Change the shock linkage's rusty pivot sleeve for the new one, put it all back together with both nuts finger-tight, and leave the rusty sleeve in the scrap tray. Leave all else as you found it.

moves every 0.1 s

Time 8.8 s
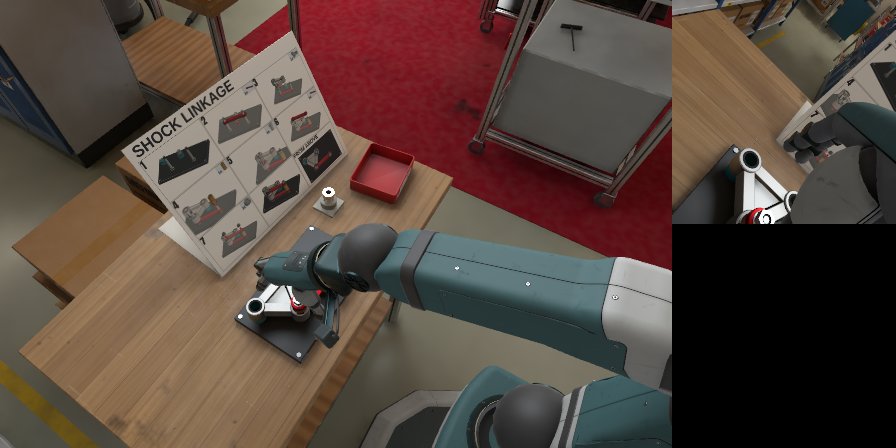C555 R488656322500600499414500551096t515488623i521606624m504606625e588577269

hold
Rm500498500
Ri498500500m500481499
Ri496500500m500456485
Ri495500500m501444462
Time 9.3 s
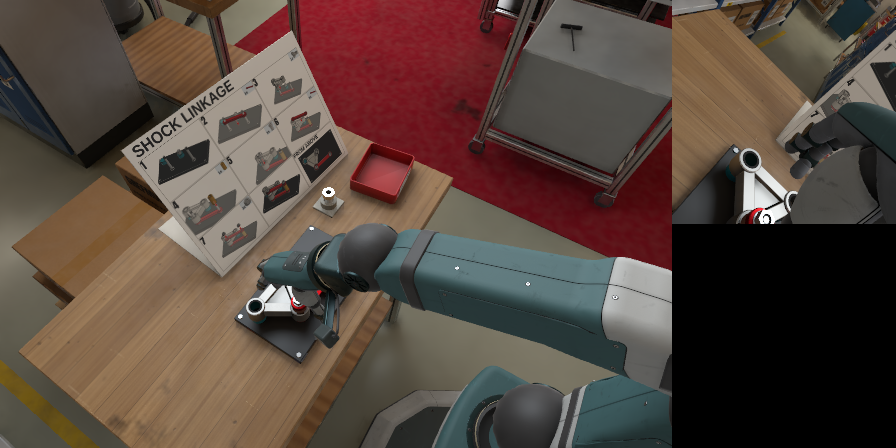C555 R488656322500600499414500551086t515488623i518605624m504574618e588577269

Rm502458456
Ri498500500m502481468
hold
Rm501498493
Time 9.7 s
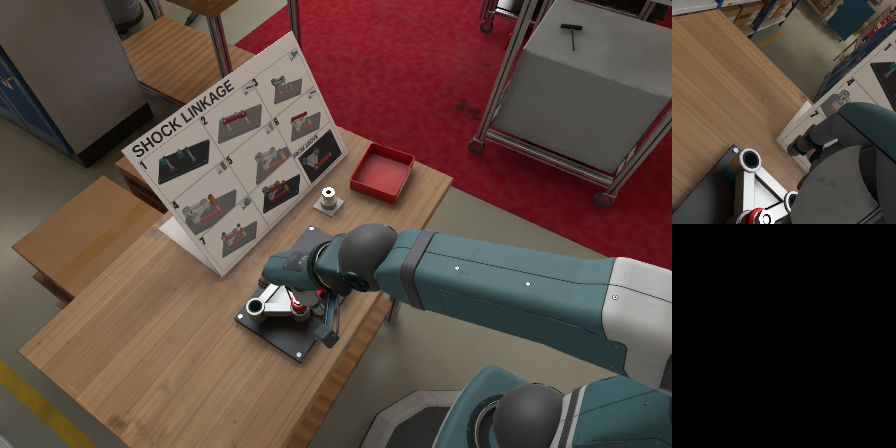C555 R488656322500600499414500551071t515488623i516605624m506544579e588577269

Rt500501500i499499500m500500495
R500502502t500504501i499496501
R501504505500501500500t500506501i500495501
R502507507500502500500t500515501i500486501
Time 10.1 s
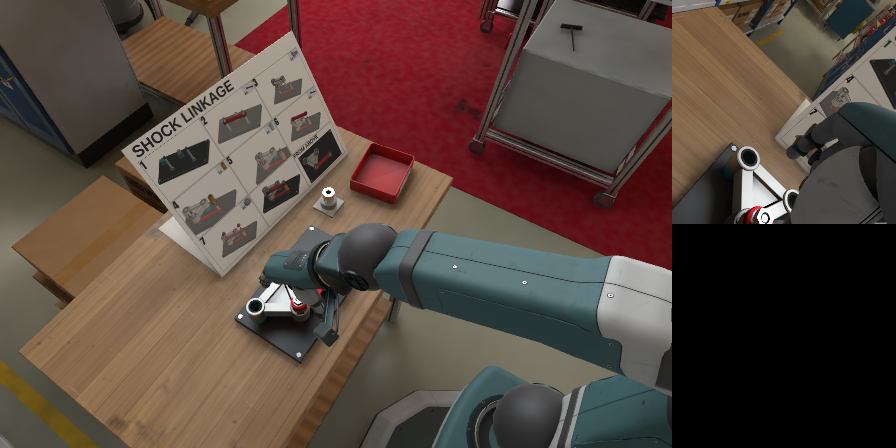C555 R488657323500600499415500552064t515493624i515600625m506544574e587577269

R503509509500502500500t500516503i500484503m500500498
R503510510500502500500t500505500i500495500m500499500
R502509511501502500500t500509499i500491499m500500501
R502508510501502500500t500504499i500496499m500500501
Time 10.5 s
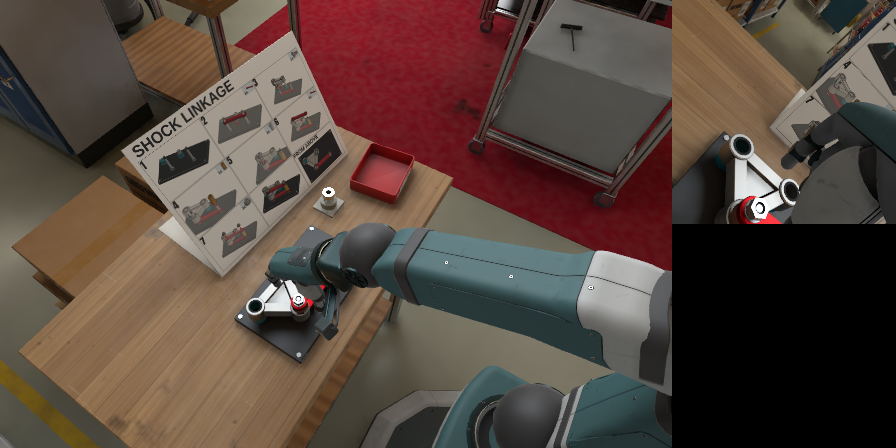C555 R489661328500600500416500555043t515506625i515586626m506543574e585577270

R502508508500502500500t500508499i500491499
R502506505t500510500i500489500
Rt500510500i500489500
Rt500510500i500495500
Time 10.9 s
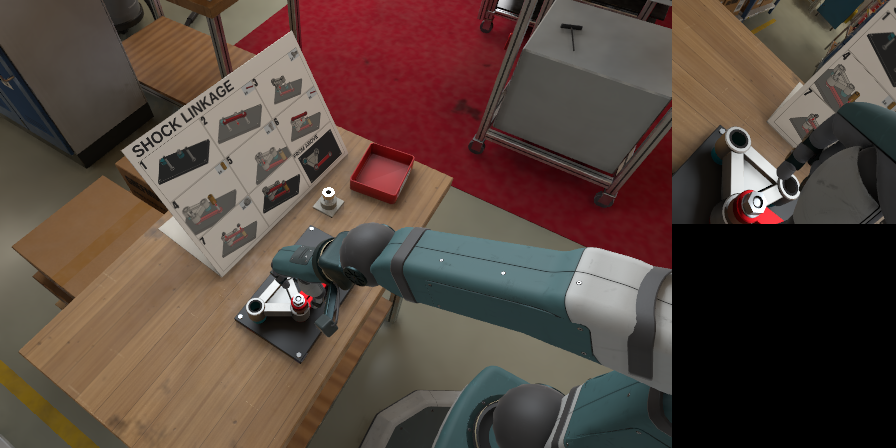C555 R489663329500600500417500556027t515517625i515575626m506543574e583576271

Rt500504499i501494499
Rt501517496i502480495m500500497
Rt500499500i500499500m500500499
Rt501515497i501487497m500500499
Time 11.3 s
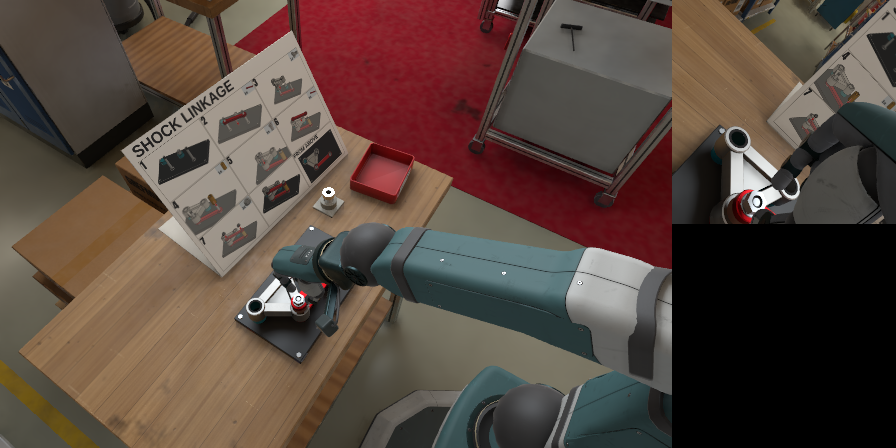C555 R490663329500600500417500556014t516525623i516565624m506543573e583576271

Rt499494502i499510502m500500502
hold
hold
hold
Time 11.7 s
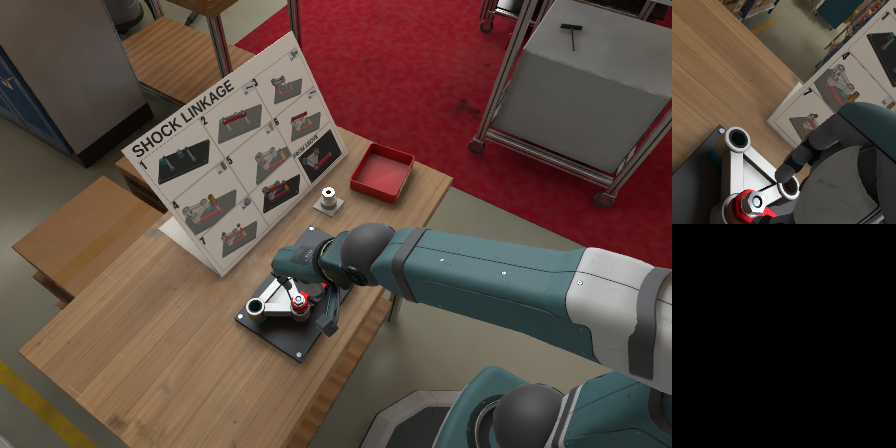C555 R490663329500600500417500556021t515522625i516572625m506543574e583576271

hold
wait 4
R500502500
R500505500
R499507500
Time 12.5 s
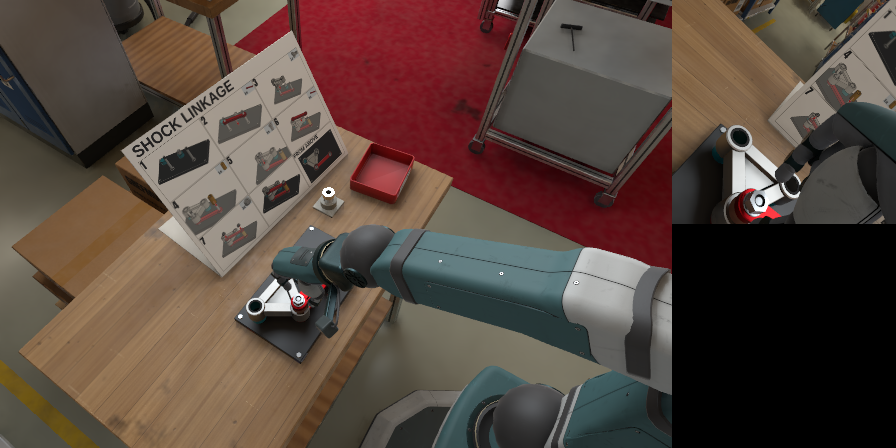C555 R489664329500600500417500556021t515521625i516572625m506543574e583576271

R499508500t500501500i499499500
R499509500
R499509501
R499507501
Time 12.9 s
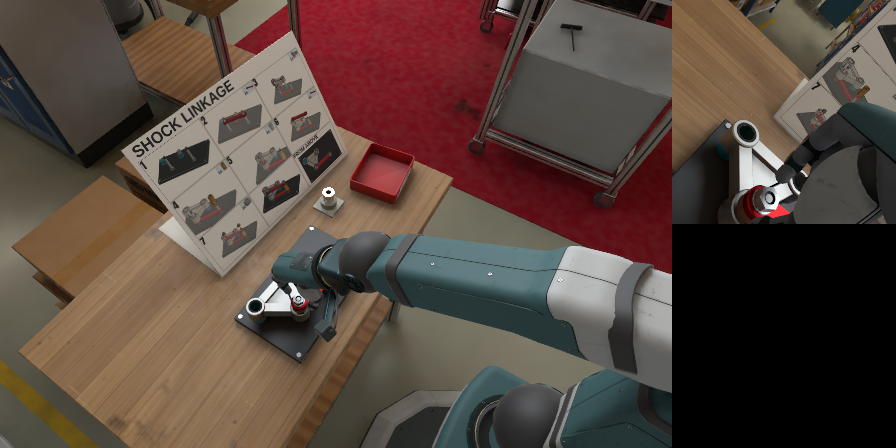C555 R489668329500600500417500556020t515522625i515572625m506543574e581576272

R500506500
hold
R500501500
hold
Rt500506500i500496500
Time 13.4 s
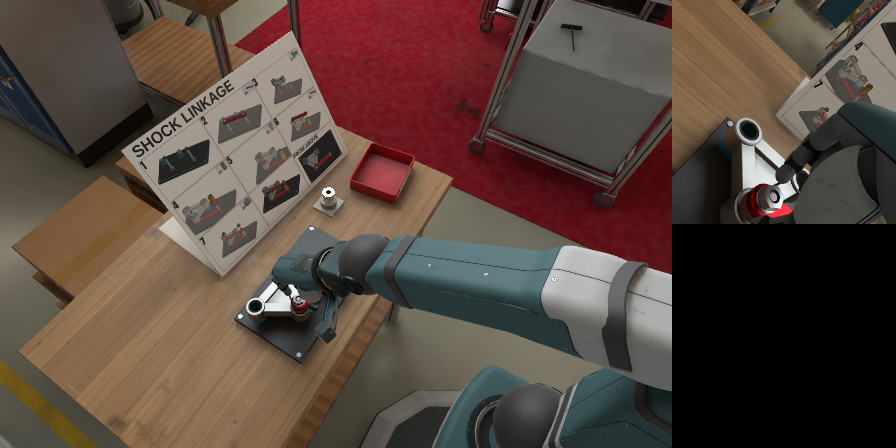C555 R489669329500600500417500556020t515522625i515571625m506543574e580576273

hold
Rt500506500i500496500
Rt500505500i500496500
Rt500505500i500496500
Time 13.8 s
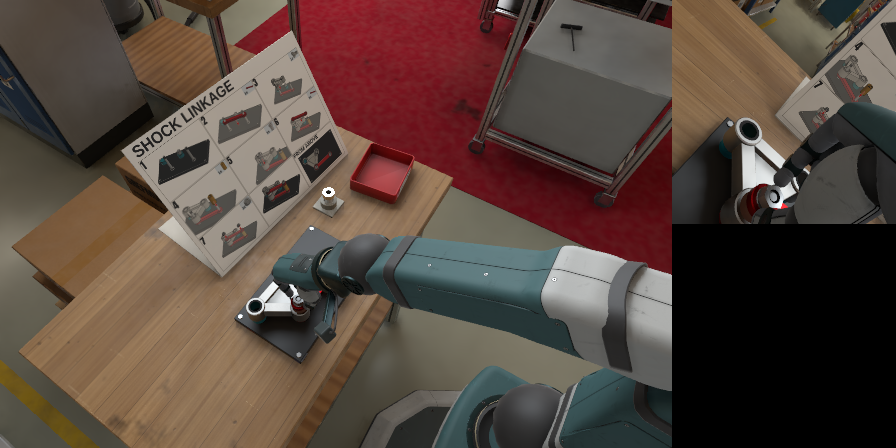C555 R489669329500600500417500556010t515530625i515567625m506543574e580576273

Rt500505500i500495500
Rt500505500i500495500
Rt500500499i500495500
Rt500503499i500498499
Rt501507498i501494498m500500498
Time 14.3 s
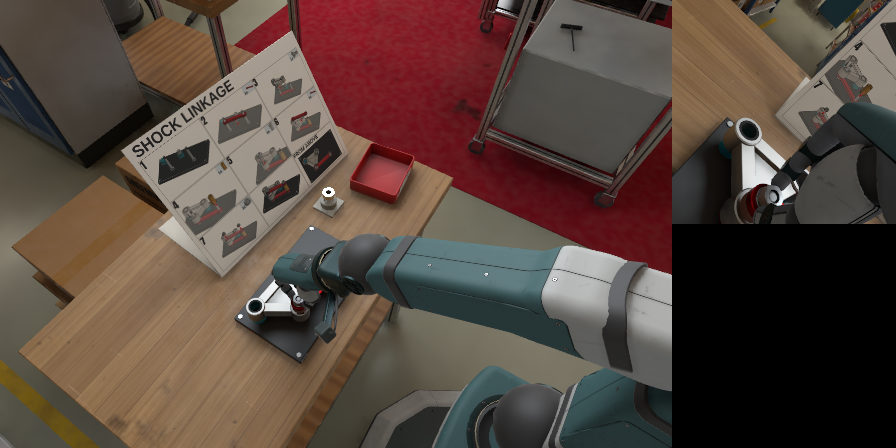C555 R489669329500600500417500556007t515532625i515563625m506543574e580576273

Rt501510498i501493498m500500497
hold
Ri501493498m500500497
Rm500500497
Rm500500497
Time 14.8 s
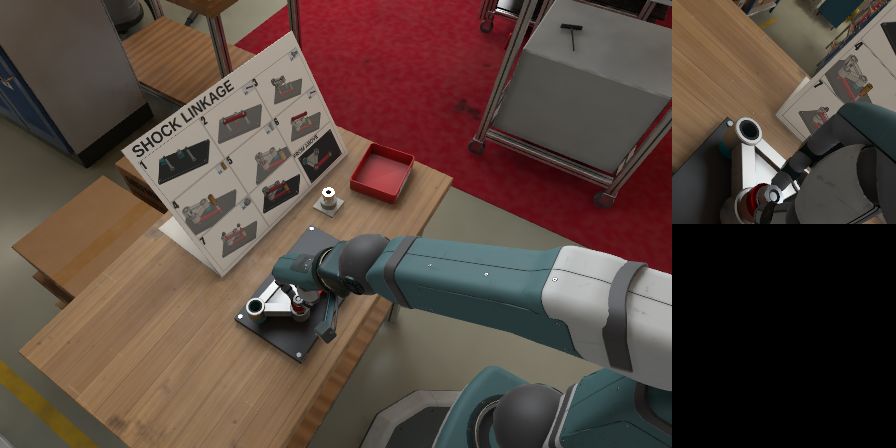C555 R489669329500600500417500556005t515533625i515563625m506544570e580576273

hold
Rm500500497
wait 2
Rt501510497i502491498m500500497
Rt501511496i502491497
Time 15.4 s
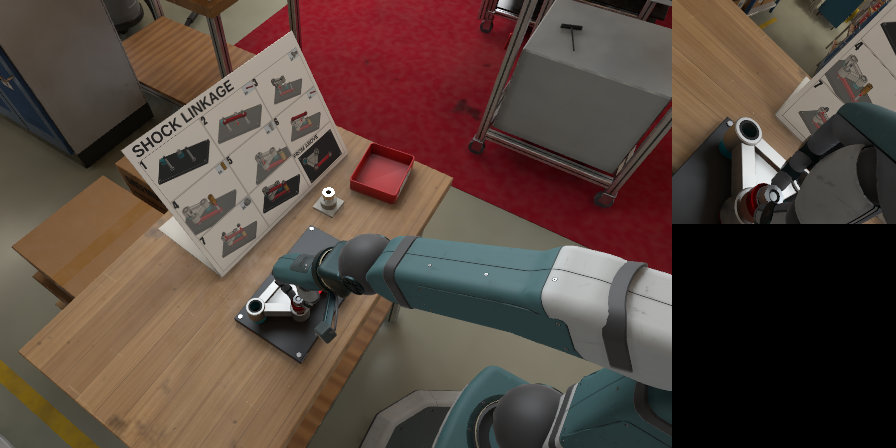C555 R489669329500600500417500556005t515533625i515563625m507544566e580576273

Rm500500497
Rt501511497i501490497m500501498
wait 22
Rt501504499i501497499m500500501
Rt500496500i500504500m500500502
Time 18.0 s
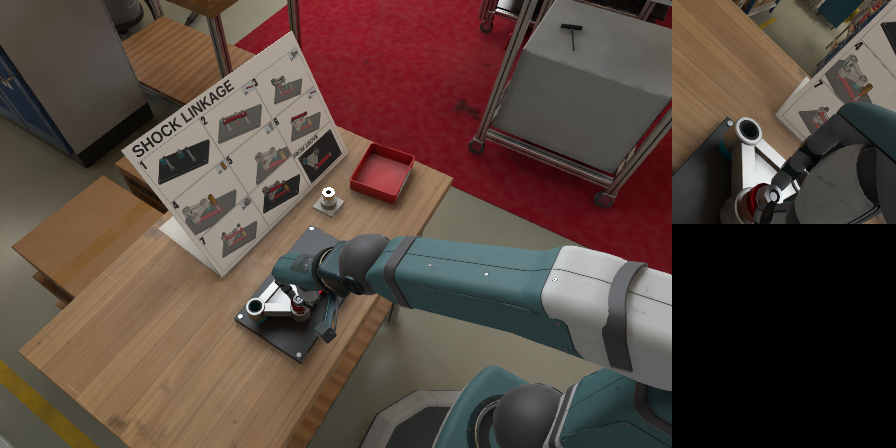C555 R489669329500600500417500556006t515533625i516563625m507545563e580576273

Rt500495500i500505500m500500503
Ri499504500m500500503
Rt501498500
Rm500500502
Rt502501500i500499500
Rt501505499i501495499m500500502
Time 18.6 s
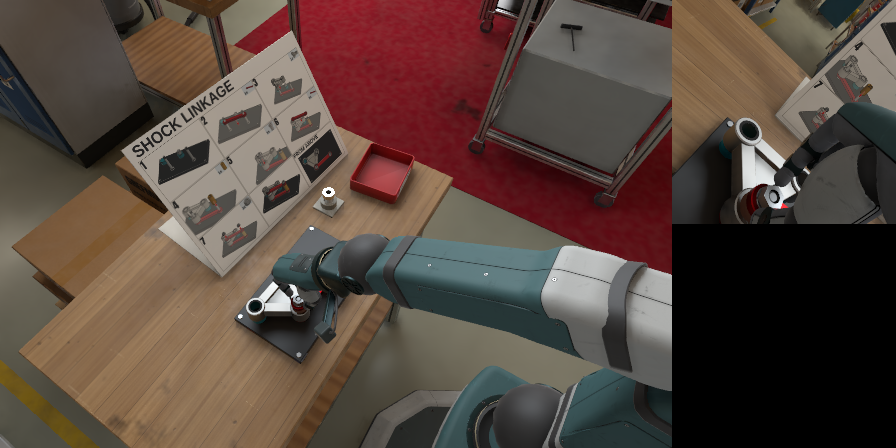C555 R489669329500600500417500556013t516528625i515568625m507545567e580576273

Rt500510499i501490499
Rt500513498i502487498
Rt498510498m500500501
Rt497510498
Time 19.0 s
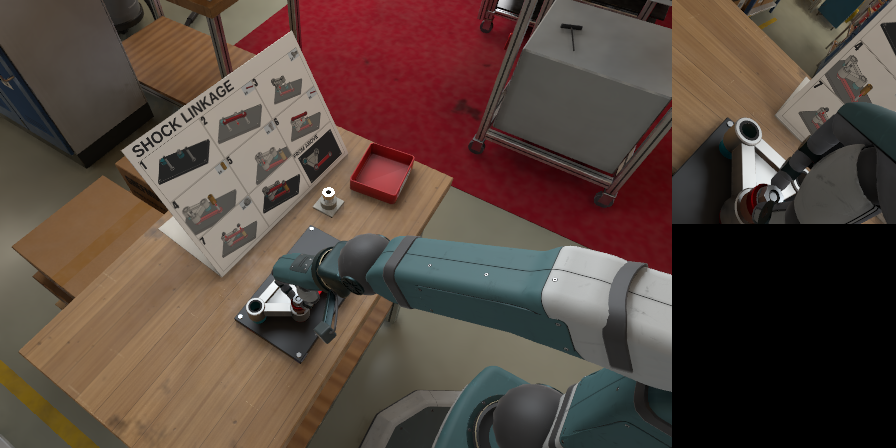C555 R489669329500600500417500556005t517533625i516563625m507545568e580576273

Ri502490497
Rt496511497i503490497
Rt495511497i504489497
Rt495512497i504489497
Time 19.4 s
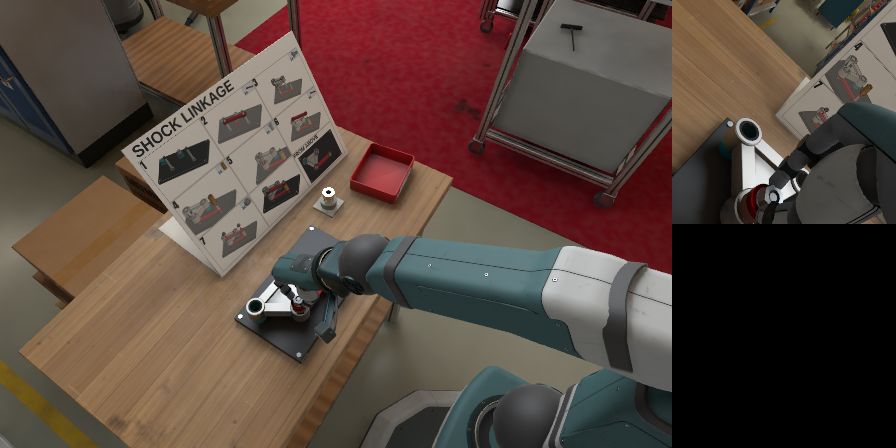C555 R489669329500600500417500556004t512534625i518562625m507545569e580576273

Rt497512498i504489497m500500501
Rt499512498
Rt500512498i501490497
Rt496501500i503500500
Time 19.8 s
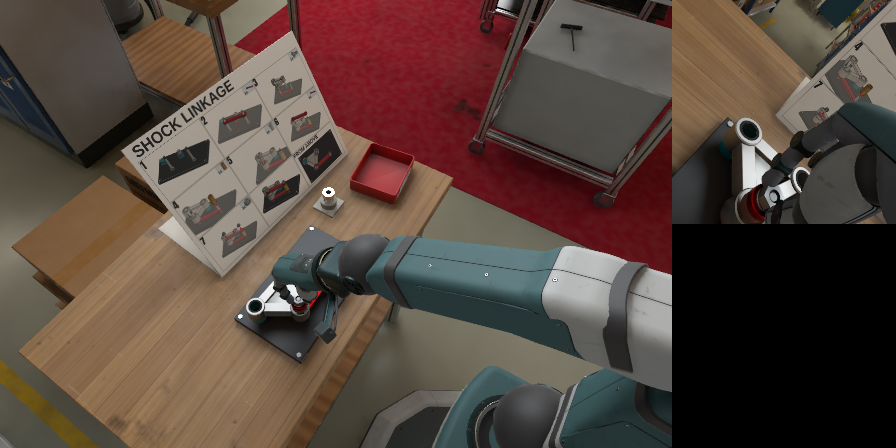C555 R489669329500600500417500556000t506537625i524558625m507544570e580576273

Rt495498500i505502500
Rt495497500i504503500
Rt500495500i500505500
Rt506493500i493507500
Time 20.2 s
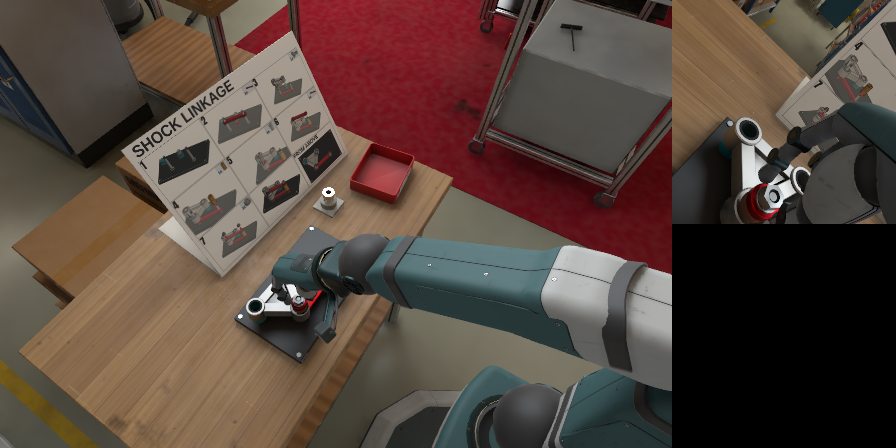C555 R489669329500600500417500556003t502535625i528561625m507545570e580576273

Rt513493500i488506500
Rt513495499i488504500
Rt509501499i493499500
Rt504507498i498493499
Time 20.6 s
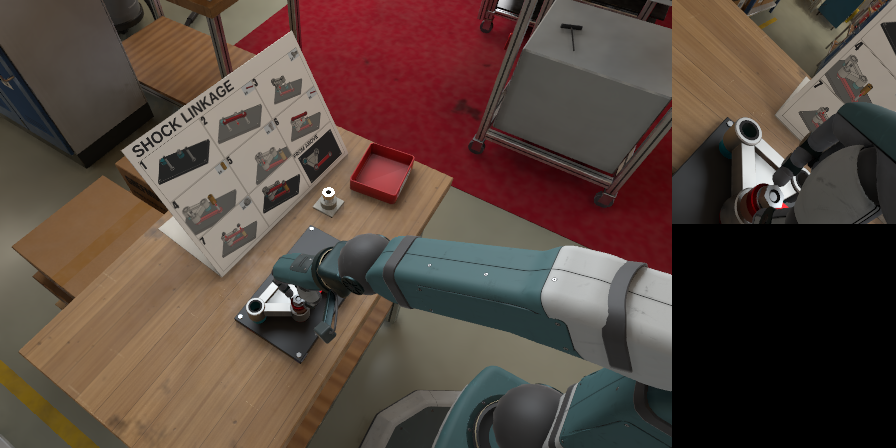C555 R489669329500600500417500556011t516529624i515567625m507544570e580576273

Rt501512498i501488498
Rt498511498i502488498
hold
hold
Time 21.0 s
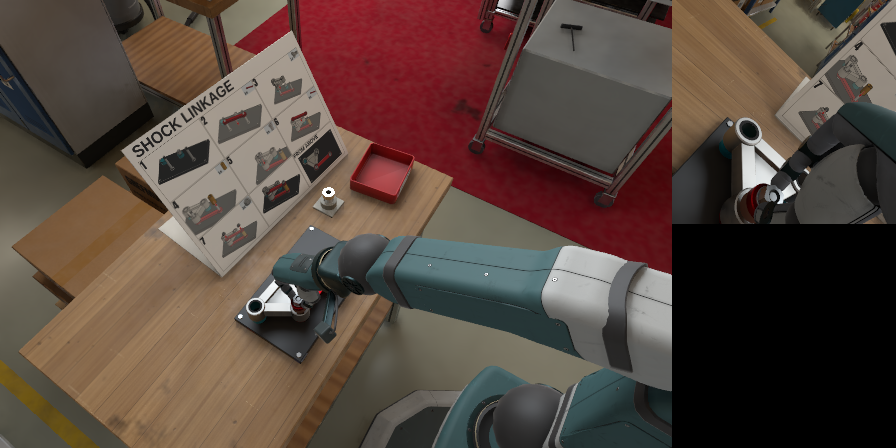C555 R489669329500600500417500556005t515533624i516562625m507545570e580576273

hold
Rt499509498
Ri502491497
Rt498510498
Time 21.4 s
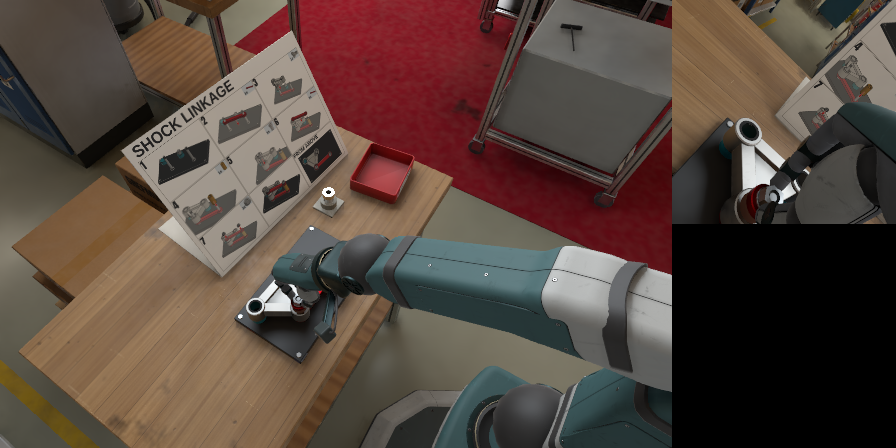C555 R489669329500600500417500556004t514534624i516562625m507545570e580576273

Ri502491497
Ri502491497
Rt499500500i501501500
Rt499497500i501504500
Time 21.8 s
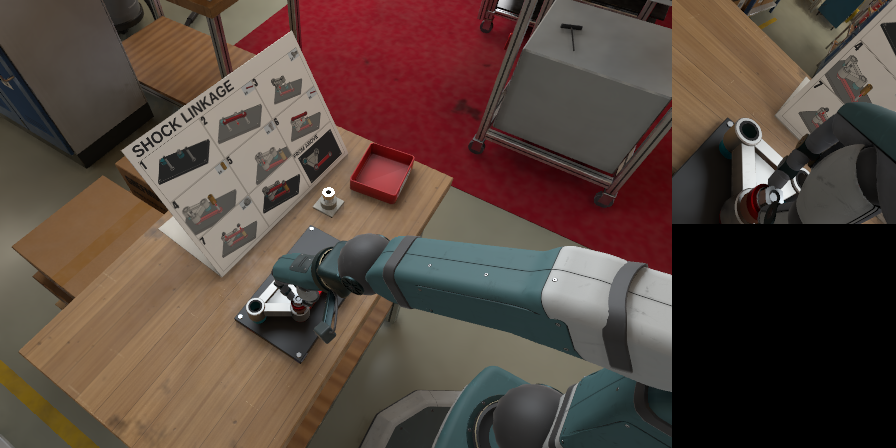C555 R489669329500600500417500556004t512534625i518562625m507545570e580576273

Rt499495500i501505500
Rt500496500i500504500
Rt502497500i498503500
Rt504498500i496501500
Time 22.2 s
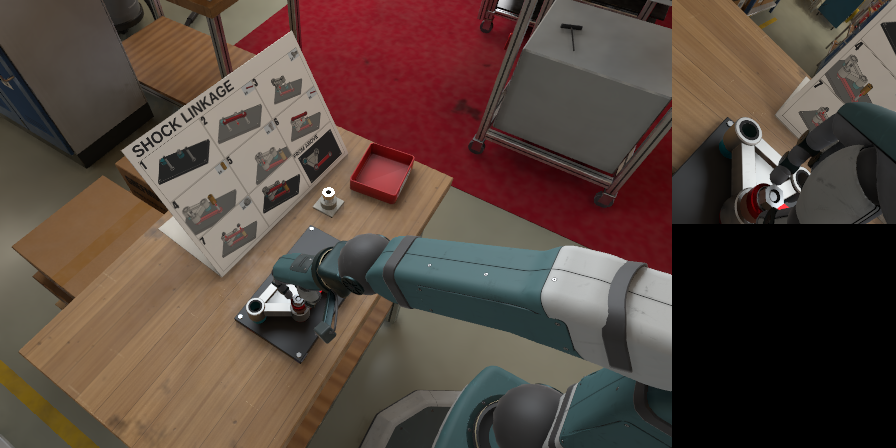C555 R489669329500600500417500556011t512529625i518567625m507545570e580576273

Rt505499500i496501500
Rt504501500i498499500
Rt502506499i500494499
Rt500511498i501489498
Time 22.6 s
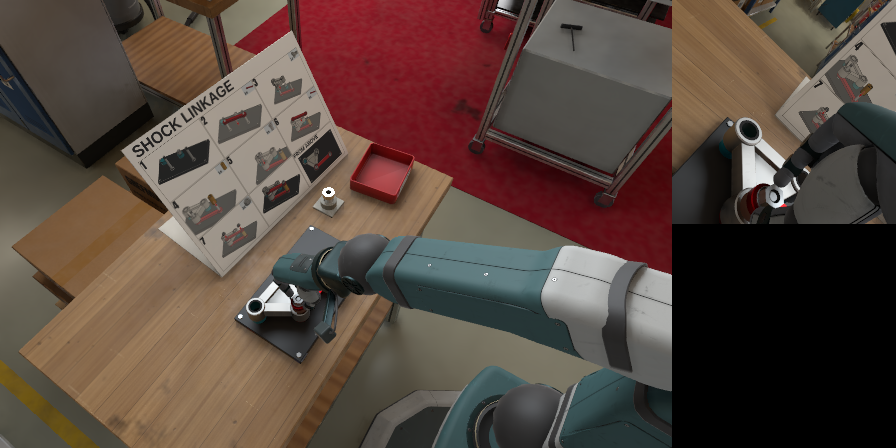C555 R489669329500600500417500556010t517530625i515566625m507545570e580576273

Rt500513498i501488498
Rt498509498i501491498
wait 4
Rt498508498
hold
Ri502492498
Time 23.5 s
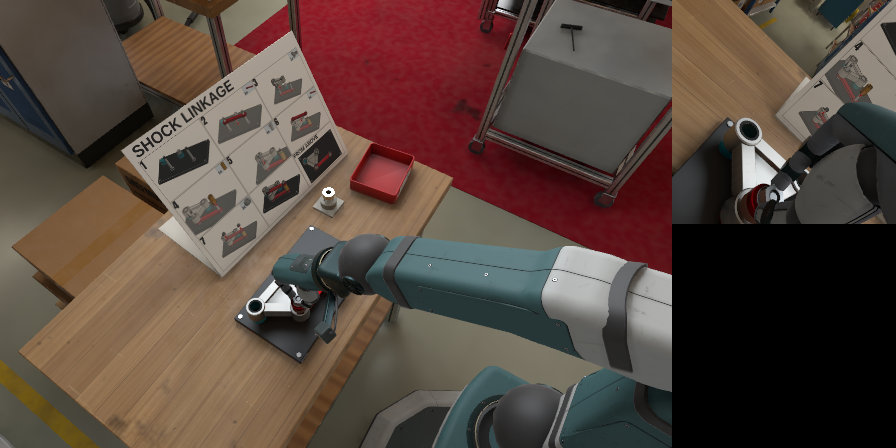C555 R489669329500600500417500556004t515534625i515562625m507545570e580576273

hold
Rt500498500i500503500
Rt500495500i500506500
Rt500495500
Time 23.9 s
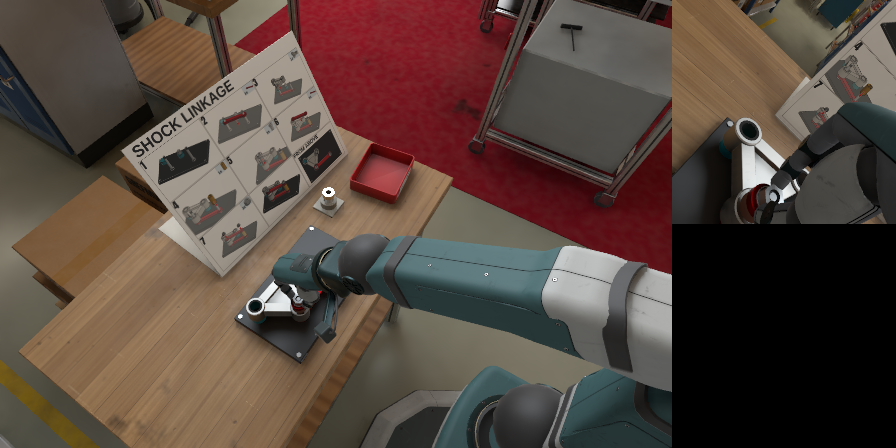C555 R489669329500600500417500556007t515532625i516564625m507545570e580576273

Ri499504500
Rt501498500
Rt502499500
Rt502500500i499499500
Rt501504499i500496500
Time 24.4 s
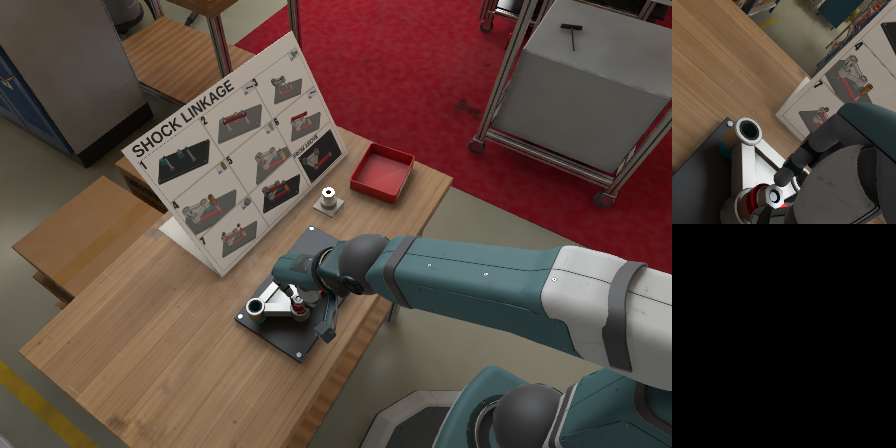C555 R489669329500600500417500556012t517529625i515567625m507545570e580576273

Rt500509498i501491499
Rt500512498i502488498
Rt498510498i502489498
hold
Ri501492498
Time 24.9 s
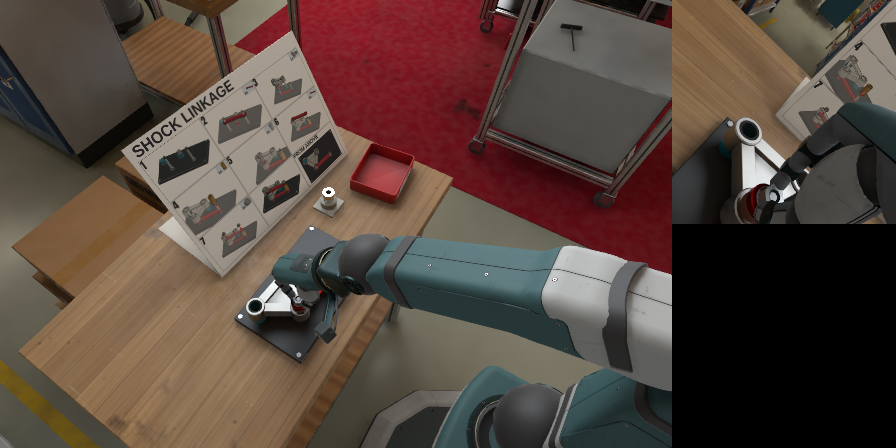C555 R489669329500600500417500556004t516534624i516561625m507545570e580576273

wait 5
Rt498508498
Rt501508498i501493498
Rt501502499i500498499
Rt500496500i499504500
Rt500495500i499506500
hold
hold
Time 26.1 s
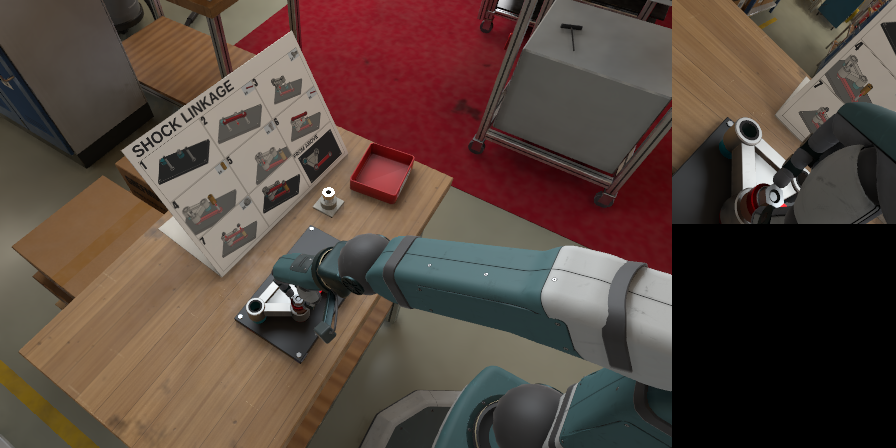C555 R489669329500600500417500556012t516529624i515567625m507545570e580576273

Rt499499500i500501500
hold
Rt500499500m500500501
Rt500498500i500499500m500499504
hold
Rt500505500i500496500m499499503
Rt500505500i500496500
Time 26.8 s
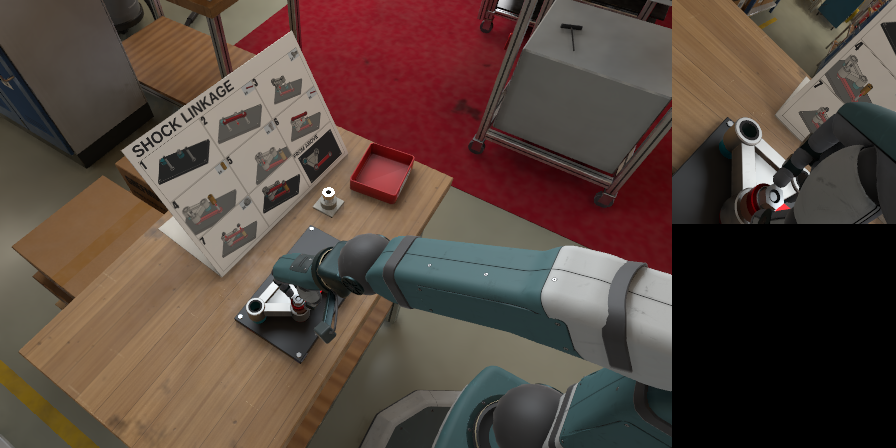C555 R489669329500600500417500556012t515528624i515566625m507543574e580576273

Rt500505500i500496500
Rt499504500i500496500
Rt499504500i500496500
Rt499500500i500499500
Rt501504499i501496499
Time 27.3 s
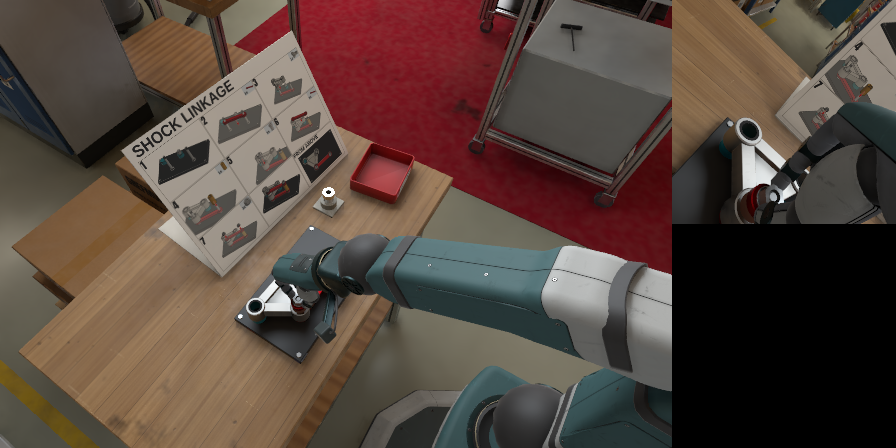C555 R489669329500600500417500556004t515534624i516562625m506543573e580576273

Rt501508497i501493497m500500497
hold
Rt501508498i501492498m500500497
Rm500500497
Rm500500497
Rm500500497
hold
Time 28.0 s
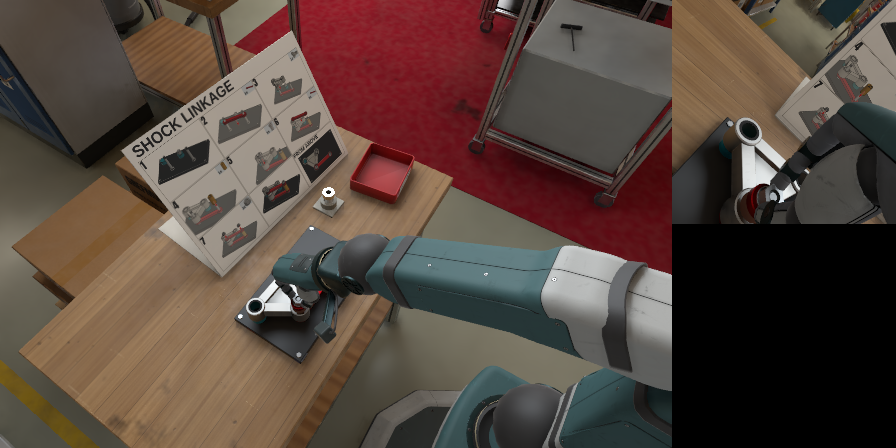C555 R489669329500600500417500556003t515534624i516561625m506543568e580576273

Rm500500497
hold
hold
Rm500500497
hold
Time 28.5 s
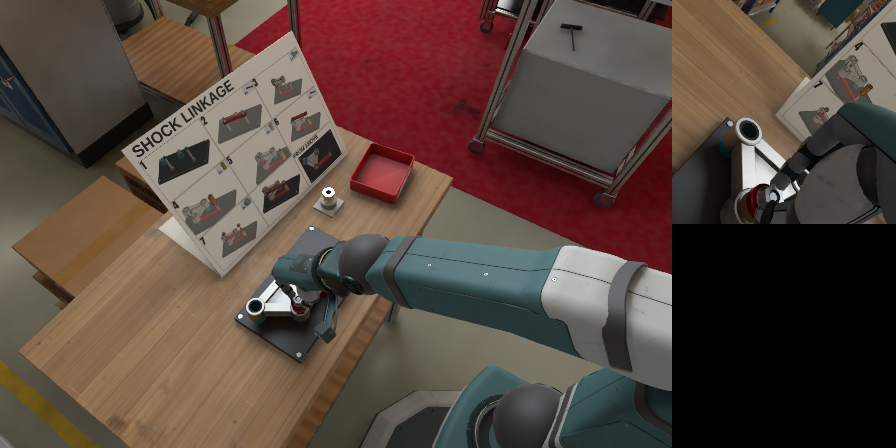C555 R489669329500600500417500556004t515534624i516561625m506544565e580576273

hold
Rm500501499
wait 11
Rt501504499i501496499m500500501
Rt500496500i500504500m500500502
Rt500495500i500505500m500500503
Rm500500503
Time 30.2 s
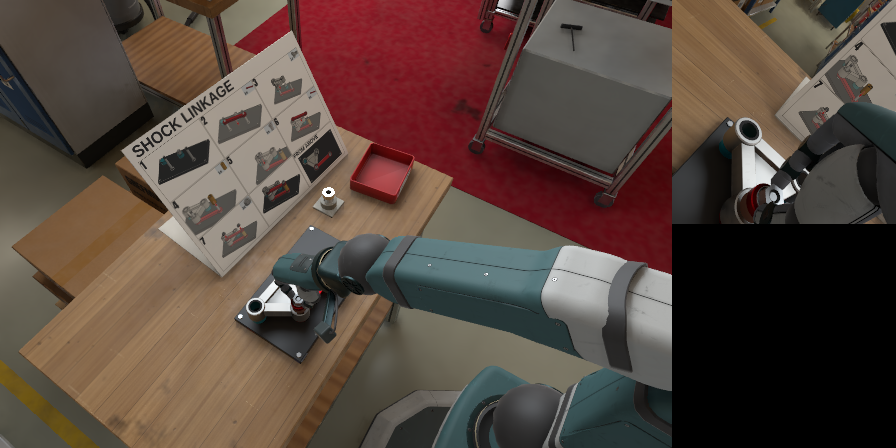C555 R489669329500600500417500556008t515531624i516564625m506544565e580576273

Rt501498500i499502500
Rm500500502
Rt501501500i499499500
Rt501504499i500496499m500500502
Rt501509499i501490499
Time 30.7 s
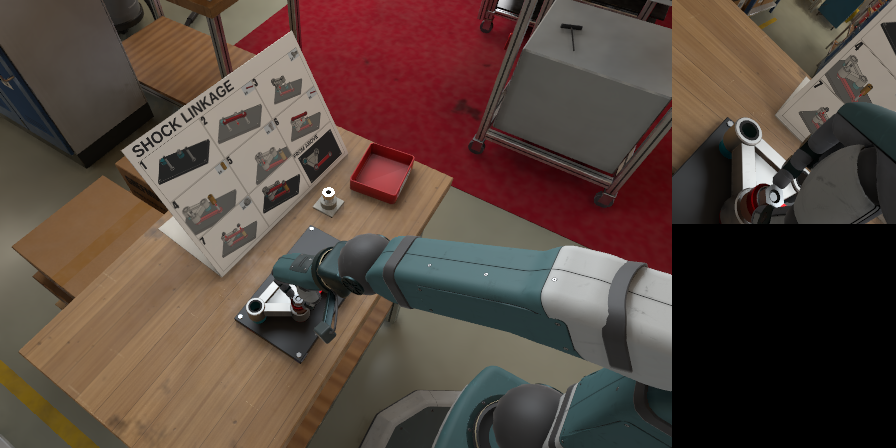C555 R489669329500600500417500556008t516531624i515564625m506544568e580576273

Rt501512498i502487498
Rt498510498i502489498m500500501
hold
Rt497510498i502490497
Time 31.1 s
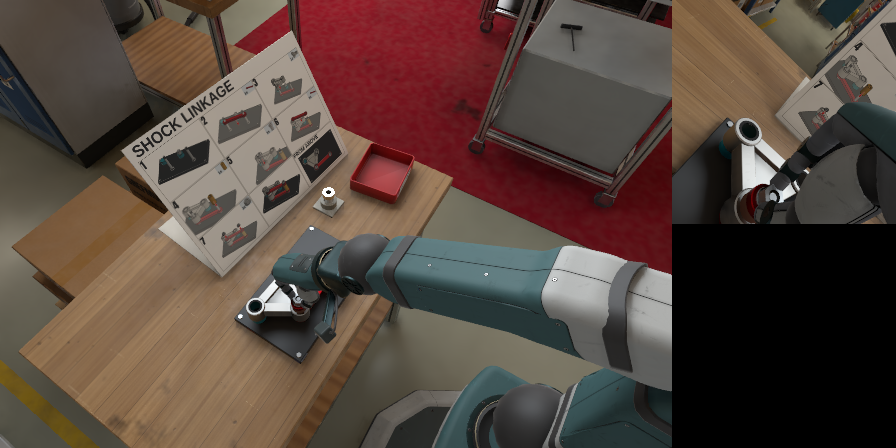C555 R489669329500600500417500556004t515534624i516561626m506544569e580576273

Rt497510498i503490497
Rt496511498i504490497m500500501
Rt496512497i504489497
Rt497513497i504488497
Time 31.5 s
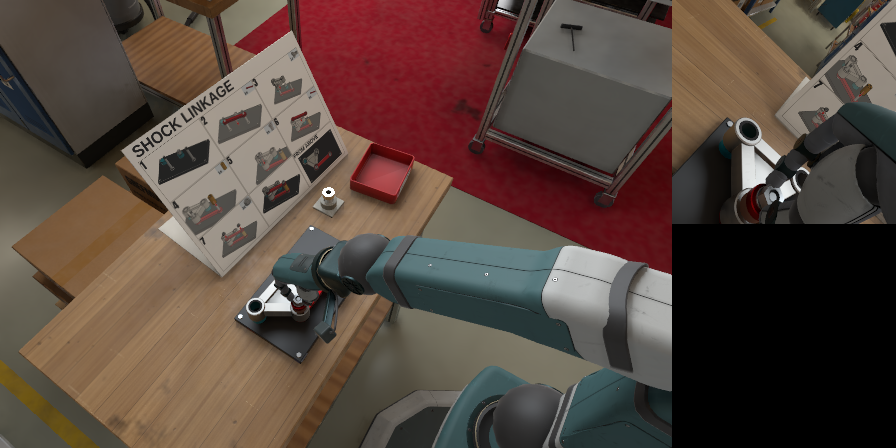C555 R489669329500600500417500556002t510535625i521560626m506544570e580576273

hold
Rt500512498i501488497
Rt496502500i502498500
Rt495500500i504501500
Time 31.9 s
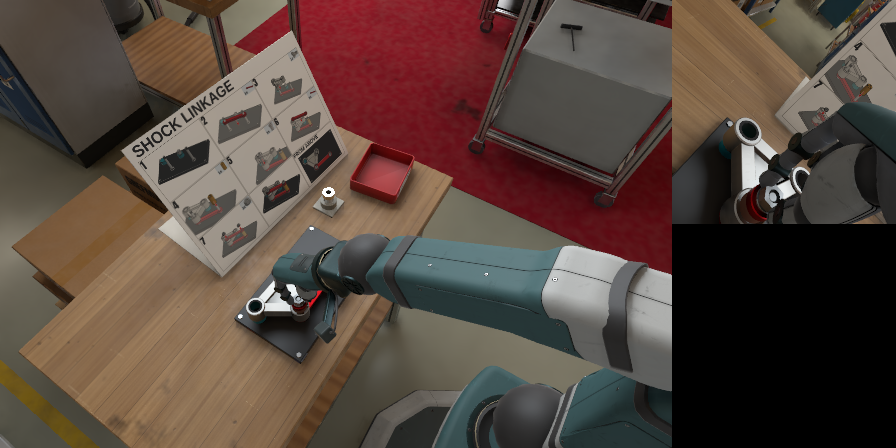C555 R489669329500600500417500556000t504538625i526558626m506544570e580576273

Rt495498500
Rt500496500i501504500
Rt506493500i495506500
Rt512493500i489507500
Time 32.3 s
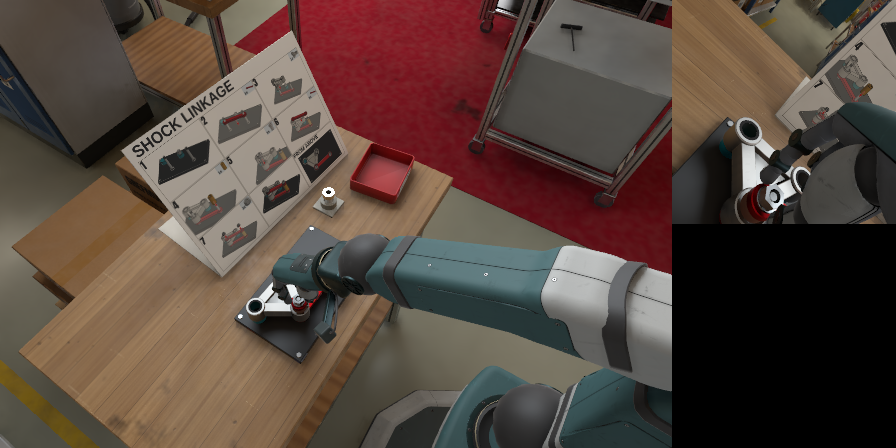C555 R489669329500600500417500556005t506533625i525563626m506544570e580576273

Rt513495500i488505500
Rt509500499i492500499
Rt504506498i497493498
Rt501511498i501488498
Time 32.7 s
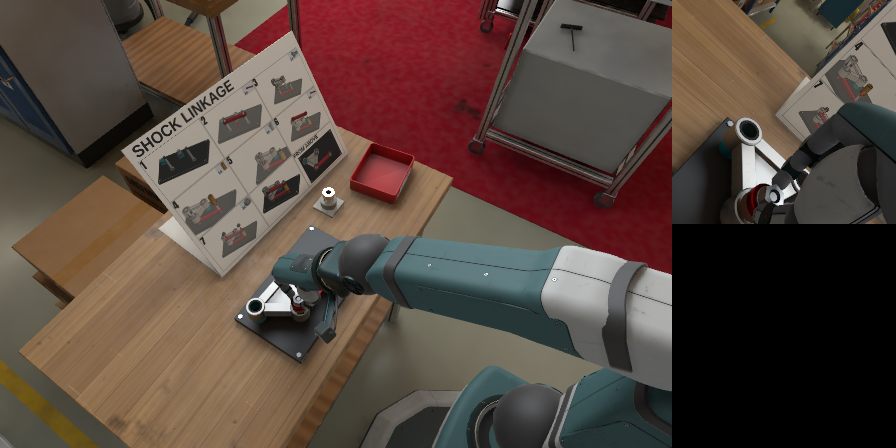C555 R489669329500600500417500556005t516533624i515563625m506544570e580576273

Rt499511498i502488498
Rt498510498
Rt497510498i502490497
Ri503490497
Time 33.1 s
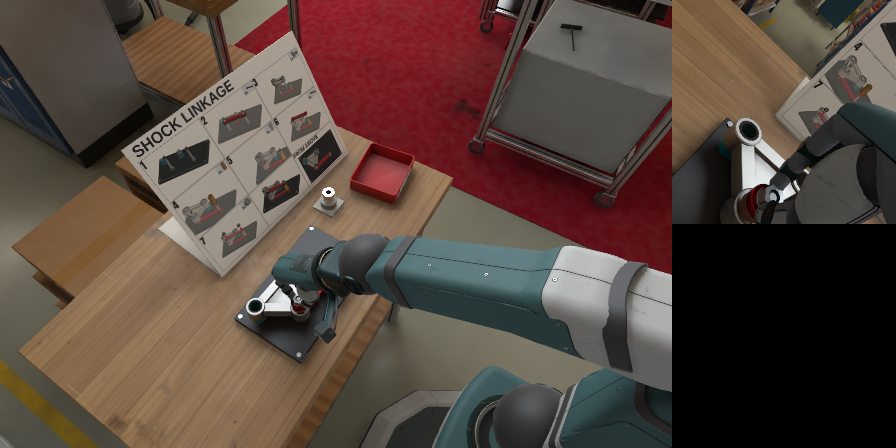C555 R489669329500600500417500556004t514534625i516561626m506544570e580576273

Rt497511498i504490497
Rt497512497i504489497
Ri503489497
Rt498512498i502488497
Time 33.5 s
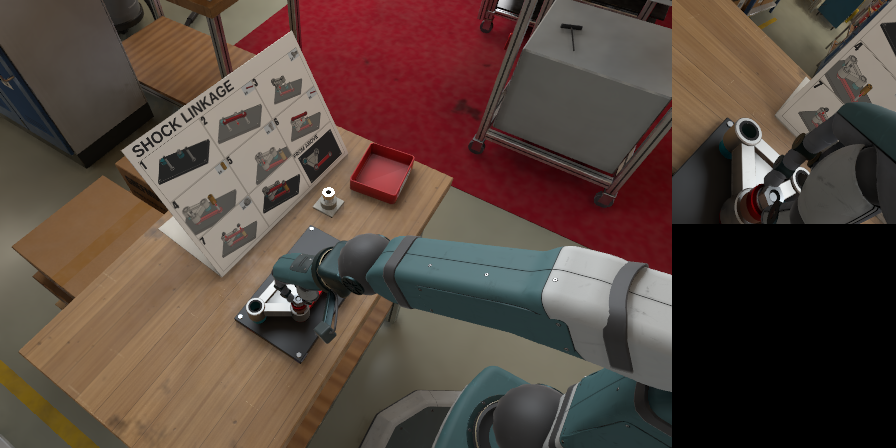C555 R489669329500600500417500556001t509536625i522560626m506544570e580576273

Rt500512498
Rt496503500i503497500
Rt496501499i504500499
Rt495499499i505501499
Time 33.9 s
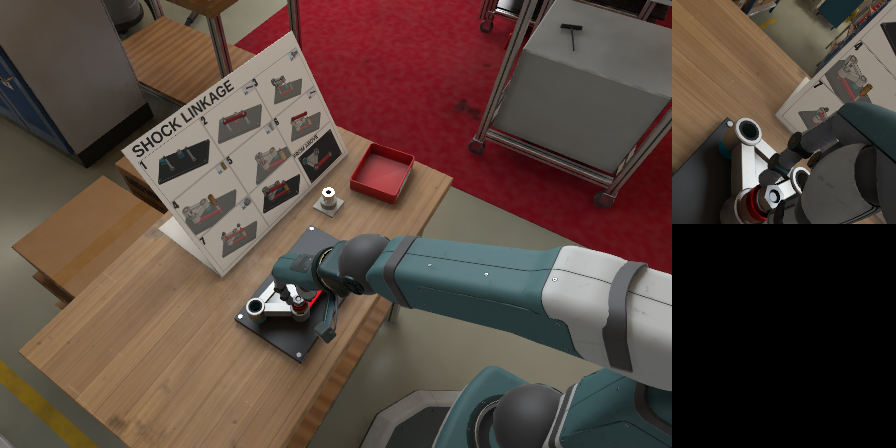C555 R489669329500600500417500556000t504537625i527558626m506544570e580576273

Rt497497500i502503500
Rt503494500i497506500
Rt509493500i490507500
Rt513494500i487505500
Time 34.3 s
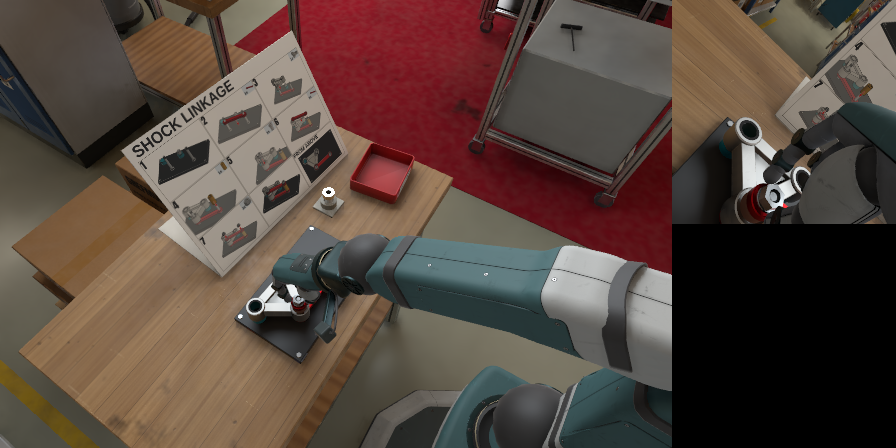C555 R489669329500600500417500556007t508532624i522564625m506544570e580576273

Rt511498500i491502500
Rt507504499i496496499
Rt503510498i500490498
Rt501512498i501487498
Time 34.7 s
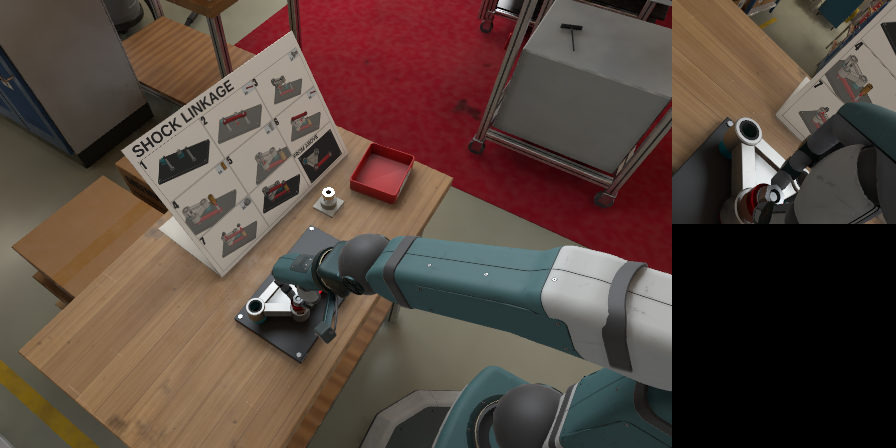C555 R489669329500600500417500556005t517533624i516562625m506544570e580576273

Rt498510498
Rt497510498
Ri503490497
Rt497511497i504489496
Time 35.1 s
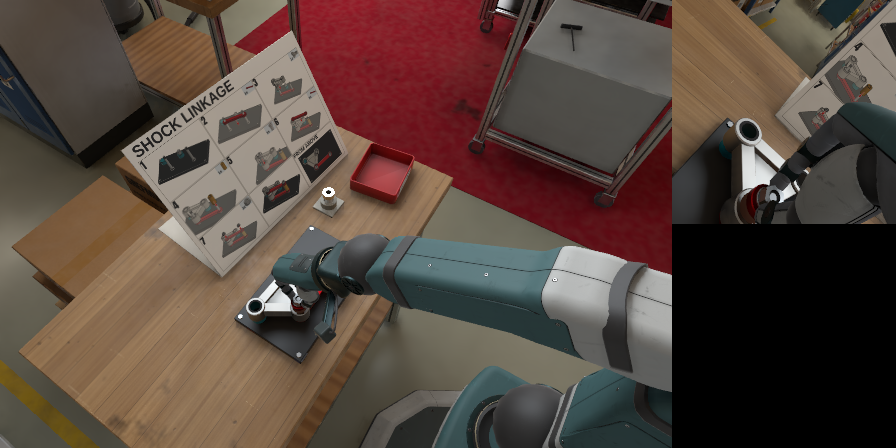C555 R489669329500600500417500556004t514534625i517561626m506544570e580576273

Rt497512497i505489496
Rt497512498i504489497
Rt498513498i503489497
Ri501489497
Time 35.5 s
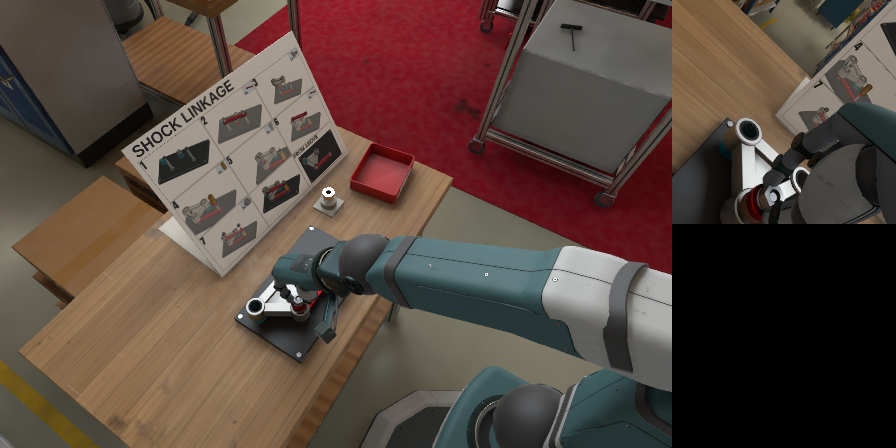C555 R489669329500600500417500556000t508537625i523559626m506544570e580576273

Rt501512498i500489497
Rt496502500i502499500
Rt494499500i504501500
Rt496498500i504502500
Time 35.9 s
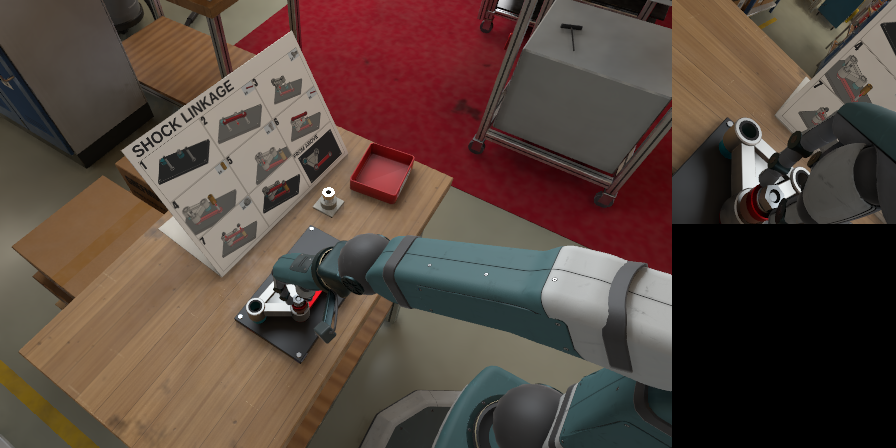C555 R489669329500600500417500556000t502537625i527558626m506544570e580576273

Rt501495499i500504499
Rt507493500i493507500
Rt512493499i488507500
Rt512495499i489504500
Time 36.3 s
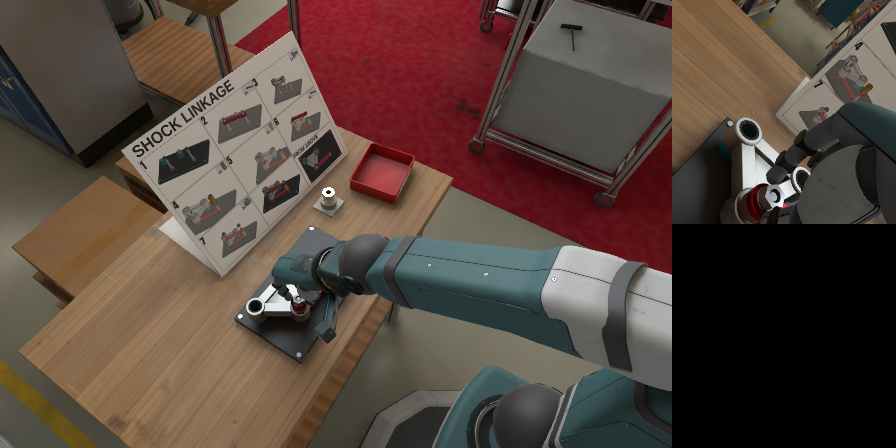C555 R489669329500600500417500556009t511531625i519566625m506544570e580576273

Rt508501499i493498499
Rt504507499i498492499
Rt501512498i501488498
Rt499511498i502489498
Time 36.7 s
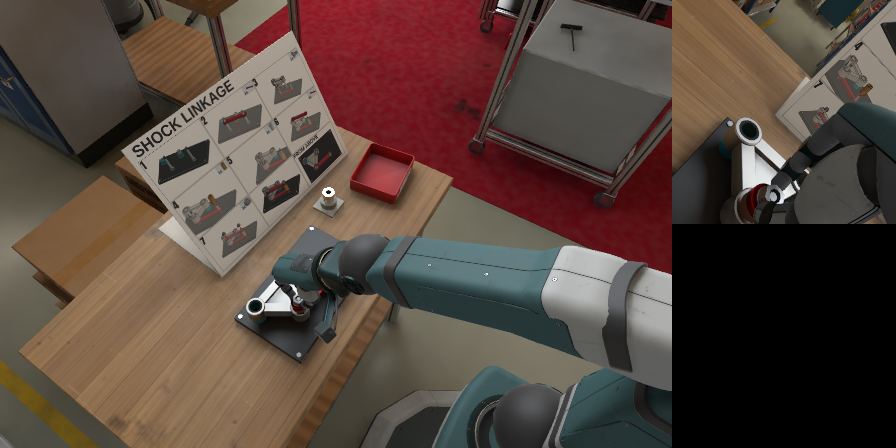C555 R489669329500600500417500556005t516533624i515562625m506544570e580576273

Rt498510498
Ri502490497
Rt497510497i503490497
Rt497511497i504489497
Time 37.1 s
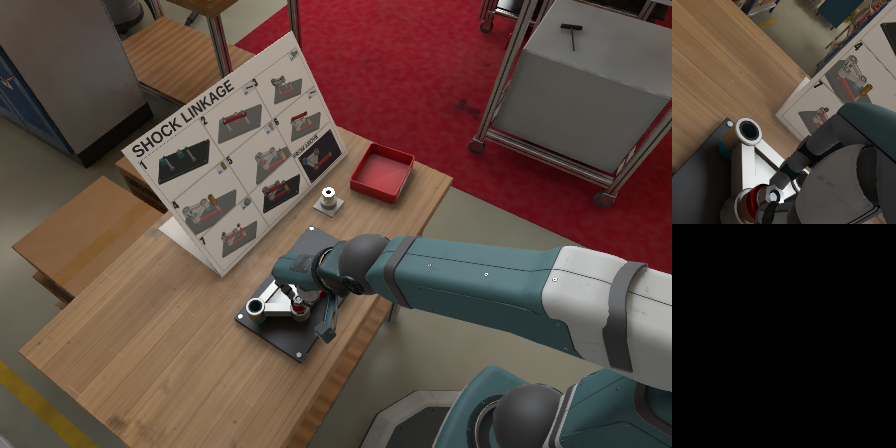C555 R489669329500600500417500556004t513534624i517561625m506544570e580576273

Rt497512497i504489497
Rt498513498i504488497
Rt499513498
Ri501489497
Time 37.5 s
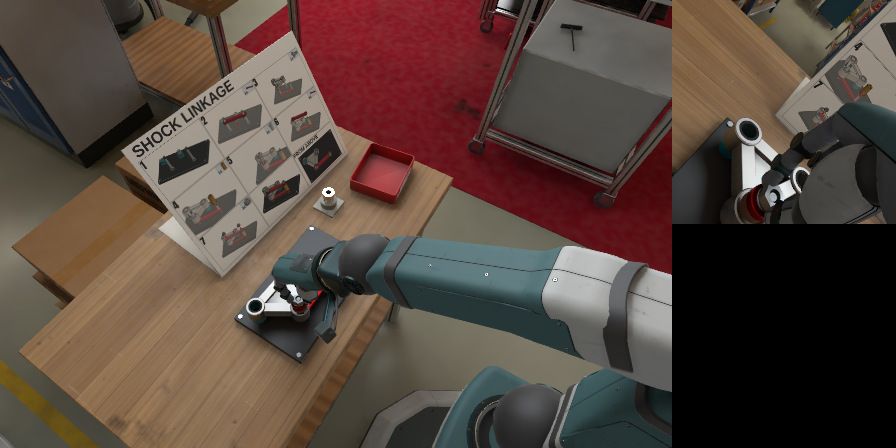C555 R489669329500600500417500556000t507537625i524558626m506544570e580576273

Rt497502500i502498500
Rt496500500i504500500
Rt495498500i504502500
Rt498497500i501503500
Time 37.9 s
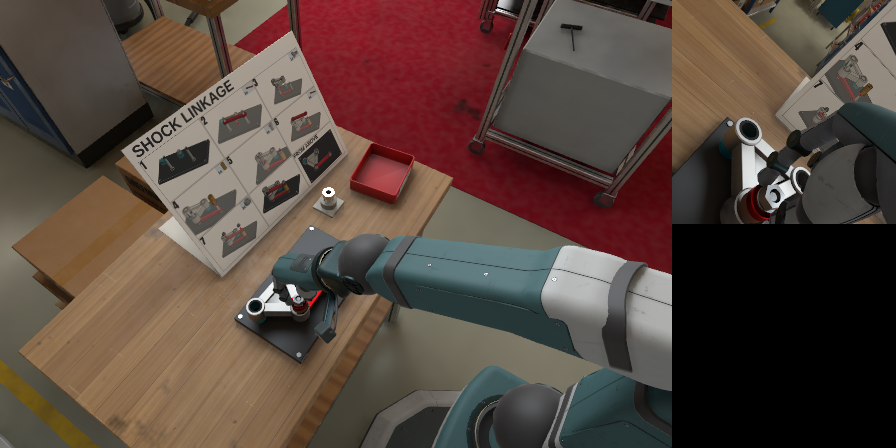C555 R489669329500600500417500556000t502537625i528559626m506544570e580576273

Rt504494500i495506500
Rt511493500i490507500
Rt514494500i488505500
Rt510498499i492501499
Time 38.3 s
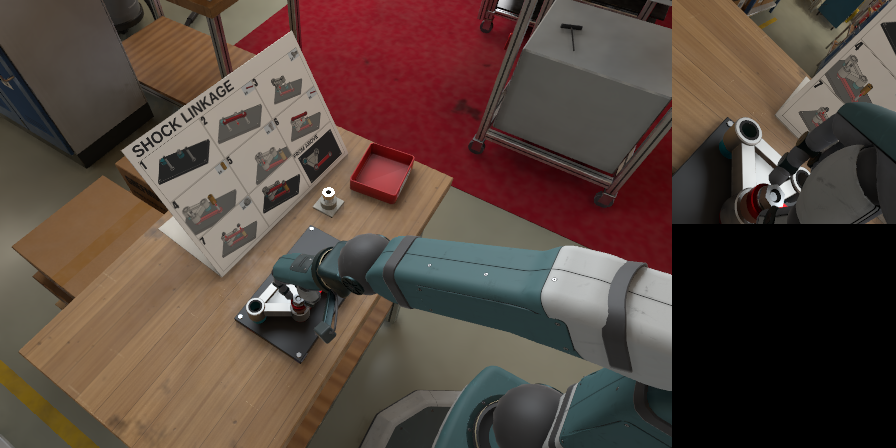C555 R489669329500600500417500556010t514530625i517566626m506544570e580576273

Rt505505499i496494499
Rt501511498i500489498
Rt501512498i502488498
Rt498510498
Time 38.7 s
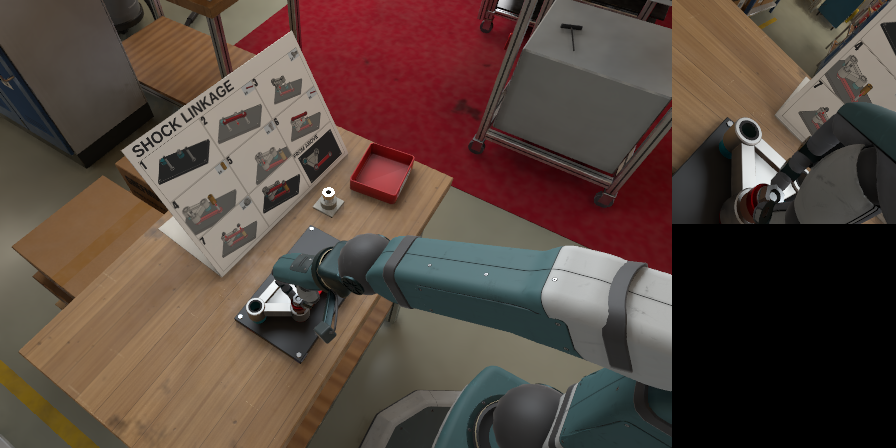C555 R489669329500600500417500556004t516534625i516562626m506544570e580576273

hold
Rt497510497i503490497
Rt497511497i503489497
Rt497512498i504489497
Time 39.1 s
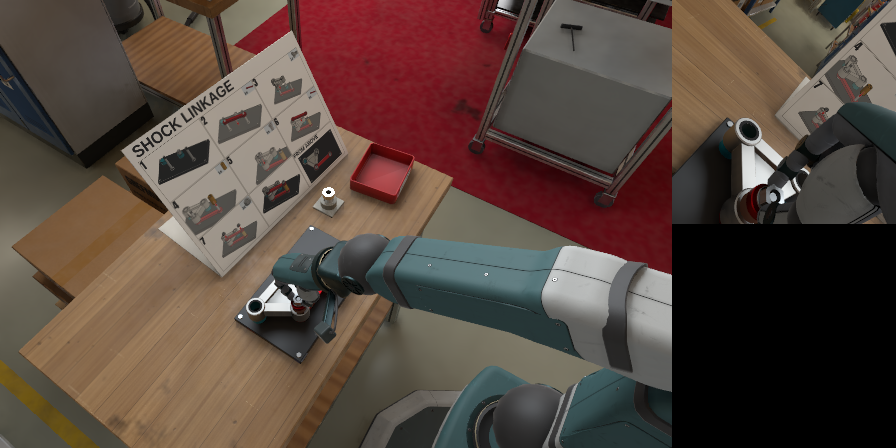C555 R489669329500600500417500556003t512534624i519561626m506544570e580576273

Rt497512498i503489497
Rt499513498i503488497
Rt500513498
Ri500489497
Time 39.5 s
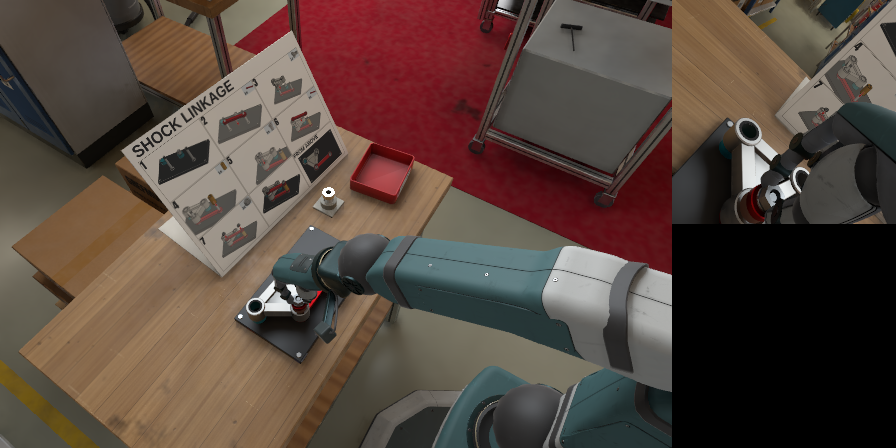C555 R489669329500600500417500556000t506538625i525558626m506544570e580576273

Rt496501500i503499500
Rt495498499i505502499
Rt496497499i503503499
Rt501495500i498505500
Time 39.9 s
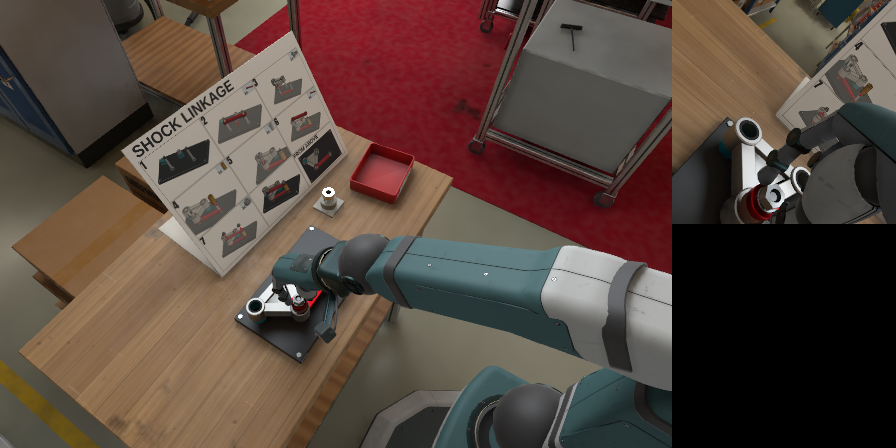C555 R489669329500600500417500556000t502536624i529559625m506544570e580576273

Rt509493500i492507500
Rt513493500i488506500
Rt512497500i490503500
Rt507502499i494497500
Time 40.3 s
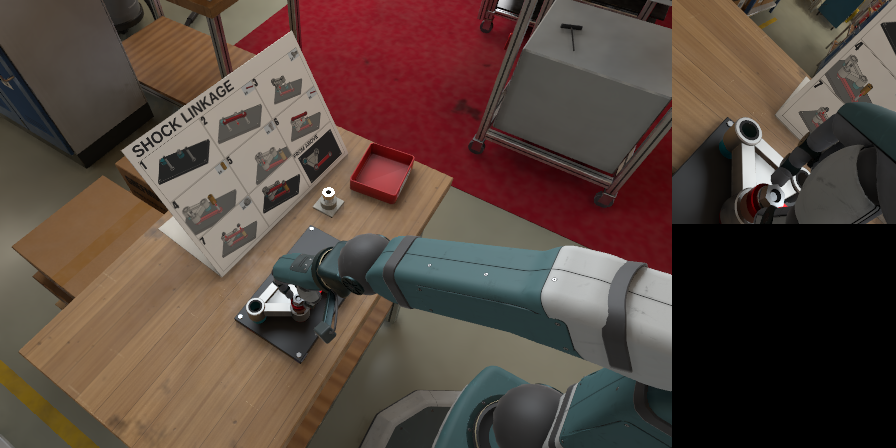C555 R489669329500600500417500556010t515530625i516566625m506544570e580576273

Rt503509499i499491499
Rt501512498i501487498
Rt498510498
Ri502490497
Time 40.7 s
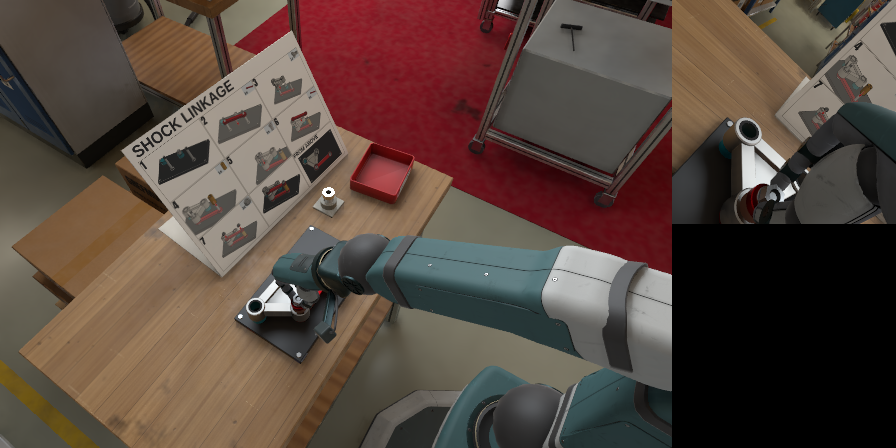C555 R489669329500600500417500556004t516534625i515562626m506544570e580576273

Rt497510497i503490497
Rt497511497i504490497
Rt497511497i504489497
Rt497512498i503489497
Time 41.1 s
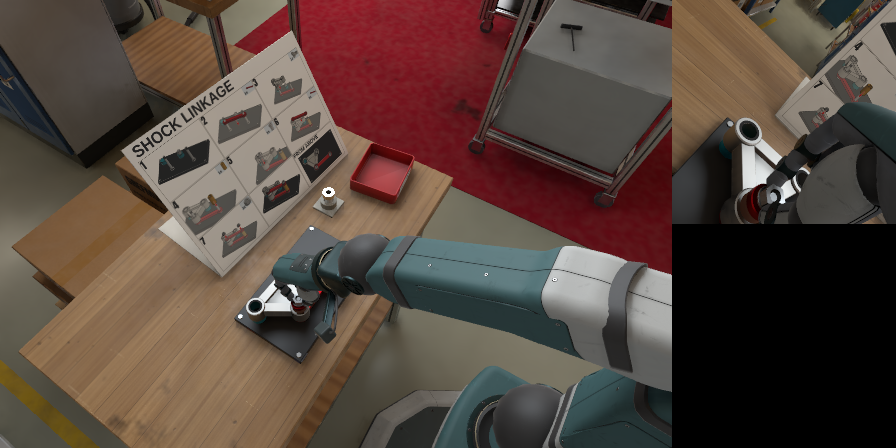C555 R489669329500600500417500556003t511535624i520561626m506544570e580576273

Rt498512498i503488497
Rt499513498
Ri501489497
Rt496502500i502498500
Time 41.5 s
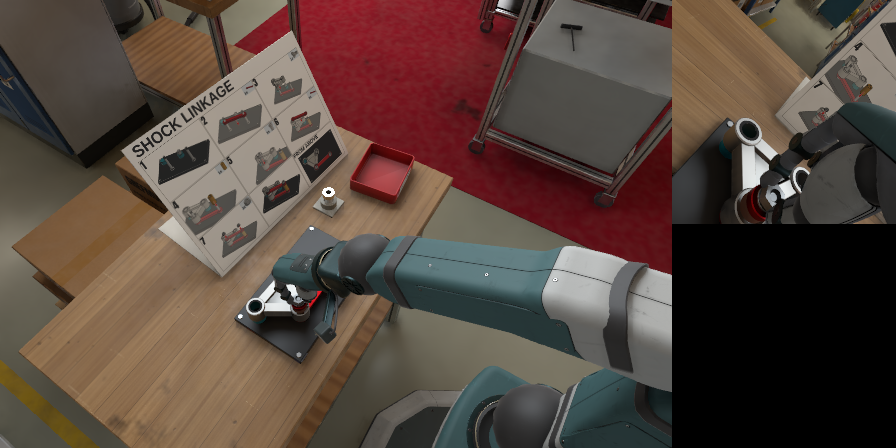C555 R489669329500600500417500556000t506538625i525557626m506544570e580576273

Rt495499500i504501500
Rt496498500i504502500
Rt500496499i501504499
Rt506494500i494507500
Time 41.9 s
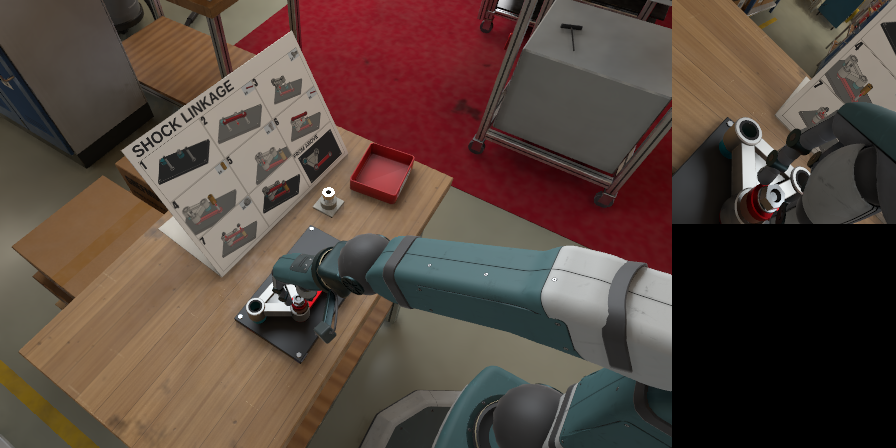C555 R489669329500600500417500556001t503536625i528560625m506544570e580576273

Rt512493500i489507500
Rt513494500i488505500
Rt509499499i493499499
Rt504506499i497493499
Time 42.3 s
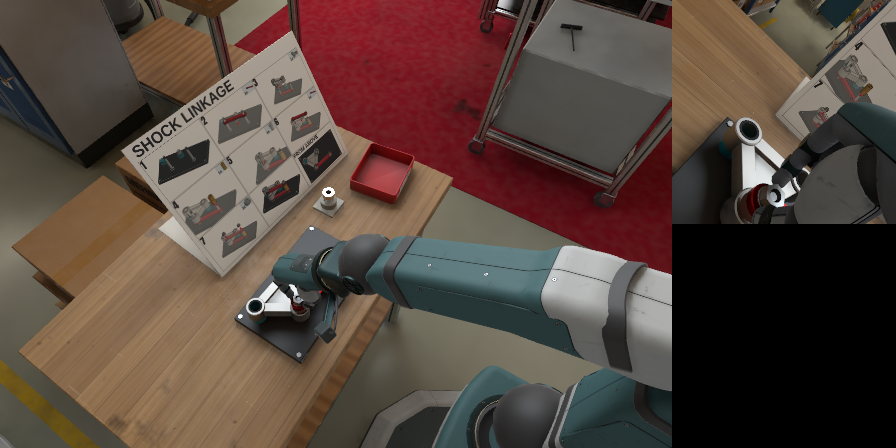C555 R489669329500600500417500556009t516531624i516565625m506544570e580576273

Rt501511498i500488498
Rt498511498i501488498
hold
Rt497510498i502490497
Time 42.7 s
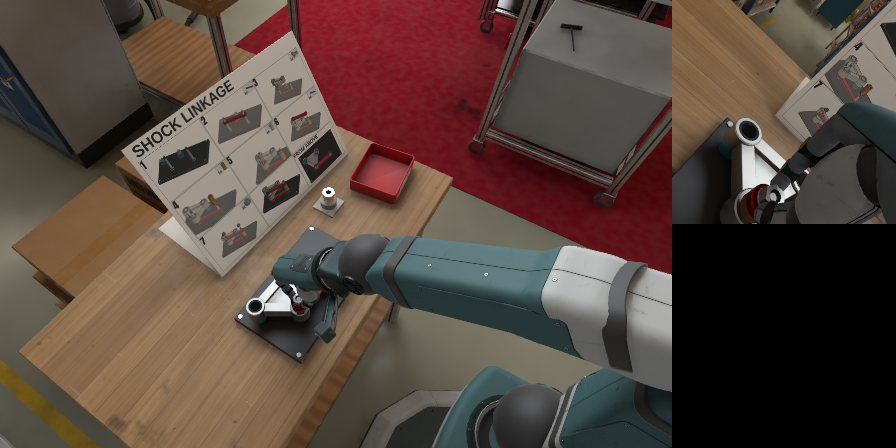C555 R489669329500600500417500556004t515534625i515561626m506544570e580576273

Ri503490497
Rt497511498i504490497
Rt497512497i505489497
Rt497513497
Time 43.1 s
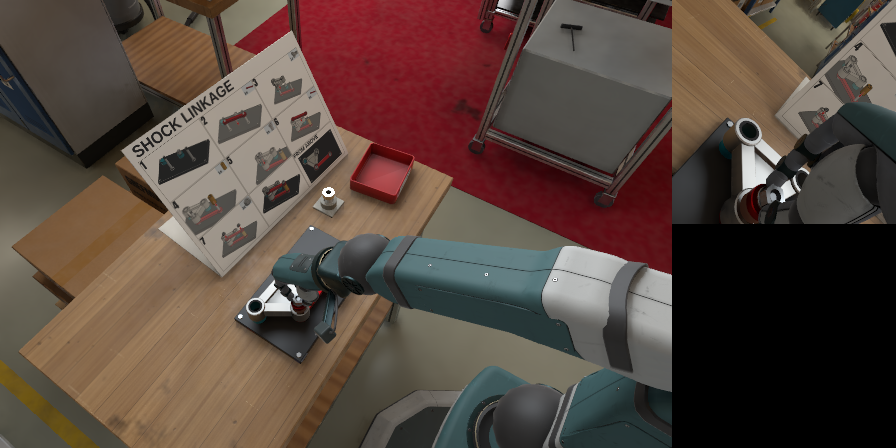C555 R489669329500600500417500556002t511535625i521560626m506544570e580576273

Ri503488497
Rt500512498i501488497
Rt496503500i503497500
Rt495501500i503500500
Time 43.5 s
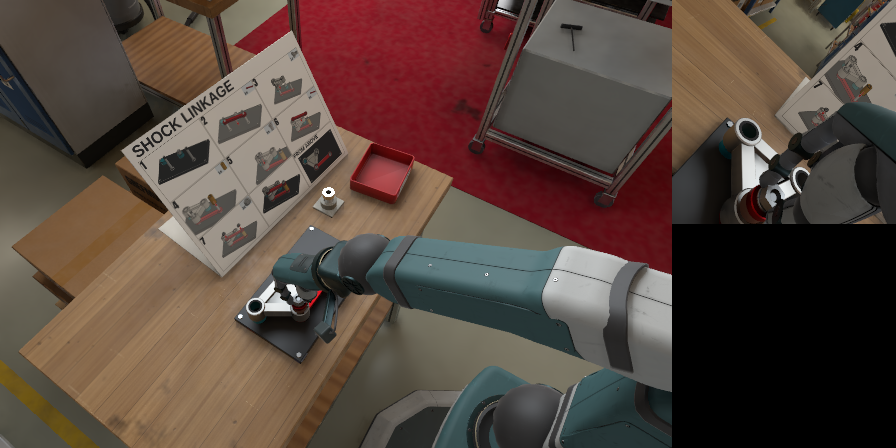C555 R489669329500600500417500556000t505537625i526558626m506544570e580576273

Rt494499500i504502500
Rt498497499i502503499
Rt504494500i497506500
Rt510493500i491507500
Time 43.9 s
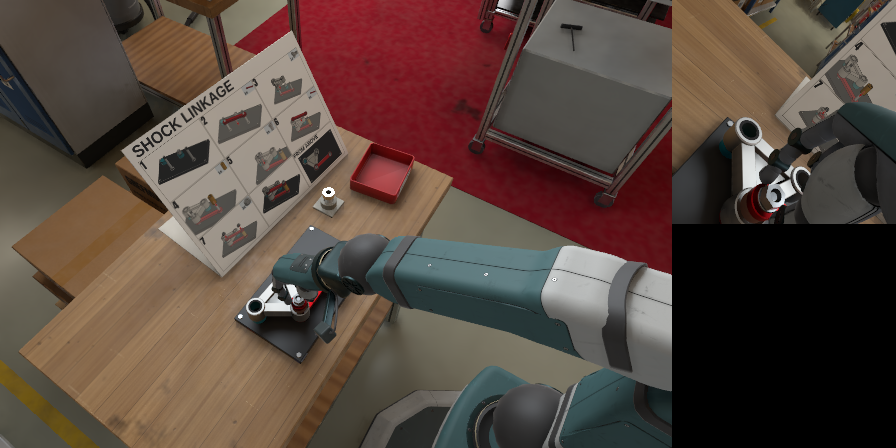C555 R489669329500600500417500556004t504534625i526562626m506544570e580576273

Rt513494500i487506500
Rt511498500i491501500
Rt506504499i495495499
Rt502509498i500490498
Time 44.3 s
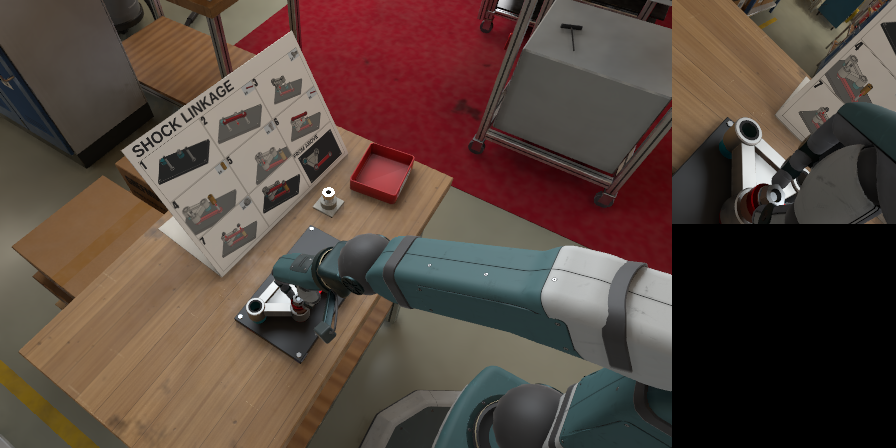C555 R489669329500600500417500556007t516532624i515564625m506544570e580576273

Rt501512497i501488497
Rt498510498i502489498
hold
Rt497510497i503490497
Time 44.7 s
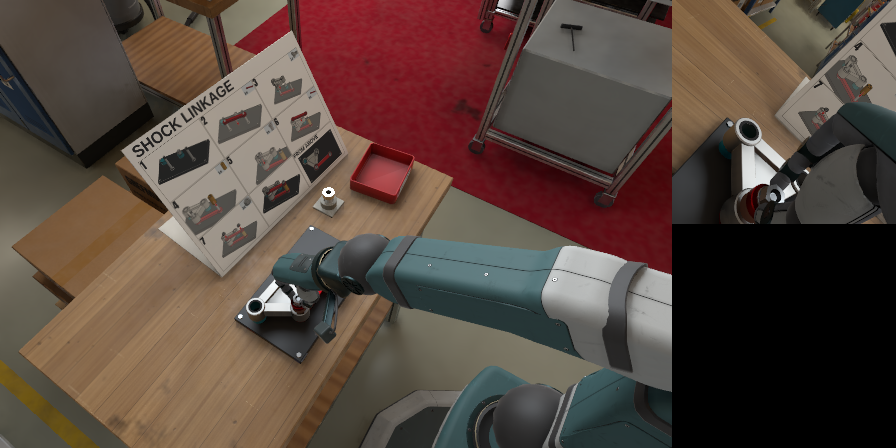C555 R489669329500600500417500556004t515533625i516562626m506544570e580576273

Rt497511497i503489496
Rt497512497i504489496
Rt497512498i504489497
Rt498513498
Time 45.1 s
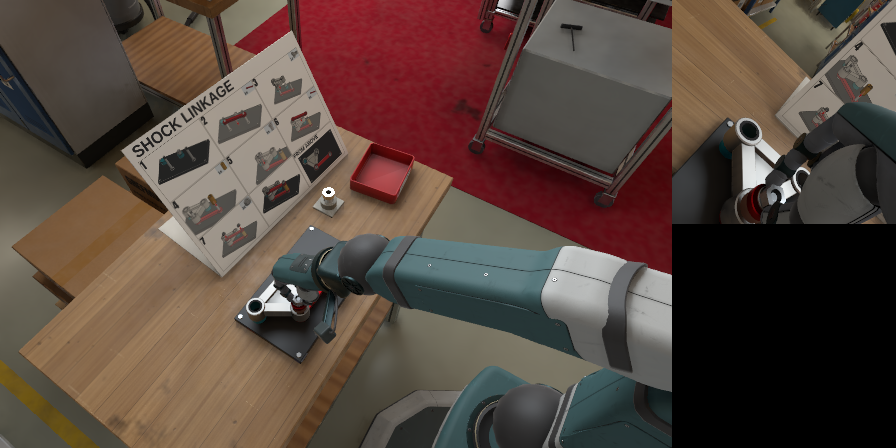C555 R489669329500600500417500556001t509535625i522560625m506544570e580576273

Ri502488497
Rt501512498
Rt496502500i503498500
Rt495499500i505501500
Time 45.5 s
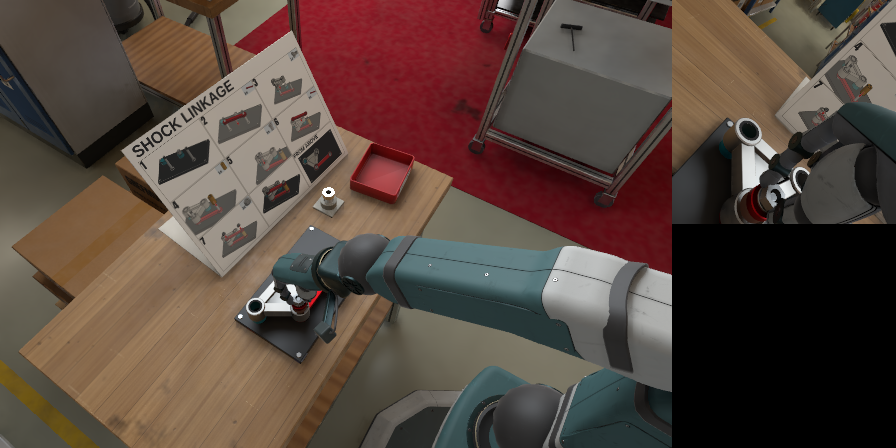C555 R489669329500600500417500556000t504538625i526558626m506544570e580576273

Rt496498500i504502500
Rt501495500i500505500
Rt507493500i493507500
Rt512493500i488506500
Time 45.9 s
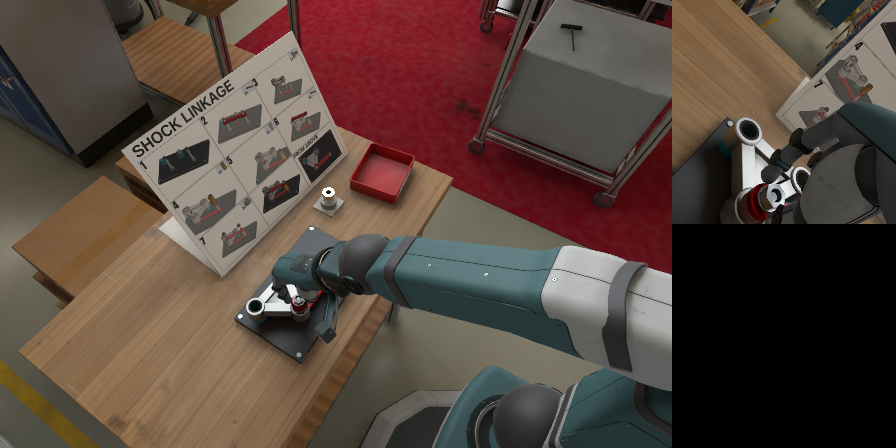C555 R489669329500600500417500556006t507533625i524564626m506544570e580576273

Rt512495500i488504500
Rt508501499i493498499
Rt503508498i498492498
Rt501512498i501488498
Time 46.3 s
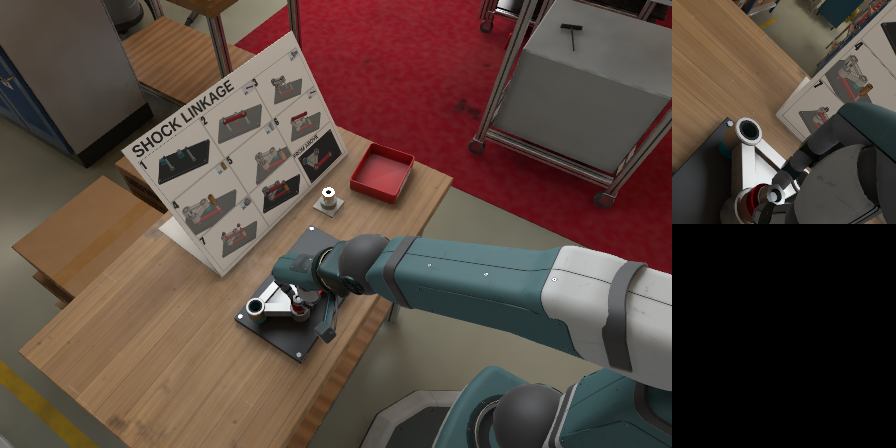C555 R489669329500600500417500556005t516533624i515563625m506544570e580576273

Rt499511498i502489498
Rt498510498
Ri502490497
Rt498510497i502490497
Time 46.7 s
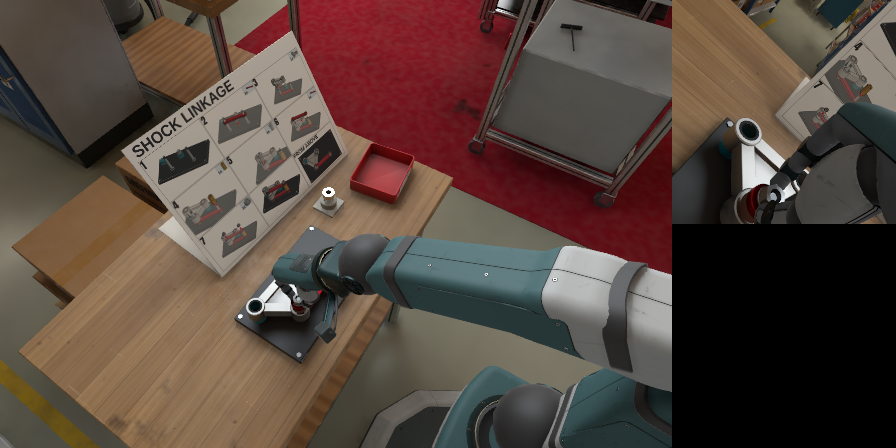C555 R489669329500600500417500556004t515534625i516562626m506544570e580576273

Rt498510497i503490497
Rt498511497
Rt498511497i503489497
hold
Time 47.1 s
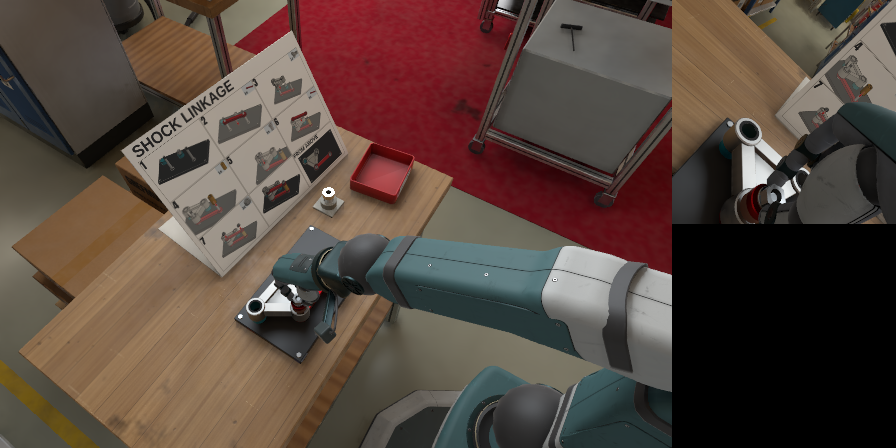C555 R489669329500600500417500556003t511535625i520561626m506544570e580576273

hold
Rt498501500i502499500
Rt497498500i503502500
Rt496497500i503504500
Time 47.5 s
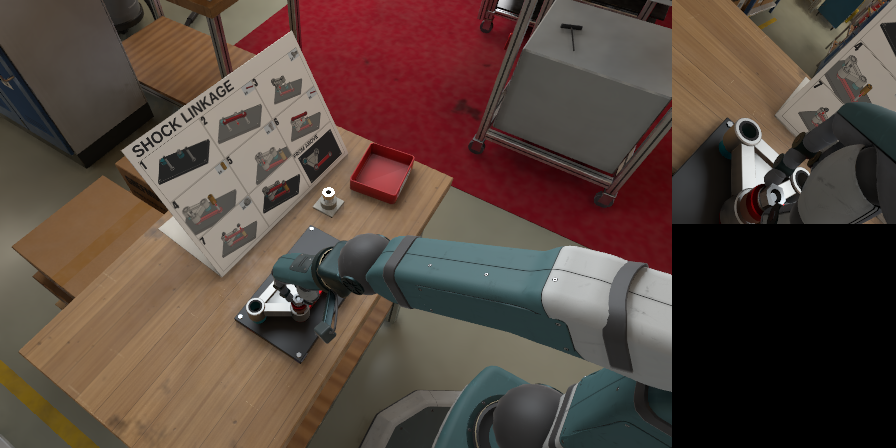C555 R489669329500600500417500556004t508533625i523562626m506544570e580576273

Rt499497500i501503500
Rt503497500i497503500
Rt507497500i493503500
Rt508498500i492502500
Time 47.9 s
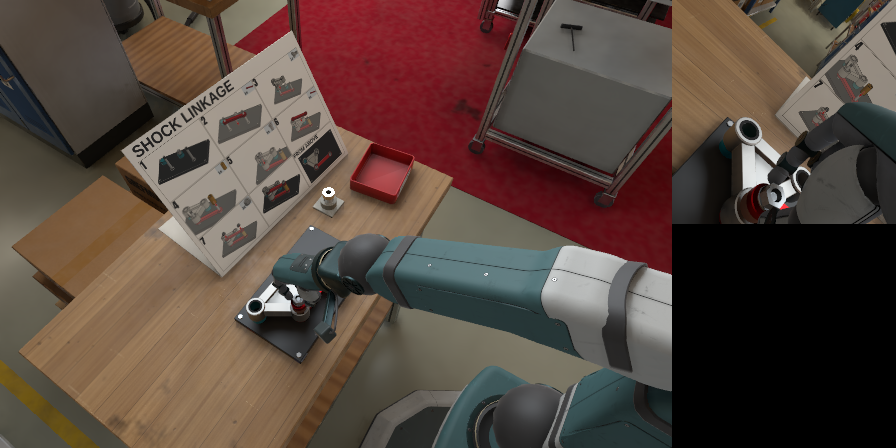C555 R489669329500600500417500556010t512530625i519566626m506544570e580576273

Rt506501499i495499499
Rt503506499i498494499
Rt502511498i501489498
Rt501512498i502488498
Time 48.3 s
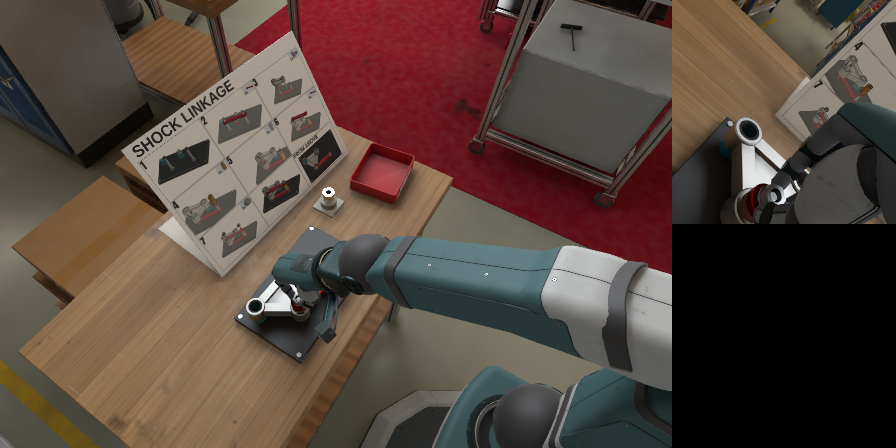C555 R489669329500600500417500556005t516533624i515562625m506544570e580576273

Rt499510498
hold
Rt499509497
hold
Rt499510497
Ri502490497
hold
Rt499510498
hold
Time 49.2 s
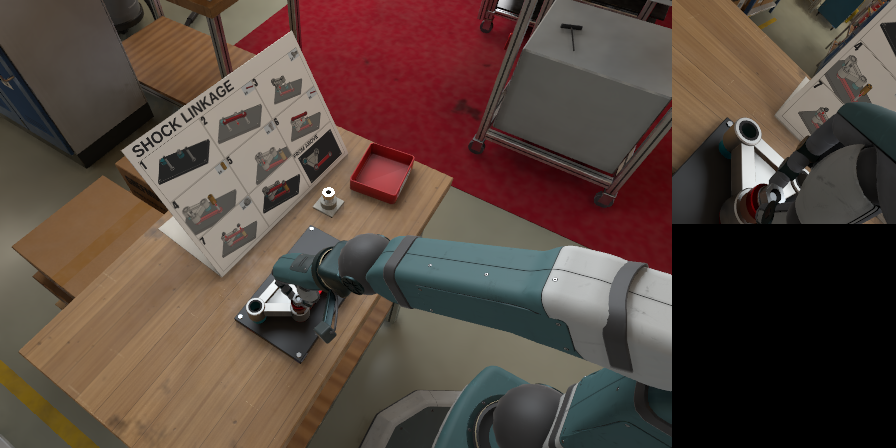C555 R489669329500600500417500556004t514534625i517561626m506544570e580576273

Rt499498500i500501500
Rt499495500i501504500
hold
Rt501497500i500503500
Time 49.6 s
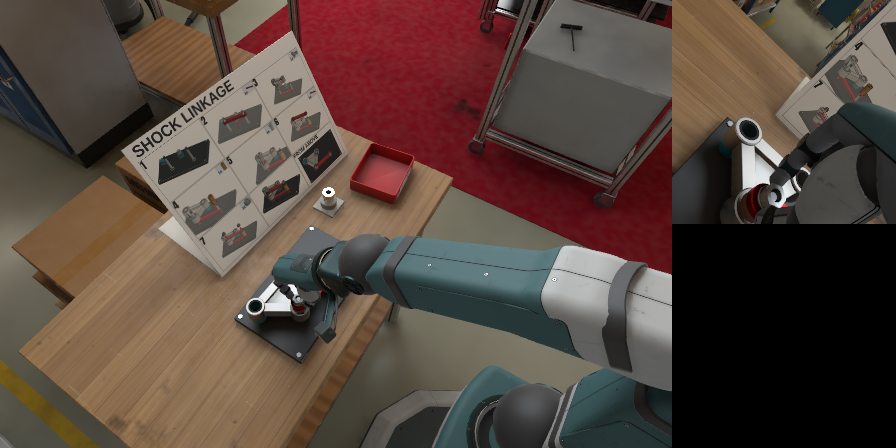C555 R489669329500600500417500556010t513530625i518565626m506544570e580576273

Rt502499500i498502500
Rt503500500i497501500
Rt503501500i498499500
Rt502504499i499496499
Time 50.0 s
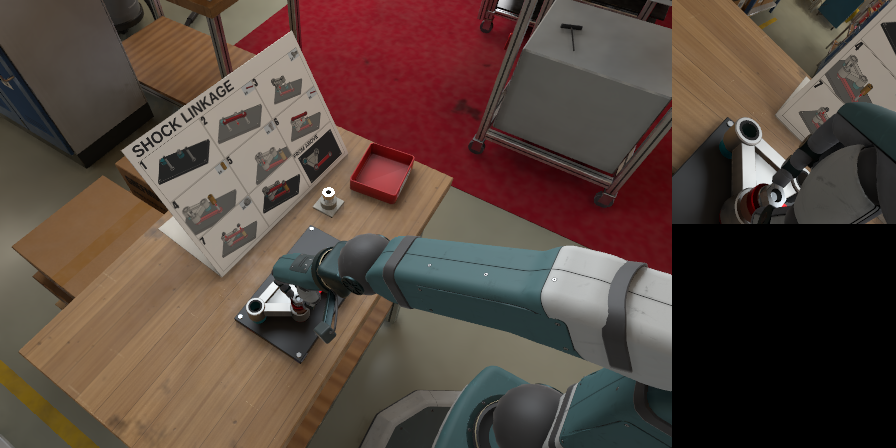C555 R489669329500600500417500556010t516530625i515566626m506544570e580576273

Rt501509498i501491498
Rt500512498i501488498
Rt498511498i502489498
hold
hold
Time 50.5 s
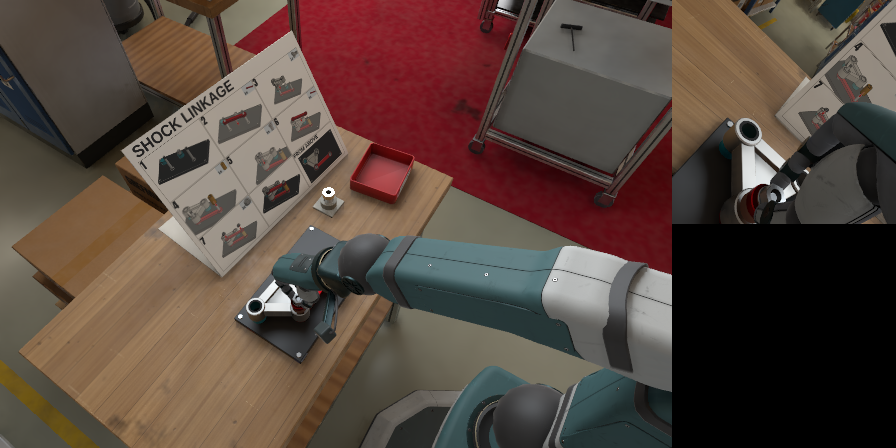C555 R489669329500600500417500556004t515534625i516562626m506544570e580576273

hold
hold
Ri501490497
Rt499509497
hold
hold
Rt501509498i501491498
Rt501503499i501497499
Rt500497500i500503500
Rt500496500i500504500
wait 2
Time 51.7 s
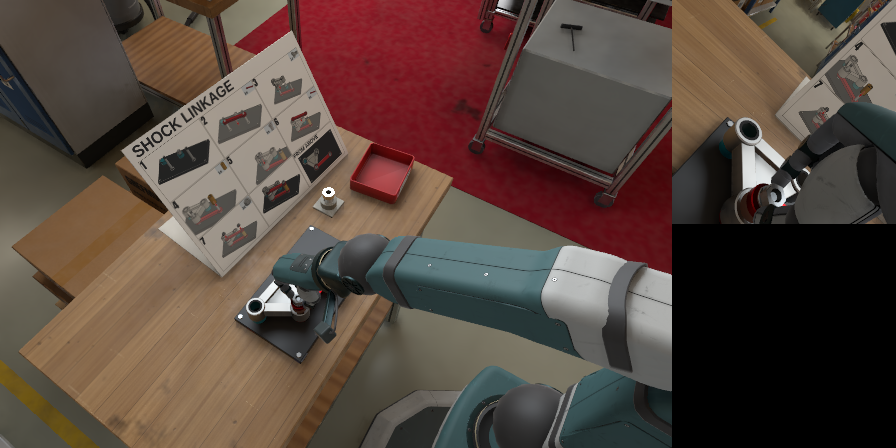C555 R489669329500600500417500556010t515530625i516565626m506544570e580576273

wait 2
Rm500500501
Rt500499500m500500502
Rm500500502
Rt500501500i499497500m500500502
R500499500m500500502
R500497500
Rm500500502
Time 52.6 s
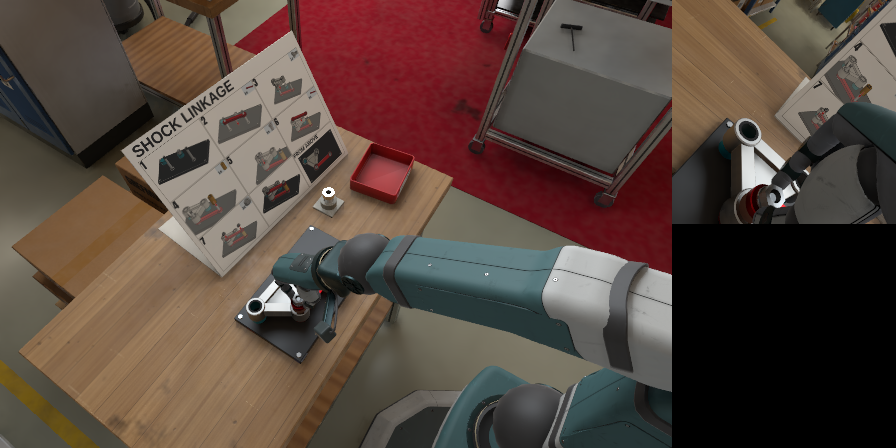C555 R489669329500600500417500556008t515530625i515564626m506544573e580576273

hold
Ri500500499
hold
Rt500506500i501493500
Ri500499500
Rt500506500i500501500
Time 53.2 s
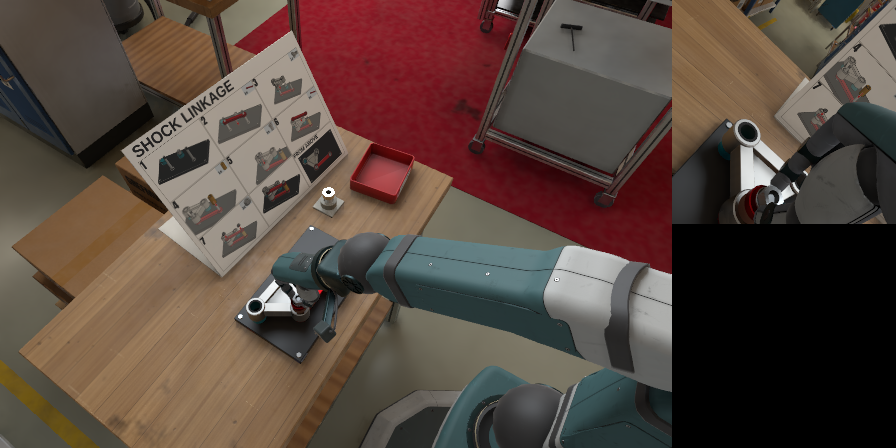C555 R489668329500600500417500556006t515533625i515562626m506544574e580576273

Rt501504498i501495498
Rt501507497i501489497m500499497
Rt501507497
Rt501508498m500500497
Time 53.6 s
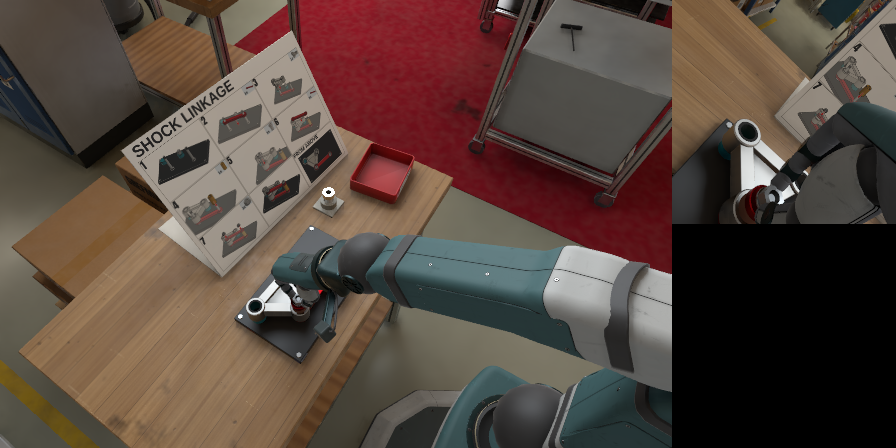C555 R489669329500600500417500556004t515533624i515561626m507543572e580576273

Rm500500497
Rm500500497
Rm500500497
hold
Rm500500497
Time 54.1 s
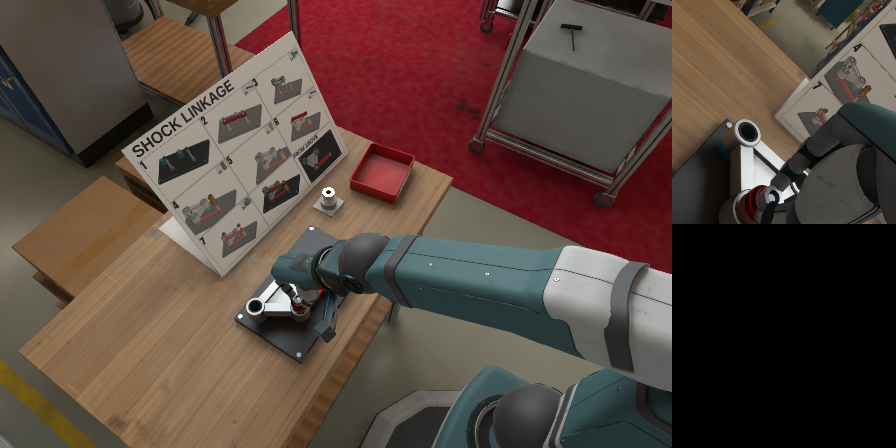C555 R489668329500600500417500556004t515533624i515561626m507544567e580576273

hold
hold
Rm500500497
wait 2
Rm500501498
hold
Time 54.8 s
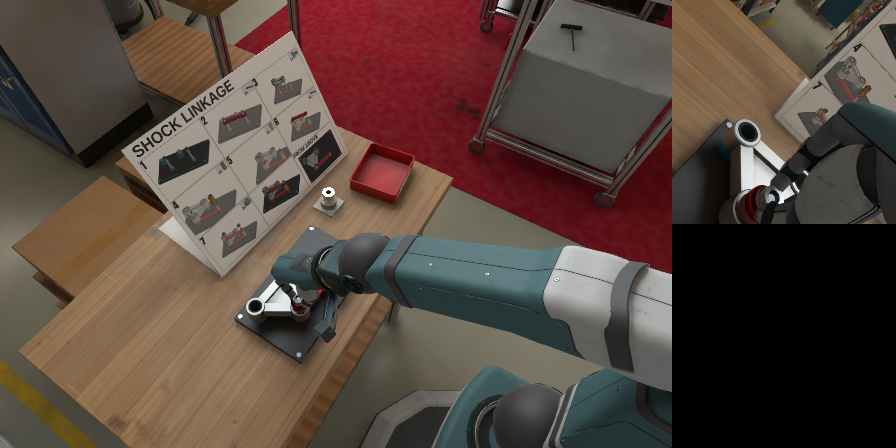C555 R489668329500600500417500556004t515533624i515561626m507544563e580576273

hold
Rt501504499i501497499m500499502
Rt500496500i500504500m500499503
Rt500495500i500505500m500499504
Rm500500503
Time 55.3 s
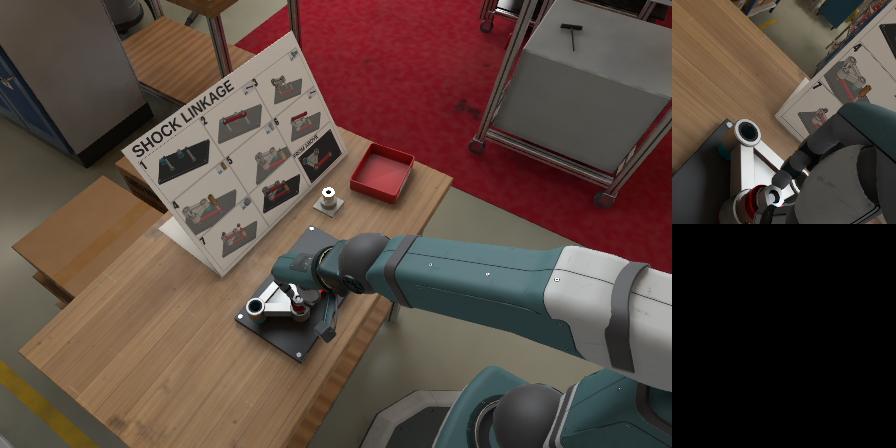C555 R489668329500600500417500556009t514530624i515565626m507544566e580576273

Rt501498500i499502500
Rm500500502
Rt502501500i500499500
Rt501505499i501495499m500500502
Rt500510499i501490499
Rt500512498i501487498
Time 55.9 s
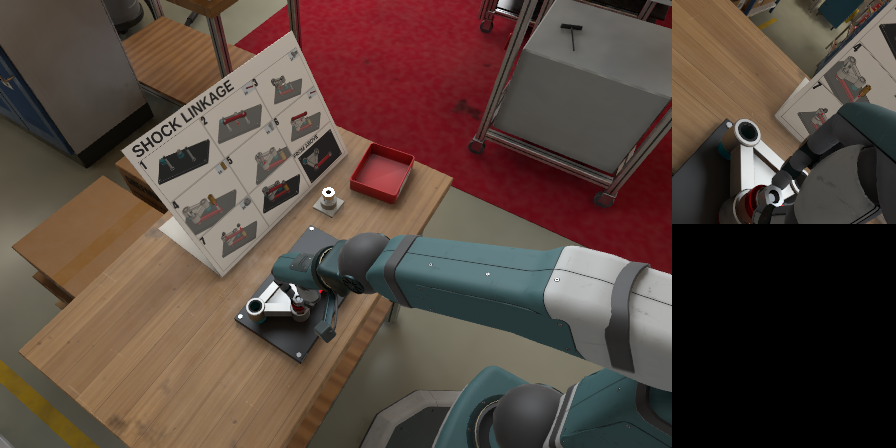C555 R489668329500600500417500556006t516532624i516563625m507544569e580576273

Rt498510498i502489498m500500501
hold
Rt498510498
Rt497510498i503490497
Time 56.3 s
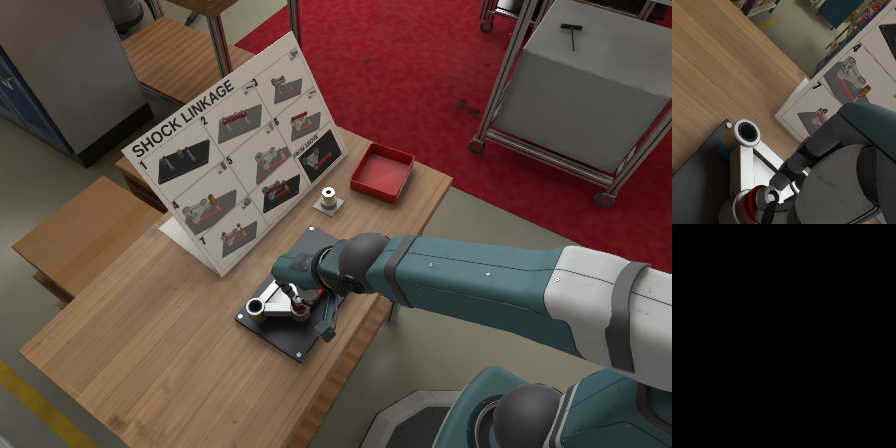C555 R489668329500600500417500556004t514534625i516561626m507544570e580576273

Rt497511498i504489497
Rt496512498i504489497
Rt497512498i503488497m500500501
Rt499512498i502488497
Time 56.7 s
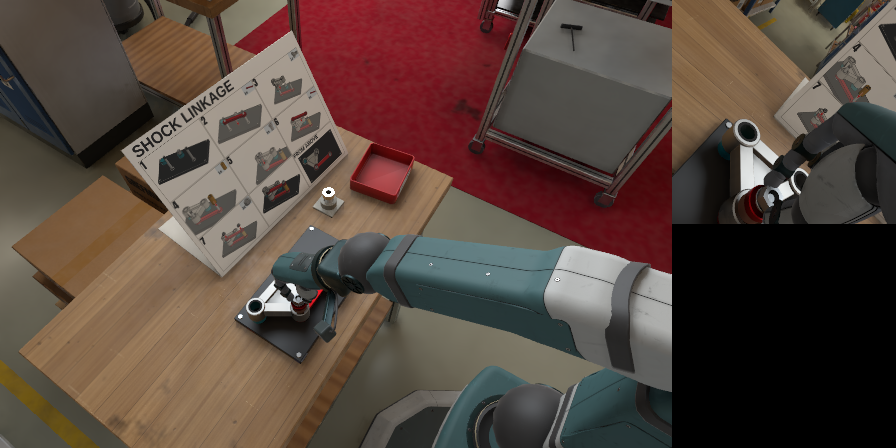C555 R489668329500600500417500556000t507536625i522559626m507544570e580576273

Rt501512498i501488497
Rt496502499i503498499
Rt494499499i504501499
Rt495497500i504502500
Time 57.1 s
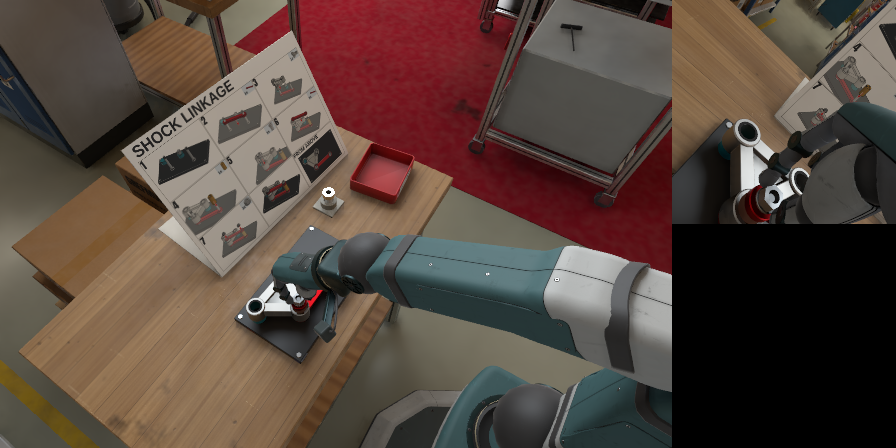C555 R489668329500600500417500556000t502538624i527558625m507544571e580576273

Rt500495500i500504500
Rt507493500i494506500
Rt513493500i489506500
Rt513494500i489505500
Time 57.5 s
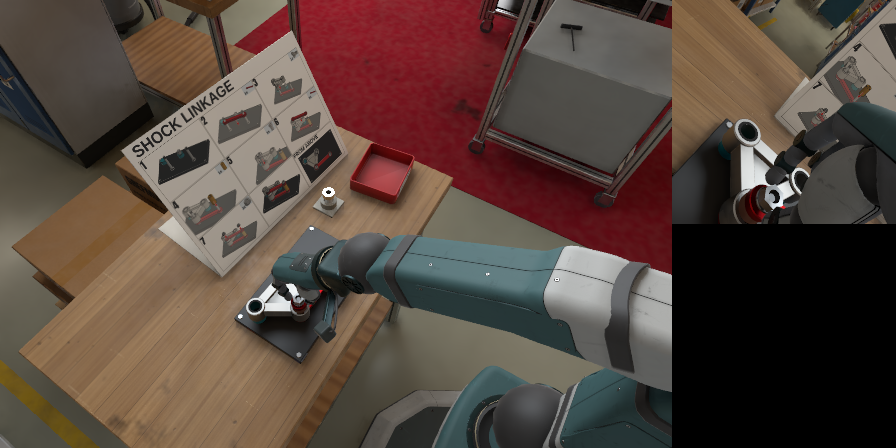C555 R489668329500600500417500556008t510531625i520565626m507544571e580576273

Rt508500500i493499500
Rt504507499i498493499
Rt501512498i500488498
Rt498511498i501489498
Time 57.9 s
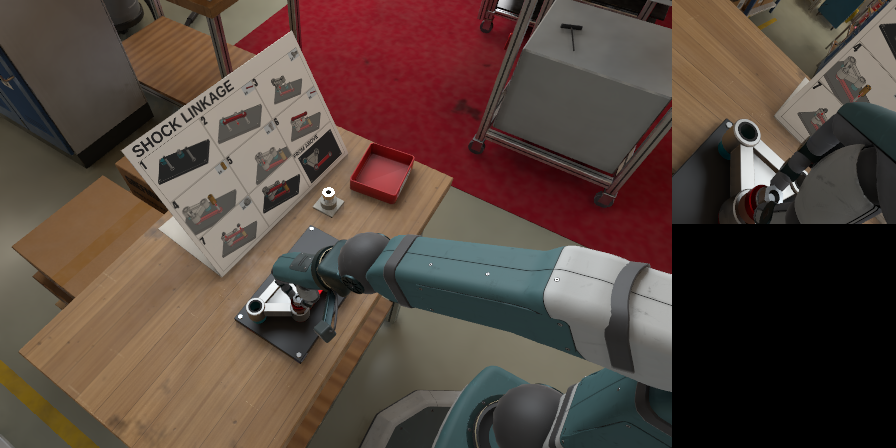C555 R489668329500600500417500556004t515534625i515562626m507544571e580576273

hold
Ri502490497
Rt497510497i503490497
Rt497511497i504489497
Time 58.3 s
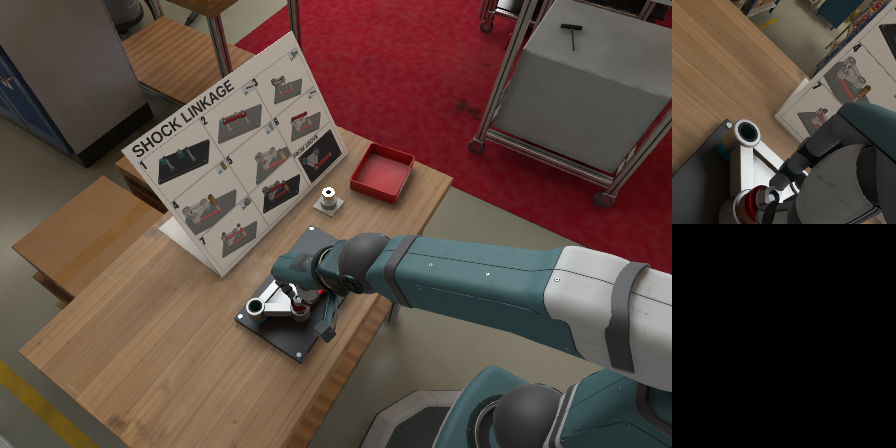C555 R489668329500600500417500556003t513534625i517561626m507544571e580576273

Rt497512497i505489497
Rt497512498
Rt498512498i503488497
Rt500512498
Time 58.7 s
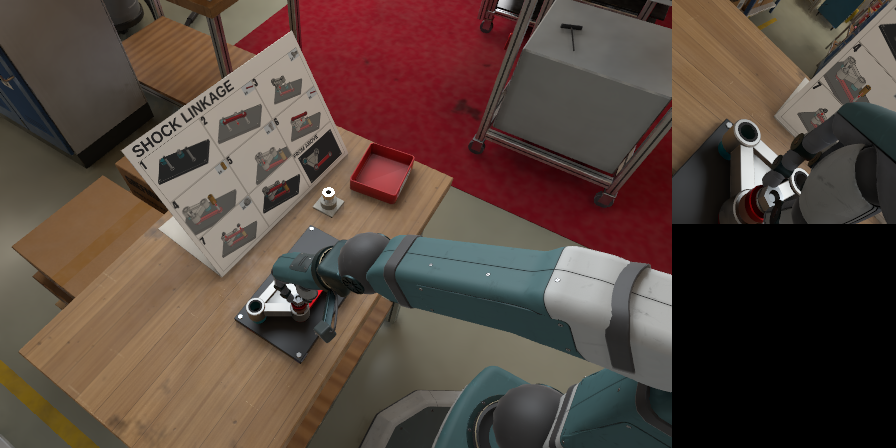C555 R489668329500600500417500556000t507537625i524558626m507544571e580576273

Rt496503500i503497500
Rt495500500i503500500
Rt494498499i504501499
Rt498496499i502503499
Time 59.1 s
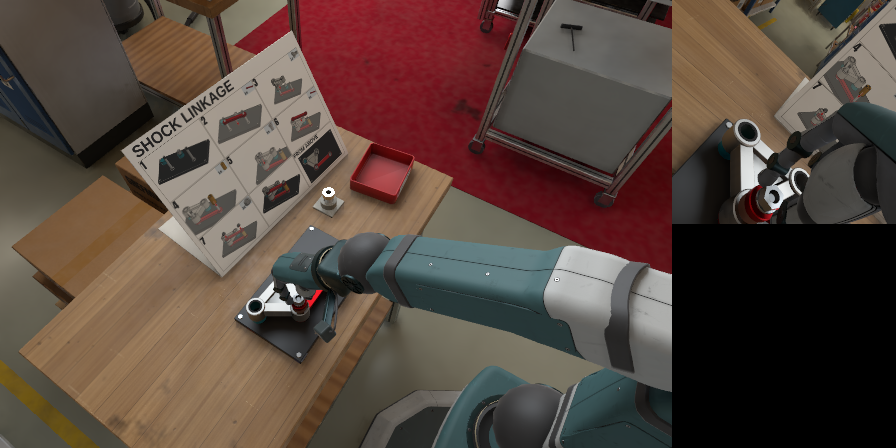C555 R489668329500600500417500556000t501537624i528558626m507544571e580576273

Rt504493500i497506500
Rt511492500i491507500
Rt513494500i487506500
Rt511498500i491501500
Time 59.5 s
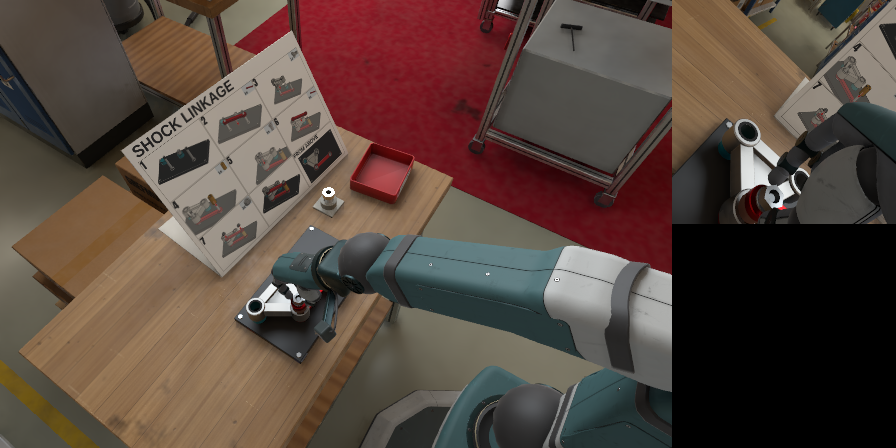C555 R489668329500600500417500556010t512530624i518566626m507544571e580576273

Rt506504499i496495499
Rt502510498i500490498
Rt500512498i501488498
Rt498510498
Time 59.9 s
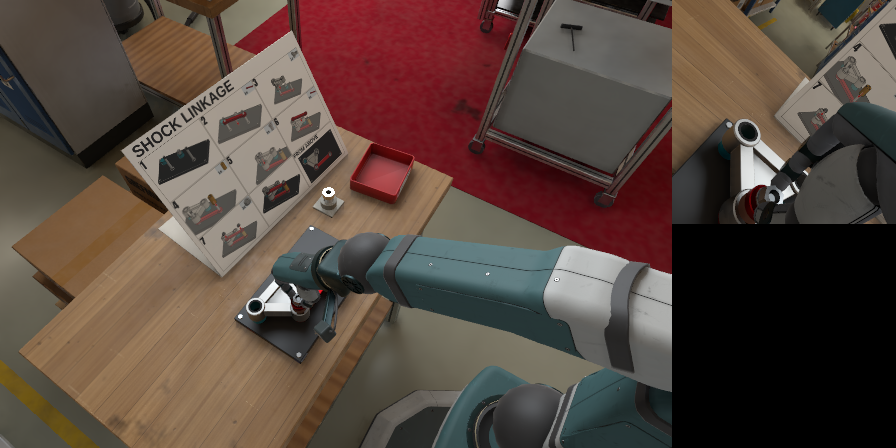C555 R489668329500600500417500556004t516533624i515562626m507544571e580576273

Rt497509498i502490498
Rt497510498i503490497
Rt497510498i504489497
Rt497511498i504489497
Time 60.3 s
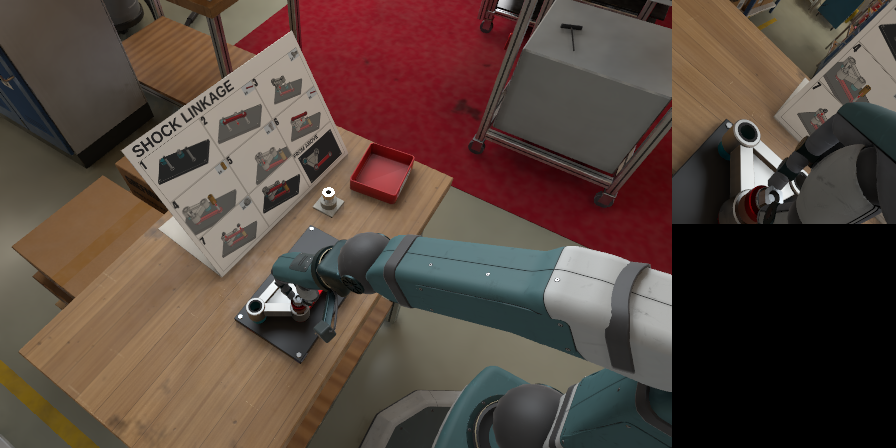C555 R489668329500600500417500556003t512534625i518561626m507544571e580576273

Rt497512498i504489497
Rt498512498i503488497
Rt499512498
Rt501512498i500489497
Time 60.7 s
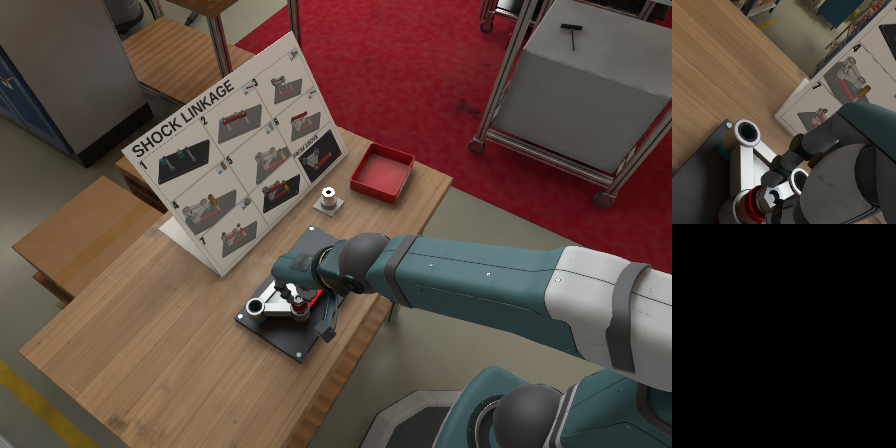C555 R489668329500600500417500556000t506537625i524558626m507544571e580576272

Rt496501500i503499500
Rt495498500i505501500
Ri504503500
Rt501495499i499505499
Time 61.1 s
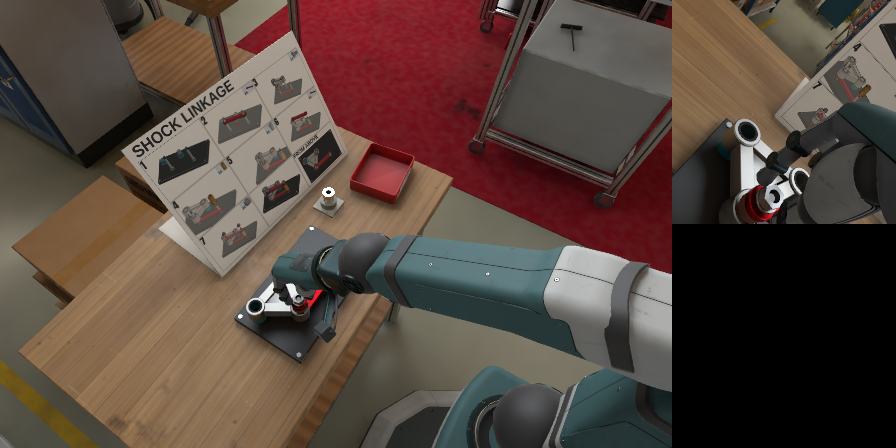C555 R489668329500600500417500556000t501536625i529559626m507544571e580576273

Rt507493500i492507500
Rt512493500i487506500
Rt512496500i489503500
Rt508501499i494498499
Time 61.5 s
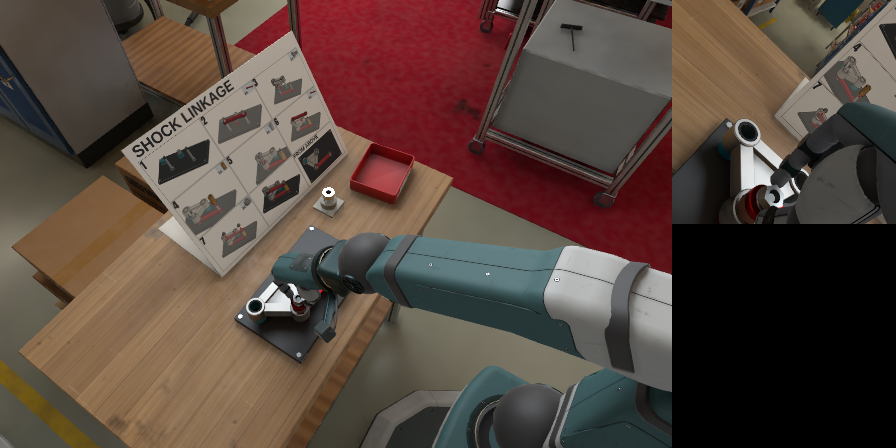C555 R489668329500600500417500556009t514530625i516565626m507544571e580576273

Rt504507498i499492498
Rt501511498i501488498
Rt499510498i502489498
Rt498509498
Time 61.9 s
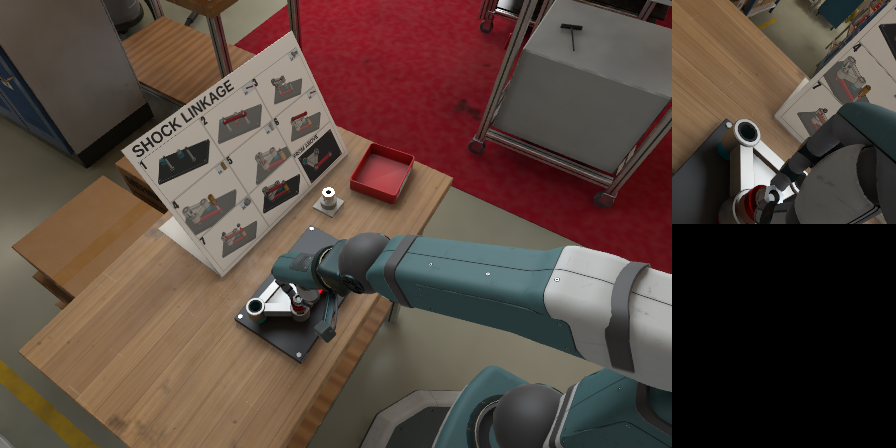C555 R489668329500600500417500556004t515533624i516562626m507544571e580576273

Rt497510497
Rt497510498i503490497
Rt497511498i504489497
Rt497512498i504489497
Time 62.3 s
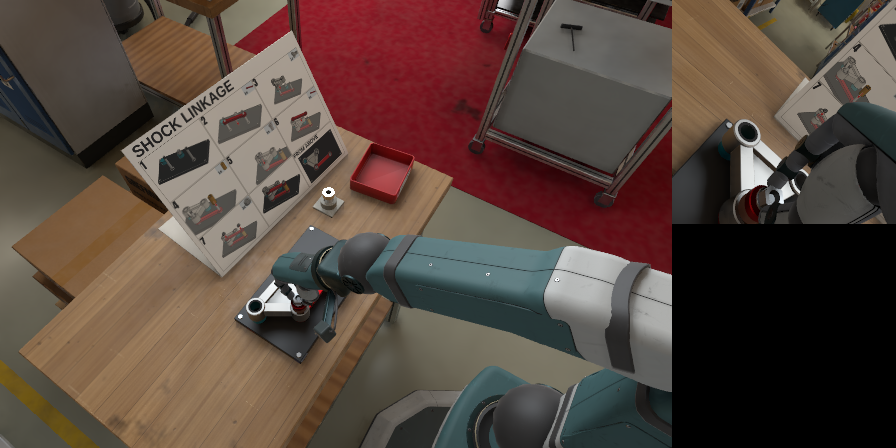C555 R489668329500600500417500556002t511535625i519561626m507544571e580576273

Rt498512498i504488497
Rt499512498
Rt500512498i501488497
Rt496502500i502498500
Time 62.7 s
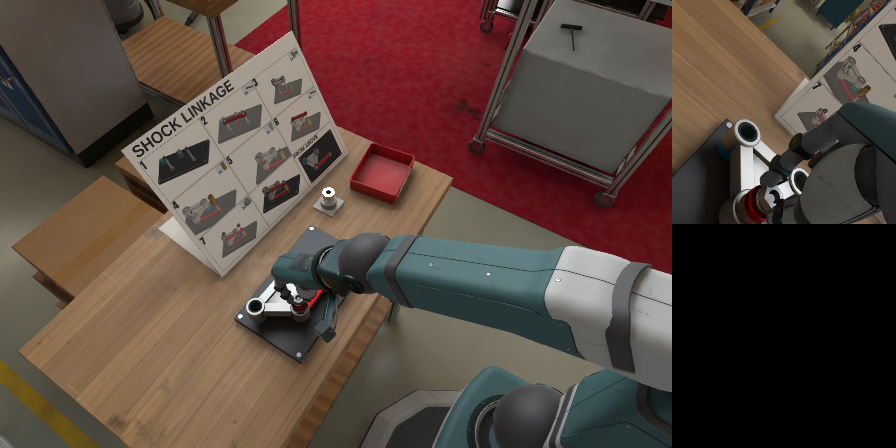C555 R489668329500600500417500556000t505538625i525557626m507544571e580576272

Rt495499500i504501500
Rt495497500i504502500
Rt499496500i501504500
Rt506493500i495506500
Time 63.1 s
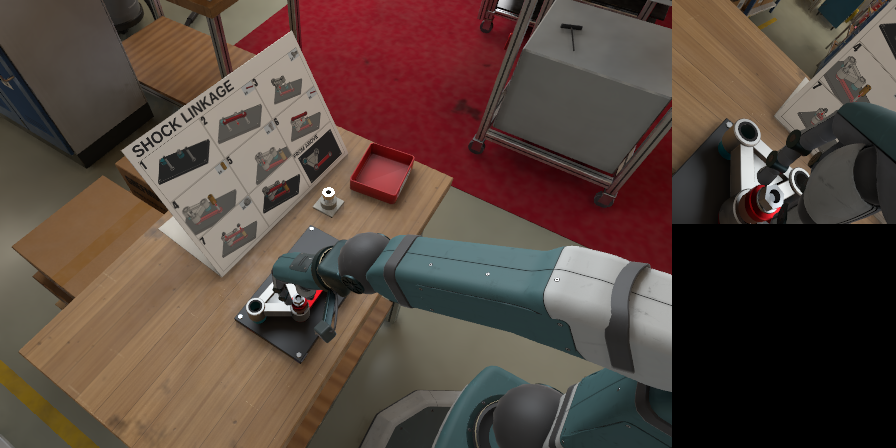C555 R489668329500600500417500556001t501535625i528560626m507544571e580576273

Rt512493500i489507500
Rt513494500i488505500
Rt509499499i492500499
Rt505505499i497494499
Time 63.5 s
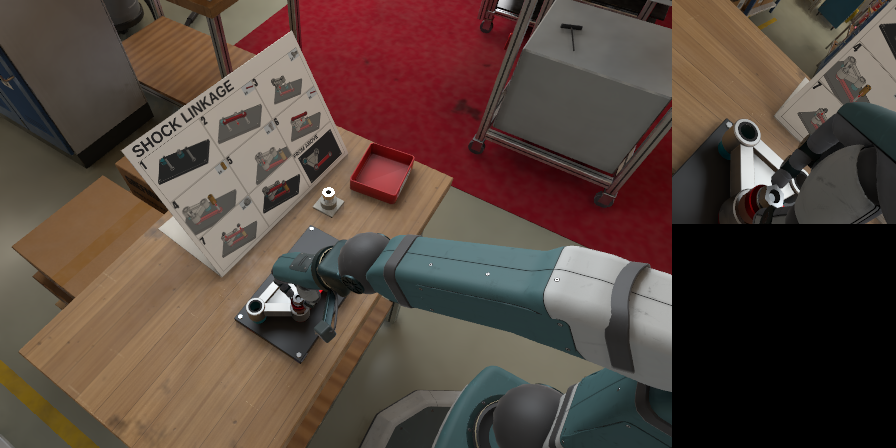C555 R489668329500600500417500556009t515530625i516565626m507544571e580576273

Rt502511498i500489498
Rt501512498i501489498
Rt498510498i502490498
Ri502490497
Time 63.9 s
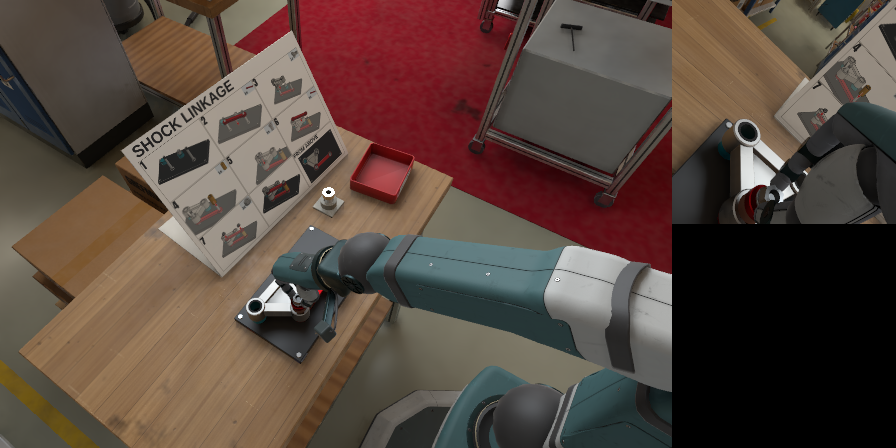C555 R489668329500600500417500556004t515534625i516562626m507544571e580576273

Rt497510497i503490497
Rt497510497i504489497
Rt496511498i504489497
Rt497512498i504489497
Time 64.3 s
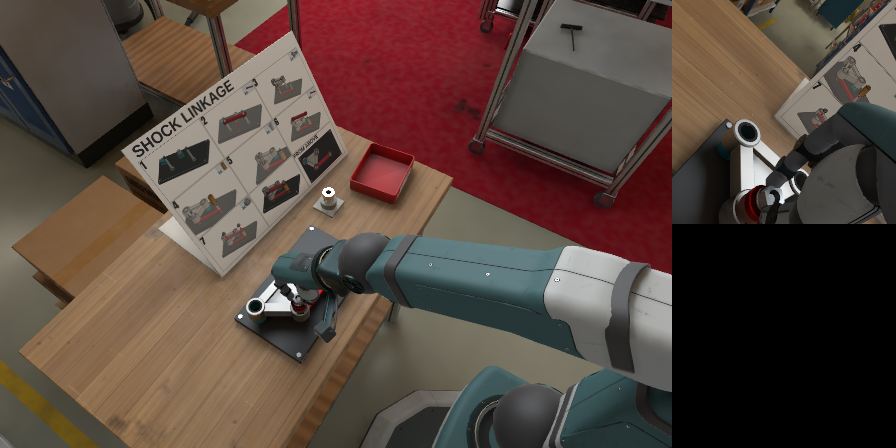C555 R489668329500600500417500556002t510535625i520560626m507544571e580576273

Rt498512498i502488497
Rt500512498i501488497
Ri500489497
Rt496501500i504499500
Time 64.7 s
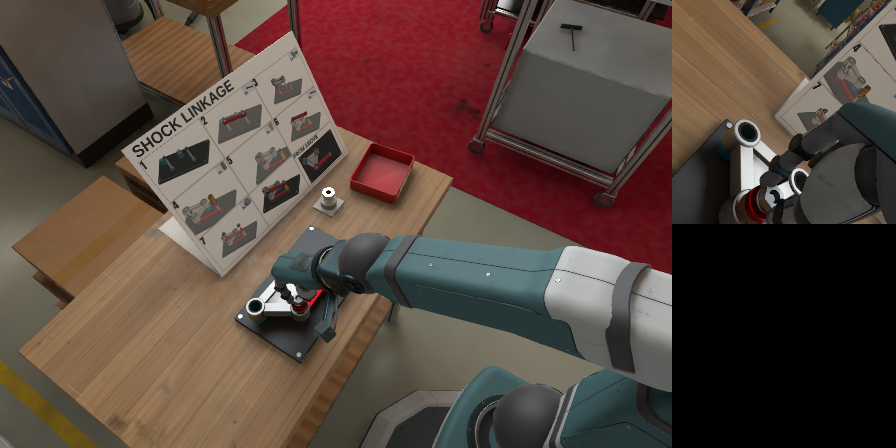C555 R489668329500600500417500556000t505538625i525557626m507544571e580576272

Rt494498500i505502500
Rt496497500i503503500
Rt502494500i497506500
Rt509493500i491507500
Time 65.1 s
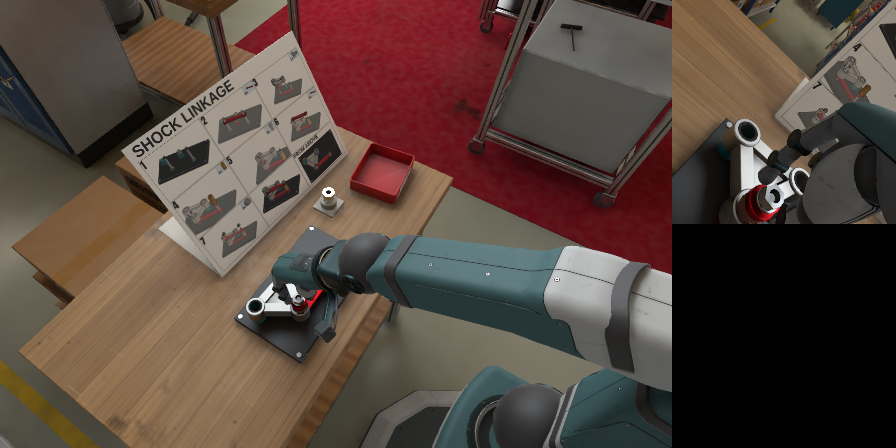C555 R489668329500600500417500556003t503534625i527561626m507544571e580576273

Rt513493500i487506500
Rt511497499i490502499
Rt507503499i495497499
Rt503509498i500491498
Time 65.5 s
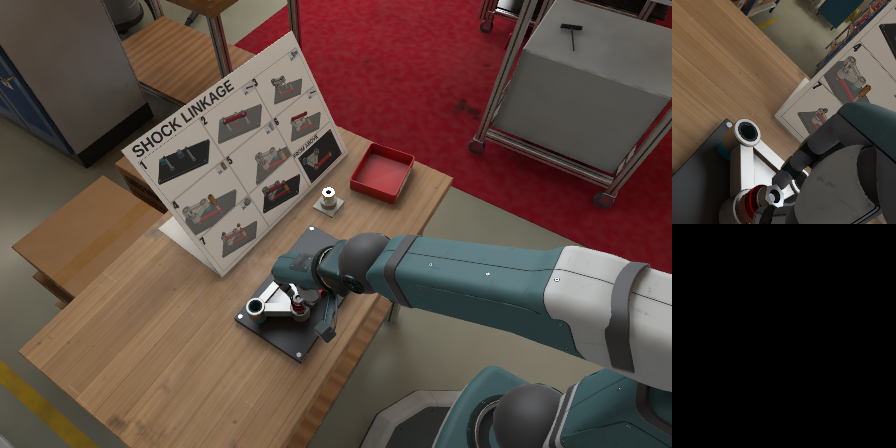C555 R489668329500600500417500556007t515532624i515564625m507544571e580576273

Rt501512498i501488498
Rt498510498
Ri502490498
Rt497510497
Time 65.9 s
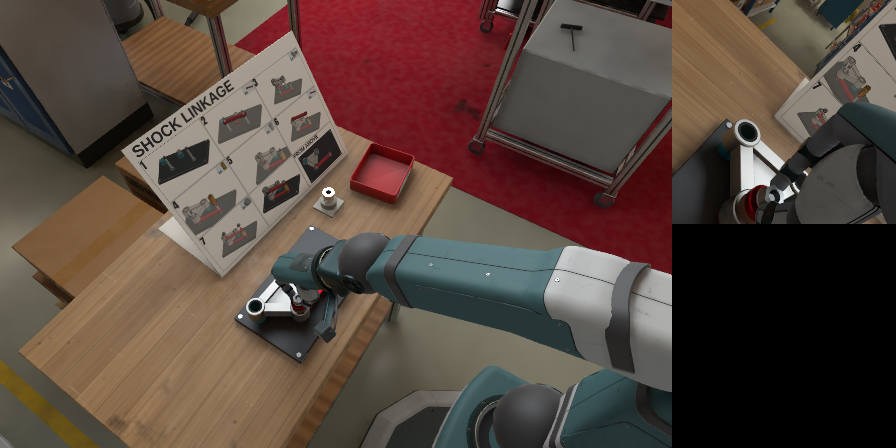C555 R489668329500600500417500556004t514534625i516561626m507544571e580576273

Ri504490497
Rt497511498i504489497
Rt497512498i504489497
Rt498512498i503488497
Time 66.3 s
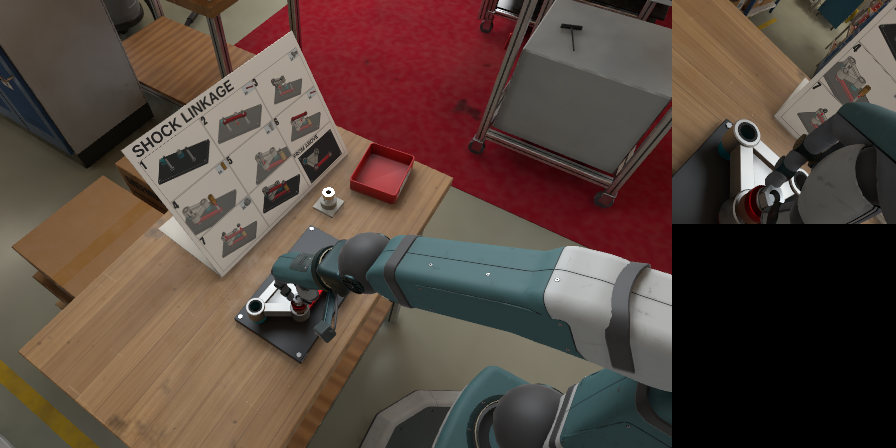C555 R489668329500600500417500556001t509535625i521560626m507544571e580576273

Rt499512498i502488497
Rt501512498
Rt496502500i503498500
Rt494499500i504501500
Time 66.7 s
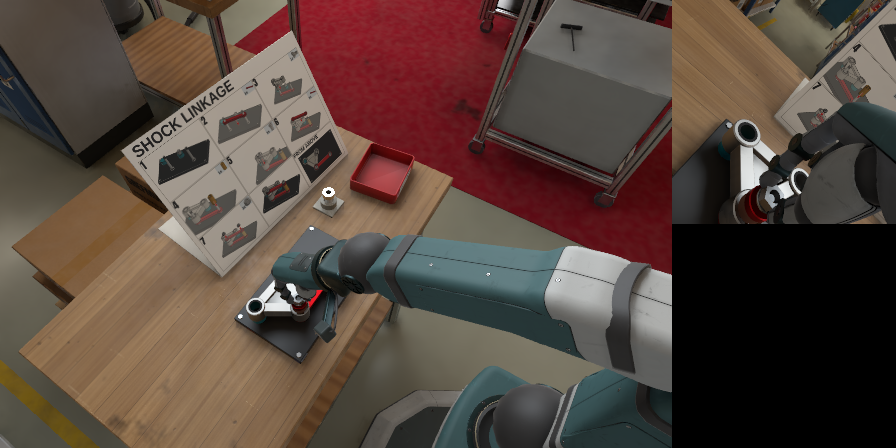C555 R489668329500600500417500556000t504538625i526558626m507544571e580576272

Rt495498500i504502500
Rt500495499i500504499
Rt507493500i494507500
Rt513493500i489507500
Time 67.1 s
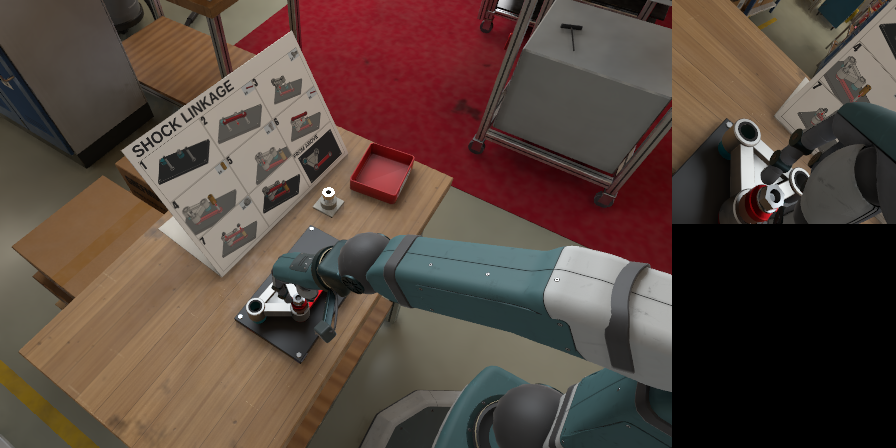C555 R489668329500600500417500556005t505533625i524563626m507544571e580576273

Rt513494500i489505500
Rt509500499i493499499
Rt504507499i498493499
Rt501512498i501488498
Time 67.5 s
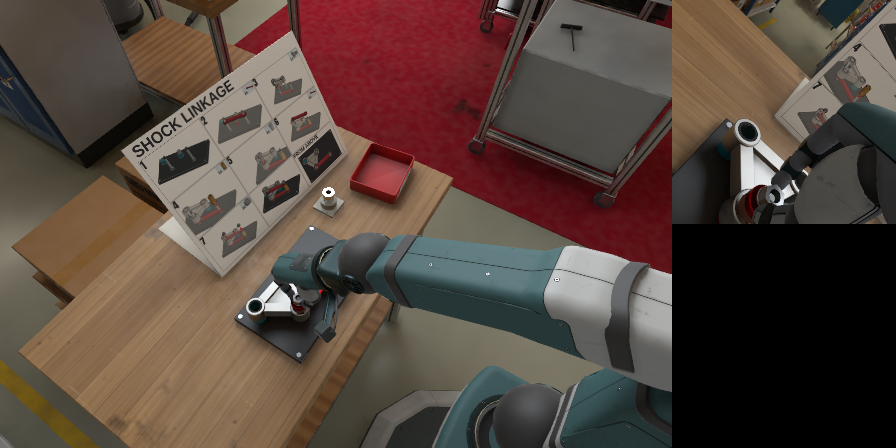C555 R489668329500600500417500556005t516533624i516563625m507544571e580576273

Rt498511498i501488498
hold
Rt497509497i502490497
Rt497510497i503490497
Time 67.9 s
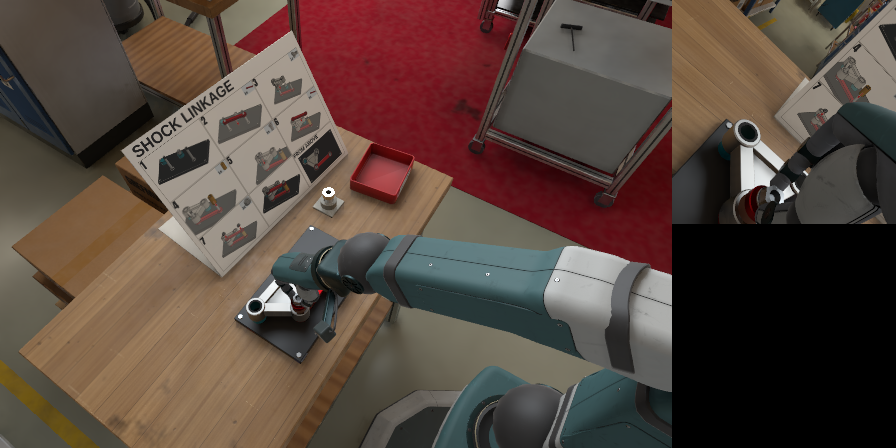C555 R489668329500600500417500556004t514534625i516561626m507544571e580576273

Rt496511498i504489497
Rt497512498i504489497
Rt497512498i504489497
Rt499512498i503488497
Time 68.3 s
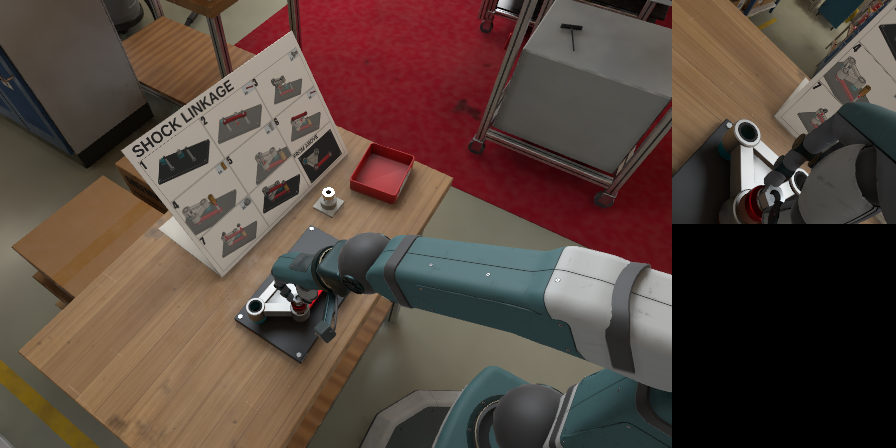C555 R489668329500600500417500556001t508536625i522559626m507544571e580576273

Rt500512498
Rt496502500i502497500
Rt495500500i503500500
Rt494498499i504502499
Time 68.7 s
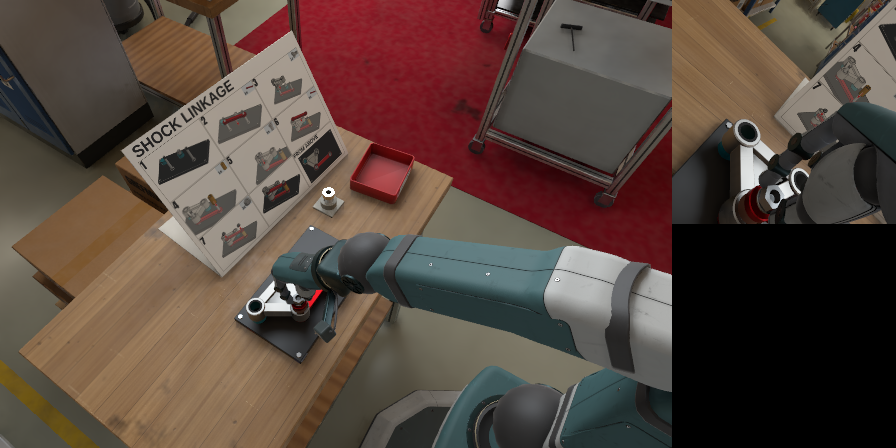C555 R489668329500600500417500556000t502537625i526558626m507544571e580576273

Rt498497499i502503499
Rt504494500i497506500
Rt511492500i491507500
Rt513493500i487505500
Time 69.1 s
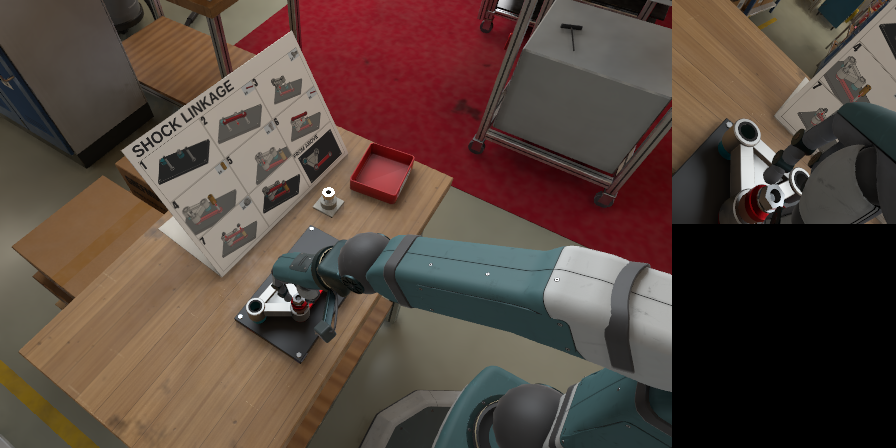C555 R489668329500600500417500556008t508531625i522564626m507544571e580576273

Rt511498500i491501500
Rt506504499i496495499
Rt502510498i500490498
Rt500512498i501488498
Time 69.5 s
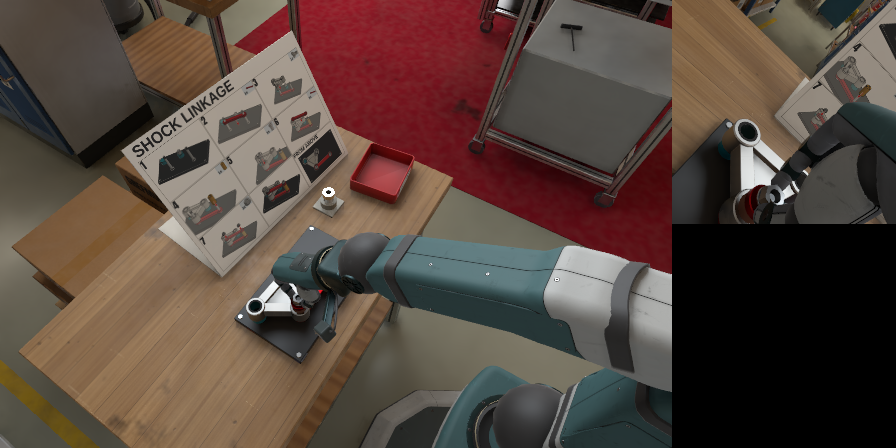C555 R489668329500600500417500556005t516533624i515562625m507544571e580576273

Rt498510498
Rt497510498i502490498
Ri503490497
Rt497511498i504489497
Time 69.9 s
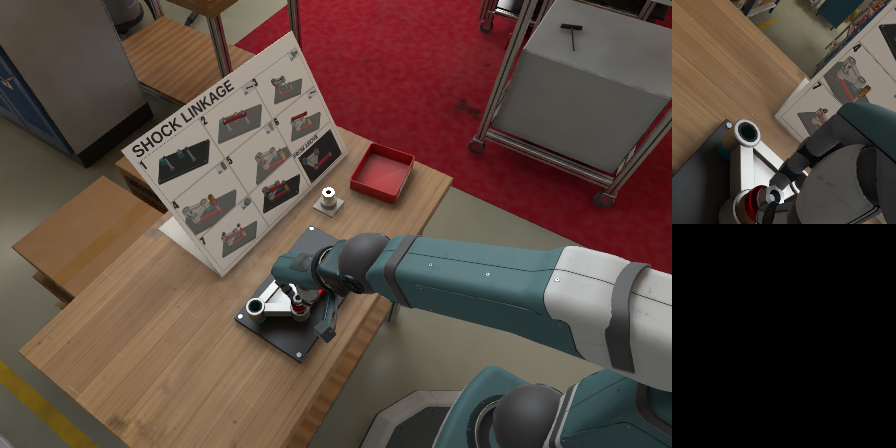C555 R489668329500600500417500556004t513534625i517561626m507544571e580576273

Rt497511498i504489497
Rt497512498i504489497
Rt498512498i503488497
Rt500512498
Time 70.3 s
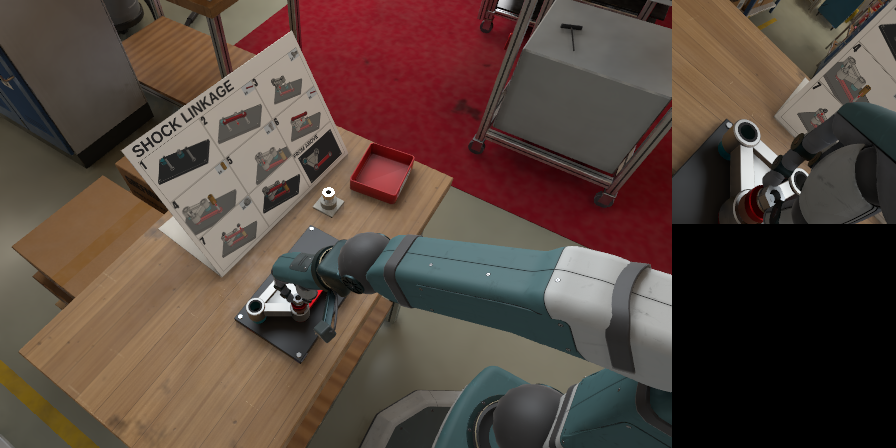C555 R489668329500600500417500556000t507537625i523559626m507544571e580576273

Rt501512498i500489497
Rt496501499i503499499
Rt494498499i505501499
Ri504502500
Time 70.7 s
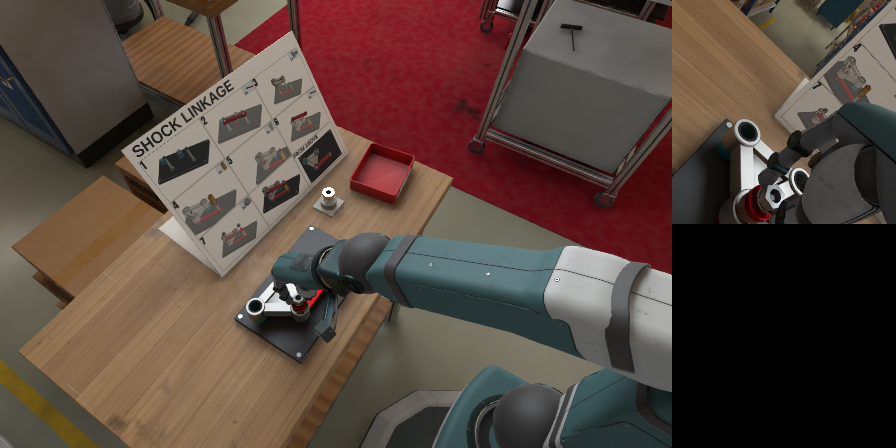C555 R489668329500600500417500556000t502537624i528558625m507544571e580576273

Rt501494500i499505500
Rt508493500i492507500
Rt513493500i487507500
Rt512496500i489503500
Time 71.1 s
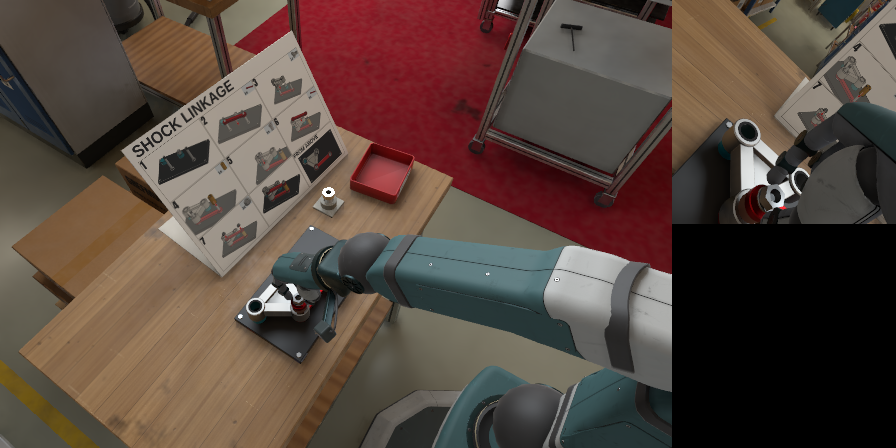C555 R489668329500600500417500556009t511530624i519565626m507544571e580576273

Rt507501500i494498500
Rt503508499i499491499
Rt501512498i501488498
Rt499511498i502489498
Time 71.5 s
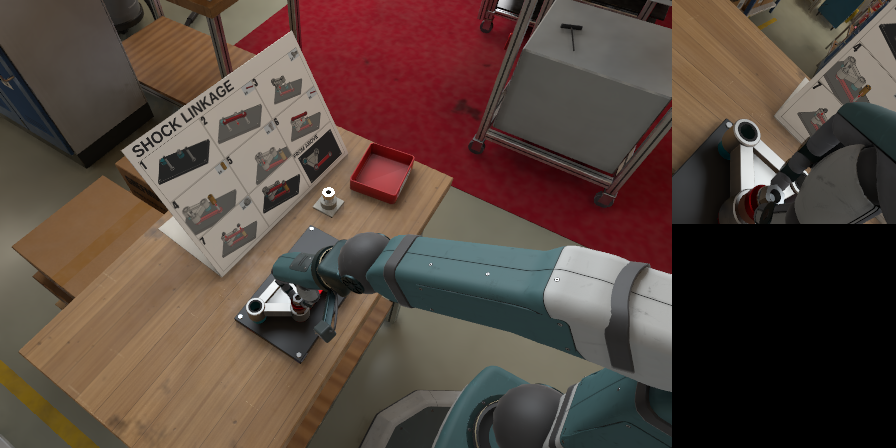C555 R489668329500600500417500556004t515533624i515562626m507544571e580576273

Rt498510498i502490497
hold
Rt498510498i503490497
Rt498511497i504489497
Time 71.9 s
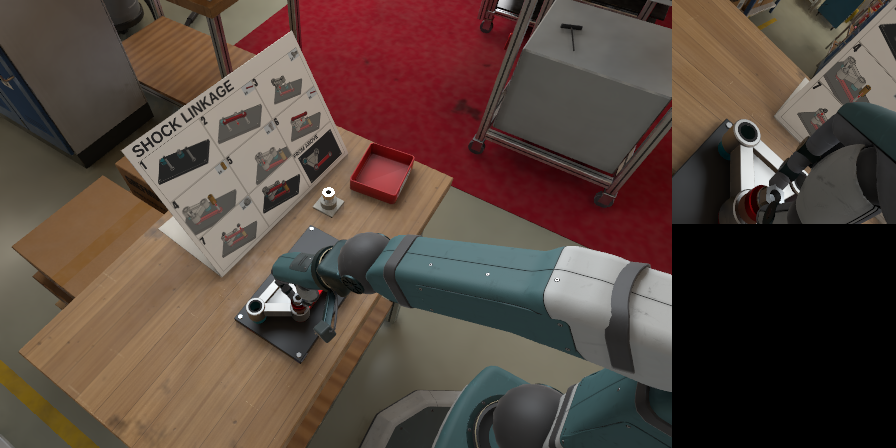C555 R489668329500600500417500556003t512534625i517561626m507544571e580576273

Rt497512497i504489497
Ri503488497
Rt499512498i502488497
hold
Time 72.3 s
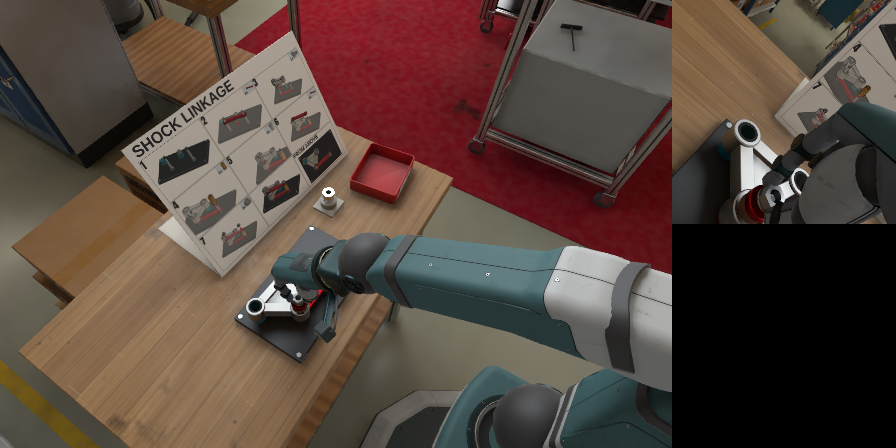C555 R489668329500600500417500556000t507537625i523558626m507544571e580576273

Rt497502500i503498499
Rt495499500i504501500
Rt495498500i504502500
Rt499496500i501504500
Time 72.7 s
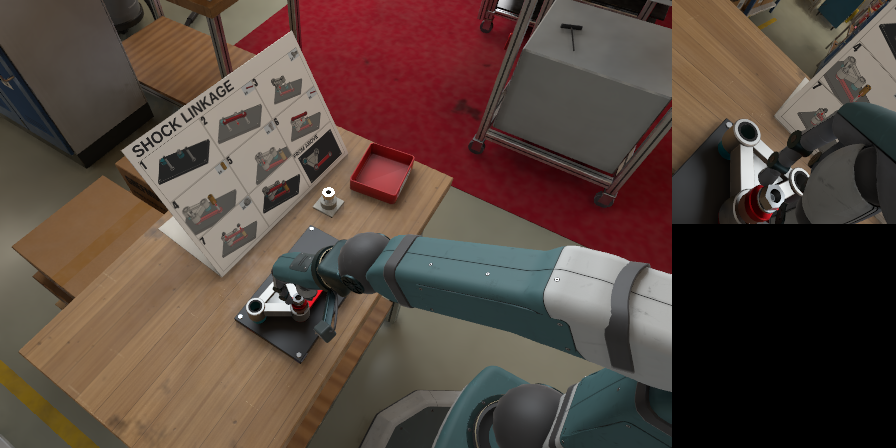C555 R489668329500600500417500556001t502536625i528559626m507544571e580576273

Rt505494500i495506500
Rt511493500i490506500
Rt512495500i488504500
Rt509499499i493500499
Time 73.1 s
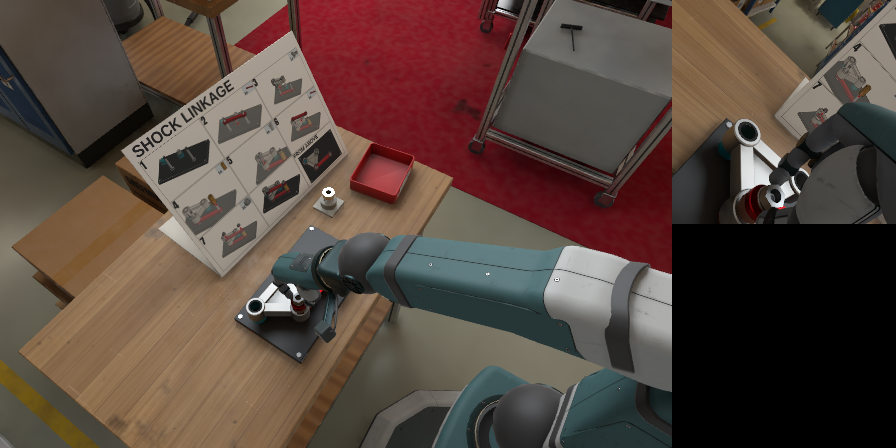C555 R489668329500600500417500556010t513529625i517566626m507544571e580576273

Rt504506499i497494499
Rt502511498i501489498
Rt501512498i501488498
Rt498510498
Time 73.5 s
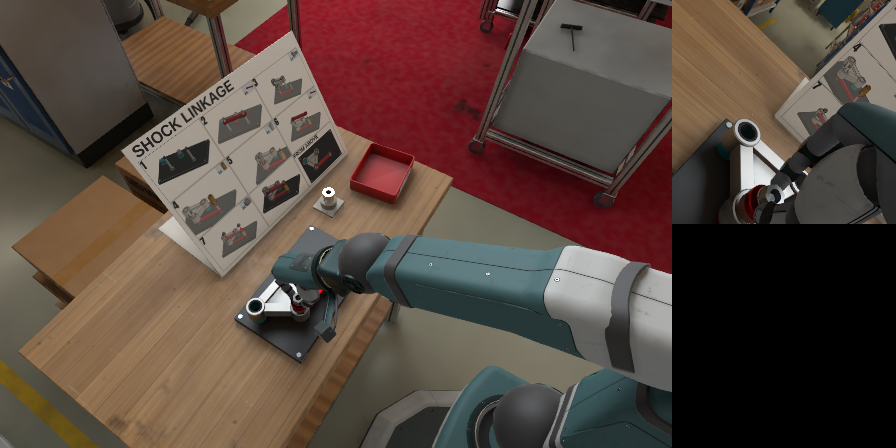C555 R489668329500600500417500556004t516533624i515562626m507544571e580576273

hold
Ri502490497
Rt498510497
Ri503490497
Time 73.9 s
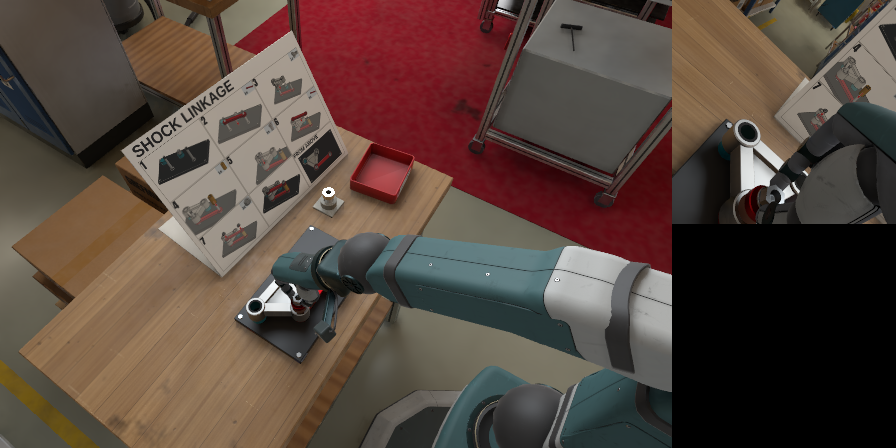C555 R489668329500600500417500556004t513533625i516561626m507544571e580576273

hold
Rt499510498
Ri502490497
hold
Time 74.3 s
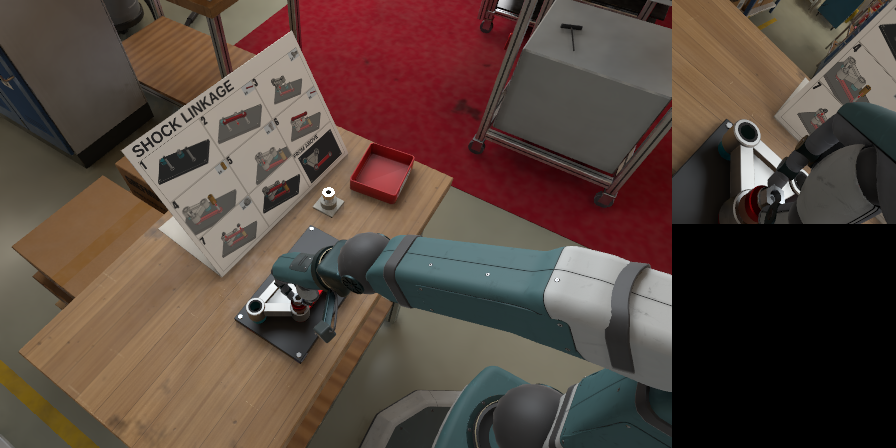C555 R489668329500600500417500556003t511534625i519561626m507544571e580576273

Rt499498500i502502500
Rt498495500i501504500
Rt499495500
Rt501496500i498503500
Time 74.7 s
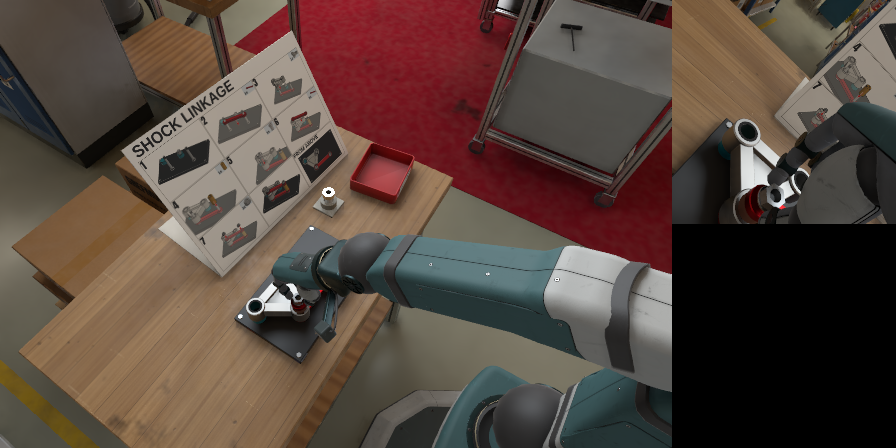C555 R489668329500600500417500556009t510530625i520564626m507544571e580576273

Rt504498500i496502500
Rt505499500i495501500
Rt505501500i497499500
Rt503505499i499496499
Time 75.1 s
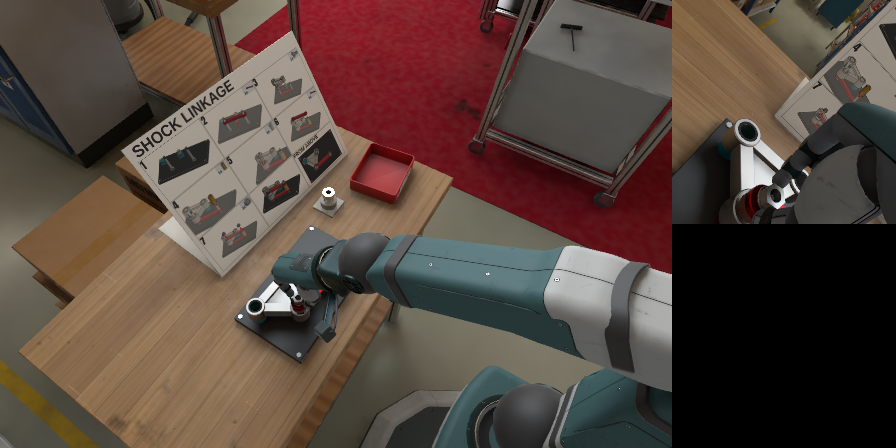C555 R489668329500600500417500556010t515529625i515565626m507544571e580576273

Rt501510498i501490498
Rt501512498i502488498
Rt498510498i502489498
hold
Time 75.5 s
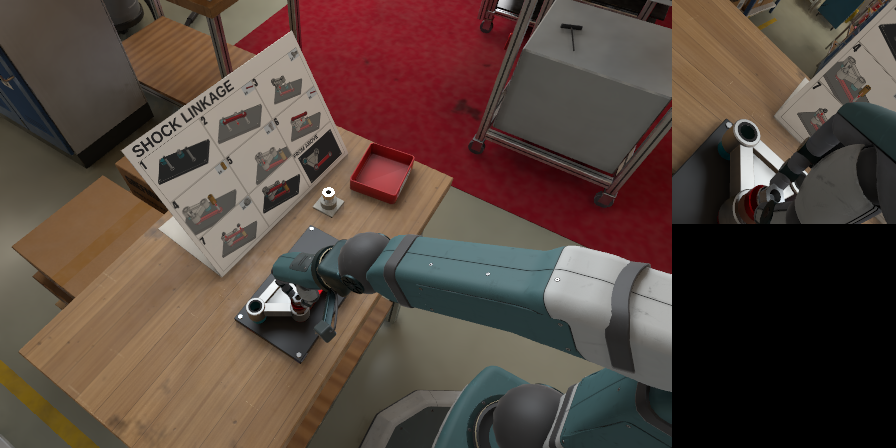C555 R489668329500600500417500556004t515534625i516561626m507544571e580576273

hold
hold
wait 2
Rt498509497
hold
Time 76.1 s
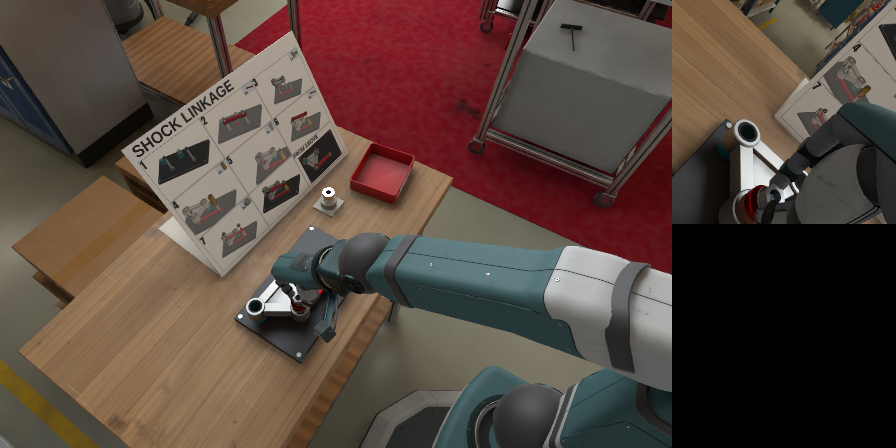C555 R489668329500600500417500556003t514534625i516561626m507544571e580576273

hold
Rt499499500i500501500
Rt499496500i500504500
Rt499495500i500505500
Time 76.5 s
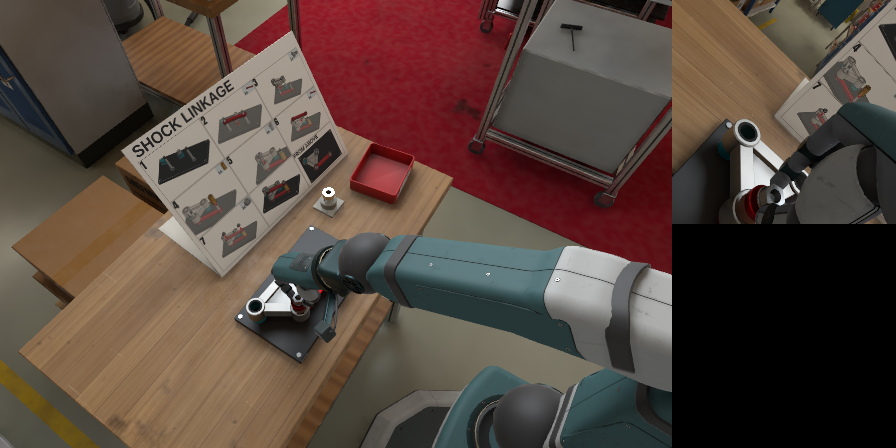C555 R489668329500600500417500556007t513532624i516564626m507544571e580576273

Rt500496500
Rt501498500i499502500
Rt503499500
hold
Rt502503500i500497500
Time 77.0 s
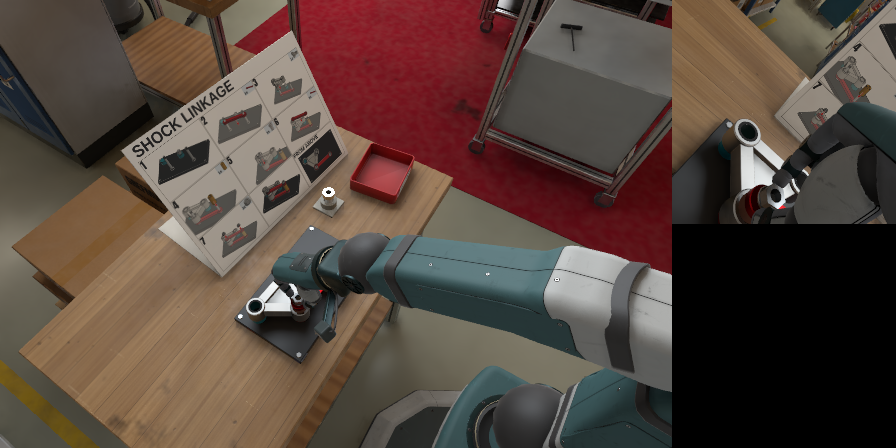C555 R489668329500600500417500556011t516529624i515566626m507544571e580576273

Rt501508499i501492499
Rt500512498i501488498
Rt498511498i502488497
hold
hold
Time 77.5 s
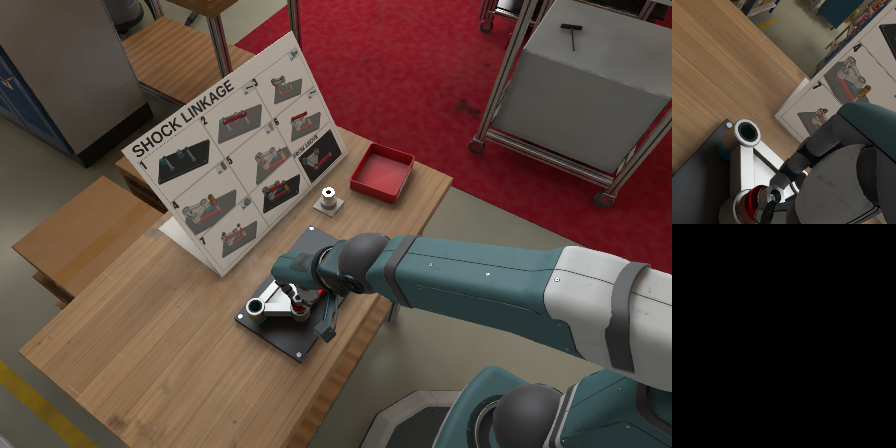C555 R489668329500600500417500556004t515534625i516561626m507544571e580576273

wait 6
Rt501509497i501491497
Rt500504498i500496498
Rt500497500i499502500
Rt499495500i499505500
hold
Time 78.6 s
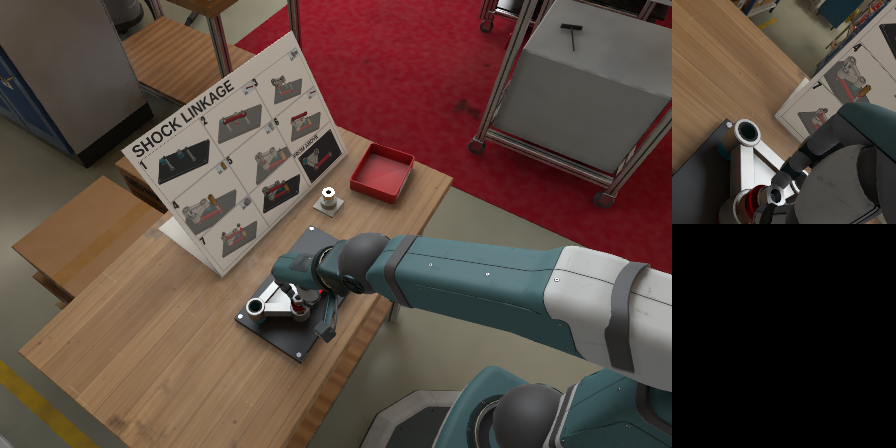C555 R489668329500600500417500556008t515531624i515564626m507544571e580576273

hold
Ri500501500
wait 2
Rt501499500m499500502
Ri500499500
Rt501503500i500497500m499500503
Rt500505500i500494500m500500502
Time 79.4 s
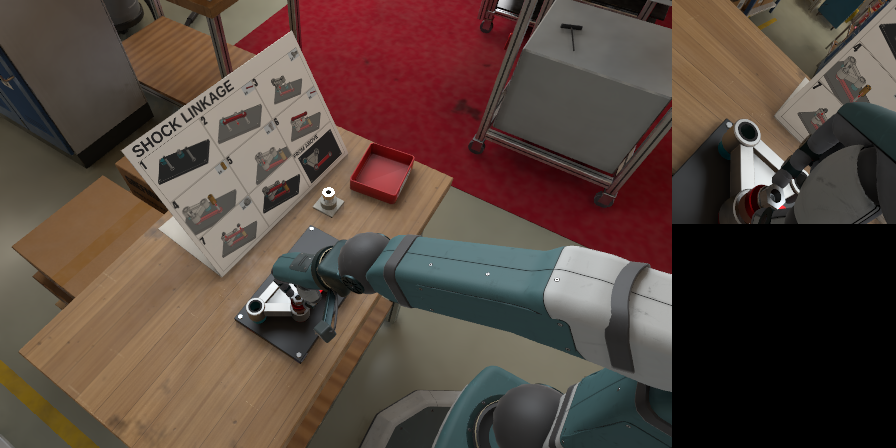C555 R489668329500600500417500556009t515530624i515565626m506543573e580576273

Ri500494500
Rt500505500i501494500
Rt500501500i500497499
R500499500t500504499i501493498m500500499
R500498500t500508497i501490496m500500497
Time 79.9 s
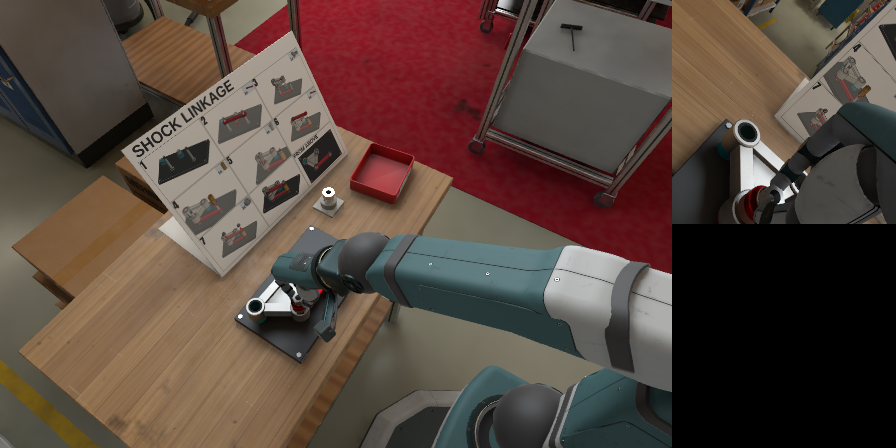C555 R489668329500600500417500556005t515533625i515561626m506544574e580576273

Rt501508497
Rt501509497i502490497m500500497
Rt501508498m500500497
Rm500500497
Rm500500497
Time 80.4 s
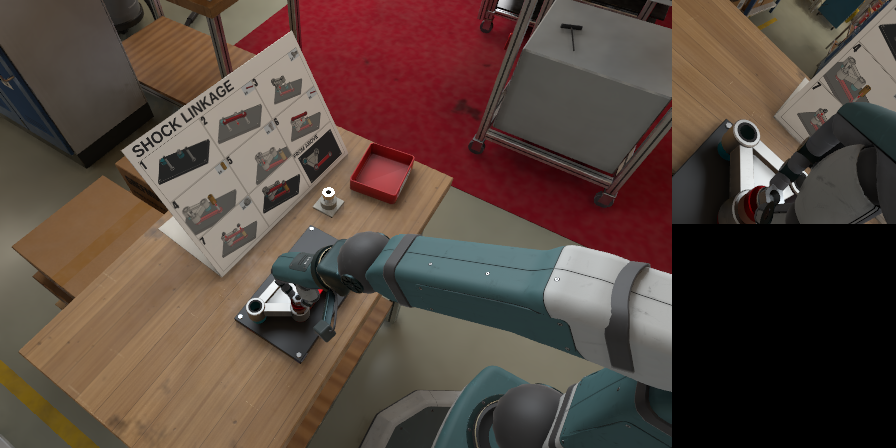C555 R489668329500600500417500556004t515533624i516561626m506544569e580576273

hold
Rm500500497
hold
Rt501509498i501491498m500500501
Rt500502499i500498499m500500503
Rt500495500i500505500m500500504
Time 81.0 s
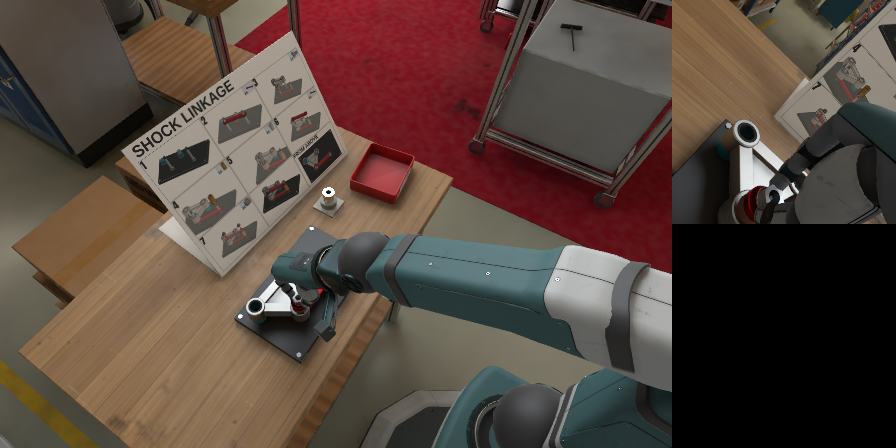C555 R489668329500600500417500556004t515533624i516561626m507544568e581576272

Rm500500503
Rm500500503
Rt501498500i499501500
Rm500500502
Rt501502500i499498500
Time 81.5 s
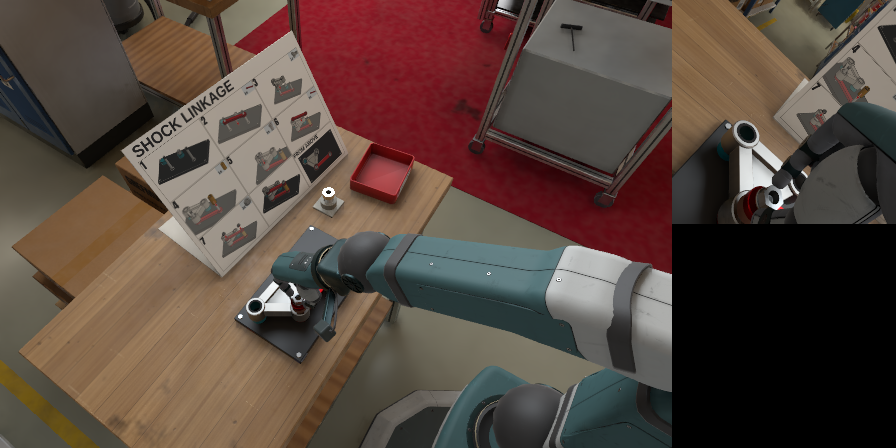C555 R489668329500600500417500556011t516528624i515565626m507544572e581576272

Rt501506499i500494499m500501502
Rt501511498i501489498
Rt501512498i502488498
Rt498510498
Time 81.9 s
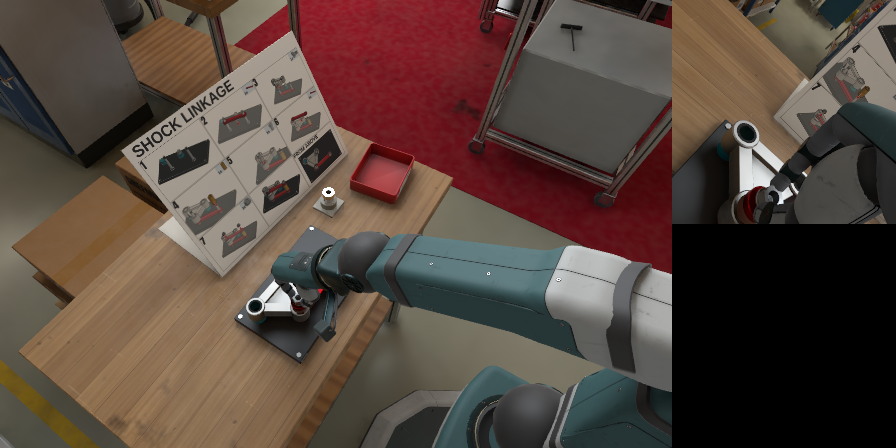C555 R489668329500600500417500556004t516533624i516561626m507545574e581576272

Ri502490497
Rt497510498i503490497m500500501
Rt497510498i504489497
Rt496511498i504489497
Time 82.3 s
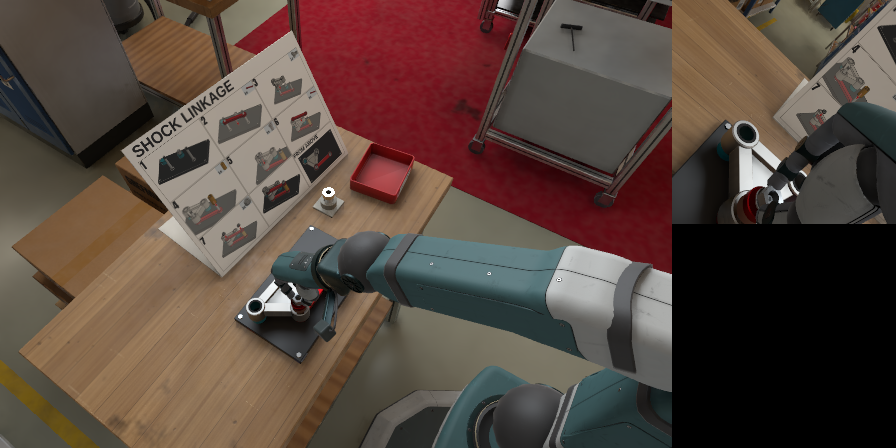C555 R489668329500600500417500556004t513534625i519561626m507545574e581576272

Rt497512498i504488497
Rt498513498
Ri501488497
Ri500488497
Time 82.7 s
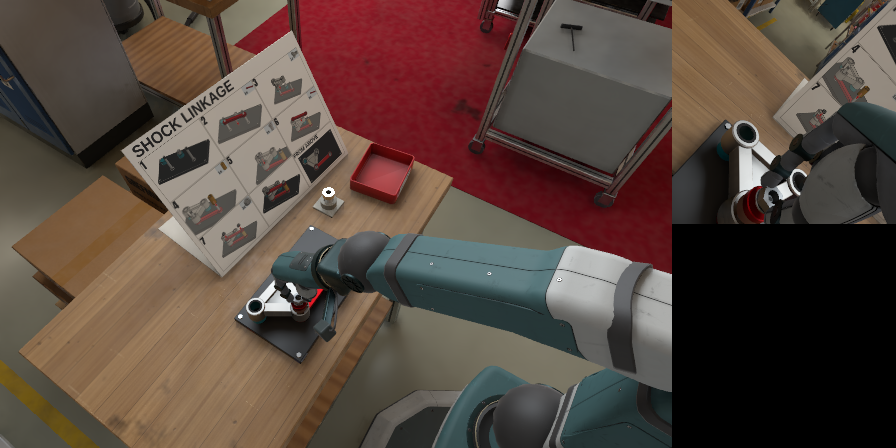C555 R489668329500600500417500556000t507537625i524558626m507545575e581576272

Rt496501499i503498499
Rt495499499i505501499
Rt495498499i503503499
Rt501495500i499505500
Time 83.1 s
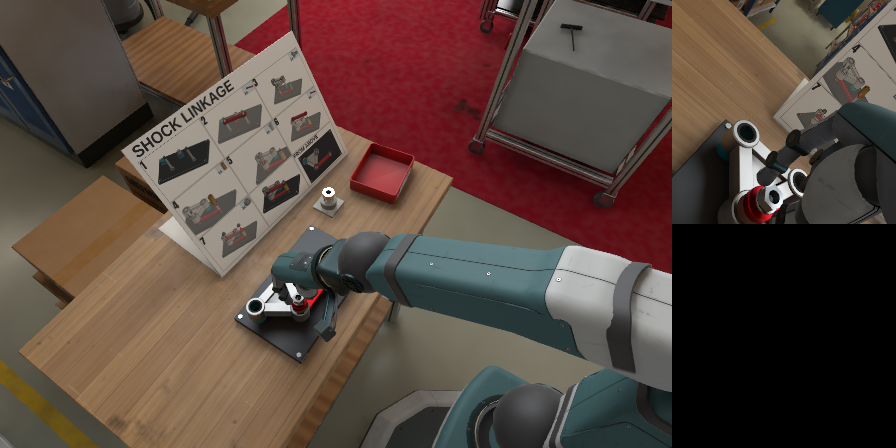C555 R489668329500600500417500556001t502536624i529558625m507545575e581576272

Rt508493500i493507500
Rt513493500i488506500
Rt512496500i489503500
Rt507501500i493498500
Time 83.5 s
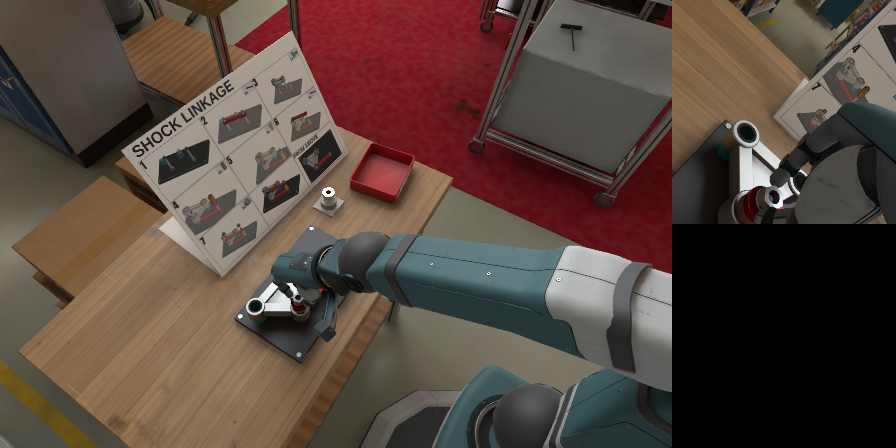C555 R489668329500600500417500556010t515529624i517565626m507545575e581576272

Rt503508499i498492499
Rt501512498i501488498
Rt499510498i502489498
Rt498509498i502490497
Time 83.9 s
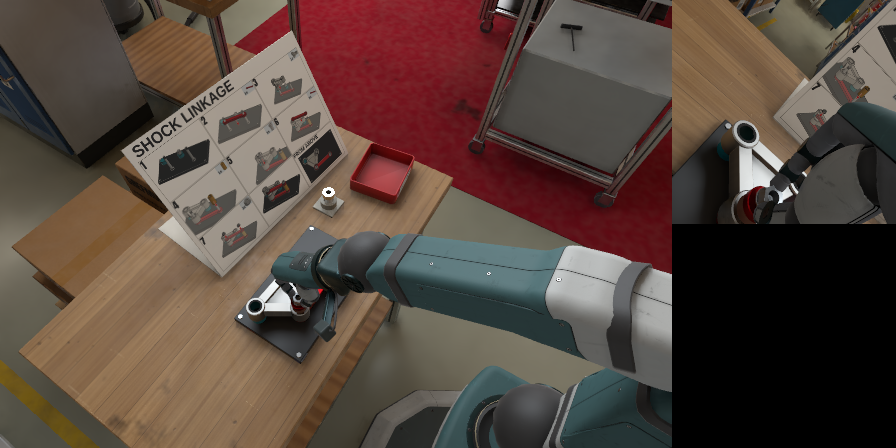C555 R489668329500600500417500556004t516533624i516561626m507545575e581576272

Rt497509498i503490497
Rt497510498i504489497
Rt497511497i504489497
Rt497512498i503489497
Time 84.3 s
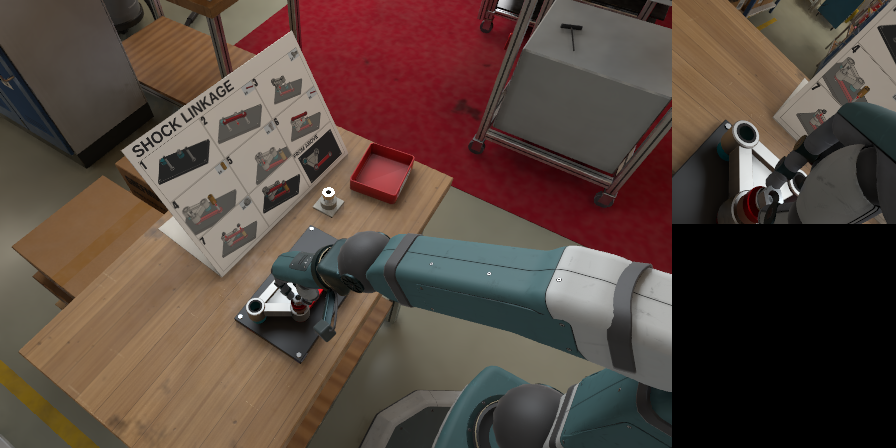C555 R489668329500600500417500556003t511534624i520560626m507545575e581576272

Ri503488497
Rt499512498
Rt500512498i501488497
Rt496502499i502498499
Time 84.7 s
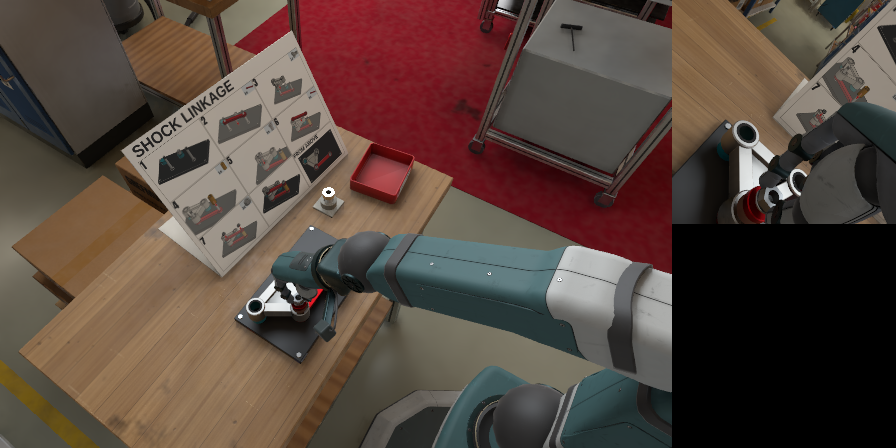C555 R489668329500600500417500556000t506537625i526557626m507545575e581576272

Rt495500500i504501500
Rt495498500i504502500
Rt499496500i501504500
Rt505494500i495506500
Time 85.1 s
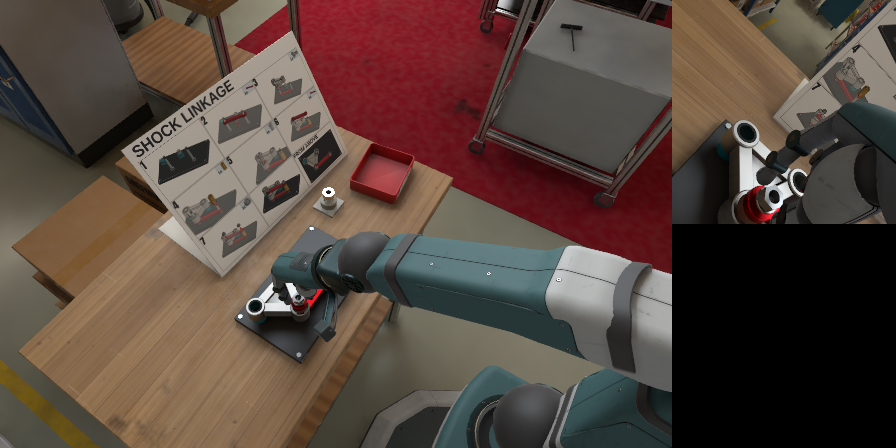C555 R489668329500600500417500556002t502535625i528559626m507545575e581576272

Rt511493500i489507500
Rt513494500i487505500
Rt510499499i492500499
Rt505505499i497494499
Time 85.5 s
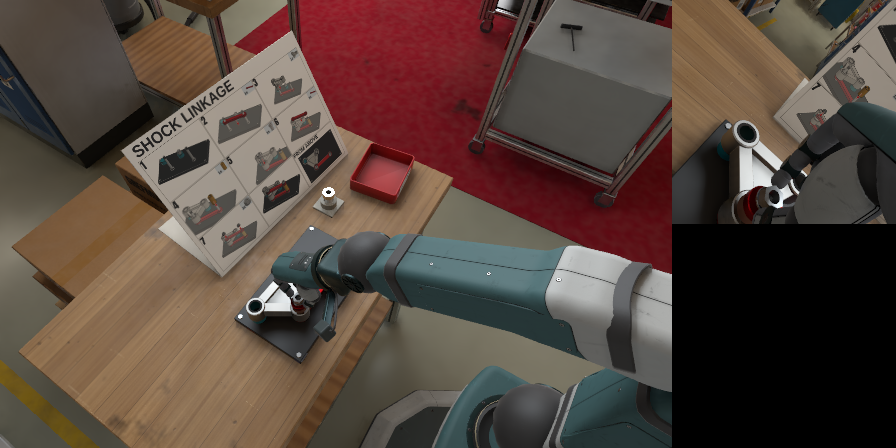C555 R489668329500600500417500556009t515530624i516564626m507545575e581576272

Rt502511498i501489498
Rt501511498i501488498
Rt498509498
Rt497509498i502490497
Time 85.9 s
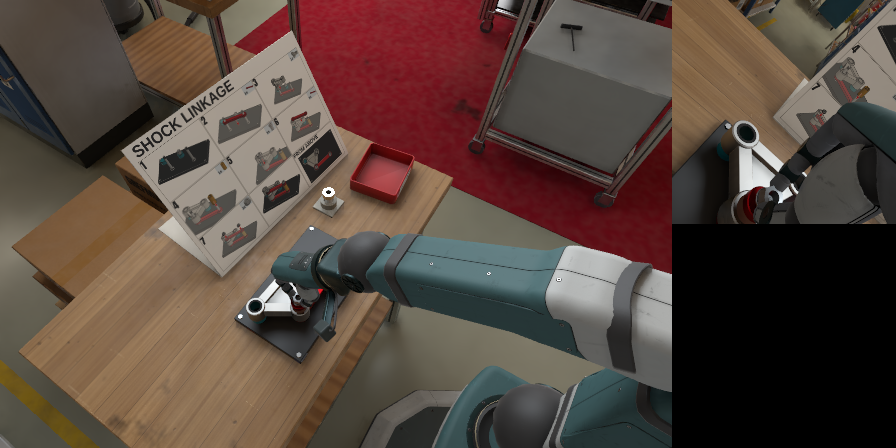C555 R489668329500600500417500556004t516533624i515561626m507545575e581576272

Rt497510498i504490497
Rt497511498
Rt497511497i504489497
Rt497512498i503488497
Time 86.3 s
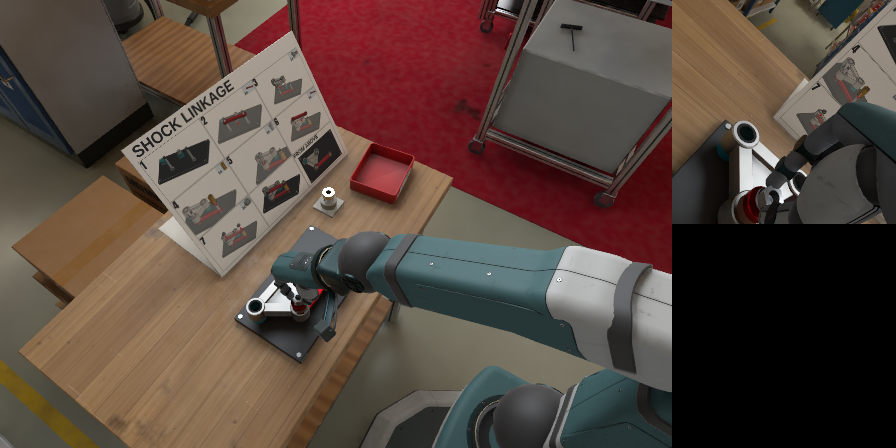C555 R489668329500600500417500556003t511535625i521560626m507545575e581576272

Rt498512498i503488497
Rt500512498i502488497
Rt501512498
Rt496501499i503500499
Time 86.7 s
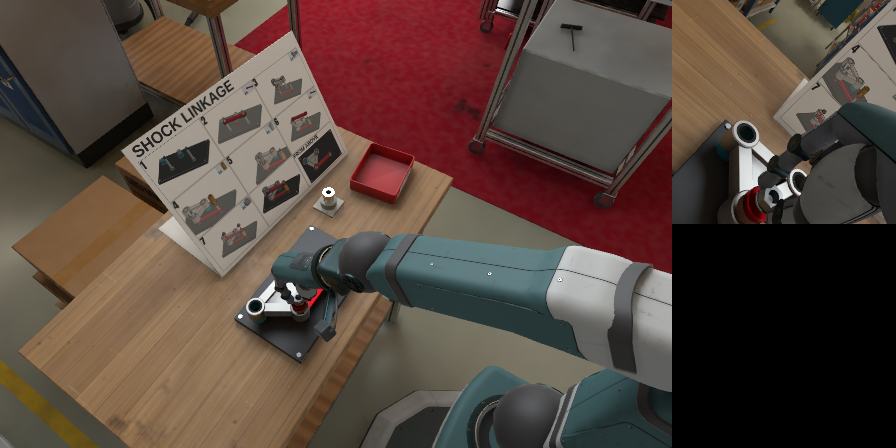C555 R489668329500600500417500556000t505538625i526556626m507545575e581576272

Rt495498500i504502500
Rt497496500i503504500
Rt502494500i498506500
Rt509493500i491507500
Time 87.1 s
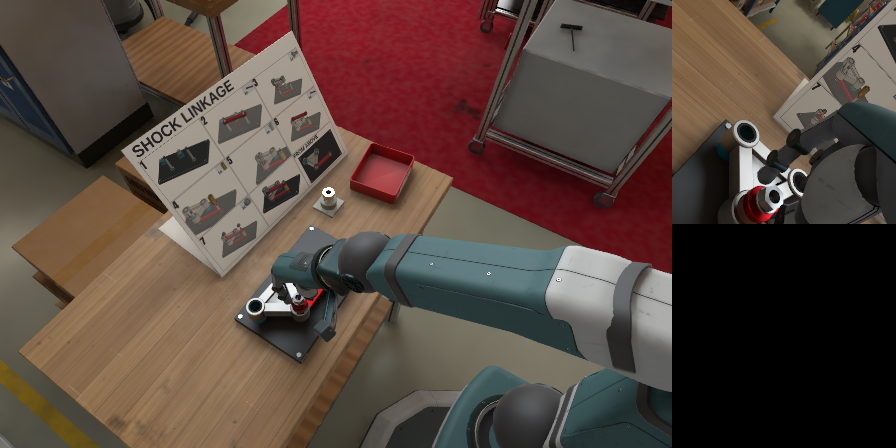C555 R489668329500600500417500556004t504534625i527561626m507545575e581576272

Rt513494500i487506500
Rt511497500i489502500
Rt507503499i495496499
Rt503509498i500490498
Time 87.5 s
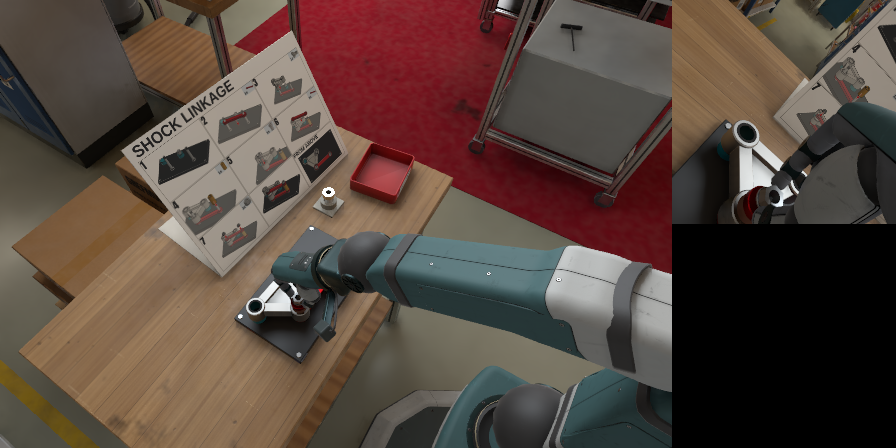C555 R489668329500600500417500556007t516531624i516563625m507545575e581576272

Rt501512498i501488498
Rt498510498i501489498
Ri502490498
Rt497509497i503490497
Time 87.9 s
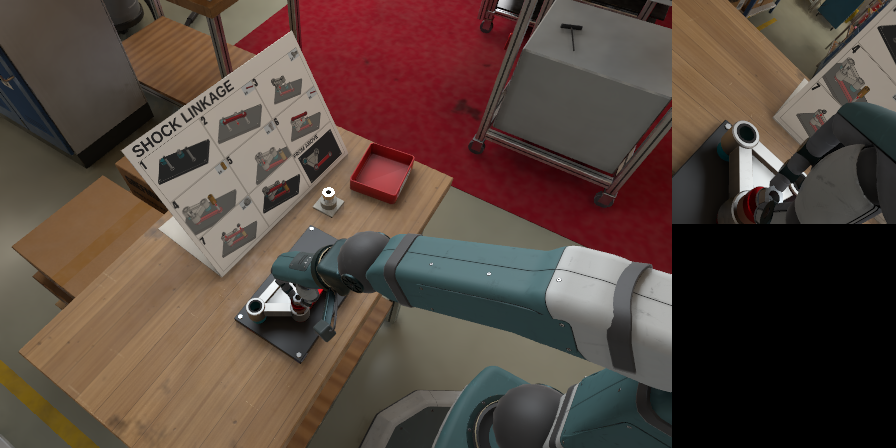C555 R489668329500600500417500556004t515533624i516561626m507545575e581576272

Rt497510497i504489496
Rt497511497i504489496
Rt497512498i504489497
Rt498512498i503489497
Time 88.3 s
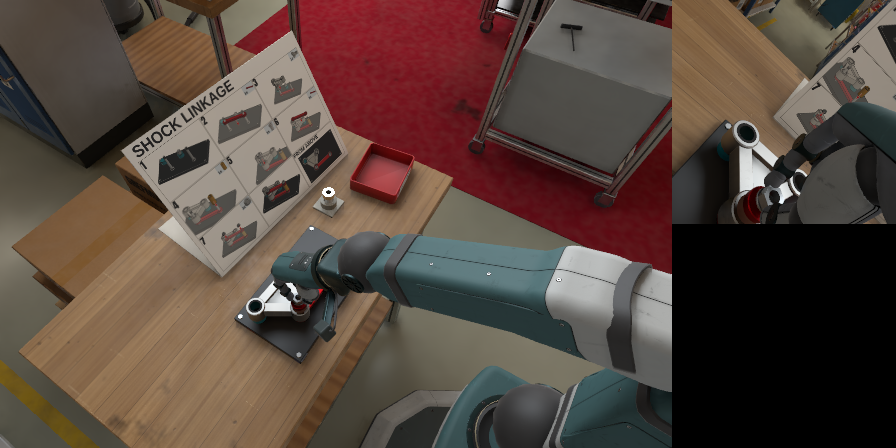C555 R489668329500600500417500556002t510535624i522559626m507545575e581576272

Rt499513498i502488497
hold
Rt496502500i502498500
Rt495499500i504501500
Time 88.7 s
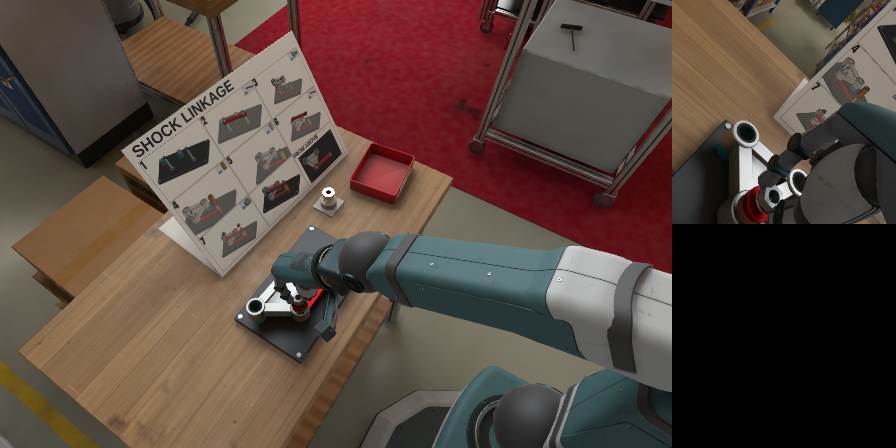C555 R489668329500600500417500556000t504538625i526557626m507545575e581576272

Rt496498500i504502500
Rt500495500i500505500
Rt507493500i494507500
Rt512493500i488507500
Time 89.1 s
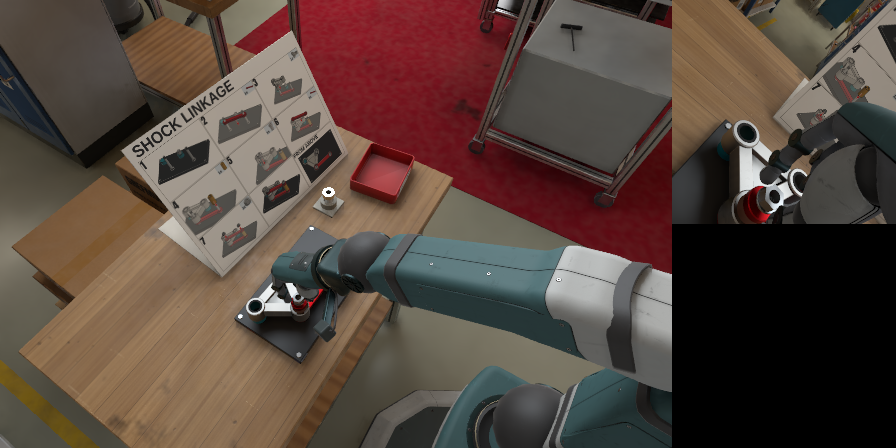C555 R489668329500600500417500556006t506532625i525562626m507545575e581576272

Rt513495500i488505500
Rt508500499i492499499
Rt504507499i498493499
Rt501511498i501488498
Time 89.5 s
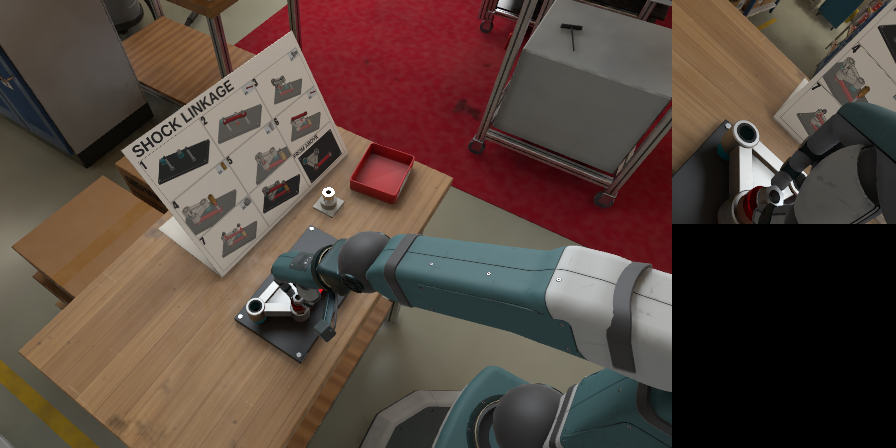C555 R489668329500600500417500556006t516533624i516562625m507545575e581576272

Rt499511498i502488498
Rt498509498
Rt497509497i502490497
Rt497510498i503490497
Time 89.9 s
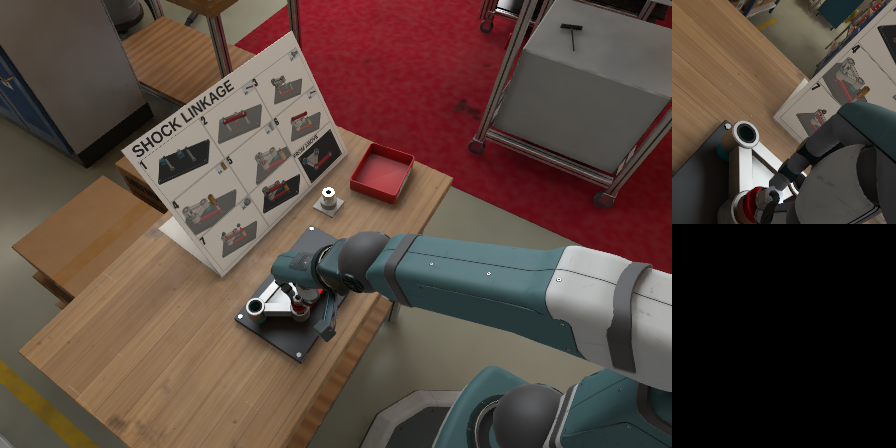C555 R489668329500600500417500556004t514533624i517561626m507545575e581576272

Rt497511498i504489497
Rt497512498i504489497
Ri503488497
Rt499512498i502488497
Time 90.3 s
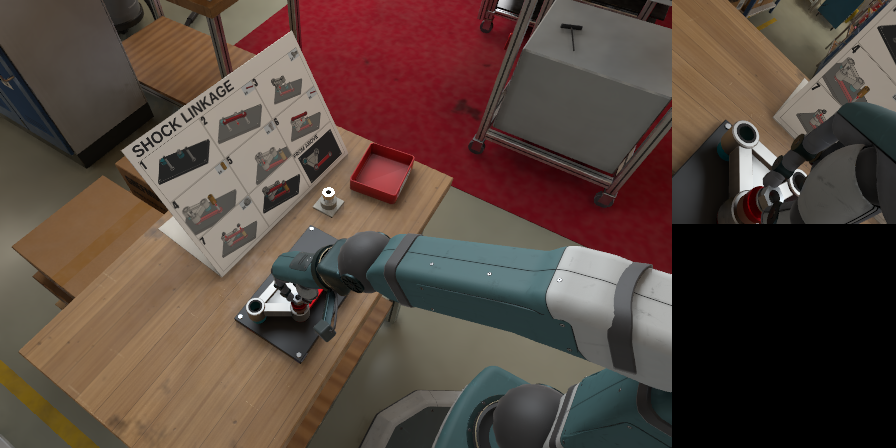C555 R489668329500600500417500556001t509535625i523559626m507545575e581576272

Rt500512498i501488497
Rt496503499i503497499
Rt495500499i503500499
Rt495498500i504502500
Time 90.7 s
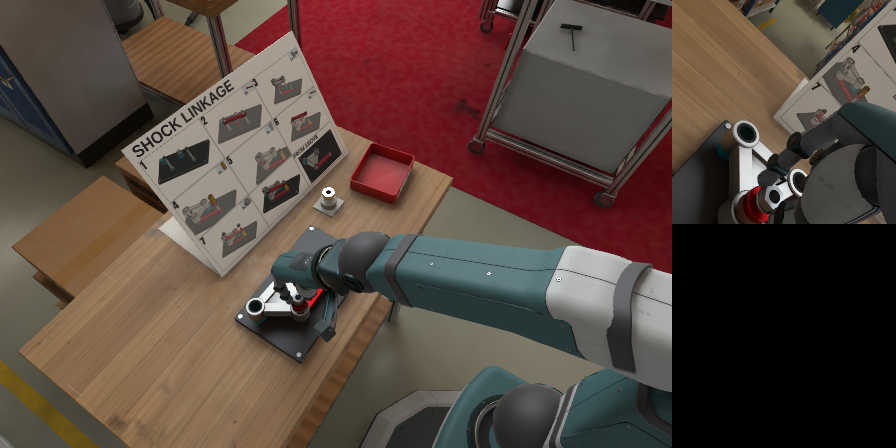C555 R489668329500600500417500556000t503537624i527557626m507545575e581576272

Rt498497500i502503500
Rt504494500i497506500
Rt510493500i490507500
Rt513494500i487506500
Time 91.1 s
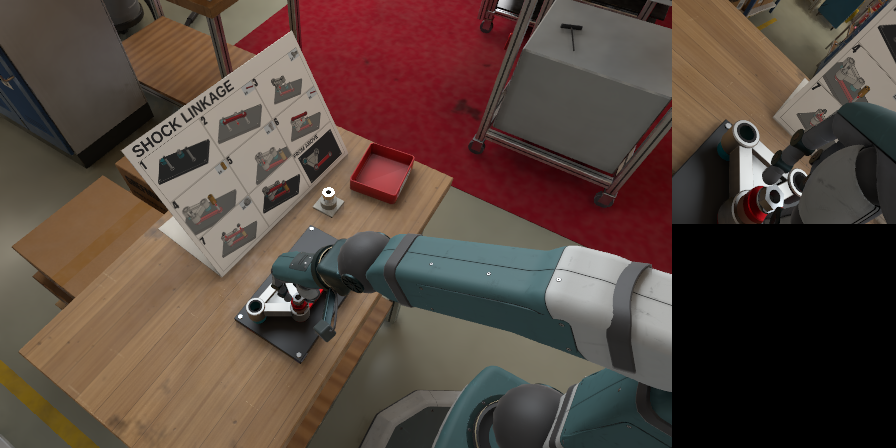C555 R489668329500600500417500556008t508531625i522564626m507545575e581576272

Rt510498500i490502500
Rt506504499i496495499
Rt503510498i500489498
Rt501512498i501488498
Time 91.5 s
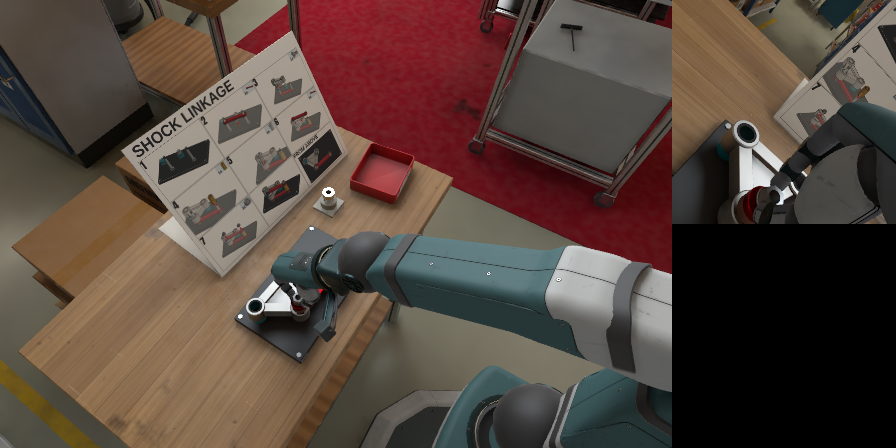C555 R489668329500600500417500556005t516533624i516561626m507545575e581576272

Rt498510498i501489498
Ri502490497
Rt497510498i503490497
Rt497510497i504489496
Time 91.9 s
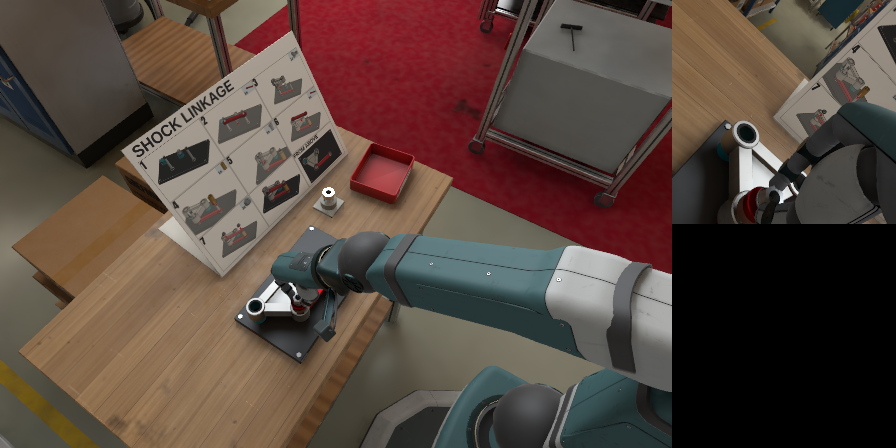C555 R489668329500600500417500556004t514533625i517561626m507545575e581576272

Rt497511497i505489497
Rt497512497
Rt498512498i503488497
Rt499512498i501488497
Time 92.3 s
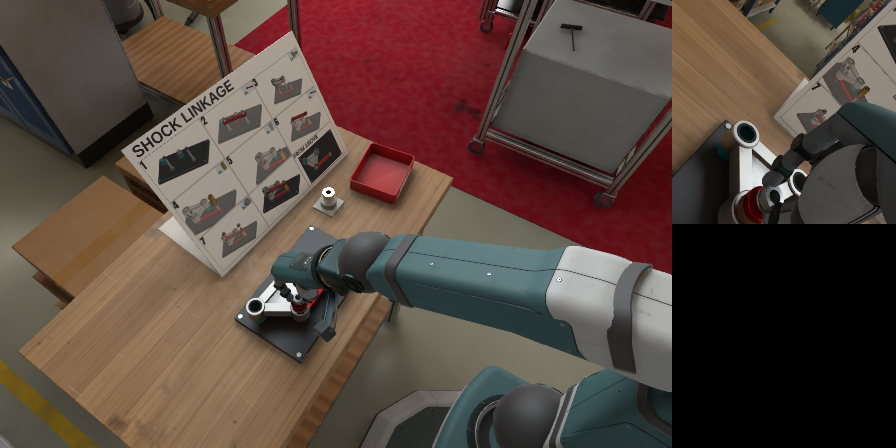C555 R489668329500600500417500556000t508536624i524558626m507545575e581576272

Rt501512498
Rt497501500i503499500
Rt496498500i505502500
Rt497497500i504503500
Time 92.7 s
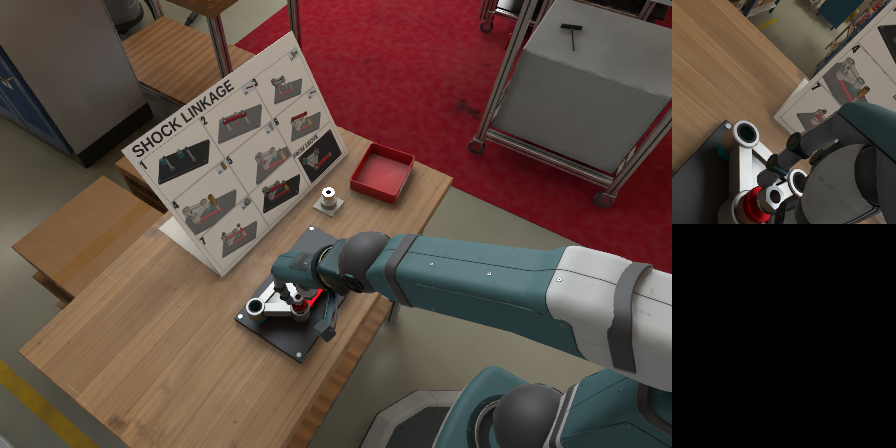C555 R489668329500600500417500556000t503537624i528557626m507545575e581576272

Rt501495500i499505500
Rt507493500i492507500
Rt513493500i488506500
Rt512496500i489503500
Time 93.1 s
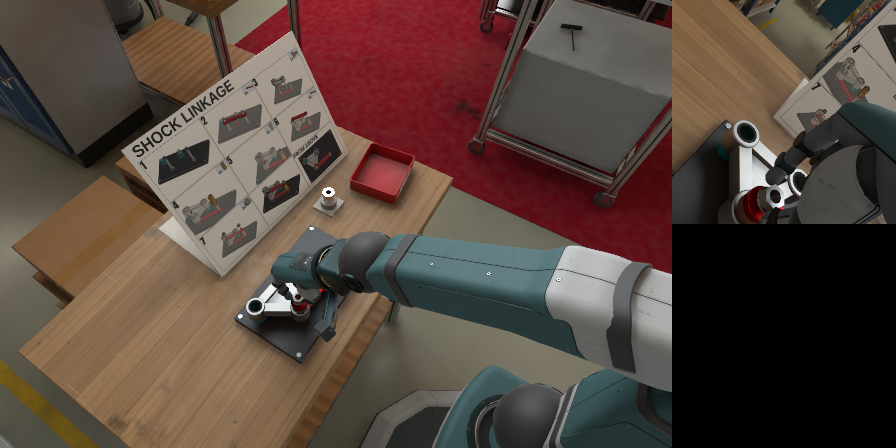C555 R489668329500600500417500556010t511530624i520564626m507545575e581576272

Rt508501499i494498499
Rt503508498i498492498
Rt501512498i501488498
Rt498510498i501489498
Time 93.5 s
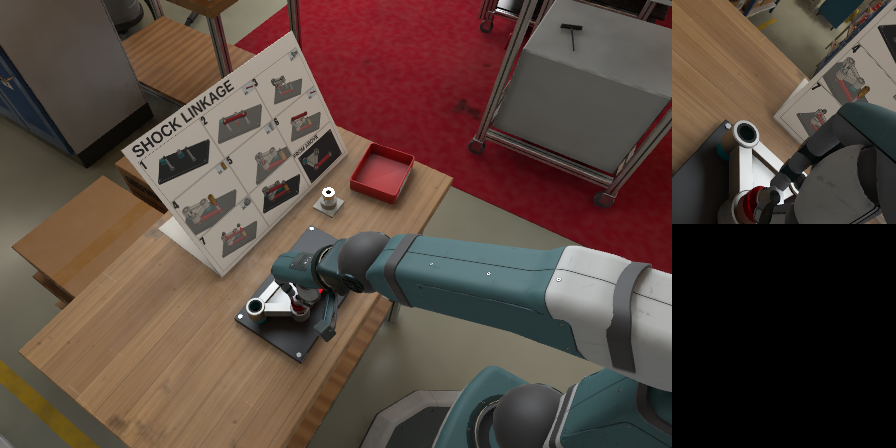C555 R489668329500600500417500556004t516533624i516561626m507545575e581576272

Rt498509498
Rt498509498i503490497
Rt498510498
Rt497511498i504490497
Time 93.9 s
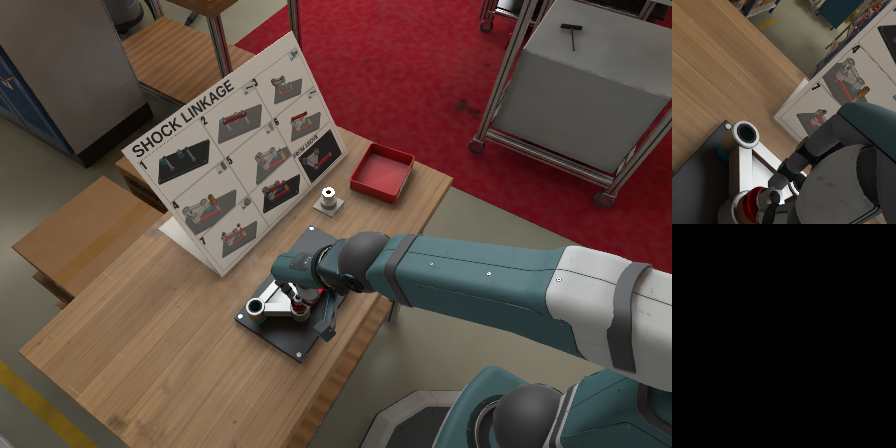C555 R489668329500600500417500556004t513534624i518560626m507545575e581576272

Ri504489497
Rt498512498
Rt500512498i502489497
Ri500489497
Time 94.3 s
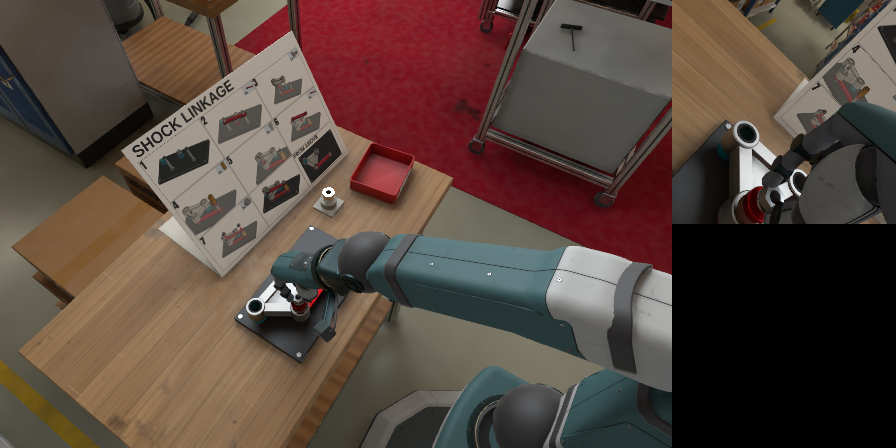C555 R489668329500600500417500556000t507536625i523558626m507545575e581576272

Rt498501500i502499500
Rt497499500i504501500
Rt496498500i504502500
Rt499496500i501504500
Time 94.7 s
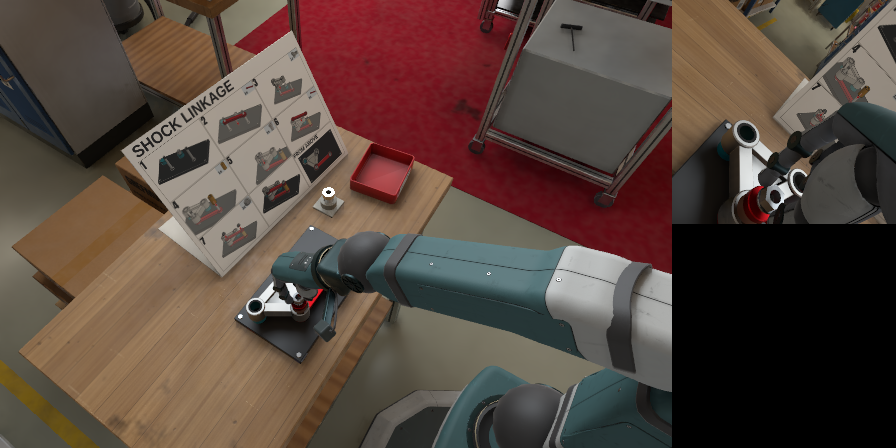C555 R489668329500600500417500556002t503535625i528559626m507545575e581576272

Rt505494500i496506500
Rt510494500i490506500
Rt512496500i489504500
Rt508500499i492499499
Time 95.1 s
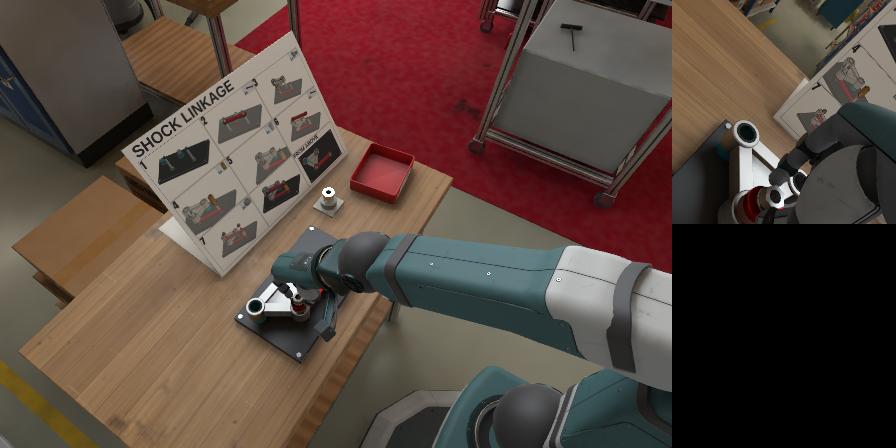C555 R489668329500600500417500556011t514529625i517565626m507545575e581576272

Rt504506499i497493499
Rt502511498i501489498
Rt501511498i502489498
Rt499509498
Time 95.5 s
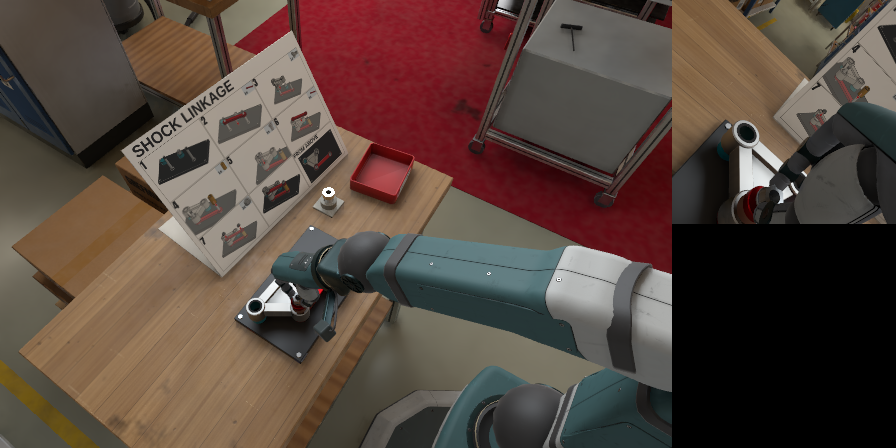C555 R489668329500600500417500556004t516533624i516561626m507545575e581576272

Ri501490497
Rt498509497
hold
Ri502490497
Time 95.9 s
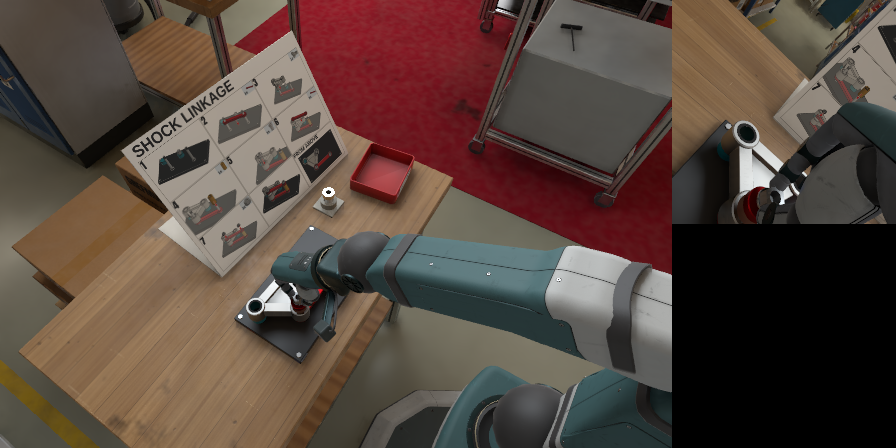C555 R489668329500600500417500556004t513533624i516561626m507545575e581576272

Ri503490497
hold
Rt500510498
hold
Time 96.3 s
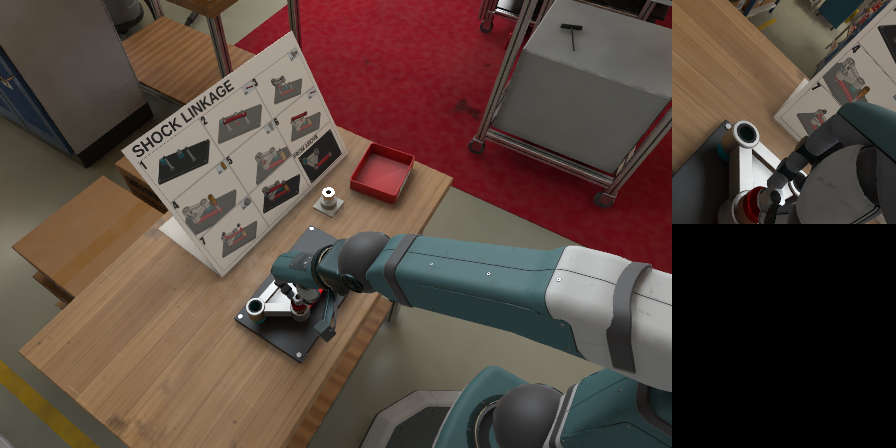C555 R489668329500600500417500556003t512534624i518560626m507545575e581576272

Rt502505499i500495498
Rt501499499i500501499
Rt500495500i501505500
Rt500495500
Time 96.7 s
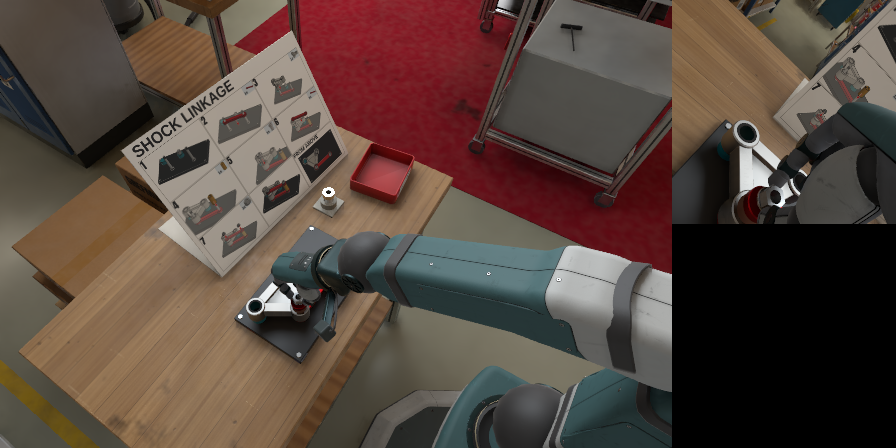C555 R489668329500600500417500556008t512531624i519563626m507545575e581576272

Rt501496500i499503500
Rt502498500
Rt503499500i497501500
Rt499500500i501500500
Rt501500500i499500500m500499500
Ri498500500
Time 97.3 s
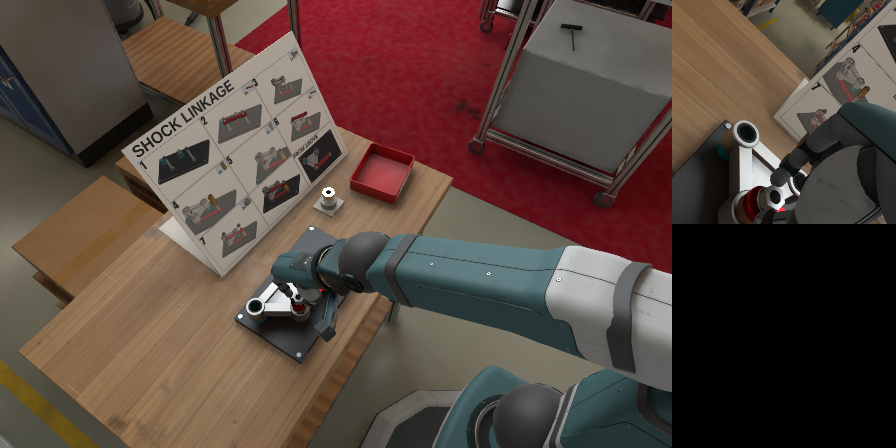C555 R489668329500600500417500556012t513528624i518565626m507545575e581576272

Rt502500500
Rt501504500i499495500
Ri500494500
Ri501494500
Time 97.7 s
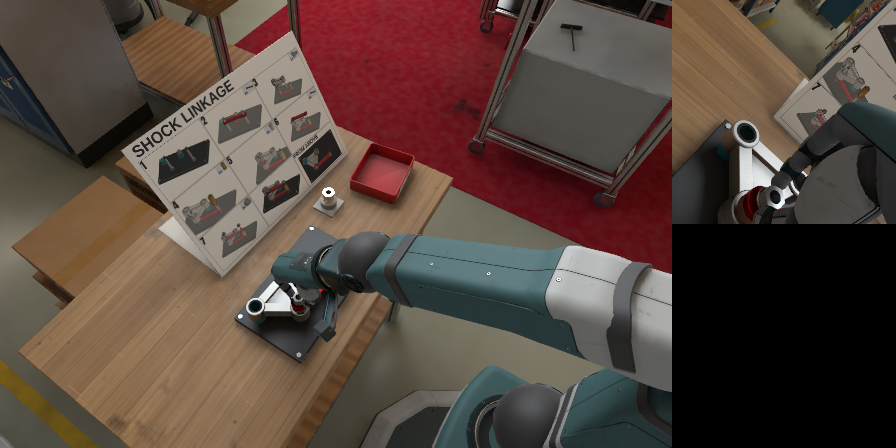C555 R489668329500600500417500556007t515531624i515562626m507544575e581576272

Rt500504501i500496500
Rt501500500i500497499
Rt501504499i501493498m500500498
Rt501507497i502490497m500500497
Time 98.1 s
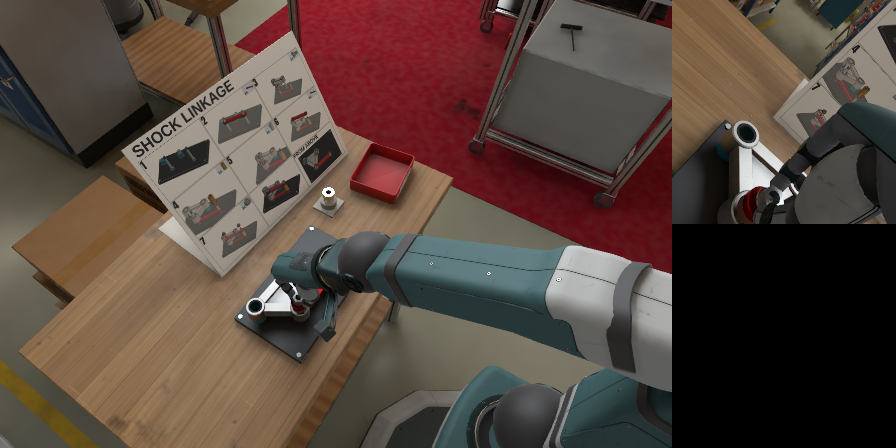C555 R489668329500600500417500556006t515532625i515561626m507544574e581576272

hold
Rt500508498i501490497m500500497
R501499500t500507498m500500497
Rm500500497
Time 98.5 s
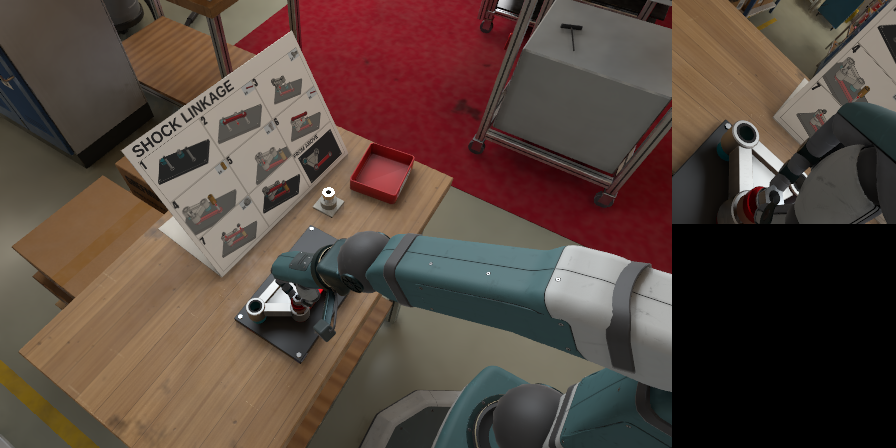C555 R489668329500600500417500556004t515533624i515560626m507544570e581576272

Rm500500497
hold
Rm500500497
hold
Rm500500497
hold
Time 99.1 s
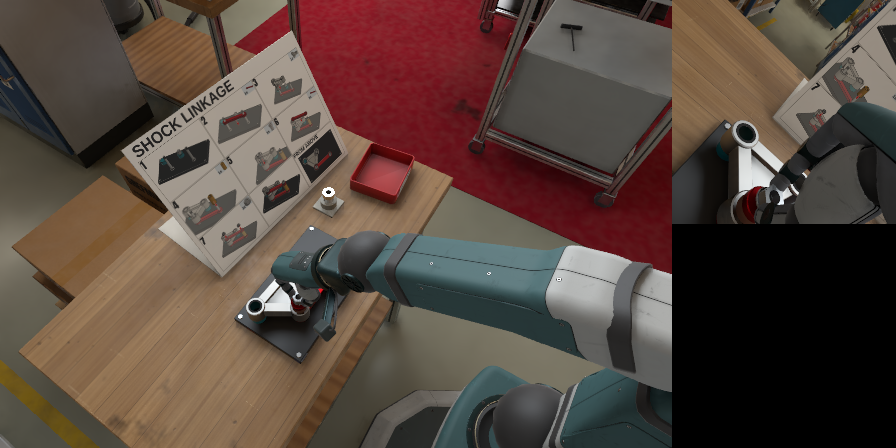C555 R489668329500600500417500556004t515533624i515560626m507544565e581576272

Rm500500497
hold
R500499499
R500498499
hold
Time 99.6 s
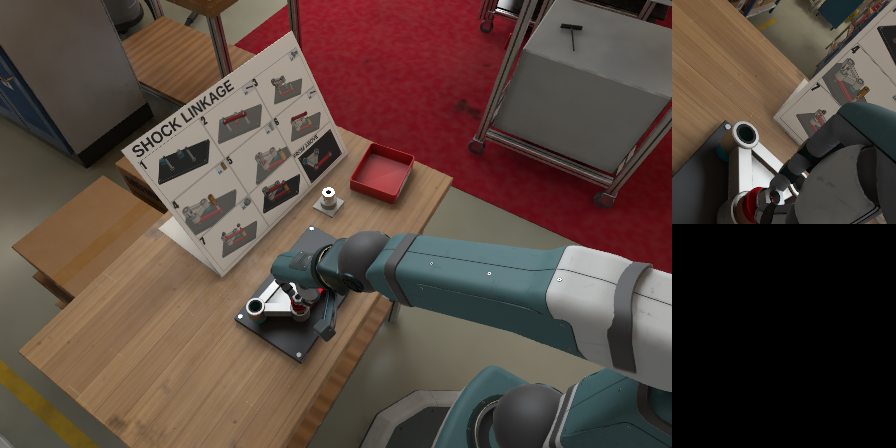C555 R489667329500600500417500556004t515533624i515560626m507544563e581576272

R501499500
hold
hold
hold
hold
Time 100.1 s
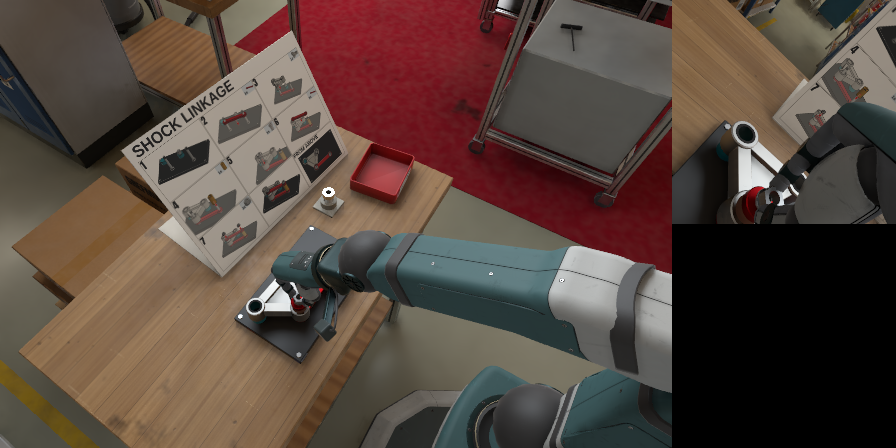C555 R489667329500600500417500556005t515532624i516560626m507544563e581576272

R500498500t501509498m500501500
R499495500i502490497
R499492500
R500491500
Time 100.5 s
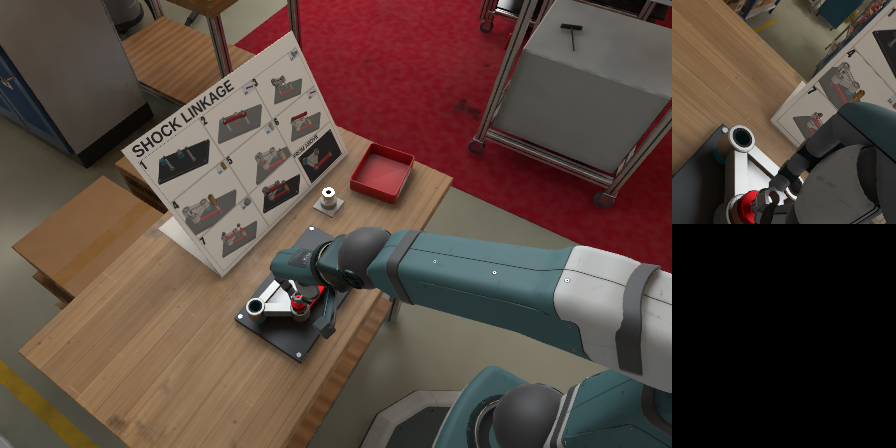C555 R489665329500600500417500556005t515532624i516559626m507545563e582576272

R499491496500499500500
R497492492500497500500
R495496488500496500500
R492500484500495500500
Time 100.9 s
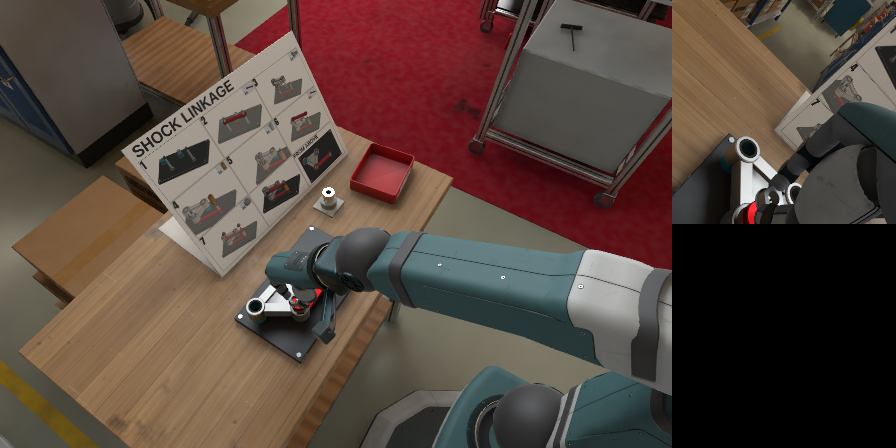C555 R487662325500600500415500552005t515532624i516559626m507545563e584576271

R491502480500493500500
R489503476500492500500
R488503474499492500500
R487504472499492500500
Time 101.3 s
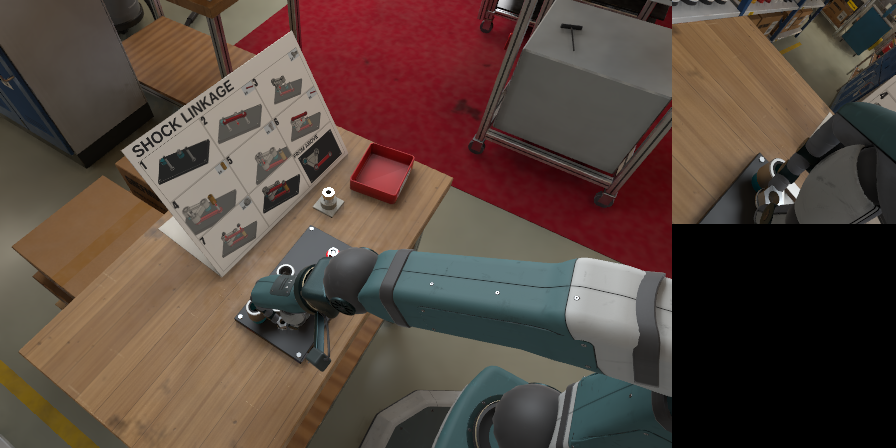C555 R483664316500600500409500542005t515532624i516559626m507545563e584576272

R486504470499491500500
R485505469500490500500
R486505467500490500500
R487506467499491500500
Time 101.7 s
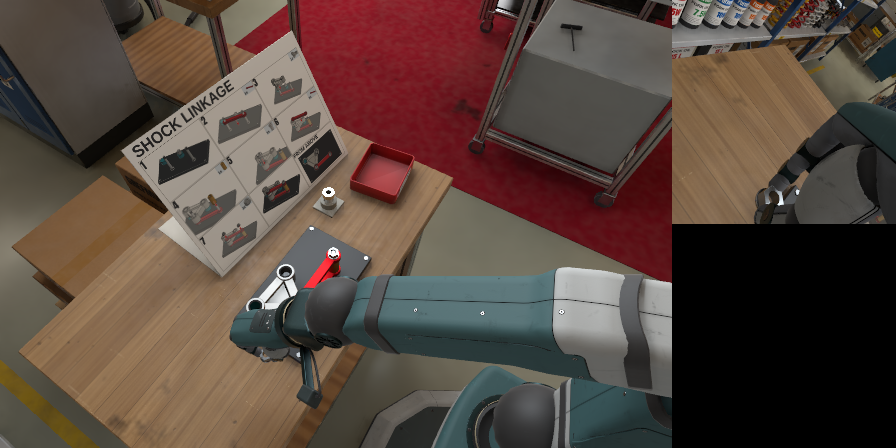C555 R477666303501600501404501528005t515532624i516559626m507545563e582576274

R487510468499492501500
R487514470499492501500
R489517473500492500500
R490517475500493500500
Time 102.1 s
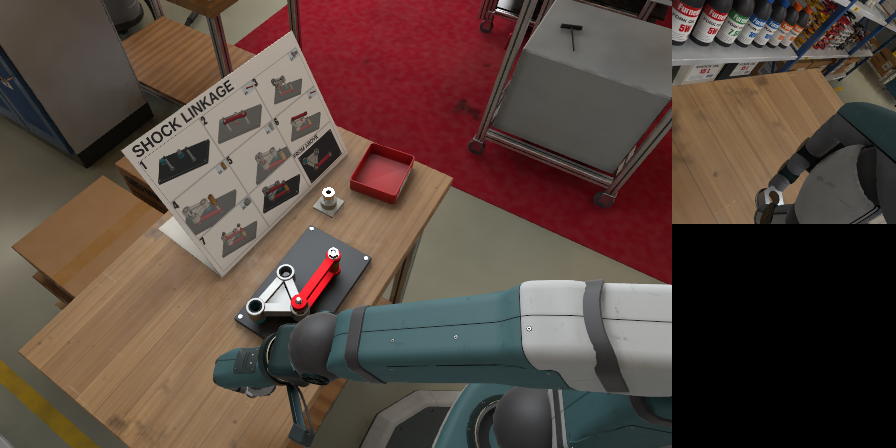C555 R472672291500600501401500516005t515532624i516559626m507545563e577576277

R491516476499494500500
R492515477499494500500
R494515482500495501500
R496515487500497501500t502510497
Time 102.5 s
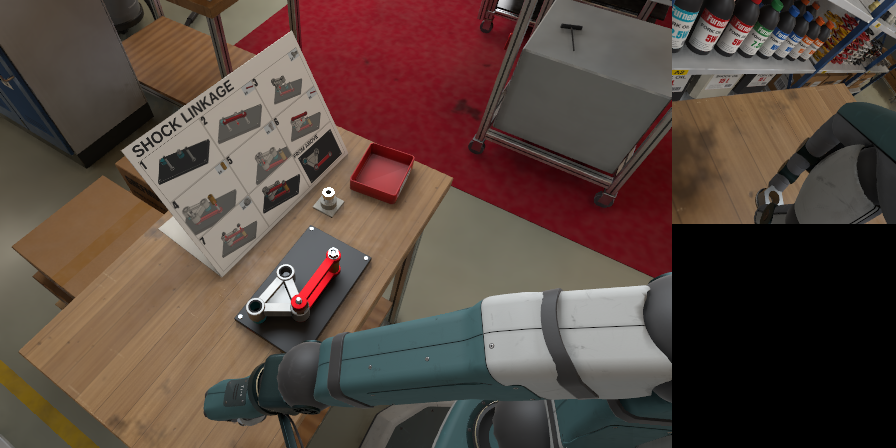C555 R469679283500600501400500509005t515532624i516559626m507545563e571576278

R497515492
R498514496500499500500
R499512498
R500509499
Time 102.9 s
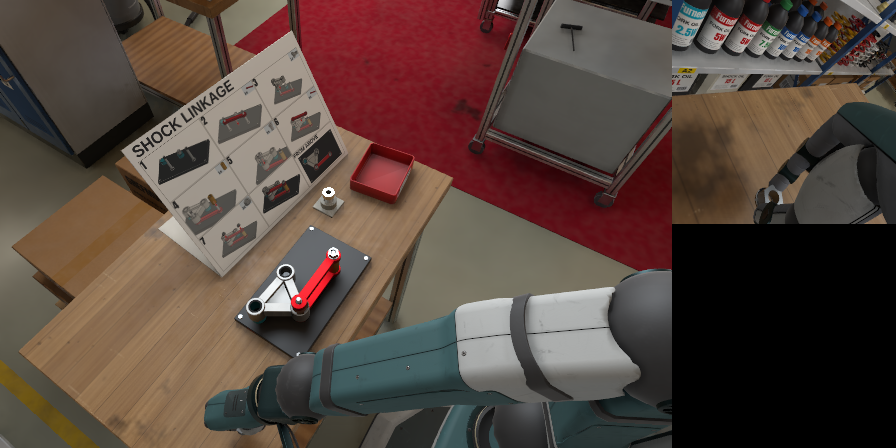C555 R468685282500600500400500507005t516533624i516560626m507545563e565576278

R500507499
R500505499
R500503500
R500501500
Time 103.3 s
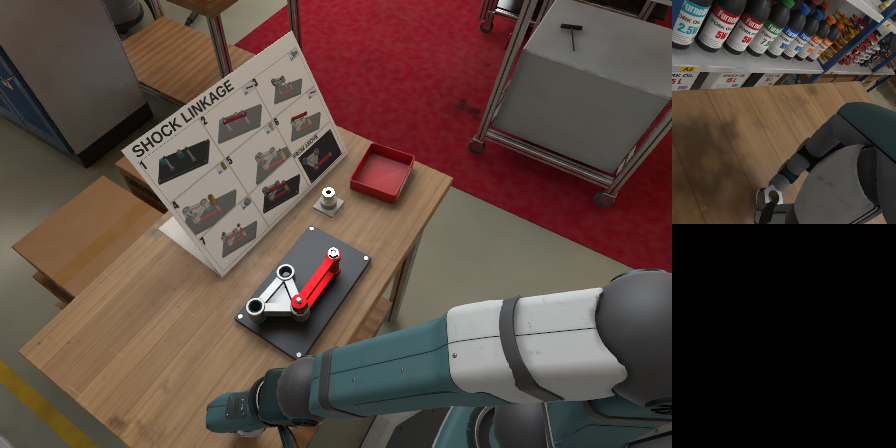C555 R468687282500600500400500507005t516533624i516560626m507545563e563576278

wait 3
R501501500
R501502500
R500503500
R500503500
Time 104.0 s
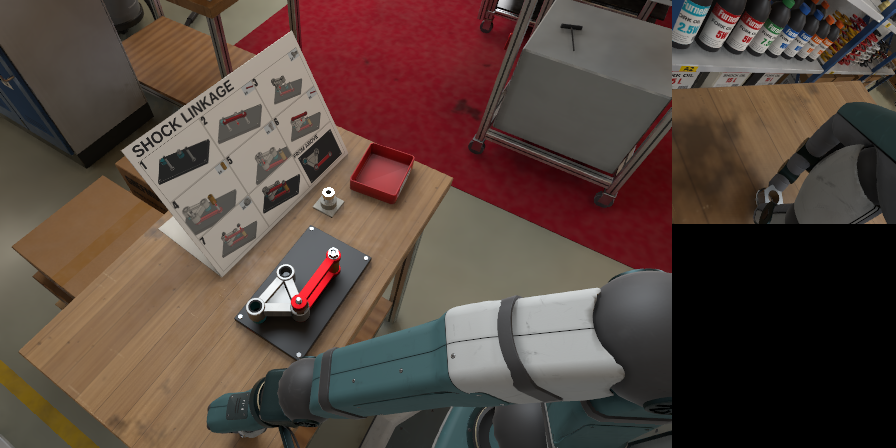C555 R468687282500600500400500507005t516533624i516560626m507545563e563576278

hold
R500502499
R500502500
R500502500
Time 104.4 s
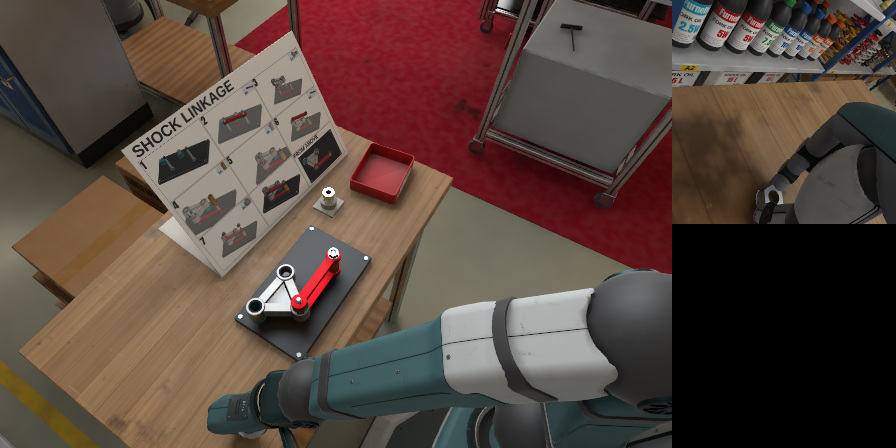C555 R468688281500600500400500507005t516533624i516560626m507545563e562576278

R500502500
R500502500
R500502500
R500500500
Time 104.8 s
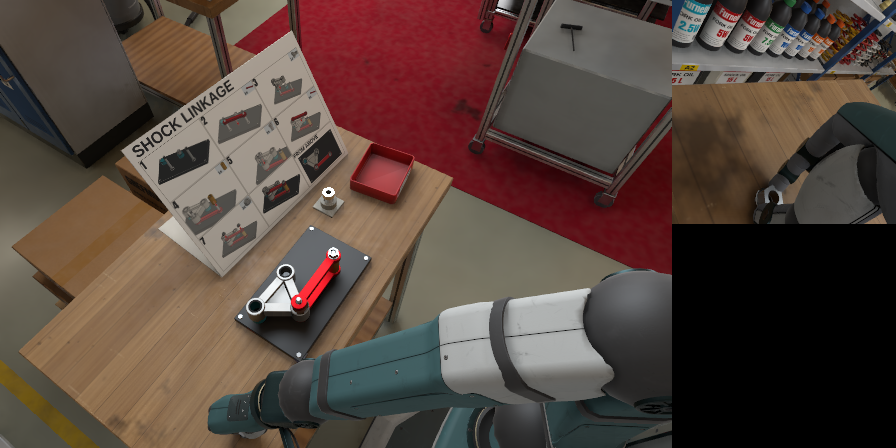C555 R468689281500600500400500507005t516532624i516559626m507545563e562576278

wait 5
Rt500505499i500495499
Rt500501500i500499500
Rt500498500i500502500
Rt500496500i500504500
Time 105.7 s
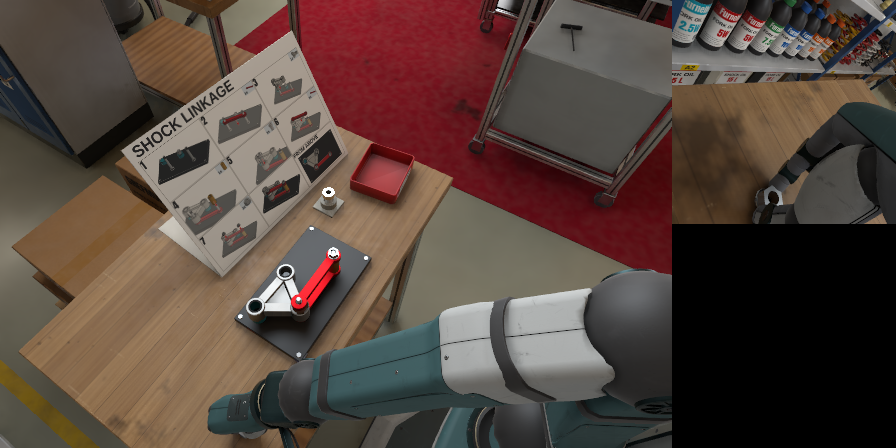C555 R468689281500600500400500507007t516531625i516560626m507545563e562576278

Rt500491500i500511500m500500502
Rt500491500i499512499m500498504
Rt500495500i499511499m499499508
Rt500499500i499505499m499498508
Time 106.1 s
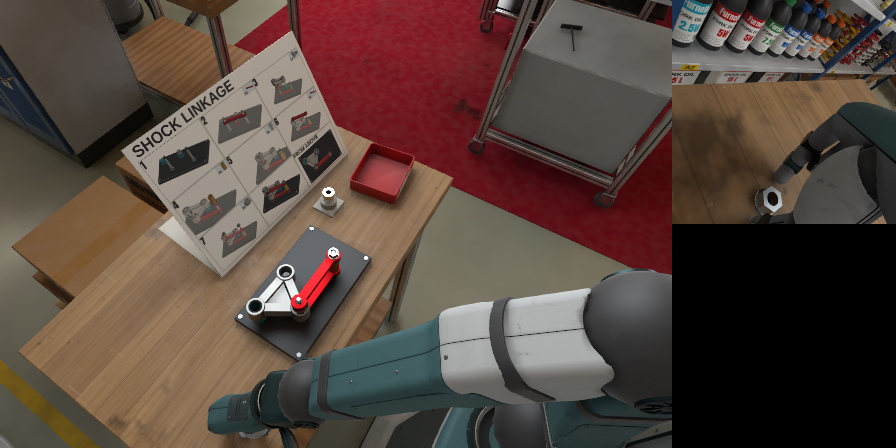C555 R468689281500600500400500507020t515522624i515572625m507544567e562576278

Ri500499500m499500506
Rm500500504
hold
Ri500498500
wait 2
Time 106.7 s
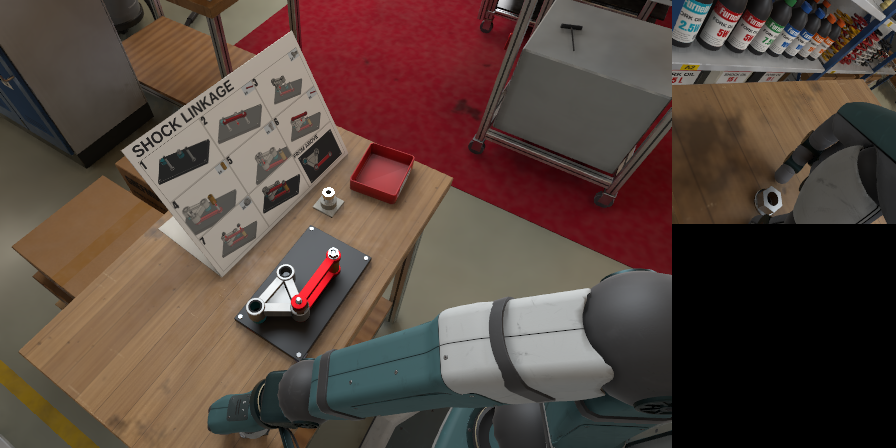C555 R468689281500600500400500507019t516523625i515571625m506543574e562576278

R500497500
R500494500
R501492500
R501492500
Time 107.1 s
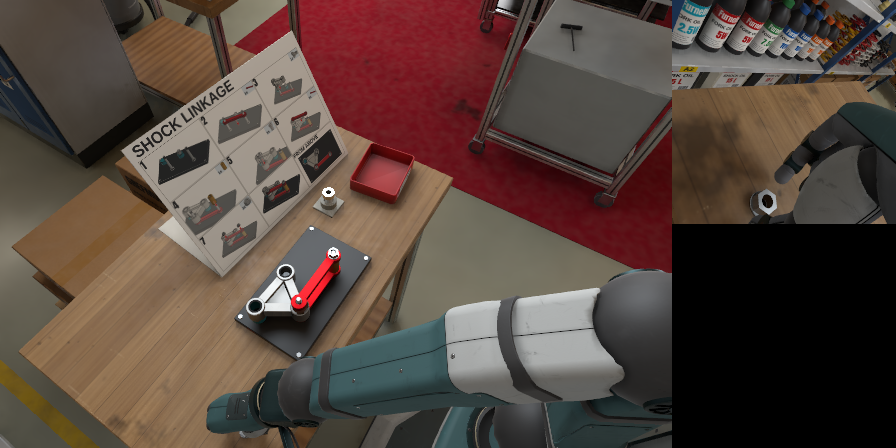C555 R468687281500600500400500507019t516523625i515571625m506543574e564576278

R500489499
R500487500
R501485502500501500500
R502483505500502500500
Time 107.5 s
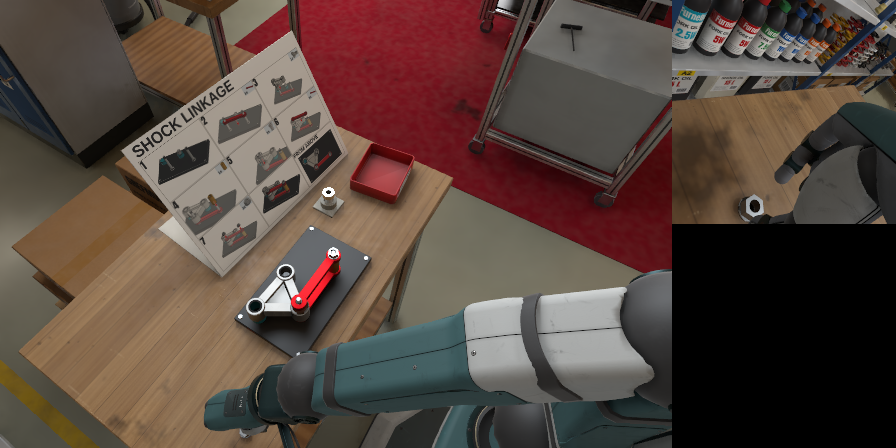C555 R468681282500600500400500508019t516523625i515570625m506543574e568576278

R504482510500503500500
R506482515500504500500
R508483519500505500500
R509483522500506500500
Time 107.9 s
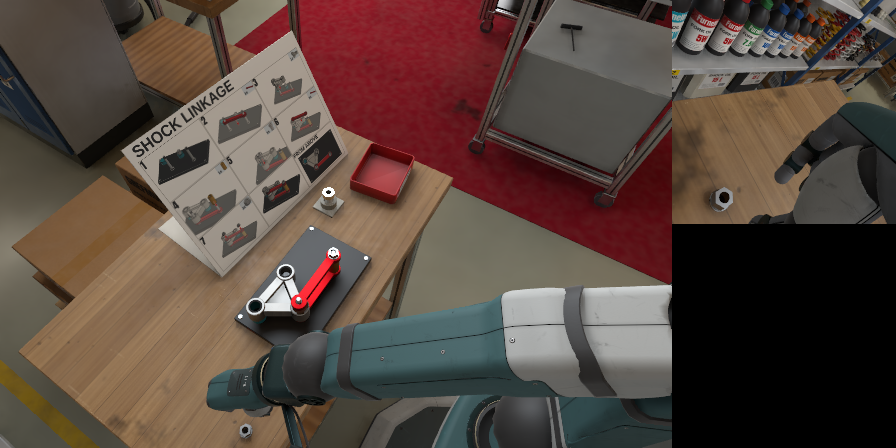C555 R471673287500600500401500513019t516523625i515570625m506543574e575576277

R510482526500507500500
R511481528500508499500
R512481529500508499500
R513481530500509500500
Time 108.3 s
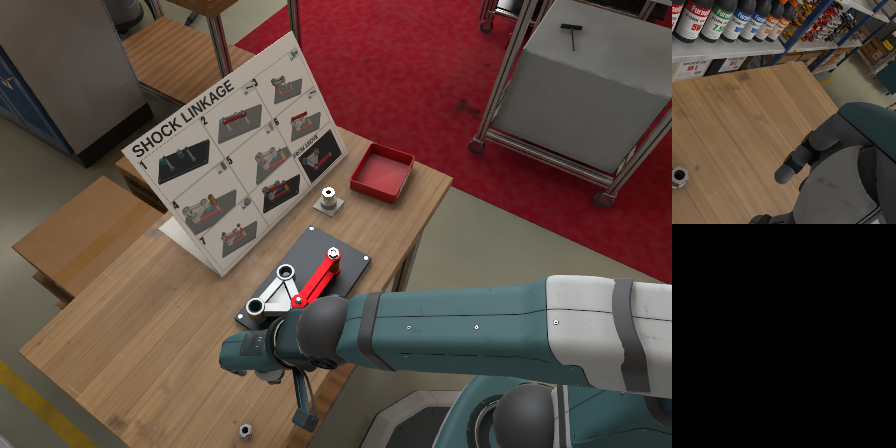C555 R475665298500600500403500525019t516523625i515570625m506543574e582576275

R515485533500510500500
R517490535501510500500
R519495537501511500500
R520498538500512499500
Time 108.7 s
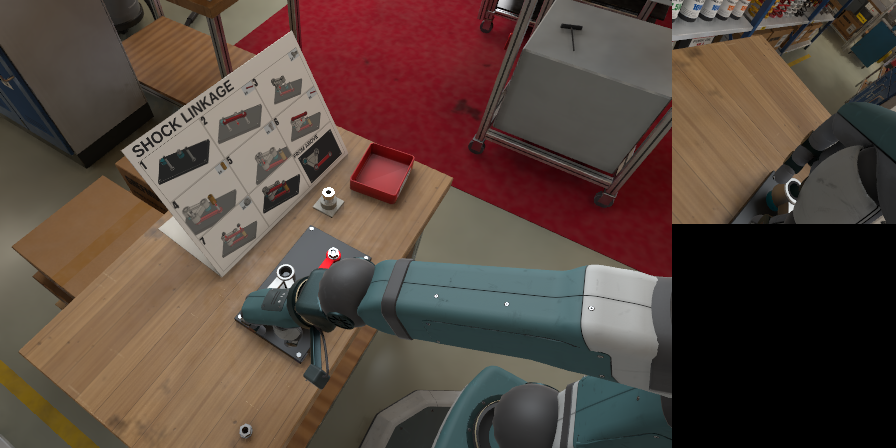C555 R482660312499600500408500540019t516523625i515570625m506543574e587577272

R520499538500512499500
R521500537501512500500
R521499537501511500500
R521499537501511499500
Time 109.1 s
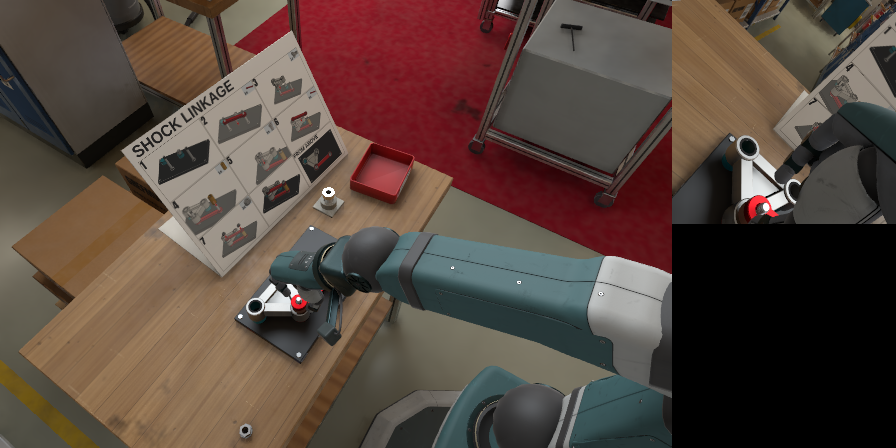C555 R490660327499600499417500555019t516523625i515570625m506543574e586577269

R520500536500511499500
R519500533501510500500
R517500531501509500500
R515500530500509500500
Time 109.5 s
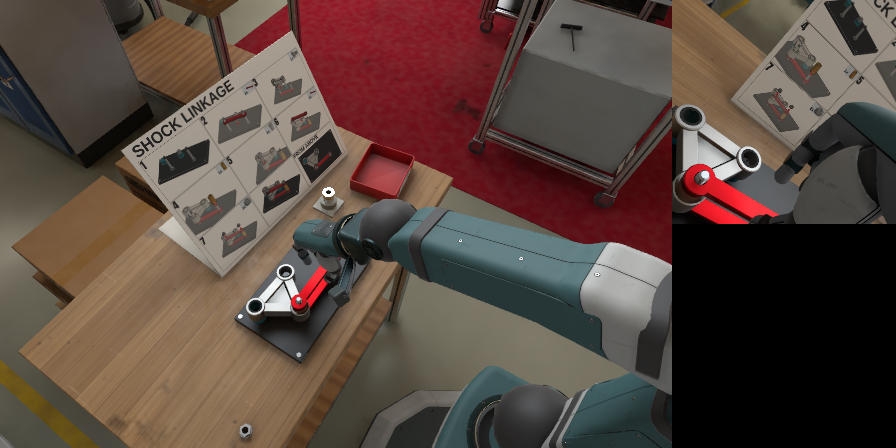C555 R498660340500600500426500567019t516523625i515570625m506543574e583577268

R514501528500508499500
R513502525501506499500
R511506519501505500500
R508511514501504500500
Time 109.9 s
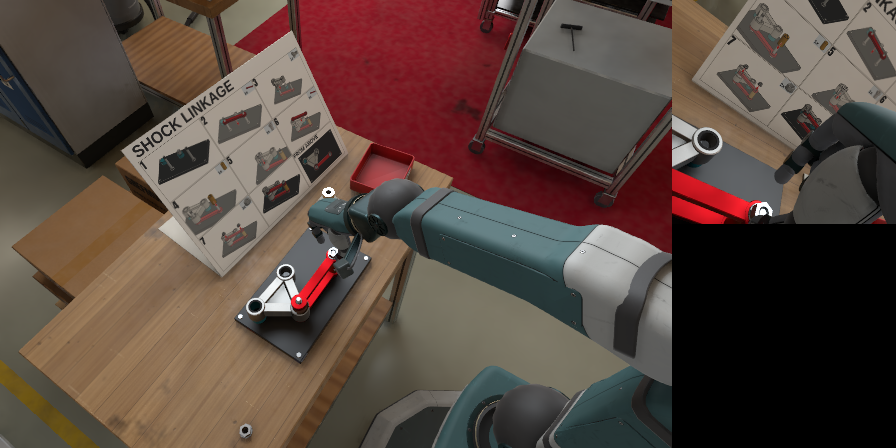C555 R502661350500600499433500575019t516523625i515570625m506543574e580576270

R505513509
R503513505
R502512502
R501510501
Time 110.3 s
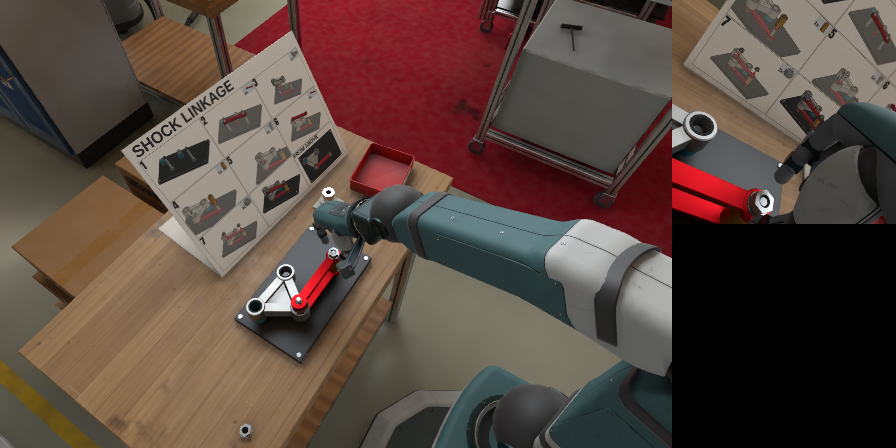C555 R504666353500600500435500576019t516523625i515570625m506543574e577576273

R501508500
R500506500
R500504500
hold
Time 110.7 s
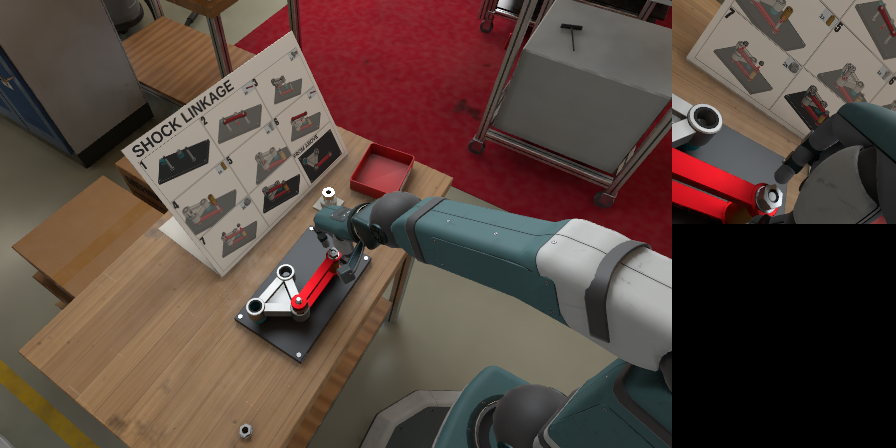C555 R504669353500600500435500576019t516523625i515570625m506543574e576576274

hold
hold
Rt500505500i500496500
hold
Rt500505500
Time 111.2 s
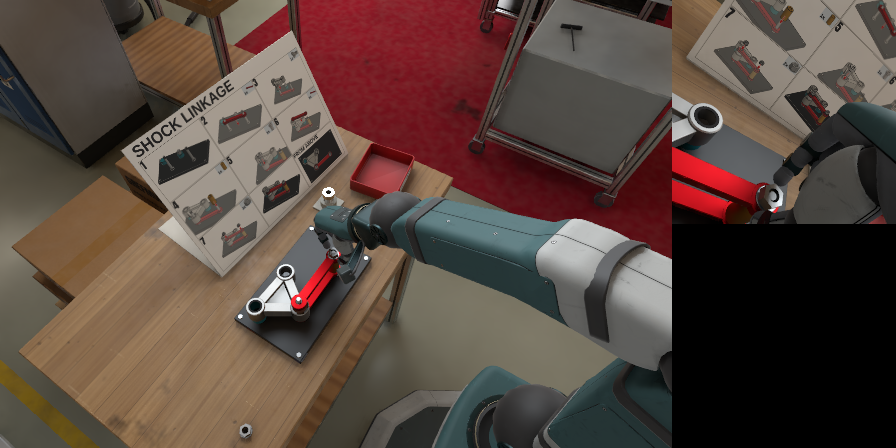C555 R504669353500600500435500576013t516527625i516567625m506543574e576576274

Rt500505500i500496500
Rt500505500i500496500
hold
Rt499505500i500496500
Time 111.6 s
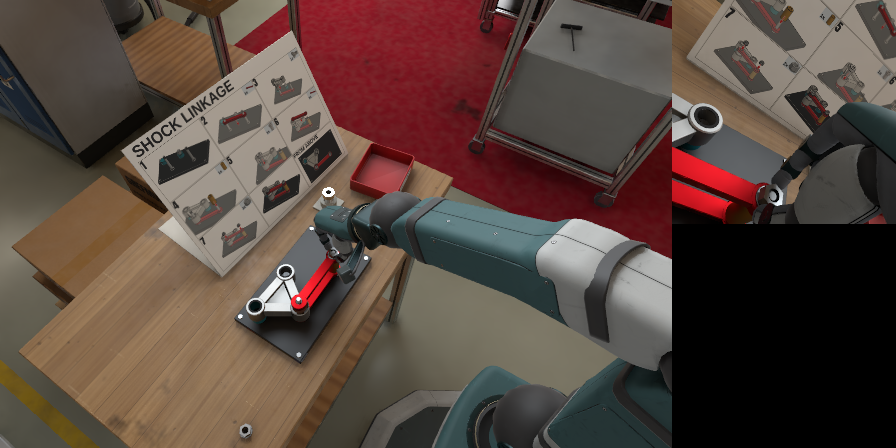C555 R504669353500600500435500576007t516532625i516564625m506543574e576576274

Rt499505500i500496500
Rt499500500i500496500
Rt500503499i500497499
Rt501507497i501494498m500500498
Rt501510497i501492497m500500497
Rm500500497
Rt500510497i501491497m500500497
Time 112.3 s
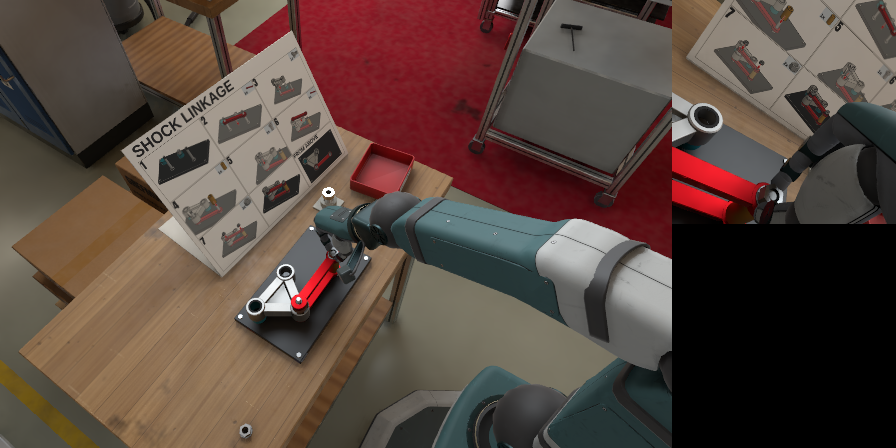C555 R504669353500600500435500576004t516534624i515562625m506544571e576576274

Ri501492498m500500497
Rm500500497
hold
Rm500500497
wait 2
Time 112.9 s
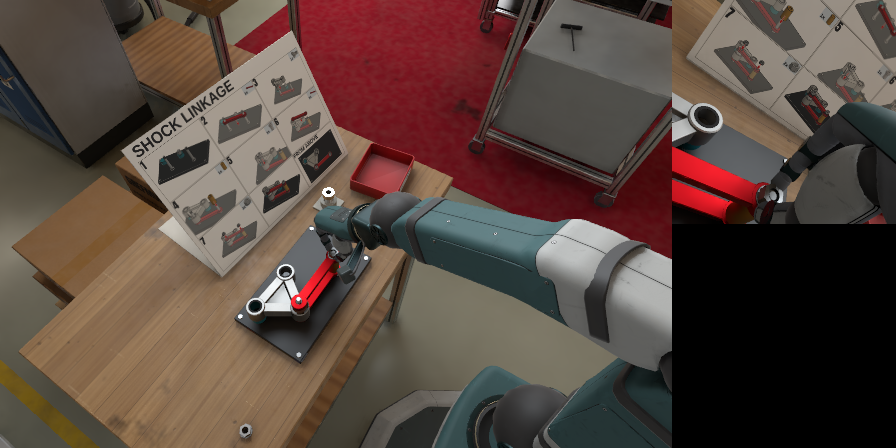C555 R504669353500600500435500576004t516534624i515562625m506544566e576576274

Rm500500497
hold
hold
Rt501504499i501496499m500500502
Rt500496500i500504500m500500504
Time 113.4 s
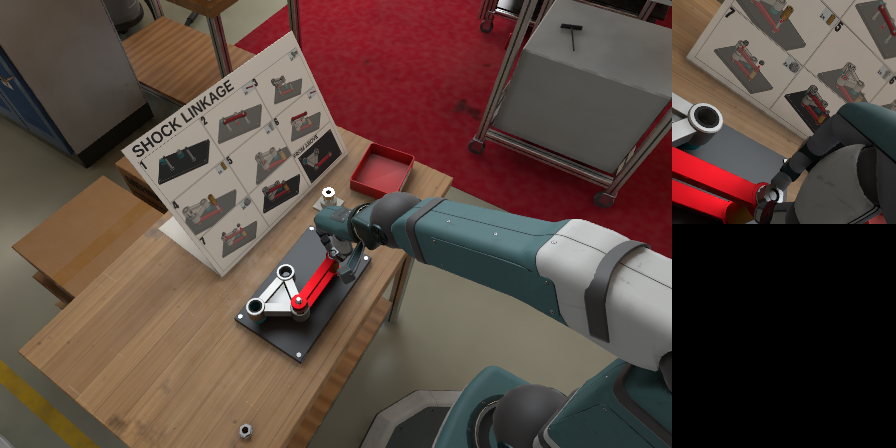C555 R504669353500600500435500576004t516534624i515562625m507544564e576576274

Rt500495500i500505500m500500505
Ri499504500m500500504
Rt501498500
Rm500500502
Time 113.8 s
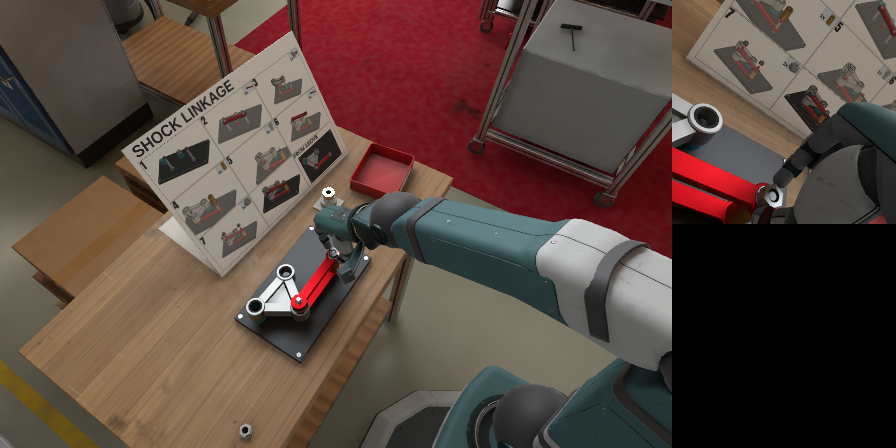C555 R504669353500600500435500576011t517529624i515567625m507543570e576576274

Rt501501500i500499500
Rt501505499i501495499m500500502
Rt501511498i502489498
Rt500514497i502486497
Rt497511498
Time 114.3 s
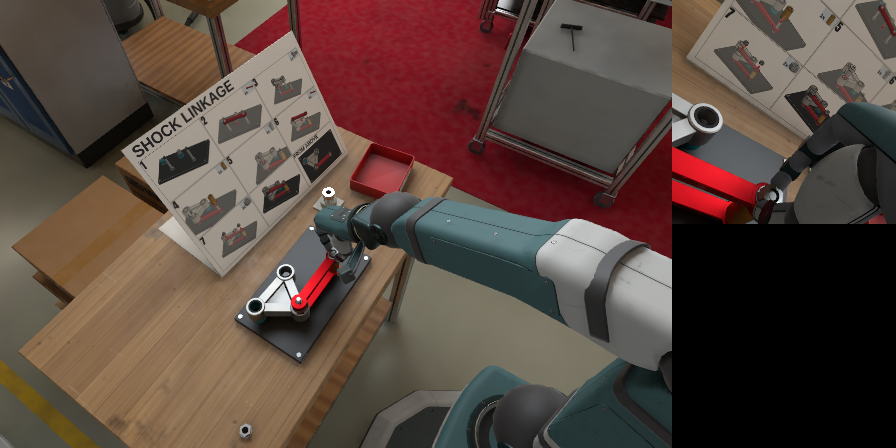C555 R504669353500600500435500576003t517534624i516562625m507543571e576576274

Rm500500501
Rt497511497i503489497
Rt497511497
Rt496512497i504488497
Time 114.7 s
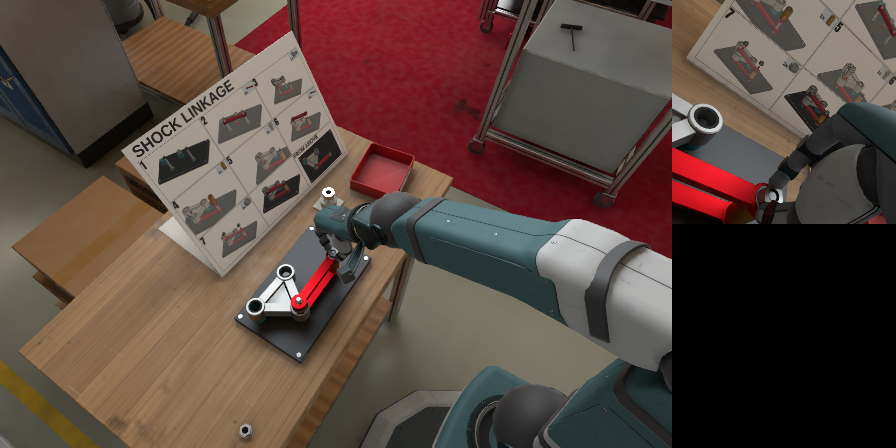C555 R504669353500600500435500576003t514534624i518561625m507543572e576576274

Rt497513497i504488497
Rt497514497
Ri502487496
Rt500513497
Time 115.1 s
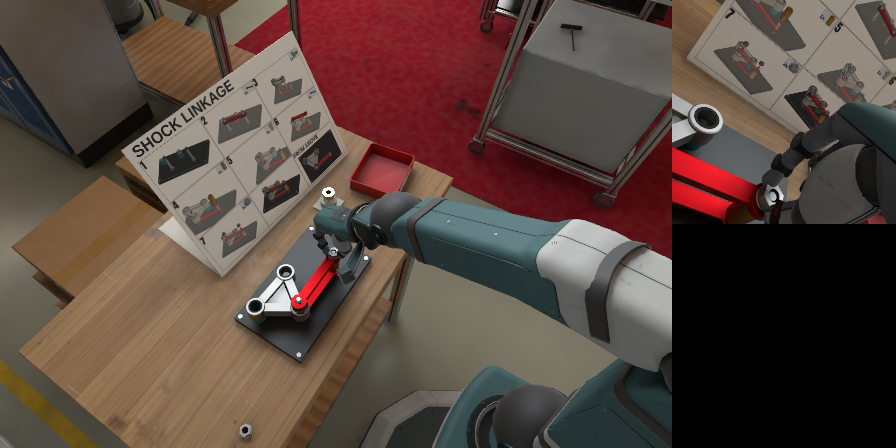C555 R504669352500600500435500576000t507537624i524558625m507543572e576576274

Rt496501500i503498500
Rt495498500i504502500
hold
Rt500495500i500505500
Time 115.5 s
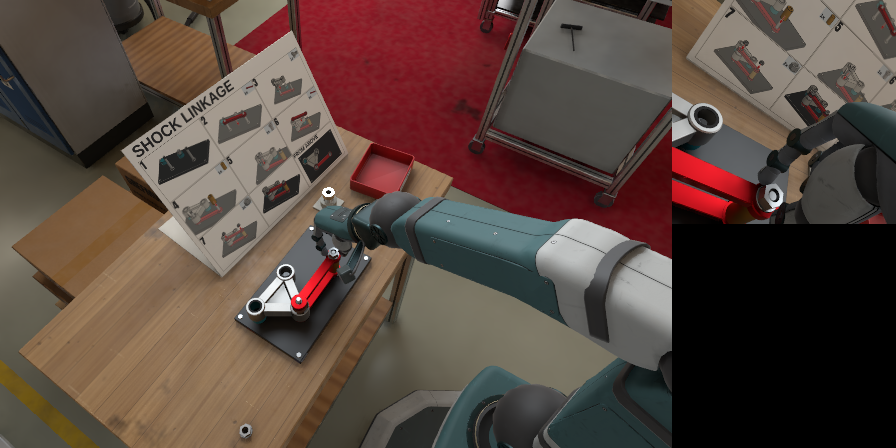C555 R504669353500600500435500576000t502537624i528560625m507543572e576576274

Rt506493500i493506500
Rt512493500i488506500
Rt513495500i488504500
Rt509501499i494499499
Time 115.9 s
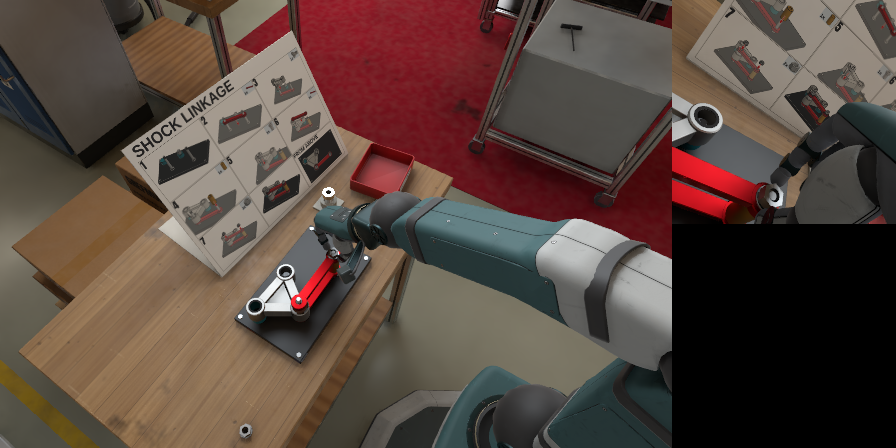C555 R504669353500600500435500576010t515530624i516566625m507543572e576576274

Rt504508499i498492499
Rt501513498i501487498
Rt498512498i502488498
Ri502489497
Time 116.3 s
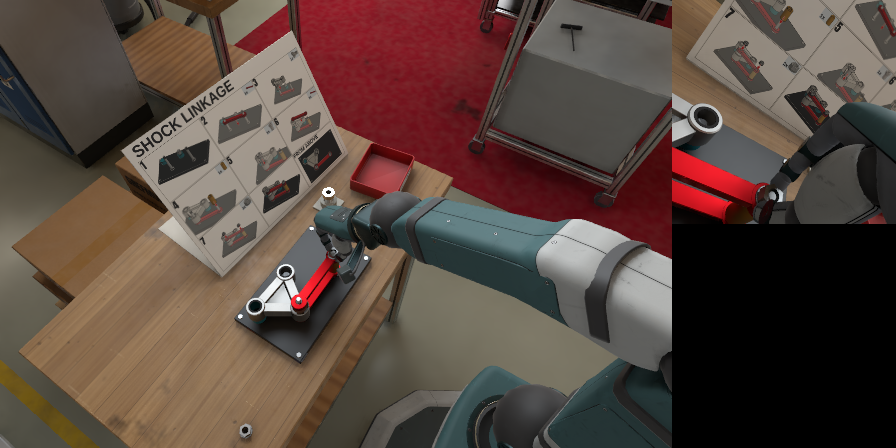C555 R504669353500600500435500576003t516534624i516562626m507543572e576576274

Rt497511497
Rt497511496i503489496
Rt497512496i504489496
Rt497513497i504488497
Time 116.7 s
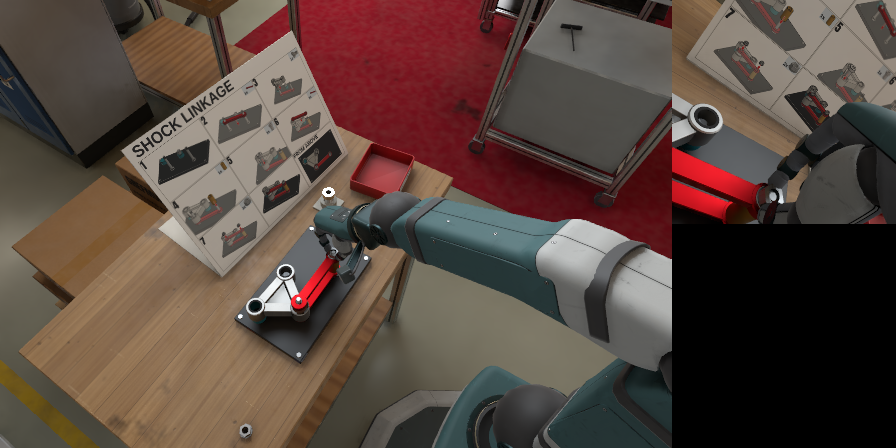C555 R504669353500600500435500576002t512535624i519561625m507543572e576576274

Rt498513497i503488496
Rt499514498i502487497
hold
Rt496502500i503497500
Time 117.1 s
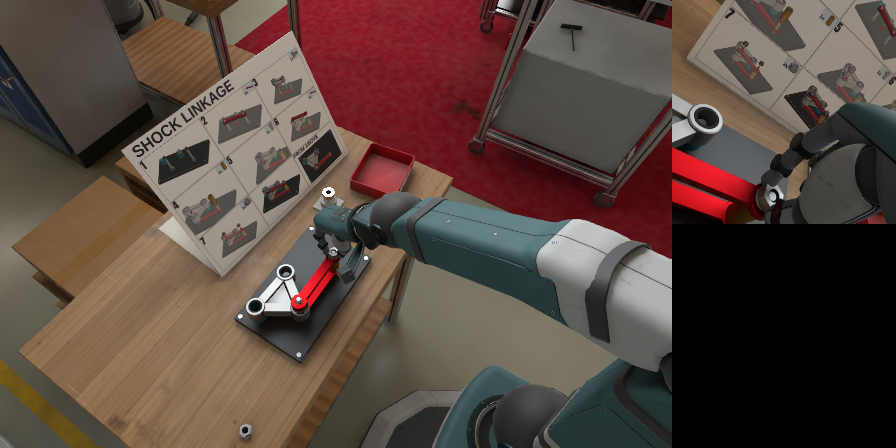C555 R504669352500600500435500576000t507538625i524559626m507543572e576576274

Rt495500499i504500499
Rt495498499i505502499
Rt498497500i502503500
Rt504494500i496506500
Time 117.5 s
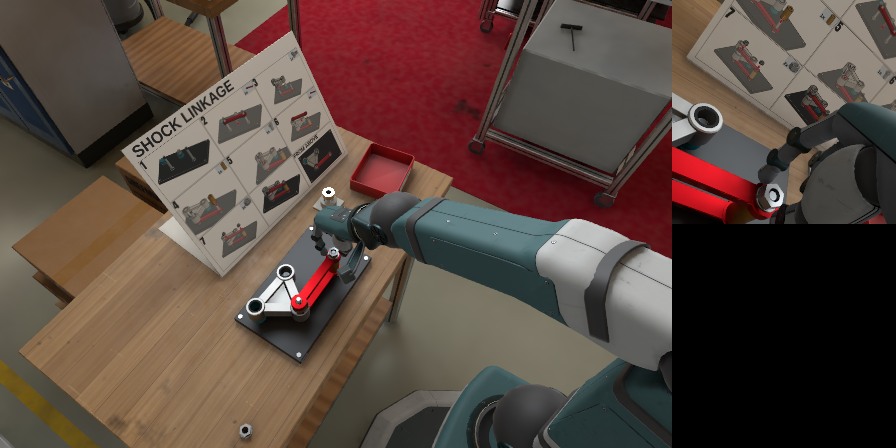C555 R504669353500600500435500576001t502536624i529561625m507543572e576576274

Rt510493500i489506500
Rt513494500i487505500
Rt510498500i491501500
Rt506505499i497495499
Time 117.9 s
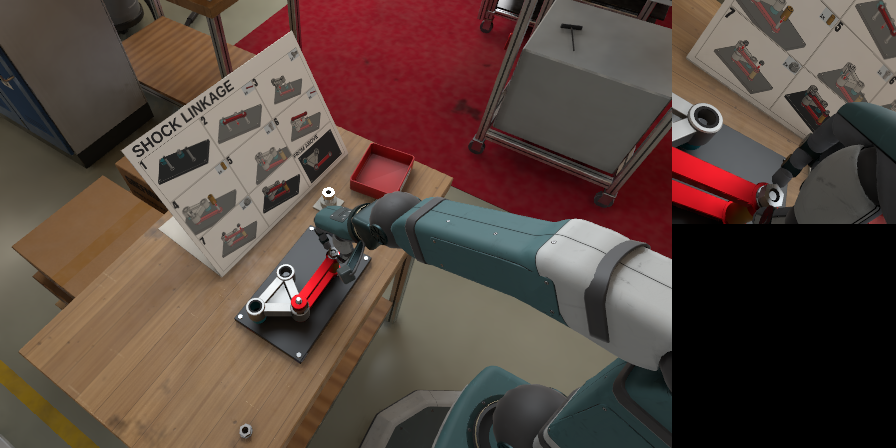C555 R504669353500600500435500576009t516530624i515566625m507543572e576576274

Rt502511498i501488498
Rt501513497i502486497
Rt498511497
Rt497511497
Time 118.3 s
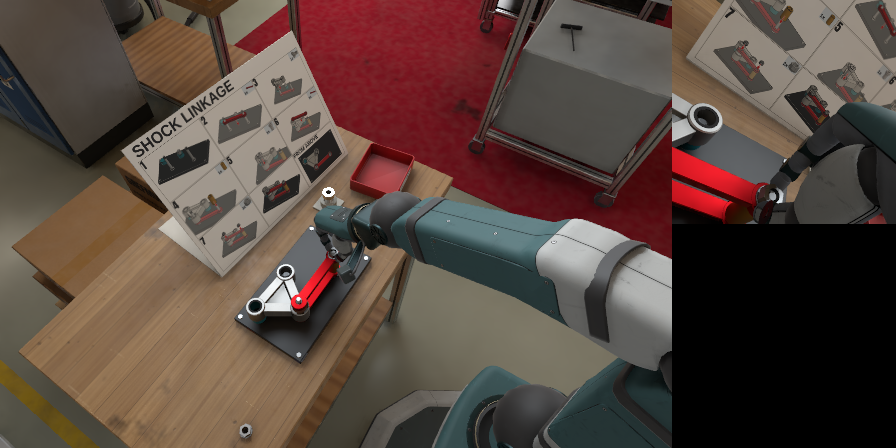C555 R504669353500600500435500576004t516534624i516562625m507543572e576576274

Rt497511497i503489497
Rt497512497
Rt497513497i504488496
Rt498513497i504488496
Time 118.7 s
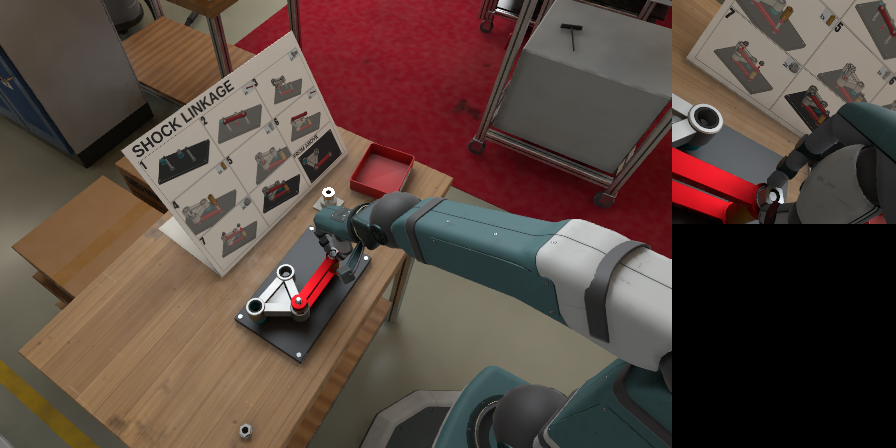C555 R504669352500600500435500576002t511535624i520561625m507543572e576576274

Rt498514497i503487496
hold
Rt501513498
Rt496501500i503499500
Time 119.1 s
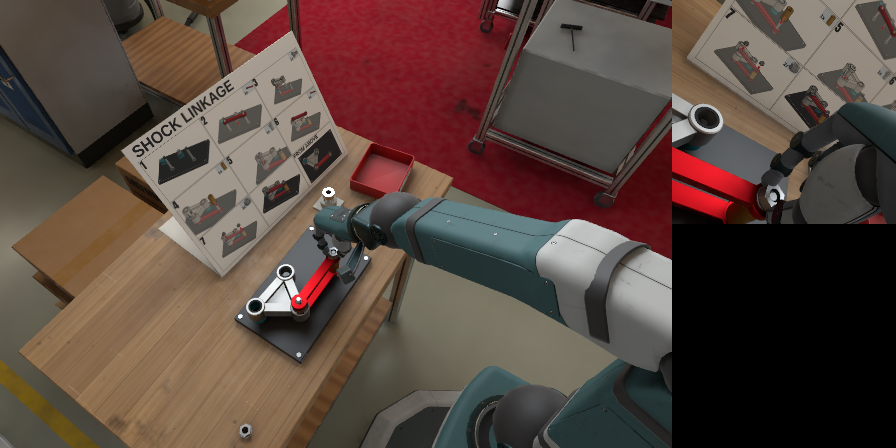C555 R504669352500600500435500576000t506538624i524559625m507543572e576576274

Rt495498500i505501500
Rt496497500i504502500
Rt501494500i499505500
Rt508493500i492507500
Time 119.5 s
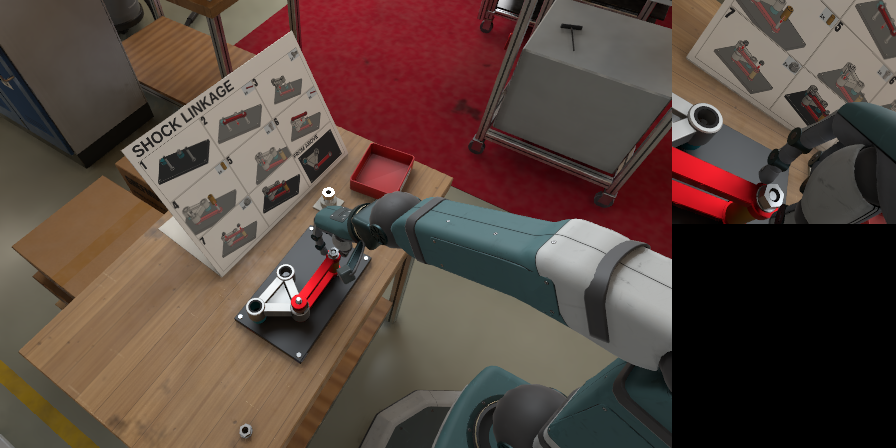C555 R504669353500600500435500576003t503534624i527562625m507543572e576576274

Rt513494500i488506500
Rt512497500i489502500
Rt507502499i494497499
Rt503509498i499491498
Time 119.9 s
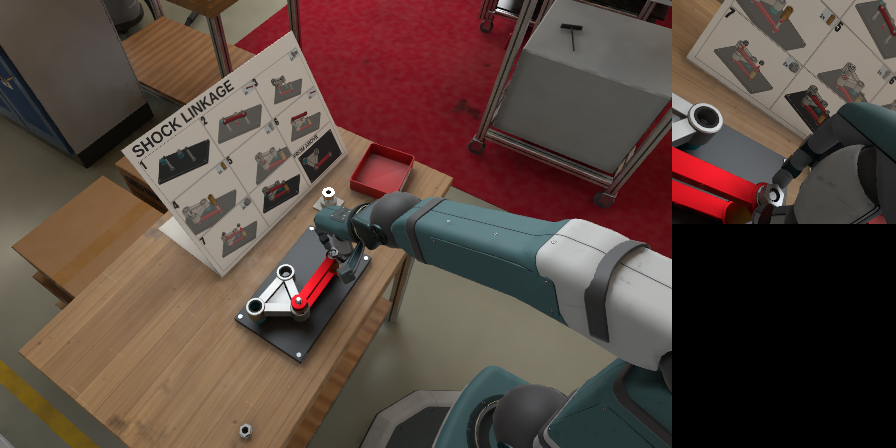C555 R504669353500600500435500576007t516531624i515564625m507543572e576576274

Rt501513497i502487497
Rt498512498i502488498
hold
Rt497511497i502489497
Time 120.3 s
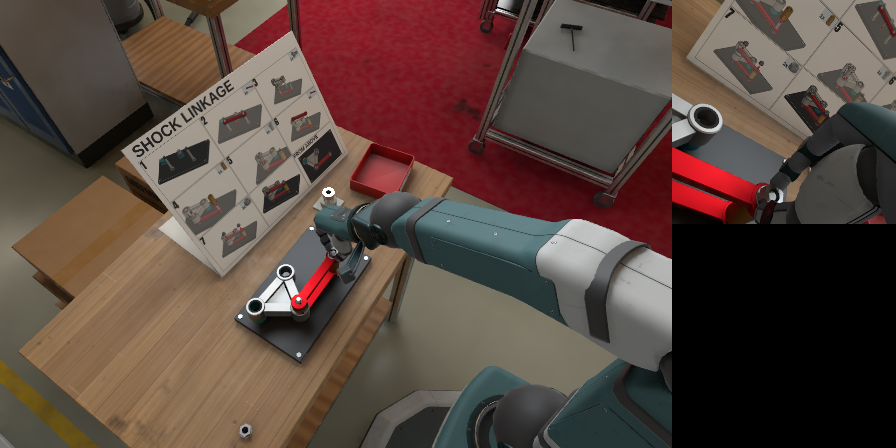C555 R504669353500600500435500576004t515534625i516562626m507543572e576576274

Ri503489496
Rt497513496i504488496
Ri504488497
Rt498514497i503488497
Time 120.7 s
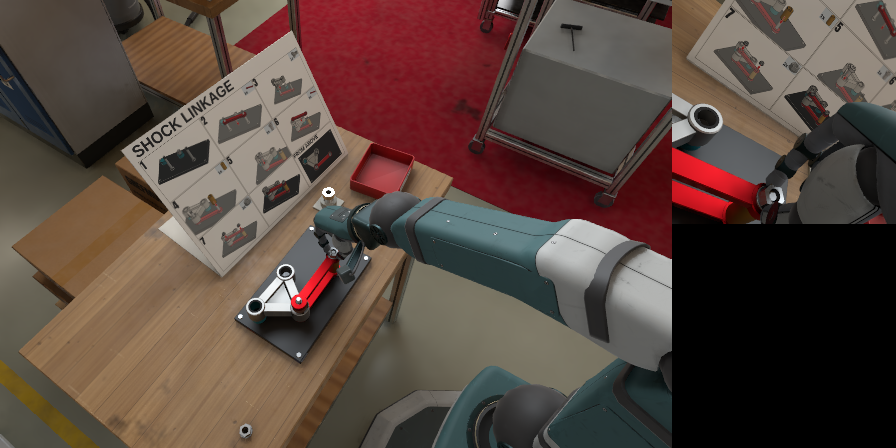C555 R504669353500600500435500576001t510535624i521560626m507543572e576576274

Ri502487497
Rt501513498
Rt496502500i503498499
Rt495499500i504501499
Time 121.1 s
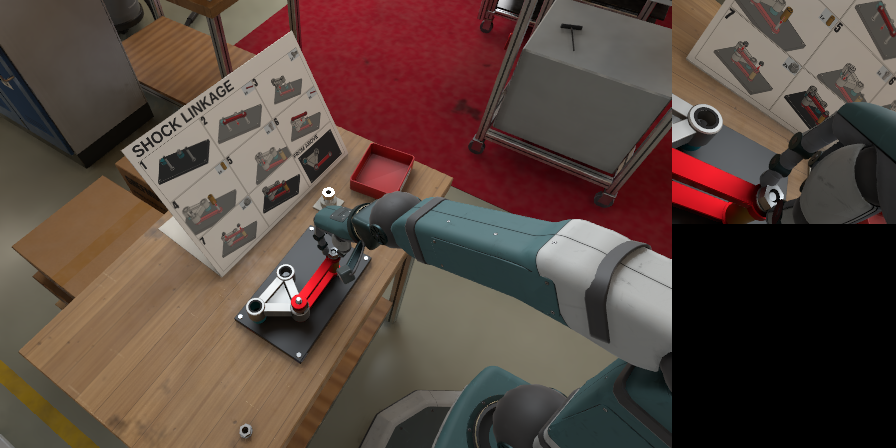C555 R504669352500600500435500576000t505538624i526558626m507543572e576576274

Rt495498500i504502500
Rt499496500i501504500
Rt505494500i495506500
Rt512493500i489506500
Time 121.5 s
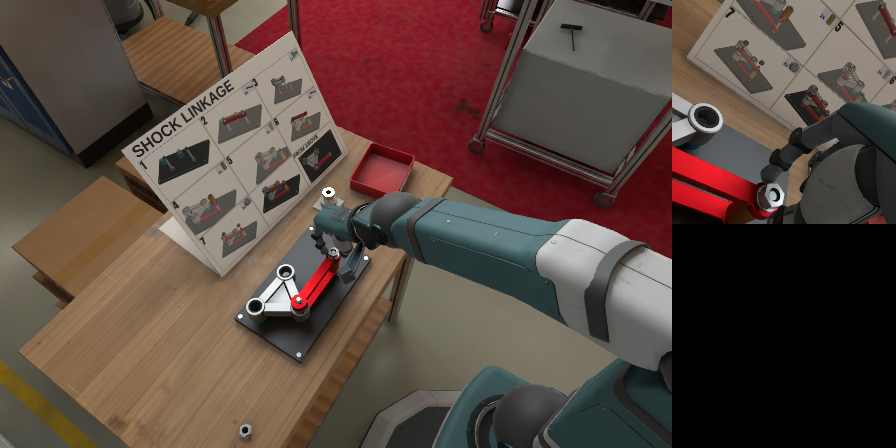C555 R504669353500600500435500576005t505533624i525563625m507543572e576576274

Rt514495500i488505500
Rt510499500i492500500
Rt504506499i497493499
Rt501512498i501487498
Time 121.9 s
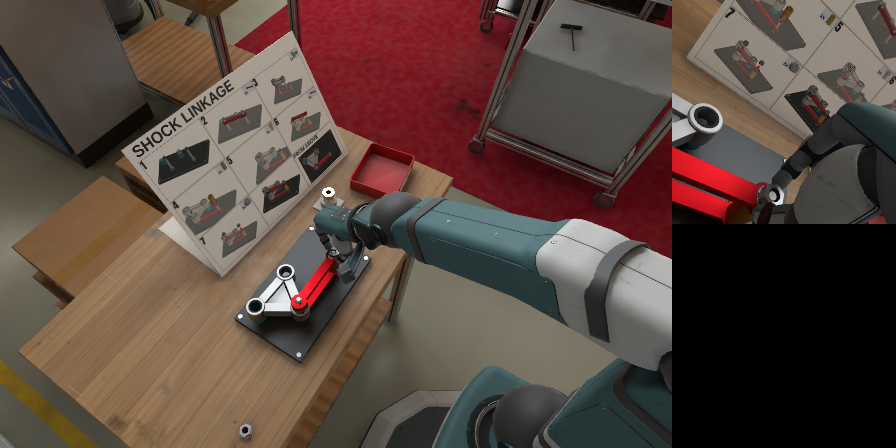C555 R504669353500600500435500576006t517532624i515563625m507543572e576576274

Rt500513497i502487497
Rt497511497
Rt497511497
Rt497511497i503489497
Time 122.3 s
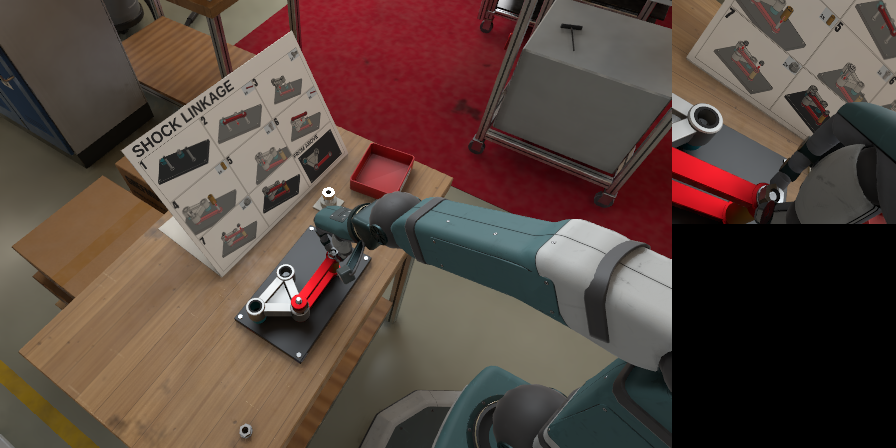C555 R504669353500600500435500576003t515534624i516562625m507543572e576576274

Rt497512496i504488496
Rt497513497
Rt498513497i504488496
Rt499514497i502488496
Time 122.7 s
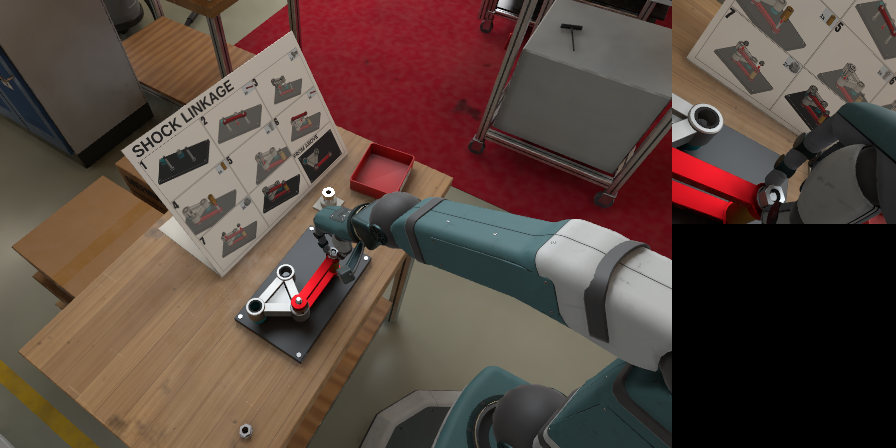C555 R504669352500600500435500576001t509536624i522560625m507543572e576576274

Ri501488497
Rt501513498i499488497
Rt496500500i504499500
Rt494498500i505502500
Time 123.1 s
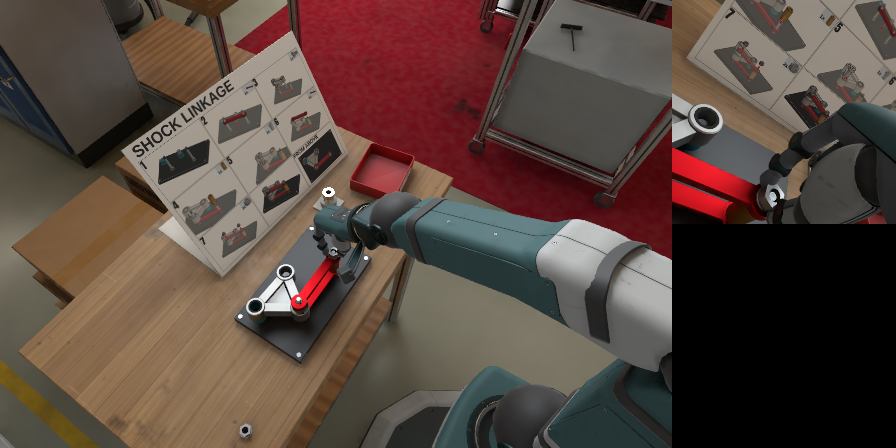C555 R504669353500600500435500576000t505538624i526558626m507543572e576576274

Rt496497500i503503500
Rt502494500i498506500
Rt509493500i491506500
Rt513494500i487505500
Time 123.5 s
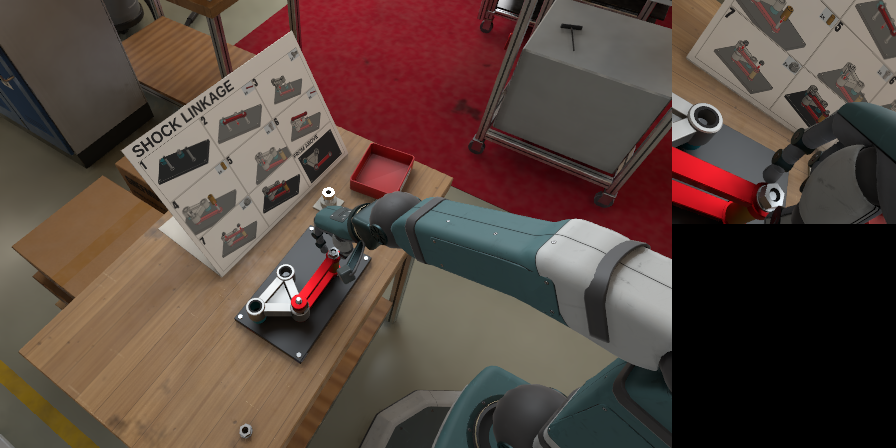C555 R504669353500600500435500576007t508532625i523565626m507543572e576576274

Rt511497500i490502500
Rt507503499i496496499
Rt503510498i500490498
Rt501514497i501486497
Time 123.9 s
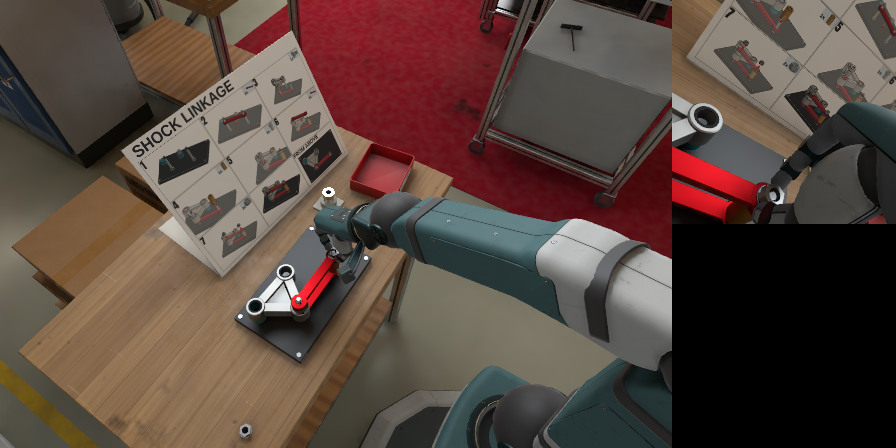C555 R504669353500600500435500576005t517533624i516562625m507543572e576576274

Rt498511497
Rt497511497i502489497
Rt497511497i503489497
Rt497512497i504489496
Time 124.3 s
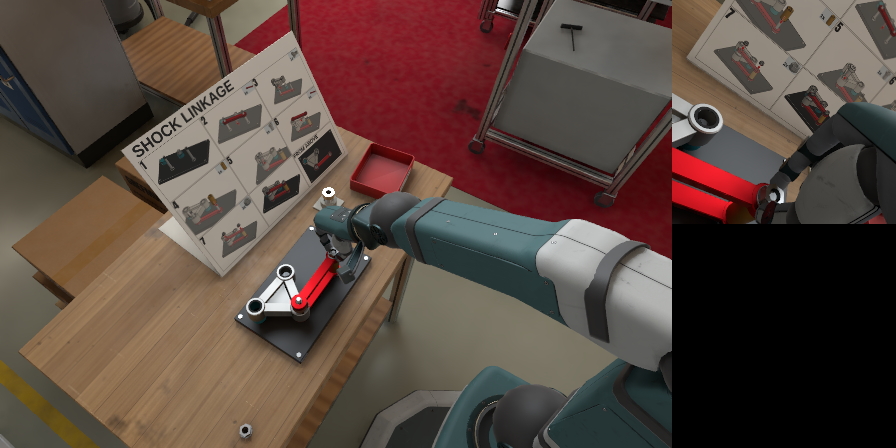C555 R504669353500600500435500576003t514534624i517562626m507543572e576576274

Rt497513497i504488496
Ri504488496
Rt499514497i503488497
Rt500514498i502487497
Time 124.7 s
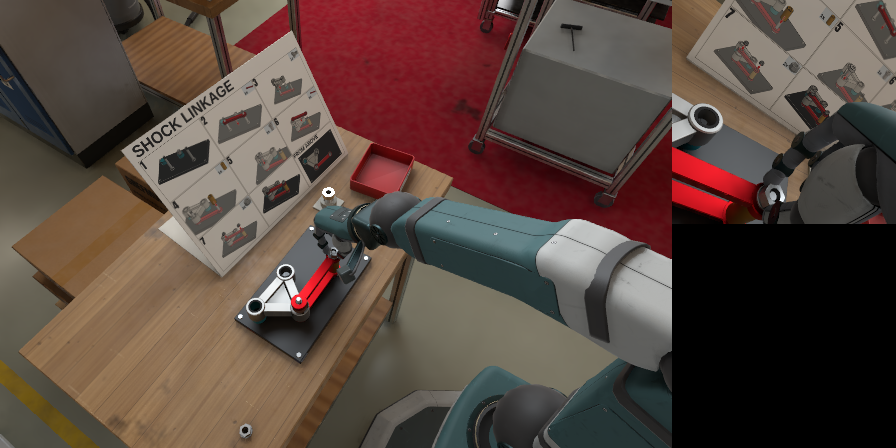C555 R504669353500600500435500576000t509537624i523559625m507543572e576576274

hold
Rt496501500i502499500
Rt495498499i503502499
Rt495497499i503503499
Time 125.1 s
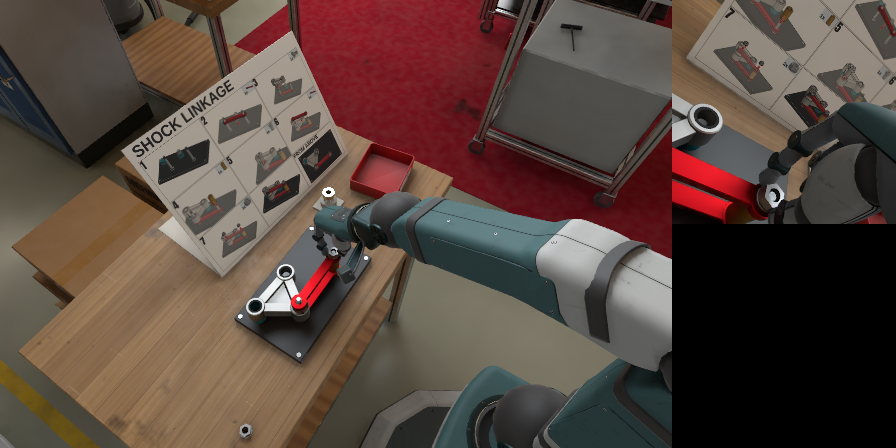C555 R504669353500600500435500576000t503538624i527559625m507543572e576576274

Rt500495500i500504500
Rt507493500i494506500
Rt512493500i488506500
Rt513495500i489504500
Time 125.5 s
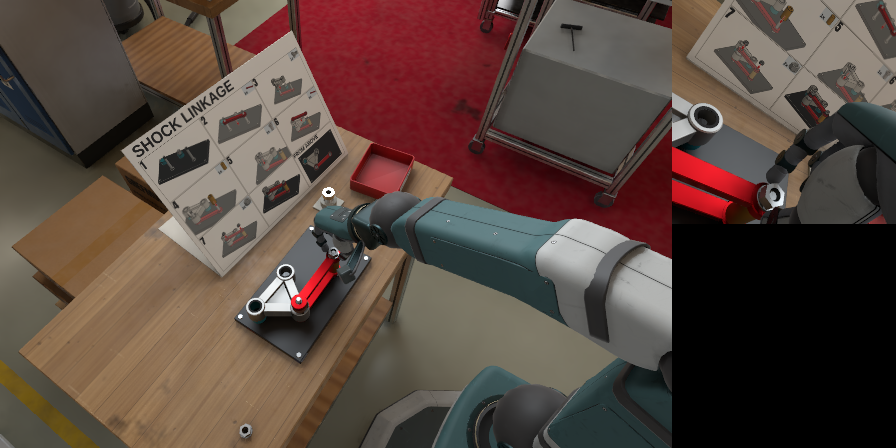C555 R504669353500600500435500576009t511531624i520565625m507543572e576576274

Rt508501500i493499500
Rt504508499i498492499
Rt501513498i501487498
Rt498512497i502488497
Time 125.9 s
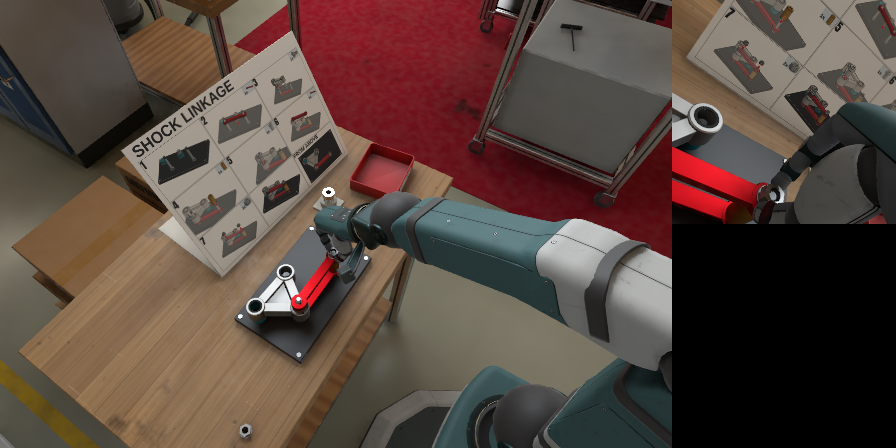C555 R504669353500600500435500576004t517534624i515562625m507543572e576576274

Ri502489497
Rt497511497
Ri503489497
Rt497512497i504488497
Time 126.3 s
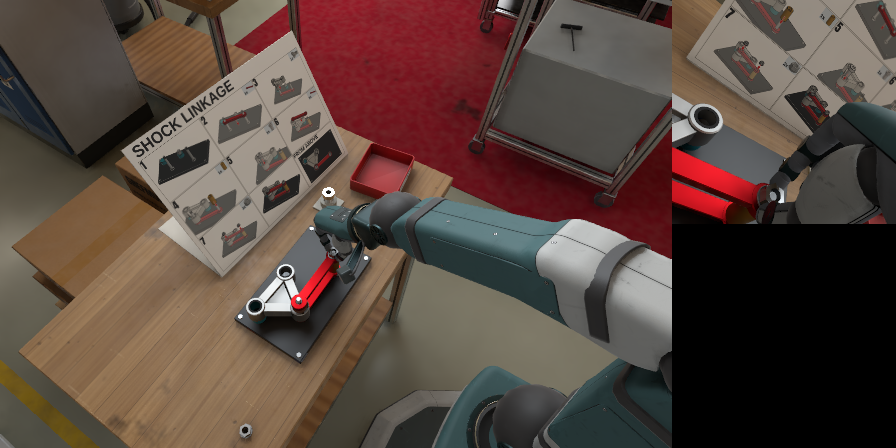C555 R504669353500600500435500576003t514534624i517561625m507543572e576576274

Rt497513497i504488497
Rt498514497i504488496
Rt499514497i502488496
Ri501487496
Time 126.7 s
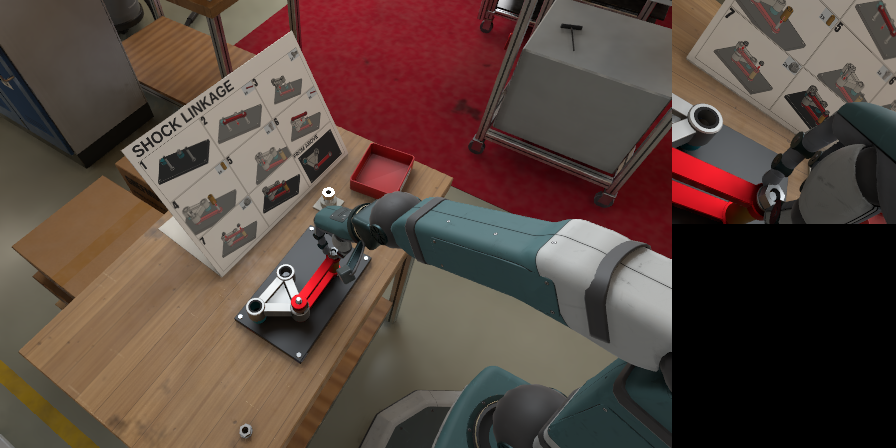C555 R504669352500600500435500576000t507537624i524559625m507543572e576576274

Rt496502500i502498500
Rt496499500i504500500
Rt495498500i504502500
Rt498496500i502503500
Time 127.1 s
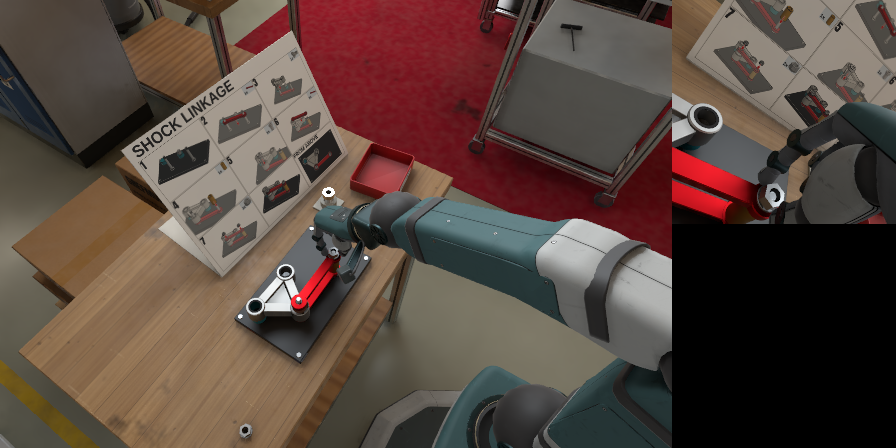C555 R504669353500600500435500576000t502537624i528559625m507543572e576576274

Rt504494500i496506500
Rt511493500i490507500
Rt513494500i487505500
Rt510498500i491501500
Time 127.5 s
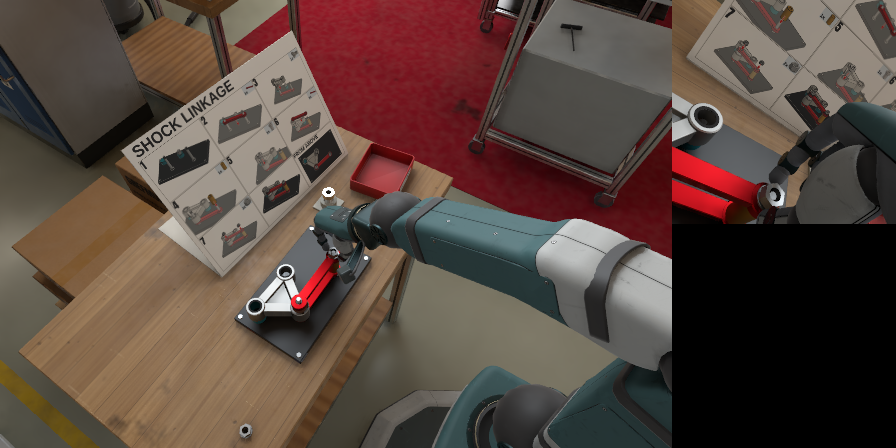C555 R504669353500600500435500576010t514530624i517566626m507543572e576576274

Rt505505499i496494499
Rt502511498i500488498
Rt501514497i502487497
Rt498511497i502489497
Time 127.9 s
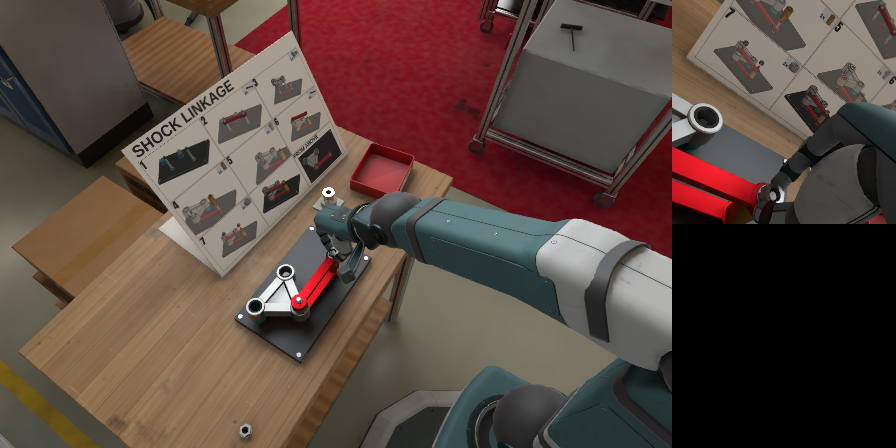C555 R504669353500600500435500576004t517534624i515562625m507543572e576576274

Ri502489497
Rt497511497i503489497
Rt497512497
Rt497513497i504488496
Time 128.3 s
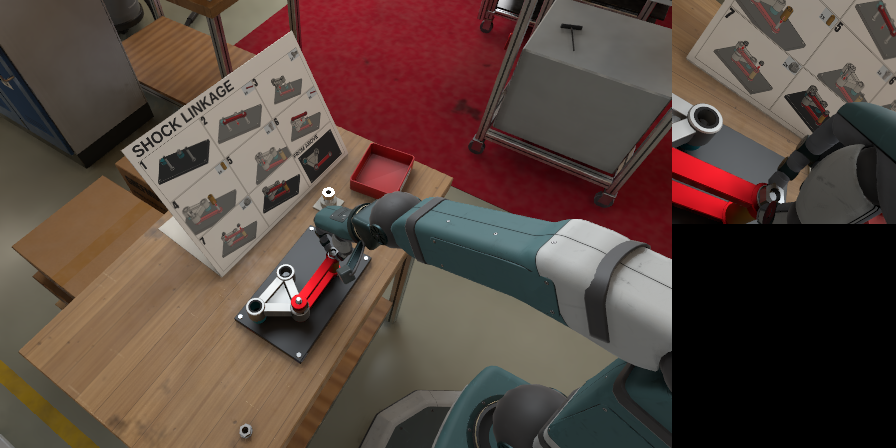C555 R504669353500600500435500576003t513534624i518561626m507543572e576576274

Rt498513497i504488496
Rt498514497i503487496
Ri502487496
hold
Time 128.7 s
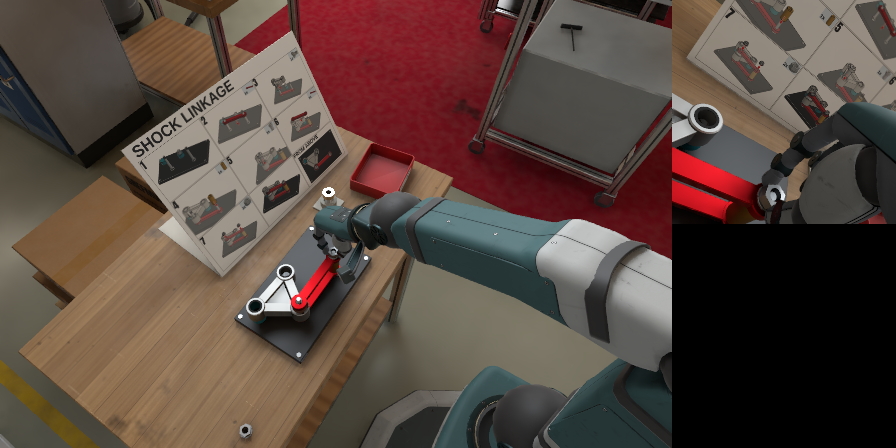C555 R504669352500600500435500576000t507538624i525558625m507543572e576576274

Rt496501500i503499500
Rt495498500i504502500
Rt496497500i503503500
Rt501494500i499505500
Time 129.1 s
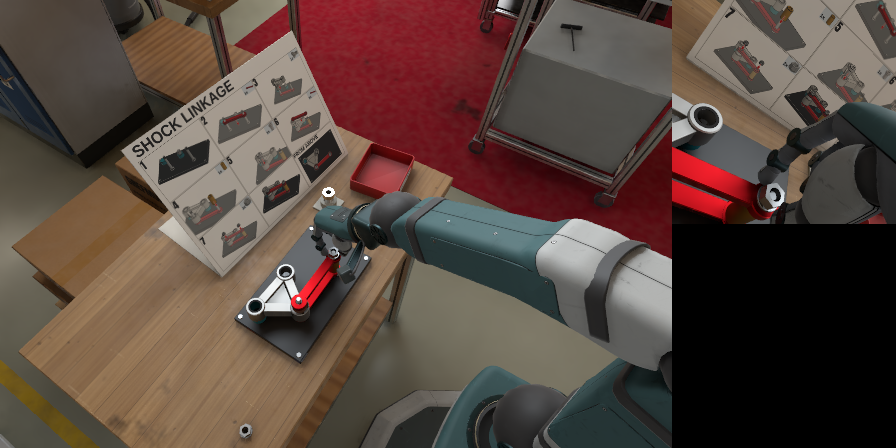C555 R504669353500600500435500576000t502536624i529560625m507543572e576576274

Rt508493500i492507500
Rt513493500i487506500
Rt512497500i489503500
Rt507502499i494497499
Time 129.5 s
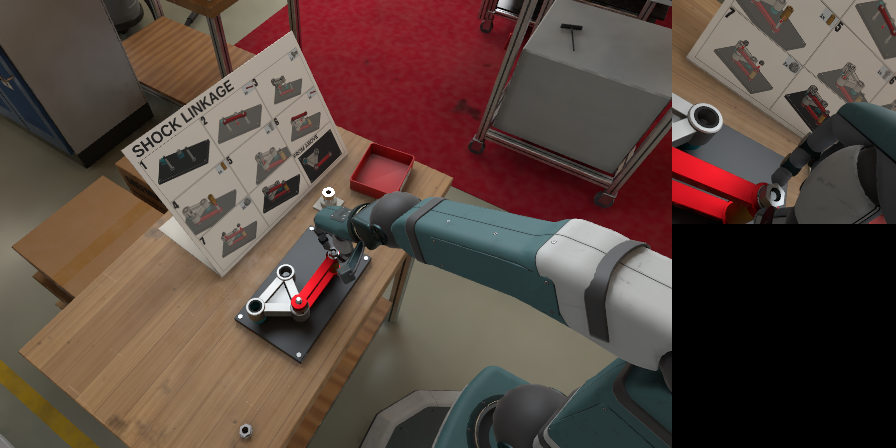C555 R504669353500600500435500576010t515530624i516566625m507543572e576576274

Rt503509498i499491498
Rt501513498i501487498
Rt498511498i502488498
hold
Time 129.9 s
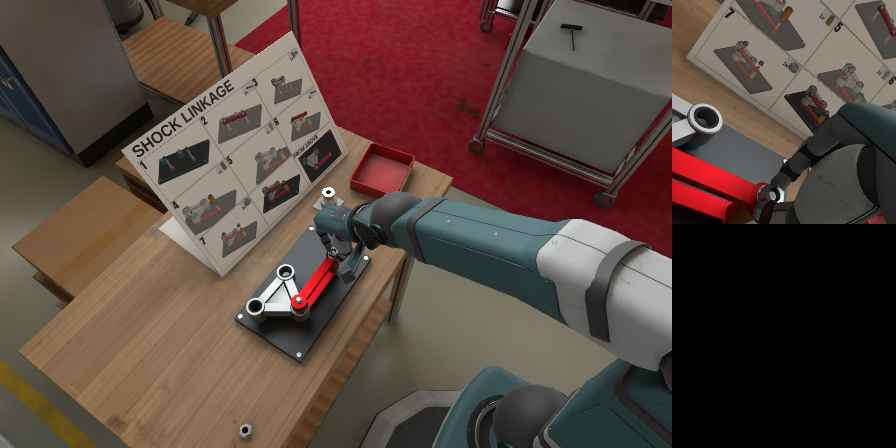C555 R504669353500600500435500576003t516534624i515562625m507543572e576576274

Rt497511497
Ri503489497
Rt497512497i504489497
Rt497513497i504488496
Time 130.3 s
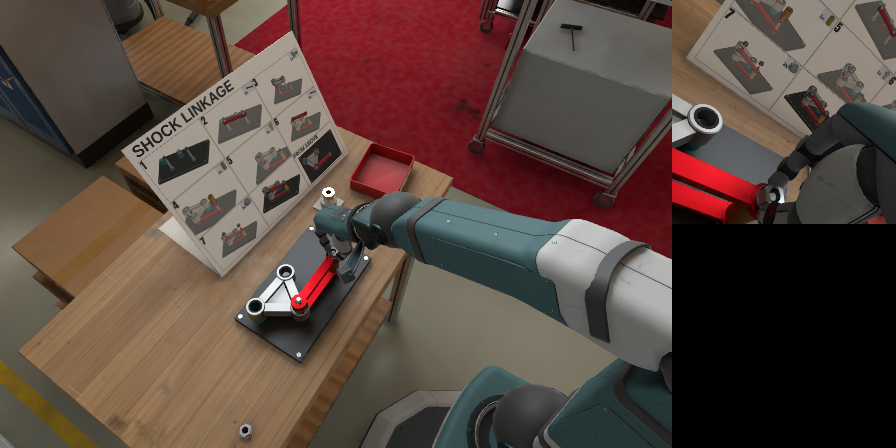C555 R504669353500600500435500576002t512535624i519561626m507543572e576576274

Rt498514497i504488496
Rt499514497i503487496
hold
Rt496502500i502498500
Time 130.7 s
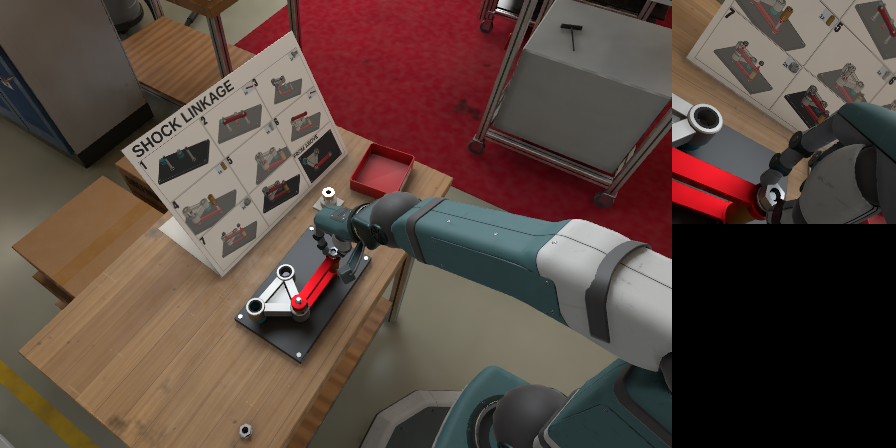C555 R504669352500600500435500576000t506538624i525558625m507543572e576576274

Rt495499500i503501500
Rt495497500i504502500
Rt499496500i501504500
Rt506493500i495506500
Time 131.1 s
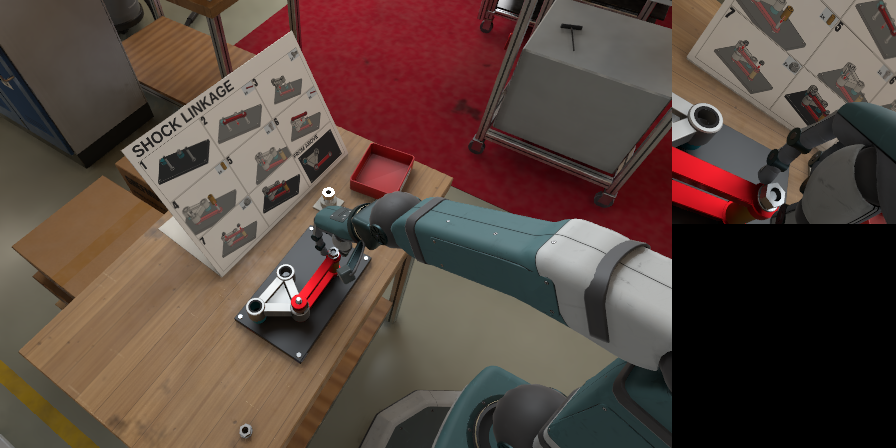C555 R504669353500600500435500576002t502535624i528561625m507543572e576576274

Rt512493500i489506500
Rt514495500i488505500
Rt509500500i492500500
Rt504506499i497493499
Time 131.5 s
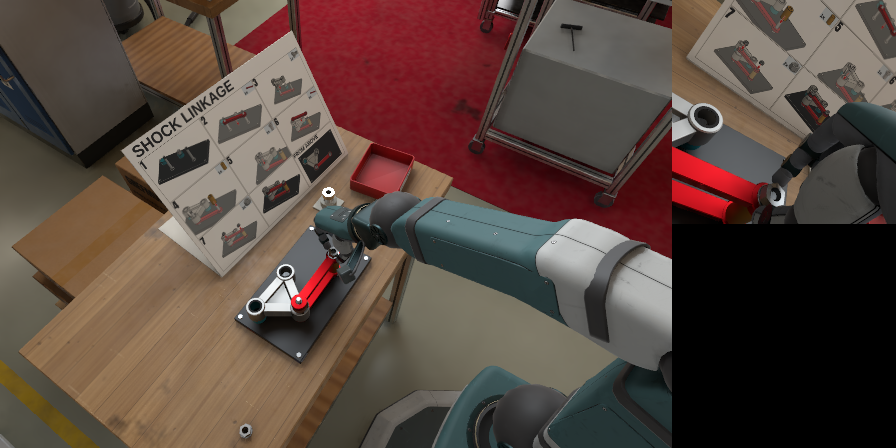C555 R504669353500600500435500576009t516531624i515566626m507543572e576576274

Rt501512498i501487498
Rt501513497i502487497
Rt498511497
hold
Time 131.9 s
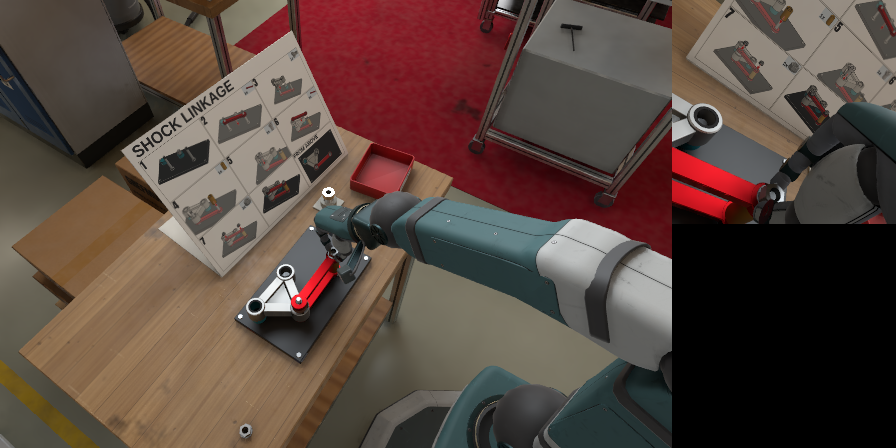C555 R504669353500600500435500576003t516534624i516562625m507543572e576576274

Rt497511497
Ri502489497
Rt498511497i503489497
Ri503489496
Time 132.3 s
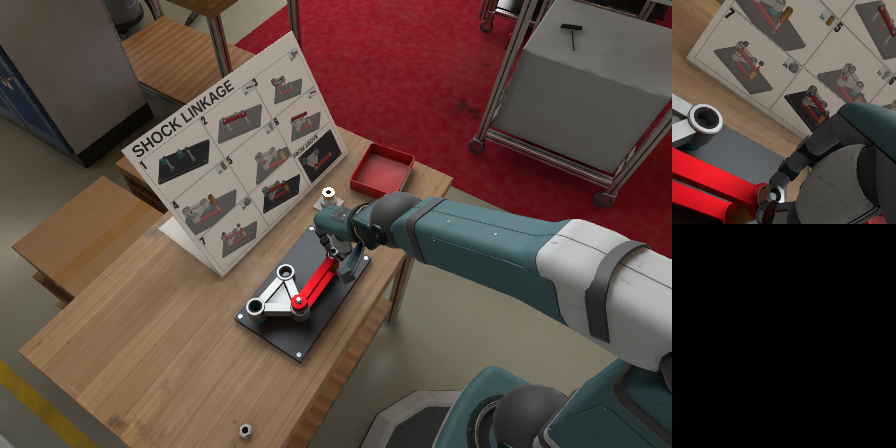C555 R504669353500600500435500576003t513534624i518561626m507543572e576576274

Rt498512496
Rt499512497i502489496
hold
Rt499498500i502502500
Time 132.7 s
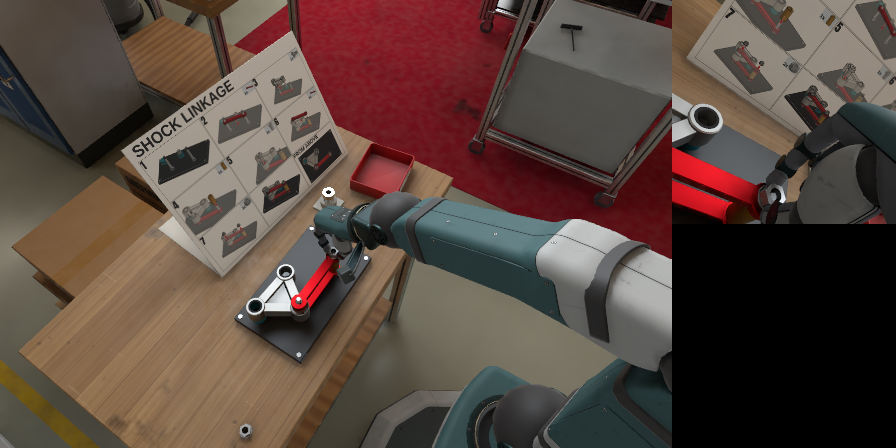C555 R504669352500600500435500576002t511535624i520561625m507543572e576576274

Rt498495500i502505500
Rt499495500i501504500
Rt501496500i498503500
Rt505498500i495502500
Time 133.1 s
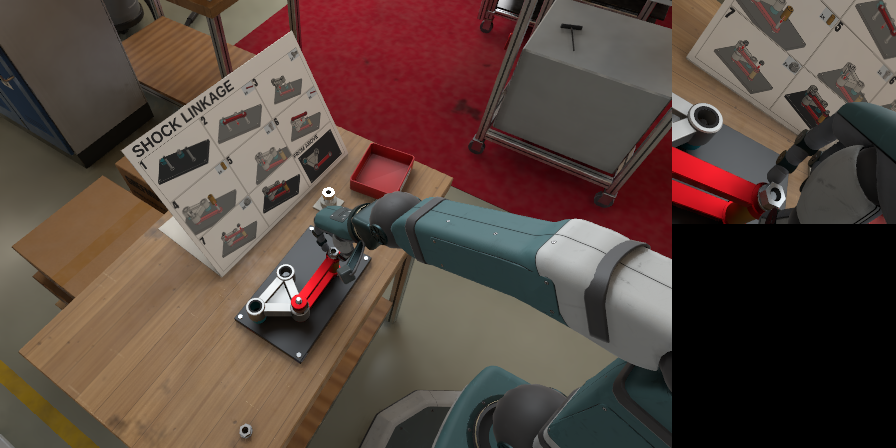C555 R504669353500600500435500576009t510530624i520565625m507543572e576576274

Rt507499500i494501500
Rt506501500i496500500
Rt503505499i498495499
Rt501510498i500489498
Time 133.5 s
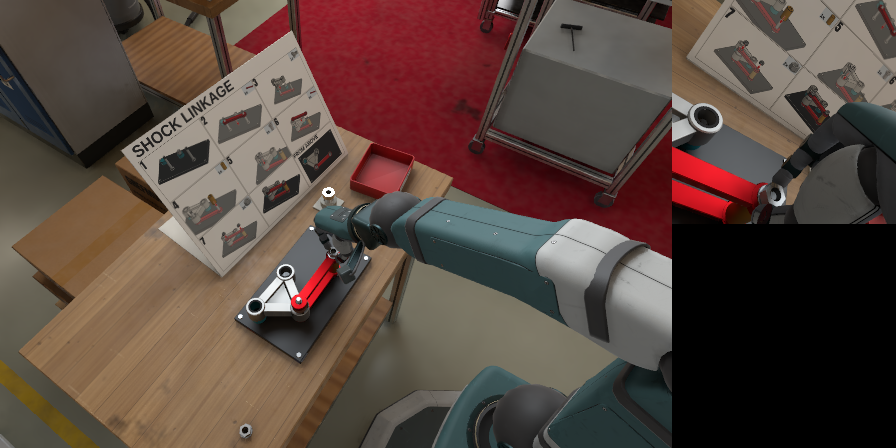C555 R504669353500600500435500576007t517532624i515564625m507543572e576576274

Rt500513497i501486497
Rt498511498i502488498
hold
Ri502489497
Rt499511497
hold
Rt499511497
hold
Ri502489496
Rt499511496
Rt500499500i501501500
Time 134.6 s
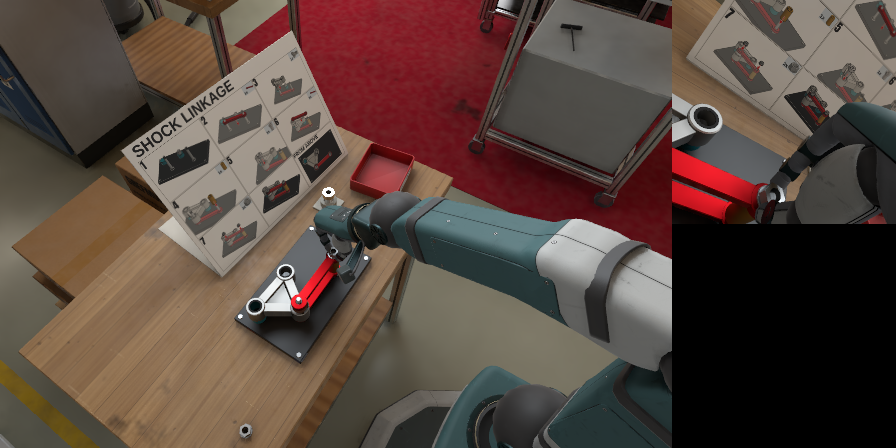C555 R504669353500600500435500576003t515534625i516562625m507543572e576576274

Rt500496500i501504500
Rt500495500i501504500
Ri499503500
Rt501498500
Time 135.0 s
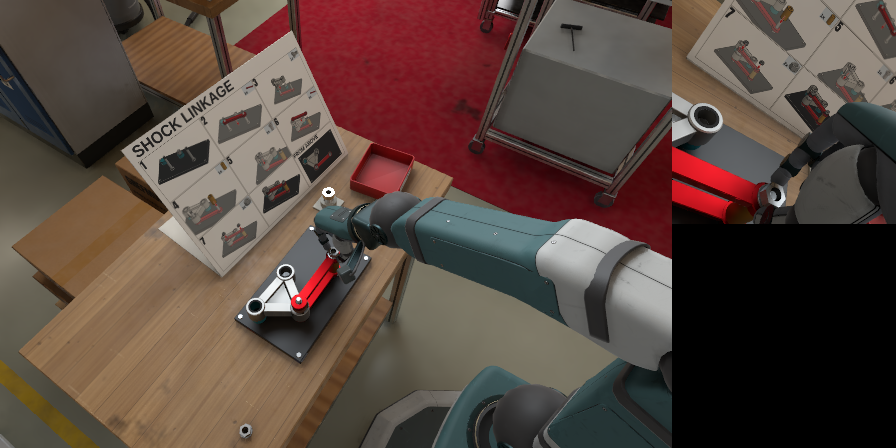C555 R504669353500600500435500576010t514530624i517566625m507543572e576576274

Rt503499500i498501500
hold
Rt502503499i500497499
Rt501509498i501491498
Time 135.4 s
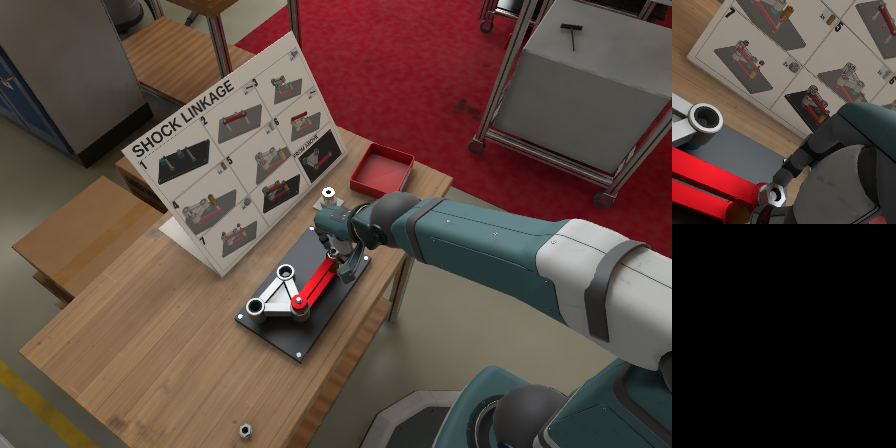C555 R504669353500600500435500576009t517530624i515565625m507543572e576576274

Rt500513498i501487498
Rt497512498i501488498
hold
Ri502489497
Rt499510497
hold
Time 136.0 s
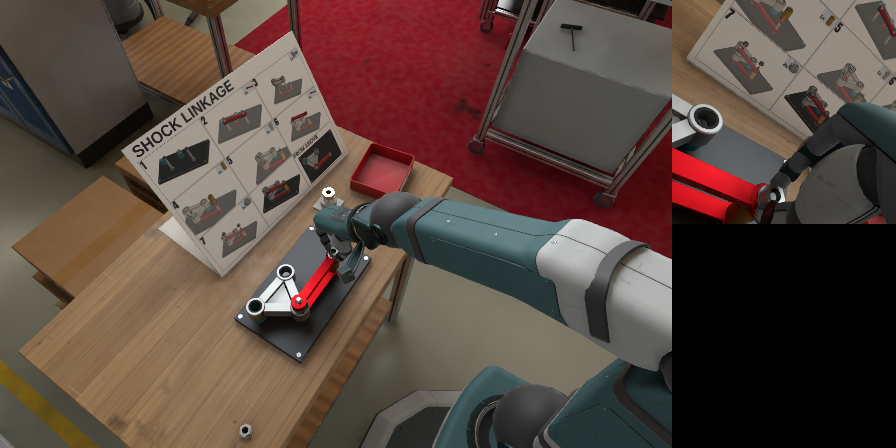C555 R504669353500600500435500576003t515534624i516562626m507543572e576576274

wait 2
Rt499510497
hold
Rt501510497
Rt501505498i500495498
Rt501498499i500502499
Rt501495500i500505500
Rt500496500
hold
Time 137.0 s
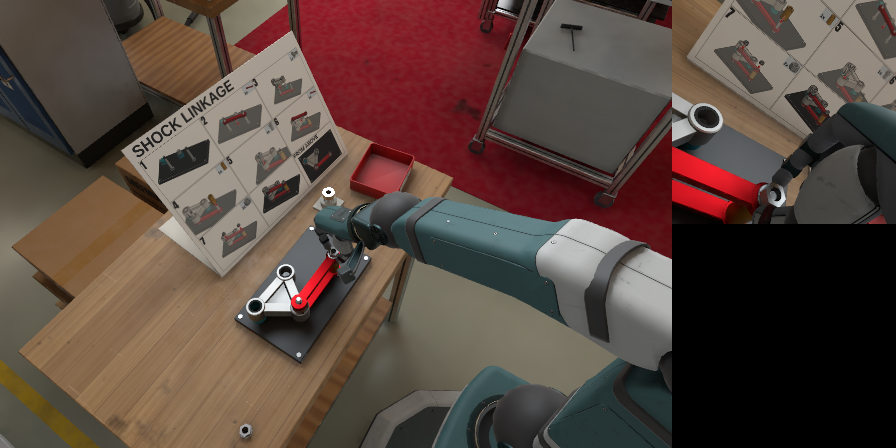C555 R504669353500600500435500576010t516530624i516566625m507543572e576576274

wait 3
Rt500499500i500499500m500500501
Rm499500502
Rt500498500
R500499500
R501498500
R501498500
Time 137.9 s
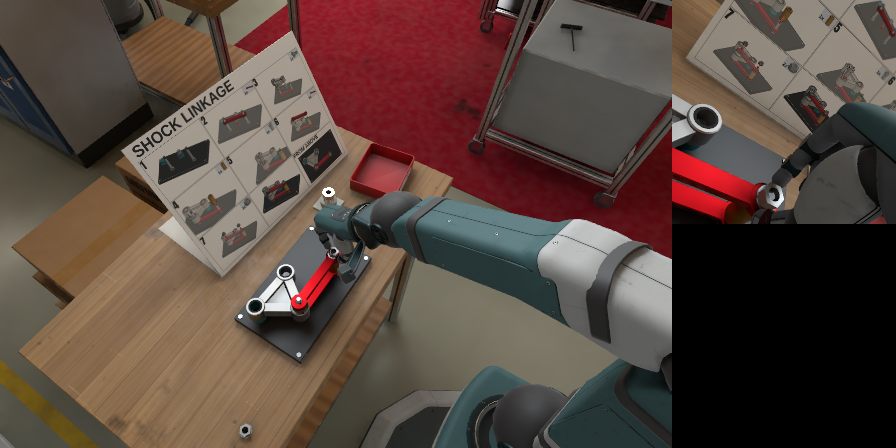C555 R504669353500600500435500576012t515528624i516566625m506543574e577576273

hold
Ri499500500
hold
Rt500502500i500498500
Rt500504500i500495500
Ri500494500
Rt499504500i500494500
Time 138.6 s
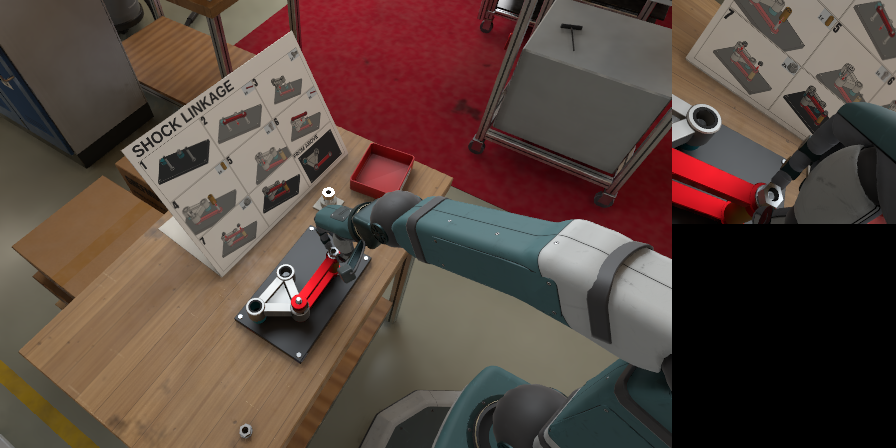C555 R504669353500600500435500576008t515531624i515564626m506543574e577576273

R500500500t500503500i500500499
Rt500503500i500500499
Rt500504500
Rt500501500i501493499
Rt501505499i502489498m500500497
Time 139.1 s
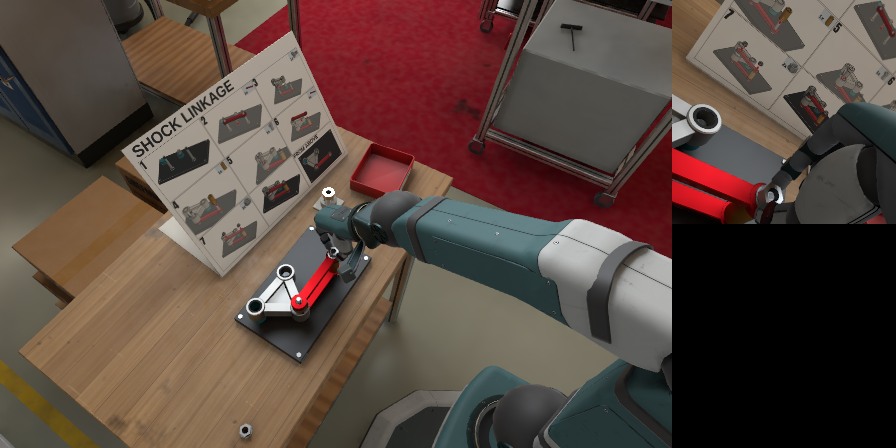C555 R504669353500600500435500576005t515533624i515564626m506544574e577576273

Rt501505498i502488497
Rt501507498i501489497m501500497
Rm501500497
Rm500500497
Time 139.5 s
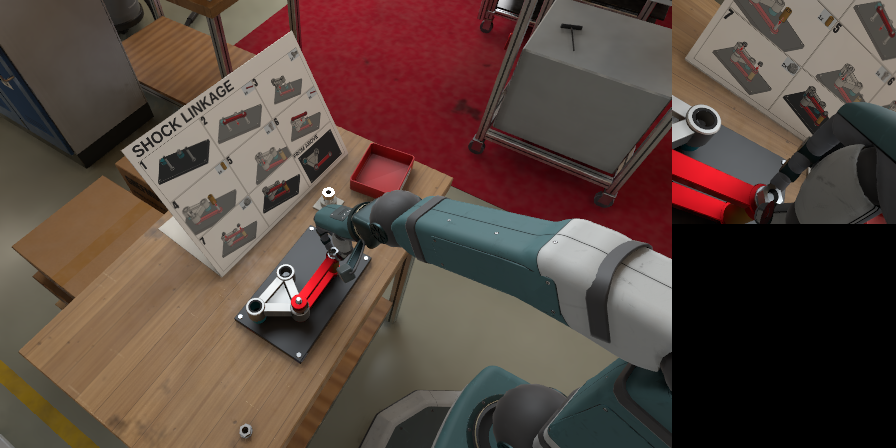C555 R504669353500600500435500576004t515533624i515561626m507544571e577576273

Rm500500497
Rm500500497
hold
Rm500500497
hold
Rm500500497
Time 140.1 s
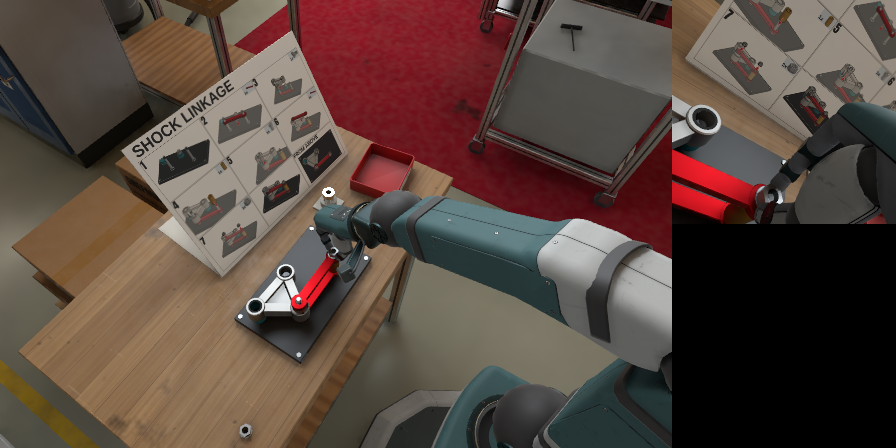C555 R504669353500600500435500576004t515533624i515561626m507544565e577576273

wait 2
Rt501506498i501494498m500500501
Rt500497500i500503500m500500503
Rt500495500i500505500m500500504
hold
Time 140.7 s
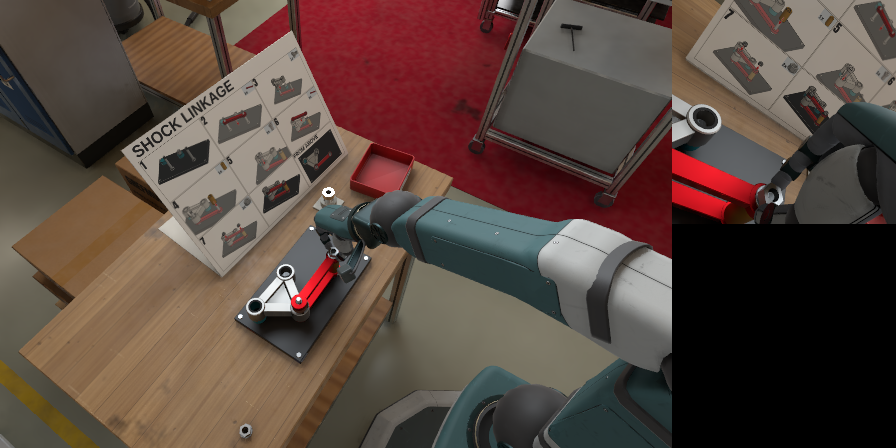C555 R504669353500600500435500576007t515532624i515564626m507544566e577576273

Rt501497500i499502500m500500503
hold
Rm500500502
Rt501503500i501496500
Rt501508499i501491499m500500501
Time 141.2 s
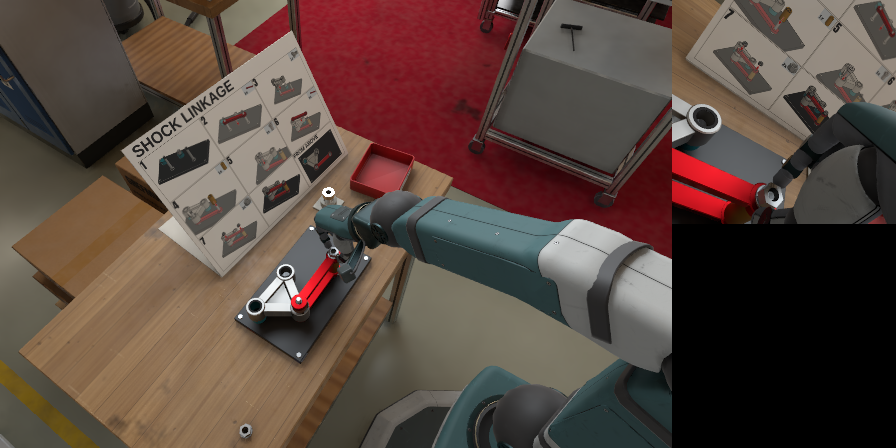C555 R504669353500600500435500576011t516529624i515566626m507544570e577576273

Rt501513498i502487498m500500501
Rt498511498i502488498
Rm500500501
Rt497509498i502489497
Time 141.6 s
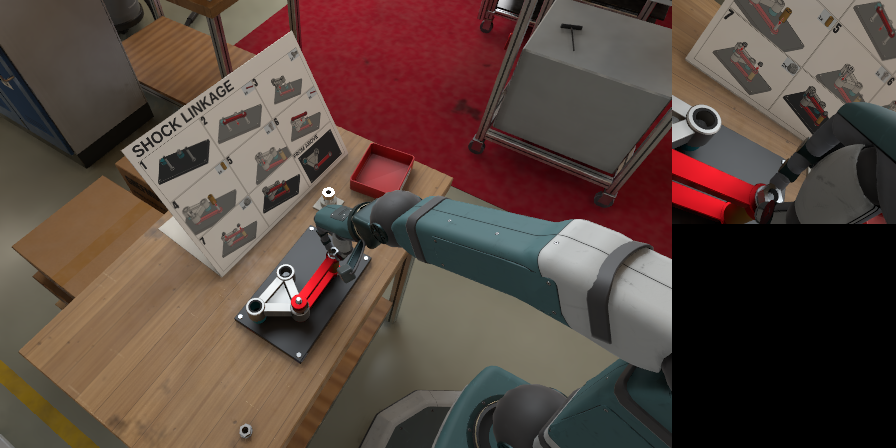C555 R504668353500600500435500576003t515534624i516562626m507544571e577576273

Ri503489496
Rt497510497i504489496
Rt496511497i504489496
Rt497512498i504488497m500500501
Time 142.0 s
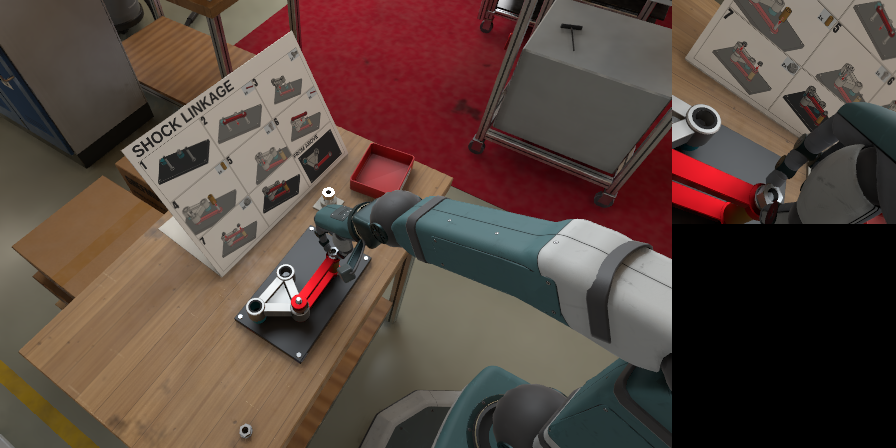C555 R504669353500600500435500576002t510536624i521561626m507544571e577576273

Rt498512498
Ri501487497
Rt496501500i502496500
R500500500t495499500i504499499
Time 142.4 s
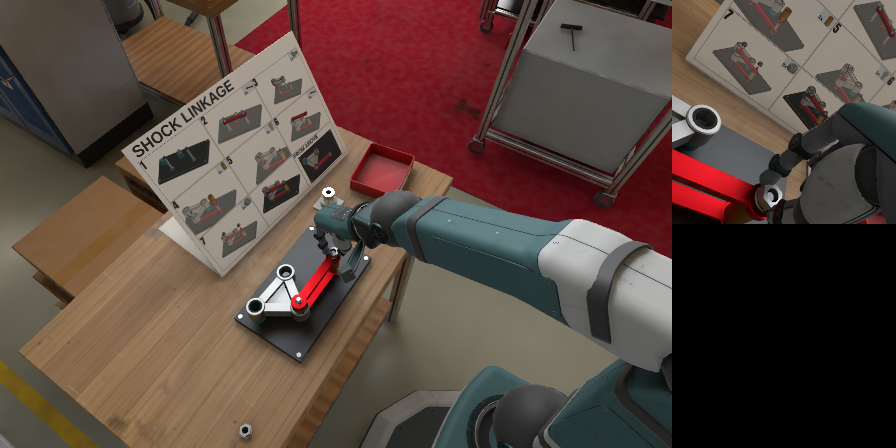C555 R504668353500600500435500576000t505538624i526559627m507544572e577576273

Rt494497500i504501499
Rt498496500i501503499
Rt504493500i495506500
Rt511493500i489506500
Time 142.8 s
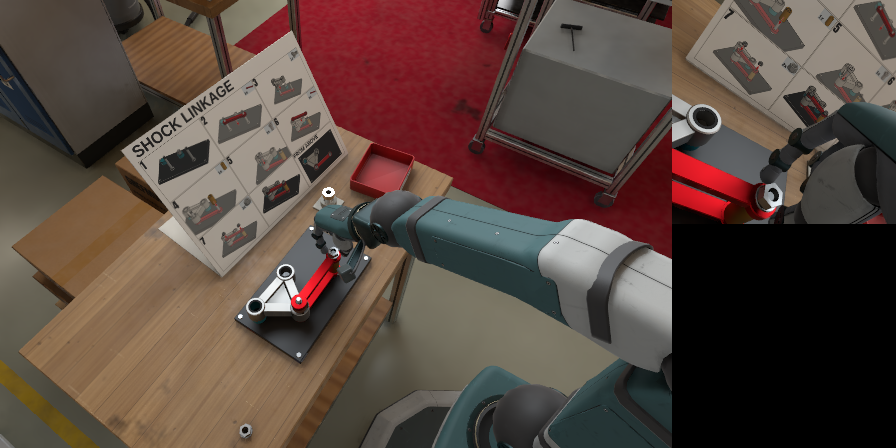C555 R504669353500600500435500576005t504533624i525563626m507544572e577576273

Rt514494500i488505500
Rt510499500i492500500
Rt505505499i497495499
Rt501511498i500489498
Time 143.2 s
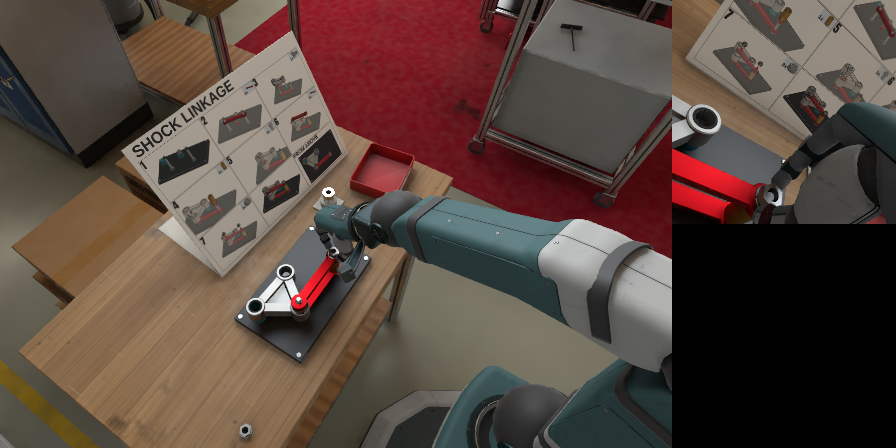C555 R504669353500600500435500576006t516532624i516563625m507544572e577576273

Rt501512498i501488498
Rt498509498
Rt498509498i502490498
Rt497510497i503490497
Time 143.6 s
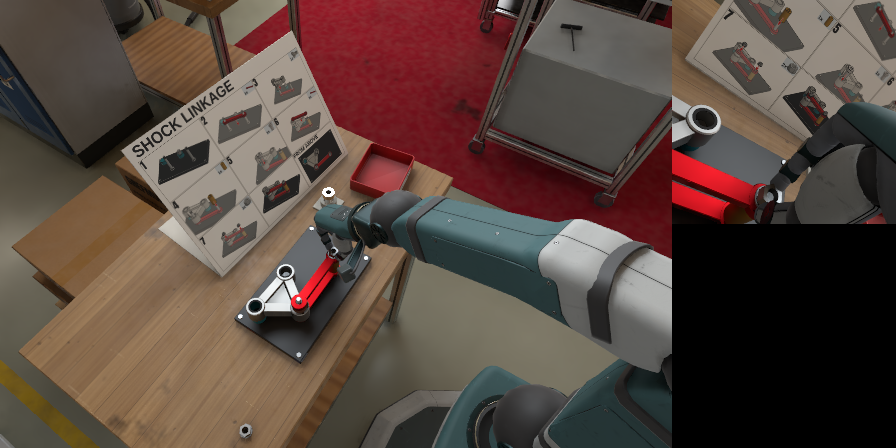C555 R504668353500600500435500576004t515534625i516561626m507544572e577576273

Rt497510497i504490497
Rt496511497i504489496
Rt497512498i504489497
Rt498512498i503488497
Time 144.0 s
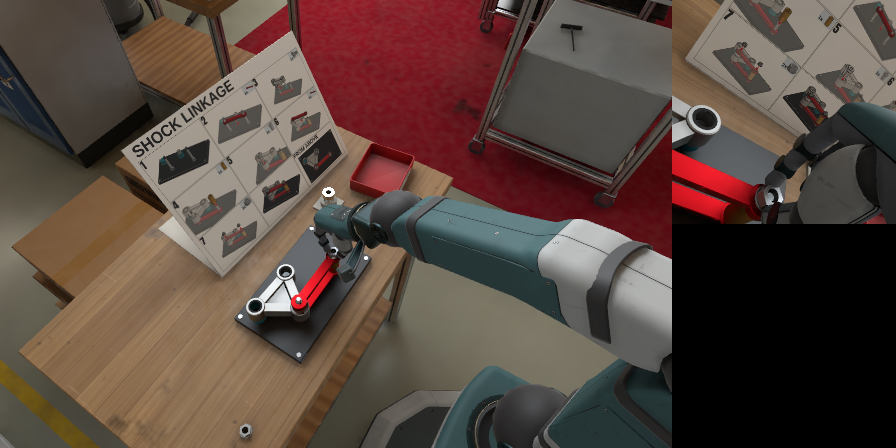C555 R504668353500600500435500576001t509536624i522560626m507544572e577576273

Rt499512498i502488497
Ri500488497
Rt495500500i503498500
Rt494498500i504501500
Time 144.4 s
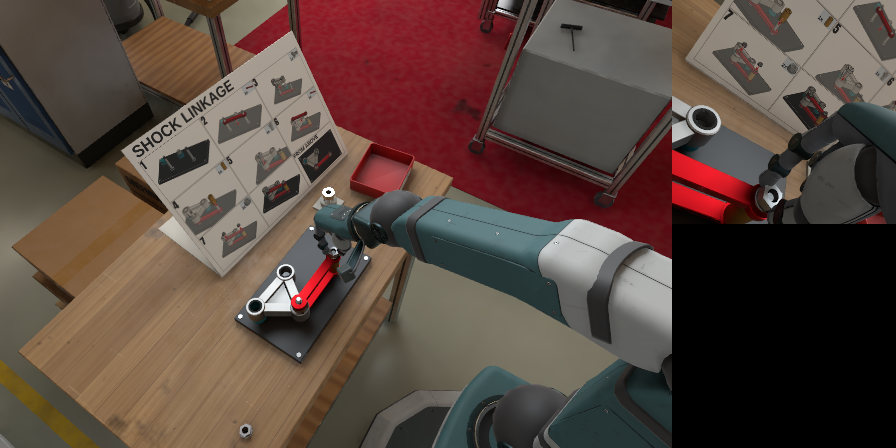C555 R504668353500600500435500576000t504538624i526558626m507544572e577576273

Rt496496500i503502499
Rt501494500i498505499
Rt509493500i492507500
Rt513494500i487506500
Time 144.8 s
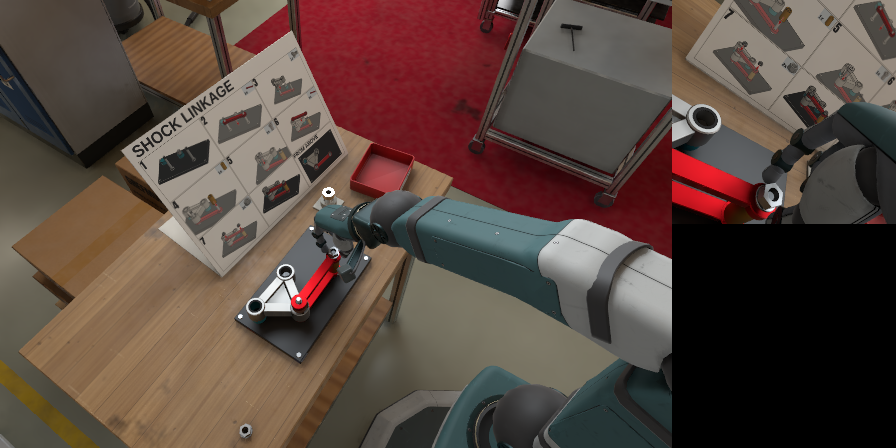C555 R504669353500600500435500576007t507532625i523564626m507544572e577576273

Rt512497500i490502500
Rt507502499i495497499
Rt503508498i500491499
Rt501512498i501488498
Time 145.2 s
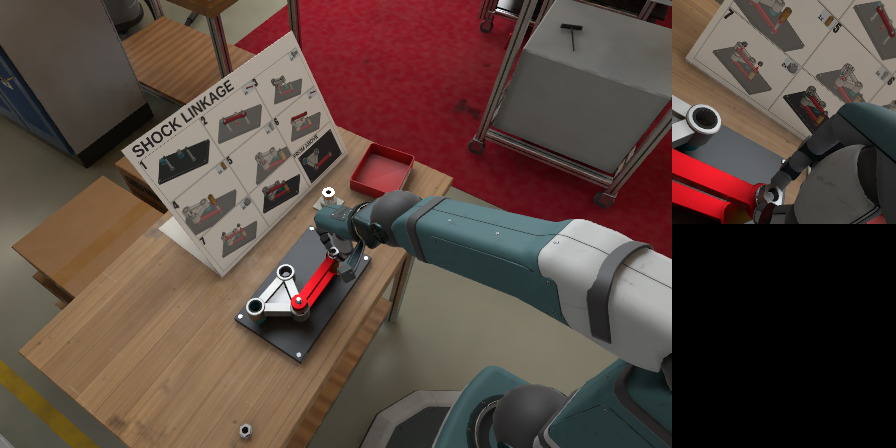C555 R504669353500600500435500576005t516533624i516562626m507544572e577576273

Rt498510498i501489498
hold
Rt497509497i502490497
Rt497510497i504490497
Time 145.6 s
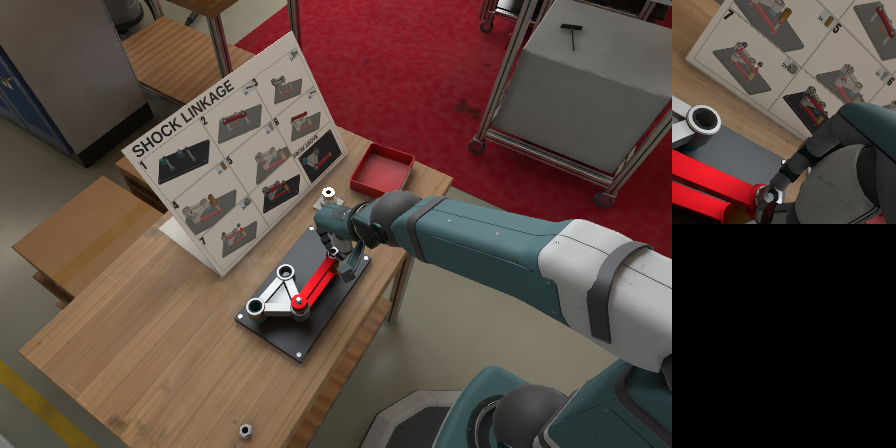C555 R504668353500600500435500576004t514534624i516561626m507544572e577576273

Rt496511498i504489497
Rt496512498i504489497
Ri503488497
Rt499512498i503488497
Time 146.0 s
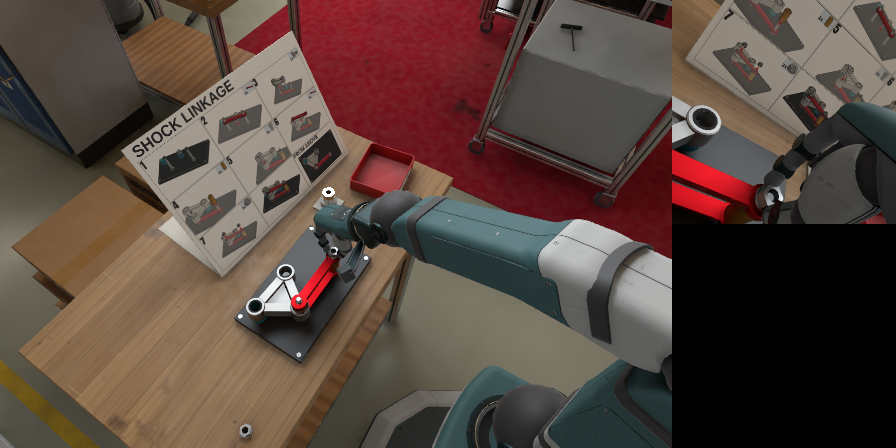C555 R504668353500600500435500576000t508537625i522560626m507544572e577576273

Rt500512498i501488497
Rt496502500i503497500
Rt495499499i504500499
Rt495497499i504501499
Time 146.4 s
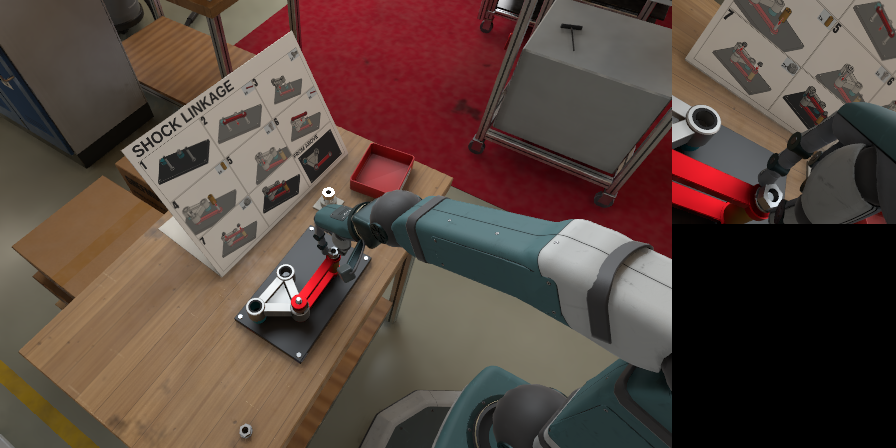C555 R504668353500600500435500576000t503538624i528558626m507544572e577576273

Rt499495500i500504499
Rt505493500i494506500
Rt511493500i488507500
Rt513495500i488505500
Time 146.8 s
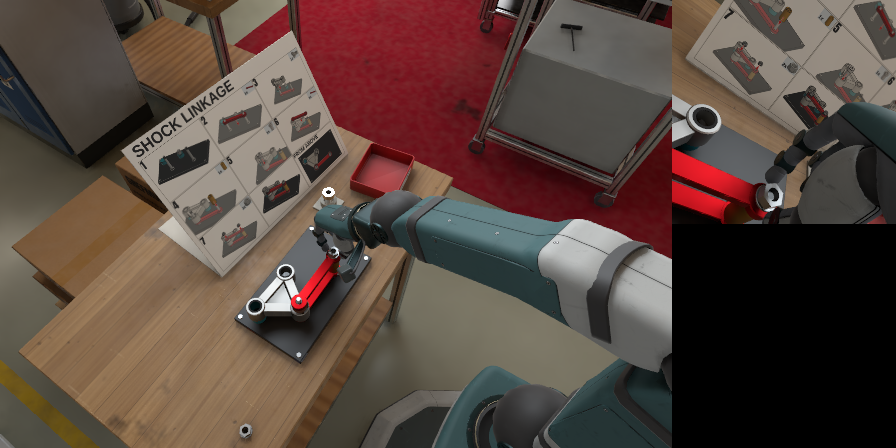C555 R504669353500600500435500576008t510531624i520565626m507544572e577576273

Rt509499500i492499500
Rt505506499i498493499
Rt502511498i501488498
Rt499511498i502488498
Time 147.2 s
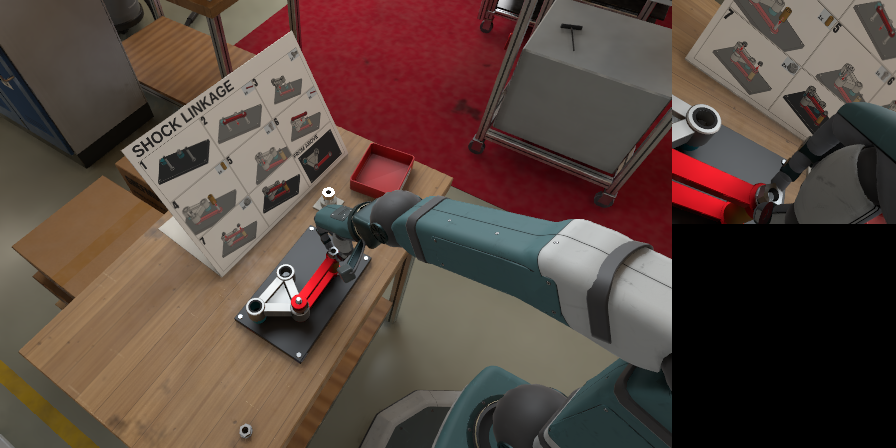C555 R504669353500600500435500576004t516533624i515562626m507544572e577576273

Rt498510498
Ri502490497
Rt497510498i503490497
Rt497511497i504489496
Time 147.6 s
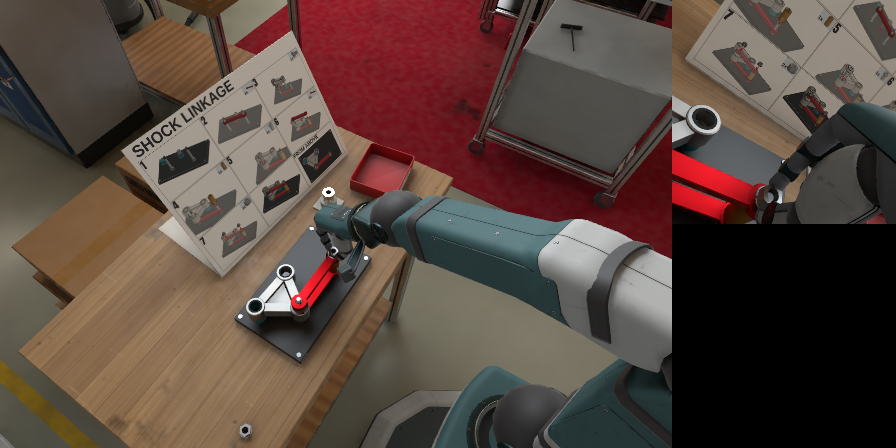C555 R504668353500600500435500576003t513534625i517561626m507544572e577576273

Rt496511497i504489497
Rt497512498i503489497
Ri503488497
Rt500512498
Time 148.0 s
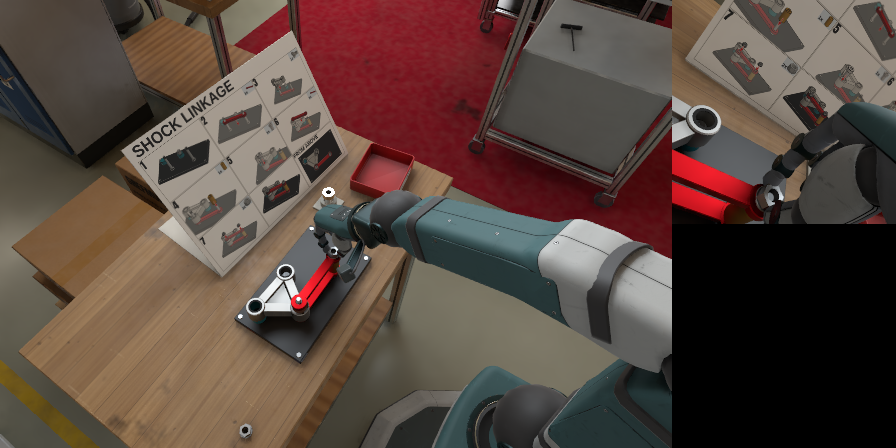C555 R504668353500600500435500576000t507537625i524559626m507544572e577576273

Rt496502500i503497500
Rt495500500i503499500
Rt494498500i504501500
Rt497496499i502502499
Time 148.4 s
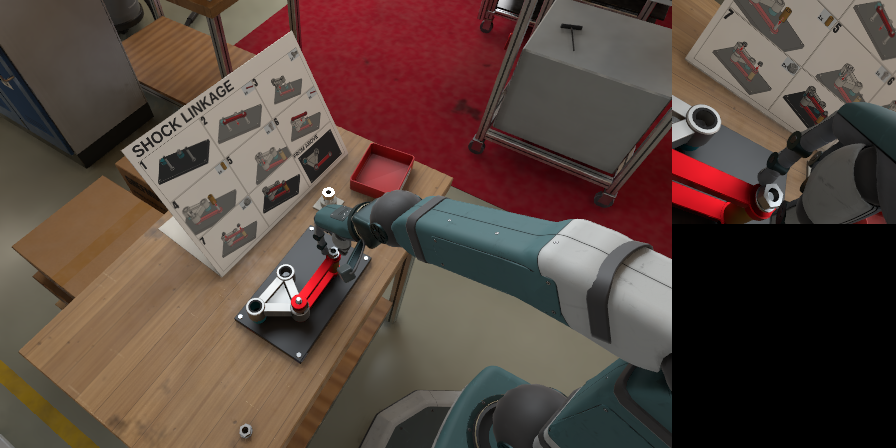C555 R504669353500600500435500576000t501537625i528559626m507544572e577576273

Rt503494499i497505499
Rt510493500i490507500
Rt514494500i487506500
Rt511497500i490502500
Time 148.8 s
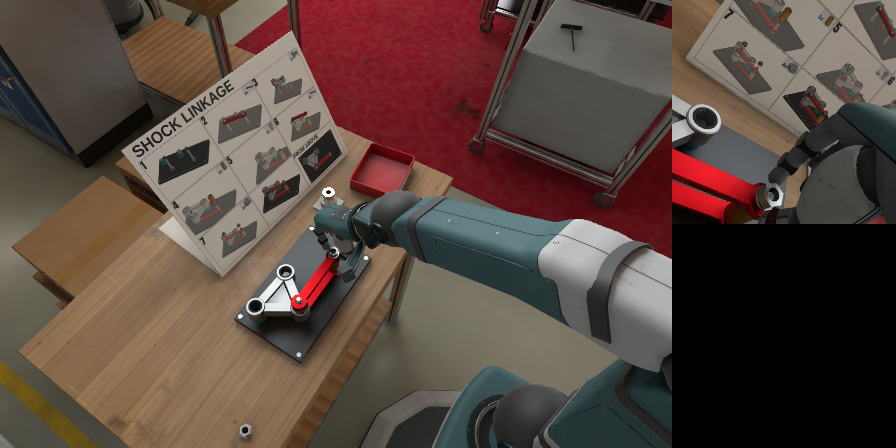C555 R504669353500600500435500576009t512530624i517566626m507544572e577576273

Rt506503499i496495499
Rt502509498i500490498
Rt501512498i502488498
Rt499510498i502489498
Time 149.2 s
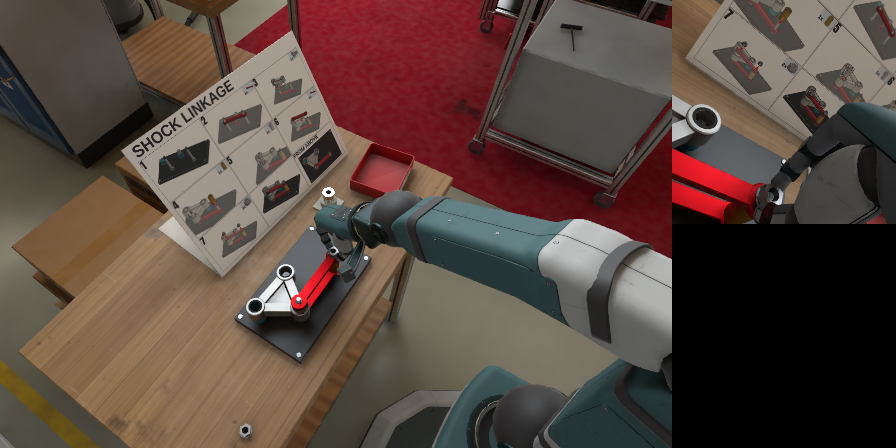C555 R504668353500600500435500576004t516533624i515562626m507544572e577576273

Rt498510498
Rt497510498i502490497
Rt497510498i503489497
Rt497511498i504489497
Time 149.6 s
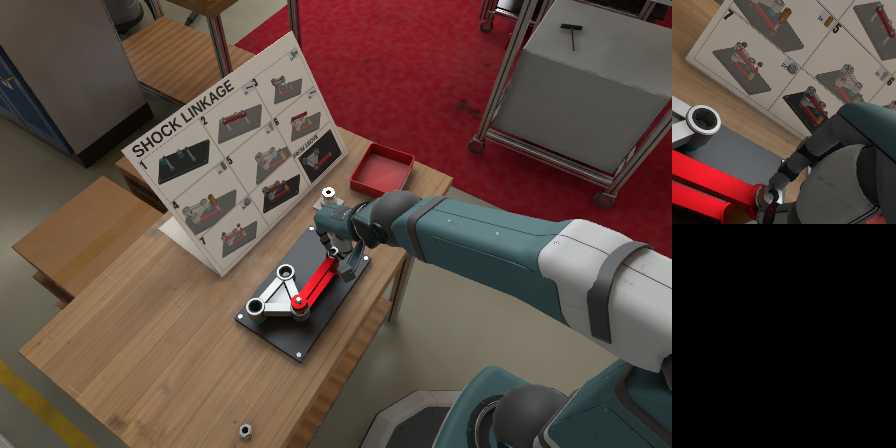C555 R504668353500600500435500576003t512534625i517561626m507544572e577576273

Rt497512497i504489497
Rt498512498i504488497
Rt499512498
Ri501488497
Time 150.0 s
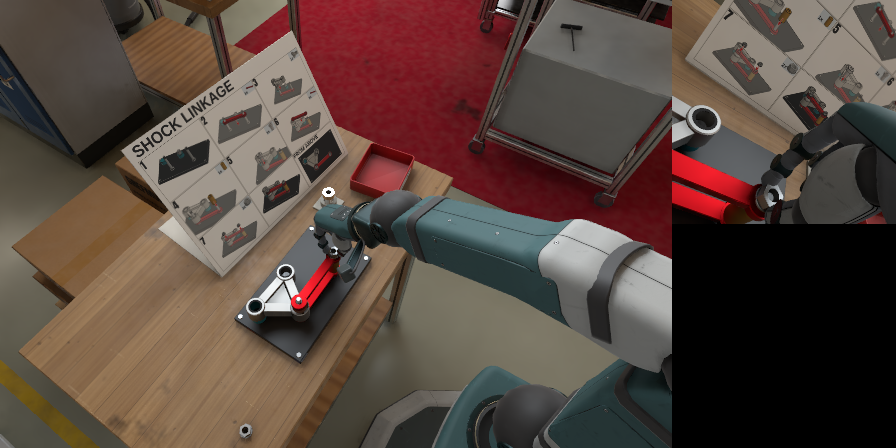C555 R504668353500600500435500576000t507538625i524559626m507544572e577576273

Rt496501500i503498500
Rt494498500i504501500
Rt495497500
Rt500494499i499504499
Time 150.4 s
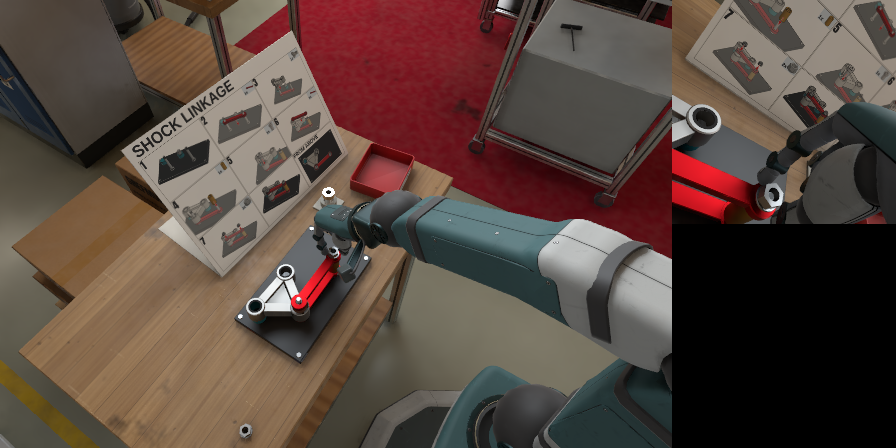C555 R504669353500600500435500576000t501536625i528559626m507544572e577576273

Rt507493500i493506500
Rt513493500i488506500
Rt513495500i489504500
Rt508501499i493498499
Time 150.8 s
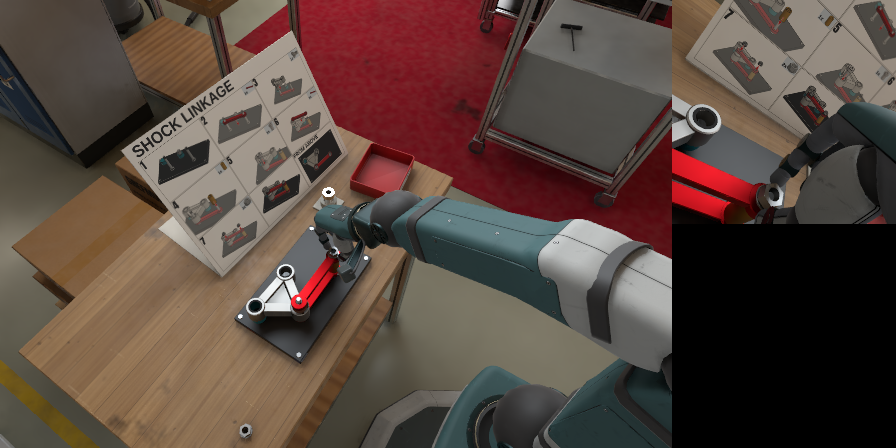C555 R504669353500600500435500576010t515529624i516566626m507544572e577576273

Rt504507499i499492499
Rt501512498i501488498
Rt498511498i502489498
hold
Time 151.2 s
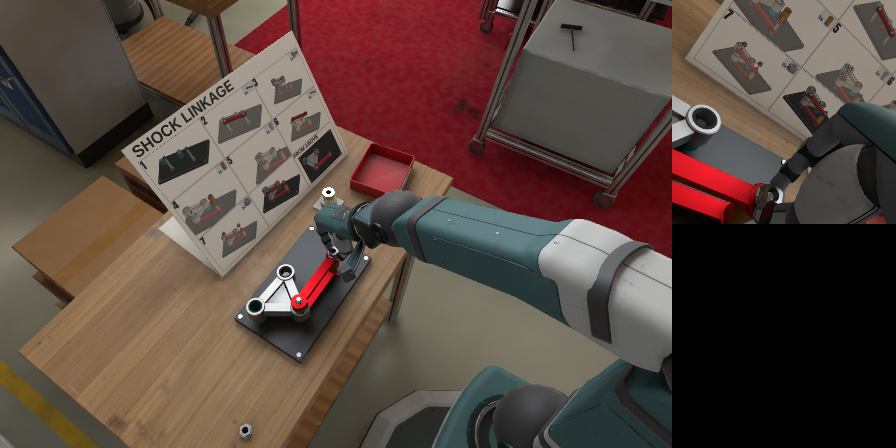C555 R504668353500600500435500576004t515534624i516562626m507544572e577576273

Rt497510497i502490497
Ri503490497
Rt497511498i504489497
Rt497511498i504489497
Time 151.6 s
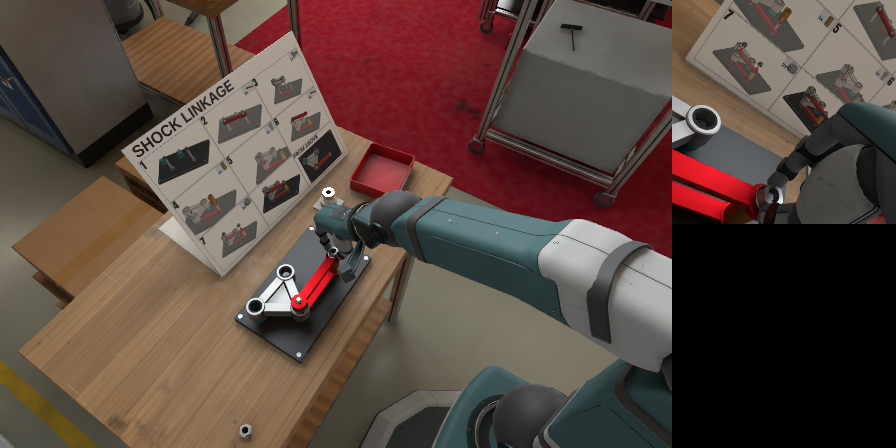C555 R504668353500600500435500576003t512535624i519561626m507544572e577576273

Rt497512498i503488497
Rt498512498i502488497
Rt500512498i502488497
Rt496502499i503497499
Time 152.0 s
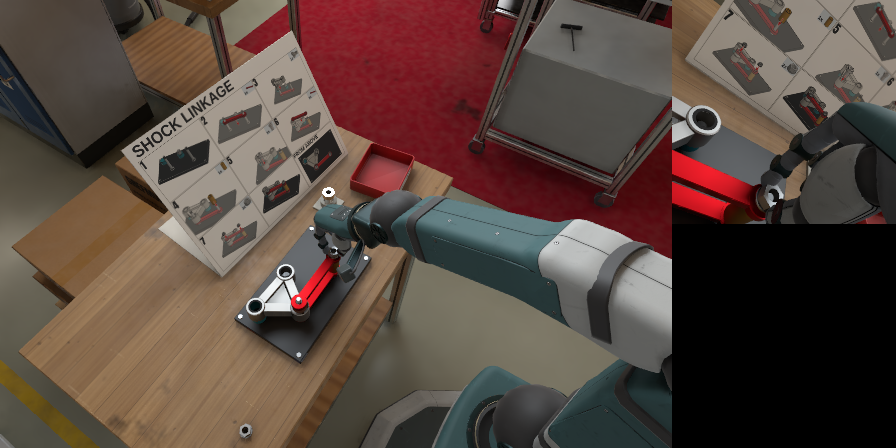C555 R504668353500600500435500576000t506538625i525558626m507544572e577576273

Rt495499499i504499499
Rt495497500i504501499
Rt498496500i501503499
Rt504493500i495506500
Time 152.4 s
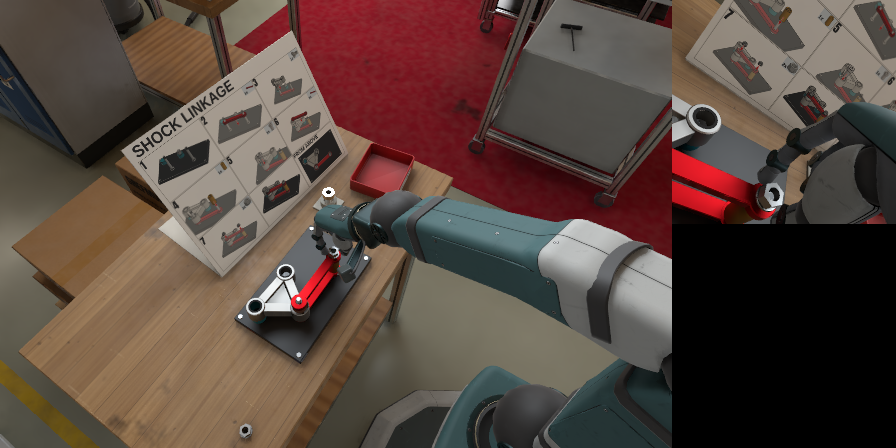C555 R504669353500600500435500576001t502535624i528560625m507544572e577576273

Rt511493500i489507500
Rt514494500i488505500
Rt510499500i492500500
Rt505505499i497494499
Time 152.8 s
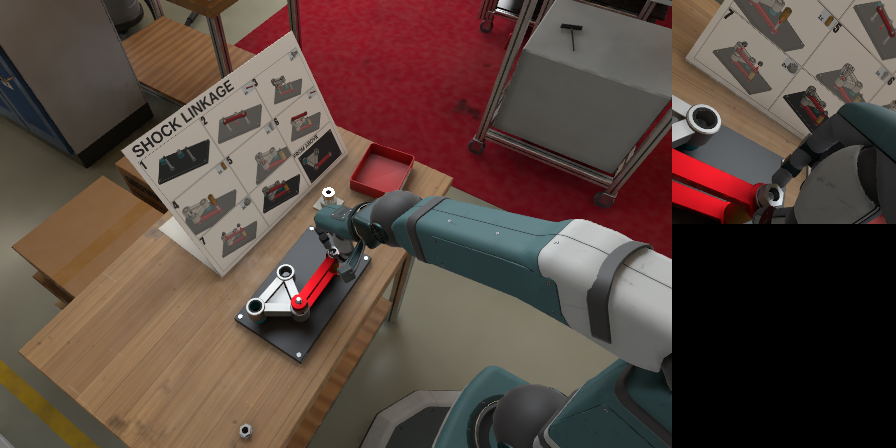C555 R504669353500600500435500576009t516530624i516565625m507544572e577576273

Rt501511498i500489498
Rt500512498i501488498
Rt498510498
Ri502490498
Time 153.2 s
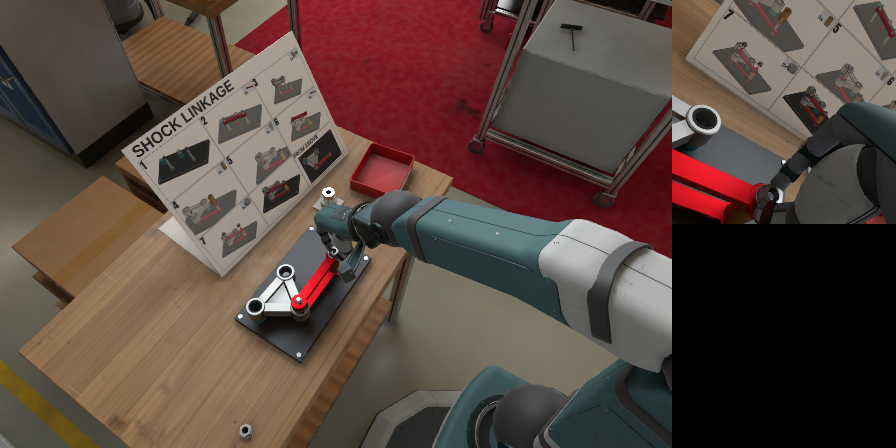C555 R504668353500600500435500576004t515534624i515562626m507544572e577576273

Rt497510497i503490497
Rt497511497i504489497
Rt496511498i504489497
Rt497512498i504489497
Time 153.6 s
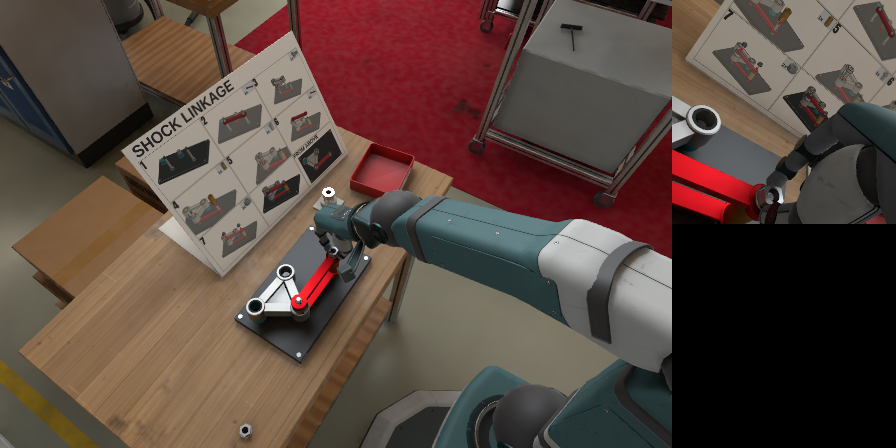C555 R504668353500600500435500576002t511535624i520561626m507544572e577576273

Rt498512498i503488497
Rt499512498i502488497
Ri500488497
Rt496500500i503499500
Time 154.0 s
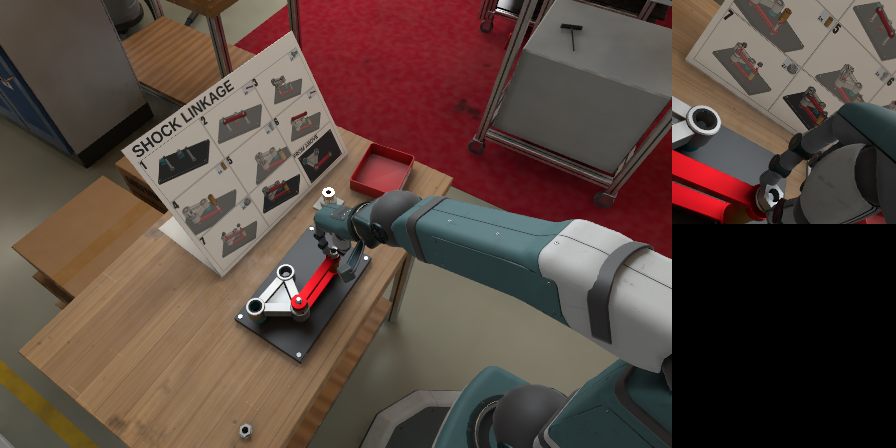C555 R504668353500600500435500576000t506539624i525558626m507544572e577576273

Rt494497500i504501500
Rt496496500i503502500
Rt501494500i498505499
Rt509493500i492507500
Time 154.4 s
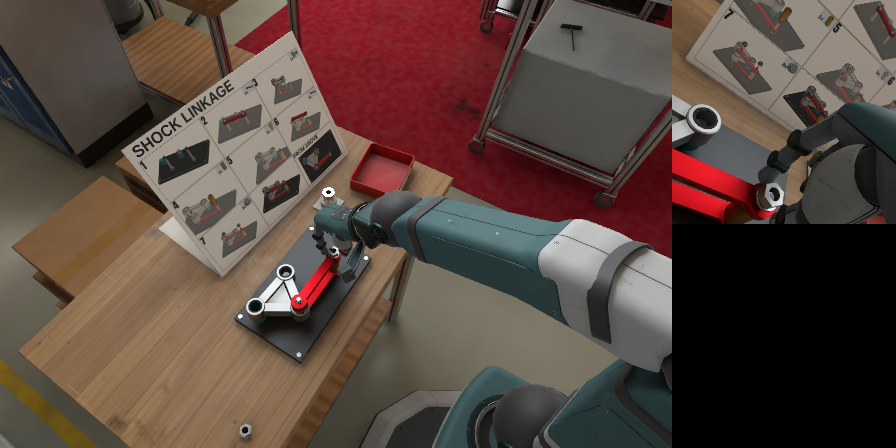C555 R504669353500600500435500576003t503534625i527561626m507544572e577576273

Rt513494500i487506500
Rt512497500i490503500
Rt507502499i495497499
Rt503508498i499491498
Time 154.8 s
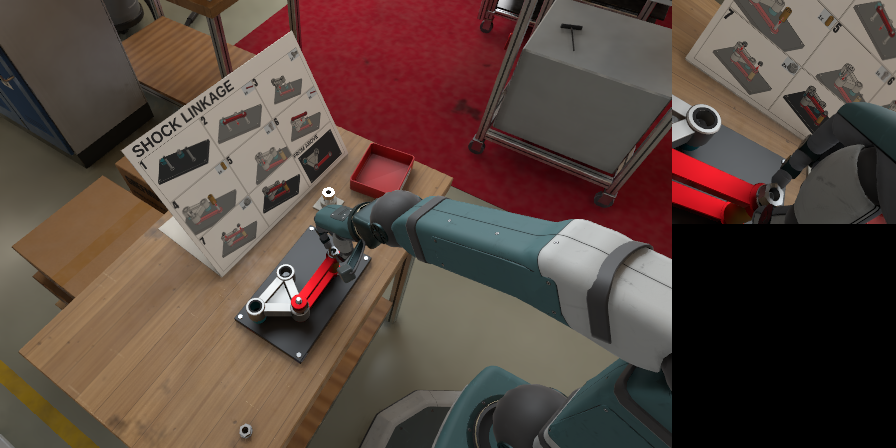C555 R504669353500600500435500576007t516531624i516564626m507544572e577576273

Rt501512498i501488498
Rt498510498i501489498
hold
Rt497509497i503490497
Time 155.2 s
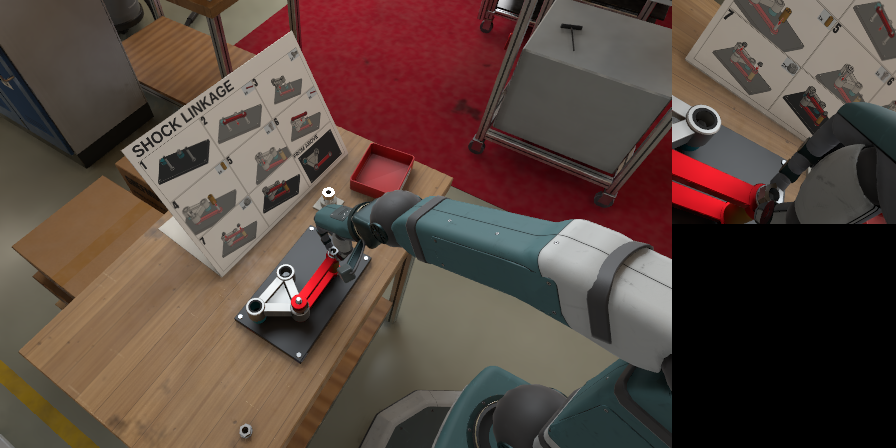C555 R504668353500600500435500576004t515534624i515561626m507544572e577576273

Rt497510497i504490497
Rt496511498i504489497
Rt497512498i504489497
Rt497512498i503488497
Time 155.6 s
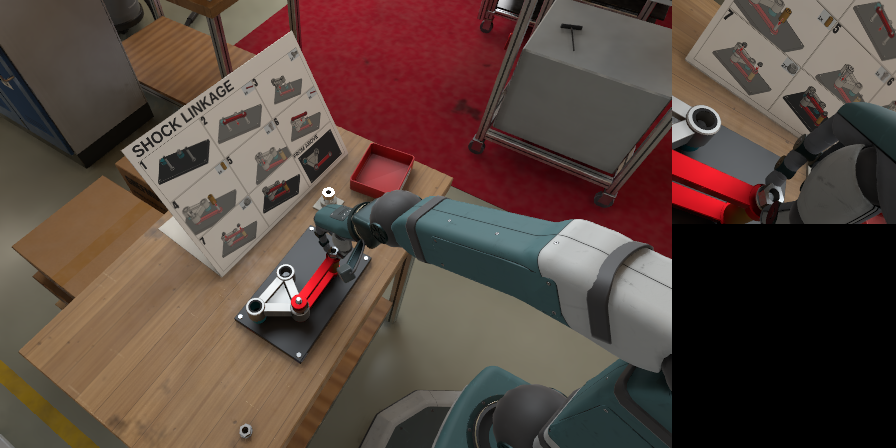C555 R504668353500600500435500576001t510536625i521561626m507544572e577576273

Rt498512498i502488497
Ri501488497
Rt496501499i502497499
Rt495498499i504500499
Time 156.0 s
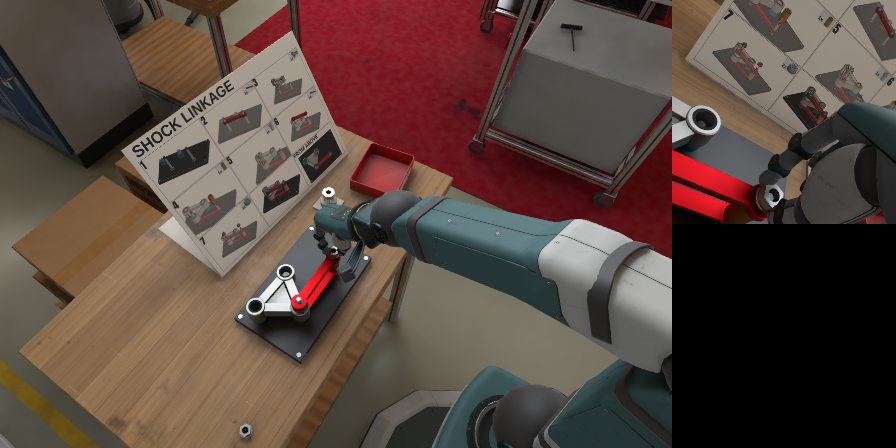C555 R504668353500600500435500576000t505538624i526558626m507544572e577576273

Rt495497500i504502500
Rt499495500i500504500
Rt506493500i494506500
Rt512493500i488506500
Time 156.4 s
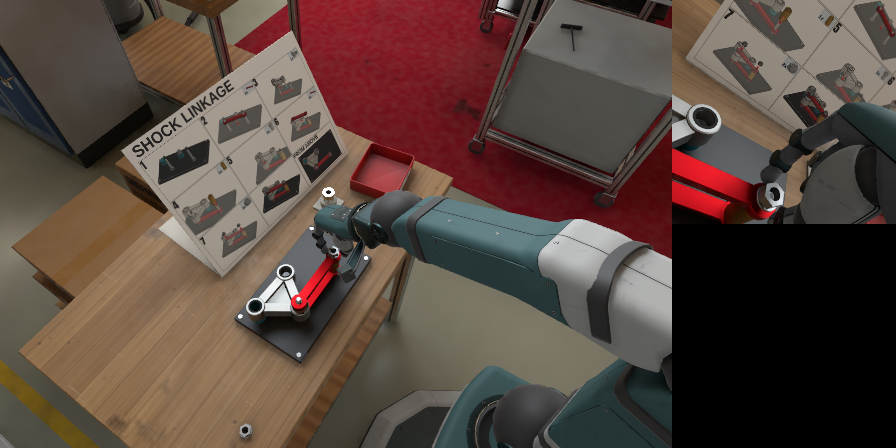C555 R504669353500600500435500576005t505533624i525563626m507544572e577576273

Rt513495500i488504500
Rt509500500i493499500
Rt505506499i498493499
Rt502511498i501489498
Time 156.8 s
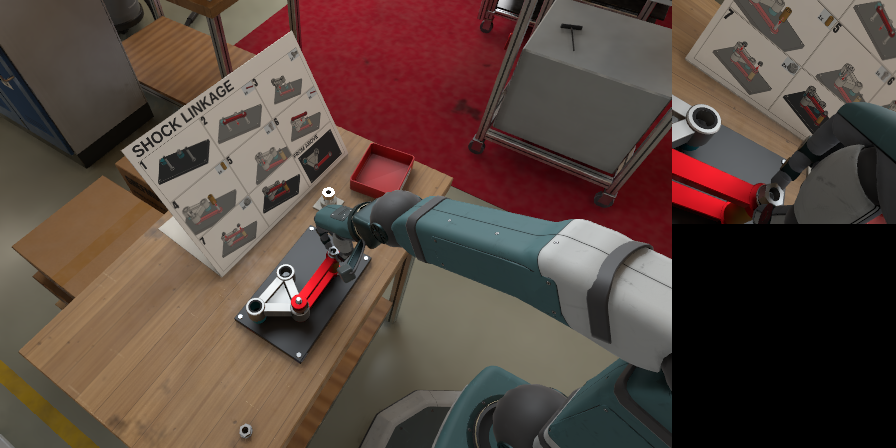C555 R504668353500600500435500576006t516532624i515563626m507544572e577576273

Rt498511498i501488498
hold
Ri502490497
Rt497510497i503490496
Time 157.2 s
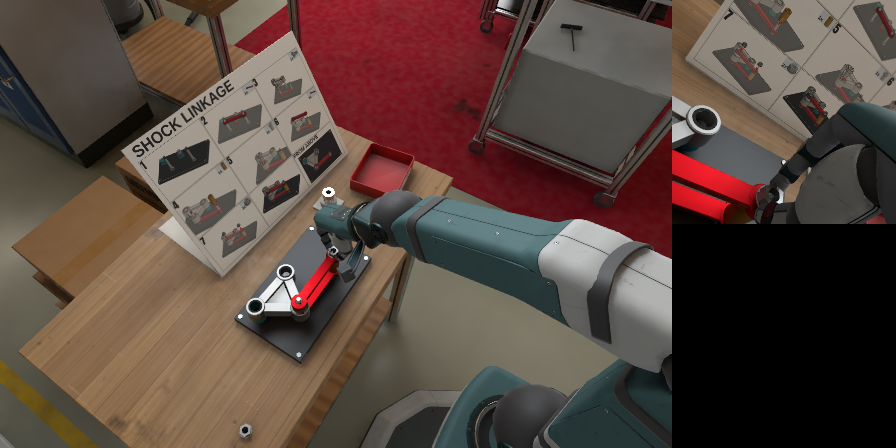C555 R504668353500600500435500576004t515534624i516561626m507544572e577576273

Ri504489496
Rt496512498i504489497
Rt497512498i504489497
Rt497512498i503488497
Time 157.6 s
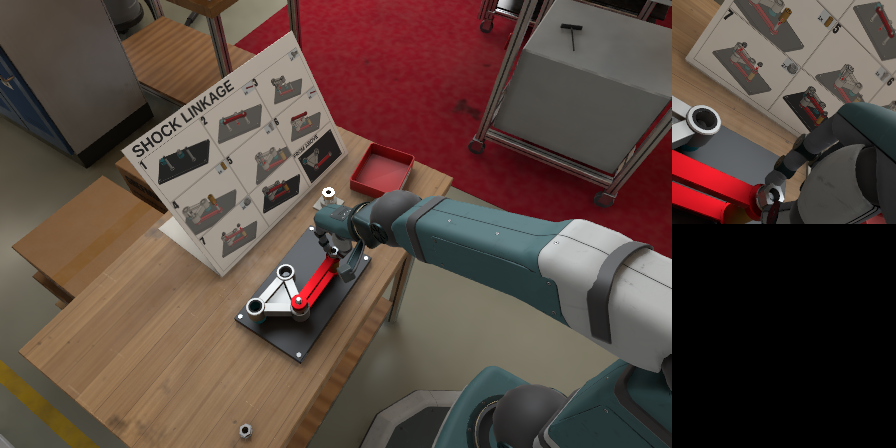C555 R504668353500600500435500576001t509536625i522561626m507544572e577576273

Rt499512498i502488497
Rt496502500i503496500
Rt495500500i503499500
Rt494498499i504501499
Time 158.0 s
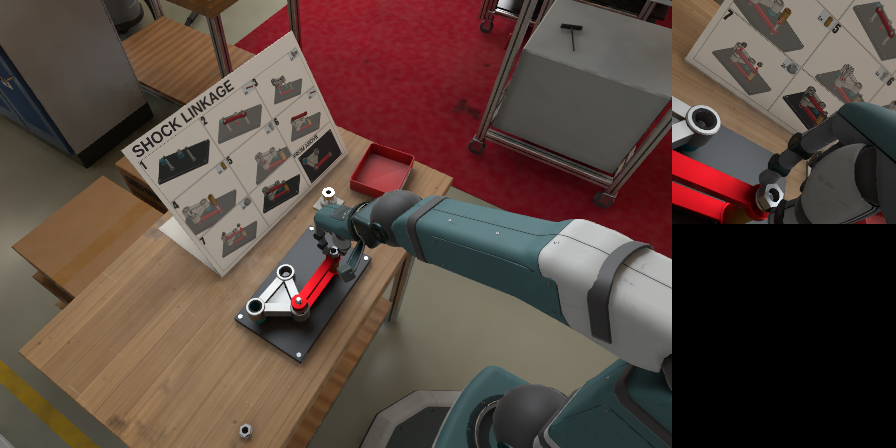C555 R504668353500600500435500576000t503538625i527559627m507544572e577576273

Rt497497499i502502499
Rt503494500i497505500
Rt510492500i491506500
Rt514493500i488505500
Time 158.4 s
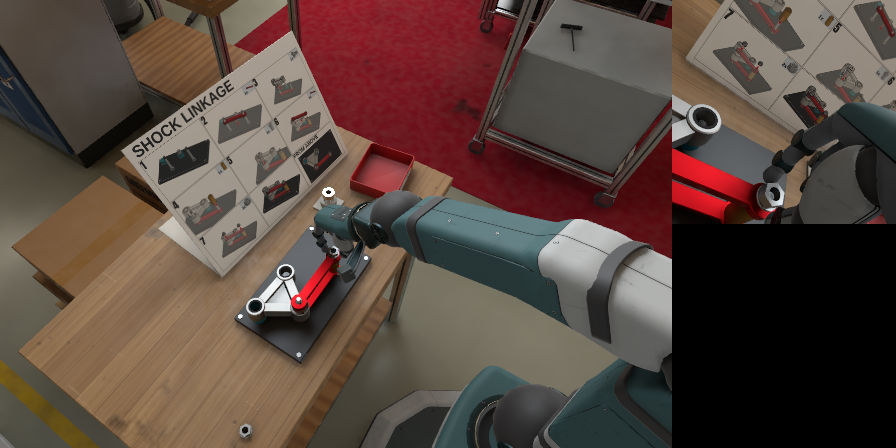C555 R504669353500600500435500576007t508532624i522564626m507544572e577576273

Rt511497500i491502500
Rt506504499i495496499
Rt502510498i499490498
Rt501512498i501488498
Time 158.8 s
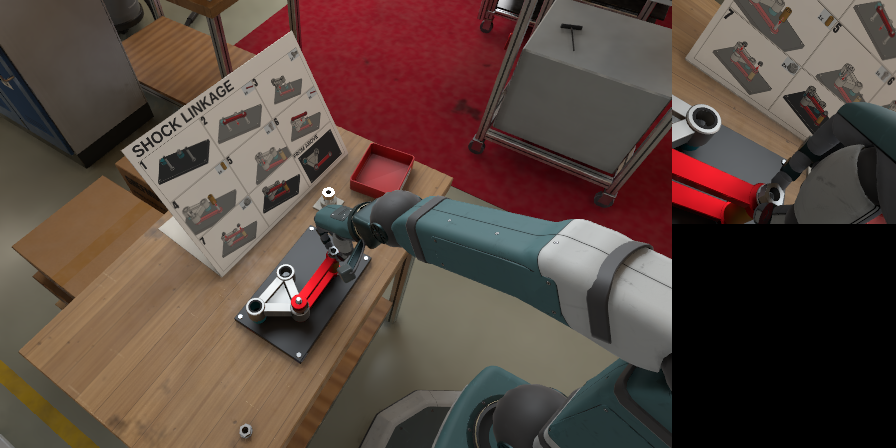C555 R504669353500600500435500576005t516533624i515562625m507544572e577576273

Rt498510498i502489498
hold
Rt497510498
Ri503490497
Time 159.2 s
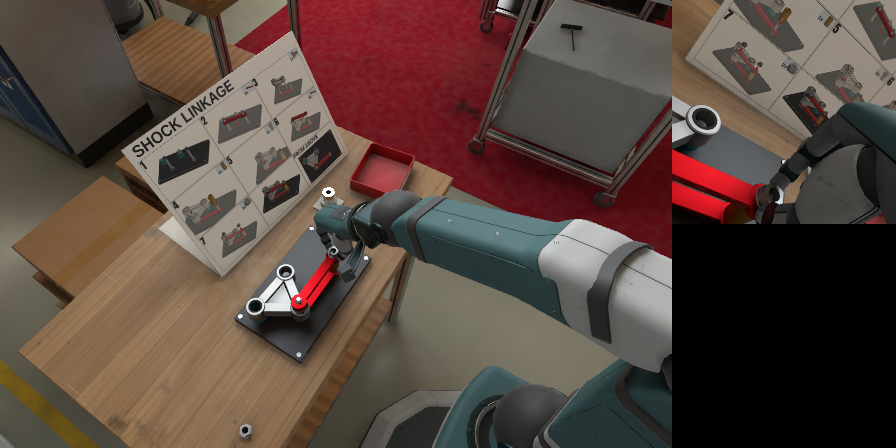C555 R504668353500600500435500576004t514533624i516562626m507544572e577576273

Rt498511498
Rt498511497i504489497
Rt498511497
hold
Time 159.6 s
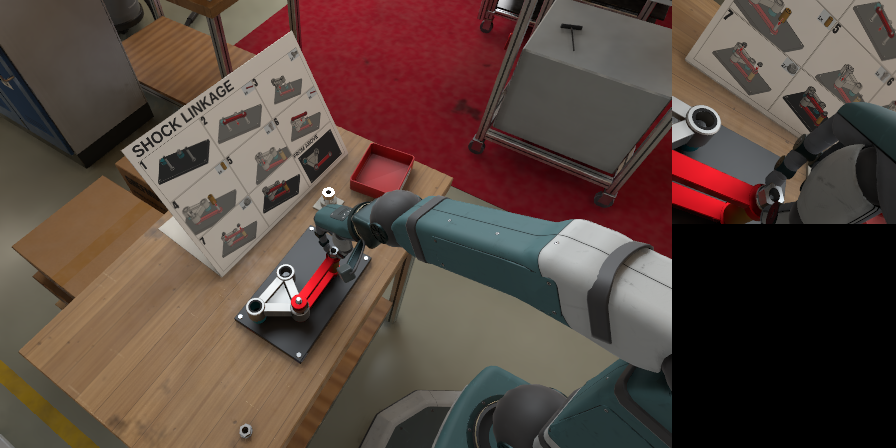C555 R504668353500600500435500576002t510535624i521561626m507544572e577576273

Rt500511498i501489497
Rt497500500i503499499
Rt496497500i504502500
Rt497496500i503503500
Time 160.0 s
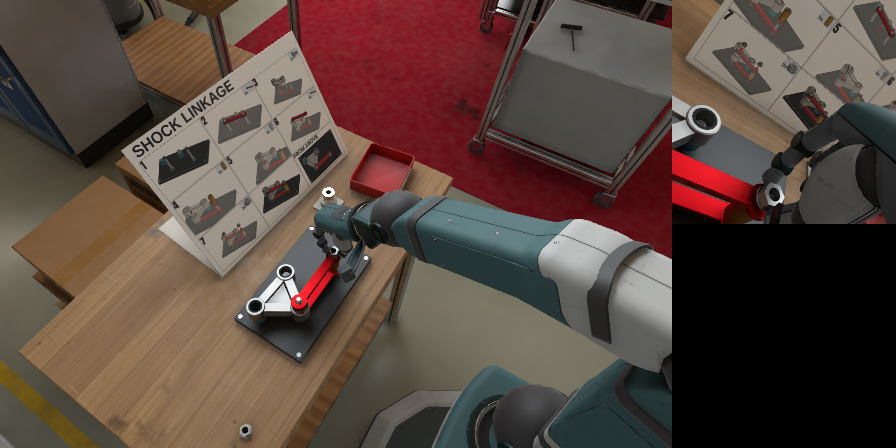C555 R504668353500600500435500576003t506534624i524562626m507544572e577576273

Rt500495500i499503500
Rt505495500i494504500
Rt509496500i490503500
Rt509498500
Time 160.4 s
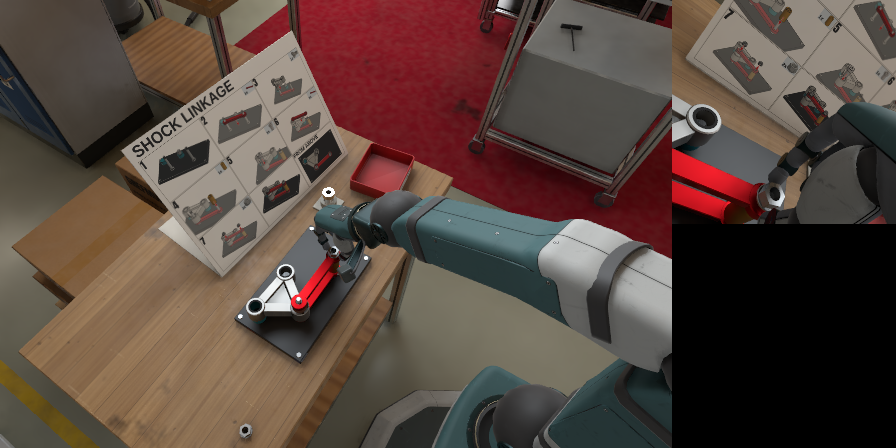C555 R504669353500600500435500576010t512529625i517566626m507544572e577576273

Rt506503499i496497499
Rt503508498i500492498
Rt501512498i501488498
Rt499510498i502488498
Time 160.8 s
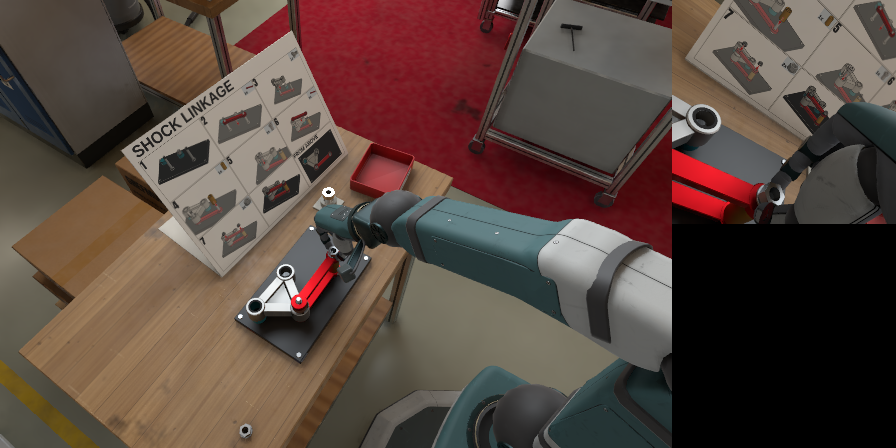C555 R504669353500600500435500576005t516533624i515563626m507544572e577576273

Rt498509498
Rt499509498
Rt499509498
hold
Ri502489497
hold
Rt499509498
hold
Rt500499500i501499499
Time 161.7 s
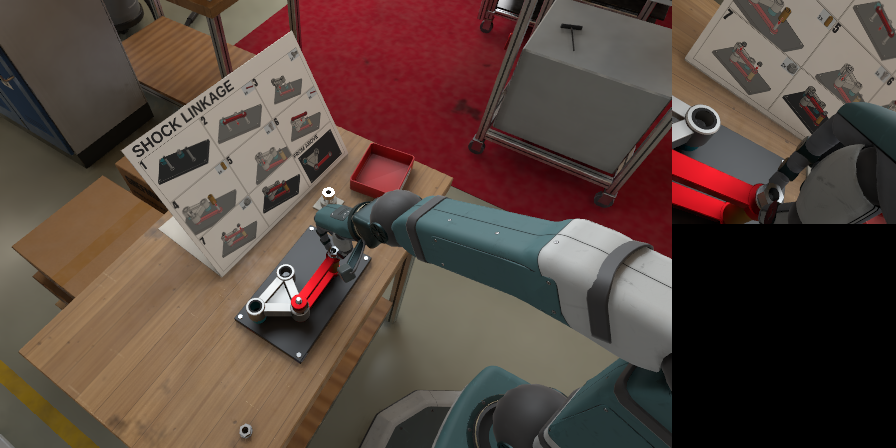C555 R504668353500600500435500576003t512535624i517562626m507544572e577576273

Rt500496500i501502499
Rt500494500i502503499
Rt501496500i501502500
Rt502497500i499502500
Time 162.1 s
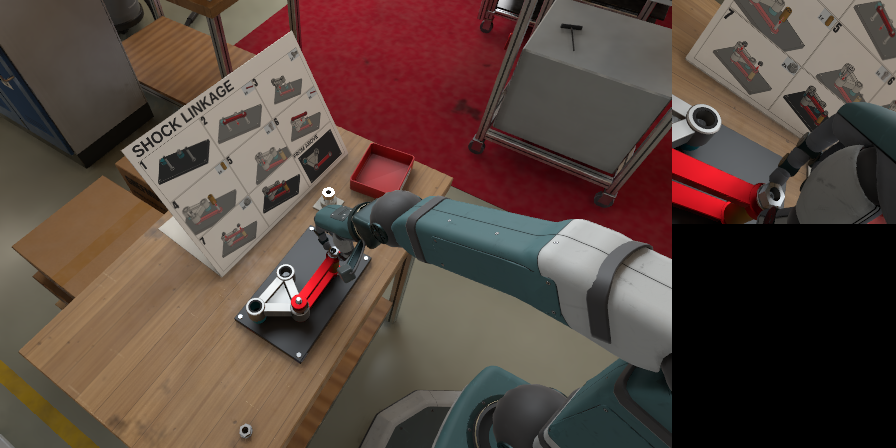C555 R504669353500600500435500576009t512530624i519565626m507544572e577576273

Rt504499500i497501500
Rt504499500i496501500
Rt503502500i498498500
Rt502506499i500494499
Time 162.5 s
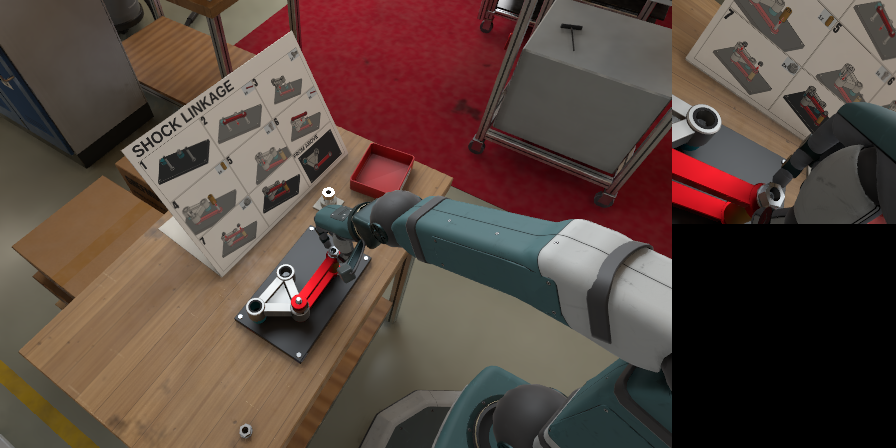C555 R504669353500600500435500576011t516529624i515566626m507544572e577576273

Rt501511498i502489498
Rt500512498i501488498
Rt498510498i502489498
hold
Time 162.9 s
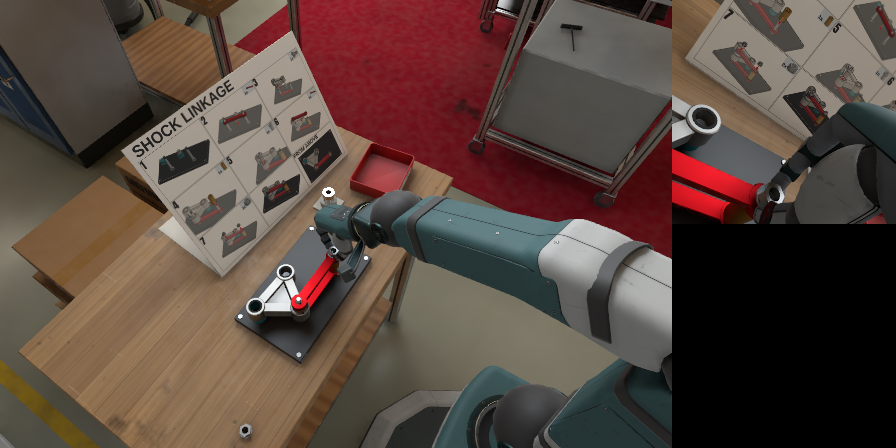C555 R504668353500600500435500576005t515533624i515563626m507544572e577576273

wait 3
Rt500509497
hold
Ri501489497
hold
Rt502505499i500493498
Rt502499500i500499499
Rt501494500i500504499
Rt501495500
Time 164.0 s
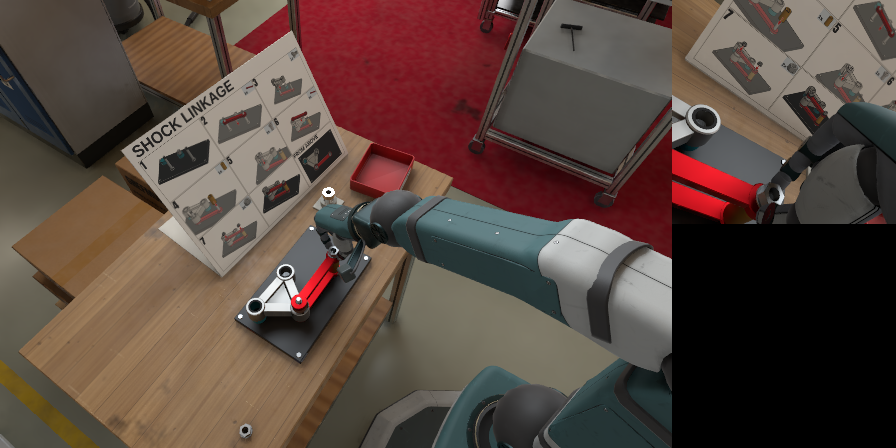C555 R504668353500600500435500576006t514532624i515564626m507544572e577576273

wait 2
Rt501499500
Rt500501500
Rt501499500m500500501
Ri500499500m499500502
hold
R500499500t500499500i499500500
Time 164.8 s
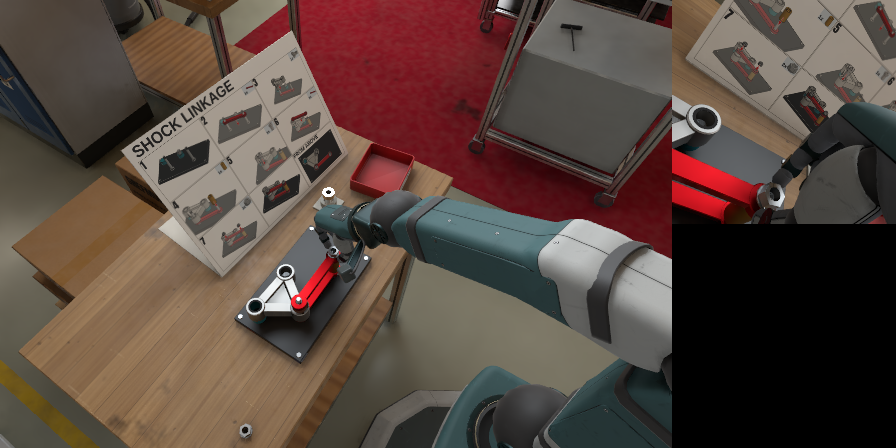C555 R504668353500600500435500576011t515528624i516566625m506544574e577576273

R500498501m500500501
R499498501t500499500i500501500
hold
R500499500
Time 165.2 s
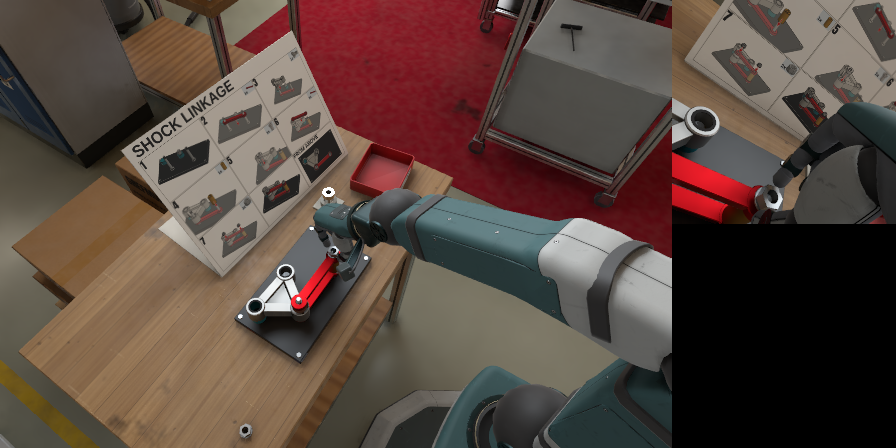C555 R504668353500600500435500576013t515527624i515567625m506544574e577576273

hold
hold
Rt500505500i500496500
hold
Ri500496500
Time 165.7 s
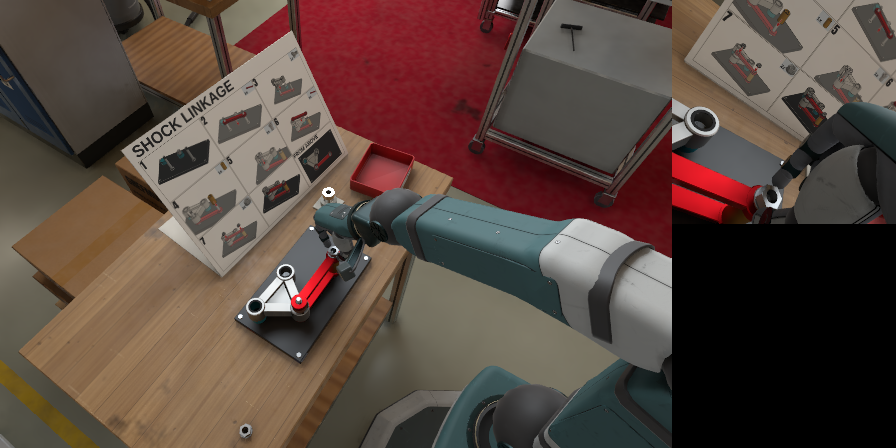C555 R504668353500600500435500576008t515530624i516564625m506544574e577576273

Rt500504500i500496500
Rt500499500i500499500
Rt500504499i500496499m500500499
Rt501505498i501495498m500500497
Rt501506498i501494498
Rt501506499m500500497
Rm500500497
Rm500500497
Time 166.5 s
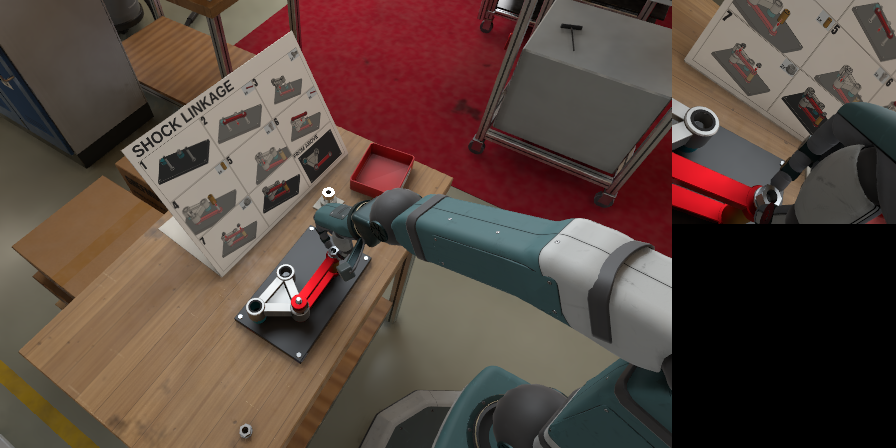C555 R504668353500600500435500576005t515532624i516562625m506544571e577576273

Rm500500497
Ri501494499m500500497
Rt501506498m500500497
Rm500500497
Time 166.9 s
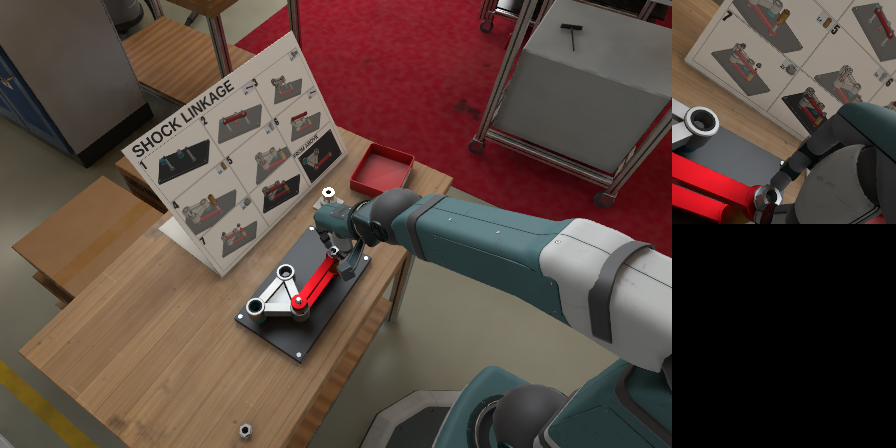C555 R504668353500600500435500576005t515533624i516562625m506544567e577576273

Ri500493498
Rm500501498
hold
Rt501507498i501493498
Rm500500499
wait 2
Rt501504499i501496499m500500501
Rt500496500i500504500m500500503
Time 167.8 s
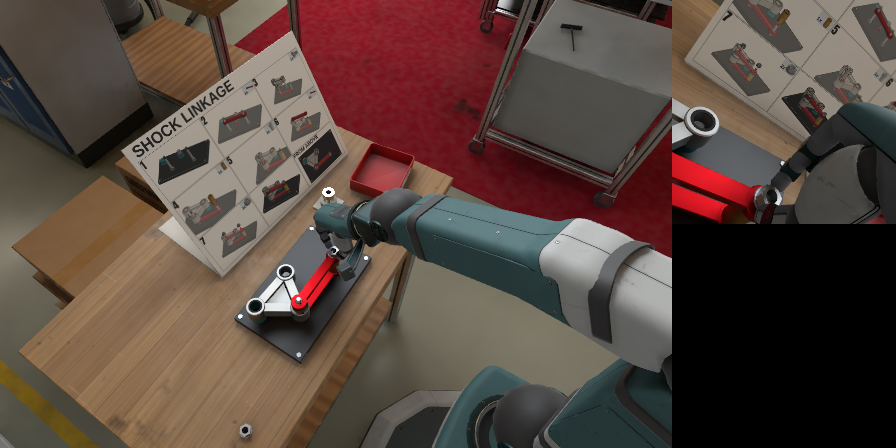C555 R504668353500600500435500576006t515532624i515562625m507545564e577576273

Rt500495500i500505500
Rm500500503
Rt501498500i499502500m500500502
Rm500500502
Rt502501500i500499500m500500502
Rt501504500i500496500
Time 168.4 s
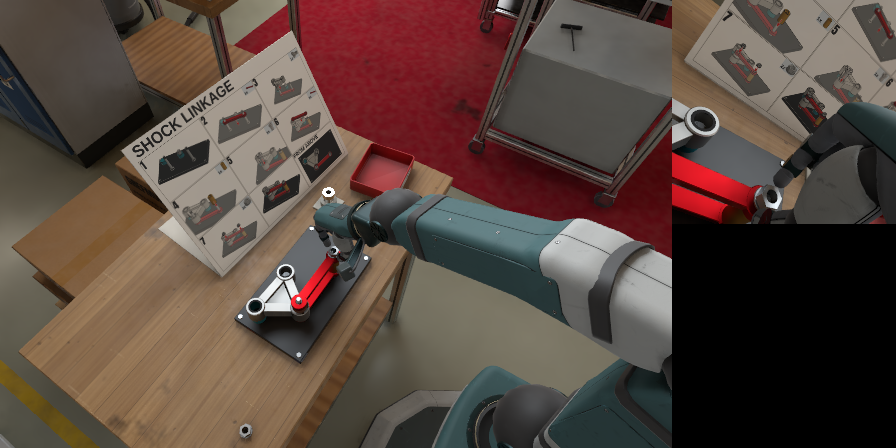C555 R504668353500600500435500576012t516528624i515567625m507544568e577576273

Rt500509499i501491499m500500502
Rt500512498i501487498
Rt498510498i502489498
Ri502490497
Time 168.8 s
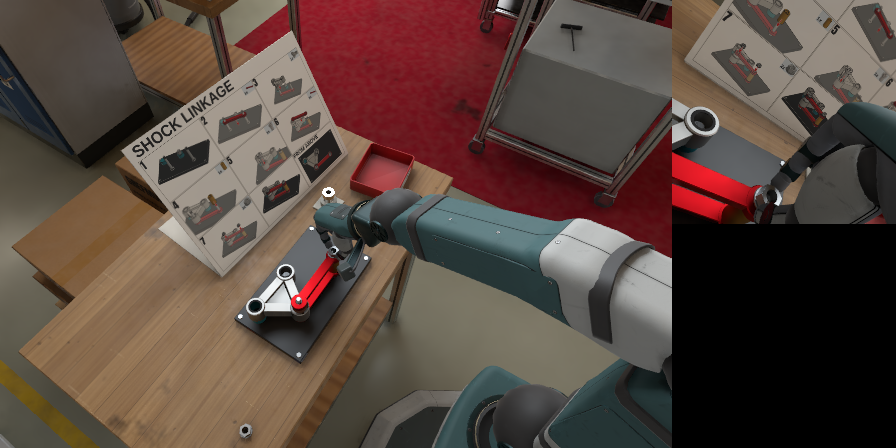C555 R504668353500600500435500576005t515533624i515562626m507544570e577576273

Rt498510498i503490497
Rt498510498
Rt497511497i504490497
Ri504489497m500500501
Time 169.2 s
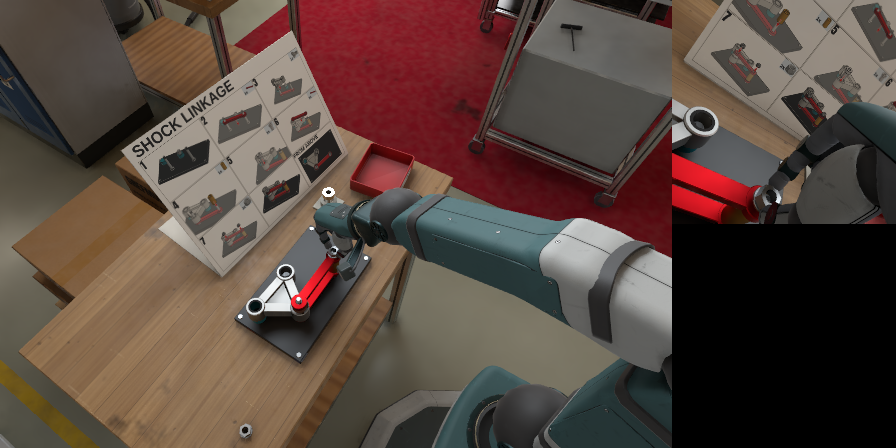C555 R504668353500600500435500576003t511534624i518562626m507545570e577576273

Rt498511498i504488497
Rt500511499i503488497
Ri501488497
Rt497500500i503498499
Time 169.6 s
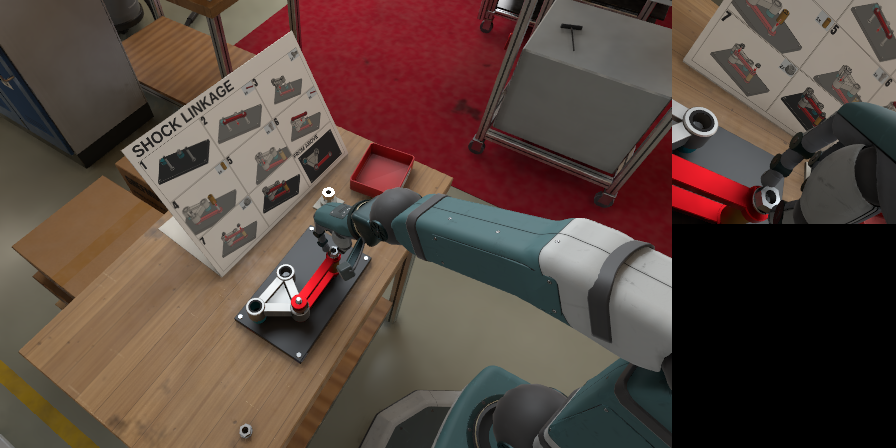C555 R504668353500600500435500576000t505539624i525558626m507544571e577576273

Rt495497500i504500499
Rt495495500i504501499
Rt499494500i500503500
Rt506492500i494506500
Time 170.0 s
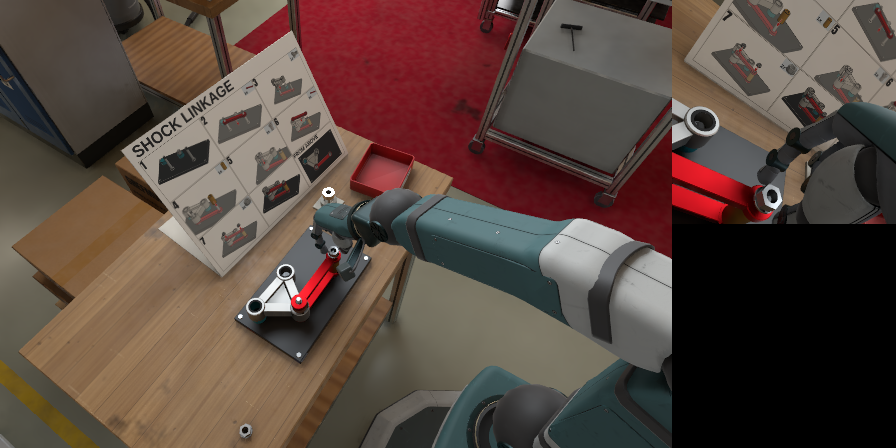C555 R504668353500600500435500576001t500535624i529560625m507544571e577576273

Rt512492500i488507500
Rt514494500i488505500
Rt510500500i493500500
Rt505506499i498494499
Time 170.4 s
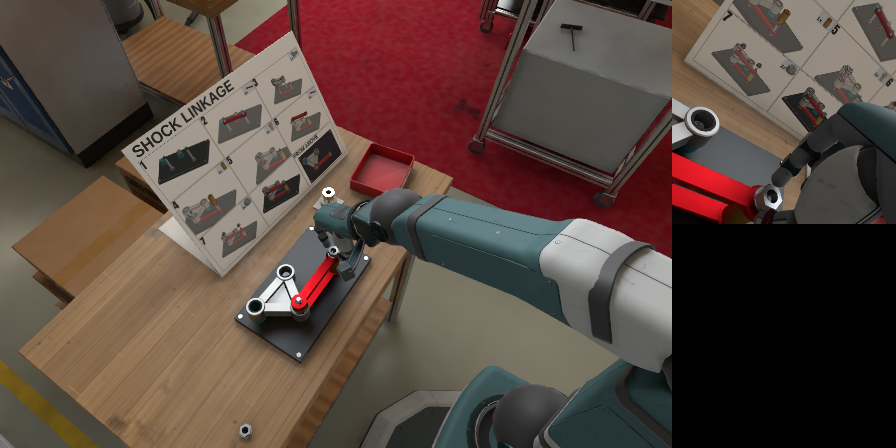C555 R504668353500600500435500576012t515528624i516566625m507544571e577576273

Rt502512498i501488498
Rt498511498i501488498
hold
Rt498509498
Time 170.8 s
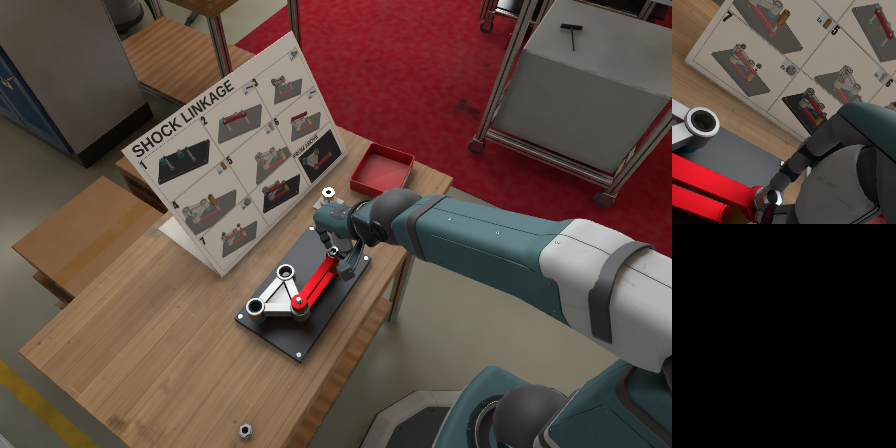C555 R504668353500600500435500576005t514533624i516561626m507544571e577576273

Rt498509498i503491497
Rt497510498i504490497
Rt497511498i505490497
Rt497512498i504489497
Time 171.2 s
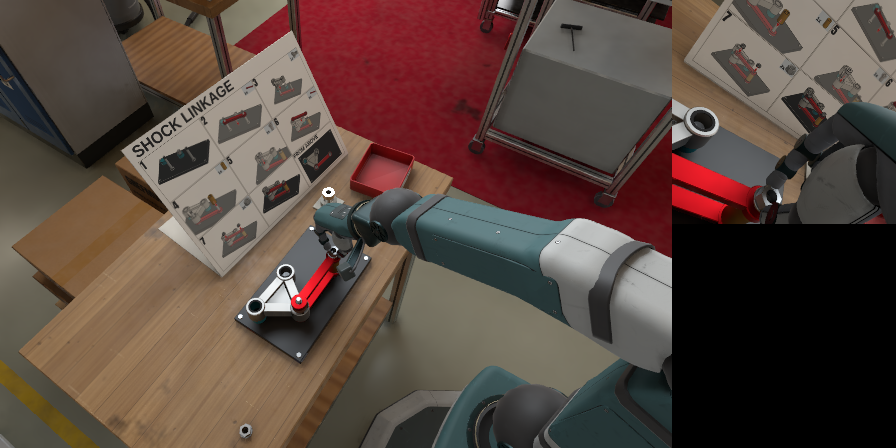C555 R504668353500600500435500576002t510535624i521560626m507545571e577576273

Rt498512498i503489497
Rt499512498i501488497
Rt496502500i503497500
Rt495499500i503500500
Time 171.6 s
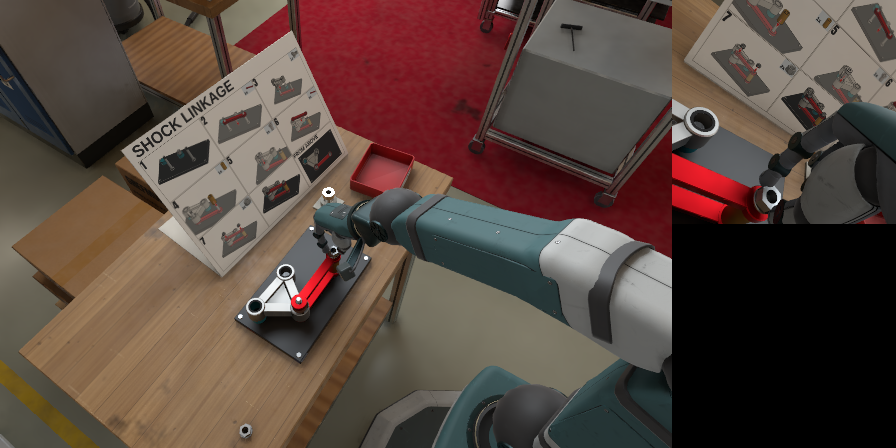C555 R504668353500600500435500576000t504538624i526558626m507545571e577576273

Rt494497500i504502500
Rt497496499i502503499
Rt503494500i497506500
Rt510492500i490507500
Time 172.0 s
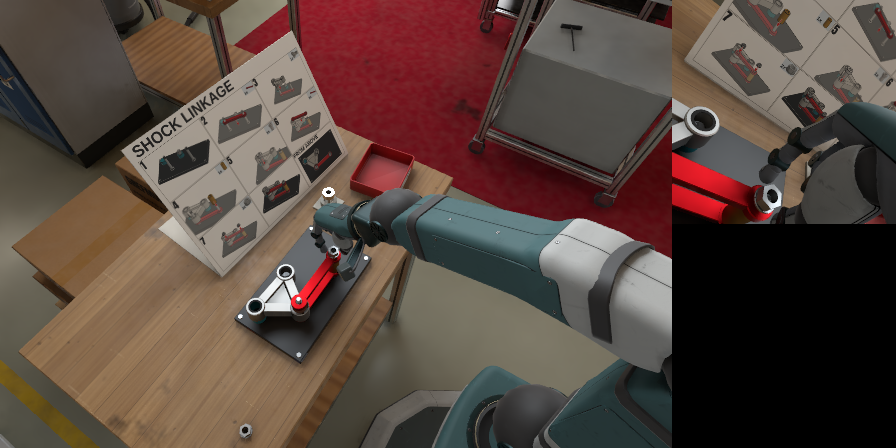C555 R504668353500600500435500576005t503533624i527562625m507545571e577576273

Rt514493500i487506500
Rt511497500i490501500
Rt507504499i496496499
Rt503510498i500490498
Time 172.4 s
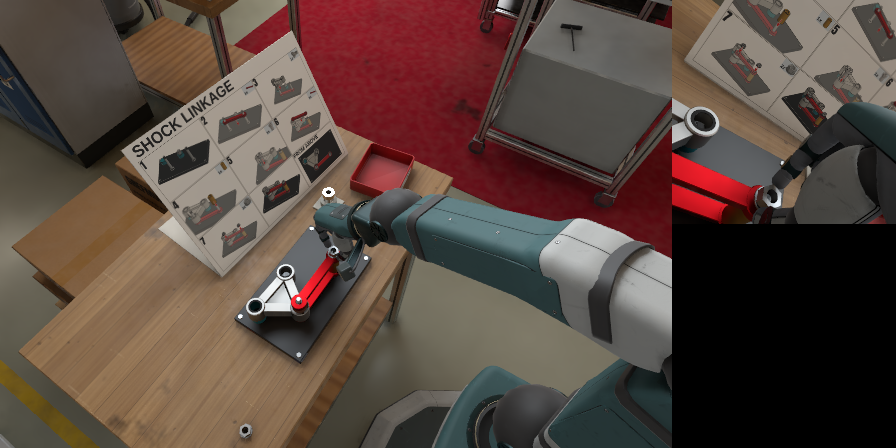C555 R504668353500600500435500576008t516531624i515564625m507545571e577576273

Rt501512498i501488498
Rt498510498i501490498
hold
Rt497509497i503491497
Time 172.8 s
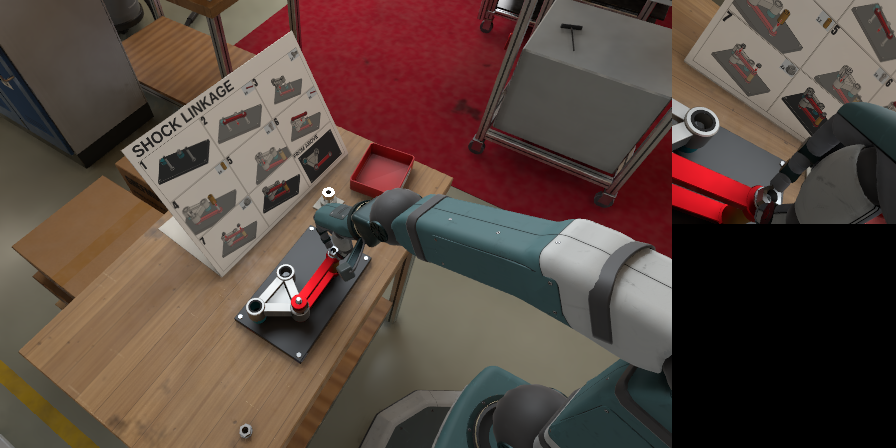C555 R504668353500600500435500576004t515533624i515561625m507545571e577576273

Rt497510497i504491497
Rt496511497i504490497
Rt496512498i504490497
Rt497512498i503489497
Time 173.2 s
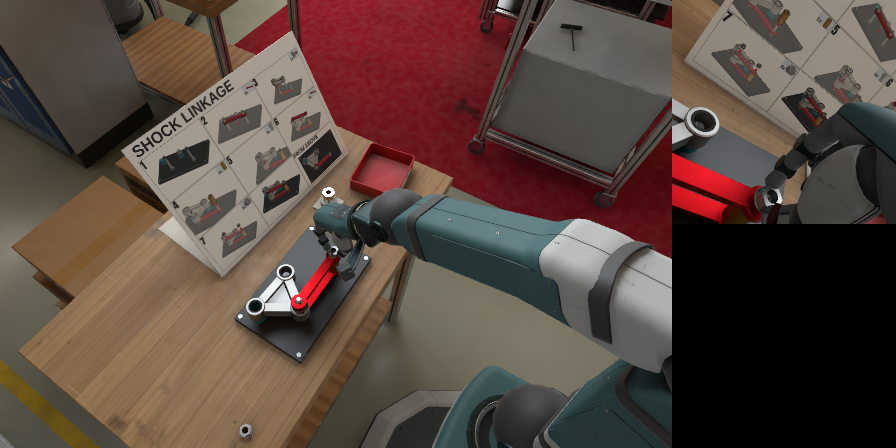C555 R504668353500600500435500576002t509535624i522560625m507545571e577576273

Rt498512498i502489497
Rt500511498i501489497
Rt496501500i503499500
Rt494498500i504501500
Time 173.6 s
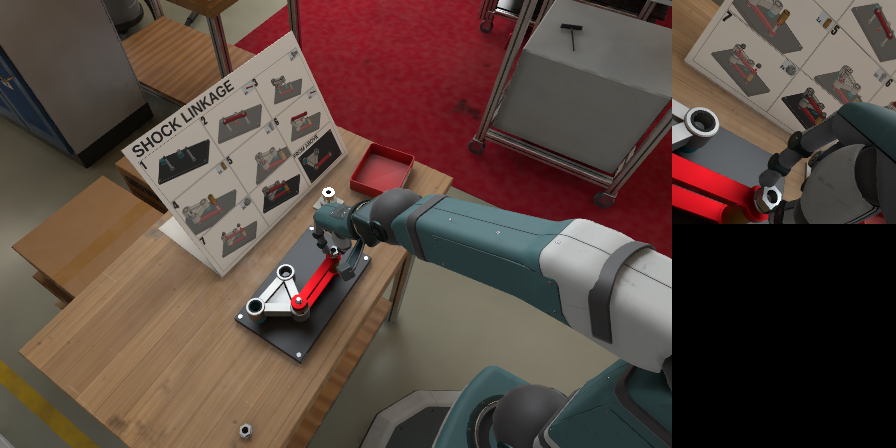C555 R504668353500600500435500576000t504538624i527558625m507545571e577576273

Rt495496500i503503500
Rt500494500i499505500
Rt507492500i493507500
Rt513493500i488507500
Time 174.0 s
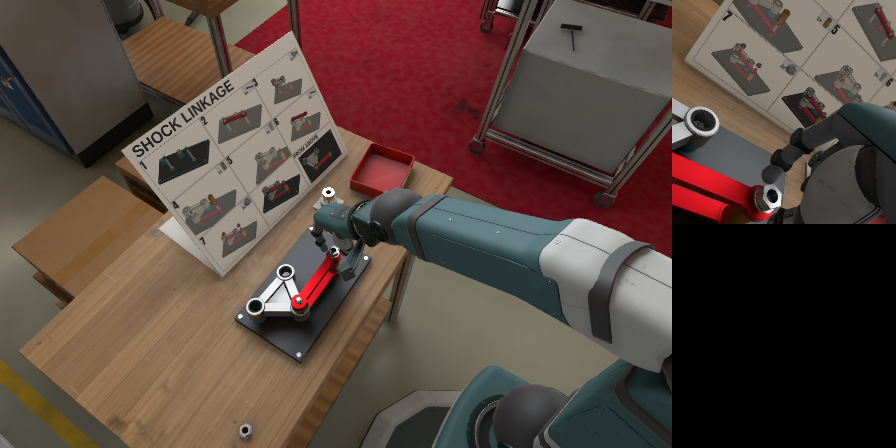C555 R504668353500600500435500576007t505532624i524564625m507545571e577576273

Rt513495500i489504500
Rt509501499i494498499
Rt504507499i498492499
Rt501512498i501488498
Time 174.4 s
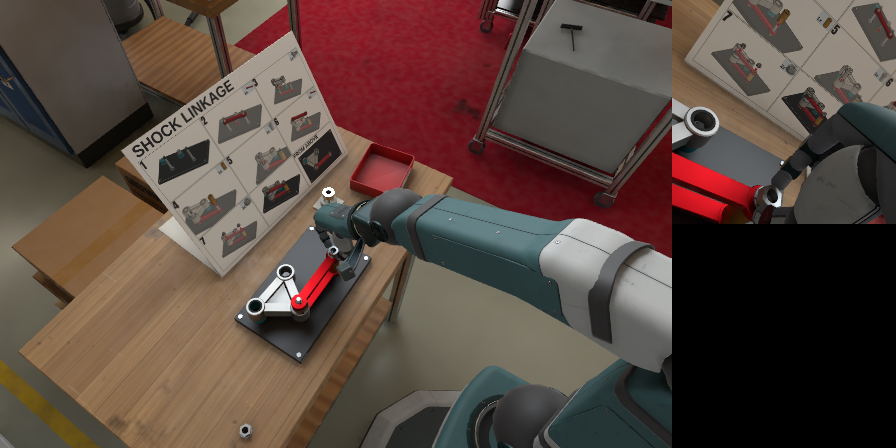C555 R504668353500600500435500576006t516532624i516562625m507545571e577576273

Rt498510498i501489498
Rt498509498
Rt497509498i502491498
Rt497510497i503491497
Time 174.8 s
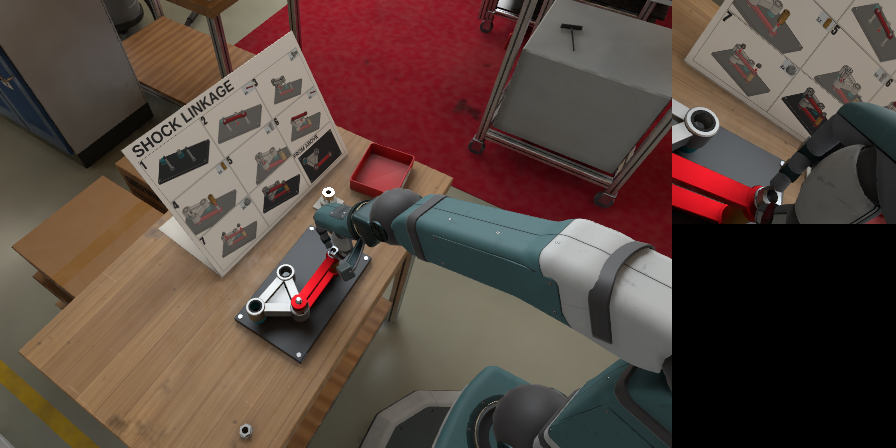C555 R504668353500600500435500576004t514533624i516561625m507545571e577576273

Rt496511497i504491497
Rt496511498i504490497
Rt497512498i504490497
Rt498512498i503489497
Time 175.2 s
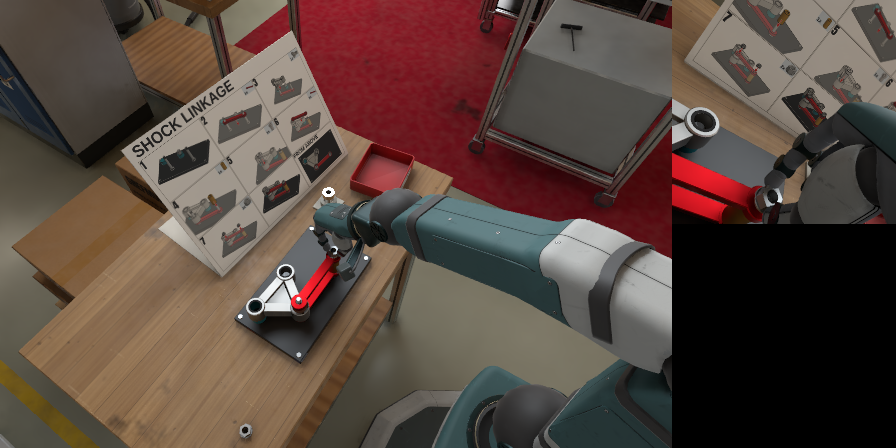C555 R504668353500600500435500576001t508536624i522559625m507545571e577576273

Rt499512498i502489497
Rt496502500i503498500
Rt495499500i504500500
Rt494497500i504502500
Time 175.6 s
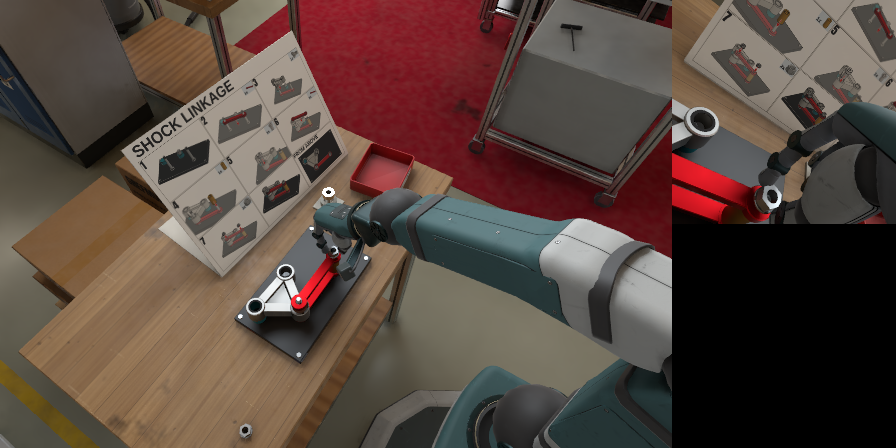C555 R504668353500600500435500576000t503538624i528558625m507545571e577576273

Rt498495500i501504500
Rt504493500i495506500
Rt511492500i489507500
Rt514494500i488505500
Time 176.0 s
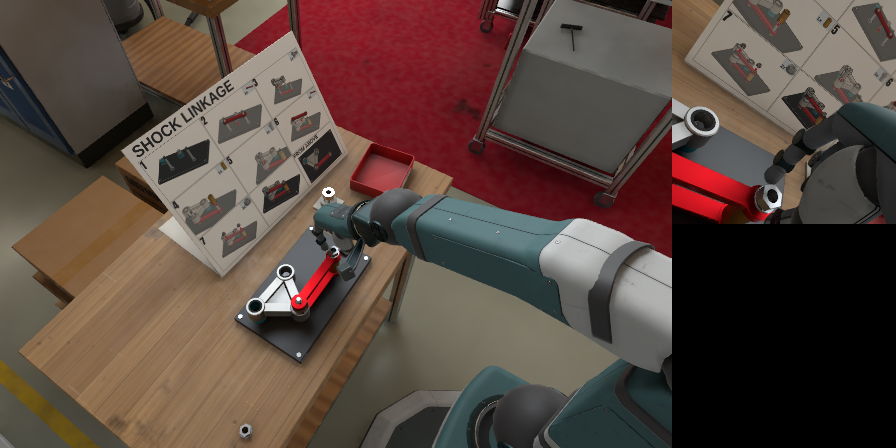C555 R504668353500600500435500576009t508530624i521565625m507545571e577576273

Rt511498500i492501500
Rt506505499i497495499
Rt502511498i500489498
Rt501512498i501488498
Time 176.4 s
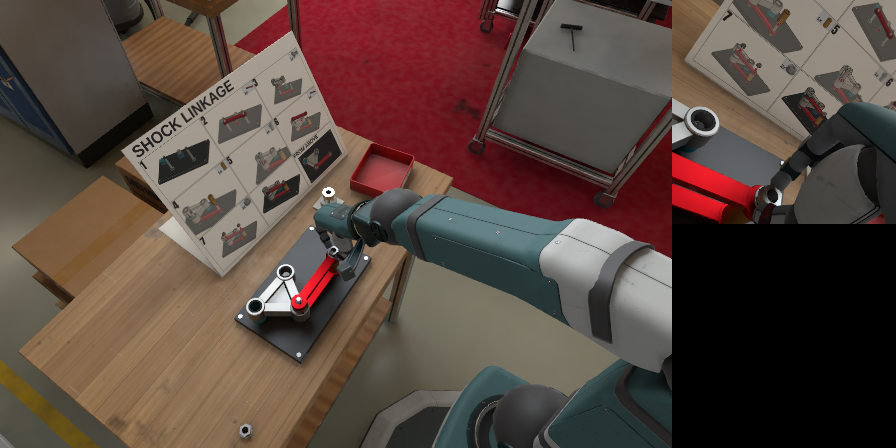C555 R504668353500600500435500576005t516533624i516561625m507545571e577576273

Rt498510498
Rt497509498
Rt496510497i502491497
Rt496510497i504491497
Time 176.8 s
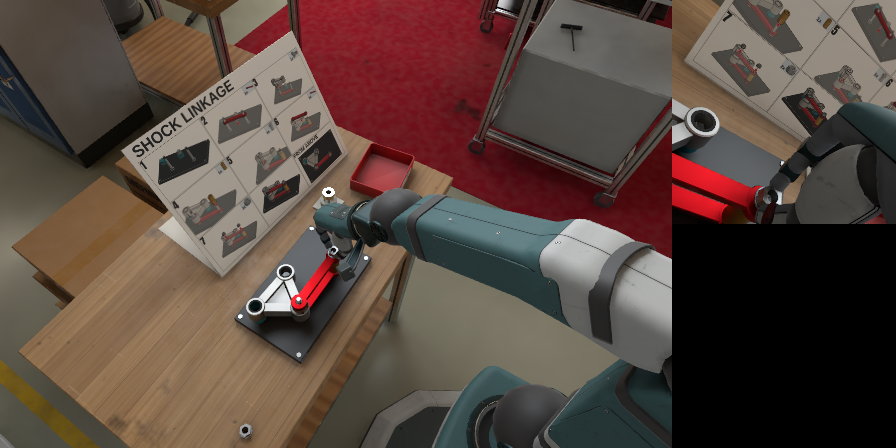C555 R504668353500600500435500576004t513533624i516561625m507545571e577576273

Rt496511497i505490497
Rt497512497i505490497
Rt498512498i503489497
Rt499512498
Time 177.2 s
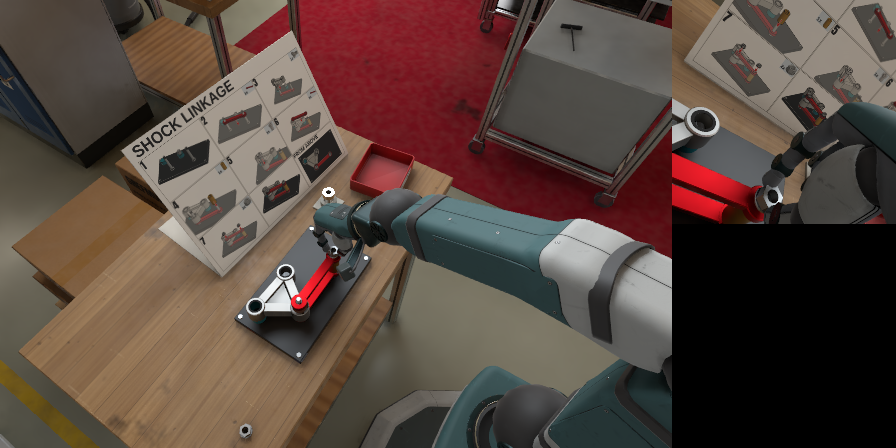C555 R504668353500600500435500576000t508536624i524558625m507545571e577576273

Ri500489497
Rt495500500i503499500
Rt494498500i505502500
Rt495496500i503503500
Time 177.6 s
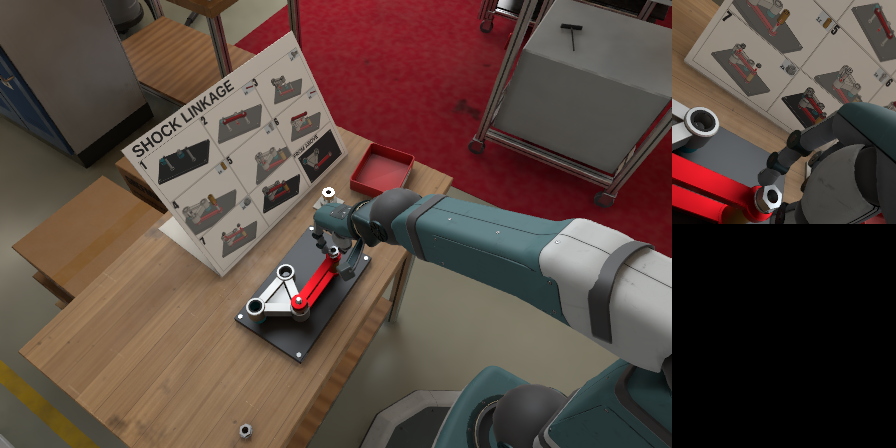C555 R504668353500600500435500576000t502537624i528558625m507545571e577576273

Rt501494500i498506500
Rt508492500i491507500
Rt513493500i487506500
Rt512497500
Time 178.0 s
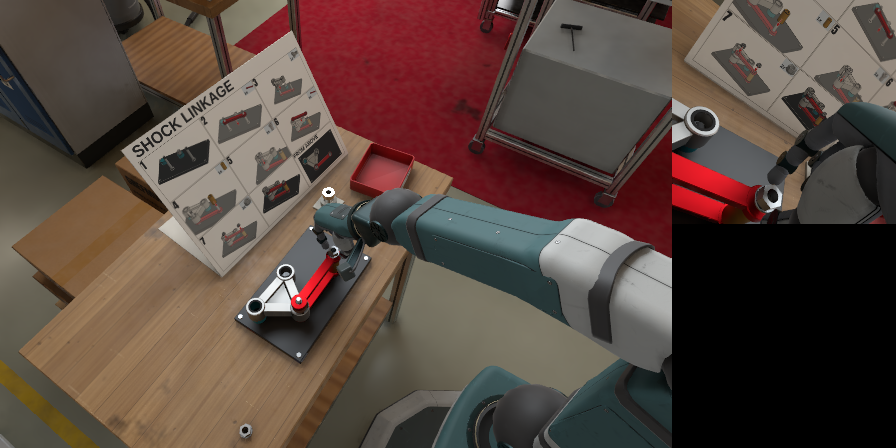C555 R504668353500600500435500576011t511529624i518566625m507545571e577576273

Rt508502499i495497499
Rt503509499i499491499
Rt501512498i501488498
Rt498510498i501490498
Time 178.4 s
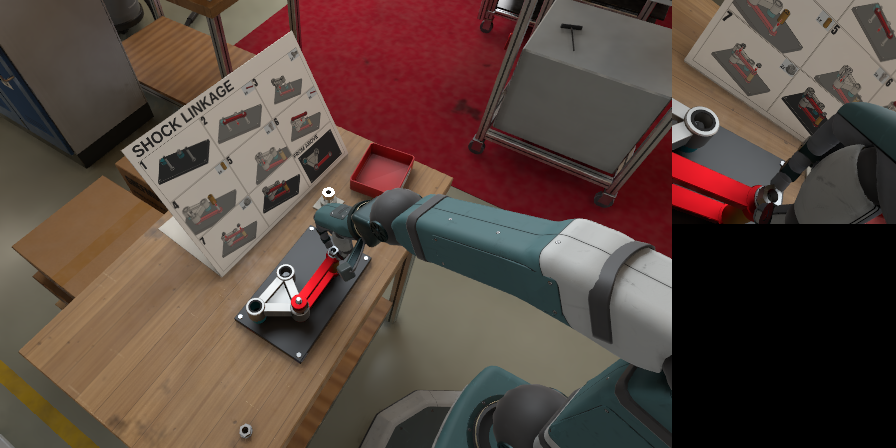C555 R504668353500600500435500576005t516533624i516561625m507545571e577576273

hold
Rt497509497i502491497
Rt497510497i503491497
Rt497511497i505490497
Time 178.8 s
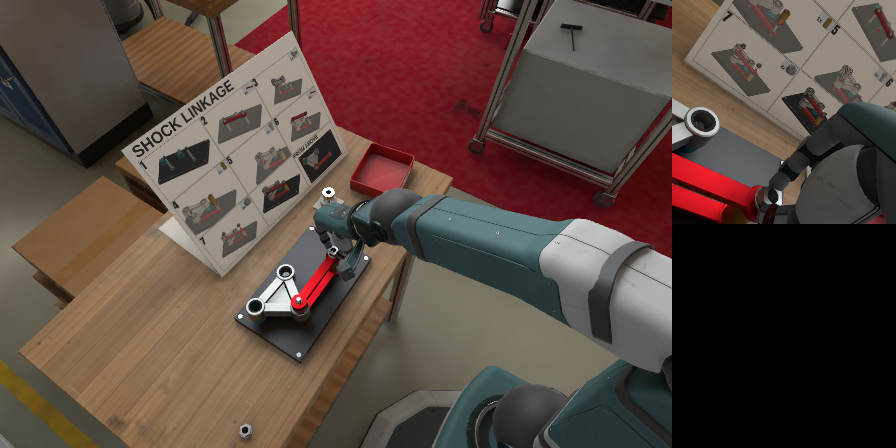C555 R504668353500600500435500576004t512533624i517561625m507545571e577576273

Rt497512498
Rt497512498i504489497
Rt498512498
Ri501489497
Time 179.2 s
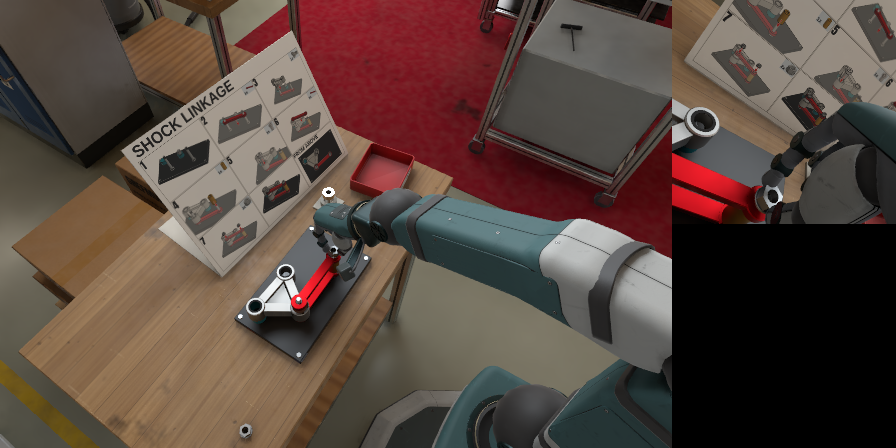C555 R504668353500600500435500576000t506537624i524558625m507545571e577576273

Rt496501500i503498500
Rt494498500i504501500
Ri504502500
Rt499495500i500504500
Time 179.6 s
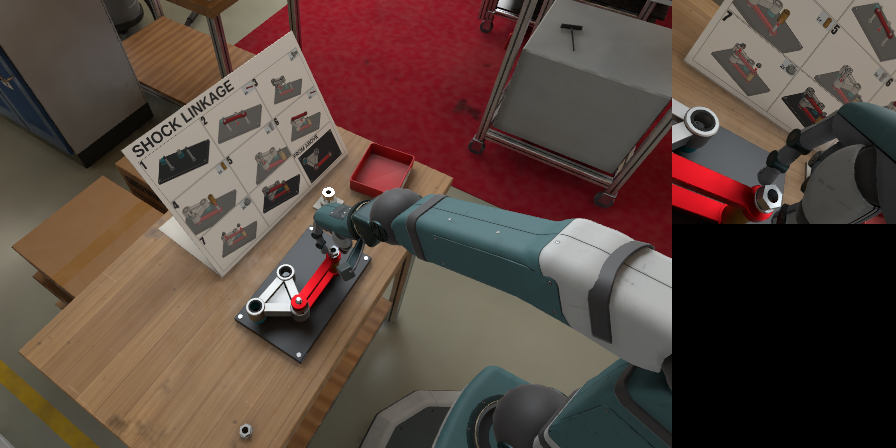C555 R504668353500600500435500576000t501536624i529559625m507545571e577576273

Rt506493500i494507500
Rt512492500i488507500
Rt513494500i488505500
Rt509499500i492500500
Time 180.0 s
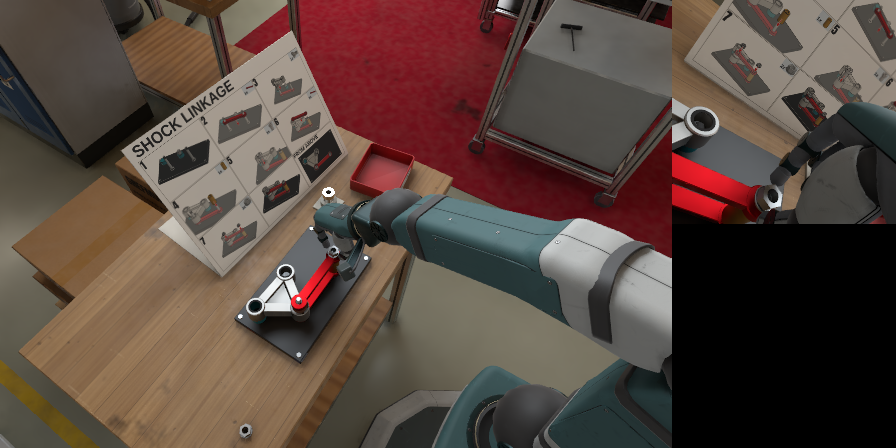C555 R504668353500600500435500576012t513529624i517566625m507545571e577576273

Rt505506499i498493499
Rt502512498i501488498
Rt499511498i502488498
hold
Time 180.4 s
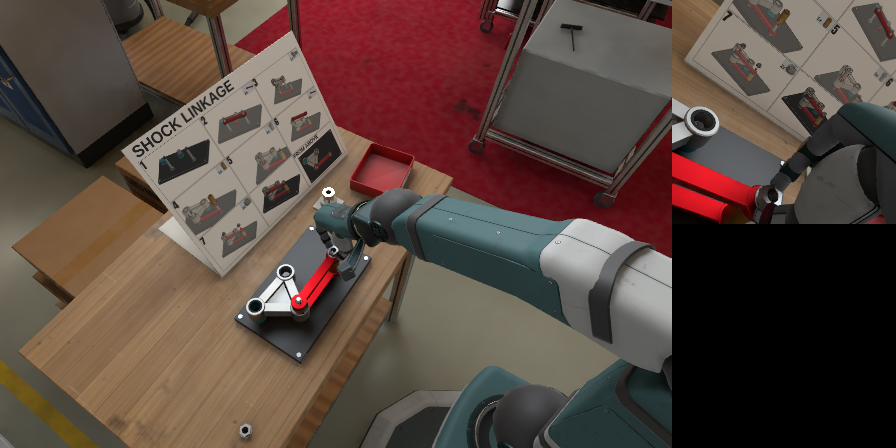C555 R504668353500600500435500576005t515533624i516561625m507545571e577576273

Rt498509498
Rt498509497i502491497
Rt498510497i503491497
Rt498511498i504491497
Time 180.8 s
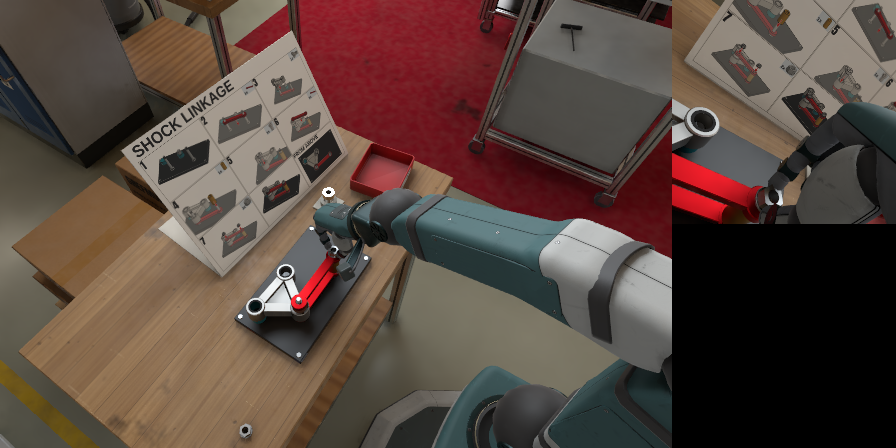C555 R504668353500600500435500576003t511534624i518560625m507545571e577576273

Rt498511498i503490497
Rt499511498i502490497
Ri501490497
Rt498500500i503499500
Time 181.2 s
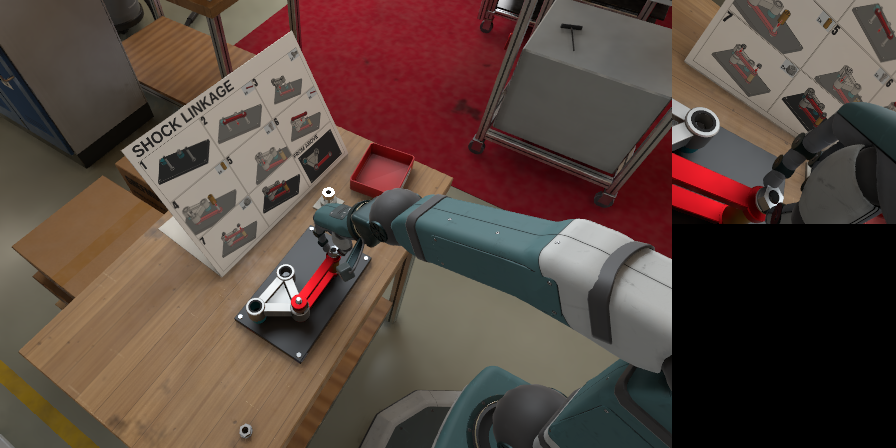C555 R504668353500600500435500576000t506537624i523559625m507545571e577576273

Rt497498500i504501500
Rt496496500i504503500
Rt498496500i502504500
Rt503495500i497505500
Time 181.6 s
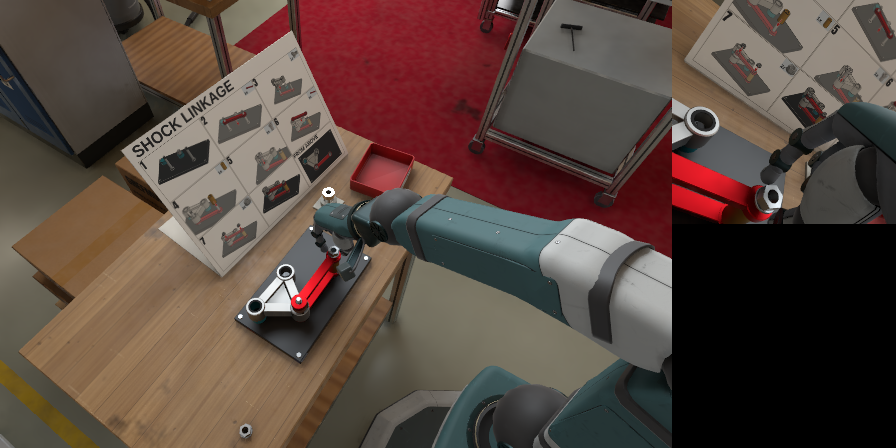C555 R504668353500600500435500576006t503533624i526562625m507545571e577576273

Rt509495500i492505500
Rt511496500i489504500
Rt509499500i492501500
Rt505504499i496496499
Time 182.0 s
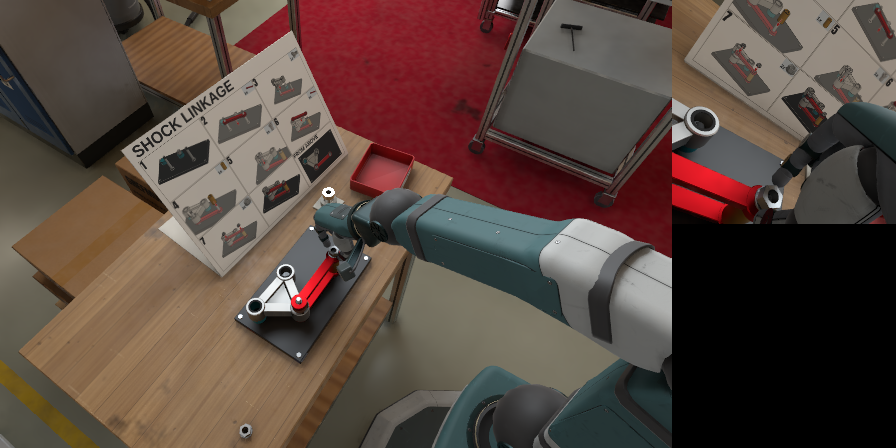C555 R504668353500600500435500576011t515529624i515566625m507545571e577576273

Rt502510498i500490498
Rt501512498i502488498
Rt499510498i502490498
Rt498509498
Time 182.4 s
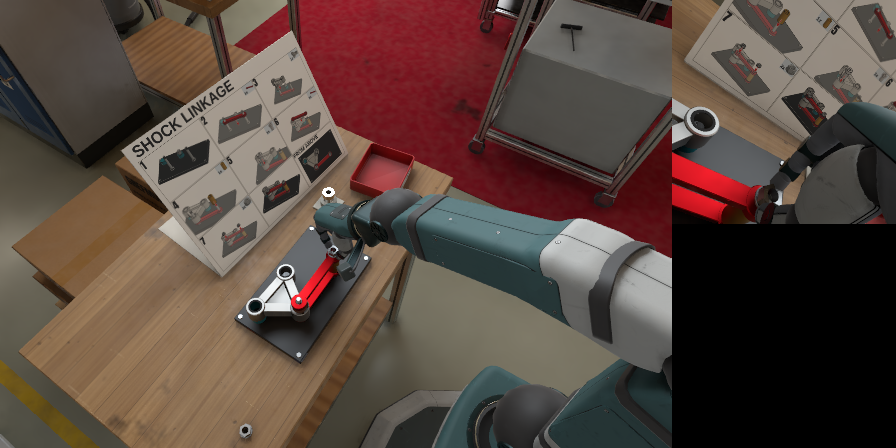C555 R504668353500600500435500576004t514533624i516561625m507545571e577576273

hold
hold
hold
Rt500509498
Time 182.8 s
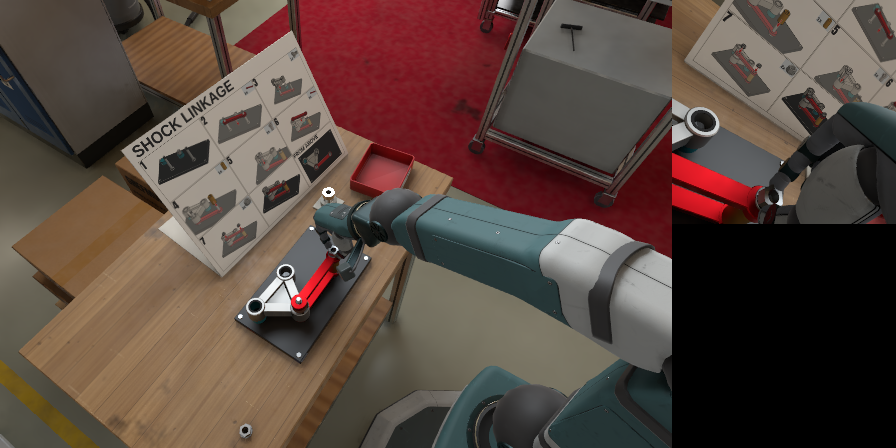C555 R504668353500600500435500576004t512533624i516561625m507545571e577576273

hold
Ri502491498
hold
Rt503507498i501494498
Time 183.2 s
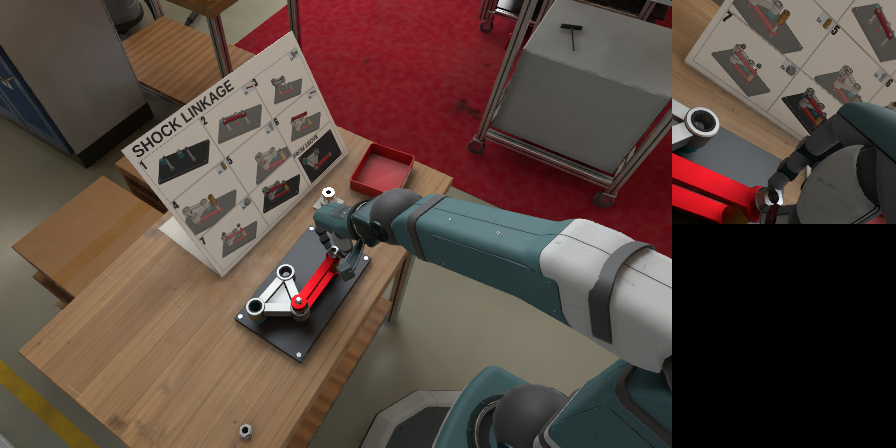C555 R504668353500600500435500576004t511534624i518560626m507545571e577576273

Rt501500499i500500499
Rt501495500i501505500
Rt500495500i500505500
Rt501496500
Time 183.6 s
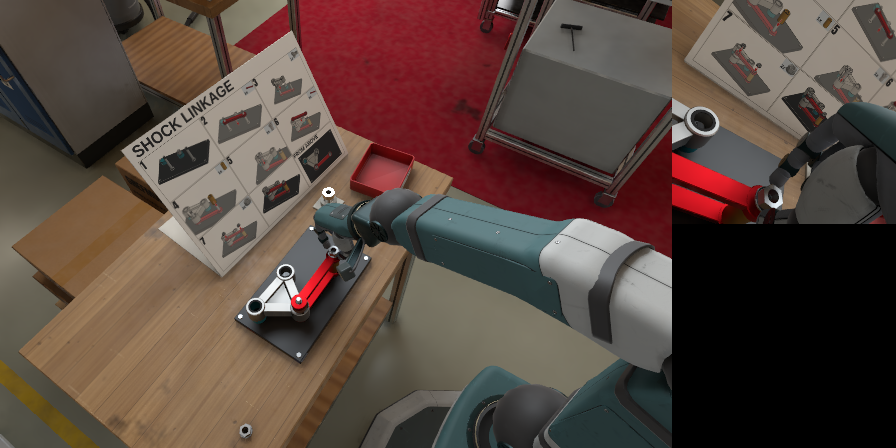C555 R504668353500600500435500576010t512529624i518565625m507545571e577576273

Rt502498500i498502500
Ri498501500
Rt499500500i501500500
Rt500499500i499500500m500500501
Rt502499501m500499503
Ri498500500
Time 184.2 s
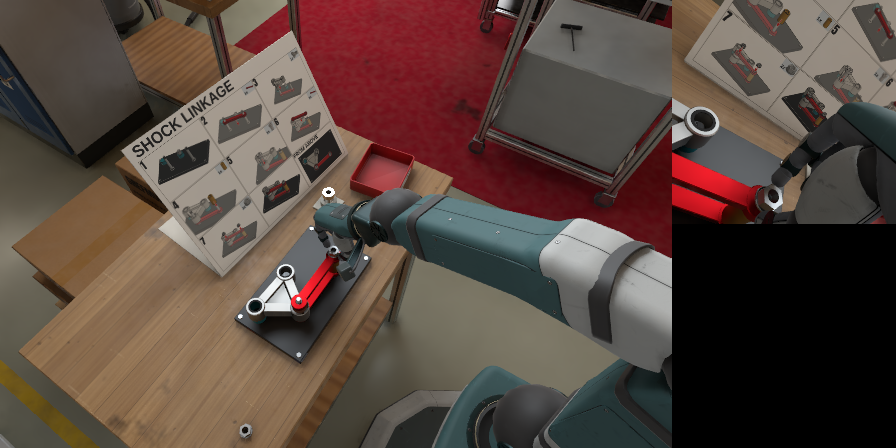C555 R504668353500600500435500576012t513528624i516566625m507544572e577576273

Rt502504500i499496500
Rt501505500
Rt500505500i500495500
Rt500504500i501495500
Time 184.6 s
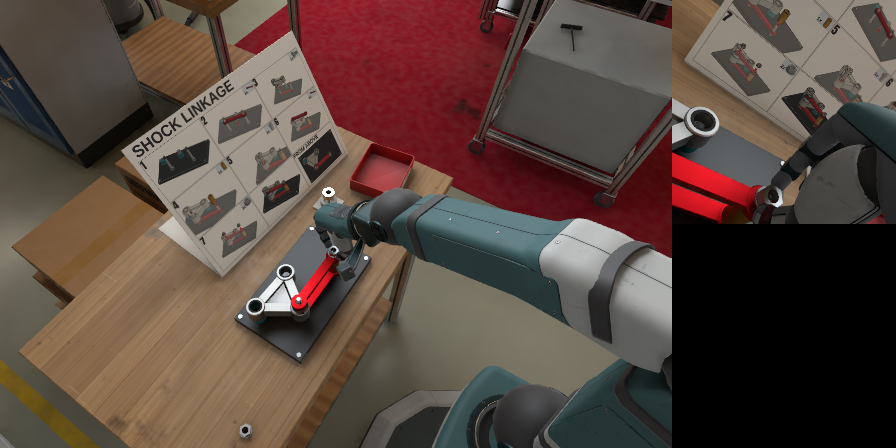C555 R504668353500600500435500576006t515531624i515563625m507543574e577576273

Rt500504500i501495500
Rt500502499i500497499
Rt501506498i501494498m500500498
Rt501509497i501491497m500500497
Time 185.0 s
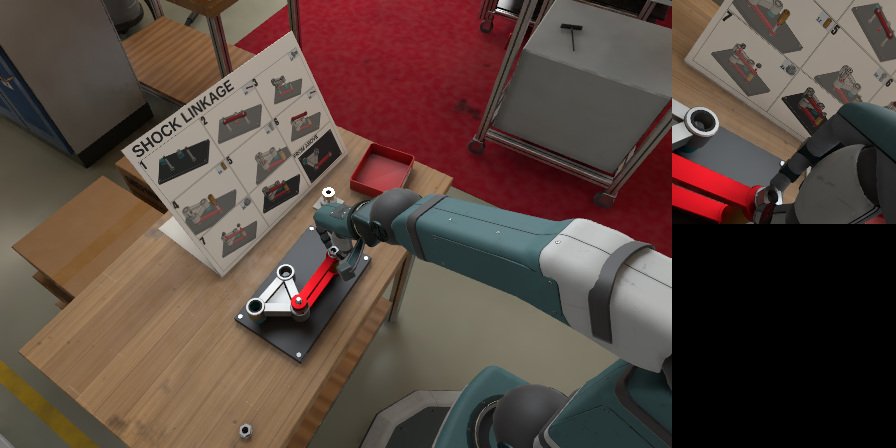C555 R504668353500600500435500576005t515532624i516561626m507544573e577576273

Ri501492497
Ri501491497m500500497
Rm500500497
Rt500509498m500500497
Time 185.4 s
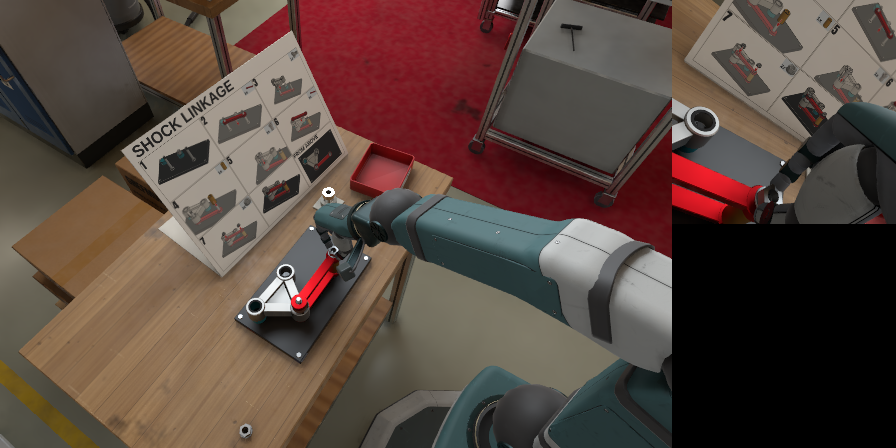C555 R504668353500600500435500576004t516533624i516560625m507544570e577576273

Rm500500497
hold
R500499500m500500497
R500498500
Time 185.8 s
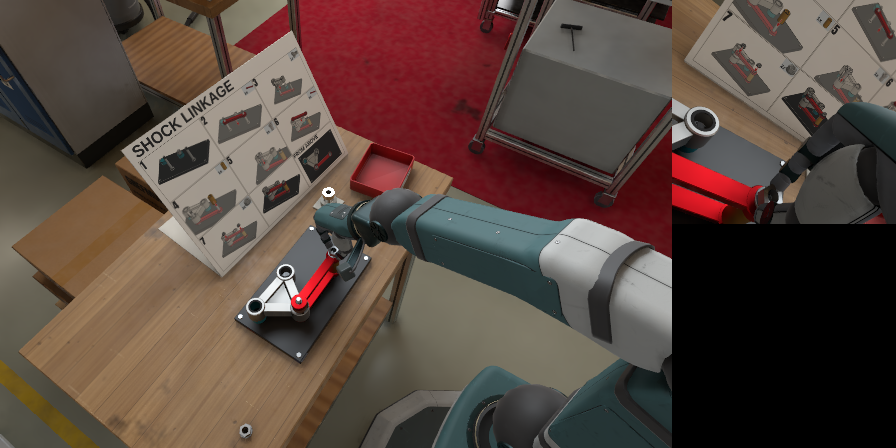C555 R504668353500600500435500576004t515533624i516560625m507544567e577576273

Rt501509497m500500497
hold
hold
Rm500501499
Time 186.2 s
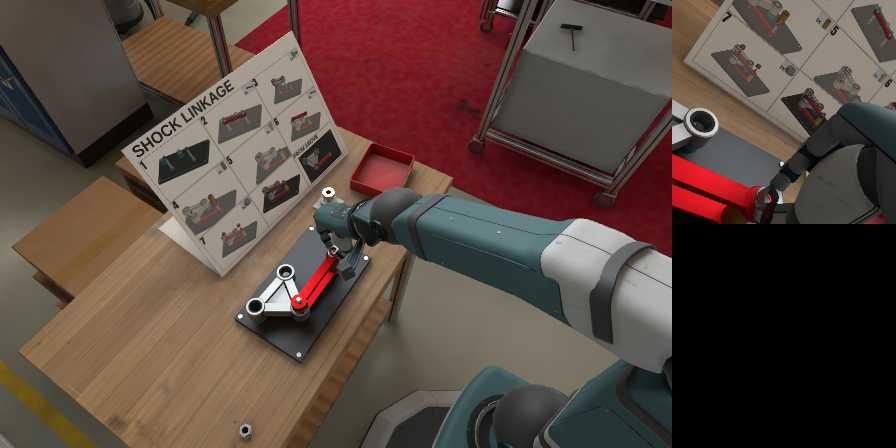C555 R504667353500600500435500576004t515533624i516560625m507544564e577576273

hold
hold
R499497501
R499495501
R500493500
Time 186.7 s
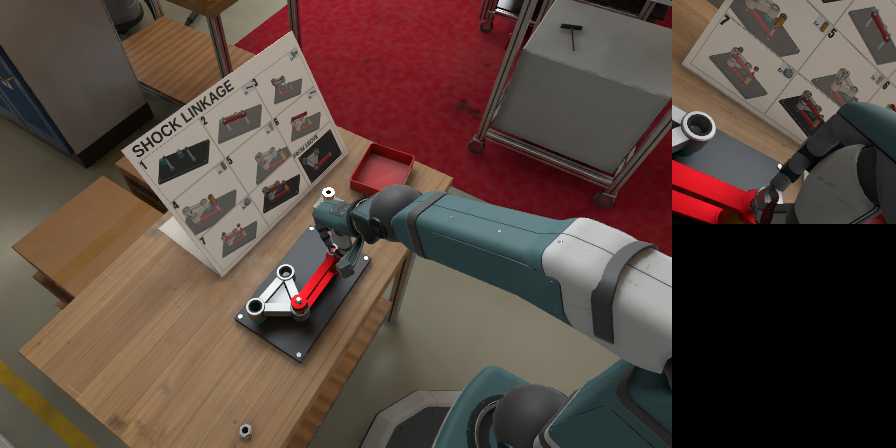C555 R503666353500600500435500576004t515533624i516560625m507545563e577576273

R500492500
R499491498
R498490496500499500500
R495491492500497500500
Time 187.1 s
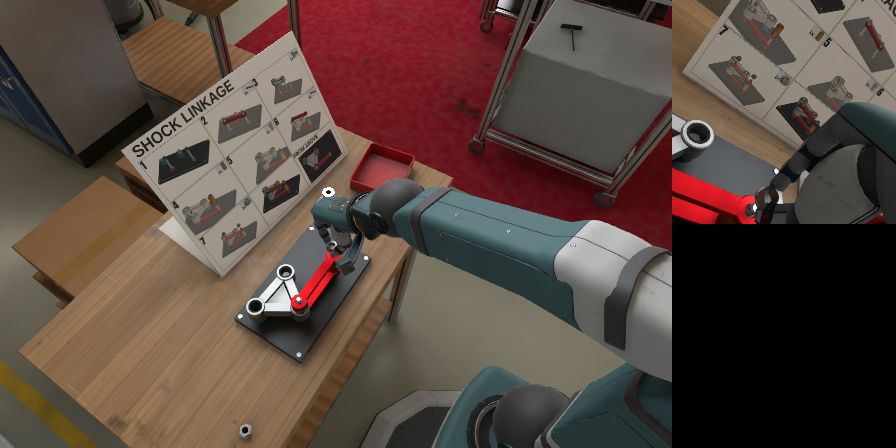C555 R503662352500600500434500575004t515533624i516560625m507545563e579576271

R492494488500496500500
R490497483499495500500
R488499479499494500500
R487500478500493500500
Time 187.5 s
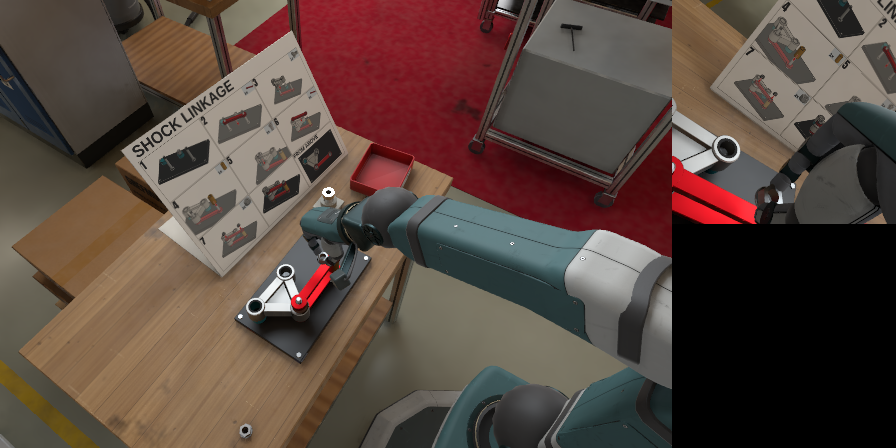C555 R499661344500600500428500569004t515533624i516560625m507545563e581576270

R486500476500492500500
R484500474500492500500
R482500472500491500500
R481500470499491500500
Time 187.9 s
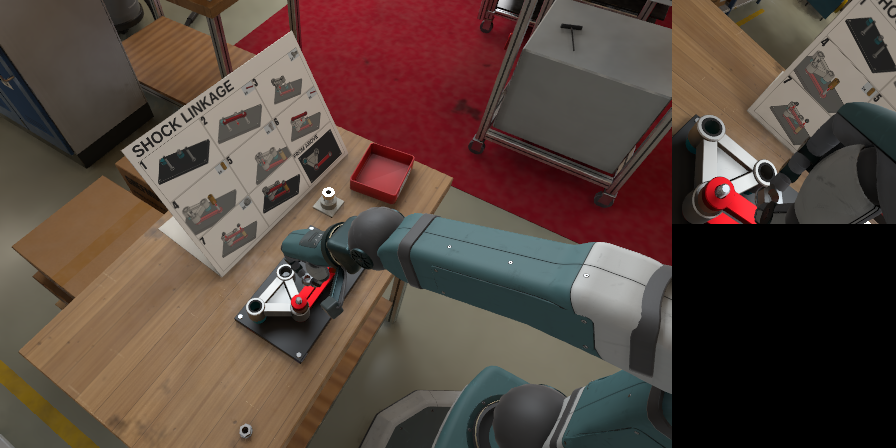C555 R492661333501600501419500559004t515533624i516560625m507545563e583577270

R480501468499490500500
R479502468500490501500
R479503469500490501500
R478508472499491500500
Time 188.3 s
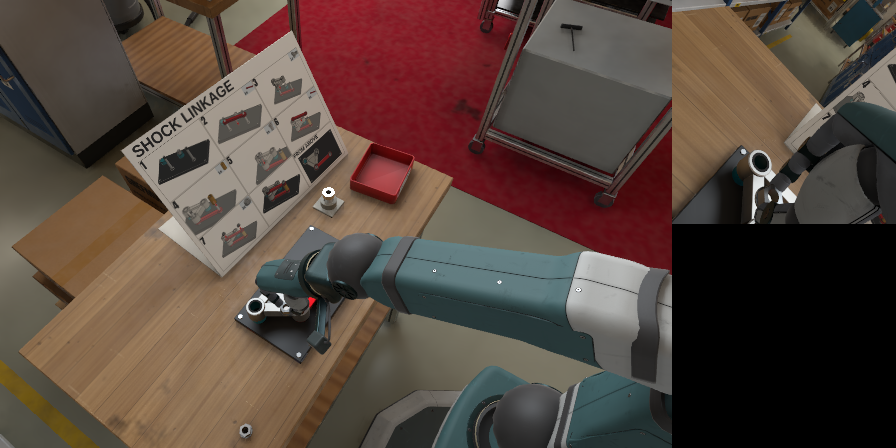C555 R484662321500600501411500546004t515533624i516560625m507545563e584576272

R477513476499492500500
R477517480499493500500
R478517482500494501500
R479518484500494501500
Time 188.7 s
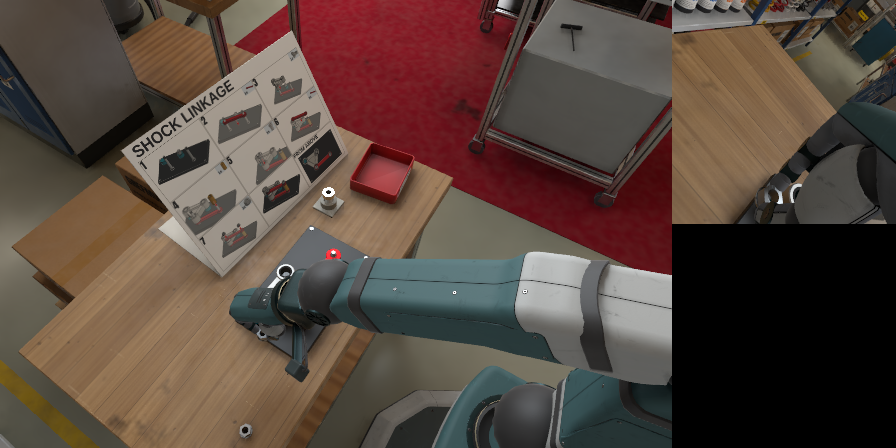C555 R474669313500600500407500537004t515533624i516560625m507545563e576576276

R481519486500495500500
R486520489500497500500
R491520492500498501500
R496519495
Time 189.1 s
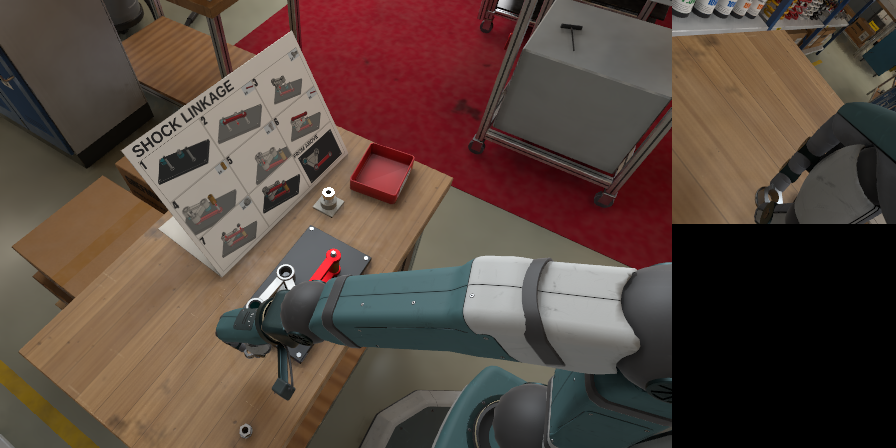C555 R469678309500600500405500532004t515533624i516560625m507545563e567576279

R499518498
R500516499
R500513499
R500510500500500500500
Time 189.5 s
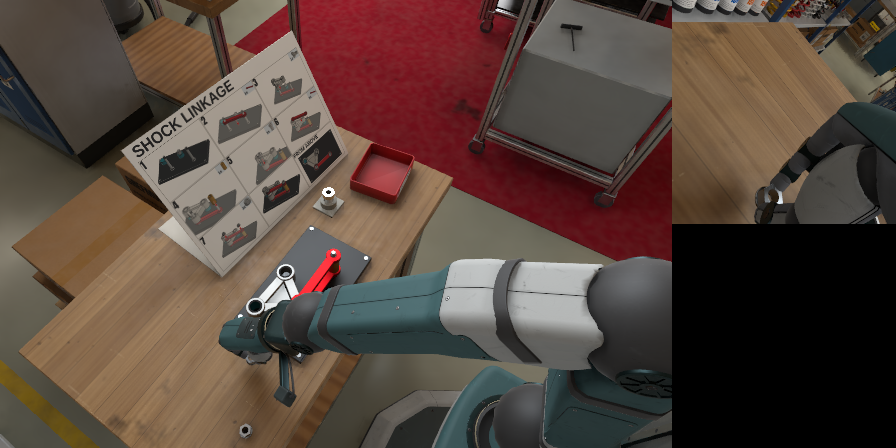C555 R469684309500600500405500532004t515533624i516560625m507545563e563576281

R500509500
R500507500
R501506500
hold
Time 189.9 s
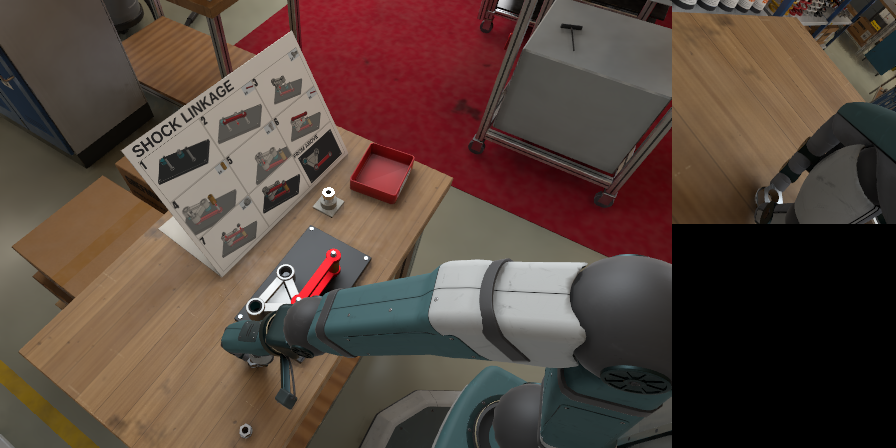C555 R469687309500600500405500532004t515533624i516560625m507545563e560577282

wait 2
R500500500
R500501500
R500502500
R500502500
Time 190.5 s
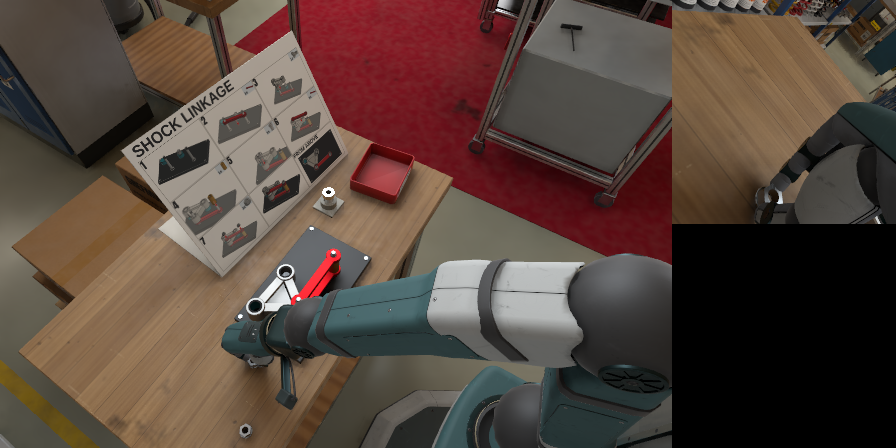C555 R469688309500600500405500532004t515533624i516560625m507545563e560577282

R500502500
R500502499
R500502499
R500502500
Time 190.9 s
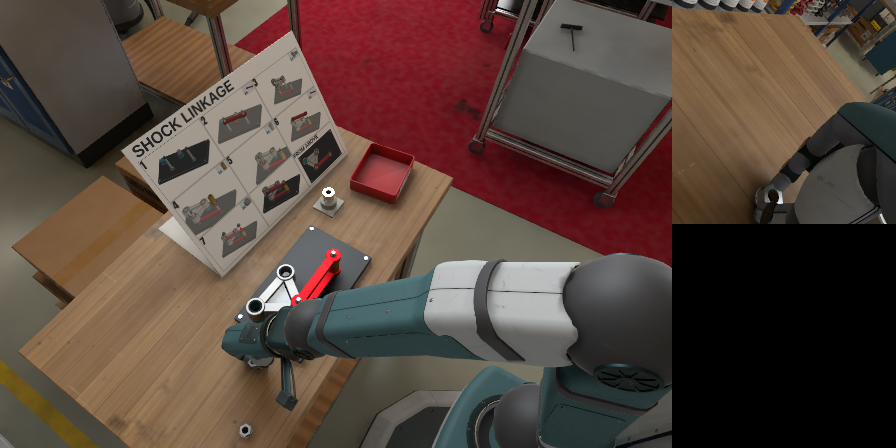C555 R469689309500600500405500532004t515533624i516560625m507545563e559577282

R500502501
R501502500
R500500500
hold
R500500500
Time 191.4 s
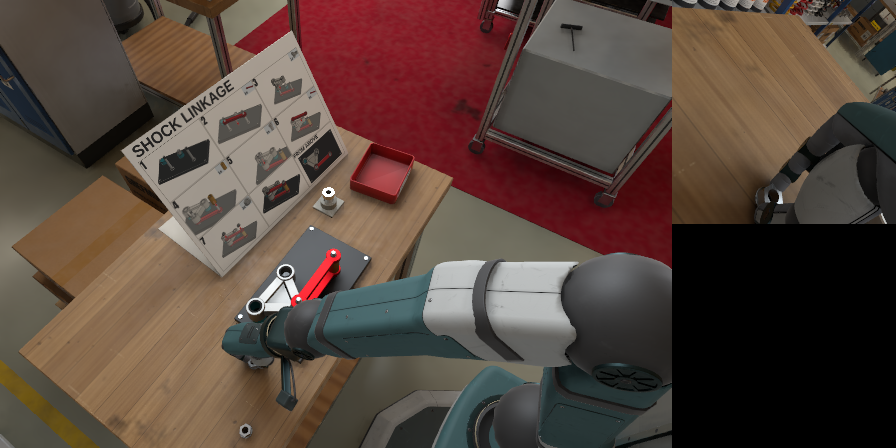C555 R469689309500600500405500532004t515533624i516560625m507545563e559577282

hold
Rt502509498
hold
Rt501504499i501496499
Rt499500500i500500501
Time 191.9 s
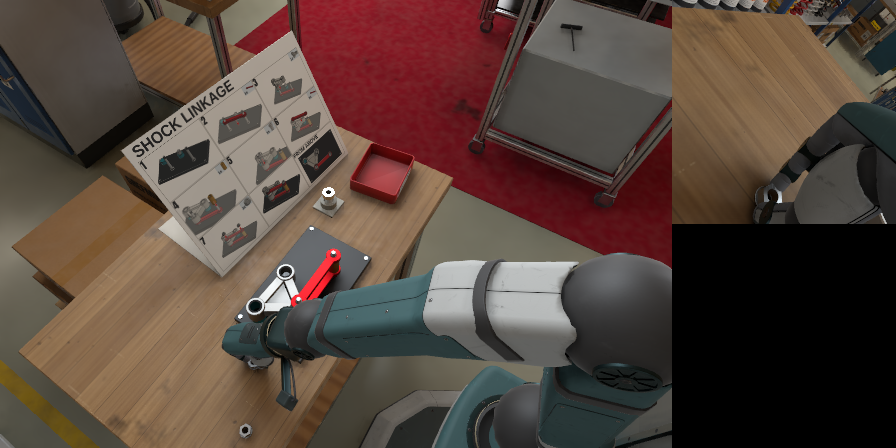C555 R469689309500600500405500532004t516533624i516560625m507545563e559577282

Rt499498500i500502500
Rt499496500i499504500
Rt500492499i500509499m500500502
Rt500492500i500510500m500500504
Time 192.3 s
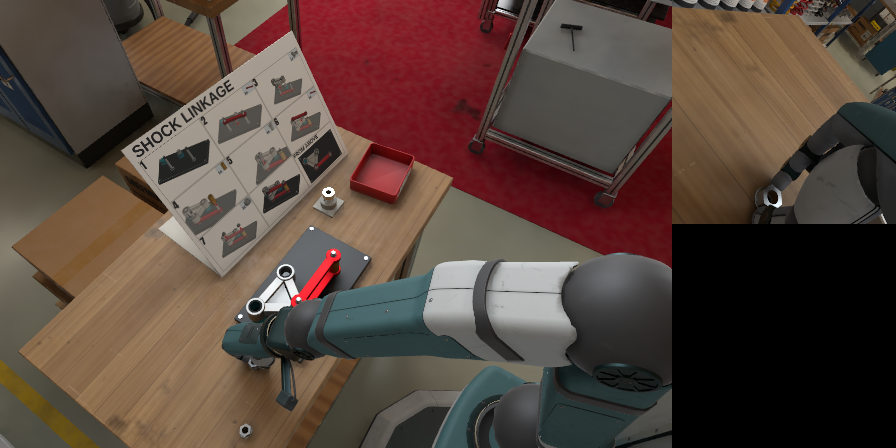C555 R469689309500600500405500532011t515529624i515564625m507545563e559577282

Rt500494500i500509500m499499504
Ri500503500m499498508
Ri500499500m499499507
Rm500500506
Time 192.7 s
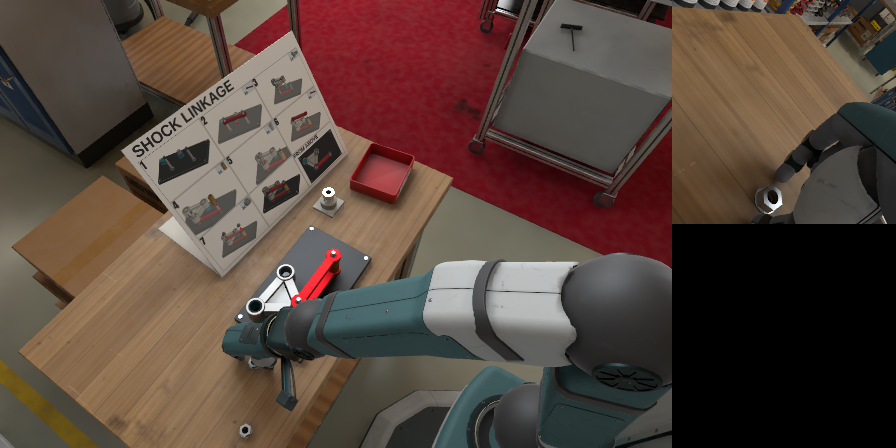C555 R469689309500600500405500532019t515523624i515572625m506543571e559577282

Rm500500502
Rm500500501
hold
R500499500
R500496500i499499500
R500494501
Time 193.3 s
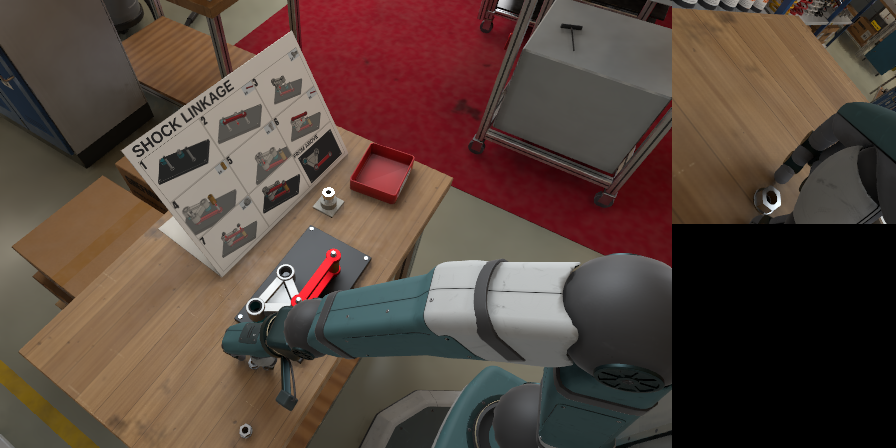C555 R469688309500600500405500532019t515523624i515571625m506543574e560577282

R501492501
R500490500
R500487499
R500485500
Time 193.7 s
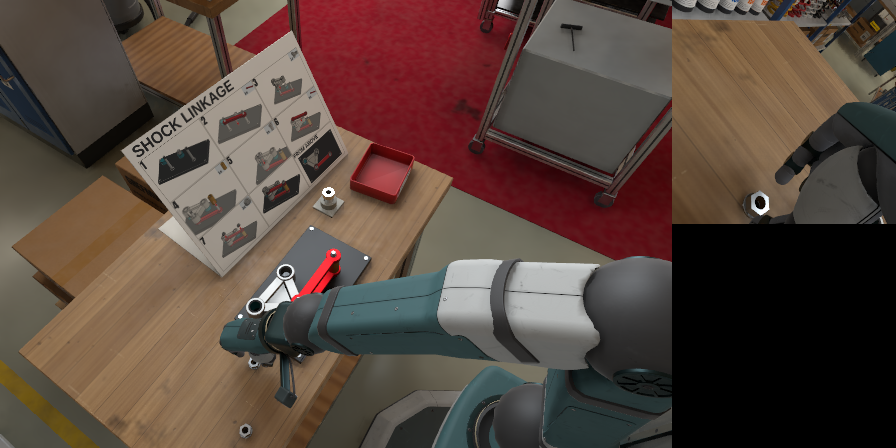C555 R469684309500600500405500532019t515523624i515570625m506543574e563576281

R500482500
R502480502
R506478505500501500500
R510478509501502499500i501500500
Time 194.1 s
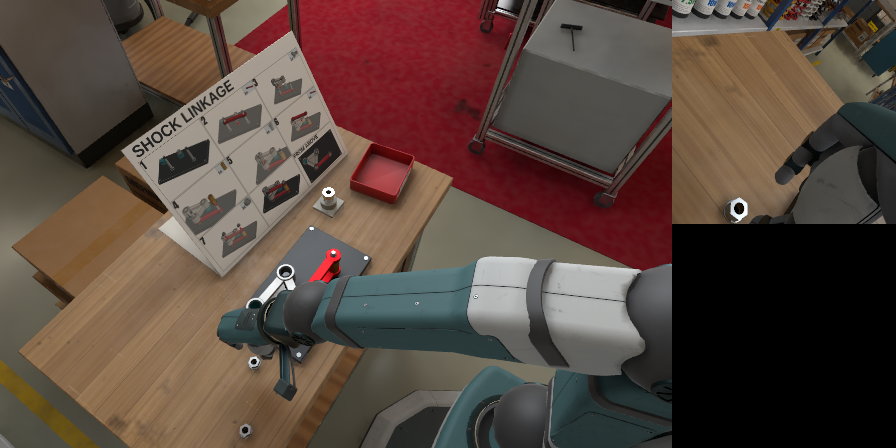C555 R470675310500600500406500533019t515523624i515570625m506543574e569576279

R513479513501502499500
R516480516502503499500i500501500
R519479517502503499500
R521481519502504499500
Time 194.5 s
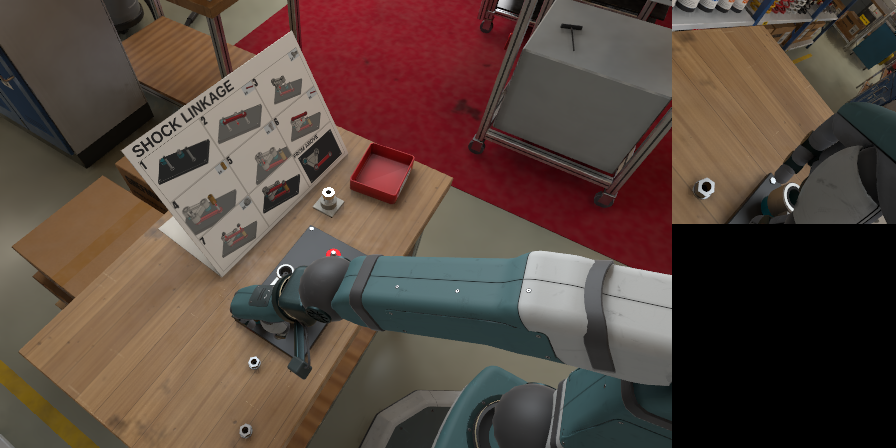C555 R477666316501600503407500537019t515523624i515571625m506543574e578576275

R521485523502505499500
R521491526503505499500
R521496528503505499500
R520499528502506498500
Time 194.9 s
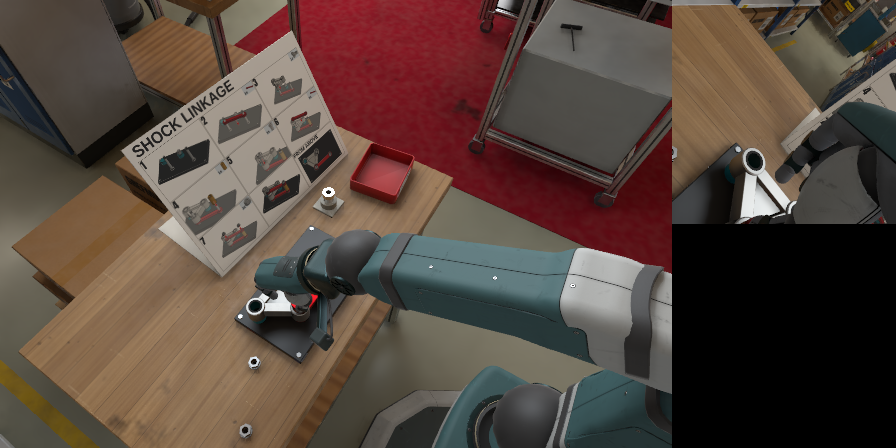C555 R486661326502600506410499543019t515523624i515571625m506543574e583576272

R519501528502506498500
R518501527502505498500
R517502525502505499500
R514506521502504499500
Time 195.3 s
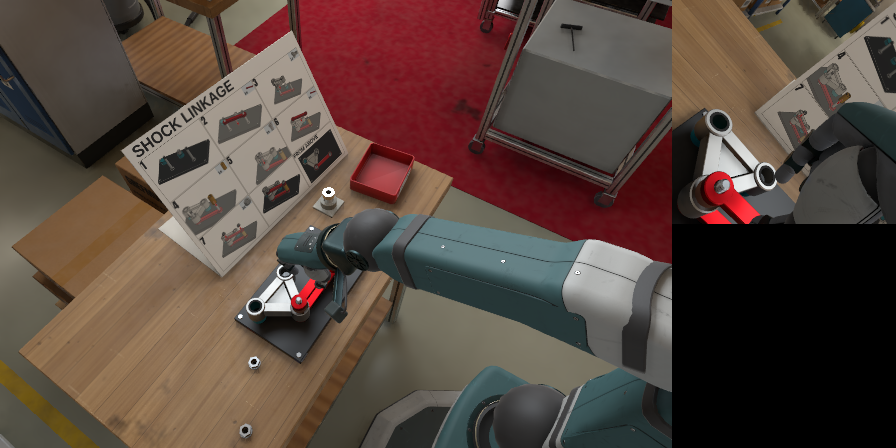C555 R493662337505600508414500551019t515523624i515571625m506543574e582576271

R510511515501503499500
R507514509
R504514504
R502513501
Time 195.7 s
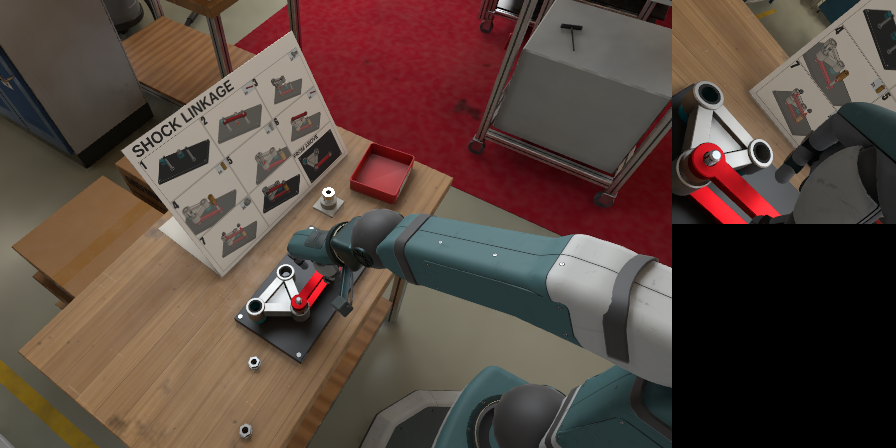C555 R496667341506599509415500553019t515523624i515571625m506543574e579576272

R501511500
R500508501
R500507501
R500505500500500500500
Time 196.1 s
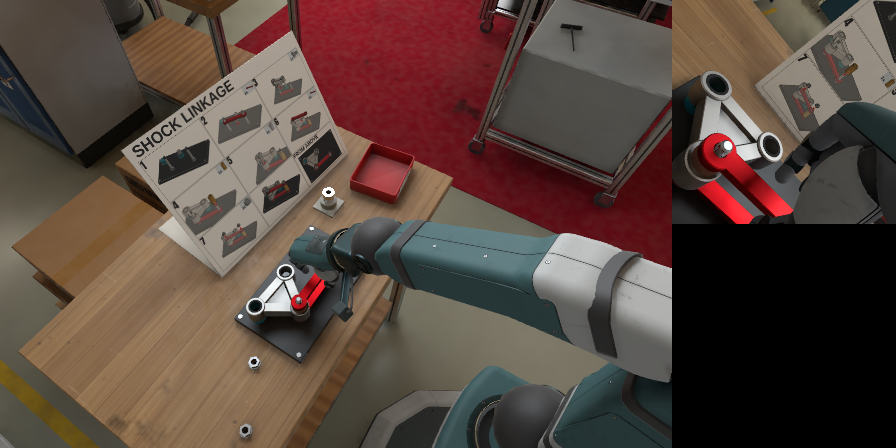C555 R496671341506599509415500553019t515523624i515571625m506543574e578576274

hold
hold
Rt500505500i500495500
hold
Ri500495500
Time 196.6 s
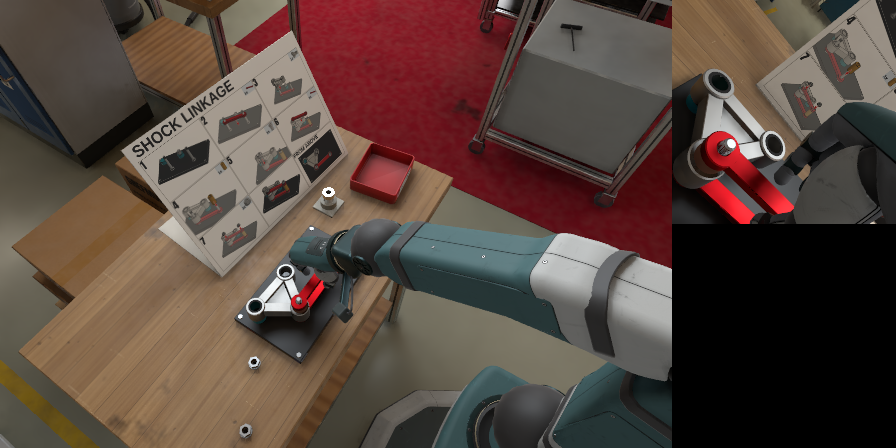C555 R496672341506599509415500553015t515526624i515568625m506543574e577576274

Rt500504500i500495500
Rt500504500i500495500
Ri500495500
Rt500504500i501494500
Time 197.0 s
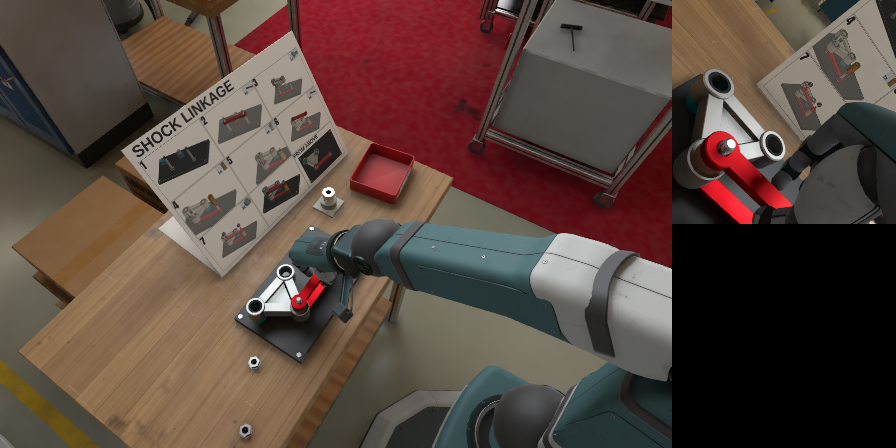C555 R496672341506599509415500553008t515530624i515563626m506543574e577576274

Rt500504500i501495500
Rt500504500i500498500
Rt500506499i501493498
Rt501512496i502486495m500500497
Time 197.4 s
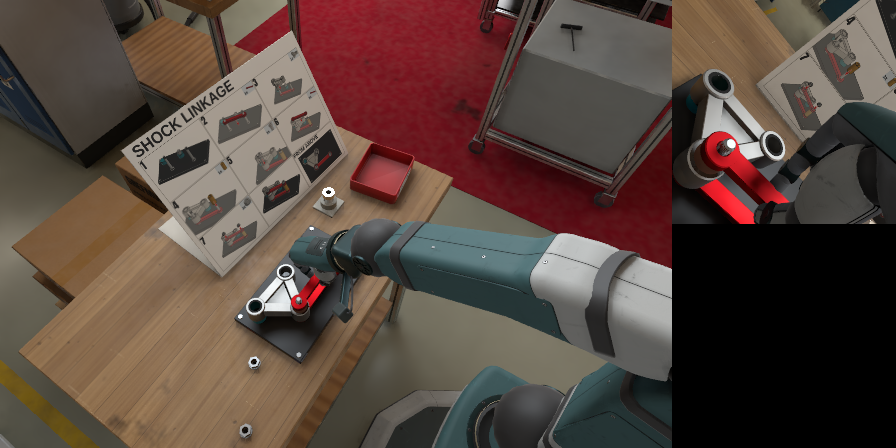C555 R496672341506599509415500553003t515533625i516560626m506543574e577576274

Rt501517493i503481492
Ri503482493m500500497
Rt501518494i503482493m500500497
Rm500500497
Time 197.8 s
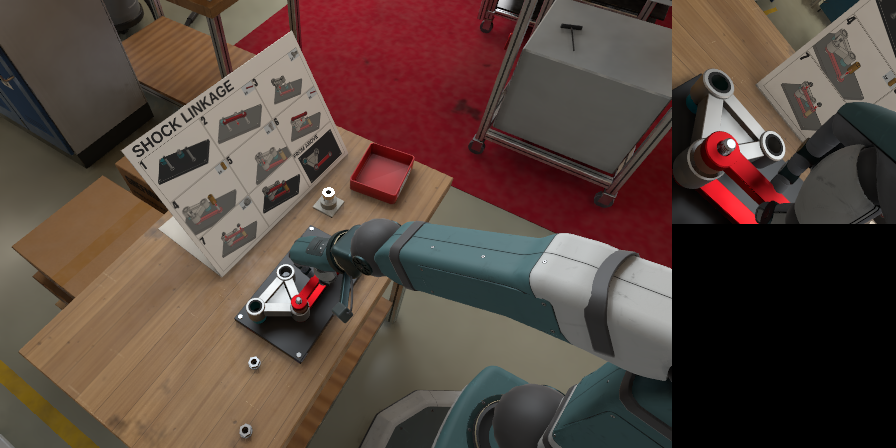C555 R496672341506599509415500553002t515534624i516558625m506543570e577576274

Rm500500497
hold
Rt502517494m500500497
R500498500
R500497500
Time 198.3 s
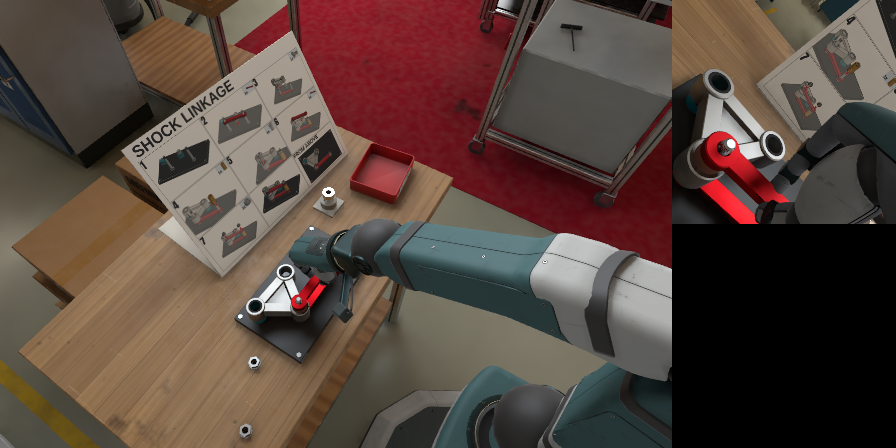C555 R496672341506599509415500553002t515534624i516559625m506543566e578576274

R500496500m500501497
R500495500
R501494500
R501494500
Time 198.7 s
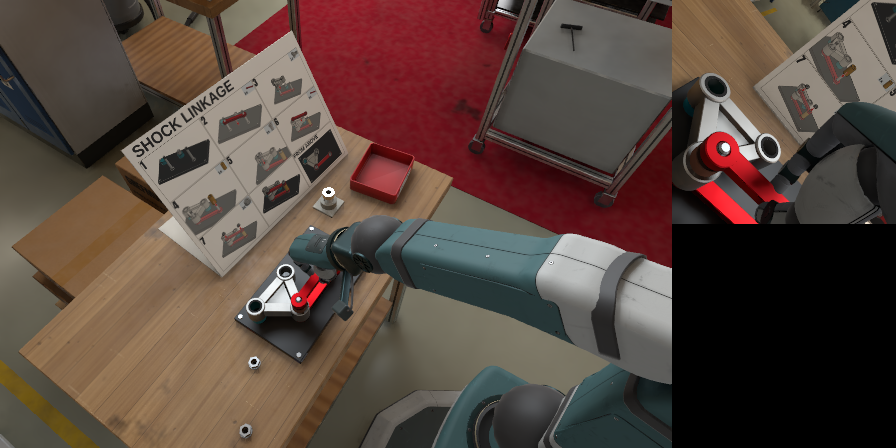C555 R496670341506599509415500553002t515534624i516559625m506544563e578576273

R500495500
R500495500
R500495500
R500495501
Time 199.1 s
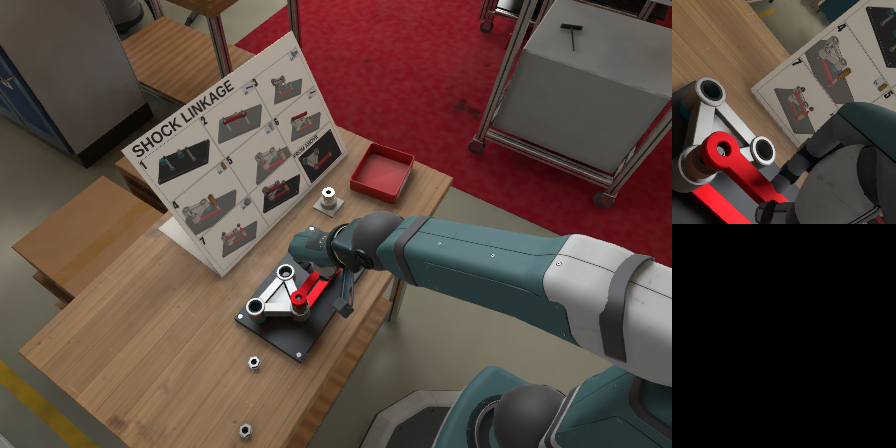C555 R496668341506599509415500553002t515534624i516559625m506544563e579576272

R500496501
R500496500
hold
hold
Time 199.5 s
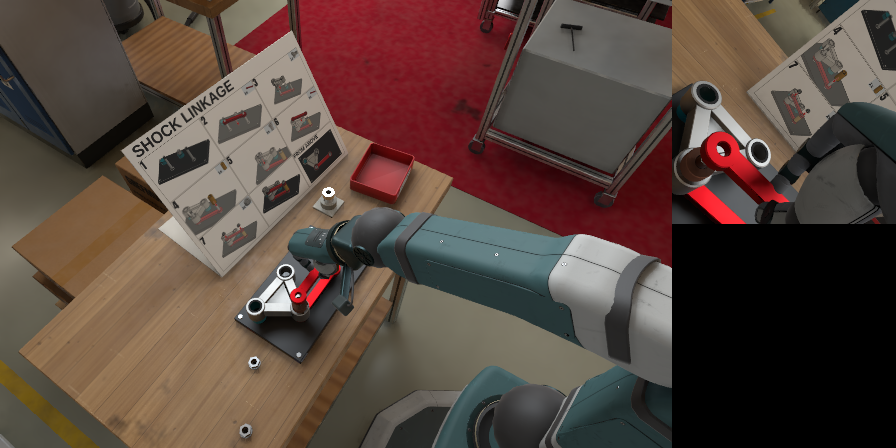C555 R496666341506599509415500553002t515534624i516559625m506544563e580576272

hold
R501498500
R501495500
R500494500
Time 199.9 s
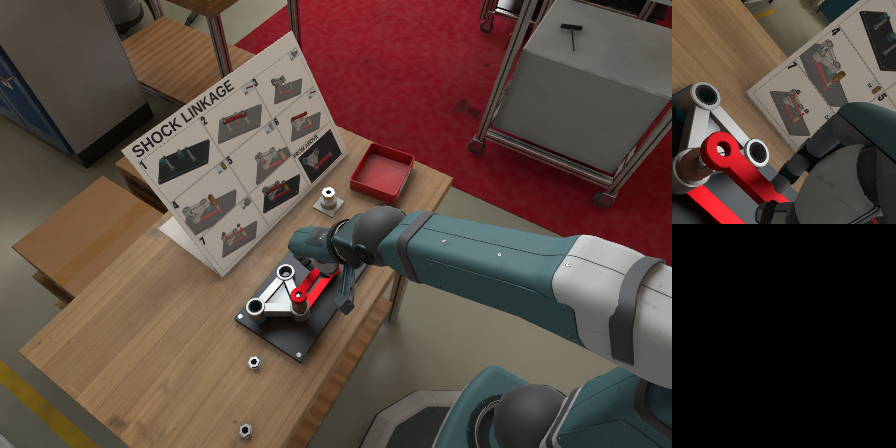C555 R496665341506599509415500553002t515534624i516559625m506544563e580576271

R500493500
R499492498
R498492496500499500500
R496493493500497500500
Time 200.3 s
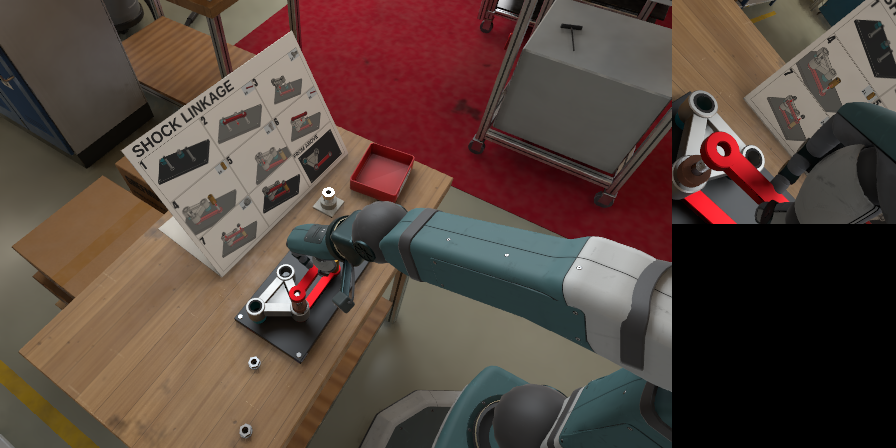C555 R496662340506599509415500552002t515534624i516559625m506544563e582576270

R494495490500496500500
R492498487500496500500
R490499485500495500500
R489500482500494500500
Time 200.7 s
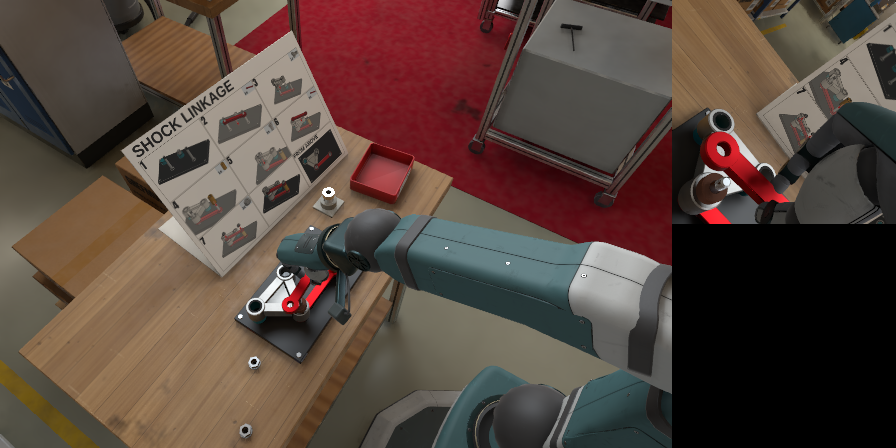C555 R492661334506599510411500546002t515534624i516559625m506544563e583576270

R489501479499494500500
R488500478499494500500
R486499477500493501500
R485499476500492501500
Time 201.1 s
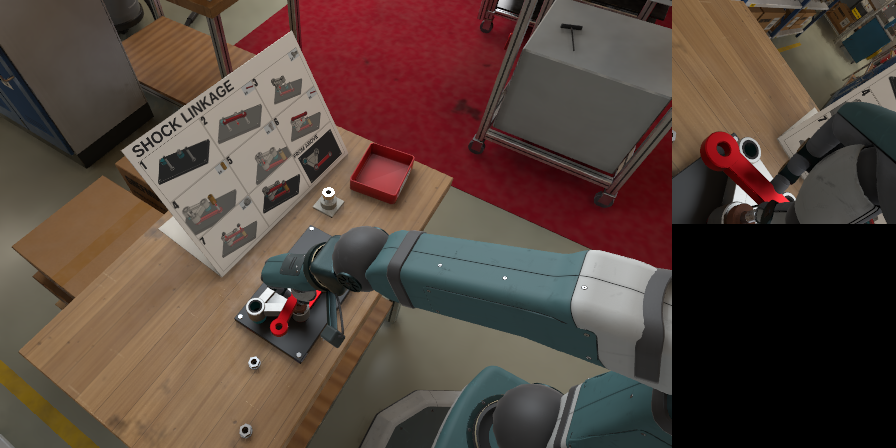C555 R487661325504599511407500537002t515534624i516559625m506544563e584577271

R485500475500492500500
R485500474499492500500
R484500473499492500500
R484500473500491500500
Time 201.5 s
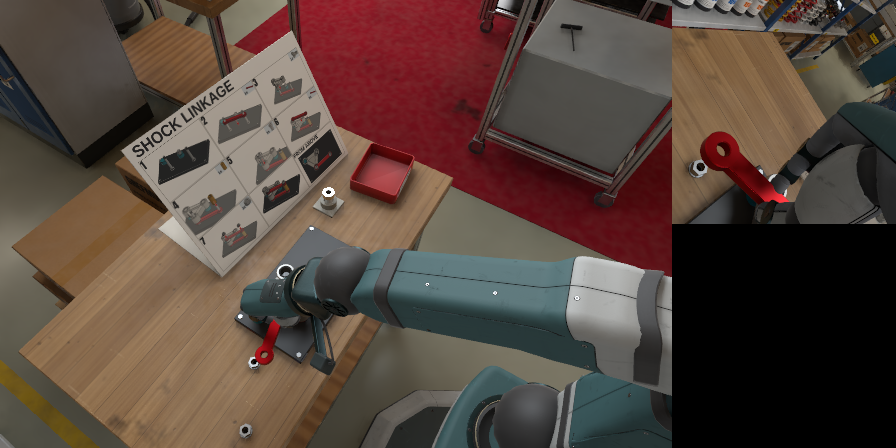C555 R480661315503599511403500525002t515534624i516559625m506544563e584576273

R484500473500491500500
R483500473499492500500
R483501473499492501500
R485508475500493501500
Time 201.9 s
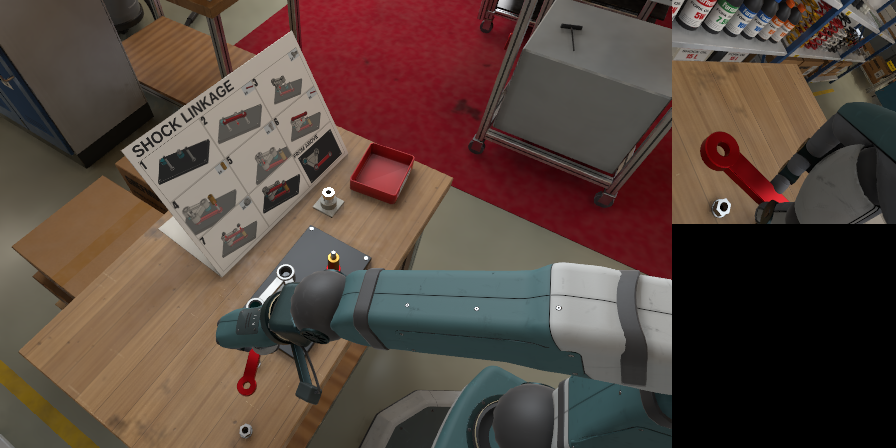C555 R473661304502599511401500513002t515534624i516559625m506544563e581576275

R488514479500494500500
R491518483499495500500
R493521486499497500500
R494521489500497501500
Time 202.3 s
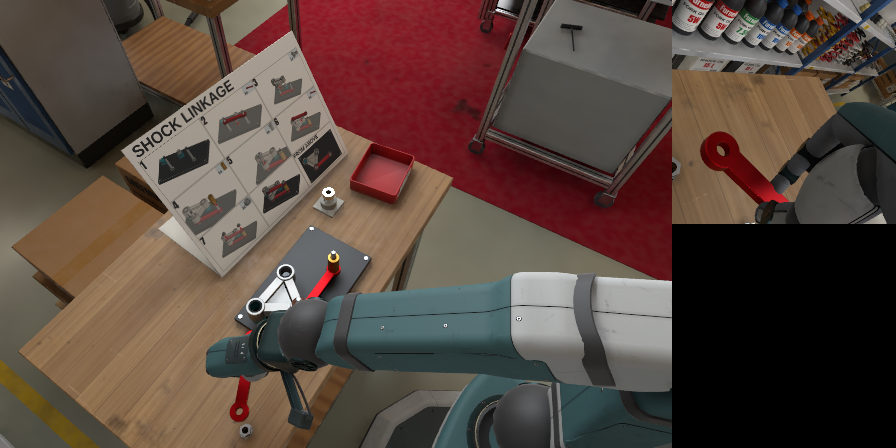C555 R470670297501599511400501506002t515534624i516559625m506544563e575576277

R495521492
R497520494500499500500
R499518496500499500500
R500516498
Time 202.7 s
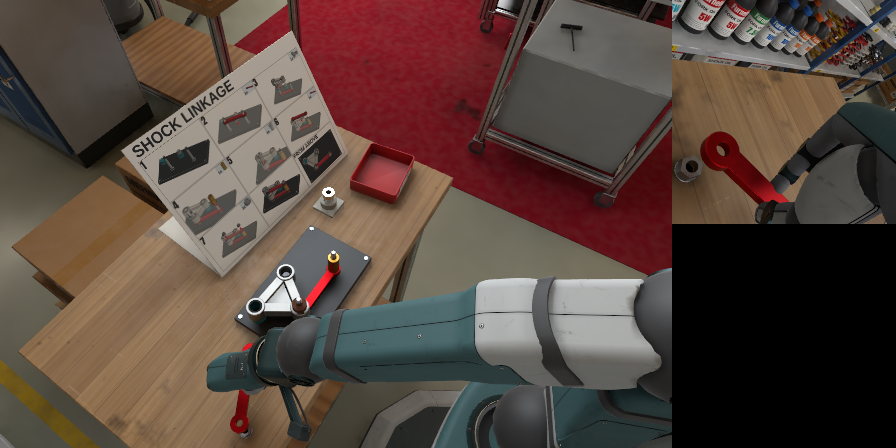C555 R468678295501599511400500504002t515534624i516559625m506544563e569576278

R501513499
R500511499
R500510500
R500508500
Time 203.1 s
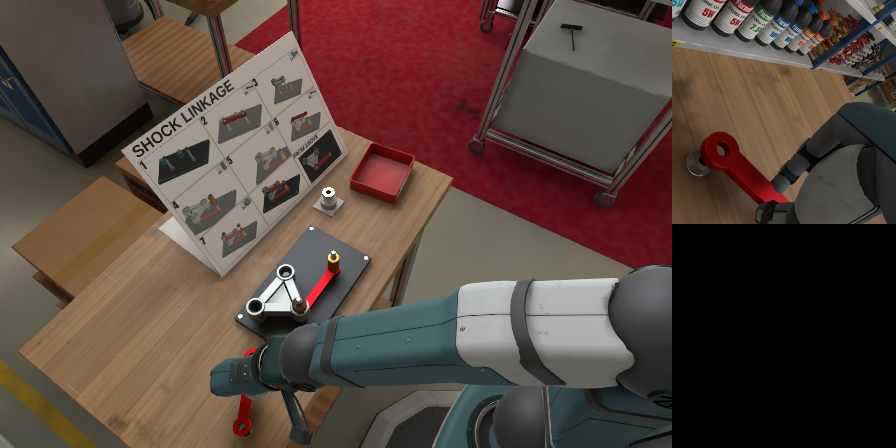C555 R469683295501599511400500504002t515534624i516559625m506544563e566576279

R500507500
R500505500
R501504500
hold
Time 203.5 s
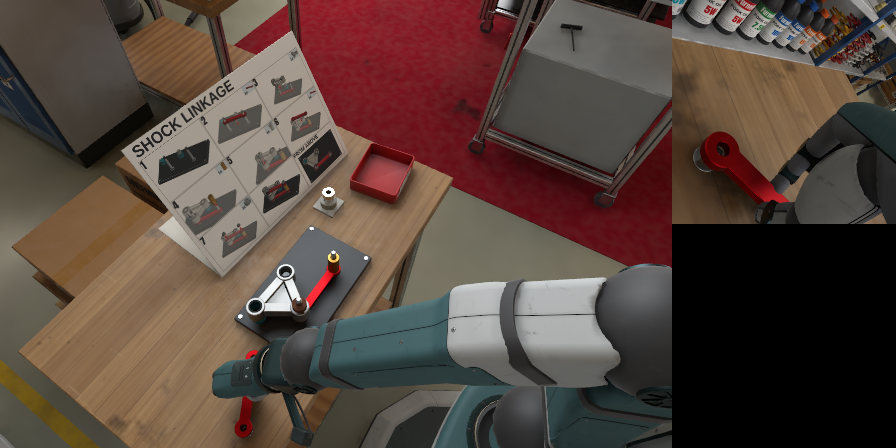C555 R469686295501599511400500504002t515534624i516559625m506544563e564576279

R500500500
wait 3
R500501500
hold
R500502499
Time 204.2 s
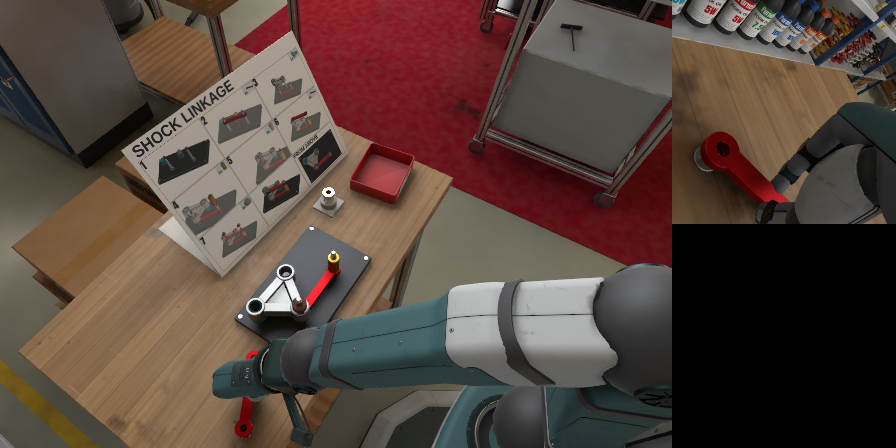C555 R469686295500599511400500504002t515534624i516559625m506544563e563576279

R500502499
R500502500
hold
R500501500
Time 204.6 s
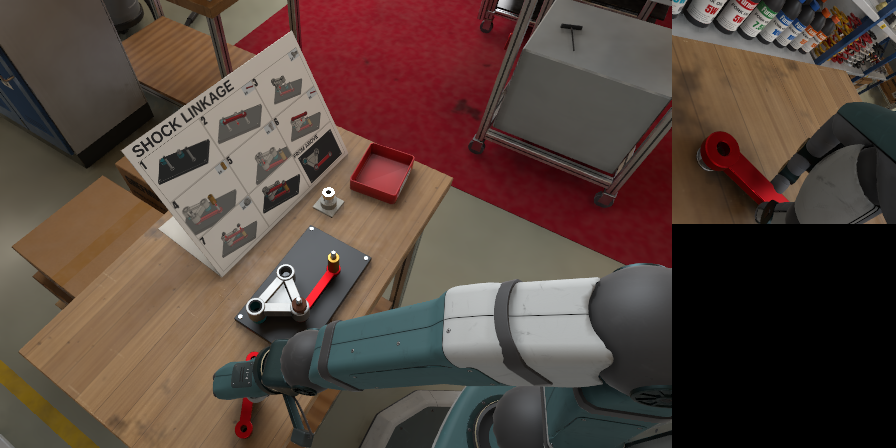C555 R469687295500599511400500504002t515534624i516559625m506544563e563576279

R500502500
R500503500
R500500500
hold
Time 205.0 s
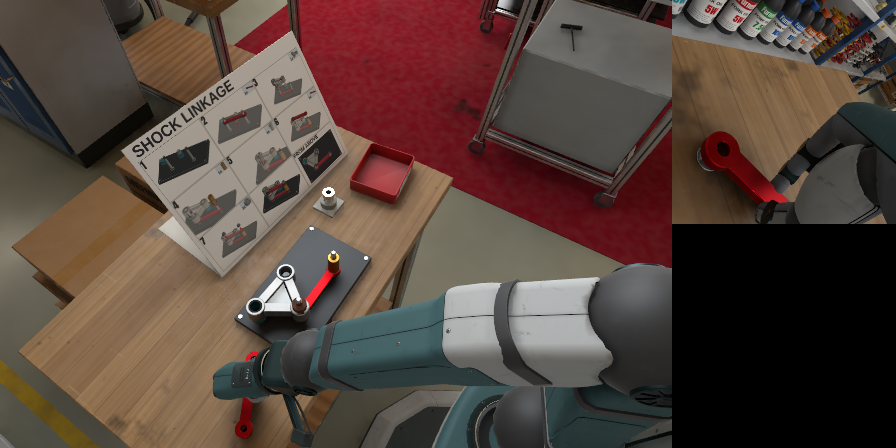C555 R469687295500599511400500504002t515534624i516559625m506544563e563576279

R500500500
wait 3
Rt501512496i502488496
Rt500503499i500497499
Rt500498500i500501500
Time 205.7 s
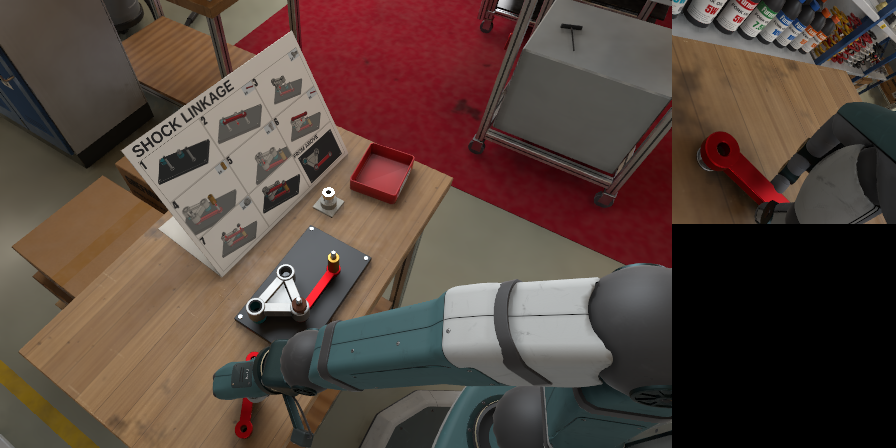C555 R469687295500599511400500504003t515533624i516559625m506544563e563576279

Rt500497500i500504500
Rt500494500i499507500m500500501
Rt500490500i499511500m500500504
Rt500492500i500508500m500499504
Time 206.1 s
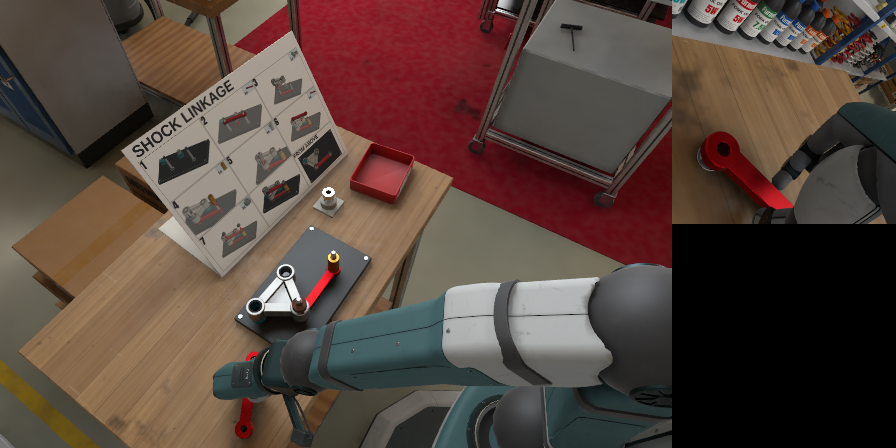C555 R469687295500599511400500504013t515527624i515566625m506544564e563576279

Rt500496500i500504500m500499508
Rm500499507
Rm500500506
Rm500500502
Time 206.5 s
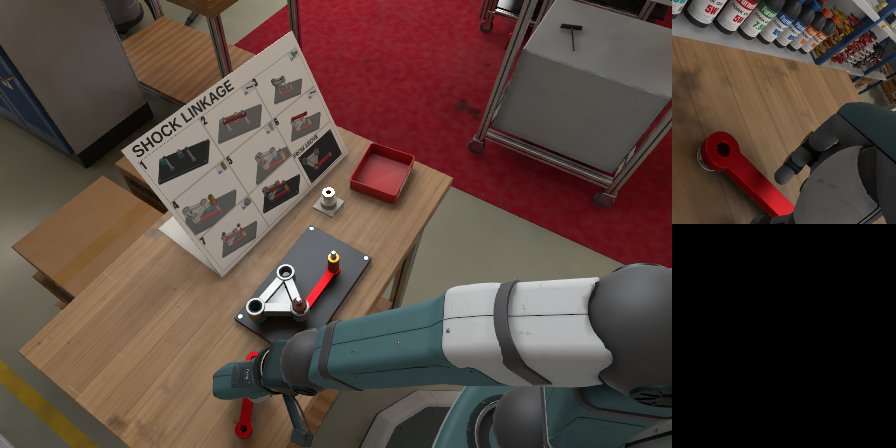C555 R469687295500599511400500504018t515523624i515570625m506543573e563576279

Rm500501502
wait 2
R501498500
R501495500
R500493500
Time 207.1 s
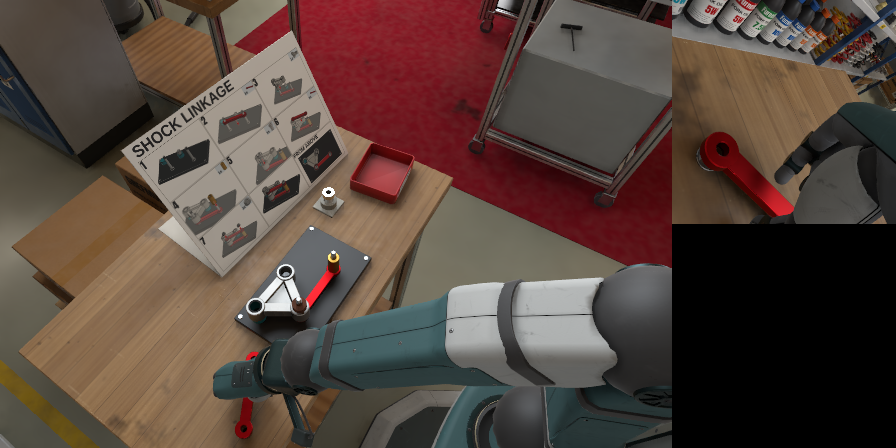C555 R469686295501599511400500504019t515523624i515570625m506544574e564576279

R499491500
R500488500
R500485500
R501483502500501500500
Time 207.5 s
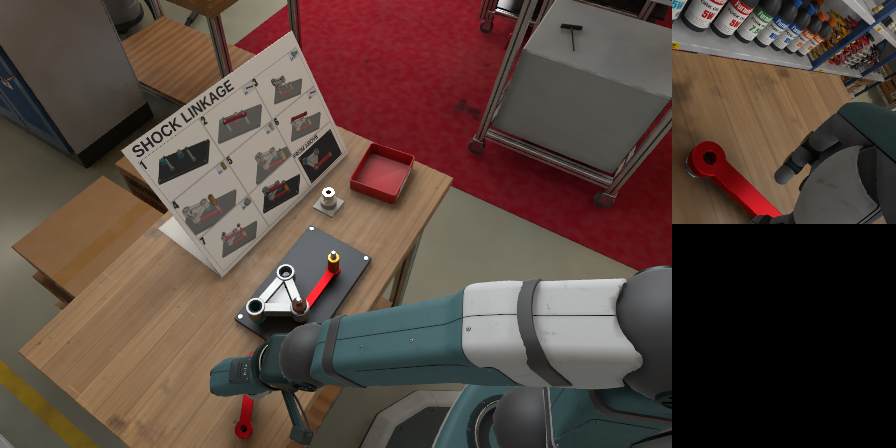C555 R469681295500599511400500504019t515523624i515570625m506544574e567576278

R502481505499503500500t500499500i500501500
R506480511499505500500
R509481517499507500500t500498500i500502500
R512483521498509500500
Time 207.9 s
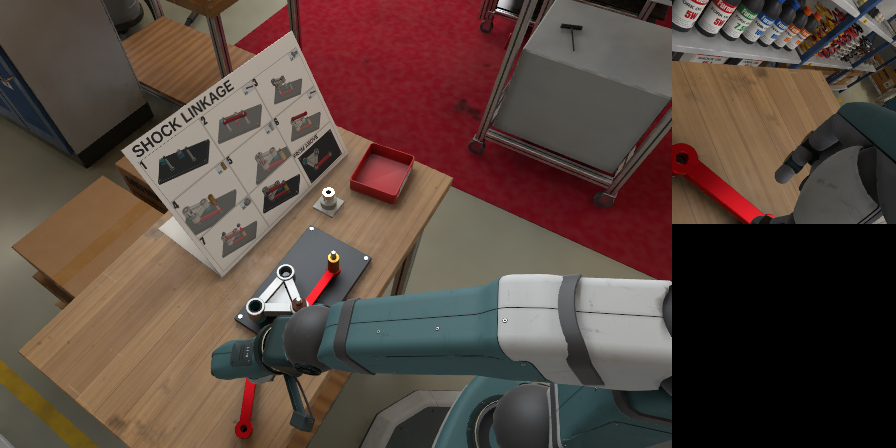C555 R471672299501600509401500511020t515522624i515572625m506544574e574576277

R514484523498510500500t500497500i500502500
R515482525498510500500
R514482528498511500500i500502500
R515487530498512500500
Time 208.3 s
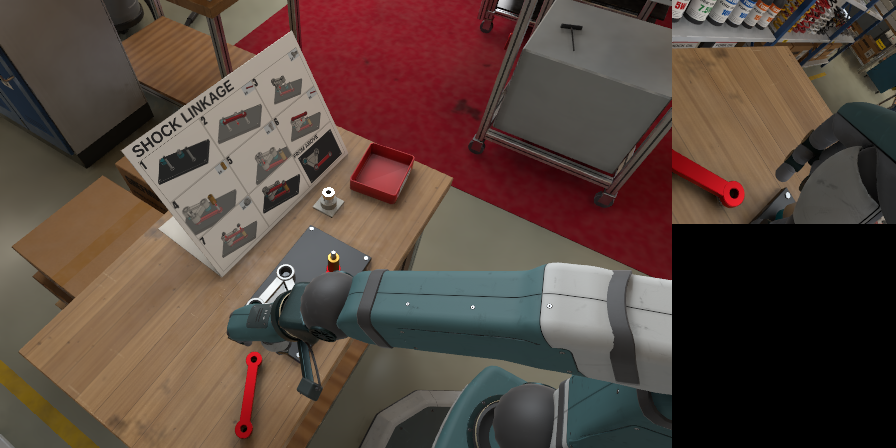C555 R477665309502600506404500527024t515520624i515574626m506544574e581576275

R517492531498513501500
R518496530498513501500
R517499529498512501500t501499500i500501500
R516501528498511500500
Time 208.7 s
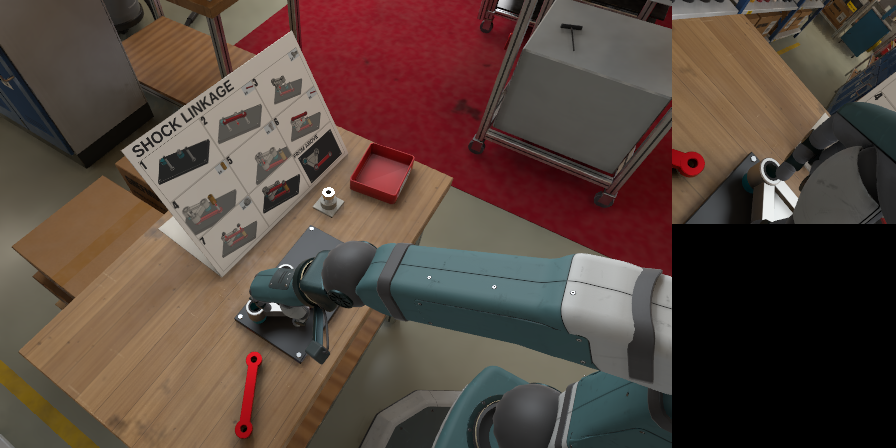C555 R484663321501600502410500545025t515519624i515575626m506544574e583576272

R515503525499510500500t500499500
R511510519499508501500
R507516512500505501500
R504518507500502500500
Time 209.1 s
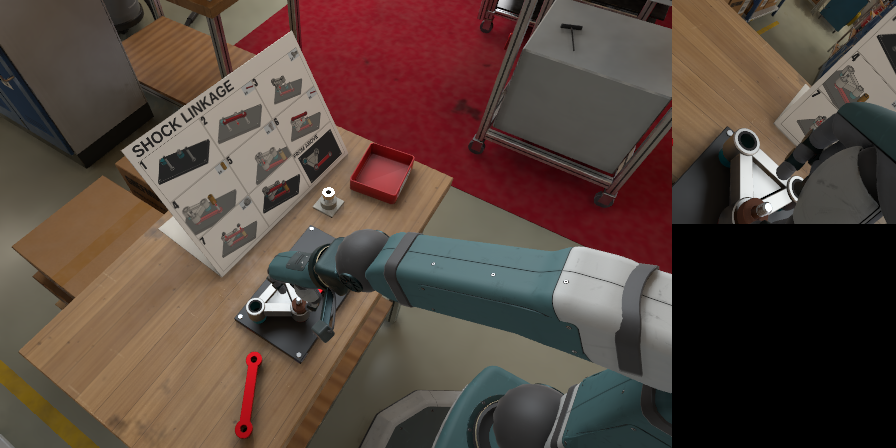C555 R488667328500600500416500555026t515519624i515575626m506544574e581576272

R502516504
R501513502
R501510501
R501508500
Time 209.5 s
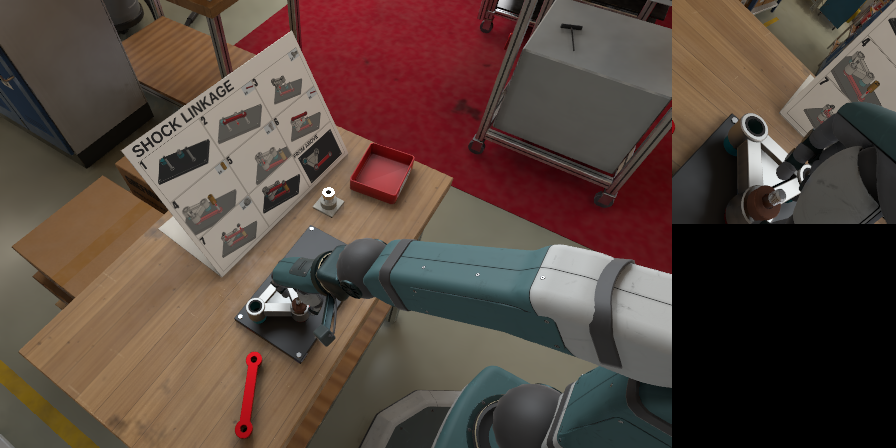C555 R489672329500600500417500555026t515519624i515575626m506544574e578576274

R500506500
R500504500
hold
hold
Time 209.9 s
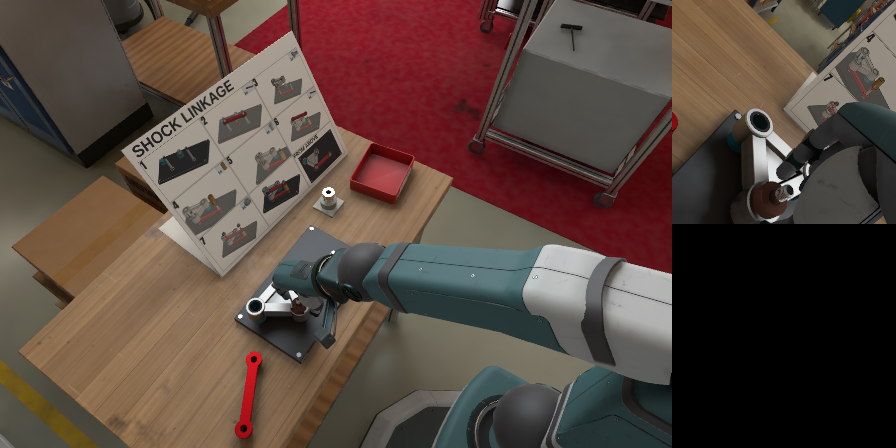C555 R489674329500600500417500555026t515519624i515575626m506544574e577576275

hold
Rt500505500i500495500
hold
Ri500494500
Rt500504500i500494500
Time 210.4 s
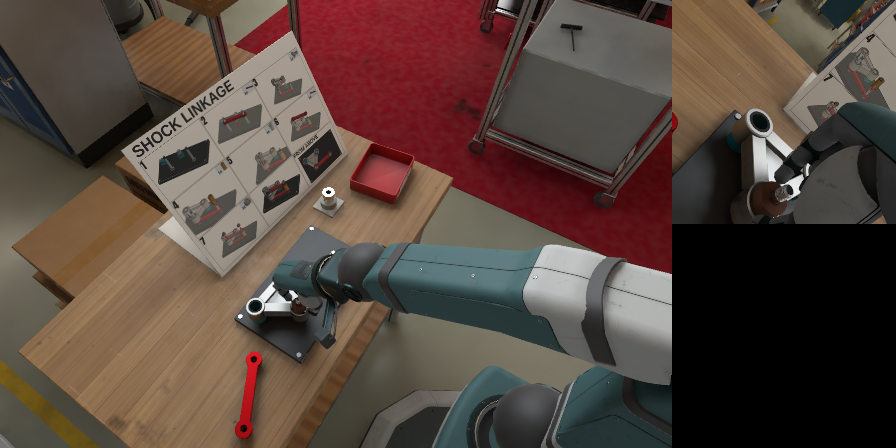C555 R489674329500600500417500555018t515523624i515570626m506544574e577576275

Ri500494500
Rt500503500i500494500
Rt500503500i500494500
Rt500504500i500499499
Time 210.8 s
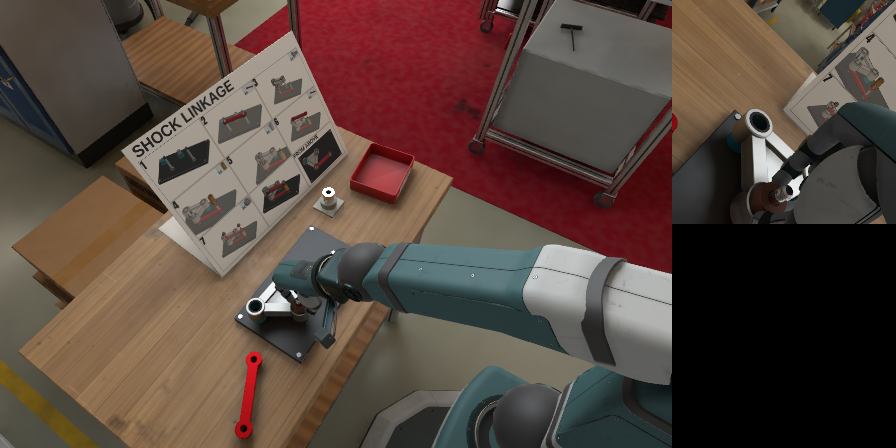C555 R489674329500600500417500555013t515526624i515565626m506544574e577576275

Rt500504500i500500499
Rt500504499i501492498
Rt501510497i502484496m500500497
Rt501518495i503477493
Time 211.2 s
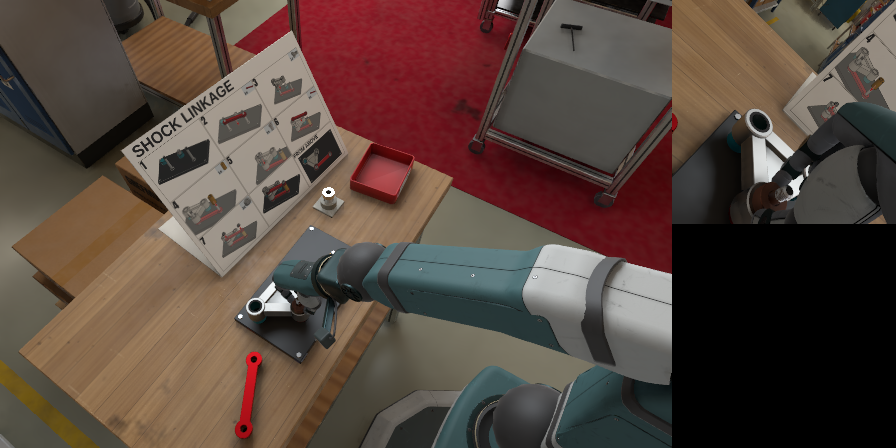C555 R488674329500600500417500555011t515528624i515564625m506544573e577576275

Rt502519494i504477492m500500497
Ri504478492m500500497
Rt502519494m500500497
Rm500500497
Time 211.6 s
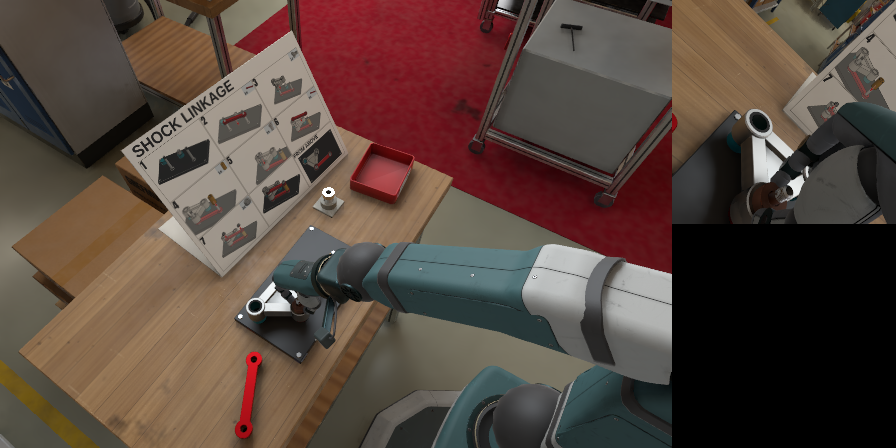C555 R488674329500600500417500555010t515528624i516563626m506544569e577576275

Rm500500497
R501499500
R501497500m500500497
R501495500
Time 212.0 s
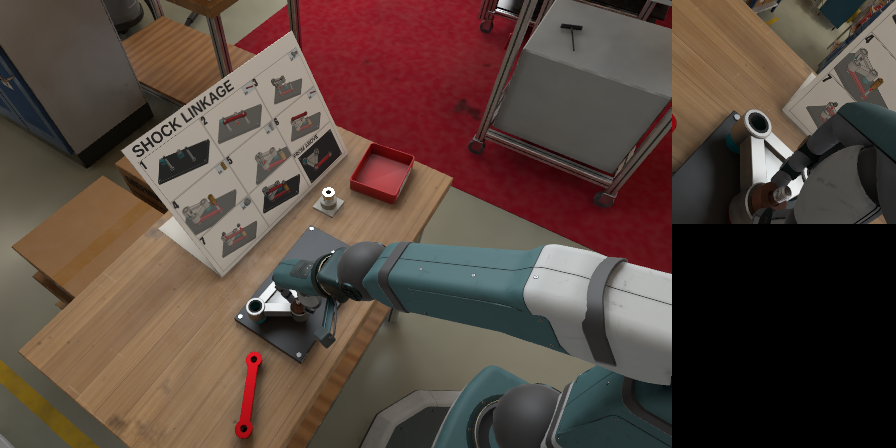C555 R489674329500600500417500555010t515528624i516563626m506544566e578576274

R501494500m500500497
R500495500
R500495500
R501494500m500501499
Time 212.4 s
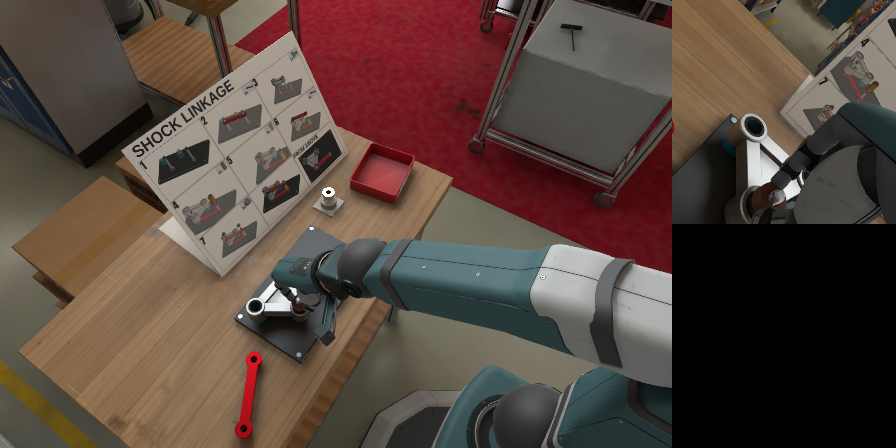C555 R489672329500600500417500555010t515528624i516563626m507544564e579576274

R501494500
R500495499
R500495499
R500495500
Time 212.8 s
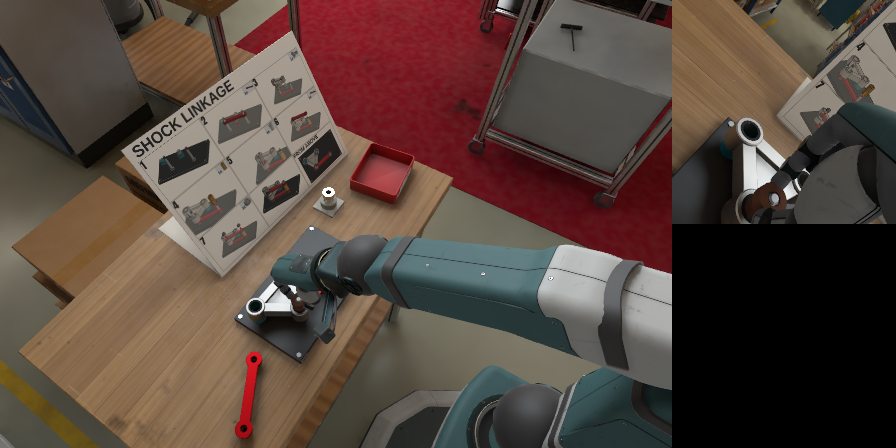C555 R488669329500600500417500555011t515528624i516563626m507545563e580576273

hold
hold
hold
R501496500
R501493499
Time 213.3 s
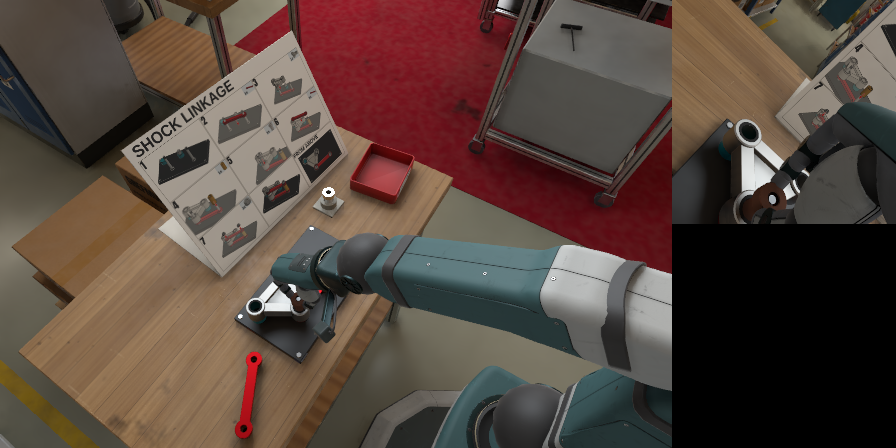C555 R488668329500600500417500555011t515528624i516563626m507545563e580576273

R501491499
R500490500
R500490500
R500491500
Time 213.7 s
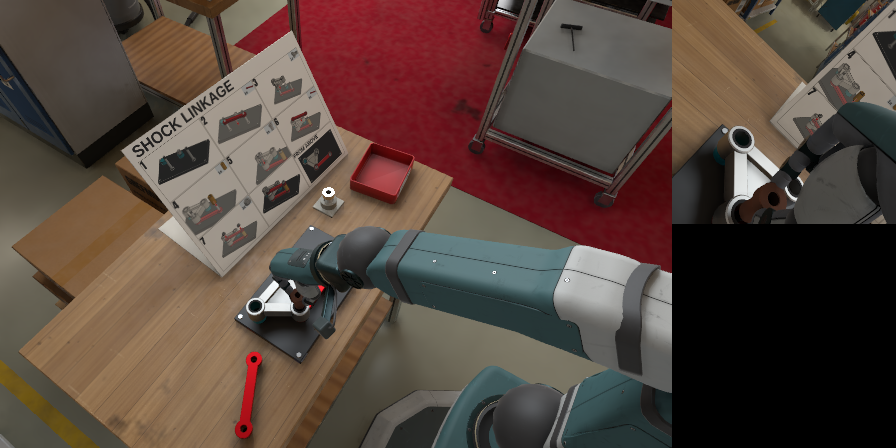C555 R488665329500600500417500555011t515528624i516563626m507545563e582576272

R500491500
R501491500
R501490501t503520493
R500490501
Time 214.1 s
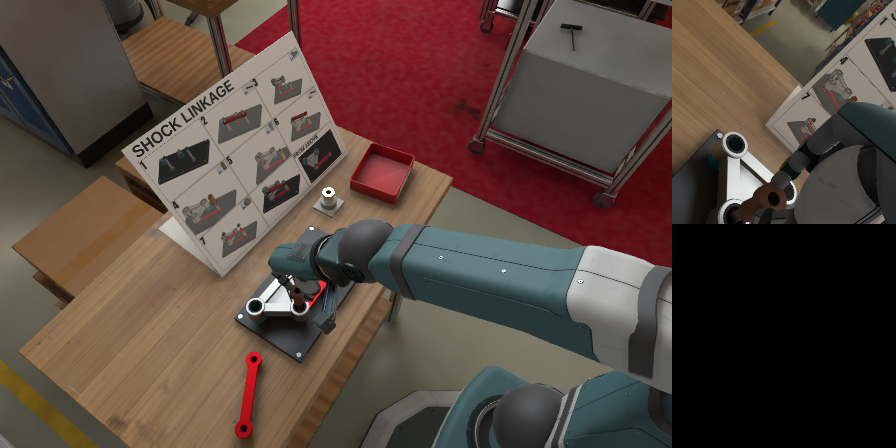C555 R489661329500600500417500555011t515528624i516563626m507545563e583576271

R500491500
R500491500
R500491500
R500491501
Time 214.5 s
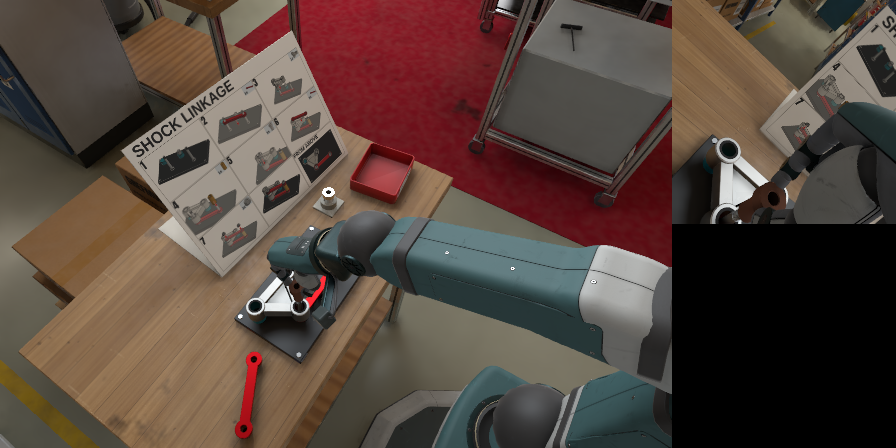C555 R489657329500600500417500555011t516528624i516563626m507545563e585577270

R502492503500501500500
R503494506500502500500
R505496510500503500500
R506497513500504500500
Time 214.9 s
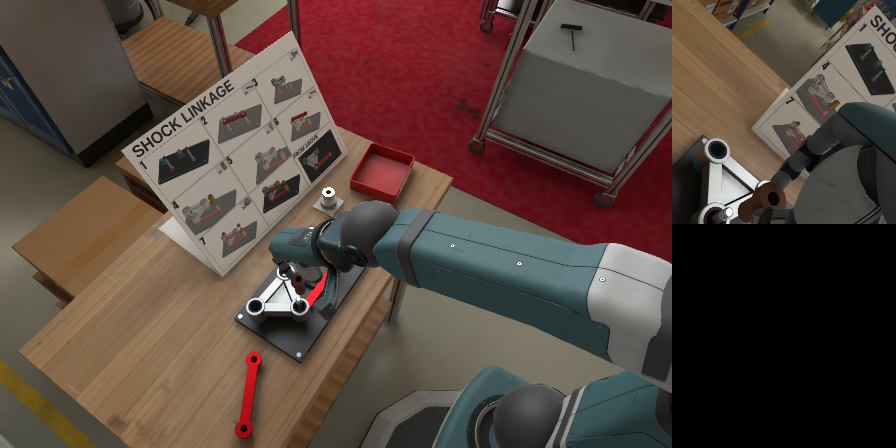C555 R490654332500600500418500558011t516528624i516563626m507545563e585577269

R508499515500505500500
R509500517500505500500
R511501519500506499500
R512501521500506499500
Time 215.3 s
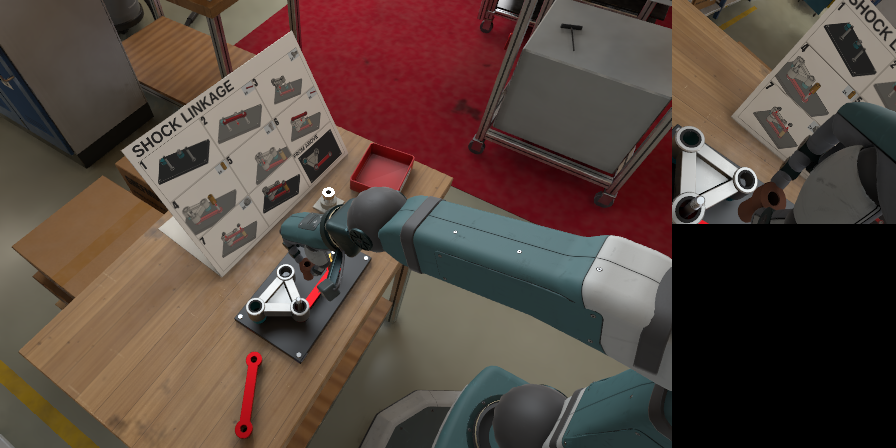C555 R493654339500600500423500564011t516528624i516563626m507545563e583577269

R513501524500507500500
R514501526501508500500
R516502528501508500500
R517502529500508500500
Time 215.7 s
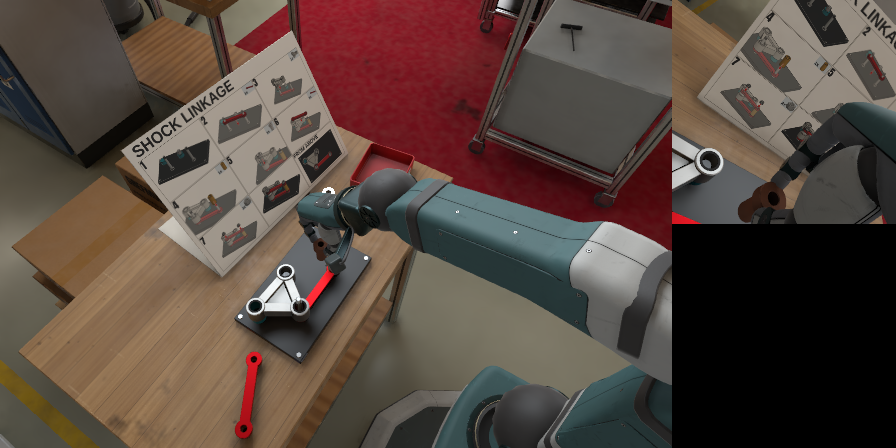C555 R499655349500600500431500572011t516528624i516563626m507545563e580576270

R517502531500509500500
R518502534501509500500
R519502535501509500500
R520502536500509499500
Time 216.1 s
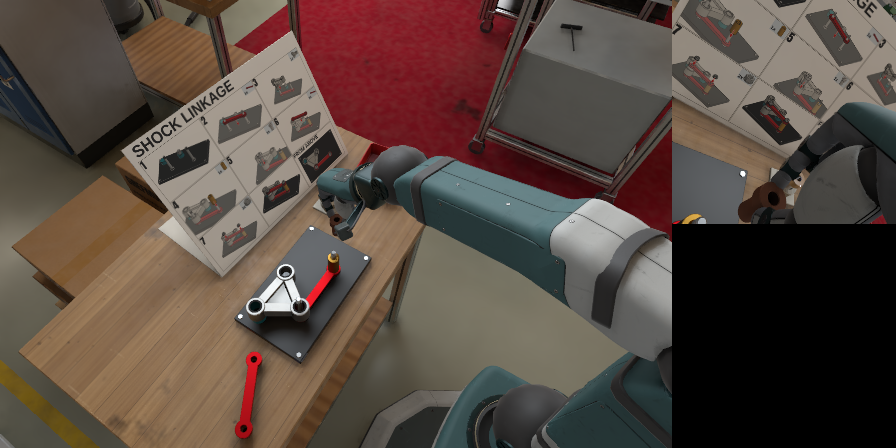C555 R506656363500600500441500581011t516528624i516563626m507545563e576576274

R520501537500509499500
R519502536501508500500
R520502536501508500500
R520502536501508500500
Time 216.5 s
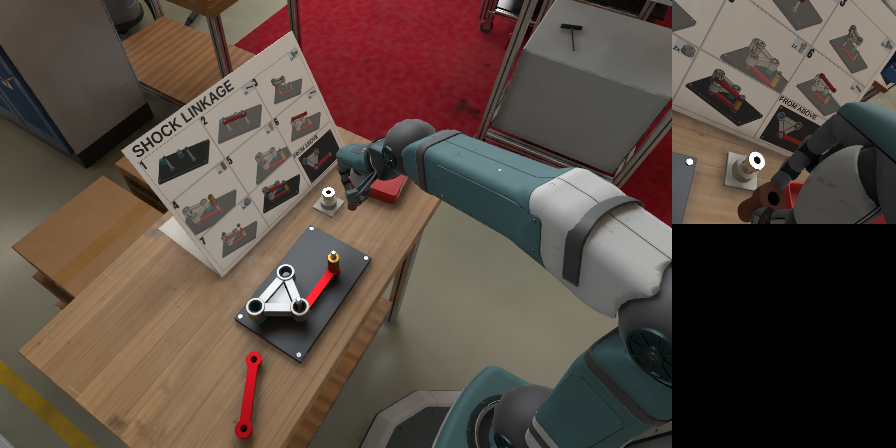C555 R513657378500600499452501588011t516528624i516563626m507545563e571576282

R520502536501508500500
R521502535501507500500
R521501534500506499500
R519502533500506499500
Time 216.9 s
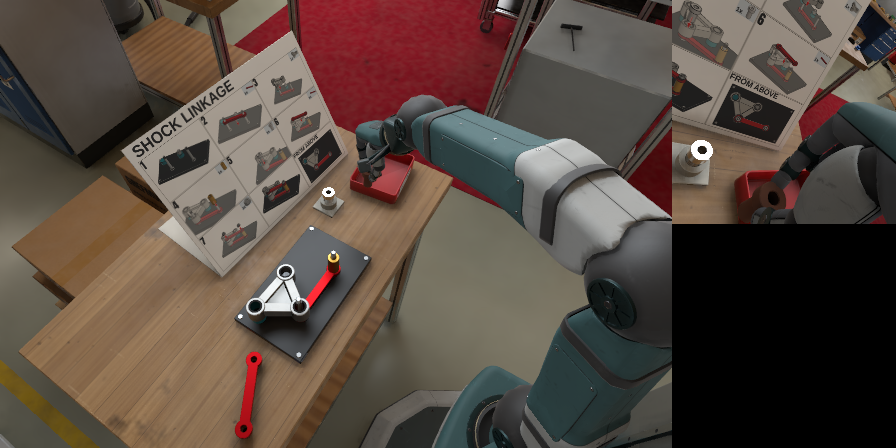C555 R521657394500600499462501592011t516528624i516563626m507545563e568577291

R517505531501506500500
R516509529501505500500
R514512526501504500500
R512515523501503500500
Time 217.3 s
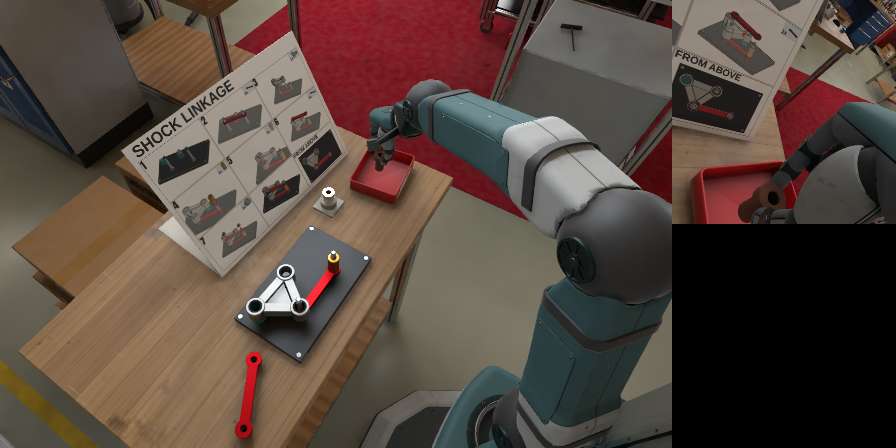C555 R527661406500600500469500595011t516528624i516563626m507545563e566579301

R510515519500503500500
R507516516500502500500
R505516512501502500500
R504517507
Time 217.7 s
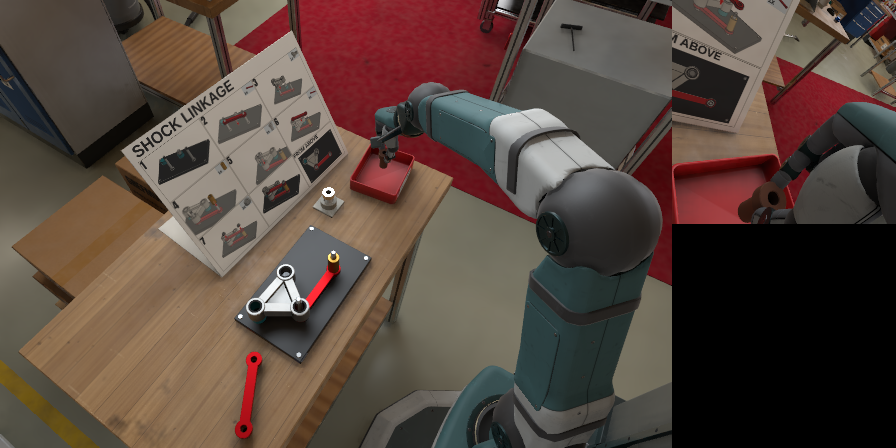C555 R530668413500600500473500596011t516528624i516563626m507545563e564582308

R503516503
R502514501
R501512500
R500511499
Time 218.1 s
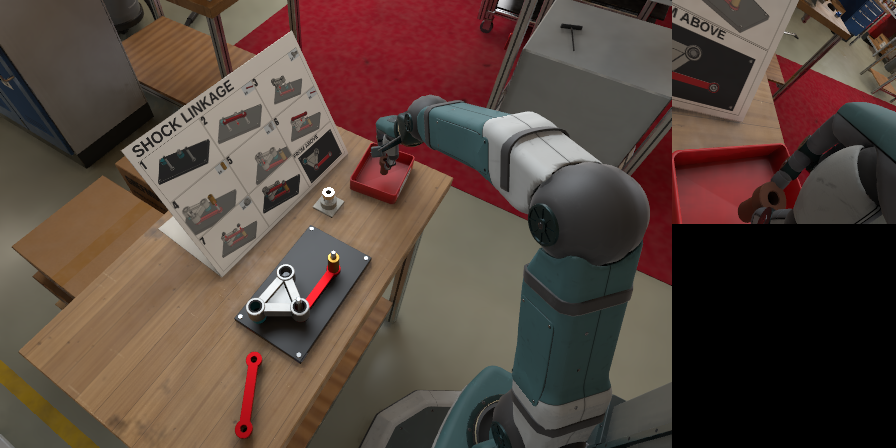C555 R531675414500600500473500596011t516528624i516563626m507545563e564583311

R500510500
R500508500
R500504500
R500501500
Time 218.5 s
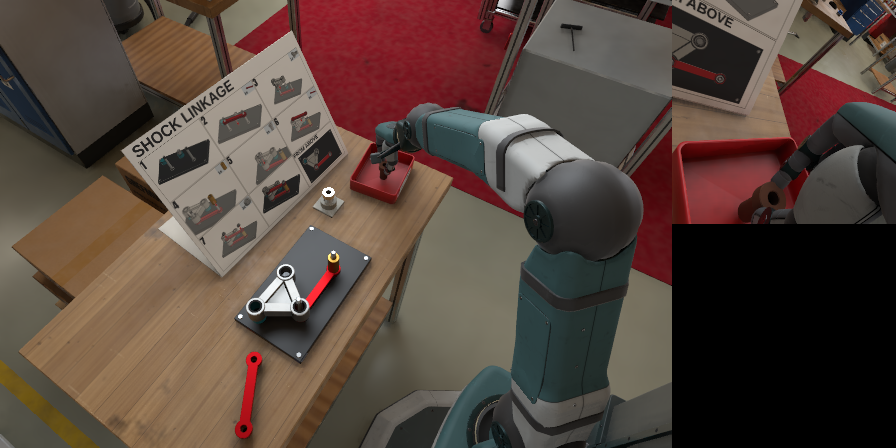C555 R531678414500600500473500596011t516528624i516563626m507545563e564584313

hold
hold
R500500500
R500502500
R500503500
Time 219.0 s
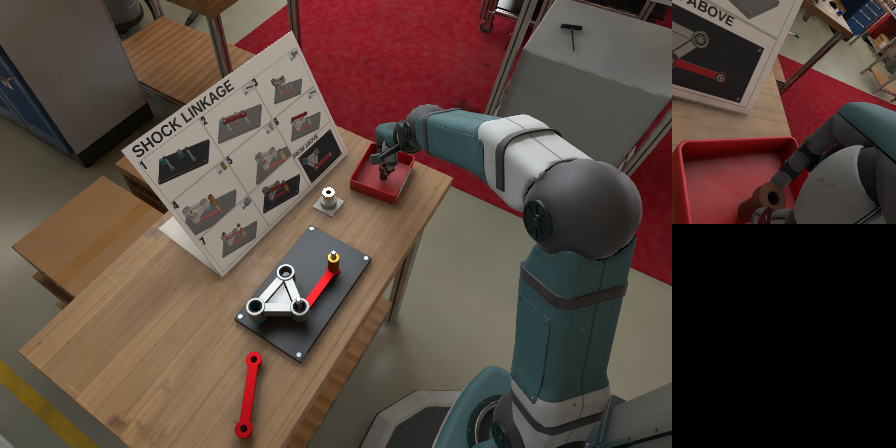C555 R531679414500600500473500596011t516528624i516563626m507545563e563584313

R500502500
R500502500
R500502500
R500502500
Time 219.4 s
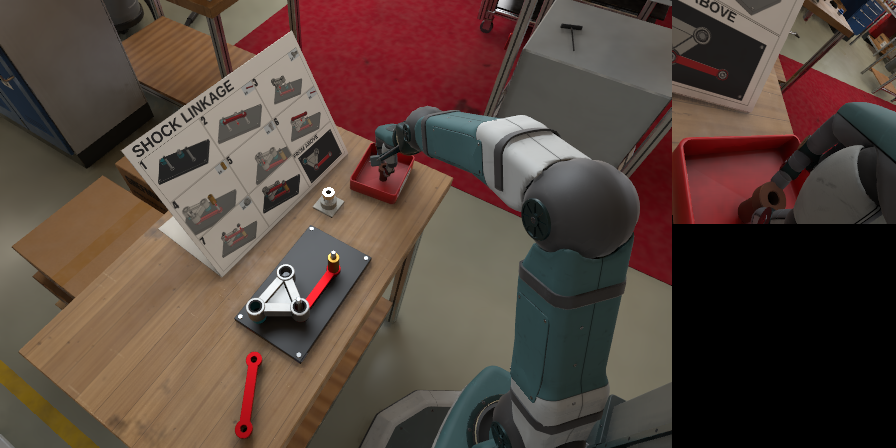C555 R531680414500600500473500596011t516528624i516563626m507545563e563584313

R500502500
R500502500
R500502500
R500503500
R500500500
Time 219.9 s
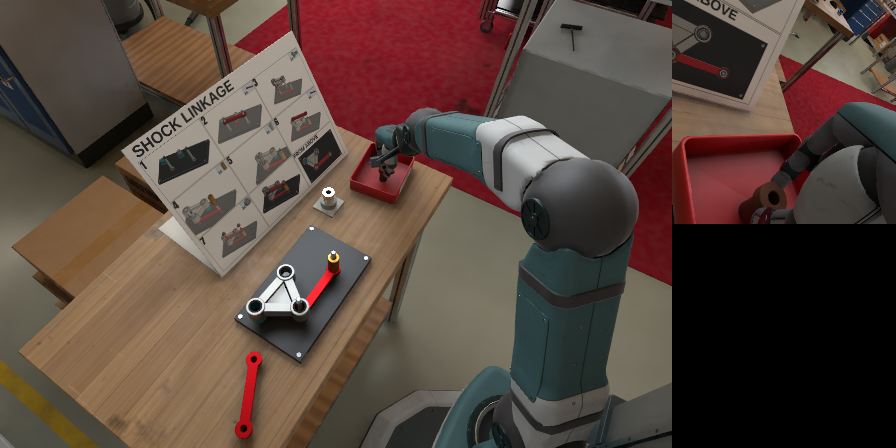C555 R531681414500600500473500596011t516528624i516563625m507545563e563584314

R500499500
hold
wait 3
Rt501510498i501489497
Rt500501500i500499500
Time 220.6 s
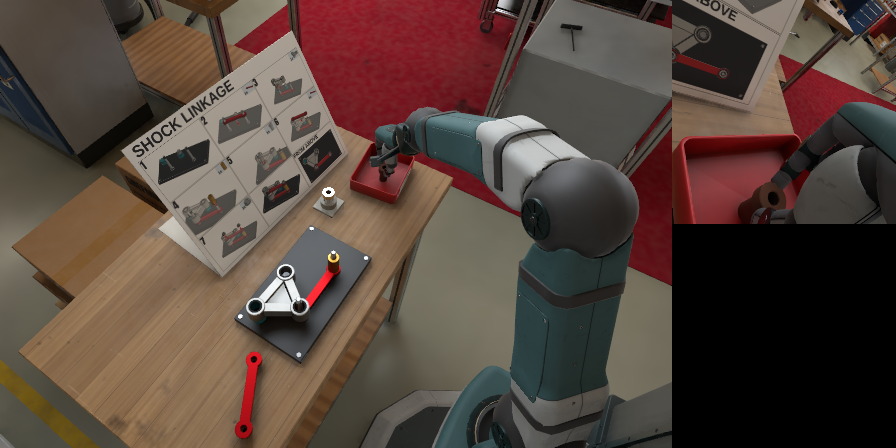C555 R531680414500600500473500596011t516528624i516563626m507545563e563584314

Rt500498500i500502500
Rt500496500i500504500
Rt500490500i500512500m500500502
Rt500490500i500512500m500499505
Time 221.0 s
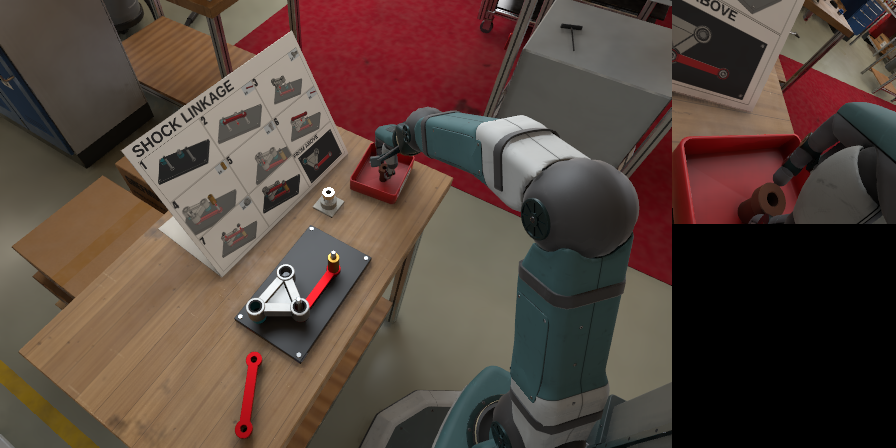C555 R531680414500600500473500596022t516521624i516571626m507545564e563584314

Rt500495500i500508499m500500506
Ri500502499m500500506
Rm500500506
Rm500499505
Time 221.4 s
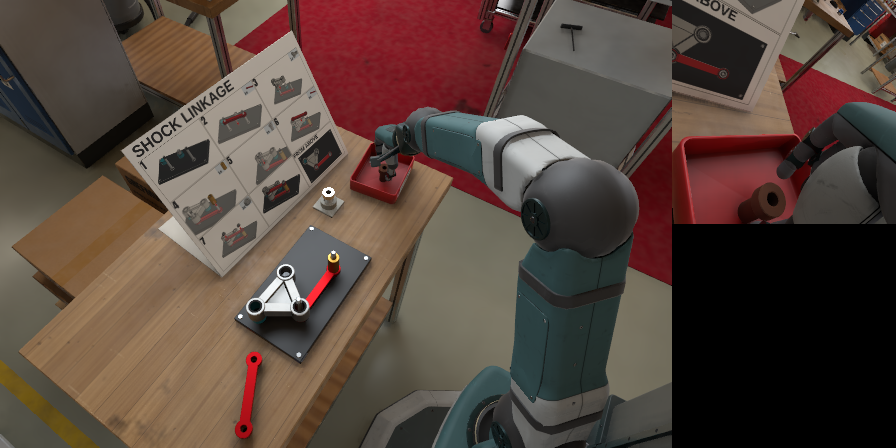C555 R531680414500600500473500596027t516518624i516576625m507544572e563584314

Rt499500500
hold
hold
R500498500
R500495500
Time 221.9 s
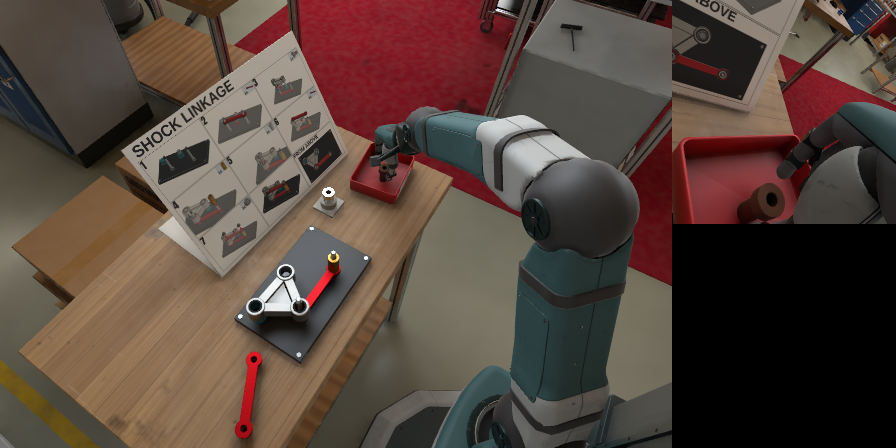C555 R531680414500600500473500596027t515518624i516576625m507544574e563584313

R500492500
R500489500
R500486500
R499484499
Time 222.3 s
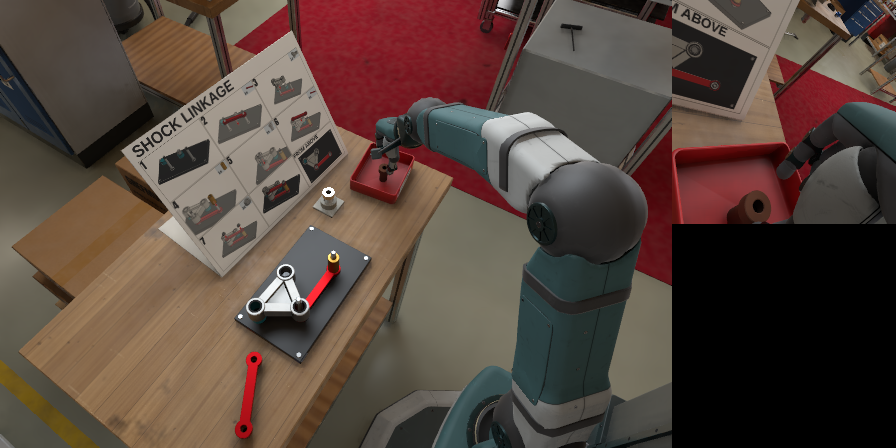C555 R531675414500600500473500596027t515518624i516576625m507544574e564583312

R494484495500499500500
R487485492500497500500
R480491488499495500500
R475497486500494500500
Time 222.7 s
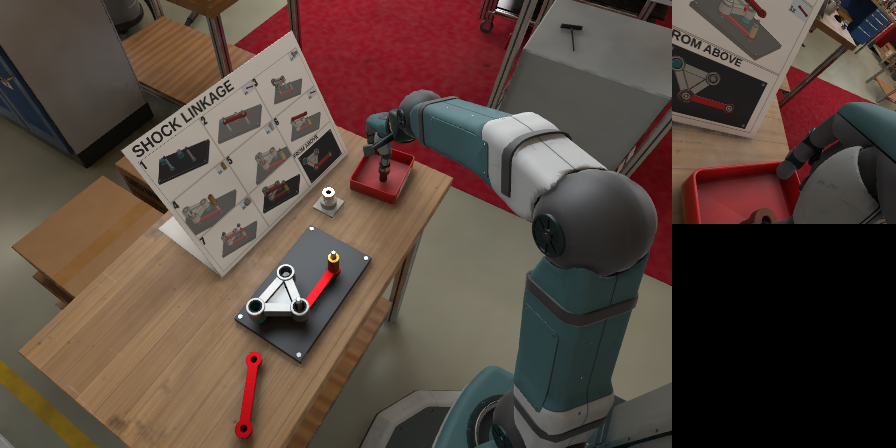C555 R525670410500600500468500595027t515518624i516576625m507544574e564582308

R472500484500494500500
R471500483500494500500
R470500483500494500500
R470500483500493500500
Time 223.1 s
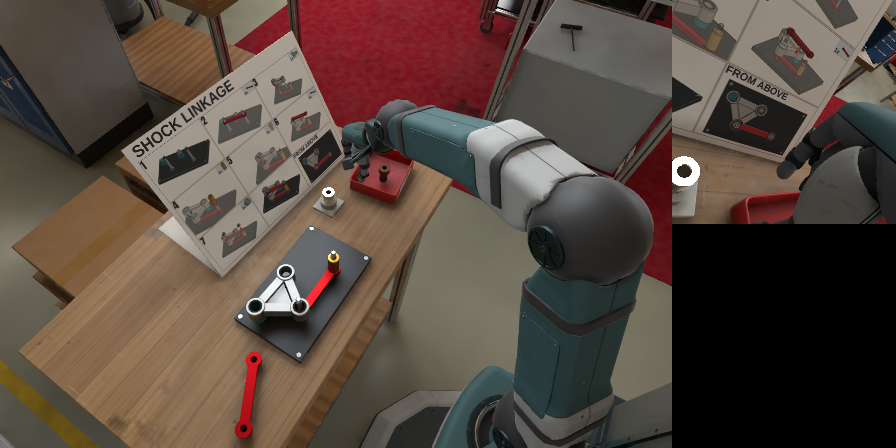C555 R513670403500600500459500591027t515518624i516576625m507544574e561581305

R471500484500493500500
R473501484500494500500
R477505486499495500500
R482510489499496500500
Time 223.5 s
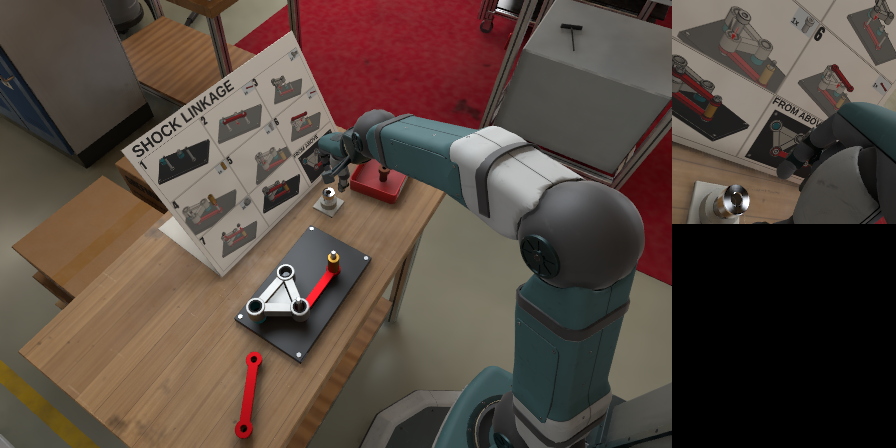C555 R503671397501600500451500587027t515518624i516576625m507544574e559581304

R489515493
R495517497
R498514499
R499511499
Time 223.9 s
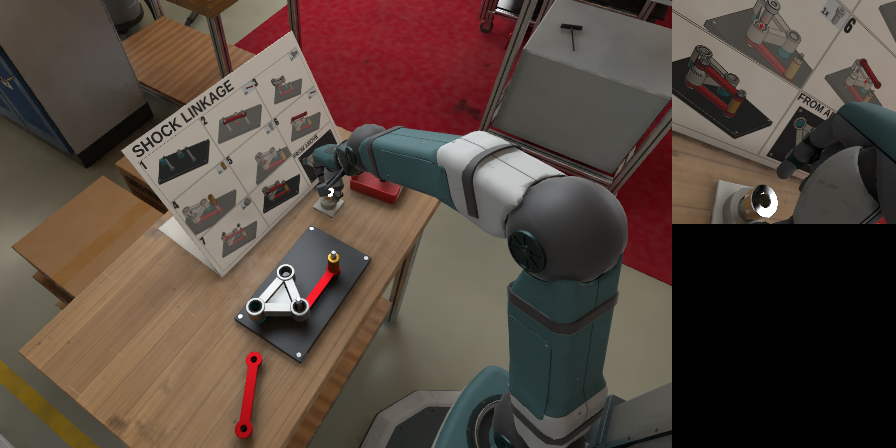C555 R501678396500600499450501587027t515518624i516576625m507544574e557582306

R500508500
R500507500
hold
hold
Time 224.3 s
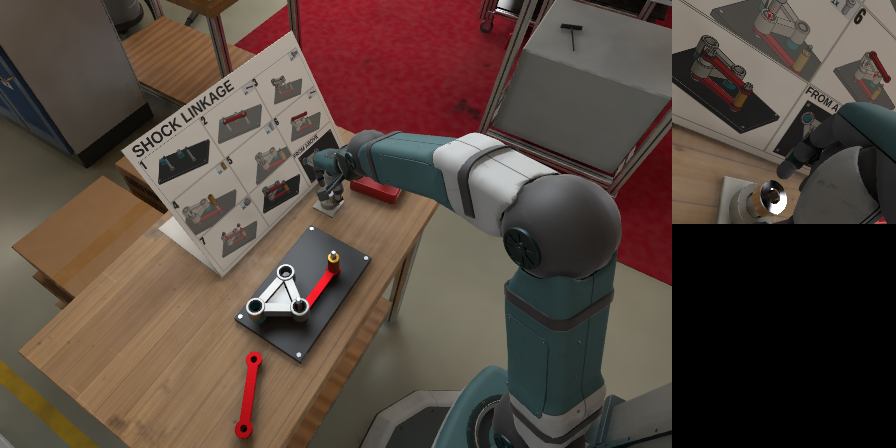C555 R501680396500600499450501587027t515518624i516576625m507544574e556583307

hold
R499500500
Rt500504500i499496500
R499501499
Rt500504500
R500500500t500504500i500496500
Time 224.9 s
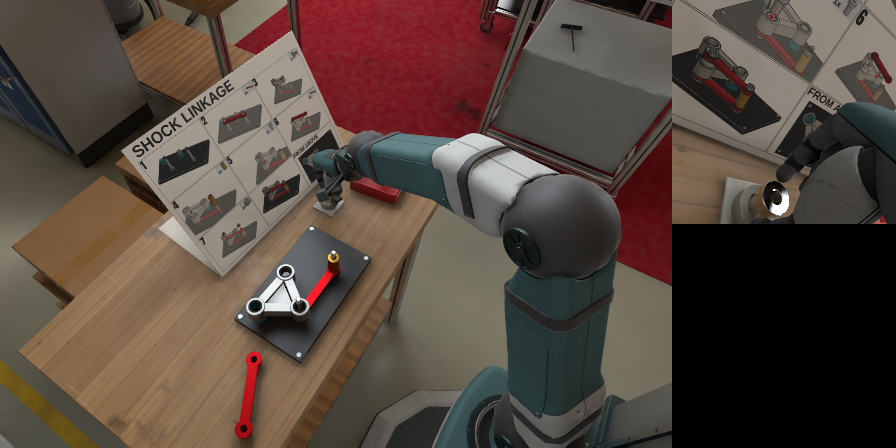C555 R500680396500600499450501586022t515521624i515572625m507544574e556583307

hold
Rt500503500i500496500
Rt500503500i500496500
Rt500503500
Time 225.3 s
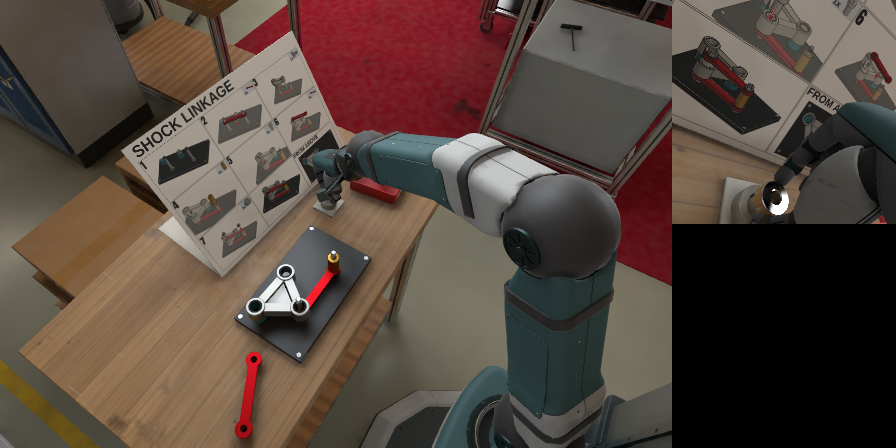C555 R500680396500600499450501587016t515525624i515568625m507544574e556583307

Rt500504500i500496500
Rt500504500i500496500
Rt500504500i500496500
Ri501497499
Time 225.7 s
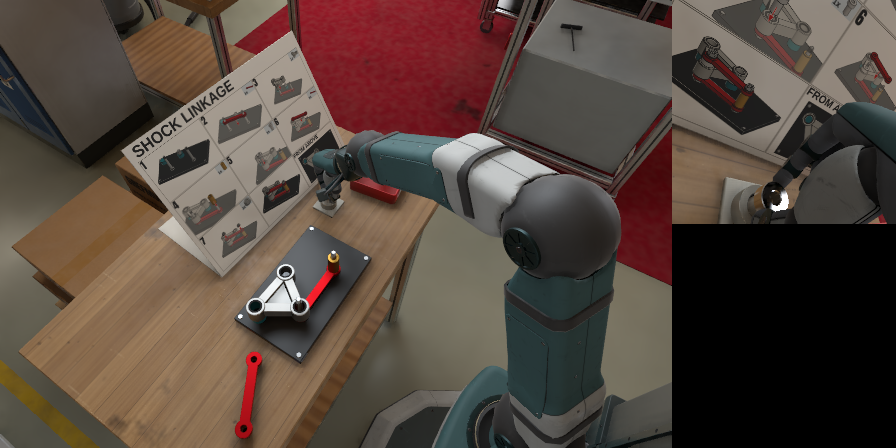C555 R500680396500600499450501587012t515528624i515566626m507544574e556583307

Rt501510497i502489497m500500498
Rt502518494i503482494m500500497
Rt502520493i503481493m500500497
Ri503480493m500500497
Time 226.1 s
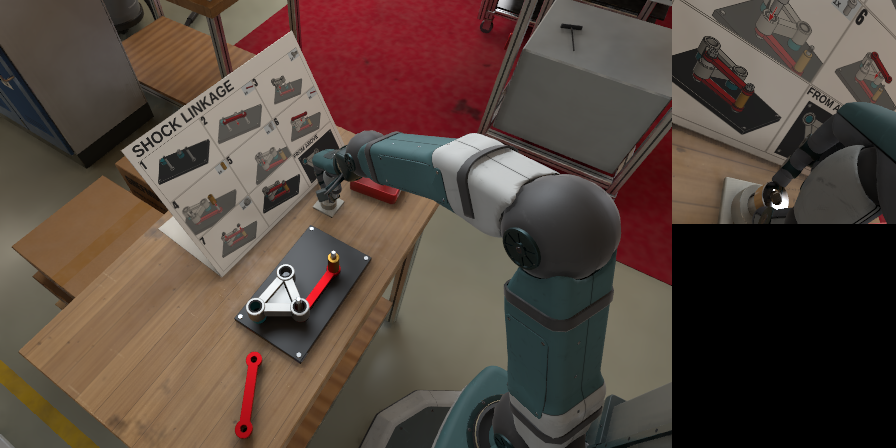C555 R500680396500600499450501587009t516530624i516565625m507544571e556583307

Rm500500497
Rm500500497
Rm500500497
R500499500
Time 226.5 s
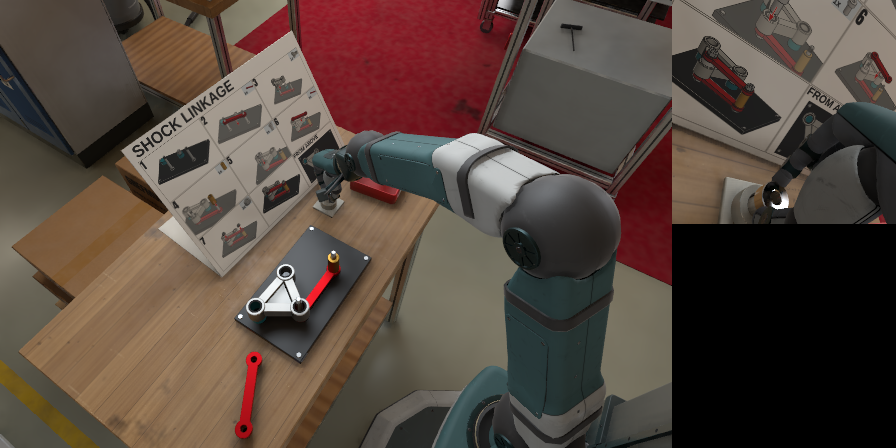C555 R500680396500600499450501587009t516530624i516564625m507544567e556583307

R500496500m500500497
R500494500
R500493499m500500497
R500493499
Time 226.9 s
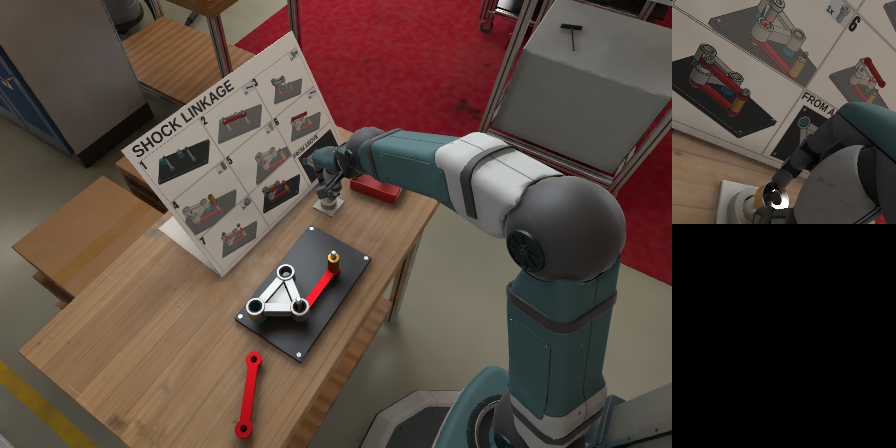C555 R500678396500600499450501587009t516530624i516564625m507544564e557582306

R500492500
R500492500t502519494m500501499
R500493500
R500493500
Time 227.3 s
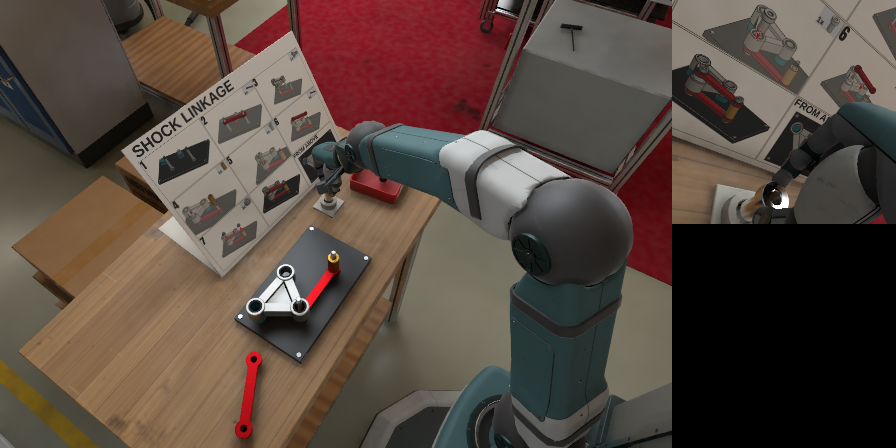C555 R500675396500600499450501587010t516530624i516564625m507545563e557582305

R500493500
R500492500
R500492500
R500491500
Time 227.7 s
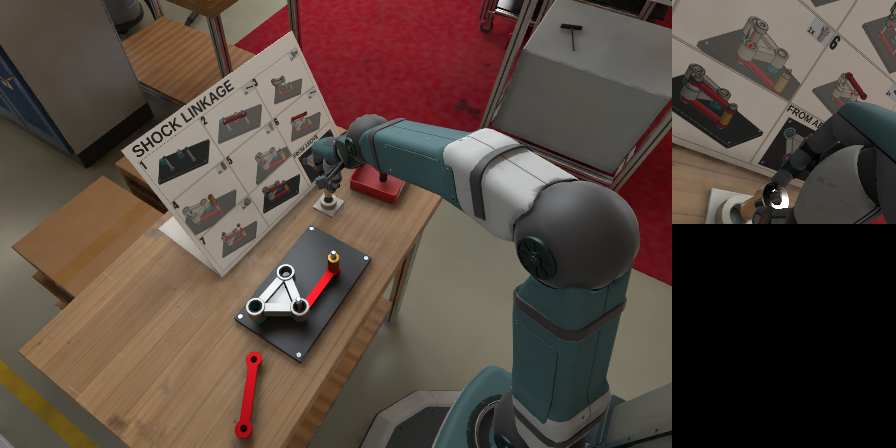C555 R500671396500600499450501587010t516530624i516564625m507545563e558581304

R500489500
R500486499
R499485495500499500500
R498485491
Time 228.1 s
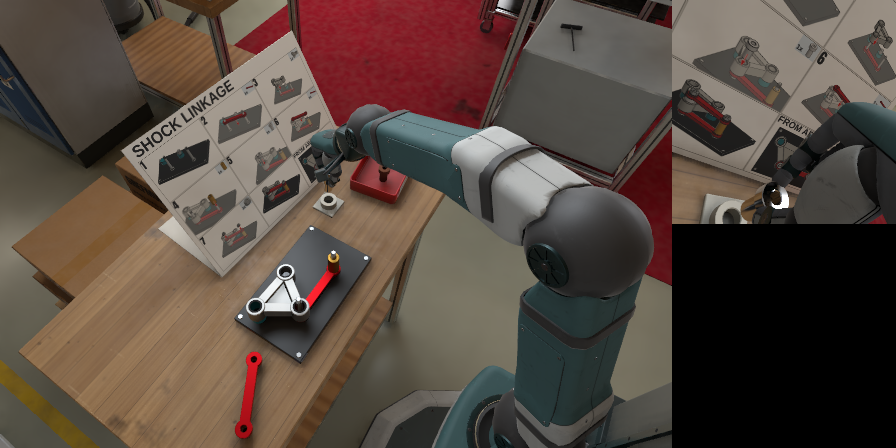C555 R500665394500600500449500586010t516530624i516564625m507545563e559580301

R497487487500498500500
R497489483500497500500
R496489478500497500500
R495488474500496500500
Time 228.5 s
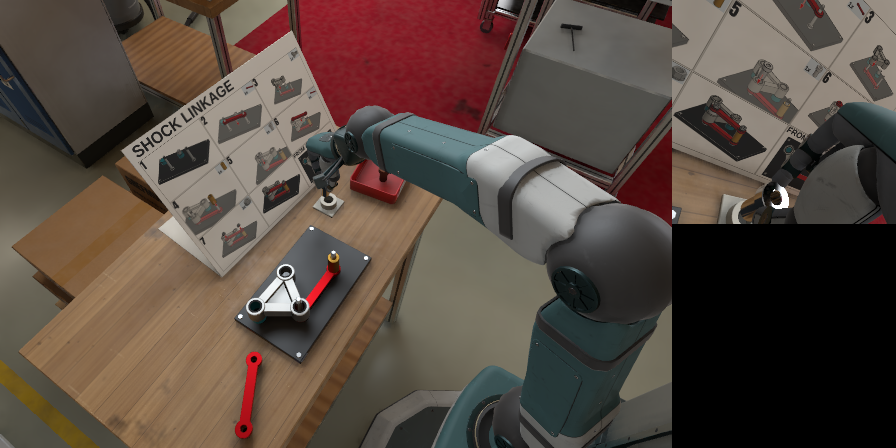C555 R499660386500600500446500584010t516530624i516564625m507545563e562578295

R495487471500496500500
R495487470500496500500
R495489468499495500500
R494492467499495500500
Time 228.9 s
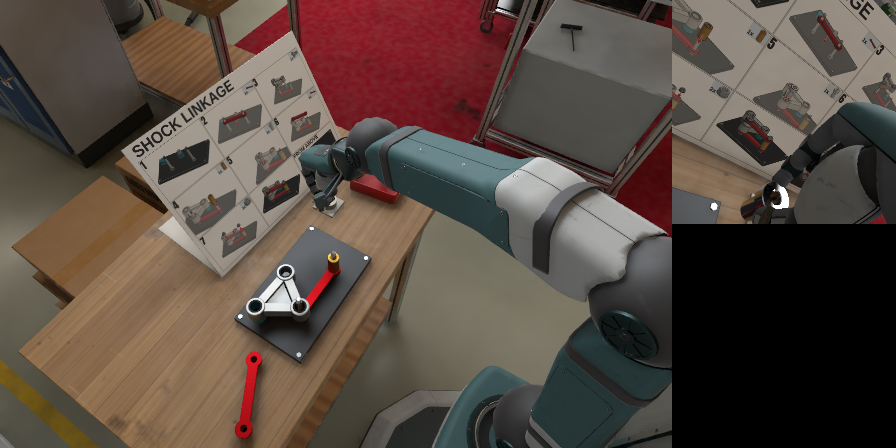C555 R497655373500600500440500580010t516530624i516564625m507545563e567576286

R493495467500494500500
R493497467500493500500
R492499466499493500500
R492499466499494500500
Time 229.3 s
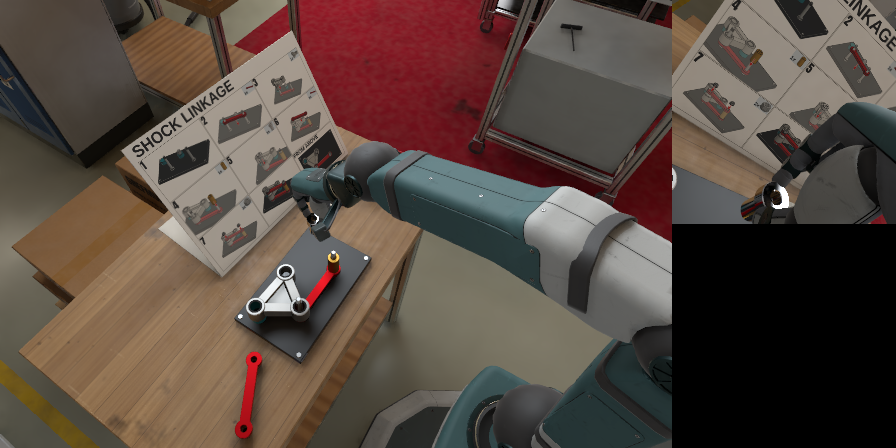C555 R494654358500600500432500574010t516530624i516564625m507545563e573576278

R493499467499493500500
R493499468500493500500
R493499470500493500500
R494499471499494500500
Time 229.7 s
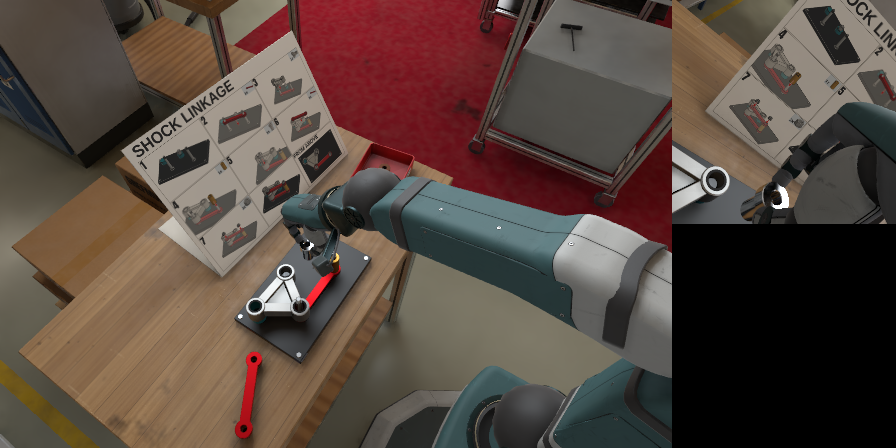C555 R492654345500600501425500566010t516530624i516564625m507545563e578576273

R494500473499494500500
R494500475499494500500
R494500477499495500500
R495501479499495500500
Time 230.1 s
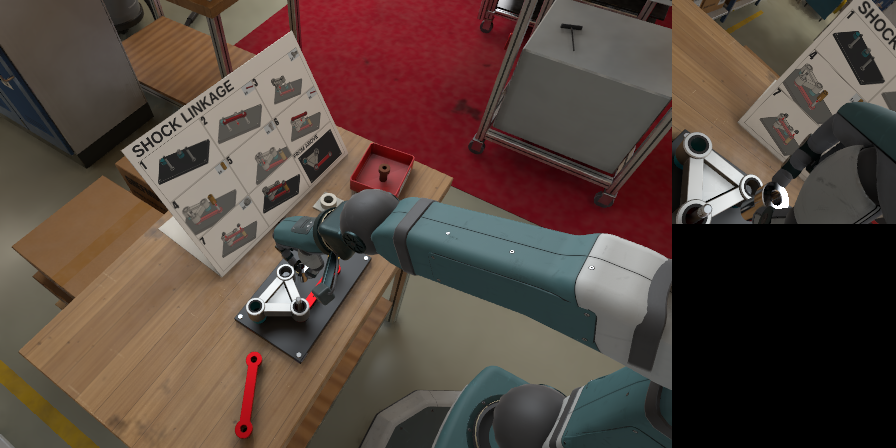C555 R490654335500600500420500560010t516530624i516564625m507545563e583576270

R496500483500496500500
R496501485500496500500
R497504489
R498506493500498500500
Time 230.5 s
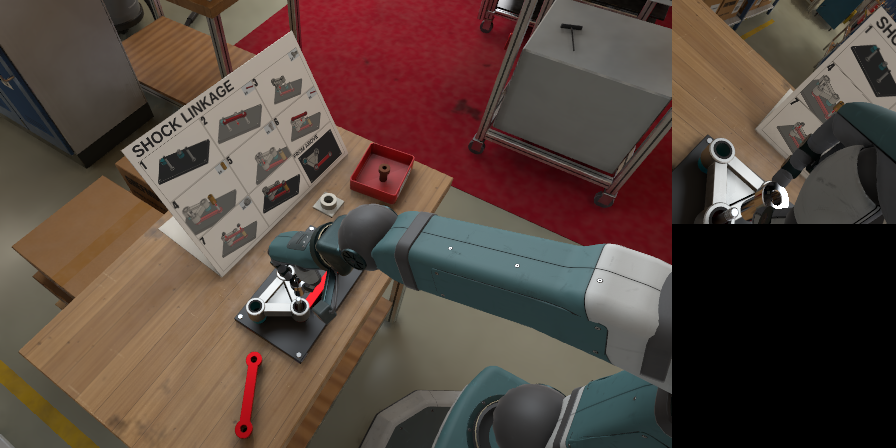C555 R489655330500600500417500556010t516530624i516564625m507545563e585577270

R499507496
R499506498
R499504499
hold
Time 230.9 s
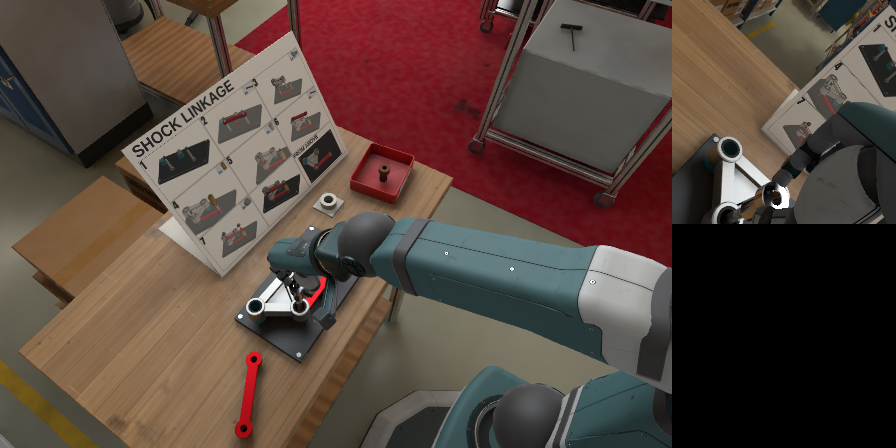C555 R489658329500600500416500555010t516530624i516564625m507545563e584577270

hold
hold
R500501500
R500503500
R500504500
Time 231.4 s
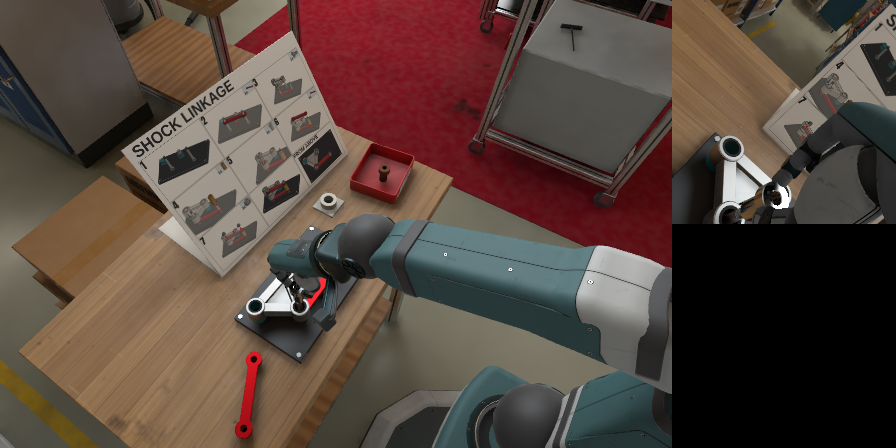C555 R489659329500600500417500555010t516530624i516564625m507545563e584577270

R500505500
R500505500
R500506500
R501506500
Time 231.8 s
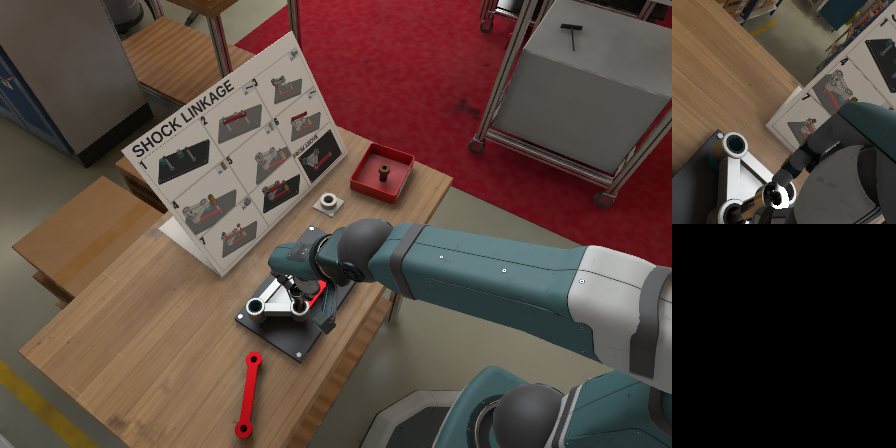C555 R489661329500600500416500555010t516530624i516564625m507545563e583576271

R501506500
R500506501
R500506501
R500505500
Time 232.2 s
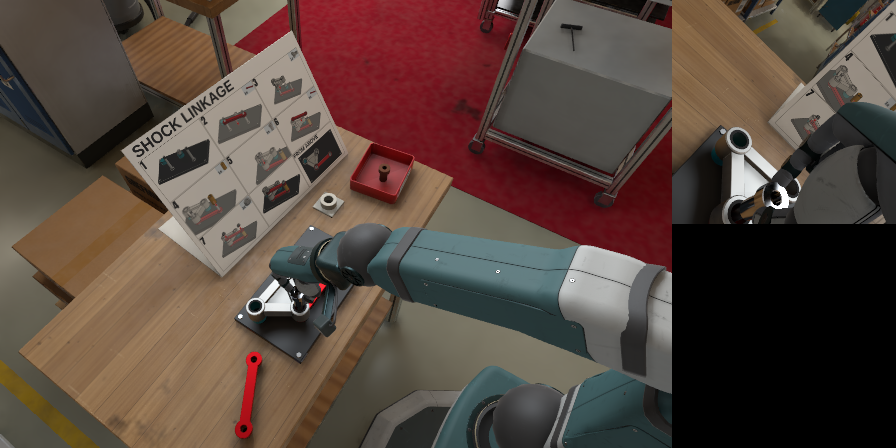C555 R489664329500600500417500555010t516530624i516564625m507545563e582576271

R500505500
R500505500
R500505499
R500505499t503519494
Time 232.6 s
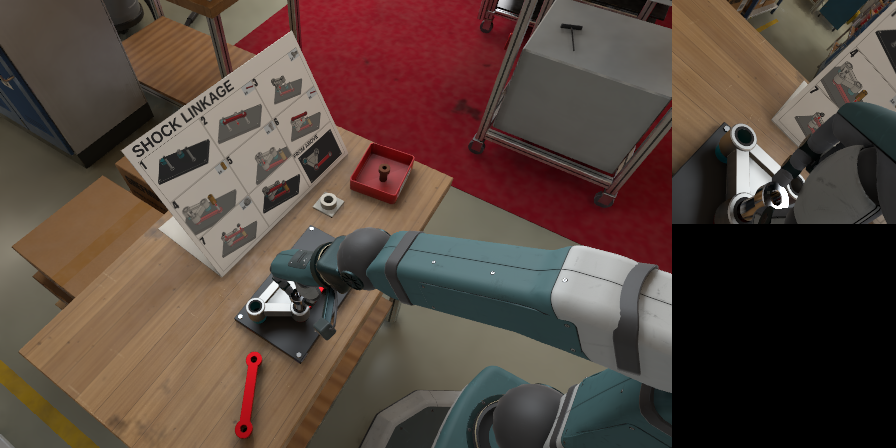C555 R489666329500600500417500555010t516530624i516564625m507545563e581576272

R500505500
R500505500
R500505500
R500505500
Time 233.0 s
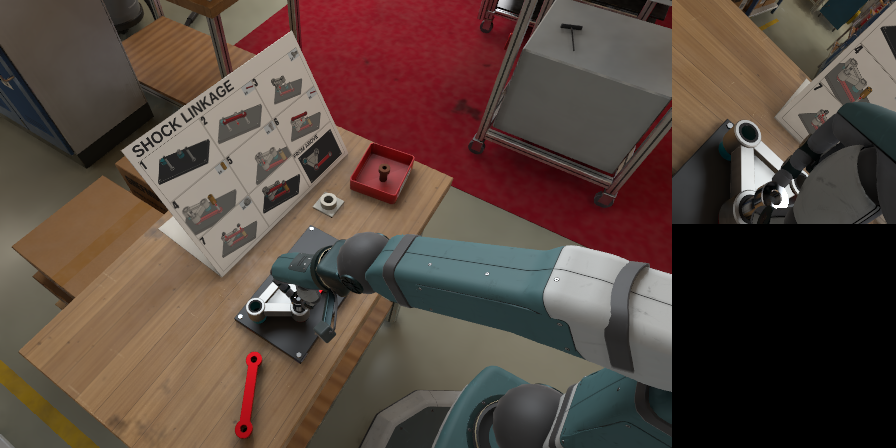C555 R489669329500600500417500555010t517529624i516564625m507545563e580576273

R500506500
R500506500
R500505500
R500505500
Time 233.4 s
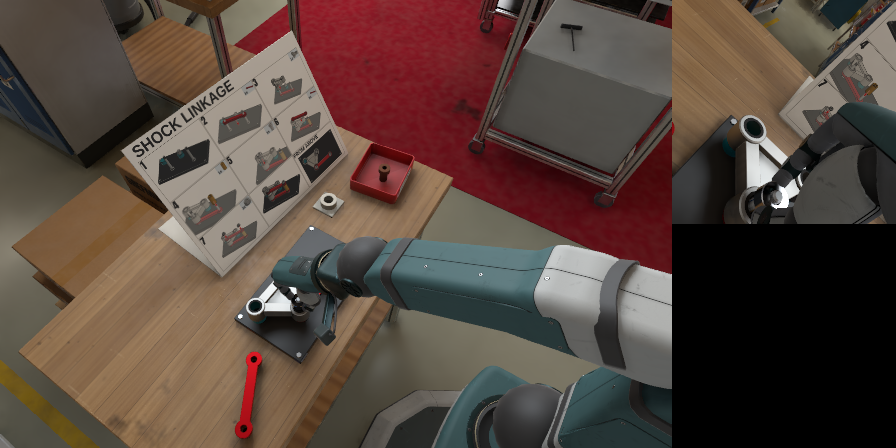C555 R489671329500600500417500555010t517529624i516564625m507545563e579576273

R501505500
R501505500
R501505500
R500504500
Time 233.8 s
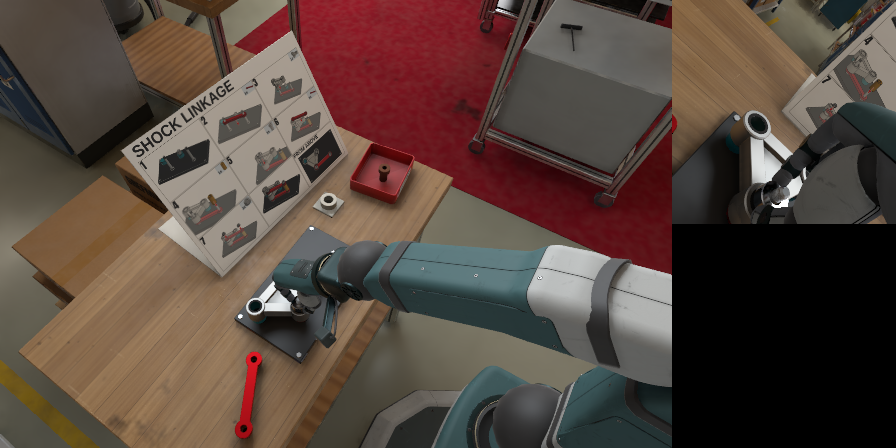C555 R489673329500600500417500555010t517530624i516564625m507545563e578576274

R500503500
R500502500
R500502500
R500502500
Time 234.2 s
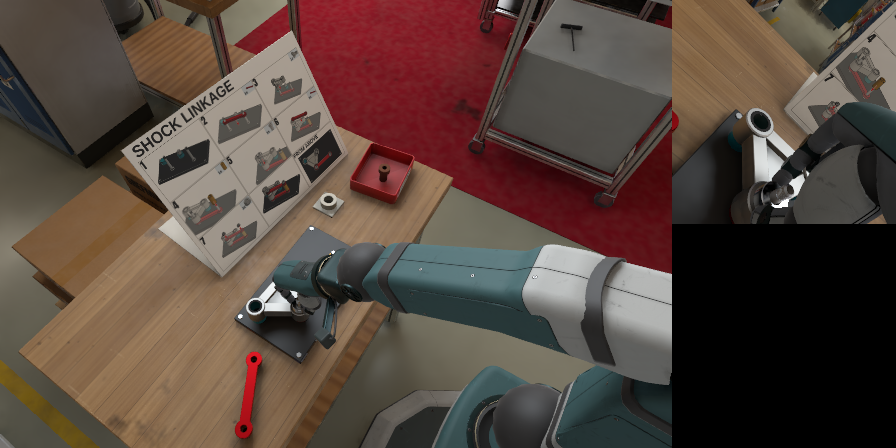C555 R489674329500600500417500555010t517530624i516564625m507545563e577576275

R500502500
R500502500
R500503500
hold
R500500500
hold
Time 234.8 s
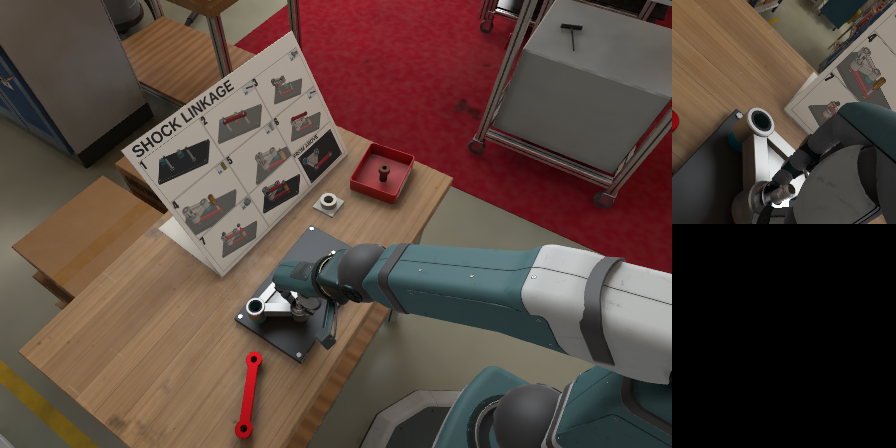C555 R489675329500600500417500555010t517530624i516564625m507545563e577576275

R500500500
Rt500519494
hold
hold
Rt500510497i501490497
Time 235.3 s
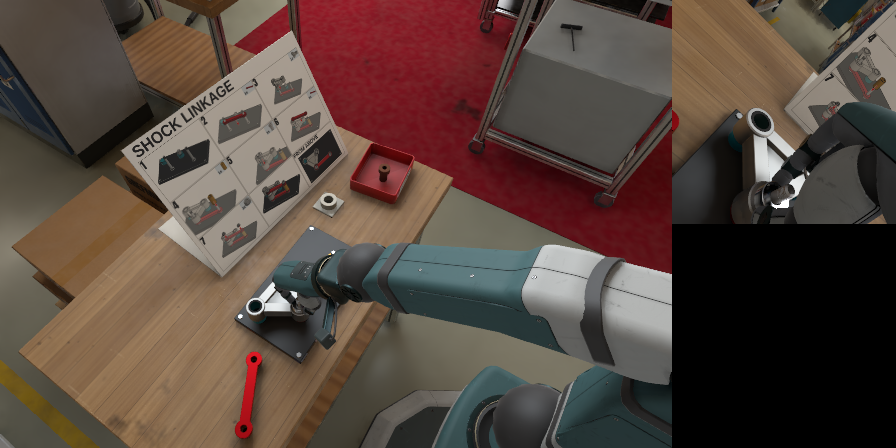C555 R489675329500600500417500555010t516529624i515565625m507545563e577576275

Rt501500500i500499500
Rt500498500i500502500
Rt500496500i500504500
Rt500490500i500509500m500499503
Rt499490500i500510500m500499506
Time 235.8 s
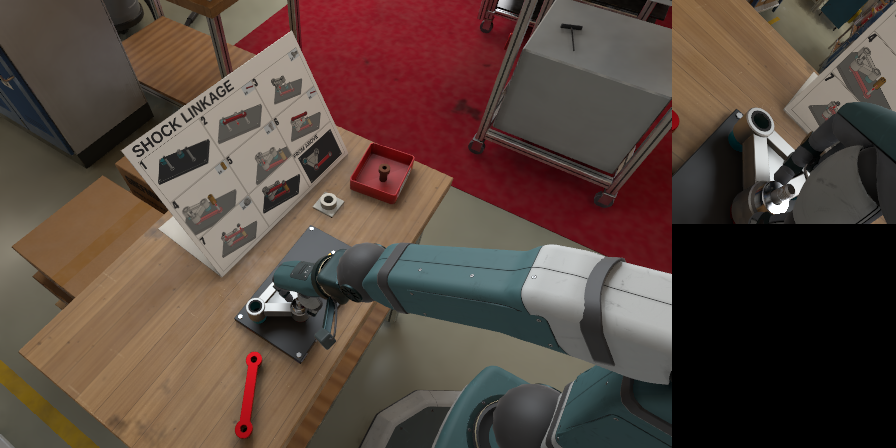C555 R489675329500600500417500555020t516522624i515571625m507544565e577576275

Rt499493500i500506500
Rt499498500m499500506
Rm499500506
hold
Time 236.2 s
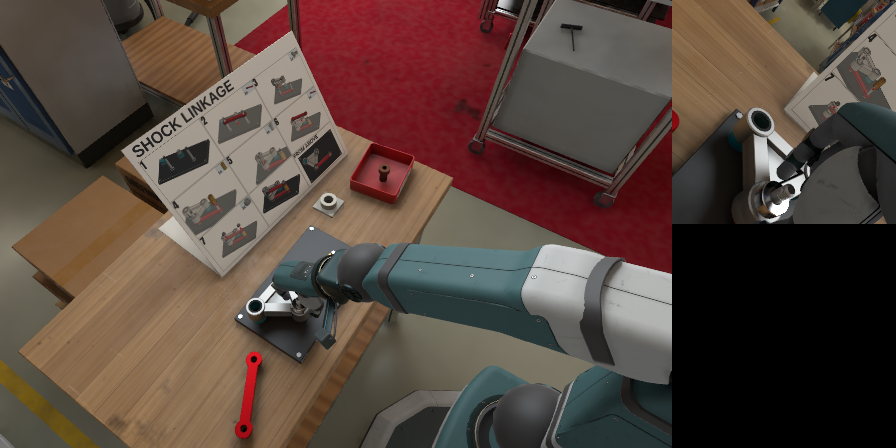C555 R489675329500600500417500555026t516518624i515575625m506544572e577576275

hold
R500498500
R500495500
R500493499
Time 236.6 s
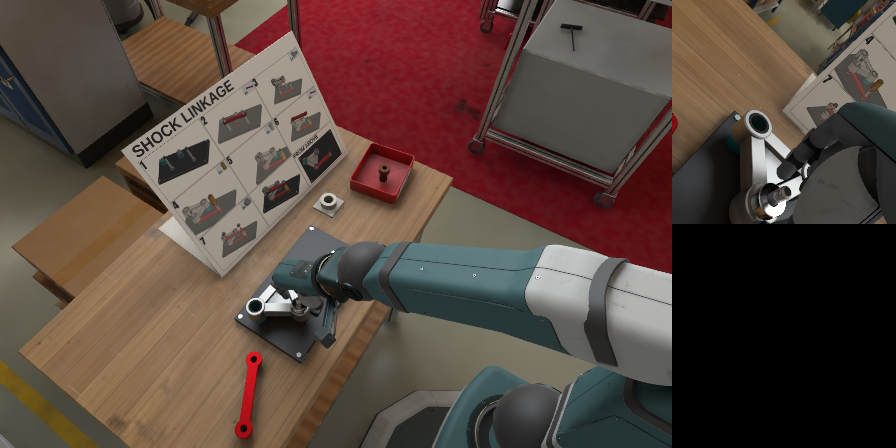C555 R489673329500600500417500555026t516518624i515575625m506544574e578576274

R500492499
R500490500
R500487500
R500483500
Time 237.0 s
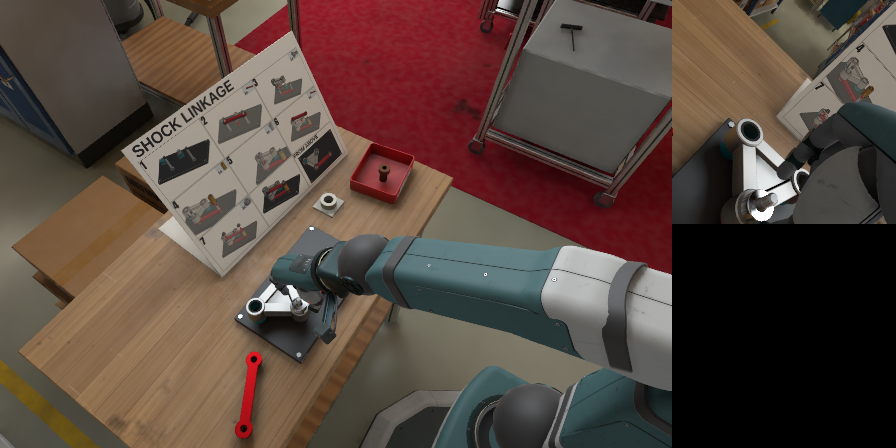C555 R489668329500600500416500555026t516518624i515575625m506544574e580576273

R499481499500500500500
R495483493500497500500t500505500i500496500
R491487486501494499500t499500500i500501500
R488494480502491499500t500506499i500494499m500500499
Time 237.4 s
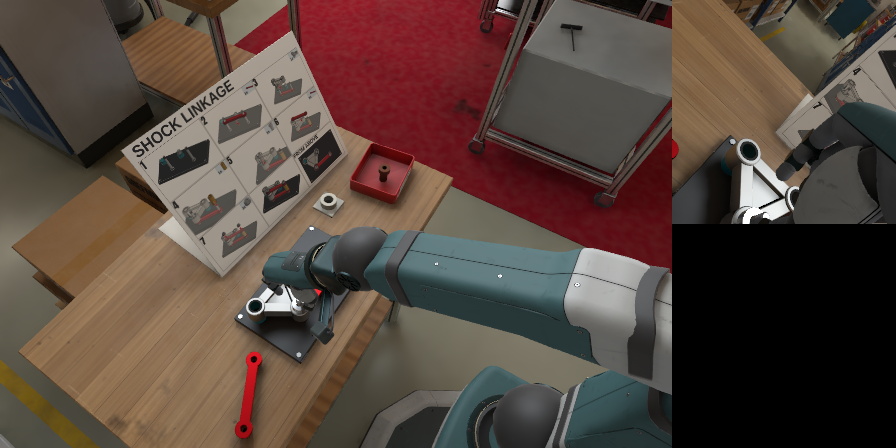C555 R486662325501600501413500550023t515520624i515574625m506544574e583576271

R486501476502489499500t500499500i500501500m500500501
R484504472502488499500t500505500i500495500m501500500
R483504470502487499500t500498501i500502501m500500501
R483504469502487499500t500505499i500494499m500500499
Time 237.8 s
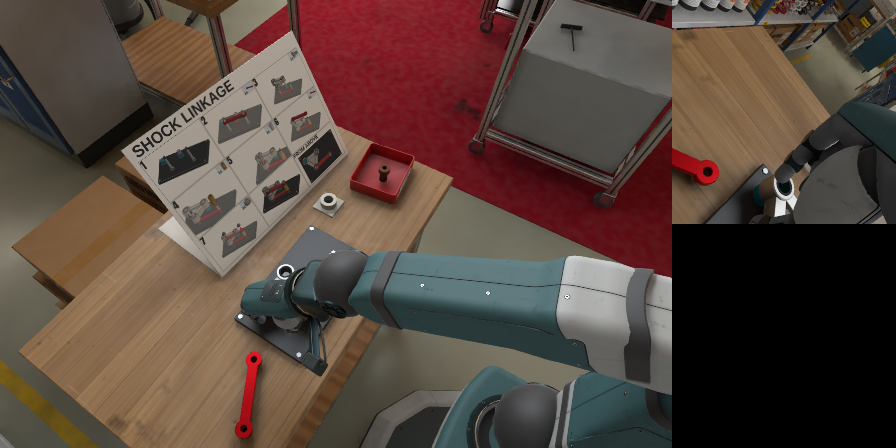C555 R480663314502600505405500532020t515523624i516572625m506544574e582576273

R482505469502487500500t500498500i499500500m500500501
R483509470502488500500t500499500
R485513471502489500500t500499501i500501501m500500501
R486517475502490500500t500499500i500501500
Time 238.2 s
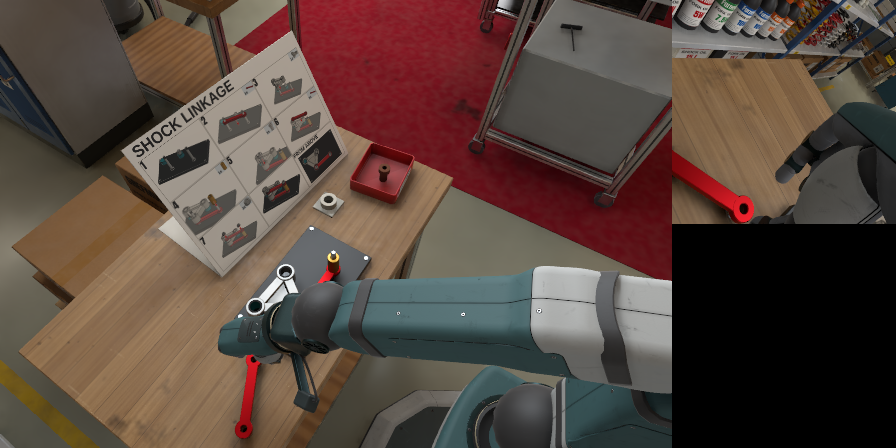C555 R473667302501600509401500515020t515522624i515572625m506543574e579576276

R488520479501492500500t500501500i500499500
R490521482501493500500t500499500
R492521485501494500500
R494520489
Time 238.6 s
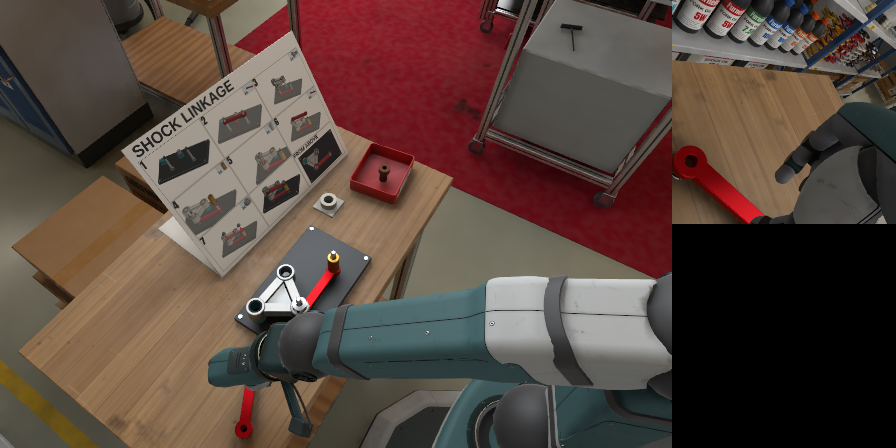C555 R469677296501599511400500505020t515522624i515571625m506543574e571576278

R496519494500498500500
R499517497
R500515499
R500511499
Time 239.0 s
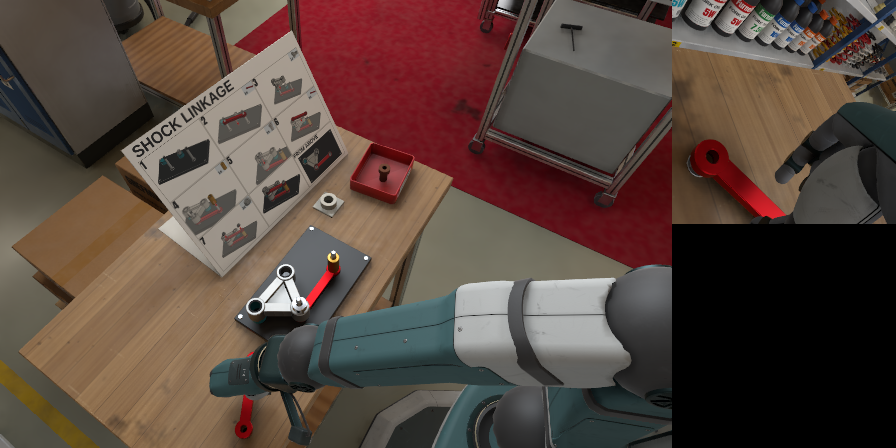C555 R468684295501599511400500504020t515522624i515571625m506543574e565576279

R501509500
R501507500
R500506500
R500504500
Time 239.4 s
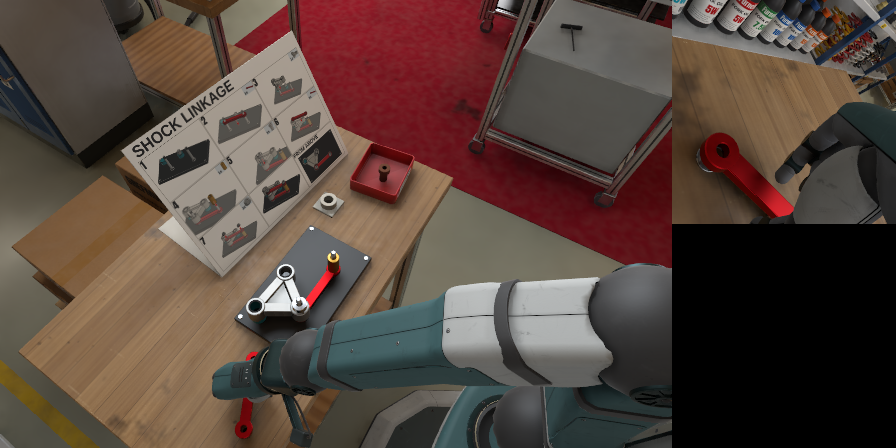C555 R468687295501599511400500504020t515522624i515571625m506543574e563576279

hold
hold
hold
Rt500505500i500495500
hold
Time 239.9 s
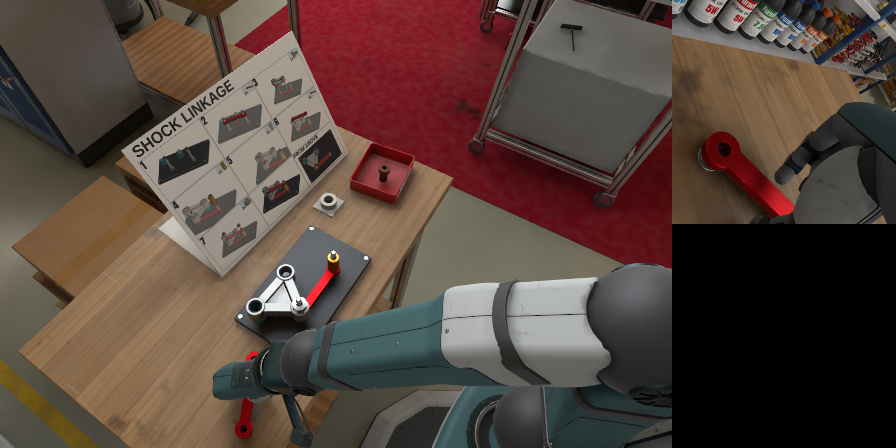C555 R469687295501599511400500504017t515524624i515569625m506543574e563576279

Rt500505500i500495500
Rt500504500i500495500
Rt500504500i500495500
Rt500504500i500495500
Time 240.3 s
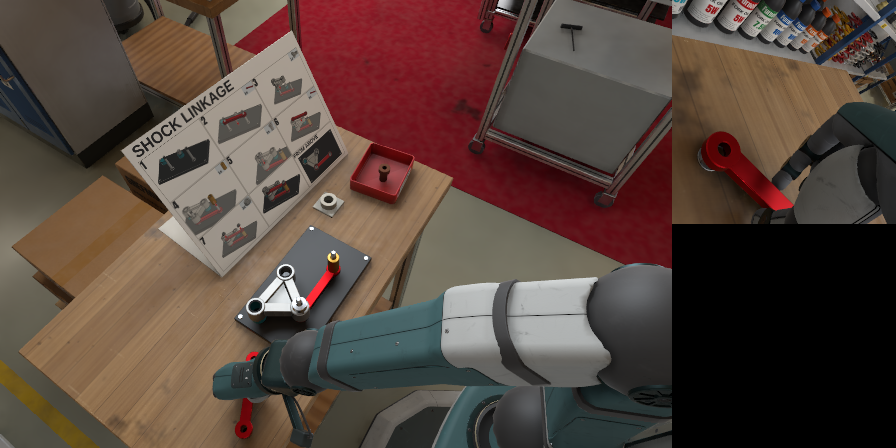C555 R469687295501599511400500504009t515529624i515563625m506543574e563576279

Rt500504500i501495500
Rt500504500i501495500
Rt500504500i500498500
Rt500505498i501494498m500500499
R500500500t501512496i502487495m500500497
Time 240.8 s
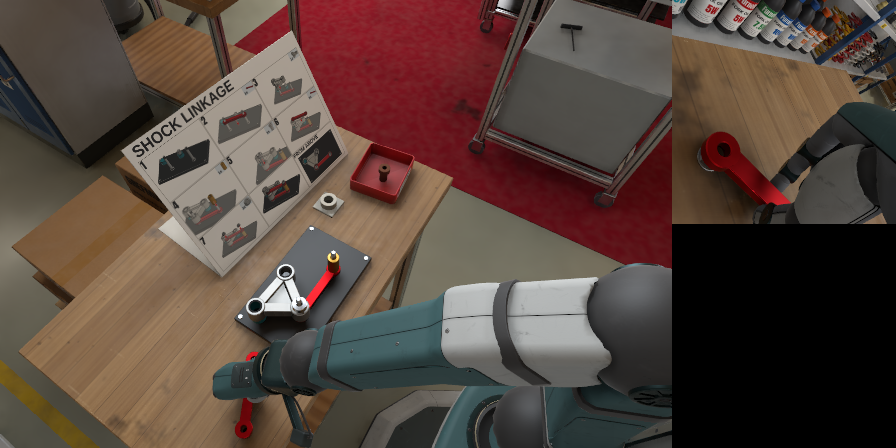C555 R469687295501599511400500504005t515532625i516560626m506543574e563576279

Rt501517494i503482493
Rm500500497
Rt502518494m500500497
Rm500500497
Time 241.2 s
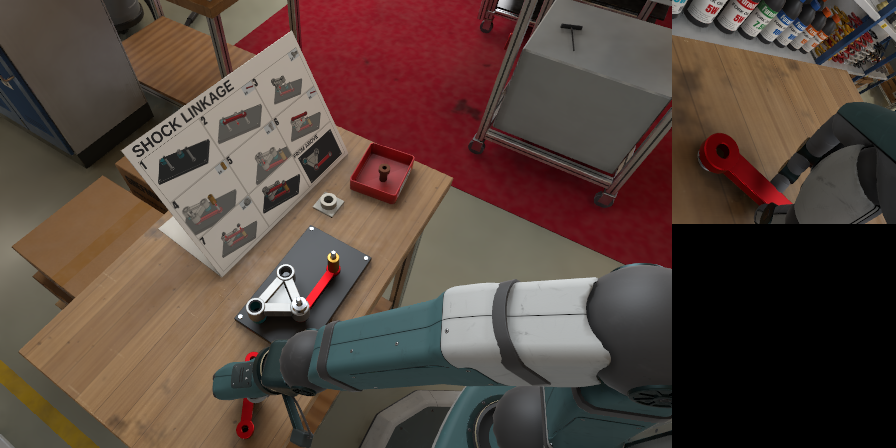C555 R469687295501599511400500504004t515532624i516559625m506544571e562576279

Rm500500497
hold
R500499500m500500497
R500497500
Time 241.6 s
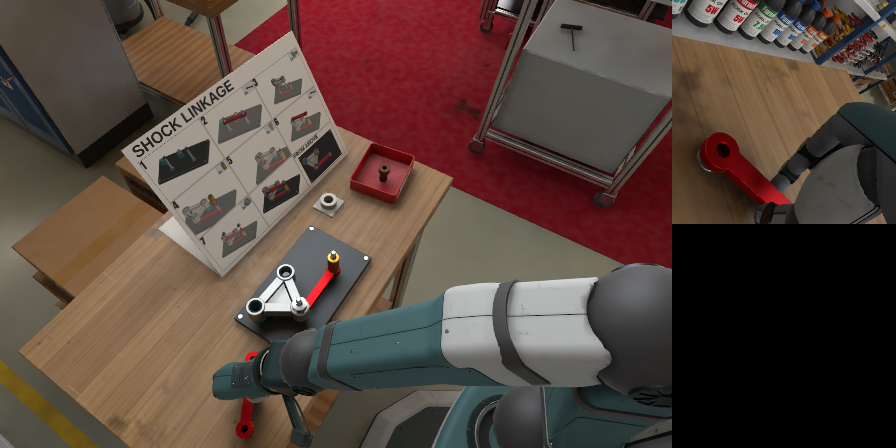C555 R469687295501599511400500504004t515533624i516559625m506544567e563576279

R500495500
R500494500m500500497
R500493500
R500491500
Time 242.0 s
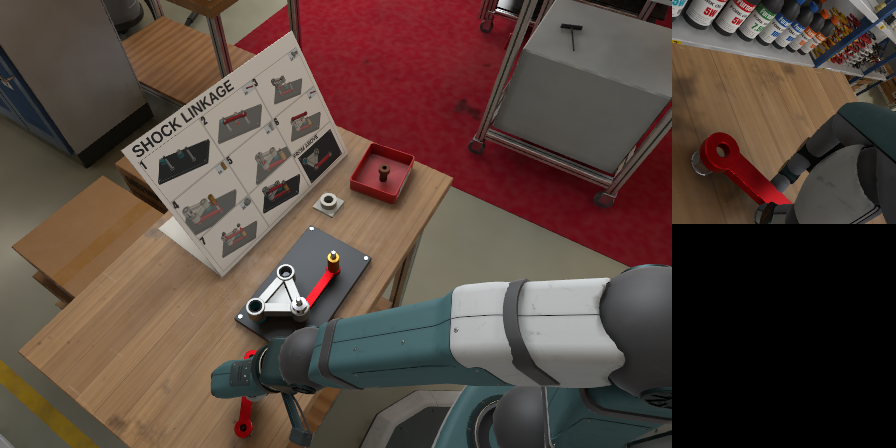C555 R468684295501599511400500504004t515533624i516559625m507544564e564576279

R500489501m500501498
R500488501
R501487500
R501485500
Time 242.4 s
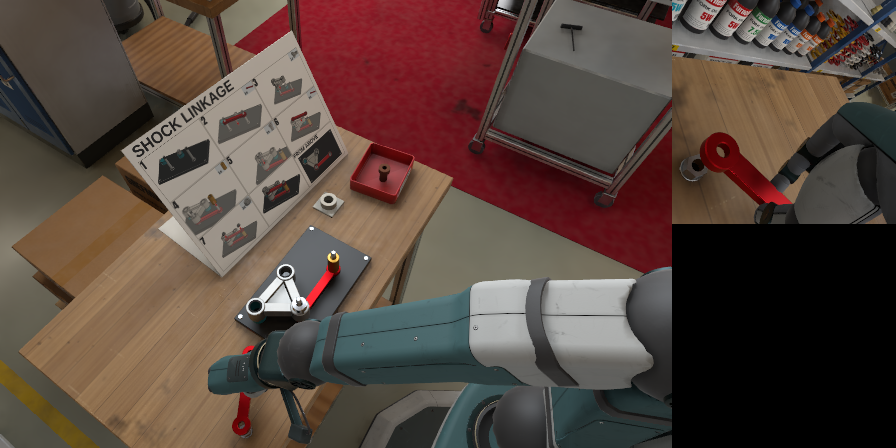C555 R469678295501599511400500504004t515533624i516559625m507545562e568576278

R501484501
R501482503500501500500
R503481505500502500500
R505479507500502500500
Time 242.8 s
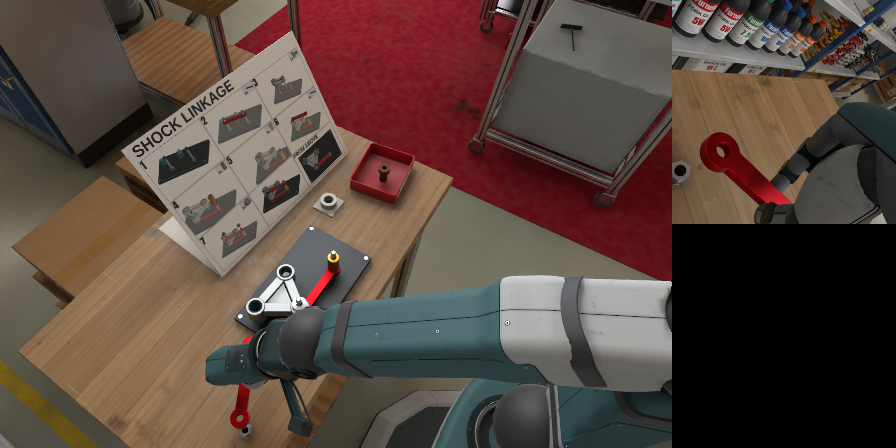C555 R470671297501599511400500506004t515533624i516559625m507545562e573576277

R506478509500503500500
R506478511500503500500
R508481515500504500500
R511486519500506499500
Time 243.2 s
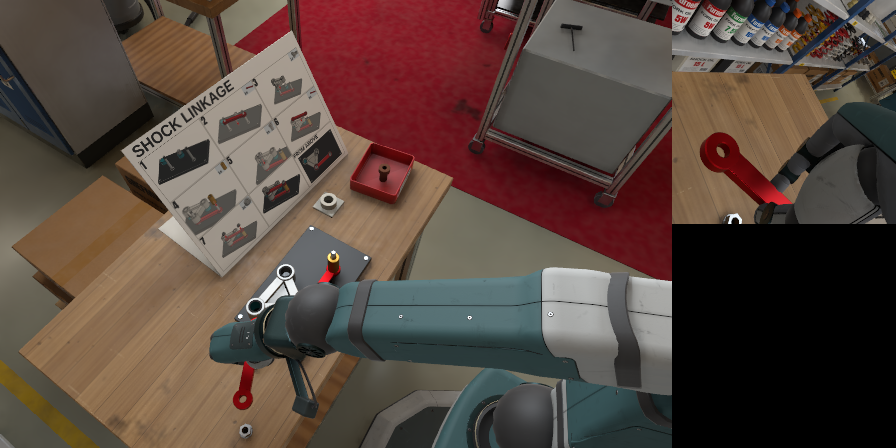C555 R473662302501599511401500512004t515533624i516559625m507545562e580576276

R513491523500507499500
R514496526500508500500
R515499527500508500500
R515500527501508500500
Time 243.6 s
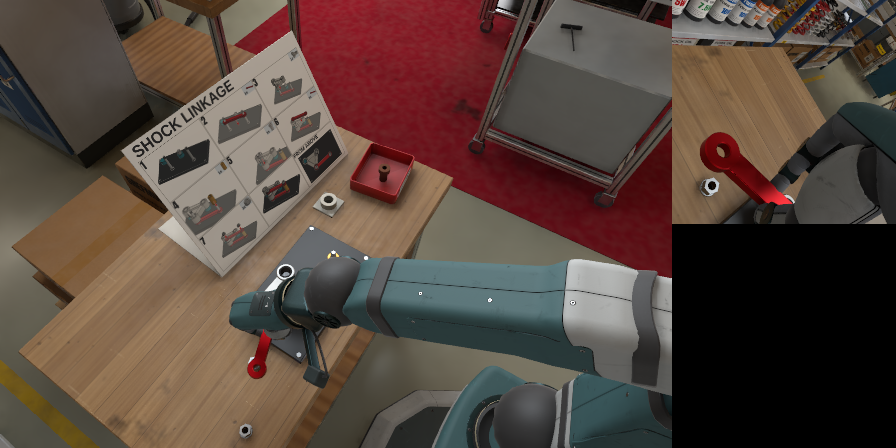C555 R479660312503599510403500523004t515533624i516559625m507545562e583576274

R515500527501508500500
R515501526500508500500
R515501526500508499500
R515500526500508499500
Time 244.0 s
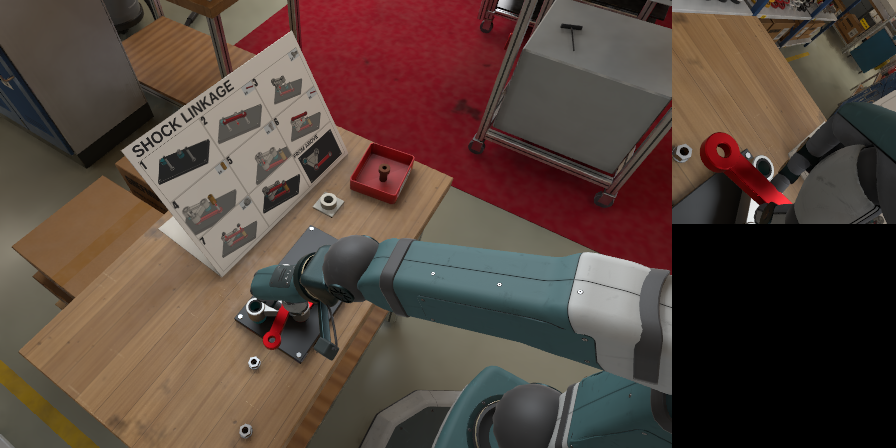C555 R485661323504599510406501535004t515533624i516559625m507545562e584576272

R515500525501508500500
R514500523501507500500
R512500522501506500500
R511500521500506500500
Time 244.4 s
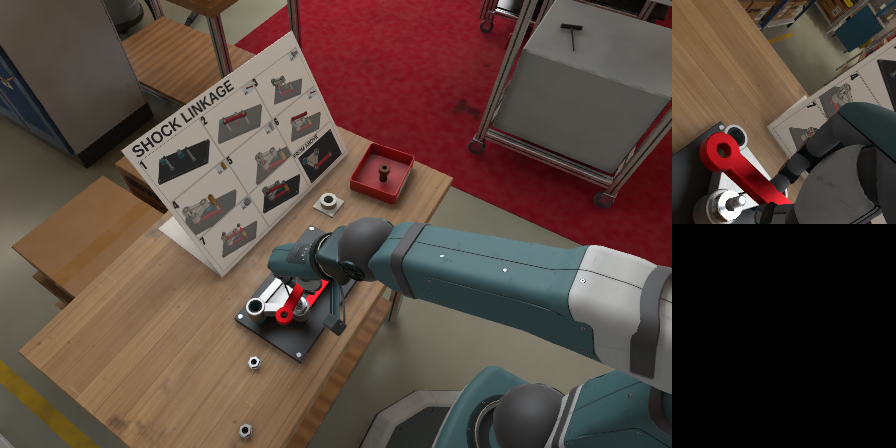C555 R490661332505599510410500544004t515533624i516559625m507545562e583576271

R511500519500506500500
R511500517500505500500
R510501516500504500500
R509503514500504499500t504518494
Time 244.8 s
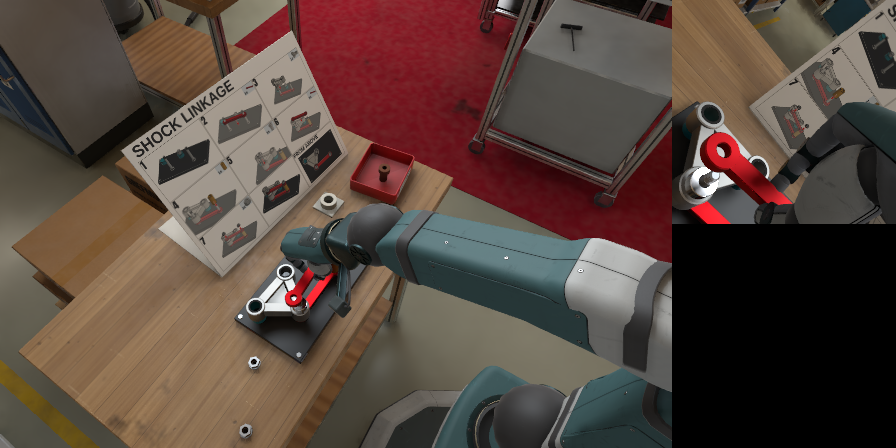C555 R494661339506599509414500551004t515533624i516559625m507545562e582576270

R507505510500503500500
R504507507
R503508504501501500500
R502507501
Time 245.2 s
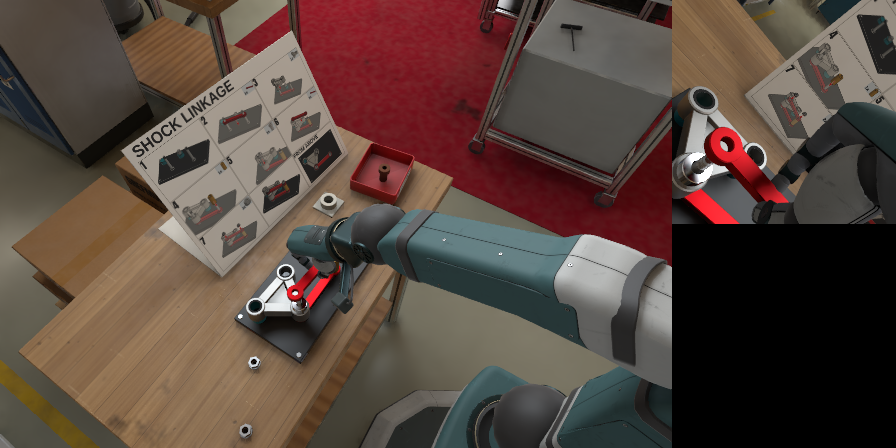C555 R496664341506599509415500553004t517533624i516559625m507545562e581576271

R501505500
R500504500t501517494
R500503500
hold
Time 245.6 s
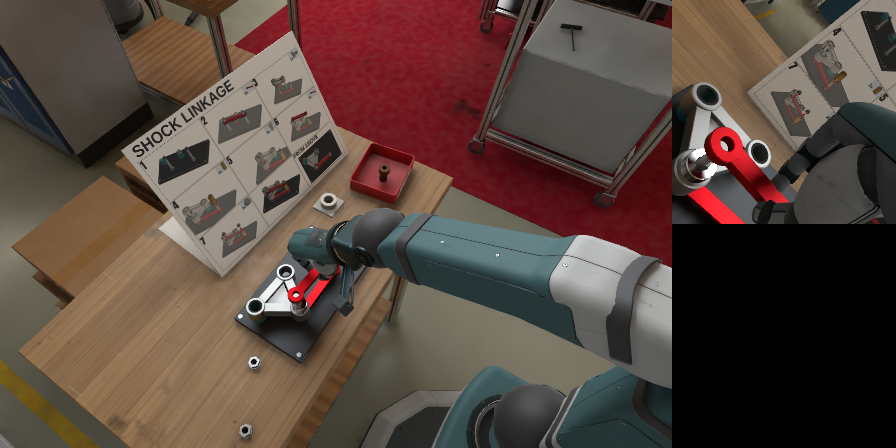C555 R496666341506599509415500553004t517533624i516559625m507545562e580576272

hold
R500500500
hold
R500500500500499499500
R500501500501498499500
R499502501502498499500t500517494
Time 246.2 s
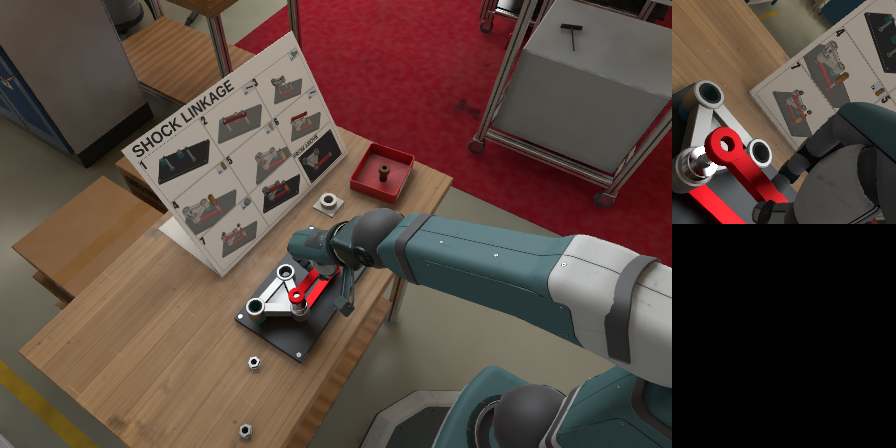C555 R496666341507599511414500552004t517533624i516559625m507545562e580576272

R499502501502497499500
R500502501502497499500
R500501500502497499500
R500500500501498499500
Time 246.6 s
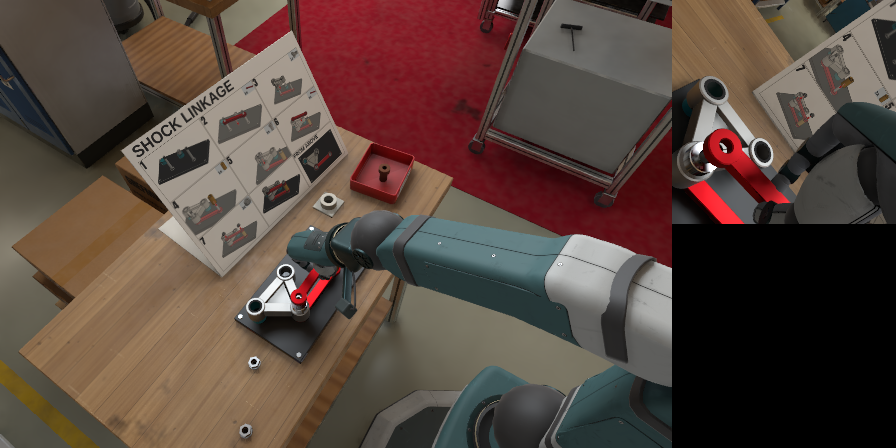C555 R496667341508599514412500548004t517533624i516559625m507545562e579576272

hold
hold
R500500500
R500501499499501501500
R500502499499502501500
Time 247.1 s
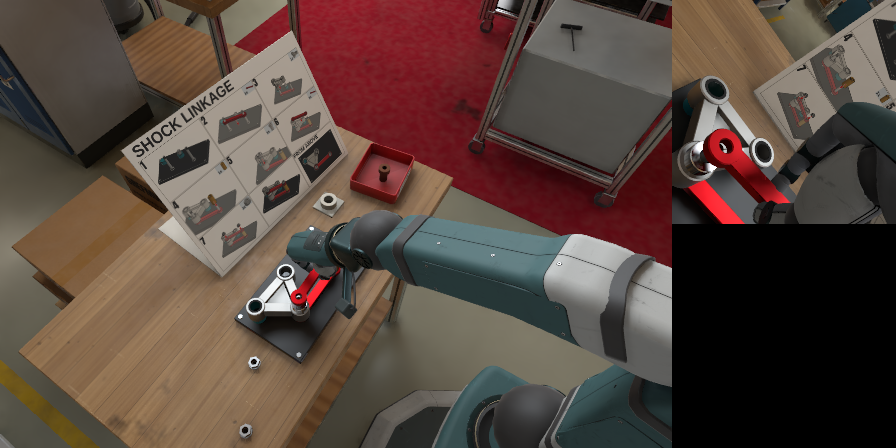C555 R496667341508599513413500548004t517533624i516559625m507545562e579576272

hold
R500501500
R500501500
R500502500
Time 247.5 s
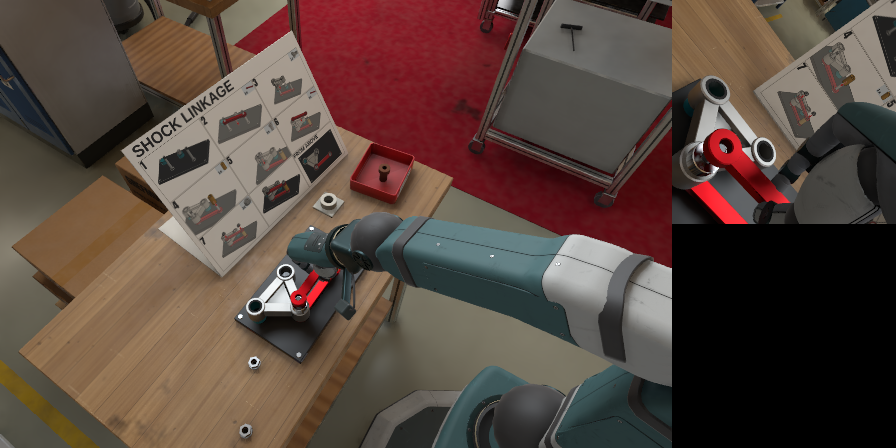C555 R496668341507599513413500549004t517533624i516559625m507545562e579576272

R500502500
R500502500
R500502500
R500503500
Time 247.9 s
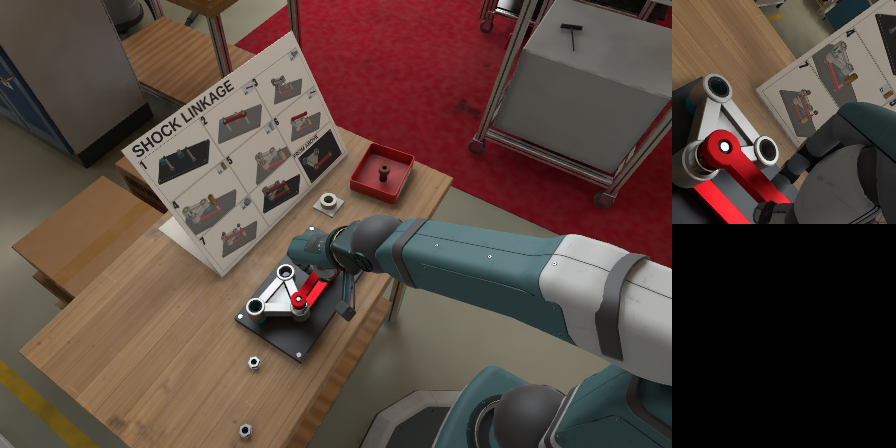C555 R496669341507599512413500549004t517533624i516559625m507545562e579576273

R500503500
R500503500
R500502500
R500503500
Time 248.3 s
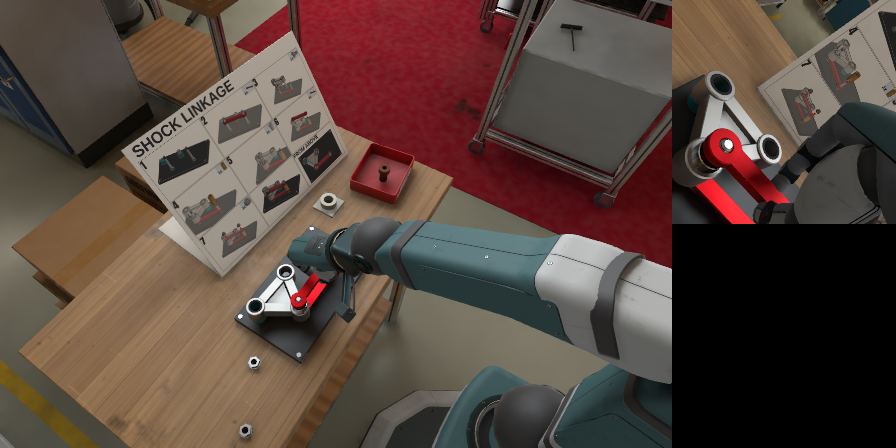C555 R496670341507599513413500549004t517533624i516559625m507545562e578576273

R500503500
R500503500
R500503500t500517494i503483493
R500503500
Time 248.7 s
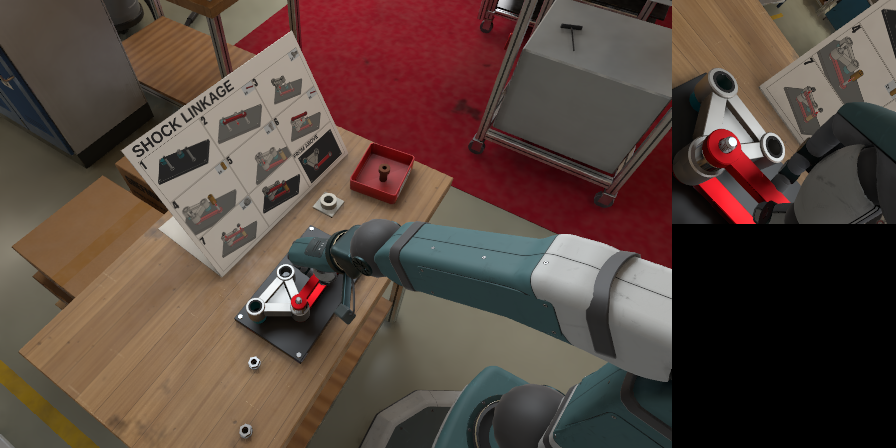C555 R496672341507599513413500549004t517533624i516559625m507545562e577576274

R500502500
R500502500
R500503500
R500504500
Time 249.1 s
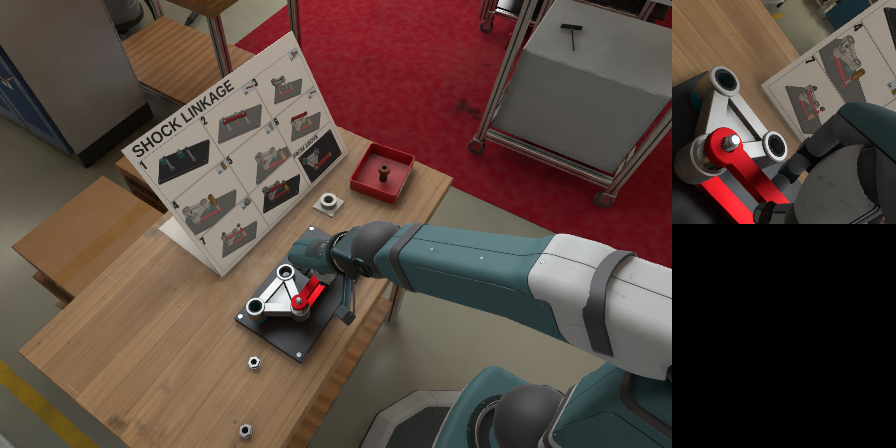C555 R496672341507599513413500549004t516533624i516559625m507545562e577576274

R500500500
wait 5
Rt499516495i502485495
Rt500507498i501493498
Rt500499500i500501500
Rt500497500i500502500
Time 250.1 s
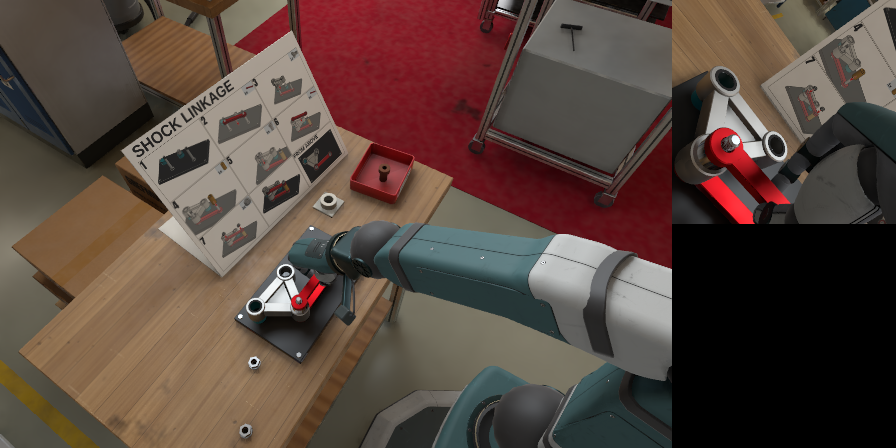C555 R496672341507599513413500549005t516532624i516560625m507545562e577576274

Rt500496500i500504500
Rt500492500i500509500m500500502
Rt499493500i499509500m500499507
Rm500500507
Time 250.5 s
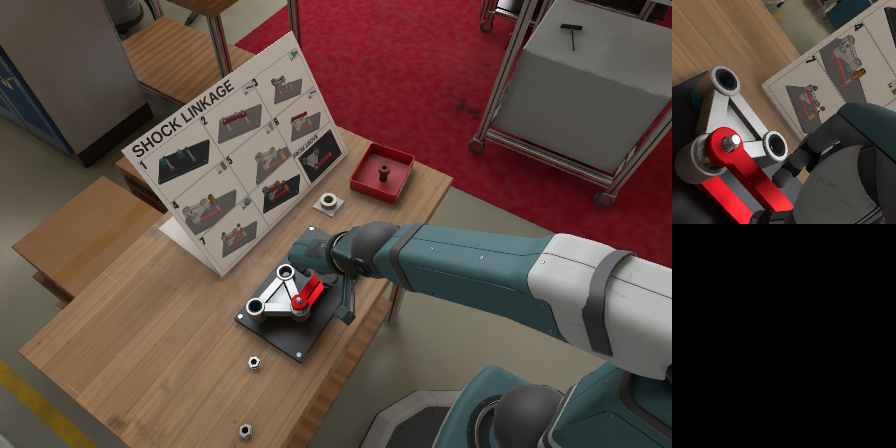C555 R496673341507599513413500549016t516525624i516568625m507544565e577576274

Rm500500506
Rm500500502
Rm500500502
Rm500500502
hold
Rm500500502
hold
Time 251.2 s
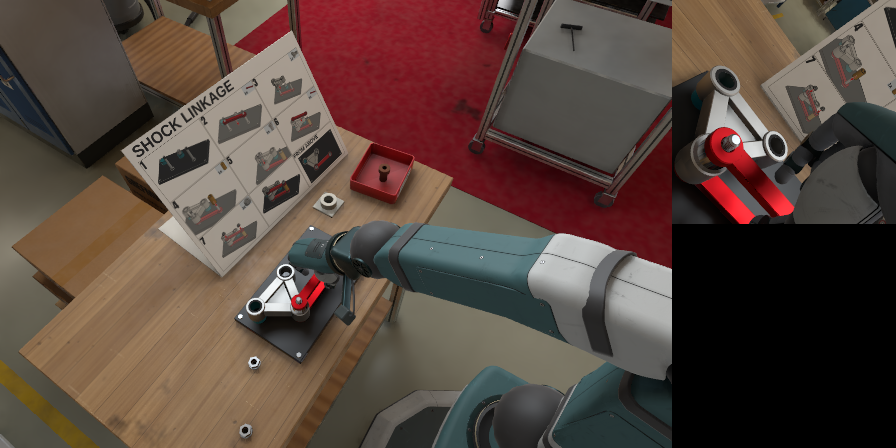C555 R496672341507599513413500549020t515523624i515571625m507544573e577576274

Rm500500502
R500498500
R500496500
R500493500
R500492500
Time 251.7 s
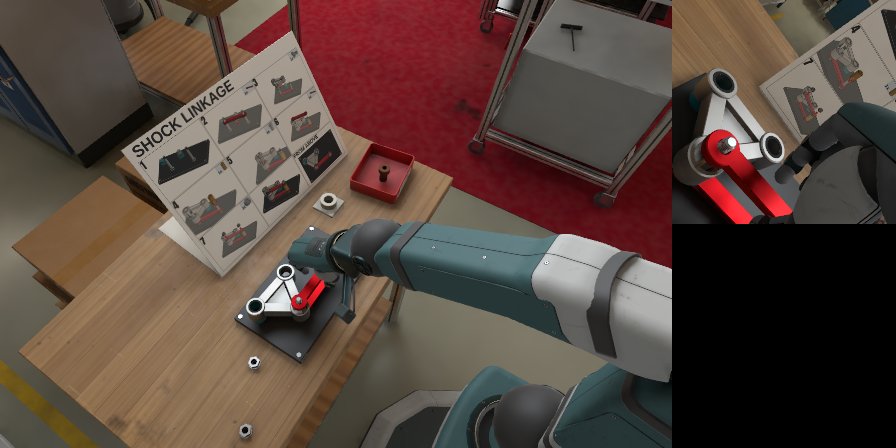C555 R496671341507599513413500549020t515523624i515571625m507544574e578576273

R500491499
R500489499
R499486499
R498484498
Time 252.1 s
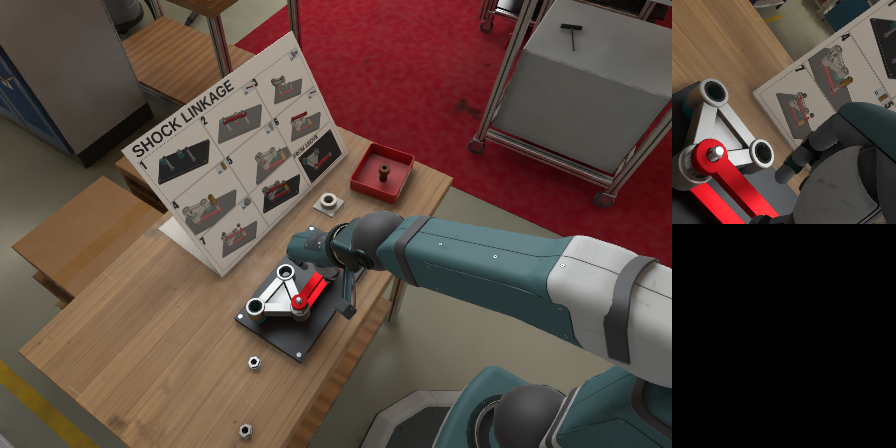C555 R496666341507599513413500549020t515523624i515571625m507544574e580576272

R495486493499499500500
R490489488498498501500
R486495483498497501500
R484500480498496501500
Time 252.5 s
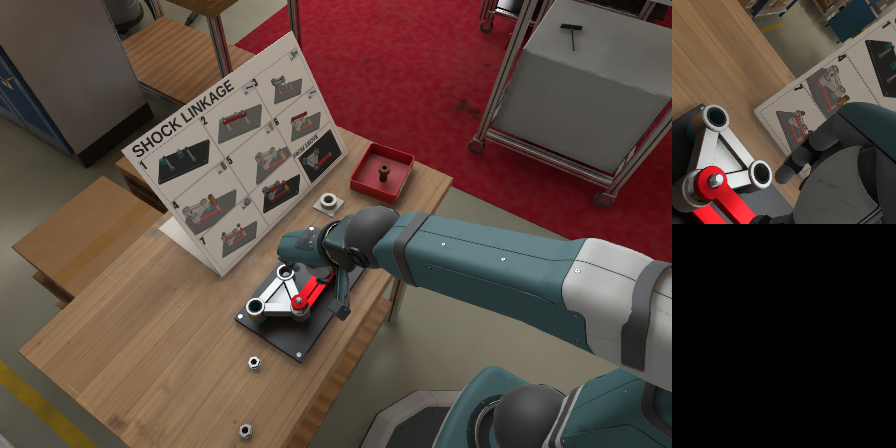C555 R492661336506599511411500546020t515523624i515571625m507544574e582576271

R483501477497497502500
R481501476497497502500
R480501475497496501500
R479502474497496501500
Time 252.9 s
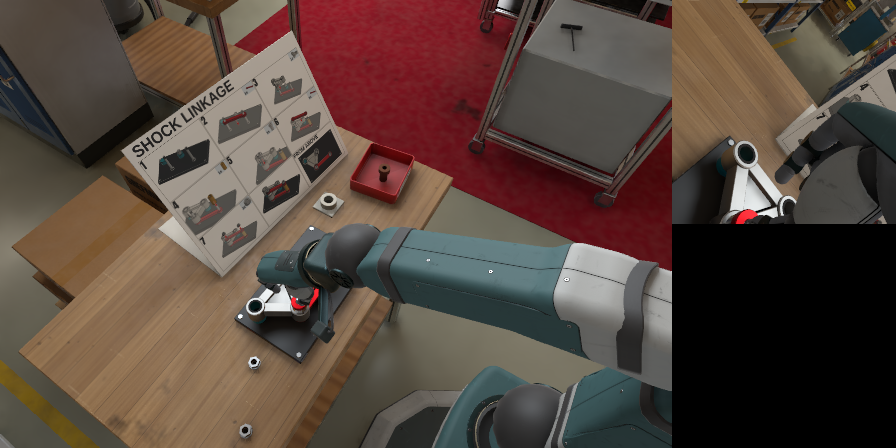C555 R484662326503600507409500541020t515523624i515571625m507544574e581576273

R479505474497496502500
R479509475497496502500
R480514477497497501500
R482520480497497501500
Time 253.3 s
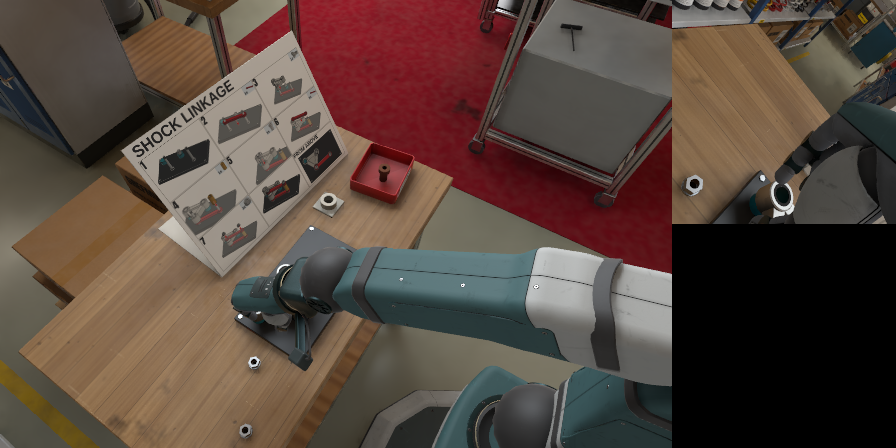C555 R476666316501600503407500536020t515523624i515571625m507544574e576576276

R484521482498497501500
R486521484498497501500
R490521489
R493522493
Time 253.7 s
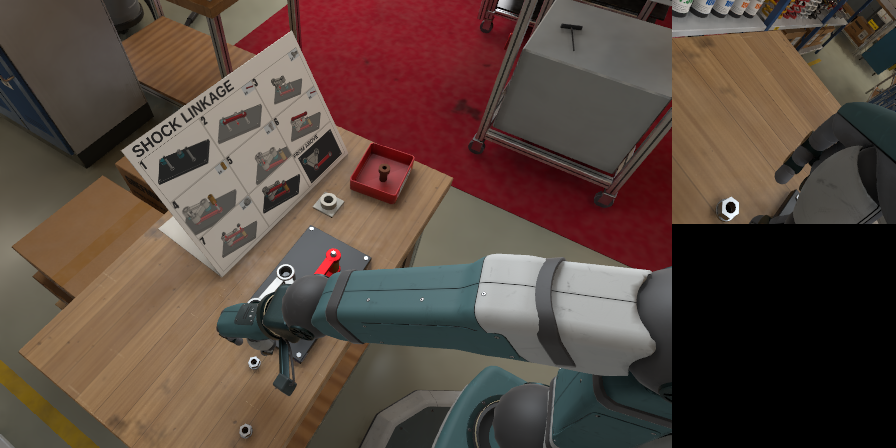C555 R470675310501600500406501533020t515523624i515571625m507544574e568576279

R496521496
R499519498
R500516499
R500513499
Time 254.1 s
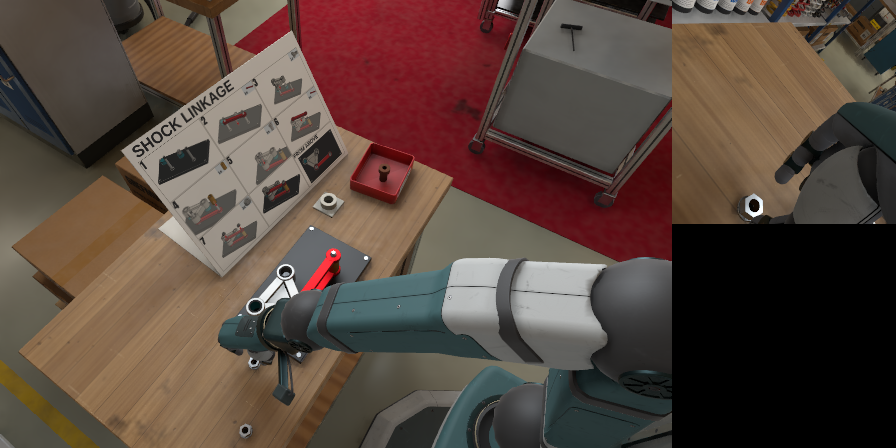C555 R469683309500600500405500533020t515523624i515571625m507544574e563576281

R500511499
R500509500
R501508500
R501507500
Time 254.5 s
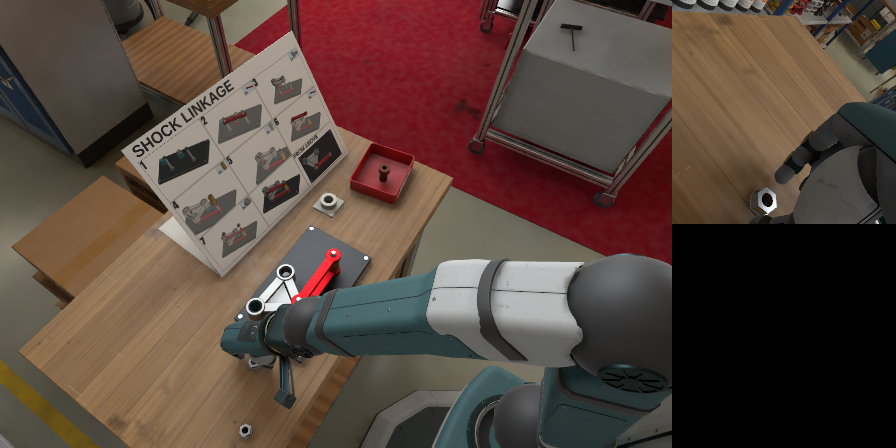C555 R469688309500600500405500532020t515523624i515571625m507544574e560577282

R500504500
hold
hold
R501500499
R501500499500499500500t500504500i500496500
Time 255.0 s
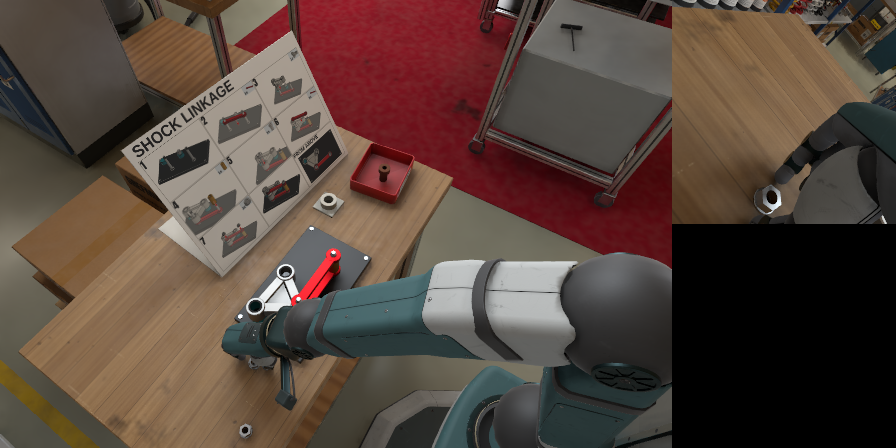C555 R469689309500600500405500532020t515523624i515571625m507544574e559577282

hold
R500500499500500500500t500504500i500495500
Rt500503500i500495500
R500500500t499503500i500495500
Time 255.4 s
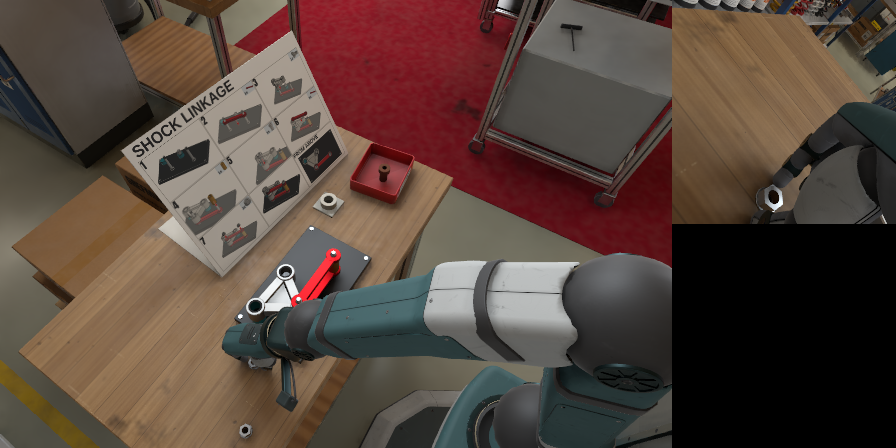C555 R469689309500600500405500532013t516527624i515566625m507544574e559577282

Rt499503500i500495500
Rt500503500i501495500
Rt500503500i501495500
Rt500503500i501494500
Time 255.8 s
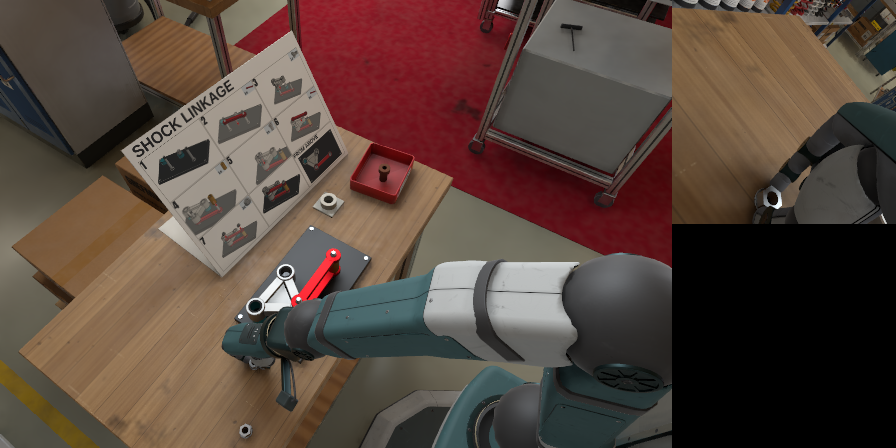C555 R469689309500600500405500532007t515530624i516561626m507544574e559577282

Rt501500500i500498499
Rt500504499i500495498m500499499
Rt501508498i501492497m500500497
Rt500509497
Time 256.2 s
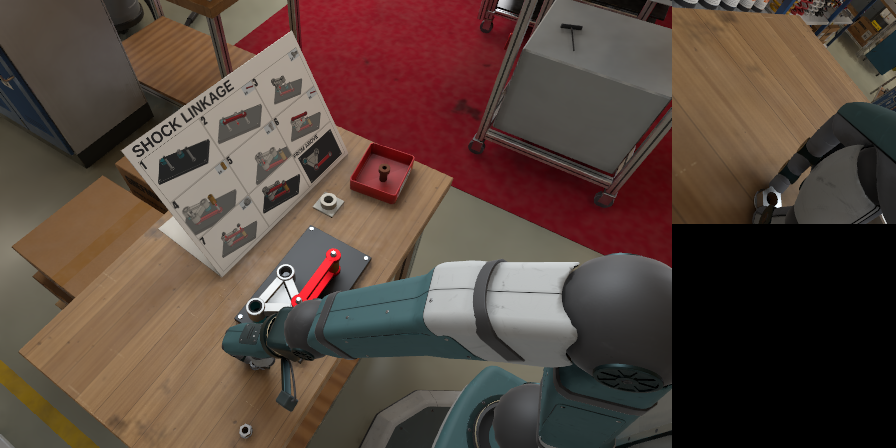C555 R469689309500600500405500532006t515531624i516559625m507544573e559577282

Ri501492498m500500497
Rt500509498m500500497
Rt501508498i501491497m500500497
Rm500500497
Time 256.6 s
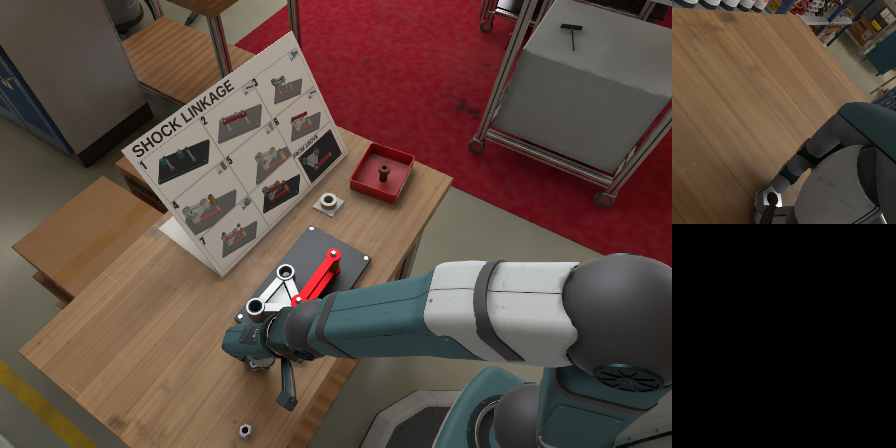C555 R469689309500600500405500532005t515531624i516559625m507544569e559577282

hold
R500497500t501509498m500500497
R501495500
R501493500
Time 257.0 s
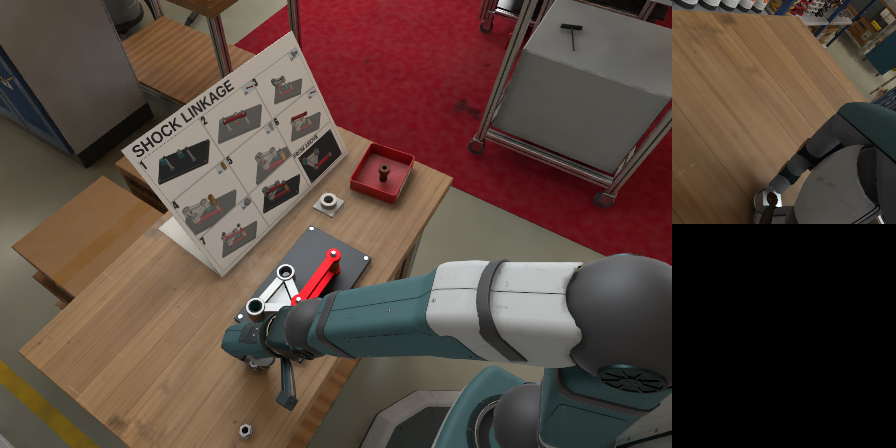C555 R469688309500600500405500532005t515531624i516558625m507544566e560577282

R500492500i501492498m500500497
R500489500
R500487500
R500485500
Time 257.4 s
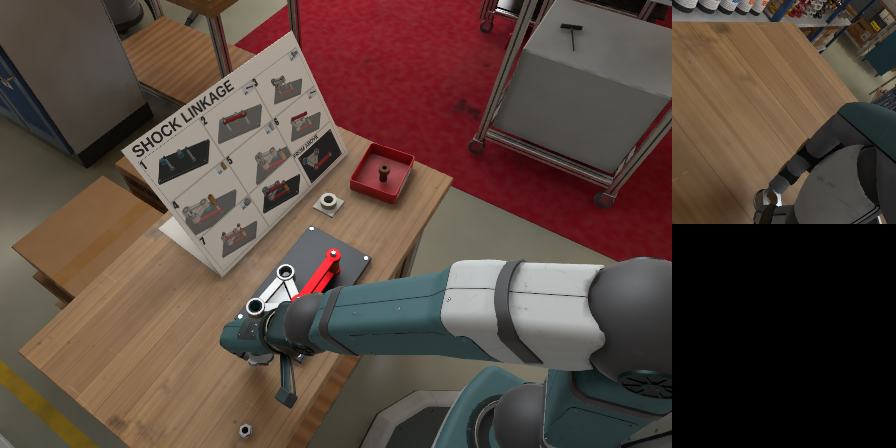C555 R469683309500600500405500532005t515531624i516559626m507544563e563576281

R500483500
R501479502
R503477503500501500500
R507478507500503500500
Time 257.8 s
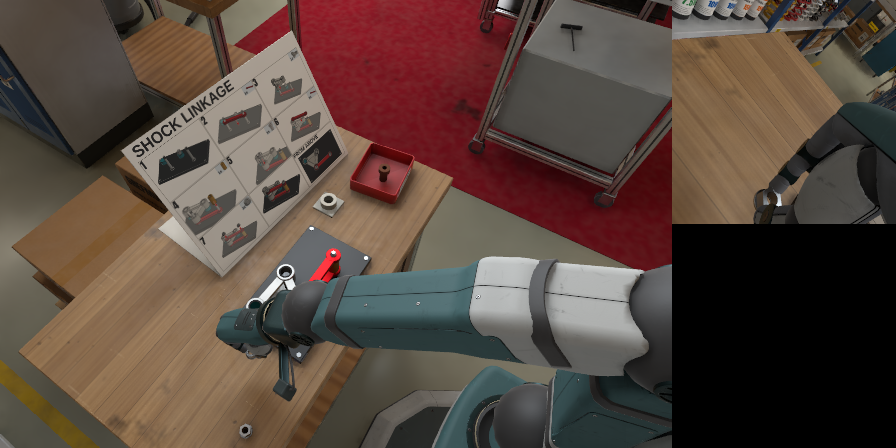C555 R470674309500600500405500533005t515531624i516559626m507544563e569576279

R511478511500504500500
R514478514500505500500
R516478517500506500500
R518480520500507499500
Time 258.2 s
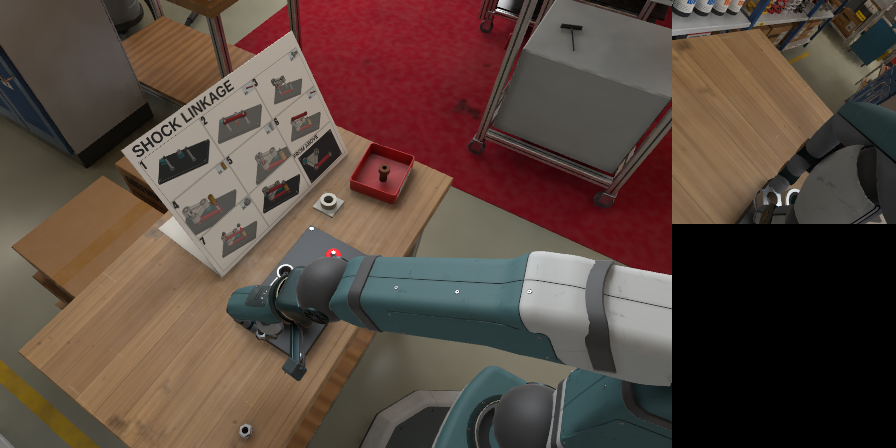C555 R475665315499600500408500540005t515532624i516559626m507544563e578576275

R519484522500507499500
R520490526500508500500
R522496529500509500500
R523500531500510499500
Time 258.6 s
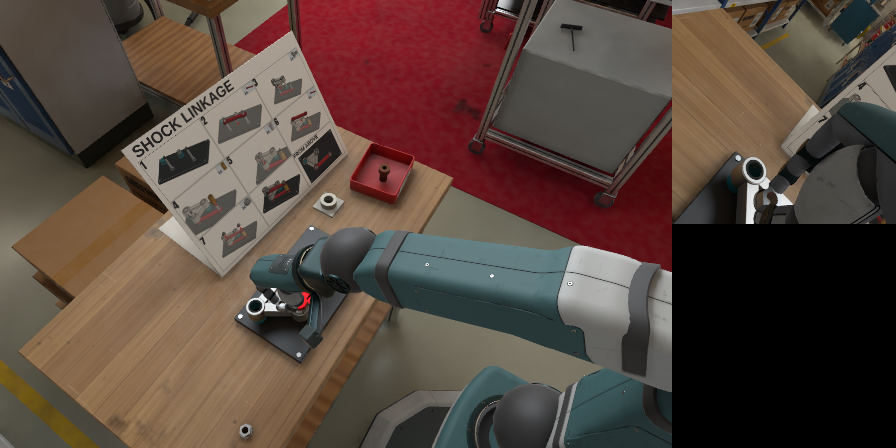C555 R484660325500600500414500551005t515532624i516559626m507544563e582576272

R522501531500510499500
R521500530501510500500
R521500529501509500500
R520501528501509499500
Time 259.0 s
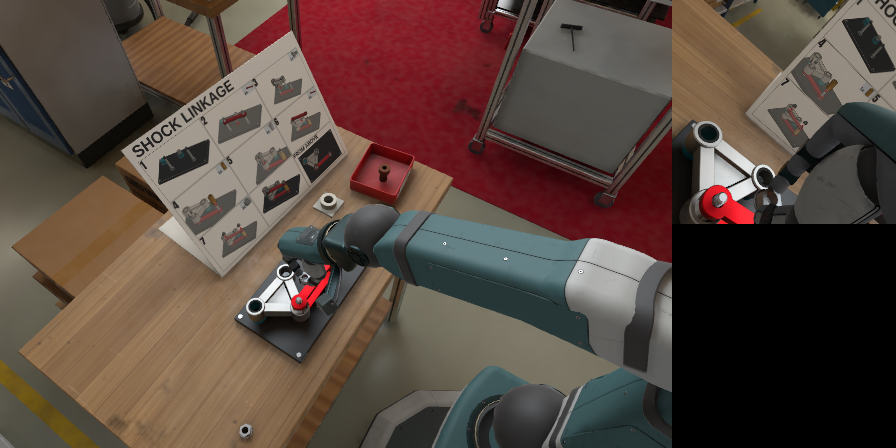C555 R493660337500600500422500563005t515532624i516559626m507544563e582576270

R518501527500508499500
R517500525501507500500
R516500522501507500500
R515500519500506500500
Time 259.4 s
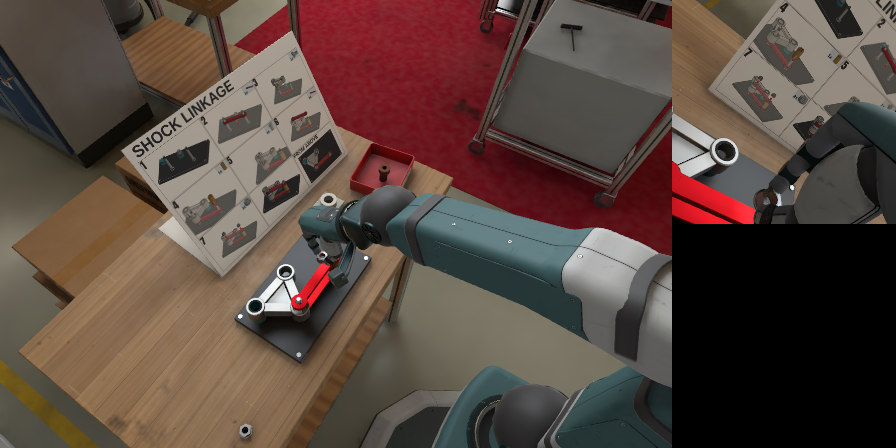C555 R499660347500600500430500571005t515532624i516559626m507544563e580576270

R513501517500505500500
R510505513501504500500
R507508509
R505509505500501499500
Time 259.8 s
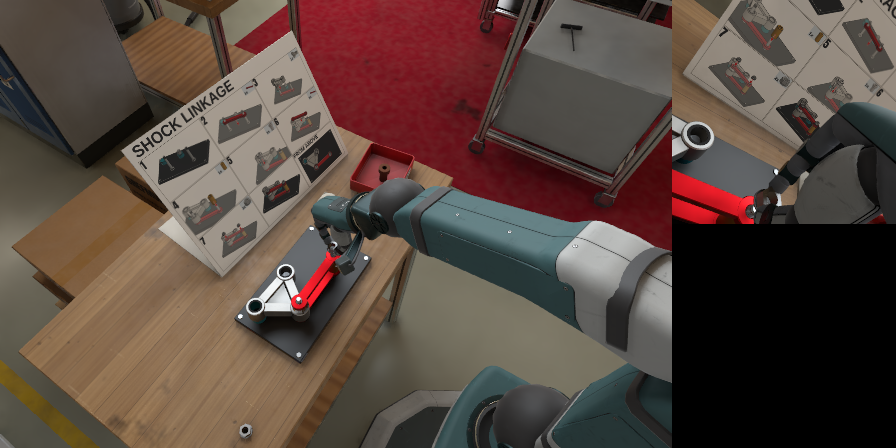C555 R503662352500600500434500575005t515532624i516559626m507544563e579576271

R502508503
R501507501
R500505500
R500503500
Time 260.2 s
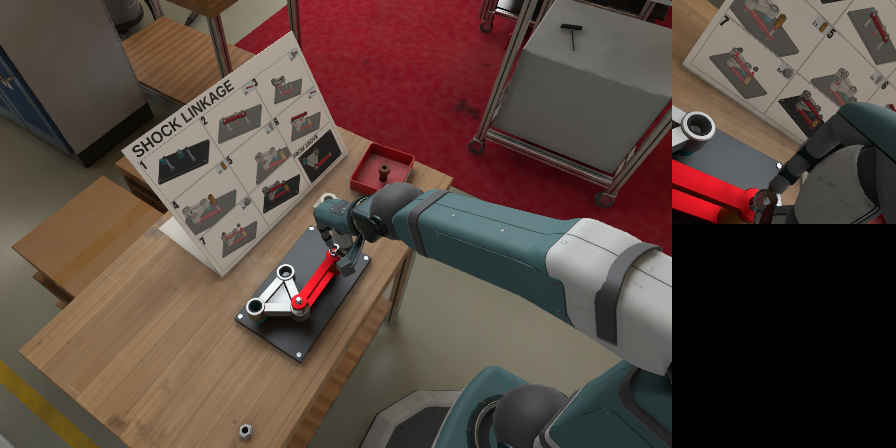C555 R504665353501600500435500576005t515532624i516559626m507544563e577576273

hold
hold
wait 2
R499501500
hold
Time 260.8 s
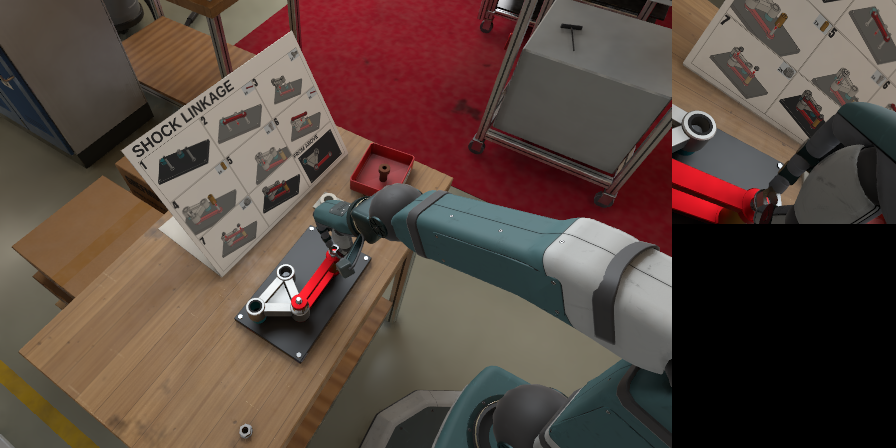C555 R504666353500600500434500576005t515532624i516559626m507544563e577576273

R499502500
hold
hold
R500502499
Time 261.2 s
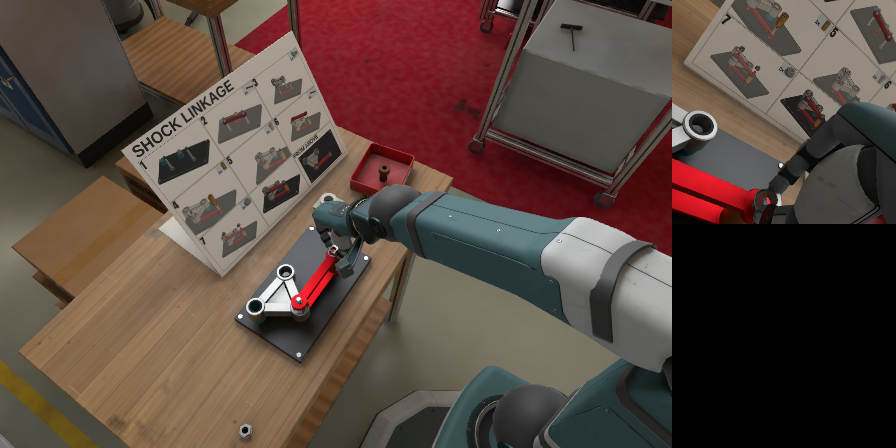C555 R503666353500600500434500576005t515532624i516559626m507544563e577576273

hold
R499502500
hold
R500502500
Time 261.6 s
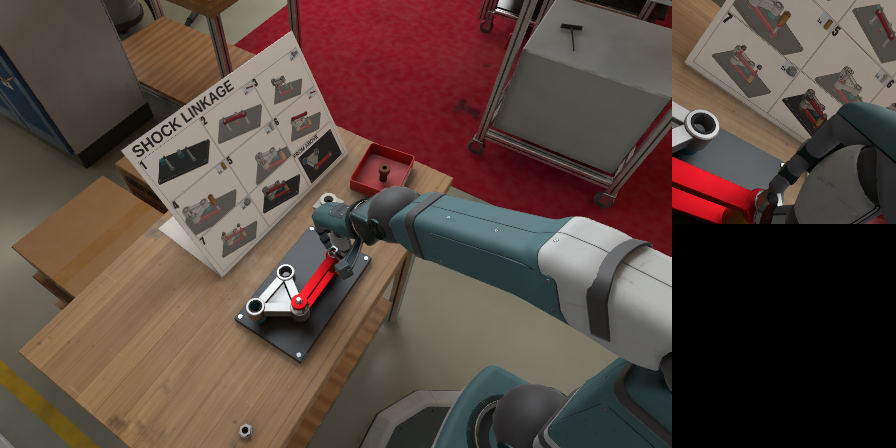C555 R503667353500600500434500575005t515532624i516559626m507544563e577576274

R500502500
R500499500
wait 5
R500501500
hold
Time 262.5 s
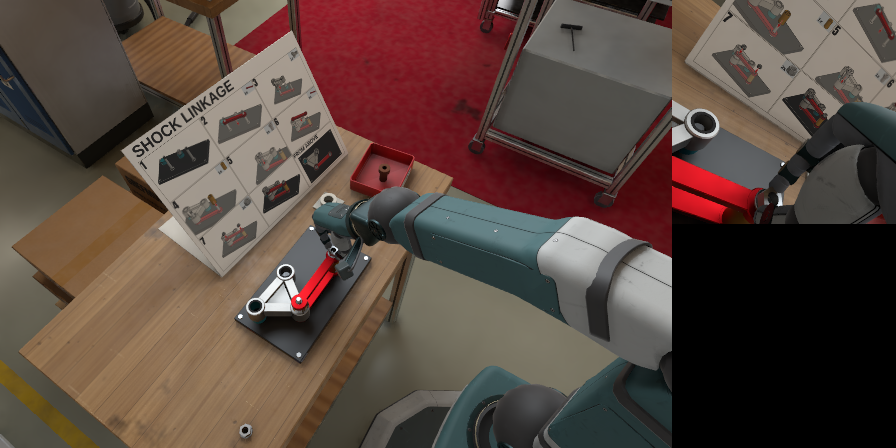C555 R503668353500600500434500575005t515532624i516559626m507544563e576576274

R500501500
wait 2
Rt501508498i501492498m500500501
Rt500499500i500501500m500500502
Rt499495500i500505500m500500503
Rt496496500i503504500
Rt492499500i508501500m500500502
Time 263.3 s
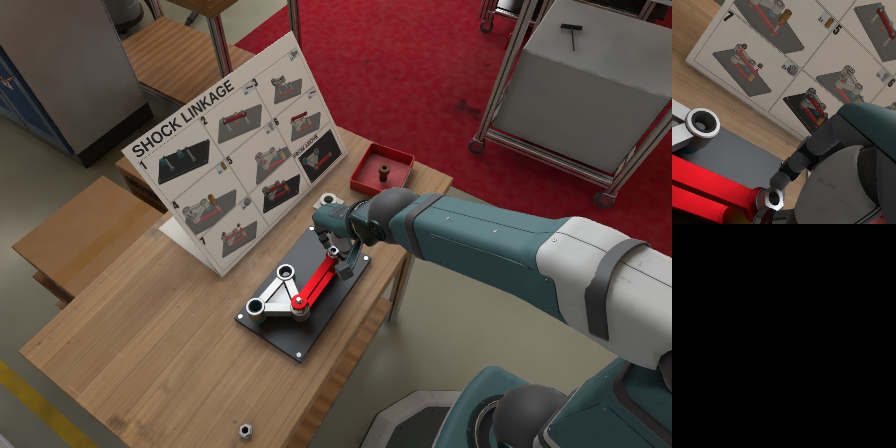C555 R503668353500600500434500575010t513528624i517563626m507544566e576576274

Rt488504500i511497500m500500502
Rt489506500i510494500
Rt495507500i505493500m500500502
Rt503508500i499492499
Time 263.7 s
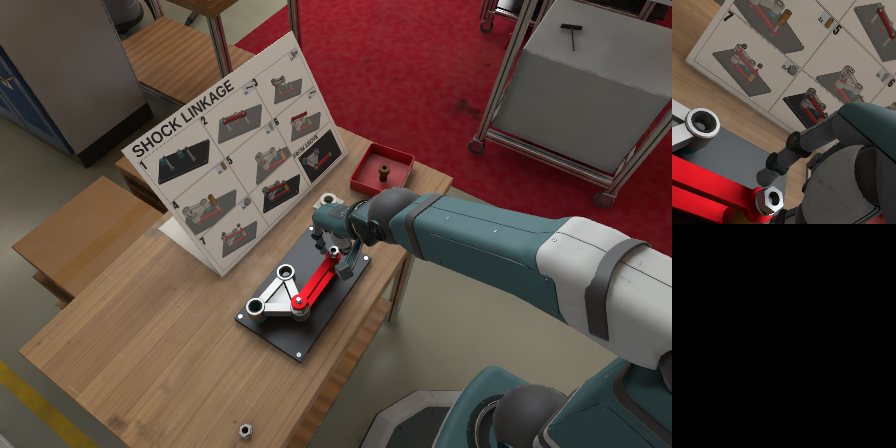C555 R503668353500600500434500575001t502534624i528557626m507544568e576576274

Rt508510499i495490497
Rt509506500m500500501
Rt508505499i496494498
Ri496494498
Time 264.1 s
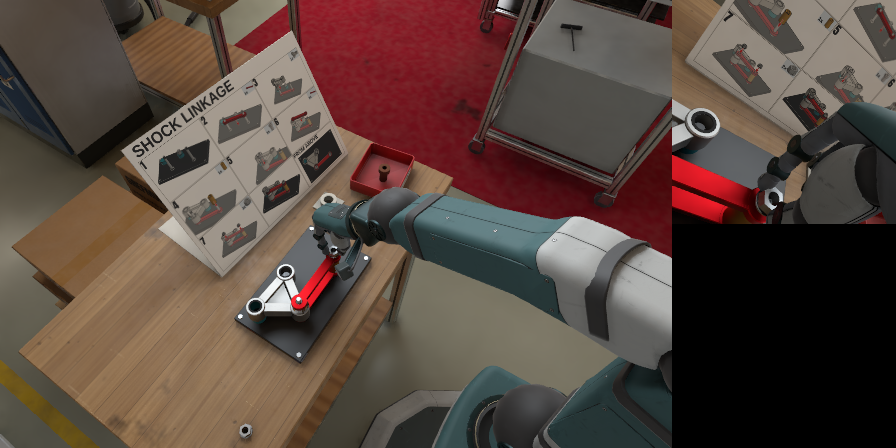C555 R503668353500600500434500575000t505536625i525555626m507544569e576576274

Rt508505499i496494498
Rt508506498i495494497
Rt509506498i495494497
Rt509507497i495493497m500500501
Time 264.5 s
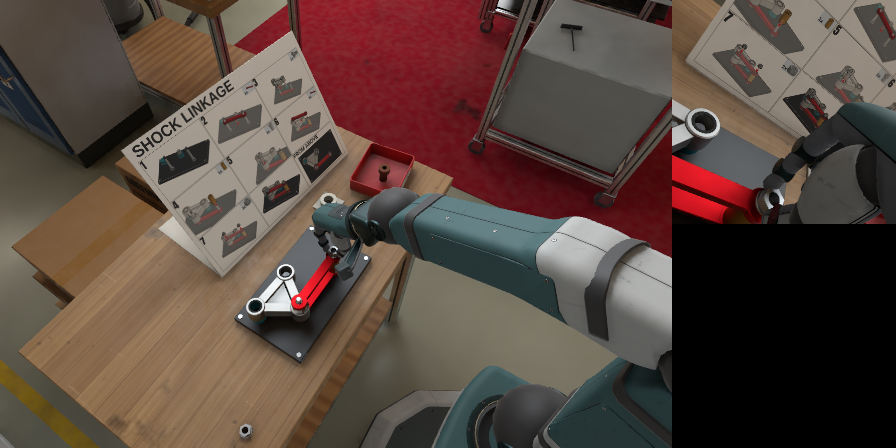C555 R503668353500600500434500575003t509533625i520558626m507544569e576576274

Rt509508497i496492497
Rt508509497
Rt504500500i498500500
Rt503498500i500503500
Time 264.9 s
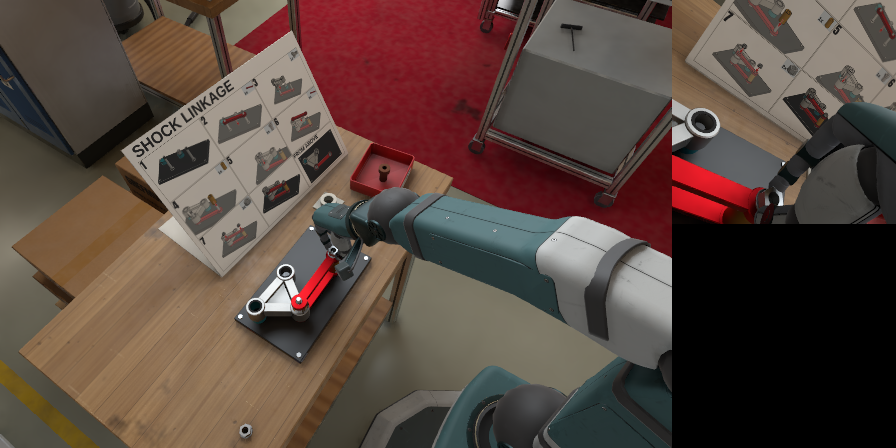C555 R503668353500600500434500575006t514531624i515560626m507544570e576576274

Rt502495500i499505500
Rt500496500i501504500
Rt494498500i506502500
Rt488503500i510498500
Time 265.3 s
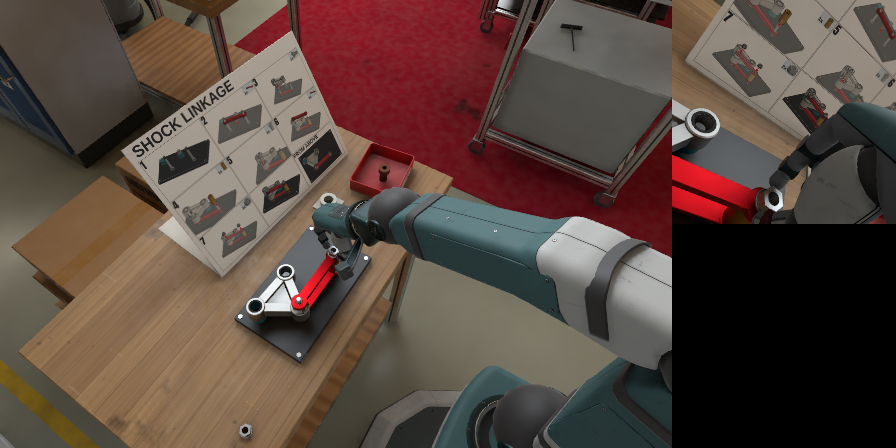C555 R503668353500600500434500575012t512527625i519563626m507544570e576576274

Rt487506500i512494500
Rt491508499i507493499
Rt499508499i502492499
Rt505509499i496491498
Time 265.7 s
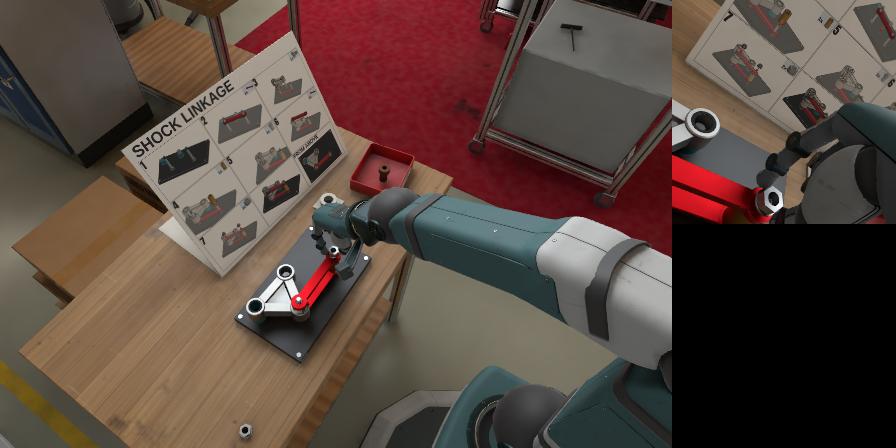C555 R503668353500600500434500575000t503536624i528555626m507544570e576576274

Rt508509499i495490498
Rt508505500i496494498
Ri496494498
Rt509505499
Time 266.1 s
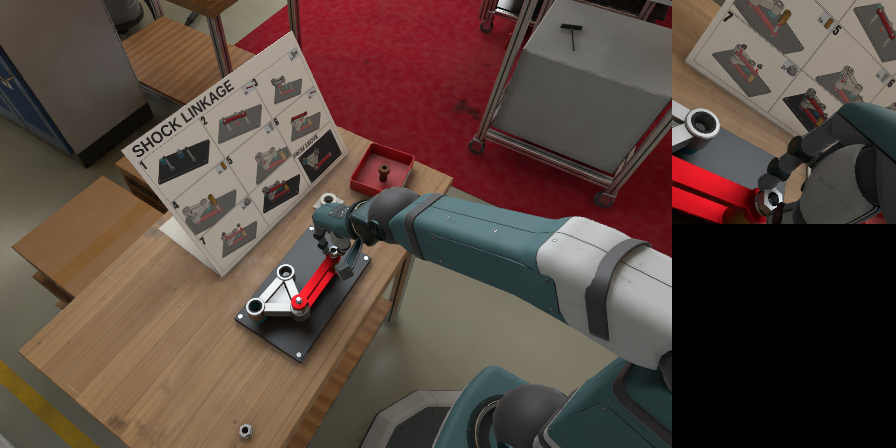C555 R503668353500600500434500575000t505536624i525555626m507544570e576576274

Ri496494497
Rt509506498i495494497
Rt510506498i495494497
Rt510507497i495493497
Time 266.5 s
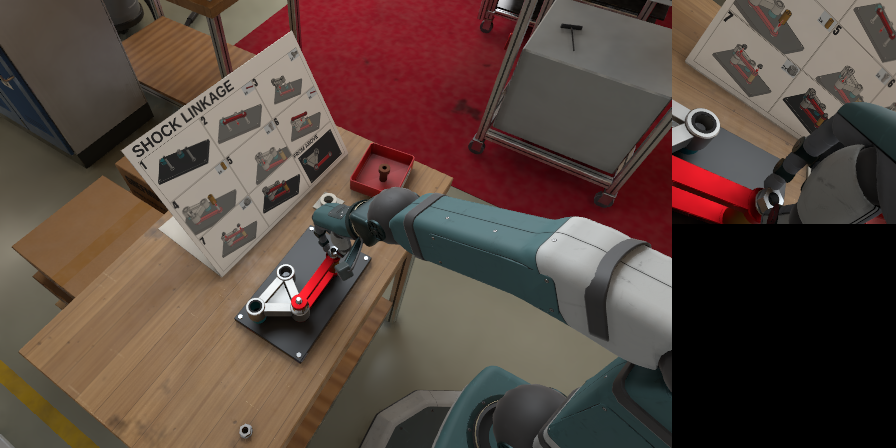C555 R503668353500600500434500575003t510533624i519558626m507544570e576576274

Rt509508497
hold
Rt504499500i499501500
Rt503496500i499504500
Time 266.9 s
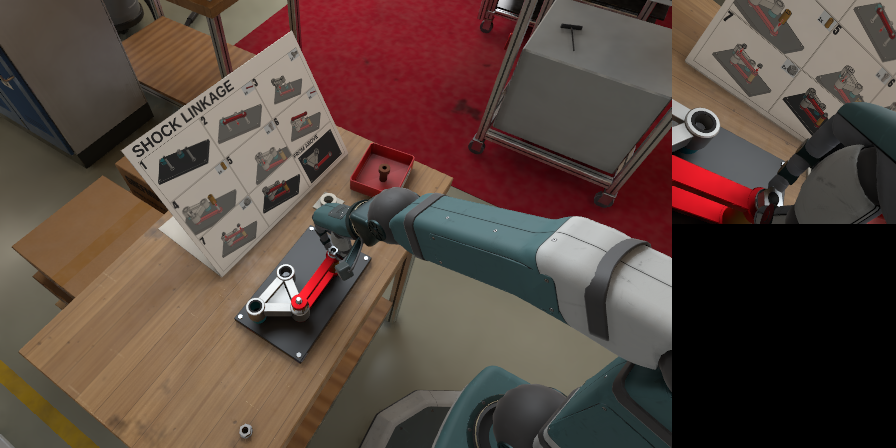C555 R503668353500600500434500575006t515531624i516560626m507544570e576576274

Rt501496500i499505500
Rt496497500i503503500
Rt490500500i508500500
Rt487504500i512495500
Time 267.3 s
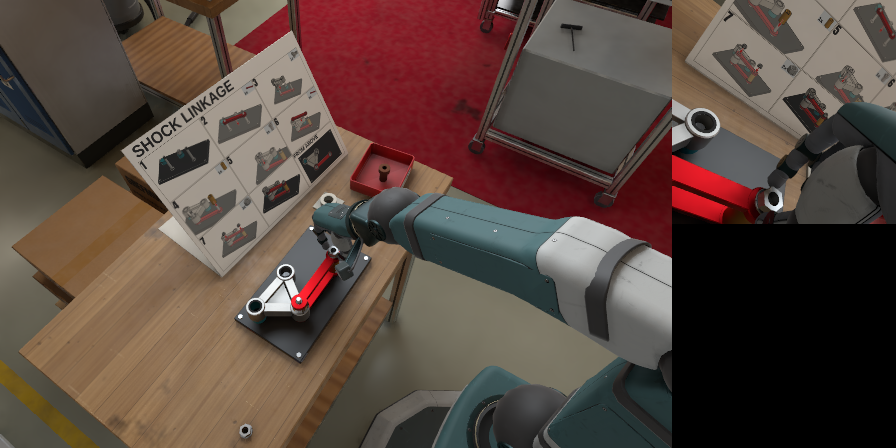C555 R503668353500600500434500575010t509528624i521563626m507544570e576576274

Rt489507500i511494500
Rt496508500i505493499
Rt503509499i498491498
Rt507510499i494490498
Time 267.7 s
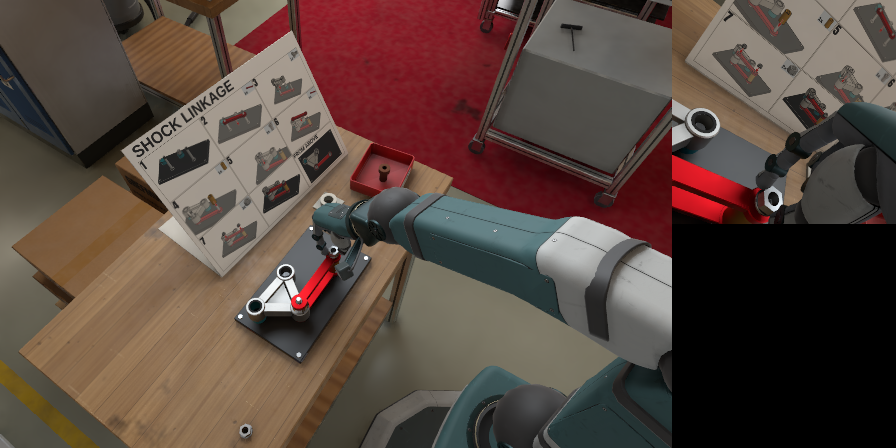C555 R503668353500600500434500575000t504536624i527554625m507544570e576576274

Rt509506499
Ri496494498
Ri496495497
Rt508505499i496495497
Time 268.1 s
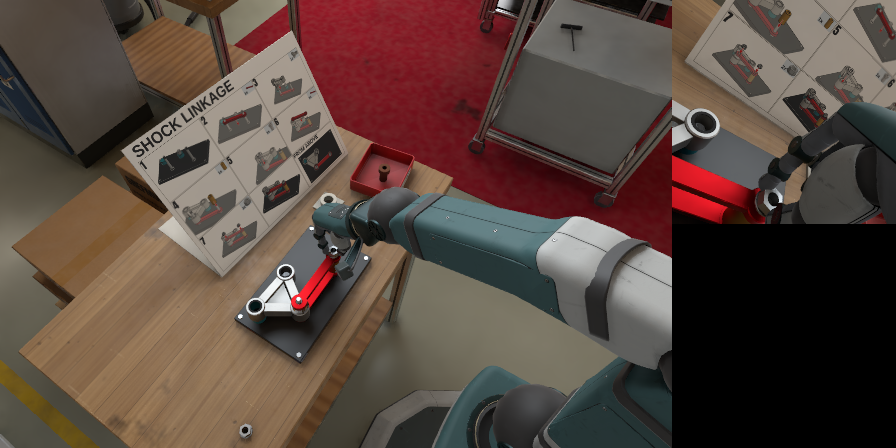C555 R503668353500600500434500575000t506535624i524555626m507544570e576576274

Rt509506498i496494497
Rt509506498i495494497
Rt509507497i495493497
Rt509508497i496492497
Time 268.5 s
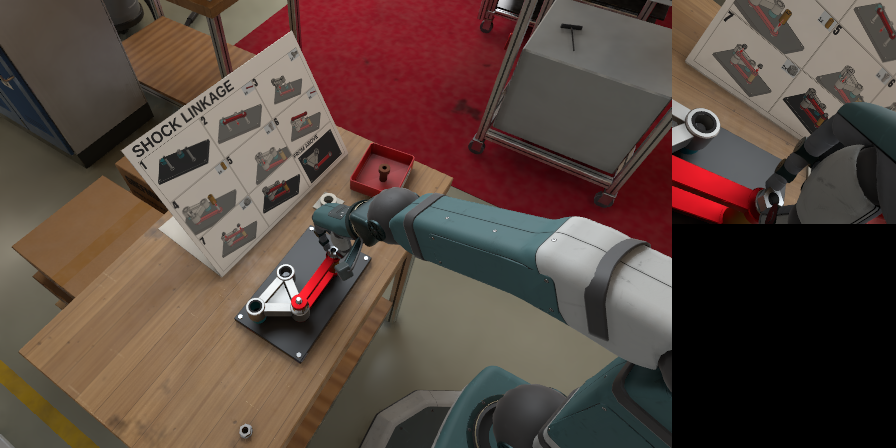C555 R503668353500600500434500575004t511532624i518558626m507544570e576576274

Rt508509497
Rt504500500i498501500
Rt503497500i499503500
Rt502496500i499505500
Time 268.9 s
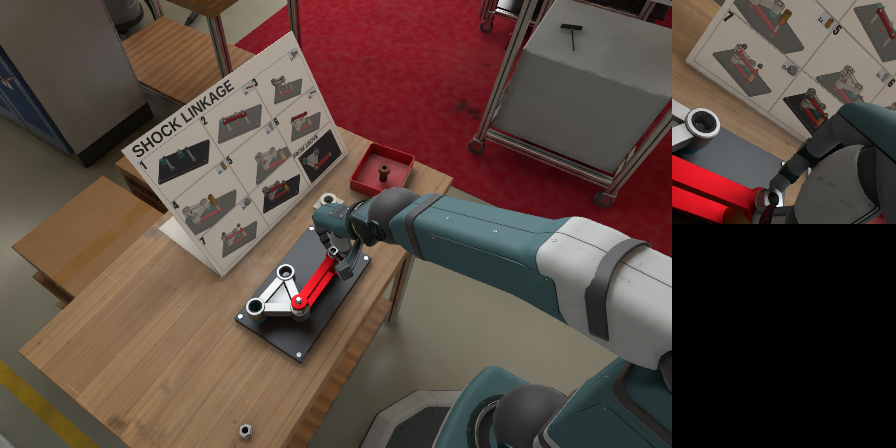C555 R503668353500600500434500575008t516530624i515561626m507544570e576576274

Rt498497500i501503500
Rt492499500i506501500
Rt487503500i511497500
Rt487506500i512494500
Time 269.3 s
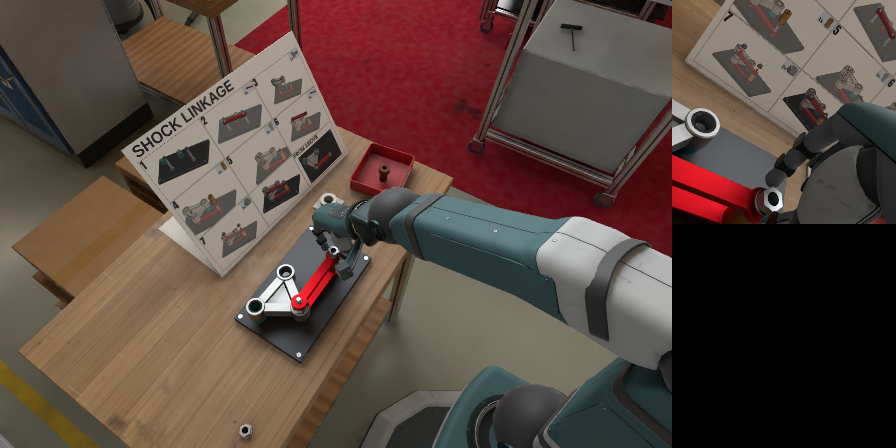C555 R503668353500600500434500575009t506529624i524561626m507544570e576576274

Rt493507500i507493500
Rt501508500i501492499
Rt507510499i496490498
Rt508509498i494491497
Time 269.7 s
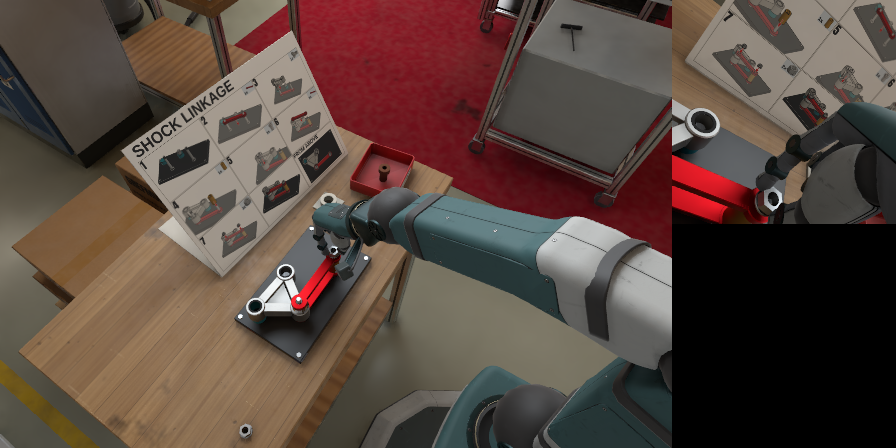C555 R503668353500600500434500575000t504537624i527554626m507544570e576576274

Rt508505499i496494498
Ri496495498
Rt508505499i496495497
Rt509505498
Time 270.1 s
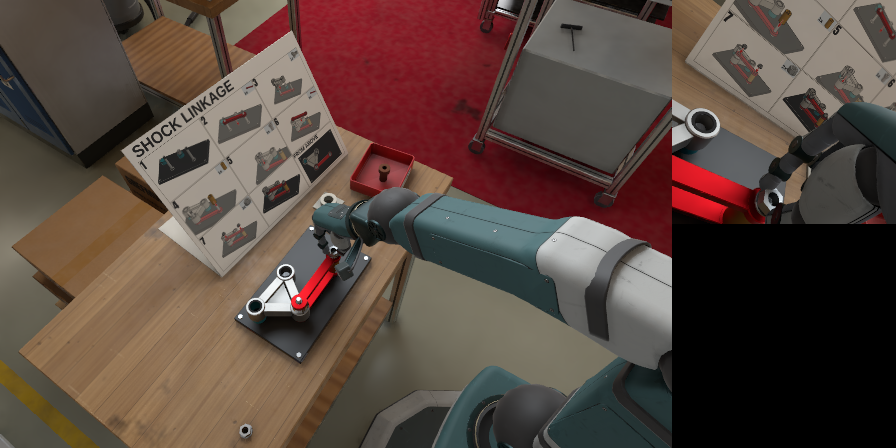C555 R503668353500600500434500575000t506535624i523556626m507544570e576576274

Rt509506498i495494497
Rt510507498i495493498
Rt509508498
Rt508509497i497492497
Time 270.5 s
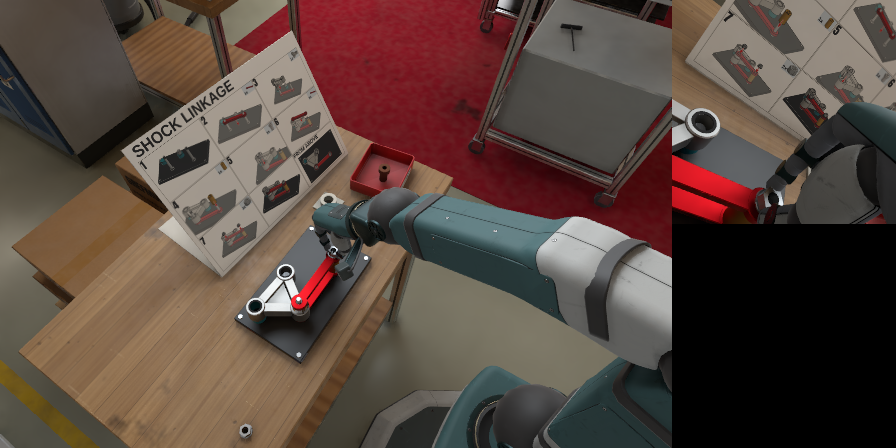C555 R503668353500600500434500575004t512532625i517559627m507544570e576576274

Rt507509497i499491497
Rt504498499i499502499
Rt502495500i499505500
Rt500496500i500505500
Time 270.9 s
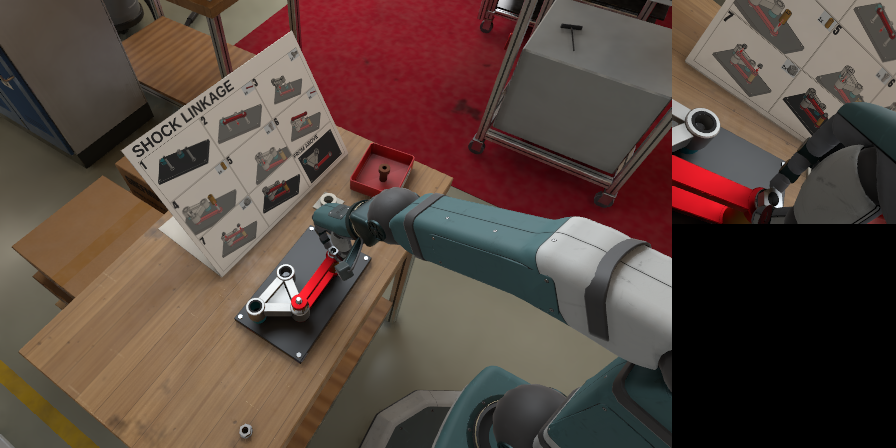C555 R503668353500600500434500575009t516529624i515562626m507544570e576576274

Rt494498500i504502500
Rt490502500i510498500
Rt487505500i512495500
Rt490507500i509493500
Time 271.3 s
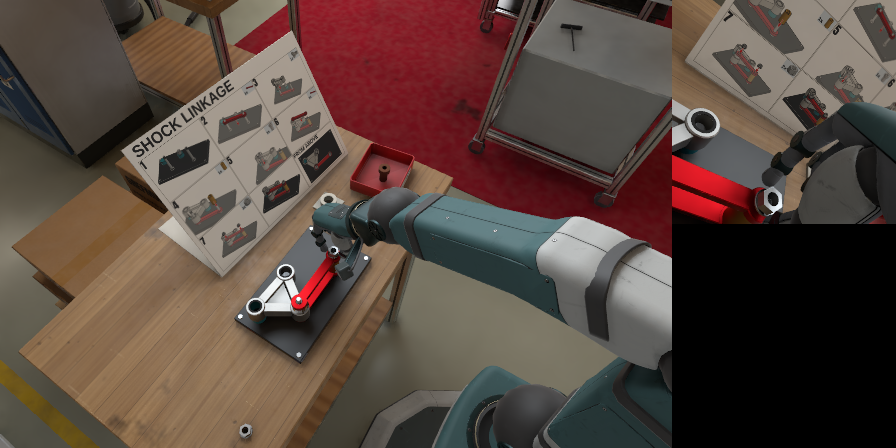C555 R503668353500600500434500575007t504530624i526560626m507544570e576576274

Rt497508500i503493499
Rt504509499i497491498
Rt508510499i494490498
Rt508505499i495494498
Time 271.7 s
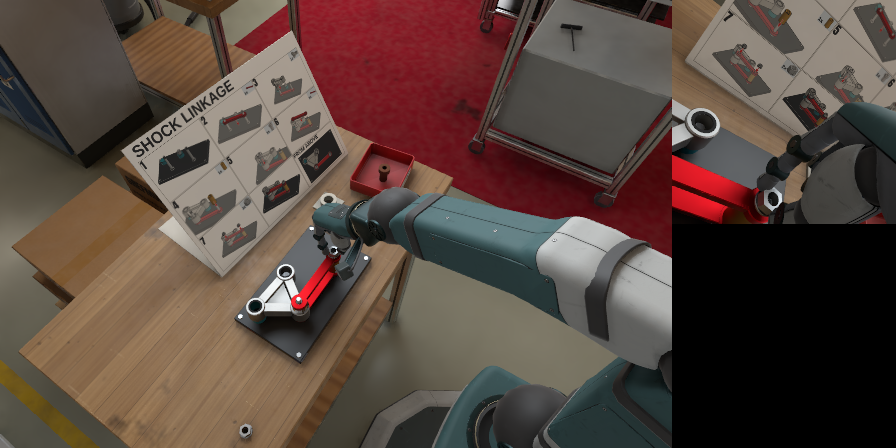C555 R503668353500600500434500575000t504537624i526554626m507544570e576576274

hold
Rt509504499
Ri497494498
Rt509506498i495494497
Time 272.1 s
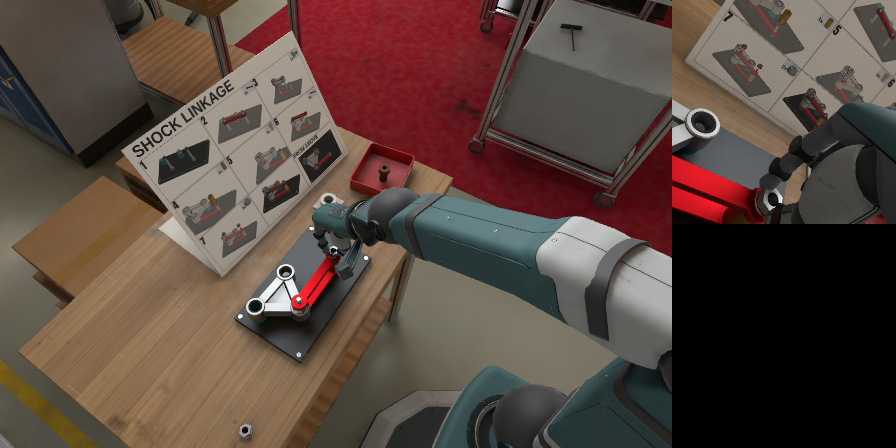C555 R503668353500600500434500575001t507535624i523556626m507544570e576576274

Rt510506498i495494497
Rt510507498i495493497
Rt509508497
Rt508509497
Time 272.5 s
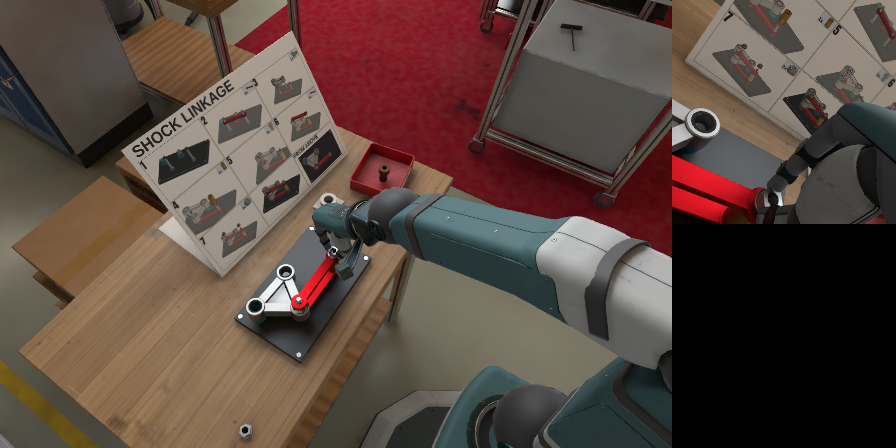C555 R503668353500600500434500575004t513532624i517559626m507544570e576576274

Rt504499500i499501500
Rt503496500i499504500
Rt502496500i499505500
Rt497497500i502503500
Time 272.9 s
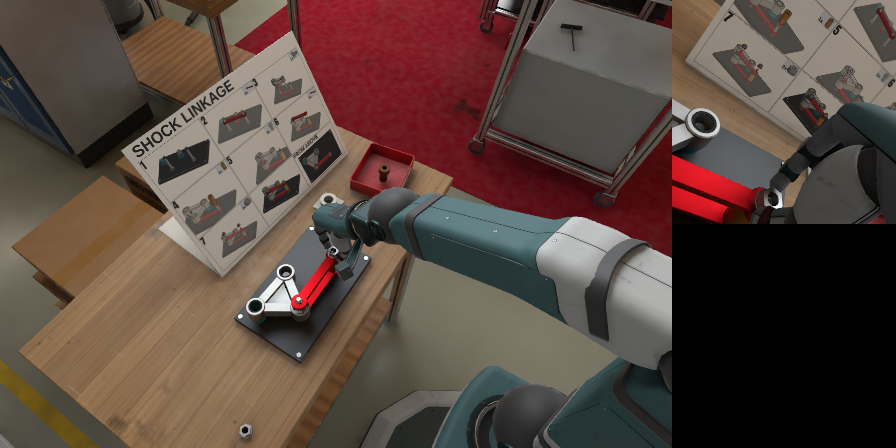C555 R503668353500600500434500575010t516528624i516563626m507544570e576576274

Rt491500500i507500500
Rt487504500i511496500
Rt488506500i511494500
Rt494507499i505493499
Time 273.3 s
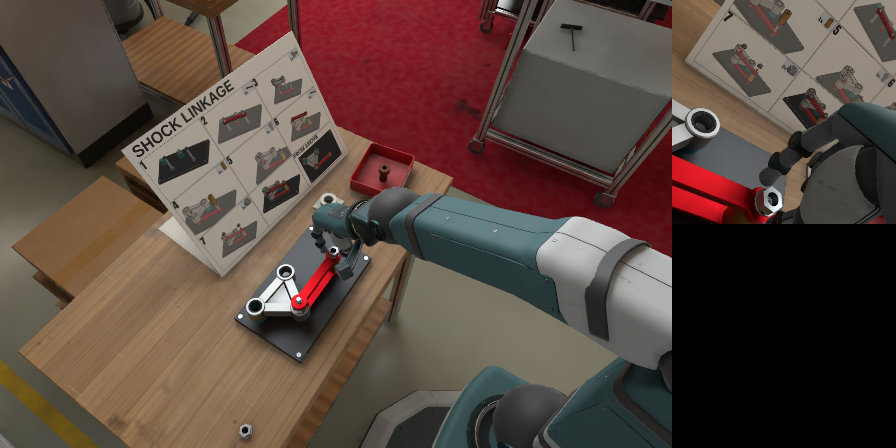C555 R503668353500600500434500575005t502532625i528559626m507544570e576576274

Rt502509499i499492498
Rt507510499i495490498
Rt509506500
hold
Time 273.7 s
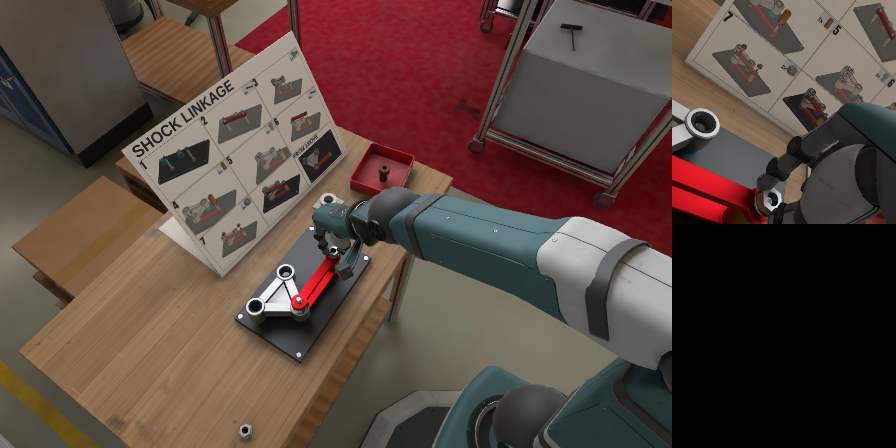C555 R503668353500600500434500575000t505536624i526554626m507544570e576576274

Rt508505499i496494497
Rt508505499i495494497
Rt509505498i495494497
Rt509506498i495494497
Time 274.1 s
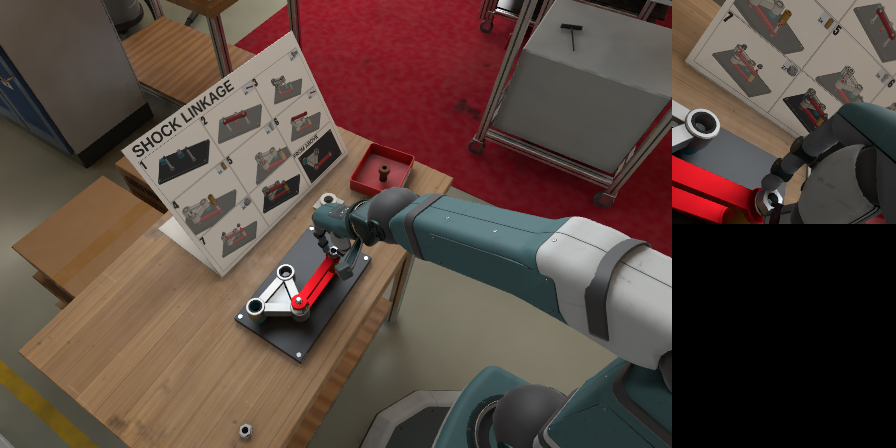C555 R503668353500600500434500575002t508534624i522557626m507544570e576576274

Rt510507498i496493497
Rt509508497i496492497
Rt508509497
Rt504500500i498500500
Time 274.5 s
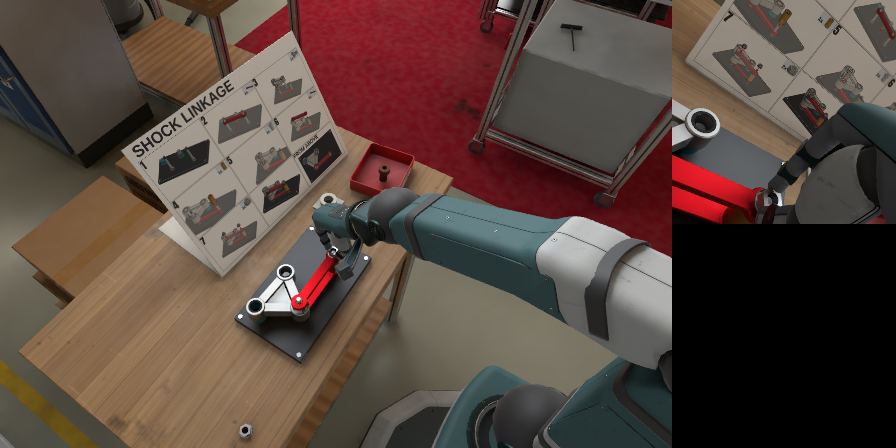C555 R503668353500600500434500575005t514532624i516559626m507544570e576576274

Rt503498500i499503500
Rt502495500i499505500
Rt500496499i501504499
Rt494498500i506502500
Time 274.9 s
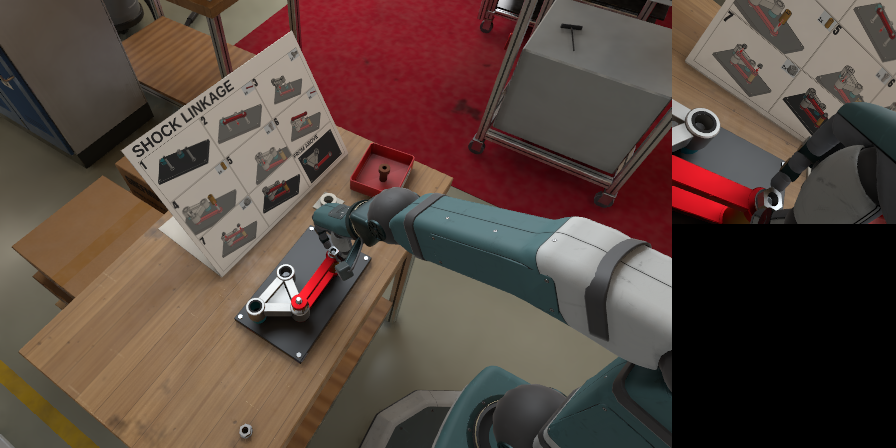C555 R503668353500600500434500575011t515527624i516563626m507544570e576576274

Rt489503500i511498500
Rt487506500i512494500
Rt491508500i507493500
Rt499508500i501492499
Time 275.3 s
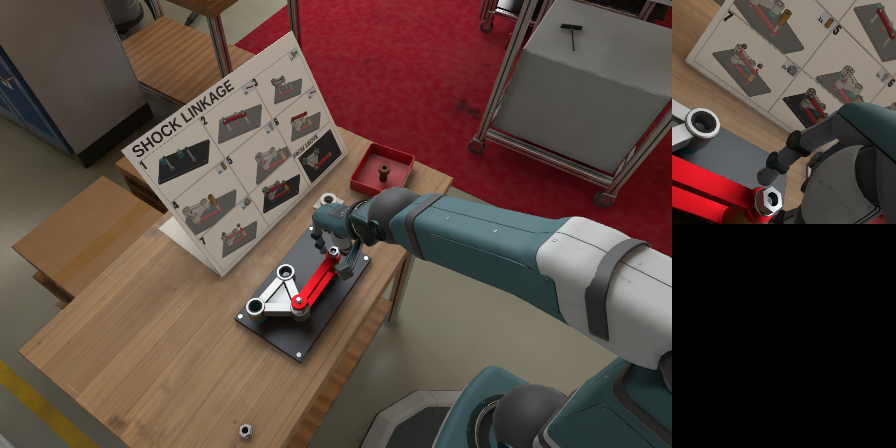C555 R503668353500600500434500575003t502533624i528558626m507544570e576576274

Rt505509499i496491498
Rt508509498i495490497
Rt508505499i496494498
Ri496494498
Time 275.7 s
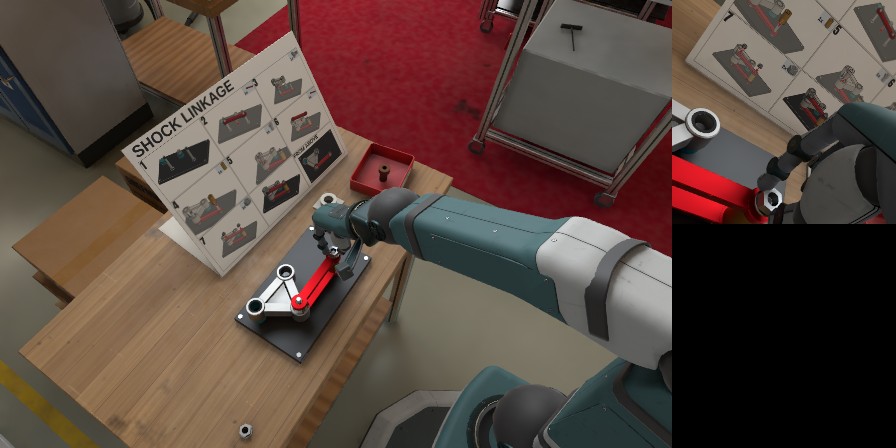C555 R503668353500600500434500575000t505536624i525554626m507544570e576576274

Rt509504500
Rt509505499i496494498
Rt509506498i495494497
Rt510506498i495494497
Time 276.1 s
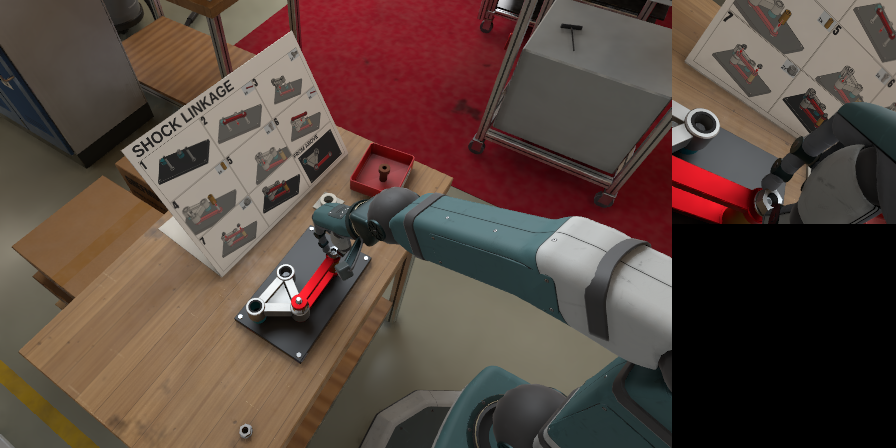C555 R503668353500600500434500575002t508533624i521557626m507544570e576576274

Ri495493497
Rt509508497
hold
Rt504499500i499502500
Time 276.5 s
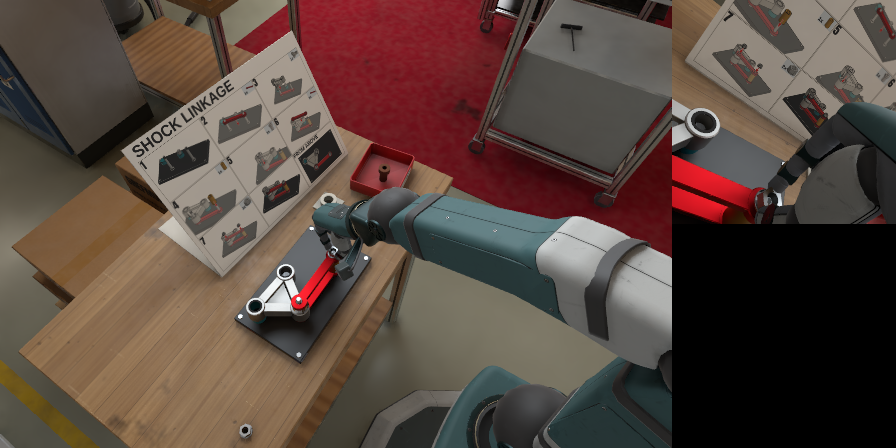C555 R503668353500600500434500575005t514532624i516559626m507544570e576576274

Rt503496500i499505500
Rt501496500
Rt496497500i503503500
Rt490501500i509499500
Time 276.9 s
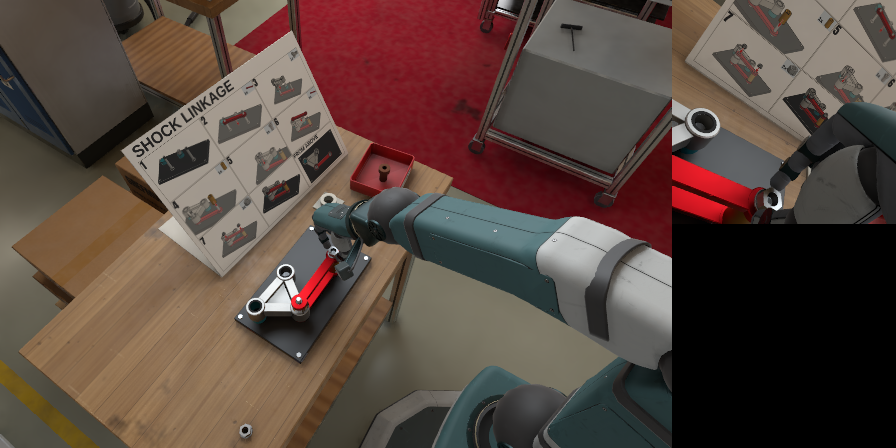C555 R503668353500600500434500575011t514528624i517563626m507544570e576576274

Rt487505500i512495500
Rt488506500i510494500
Rt496507499i504493499
Rt503509499i498491498
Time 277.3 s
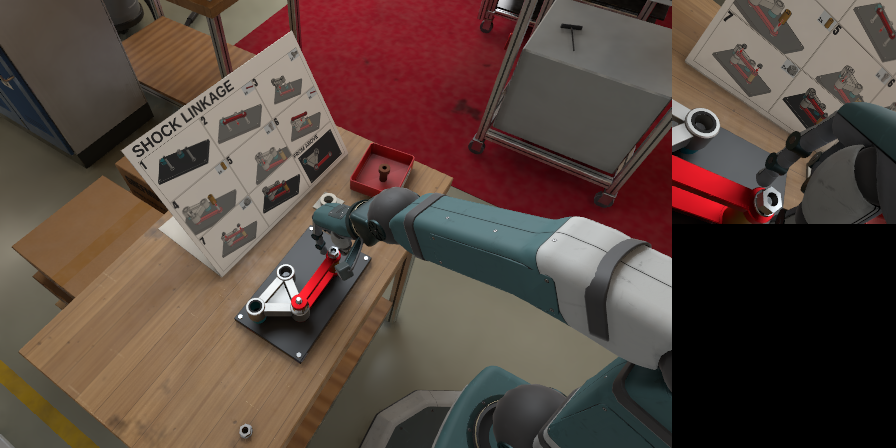C555 R503668353500600500434500575001t502534624i528556626m507544570e576576274

Rt508510499i495490498
Rt508506500i495493498
Rt508505500
Ri496495497
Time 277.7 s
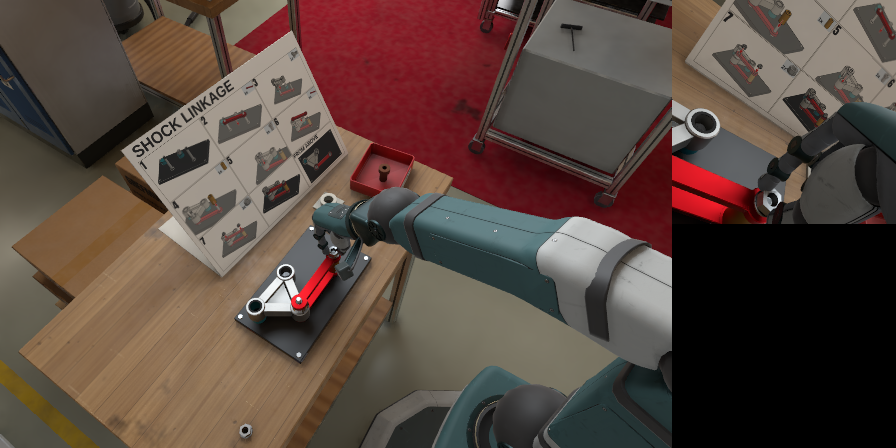C555 R503668353500600500434500575000t505536625i525555626m507544570e576576274

Rt509505498i496494497
Rt509505498i495494497
Rt510506497i495494497
Ri495493497
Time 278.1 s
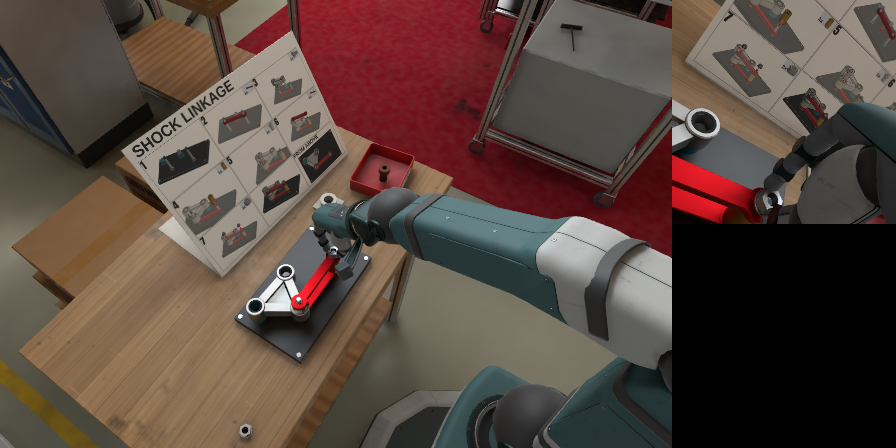C555 R503668353500600500434500575003t510533624i520558626m507544570e576576274

Rt509508497
hold
Rt504500500i499501500
Rt503497500i499503500
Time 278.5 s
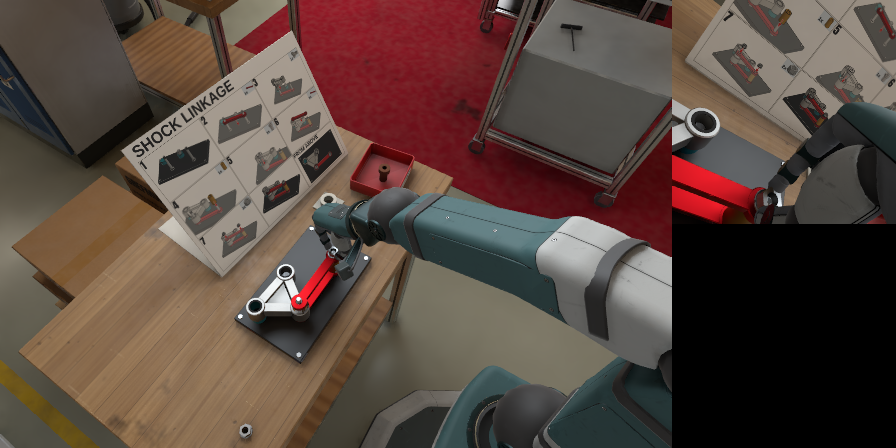C555 R503668353500600500434500575006t515531624i516560626m507544570e576576274

Rt502496500i499505500
Rt499497500i501503500
Rt492499500i506501500
Rt488503500i511497500
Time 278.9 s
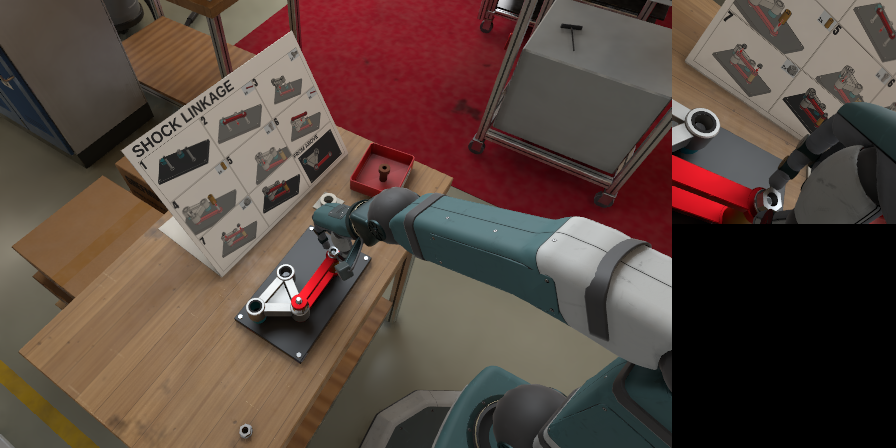C555 R503668353500600500434500575011t511528624i519563626m507544570e576576274

Rt487506500i512494500
Rt493507500i507493500
Rt500508500i500492499
Rt506510499i495490498
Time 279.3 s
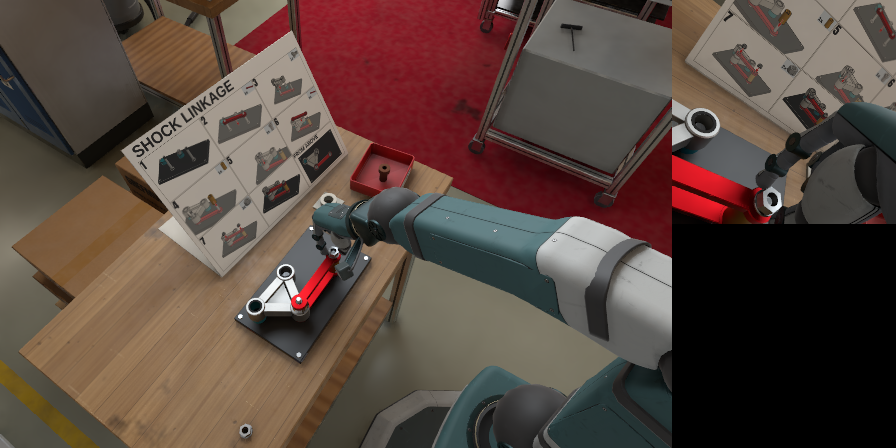C555 R503668353500600500434500575000t503536624i527555626m507544570e576576274

Rt508509498i494490497
Rt508505499i496494498
hold
hold
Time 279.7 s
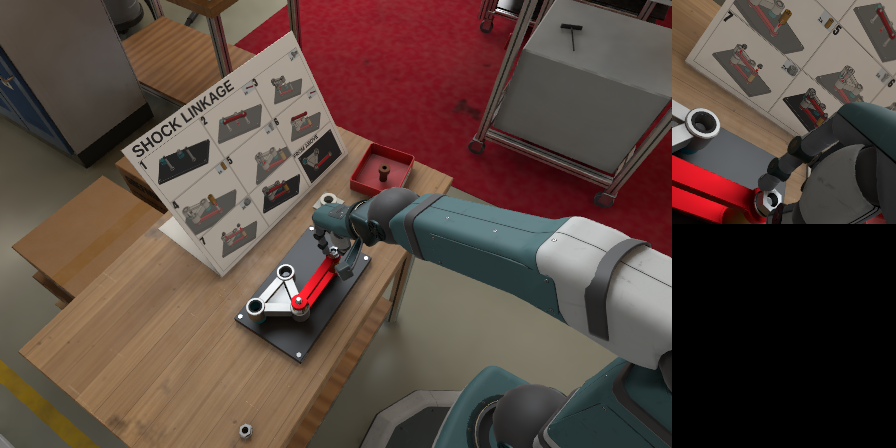C555 R503668353500600500434500575000t505536624i525555626m507544570e576576274

Rt508506499i497494497
Rt508506499
Ri496494498
Rt508506498
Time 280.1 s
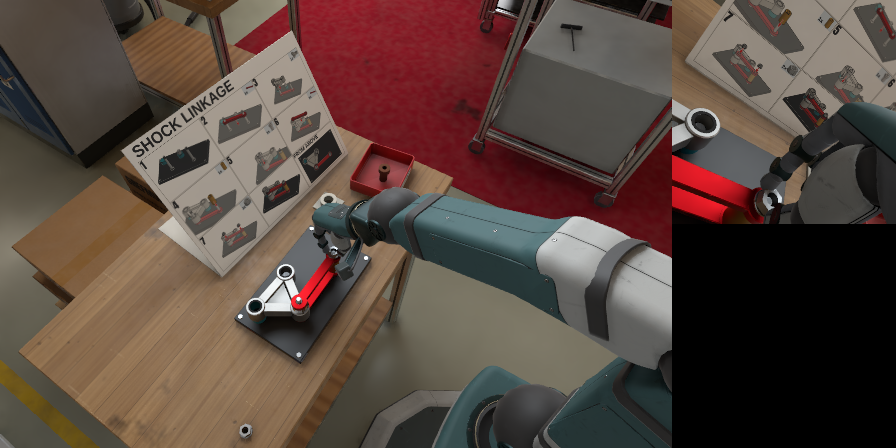C555 R503668353500600500434500575001t507534625i523557626m507544570e576576274

Ri497493497
Ri498493497
Rt500498500i501502499
Rt498496500i502504500
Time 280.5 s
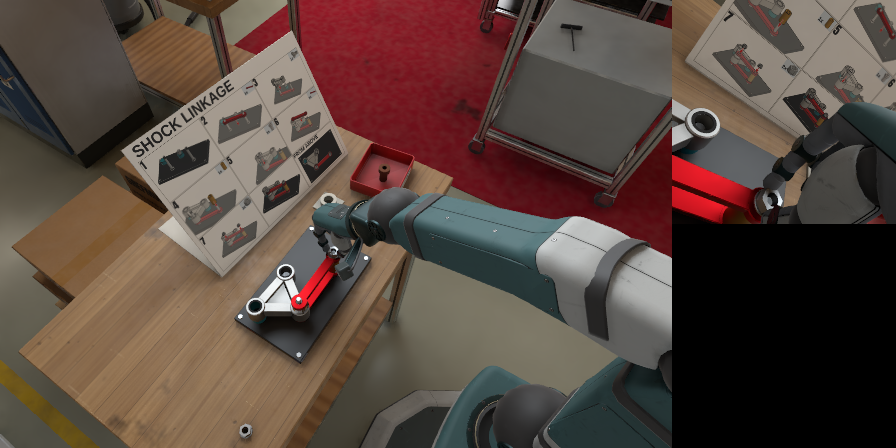C555 R503668353500600500434500575004t508532624i522559626m507544570e576576274

hold
Rt496499500i503501500
Rt495502500i505498500
Rt494504500i505497500
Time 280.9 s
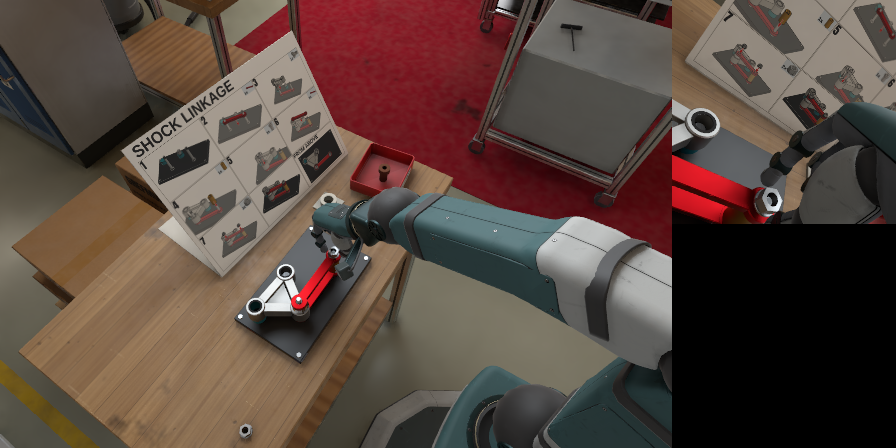C555 R503668353500600500434500575006t504531624i526560626m507544570e576576274

Rt496505500i503496500
Rt501506500i500495499
Rt506508499i496492498
Rt509509499i495490498
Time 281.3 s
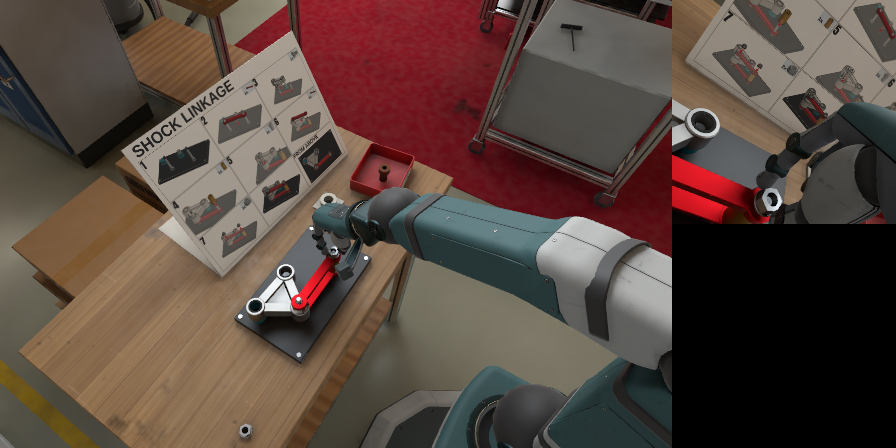C555 R503668353500600500434500575000t503536624i527555626m507544570e576576274

Rt508505499i495493498
hold
hold
Ri498494498
Rt507506500
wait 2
Rt506506499
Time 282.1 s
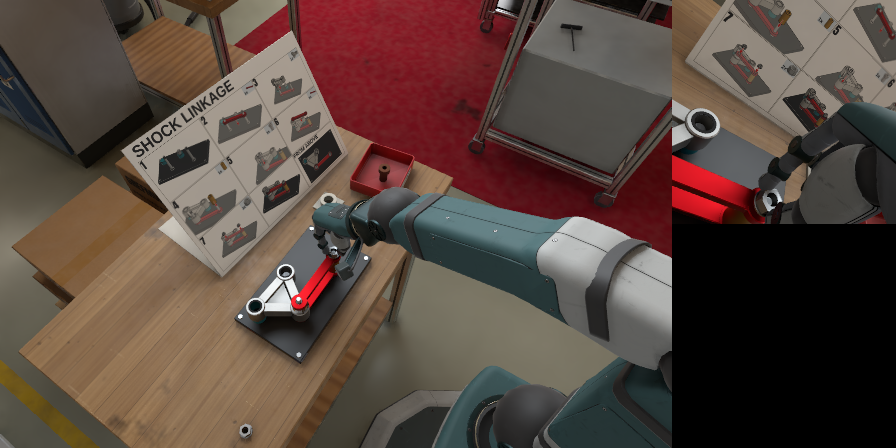C555 R503668353500600500434500575000t506535625i525556626m507544570e576576274

hold
Rt504507498i498492497
Rt500503499i500497498
Rt497499499i503502499
Rt497497500i503503500
Rt500495500i499505500
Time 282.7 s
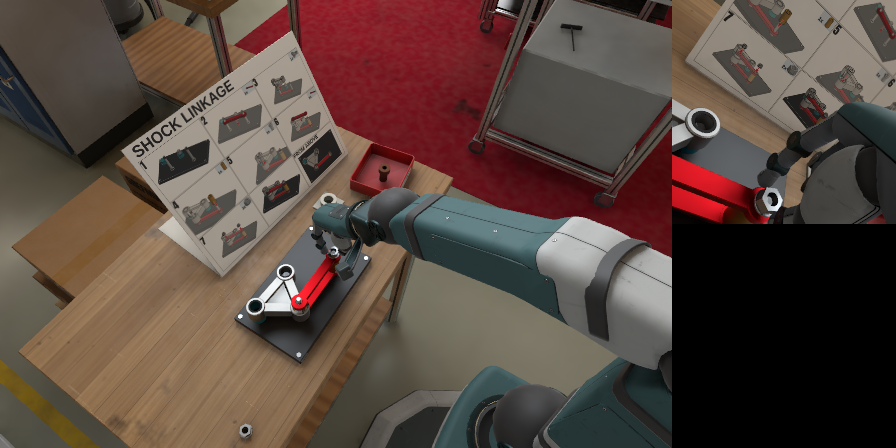C555 R503668353500600500434500576002t503534624i528558626m507544570e576576274

Rt505494500i494506500
Rt510494500i490505500
Rt511496500i491504500
Rt500501500i500501500m500500501
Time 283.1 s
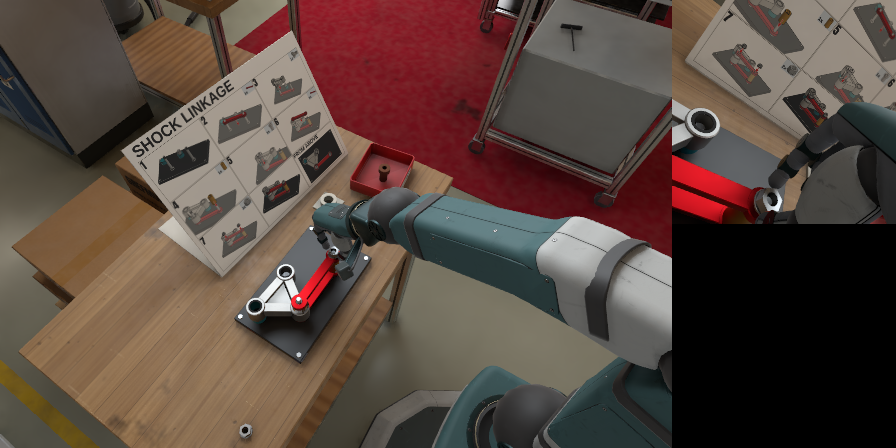C555 R503668353500600500434500576011t513528624i517564626m507544570e576576274

Rt503501501i497502500m499499504
Rt502501500
Rt504498500i497503500
R501501499i498502500
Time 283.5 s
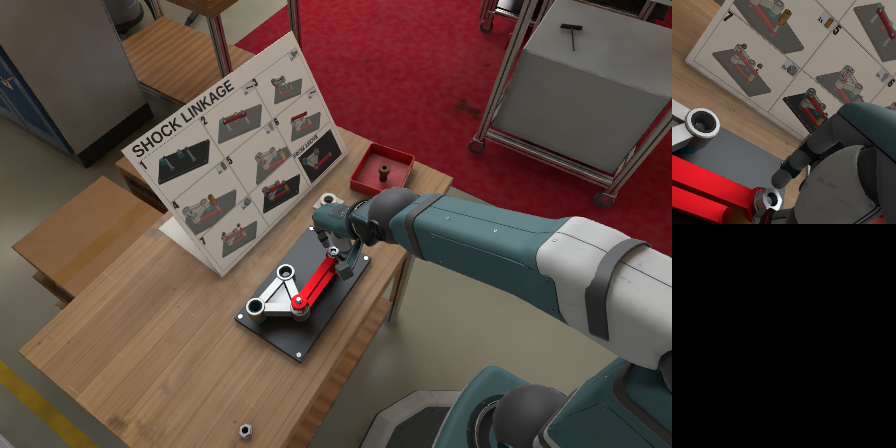C555 R503668353500600500434500576011t515528624i516566626m506543574e576576274

R501503499
hold
hold
hold
Rt500506500i500494500
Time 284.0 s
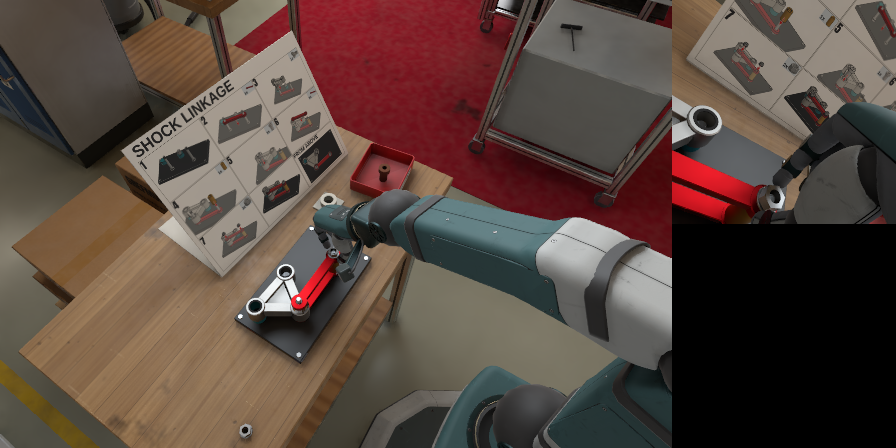C555 R503669353500600500434500576013t515527624i515566626m506543574e576576274

hold
Ri501493500
Rt500501500i500497499
Rt501504499i501494498m500500499
Rt501508498i502490497m500500497
hold
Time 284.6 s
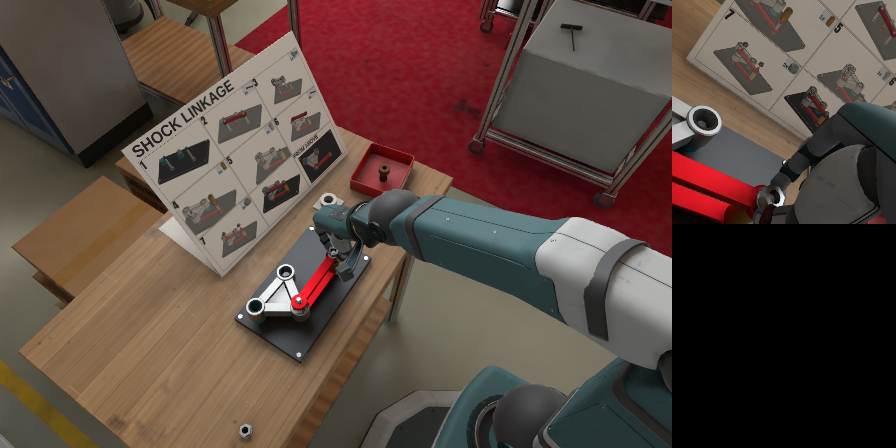C555 R503669353500600500434500576006t515531625i515562626m506543573e576576274

Rt501508498m500500497
Rm500500497
Rm500500497
Rm500500497
hold
Rm500500497
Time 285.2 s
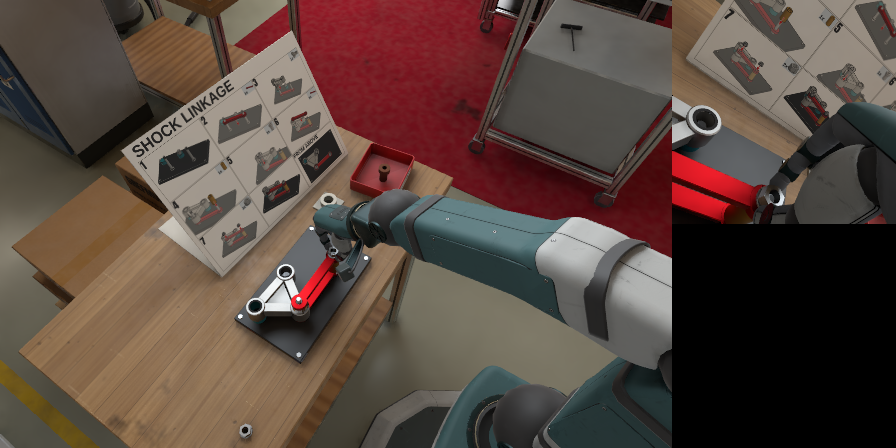C555 R503669353500600500434500576006t515531624i516561626m506544568e576576274

hold
Rm500500497
hold
Rm500501498
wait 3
Rt501504499i501497499m500500501
Rt500496500i500504500m500500502
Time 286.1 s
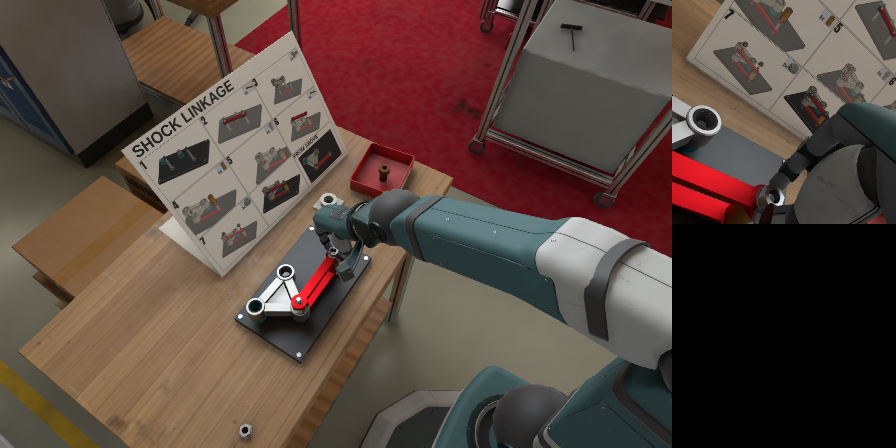C555 R503669353500600500434500576007t515531624i516562626m506545564e576576274

Rt498495500i501504500m500500503
Rt494497500i506502500m500500503
Rt489502500i511498500m500500503
Rt487506500i512495500
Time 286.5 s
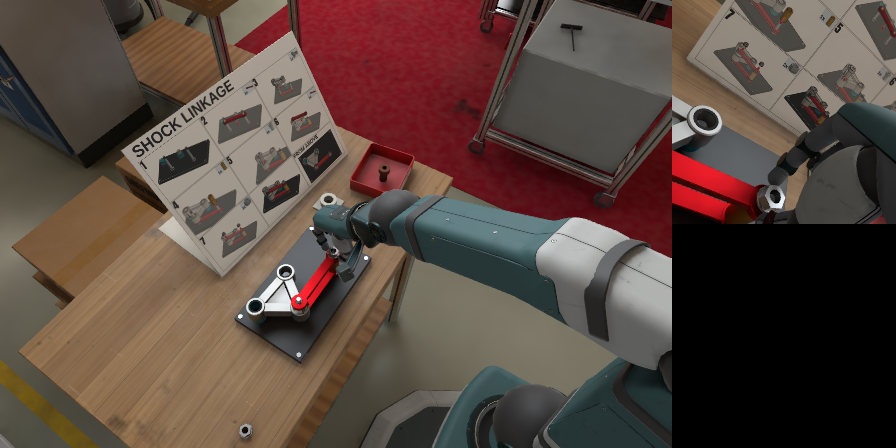C555 R503669353500600500434500575012t510528625i522565626m506545567e576576274

Rt491507500i508493500m500500502
Rt498508500i502493499
Rt505509499i496491498
Rt508510499i494490498m500500501
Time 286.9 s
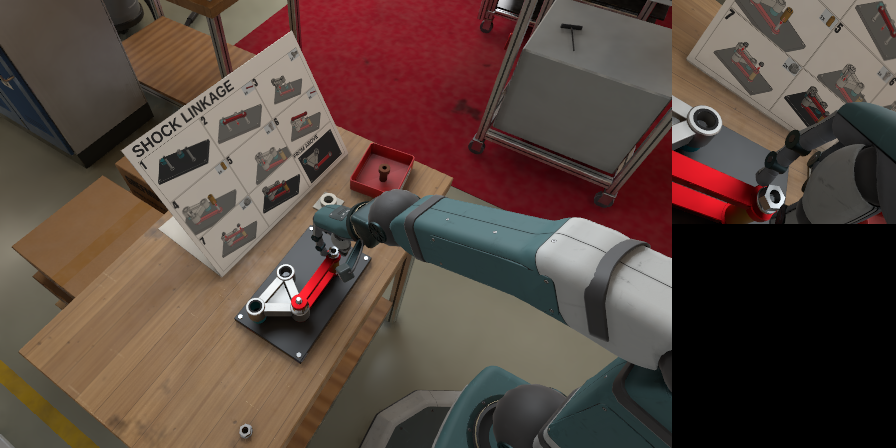C555 R503669353500600500434500575000t503537625i528556625m506545569e576576274

Rt508505500i495494499
hold
Rt508504499i496495498
Rt508504498i496495497m500500501
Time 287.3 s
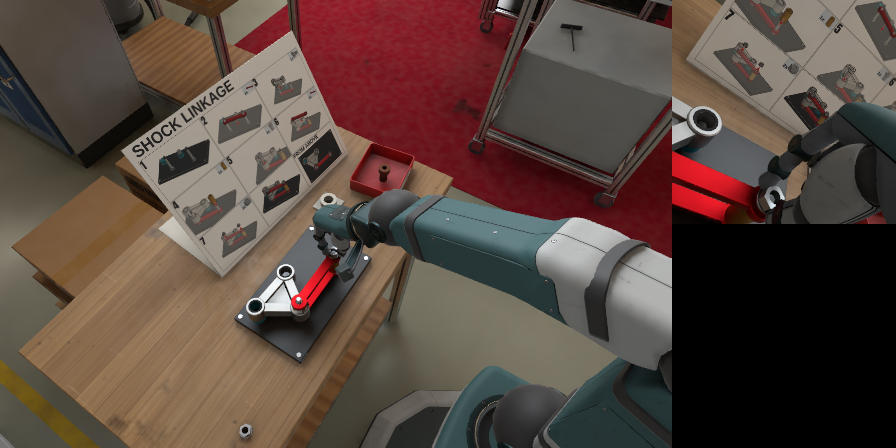C555 R503668353500600500434500576000t506536625i525557626m506545570e576576274

Rt509505498i495495497
Rt509505498i494495497
Rt510506498
Ri495493498
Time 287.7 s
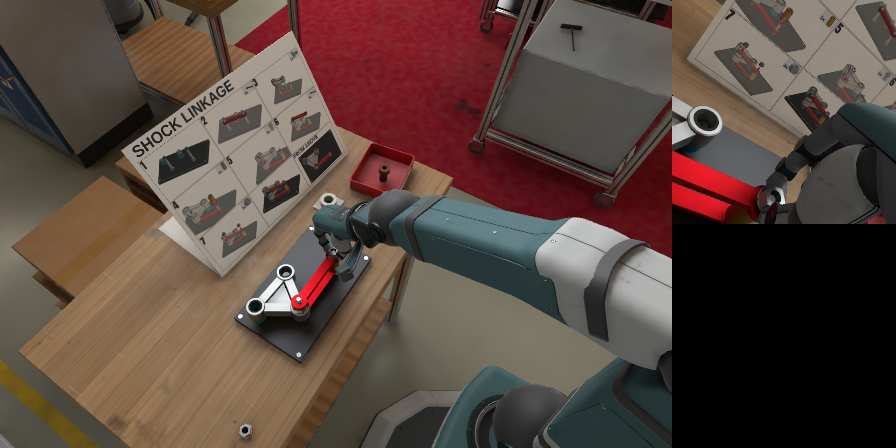C555 R503669353500600500434500575004t512533625i518560626m506545571e576576274

Rt508508498i498492498
Rt503498500i497502500
Rt502495500i499505500
Rt500494500i499505500
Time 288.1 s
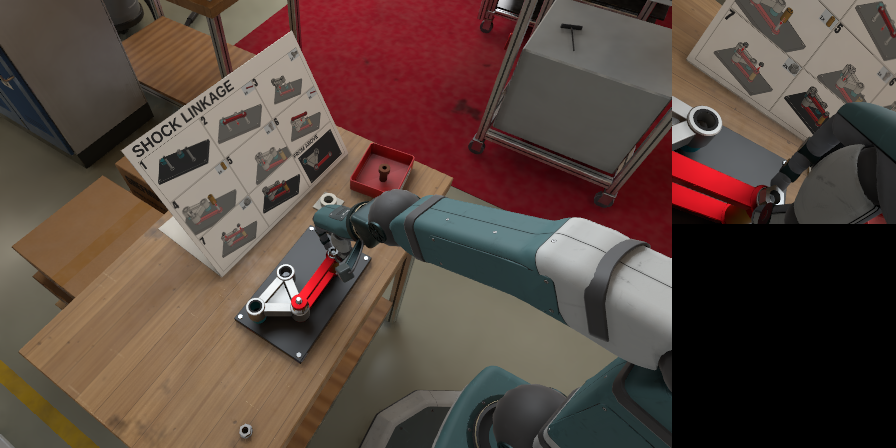C555 R503669353500600500434500575009t516530625i515563626m506545571e576576274

Rt496496500i504504500
Rt490500500i510500500
Rt486505500i513496500
Rt487507500i511493500
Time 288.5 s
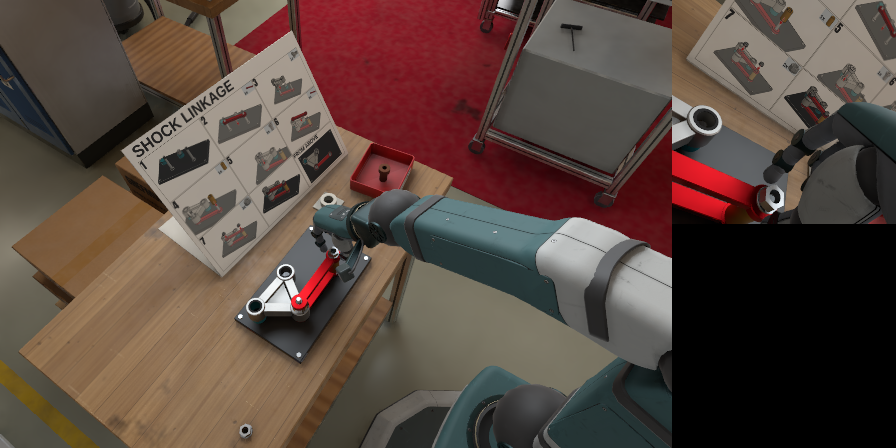C555 R503669353500600500434500576009t505530625i526563626m506545571e576576274

Rt495508499i505493499
Rt503509499i499491498
Rt508510499i495490498
Rt509506500i495493499
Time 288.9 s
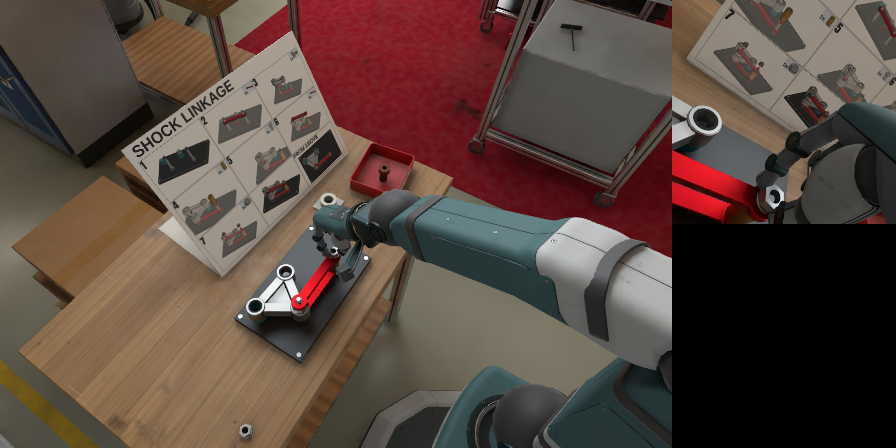C555 R503669353500600500434500576000t505538624i527555625m506545571e576576274

hold
Rt507504499i496496498
Rt508504499i496496498
Rt509504498i495496497
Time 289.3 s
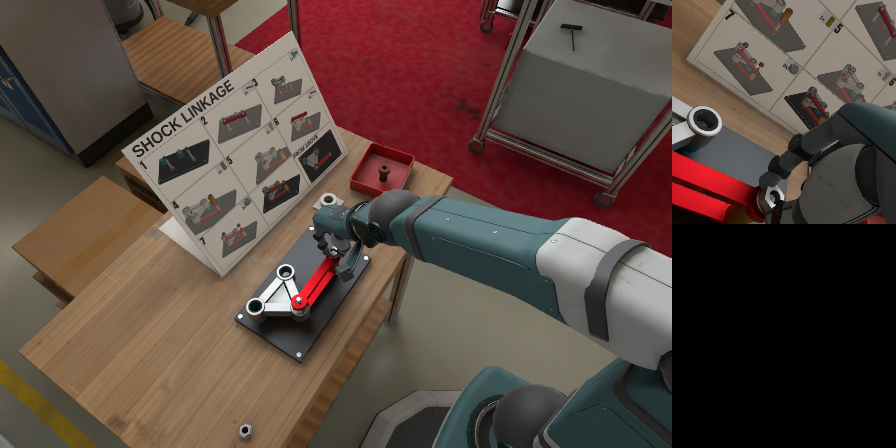C555 R503669353500600500434500575000t507536625i524557626m506545571e576576274

Rt509504498i494495498
Rt510505498
Ri495494498
Rt508508497
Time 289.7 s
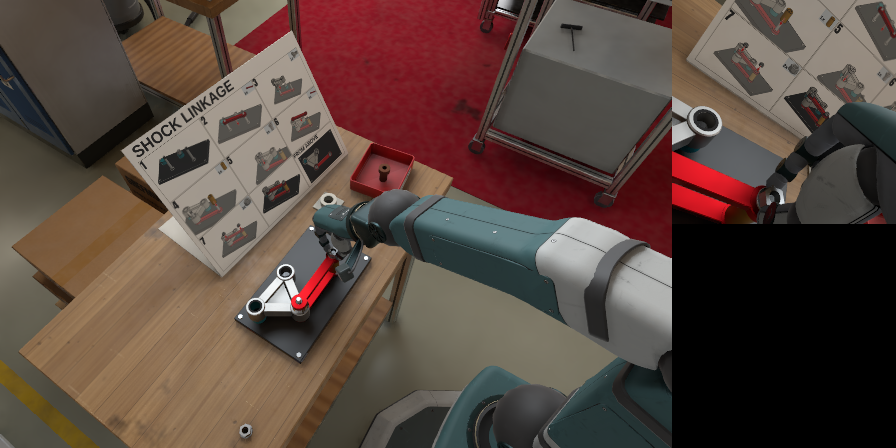C555 R503669353500600500434500575004t513533625i517560626m506545571e576576274

Rt504498500i497502500
Rt502496500i498504500
Rt502494500i499506500
Rt498495500i501504500
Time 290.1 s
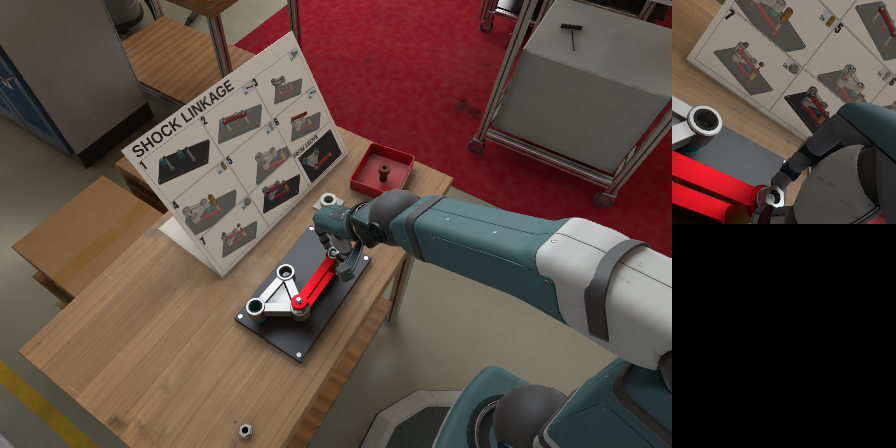C555 R503669353500600500434500575011t516528625i515564626m506545571e576576274

Rt493498500i507502500
Rt487503500i512497500
Rt486507500i513494500
Rt491508500i508493500
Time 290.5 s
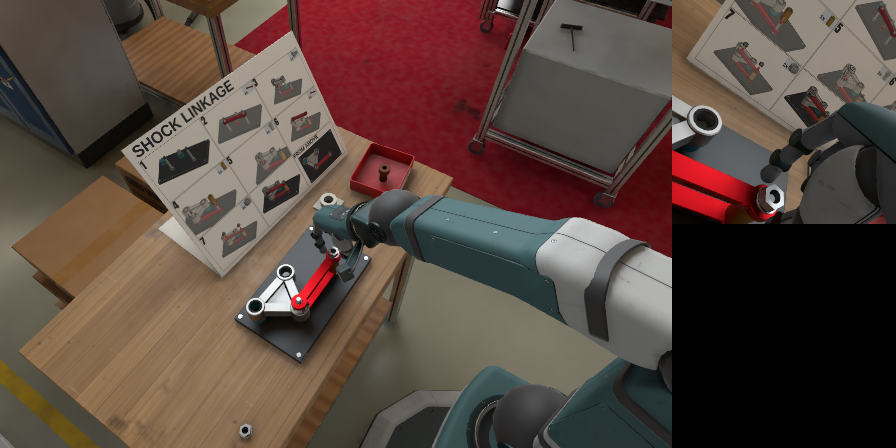C555 R503669353500600500434500576007t502531625i529562626m506545571e576576274

Rt499509500i501492499
Rt506510499i495490498
Rt508510499i494490497
Rt508504499i496494498
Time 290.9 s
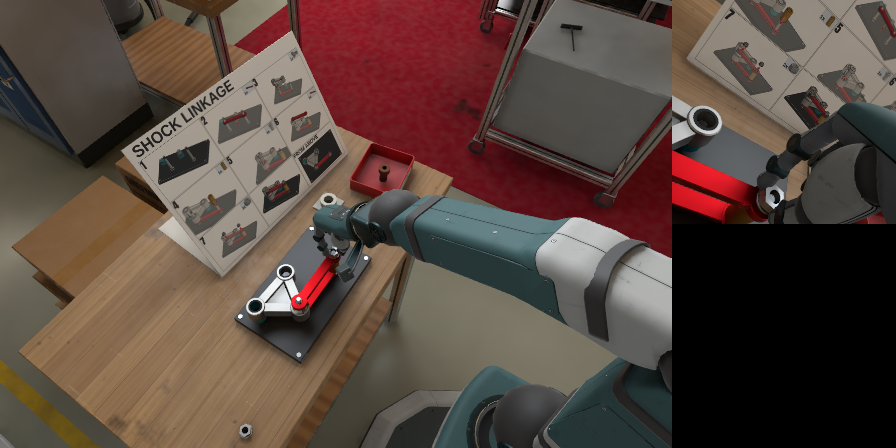C555 R503669353500600500434500576000t504539625i526555626m506545571e576576274

Ri497496498
Rt508503499i496496498
Rt508504499i495496498
Rt509504499i495495498
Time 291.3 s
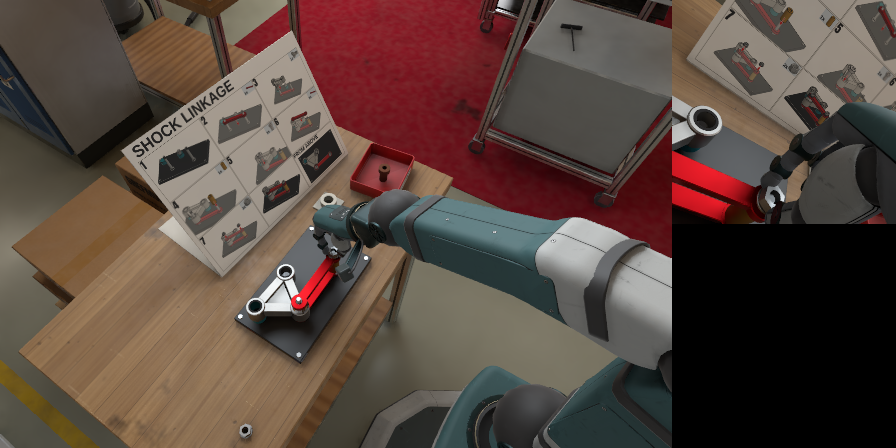C555 R503669353500600500434500575001t507536624i523558626m506545571e576576274

Rt510505498i495495497
Rt510506498i495494498
Rt509507497
hold
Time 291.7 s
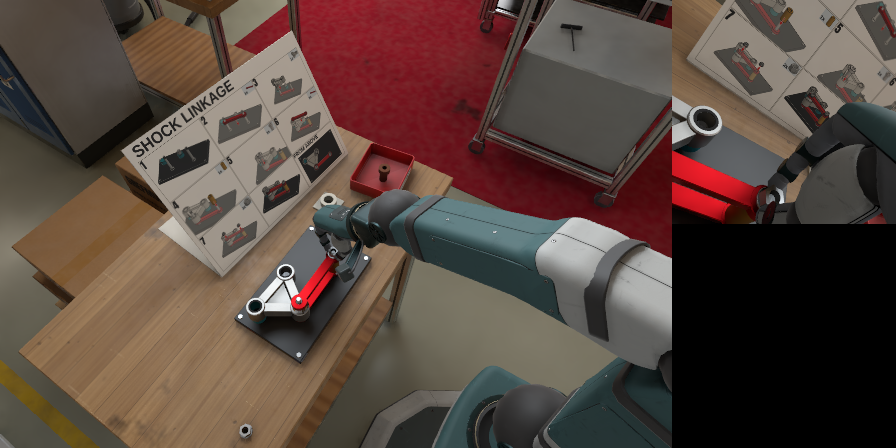C555 R503669353500600500434500575004t514533624i517560626m506545571e576576274

Rt503497500i498502500
Rt501494500i498505500
Ri499505499
Rt495496500i504503500
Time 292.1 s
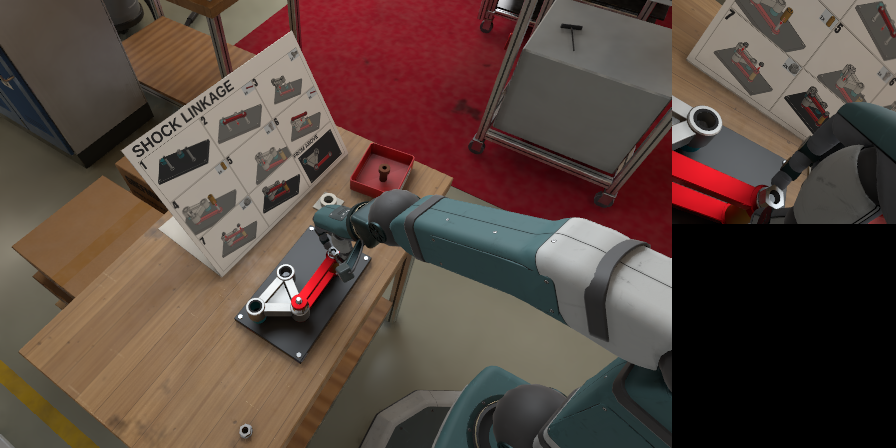C555 R503669353500600500434500575011t516528624i515564626m506545571e576576274

Rt489501500i510500500
Rt486505500i514495500
Rt489508500i511493500
Rt496508500i504492499
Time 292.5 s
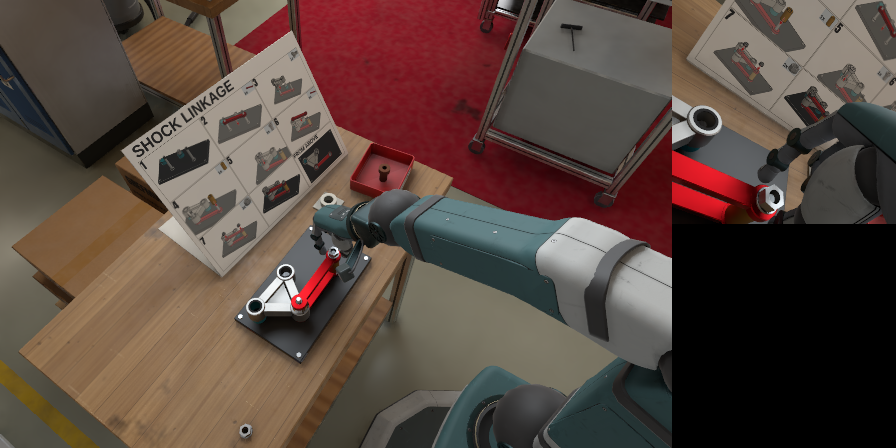C555 R503669353500600500434500576005t501533625i530560626m506545571e576576274

Rt504509500i497491499
Rt508510499i494490498
Rt508506500i495494499
Rt507504499
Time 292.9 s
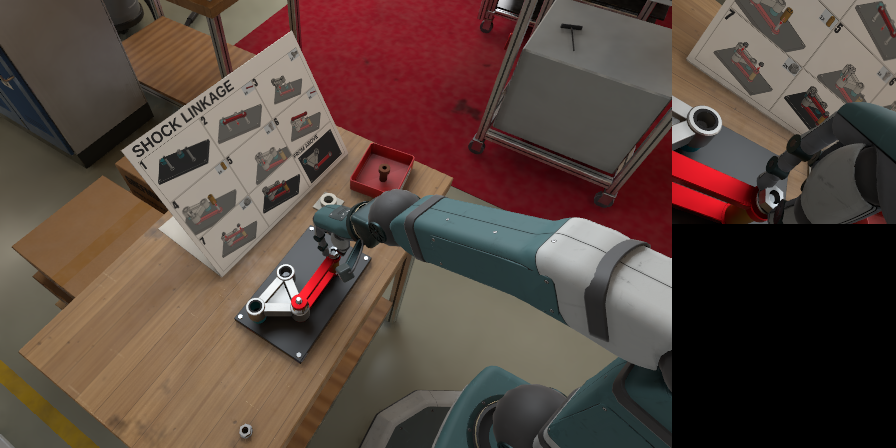C555 R503669353500600500434500576000t505538625i526555626m506545571e576576274

Rt507503499i496496498
Rt508504498i496496497
Rt509504498i495496497
Rt509505498i495495497
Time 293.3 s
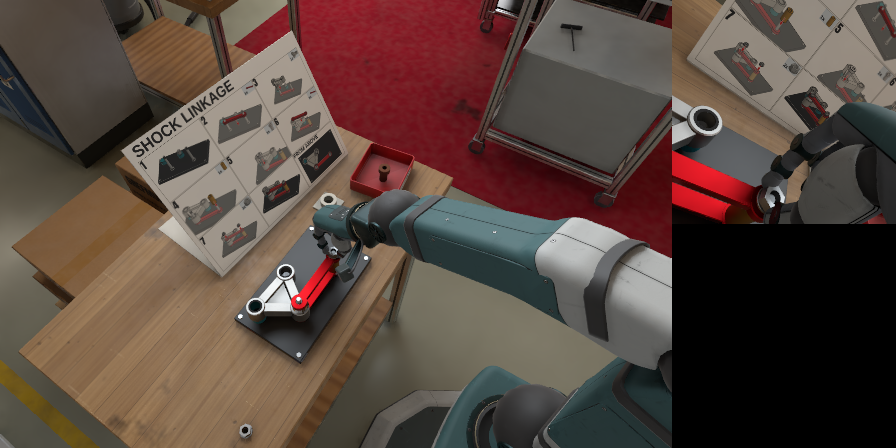C555 R503669353500600500434500575002t508535624i522558626m506545571e576576274

Rt510506498i495494498
Rt509507498i496493498
Ri497493498
Rt503498500i497502500
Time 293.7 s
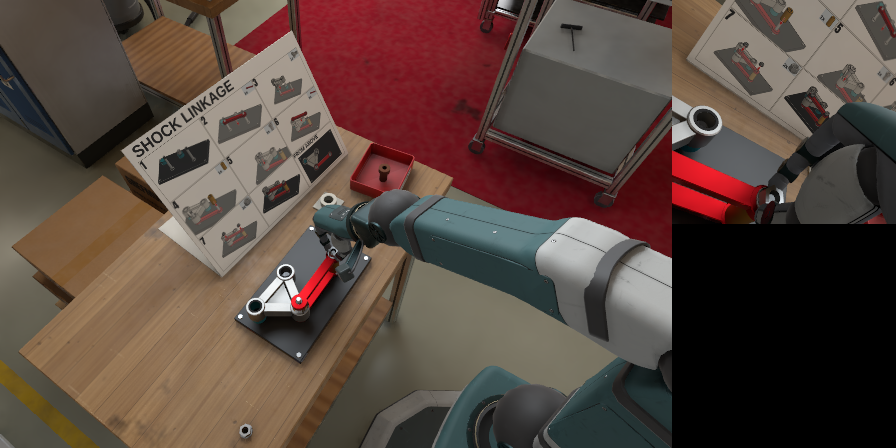C555 R503669353500600500434500575004t515533625i516560626m506545571e576576274

Rt502495500i498504500
Rt501494500i499505500
Rt498496500i503504500
Rt491499500i508501500
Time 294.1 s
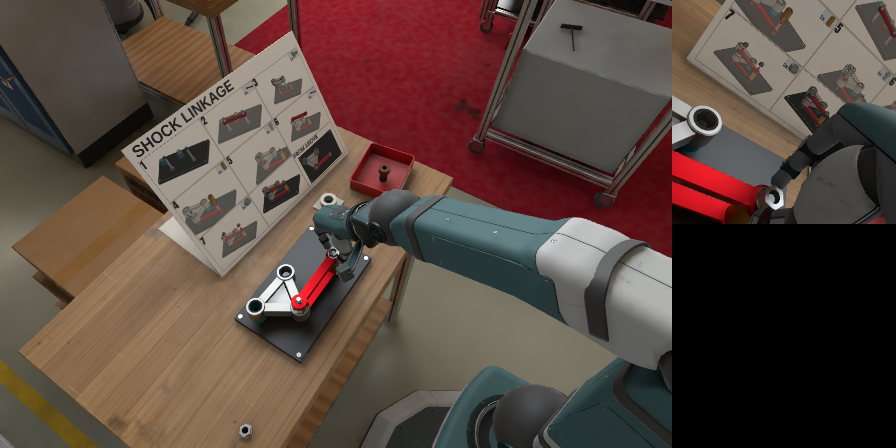C555 R503669353500600500434500575012t515527625i517565626m506545571e576576274

Rt487504500i513497500
Rt486507500i512494500
Rt493508500i507493500
Rt501509500i500492499
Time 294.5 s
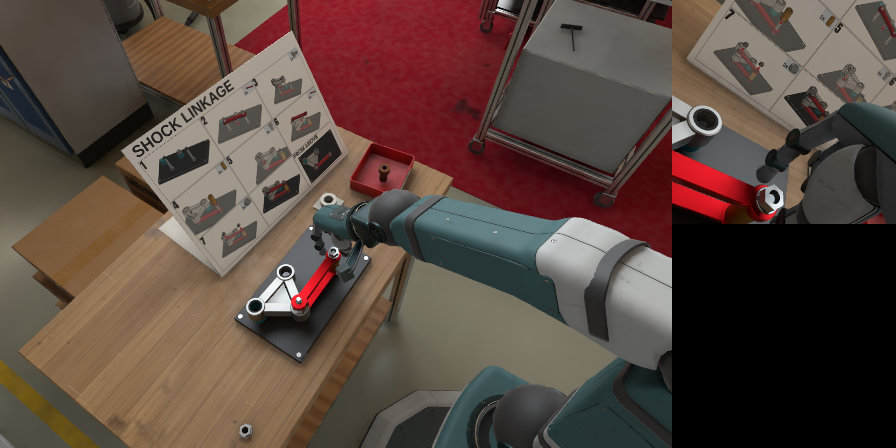C555 R503669353500600500434500576003t501534625i530559626m506545571e576576274

Rt507510499i495490498
Rt508509499i494490498
Rt507504499i496495498
Rt507503499i496496498
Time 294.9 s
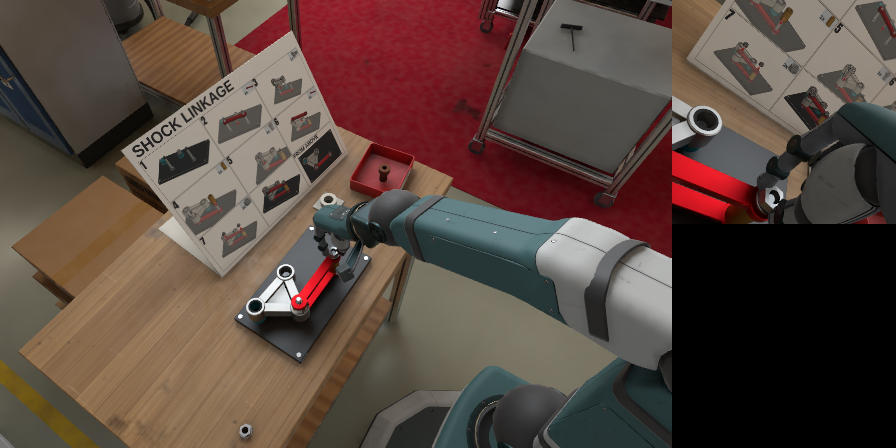C555 R503669353500600500434500576000t505538625i526555626m506545571e576576274

Rt508503499i496496498
Rt509504499i495496498
Rt509504498i495495497
Rt510505498i495495497
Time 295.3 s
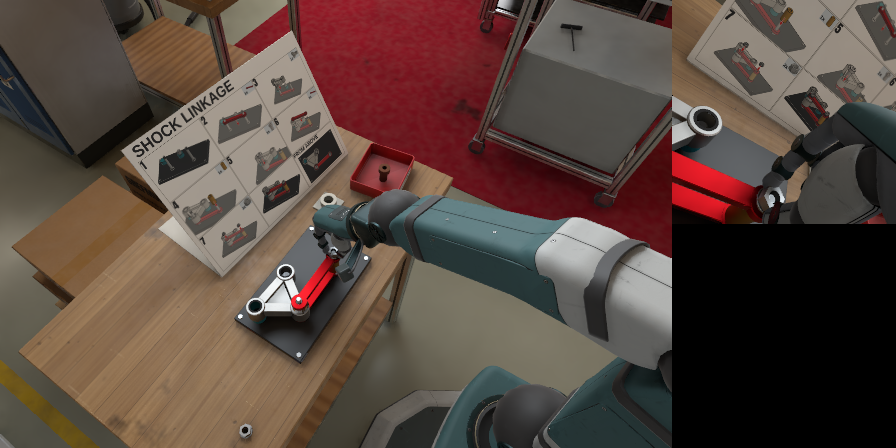C555 R503669353500600500434500575002t509534624i521559626m506545571e576576274

Rt509506498i495494498
Rt509507498i496493498
hold
Rt503496500i498503500
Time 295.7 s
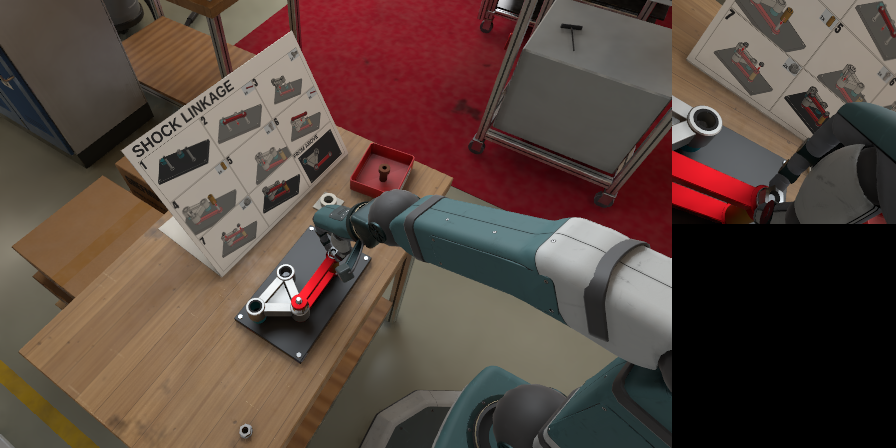C555 R503669353500600500434500575005t516533625i516560626m506545571e576576274

Rt501494500i499506500
Rt499494500i501505500
Rt493497500i506503500
Rt488502500i511498500
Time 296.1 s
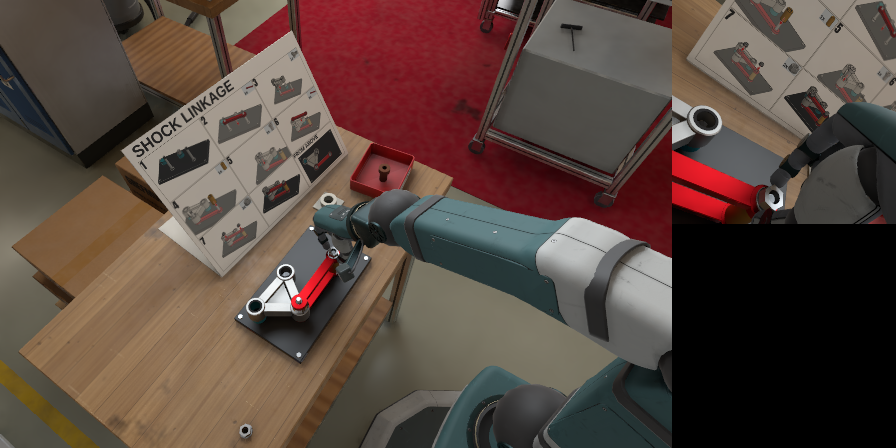C555 R503669353500600500434500575013t513527625i519565626m506545571e576576274

Rt486506500i513494500
Rt490508500i509493500
Rt498509499i503492499
Rt505510499i497491498
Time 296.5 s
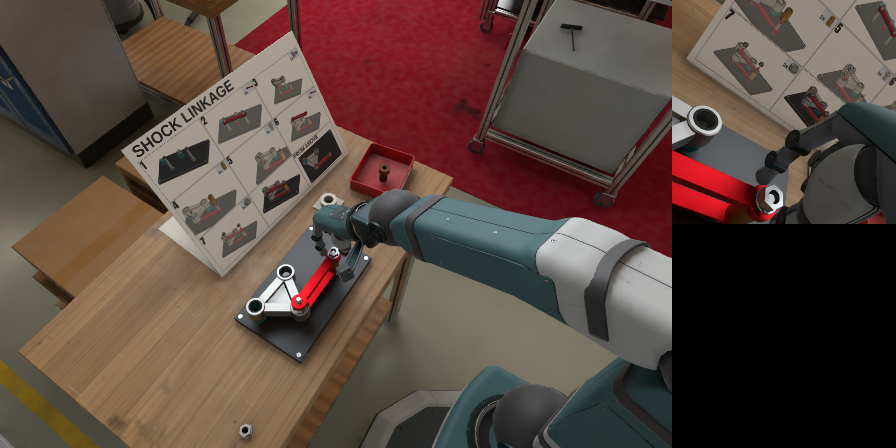C555 R503669353500600500434500576000t502536624i529557626m506545571e576576274

Rt508510499i494490498
Rt508504500i495494499
hold
Rt507503499i496496498
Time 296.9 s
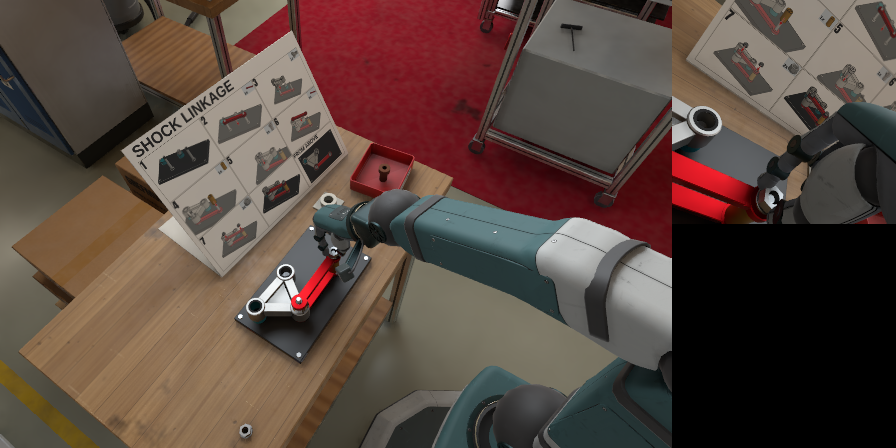C555 R503668353500600500434500575000t505537625i526555626m506545571e576576274

Rt508504498i495496497
Rt509504498i495496497
Rt510505498i495495497
Rt510506498i495494498
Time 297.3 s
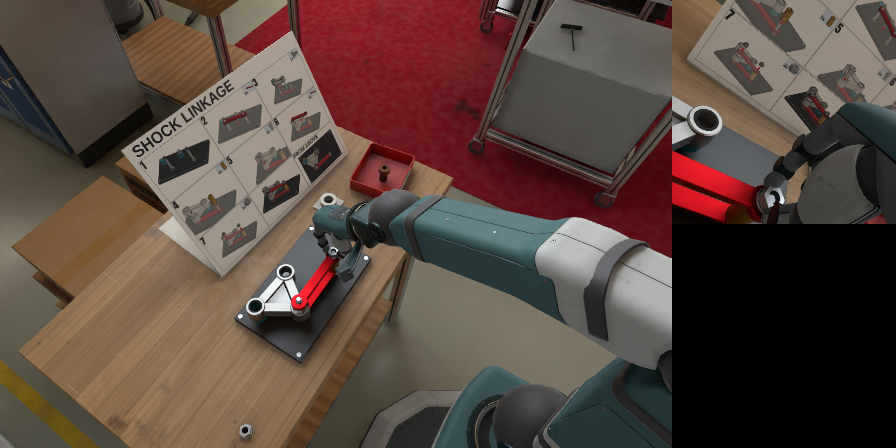C555 R503669353500600500434500575003t510534624i520559626m506545571e576576274

Rt509507498i496493498
Rt508508498
Rt503498500i498502500
Rt502495500i498505500
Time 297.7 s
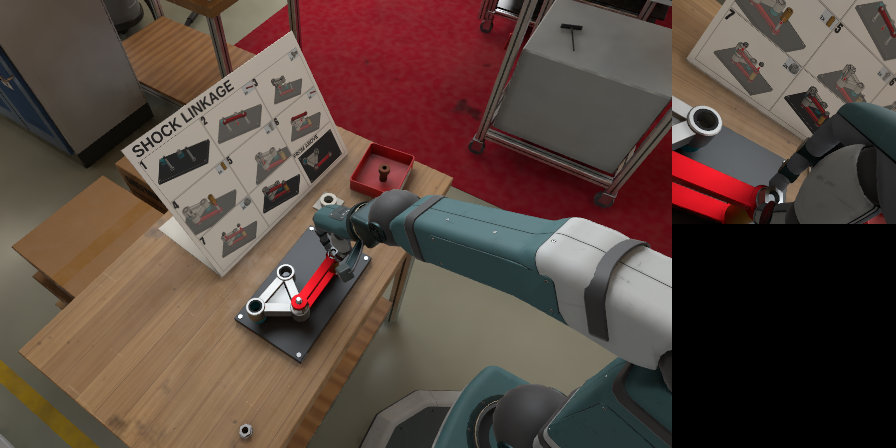C555 R503669353500600500434500575006t516532625i516562626m506545571e576576274

Rt501494500i499505500
Rt496496500i503504500
Rt490500500i509500500
Rt486505500i513496500
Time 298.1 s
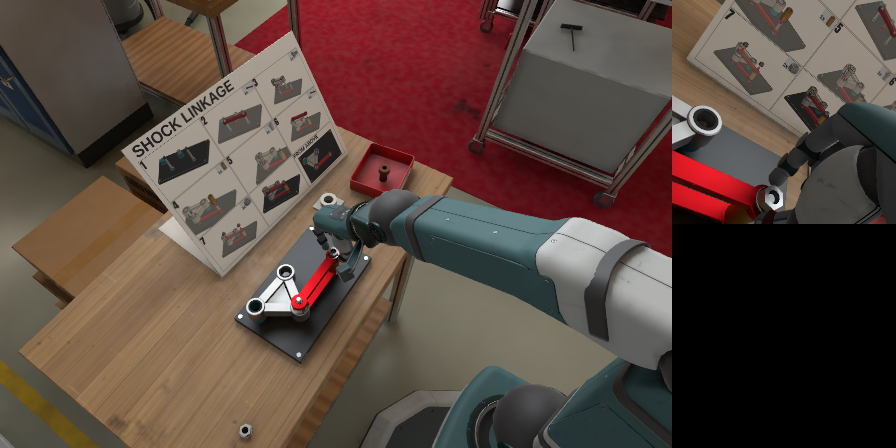C555 R503669353500600500434500576012t510528625i521565626m506545571e576576274

Rt487507500i512493500
Rt495508499i506493499
Rt503509499i499491498
Rt507510499i494490498
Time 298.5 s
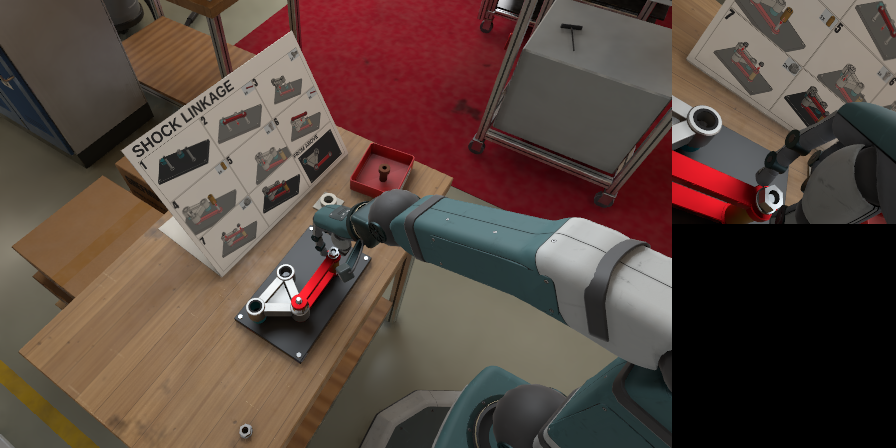C555 R503669353500600500434500576000t504537624i528556625m506545571e576576274

Rt508506500
Rt507504500i496495499
Ri496496498
Rt508503499i496496498
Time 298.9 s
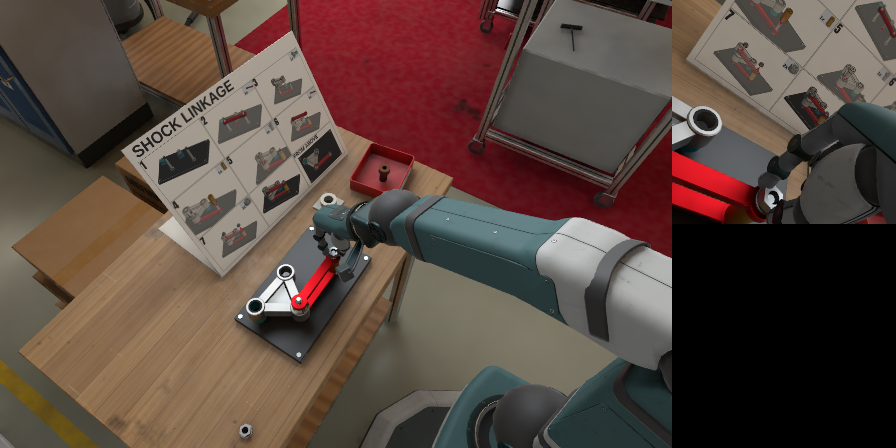C555 R503668353500600500434500575000t506537625i525556626m506545571e576576274

Rt509504498i495496497
Rt510504498i495495497
Rt510505498i495495498
Rt509507498i495494498
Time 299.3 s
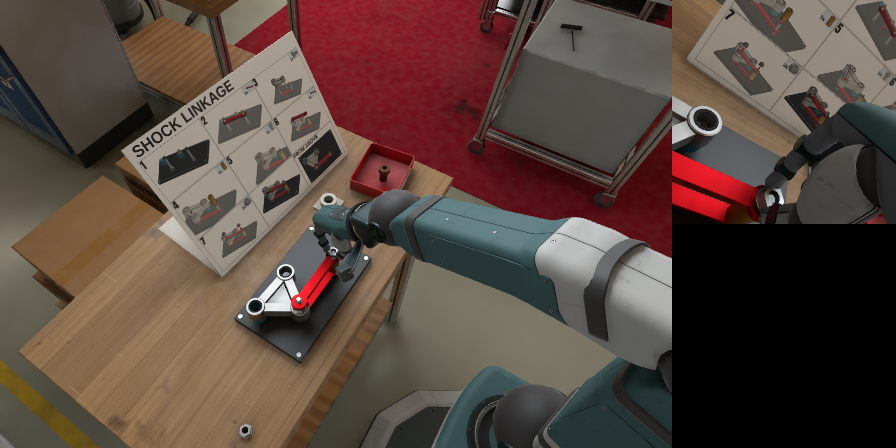C555 R503669353500600500434500575004t512533624i519560626m506545571e576576274

Rt508508498
Rt504498500i497501500
Rt503496500i499504500
Rt501494500i499505500
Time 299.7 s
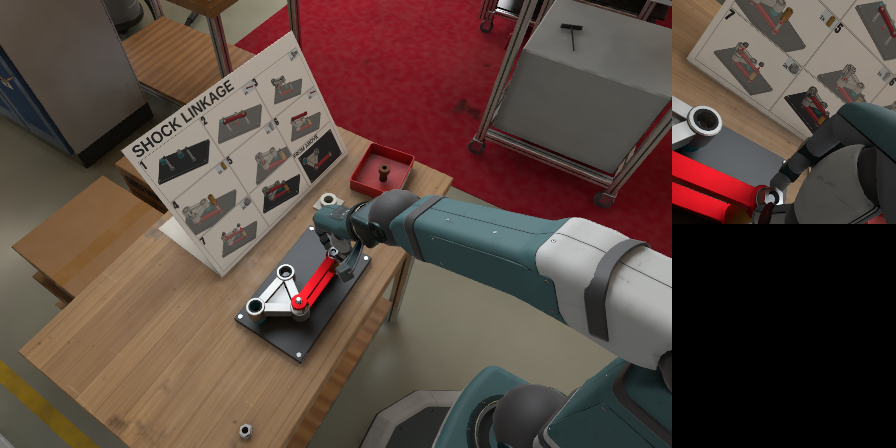C555 R503669353500600500434500575008t516531625i515563626m506545571e576576274

Rt498495500i501504500
Rt492498500i507502500
Rt487503500i512497500
Rt486507500i513494500
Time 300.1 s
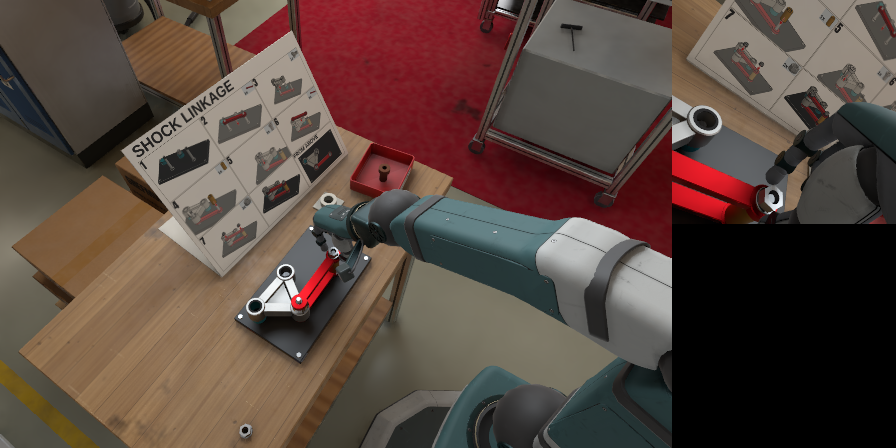C555 R503669353500600500434500576011t507528625i525564626m506545571e576576274

Rt492508500i508493500
Rt500509499i501492499
Rt506510499i495490498
Rt508509499i494490498
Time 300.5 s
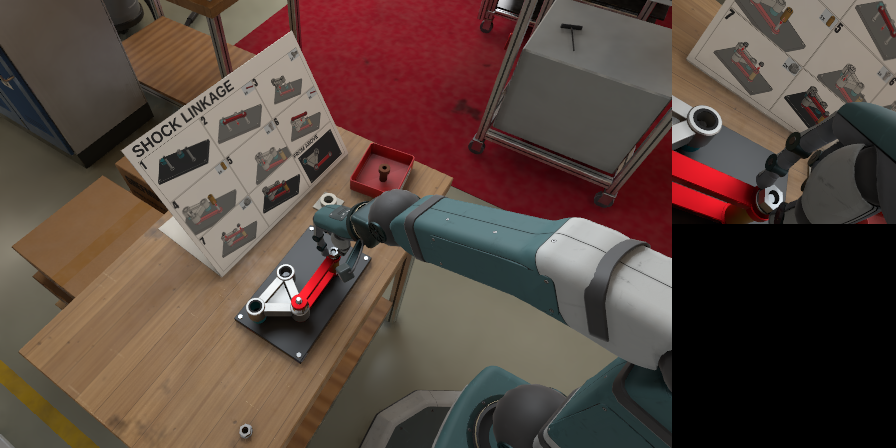C555 R503669353500600500434500576000t504538624i527555626m506545571e576576274

Rt507504500i496495499
Rt507503499i497496498
Rt508503499i496496497
Rt508504498i495496497
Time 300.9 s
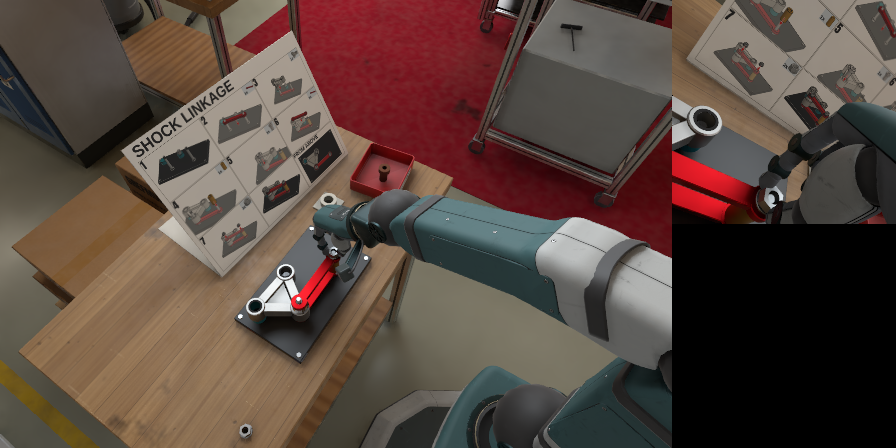C555 R503669353500600500434500575000t506536624i525557626m506545571e576576274

Rt509504498i495496497
Rt510505498i495495498
Ri495494498
Rt509507498i496493498
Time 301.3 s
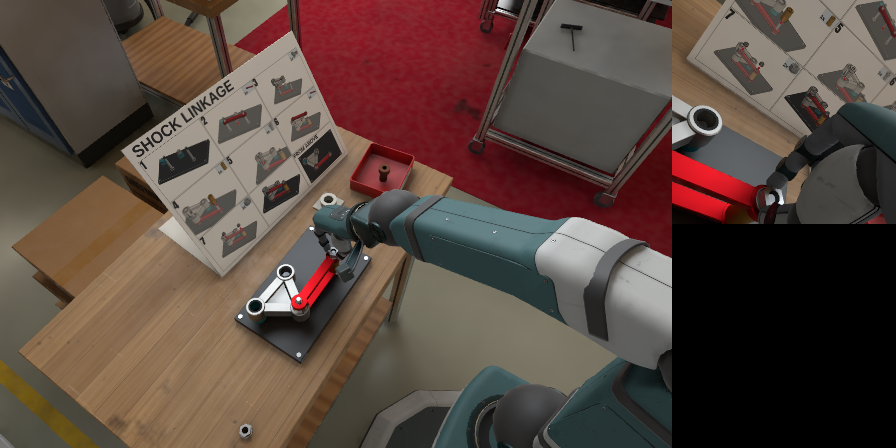C555 R503669353500600500434500575004t513533624i518560626m506545571e576576274

hold
Rt503497500i498502500
Rt502494500i499505500
Rt500494500i500505500
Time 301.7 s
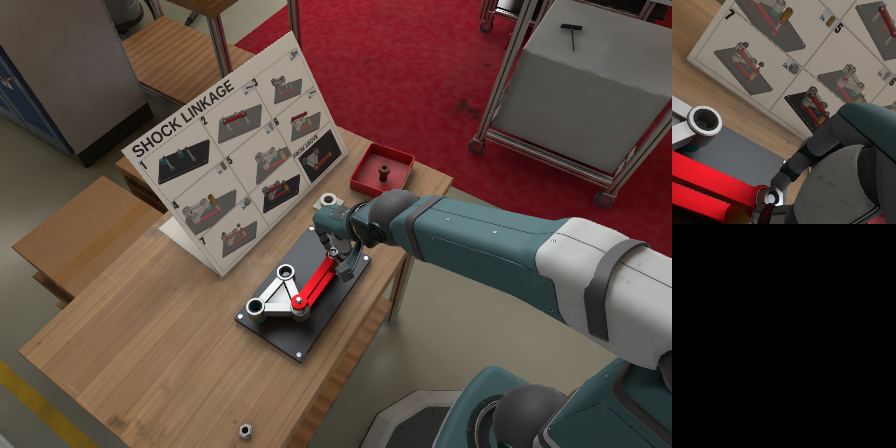C555 R503669353500600500434500575009t517530624i515563626m506545571e576576274

Rt495496500i505503500
Rt488501500i510500500
Rt485506500i513495500
Rt489508500i510493500
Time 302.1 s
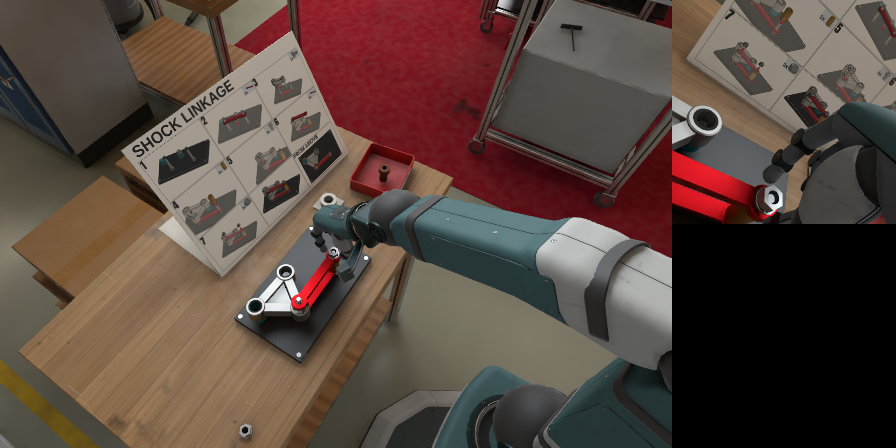C555 R503669353500600500434500576008t504530625i527563626m506545571e576576274

Rt496508500i504492500
Rt504509499i498491498
Rt508510499i494490498
Rt508506499i495494498
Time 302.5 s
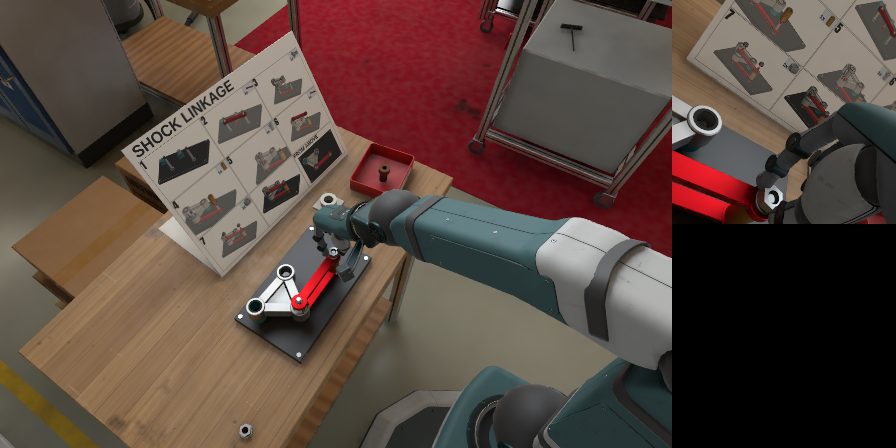C555 R503669353500600500434500576000t504538624i527555626m506545571e576576274

Rt507503500
Rt507503499i496496498
Rt508503499i496496498
Rt509504499i495496498
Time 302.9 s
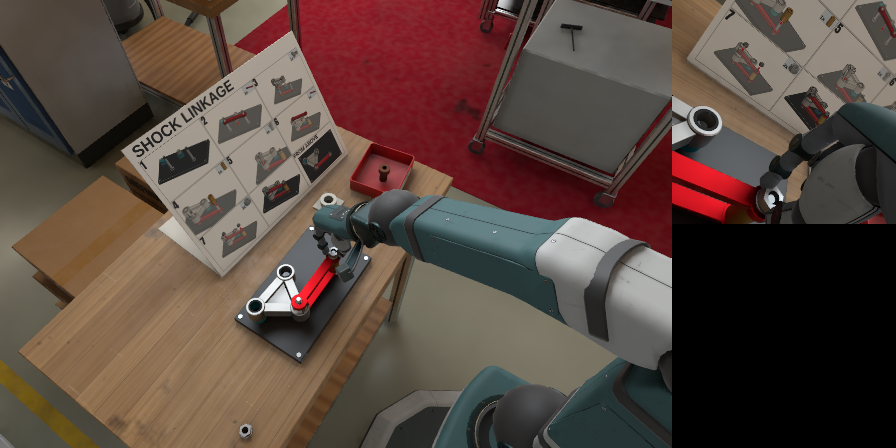C555 R503669353500600500434500575000t507536624i524557626m506545571e576576274

Rt510505498i495495497
Rt510506498i495494498
Rt509507498i495493498
Rt508508498
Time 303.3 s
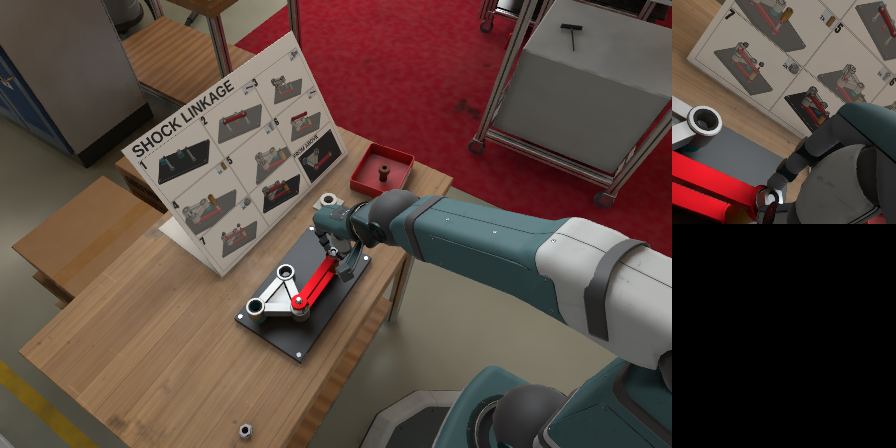C555 R503669353500600500434500575004t514533625i517560626m506545571e576576274

Rt504498500i498502500
Rt502495500i499504500
Rt501494500i499505500
Rt497496500i502504500
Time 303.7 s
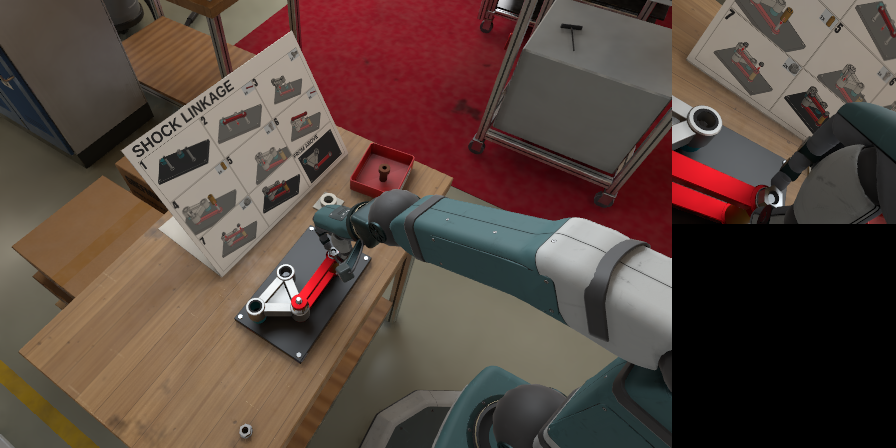C555 R503669353500600500434500575011t516528625i515564626m506545571e576576274

Rt491499500i508501500
Rt486504500i513497500
Rt487507500i513494500
Rt493508499i507493499
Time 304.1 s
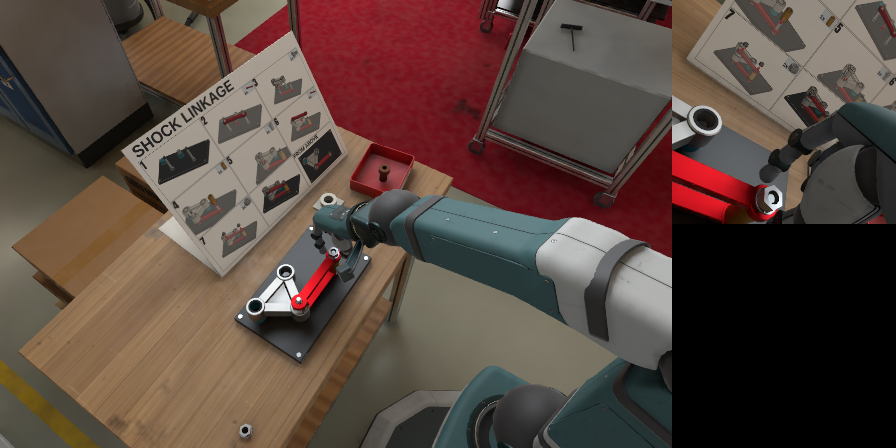C555 R503669353500600500434500576006t502531625i529561626m506545571e576576274

Rt501509499i499491498
Rt507510499i495490498
Rt508509499i494491498
Rt507504500i496495499
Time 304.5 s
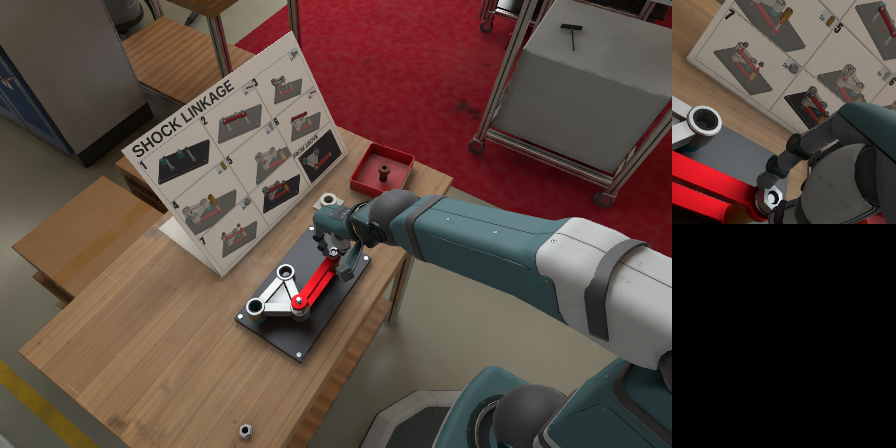C555 R503669353500600500434500576000t505538624i526555626m506545571e576576274

hold
Rt507503499
Ri497495498
Rt507504499
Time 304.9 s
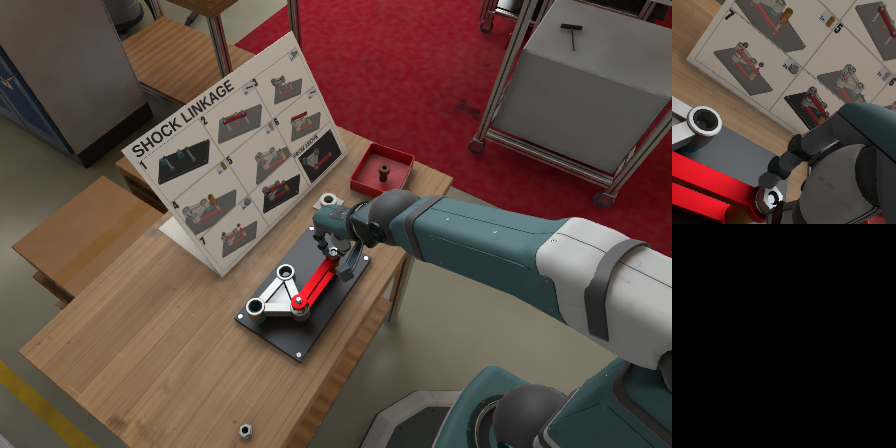C555 R503669353500600500434500575000t506536624i525556626m506545571e576576274

Rt507504499i496496498
hold
Rt507505499
hold
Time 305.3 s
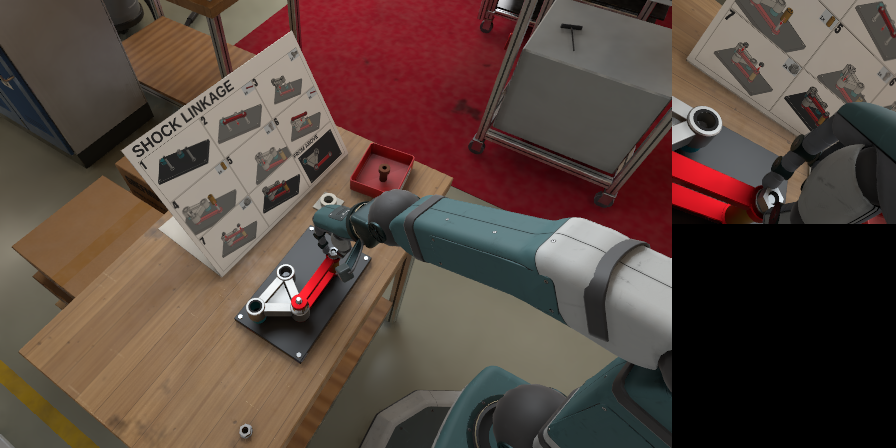C555 R503669353500600500434500575001t508535624i522558626m506545571e576576274

Rt499497500i501503500
Rt498494500i503505500
Rt497495500
Rt496498500i504502500
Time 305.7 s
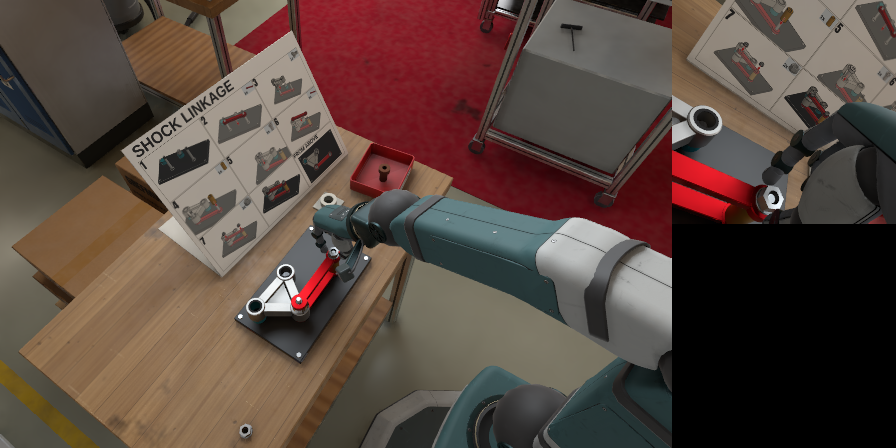C555 R503669353500600500434500575008t506530625i525563626m506545571e576576274

Rt495502500i505498500
Rt495504500i505496500
Rt497505500i503496500
Rt501506500i499494499
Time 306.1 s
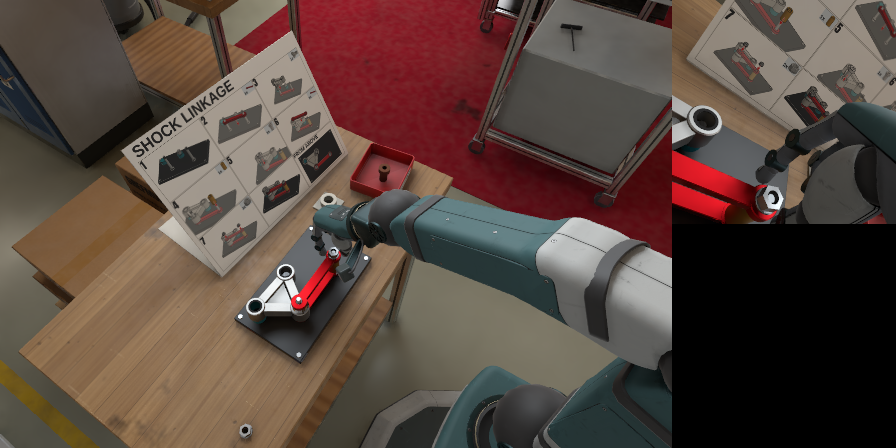C555 R503669353500600500434500576003t501534625i530559626m506545571e576576274

Rt506508499i495492498
Rt508509499i494490497
Rt508505500i495494499
hold
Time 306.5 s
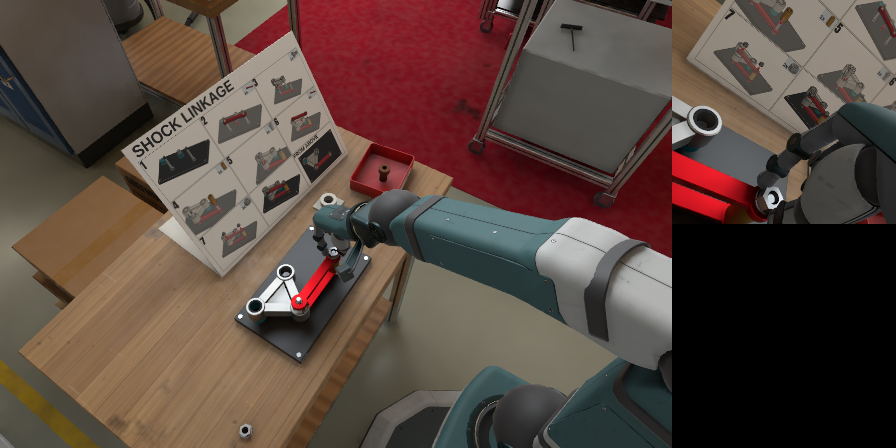C555 R503669353500600500434500576000t505537625i526556626m506545571e576576274

hold
hold
Rt506505499i498494497
hold
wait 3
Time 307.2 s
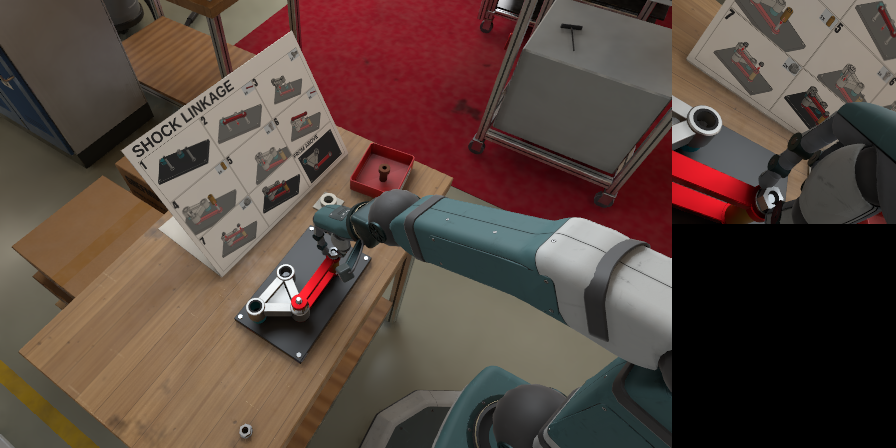C555 R503669353500600500434500576000t506536625i526557626m506545571e576576274

Rt503506499
Rt499502499i501498499
Rt495497500i503503500
Rt496496500i503504500
Rt500494500i499506500
Rt507494500i494506500
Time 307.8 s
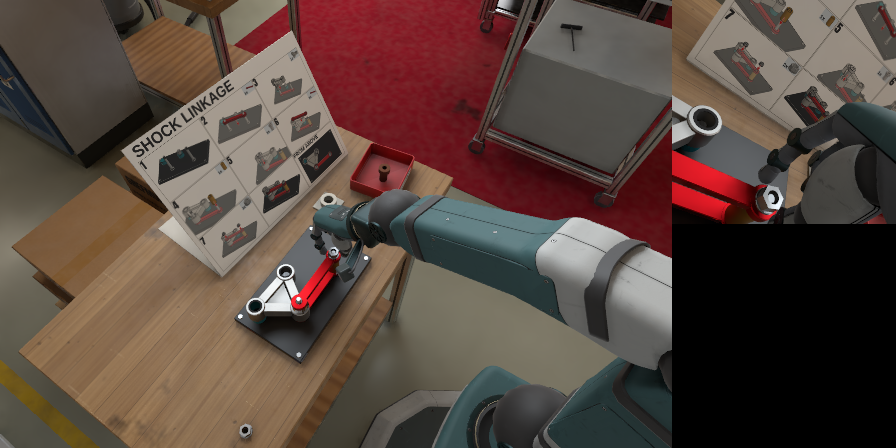C555 R503669353500600500434500576006t503532625i527562626m506545571e576576274

Rt511494500i489505500
Rt501500500i499500500
Rt500501500i499500500m500500501
Rt504499500i495502500m500499503
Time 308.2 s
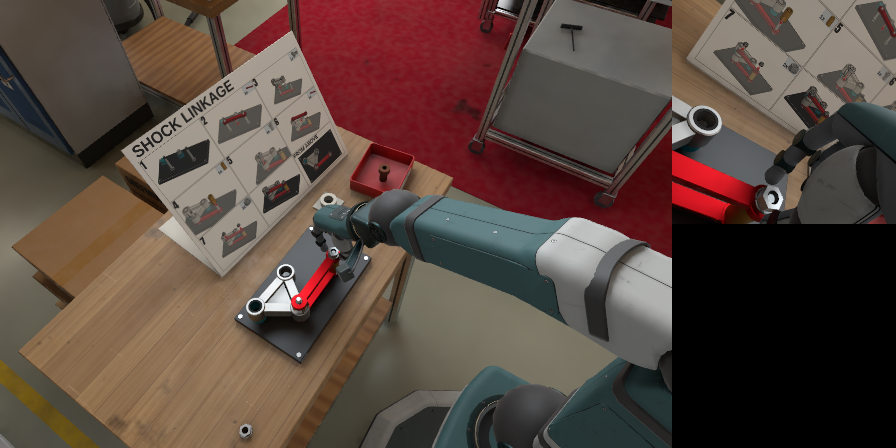C555 R503669353500600500434500576010t508530625i522564626m506545571e576576274

Rt507498500
hold
hold
R500501500
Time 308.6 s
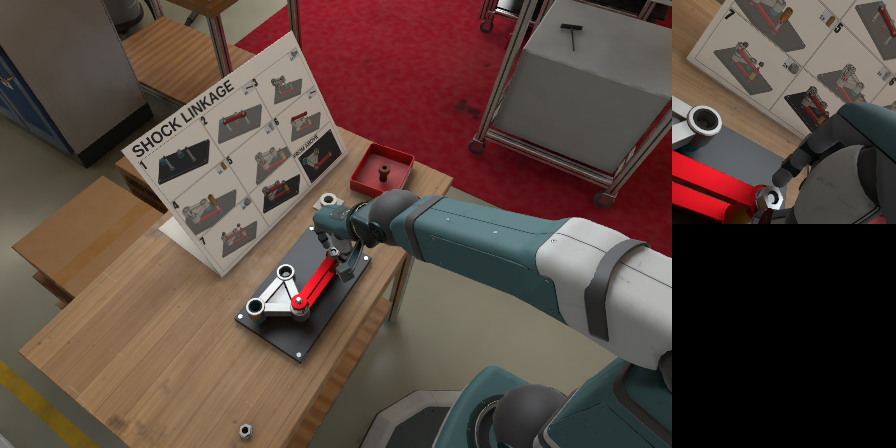C555 R503669353500600500434500576013t515527625i516567626m506544574e576576274

hold
R500501500
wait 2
Rt500502500i499498500
Rt500507500i500494500
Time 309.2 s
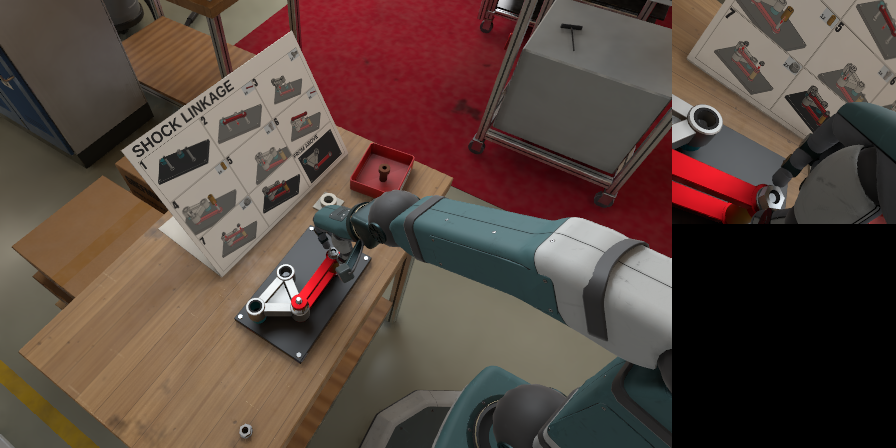C555 R503669353500600500434500576012t515528625i515567626m506544574e576576274

hold
Rt500506500i500493500
Rt500503499i500496499
Rt501507498i501493498m500500499
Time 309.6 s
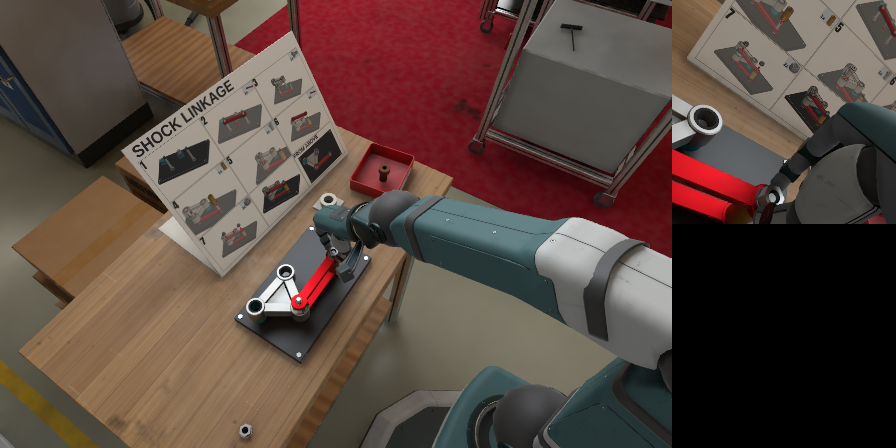C555 R503669353500600500434500576007t515531625i515562626m506544574e576576274

Rt501511496i502489496m500500497
hold
Rt501512497i502489497m500500497
Rm500500497
Rm500500497
hold
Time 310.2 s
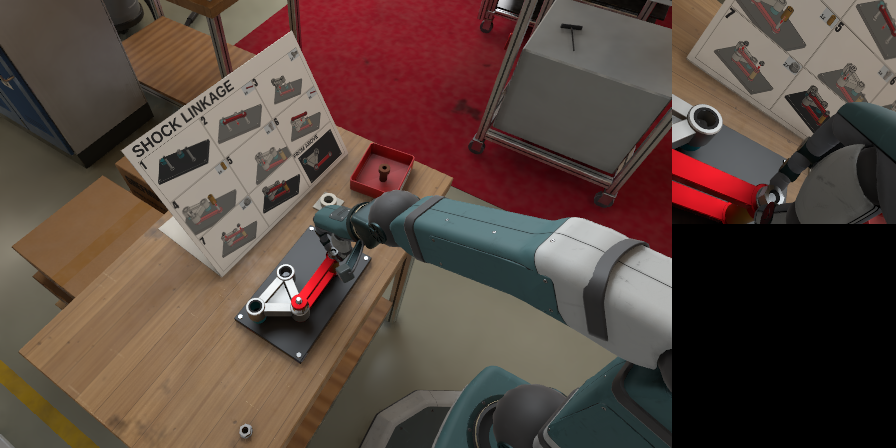C555 R504669353500600500434500576005t515532625i516562626m506544569e576576274

Rm500500497
hold
hold
Rt502511497m500500497
hold
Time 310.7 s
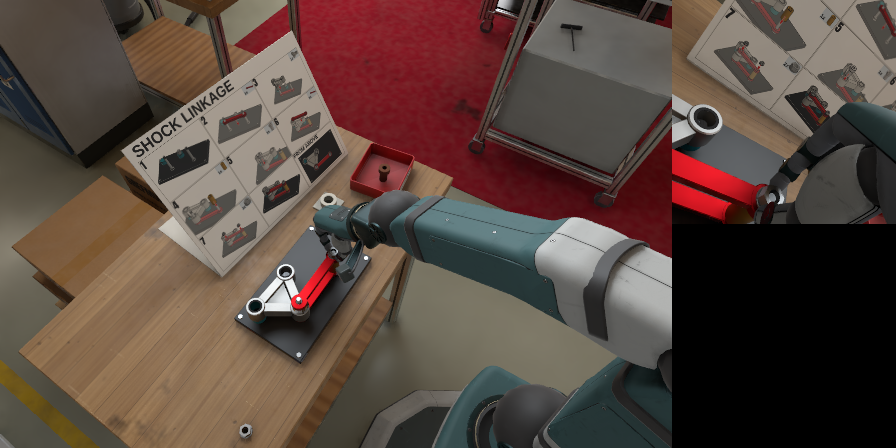C555 R504669353500600500434500576005t515532625i516562626m506544565e576576274

hold
Rm500501498
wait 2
Rt501508498i501492498m500500501
Rt500498500i500502500m500499502
Rt500495500i501505500m500499503
Rt496496500i504504500m500500503
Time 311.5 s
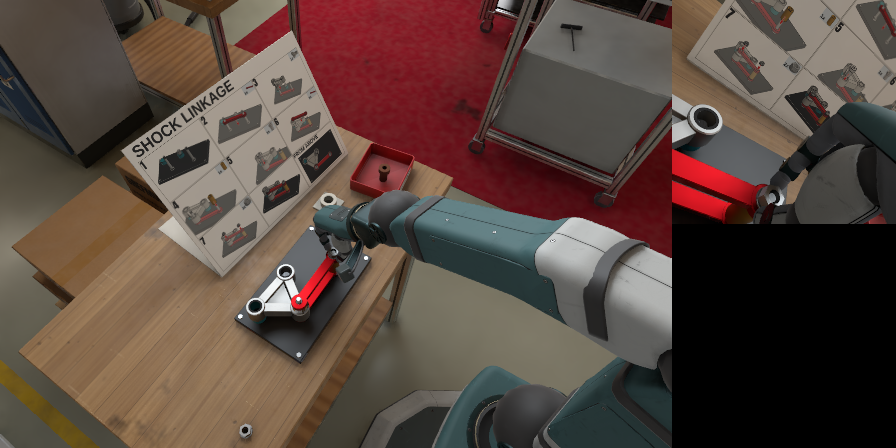C555 R503669353500600500434500576009t515530625i516564626m507544564e576576274

Rt491500500i509500500m500500503
Rt487505500i511495500
Rt488507500i510493500m500500502
Rt495508500i504493500
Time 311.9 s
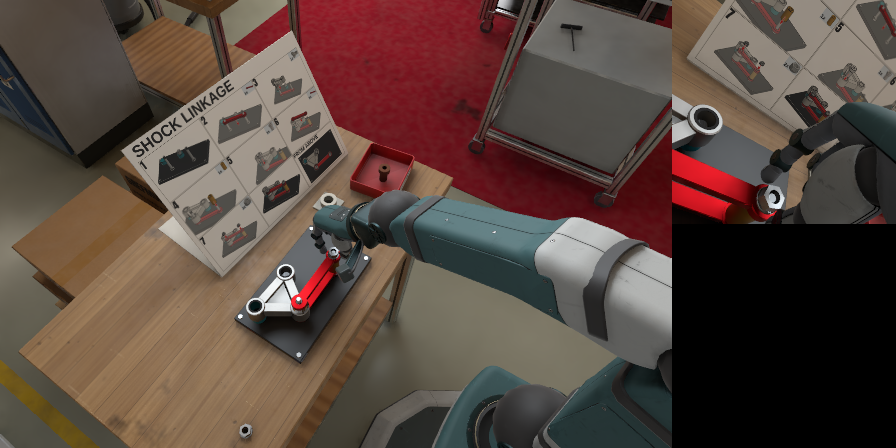C555 R503669353500600500434500575006t502532625i528562626m507544567e576576274

Rt504510499i498491498
Rt509511499i494489497m500500501
Rt510507500i495492498
Rt509505500m500500501
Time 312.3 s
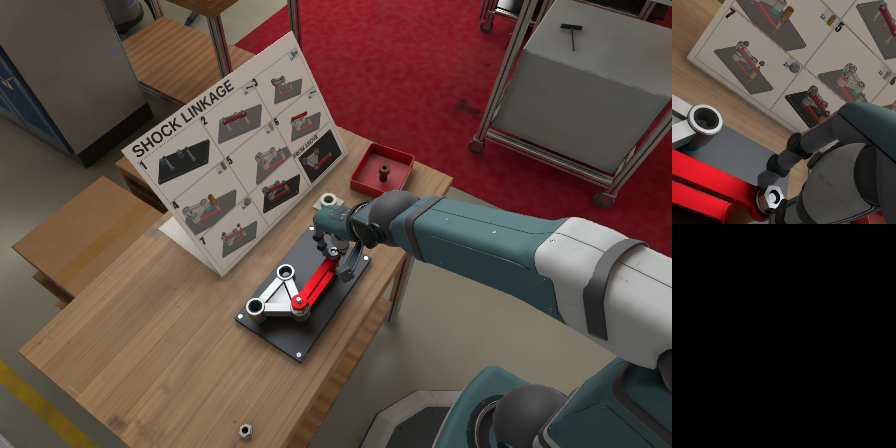C555 R503669353500600500434500576000t504538625i526557626m506544569e576576274

Rt509505499i496494497
Rt509506498i496494497m500500501
Rt509506498i495494497
Rt510507497i495493497
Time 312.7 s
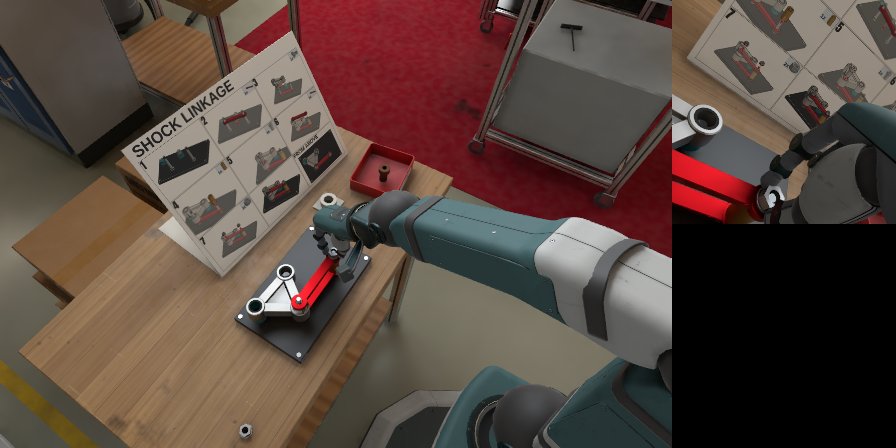C555 R503669353500600500434500576000t507536625i523558626m506544570e576576274

Rt510508497i495493497
Ri495492497
Rt509510497
Rt504499500i497502500
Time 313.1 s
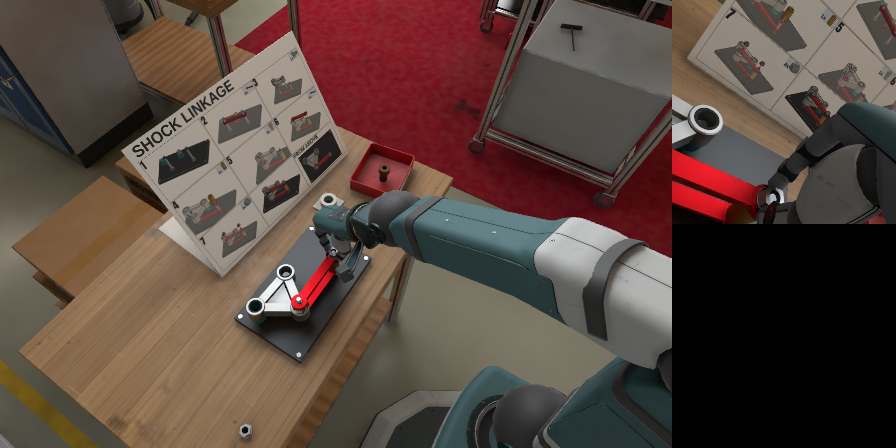C555 R503669353500600500434500575004t513533625i516560626m506544570e576576274

Rt503497500i499504500
Rt501495500i499506500
Rt498496500i501504500
Rt493498500i507502500
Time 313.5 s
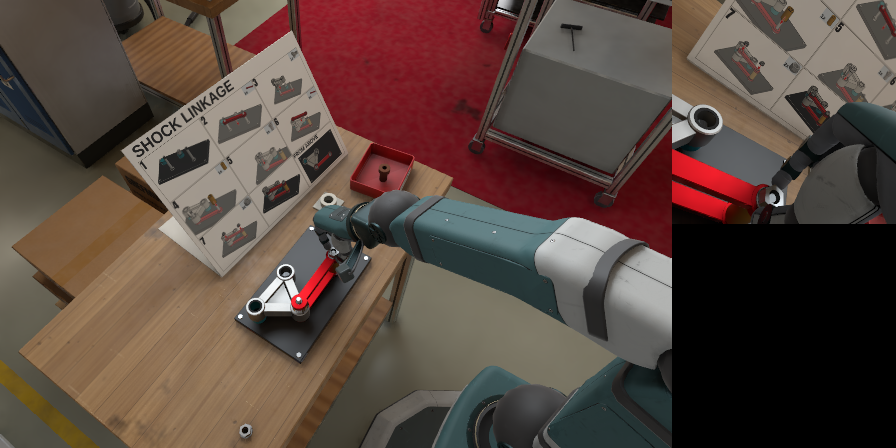C555 R503669353500600500434500575011t515529625i515565626m507544570e576576274

Rt487503500i512497500
Rt487507500i513494500
Rt492508500i508493500
Rt500509499i501491499
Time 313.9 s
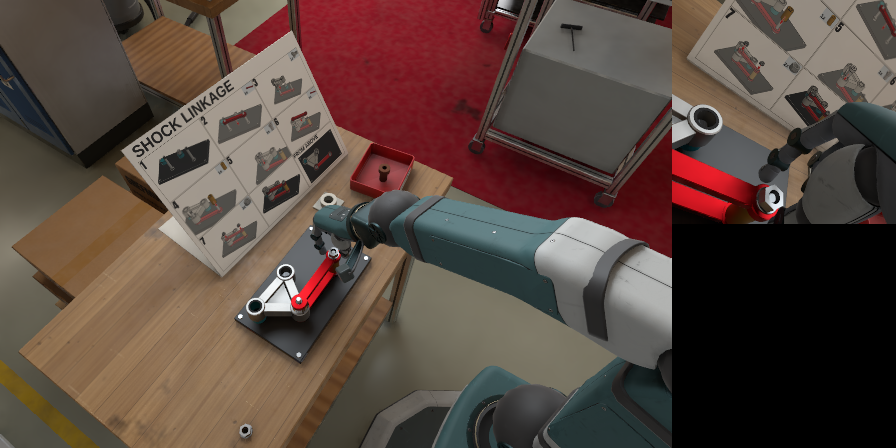C555 R503669353500600500434500576005t501533625i529561626m507544570e576576274

Rt507511499i495489498
Rt509511499i494489497
Rt508505500i495494498
Rt508504499i496495498
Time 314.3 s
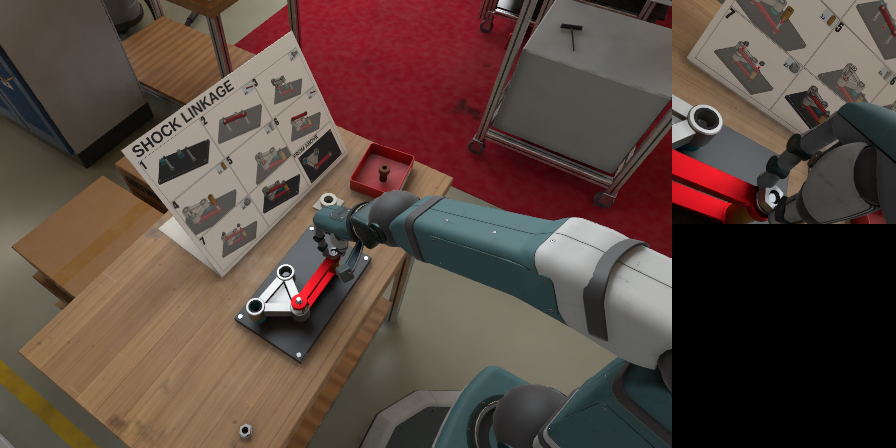C555 R503669353500600500434500576000t504539625i526555626m507544570e576576274

Rt509504499i496495498
Rt510505498i496495497
Rt510506498i495494497
Rt510507497i494494497
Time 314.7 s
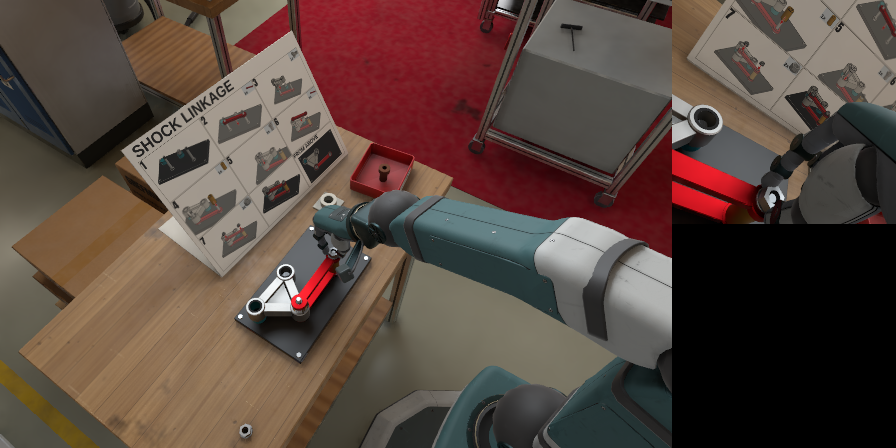C555 R503669353500600500434500575001t508536625i523558626m507544570e576576274

Rt510508497
Rt509509497i496492497
Rt508510497
Rt503498500i498503500
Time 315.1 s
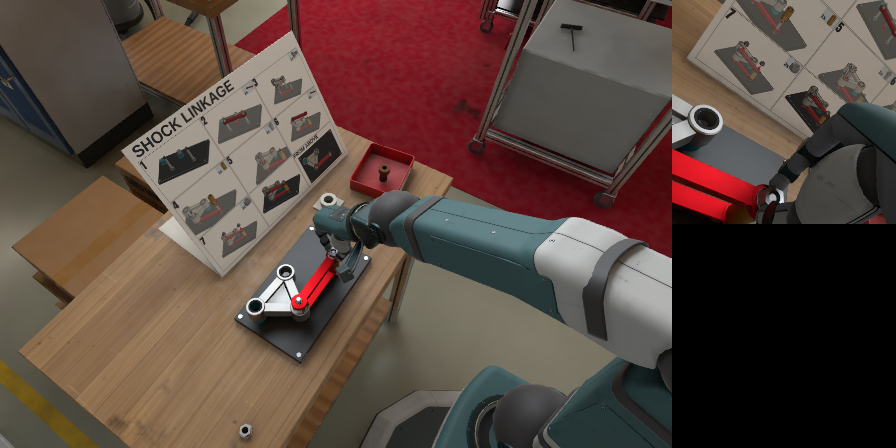C555 R503669353500600500434500575004t514533625i516560626m507544570e576576274

Rt502495500i499506500
Rt500495500i500506500
Rt495497500i505503500
Rt489501500i510499500
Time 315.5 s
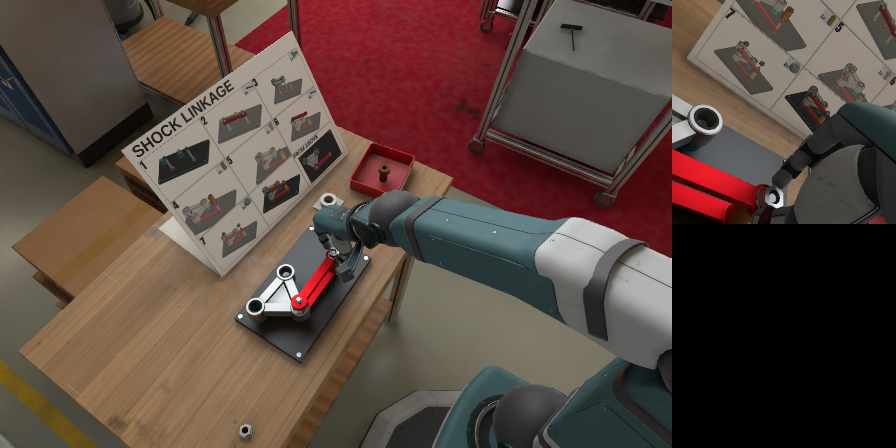C555 R503669353500600500434500575012t515528625i516566626m507544570e576576274

Rt486505500i513495500
Rt489508500i510493500
Rt497509500i504492500
Rt505510499i497490498
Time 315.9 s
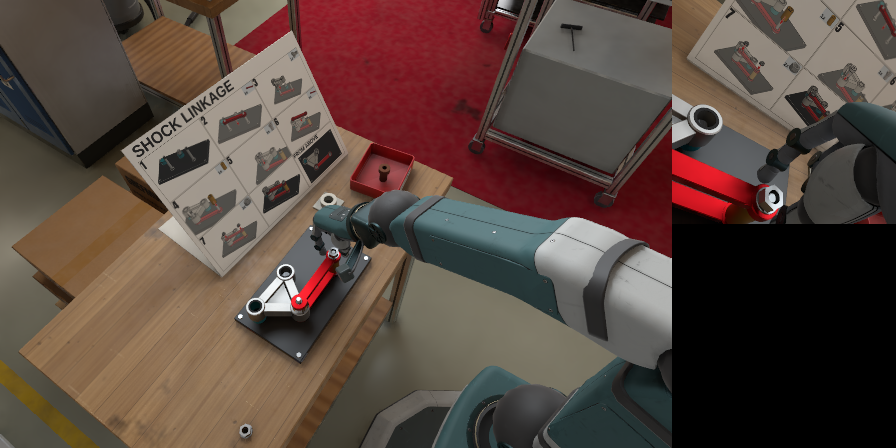C555 R503669353500600500434500576002t501534625i530559626m507544570e576576274

Rt509511499i494489498
Rt509506500i495493498
hold
Rt509504499i496495498
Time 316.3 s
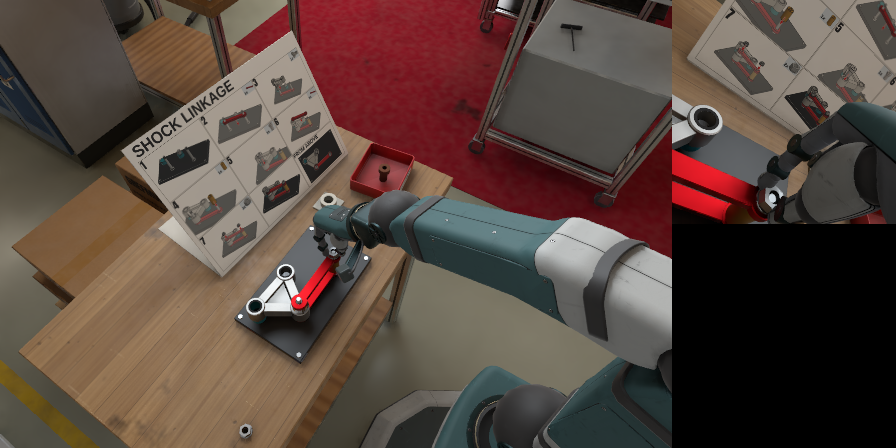C555 R503669353500600500434500576000t505538625i526555626m507544570e576576274

Rt509505498i495495497
Rt510505498
Rt510506497i495494497
Rt510508497i495493497
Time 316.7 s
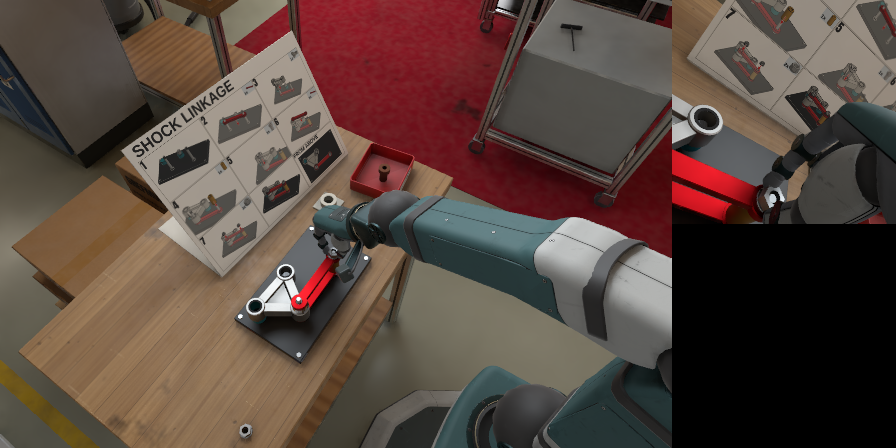C555 R503669353500600500434500575001t508535625i521559626m507544570e576576274

Rt510509497
hold
Rt504499500i498502500
Rt502496500i498505500
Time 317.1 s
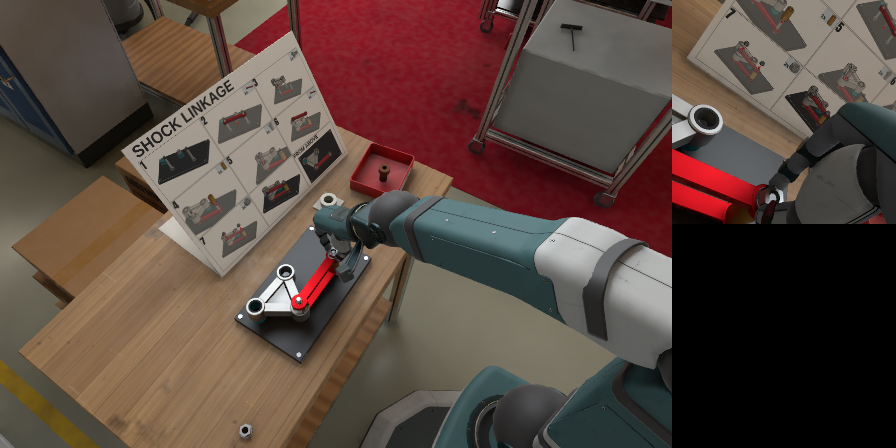C555 R503669353500600500434500575005t514533625i516561626m507544570e576576274

Rt501495500i498506500
Rt497496500i502504500
Rt491499500i508501500
Rt487504500i513496500
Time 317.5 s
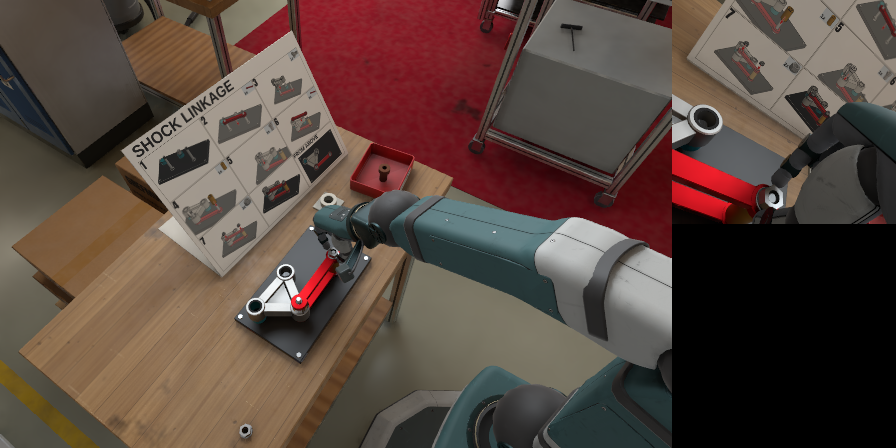C555 R503669353500600500434500576012t512528625i518566626m507544570e576576274

Rt487507500i512493500
Rt494508500i507492500
Rt502509500i499491499
Rt508511499i494490498
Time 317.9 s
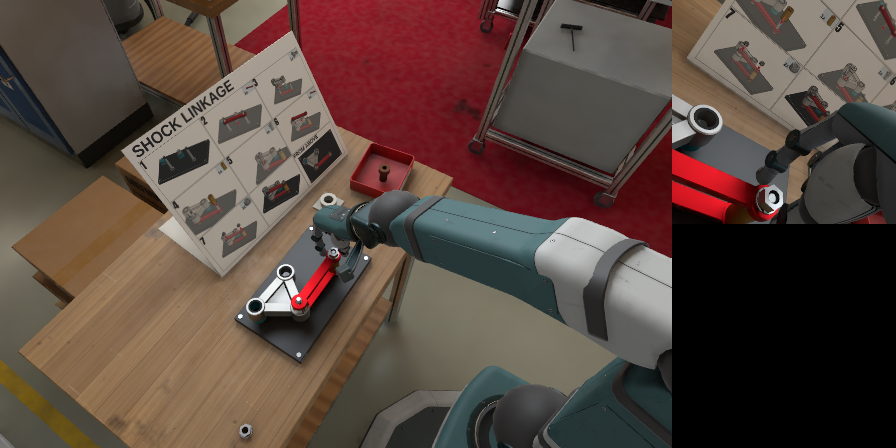C555 R503669353500600500434500576000t501536625i529557626m507544570e576576274

Rt509510499i494490497
Rt508505499i496494498
Rt509504499i497495498
Ri496495498
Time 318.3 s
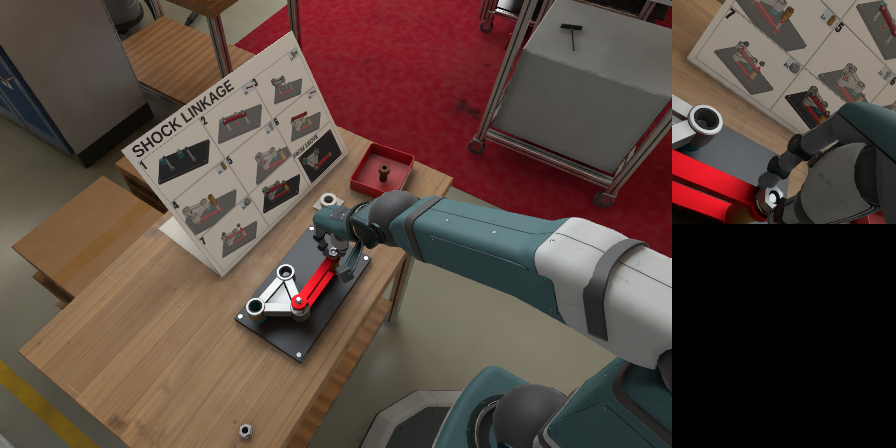C555 R503669353500600500434500575000t505538625i525556626m507544570e576576274

Rt510505498i496495497
Rt510506498i495494497
Rt510507497i495493497
Rt510508497i495493497
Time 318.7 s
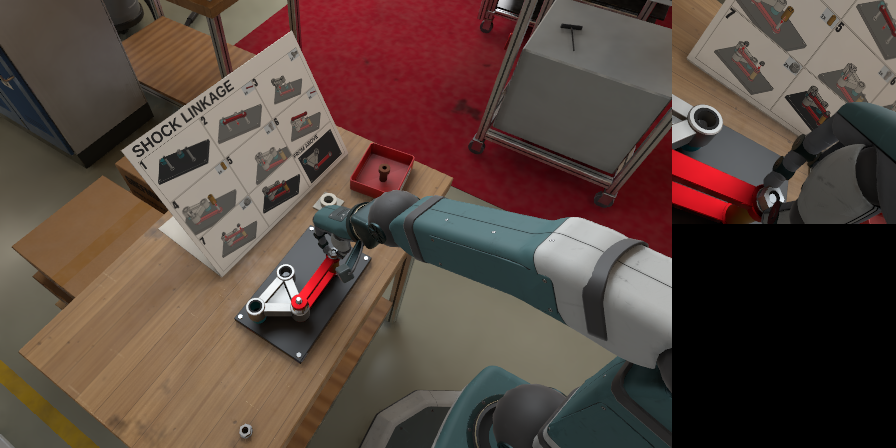C555 R503669353500600500434500575002t509534625i520559626m507544570e576576274

Rt509509497
hold
Rt503497500i498504500
Rt502494500i499506500
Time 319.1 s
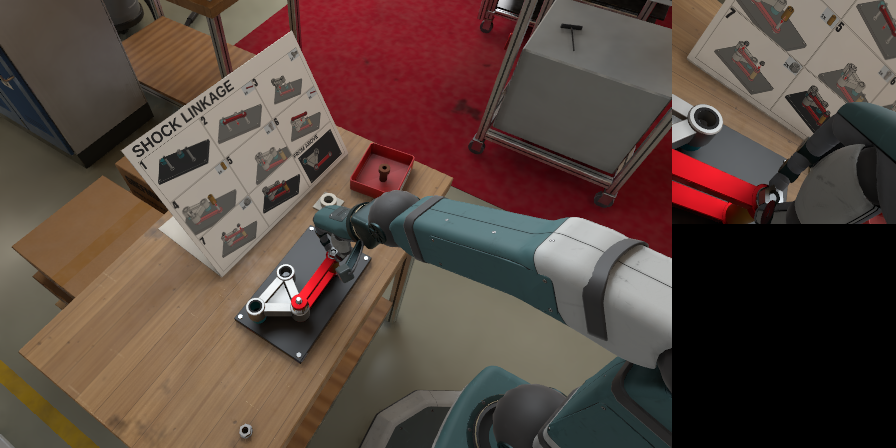C555 R503669353500600500434500575005t515533625i516561626m507544570e576576274

Rt499495500i500506500
Rt494497500i506503500
Rt488502500i511498500
Rt486506500i513494500
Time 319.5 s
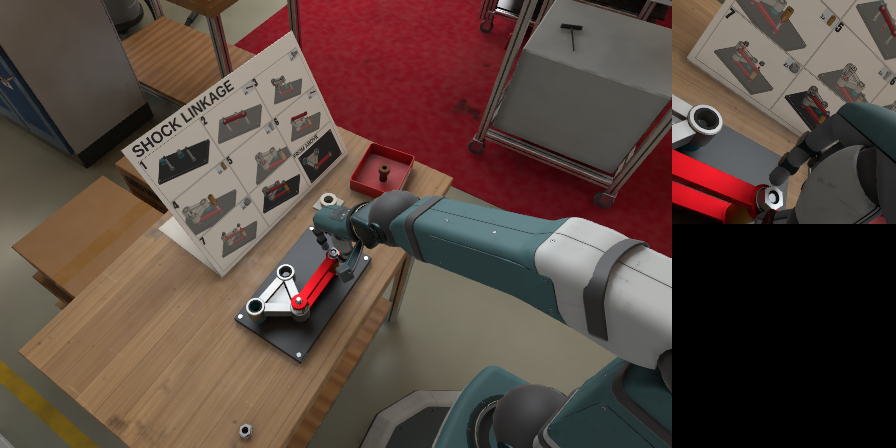C555 R503669353500600500434500575012t510528625i521566626m507544570e576576274

Rt491508500i509493500
Rt498509500i502492500
Rt506511499i496490498
Rt509511499i494489497
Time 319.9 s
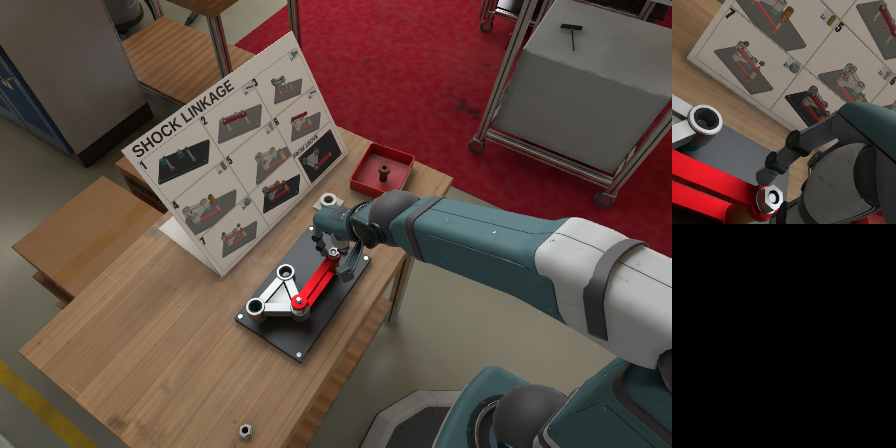C555 R503669353500600500434500576000t503538625i528556626m507544570e576576274

Rt509506500i495493498
Rt508504500
Rt509504499i496495498
Rt509505498i495495497
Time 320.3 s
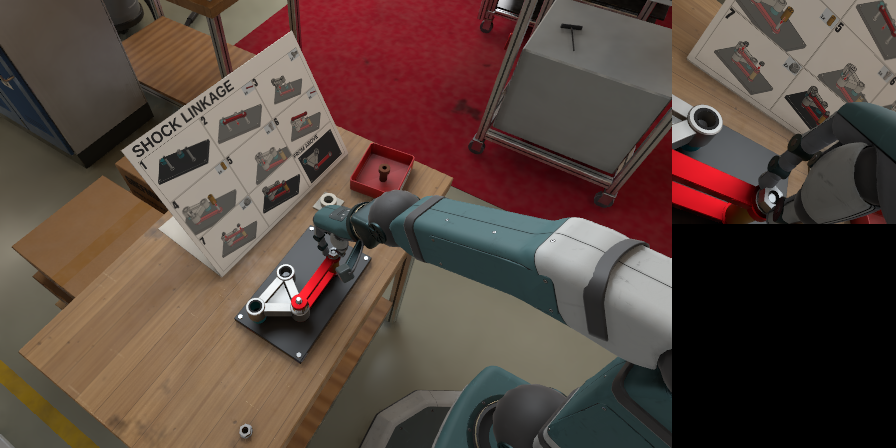C555 R503669353500600500434500575000t506537625i525556626m507544570e576576274

Rt510506498i495494497
Rt510507497i495494497
Rt510508497i496493497
Rt509509497i496492497
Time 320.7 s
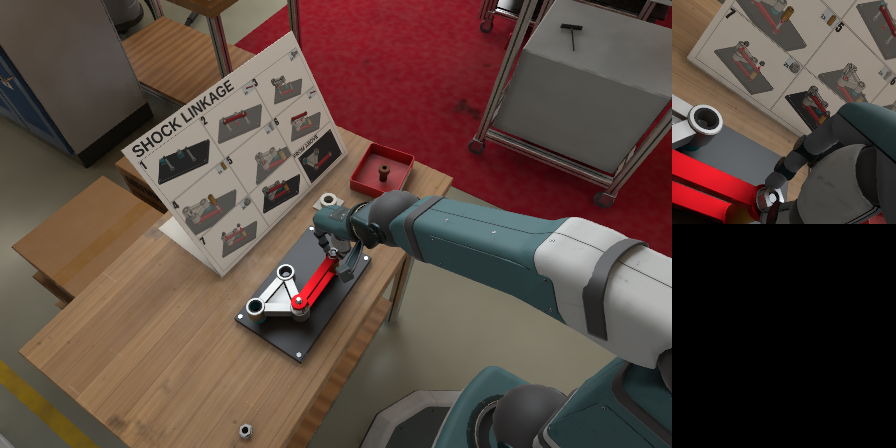C555 R503669353500600500434500575003t511534625i519560626m507544570e576576274

Rt508510497
Rt504498500i498502500
Rt503495500i499505500
Rt501495500i499506500
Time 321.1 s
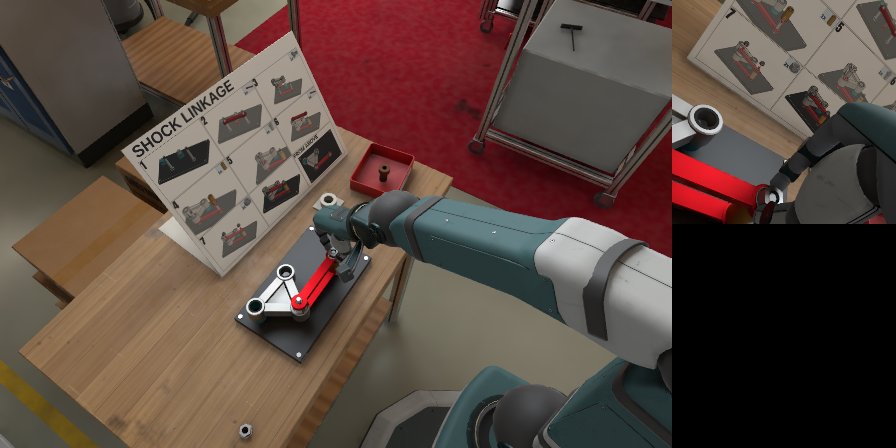C555 R503669353500600500434500575007t516531625i516562626m507544570e576576274

Rt496497500i503504500
Rt490500500i509500500
Rt486505500i513495500
Rt488507499i512493500
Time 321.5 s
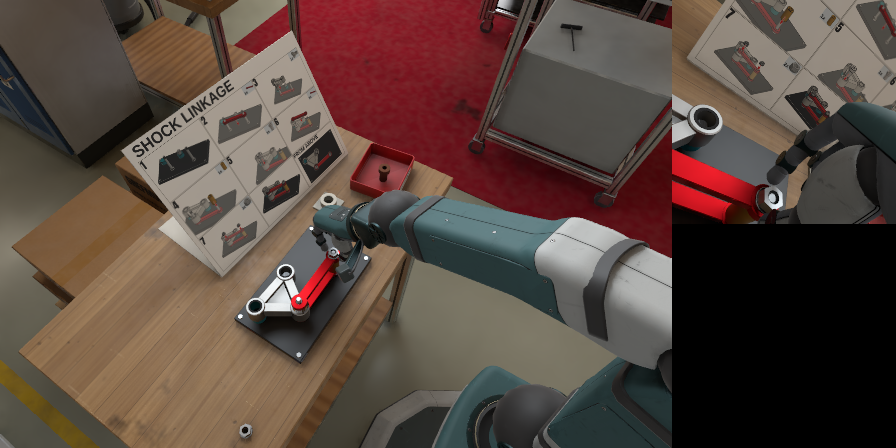C555 R503669353500600500434500576010t507529625i524564626m507544570e576576274

Rt495508500i505493500
Rt503510500i498491499
Rt508511499i494489497
Rt510507500i495492498
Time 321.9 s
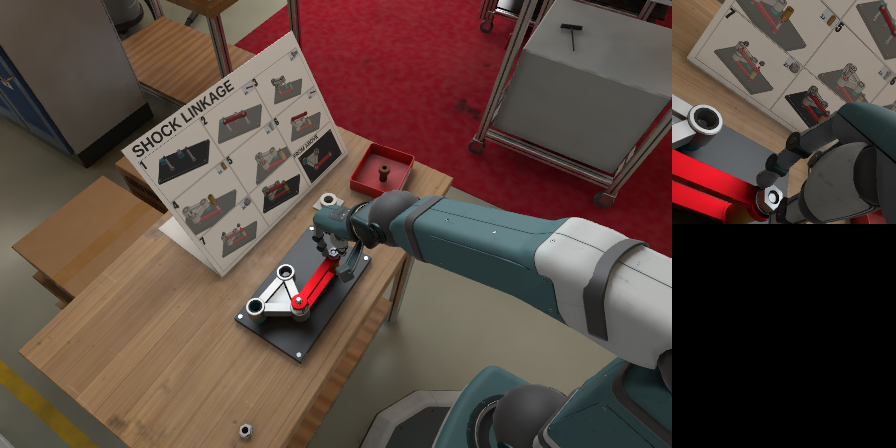C555 R503669353500600500434500576000t504539625i527555625m507544570e576576274

hold
Rt508504499i496495498
Rt509505498i496495497
Rt510505498i495495497
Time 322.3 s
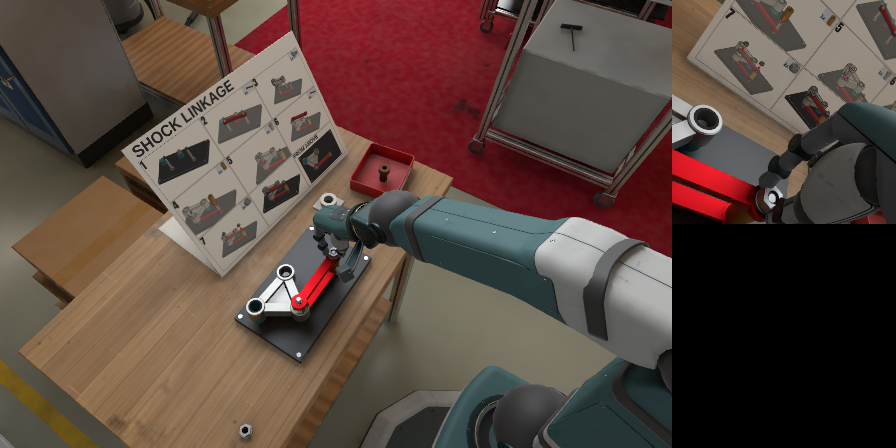C555 R503669353500600500434500575000t506537625i525557626m507544570e576576274

Ri495494497
Rt510507498i494493498
Rt509508497
Rt509509497
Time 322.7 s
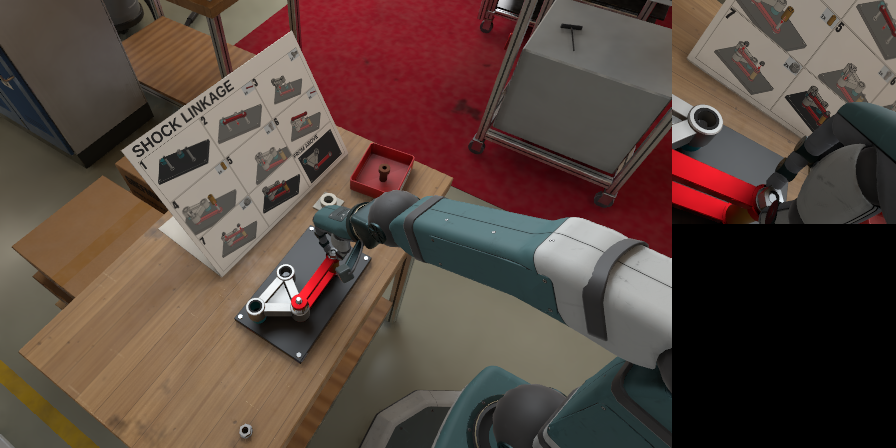C555 R503669353500600500434500575003t512534625i518560626m507544570e576576274

Rt504499500i497502500
Rt503496500i498504500
Rt501495500i498506500
Rt499496500i502504500
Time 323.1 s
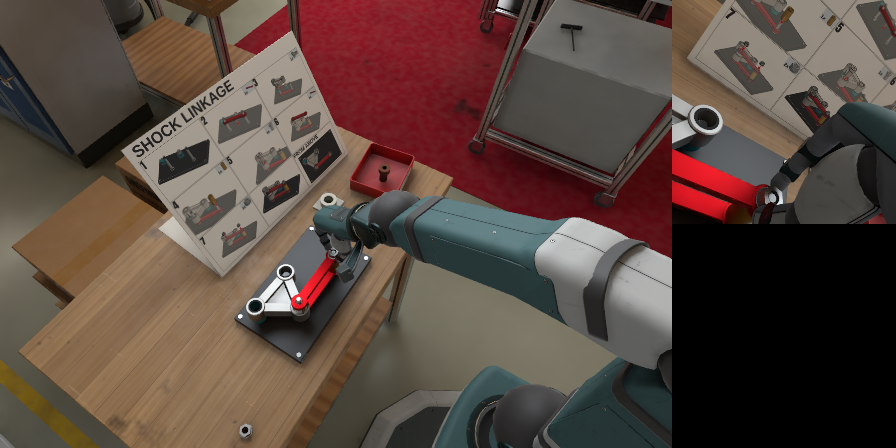C555 R503669353500600500434500575009t516530625i515563626m507544570e576576274

Rt493499500i507502500
Rt488503500i512497500
Rt486507500i512494500
Rt492508499i508493499
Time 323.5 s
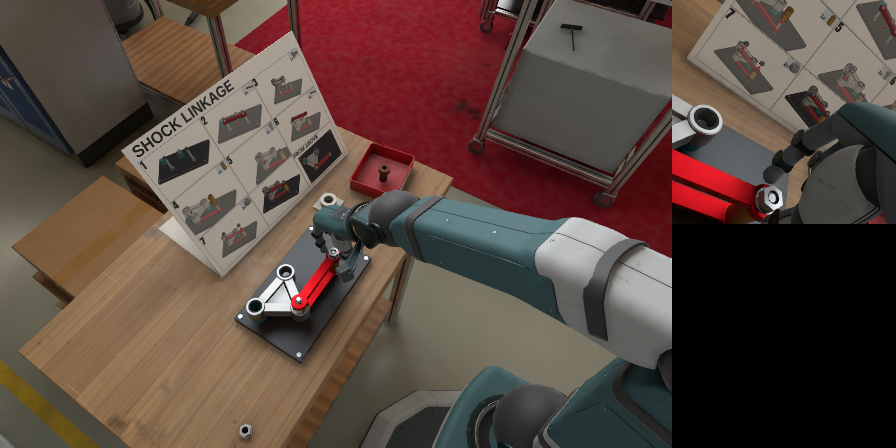C555 R503669353500600500434500576008t504531625i526563626m507544570e576576274

Rt500509500i501492499
Rt507510499i496490498
Rt509510499i494489497
Rt508505499i495494498
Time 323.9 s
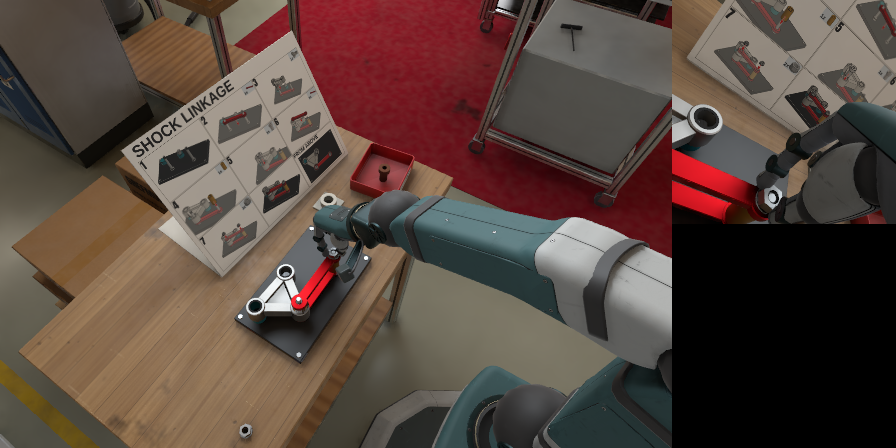C555 R504669353500600500434500576000t504539625i527555626m507544570e576576274

Rt508504499
Rt509504499i496495498
Rt509505498i495495497
Rt510506498i495494497
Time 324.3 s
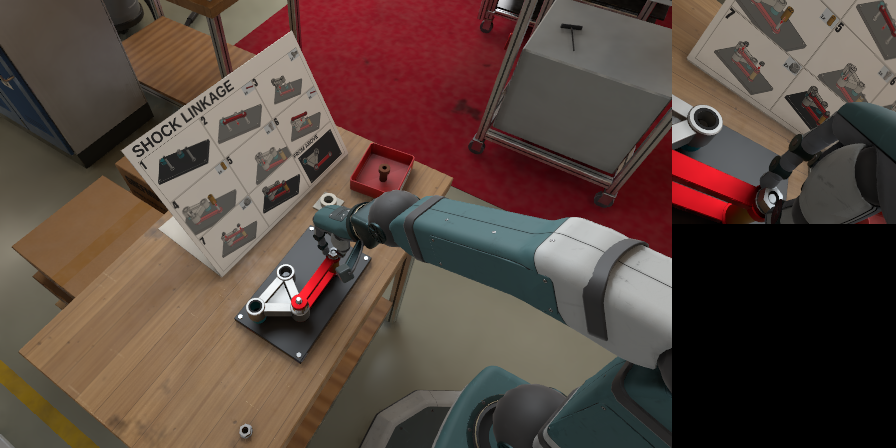C555 R503669353500600500434500575000t507536625i523557626m507544570e576576274

Rt510507498i495494497
Rt510508497i496493497
Rt509509497i497492497
hold
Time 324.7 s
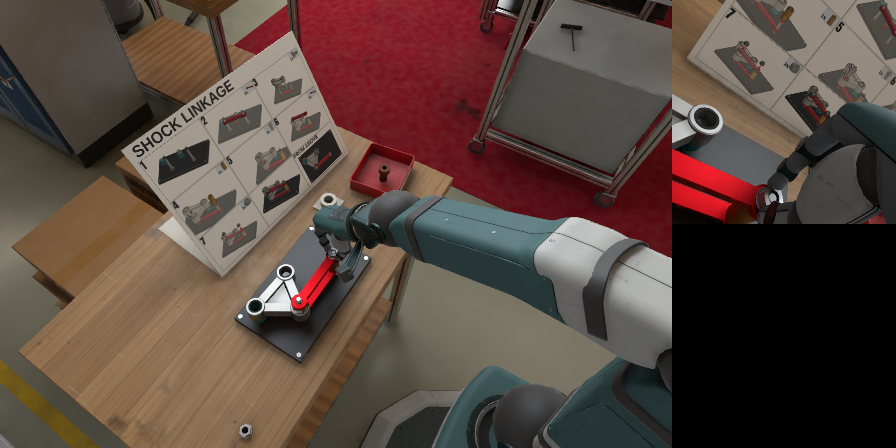C555 R503669353500600500434500575004t513533625i517560626m507544570e576576274

Rt503498500i498503500
Rt502495500i498506500
Rt501495500i500506500
Rt495497500i504503500
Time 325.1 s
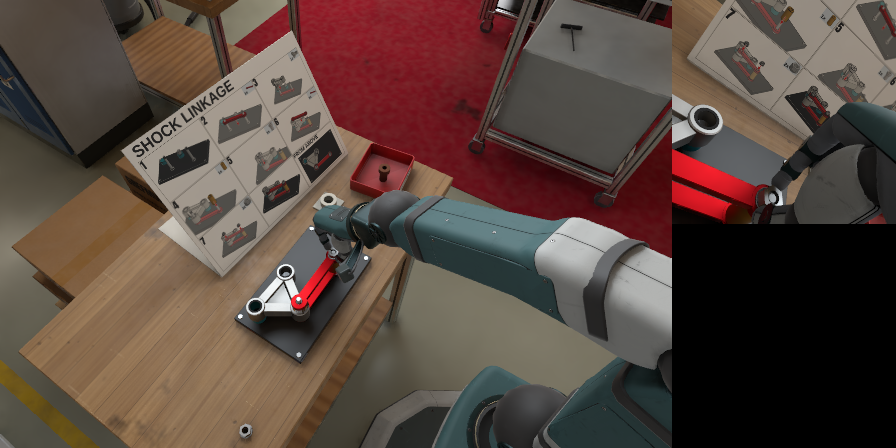C555 R503669353500600500434500575010t516530625i515565626m507544570e576576274

Rt489501500i510499500
Rt486505500i513495500
Rt489508500i510493500
Rt497508500i504492500
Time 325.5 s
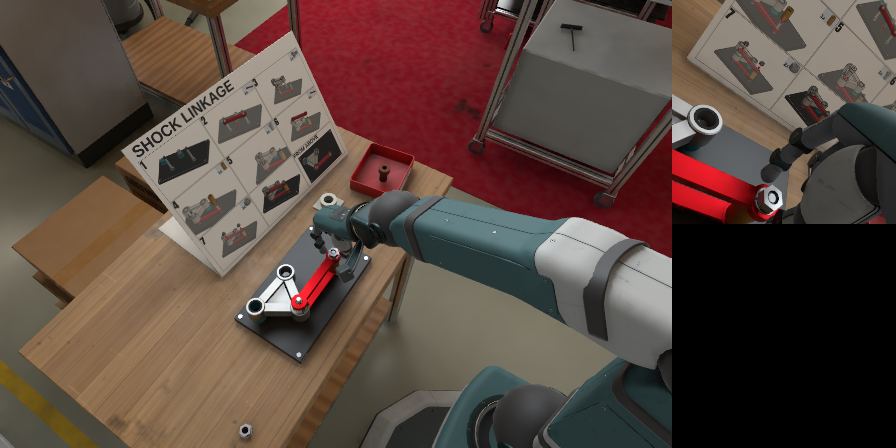C555 R503669353500600500434500576006t502532625i528562626m507544570e576576274

Rt504510500i497490499
Rt509511499i494489498
Rt509506500i495493498
Rt508505499
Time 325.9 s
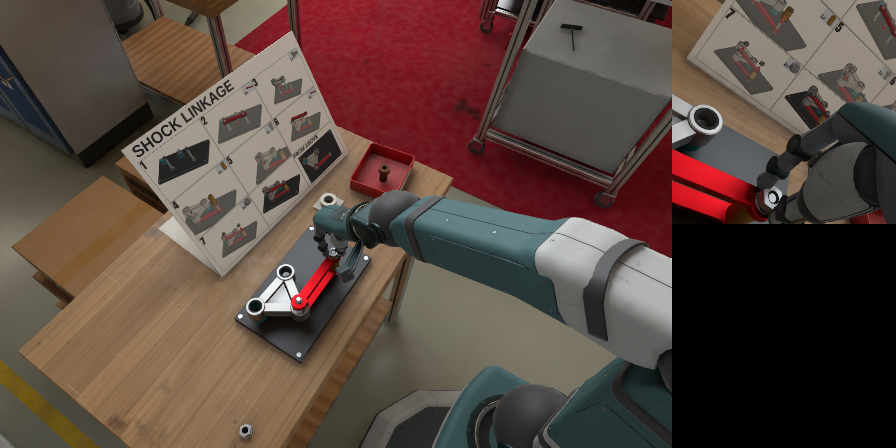C555 R503669353500600500434500576000t504539625i526555626m507544570e576576274

Rt509504499i496495497
Rt509505498
Rt510505498i495495497
Rt511506498i495494498
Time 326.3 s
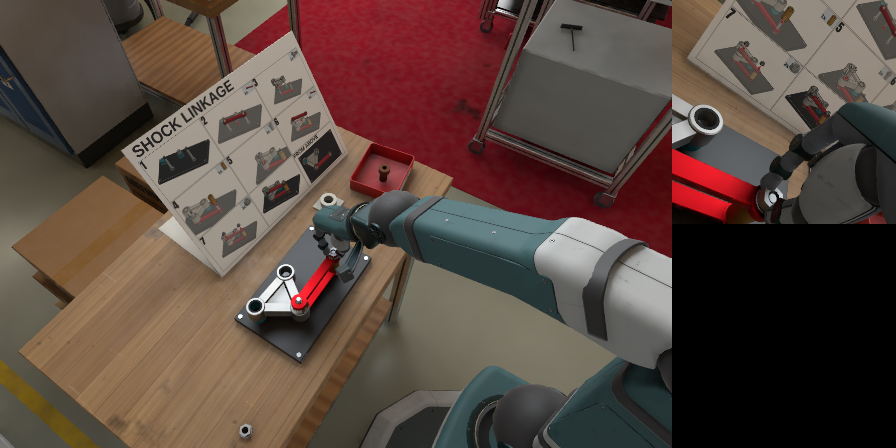C555 R503669353500600500434500575000t508538624i523556625m507544570e576576274

Ri495495498
Rt510507498i496494498
hold
Rt506496500i497504500
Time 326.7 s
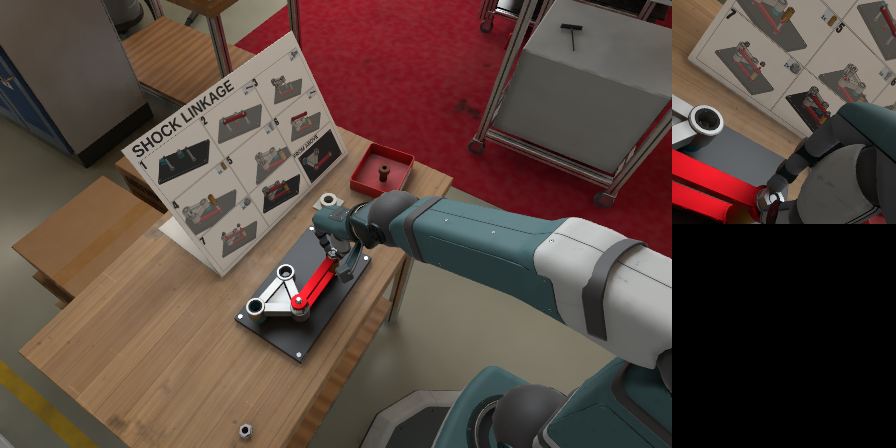C555 R503669353500600500434500575000t512536625i517557625m507544570e576576274

Rt504493501i498508501
Rt503492500i498508500
Rt498495500i502505500
Rt492499500i508501500
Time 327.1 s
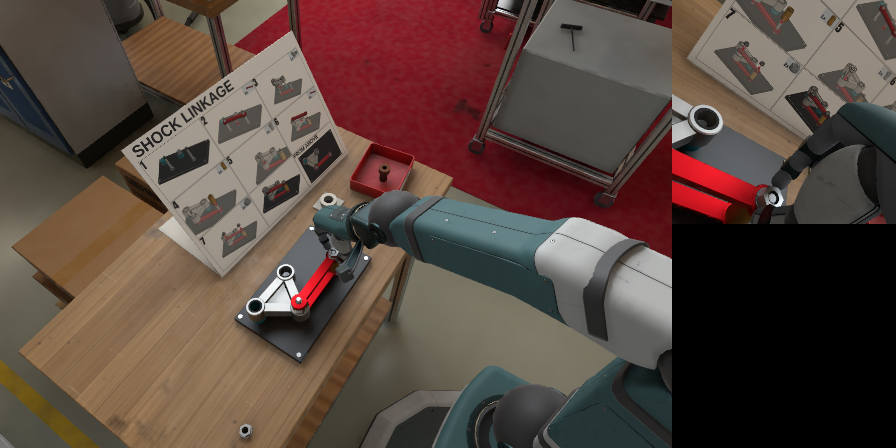C555 R503669353500600500434500575011t515529625i516565626m507544570e576576274

Rt486504500i512497500
Rt487507500i512494500
Rt493508500i506493500
Rt502510499i500491499
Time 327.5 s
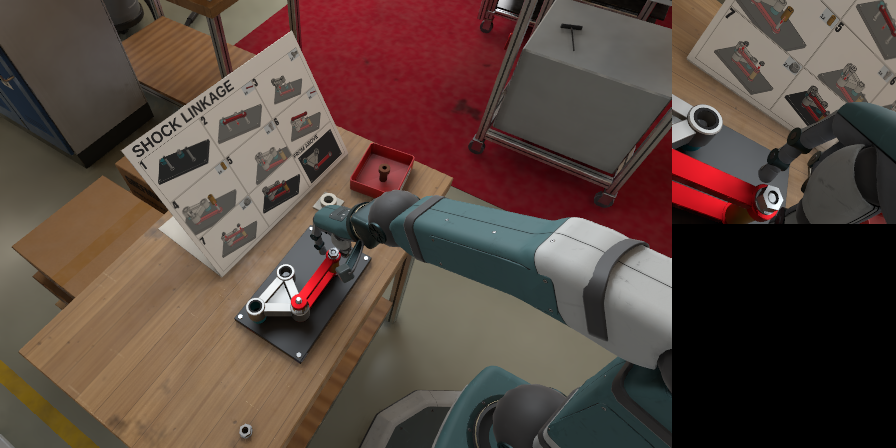C555 R503669353500600500434500576004t501533625i529561626m507544570e576576274

Rt508511499i495489498
Rt509510499i494489497
Rt509505500i495493498
hold
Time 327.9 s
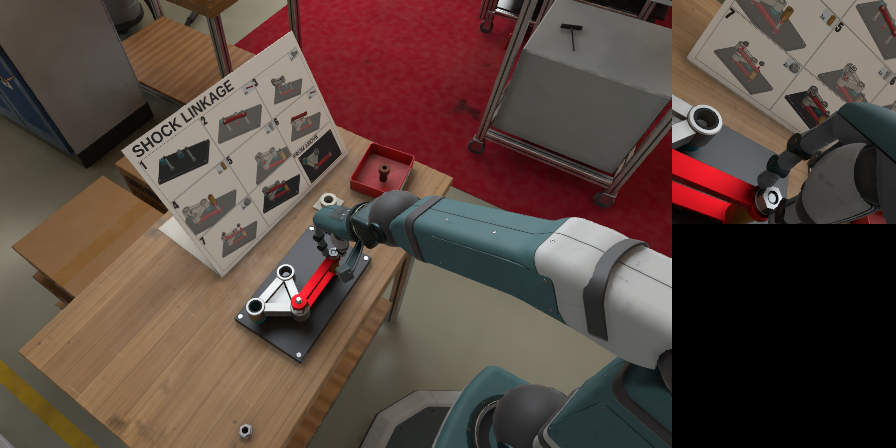C555 R503669353500600500434500576000t504538625i526557626m507544570e576576274

Rt510505499i496494497
Rt510506498i495494497
Rt510507498i494493497
Rt510508497i495493497
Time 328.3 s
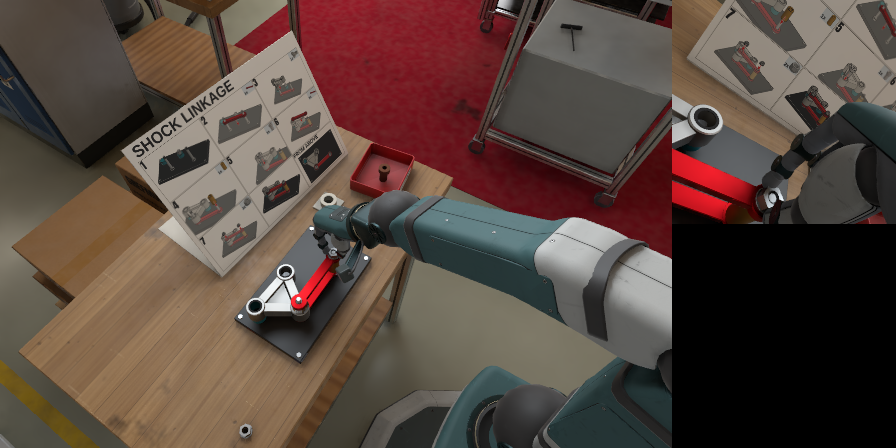C555 R503669353500600500434500576001t508535625i522559626m507544570e576576274

Rt510508497i496492497
Rt510509497i497492497
hold
Rt506497500i498504500
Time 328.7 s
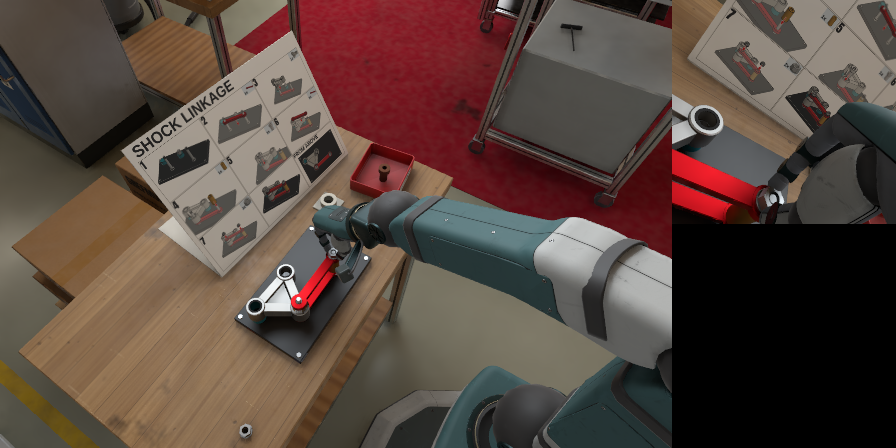C555 R503669353500600500434500575003t510534625i517560626m507544570e576576274

Rt506494500i498506500
Rt503495500i500506500
Rt495498500i505503500
Rt488502500i511498500
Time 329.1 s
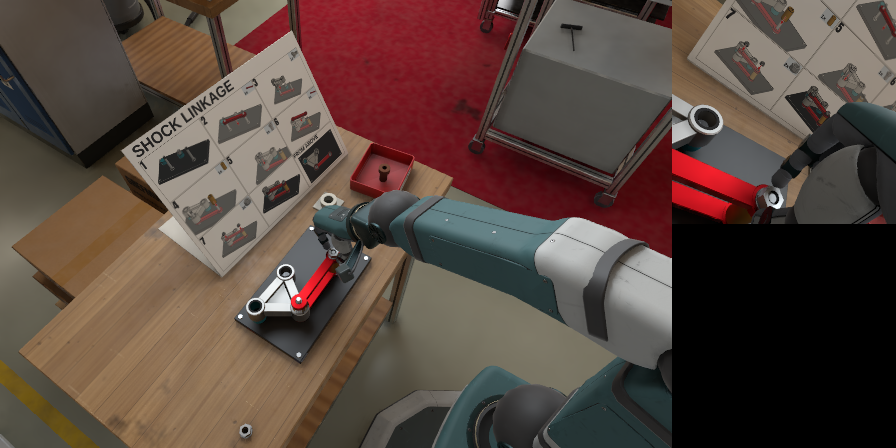C555 R503669353500600500434500575012t514528625i517566626m507544570e576576274

Rt487506500i513494500
Rt491508500i509492500
Rt498509500i502492499
Rt506510499i496490498
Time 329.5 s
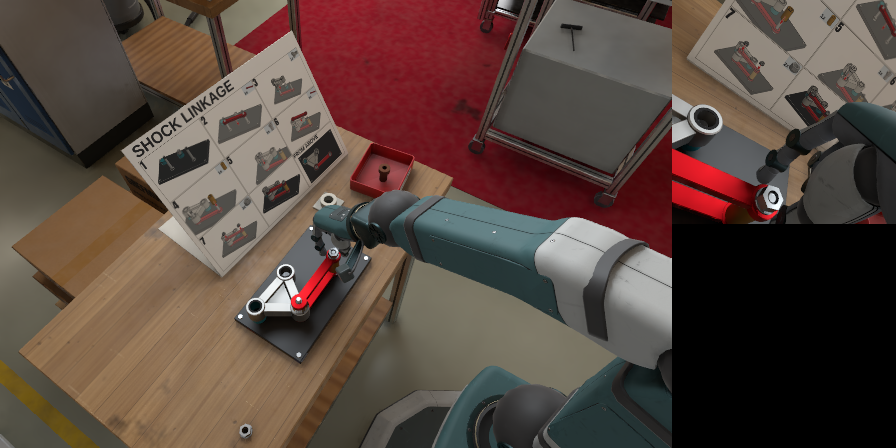C555 R503669353500600500434500576001t501535625i529558626m507544570e576576274

Rt509511499i494489497
Rt509506499i495493498
Rt509505500
Rt509505499
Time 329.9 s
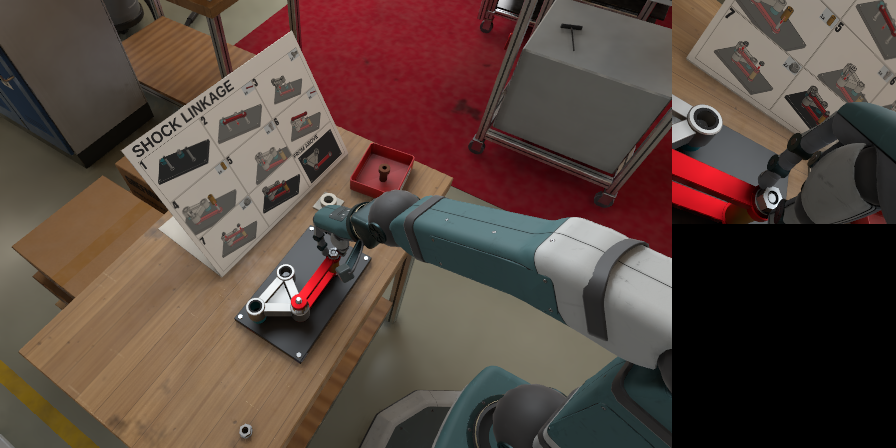C555 R503669353500600500434500576000t504537625i526557626m507544570e576576274

Rt509506499i496494498
Rt510506498i496494497
Rt509507498i495493497
Rt509507498i496493497
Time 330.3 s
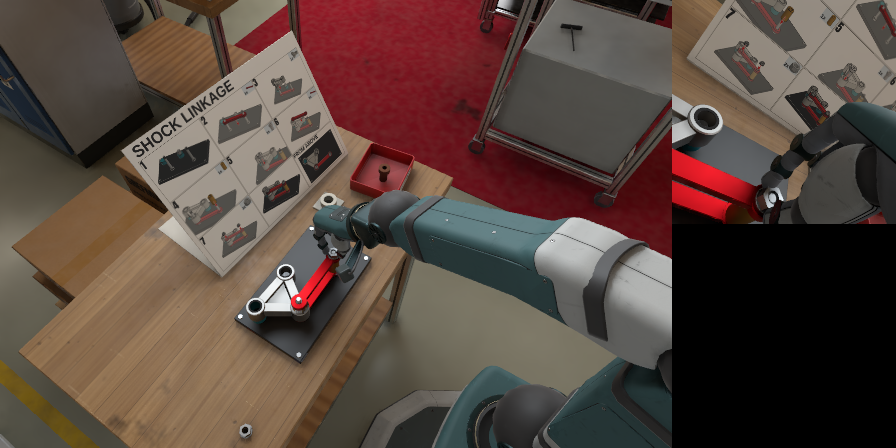C555 R503669353500600500434500576001t508535625i523558626m507544570e576576274

Ri496493497
hold
Rt503497500i499503500
Rt502494500i501506500
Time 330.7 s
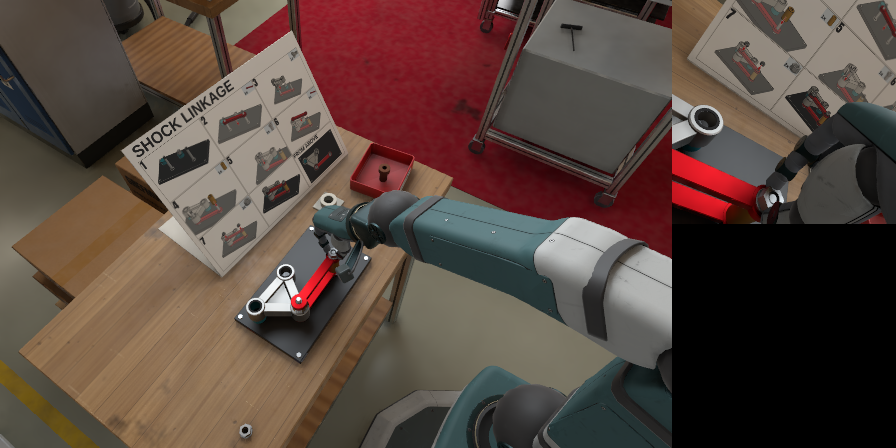C555 R503669353500600500434500575003t509534625i519560626m507544570e576576274

Rt501494500i501506500
Rt497497500i503503500
Rt493501500i506499500
Rt491505500i509495500
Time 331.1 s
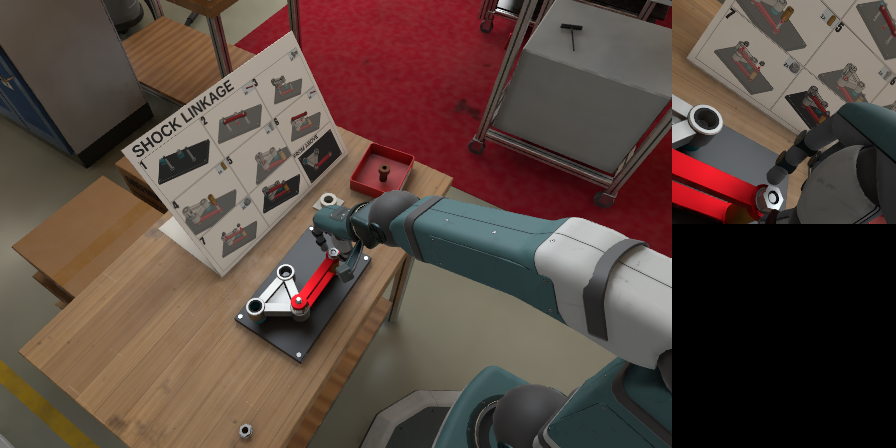C555 R503669353500600500434500575011t508529625i523565626m507544570e576576274

Rt492507500i508494500
Rt497507500i503493500
Rt504509500i497492499
Rt509511499i494489498
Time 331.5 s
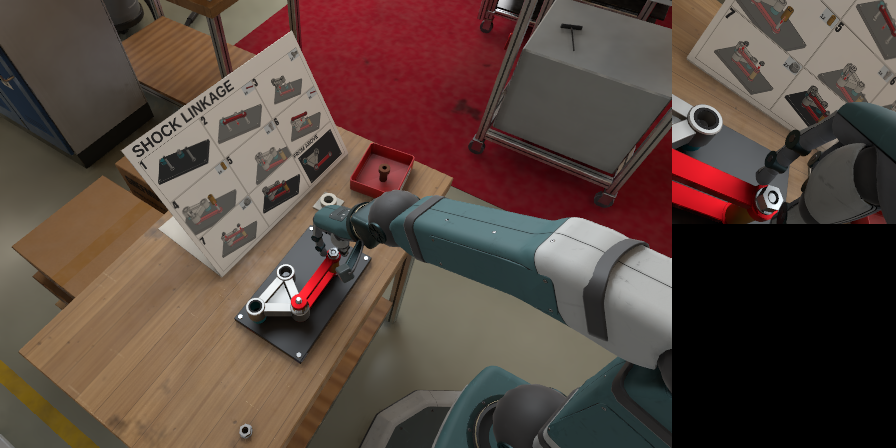C555 R503669353500600500434500576000t502537625i529557626m507544570e576576274

Rt510507500i495492498
Ri496493498
hold
Rt507506499i496493497
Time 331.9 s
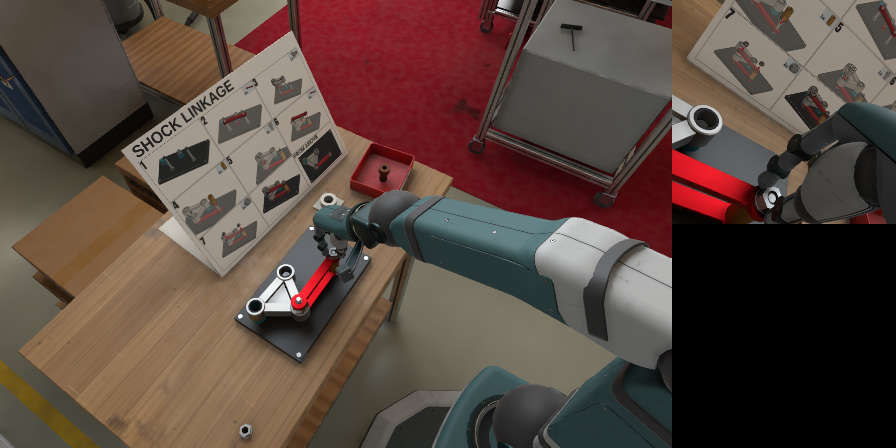C555 R503669353500600500434500576000t506536626i526557626m507544570e576576274

hold
Rt507507498i497493497
hold
Ri497493498
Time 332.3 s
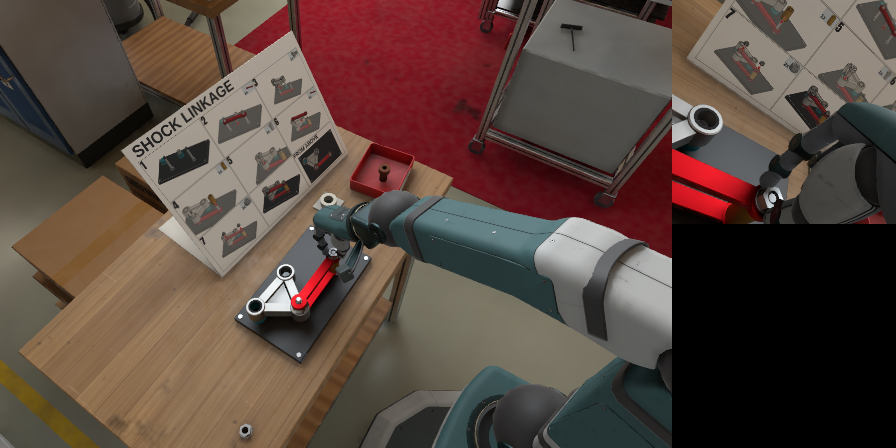C555 R503669353500600500434500576000t507536625i524558626m507544570e576576274

hold
Rt504509498i497492497
Rt501505499i499496498
Rt497499499i503502499
Rt496496500i504504500
Rt499495500i502505500
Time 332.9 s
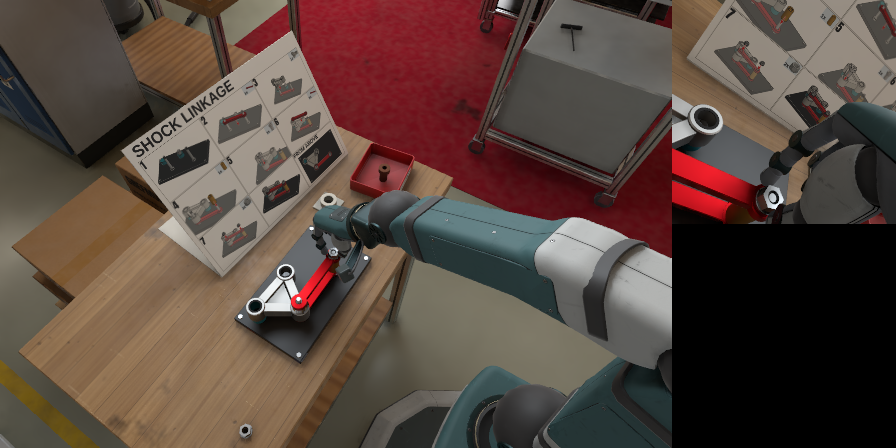C555 R503669353500600500434500576004t504534625i526561626m507544570e576576274

Rt503494500i496505500
Rt508495500i492505500
Rt510496500i491503500
Rt499501500i501500500
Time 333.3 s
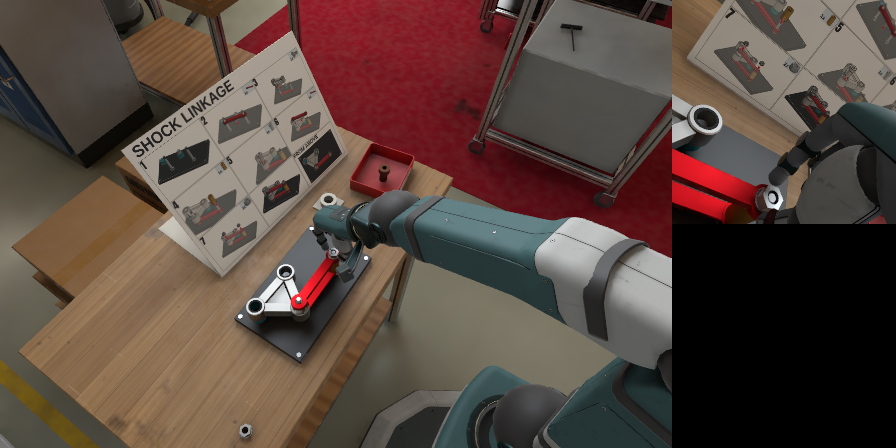C555 R503669353500600500434500576012t512528625i518566626m507544570e576576274

Rt502499500i497500500m500499503
Rt503499499i497500499m500499504
Rt505503499i494499499
Rt503508500i498495500
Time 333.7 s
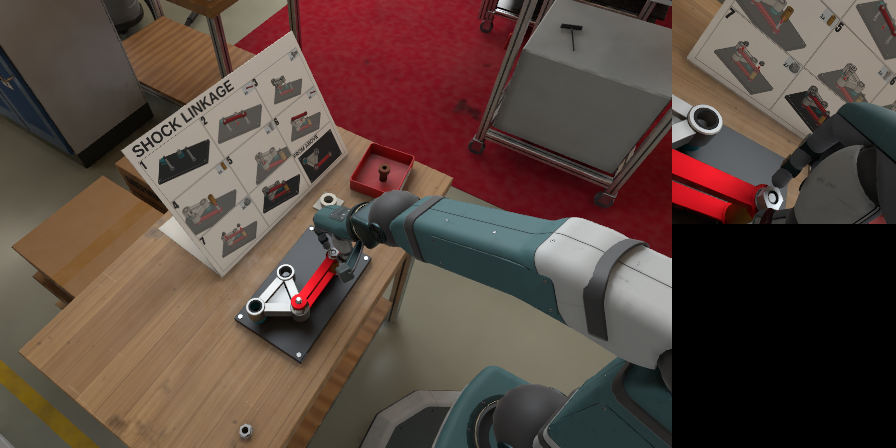C555 R503669353500600500434500576010t514530624i515565625m507543574e576576274

Rt501505500i499496500
Rt501500500i501495500
Rt501503499
Rt501508498i501493498m500500499
Rt501511497i501492497m500500497
Rt501508498i500494498
Rt501506499i500495499m500500497
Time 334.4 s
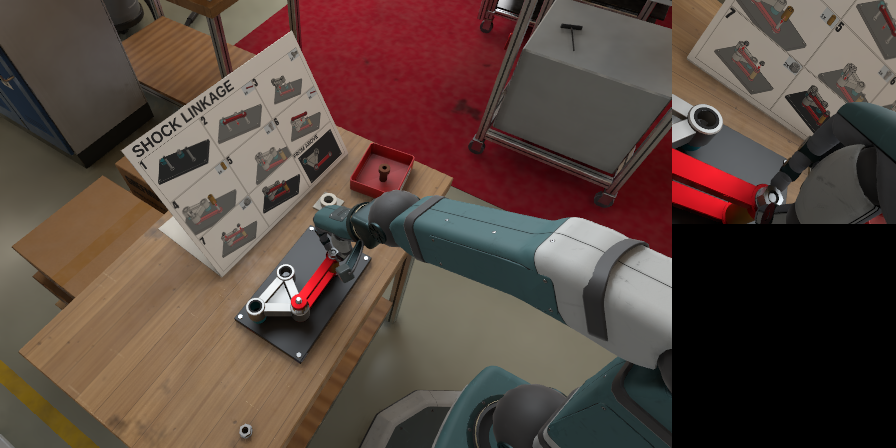C555 R503669353500600500434500575005t514533624i515562625m507544571e576576274

Rm500500497
Rm500500497
Rt502507498i501494498m500500497
Rm500500497
hold
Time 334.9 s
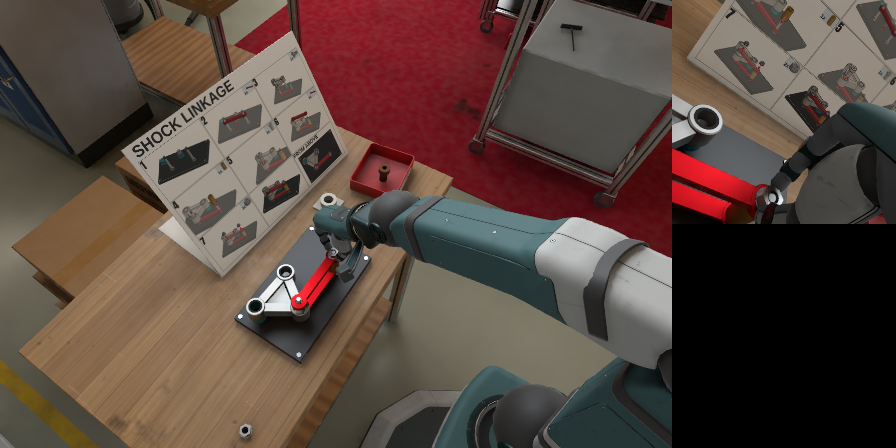C555 R503669353500600500434500575005t514532625i515562625m507544566e576576274

hold
Rm500501499
Rt502508498
Ri501493498m500501499
hold
Rm500500499
hold
Rt502509498m500500499
hold
Rt501511497i501490497
Rt501502499i501498499m500500502
Rt500495500i500505500m500500503
Rt498495500i502505500m500500503
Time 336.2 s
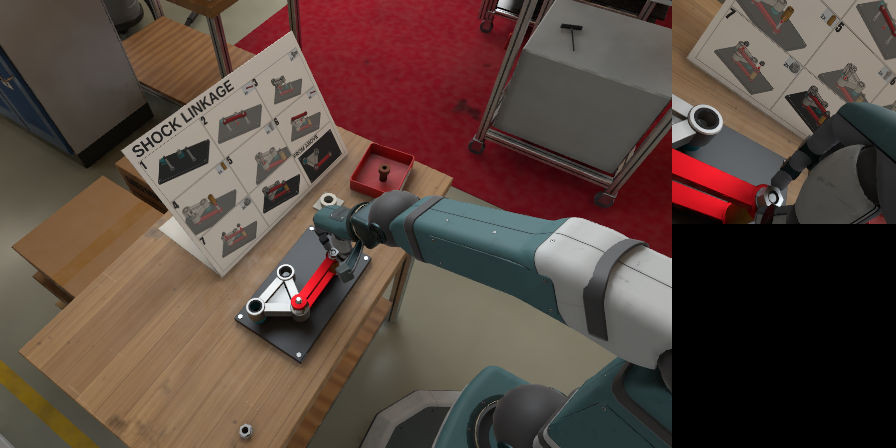C555 R503669353500600500434500575009t514530624i516564625m507545566e576576274

Rt493498500i507502500m500500503
Rt488503500i511497500
Rt488507500i512494500m500500502
Rt493508500i507493500
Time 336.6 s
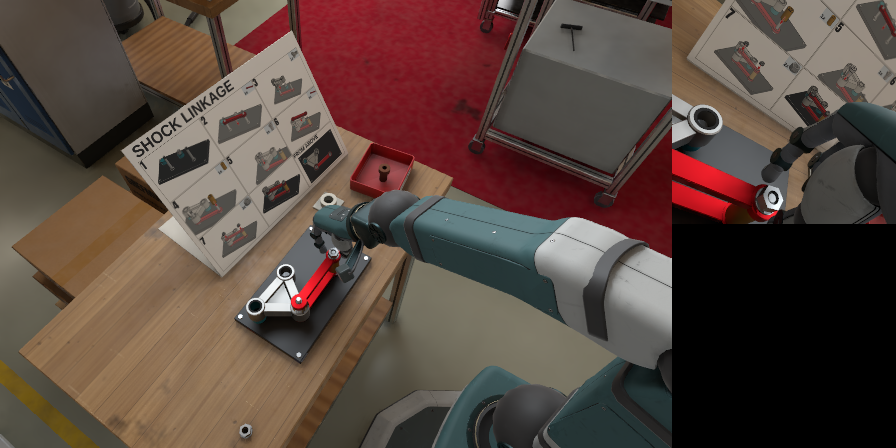C555 R503669353500600500434500576006t501532625i528562625m507545569e576576274

Rt500509500i500492499m500500502
Rt507510499i495490498
Rt509510498i494489497
Rt509505499i496493498
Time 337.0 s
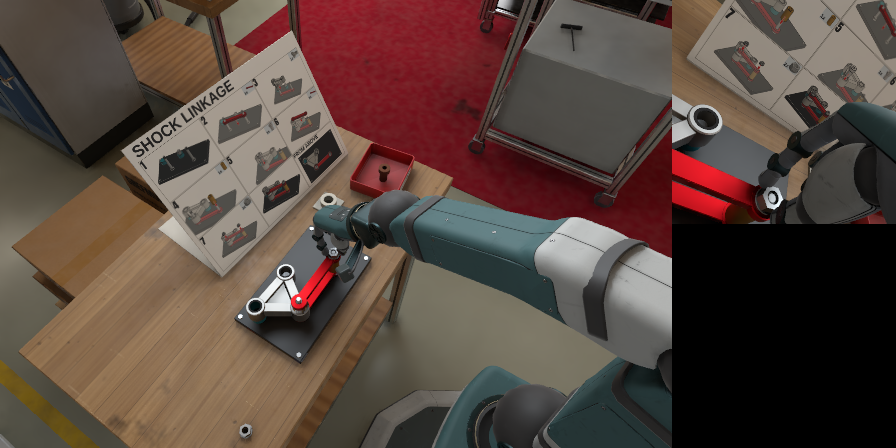C555 R503669353500600500434500576000t503539624i526557625m507545571e576576274

Ri496494498
Rt510505499i496494497
Ri495494497m500500501
Rt511506498i495494497
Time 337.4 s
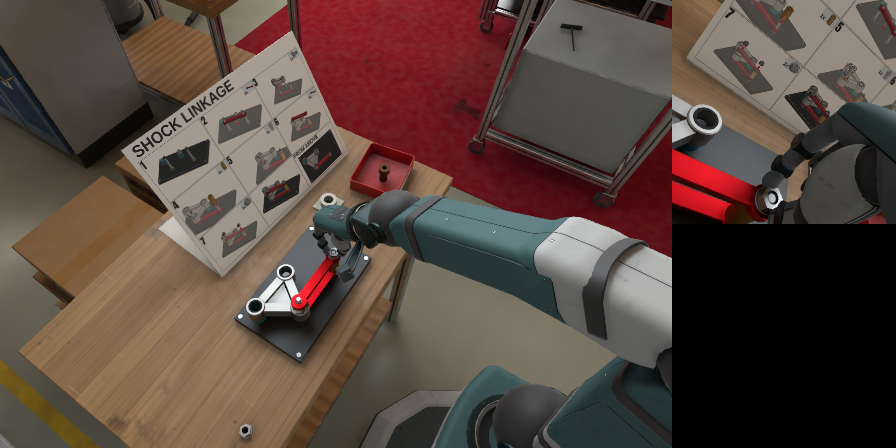C555 R503669353500600500434500576000t504537624i522558625m507545571e576576274

Rt512506498i495494497
Ri496493497
Rt510509497
hold
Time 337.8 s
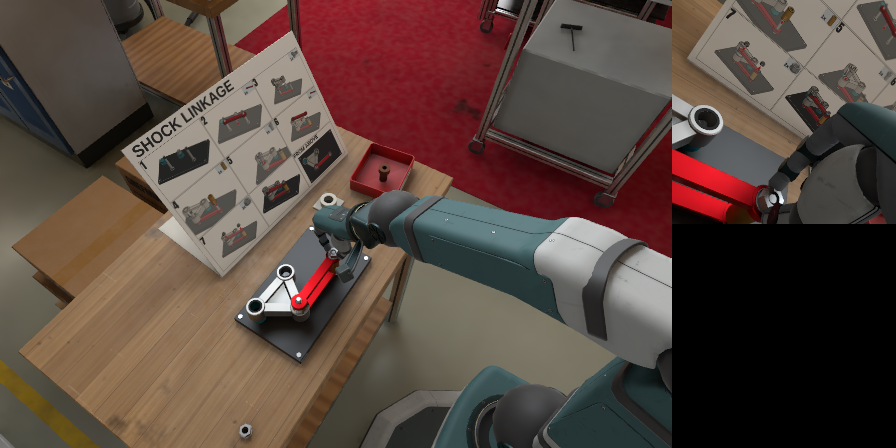C555 R503669353500600500434500575003t509534624i517560625m507545572e576576274

Rt506497500i498503500
Rt506494500i498506500
Rt504494500
Rt497497500i504503500
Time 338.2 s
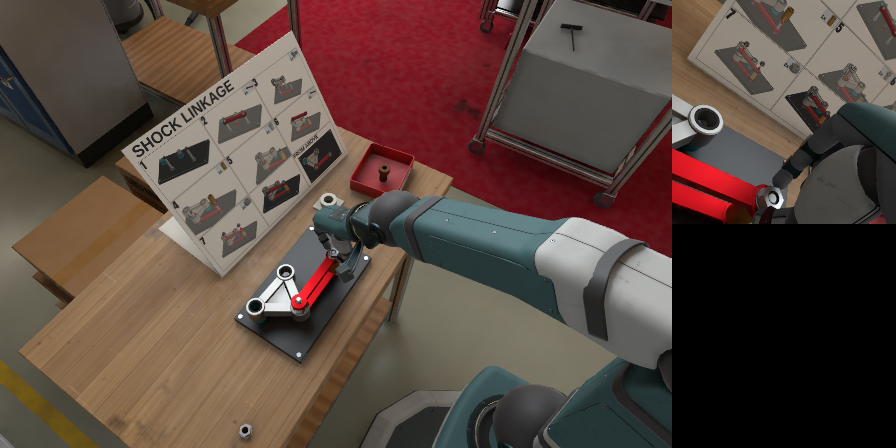C555 R503669353500600500434500575011t515529624i515565625m507545572e576576274

Rt490501500i510499500
Rt486506500i513495500
Rt489508500i510493500
Rt496509500i503492500
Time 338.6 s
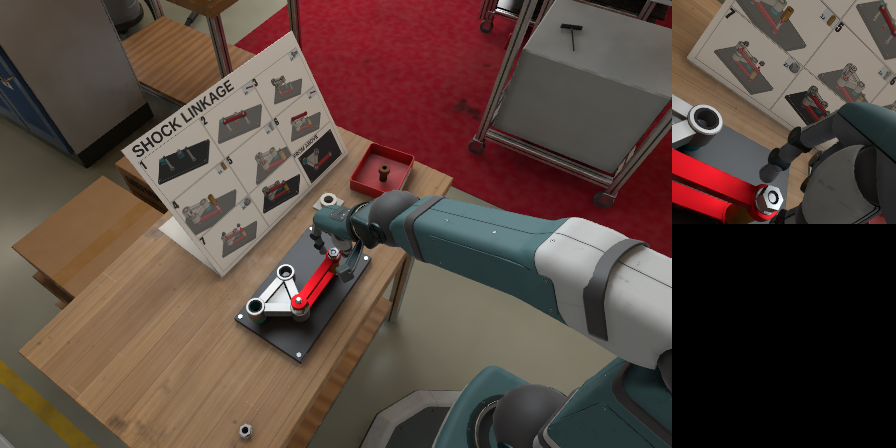C555 R503669353500600500434500576004t500534625i529560625m507545572e576576274

Rt504510500i497491499
Rt509511499i494489497
Rt509506500i495493498
Rt509505500
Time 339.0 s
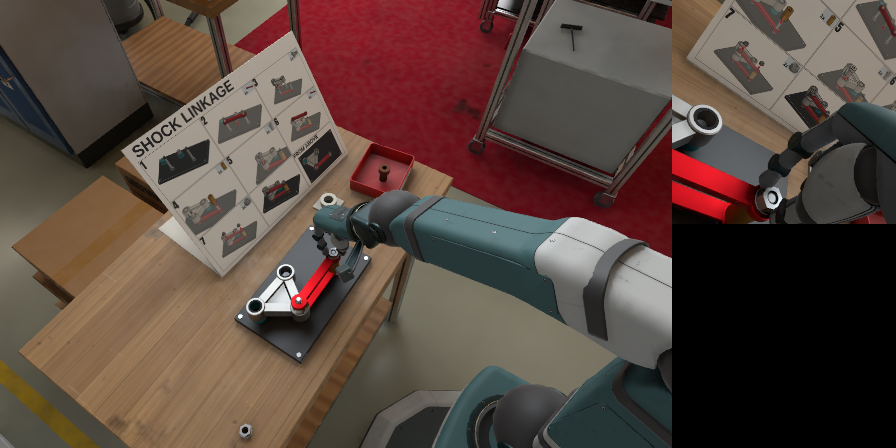C555 R503669353500600500434500576000t503538625i525557626m507545572e576576274

Rt509505499
hold
Rt509506498i496494497
Rt510506498
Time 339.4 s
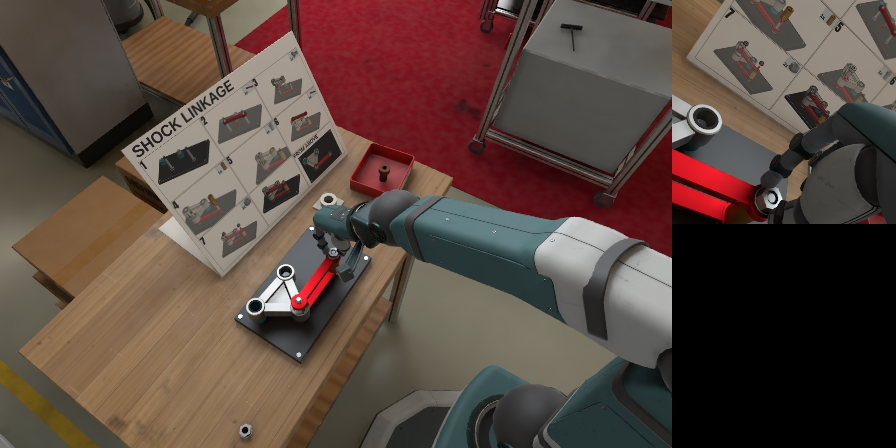C555 R503669353500600500434500576000t504537624i523558626m507545572e576576274

Ri496494497
Rt510506498i497493497
hold
Rt502498500i499502500
Rt500495500i500505500
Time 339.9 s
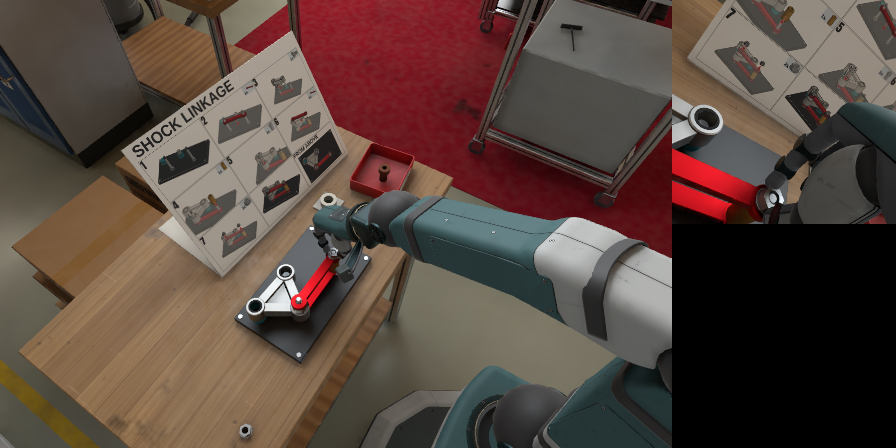C555 R503669353500600500434500575003t508535624i520560625m507545572e576576274

Rt499495500i501506500
Rt498497500i503503500
Rt495500500i506500500
Rt493504500i507496500
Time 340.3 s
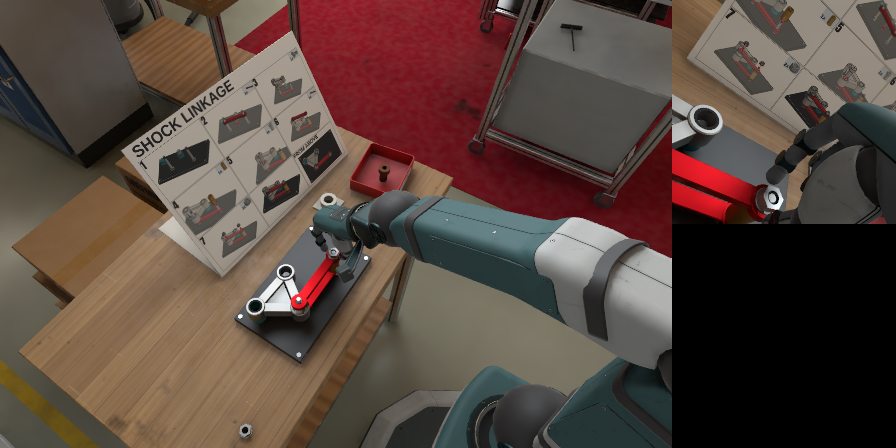C555 R503669353500600500434500575009t506530624i523564625m507545572e576576274

Rt493505500i507495500
Rt497506500i503494500
Rt503508500i498492499
Rt508510500i494490498
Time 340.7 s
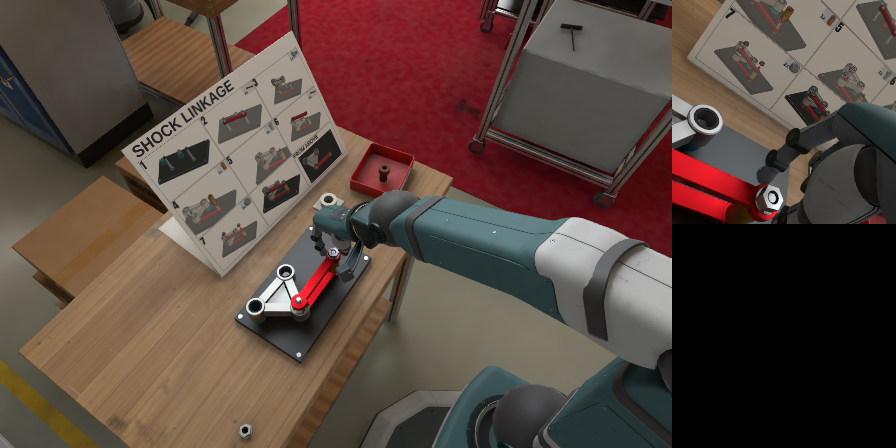C555 R503669353500600500434500576000t501537624i529558625m507545572e576576274

Rt509510499i494490497
Rt509505500i496494498
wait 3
Ri497494497
Rt508506499
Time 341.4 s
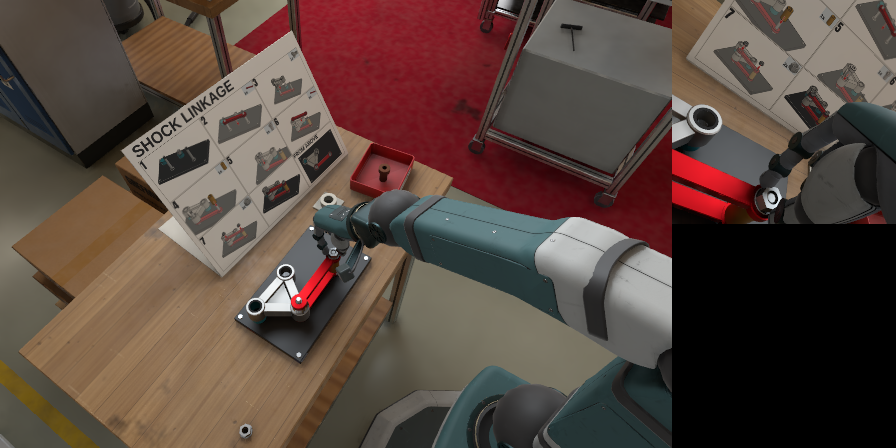C555 R503669353500600500434500576000t504538625i525558625m507545572e576576274

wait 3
Rt504505499i499495498
Rt500499500i502500500
Rt497495500i503504500
Rt499494500i501505500
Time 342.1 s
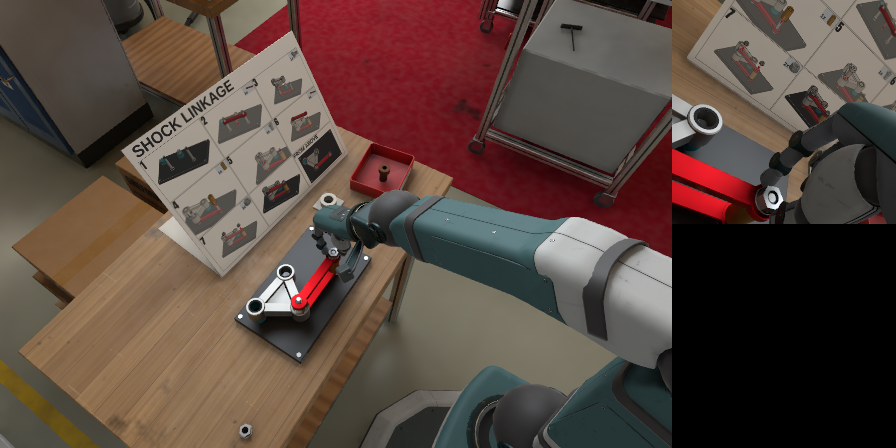C555 R503669353500600500434500575001t503536624i526559625m507545572e576576274

Rt503493500i497506500
Rt508494500i492505500
Rt511495500i491504500
Rt499501500i501500500
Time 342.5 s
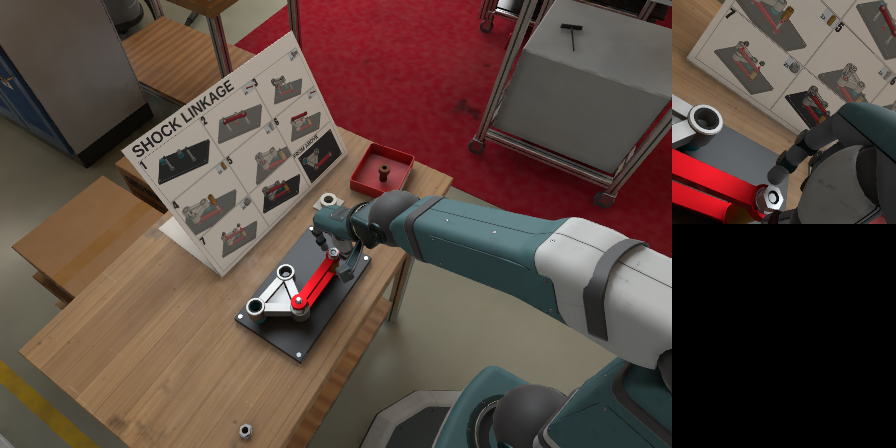C555 R503669353500600500434500575011t509529624i519566625m507545572e576576274

Rt502499500i498500500m500499502
Rt505499500i497500500m499499503
Ri494501500
R500498500t505495500i497504500
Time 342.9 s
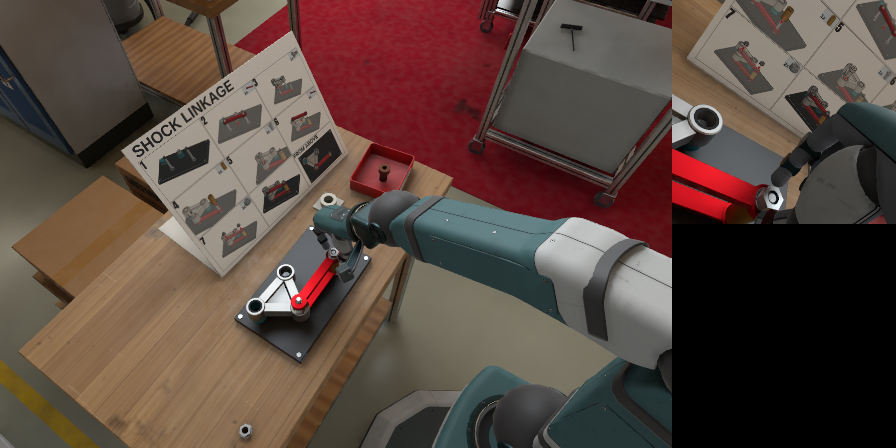C555 R503669353500600500434500576012t514528625i516566625m506544574e576576274

R500495500t501496500i499503500
R500493500
R500491500
R500490499t500499500i500501500
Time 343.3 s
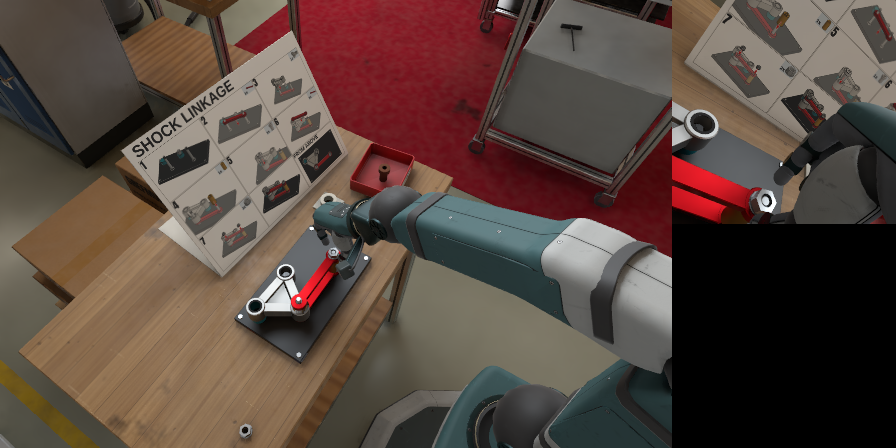C555 R503666353500600500434500576017t515524625i516569625m506544575e577576273

R500489499500500500500
R497488497500499500500t500499500
R495488492500498500500
R492491487500496500500
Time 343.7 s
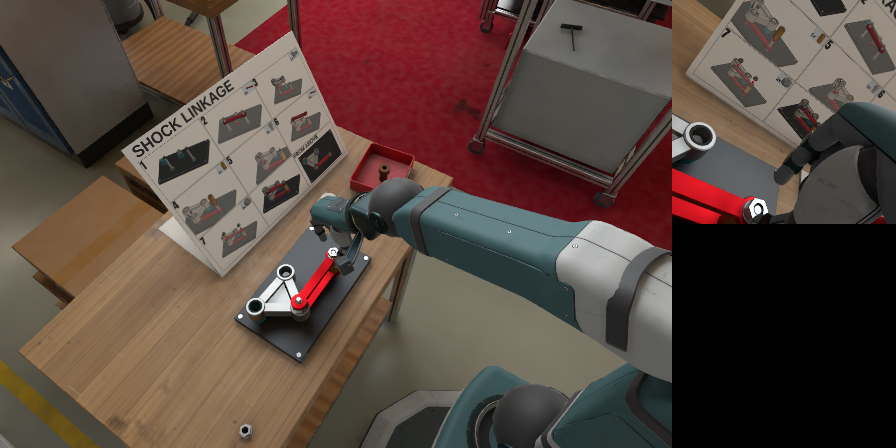C555 R502661351500600500433500574018t515524625i516570625m506544575e579576271

R490496482500495500500
R487499478500493500500
R486500475500492500500
R485500473500492500500
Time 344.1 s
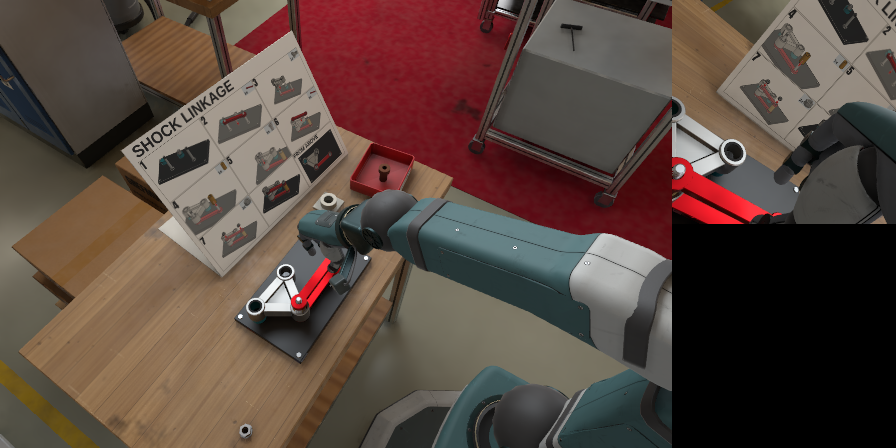C555 R498660342500600500426500567018t515524624i516570625m506544575e582576269

R483500471499491500500
R482501468499490500500
R481502466500490501500
R481502464500489501500
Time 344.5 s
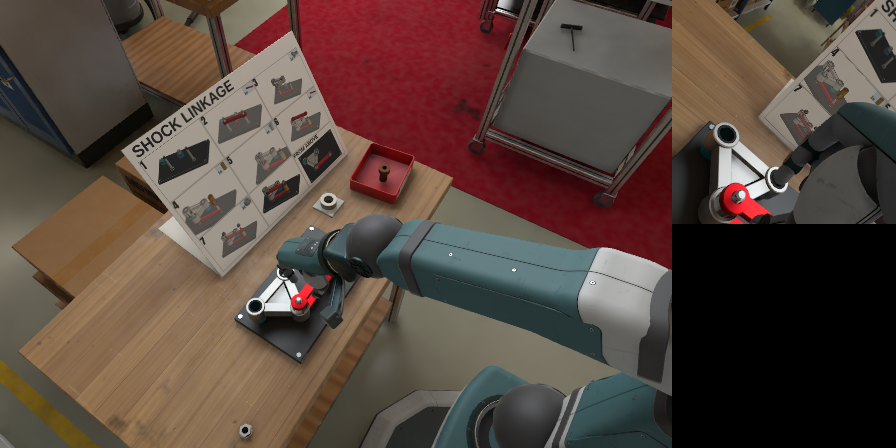C555 R491660329500600500417500556018t515524624i516570625m506544575e585577269

R480501462499488500500
R480501462499488500500
R479501461499488500500
R480503461499488500500
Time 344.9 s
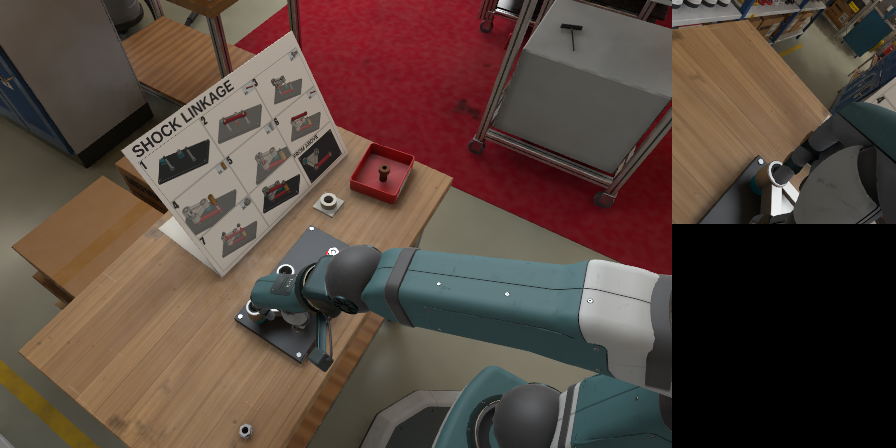C555 R483661314501600500408500540018t515524624i516570625m506544575e586577272

R481506462499489501500
R482511464499490501500
R484515466499490500500
R486518467500491500500
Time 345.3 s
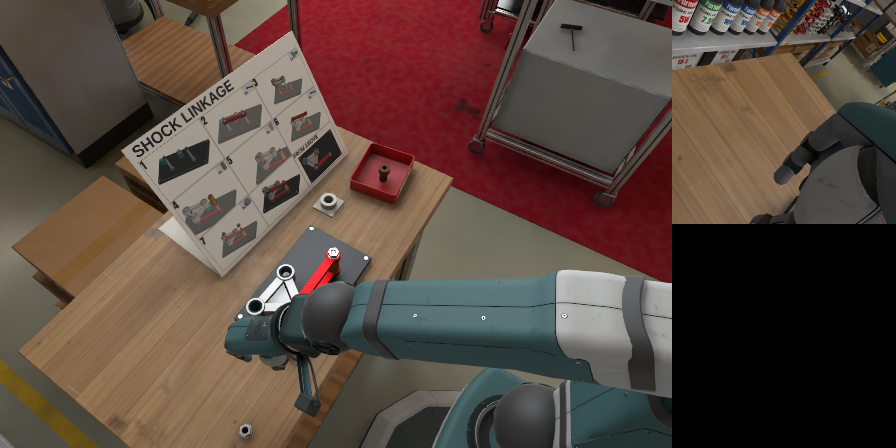C555 R476665300501600500403501525018t515524625i516570625m506544575e582576275

R487518468499491501500
R488518470499492501500
R489517473499493500500
R491517476499494500500
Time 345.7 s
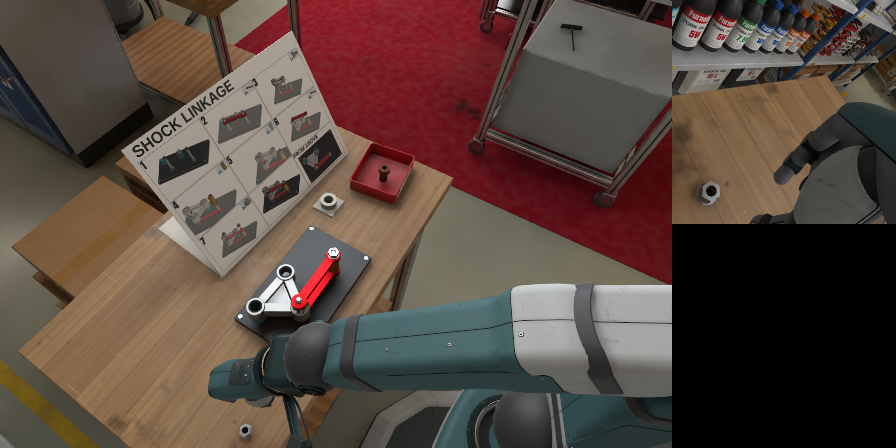C555 R471673288501600500401501513018t515524625i516570625m506544575e575576277

R492516480500495501500
R495517485500496501500
R497518491
R499517496
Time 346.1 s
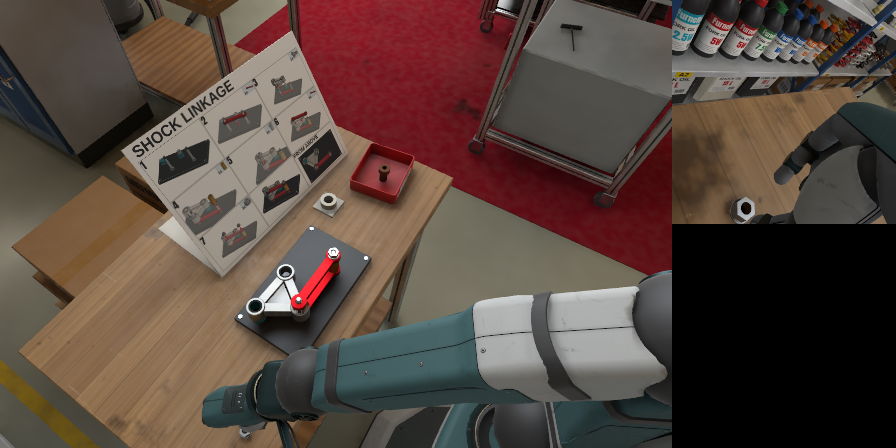C555 R468680282500600500400500508018t515524625i516570625m506544575e568576278

R500515498
R501512499500500500500
R500510499
R499509500
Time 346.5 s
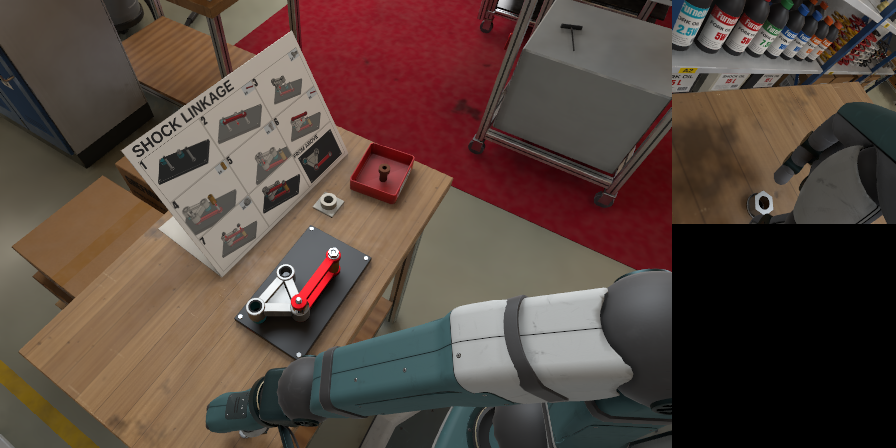C555 R468686281500600500400500507018t515524625i516570625m506544575e564576278

R499508500
R500505500
hold
hold
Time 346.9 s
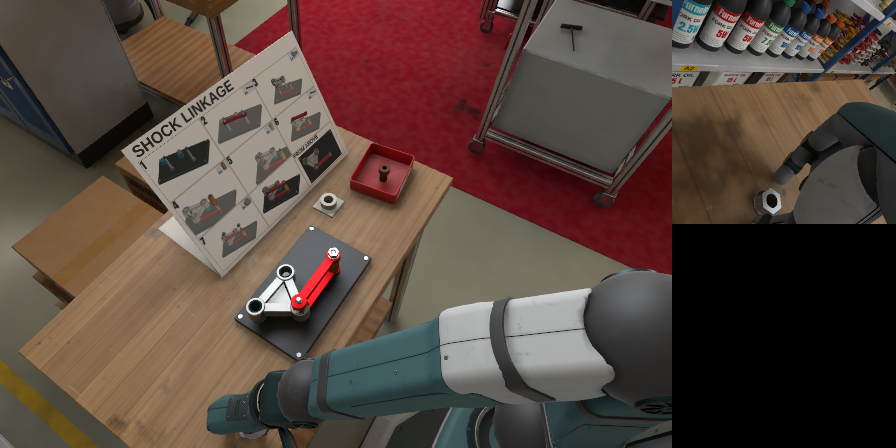C555 R468688281500600500400500507018t515524625i516570625m506544575e562576278

R501501500
R502502500t500506500i499496500
R502501500
Ri500495500
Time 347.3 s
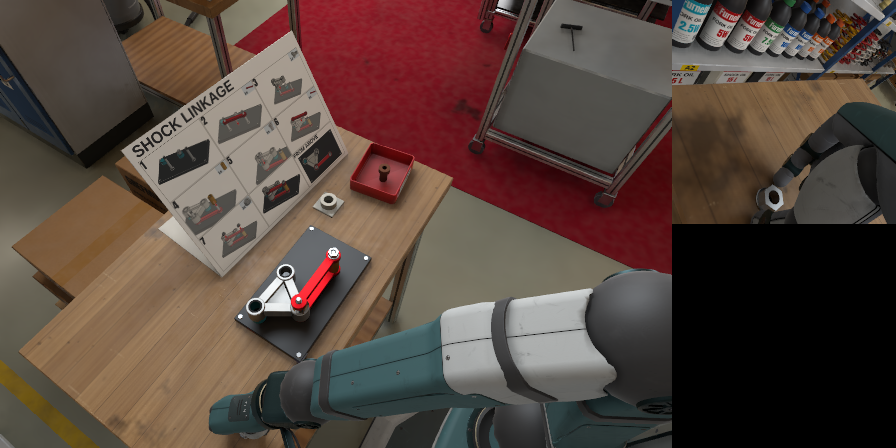C555 R469689281500600500400500507012t515528625i515567625m506544574e562576278

Rt500505500i500495500
Rt500505500i500495500
Ri500495500
Rt500505500i501494500
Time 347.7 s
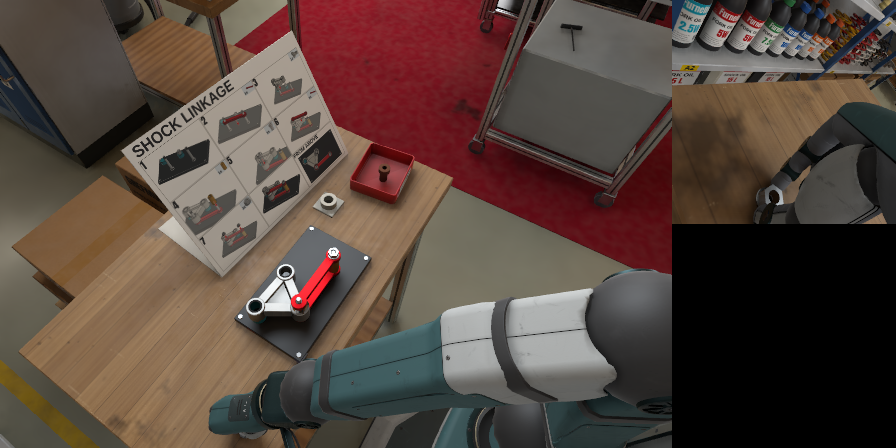C555 R468689281500600500400500507006t515532625i515563626m506544574e562576278

Rt500503500i501494500
Rt500504499i501496499m500500499
Rt501508497i501492497m500500497
R501499500t501510496i501491496
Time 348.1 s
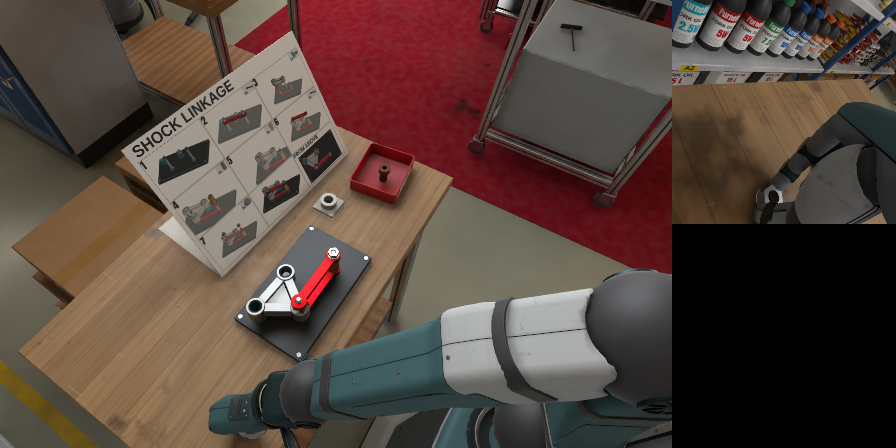C555 R469689281500600500400500507004t515533625i516561626m506544573e562576278

R500496500m500500497
R500493500t501511497i502490497m500500497
R500491500m500500497
R500489500t501510498m500500497
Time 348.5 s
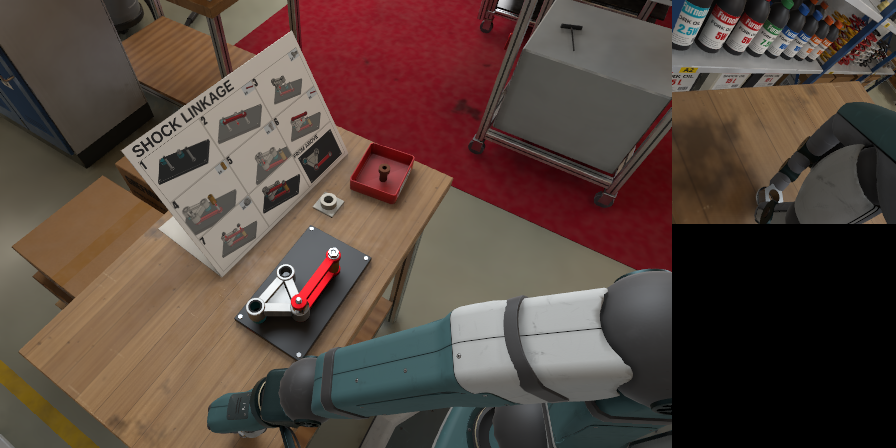C555 R469686281500600500400500507003t516534624i516561626m506544569e564576278

R500487500
R501484501m500500497
R501482503
R503481507500502500500
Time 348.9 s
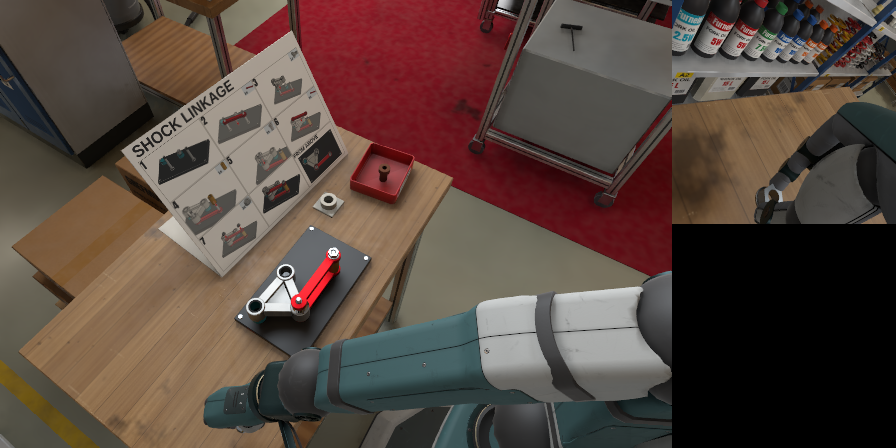C555 R469678282500600500400500508004t515534625i516561626m506544566e570576278

R505482512500503500500t501510497m500500497
R507483517500505499500
R508483520500506499500
R508483524500507500500m500501498
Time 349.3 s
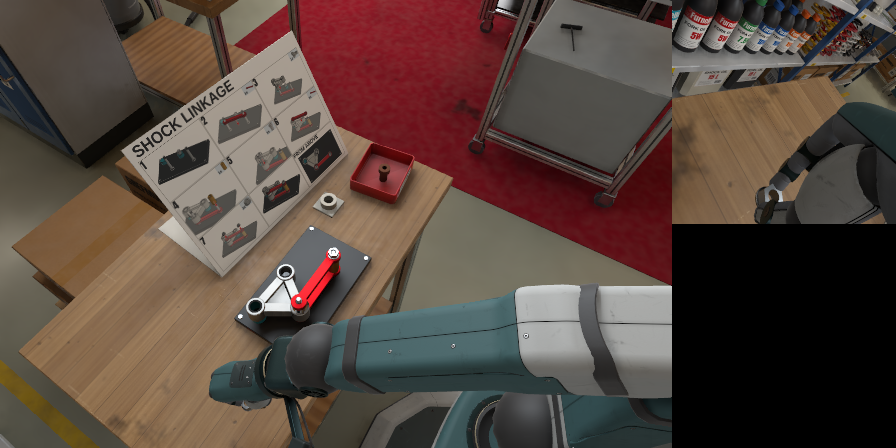C555 R472671289500600500401500516004t515534625i516561626m506544564e577576277

R508483526500507500500
R509483528500507500500
R510484529501508500500
R512486530500508500500
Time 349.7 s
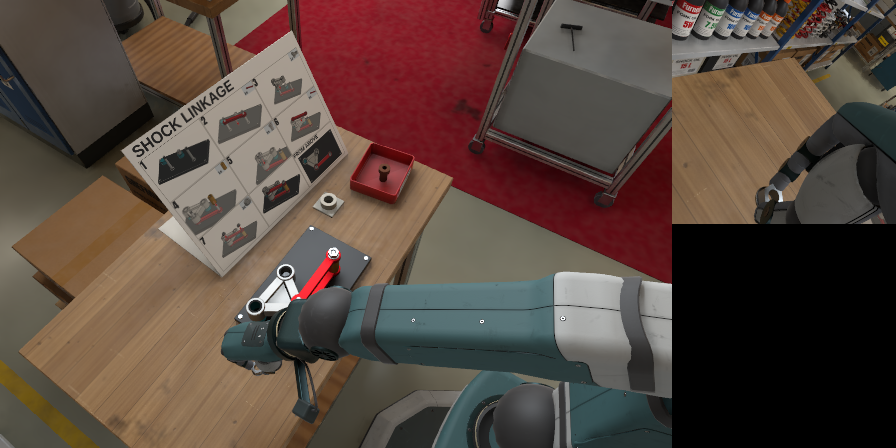C555 R476664301500600500404500527004t515534625i516561626m506545562e582576275

R513489531500509500500
R514494531500509500500
R514498531500509499500
R513499530501509499500
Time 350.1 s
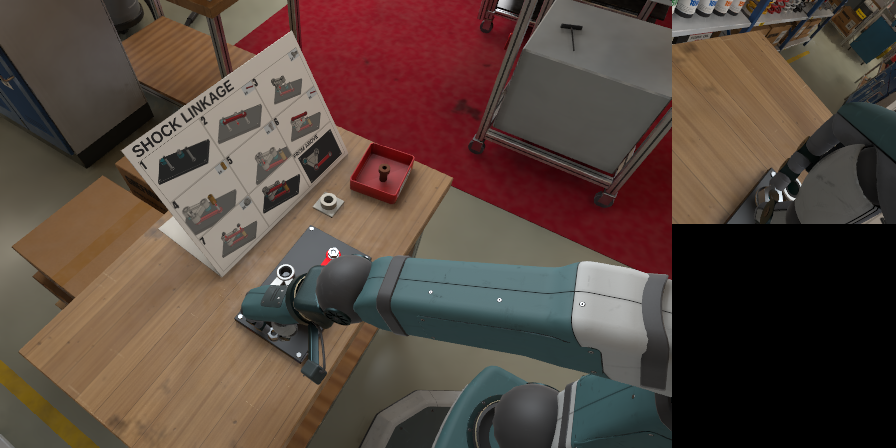C555 R482661315500600499409500542004t515534625i516561626m506545562e585577272

R513499529501508500500
R512499527501508500500
R511500525501507500500
R509501523501506500500
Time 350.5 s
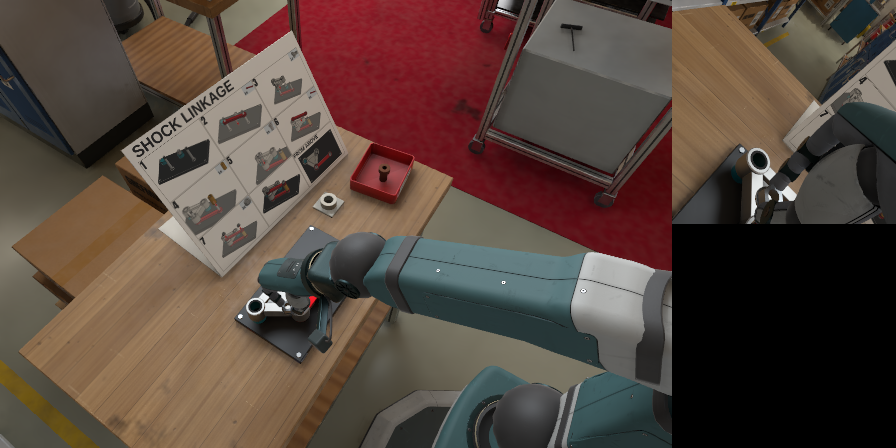C555 R486661324500600500414500550004t515534625i516561626m506545562e584577271

R508501520500505499500
R507503516500504499500
R506506511500503500500
R504508506
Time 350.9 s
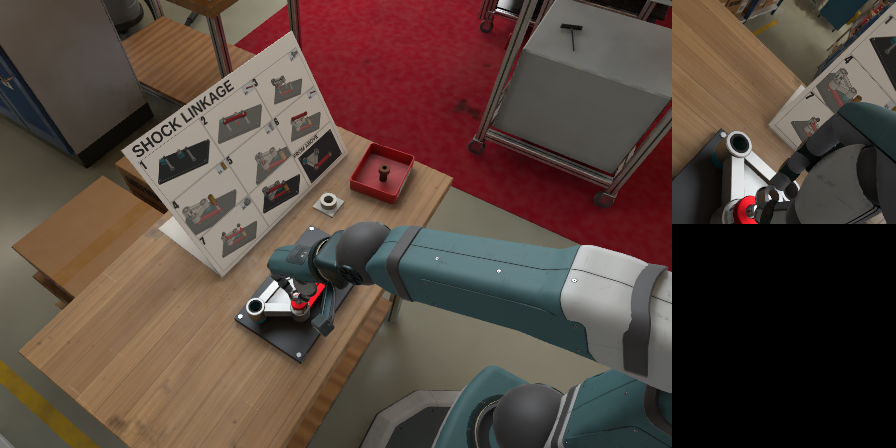C555 R488663329500600500417500555004t515534625i516561626m506545562e582576271

R502508503500501500500
R501507501
R501505500
R500502500
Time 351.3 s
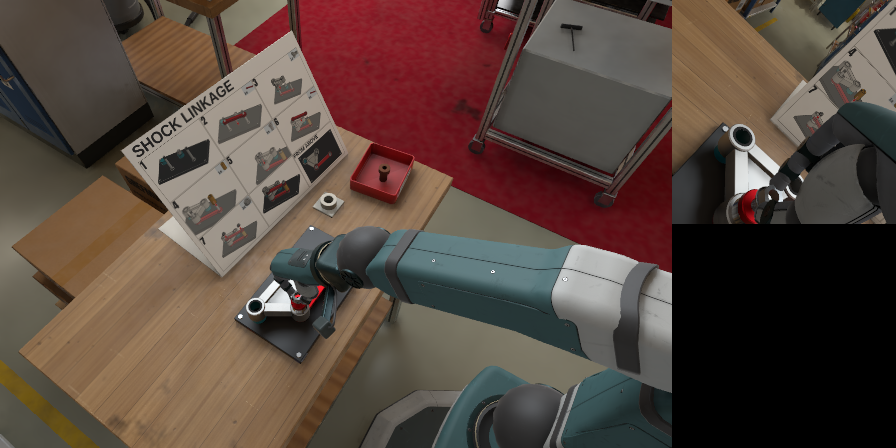C555 R489666329500600500417501556004t515534625i516561626m506545562e581576272

hold
Rt502510497i501490497
hold
hold
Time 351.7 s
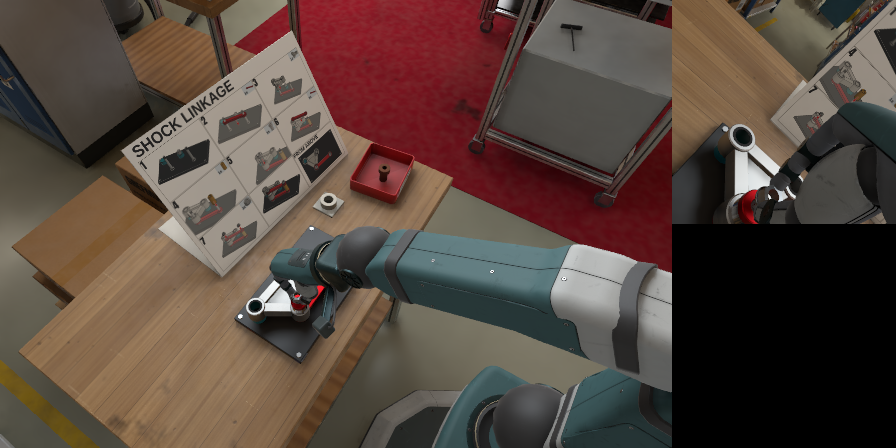C555 R489666329500600500417500556004t516534625i516561626m506545562e581576272

R501501500
hold
R501501500
R501501500
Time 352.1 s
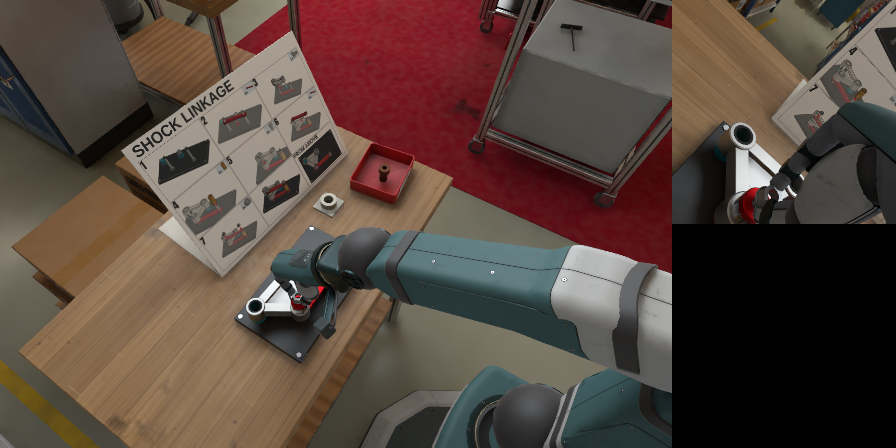C555 R489666329500600500417500556004t517534625i516561626m506545562e581576272

R500502500
hold
R500501500
R500501499
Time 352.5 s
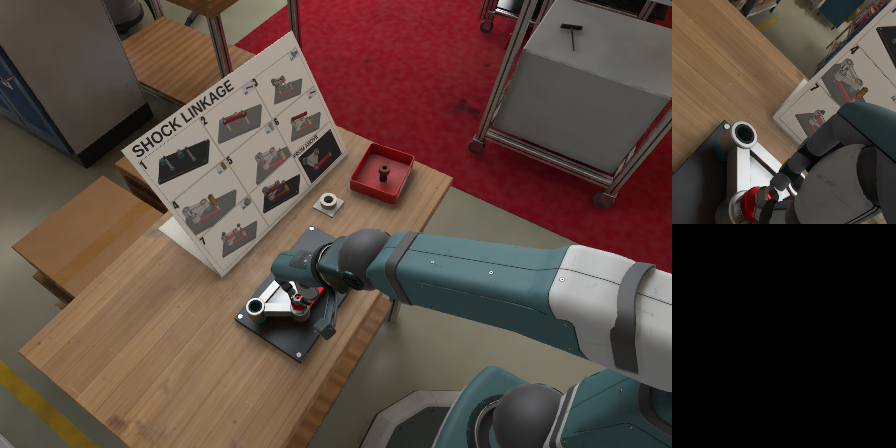C555 R489667329500600500417500556004t517534625i516561626m506545562e581576272

R500502499
R500502500
R501502501
R501502500
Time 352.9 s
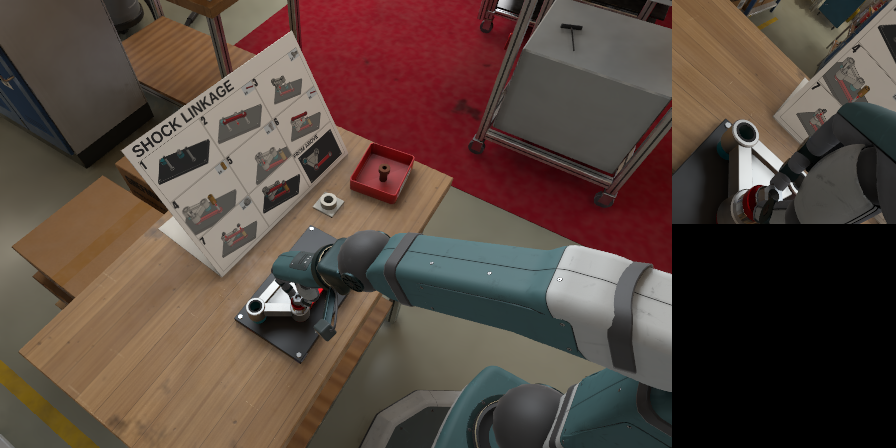C555 R489668329500600500417500556004t517534624i516561626m506545562e581576272

R500500500
R500499500
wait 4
R500500500
R500501500
hold
hold
Rt500508498i501492498m500500501
Rt500499500i500501500m500500502
Rt500495500i500505500
Rt497496500i503504500m500500503
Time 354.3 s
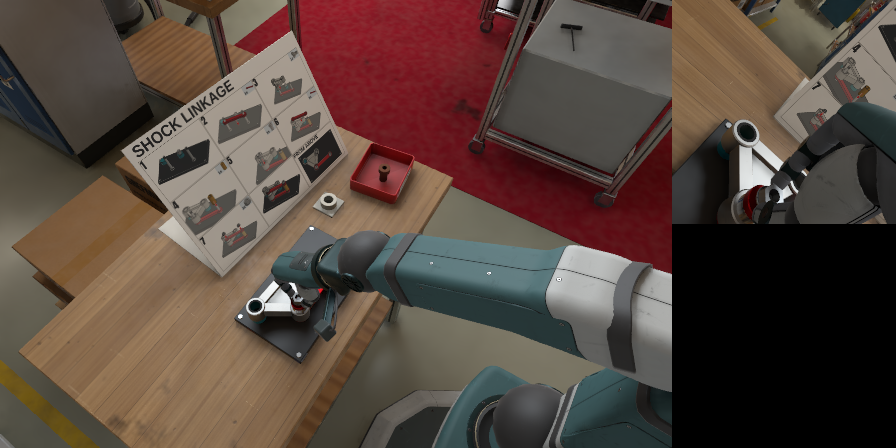C555 R489668329500600500417500556008t517532625i516564626m506545564e581576272

Rt492499500i508501500
Rt488503500i511497500m500500502
Rt489505500i511495500m500500502
Rt495507500i505494500
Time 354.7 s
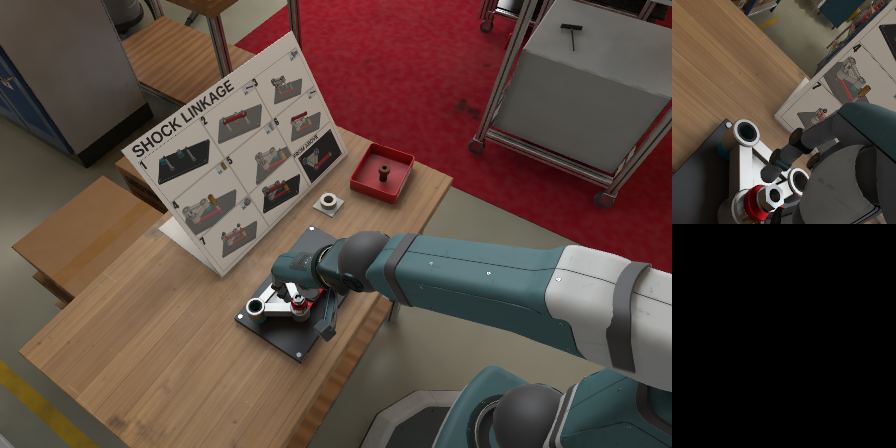C555 R489668329500600500417500556005t504534625i528562626m506545567e581576272

Rt502508499i499492499
Rt507510499i495490498m500500501
Rt508507499i495492498
Rt508506499i496494498
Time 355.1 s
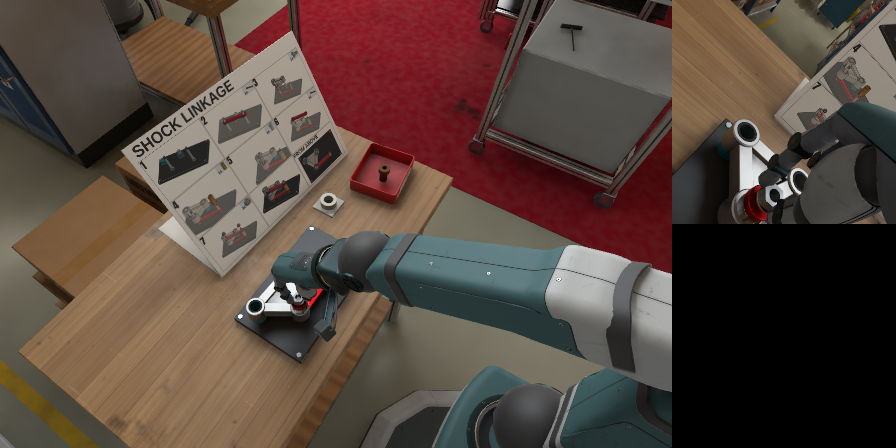C555 R489668329500600500417500556000t506538625i526557626m506545568e581576272

Rt508506499
Rt508506498i496494497
Rt508507498i495494497m500500501
Rt509507497i495493497
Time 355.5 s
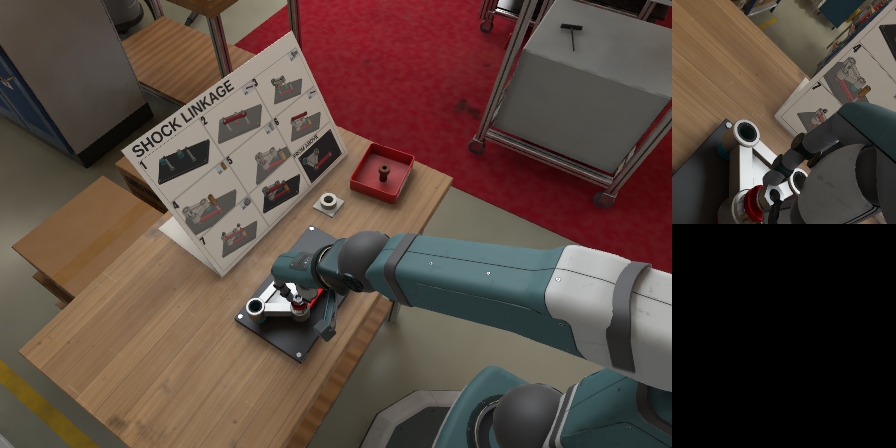C555 R489668329500600500417500556002t510536625i522560626m506545569e581576272

R500500500t509508497i495493497
Rt509509497i496492497
hold
Rt504500500i498500500
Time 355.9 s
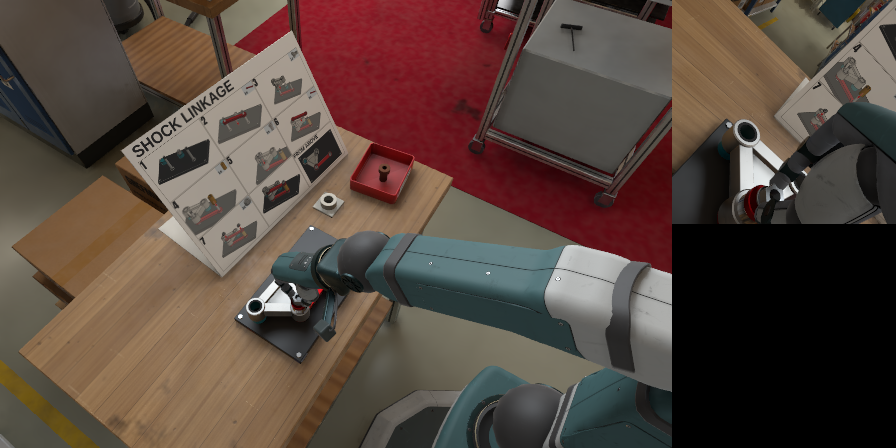C555 R489668329500600500417500556004t516534625i516561626m506545569e580576273

Rt503498500i499502500
Rt503496500i499504500
Rt500497500i500504500
Rt494498500i505502500
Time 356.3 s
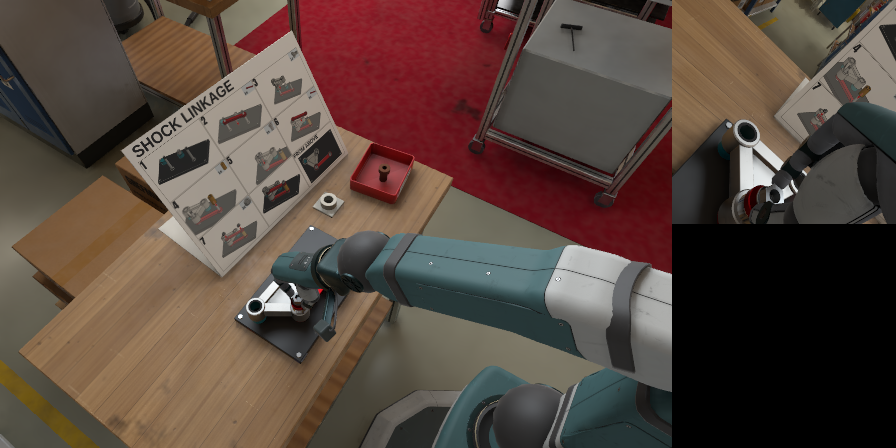C555 R489668329500600500417500556010t518531625i516565626m506545569e581576272

Rt488502500i510499500
Rt486505500i512495500
Rt491506500i509494500
Rt498508499i502493499
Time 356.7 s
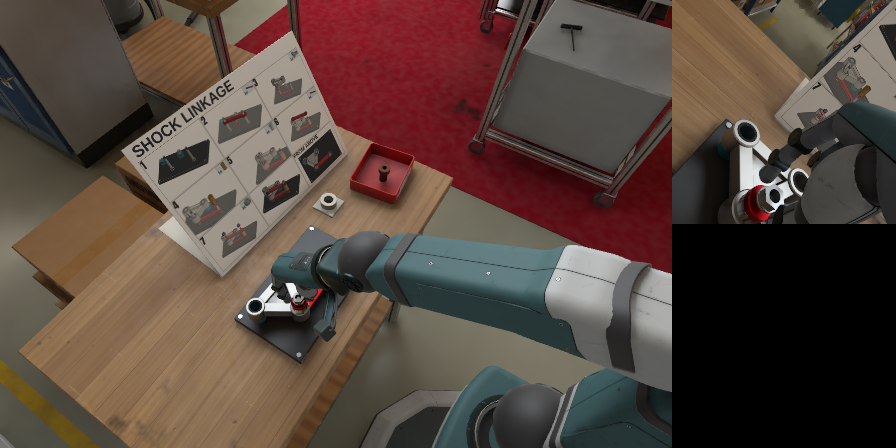C555 R489668329500600500417500556003t503535625i528561626m506545569e581576272

Rt506510499i497491498
Rt508510498i495490497
Rt508506499i496494498
Rt508505499
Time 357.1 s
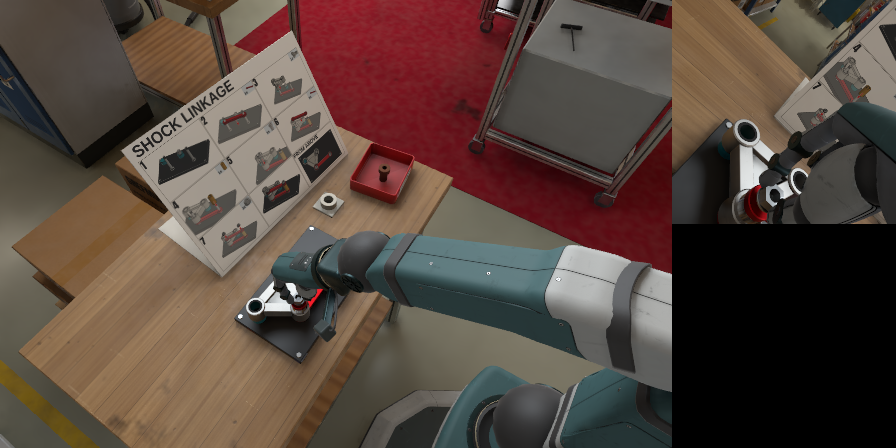C555 R489668329500600500417500556000t506538625i525557625m506545569e581576272

Rt509505499i496494498
Rt509506498i496494498
Rt509507498i495494498
Rt509508497i495493497
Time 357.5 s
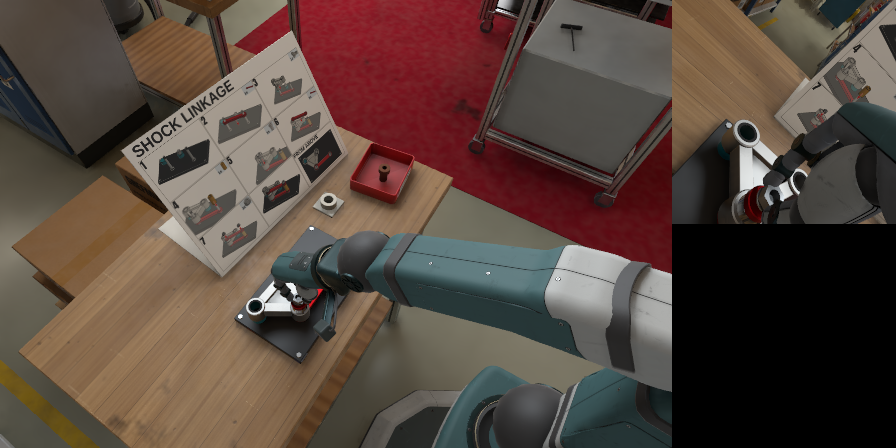C555 R489668329500600500417500556002t510535625i521560626m506545569e580576272

Rt509508497i495493497
Rt509509497
hold
Rt504499500i499501500
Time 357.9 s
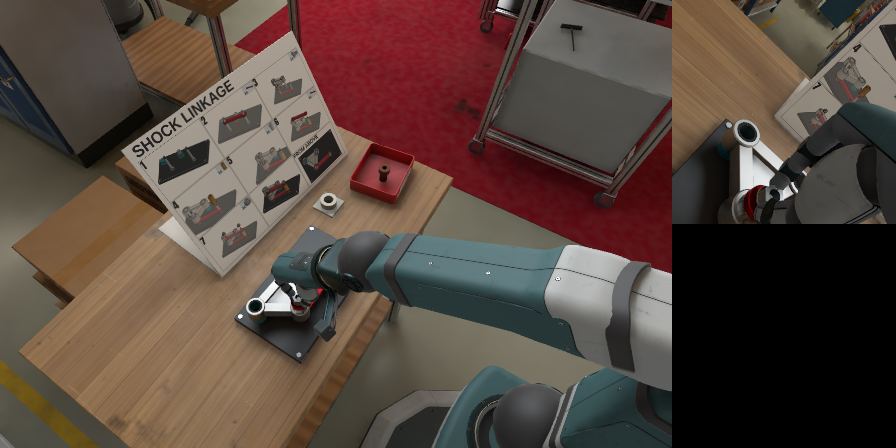C555 R489668329500600500417500556004t516534625i516561626m506545569e580576273

Rt503496500i499504500
Rt502496500i499504500
Rt496497500i503503500
Rt490500500i508500500
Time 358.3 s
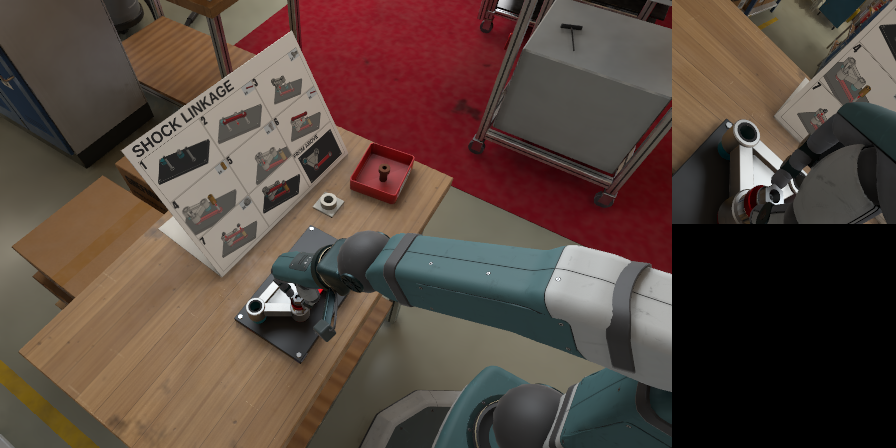C555 R489668329500600500417500556010t516530625i517565626m506545569e581576272

Rt486504500i512497500
Rt488506500i510495500
Rt496507499i505493499
Rt503509499i498491499
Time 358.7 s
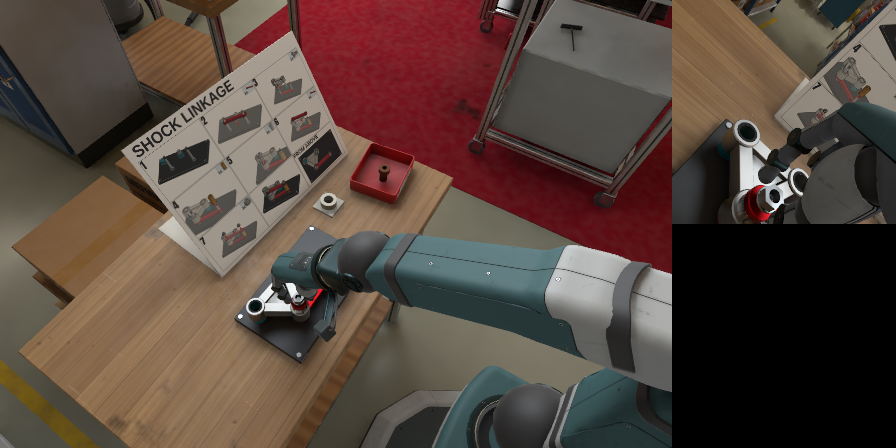C555 R489668329500600500417500556001t504536625i528559625m506545569e581576272

Rt507510499i495490498
Rt508507499
Rt508506499
Rt508506499i496495498
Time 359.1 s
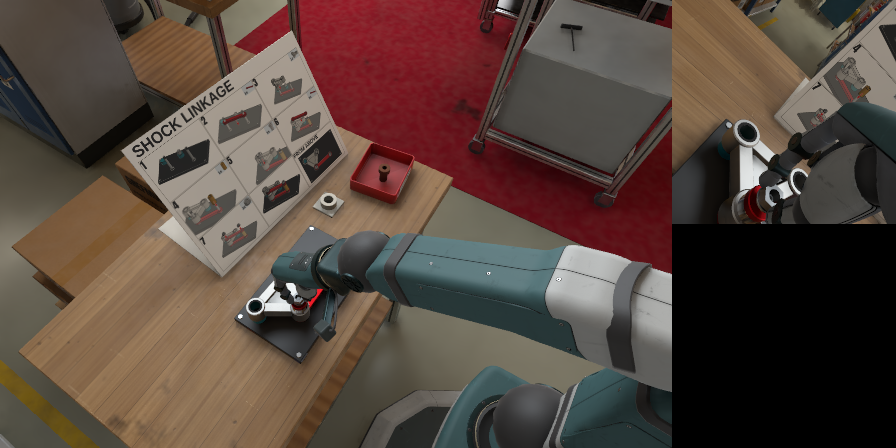C555 R489668329500600500417500556000t507537625i525557626m506545569e581576272

Rt509506498
Rt509506498i495494497
Rt509507497i495493497
Rt509508497i495493497
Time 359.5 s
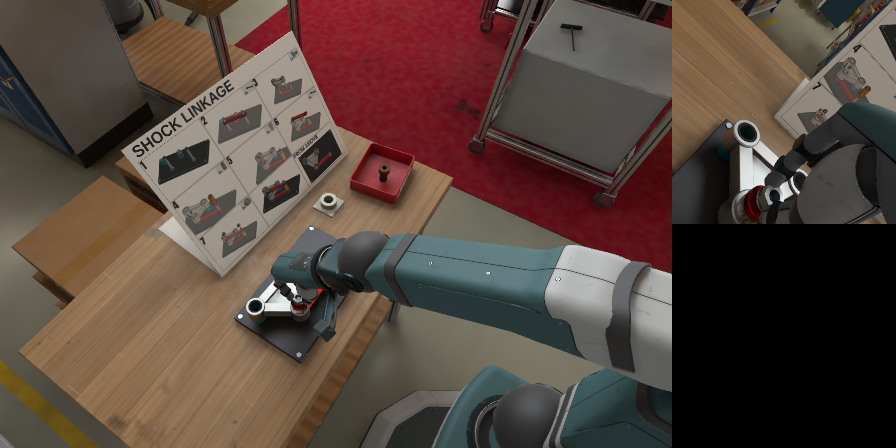C555 R489668329500600500417500556003t511535625i520560626m506545569e580576272

Rt509509497i496492497
hold
Rt504500500i498500500
Rt503497500i499503500
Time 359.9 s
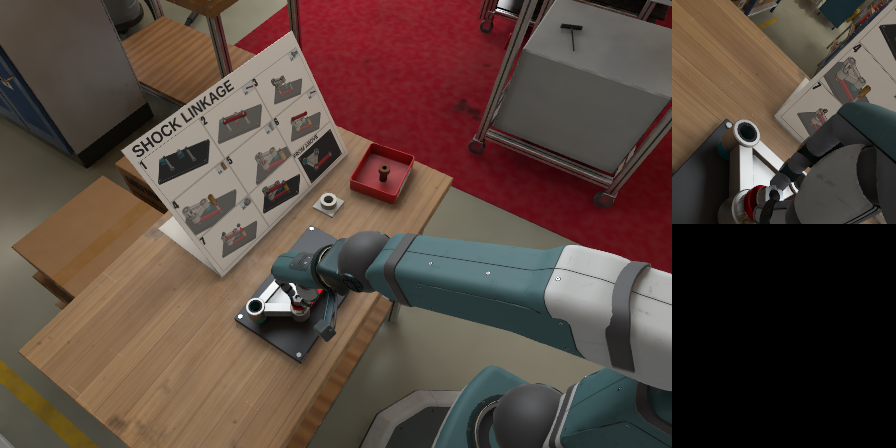C555 R489668329500600500417500556005t516533625i515562626m506545569e580576273

Rt502496500i499505500
Rt499497500i502504500
Rt493499500i507502500
Rt487502500i511498500
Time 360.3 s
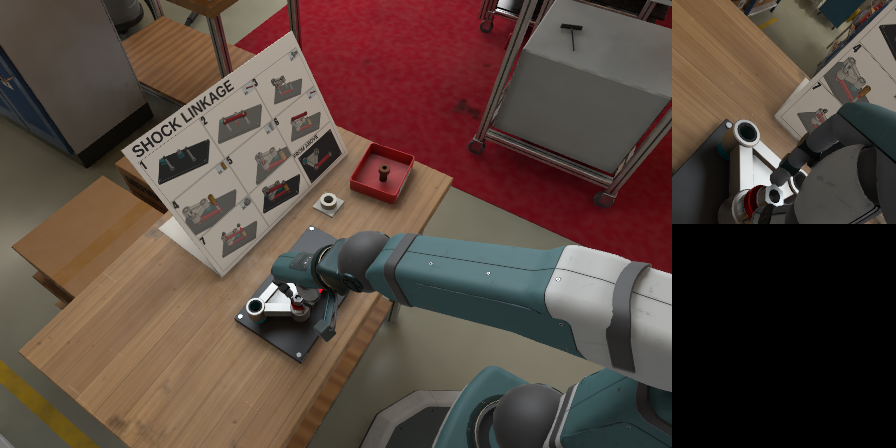C555 R489668329500600500417500556010t514530625i520566626m506545569e581576272

Rt487505500i512494500
Rt492507499i507493499
Rt500509499i500492499
Rt506510499i495490498
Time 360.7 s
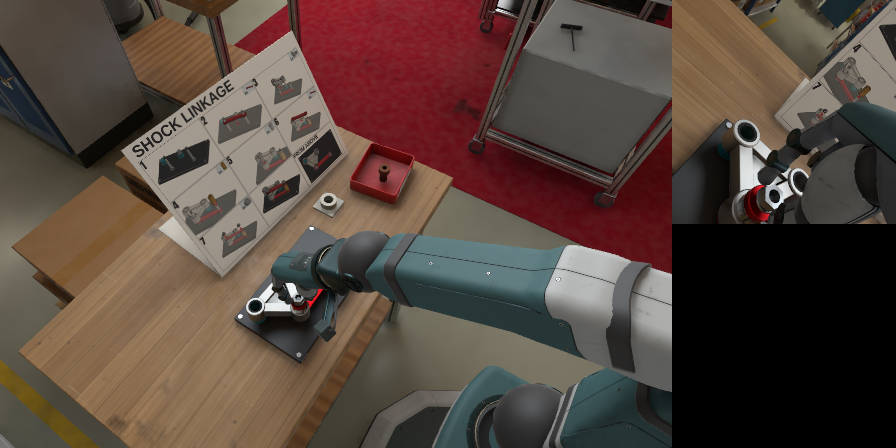C555 R489668329500600500417500556000t504538624i527558625m506545569e581576272

Rt508510499i495490498
Rt508506499i496494498
Rt508505499
Rt509505499i496495498
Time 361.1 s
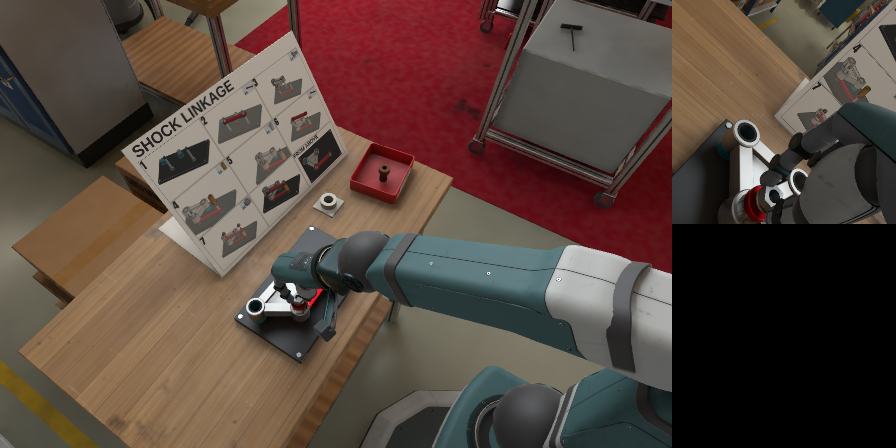C555 R489668329500600500417500556000t507537625i525558626m506545569e581576272

Rt509506498i495494497
Rt510507497i495494497
Ri495493497
Rt509509497i496492497
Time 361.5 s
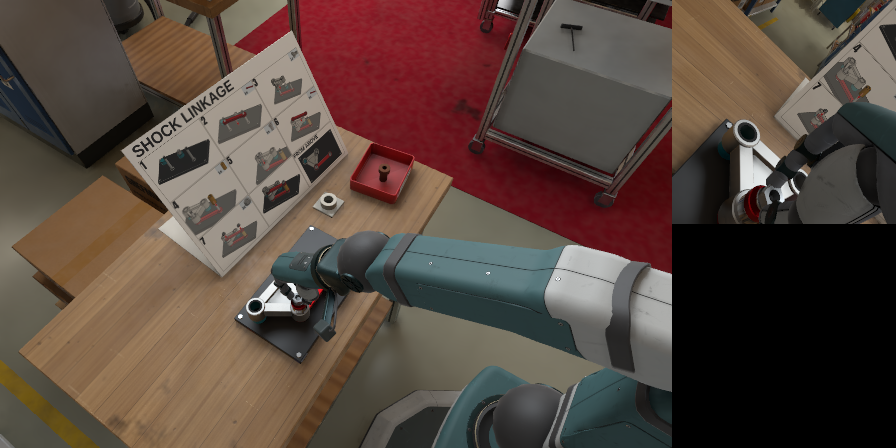C555 R489668329500600500417500556003t512535625i519561626m506545569e580576273

Rt508509497
Rt507510497i499491498
Rt504499500i499502500
Rt503496500i499505500
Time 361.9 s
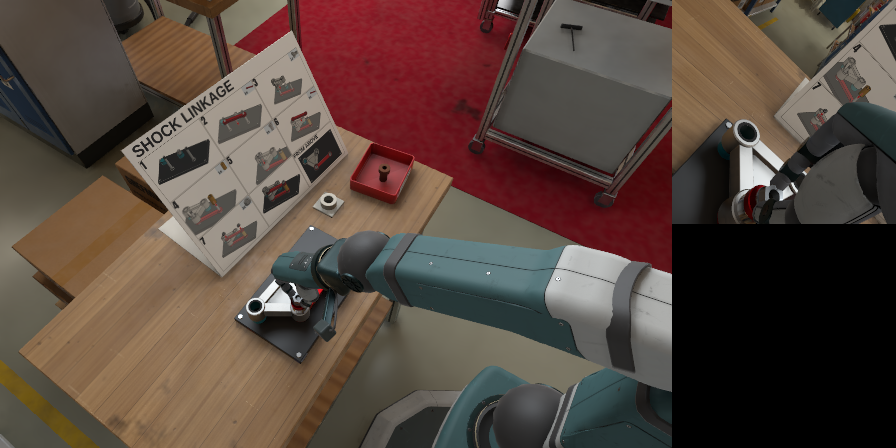C555 R489668329500600500417500556005t517533625i515562626m506545569e580576272

Rt501496500
Rt495497500i504503500
Rt489501500i510499500
Rt486504500i513496500
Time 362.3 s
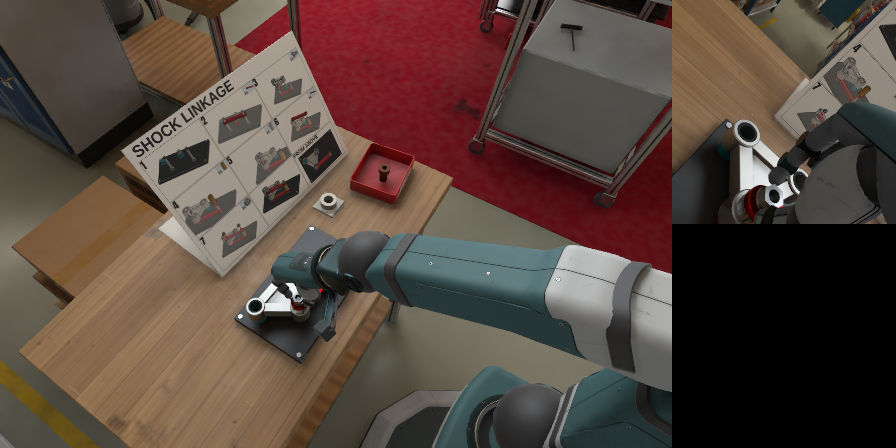C555 R489668329500600500417500556009t511531625i522565626m506545569e581576272

Rt490506500i510494500
Rt497507499i503493499
Rt504510499i497491498
Rt507510499i494490498
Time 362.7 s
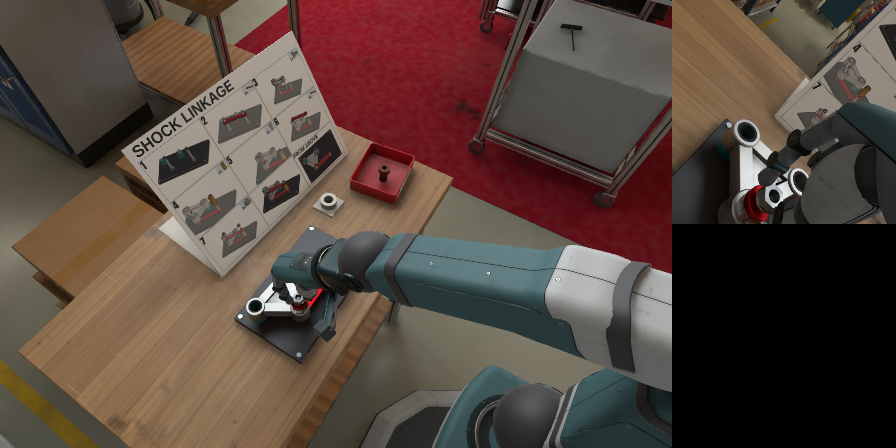C555 R489668329500600500417501556000t505538625i527557625m506545569e581576272

Rt508507500i496493499
Rt508506499i497494498
Ri496494498
Rt509506498
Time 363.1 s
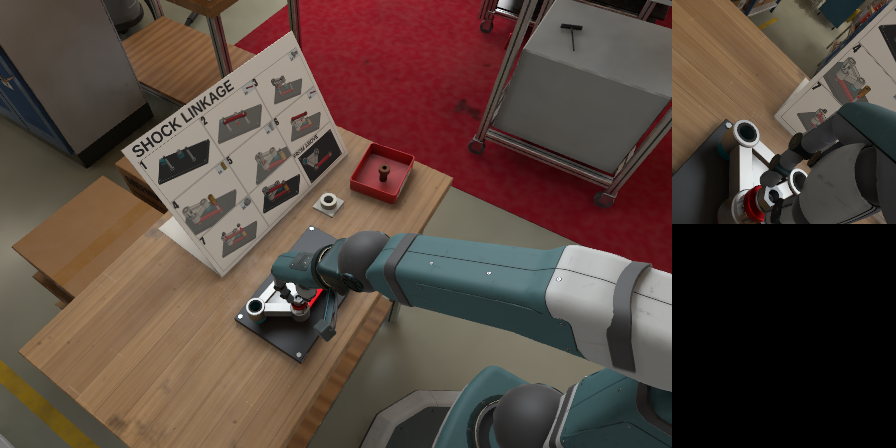C555 R489668329500600500417500556000t507537625i524558626m506545569e581576272

Rt509507497i495494497
Rt510507497i495494497
Rt509508497i495493497
Rt508509497i496492497
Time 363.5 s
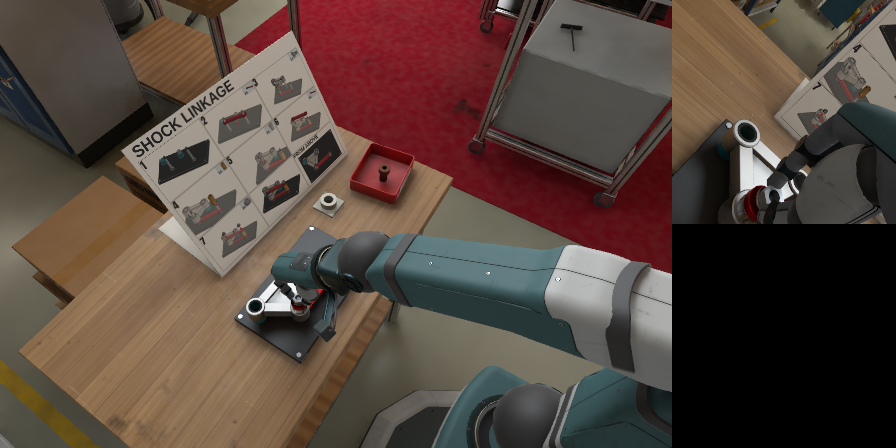C555 R489668329500600500417500556004t513534625i518561626m506545569e580576272

Rt507510497
Rt504500500i498501500
Rt503497500i499504500
Rt502496500i500505500
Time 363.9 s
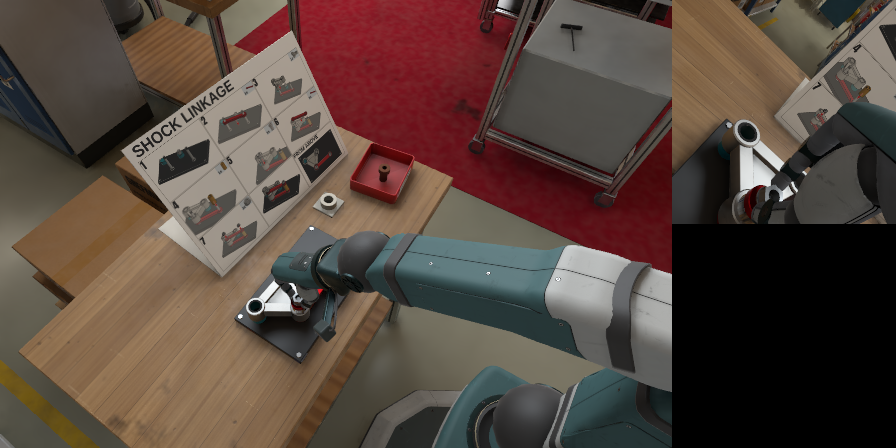C555 R489668329500600500417500556007t518532625i515563626m506545569e580576272

Rt497497500i502503500
Rt491499500i507501500
Rt487503500i512497500
Rt488506500i512495500
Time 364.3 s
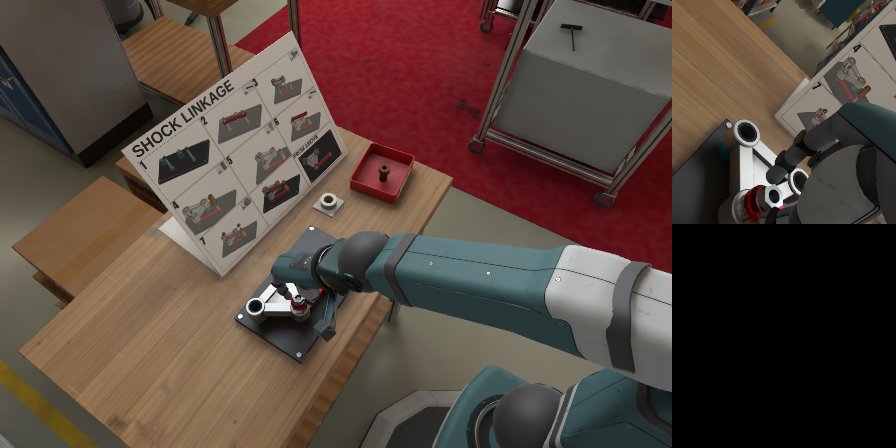C555 R489668329500600500417500556008t508531625i525564626m506545569e581576272

Rt494507499i506493499
Rt501509499i499492499
Rt507510499i495490498
Rt509507499
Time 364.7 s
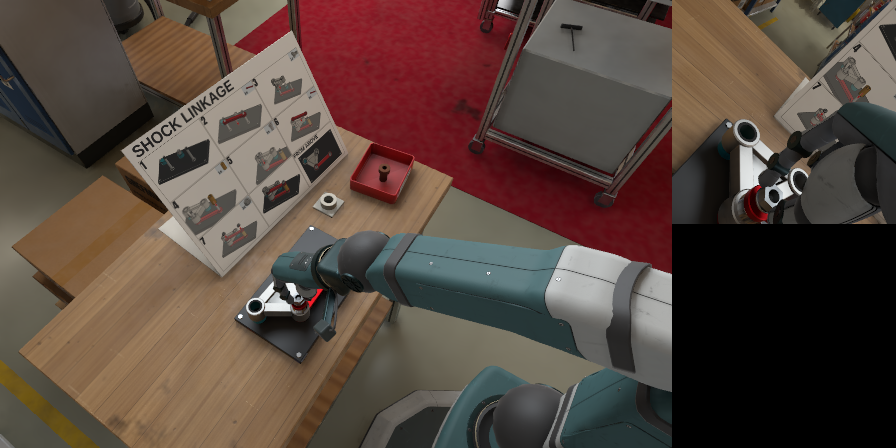C555 R489668329500600500417500556000t505538625i526557625m506545569e581576272

Ri496494498
Rt508505499
Rt508506499i496494498
Rt509506498i496494498
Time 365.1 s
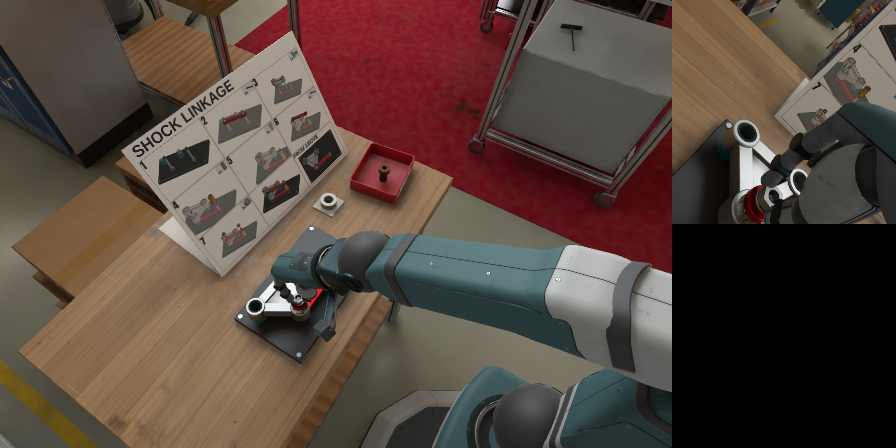C555 R489668329500600500417500556000t508537625i524558626m506545569e581576272

Rt510507497i495494497
Rt510508497i495493497
Rt509509497i495492497
Rt508510497
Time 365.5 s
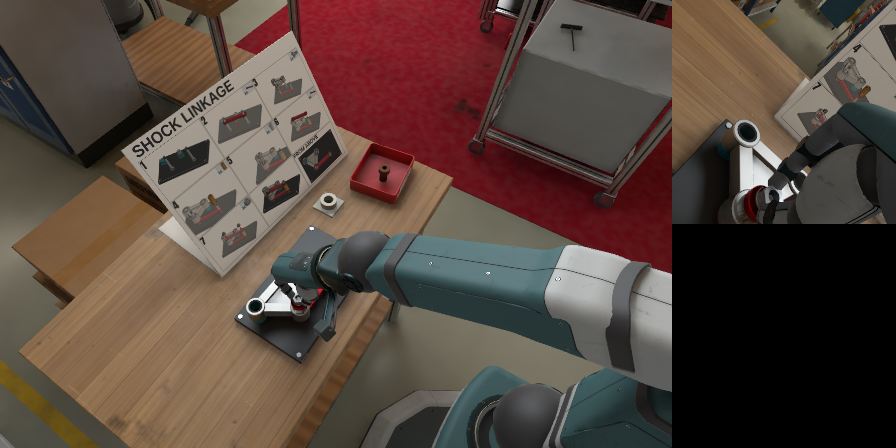C555 R489668329500600500417500556004t514534625i517561626m506545569e580576272

Rt505500500i498500500
Rt503498500i499502500
Rt502496500i499505500
Rt500497500i501504500
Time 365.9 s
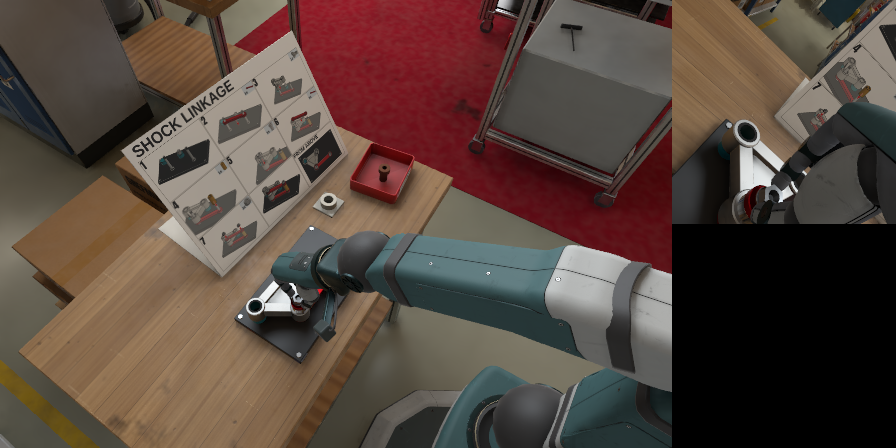C555 R489668329500600500417500556008t518531625i515564626m506545569e581576272

Rt494498500i506502500
Rt489502500i511498500
Rt486505500i512495500
Rt491506499i508494499
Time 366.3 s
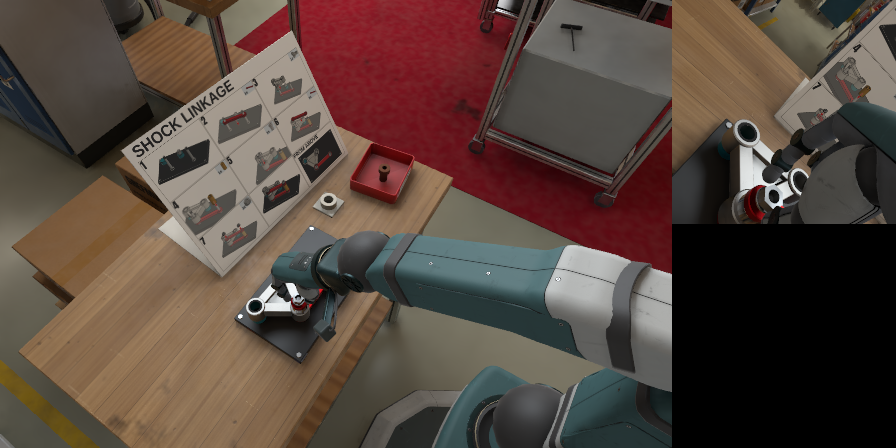C555 R489668329500600500417500556006t505533625i527563626m506545569e581576272

Rt498508499i501493499
Rt505510499i496491498
Rt508510499i495490498
Rt508506499i496494498
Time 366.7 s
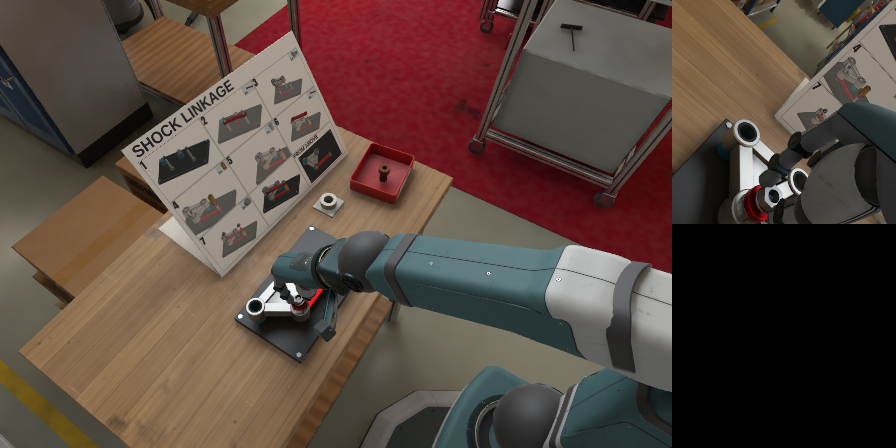C555 R489668329500600500417500556000t505538625i526557626m506545569e581576272

Rt508505499
Rt509505499i497494498
Rt509506498i496494498
Rt509507498i495494498
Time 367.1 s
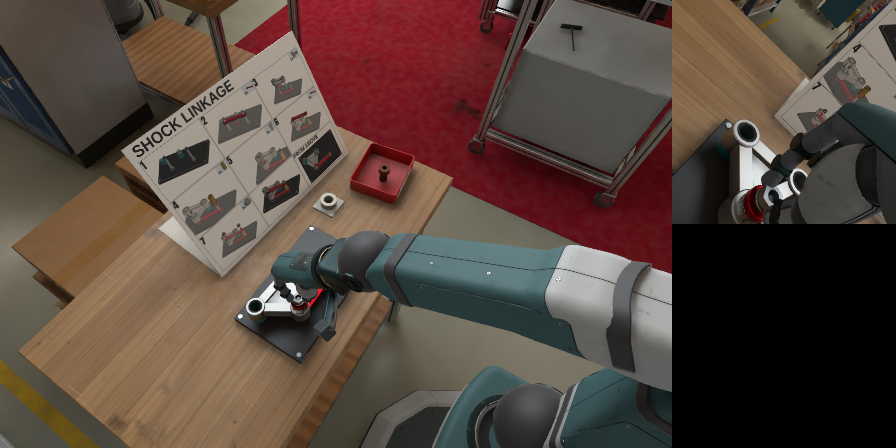C555 R489668329500600500417500556001t509536625i523559626m506545569e581576272

Rt510507497i495493497
Ri495492497
Rt509509497
hold
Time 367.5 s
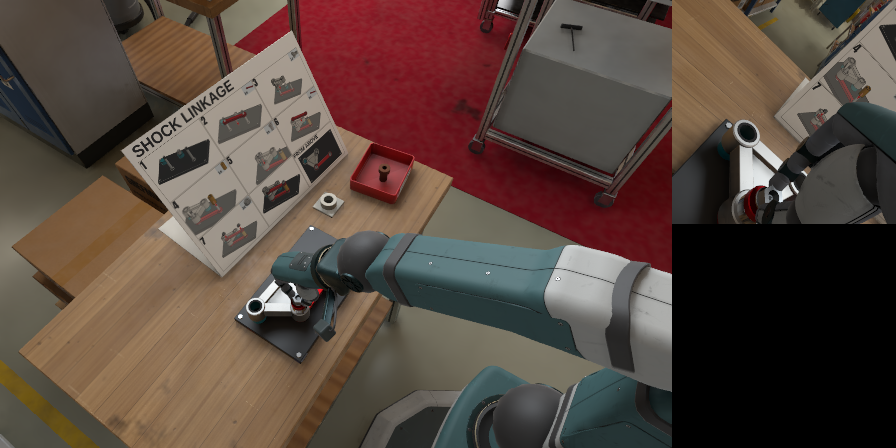C555 R489668329500600500417500556004t515534625i516561626m506545569e580576273

Rt504499500i499502500
Rt503496500i499505500
hold
Rt496497500i503503500
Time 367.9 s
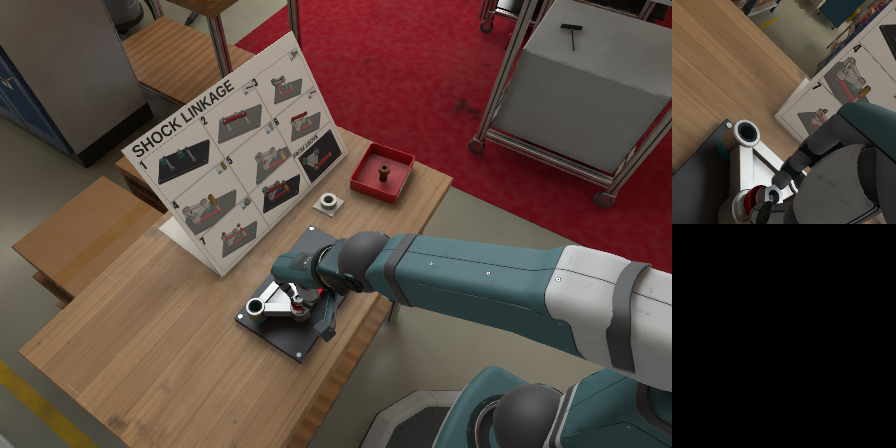C555 R489668329500600500417500556009t518531625i515565626m506545569e581576272

Rt490500500i508500500
Rt486504500i512496500
Rt488506500i511495500
Rt496507499i505493499
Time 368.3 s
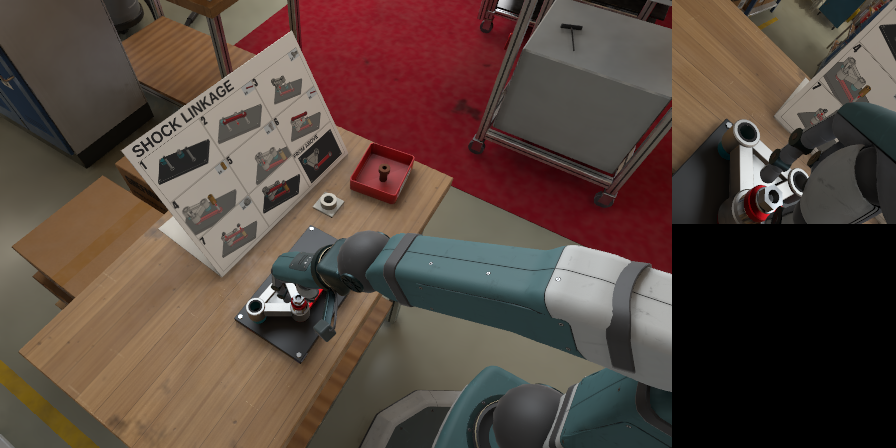C555 R489668329500600500417500556005t504534625i528562626m506545569e581576272

Rt503509499i498491499
Rt508510499i495490498
Rt508507499
Rt508506499i497494498
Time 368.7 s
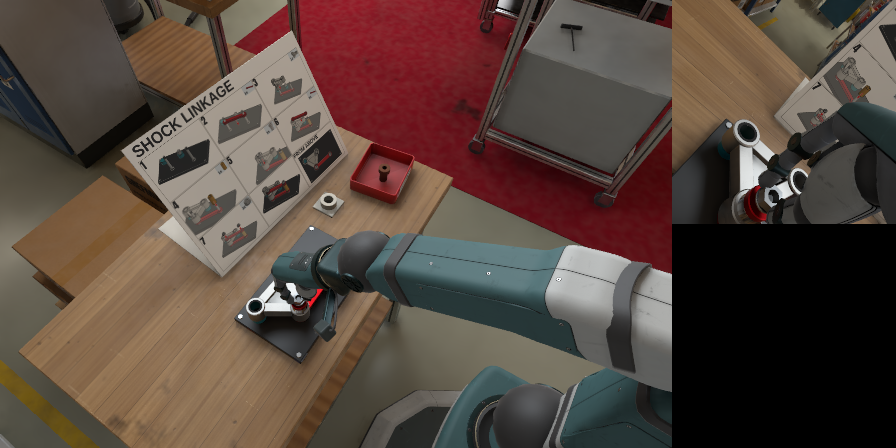C555 R489668329500600500417500556000t506538625i526557626m506545569e581576272

Rt508506499i496495498
Rt508506498i495495497
Rt509506498i495494497
Rt510507497i495493497
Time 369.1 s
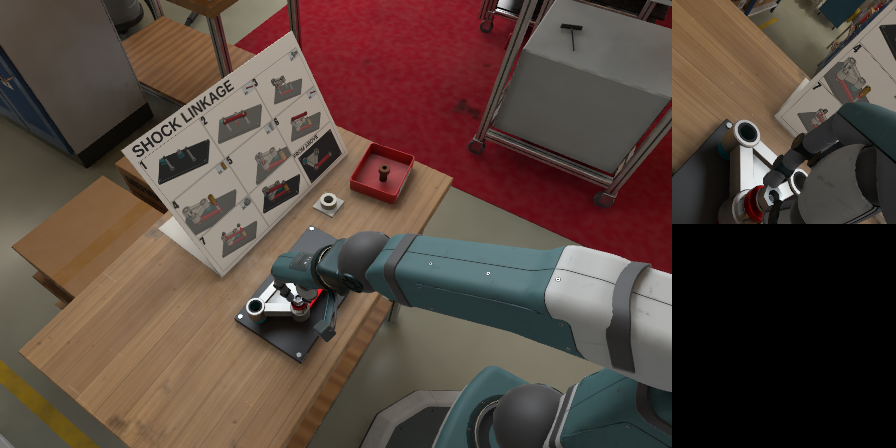C555 R489668329500600500417500556002t509536625i522560626m506545569e581576272

Rt510508497i496493497
Ri496492497
Rt508510497
Rt504500500i498500500
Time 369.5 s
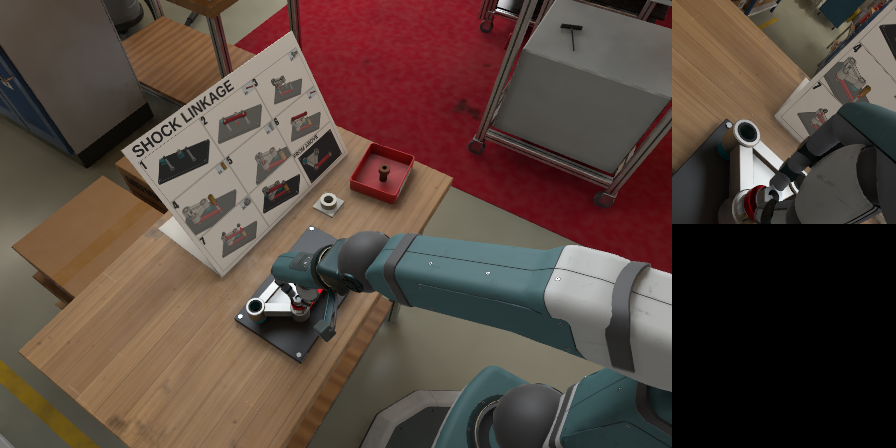C555 R489668329500600500417500556004t516534625i516561626m506545569e580576273

Rt503497500i499503500
Rt502496500i499505500
Rt498497500i501503500
Rt492499500i506501500
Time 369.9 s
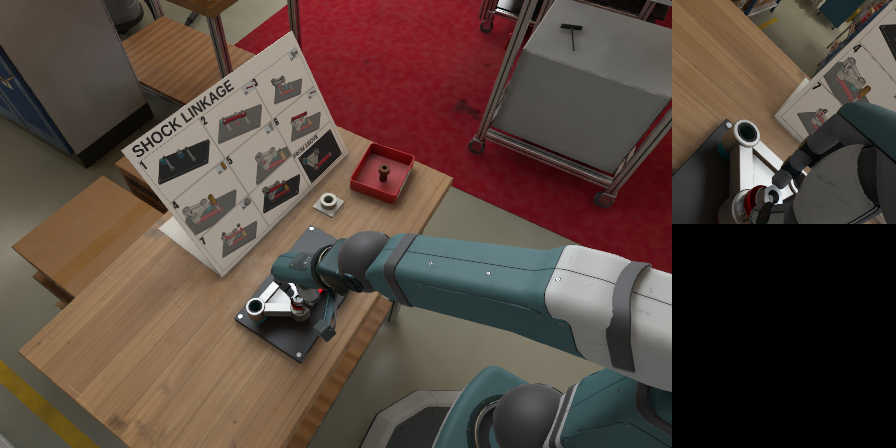C555 R489668329500600500417500556010t517530625i516565626m506545569e580576272

Rt487502500i511498500
Rt487505500i512495500
Rt493507500i507494500
Rt501509499i501492499
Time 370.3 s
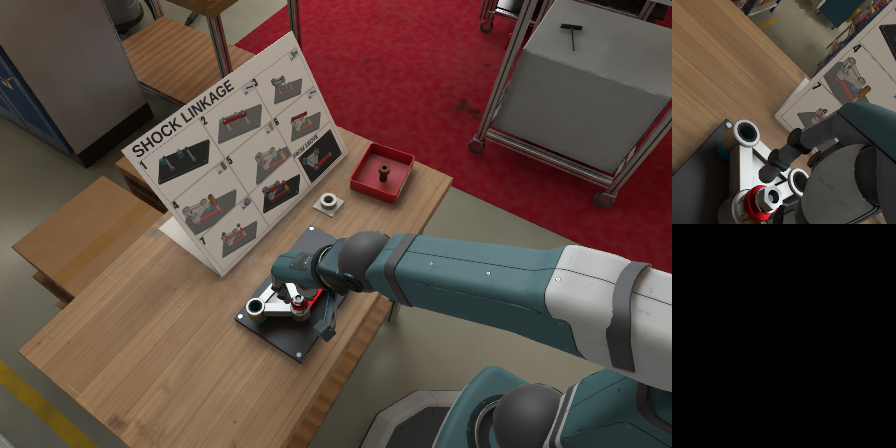C555 R489668329500600500417500556002t504535625i528560626m506545569e581576272

Rt506510499i496490498
Rt507510498i495490497
Rt508506499i496494498
hold
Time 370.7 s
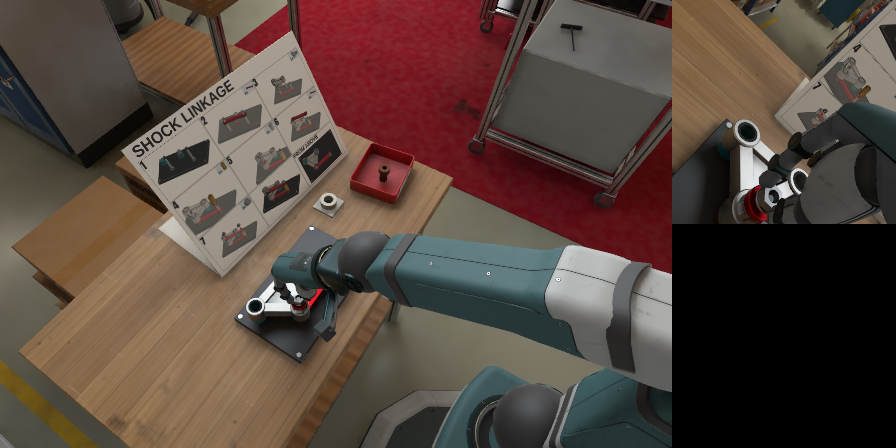C555 R489668329500600500417500556000t506538625i525557626m506545569e581576272

Ri497495498
Rt508506499i496494498
Rt508506498
Rt509507498i496494498
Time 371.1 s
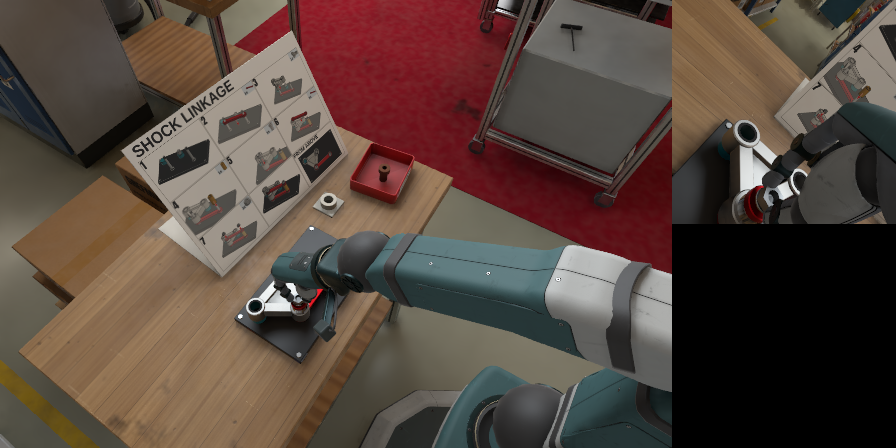C555 R489668329500600500417500556001t509536625i523559626m506545569e581576272

Ri497493497
Rt508508497i497493497
hold
Rt501498500i499502500
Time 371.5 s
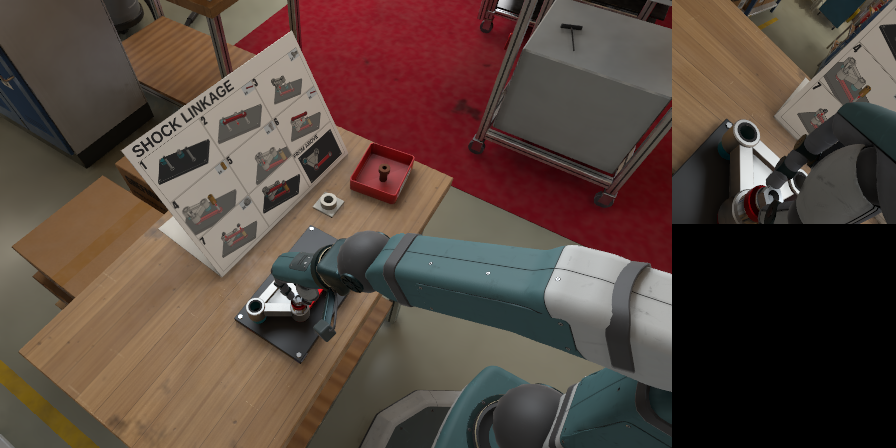C555 R489668329500600500417500556003t512534625i519561626m506545569e580576273

Rt500496500i501505500
Rt499496500i502504500
Rt496498500i504502500
Rt493502500i506498500
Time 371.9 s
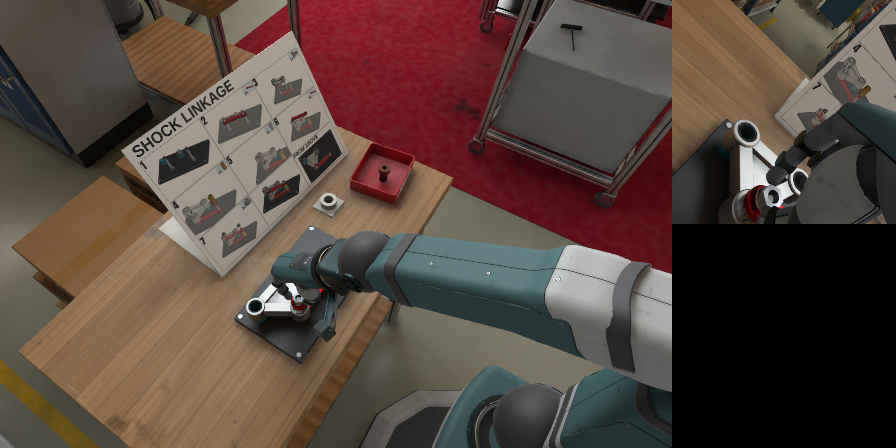C555 R489668329500600500417500556009t510531625i522565626m506545569e581576272

Rt492504500i508496500
Rt495506500i506495500
Rt500507499i501494499
Rt505509499i496492498
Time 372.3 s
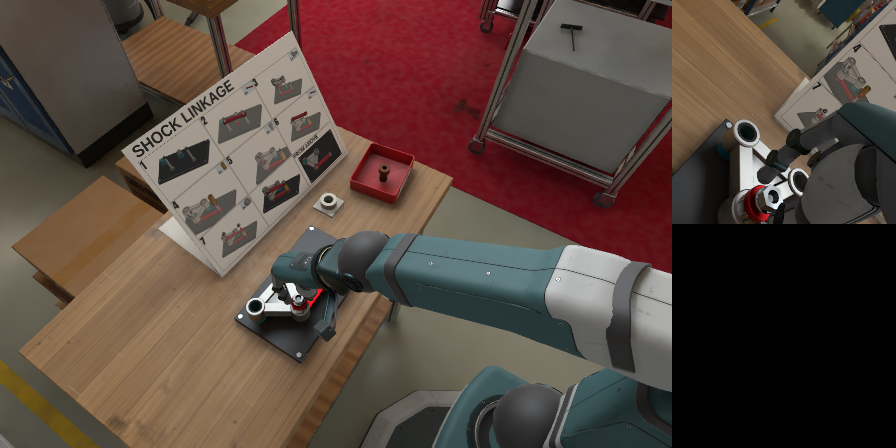C555 R489668329500600500417500556000t504537625i528559626m506545569e581576272

Rt507510498i494490497
Rt508507499i495493498
hold
Rt508507499
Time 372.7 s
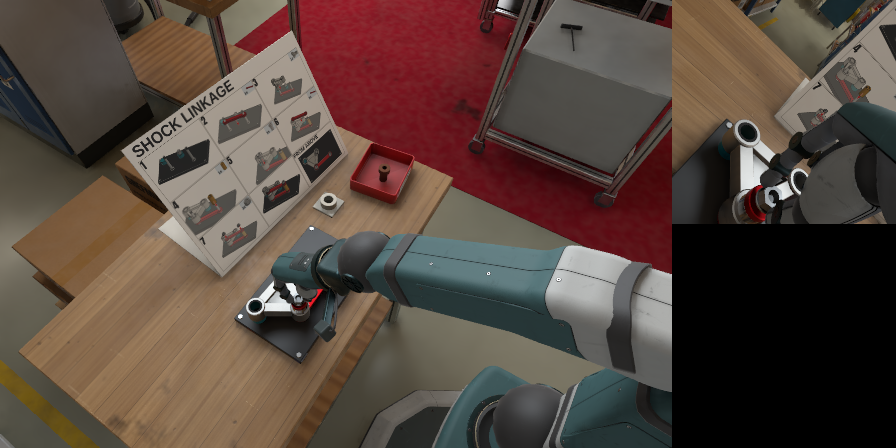C555 R489668329500600500417500556000t507537625i525558626m506545569e581576272

Rt507507499i498493498
hold
Ri498493498
hold
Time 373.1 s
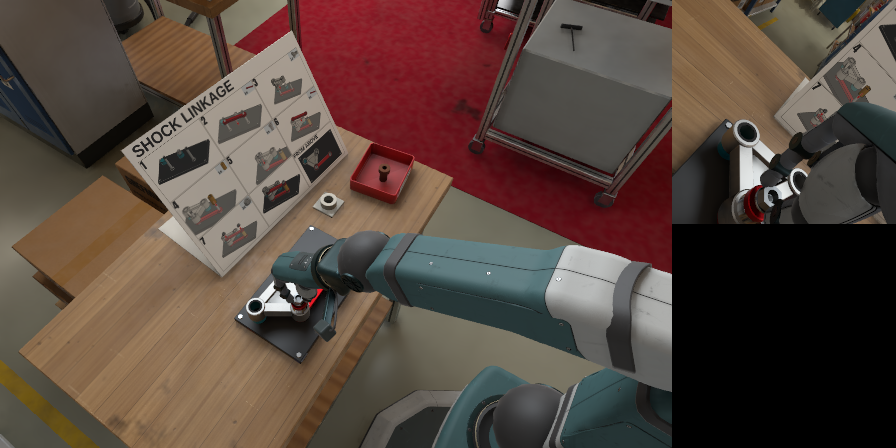C555 R489668329500600500417500556001t507536625i525559626m506545569e581576272

Rt507507498
hold
Rt504508498
Rt500504499i500497498
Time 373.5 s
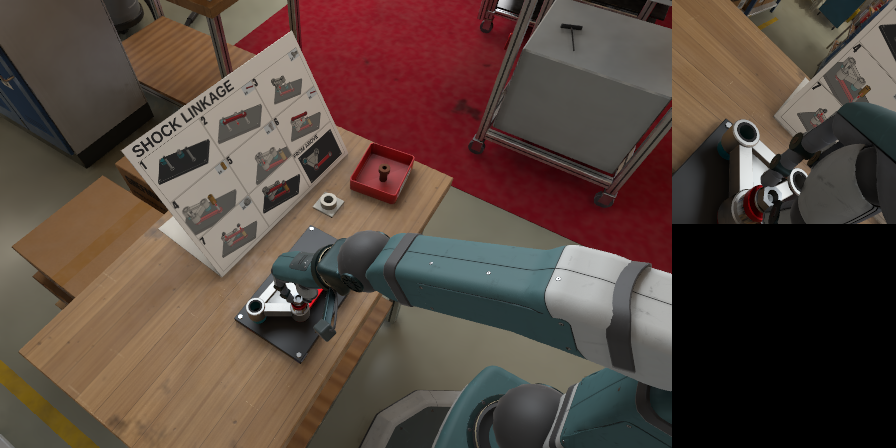C555 R489668329500600500417500556001t508536625i524559626m506545569e581576272

Rt497499499i502502499
Rt497497500i502504500
Rt501496500i500505500
Rt506495500i495505500
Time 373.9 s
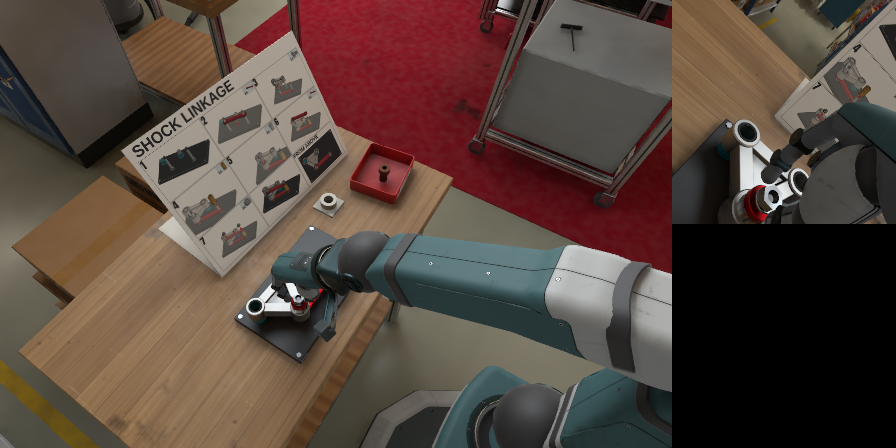C555 R489668329500600500417500556006t506533625i526563626m506545569e581576272

Rt510496500i491504500
Rt509497500i491502500
Rt499500500i500499500m500500501
Rt500499500i497499500m500499504
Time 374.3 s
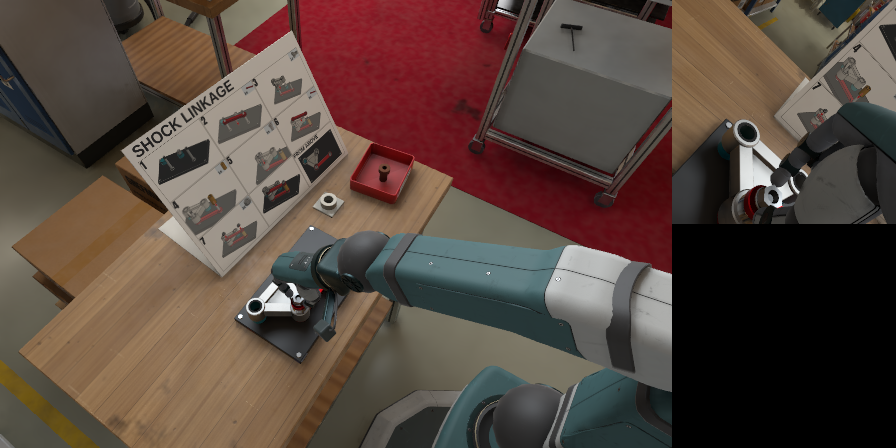C555 R489668329500600500417500556010t513530625i519565626m506545570e581576272

Rt501499500
Rt503497500i497502500m500499504
R500502500i499502500m500500502
R500503500t500498500m500499501
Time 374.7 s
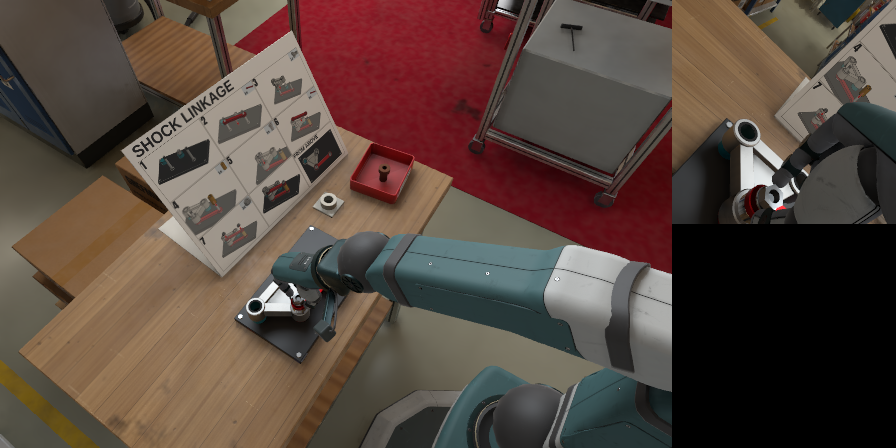C555 R489668329500600500417500556013t515528625i516567626m506544574e580576273

hold
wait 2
Rt500506500i500494500
hold
Rt500506500i500494500
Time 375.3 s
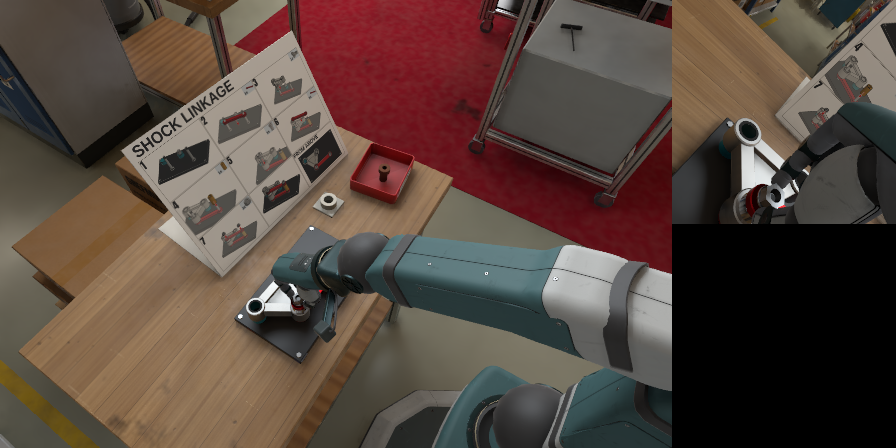C555 R489669329500600500417500556007t515531625i516563626m506543574e580576273

Rt500505500i500498500
Rt500501499i500497499
Rt500504498i501493498m500500499
Rt500508497i501489497m500500497
Ri501490497
R500500500m500500497
Rm500500497
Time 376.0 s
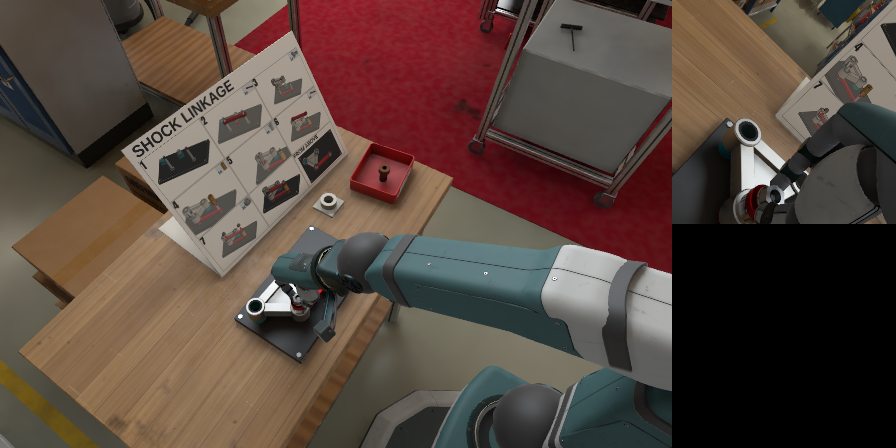C555 R489669329500600500417500556004t515533624i515561626m506543571e580576273

Rm500500497
Rm500500497
hold
Rm500500497
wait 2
Rm500500497
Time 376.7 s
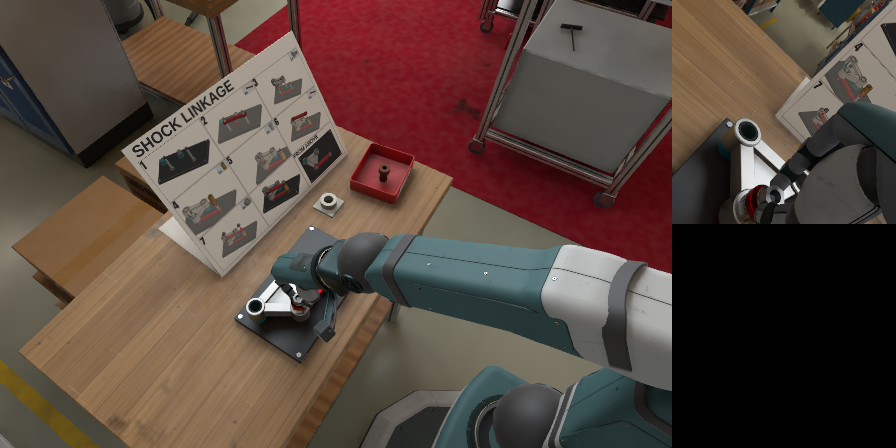C555 R489669329500600500417500556004t515533624i515561626m507544566e580576273

hold
hold
Rm500501499
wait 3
Rt501503499i501497499m500500501
Rt500496500i500504500m500500502
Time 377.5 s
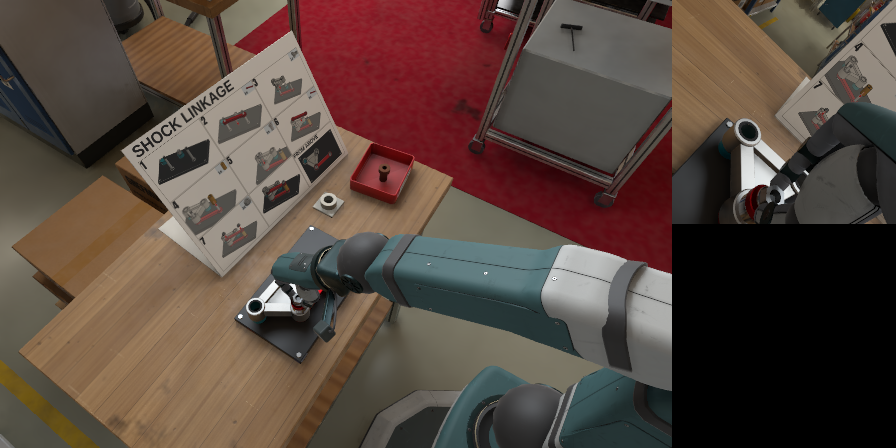C555 R489669329500600500417500556005t515533624i516561626m507545563e580576273

Rt498495500i501504500m500499503
Rt494497500i505503500m500499503
Rt489501500i510499500m500500503
Rt488505500i512495500
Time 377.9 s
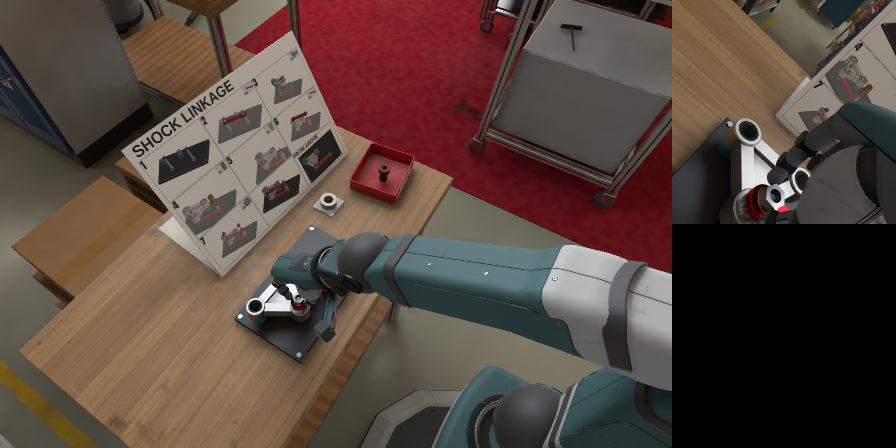C555 R489669329500600500417500556009t507530624i523564626m507544567e580576273

Rt491507500i508494500
Rt499508500i502493499m500500501
Rt505510499i496491498m500500501
Rt508510499i495490498
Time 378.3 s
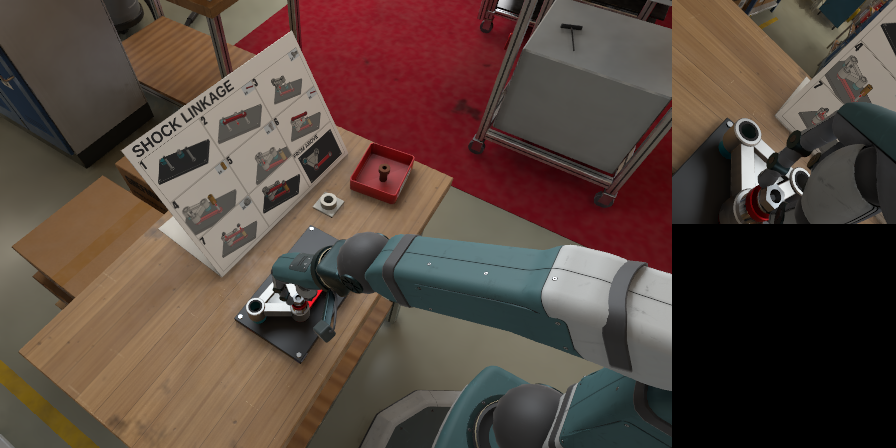C555 R489669329500600500417500556000t504538624i526556625m507544568e580576273

Rt508505500i496494499m500500501
Rt507504499
Rt508504499i496495498
Rt508505498i495495497m500500501
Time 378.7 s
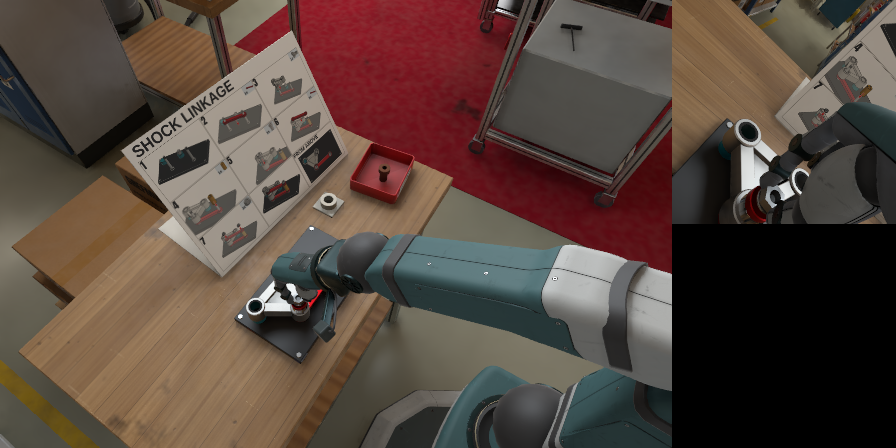C555 R489669329500600500417500556000t506537624i524557626m507544569e580576273

Rt509505498
Rt509506498i495494497
Rt510507497i496493497
hold
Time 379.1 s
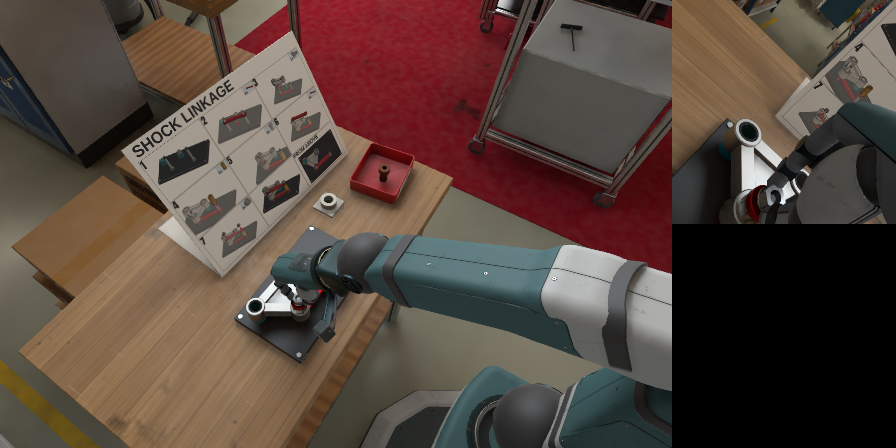C555 R489669329500600500417500556003t512534624i517560626m507544570e580576273

Rt508509497
Rt503499500i498501500
Rt502496500i498504500
Rt501495500i498505500
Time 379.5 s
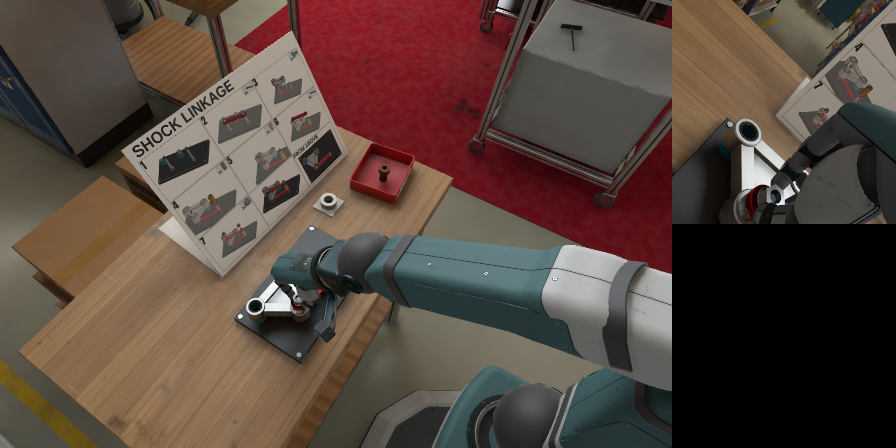C555 R489669329500600500417500556007t516531624i515563626m507544570e580576273

Rt497497500i503503500
Rt491500500i508500500
Rt487504500i512496500
Rt488506500i511494500
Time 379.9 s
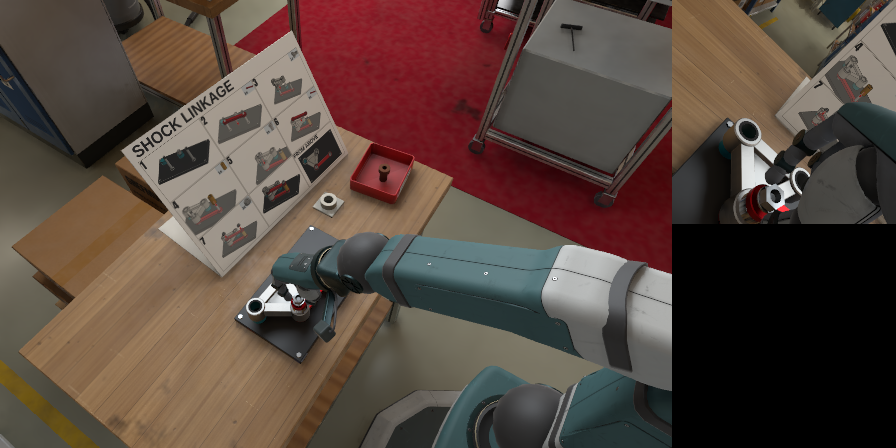C555 R489669329500600500417500556007t505531624i525563626m507544570e580576273

Rt495507500i505493500
Rt503509500i499491499
Rt507510499i495490498
Rt508506499i495493498
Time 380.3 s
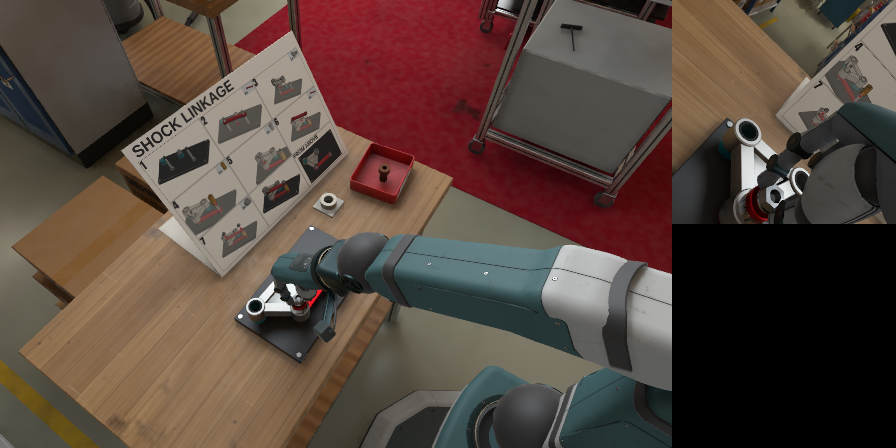C555 R489669329500600500417500556000t504538624i526556626m507544570e580576273

Rt507505499
Rt508504499i496495498
Ri496495497
Rt509505498i496494497
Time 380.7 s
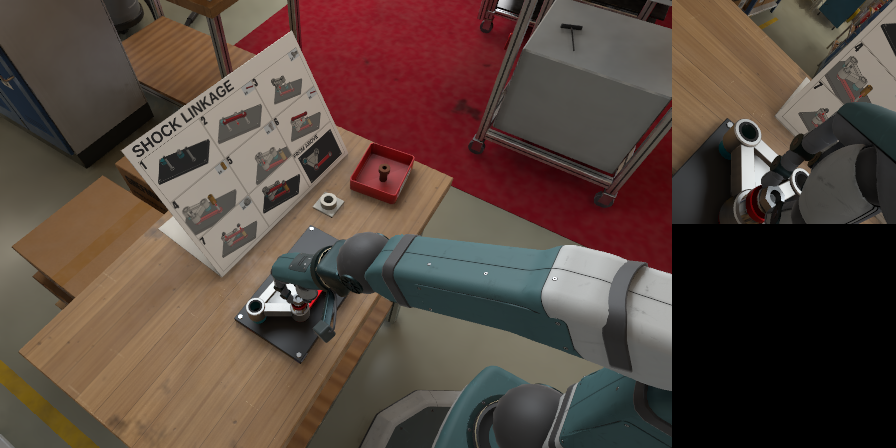C555 R489669329500600500417500556000t507536624i523558626m507544570e580576273

Rt509506498i495494497
Rt509507497i495493497
Rt509508497
hold
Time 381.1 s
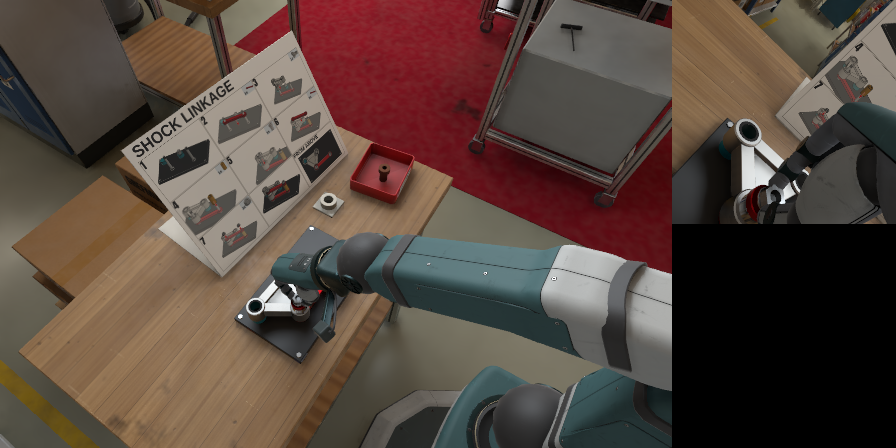C555 R489669329500600500417500556004t513534624i517561626m507544570e580576273

Rt504499500i499500500
Rt503497500i499503500
Rt502495500i499505500
Rt498496500i500504500
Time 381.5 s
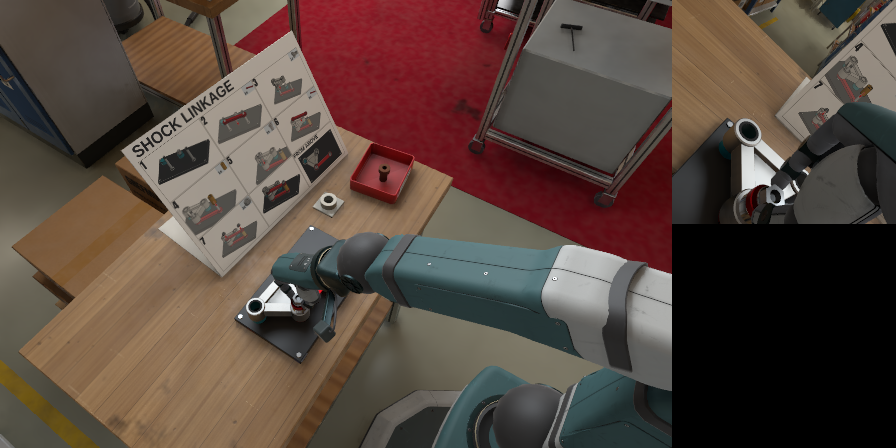C555 R489669329500600500417500556009t517530624i516564626m507544570e580576273

Rt493498500i506501500
Rt488503500i511497500
Rt487506500i512494500
Rt491507500i507493500
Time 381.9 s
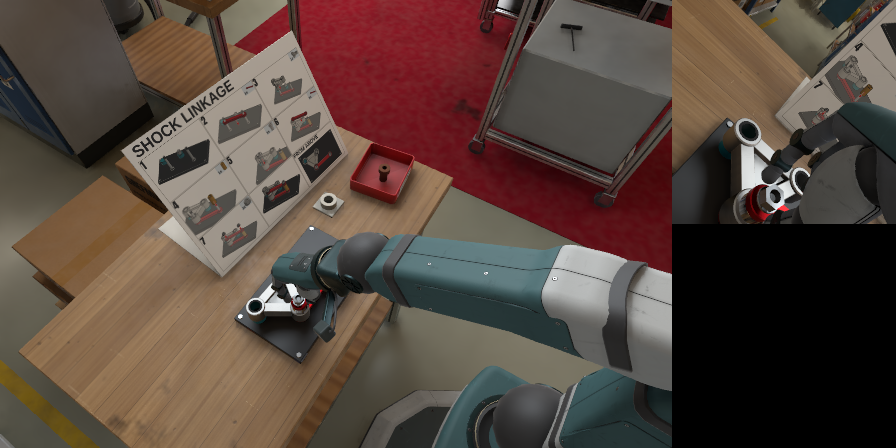C555 R489669329500600500417500556006t503532625i527561626m507544570e580576273

Rt499508499i501492499
Rt506510499i496491498
Rt508510498i495491497
Rt508505499i496494498
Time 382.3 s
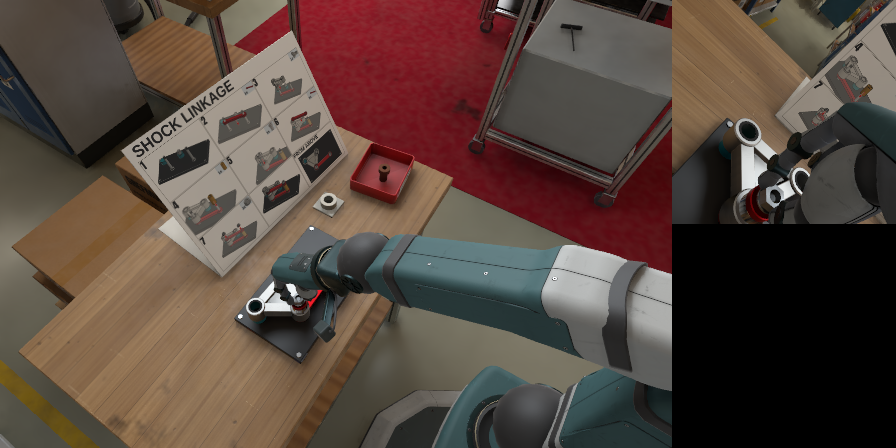C555 R489669329500600500417500556000t504539624i526556625m507544570e580576273

Ri496495498
Rt508504499i496495498
Rt509505499i496495498
Rt509506498i495494497
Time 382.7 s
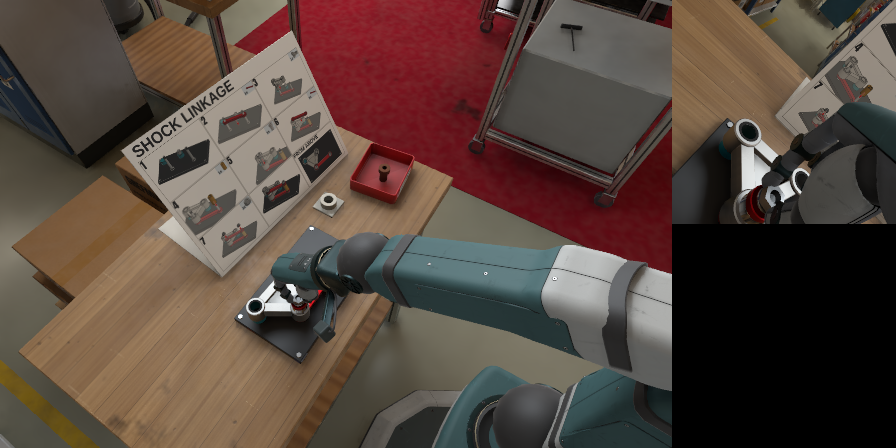C555 R489669329500600500417500556001t508536624i523558626m507544570e580576273

Rt509506498i495493497
Rt509507497i495493497
Rt508508497
Rt507509497
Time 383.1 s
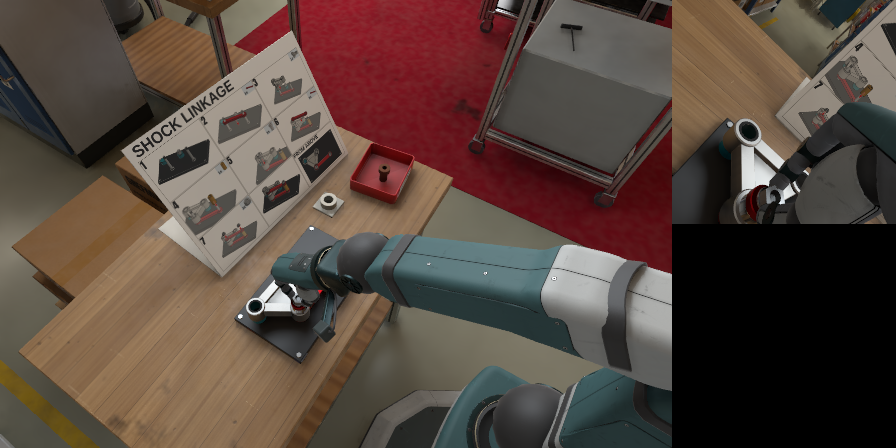C555 R489669329500600500417500556004t514534624i516561626m507544570e580576273

Rt503498500i499502500
Rt502495500i499505500
Rt500495500
Rt496497500i504503500
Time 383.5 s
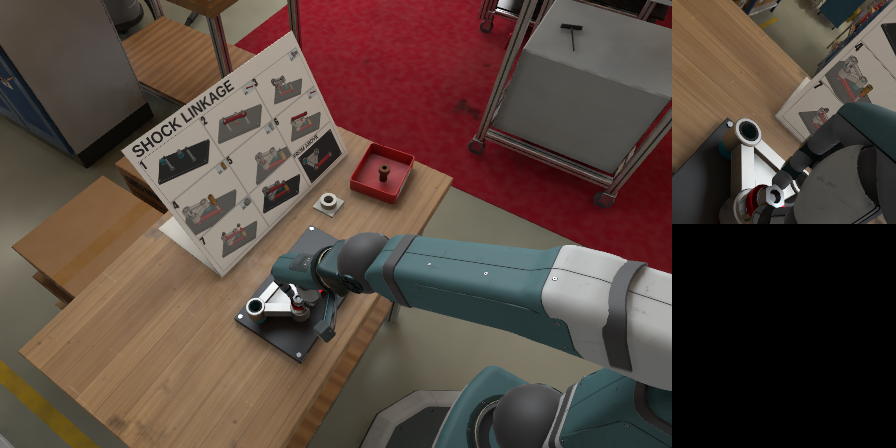C555 R489669329500600500417500556010t516529624i515565626m507544570e580576273

Rt489501500i509499500
Rt486505500i512495500
Rt490507500i510493500
Rt497508500i504493500
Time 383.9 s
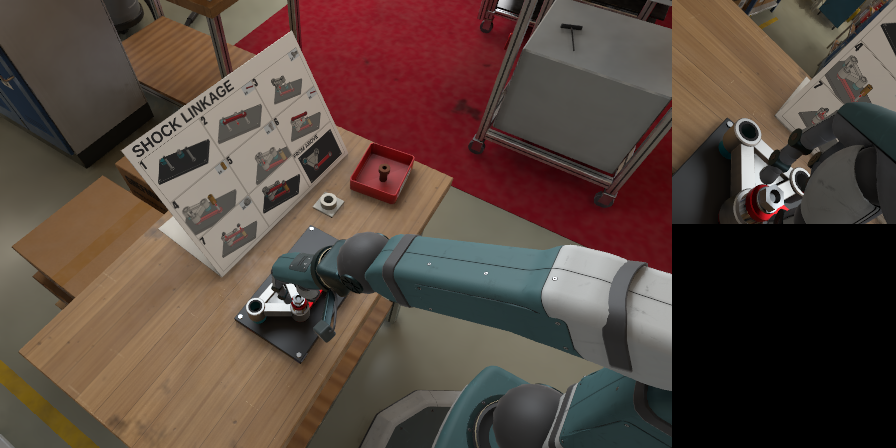C555 R489669329500600500417500556003t502534624i528560626m507544570e580576273

Rt504509499i498491498
Rt507510499i495490498
Rt508506499i496493498
Ri496495498
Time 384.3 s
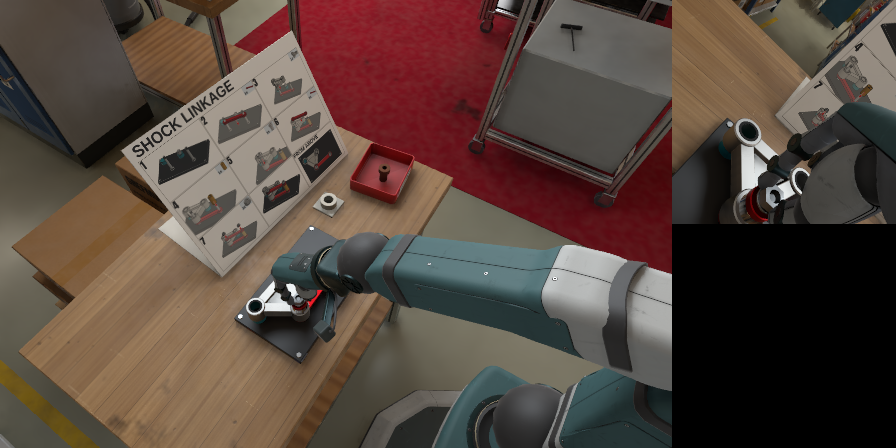C555 R489669329500600500417500556000t505538624i526556626m507544570e580576273

Rt508504499
Rt508505498i495495497
Rt509505498i495494497
Rt509506498i495494497
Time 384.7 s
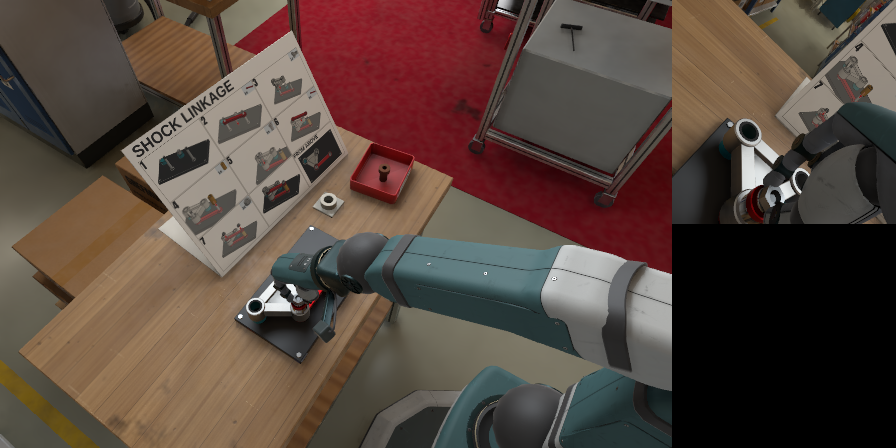C555 R489669329500600500417500556001t509535624i521559626m507544570e580576273

Rt509507498i495493498
Rt509508497
hold
Rt504499500i499500500
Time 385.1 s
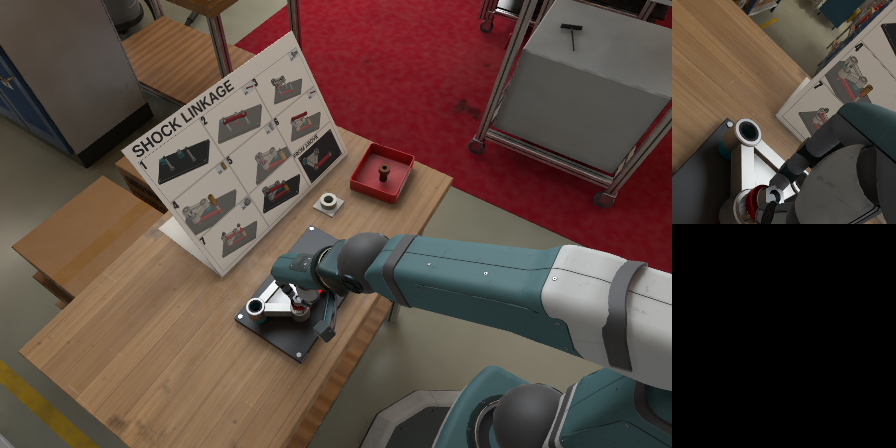C555 R489669329500600500417500556004t515534624i516561626m507544570e580576273

Rt502496500i499503500
Rt501495500i499505500
Rt498496499i502503499
Rt492499500i507501500
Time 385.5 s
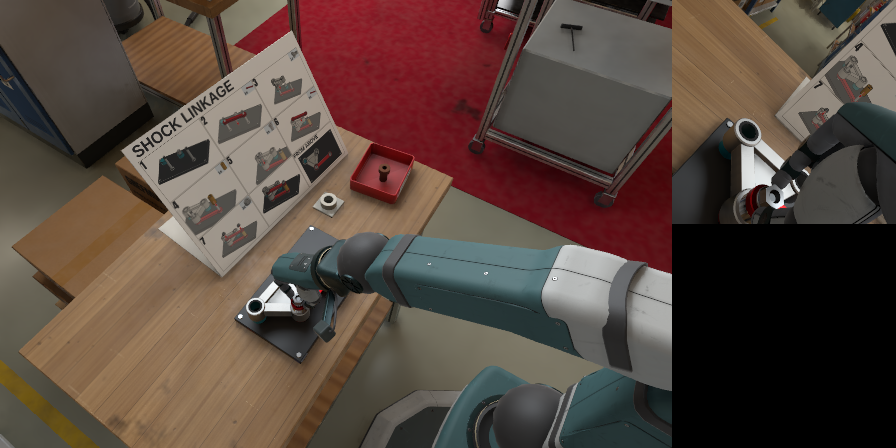C555 R489669329500600500417500556011t515529624i516565626m507544570e580576273

Rt487504500i511497500
Rt487506500i512494500
Rt493508500i506493499
Rt501509500i500492499
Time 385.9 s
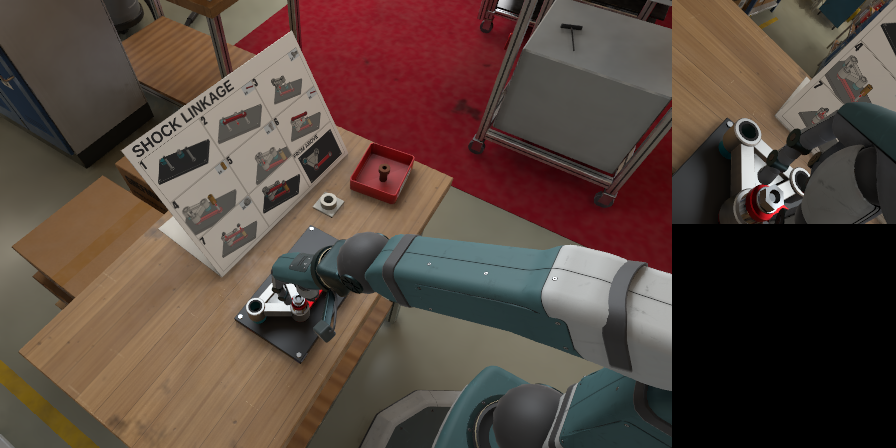C555 R489669329500600500417500556001t502535624i528559625m507544570e580576273

Rt506510499i495491498
Rt508509499i495491498
Rt508504499i496494498
hold
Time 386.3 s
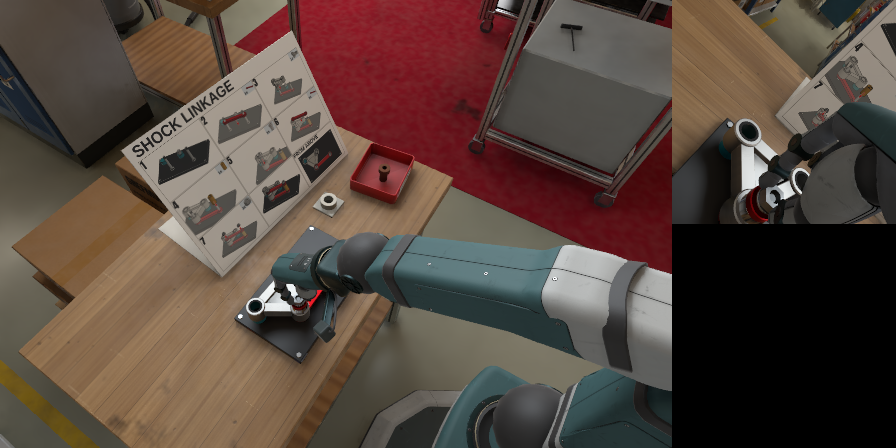C555 R489669329500600500417500556000t505538624i525556626m507544570e580576273

Rt508504499i496495498
Rt509505498i496495497
Rt510506498i495494497
Ri495493497
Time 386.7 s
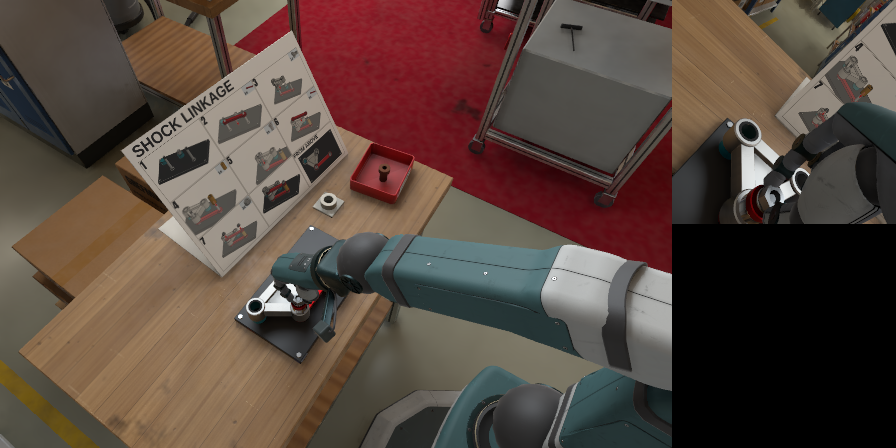C555 R489669329500600500417500556002t509535624i521559626m507544570e580576273

Rt509507497i495493497
Rt508508497
Rt507509497
Rt503498500i499502500
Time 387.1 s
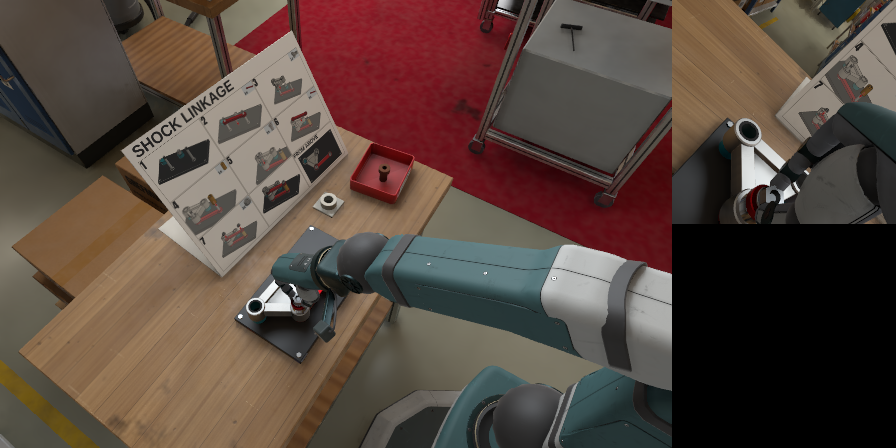C555 R489669329500600500417500556004t515533624i515561625m507544570e580576273

Rt502495500i499505500
Rt500495500i500504500
Rt494497500i505502500
Rt488502500i510498500
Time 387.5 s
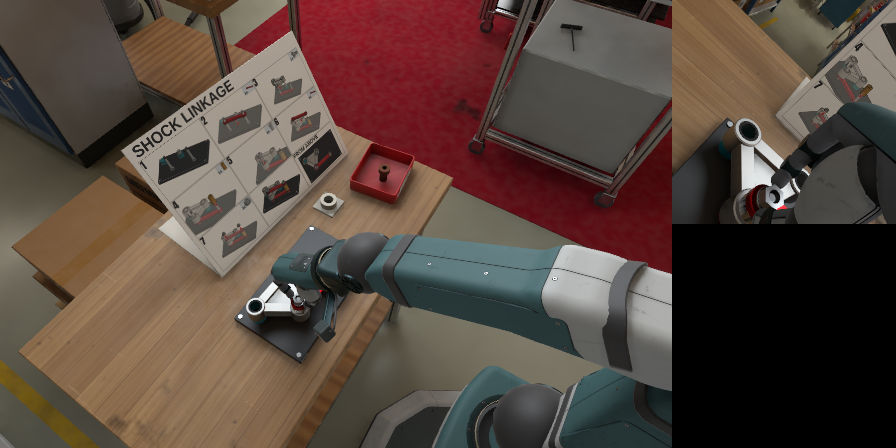C555 R489669329500600500417500556011t513529624i518565626m507544570e580576273

Rt486506500i512495500
Rt491507500i509494500
Rt498508499i502493499
Rt505509499i497491498
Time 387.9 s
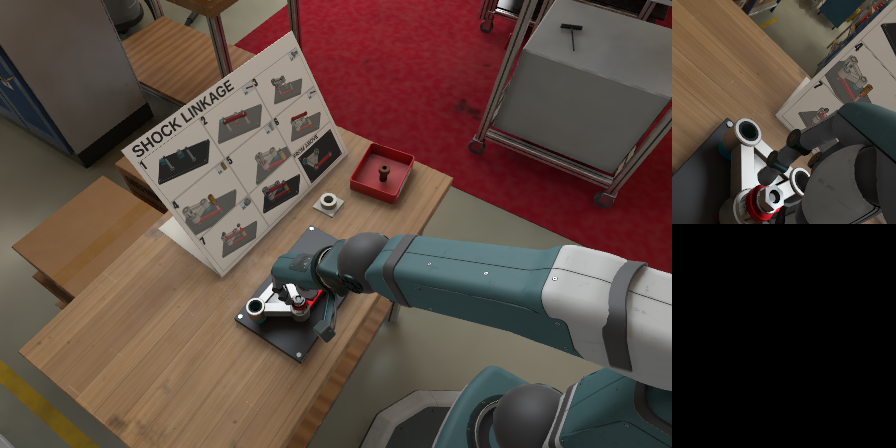C555 R489669329500600500417500556000t502537624i528558625m507544570e580576273

Rt508510499i495490498
Rt508505500i496494499
hold
Rt508504499i496495498
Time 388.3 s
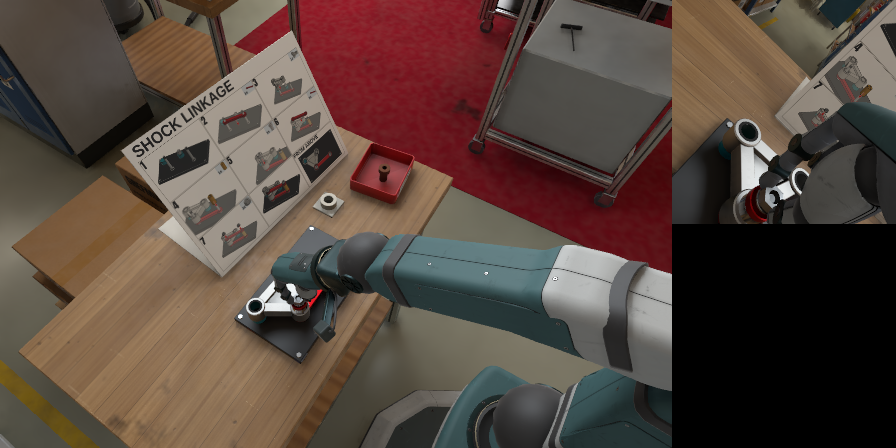C555 R489669329500600500417500556000t505538624i525557626m507544570e580576273

Rt509505498i496494497
Rt509505498i495494497
Rt510506498i495494497
Ri495493497
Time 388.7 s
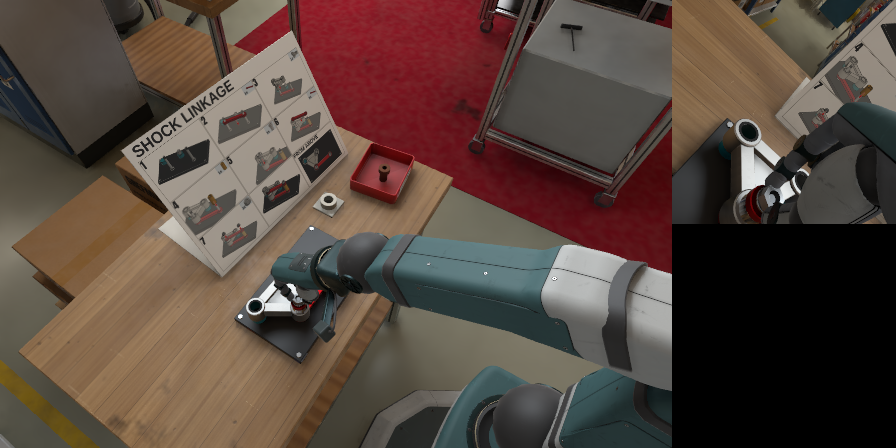C555 R489669329500600500417500556003t510534624i519560626m507544570e580576273

Rt509508497
hold
Rt504499500i499501500
Rt503496500i499504500
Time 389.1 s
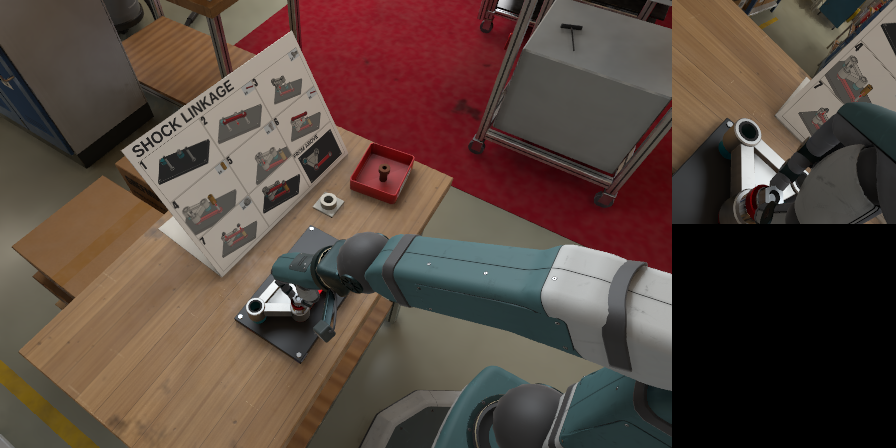C555 R489669329500600500417500556005t515533624i516562626m507544570e580576273

Rt501495500i499505500
Rt497496500i503503500
Rt490500500i508500500
Rt487504500i512496500
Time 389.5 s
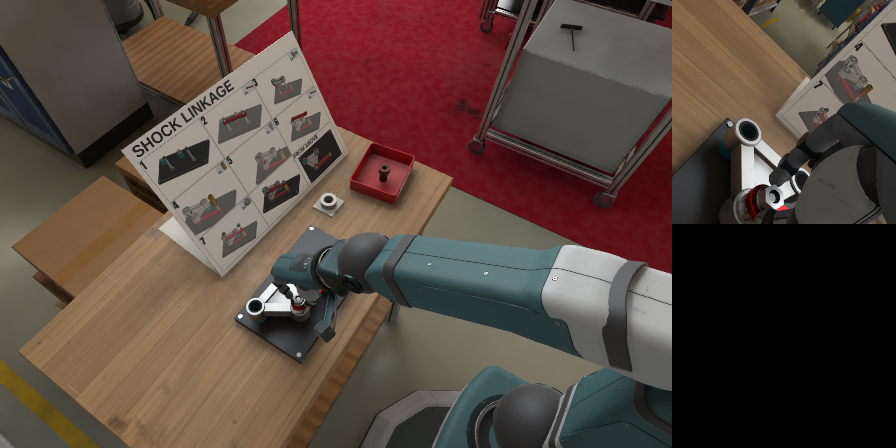C555 R489669329500600500417500556010t510529624i521565626m507544570e580576273

Rt488507500i511494500
Rt495508499i505493499
Rt502509499i498491498
Rt507510499i495490498
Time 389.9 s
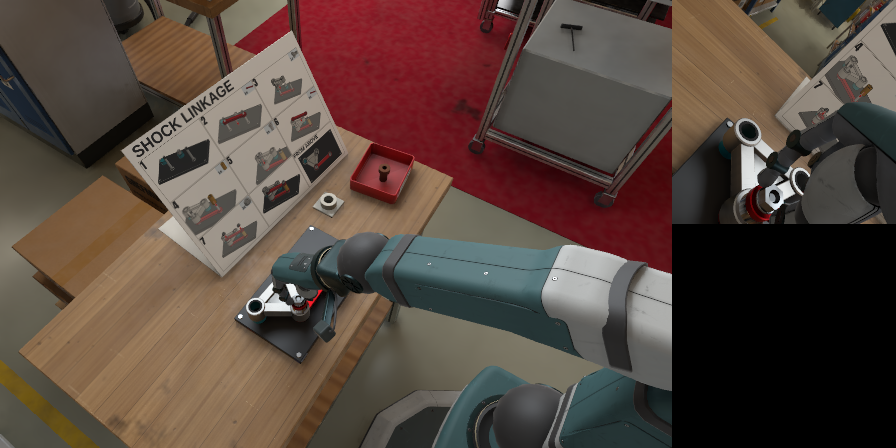C555 R489669329500600500417500556000t504538624i527556625m507544570e580576273

Rt508506500i495493499
hold
Rt508504499i496495498
Rt508505498i496494497
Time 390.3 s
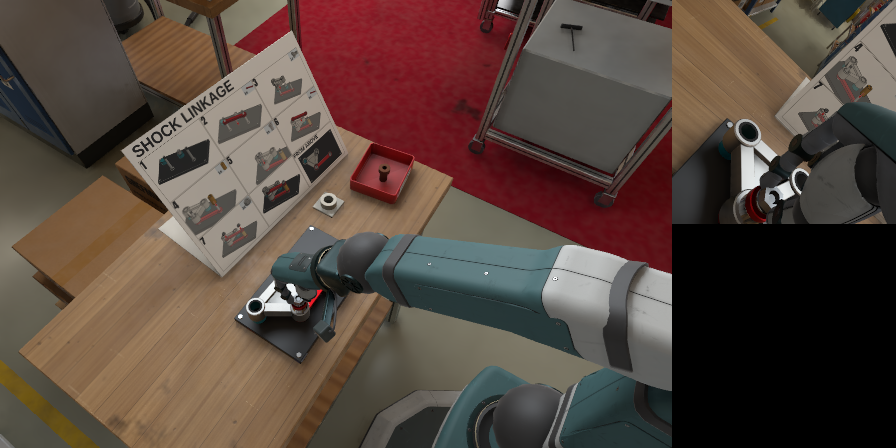C555 R489669329500600500417500556000t506537625i524557626m507544570e580576273

Rt509505498i496494497
Rt509506498i495494497
Rt509507497i495493497
Rt509508497
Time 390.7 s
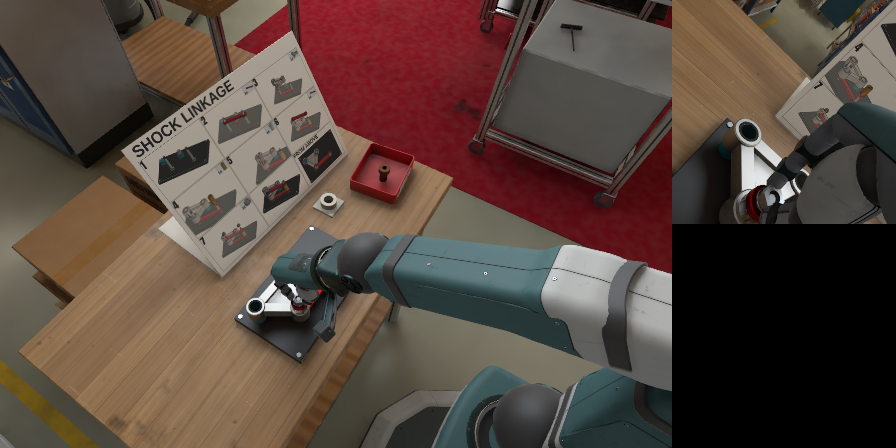C555 R489669329500600500417500556003t511534624i518560626m507544570e580576273

Rt508509497
Rt504499500i498500500
Rt503497500i499503500
Rt502495500i499505500
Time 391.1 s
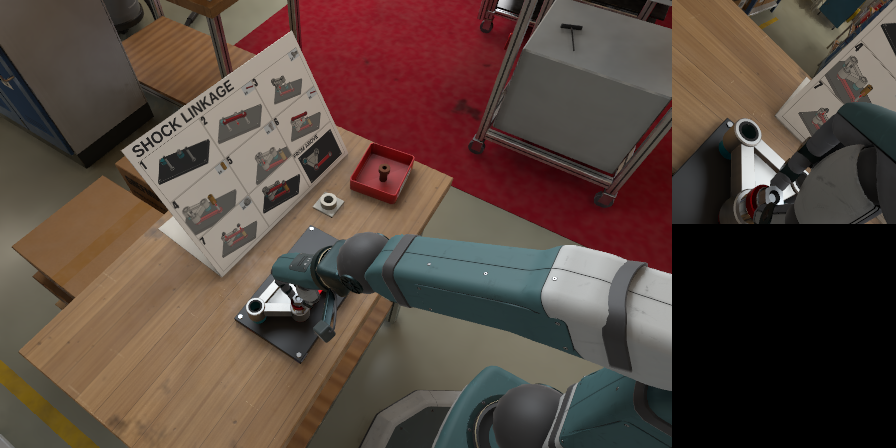C555 R489669329500600500417500556007t516531624i515563626m507544570e580576273

Rt499496500i501504500
Rt493498500i506501500
Rt488503500i511497500
Rt487506500i512494500
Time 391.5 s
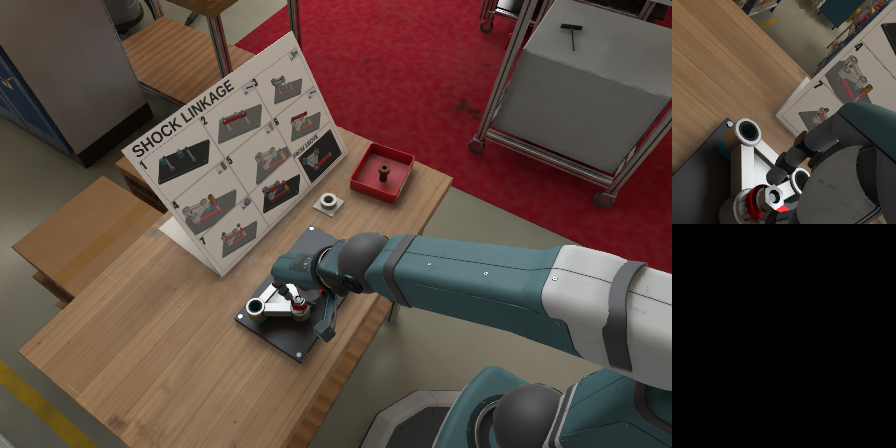C555 R489669329500600500417500556009t507530624i524563626m507544570e580576273

Rt492507500i507493500
Rt500508500i501492499
Rt506510499i496491498
Rt508510498i495491497
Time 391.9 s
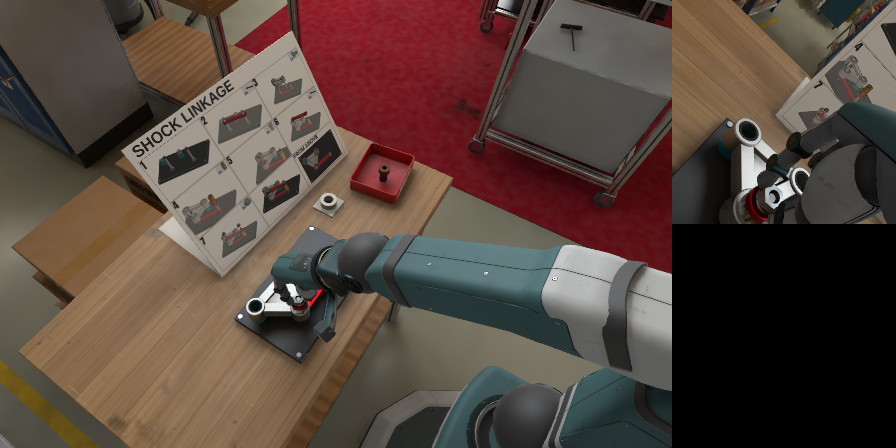C555 R489669329500600500417500556000t504538624i527556626m507544570e580576273

Rt508505499i496494498
Ri496495498
Rt508504499i496495498
Rt508505498i495495497
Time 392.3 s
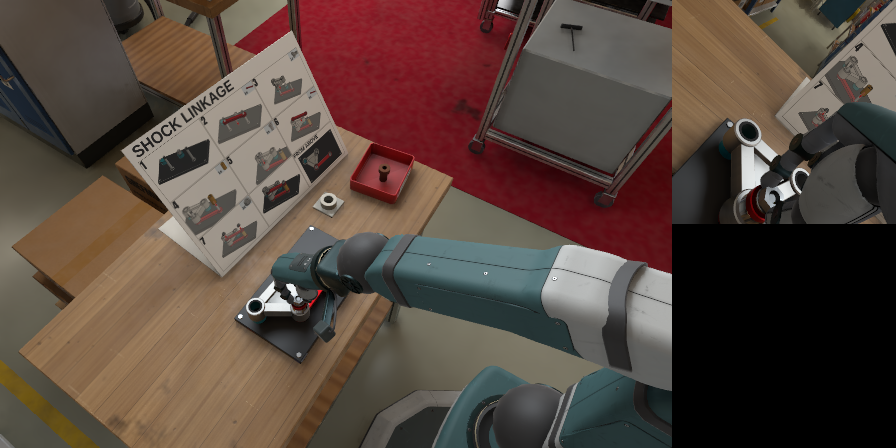C555 R489669329500600500417500556000t507536624i523558626m507544570e580576273

Rt508506498i495494497
Rt509507497i495493497
Rt509508497i496492497
hold
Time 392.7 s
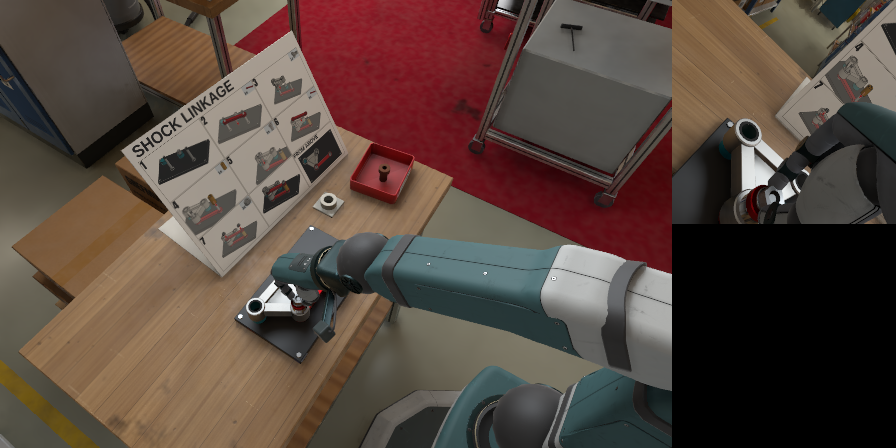C555 R489669329500600500417500556003t513534624i517560626m507544570e580576273

hold
Rt503498500i499502500
Rt502495500i499505500
Rt501495500
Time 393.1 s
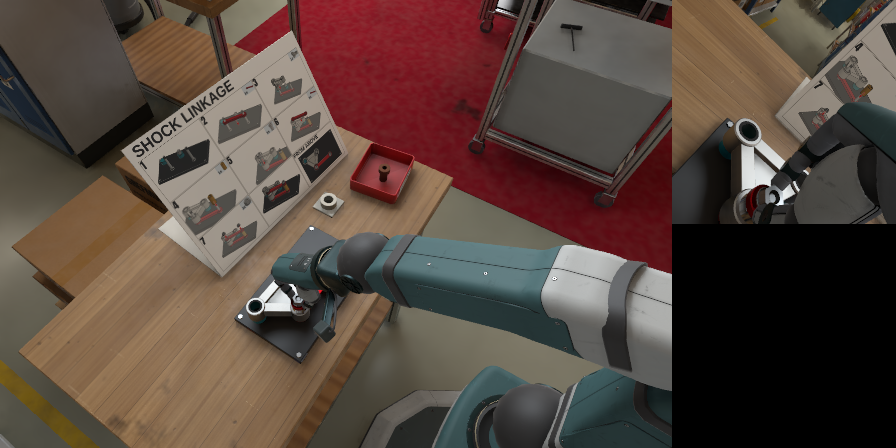C555 R489669329500600500417500556008t516531624i515563626m507544570e580576273

Rt496497500i504503500
Rt489501500i509499500
Rt486505500i512495500
Rt489507500i509493500
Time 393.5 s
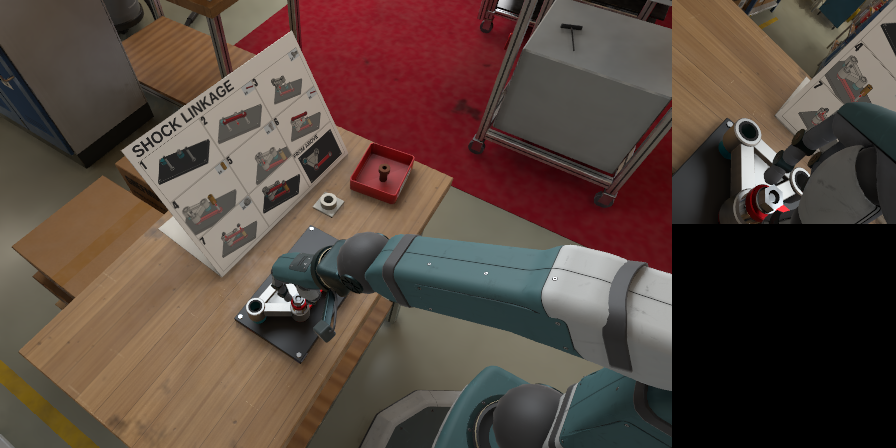C555 R489669329500600500417500556007t504531624i526562626m507544570e580576273

Rt497508500i504493500
Rt504509499i498492498
Rt508510499i495490498
Rt508506499i496493498
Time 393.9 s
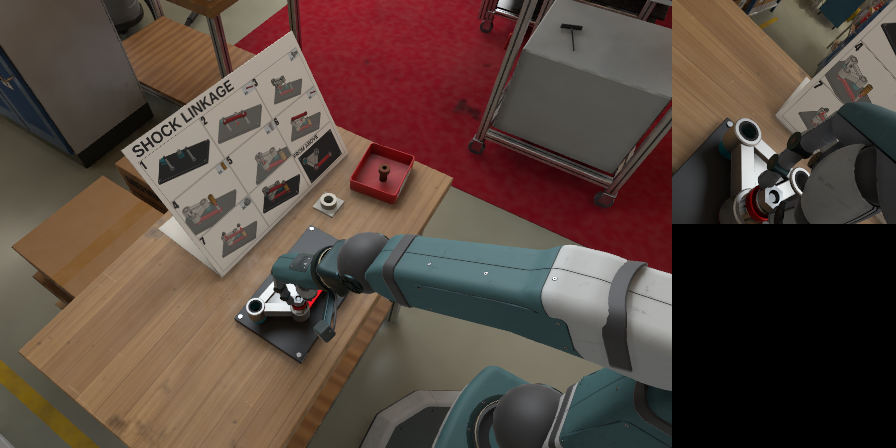C555 R489669329500600500417500556000t505538624i526556626m507544570e580576273

Ri496494498
Rt508504499
Ri496495498
Rt509505498i496494497
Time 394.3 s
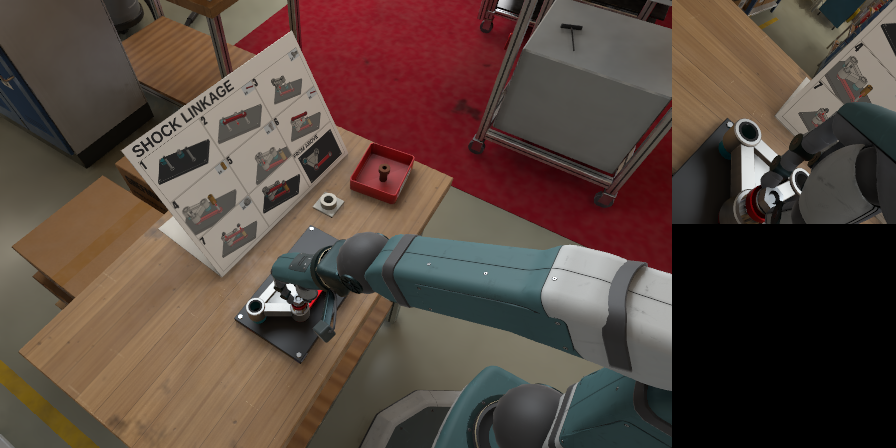C555 R489669329500600500417500556000t507536624i523558626m507544570e580576273

Rt509506498i496494497
Rt509507498i496493497
Ri496493497
Rt508508497
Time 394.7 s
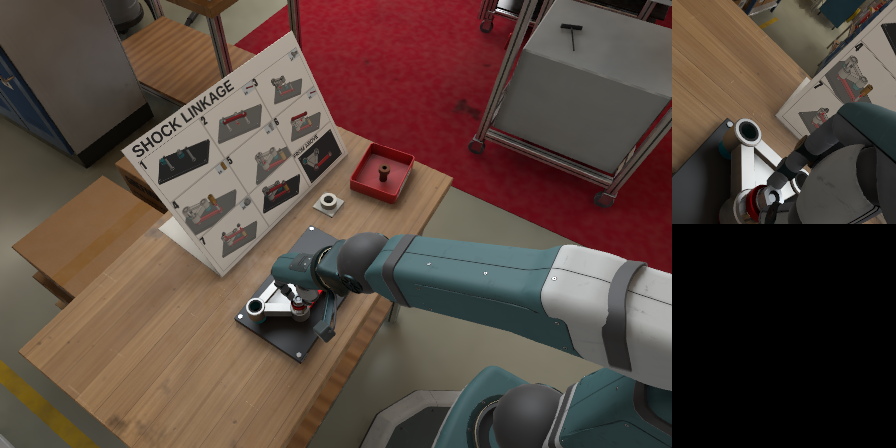C555 R489669329500600500417500556003t512534625i518560626m507544570e580576273

Rt503499500i498501500
Rt501496500i499503500
Rt500495500i500505500
Rt498497500i503503500
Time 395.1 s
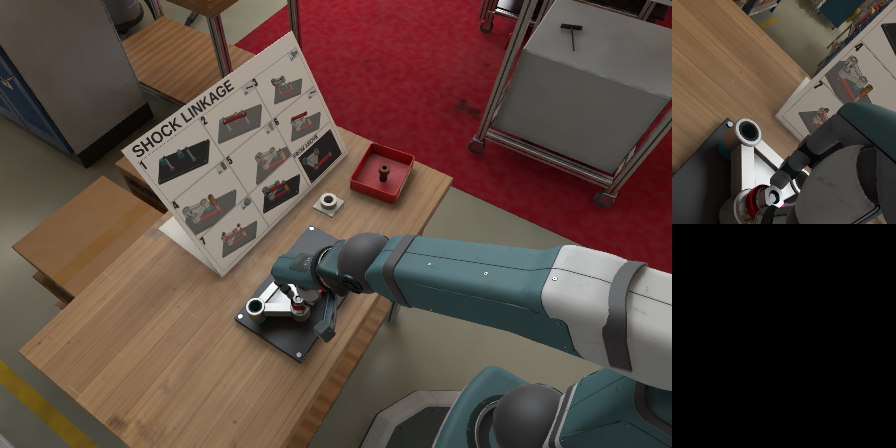C555 R489669329500600500417500556009t513530624i517564626m507544570e580576273

Rt493500500i507500500
Rt489504500i510496500
Rt489506500i509494500
Rt495507499i505494499
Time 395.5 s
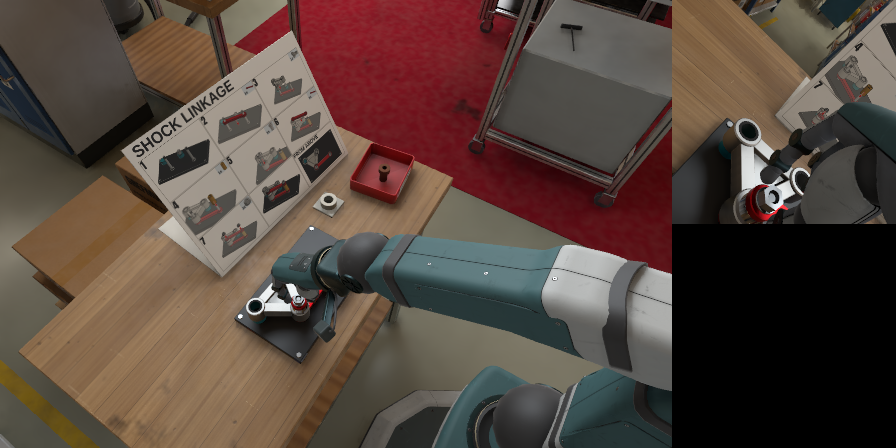C555 R489669329500600500417500556004t502533625i528561626m507544570e580576273

Rt502508499i499492499
Rt507509499i495491498
Rt508509499i495491498
Rt508505500i497494498
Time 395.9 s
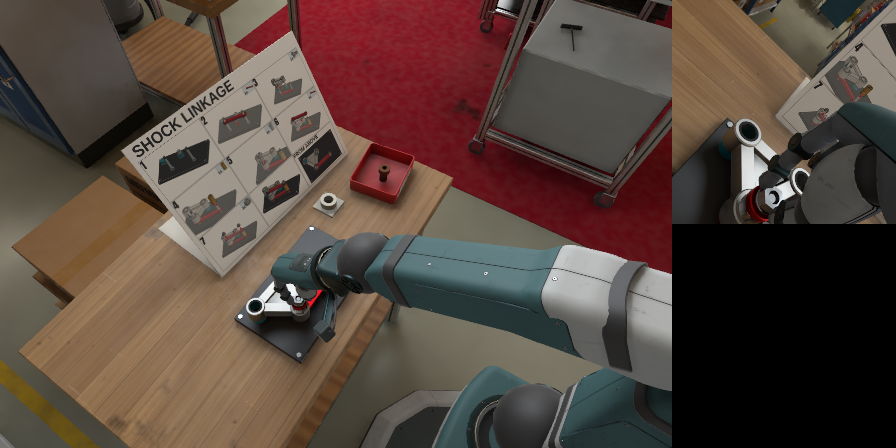C555 R489669329500600500417500556000t504538624i525556626m507544570e580576273

Ri497494498
Rt507505499
Rt507505499
hold
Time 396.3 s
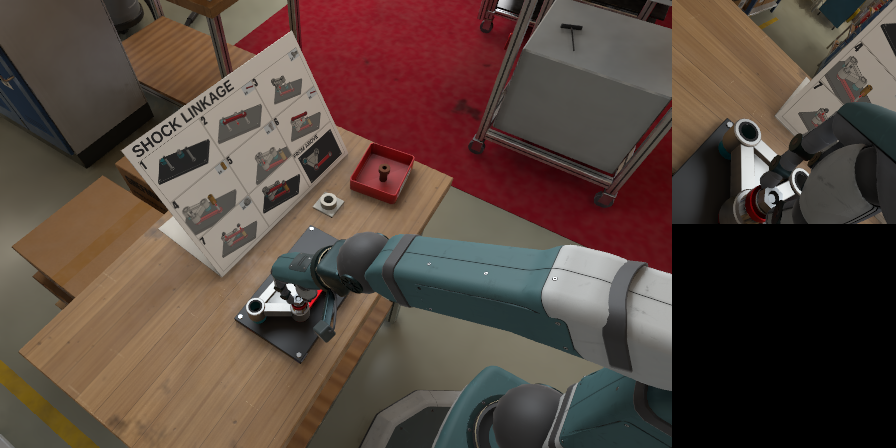C555 R489669329500600500417500556000t506537625i524557626m507544570e580576273

Ri498494498
Ri497494497
Rt507506498
hold
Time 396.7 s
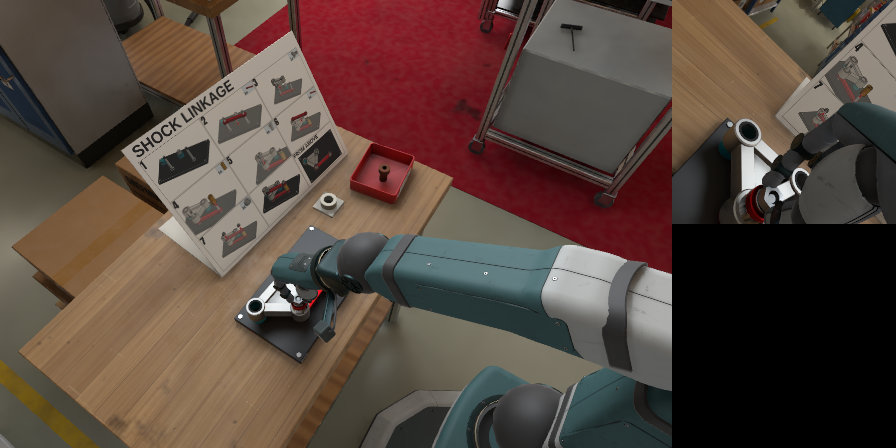C555 R489669329500600500417500556000t507536624i523559626m507544570e580576273

Rt503505498i500495498
Rt498500499i502500499
Rt496496500i503503500
Rt498496500i501504500
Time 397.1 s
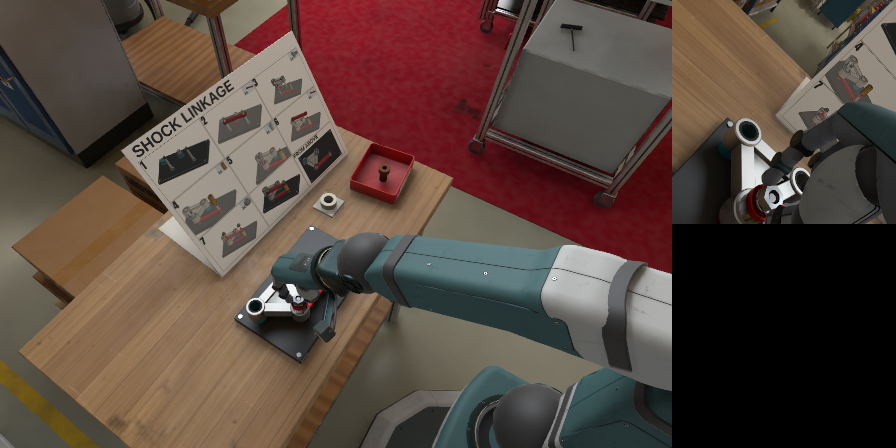C555 R489669329500600500417500556003t505534624i525560625m507544570e580576273

Rt502495500i497505500
Rt507495500i493504500
Rt509496500i491503500
Rt499500500i501500500
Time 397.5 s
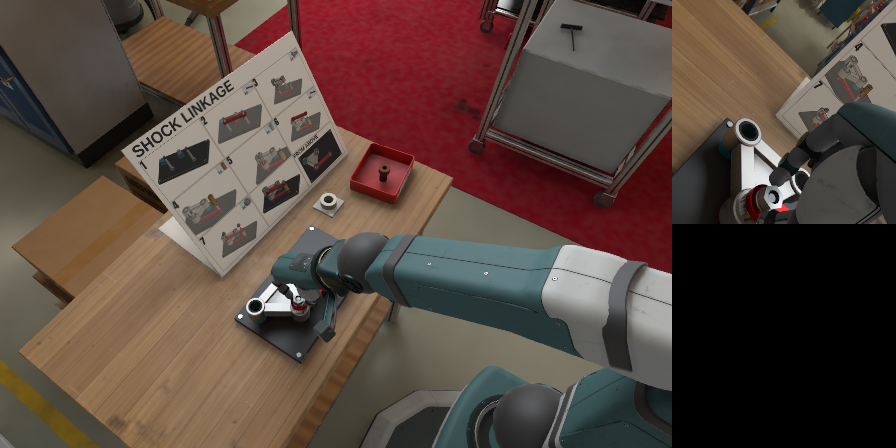C555 R489669329500600500417500556011t512529624i517565625m507544570e580576273

Rt501500500i498500500m500500503
Rt503499500i497500500m499499505
Ri496501500
Rt504497500i498502500
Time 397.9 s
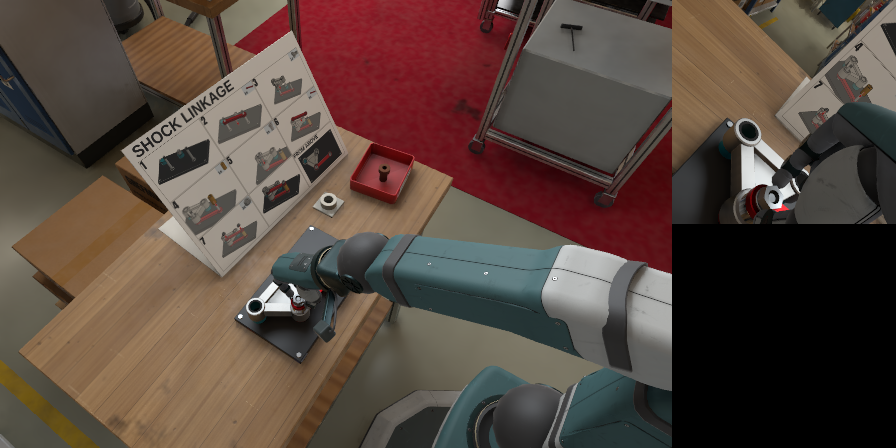C555 R489669329500600500417500556011t514528624i516566625m506543574e580576273

R500501500
hold
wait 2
Rt500504500i500495500
hold
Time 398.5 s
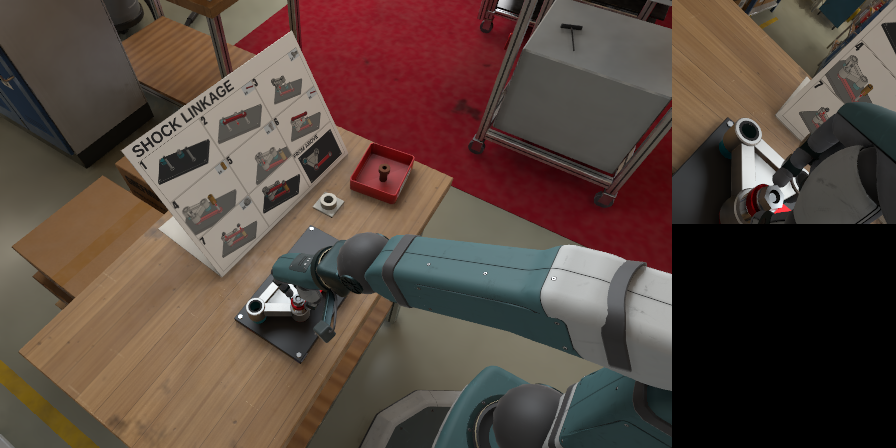C555 R489669329500600500417500556013t515527624i516566626m506543575e580576273

Ri500495500
Rt500503501i500495500
Rt500503501i500499500
Rt500504500
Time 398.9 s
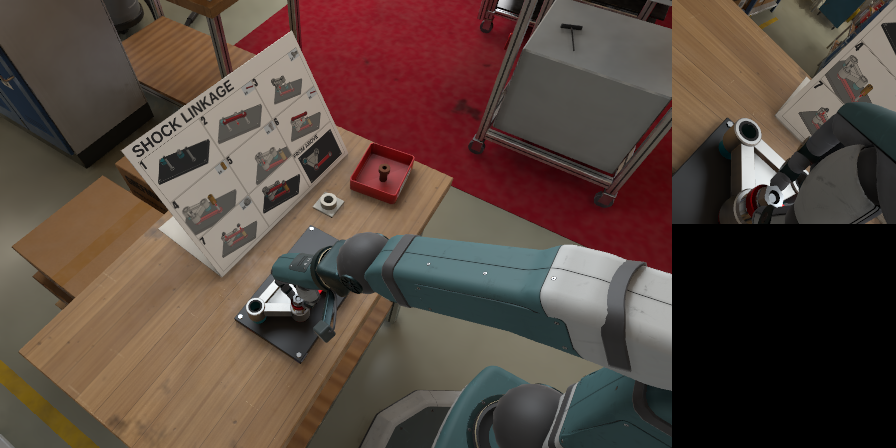C555 R489669329500600500417500556007t516531625i516562626m506543575e580576273

Rt499502499i500496499
Rt500505498i501491498m500500498
Rt500508497i501487496m501500497
Rt501509497
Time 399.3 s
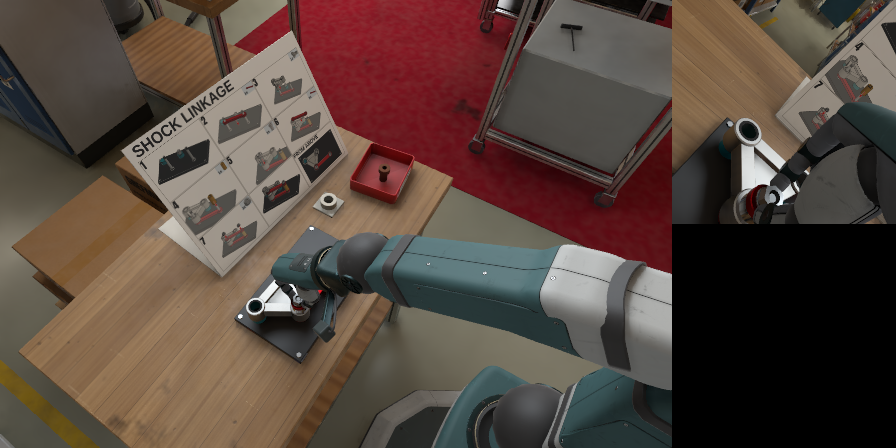C555 R489669329500600500417500556005t516532624i515561626m506543573e580576273

Ri502489497m500500497
Rm500500497
Rm500500497
Rt500508498m500500497
hold
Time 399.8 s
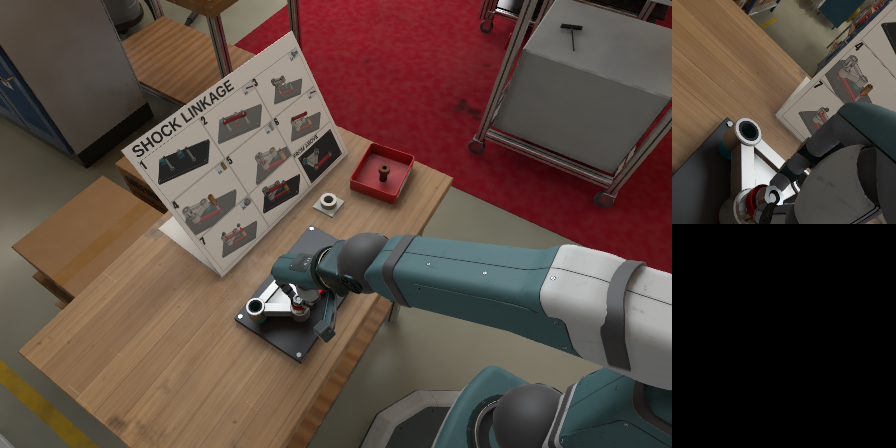C555 R489669329500600500417500556005t516532624i516561626m507544568e580576273

Rm500500497
hold
Rm500500497
hold
Rm500501497
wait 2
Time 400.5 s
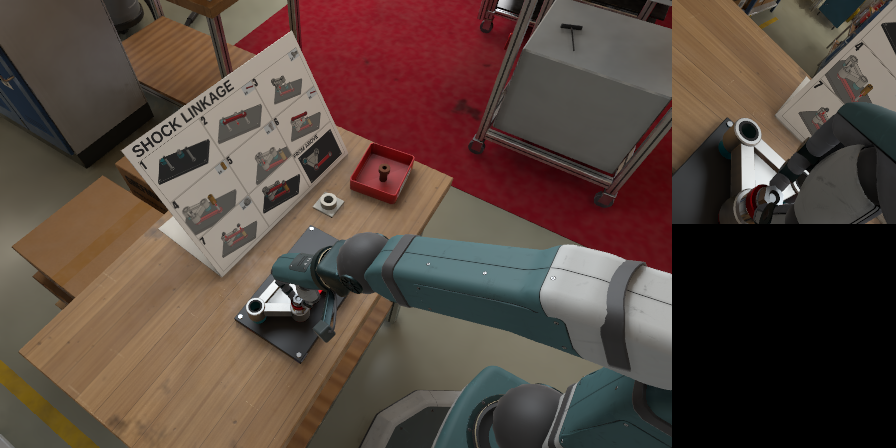C555 R489669329500600500417500556005t516532624i516561626m507545563e580576273

hold
Rt501504499i501496499m500500501
Rt500496500i500504500m500500503
Rt498495500i501505500
Rt494497500i506503500m500500503
Rt489501500i510498500m500500502
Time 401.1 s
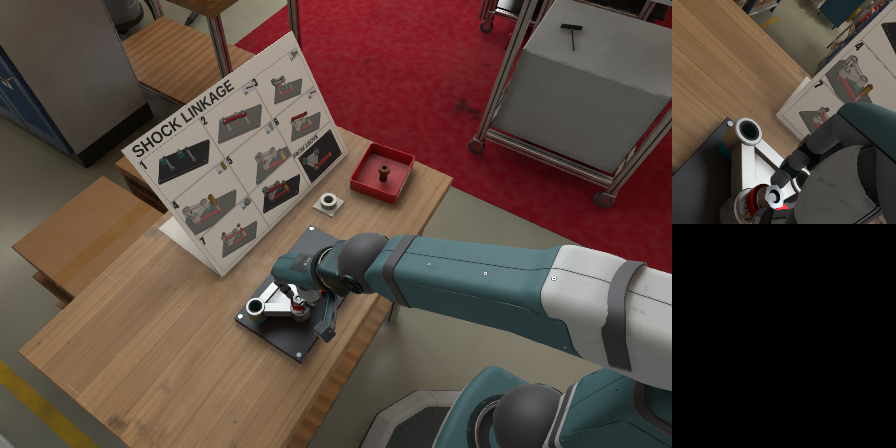C555 R489669329500600500417500556011t514528624i518565626m507545566e580576273

Rt488505500i512494500m500500502
Rt492507500i508493500m500500502
Rt499508500i502492499
Rt505510499i496490498
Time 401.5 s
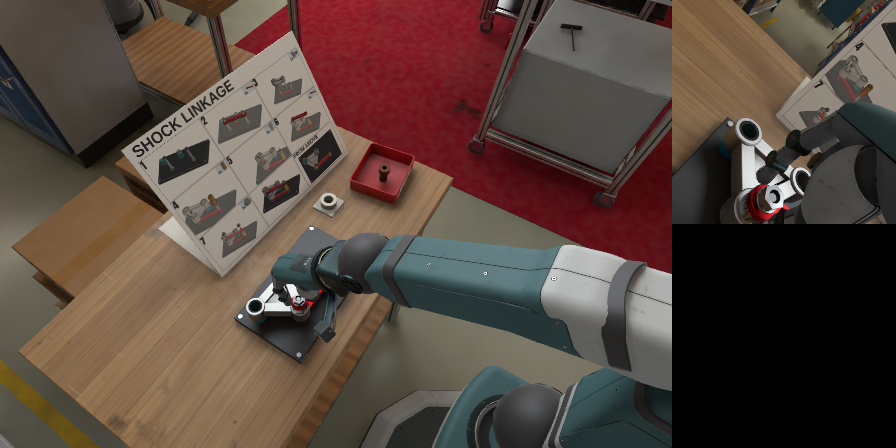C555 R489669329500600500417500556001t503535624i529558626m507544568e580576273

Rt508511499i494489497m500500501
Rt508506499i495493498
Rt508505499
Rt509505498i496494497
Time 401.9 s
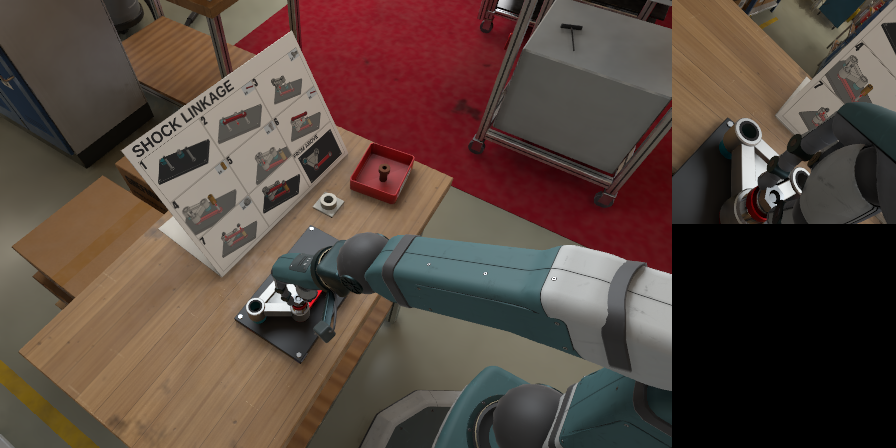C555 R489669329500600500417500556000t506537624i526556626m507544569e580576273

Ri495494497m500500501
Rt510506498i495494497
Rt510507498i495493497
Rt510508497i495492497
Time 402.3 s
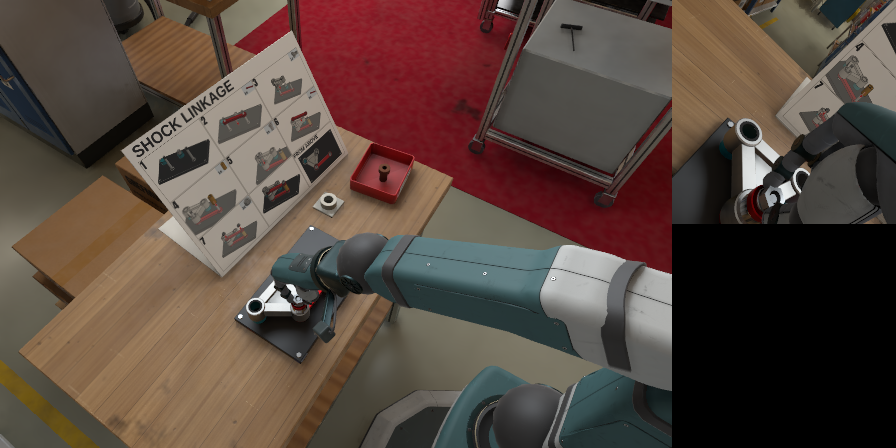C555 R489669329500600500417500556002t510534624i521559626m507544570e580576273

Rt509509497
Rt508510497
Rt503498500i498501500
Rt502495500i498504500
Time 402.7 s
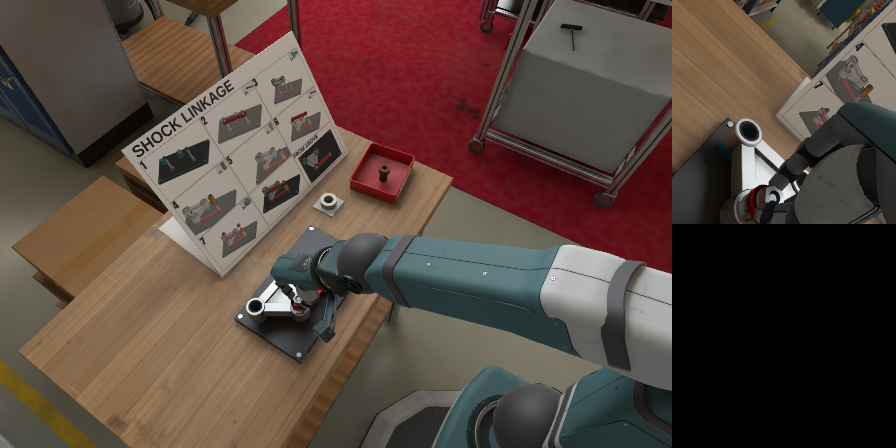C555 R489669329500600500417500556005t516533624i516561626m507544570e580576273

Rt501495500i499505500
Rt497496500i503503500
Rt491500500i509500500
Rt486504500i512496500
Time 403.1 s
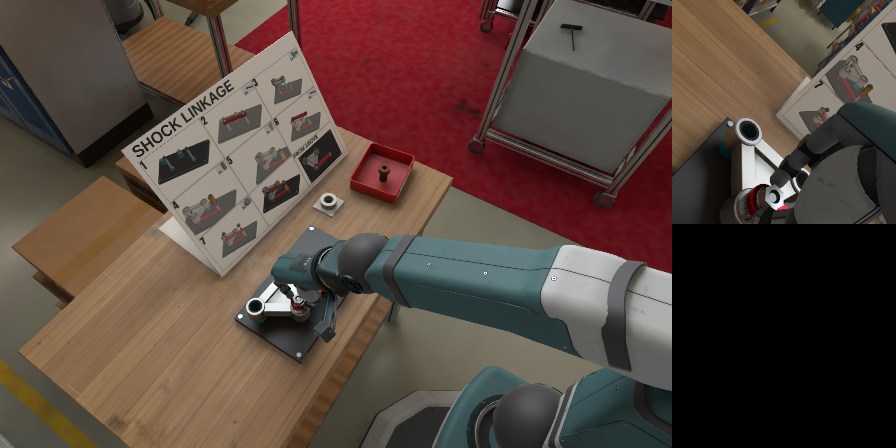C555 R489669329500600500417500556011t513528624i519565626m507545570e580576273

Rt487507500i511494500
Rt495508499i505493499
Rt503510499i498491498
Rt508511498i494489497
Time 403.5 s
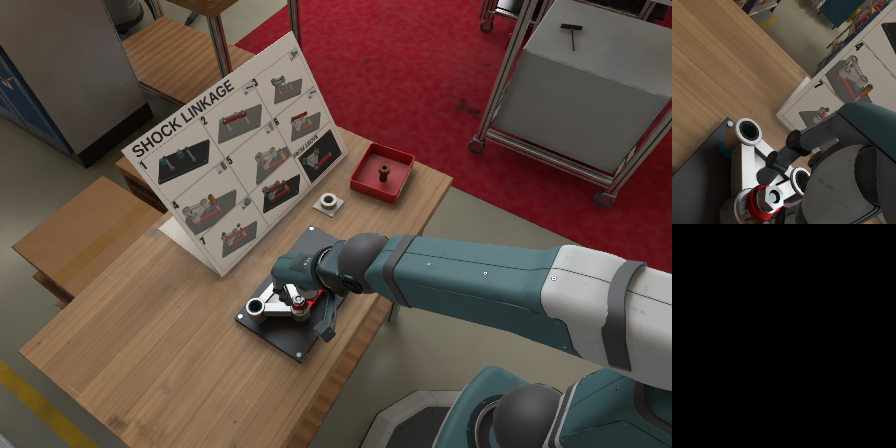C555 R489669329500600500417500556000t503537624i528557626m507545570e580576273

Rt509507499
Ri496494498
Rt508505499
Rt509505498i496494497
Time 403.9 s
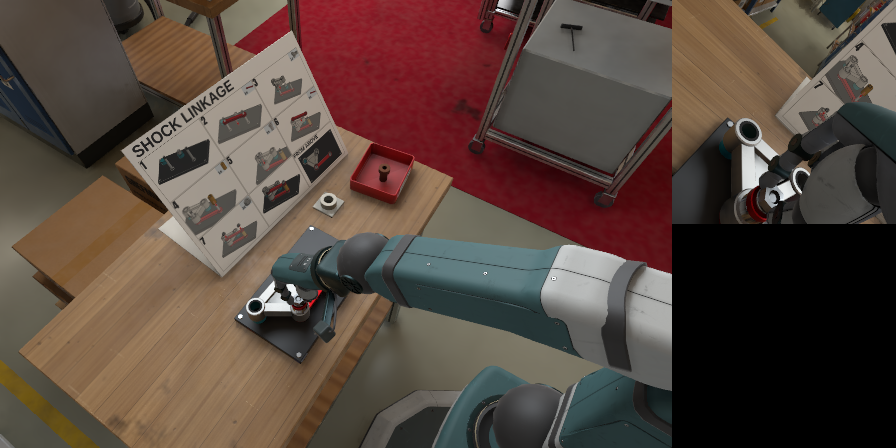C555 R489669329500600500417500556000t506537624i525557626m507545570e580576273

Rt510506498i496493497
Rt510506498i495493497
Rt510508497i495492497
Rt509509497i495491497
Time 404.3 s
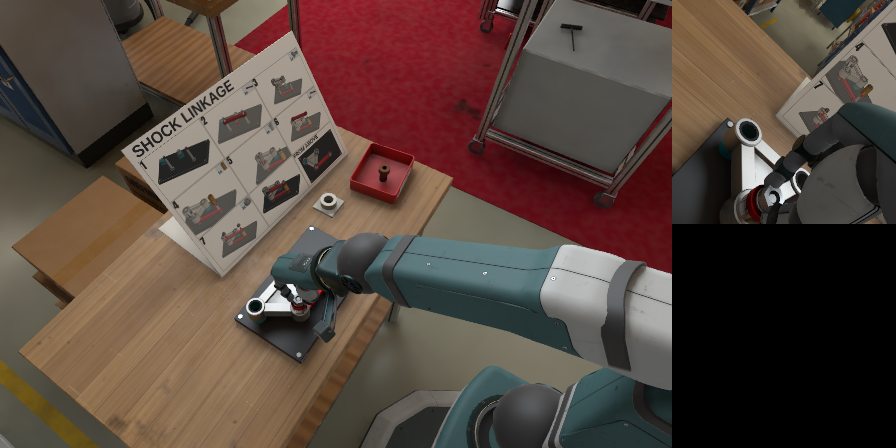C555 R489669329500600500417500556003t511534624i520559626m507545570e580576273

Rt508509497
Rt504499500i498501500
Rt503496500i499503500
Rt502495500i500505500
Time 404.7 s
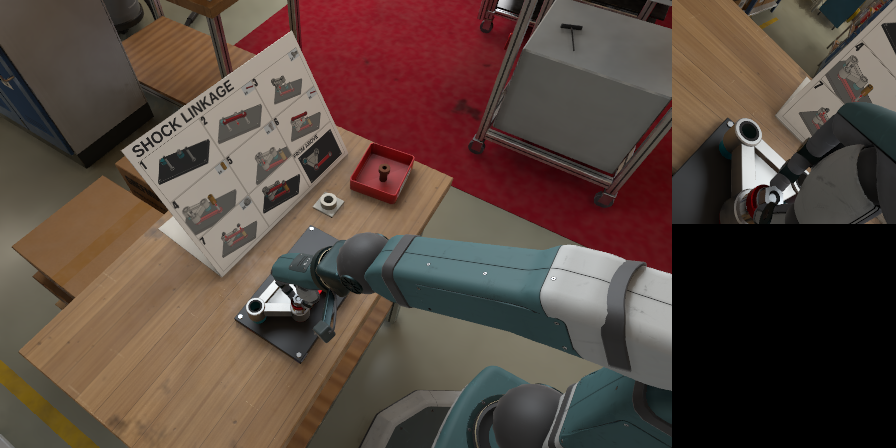C555 R489669329500600500417500556006t516532624i515562626m507545570e580576273

Rt499496500i502504500
Rt493498500i507501500
Rt487503500i511497500
Rt486506500i512494500
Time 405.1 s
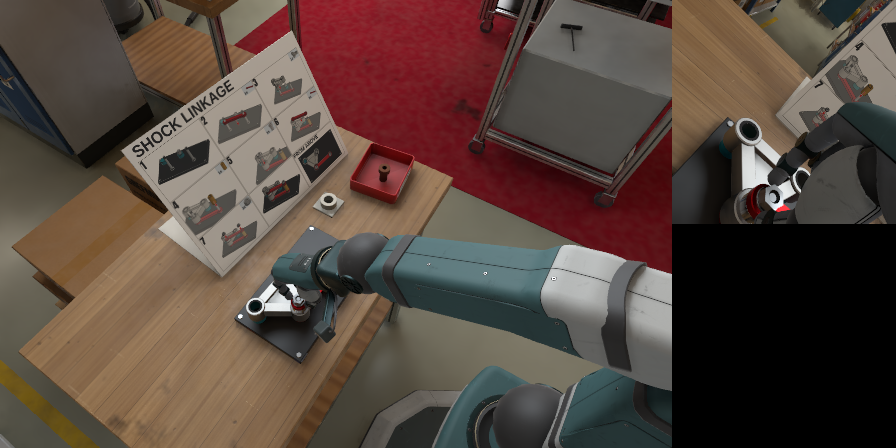C555 R489669329500600500417500556011t510529624i522564626m507545570e580576273

Rt491507500i507493500
Rt500509499i501492498
Rt507511499i496490498
Rt509511498i494489497
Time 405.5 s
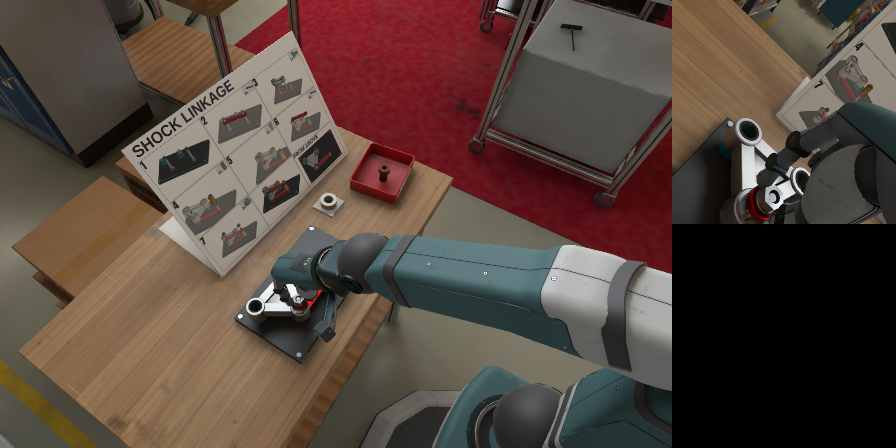C555 R489669329500600500417500556000t504538624i528555625m507545570e580576273

Rt508505499i495493498
Rt508505499i496494498
Rt509505499i496494497
Rt509506498i495494497
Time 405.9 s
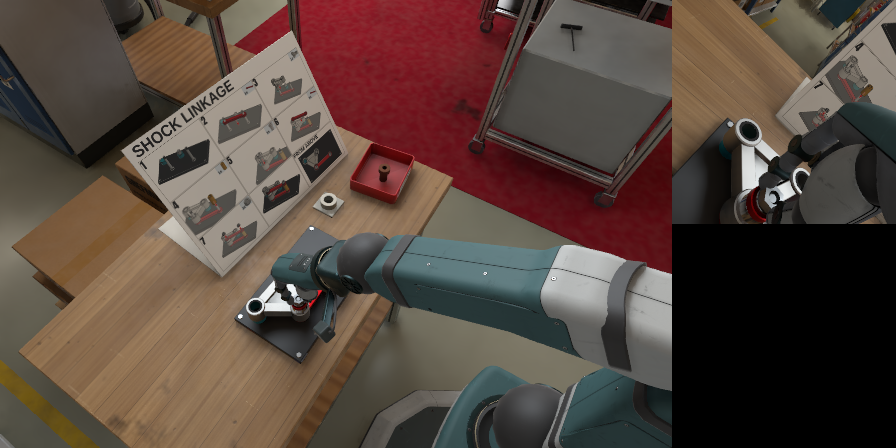C555 R489669329500600500417500556000t506537624i525556626m507545570e580576273

Rt510506498
Rt510507497i495493497
Rt510508497i496491497
Rt509509497
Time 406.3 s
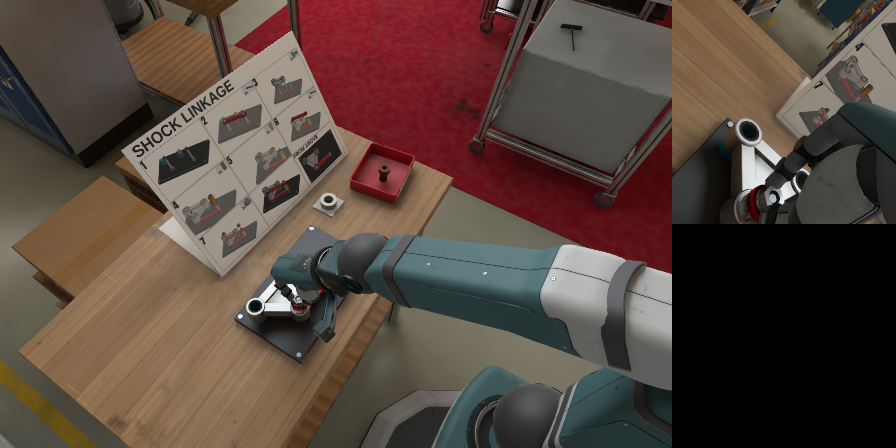C555 R489669329500600500417500556003t512534624i519560626m507545570e580576273

Ri498490497
Rt503498500i498502500
Rt502495500i498505500
Rt500495500i500505500
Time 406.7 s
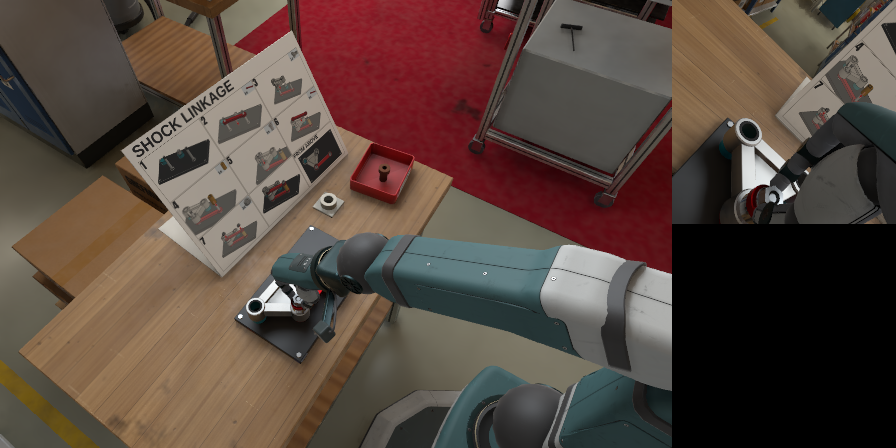C555 R489669329500600500417500556007t516531624i515563626m507545570e580576273

Rt495496500i504503500
Rt489500500i510499500
Rt487505500i513495500
Rt489507499i510493499
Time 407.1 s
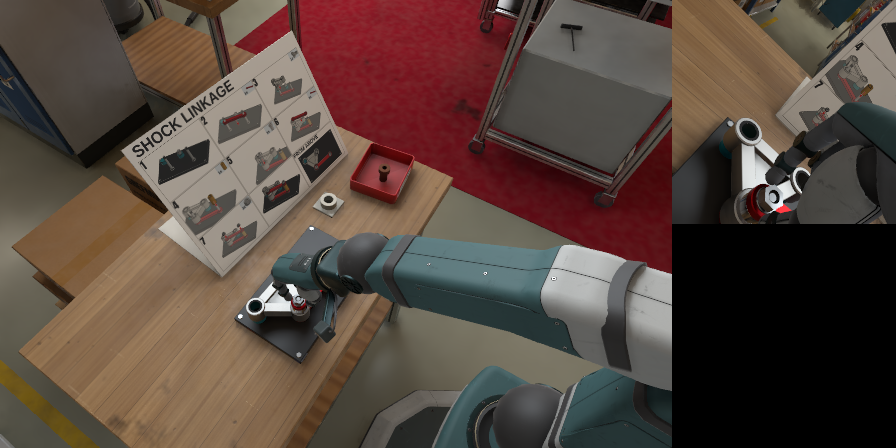C555 R489669329500600500417500556010t507529624i524564627m507545570e580576273

Rt497508500i504492499
Rt504510499i497491498
Rt508511499i494489497
Rt509506499i495493498
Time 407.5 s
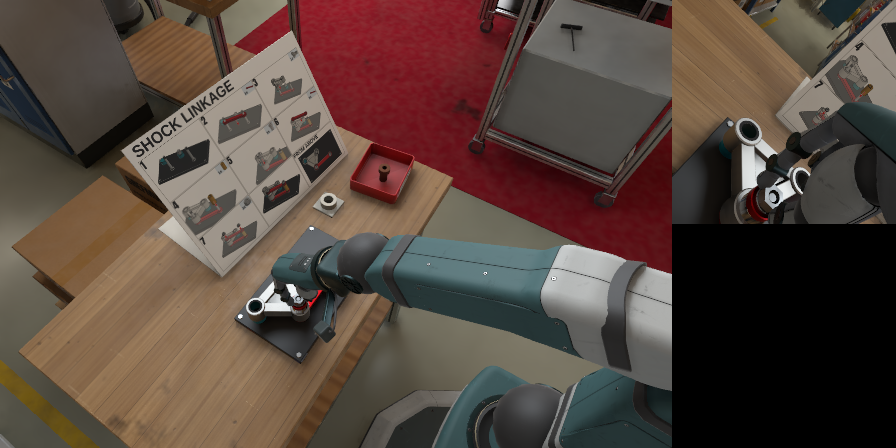C555 R489669329500600500417500556000t505538624i527555625m507545570e580576273

hold
Rt508505499i496494498
Rt509505498i496494497
Rt509506498i495493497
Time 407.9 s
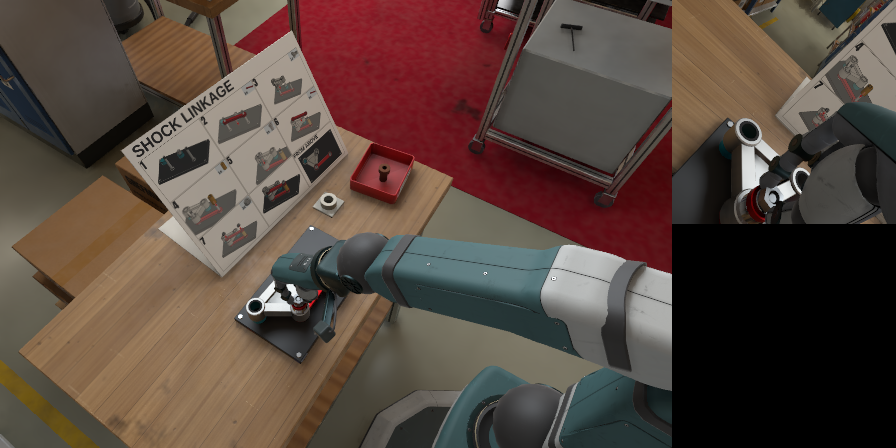C555 R489669329500600500417500556000t507536624i524557626m507545570e580576273

Rt510507498i495493497
Rt510508497i495492497
Rt509509497i496491497
Rt508510497
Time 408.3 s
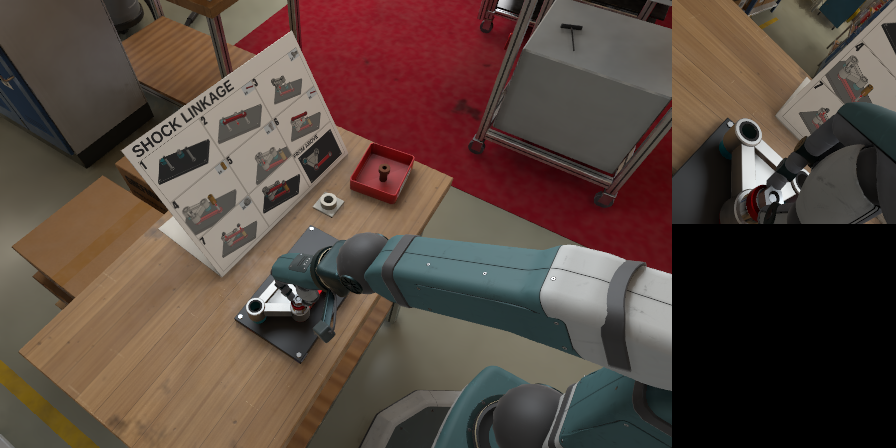C555 R489669329500600500417500556004t513533624i518560626m507545570e580576273

Rt504499500i498501500
Rt503496500i499504500
Rt501495500i499505500
Rt497496500i502503500
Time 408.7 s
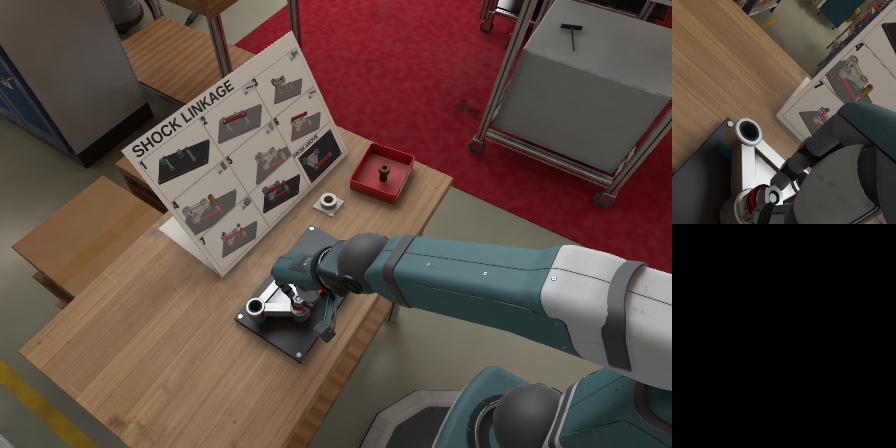C555 R489669329500600500417500556009t517530624i515564626m507545570e580576273

Rt491499500i507501500
Rt487503500i512497500
Rt487506500i512494500
Rt493507499i506493499
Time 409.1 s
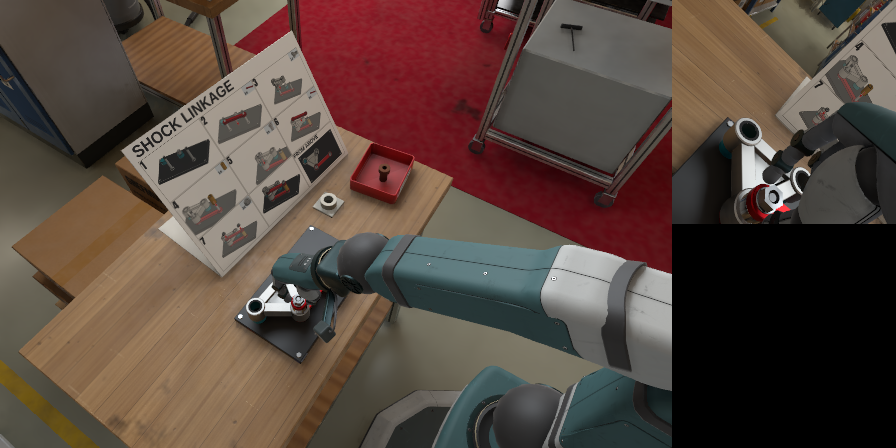C555 R489669329500600500417500556008t504531625i527562626m507545570e580576273

Rt501509499i499491498
Rt508511498i495489497
Rt509510499i495490498
Rt508505499i496494498
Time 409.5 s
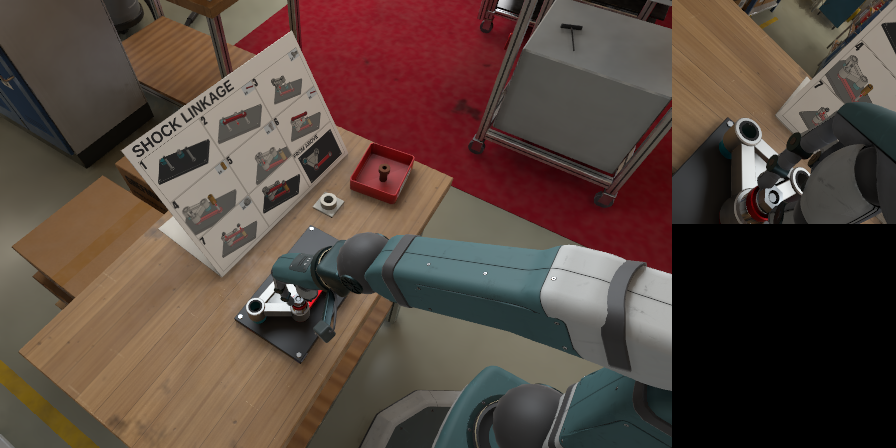C555 R489669329500600500417500556000t505538624i526555626m507545570e580576273

Rt508505499i496494498
Rt509505499i496494497
Rt509506498i495494497
Rt510506498i495493497
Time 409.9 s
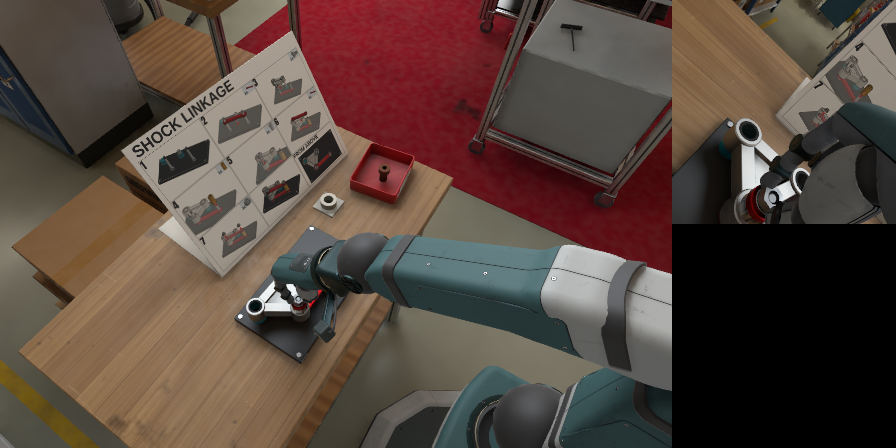C555 R489669329500600500417500556000t507536624i523558626m507545570e580576273

Rt510507497i495492497
Rt510508497i496491497
hold
Rt507510497i499490497
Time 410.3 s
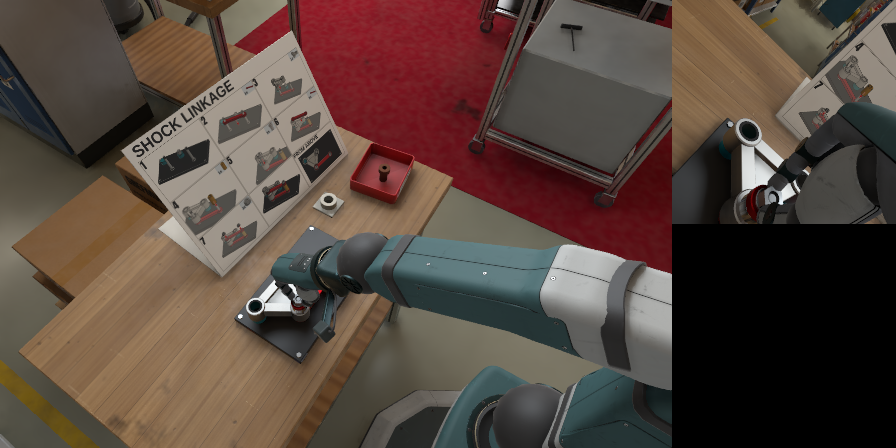C555 R489669329500600500417500556004t514533624i517560626m507545570e580576273

Rt503497500i498503500
Rt502495500i498505500
Rt500495500i500505500
Rt494497500i505502500
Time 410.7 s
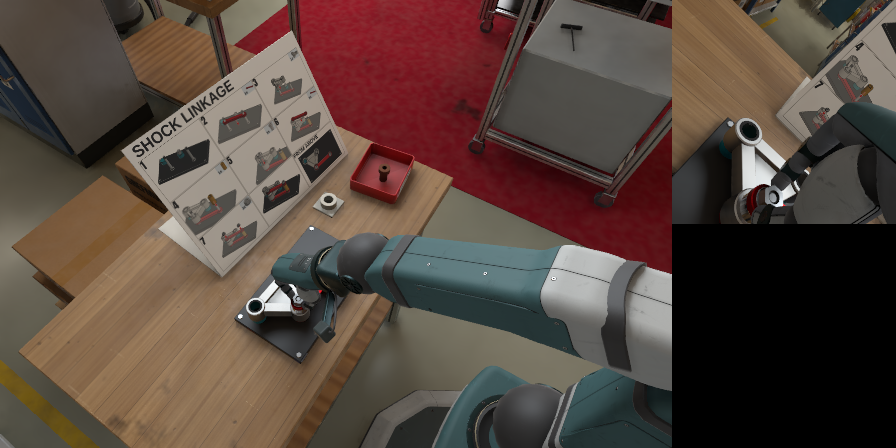C555 R489669329500600500417500556010t516529624i515564626m507545570e580576273

Rt489501500i511498500
Rt486505500i513495500
Rt490507500i509493500
Rt498509500i502492499
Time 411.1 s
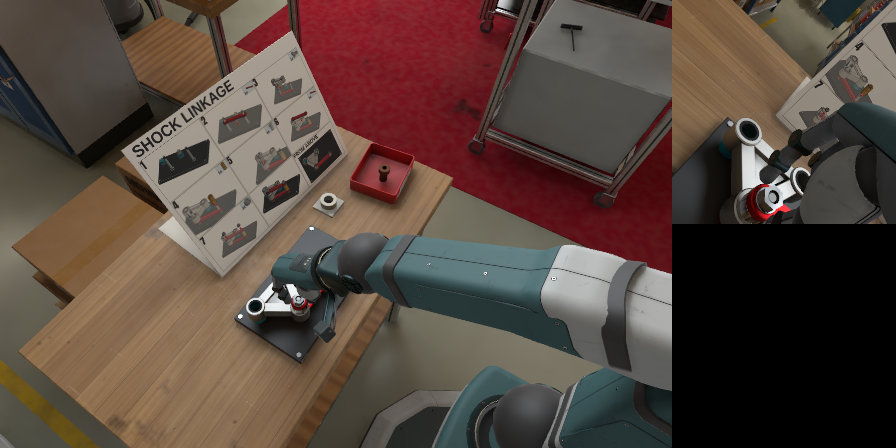C555 R489669329500600500417500556005t503532624i528561626m507545570e580576273

Rt505510499i496490498
Rt509511498i494489496
Rt509506499i496493498
Ri496494498
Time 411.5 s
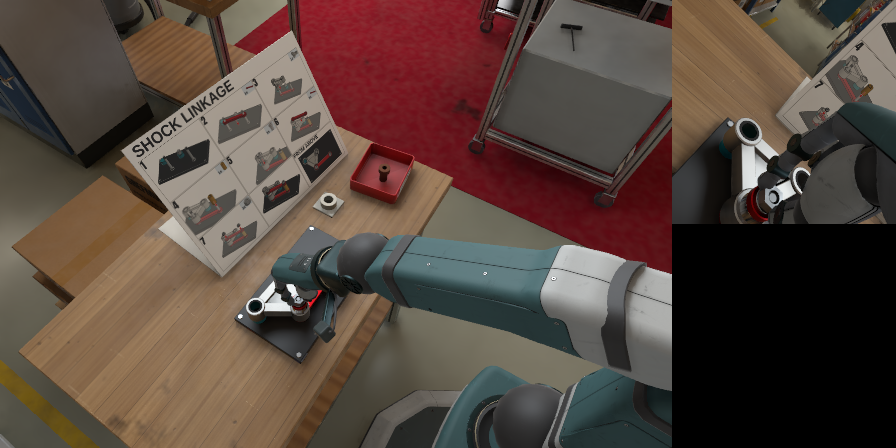C555 R489669329500600500417500556000t505538624i526555626m507545570e580576273

Rt509505499
Rt508504498i496495497
Rt509505498i496495497
Rt509506497i495494497
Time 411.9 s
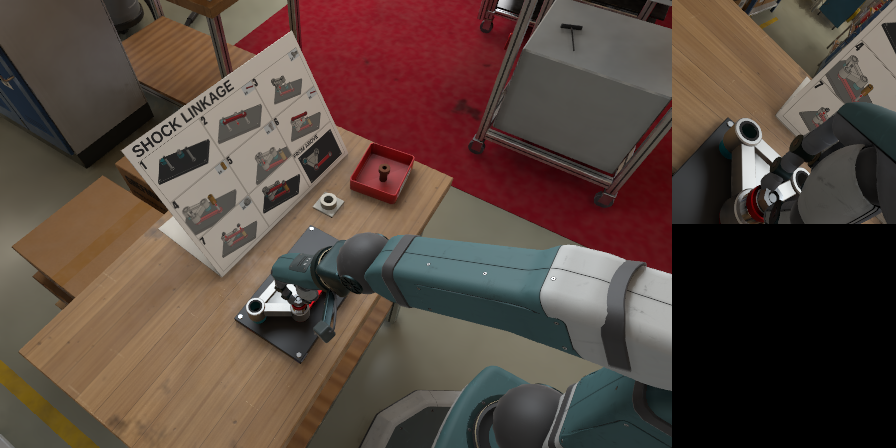C555 R489669329500600500417500556000t509537624i522556626m507545570e580576273

Rt509507497i495493497
Rt508507497
Rt507508497
Rt502496501i498504501
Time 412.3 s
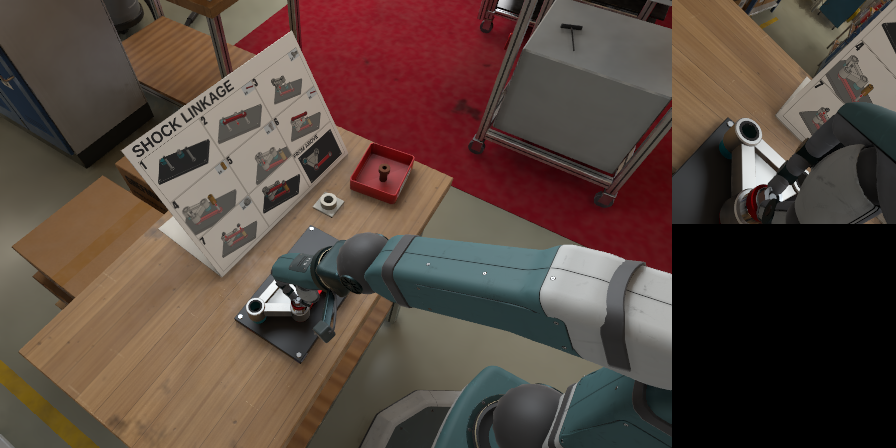C555 R489669329500600500417500556000t515536623i517557625m507545570e580576273

Rt501493501i498507501
Rt501492501i499508501
Rt496494500i503505500
Rt491499500i509500500
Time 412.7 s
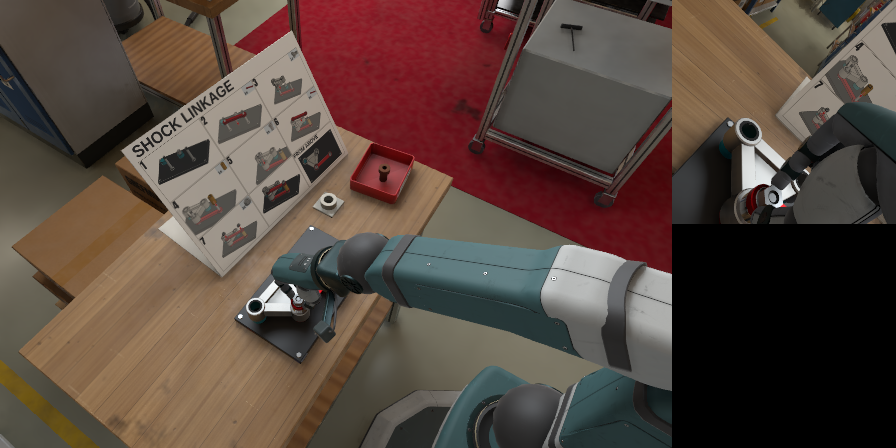C555 R489669329500600500417500556011t516529624i516565626m507545570e580576273

Rt486504500i512496500
Rt488507500i511494500
Rt495508499i505493499
Rt503510499i499491498
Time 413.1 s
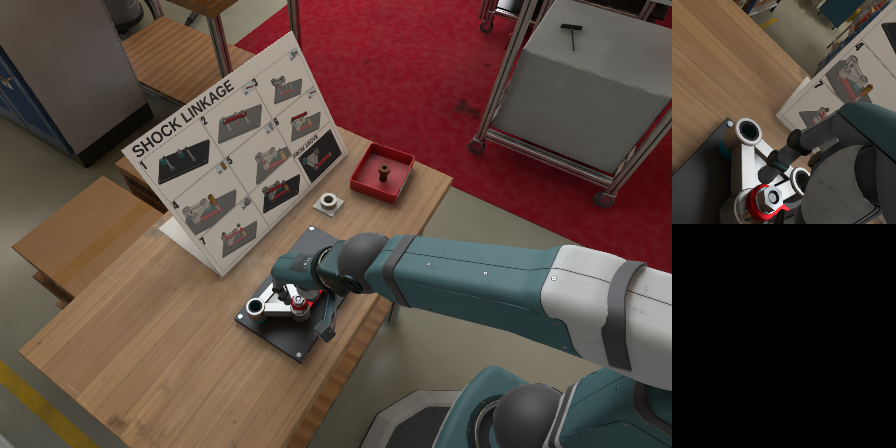C555 R489669329500600500417500556003t502534624i529559626m507545570e580576273

Rt508511499i495489497
Rt509507500i495492498
hold
Rt509505499i496494498
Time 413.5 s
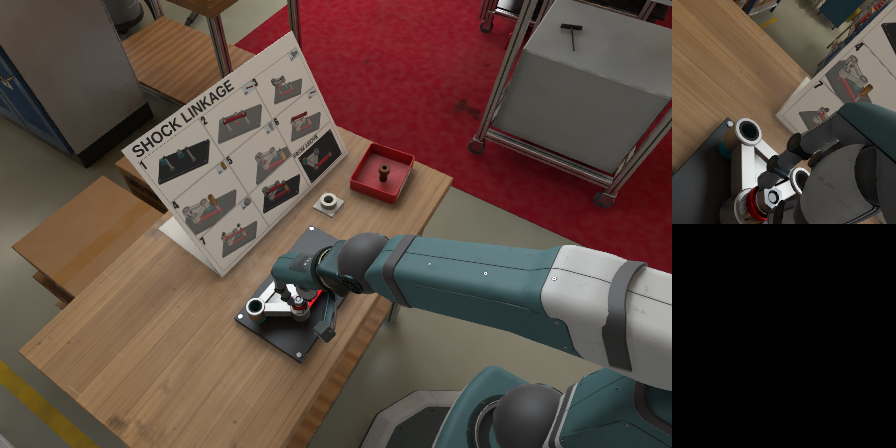C555 R489669329500600500417500556000t505537624i526556626m507545570e580576273

Rt509505498i495494497
Rt510506498i495494497
Rt510507497i494493497
Rt510508497i495492497
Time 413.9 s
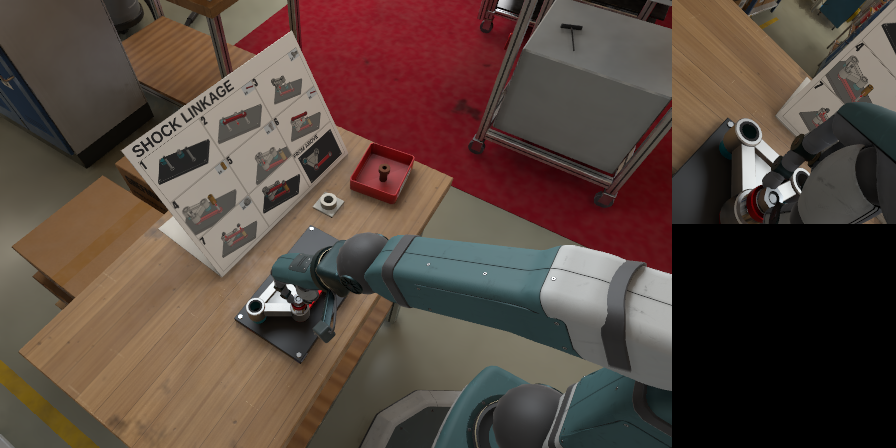C555 R489669329500600500417500556001t508535624i522559626m507545570e580576273

Rt510508497i495491497
Rt510509497
Rt507499500i498501500
Rt506496500i499503500
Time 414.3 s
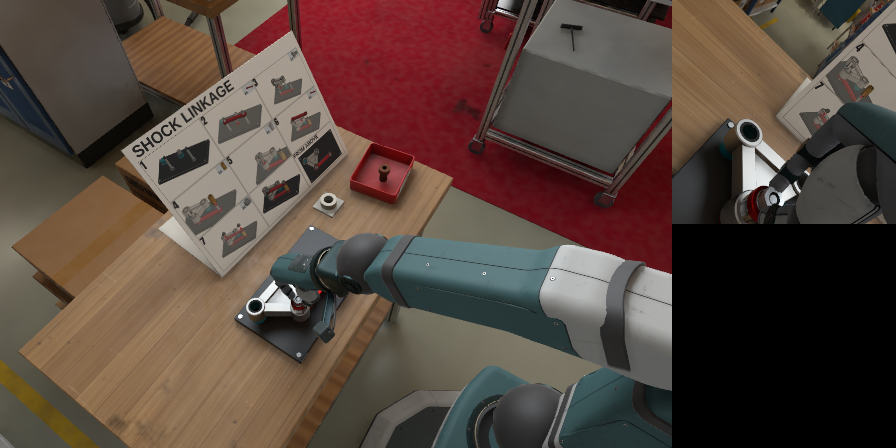C555 R488669329500600500417500555005t513532624i516560626m507545570e580576273

Rt504495500i499505500
Rt499497500i501504500
Rt493499500i507501500
Rt488503500i512497500
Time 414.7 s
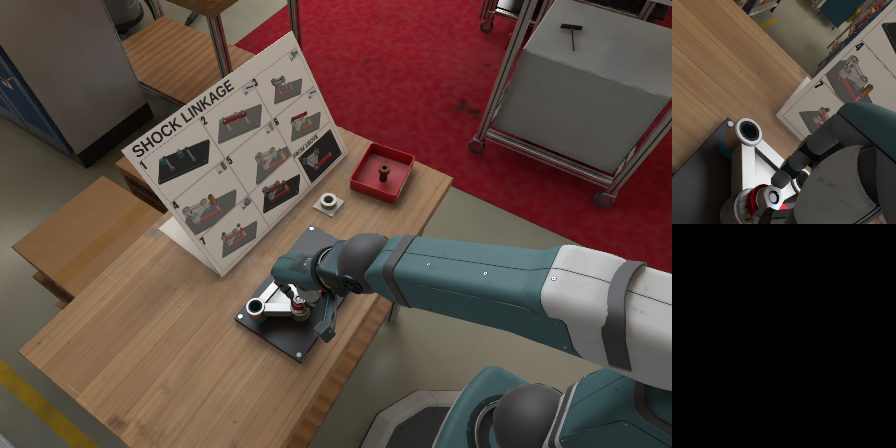C555 R489669329500600500417500556012t514528624i517565626m507545570e580576273

Rt487506500i513494500
Rt492507500i508493499
Rt499509500i500492499
Rt506510499i495490498
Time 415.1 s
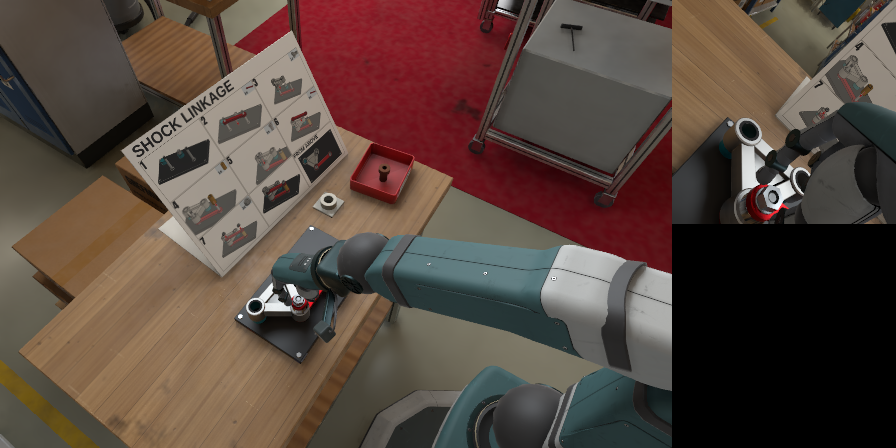C555 R489669329500600500417500556001t502535624i529558626m507545570e580576273

Rt509511498i494489497
Rt509506499i495492498
Rt509506499i495493497
Rt509506499
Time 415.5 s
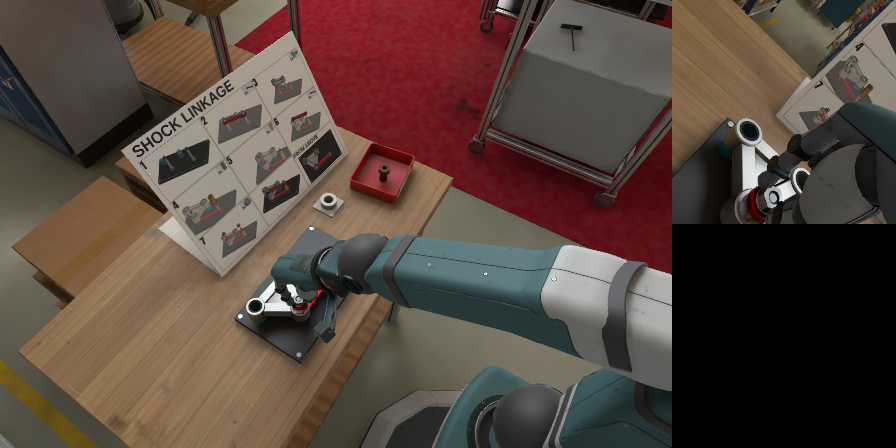C555 R489669329500600500417500556000t506536625i526557627m507545570e580576273

Rt509507498i495493497
Rt509507497i495492496
Rt510508497i495492497
Ri495491497
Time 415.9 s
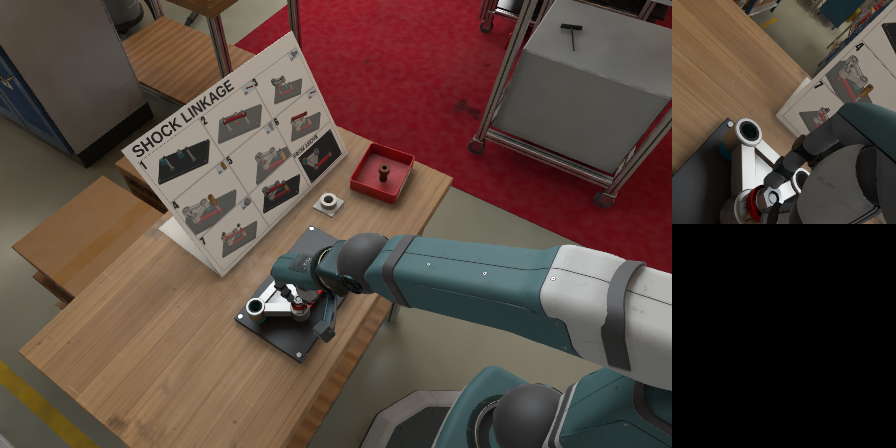C555 R489669329500600500417500556002t510534624i520559626m507545570e580576273

Rt509509497
hold
Rt505497500i498502500
Rt505495500i498505500
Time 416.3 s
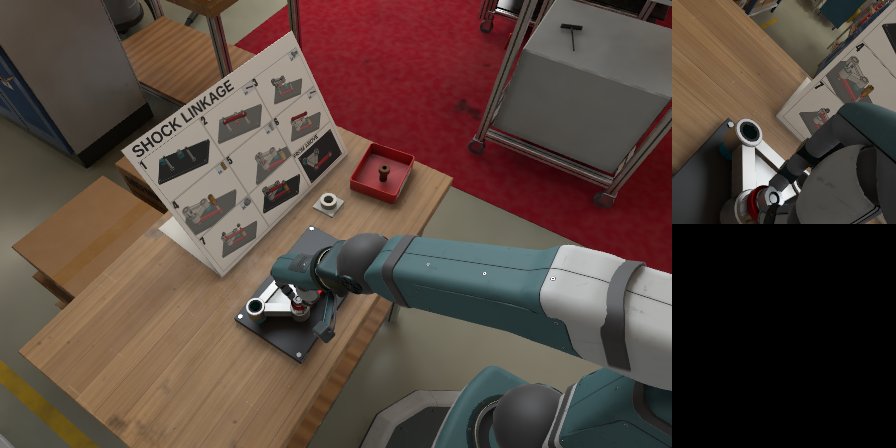C555 R489669329500600500417500555005t513533624i516561626m507545570e580576273

R501500501t503495500i499505500
Rt497497500i504502500
Rt490501500i510499500
Rt487505500i513495500
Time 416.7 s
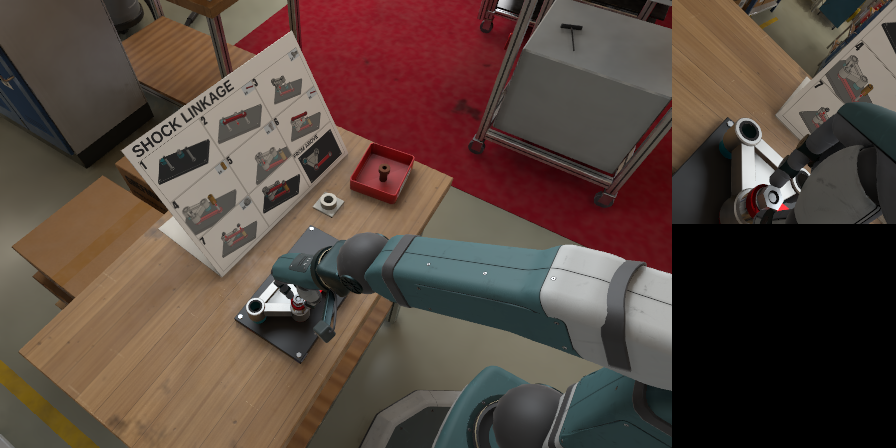C555 R489669329500600500417500556011t512528624i519565627m507545570e580576273

Rt489507500i510494499
Rt497508500i504493499
Rt504510499i497491498
Rt508511498i494489497
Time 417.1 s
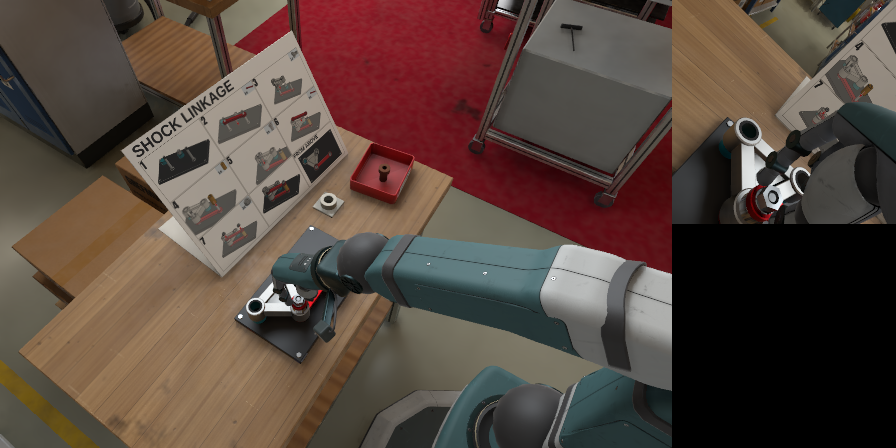C555 R489669329500600500417500556000t504537624i528557626m507545570e580576273

Rt509506499i495492498
hold
hold
Rt507507498i496492497
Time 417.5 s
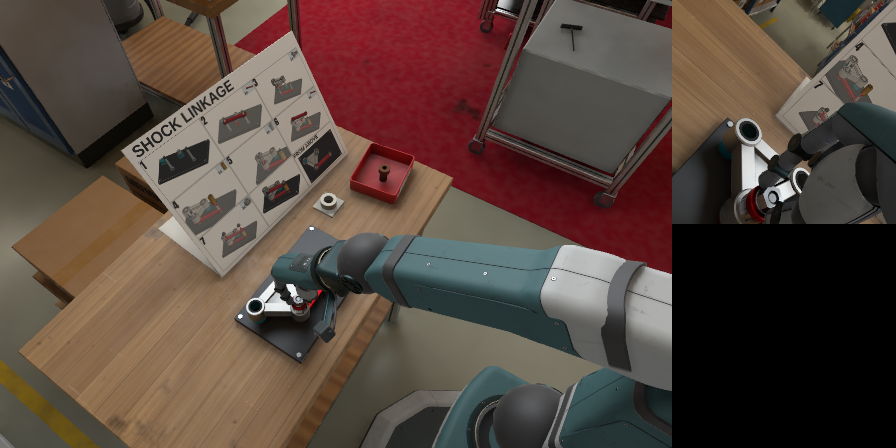C555 R489669329500600500417500556000t507536625i526557626m507545570e580576273

Rt508507498
Ri496492497
Ri496492497
Rt507508498
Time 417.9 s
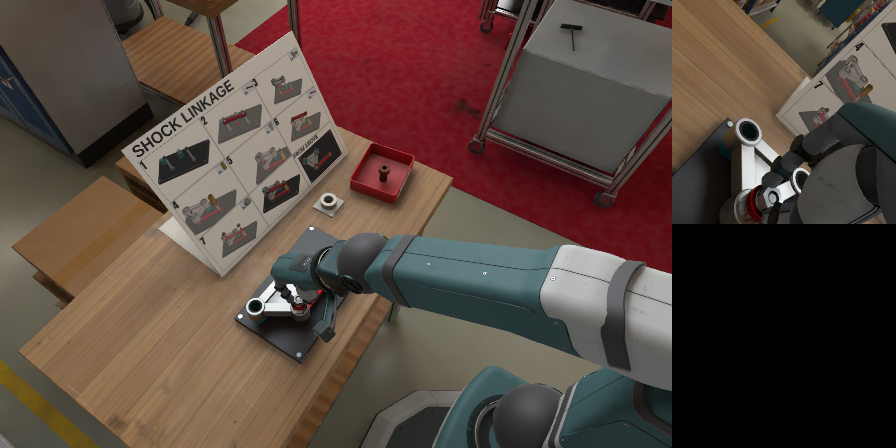C555 R489669329500600500417500556002t509535624i522559626m507545570e580576273

hold
Rt501499499i499501499
Rt500496500i501504500
Rt499495500i501505500
Rt498497500i503503500
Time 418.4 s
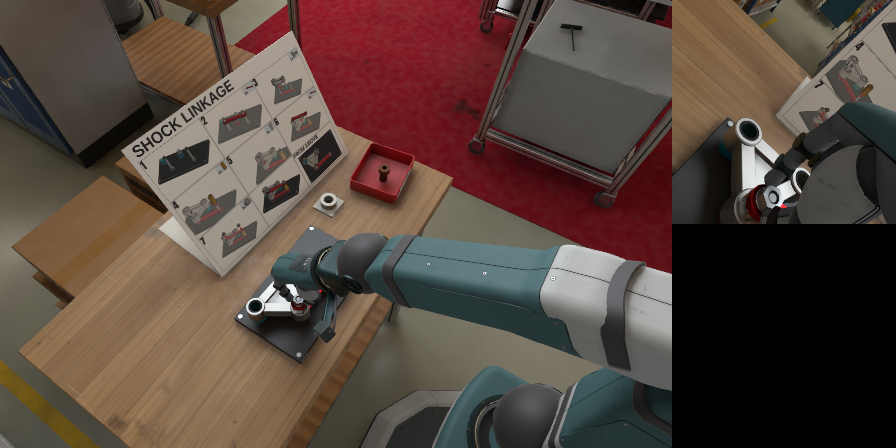C555 R489669329500600500417500556007t509531624i522562626m507545570e580576273

Rt495500500i505500500
Rt493503500i506497500
Rt493504500i505495500
Rt497505499i502494499
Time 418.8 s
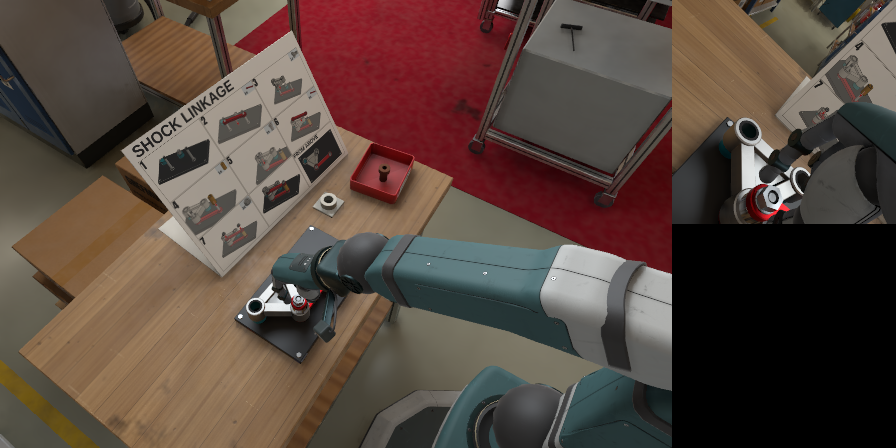C555 R489669329500600500417500556005t502532624i528561626m507545570e580576273

Rt504508499i498492498
Rt508510499i495490497
Rt509510499i494490497
Rt508506500i495493498
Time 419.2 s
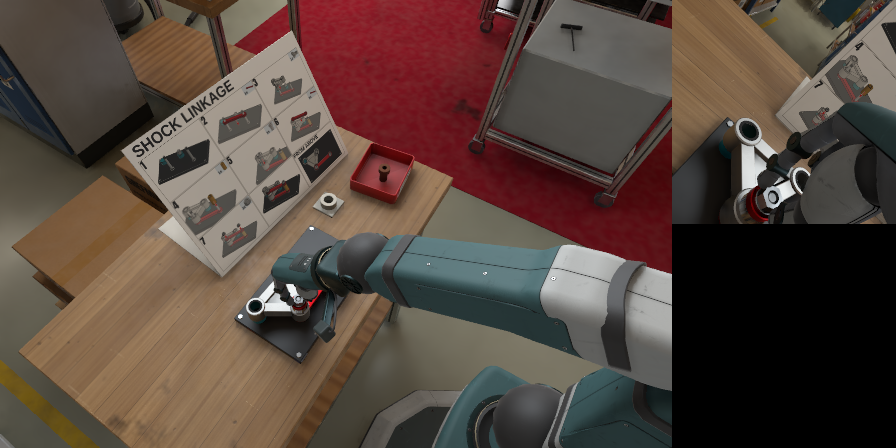C555 R489669329500600500417500556000t504537624i526557626m507545570e580576273

Rt508506500
Rt508506499
hold
Rt507507498
hold
Ri497492497
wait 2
Rt502507499i499493498
Rt497501499i502499499
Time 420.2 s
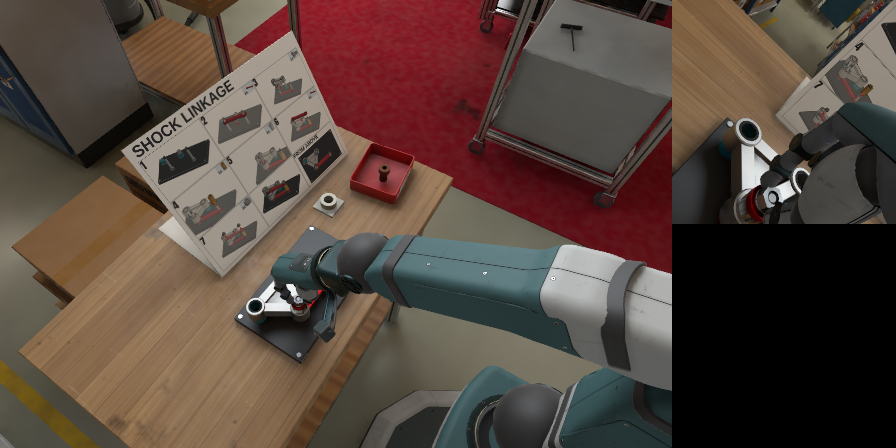C555 R489669329500600500417500556001t507535624i524558626m507545570e580576273

Rt495498500i504503500
Rt497496500i501504500
Rt502495500i497505500
Rt508494500i492505500
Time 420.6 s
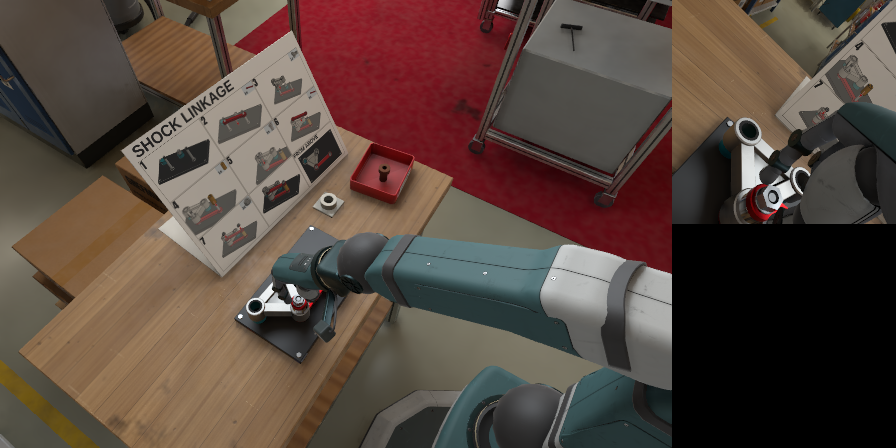C555 R489669329500600500417500556006t504532624i526562626m507545570e580576273

Rt511495500i490504500
Rt499501500i501500500
Rt501500500i498500500m500499502
Rt503499500i497501499m500499504
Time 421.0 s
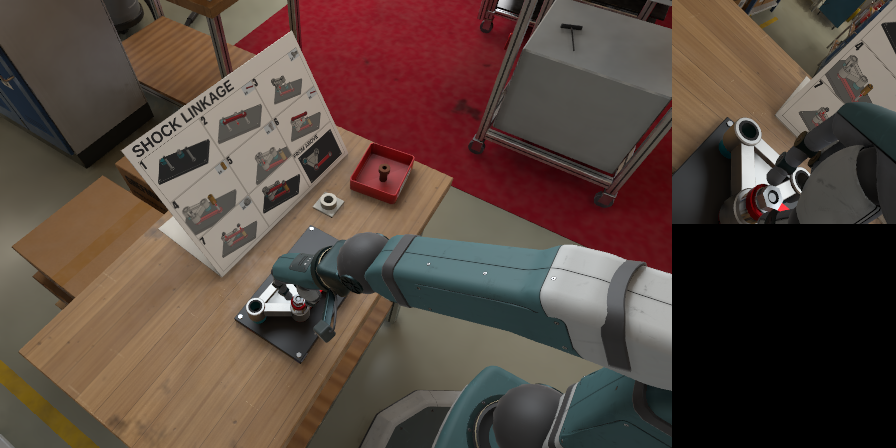C555 R489669329500600500417500556010t509530625i522565626m507544571e580576273

Rt506498500
Rt504507500i497495500
Rt501506500i498496500
Rt500506500i499495500
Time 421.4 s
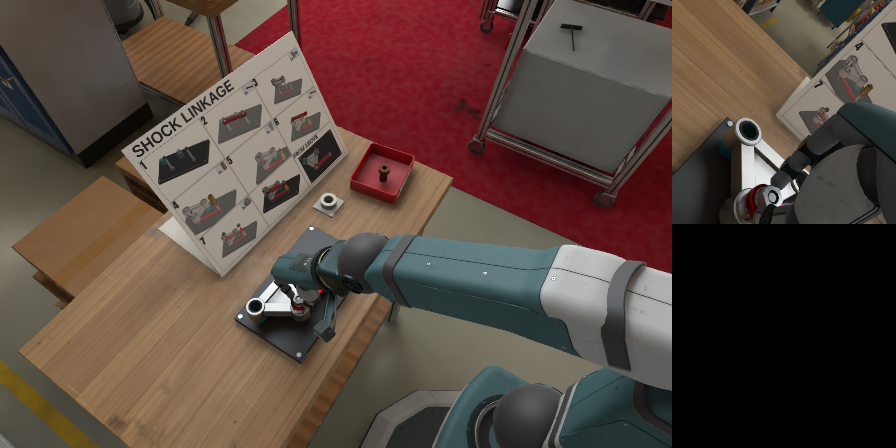C555 R489669329500600500417500556006t515532625i516563626m507544574e580576273

Rt500502499i500497499
Rt501506498i501493498m500500499
Rt502510497i502489497m500500497
Rt501510497
Rt501510497m500500497
Rm500500497
Rm500500497
hold
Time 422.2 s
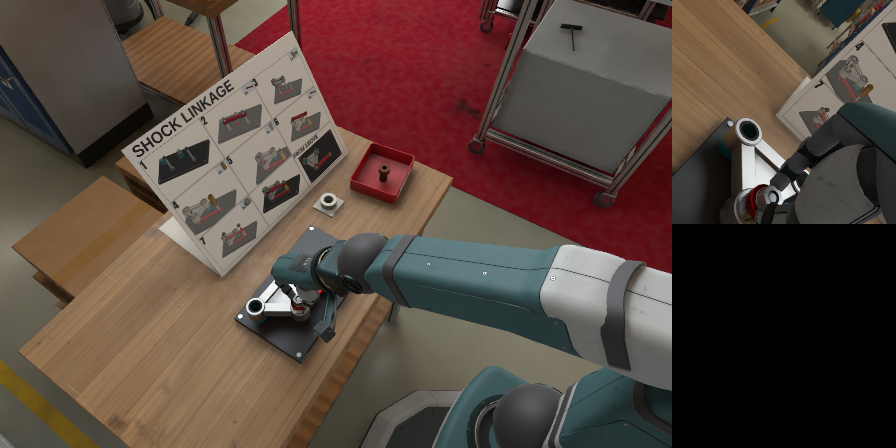C555 R489669329500600500417500556004t514533624i516561626m507544569e580576273

Rm500500497
hold
hold
Rm500500497
hold
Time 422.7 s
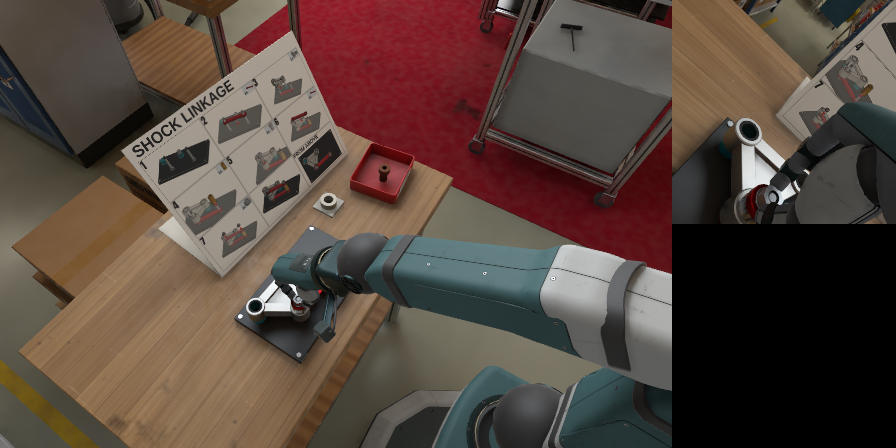C555 R489669329500600500417500556005t514533624i516561626m507544565e580576273

hold
Rt502509497m500501498
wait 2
Rt501504499i501496499m500499502
Rt499496500i500504500m500499503
Rt498496500i501505500m500499504
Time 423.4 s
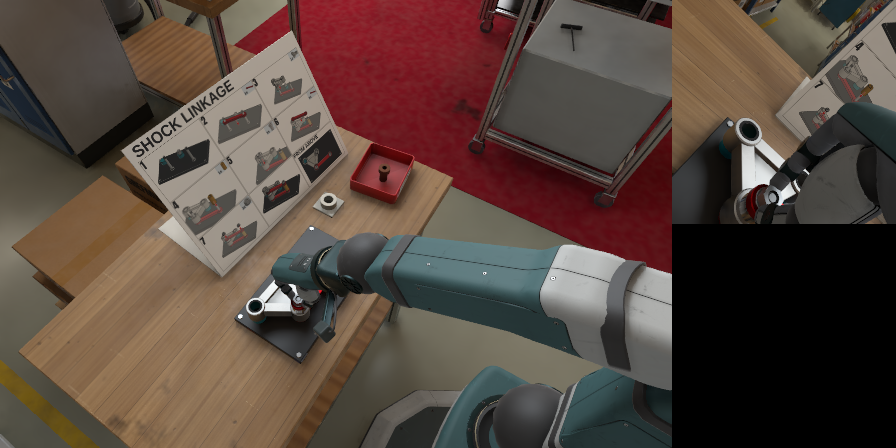C555 R489669329500600500417500556006t514532624i516562626m507544564e580576273

Rt494498500i506503500m500500503
Rt489502500i510498500m500500503
Rt488506500i512494500
Rt492507500i508493500
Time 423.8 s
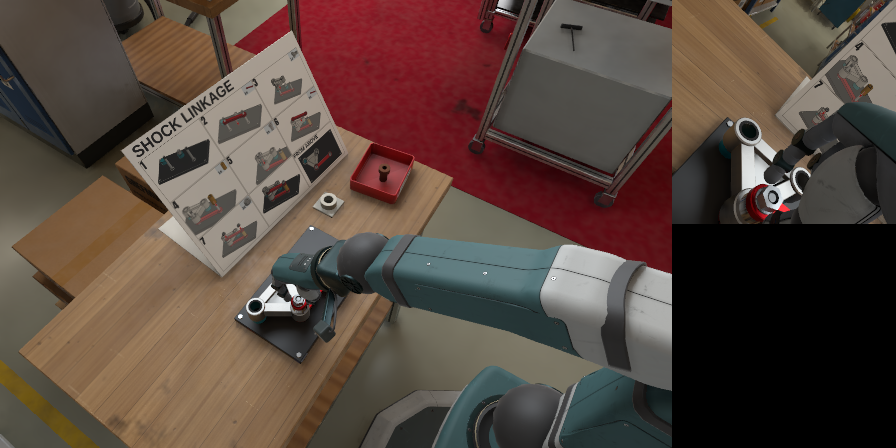C555 R489669329500600500417500556007t504531624i526563626m507544568e580576273

Rt499508500i501492499m500500501
Rt506510499i496490498m500500501
Rt509510499i494489497
Rt509506500i495493498m500500501
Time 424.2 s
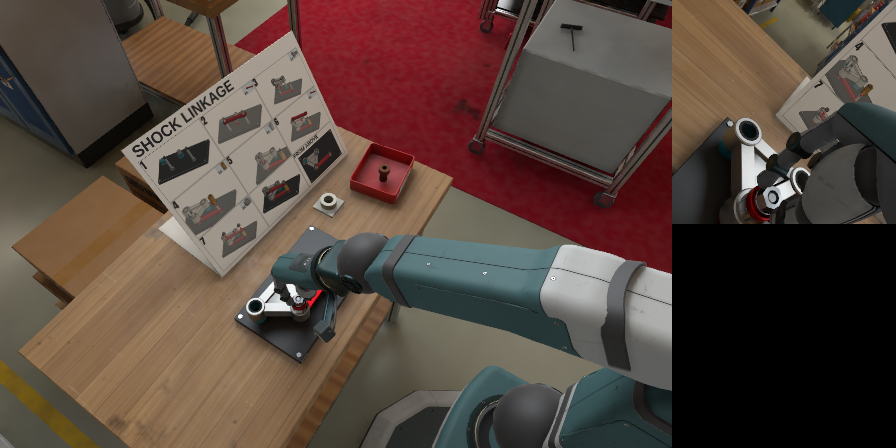C555 R489669329500600500417500556000t503538624i526557626m507544569e580576273

hold
Rt510505499i496493497
Ri496493497
Rt510506498i495493497m500500501
Rt510506498
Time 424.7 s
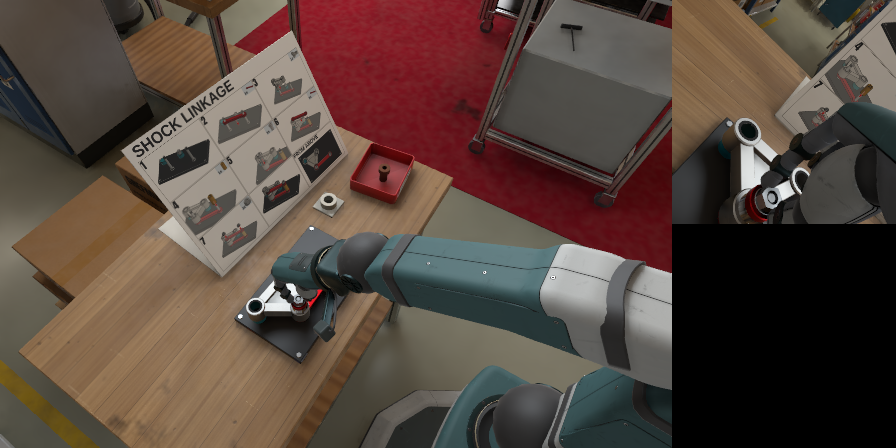C555 R489669330500600500417500556000t505537624i523558626m507544570e580576273

Rt511507498i496493497
Rt511507498
Ri498492497
Rt502498500i499502500
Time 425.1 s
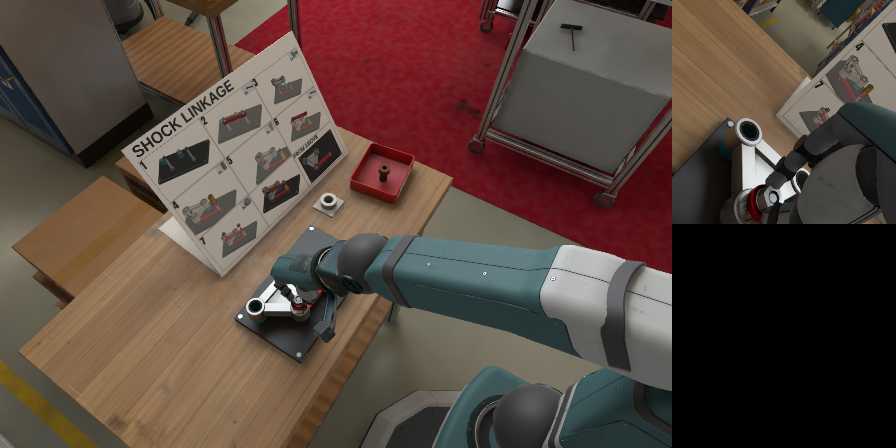C555 R489669329500600500417500556002t509535624i520560626m507544571e580576273

Rt501495500i500505500
Rt501495500i501505500
Rt497497500i503503500
Rt493501500i506499500
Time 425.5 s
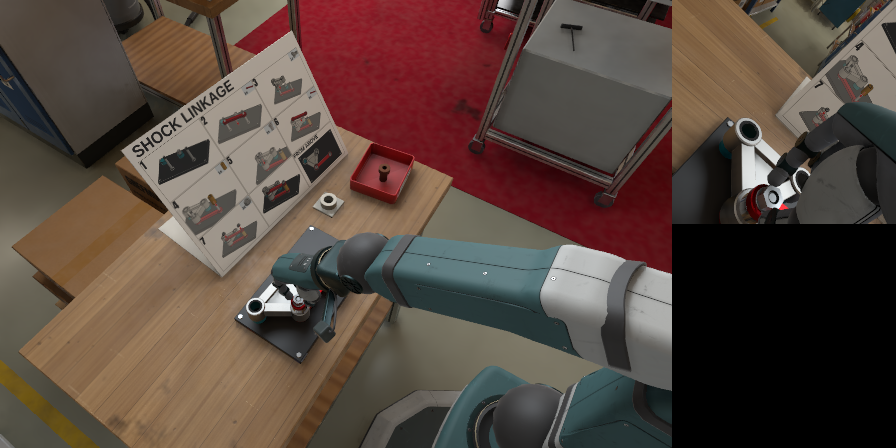C555 R489669329500600500417500556009t510530624i520565626m507544571e580576273

Rt491505500i509495500
Rt492506500i508494500
Rt498507500i503494500
Rt504509499i497492498
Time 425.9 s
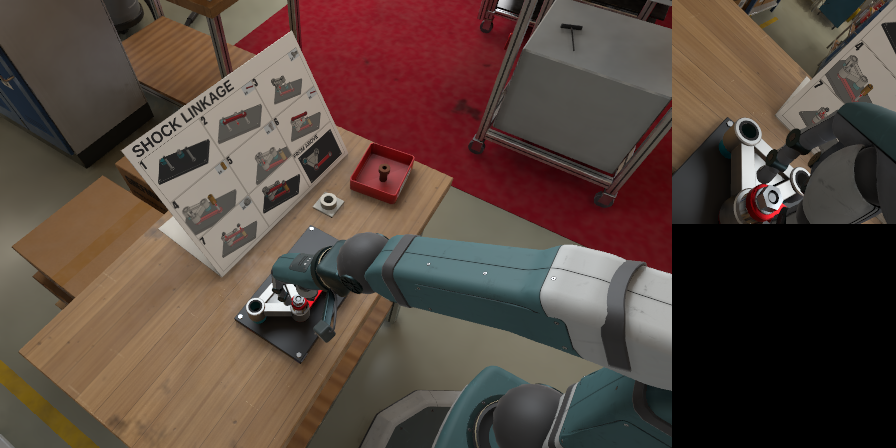C555 R489669329500600500417500556001t500535624i530559626m507544571e580576273

Rt509510499i494489497
Rt510506500i495492498
Rt509505500
Ri496493498
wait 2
Rt509506499i497493497
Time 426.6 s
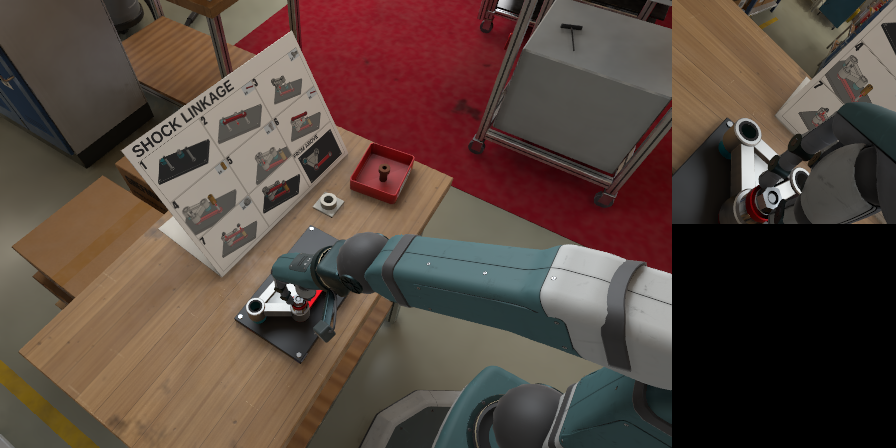C555 R489669330500600500417500556000t504537625i525558626m507544571e580576273

Ri497493497
Ri497493497
hold
Rt507508498i498491497
Rt504504499i499495498
Rt500498500i502501499
Rt498495500i503503499
Rt500495500i501504500
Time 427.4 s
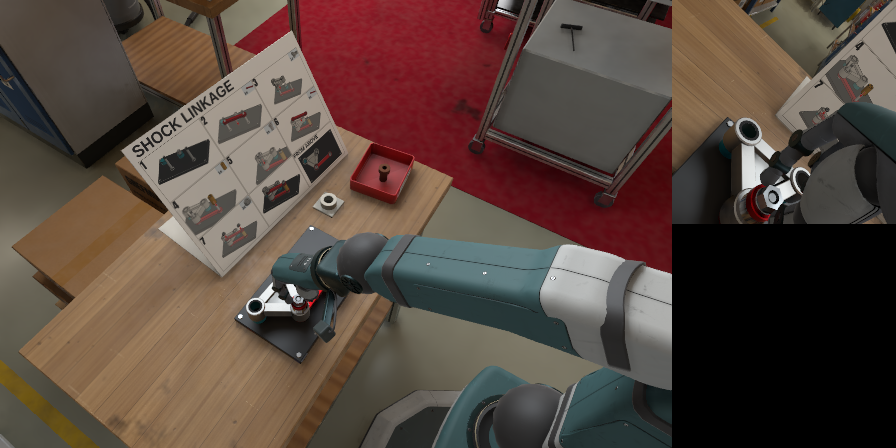C555 R489669329500600500417500556002t503535624i526560625m507544571e580576273

Rt504494500i496505500
Rt508495500i492505500
Rt510496500i491504500
Rt499501500i501500500
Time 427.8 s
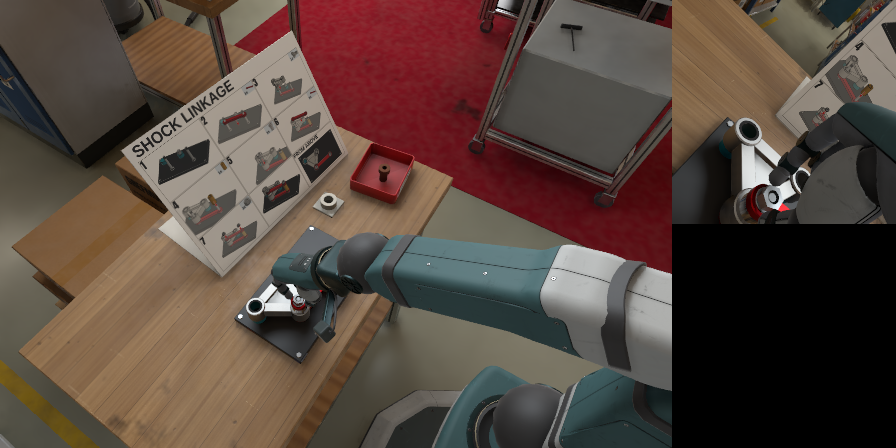C555 R489669329500600500417500556010t512529624i518566625m507544571e580576273

Rt503499500i497500500m500500503
Rt504498500i497500500m499500504
Rt506496500i496502500
R500499500t503494500i497505500
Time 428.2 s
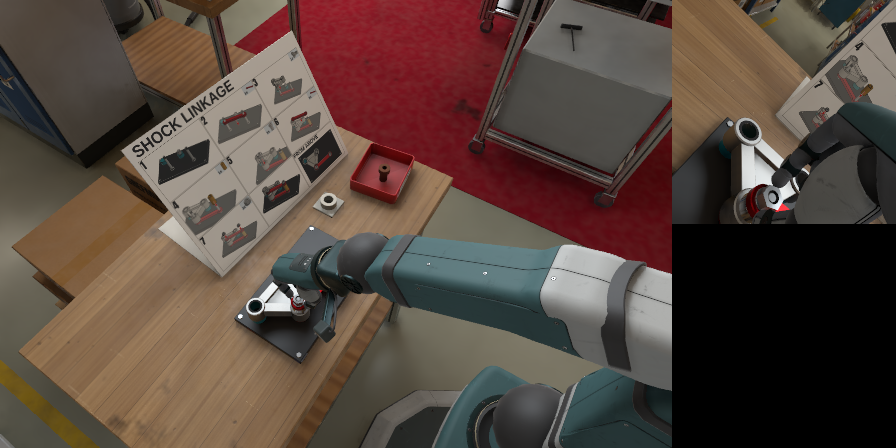C555 R489669329500600500417500556013t515527624i516566626m506544574e580576273

R500497500t501497500i499502500
R500493500t500494500i499506500
R500490500t500498500i500502500
R500487500t500491500i500509500
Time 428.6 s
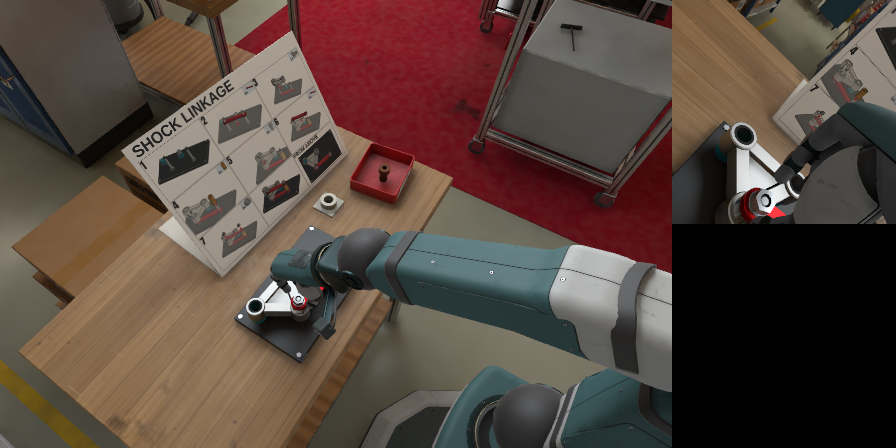C555 R489666329500600500417501556020t515522624i515571626m506544575e581576272

R500484500t500498500i500502500
R499482498500499500500t500488500i499512500
R498481495500498500500t500499500i499501500
R495482490500497500500t501488500i500512499
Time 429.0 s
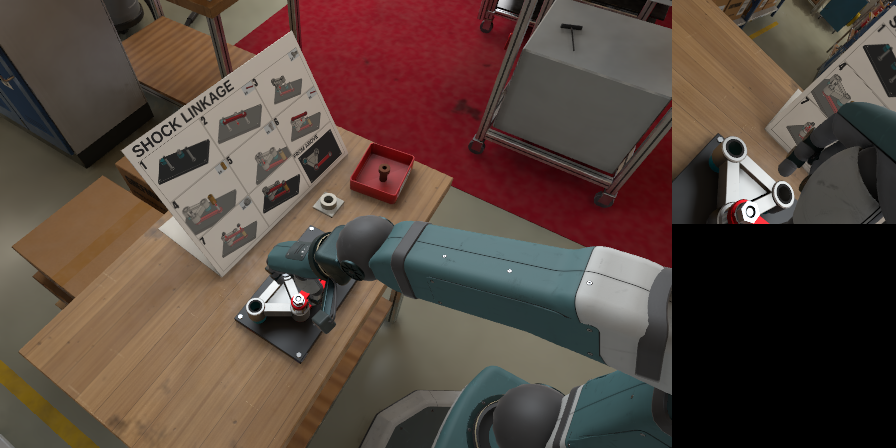C555 R488658328500600500416500554032t515515624i515579626m506544575e584577270

R491483485500495500500t500497500i500501499
R489486481500493500500t500487500i500512500
R488488479500493500500t500494500i500504500
R488490478500493500500t500488500i500512500
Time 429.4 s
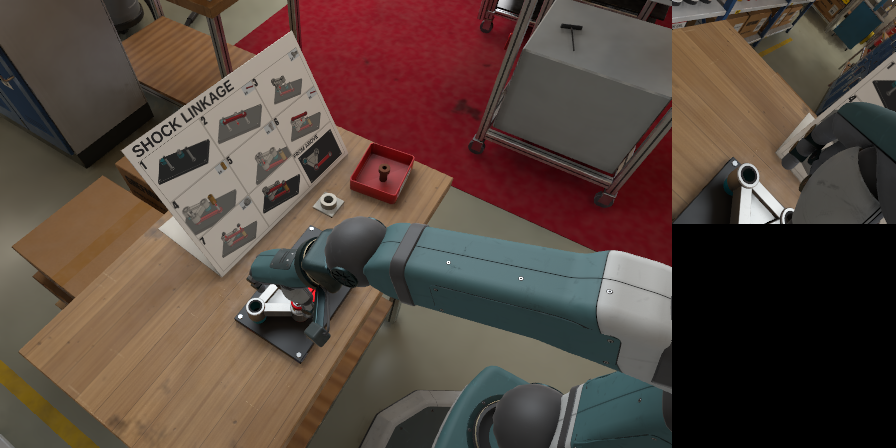C555 R484652320500600501411500546047t515504624i515589626m506544575e587577270

R487491479500494500500t500493500i500508500
R489491480499494500500t500488499i500513499
R491492482499495500500t500494500i500506500
R492494485500496501500t500492499i500507499
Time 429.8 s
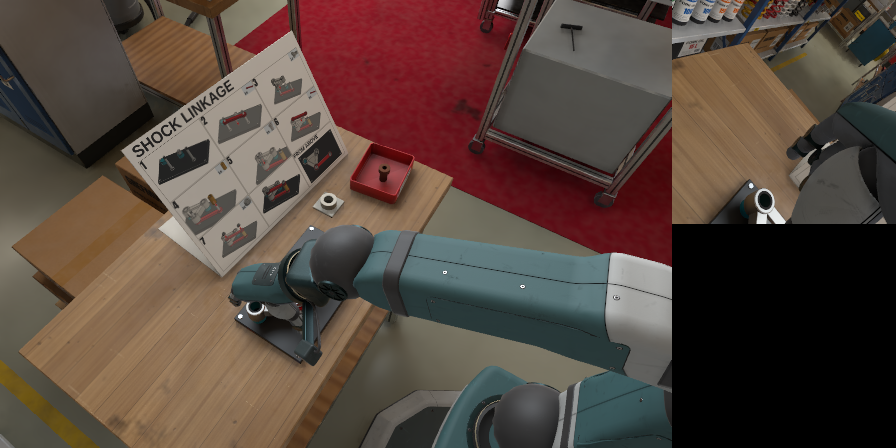C555 R480648312501600500407500538065t515493624i515602625m506544575e587577271

R493495488500497501500t500499500i501500500
R495496491500498500500t501496499i501503499
R496497493500498500500t500497499
R497499496t500497499
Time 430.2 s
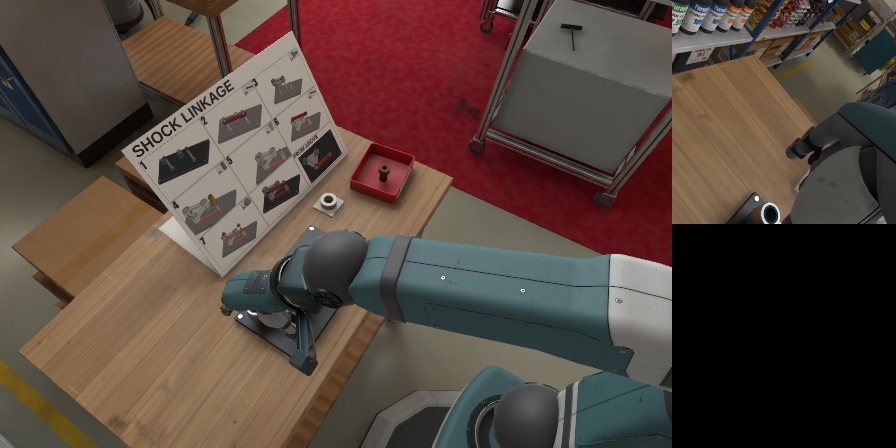C555 R478647309500600500406500535069t515489623i516602625m506544575e587577272

hold
hold
hold
hold
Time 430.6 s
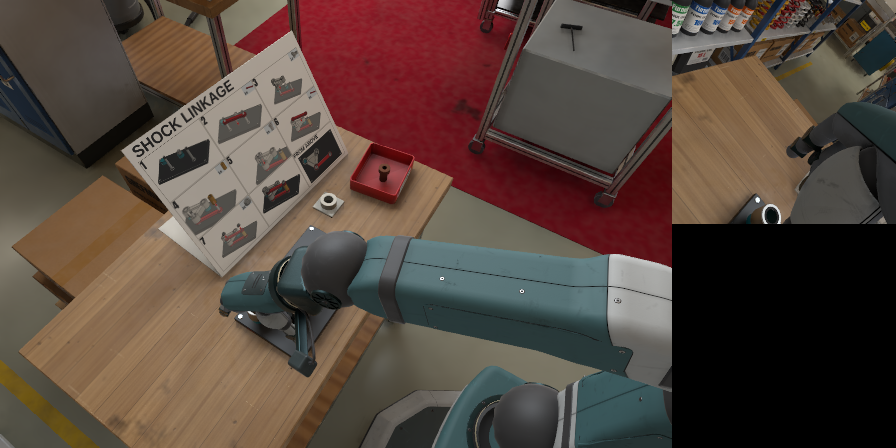C555 R477647309500600500406500535070t515488623i516603625m506544575e587577272

hold
hold
hold
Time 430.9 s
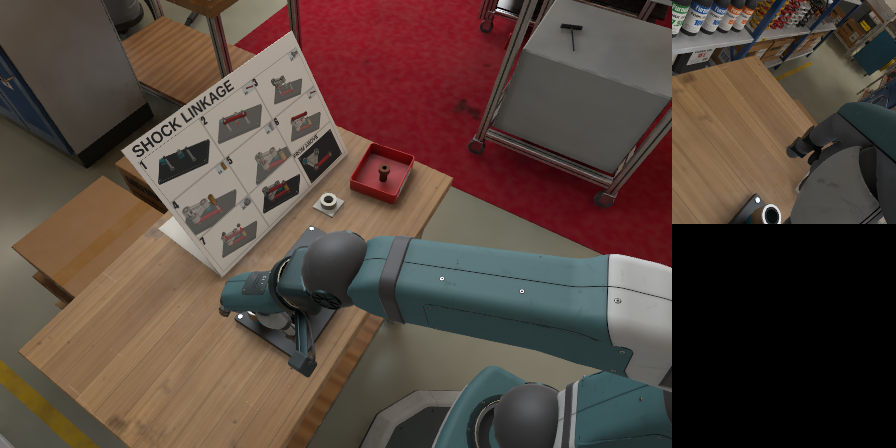C555 R477647309500600500406500535070t515488623i516603625m506544575e587577272

hold
hold
hold
hold
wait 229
done
